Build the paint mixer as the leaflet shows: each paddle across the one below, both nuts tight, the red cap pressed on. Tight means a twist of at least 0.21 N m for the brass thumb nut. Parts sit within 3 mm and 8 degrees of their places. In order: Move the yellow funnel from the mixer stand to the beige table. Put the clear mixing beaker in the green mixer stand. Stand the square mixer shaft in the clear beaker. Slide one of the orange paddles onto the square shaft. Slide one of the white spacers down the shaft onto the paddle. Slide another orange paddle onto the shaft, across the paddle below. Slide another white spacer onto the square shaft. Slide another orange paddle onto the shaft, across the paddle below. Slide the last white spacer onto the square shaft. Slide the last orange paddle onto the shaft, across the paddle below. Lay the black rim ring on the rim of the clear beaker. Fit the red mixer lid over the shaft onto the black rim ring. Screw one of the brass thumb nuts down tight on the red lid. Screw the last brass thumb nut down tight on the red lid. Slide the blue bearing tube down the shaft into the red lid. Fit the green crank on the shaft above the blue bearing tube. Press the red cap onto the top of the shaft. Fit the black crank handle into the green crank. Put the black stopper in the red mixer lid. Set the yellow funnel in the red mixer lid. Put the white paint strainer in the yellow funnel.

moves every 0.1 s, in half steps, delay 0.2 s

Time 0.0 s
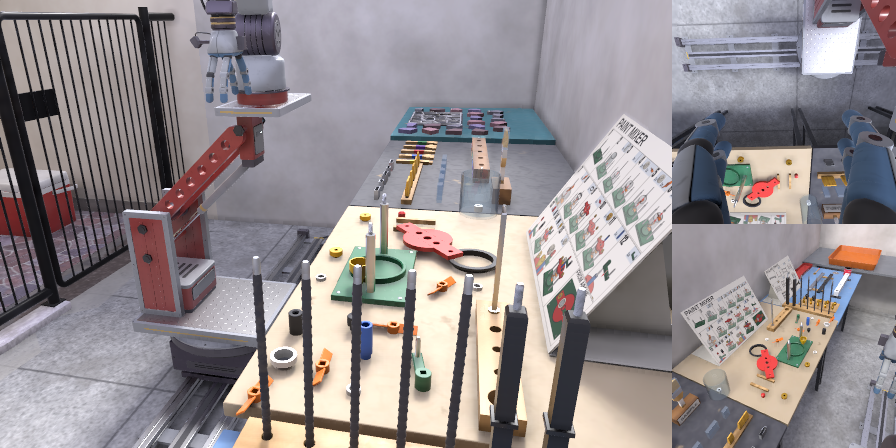C522 R429542578500600501522499598126t518426647i518574647m482574647r482426647e434405637

hold
B500498501
B500494504
B500487509
B500479514
B500472518
B499466522
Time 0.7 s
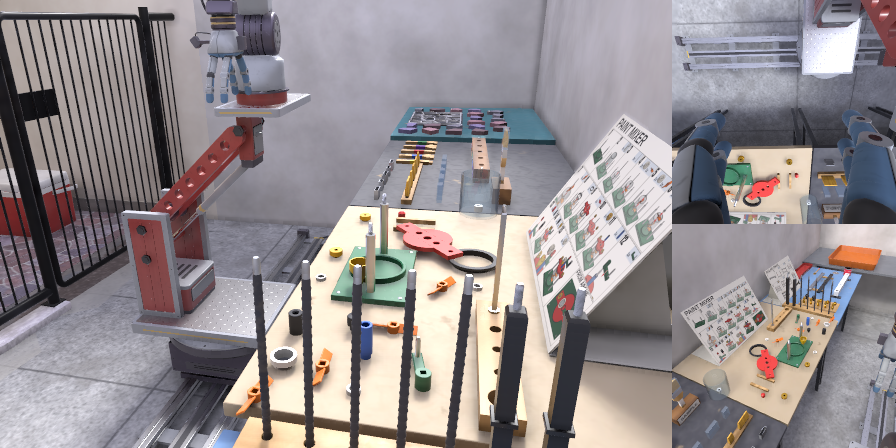C522 R429542577500600501521499598126t518426647i518574647m482574647r482426647e433405636

B498460526
B498453530
B497447533
B495443536
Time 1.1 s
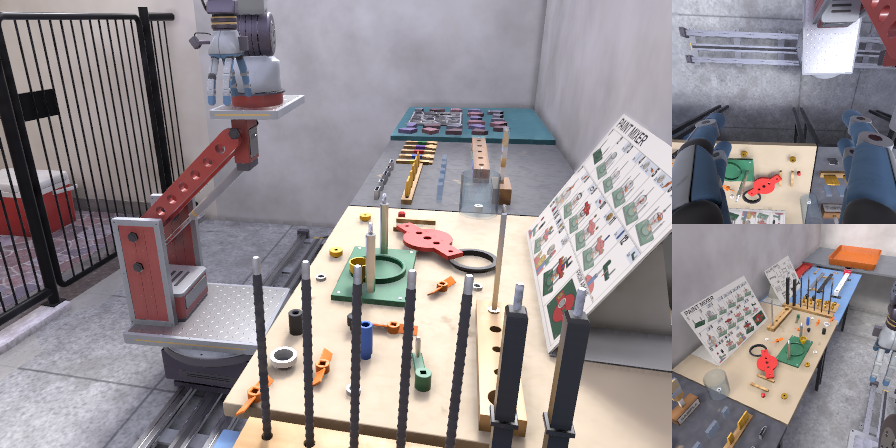C522 R432542564500600501514499599126t518426647i518574647m482574647r482426647e432405622

B493439539
B490435542
B488431544
B486428545
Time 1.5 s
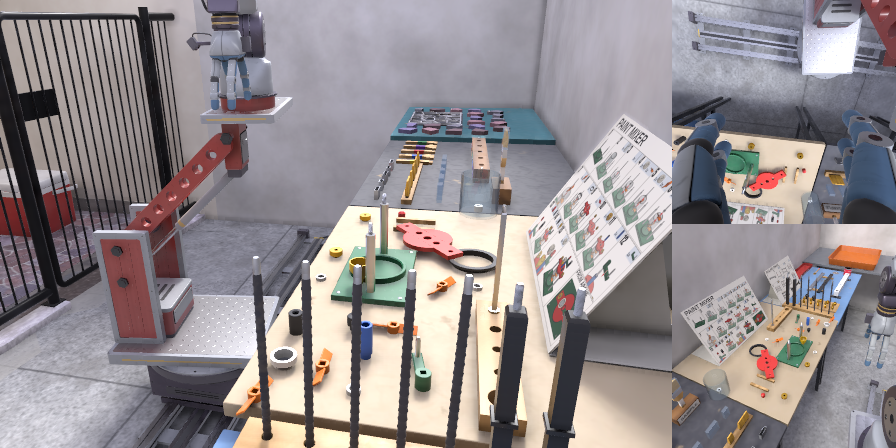C522 R437542546500600501503499600126t518426647i518574647m482574647r482426647e430405602

B483427546
B479427547
B477427547
B475428547
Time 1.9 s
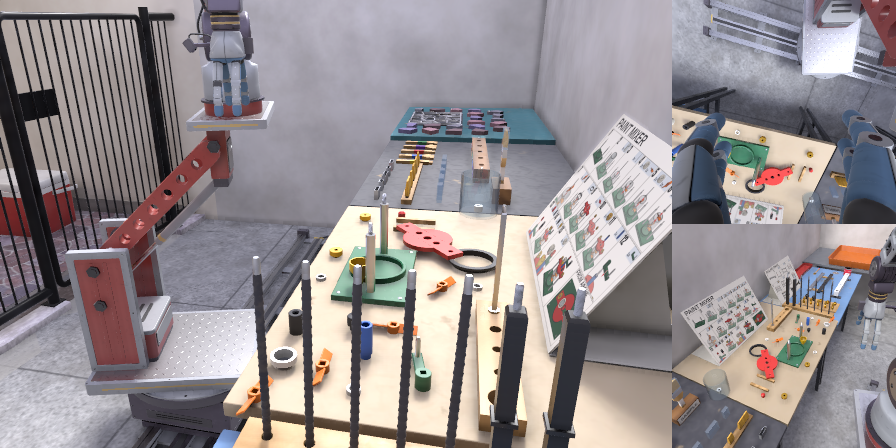C522 R441542524500600501490499600126t518426647i518574647m482574647r482426647e427405579

B473430546
B472433545
B471436544
B470441542
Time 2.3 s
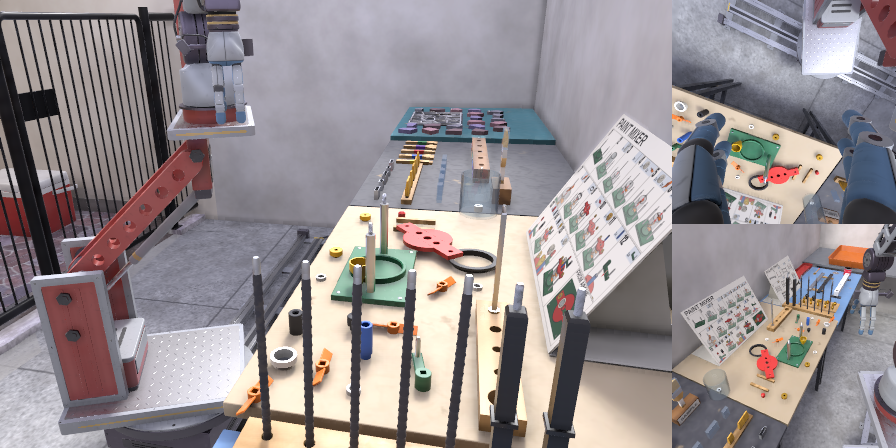C522 R444541506500600501479499598126t518426647i518574647m482574647r482426647e423405562

B469445540
B470450537
B472455534
B475461530
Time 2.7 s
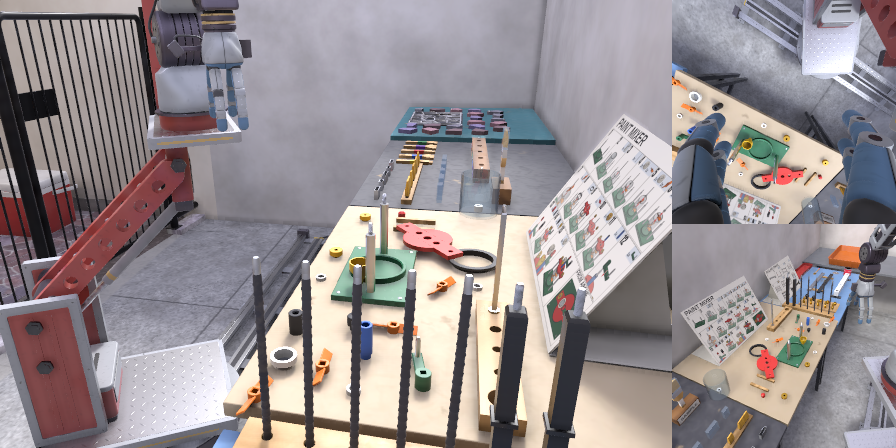C522 R446542489500600501467499594126t518426647i518574647m482574647r482426647e419405541

B477466526
B479472522
B482478518
B487483514
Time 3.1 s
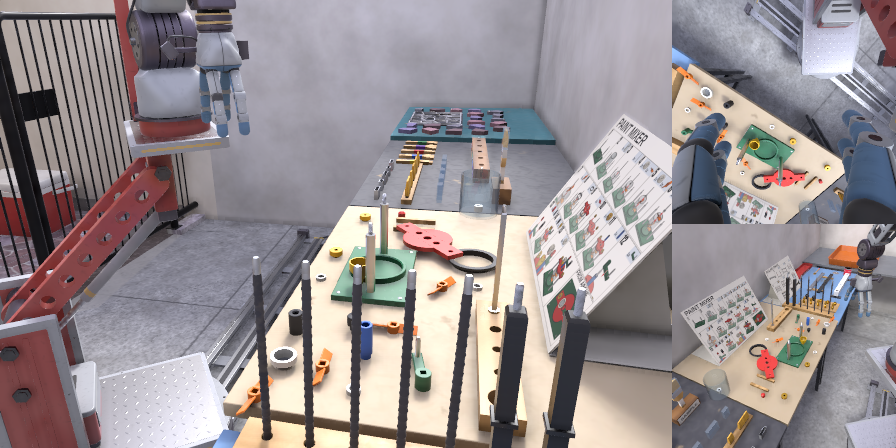C522 R447542477500600501459499591126t518426647i518574647m482574647r482426647e415405527

B492488510
B495494505
hold
hold
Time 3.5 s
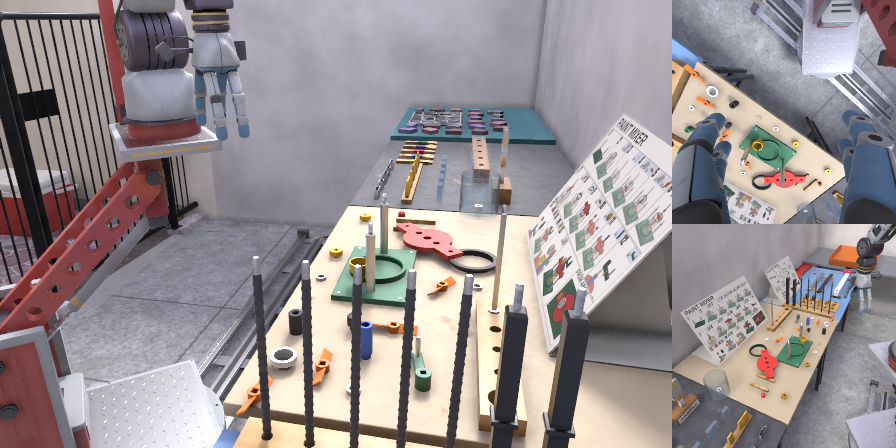C522 R447542471500600501454499589126t518426647i518574647m482574647r482426647e413405519

hold
hold
hold
R506488501500504500500t500502500i500498500m500498500r500502500
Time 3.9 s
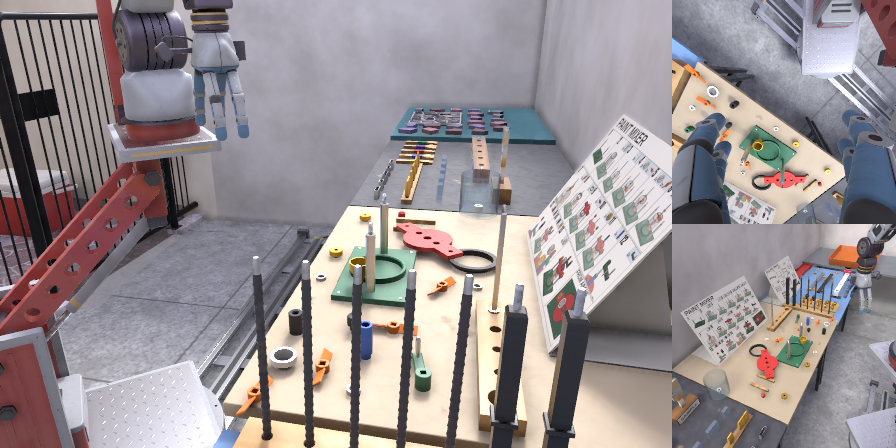C522 R447542471500600501454499589126t518426647i518574647m482574647r482426647e413405519

R514480501500510500500t500505500i500495500m500495500r500505500
R531488501500522500500t500508500i500492500m500492500r500508500
R549506501500534500500t500510500i500490500m500490500r500510500
R569520504500546500500t500510500i500490500m500490500r500510500
R581526505500556498500t500508500i500489500m500489500r500511500
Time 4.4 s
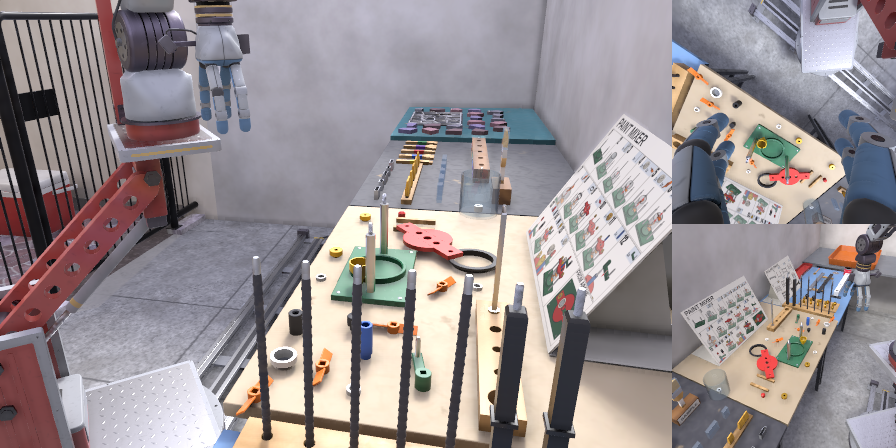C522 R450539471500600501462499592121t518431647i518568647m482568647r482432647e413405521

R590528503500564498500t500506500i500489500m500489500r500511500
R592528504500566498500t500505500i500489500m500489500r500511500
R595530506500566498500t500506500i500489500m500489500r500511500
R593530506500566498500t500507500i500489500m500489500r500511500
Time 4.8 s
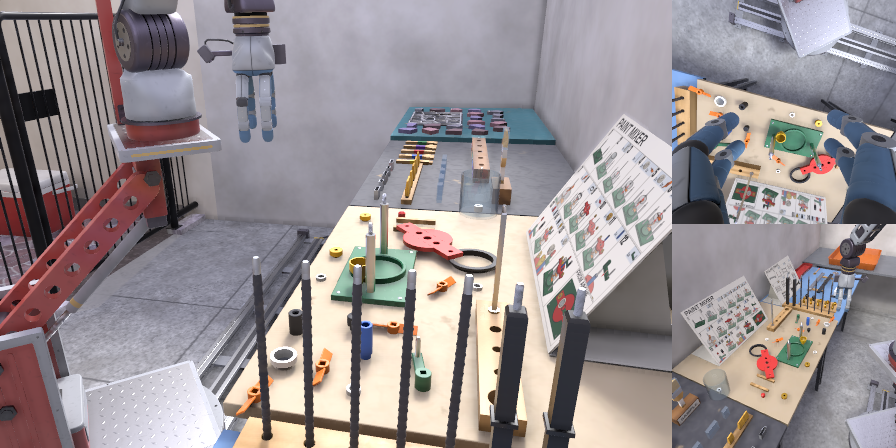C522 R468544472500600500505500600094t518444647i518553647m482553647r482447647e427410513

R593530506500568498500t500508500i500489500m500489500r500511500
R594530504500566498500t500508500i500489500m500489500r500511500
R589536505500564498500t500509500i500495500m500495500r500505500
R582546503500558500500t500509500i500495500m500495500r500505500
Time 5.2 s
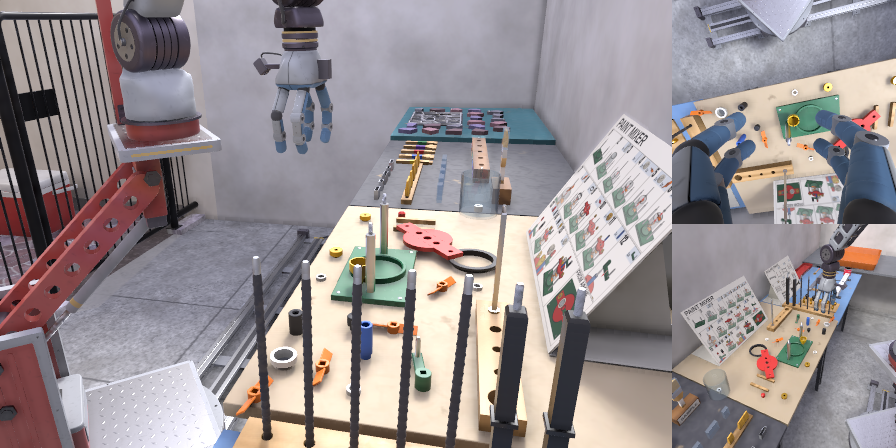C522 R487551473500600500550500586072t518452647i518540647m482540647r482460647e441416509

R563562503500544500500t500509500
R543572502499530498500t500505500
R520568501499516498500t500501499i500498499m500498499r500502499
R506554501t500504499i500492499m500492499r500508499
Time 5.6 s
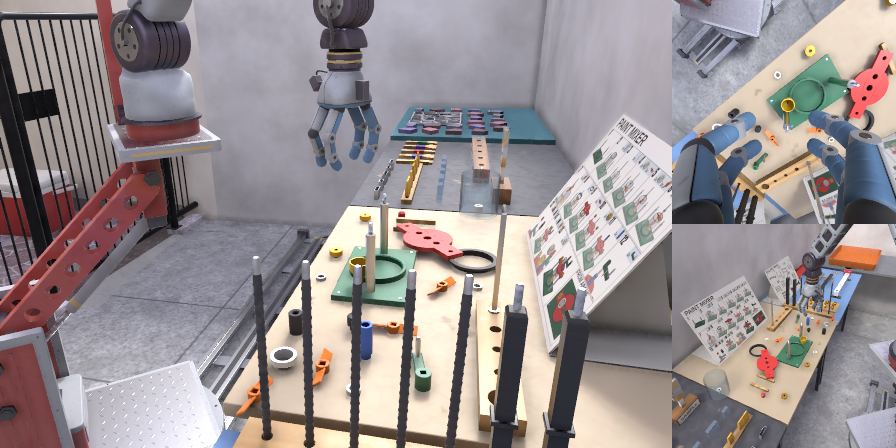C522 R503562473499600500578501563055t518463647i518535647m482535647r482466647e455426505

R500532500t500502500i500499500m500499500r500501500
Ri500501500m500501500r500499500
hold
Ri500502500m500502500r500498500
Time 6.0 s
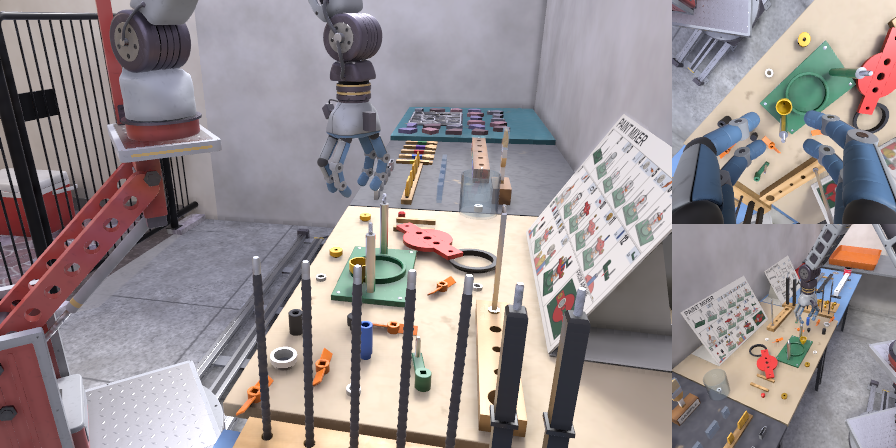C522 R504571473500600500581500559048t518466646i518531647m482531647r482469647e459430503

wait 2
R498498500
Re497502503
Re496504507
Re498506510
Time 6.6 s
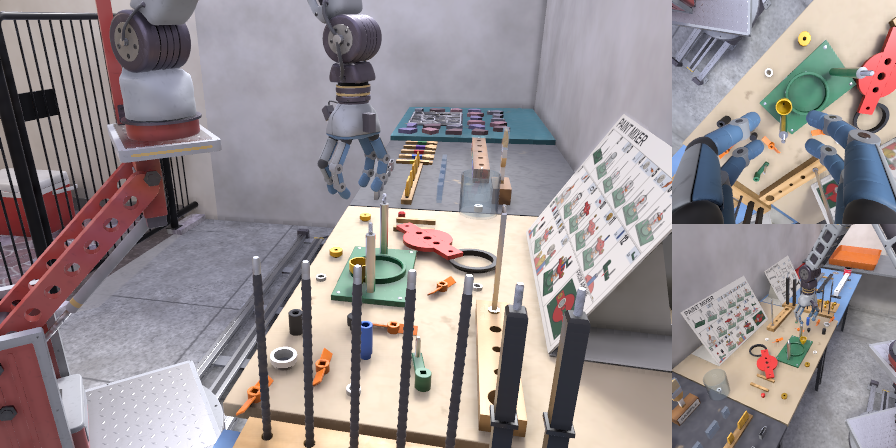C522 R504571473500600500581500559051t518466647i518533647m482533647r482467647e458430503

Re496506509
R500498498e495506511
Re495510513
Re492512517
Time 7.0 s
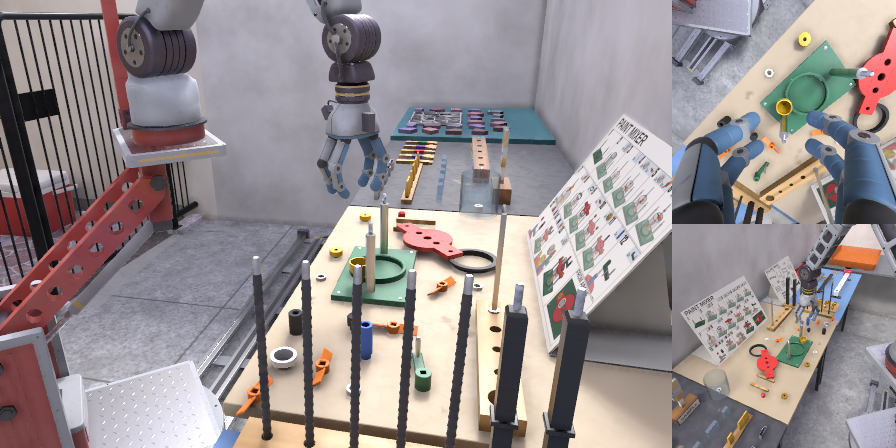C522 R504571473500600500581500559051t518466647i518533647m482533647r482467647e458431504

Re491512519
Re491514520
Re491516520
Re491518522
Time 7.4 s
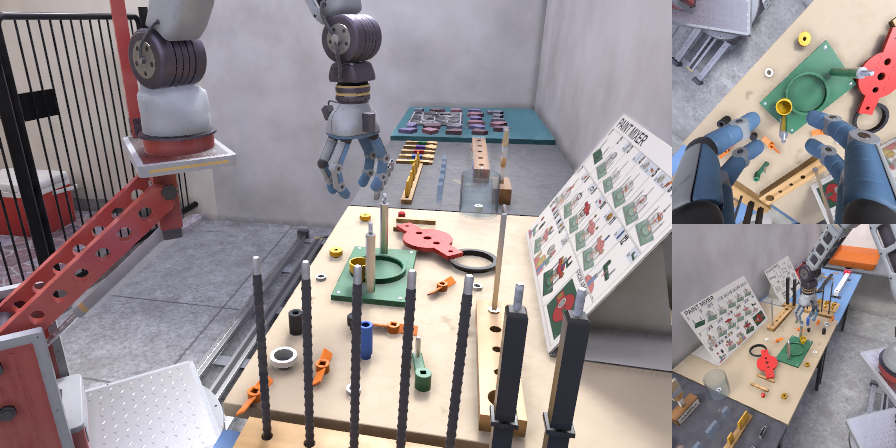C522 R504571473500600500581500559051t518466647i518533647m482533647r482467647e456434509

R498498500e488520524
Re488522526
Re488524526
Re490524524
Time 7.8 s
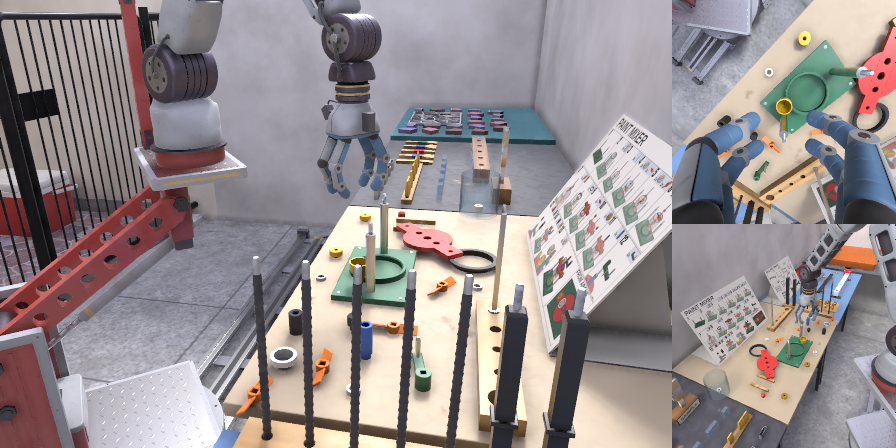C522 R504571473500600500581500559051t518466647i518533647m482533647r482467647e454438514

Re490524524
Re490526524
Re490528524
Re490528524
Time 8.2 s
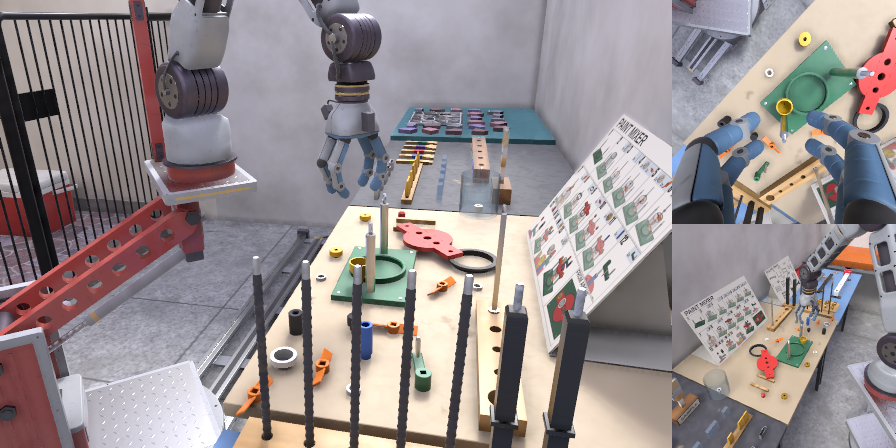C522 R504571473500600500581500559051t518466647i518533647m482533647r482467647e452443519

Re491528522
Re491528522
Re491530522
Re491532522
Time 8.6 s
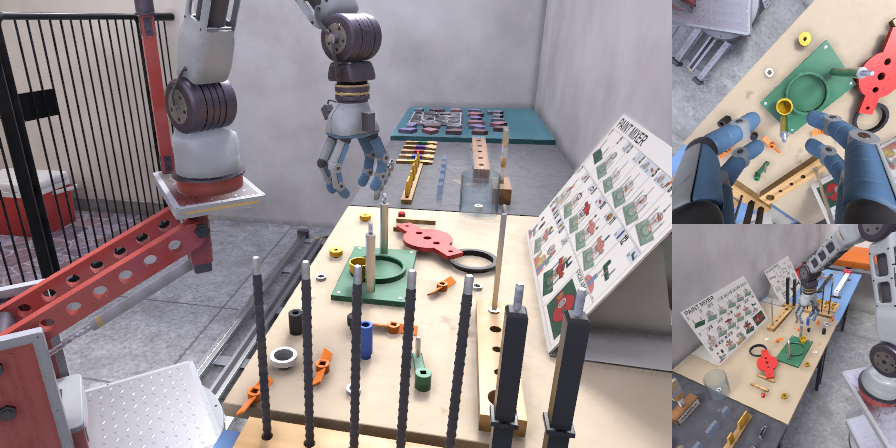C522 R504571473500600500581500559051t518466647i518533647m482533647r482467647e450447523

Re491532522
R500500500e491532520
Re491532520
Re491534519
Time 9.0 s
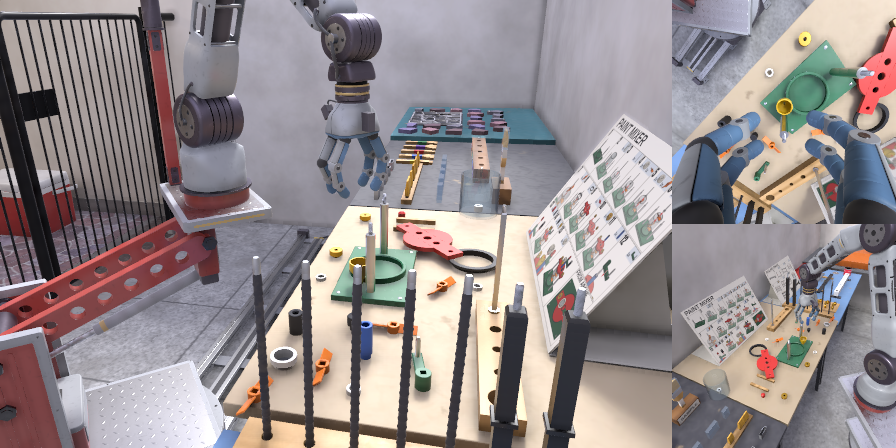C522 R504571473500600500581500559051t518466647i518533647m482533647r482467647e447455528

Re491534519
Re491536519
Re494532515
R500502500e495524511
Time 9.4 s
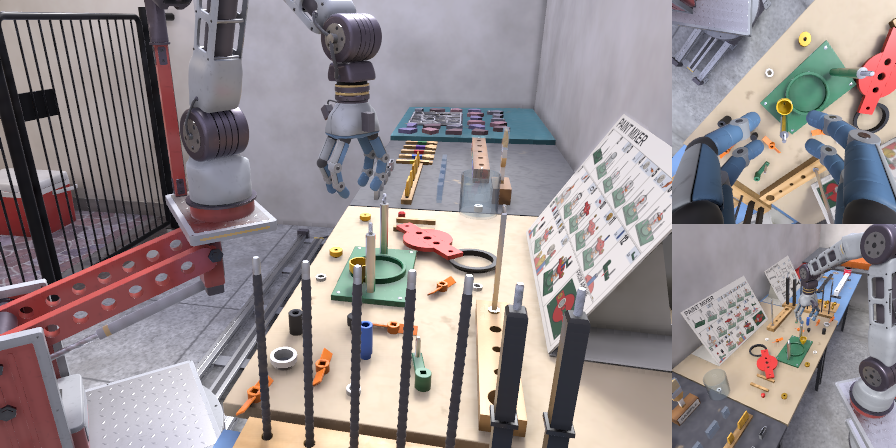C522 R504571473500600500581500559051t518466647i518533647m482533647r482467647e446460531

Re496518507
Re499516506
hold
Re499510504
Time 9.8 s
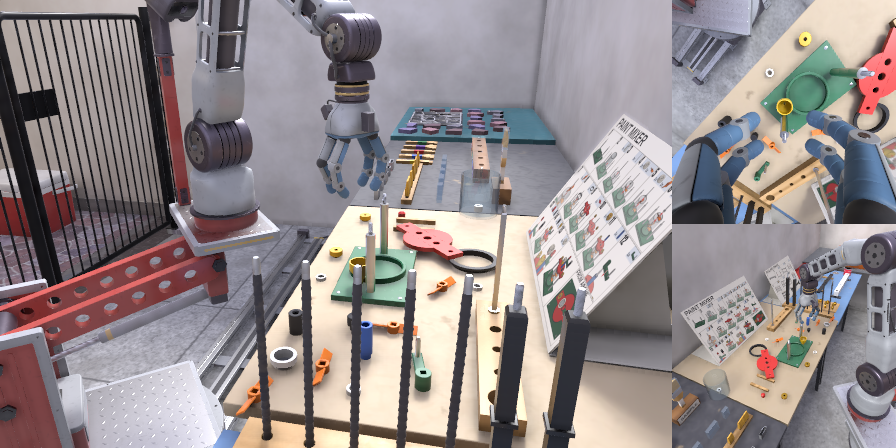C522 R504571473500600500581500559051t518466647i518533647m482533647r482467647e445466535

R500502500
hold
hold
hold
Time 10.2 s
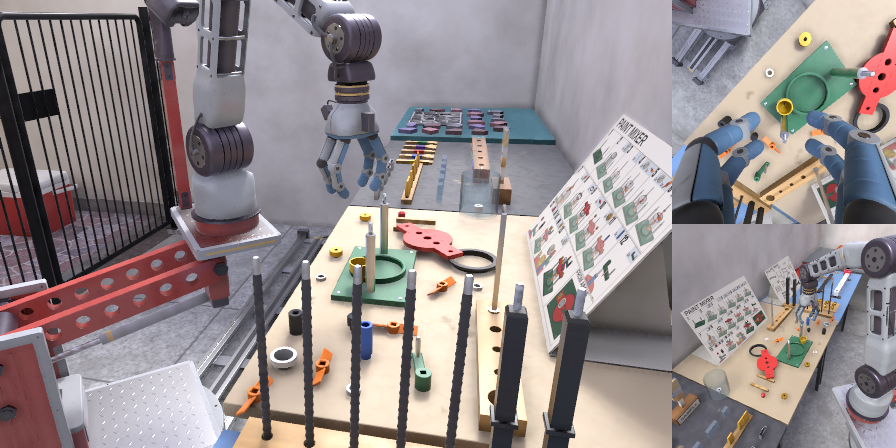C522 R504571473500600500581500559051t518466647i518533647m482533647r482467647e444468535

hold
R500498500
R500500500
R502524500
R501554502
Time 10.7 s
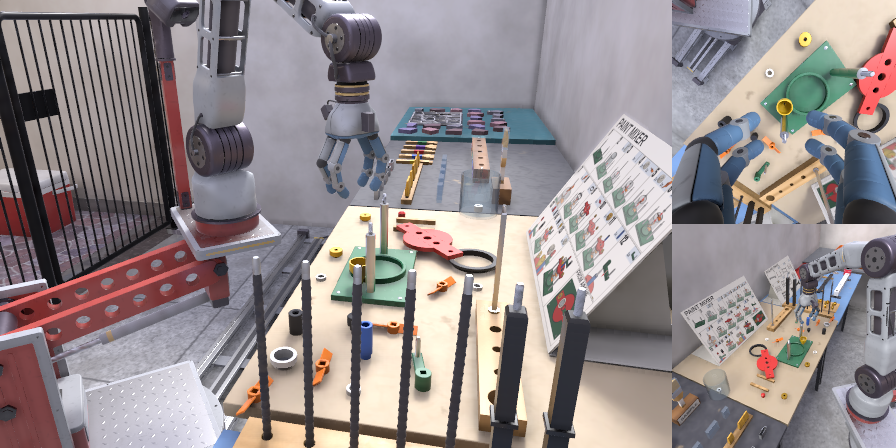C522 R504571473500600500581500559051t518466647i518533647m482533647r482467647e444467535

R501584502
R500596500
R500600500
R500590500500500500500
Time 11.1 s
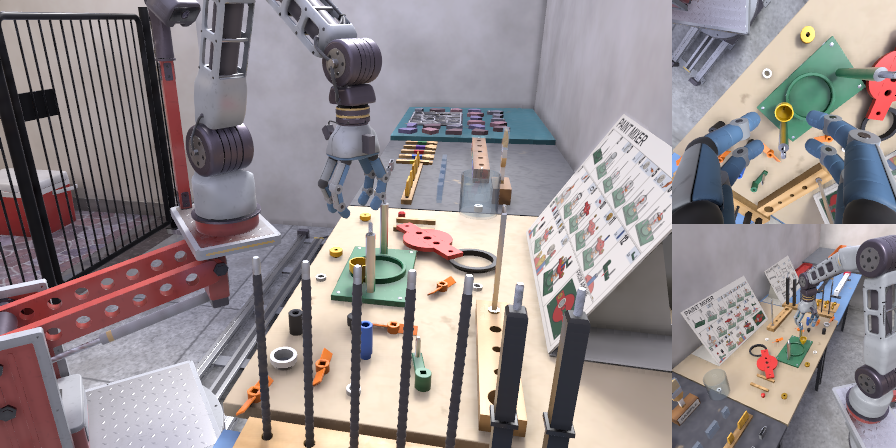C522 R504586473500600500581500559051t518466647i518533647m482533647r482467647e450470530

R500572500
R500552500
R500528502
hold
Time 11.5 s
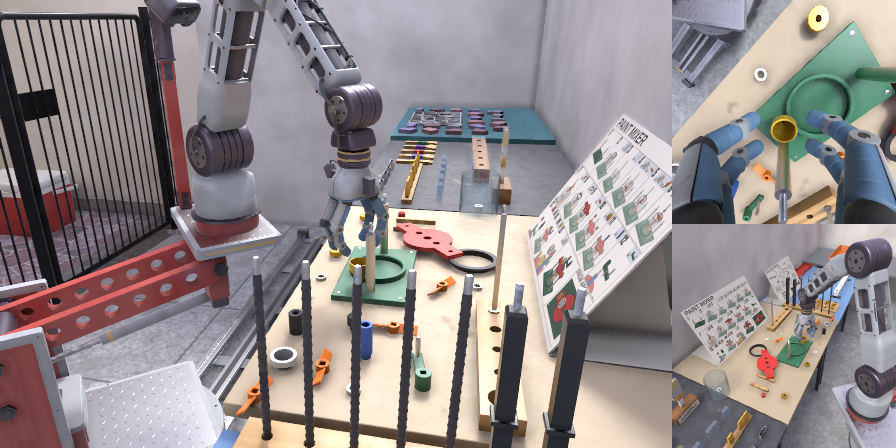C522 R504601473500600500581500559051t518466647i518533647m482533647r482467647e456474523

hold
hold
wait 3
R500514500
R500526500
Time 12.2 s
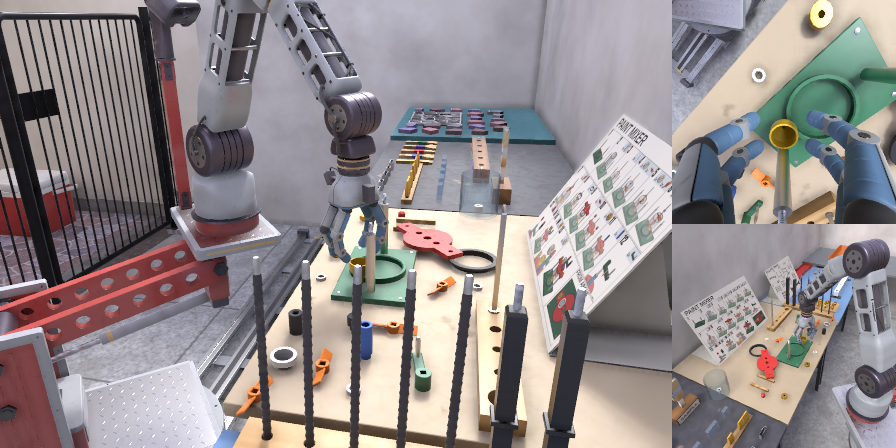C522 R504602474500600500581500559051t518466647i518533647m482533647r482467647e457474523

R498530500
R498524500
R500516500
hold
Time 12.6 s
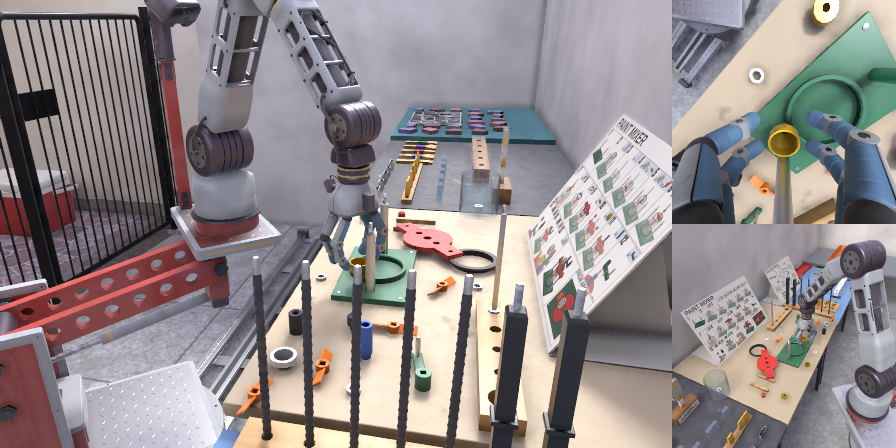C522 R504607474500600500581500559051t518466647i518533647m482533647r482467647e458475521

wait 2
Rm500493501r500507501
Rm500487497r500513497
Rm500487497r500513497
Rm500487497r500513497
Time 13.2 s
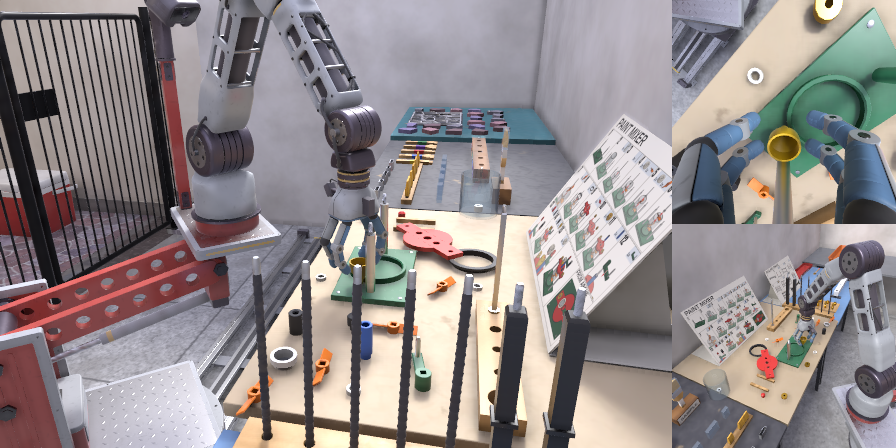C522 R504608474500600500581500559051t518466647i518533647m482532647r482468647e459476520

Rm500487496r500513496
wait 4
R498488501
R497476503
R491466512
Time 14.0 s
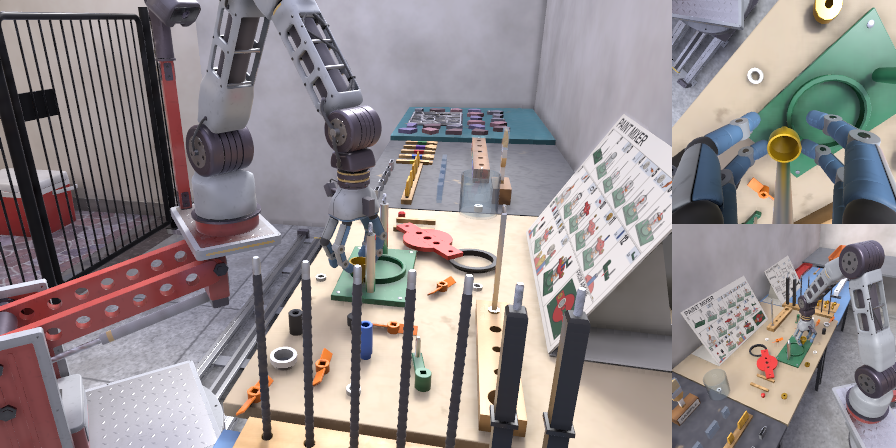C522 R504608474500600500581500559051t518466647i518533647m482525646r482475646e459475520

R487464520
R490452516
R496440509
R499422506
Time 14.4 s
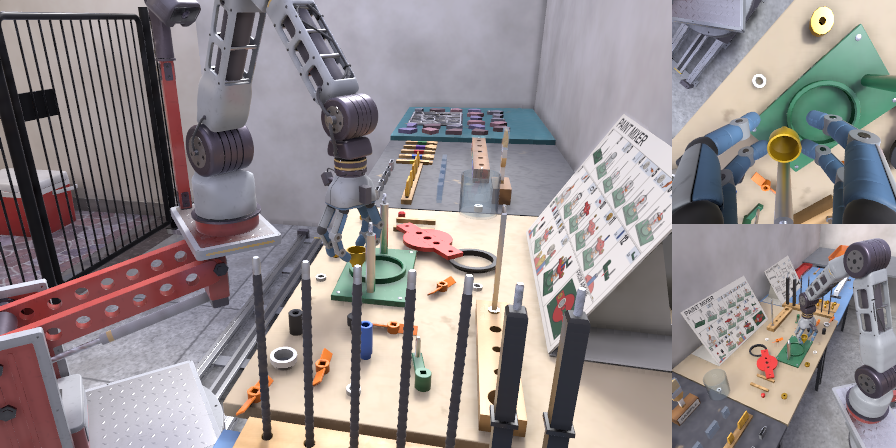C522 R502601476500600500581500559051t518466647i518533647m482525646r482475646e454472526

R502412511
R506422526
R510440544500502500500
R516464570502504500500
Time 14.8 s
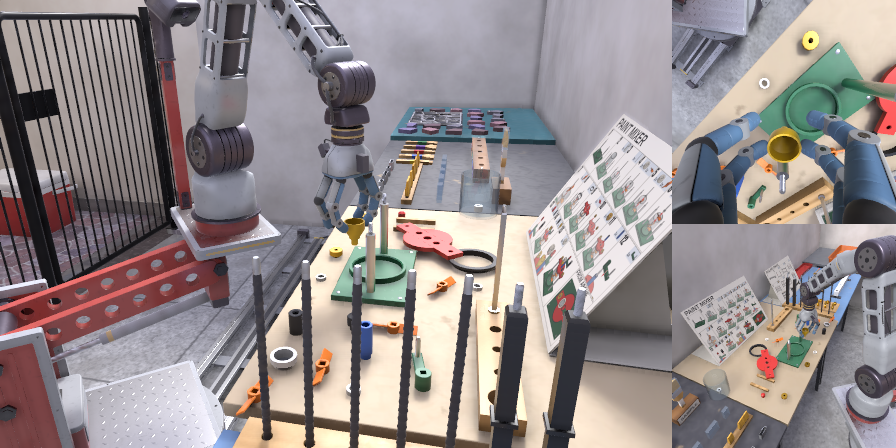C522 R502587478500600500581500559051t518466647i518533647m482525646r482475646e448469533

R521478591502506500500
R526490607502506500500
R526492613500506500500
R528498616500506500500
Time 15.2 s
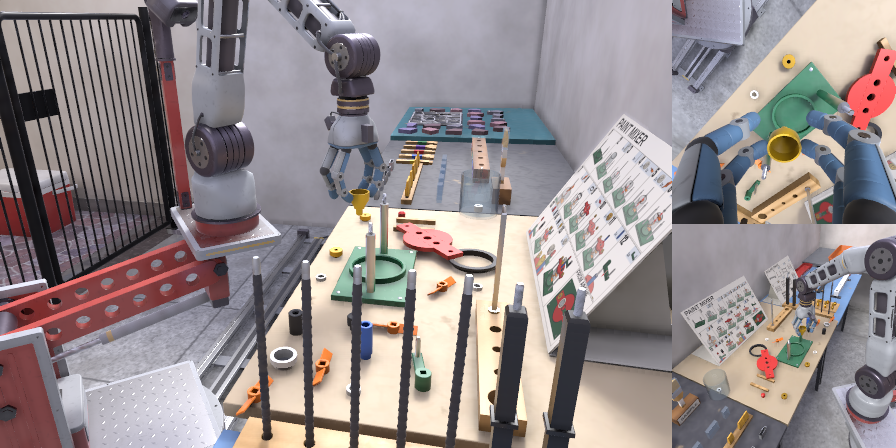C522 R505578491500600500582500557051t518466647i518533647m482525646r482475646e442466542

R526502615502506499500
R526518607502506499500
R524536598
R520562579502504500500
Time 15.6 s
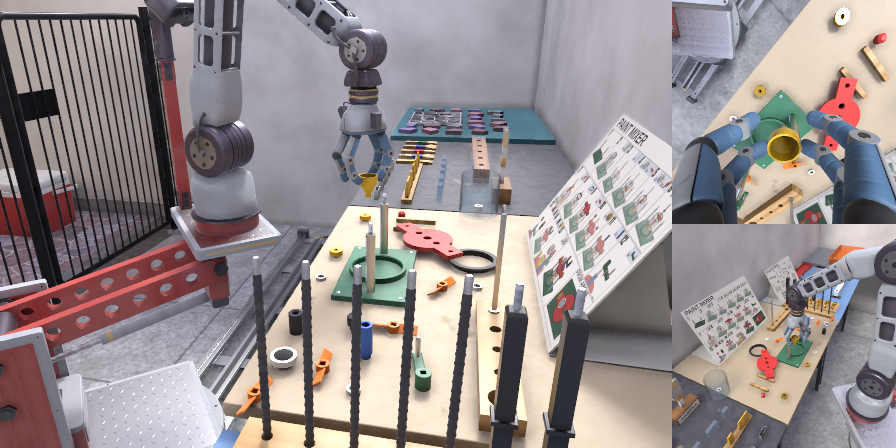C522 R511577515500600499585501553051t518466647i518533647m482525646r482475646e438465549

R514582561
R510596537
R506596520
R502580507
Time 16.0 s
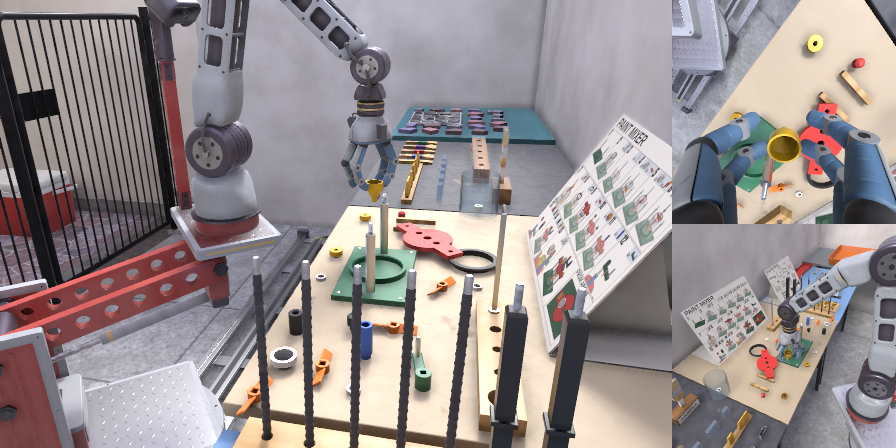C522 R515591533499600500586501551051t518466647i518533647m482525646r482475646e448466550

R500558502
R500530500
R500512500
R500502500500502498500
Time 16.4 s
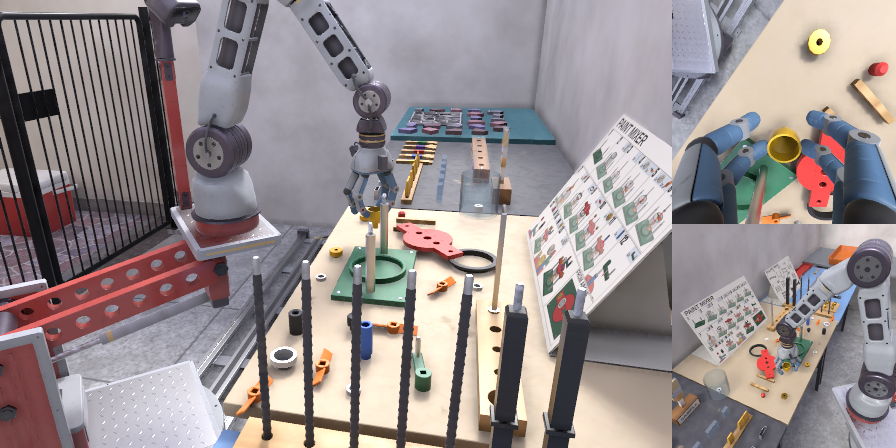C522 R515605534499600500586501551051t518466647i518533647m482525645r482475646e457469548

R500500500
hold
hold
hold
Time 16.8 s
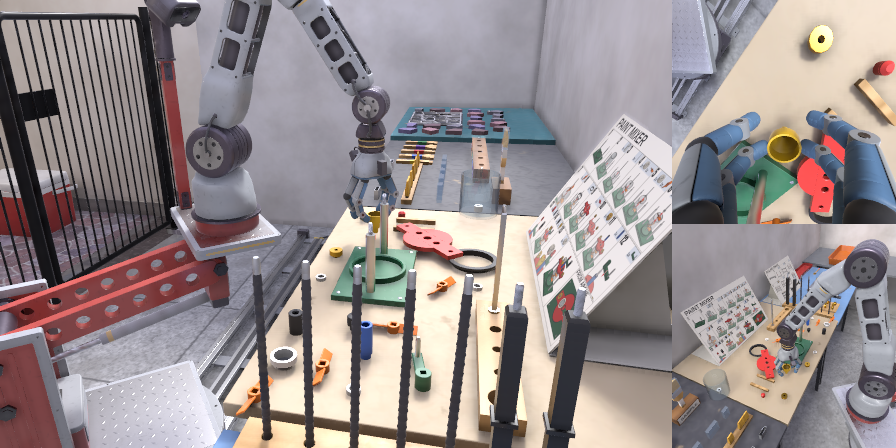C522 R515607534500600500587500550051t518466647i518533647m482525645r482475646e458469548

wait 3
R500502500
R500508500
R500512500
R502512500
R502512500
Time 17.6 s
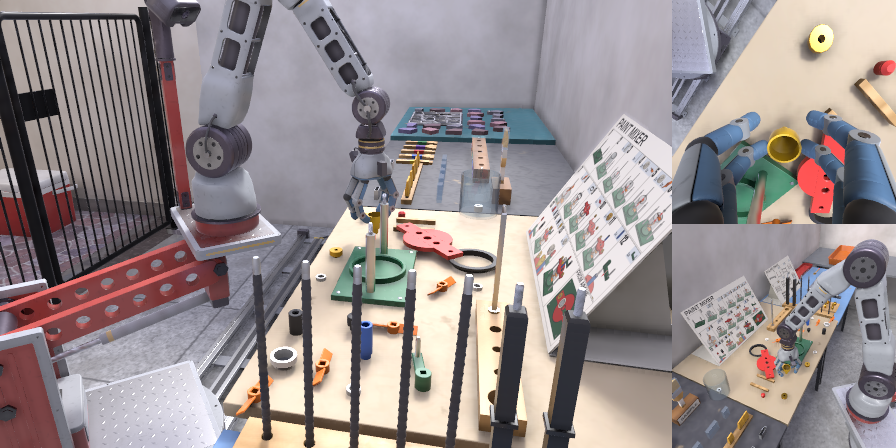C522 R515608534500600500587500550051t518466647i518533647m482525645r482475646e459470547

R502512500
R500512500
R500510500502500500500
R500512500
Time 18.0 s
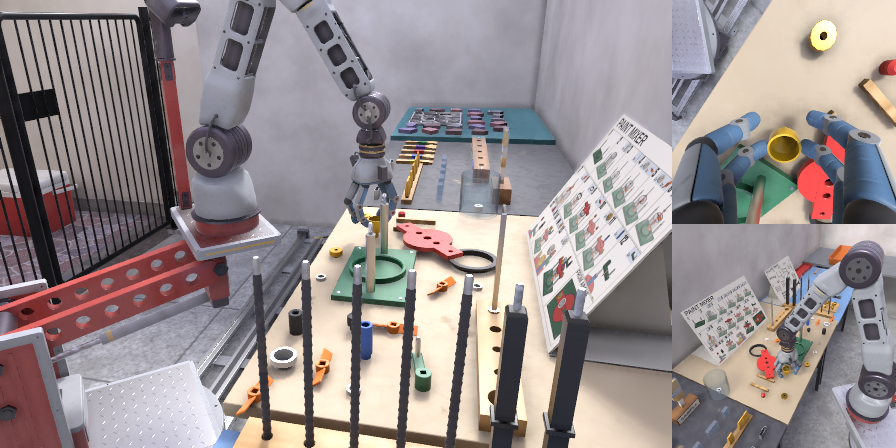C522 R516610534500600500587500550051t518466647i518533647m482525645r482475646e461470547

R500512498
R500510498
R500498500
hold
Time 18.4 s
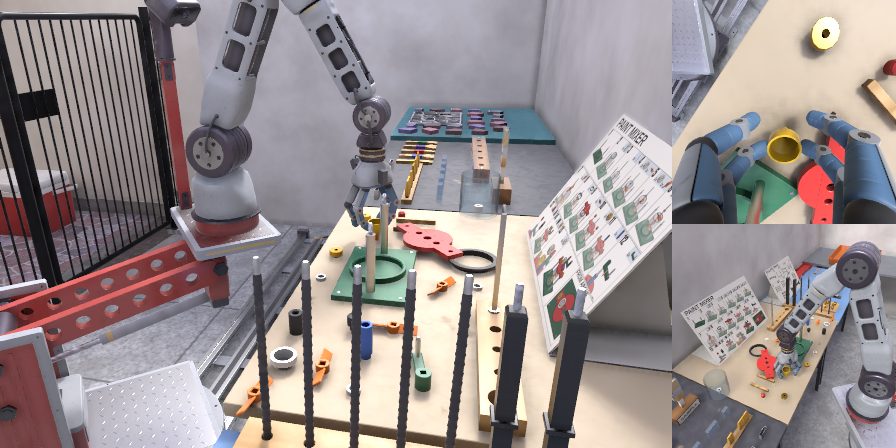C522 R516612534500600501587499550051t518466647i518533647m482525645r482475645e463471546

hold
hold
hold
hold
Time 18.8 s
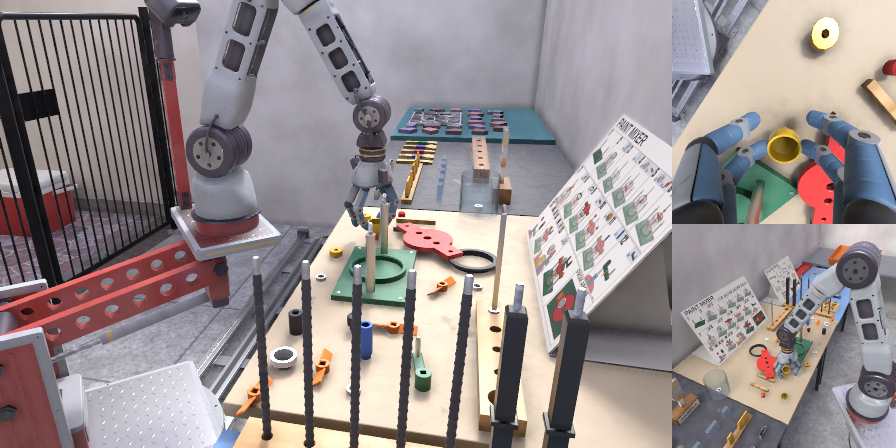C522 R516612534500600501587500550051t518466647i518533647m482525645r482475645e463471546

Rm500509500r500491500
hold
Rm500510500r500490500
Rm500508500r500493500
Rm500502501r500498501
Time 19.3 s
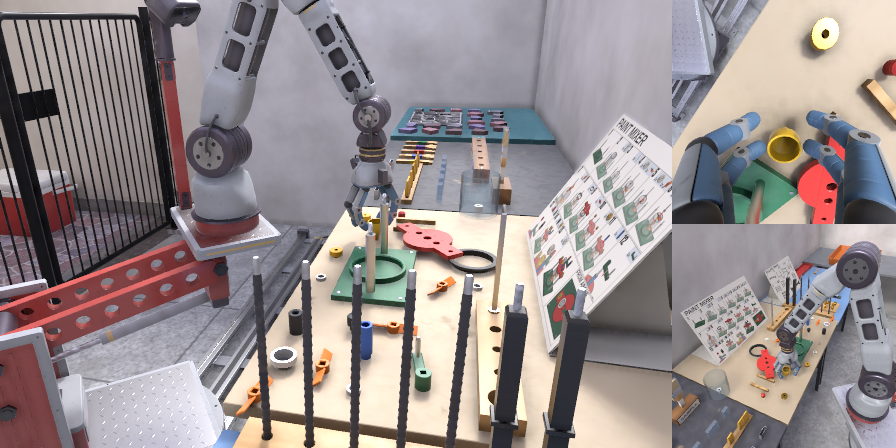C522 R516612534500600501587500550051t518466647i518533647m482532645r482468645e463471546

hold
Rm500498501
Rr500501501
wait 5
R500476500t500496500i500504500m500503500r500497500
R501450502t500493500i500508500m500506500r500494500
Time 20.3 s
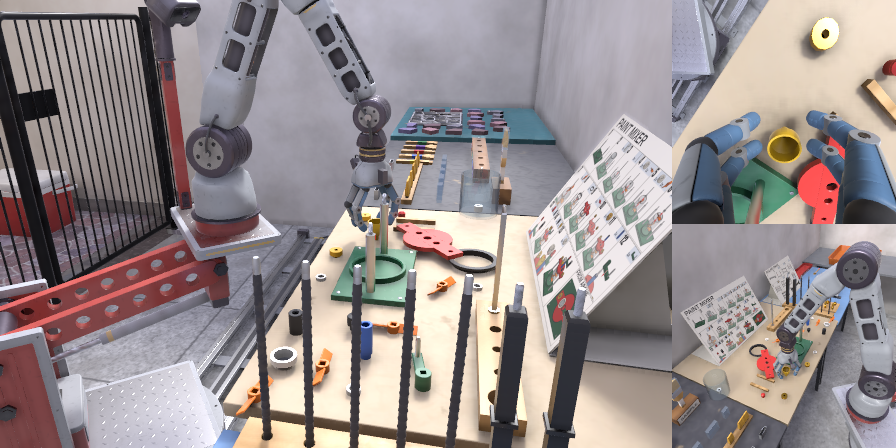C522 R516612534500600501587500550051t518466647i518533647m482535646r482465647e463471546

R509428506t500490500i500511500m500509500r500491500
R522426511t500489500i500512500m500511500r500489500
R540432522t500489500i500512500m500512500r500488500
R556448532t500489500i500512500m500512500r500488500
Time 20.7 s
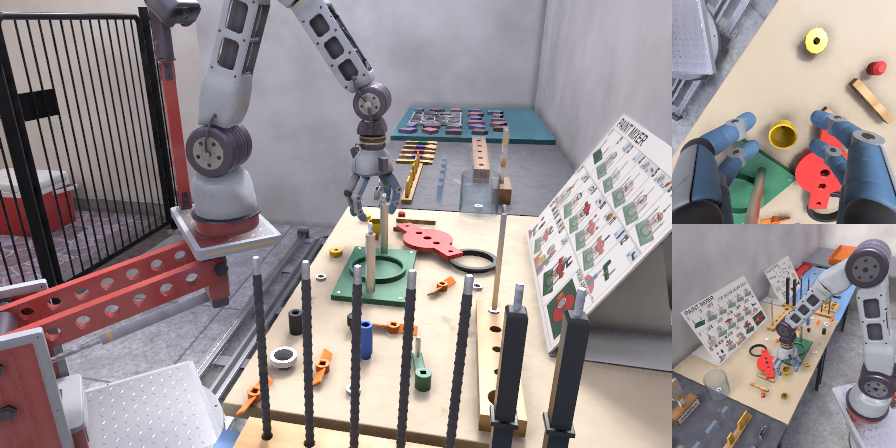C522 R517601535500600501587499550068t518458647i518541647m482541646r482459647e453468549

R575466541t500489500i500511500m500512500r500488500
R587480548t500488500i500511500m500512500r500489500
R597488552500502500500t500490500i500511500m500511500r500489500
R598490552t500490500i500512500m500511500r500489500
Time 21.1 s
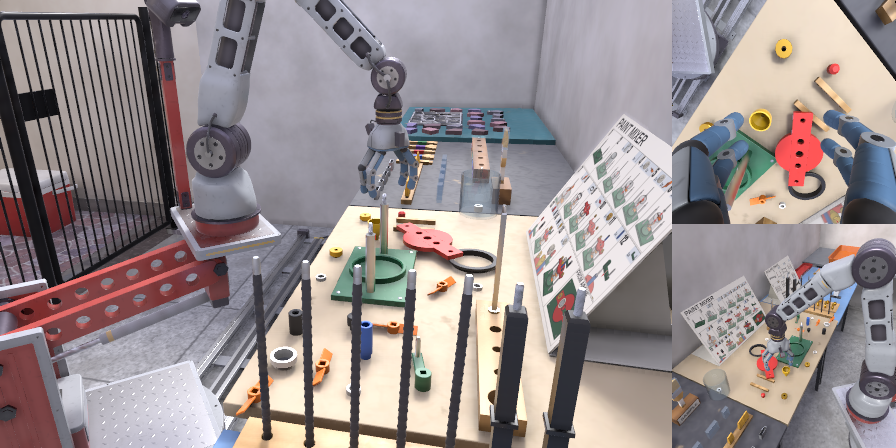C522 R528592540500600501587500550093t518445647i518554647m482554647r482446647e455468551

R598490552t500491500i500510500m500510500r500490500
R597490552
R597490552
R597490552
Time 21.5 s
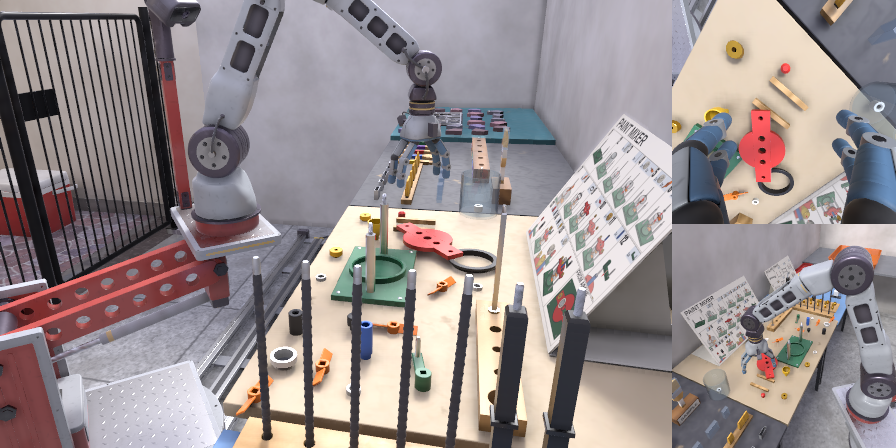C522 R550589552499600500587501549124t518430647i518570647m482570647r482430647e473475555

R596488554498502500500
R595490552
R591490549
R584492545
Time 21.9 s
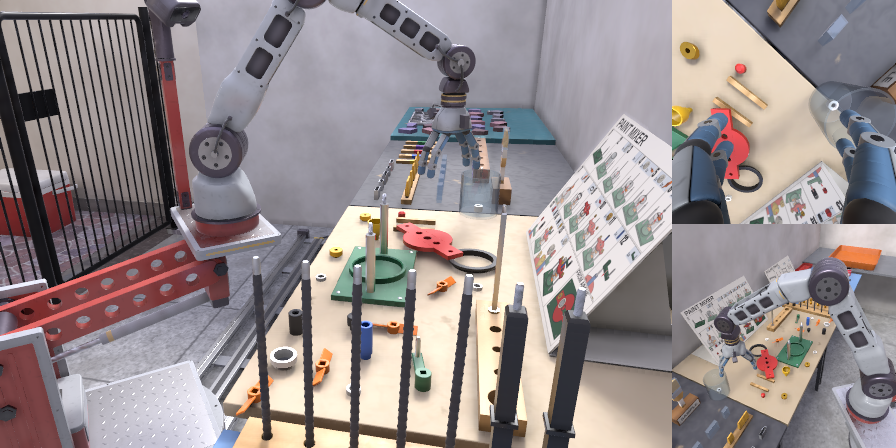C522 R570587563499600499587501549126t518429647i518571647m482571647r482429647e487484560

R569494537
R553500529
R533512518
R519522509
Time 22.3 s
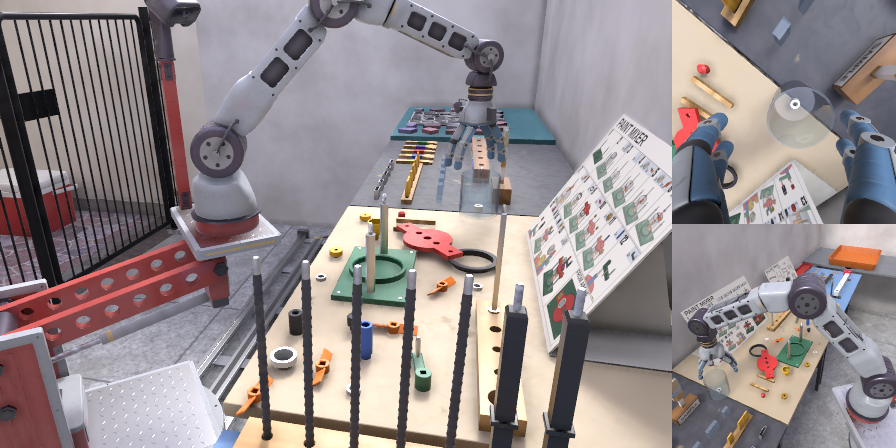C522 R586585572499600499587501549126t518429647i518571647m482571647r482429647e498494563

R508518502
R502506500
hold
hold
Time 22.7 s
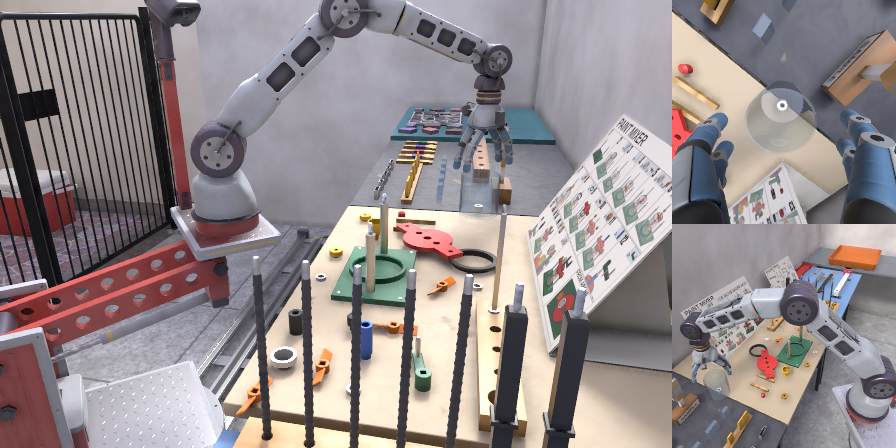C522 R590588573499600499587501549126t518429647i518571647m482571647r482429647e501496564

hold
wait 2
R497514497500502498500
R493530494
R495542495
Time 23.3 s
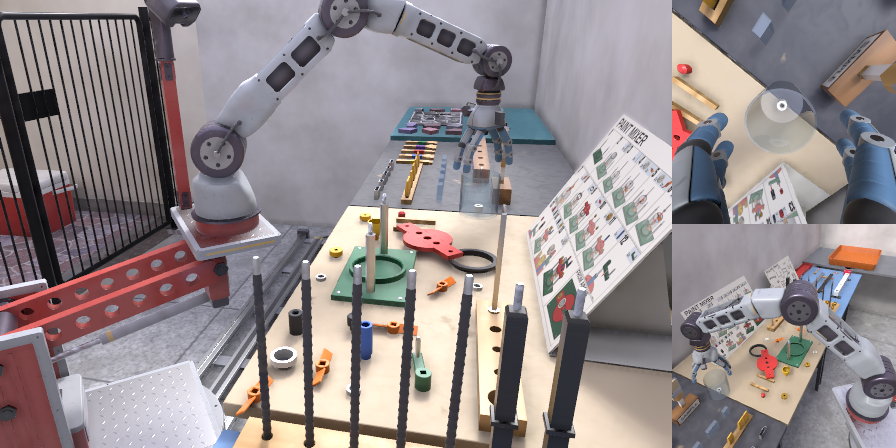C522 R590588573499600499587501549126t518429647i518571647m482571647r482429647e500496564

R499544498
R500542500
R500532500
R500518500
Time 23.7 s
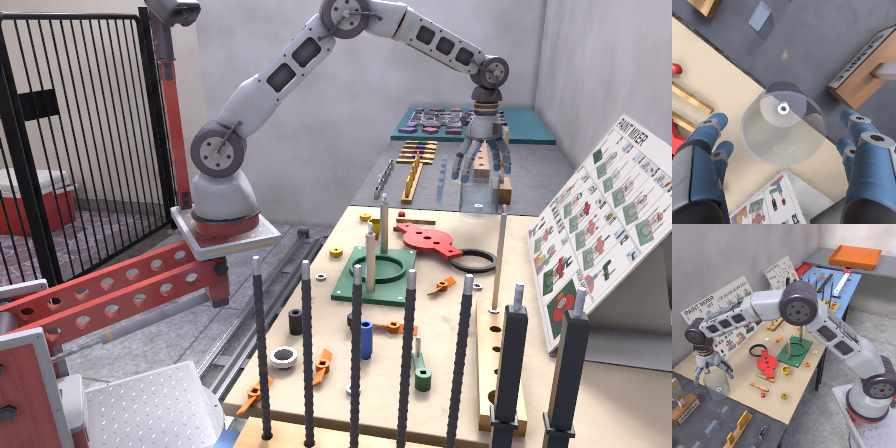C522 R589597573500600500588500548126t518429647i518571647m482571647r482429647e502498564

hold
hold
hold
Rt500503500i500497500m500496500r500502500
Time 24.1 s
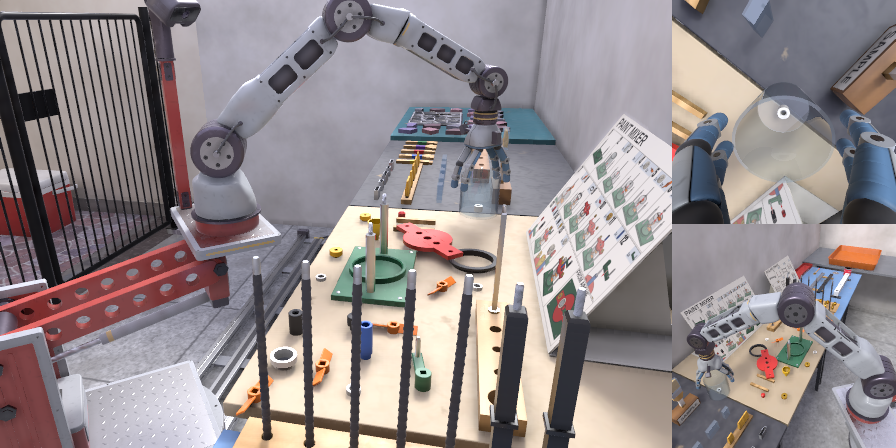C522 R589600573500600500588500548126t518429647i518571647m482571647r482429647e503498564

Rt500507500i500494500m500493500r500506500
Rt500509500i500491500m500490500r500509500
Rt500510500i500490500m500490500r500510500
Rt500508499i500490499m500490499r500510499
Rt500506499i500490499m500489499r500510499
Rt500505500i500490500m500495500r500510500
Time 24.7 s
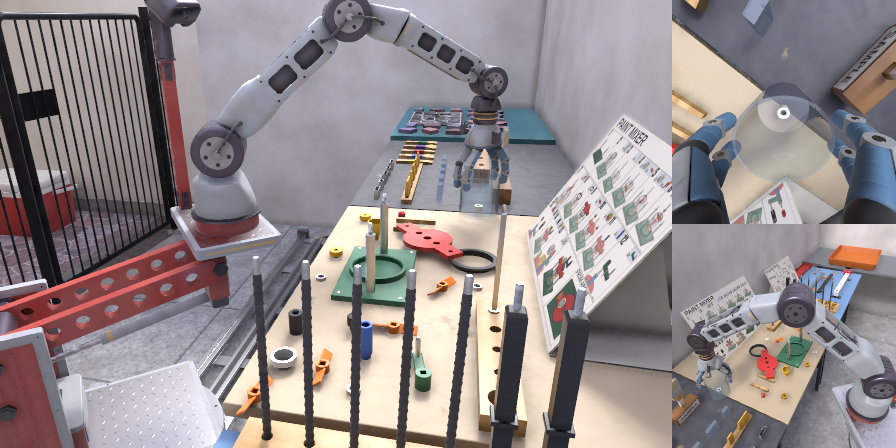C522 R589600573500600500588500548100t518442647i518558647m482558647r482441647e503498564

Rt500506500i500496500m500495500r500504500
Ri500499500m500498500r500501500
Rt500504501i500485500m500484500r500515500
Rt500513501i500470498m500470498r500529498
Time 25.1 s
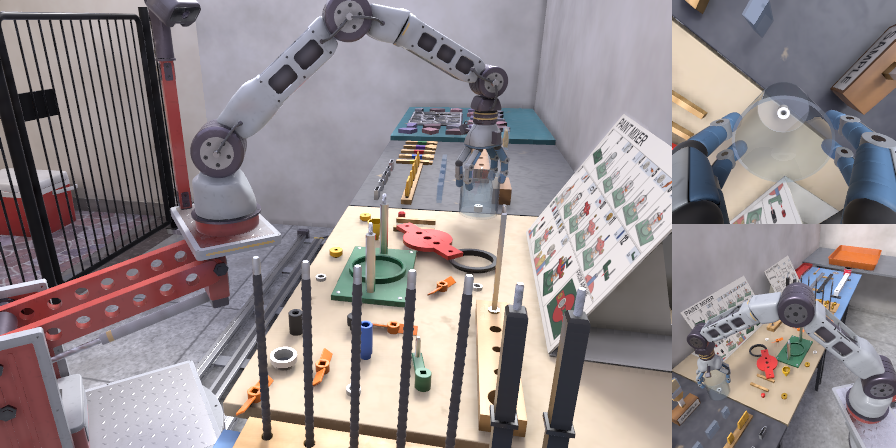C522 R589600573500600500588500548090t518447647i518553646m482553646r482447647e503498564

Rt500521500i500460495m500461495r500539495
Ri500463495
Rt500522499i500465495m500465495r500540495
hold
Ri500466495m500466495r500538495
Rt499519500i500467496m500467496r500536496
Rt499518500i500469496m500469496r500535496
Rt499517500i500470497m500470497r500533497
Ri500471497m500471497r500532497
Rt500516500i500472497m500472497
hold
Rr500531497
Ri500473497
Rm500473498r500531498
R500494500
R500482500
R500464500
R500446500i500472497m500472497r500532497
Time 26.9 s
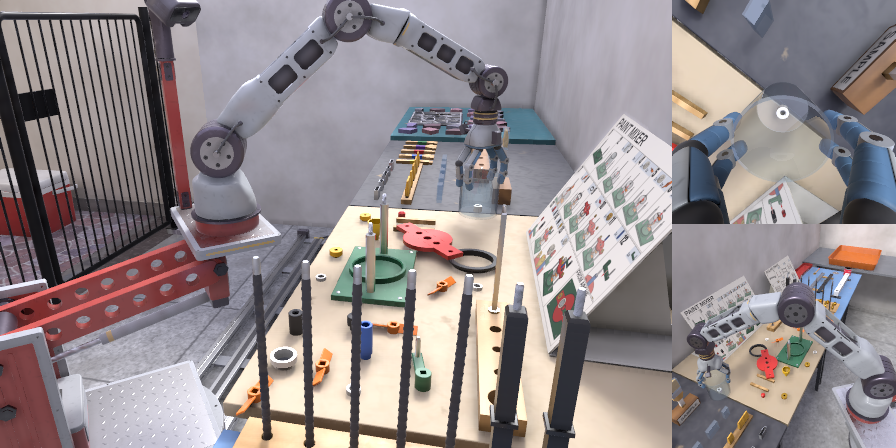C522 R589600573500600500588500548087t519447647i518550647m482550647r482447646e503498564

R500424500
R498406500
R494400492
R484404480
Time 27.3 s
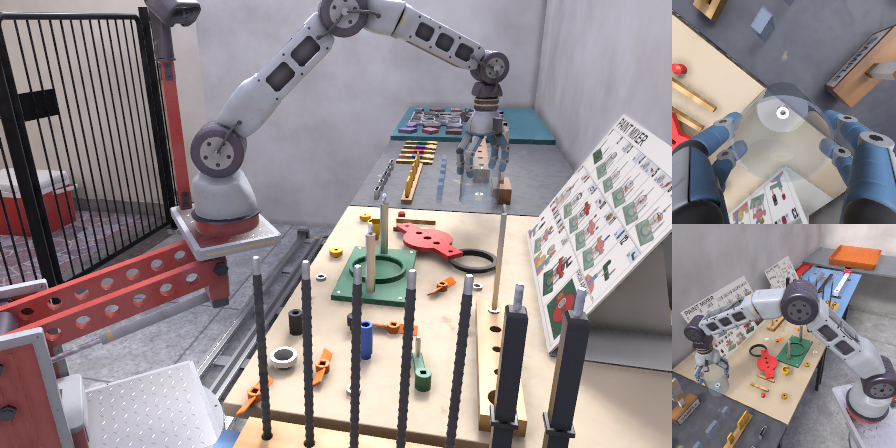C522 R589590573500600500588500548087t519447647i518550647m482550646r482447646e500495564

R473418465
R459434449
R446454434
R437468421
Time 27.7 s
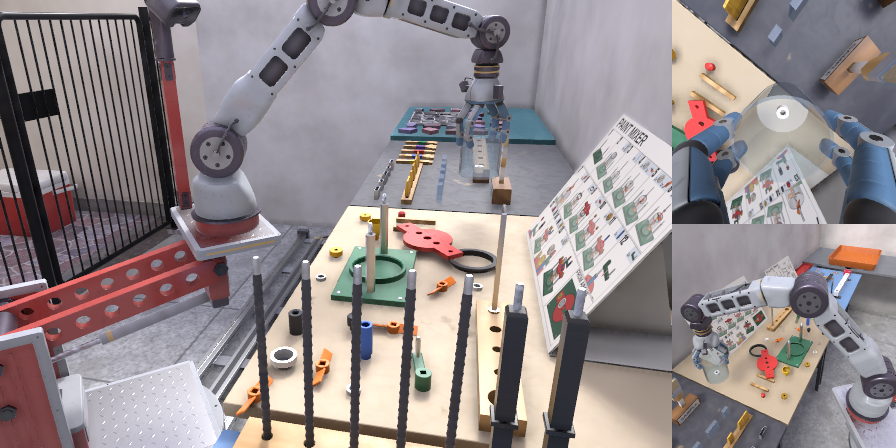C522 R585569568501600500588500548087t519447647i518550647m482550646r482447646e490486560

R432476416
R430480413
R430480413
R430480413
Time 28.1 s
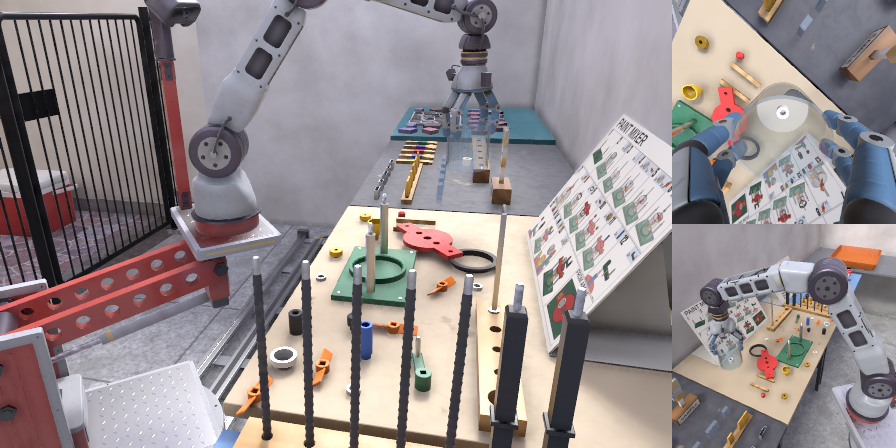C522 R572562551501600500588499548087t519447647i518550647m482550646r482447646e477477553

R430480415
R430480415
R430480413500500502500m501472497r501531498
R430480413
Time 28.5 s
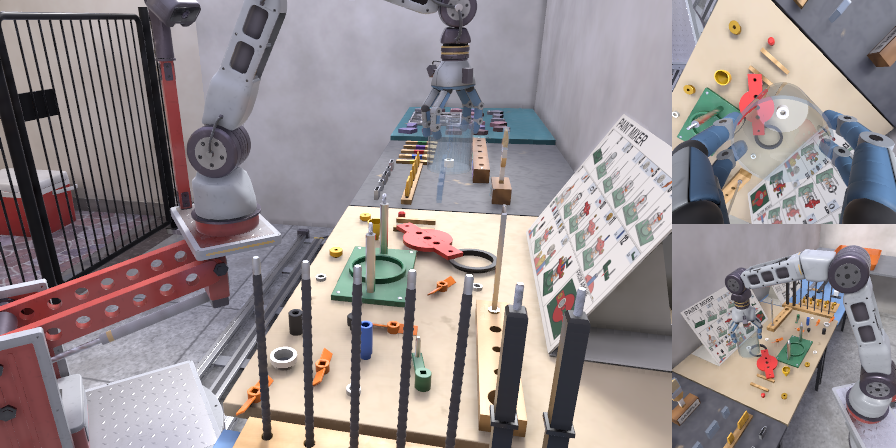C522 R559559536501600500588499548087t519447647i518550647m482550646r482447646e467473549

R430482413
R430480413
R430482413i501472497m501472497r501532497
R430486413
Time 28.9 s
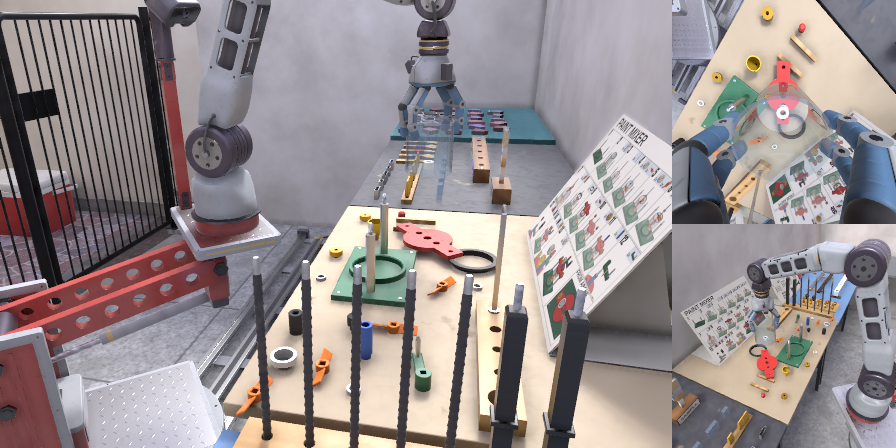C522 R544555518501600501588499548087t519447647i518550647m482550646r482447646e456469545

R432498416500498502500
R434514416
R438534423
R448554436i501472497m501472497r501531498
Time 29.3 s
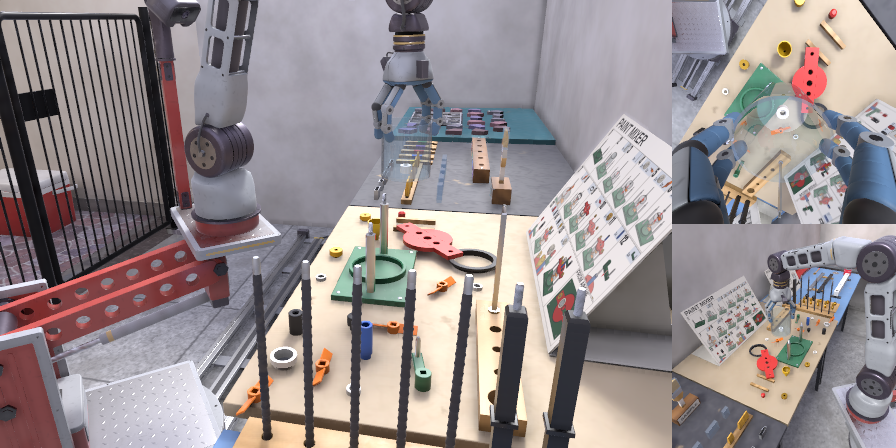C522 R528553498500600501587499549087t519447647i518550647m482550646r482447646e447467542

R460576451
R473594465
R483602477t499516500i501472497m501472497r501532497
R492598490
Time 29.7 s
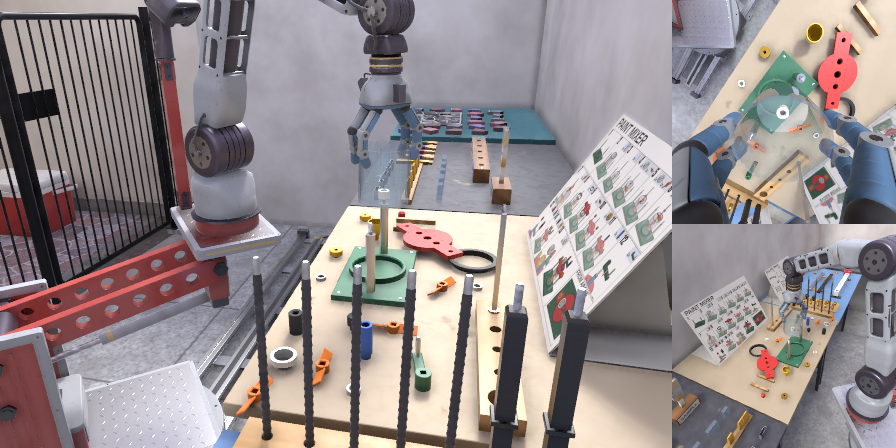C522 R518566486500600501587499549087t519447647i518550647m482550647r482447646e448468537

R497584497
R500564500i501472497m501472497r501531498
R500540500
R502516500
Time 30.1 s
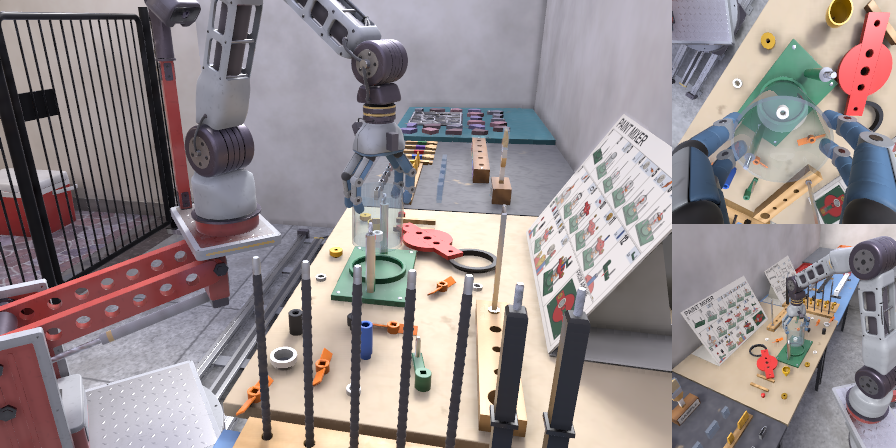C522 R516585484500600501587500549087t519447647i518550647m482550646r482447646e454471532

Ri501472497m501472497r501532497
R500498500
Ri501472497m501472497r501532498
hold
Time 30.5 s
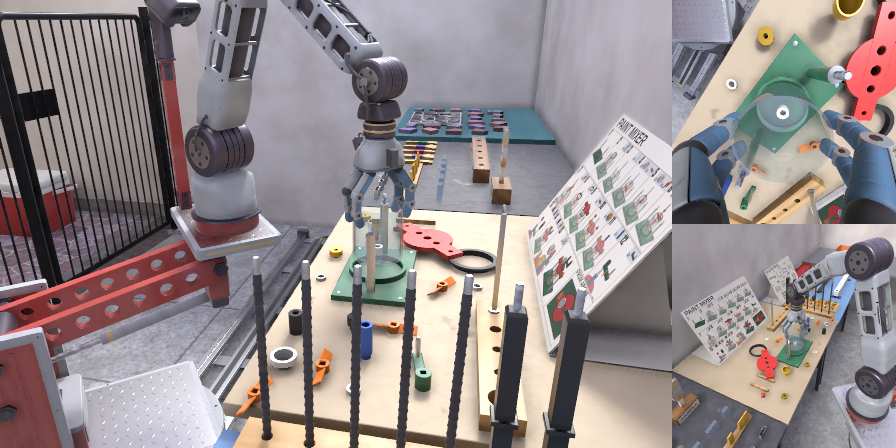C522 R516589484500600501587500549087t519447647i518550647m482550646r482447646e455471531

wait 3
R500502500i501472497m501472497r501533497
R500506500
R500510500i501472497m501472497r501532497
R500512500
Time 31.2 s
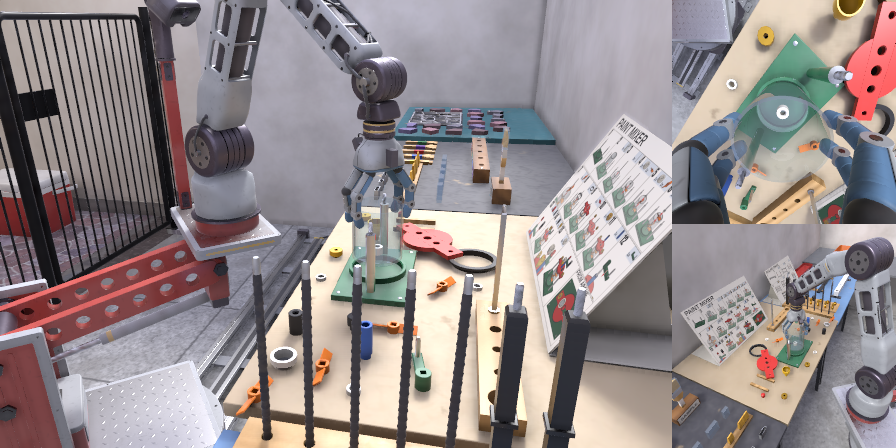C522 R516589484500600501587500549087t519447647i518550647m482550646r482447646e456471531

R500512500
R500512500499500498500
R500510500i501472497m501472497r501532497
R500510500i501472497m501472497r501532497
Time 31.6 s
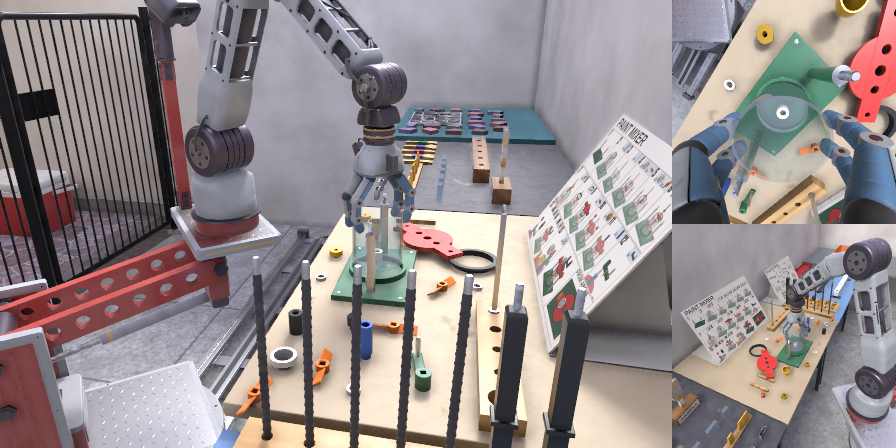C522 R516591484500600501587500549087t519447647i518550647m482550646r482447646e456472531

R502512500i501472497m501472497r501532497
R500512500i501472497m501472497r501532497
R500510500i501472497m501472497r501532497
R500510498i501472497m501472497r501532497
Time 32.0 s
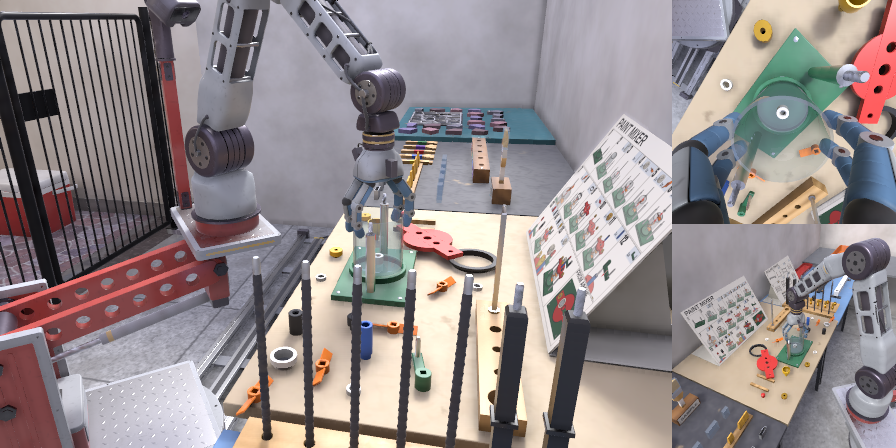C522 R516594484501600500587499549087t519447647i518550647m482550646r482447646e458472530

R500512498i501472497m501472497r501532497
R500512500i501472497m501472497r501532497
R500510500i501472497m501472497r501532497
R500508500i501472497m501472497r501532497
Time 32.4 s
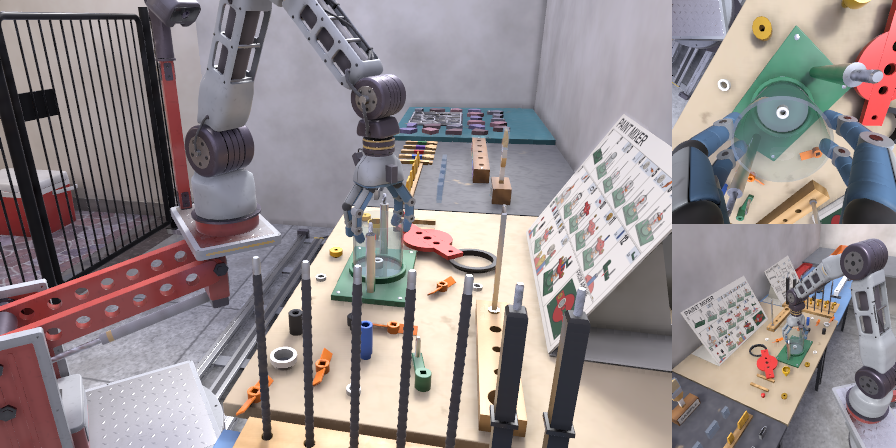C522 R516597484501600500587499549087t519447647i518550647m482550647r482447646e459473529

R500498500i501472497m501472497r501532497
R500498500i501472497m501472497r501532497
Ri501472497m501472497r501532498
Ri501472497m501472497r501532498
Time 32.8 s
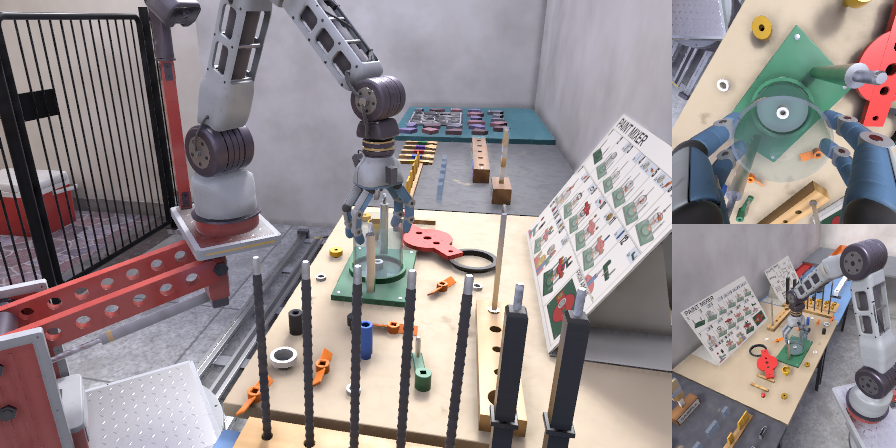C522 R516597484501600500587499549087t519447647i518550647m482550646r482447646e459473529

Ri501472497m501472497r501532497
Ri501472497m501472497r501532497
R500500500t499509501i501483500m501483500r501520500
Rt500502500i500497500m500497500r500503500
Rt500499500i500501500m500501500r500499500
hold
Rt500499500m500501500
Rt500499500i500501500r500499500
Rt500496500i500504500m500504500r500496500
Rt500494500i500510500m500509500r500492500
Rt500494500i500510500m500510500r500492500
Rm500506500r500496500
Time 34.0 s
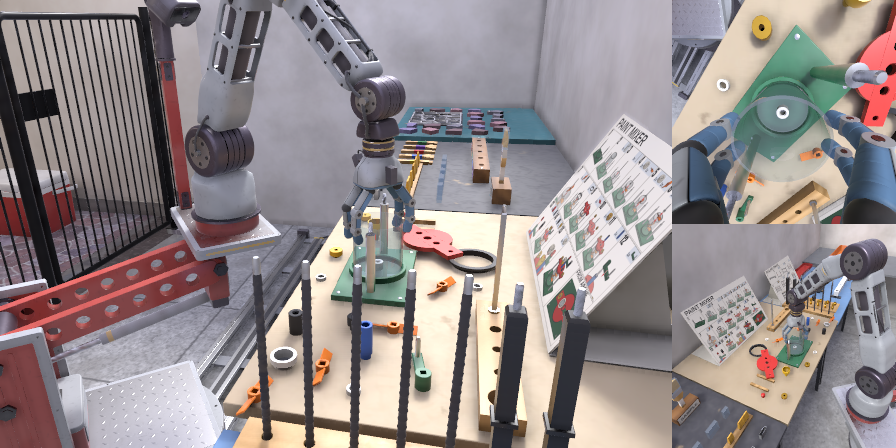C522 R516597484501600500587499549096t519442647i518554647m482554647r482443646e459473529

Rt500499500i500502500
Rr500501500
hold
hold
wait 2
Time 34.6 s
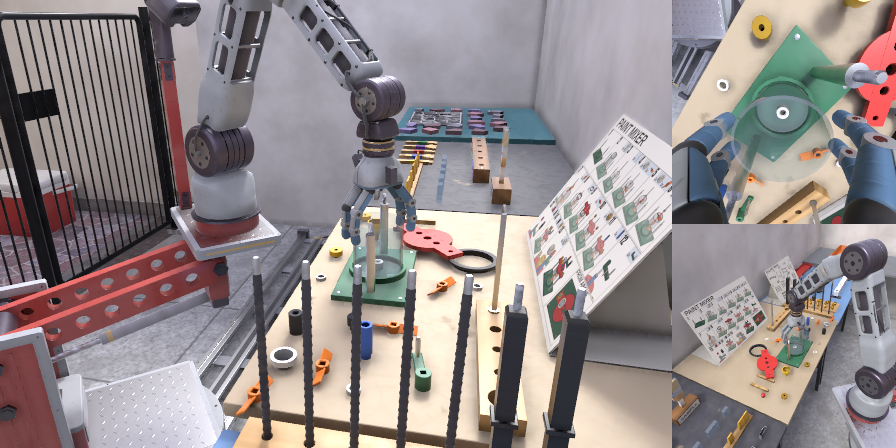C522 R516597484501600500587499549108t519438647i518562647m482562647r482438647e459473529

R500476500
R500454500
R500446500
R500456498
R500472500
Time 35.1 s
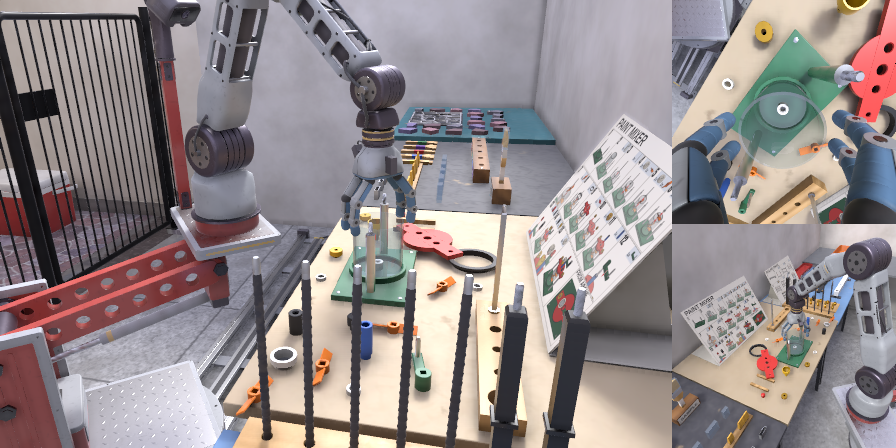C522 R516591484501600500587499549108t519438647i518562647m482562647r482438647e457472531

hold
hold
hold
R500474498t500503500i500497500m500497500r500504500
R503448495500502500500t500507500i500494500m500493500r500507500
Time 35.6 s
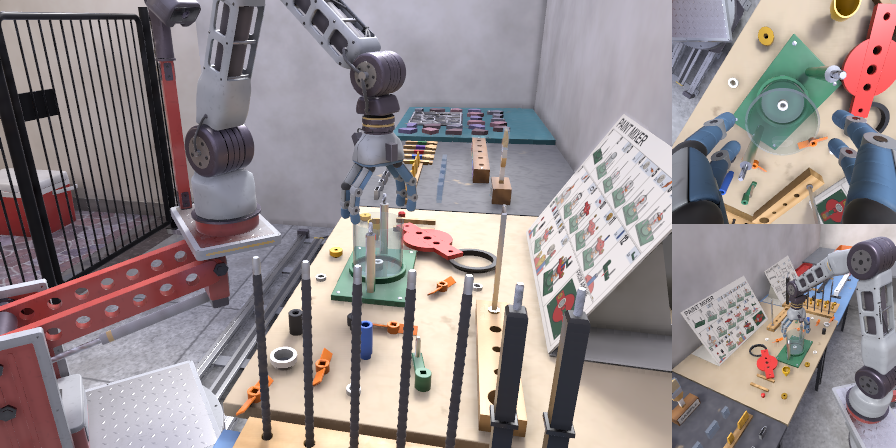C522 R516586484501600500587499549108t519438647i518562647m482562647r482438647e454470533

R512432486500506500500t500510500i500491500m500490500r500510500
R523434475501510502500t500510500i500489500m500489500r500511500
R539444456501518502500i500489500m500489500r500511500
R556458439500524500500t500505500i500488500m500489500r500511500
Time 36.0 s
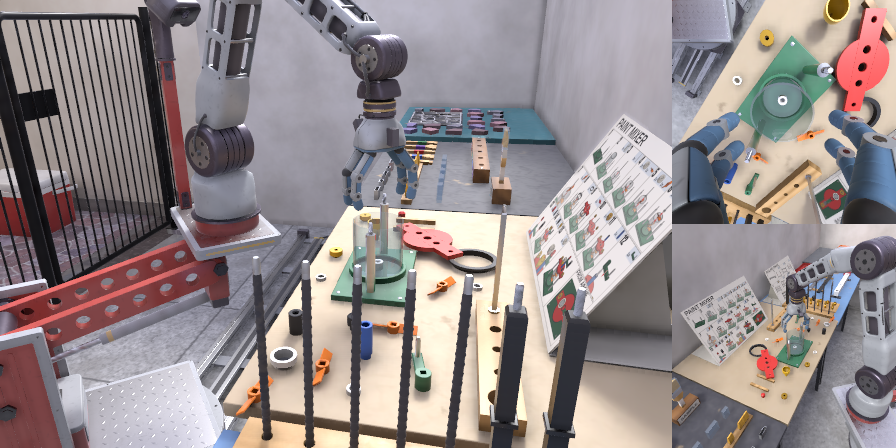C522 R517578482501600500588499547096t519444647i518557647m482555647r482444646e451469534

R569472426500530500500t500505500i500488500m500488500r500512500
R573478419500532500500t500506500i500488500m500488500r500512500
R576482415500534500500t500507500i500489500m500488500r500512500
R576480415498534500500t500508500i500489500m500488500r500512500
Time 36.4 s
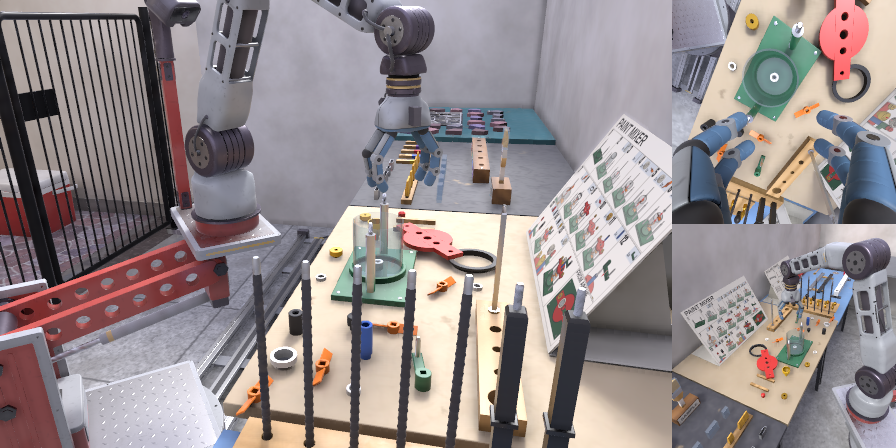C522 R528568471500600500595500533074t519453647i518543647m482542647r482458646e459473528

R578480416498534500500t500509500i500488500m500488500r500512500
R576480415500534500500t500510500i500489500m500495500r500506500
R573482417500532500500t500510500i500495500m500495500r500505500
R570484422498530500500t500511500i500496500m500496500r500503500
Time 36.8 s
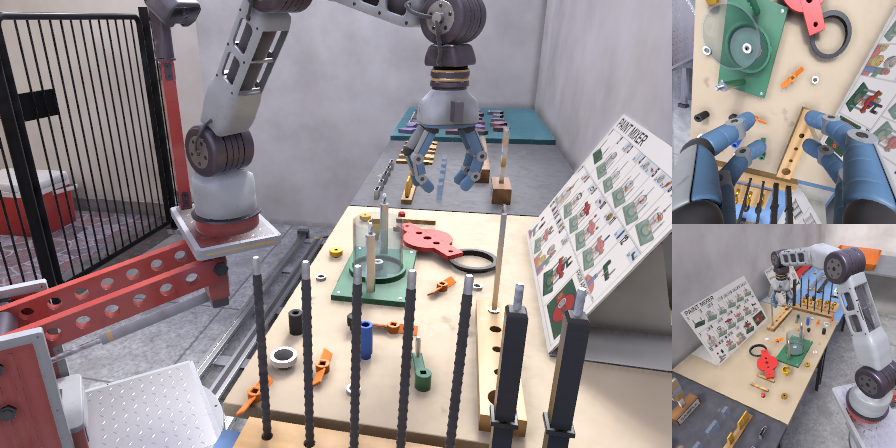C522 R544564453500600500600500509051t519462647i518529647m482528647r482472647e473485514

R558486438499526498500t500506500r500503500
R542494453500520498500t500506500m500498500
R525508471500512500500t500503499i500495499m500495499r500505499
R516522485t500507498i500490497m500490497r500510497
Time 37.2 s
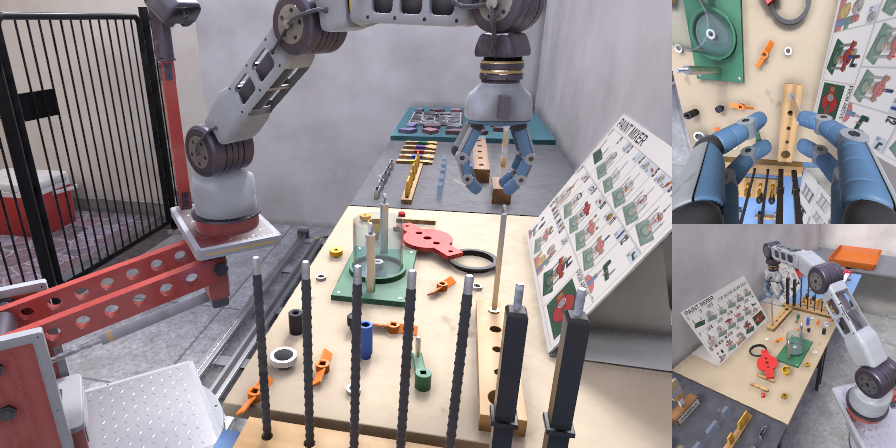C522 R558560438499600500599501487032t519475647i518523647m482522647r482477646e487504500

R507516496t500501500i500501500m500501500r500499500
hold
Rr500495502
Rr500498501
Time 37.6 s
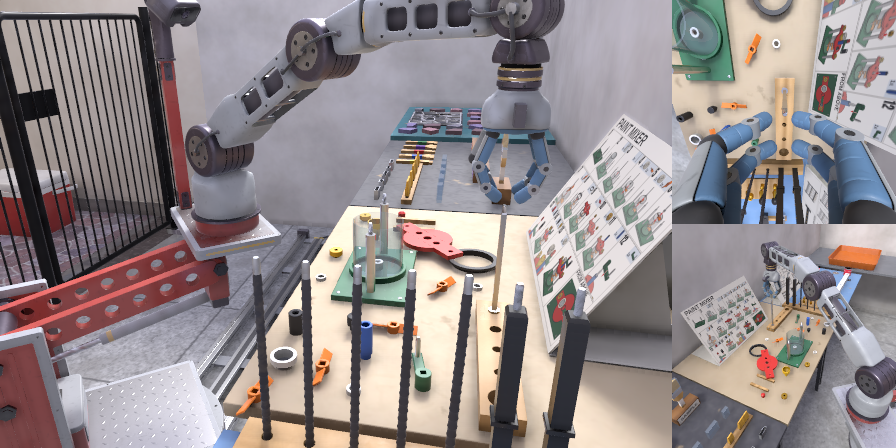C522 R561563433499600500598501482023t519479646i518518646m482518645r482482645e492513496

hold
hold
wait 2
R499516498500506498500
R497534495499510498500
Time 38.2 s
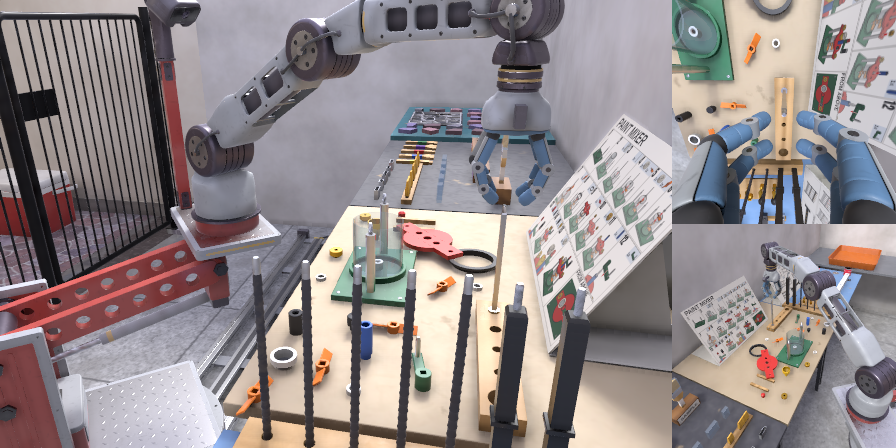C522 R561563433499600500598501482028t519478647i518522647m482522646r482478647e492512496

R499548498
R500554500
R500558500
R500558498
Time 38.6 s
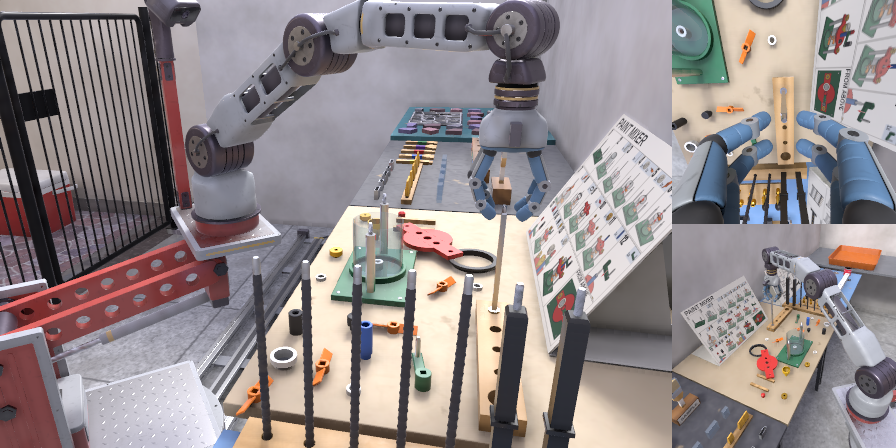C522 R561572433500600500597500478028t519478647i518522647m482522646r482478647e491510497

R502558499
R500556500
R500548500
R500538500
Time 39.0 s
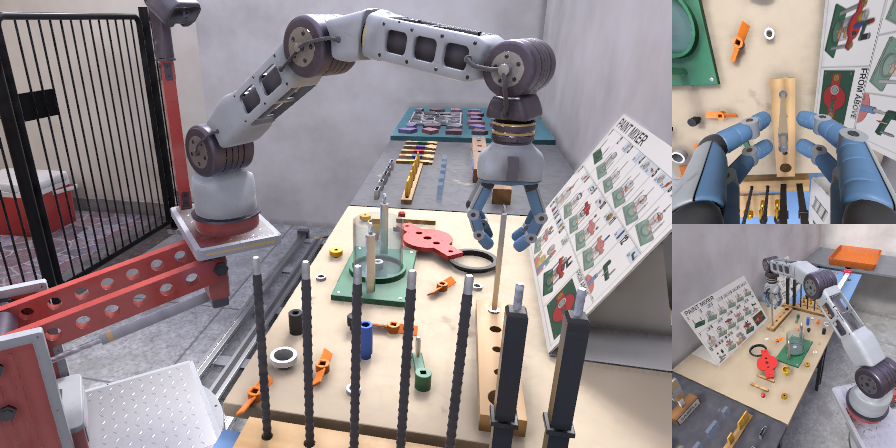C522 R561584433500600500597500478028t519478647i518522647m482522646r482478647e491511496

R500524500
hold
hold
hold
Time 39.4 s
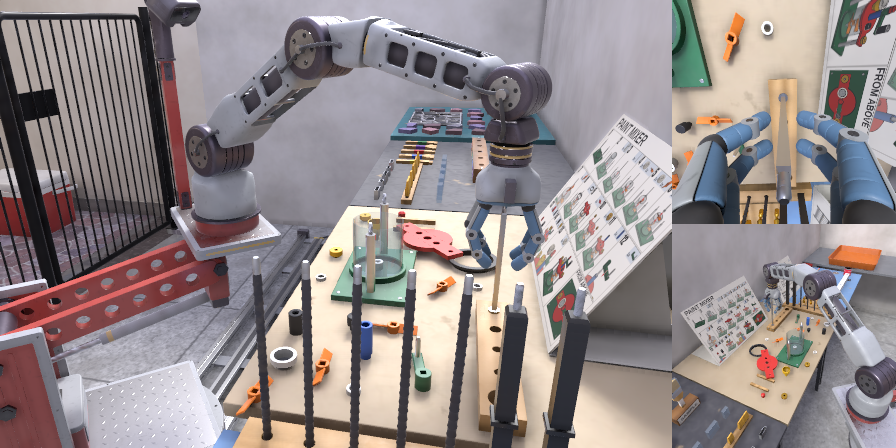C522 R561589433500600500597500478028t519478647i518522647m482522646r482478647e491512496

Rt500504500i500497500m500497500r500504500
Rt500505500i500495500m500495500r500505500
Rt500505500i500495500r500505500
Rt500505500i500495500m500495500r500505500
Rt500505500i500495500m500495500r500505500
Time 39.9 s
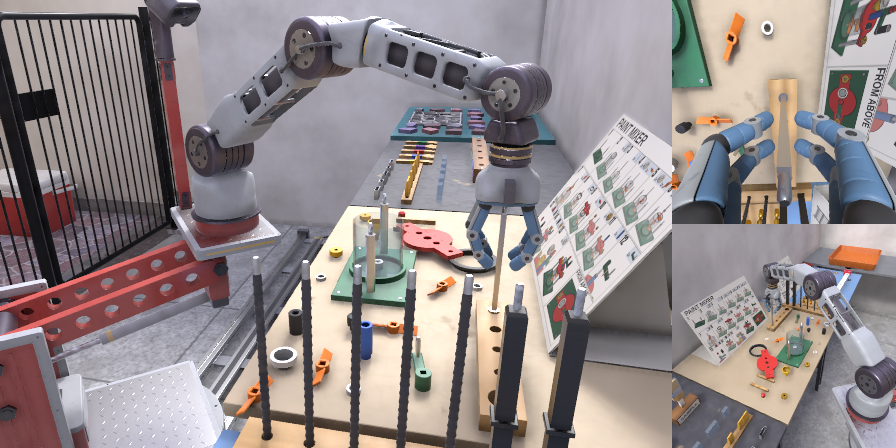C522 R561589433500600500597500478021t519482647i518519647m482519646r482482647e491512496

Rt500505500i500495500m500495500r500505500
Rt500505500i500495500m500495500r500505500
Rt500505500i500495500m500495500r500505500
Rt500505500i500495500m500495500r500506500
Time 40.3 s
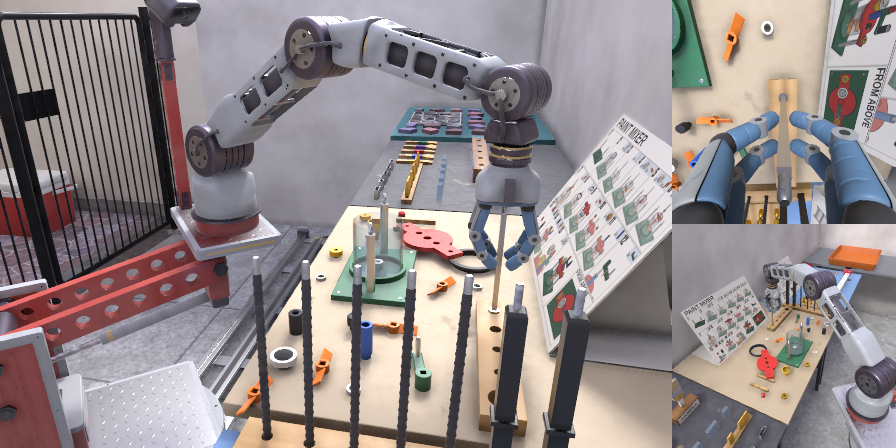C522 R561589433500600500597500478008t519489647i518513647m482513647r482488647e491512496

Rt500500499i500499500m500495500r500506500
Rt500499499i500500499m500495500r500505500
Rt500506498i500492497m500495498r500506498
Rt500516494i500480491m500483491r500517490
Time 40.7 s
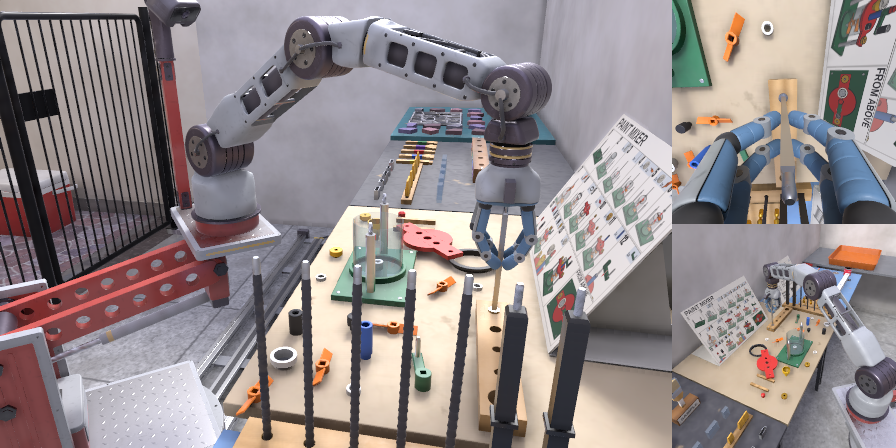C522 R561589433500600500597500478006t519490647i518512647m482508647r482493647e491512496

Rt500523488i500469483m500473482r500528481
Rt500524486i500466479m500470480r500531479
Rr500530480
Ri500466479
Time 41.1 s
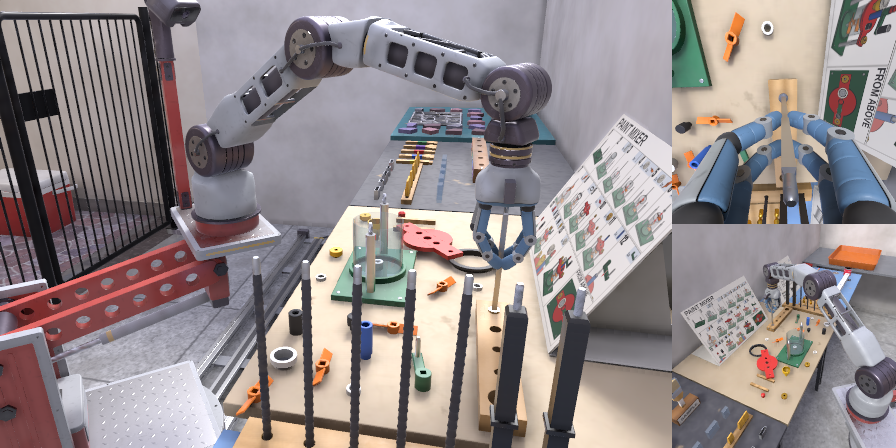C522 R561589433500600500597500478002t519493646i518510647m482505645r482496646e491512496

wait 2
R500484500
R500470500
R500460500
R500458500
R500442500
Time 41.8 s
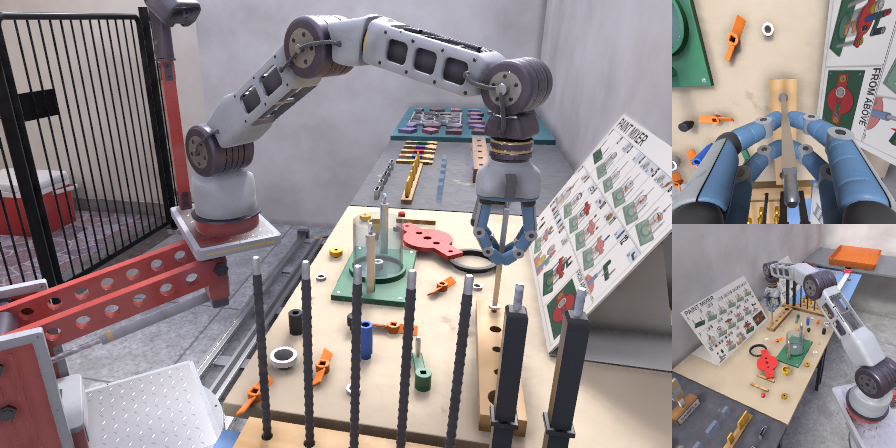C522 R561586433500600500597500478002t519493646i518510647m482505645r482496646e491511496

R500424500
R498406501
R492396506
R479400518
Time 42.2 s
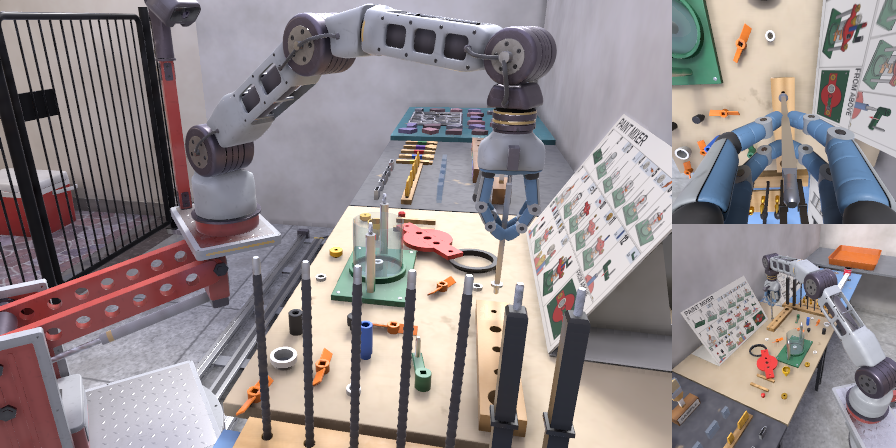C522 R561575433500600499597499478002t519493646i518510647m482505645r482496646e491510497

R466414531
R450432548
R436446561
R424458570
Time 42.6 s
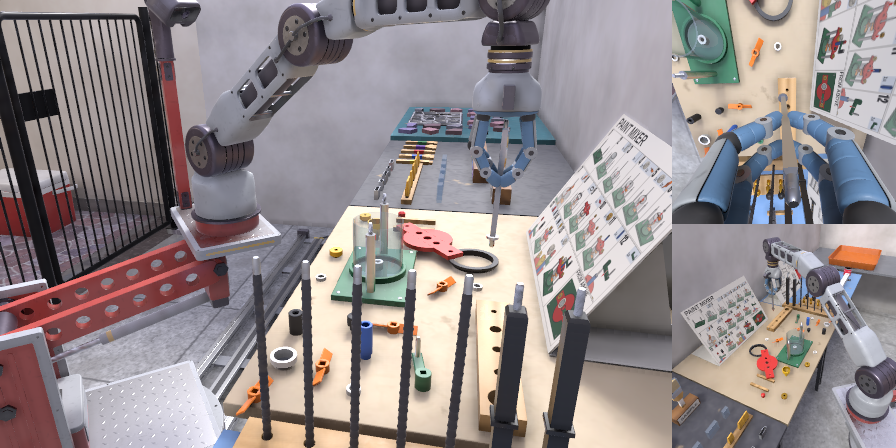C522 R556553437501600499598499478002t519493646i518510647m482505645r482496646e484499502

R421466573
R419468573
R419470573
R419474573
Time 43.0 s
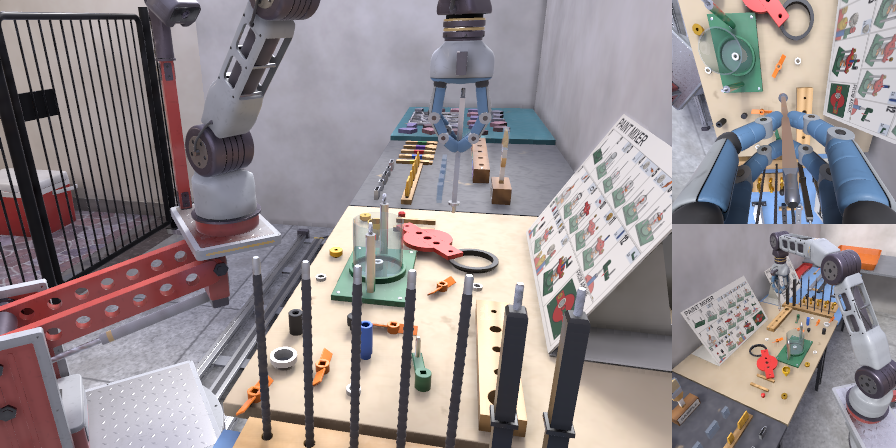C522 R543546450501600499597499478002t519493646i518510647m482505645r482496646e472484514

R421480573
R428498567
R439520557501500502500
R455548543
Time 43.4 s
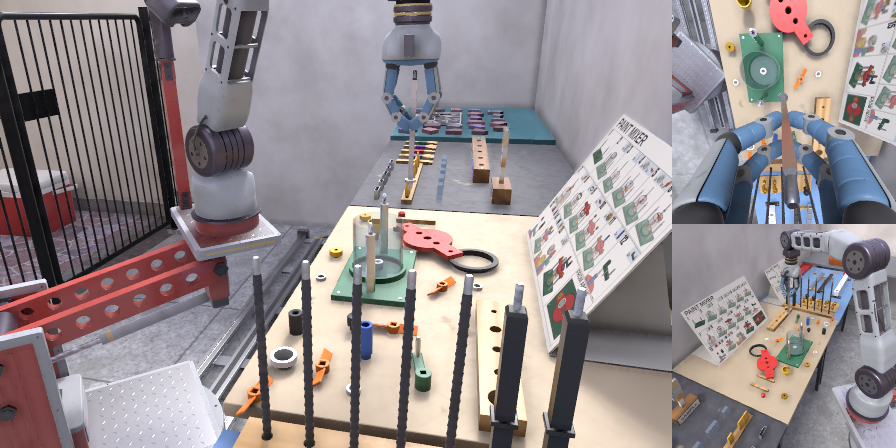C522 R524540467501600499597499478002t519493646i518510647m482505645r482496646e451470532

R466568531
R479590518502500500500
R490604508
R500606502
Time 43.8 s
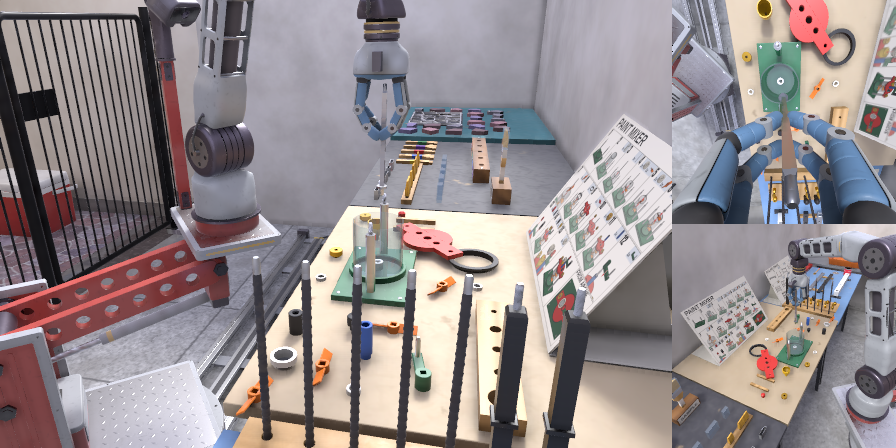C522 R515551476500600500598500478002t519493646i518510647m482505645r482496646e446467537

R500596500
R500576500
R500554500
R500526500
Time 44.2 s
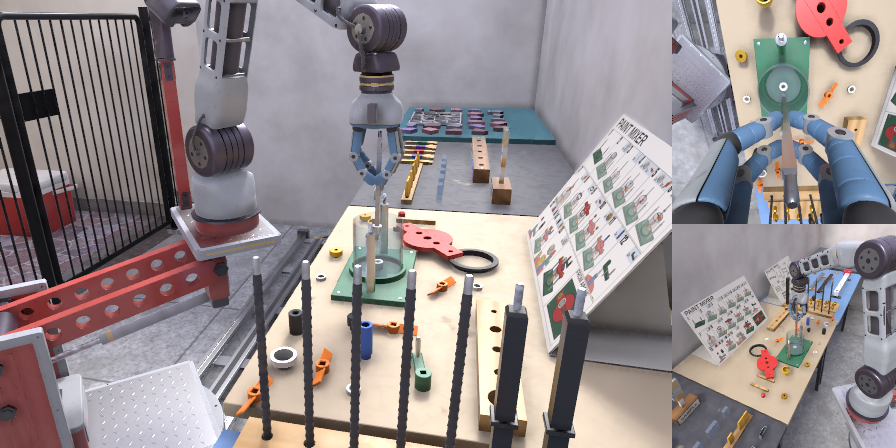C522 R514572476500600500597500478002t519493646i518510647m482505645r482496646e451469533

R500510500
hold
hold
hold
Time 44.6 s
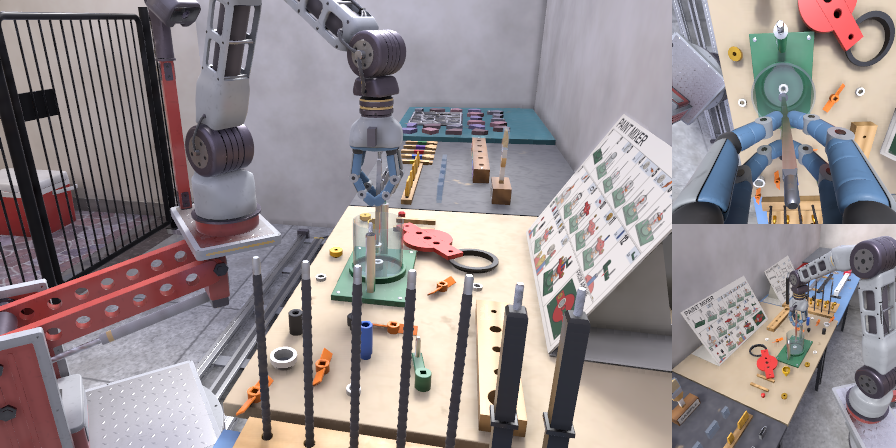C522 R514577476500600500597500478002t519493646i518510647m482505645r482496646e452470532

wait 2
R500500502
R501504504
R501508506
R501510506499500498500
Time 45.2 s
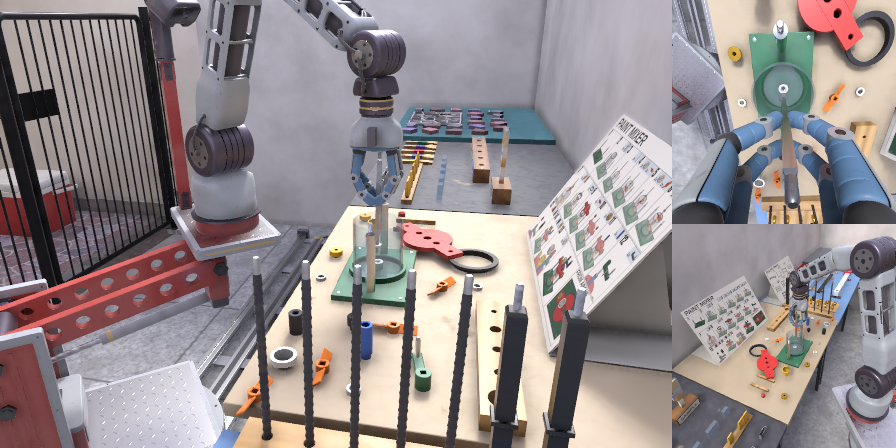C522 R514577476500600500597500478002t519493646i518510647m482505645r482496646e452470532

R501510506
R501510506
R501510506
R501510506
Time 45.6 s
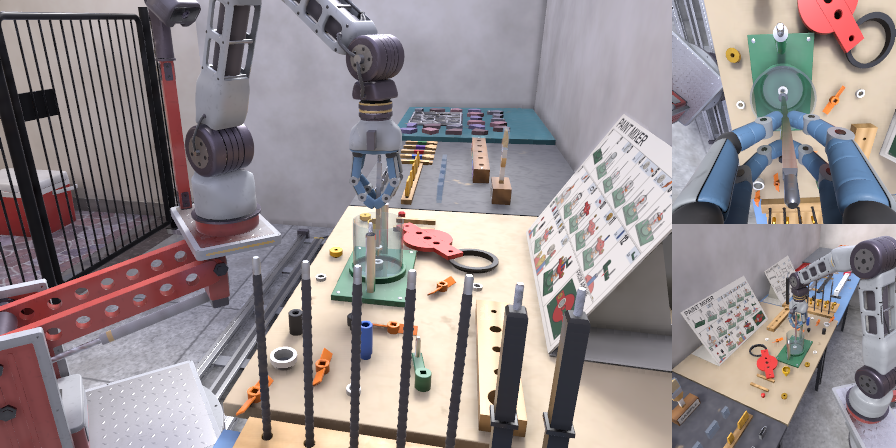C522 R515580478501600499597499478002t519493646i518510647m482505645r482496646e452470532

R501510506498500500500
R501510504
R501510504
R501512502
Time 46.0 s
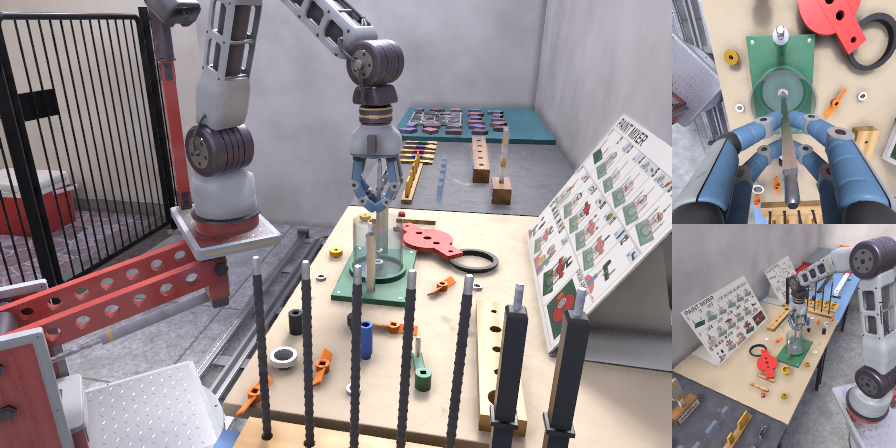C522 R515582479501600499597499478002t519493646i518510647m482505645r482496646e452470532

R500512500
R500512500
R500512500
R500512500
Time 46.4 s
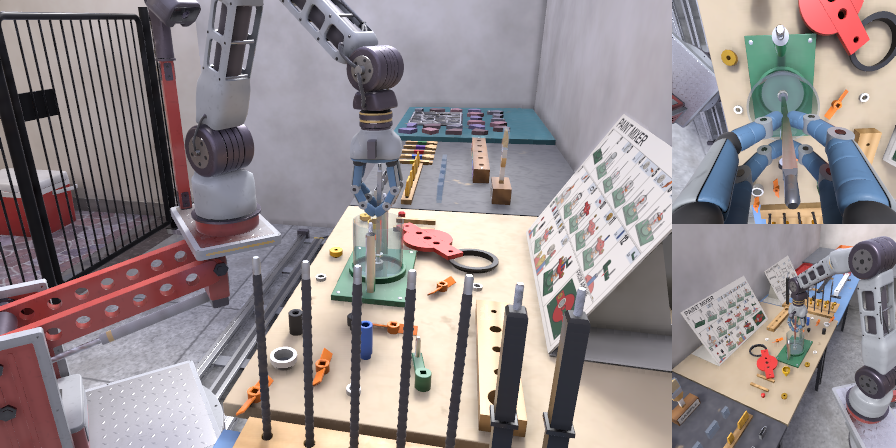C522 R515584479501600498597499478002t519493646i518510647m482505645r482496646e453470532

R500512500
R500512500500500498500
R500510500
R500498500500500500500
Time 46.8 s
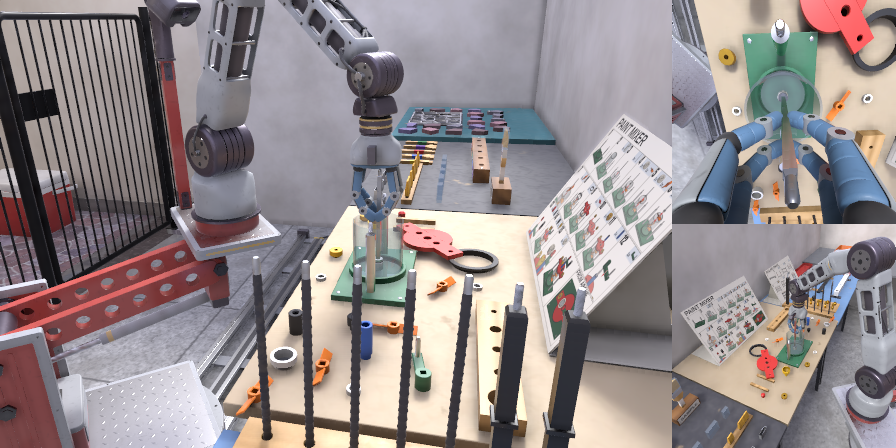C522 R515587479501600498597499478002t519493646i518510647m482505645r482496646e454471531

R500498500
hold
hold
hold
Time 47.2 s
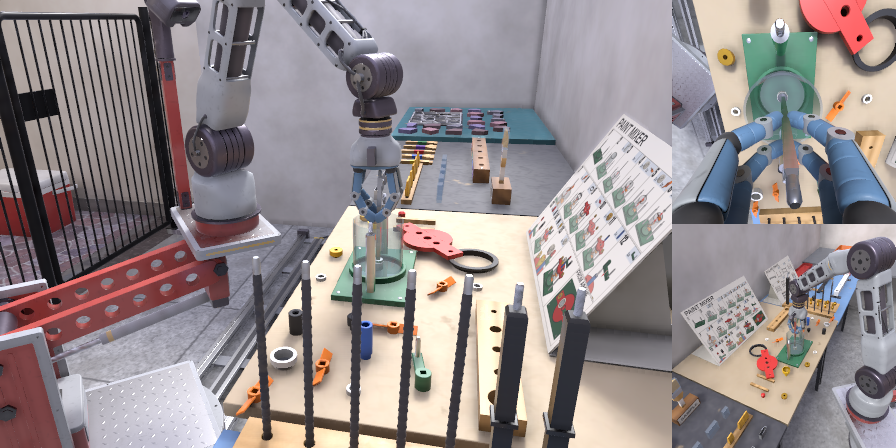C522 R515587479502600499597498478002t519493646i518510646m482505645r482496646e454471531

hold
Rt500517491i500473485m500477487r500523486
Rt500506497i500490496m500492496r500508496
Rt500499500i500500501m500500501r500500501
Ri500501500m500501500r500499500
hold
R500500500t500500499i500501499m500500499r500500499
Rt500498499i500502499m500502499r500498499
Rt500493500i500506499m500507500r500492500
Rt500489501i500509500m500511501r500488501
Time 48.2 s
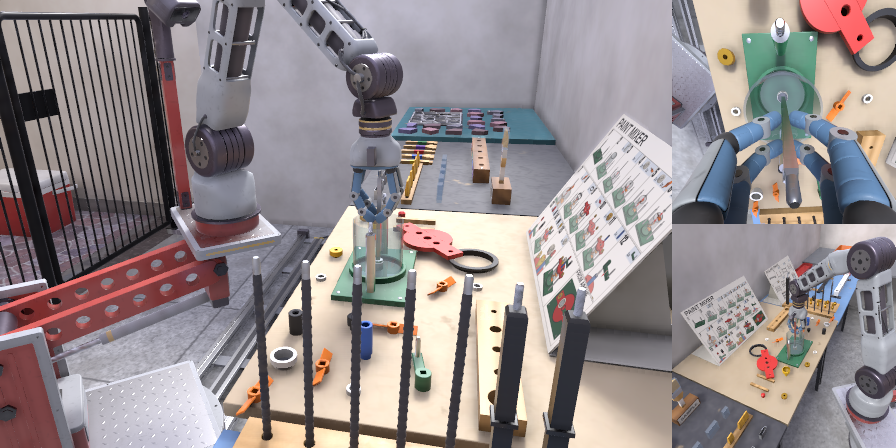C522 R515587479502600498597498478007t519490646i518513647m482508646r482493646e454471531

Rt500492501i500507500m500510501r500489501
Ri500503500
hold
Ri500499500
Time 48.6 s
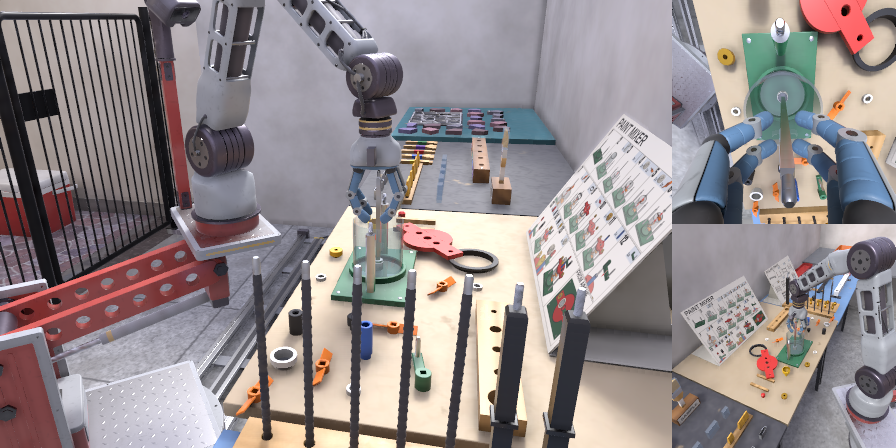C522 R515587479502600498597498478025t519480647i518521646m482519646r482481647e454471531

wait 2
R500476500t500497500i500502500m500503500r500497500
R500448500
R500420500
R500408500
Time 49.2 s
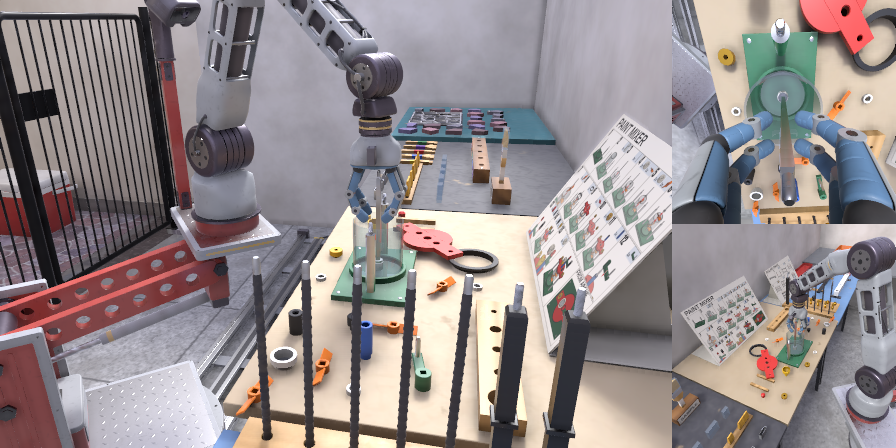C522 R515584479502600498597498478026t519479647i518521646m482521646r482479647e452470533

R498404500
R502414500
R509436498504504499500
R520460494507508498500
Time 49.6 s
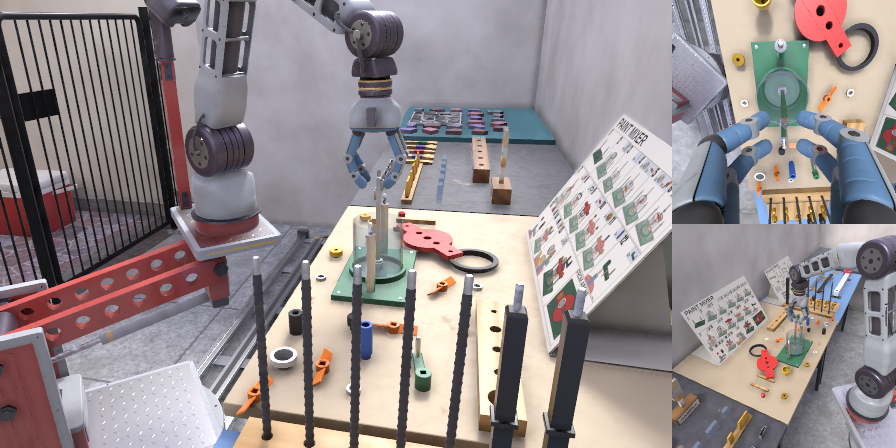C522 R515565479502600498597498478029t519477647i518522646m482522646r482477647e446467538

R535490490511514497500
R550516487514520495500
R564540482518528492500
R575554481521532489500
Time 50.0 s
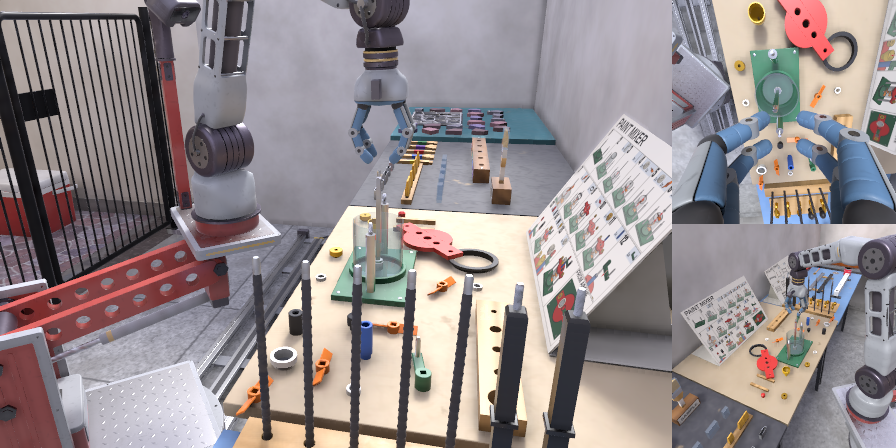C522 R519558478503600502596497472029t519477647i518522646m482522646r482477647e448468536

R581566478523534489500
R579574480523534489500
R570584482521530491500
R559592485517524490500
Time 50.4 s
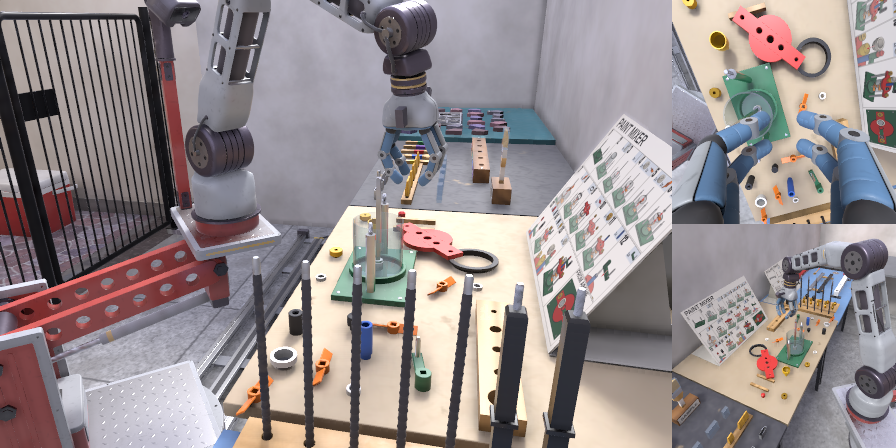C522 R534568475511598515588497452029t519477647i518522646m482522646r482477647e460474525

R544600490512518493500
R529606492508512494500
R515604495505508497500
R507594498
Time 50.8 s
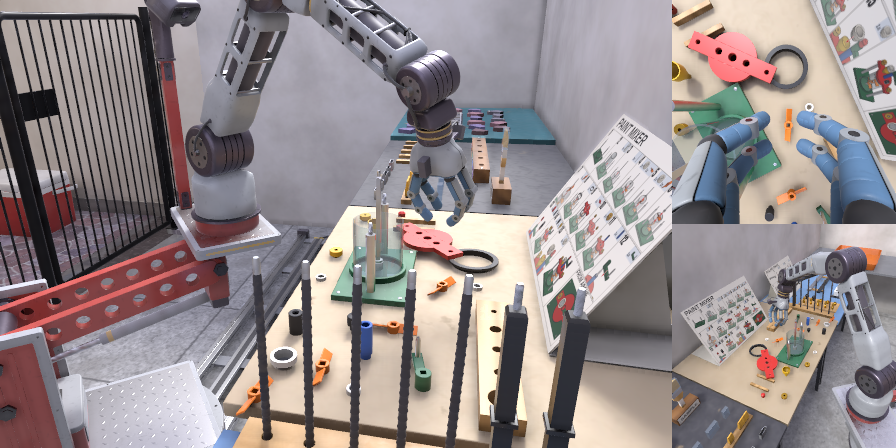C522 R547589472521595525577500436029t519477647i518522646m482522646r482477647e473486511

R502574500
R500554502
R498528500
hold
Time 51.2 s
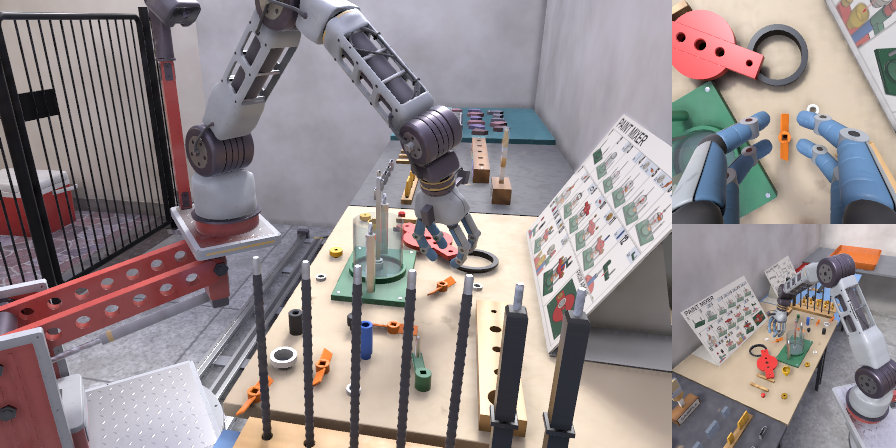C522 R549607472522594526575501434029t519477647i518522646m482522646r482477647e479492507

R500500500
hold
hold
hold
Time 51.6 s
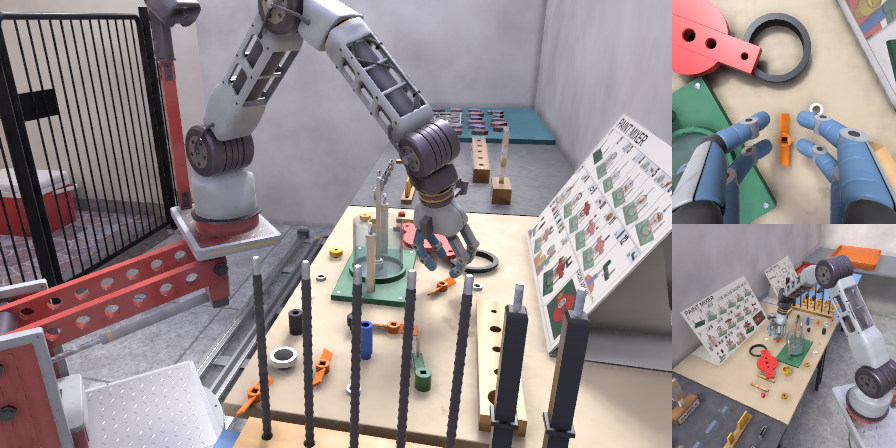C522 R549610472522594526575500434029t519477647i518522646m482522646r482477647e479493506

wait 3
R499518498500504498500
R499534498500508498500
R499540498
R500534500
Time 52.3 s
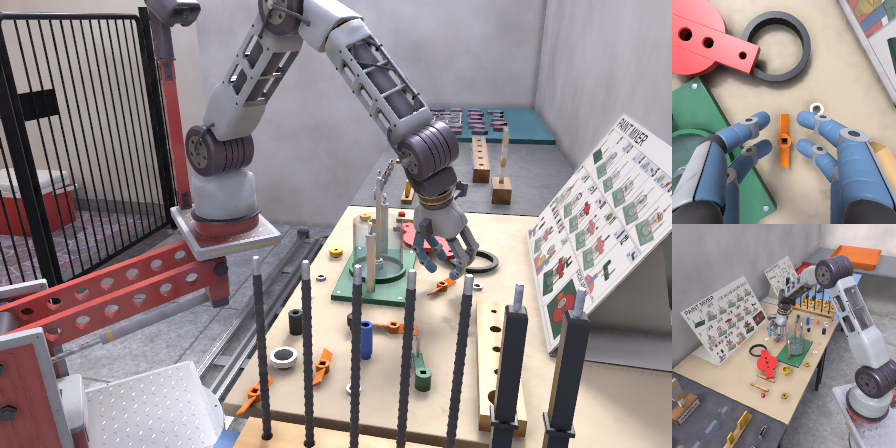C522 R548613471524594525573500432029t519477647i518522646m482522646r482477647e480494505

R500522498
hold
hold
hold
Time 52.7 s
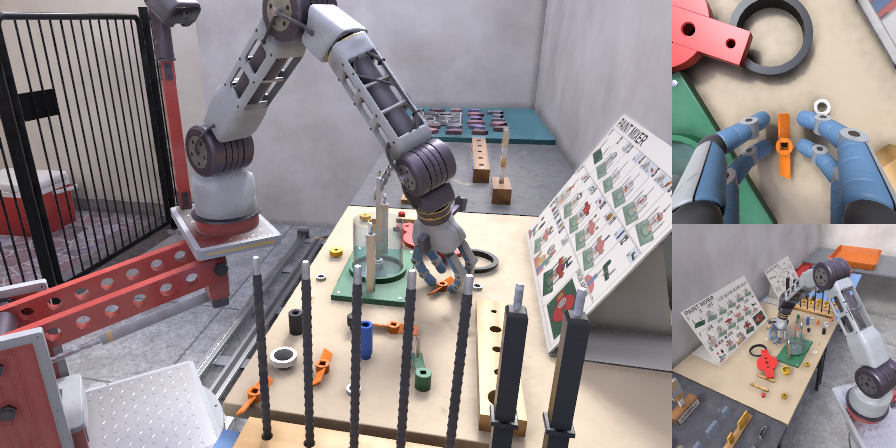C522 R548618471524594525573500431029t519477647i518522646m482522646r482477647e481496504

Rt500504500i500497500m500497500r500504500
Rt500506500i500494500m500493500r500505500
Ri500491500m500495500r500505500
Rt500506500i500495500m500495500r500505500
Rt500505500i500495500m500495500r500505500
Rt500502500i500499500m500498500r500501500
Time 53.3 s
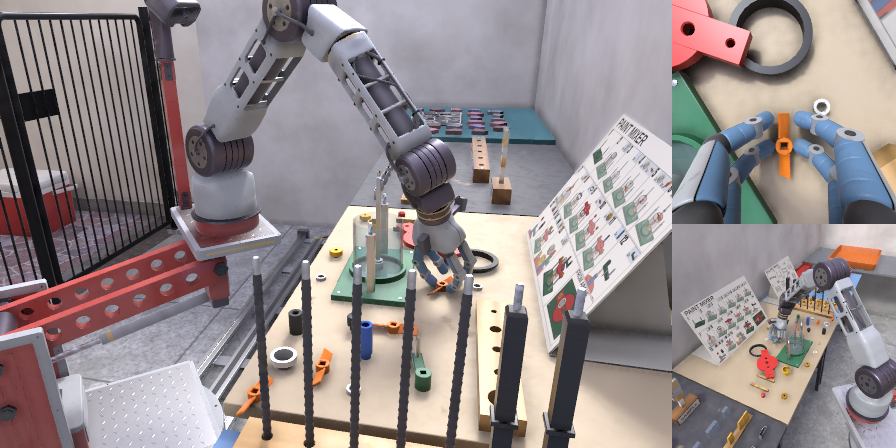C522 R548618471524594525573500431017t519483647i518516646m482517647r482482647e481496504

Rt500503498i500495498m500494497r500506497
Rt500506497i500490496m500488495r500512495
Rt500510495i500484493m500483492r500518492
Rm500483493r500518493
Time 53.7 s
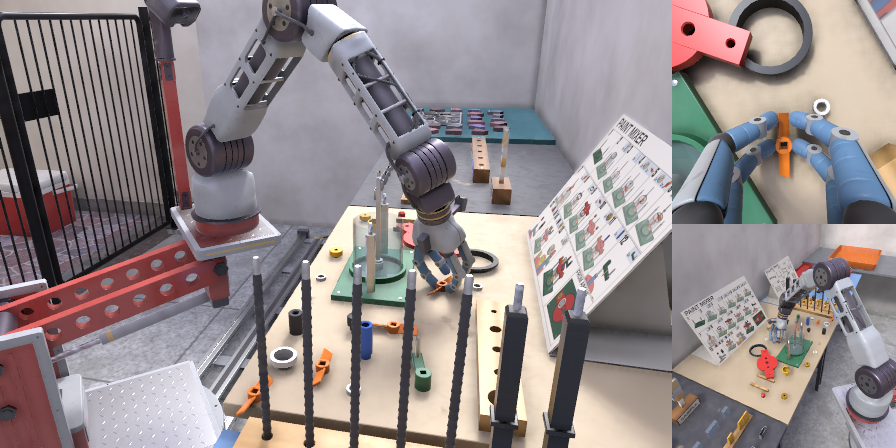C522 R548618471524594525573500431008t519488646i518512645m482516646r482483647e481496504

Ri500492496
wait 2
R500488500r500517493
R500476500
R500460500
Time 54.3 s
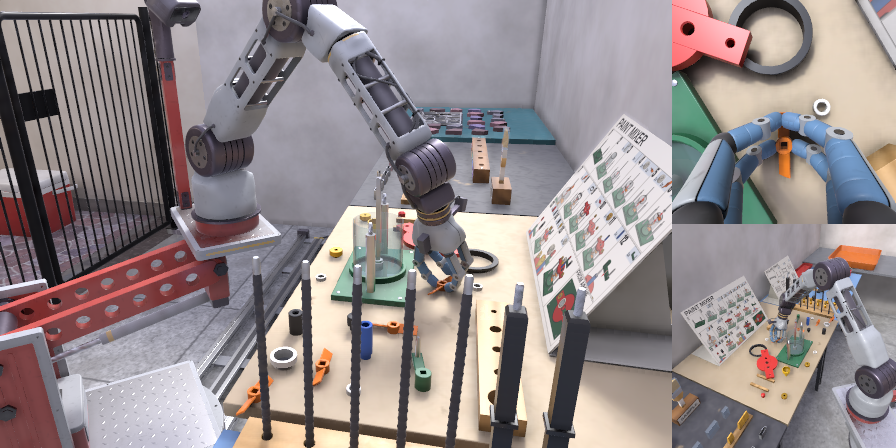C522 R548618471524594525573500431000t519492644i518504643m482515646r482484646e481496504

R500448500
R500426500
R500410502
R497398503
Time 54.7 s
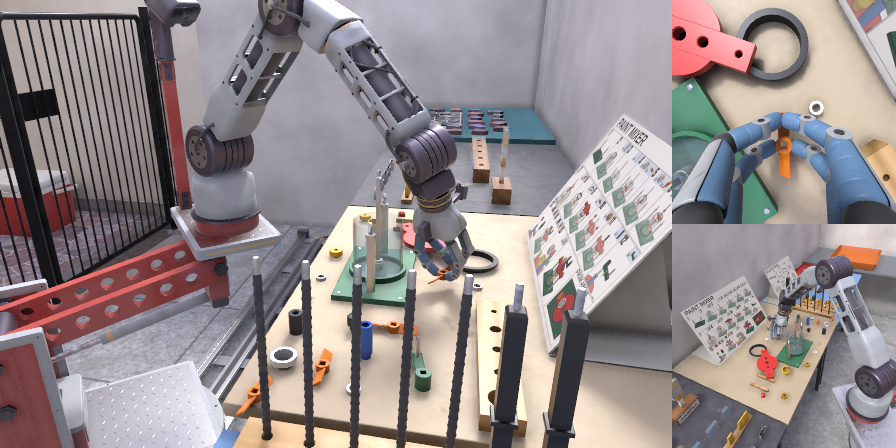C522 R548609471524594525573500431000t519492644i518504643m482515646r482484646e477491507

R495394503500498500500
R484392508500492500500
R472396514500486502500
R456404522500478502500
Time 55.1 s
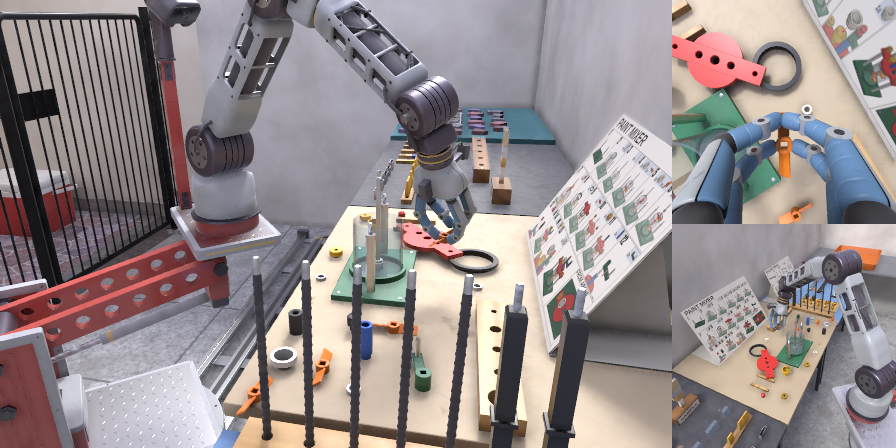C522 R548587472524594525573499432000t519492644i518504643m482515646r482484646e470483514

R442416527500472500500
R430428535502464500500
R425438540501460502500
R423448539500460502500
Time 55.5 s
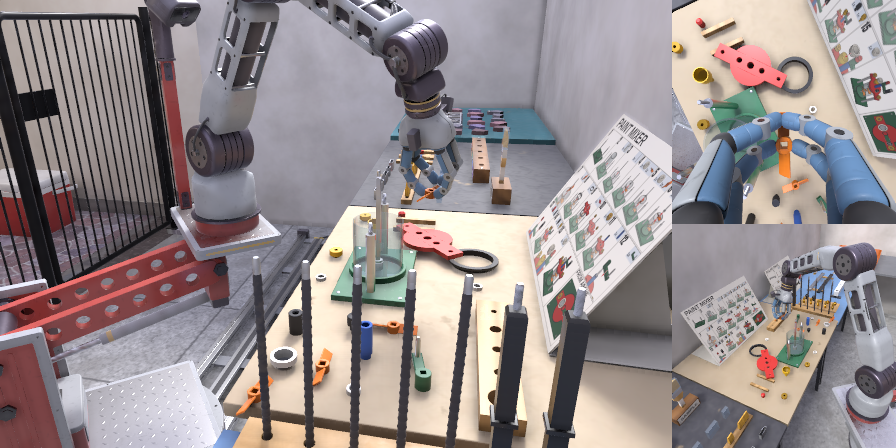C522 R539570476520594527582499443000t519492644i518504643m482515646r482484646e463477520

R428454536500464502500
R442466529501470502500
R458478523501478502500
R472500514501486502500
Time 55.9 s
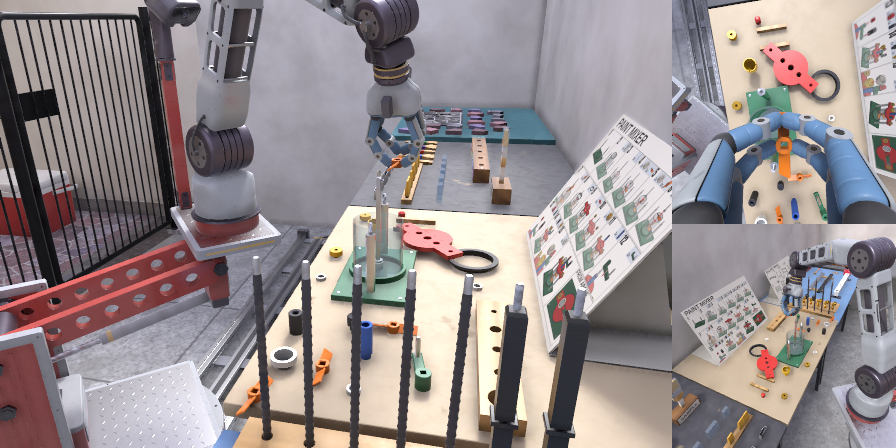C522 R522557484511594532595499469000t519492644i518504643m482515646r482484646e451470529

R486516507500492500500
R495518503
hold
hold
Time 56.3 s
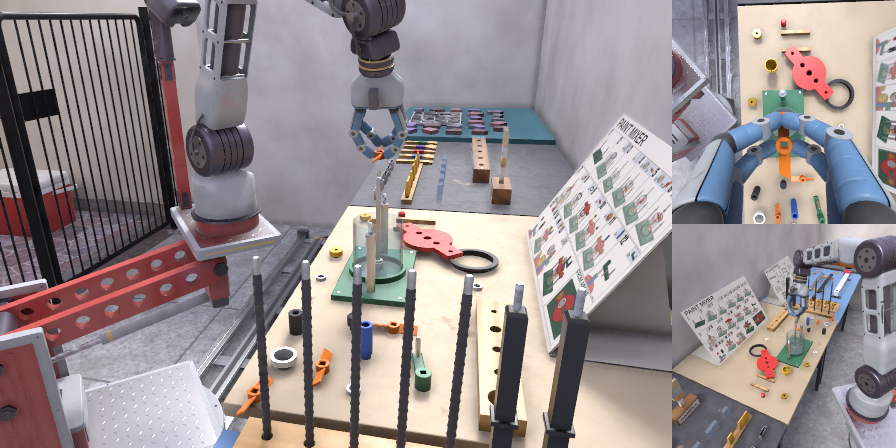C522 R517558487508594533598500478000t519492644i518504643m482515646r482484646e449469531

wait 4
R500502498
R500506498501500502500
R501510496
R501512496
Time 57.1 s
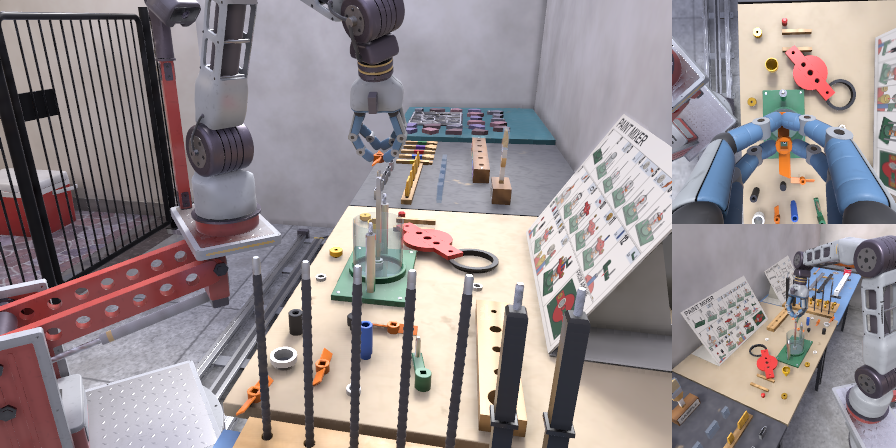C522 R517558487508594533598500478000t519492644i518504643m482515646r482484646e449470530

R500512498
R500512500
R500512500
R500512498
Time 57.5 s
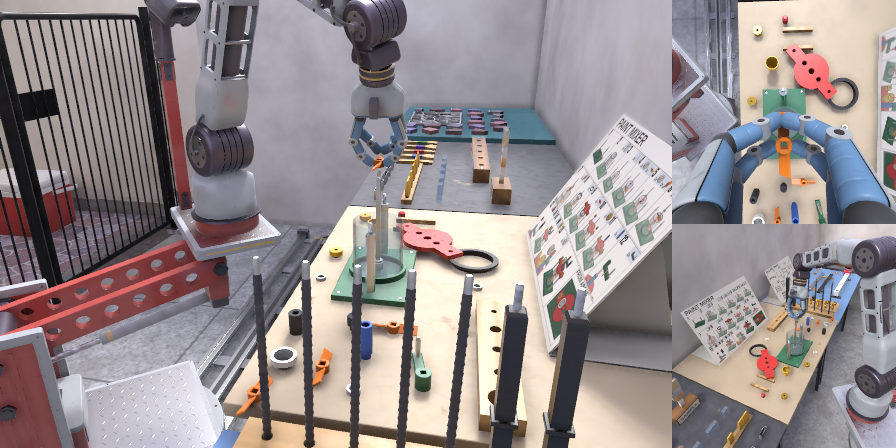C522 R517561487507594534598501478000t519492644i518504643m482515646r482484646e450470529

R500512500
R500512500
R500512500
R500512500
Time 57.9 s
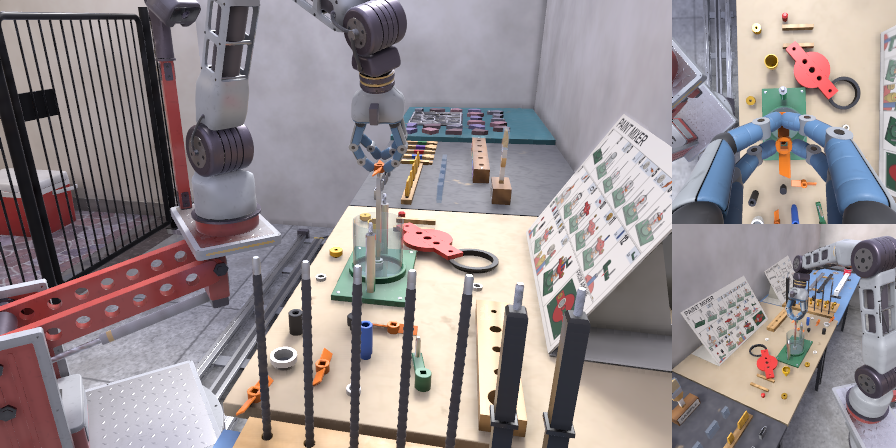C522 R517563486507594534598501478000t519492644i518504643m482515646r482484646e451470529

R500512500
R500512500
R500512500
R500510500
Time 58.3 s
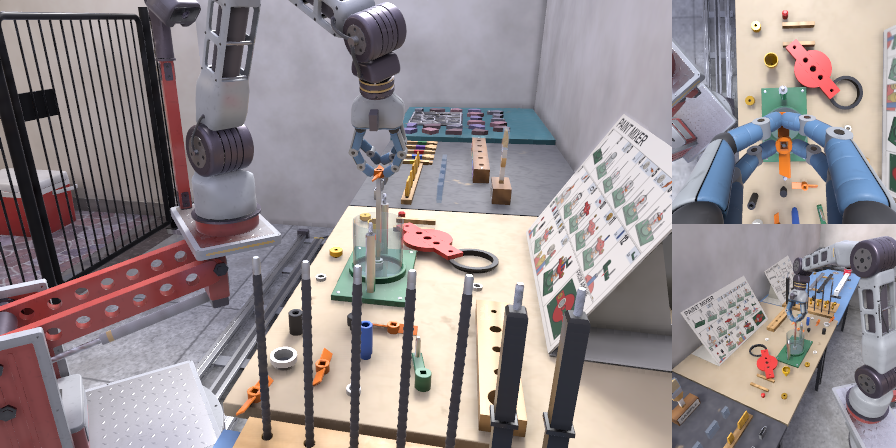C522 R517565487507594534598501478000t519492644i518504643m482515646r482484646e451471528

hold
hold
hold
R500518500
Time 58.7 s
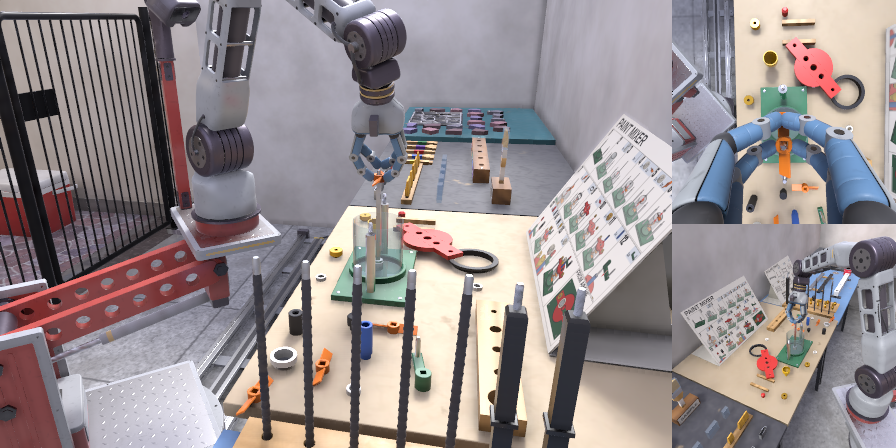C522 R517567486507594534598501478000t519492644i518504643m482515646r482484646e452471528

R500538500502502500500
R502554500
R500558500
R500562500
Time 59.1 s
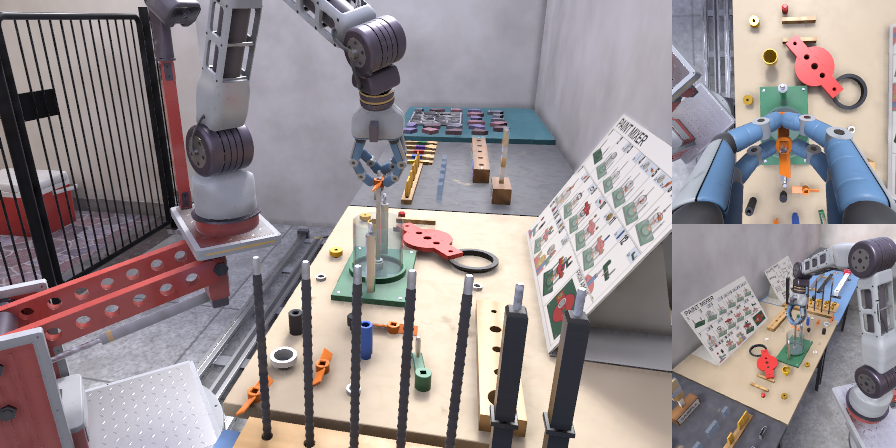C522 R517572487507594535597501477000t519492644i518504643m482515646r482484646e454472526

R500560500
R502550500
R502536500
R500520500
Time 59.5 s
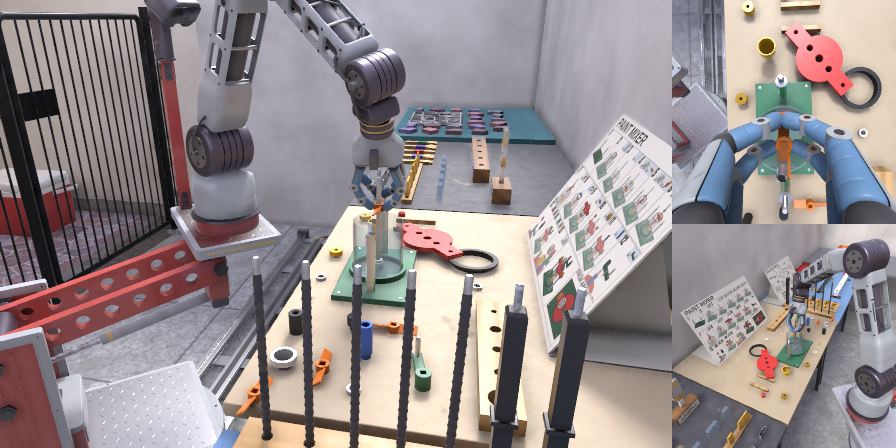C522 R517585487507594535597501477000t519492644i518504643m482515646r482484646e458475522

hold
hold
R500500500
hold
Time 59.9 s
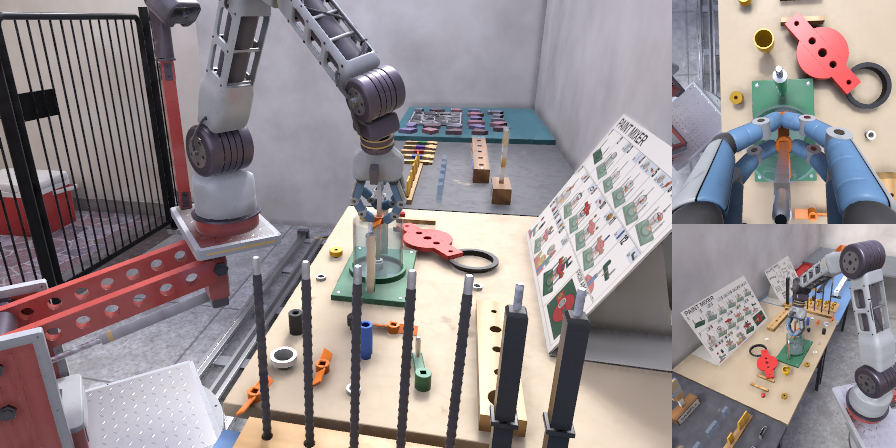C522 R517588487507594535597501477000t519492644i518504643m482515646r482484646e459475521

Rt500500499i500499500m500489496r500511496
R500498500t500491502i500510502m500500499r500501499
Rt500486503i500518504m500507501r500494501
Rt500487503m500508501r500493501
Ri500511502m500508501r500493501
Rm500504500r500496500
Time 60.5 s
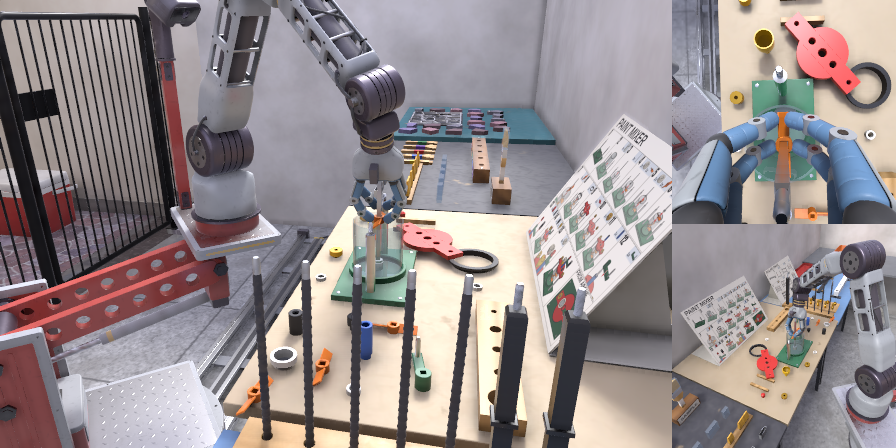C522 R517588487507594534597501477012t519485645i518512644m482517646r482483646e459475521

Rm500501500r500499500
hold
hold
R500478500
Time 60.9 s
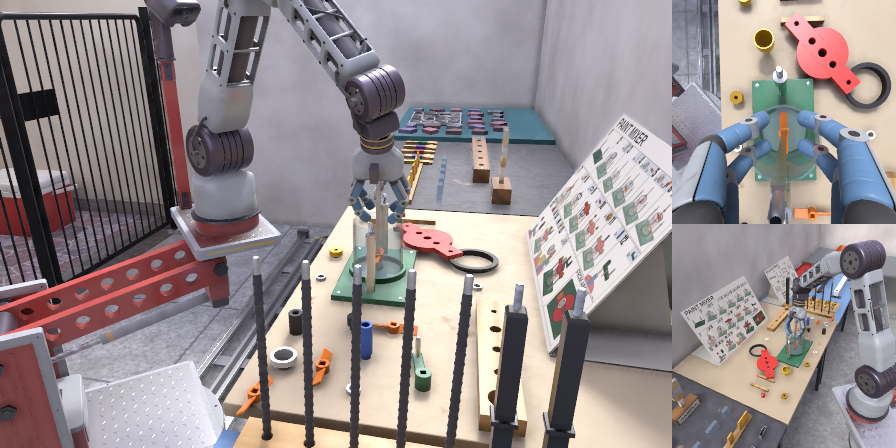C522 R517588487507594534597501477030t519477647i518523646m482524647r482477647e459475521

R500452500
R498426500
R498416500
R500410500
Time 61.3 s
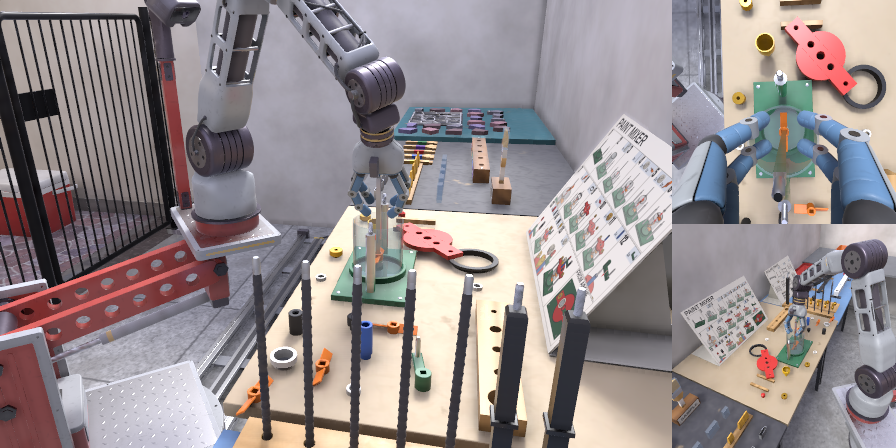C522 R517582487507594534597501477030t519477647i518523646m482523647r482477647e456473524

R500416500
R500432502
R500450502
R500474500
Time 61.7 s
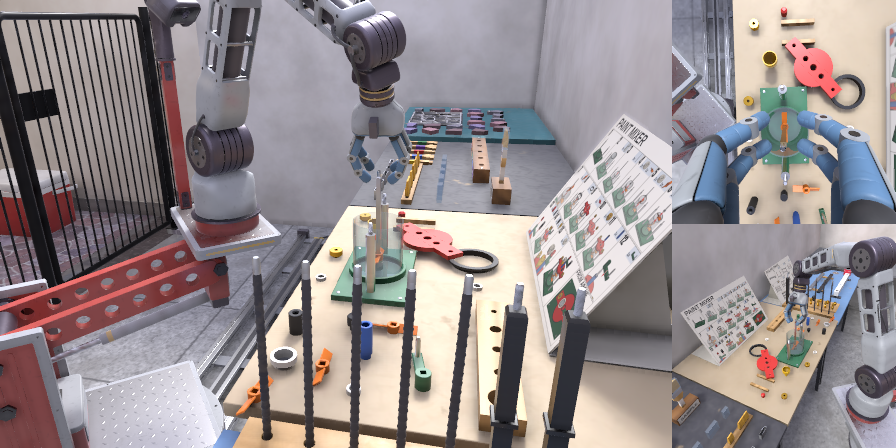C522 R517564487507594534597501477030t519477647i518523646m482523647r482477647e451470529

hold
hold
hold
Rt500497501i500503501m500502501r500497501
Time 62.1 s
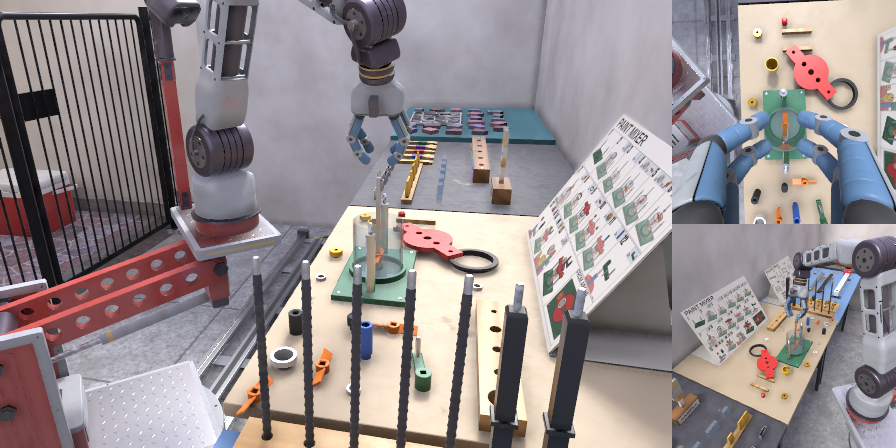C522 R517559487507594534597501477030t519477647i518523646m482523647r482477647e450470530

Rt500485504i500515504m500514504r500485504
Rt500471504i500532504m500532504r500468504
Rt500458500i500539501m500539501r500457500
Rt500467497i500537496m500537496r500464496
Rt500480496r500478495
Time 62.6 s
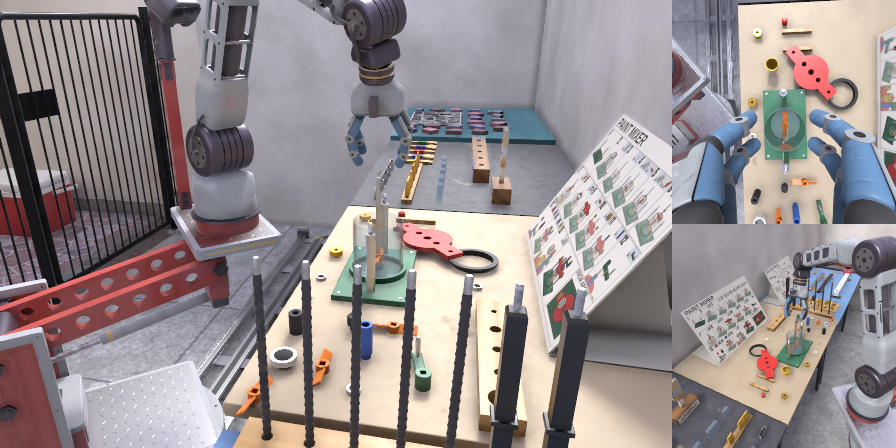C522 R517559487507594535597501477088t519448651i518551651m482551651r482448652e450470529

Rt500490497
hold
hold
hold
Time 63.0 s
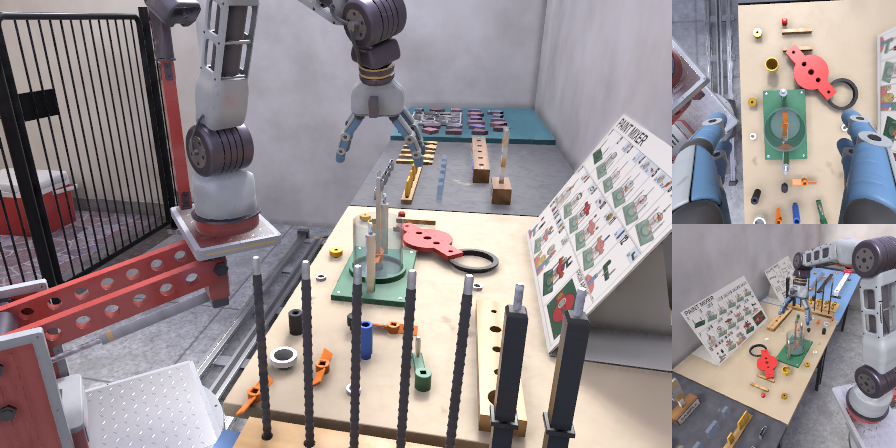C522 R517559487507594535597501477126t519426647i518574647m482573647r482426647e450470529

R502478499t500505500i500497500m500497500r500503500
R507460498498500500500t500509500i500493500m500493500r500507500
R518464492496500501500t500511500i500490500m500491500r500510500
R534486486494498501500t500510500i500490500m500490500r500510500
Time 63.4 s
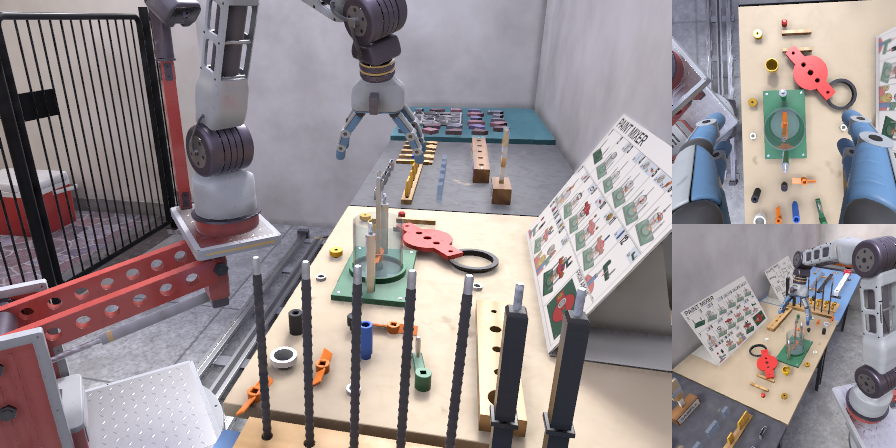C522 R518556486507594534597501477126t519428647i518572647m482572647r482428647e450470530

R555512476489498502500t500508500i500490500m500490500r500510500
R569530469485498503500t500506500i500490500m500490500r500510500
R583546462481498504500t500505500i500489500m500490500r500511500
R590550458479496503500t500505500i500489500m500490500r500511500
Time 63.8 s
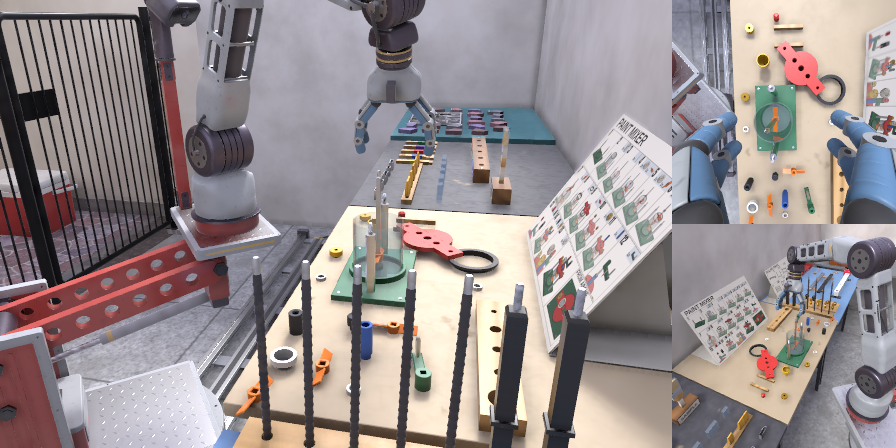C522 R528556481505596527598501479100t519442647i518557647m482557647r482443647e457473527

R593556456479496501500t500506500i500489499m500490500r500511499
R590562458479496501500t500507499i500489494m500489495r500511494
R584572460481498502500t500508499i500489489m500489491r500511489
R576582465481498502500t500509497i500490486m500490487r500511486
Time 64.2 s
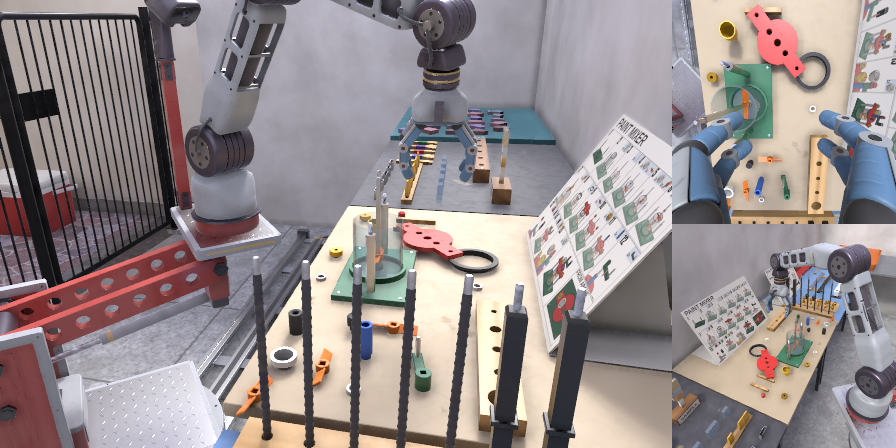C522 R546568472502599513598500481078t519449647i518543645m482545646r482457645e472482520

R562594472485498501500t500509494i500490489m500491488r500510489
R551602477488498499500t500509491i500490494m500491492r500510494
R535610484492498500500t500509489i500490498m500490496r500509498
R523612489494498501500t500509490i500497499m500495499r500503499
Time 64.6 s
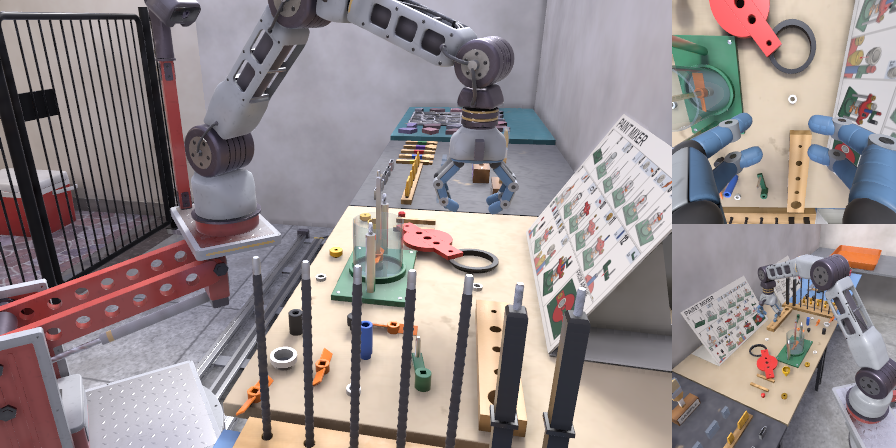C522 R558584466500600504598501483056t519460642i518531632m482532633r482469632e483490516

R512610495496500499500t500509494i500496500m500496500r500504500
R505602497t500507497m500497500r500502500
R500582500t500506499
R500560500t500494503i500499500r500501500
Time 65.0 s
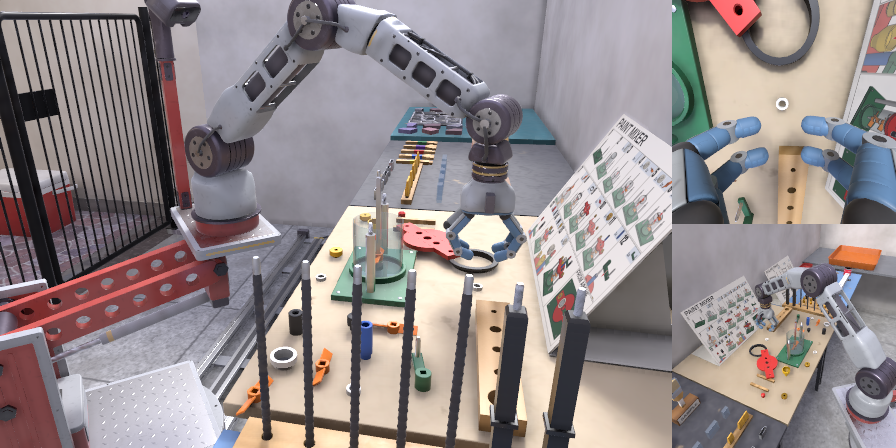C522 R563609464500600501599500483036t519472631i518524631m482525631r482476631e493502511

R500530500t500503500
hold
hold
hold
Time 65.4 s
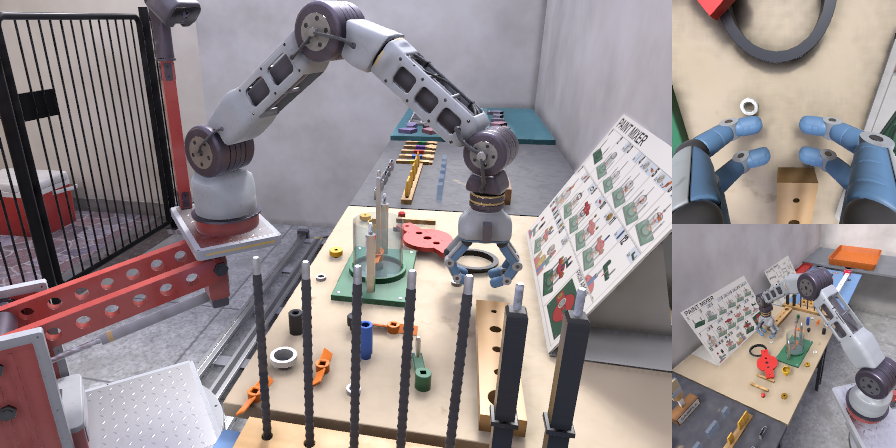C522 R563617464500600500599500483034t519473632i518523631m482523631r482477631e495505509

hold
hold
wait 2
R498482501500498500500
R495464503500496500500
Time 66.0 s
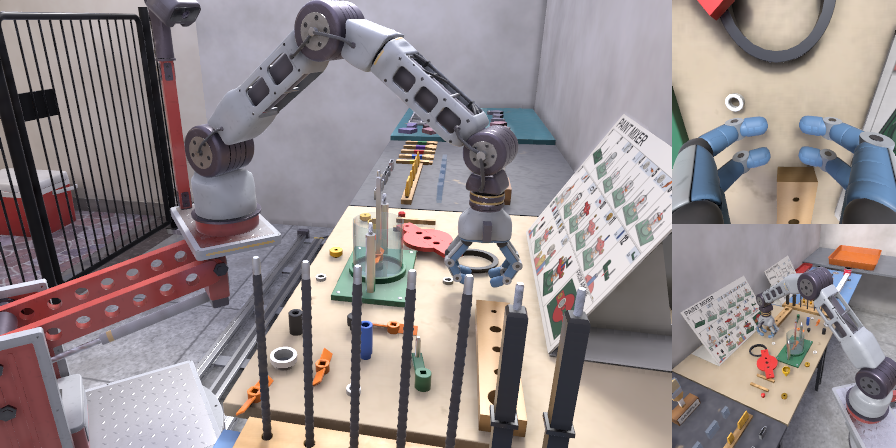C522 R563617464500600500599500483030t519477631i518523631m482523631r482477631e495505509

R488462507500488500500
R479478511500480502500
R469492517500470502500
R462506522500462500500
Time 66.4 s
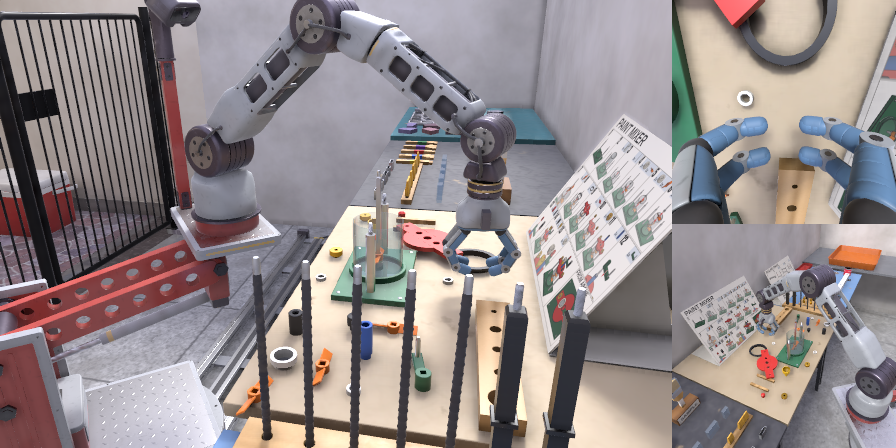C522 R560611466500600500600500491030t519477631i518523631m482523631r482477631e492500511

R461514524500462500500
R467520519500468502500
R478526513500478502500
R488528507500488500500
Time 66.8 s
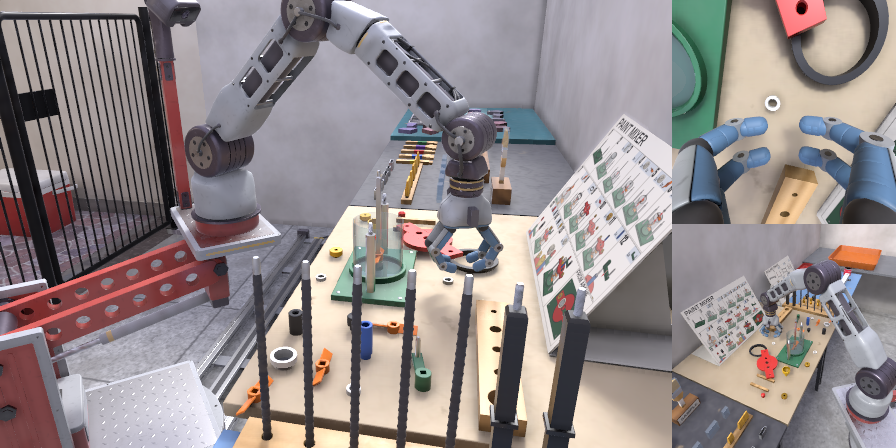C522 R553613470500600500599500517030t519477631i518523631m482523631r482477631e488496513

R495518503
R498508500
hold
hold
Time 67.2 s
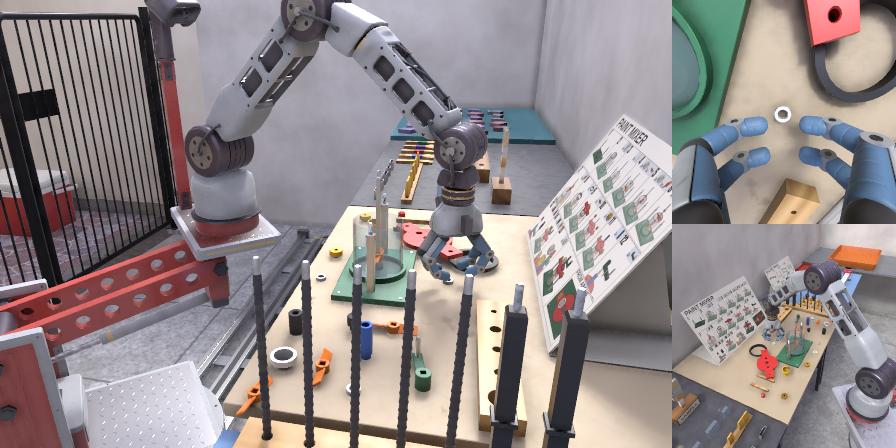C522 R551617471500600500598500522030t519477631i518523631m482523631r482477631e489496513

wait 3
R500502500
R500506500
R500510500
R500512500
R500512500
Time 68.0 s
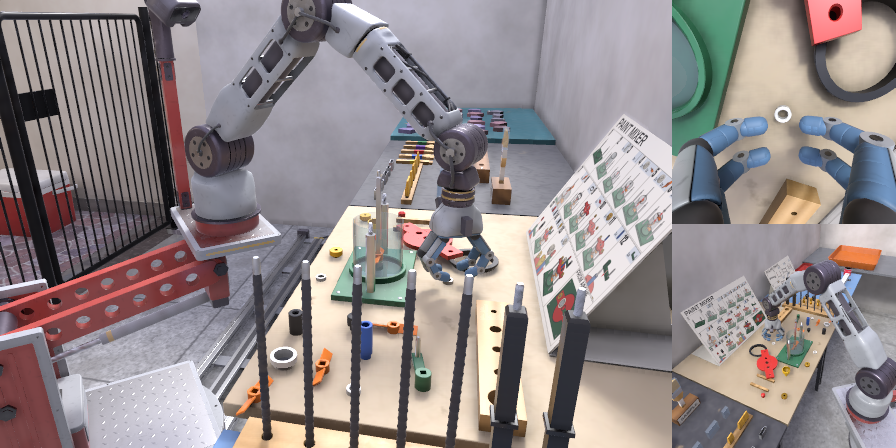C522 R551618471500600500598500522030t519477631i518523631m482523631r482477631e489497513

R500512500
R500512500
R500512500
R500512500
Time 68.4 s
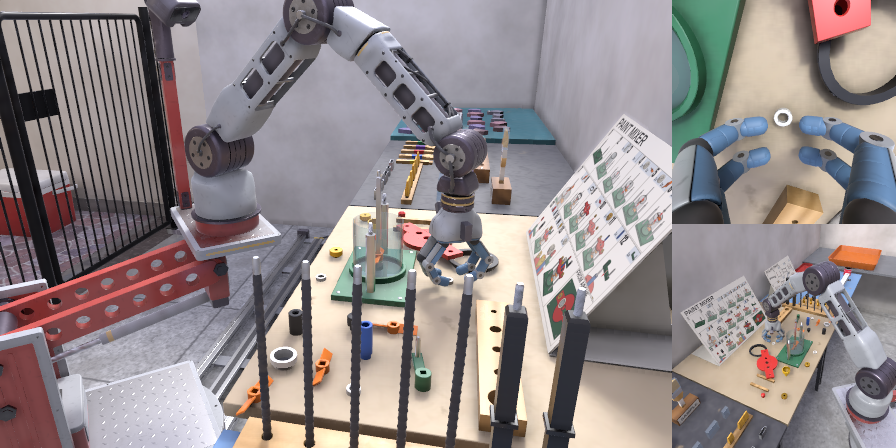C522 R551620471500600500598500522030t519477631i518523631m482523631r482477631e490498512

R500512502
R500512502
R500512500
R500512500
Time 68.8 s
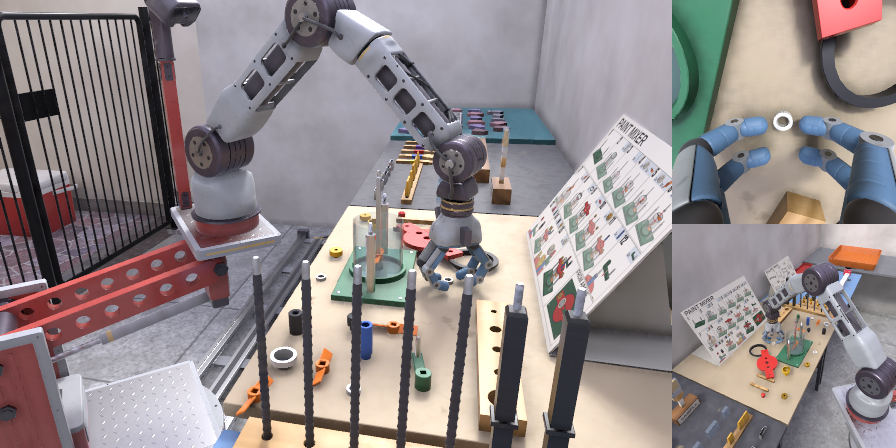C522 R551623471500600500598500522030t519477631i518523631m482523631r482477631e491499512

R500508500
R500500500
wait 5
Rt500502500i500498500m500498500r500502500
Rt500505500i500494500m500494500r500506500
R500502500t500508500i500491500m500491500r500509500
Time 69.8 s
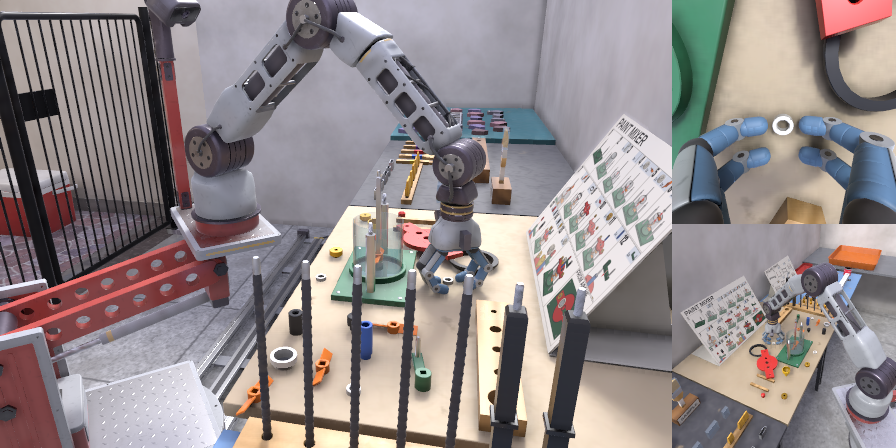C522 R551624471500600500598500522030t519477630i518523630m482523631r482477631e491499512

Rt500509500i500495500m500495500r500505500
R500502500t500502500i500495500m500495500r500505500
Rt500497499i500498499m500499499r500501499
Rt500498499i500494498m500496498r500504498
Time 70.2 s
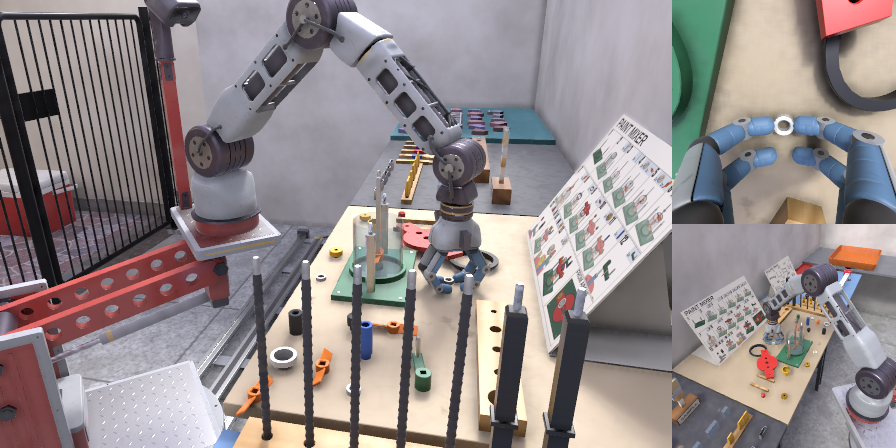C522 R551624471500600500598500522017t519484631i518517631m482516631r482484631e491499511

Rt500502498i500492496m500494496r500506496
Rt500504498m500494497r500506497
R500502500t500506498i500492497m500494498r500506498
Ri500494498m500497500r500502500
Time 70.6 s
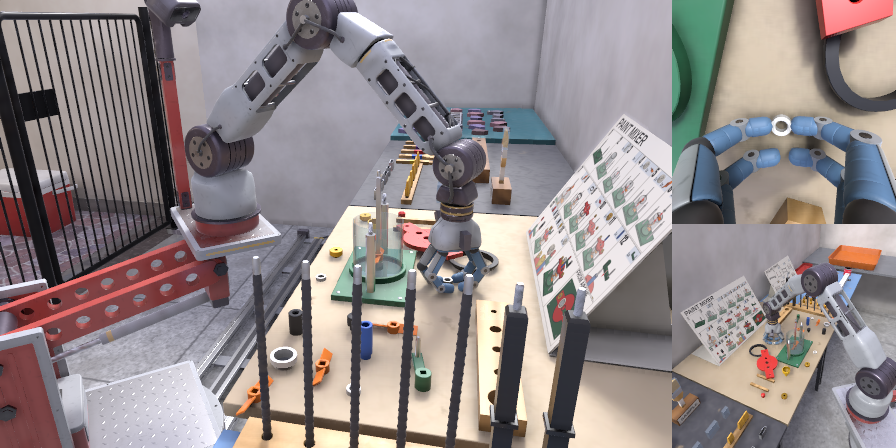C522 R551624471500600500598500522016t519482630i518514629m482510627r482490627e491499511

Rt500504499i500496499m500501501r500499501
Ri500495499m500501501r500499501
Rt500504499i500494498m500500501r500501500
Rt500505498i500493497m500498499
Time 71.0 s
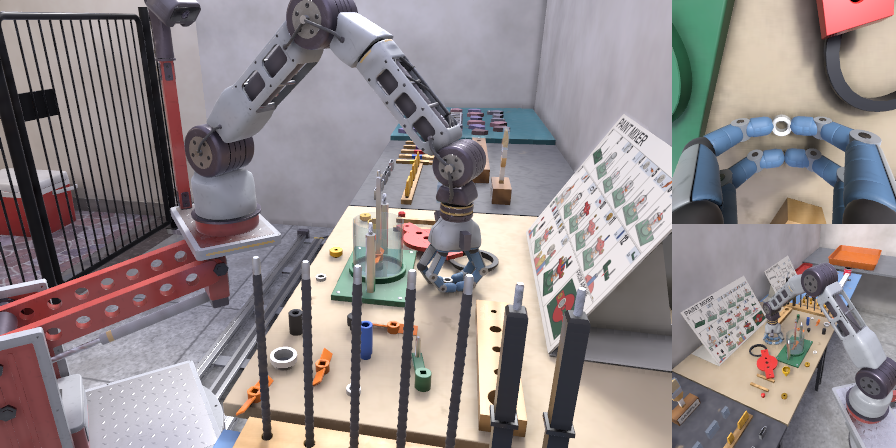C522 R551624471500600500598500522016t519483630i518514630m482508627r482492627e491499511

Ri500492497m500497499r500503499
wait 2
R500492500
R500478500
R500458500
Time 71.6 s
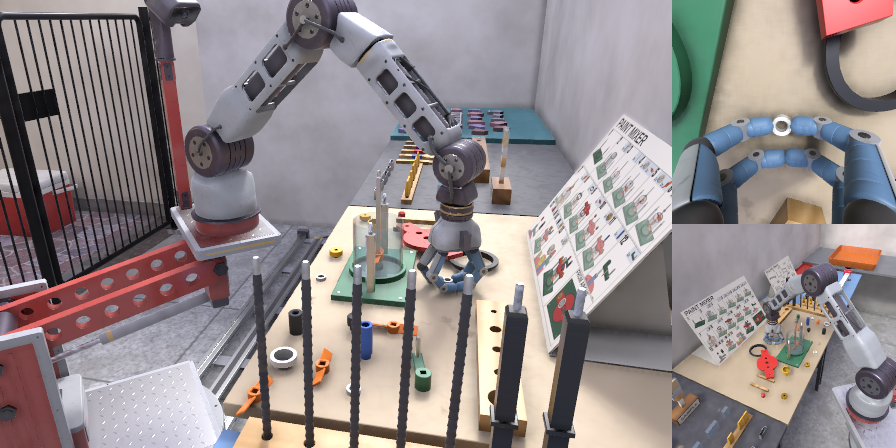C522 R551624471500600500598500522016t519483630i518514630m482507628r482493627e491499512

R500442500
R500418500
R500400500
R496388501i500493497m500500499r500501500
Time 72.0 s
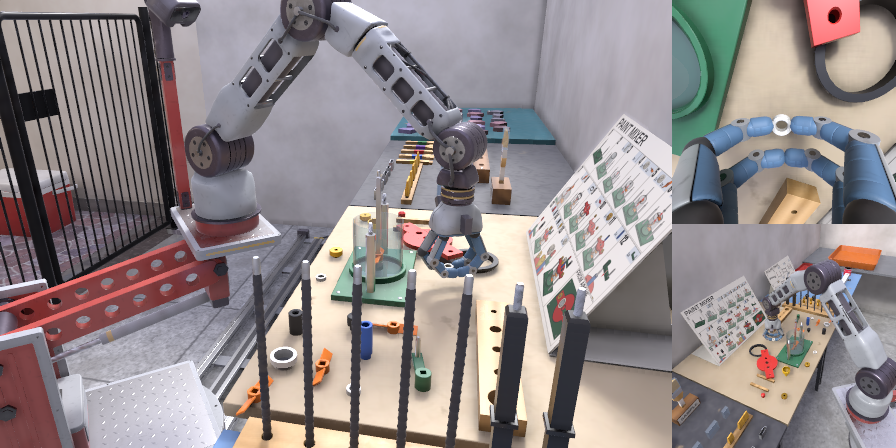C522 R551612471500600500598500522016t519483630i518514630m482507628r482493627e487494514

R491386502
R478386505
R465392508501498502500
R448398512
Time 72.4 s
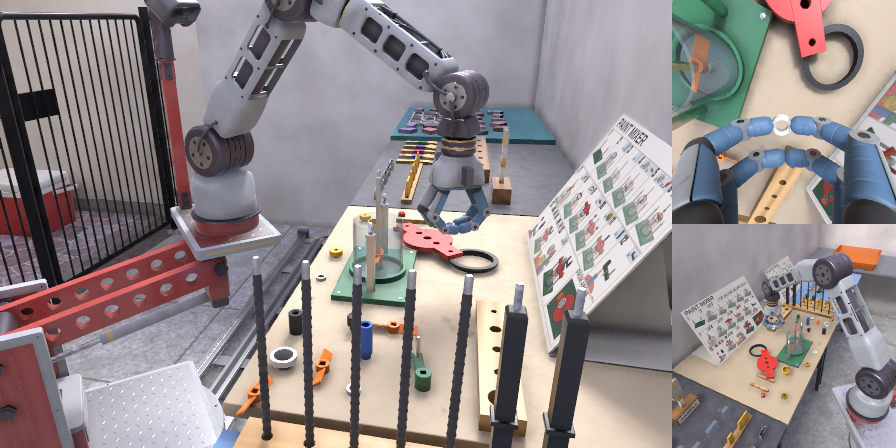C522 R549589471500600500598500522016t519483630i518514631m482508627r482493627e478485520

R435408513500498500500
R422416518500498500500
R418426517
R424438517501498502500
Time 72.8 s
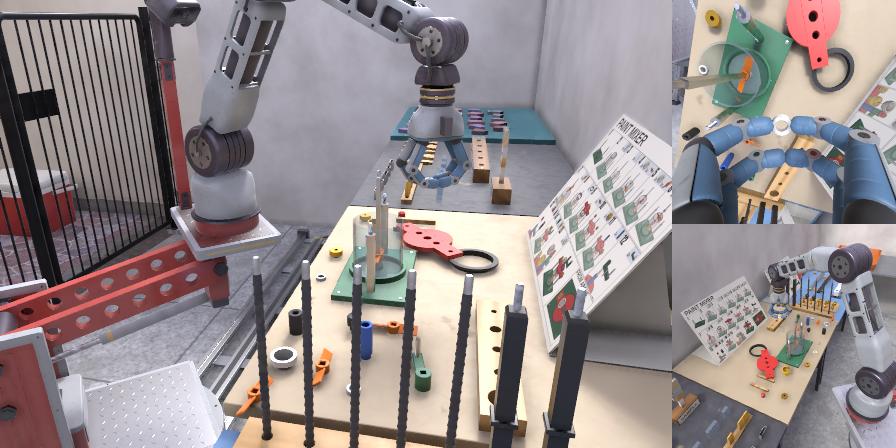C522 R536569474500600500597500523016t519483630i518514631m482508627r482494627e464475527

R437452514
R452476511500498502500
R465500508
R480524506
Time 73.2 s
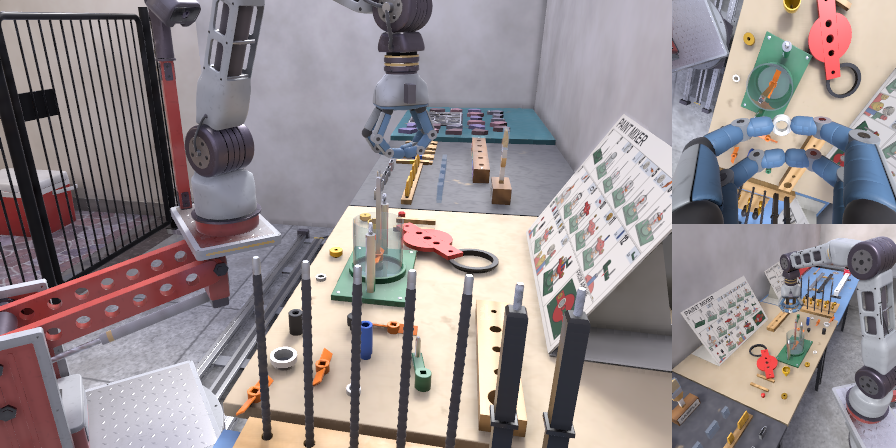C522 R524559477500600500597500524016t519483630i518514631m482508627r482494627e453470533

R491534502
R498526500
hold
hold
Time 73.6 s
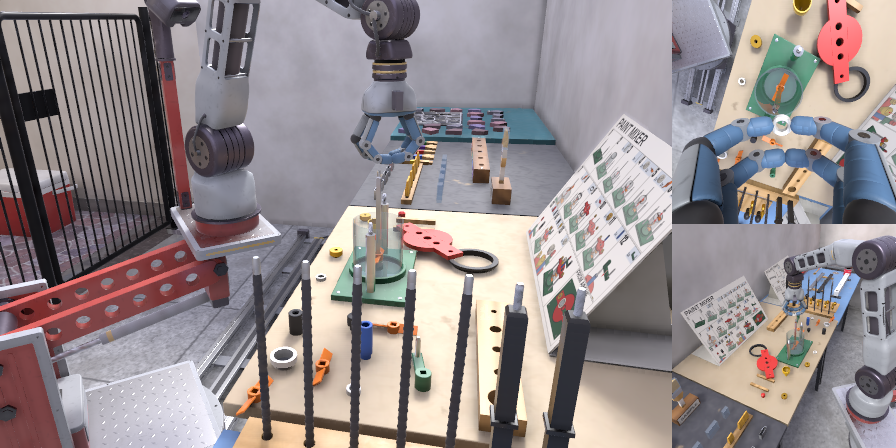C522 R520564478500600500597500525016t519483630i518514631m482508627r482494627e451469534

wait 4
R498502501
R495506503502500500500i500492496m500499500
R493508504
R491510502501500502500
R493508502501500502500
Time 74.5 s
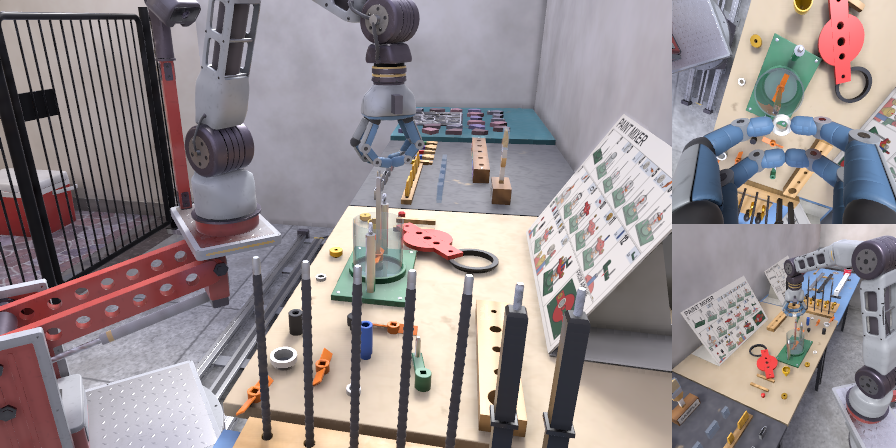C522 R520565478499600500597500525016t519483630i518514631m482508627r482494627e451469534

R493510502
R493510502502500500500
R496510501
R500512500
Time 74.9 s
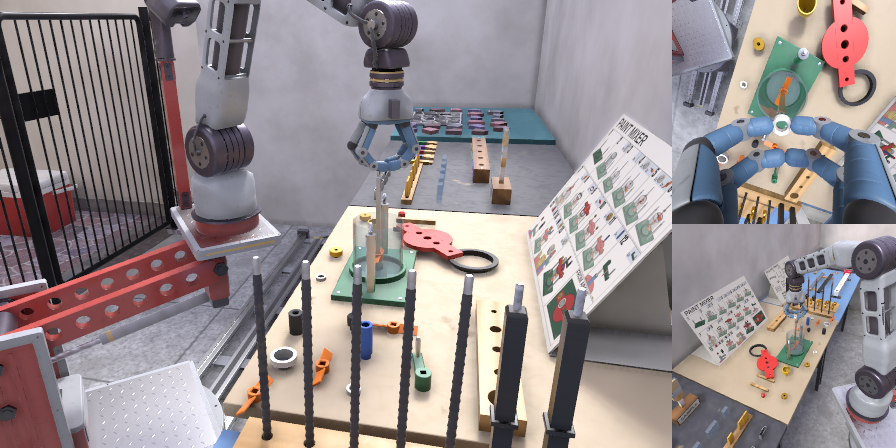C522 R518567479498600501597501525016t519483630i518514630m482508628r482493627e451469534

R500512502
R500512502
R500512500
R502512499
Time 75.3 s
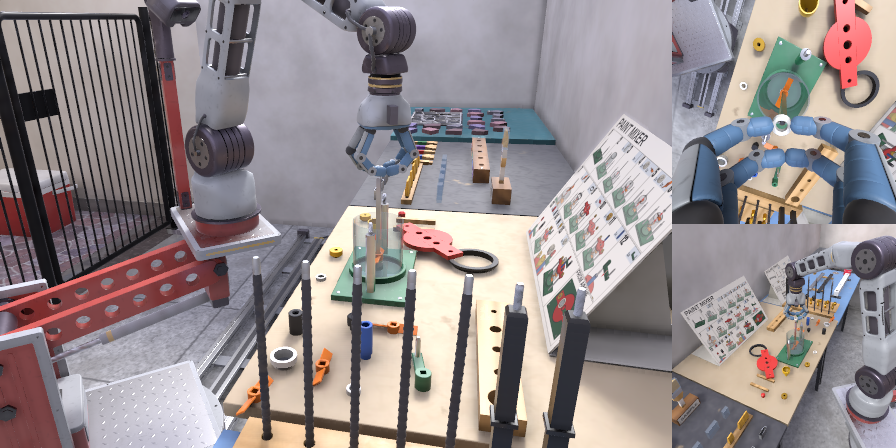C522 R518569479498600502597501525016t519483630i518514630m482508628r482493627e451469534

R500512500
R500512500
R500512500
R500512500
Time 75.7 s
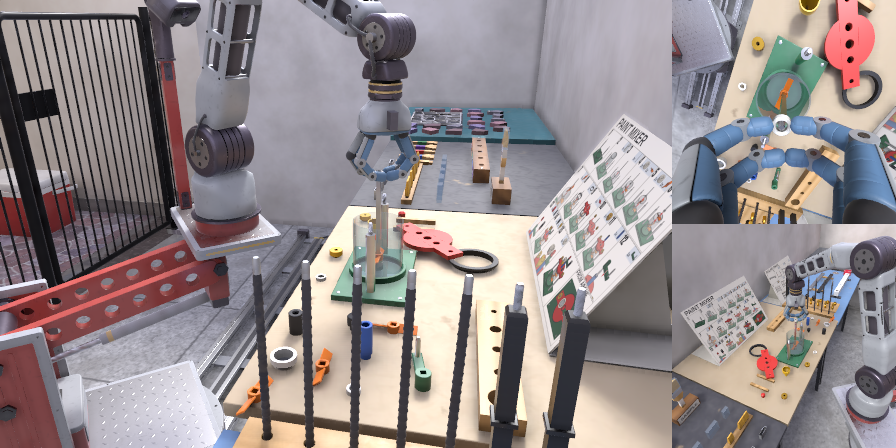C522 R518571479498600502597501525016t519483630i518514630m482508628r482493627e452470533

hold
hold
R500500500
hold
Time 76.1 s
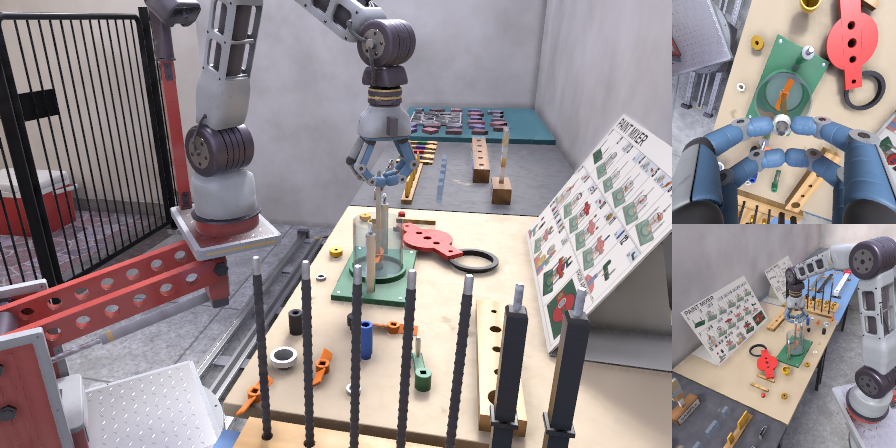C522 R518573479498600502597501525015t519483630i518514630m482508628r482493627e453470533

R500504500
R500520500
R500540500
R502556500500500502500
R502560500
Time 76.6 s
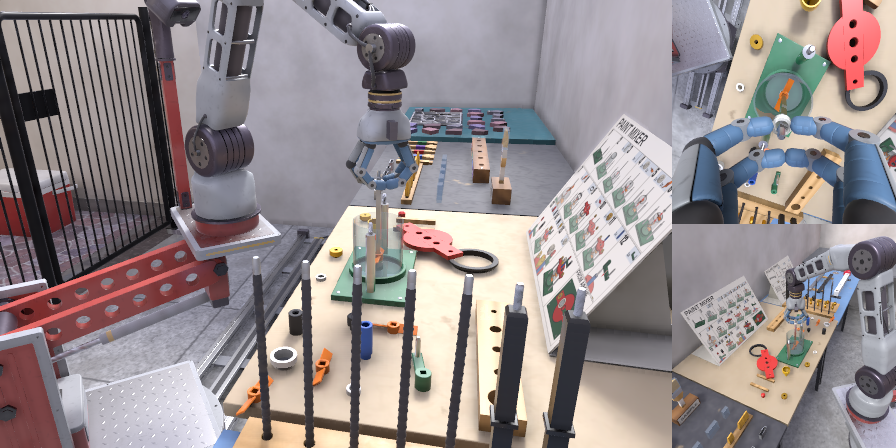C522 R518577479498600502597501525015t519483630i518514630m482508628r482493627e454471532

R500552500
R498538500
R500520500
hold
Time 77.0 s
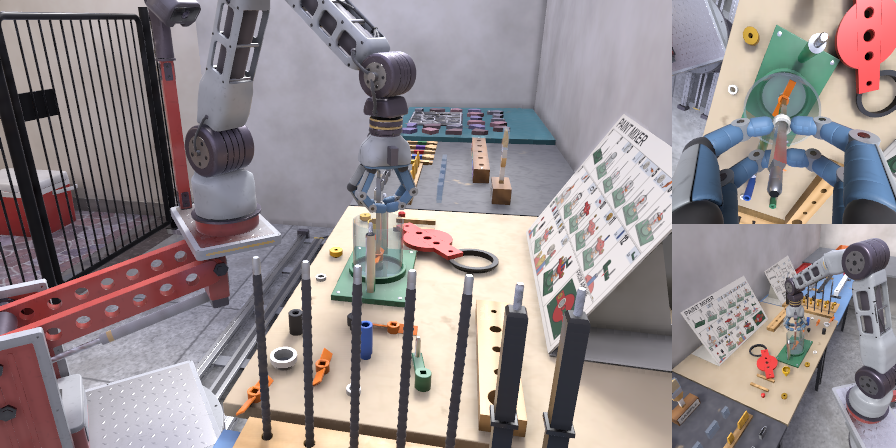C522 R518588479497600502597502525015t519483630i518514630m482508628r482493628e458473528

R500500500
hold
Rt500503499i500495497r500499500
Rt500501500i500498499m500499500r500500499
R500498500t500499500i500501500m500501500r500499500
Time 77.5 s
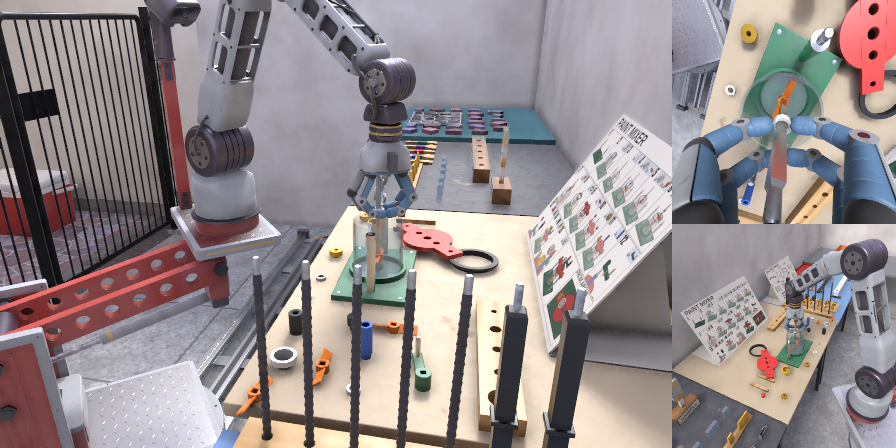C522 R518589479497600502597502525015t519483630i518514630m482508628r482493628e458473528

hold
Rt500499499i500501500m500502500r500499500
Ri500501500m500502500r500498500
Rt500497499i500503499m500504500r500496500
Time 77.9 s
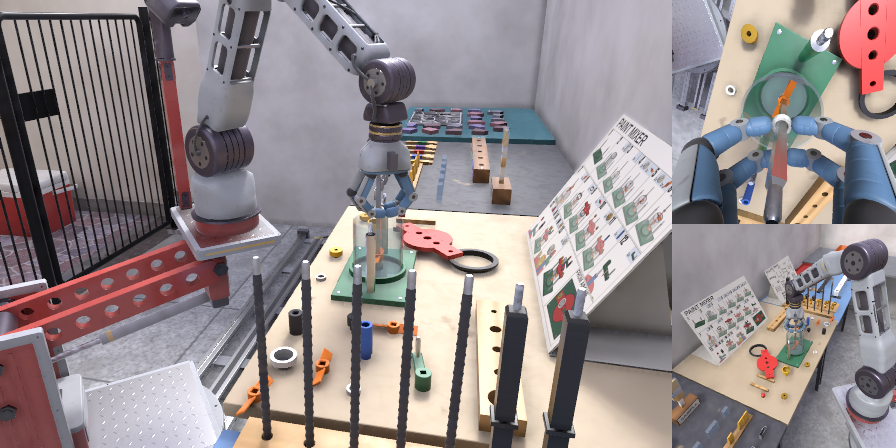C522 R518589479497600502597502525018t519481631i518515631m482508628r482493627e458473528

Rt500494500i500506499m500510501r500490501
Rt500496500i500505500m500510502r500489502
Rt500499501r500491503
Rt500502501m500505502
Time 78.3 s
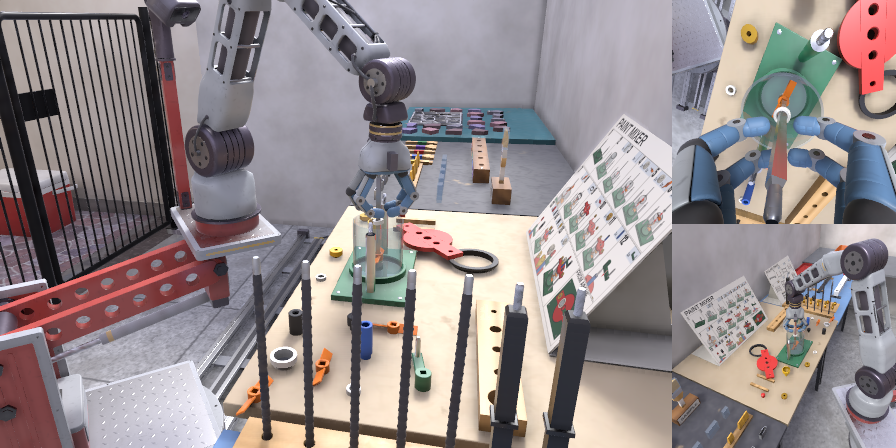C522 R518589479497600502597502525027t519477630i518520630m482515628r482486628e458473528

Rr500497501
hold
hold
hold
R500476500t500499500i500502500m500502500r500498500
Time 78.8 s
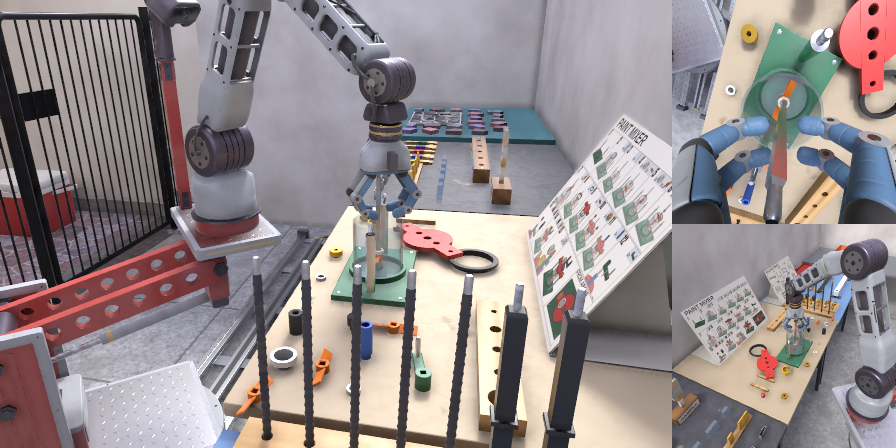C522 R518589479497600502597502525027t519478631i518521630m482521630r482479630e458473528

R500448500
R500418500
R500404500
R500398498
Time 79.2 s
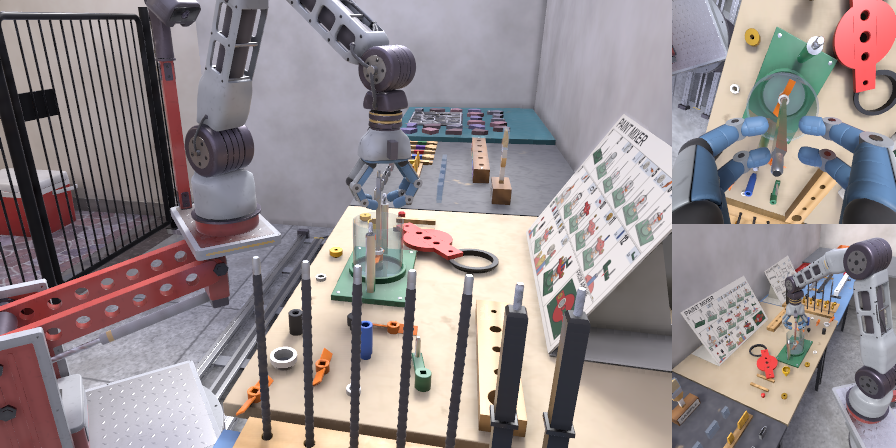C522 R518582479497600502597502525030t519477631i518523631m482523630r482477630e456472530

R499408496502504500500
R501430486502514499500
R504458474505524497500
R507492461509536496500
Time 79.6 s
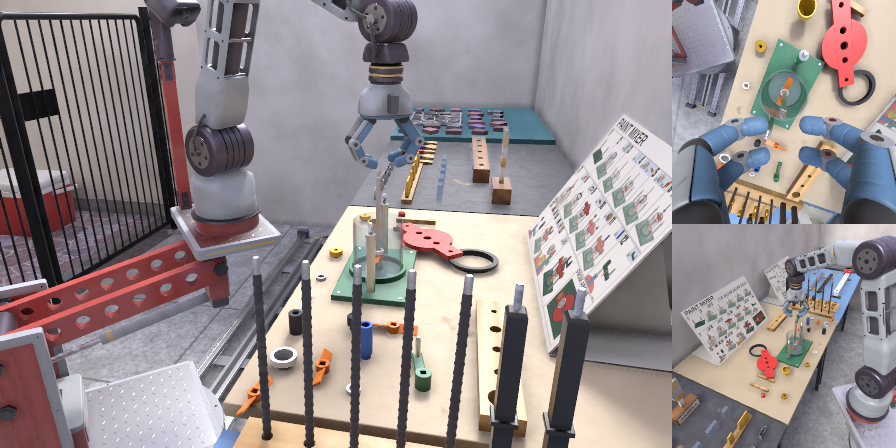C522 R518562479498600502597502523030t519477631i518523631m482523630r482477630e450469535

R508520450510546494500
R508544442512554493500
R509560436513558491500
R510568432513562491500
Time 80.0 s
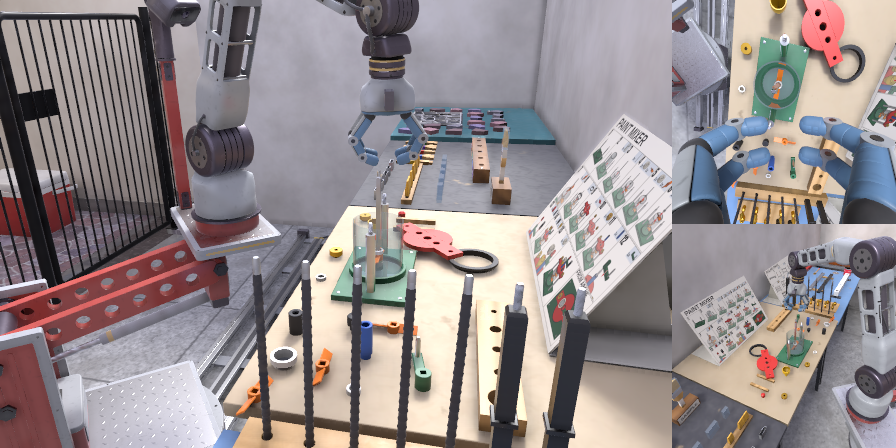C522 R519561470502600508600498495030t519477631i518523631m482523630r482477630e452470530

R510568432513562491500
R510568434512562493500
R510570434512562493500
R510568434513562491500
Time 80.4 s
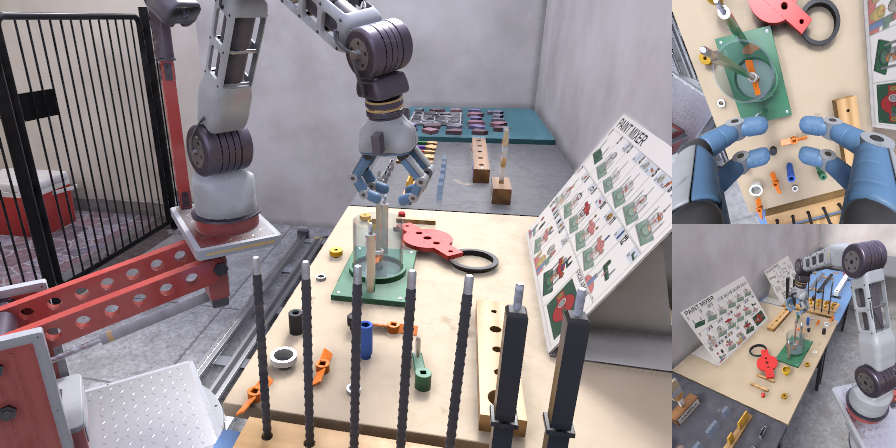C522 R521575457513598514588495453030t519477631i518523631m482523630r482477630e457476517

R508570434513562491500
R509576436511562490500
R510584441510556492500
R506590456508542494500
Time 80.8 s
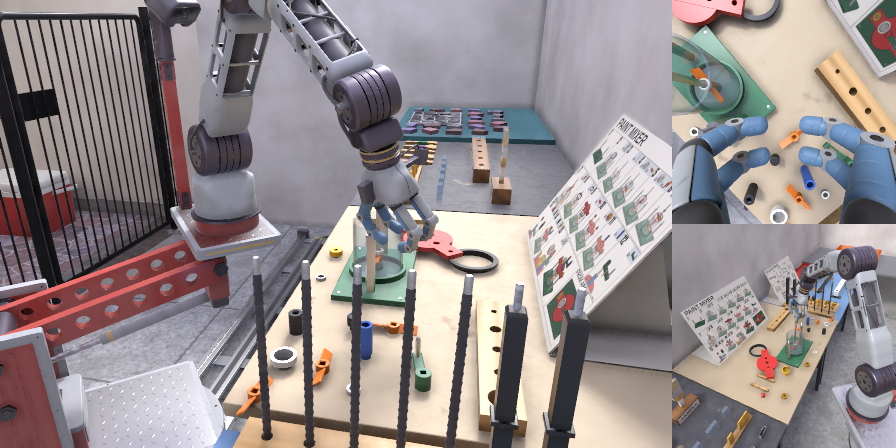C522 R524592442526595514554498416030t519477631i518523631m482523630r482477630e461486502

R505590472505528495500
R501576486500514498500
R501556494
R500528500
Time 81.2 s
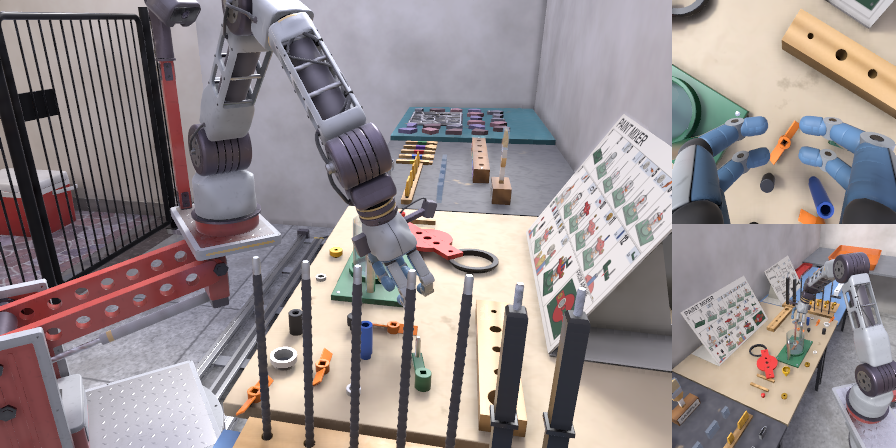C522 R525608435532594512533501406030t519477631i518523631m482523630r482477630e464492494

hold
hold
R500500500
hold
hold
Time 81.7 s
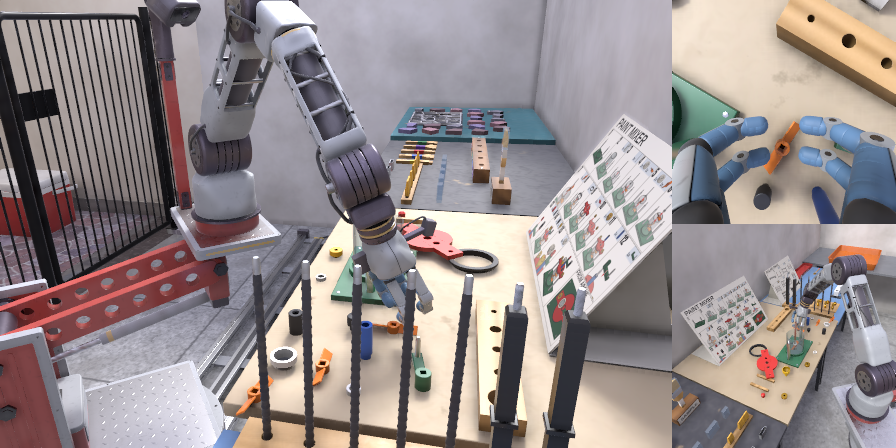C522 R525613435532594511533500406030t519477631i518523631m482523630r482477630e465495491

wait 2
R497518503
R495536505502500499500
R495544503
R498536500
R500522500
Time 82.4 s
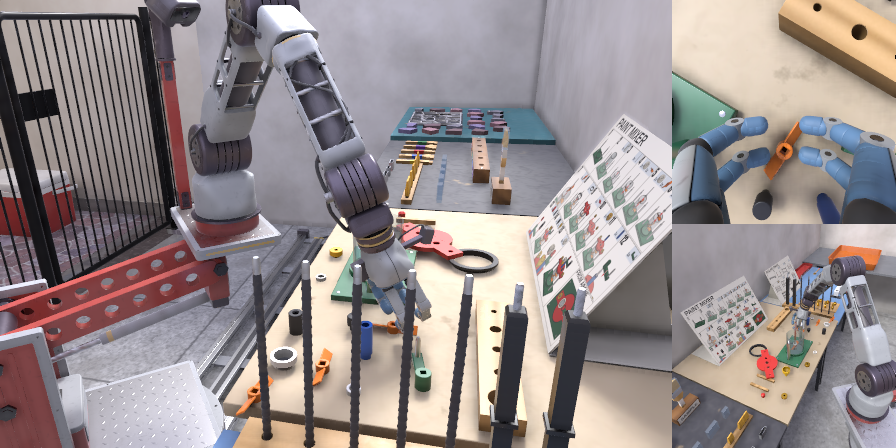C522 R524619435533594512533501406030t519477631i518523631m482523630r482477630e466498489

hold
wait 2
Rt500504500i500497500m500497500r500503500
Rt500506500i500493500m500493500r500507500
Ri500490500m500490500r500510500
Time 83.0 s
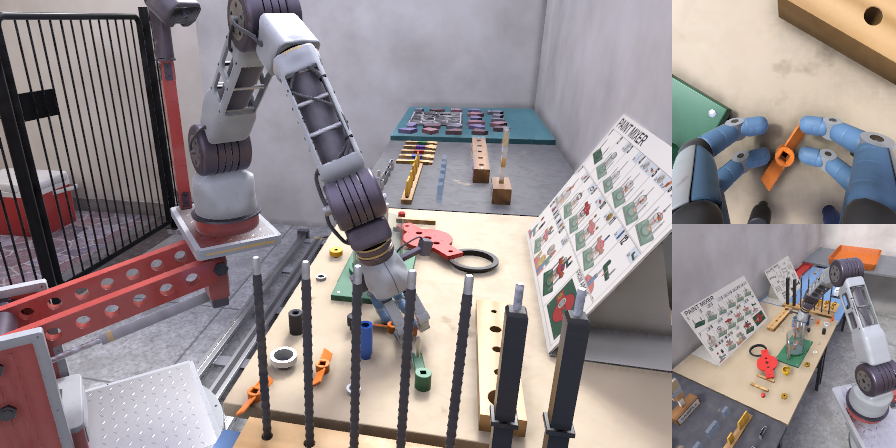C522 R524622435533594512533501406030t519477631i518523631m482523630r482477630e467499488

Ri500495500m500495500r500505500
Rt500502500i500495500m500495500r500505500
Rm500501500r500499500
Rt500503500
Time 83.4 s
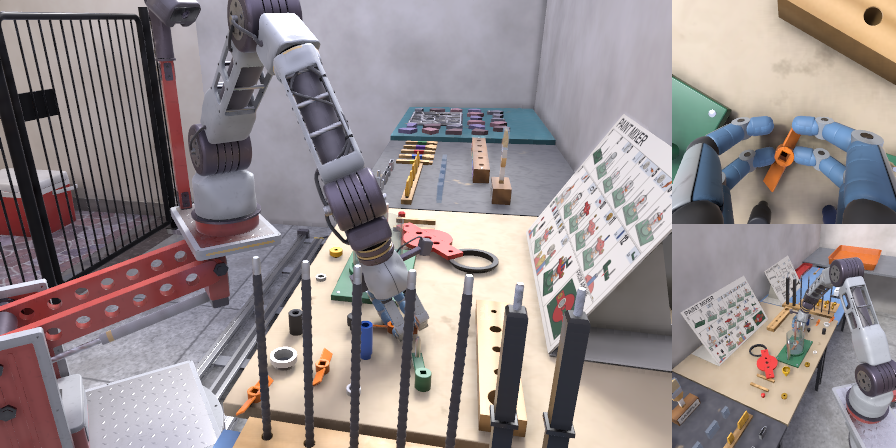C522 R524622435533594512533500406016t519483631i518515631m482516631r482484631e467499488

Rt500499500m500498499r500502499
Rt500501498i500497498m500494497r500506497
Rt500503497i500493496m500490495r500510495
Rt500506496i500490494m500487493r500513493
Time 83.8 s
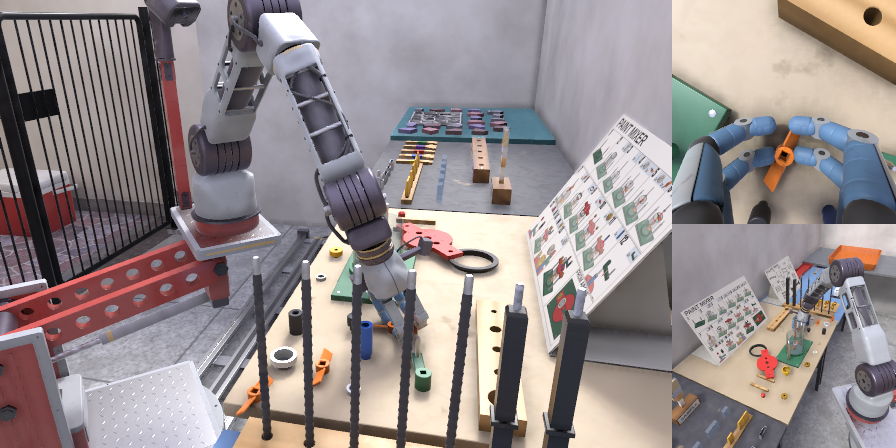C522 R524622435533594512533500406012t519484631i518513631m482517631r482483631e467499488

Rm500488494r500512494
Ri500496498
Rt500501500
hold
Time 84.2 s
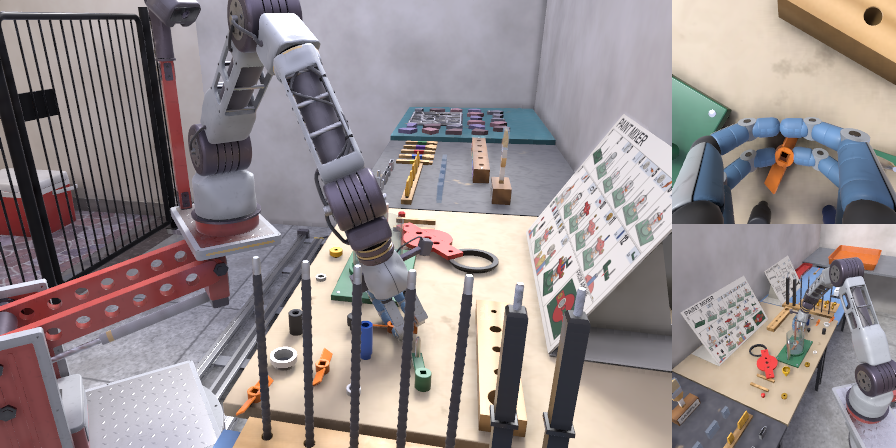C522 R524622435533594512533500406000t519490627i518504625m482515630r482485630e467499488

Rr500511495
Rt499500500i500500501m500489495
Rt500498503i500509505m500497500r500503500
Rm500497501r500503501
R500494500m500496501r500504501
R500484500t500499501m500495499r500505499
R500468500m500494498r500506498
R500452500
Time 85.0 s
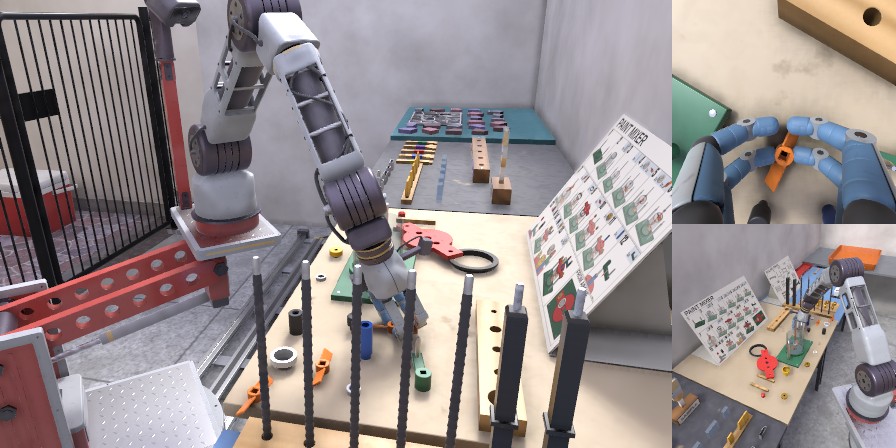C522 R524621435533594512533500406008t519488630i518512630m482516632r482484632e467499488

R500432500m500493497r500507497
R500412502m500492497r500508497
R500396508m500492496
R500390518r500508496
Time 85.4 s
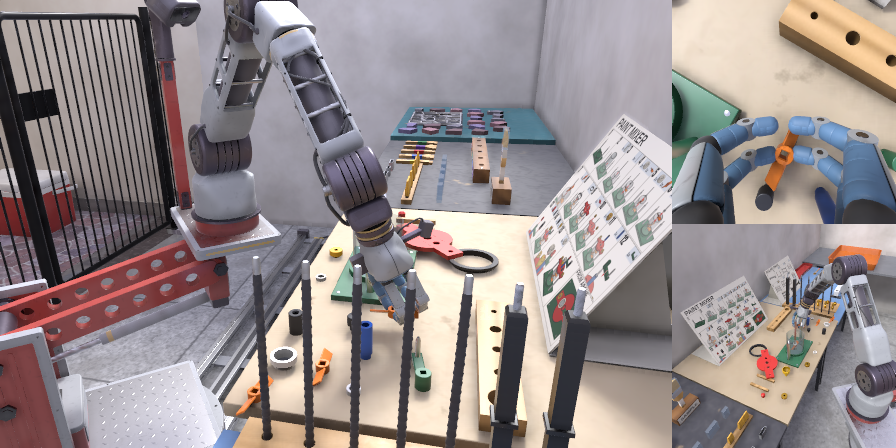C522 R524612435533594512533500406009t519487630i518513630m482516633r482484632e465495492

R497396536m500491495r500509495
R495404556500498500500
R495416573m500490495r500510495
R494426585500496502500m500490494
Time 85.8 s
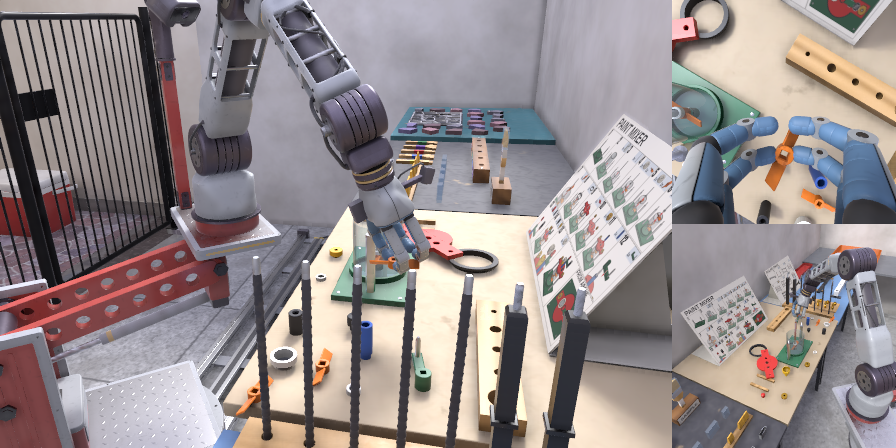C522 R524588440533594512533500406009t519487630i518513630m482515632r482485632e458482505

R494434593m500489494
R494434595r500511494
R494436595502498500500m500489494
R492436595502496500500m500488493
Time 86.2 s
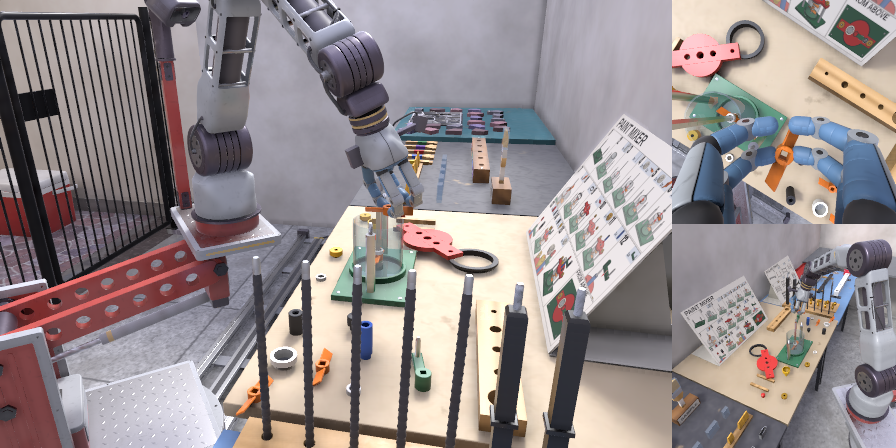C522 R523572458532594511535499406009t519487630i518513630m482515632r482485632e450472522

R494442587500496500500r500512493
R494450575
R496470561502498500500m500487493r500513493
R496492544
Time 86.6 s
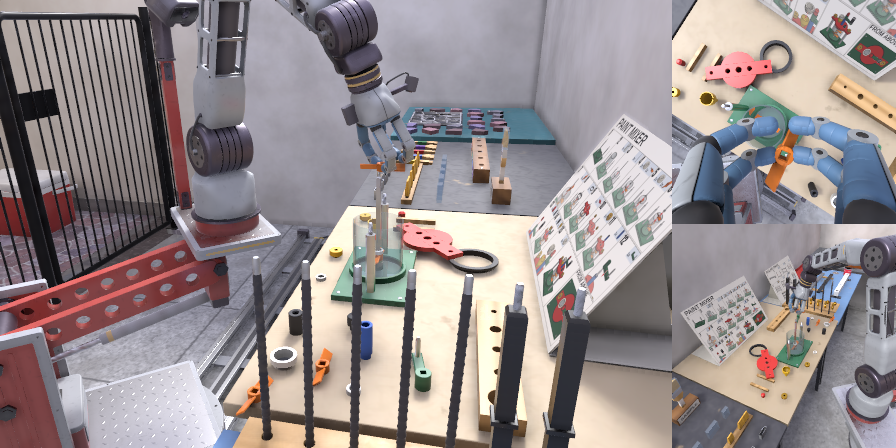C522 R522560477532594512537499407009t519487630i518513630m482515631r482485631e441467537

R499516529m500486492
R501532515r500514492
R501532504
R500518500m500485492
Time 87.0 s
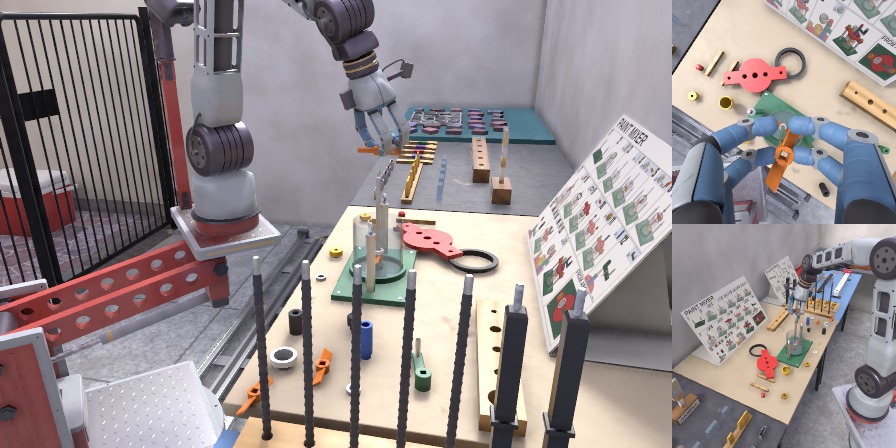C522 R521559485531594512537500407009t519487630i518513630m482515631r482485631e439466540

Rr500515492
Rm500484491
hold
Rr500516491
hold
Rm500483490
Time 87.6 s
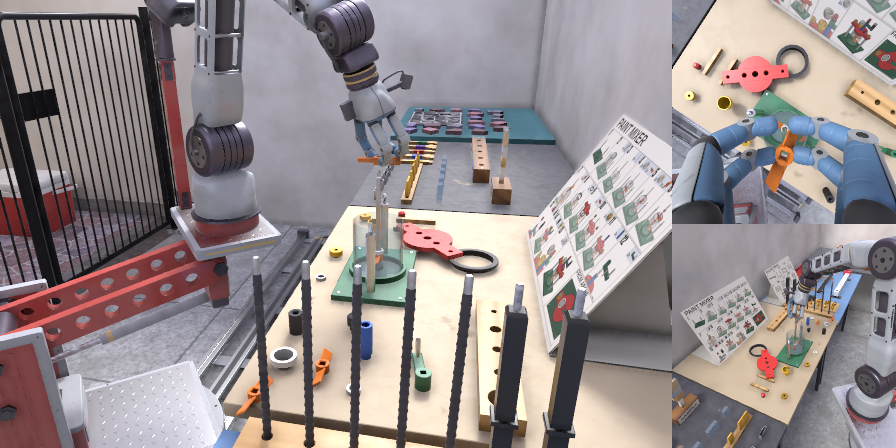C522 R521563485531594513537500407009t519487630i518513630m482515631r482485631e440466540

Rr500517490
Rm500482490
hold
Rm500482489r500518490
R500500500500502500500m500481489
R500502498500508498500r500518489
R500504498500514498500r500519489
R501506496503518497500m500480488
R501508496503518497500
R501510496500516498500r500520488
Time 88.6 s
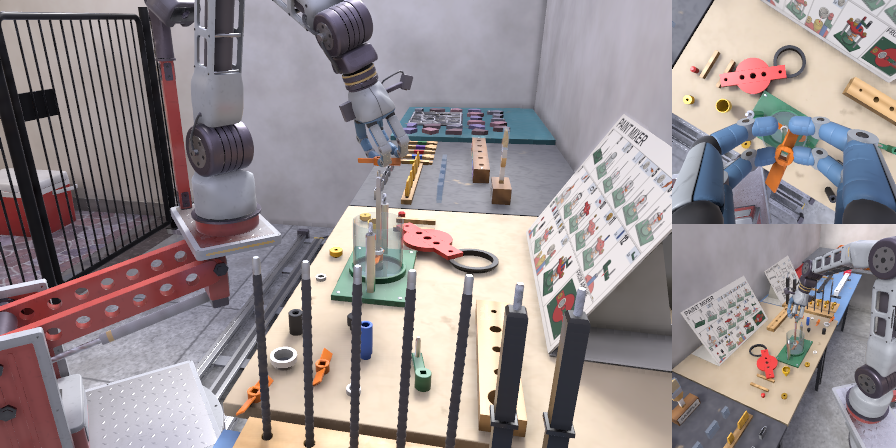C522 R521563485533594511532500405009t519487630i518513630m482515631r482485631e440466540

R500510498500510500500
R500510500m500479487
R500512500r500521488
R500512500r500521487
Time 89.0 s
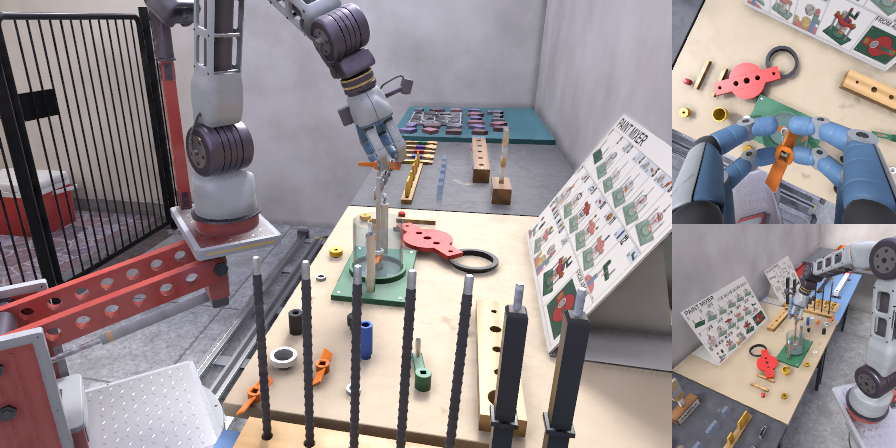C522 R521565484535593509522501402009t519487630i518513630m482515631r482485631e439466540

R500514500m500478486
R500512500r500522487
R500512500
R500512500r500522486
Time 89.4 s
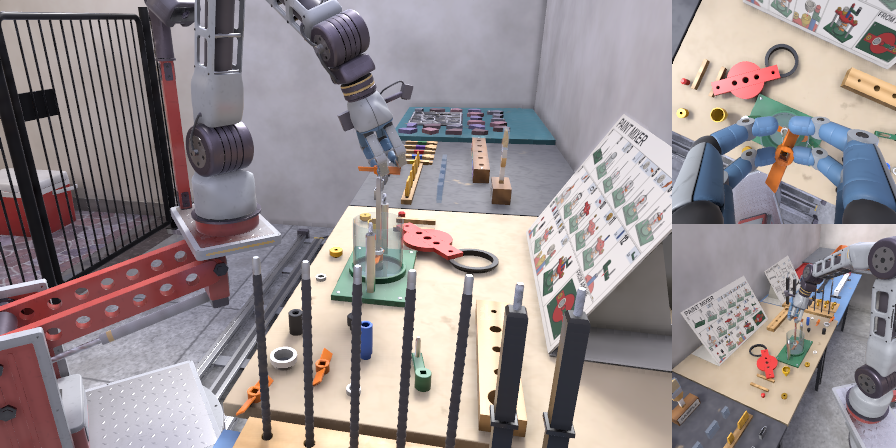C522 R521568484535593509522501402009t519487630i518513630m482515631r482485631e440466539

R500512500m500477485
R500510500r500523486
R500506500
Rm500476484r500523485
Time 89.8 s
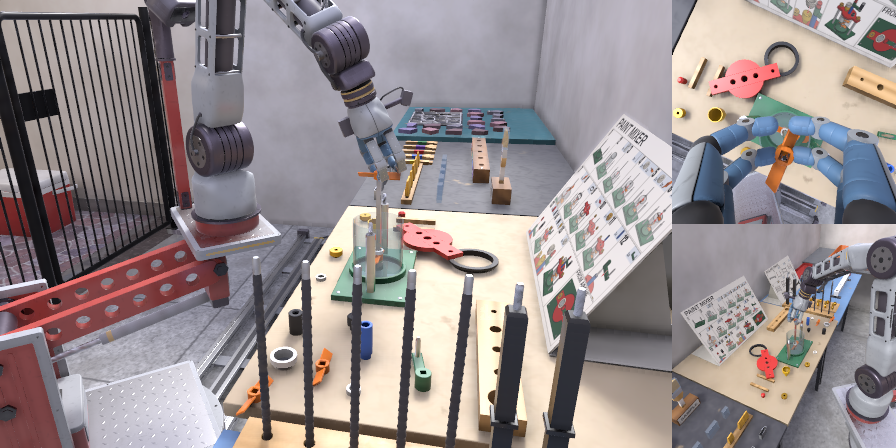C522 R521570484535593509522501402009t519487630i518513630m482515631r482485631e441466539

hold
Rr500524485
R500506500
R500526500m500475483r500524484
R502550500r500525484
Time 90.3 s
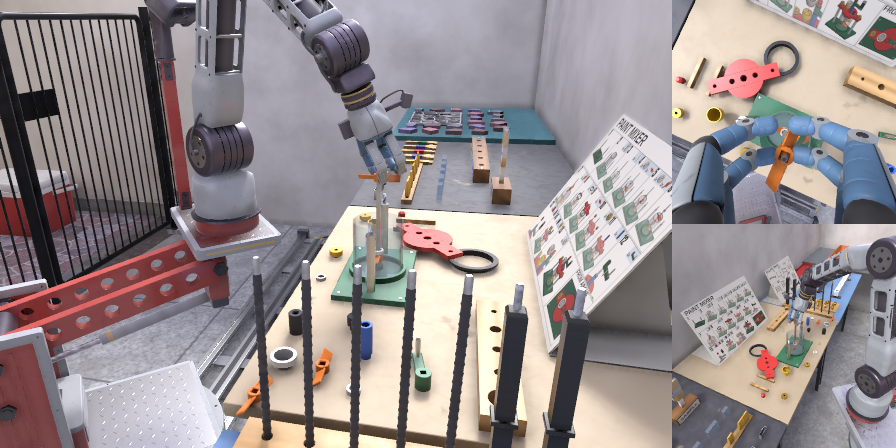C522 R521571484535593509522501402009t519487630i518513630m482515631r482485631e441466538

R502566499500502498500
R500570498
R500560500m500474482r500525483
R500544500r500526483
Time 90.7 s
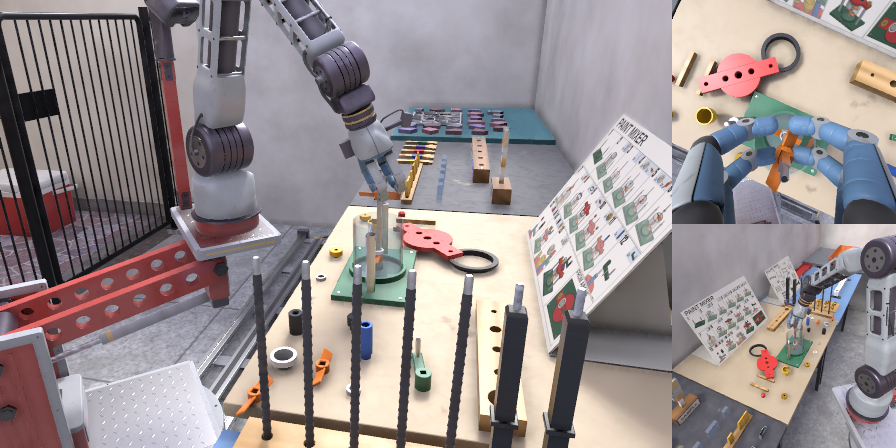C522 R522581484536593509521501402009t519487630i518513630m482515631r482485631e445468535

R500522500
Rr500526482
Rm500473481
hold
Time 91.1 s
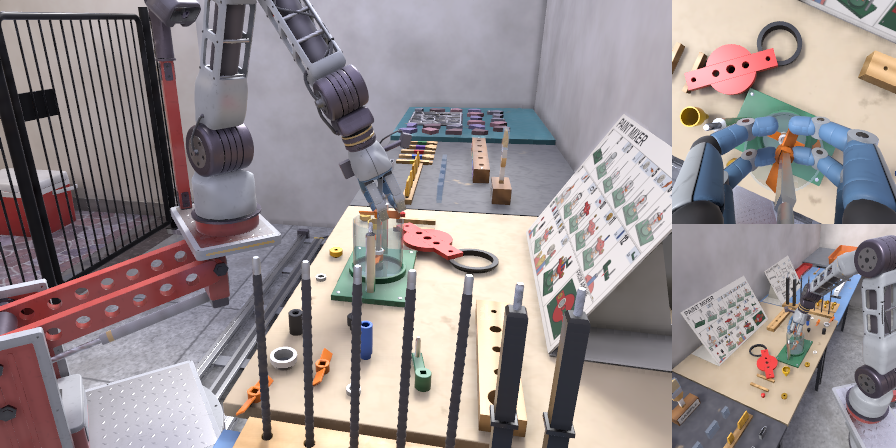C522 R522589484536593508521501402009t519487630i518513630m482515631r482485631e448469531

Rt500497500i500503500m500476482r500524483
Rt500494500i500507500m500479483r500520484
Rt500490500i500510500m500484484r500516485
Rm500485485r500514486
Rm500487487r500513488
Rm500488489r500512490
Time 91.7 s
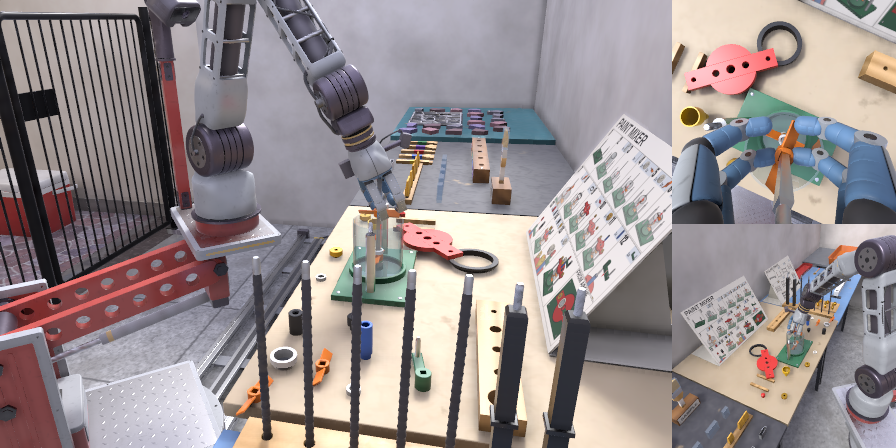C522 R522589484536593508521501402027t519478631i518521630m482515628r482485628e448469531

Rm500489491r500511492
Rm500490493r500510493
Rm500491495r500508495
Rm500492496r500507496
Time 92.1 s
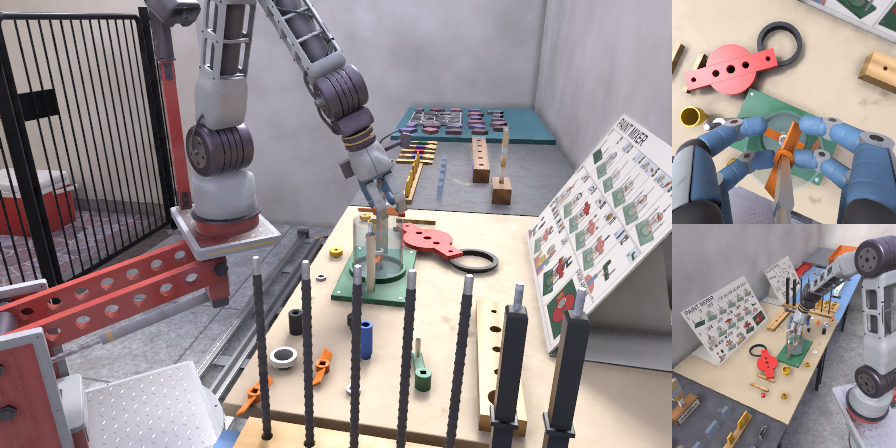C522 R522589484536593508521501402031t519477631i518523630m482516625r482484626e448469531

Rm500493498r500506498
Rm500495499r500505499
Rm500496500r500504500
Rm500498500r500502501
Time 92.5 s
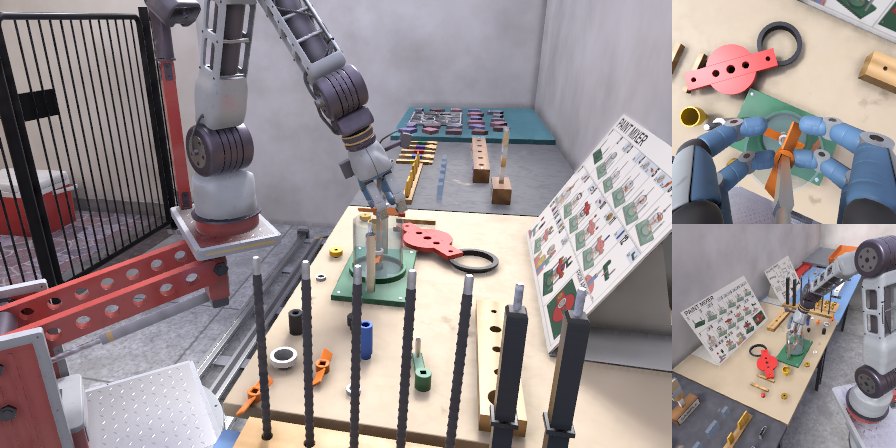C522 R522589484536593508521501402031t519477631i518523630m482516626r482484626e448469531

Rm500499501r500501501
Rm500500501r500500501
Rm500502501r500499501
Rm500502501r500498501
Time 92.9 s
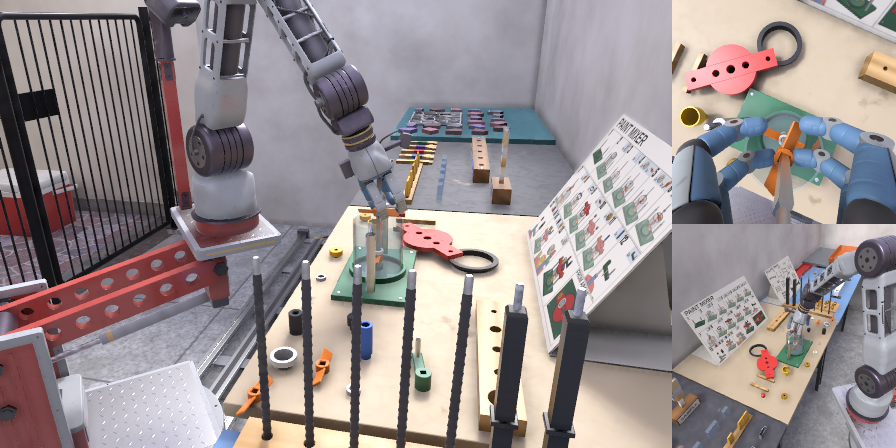C522 R522589484536593508521501402031t519477631i518523630m482516628r482483628e448469531

Rm500503502r500497502
Rm500504502r500496502
Rm500505501r500496501
hold
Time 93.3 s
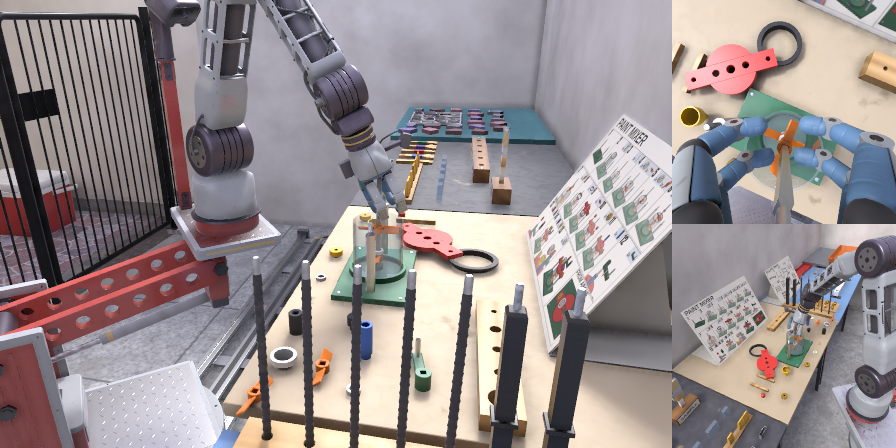C522 R522589484536593508521501402031t519477631i518523630m482519630r482480630e448469531

Rr500498500
R500492500
R500468500
R500442500
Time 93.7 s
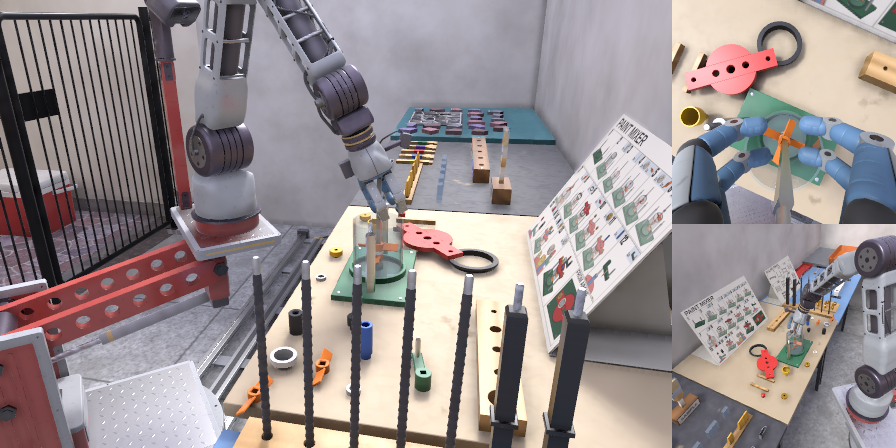C522 R522589484536593508521501402031t519477631i518523630m482523630r482478630e448469531

R500416500
R500400500
R498392500
R499400496500496502500
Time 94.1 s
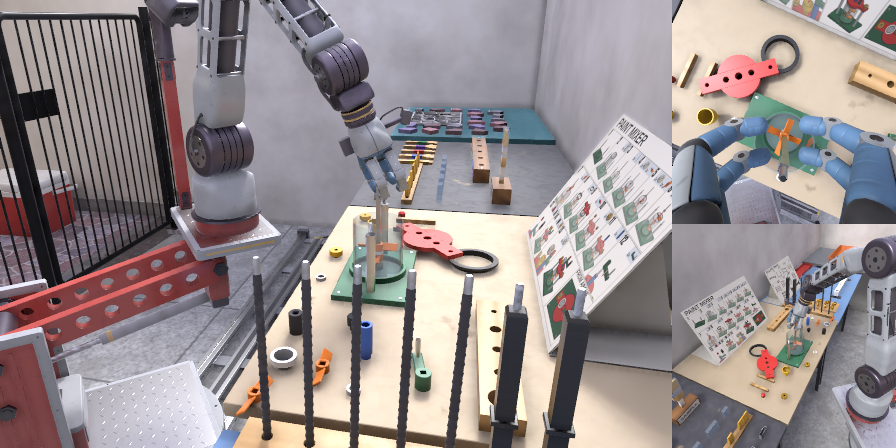C522 R522573484536593508521500402031t519477631i518523630m482523630r482477630e442467538

R498420483498492501500
R495444468498484501500
R491474451495476503500
R489502436493468504500
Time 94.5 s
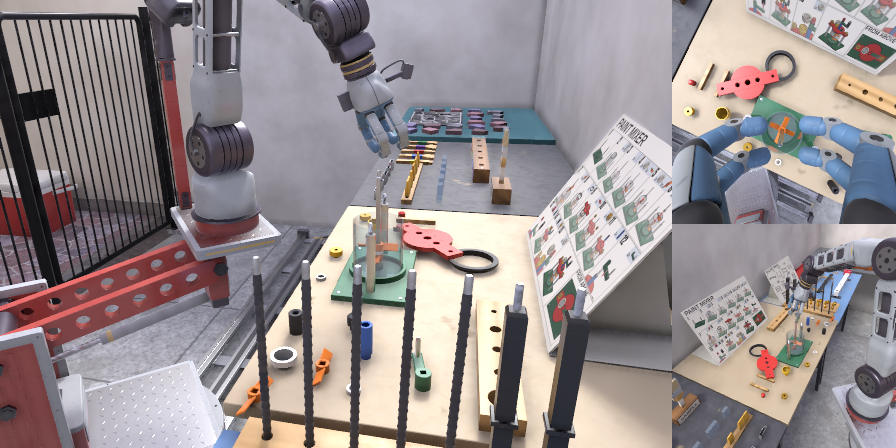C522 R521555481535593509527499404031t519477631i518523630m482523630r482477630e438466541

R486530421490460506500
R485546410490454508500
R484554404490450508500
R483556401488450505500
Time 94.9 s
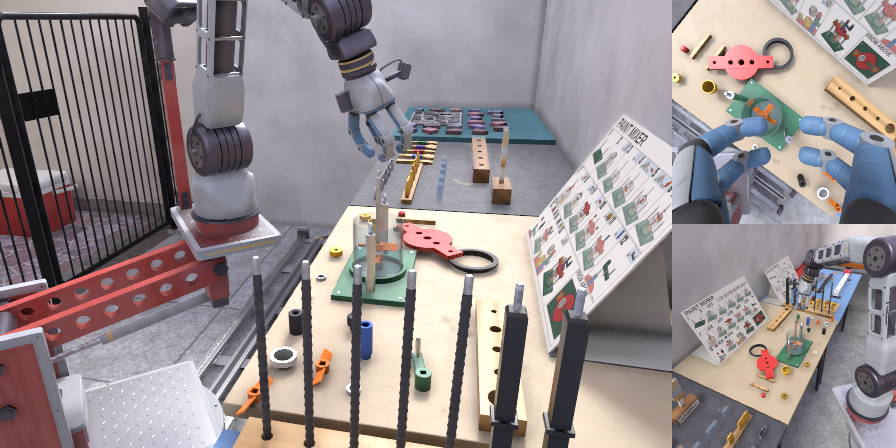C522 R518560466528595512552496415031t519477631i518523630m482523630r482477630e445469529

R483558399488450505500
R485556402486450507500
R485556402486450507500
R483554401486450507500
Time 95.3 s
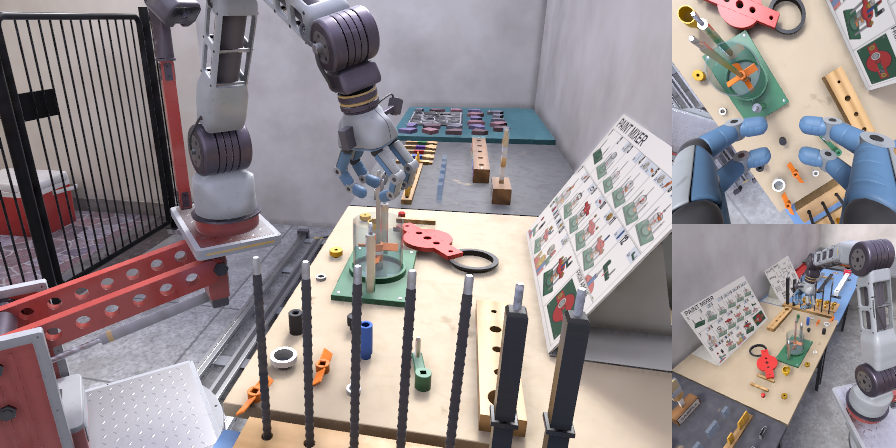C522 R514571445520597514579493439031t519477631i518523630m482523630r482477630e453477511

R483556401488450507500
R482556403488450507500
R483556401488450507500
R483556401486450505500
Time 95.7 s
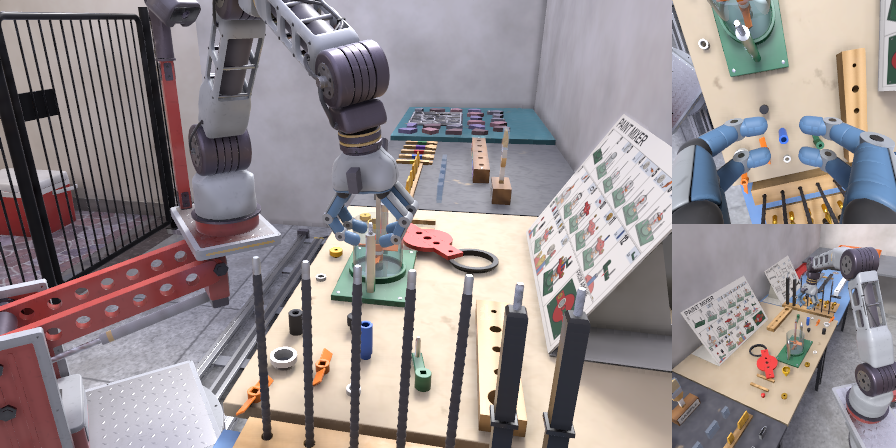C522 R510583425510599511596493472031t519477631i518523630m482523630r482477630e459489496

R482556403486450505500
R484556406486450507500
R485562410488454507500
R486570423490460506500
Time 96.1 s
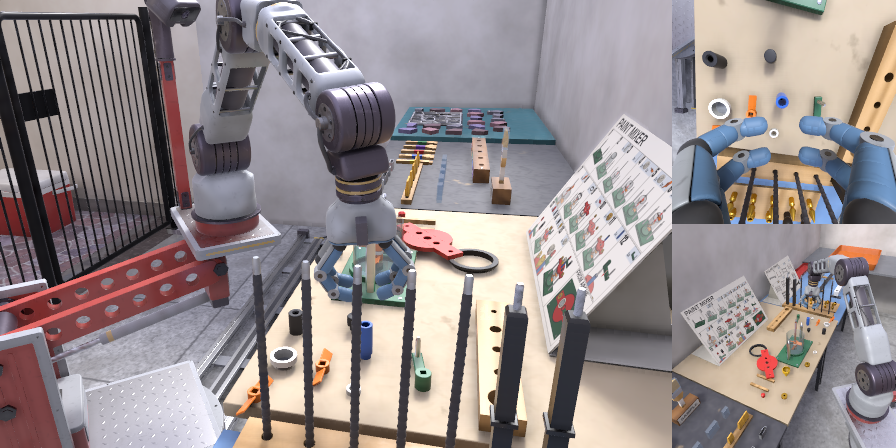C522 R506595404503600505600496509031t519477631i518523630m482523630r482477630e463503482

R491580444493472502500
R496580466494482501500
R497568485496492501500
R499548496
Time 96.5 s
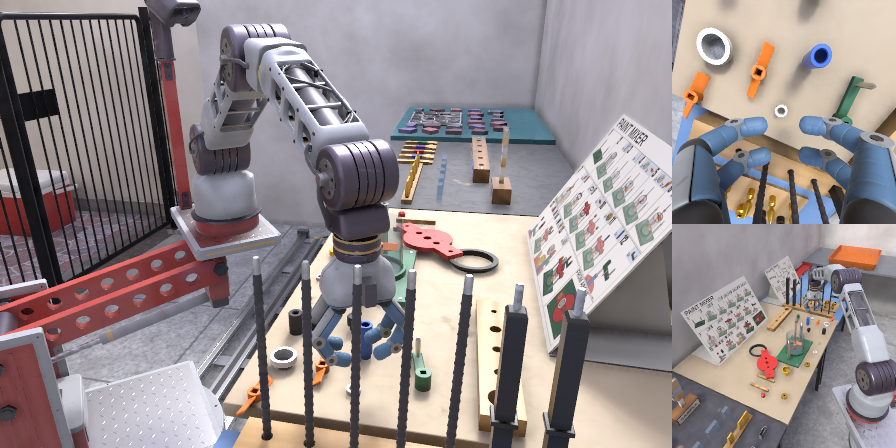C522 R504608393500600502596499529031t519477631i518523630m482523630r482477630e465514474

R502526500
hold
hold
hold
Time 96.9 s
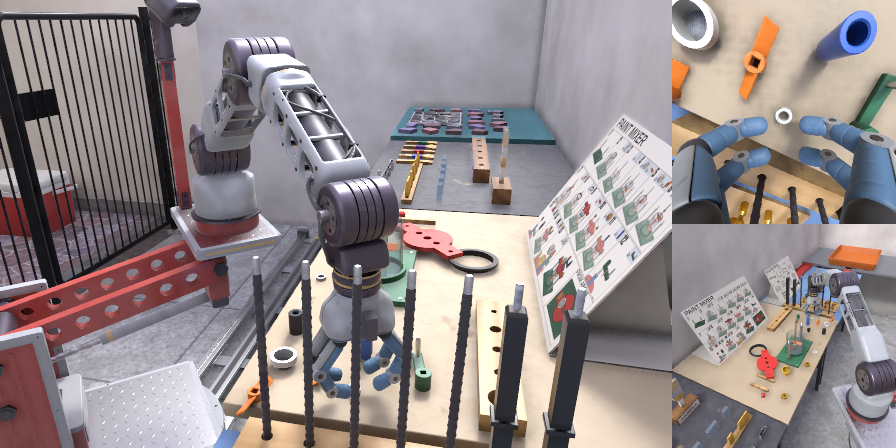C522 R503617392500600500595500532031t519477631i518523630m482523630r482477630e466519471

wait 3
R500502500
R500508500
R498512500
R498512500
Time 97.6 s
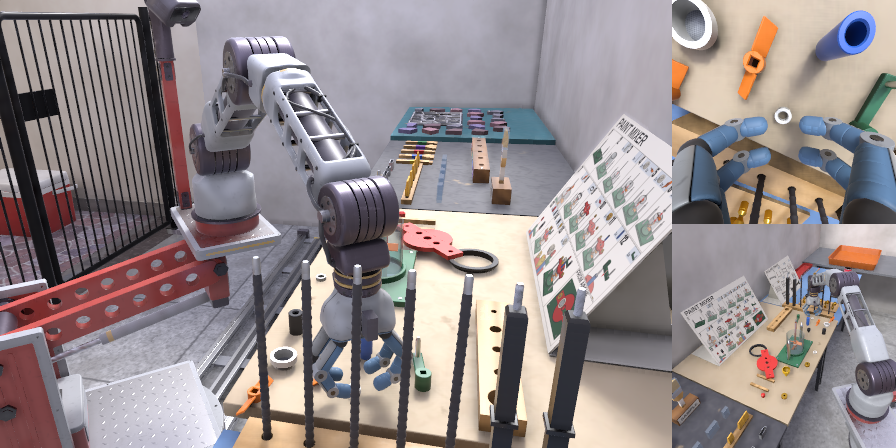C522 R503617392500600500595500532031t519477631i518523630m482523630r482477630e466519471

R500512498
R502512499
R500512500
R500512500
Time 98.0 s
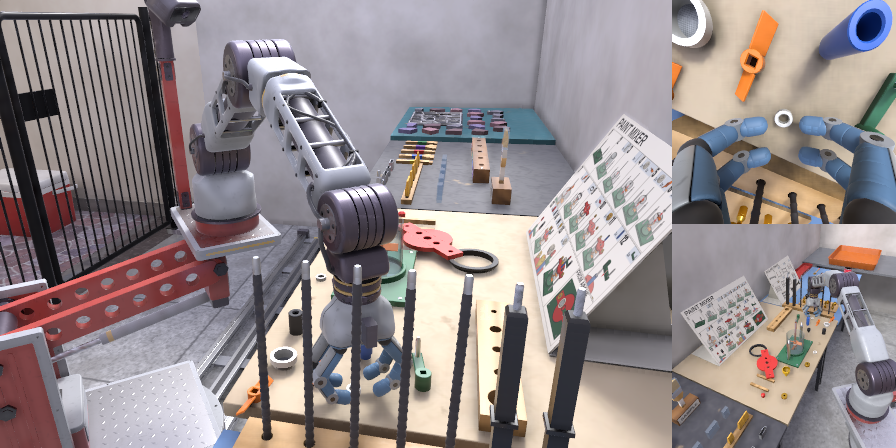C522 R503620391500600500595500532031t519477631i518523630m482523630r482477630e466520471

R500514500
R500512500
R500510500
R500512498
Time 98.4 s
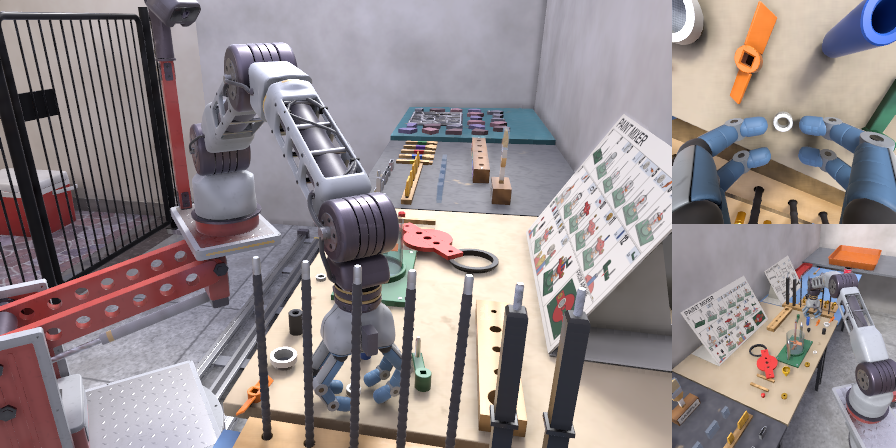C522 R503623391500600500595500532031t519477631i518523630m482523630r482477630e466522470

R500512498499500498500
R500508500
R500500500500500500500
Ri500500501
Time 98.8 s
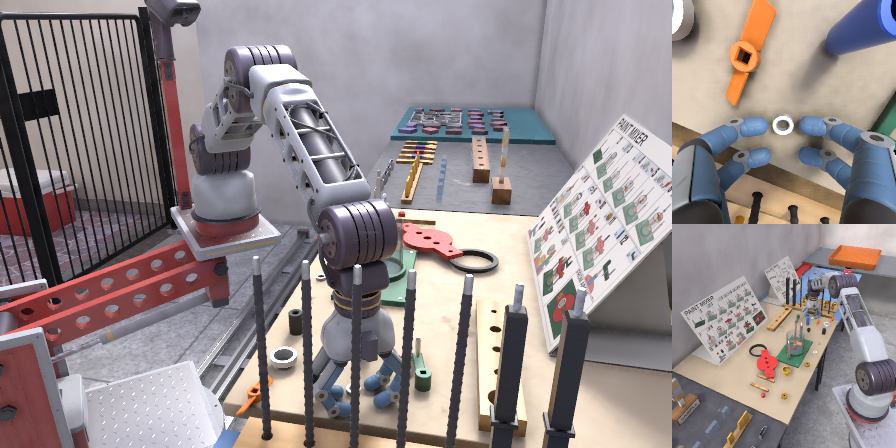C522 R503624391501600500595500531030t519477630i518523630m482523630r482478630e466523470

R500500500
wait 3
Rt500502500i500498500m500498500r500502500
Rt500506500i500495500m500495500r500505500
R500502500t500509500i500491500m500492500r500509500
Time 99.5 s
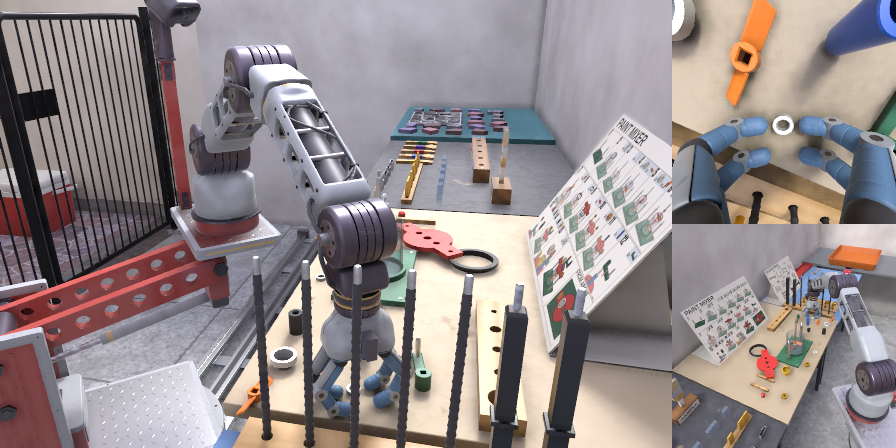C522 R503624391500600500595500531030t519477630i518523630m482523630r482478630e466522470

Rt500506500i500495500m500496500r500505500
R500502500t500502500i500495500m500496500r500505500
Rt500496500i500499500r500501500
Rt500498499i500496499m500497499r500503499
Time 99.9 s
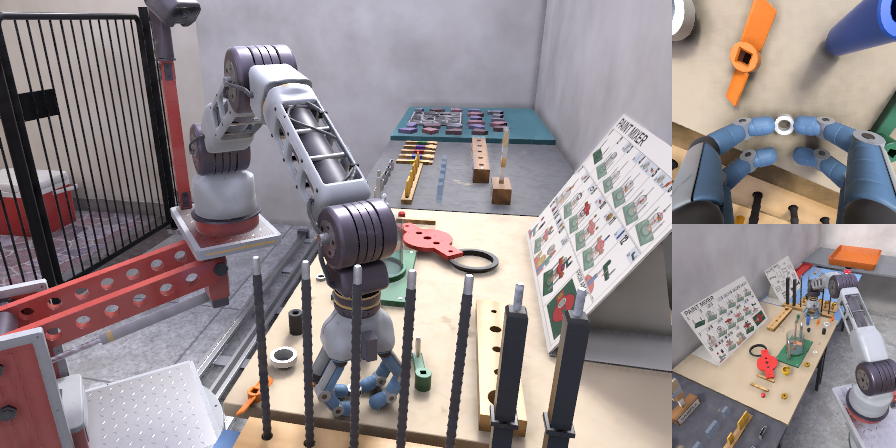C522 R503624391500600500595500532017t519484631i518517631m482516630r482485630e466522470

Rt500502498i500494497m500495497r500505497
Rt500504498i500492496m500493497r500507496
R500502500t500504498
R500502500t500506498i500492497m500495498r500505498
Rm500497499
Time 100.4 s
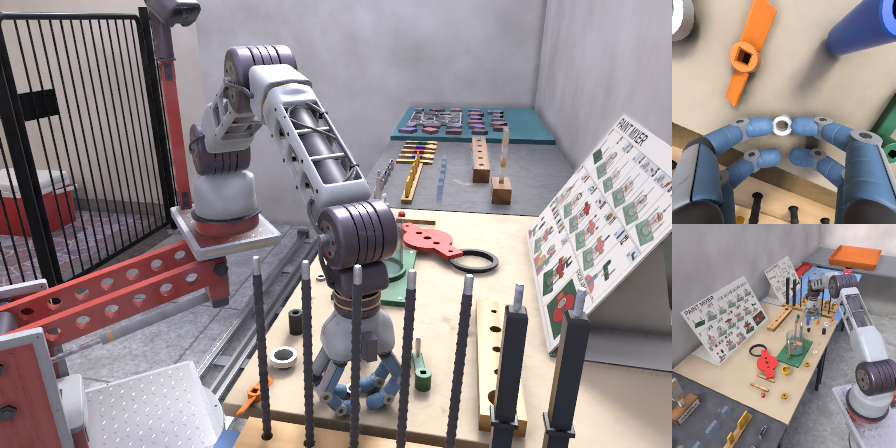C522 R503624391500600500595500531016t519482629i518514629m482510628r482491627e466523469

Ri500492497r500503500
Rt500506498i500491497m500498500
hold
hold
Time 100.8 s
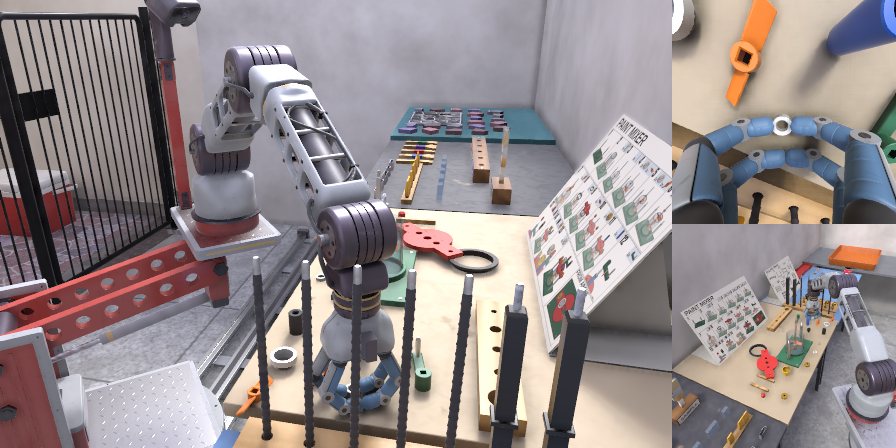C522 R503624391500600500595500532015t519483630i518514630m482508627r482494627e466523469

R500502500
R500492500
R500478500
R500460500t500505498i500492496m500499500r500501500
R500446502m500500501r500500501
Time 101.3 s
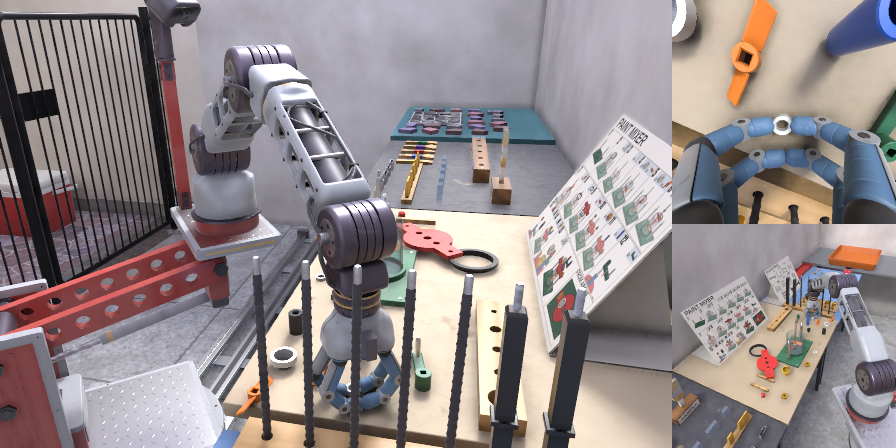C522 R503623391500600500595500532015t519483630i518514630m482507627r482494627e466522470

R502432509t500504498i500493497
R504426519i500494497m500501500r500499500
R506432543t500504499r500499500
R509442564500498500500t500503499i500495498m500501500
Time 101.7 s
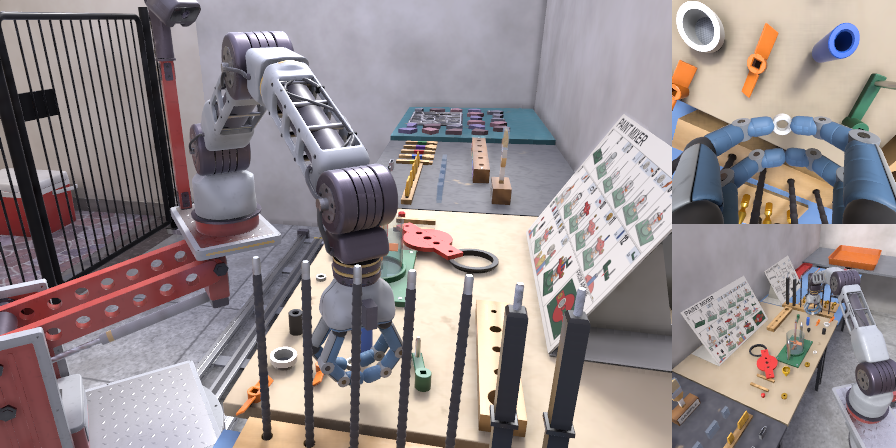C522 R504609393500600500595500532015t519483630i518514631m482508629r482493628e465515474

R515446584
R516446594t500504498
R517446599502498500500i500494497
R517446599
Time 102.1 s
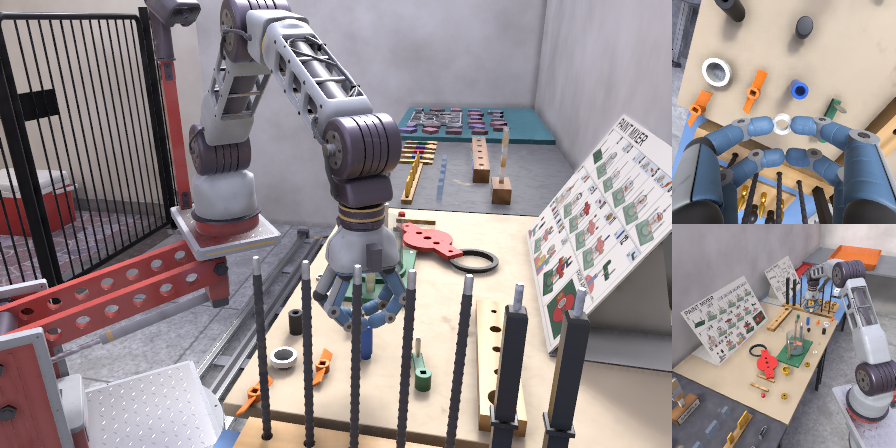C522 R506599406500600499595500532015t519483631i518514631m482509628r482493628e464503482

R517446601502498500500
R515446600502498500500m500499500
R515448598r500501500
R517448599500496500500t500505498
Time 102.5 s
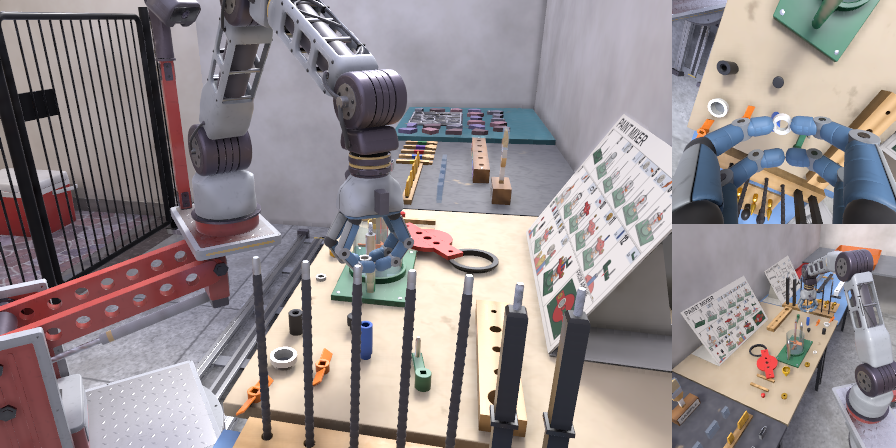C522 R510586429500600499594500534015t519483631i518514631m482509628r482493628e461485502

R517446599
R517446601502498500500
R515446598
R515448598502498500500t499503498m500501500r500499500
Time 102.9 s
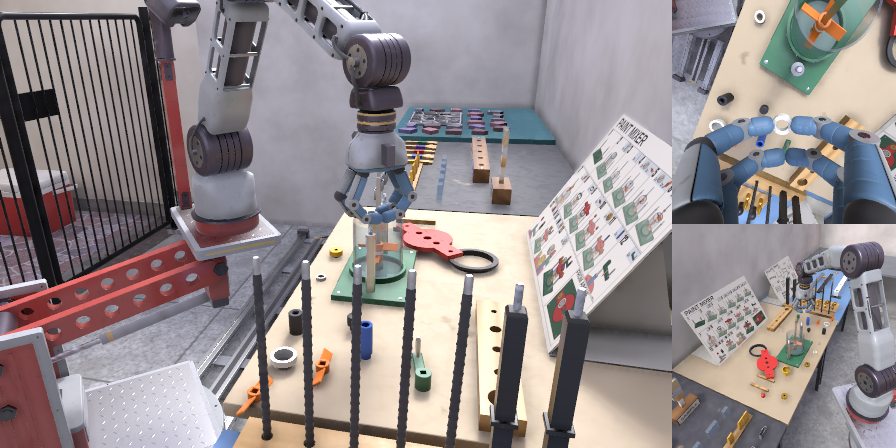C522 R513577447500600499594500535015t519483631i518514631m482508628r482493628e458478514

R514450594i500495498
R514454588502498500500
R512464571t500504498
R510476552i500493497m500499500r500501500
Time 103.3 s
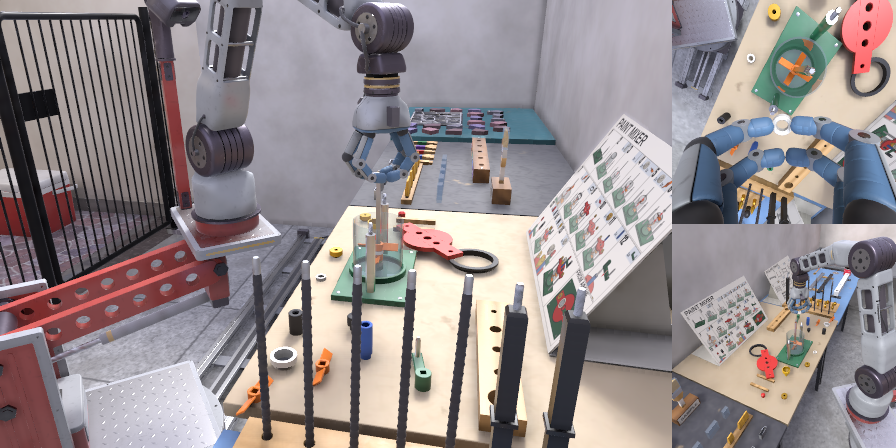C522 R516566467500600499593500536015t518483631i518514631m482509628r482493628e453471528

R507498532t500505498m500499499r500501499
R502514517500498498500
R501516506
hold
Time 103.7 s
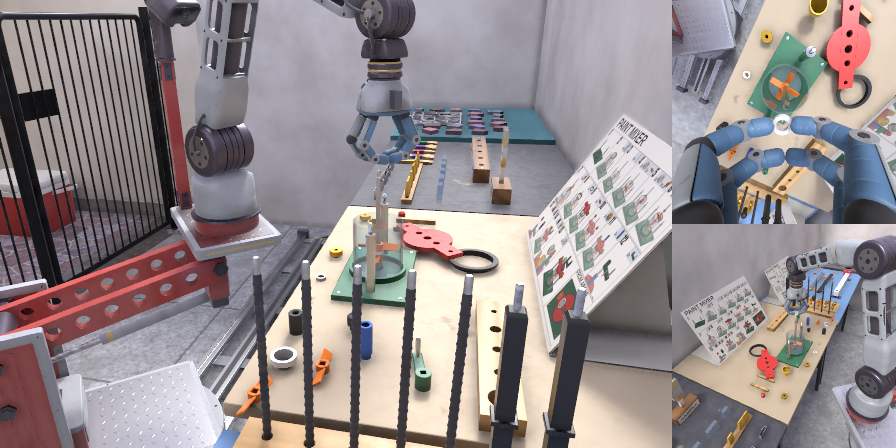C522 R518563477500600500593500537015t518483631i518514631m482509628r482493628e449469535

hold
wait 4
R502502500
R501506504502500500500
R501508506503500503500
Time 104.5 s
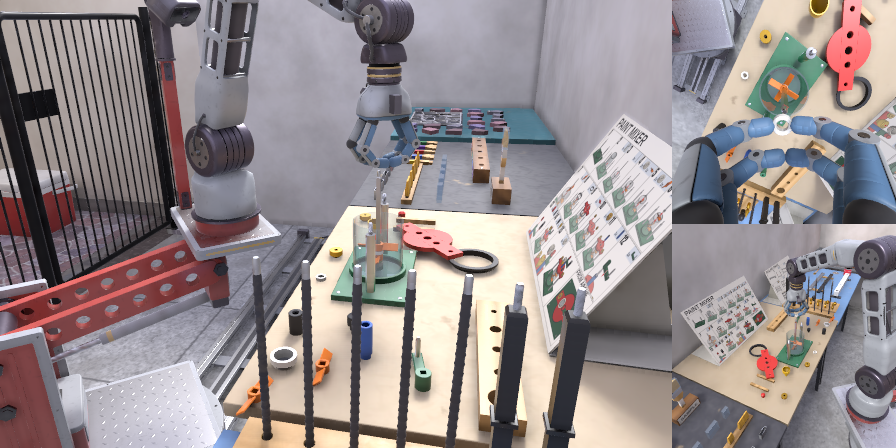C522 R518564478501600500593500538015t518483631i518514631m482508628r482493627e449469535

R501510506
R501512504502500500500
R499512504502500500500
R500512502
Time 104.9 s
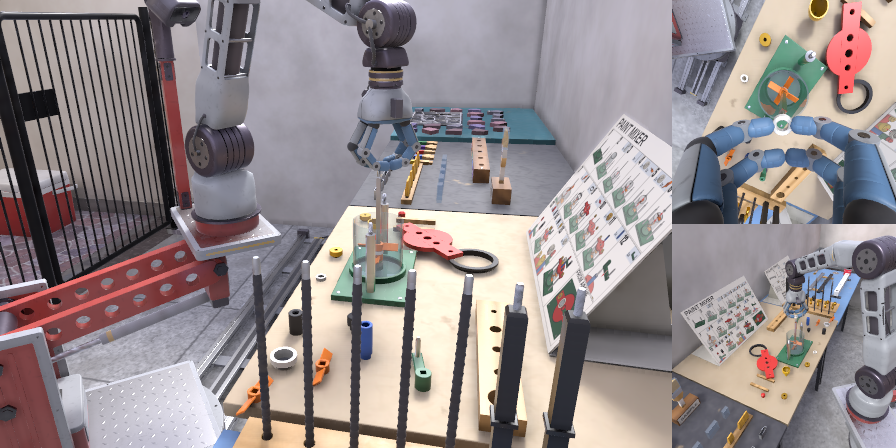C522 R518566479499600501593500538015t518483631i518514631m482508628r482493627e451469534

R500512502
R500512500
R500512500
R500512500
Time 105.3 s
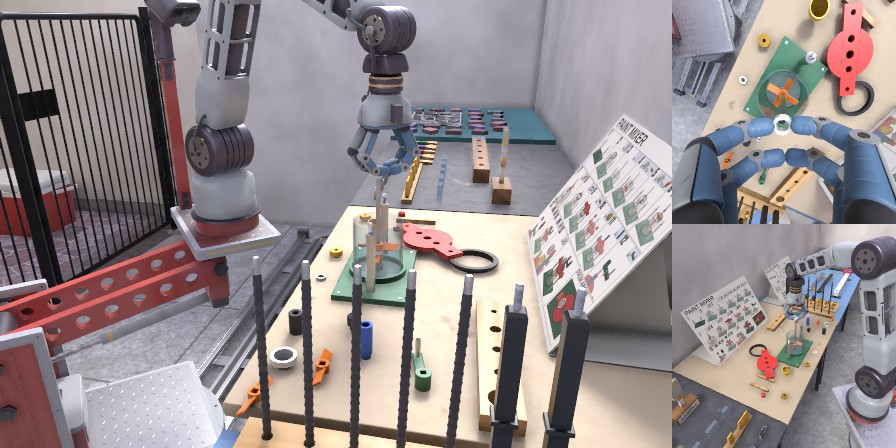C522 R518569479499600502593500538015t518483631i518514631m482508628r482493627e451469534

R500512500
R500512500
R500512500
R500512500
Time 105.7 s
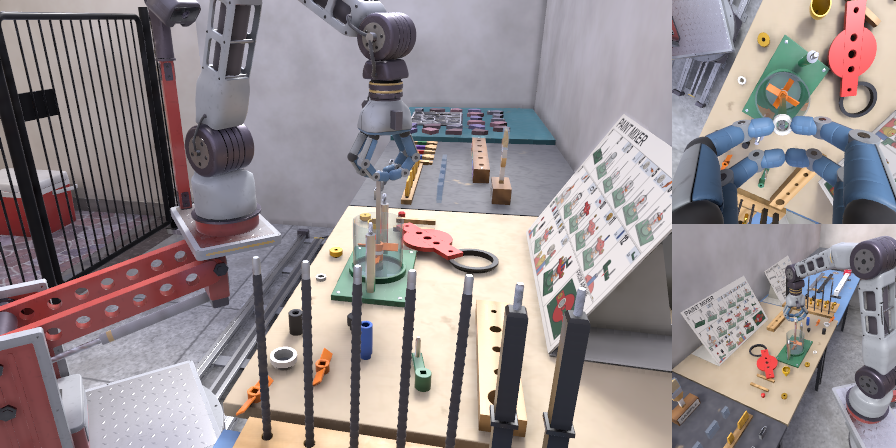C522 R518571479499600502593500538015t518483631i518514631m482508628r482493627e452470533

R500510500t501504498i499494497r500500501
Ri499494497
Ri499494497
Rt500504498i499494497
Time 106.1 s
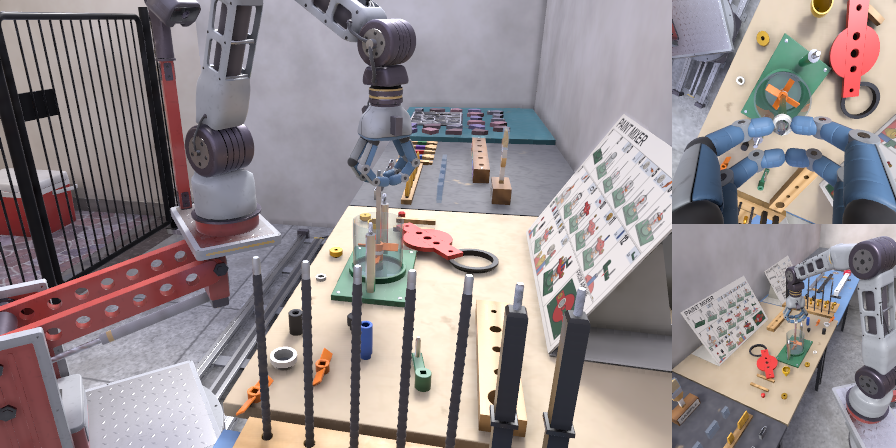C522 R518573479499600502593500538015t518483631i518514631m482508628r482493628e453470533

Ri499494497
R500510500i499494497m500501501
R500528500i499494497r500499500
R500548500i499494497
R500558500
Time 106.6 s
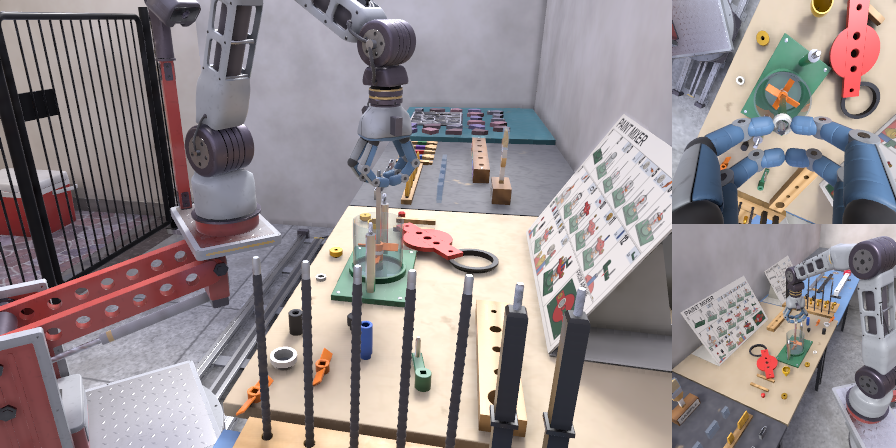C522 R518575479499600502593500538015t519483631i518514631m482509628r482493628e453470532

R500558502
R500546502500500498500
R500532500
hold
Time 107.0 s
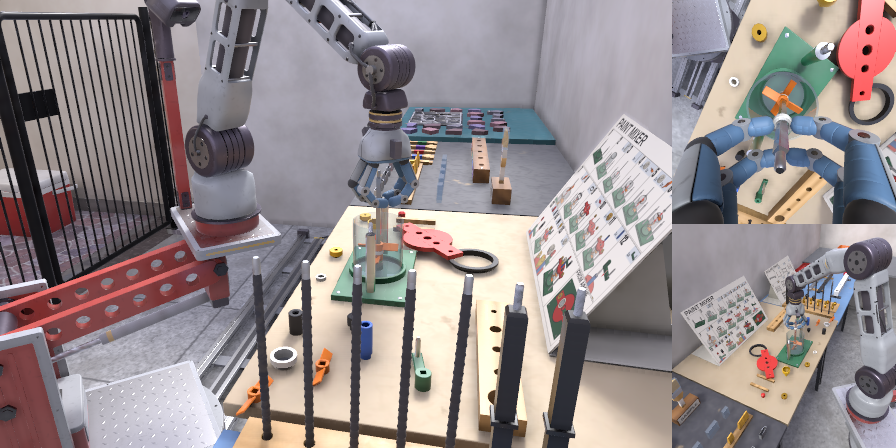C522 R518586479499600502593500538015t519483631i518514631m482509629r482492629e457472529

hold
hold
hold
Rt500503499i499495498r500501500
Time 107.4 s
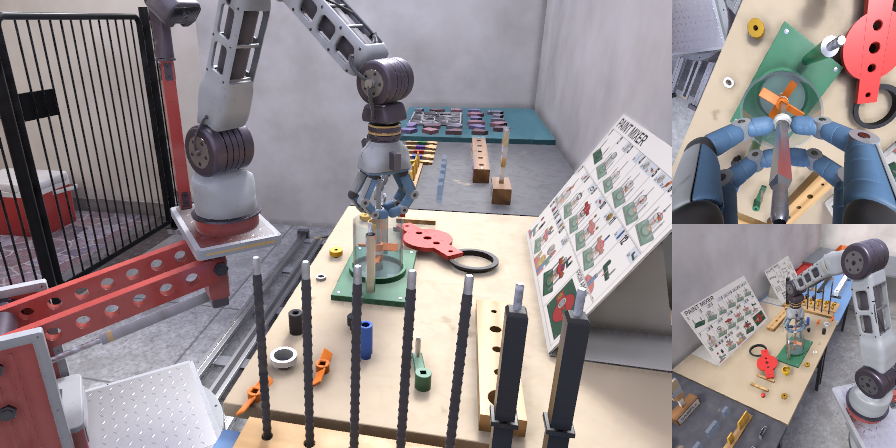C522 R518589479500600502593499538015t519483631i518514631m482509629r482492629e458473528

Rt500501500i500498500r500501500
Rt500499500i500501500r500499500
Rm500501500
Rt500499499i500501499m500502500r500498500
Rm500502500r500498500
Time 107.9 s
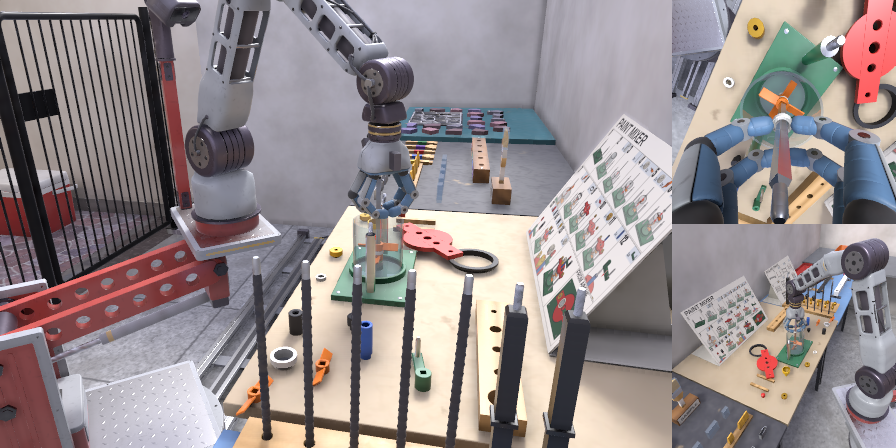C522 R518589479500600502593499538017t519482631i518515632m482509629r482493629e458473528

Rt500497500i500503500m500504500r500496500
Rt500494500i500506500m500509501r500490501
Rt500496500m500509501r500490501
Rt500499500m500507502r500492502
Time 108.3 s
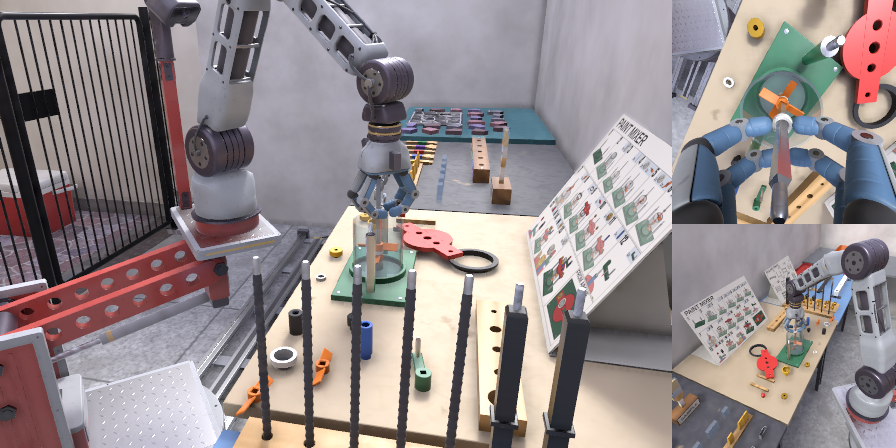C522 R518589479500600502593499538021t519480631i518517631m482512629r482489629e458473528

Ri500501500m500504501r500495501
hold
Rt500501500
hold
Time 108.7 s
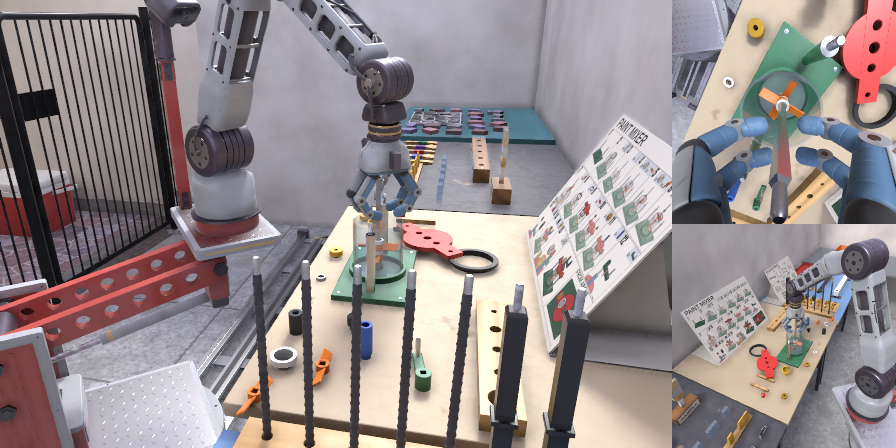C522 R518589479500600502593499538028t519478631i518522631m482521630r482479630e458473528

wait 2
R500476500t500498500i500502500m500502500r500498500
R500448500
R500420502m500502500
R500406502
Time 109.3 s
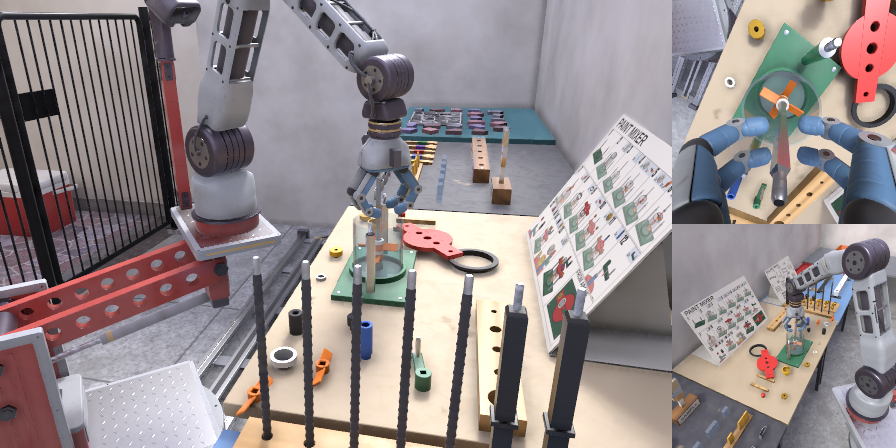C522 R518585479500600502593499538029t519477631i518522631m482522630r482478630e457472529

R499398498
R498404493502502500500
R490424483502506500500
R484446473504512501500
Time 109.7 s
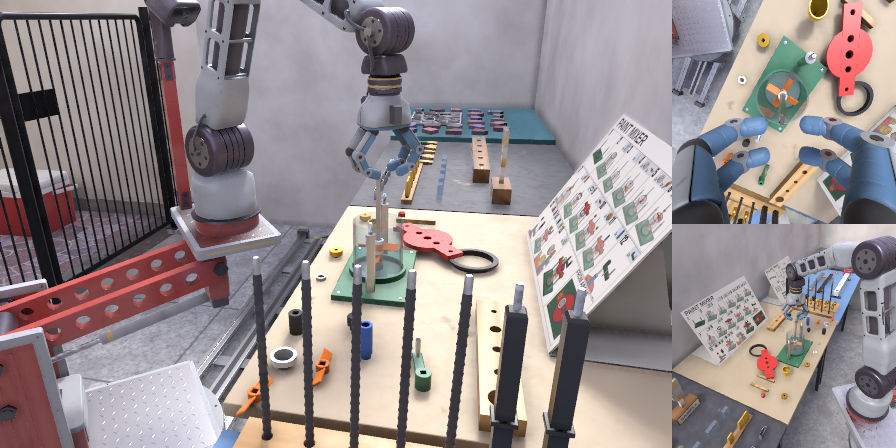C522 R518564479500600502593499537031t519476631i518524631m482523630r482477630e450469535

R475476457506518499500
R469500441506522499500
R460524427508528500500
R454540417508532500500
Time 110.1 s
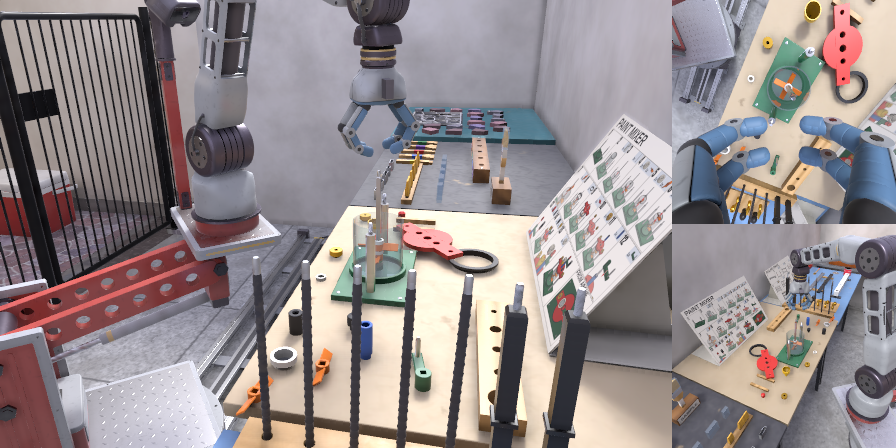C522 R513557471501600506597498526031t519476631i518524631m482523630r482477630e448469532

R451548412511534498500
R449548412511534498500
R449550412509534498500
R449550412509534498500
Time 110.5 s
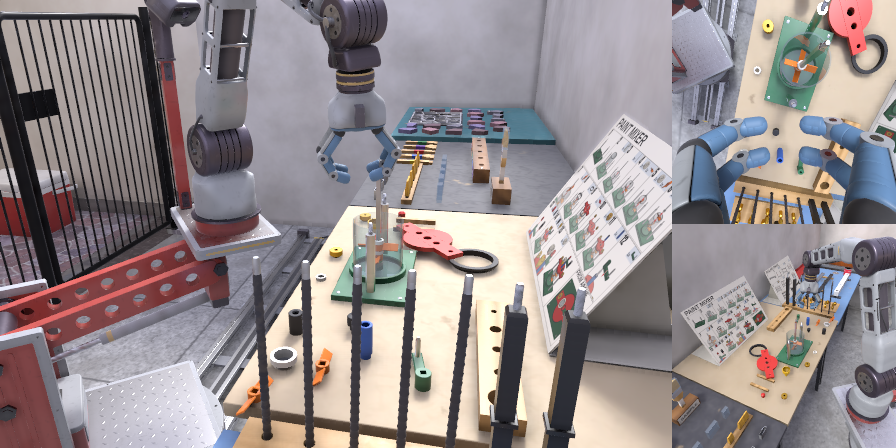C522 R505565456503599512600496506031t519476631i518524631m482523630r482477630e450472523

R451550412509534498500
R449550412509534498500
R449550412509534498500
R449548412510534500500
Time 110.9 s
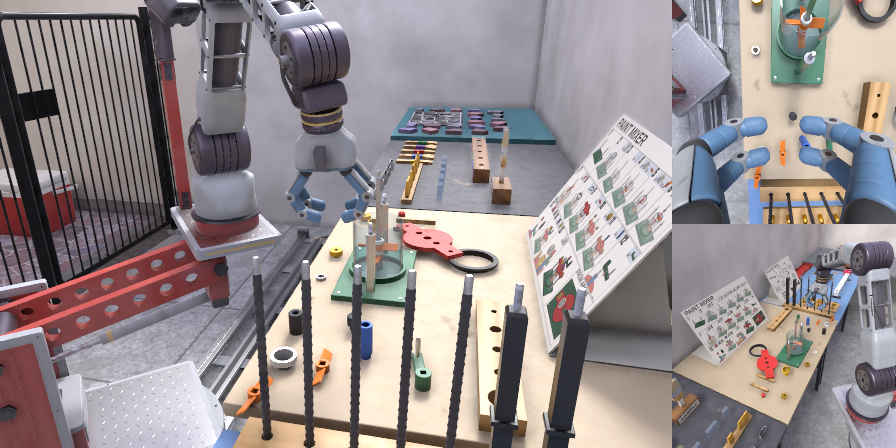C522 R494575438509598518598495481031t519476631i518524631m482523630r482477630e450478508

R451550412510534500500
R449550412509534498500
R449550412509534498500
R451550414509534498500
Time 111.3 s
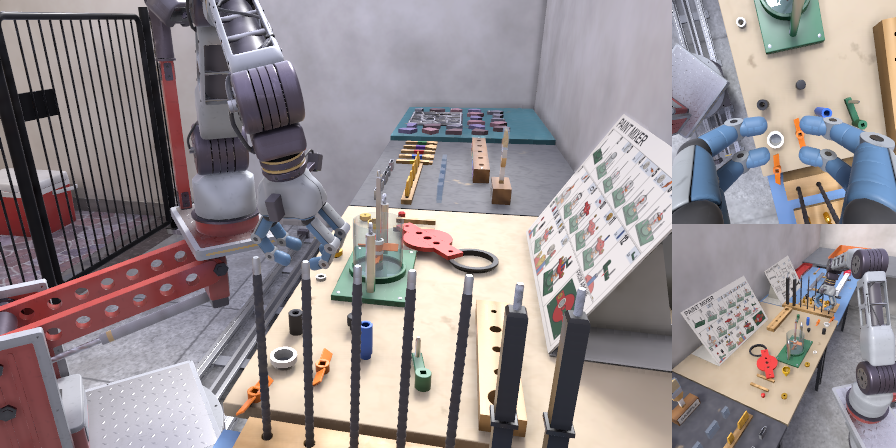C522 R483587417515596523589497454031t519476631i518524631m482523630r482477630e447491487

R455556421509530498500
R459562431507526498500
R471574450504520499500
R481578467502512500500
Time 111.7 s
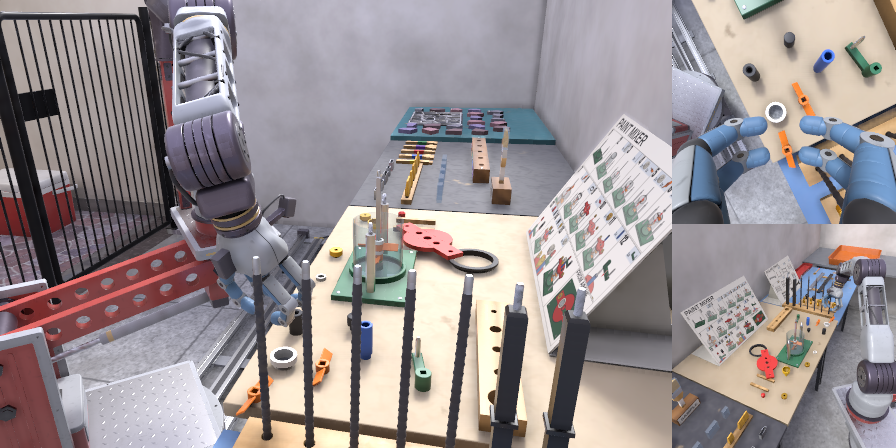C522 R473598401522594525577500436031t519476631i518524631m482523630r482477630e442506472

R492568484500506500500
R497552495
R500528500
hold
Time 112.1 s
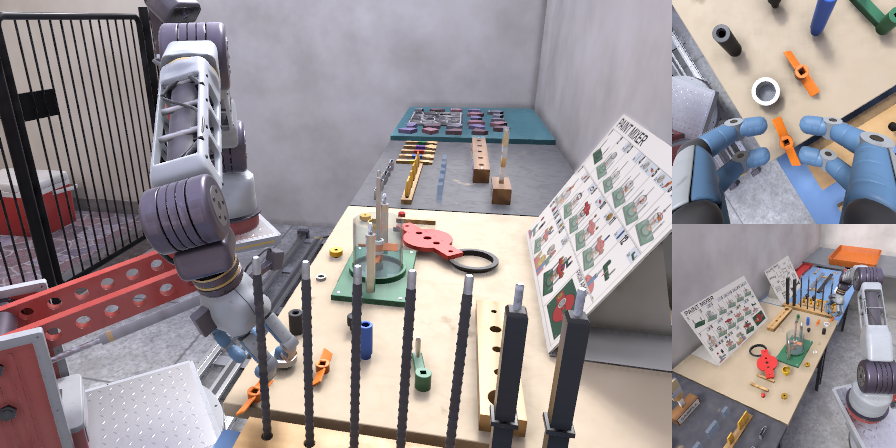C522 R471611397523594525573500432031t519476631i518524631m482523630r482477630e441513467

hold
hold
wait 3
R502518499
R507538498
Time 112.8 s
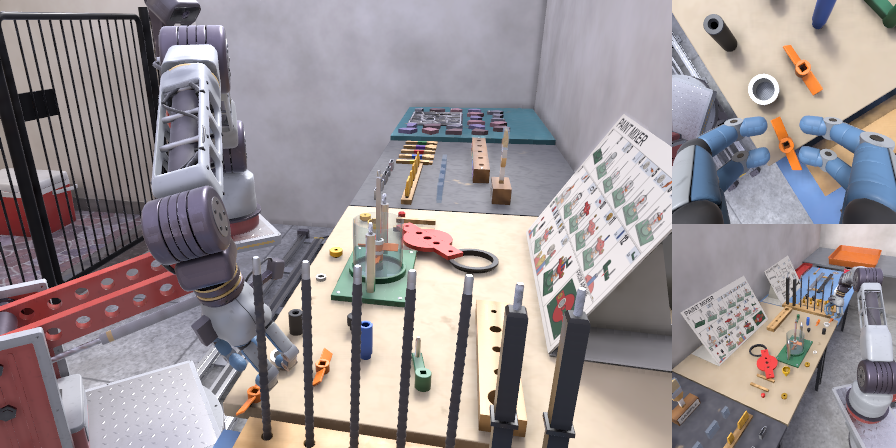C522 R471613397523594525573500432031t519476631i518524631m482523630r482477630e441514466

R506546499
R502536500
R500522500
hold
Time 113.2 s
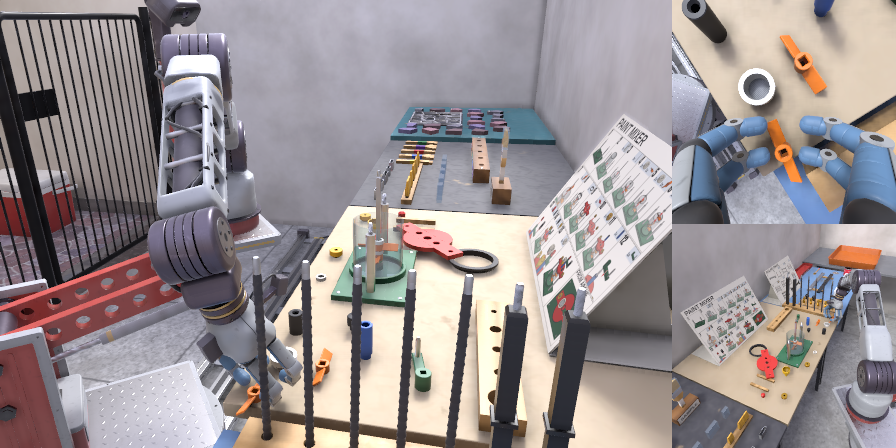C522 R472620396523594525573500432031t519476631i518524631m482523630r482477630e442517464

hold
hold
Rt500503500i500498500m500498500r500502500
Rt500506500i500494500m500495500r500505500
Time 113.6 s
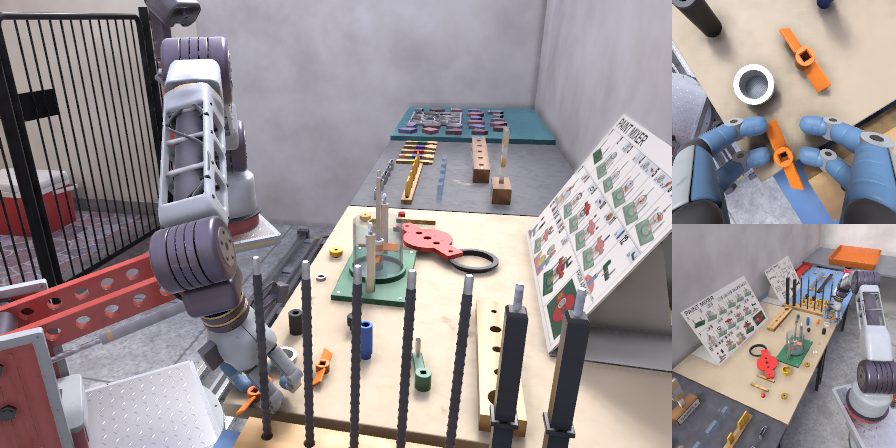C522 R472622396523594525573500432031t519476631i518524631m482523630r482477630e442519464

Ri500491500m500492500r500508500
Ri500495500m500495500r500505500
Rt500502500i500494499m500495500r500505500
Rm500495500r500505500
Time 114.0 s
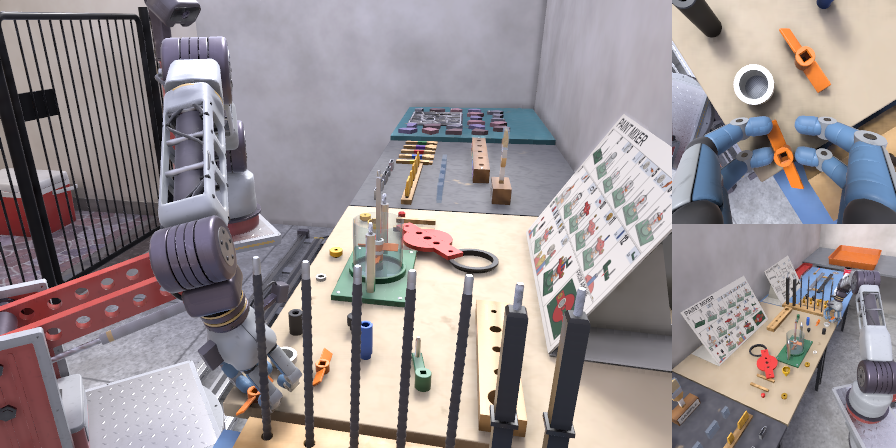C522 R472622396523594525573500432020t519482631i518517631m482518631r482482630e442519464

Rt500503500m500500499r500499500
Rt500504500i500498500m500501500r500499500
Rt500500499i500499500m500497499r500503499
Rt500502498i500495497m500492497r500508496
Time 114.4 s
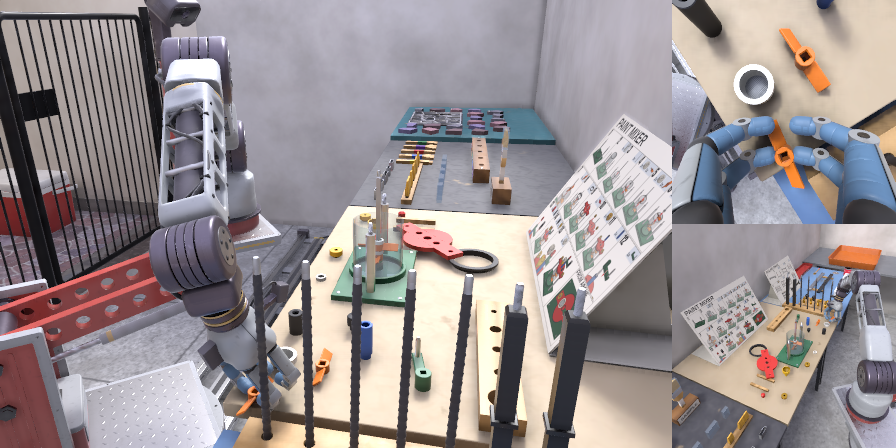C522 R472622396523594525573500432013t519484631i518513630m482517631r482483631e442519464

Rt500504497i500491495m500488494r500512494
Rt500505497i500490495m500487494r500513494
Ri500494497m500488494r500512494
hold
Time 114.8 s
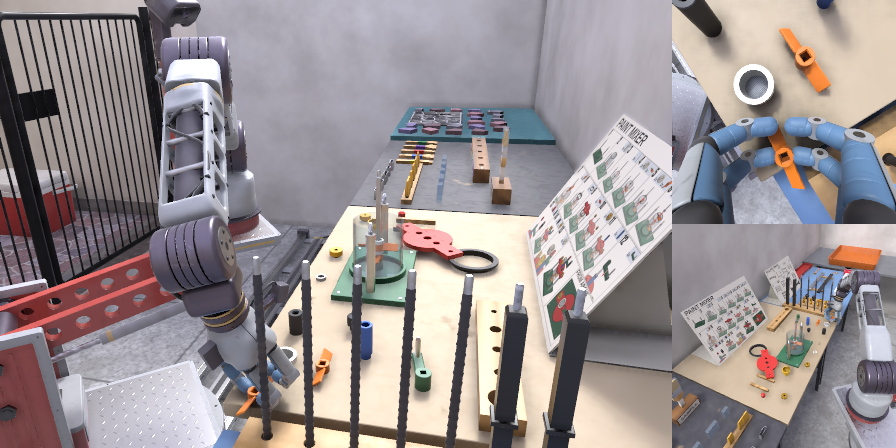C522 R472622396523594525573500432003t519488628i518507627m482515630r482485630e442519464

hold
Rt500500501i500500501m500489495r500511495
Rt500498503i500509505m500497500r500503500
hold
Rt500498502m500496500r500504500
R500498500r500505499
R500490500m500495499r500506499
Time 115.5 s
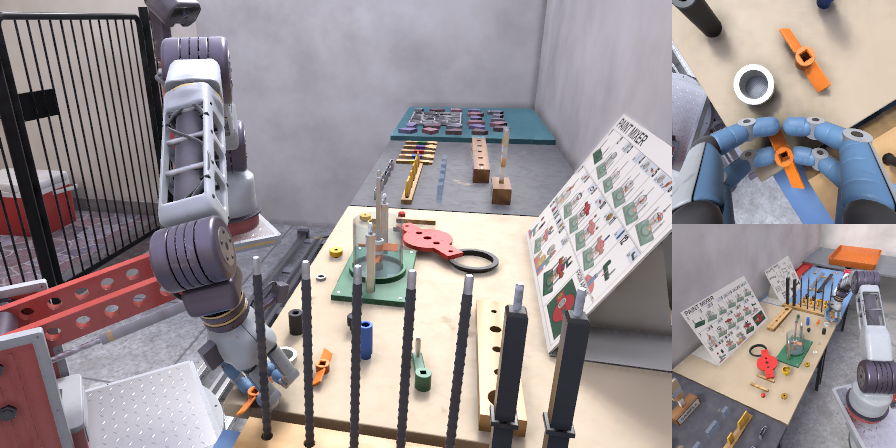C522 R472622396523594525573500432007t519488630i518511630m482516631r482484631e442519464

R500476500m500494498r500507498
R500458500
R500442502m500493497r500507497
R501422504m500492496r500508496
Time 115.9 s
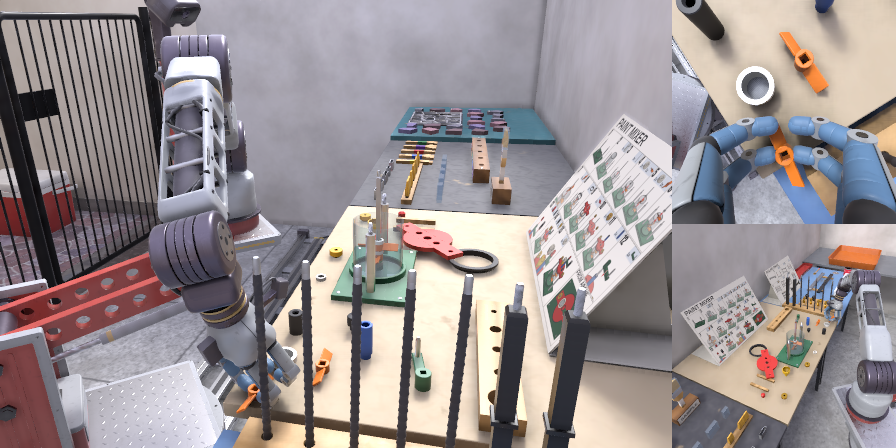C522 R472618396523594525573500432009t519487630i518512630m482516632r482485632e442516465

R504410509
R514412526m500491496
R524426545m500491495r500509495
R535440568500496500500m500490495
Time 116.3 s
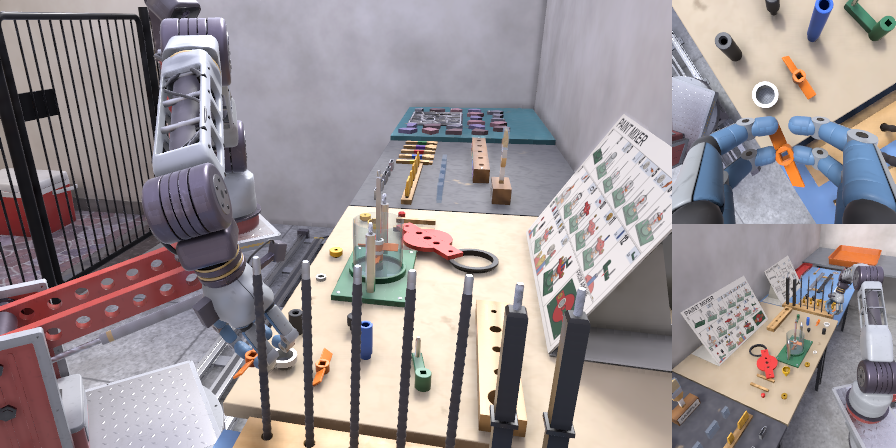C522 R472602398523594525573500431009t519487630i518512630m482516632r482485632e442508471

R542452584r500510495
R549456594502494500500m500489495r500510495
R551458597m500489494
R551460597500494498500m500488494r500511494
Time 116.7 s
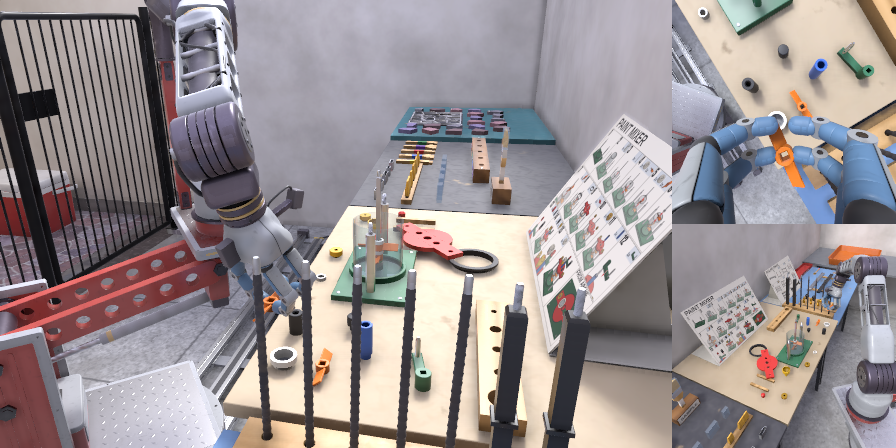C522 R479591410523594525574500433009t519487630i518512630m482515632r482485632e444497480

R549460596500494498500
R551460597m500488494
R551458597502496500500m500487493r500512493
R550458598502494500500
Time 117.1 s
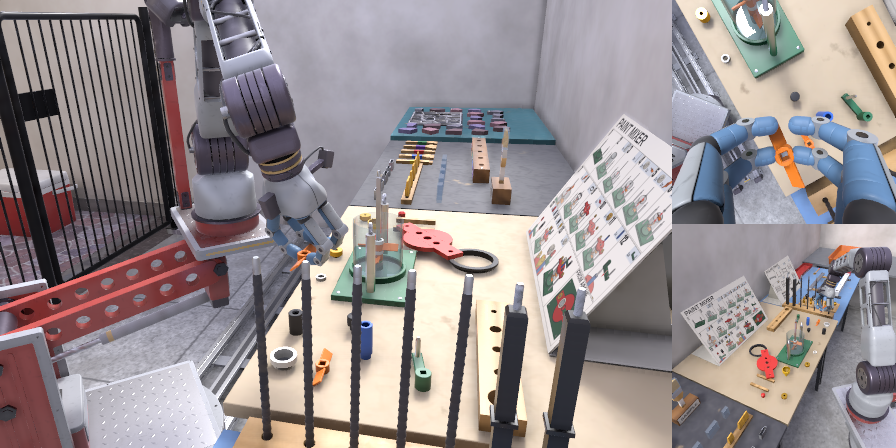C522 R491582432522594526577499436009t519487630i518512630m482515632r482485632e447482499

R550460598m500486493
R551460597500496500500r500513493
R551458597500496500500
R551458597502494499500m500485492
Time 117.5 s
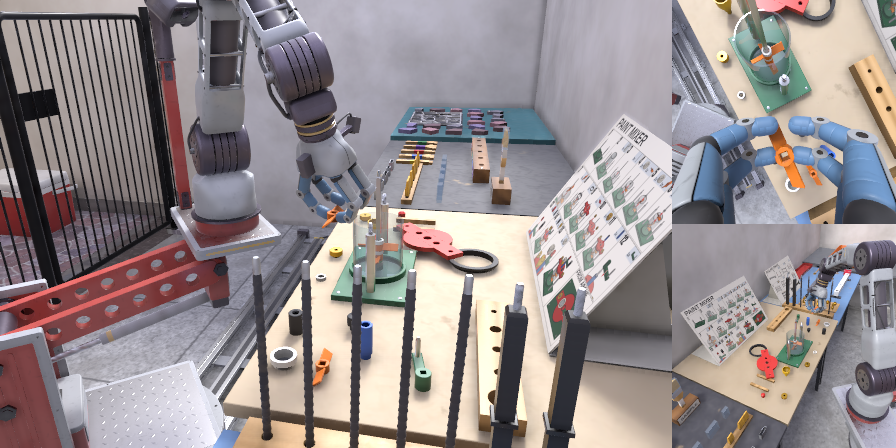C522 R500574450521594527578500438009t519487630i518512630m482515631r482485631e448476511

R549460596502494499500r500514492
R548462592
R545464587500496500500m500484491
R537472570r500515492
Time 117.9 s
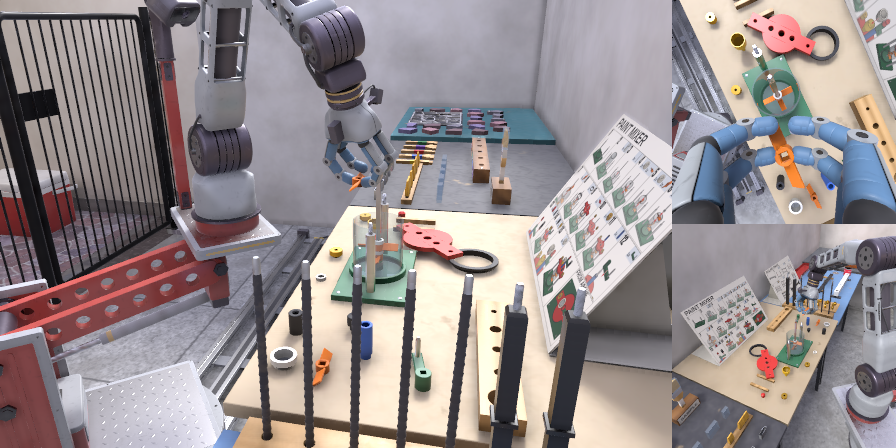C522 R512565472520594527581500441009t519487630i518512630m482515631r482485631e446470528

R527482552502496499500
R517502531502498499500m500483491
R510516517r500516491
R502516507m500483490
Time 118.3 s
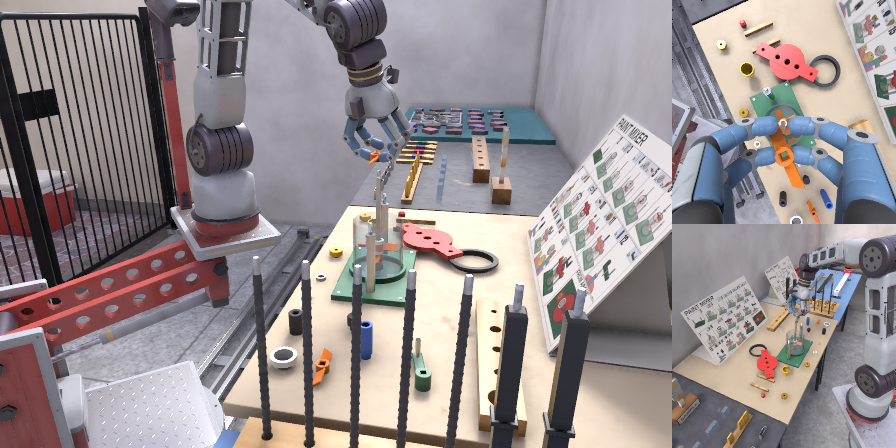C522 R519560486520594528582500443009t519487630i518512630m482515631r482485631e446468533

R500506502m500482490
Rr500517490
hold
Rm500481489
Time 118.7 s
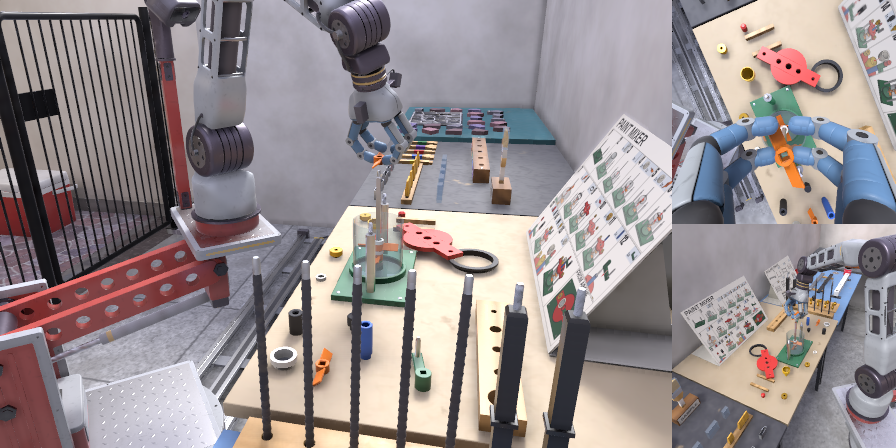C522 R519562487520594528582500443009t519487630i518512630m482515631r482485631e446468533

Rr500518490
hold
Rr500518489
Rm500480488r500519489
hold
Rm500479488
Rr500520488
R500504500m500479487
R502510500500500502500
R502512500
R501512502500500502500m500478486r500521487
R500512502
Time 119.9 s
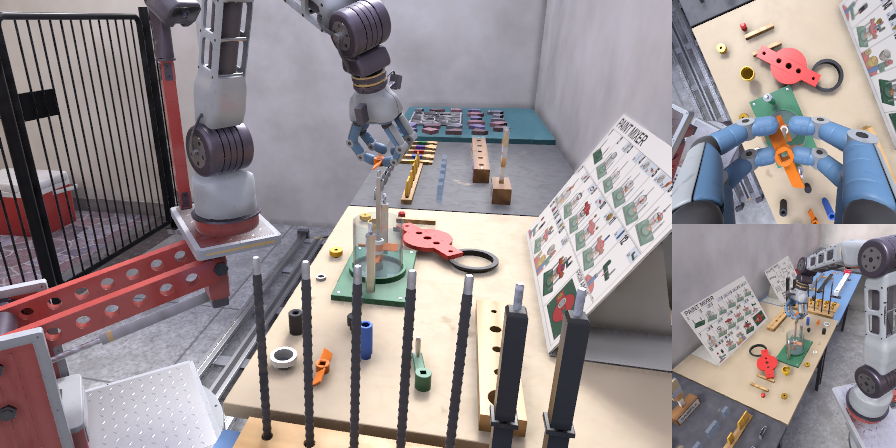C522 R520564487519594528582501443009t519487630i518512630m482515631r482485631e447468533

R500514500
R500512500m500477486r500522486
R500512500
R500512500m500477485
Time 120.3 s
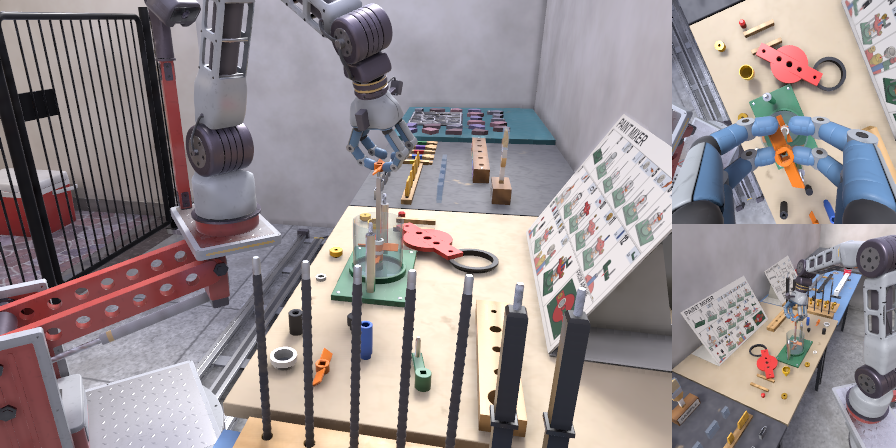C522 R520566488518594528582501443009t519487630i518512630m482515631r482485631e447469532

R500512498r500523486
R500512500m500476484
R500512500r500523485
R500512500
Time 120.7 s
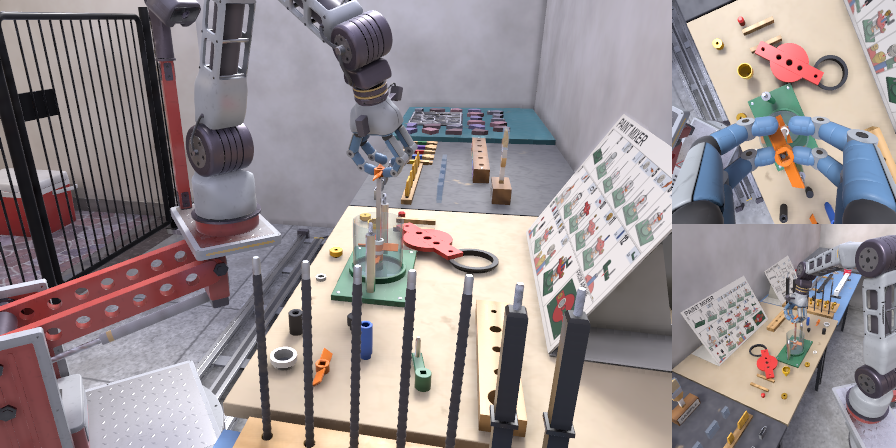C522 R520569487519594528582501443009t519487630i518512630m482515631r482485631e448469531

R500510500r500524485
R500506500
Rm500475483r500524484
hold
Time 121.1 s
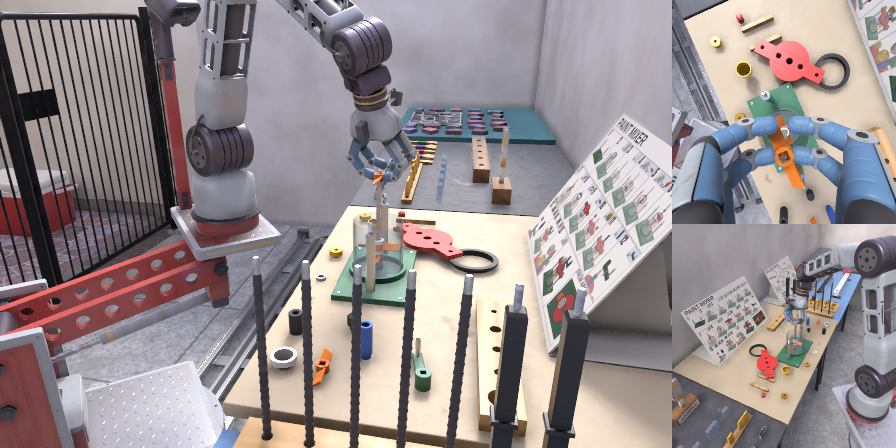C522 R520571487519594528582501443009t519487630i518512630m482515631r482485631e449469531

R500500500r500525484
R500506500r500525483
R500526500m500474482
R500548500
R500564500r500526483
R500568500r500526482
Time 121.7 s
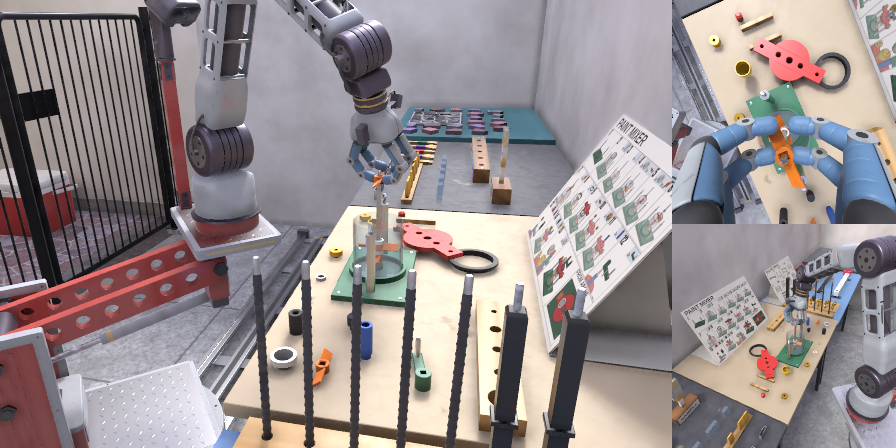C522 R520574487519594528582501443009t519487630i518512630m482515631r482485631e450470529

R500560500m500473481
R500546502
R500524500r500527481
R500508500
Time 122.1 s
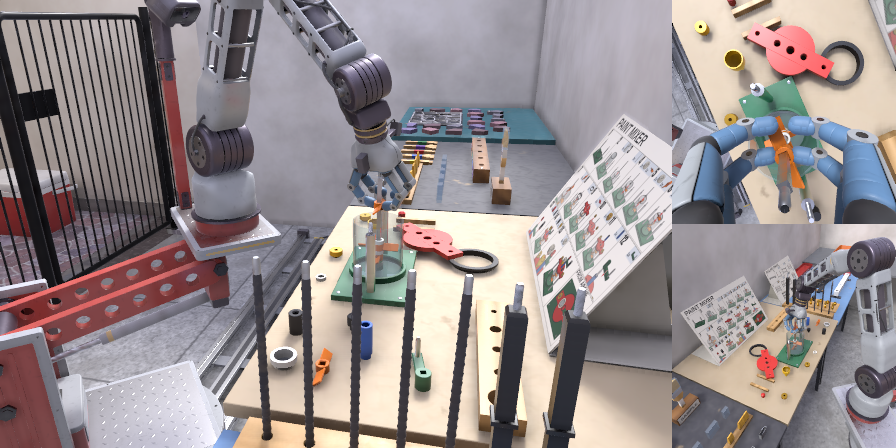C522 R520587487518594528582501443009t519487630i518512630m482515631r482485631e455473525

hold
hold
Rt500498500i500503500m500475481r500525481
Rt500494500i500507500m500479483r500521483
Rt500491500i500509500m500483484r500517484
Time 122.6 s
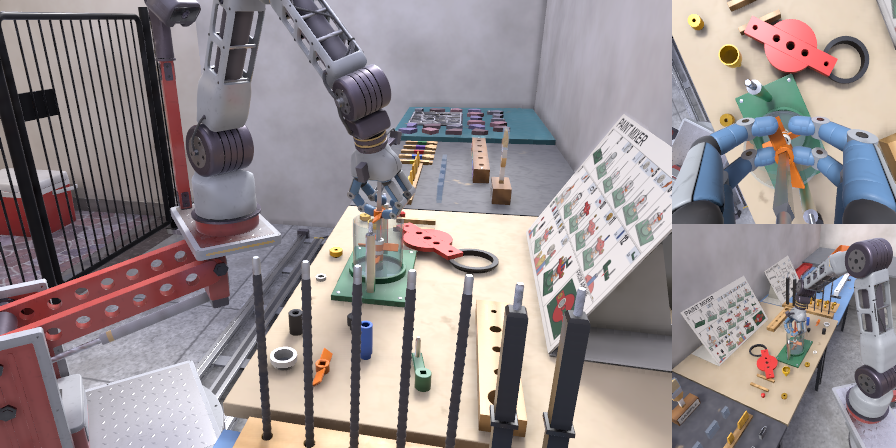C522 R520589488519594528582501443010t519487630i518512630m482515631r482485631e455473525

Rt500492501i500508500m500485485r500515485
Rm500487486r500514486
Rt500496501m500488489r500513489
Rm500489490r500512490
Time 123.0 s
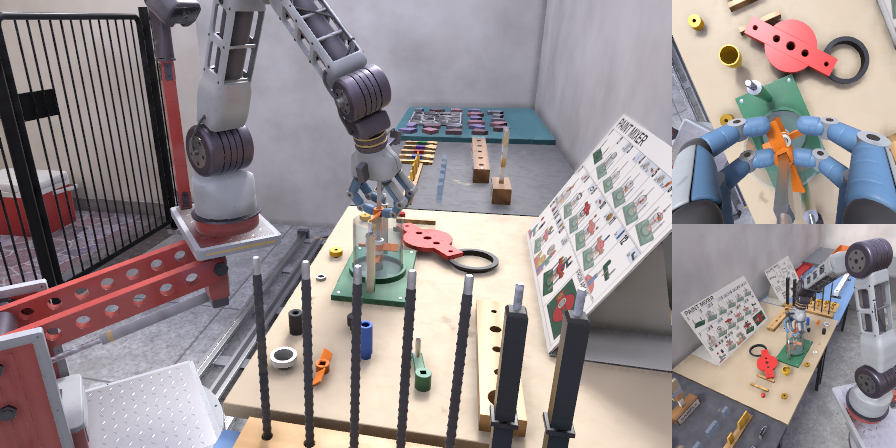C522 R520589488519594528582501443027t519479630i518521630m482515627r482484628e455473525

Rt499497501m500491492r500511491
Rt499497501m500492494r500510493
Rm500493495r500509494
Rm500494497r500508495
Rt500498502m500496498r500506496
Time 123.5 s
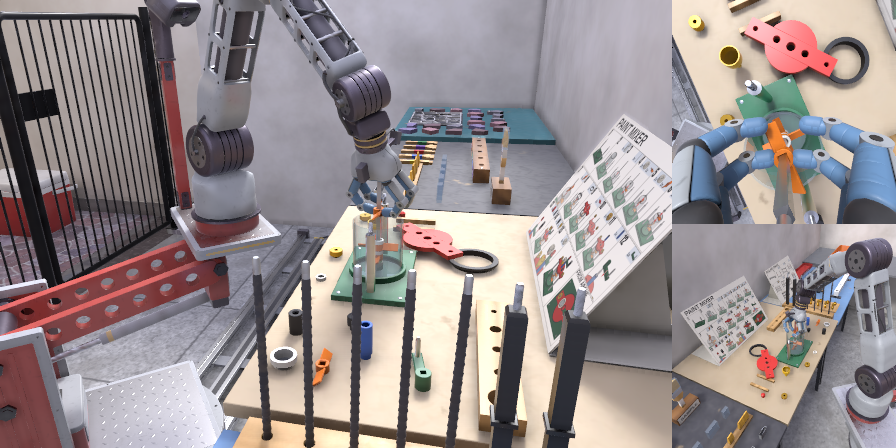C522 R520589488519594528582501443030t518477630i518523630m482515626r482484627e455473524

Rm500497499r500505497
Rt500499502m500498500r500504498
Rm500500501r500503499
Rm500501501r500502499
Rm500502501r500501500
Rt501499501m500503501r500499500
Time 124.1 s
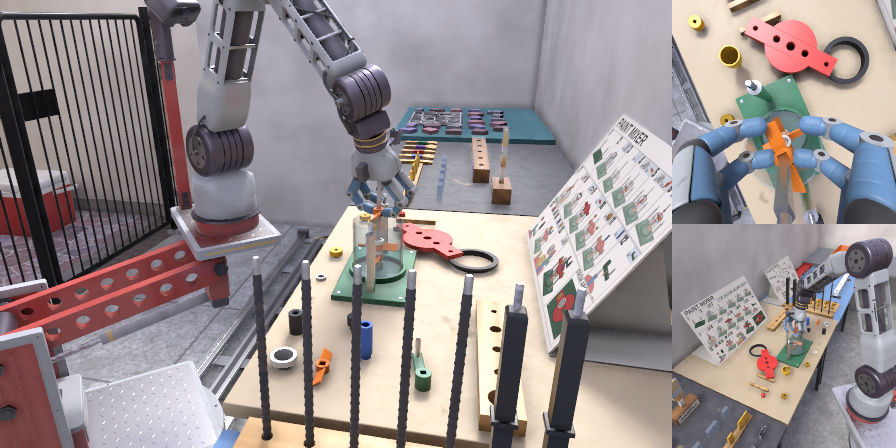C522 R520589488519594528582501443031t518476631i518523630m482516627r482484627e455473525

Rm500504502r500498501
Rt501500501m500505502r500498501
Rm500504502r500497502
Rr500497502
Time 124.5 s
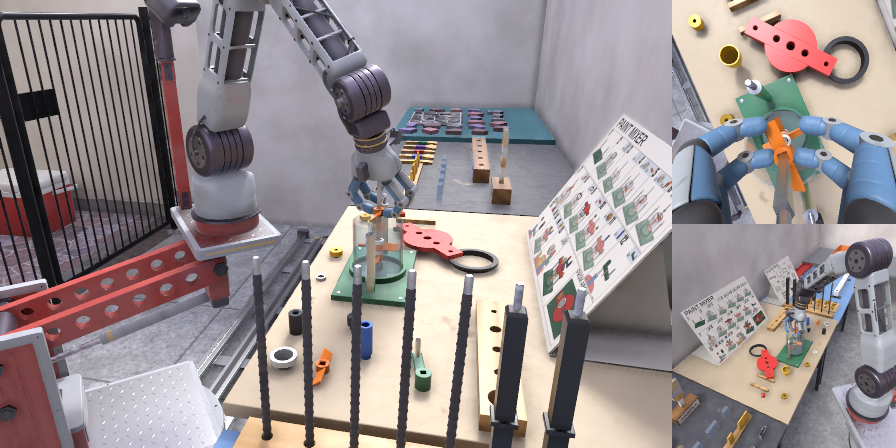C522 R520589487519594528582501443031t519476631i518523630m482519629r482482628e455473525

Rr500496502
hold
hold
hold
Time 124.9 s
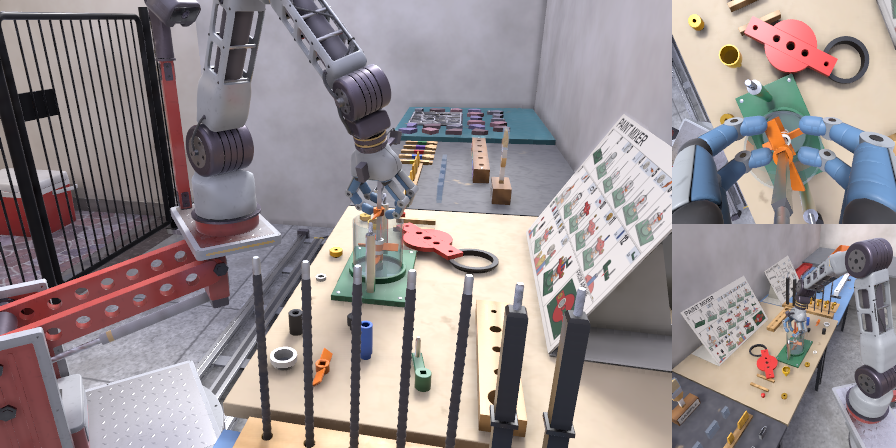C522 R519589488518594528582501443031t519476631i518523630m482522630r482479630e455473525

Rt499501500
hold
hold
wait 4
Rt500499500
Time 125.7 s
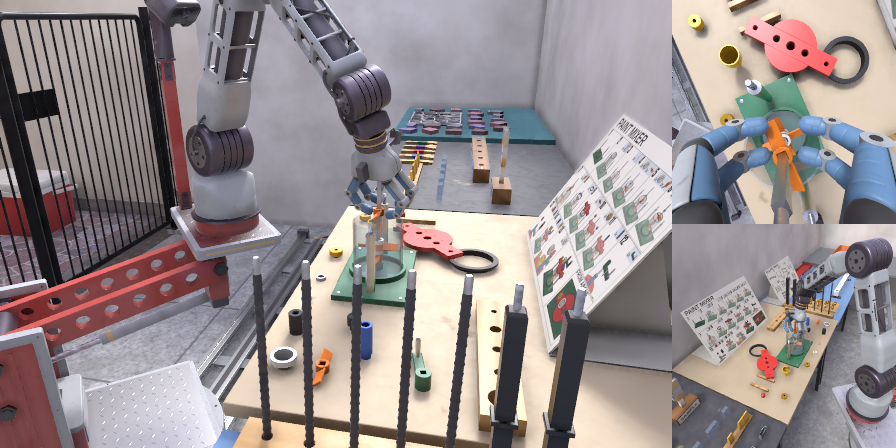C522 R520589488519594528582501443030t518477631i518523630m482522630r482477631e455473525

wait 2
R500476500
R500450500
R500422500
R500408500
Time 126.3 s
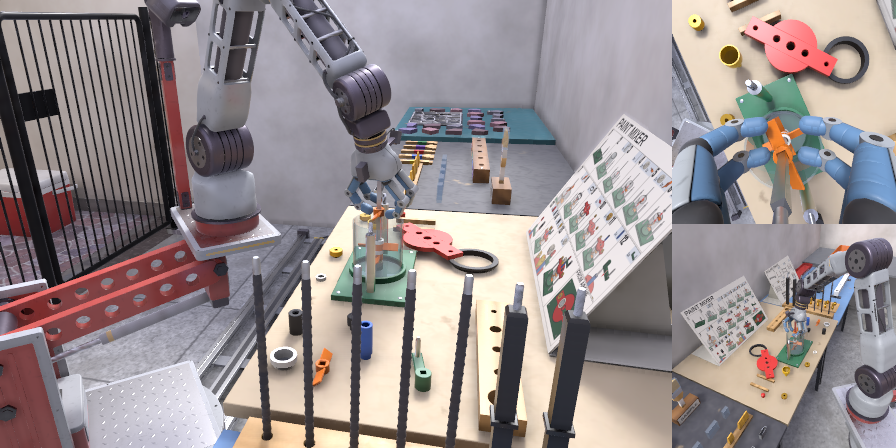C522 R520586488519594528582501443030t518477631i518523630m482522630r482477631e453472527

R498396501
R498398501500496500500
R490414500496486499500
R480436497494474499500
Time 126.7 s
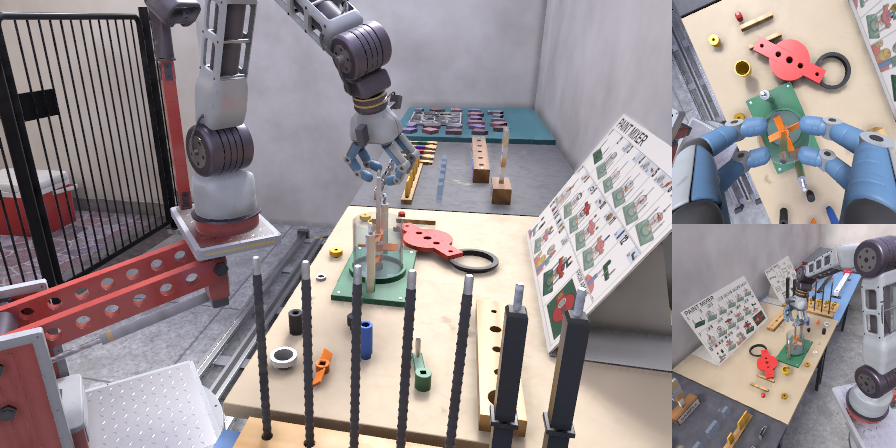C522 R519567488519594528582500443030t518477631i518523630m482522630r482477631e446468533

R470464497492460498500
R462490495488450499500
R456512494486444499500
R454524493486440499500
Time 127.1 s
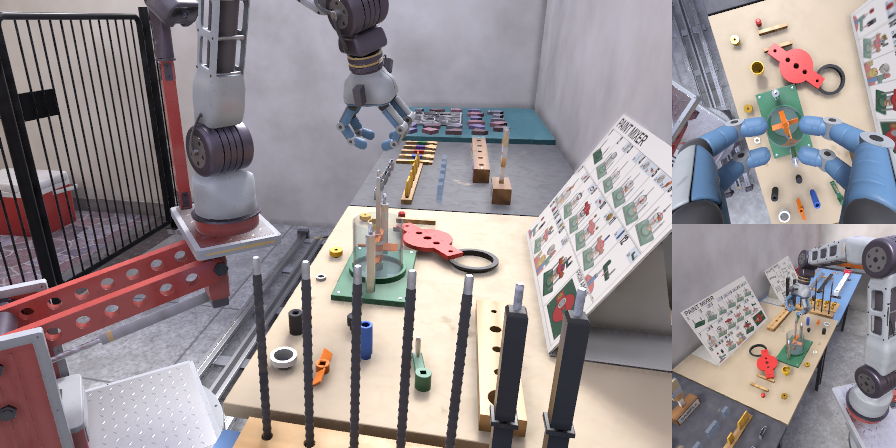C522 R515555487514595527593497462030t518477631i518523630m482522630r482477631e443467537

R454532493486438499500
R454534495484440498500
R451536497484440498500
R451538497486440499500
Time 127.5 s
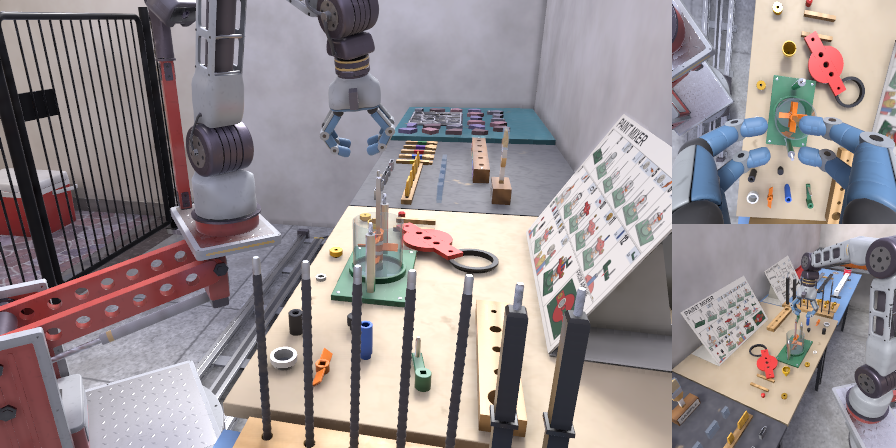C522 R506559486507597522600493499030t518477631i518523630m482522630r482477631e441466538

R454544495486440499500
R454552493484440498500
R452564495484438498500
R454578495486440499500
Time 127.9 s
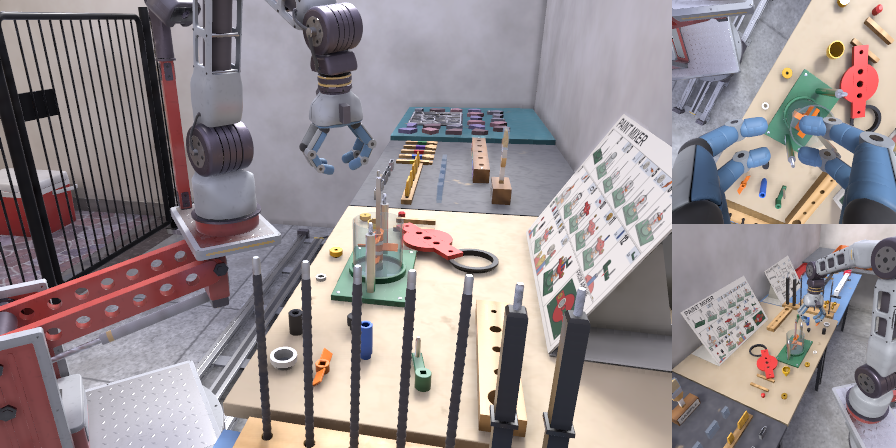C522 R496568485501599513591494542030t518477631i518523630m482522630r482477631e438466541

R462592497488450497500
R470600497490460498500
R480606497492476498500
R490608498496488501500
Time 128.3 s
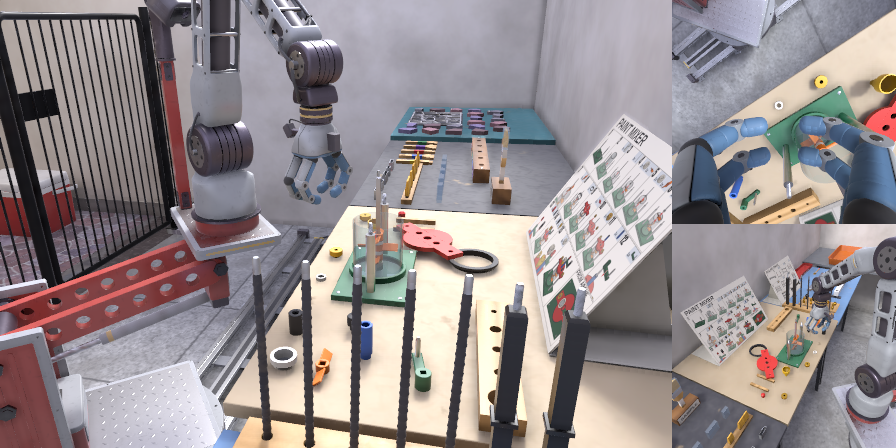C522 R487583484500600503566498575030t518477631i518523630m482522630r482477631e437465541

R498602500
R502592500
R500572500
R500554500
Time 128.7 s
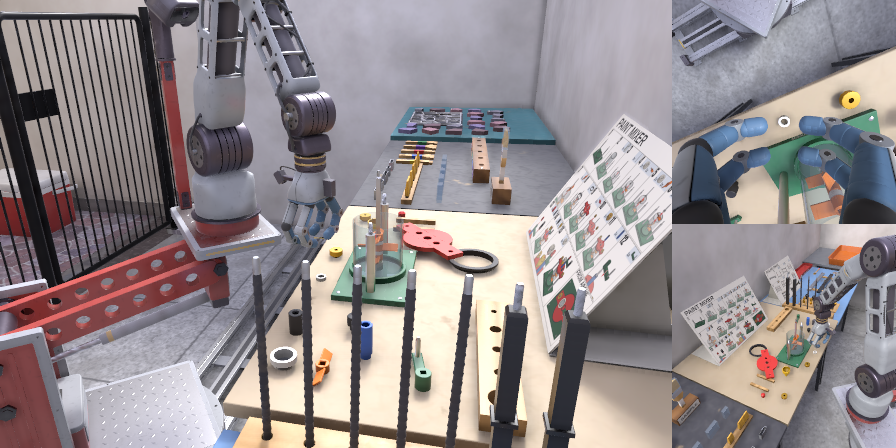C522 R484605483499600500557500582030t518477631i518523630m482522630r482477631e446469530

R500528500
hold
hold
hold
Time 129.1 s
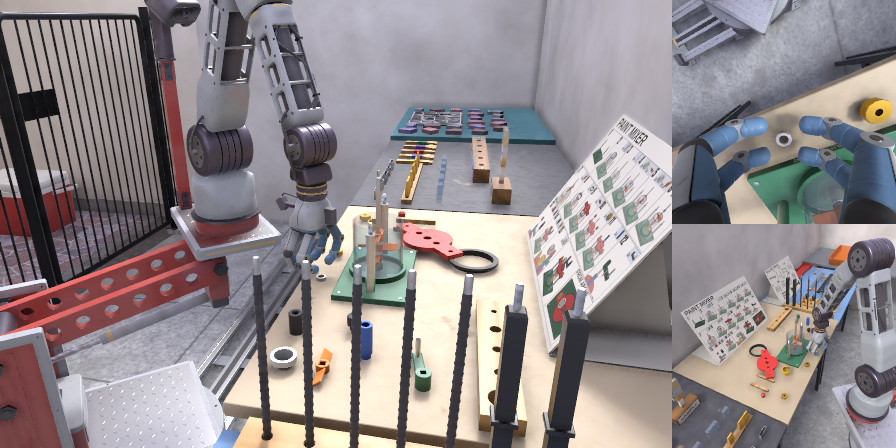C522 R484617483499600500557500582030t518477631i518523630m482522630r482477631e453473521

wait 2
R498502500
R498508500
R498512500500500498500
R500512502
R500510500
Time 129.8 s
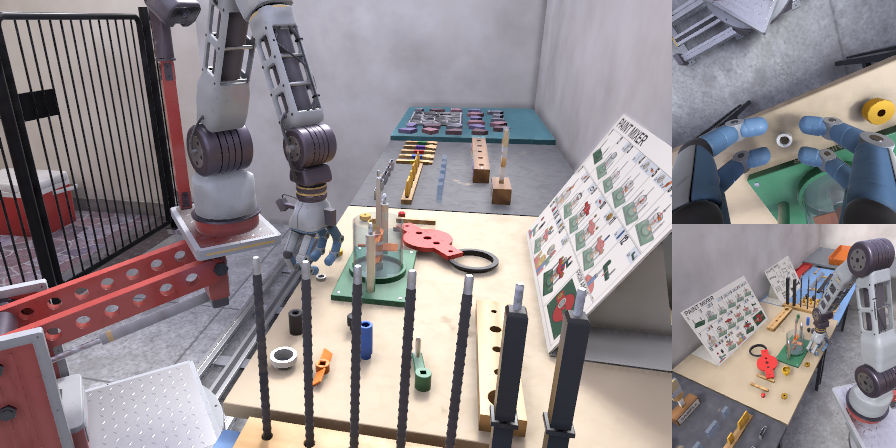C522 R484618483500600500557500582030t518477631i518523630m482522630r482477631e453473521

R500512500
R498512500
R500512500
R500512500
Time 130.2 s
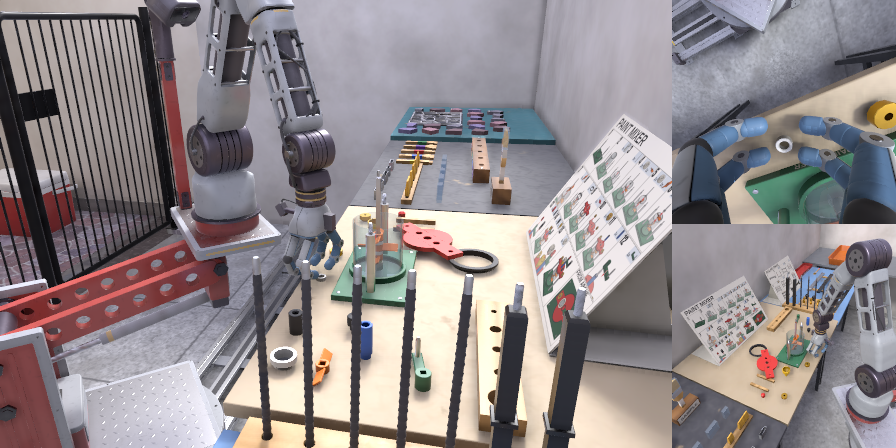C522 R484620483500600500557500582030t518477631i518523630m482522630r482477631e455475519

R500512500
R500512500
R500512500
R500510500
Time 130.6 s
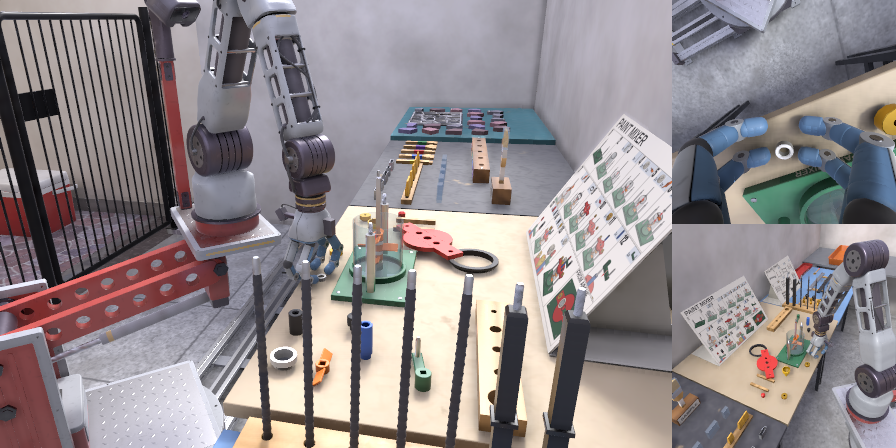C522 R484623483500600500557500582030t518477631i518523630m482522630r482477631e456476517

R500500500
Rt500500501i500500501
hold
hold
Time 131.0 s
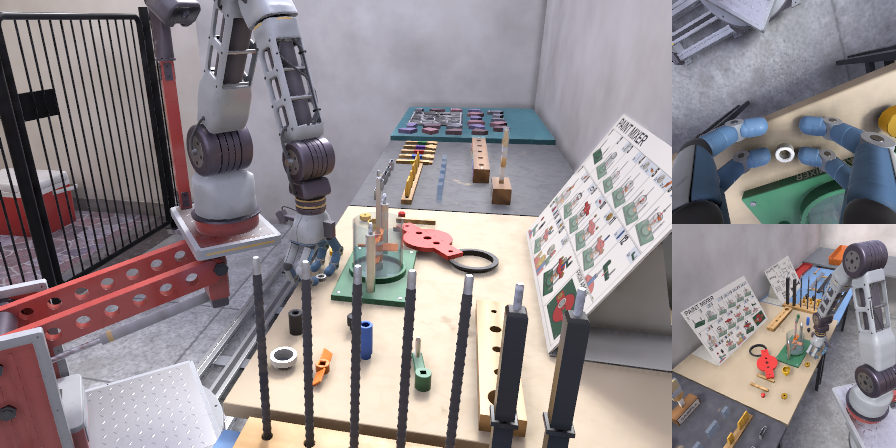C522 R484623483500600500557500582031t518477631i518523630m482523630r482477631e456476517

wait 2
Rt500503500i500497500m500497500r500503500
Rt500507500i500493500m500494500r500507500
Rt500510500i500490500m500491500r500510500
Rt500503500i500495500m500495500r500505500
Rt500501500i500495500m500495500r500505500
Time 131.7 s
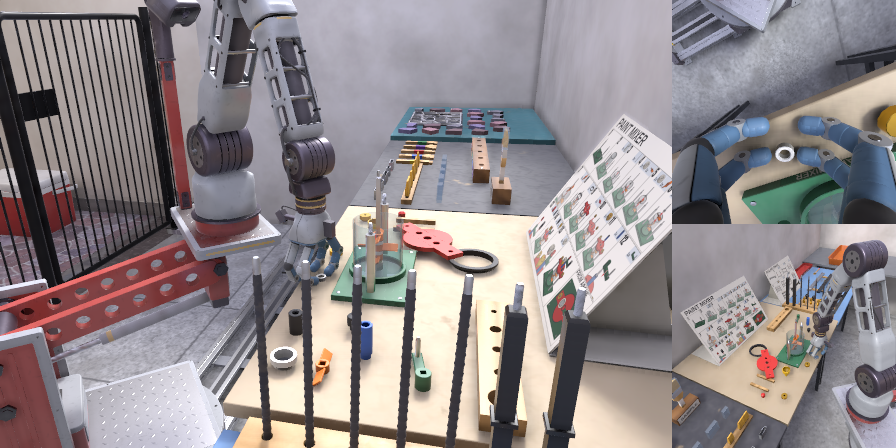C522 R484623483500600500557500582025t518480631i518521630m482520630r482479631e456476517

Rt500501500m500501500r500500499
hold
Rt500499500m500498499r500502499
Rt500500499i500497498m500494498r500506498
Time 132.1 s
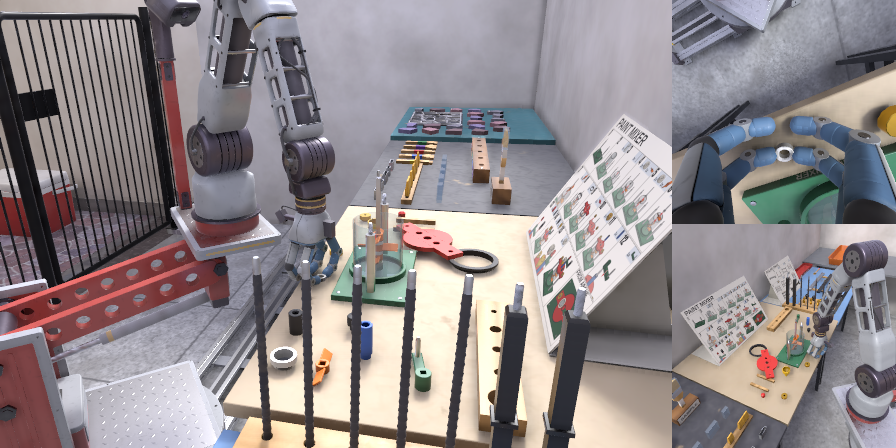C522 R484623483500600500557500582013t518485631i518513631m482516631r482484631e456476517

Rt500502498i500494496m500491496r500509496
Rt500504498i500493496m500490496r500510496
Rt500503498r500509496
Ri500498499m500491496
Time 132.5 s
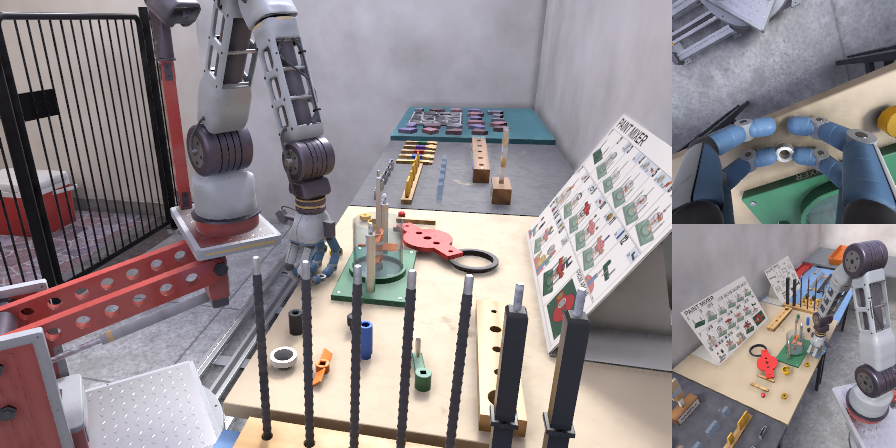C522 R484623483500600500557500582007t518486629i518509628m482516630r482485630e456476517

hold
R500494500
R500484500
R500470500
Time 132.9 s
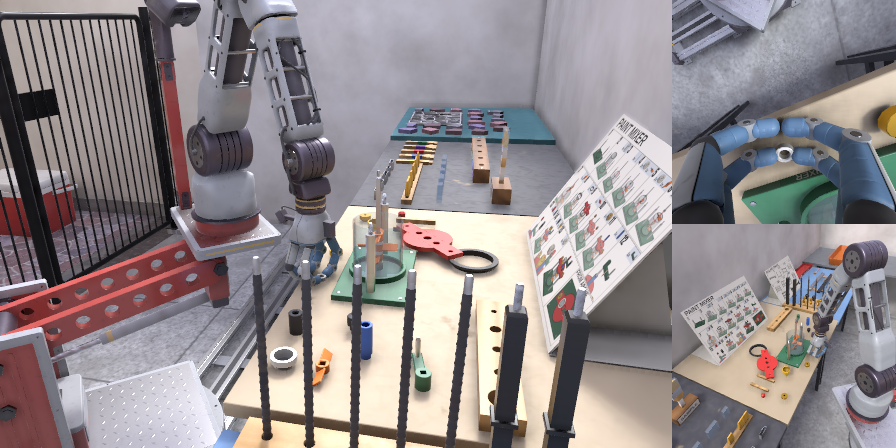C522 R484623483500600500557500582001t518489628i518506626m482515630r482485630e456476517

R500456500
R500438500
R500418500
R500402502
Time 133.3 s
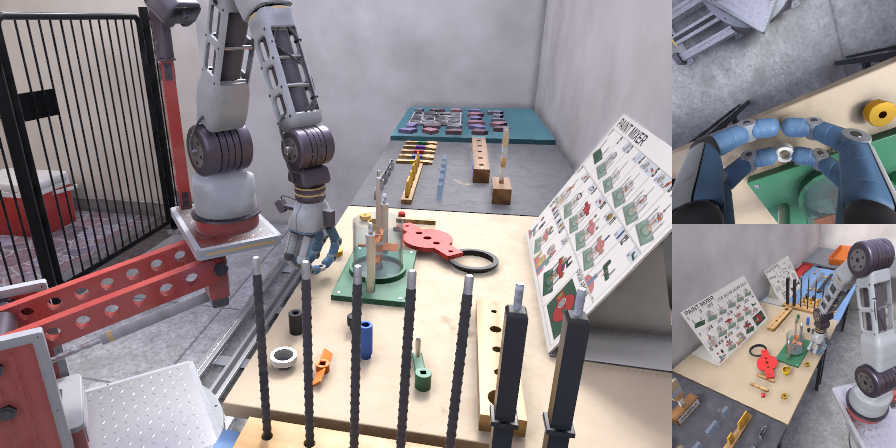C522 R484614483501600500557500582001t518489628i518506626m482515630r482485630e451472524

R500394502
R502390500
R504388501
R513390499
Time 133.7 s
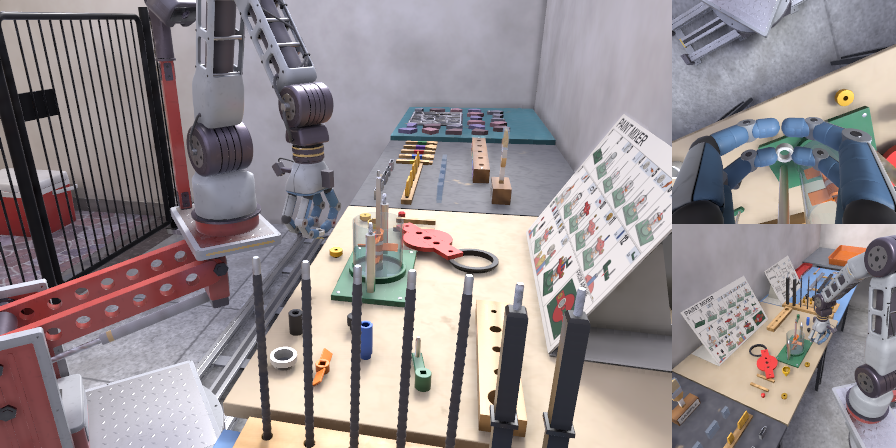C522 R484593483501600500557500582001t518489628i518506626m482515630r482485630e439466538

R529396499500502500500
R550408498
R569420494500502502500
R586436492501504502500
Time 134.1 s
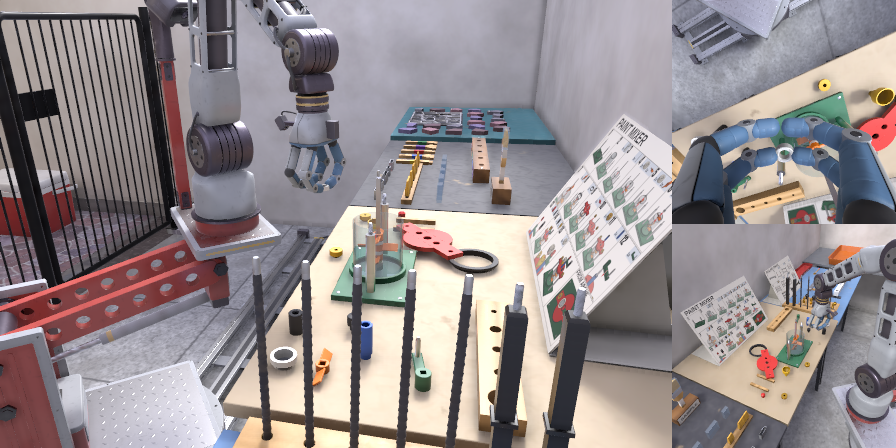C522 R489571483501600499558500582001t518489628i518506626m482515630r482485630e433464546

R599450491502504500500
R598464493500504498500
R588474492500504500500
R571486494500504500500
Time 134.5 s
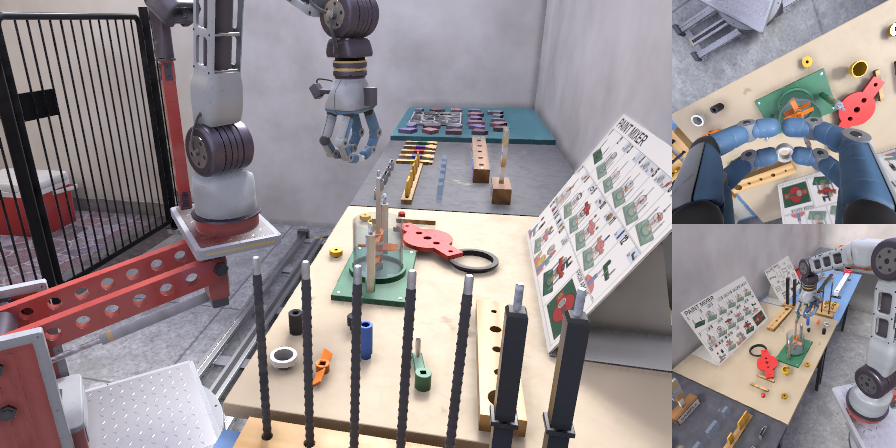C522 R506561481500600500559500580001t518489628i518506626m482515630r482485630e438465543

R555504495
R533520498
R517536498
R506534499
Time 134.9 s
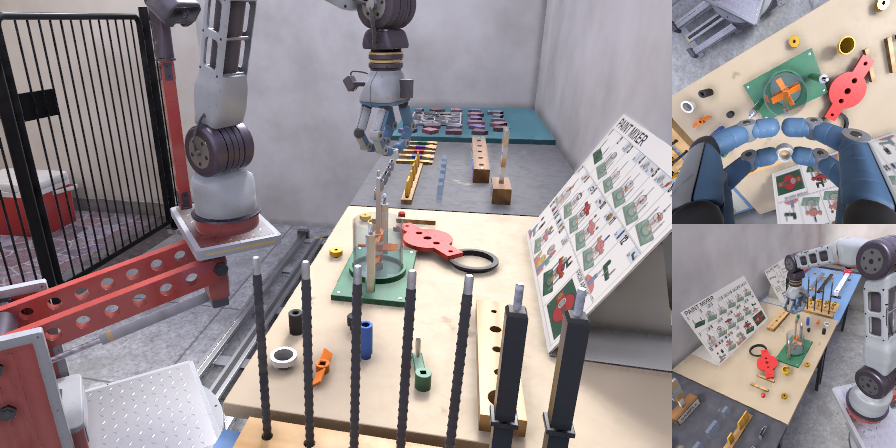C522 R520560480499600500561501579001t518489628i518506626m482515630r482485630e449468536

R502520499
R500506500
hold
hold
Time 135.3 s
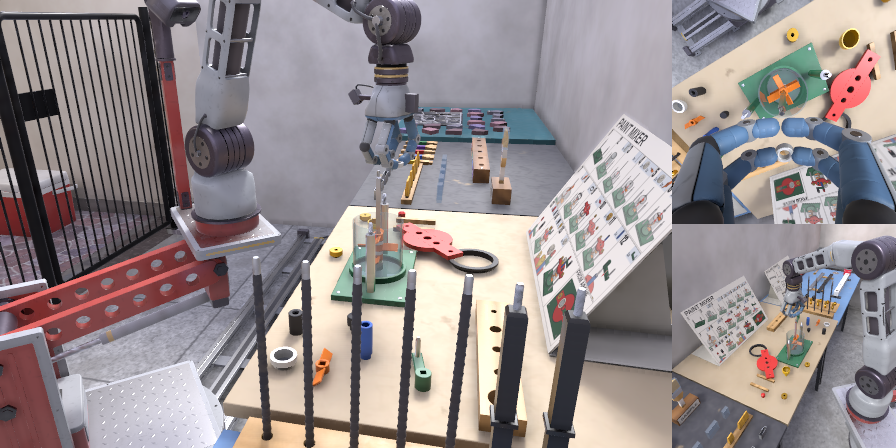C522 R521565480500600500561500579001t518489628i518506626m482515630r482485630e451469535

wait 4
R498500501
R495500505
R490500506
R490502506502500500500
R490502506
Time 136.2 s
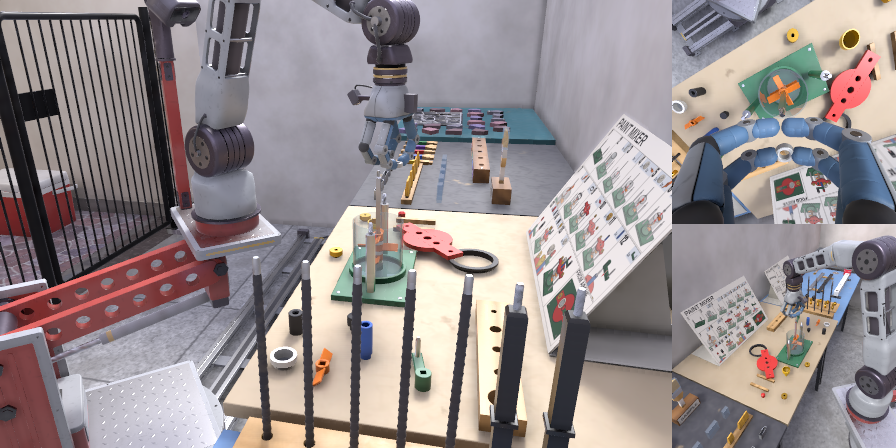C522 R520565481500600500561500579001t518489628i518506626m482515630r482485630e450469536

R490502508
R490502508
R490502506
R490502506502500500500
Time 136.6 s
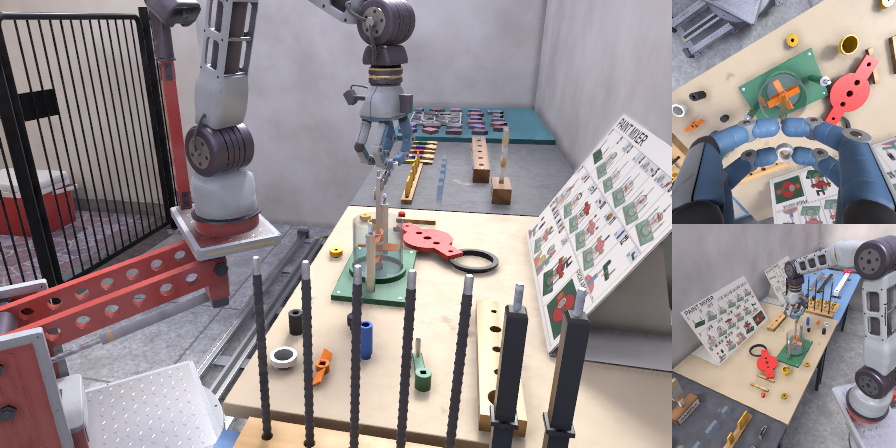C522 R518565482500600500561500579001t518489628i518506626m482515630r482485630e448468537

R490500508
R490502508
R490502506
R490502506
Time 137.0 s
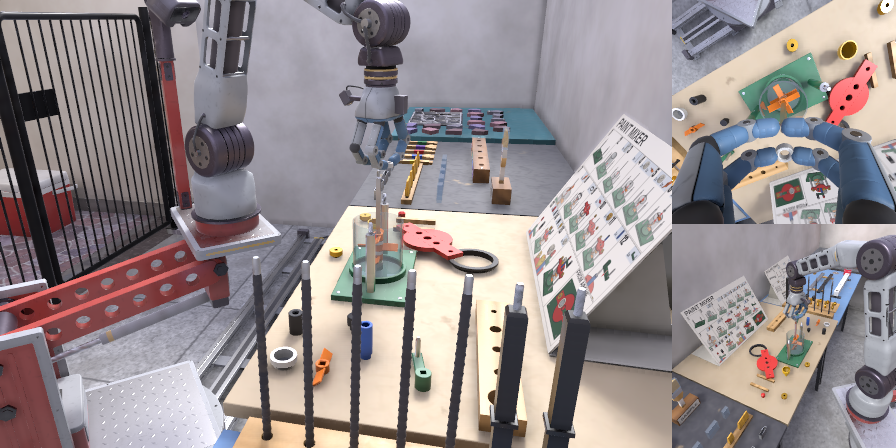C522 R516565484499600501561499579001t518489628i518506626m482515630r482485630e447468538

R490502506502500500500
R490502506
R492504506
R490504508
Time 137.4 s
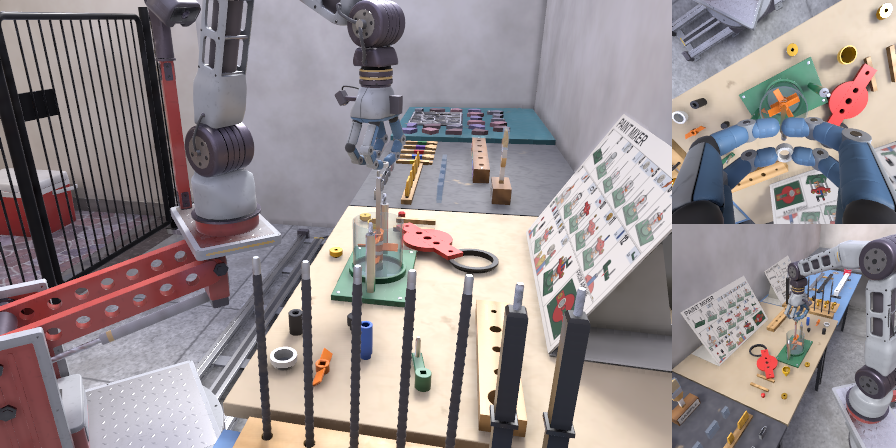C522 R514566485499600502561499579001t518489628i518506626m482515630r482485630e446467539

R493506504
R498508501
R500512500
R500512500
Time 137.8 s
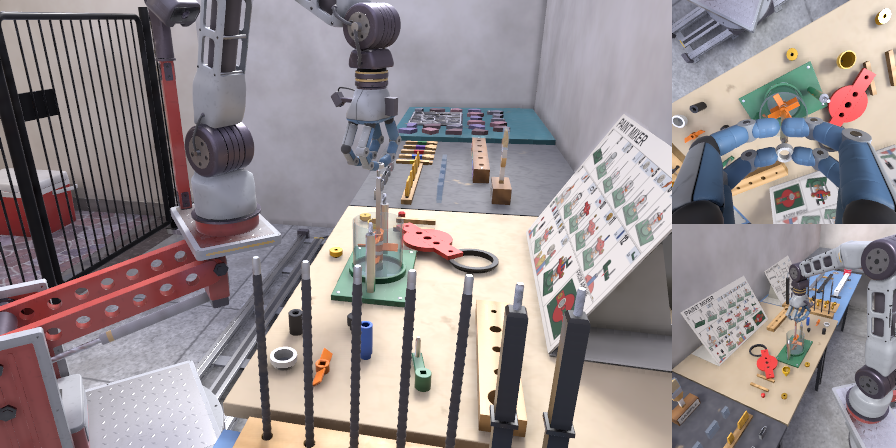C522 R513567486499600502561499579001t518489628i518506626m482515630r482485630e445467539

R500512500
R500512500
R500512500
R500512500
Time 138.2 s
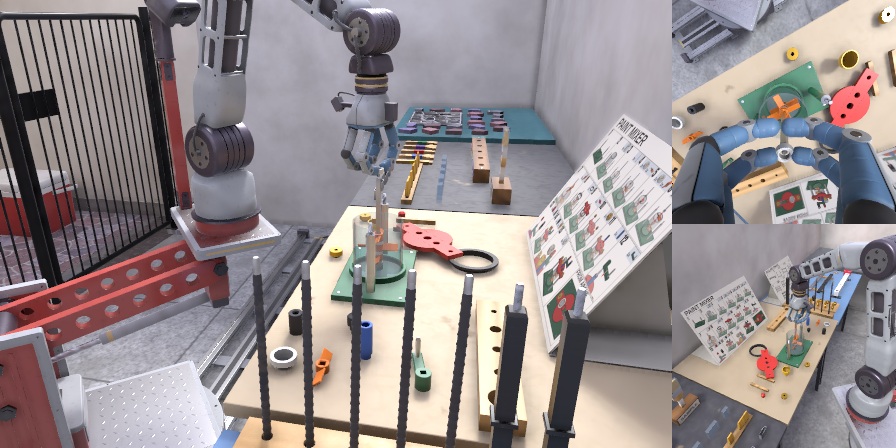C522 R513569486499600502561499579001t518489628i518506626m482515630r482485630e446467539

R500512500
R500512500
R500510500
hold
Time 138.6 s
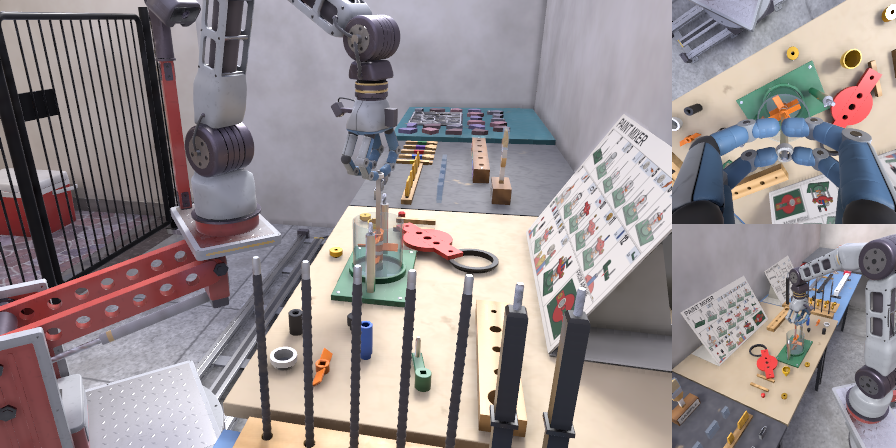C522 R513572486499600502561499579001t518489628i518506626m482515630r482485630e446467538

hold
hold
R500520500
R500540500502500500500
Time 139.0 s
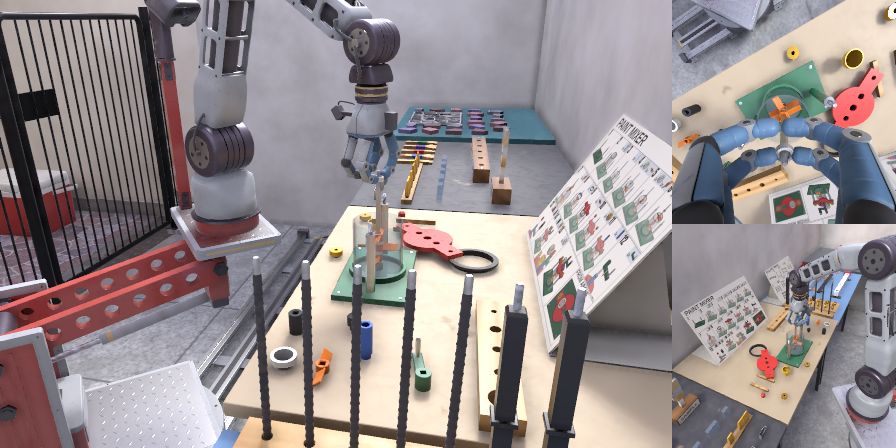C522 R513573486499600502561499579001t518489628i518506626m482515630r482485630e447467538

R502556500
R500558498
R500554500
R500540500
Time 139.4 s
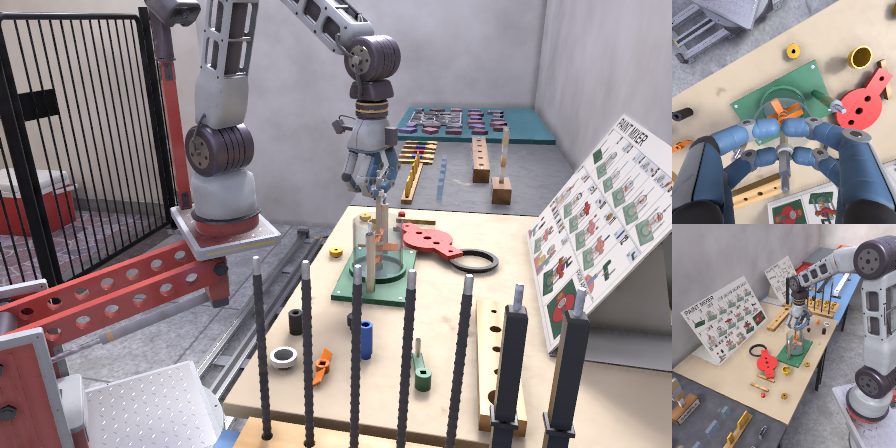C522 R513583486499600503561498579001t518489628i518506626m482515630r482485630e451469534

R500522500
hold
R500500500
hold
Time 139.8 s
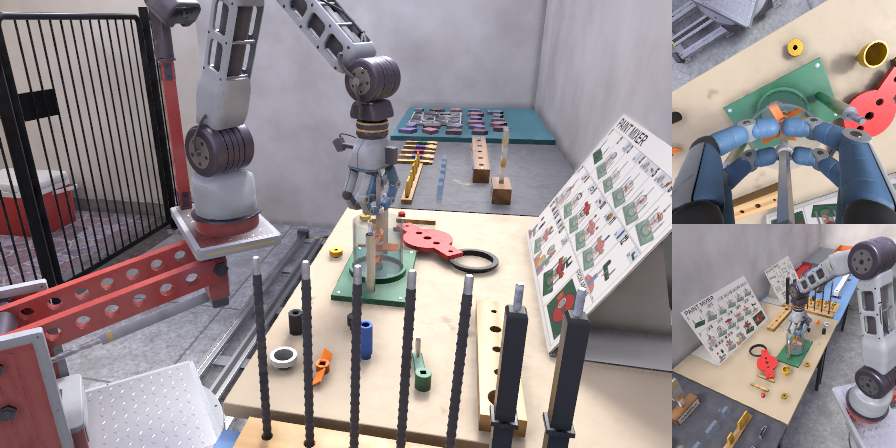C522 R513588486499600503561498579001t518489628i518506626m482515630r482485630e453470533

hold
Rt500497501i500504502m500495497r500505497
R500498500t500493502i500511503m500501499r500499499
Rt500491503i500515504m500505500r500494500
Rt500493502m500506500r500494500
Rm500505501r500494501
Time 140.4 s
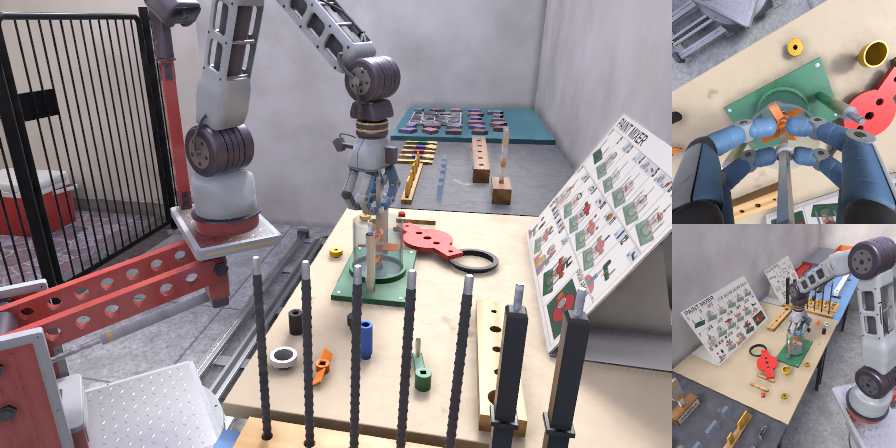C522 R513588486499600503561498579016t518482630i518514629m482517630r482483630e453470533

Rr500498500
Rm500501500
hold
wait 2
R500480500
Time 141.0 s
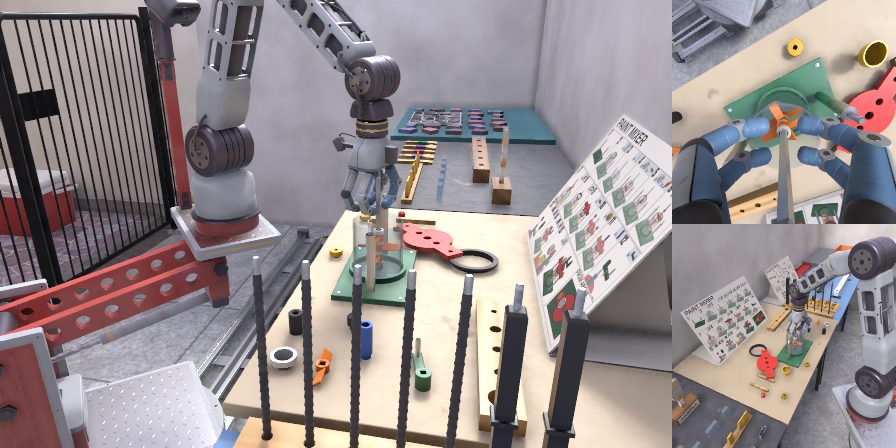C522 R513588486499600503561498579027t518479631i518521631m482522631r482478630e453470533

R500458500
R500434500
R500424500
R500418500
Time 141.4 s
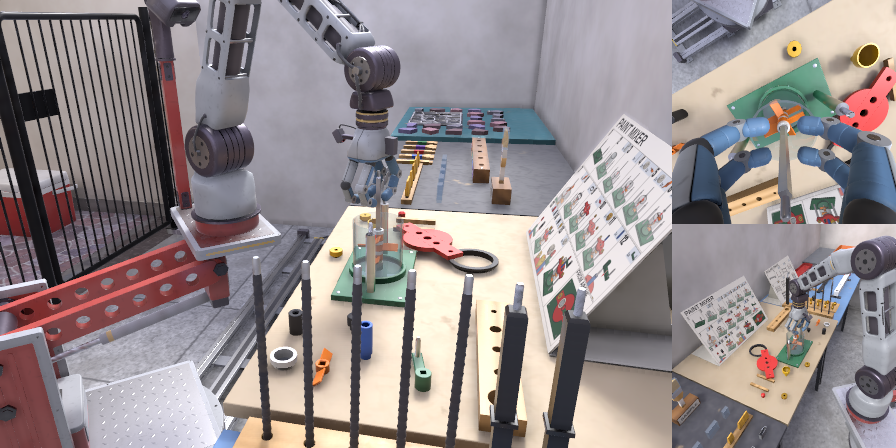C522 R513583486499600503561498579027t518479631i518521631m482522631r482478630e451469534

R500426500
R500440500
R500458500
R500478500
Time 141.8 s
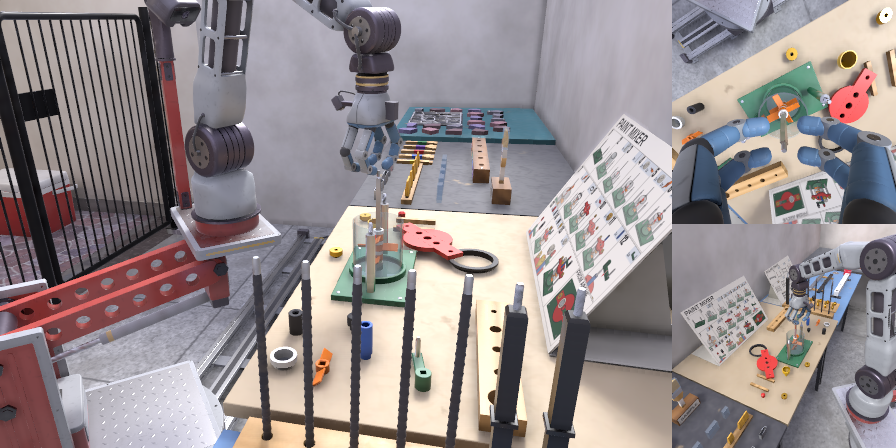C522 R513565486499600503561498579027t518479631i518521631m482522631r482478630e445467539

R500492500
hold
hold
Rt500498502i500502502m500502502r500498502
Rt500487511i500513511m500513511r500487511
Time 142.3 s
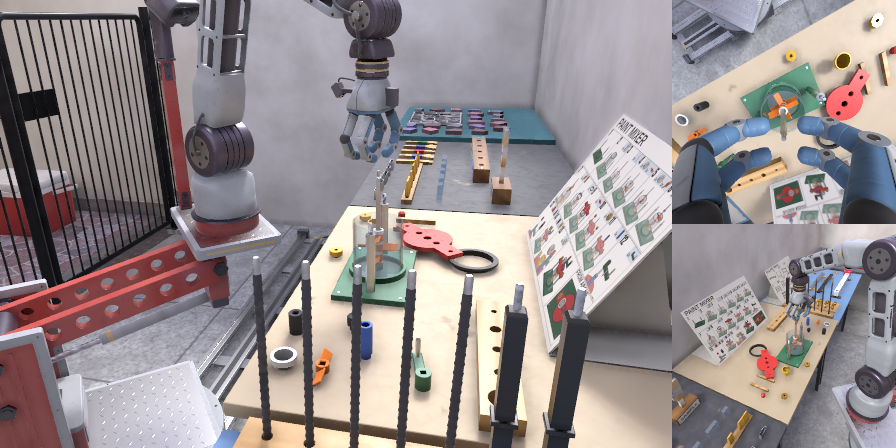C522 R513562486499600503561498579027t518479631i518521631m482522631r482478630e444467540

Rt500471516i500532517m500532517r500468517
Rt500456513i500541514m500540514r500460514
Ri500535506m500534506r500466506
Rt500478500i500521500m500521500r500480500
Rt500490498i500512498m500512498r500488498
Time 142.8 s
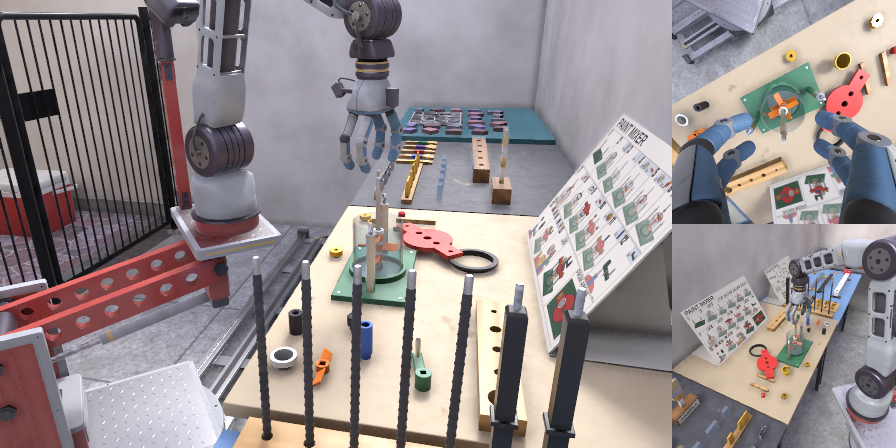C522 R513562486499600503561498579100t518441648i518557649m482557648r482443648e444467540

hold
Ri500503499
R500488500t500508500i500497500m500497500r500504500
R498464500500502500500t500512500i500493500m500493500r500508500
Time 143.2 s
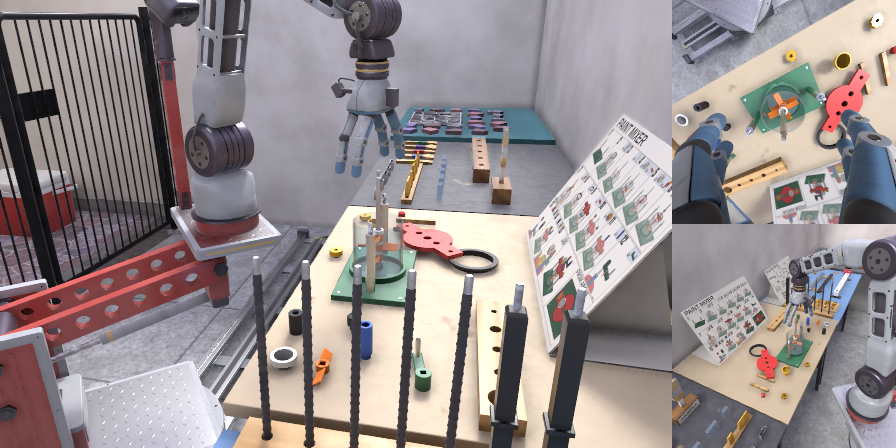C522 R513562486499600503561498579126t518427647i518573647m482573647r482428647e444467540

R498450493500506500500t500513500i500490500m500490500r500511500
R495450485502510500500t500509500i500490500m500490500r500510500
R493466470503516503500t500506500i500490500m500489500r500510500
R488488454506524501500t500504500i500490500m500489500r500510500
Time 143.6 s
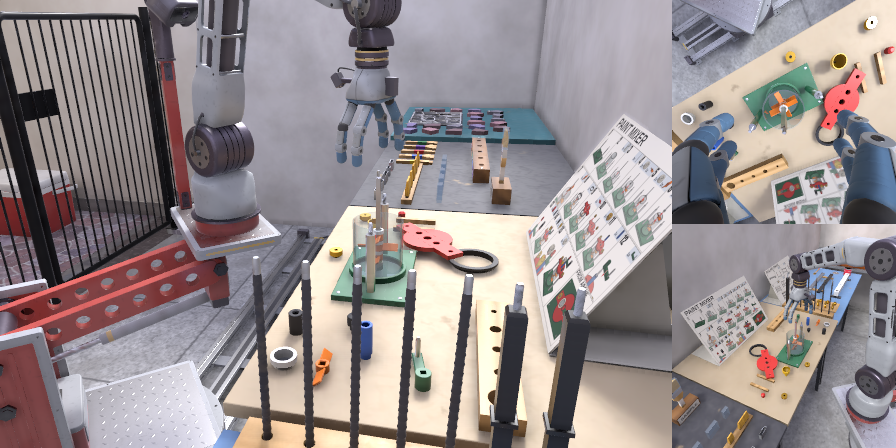C522 R513556486499600503562498578113t518438647i518566647m482567647r482435647e442466541

R484516439510534502500t500504500i500490500m500489500r500511500
R479538423510542502500t500505500i500490500m500490500r500511500
R477552414512546503500t500506500i500490500m500489500r500511500
R476556410512550503500t500507500i500490500m500489500r500511500
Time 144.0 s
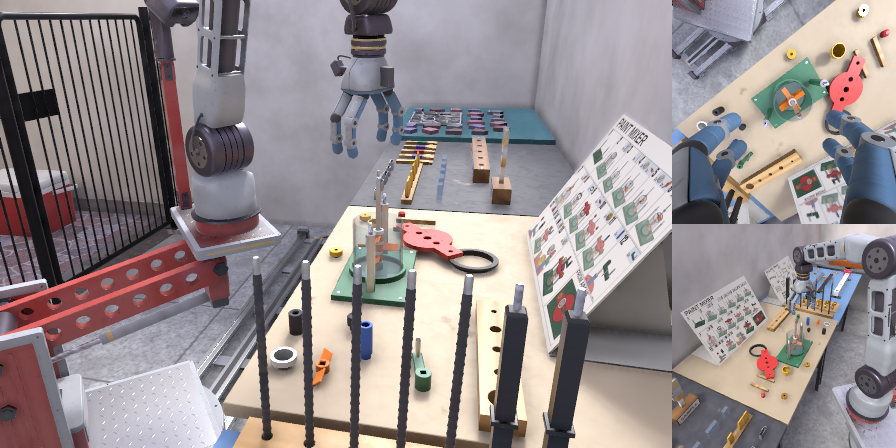C522 R510553477499600507575496566093t518445647i518554647m482553647r482447647e445467536

R477558406512552503500t500508500i500489500m500489500r500512500
R475558406510552502500t500508500i500489500m500489500r500512500
R475558408510550502500t500508500i500489500m500489500r500512500
R475556408512550503500t500508500i500489500m500488500r500512500
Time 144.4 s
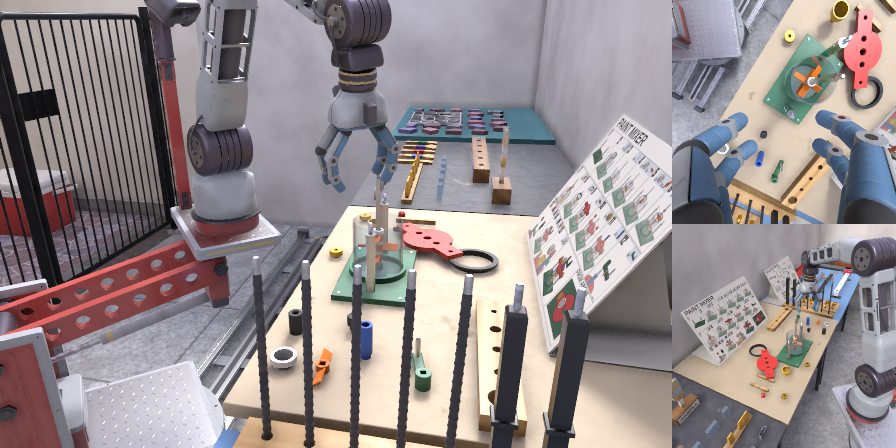C522 R505566456501598517595493531070t518455647i518540647m482539647r482463647e452475517

R475558408512552503500t500509500i500488500m500488500r500511500
R473558407510552502500t500510500i500492500m500494500r500506500
R475558408510552502500t500511500i500494500m500494500r500504500
R475558408512552503500t500511500i500495500
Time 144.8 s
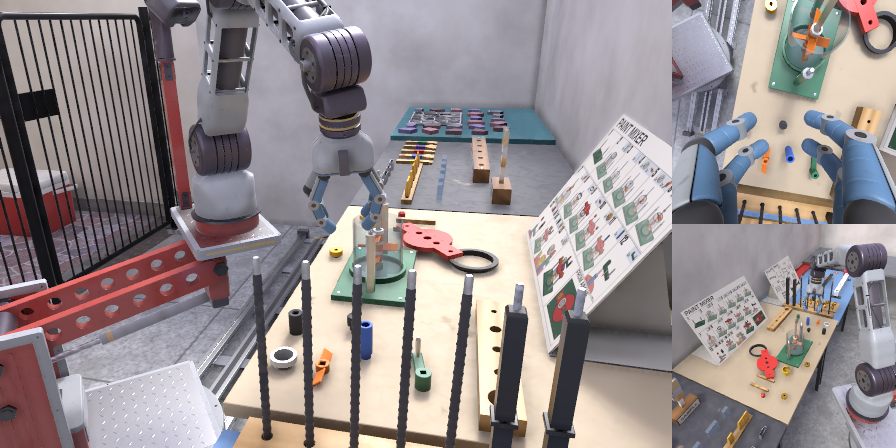C522 R500578437507597524600494494046t518465647i518527647m482525647r482476647e454485499

R476562412510548502500t500502500i500495499m500495499r500504499
R478566421510544502500t500504498i500490497m500490497r500509497
R482574436508536502500t500503500i500500499m500500499r500500499
R488582456504524501500t500504499i500498499m500498499r500501499
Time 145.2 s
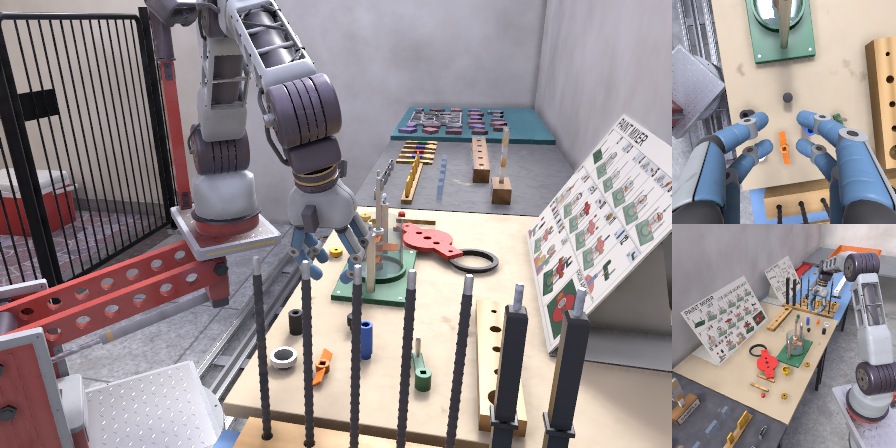C522 R495589421513595528593498463030t518476647i518522647m482521647r482479647e454495486

R493576476500514500500t500505499i500495499m500496499r500504499
R498562491t500501500i500503501m500503501r500497501
R499538498
R500518500
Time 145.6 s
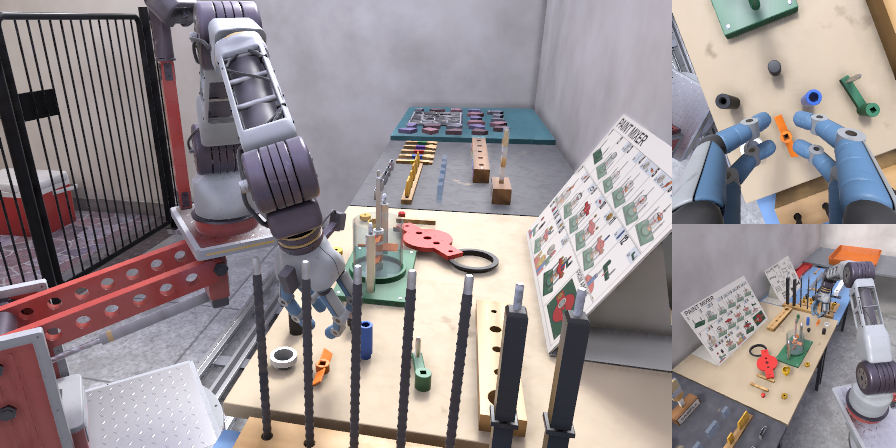C522 R493604411518594529584501446022t518479646i518517645m482517645r482483645e453506475

hold
R500500500500500500500
hold
hold
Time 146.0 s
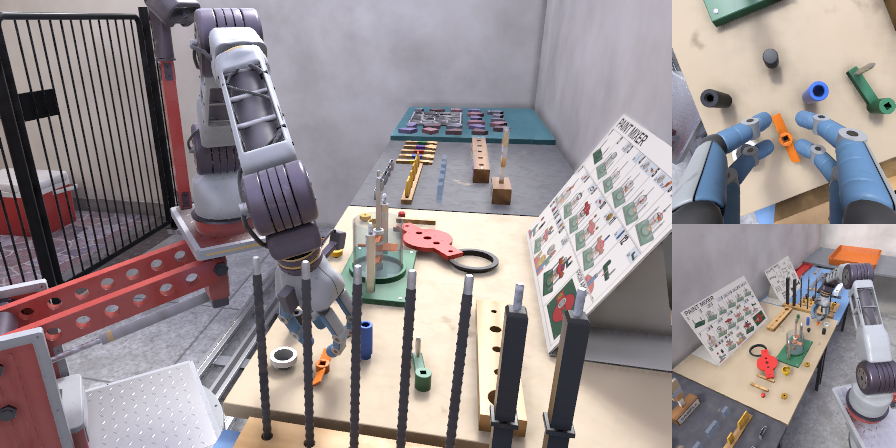C522 R492609411518594529584500445026t518479646i518521646m482521646r482479646e454508474

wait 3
R502502500
R502508500
R502512500
R502512500
R502512500
R502512500500498498500
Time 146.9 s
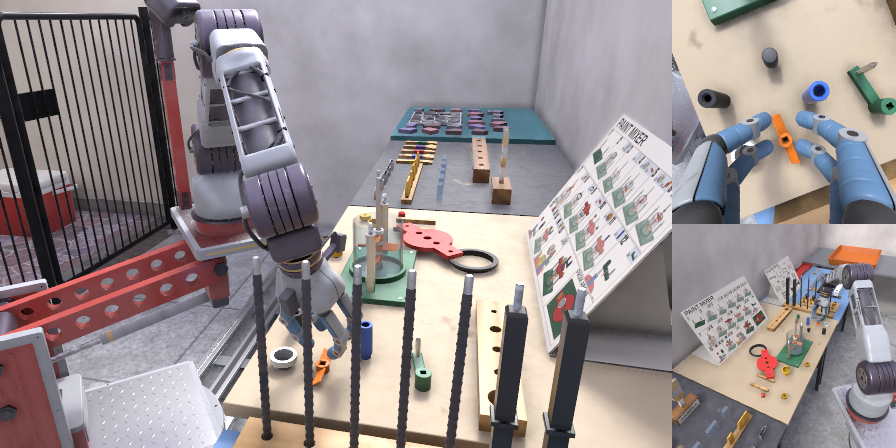C522 R493611411518594529584500445026t518479646i518521646m482521646r482479646e454509473

R500512498
R500512498
R500512500
R500512500
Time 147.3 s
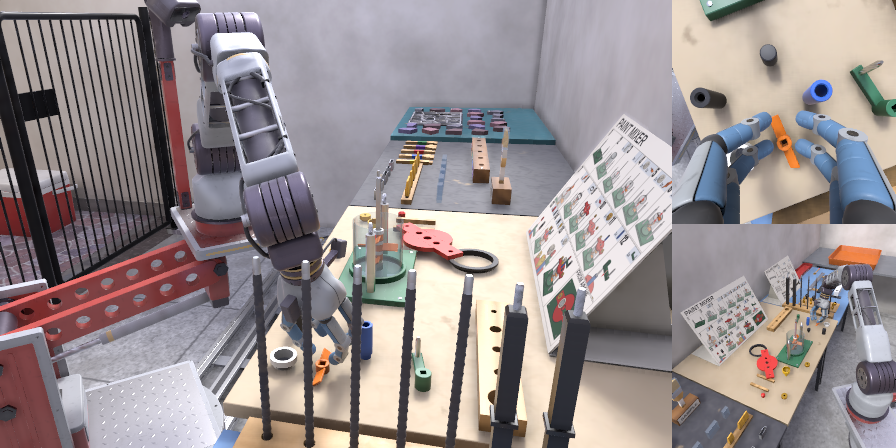C522 R493614411519594529584500446026t518479646i518521646m482521646r482479646e454510472

R500512500
R500512500
R500512500
R500510500
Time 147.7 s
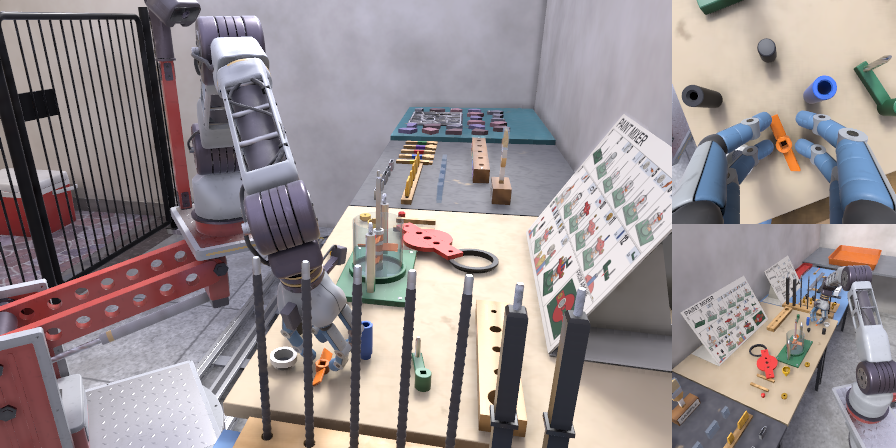C522 R493616411519594529584500446026t518479646i518521646m482521646r482479646e454511471

hold
hold
hold
Rt500502500i500497500m500497500r500502500
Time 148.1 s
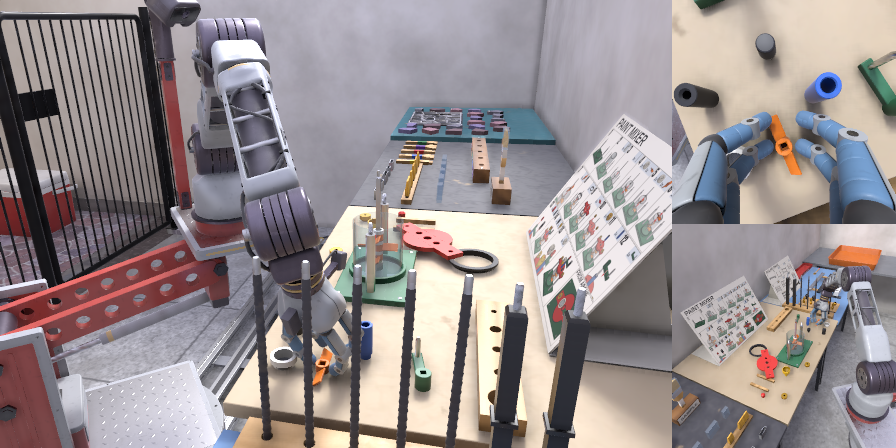C522 R493618411519594529584500446026t518479646i518521646m482521646r482479646e455512471

Rt500504500i500495500m500495500r500504500
hold
Rt500504500i500495500m500495500r500504500
Rt500504500i500495500m500495500r500504500
Rm500501500r500499500
Rt500501500i500498499m500496499r500503499
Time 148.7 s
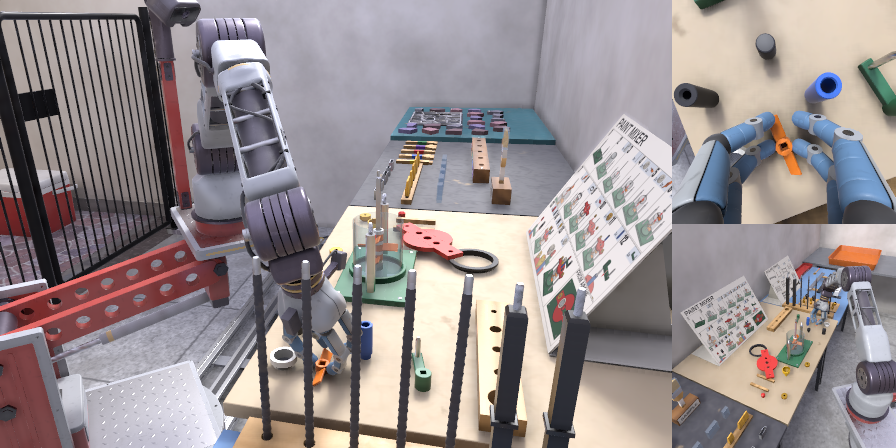C522 R493618411519594529584500446017t518483646i518516646m482516647r482482646e455512471

Rt500503498i500493497m500491496r500509497
Rt500507496i500487494m500484493r500516494
Rt500509496i500486494m500482492r500518493
hold
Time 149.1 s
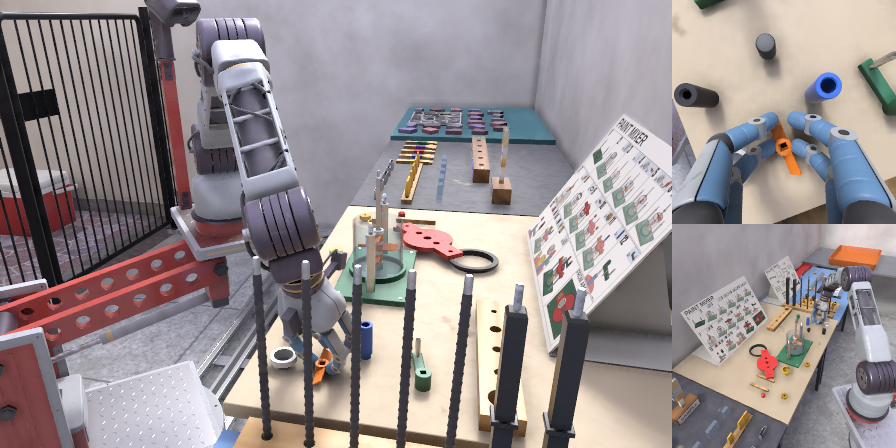C522 R493618411519594529584500446002t518489644i518507644m482514646r482484646e455512471

Ri500494497
Rr500517493
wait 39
R500488500
R500474500
R500458500
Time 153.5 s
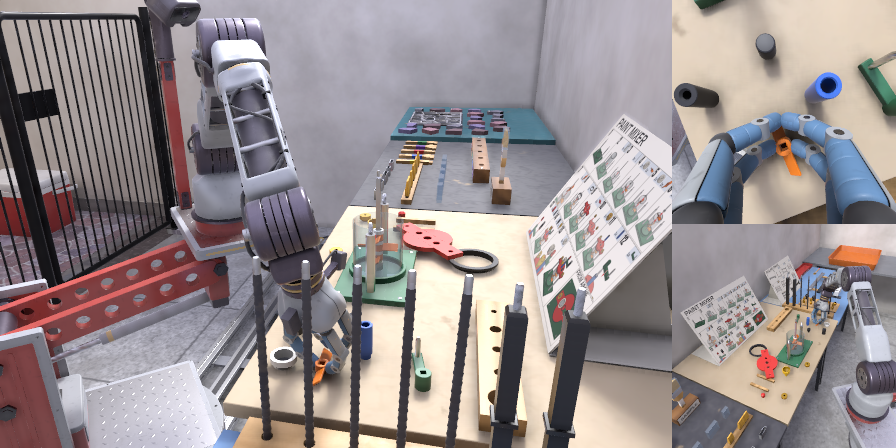C522 R493617411519594529584500446000t518492643i518504642m482514646r482484646e454512471

R502446500
R504430509500494500500
R507424522500488500500
R512428544500474500500
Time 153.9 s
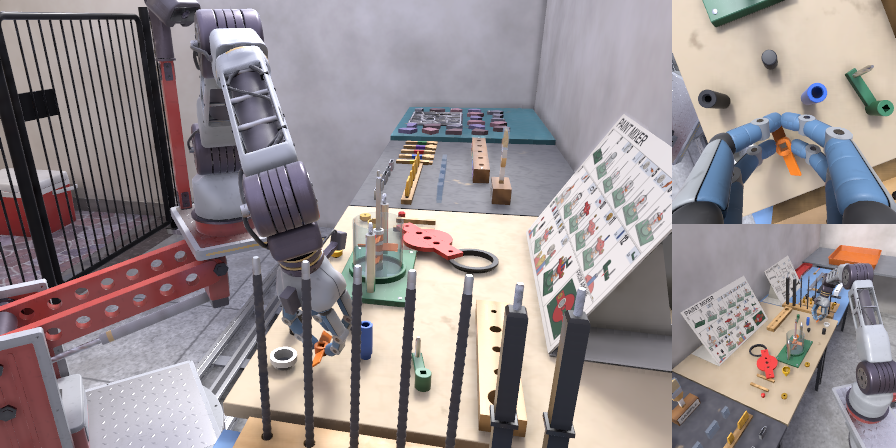C522 R493608411519594529584500446000t518492643i518504642m482514646r482484646e454508473

R520438564502462500500
R524442582501450502500
R527440593500446502500
R528440597500444500500
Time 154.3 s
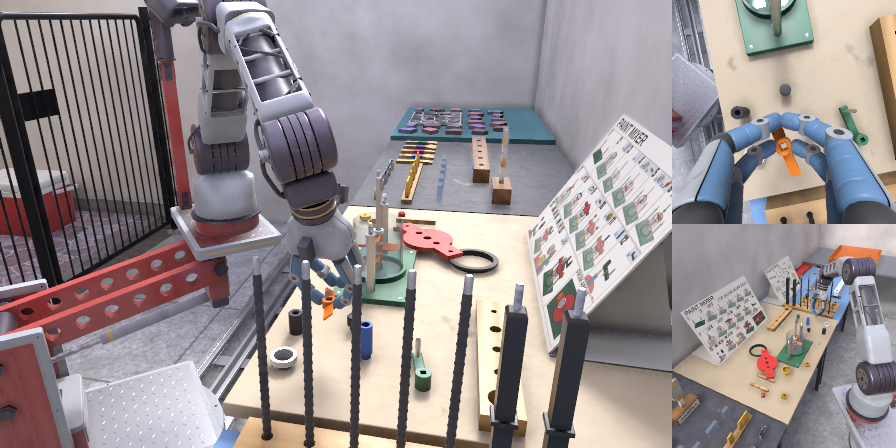C522 R496594421512594532594500465000t518492643i518504642m482514646r482484646e455500481

R528442597502442500500
R529442595502442500500
R529440595501442502500
R526440597501444502500
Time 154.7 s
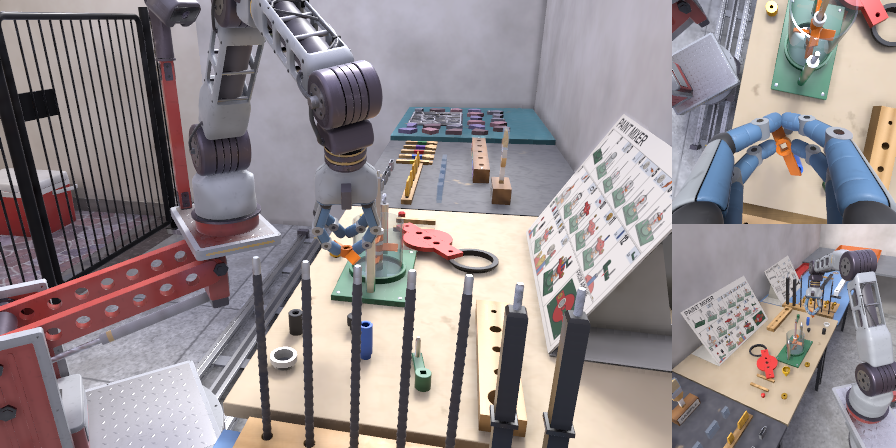C522 R502580444497594534599500511000t518492643i518504642m482514646r482484646e459487499

R528442597502444500500
R526440597500444500500
R528442597502444500500
R527444595502446500500
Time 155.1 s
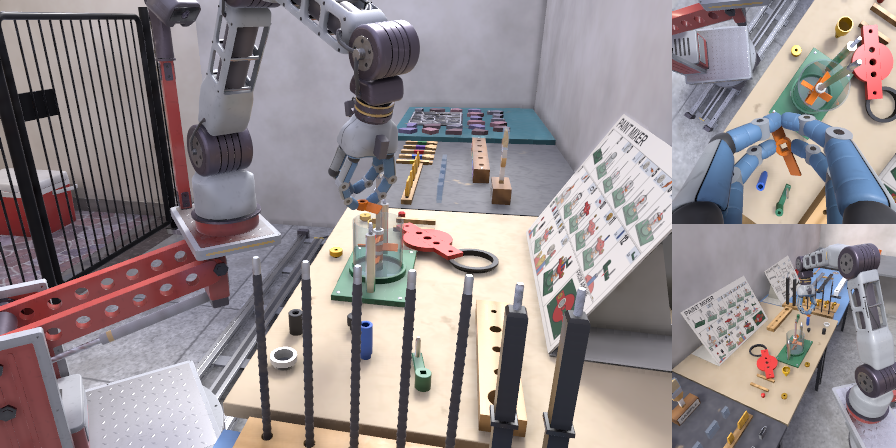C522 R507569461485594530589500545000t518492643i518504642m482514646r482484646e460480510

R525450586502450500500
R518458570500460500500
R514472553500470500500
R509496533502480500500
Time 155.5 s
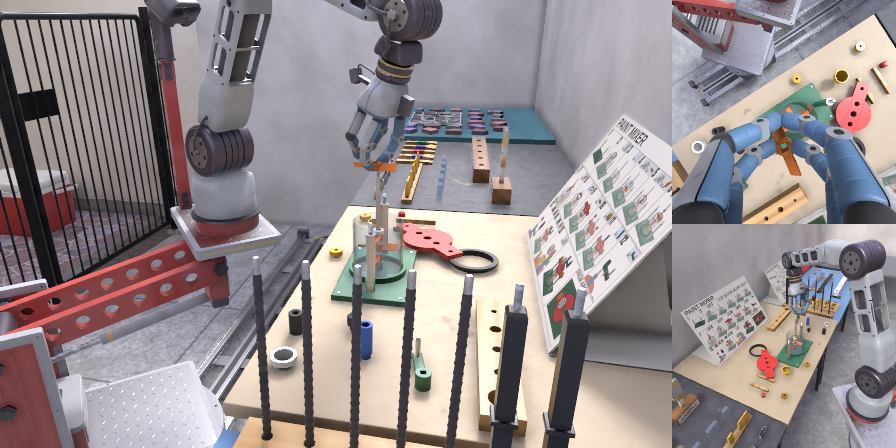C522 R512557481474594522564500576000t518492643i518504642m482514646r482484646e459473527

R506514518502490500500
R503516505
R501506502500500500500
hold
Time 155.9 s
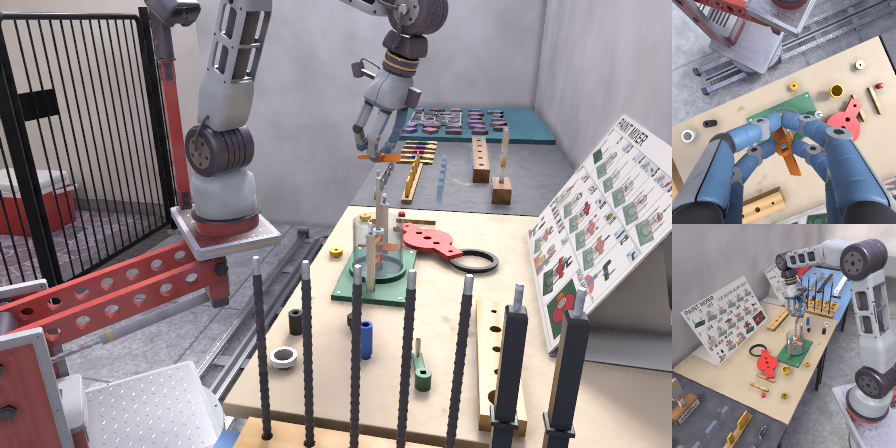C522 R514558486472594520557500582000t518492643i518504642m482514646r482484646e459473529

hold
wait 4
R498502500
R498508500498498501500
R498510500
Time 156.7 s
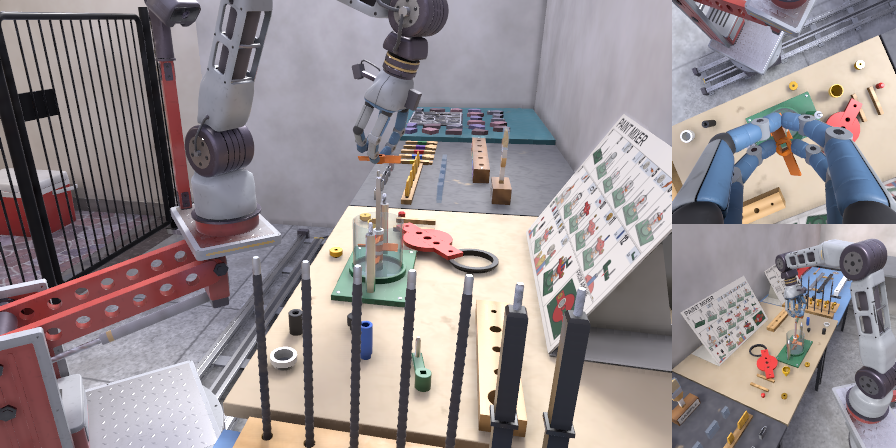C522 R514558486472594520557500582000t518492643i518504642m482514646r482484646e459473529

R500512502497500503500
R498512500500500502500
R500514500
R500512500
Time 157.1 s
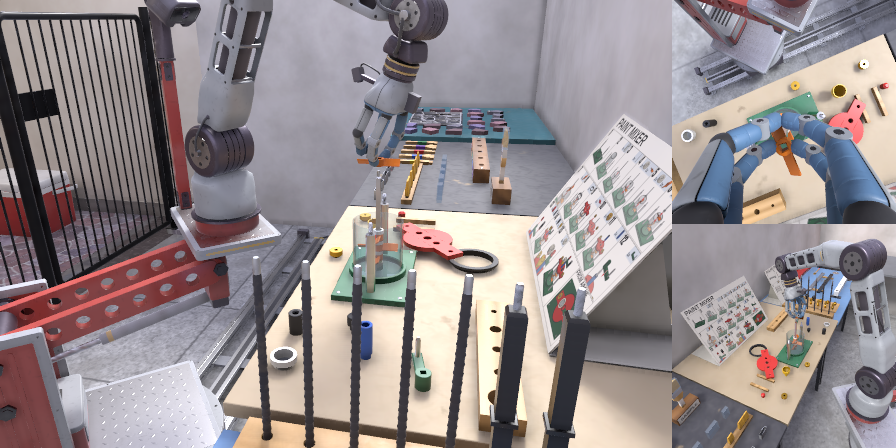C522 R513560486470594518557502582000t518492643i518504642m482514646r482484646e460473529

R500512500
R500512500
R500512500
R500512500
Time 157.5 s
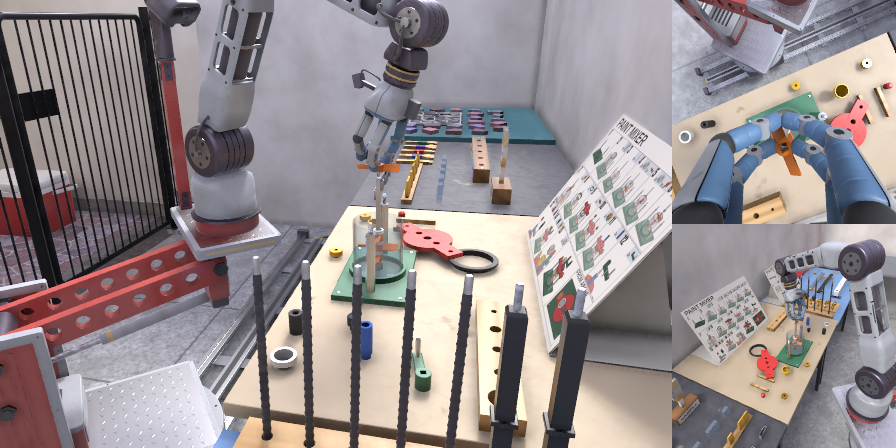C522 R513562486470594518556502583000t518492643i518504642m482514646r482484646e460473529

R500512500
R500512500
R500510500
R500508500
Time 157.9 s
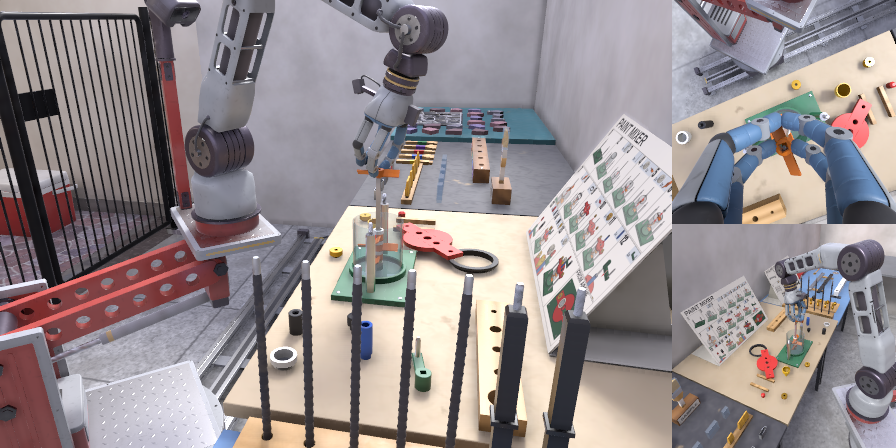C522 R513565486470594518556502583000t518492643i518504642m482514646r482484646e461474528

hold
hold
hold
R500518500
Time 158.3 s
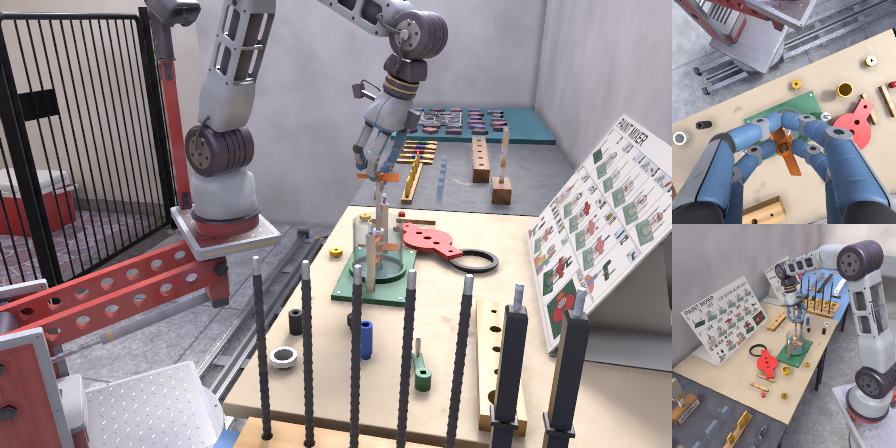C522 R513567486470594518556502583000t518492643i518504642m482514646r482484646e461474528

R500536500
R500554500
R500560500
R502562499
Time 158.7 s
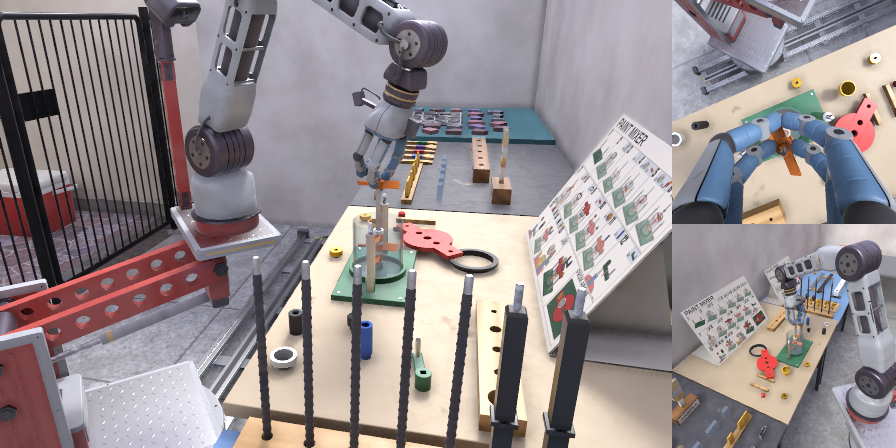C522 R513571486470594518556502583000t518492643i518504642m482514646r482484646e462474527

R500558500
R500550500
R500538500
R502520500
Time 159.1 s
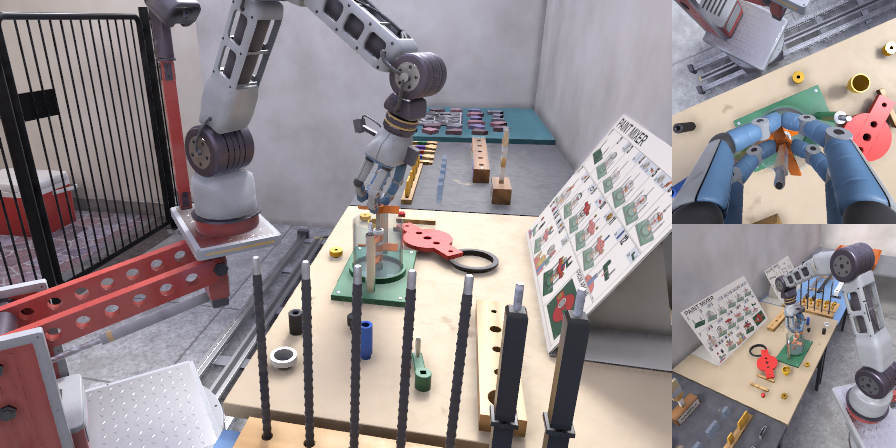C522 R513584486470594519556502583000t518492643i518504642m482514646r482484646e466477524

R500506500498500500500
R500500500
hold
hold
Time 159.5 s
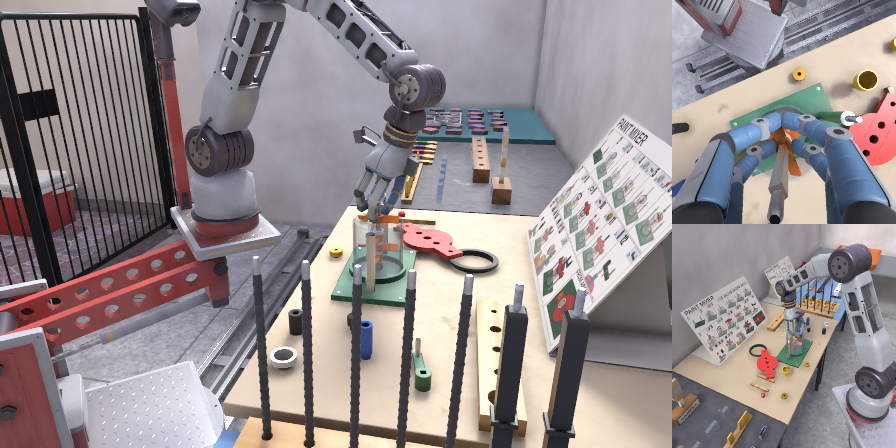C522 R513587486470594518556502583000t518492643i518504642m482514646r482484646e468478523

Rt500499500i500500499m500489496r500512496
R500498500t500491502i500511503m500500499r500501499
Rt500486503i500518504m500508500r500494500
Ri500517504m500509501r500493500
Rm500508501r500493500
Rm500504501r500497501
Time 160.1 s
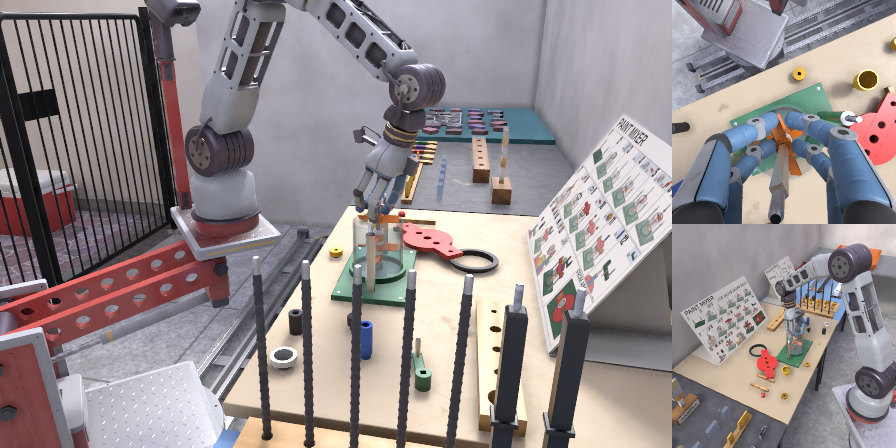C522 R513587486470594518556502583013t518484645i518512645m482517646r482483646e468478523

Rm500501500
hold
Rm500499500
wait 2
R500476500t500496500i500504500m500503500r500497500
R500448500t500493500i500507500m500507500r500493500
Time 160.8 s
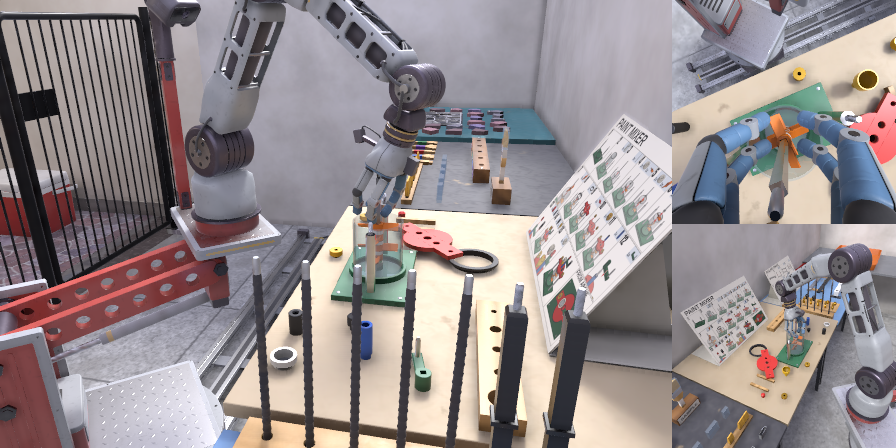C522 R513587486470594518556502583029t518477646i518523647m482523647r482477647e468478523

R498418500t500490500i500510500m500510500r500490500
R498404500t500489500i500511500m500511500r500489500
R498394500t500489500i500512500m500512500r500489499
R502396500t500489500i500512500m500512500r500488500
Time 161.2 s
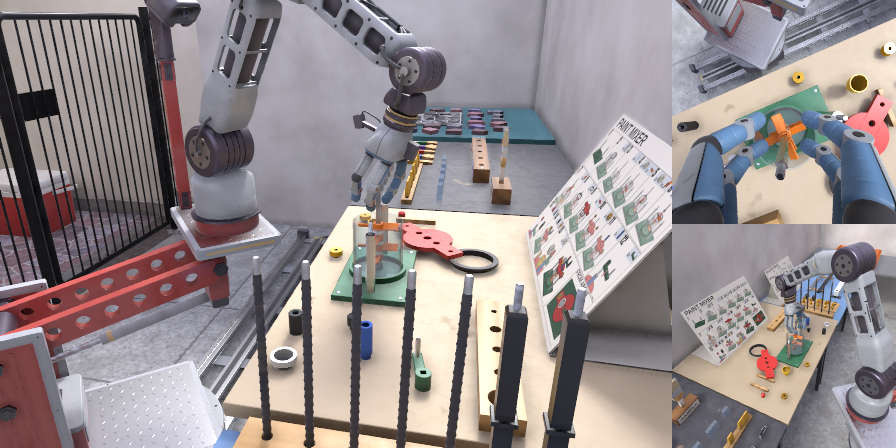C522 R513575486470594518556502583046t518469647i518530647m482530647r482469647e462475527

R506408501500502500500t500489500i500512500m500512500r500488500
R514426503500502498500t500489500i500512500m500512500r500488500
R527454507499500496500t500489500i500512500m500512500r500488500
R539482509498500493500t500489500i500512500m500512500r500488500
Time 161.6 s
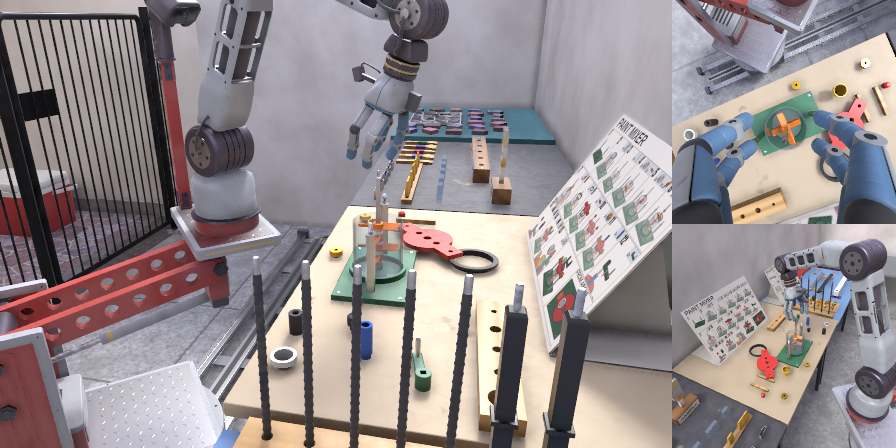C522 R514555486471594517557502582074t518455647i518544647m482544647r482455647e458472530

R554516513494502492500t500489500i500511500m500511500r500489500
R567540514492502490500t500490500i500510500m500510500r500490500
R576560516493502488500t500493500
R581568515493502486500
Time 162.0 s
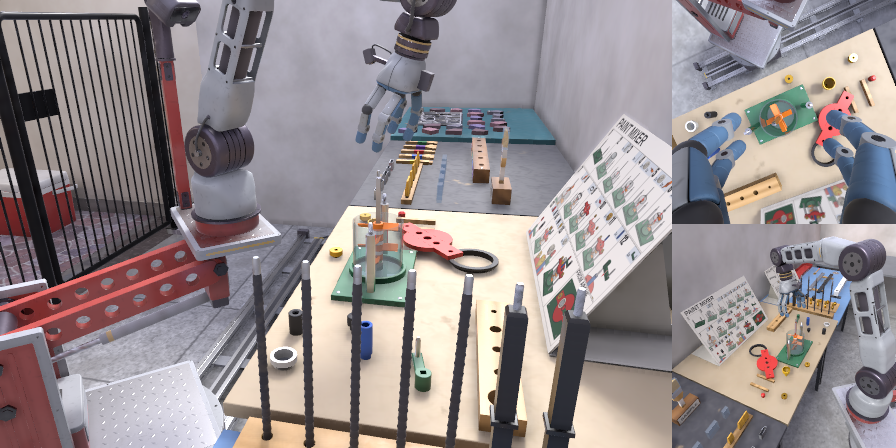C522 R521552487475596515557502582099t518443647i518557647m482557647r482443647e461473531

R584572518491502486500r500498499
R586570519492502484500
R586570519492502484500
R584572518492504484500
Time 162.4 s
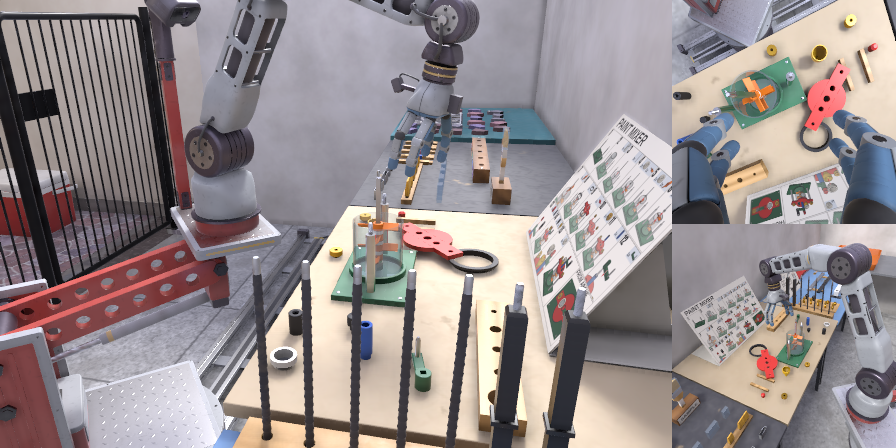C522 R538566490483598510559502581112t518436647i518563647m482563647r482437647e470477530

R580576517491504486500m500501499
R574582516493502486500
R565592513495500488500
R551598510494502490500
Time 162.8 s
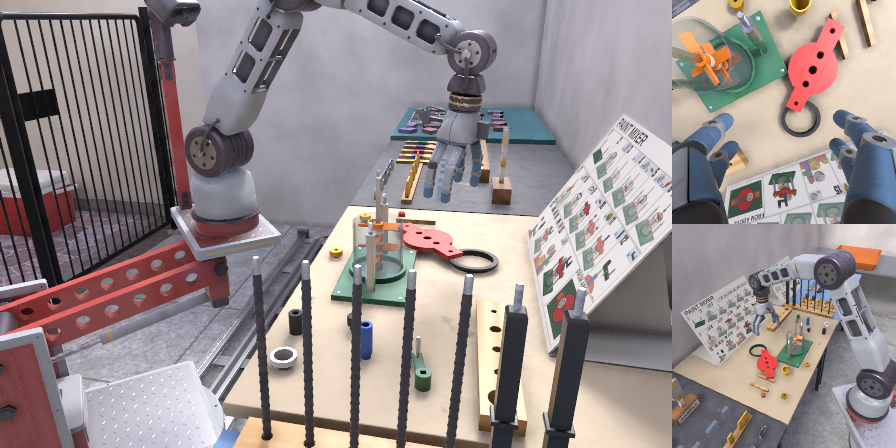C522 R555581494493600504560501580112t518435647i518563647m482563647r482436646e480483529

R534598506496502493500
R518592502
R508576500
R502556500
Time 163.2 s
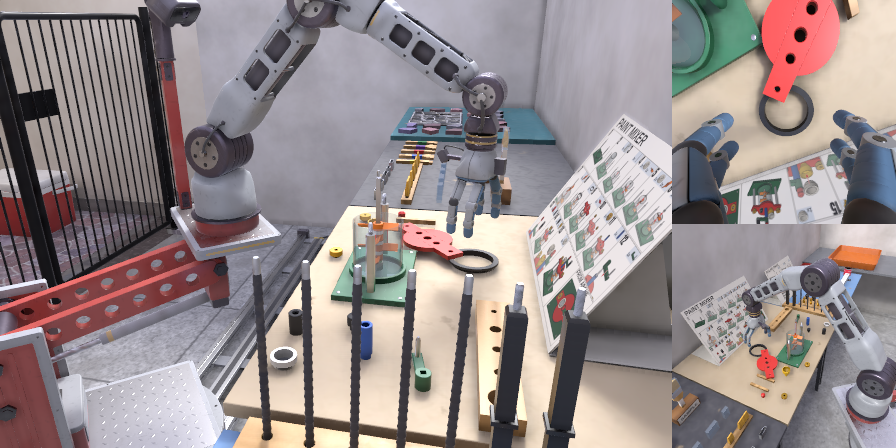C522 R567603496499600500561500579112t518435647i518563647m482564646r482436646e493493527

R500528500
R500510500
hold
hold
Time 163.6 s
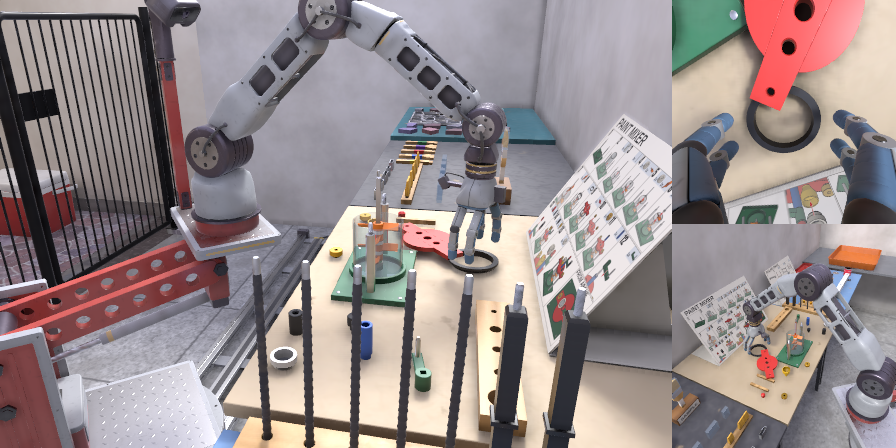C522 R567612496500600500561500579112t518435647i518563647m482564646r482436646e495496526

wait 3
R498514500
R498528500
R498534501
R500528502499498498500
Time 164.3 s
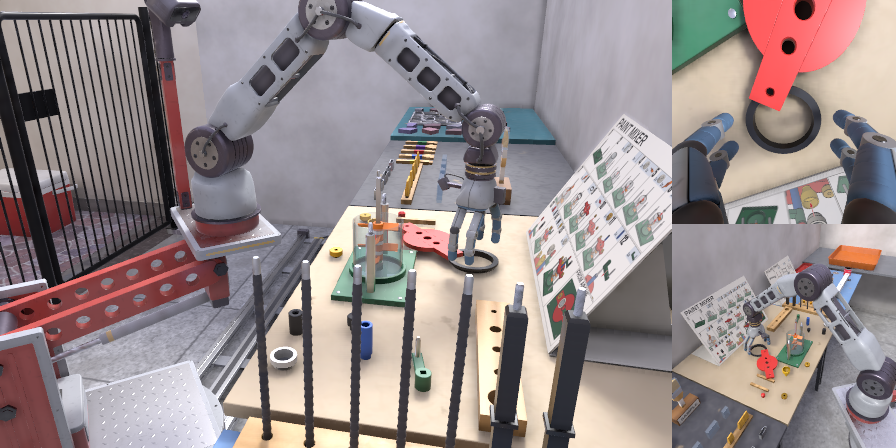C522 R567614496500600500561500579112t518435647i518563647m482564646r482436646e496497526

R500516500
R500506500
hold
hold
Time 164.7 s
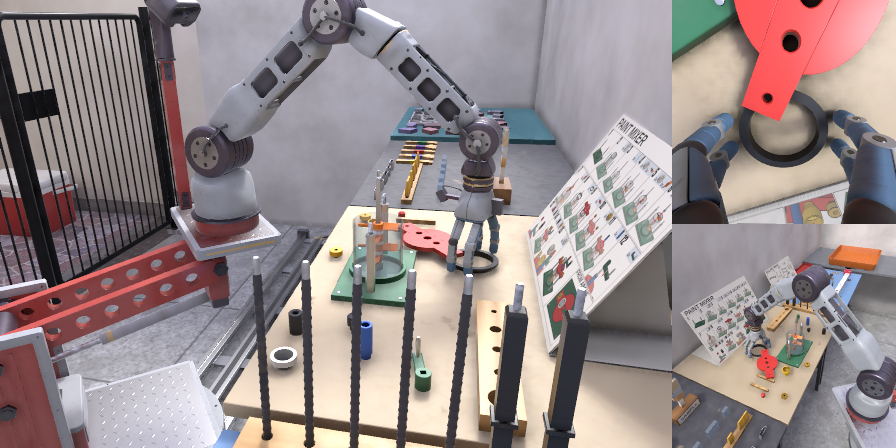C522 R567619496501600500561500580112t518435647i518563647m482564646r482436646e497498526

Rt500504500i500498499m500496500r500504500
Rt500507500i500494499m500492500r500508500
Rt500510500i500491500m500490500r500510500
Rt500510500i500495500m500494500r500506500
Ri500494500m500494500r500506500
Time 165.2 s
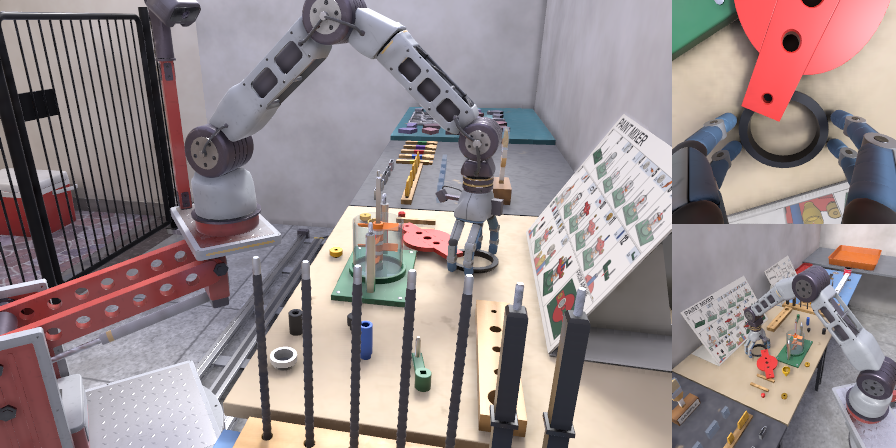C522 R567619496501600500561500580100t518442647i518558646m482557646r482443646e497498526

Rt500493500i500495500m500499500r500501500
Rt500499501i500490501m500489501r500510501
Rt500509501i500482501m500480501r500519501
Rt500517500i500473499m500472499r500529499
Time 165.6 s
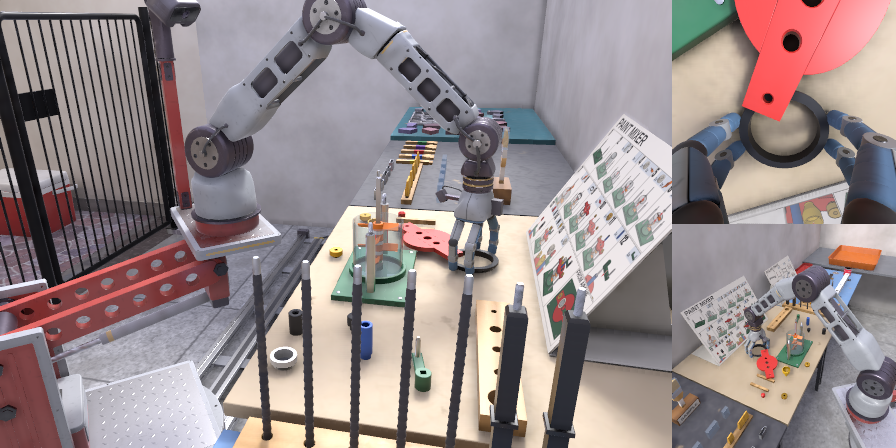C522 R567619496501600500561500580096t518442647i518555646m482555646r482444646e497498526

Rt500515500r500530499
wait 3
R513500491
R527500484
R534500479
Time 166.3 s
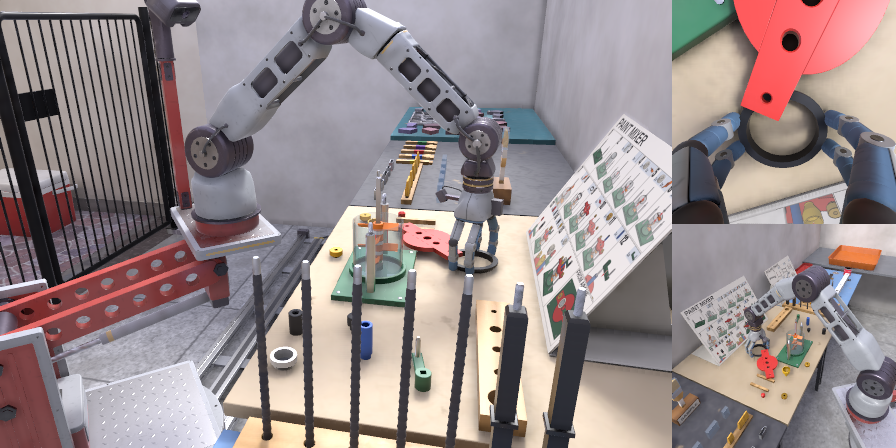C522 R567619496501600500561500580091t518445647i518552647m482552647r482445646e497498526

R534498479
R532500479
R527498482
R515498489
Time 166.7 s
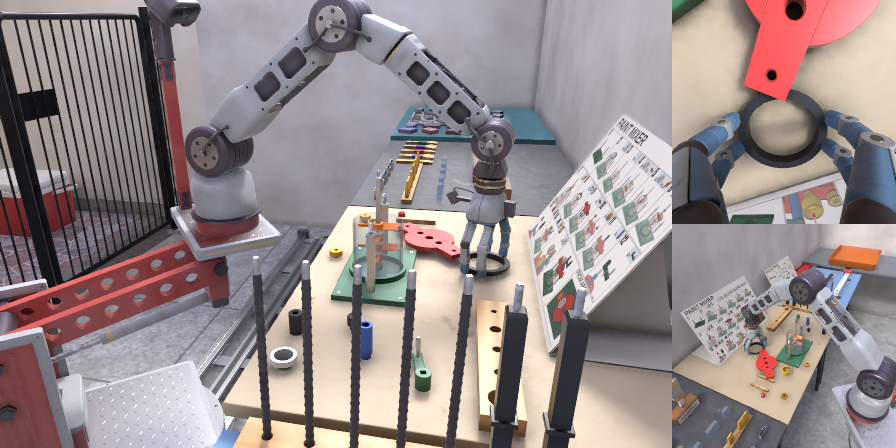C522 R573619492501600500561500580091t518445647i518552647m482552647r482445646e501502524

hold
hold
hold
hold
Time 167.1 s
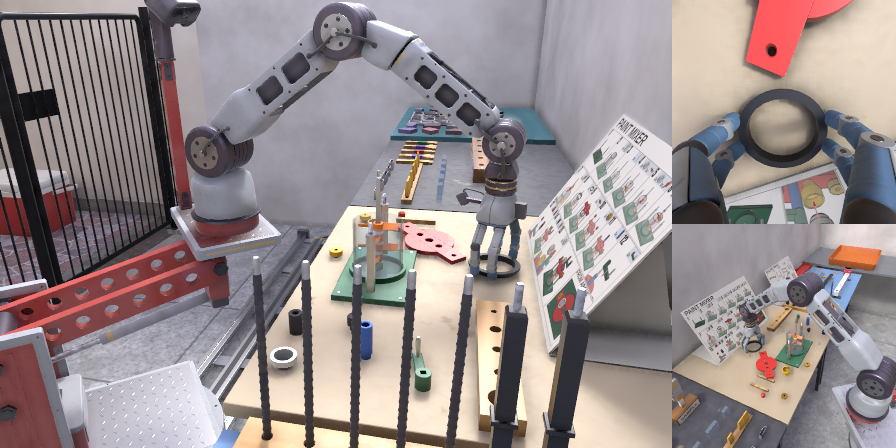C522 R577619490501600500561500580091t518445647i518552647m482552647r482445646e502505522

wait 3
R500490500
R500476500
R500458500
R500444500
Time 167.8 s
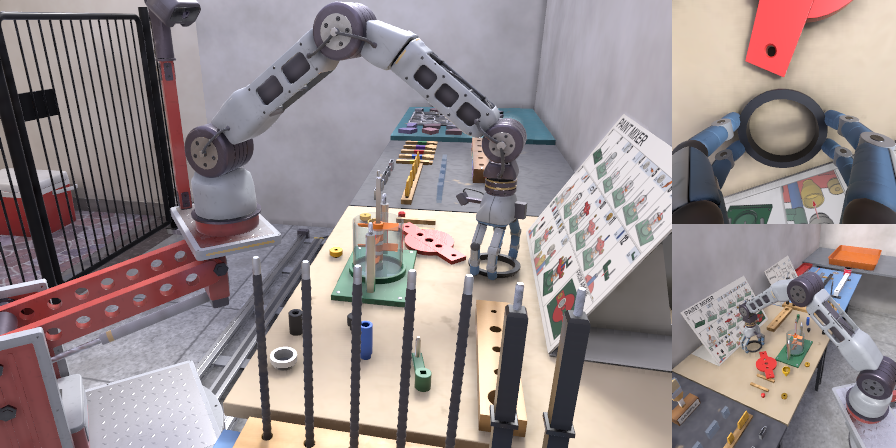C522 R577618490501600500561500580091t518445647i518552647m482552647r482445646e502505522

R492426498
R480414497501502502500
R458414496501504502500
R440418494500504500500
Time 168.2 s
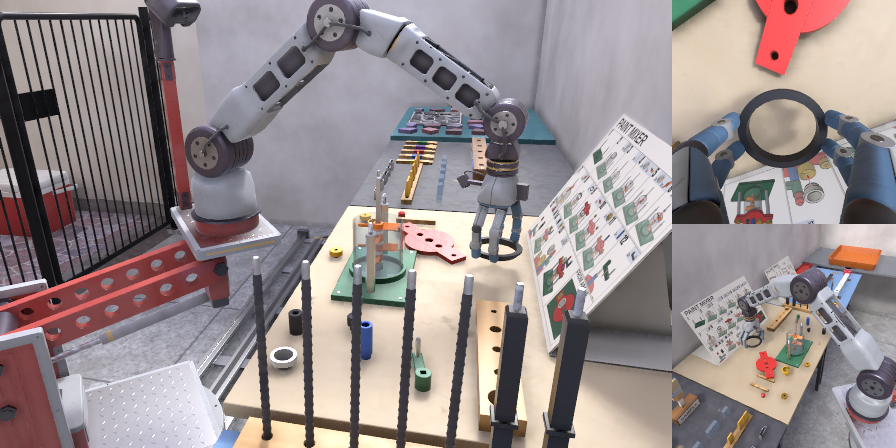C522 R576607490501600500560500580091t518445647i518552647m482552647r482445646e498500524

R424418492500506500500
R420420491500506502500
R417422493501506502500
R418420491500506502500
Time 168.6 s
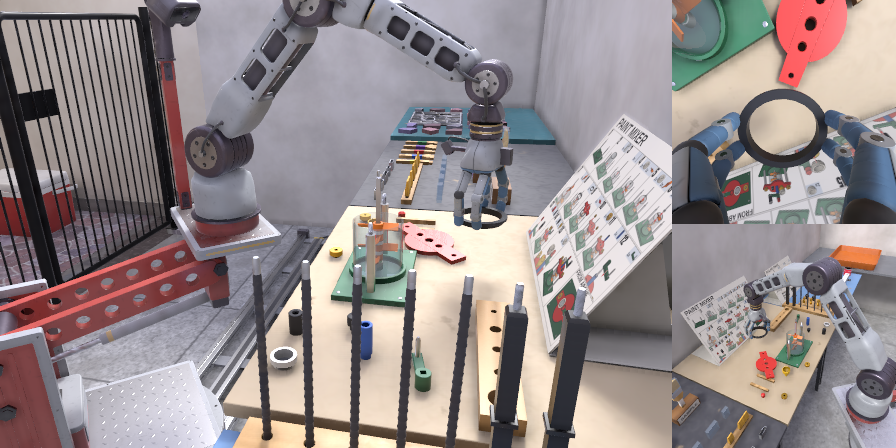C522 R563587488501600500564500577091t518445647i518552647m482552647r482445646e482485527

R418420491500506502500
R420420491500506502500
R418422491501506502500
R416426492
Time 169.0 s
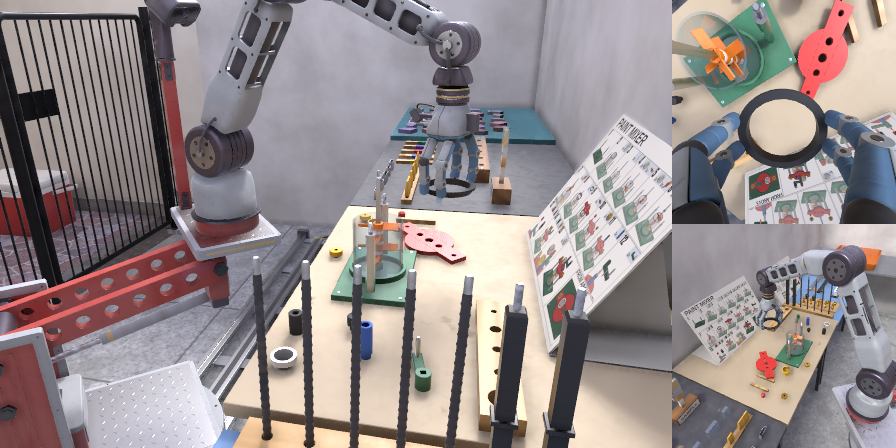C522 R548573487501600499566500575091t518445647i518552647m482552647r482445646e470477531

R417442493500504502500
R422462492500506502500
R434492492501506502500
R446520493502504500500
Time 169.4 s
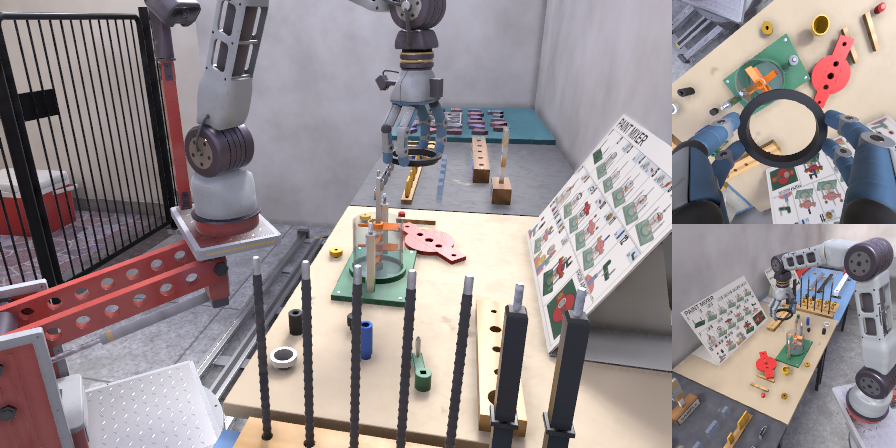C522 R529557485500600500569500572091t518445647i518552647m482552647r482445646e451469537

R460556495500502500500
R470578497500502502500
R484594498500502502500
R492592498
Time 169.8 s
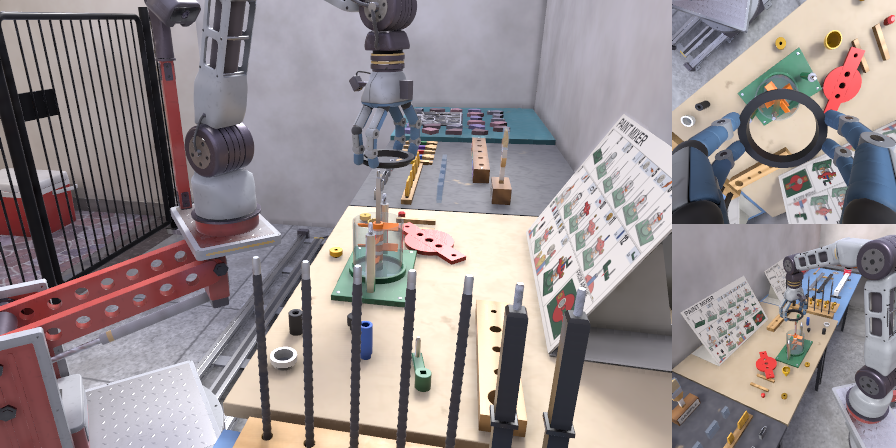C522 R518564484500600500571500570091t518445647i518552647m482552647r482445646e448468538

R498578500
R500556500
R500530502
hold
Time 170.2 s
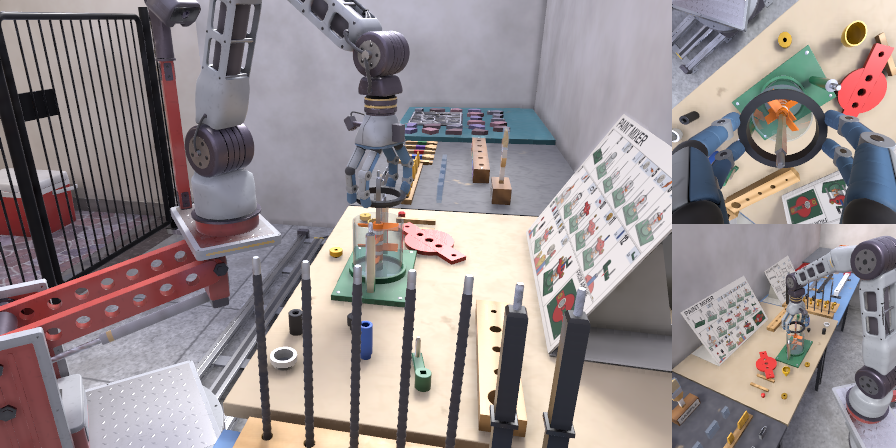C522 R517581484499600500572500570091t518445647i518552647m482552647r482445646e453470533

hold
hold
hold
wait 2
R500502498
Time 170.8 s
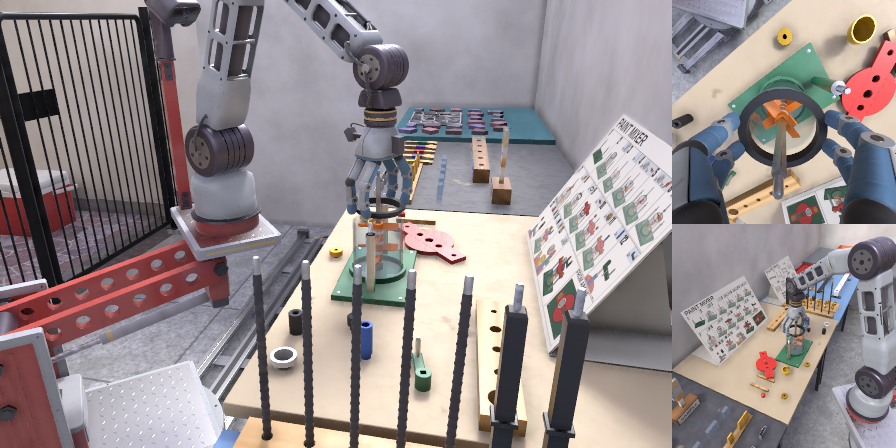C522 R517583484499600500572500570091t519445647i518552647m482552647r482445646e453470533

R500506498
R500510500499500498500
R500512500
R498512500
R498512500500500498500
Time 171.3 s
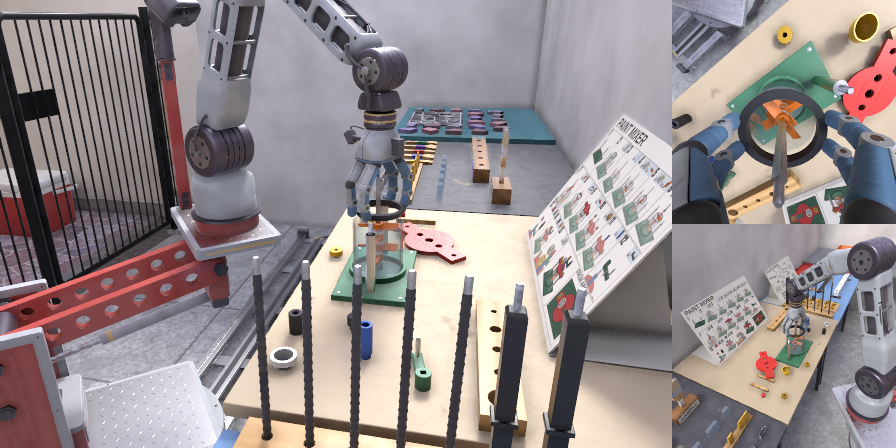C522 R517585484500600500572500570091t519445647i518552647m482552647r482445646e454470533

R498512500
R500512498
R500512500
R500512500
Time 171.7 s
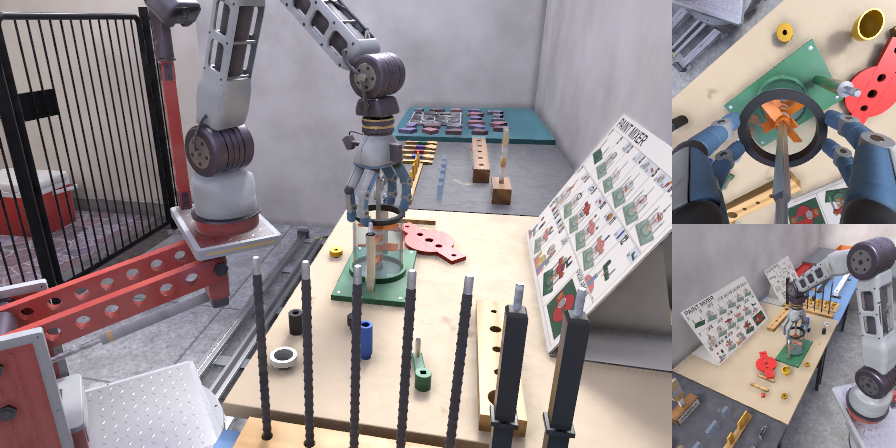C522 R516588484501600500572499570091t519445647i518552647m482552647r482445646e454471532

R500510500
Ri501475499m501474499r501529499
R500500500498500500500i501475499m501474499r501529499
Ri501475499m501474499r501529499
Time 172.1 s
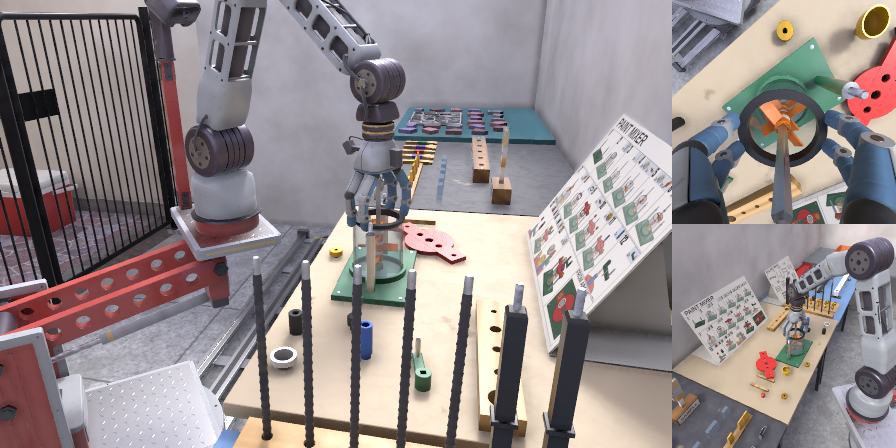C522 R516589484501600500572499570091t519445647i518552647m482552647r482445646e455471532

Rt499513501i501476499m501475499r501527499
Rt500507501i501489501m501488501r501513501
Rt501500500i500500501m500500501r500500501
Rt500499500i500501500m500501500r500499500
hold
Rt499499500i500500499m500500499r500499500
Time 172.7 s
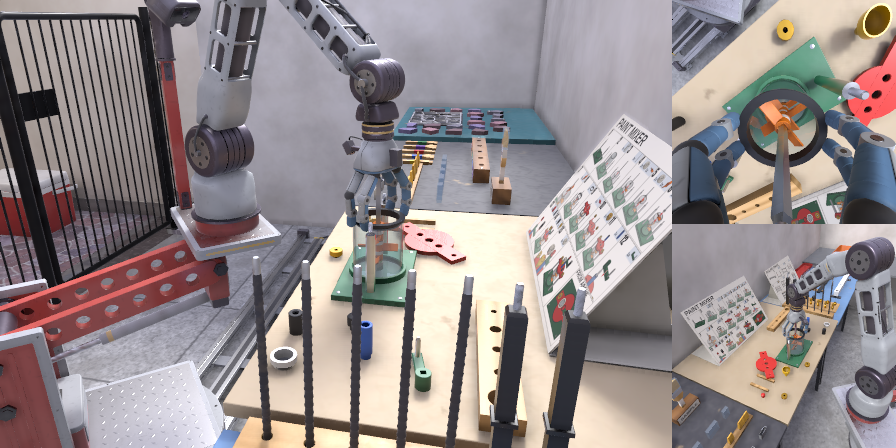C522 R516589484501600499572500570094t519444647i518554647m482554647r482444647e455471532

Rt500499500i500501500m500501500r500499500
Rt500495500i500506500m500506500r500495500
Ri500507500r500496500
Rt500498500i500504500r500498500
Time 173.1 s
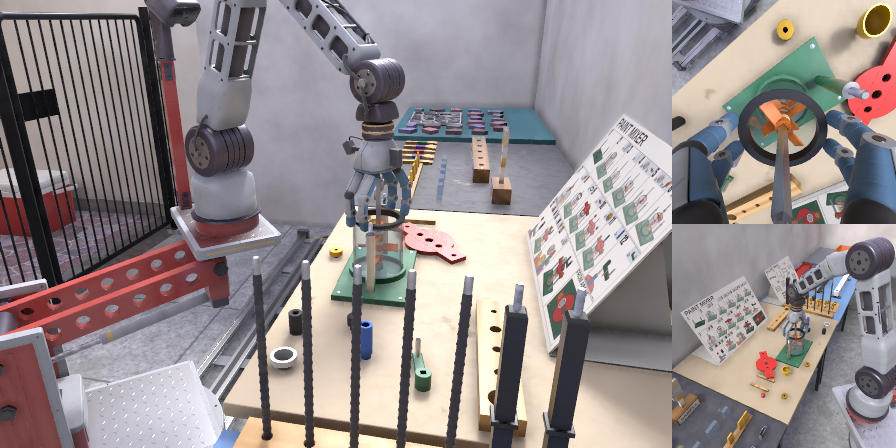C522 R516589484501600499572500570097t519442647i518555647m482555647r482442647e455471532

Rr500501500
Rt500501499r500501500
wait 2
R500476500t500498500i500502500m500502500r500498500
R500450500t500494500i500506500m500506500r500494500
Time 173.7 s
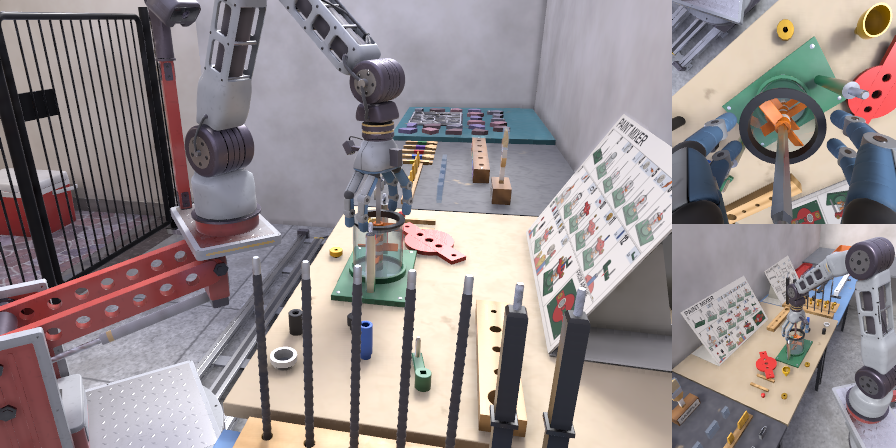C522 R516589484501600499572500570105t519440646i518560647m482560647r482440647e455471532

R500424500t500492500i500508500m500508500r500492500
R500410500
R503400505502502500500
R508400510502506500500
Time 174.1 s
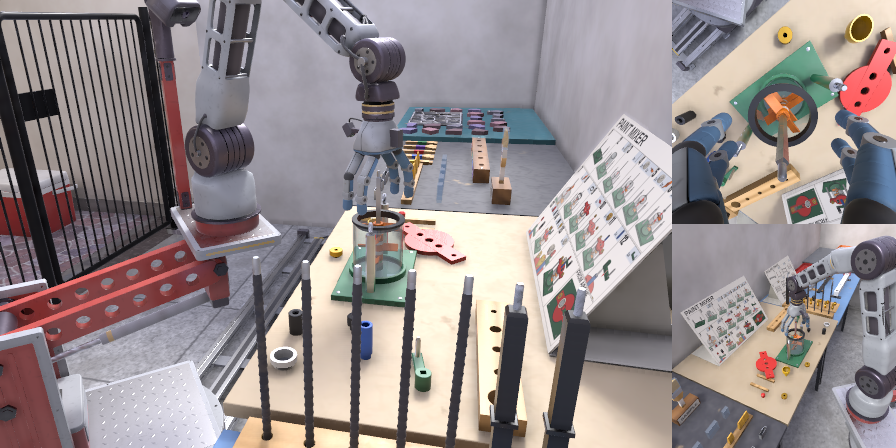C522 R516575484502600499572500570120t519432646i518568647m482568647r482432646e449468536

R516416520502512500500
R524436528502516500500
R536464539504522501500
R544488548504528501500
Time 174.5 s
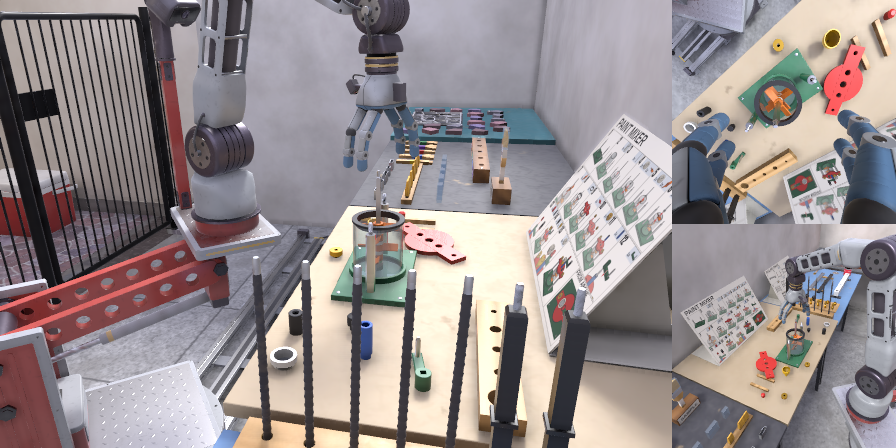C522 R520558487501600500577499564122t519431646i518569647m482568647r482431646e445467541

R552518558506534501500
R556538565506538501500
R558554567506538499500
R558562565506538499500
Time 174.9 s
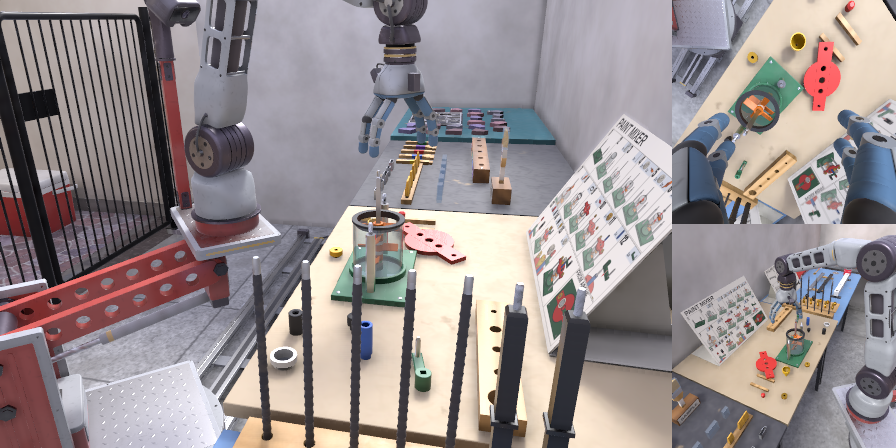C522 R530560499500600503589499545122t519431646i518569647m482568647r482431646e450468541

R555570563506536499500
R550578557504532501500
R542584549504528499500
R537592542504524499500
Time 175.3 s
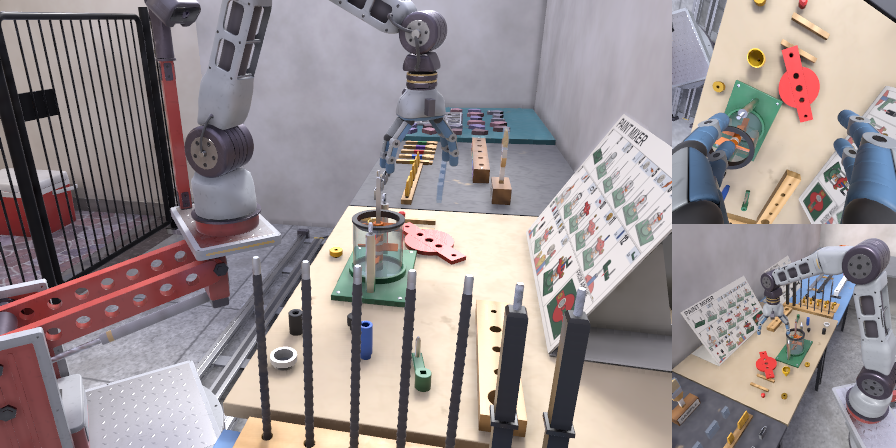C522 R541574512501600505598498520122t519431646i518569647m482568647r482431646e461471541

R527598531502518499500
R521602524502514500500
R511596513
R507588506500504498500
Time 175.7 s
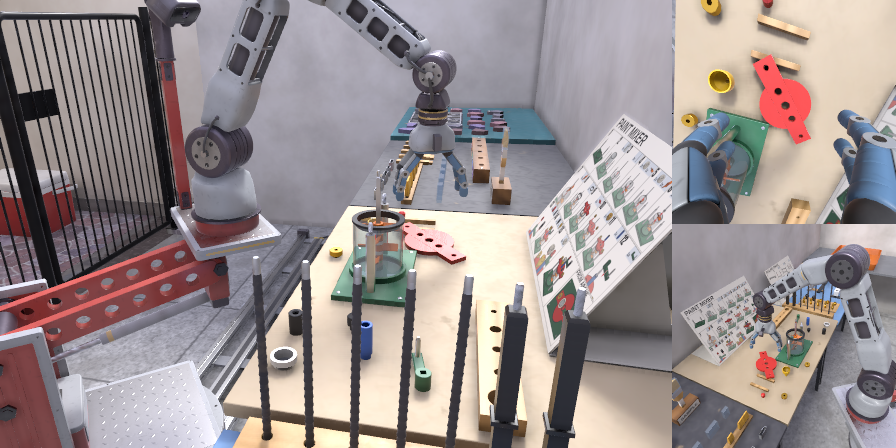C522 R547591518501600507600498507122t519431646i518569647m482568647r482431646e470475540

R501570502
R502552500
R500526500
R500510500
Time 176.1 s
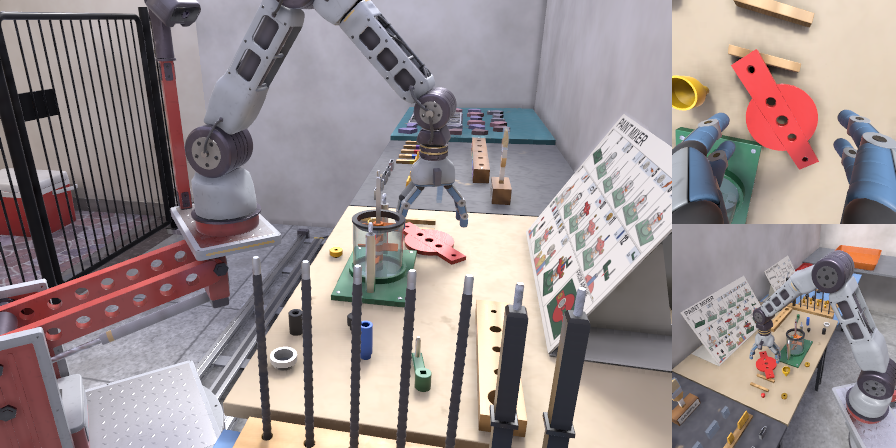C522 R548608520502600507600498504122t519431646i518569647m482568647r482431646e480481537

hold
hold
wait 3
R500502500
R498506500
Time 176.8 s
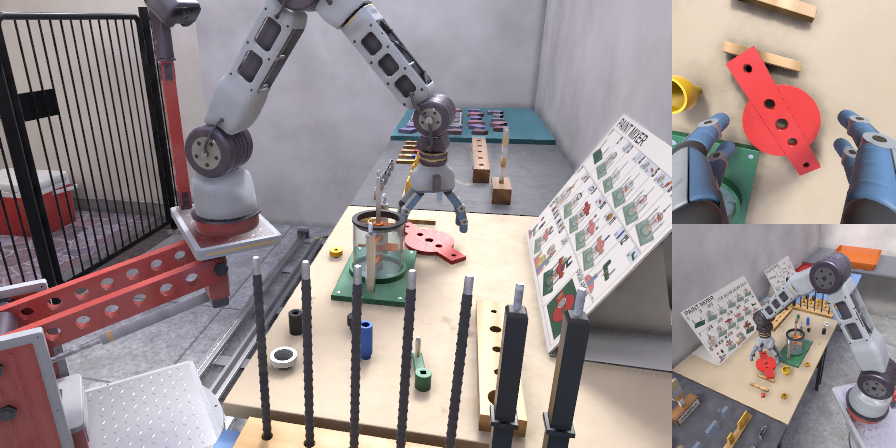C522 R548610520502600507600498504122t519431646i518569647m482568647r482431646e482482537

R498512500501500502500
R498512500
R500512498
R499512498
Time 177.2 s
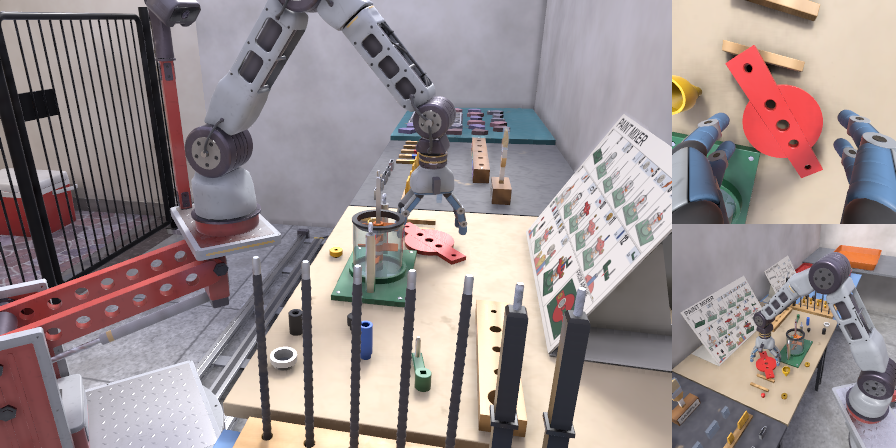C522 R548612520501600508600499504122t519431646i518569647m482568647r482431646e482483537

R498514500
R498512500
R500512500
R500512500
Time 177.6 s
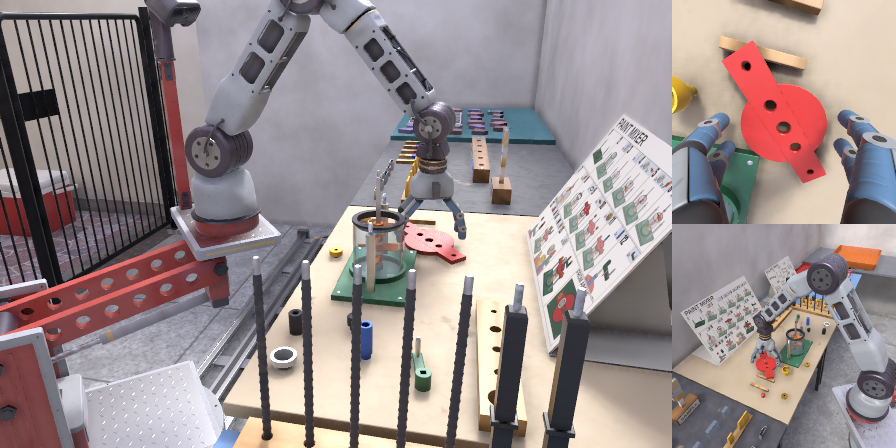C522 R547614519501600508600499504122t519431646i518569647m482568647r482431646e484484536

R500512500
R500512500
R500512500
R500512500
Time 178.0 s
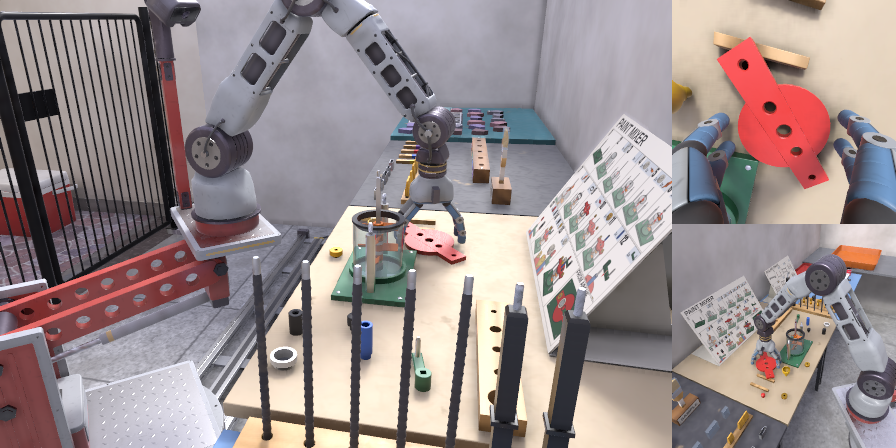C522 R547617519501600508600499504122t519431646i518569647m482568647r482431646e485485535

R500512500500500502500
R500508500
hold
hold
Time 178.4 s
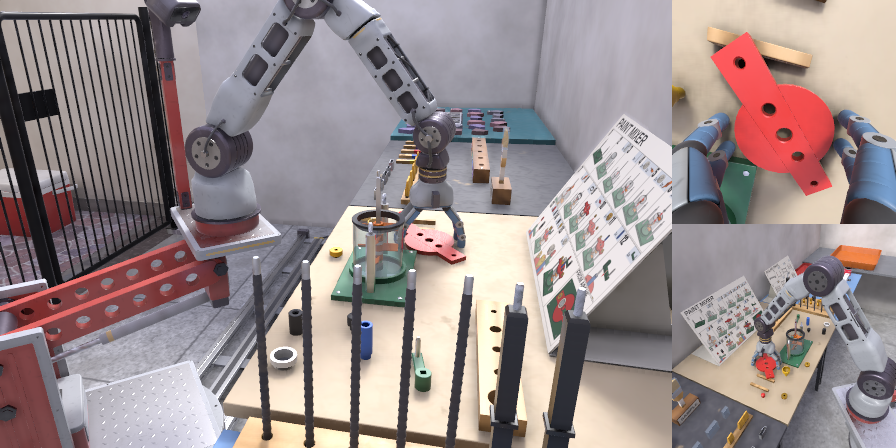C522 R547619519500600508600500504122t519431646i518569647m482568647r482431646e487486535

Rt500505500i500497500m500497500r500503500
Rt500509500i500494500m500494500r500507500
Rt500511500i500491500m500491500r500509500
Rt500509500i500490500m500490500r500511500
Ri500496500m500496500r500505500
Rt500494500i500501500m500501500r500505500
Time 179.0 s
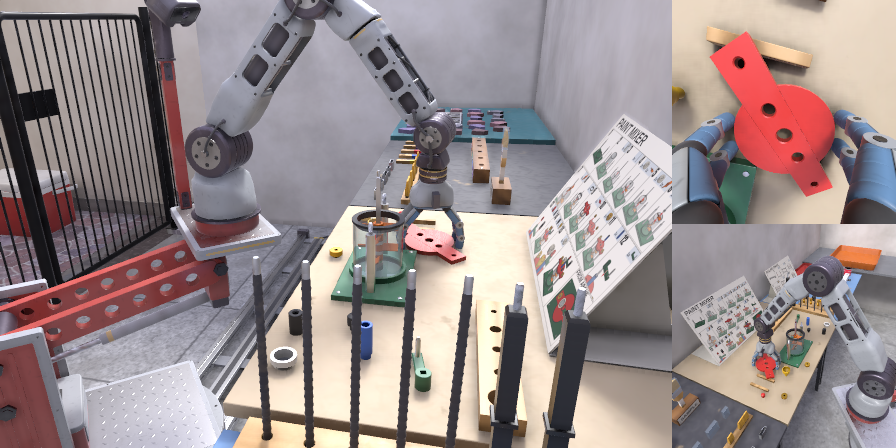C522 R547619519500600508600500504105t519441646i518561647m482561647r482438646e487486535

Rt500501502i500491502m500491502r500509502
R500502500t500510503i500479502m500479502r500520502
Rt500519502i500469500m500469500r500530500
Rr500531500
hold
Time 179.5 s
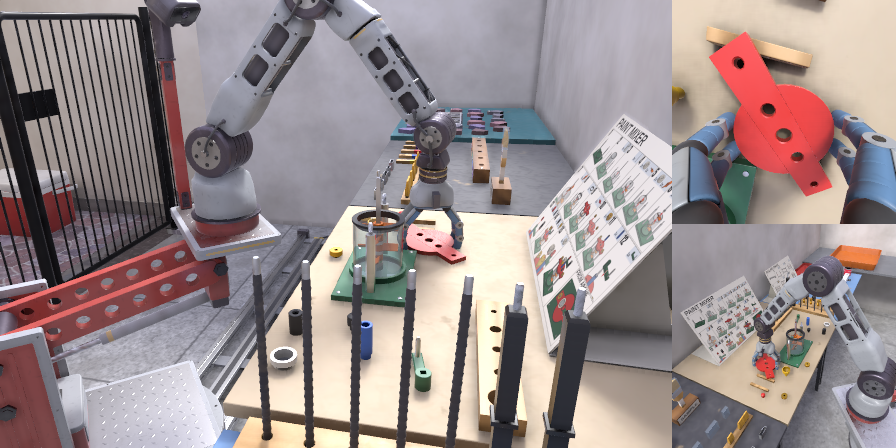C522 R547619519500600508600500504101t519441648i518558647m482557647r482441646e487486535

Ri500473500m500473500
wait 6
R504494501
R508486502
R508476502
R504470501
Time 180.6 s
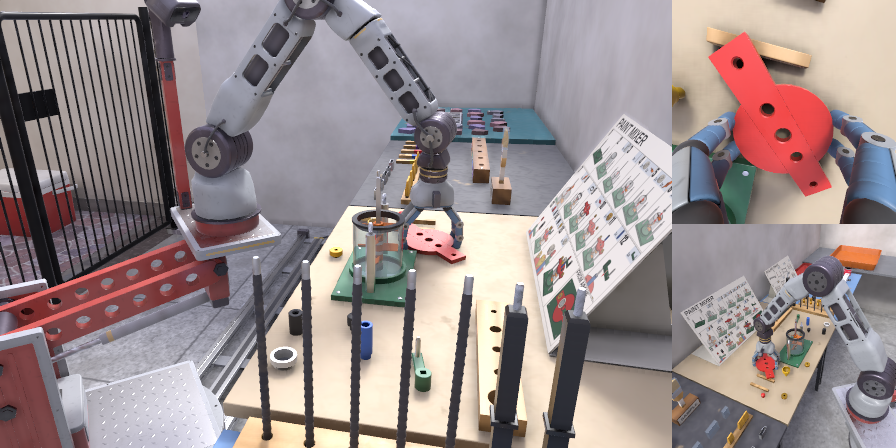C522 R548618519500600508600500504101t519441648i518557647m482557647r482441646e487486535

R500454500
R499440498
R499418498
R498402500
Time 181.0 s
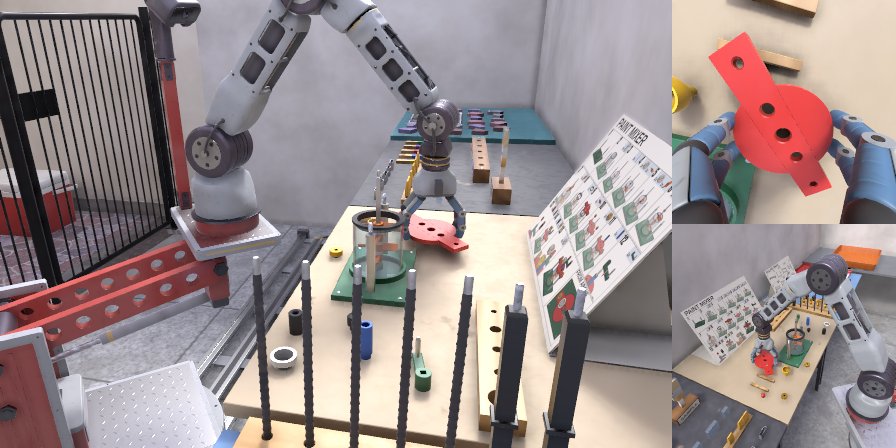C522 R549611520500600508600500504101t519441648i518557647m482557647r482441646e484484536

R497390497500502500500
R492390492500506500500
R480394479500512500500
R469400466500518502500
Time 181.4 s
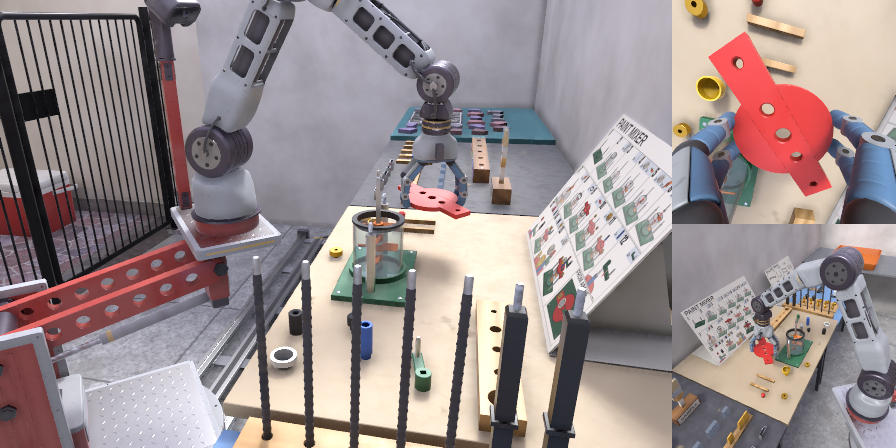C522 R548588519501600508600499502101t519441648i518557647m482557647r482441646e471475540

R456412450498528501500
R447426440498536501500
R437438429495540503500
R434450423495542503500
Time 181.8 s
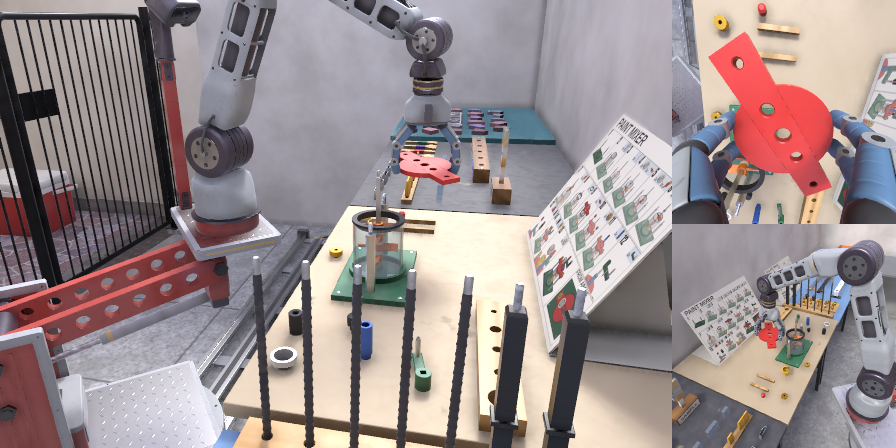C522 R539569509502600506599499484101t519441648i518557647m482557647r482441646e458470541

R432456422495544503500
R432458424495544503500
R440462432495540503500
R448470442498534501500
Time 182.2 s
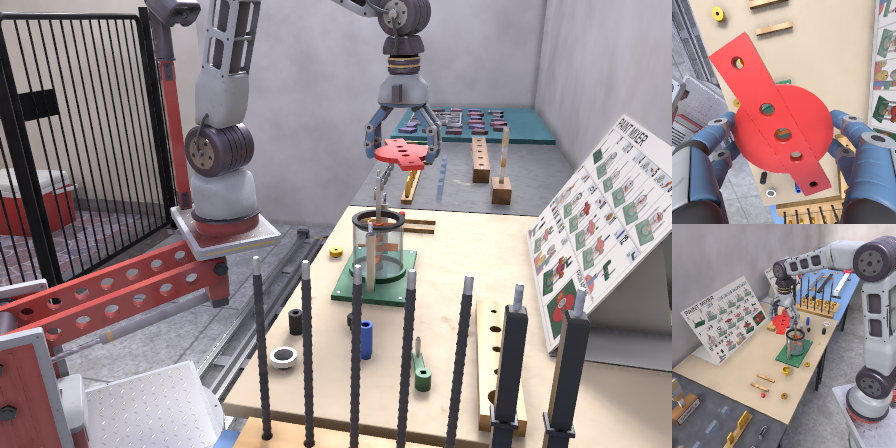C522 R527561495501600503591500458101t519441648i518557647m482557647r482441646e451468540

R463492456498526501500
R473512469498518501500
R486530482498510501500
R494534492
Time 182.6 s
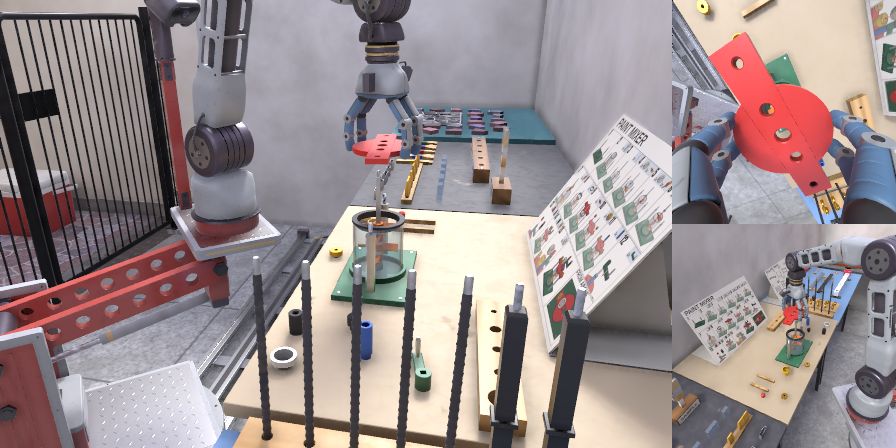C522 R517557484501600501578500438101t519441648i518557647m482557647r482441646e445467539

R498526500
R500510500
hold
hold
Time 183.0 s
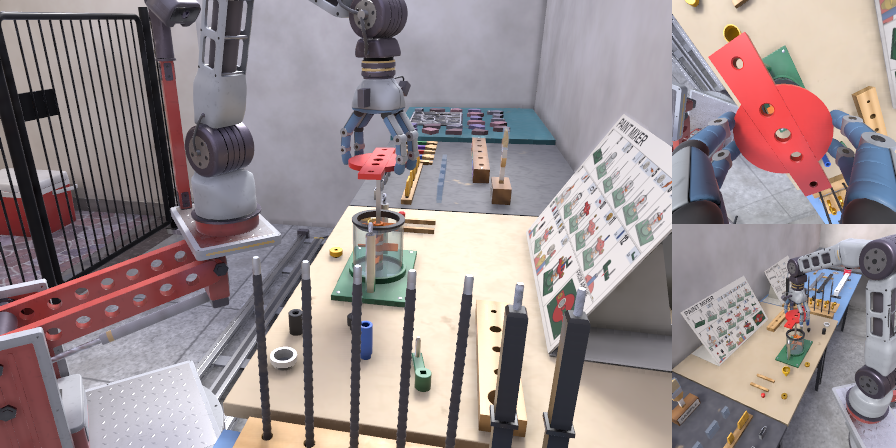C522 R516562483501600500577500437101t519441648i518557647m482557647r482441646e446467538

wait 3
R502514500501502502500
R505530503503502505500
R505544503
R502548500
R500552500
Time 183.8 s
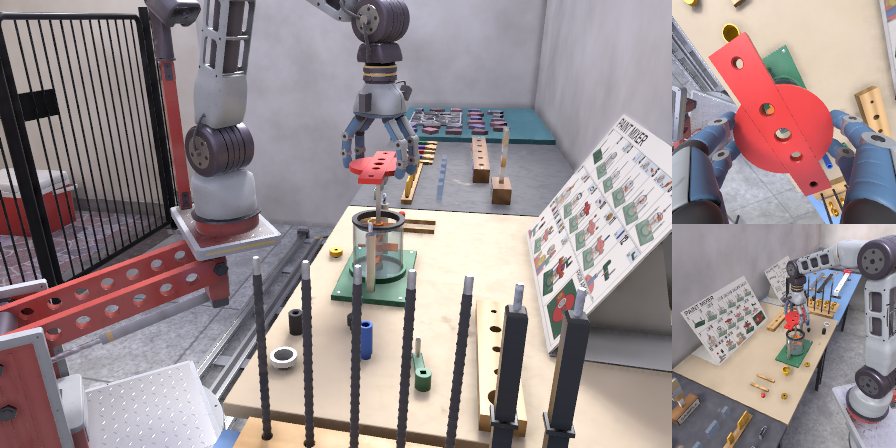C522 R517565483499600501577502436101t519441648i518557647m482557647r482441646e448468537

R500552500
R500546500t499516501i501472500m501473500r501532500
R500540500
R500524500
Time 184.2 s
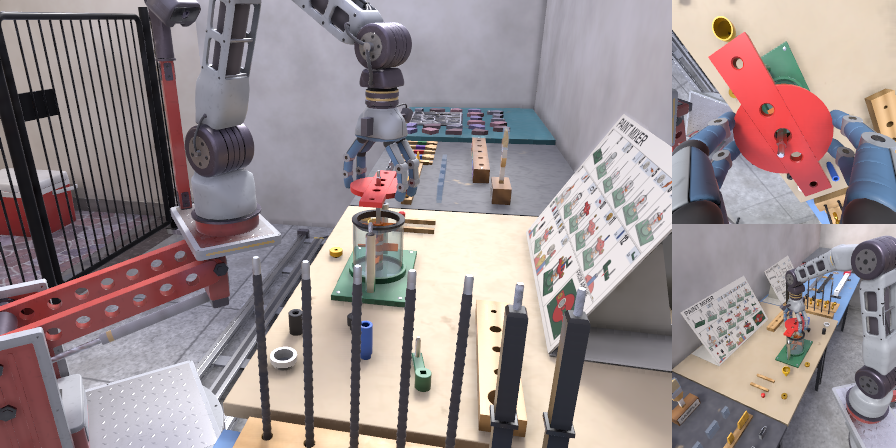C522 R517577483498600502577502436101t519441648i518557647m482557647r482441646e452470534

R500508500i501472500m501473500r501531500
hold
hold
hold
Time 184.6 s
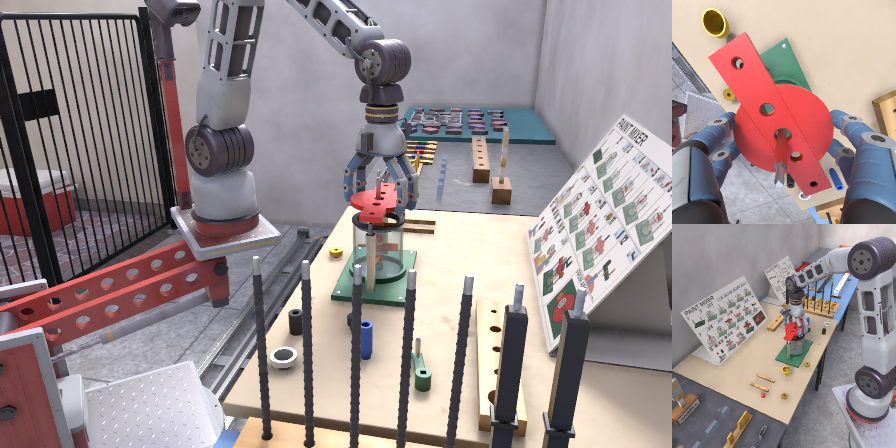C522 R517581483499600502577502436101t519441648i518557647m482557647r482441646e453470533

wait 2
R500502500
R498506501
R498510501
R498510501
R500510502
R500510500
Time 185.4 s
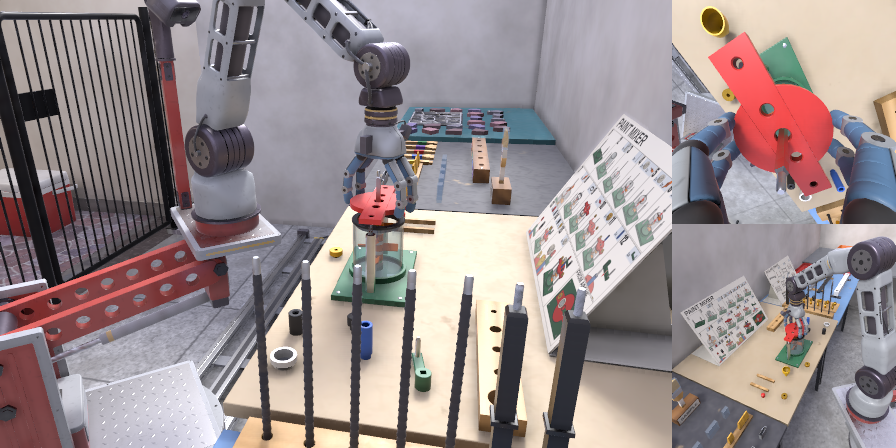C522 R516583483499600502577502436101t519441648i518557647m482557647r482441646e454470533

R500512500
R500514500
R500512502
R500512502
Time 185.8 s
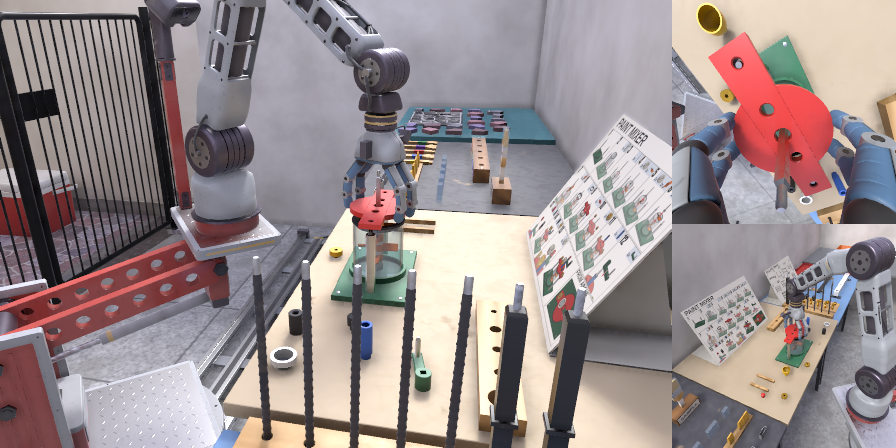C522 R516586483499600502577502436101t519441648i518557647m482557647r482441646e455471532

R500512502
R502512500
R502510500
R502510500
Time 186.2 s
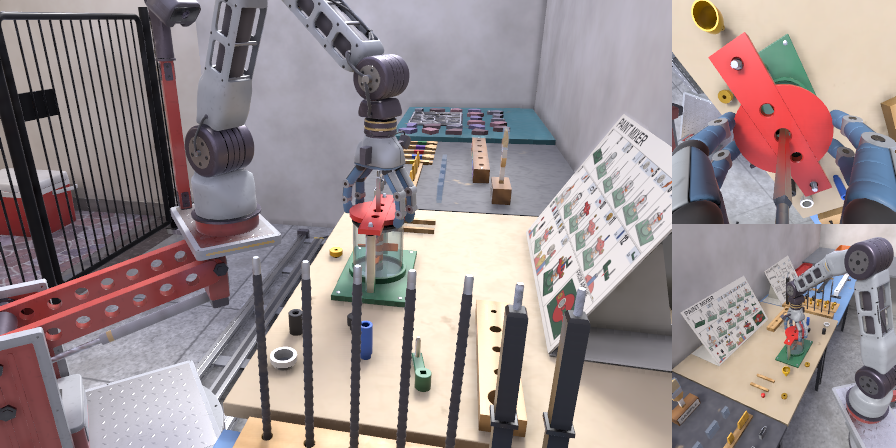C522 R516588484498600502577502436101t519441648i518557647m482557647r482441646e456471531

R500506502
hold
R500500500
hold
hold
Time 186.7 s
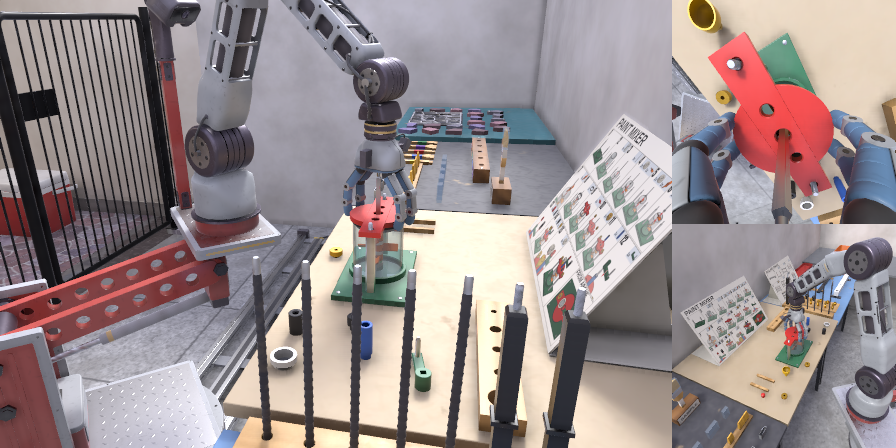C522 R516589484499600502577502436101t519440648i518558647m482557647r482441646e456471531

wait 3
Rt499510501i501482501m501482501r501520501
R501500502t500502501i500496501m500496501r500505501
Rt500499500i500501500m500501500r500499500
hold
hold
R500500500t500499500i500501500m500501500r500499500
Rt500496500i500503500m500503500r500497500
Rt500495499i500506500m500505500r500495500
Rt500497499i500504500m500505500r500496500
Rm500503500r500499501
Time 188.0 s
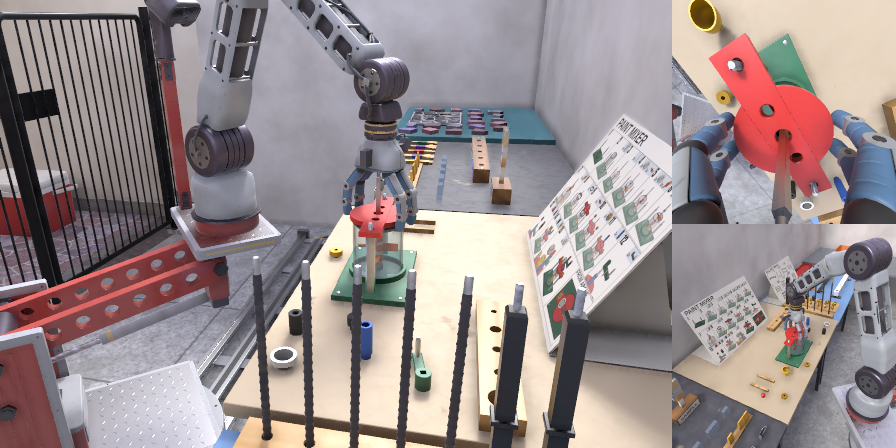C522 R516589484499600502577502436109t519436647i518561647m482561647r482437646e456471531

Rt500501500
Rr500501500
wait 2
R500486500
R500474500
R500470500
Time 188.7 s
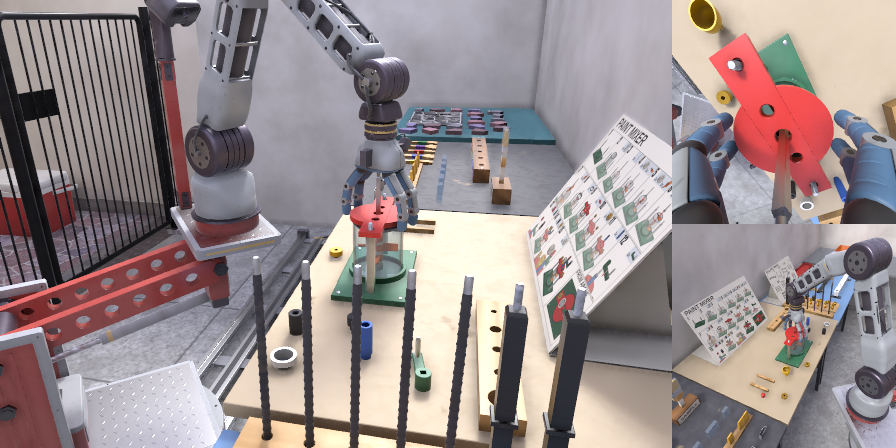C522 R516589484498600502577502436113t519435647i518565647m482565647r482435647e456471531

R500476500
R500484500
R500494500
hold
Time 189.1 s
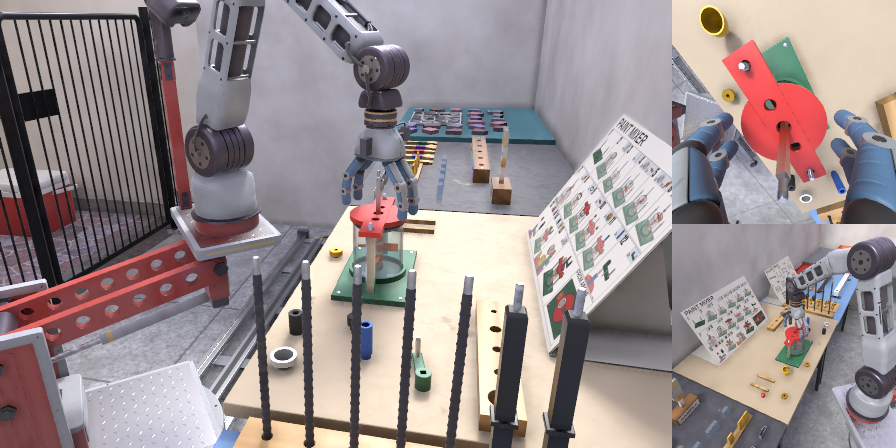C522 R516583484499600502577502436113t519435647i518565647m482565647r482435646e454470533

hold
R500476502t500503500i500498500m500498500r500504500
R501452504500498500500t500507500i500494500m500494500r500507500
R501442515498492500500t500509500i500491500m500491500r500510500
R499454529500484500500t500509500i500490500m500489500r500511500
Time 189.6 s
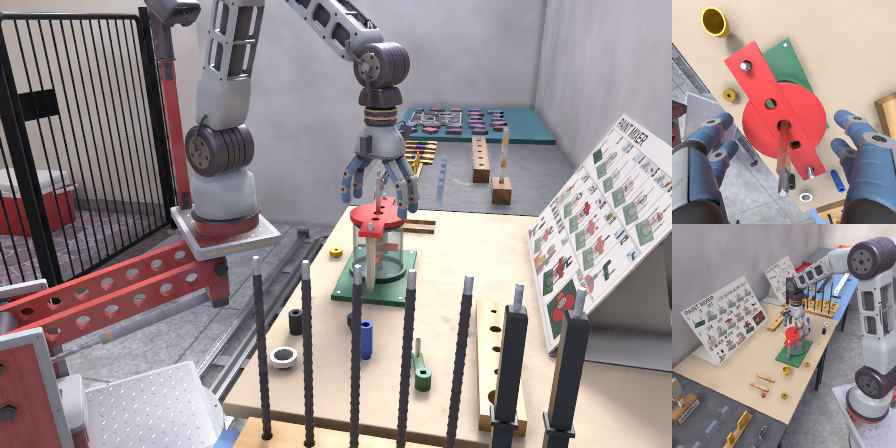C522 R516580484499600502577502436110t519437647i518563647m482564647r482437647e452469534

R499472547500474500500t500507500i500489500m500489500r500511500
R500496562500462500500t500505500i500489500m500489500r500511500
R501518582500450500500t500505500i500489500m500489500r500511500
R500532595500444500500t500506500i500489500m500489500r500512500
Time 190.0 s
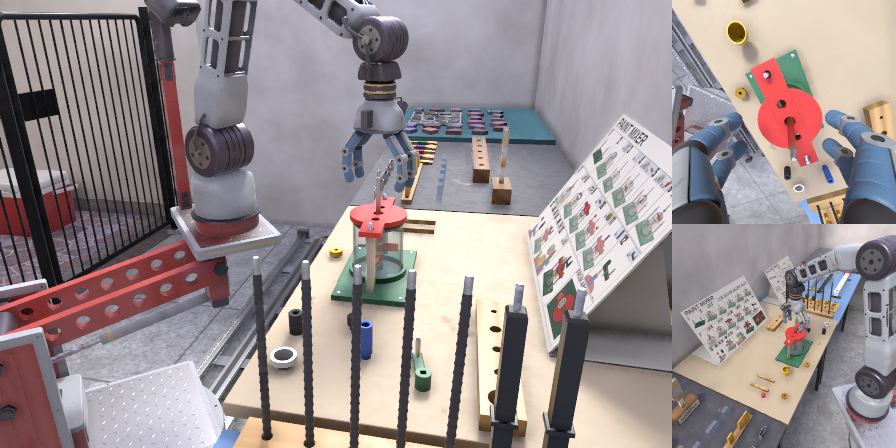C522 R517572491499600501585501448088t519448647i518551647m482551647r482450646e447467540

R500540603500440500500t500507500i500489500m500489500r500512500
R500540605502438500500t500508500i500489500m500489500r500512500
R501540605502438500500t500508500i500489500m500488500r500510500
R501540605502438500500t500509500i500495500m500495500r500505500
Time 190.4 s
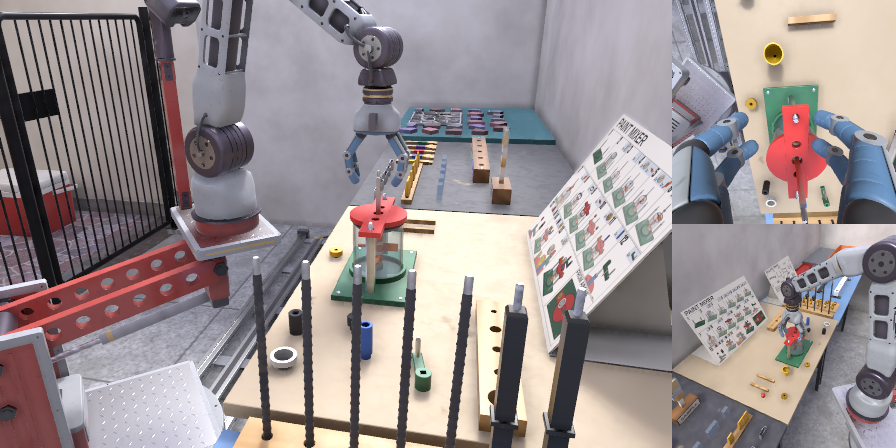C522 R517577508499600500598501480070t519454647i518540647m482540647r482462646e444466545

R500542605500438498500t500510500i500494500m500495500r500504500
R500542605500438498500t500510500m500497500
R500540605502438499500t500502499i500493498m500493498r500506499
R500542603502438500500t500507498i500486496m500485496r500513497
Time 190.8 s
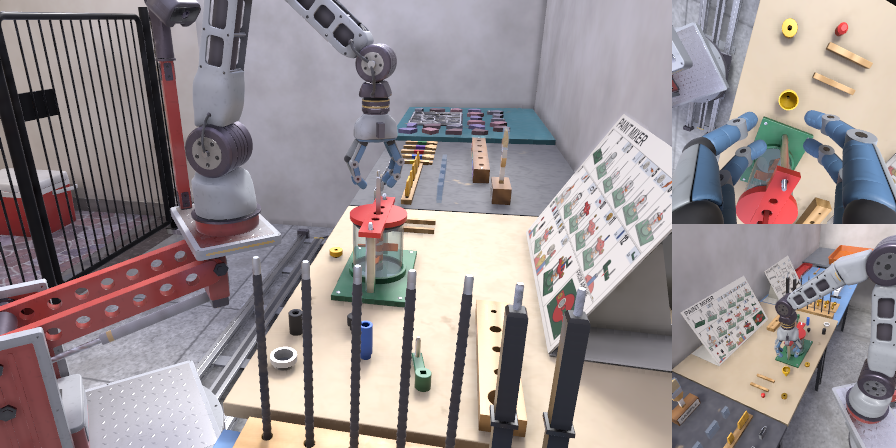C522 R517587532499600499595501530047t519467647i518530647m482530647r482471647e445466551

R500548595502444500500t500503500i500501500m500499500r500499500
R501556581502452500500t500505500i500497500m500496500r500503500
R501566558502466499500t500500501i500507502m500507502r500493502
R501574537502478499500
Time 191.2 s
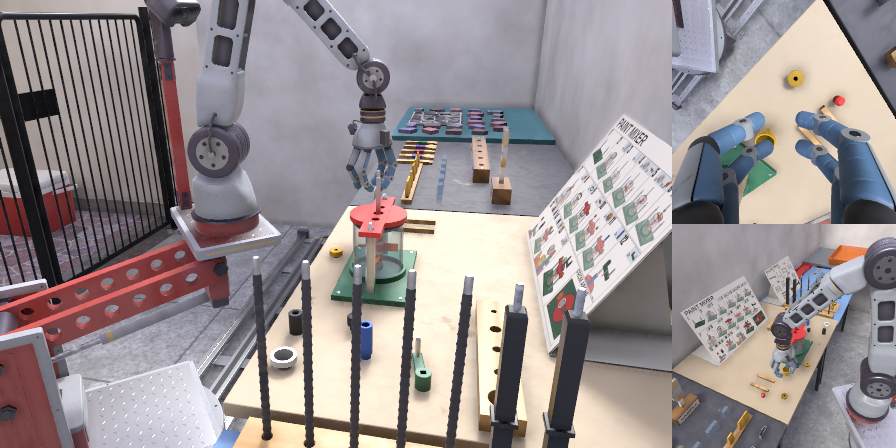C522 R517596553499600499575501566034t519473646i518522645m482522645r482478645e451467555

R500566518
R501552506r500498500
R500528500
R500510500500500500500
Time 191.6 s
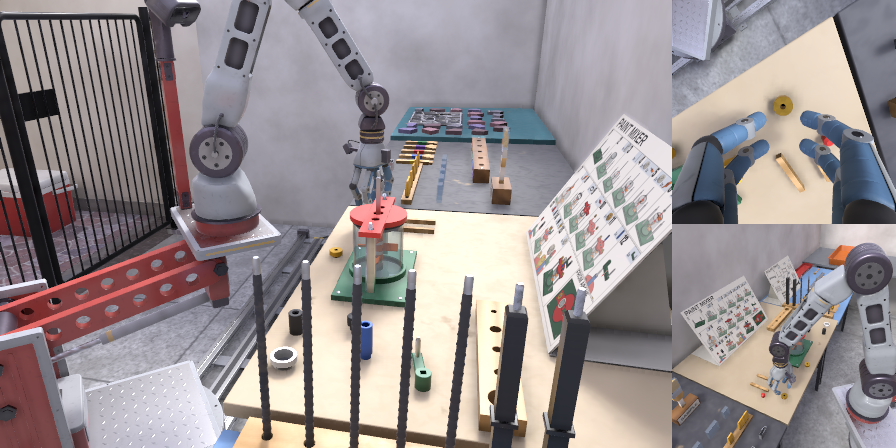C522 R517610560500600500565501576038t519473647i518527647m482527647r482473647e462471557

hold
R500500500
hold
hold
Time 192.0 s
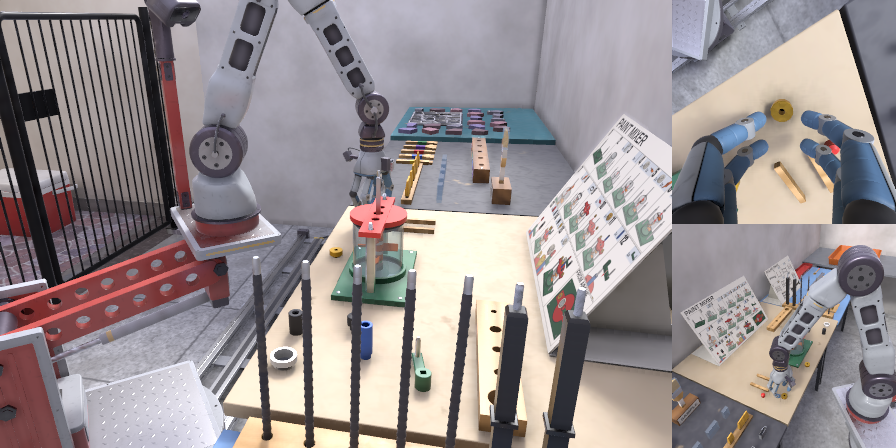C522 R517612560500600500565501576038t519473647i518527647m482527647r482473647e463471557

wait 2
R498514500
R497528497500498498500
R499532498
R498526500
R500516500
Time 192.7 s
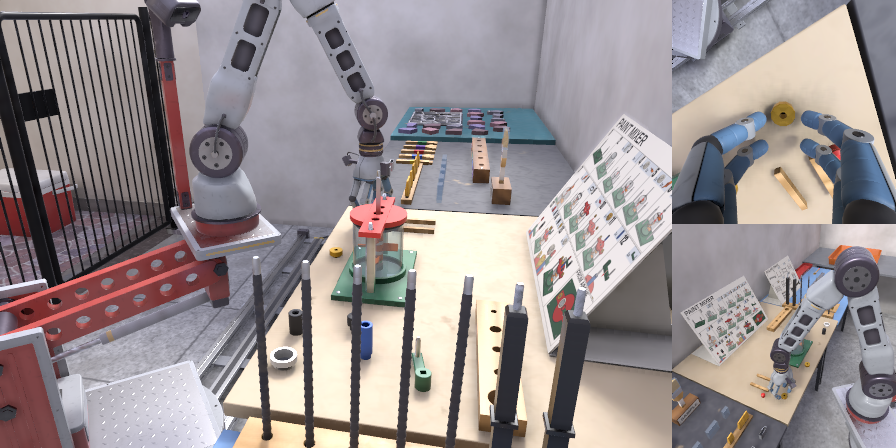C522 R516616559500600500564500577038t519473647i518527647m482527647r482473647e466472557

hold
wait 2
Rt500503500i500496500m500496500r500504500
Rt500507500i500493500m500495500r500507500
Rt500505500i500495500m500495500r500505500
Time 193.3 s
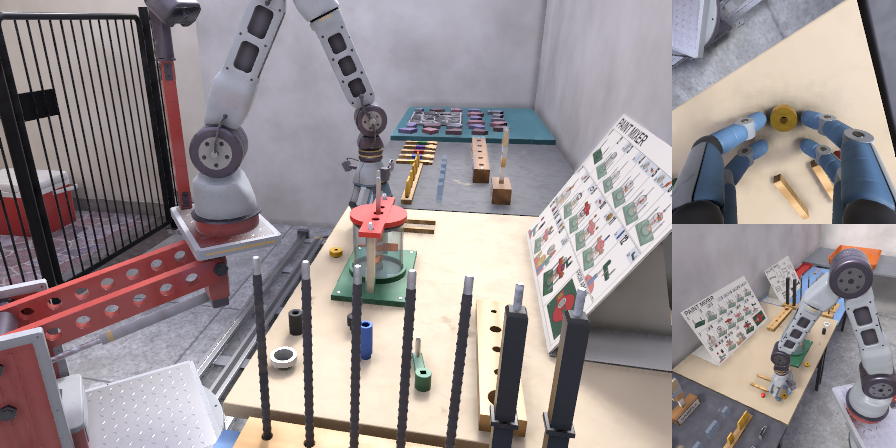C522 R516619559500600500564500577038t519473647i518527647m482527647r482473647e469473557

Rt500505500i500495500m500495500r500505500
Rt499500500i500499500m500495500r500505500
Rt500503499i500496499m500497499r500503499
Rt500509497i500487496m500489496r500511496
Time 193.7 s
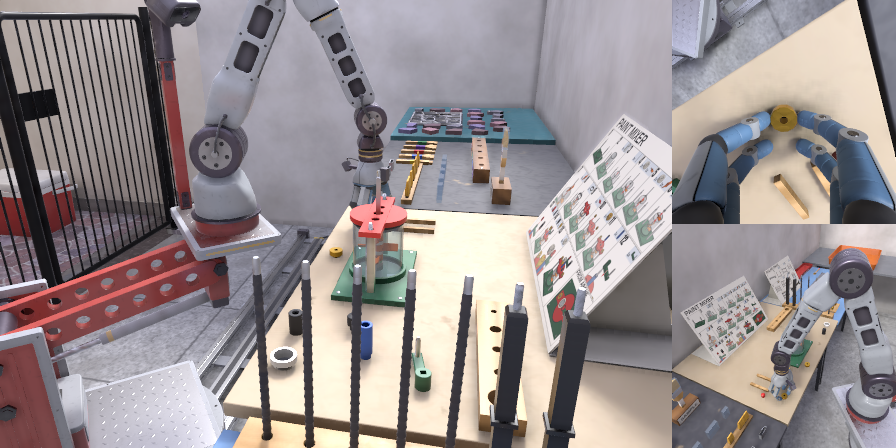C522 R516619559500600500564500577028t518478647i518522647m482520647r482480647e469473557

Rt500515494i500479491m500482492r500518492
Rt500516494i500476490m500481492r500519492
Rt500517493i500476490
Rt500515495i500480493m500495499r500505499
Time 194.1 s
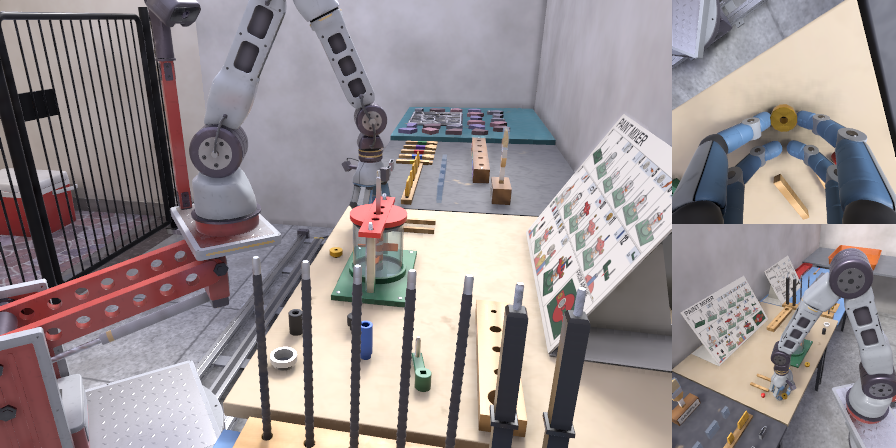C522 R516619559500600500564500577024t518480646i518520646m482506641r482494641e469473557

Rt500510497i500487496m500502501r500498501
Rt500508498i500489497m500504502r500496502
hold
Rm500502501r500498501
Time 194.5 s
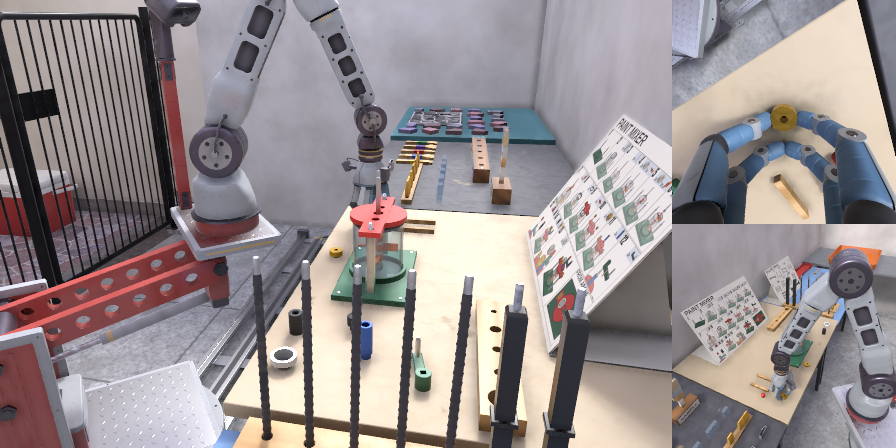C522 R516619559500600500564500577025t518480646i518520646m482507642r482493642e469473557

R500494500
R500484500
R500472498500498500500
R502462492500494500500
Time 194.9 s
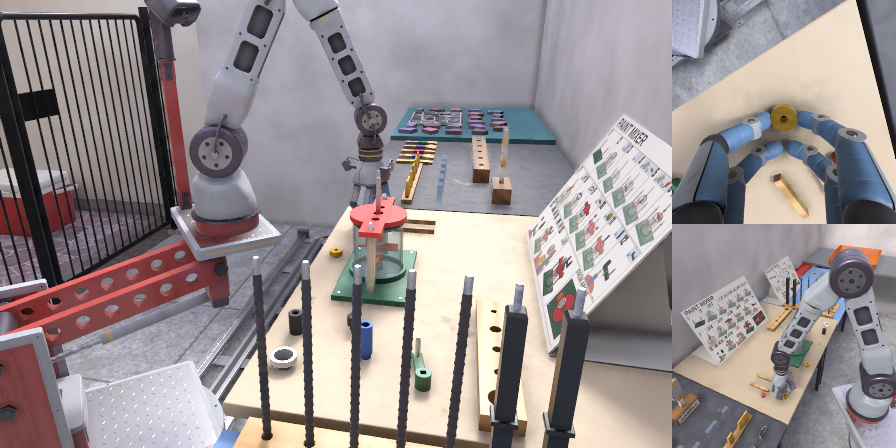C522 R516617559500600500564500577025t518480647i518521647m482510643r482491643e468473557

R503456478500484500500i499487496m500499500r500501500
R507456461500470502500t500510496i499485495m500497499r500503499
R512452441500456502500t500512496i499483494m500495498r500505498
R514442425500446500500t500513495i499482493m500494497r500506497
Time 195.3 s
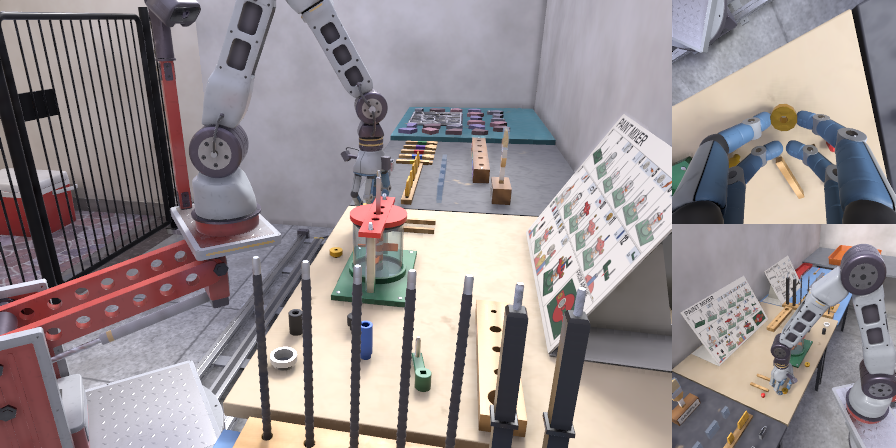C522 R517610556501600500558500582025t518480647i518521647m482509643r482491643e462470556

R514434417500438500500t500514495i499480492m500494497r500506497
R514434415498436501500t500515495i499478492m500493497r500507497
R516434415498434501500i499479492m500494497r500506497
R514432415498434501500i499479493r500505498
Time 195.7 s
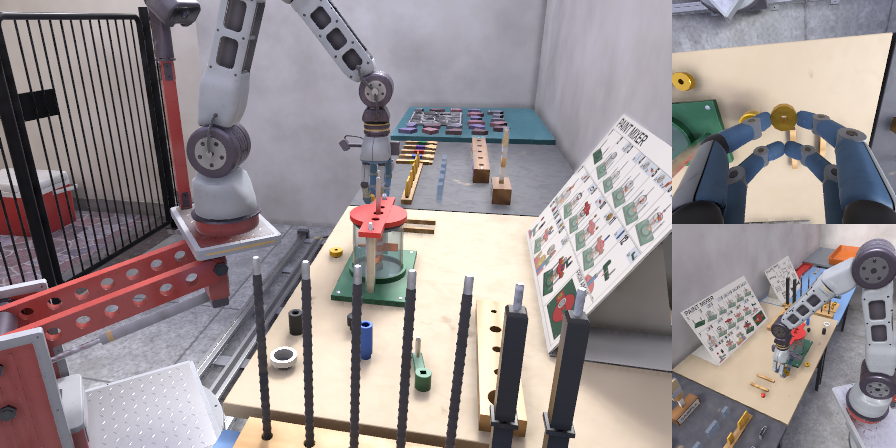C522 R519598541500600501522499598024t518480646i518520646m482506642r482494642e454468551

R514434417500436500500t501513495i499481493m500496498r500504498
R515436419500438500500t501512495i499482494m500497499r500503499
R513444427498444501500t500511496i499483494m500498500r500502500
R510456441498454501500i499484495m500499500r500501500
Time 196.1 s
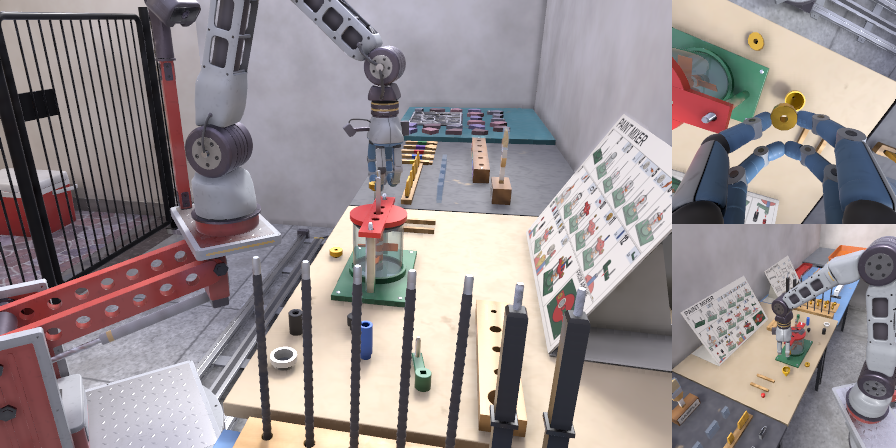C522 R522584524500600501476499597024t519481647i518520647m482506642r482494642e449467548

R508478459498468500500t500510496i499484494
R506502477498482500500i499485495m500499499r500501499
R503514488498492500500t500509497i499486495m500500499r500500499
R501510496i499486495
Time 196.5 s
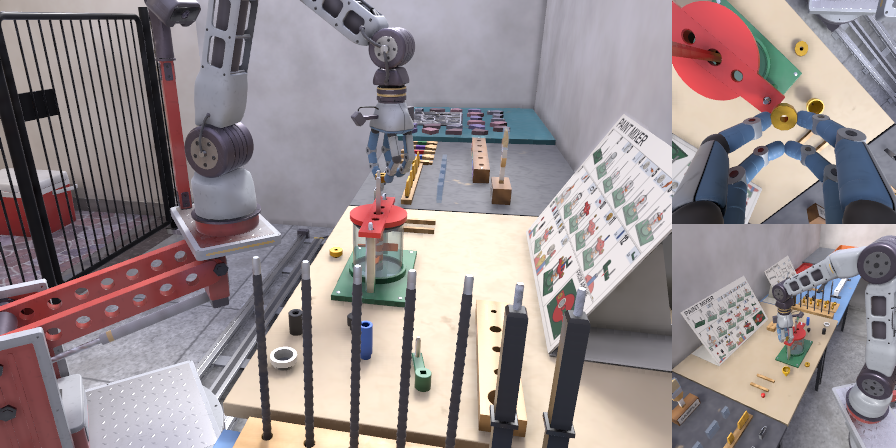C522 R525577512500600501449499586024t519481647i518520647m482507643r482493643e449467545

Rt500511496i499484494m500498499r500502499
Rt500512496i499482494m500496499r500504499
Rt500513495i499481493m500495498r500505498
Ri499481493
Ri499482494m500497499r500503499
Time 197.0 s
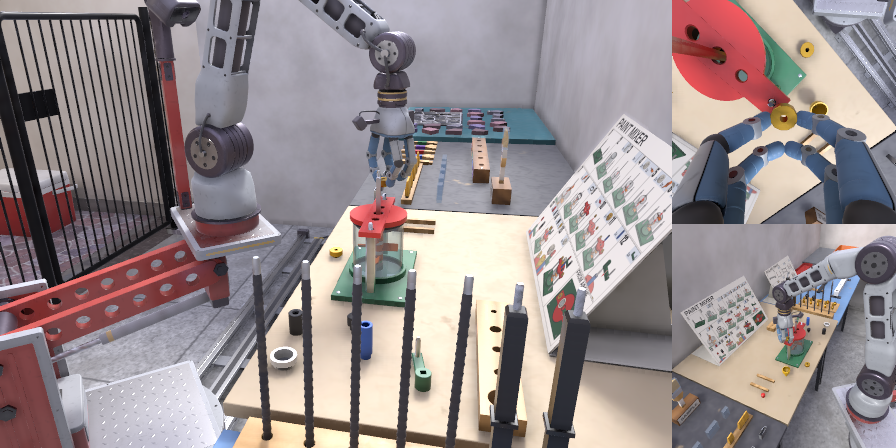C522 R525579512500600500447500585024t518481647i518520647m482507642r482494642e450467544

Rt500512496i499483494
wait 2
R500502498t500511496i499484494m500498499r500502499
R501502494501498502500i499484494r500501499
R500504490i499485495m500499500
R501504488i499485495
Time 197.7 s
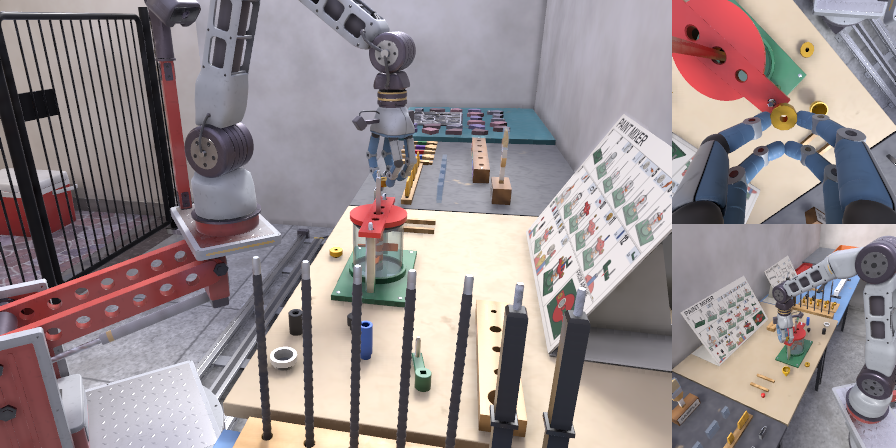C522 R525579511500600500447500585024t518481647i518520647m482507642r482494642e450468544

R501504488i499484494m500498499
R501504488
R500504490500502502500i499484495
R500506492i499484494
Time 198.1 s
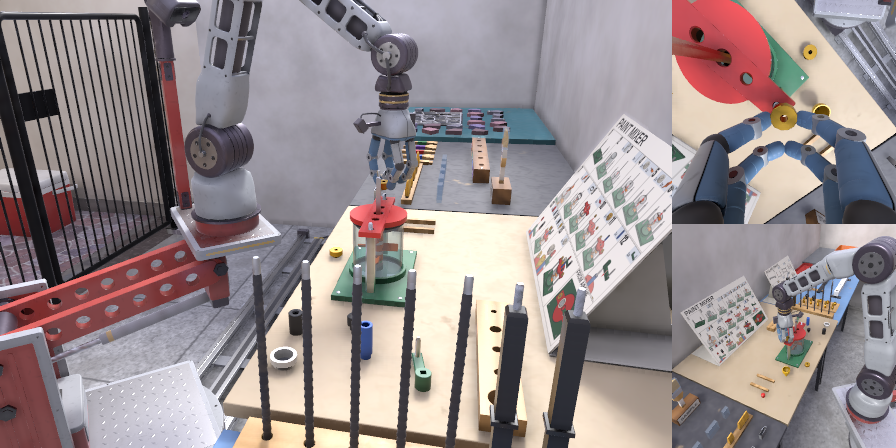C522 R525580509499600501446499584024t518481647i518520647m482507643r482493642e452468543

R502508492i499484494r500502499
R499510494t500508497i499488496m500503501r500498501
R501512496t500505499i499493498m500506503r500494503
R500512498t500505498i499492498m500506502
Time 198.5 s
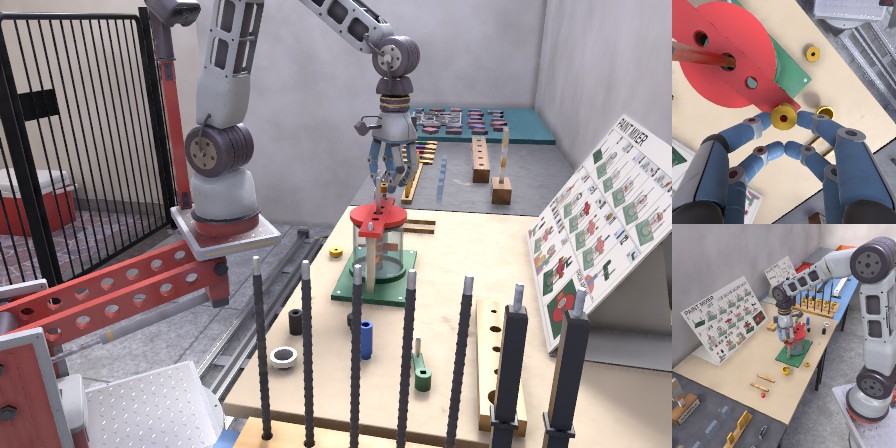C522 R525581507498600501447499585024t518481647i518520647m482507642r482493642e453468542

R500512500t500506498i499492498m500503501r500497501
Ri499492498
R500500500t500507497i499489496m500498499r500502499
Rt500510497i499485495m500494498r500506498
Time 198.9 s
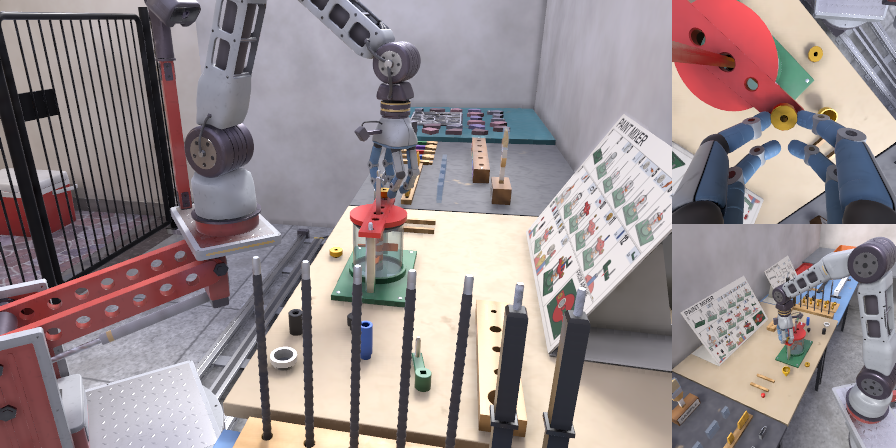C522 R525583507498600501447499585025t518480647i518521647m482512644r482488644e454469541

Ri499485495
Rt500510497i499485495
Ri499485495r500501499
Ri499485495
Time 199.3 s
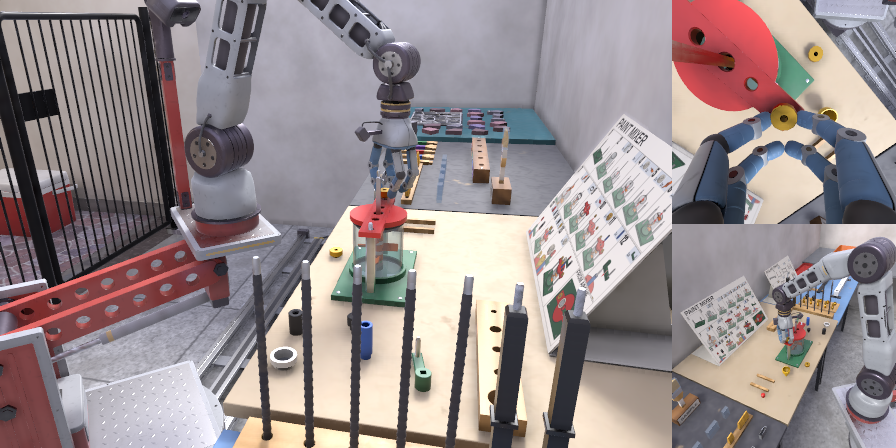C522 R525583507498600501447499585024t518481647i518520647m482507643r482493642e454469541

Rt500509497i498486496m500501500
R501500494500528500500t500506498i498491497m500504501r500496502
R503500486500574500500i498491497m500505501r500495502
R505500481500606500500i498491497m500504501
R501500480500616500500i498489497m500501501r500499500
R497500479500618498500t501509497i498486495m500496499r500504498
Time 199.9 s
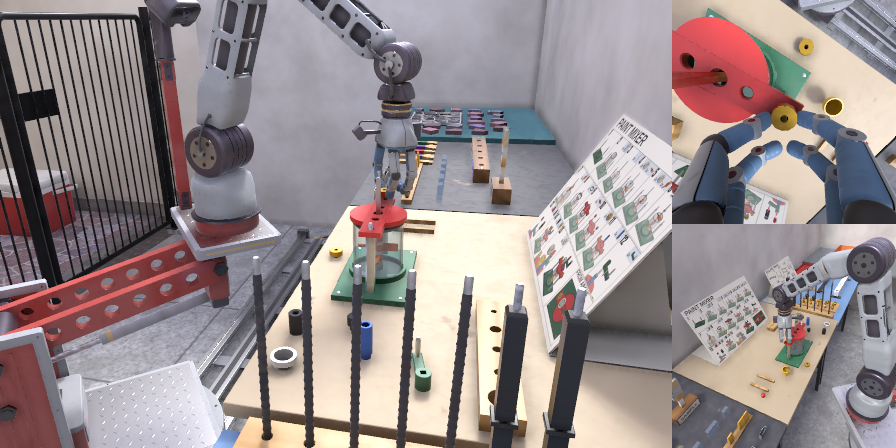C522 R526583505498600501488499599025t518480647i518521647m482511644r482489644e455469540

R493500480500618498500t501511496i498482494m500492497r500508497
R488500481500618498500t501513495i498480492m500491496r500509496
R483500484502618500500t500514495i498479492m500492497r500508497
R482500489502618500500t500516494i498477491m500492497r500508497
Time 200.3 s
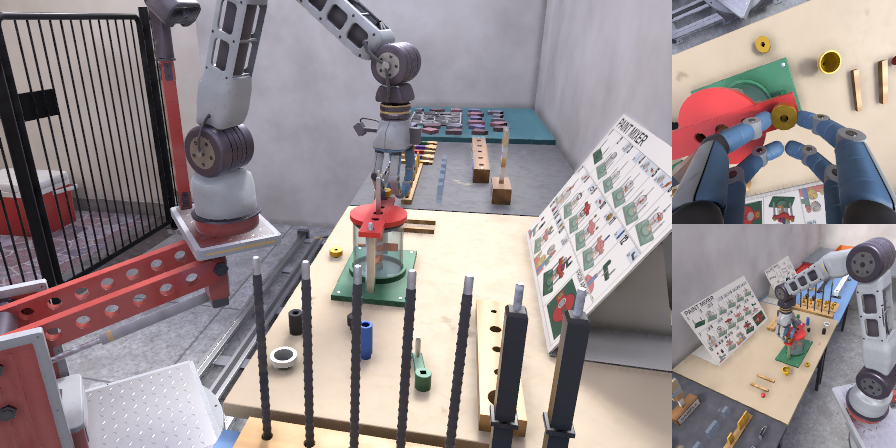C522 R525583501500600502566499575023t519481646i518520647m482507642r482494642e455469539

R479500493500618500500t500515495i498478492m500493498r500507498
R478500497500618500500t500513495i498480493m500495498r500505498
R479500501500618500500t500512496i498482494m500497499r500503499
R480500506500618500500t500510497i498484495m500499500r500501500
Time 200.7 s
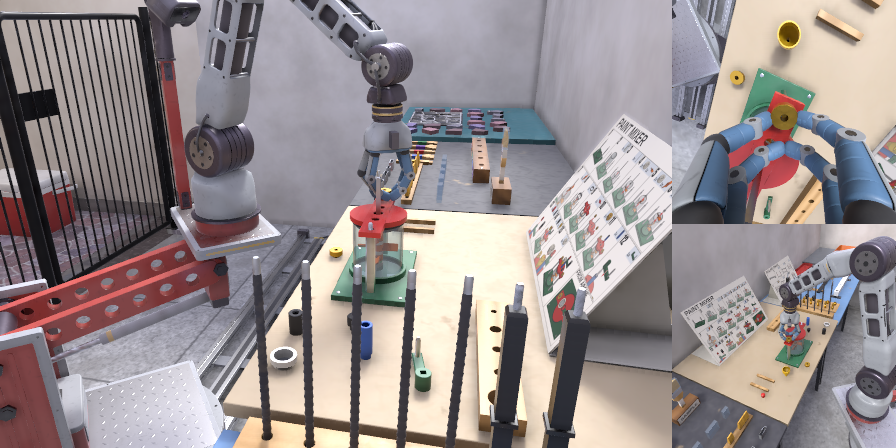C522 R520583499501600501600499501023t519481646i518520647m482506643r482494642e452468539

R481500510500618500500t500507498i498488497m500503501r500497501
R484500515500618498500t500505498i498493498m500507502r500493502
R488502518500618498500i498493498
R491500519500618500500t500505498i498493498
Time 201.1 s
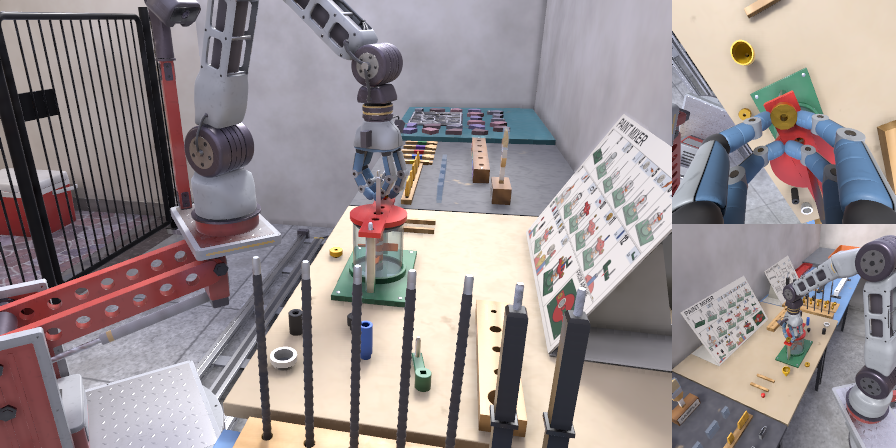C522 R516583501502600500567499426024t518480647i518520647m482509644r482491644e448467541

R495500519500618500500t500507498i498491497m500499500r500501500
R499500520500618500500t500511497i498486495m500494498r500506498
R505500522500618500500t501512496i498485495m500492497r500507497
R510502519500618500500t501513495i498484494m500493497r500507497
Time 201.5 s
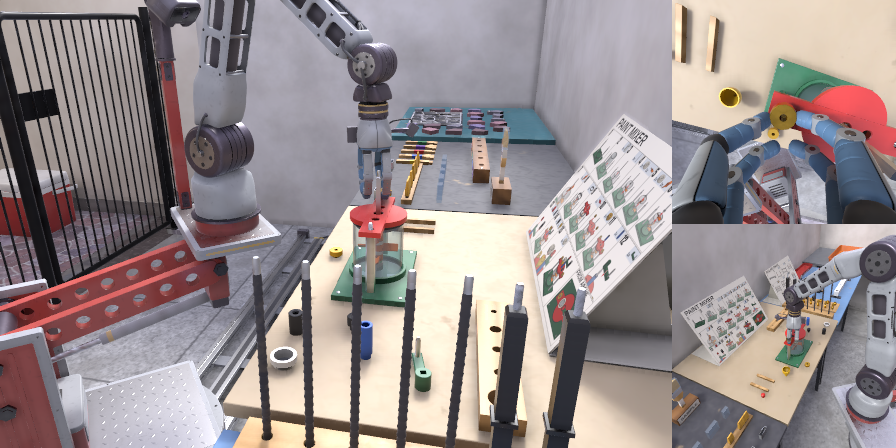C522 R515583504501600498501498400024t518480647i518520647m482512645r482488644e446467543

R513502515500620498500i498484494
R517500514500620498500t500512496i498484494r500503499
R520500511500618498500t500511497i498486496m500499500r500501500
R521500505500618500500i498487496
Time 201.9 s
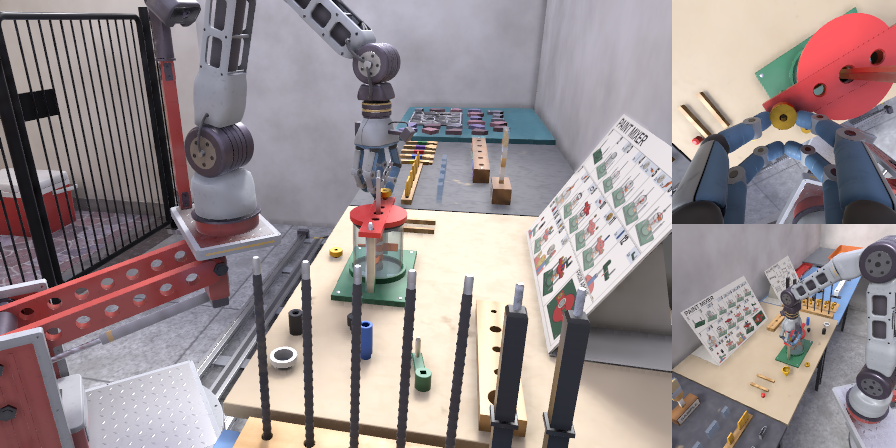C522 R517584508500600498426498433023t519480647i518519647m482507643r482493642e447467544

R522500501500618500500t500510497i498487496m500500501r500500501
R517500498500590500500t501509497i498489497m500501501r500499501
R507500496500544500500t501507497i498491497m500503501r500497501
Rt501506498i498493498m500505501r500495501
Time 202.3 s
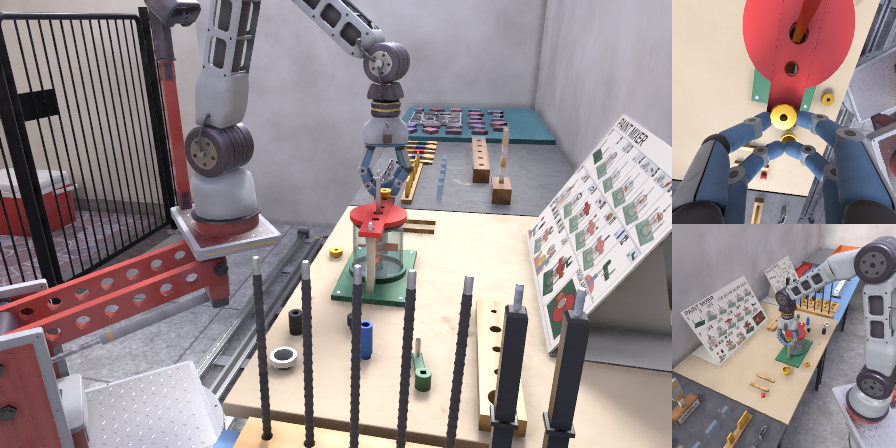C522 R521583510498600499400498509023t518481647i518520647m482508643r482493643e450468544

Rt500505498i498494498m500506501r500494501
R500500500i498493498m500503501r500497501
Rt500506498i498492497
Ri498492498m500499500r500501500
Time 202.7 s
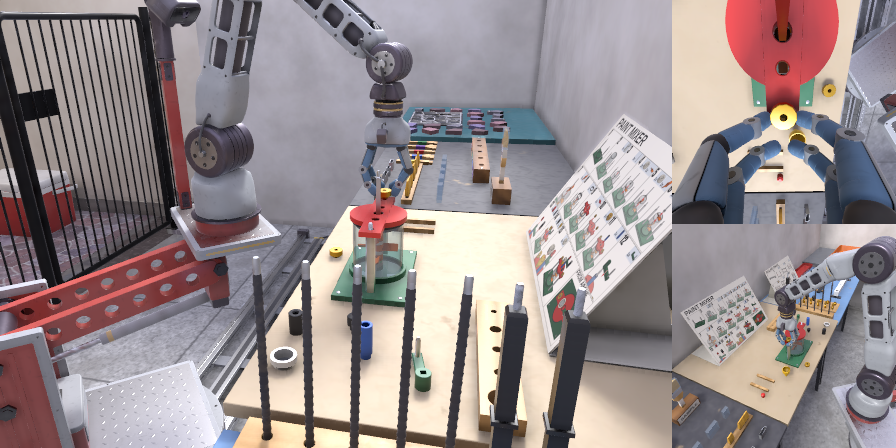C522 R522583510498600499402498520024t518480647i518520647m482513645r482488645e451468543

Ri498492498
Ri498492498
R500500500i498492498
Ri498492498
Ri498492498
Ri498492498
Rt500504499i498495499
R499500498t500501500i500499500
R497502497500488500500t500499500i500501500m500501500r500499500
R490502498500446500500
R482502498500406500500t500499500i500501500m500502500r500498500
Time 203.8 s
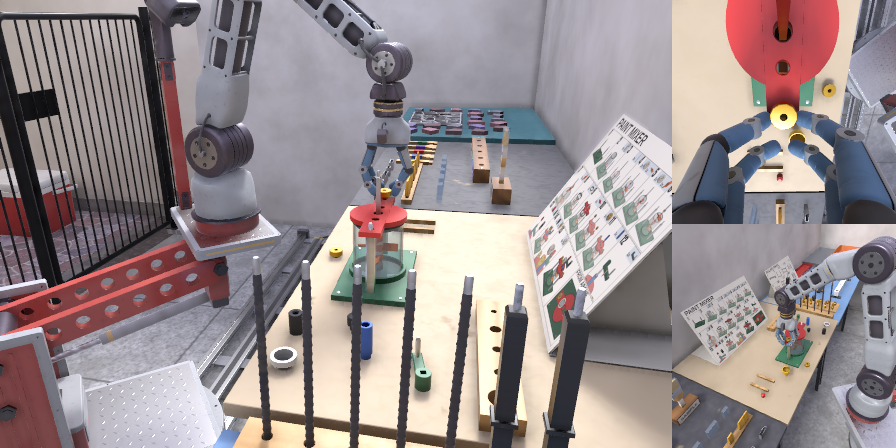C522 R522583510498600499402498519025t518479647i518520647m482512645r482488645e451468543

R479500495500386500500t500499500m500502500r500498500
R481500491500384500500t500496499i500503499m500504500r500496500
R482500488500384500500t500493499i500506499m500510501r500490501
R485500484498384500500i500505499m500511501r500489501
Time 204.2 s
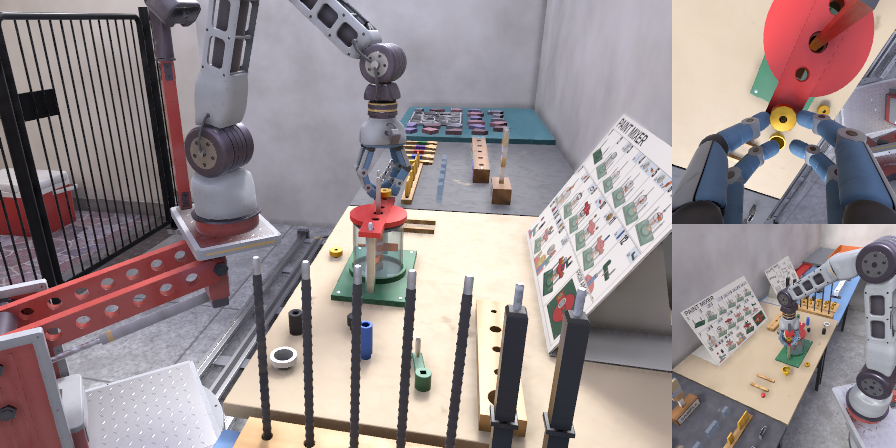C522 R518584509499600498411498455029t518477647i518522648m482514645r482486645e448467544

R488500481498384500500t500498500i500503500r500491501
R493500480498382501500t500501500m500505501r500495501
R497500479498382501500
R503500480500384500500
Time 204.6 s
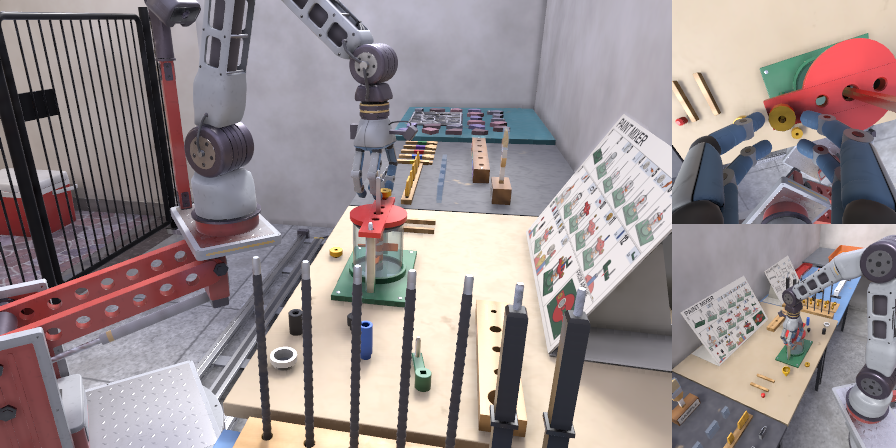C522 R516584506501600498463499407039t518472646i518527647m482524646r482476646e446467544

R507500479500384500500i500499500
R511500480498384500500
R514500483498382500500
R515500487498382501500
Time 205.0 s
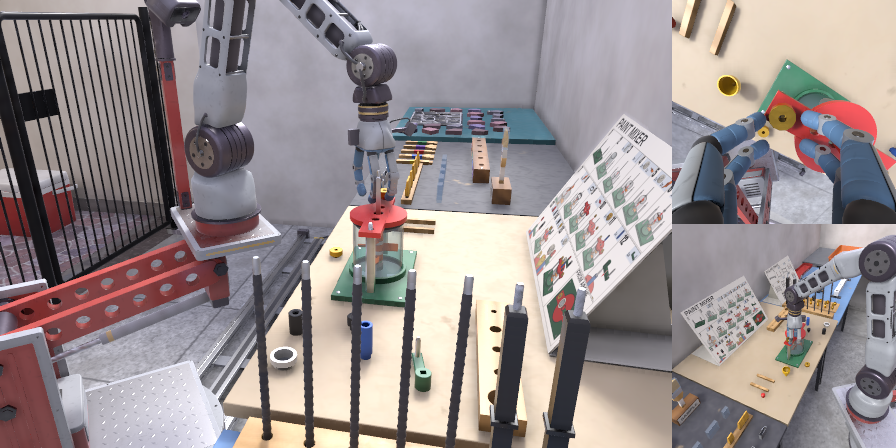C522 R516584502503600500544498410038t518473646i518527647m482526647r482474646e447467542

R518500492500384502500
R519500496500384502500
R521500499500384500500
R522500503498382500500
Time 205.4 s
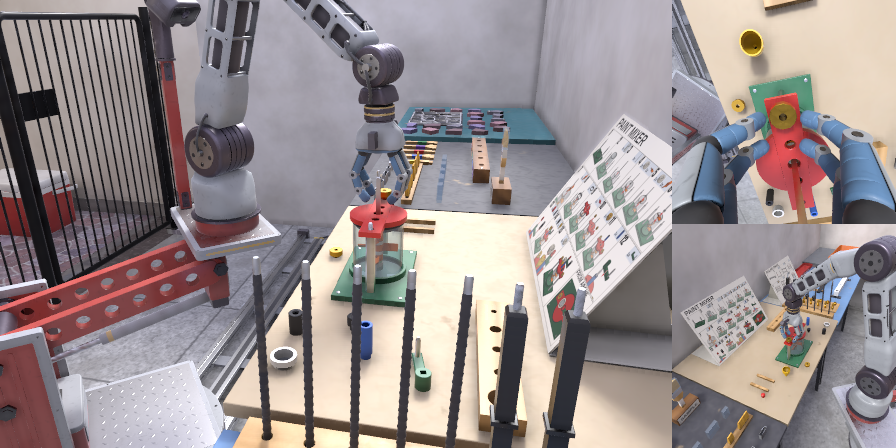C522 R520584499502600502598498482038t518473646i518526647m482526647r482474646e451468539

R521500507498384500500
R518498512498384500500
R515500516500384500500
R512500517500384500500
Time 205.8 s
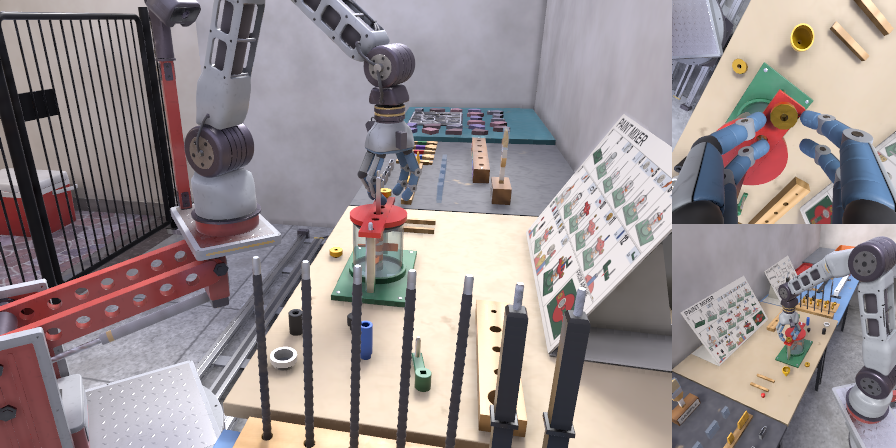C522 R524584500501600502580498560038t518473646i518526647m482526647r482474646e454469538

R508500518500384500500
R503500521498382500500
R499500522498382501500
R495500521498384501500
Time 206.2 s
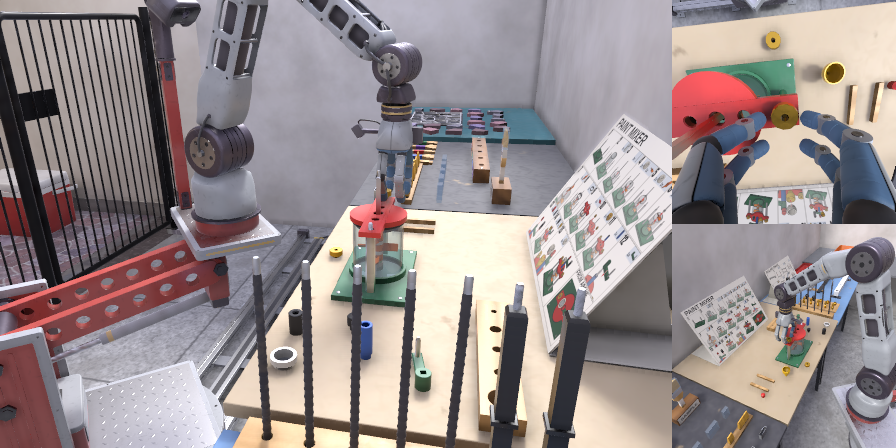C522 R526584503500600503519497598038t518473646i518526647m482526647r482474646e456470539

R489500518500384500500
R488500514500398500500
R492500508500438500500
hold
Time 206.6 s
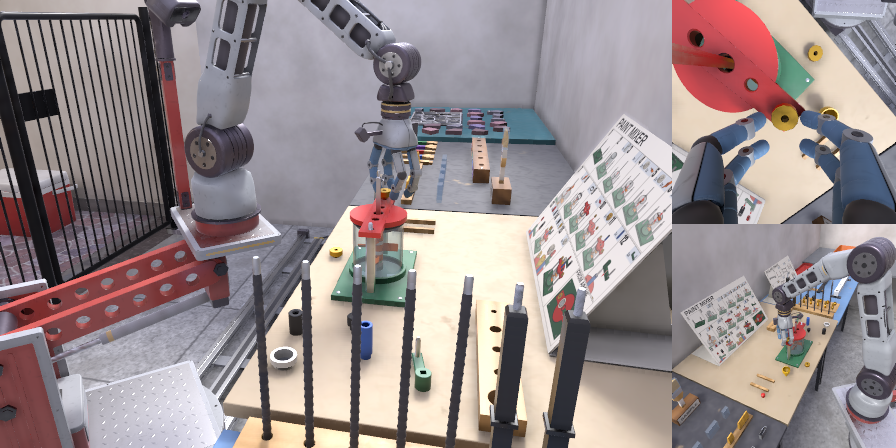C522 R524584507498600501433498574038t518473646i518526647m482526647r482474646e454469542

hold
Ri500499500m500499500
Rt500504500i500496500m500496500r500504500
Rt500507500i500495500m500495500r500505500
Rt500504500i500495500m500495500
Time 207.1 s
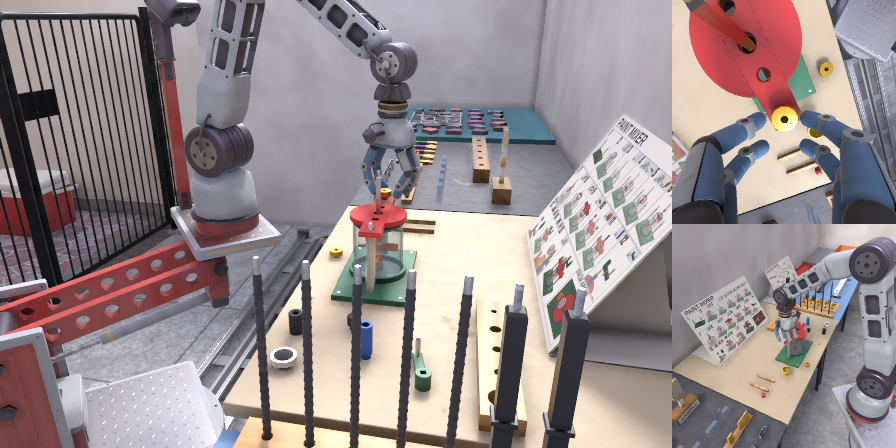C522 R524584508498600500421498561037t518473646i518526647m482526647r482474646e453469542

Rt500504500i500495500m500495500r500505500
Rt501500500i500498500m500499500r500501500
Rt500504499i500493498m500494498r500505498
Rt500508497i500486494m500488495r500512495
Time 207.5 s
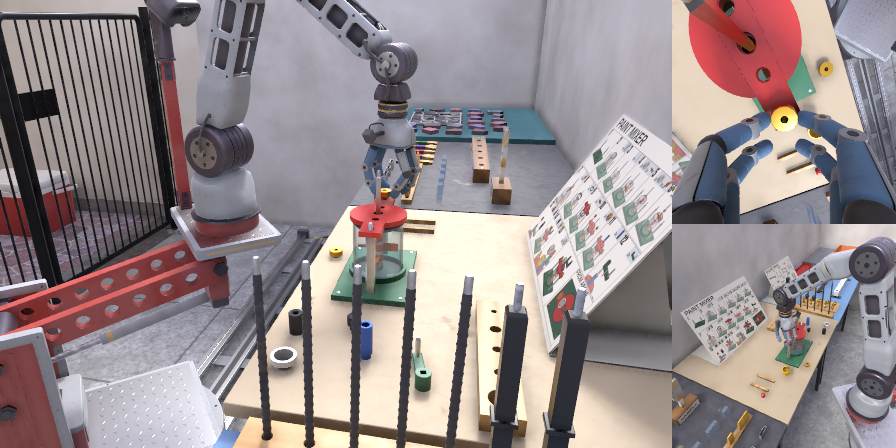C522 R524584508498600501421498561027t518479646i518522647m482520647r482480646e453469542

Rt500513495i500479492m500482493r500518493
R505500495500532500500r500514495
R509498488500578500500t500513496i500479492m500491497r500509497
R510498484500608500500
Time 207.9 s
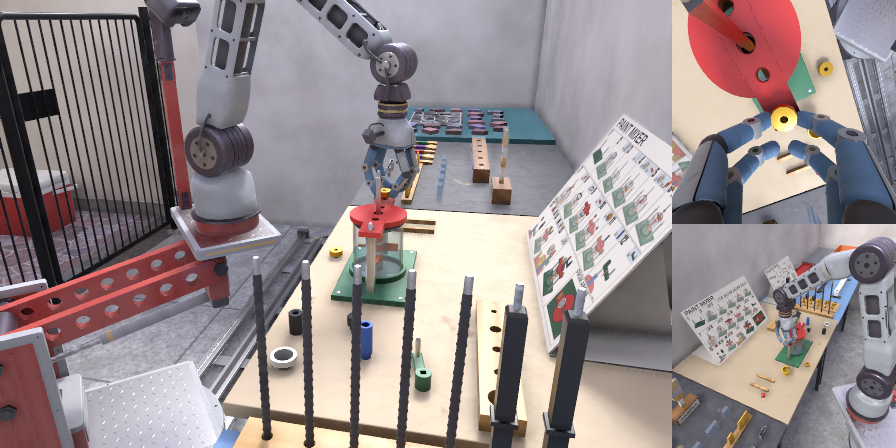C522 R524584508498600501422498562023t519481645i518520646m482507641r482493641e454469542

R509498481500616498500
R505500481500616498500t500512496i500480493m500496499r500504499
R501500480500616500500t500511496i500482494m500497499r500503499
R496500481500618500500t500510496i500483494m500498499r500502499
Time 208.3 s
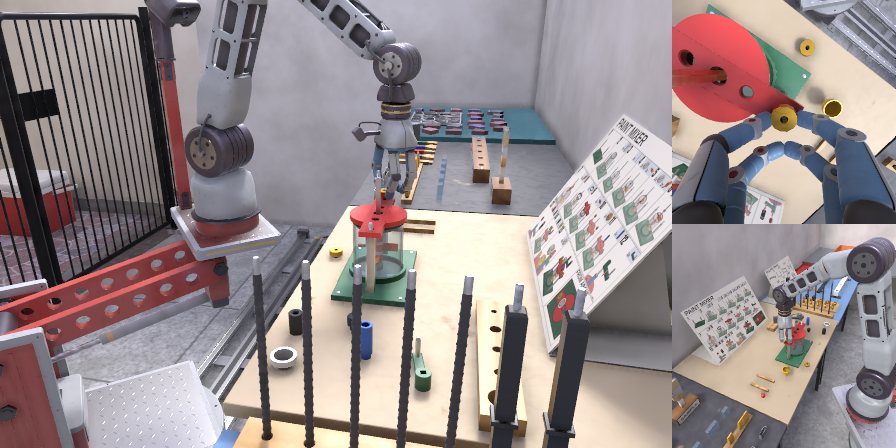C522 R526584505499600502485498599023t518482646i518520646m482506642r482494642e455469540

R492500482500618500500t500509497i500485495m500499500r500501500
R488500483500616498500t500508497i500486495m500501500r500499500
R485500486500616498500
R482500489500616498500i500487496r500499500
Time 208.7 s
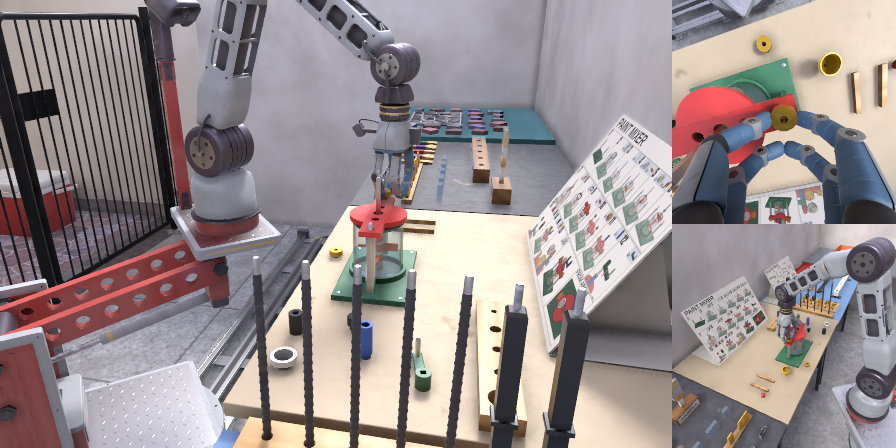C522 R525584501500600502555498583023t518481646i518520646m482506642r482493642e455469539

R481500493502616500500i500486495
R480500497502618500500t500510496i500484494m500498499r500502499
R481500502500618500500i500483494m500497499r500503499
R482500506500616500500t500511496m500496499r500504499
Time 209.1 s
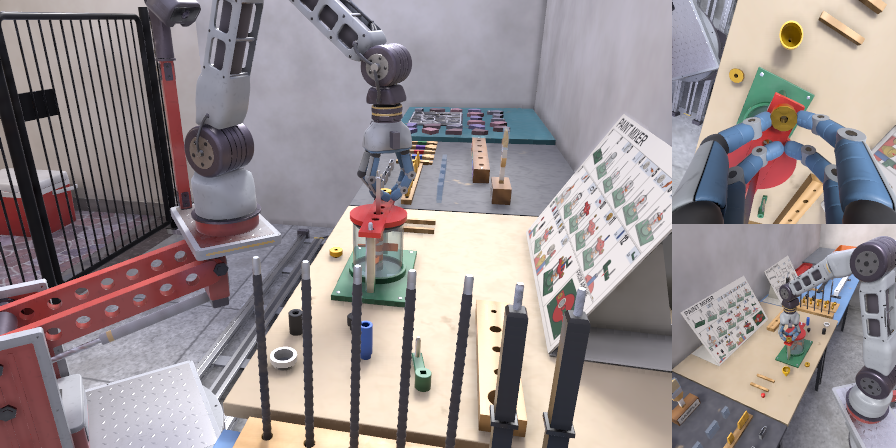C522 R521584499502600501600498506023t518481646i518520647m482507642r482492642e451468539

R483500510500616498500i500482494r500504499
R484500515500618498500i500483494
R488500516500618500500i500484494m500498499r500503499
R493500519500616500500t500510496i500485494m500499499r500501499
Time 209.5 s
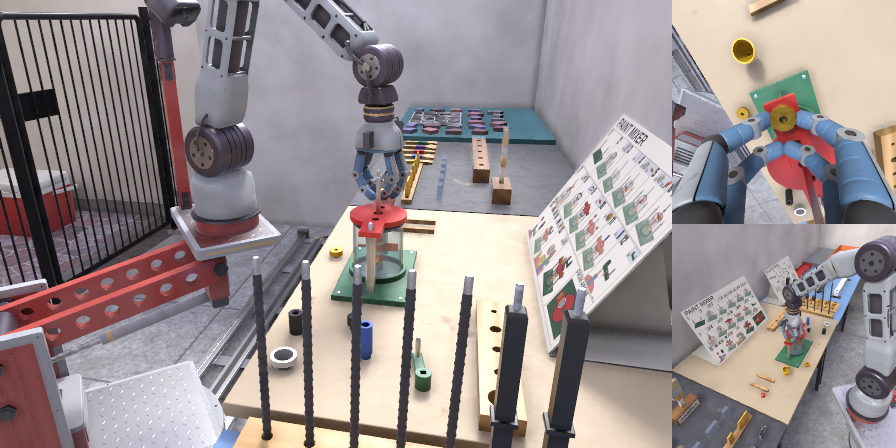C522 R517584501502600499571498430023t518481646i518519647m482506642r482493642e448467542

R497500520500616498500t500510497i500486495
R501500521500618498500
R506500520500618500500i499485495
R508500516502616500500i499485495
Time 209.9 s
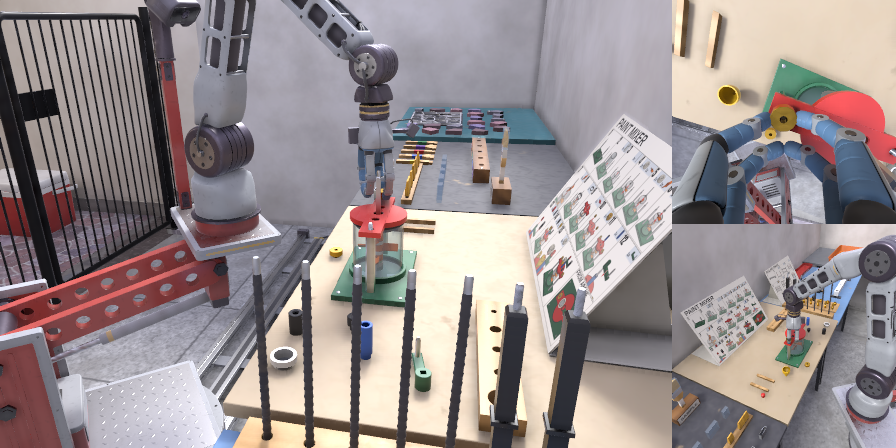C522 R516584505501600498496498400023t518481646i518520647m482507642r482493642e447467543

R513500515502616499500m500499500r500501500
R517500514500618498500t500509497i499486495
R518500511500618500500
R519500505500616500500t500508497i499487495m500501500r500499500
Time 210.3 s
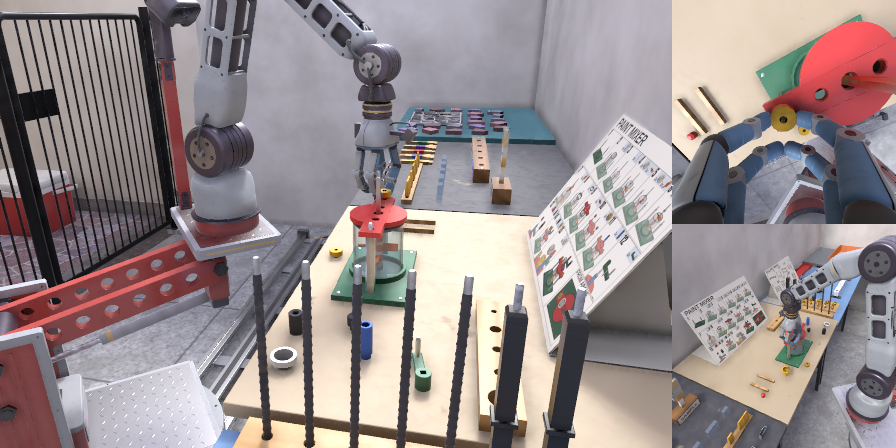C522 R517584508499600498431498428023t518481646i518520647m482507642r482493642e448467544

R520500501500614498500i499488496
R516500500500584498500t501507497i499488496m500502500
R508500500500540500500i499487495m500501500
Rt500508497i499485495m500499500r500501500
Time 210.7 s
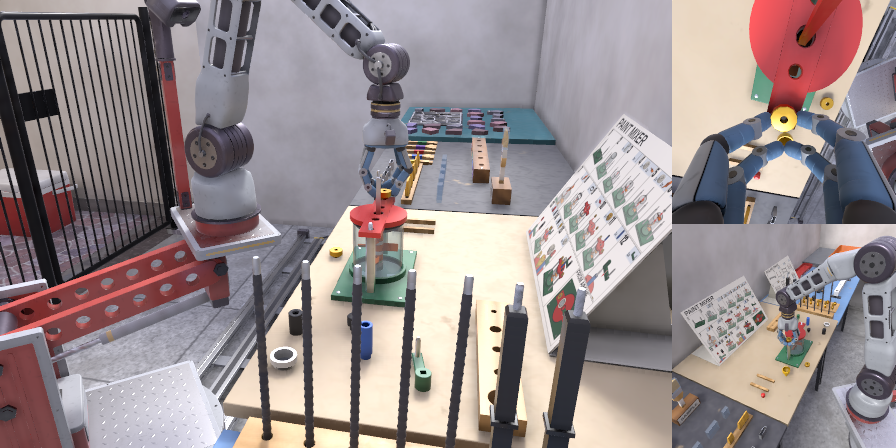C522 R521584509498600499400498502023t518481646i518520647m482508643r482492642e451468543

Rt500510497i499483494m500496499r500504499
Ri499483494m500495498r500505498
Rt500504498i500492497m500499499r500501499
Rt500499500i500500501m500502500r500498500
R494500501500468500500i500501500
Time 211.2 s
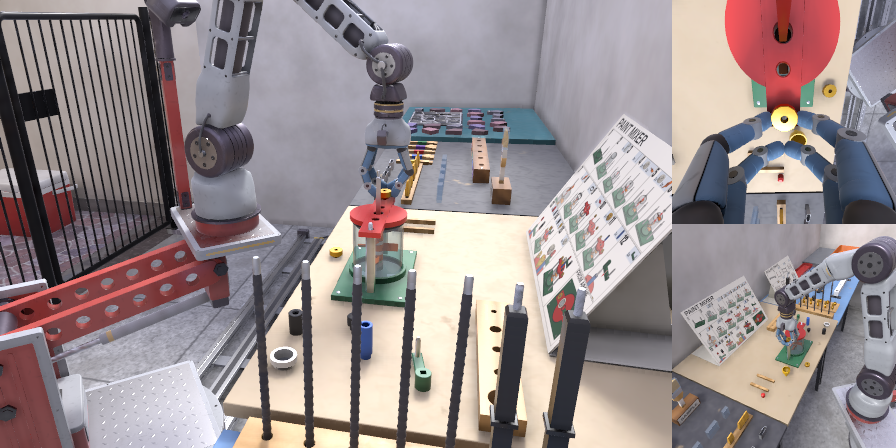C522 R522584509498600499402498520023t519481646i518521647m482507642r482493642e452468543

R485500501500422500500t500499500m500502501r500498501
R480500497500392500500t500499500i500501500m500502501r500498501
R479500493500384500500t500498500i500502500m500503501r500497501
R480500491498384501500t500494500i500505500m500509501r500492501
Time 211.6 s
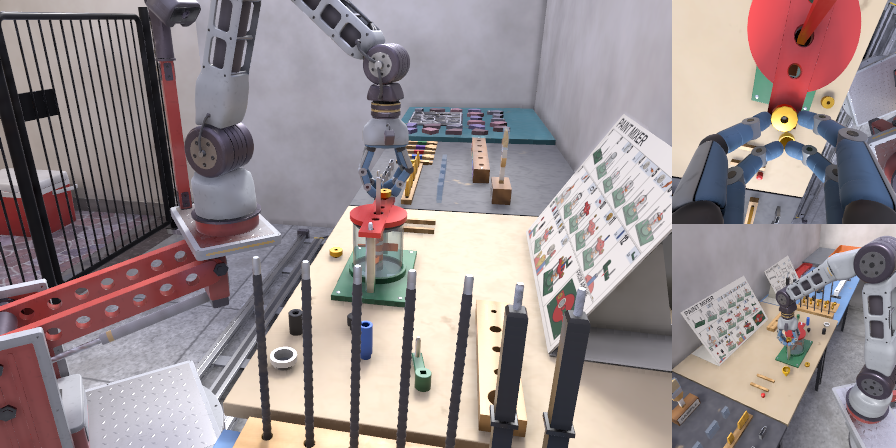C522 R520584509499600499403498475028t519479646i518523647m482509643r482491643e450467543

R482500488498384501500t500493500m500513502r500487502
R488500483500382500500t500496500i500502500m500513503r500487503
R491500479500382500500m500509502
R494500480500384502500t500501500m500505501r500494501
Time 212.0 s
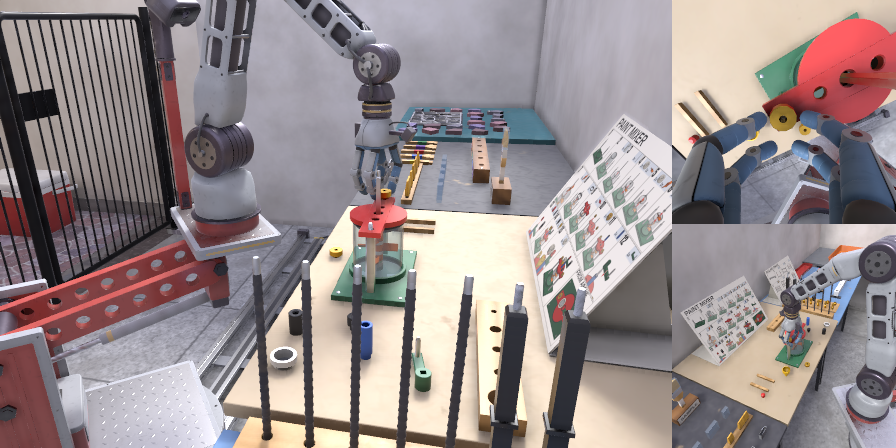C522 R516584506500600498453498412039t519472646i518527647m482520645r482480645e447467544

R499500479498384501500m500503501r500497501
R505502481498384500500
R509500481500382500500
R512500482500382502500
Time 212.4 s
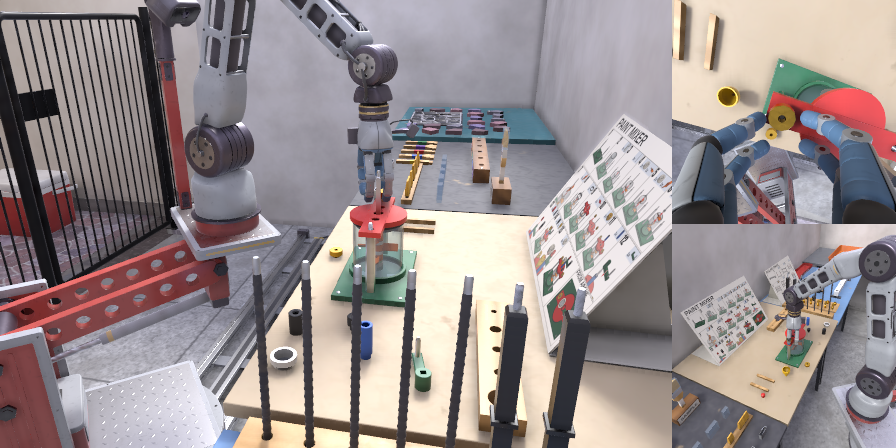C522 R516584503502600498524498403037t519473646i518526647m482525646r482474646e447467543

R516498485498384501500
R517500490498384500500
R518500492500384500500
R519500496500384502500
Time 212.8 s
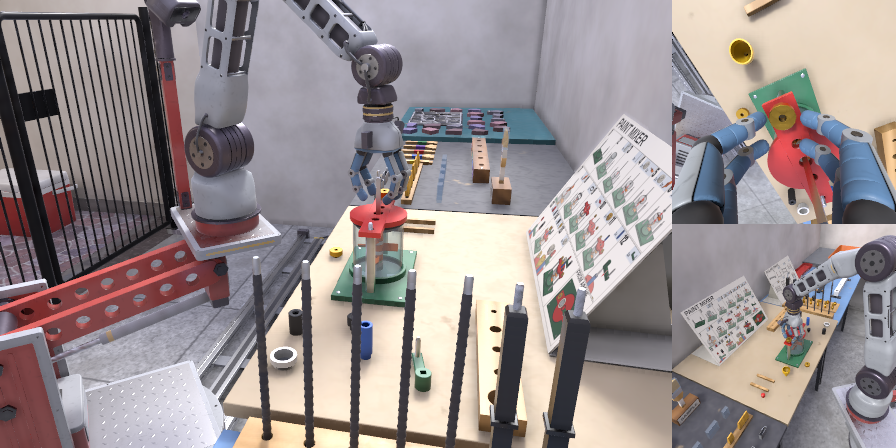C522 R518584499502600500588498452037t519473646i518526647m482526647r482474647e449468541

R522500501500384502500
R521500505500382500500
R518500511500382500500
R515500514498384500500
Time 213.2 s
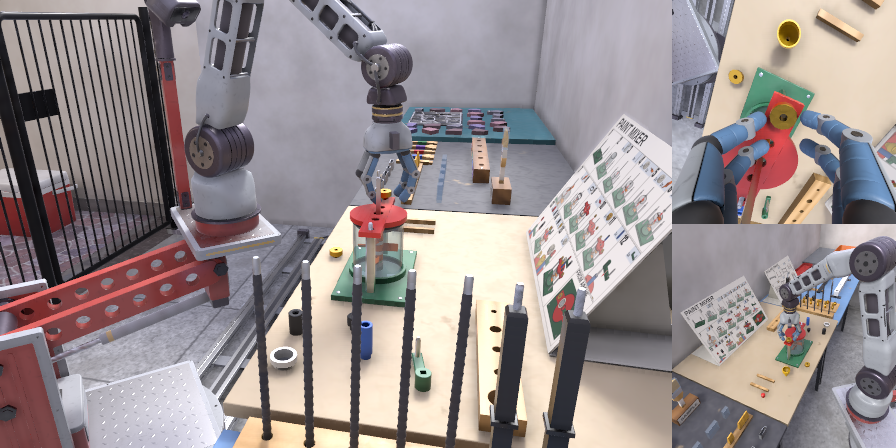C522 R522584499501600502594498533037t519473646i518526647m482526647r482474647e453469539

R515502516498384500500
R510500519500384500500
R506500520500384502500
R501500521500384502500
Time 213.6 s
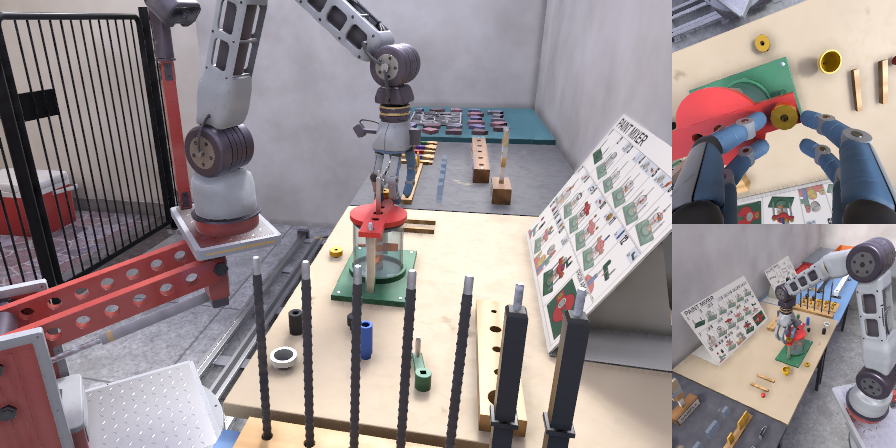C522 R526584502500600502539498592037t519473646i518526647m482526647r482474647e455470539

R497500522500384500500
R493500521500384500500
R488500518498384500500
R491500512498416500500
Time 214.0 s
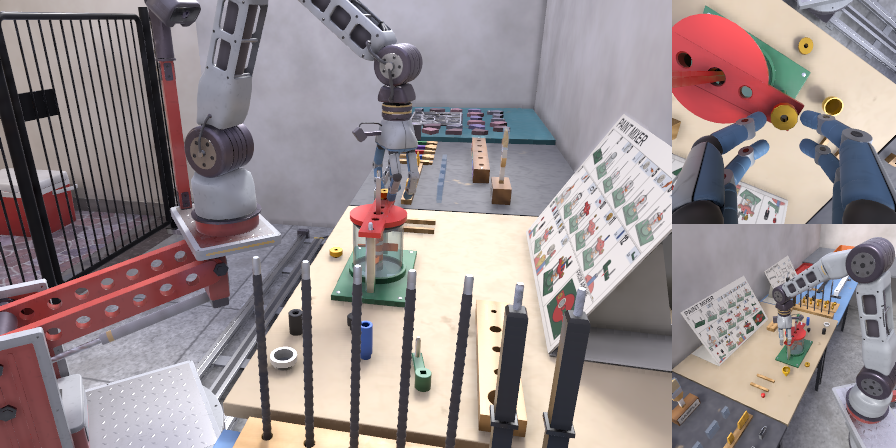C522 R526584506498600502459498591037t519473646i518526647m482526647r482474647e455469540

R495498505500462500500
hold
R500500498500500500500
R500500500i500498499m500499500r500501500
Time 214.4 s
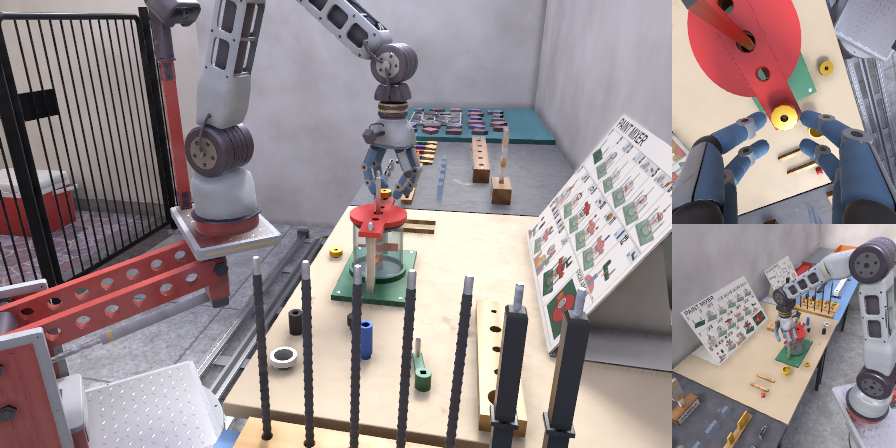C522 R524584508498600501421498561037t519473646i518526647m482526647r482474647e454469542

Rt500504500i500495499m500496500r500504500
Ri500494500m500495500r500505500
Rt500504500m500495500r500505500
Rt500504500i500495500m500495500r500505500
Rt500504500i500500499m500496500r500504500
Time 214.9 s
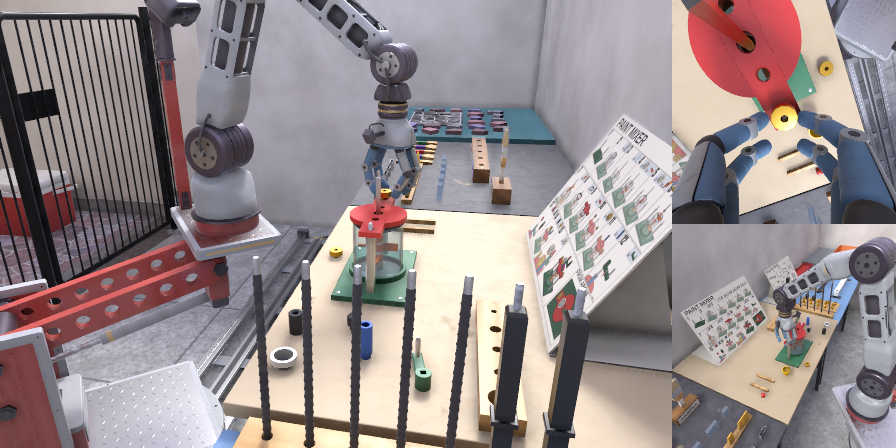C522 R524584508498600500421498561029t519477646i518522647m482522647r482478647e453469542

Rt500502500i500498499m500499500r500501500
Rt500505498i500490497m500493497r500507497
Rt500509496i500482494m500486494r500514494
Rt500513495i500478492m500482492r500518492
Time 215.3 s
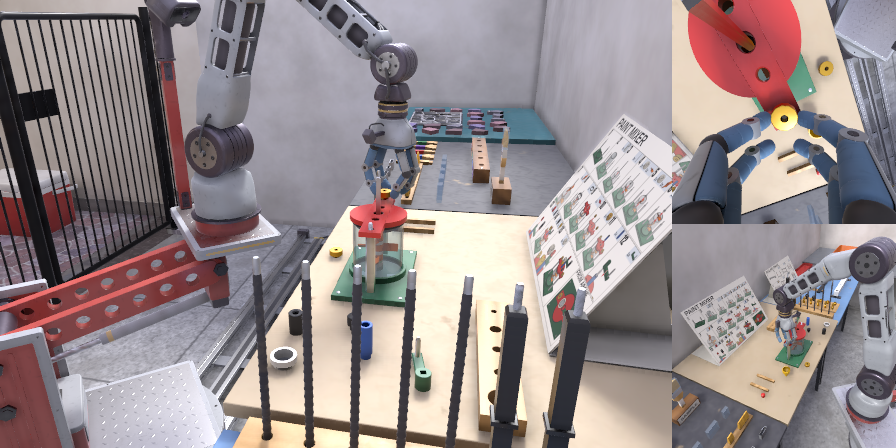C522 R524584508498600500421498561026t519480646i518521647m482518646r482482646e453469542

Rm500487495r500513495
R505500495500532500500t500513496i500479492
R509500488500578500500
R511500482500608500500i500479492
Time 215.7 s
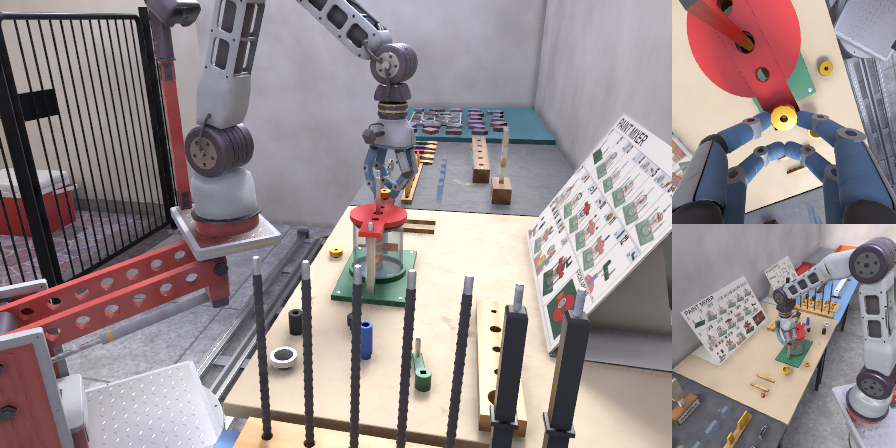C522 R524584508498600500422498563023t519480646i518519646m482506641r482494641e454469542

R509500480500614498500t500512496i500480493m500495498r500505498
R505500479500616498500t500511496i500481493m500496499r500504499
R499500479500616498500t500510496i500482494m500497499r500503499
R495500478502616500500t500509497i500484495m500498500r500502500
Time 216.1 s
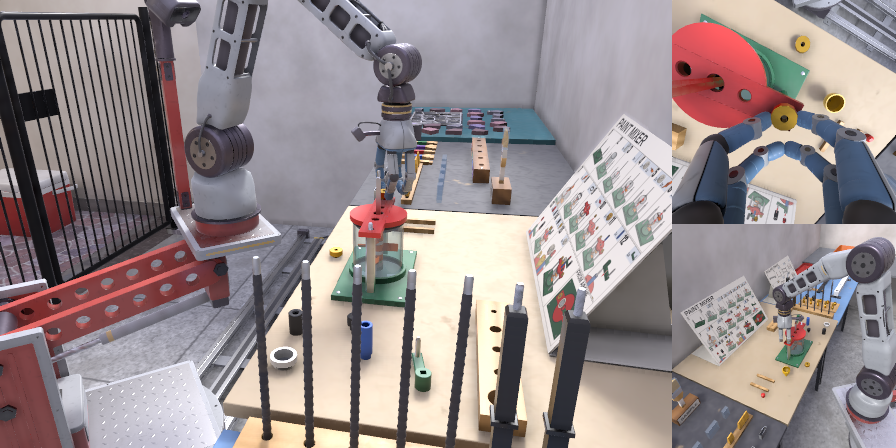C522 R526584505499600502485498599023t518481646i518520647m482506642r482494642e455469540

R493500480502616500500t500508497i500485495m500499500r500501500
R488500483500616500500t500507497r500501500
R485500486500616500500t500506498i500487496m500501500r500499500
R482500489500616500500
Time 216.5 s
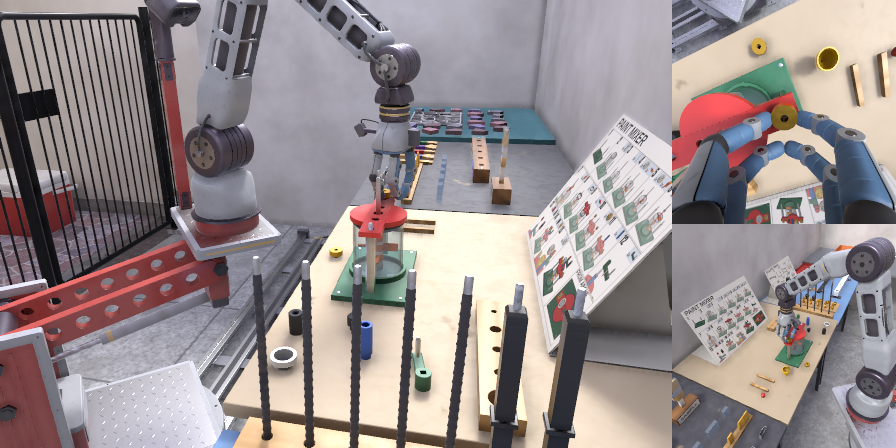C522 R524584500500600502571498570023t518481646i518520647m482507643r482493643e455469538

R479500493500616500500t500507498i500487496
R480500497500616498500t500508497i500486495m500498499r500502499
R479502501500618498500t500509497i500485495m500497499
R480500507500618500500t500510497i500485495r500503499
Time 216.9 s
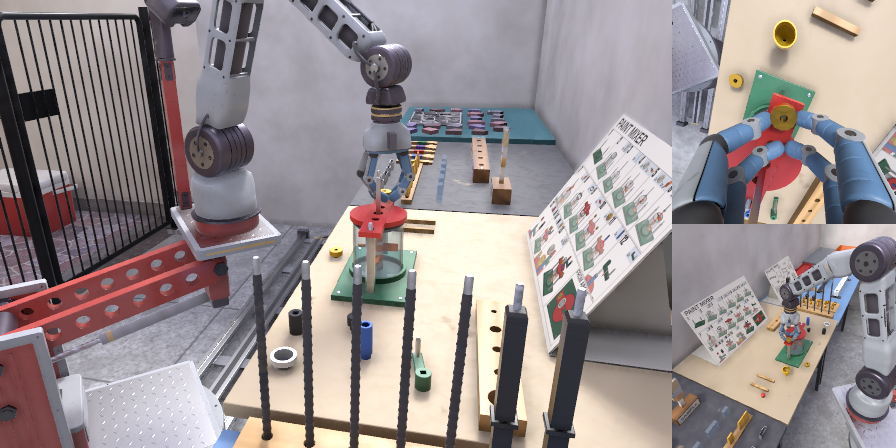C522 R520584499502600501600498495023t518480646i518519647m482508643r482492643e452468539

R481500510500616500500
R484500515500616500500
R488500518500616500500
R491500519500616500500t500508497i500487496m500499500r500501500
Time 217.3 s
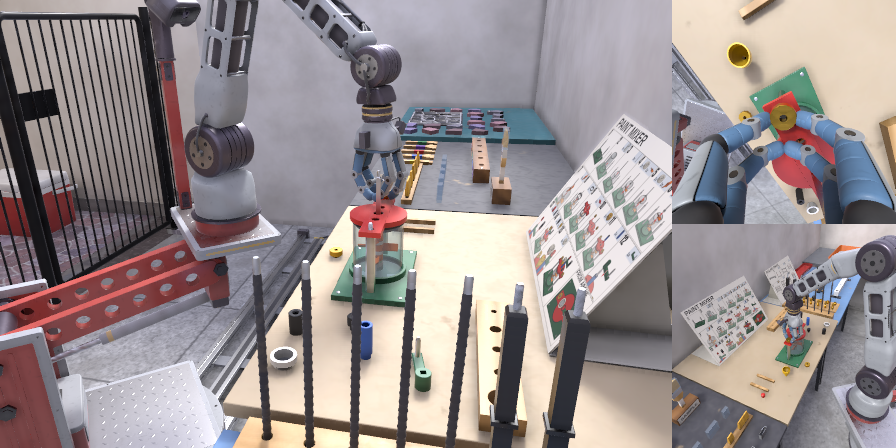C522 R517584500502600499571498430023t518480646i518519647m482507643r482493643e449468541

R495500519500616498500i500488496m500501500r500499500
R501502521500618498500t500507498i500489497m500502501r500498501
R505500522502618500500
R510500519502618500500t500509497i499487496m500499500r500501500
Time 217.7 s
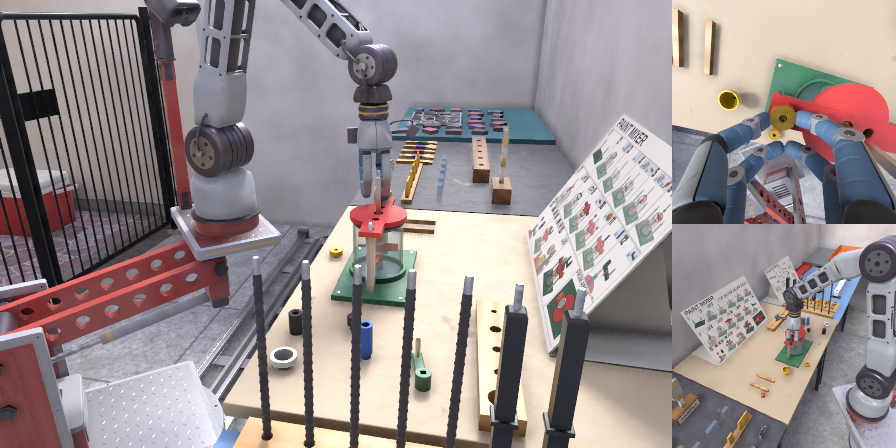C522 R515584504501600498497498400023t518480646i518519647m482508643r482492643e447467543

R513502515500616500500
R517500514500616498500t501508498i499488496m500499500r500501500
R518500511500616498500t501507498i499489496m500501500r500499500
R521500505500618498500t501506498i499490496m500502500r500498500
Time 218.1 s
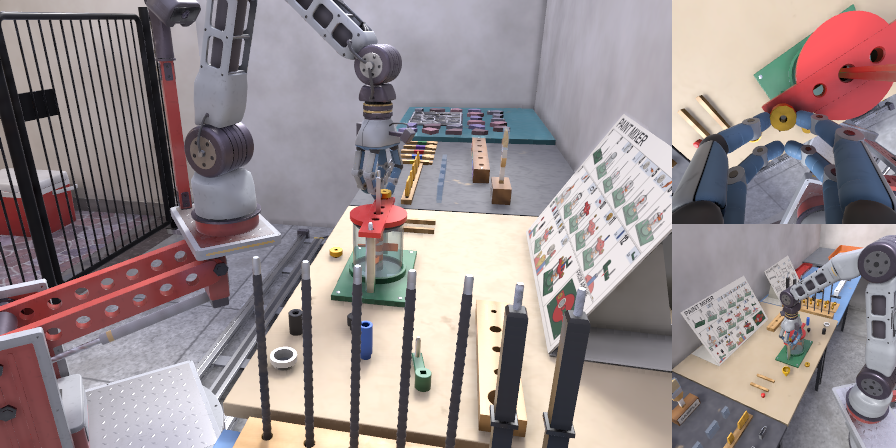C522 R518584509499600498418498443023t518480646i518519647m482508643r482492643e448467544

R522502501500616500500t500505498i499492497m500503501r500497501
R516500500502584500500i499491497
R508500500500538500500t500506498i499488496m500499500r500501500
Rt500508497i499485495m500496498r500504498
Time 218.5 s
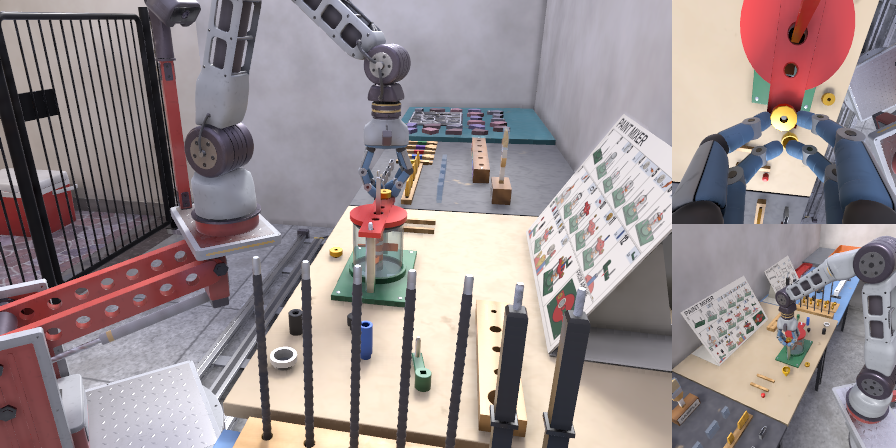C522 R521584509498600499401498511024t518481646i518520647m482510644r482490644e451468543

R500500500500500500500t500506498i499487496m500498499r500502499
Ri499489497
Rt500502500i500495499m500501501r500499501
Rt500499500i500501500
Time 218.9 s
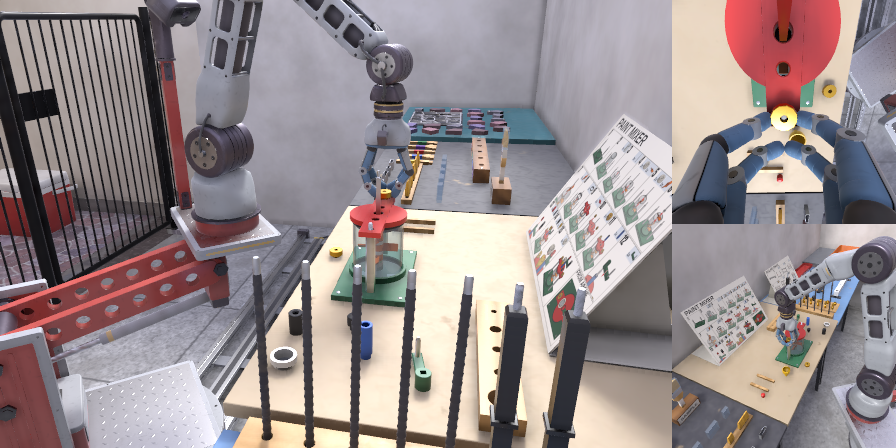C522 R522584509498600500402498519024t518481646i518520647m482508643r482492643e452468543

R494500501500468500500m500502501r500498501
R486500499500422500500i500501500m500502500r500498500
R480500497498392500500t500499500m500502500r500498500
R481502493498384500500t500499500i500502500m500503500r500497500
R481500491500384500500t500494500i500505500m500508501r500492501
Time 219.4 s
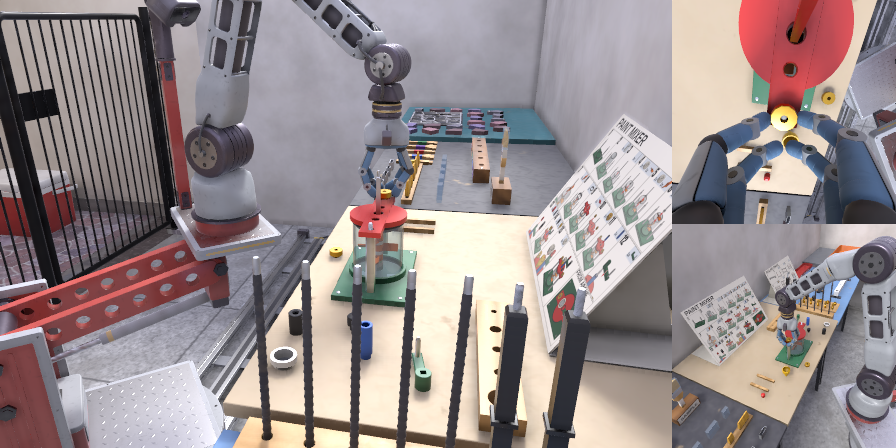C522 R520584509498600499401498484028t518479646i518522647m482510644r482490644e450467544

R485500486500384500500m500513502r500487502
R488500483498384500500t500496500i500503499m500512502r500488502
R490502481498382501500t500499500m500509501r500491501
R494500480500382502500t500501500m500505501r500495501
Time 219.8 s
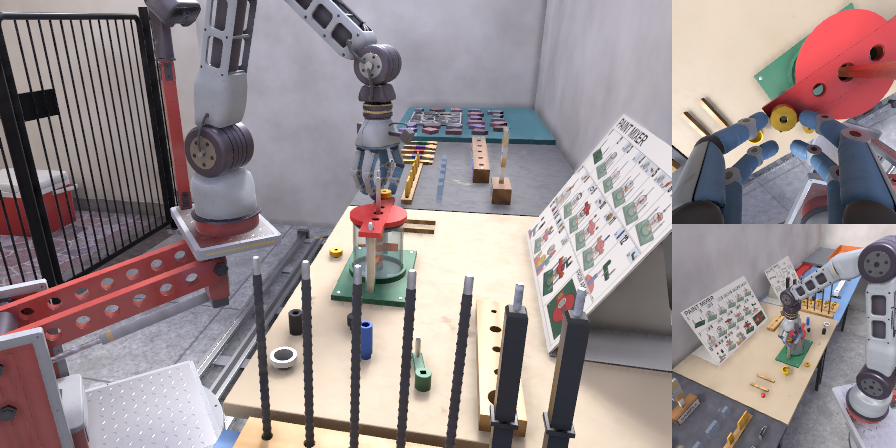C522 R517584507500600498436499423036t518474646i518526647m482517645r482483645e447467544

R499500479500384502500
R503500478500384500500
R509500481498384500500
R512500482498384500500m500501500
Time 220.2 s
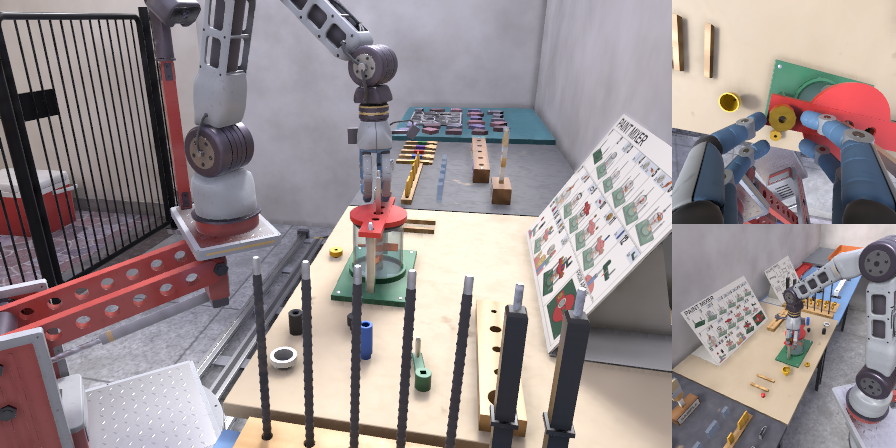C522 R516584503502600499524498403037t518474646i518527646m482526646r482474646e447467542

R516500485498384500500
R517500488500382500500
R520500493500382502500
R521500497498384501500
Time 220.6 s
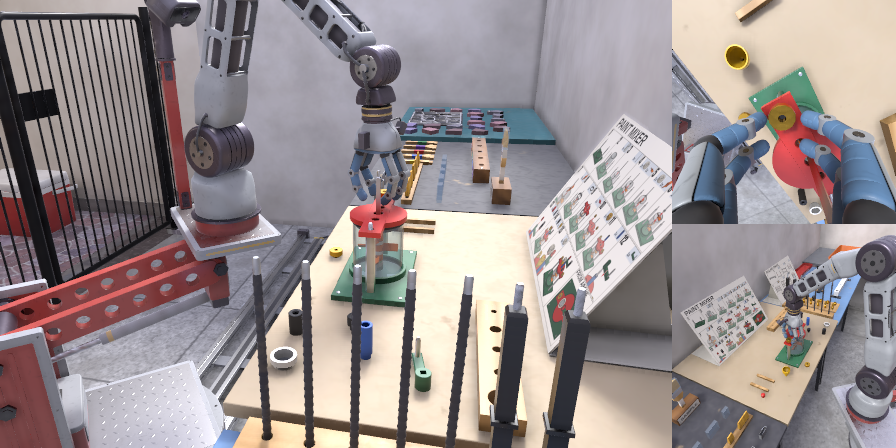C522 R518584499503600500588497453037t518474646i518527646m482526646r482474646e450468540

R520500503498384500500r500499500
R519500507500384500500
R518500511500384500500
R518500512500384500500
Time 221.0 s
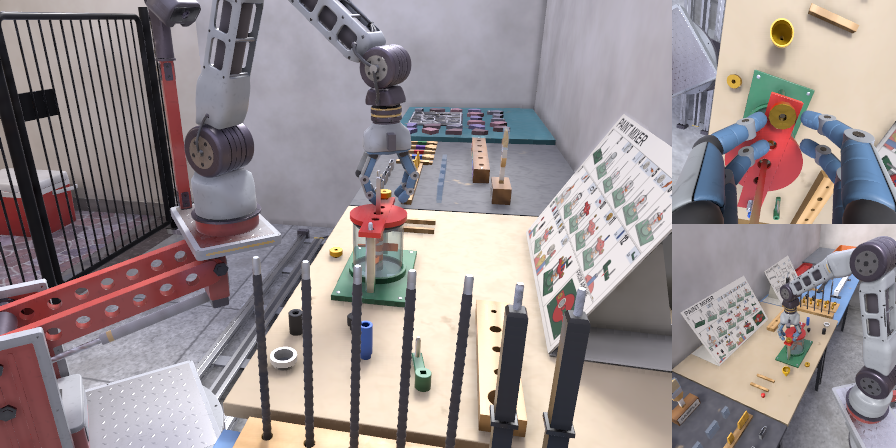C522 R522584499502600502594497533037t518474646i518527646m482527646r482474646e454469538

R513500515498384500500
R510500519498384500500
R505498522498384500500
R501500521500384502500
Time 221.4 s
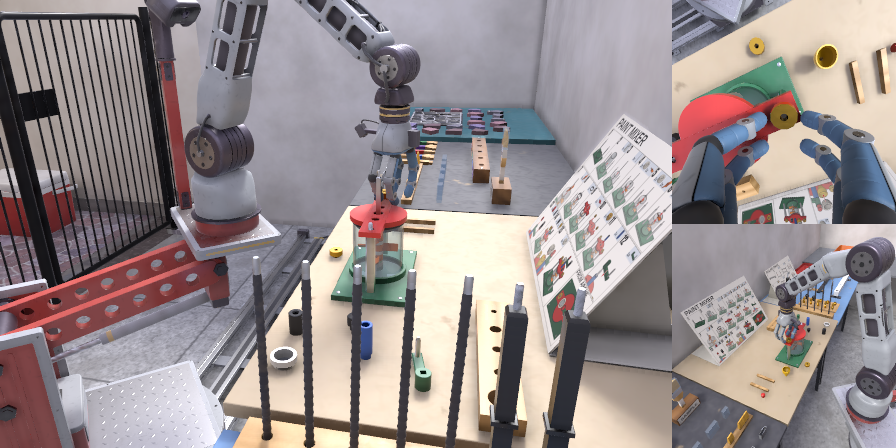C522 R525584501500600503548497587037t518474646i518527646m482527646r482473646e455470538

R497500522500382502500
R493502519500382500500
R488500518500386500500
R489500512500418500500
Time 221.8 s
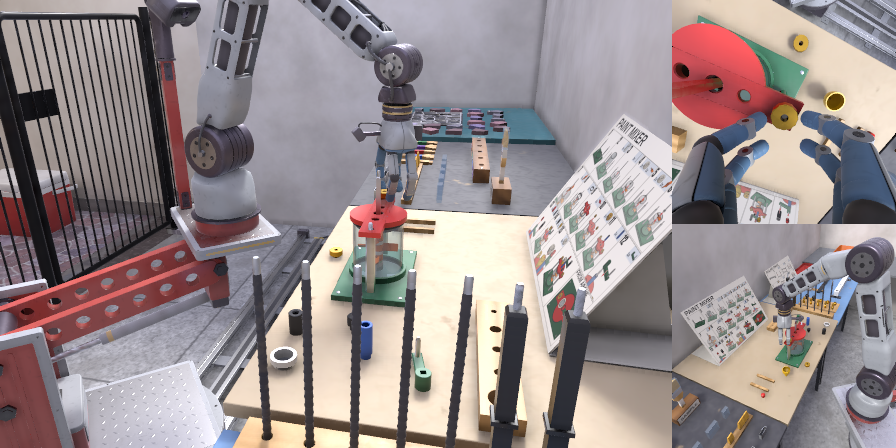C522 R526584506498600502468498595037t518474646i518527646m482527646r482473646e456469540

R495498505498462500500
R500500500
R500500500500500500500
hold
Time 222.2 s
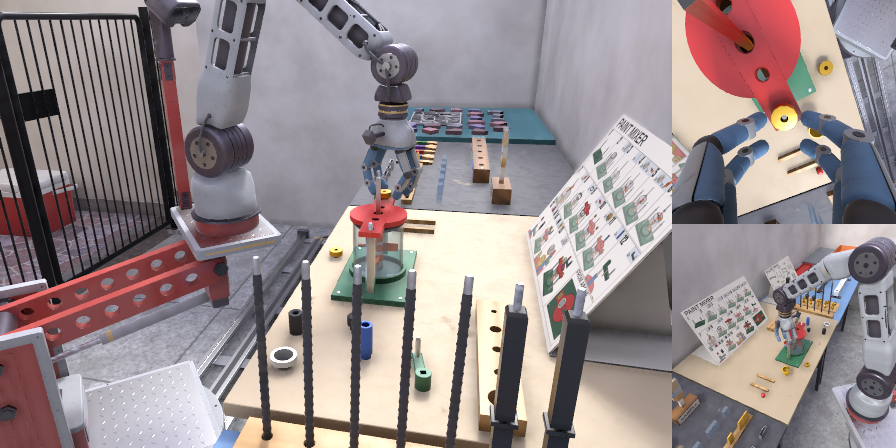C522 R524584508498600501421498561037t518474646i518527646m482527646r482473646e454469542

R500500500
Rt500504500i500497500m500496500r500504500
Rt500505500i500496500m500495500
Rt500505500i500496500r500505500
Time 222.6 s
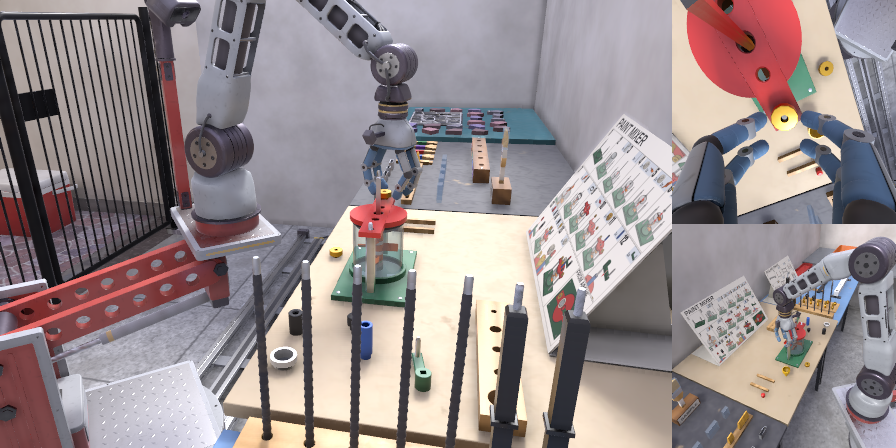C522 R524584508498600501421498561036t518475646i518526646m482526646r482474646e454469542

Rt500505500i500496500m500495500r500504500
Rt500504500i500496500m500495500r500504500
Rt500501500i500500501m500499500r500502500
R503500495500532500500t500504498i500494498m500496498r500505498
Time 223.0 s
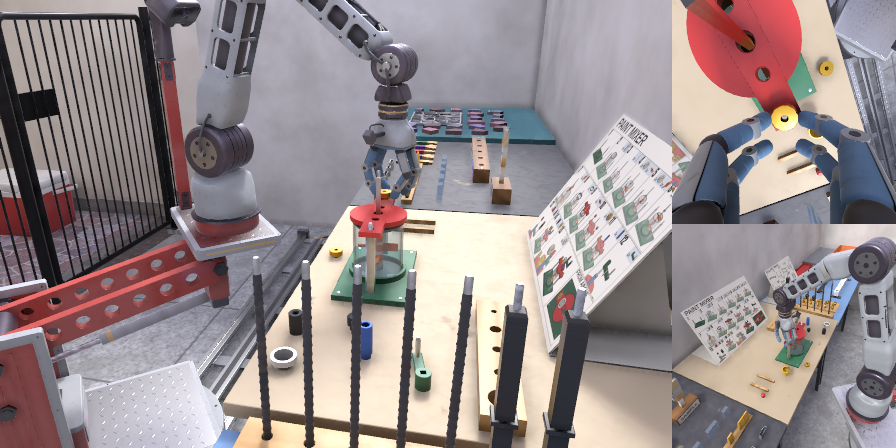C522 R524584508498600501421498561027t518480647i518523646m482521646r482479646e454469542

R509500488500578500500t500507497i500489496m500491497r500509497
R510502484500608500500t500508497i500489496m500491497r500509497
R509500481500616498500i500491498m500495499r500505499
R503500480500616498500t500508498i500489497m500497499r500504499
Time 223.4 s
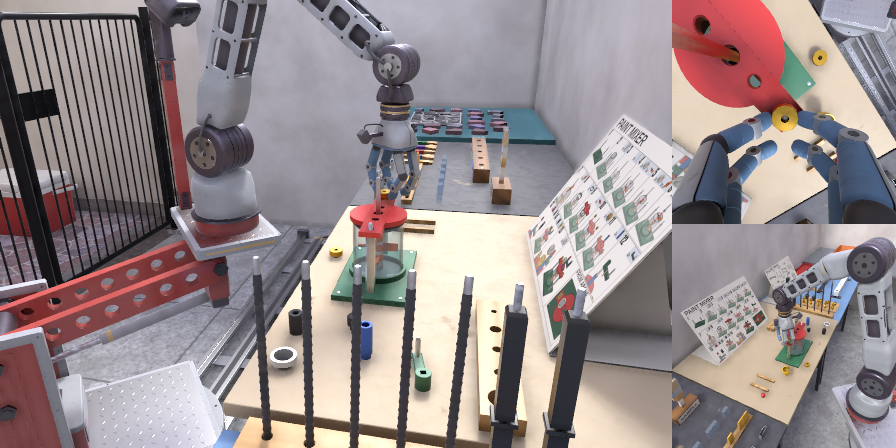C522 R525584507498600501447498585024t518481646i518521646m482514644r482486644e455469541

R499500479502616500500t500509497i500487496m500496498r500504498
R494500480502616500500t500510497i500485495m500494498r500505498
R492500482500616500500t501511496m500495498r500504498
R488500483500616500500i500486495m500498499
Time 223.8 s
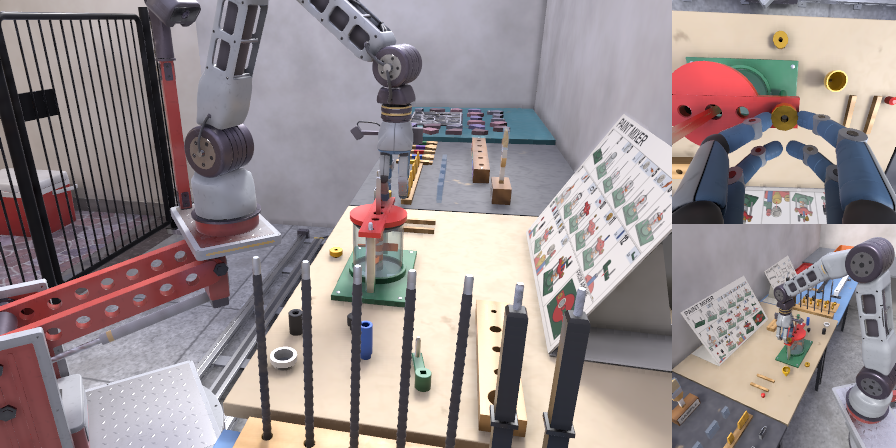C522 R525584502500600503536498593023t518481646i518520646m482508642r482492642e456470539

R485500486500616500500t500510497m500499500r500501500
R482500489500618498500t500509497i500488496m500501500
R481500495500618498500r500500501
R480500499500616500500t500506498i500492498m500504502r500496502
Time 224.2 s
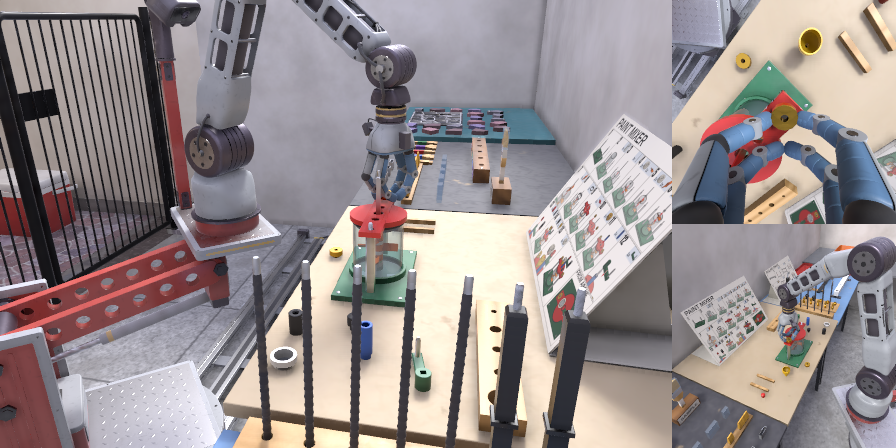C522 R522584499501600502593498536023t518481646i518520646m482507642r482492642e453469539

R481500504500616500500t500507497i500491497m500502501r500497501
R482500506500616500500m500502501
R483500510500616498500t500505498i500495498m500504501r500496501
R486500515500618498500t500507498i500492498m500501500r500499500
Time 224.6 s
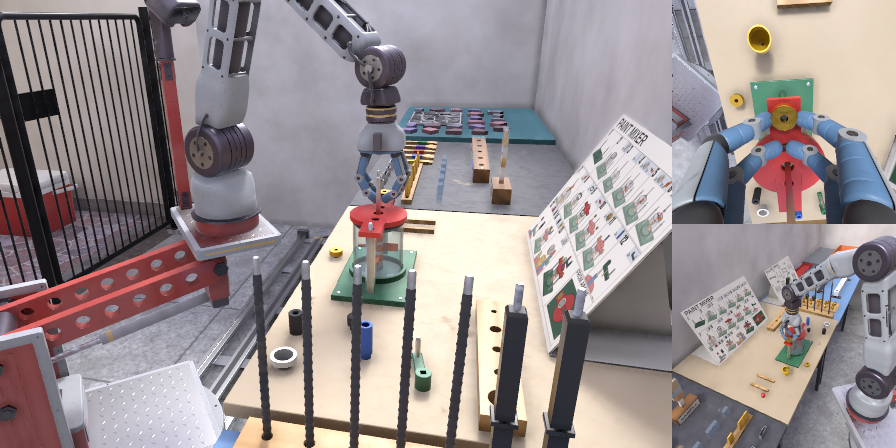C522 R518584500502600500590498456024t518481646i518520646m482510643r482490643e450468540

R489500518500618500500t500509497i500491497m500499499r500501499
R493500519502616500500t500507498i500493498m500499500r500501500
R497500520500616498500t501508498i500490497m500498500r500502500
R501500521500618498500t501510497i500488496m500497499r500503499
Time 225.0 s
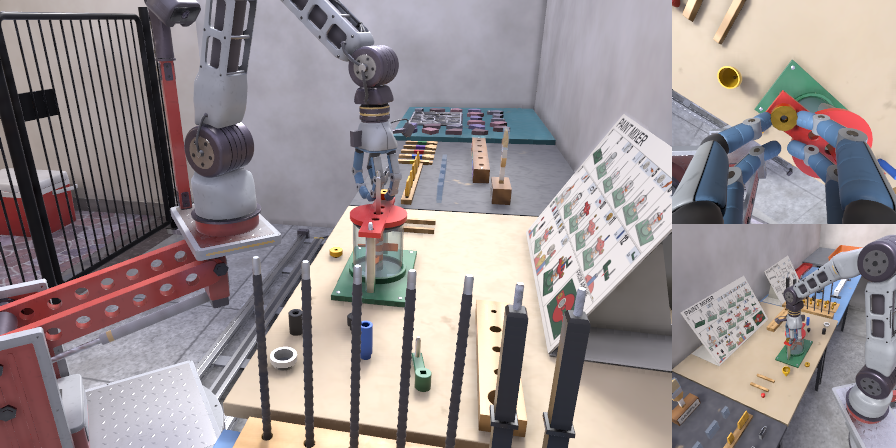C522 R516584503501600498537498407023t518481646i518520646m482511643r482489643e448467542

R506500520500618500500t501511496i500486495m500495498r500505498
R510500517502616500500t500512496i500484495m500494498r500506498
R513500515500616500500i500484494m500495498r500505498
R518500512500618498500t500511496i500485495m500498499r500502499
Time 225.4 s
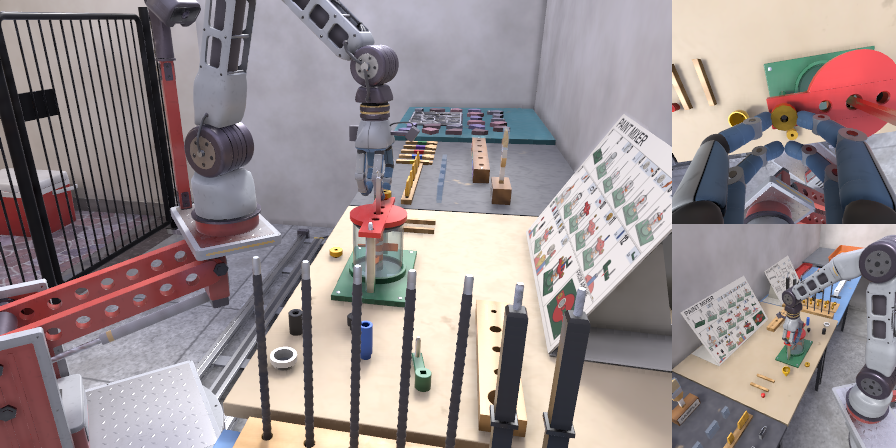C522 R516584507500600498457498410023t518481646i518520646m482507642r482492642e447467544

R519500509500618498500t500510497i500487496m500500499r500500499
R521500505502616500500t500509497i500489496m500501500r500499500
R522500501502614500500t501508497m500502501r500499501
R515500499500584500500r500499501
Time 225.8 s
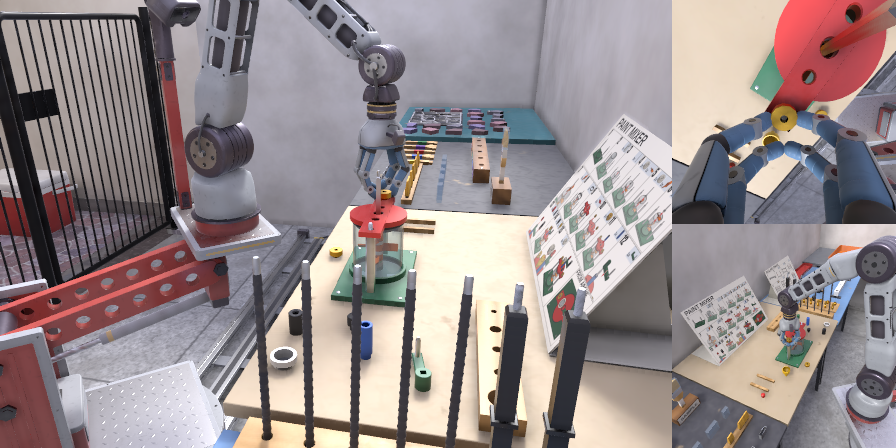C522 R520584509498600499402498481023t518481646i518520646m482507642r482492642e450468543

R506500499500540500500
R502500499500510500500i500490497m500502500r500498500
R500500498t500505499i500494499m500505502r500495502
Rt500503499i500496499m500506502r500494502
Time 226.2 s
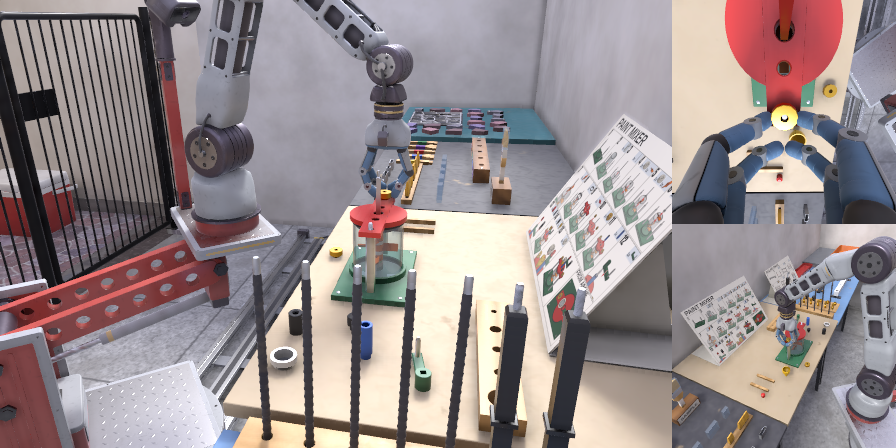C522 R522584509498600500402498519023t519482646i518521646m482509643r482491643e452468543

Rt500501500i500498500m500501501r500499501
Rt500500499i500499500m500497499r500503499
R494500501500466500500i500500499
R484500500500418500500t500499500m500498499r500502499
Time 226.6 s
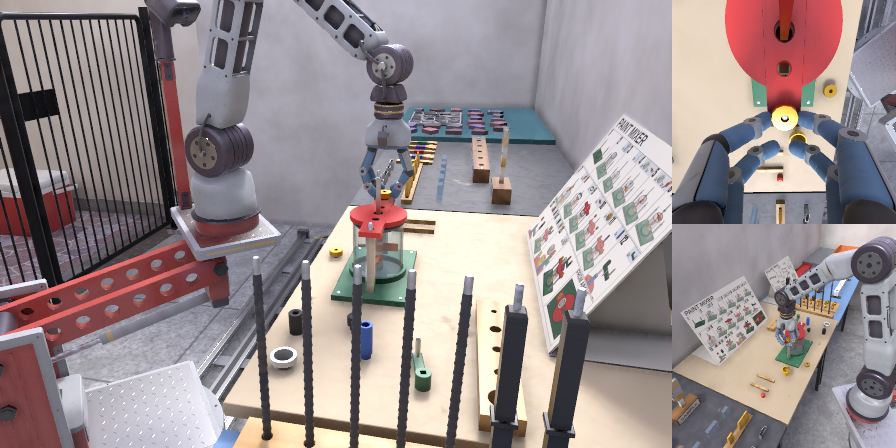C522 R522584509498600500402498519025t518481647i518522647m482512644r482488644e452468543

R478500497498388501500t500499500i500501499m500501499r500500499
R477500492498380501500t500499500i500502500m500502500r500498500
R480500489500380502500t500495500i500505501m500508501r500492501
R483500486500380502500t500493500i500505501m500512503r500487503
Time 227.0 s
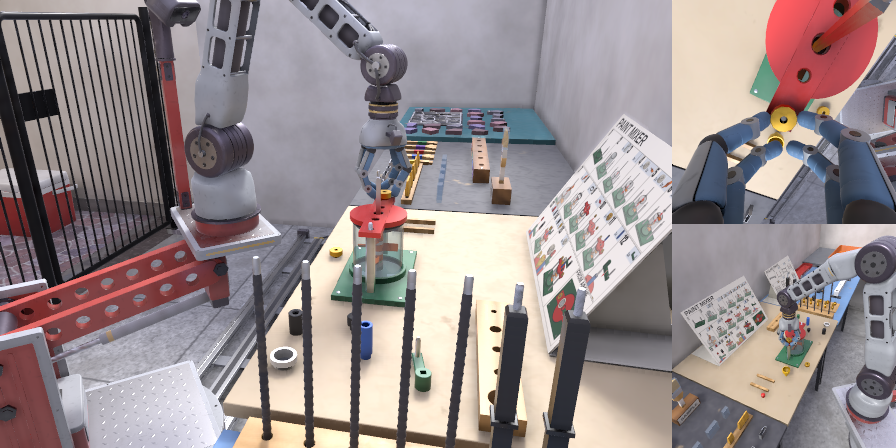C522 R518584509498600498412497452029t518479646i518523646m482511643r482490643e449467544

R488500483500378502500t500494500m500512503r500488503
R493500480500378502500t500499500i500501500m500509502r500491502
R497500479500380502500i500499500m500506501r500495501
R501500480500380500500
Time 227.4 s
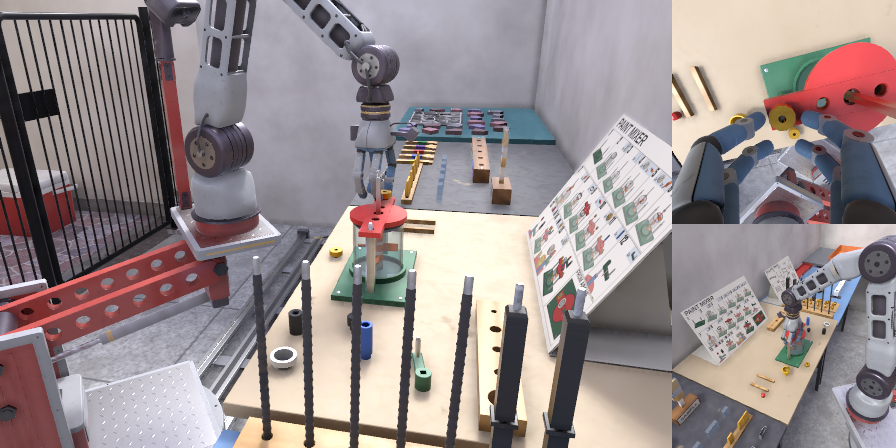C522 R516584506500600497469497405040t518472647i518527647m482522646r482478646e447467544

R505500481500380500500r500498500
R511500480498378501500
R514500483498378501500r500499500
R518500486500378502500
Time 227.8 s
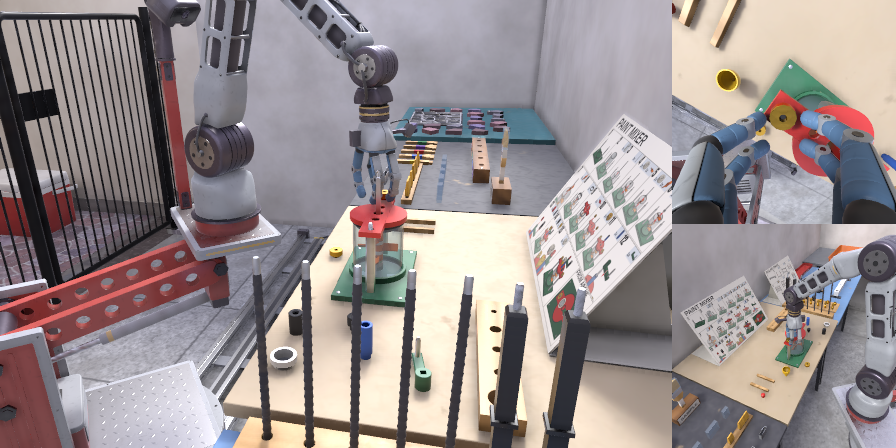C522 R516584502502600498551498414037t518473647i518526647m482526646r482474646e448467542

R519500490500380502500
R522500495500380502500
R520500501500380500500
R521500505500378500500
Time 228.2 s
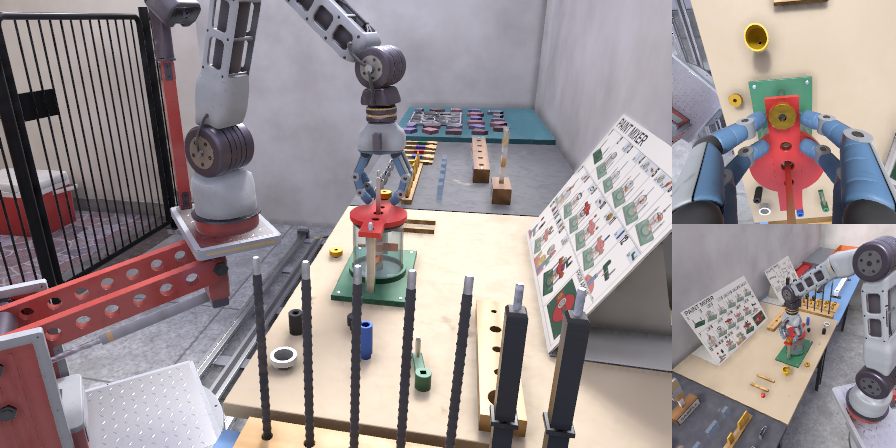C522 R520584499502600500600498494037t518473647i518526647m482526646r482474646e451468539

R519500509498378501500
R518500512498380501500
R515500516500380502500
R512500519500380502500
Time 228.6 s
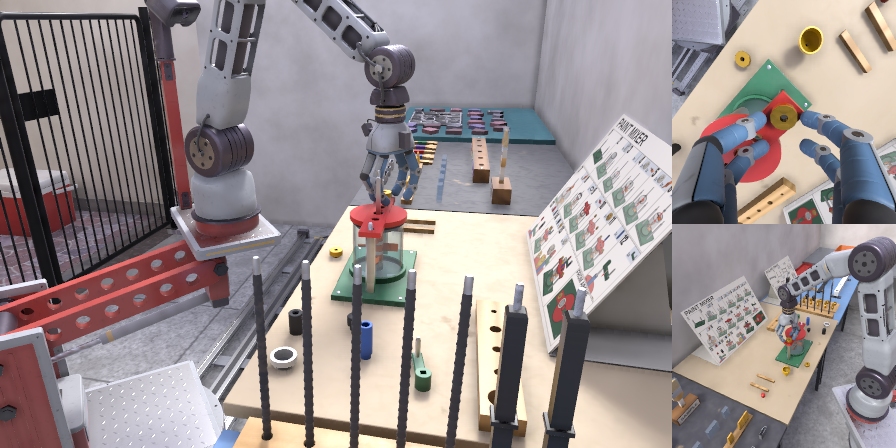C522 R524584500502600501577498564037t518473647i518526647m482526646r482474646e454469539

R507500522500378500500
R501500521500378500500
R497500520500380502500
R493502521500382502500
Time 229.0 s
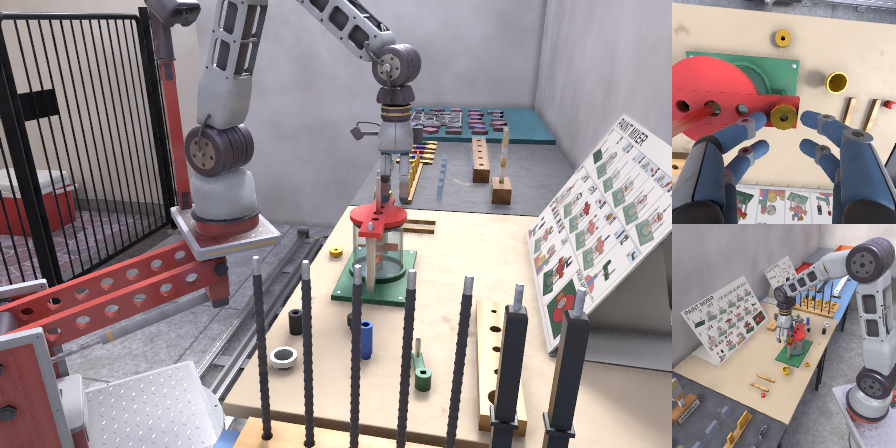C522 R526584504500600502501498600037t518473647i518526647m482526646r482474646e455469539

R492500515500414500500
R495500505500460500500
R500500500500490500500
R500500500
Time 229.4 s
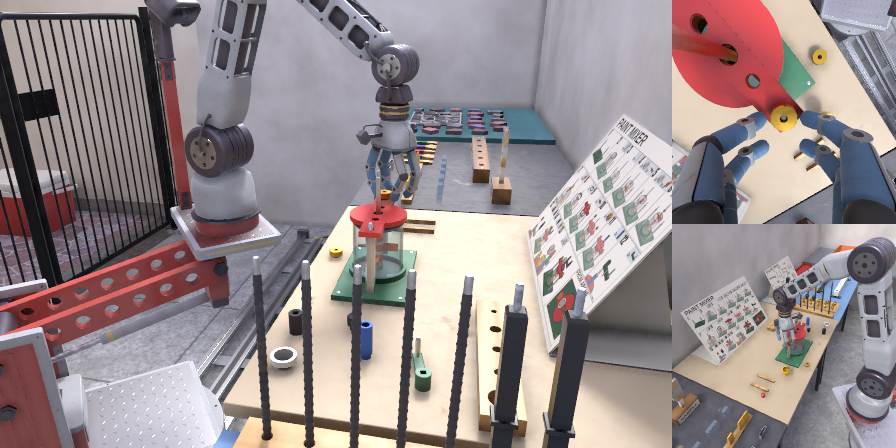C522 R525584507499600501436498577037t518473647i518526647m482526646r482474646e454469541

hold
Rt500501500i500499500
Rt500504500i500496500m500496500r500504500
Rt500505500i500495500
Rt500505500i500495500m500496500r500504500
Rt500505500i500495500m500496500r500504500
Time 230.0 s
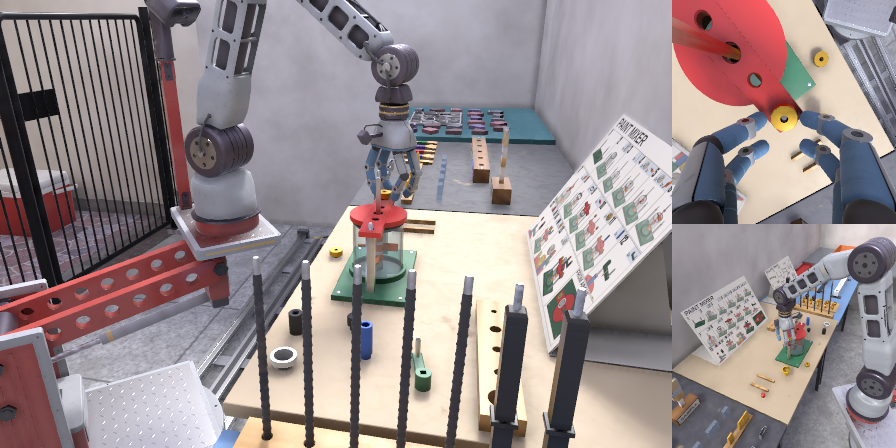C522 R525584507498600501435498576035t518475647i518525647m482526646r482474646e454469541

Rt500504500i500495500m500496500r500504500
R500500500500502500500t500500499i500500499m500496500r500504500
R503500495500534500500t500505498i500493497m500495498r500505498
R507500487500580500500t500510497i500485495m500489496r500511496
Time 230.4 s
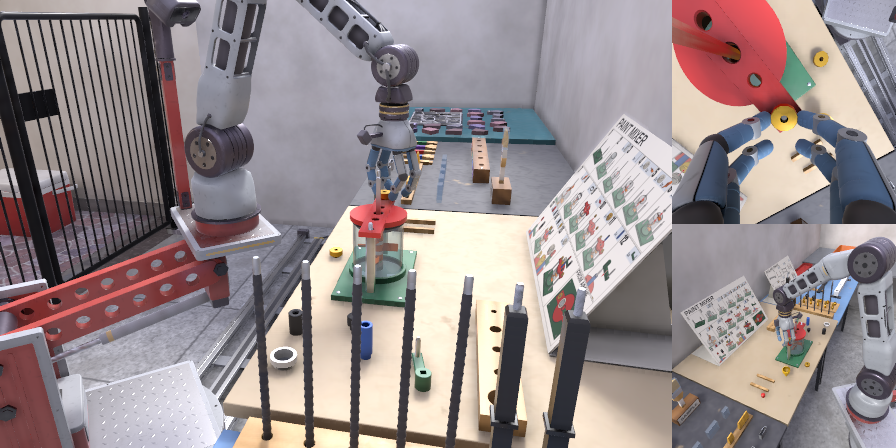C522 R525584507498600501435498576026t519480647i518521647m482520646r482480646e454469541

R507500481500610498500t500515495i500479492m500483493r500517493
R503500478500620498500t500513495m500487495r500513495
R499500479500622500500t500514495i500479492m500491497r500509497
R494500480500620500500t500513495i500480493m500496499r500504499
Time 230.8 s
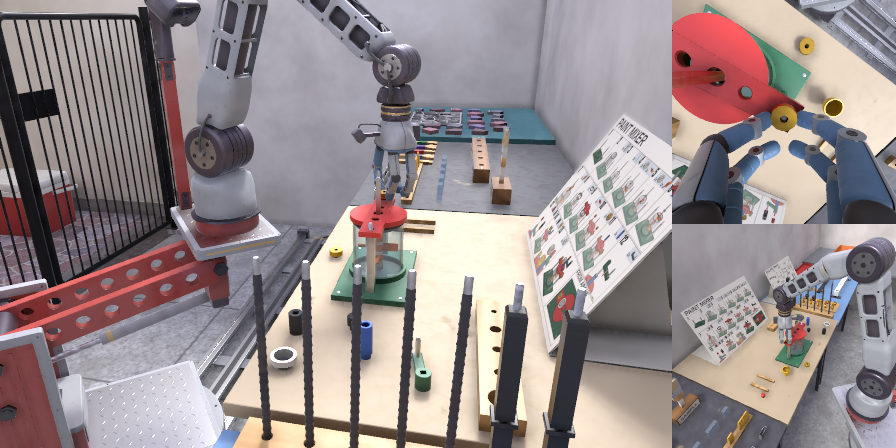C522 R526584505499600502477498597023t518481646i518520646m482510643r482490643e455469540

R490500481500620498500t500512496i500481494m500497499r500503499
R486500482500620498500t500511496i500483494m500499499r500501499
R482500488500622500500t500510497i500484495m500499500r500501500
R481500491500622500500t500509497i500485495m500501500r500499500
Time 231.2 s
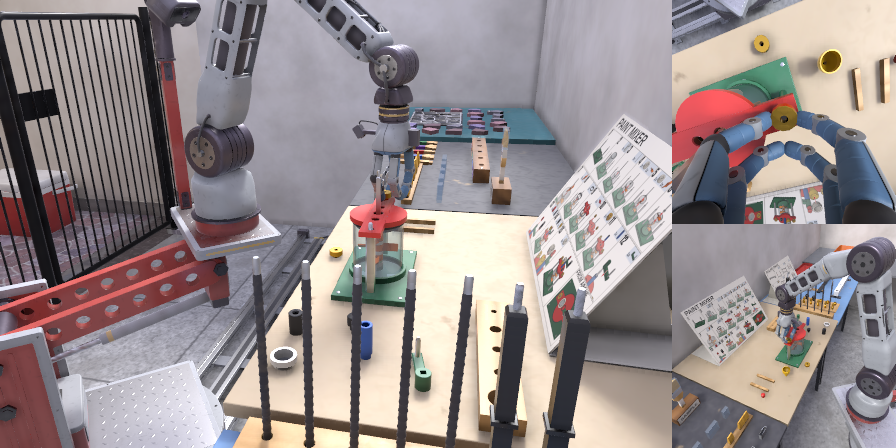C522 R524584501502600501567498574022t518481646i518520646m482506642r482494642e454469539

R481500495500620498500i500486496m500501501r500499501
R480500499500620498500t500509497i500487496m500502501r500498501
R481500504500620498500t500508497i500488496m500502501r500498501
R482500508500622498500m500502501r500498501
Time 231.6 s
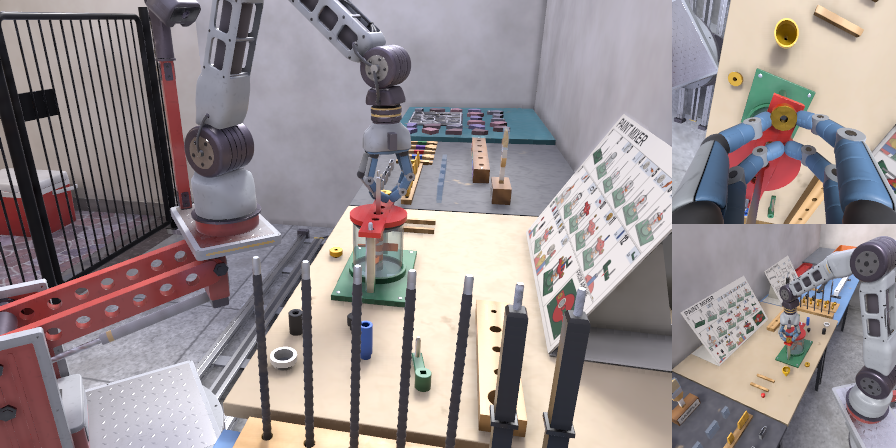C522 R520584499502600500600498497023t518481646i518520647m482508643r482492643e451468540

R483500512500622498500t500508498i500489497
R486502515502620499500
R489502518502620499500m500501500
R495500521500622500500t500507498i500490497m500502501r500498501
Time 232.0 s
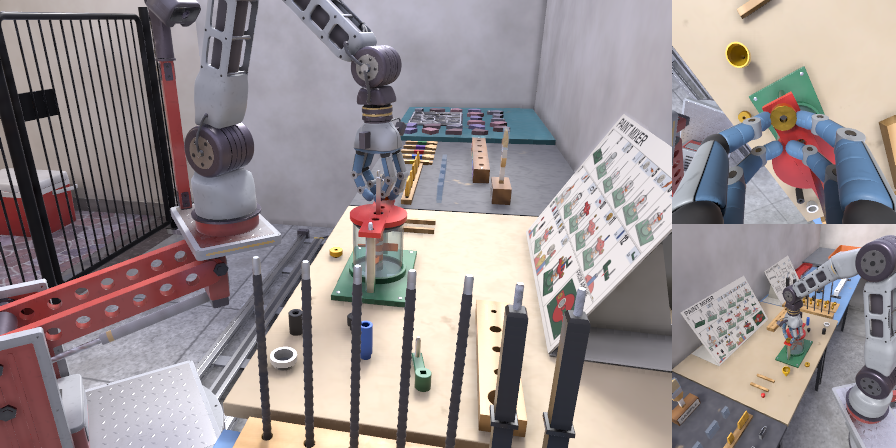C522 R517584501502600498563497422023t518481647i518520647m482510644r482490644e448467542

R499500522500622500500t500506498i500491497m500503501r500497501
R503502521500622498500i500492497m500503501r500496501
R507500520502622499500t501505499i499492498m500503501
R512500517502620499500t501506498i499491497
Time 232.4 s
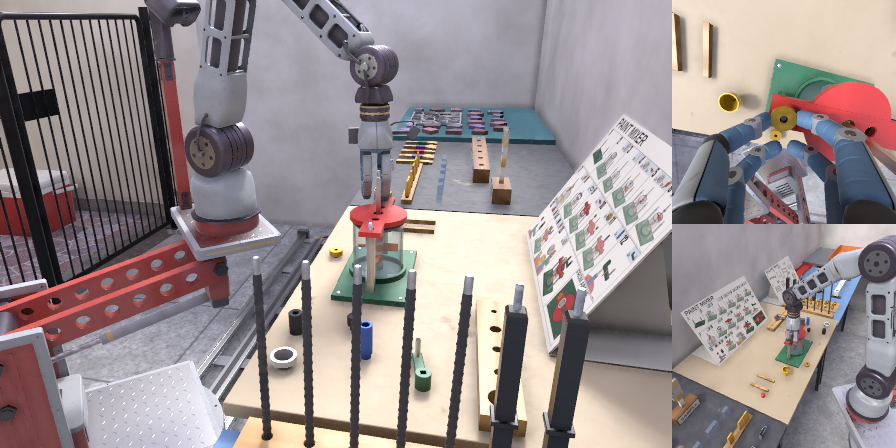C522 R516584505500600497482497402024t518481647i518520647m482512644r482488644e447467543

R518500512500620500500t501507497i499489496m500498499r500502499
R518500511500622500500i499489496
R521500507500622498500i499489497r500503499
R522500501500620498500t501511497i499485495m500495498r500506498
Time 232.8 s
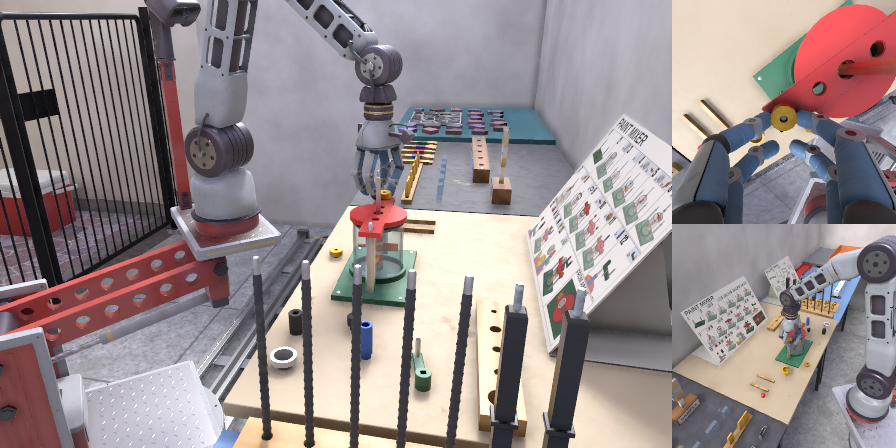C522 R518585509498600498414497449024t518480647i518520647m482513644r482487644e450467544

R517500496500588498500t501513496i499482494m500492497r500508497
R509500498500542500500t501510497i499485495m500496499r500504499
R502500500t501509497i499485495m500499500r500499500
Rt501507497i499487496m500503501r500497501
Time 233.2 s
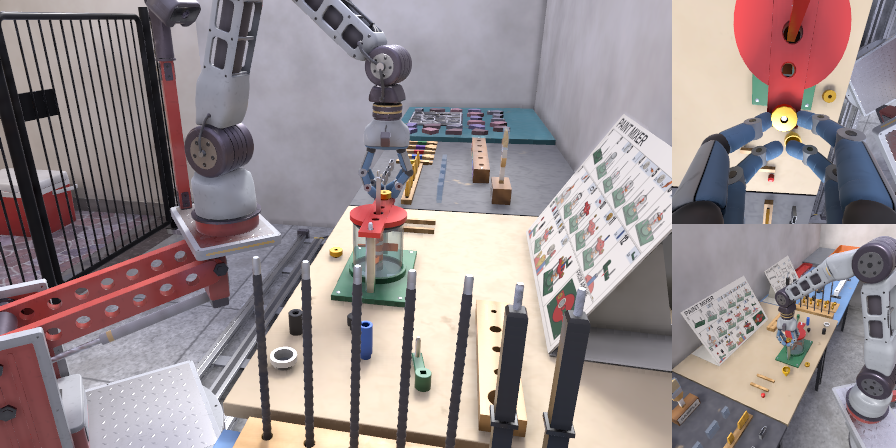C522 R522584509498600500401498517023t518482647i518520647m482507642r482493642e452468543

R500500500t501506498i498489497m500504501r500496501
Ri498489497
Ri498489497
Ri498489497
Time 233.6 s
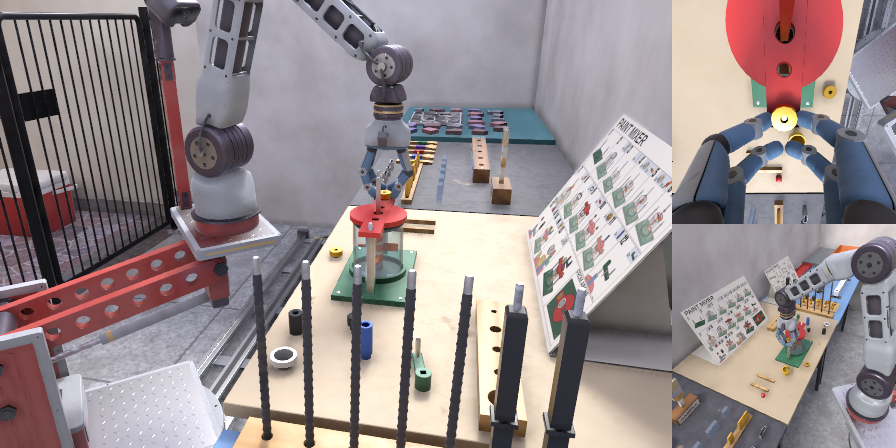C522 R522585509498600500402498518023t518481647i518520647m482509643r482491643e452468543

Ri498489497
Rt501505498i499492497
Rt500501499i500498499
R498500500500492500500t500499500i500501500
R492500500500456500500m500501500r500499500
R485500501500420500500t500499500i500501500m500502500r500498500
R482500500500402500500t500499500m500502500r500498500
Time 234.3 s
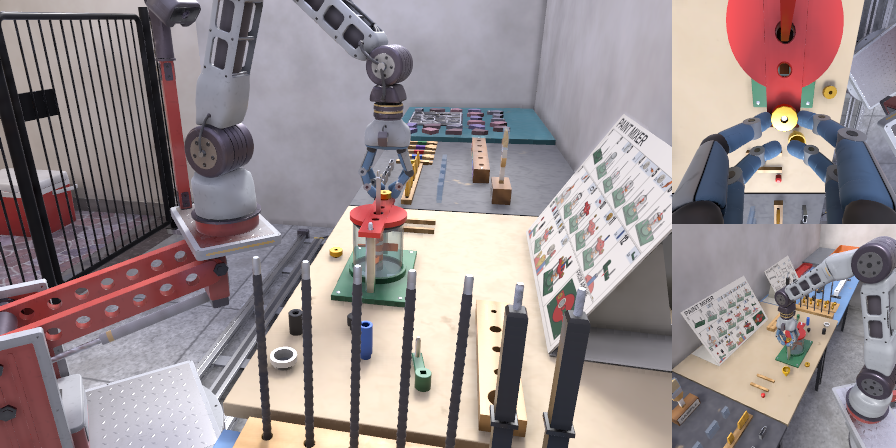C522 R521584509498600500401498513026t518480647i518522647m482511644r482489643e452468543

R482500496500398500500t500497500i500503500m500504500r500496500
R483500492500398502500t500494500i500506500m500510502r500490502
R488500491498408501500i500504499m500511502r500489502
R494500492498442500500t500497499m500509502r500491502
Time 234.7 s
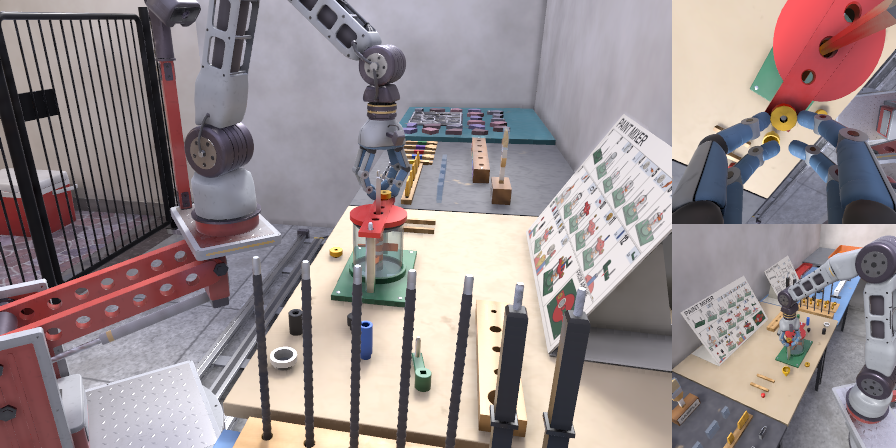C522 R518584509499600499411498454029t518478647i518523647m482513644r482487644e449467544

Rt501500500m500506502r500494502
hold
hold
Rm500501500r500499500
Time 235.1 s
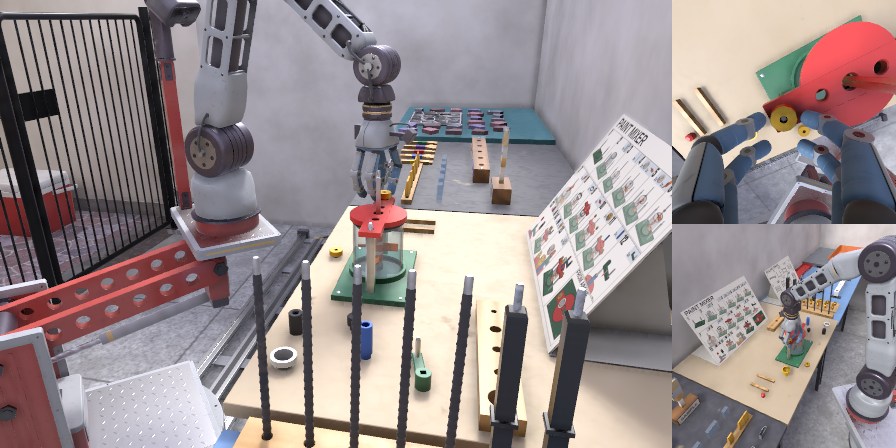C522 R517585507500600498439498421038t519473647i518527646m482525647r482475647e448467544

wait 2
Rt500504500i500498501m500496500r500504500
R500500498t500508500i500494501m500492500r500508500
Rt500510500i500491500m500489500r500511500
Rt500506500i500489500m500495500r500505500
R500500500t500500499i500494500m500495500r500505500
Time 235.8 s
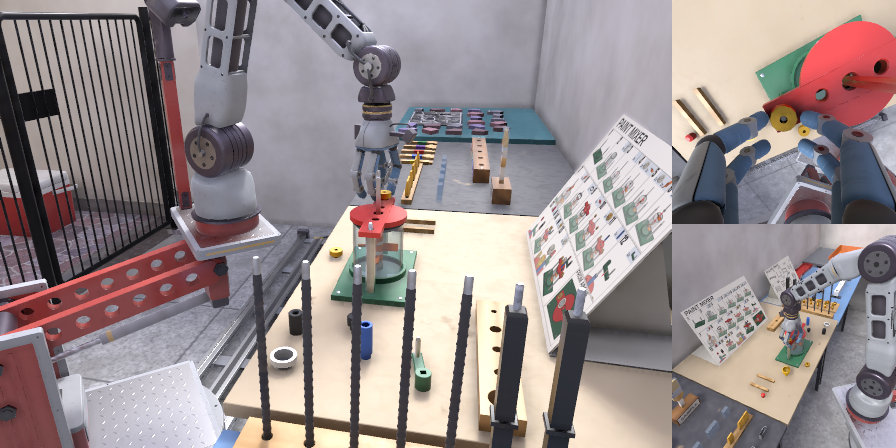C522 R517585507499600498439498421029t519479647i518524647m482521647r482479647e448467544

Rt499507498i500493498m500494498r500506498
R502500500500510500500t499517494i500481492m500481492r500519492
R503500503500522500500t500525489i500470484m500472485r500528485
R503500503500528500500t500527487i500467482m500474485r500526485
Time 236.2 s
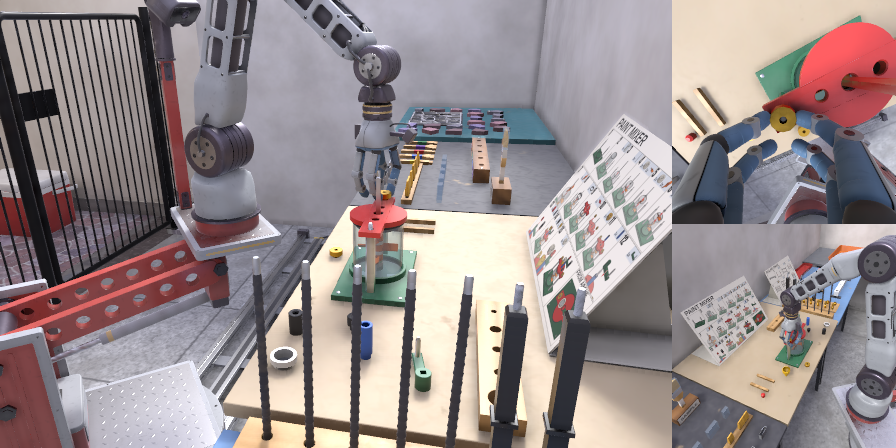C522 R517584507500600498439498421025t519479647i518520648m482515646r482485646e448467544

R501500502500526500500i500466482
R501500502500516500500m500479488r500521488
Rt501526488
R500500500500502500500
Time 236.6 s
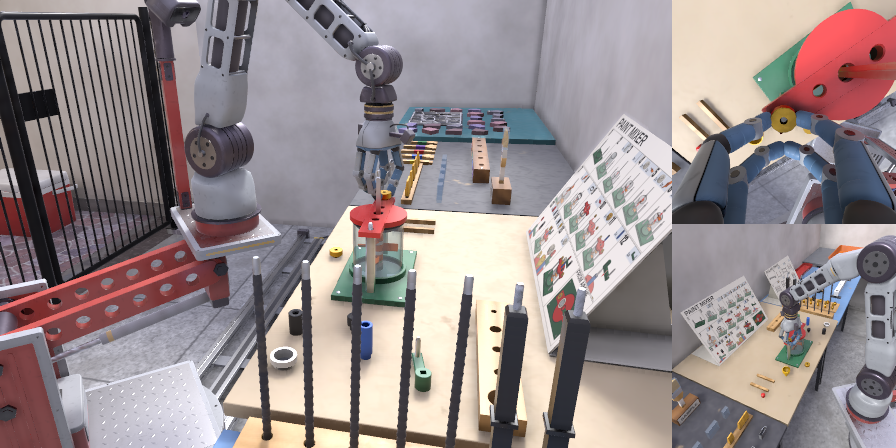C522 R517585508499600498427498432021t518482647i518519647m482505642r482495642e448467544

hold
R500498500500504500500
R500498502500516500500
R501500502500528500500
R501500502500522500500
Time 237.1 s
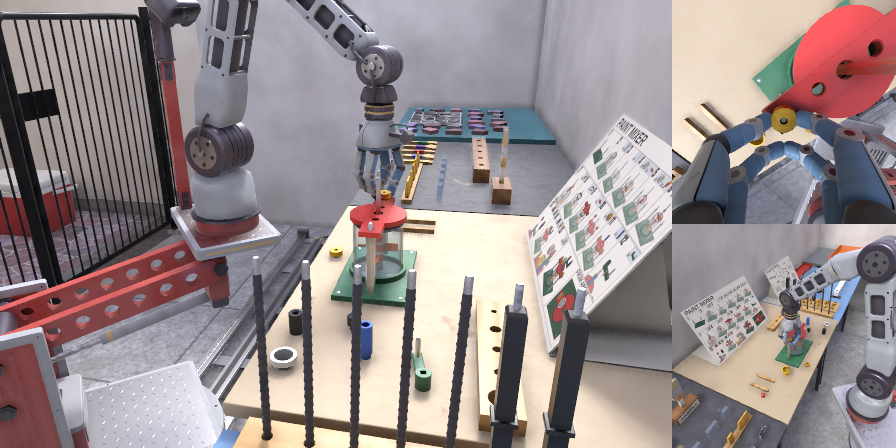C522 R518585508499600498424498435021t517482647i518519647m482505642r482495642e449467544

Ri499466482
R500500500500504500500i499466482
Ri498466482
Ri498466482
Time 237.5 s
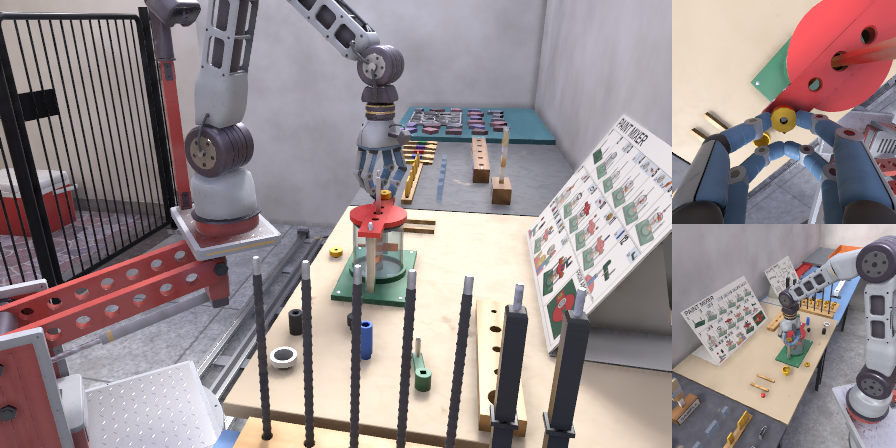C522 R518585508499600498417498444021t517482647i518519647m482505642r482495642e449467544

Ri498466482
R500500500500510500500i498466482
R502500500500518500500i498466482
R502500500500522500500i498466482
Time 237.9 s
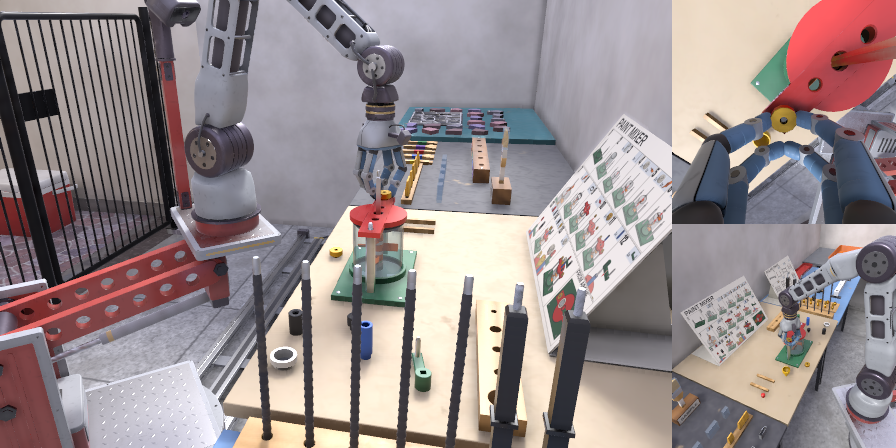C522 R518585508499600498416498446021t517482647i518519647m482505642r482495642e449467544

R502500500500522500500i498466482
Rt502526488i497466482
Ri497466482
R500500500500504500500i497466482
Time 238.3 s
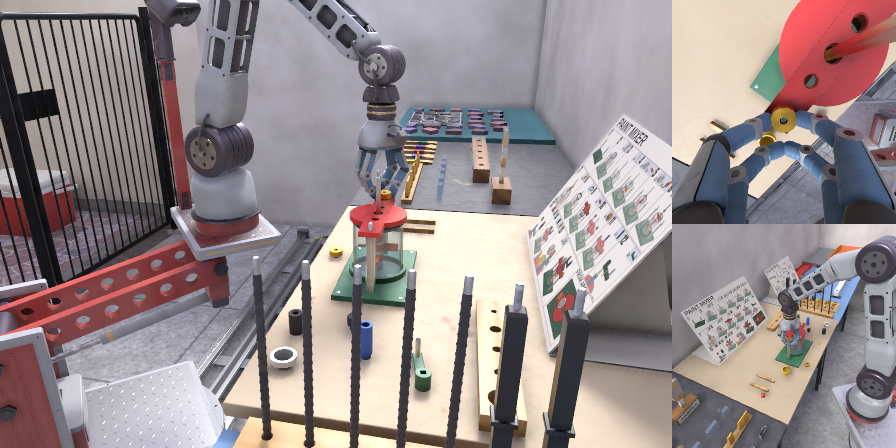C522 R519585508498600498410498457021t517482647i518519647m482505642r482495642e449467543

Ri497466482
Ri497466482
Rt501520492i497473488m500484492r500516492
Rt500507498i499490497m500494498r500506498
Rt500499500i500500501m500500499r500500499
Ri500501500m500500499r500500499
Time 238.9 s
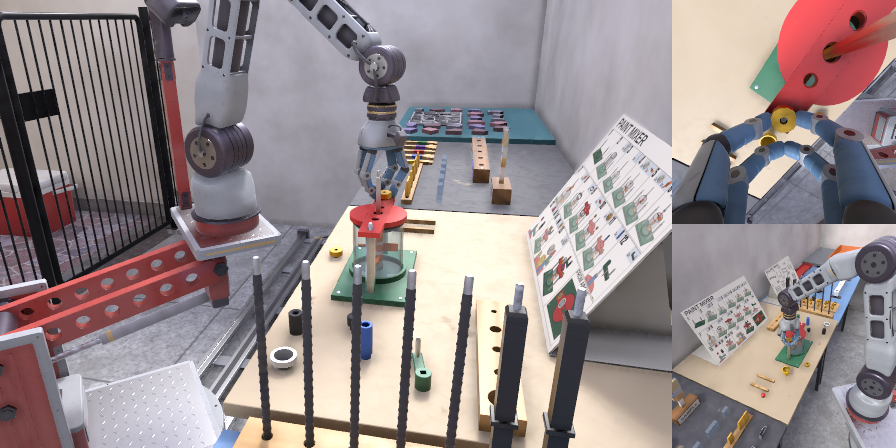C522 R519585508498600498410498457022t517481647i518519647m482506643r482494643e450467543

R500500500t501500499m500500499r500500499
Rt500500499i500500499m500501500r500499500
Rt500498499i500502499m500502500r500498500
Rt500494500i500506500m500510502r500490502
Rt501492500i500508500m500515503r500485503
Rt501496500i500505500m500515503r500485503
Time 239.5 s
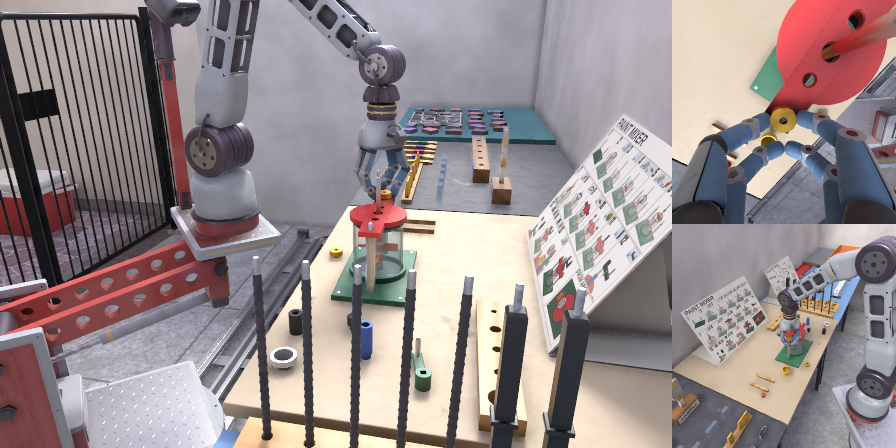C522 R519585508498600498409498458027t517478646i518521647m482508643r482492643e450467543

Rt501500500i500501500m500510502r500490502
Rm500506501r500494501
Rr500497501
hold
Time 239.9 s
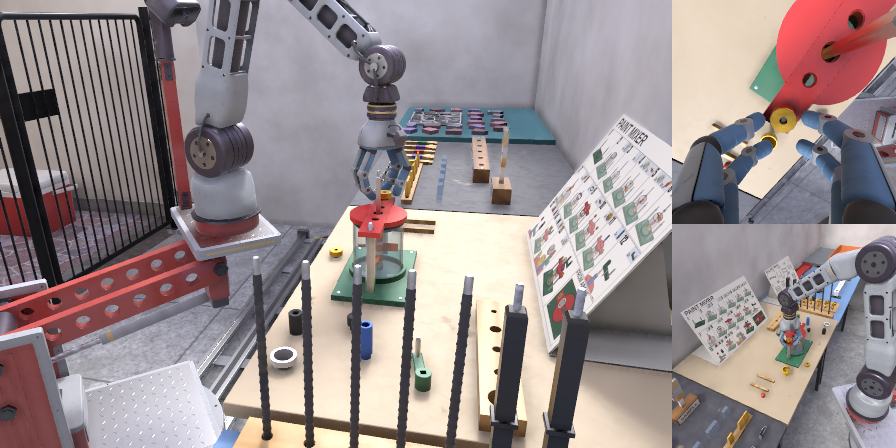C522 R519585508498600498409498458039t518472646i518528647m482523646r482477646e450467543

hold
R498476500t500499500i500501500m500502500r500498500
R496450501500496500500
R490438500500486500500
R484448500500476500500
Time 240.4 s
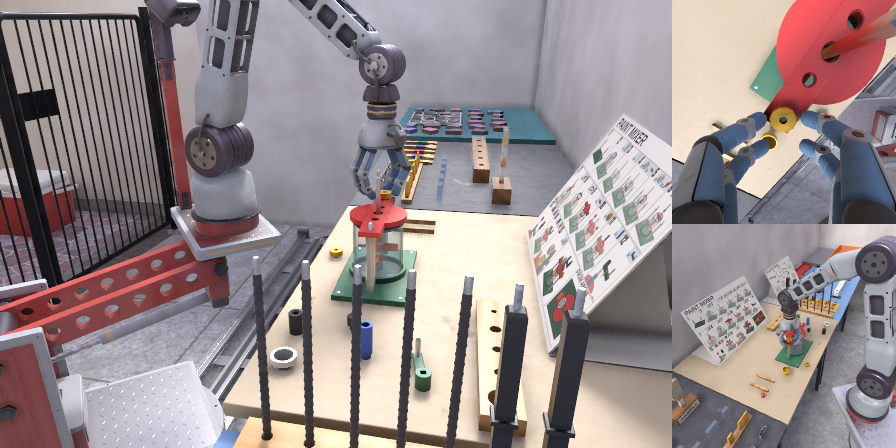C522 R518581508498600498409498458038t518473646i518527647m482526646r482473647e447467545

R471472499502462500500
R463500499502450500500
R457526498501442502500
R453540499500438502500
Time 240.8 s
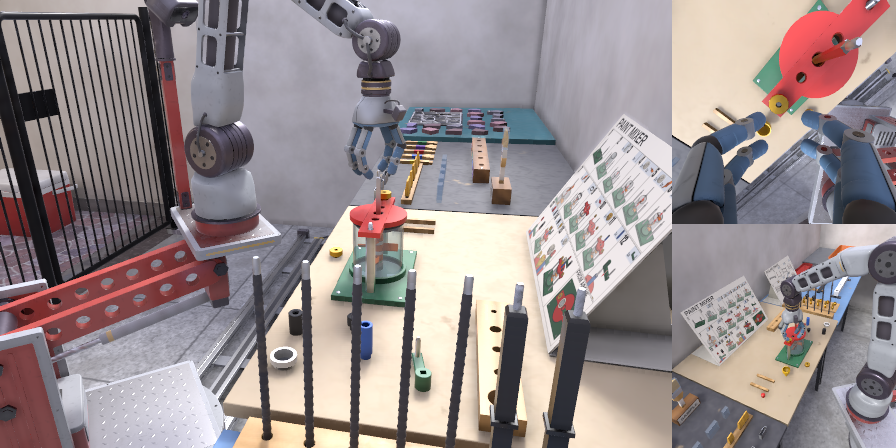C522 R514573508499600499420499440039t518473646i518528647m482527646r482472647e440465548

R453548497500436500500
R453550497500436500500
R455552499502436500500
R453554499502434500500
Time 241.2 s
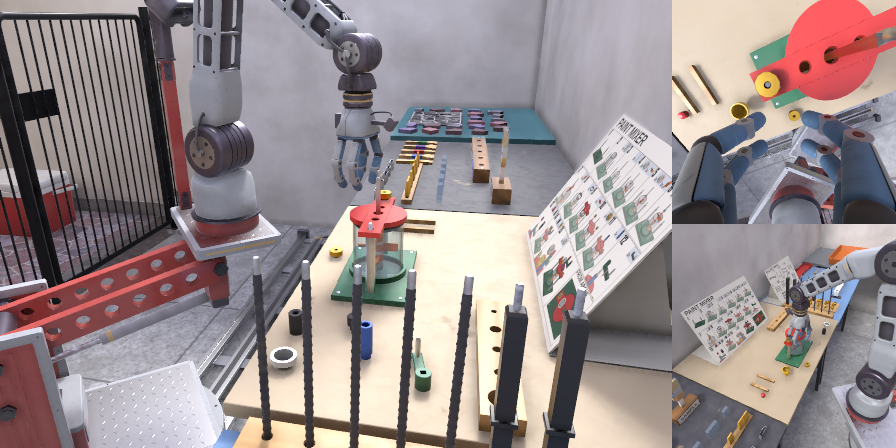C522 R506580508499600499449499414039t518473646i518528647m482527646r482472647e437465548

R453562499500434500500
R455572499500438500500
R465582500500450500500
R474586498500464500500
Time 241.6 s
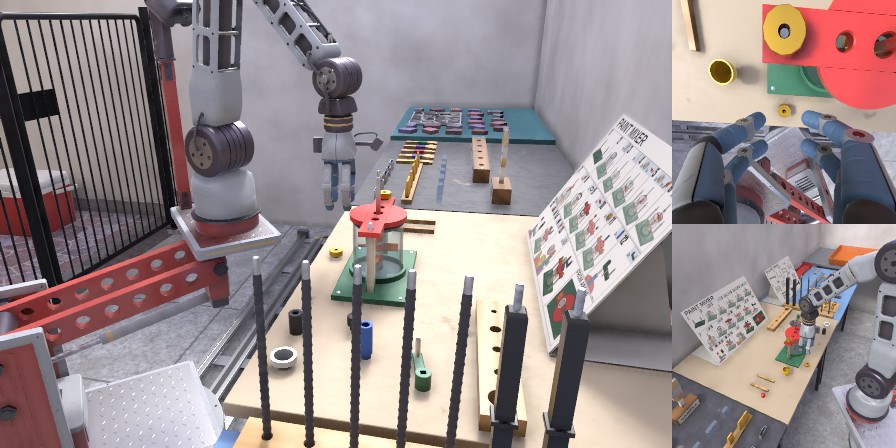C522 R496591508500600500493500400039t518473646i518528647m482527646r482472647e438465547

R486576499500482500500
R494556501500494500500
R500528500
hold
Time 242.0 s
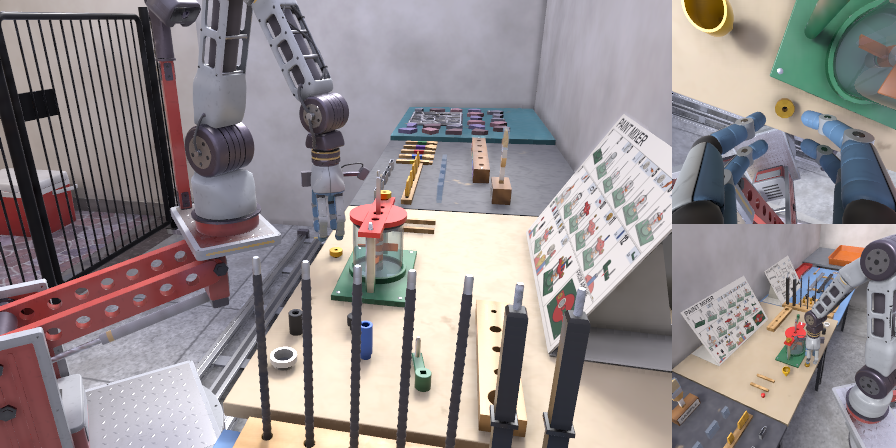C522 R490610508500600500520500402039t518473646i518528647m482527646r482472647e449468538

R500500500
hold
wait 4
R499514498
R499528496
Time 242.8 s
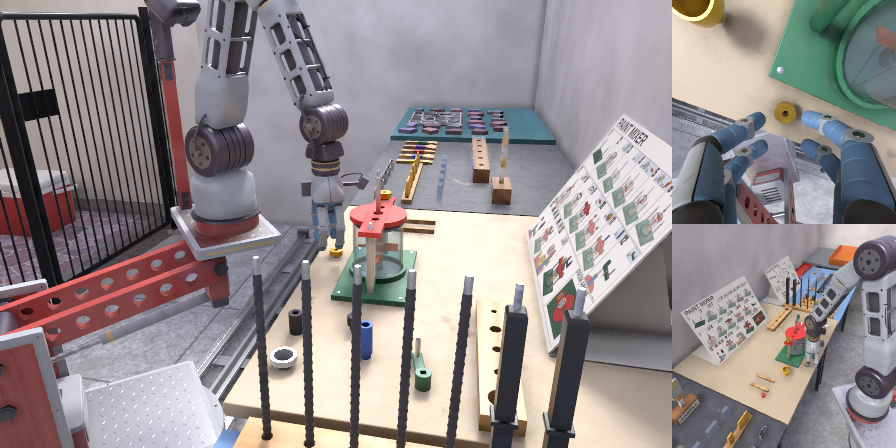C522 R490612508500600500520500402039t518473646i518528647m482527646r482472647e450468537

R499534496
R499528498
R500518500
R500506500
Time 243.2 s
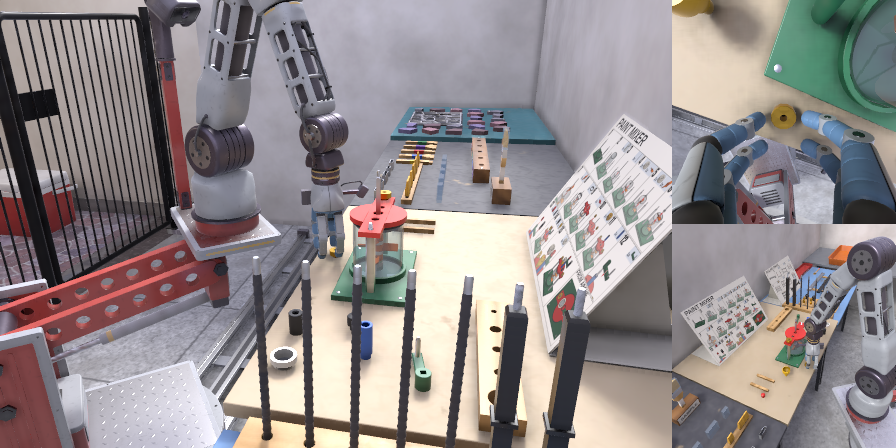C522 R490618507500600500520500402039t518473646i518528647m482527646r482472647e455471533

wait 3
Rt500501500i500498500m500499500r500502500
Rt500505500i500494500m500496500r500505500
Rt500508500i500491500m500492500r500508500
Rt500505500i500495500m500491500r500505500
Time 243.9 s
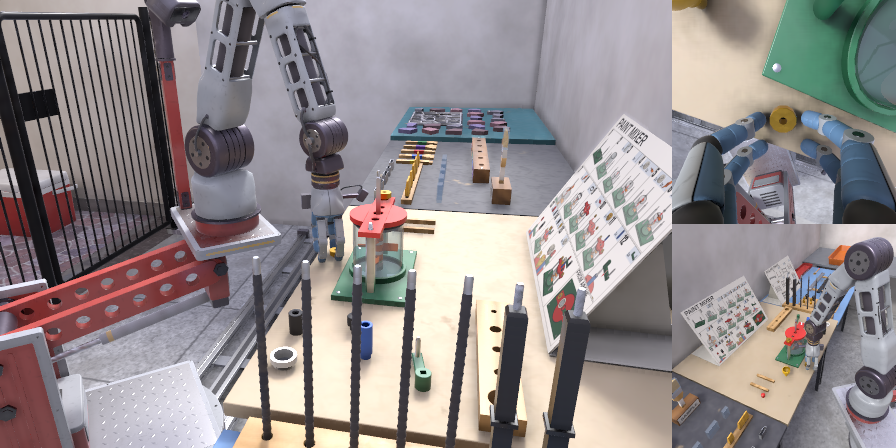C522 R490618507500600500520500402038t518473646i518527647m482527646r482473647e456471533

Rt500505500i500495500m500496500r500505500
Rt500499500i500499500m500496501r500505500
Rt500506498i500490497m500494498r500508498
Rt500512495i500481493m500485494r500515494
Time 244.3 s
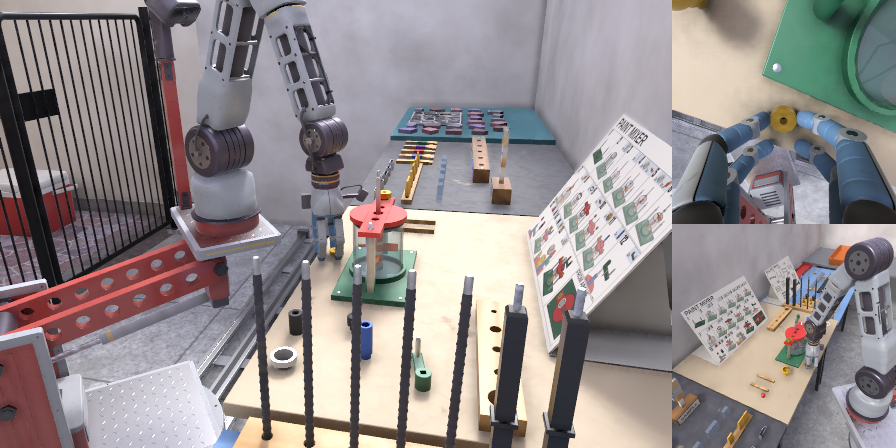C522 R490618507500600500520500402027t518478647i518522647m482519646r482481647e456471533

Rt500518493i500475489m500480490r500520490
Ri500477490m500485493r500515493
Rt500518493i500476490
Rt500517494m500492497r500508497
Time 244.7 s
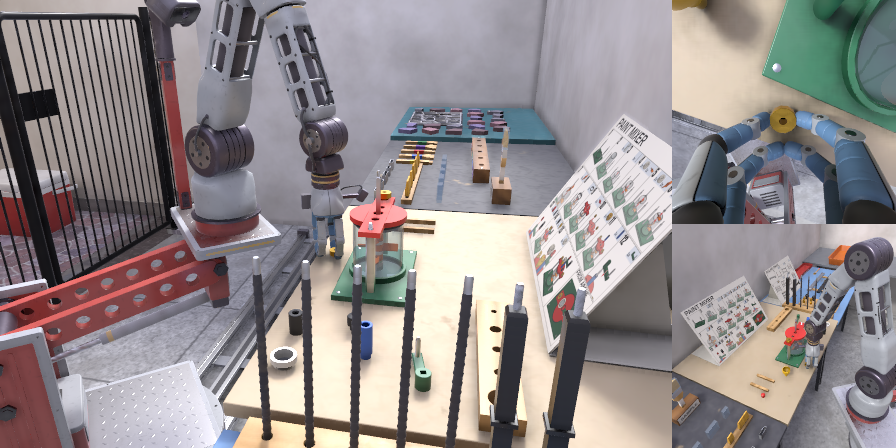C522 R490619507500600500520500402024t518480646i518519646m482506641r482494641e456471533

hold
hold
R500488500
R500474500
R500456500
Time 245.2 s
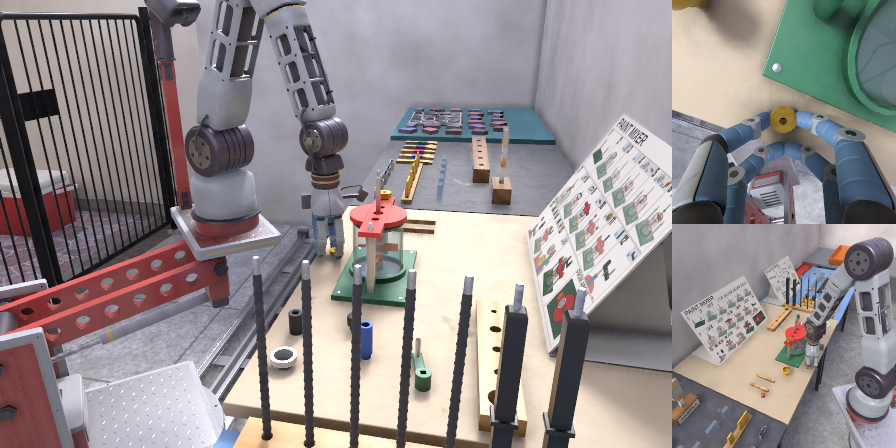C522 R490619507500600500520500402023t518480646i518519646m482506641r482494642e456471533

R500442500t500516494i500477491m500493497r500507497
R500420500
R500402498500496502500
R506392491500482502500i500478491m500494497r500506497
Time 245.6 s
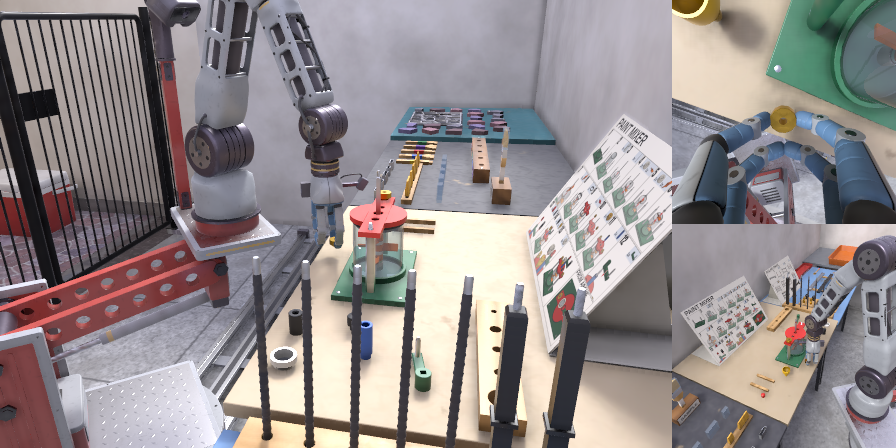C522 R490608507500600500520500402023t518480646i518519646m482506642r482494642e445467541

R512392484500466500500
R516406475502450500500i500479492
R520422468501440502500
R525440465500436502500t500515495m500494498
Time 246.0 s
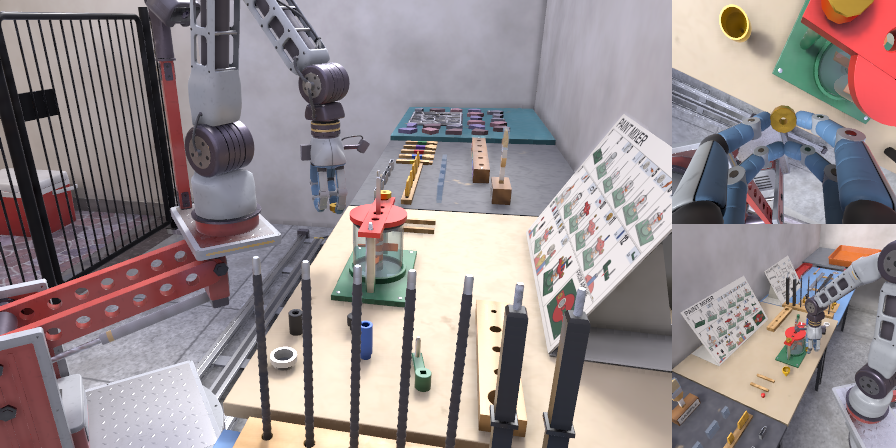C522 R491589506500600500532500405023t518480646i518519646m482506642r482494642e434464549

R525452465500434500500
R524460467500434500500
R522462466500434502500t500514495i500480493m500495498r500505498
R522462466500436502500t500513495i500481493m500497498r500503499
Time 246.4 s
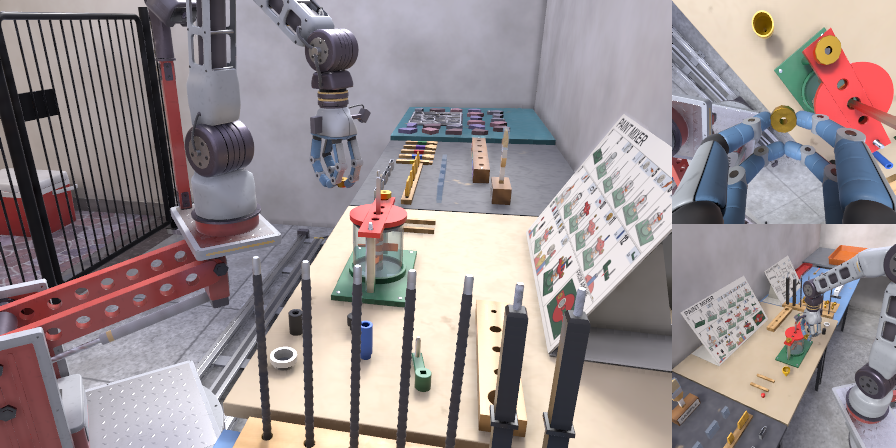C522 R496576499500600500570500429023t519480647i518520646m482506642r482494642e432464549

R523464464500436500500i500482494m500498499r500502499
R523464464500434500500t500512496i500483494r500502499
R524462467500434500500m500498499
R524462467500434500500t500511496r500502499
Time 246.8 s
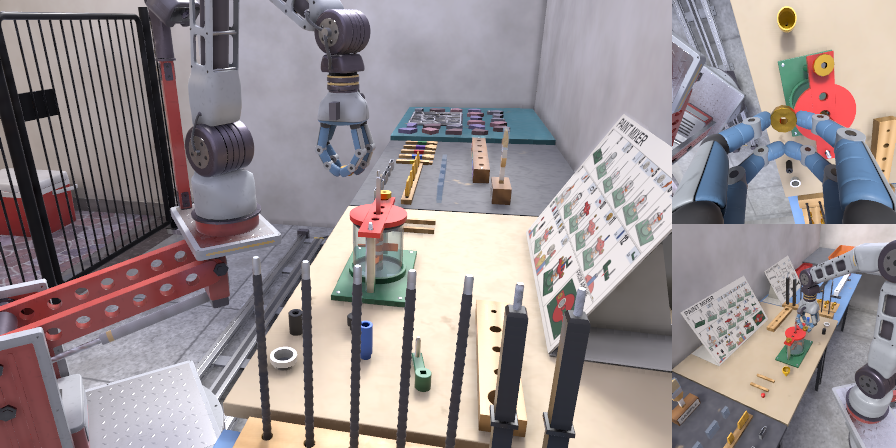C522 R501567491500600500596500473024t519480647i518520647m482507642r482494642e436465546

R522464466500434500500
R522464466500434500500m500499499r500501499
R522464466500436500500r500502499
R524462467498436500500m500498499
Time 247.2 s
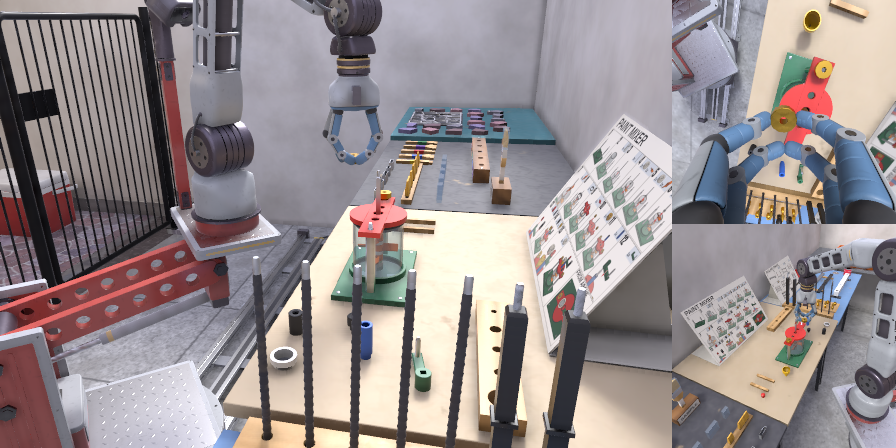C522 R505560485500600501599500515024t519480647i518520647m482507642r482493642e438465543

R524462467498434500500t500512495m500497499r500503499
R522464466500434502500t500513495i501481493m500496499
R522464466500434502500
R522468466500434500500i501481493r500504499
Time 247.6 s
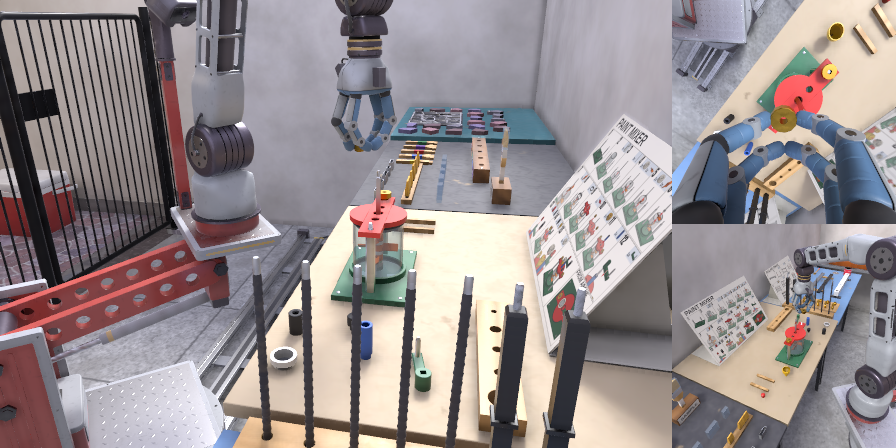C522 R510552478500600500582500558024t519480647i518520647m482507642r482493642e442466540

R522472466500434500500i501481493
R523484464500436500500
R524498467500438500500t500512496i501482494m500498499r500503499
R521526472500444500500
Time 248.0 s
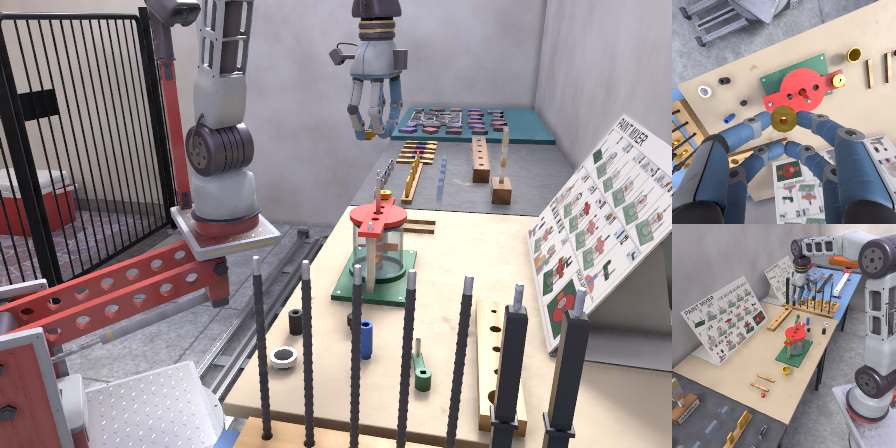C522 R516545470500600500541500591024t519480646i518520647m482507642r482494642e448469533

R516552477500454500500t499511496i501483494m500499499r500501499
R510580486498472500500i501484494
R504600493498488500500i501485495m500499500
R500606498t500511496i501484494
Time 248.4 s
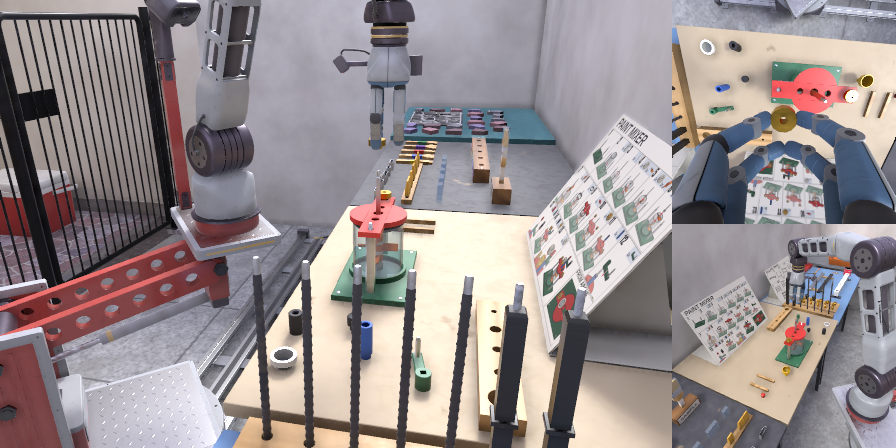C522 R519552464500600501505499600024t518480647i518520647m482507642r482494642e453471528

R500600500i501483494m500498499r500502499
R500580500
R500556500
R500530500
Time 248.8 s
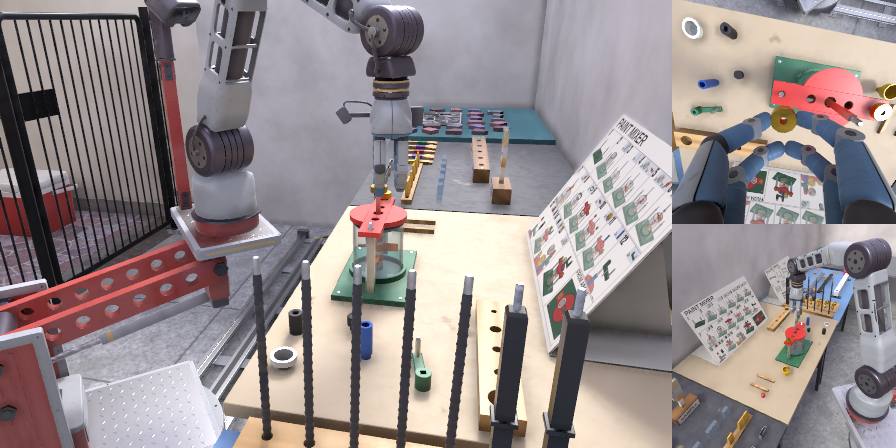C522 R520573464500600500503500600024t518480647i518520647m482507642r482493642e457474524

hold
hold
hold
hold
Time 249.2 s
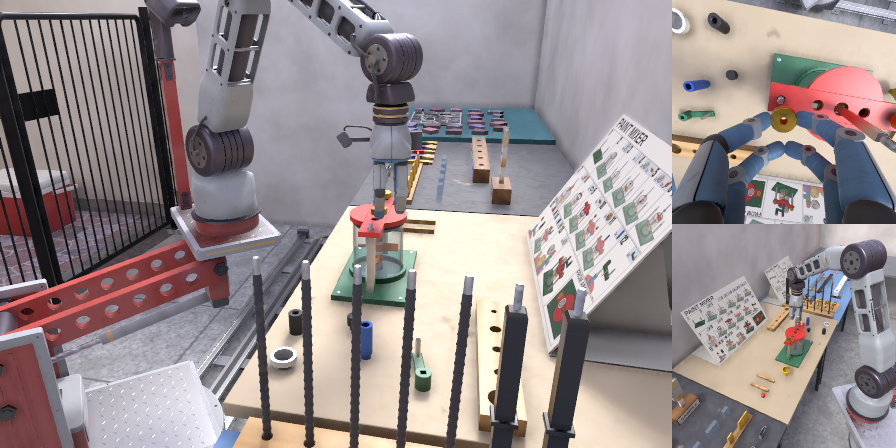C522 R520579464500600500503500600024t518480647i518520647m482507642r482493642e458474523

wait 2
R496500499
R492502498
R490504498501500502500
R490506498
R490506498
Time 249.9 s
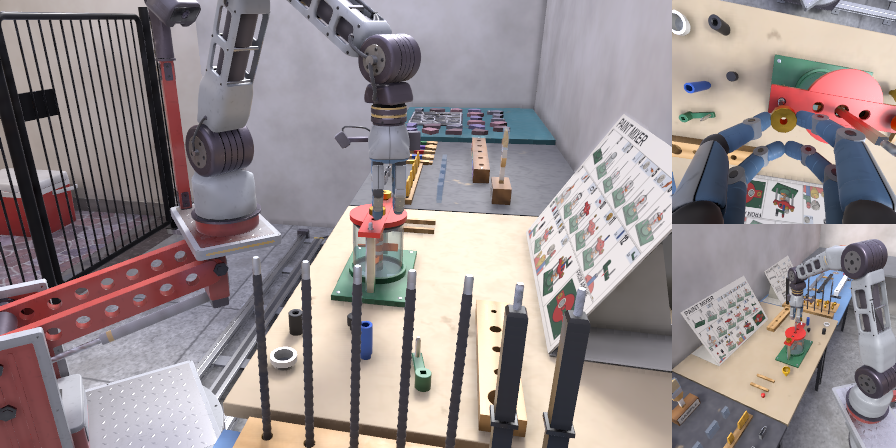C522 R519579463500600500503500600024t518480647i518520647m482507642r482493642e458474523

R488504497
R491506496501500502500
R495508497
R496512499
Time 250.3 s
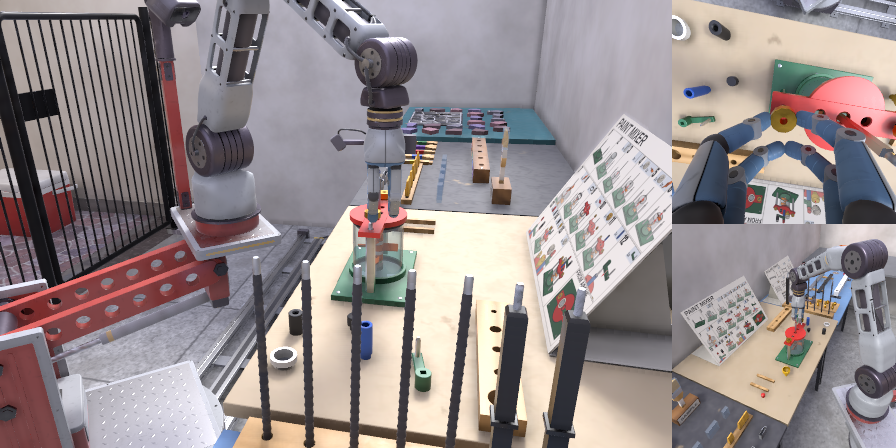C522 R516580463499600500503500600024t518480647i518520647m482507642r482493642e458474523

R498510500
R500512500
R500512500
hold
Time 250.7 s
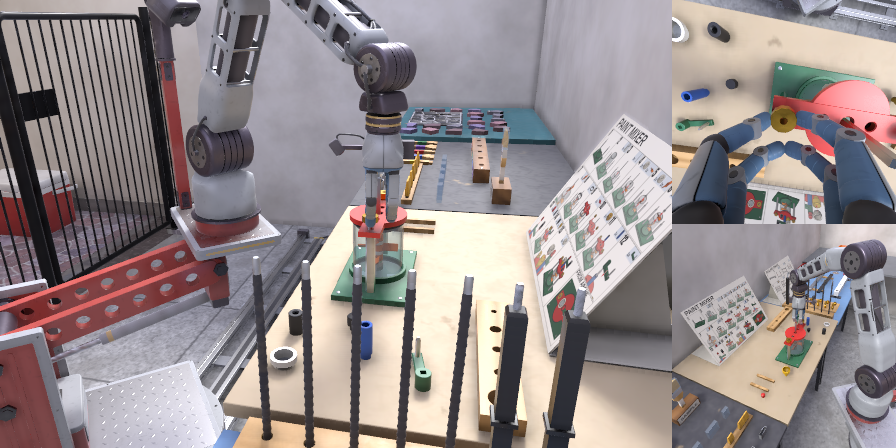C522 R516583463498600501503499600024t518480647i518520647m482507642r482493642e458475522

hold
hold
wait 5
R498500493500548500500
R495500486500596498500
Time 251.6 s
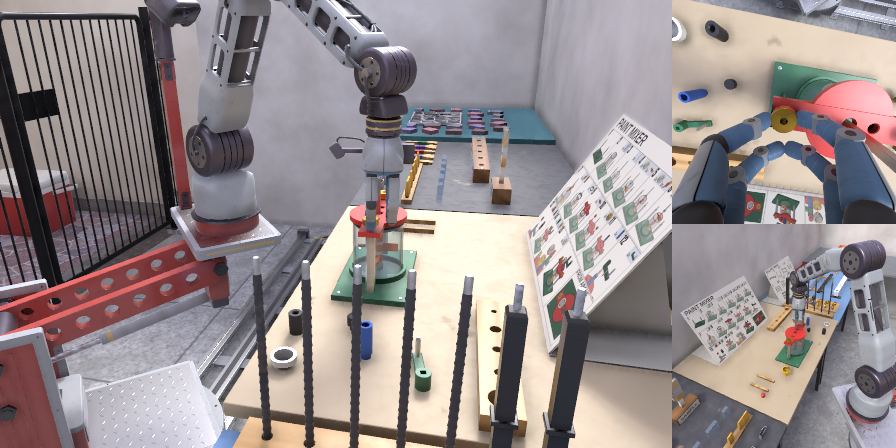C522 R516583463498600501503499600024t518480646i518520647m482507642r482493642e459475521

R492500484500620498500t500512496i500482494m500497499r500503499
R489500485500622498500
R486500488500622500500
R483500492502622500500
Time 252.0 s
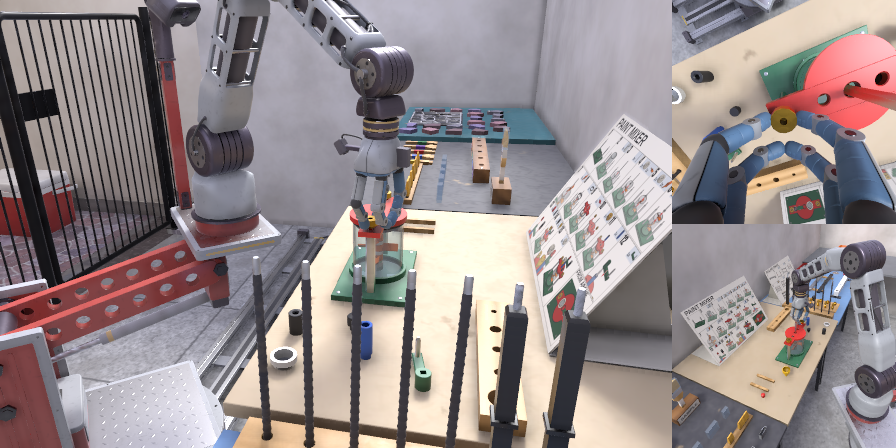C522 R515583460499600502563499578024t518480646i518520647m482507642r482494642e458475520

R482500496500622498500r500502499
R482500500500622498500
R483500504500622498500t501511496i500484494m500499499r500501499
R484502506502622500500
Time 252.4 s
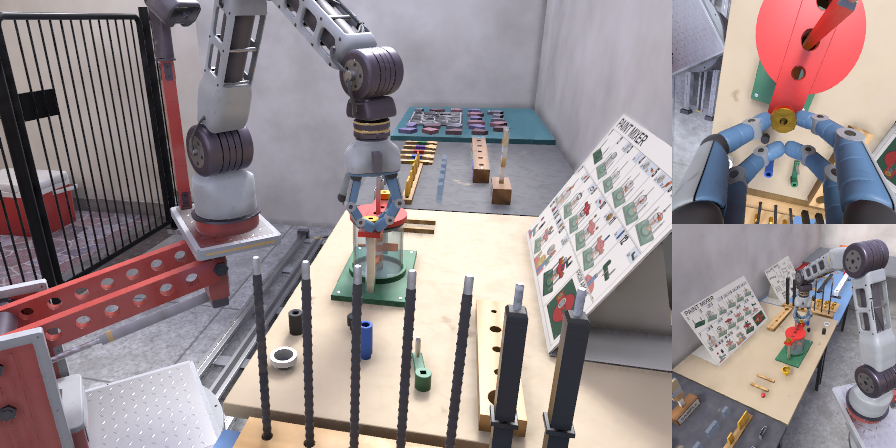C522 R511583459502600502600498492024t518480647i518520647m482507642r482494642e456474520

R485500511500622500500m500499500r500501500
R488500514500622498500
R492500517500624498500t500513496i500483494m500497499r500503499
R496500518500624498500t500512496
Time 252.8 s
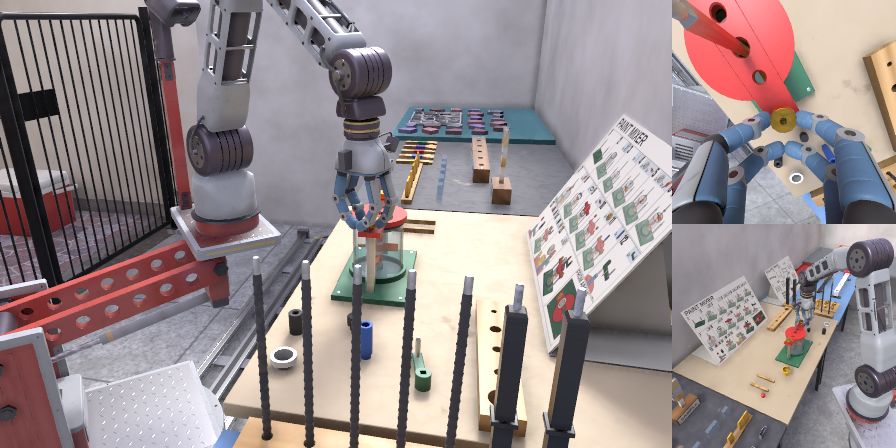C522 R508584460503600500558499418024t518480647i518520647m482507643r482493642e453473523

R500500518500622500500
R504500517500622498500t500511496i500484494m500498499r500501499
R508502516500622498500m500499499
R511500515500622498500i500485495m500499500r500501500
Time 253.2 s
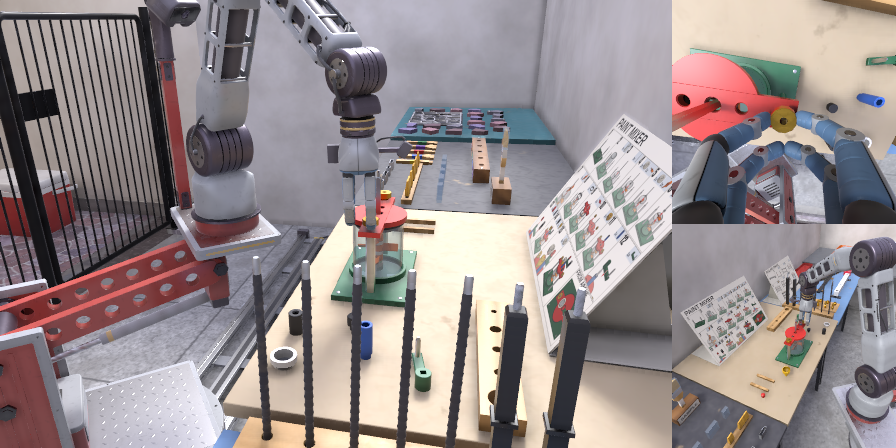C522 R507584464502600499485499401024t518480647i518520647m482507642r482494642e452472525

R516500512500622500500
R519500509500622500500t500512496i500483494m500498499r500503499
R519500505500622498500
R518500500500622498500t501511496i500484494m500498499r500502499
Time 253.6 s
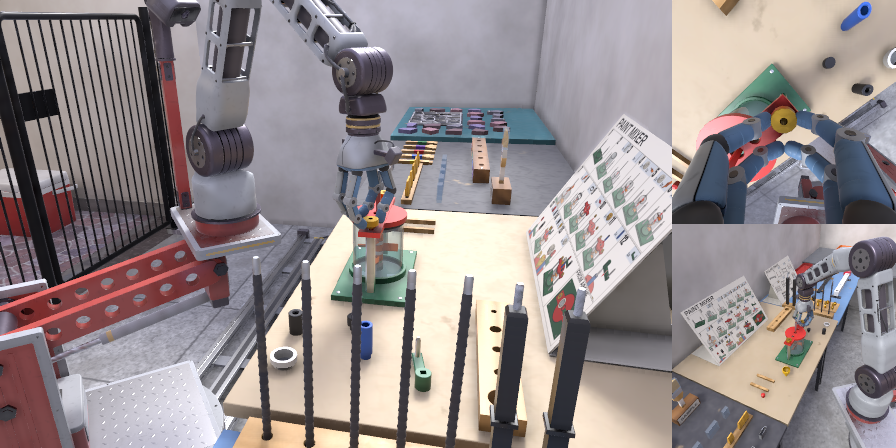C522 R510584467500600497410499457024t518480647i518520647m482507643r482493643e453472527

R519500498500622498500
R518500494500614498500m500499500r500501500
R510500494500574500500
R503500495500530500500
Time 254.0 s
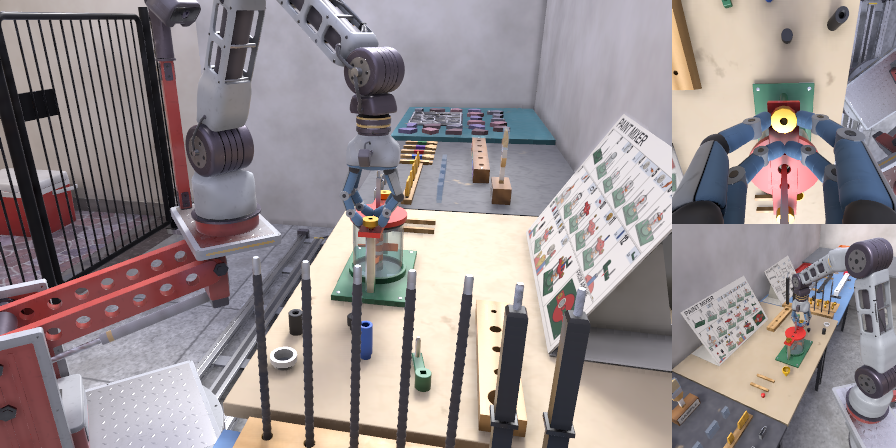C522 R513584467499600498408499540024t519480647i518520647m482507642r482493642e456473525

R500500498
Rt500510497i499485495m500499500r500500499
R500500500500500500500
hold
hold
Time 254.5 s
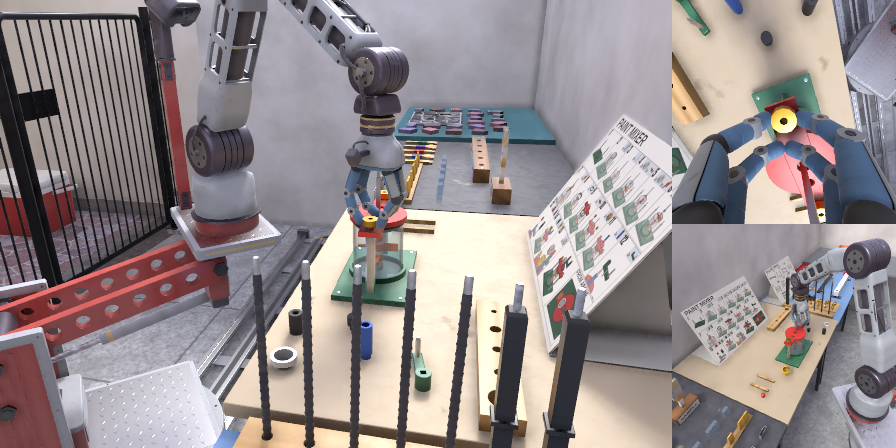C522 R514584467498600498414499552024t518480647i518520647m482507643r482493642e456473525

Rr500501500
Rt500508497i500487496
Rt500504499i500495499r500501500
R499500498500496500500t500499500i500501500m500501500r500500499
R494500499500462500500r500499500
R489502502500418500500t500499500m500501500r500498500
R485500503500392500500t500499500i500500499m500502500
R484500500500384500500t500497500i500502500m500503500r500497500
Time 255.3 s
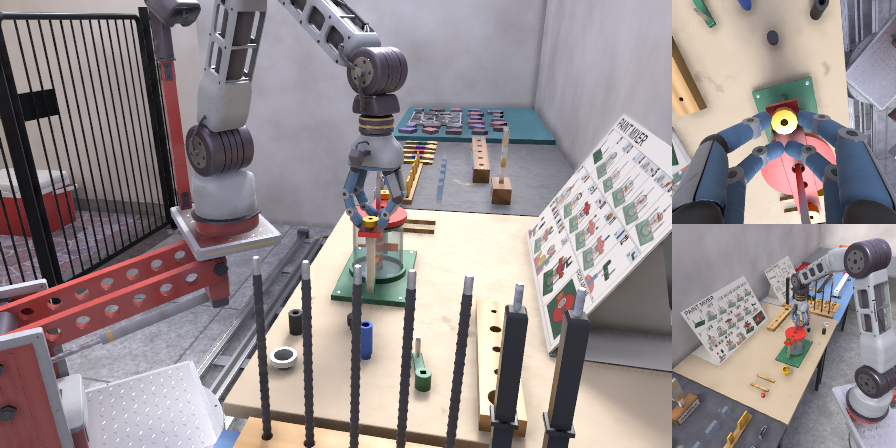C522 R513584467499600498404499526027t518479647i518522647m482508643r482492642e455473525

R484500496500382500500t500494500i500505500m500509502r500491502
R485500494500382502500t500494500m500514503r500487503
R486500490498384501500t500497500i500503500m500513503r500487504
R487500487498384500500m500510502r500491503
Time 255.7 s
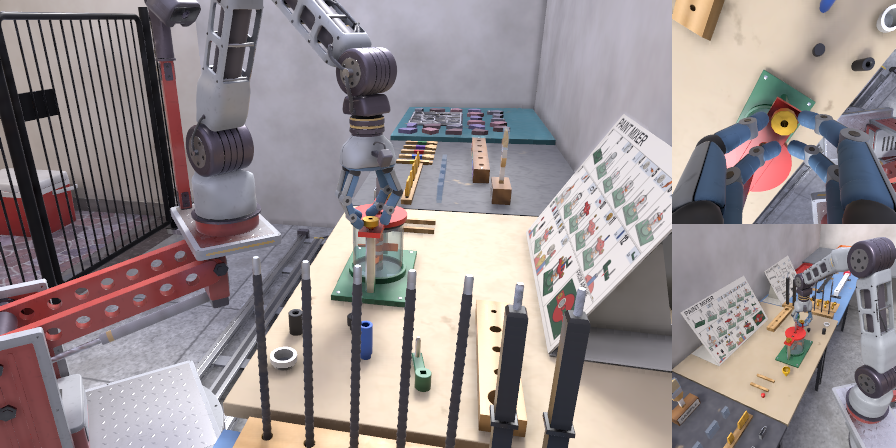C522 R510584466501600498410500456034t518475647i518525647m482514644r482486643e453472526

R489500485500384500500t500501500r500494502
R494500484500382502500r500497500
R498500483500382502500r500498500
R502500484500384500500m500501500
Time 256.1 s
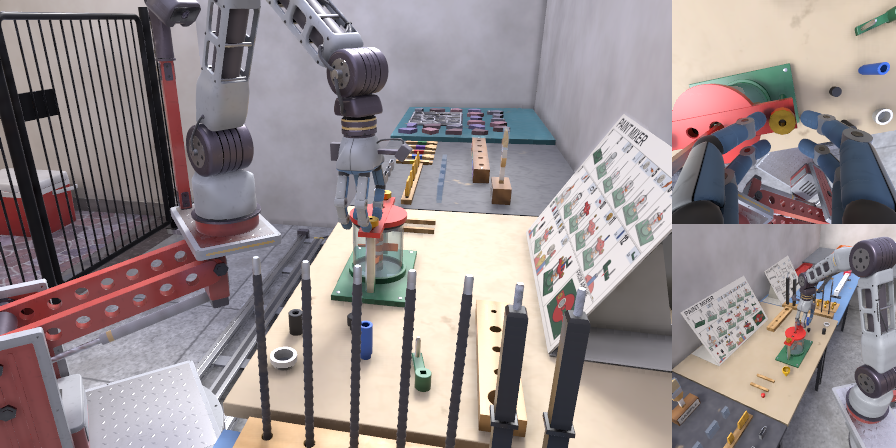C522 R507584463502600499482499402038t518473647i518527647m482525647r482475647e452472525

R506500483500384500500
R508500485500382500500
R512500486500382502500
R513500489500384502500
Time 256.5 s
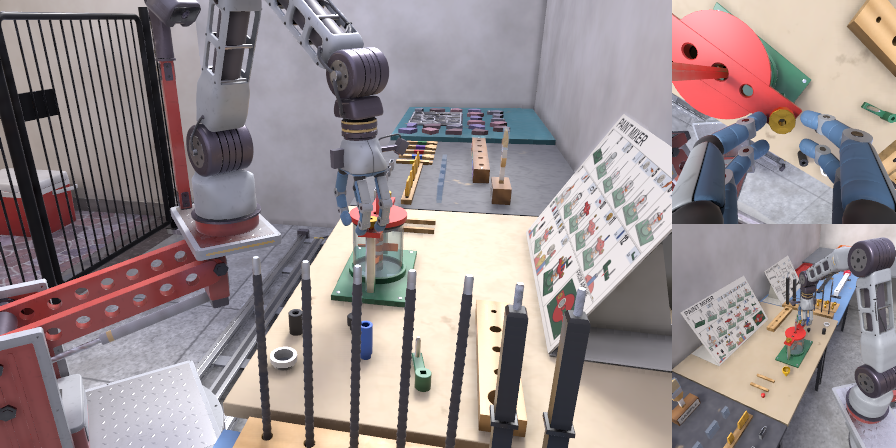C522 R508584460503600501561499421037t518473647i518527647m482526647r482474647e453473522

R516502494500384500500
R515500495500384500500
R516500500500384500500
R518500502498384500500
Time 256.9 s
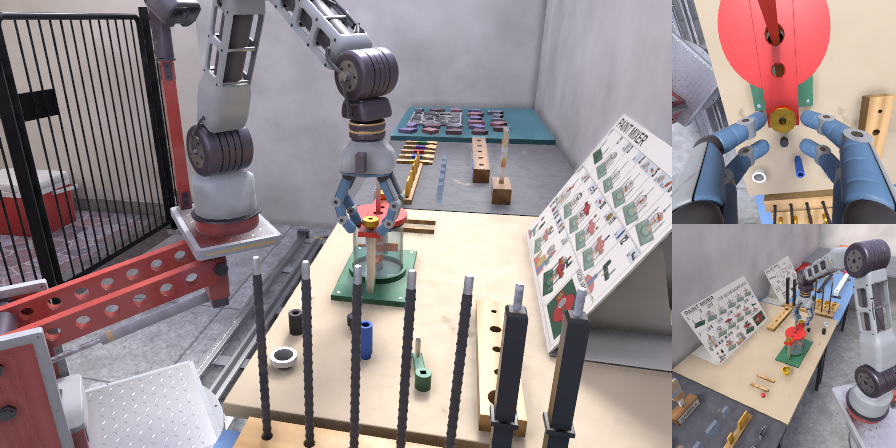C522 R511584458501600503600499492037t518473647i518527647m482526647r482474647e456475520

R517500506498382500500
R514500510500382500500
R511500513500384502500
R509500514500384502500
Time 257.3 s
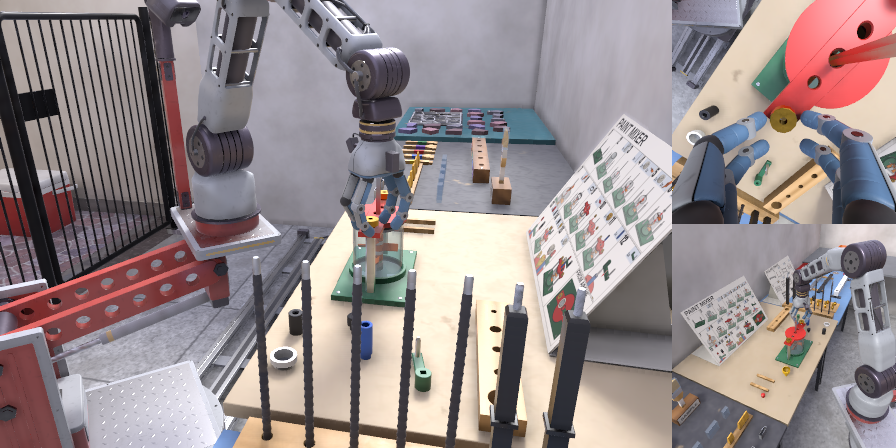C522 R514584459499600503573499568037t518473647i518527647m482526647r482474647e458476519

R506500516500384500500
R502500517500384500500
R500500518500384500500
R496500516500386500500
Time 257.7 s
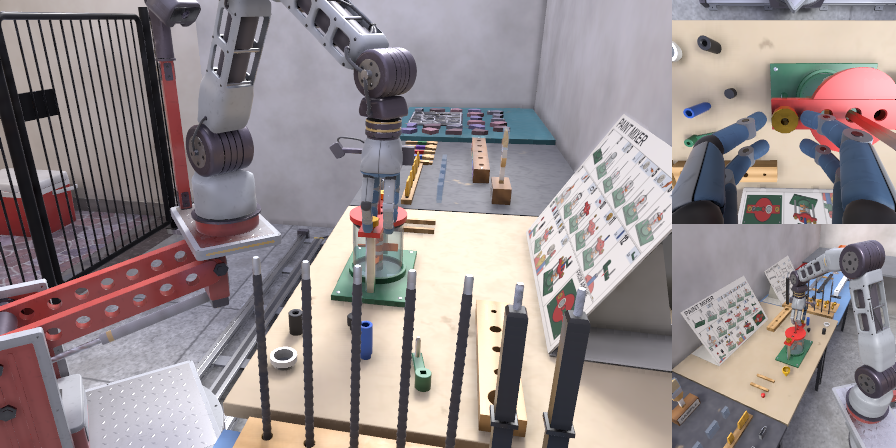C522 R516584463498600501499499600037t518473647i518527647m482526647r482474647e459475521

R496500509500420500500
R497500505500464500500
R500500502
hold
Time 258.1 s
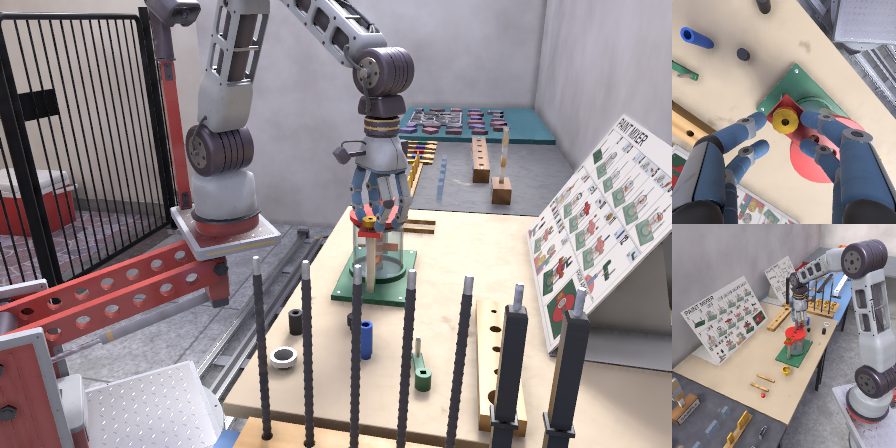C522 R515584465498600500446499584037t518473647i518527647m482526647r482474647e458474523

Rt500502500i500498500m500499500r500501500
Rt500506500i500494500m500496500r500505500
Rm500495500
Rt500506500i500494500m500495500r500505500
Rt500504500i500499500m500495500r500505500
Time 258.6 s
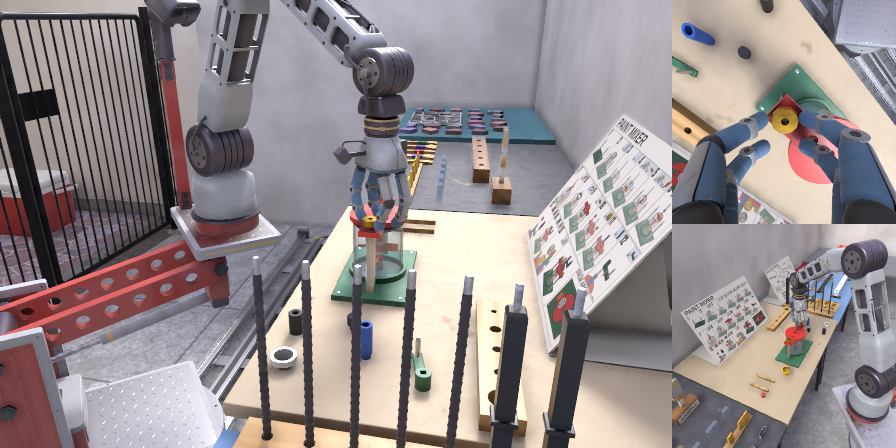C522 R515584465498600500445499584030t518477647i518523647m482524647r482476647e458474523

Rt500502500i500497499m500499500r500501500
Rt500506498i500490497m500493498r500507498
Rt500511496i500482494m500487495r500513495
R500500498500504500500t500512495i500480493m500485494r500515494
R501500494498538500500t500513495i500480493m500489496r500511496
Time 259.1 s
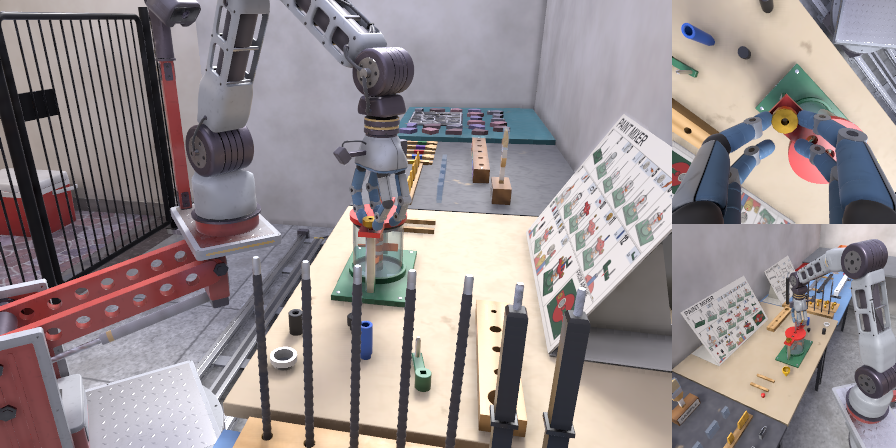C522 R515584465498600500445499584024t518481647i518521647m482517646r482483646e458474523

R505500489498580500500t500511496i500483494m500497499r500503499
R504500484500608498500t500508497i500486495m500502501r500498501
R500500484500616498500t500507498i500488497m500504502r500496502
R498498483500616498500t500506498i500490497m500505502r500495502
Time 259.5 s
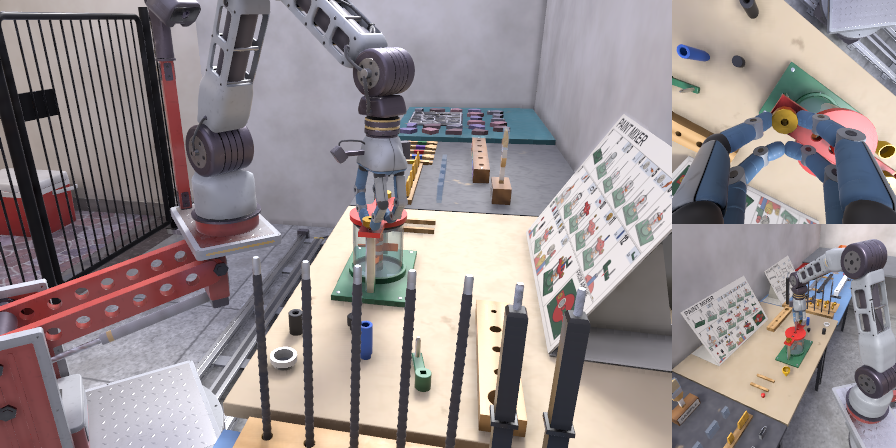C522 R516584464498600500470499595023t518482647i518521647m482507642r482494642e458475522

R495500485500616500500t500505498i500491497m500505502r500495502
R491500486500616500500i500492498m500504502r500496502
R489500487500618498500
R486500490500618498500t500508498i500490497m500499500r500502500
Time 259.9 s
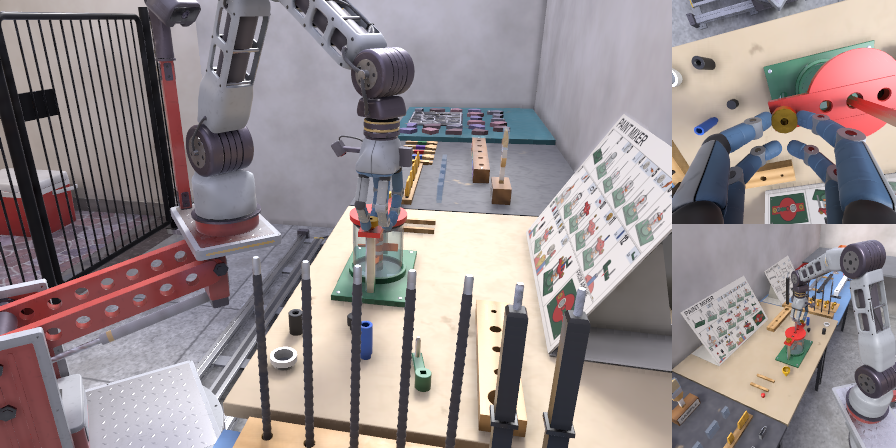C522 R515584460499600502558499581024t518481647i518520647m482512644r482488644e458476520

R485500494500616498500i500489497m500497499r500503499
R484500498500616500500
R484500500500616500500t500507498i500492498m500500499r500500499
R485500505500616498500t501506498i500493498m500503501r500497501
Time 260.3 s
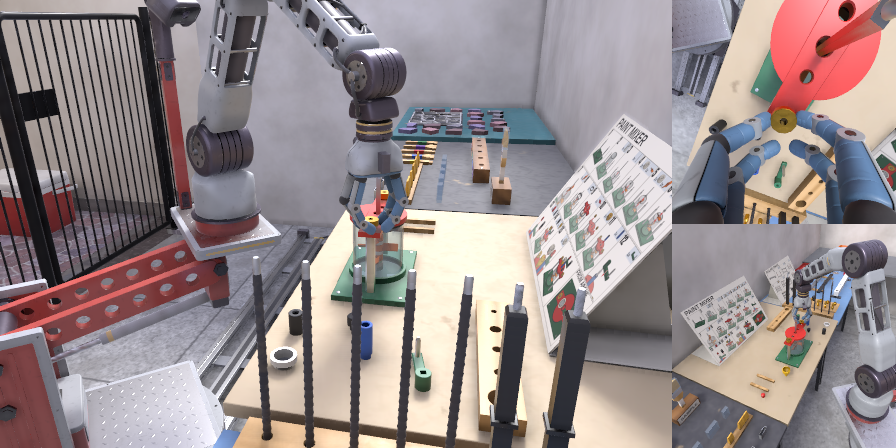C522 R512584459501600502598499522023t518481647i518520647m482513645r482488645e457475520

R486500507500616498500t501505498i500495498m500505501r500495501
R489500512500618498500
R490500514500618500500t500506498m500501500r500499500
R494500515500618500500t500510497i500491497m500496499r500504499
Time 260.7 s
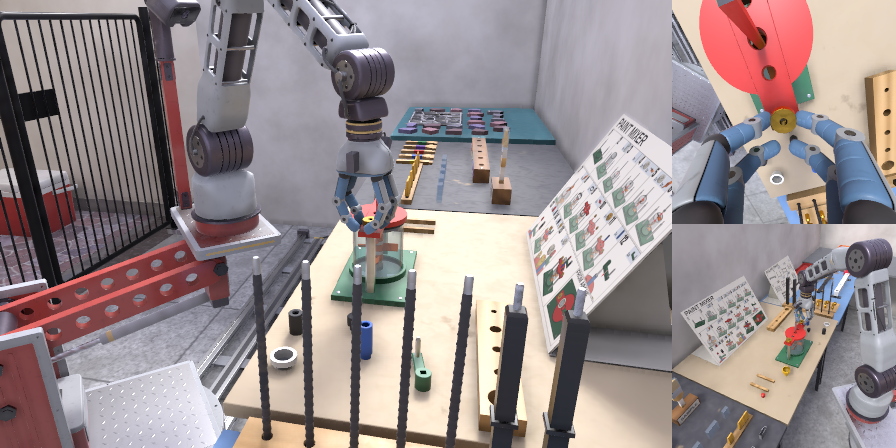C522 R509584460502600501576499435024t518480647i518520647m482515645r482486645e454473522

R498500516500616498500t500513496i500486495m500491497r500509497
R500500516499616498500t500514495i500484494m500490496r500510496
R505500515499616498500t500512496i500486495m500494498r500506498
R509500514500618500500t500510497i500488497m500501501r500499501
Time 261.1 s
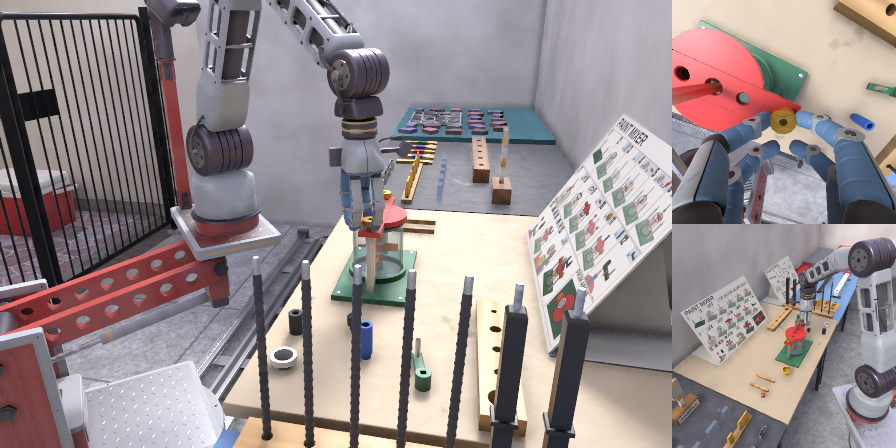C522 R507584462502600499513499401023t518481647i518519647m482512644r482489644e452472524

R511500513500618498500t501508498i500491498m500505502r500495502
R514500512500616498500t501506498i499493498m500506502r500494502
R515500508500616498500t501505498i499494498m500506502r500494502
R518500504500616500500i499495499m500505502r500495502
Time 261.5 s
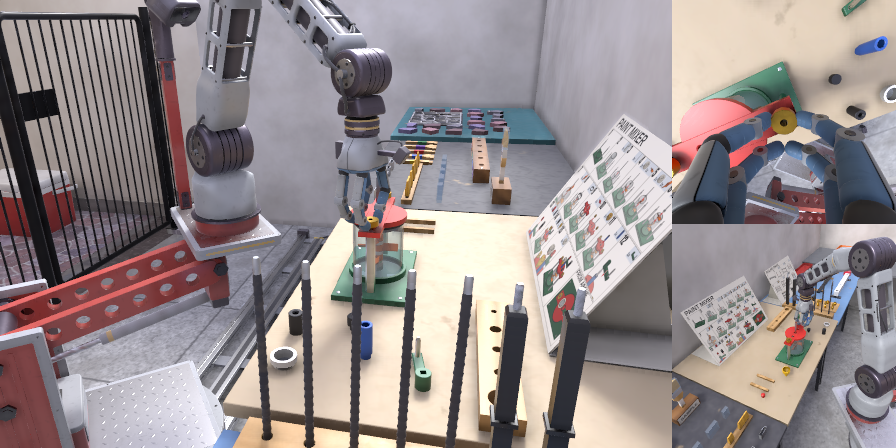C522 R508584466501600498435499424023t518481647i518520647m482509643r482492643e452472526

R518500500500616500500t500504498m500504501r500496501
R519500498500616500500t500506498i499493498m500501500r500499500
R515500495500614498500t500507498i499490497m500497499r500503499
R511500497500580498500t500509498i499487496m500494498r500506498
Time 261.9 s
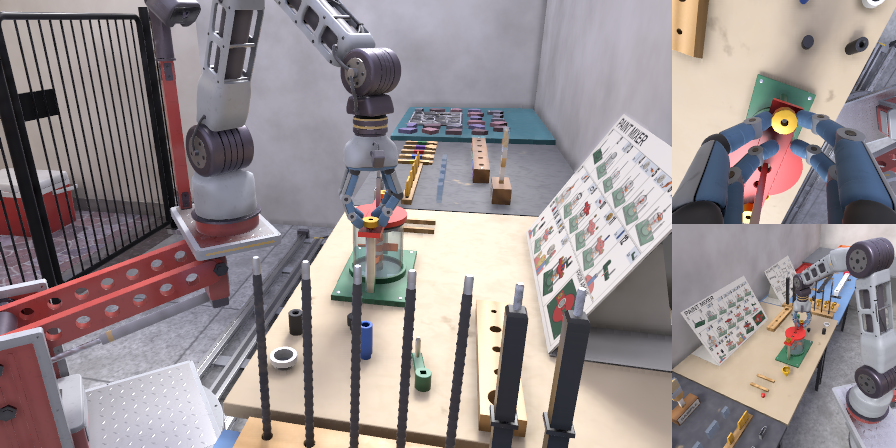C522 R512584467498600498400499507024t518481647i518521648m482516645r482485646e455473525

R505500497500536500500t500509497i499486495m500493498r500507498
Rt500508497i499487496m500497499r500503499
Rt500506498i499490497m500502501r500498501
Rt500504499i499492498
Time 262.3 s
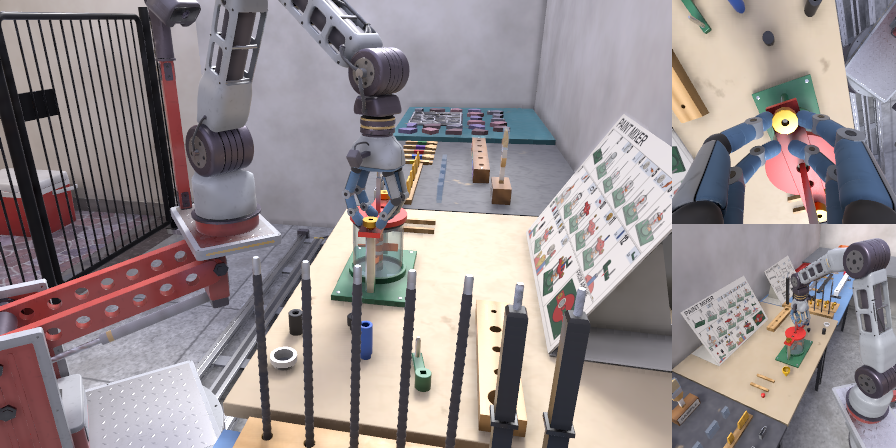C522 R514584466498600499414499550023t518482647i518521647m482511644r482490644e456473524

Rt500502499i500497499m500501500r500499500
R500500500500498500500t500501500i500499500m500498499r500502499
R495500503500464500500t500499500i500501500m500499499r500501499
R488500505500418500500
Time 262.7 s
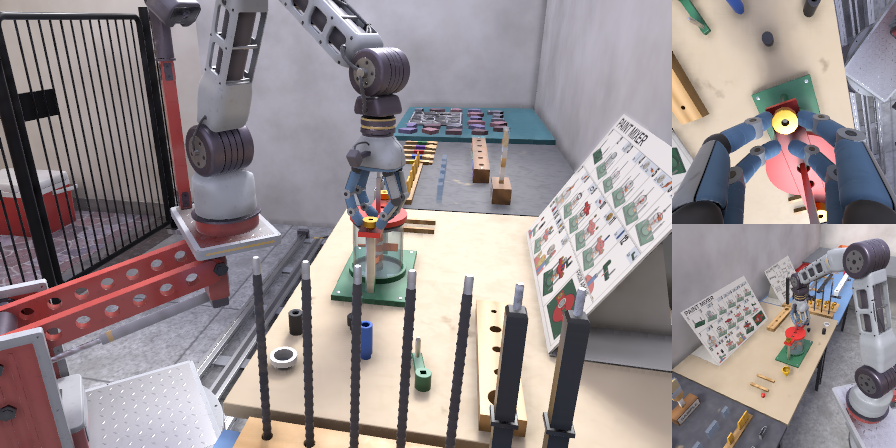C522 R514584466498600499414499550025t518481647i518522648m482512644r482489644e457473524

R485500505500390500500t500499500i500501500m500501500r500499500
R483500502500384500500t500498499i500502499m500503500r500497500
R482500498498384500500t500494499i500505499m500508501r500491501
R483500494498384501500t500492499m500512502r500487502
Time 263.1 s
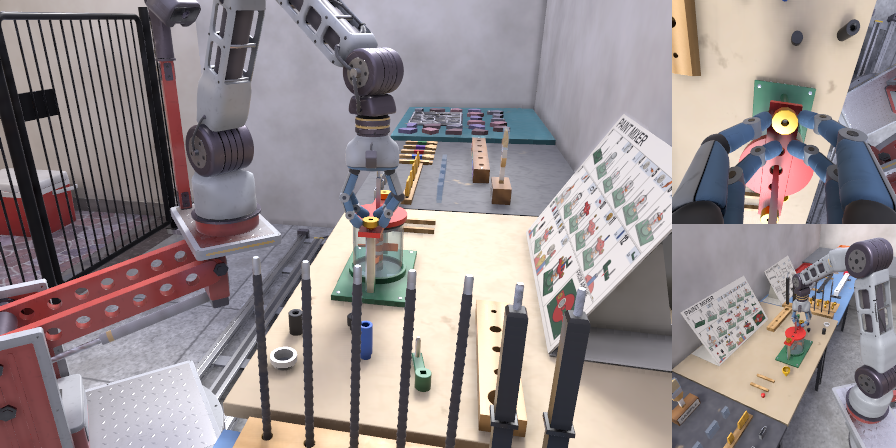C522 R512584467499600498400499495028t518479647i518523648m482511644r482489644e455472526

R486502490500384502500t500495500i500503499m500511502r500488502
R489500487500384502500t500499500i500500499m500508502r500492502
R491500486500382500500i500499500
R495500485500382500500
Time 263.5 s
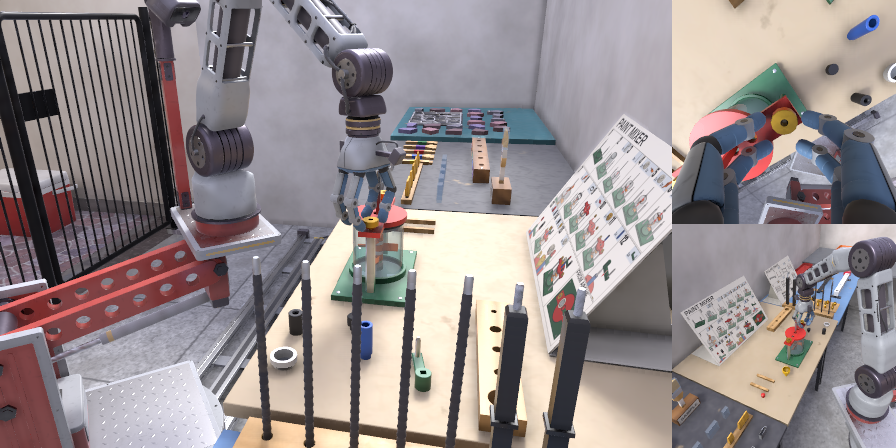C522 R508584465501600498444499417039t518473646i518527646m482524646r482476646e452472526

R498500483500384502500m500502500r500499500
R500500482498384501500m500501500r500499500
R504500484500384500500
R508500485500384500500
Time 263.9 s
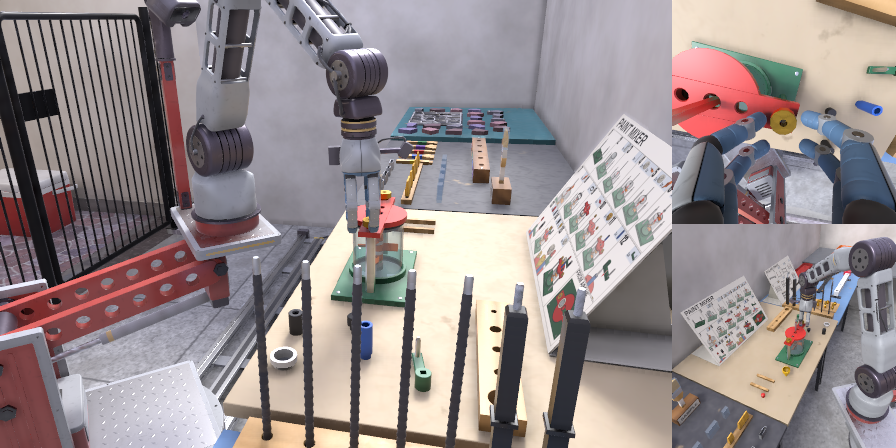C522 R507584462503600499524498403038t518473646i518527647m482526646r482474646e452472524

R511500488500384502500
R515500489498382501500
R516500492500382502500
R515500495500384500500
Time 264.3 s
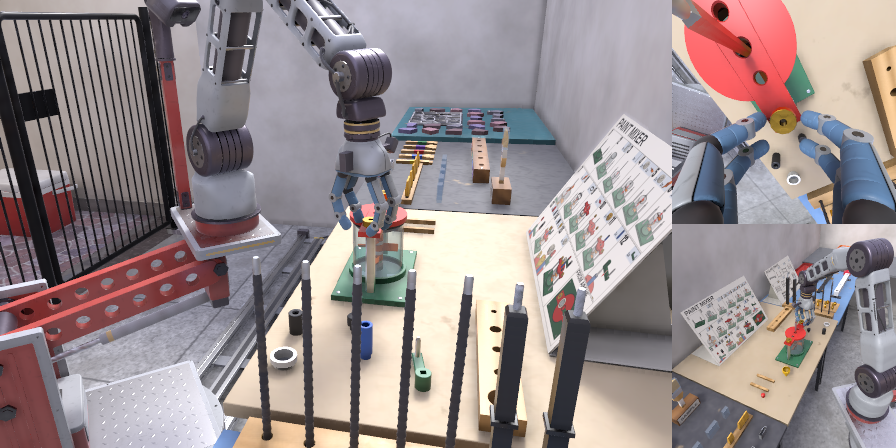C522 R510584459502600501588498453038t518473646i518527647m482526646r482474646e454474521

R516500500500384500500
R518500504500384500500
R517500506500384502500
R514500510498384501500
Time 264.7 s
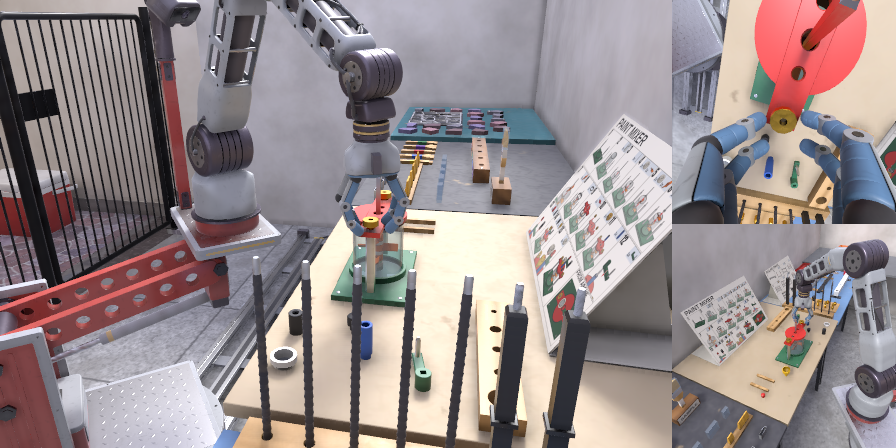C522 R513584459501600503594498533038t518473646i518527647m482526646r482474646e457475519

R512500511498384500500
R509500514500384500500
R506500516500384502500
R502500517500384502500
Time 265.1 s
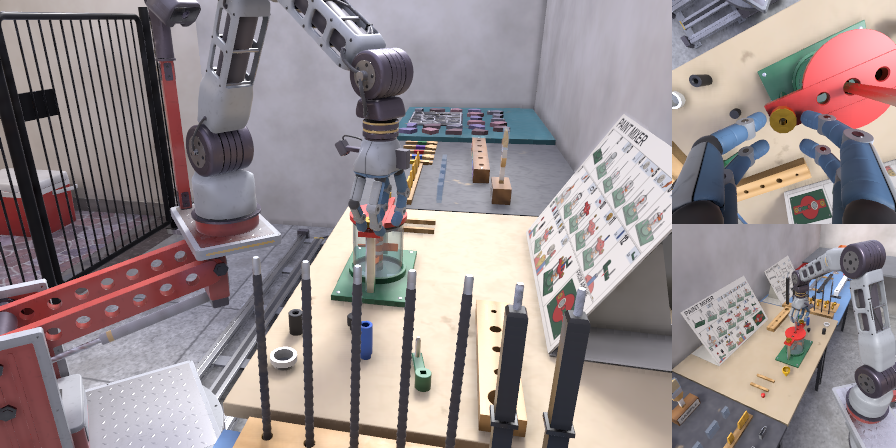C522 R515584461499600502549499587038t518473646i518527647m482526646r482474646e458476520

R498500516500384500500
R496500516500386500500
R497500512498420500500
R497500505500464502500
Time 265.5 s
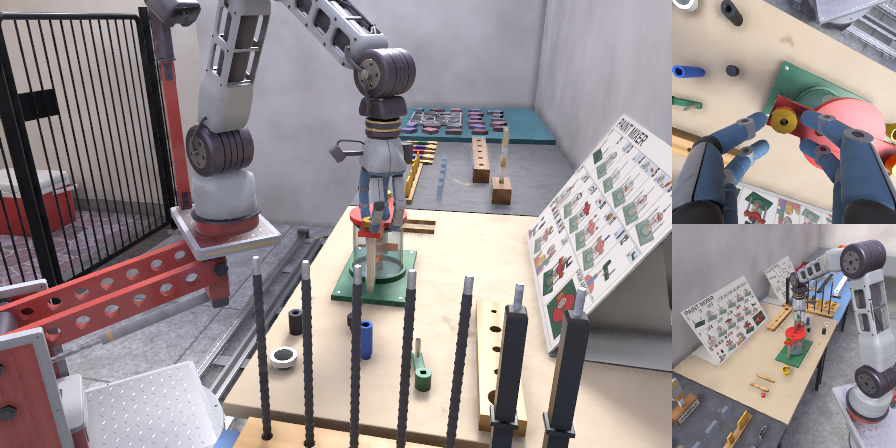C522 R515584464498600500459499591038t518473646i518527647m482526646r482474646e458474523

hold
hold
Ri500499500m500499500r500501500
Rt500504500i500495500m500496500r500504500
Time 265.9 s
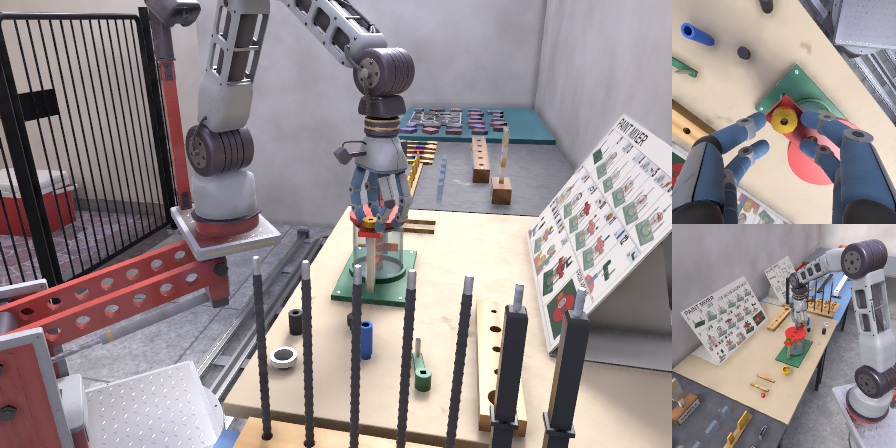C522 R515584465497600500445498584037t518473646i518527647m482526646r482474646e458474523

Rr500505500
Rt500504500i500495500m500496500r500505500
Rt500504500i500495500m500496500r500505500
Rt500504500i500499500m500496500r500504500
Rt500502500i500499499m500499500r500501500
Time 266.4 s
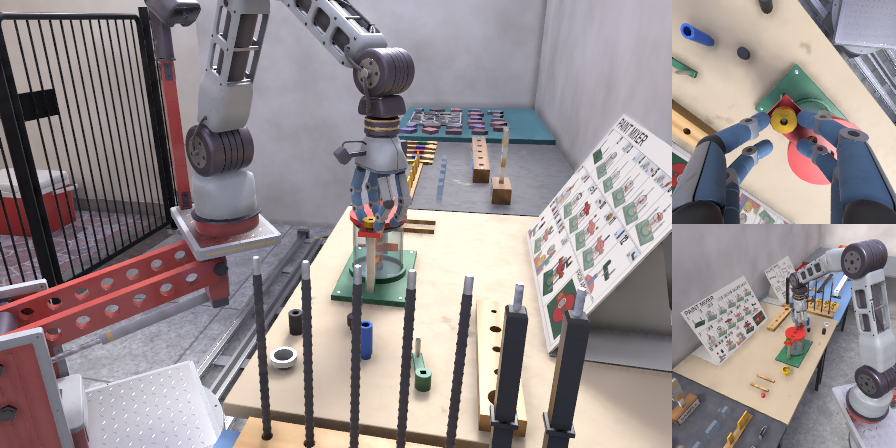C522 R515584465497600500445498584028t518478646i518522647m482521646r482480646e458474523

Rt500504499i500491497m500494498r500506498
Rt500509497i500483494m500487495r500513495
Rt500513495i500478492m500482493r500518493
R502500499500504498500m500487495
R503500495500538498500t500514495i500478492m500491497r500509497
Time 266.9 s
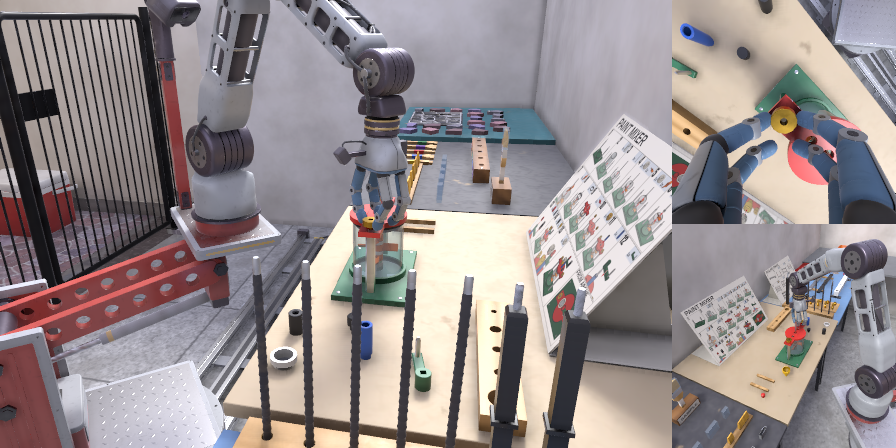C522 R515584465497600500445498584024t518480646i518520646m482512643r482489643e458474523

R505500489500580500500m500494498r500506498
R504500484500608500500i500479493
R502500482500616500500t500512496i500481494m500496499r500504498
R498500483500616498500t500511496i500483494m500497499r500503499
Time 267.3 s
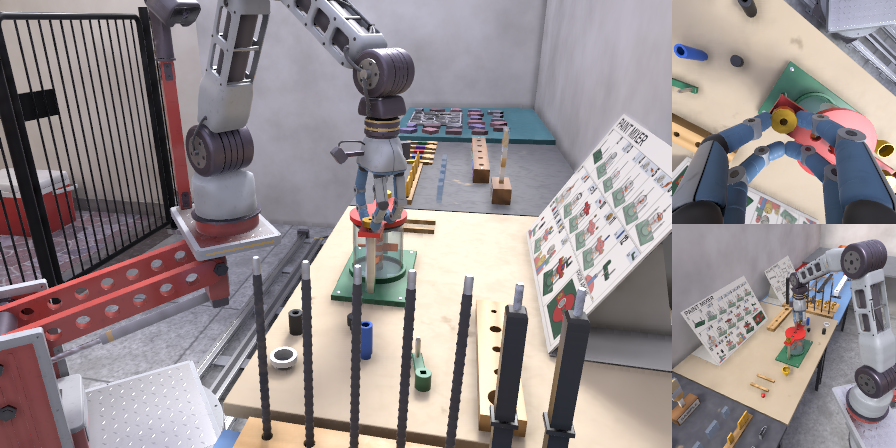C522 R515584464498600501470499595023t518481646i518520646m482507642r482495642e458475522

R494500484500616498500t501510497i500484495m500499500r500501500
R491500486500616498500t501509497i500486495m500499500r500501500
R489500487500616500500t500508497i500487496m500501500r500499500
R486500490500616500500i500488496m500502500r500498500
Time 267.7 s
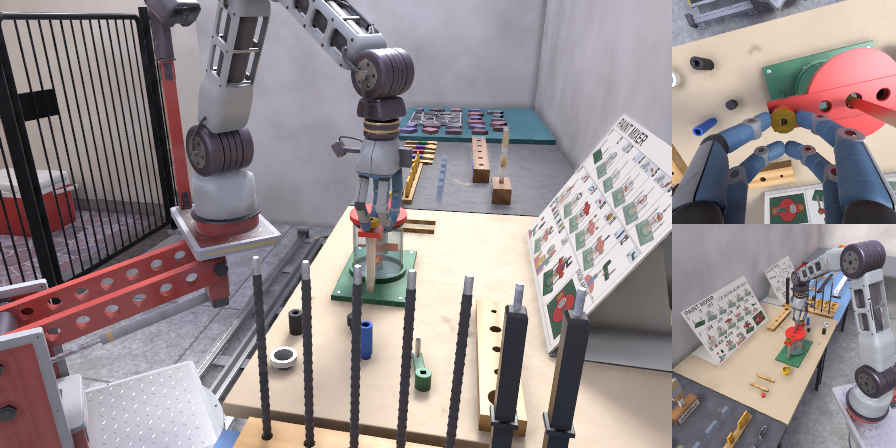C522 R515584460499600502559498581023t518480646i518520647m482507643r482494643e458476520

R485500494500616498500t500507498i500489497m500502501
R484502498502616499500t500509497i500488496m500501500
R484502500502618499500t500510496i500486495m500498499r500502499
R485500505500618500500m500497499r500503499
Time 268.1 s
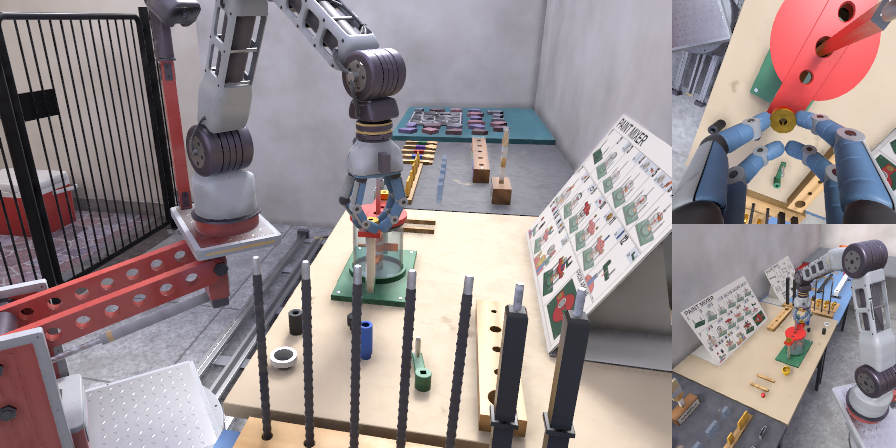C522 R512584459502600502599498512024t518480647i518520647m482509643r482492643e456475520

R486500509500616500500t501511496i500485495m500497499r500504499
R487500511500616498500t501512496i500484494m500496498r500504498
R488500514500616498500t501513496i500483494m500496498r500504498
R492500515500616498500t500512496i500484494r500503499
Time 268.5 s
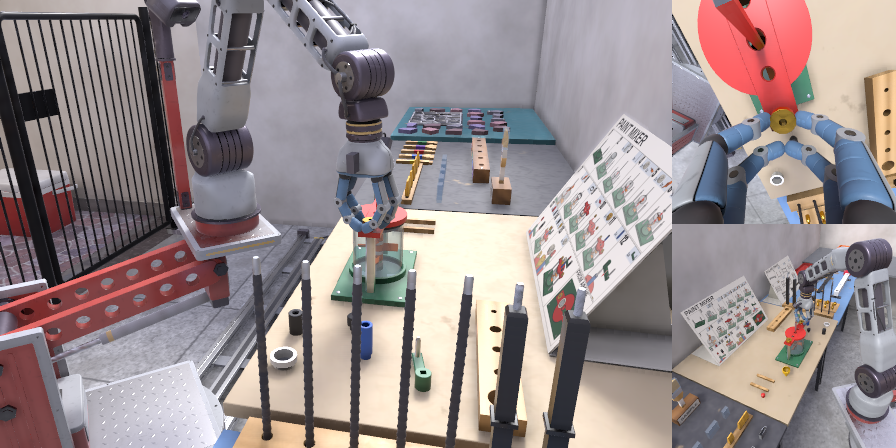C522 R509584460503600501576498435023t518480646i518519647m482508643r482494642e453473522

R496500516502616499500m500497499
R500500516502618499500t500511497i500485495m500498500r500502500
R504500517500618500500t500510497m500499500r500501500
R508500516500616500500i500487496m500499500
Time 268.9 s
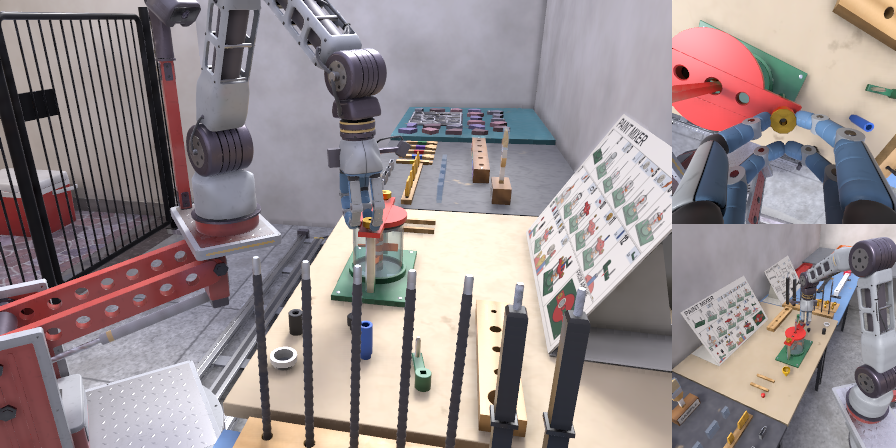C522 R507584462503600499513499401023t518480646i518519647m482507642r482494642e452472524

R511500515500616500500t501508497i500488496m500501500r500499500
R514500512500616498500t501507498i500490497m500503501r500497501
R516500510500616498500t501506498i500491497m500504501r500496501
R517500506500616498500
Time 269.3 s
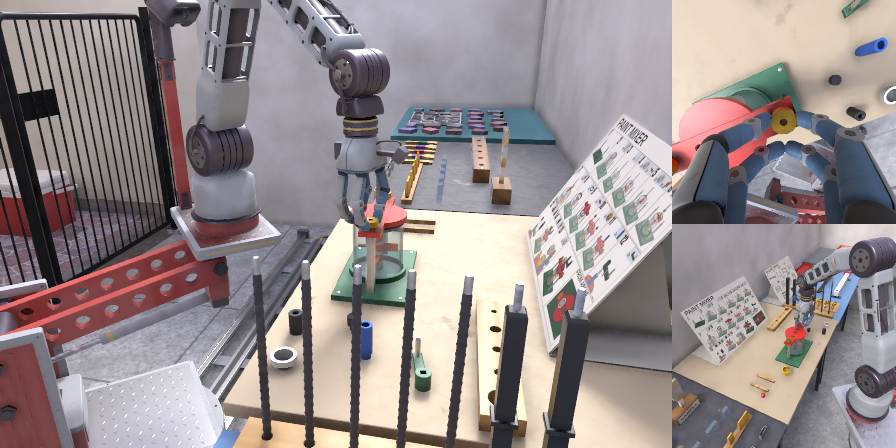C522 R508584466501600497428499431023t518481646i518520647m482508643r482493643e453472527

R518500502502616500500
R518500500502618499500t500507498i500488497m500498500r500501500
R517500496500614498500t500508497i500486496m500496499r500504499
R511500497500580500500t500508497i500485495
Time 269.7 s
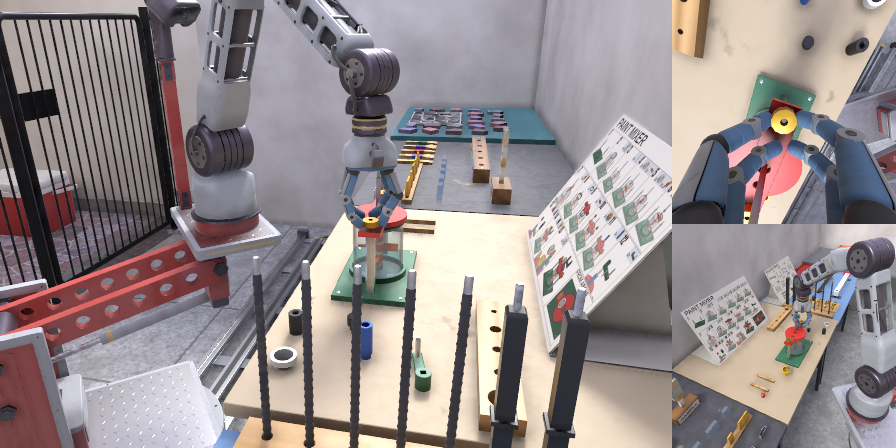C522 R511584467499600498400499496024t518481646i518520647m482511644r482490644e454472526

R505502497500536500500t500507497i500487495m500498499r500502499
Rt500506498i500489496m500501500r500499500
R500500500t500505498i500490497m500503501r500497501
Rt500505499i500492498m500502501
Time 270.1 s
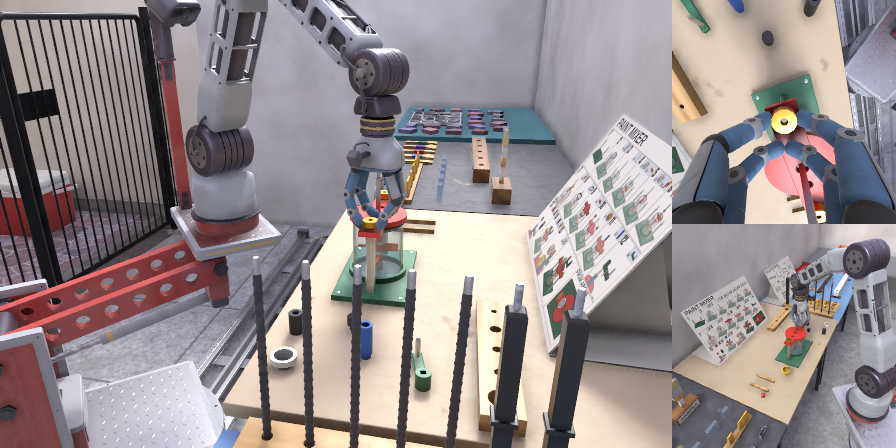C522 R514584466498600499414499550023t518481646i518520647m482508643r482493643e456473525

Rt500502499i500496499m500500501r500500501
R500500500500496500500t500500499i500499500m500498499r500502499
R497500503500462500500t500499500i500501500m500499499r500501499
R491500504500418500500m500500499r500500499
R485500503500392500500t500499500m500502500r500498500
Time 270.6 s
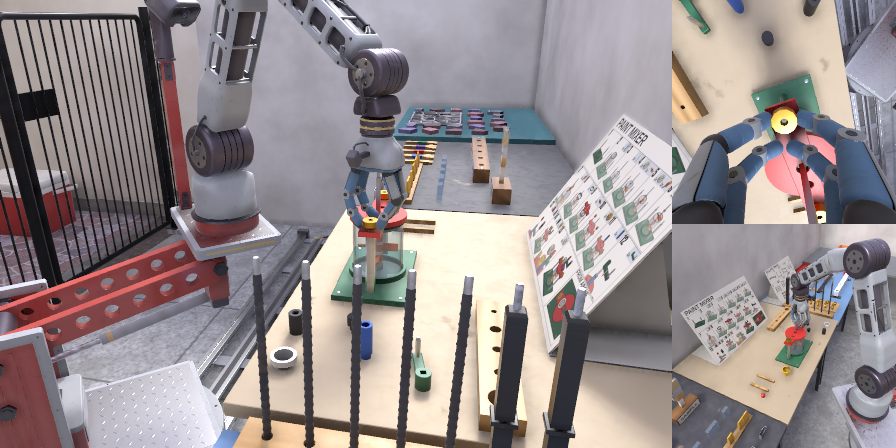C522 R514584466498600498412499548026t518480646i518522647m482509644r482492643e456473525

R482500500500384502500t500498500i500501499m500503500r500497500
R484500498500384502500t500494500i500505499m500509501r500491501
R485500494500384500500m500513502r500486502
R486502490500384500500i500503500m500512503r500487503
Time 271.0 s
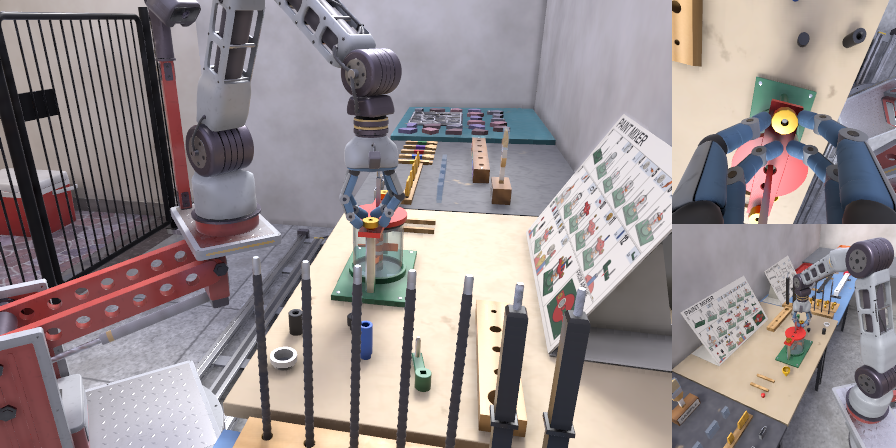C522 R511584467499600498403499474029t518478646i518523647m482511643r482490643e454472526

R487500487500382502500t500499500m500509502r500490502
R492500484500382502500i500499500
R495500485500384500500m500503501r500497501
R498500483500384500500
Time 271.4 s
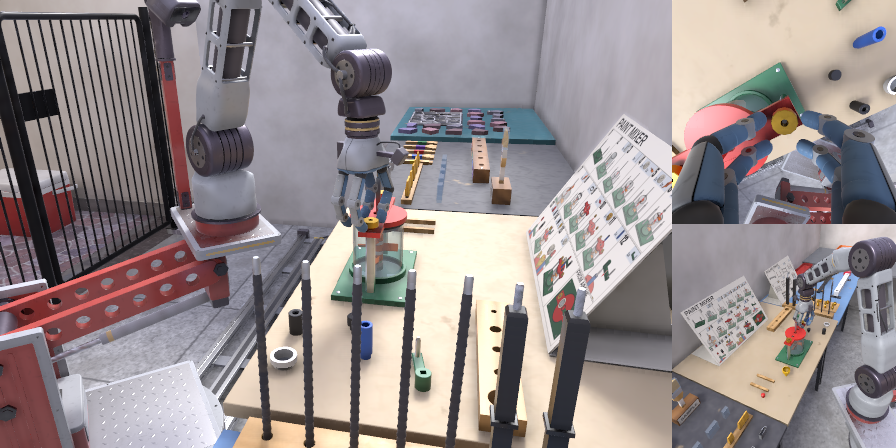C522 R508584465501600498454499411038t518473646i518527646m482524646r482476646e452472525

R500500484500384500500
R504500482500382502500
R510500486500382502500
R511500488500384500500
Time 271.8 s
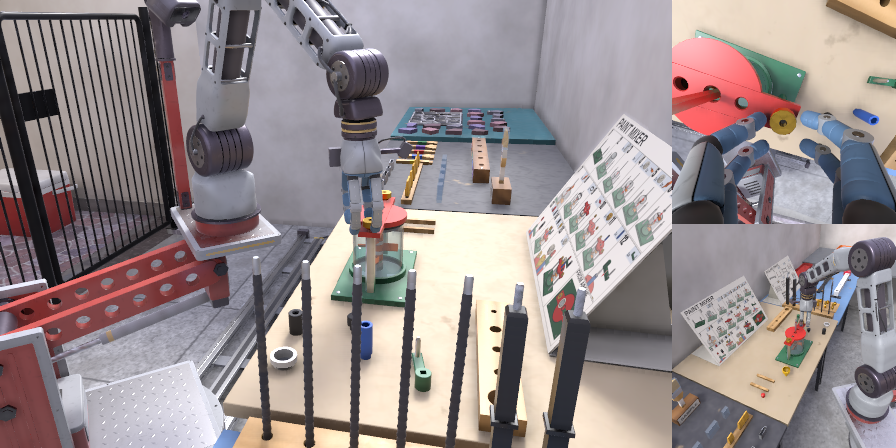C522 R508584461503600500534499406037t518473646i518526646m482526647r482474647e453473523

R513500489500384500500
R514500491500384500500
R517500496500384500500
R518500500500384500500
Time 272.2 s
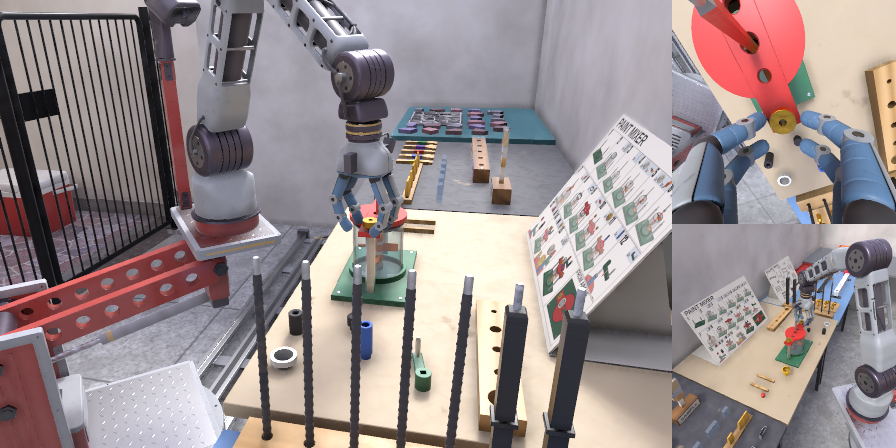C522 R510584459502600502593499462037t518473646i518526646m482526647r482474647e455475520

R518500504498384501500
R515500506498384501500
R514500510500384500500
R511500513500382500500
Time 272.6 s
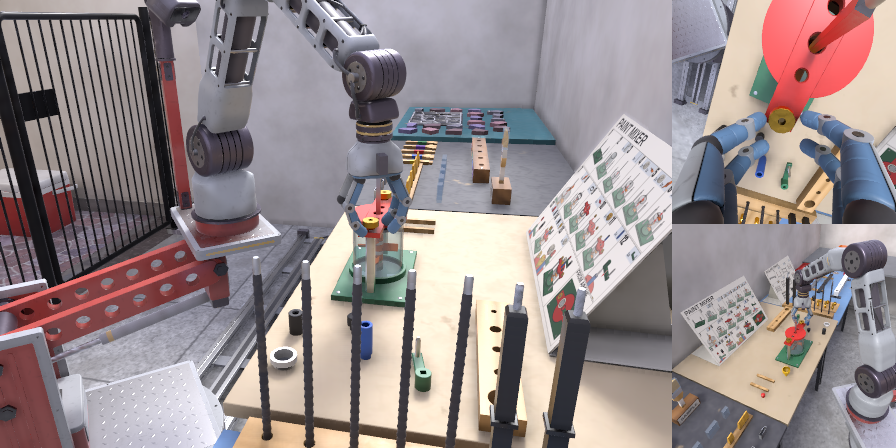C522 R513584459500600502594499533037t518473646i518526646m482526647r482474647e457475519

R509500514500382500500
R506500516500384502500
R502500517500384502500
R500500518500384500500
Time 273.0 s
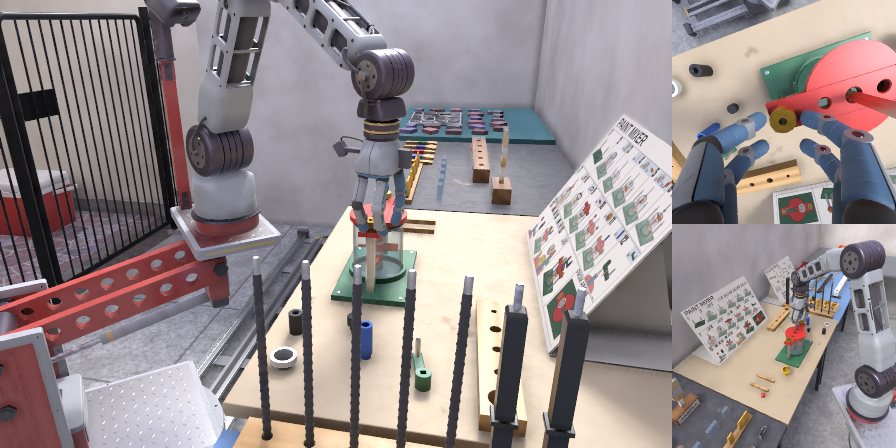C522 R516584462498600502529499596037t518473646i518526646m482526647r482474647e459476521

R496500516500388500500
R496500509500422500500
R497500503500464500500
hold
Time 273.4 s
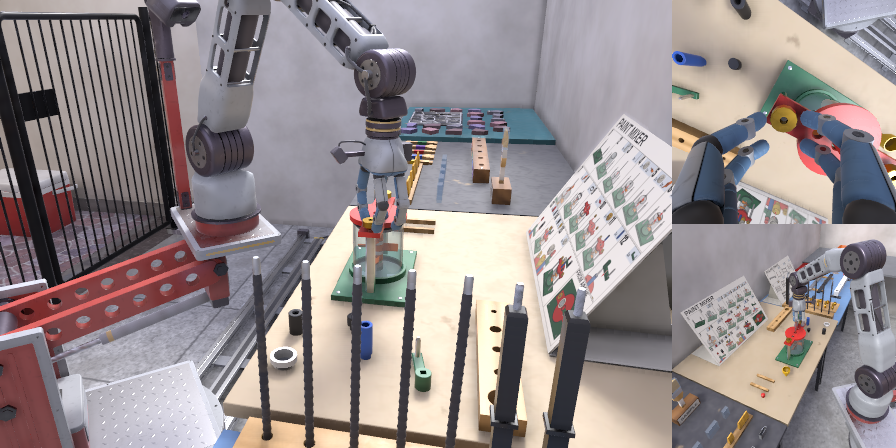C522 R516584465498600500459499591037t518473646i518526646m482526647r482474647e458475523

R500500500
Rm500499500r500501500
Rt500504500i500496500m500495500r500505500
hold
Rt500505500i500495500m500495500r500505500
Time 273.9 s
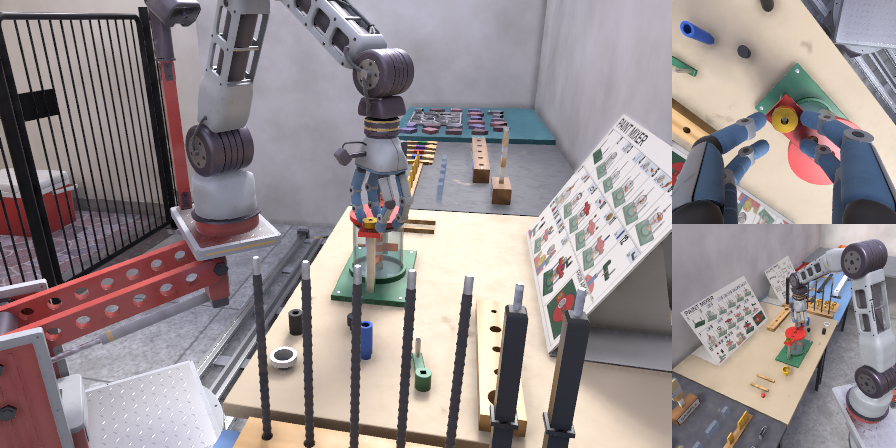C522 R515584465498600500445499583036t518474646i518526646m482525647r482475647e458474523

Rt500504500i500495500m500495500r500505500
Rt500504500i500501500m500496500r500504500
Rt500502500i500497499m500497499r500503499
Rt500506497i500489496m500491496r500509496
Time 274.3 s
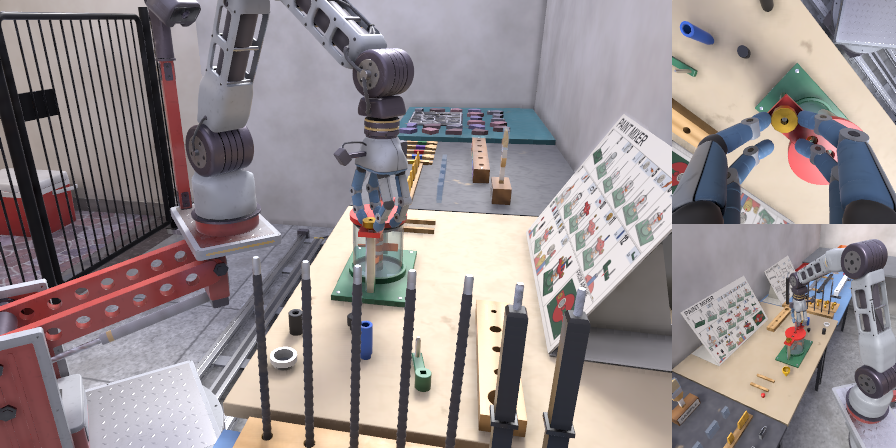C522 R515584465498600500445499583028t518479647i518523647m482520647r482480647e458474523

Rt500511495i500480493m500484493r500516493
Rt500512495i500479492m500484493r500516493
R500500500500504500500t500513496i500479493m500489496r500511496
R503500495500538500500
R505500487500582500500
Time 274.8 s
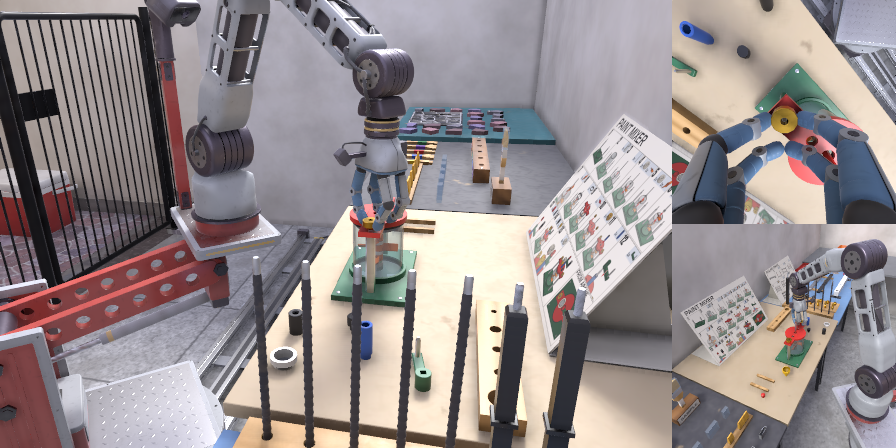C522 R515584465498600500445499583025t518480646i518521646m482506641r482494641e458474523

R504500482500608500500
R500500482500614500500
R498500483500616498500i500481493m500495498r500505498
R494500484499618498500
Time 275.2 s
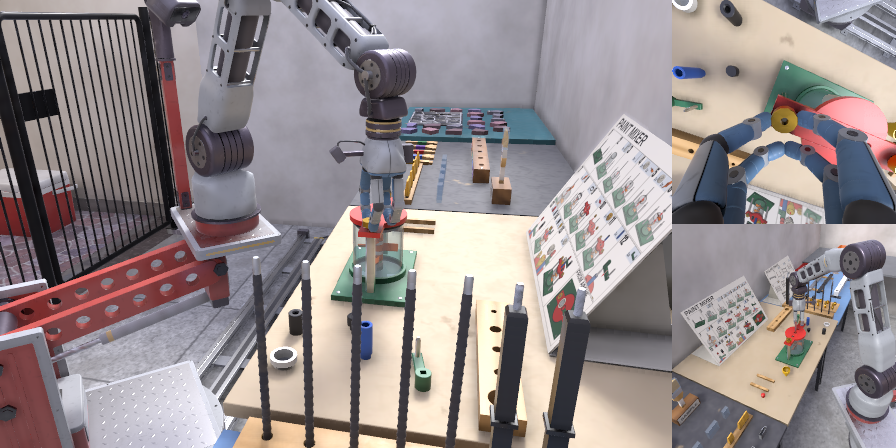C522 R516584463498600501500499600025t518481646i518521646m482506642r482494642e459475521

R489500485500618500500t500512496i500482494m500496499r500504499
R486500488500616500500t500511496
R486500490500616498500i500483494m500497499r500503499
R485500494499616498500i500484495r500502499
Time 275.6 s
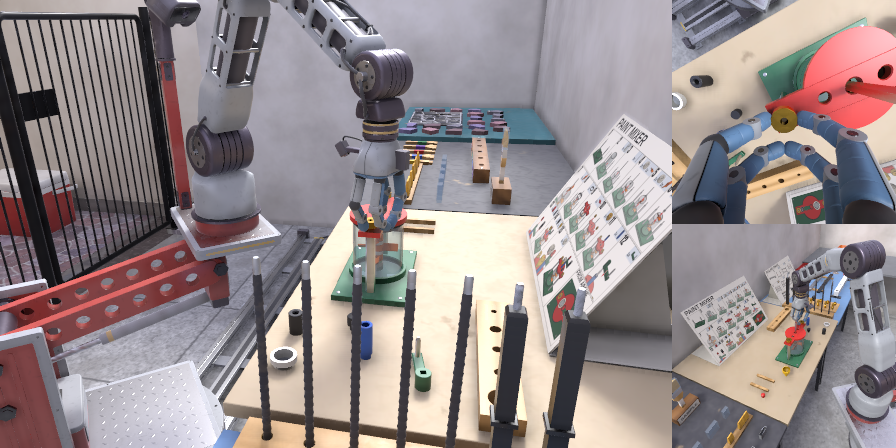C522 R514584459499600502574499567025t518481646i518521646m482506642r482494642e458476519

R482500498500616498500t500510496i500485495m500498499
R483500502500616498500i500486495r500501499
R483500504500618498500m500499499
R486500509500618500500i500485495m500498499r500503499
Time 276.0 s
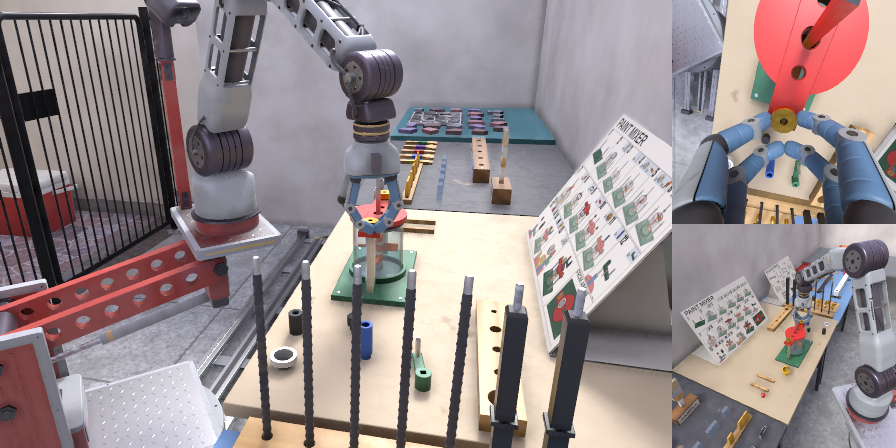C522 R511584459501600501600499502025t518480646i518521646m482506643r482493643e456475520

R487500511500616500500t500512496i500482494m500495498r500505498
R490500514500616498500t500514495i500481493m500494497r500507497
R492500517500616498500r500506497
R496500518500618498500t501513495
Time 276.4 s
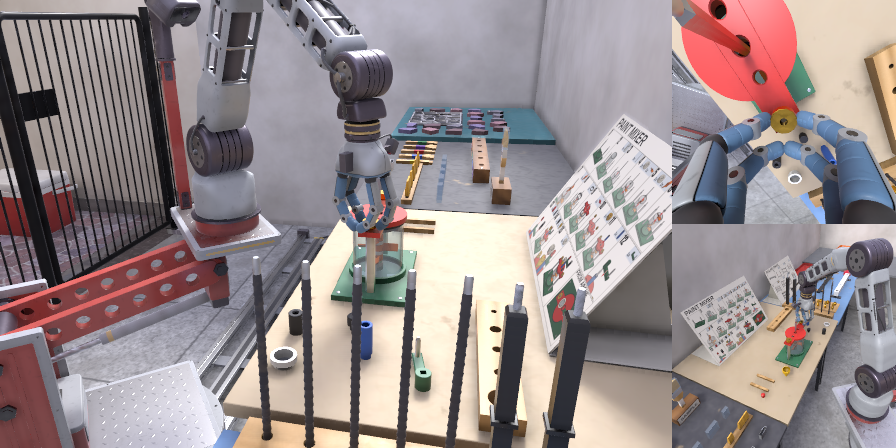C522 R508584460502600500561499420025t518480646i518521646m482506642r482494642e453473523

R500500518500618498500t501512496i500482494m500496498r500504498
R504500517500616498500
R506500516500616498500
R511500515500616500500t500511496i500483494m500497499r500503499
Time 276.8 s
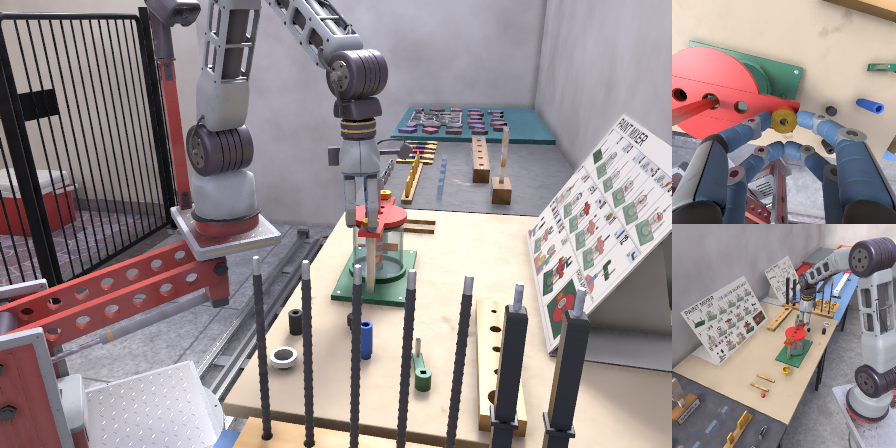C522 R507584463502600498492498400024t518481646i518521646m482506642r482494642e452472525

R513500513500616500500t500510496i500484494
R516500510500618498500m500498499r500502499
R517500506500618498500t500509497i500485495
R518500502500616498500m500498499r500501499
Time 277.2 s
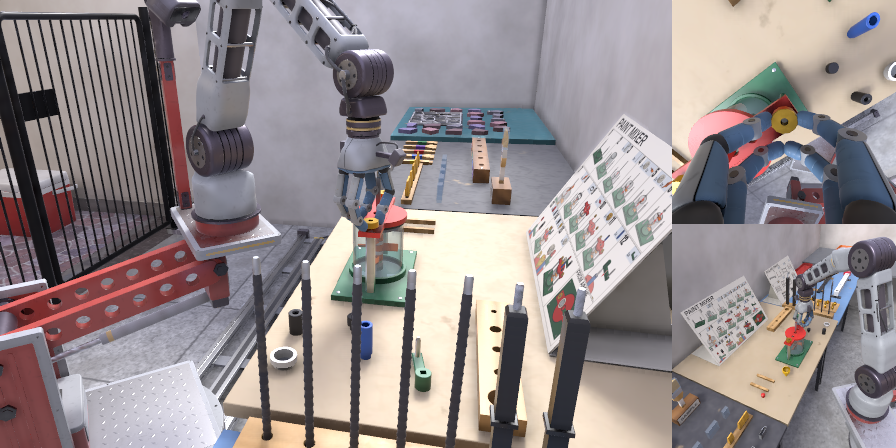C522 R509585466500600497421498438024t518481646i518521647m482507642r482494642e453472526

R519500498500616498500
R517500496500614498500
R512500495500580500500
R505500497500536500500
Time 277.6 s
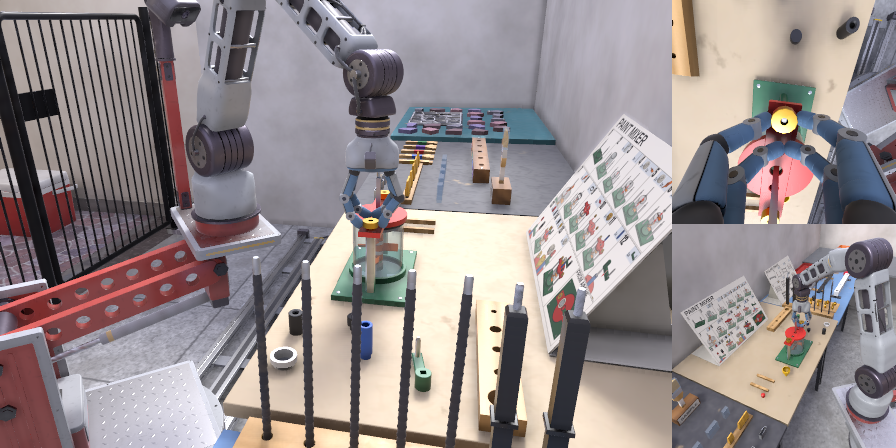C522 R512585467498600498401499517024t518481646i518521647m482507642r482493642e455473525

hold
Rt500508497i499486495m500499500r500501500
Rt500506498i500489496m500500501
Rt500503499i500495499m500499500r500501500
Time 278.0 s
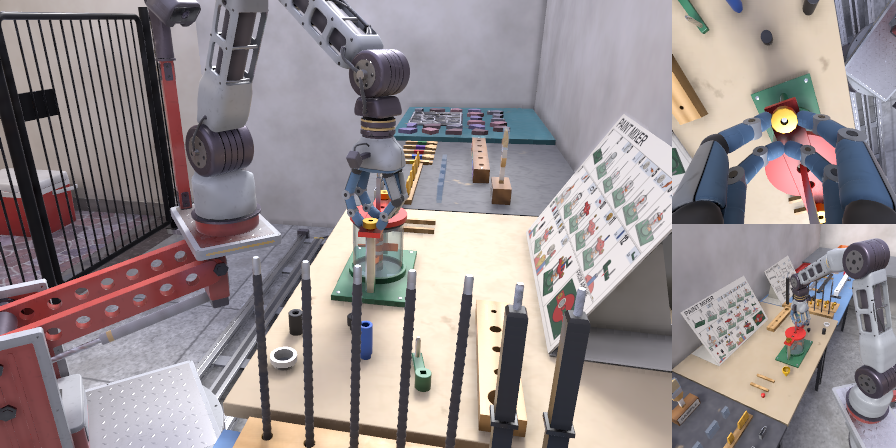C522 R514585467498600499414499551024t518481646i518521646m482507643r482493642e457473525

R500500500500498500500t501500500i500500501m500500499r500500499
R495500503500462500500t500499500i500501500m500500499r500499500
R489500503500418500500m500501500
R485500503500390500500t500499500i500500499m500502500r500498500
R484500500500384502500t500498500i500502500m500503500r500497500
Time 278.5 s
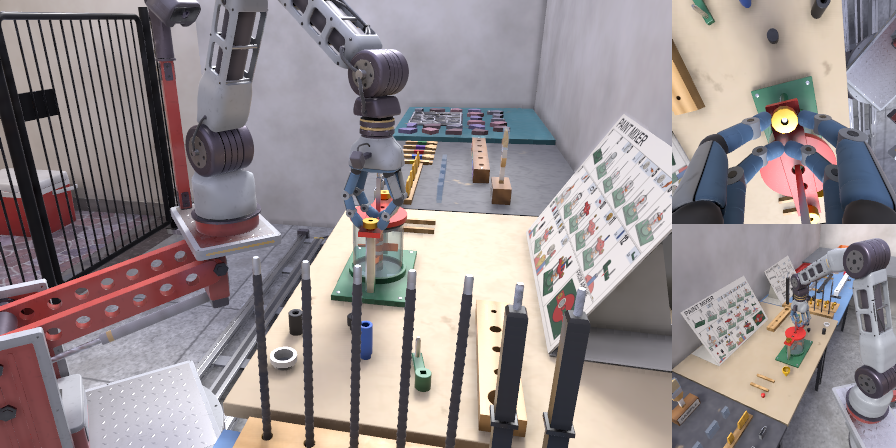C522 R513584467498600498406499535028t518479646i518523647m482507642r482492642e456473525

R482500496498384501500t500494500i500505500m500509501r500491501
R485500492498384500500i500505500m500514503r500487503
R486500490500384500500t500497500i500503500m500514503r500487503
R488500489500384502500m500510503r500490503
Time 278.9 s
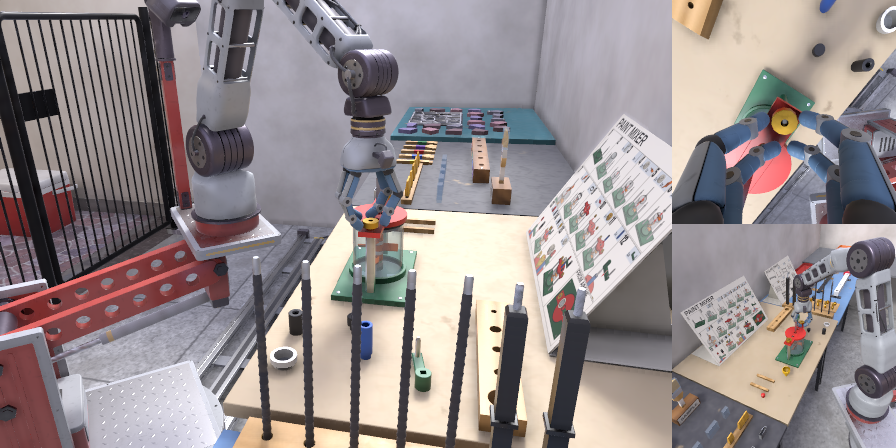C522 R509584466500600497416499446036t518474646i518527647m482515644r482484644e453472526

R489500485500382502500i500499500
R494500484500382502500m500503501r500497501
R498500483500384500500
R502500484500384500500r500499500
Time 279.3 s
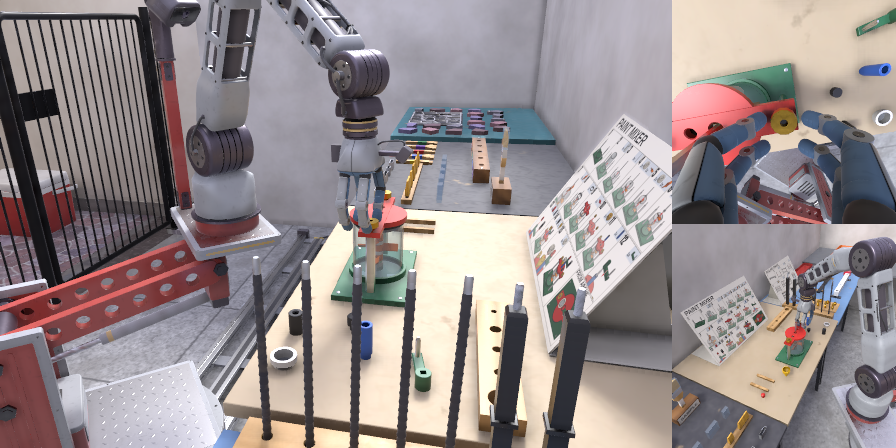C522 R507584464502600498484498401038t518474646i518527647m482525646r482475646e452472525

R504500482500384502500
R510500484500382502500
R512500486500382502500
R513502489500384500500
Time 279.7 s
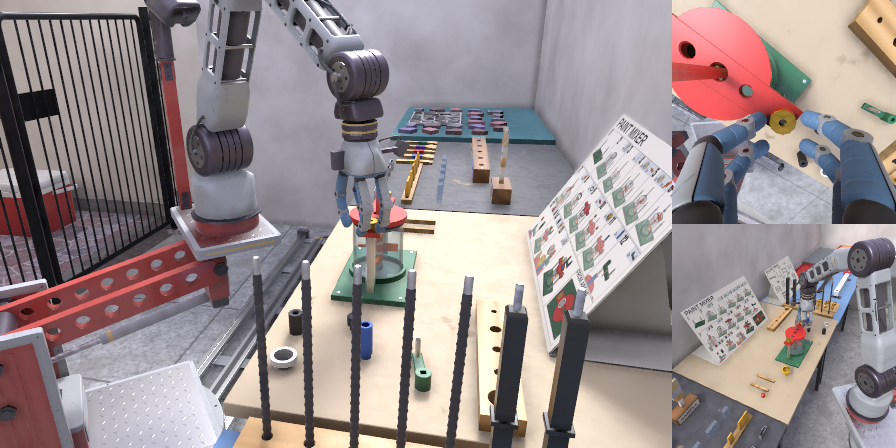C522 R508584460502600500562499421037t518474646i518527647m482526647r482474646e454473522

R514500493500384500500
R517500496500384500500
R518500500500384502500
R518502504500384502500
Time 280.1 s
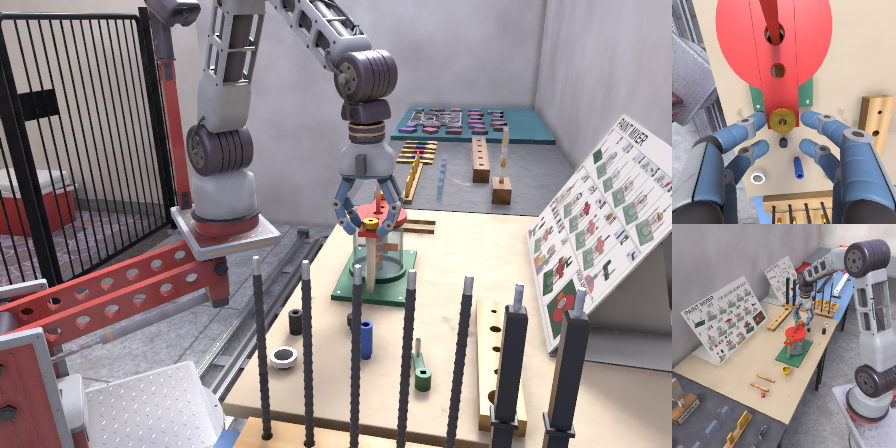C522 R511584459502600502598499482037t518474646i518527647m482526647r482474646e455474520

R515500506500384500500
R512500509500384500500
R511498513498382500500
R511498515498382500500
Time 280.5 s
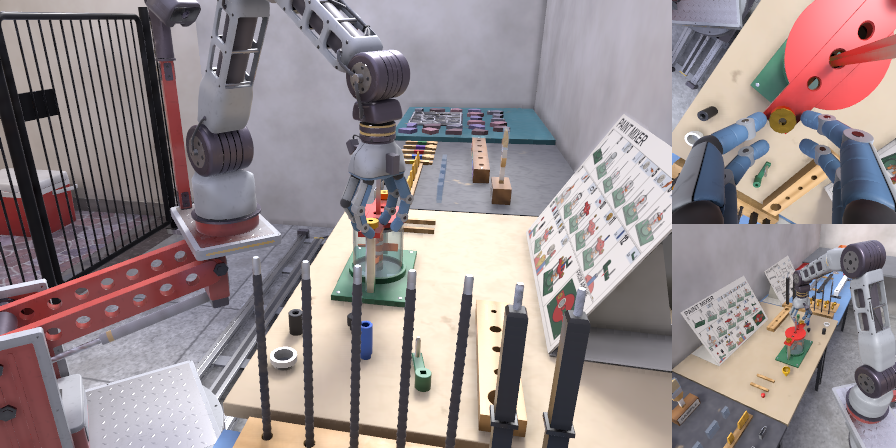C522 R514585459500600503580498560037t518474646i518527647m482526647r482474646e458476519

R506500516500384502500
R502502517500384502500
R500500516500384500500
R496500516500386500500
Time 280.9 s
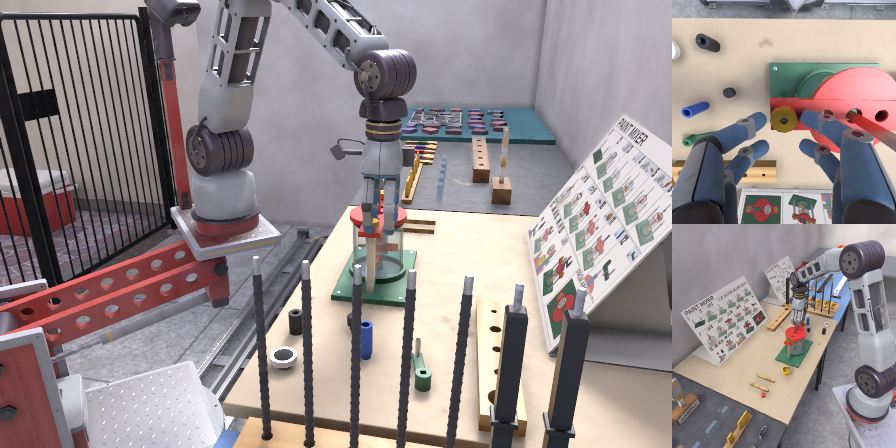C522 R516585462498600501509499600037t518474646i518527647m482526647r482474646e459476521

R495500511500422502500
R497500505500466500500
R500500500500492500500
hold
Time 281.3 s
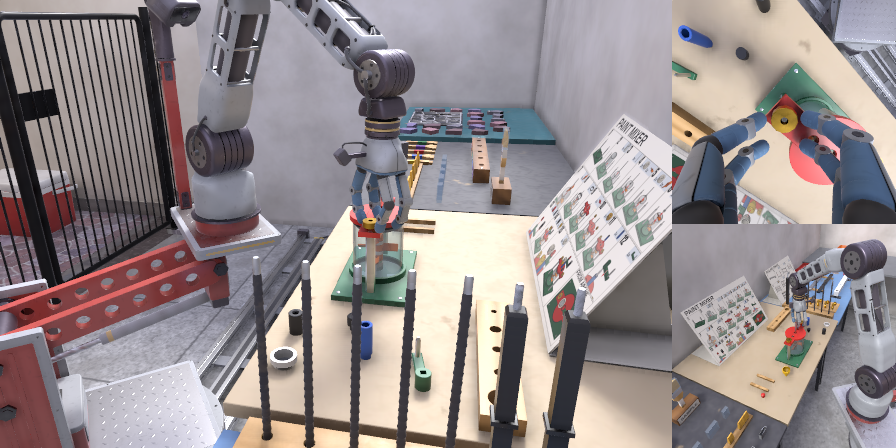C522 R515585465497600500445499584037t518474646i518527647m482526647r482474646e458474523

Rt500501500i500499500m500499500r500501500
Rt500504500i500495500m500496500r500504500
Rt500505500m500495500r500505500
Rt500505500i500495500m500495500r500505500
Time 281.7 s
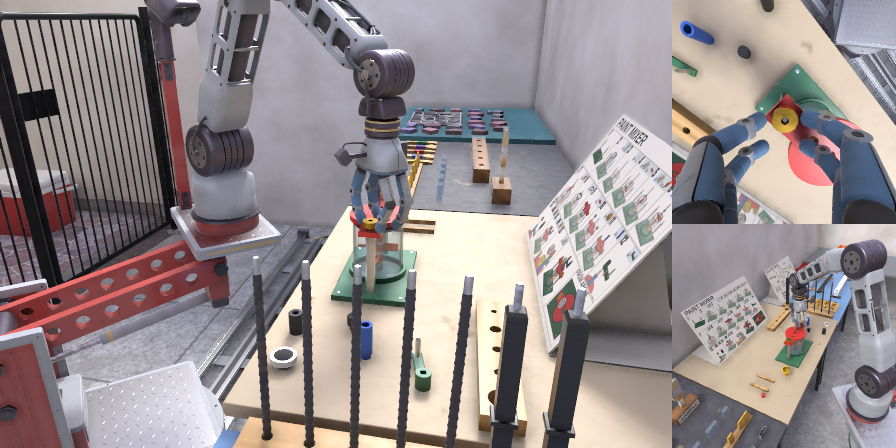C522 R515585465497600500445499583036t518474646i518526647m482525646r482474646e458474523

Rt500505500i500495500m500495500r500505500
Rt500501500i500498499m500499500r500501500
Rt500503498i500492497m500494498r500506498
Rt500508497i500486495m500489496r500511496
R500500500500504500500t500511496i500482494m500485494r500515494
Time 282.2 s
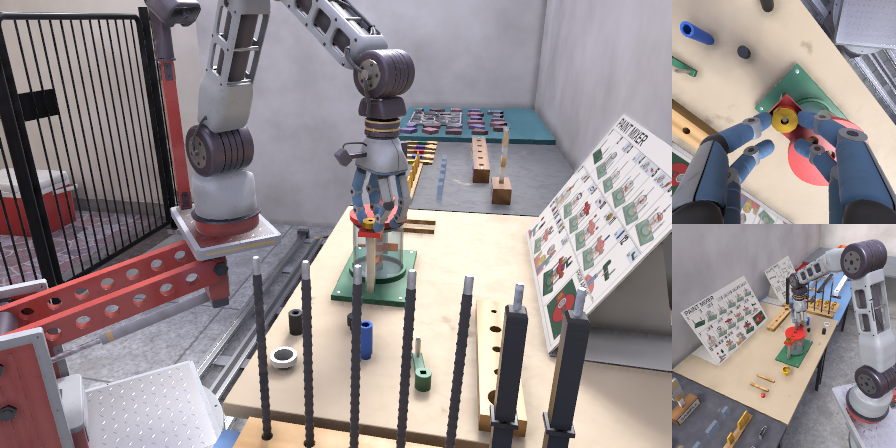C522 R515585465497600500445499583027t518480647i518522647m482519646r482480646e458474523

R503500495500538500500t500510497i500483494m500489496r500511496
R505500489500582498500t500512496i500481493m500492497r500507497
R504500482500608498500r500505499
R500500482500616500500t500513496i500479493m500494498r500506498
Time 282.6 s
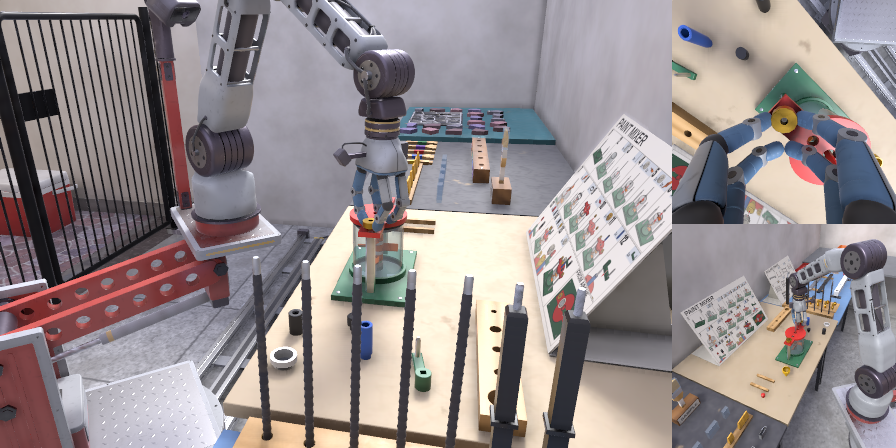C522 R515585465497600500453499588024t518481646i518520646m482507642r482493642e458475523

R498500483500616500500
R494500484500616500500i500480493m500495498r500505498
R491500486500616498500t500512496i500483494m500497499r500503499
R489500487500616498500t500510497i500485495m500499500r500501500
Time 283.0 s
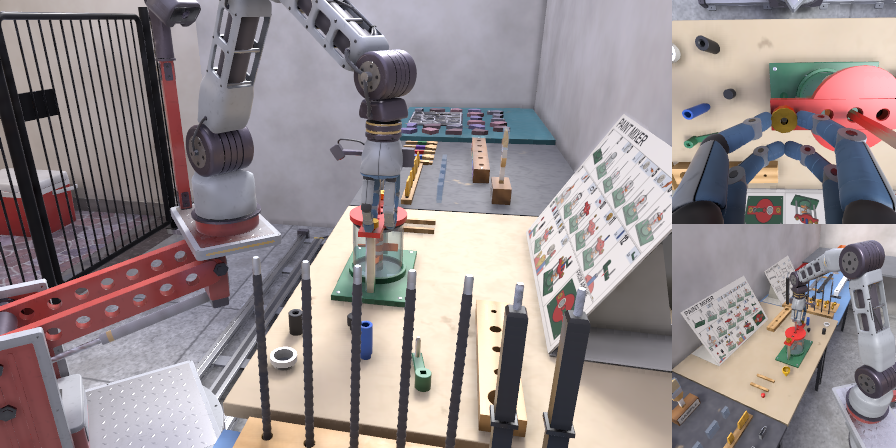C522 R516585461498600502530499595023t518481646i518520646m482506642r482494642e459476520

R486500490500616498500i500487495m500501500r500499500
R483500494500618500500t500508497i500488496m500501500r500498500
R482500498500618500500i500490497m500502501r500498501
R483500502500616500500t500508497m500502501r500498501
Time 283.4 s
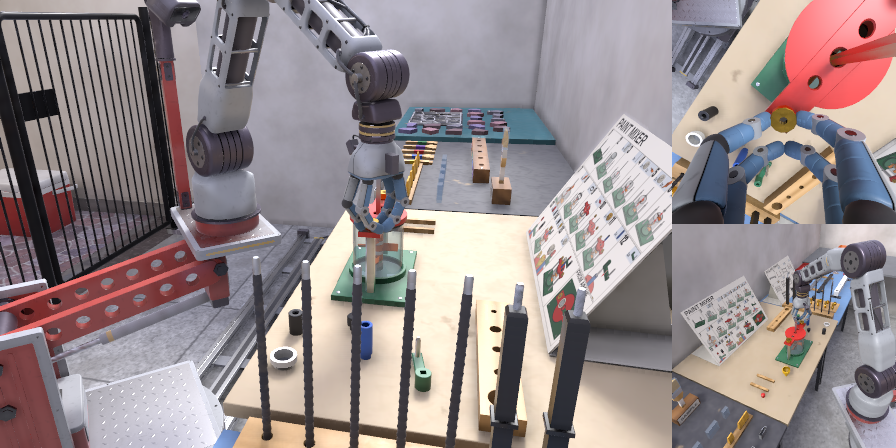C522 R513585459501600502595499532024t518480647i518520646m482507642r482493642e457475519

R485500505499616498500t500509497i500488496m500500501r500501500
R486500509499616498500m500499500
R487500511500616498500m500498499
R490500514500616498500m500499499
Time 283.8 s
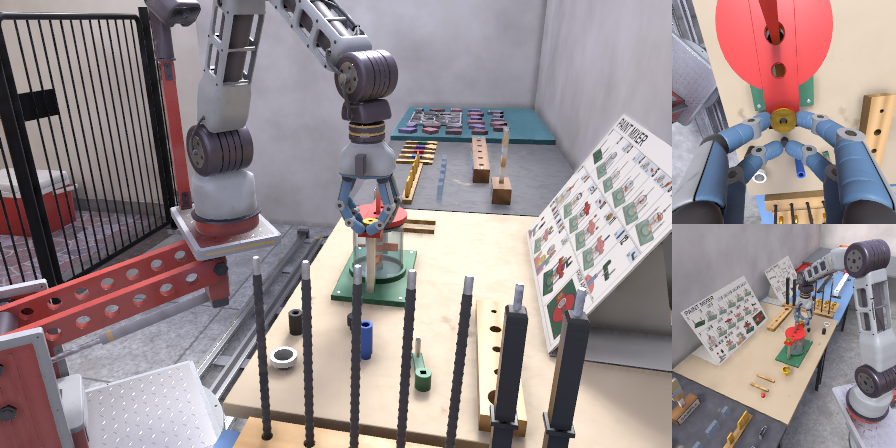C522 R509585459502600501588499452024t518480647i518520647m482508643r482491643e454474521

R494500515500618500500
R498500518500618500500
R502500517500616498500
R504500517500616498500
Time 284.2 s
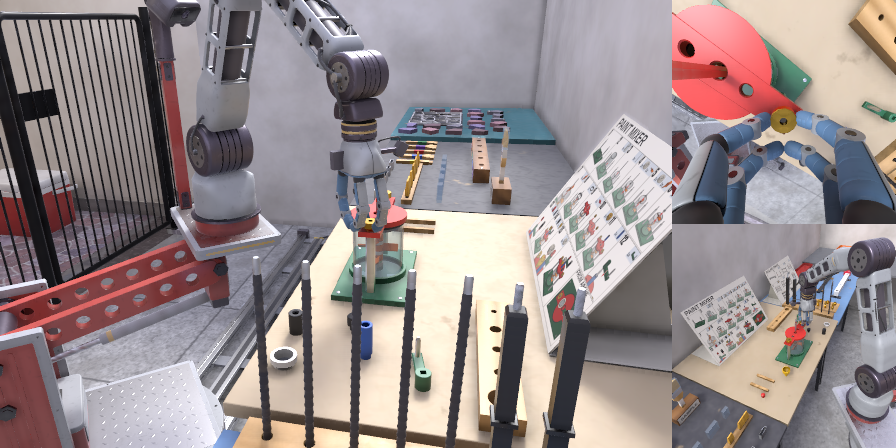C522 R507585462501600499523499403024t518480647i518520647m482507643r482492643e453472524

R508500516500618498500
R511500515500618500500
R509500514500616500500
R514500510500616500500t501507498i499490497m500503501r500498501
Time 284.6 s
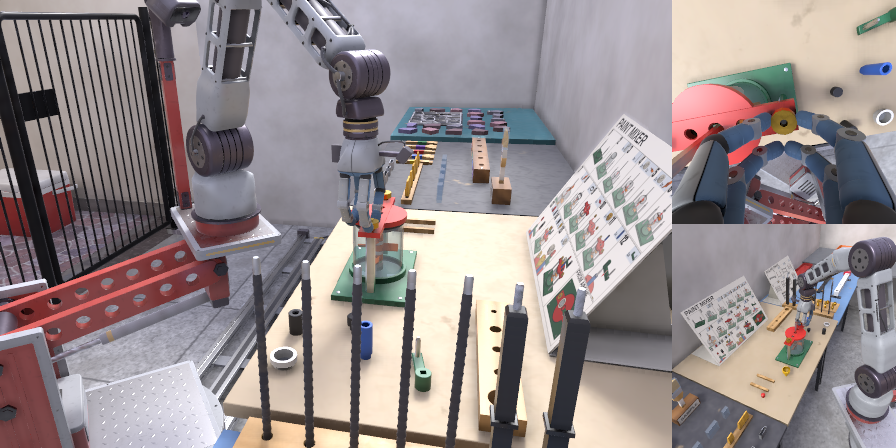C522 R508585465501600498444499417023t518481646i518520647m482507643r482492643e453472526

R517500506500618498500i499490497m500502501
R518502504500616498500t501508497i499489496r500499500
R513502505500592500500t500506498i499490497r500499500
R510500502500564500500t500505498i499490497m500501500r500498500
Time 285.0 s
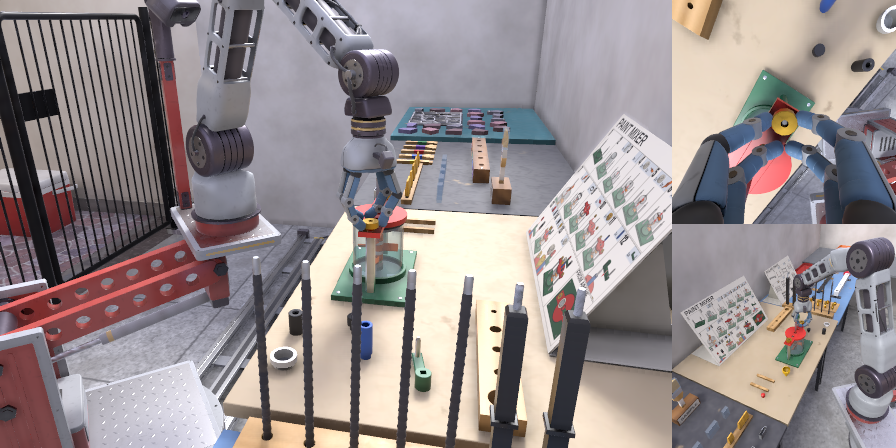C522 R511585466499600498403499475023t518482646i518520647m482509643r482491643e454472526

R506500499500546500500i499489497r500499501
R504500499500540500500t501506498i499488496m500500499
R507502498500538500500t501508497i499486495m500497499r500503499
R507502498500538500500t501510497i499484495m500496499r500505498
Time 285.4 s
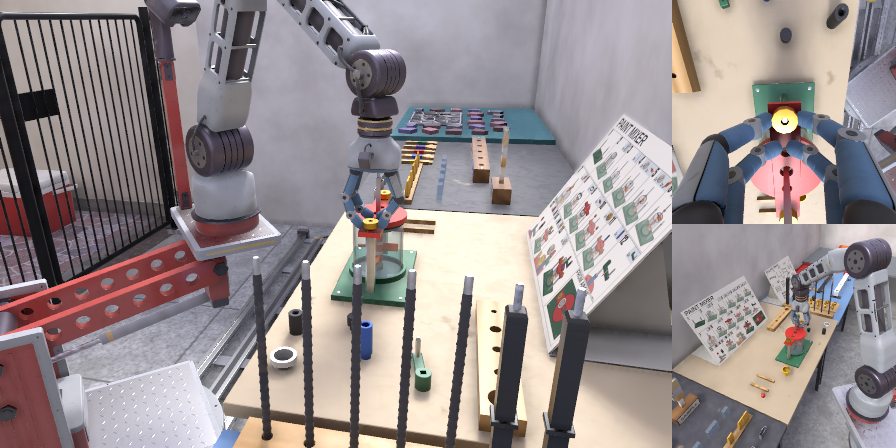C522 R513585467498600498404499526024t518481646i518521647m482510643r482490644e456473525

R504500499500526500500i499484495m500496499
R503500503500512498500i499485495m500498499r500502499
Rt500507497i499486495m500501500r500499500
Rt500506498i499488496m500503501r500498501
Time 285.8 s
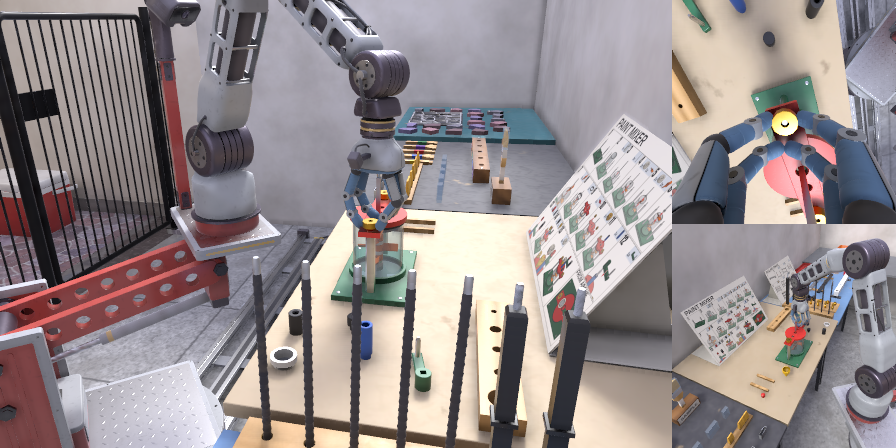C522 R513585466497600498413498549023t518482646i518521647m482507642r482493643e457473524

R500500500t500505498i499489497r500497501
Ri499489497
Ri499489497
Ri499490497
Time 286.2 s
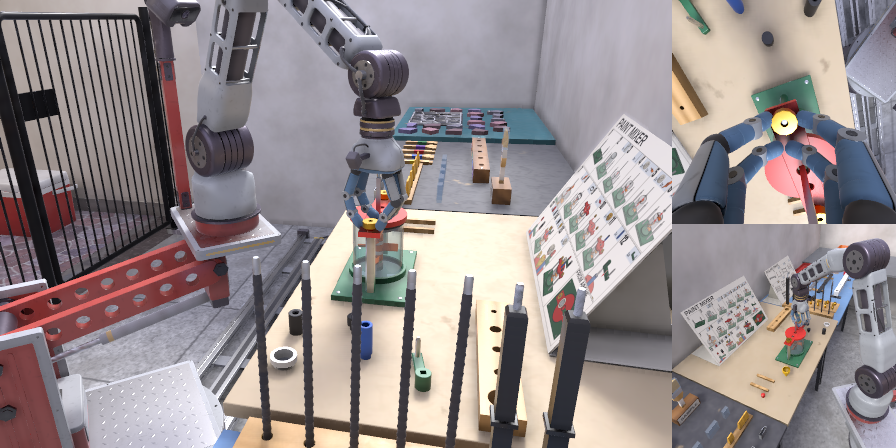C522 R513585466498600498413499550024t518481646i518521647m482509643r482491643e456473524

R500500500
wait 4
R500500500
hold
hold
hold
R503500503t500504499i499493498
R503500505500494500500t500501500i500498500
R500500508500460500500t500499500i500501500
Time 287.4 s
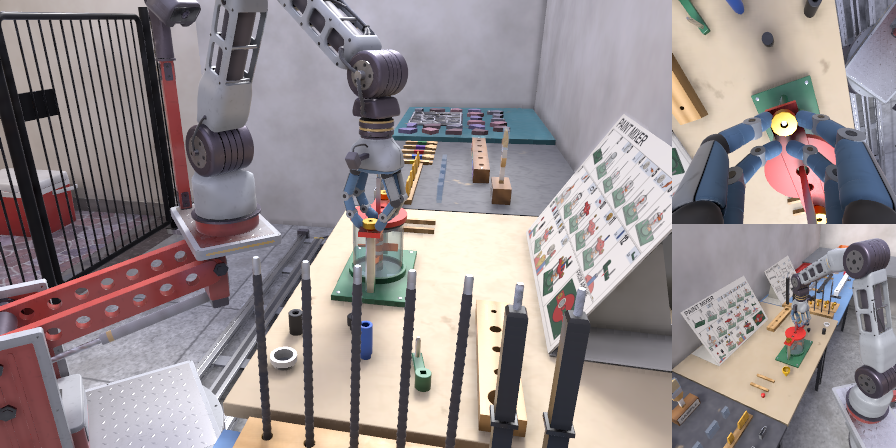C522 R513585466498600499413499550023t518481646i518521647m482510643r482490644e456473524

R494500509500422500500m500501500r500499500
R488502507500400502500t500499499m500502500r500498500
R485502503500396502500t500499500i500500499m500502500r500498500
R486500499500396500500t500496500i500503499m500504500r500496500
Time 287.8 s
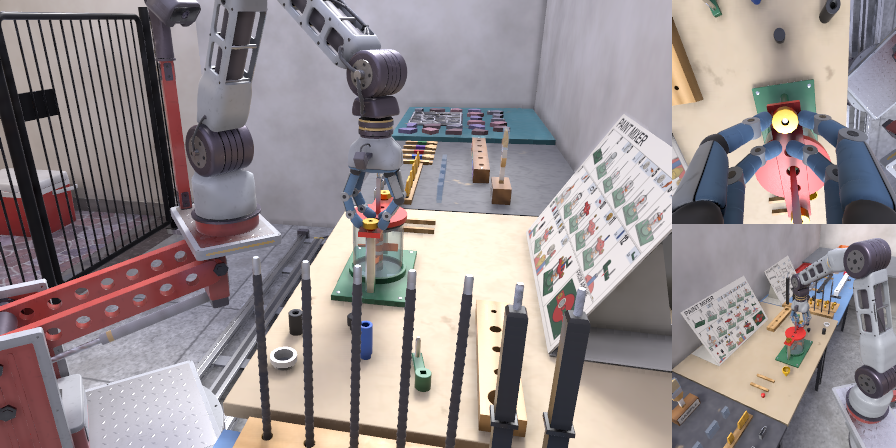C522 R513585467499600498401499516027t518480646i518523647m482510643r482489644e455473526

R487498495500402500500t500494501i500506500m500511502r500489502
R493500496500436500500i500505499m500512502r500488502
Ri500502500m500511502r500490502
Rt500499500i500499500m500507502
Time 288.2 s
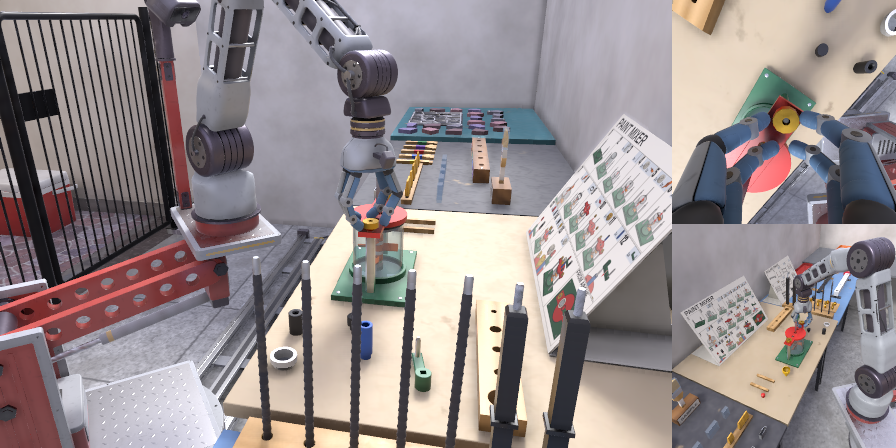C522 R510585467500600497414499448036t518475647i518527647m482517644r482482645e453472526

Rr500497501
Ri500498500r500498501
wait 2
Rr500499500
hold
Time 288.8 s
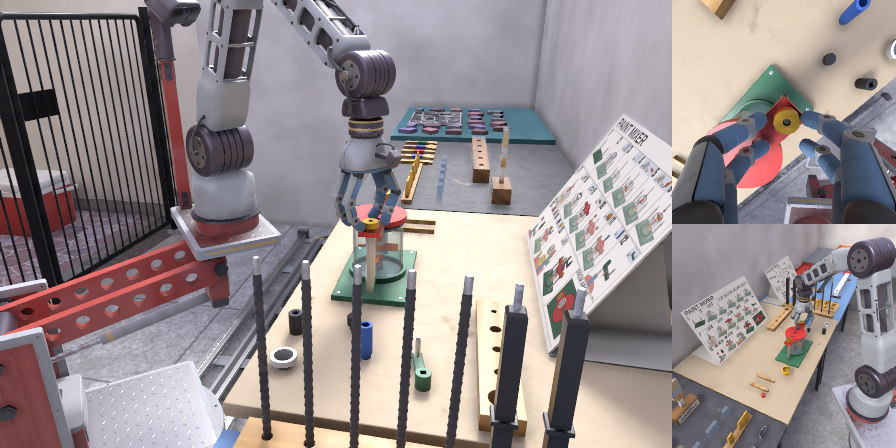C522 R510585467500600498417499445037t518474647i518527647m482526647r482474647e453472526

hold
R496500499t500504500i500497500m500496500r500504500
R492500500t500507500i500493500m500493500r500507500
Rt500510500i500490500m500490500r500510500
Rt500505500i500489500m500495500r500510500
Rt500500499i500500499m500495500r500505500
Rt500503499i500497499m500499500r500501500
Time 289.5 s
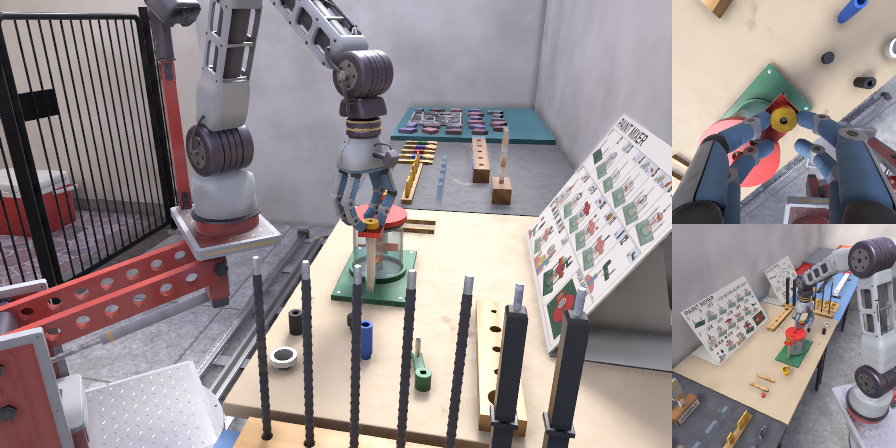C522 R509585467500600498417499445025t518480647i518521647m482519647r482481647e453472526

R502500500500510500500t500513496i500485494m500487495r500511495
R502500500500522500500t500521492i500472488m500475488r500523488
R504500501500528500500t500527488i500464482m500470483r500530483
R504500501500526500500m500479488r500521488
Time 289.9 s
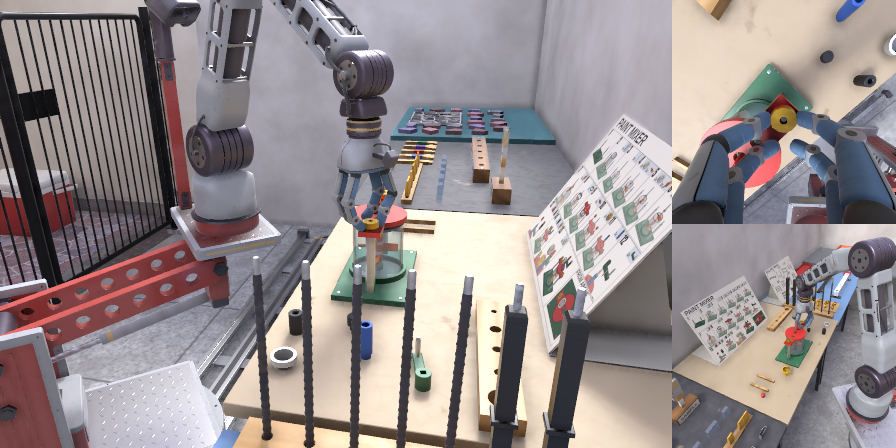C522 R509585467500600498413499451023t518481647i518520647m482506643r482494642e453472526

R502500500500518500500
Rr500519489
hold
hold
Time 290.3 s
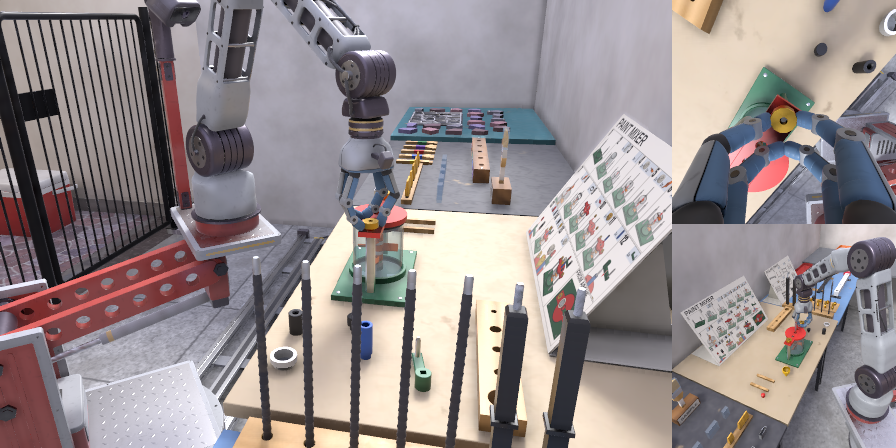C522 R510585467500600498408499461023t517481647i518520646m482505642r482495642e453472526

R500500500500510500500
R502500500500518500500
hold
hold
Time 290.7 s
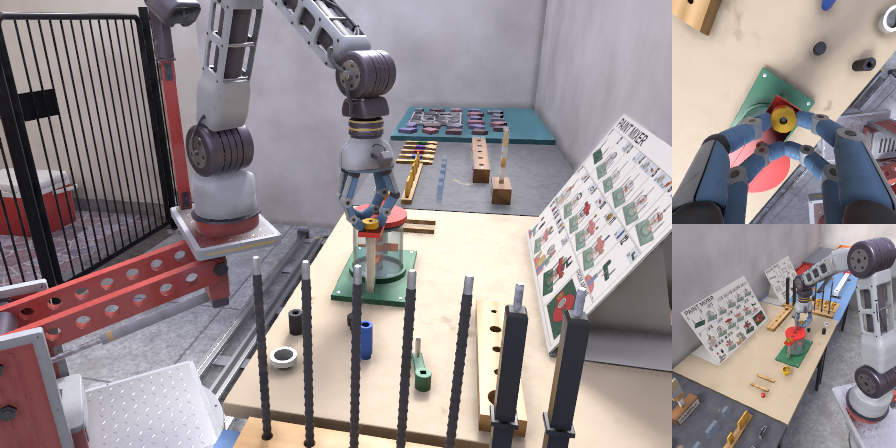C522 R510585467500600498406499465023t517481647i518520646m482505642r482495642e453472526

hold
R502500499500512500500i499465483
R502500499500520500500i499465483
R504500499500524500500i498465483
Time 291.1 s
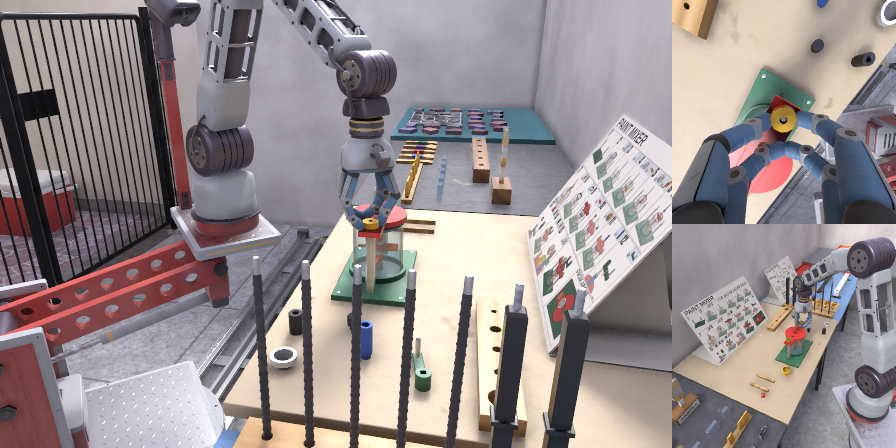C522 R510585467500600498405499470023t517481647i518520647m482505642r482495642e454472526

R502500499500522500500i498466483
R503500497500516500500t502525488i498466483
Ri498466483
Ri498466483
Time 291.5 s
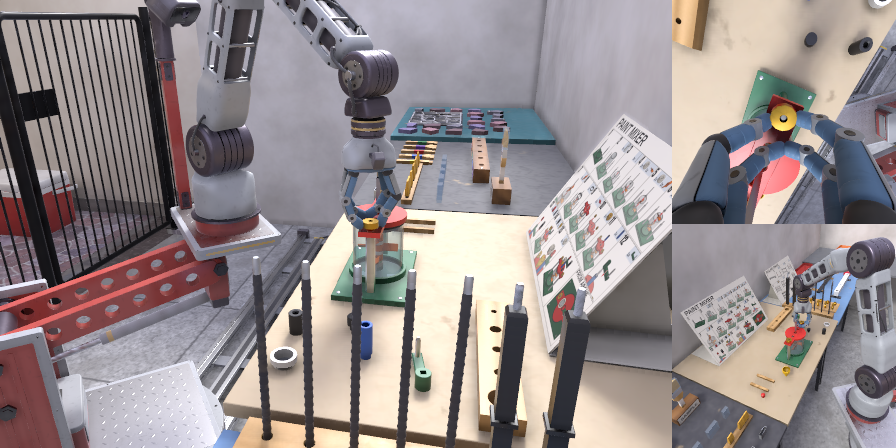C522 R510585468499600498401499483022t516481647i518519646m482505642r482495642e454472526

Ri498466483
R500500500500500500500i497466483
Ri497466483
Ri497466483
Ri497466483
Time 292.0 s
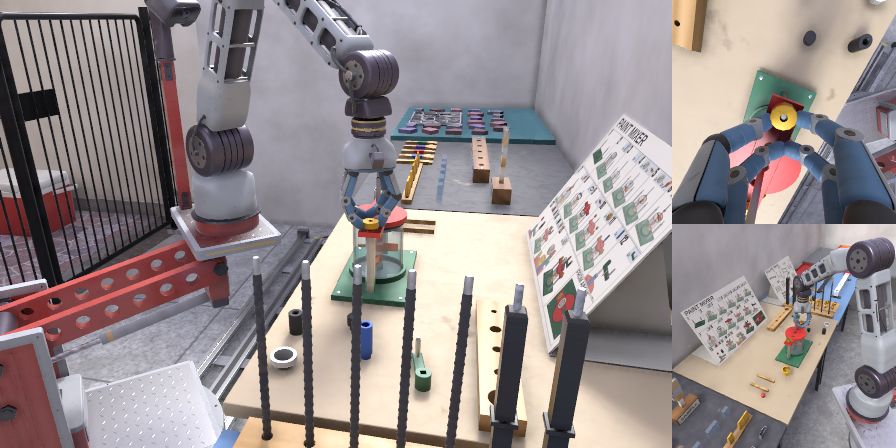C522 R510585468499600499401499483021t517482646i518519646m482505642r482495642e454472526

R500500500500500500500i497466483
Ri497466482
Ri497466482
Ri496466483
R500500500500500500500i496466483
Ri496466483
Ri496466483
Ri496466483
Ri496466483
Rt501514494i498480492m500489494r500511494
Rt500501500i500498500m500499500r500501500
Rt500499500i500501500m500501500r500499500
hold
Rt500500499m500500499r500500499
Rt500500499i500500499m500501500r500499500
Rt500496500i500504500m500504500r500496500
Rt501491500i500508500m500514503r500486503
Ri500507500m500515503r500485503
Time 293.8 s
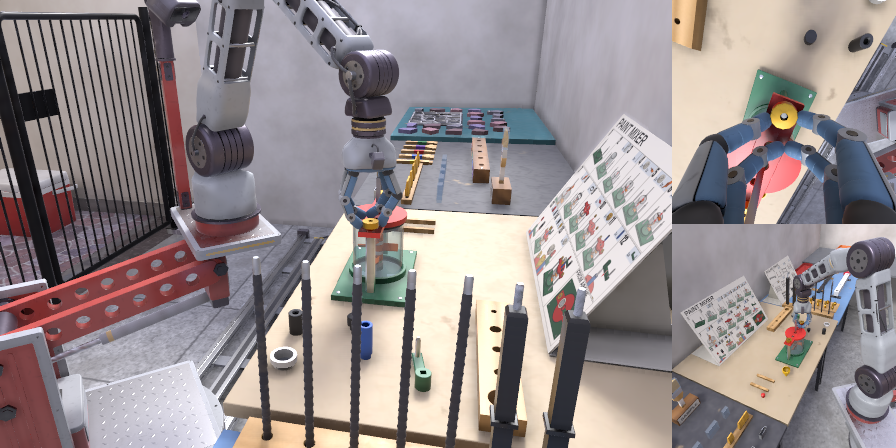C522 R511585469499600499401499483026t518479646i518521646m482508642r482492642e454472526

Rt501497500i500503500m500513503r500487503
Rt500501500i500499500m500508502r500492502
hold
Ri500499500r500497501
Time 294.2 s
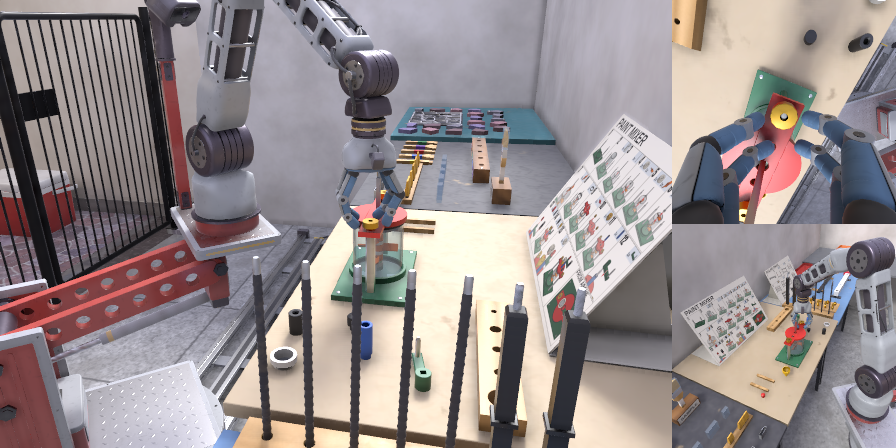C522 R511585469499600499401499483040t519472646i518528647m482523646r482477645e454472526

hold
Rm500501500
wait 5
R500500492500502500500t500503500i500497500m500497500r500503500
R500498484498502500500t500507500i500493500m500493500r500507500
R501500486498502500500t500509500i500490500m500490500r500510500
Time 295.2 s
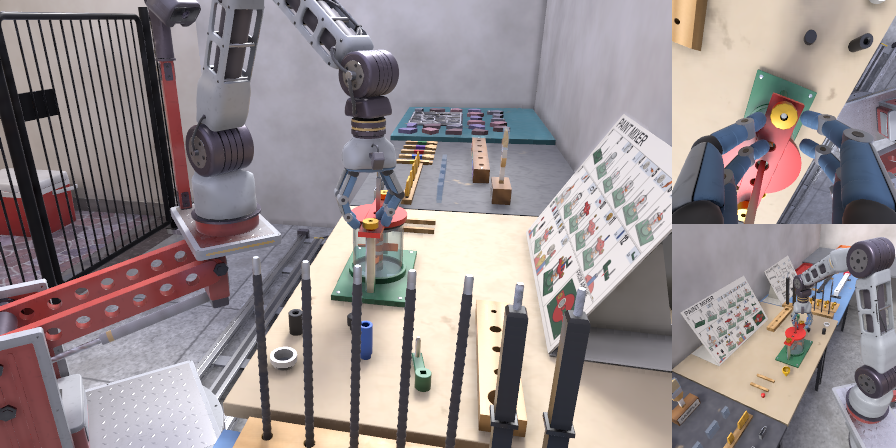C522 R511585469499600499401499483038t518473646i518526647m482526647r482474647e454472526

Rt500510500i500489500m500489500r500511500
R500500500t500502499i500496499m500497499r500503499
R500500500500502500500t500509496i500484493m500487494r500513494
R500500500500508500500t500518490i500472485m500478487r500522487
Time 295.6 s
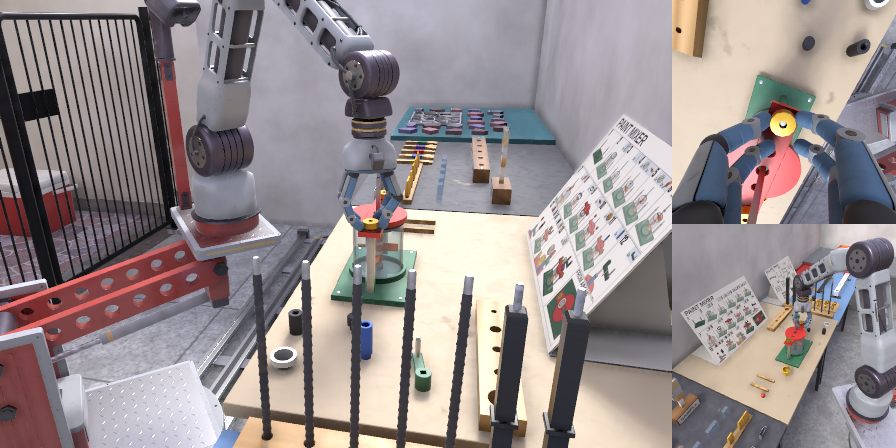C522 R511585466499600498401499484024t518480647i518520647m482517647r482483647e454472525

R502500500500516500500t500522489i500469483m500475485r500525485
R504498501500522500500t500524490i500467484m500481490r500519490
R504498501500522500500t500524490i500468484
R504498501500514500500
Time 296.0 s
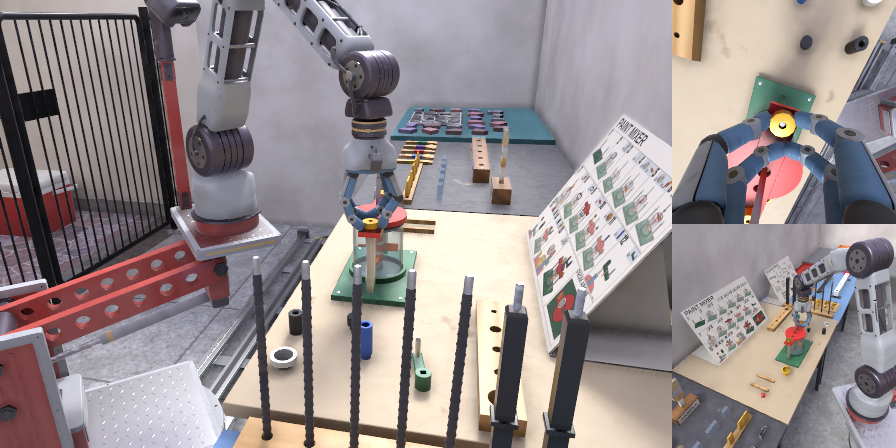C522 R511585466499600498400499492021t518481645i518518646m482505640r482495640e455473525

R501498502i500467483
hold
hold
Rt501512495i500482493m500490495r500510495
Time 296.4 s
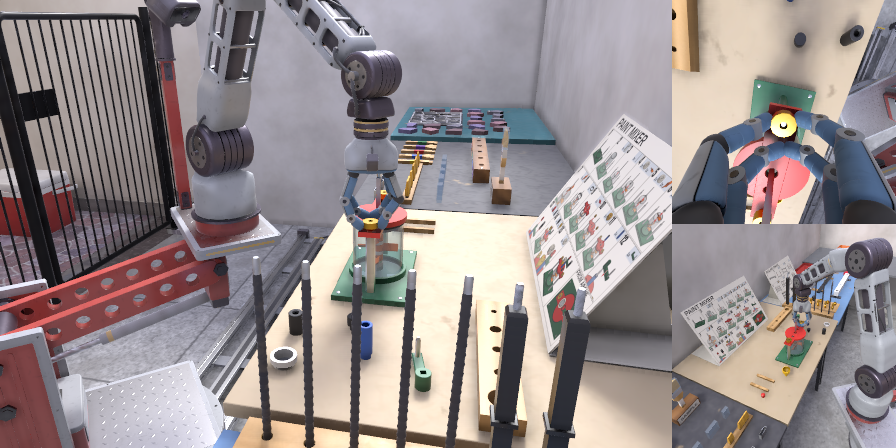C522 R511585466499600498400499499021t517481646i518519646m482505641r482495641e455473525

Rt500501500i500499500m500499500r500501500
Rt500499500i500501500m500501500r500499500
hold
Rt500500499i500500499m500500499r500500499
Rt500499500m500501500r500499500
Rt500495500i500504500m500505501r500495501
Rt501492500i500507500m500513503r500486503
Rt501494500i500506500m500515503r500485503
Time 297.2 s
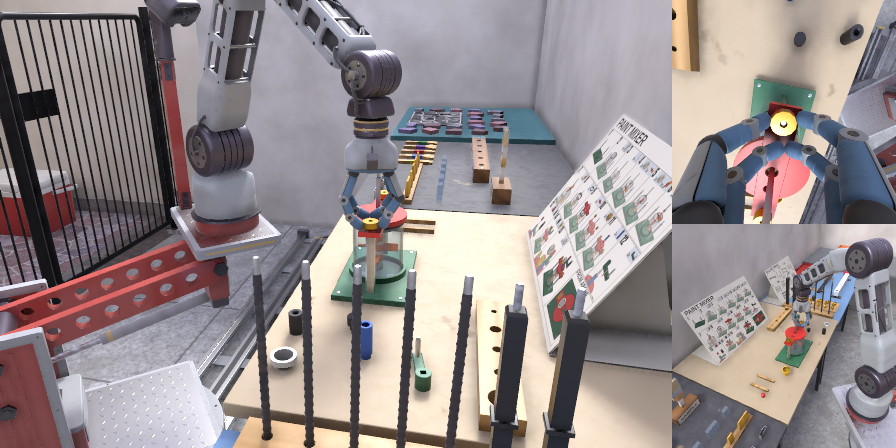C522 R511585467499600498400499500027t517478646i518522646m482508642r482492642e455473525

Rt501499500i500502500m500513503r500487503
Rm500508502r500492502
hold
Rm500503501
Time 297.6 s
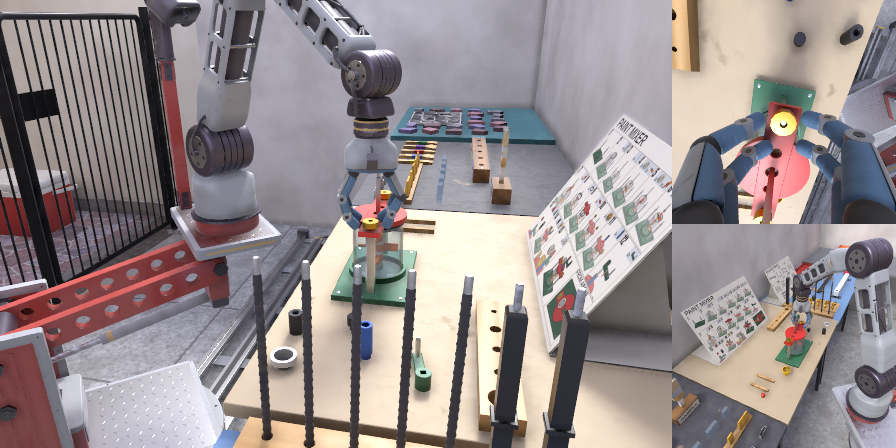C522 R511585467499600498400499500039t518473646i518527646m482523645r482477645e455473525

hold
hold
R497500503500484500500
R494500507500468500500
R493500504500460500500
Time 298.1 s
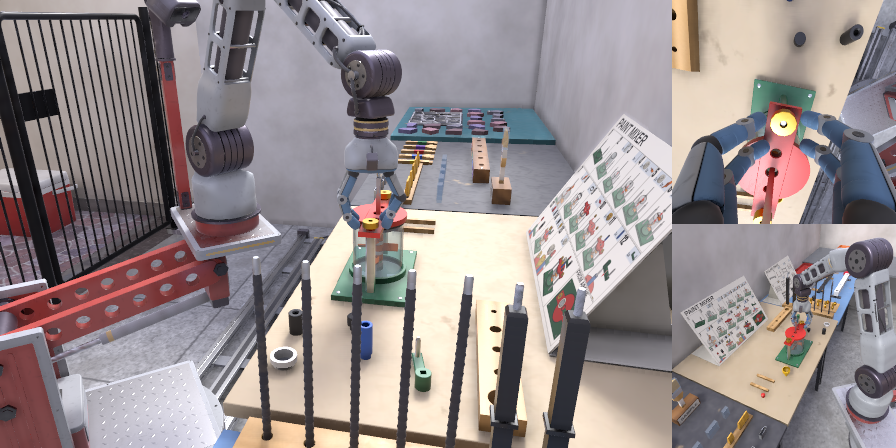C522 R511585467499600498400499496037t519473646i518526646m482526646r482474646e455472526

R494500501500462500500
R496500499500476500500
hold
hold
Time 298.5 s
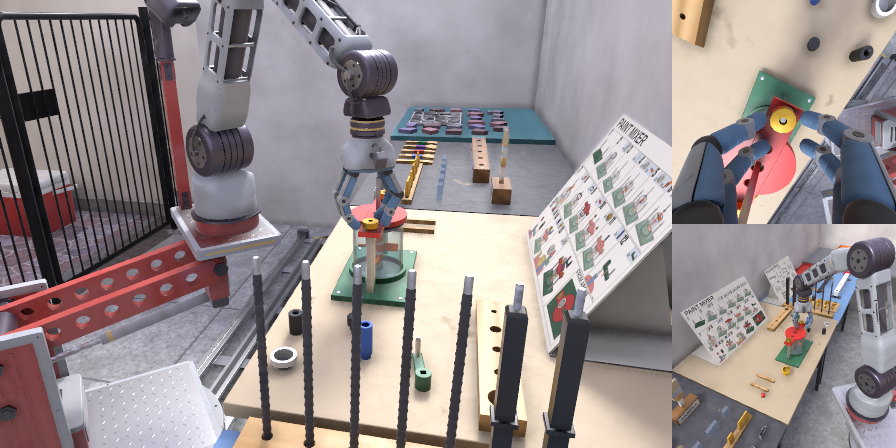C522 R510585467500600498404499472037t519473646i518526646m482526647r482474646e454472526

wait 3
Rt500503500i500497500m500497500r500502500
Rt500506500i500494500m500493500r500506500
Rt500509500i500491500m500490500r500509500
Rt500510500i500489500m500489500r500511500
Rt500503499i500495498m500495498r500504499
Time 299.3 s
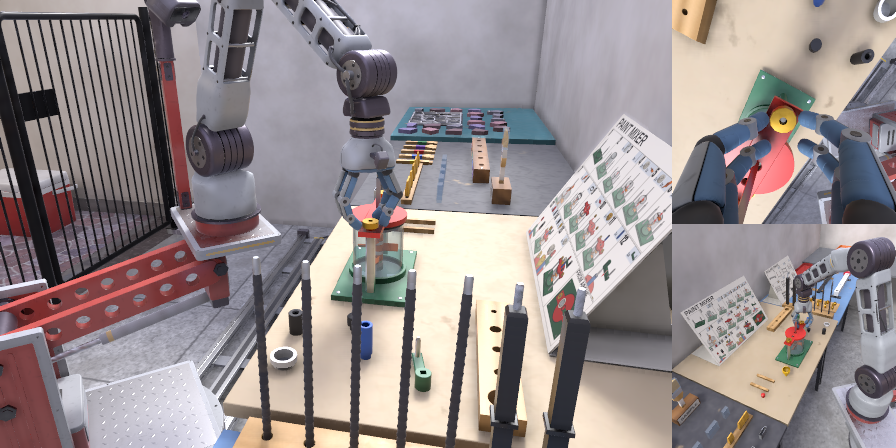C522 R510585467500600498404499472029t519477646i518523646m482522647r482478646e454472526

Rt500511495i500482493m500485493r500514494
Rt500520490i500470485m500476486r500523487
Rt500522490i500469484m500477487r500524487
Rt500525489i500466483m500482490r500519490
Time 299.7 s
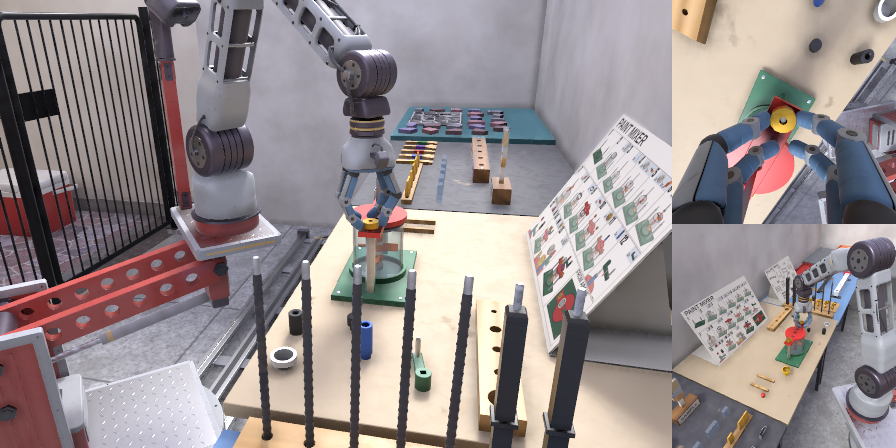C522 R510585467500600498404499472024t519480646i518520646m482505641r482493641e454472526

Rm500483491r500518491
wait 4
R501500502500508500500
R503500503500522500500
R504500501500526500500
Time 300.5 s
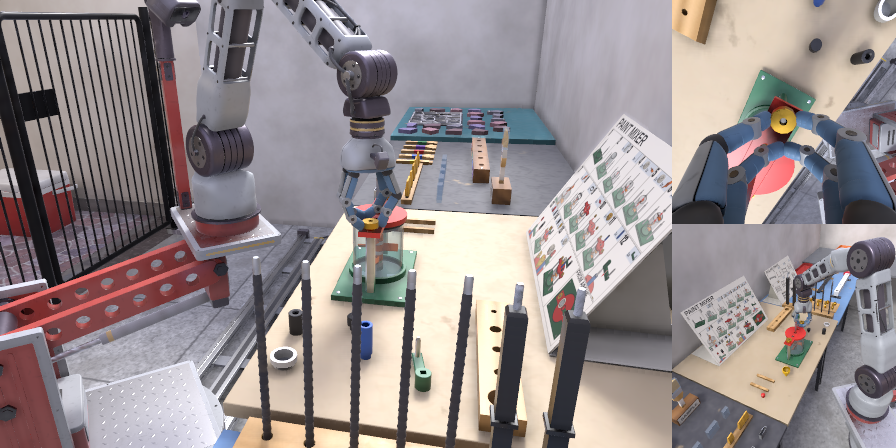C522 R510585467500600498404499472023t519481646i518519646m482505641r482495641e454472526

R502500500500516500500
hold
hold
R502500500500514500500
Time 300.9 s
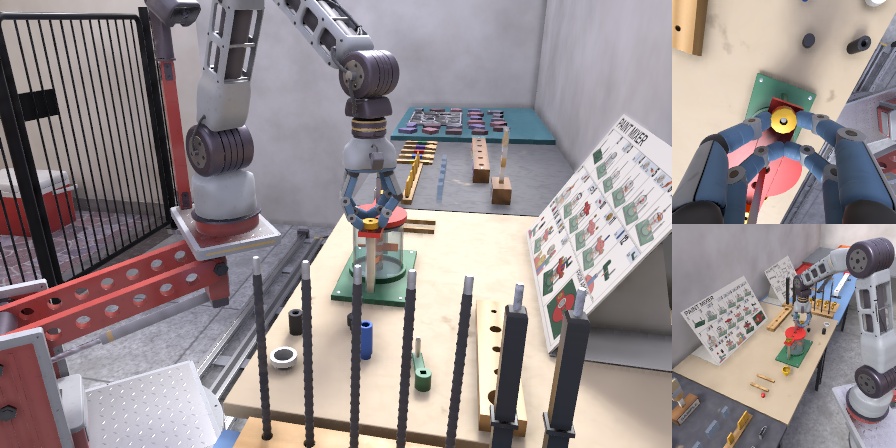C522 R511585467499600498401499485022t518481646i518519646m482505641r482495641e454472526

R504500501500524500500
R504500501500520500500
hold
hold
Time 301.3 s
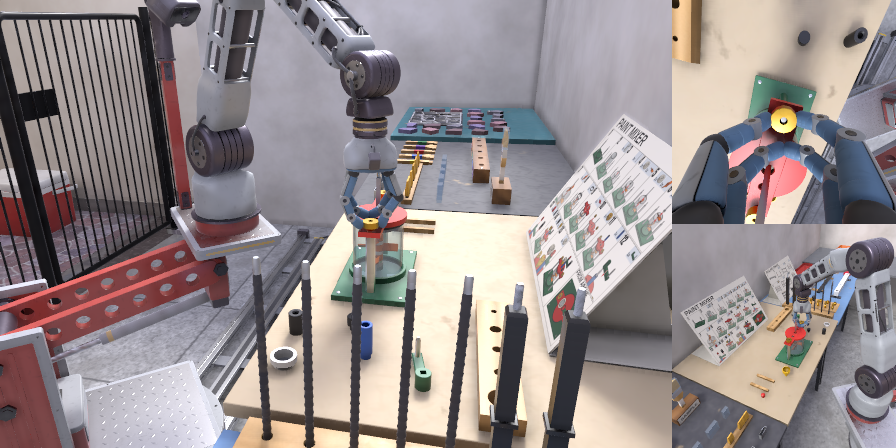C522 R511585468499600498400499495022t518481646i518519646m482505641r482495641e454472526

R502498499500514500500
R502498499500526500500
R502500499500522500500
hold
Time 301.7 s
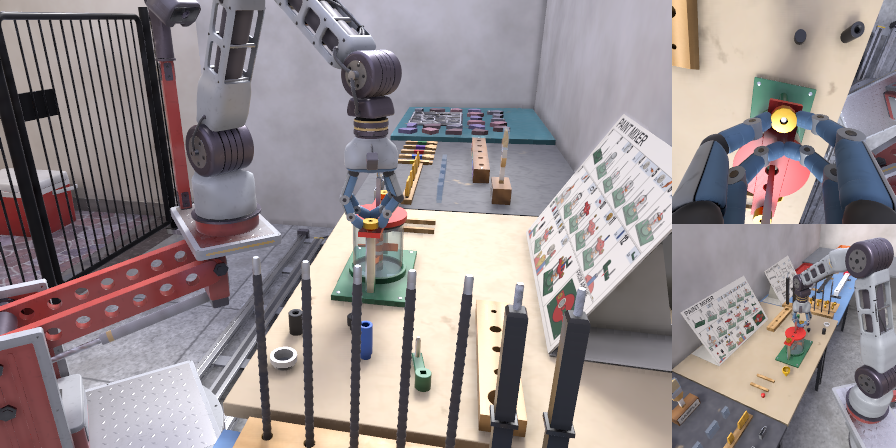C522 R512585467499600498400499505021t518482646i518519646m482505641r482495641e455472526

hold
R502500500500512500500
R502500500500522500500
R502500500500518500500
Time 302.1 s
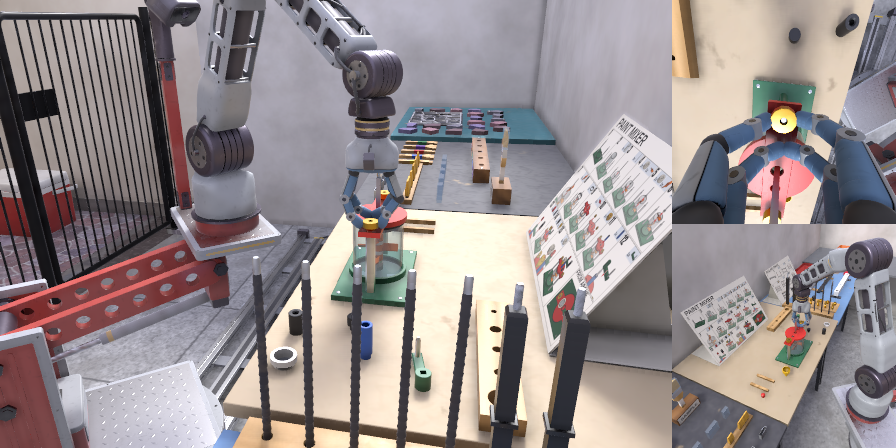C522 R512585467499600498401499511021t518482646i518519646m482505641r482495641e455473526

hold
hold
R500500498500510500500
R502500499500514500500
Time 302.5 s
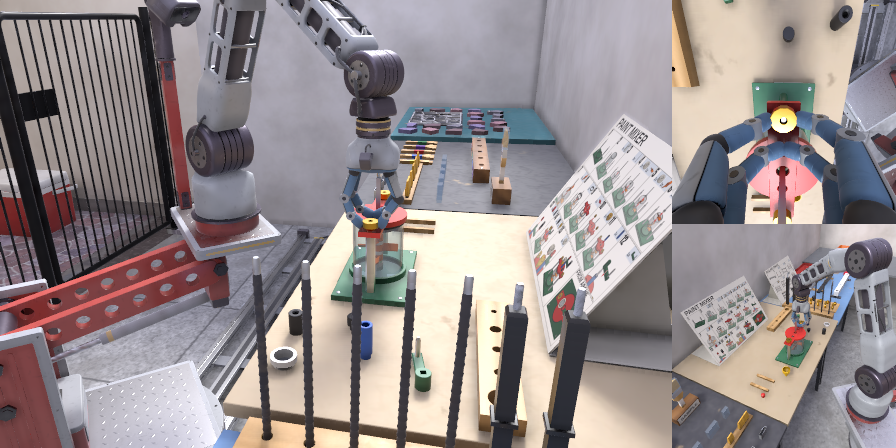C522 R512585467499600498402499518021t518482646i518519646m482505641r482495641e455473526

R502500500500512500500
R500500500
hold
hold
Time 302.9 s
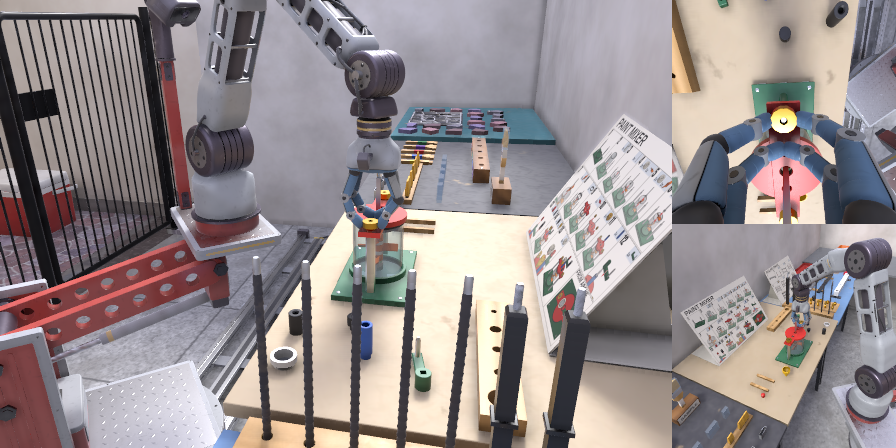C522 R512585467499600498403499524021t517482646i518519646m482505641r482495641e456473525

Rt501512496i499482494m500491496r500509496
Rt500499500i500499500m500499500r500501500
Ri500501500m500501500r500499500
R500500500
Rt500500499m500500499r500500499
Ri500501500m500501500r500499500
Rt500496500i500504500m500505501r500495501
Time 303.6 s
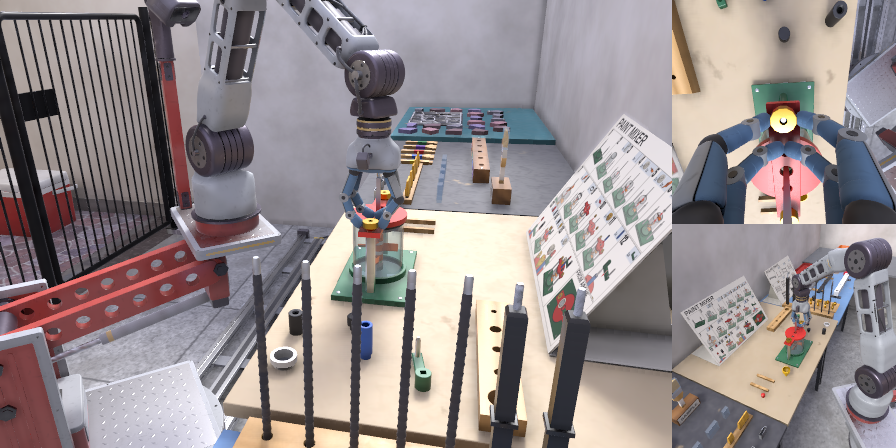C522 R512585467498600498403499525026t517479646i518521646m482507641r482492642e455473525

Rt501493500i500507500m500513503r500487503
Rt501493501i500505500m500515504r500485504
Rt501497501i500502500m500513504r500487503
Rt500501501m500508503
Rt500502500m500505501r500496501
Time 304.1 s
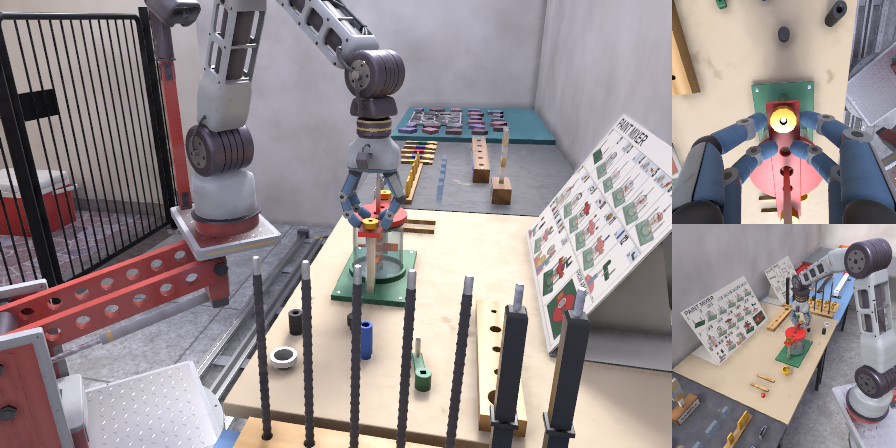C522 R512585467498600498403499525038t518473646i518526646m482517644r482482645e455473525

hold
hold
R500486500m500501500r500499500
R500474500
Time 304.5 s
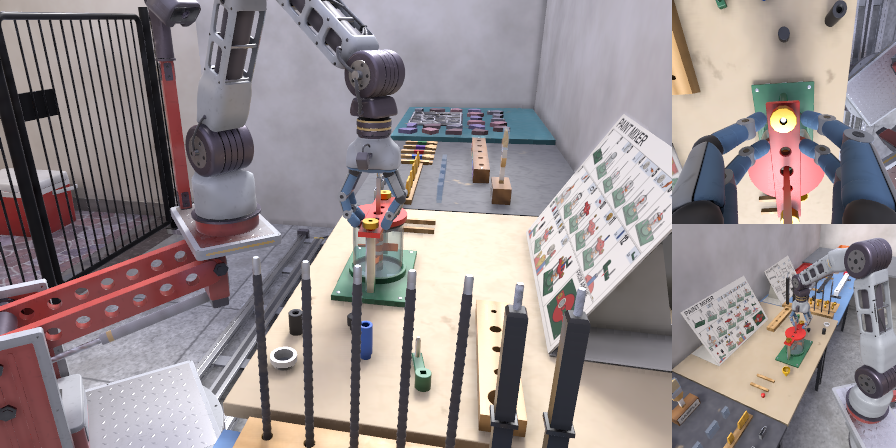C522 R512585467498600498403499525037t518474647i518527646m482526646r482475646e455473525

R500470500
R500476500
R500484500
hold
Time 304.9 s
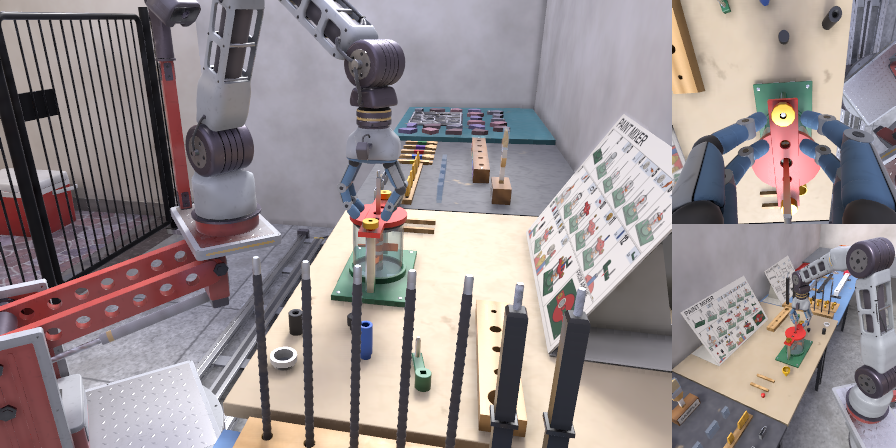C522 R512580467499600498403499525037t518474646i518527646m482526646r482474646e454472527

hold
hold
R499480498t500502500i500497500m500498500r500502500
R498462491t500505499i500493499m500493499r500507499
R497462479t500501500i500499500m500499500r500501500
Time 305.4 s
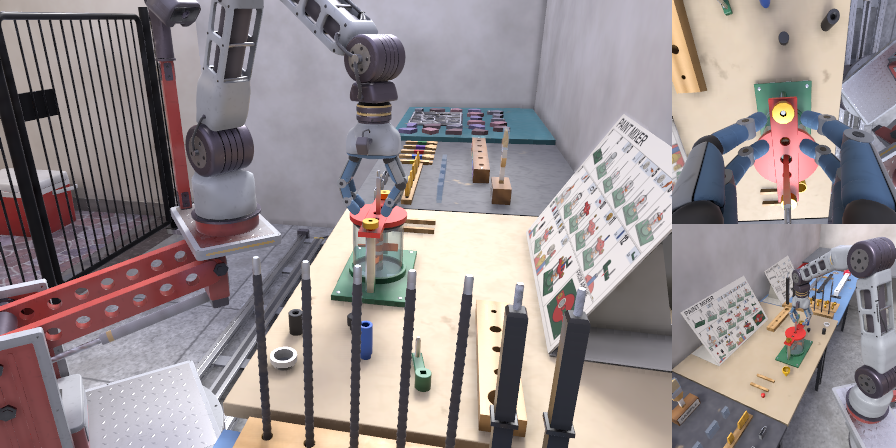C522 R512579467499600498403499525037t518474646i518527646m482526646r482474646e453472527

R499480463t500503499i500496499m500496499r500504499
R495502443t500499501i500502501m500502501r500498501
R495520425
R493534408500500498500
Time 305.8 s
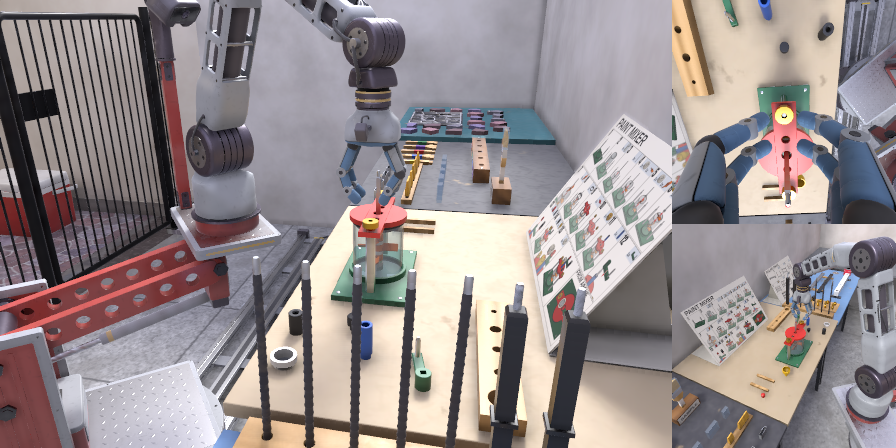C522 R512572463499600498403499525030t518477646i518523646m482523646r482477646e453471527

R492538397
R491538393
R492540395500500500500
R492546404
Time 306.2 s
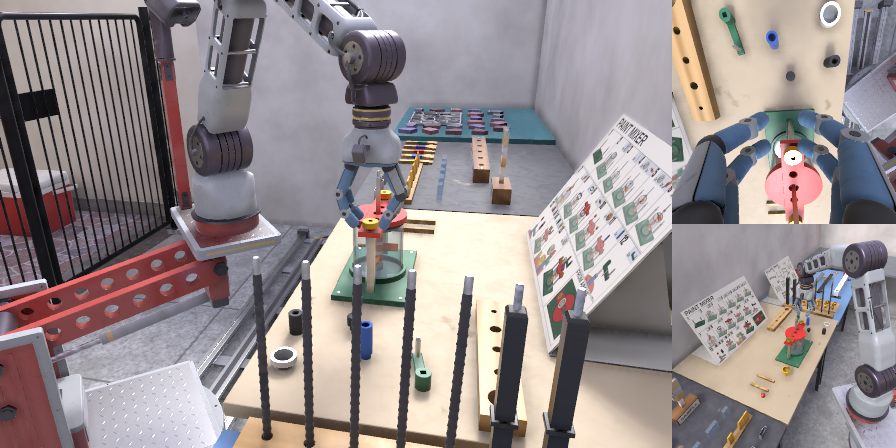C522 R510579442500600499403500525032t518476647i518524647m482524647r482476647e458480510

R493554418500500498500
R496564439
R497572460
R498568481
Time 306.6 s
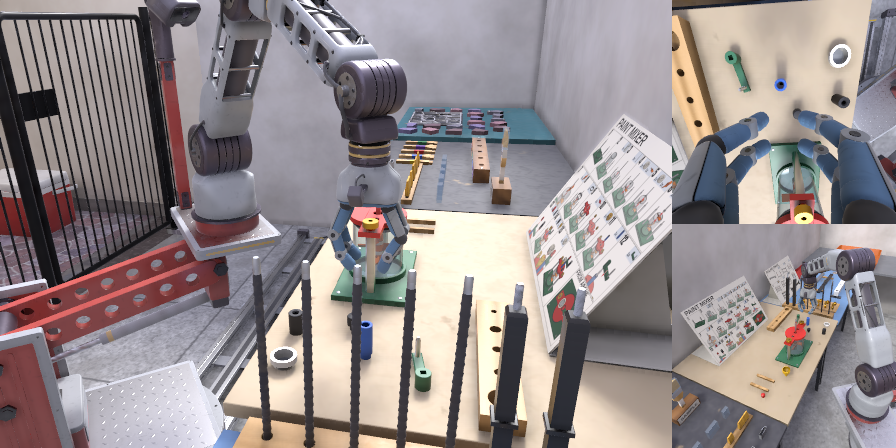C522 R509589424500600500403500525032t518476647i518524647m482524647r482476647e462490496

R499552494
R500528500
hold
hold
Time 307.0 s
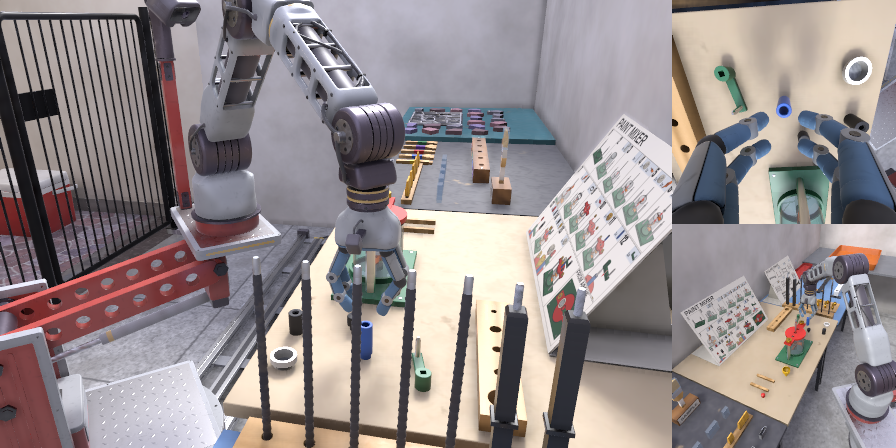C522 R508601420500600500403500525032t518476647i518524647m482524647r482476647e464494492

hold
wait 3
R500518500
R502534500
R501542502
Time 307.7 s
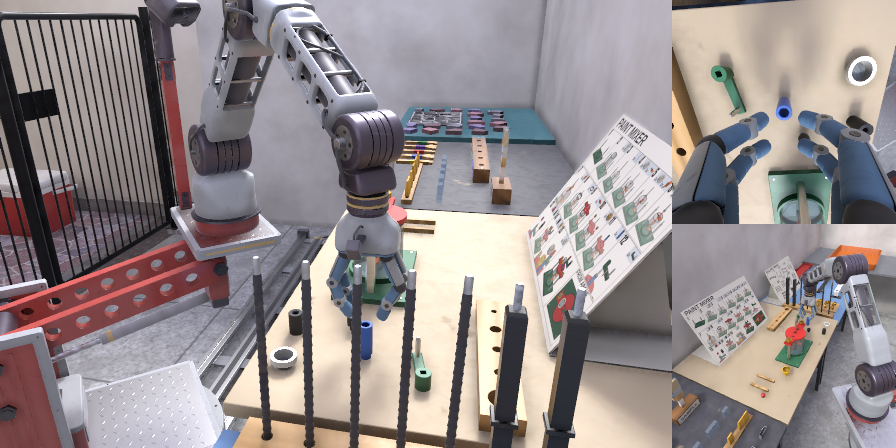C522 R508602420500600500403500525032t518476647i518524647m482524647r482476647e464494492

R500534502
R500522500
hold
hold
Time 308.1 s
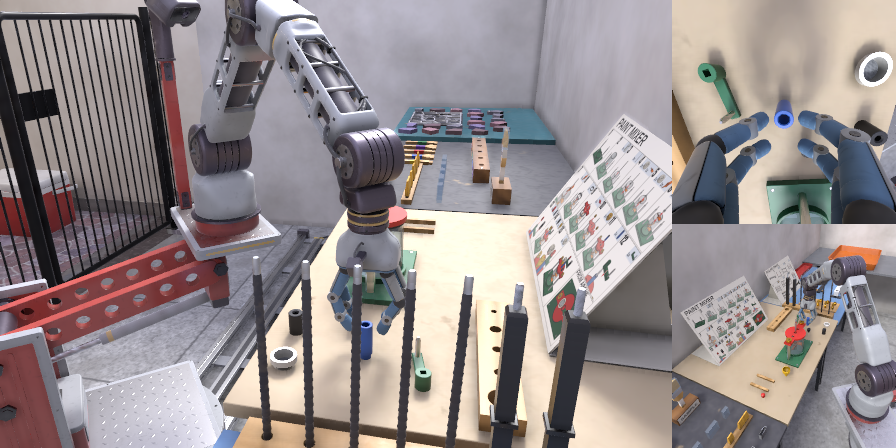C522 R508609421500600500403500525032t518476647i518524647m482524647r482476647e466497490

hold
Rt500504500i500496500m500496500r500504500
Rt500508500i500492500m500493500r500508500
Rt500506500m500490500r500506500
Rt500506500i500494500m500494500r500506500
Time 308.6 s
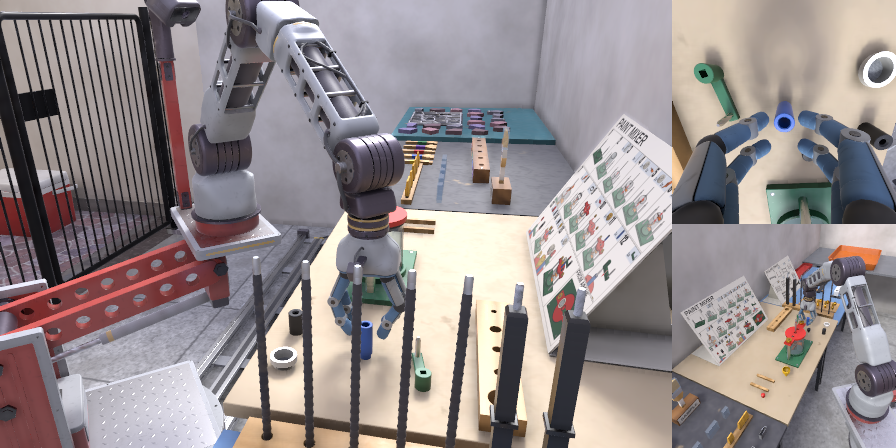C522 R508610420500600500403500525028t518478647i518522647m482522647r482478647e466497489

Rt500503499i500498499
Rt500509497i500488496m500490496r500511496
Rt500515493i500477489m500480490r500521490
Rt500519491i500471486m500476487r500525487
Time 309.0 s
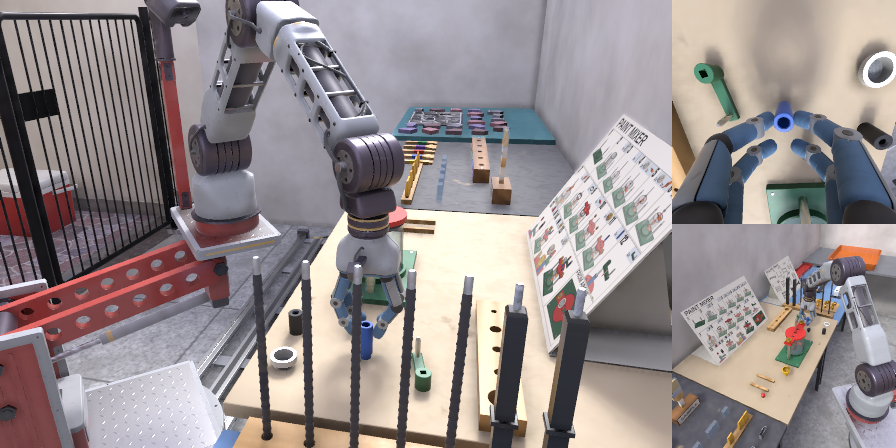C522 R508610420500600500403500525019t518483647i518518647m482515647r482485647e466497489

Ri500473486m500484491r500516491
Rt500516494i500476490m500488495r500512495
Rt500510497i500484495m500496499r500504499
Rt500509497i500487496m500498500r500502500
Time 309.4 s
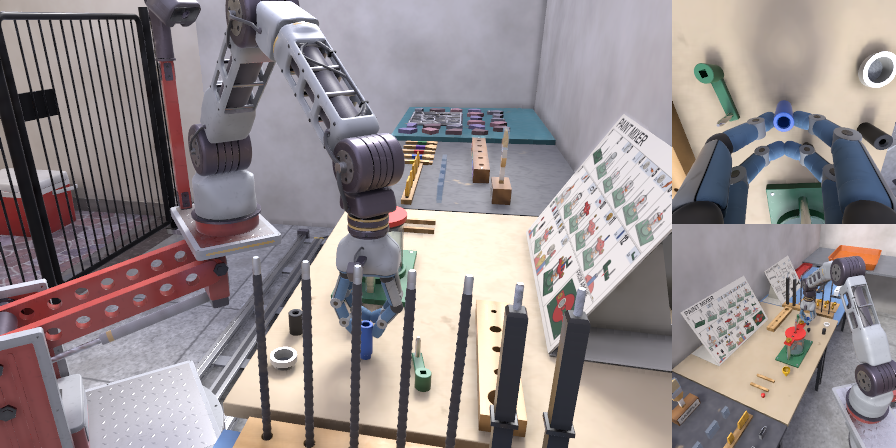C522 R508610420500600500403500525015t518485646i518516646m482505642r482495642e466497489

hold
Rt500508497i500488496m500499500r500501500
Ri500489496m500499500
R500494500t500507498i500490497m500501500r500499500
R500482500t500506498i500491497
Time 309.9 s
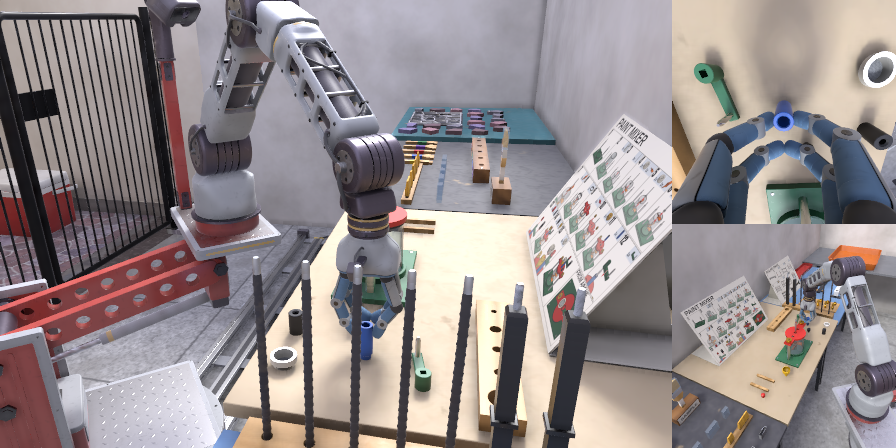C522 R508610420500600500403500525016t518484647i518516647m482507644r482493644e466497489

R500468500m500501500r500499500
R500454500
R501442504501500502500
R502428511
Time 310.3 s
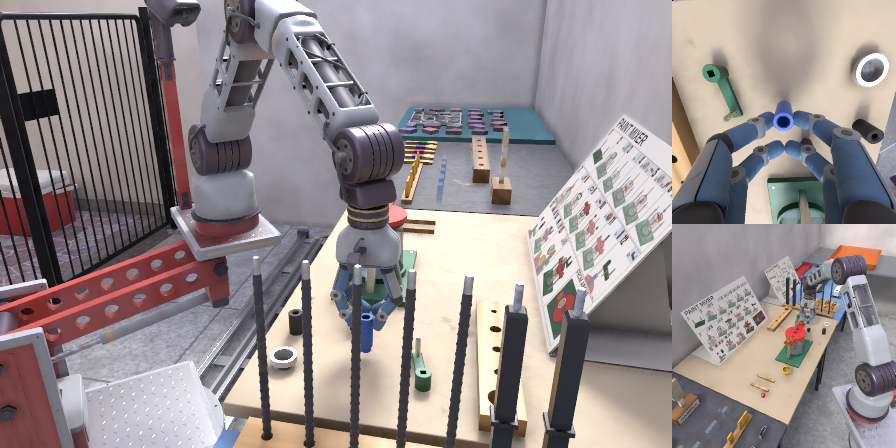C522 R508606420500600500403501525017t518484647i518517647m482508644r482492644e465496491

R504426528500498500500
R505430548500496500500
R508436570
R509438582500496500500
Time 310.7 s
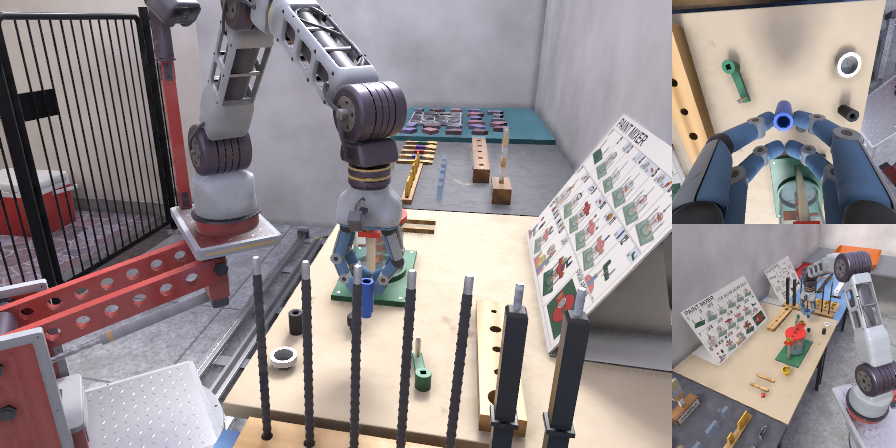C522 R509591424500600500403500524017t518484647i518517647m482508644r482492644e463490496

R511438591500496500500
R511438593502496500500
R511438593502496500500t500508497i500490496m500499499r500501499
R511438591502496500500t500509497i500488496m500497499r500503499
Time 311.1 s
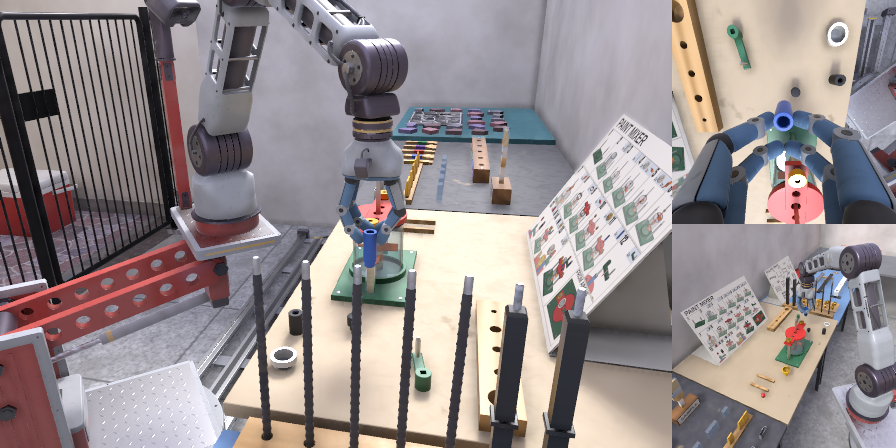C522 R511578441500600499402500521017t518484647i518517647m482508644r482492644e459480510

R511438591502496500500t500507497i500490496m500499500r500501500
R511438591502496500500t500509496i500487495m500497499r500503499
R511438593502496500500t500510496i500486494m500496498r500504498
R511440591502496500500t500511496i500484494m500495498r500506498
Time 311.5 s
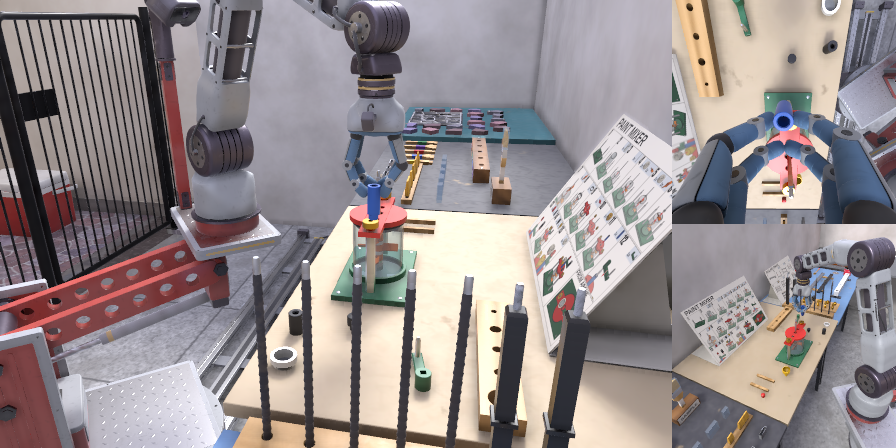C522 R514564463500600500402500518016t518484647i518516647m482507644r482493644e451471528

R511440589502496500500t500513495i500482493m500492497r500508497
R511444583502496500500t500514494i500480492m500491496r500509496
R509452572500496500500i500481492
R505464555t500512495i500482493m500493497r500507496
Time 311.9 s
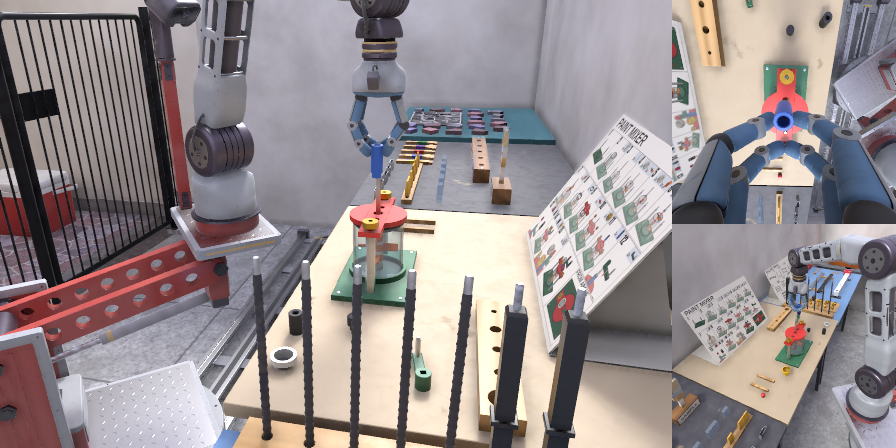C522 R516553479499600500401499516015t518485647i518516647m482506643r482494644e446468537

R503484538502498500500t500510496i500485494m500496498r500504498
R503508521t500506498i500491497m500501500r500499500
R502516511t500505498i500492497m500503501r500498501
Rm500502501
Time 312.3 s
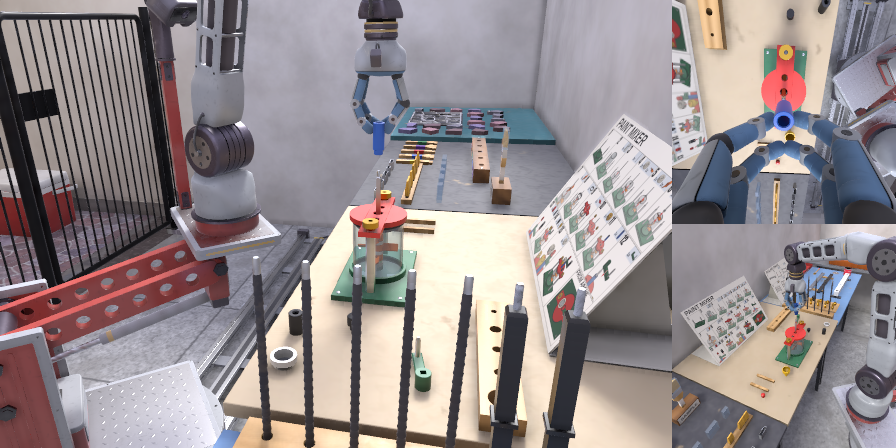C522 R517547489499600500401499514015t518485647i518516647m482506643r482494643e442466543

R500502500t500506498i500491497
Rt500507498i500490497m500499500r500501500
Rr500501499
hold
Ri500491497
Rr500499501
Rt500506498m500501500
Ri500492497
hold
Rr500499500
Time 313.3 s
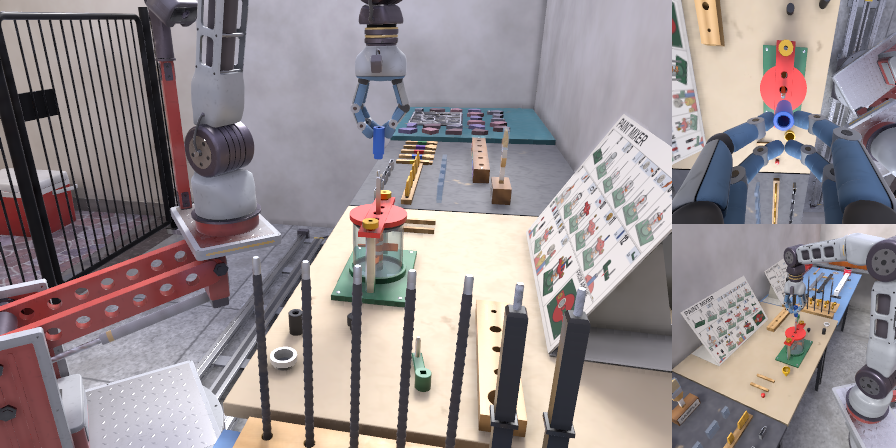C522 R517549490499600501401499514016t518484647i518517647m482509644r482492645e442466543

R500502498t500505498
R501506496
R499510494500500498500
R499510494
R499510494500500498500t500507497i500491497m500499499r500502499
R499510494
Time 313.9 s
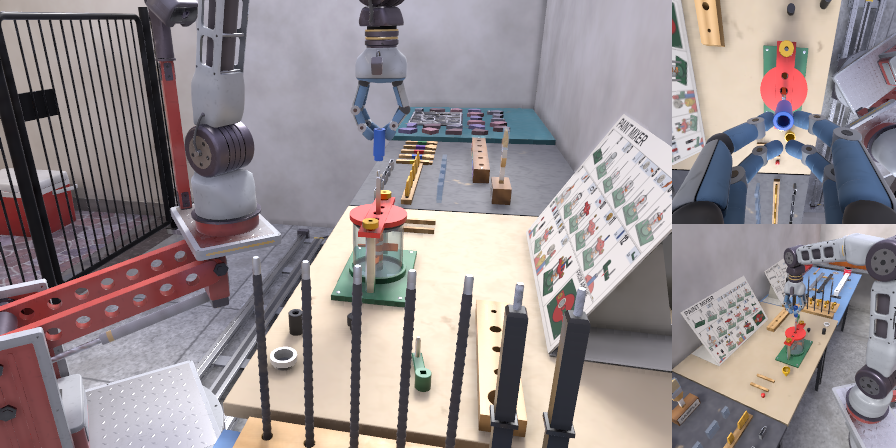C522 R517550490500600501401500514016t518484647i518516647m482509644r482491645e442466543

R499512494m500499500
R501512496i500489496m500499500r500502499
R500512500t500507497m500498499
R500512500499500498500m500498499
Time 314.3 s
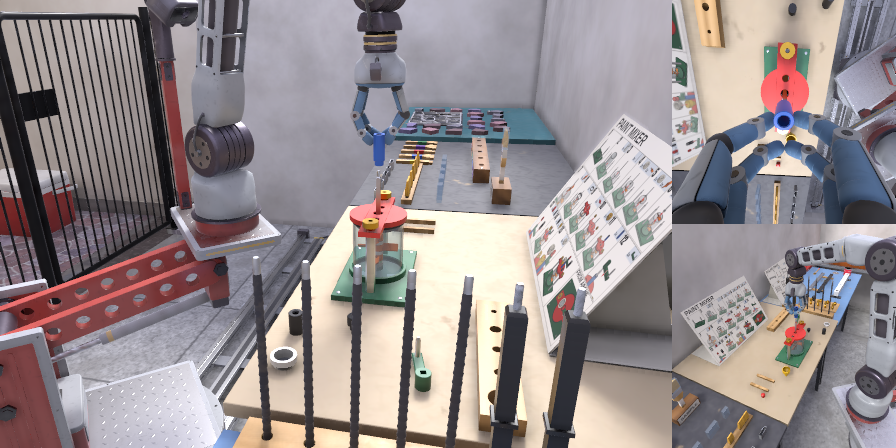C522 R517552488501600501401500514016t518485647i518516647m482508643r482492644e443466542

R500512500
R500512500t501508498i499488496r500502500
R500512500t501508497m500498499r500502499
R500512500
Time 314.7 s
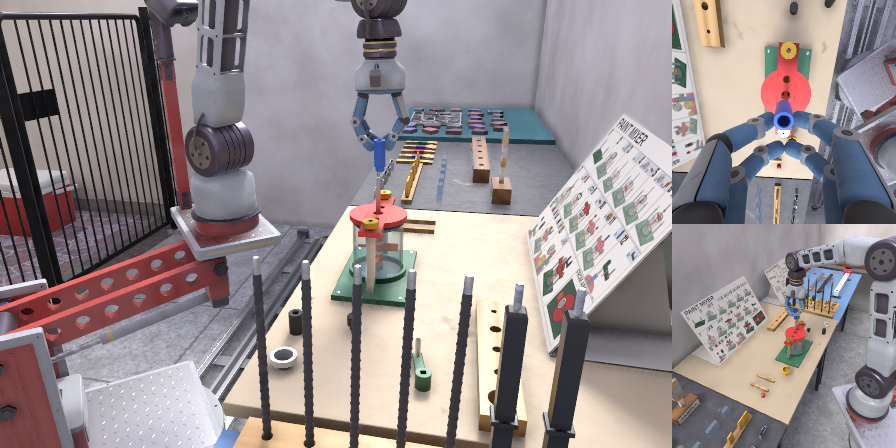C522 R517555488502600500401501514016t518485646i518516647m482507643r482493644e443466542

R500512500t500508497m500498500
R500512500
R500512500
R500510500
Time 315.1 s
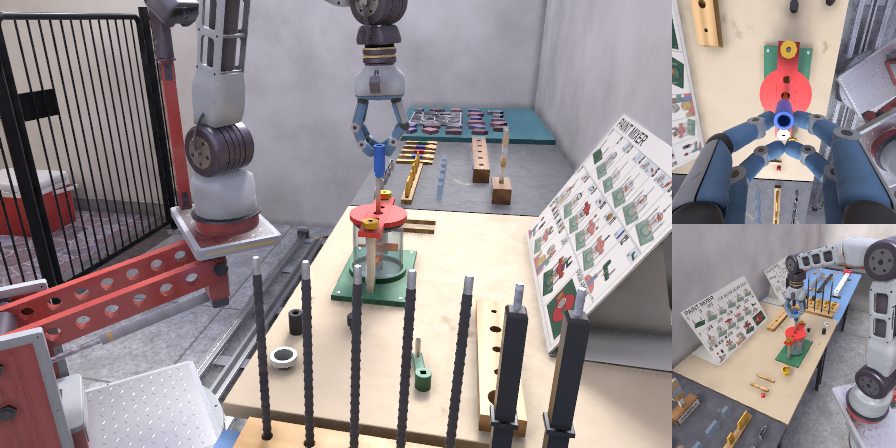C522 R517557488502600500401501514016t519485647i518516647m482507643r482493643e443466542

R500510500t500507497i500490496m500500499r500501500
Rt500506498r500500501
hold
Rt500507498m500499500r500501500
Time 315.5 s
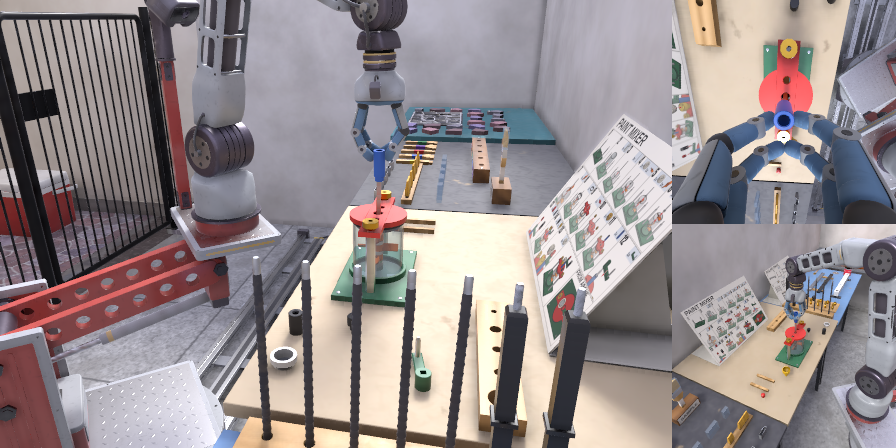C522 R517560488501600500401501514016t519485647i518516647m482507644r482493644e444466541

hold
R500508500
R500524500
R500540500501500502500t500507497i500491497m500501500r500500499
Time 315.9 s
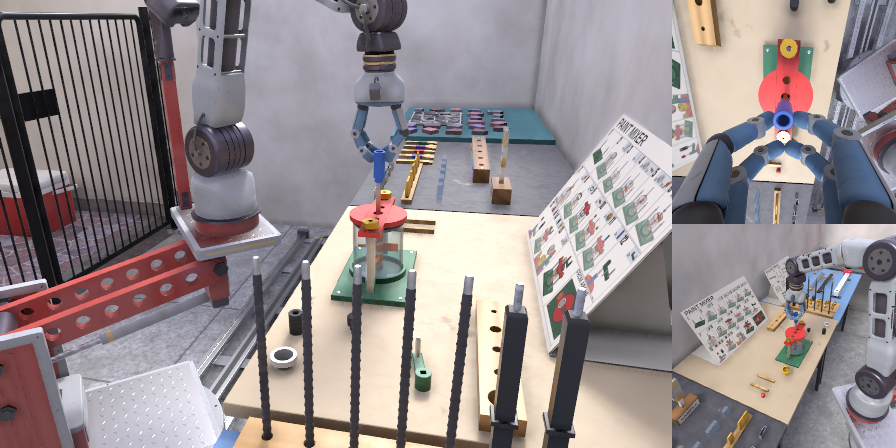C522 R517560488502600500401501514016t519484647i518516646m482507644r482493644e444466541

R500550500t500506498i500492498r500499500
R500552500
R500542500i500491497
R500530500
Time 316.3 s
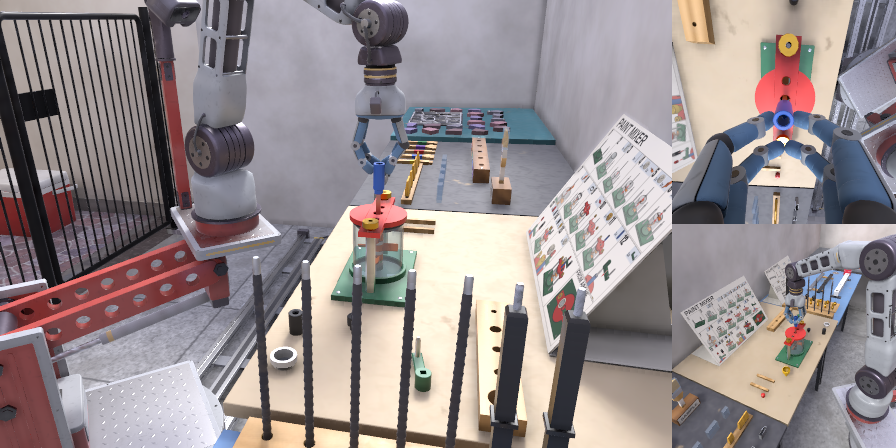C522 R517567488500600501401500514016t519485647i518516647m482508644r482493644e446467539

R500514500
R500504500
hold
R500500500
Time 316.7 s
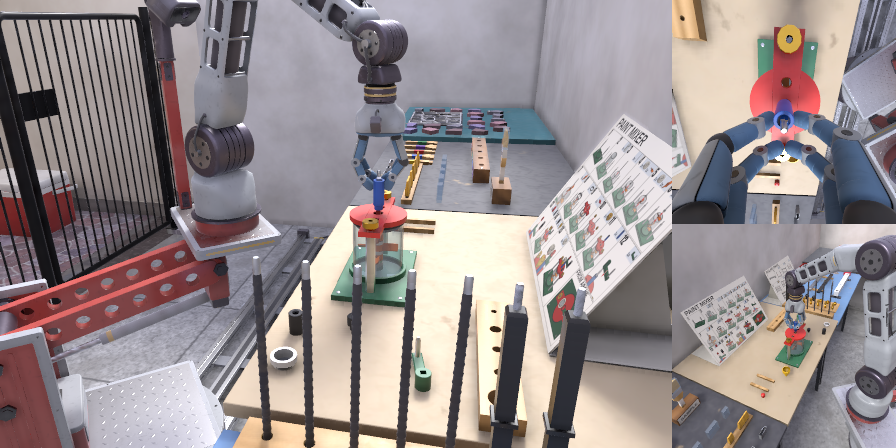C522 R517574488500600501401500514016t519485647i518516647m482508644r482492644e449468538

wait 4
R500502500
R500506502
R499510504502500499500
R499512504i501491497
R500512502i501491497
R500512500i501491497
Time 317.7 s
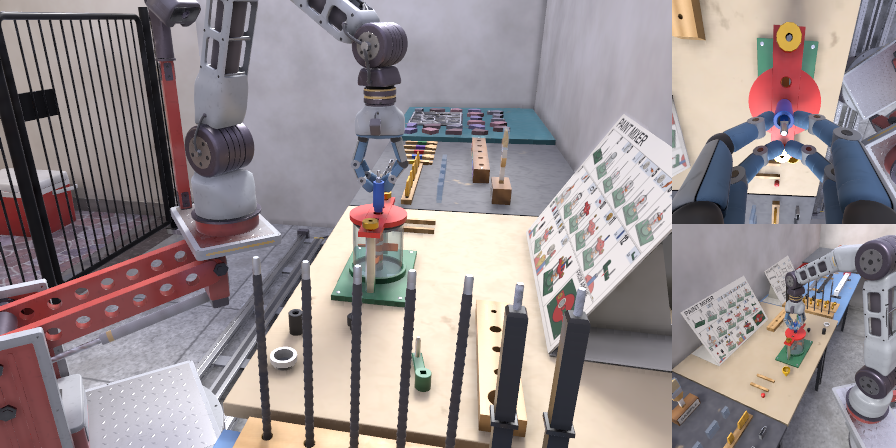C522 R517575489501600502401501514016t519484647i518516647m482508644r482492644e449468538

R500512500i501491497
R500510500i501491497
R500506500i502491497
R500504500i502491497
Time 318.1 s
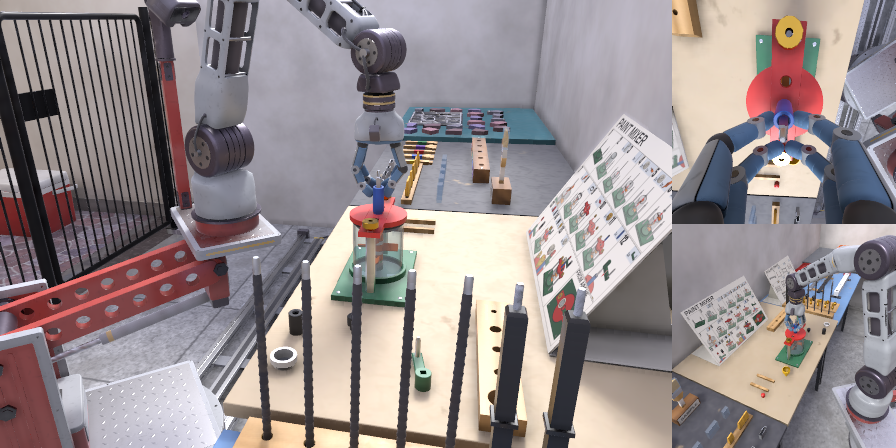C522 R517577489501600502401501514016t519484647i518516647m482508644r482492644e450468537

Ri502491497
Ri502491497
Ri501492498m500499500r500501500
Rt500502499i501497499m500499500r500501500
R500500500t500499500i500501500m500501500r500499500
hold
Rt500499500i500501500m500502500r500498500
Rt500499500i500501500m500502500r500498500
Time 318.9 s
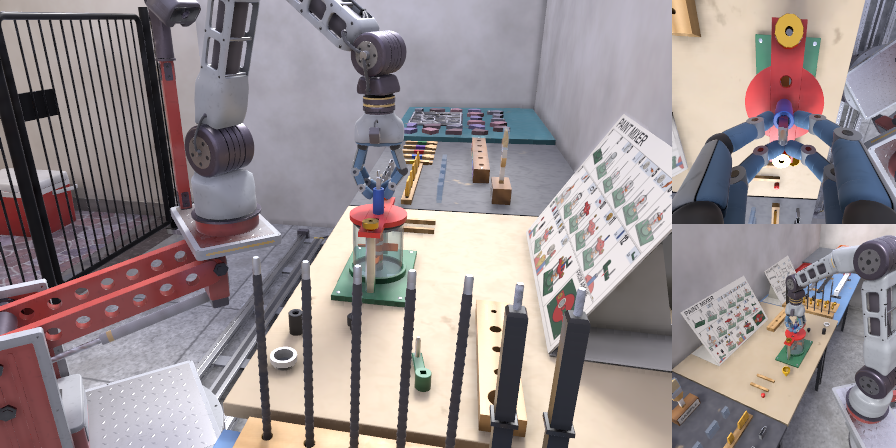C522 R517578489501600502401501514019t519483647i518518647m482509644r482491644e450468537

Rt500497500i500503500m500503500r500497500
Rt500494500i500506500m500508501r500491501
Ri500505500m500510502r500490502
Rt500497500i500502500m500509503r500491502
Rm500506502r500494502
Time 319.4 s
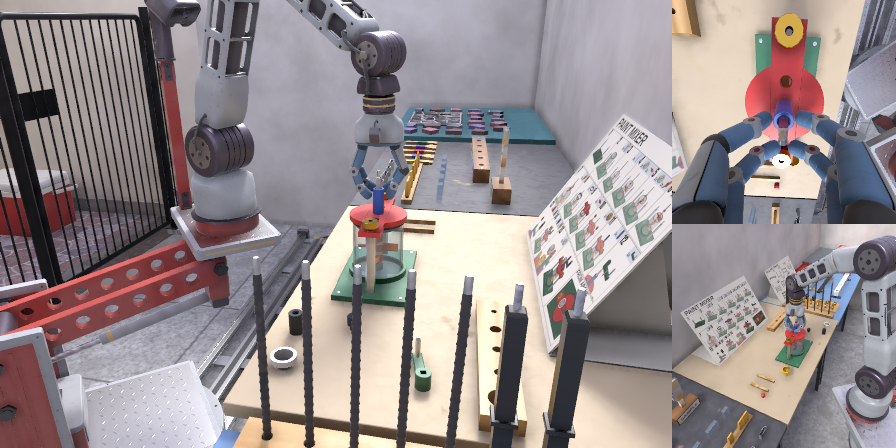C522 R517578489501600502401501514029t519478647i518523647m482516645r482484645e450468537

Rr500496501
Rm500502500
hold
hold
R500476500i500501499m500502500r500499499
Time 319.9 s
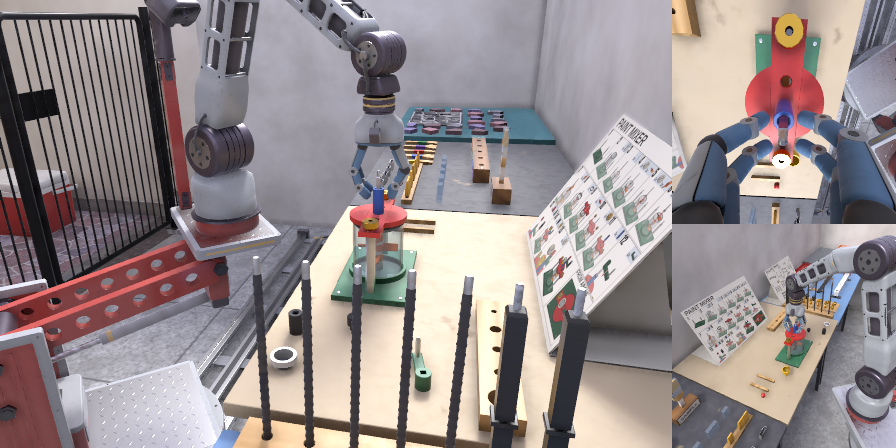C522 R517578489501600502401501514030t519477647i518523647m482522646r482478647e450468537

R500448500r500499499
R500422500i500501500m500501500r500499500
R500412498500498500500
R500414492500494502500
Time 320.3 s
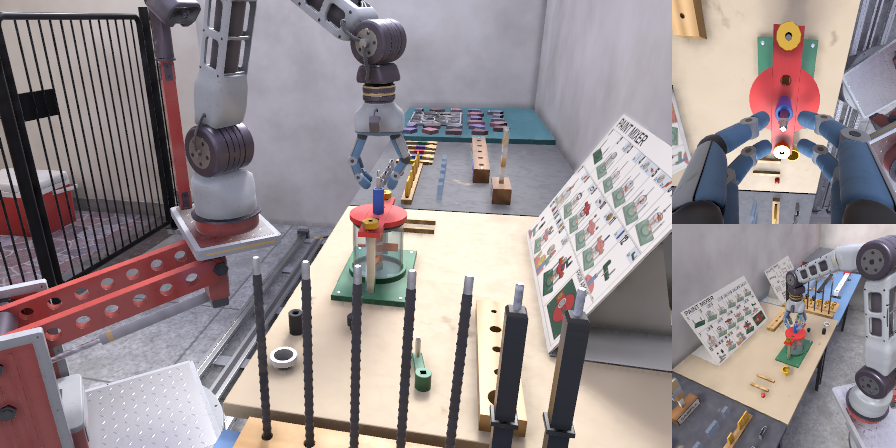C522 R517569489501600502401501514031t519477647i518523646m482524646r482477646e447467539

R501430480500490502500
R503456464500484500500
R504480448500478500500
R506510432500470500500
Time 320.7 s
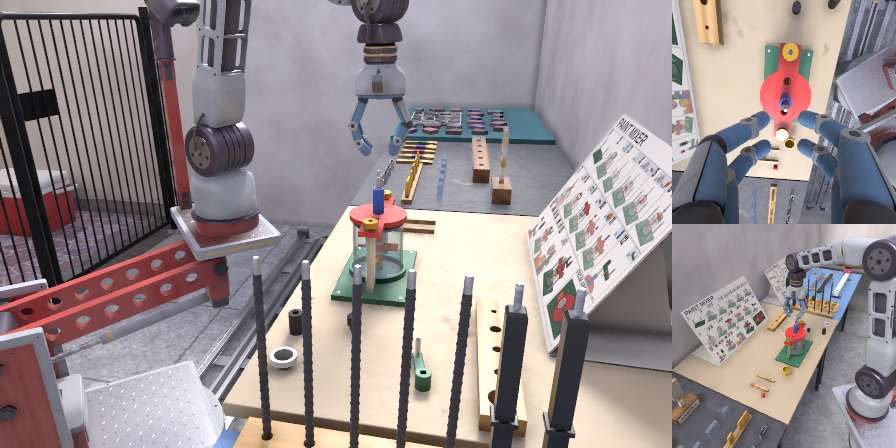C522 R517555486501600502400501509031t519477647i518524647m482524646r482476647e444466541

R506530417500464502500
R506544407500460502500
R507550403498458500500
R507552401498456500500
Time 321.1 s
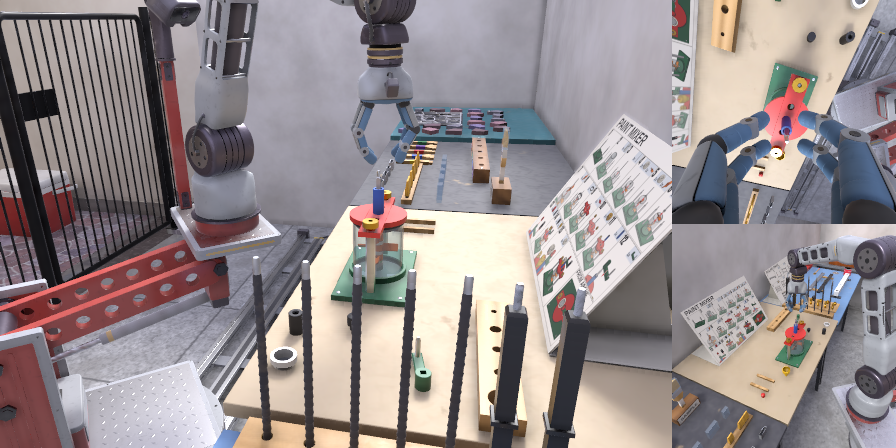C522 R518558471500600502401500486031t519477647i518524647m482524646r482476647e449469533

R507550401498456500500
R507552401498456500500
R507550403498456500500
R507552401498456500500
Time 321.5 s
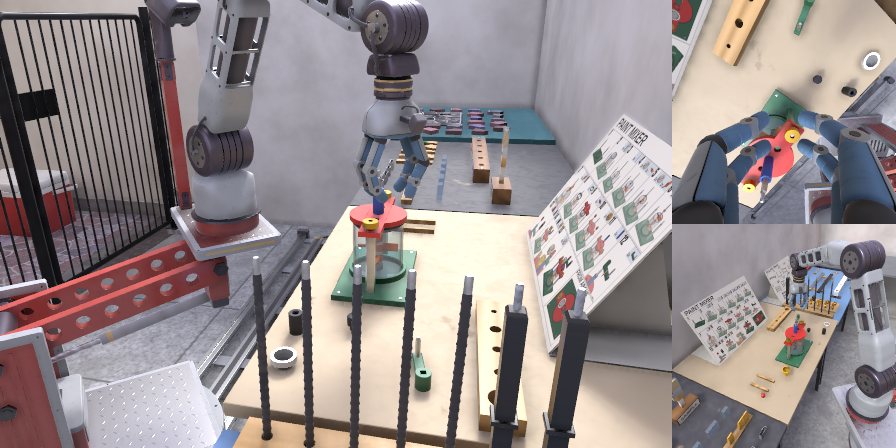C522 R520569448500600502412501453031t519477647i518524647m482524646r482476647e460478515

R507550401498456500500
R507550401498456500500
R507550403498458500500
R507552403498458500500
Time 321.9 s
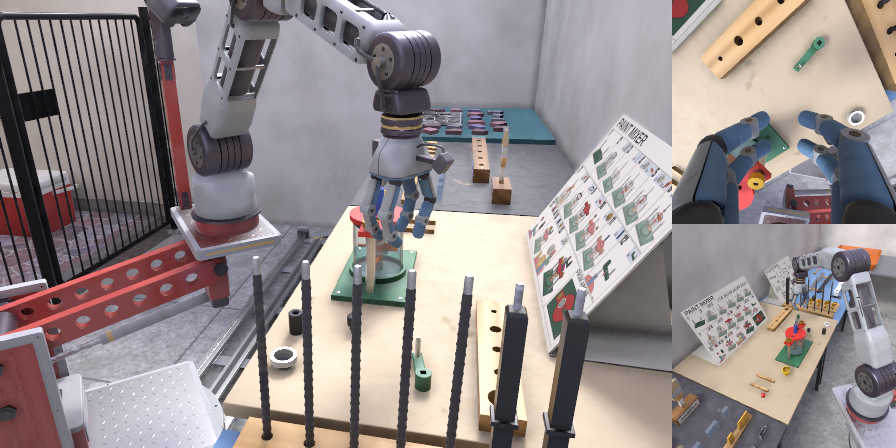C522 R521579430500600502428501430031t519477647i518524647m482524646r482476647e465486504

R507552403498458500500
R507558411498460500500
R506564423498466500500
R505574446498474500500
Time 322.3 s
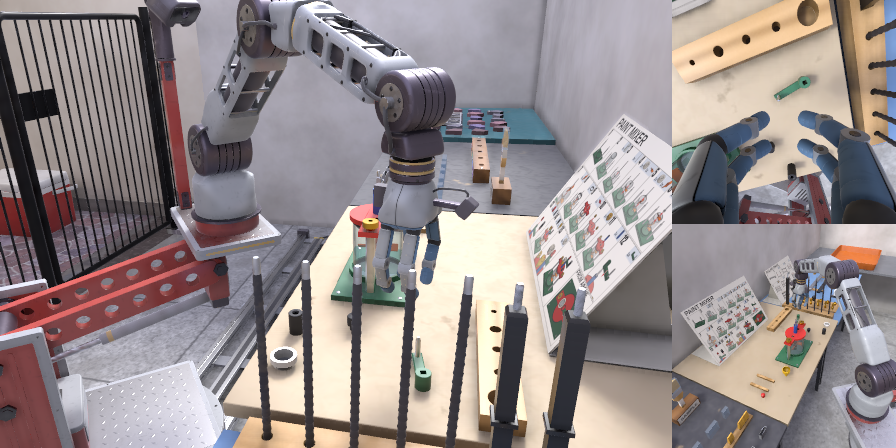C522 R522589410499600501452501412031t519477647i518524647m482524646r482476647e471502488

R503578464498484500500
R500568482498492500500
R501552494
R500528500
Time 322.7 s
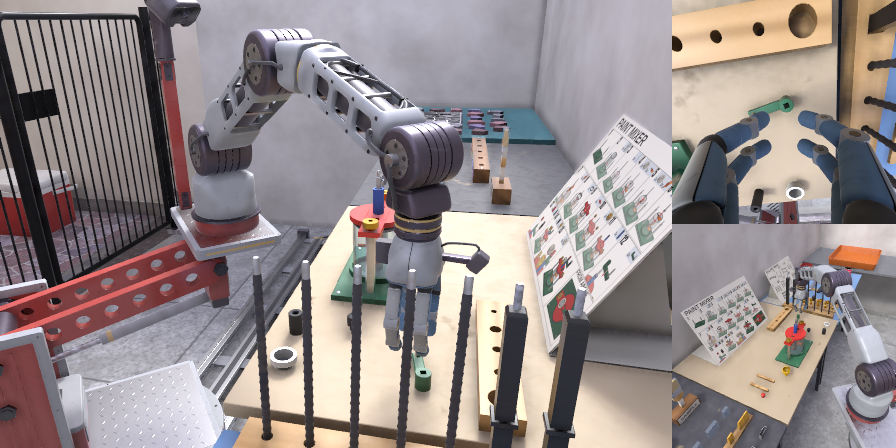C522 R523605400499600501468500405031t519477647i518524647m482524646r482476647e474516478

hold
R500500500
hold
hold
hold
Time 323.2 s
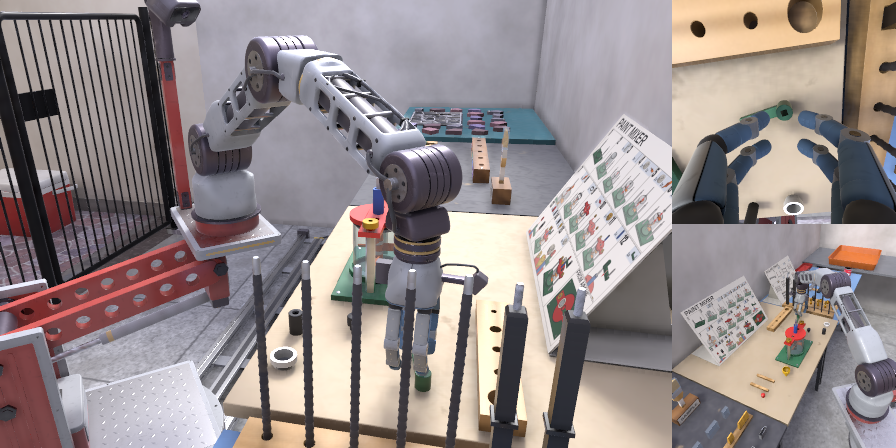C522 R523610400500600500468500405031t519477647i518524647m482524646r482476647e475519476

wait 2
R498512500
R496526499499498498500
R497536497
R498536500500498500500
R500526500
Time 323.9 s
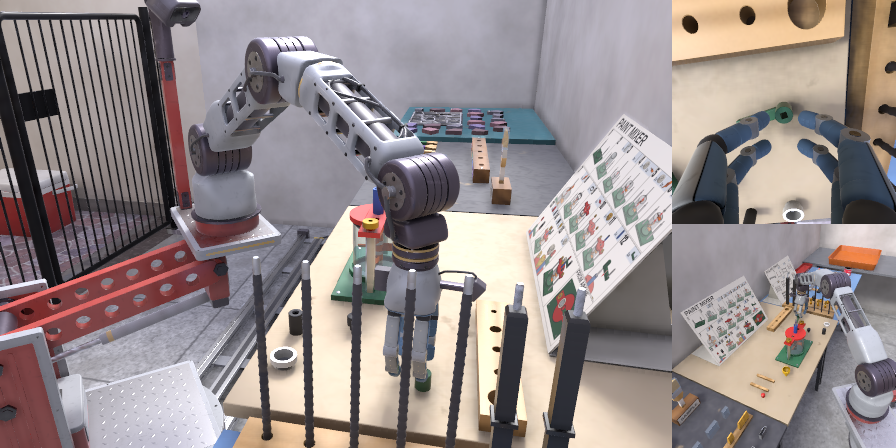C522 R522613399500600500469500405031t519477647i518524647m482524646r482476647e475520476

hold
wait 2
Rt500505499i500496500m500497500r500503500
Rt500506499i500495500m500493500r500507500
Rt500506500i500494500r500505500
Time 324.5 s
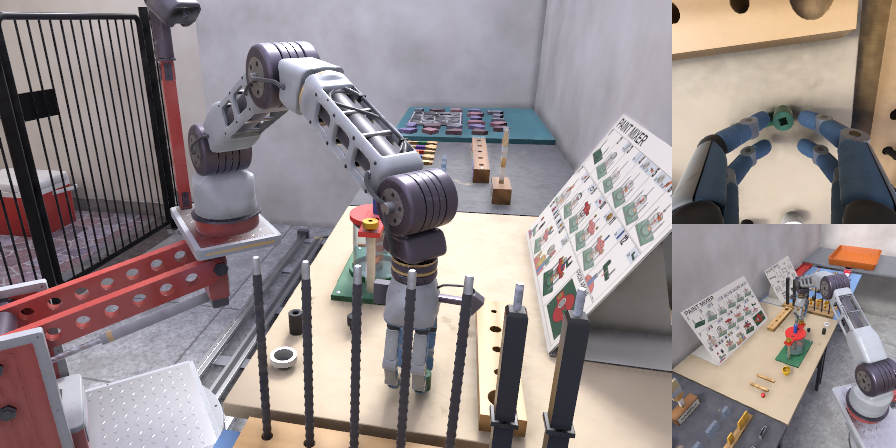C522 R522617399500600500469500405031t519477647i518524647m482523646r482477647e475522475

Rt500505500i500494500r500505500
Rt500504500i500494500m500495500r500505500
Rt500504498i500493497m500494498r500506498
Rt500513494i500481491m500482492r500518492
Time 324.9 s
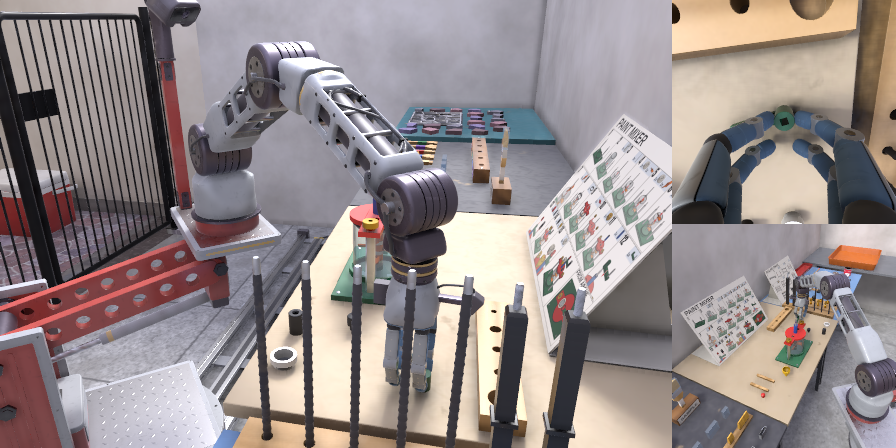C522 R522617399500600500469500405020t519483647i518519647m482517646r482482647e475522475

Rt500520490i500471485m500474486r500526486
Rm500479489r500521489
Rt500521490i500472486
Rt500520491m500484492
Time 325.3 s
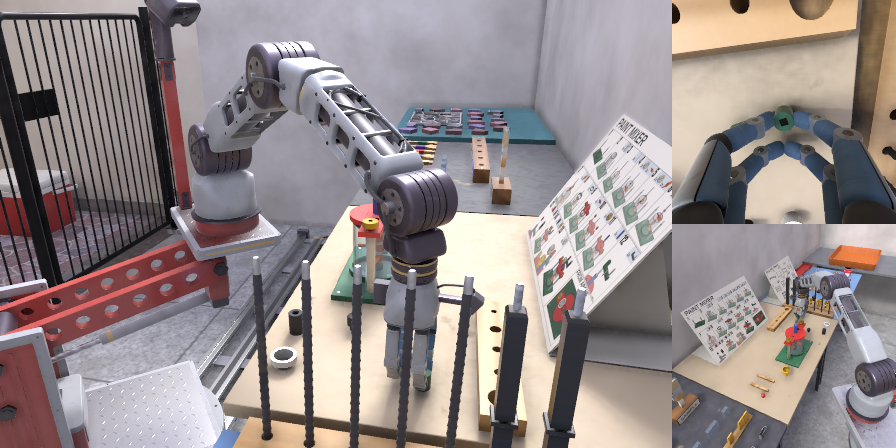C522 R522617399500600500469500405015t519485646i518516646m482505642r482494642e475522475

hold
Ri500472487r500516492
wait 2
R500488500t500518492i500473488m500486493r500515493
R500476502i500474488r500514493
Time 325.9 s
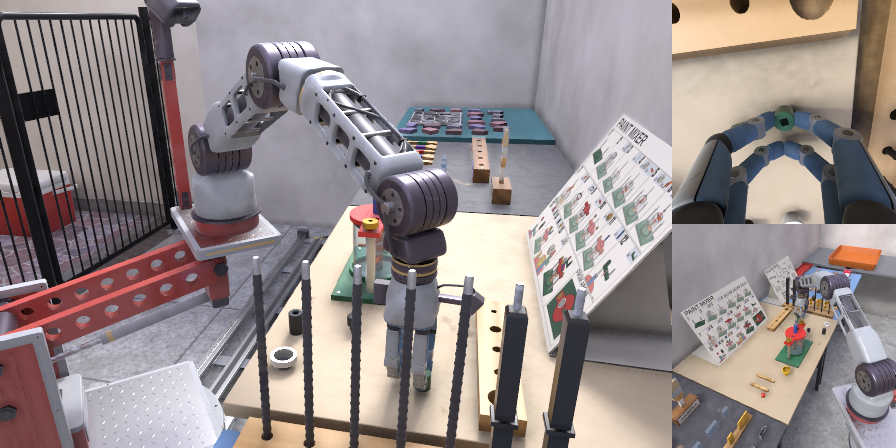C522 R522617399500600500469500405015t519485646i518516646m482505642r482494642e475522475

R501466506500496500500
R499464512500488500500t500517492i500475488m500487493r500513493
R498462524500474500500
R497464536500460500500t500516493i500476489m500488494r500512494
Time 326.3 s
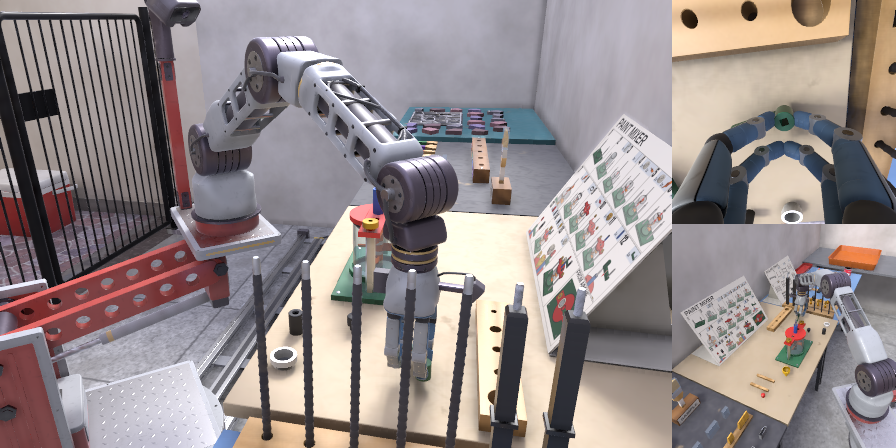C522 R522612400500600500471500404015t519485646i518516646m482505642r482494643e475519476

R499464549500448500500
R497458555502442500500
R498454559502438500500
R498456561500436502500
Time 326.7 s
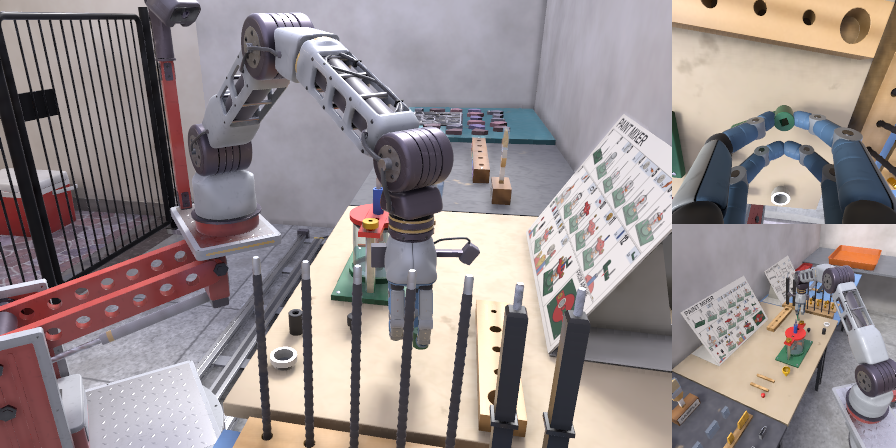C522 R522603410501600500507500400016t519485646i518516646m482505642r482494643e473507484

R498454561500436502500
R496454561500436500500
R496456561502436500500
R498456561502436500500
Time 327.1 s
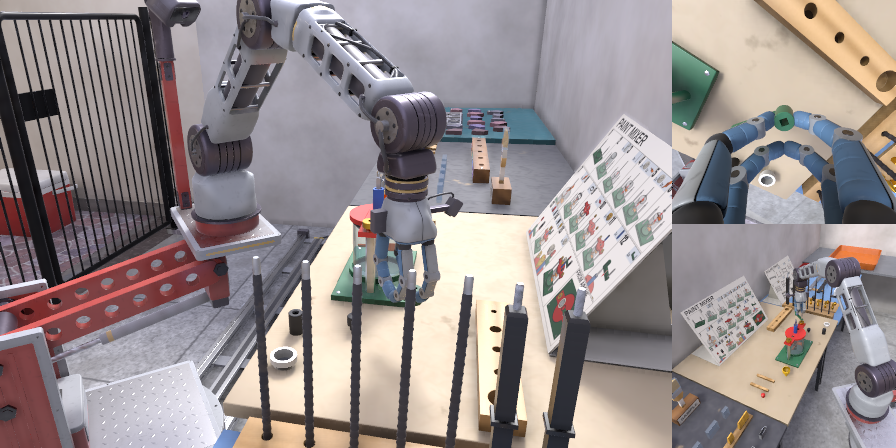C522 R521595421500600499545499411016t519485646i518516646m482505642r482494643e471498492

R498456561501436502500
R496454561500436502500
R496456561500436500500
R496454559502436500500
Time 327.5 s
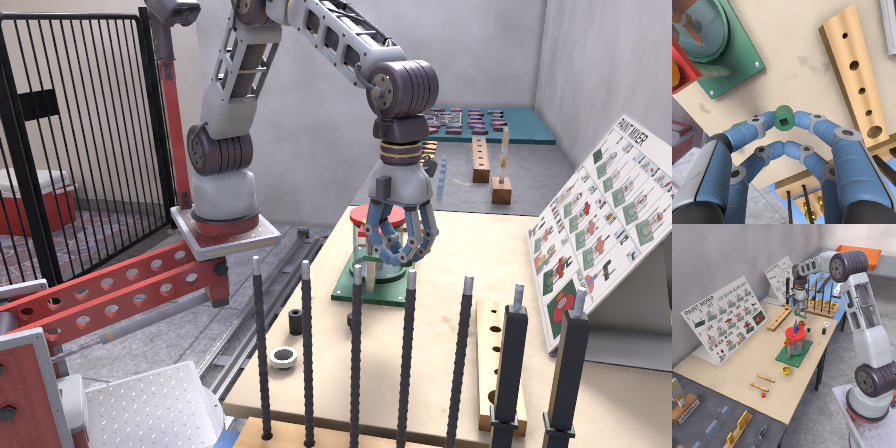C522 R521586433500600500580500440015t519485646i518516646m482505642r482494643e467488501

R498454559502436500500
R498456561500436502500
R496456561500436502500
R498456561502436500500
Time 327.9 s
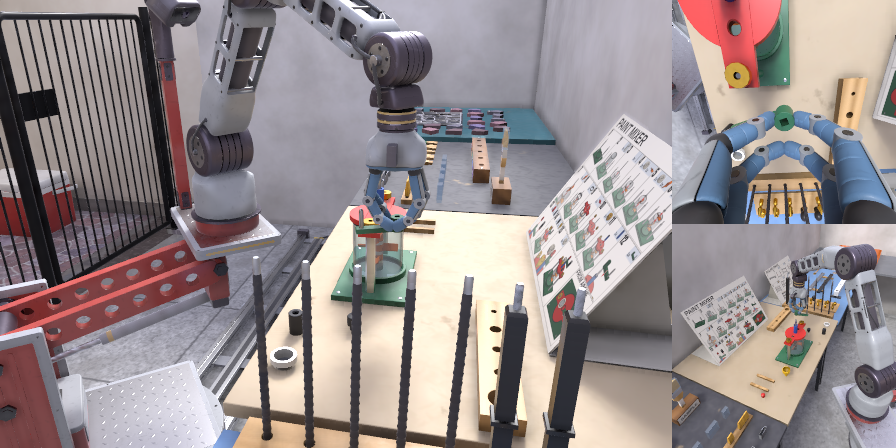C522 R520577446501600500598499482015t519485646i518516646m482505642r482494643e463481512

R496454559502436500500
R498454561500436500500
R496456561500436502500
R498456561500436502500
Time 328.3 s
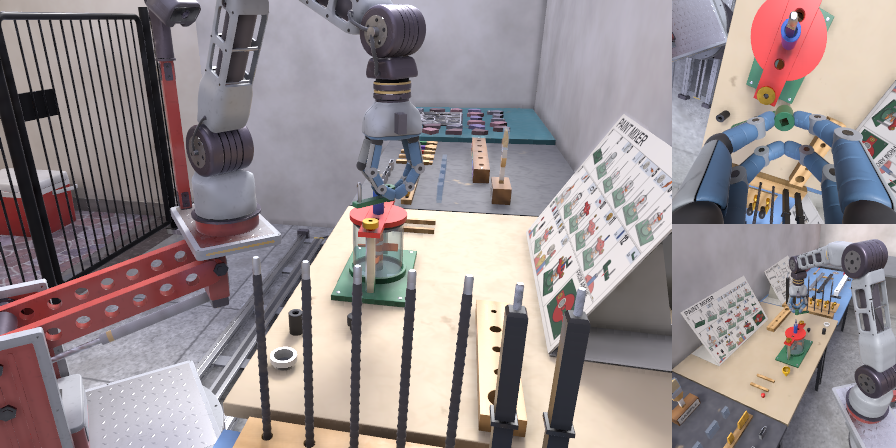C522 R520566460501600500594500534015t519485646i518516646m482505642r482494643e456473524

R496456559502438500500
R497456557502440500500
R497464549500448500500
R498476541500456500500
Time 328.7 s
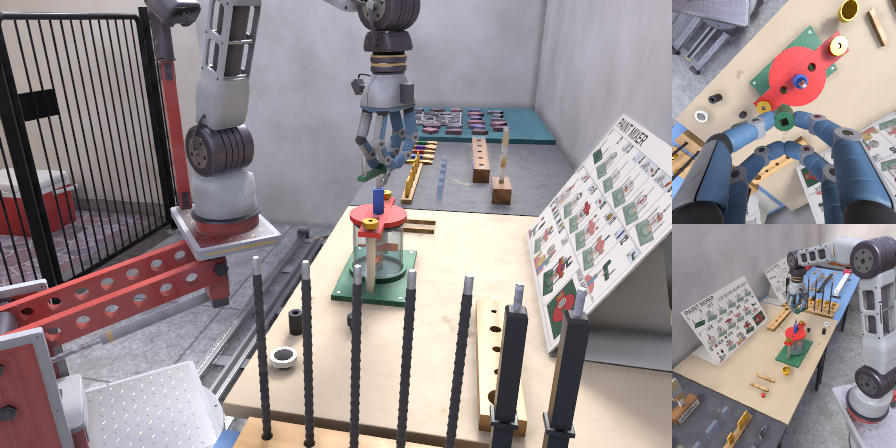C522 R519558471501600500574500567015t519485646i518516646m482505642r482494643e452470531

R498496526500472500500
R500512516501484502500
R501514506
R502506500500498500500
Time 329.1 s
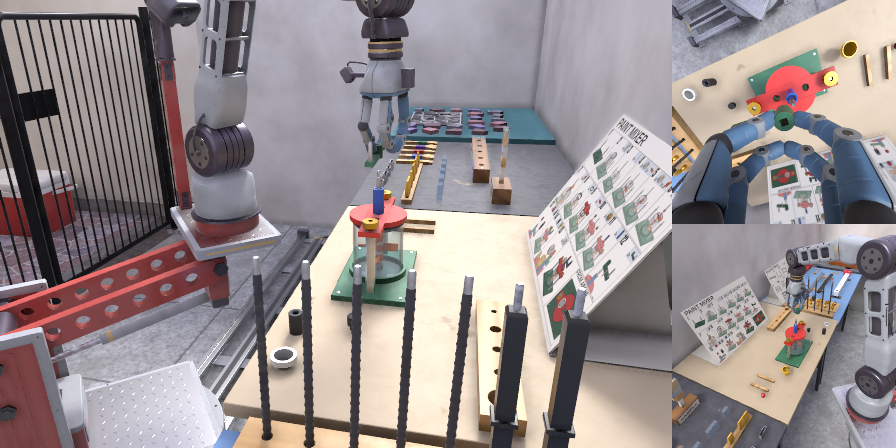C522 R519555478500600500553500585015t519485646i518516646m482505642r482494643e447468537

hold
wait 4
R500502502
R501506504499502498500
R501508506
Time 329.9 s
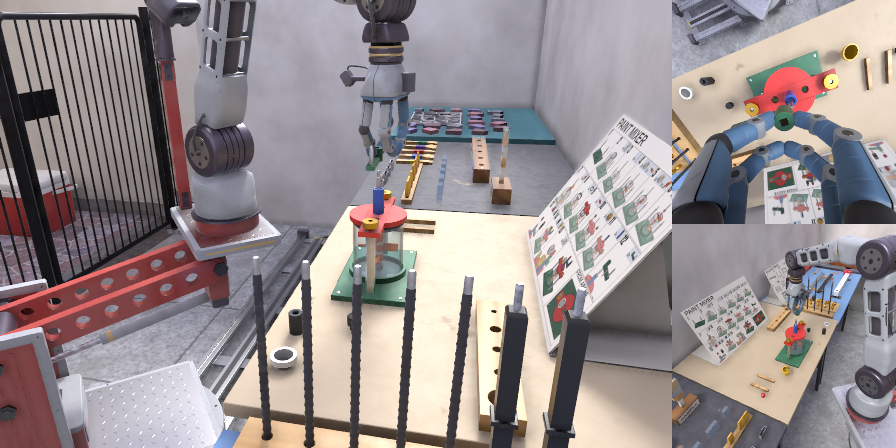C522 R519556478500600500551500586015t519485646i518516646m482505642r482494643e448468537

R500508508497502495500
R502510509
R502510507499502498500
R503512505499502498500
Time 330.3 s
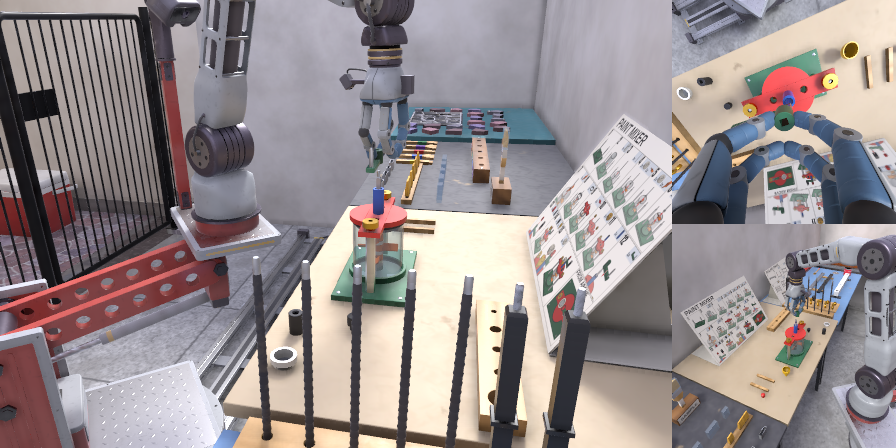C522 R519558480503600498553500585015t519485646i518516646m482505642r482494643e446467538

R501510504
R501510504499500498500
R500512502
R500512502
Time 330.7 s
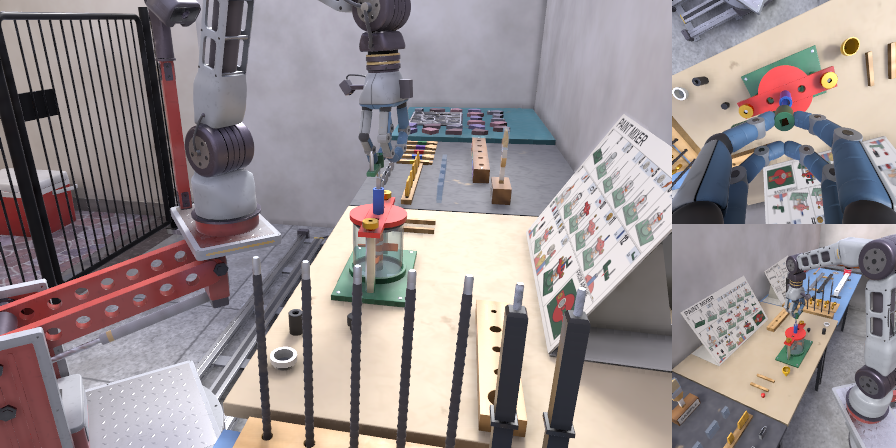C522 R520560481504600497553500585015t519485646i518516646m482505642r482494643e446467538

R500512500
R500512500
R500512498
R500512500
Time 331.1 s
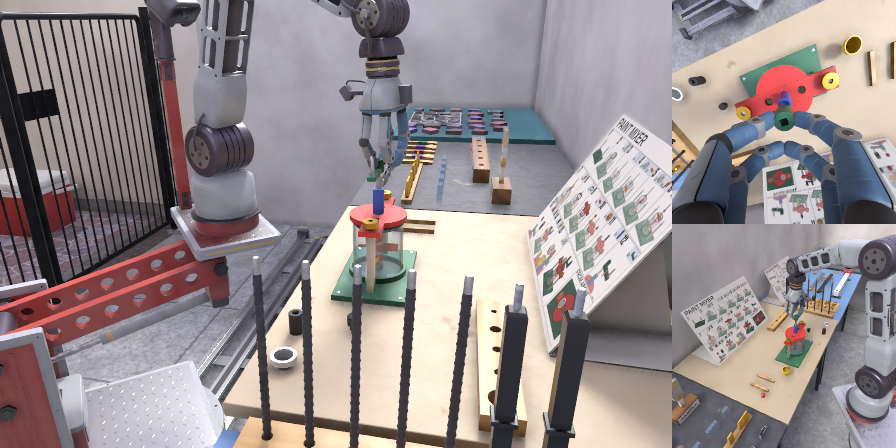C522 R519562481505600497553500585015t519485646i518516646m482505642r482494643e447467538

R500512500
R500512500
R500512500
R500510500
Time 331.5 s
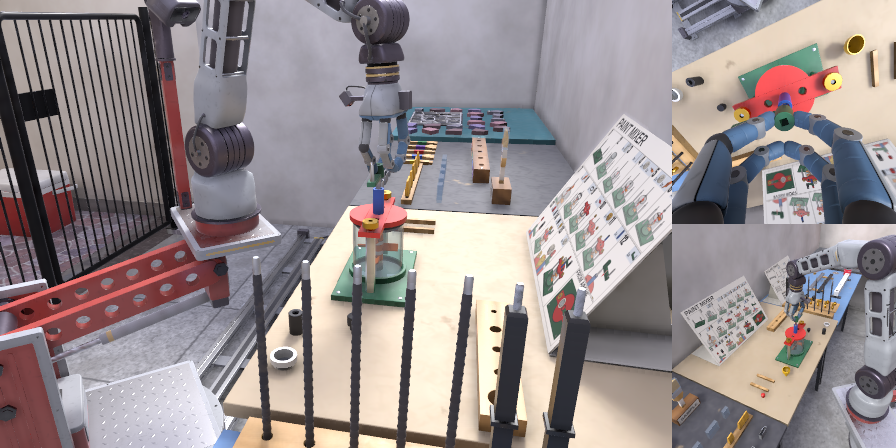C522 R520565481505600497553500585015t519485646i518516646m482505642r482494643e447468538

R500510500
R500512500
R500512500
R500512500
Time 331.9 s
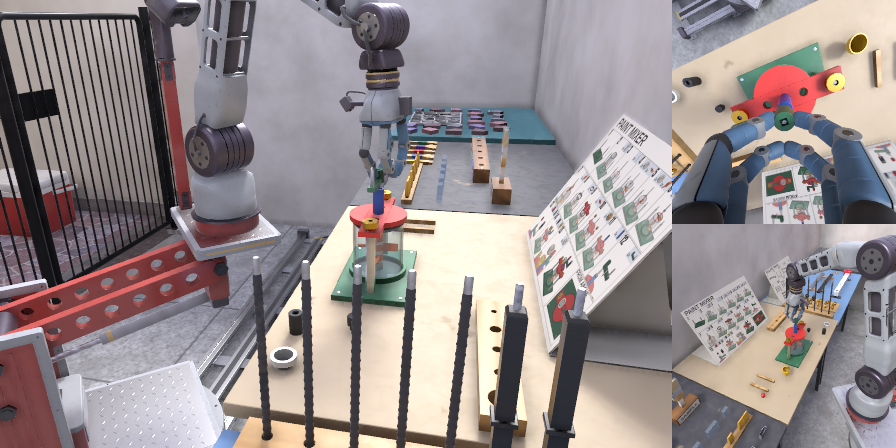C522 R520567481504600497553500585015t519485646i518516646m482505642r482494643e448468537

R500512500
R500510500
R500506500
hold
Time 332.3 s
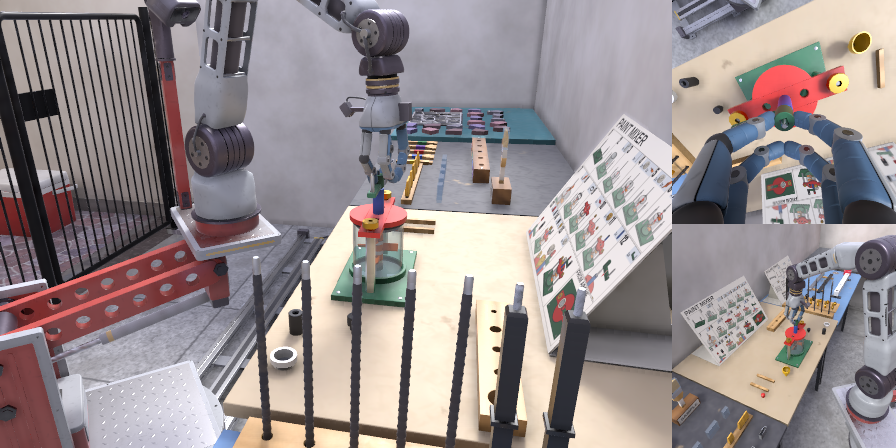C522 R520570481504600497553500585015t519485646i518516646m482505642r482494643e449468537

hold
Rt500511495i501483493m500492496r500508496
Rt500503499i500495499m500497499r500503499
Rt500499500i500501500m500501500r500499500
hold
Rt500499500m500501500
Ri500500499r500499500
R500500500t500497500i500503500m500503500r500497500
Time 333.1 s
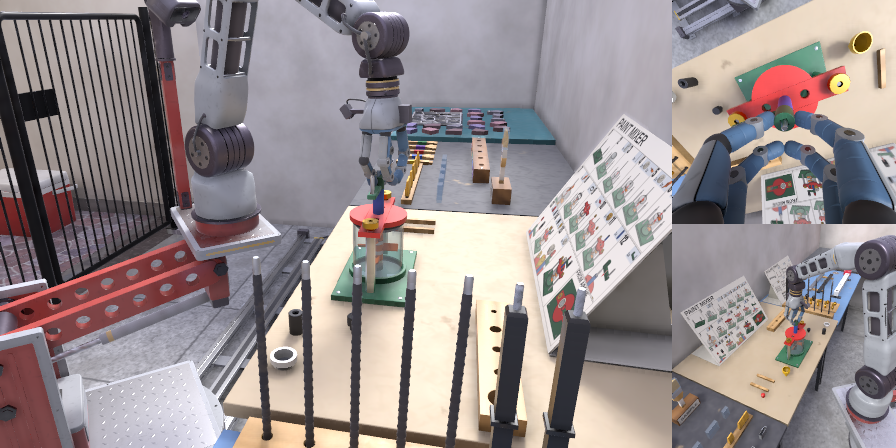C522 R519570481504600497553500585019t519483646i518519647m482507643r482493643e449468536

Rt500494500i500506500m500509501r500490501
Rt500492500m500512502r500489502
Rt500497500i500502500m500511503r500490503
Rr500493502
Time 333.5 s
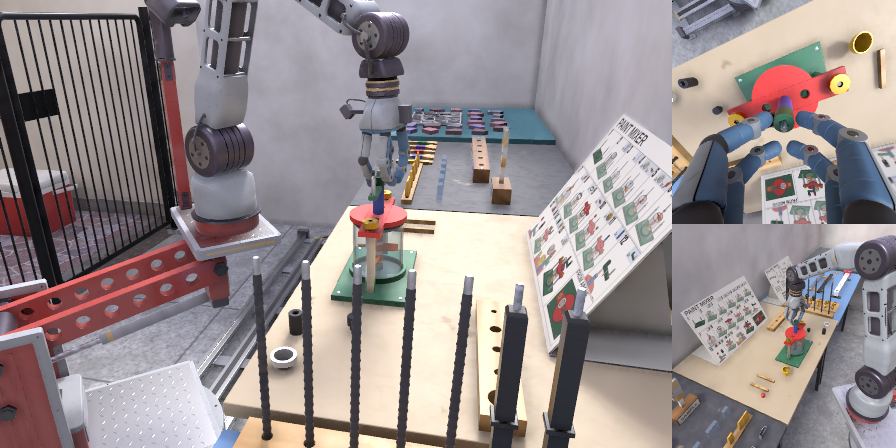C522 R519570481504600497553500585027t519479646i518522646m482512644r482487644e449468536

Ri500499500m500504501
Rm500502501
Rr500499501
hold
R500494500
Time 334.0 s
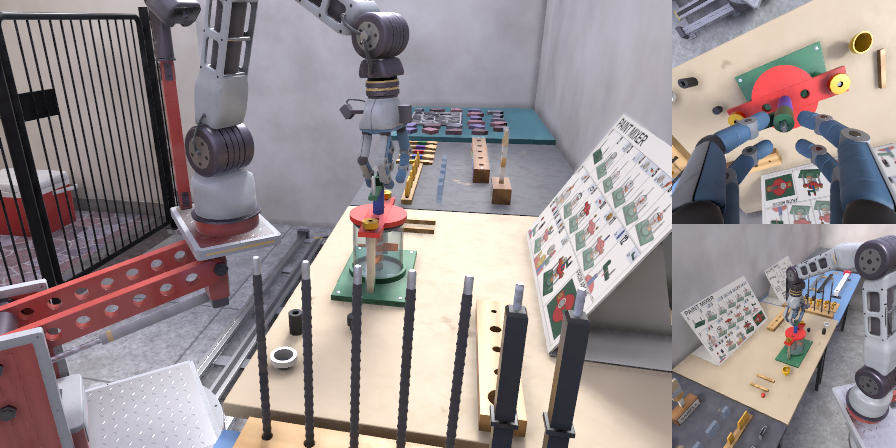C522 R519570481504600497553500585030t519477646i518523646m482522647r482478646e449468536

R500472500
R500448502
R500430508500496500500
R504428517500490500500
R507446530500482502500
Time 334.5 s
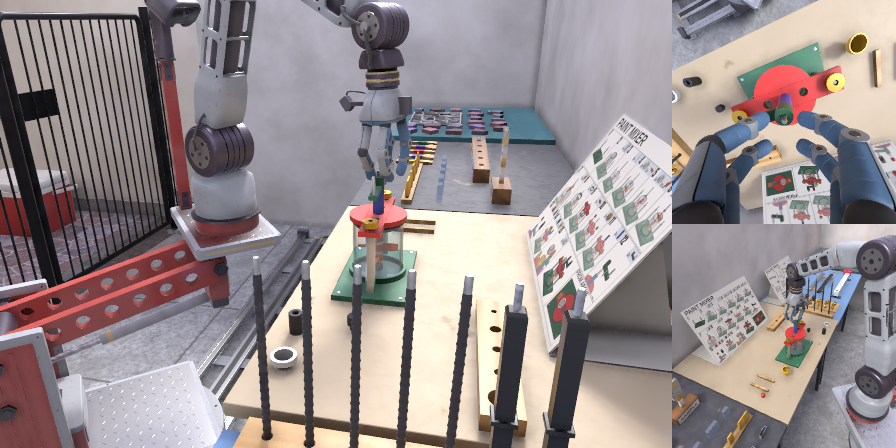C522 R519563481505600497553500585030t519477646i518523646m482522647r482478647e446467539

R510472546500472502500
R513502565500462502500
R517524582500452502500
R521544593501446502500
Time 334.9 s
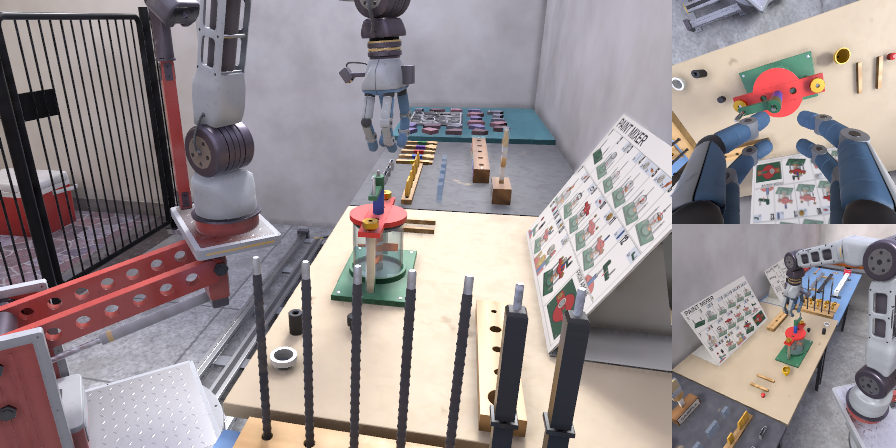C522 R521554489504600497539501592030t519477646i518523646m482522647r482478647e443466543

R520552597501442502500
R521554600500440502500
R521552600500440502500
R521552600500442500500
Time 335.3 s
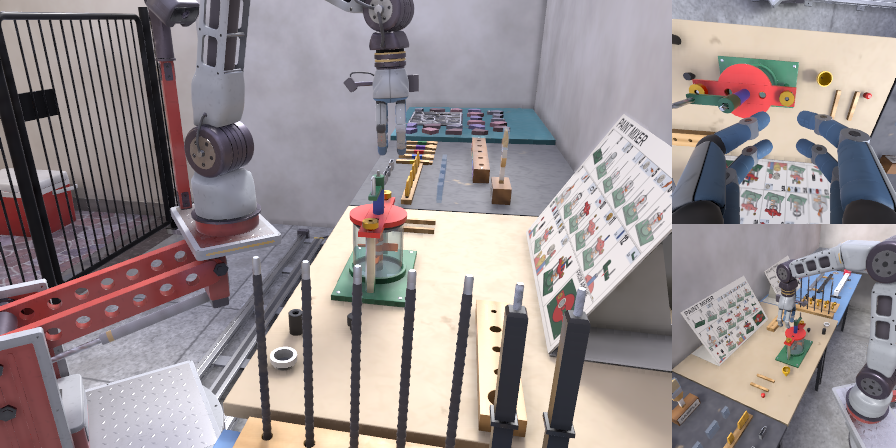C522 R525561505503600499506501600030t519477646i518523646m482522647r482478647e443466546

R521554600502442500500
R521554602501442502500
R523554602500440502500
R521552602500440502500
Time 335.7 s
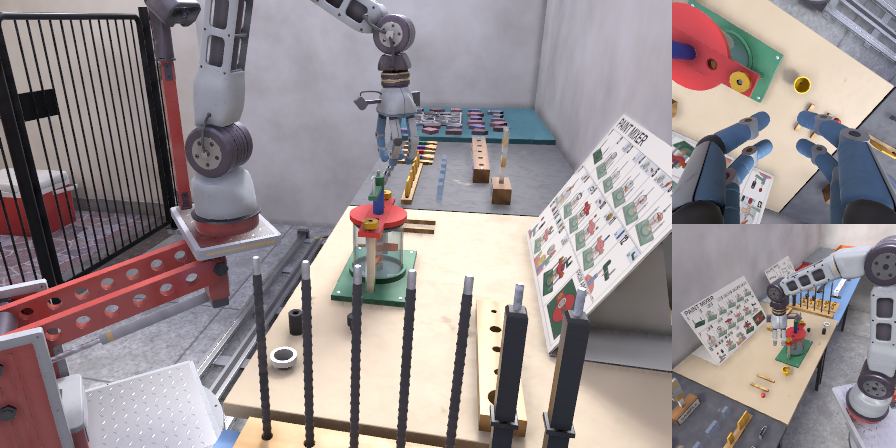C522 R530574529502600500460501591030t519477646i518523646m482522647r482478647e448466550

R521554600501442502500
R521552600502442500500
R522554598502442500500
R519558593500446500500
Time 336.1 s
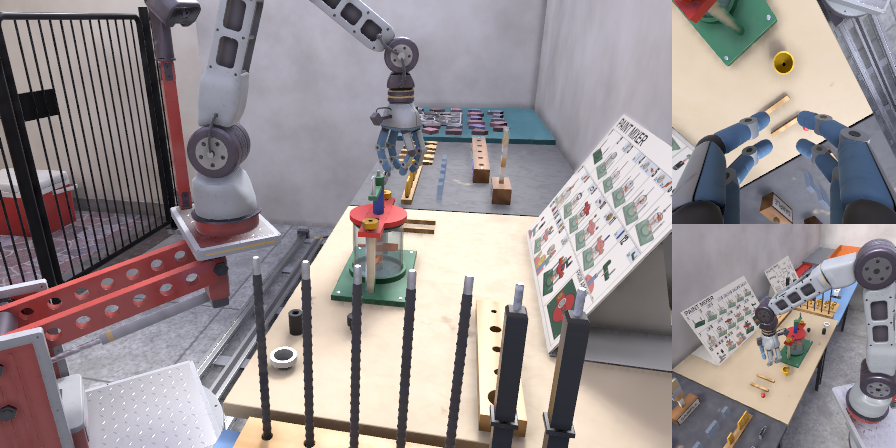C522 R534585550501600500425501567030t519477646i518523646m482522647r482478647e457469554

R518566580500452500500
R513576559500466500500
R510580537502478500500
R504570517502490500500
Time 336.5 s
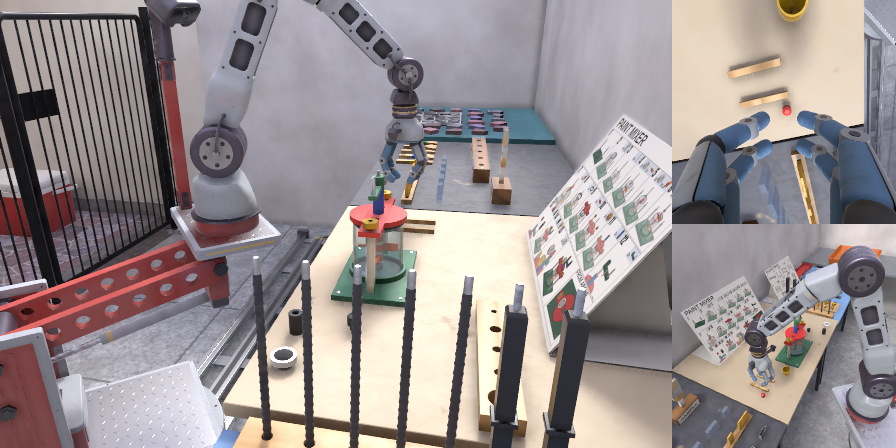C522 R538597568500600500406500535030t519477646i518523646m482522647r482478647e468473561

R501552506
R500528500
hold
hold
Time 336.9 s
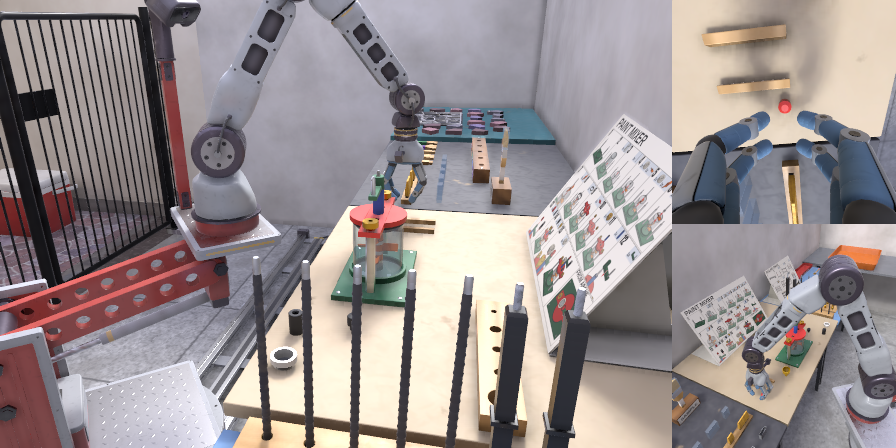C522 R539611571500600500404500529030t519477646i518523646m482522647r482478647e476477563

hold
hold
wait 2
R498518500
R497534497
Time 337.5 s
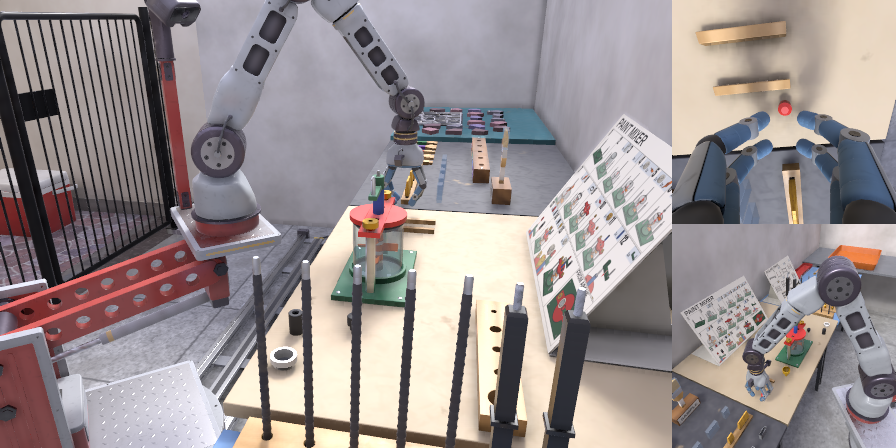C522 R539611571500600500404500529030t519477646i518523646m482522647r482478647e476477562

R499542498
R499534498
R500522500
hold
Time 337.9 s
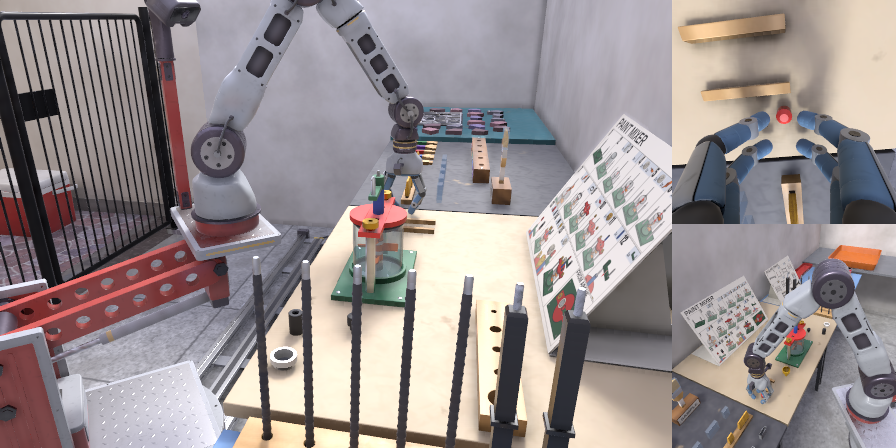C522 R538617571500600500404500529030t519477646i518523646m482522647r482478647e480479563

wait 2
Rt500503500i500497500m500496500r500504500
Rt500506500i500494500m500493500r500506500
Rt500509501i500491501m500495500
Rt500504501i500496501m500495500r500506500
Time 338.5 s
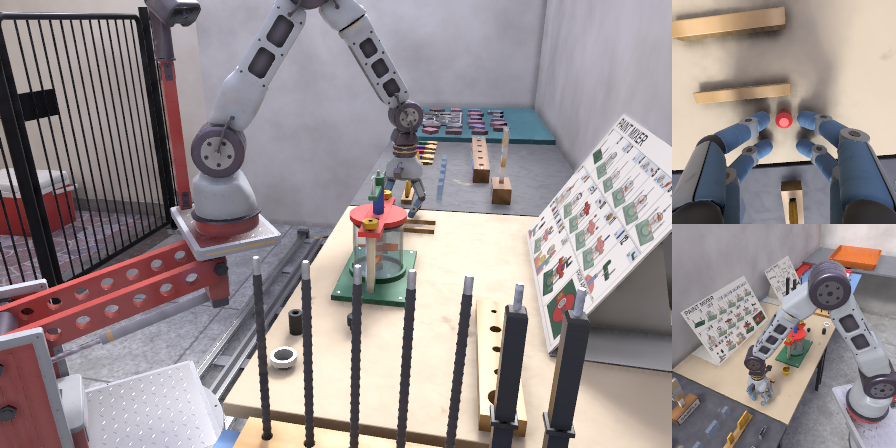C522 R538619570500600500404500529027t519479646i518521646m482520647r482480647e482480563

Rt500504500i500495500m500495500r500506500
Rt500505498i500492497m500493498r500507498
Rt500514493i500480490m500482491r500518491
Rt500521489i500470484m500473485r500526485
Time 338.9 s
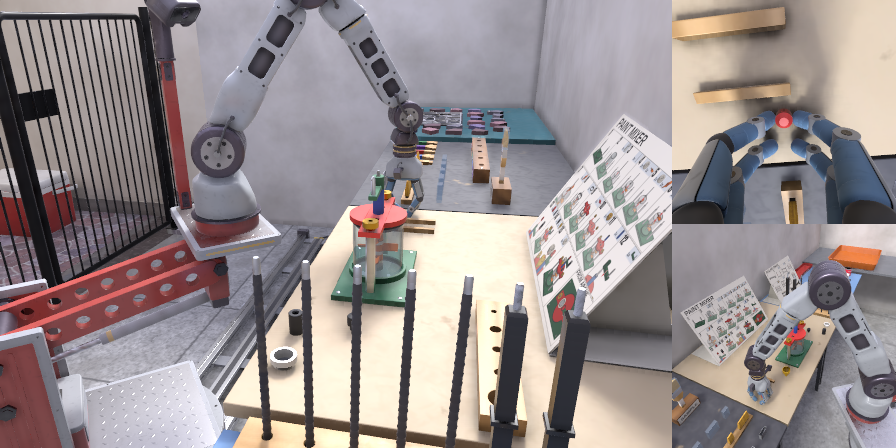C522 R538619570500600500404500529017t519484647i518517647m482515647r482486647e481480563

Rm500479488
Rt500521489i500470484m500480488r500520488
Ri500469483m500479488r500521487
hold
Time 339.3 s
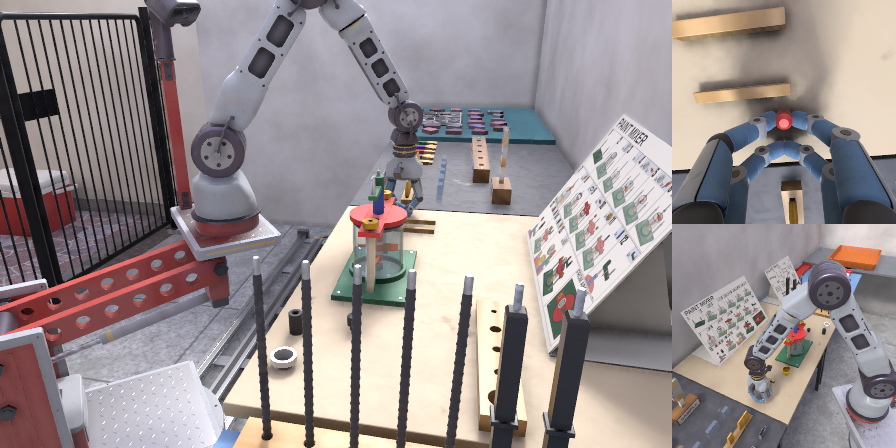C522 R538619570500600500404500529012t519487646i518514646m482505642r482495643e481480563

hold
R500488500
R500474500
R500458500
R498448500
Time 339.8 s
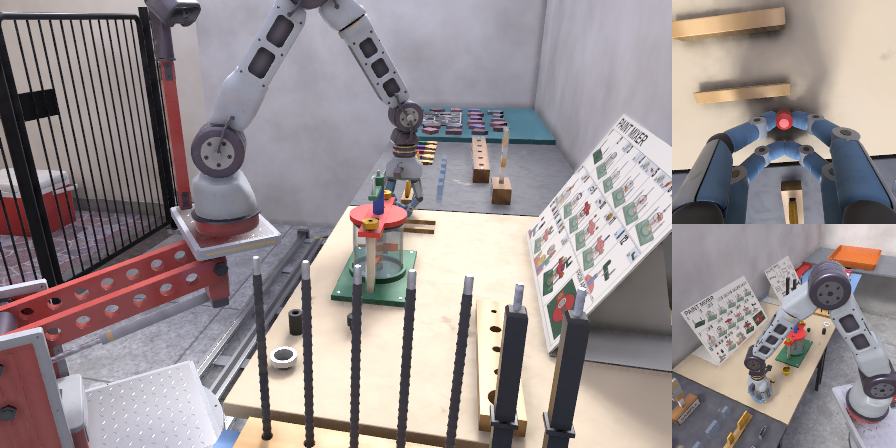C522 R538617570500600500404500529011t519487645i518514646m482505642r482495643e480479563

R498434493
R496428481500504500500
R493432459500512500500
R490442438500520500500
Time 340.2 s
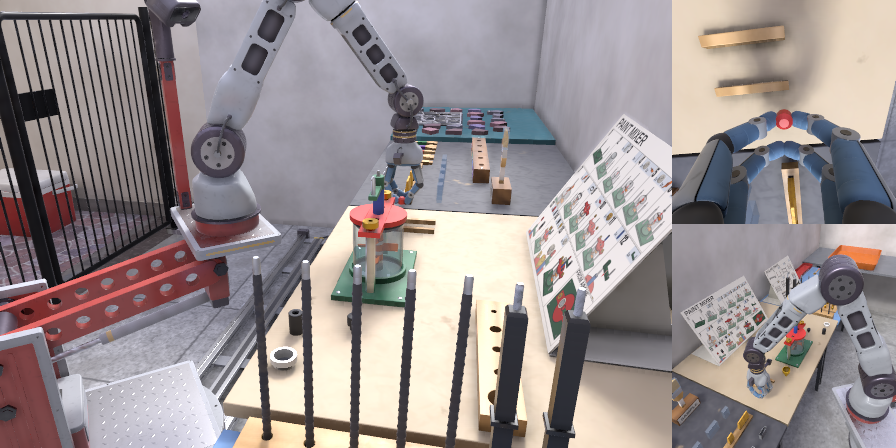C522 R538606570500600500404500529011t519487645i518514646m482505642r482495643e471474561

R487448419500526502500
R483448408498528501500
R483446401498528500500
R483446401500530500500
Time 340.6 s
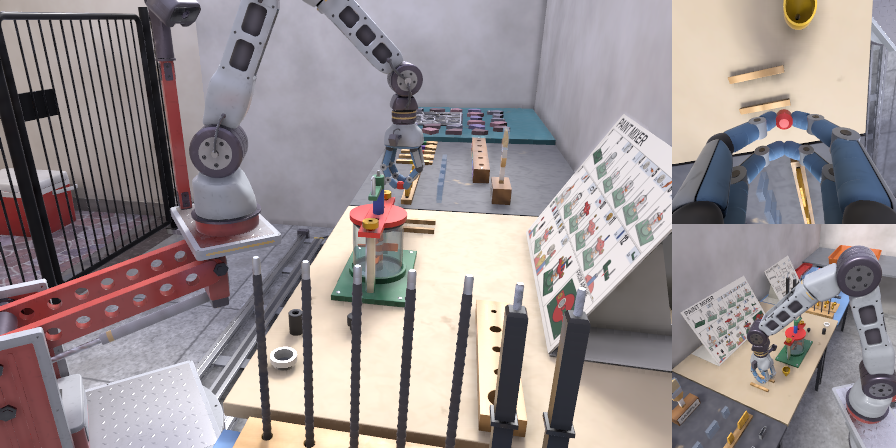C522 R536595558500600501409500541011t519487645i518514646m482505642r482495643e463471556

R483448401500530500500
R482448403498530501500
R483446401498530501500
R483446401498530500500
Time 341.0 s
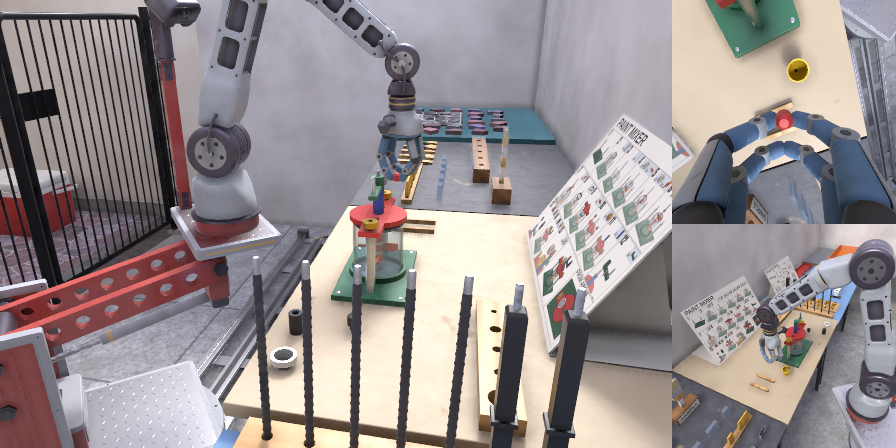C522 R533584538500600501419500559011t519487645i518514646m482505642r482495643e454468550

R483448401500530500500
R482448403500530502500
R485448402498530501500
R482446403498528500500
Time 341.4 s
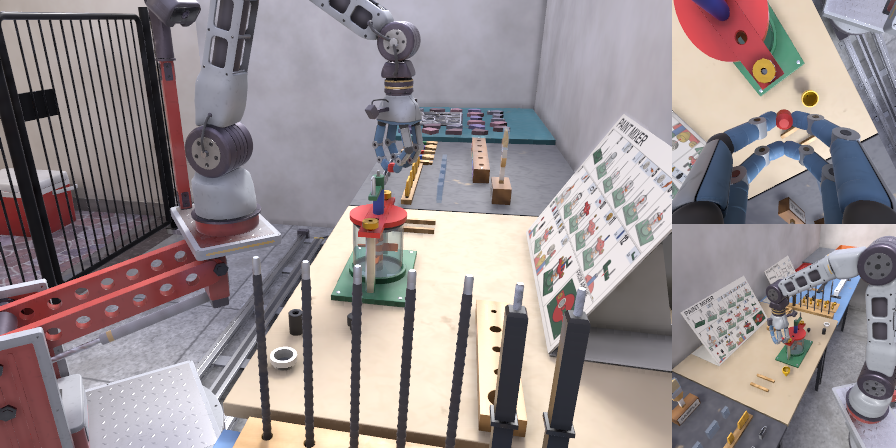C522 R528571515501600501436500577011t519487645i518514646m482505642r482495643e448467545

R483450408498528500500
R485454416500526502500
R490466432500520502500
R492478449498516500500
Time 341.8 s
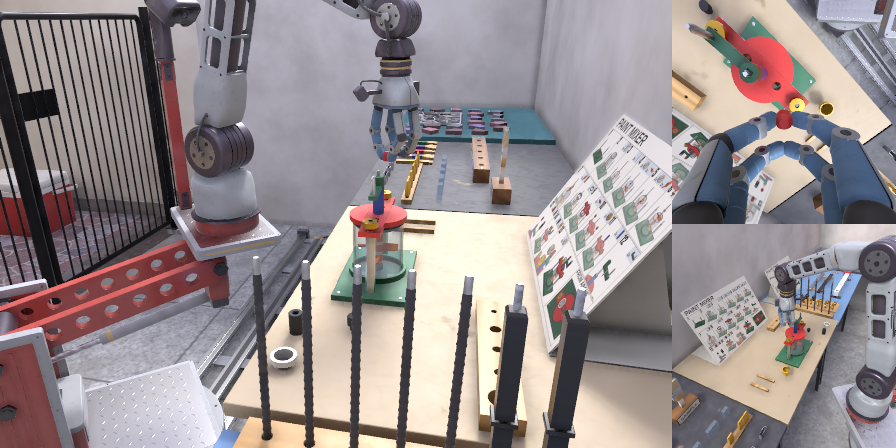C522 R525562498501600500451500587011t519487645i518514646m482505642r482495643e447467542

R495498468498510500500
R498514483
R499516494
hold
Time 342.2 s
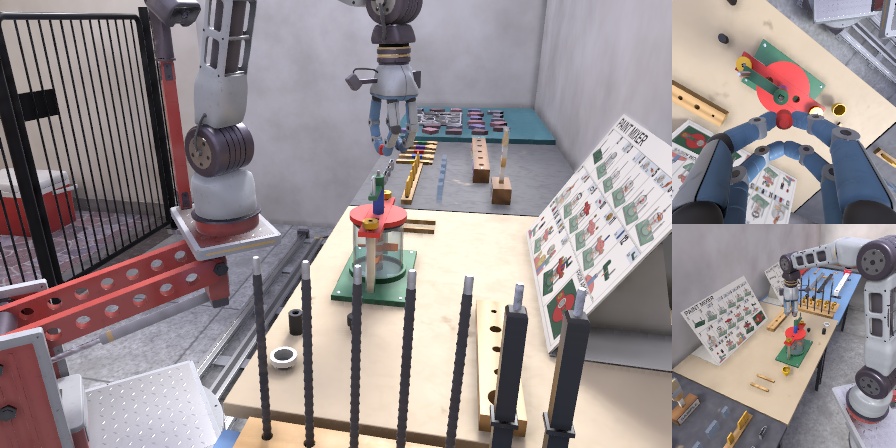C522 R523557487500600500462500592011t519487645i518514646m482505642r482495643e448468539

hold
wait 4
R498502500
R497506497
R495510497501502502500
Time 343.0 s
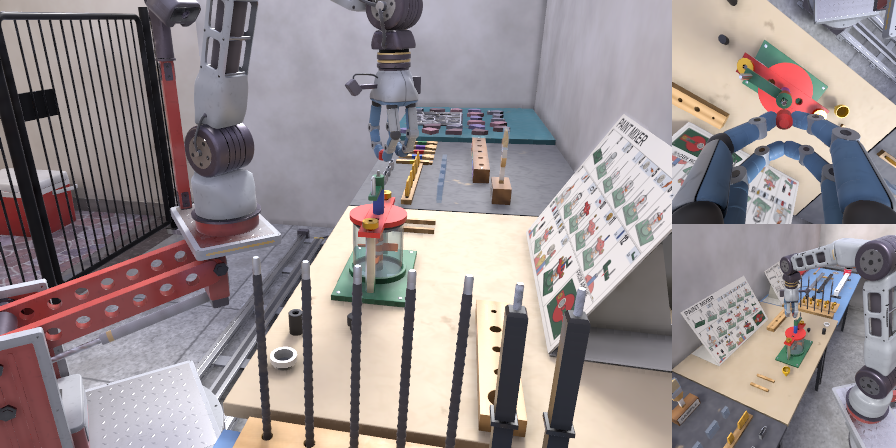C522 R523559486500600500462500592011t519487645i518514646m482505642r482495643e449468538

R495512497
R494510499
R494510499500500502500
R495510497
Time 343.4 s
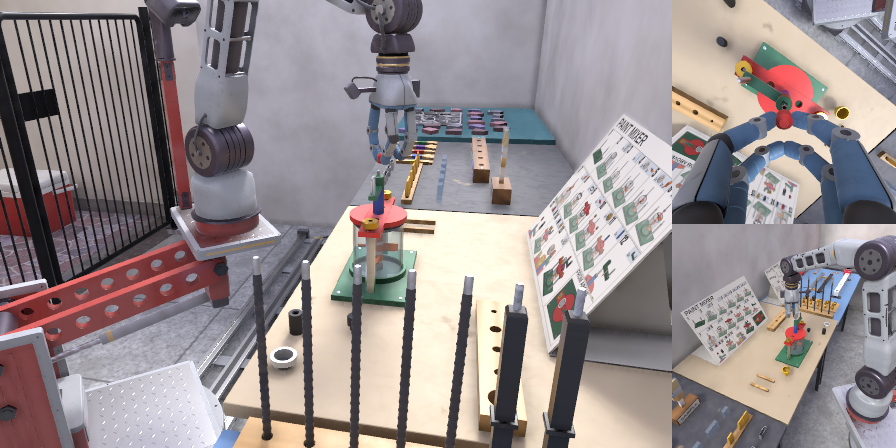C522 R522561485499600500463499593011t519487645i518514646m482505642r482495643e449468538

R497510497
R497510497501500502500
R498512500
R498512500
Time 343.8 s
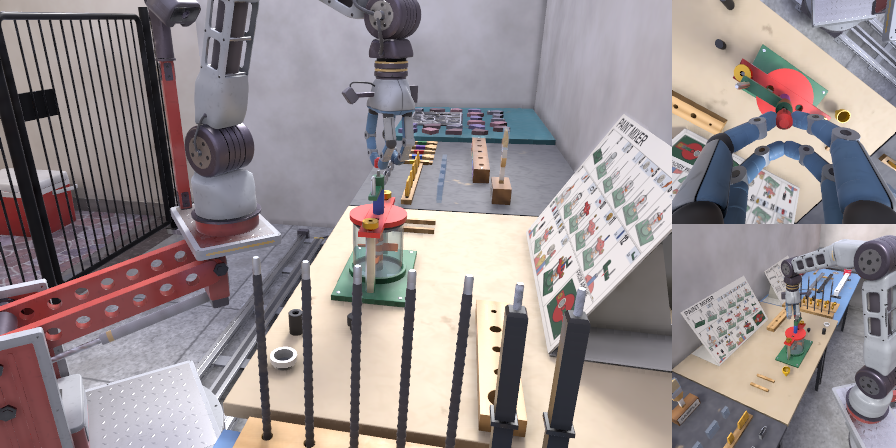C522 R521563485498600500463499593011t519487645i518514646m482505642r482495643e450468537

R500512500
R500512500
R500512500
R500512500
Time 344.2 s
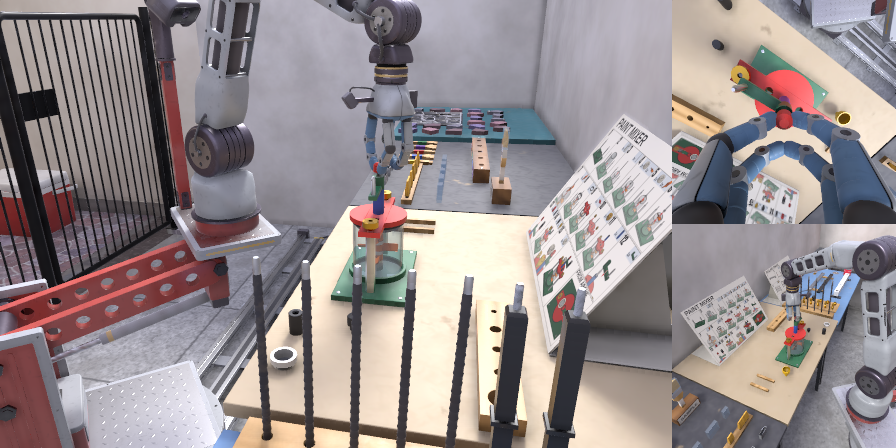C522 R521566485497600501463498593011t519487645i518514646m482505642r482495643e451469536

hold
R500500500
hold
R500500500
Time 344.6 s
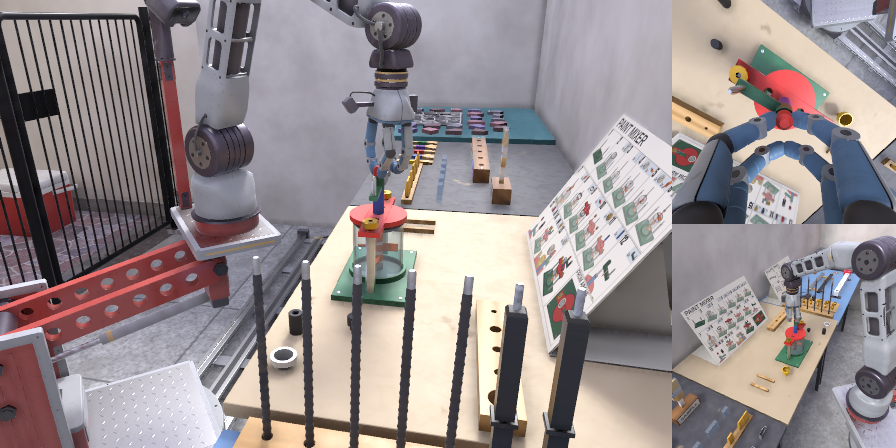C522 R520567485497600501463498593011t519487645i518514646m482505642r482495643e451469536

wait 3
R500502500
R500506500500498498500
R500510500
R500514500
R500518500
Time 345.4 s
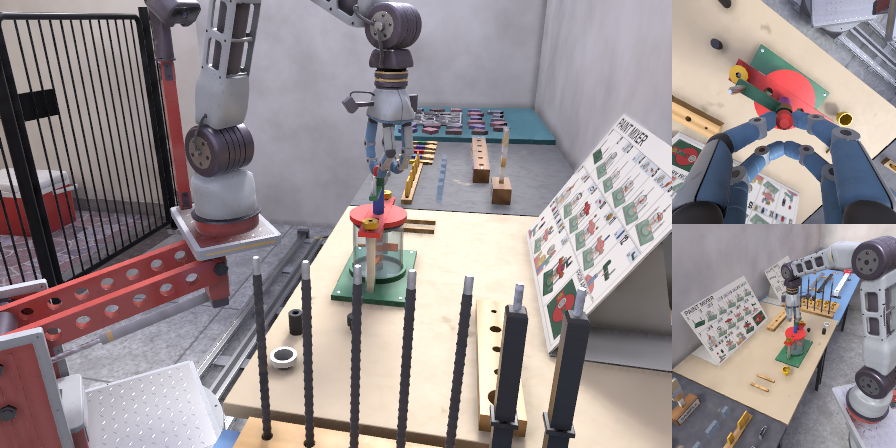C522 R520567485498600501462498592011t519487645i518514646m482505642r482495643e451469536

R500520500
R500522502
R500500500500500500500
hold
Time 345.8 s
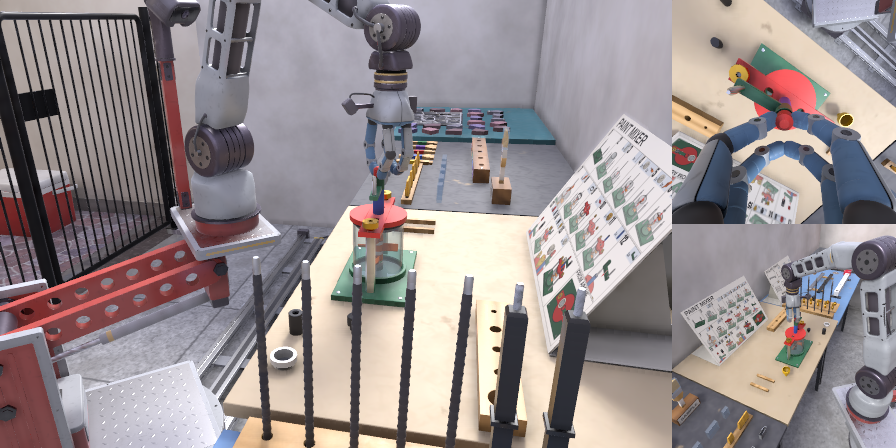C522 R520568485498600501462499592011t519488645i518514645m482505642r482495643e451469536

hold
hold
hold
hold
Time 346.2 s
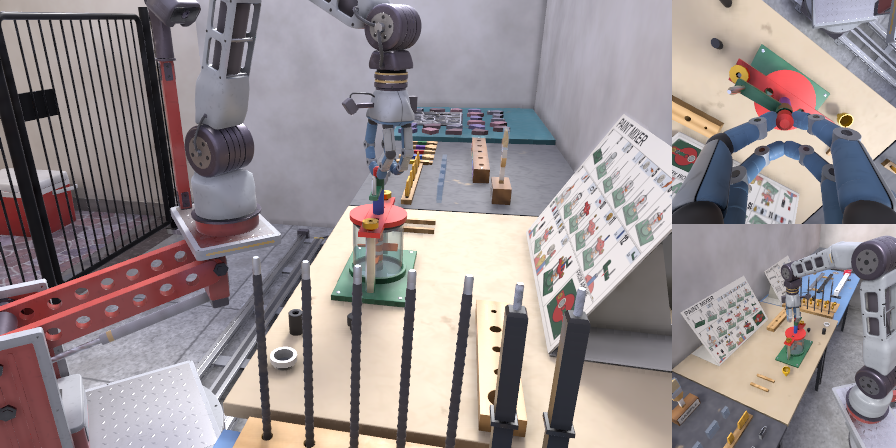C522 R520567485497600500462499592011t519488645i518515645m482505642r482495643e451469536

Rt500513495i500480491m500487493r500513493
Rt500502499i500496499m500498499r500503499
R500500500t500499500i500501500m500501500r500499500
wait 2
Rt500499500i500500499m500501500r500499500
Rt500496500i500503500m500503500r500497500
Rt500493501i500505501m500509502r500491502
Rt500493501i500506501m500511503r500489503
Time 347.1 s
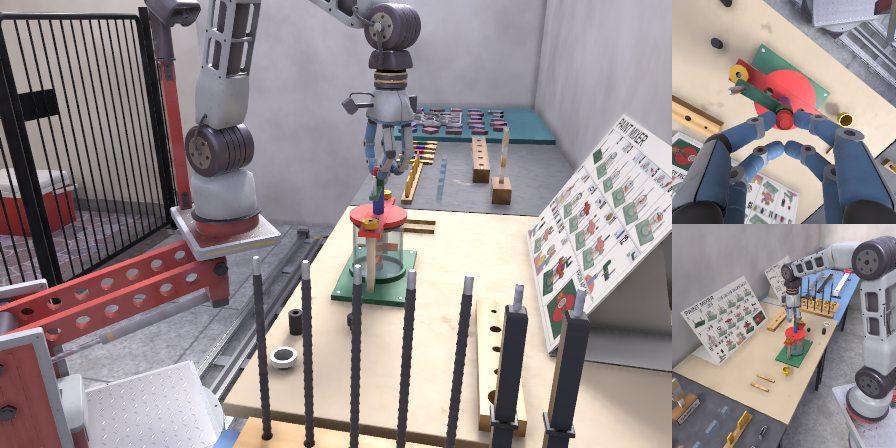C522 R520567485498600501462499592017t519484645i518517645m482508643r482492643e451469536

Rt499497501i500503501m500510503r500490503
Rm500507502
Ri500499500r500496501
Ri500499500
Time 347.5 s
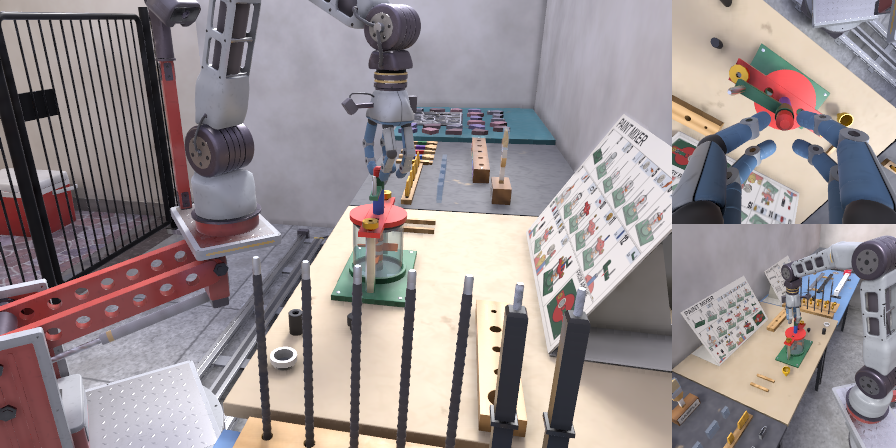C522 R520567485498600501462499592028t519478646i518522646m482518646r482481646e451469536

hold
Rm500501500
R500492500t500497500i500503500m500503500r500497500
R500468500t500496500m500504500r500496500
R497446497i500503500
R492434490500502500500
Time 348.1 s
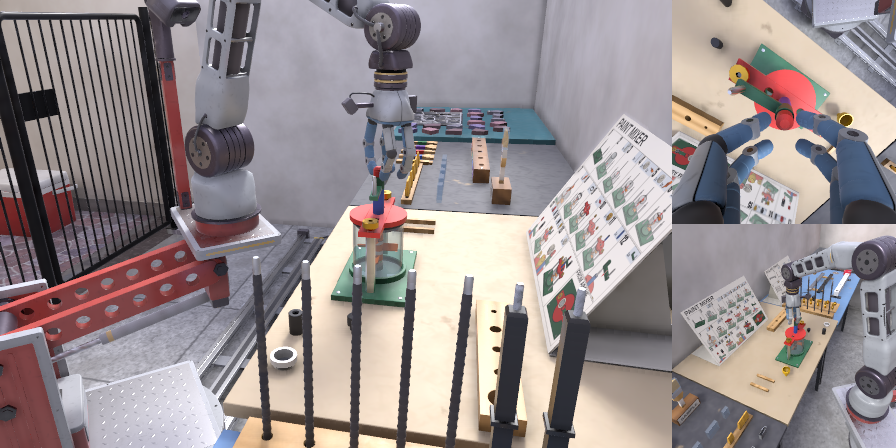C522 R520567485498600501462499592028t518478646i518522647m482522646r482478647e451469536

R484440480500504500500
R473460465500508500500
R463488450500510500500
R454514435500512500500
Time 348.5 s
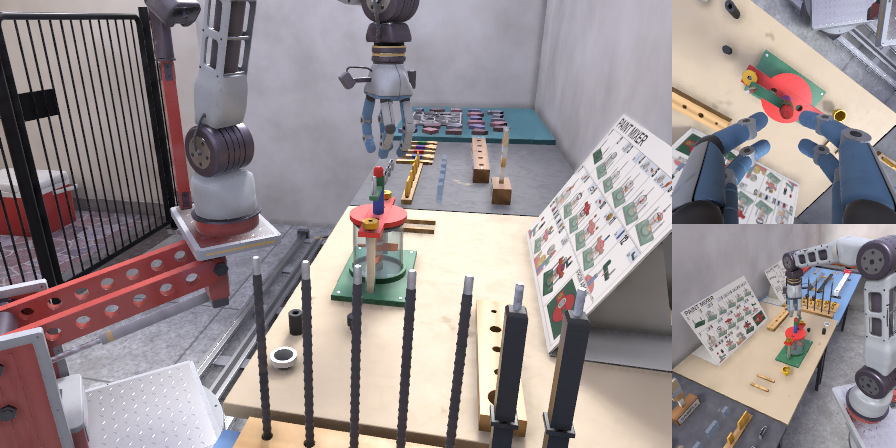C522 R519555483498600500463499593034t518475646i518525647m482525646r482475647e447468538

R448534426500516500500
R443544419498518500500
R440546416498516500500
R439548413498516500500
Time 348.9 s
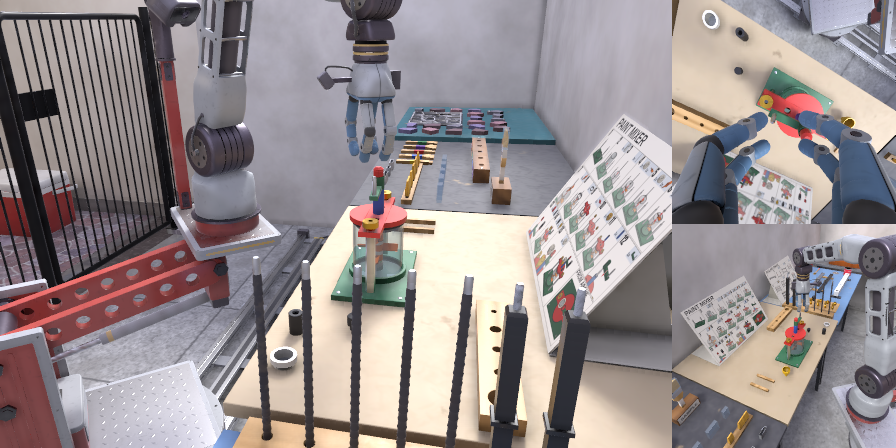C522 R508557468498600501473499596034t518475646i518525647m482525646r482475647e446468532

R440550416498518500500
R442554418498518500500
R446562423498516500500
R453574431500514500500
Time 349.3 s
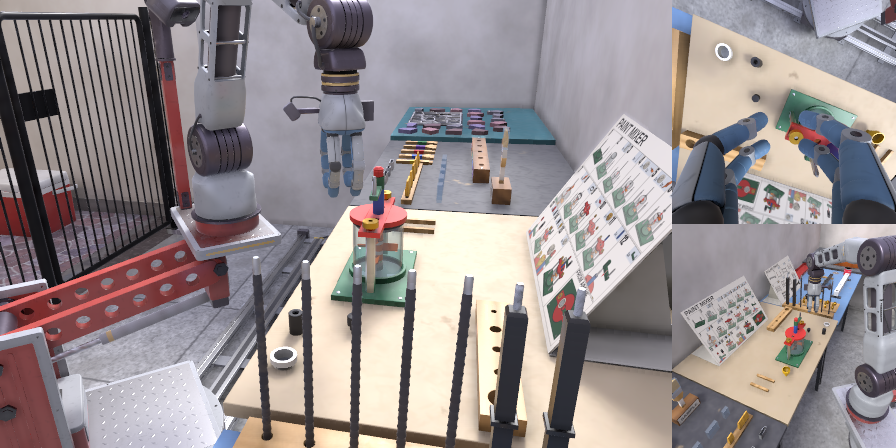C522 R496567451499600500485499599034t518475646i518525647m482525646r482475647e446471522

R460586443500512500500
R468598455498508500500
R477602468498506500500
R488600481
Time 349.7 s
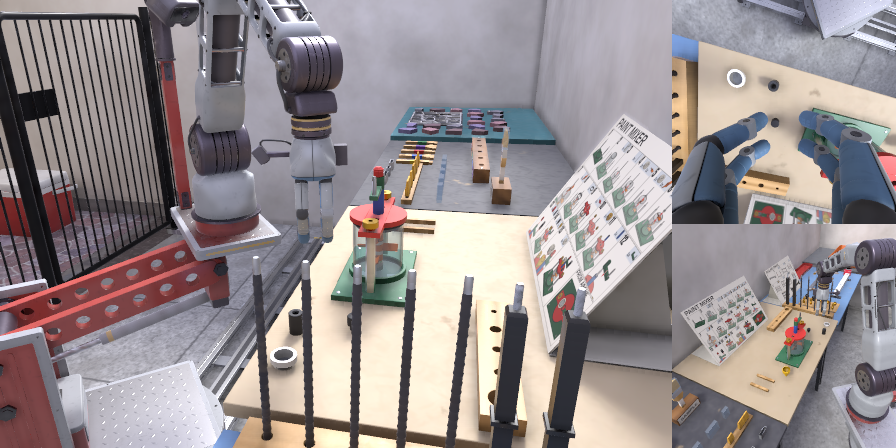C522 R486584437500600501495499600034t518475646i518525647m482525646r482475647e448477510

R496590491498502500500
R499572498
R498548500
R500522500
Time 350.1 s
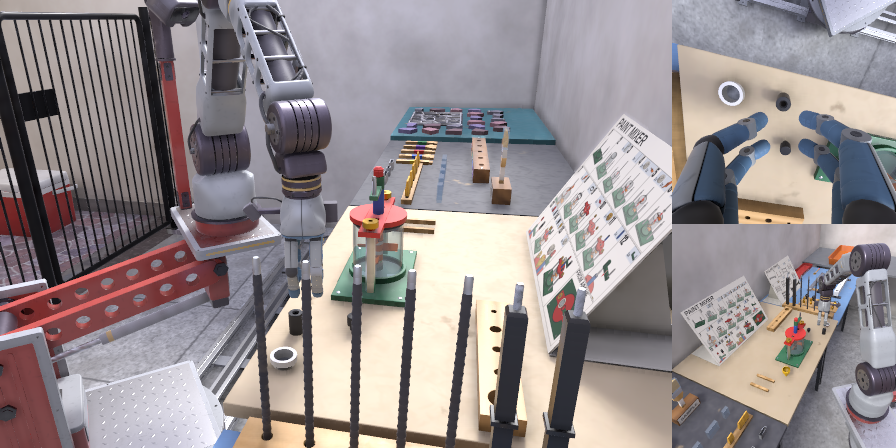C522 R484601434500600501497499600034t518475646i518525647m482525646r482475647e451482502

R500506500
hold
hold
hold
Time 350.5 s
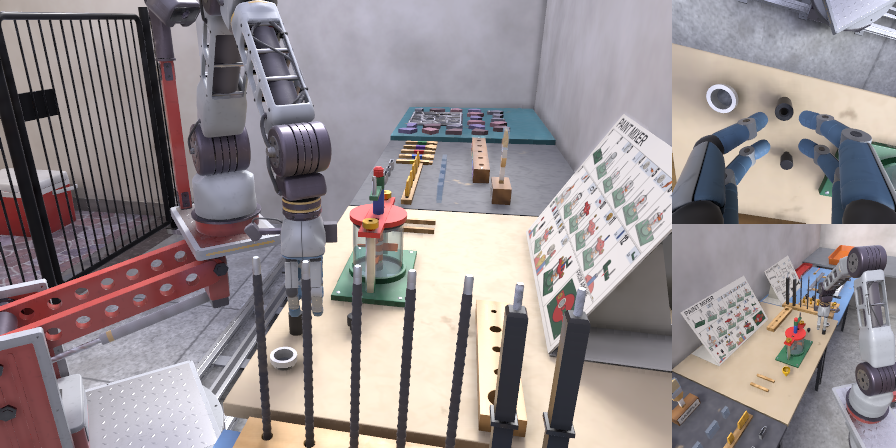C522 R484608434500600500497500600034t518475646i518525647m482525646r482475647e452484499

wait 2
R500514500
R500528502
R498534501
R498528501
R498518500
hold
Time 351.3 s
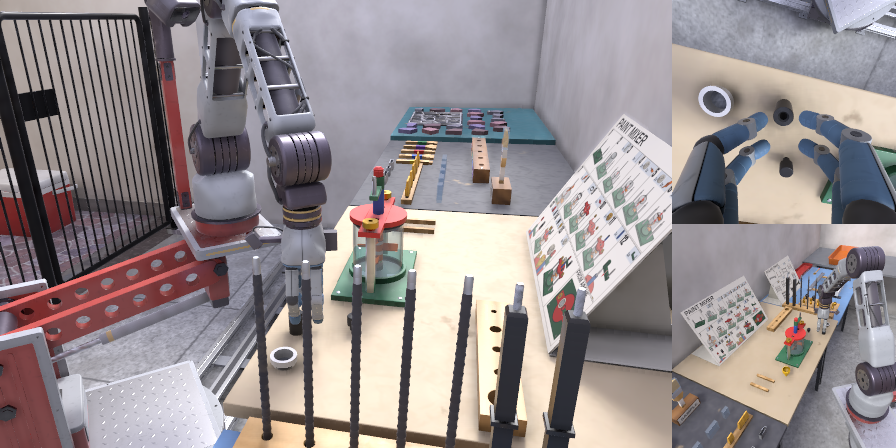C522 R483613434500600500497500600034t518475646i518525647m482525646r482475647e453486497

R500500500
hold
Rt500501500i500498500m500499500r500502500
Rt500505500i500495500m500495500r500505500
Rt500508500i500492500m500492500r500509500
Rt500507500i500495500r500505500
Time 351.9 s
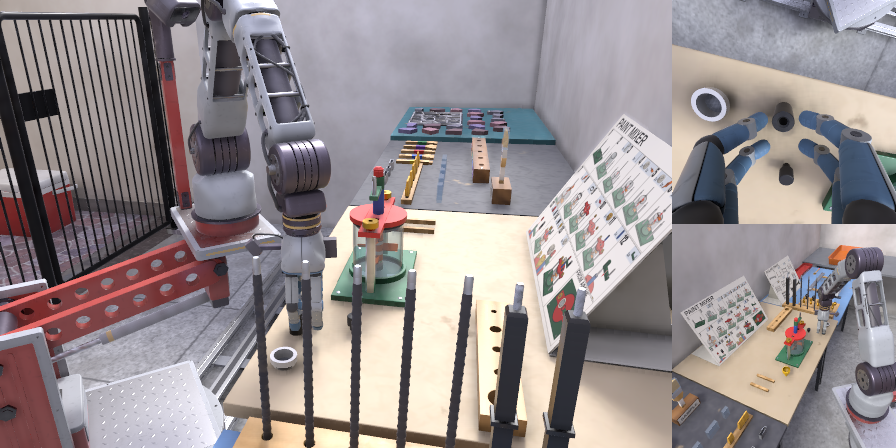C522 R483614434500600500497500600034t518475646i518525647m482525646r482475647e454486496

Rt500505500i500495500m500495500r500505500
Rt500501500i500499500m500499500r500501500
Rt500507497i500488496m500490496r500512496
Rt500515494i500477490m500480491r500522490
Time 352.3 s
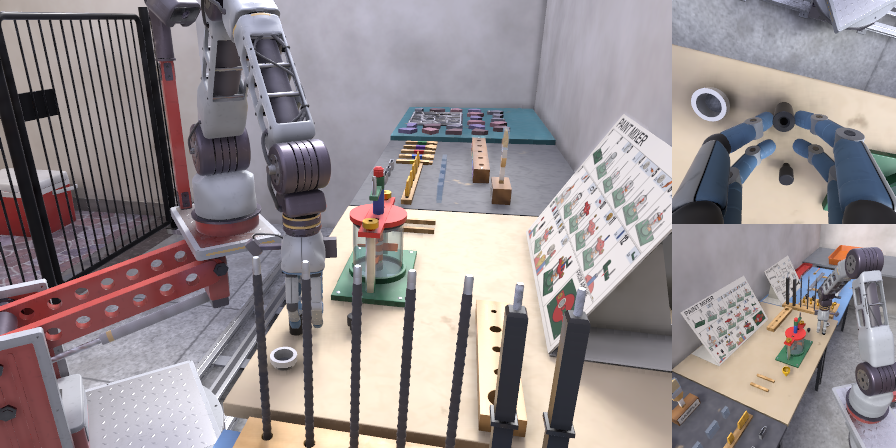C522 R483614434500600500497500600020t518482647i518519647m482517647r482482647e454486496

Rt500520491i500471485m500474487r500527486
Ri500472486m500482490r500518490
Rt500520491i500472487m500483492r500516492
Rm500484492
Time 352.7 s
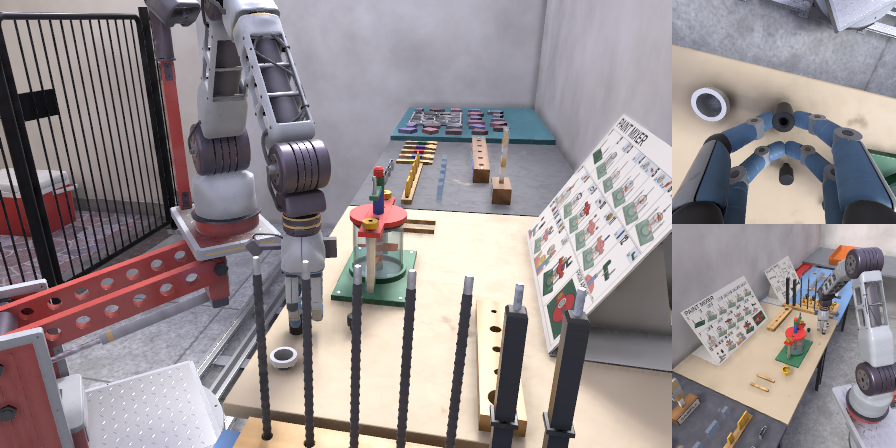C522 R483614434500600500497500600017t518484646i518516646m482506642r482495642e454486496

Ri500473487r500515492
Rt500519492i500474488m500485493r500515493
Rt500518492i500475488m500487493r500513493
R500498500t500517493i500476489m500488494r500512494
R500490500t500516493i500477490
R500478500m500489495r500511495
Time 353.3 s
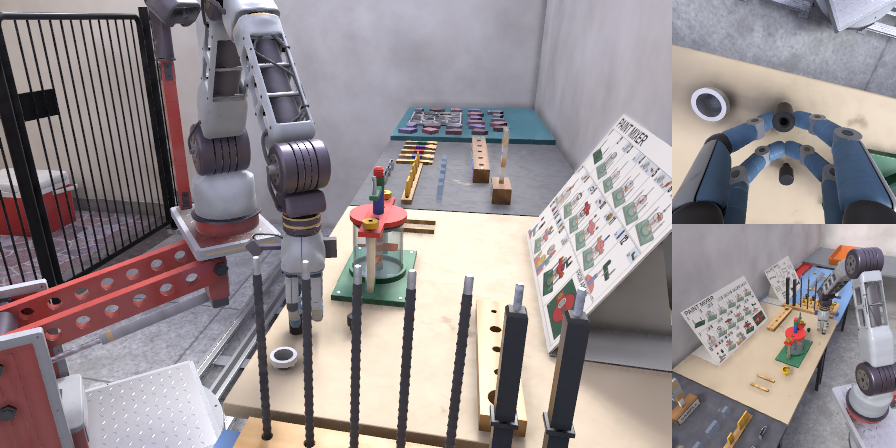C522 R483614434500600500497500600016t518484646i518516646m482506642r482495642e454486496

R500462500t501515494i500478491
R500448500m500490495r500510495
R500428500
R502410500i500479491
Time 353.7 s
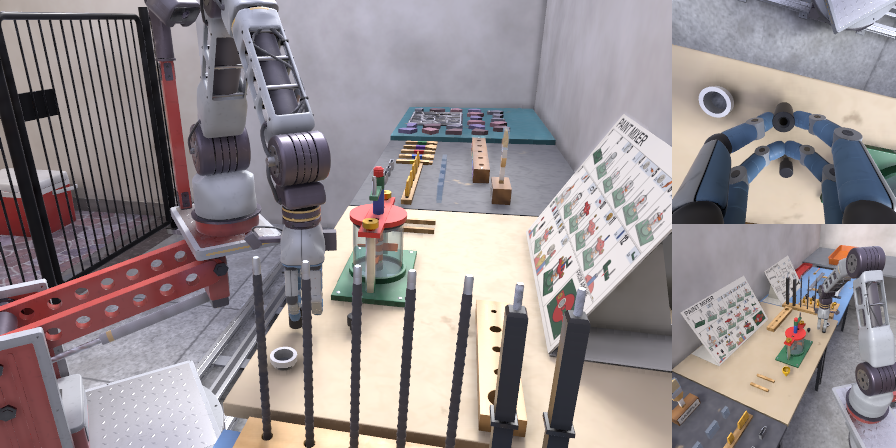C522 R483609434500600500497500600017t518484646i518516646m482506643r482495643e452483500

R507400506m500491496r500509496
R513398513t499514494i500480492
R526402527
R542410539502500500500
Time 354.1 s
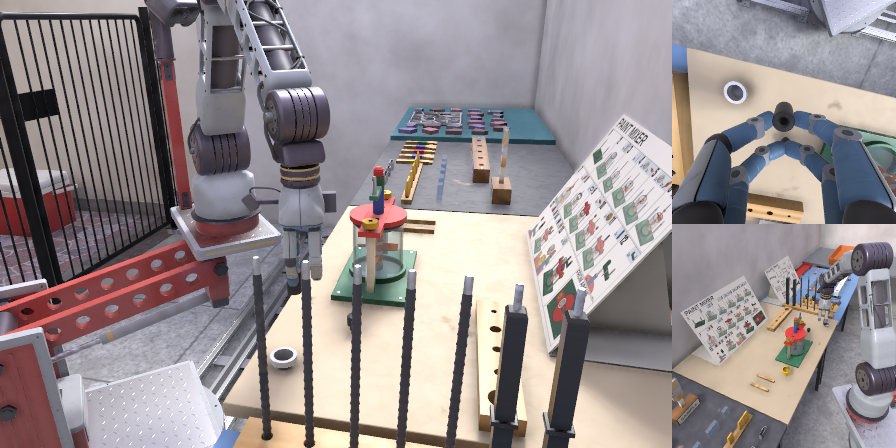C522 R484590435500600500497500600017t519484646i518516646m482506643r482495643e448477509

R555424552
R562434558502502500500
R565440563
R567442563
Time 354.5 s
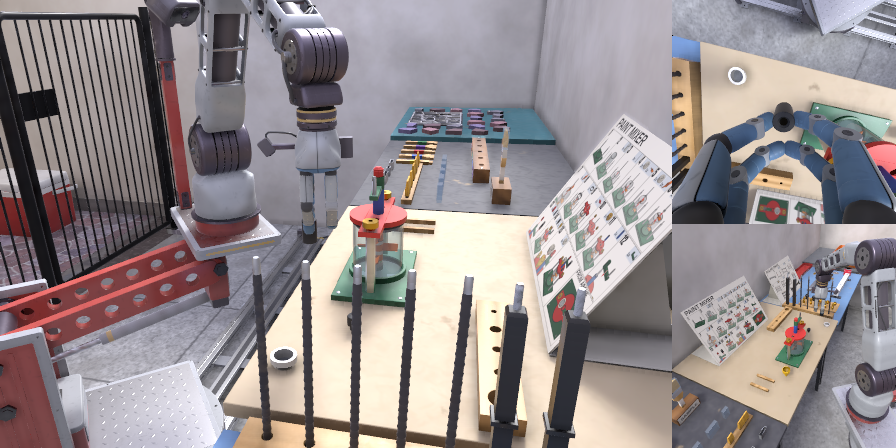C522 R494572443500600500497500600017t518484646i518516646m482506643r482495643e448473519

R567442565
R567444563t501513495i500481492m500492496r500508496
R564446561
R557452555
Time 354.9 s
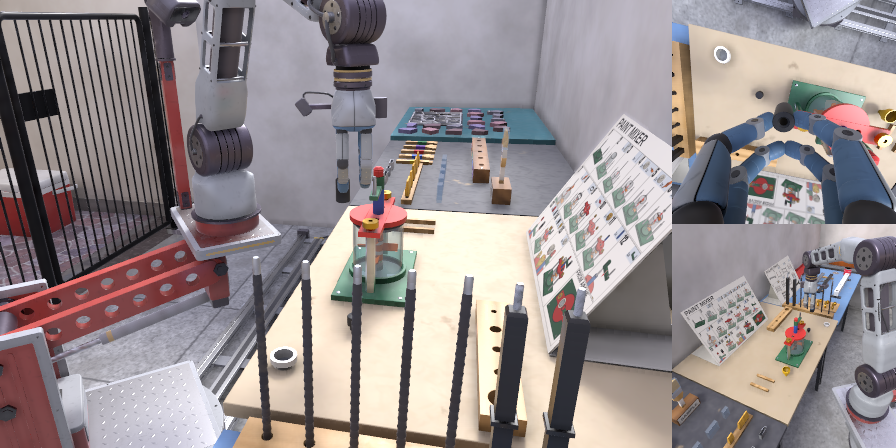C522 R507560456500600500498500600017t518484646i518516646m482506643r482495643e449470527

R545462544500502500500
R533476533
R522498520
R512514511
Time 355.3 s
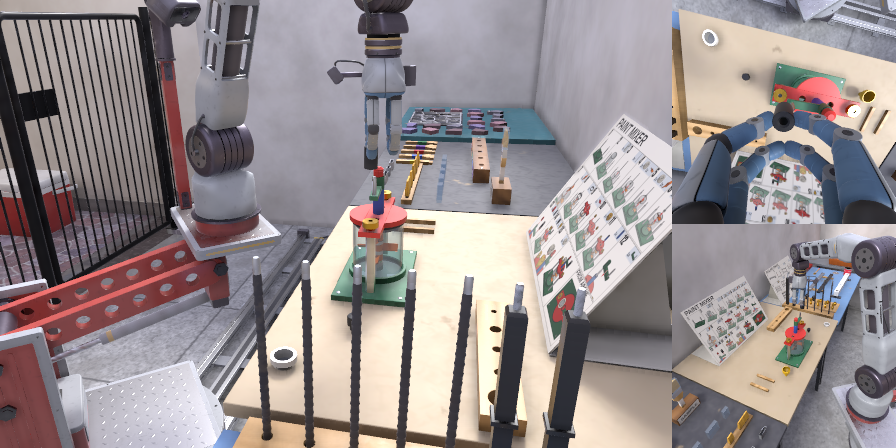C522 R518551467499600500499500600017t519484646i518516646m482506643r482495643e451470531

R503516503502500499500
hold
hold
hold
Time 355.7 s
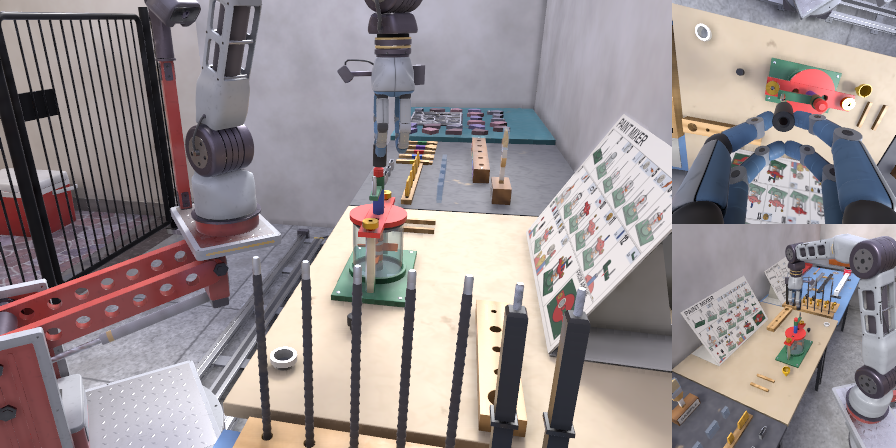C522 R520553469500600501499499600017t519484646i518516646m482506643r482495643e452470531

R500500500
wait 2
R498502500t499513495i501481493
R496506499
R494508499498500501500i501481493
R492508500i501482493m500493497r500507497
R492508500
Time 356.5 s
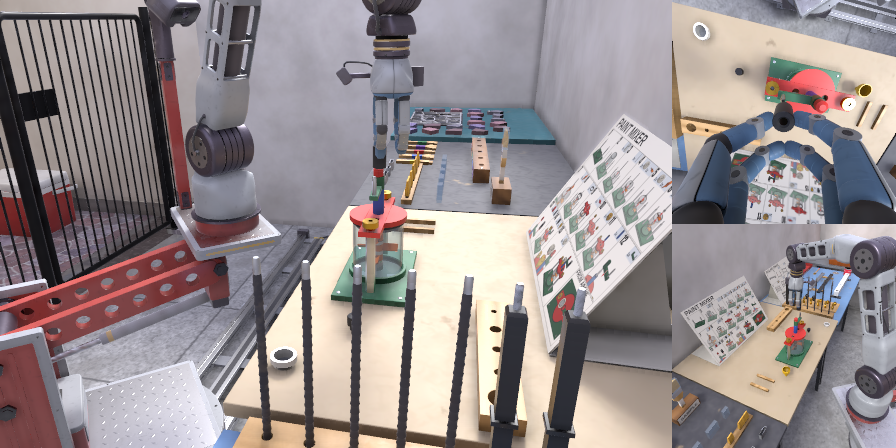C522 R520554469500600501499499600017t518484646i518516647m482506643r482495643e452470531

R492510498
R494510499498500500500
R496510499t500512495i501483493m500494497r500506497
R498512500i501483493
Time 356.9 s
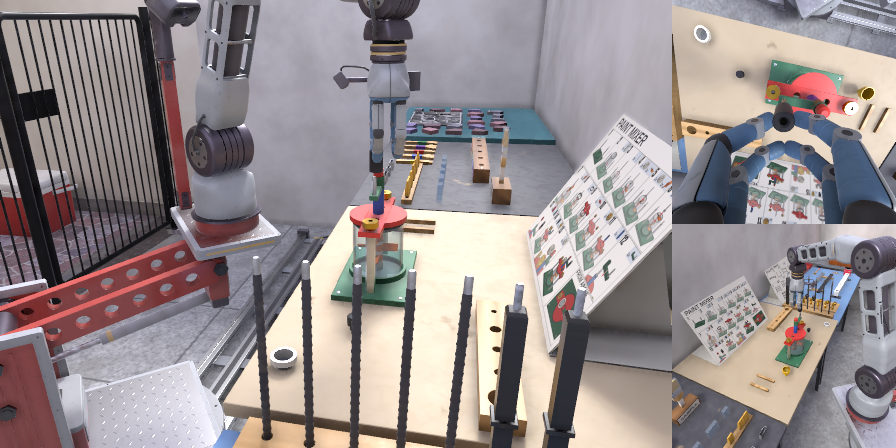C522 R519555468499600500499500600017t518484646i518517647m482506643r482494643e451470531

R500514498i501483493
R500512500i501483493
R500512500
R500512500
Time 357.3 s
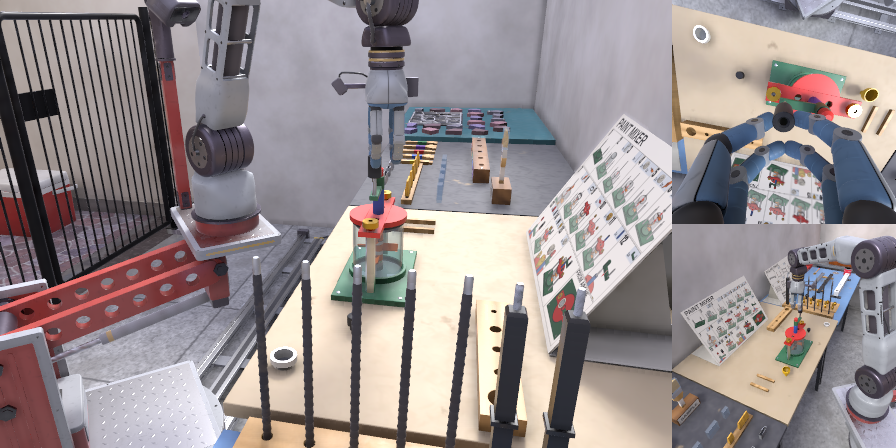C522 R518558468500600499499501600017t518484646i518517647m482506643r482494643e451470531

R500512500
R500510502
R500512502
R500512502
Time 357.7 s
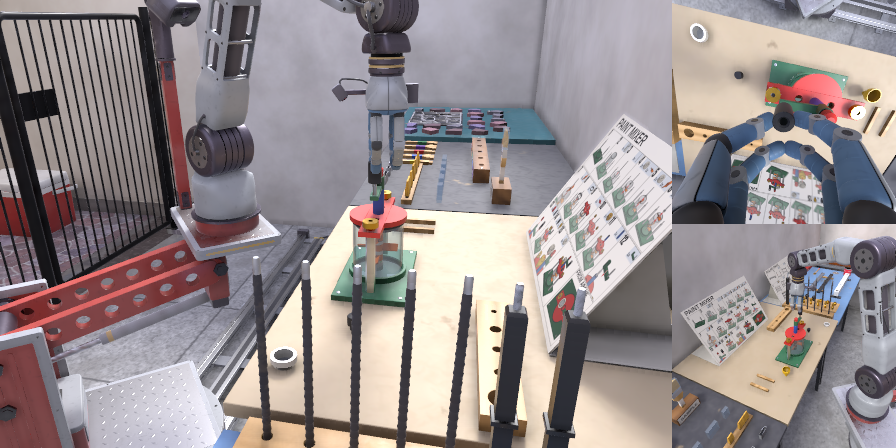C522 R518560468500600499499501600017t518484646i518517647m482506643r482494643e452470531

R500512502
R500510502
R500512502
R500512502
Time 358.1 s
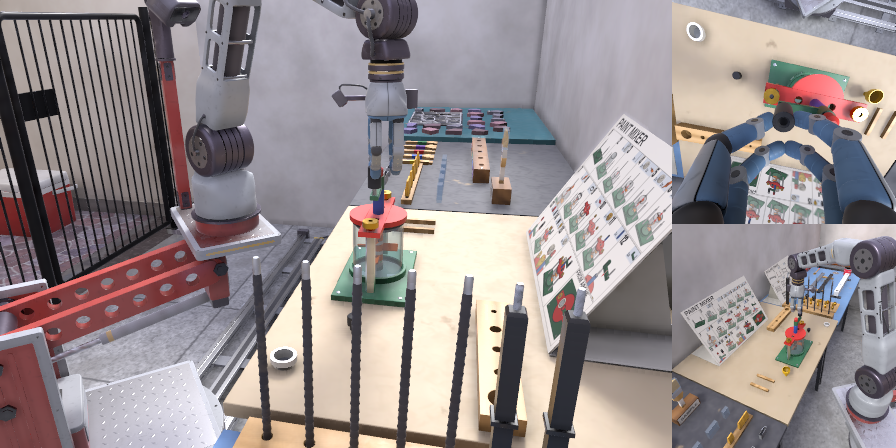C522 R518563469500600499499501600017t518484646i518517647m482506643r482494643e452470531

R500512502
R500508500
R500504500
hold
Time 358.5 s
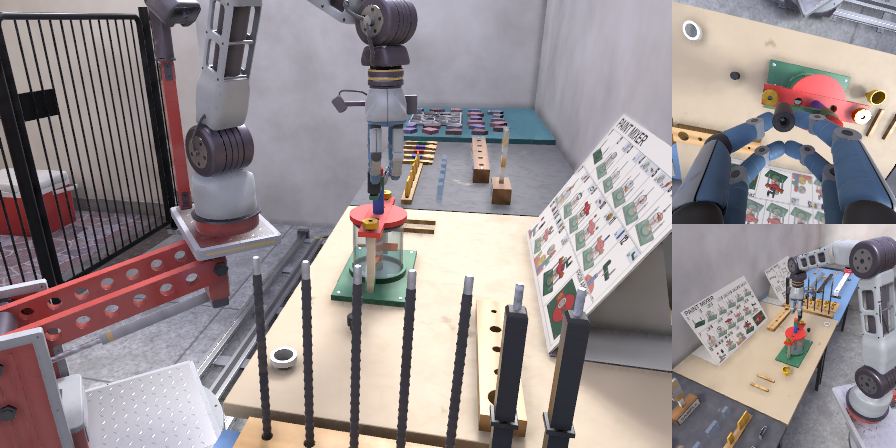C522 R518565469500600499499501600017t518484646i518517647m482506643r482494643e452470530

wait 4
R498500500
hold
R498500501
hold
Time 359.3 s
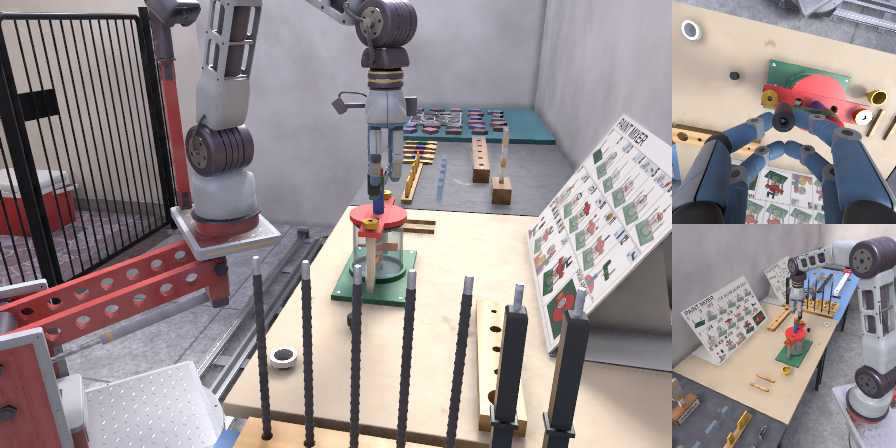C522 R518565469500600499499501600017t518484646i518516647m482506643r482494643e452470530

hold
hold
Rt500506498i500491497m500496499r500504499
Rt500501500i500499500m500499500r500501500
Rt500499500i500501500m500501500r500499500
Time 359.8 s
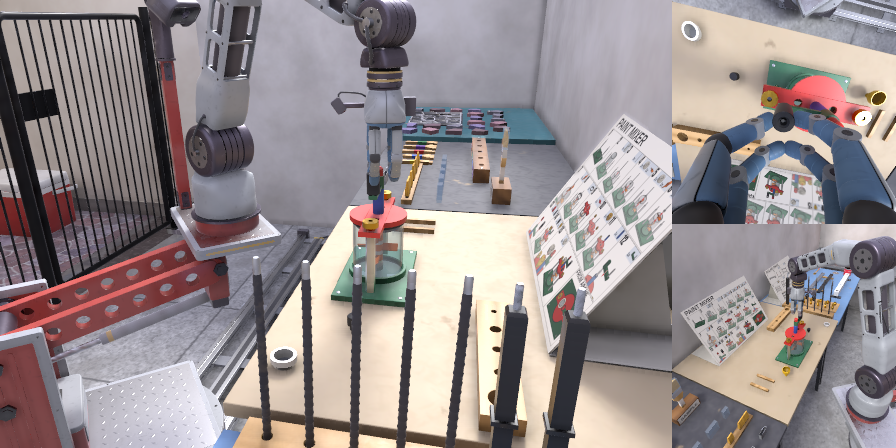C522 R517565469500600499499501600017t518484646i518516647m482506643r482494643e452470531

hold
R500500500t500499499i500501499m500501499r500499499
Ri500501500m500501500r500499500
Rt500495500i500505500m500505501r500495501
Rt500494500i500506500m500511502r500488502
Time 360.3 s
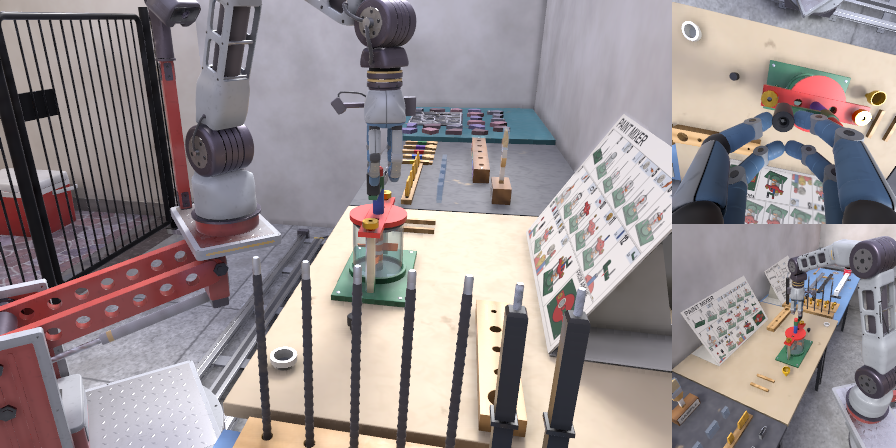C522 R517565469500600499499501600022t518481646i518519646m482508643r482493643e452470531

Ri500504500m500512502r500487502
Rt501498500m500510502r500489502
Rt501501500
Rm500504501
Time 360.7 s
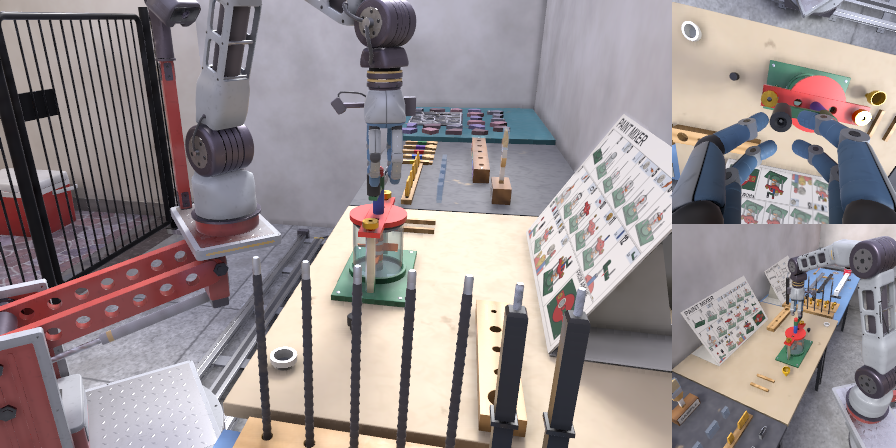C522 R517565469500600499499501600032t518475646i518523647m482518645r482482645e452470531

Rt500501500r500498501
hold
hold
R500474500t500498500i500502500m500502500r500498500
R499446498500502500500
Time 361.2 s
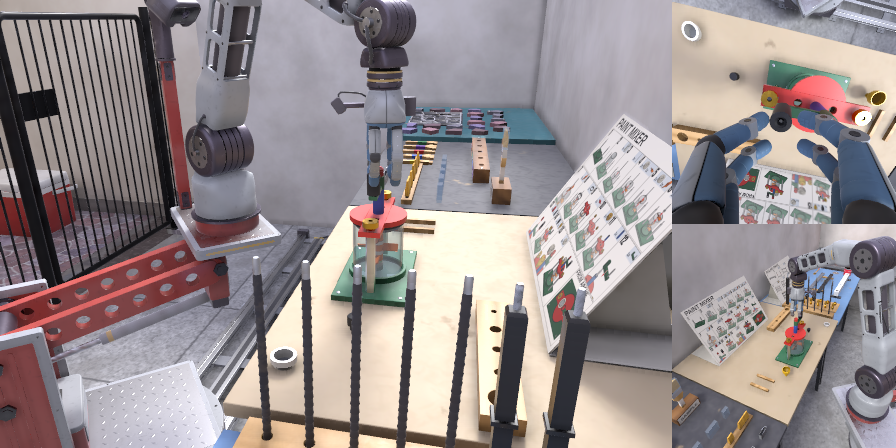C522 R517565469500600499499501600031t519476646i518523647m482523646r482477647e452470531

R498430493501512502500t500499500
R495434488503524503500
R493456480503540505500
R488482472505554505500
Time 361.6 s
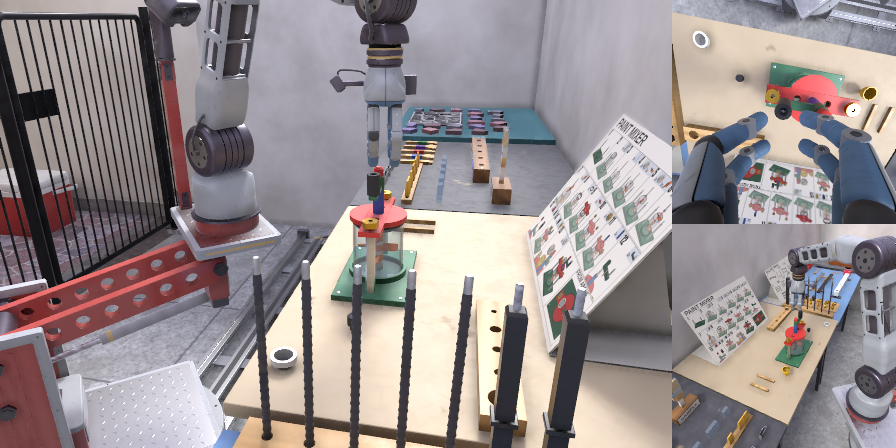C522 R517555468499600499504501600034t519475646i518525647m482525646r482475647e450470532

R490506467506562508500
R488514466506566508500
R490522467504566507500
R488524466504566507500
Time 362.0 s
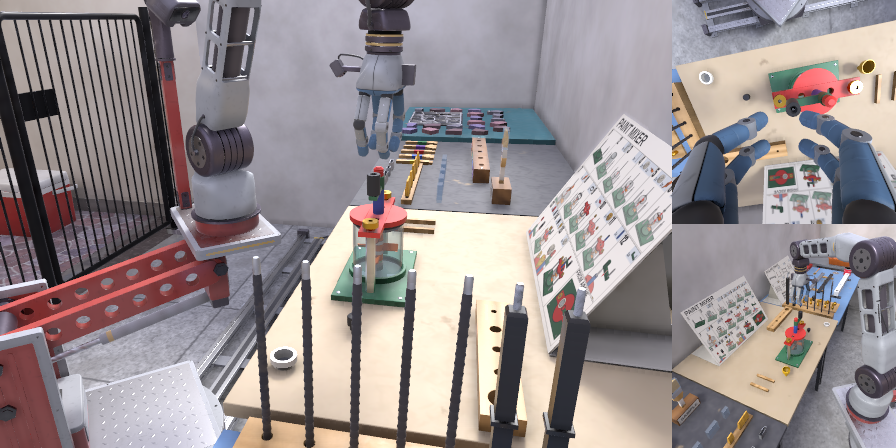C522 R515552462495600505548498588034t519475646i518525647m482525646r482475647e453472526

R488528466505566505500
R488528466507566506500
R487526468509564506500
R487528468516560504500
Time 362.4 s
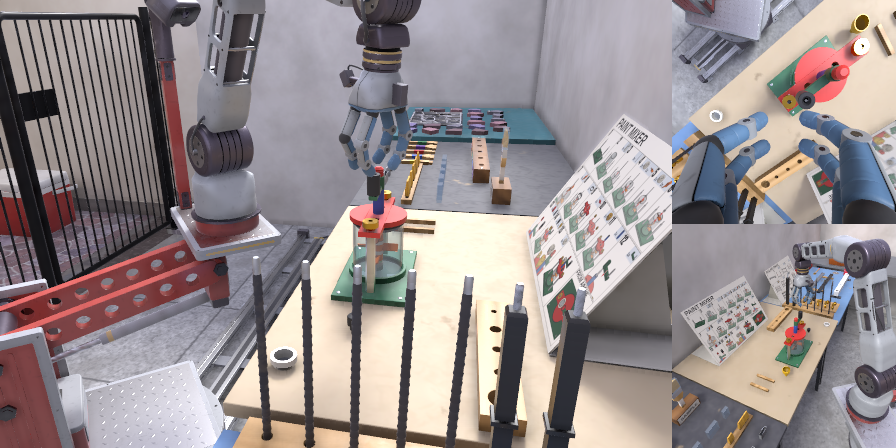C522 R512557456494599511579498561034t519475646i518525647m482525646r482475647e455474521

R487524468527554498500
R487524468541548493500
R487524468546546488500
R487524470546544486500
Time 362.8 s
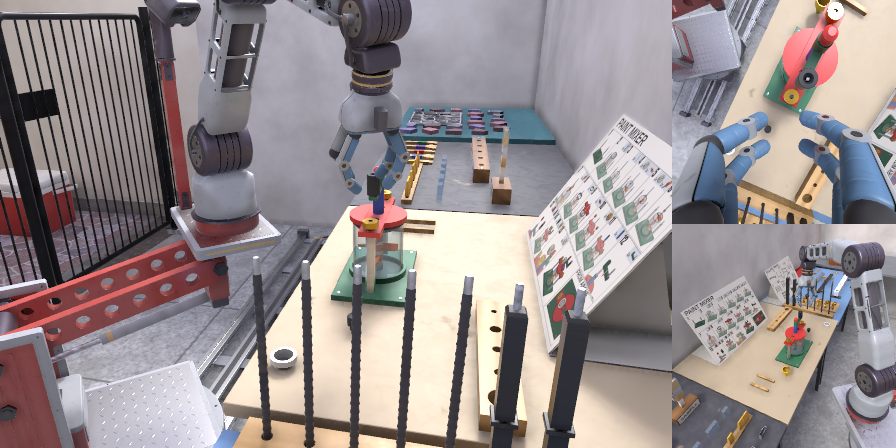C522 R510562450500596527597494523034t519475646i518525647m482525646r482475647e457479511

R486524472548544487500
R486526472548546487500
R484526472548546489500
R486526474546544488500
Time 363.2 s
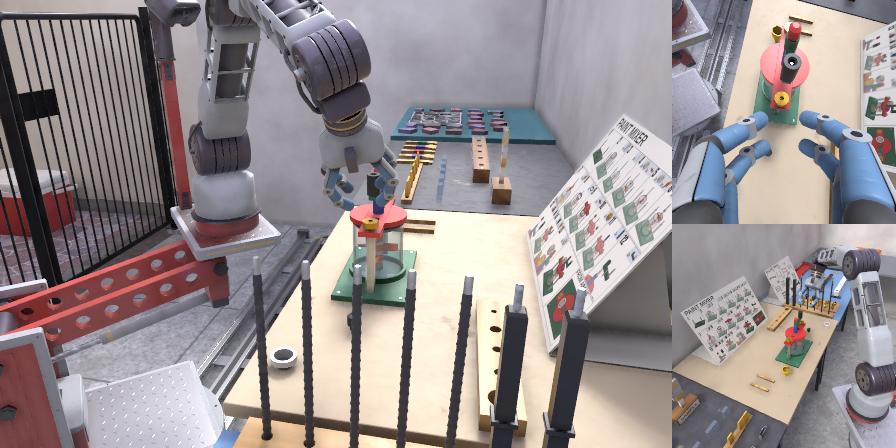C522 R507567444524579557597483482034t519475646i518525647m482525646r482475647e454490491

R486532474546544486500
R486536474546546486500
R486546474548546489500
R487558476546544488500
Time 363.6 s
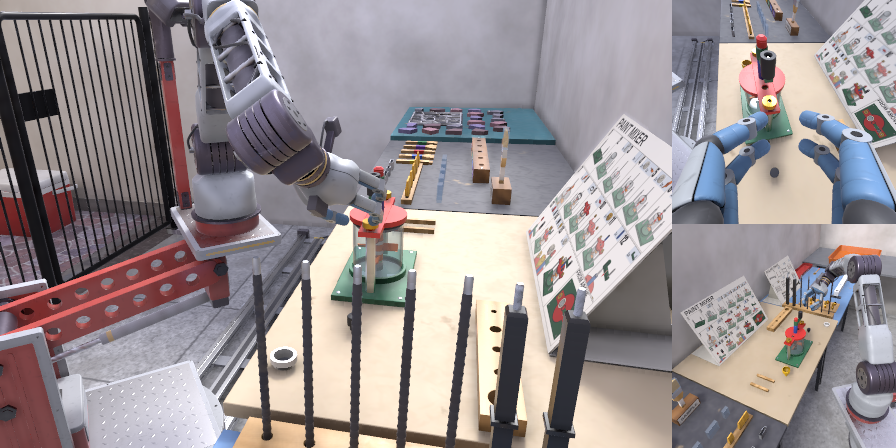C522 R505571439547558567586486451034t519475646i518525647m482525646r482475647e450497482

R488582481537536490500
R493600488524526493500
R498608493513514497500
R499602498
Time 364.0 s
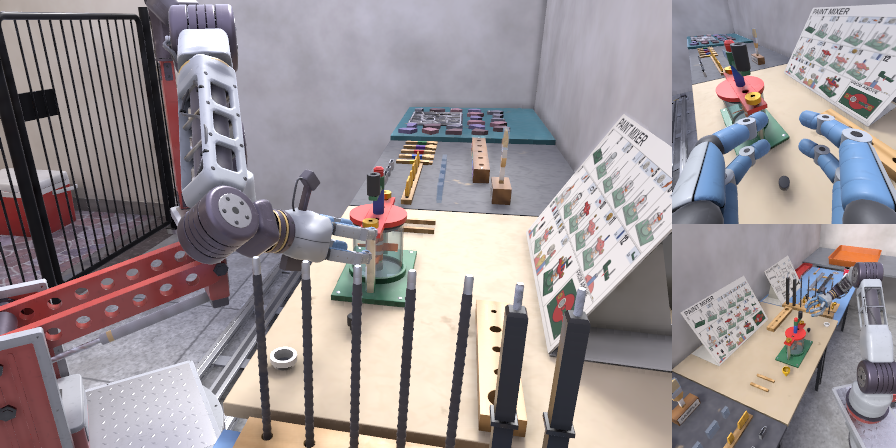C522 R503587435571533563567500425034t519475646i518525647m482525646r482475647e444510470

R500584500500500500500
R500558502
R500530500
hold
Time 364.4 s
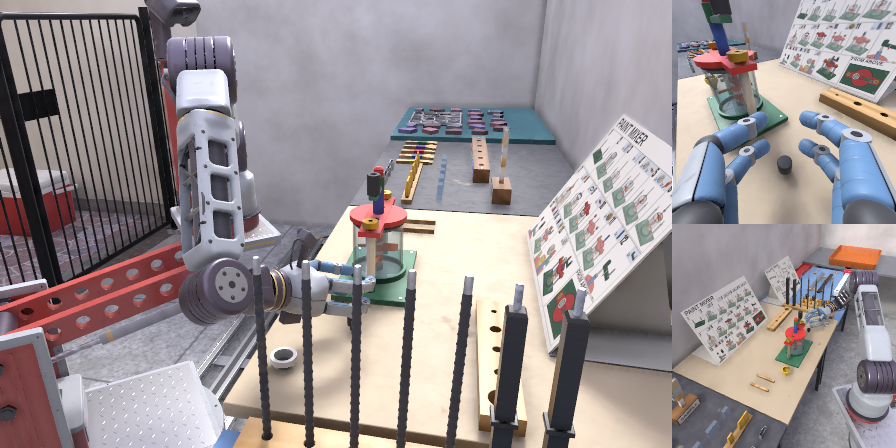C522 R503604434572531562565501424034t519475646i518525647m482525646r482475647e444519464

hold
R500500500
hold
hold
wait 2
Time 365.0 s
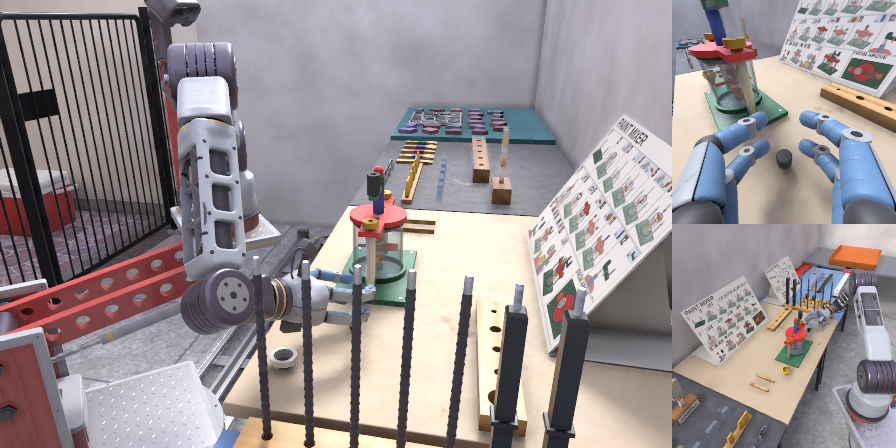C522 R503606434572531562565501424034t519475646i518525647m482525646r482475647e445521463

R500514500
R498526500
R498532501
R500526502499500498500
R500518500
hold
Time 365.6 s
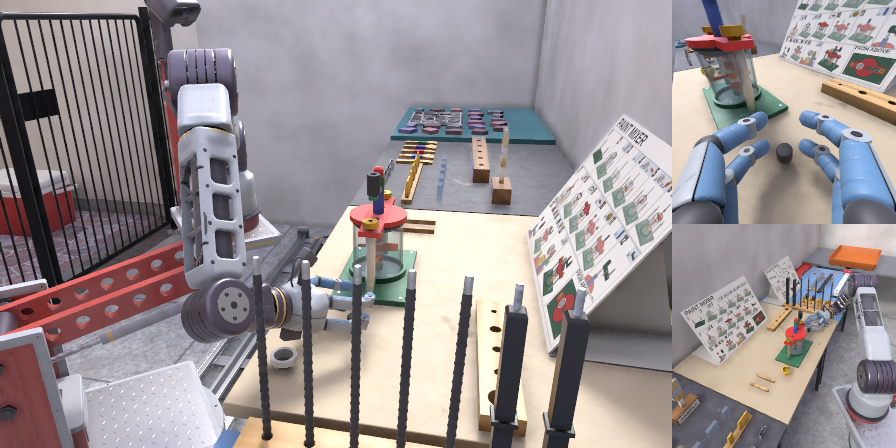C522 R503610434572531562565500424034t519475646i518525647m482525646r482475647e445523462

hold
hold
Rt500481500i500512501m500494501r500506501
Rm500487496r500513496
Rt500483500i500512501m500487496r500513496
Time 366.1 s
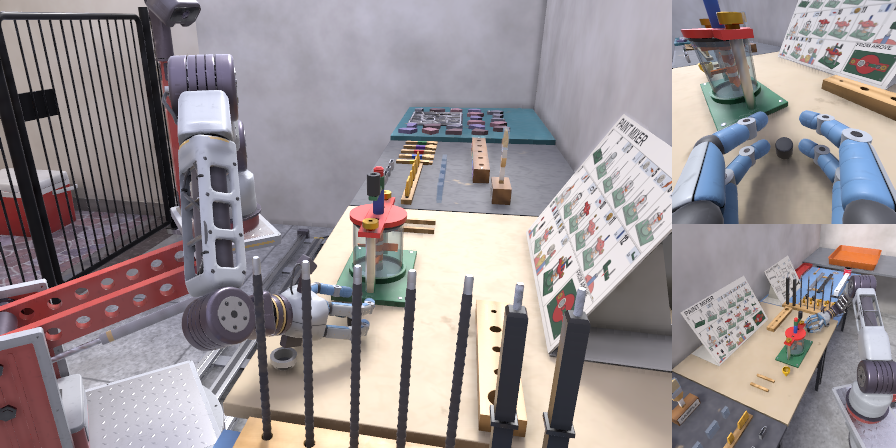C522 R503612434572531562565499424034t519475646i518525647m482525646r482475647e445525461

Ri500510500m500487496r500513496
Ri500510499m500488495r500512495
Rm500488495
Rr500512495
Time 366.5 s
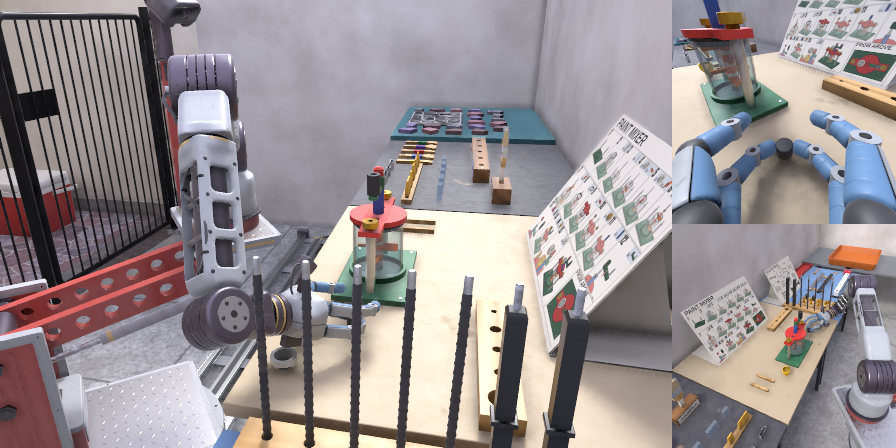C522 R503612434572531562565500424068t519455647i518539648m482517645r482483645e445525461

hold
hold
R500488500
R500476500
R500460500
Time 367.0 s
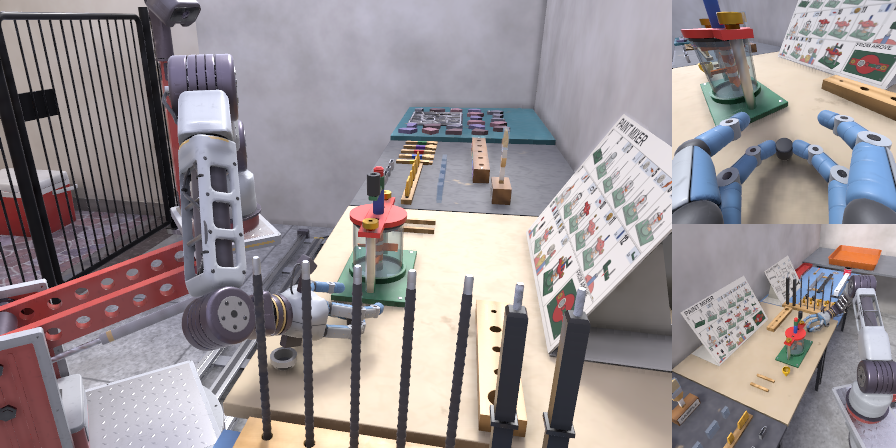C522 R503612434572531562565500424076t519454647i518546647m482516644r482484645e445525461

R501448502
R500430508
R498420518500498500500
R495418538502494500500
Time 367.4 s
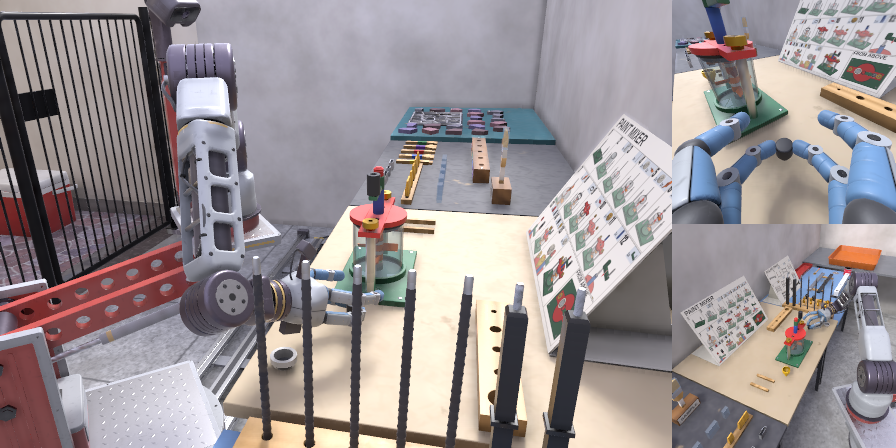C522 R503603435572531562565499424076t519454647i518546647m482516644r482484645e444517465

R496422559502492500500
R495426573500492500500
R493428579500490500500
R492434574500490500500
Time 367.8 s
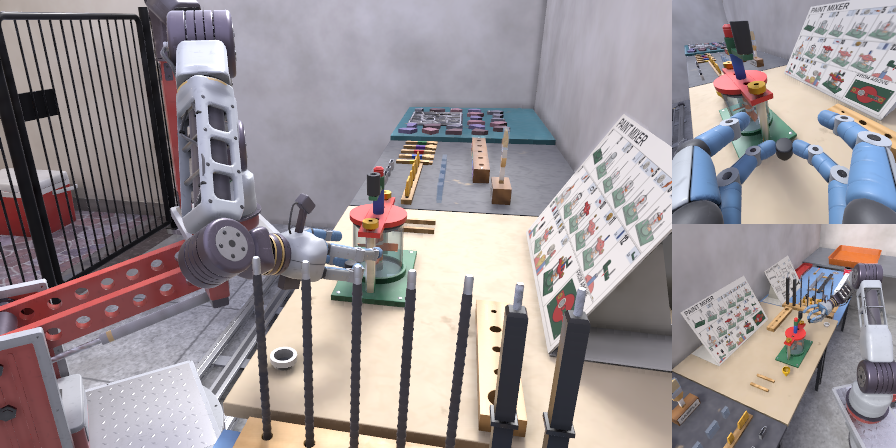C522 R502587444570531564568500426076t519454647i518546647m482516644r482484645e443503475

R495442565502490500500
R498458551502492500500
R503478540
R509502531
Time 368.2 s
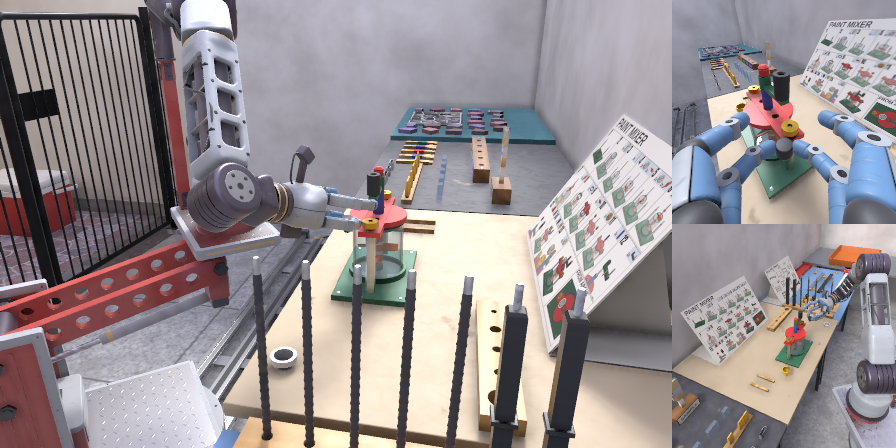C522 R501574458566531569572500431076t519454647i518546647m482516644r482484645e443491486

R515516524500498500500
R511516513
hold
hold
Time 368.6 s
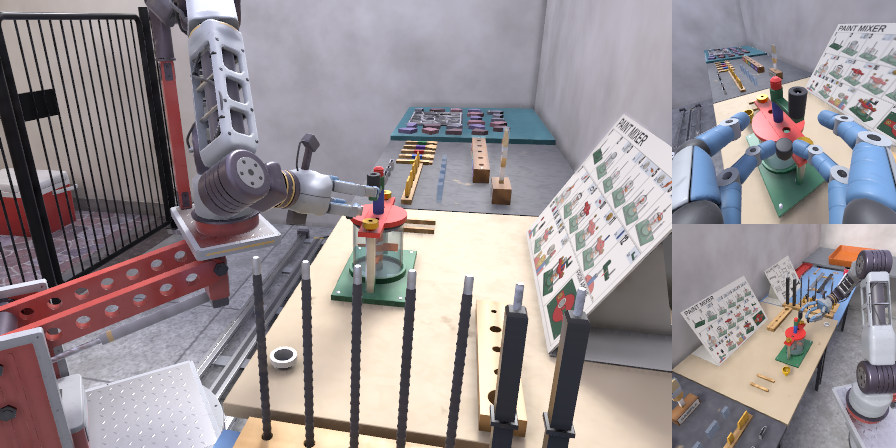C522 R503574465565531570573500432076t519454647i518546647m482516644r482484645e444490488

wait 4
R510502509
R520506519500500498500
R525506525
R522506522
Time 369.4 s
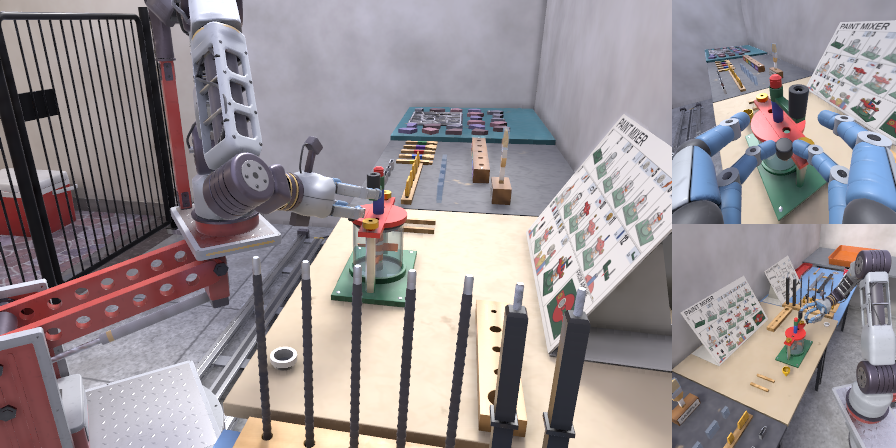C522 R504574465565531570573500432076t519454647i518546647m482516644r482484645e445490488

R522504520
R522506520
R520506519
R520506519
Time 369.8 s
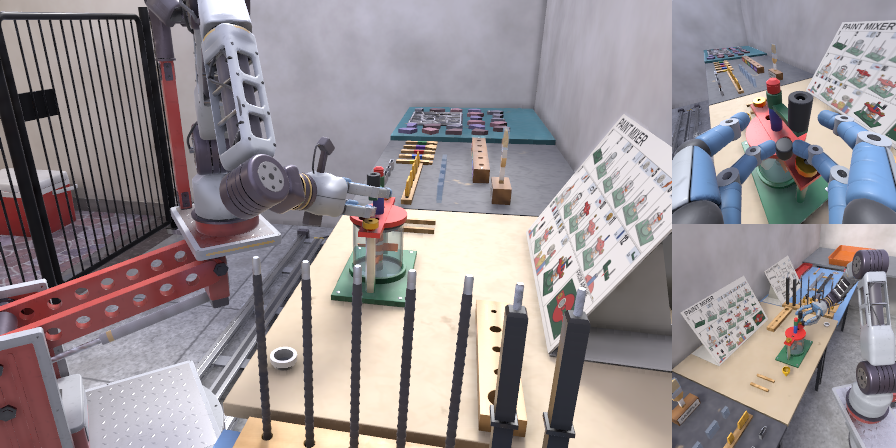C522 R509576470565530570573500432076t519454647i518546647m482516644r482484645e447489490

R522504520
R520504519
R512502511
hold
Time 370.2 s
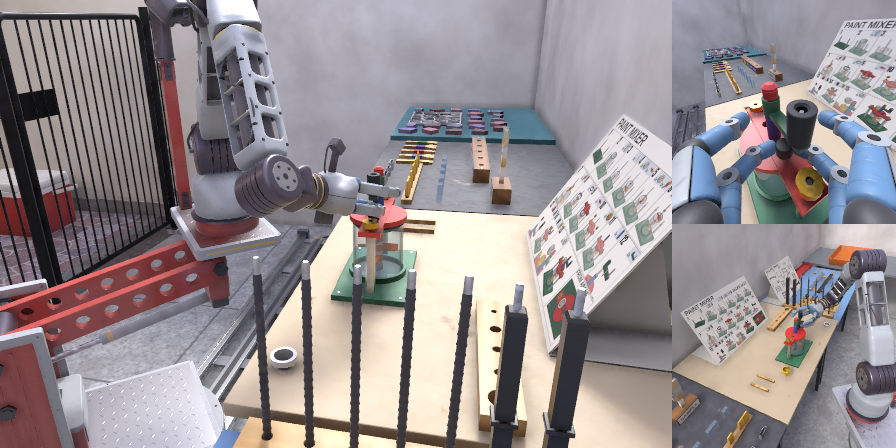C522 R514577474565530570573500432076t519454647i518546647m482516644r482484645e450489492

R500500500
hold
hold
R500504500
R500508500
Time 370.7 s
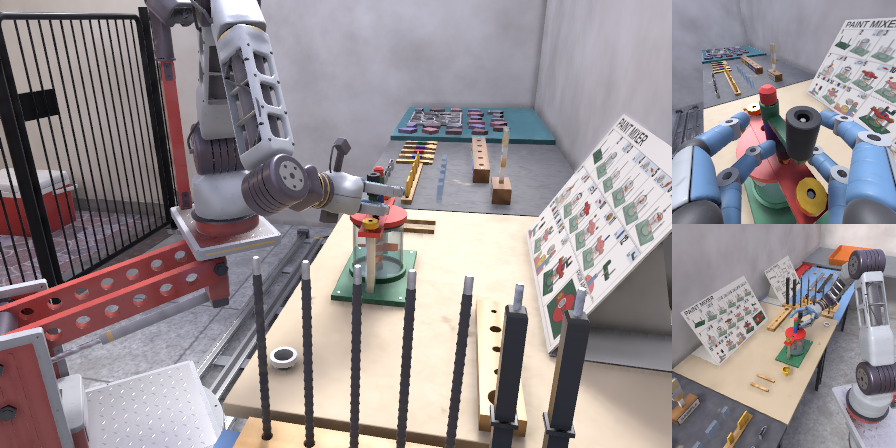C522 R515577475565530570573500432076t519454647i518546647m482516644r482484645e451489492

R500512500502500499500
R500512500
R500512500
R500510500
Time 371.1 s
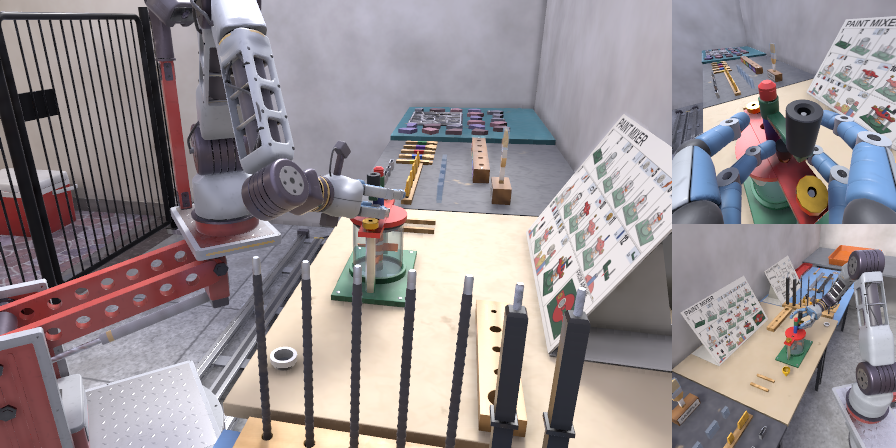C522 R515579475565529570573500432076t519454647i518546647m482516644r482484645e451489491

R500508500
hold
hold
hold
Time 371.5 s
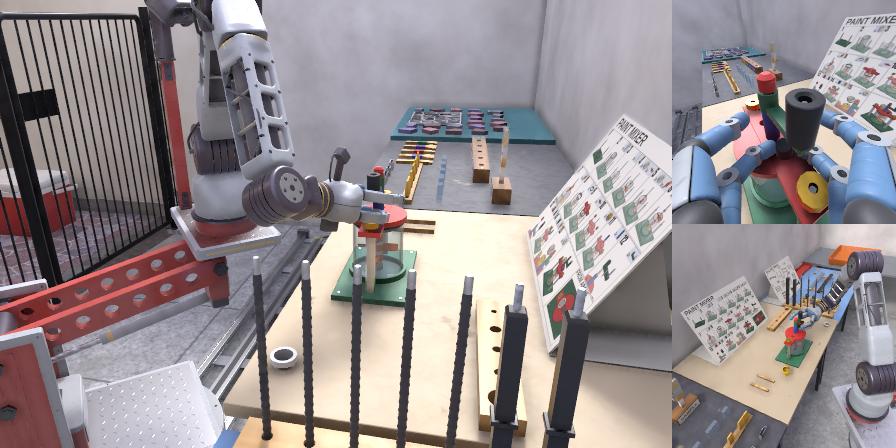C522 R515581475565529570573500432076t519454647i518546647m482516644r482484645e451491490

Rm500506499r500493499
Rr500494499
Rm500506498r500494498
Rm500509501r500493501
Rm500505502r500496502
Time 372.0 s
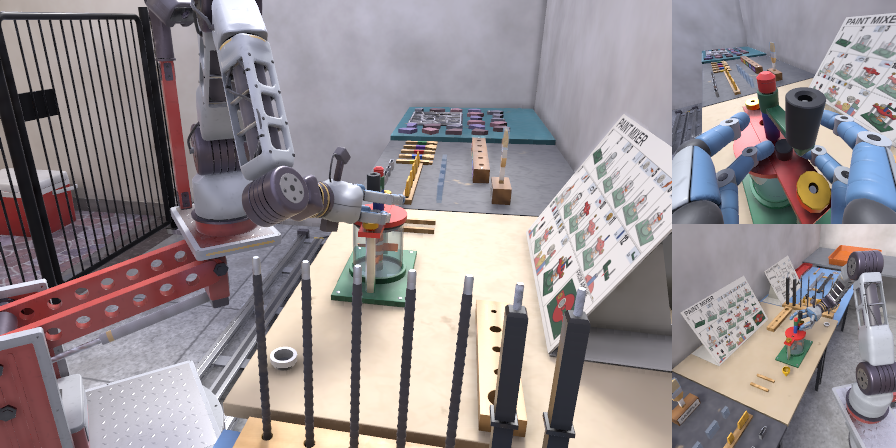C522 R515581475565529570573500432076t519454647i518546647m482520643r482479644e451491490

Rm500501502r500499502
Rm500499502r500501502
Rm500499502
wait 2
R498488500
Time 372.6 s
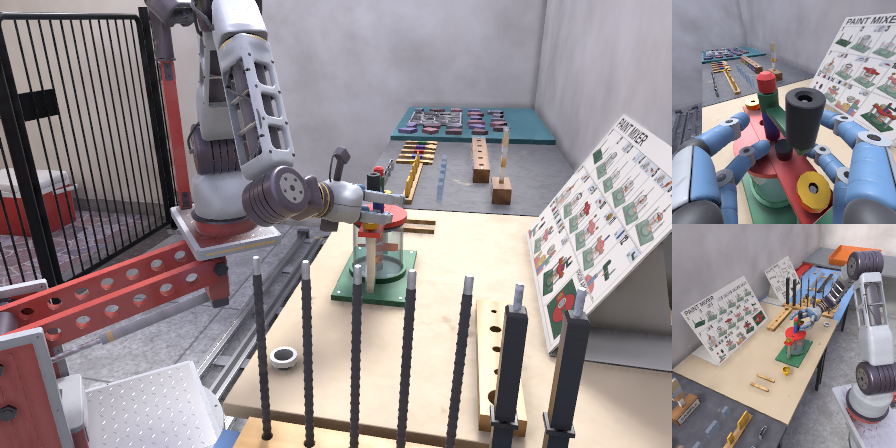C522 R515581475565529570573500432076t519454647i518546647m482525646r482476646e451491490

R497476497
R487476487
R475486475
R466490469
R463490466
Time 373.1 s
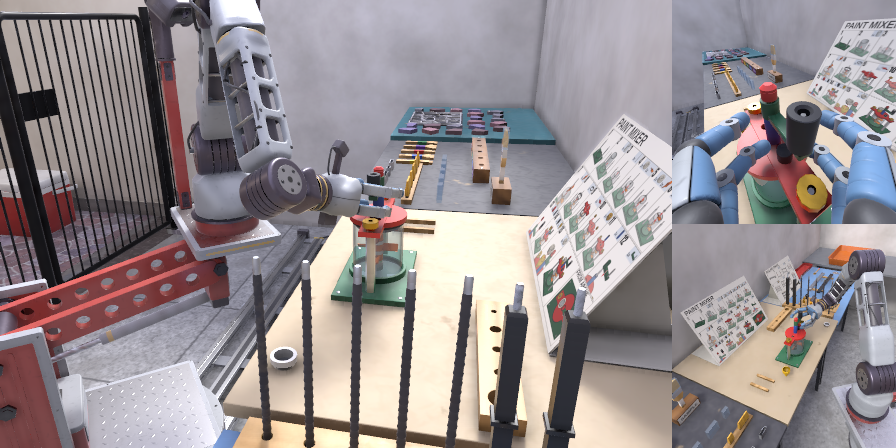C522 R514577474565529570573500432076t519454647i518546647m482525647r482476646e450489491

R461490464
R461490464
R465492467
R470492472
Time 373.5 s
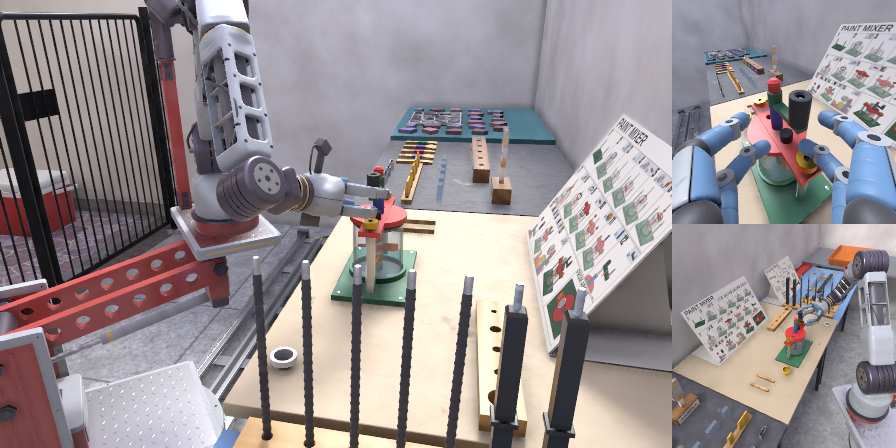C522 R505575467565529570573500432076t519454647i518546647m482525647r482476646e445490488

R483496484
R495498495
R500500500
hold
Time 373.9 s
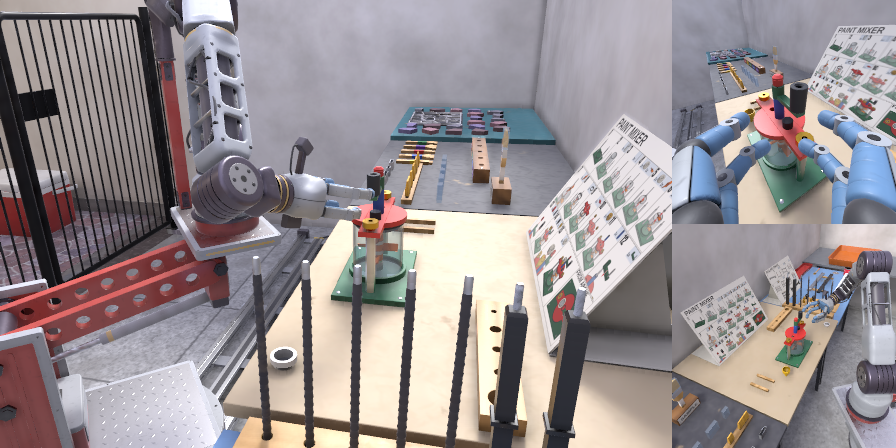C522 R500574462565529570573500432076t519454647i518546647m482525647r482476646e443491486

R498496500t500502500i500499500m500509500r500491500
R492480492t500505500i500495500
R483458484t500508500i500492500
R476438480498500501500t500510500i500489500m500503500
R471426483495500505500t500505500i500495500
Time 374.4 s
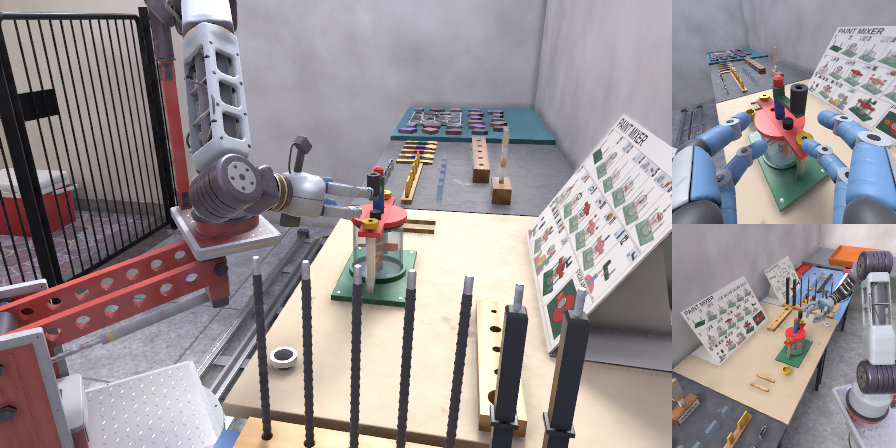C522 R499571461565529570573500432070t519458647i518544647m482532647r482469647e441490487

R476428496492500508500t500504500i500495500
R487438513487498511500t500503499i500496499m500496499r500504499
R499454537482498516500t500507498i500491498m500490498r500510498
R511470556477498519500t500501500i500499500m500501500r500499500
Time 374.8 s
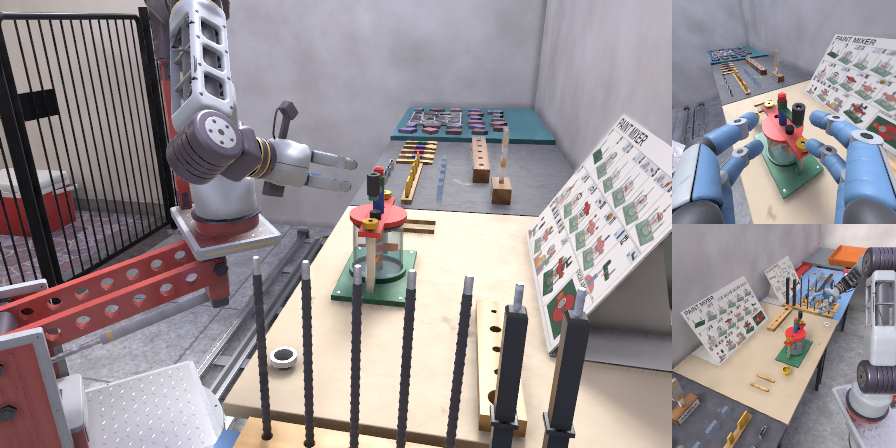C522 R494557459564535569573500432055t519465647i518536647m482533647r482467646e438483496

R524488578472498524500r500496501
R533502592467496527500i500503501
R539510602464496528500
R539512602464498528500
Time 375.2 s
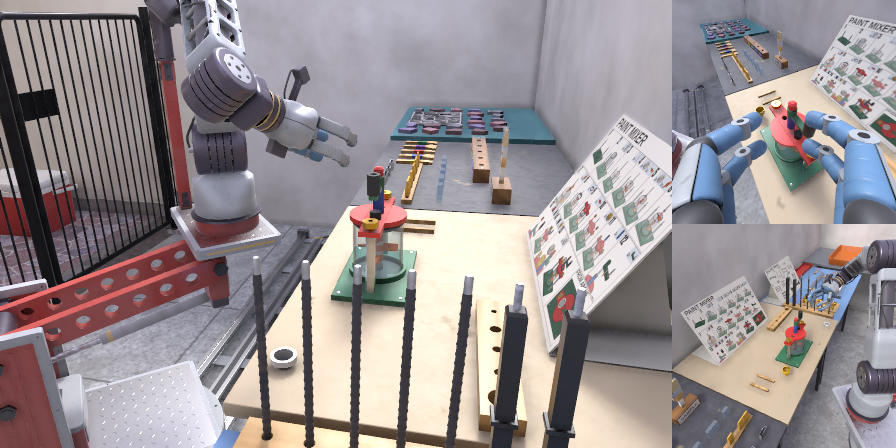C522 R496552469557552563574500433049t519468646i518532646m482531646r482469646e438475510

R539514602464498528500
R541514602464498530500
R541516602464498530500
R541518604464498528500
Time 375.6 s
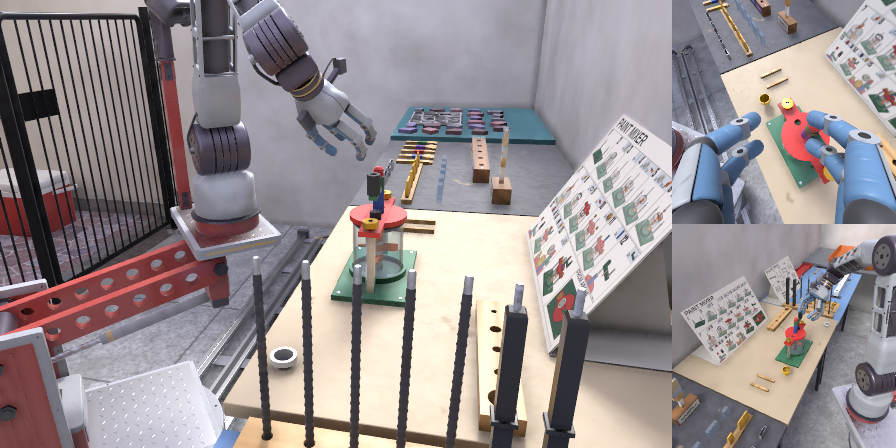C522 R505556492540580546576499435050t519467646i518533647m482533646r482467647e435465540

R539524602467496527500
R540534598469496526500
R538548591470498524500
R535562585472498522500
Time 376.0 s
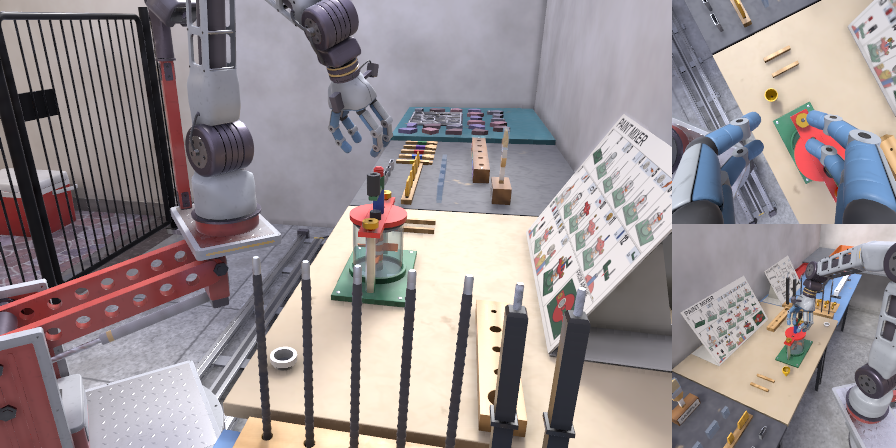C522 R512560510523594527578499437050t519467646i518533647m482533646r482467647e431464550

R528576571477500519500
R523588557482500516500
R516598543487500511500
R511604529492498506500
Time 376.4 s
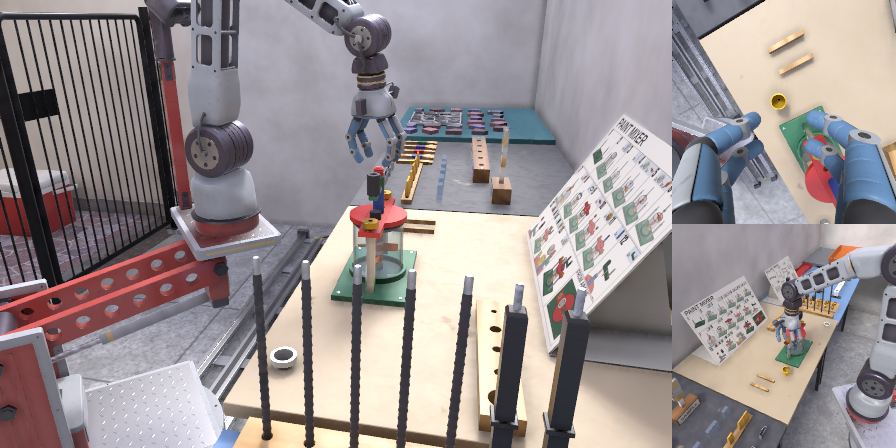C522 R519575528505600505579500439050t519467646i518533647m482533646r482467647e440465551

R506600516497500503500
R502590507
R500572500500500500500
R498552500
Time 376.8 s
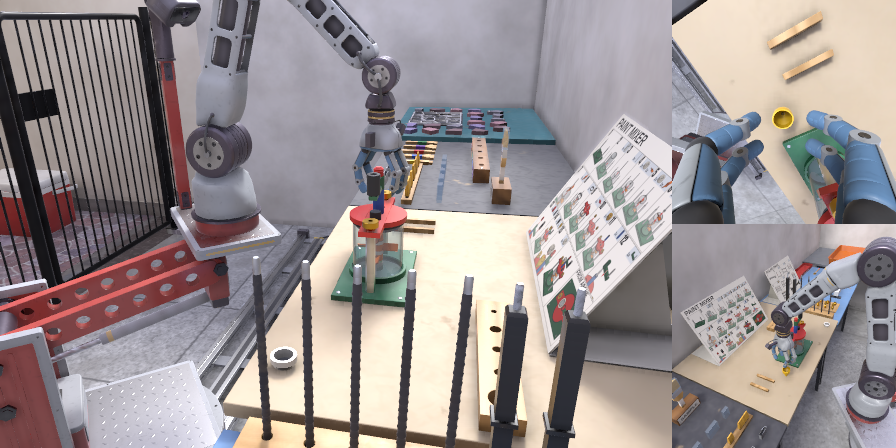C522 R521596534499600500579501439050t519467646i518533647m482533646r482467647e455469548

R500526500
R500510500
R500500500
hold
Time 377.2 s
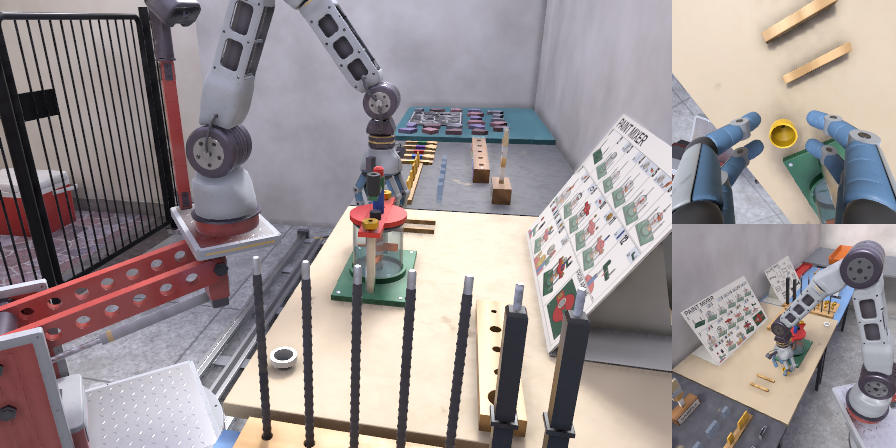C522 R521605534499600500579501439050t519467646i518533647m482533646r482467647e461470547

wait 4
R500514500
R500526502
R500532502500500498500
R500526502
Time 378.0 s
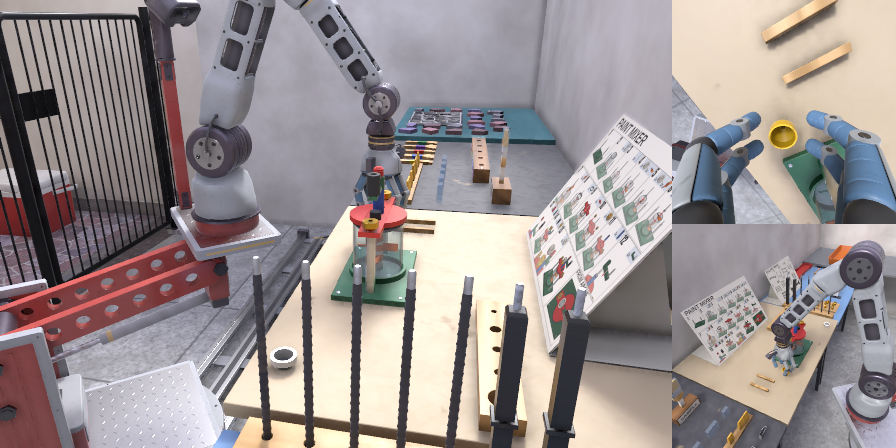C522 R521607534499600500579500439050t519467646i518533647m482533646r482467647e463471547

R500516500
hold
hold
Rm500491500r500509500
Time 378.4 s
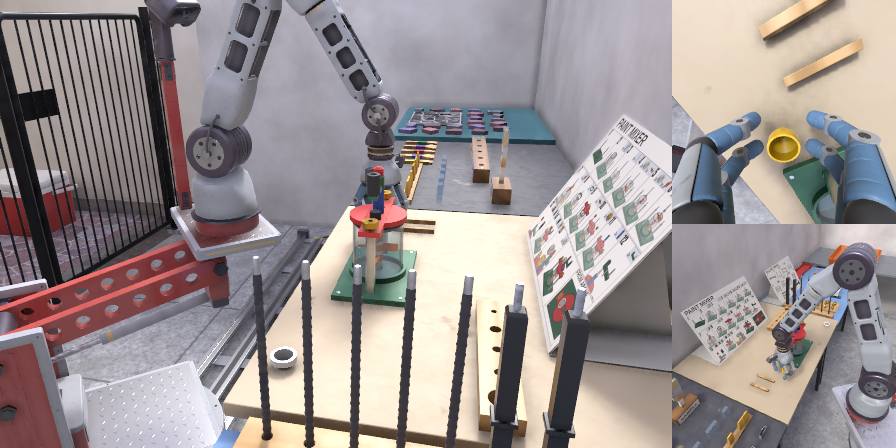C522 R521611534500600500579500439050t519467646i518533647m482533646r482467647e465472546

Rm500493501r500507501
Rm500487497r500513497
Rm500487497r500513497
Rm500487496r500513496
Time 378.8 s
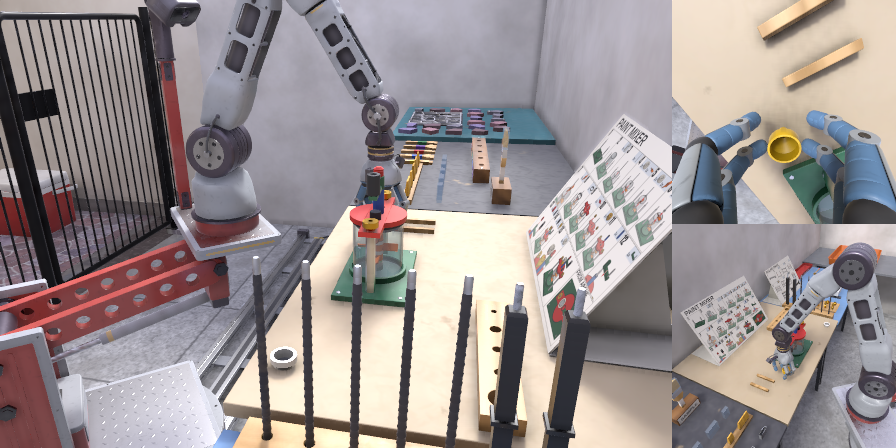C522 R521611534500600500579500439050t519467647i518533647m482527647r482474647e465472546

Rm500487496r500513496
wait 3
R500488500
R500476500
R500460500
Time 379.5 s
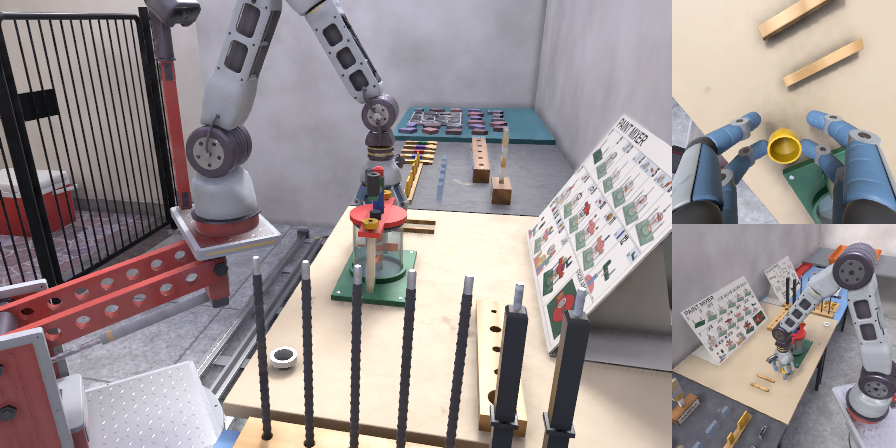C522 R521611534500600500579500439050t519467647i518533647m482525646r482475646e465472546

R500448500
R499426498
R500410492500498500500
R499406477500494502500
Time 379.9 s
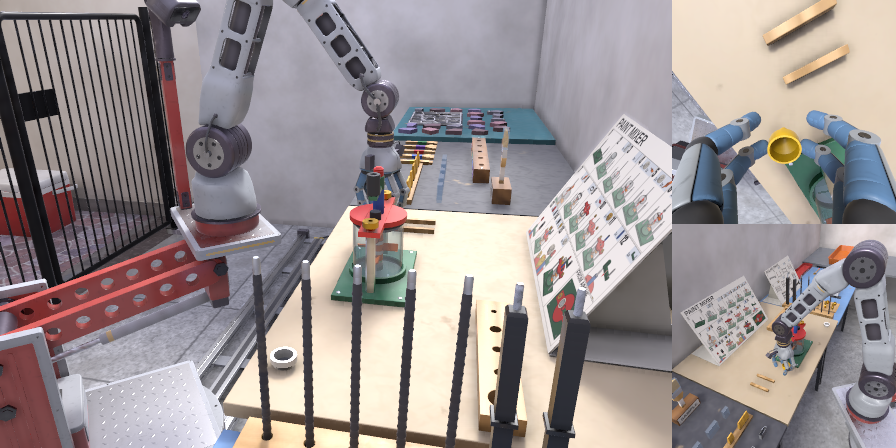C522 R521600534501600500579500439050t519467647i518533647m482525646r482475646e456469548

R500414459500488502500
R499426434500482502500
R500434416500478500500
R502442408498478501500
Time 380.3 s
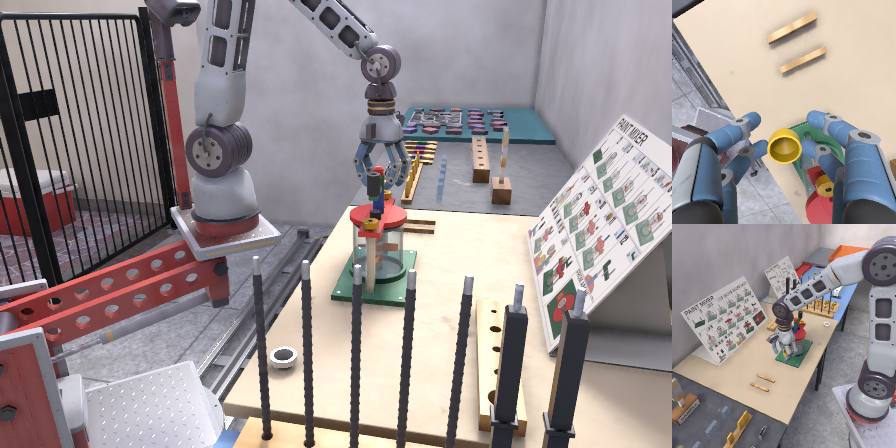C522 R521583528500600500583500444050t519467647i518533647m482525646r482475646e447466549

R500444407498478501500
R501452418498478501500
R500464430500482500500
R500488449500486500500
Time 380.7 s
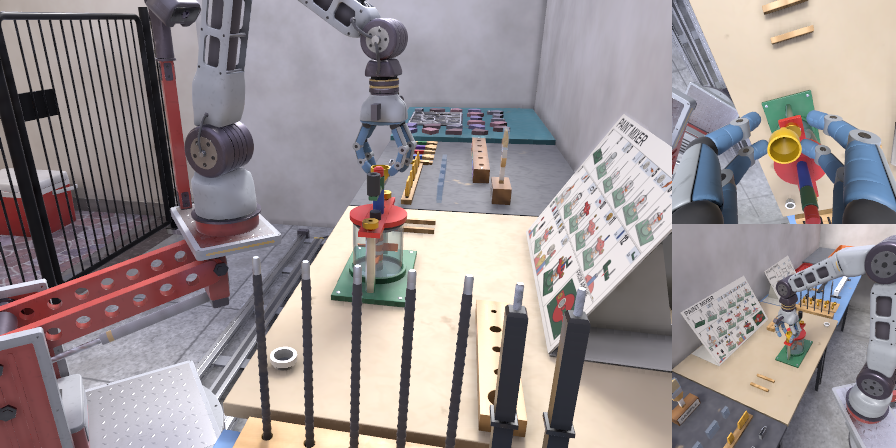C522 R521570507500600500592500460050t519467647i518533647m482525646r482475646e444466546

R499508463500490502500
R500526482498494501500
R502534492
R500526498
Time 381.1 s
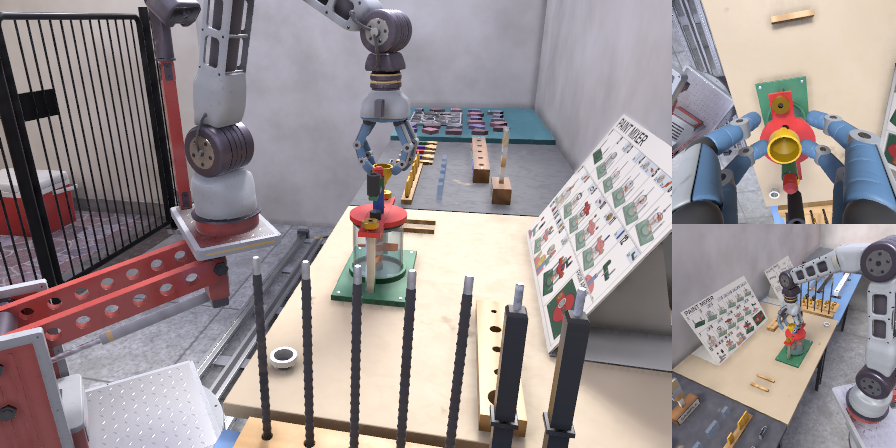C522 R520570499500600500594500467050t519467647i518533647m482525646r482475646e446467543

hold
hold
hold
hold
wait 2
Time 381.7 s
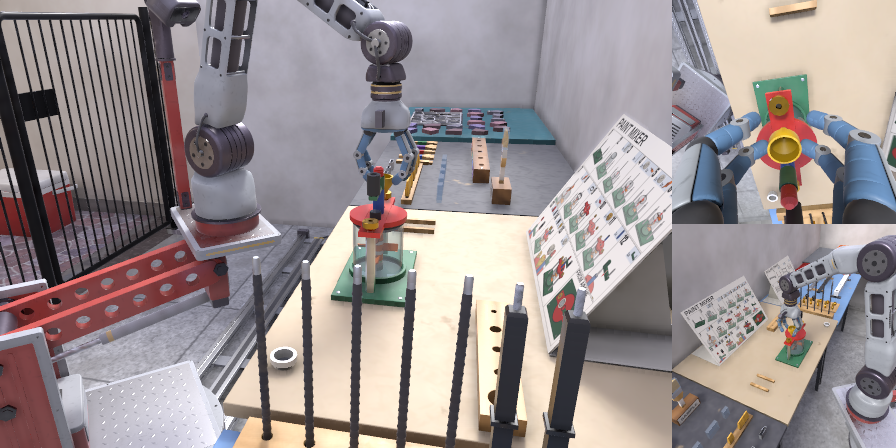C522 R520574499500600500594500467050t519467647i518533647m482525646r482475646e448467542

R499502498
R499506496500500498500
R498508493
R496508493500500498500
R496510493500500498500
R498510493501500496500
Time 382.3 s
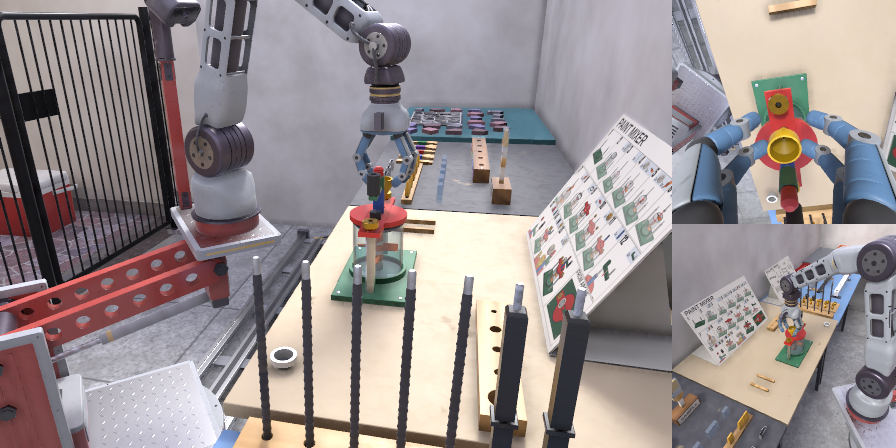C522 R520575498501600500594499467050t519467647i518533647m482525646r482475646e448467541

R498510493
R497510495
R499512498
R500512498
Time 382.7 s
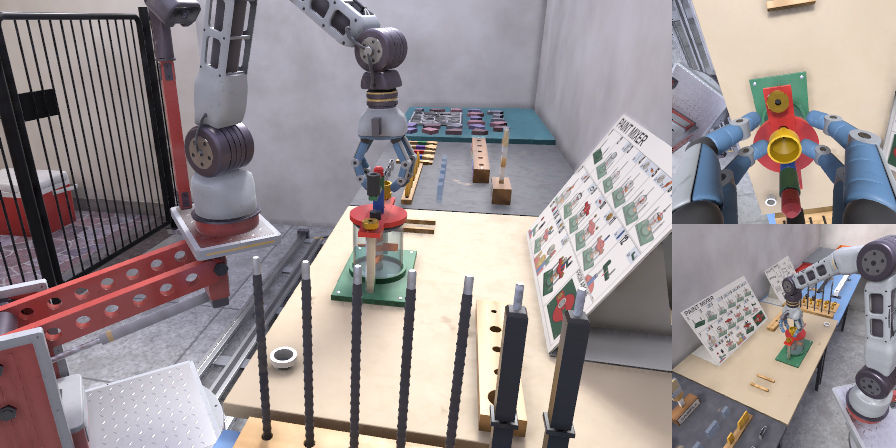C522 R519577496502600500594498467050t519467647i518533647m482525646r482475646e448467540

R500512500
R500512500
R500512500
R500508500
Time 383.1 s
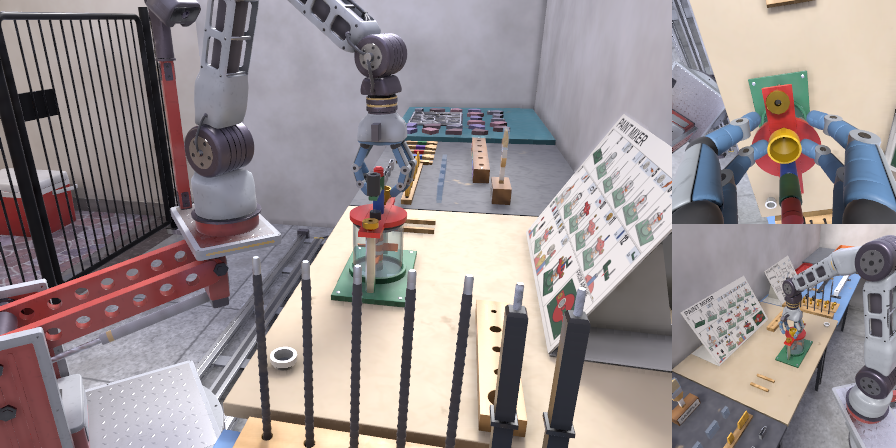C522 R519580496502600500594498467050t519467647i518533647m482525646r482475646e449468540

R500504500
hold
hold
Rm500493498r500508498
Rm500509500r500491500
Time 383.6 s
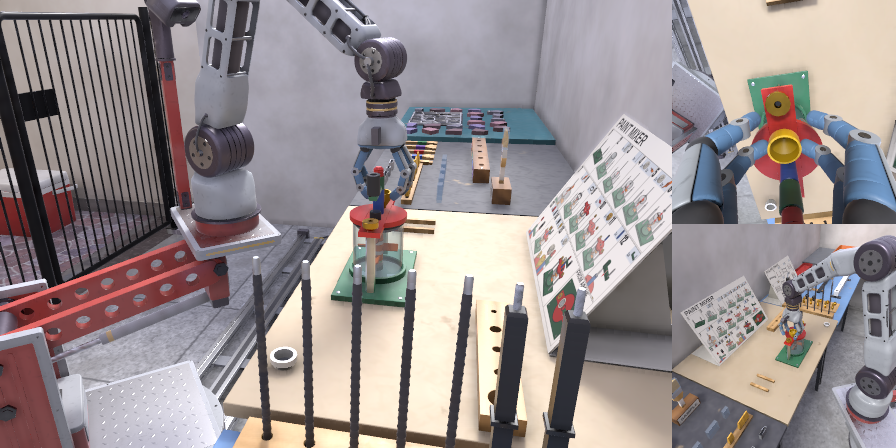C522 R519581496502600500594498467050t519467647i518533647m482525646r482475646e450468539

hold
Rm500510500r500490500
Rr500493500
Rm500502500r500498500
Rm500499501
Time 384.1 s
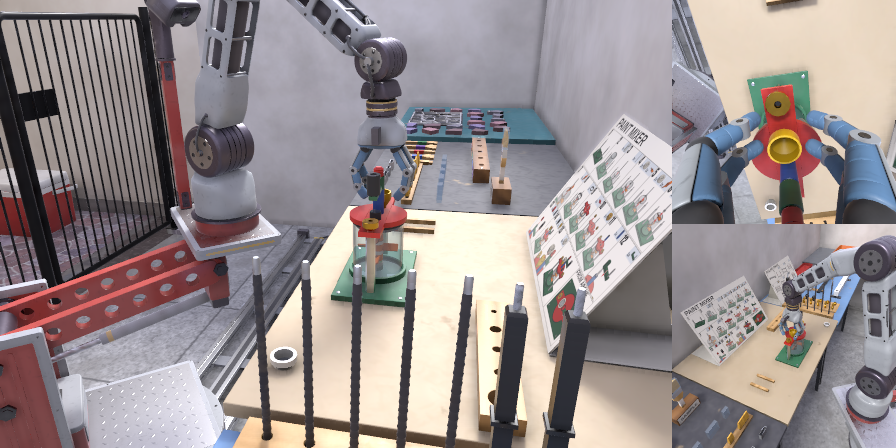C522 R519581496502600500594498467050t519467647i518533647m482534646r482466646e450468539

Rr500502501
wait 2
R500474500t500499500r500501500
R498446500
R497418495500502500500
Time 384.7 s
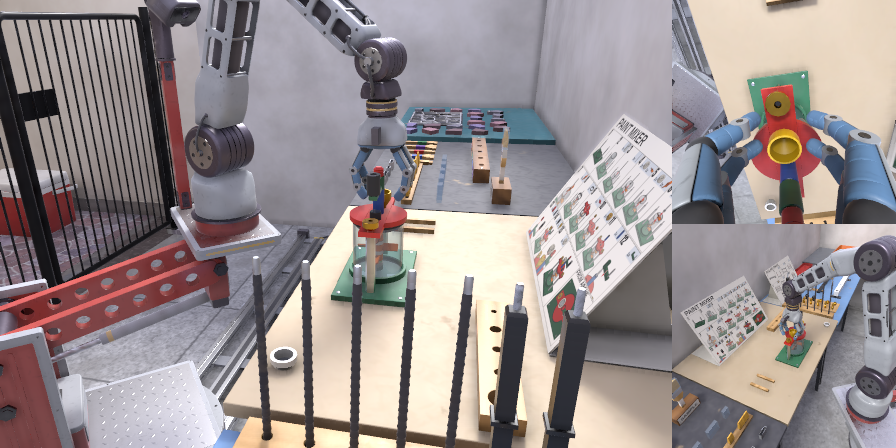C522 R519579496502600500594498467051t519467647i518533647m482534647r482466647e449468540

R494408490500508500500
R487408478500516500500
R478420464500524500500
R468444445502536500500
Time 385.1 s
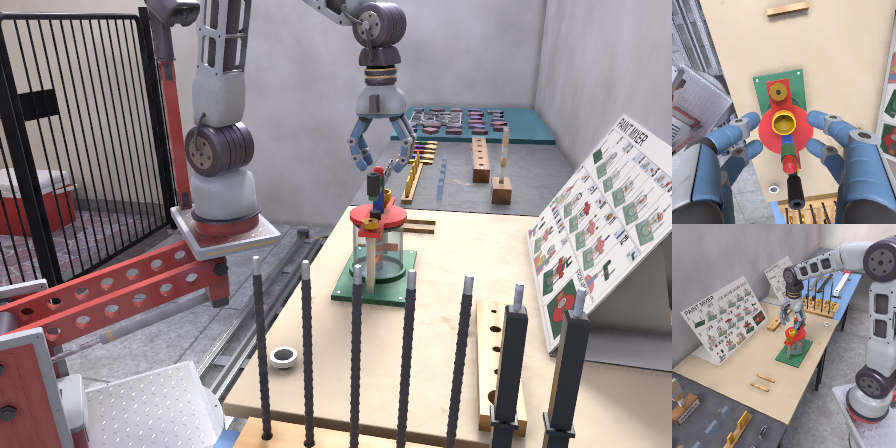C522 R519564495503600500593497464051t519466646i518533647m482534647r482466647e444466543

R461466433502546500500
R456494419501556502500
R450514410500562502500
R447530405500564502500
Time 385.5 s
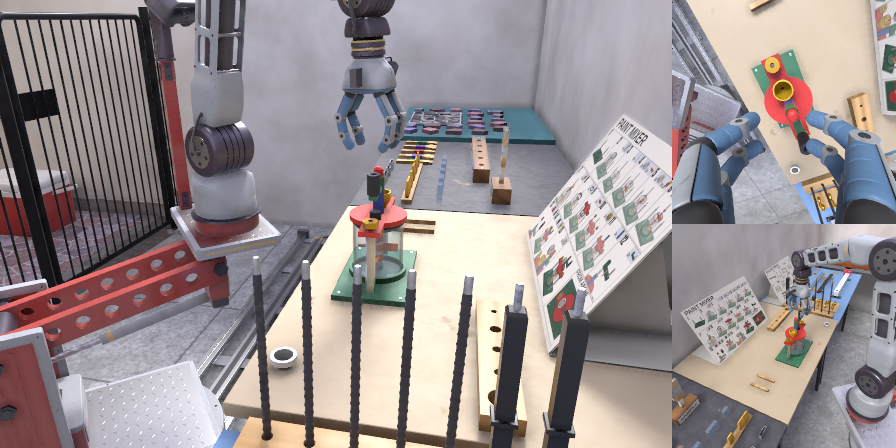C522 R510554481503600500576498435051t519466646i518533647m482534647r482466647e440466541

R446538407500564500500
R448540407500562500500
R449540405500562500500
R449540405500564502500
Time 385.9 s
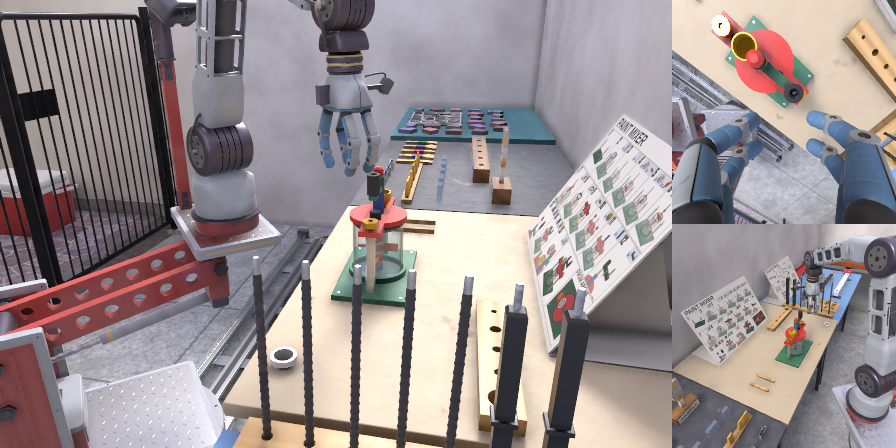C522 R501560464502600500545499410051t519466646i518533647m482534647r482466647e442467535

R446540407500564502500
R448540407500562502500
R448540407500562500500
R450544410500562500500
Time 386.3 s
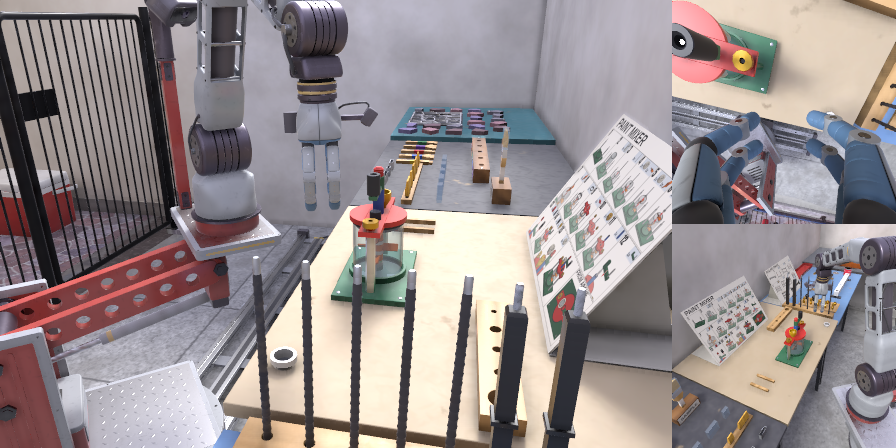C522 R488569442501600500495500400051t519466646i518533647m482534647r482466647e445472520

R449552412498560501500
R456566419498554501500
R462578429500548500500
R470590444500538500500
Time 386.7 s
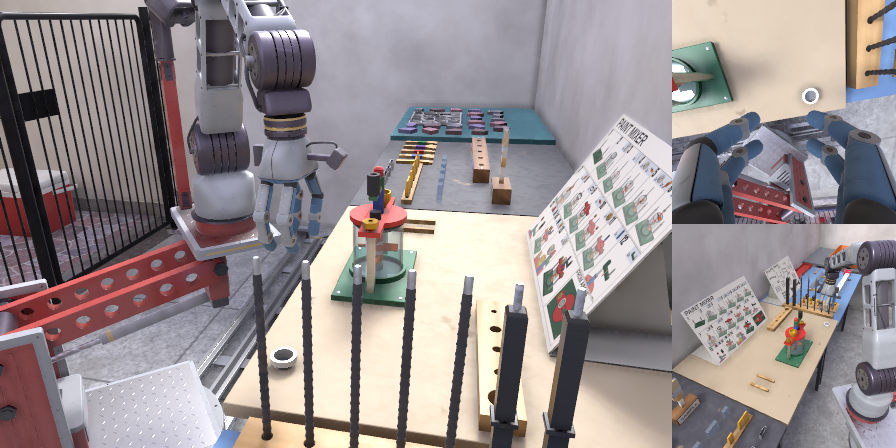C522 R478580424501600500454500411051t519466646i518533647m482534647r482466647e445479505

R477600459500528502500
R487602476498516501500
R495596486498508500500
R497576495
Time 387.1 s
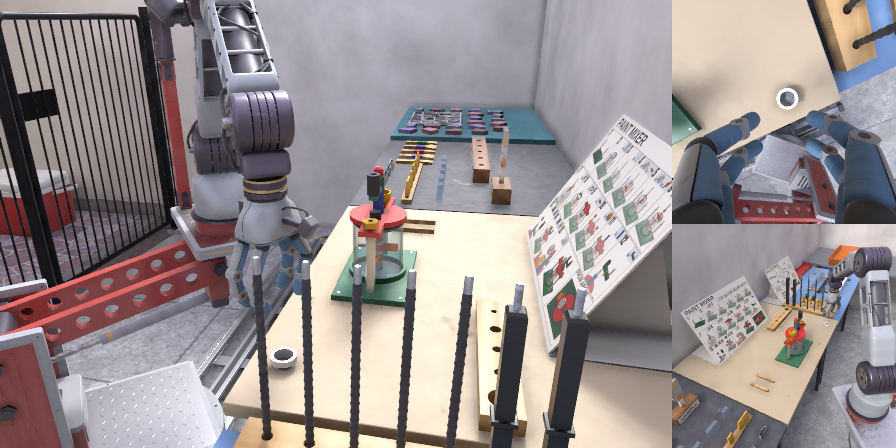C522 R473600415500600501436500423051t519466646i518533647m482534647r482466647e447488492

R498556500
R500528500
hold
R500500500
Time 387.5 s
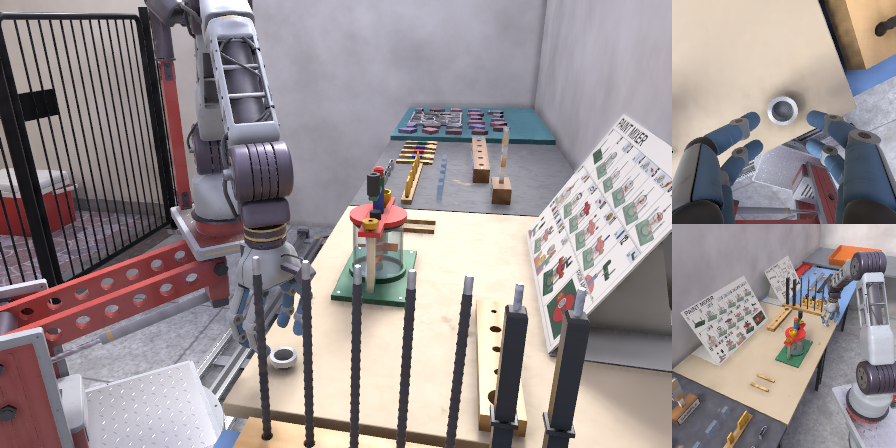C522 R472612414500600500435500424051t519466646i518533647m482534647r482466647e448492487

hold
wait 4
R502514500
R502528500
R501532502
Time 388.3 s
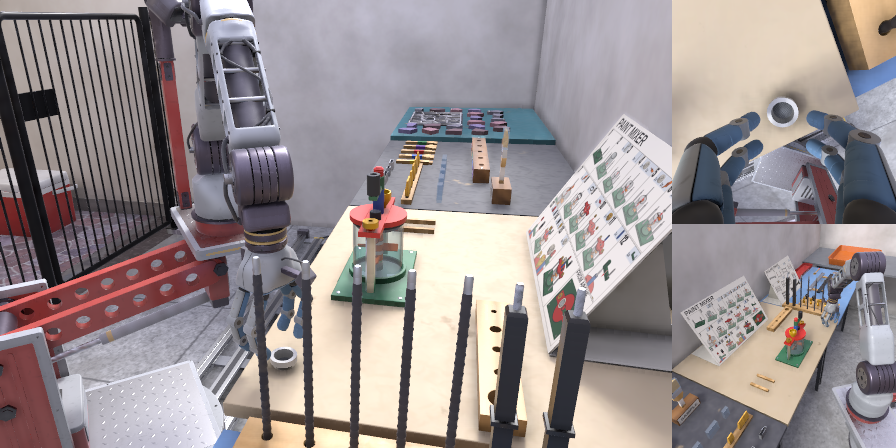C522 R472612414500600500435500424051t519466646i518533647m482534647r482466647e448492487

R500526502
R500516502
R500508500
hold
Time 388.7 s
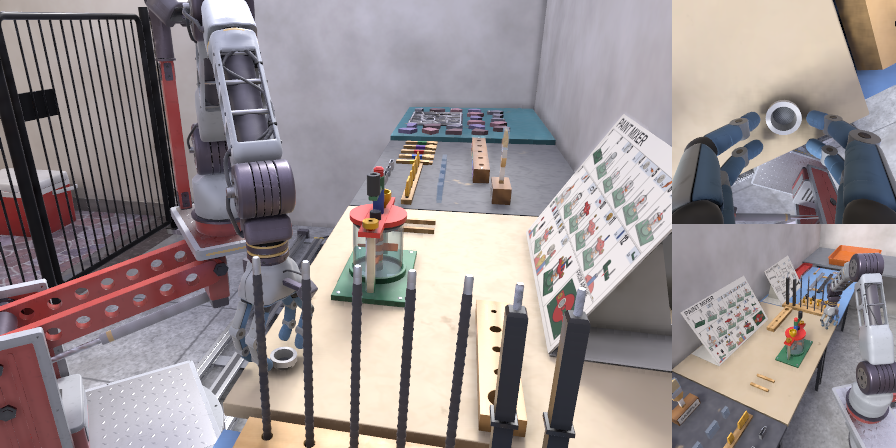C522 R473617415500600500435500424051t519466646i518533647m482534647r482466647e449494484

hold
R500498500t500502500i500498500m500498500r500502500
Rt500505500i500495500m500495500r500506500
Rt500508500i500492500m500492500r500509500
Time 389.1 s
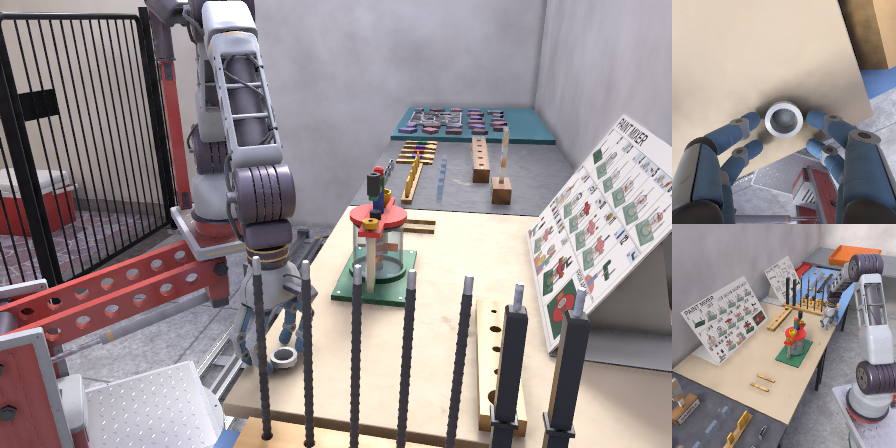C522 R473618415500600500435500424051t519466646i518533647m482534647r482466647e449495484

Rt500505500i500495500m500490500r500505500
Rt500505500i500495500m500495500r500505500
Rt500501500i500499500r500501500
Rt500507498i500489497m500492497r500511497
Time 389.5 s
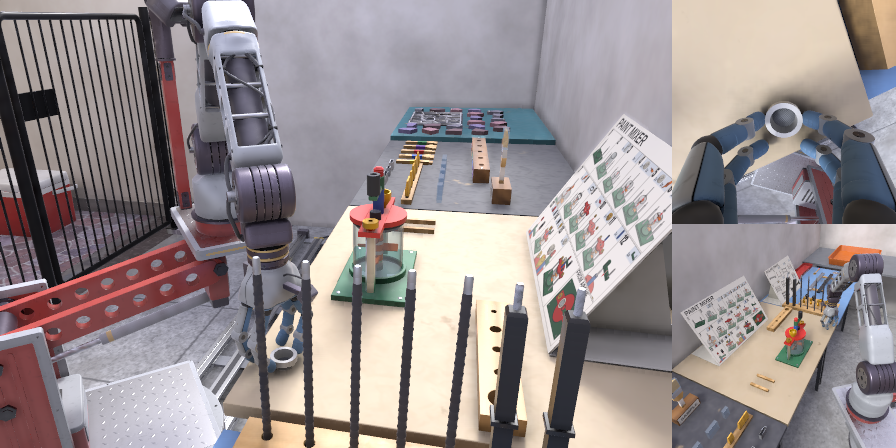C522 R473618415500600500435500424039t519473647i518528647m482526647r482473647e449495484

Rt500514495i500479493m500482493r500520493
Rt500519493i500473490m500476490r500525490
Rm500483493r500517493
Rt500519494i500472490m500490497r500510497
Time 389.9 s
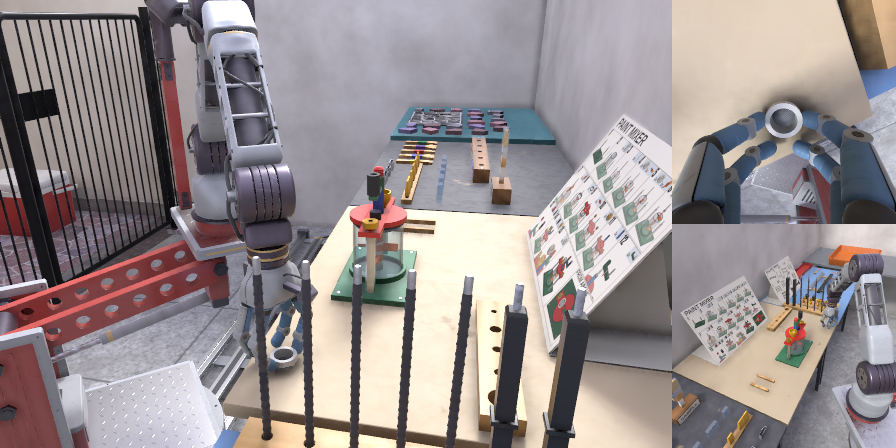C522 R473618415500600500435500424035t519475646i518526646m482514642r482487643e449495484

Rt500518495i500475492m500496500r500504500
Rt500516496i500477493m500498501r500502500
Rt500514496i500480494m500500501r500499500
Rt500510497i500484495m500504501r500496501
Rt500508498i500488497m500507502r500493502
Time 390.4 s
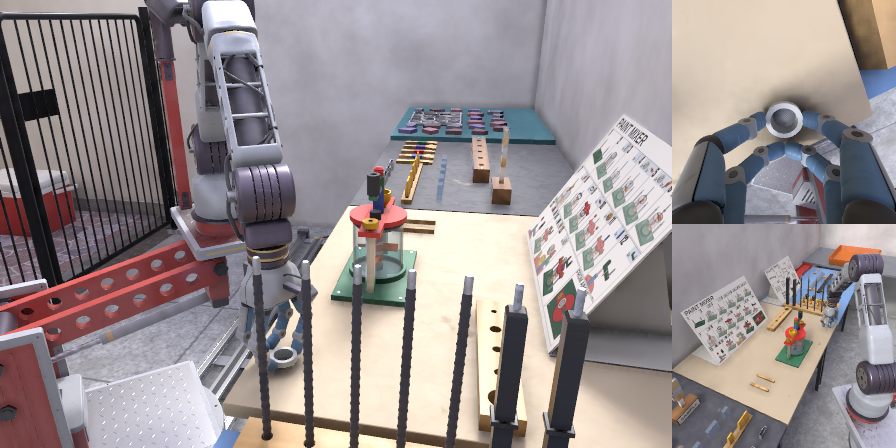C522 R473618415500600500435500424035t519475647i518526646m482507642r482494641e449495484

Rt500506498i500491498m500509503r500491503
R500498500t500505499i500492499m500509503r500492503
R500488500t500506498i500491498m500504501
R500476500t500509497i500487496m500498499r500502499
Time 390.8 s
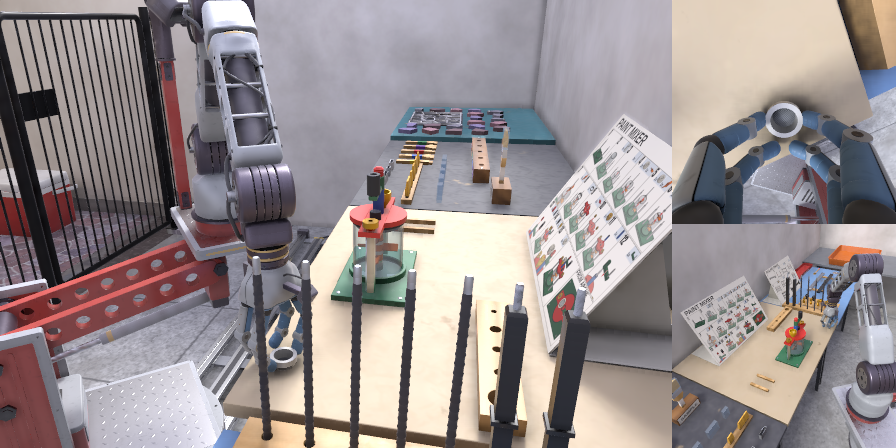C522 R473618415500600500435500424036t519474647i518526647m482514644r482486644e449495484

R500460500t500510497i500484496m500494498r500506498
R500446500501500502500t500511497i500482495m500493498r500507498
R500424500t500512497m500494498r500506498
R502406500i500483495m500497499r500503499
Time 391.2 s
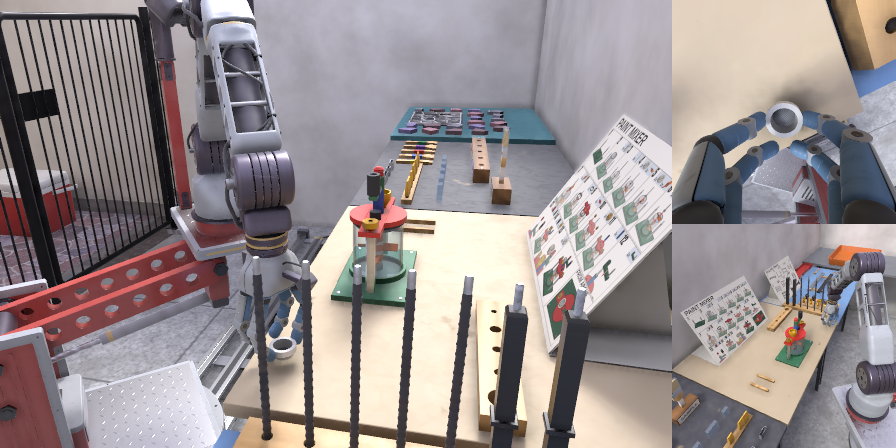C522 R473611415500600500435500424035t519475647i518526647m482512643r482488643e448492487

R501392504t500510497i500485496m500501500r500499500
R504390509500502500500t500508498i500488497m500505502r500495502
R513392524500504500500t500507498i500490497m500507502r500493502
R522400538500508500500t500506498i500491498m500506502r500494502
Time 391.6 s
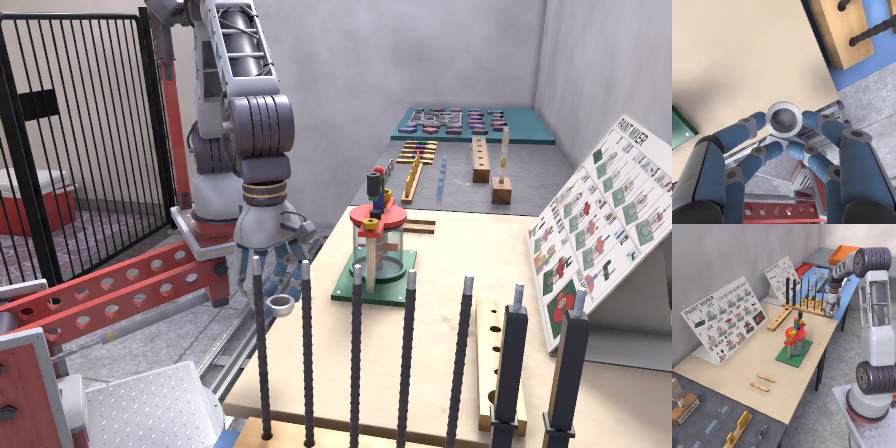C522 R473590415500600500435500424035t519475647i518526647m482511643r482489643e446484496

R531414559500510500500
R538430573502514500500t500508498i500488497m500499500r500501500
R545444585502516500500t500511497i500484495m500494498r500506498
R548456592502516500500t500513496i500481494m500492497r500508497
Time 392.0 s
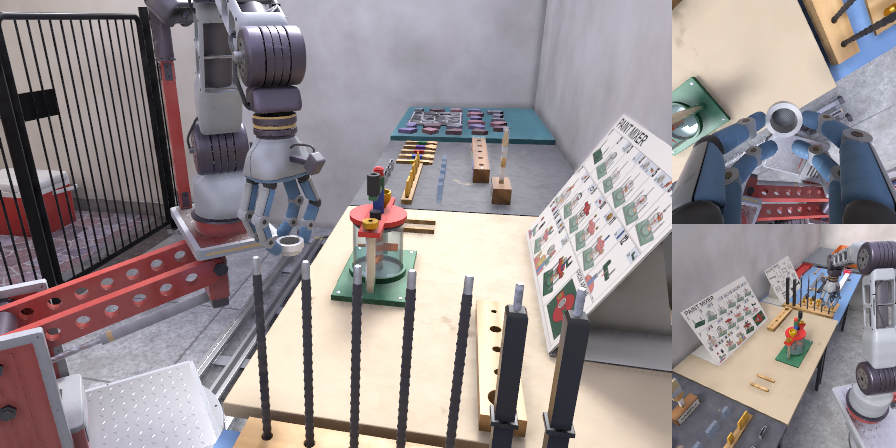C522 R478573424500600499431499428036t519474647i518526647m482517645r482484645e445478505

R549462596500516498500i500482495
R549464594500518498500t500511497i500484496m500498500r500502500
R549464594502518500500t500510497i500486496m500502501r500498501
R549464594502518500500t500509498i500487497m500504502r500496502
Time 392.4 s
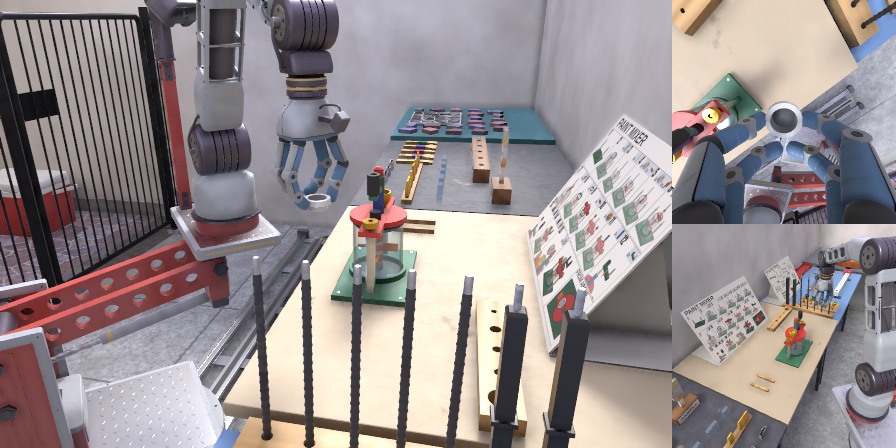C522 R488564443500600499423499437035t519475646i518526647m482509642r482491642e444472520

R549464596502518499500t500507498i500489497m500505501r500495501
R549464596500518498500i500490497m500505501r500495501
R551464595500518500500t500507498i500491498m500504501r500496501
R549464596502516500500t500508498i500488497m500501500r500499500
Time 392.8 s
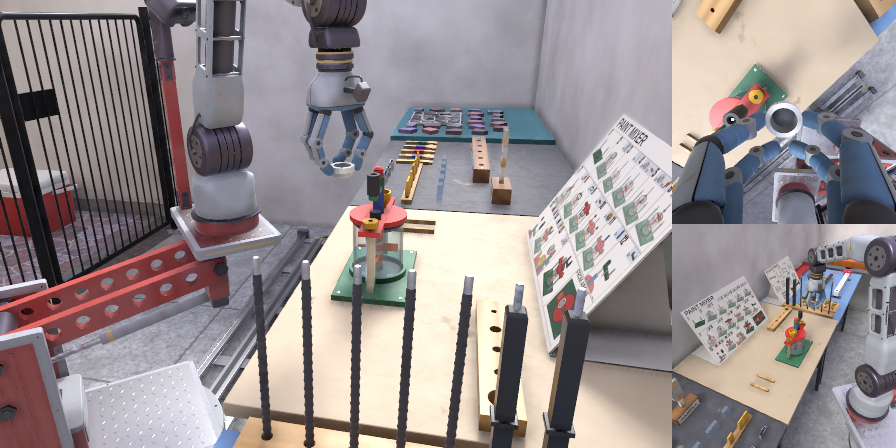C522 R500555465500600500414499449036t519474647i518526647m482514644r482486644e441467536

R549470594502516499500t500511497i500484496m500496499r500504499
R549476594502518499500t500512497i500483495m500494498r500506498
R545494587502516499500
R540518575502514500500t500511497i500484495m500498499r500502499
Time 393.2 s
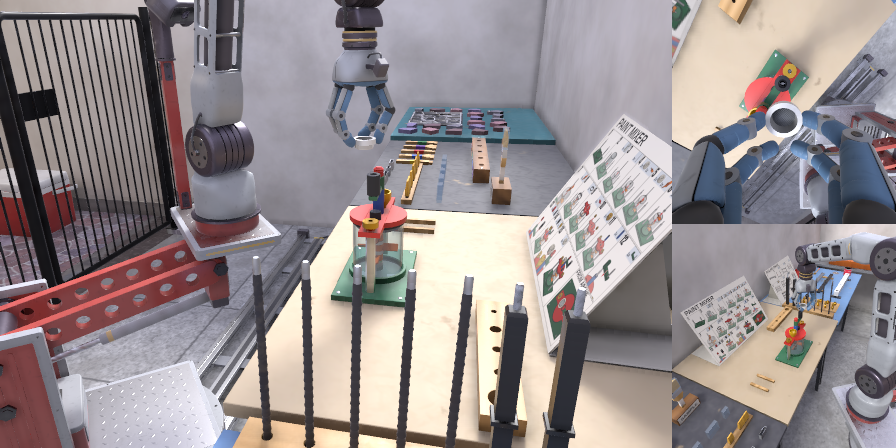C522 R510549485499600500408499460035t519475647i518526647m482513643r482488643e439465544

R531546559502510500500t500509497i500486496m500502501r500498501
R525566543500508500500t500508498i500489497m500504502r500496502
R514582526500506498500t500507498i500490498m500506502r500495502
R507588514t500506498r500495501
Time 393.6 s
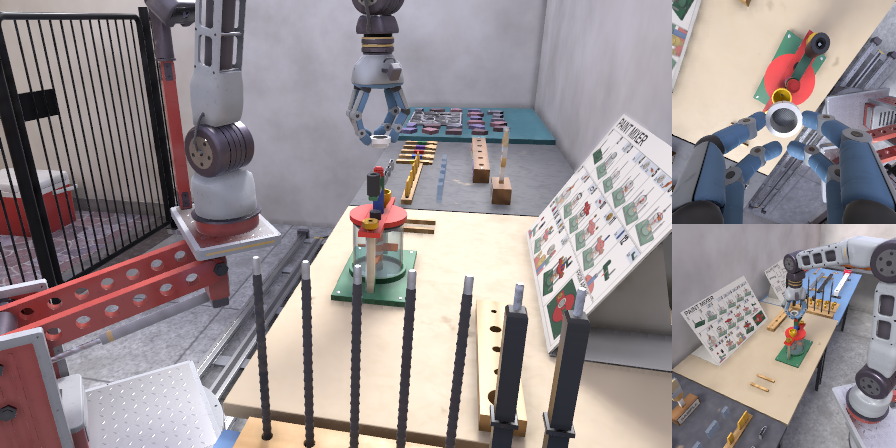C522 R517557498499600500405499467036t519475647i518526647m482512643r482488643e441465546

R501576504i500491498
R500554502t500507498i500489497r500499500
R500528500t500510498i500485496m500496499r500505499
Rt500513496i500481494m500492497r500509497
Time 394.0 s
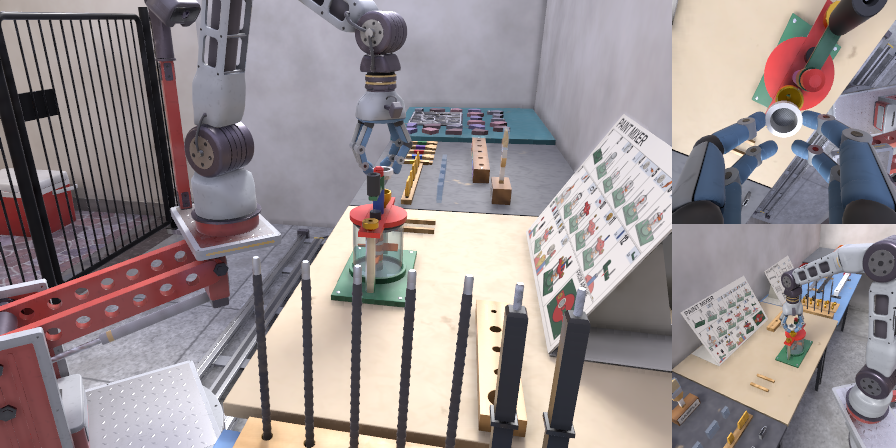C522 R518572500499600500405499469036t519474647i518526647m482516644r482484644e445466543

R500502500m500492497
Rt500512497i500483495m500497499r500503499
R500500500t500509498i500487497m500503502r500496502
Rt500507498i500489497m500506502r500493502
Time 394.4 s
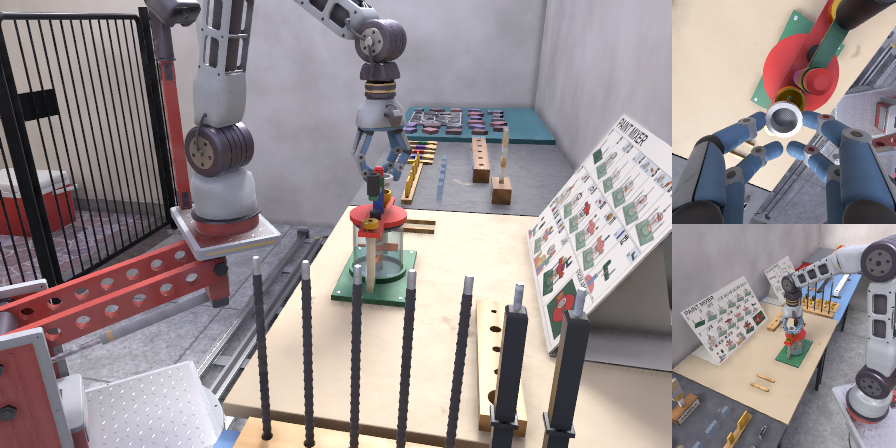C522 R518573500500600500405500469035t519475647i518526647m482509642r482492642e446467543

Rt500506498i500491497m500507502r500492502
Rt500505499i500493498m500507502r500493502
Rt500506498i500492498m500504501r500497501
Rt500509498i500487497m500497499r500504499
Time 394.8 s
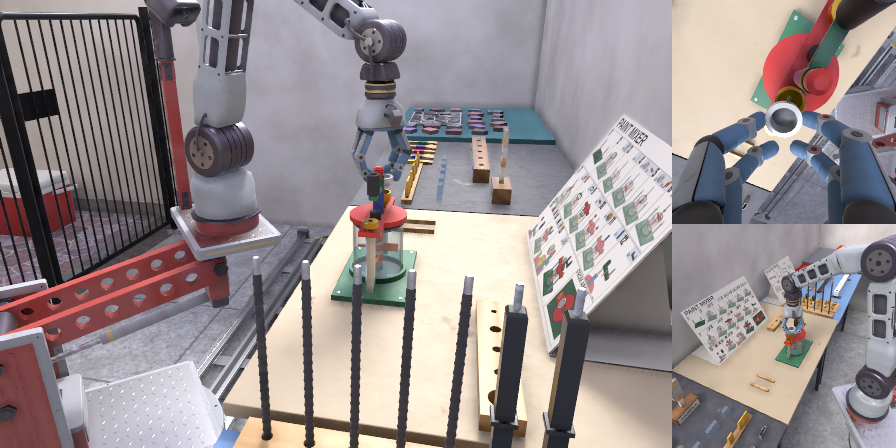C522 R518573500500600500405500469036t519474647i518526647m482516644r482484644e446467543

Rt500512496i500483495m500491497r500509497
Rt500513496i500481494m500490496r500510496
R499502496i500482495m500494498r500505498
R498504491t500511497i500484495m500500501r500500501
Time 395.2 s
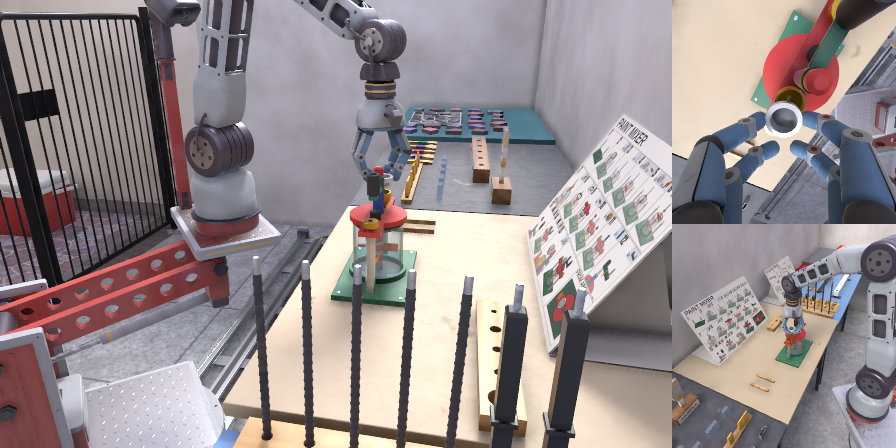C522 R518573500500600500405500469035t519475647i518526647m482511642r482490642e446467543

R497504489t500508498i500487497m500505502r500495502
R496504491t500507498i500489497m500507502r500494502
R496506491t500506499i500491498m500507502r500494502
R497506489r500495501
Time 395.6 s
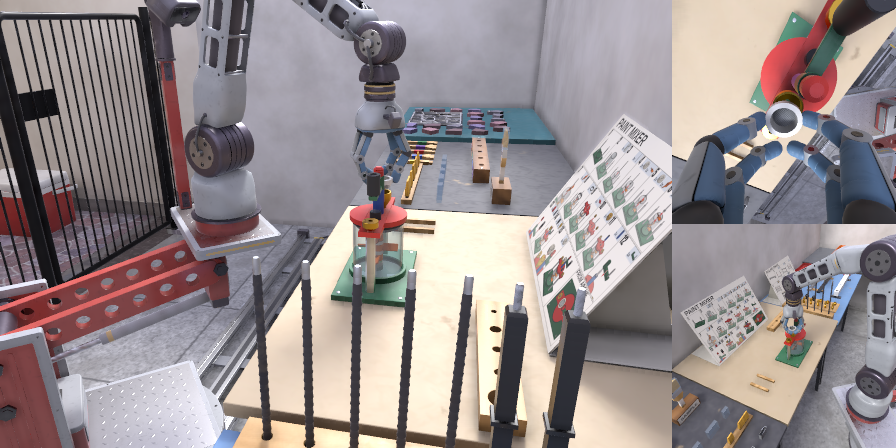C522 R517574498500600500405500469036t519475647i518526647m482512643r482489643e446467542

R498508491t500508498i500488497m500499500r500500499
R499510496t500509497r500502499
R500512498i500487497m500497499
R500512498t500510497m500498499r500502500
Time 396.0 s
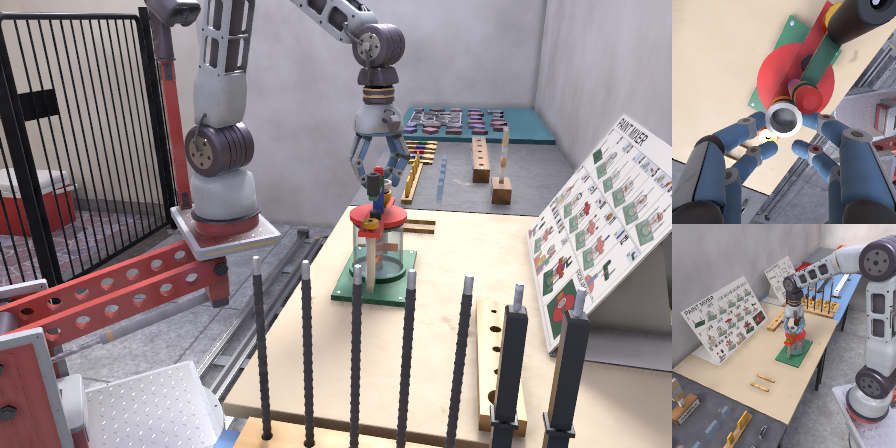C522 R517576496500600500405500469036t519474647i518526647m482515644r482486643e447467541

R500510500i500486496r500502500
R500506500
hold
hold
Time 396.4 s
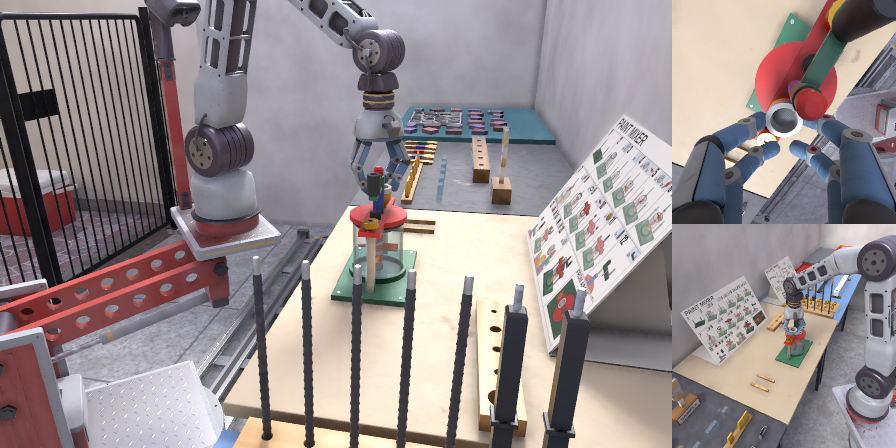C522 R517578496500600500405500469036t519475647i518526647m482514643r482488643e448467541

Rt500507499i500489498m500502501r500498501
Rt500503499i500495499m500501500r500499500
Rt500500499i500500501m500500499r500500499
R500498500t500500499i500501500m500500499r500500499
Rt500499500m500501500r500499500
Ri500501499
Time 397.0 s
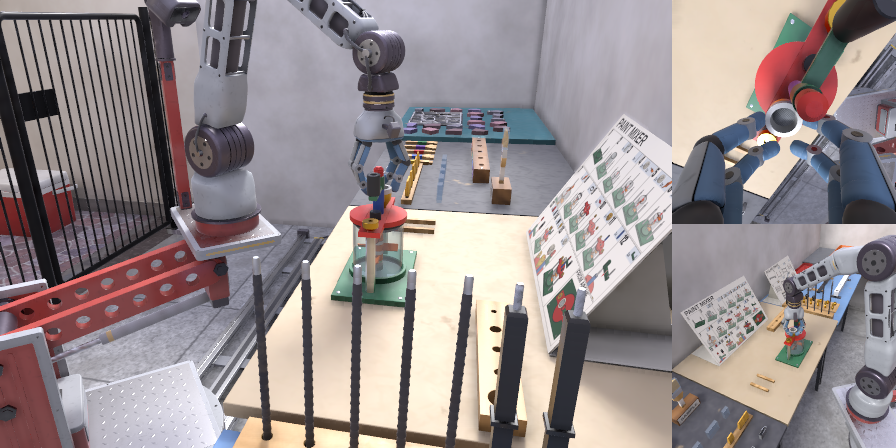C522 R517578496500600500405500469038t519473646i518527647m482514643r482488643e448467541

Rt500498501m500502501r500498501
Rt500495500i500505500m500507501r500493501
Rt500492500i500508500m500515502r500484502
Rt500494500i500506500m500516503r500483503
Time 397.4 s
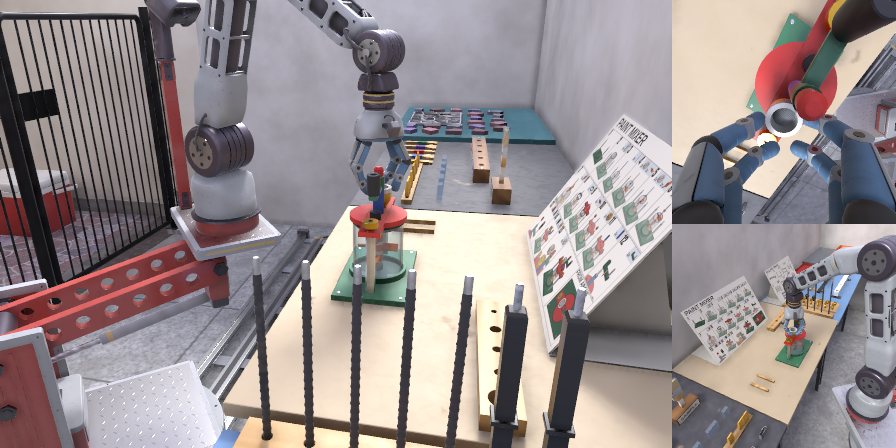C522 R517577496500600500405500469040t519472647i518528647m482515643r482487643e448467541

Rt500498500m500512502r500486502
Ri500500499m500507501
Ri500499500
hold
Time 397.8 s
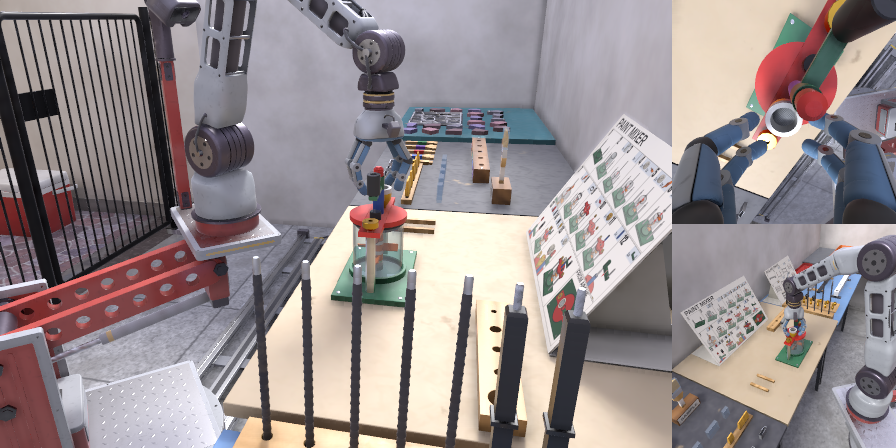C522 R517577496500600500405500469054t519465647i518535647m482531646r482469646e448467541

hold
R501478502
R502452507
R503426513r500499500
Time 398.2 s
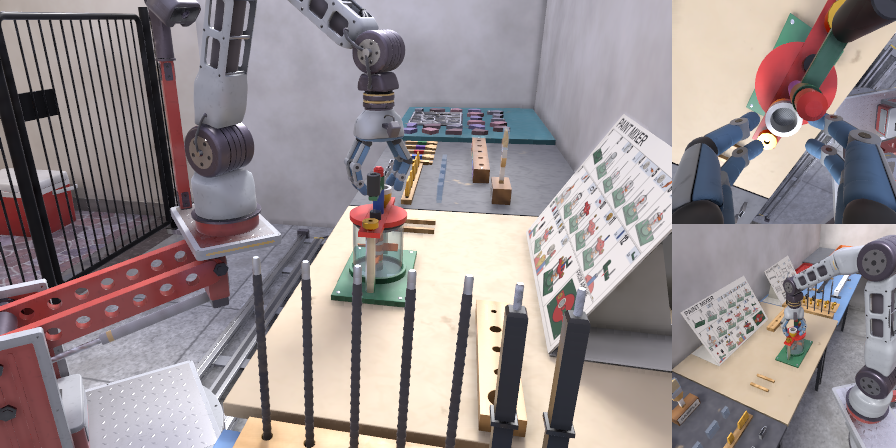C522 R517577496500600500405500469052t519466647i518534647m482533646r482467646e448467541

R504412519
R503408521
R504414519
R503432515
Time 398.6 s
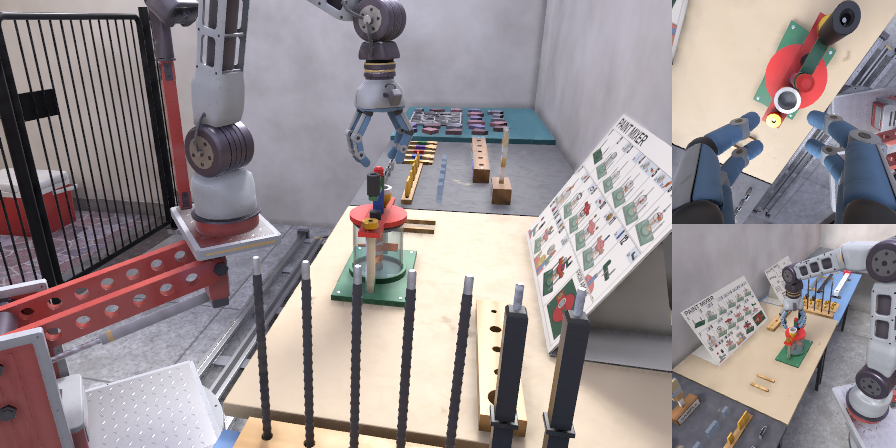C522 R518559500500600500405500469052t519466647i518534647m482533646r482466646e441465546

R502450511
R501474506
R501490502
hold
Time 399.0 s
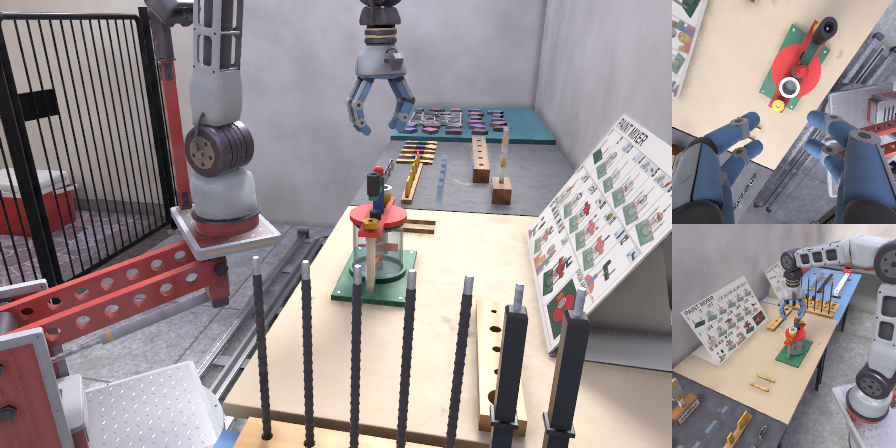C522 R518548502500600500405500468052t519466647i518534647m482533646r482466646e438465548

hold
hold
hold
hold
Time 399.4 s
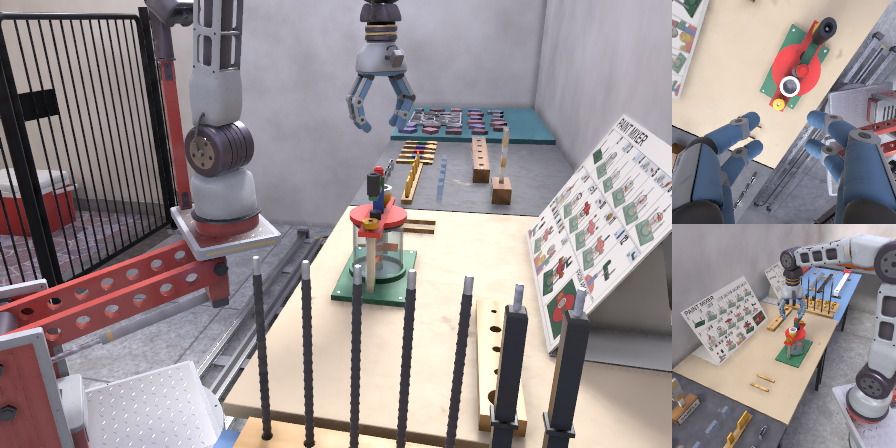C522 R518548502500600500405500469052t519466647i518534647m482533646r482466646e438465548

hold
hold
hold
hold
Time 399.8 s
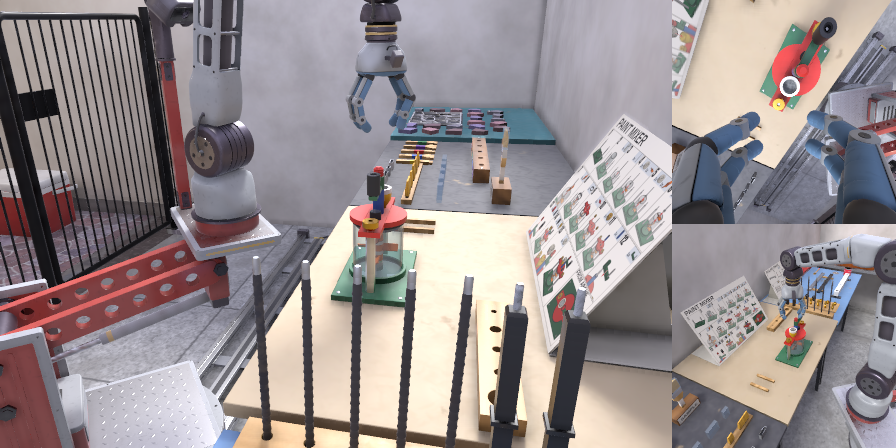C522 R518548502500600500405500469052t519466647i518534647m482533646r482466646e438465548

hold
hold
hold
hold
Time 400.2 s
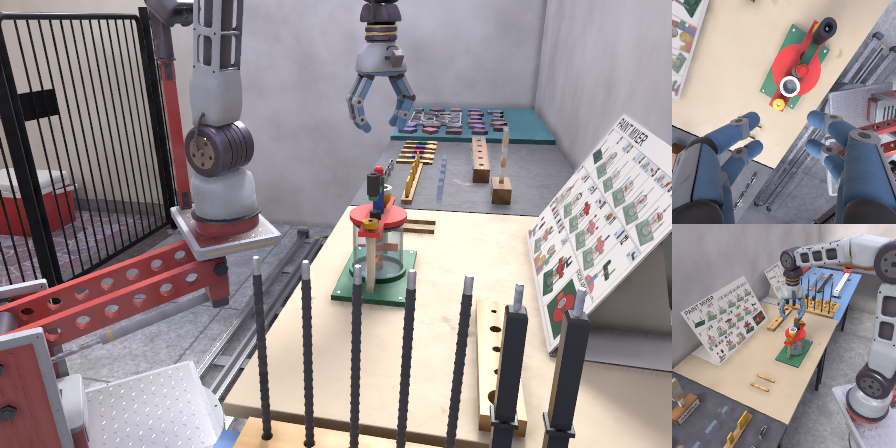C522 R518548502500600500405500469052t519466647i518534647m482533646r482466646e438465548

done
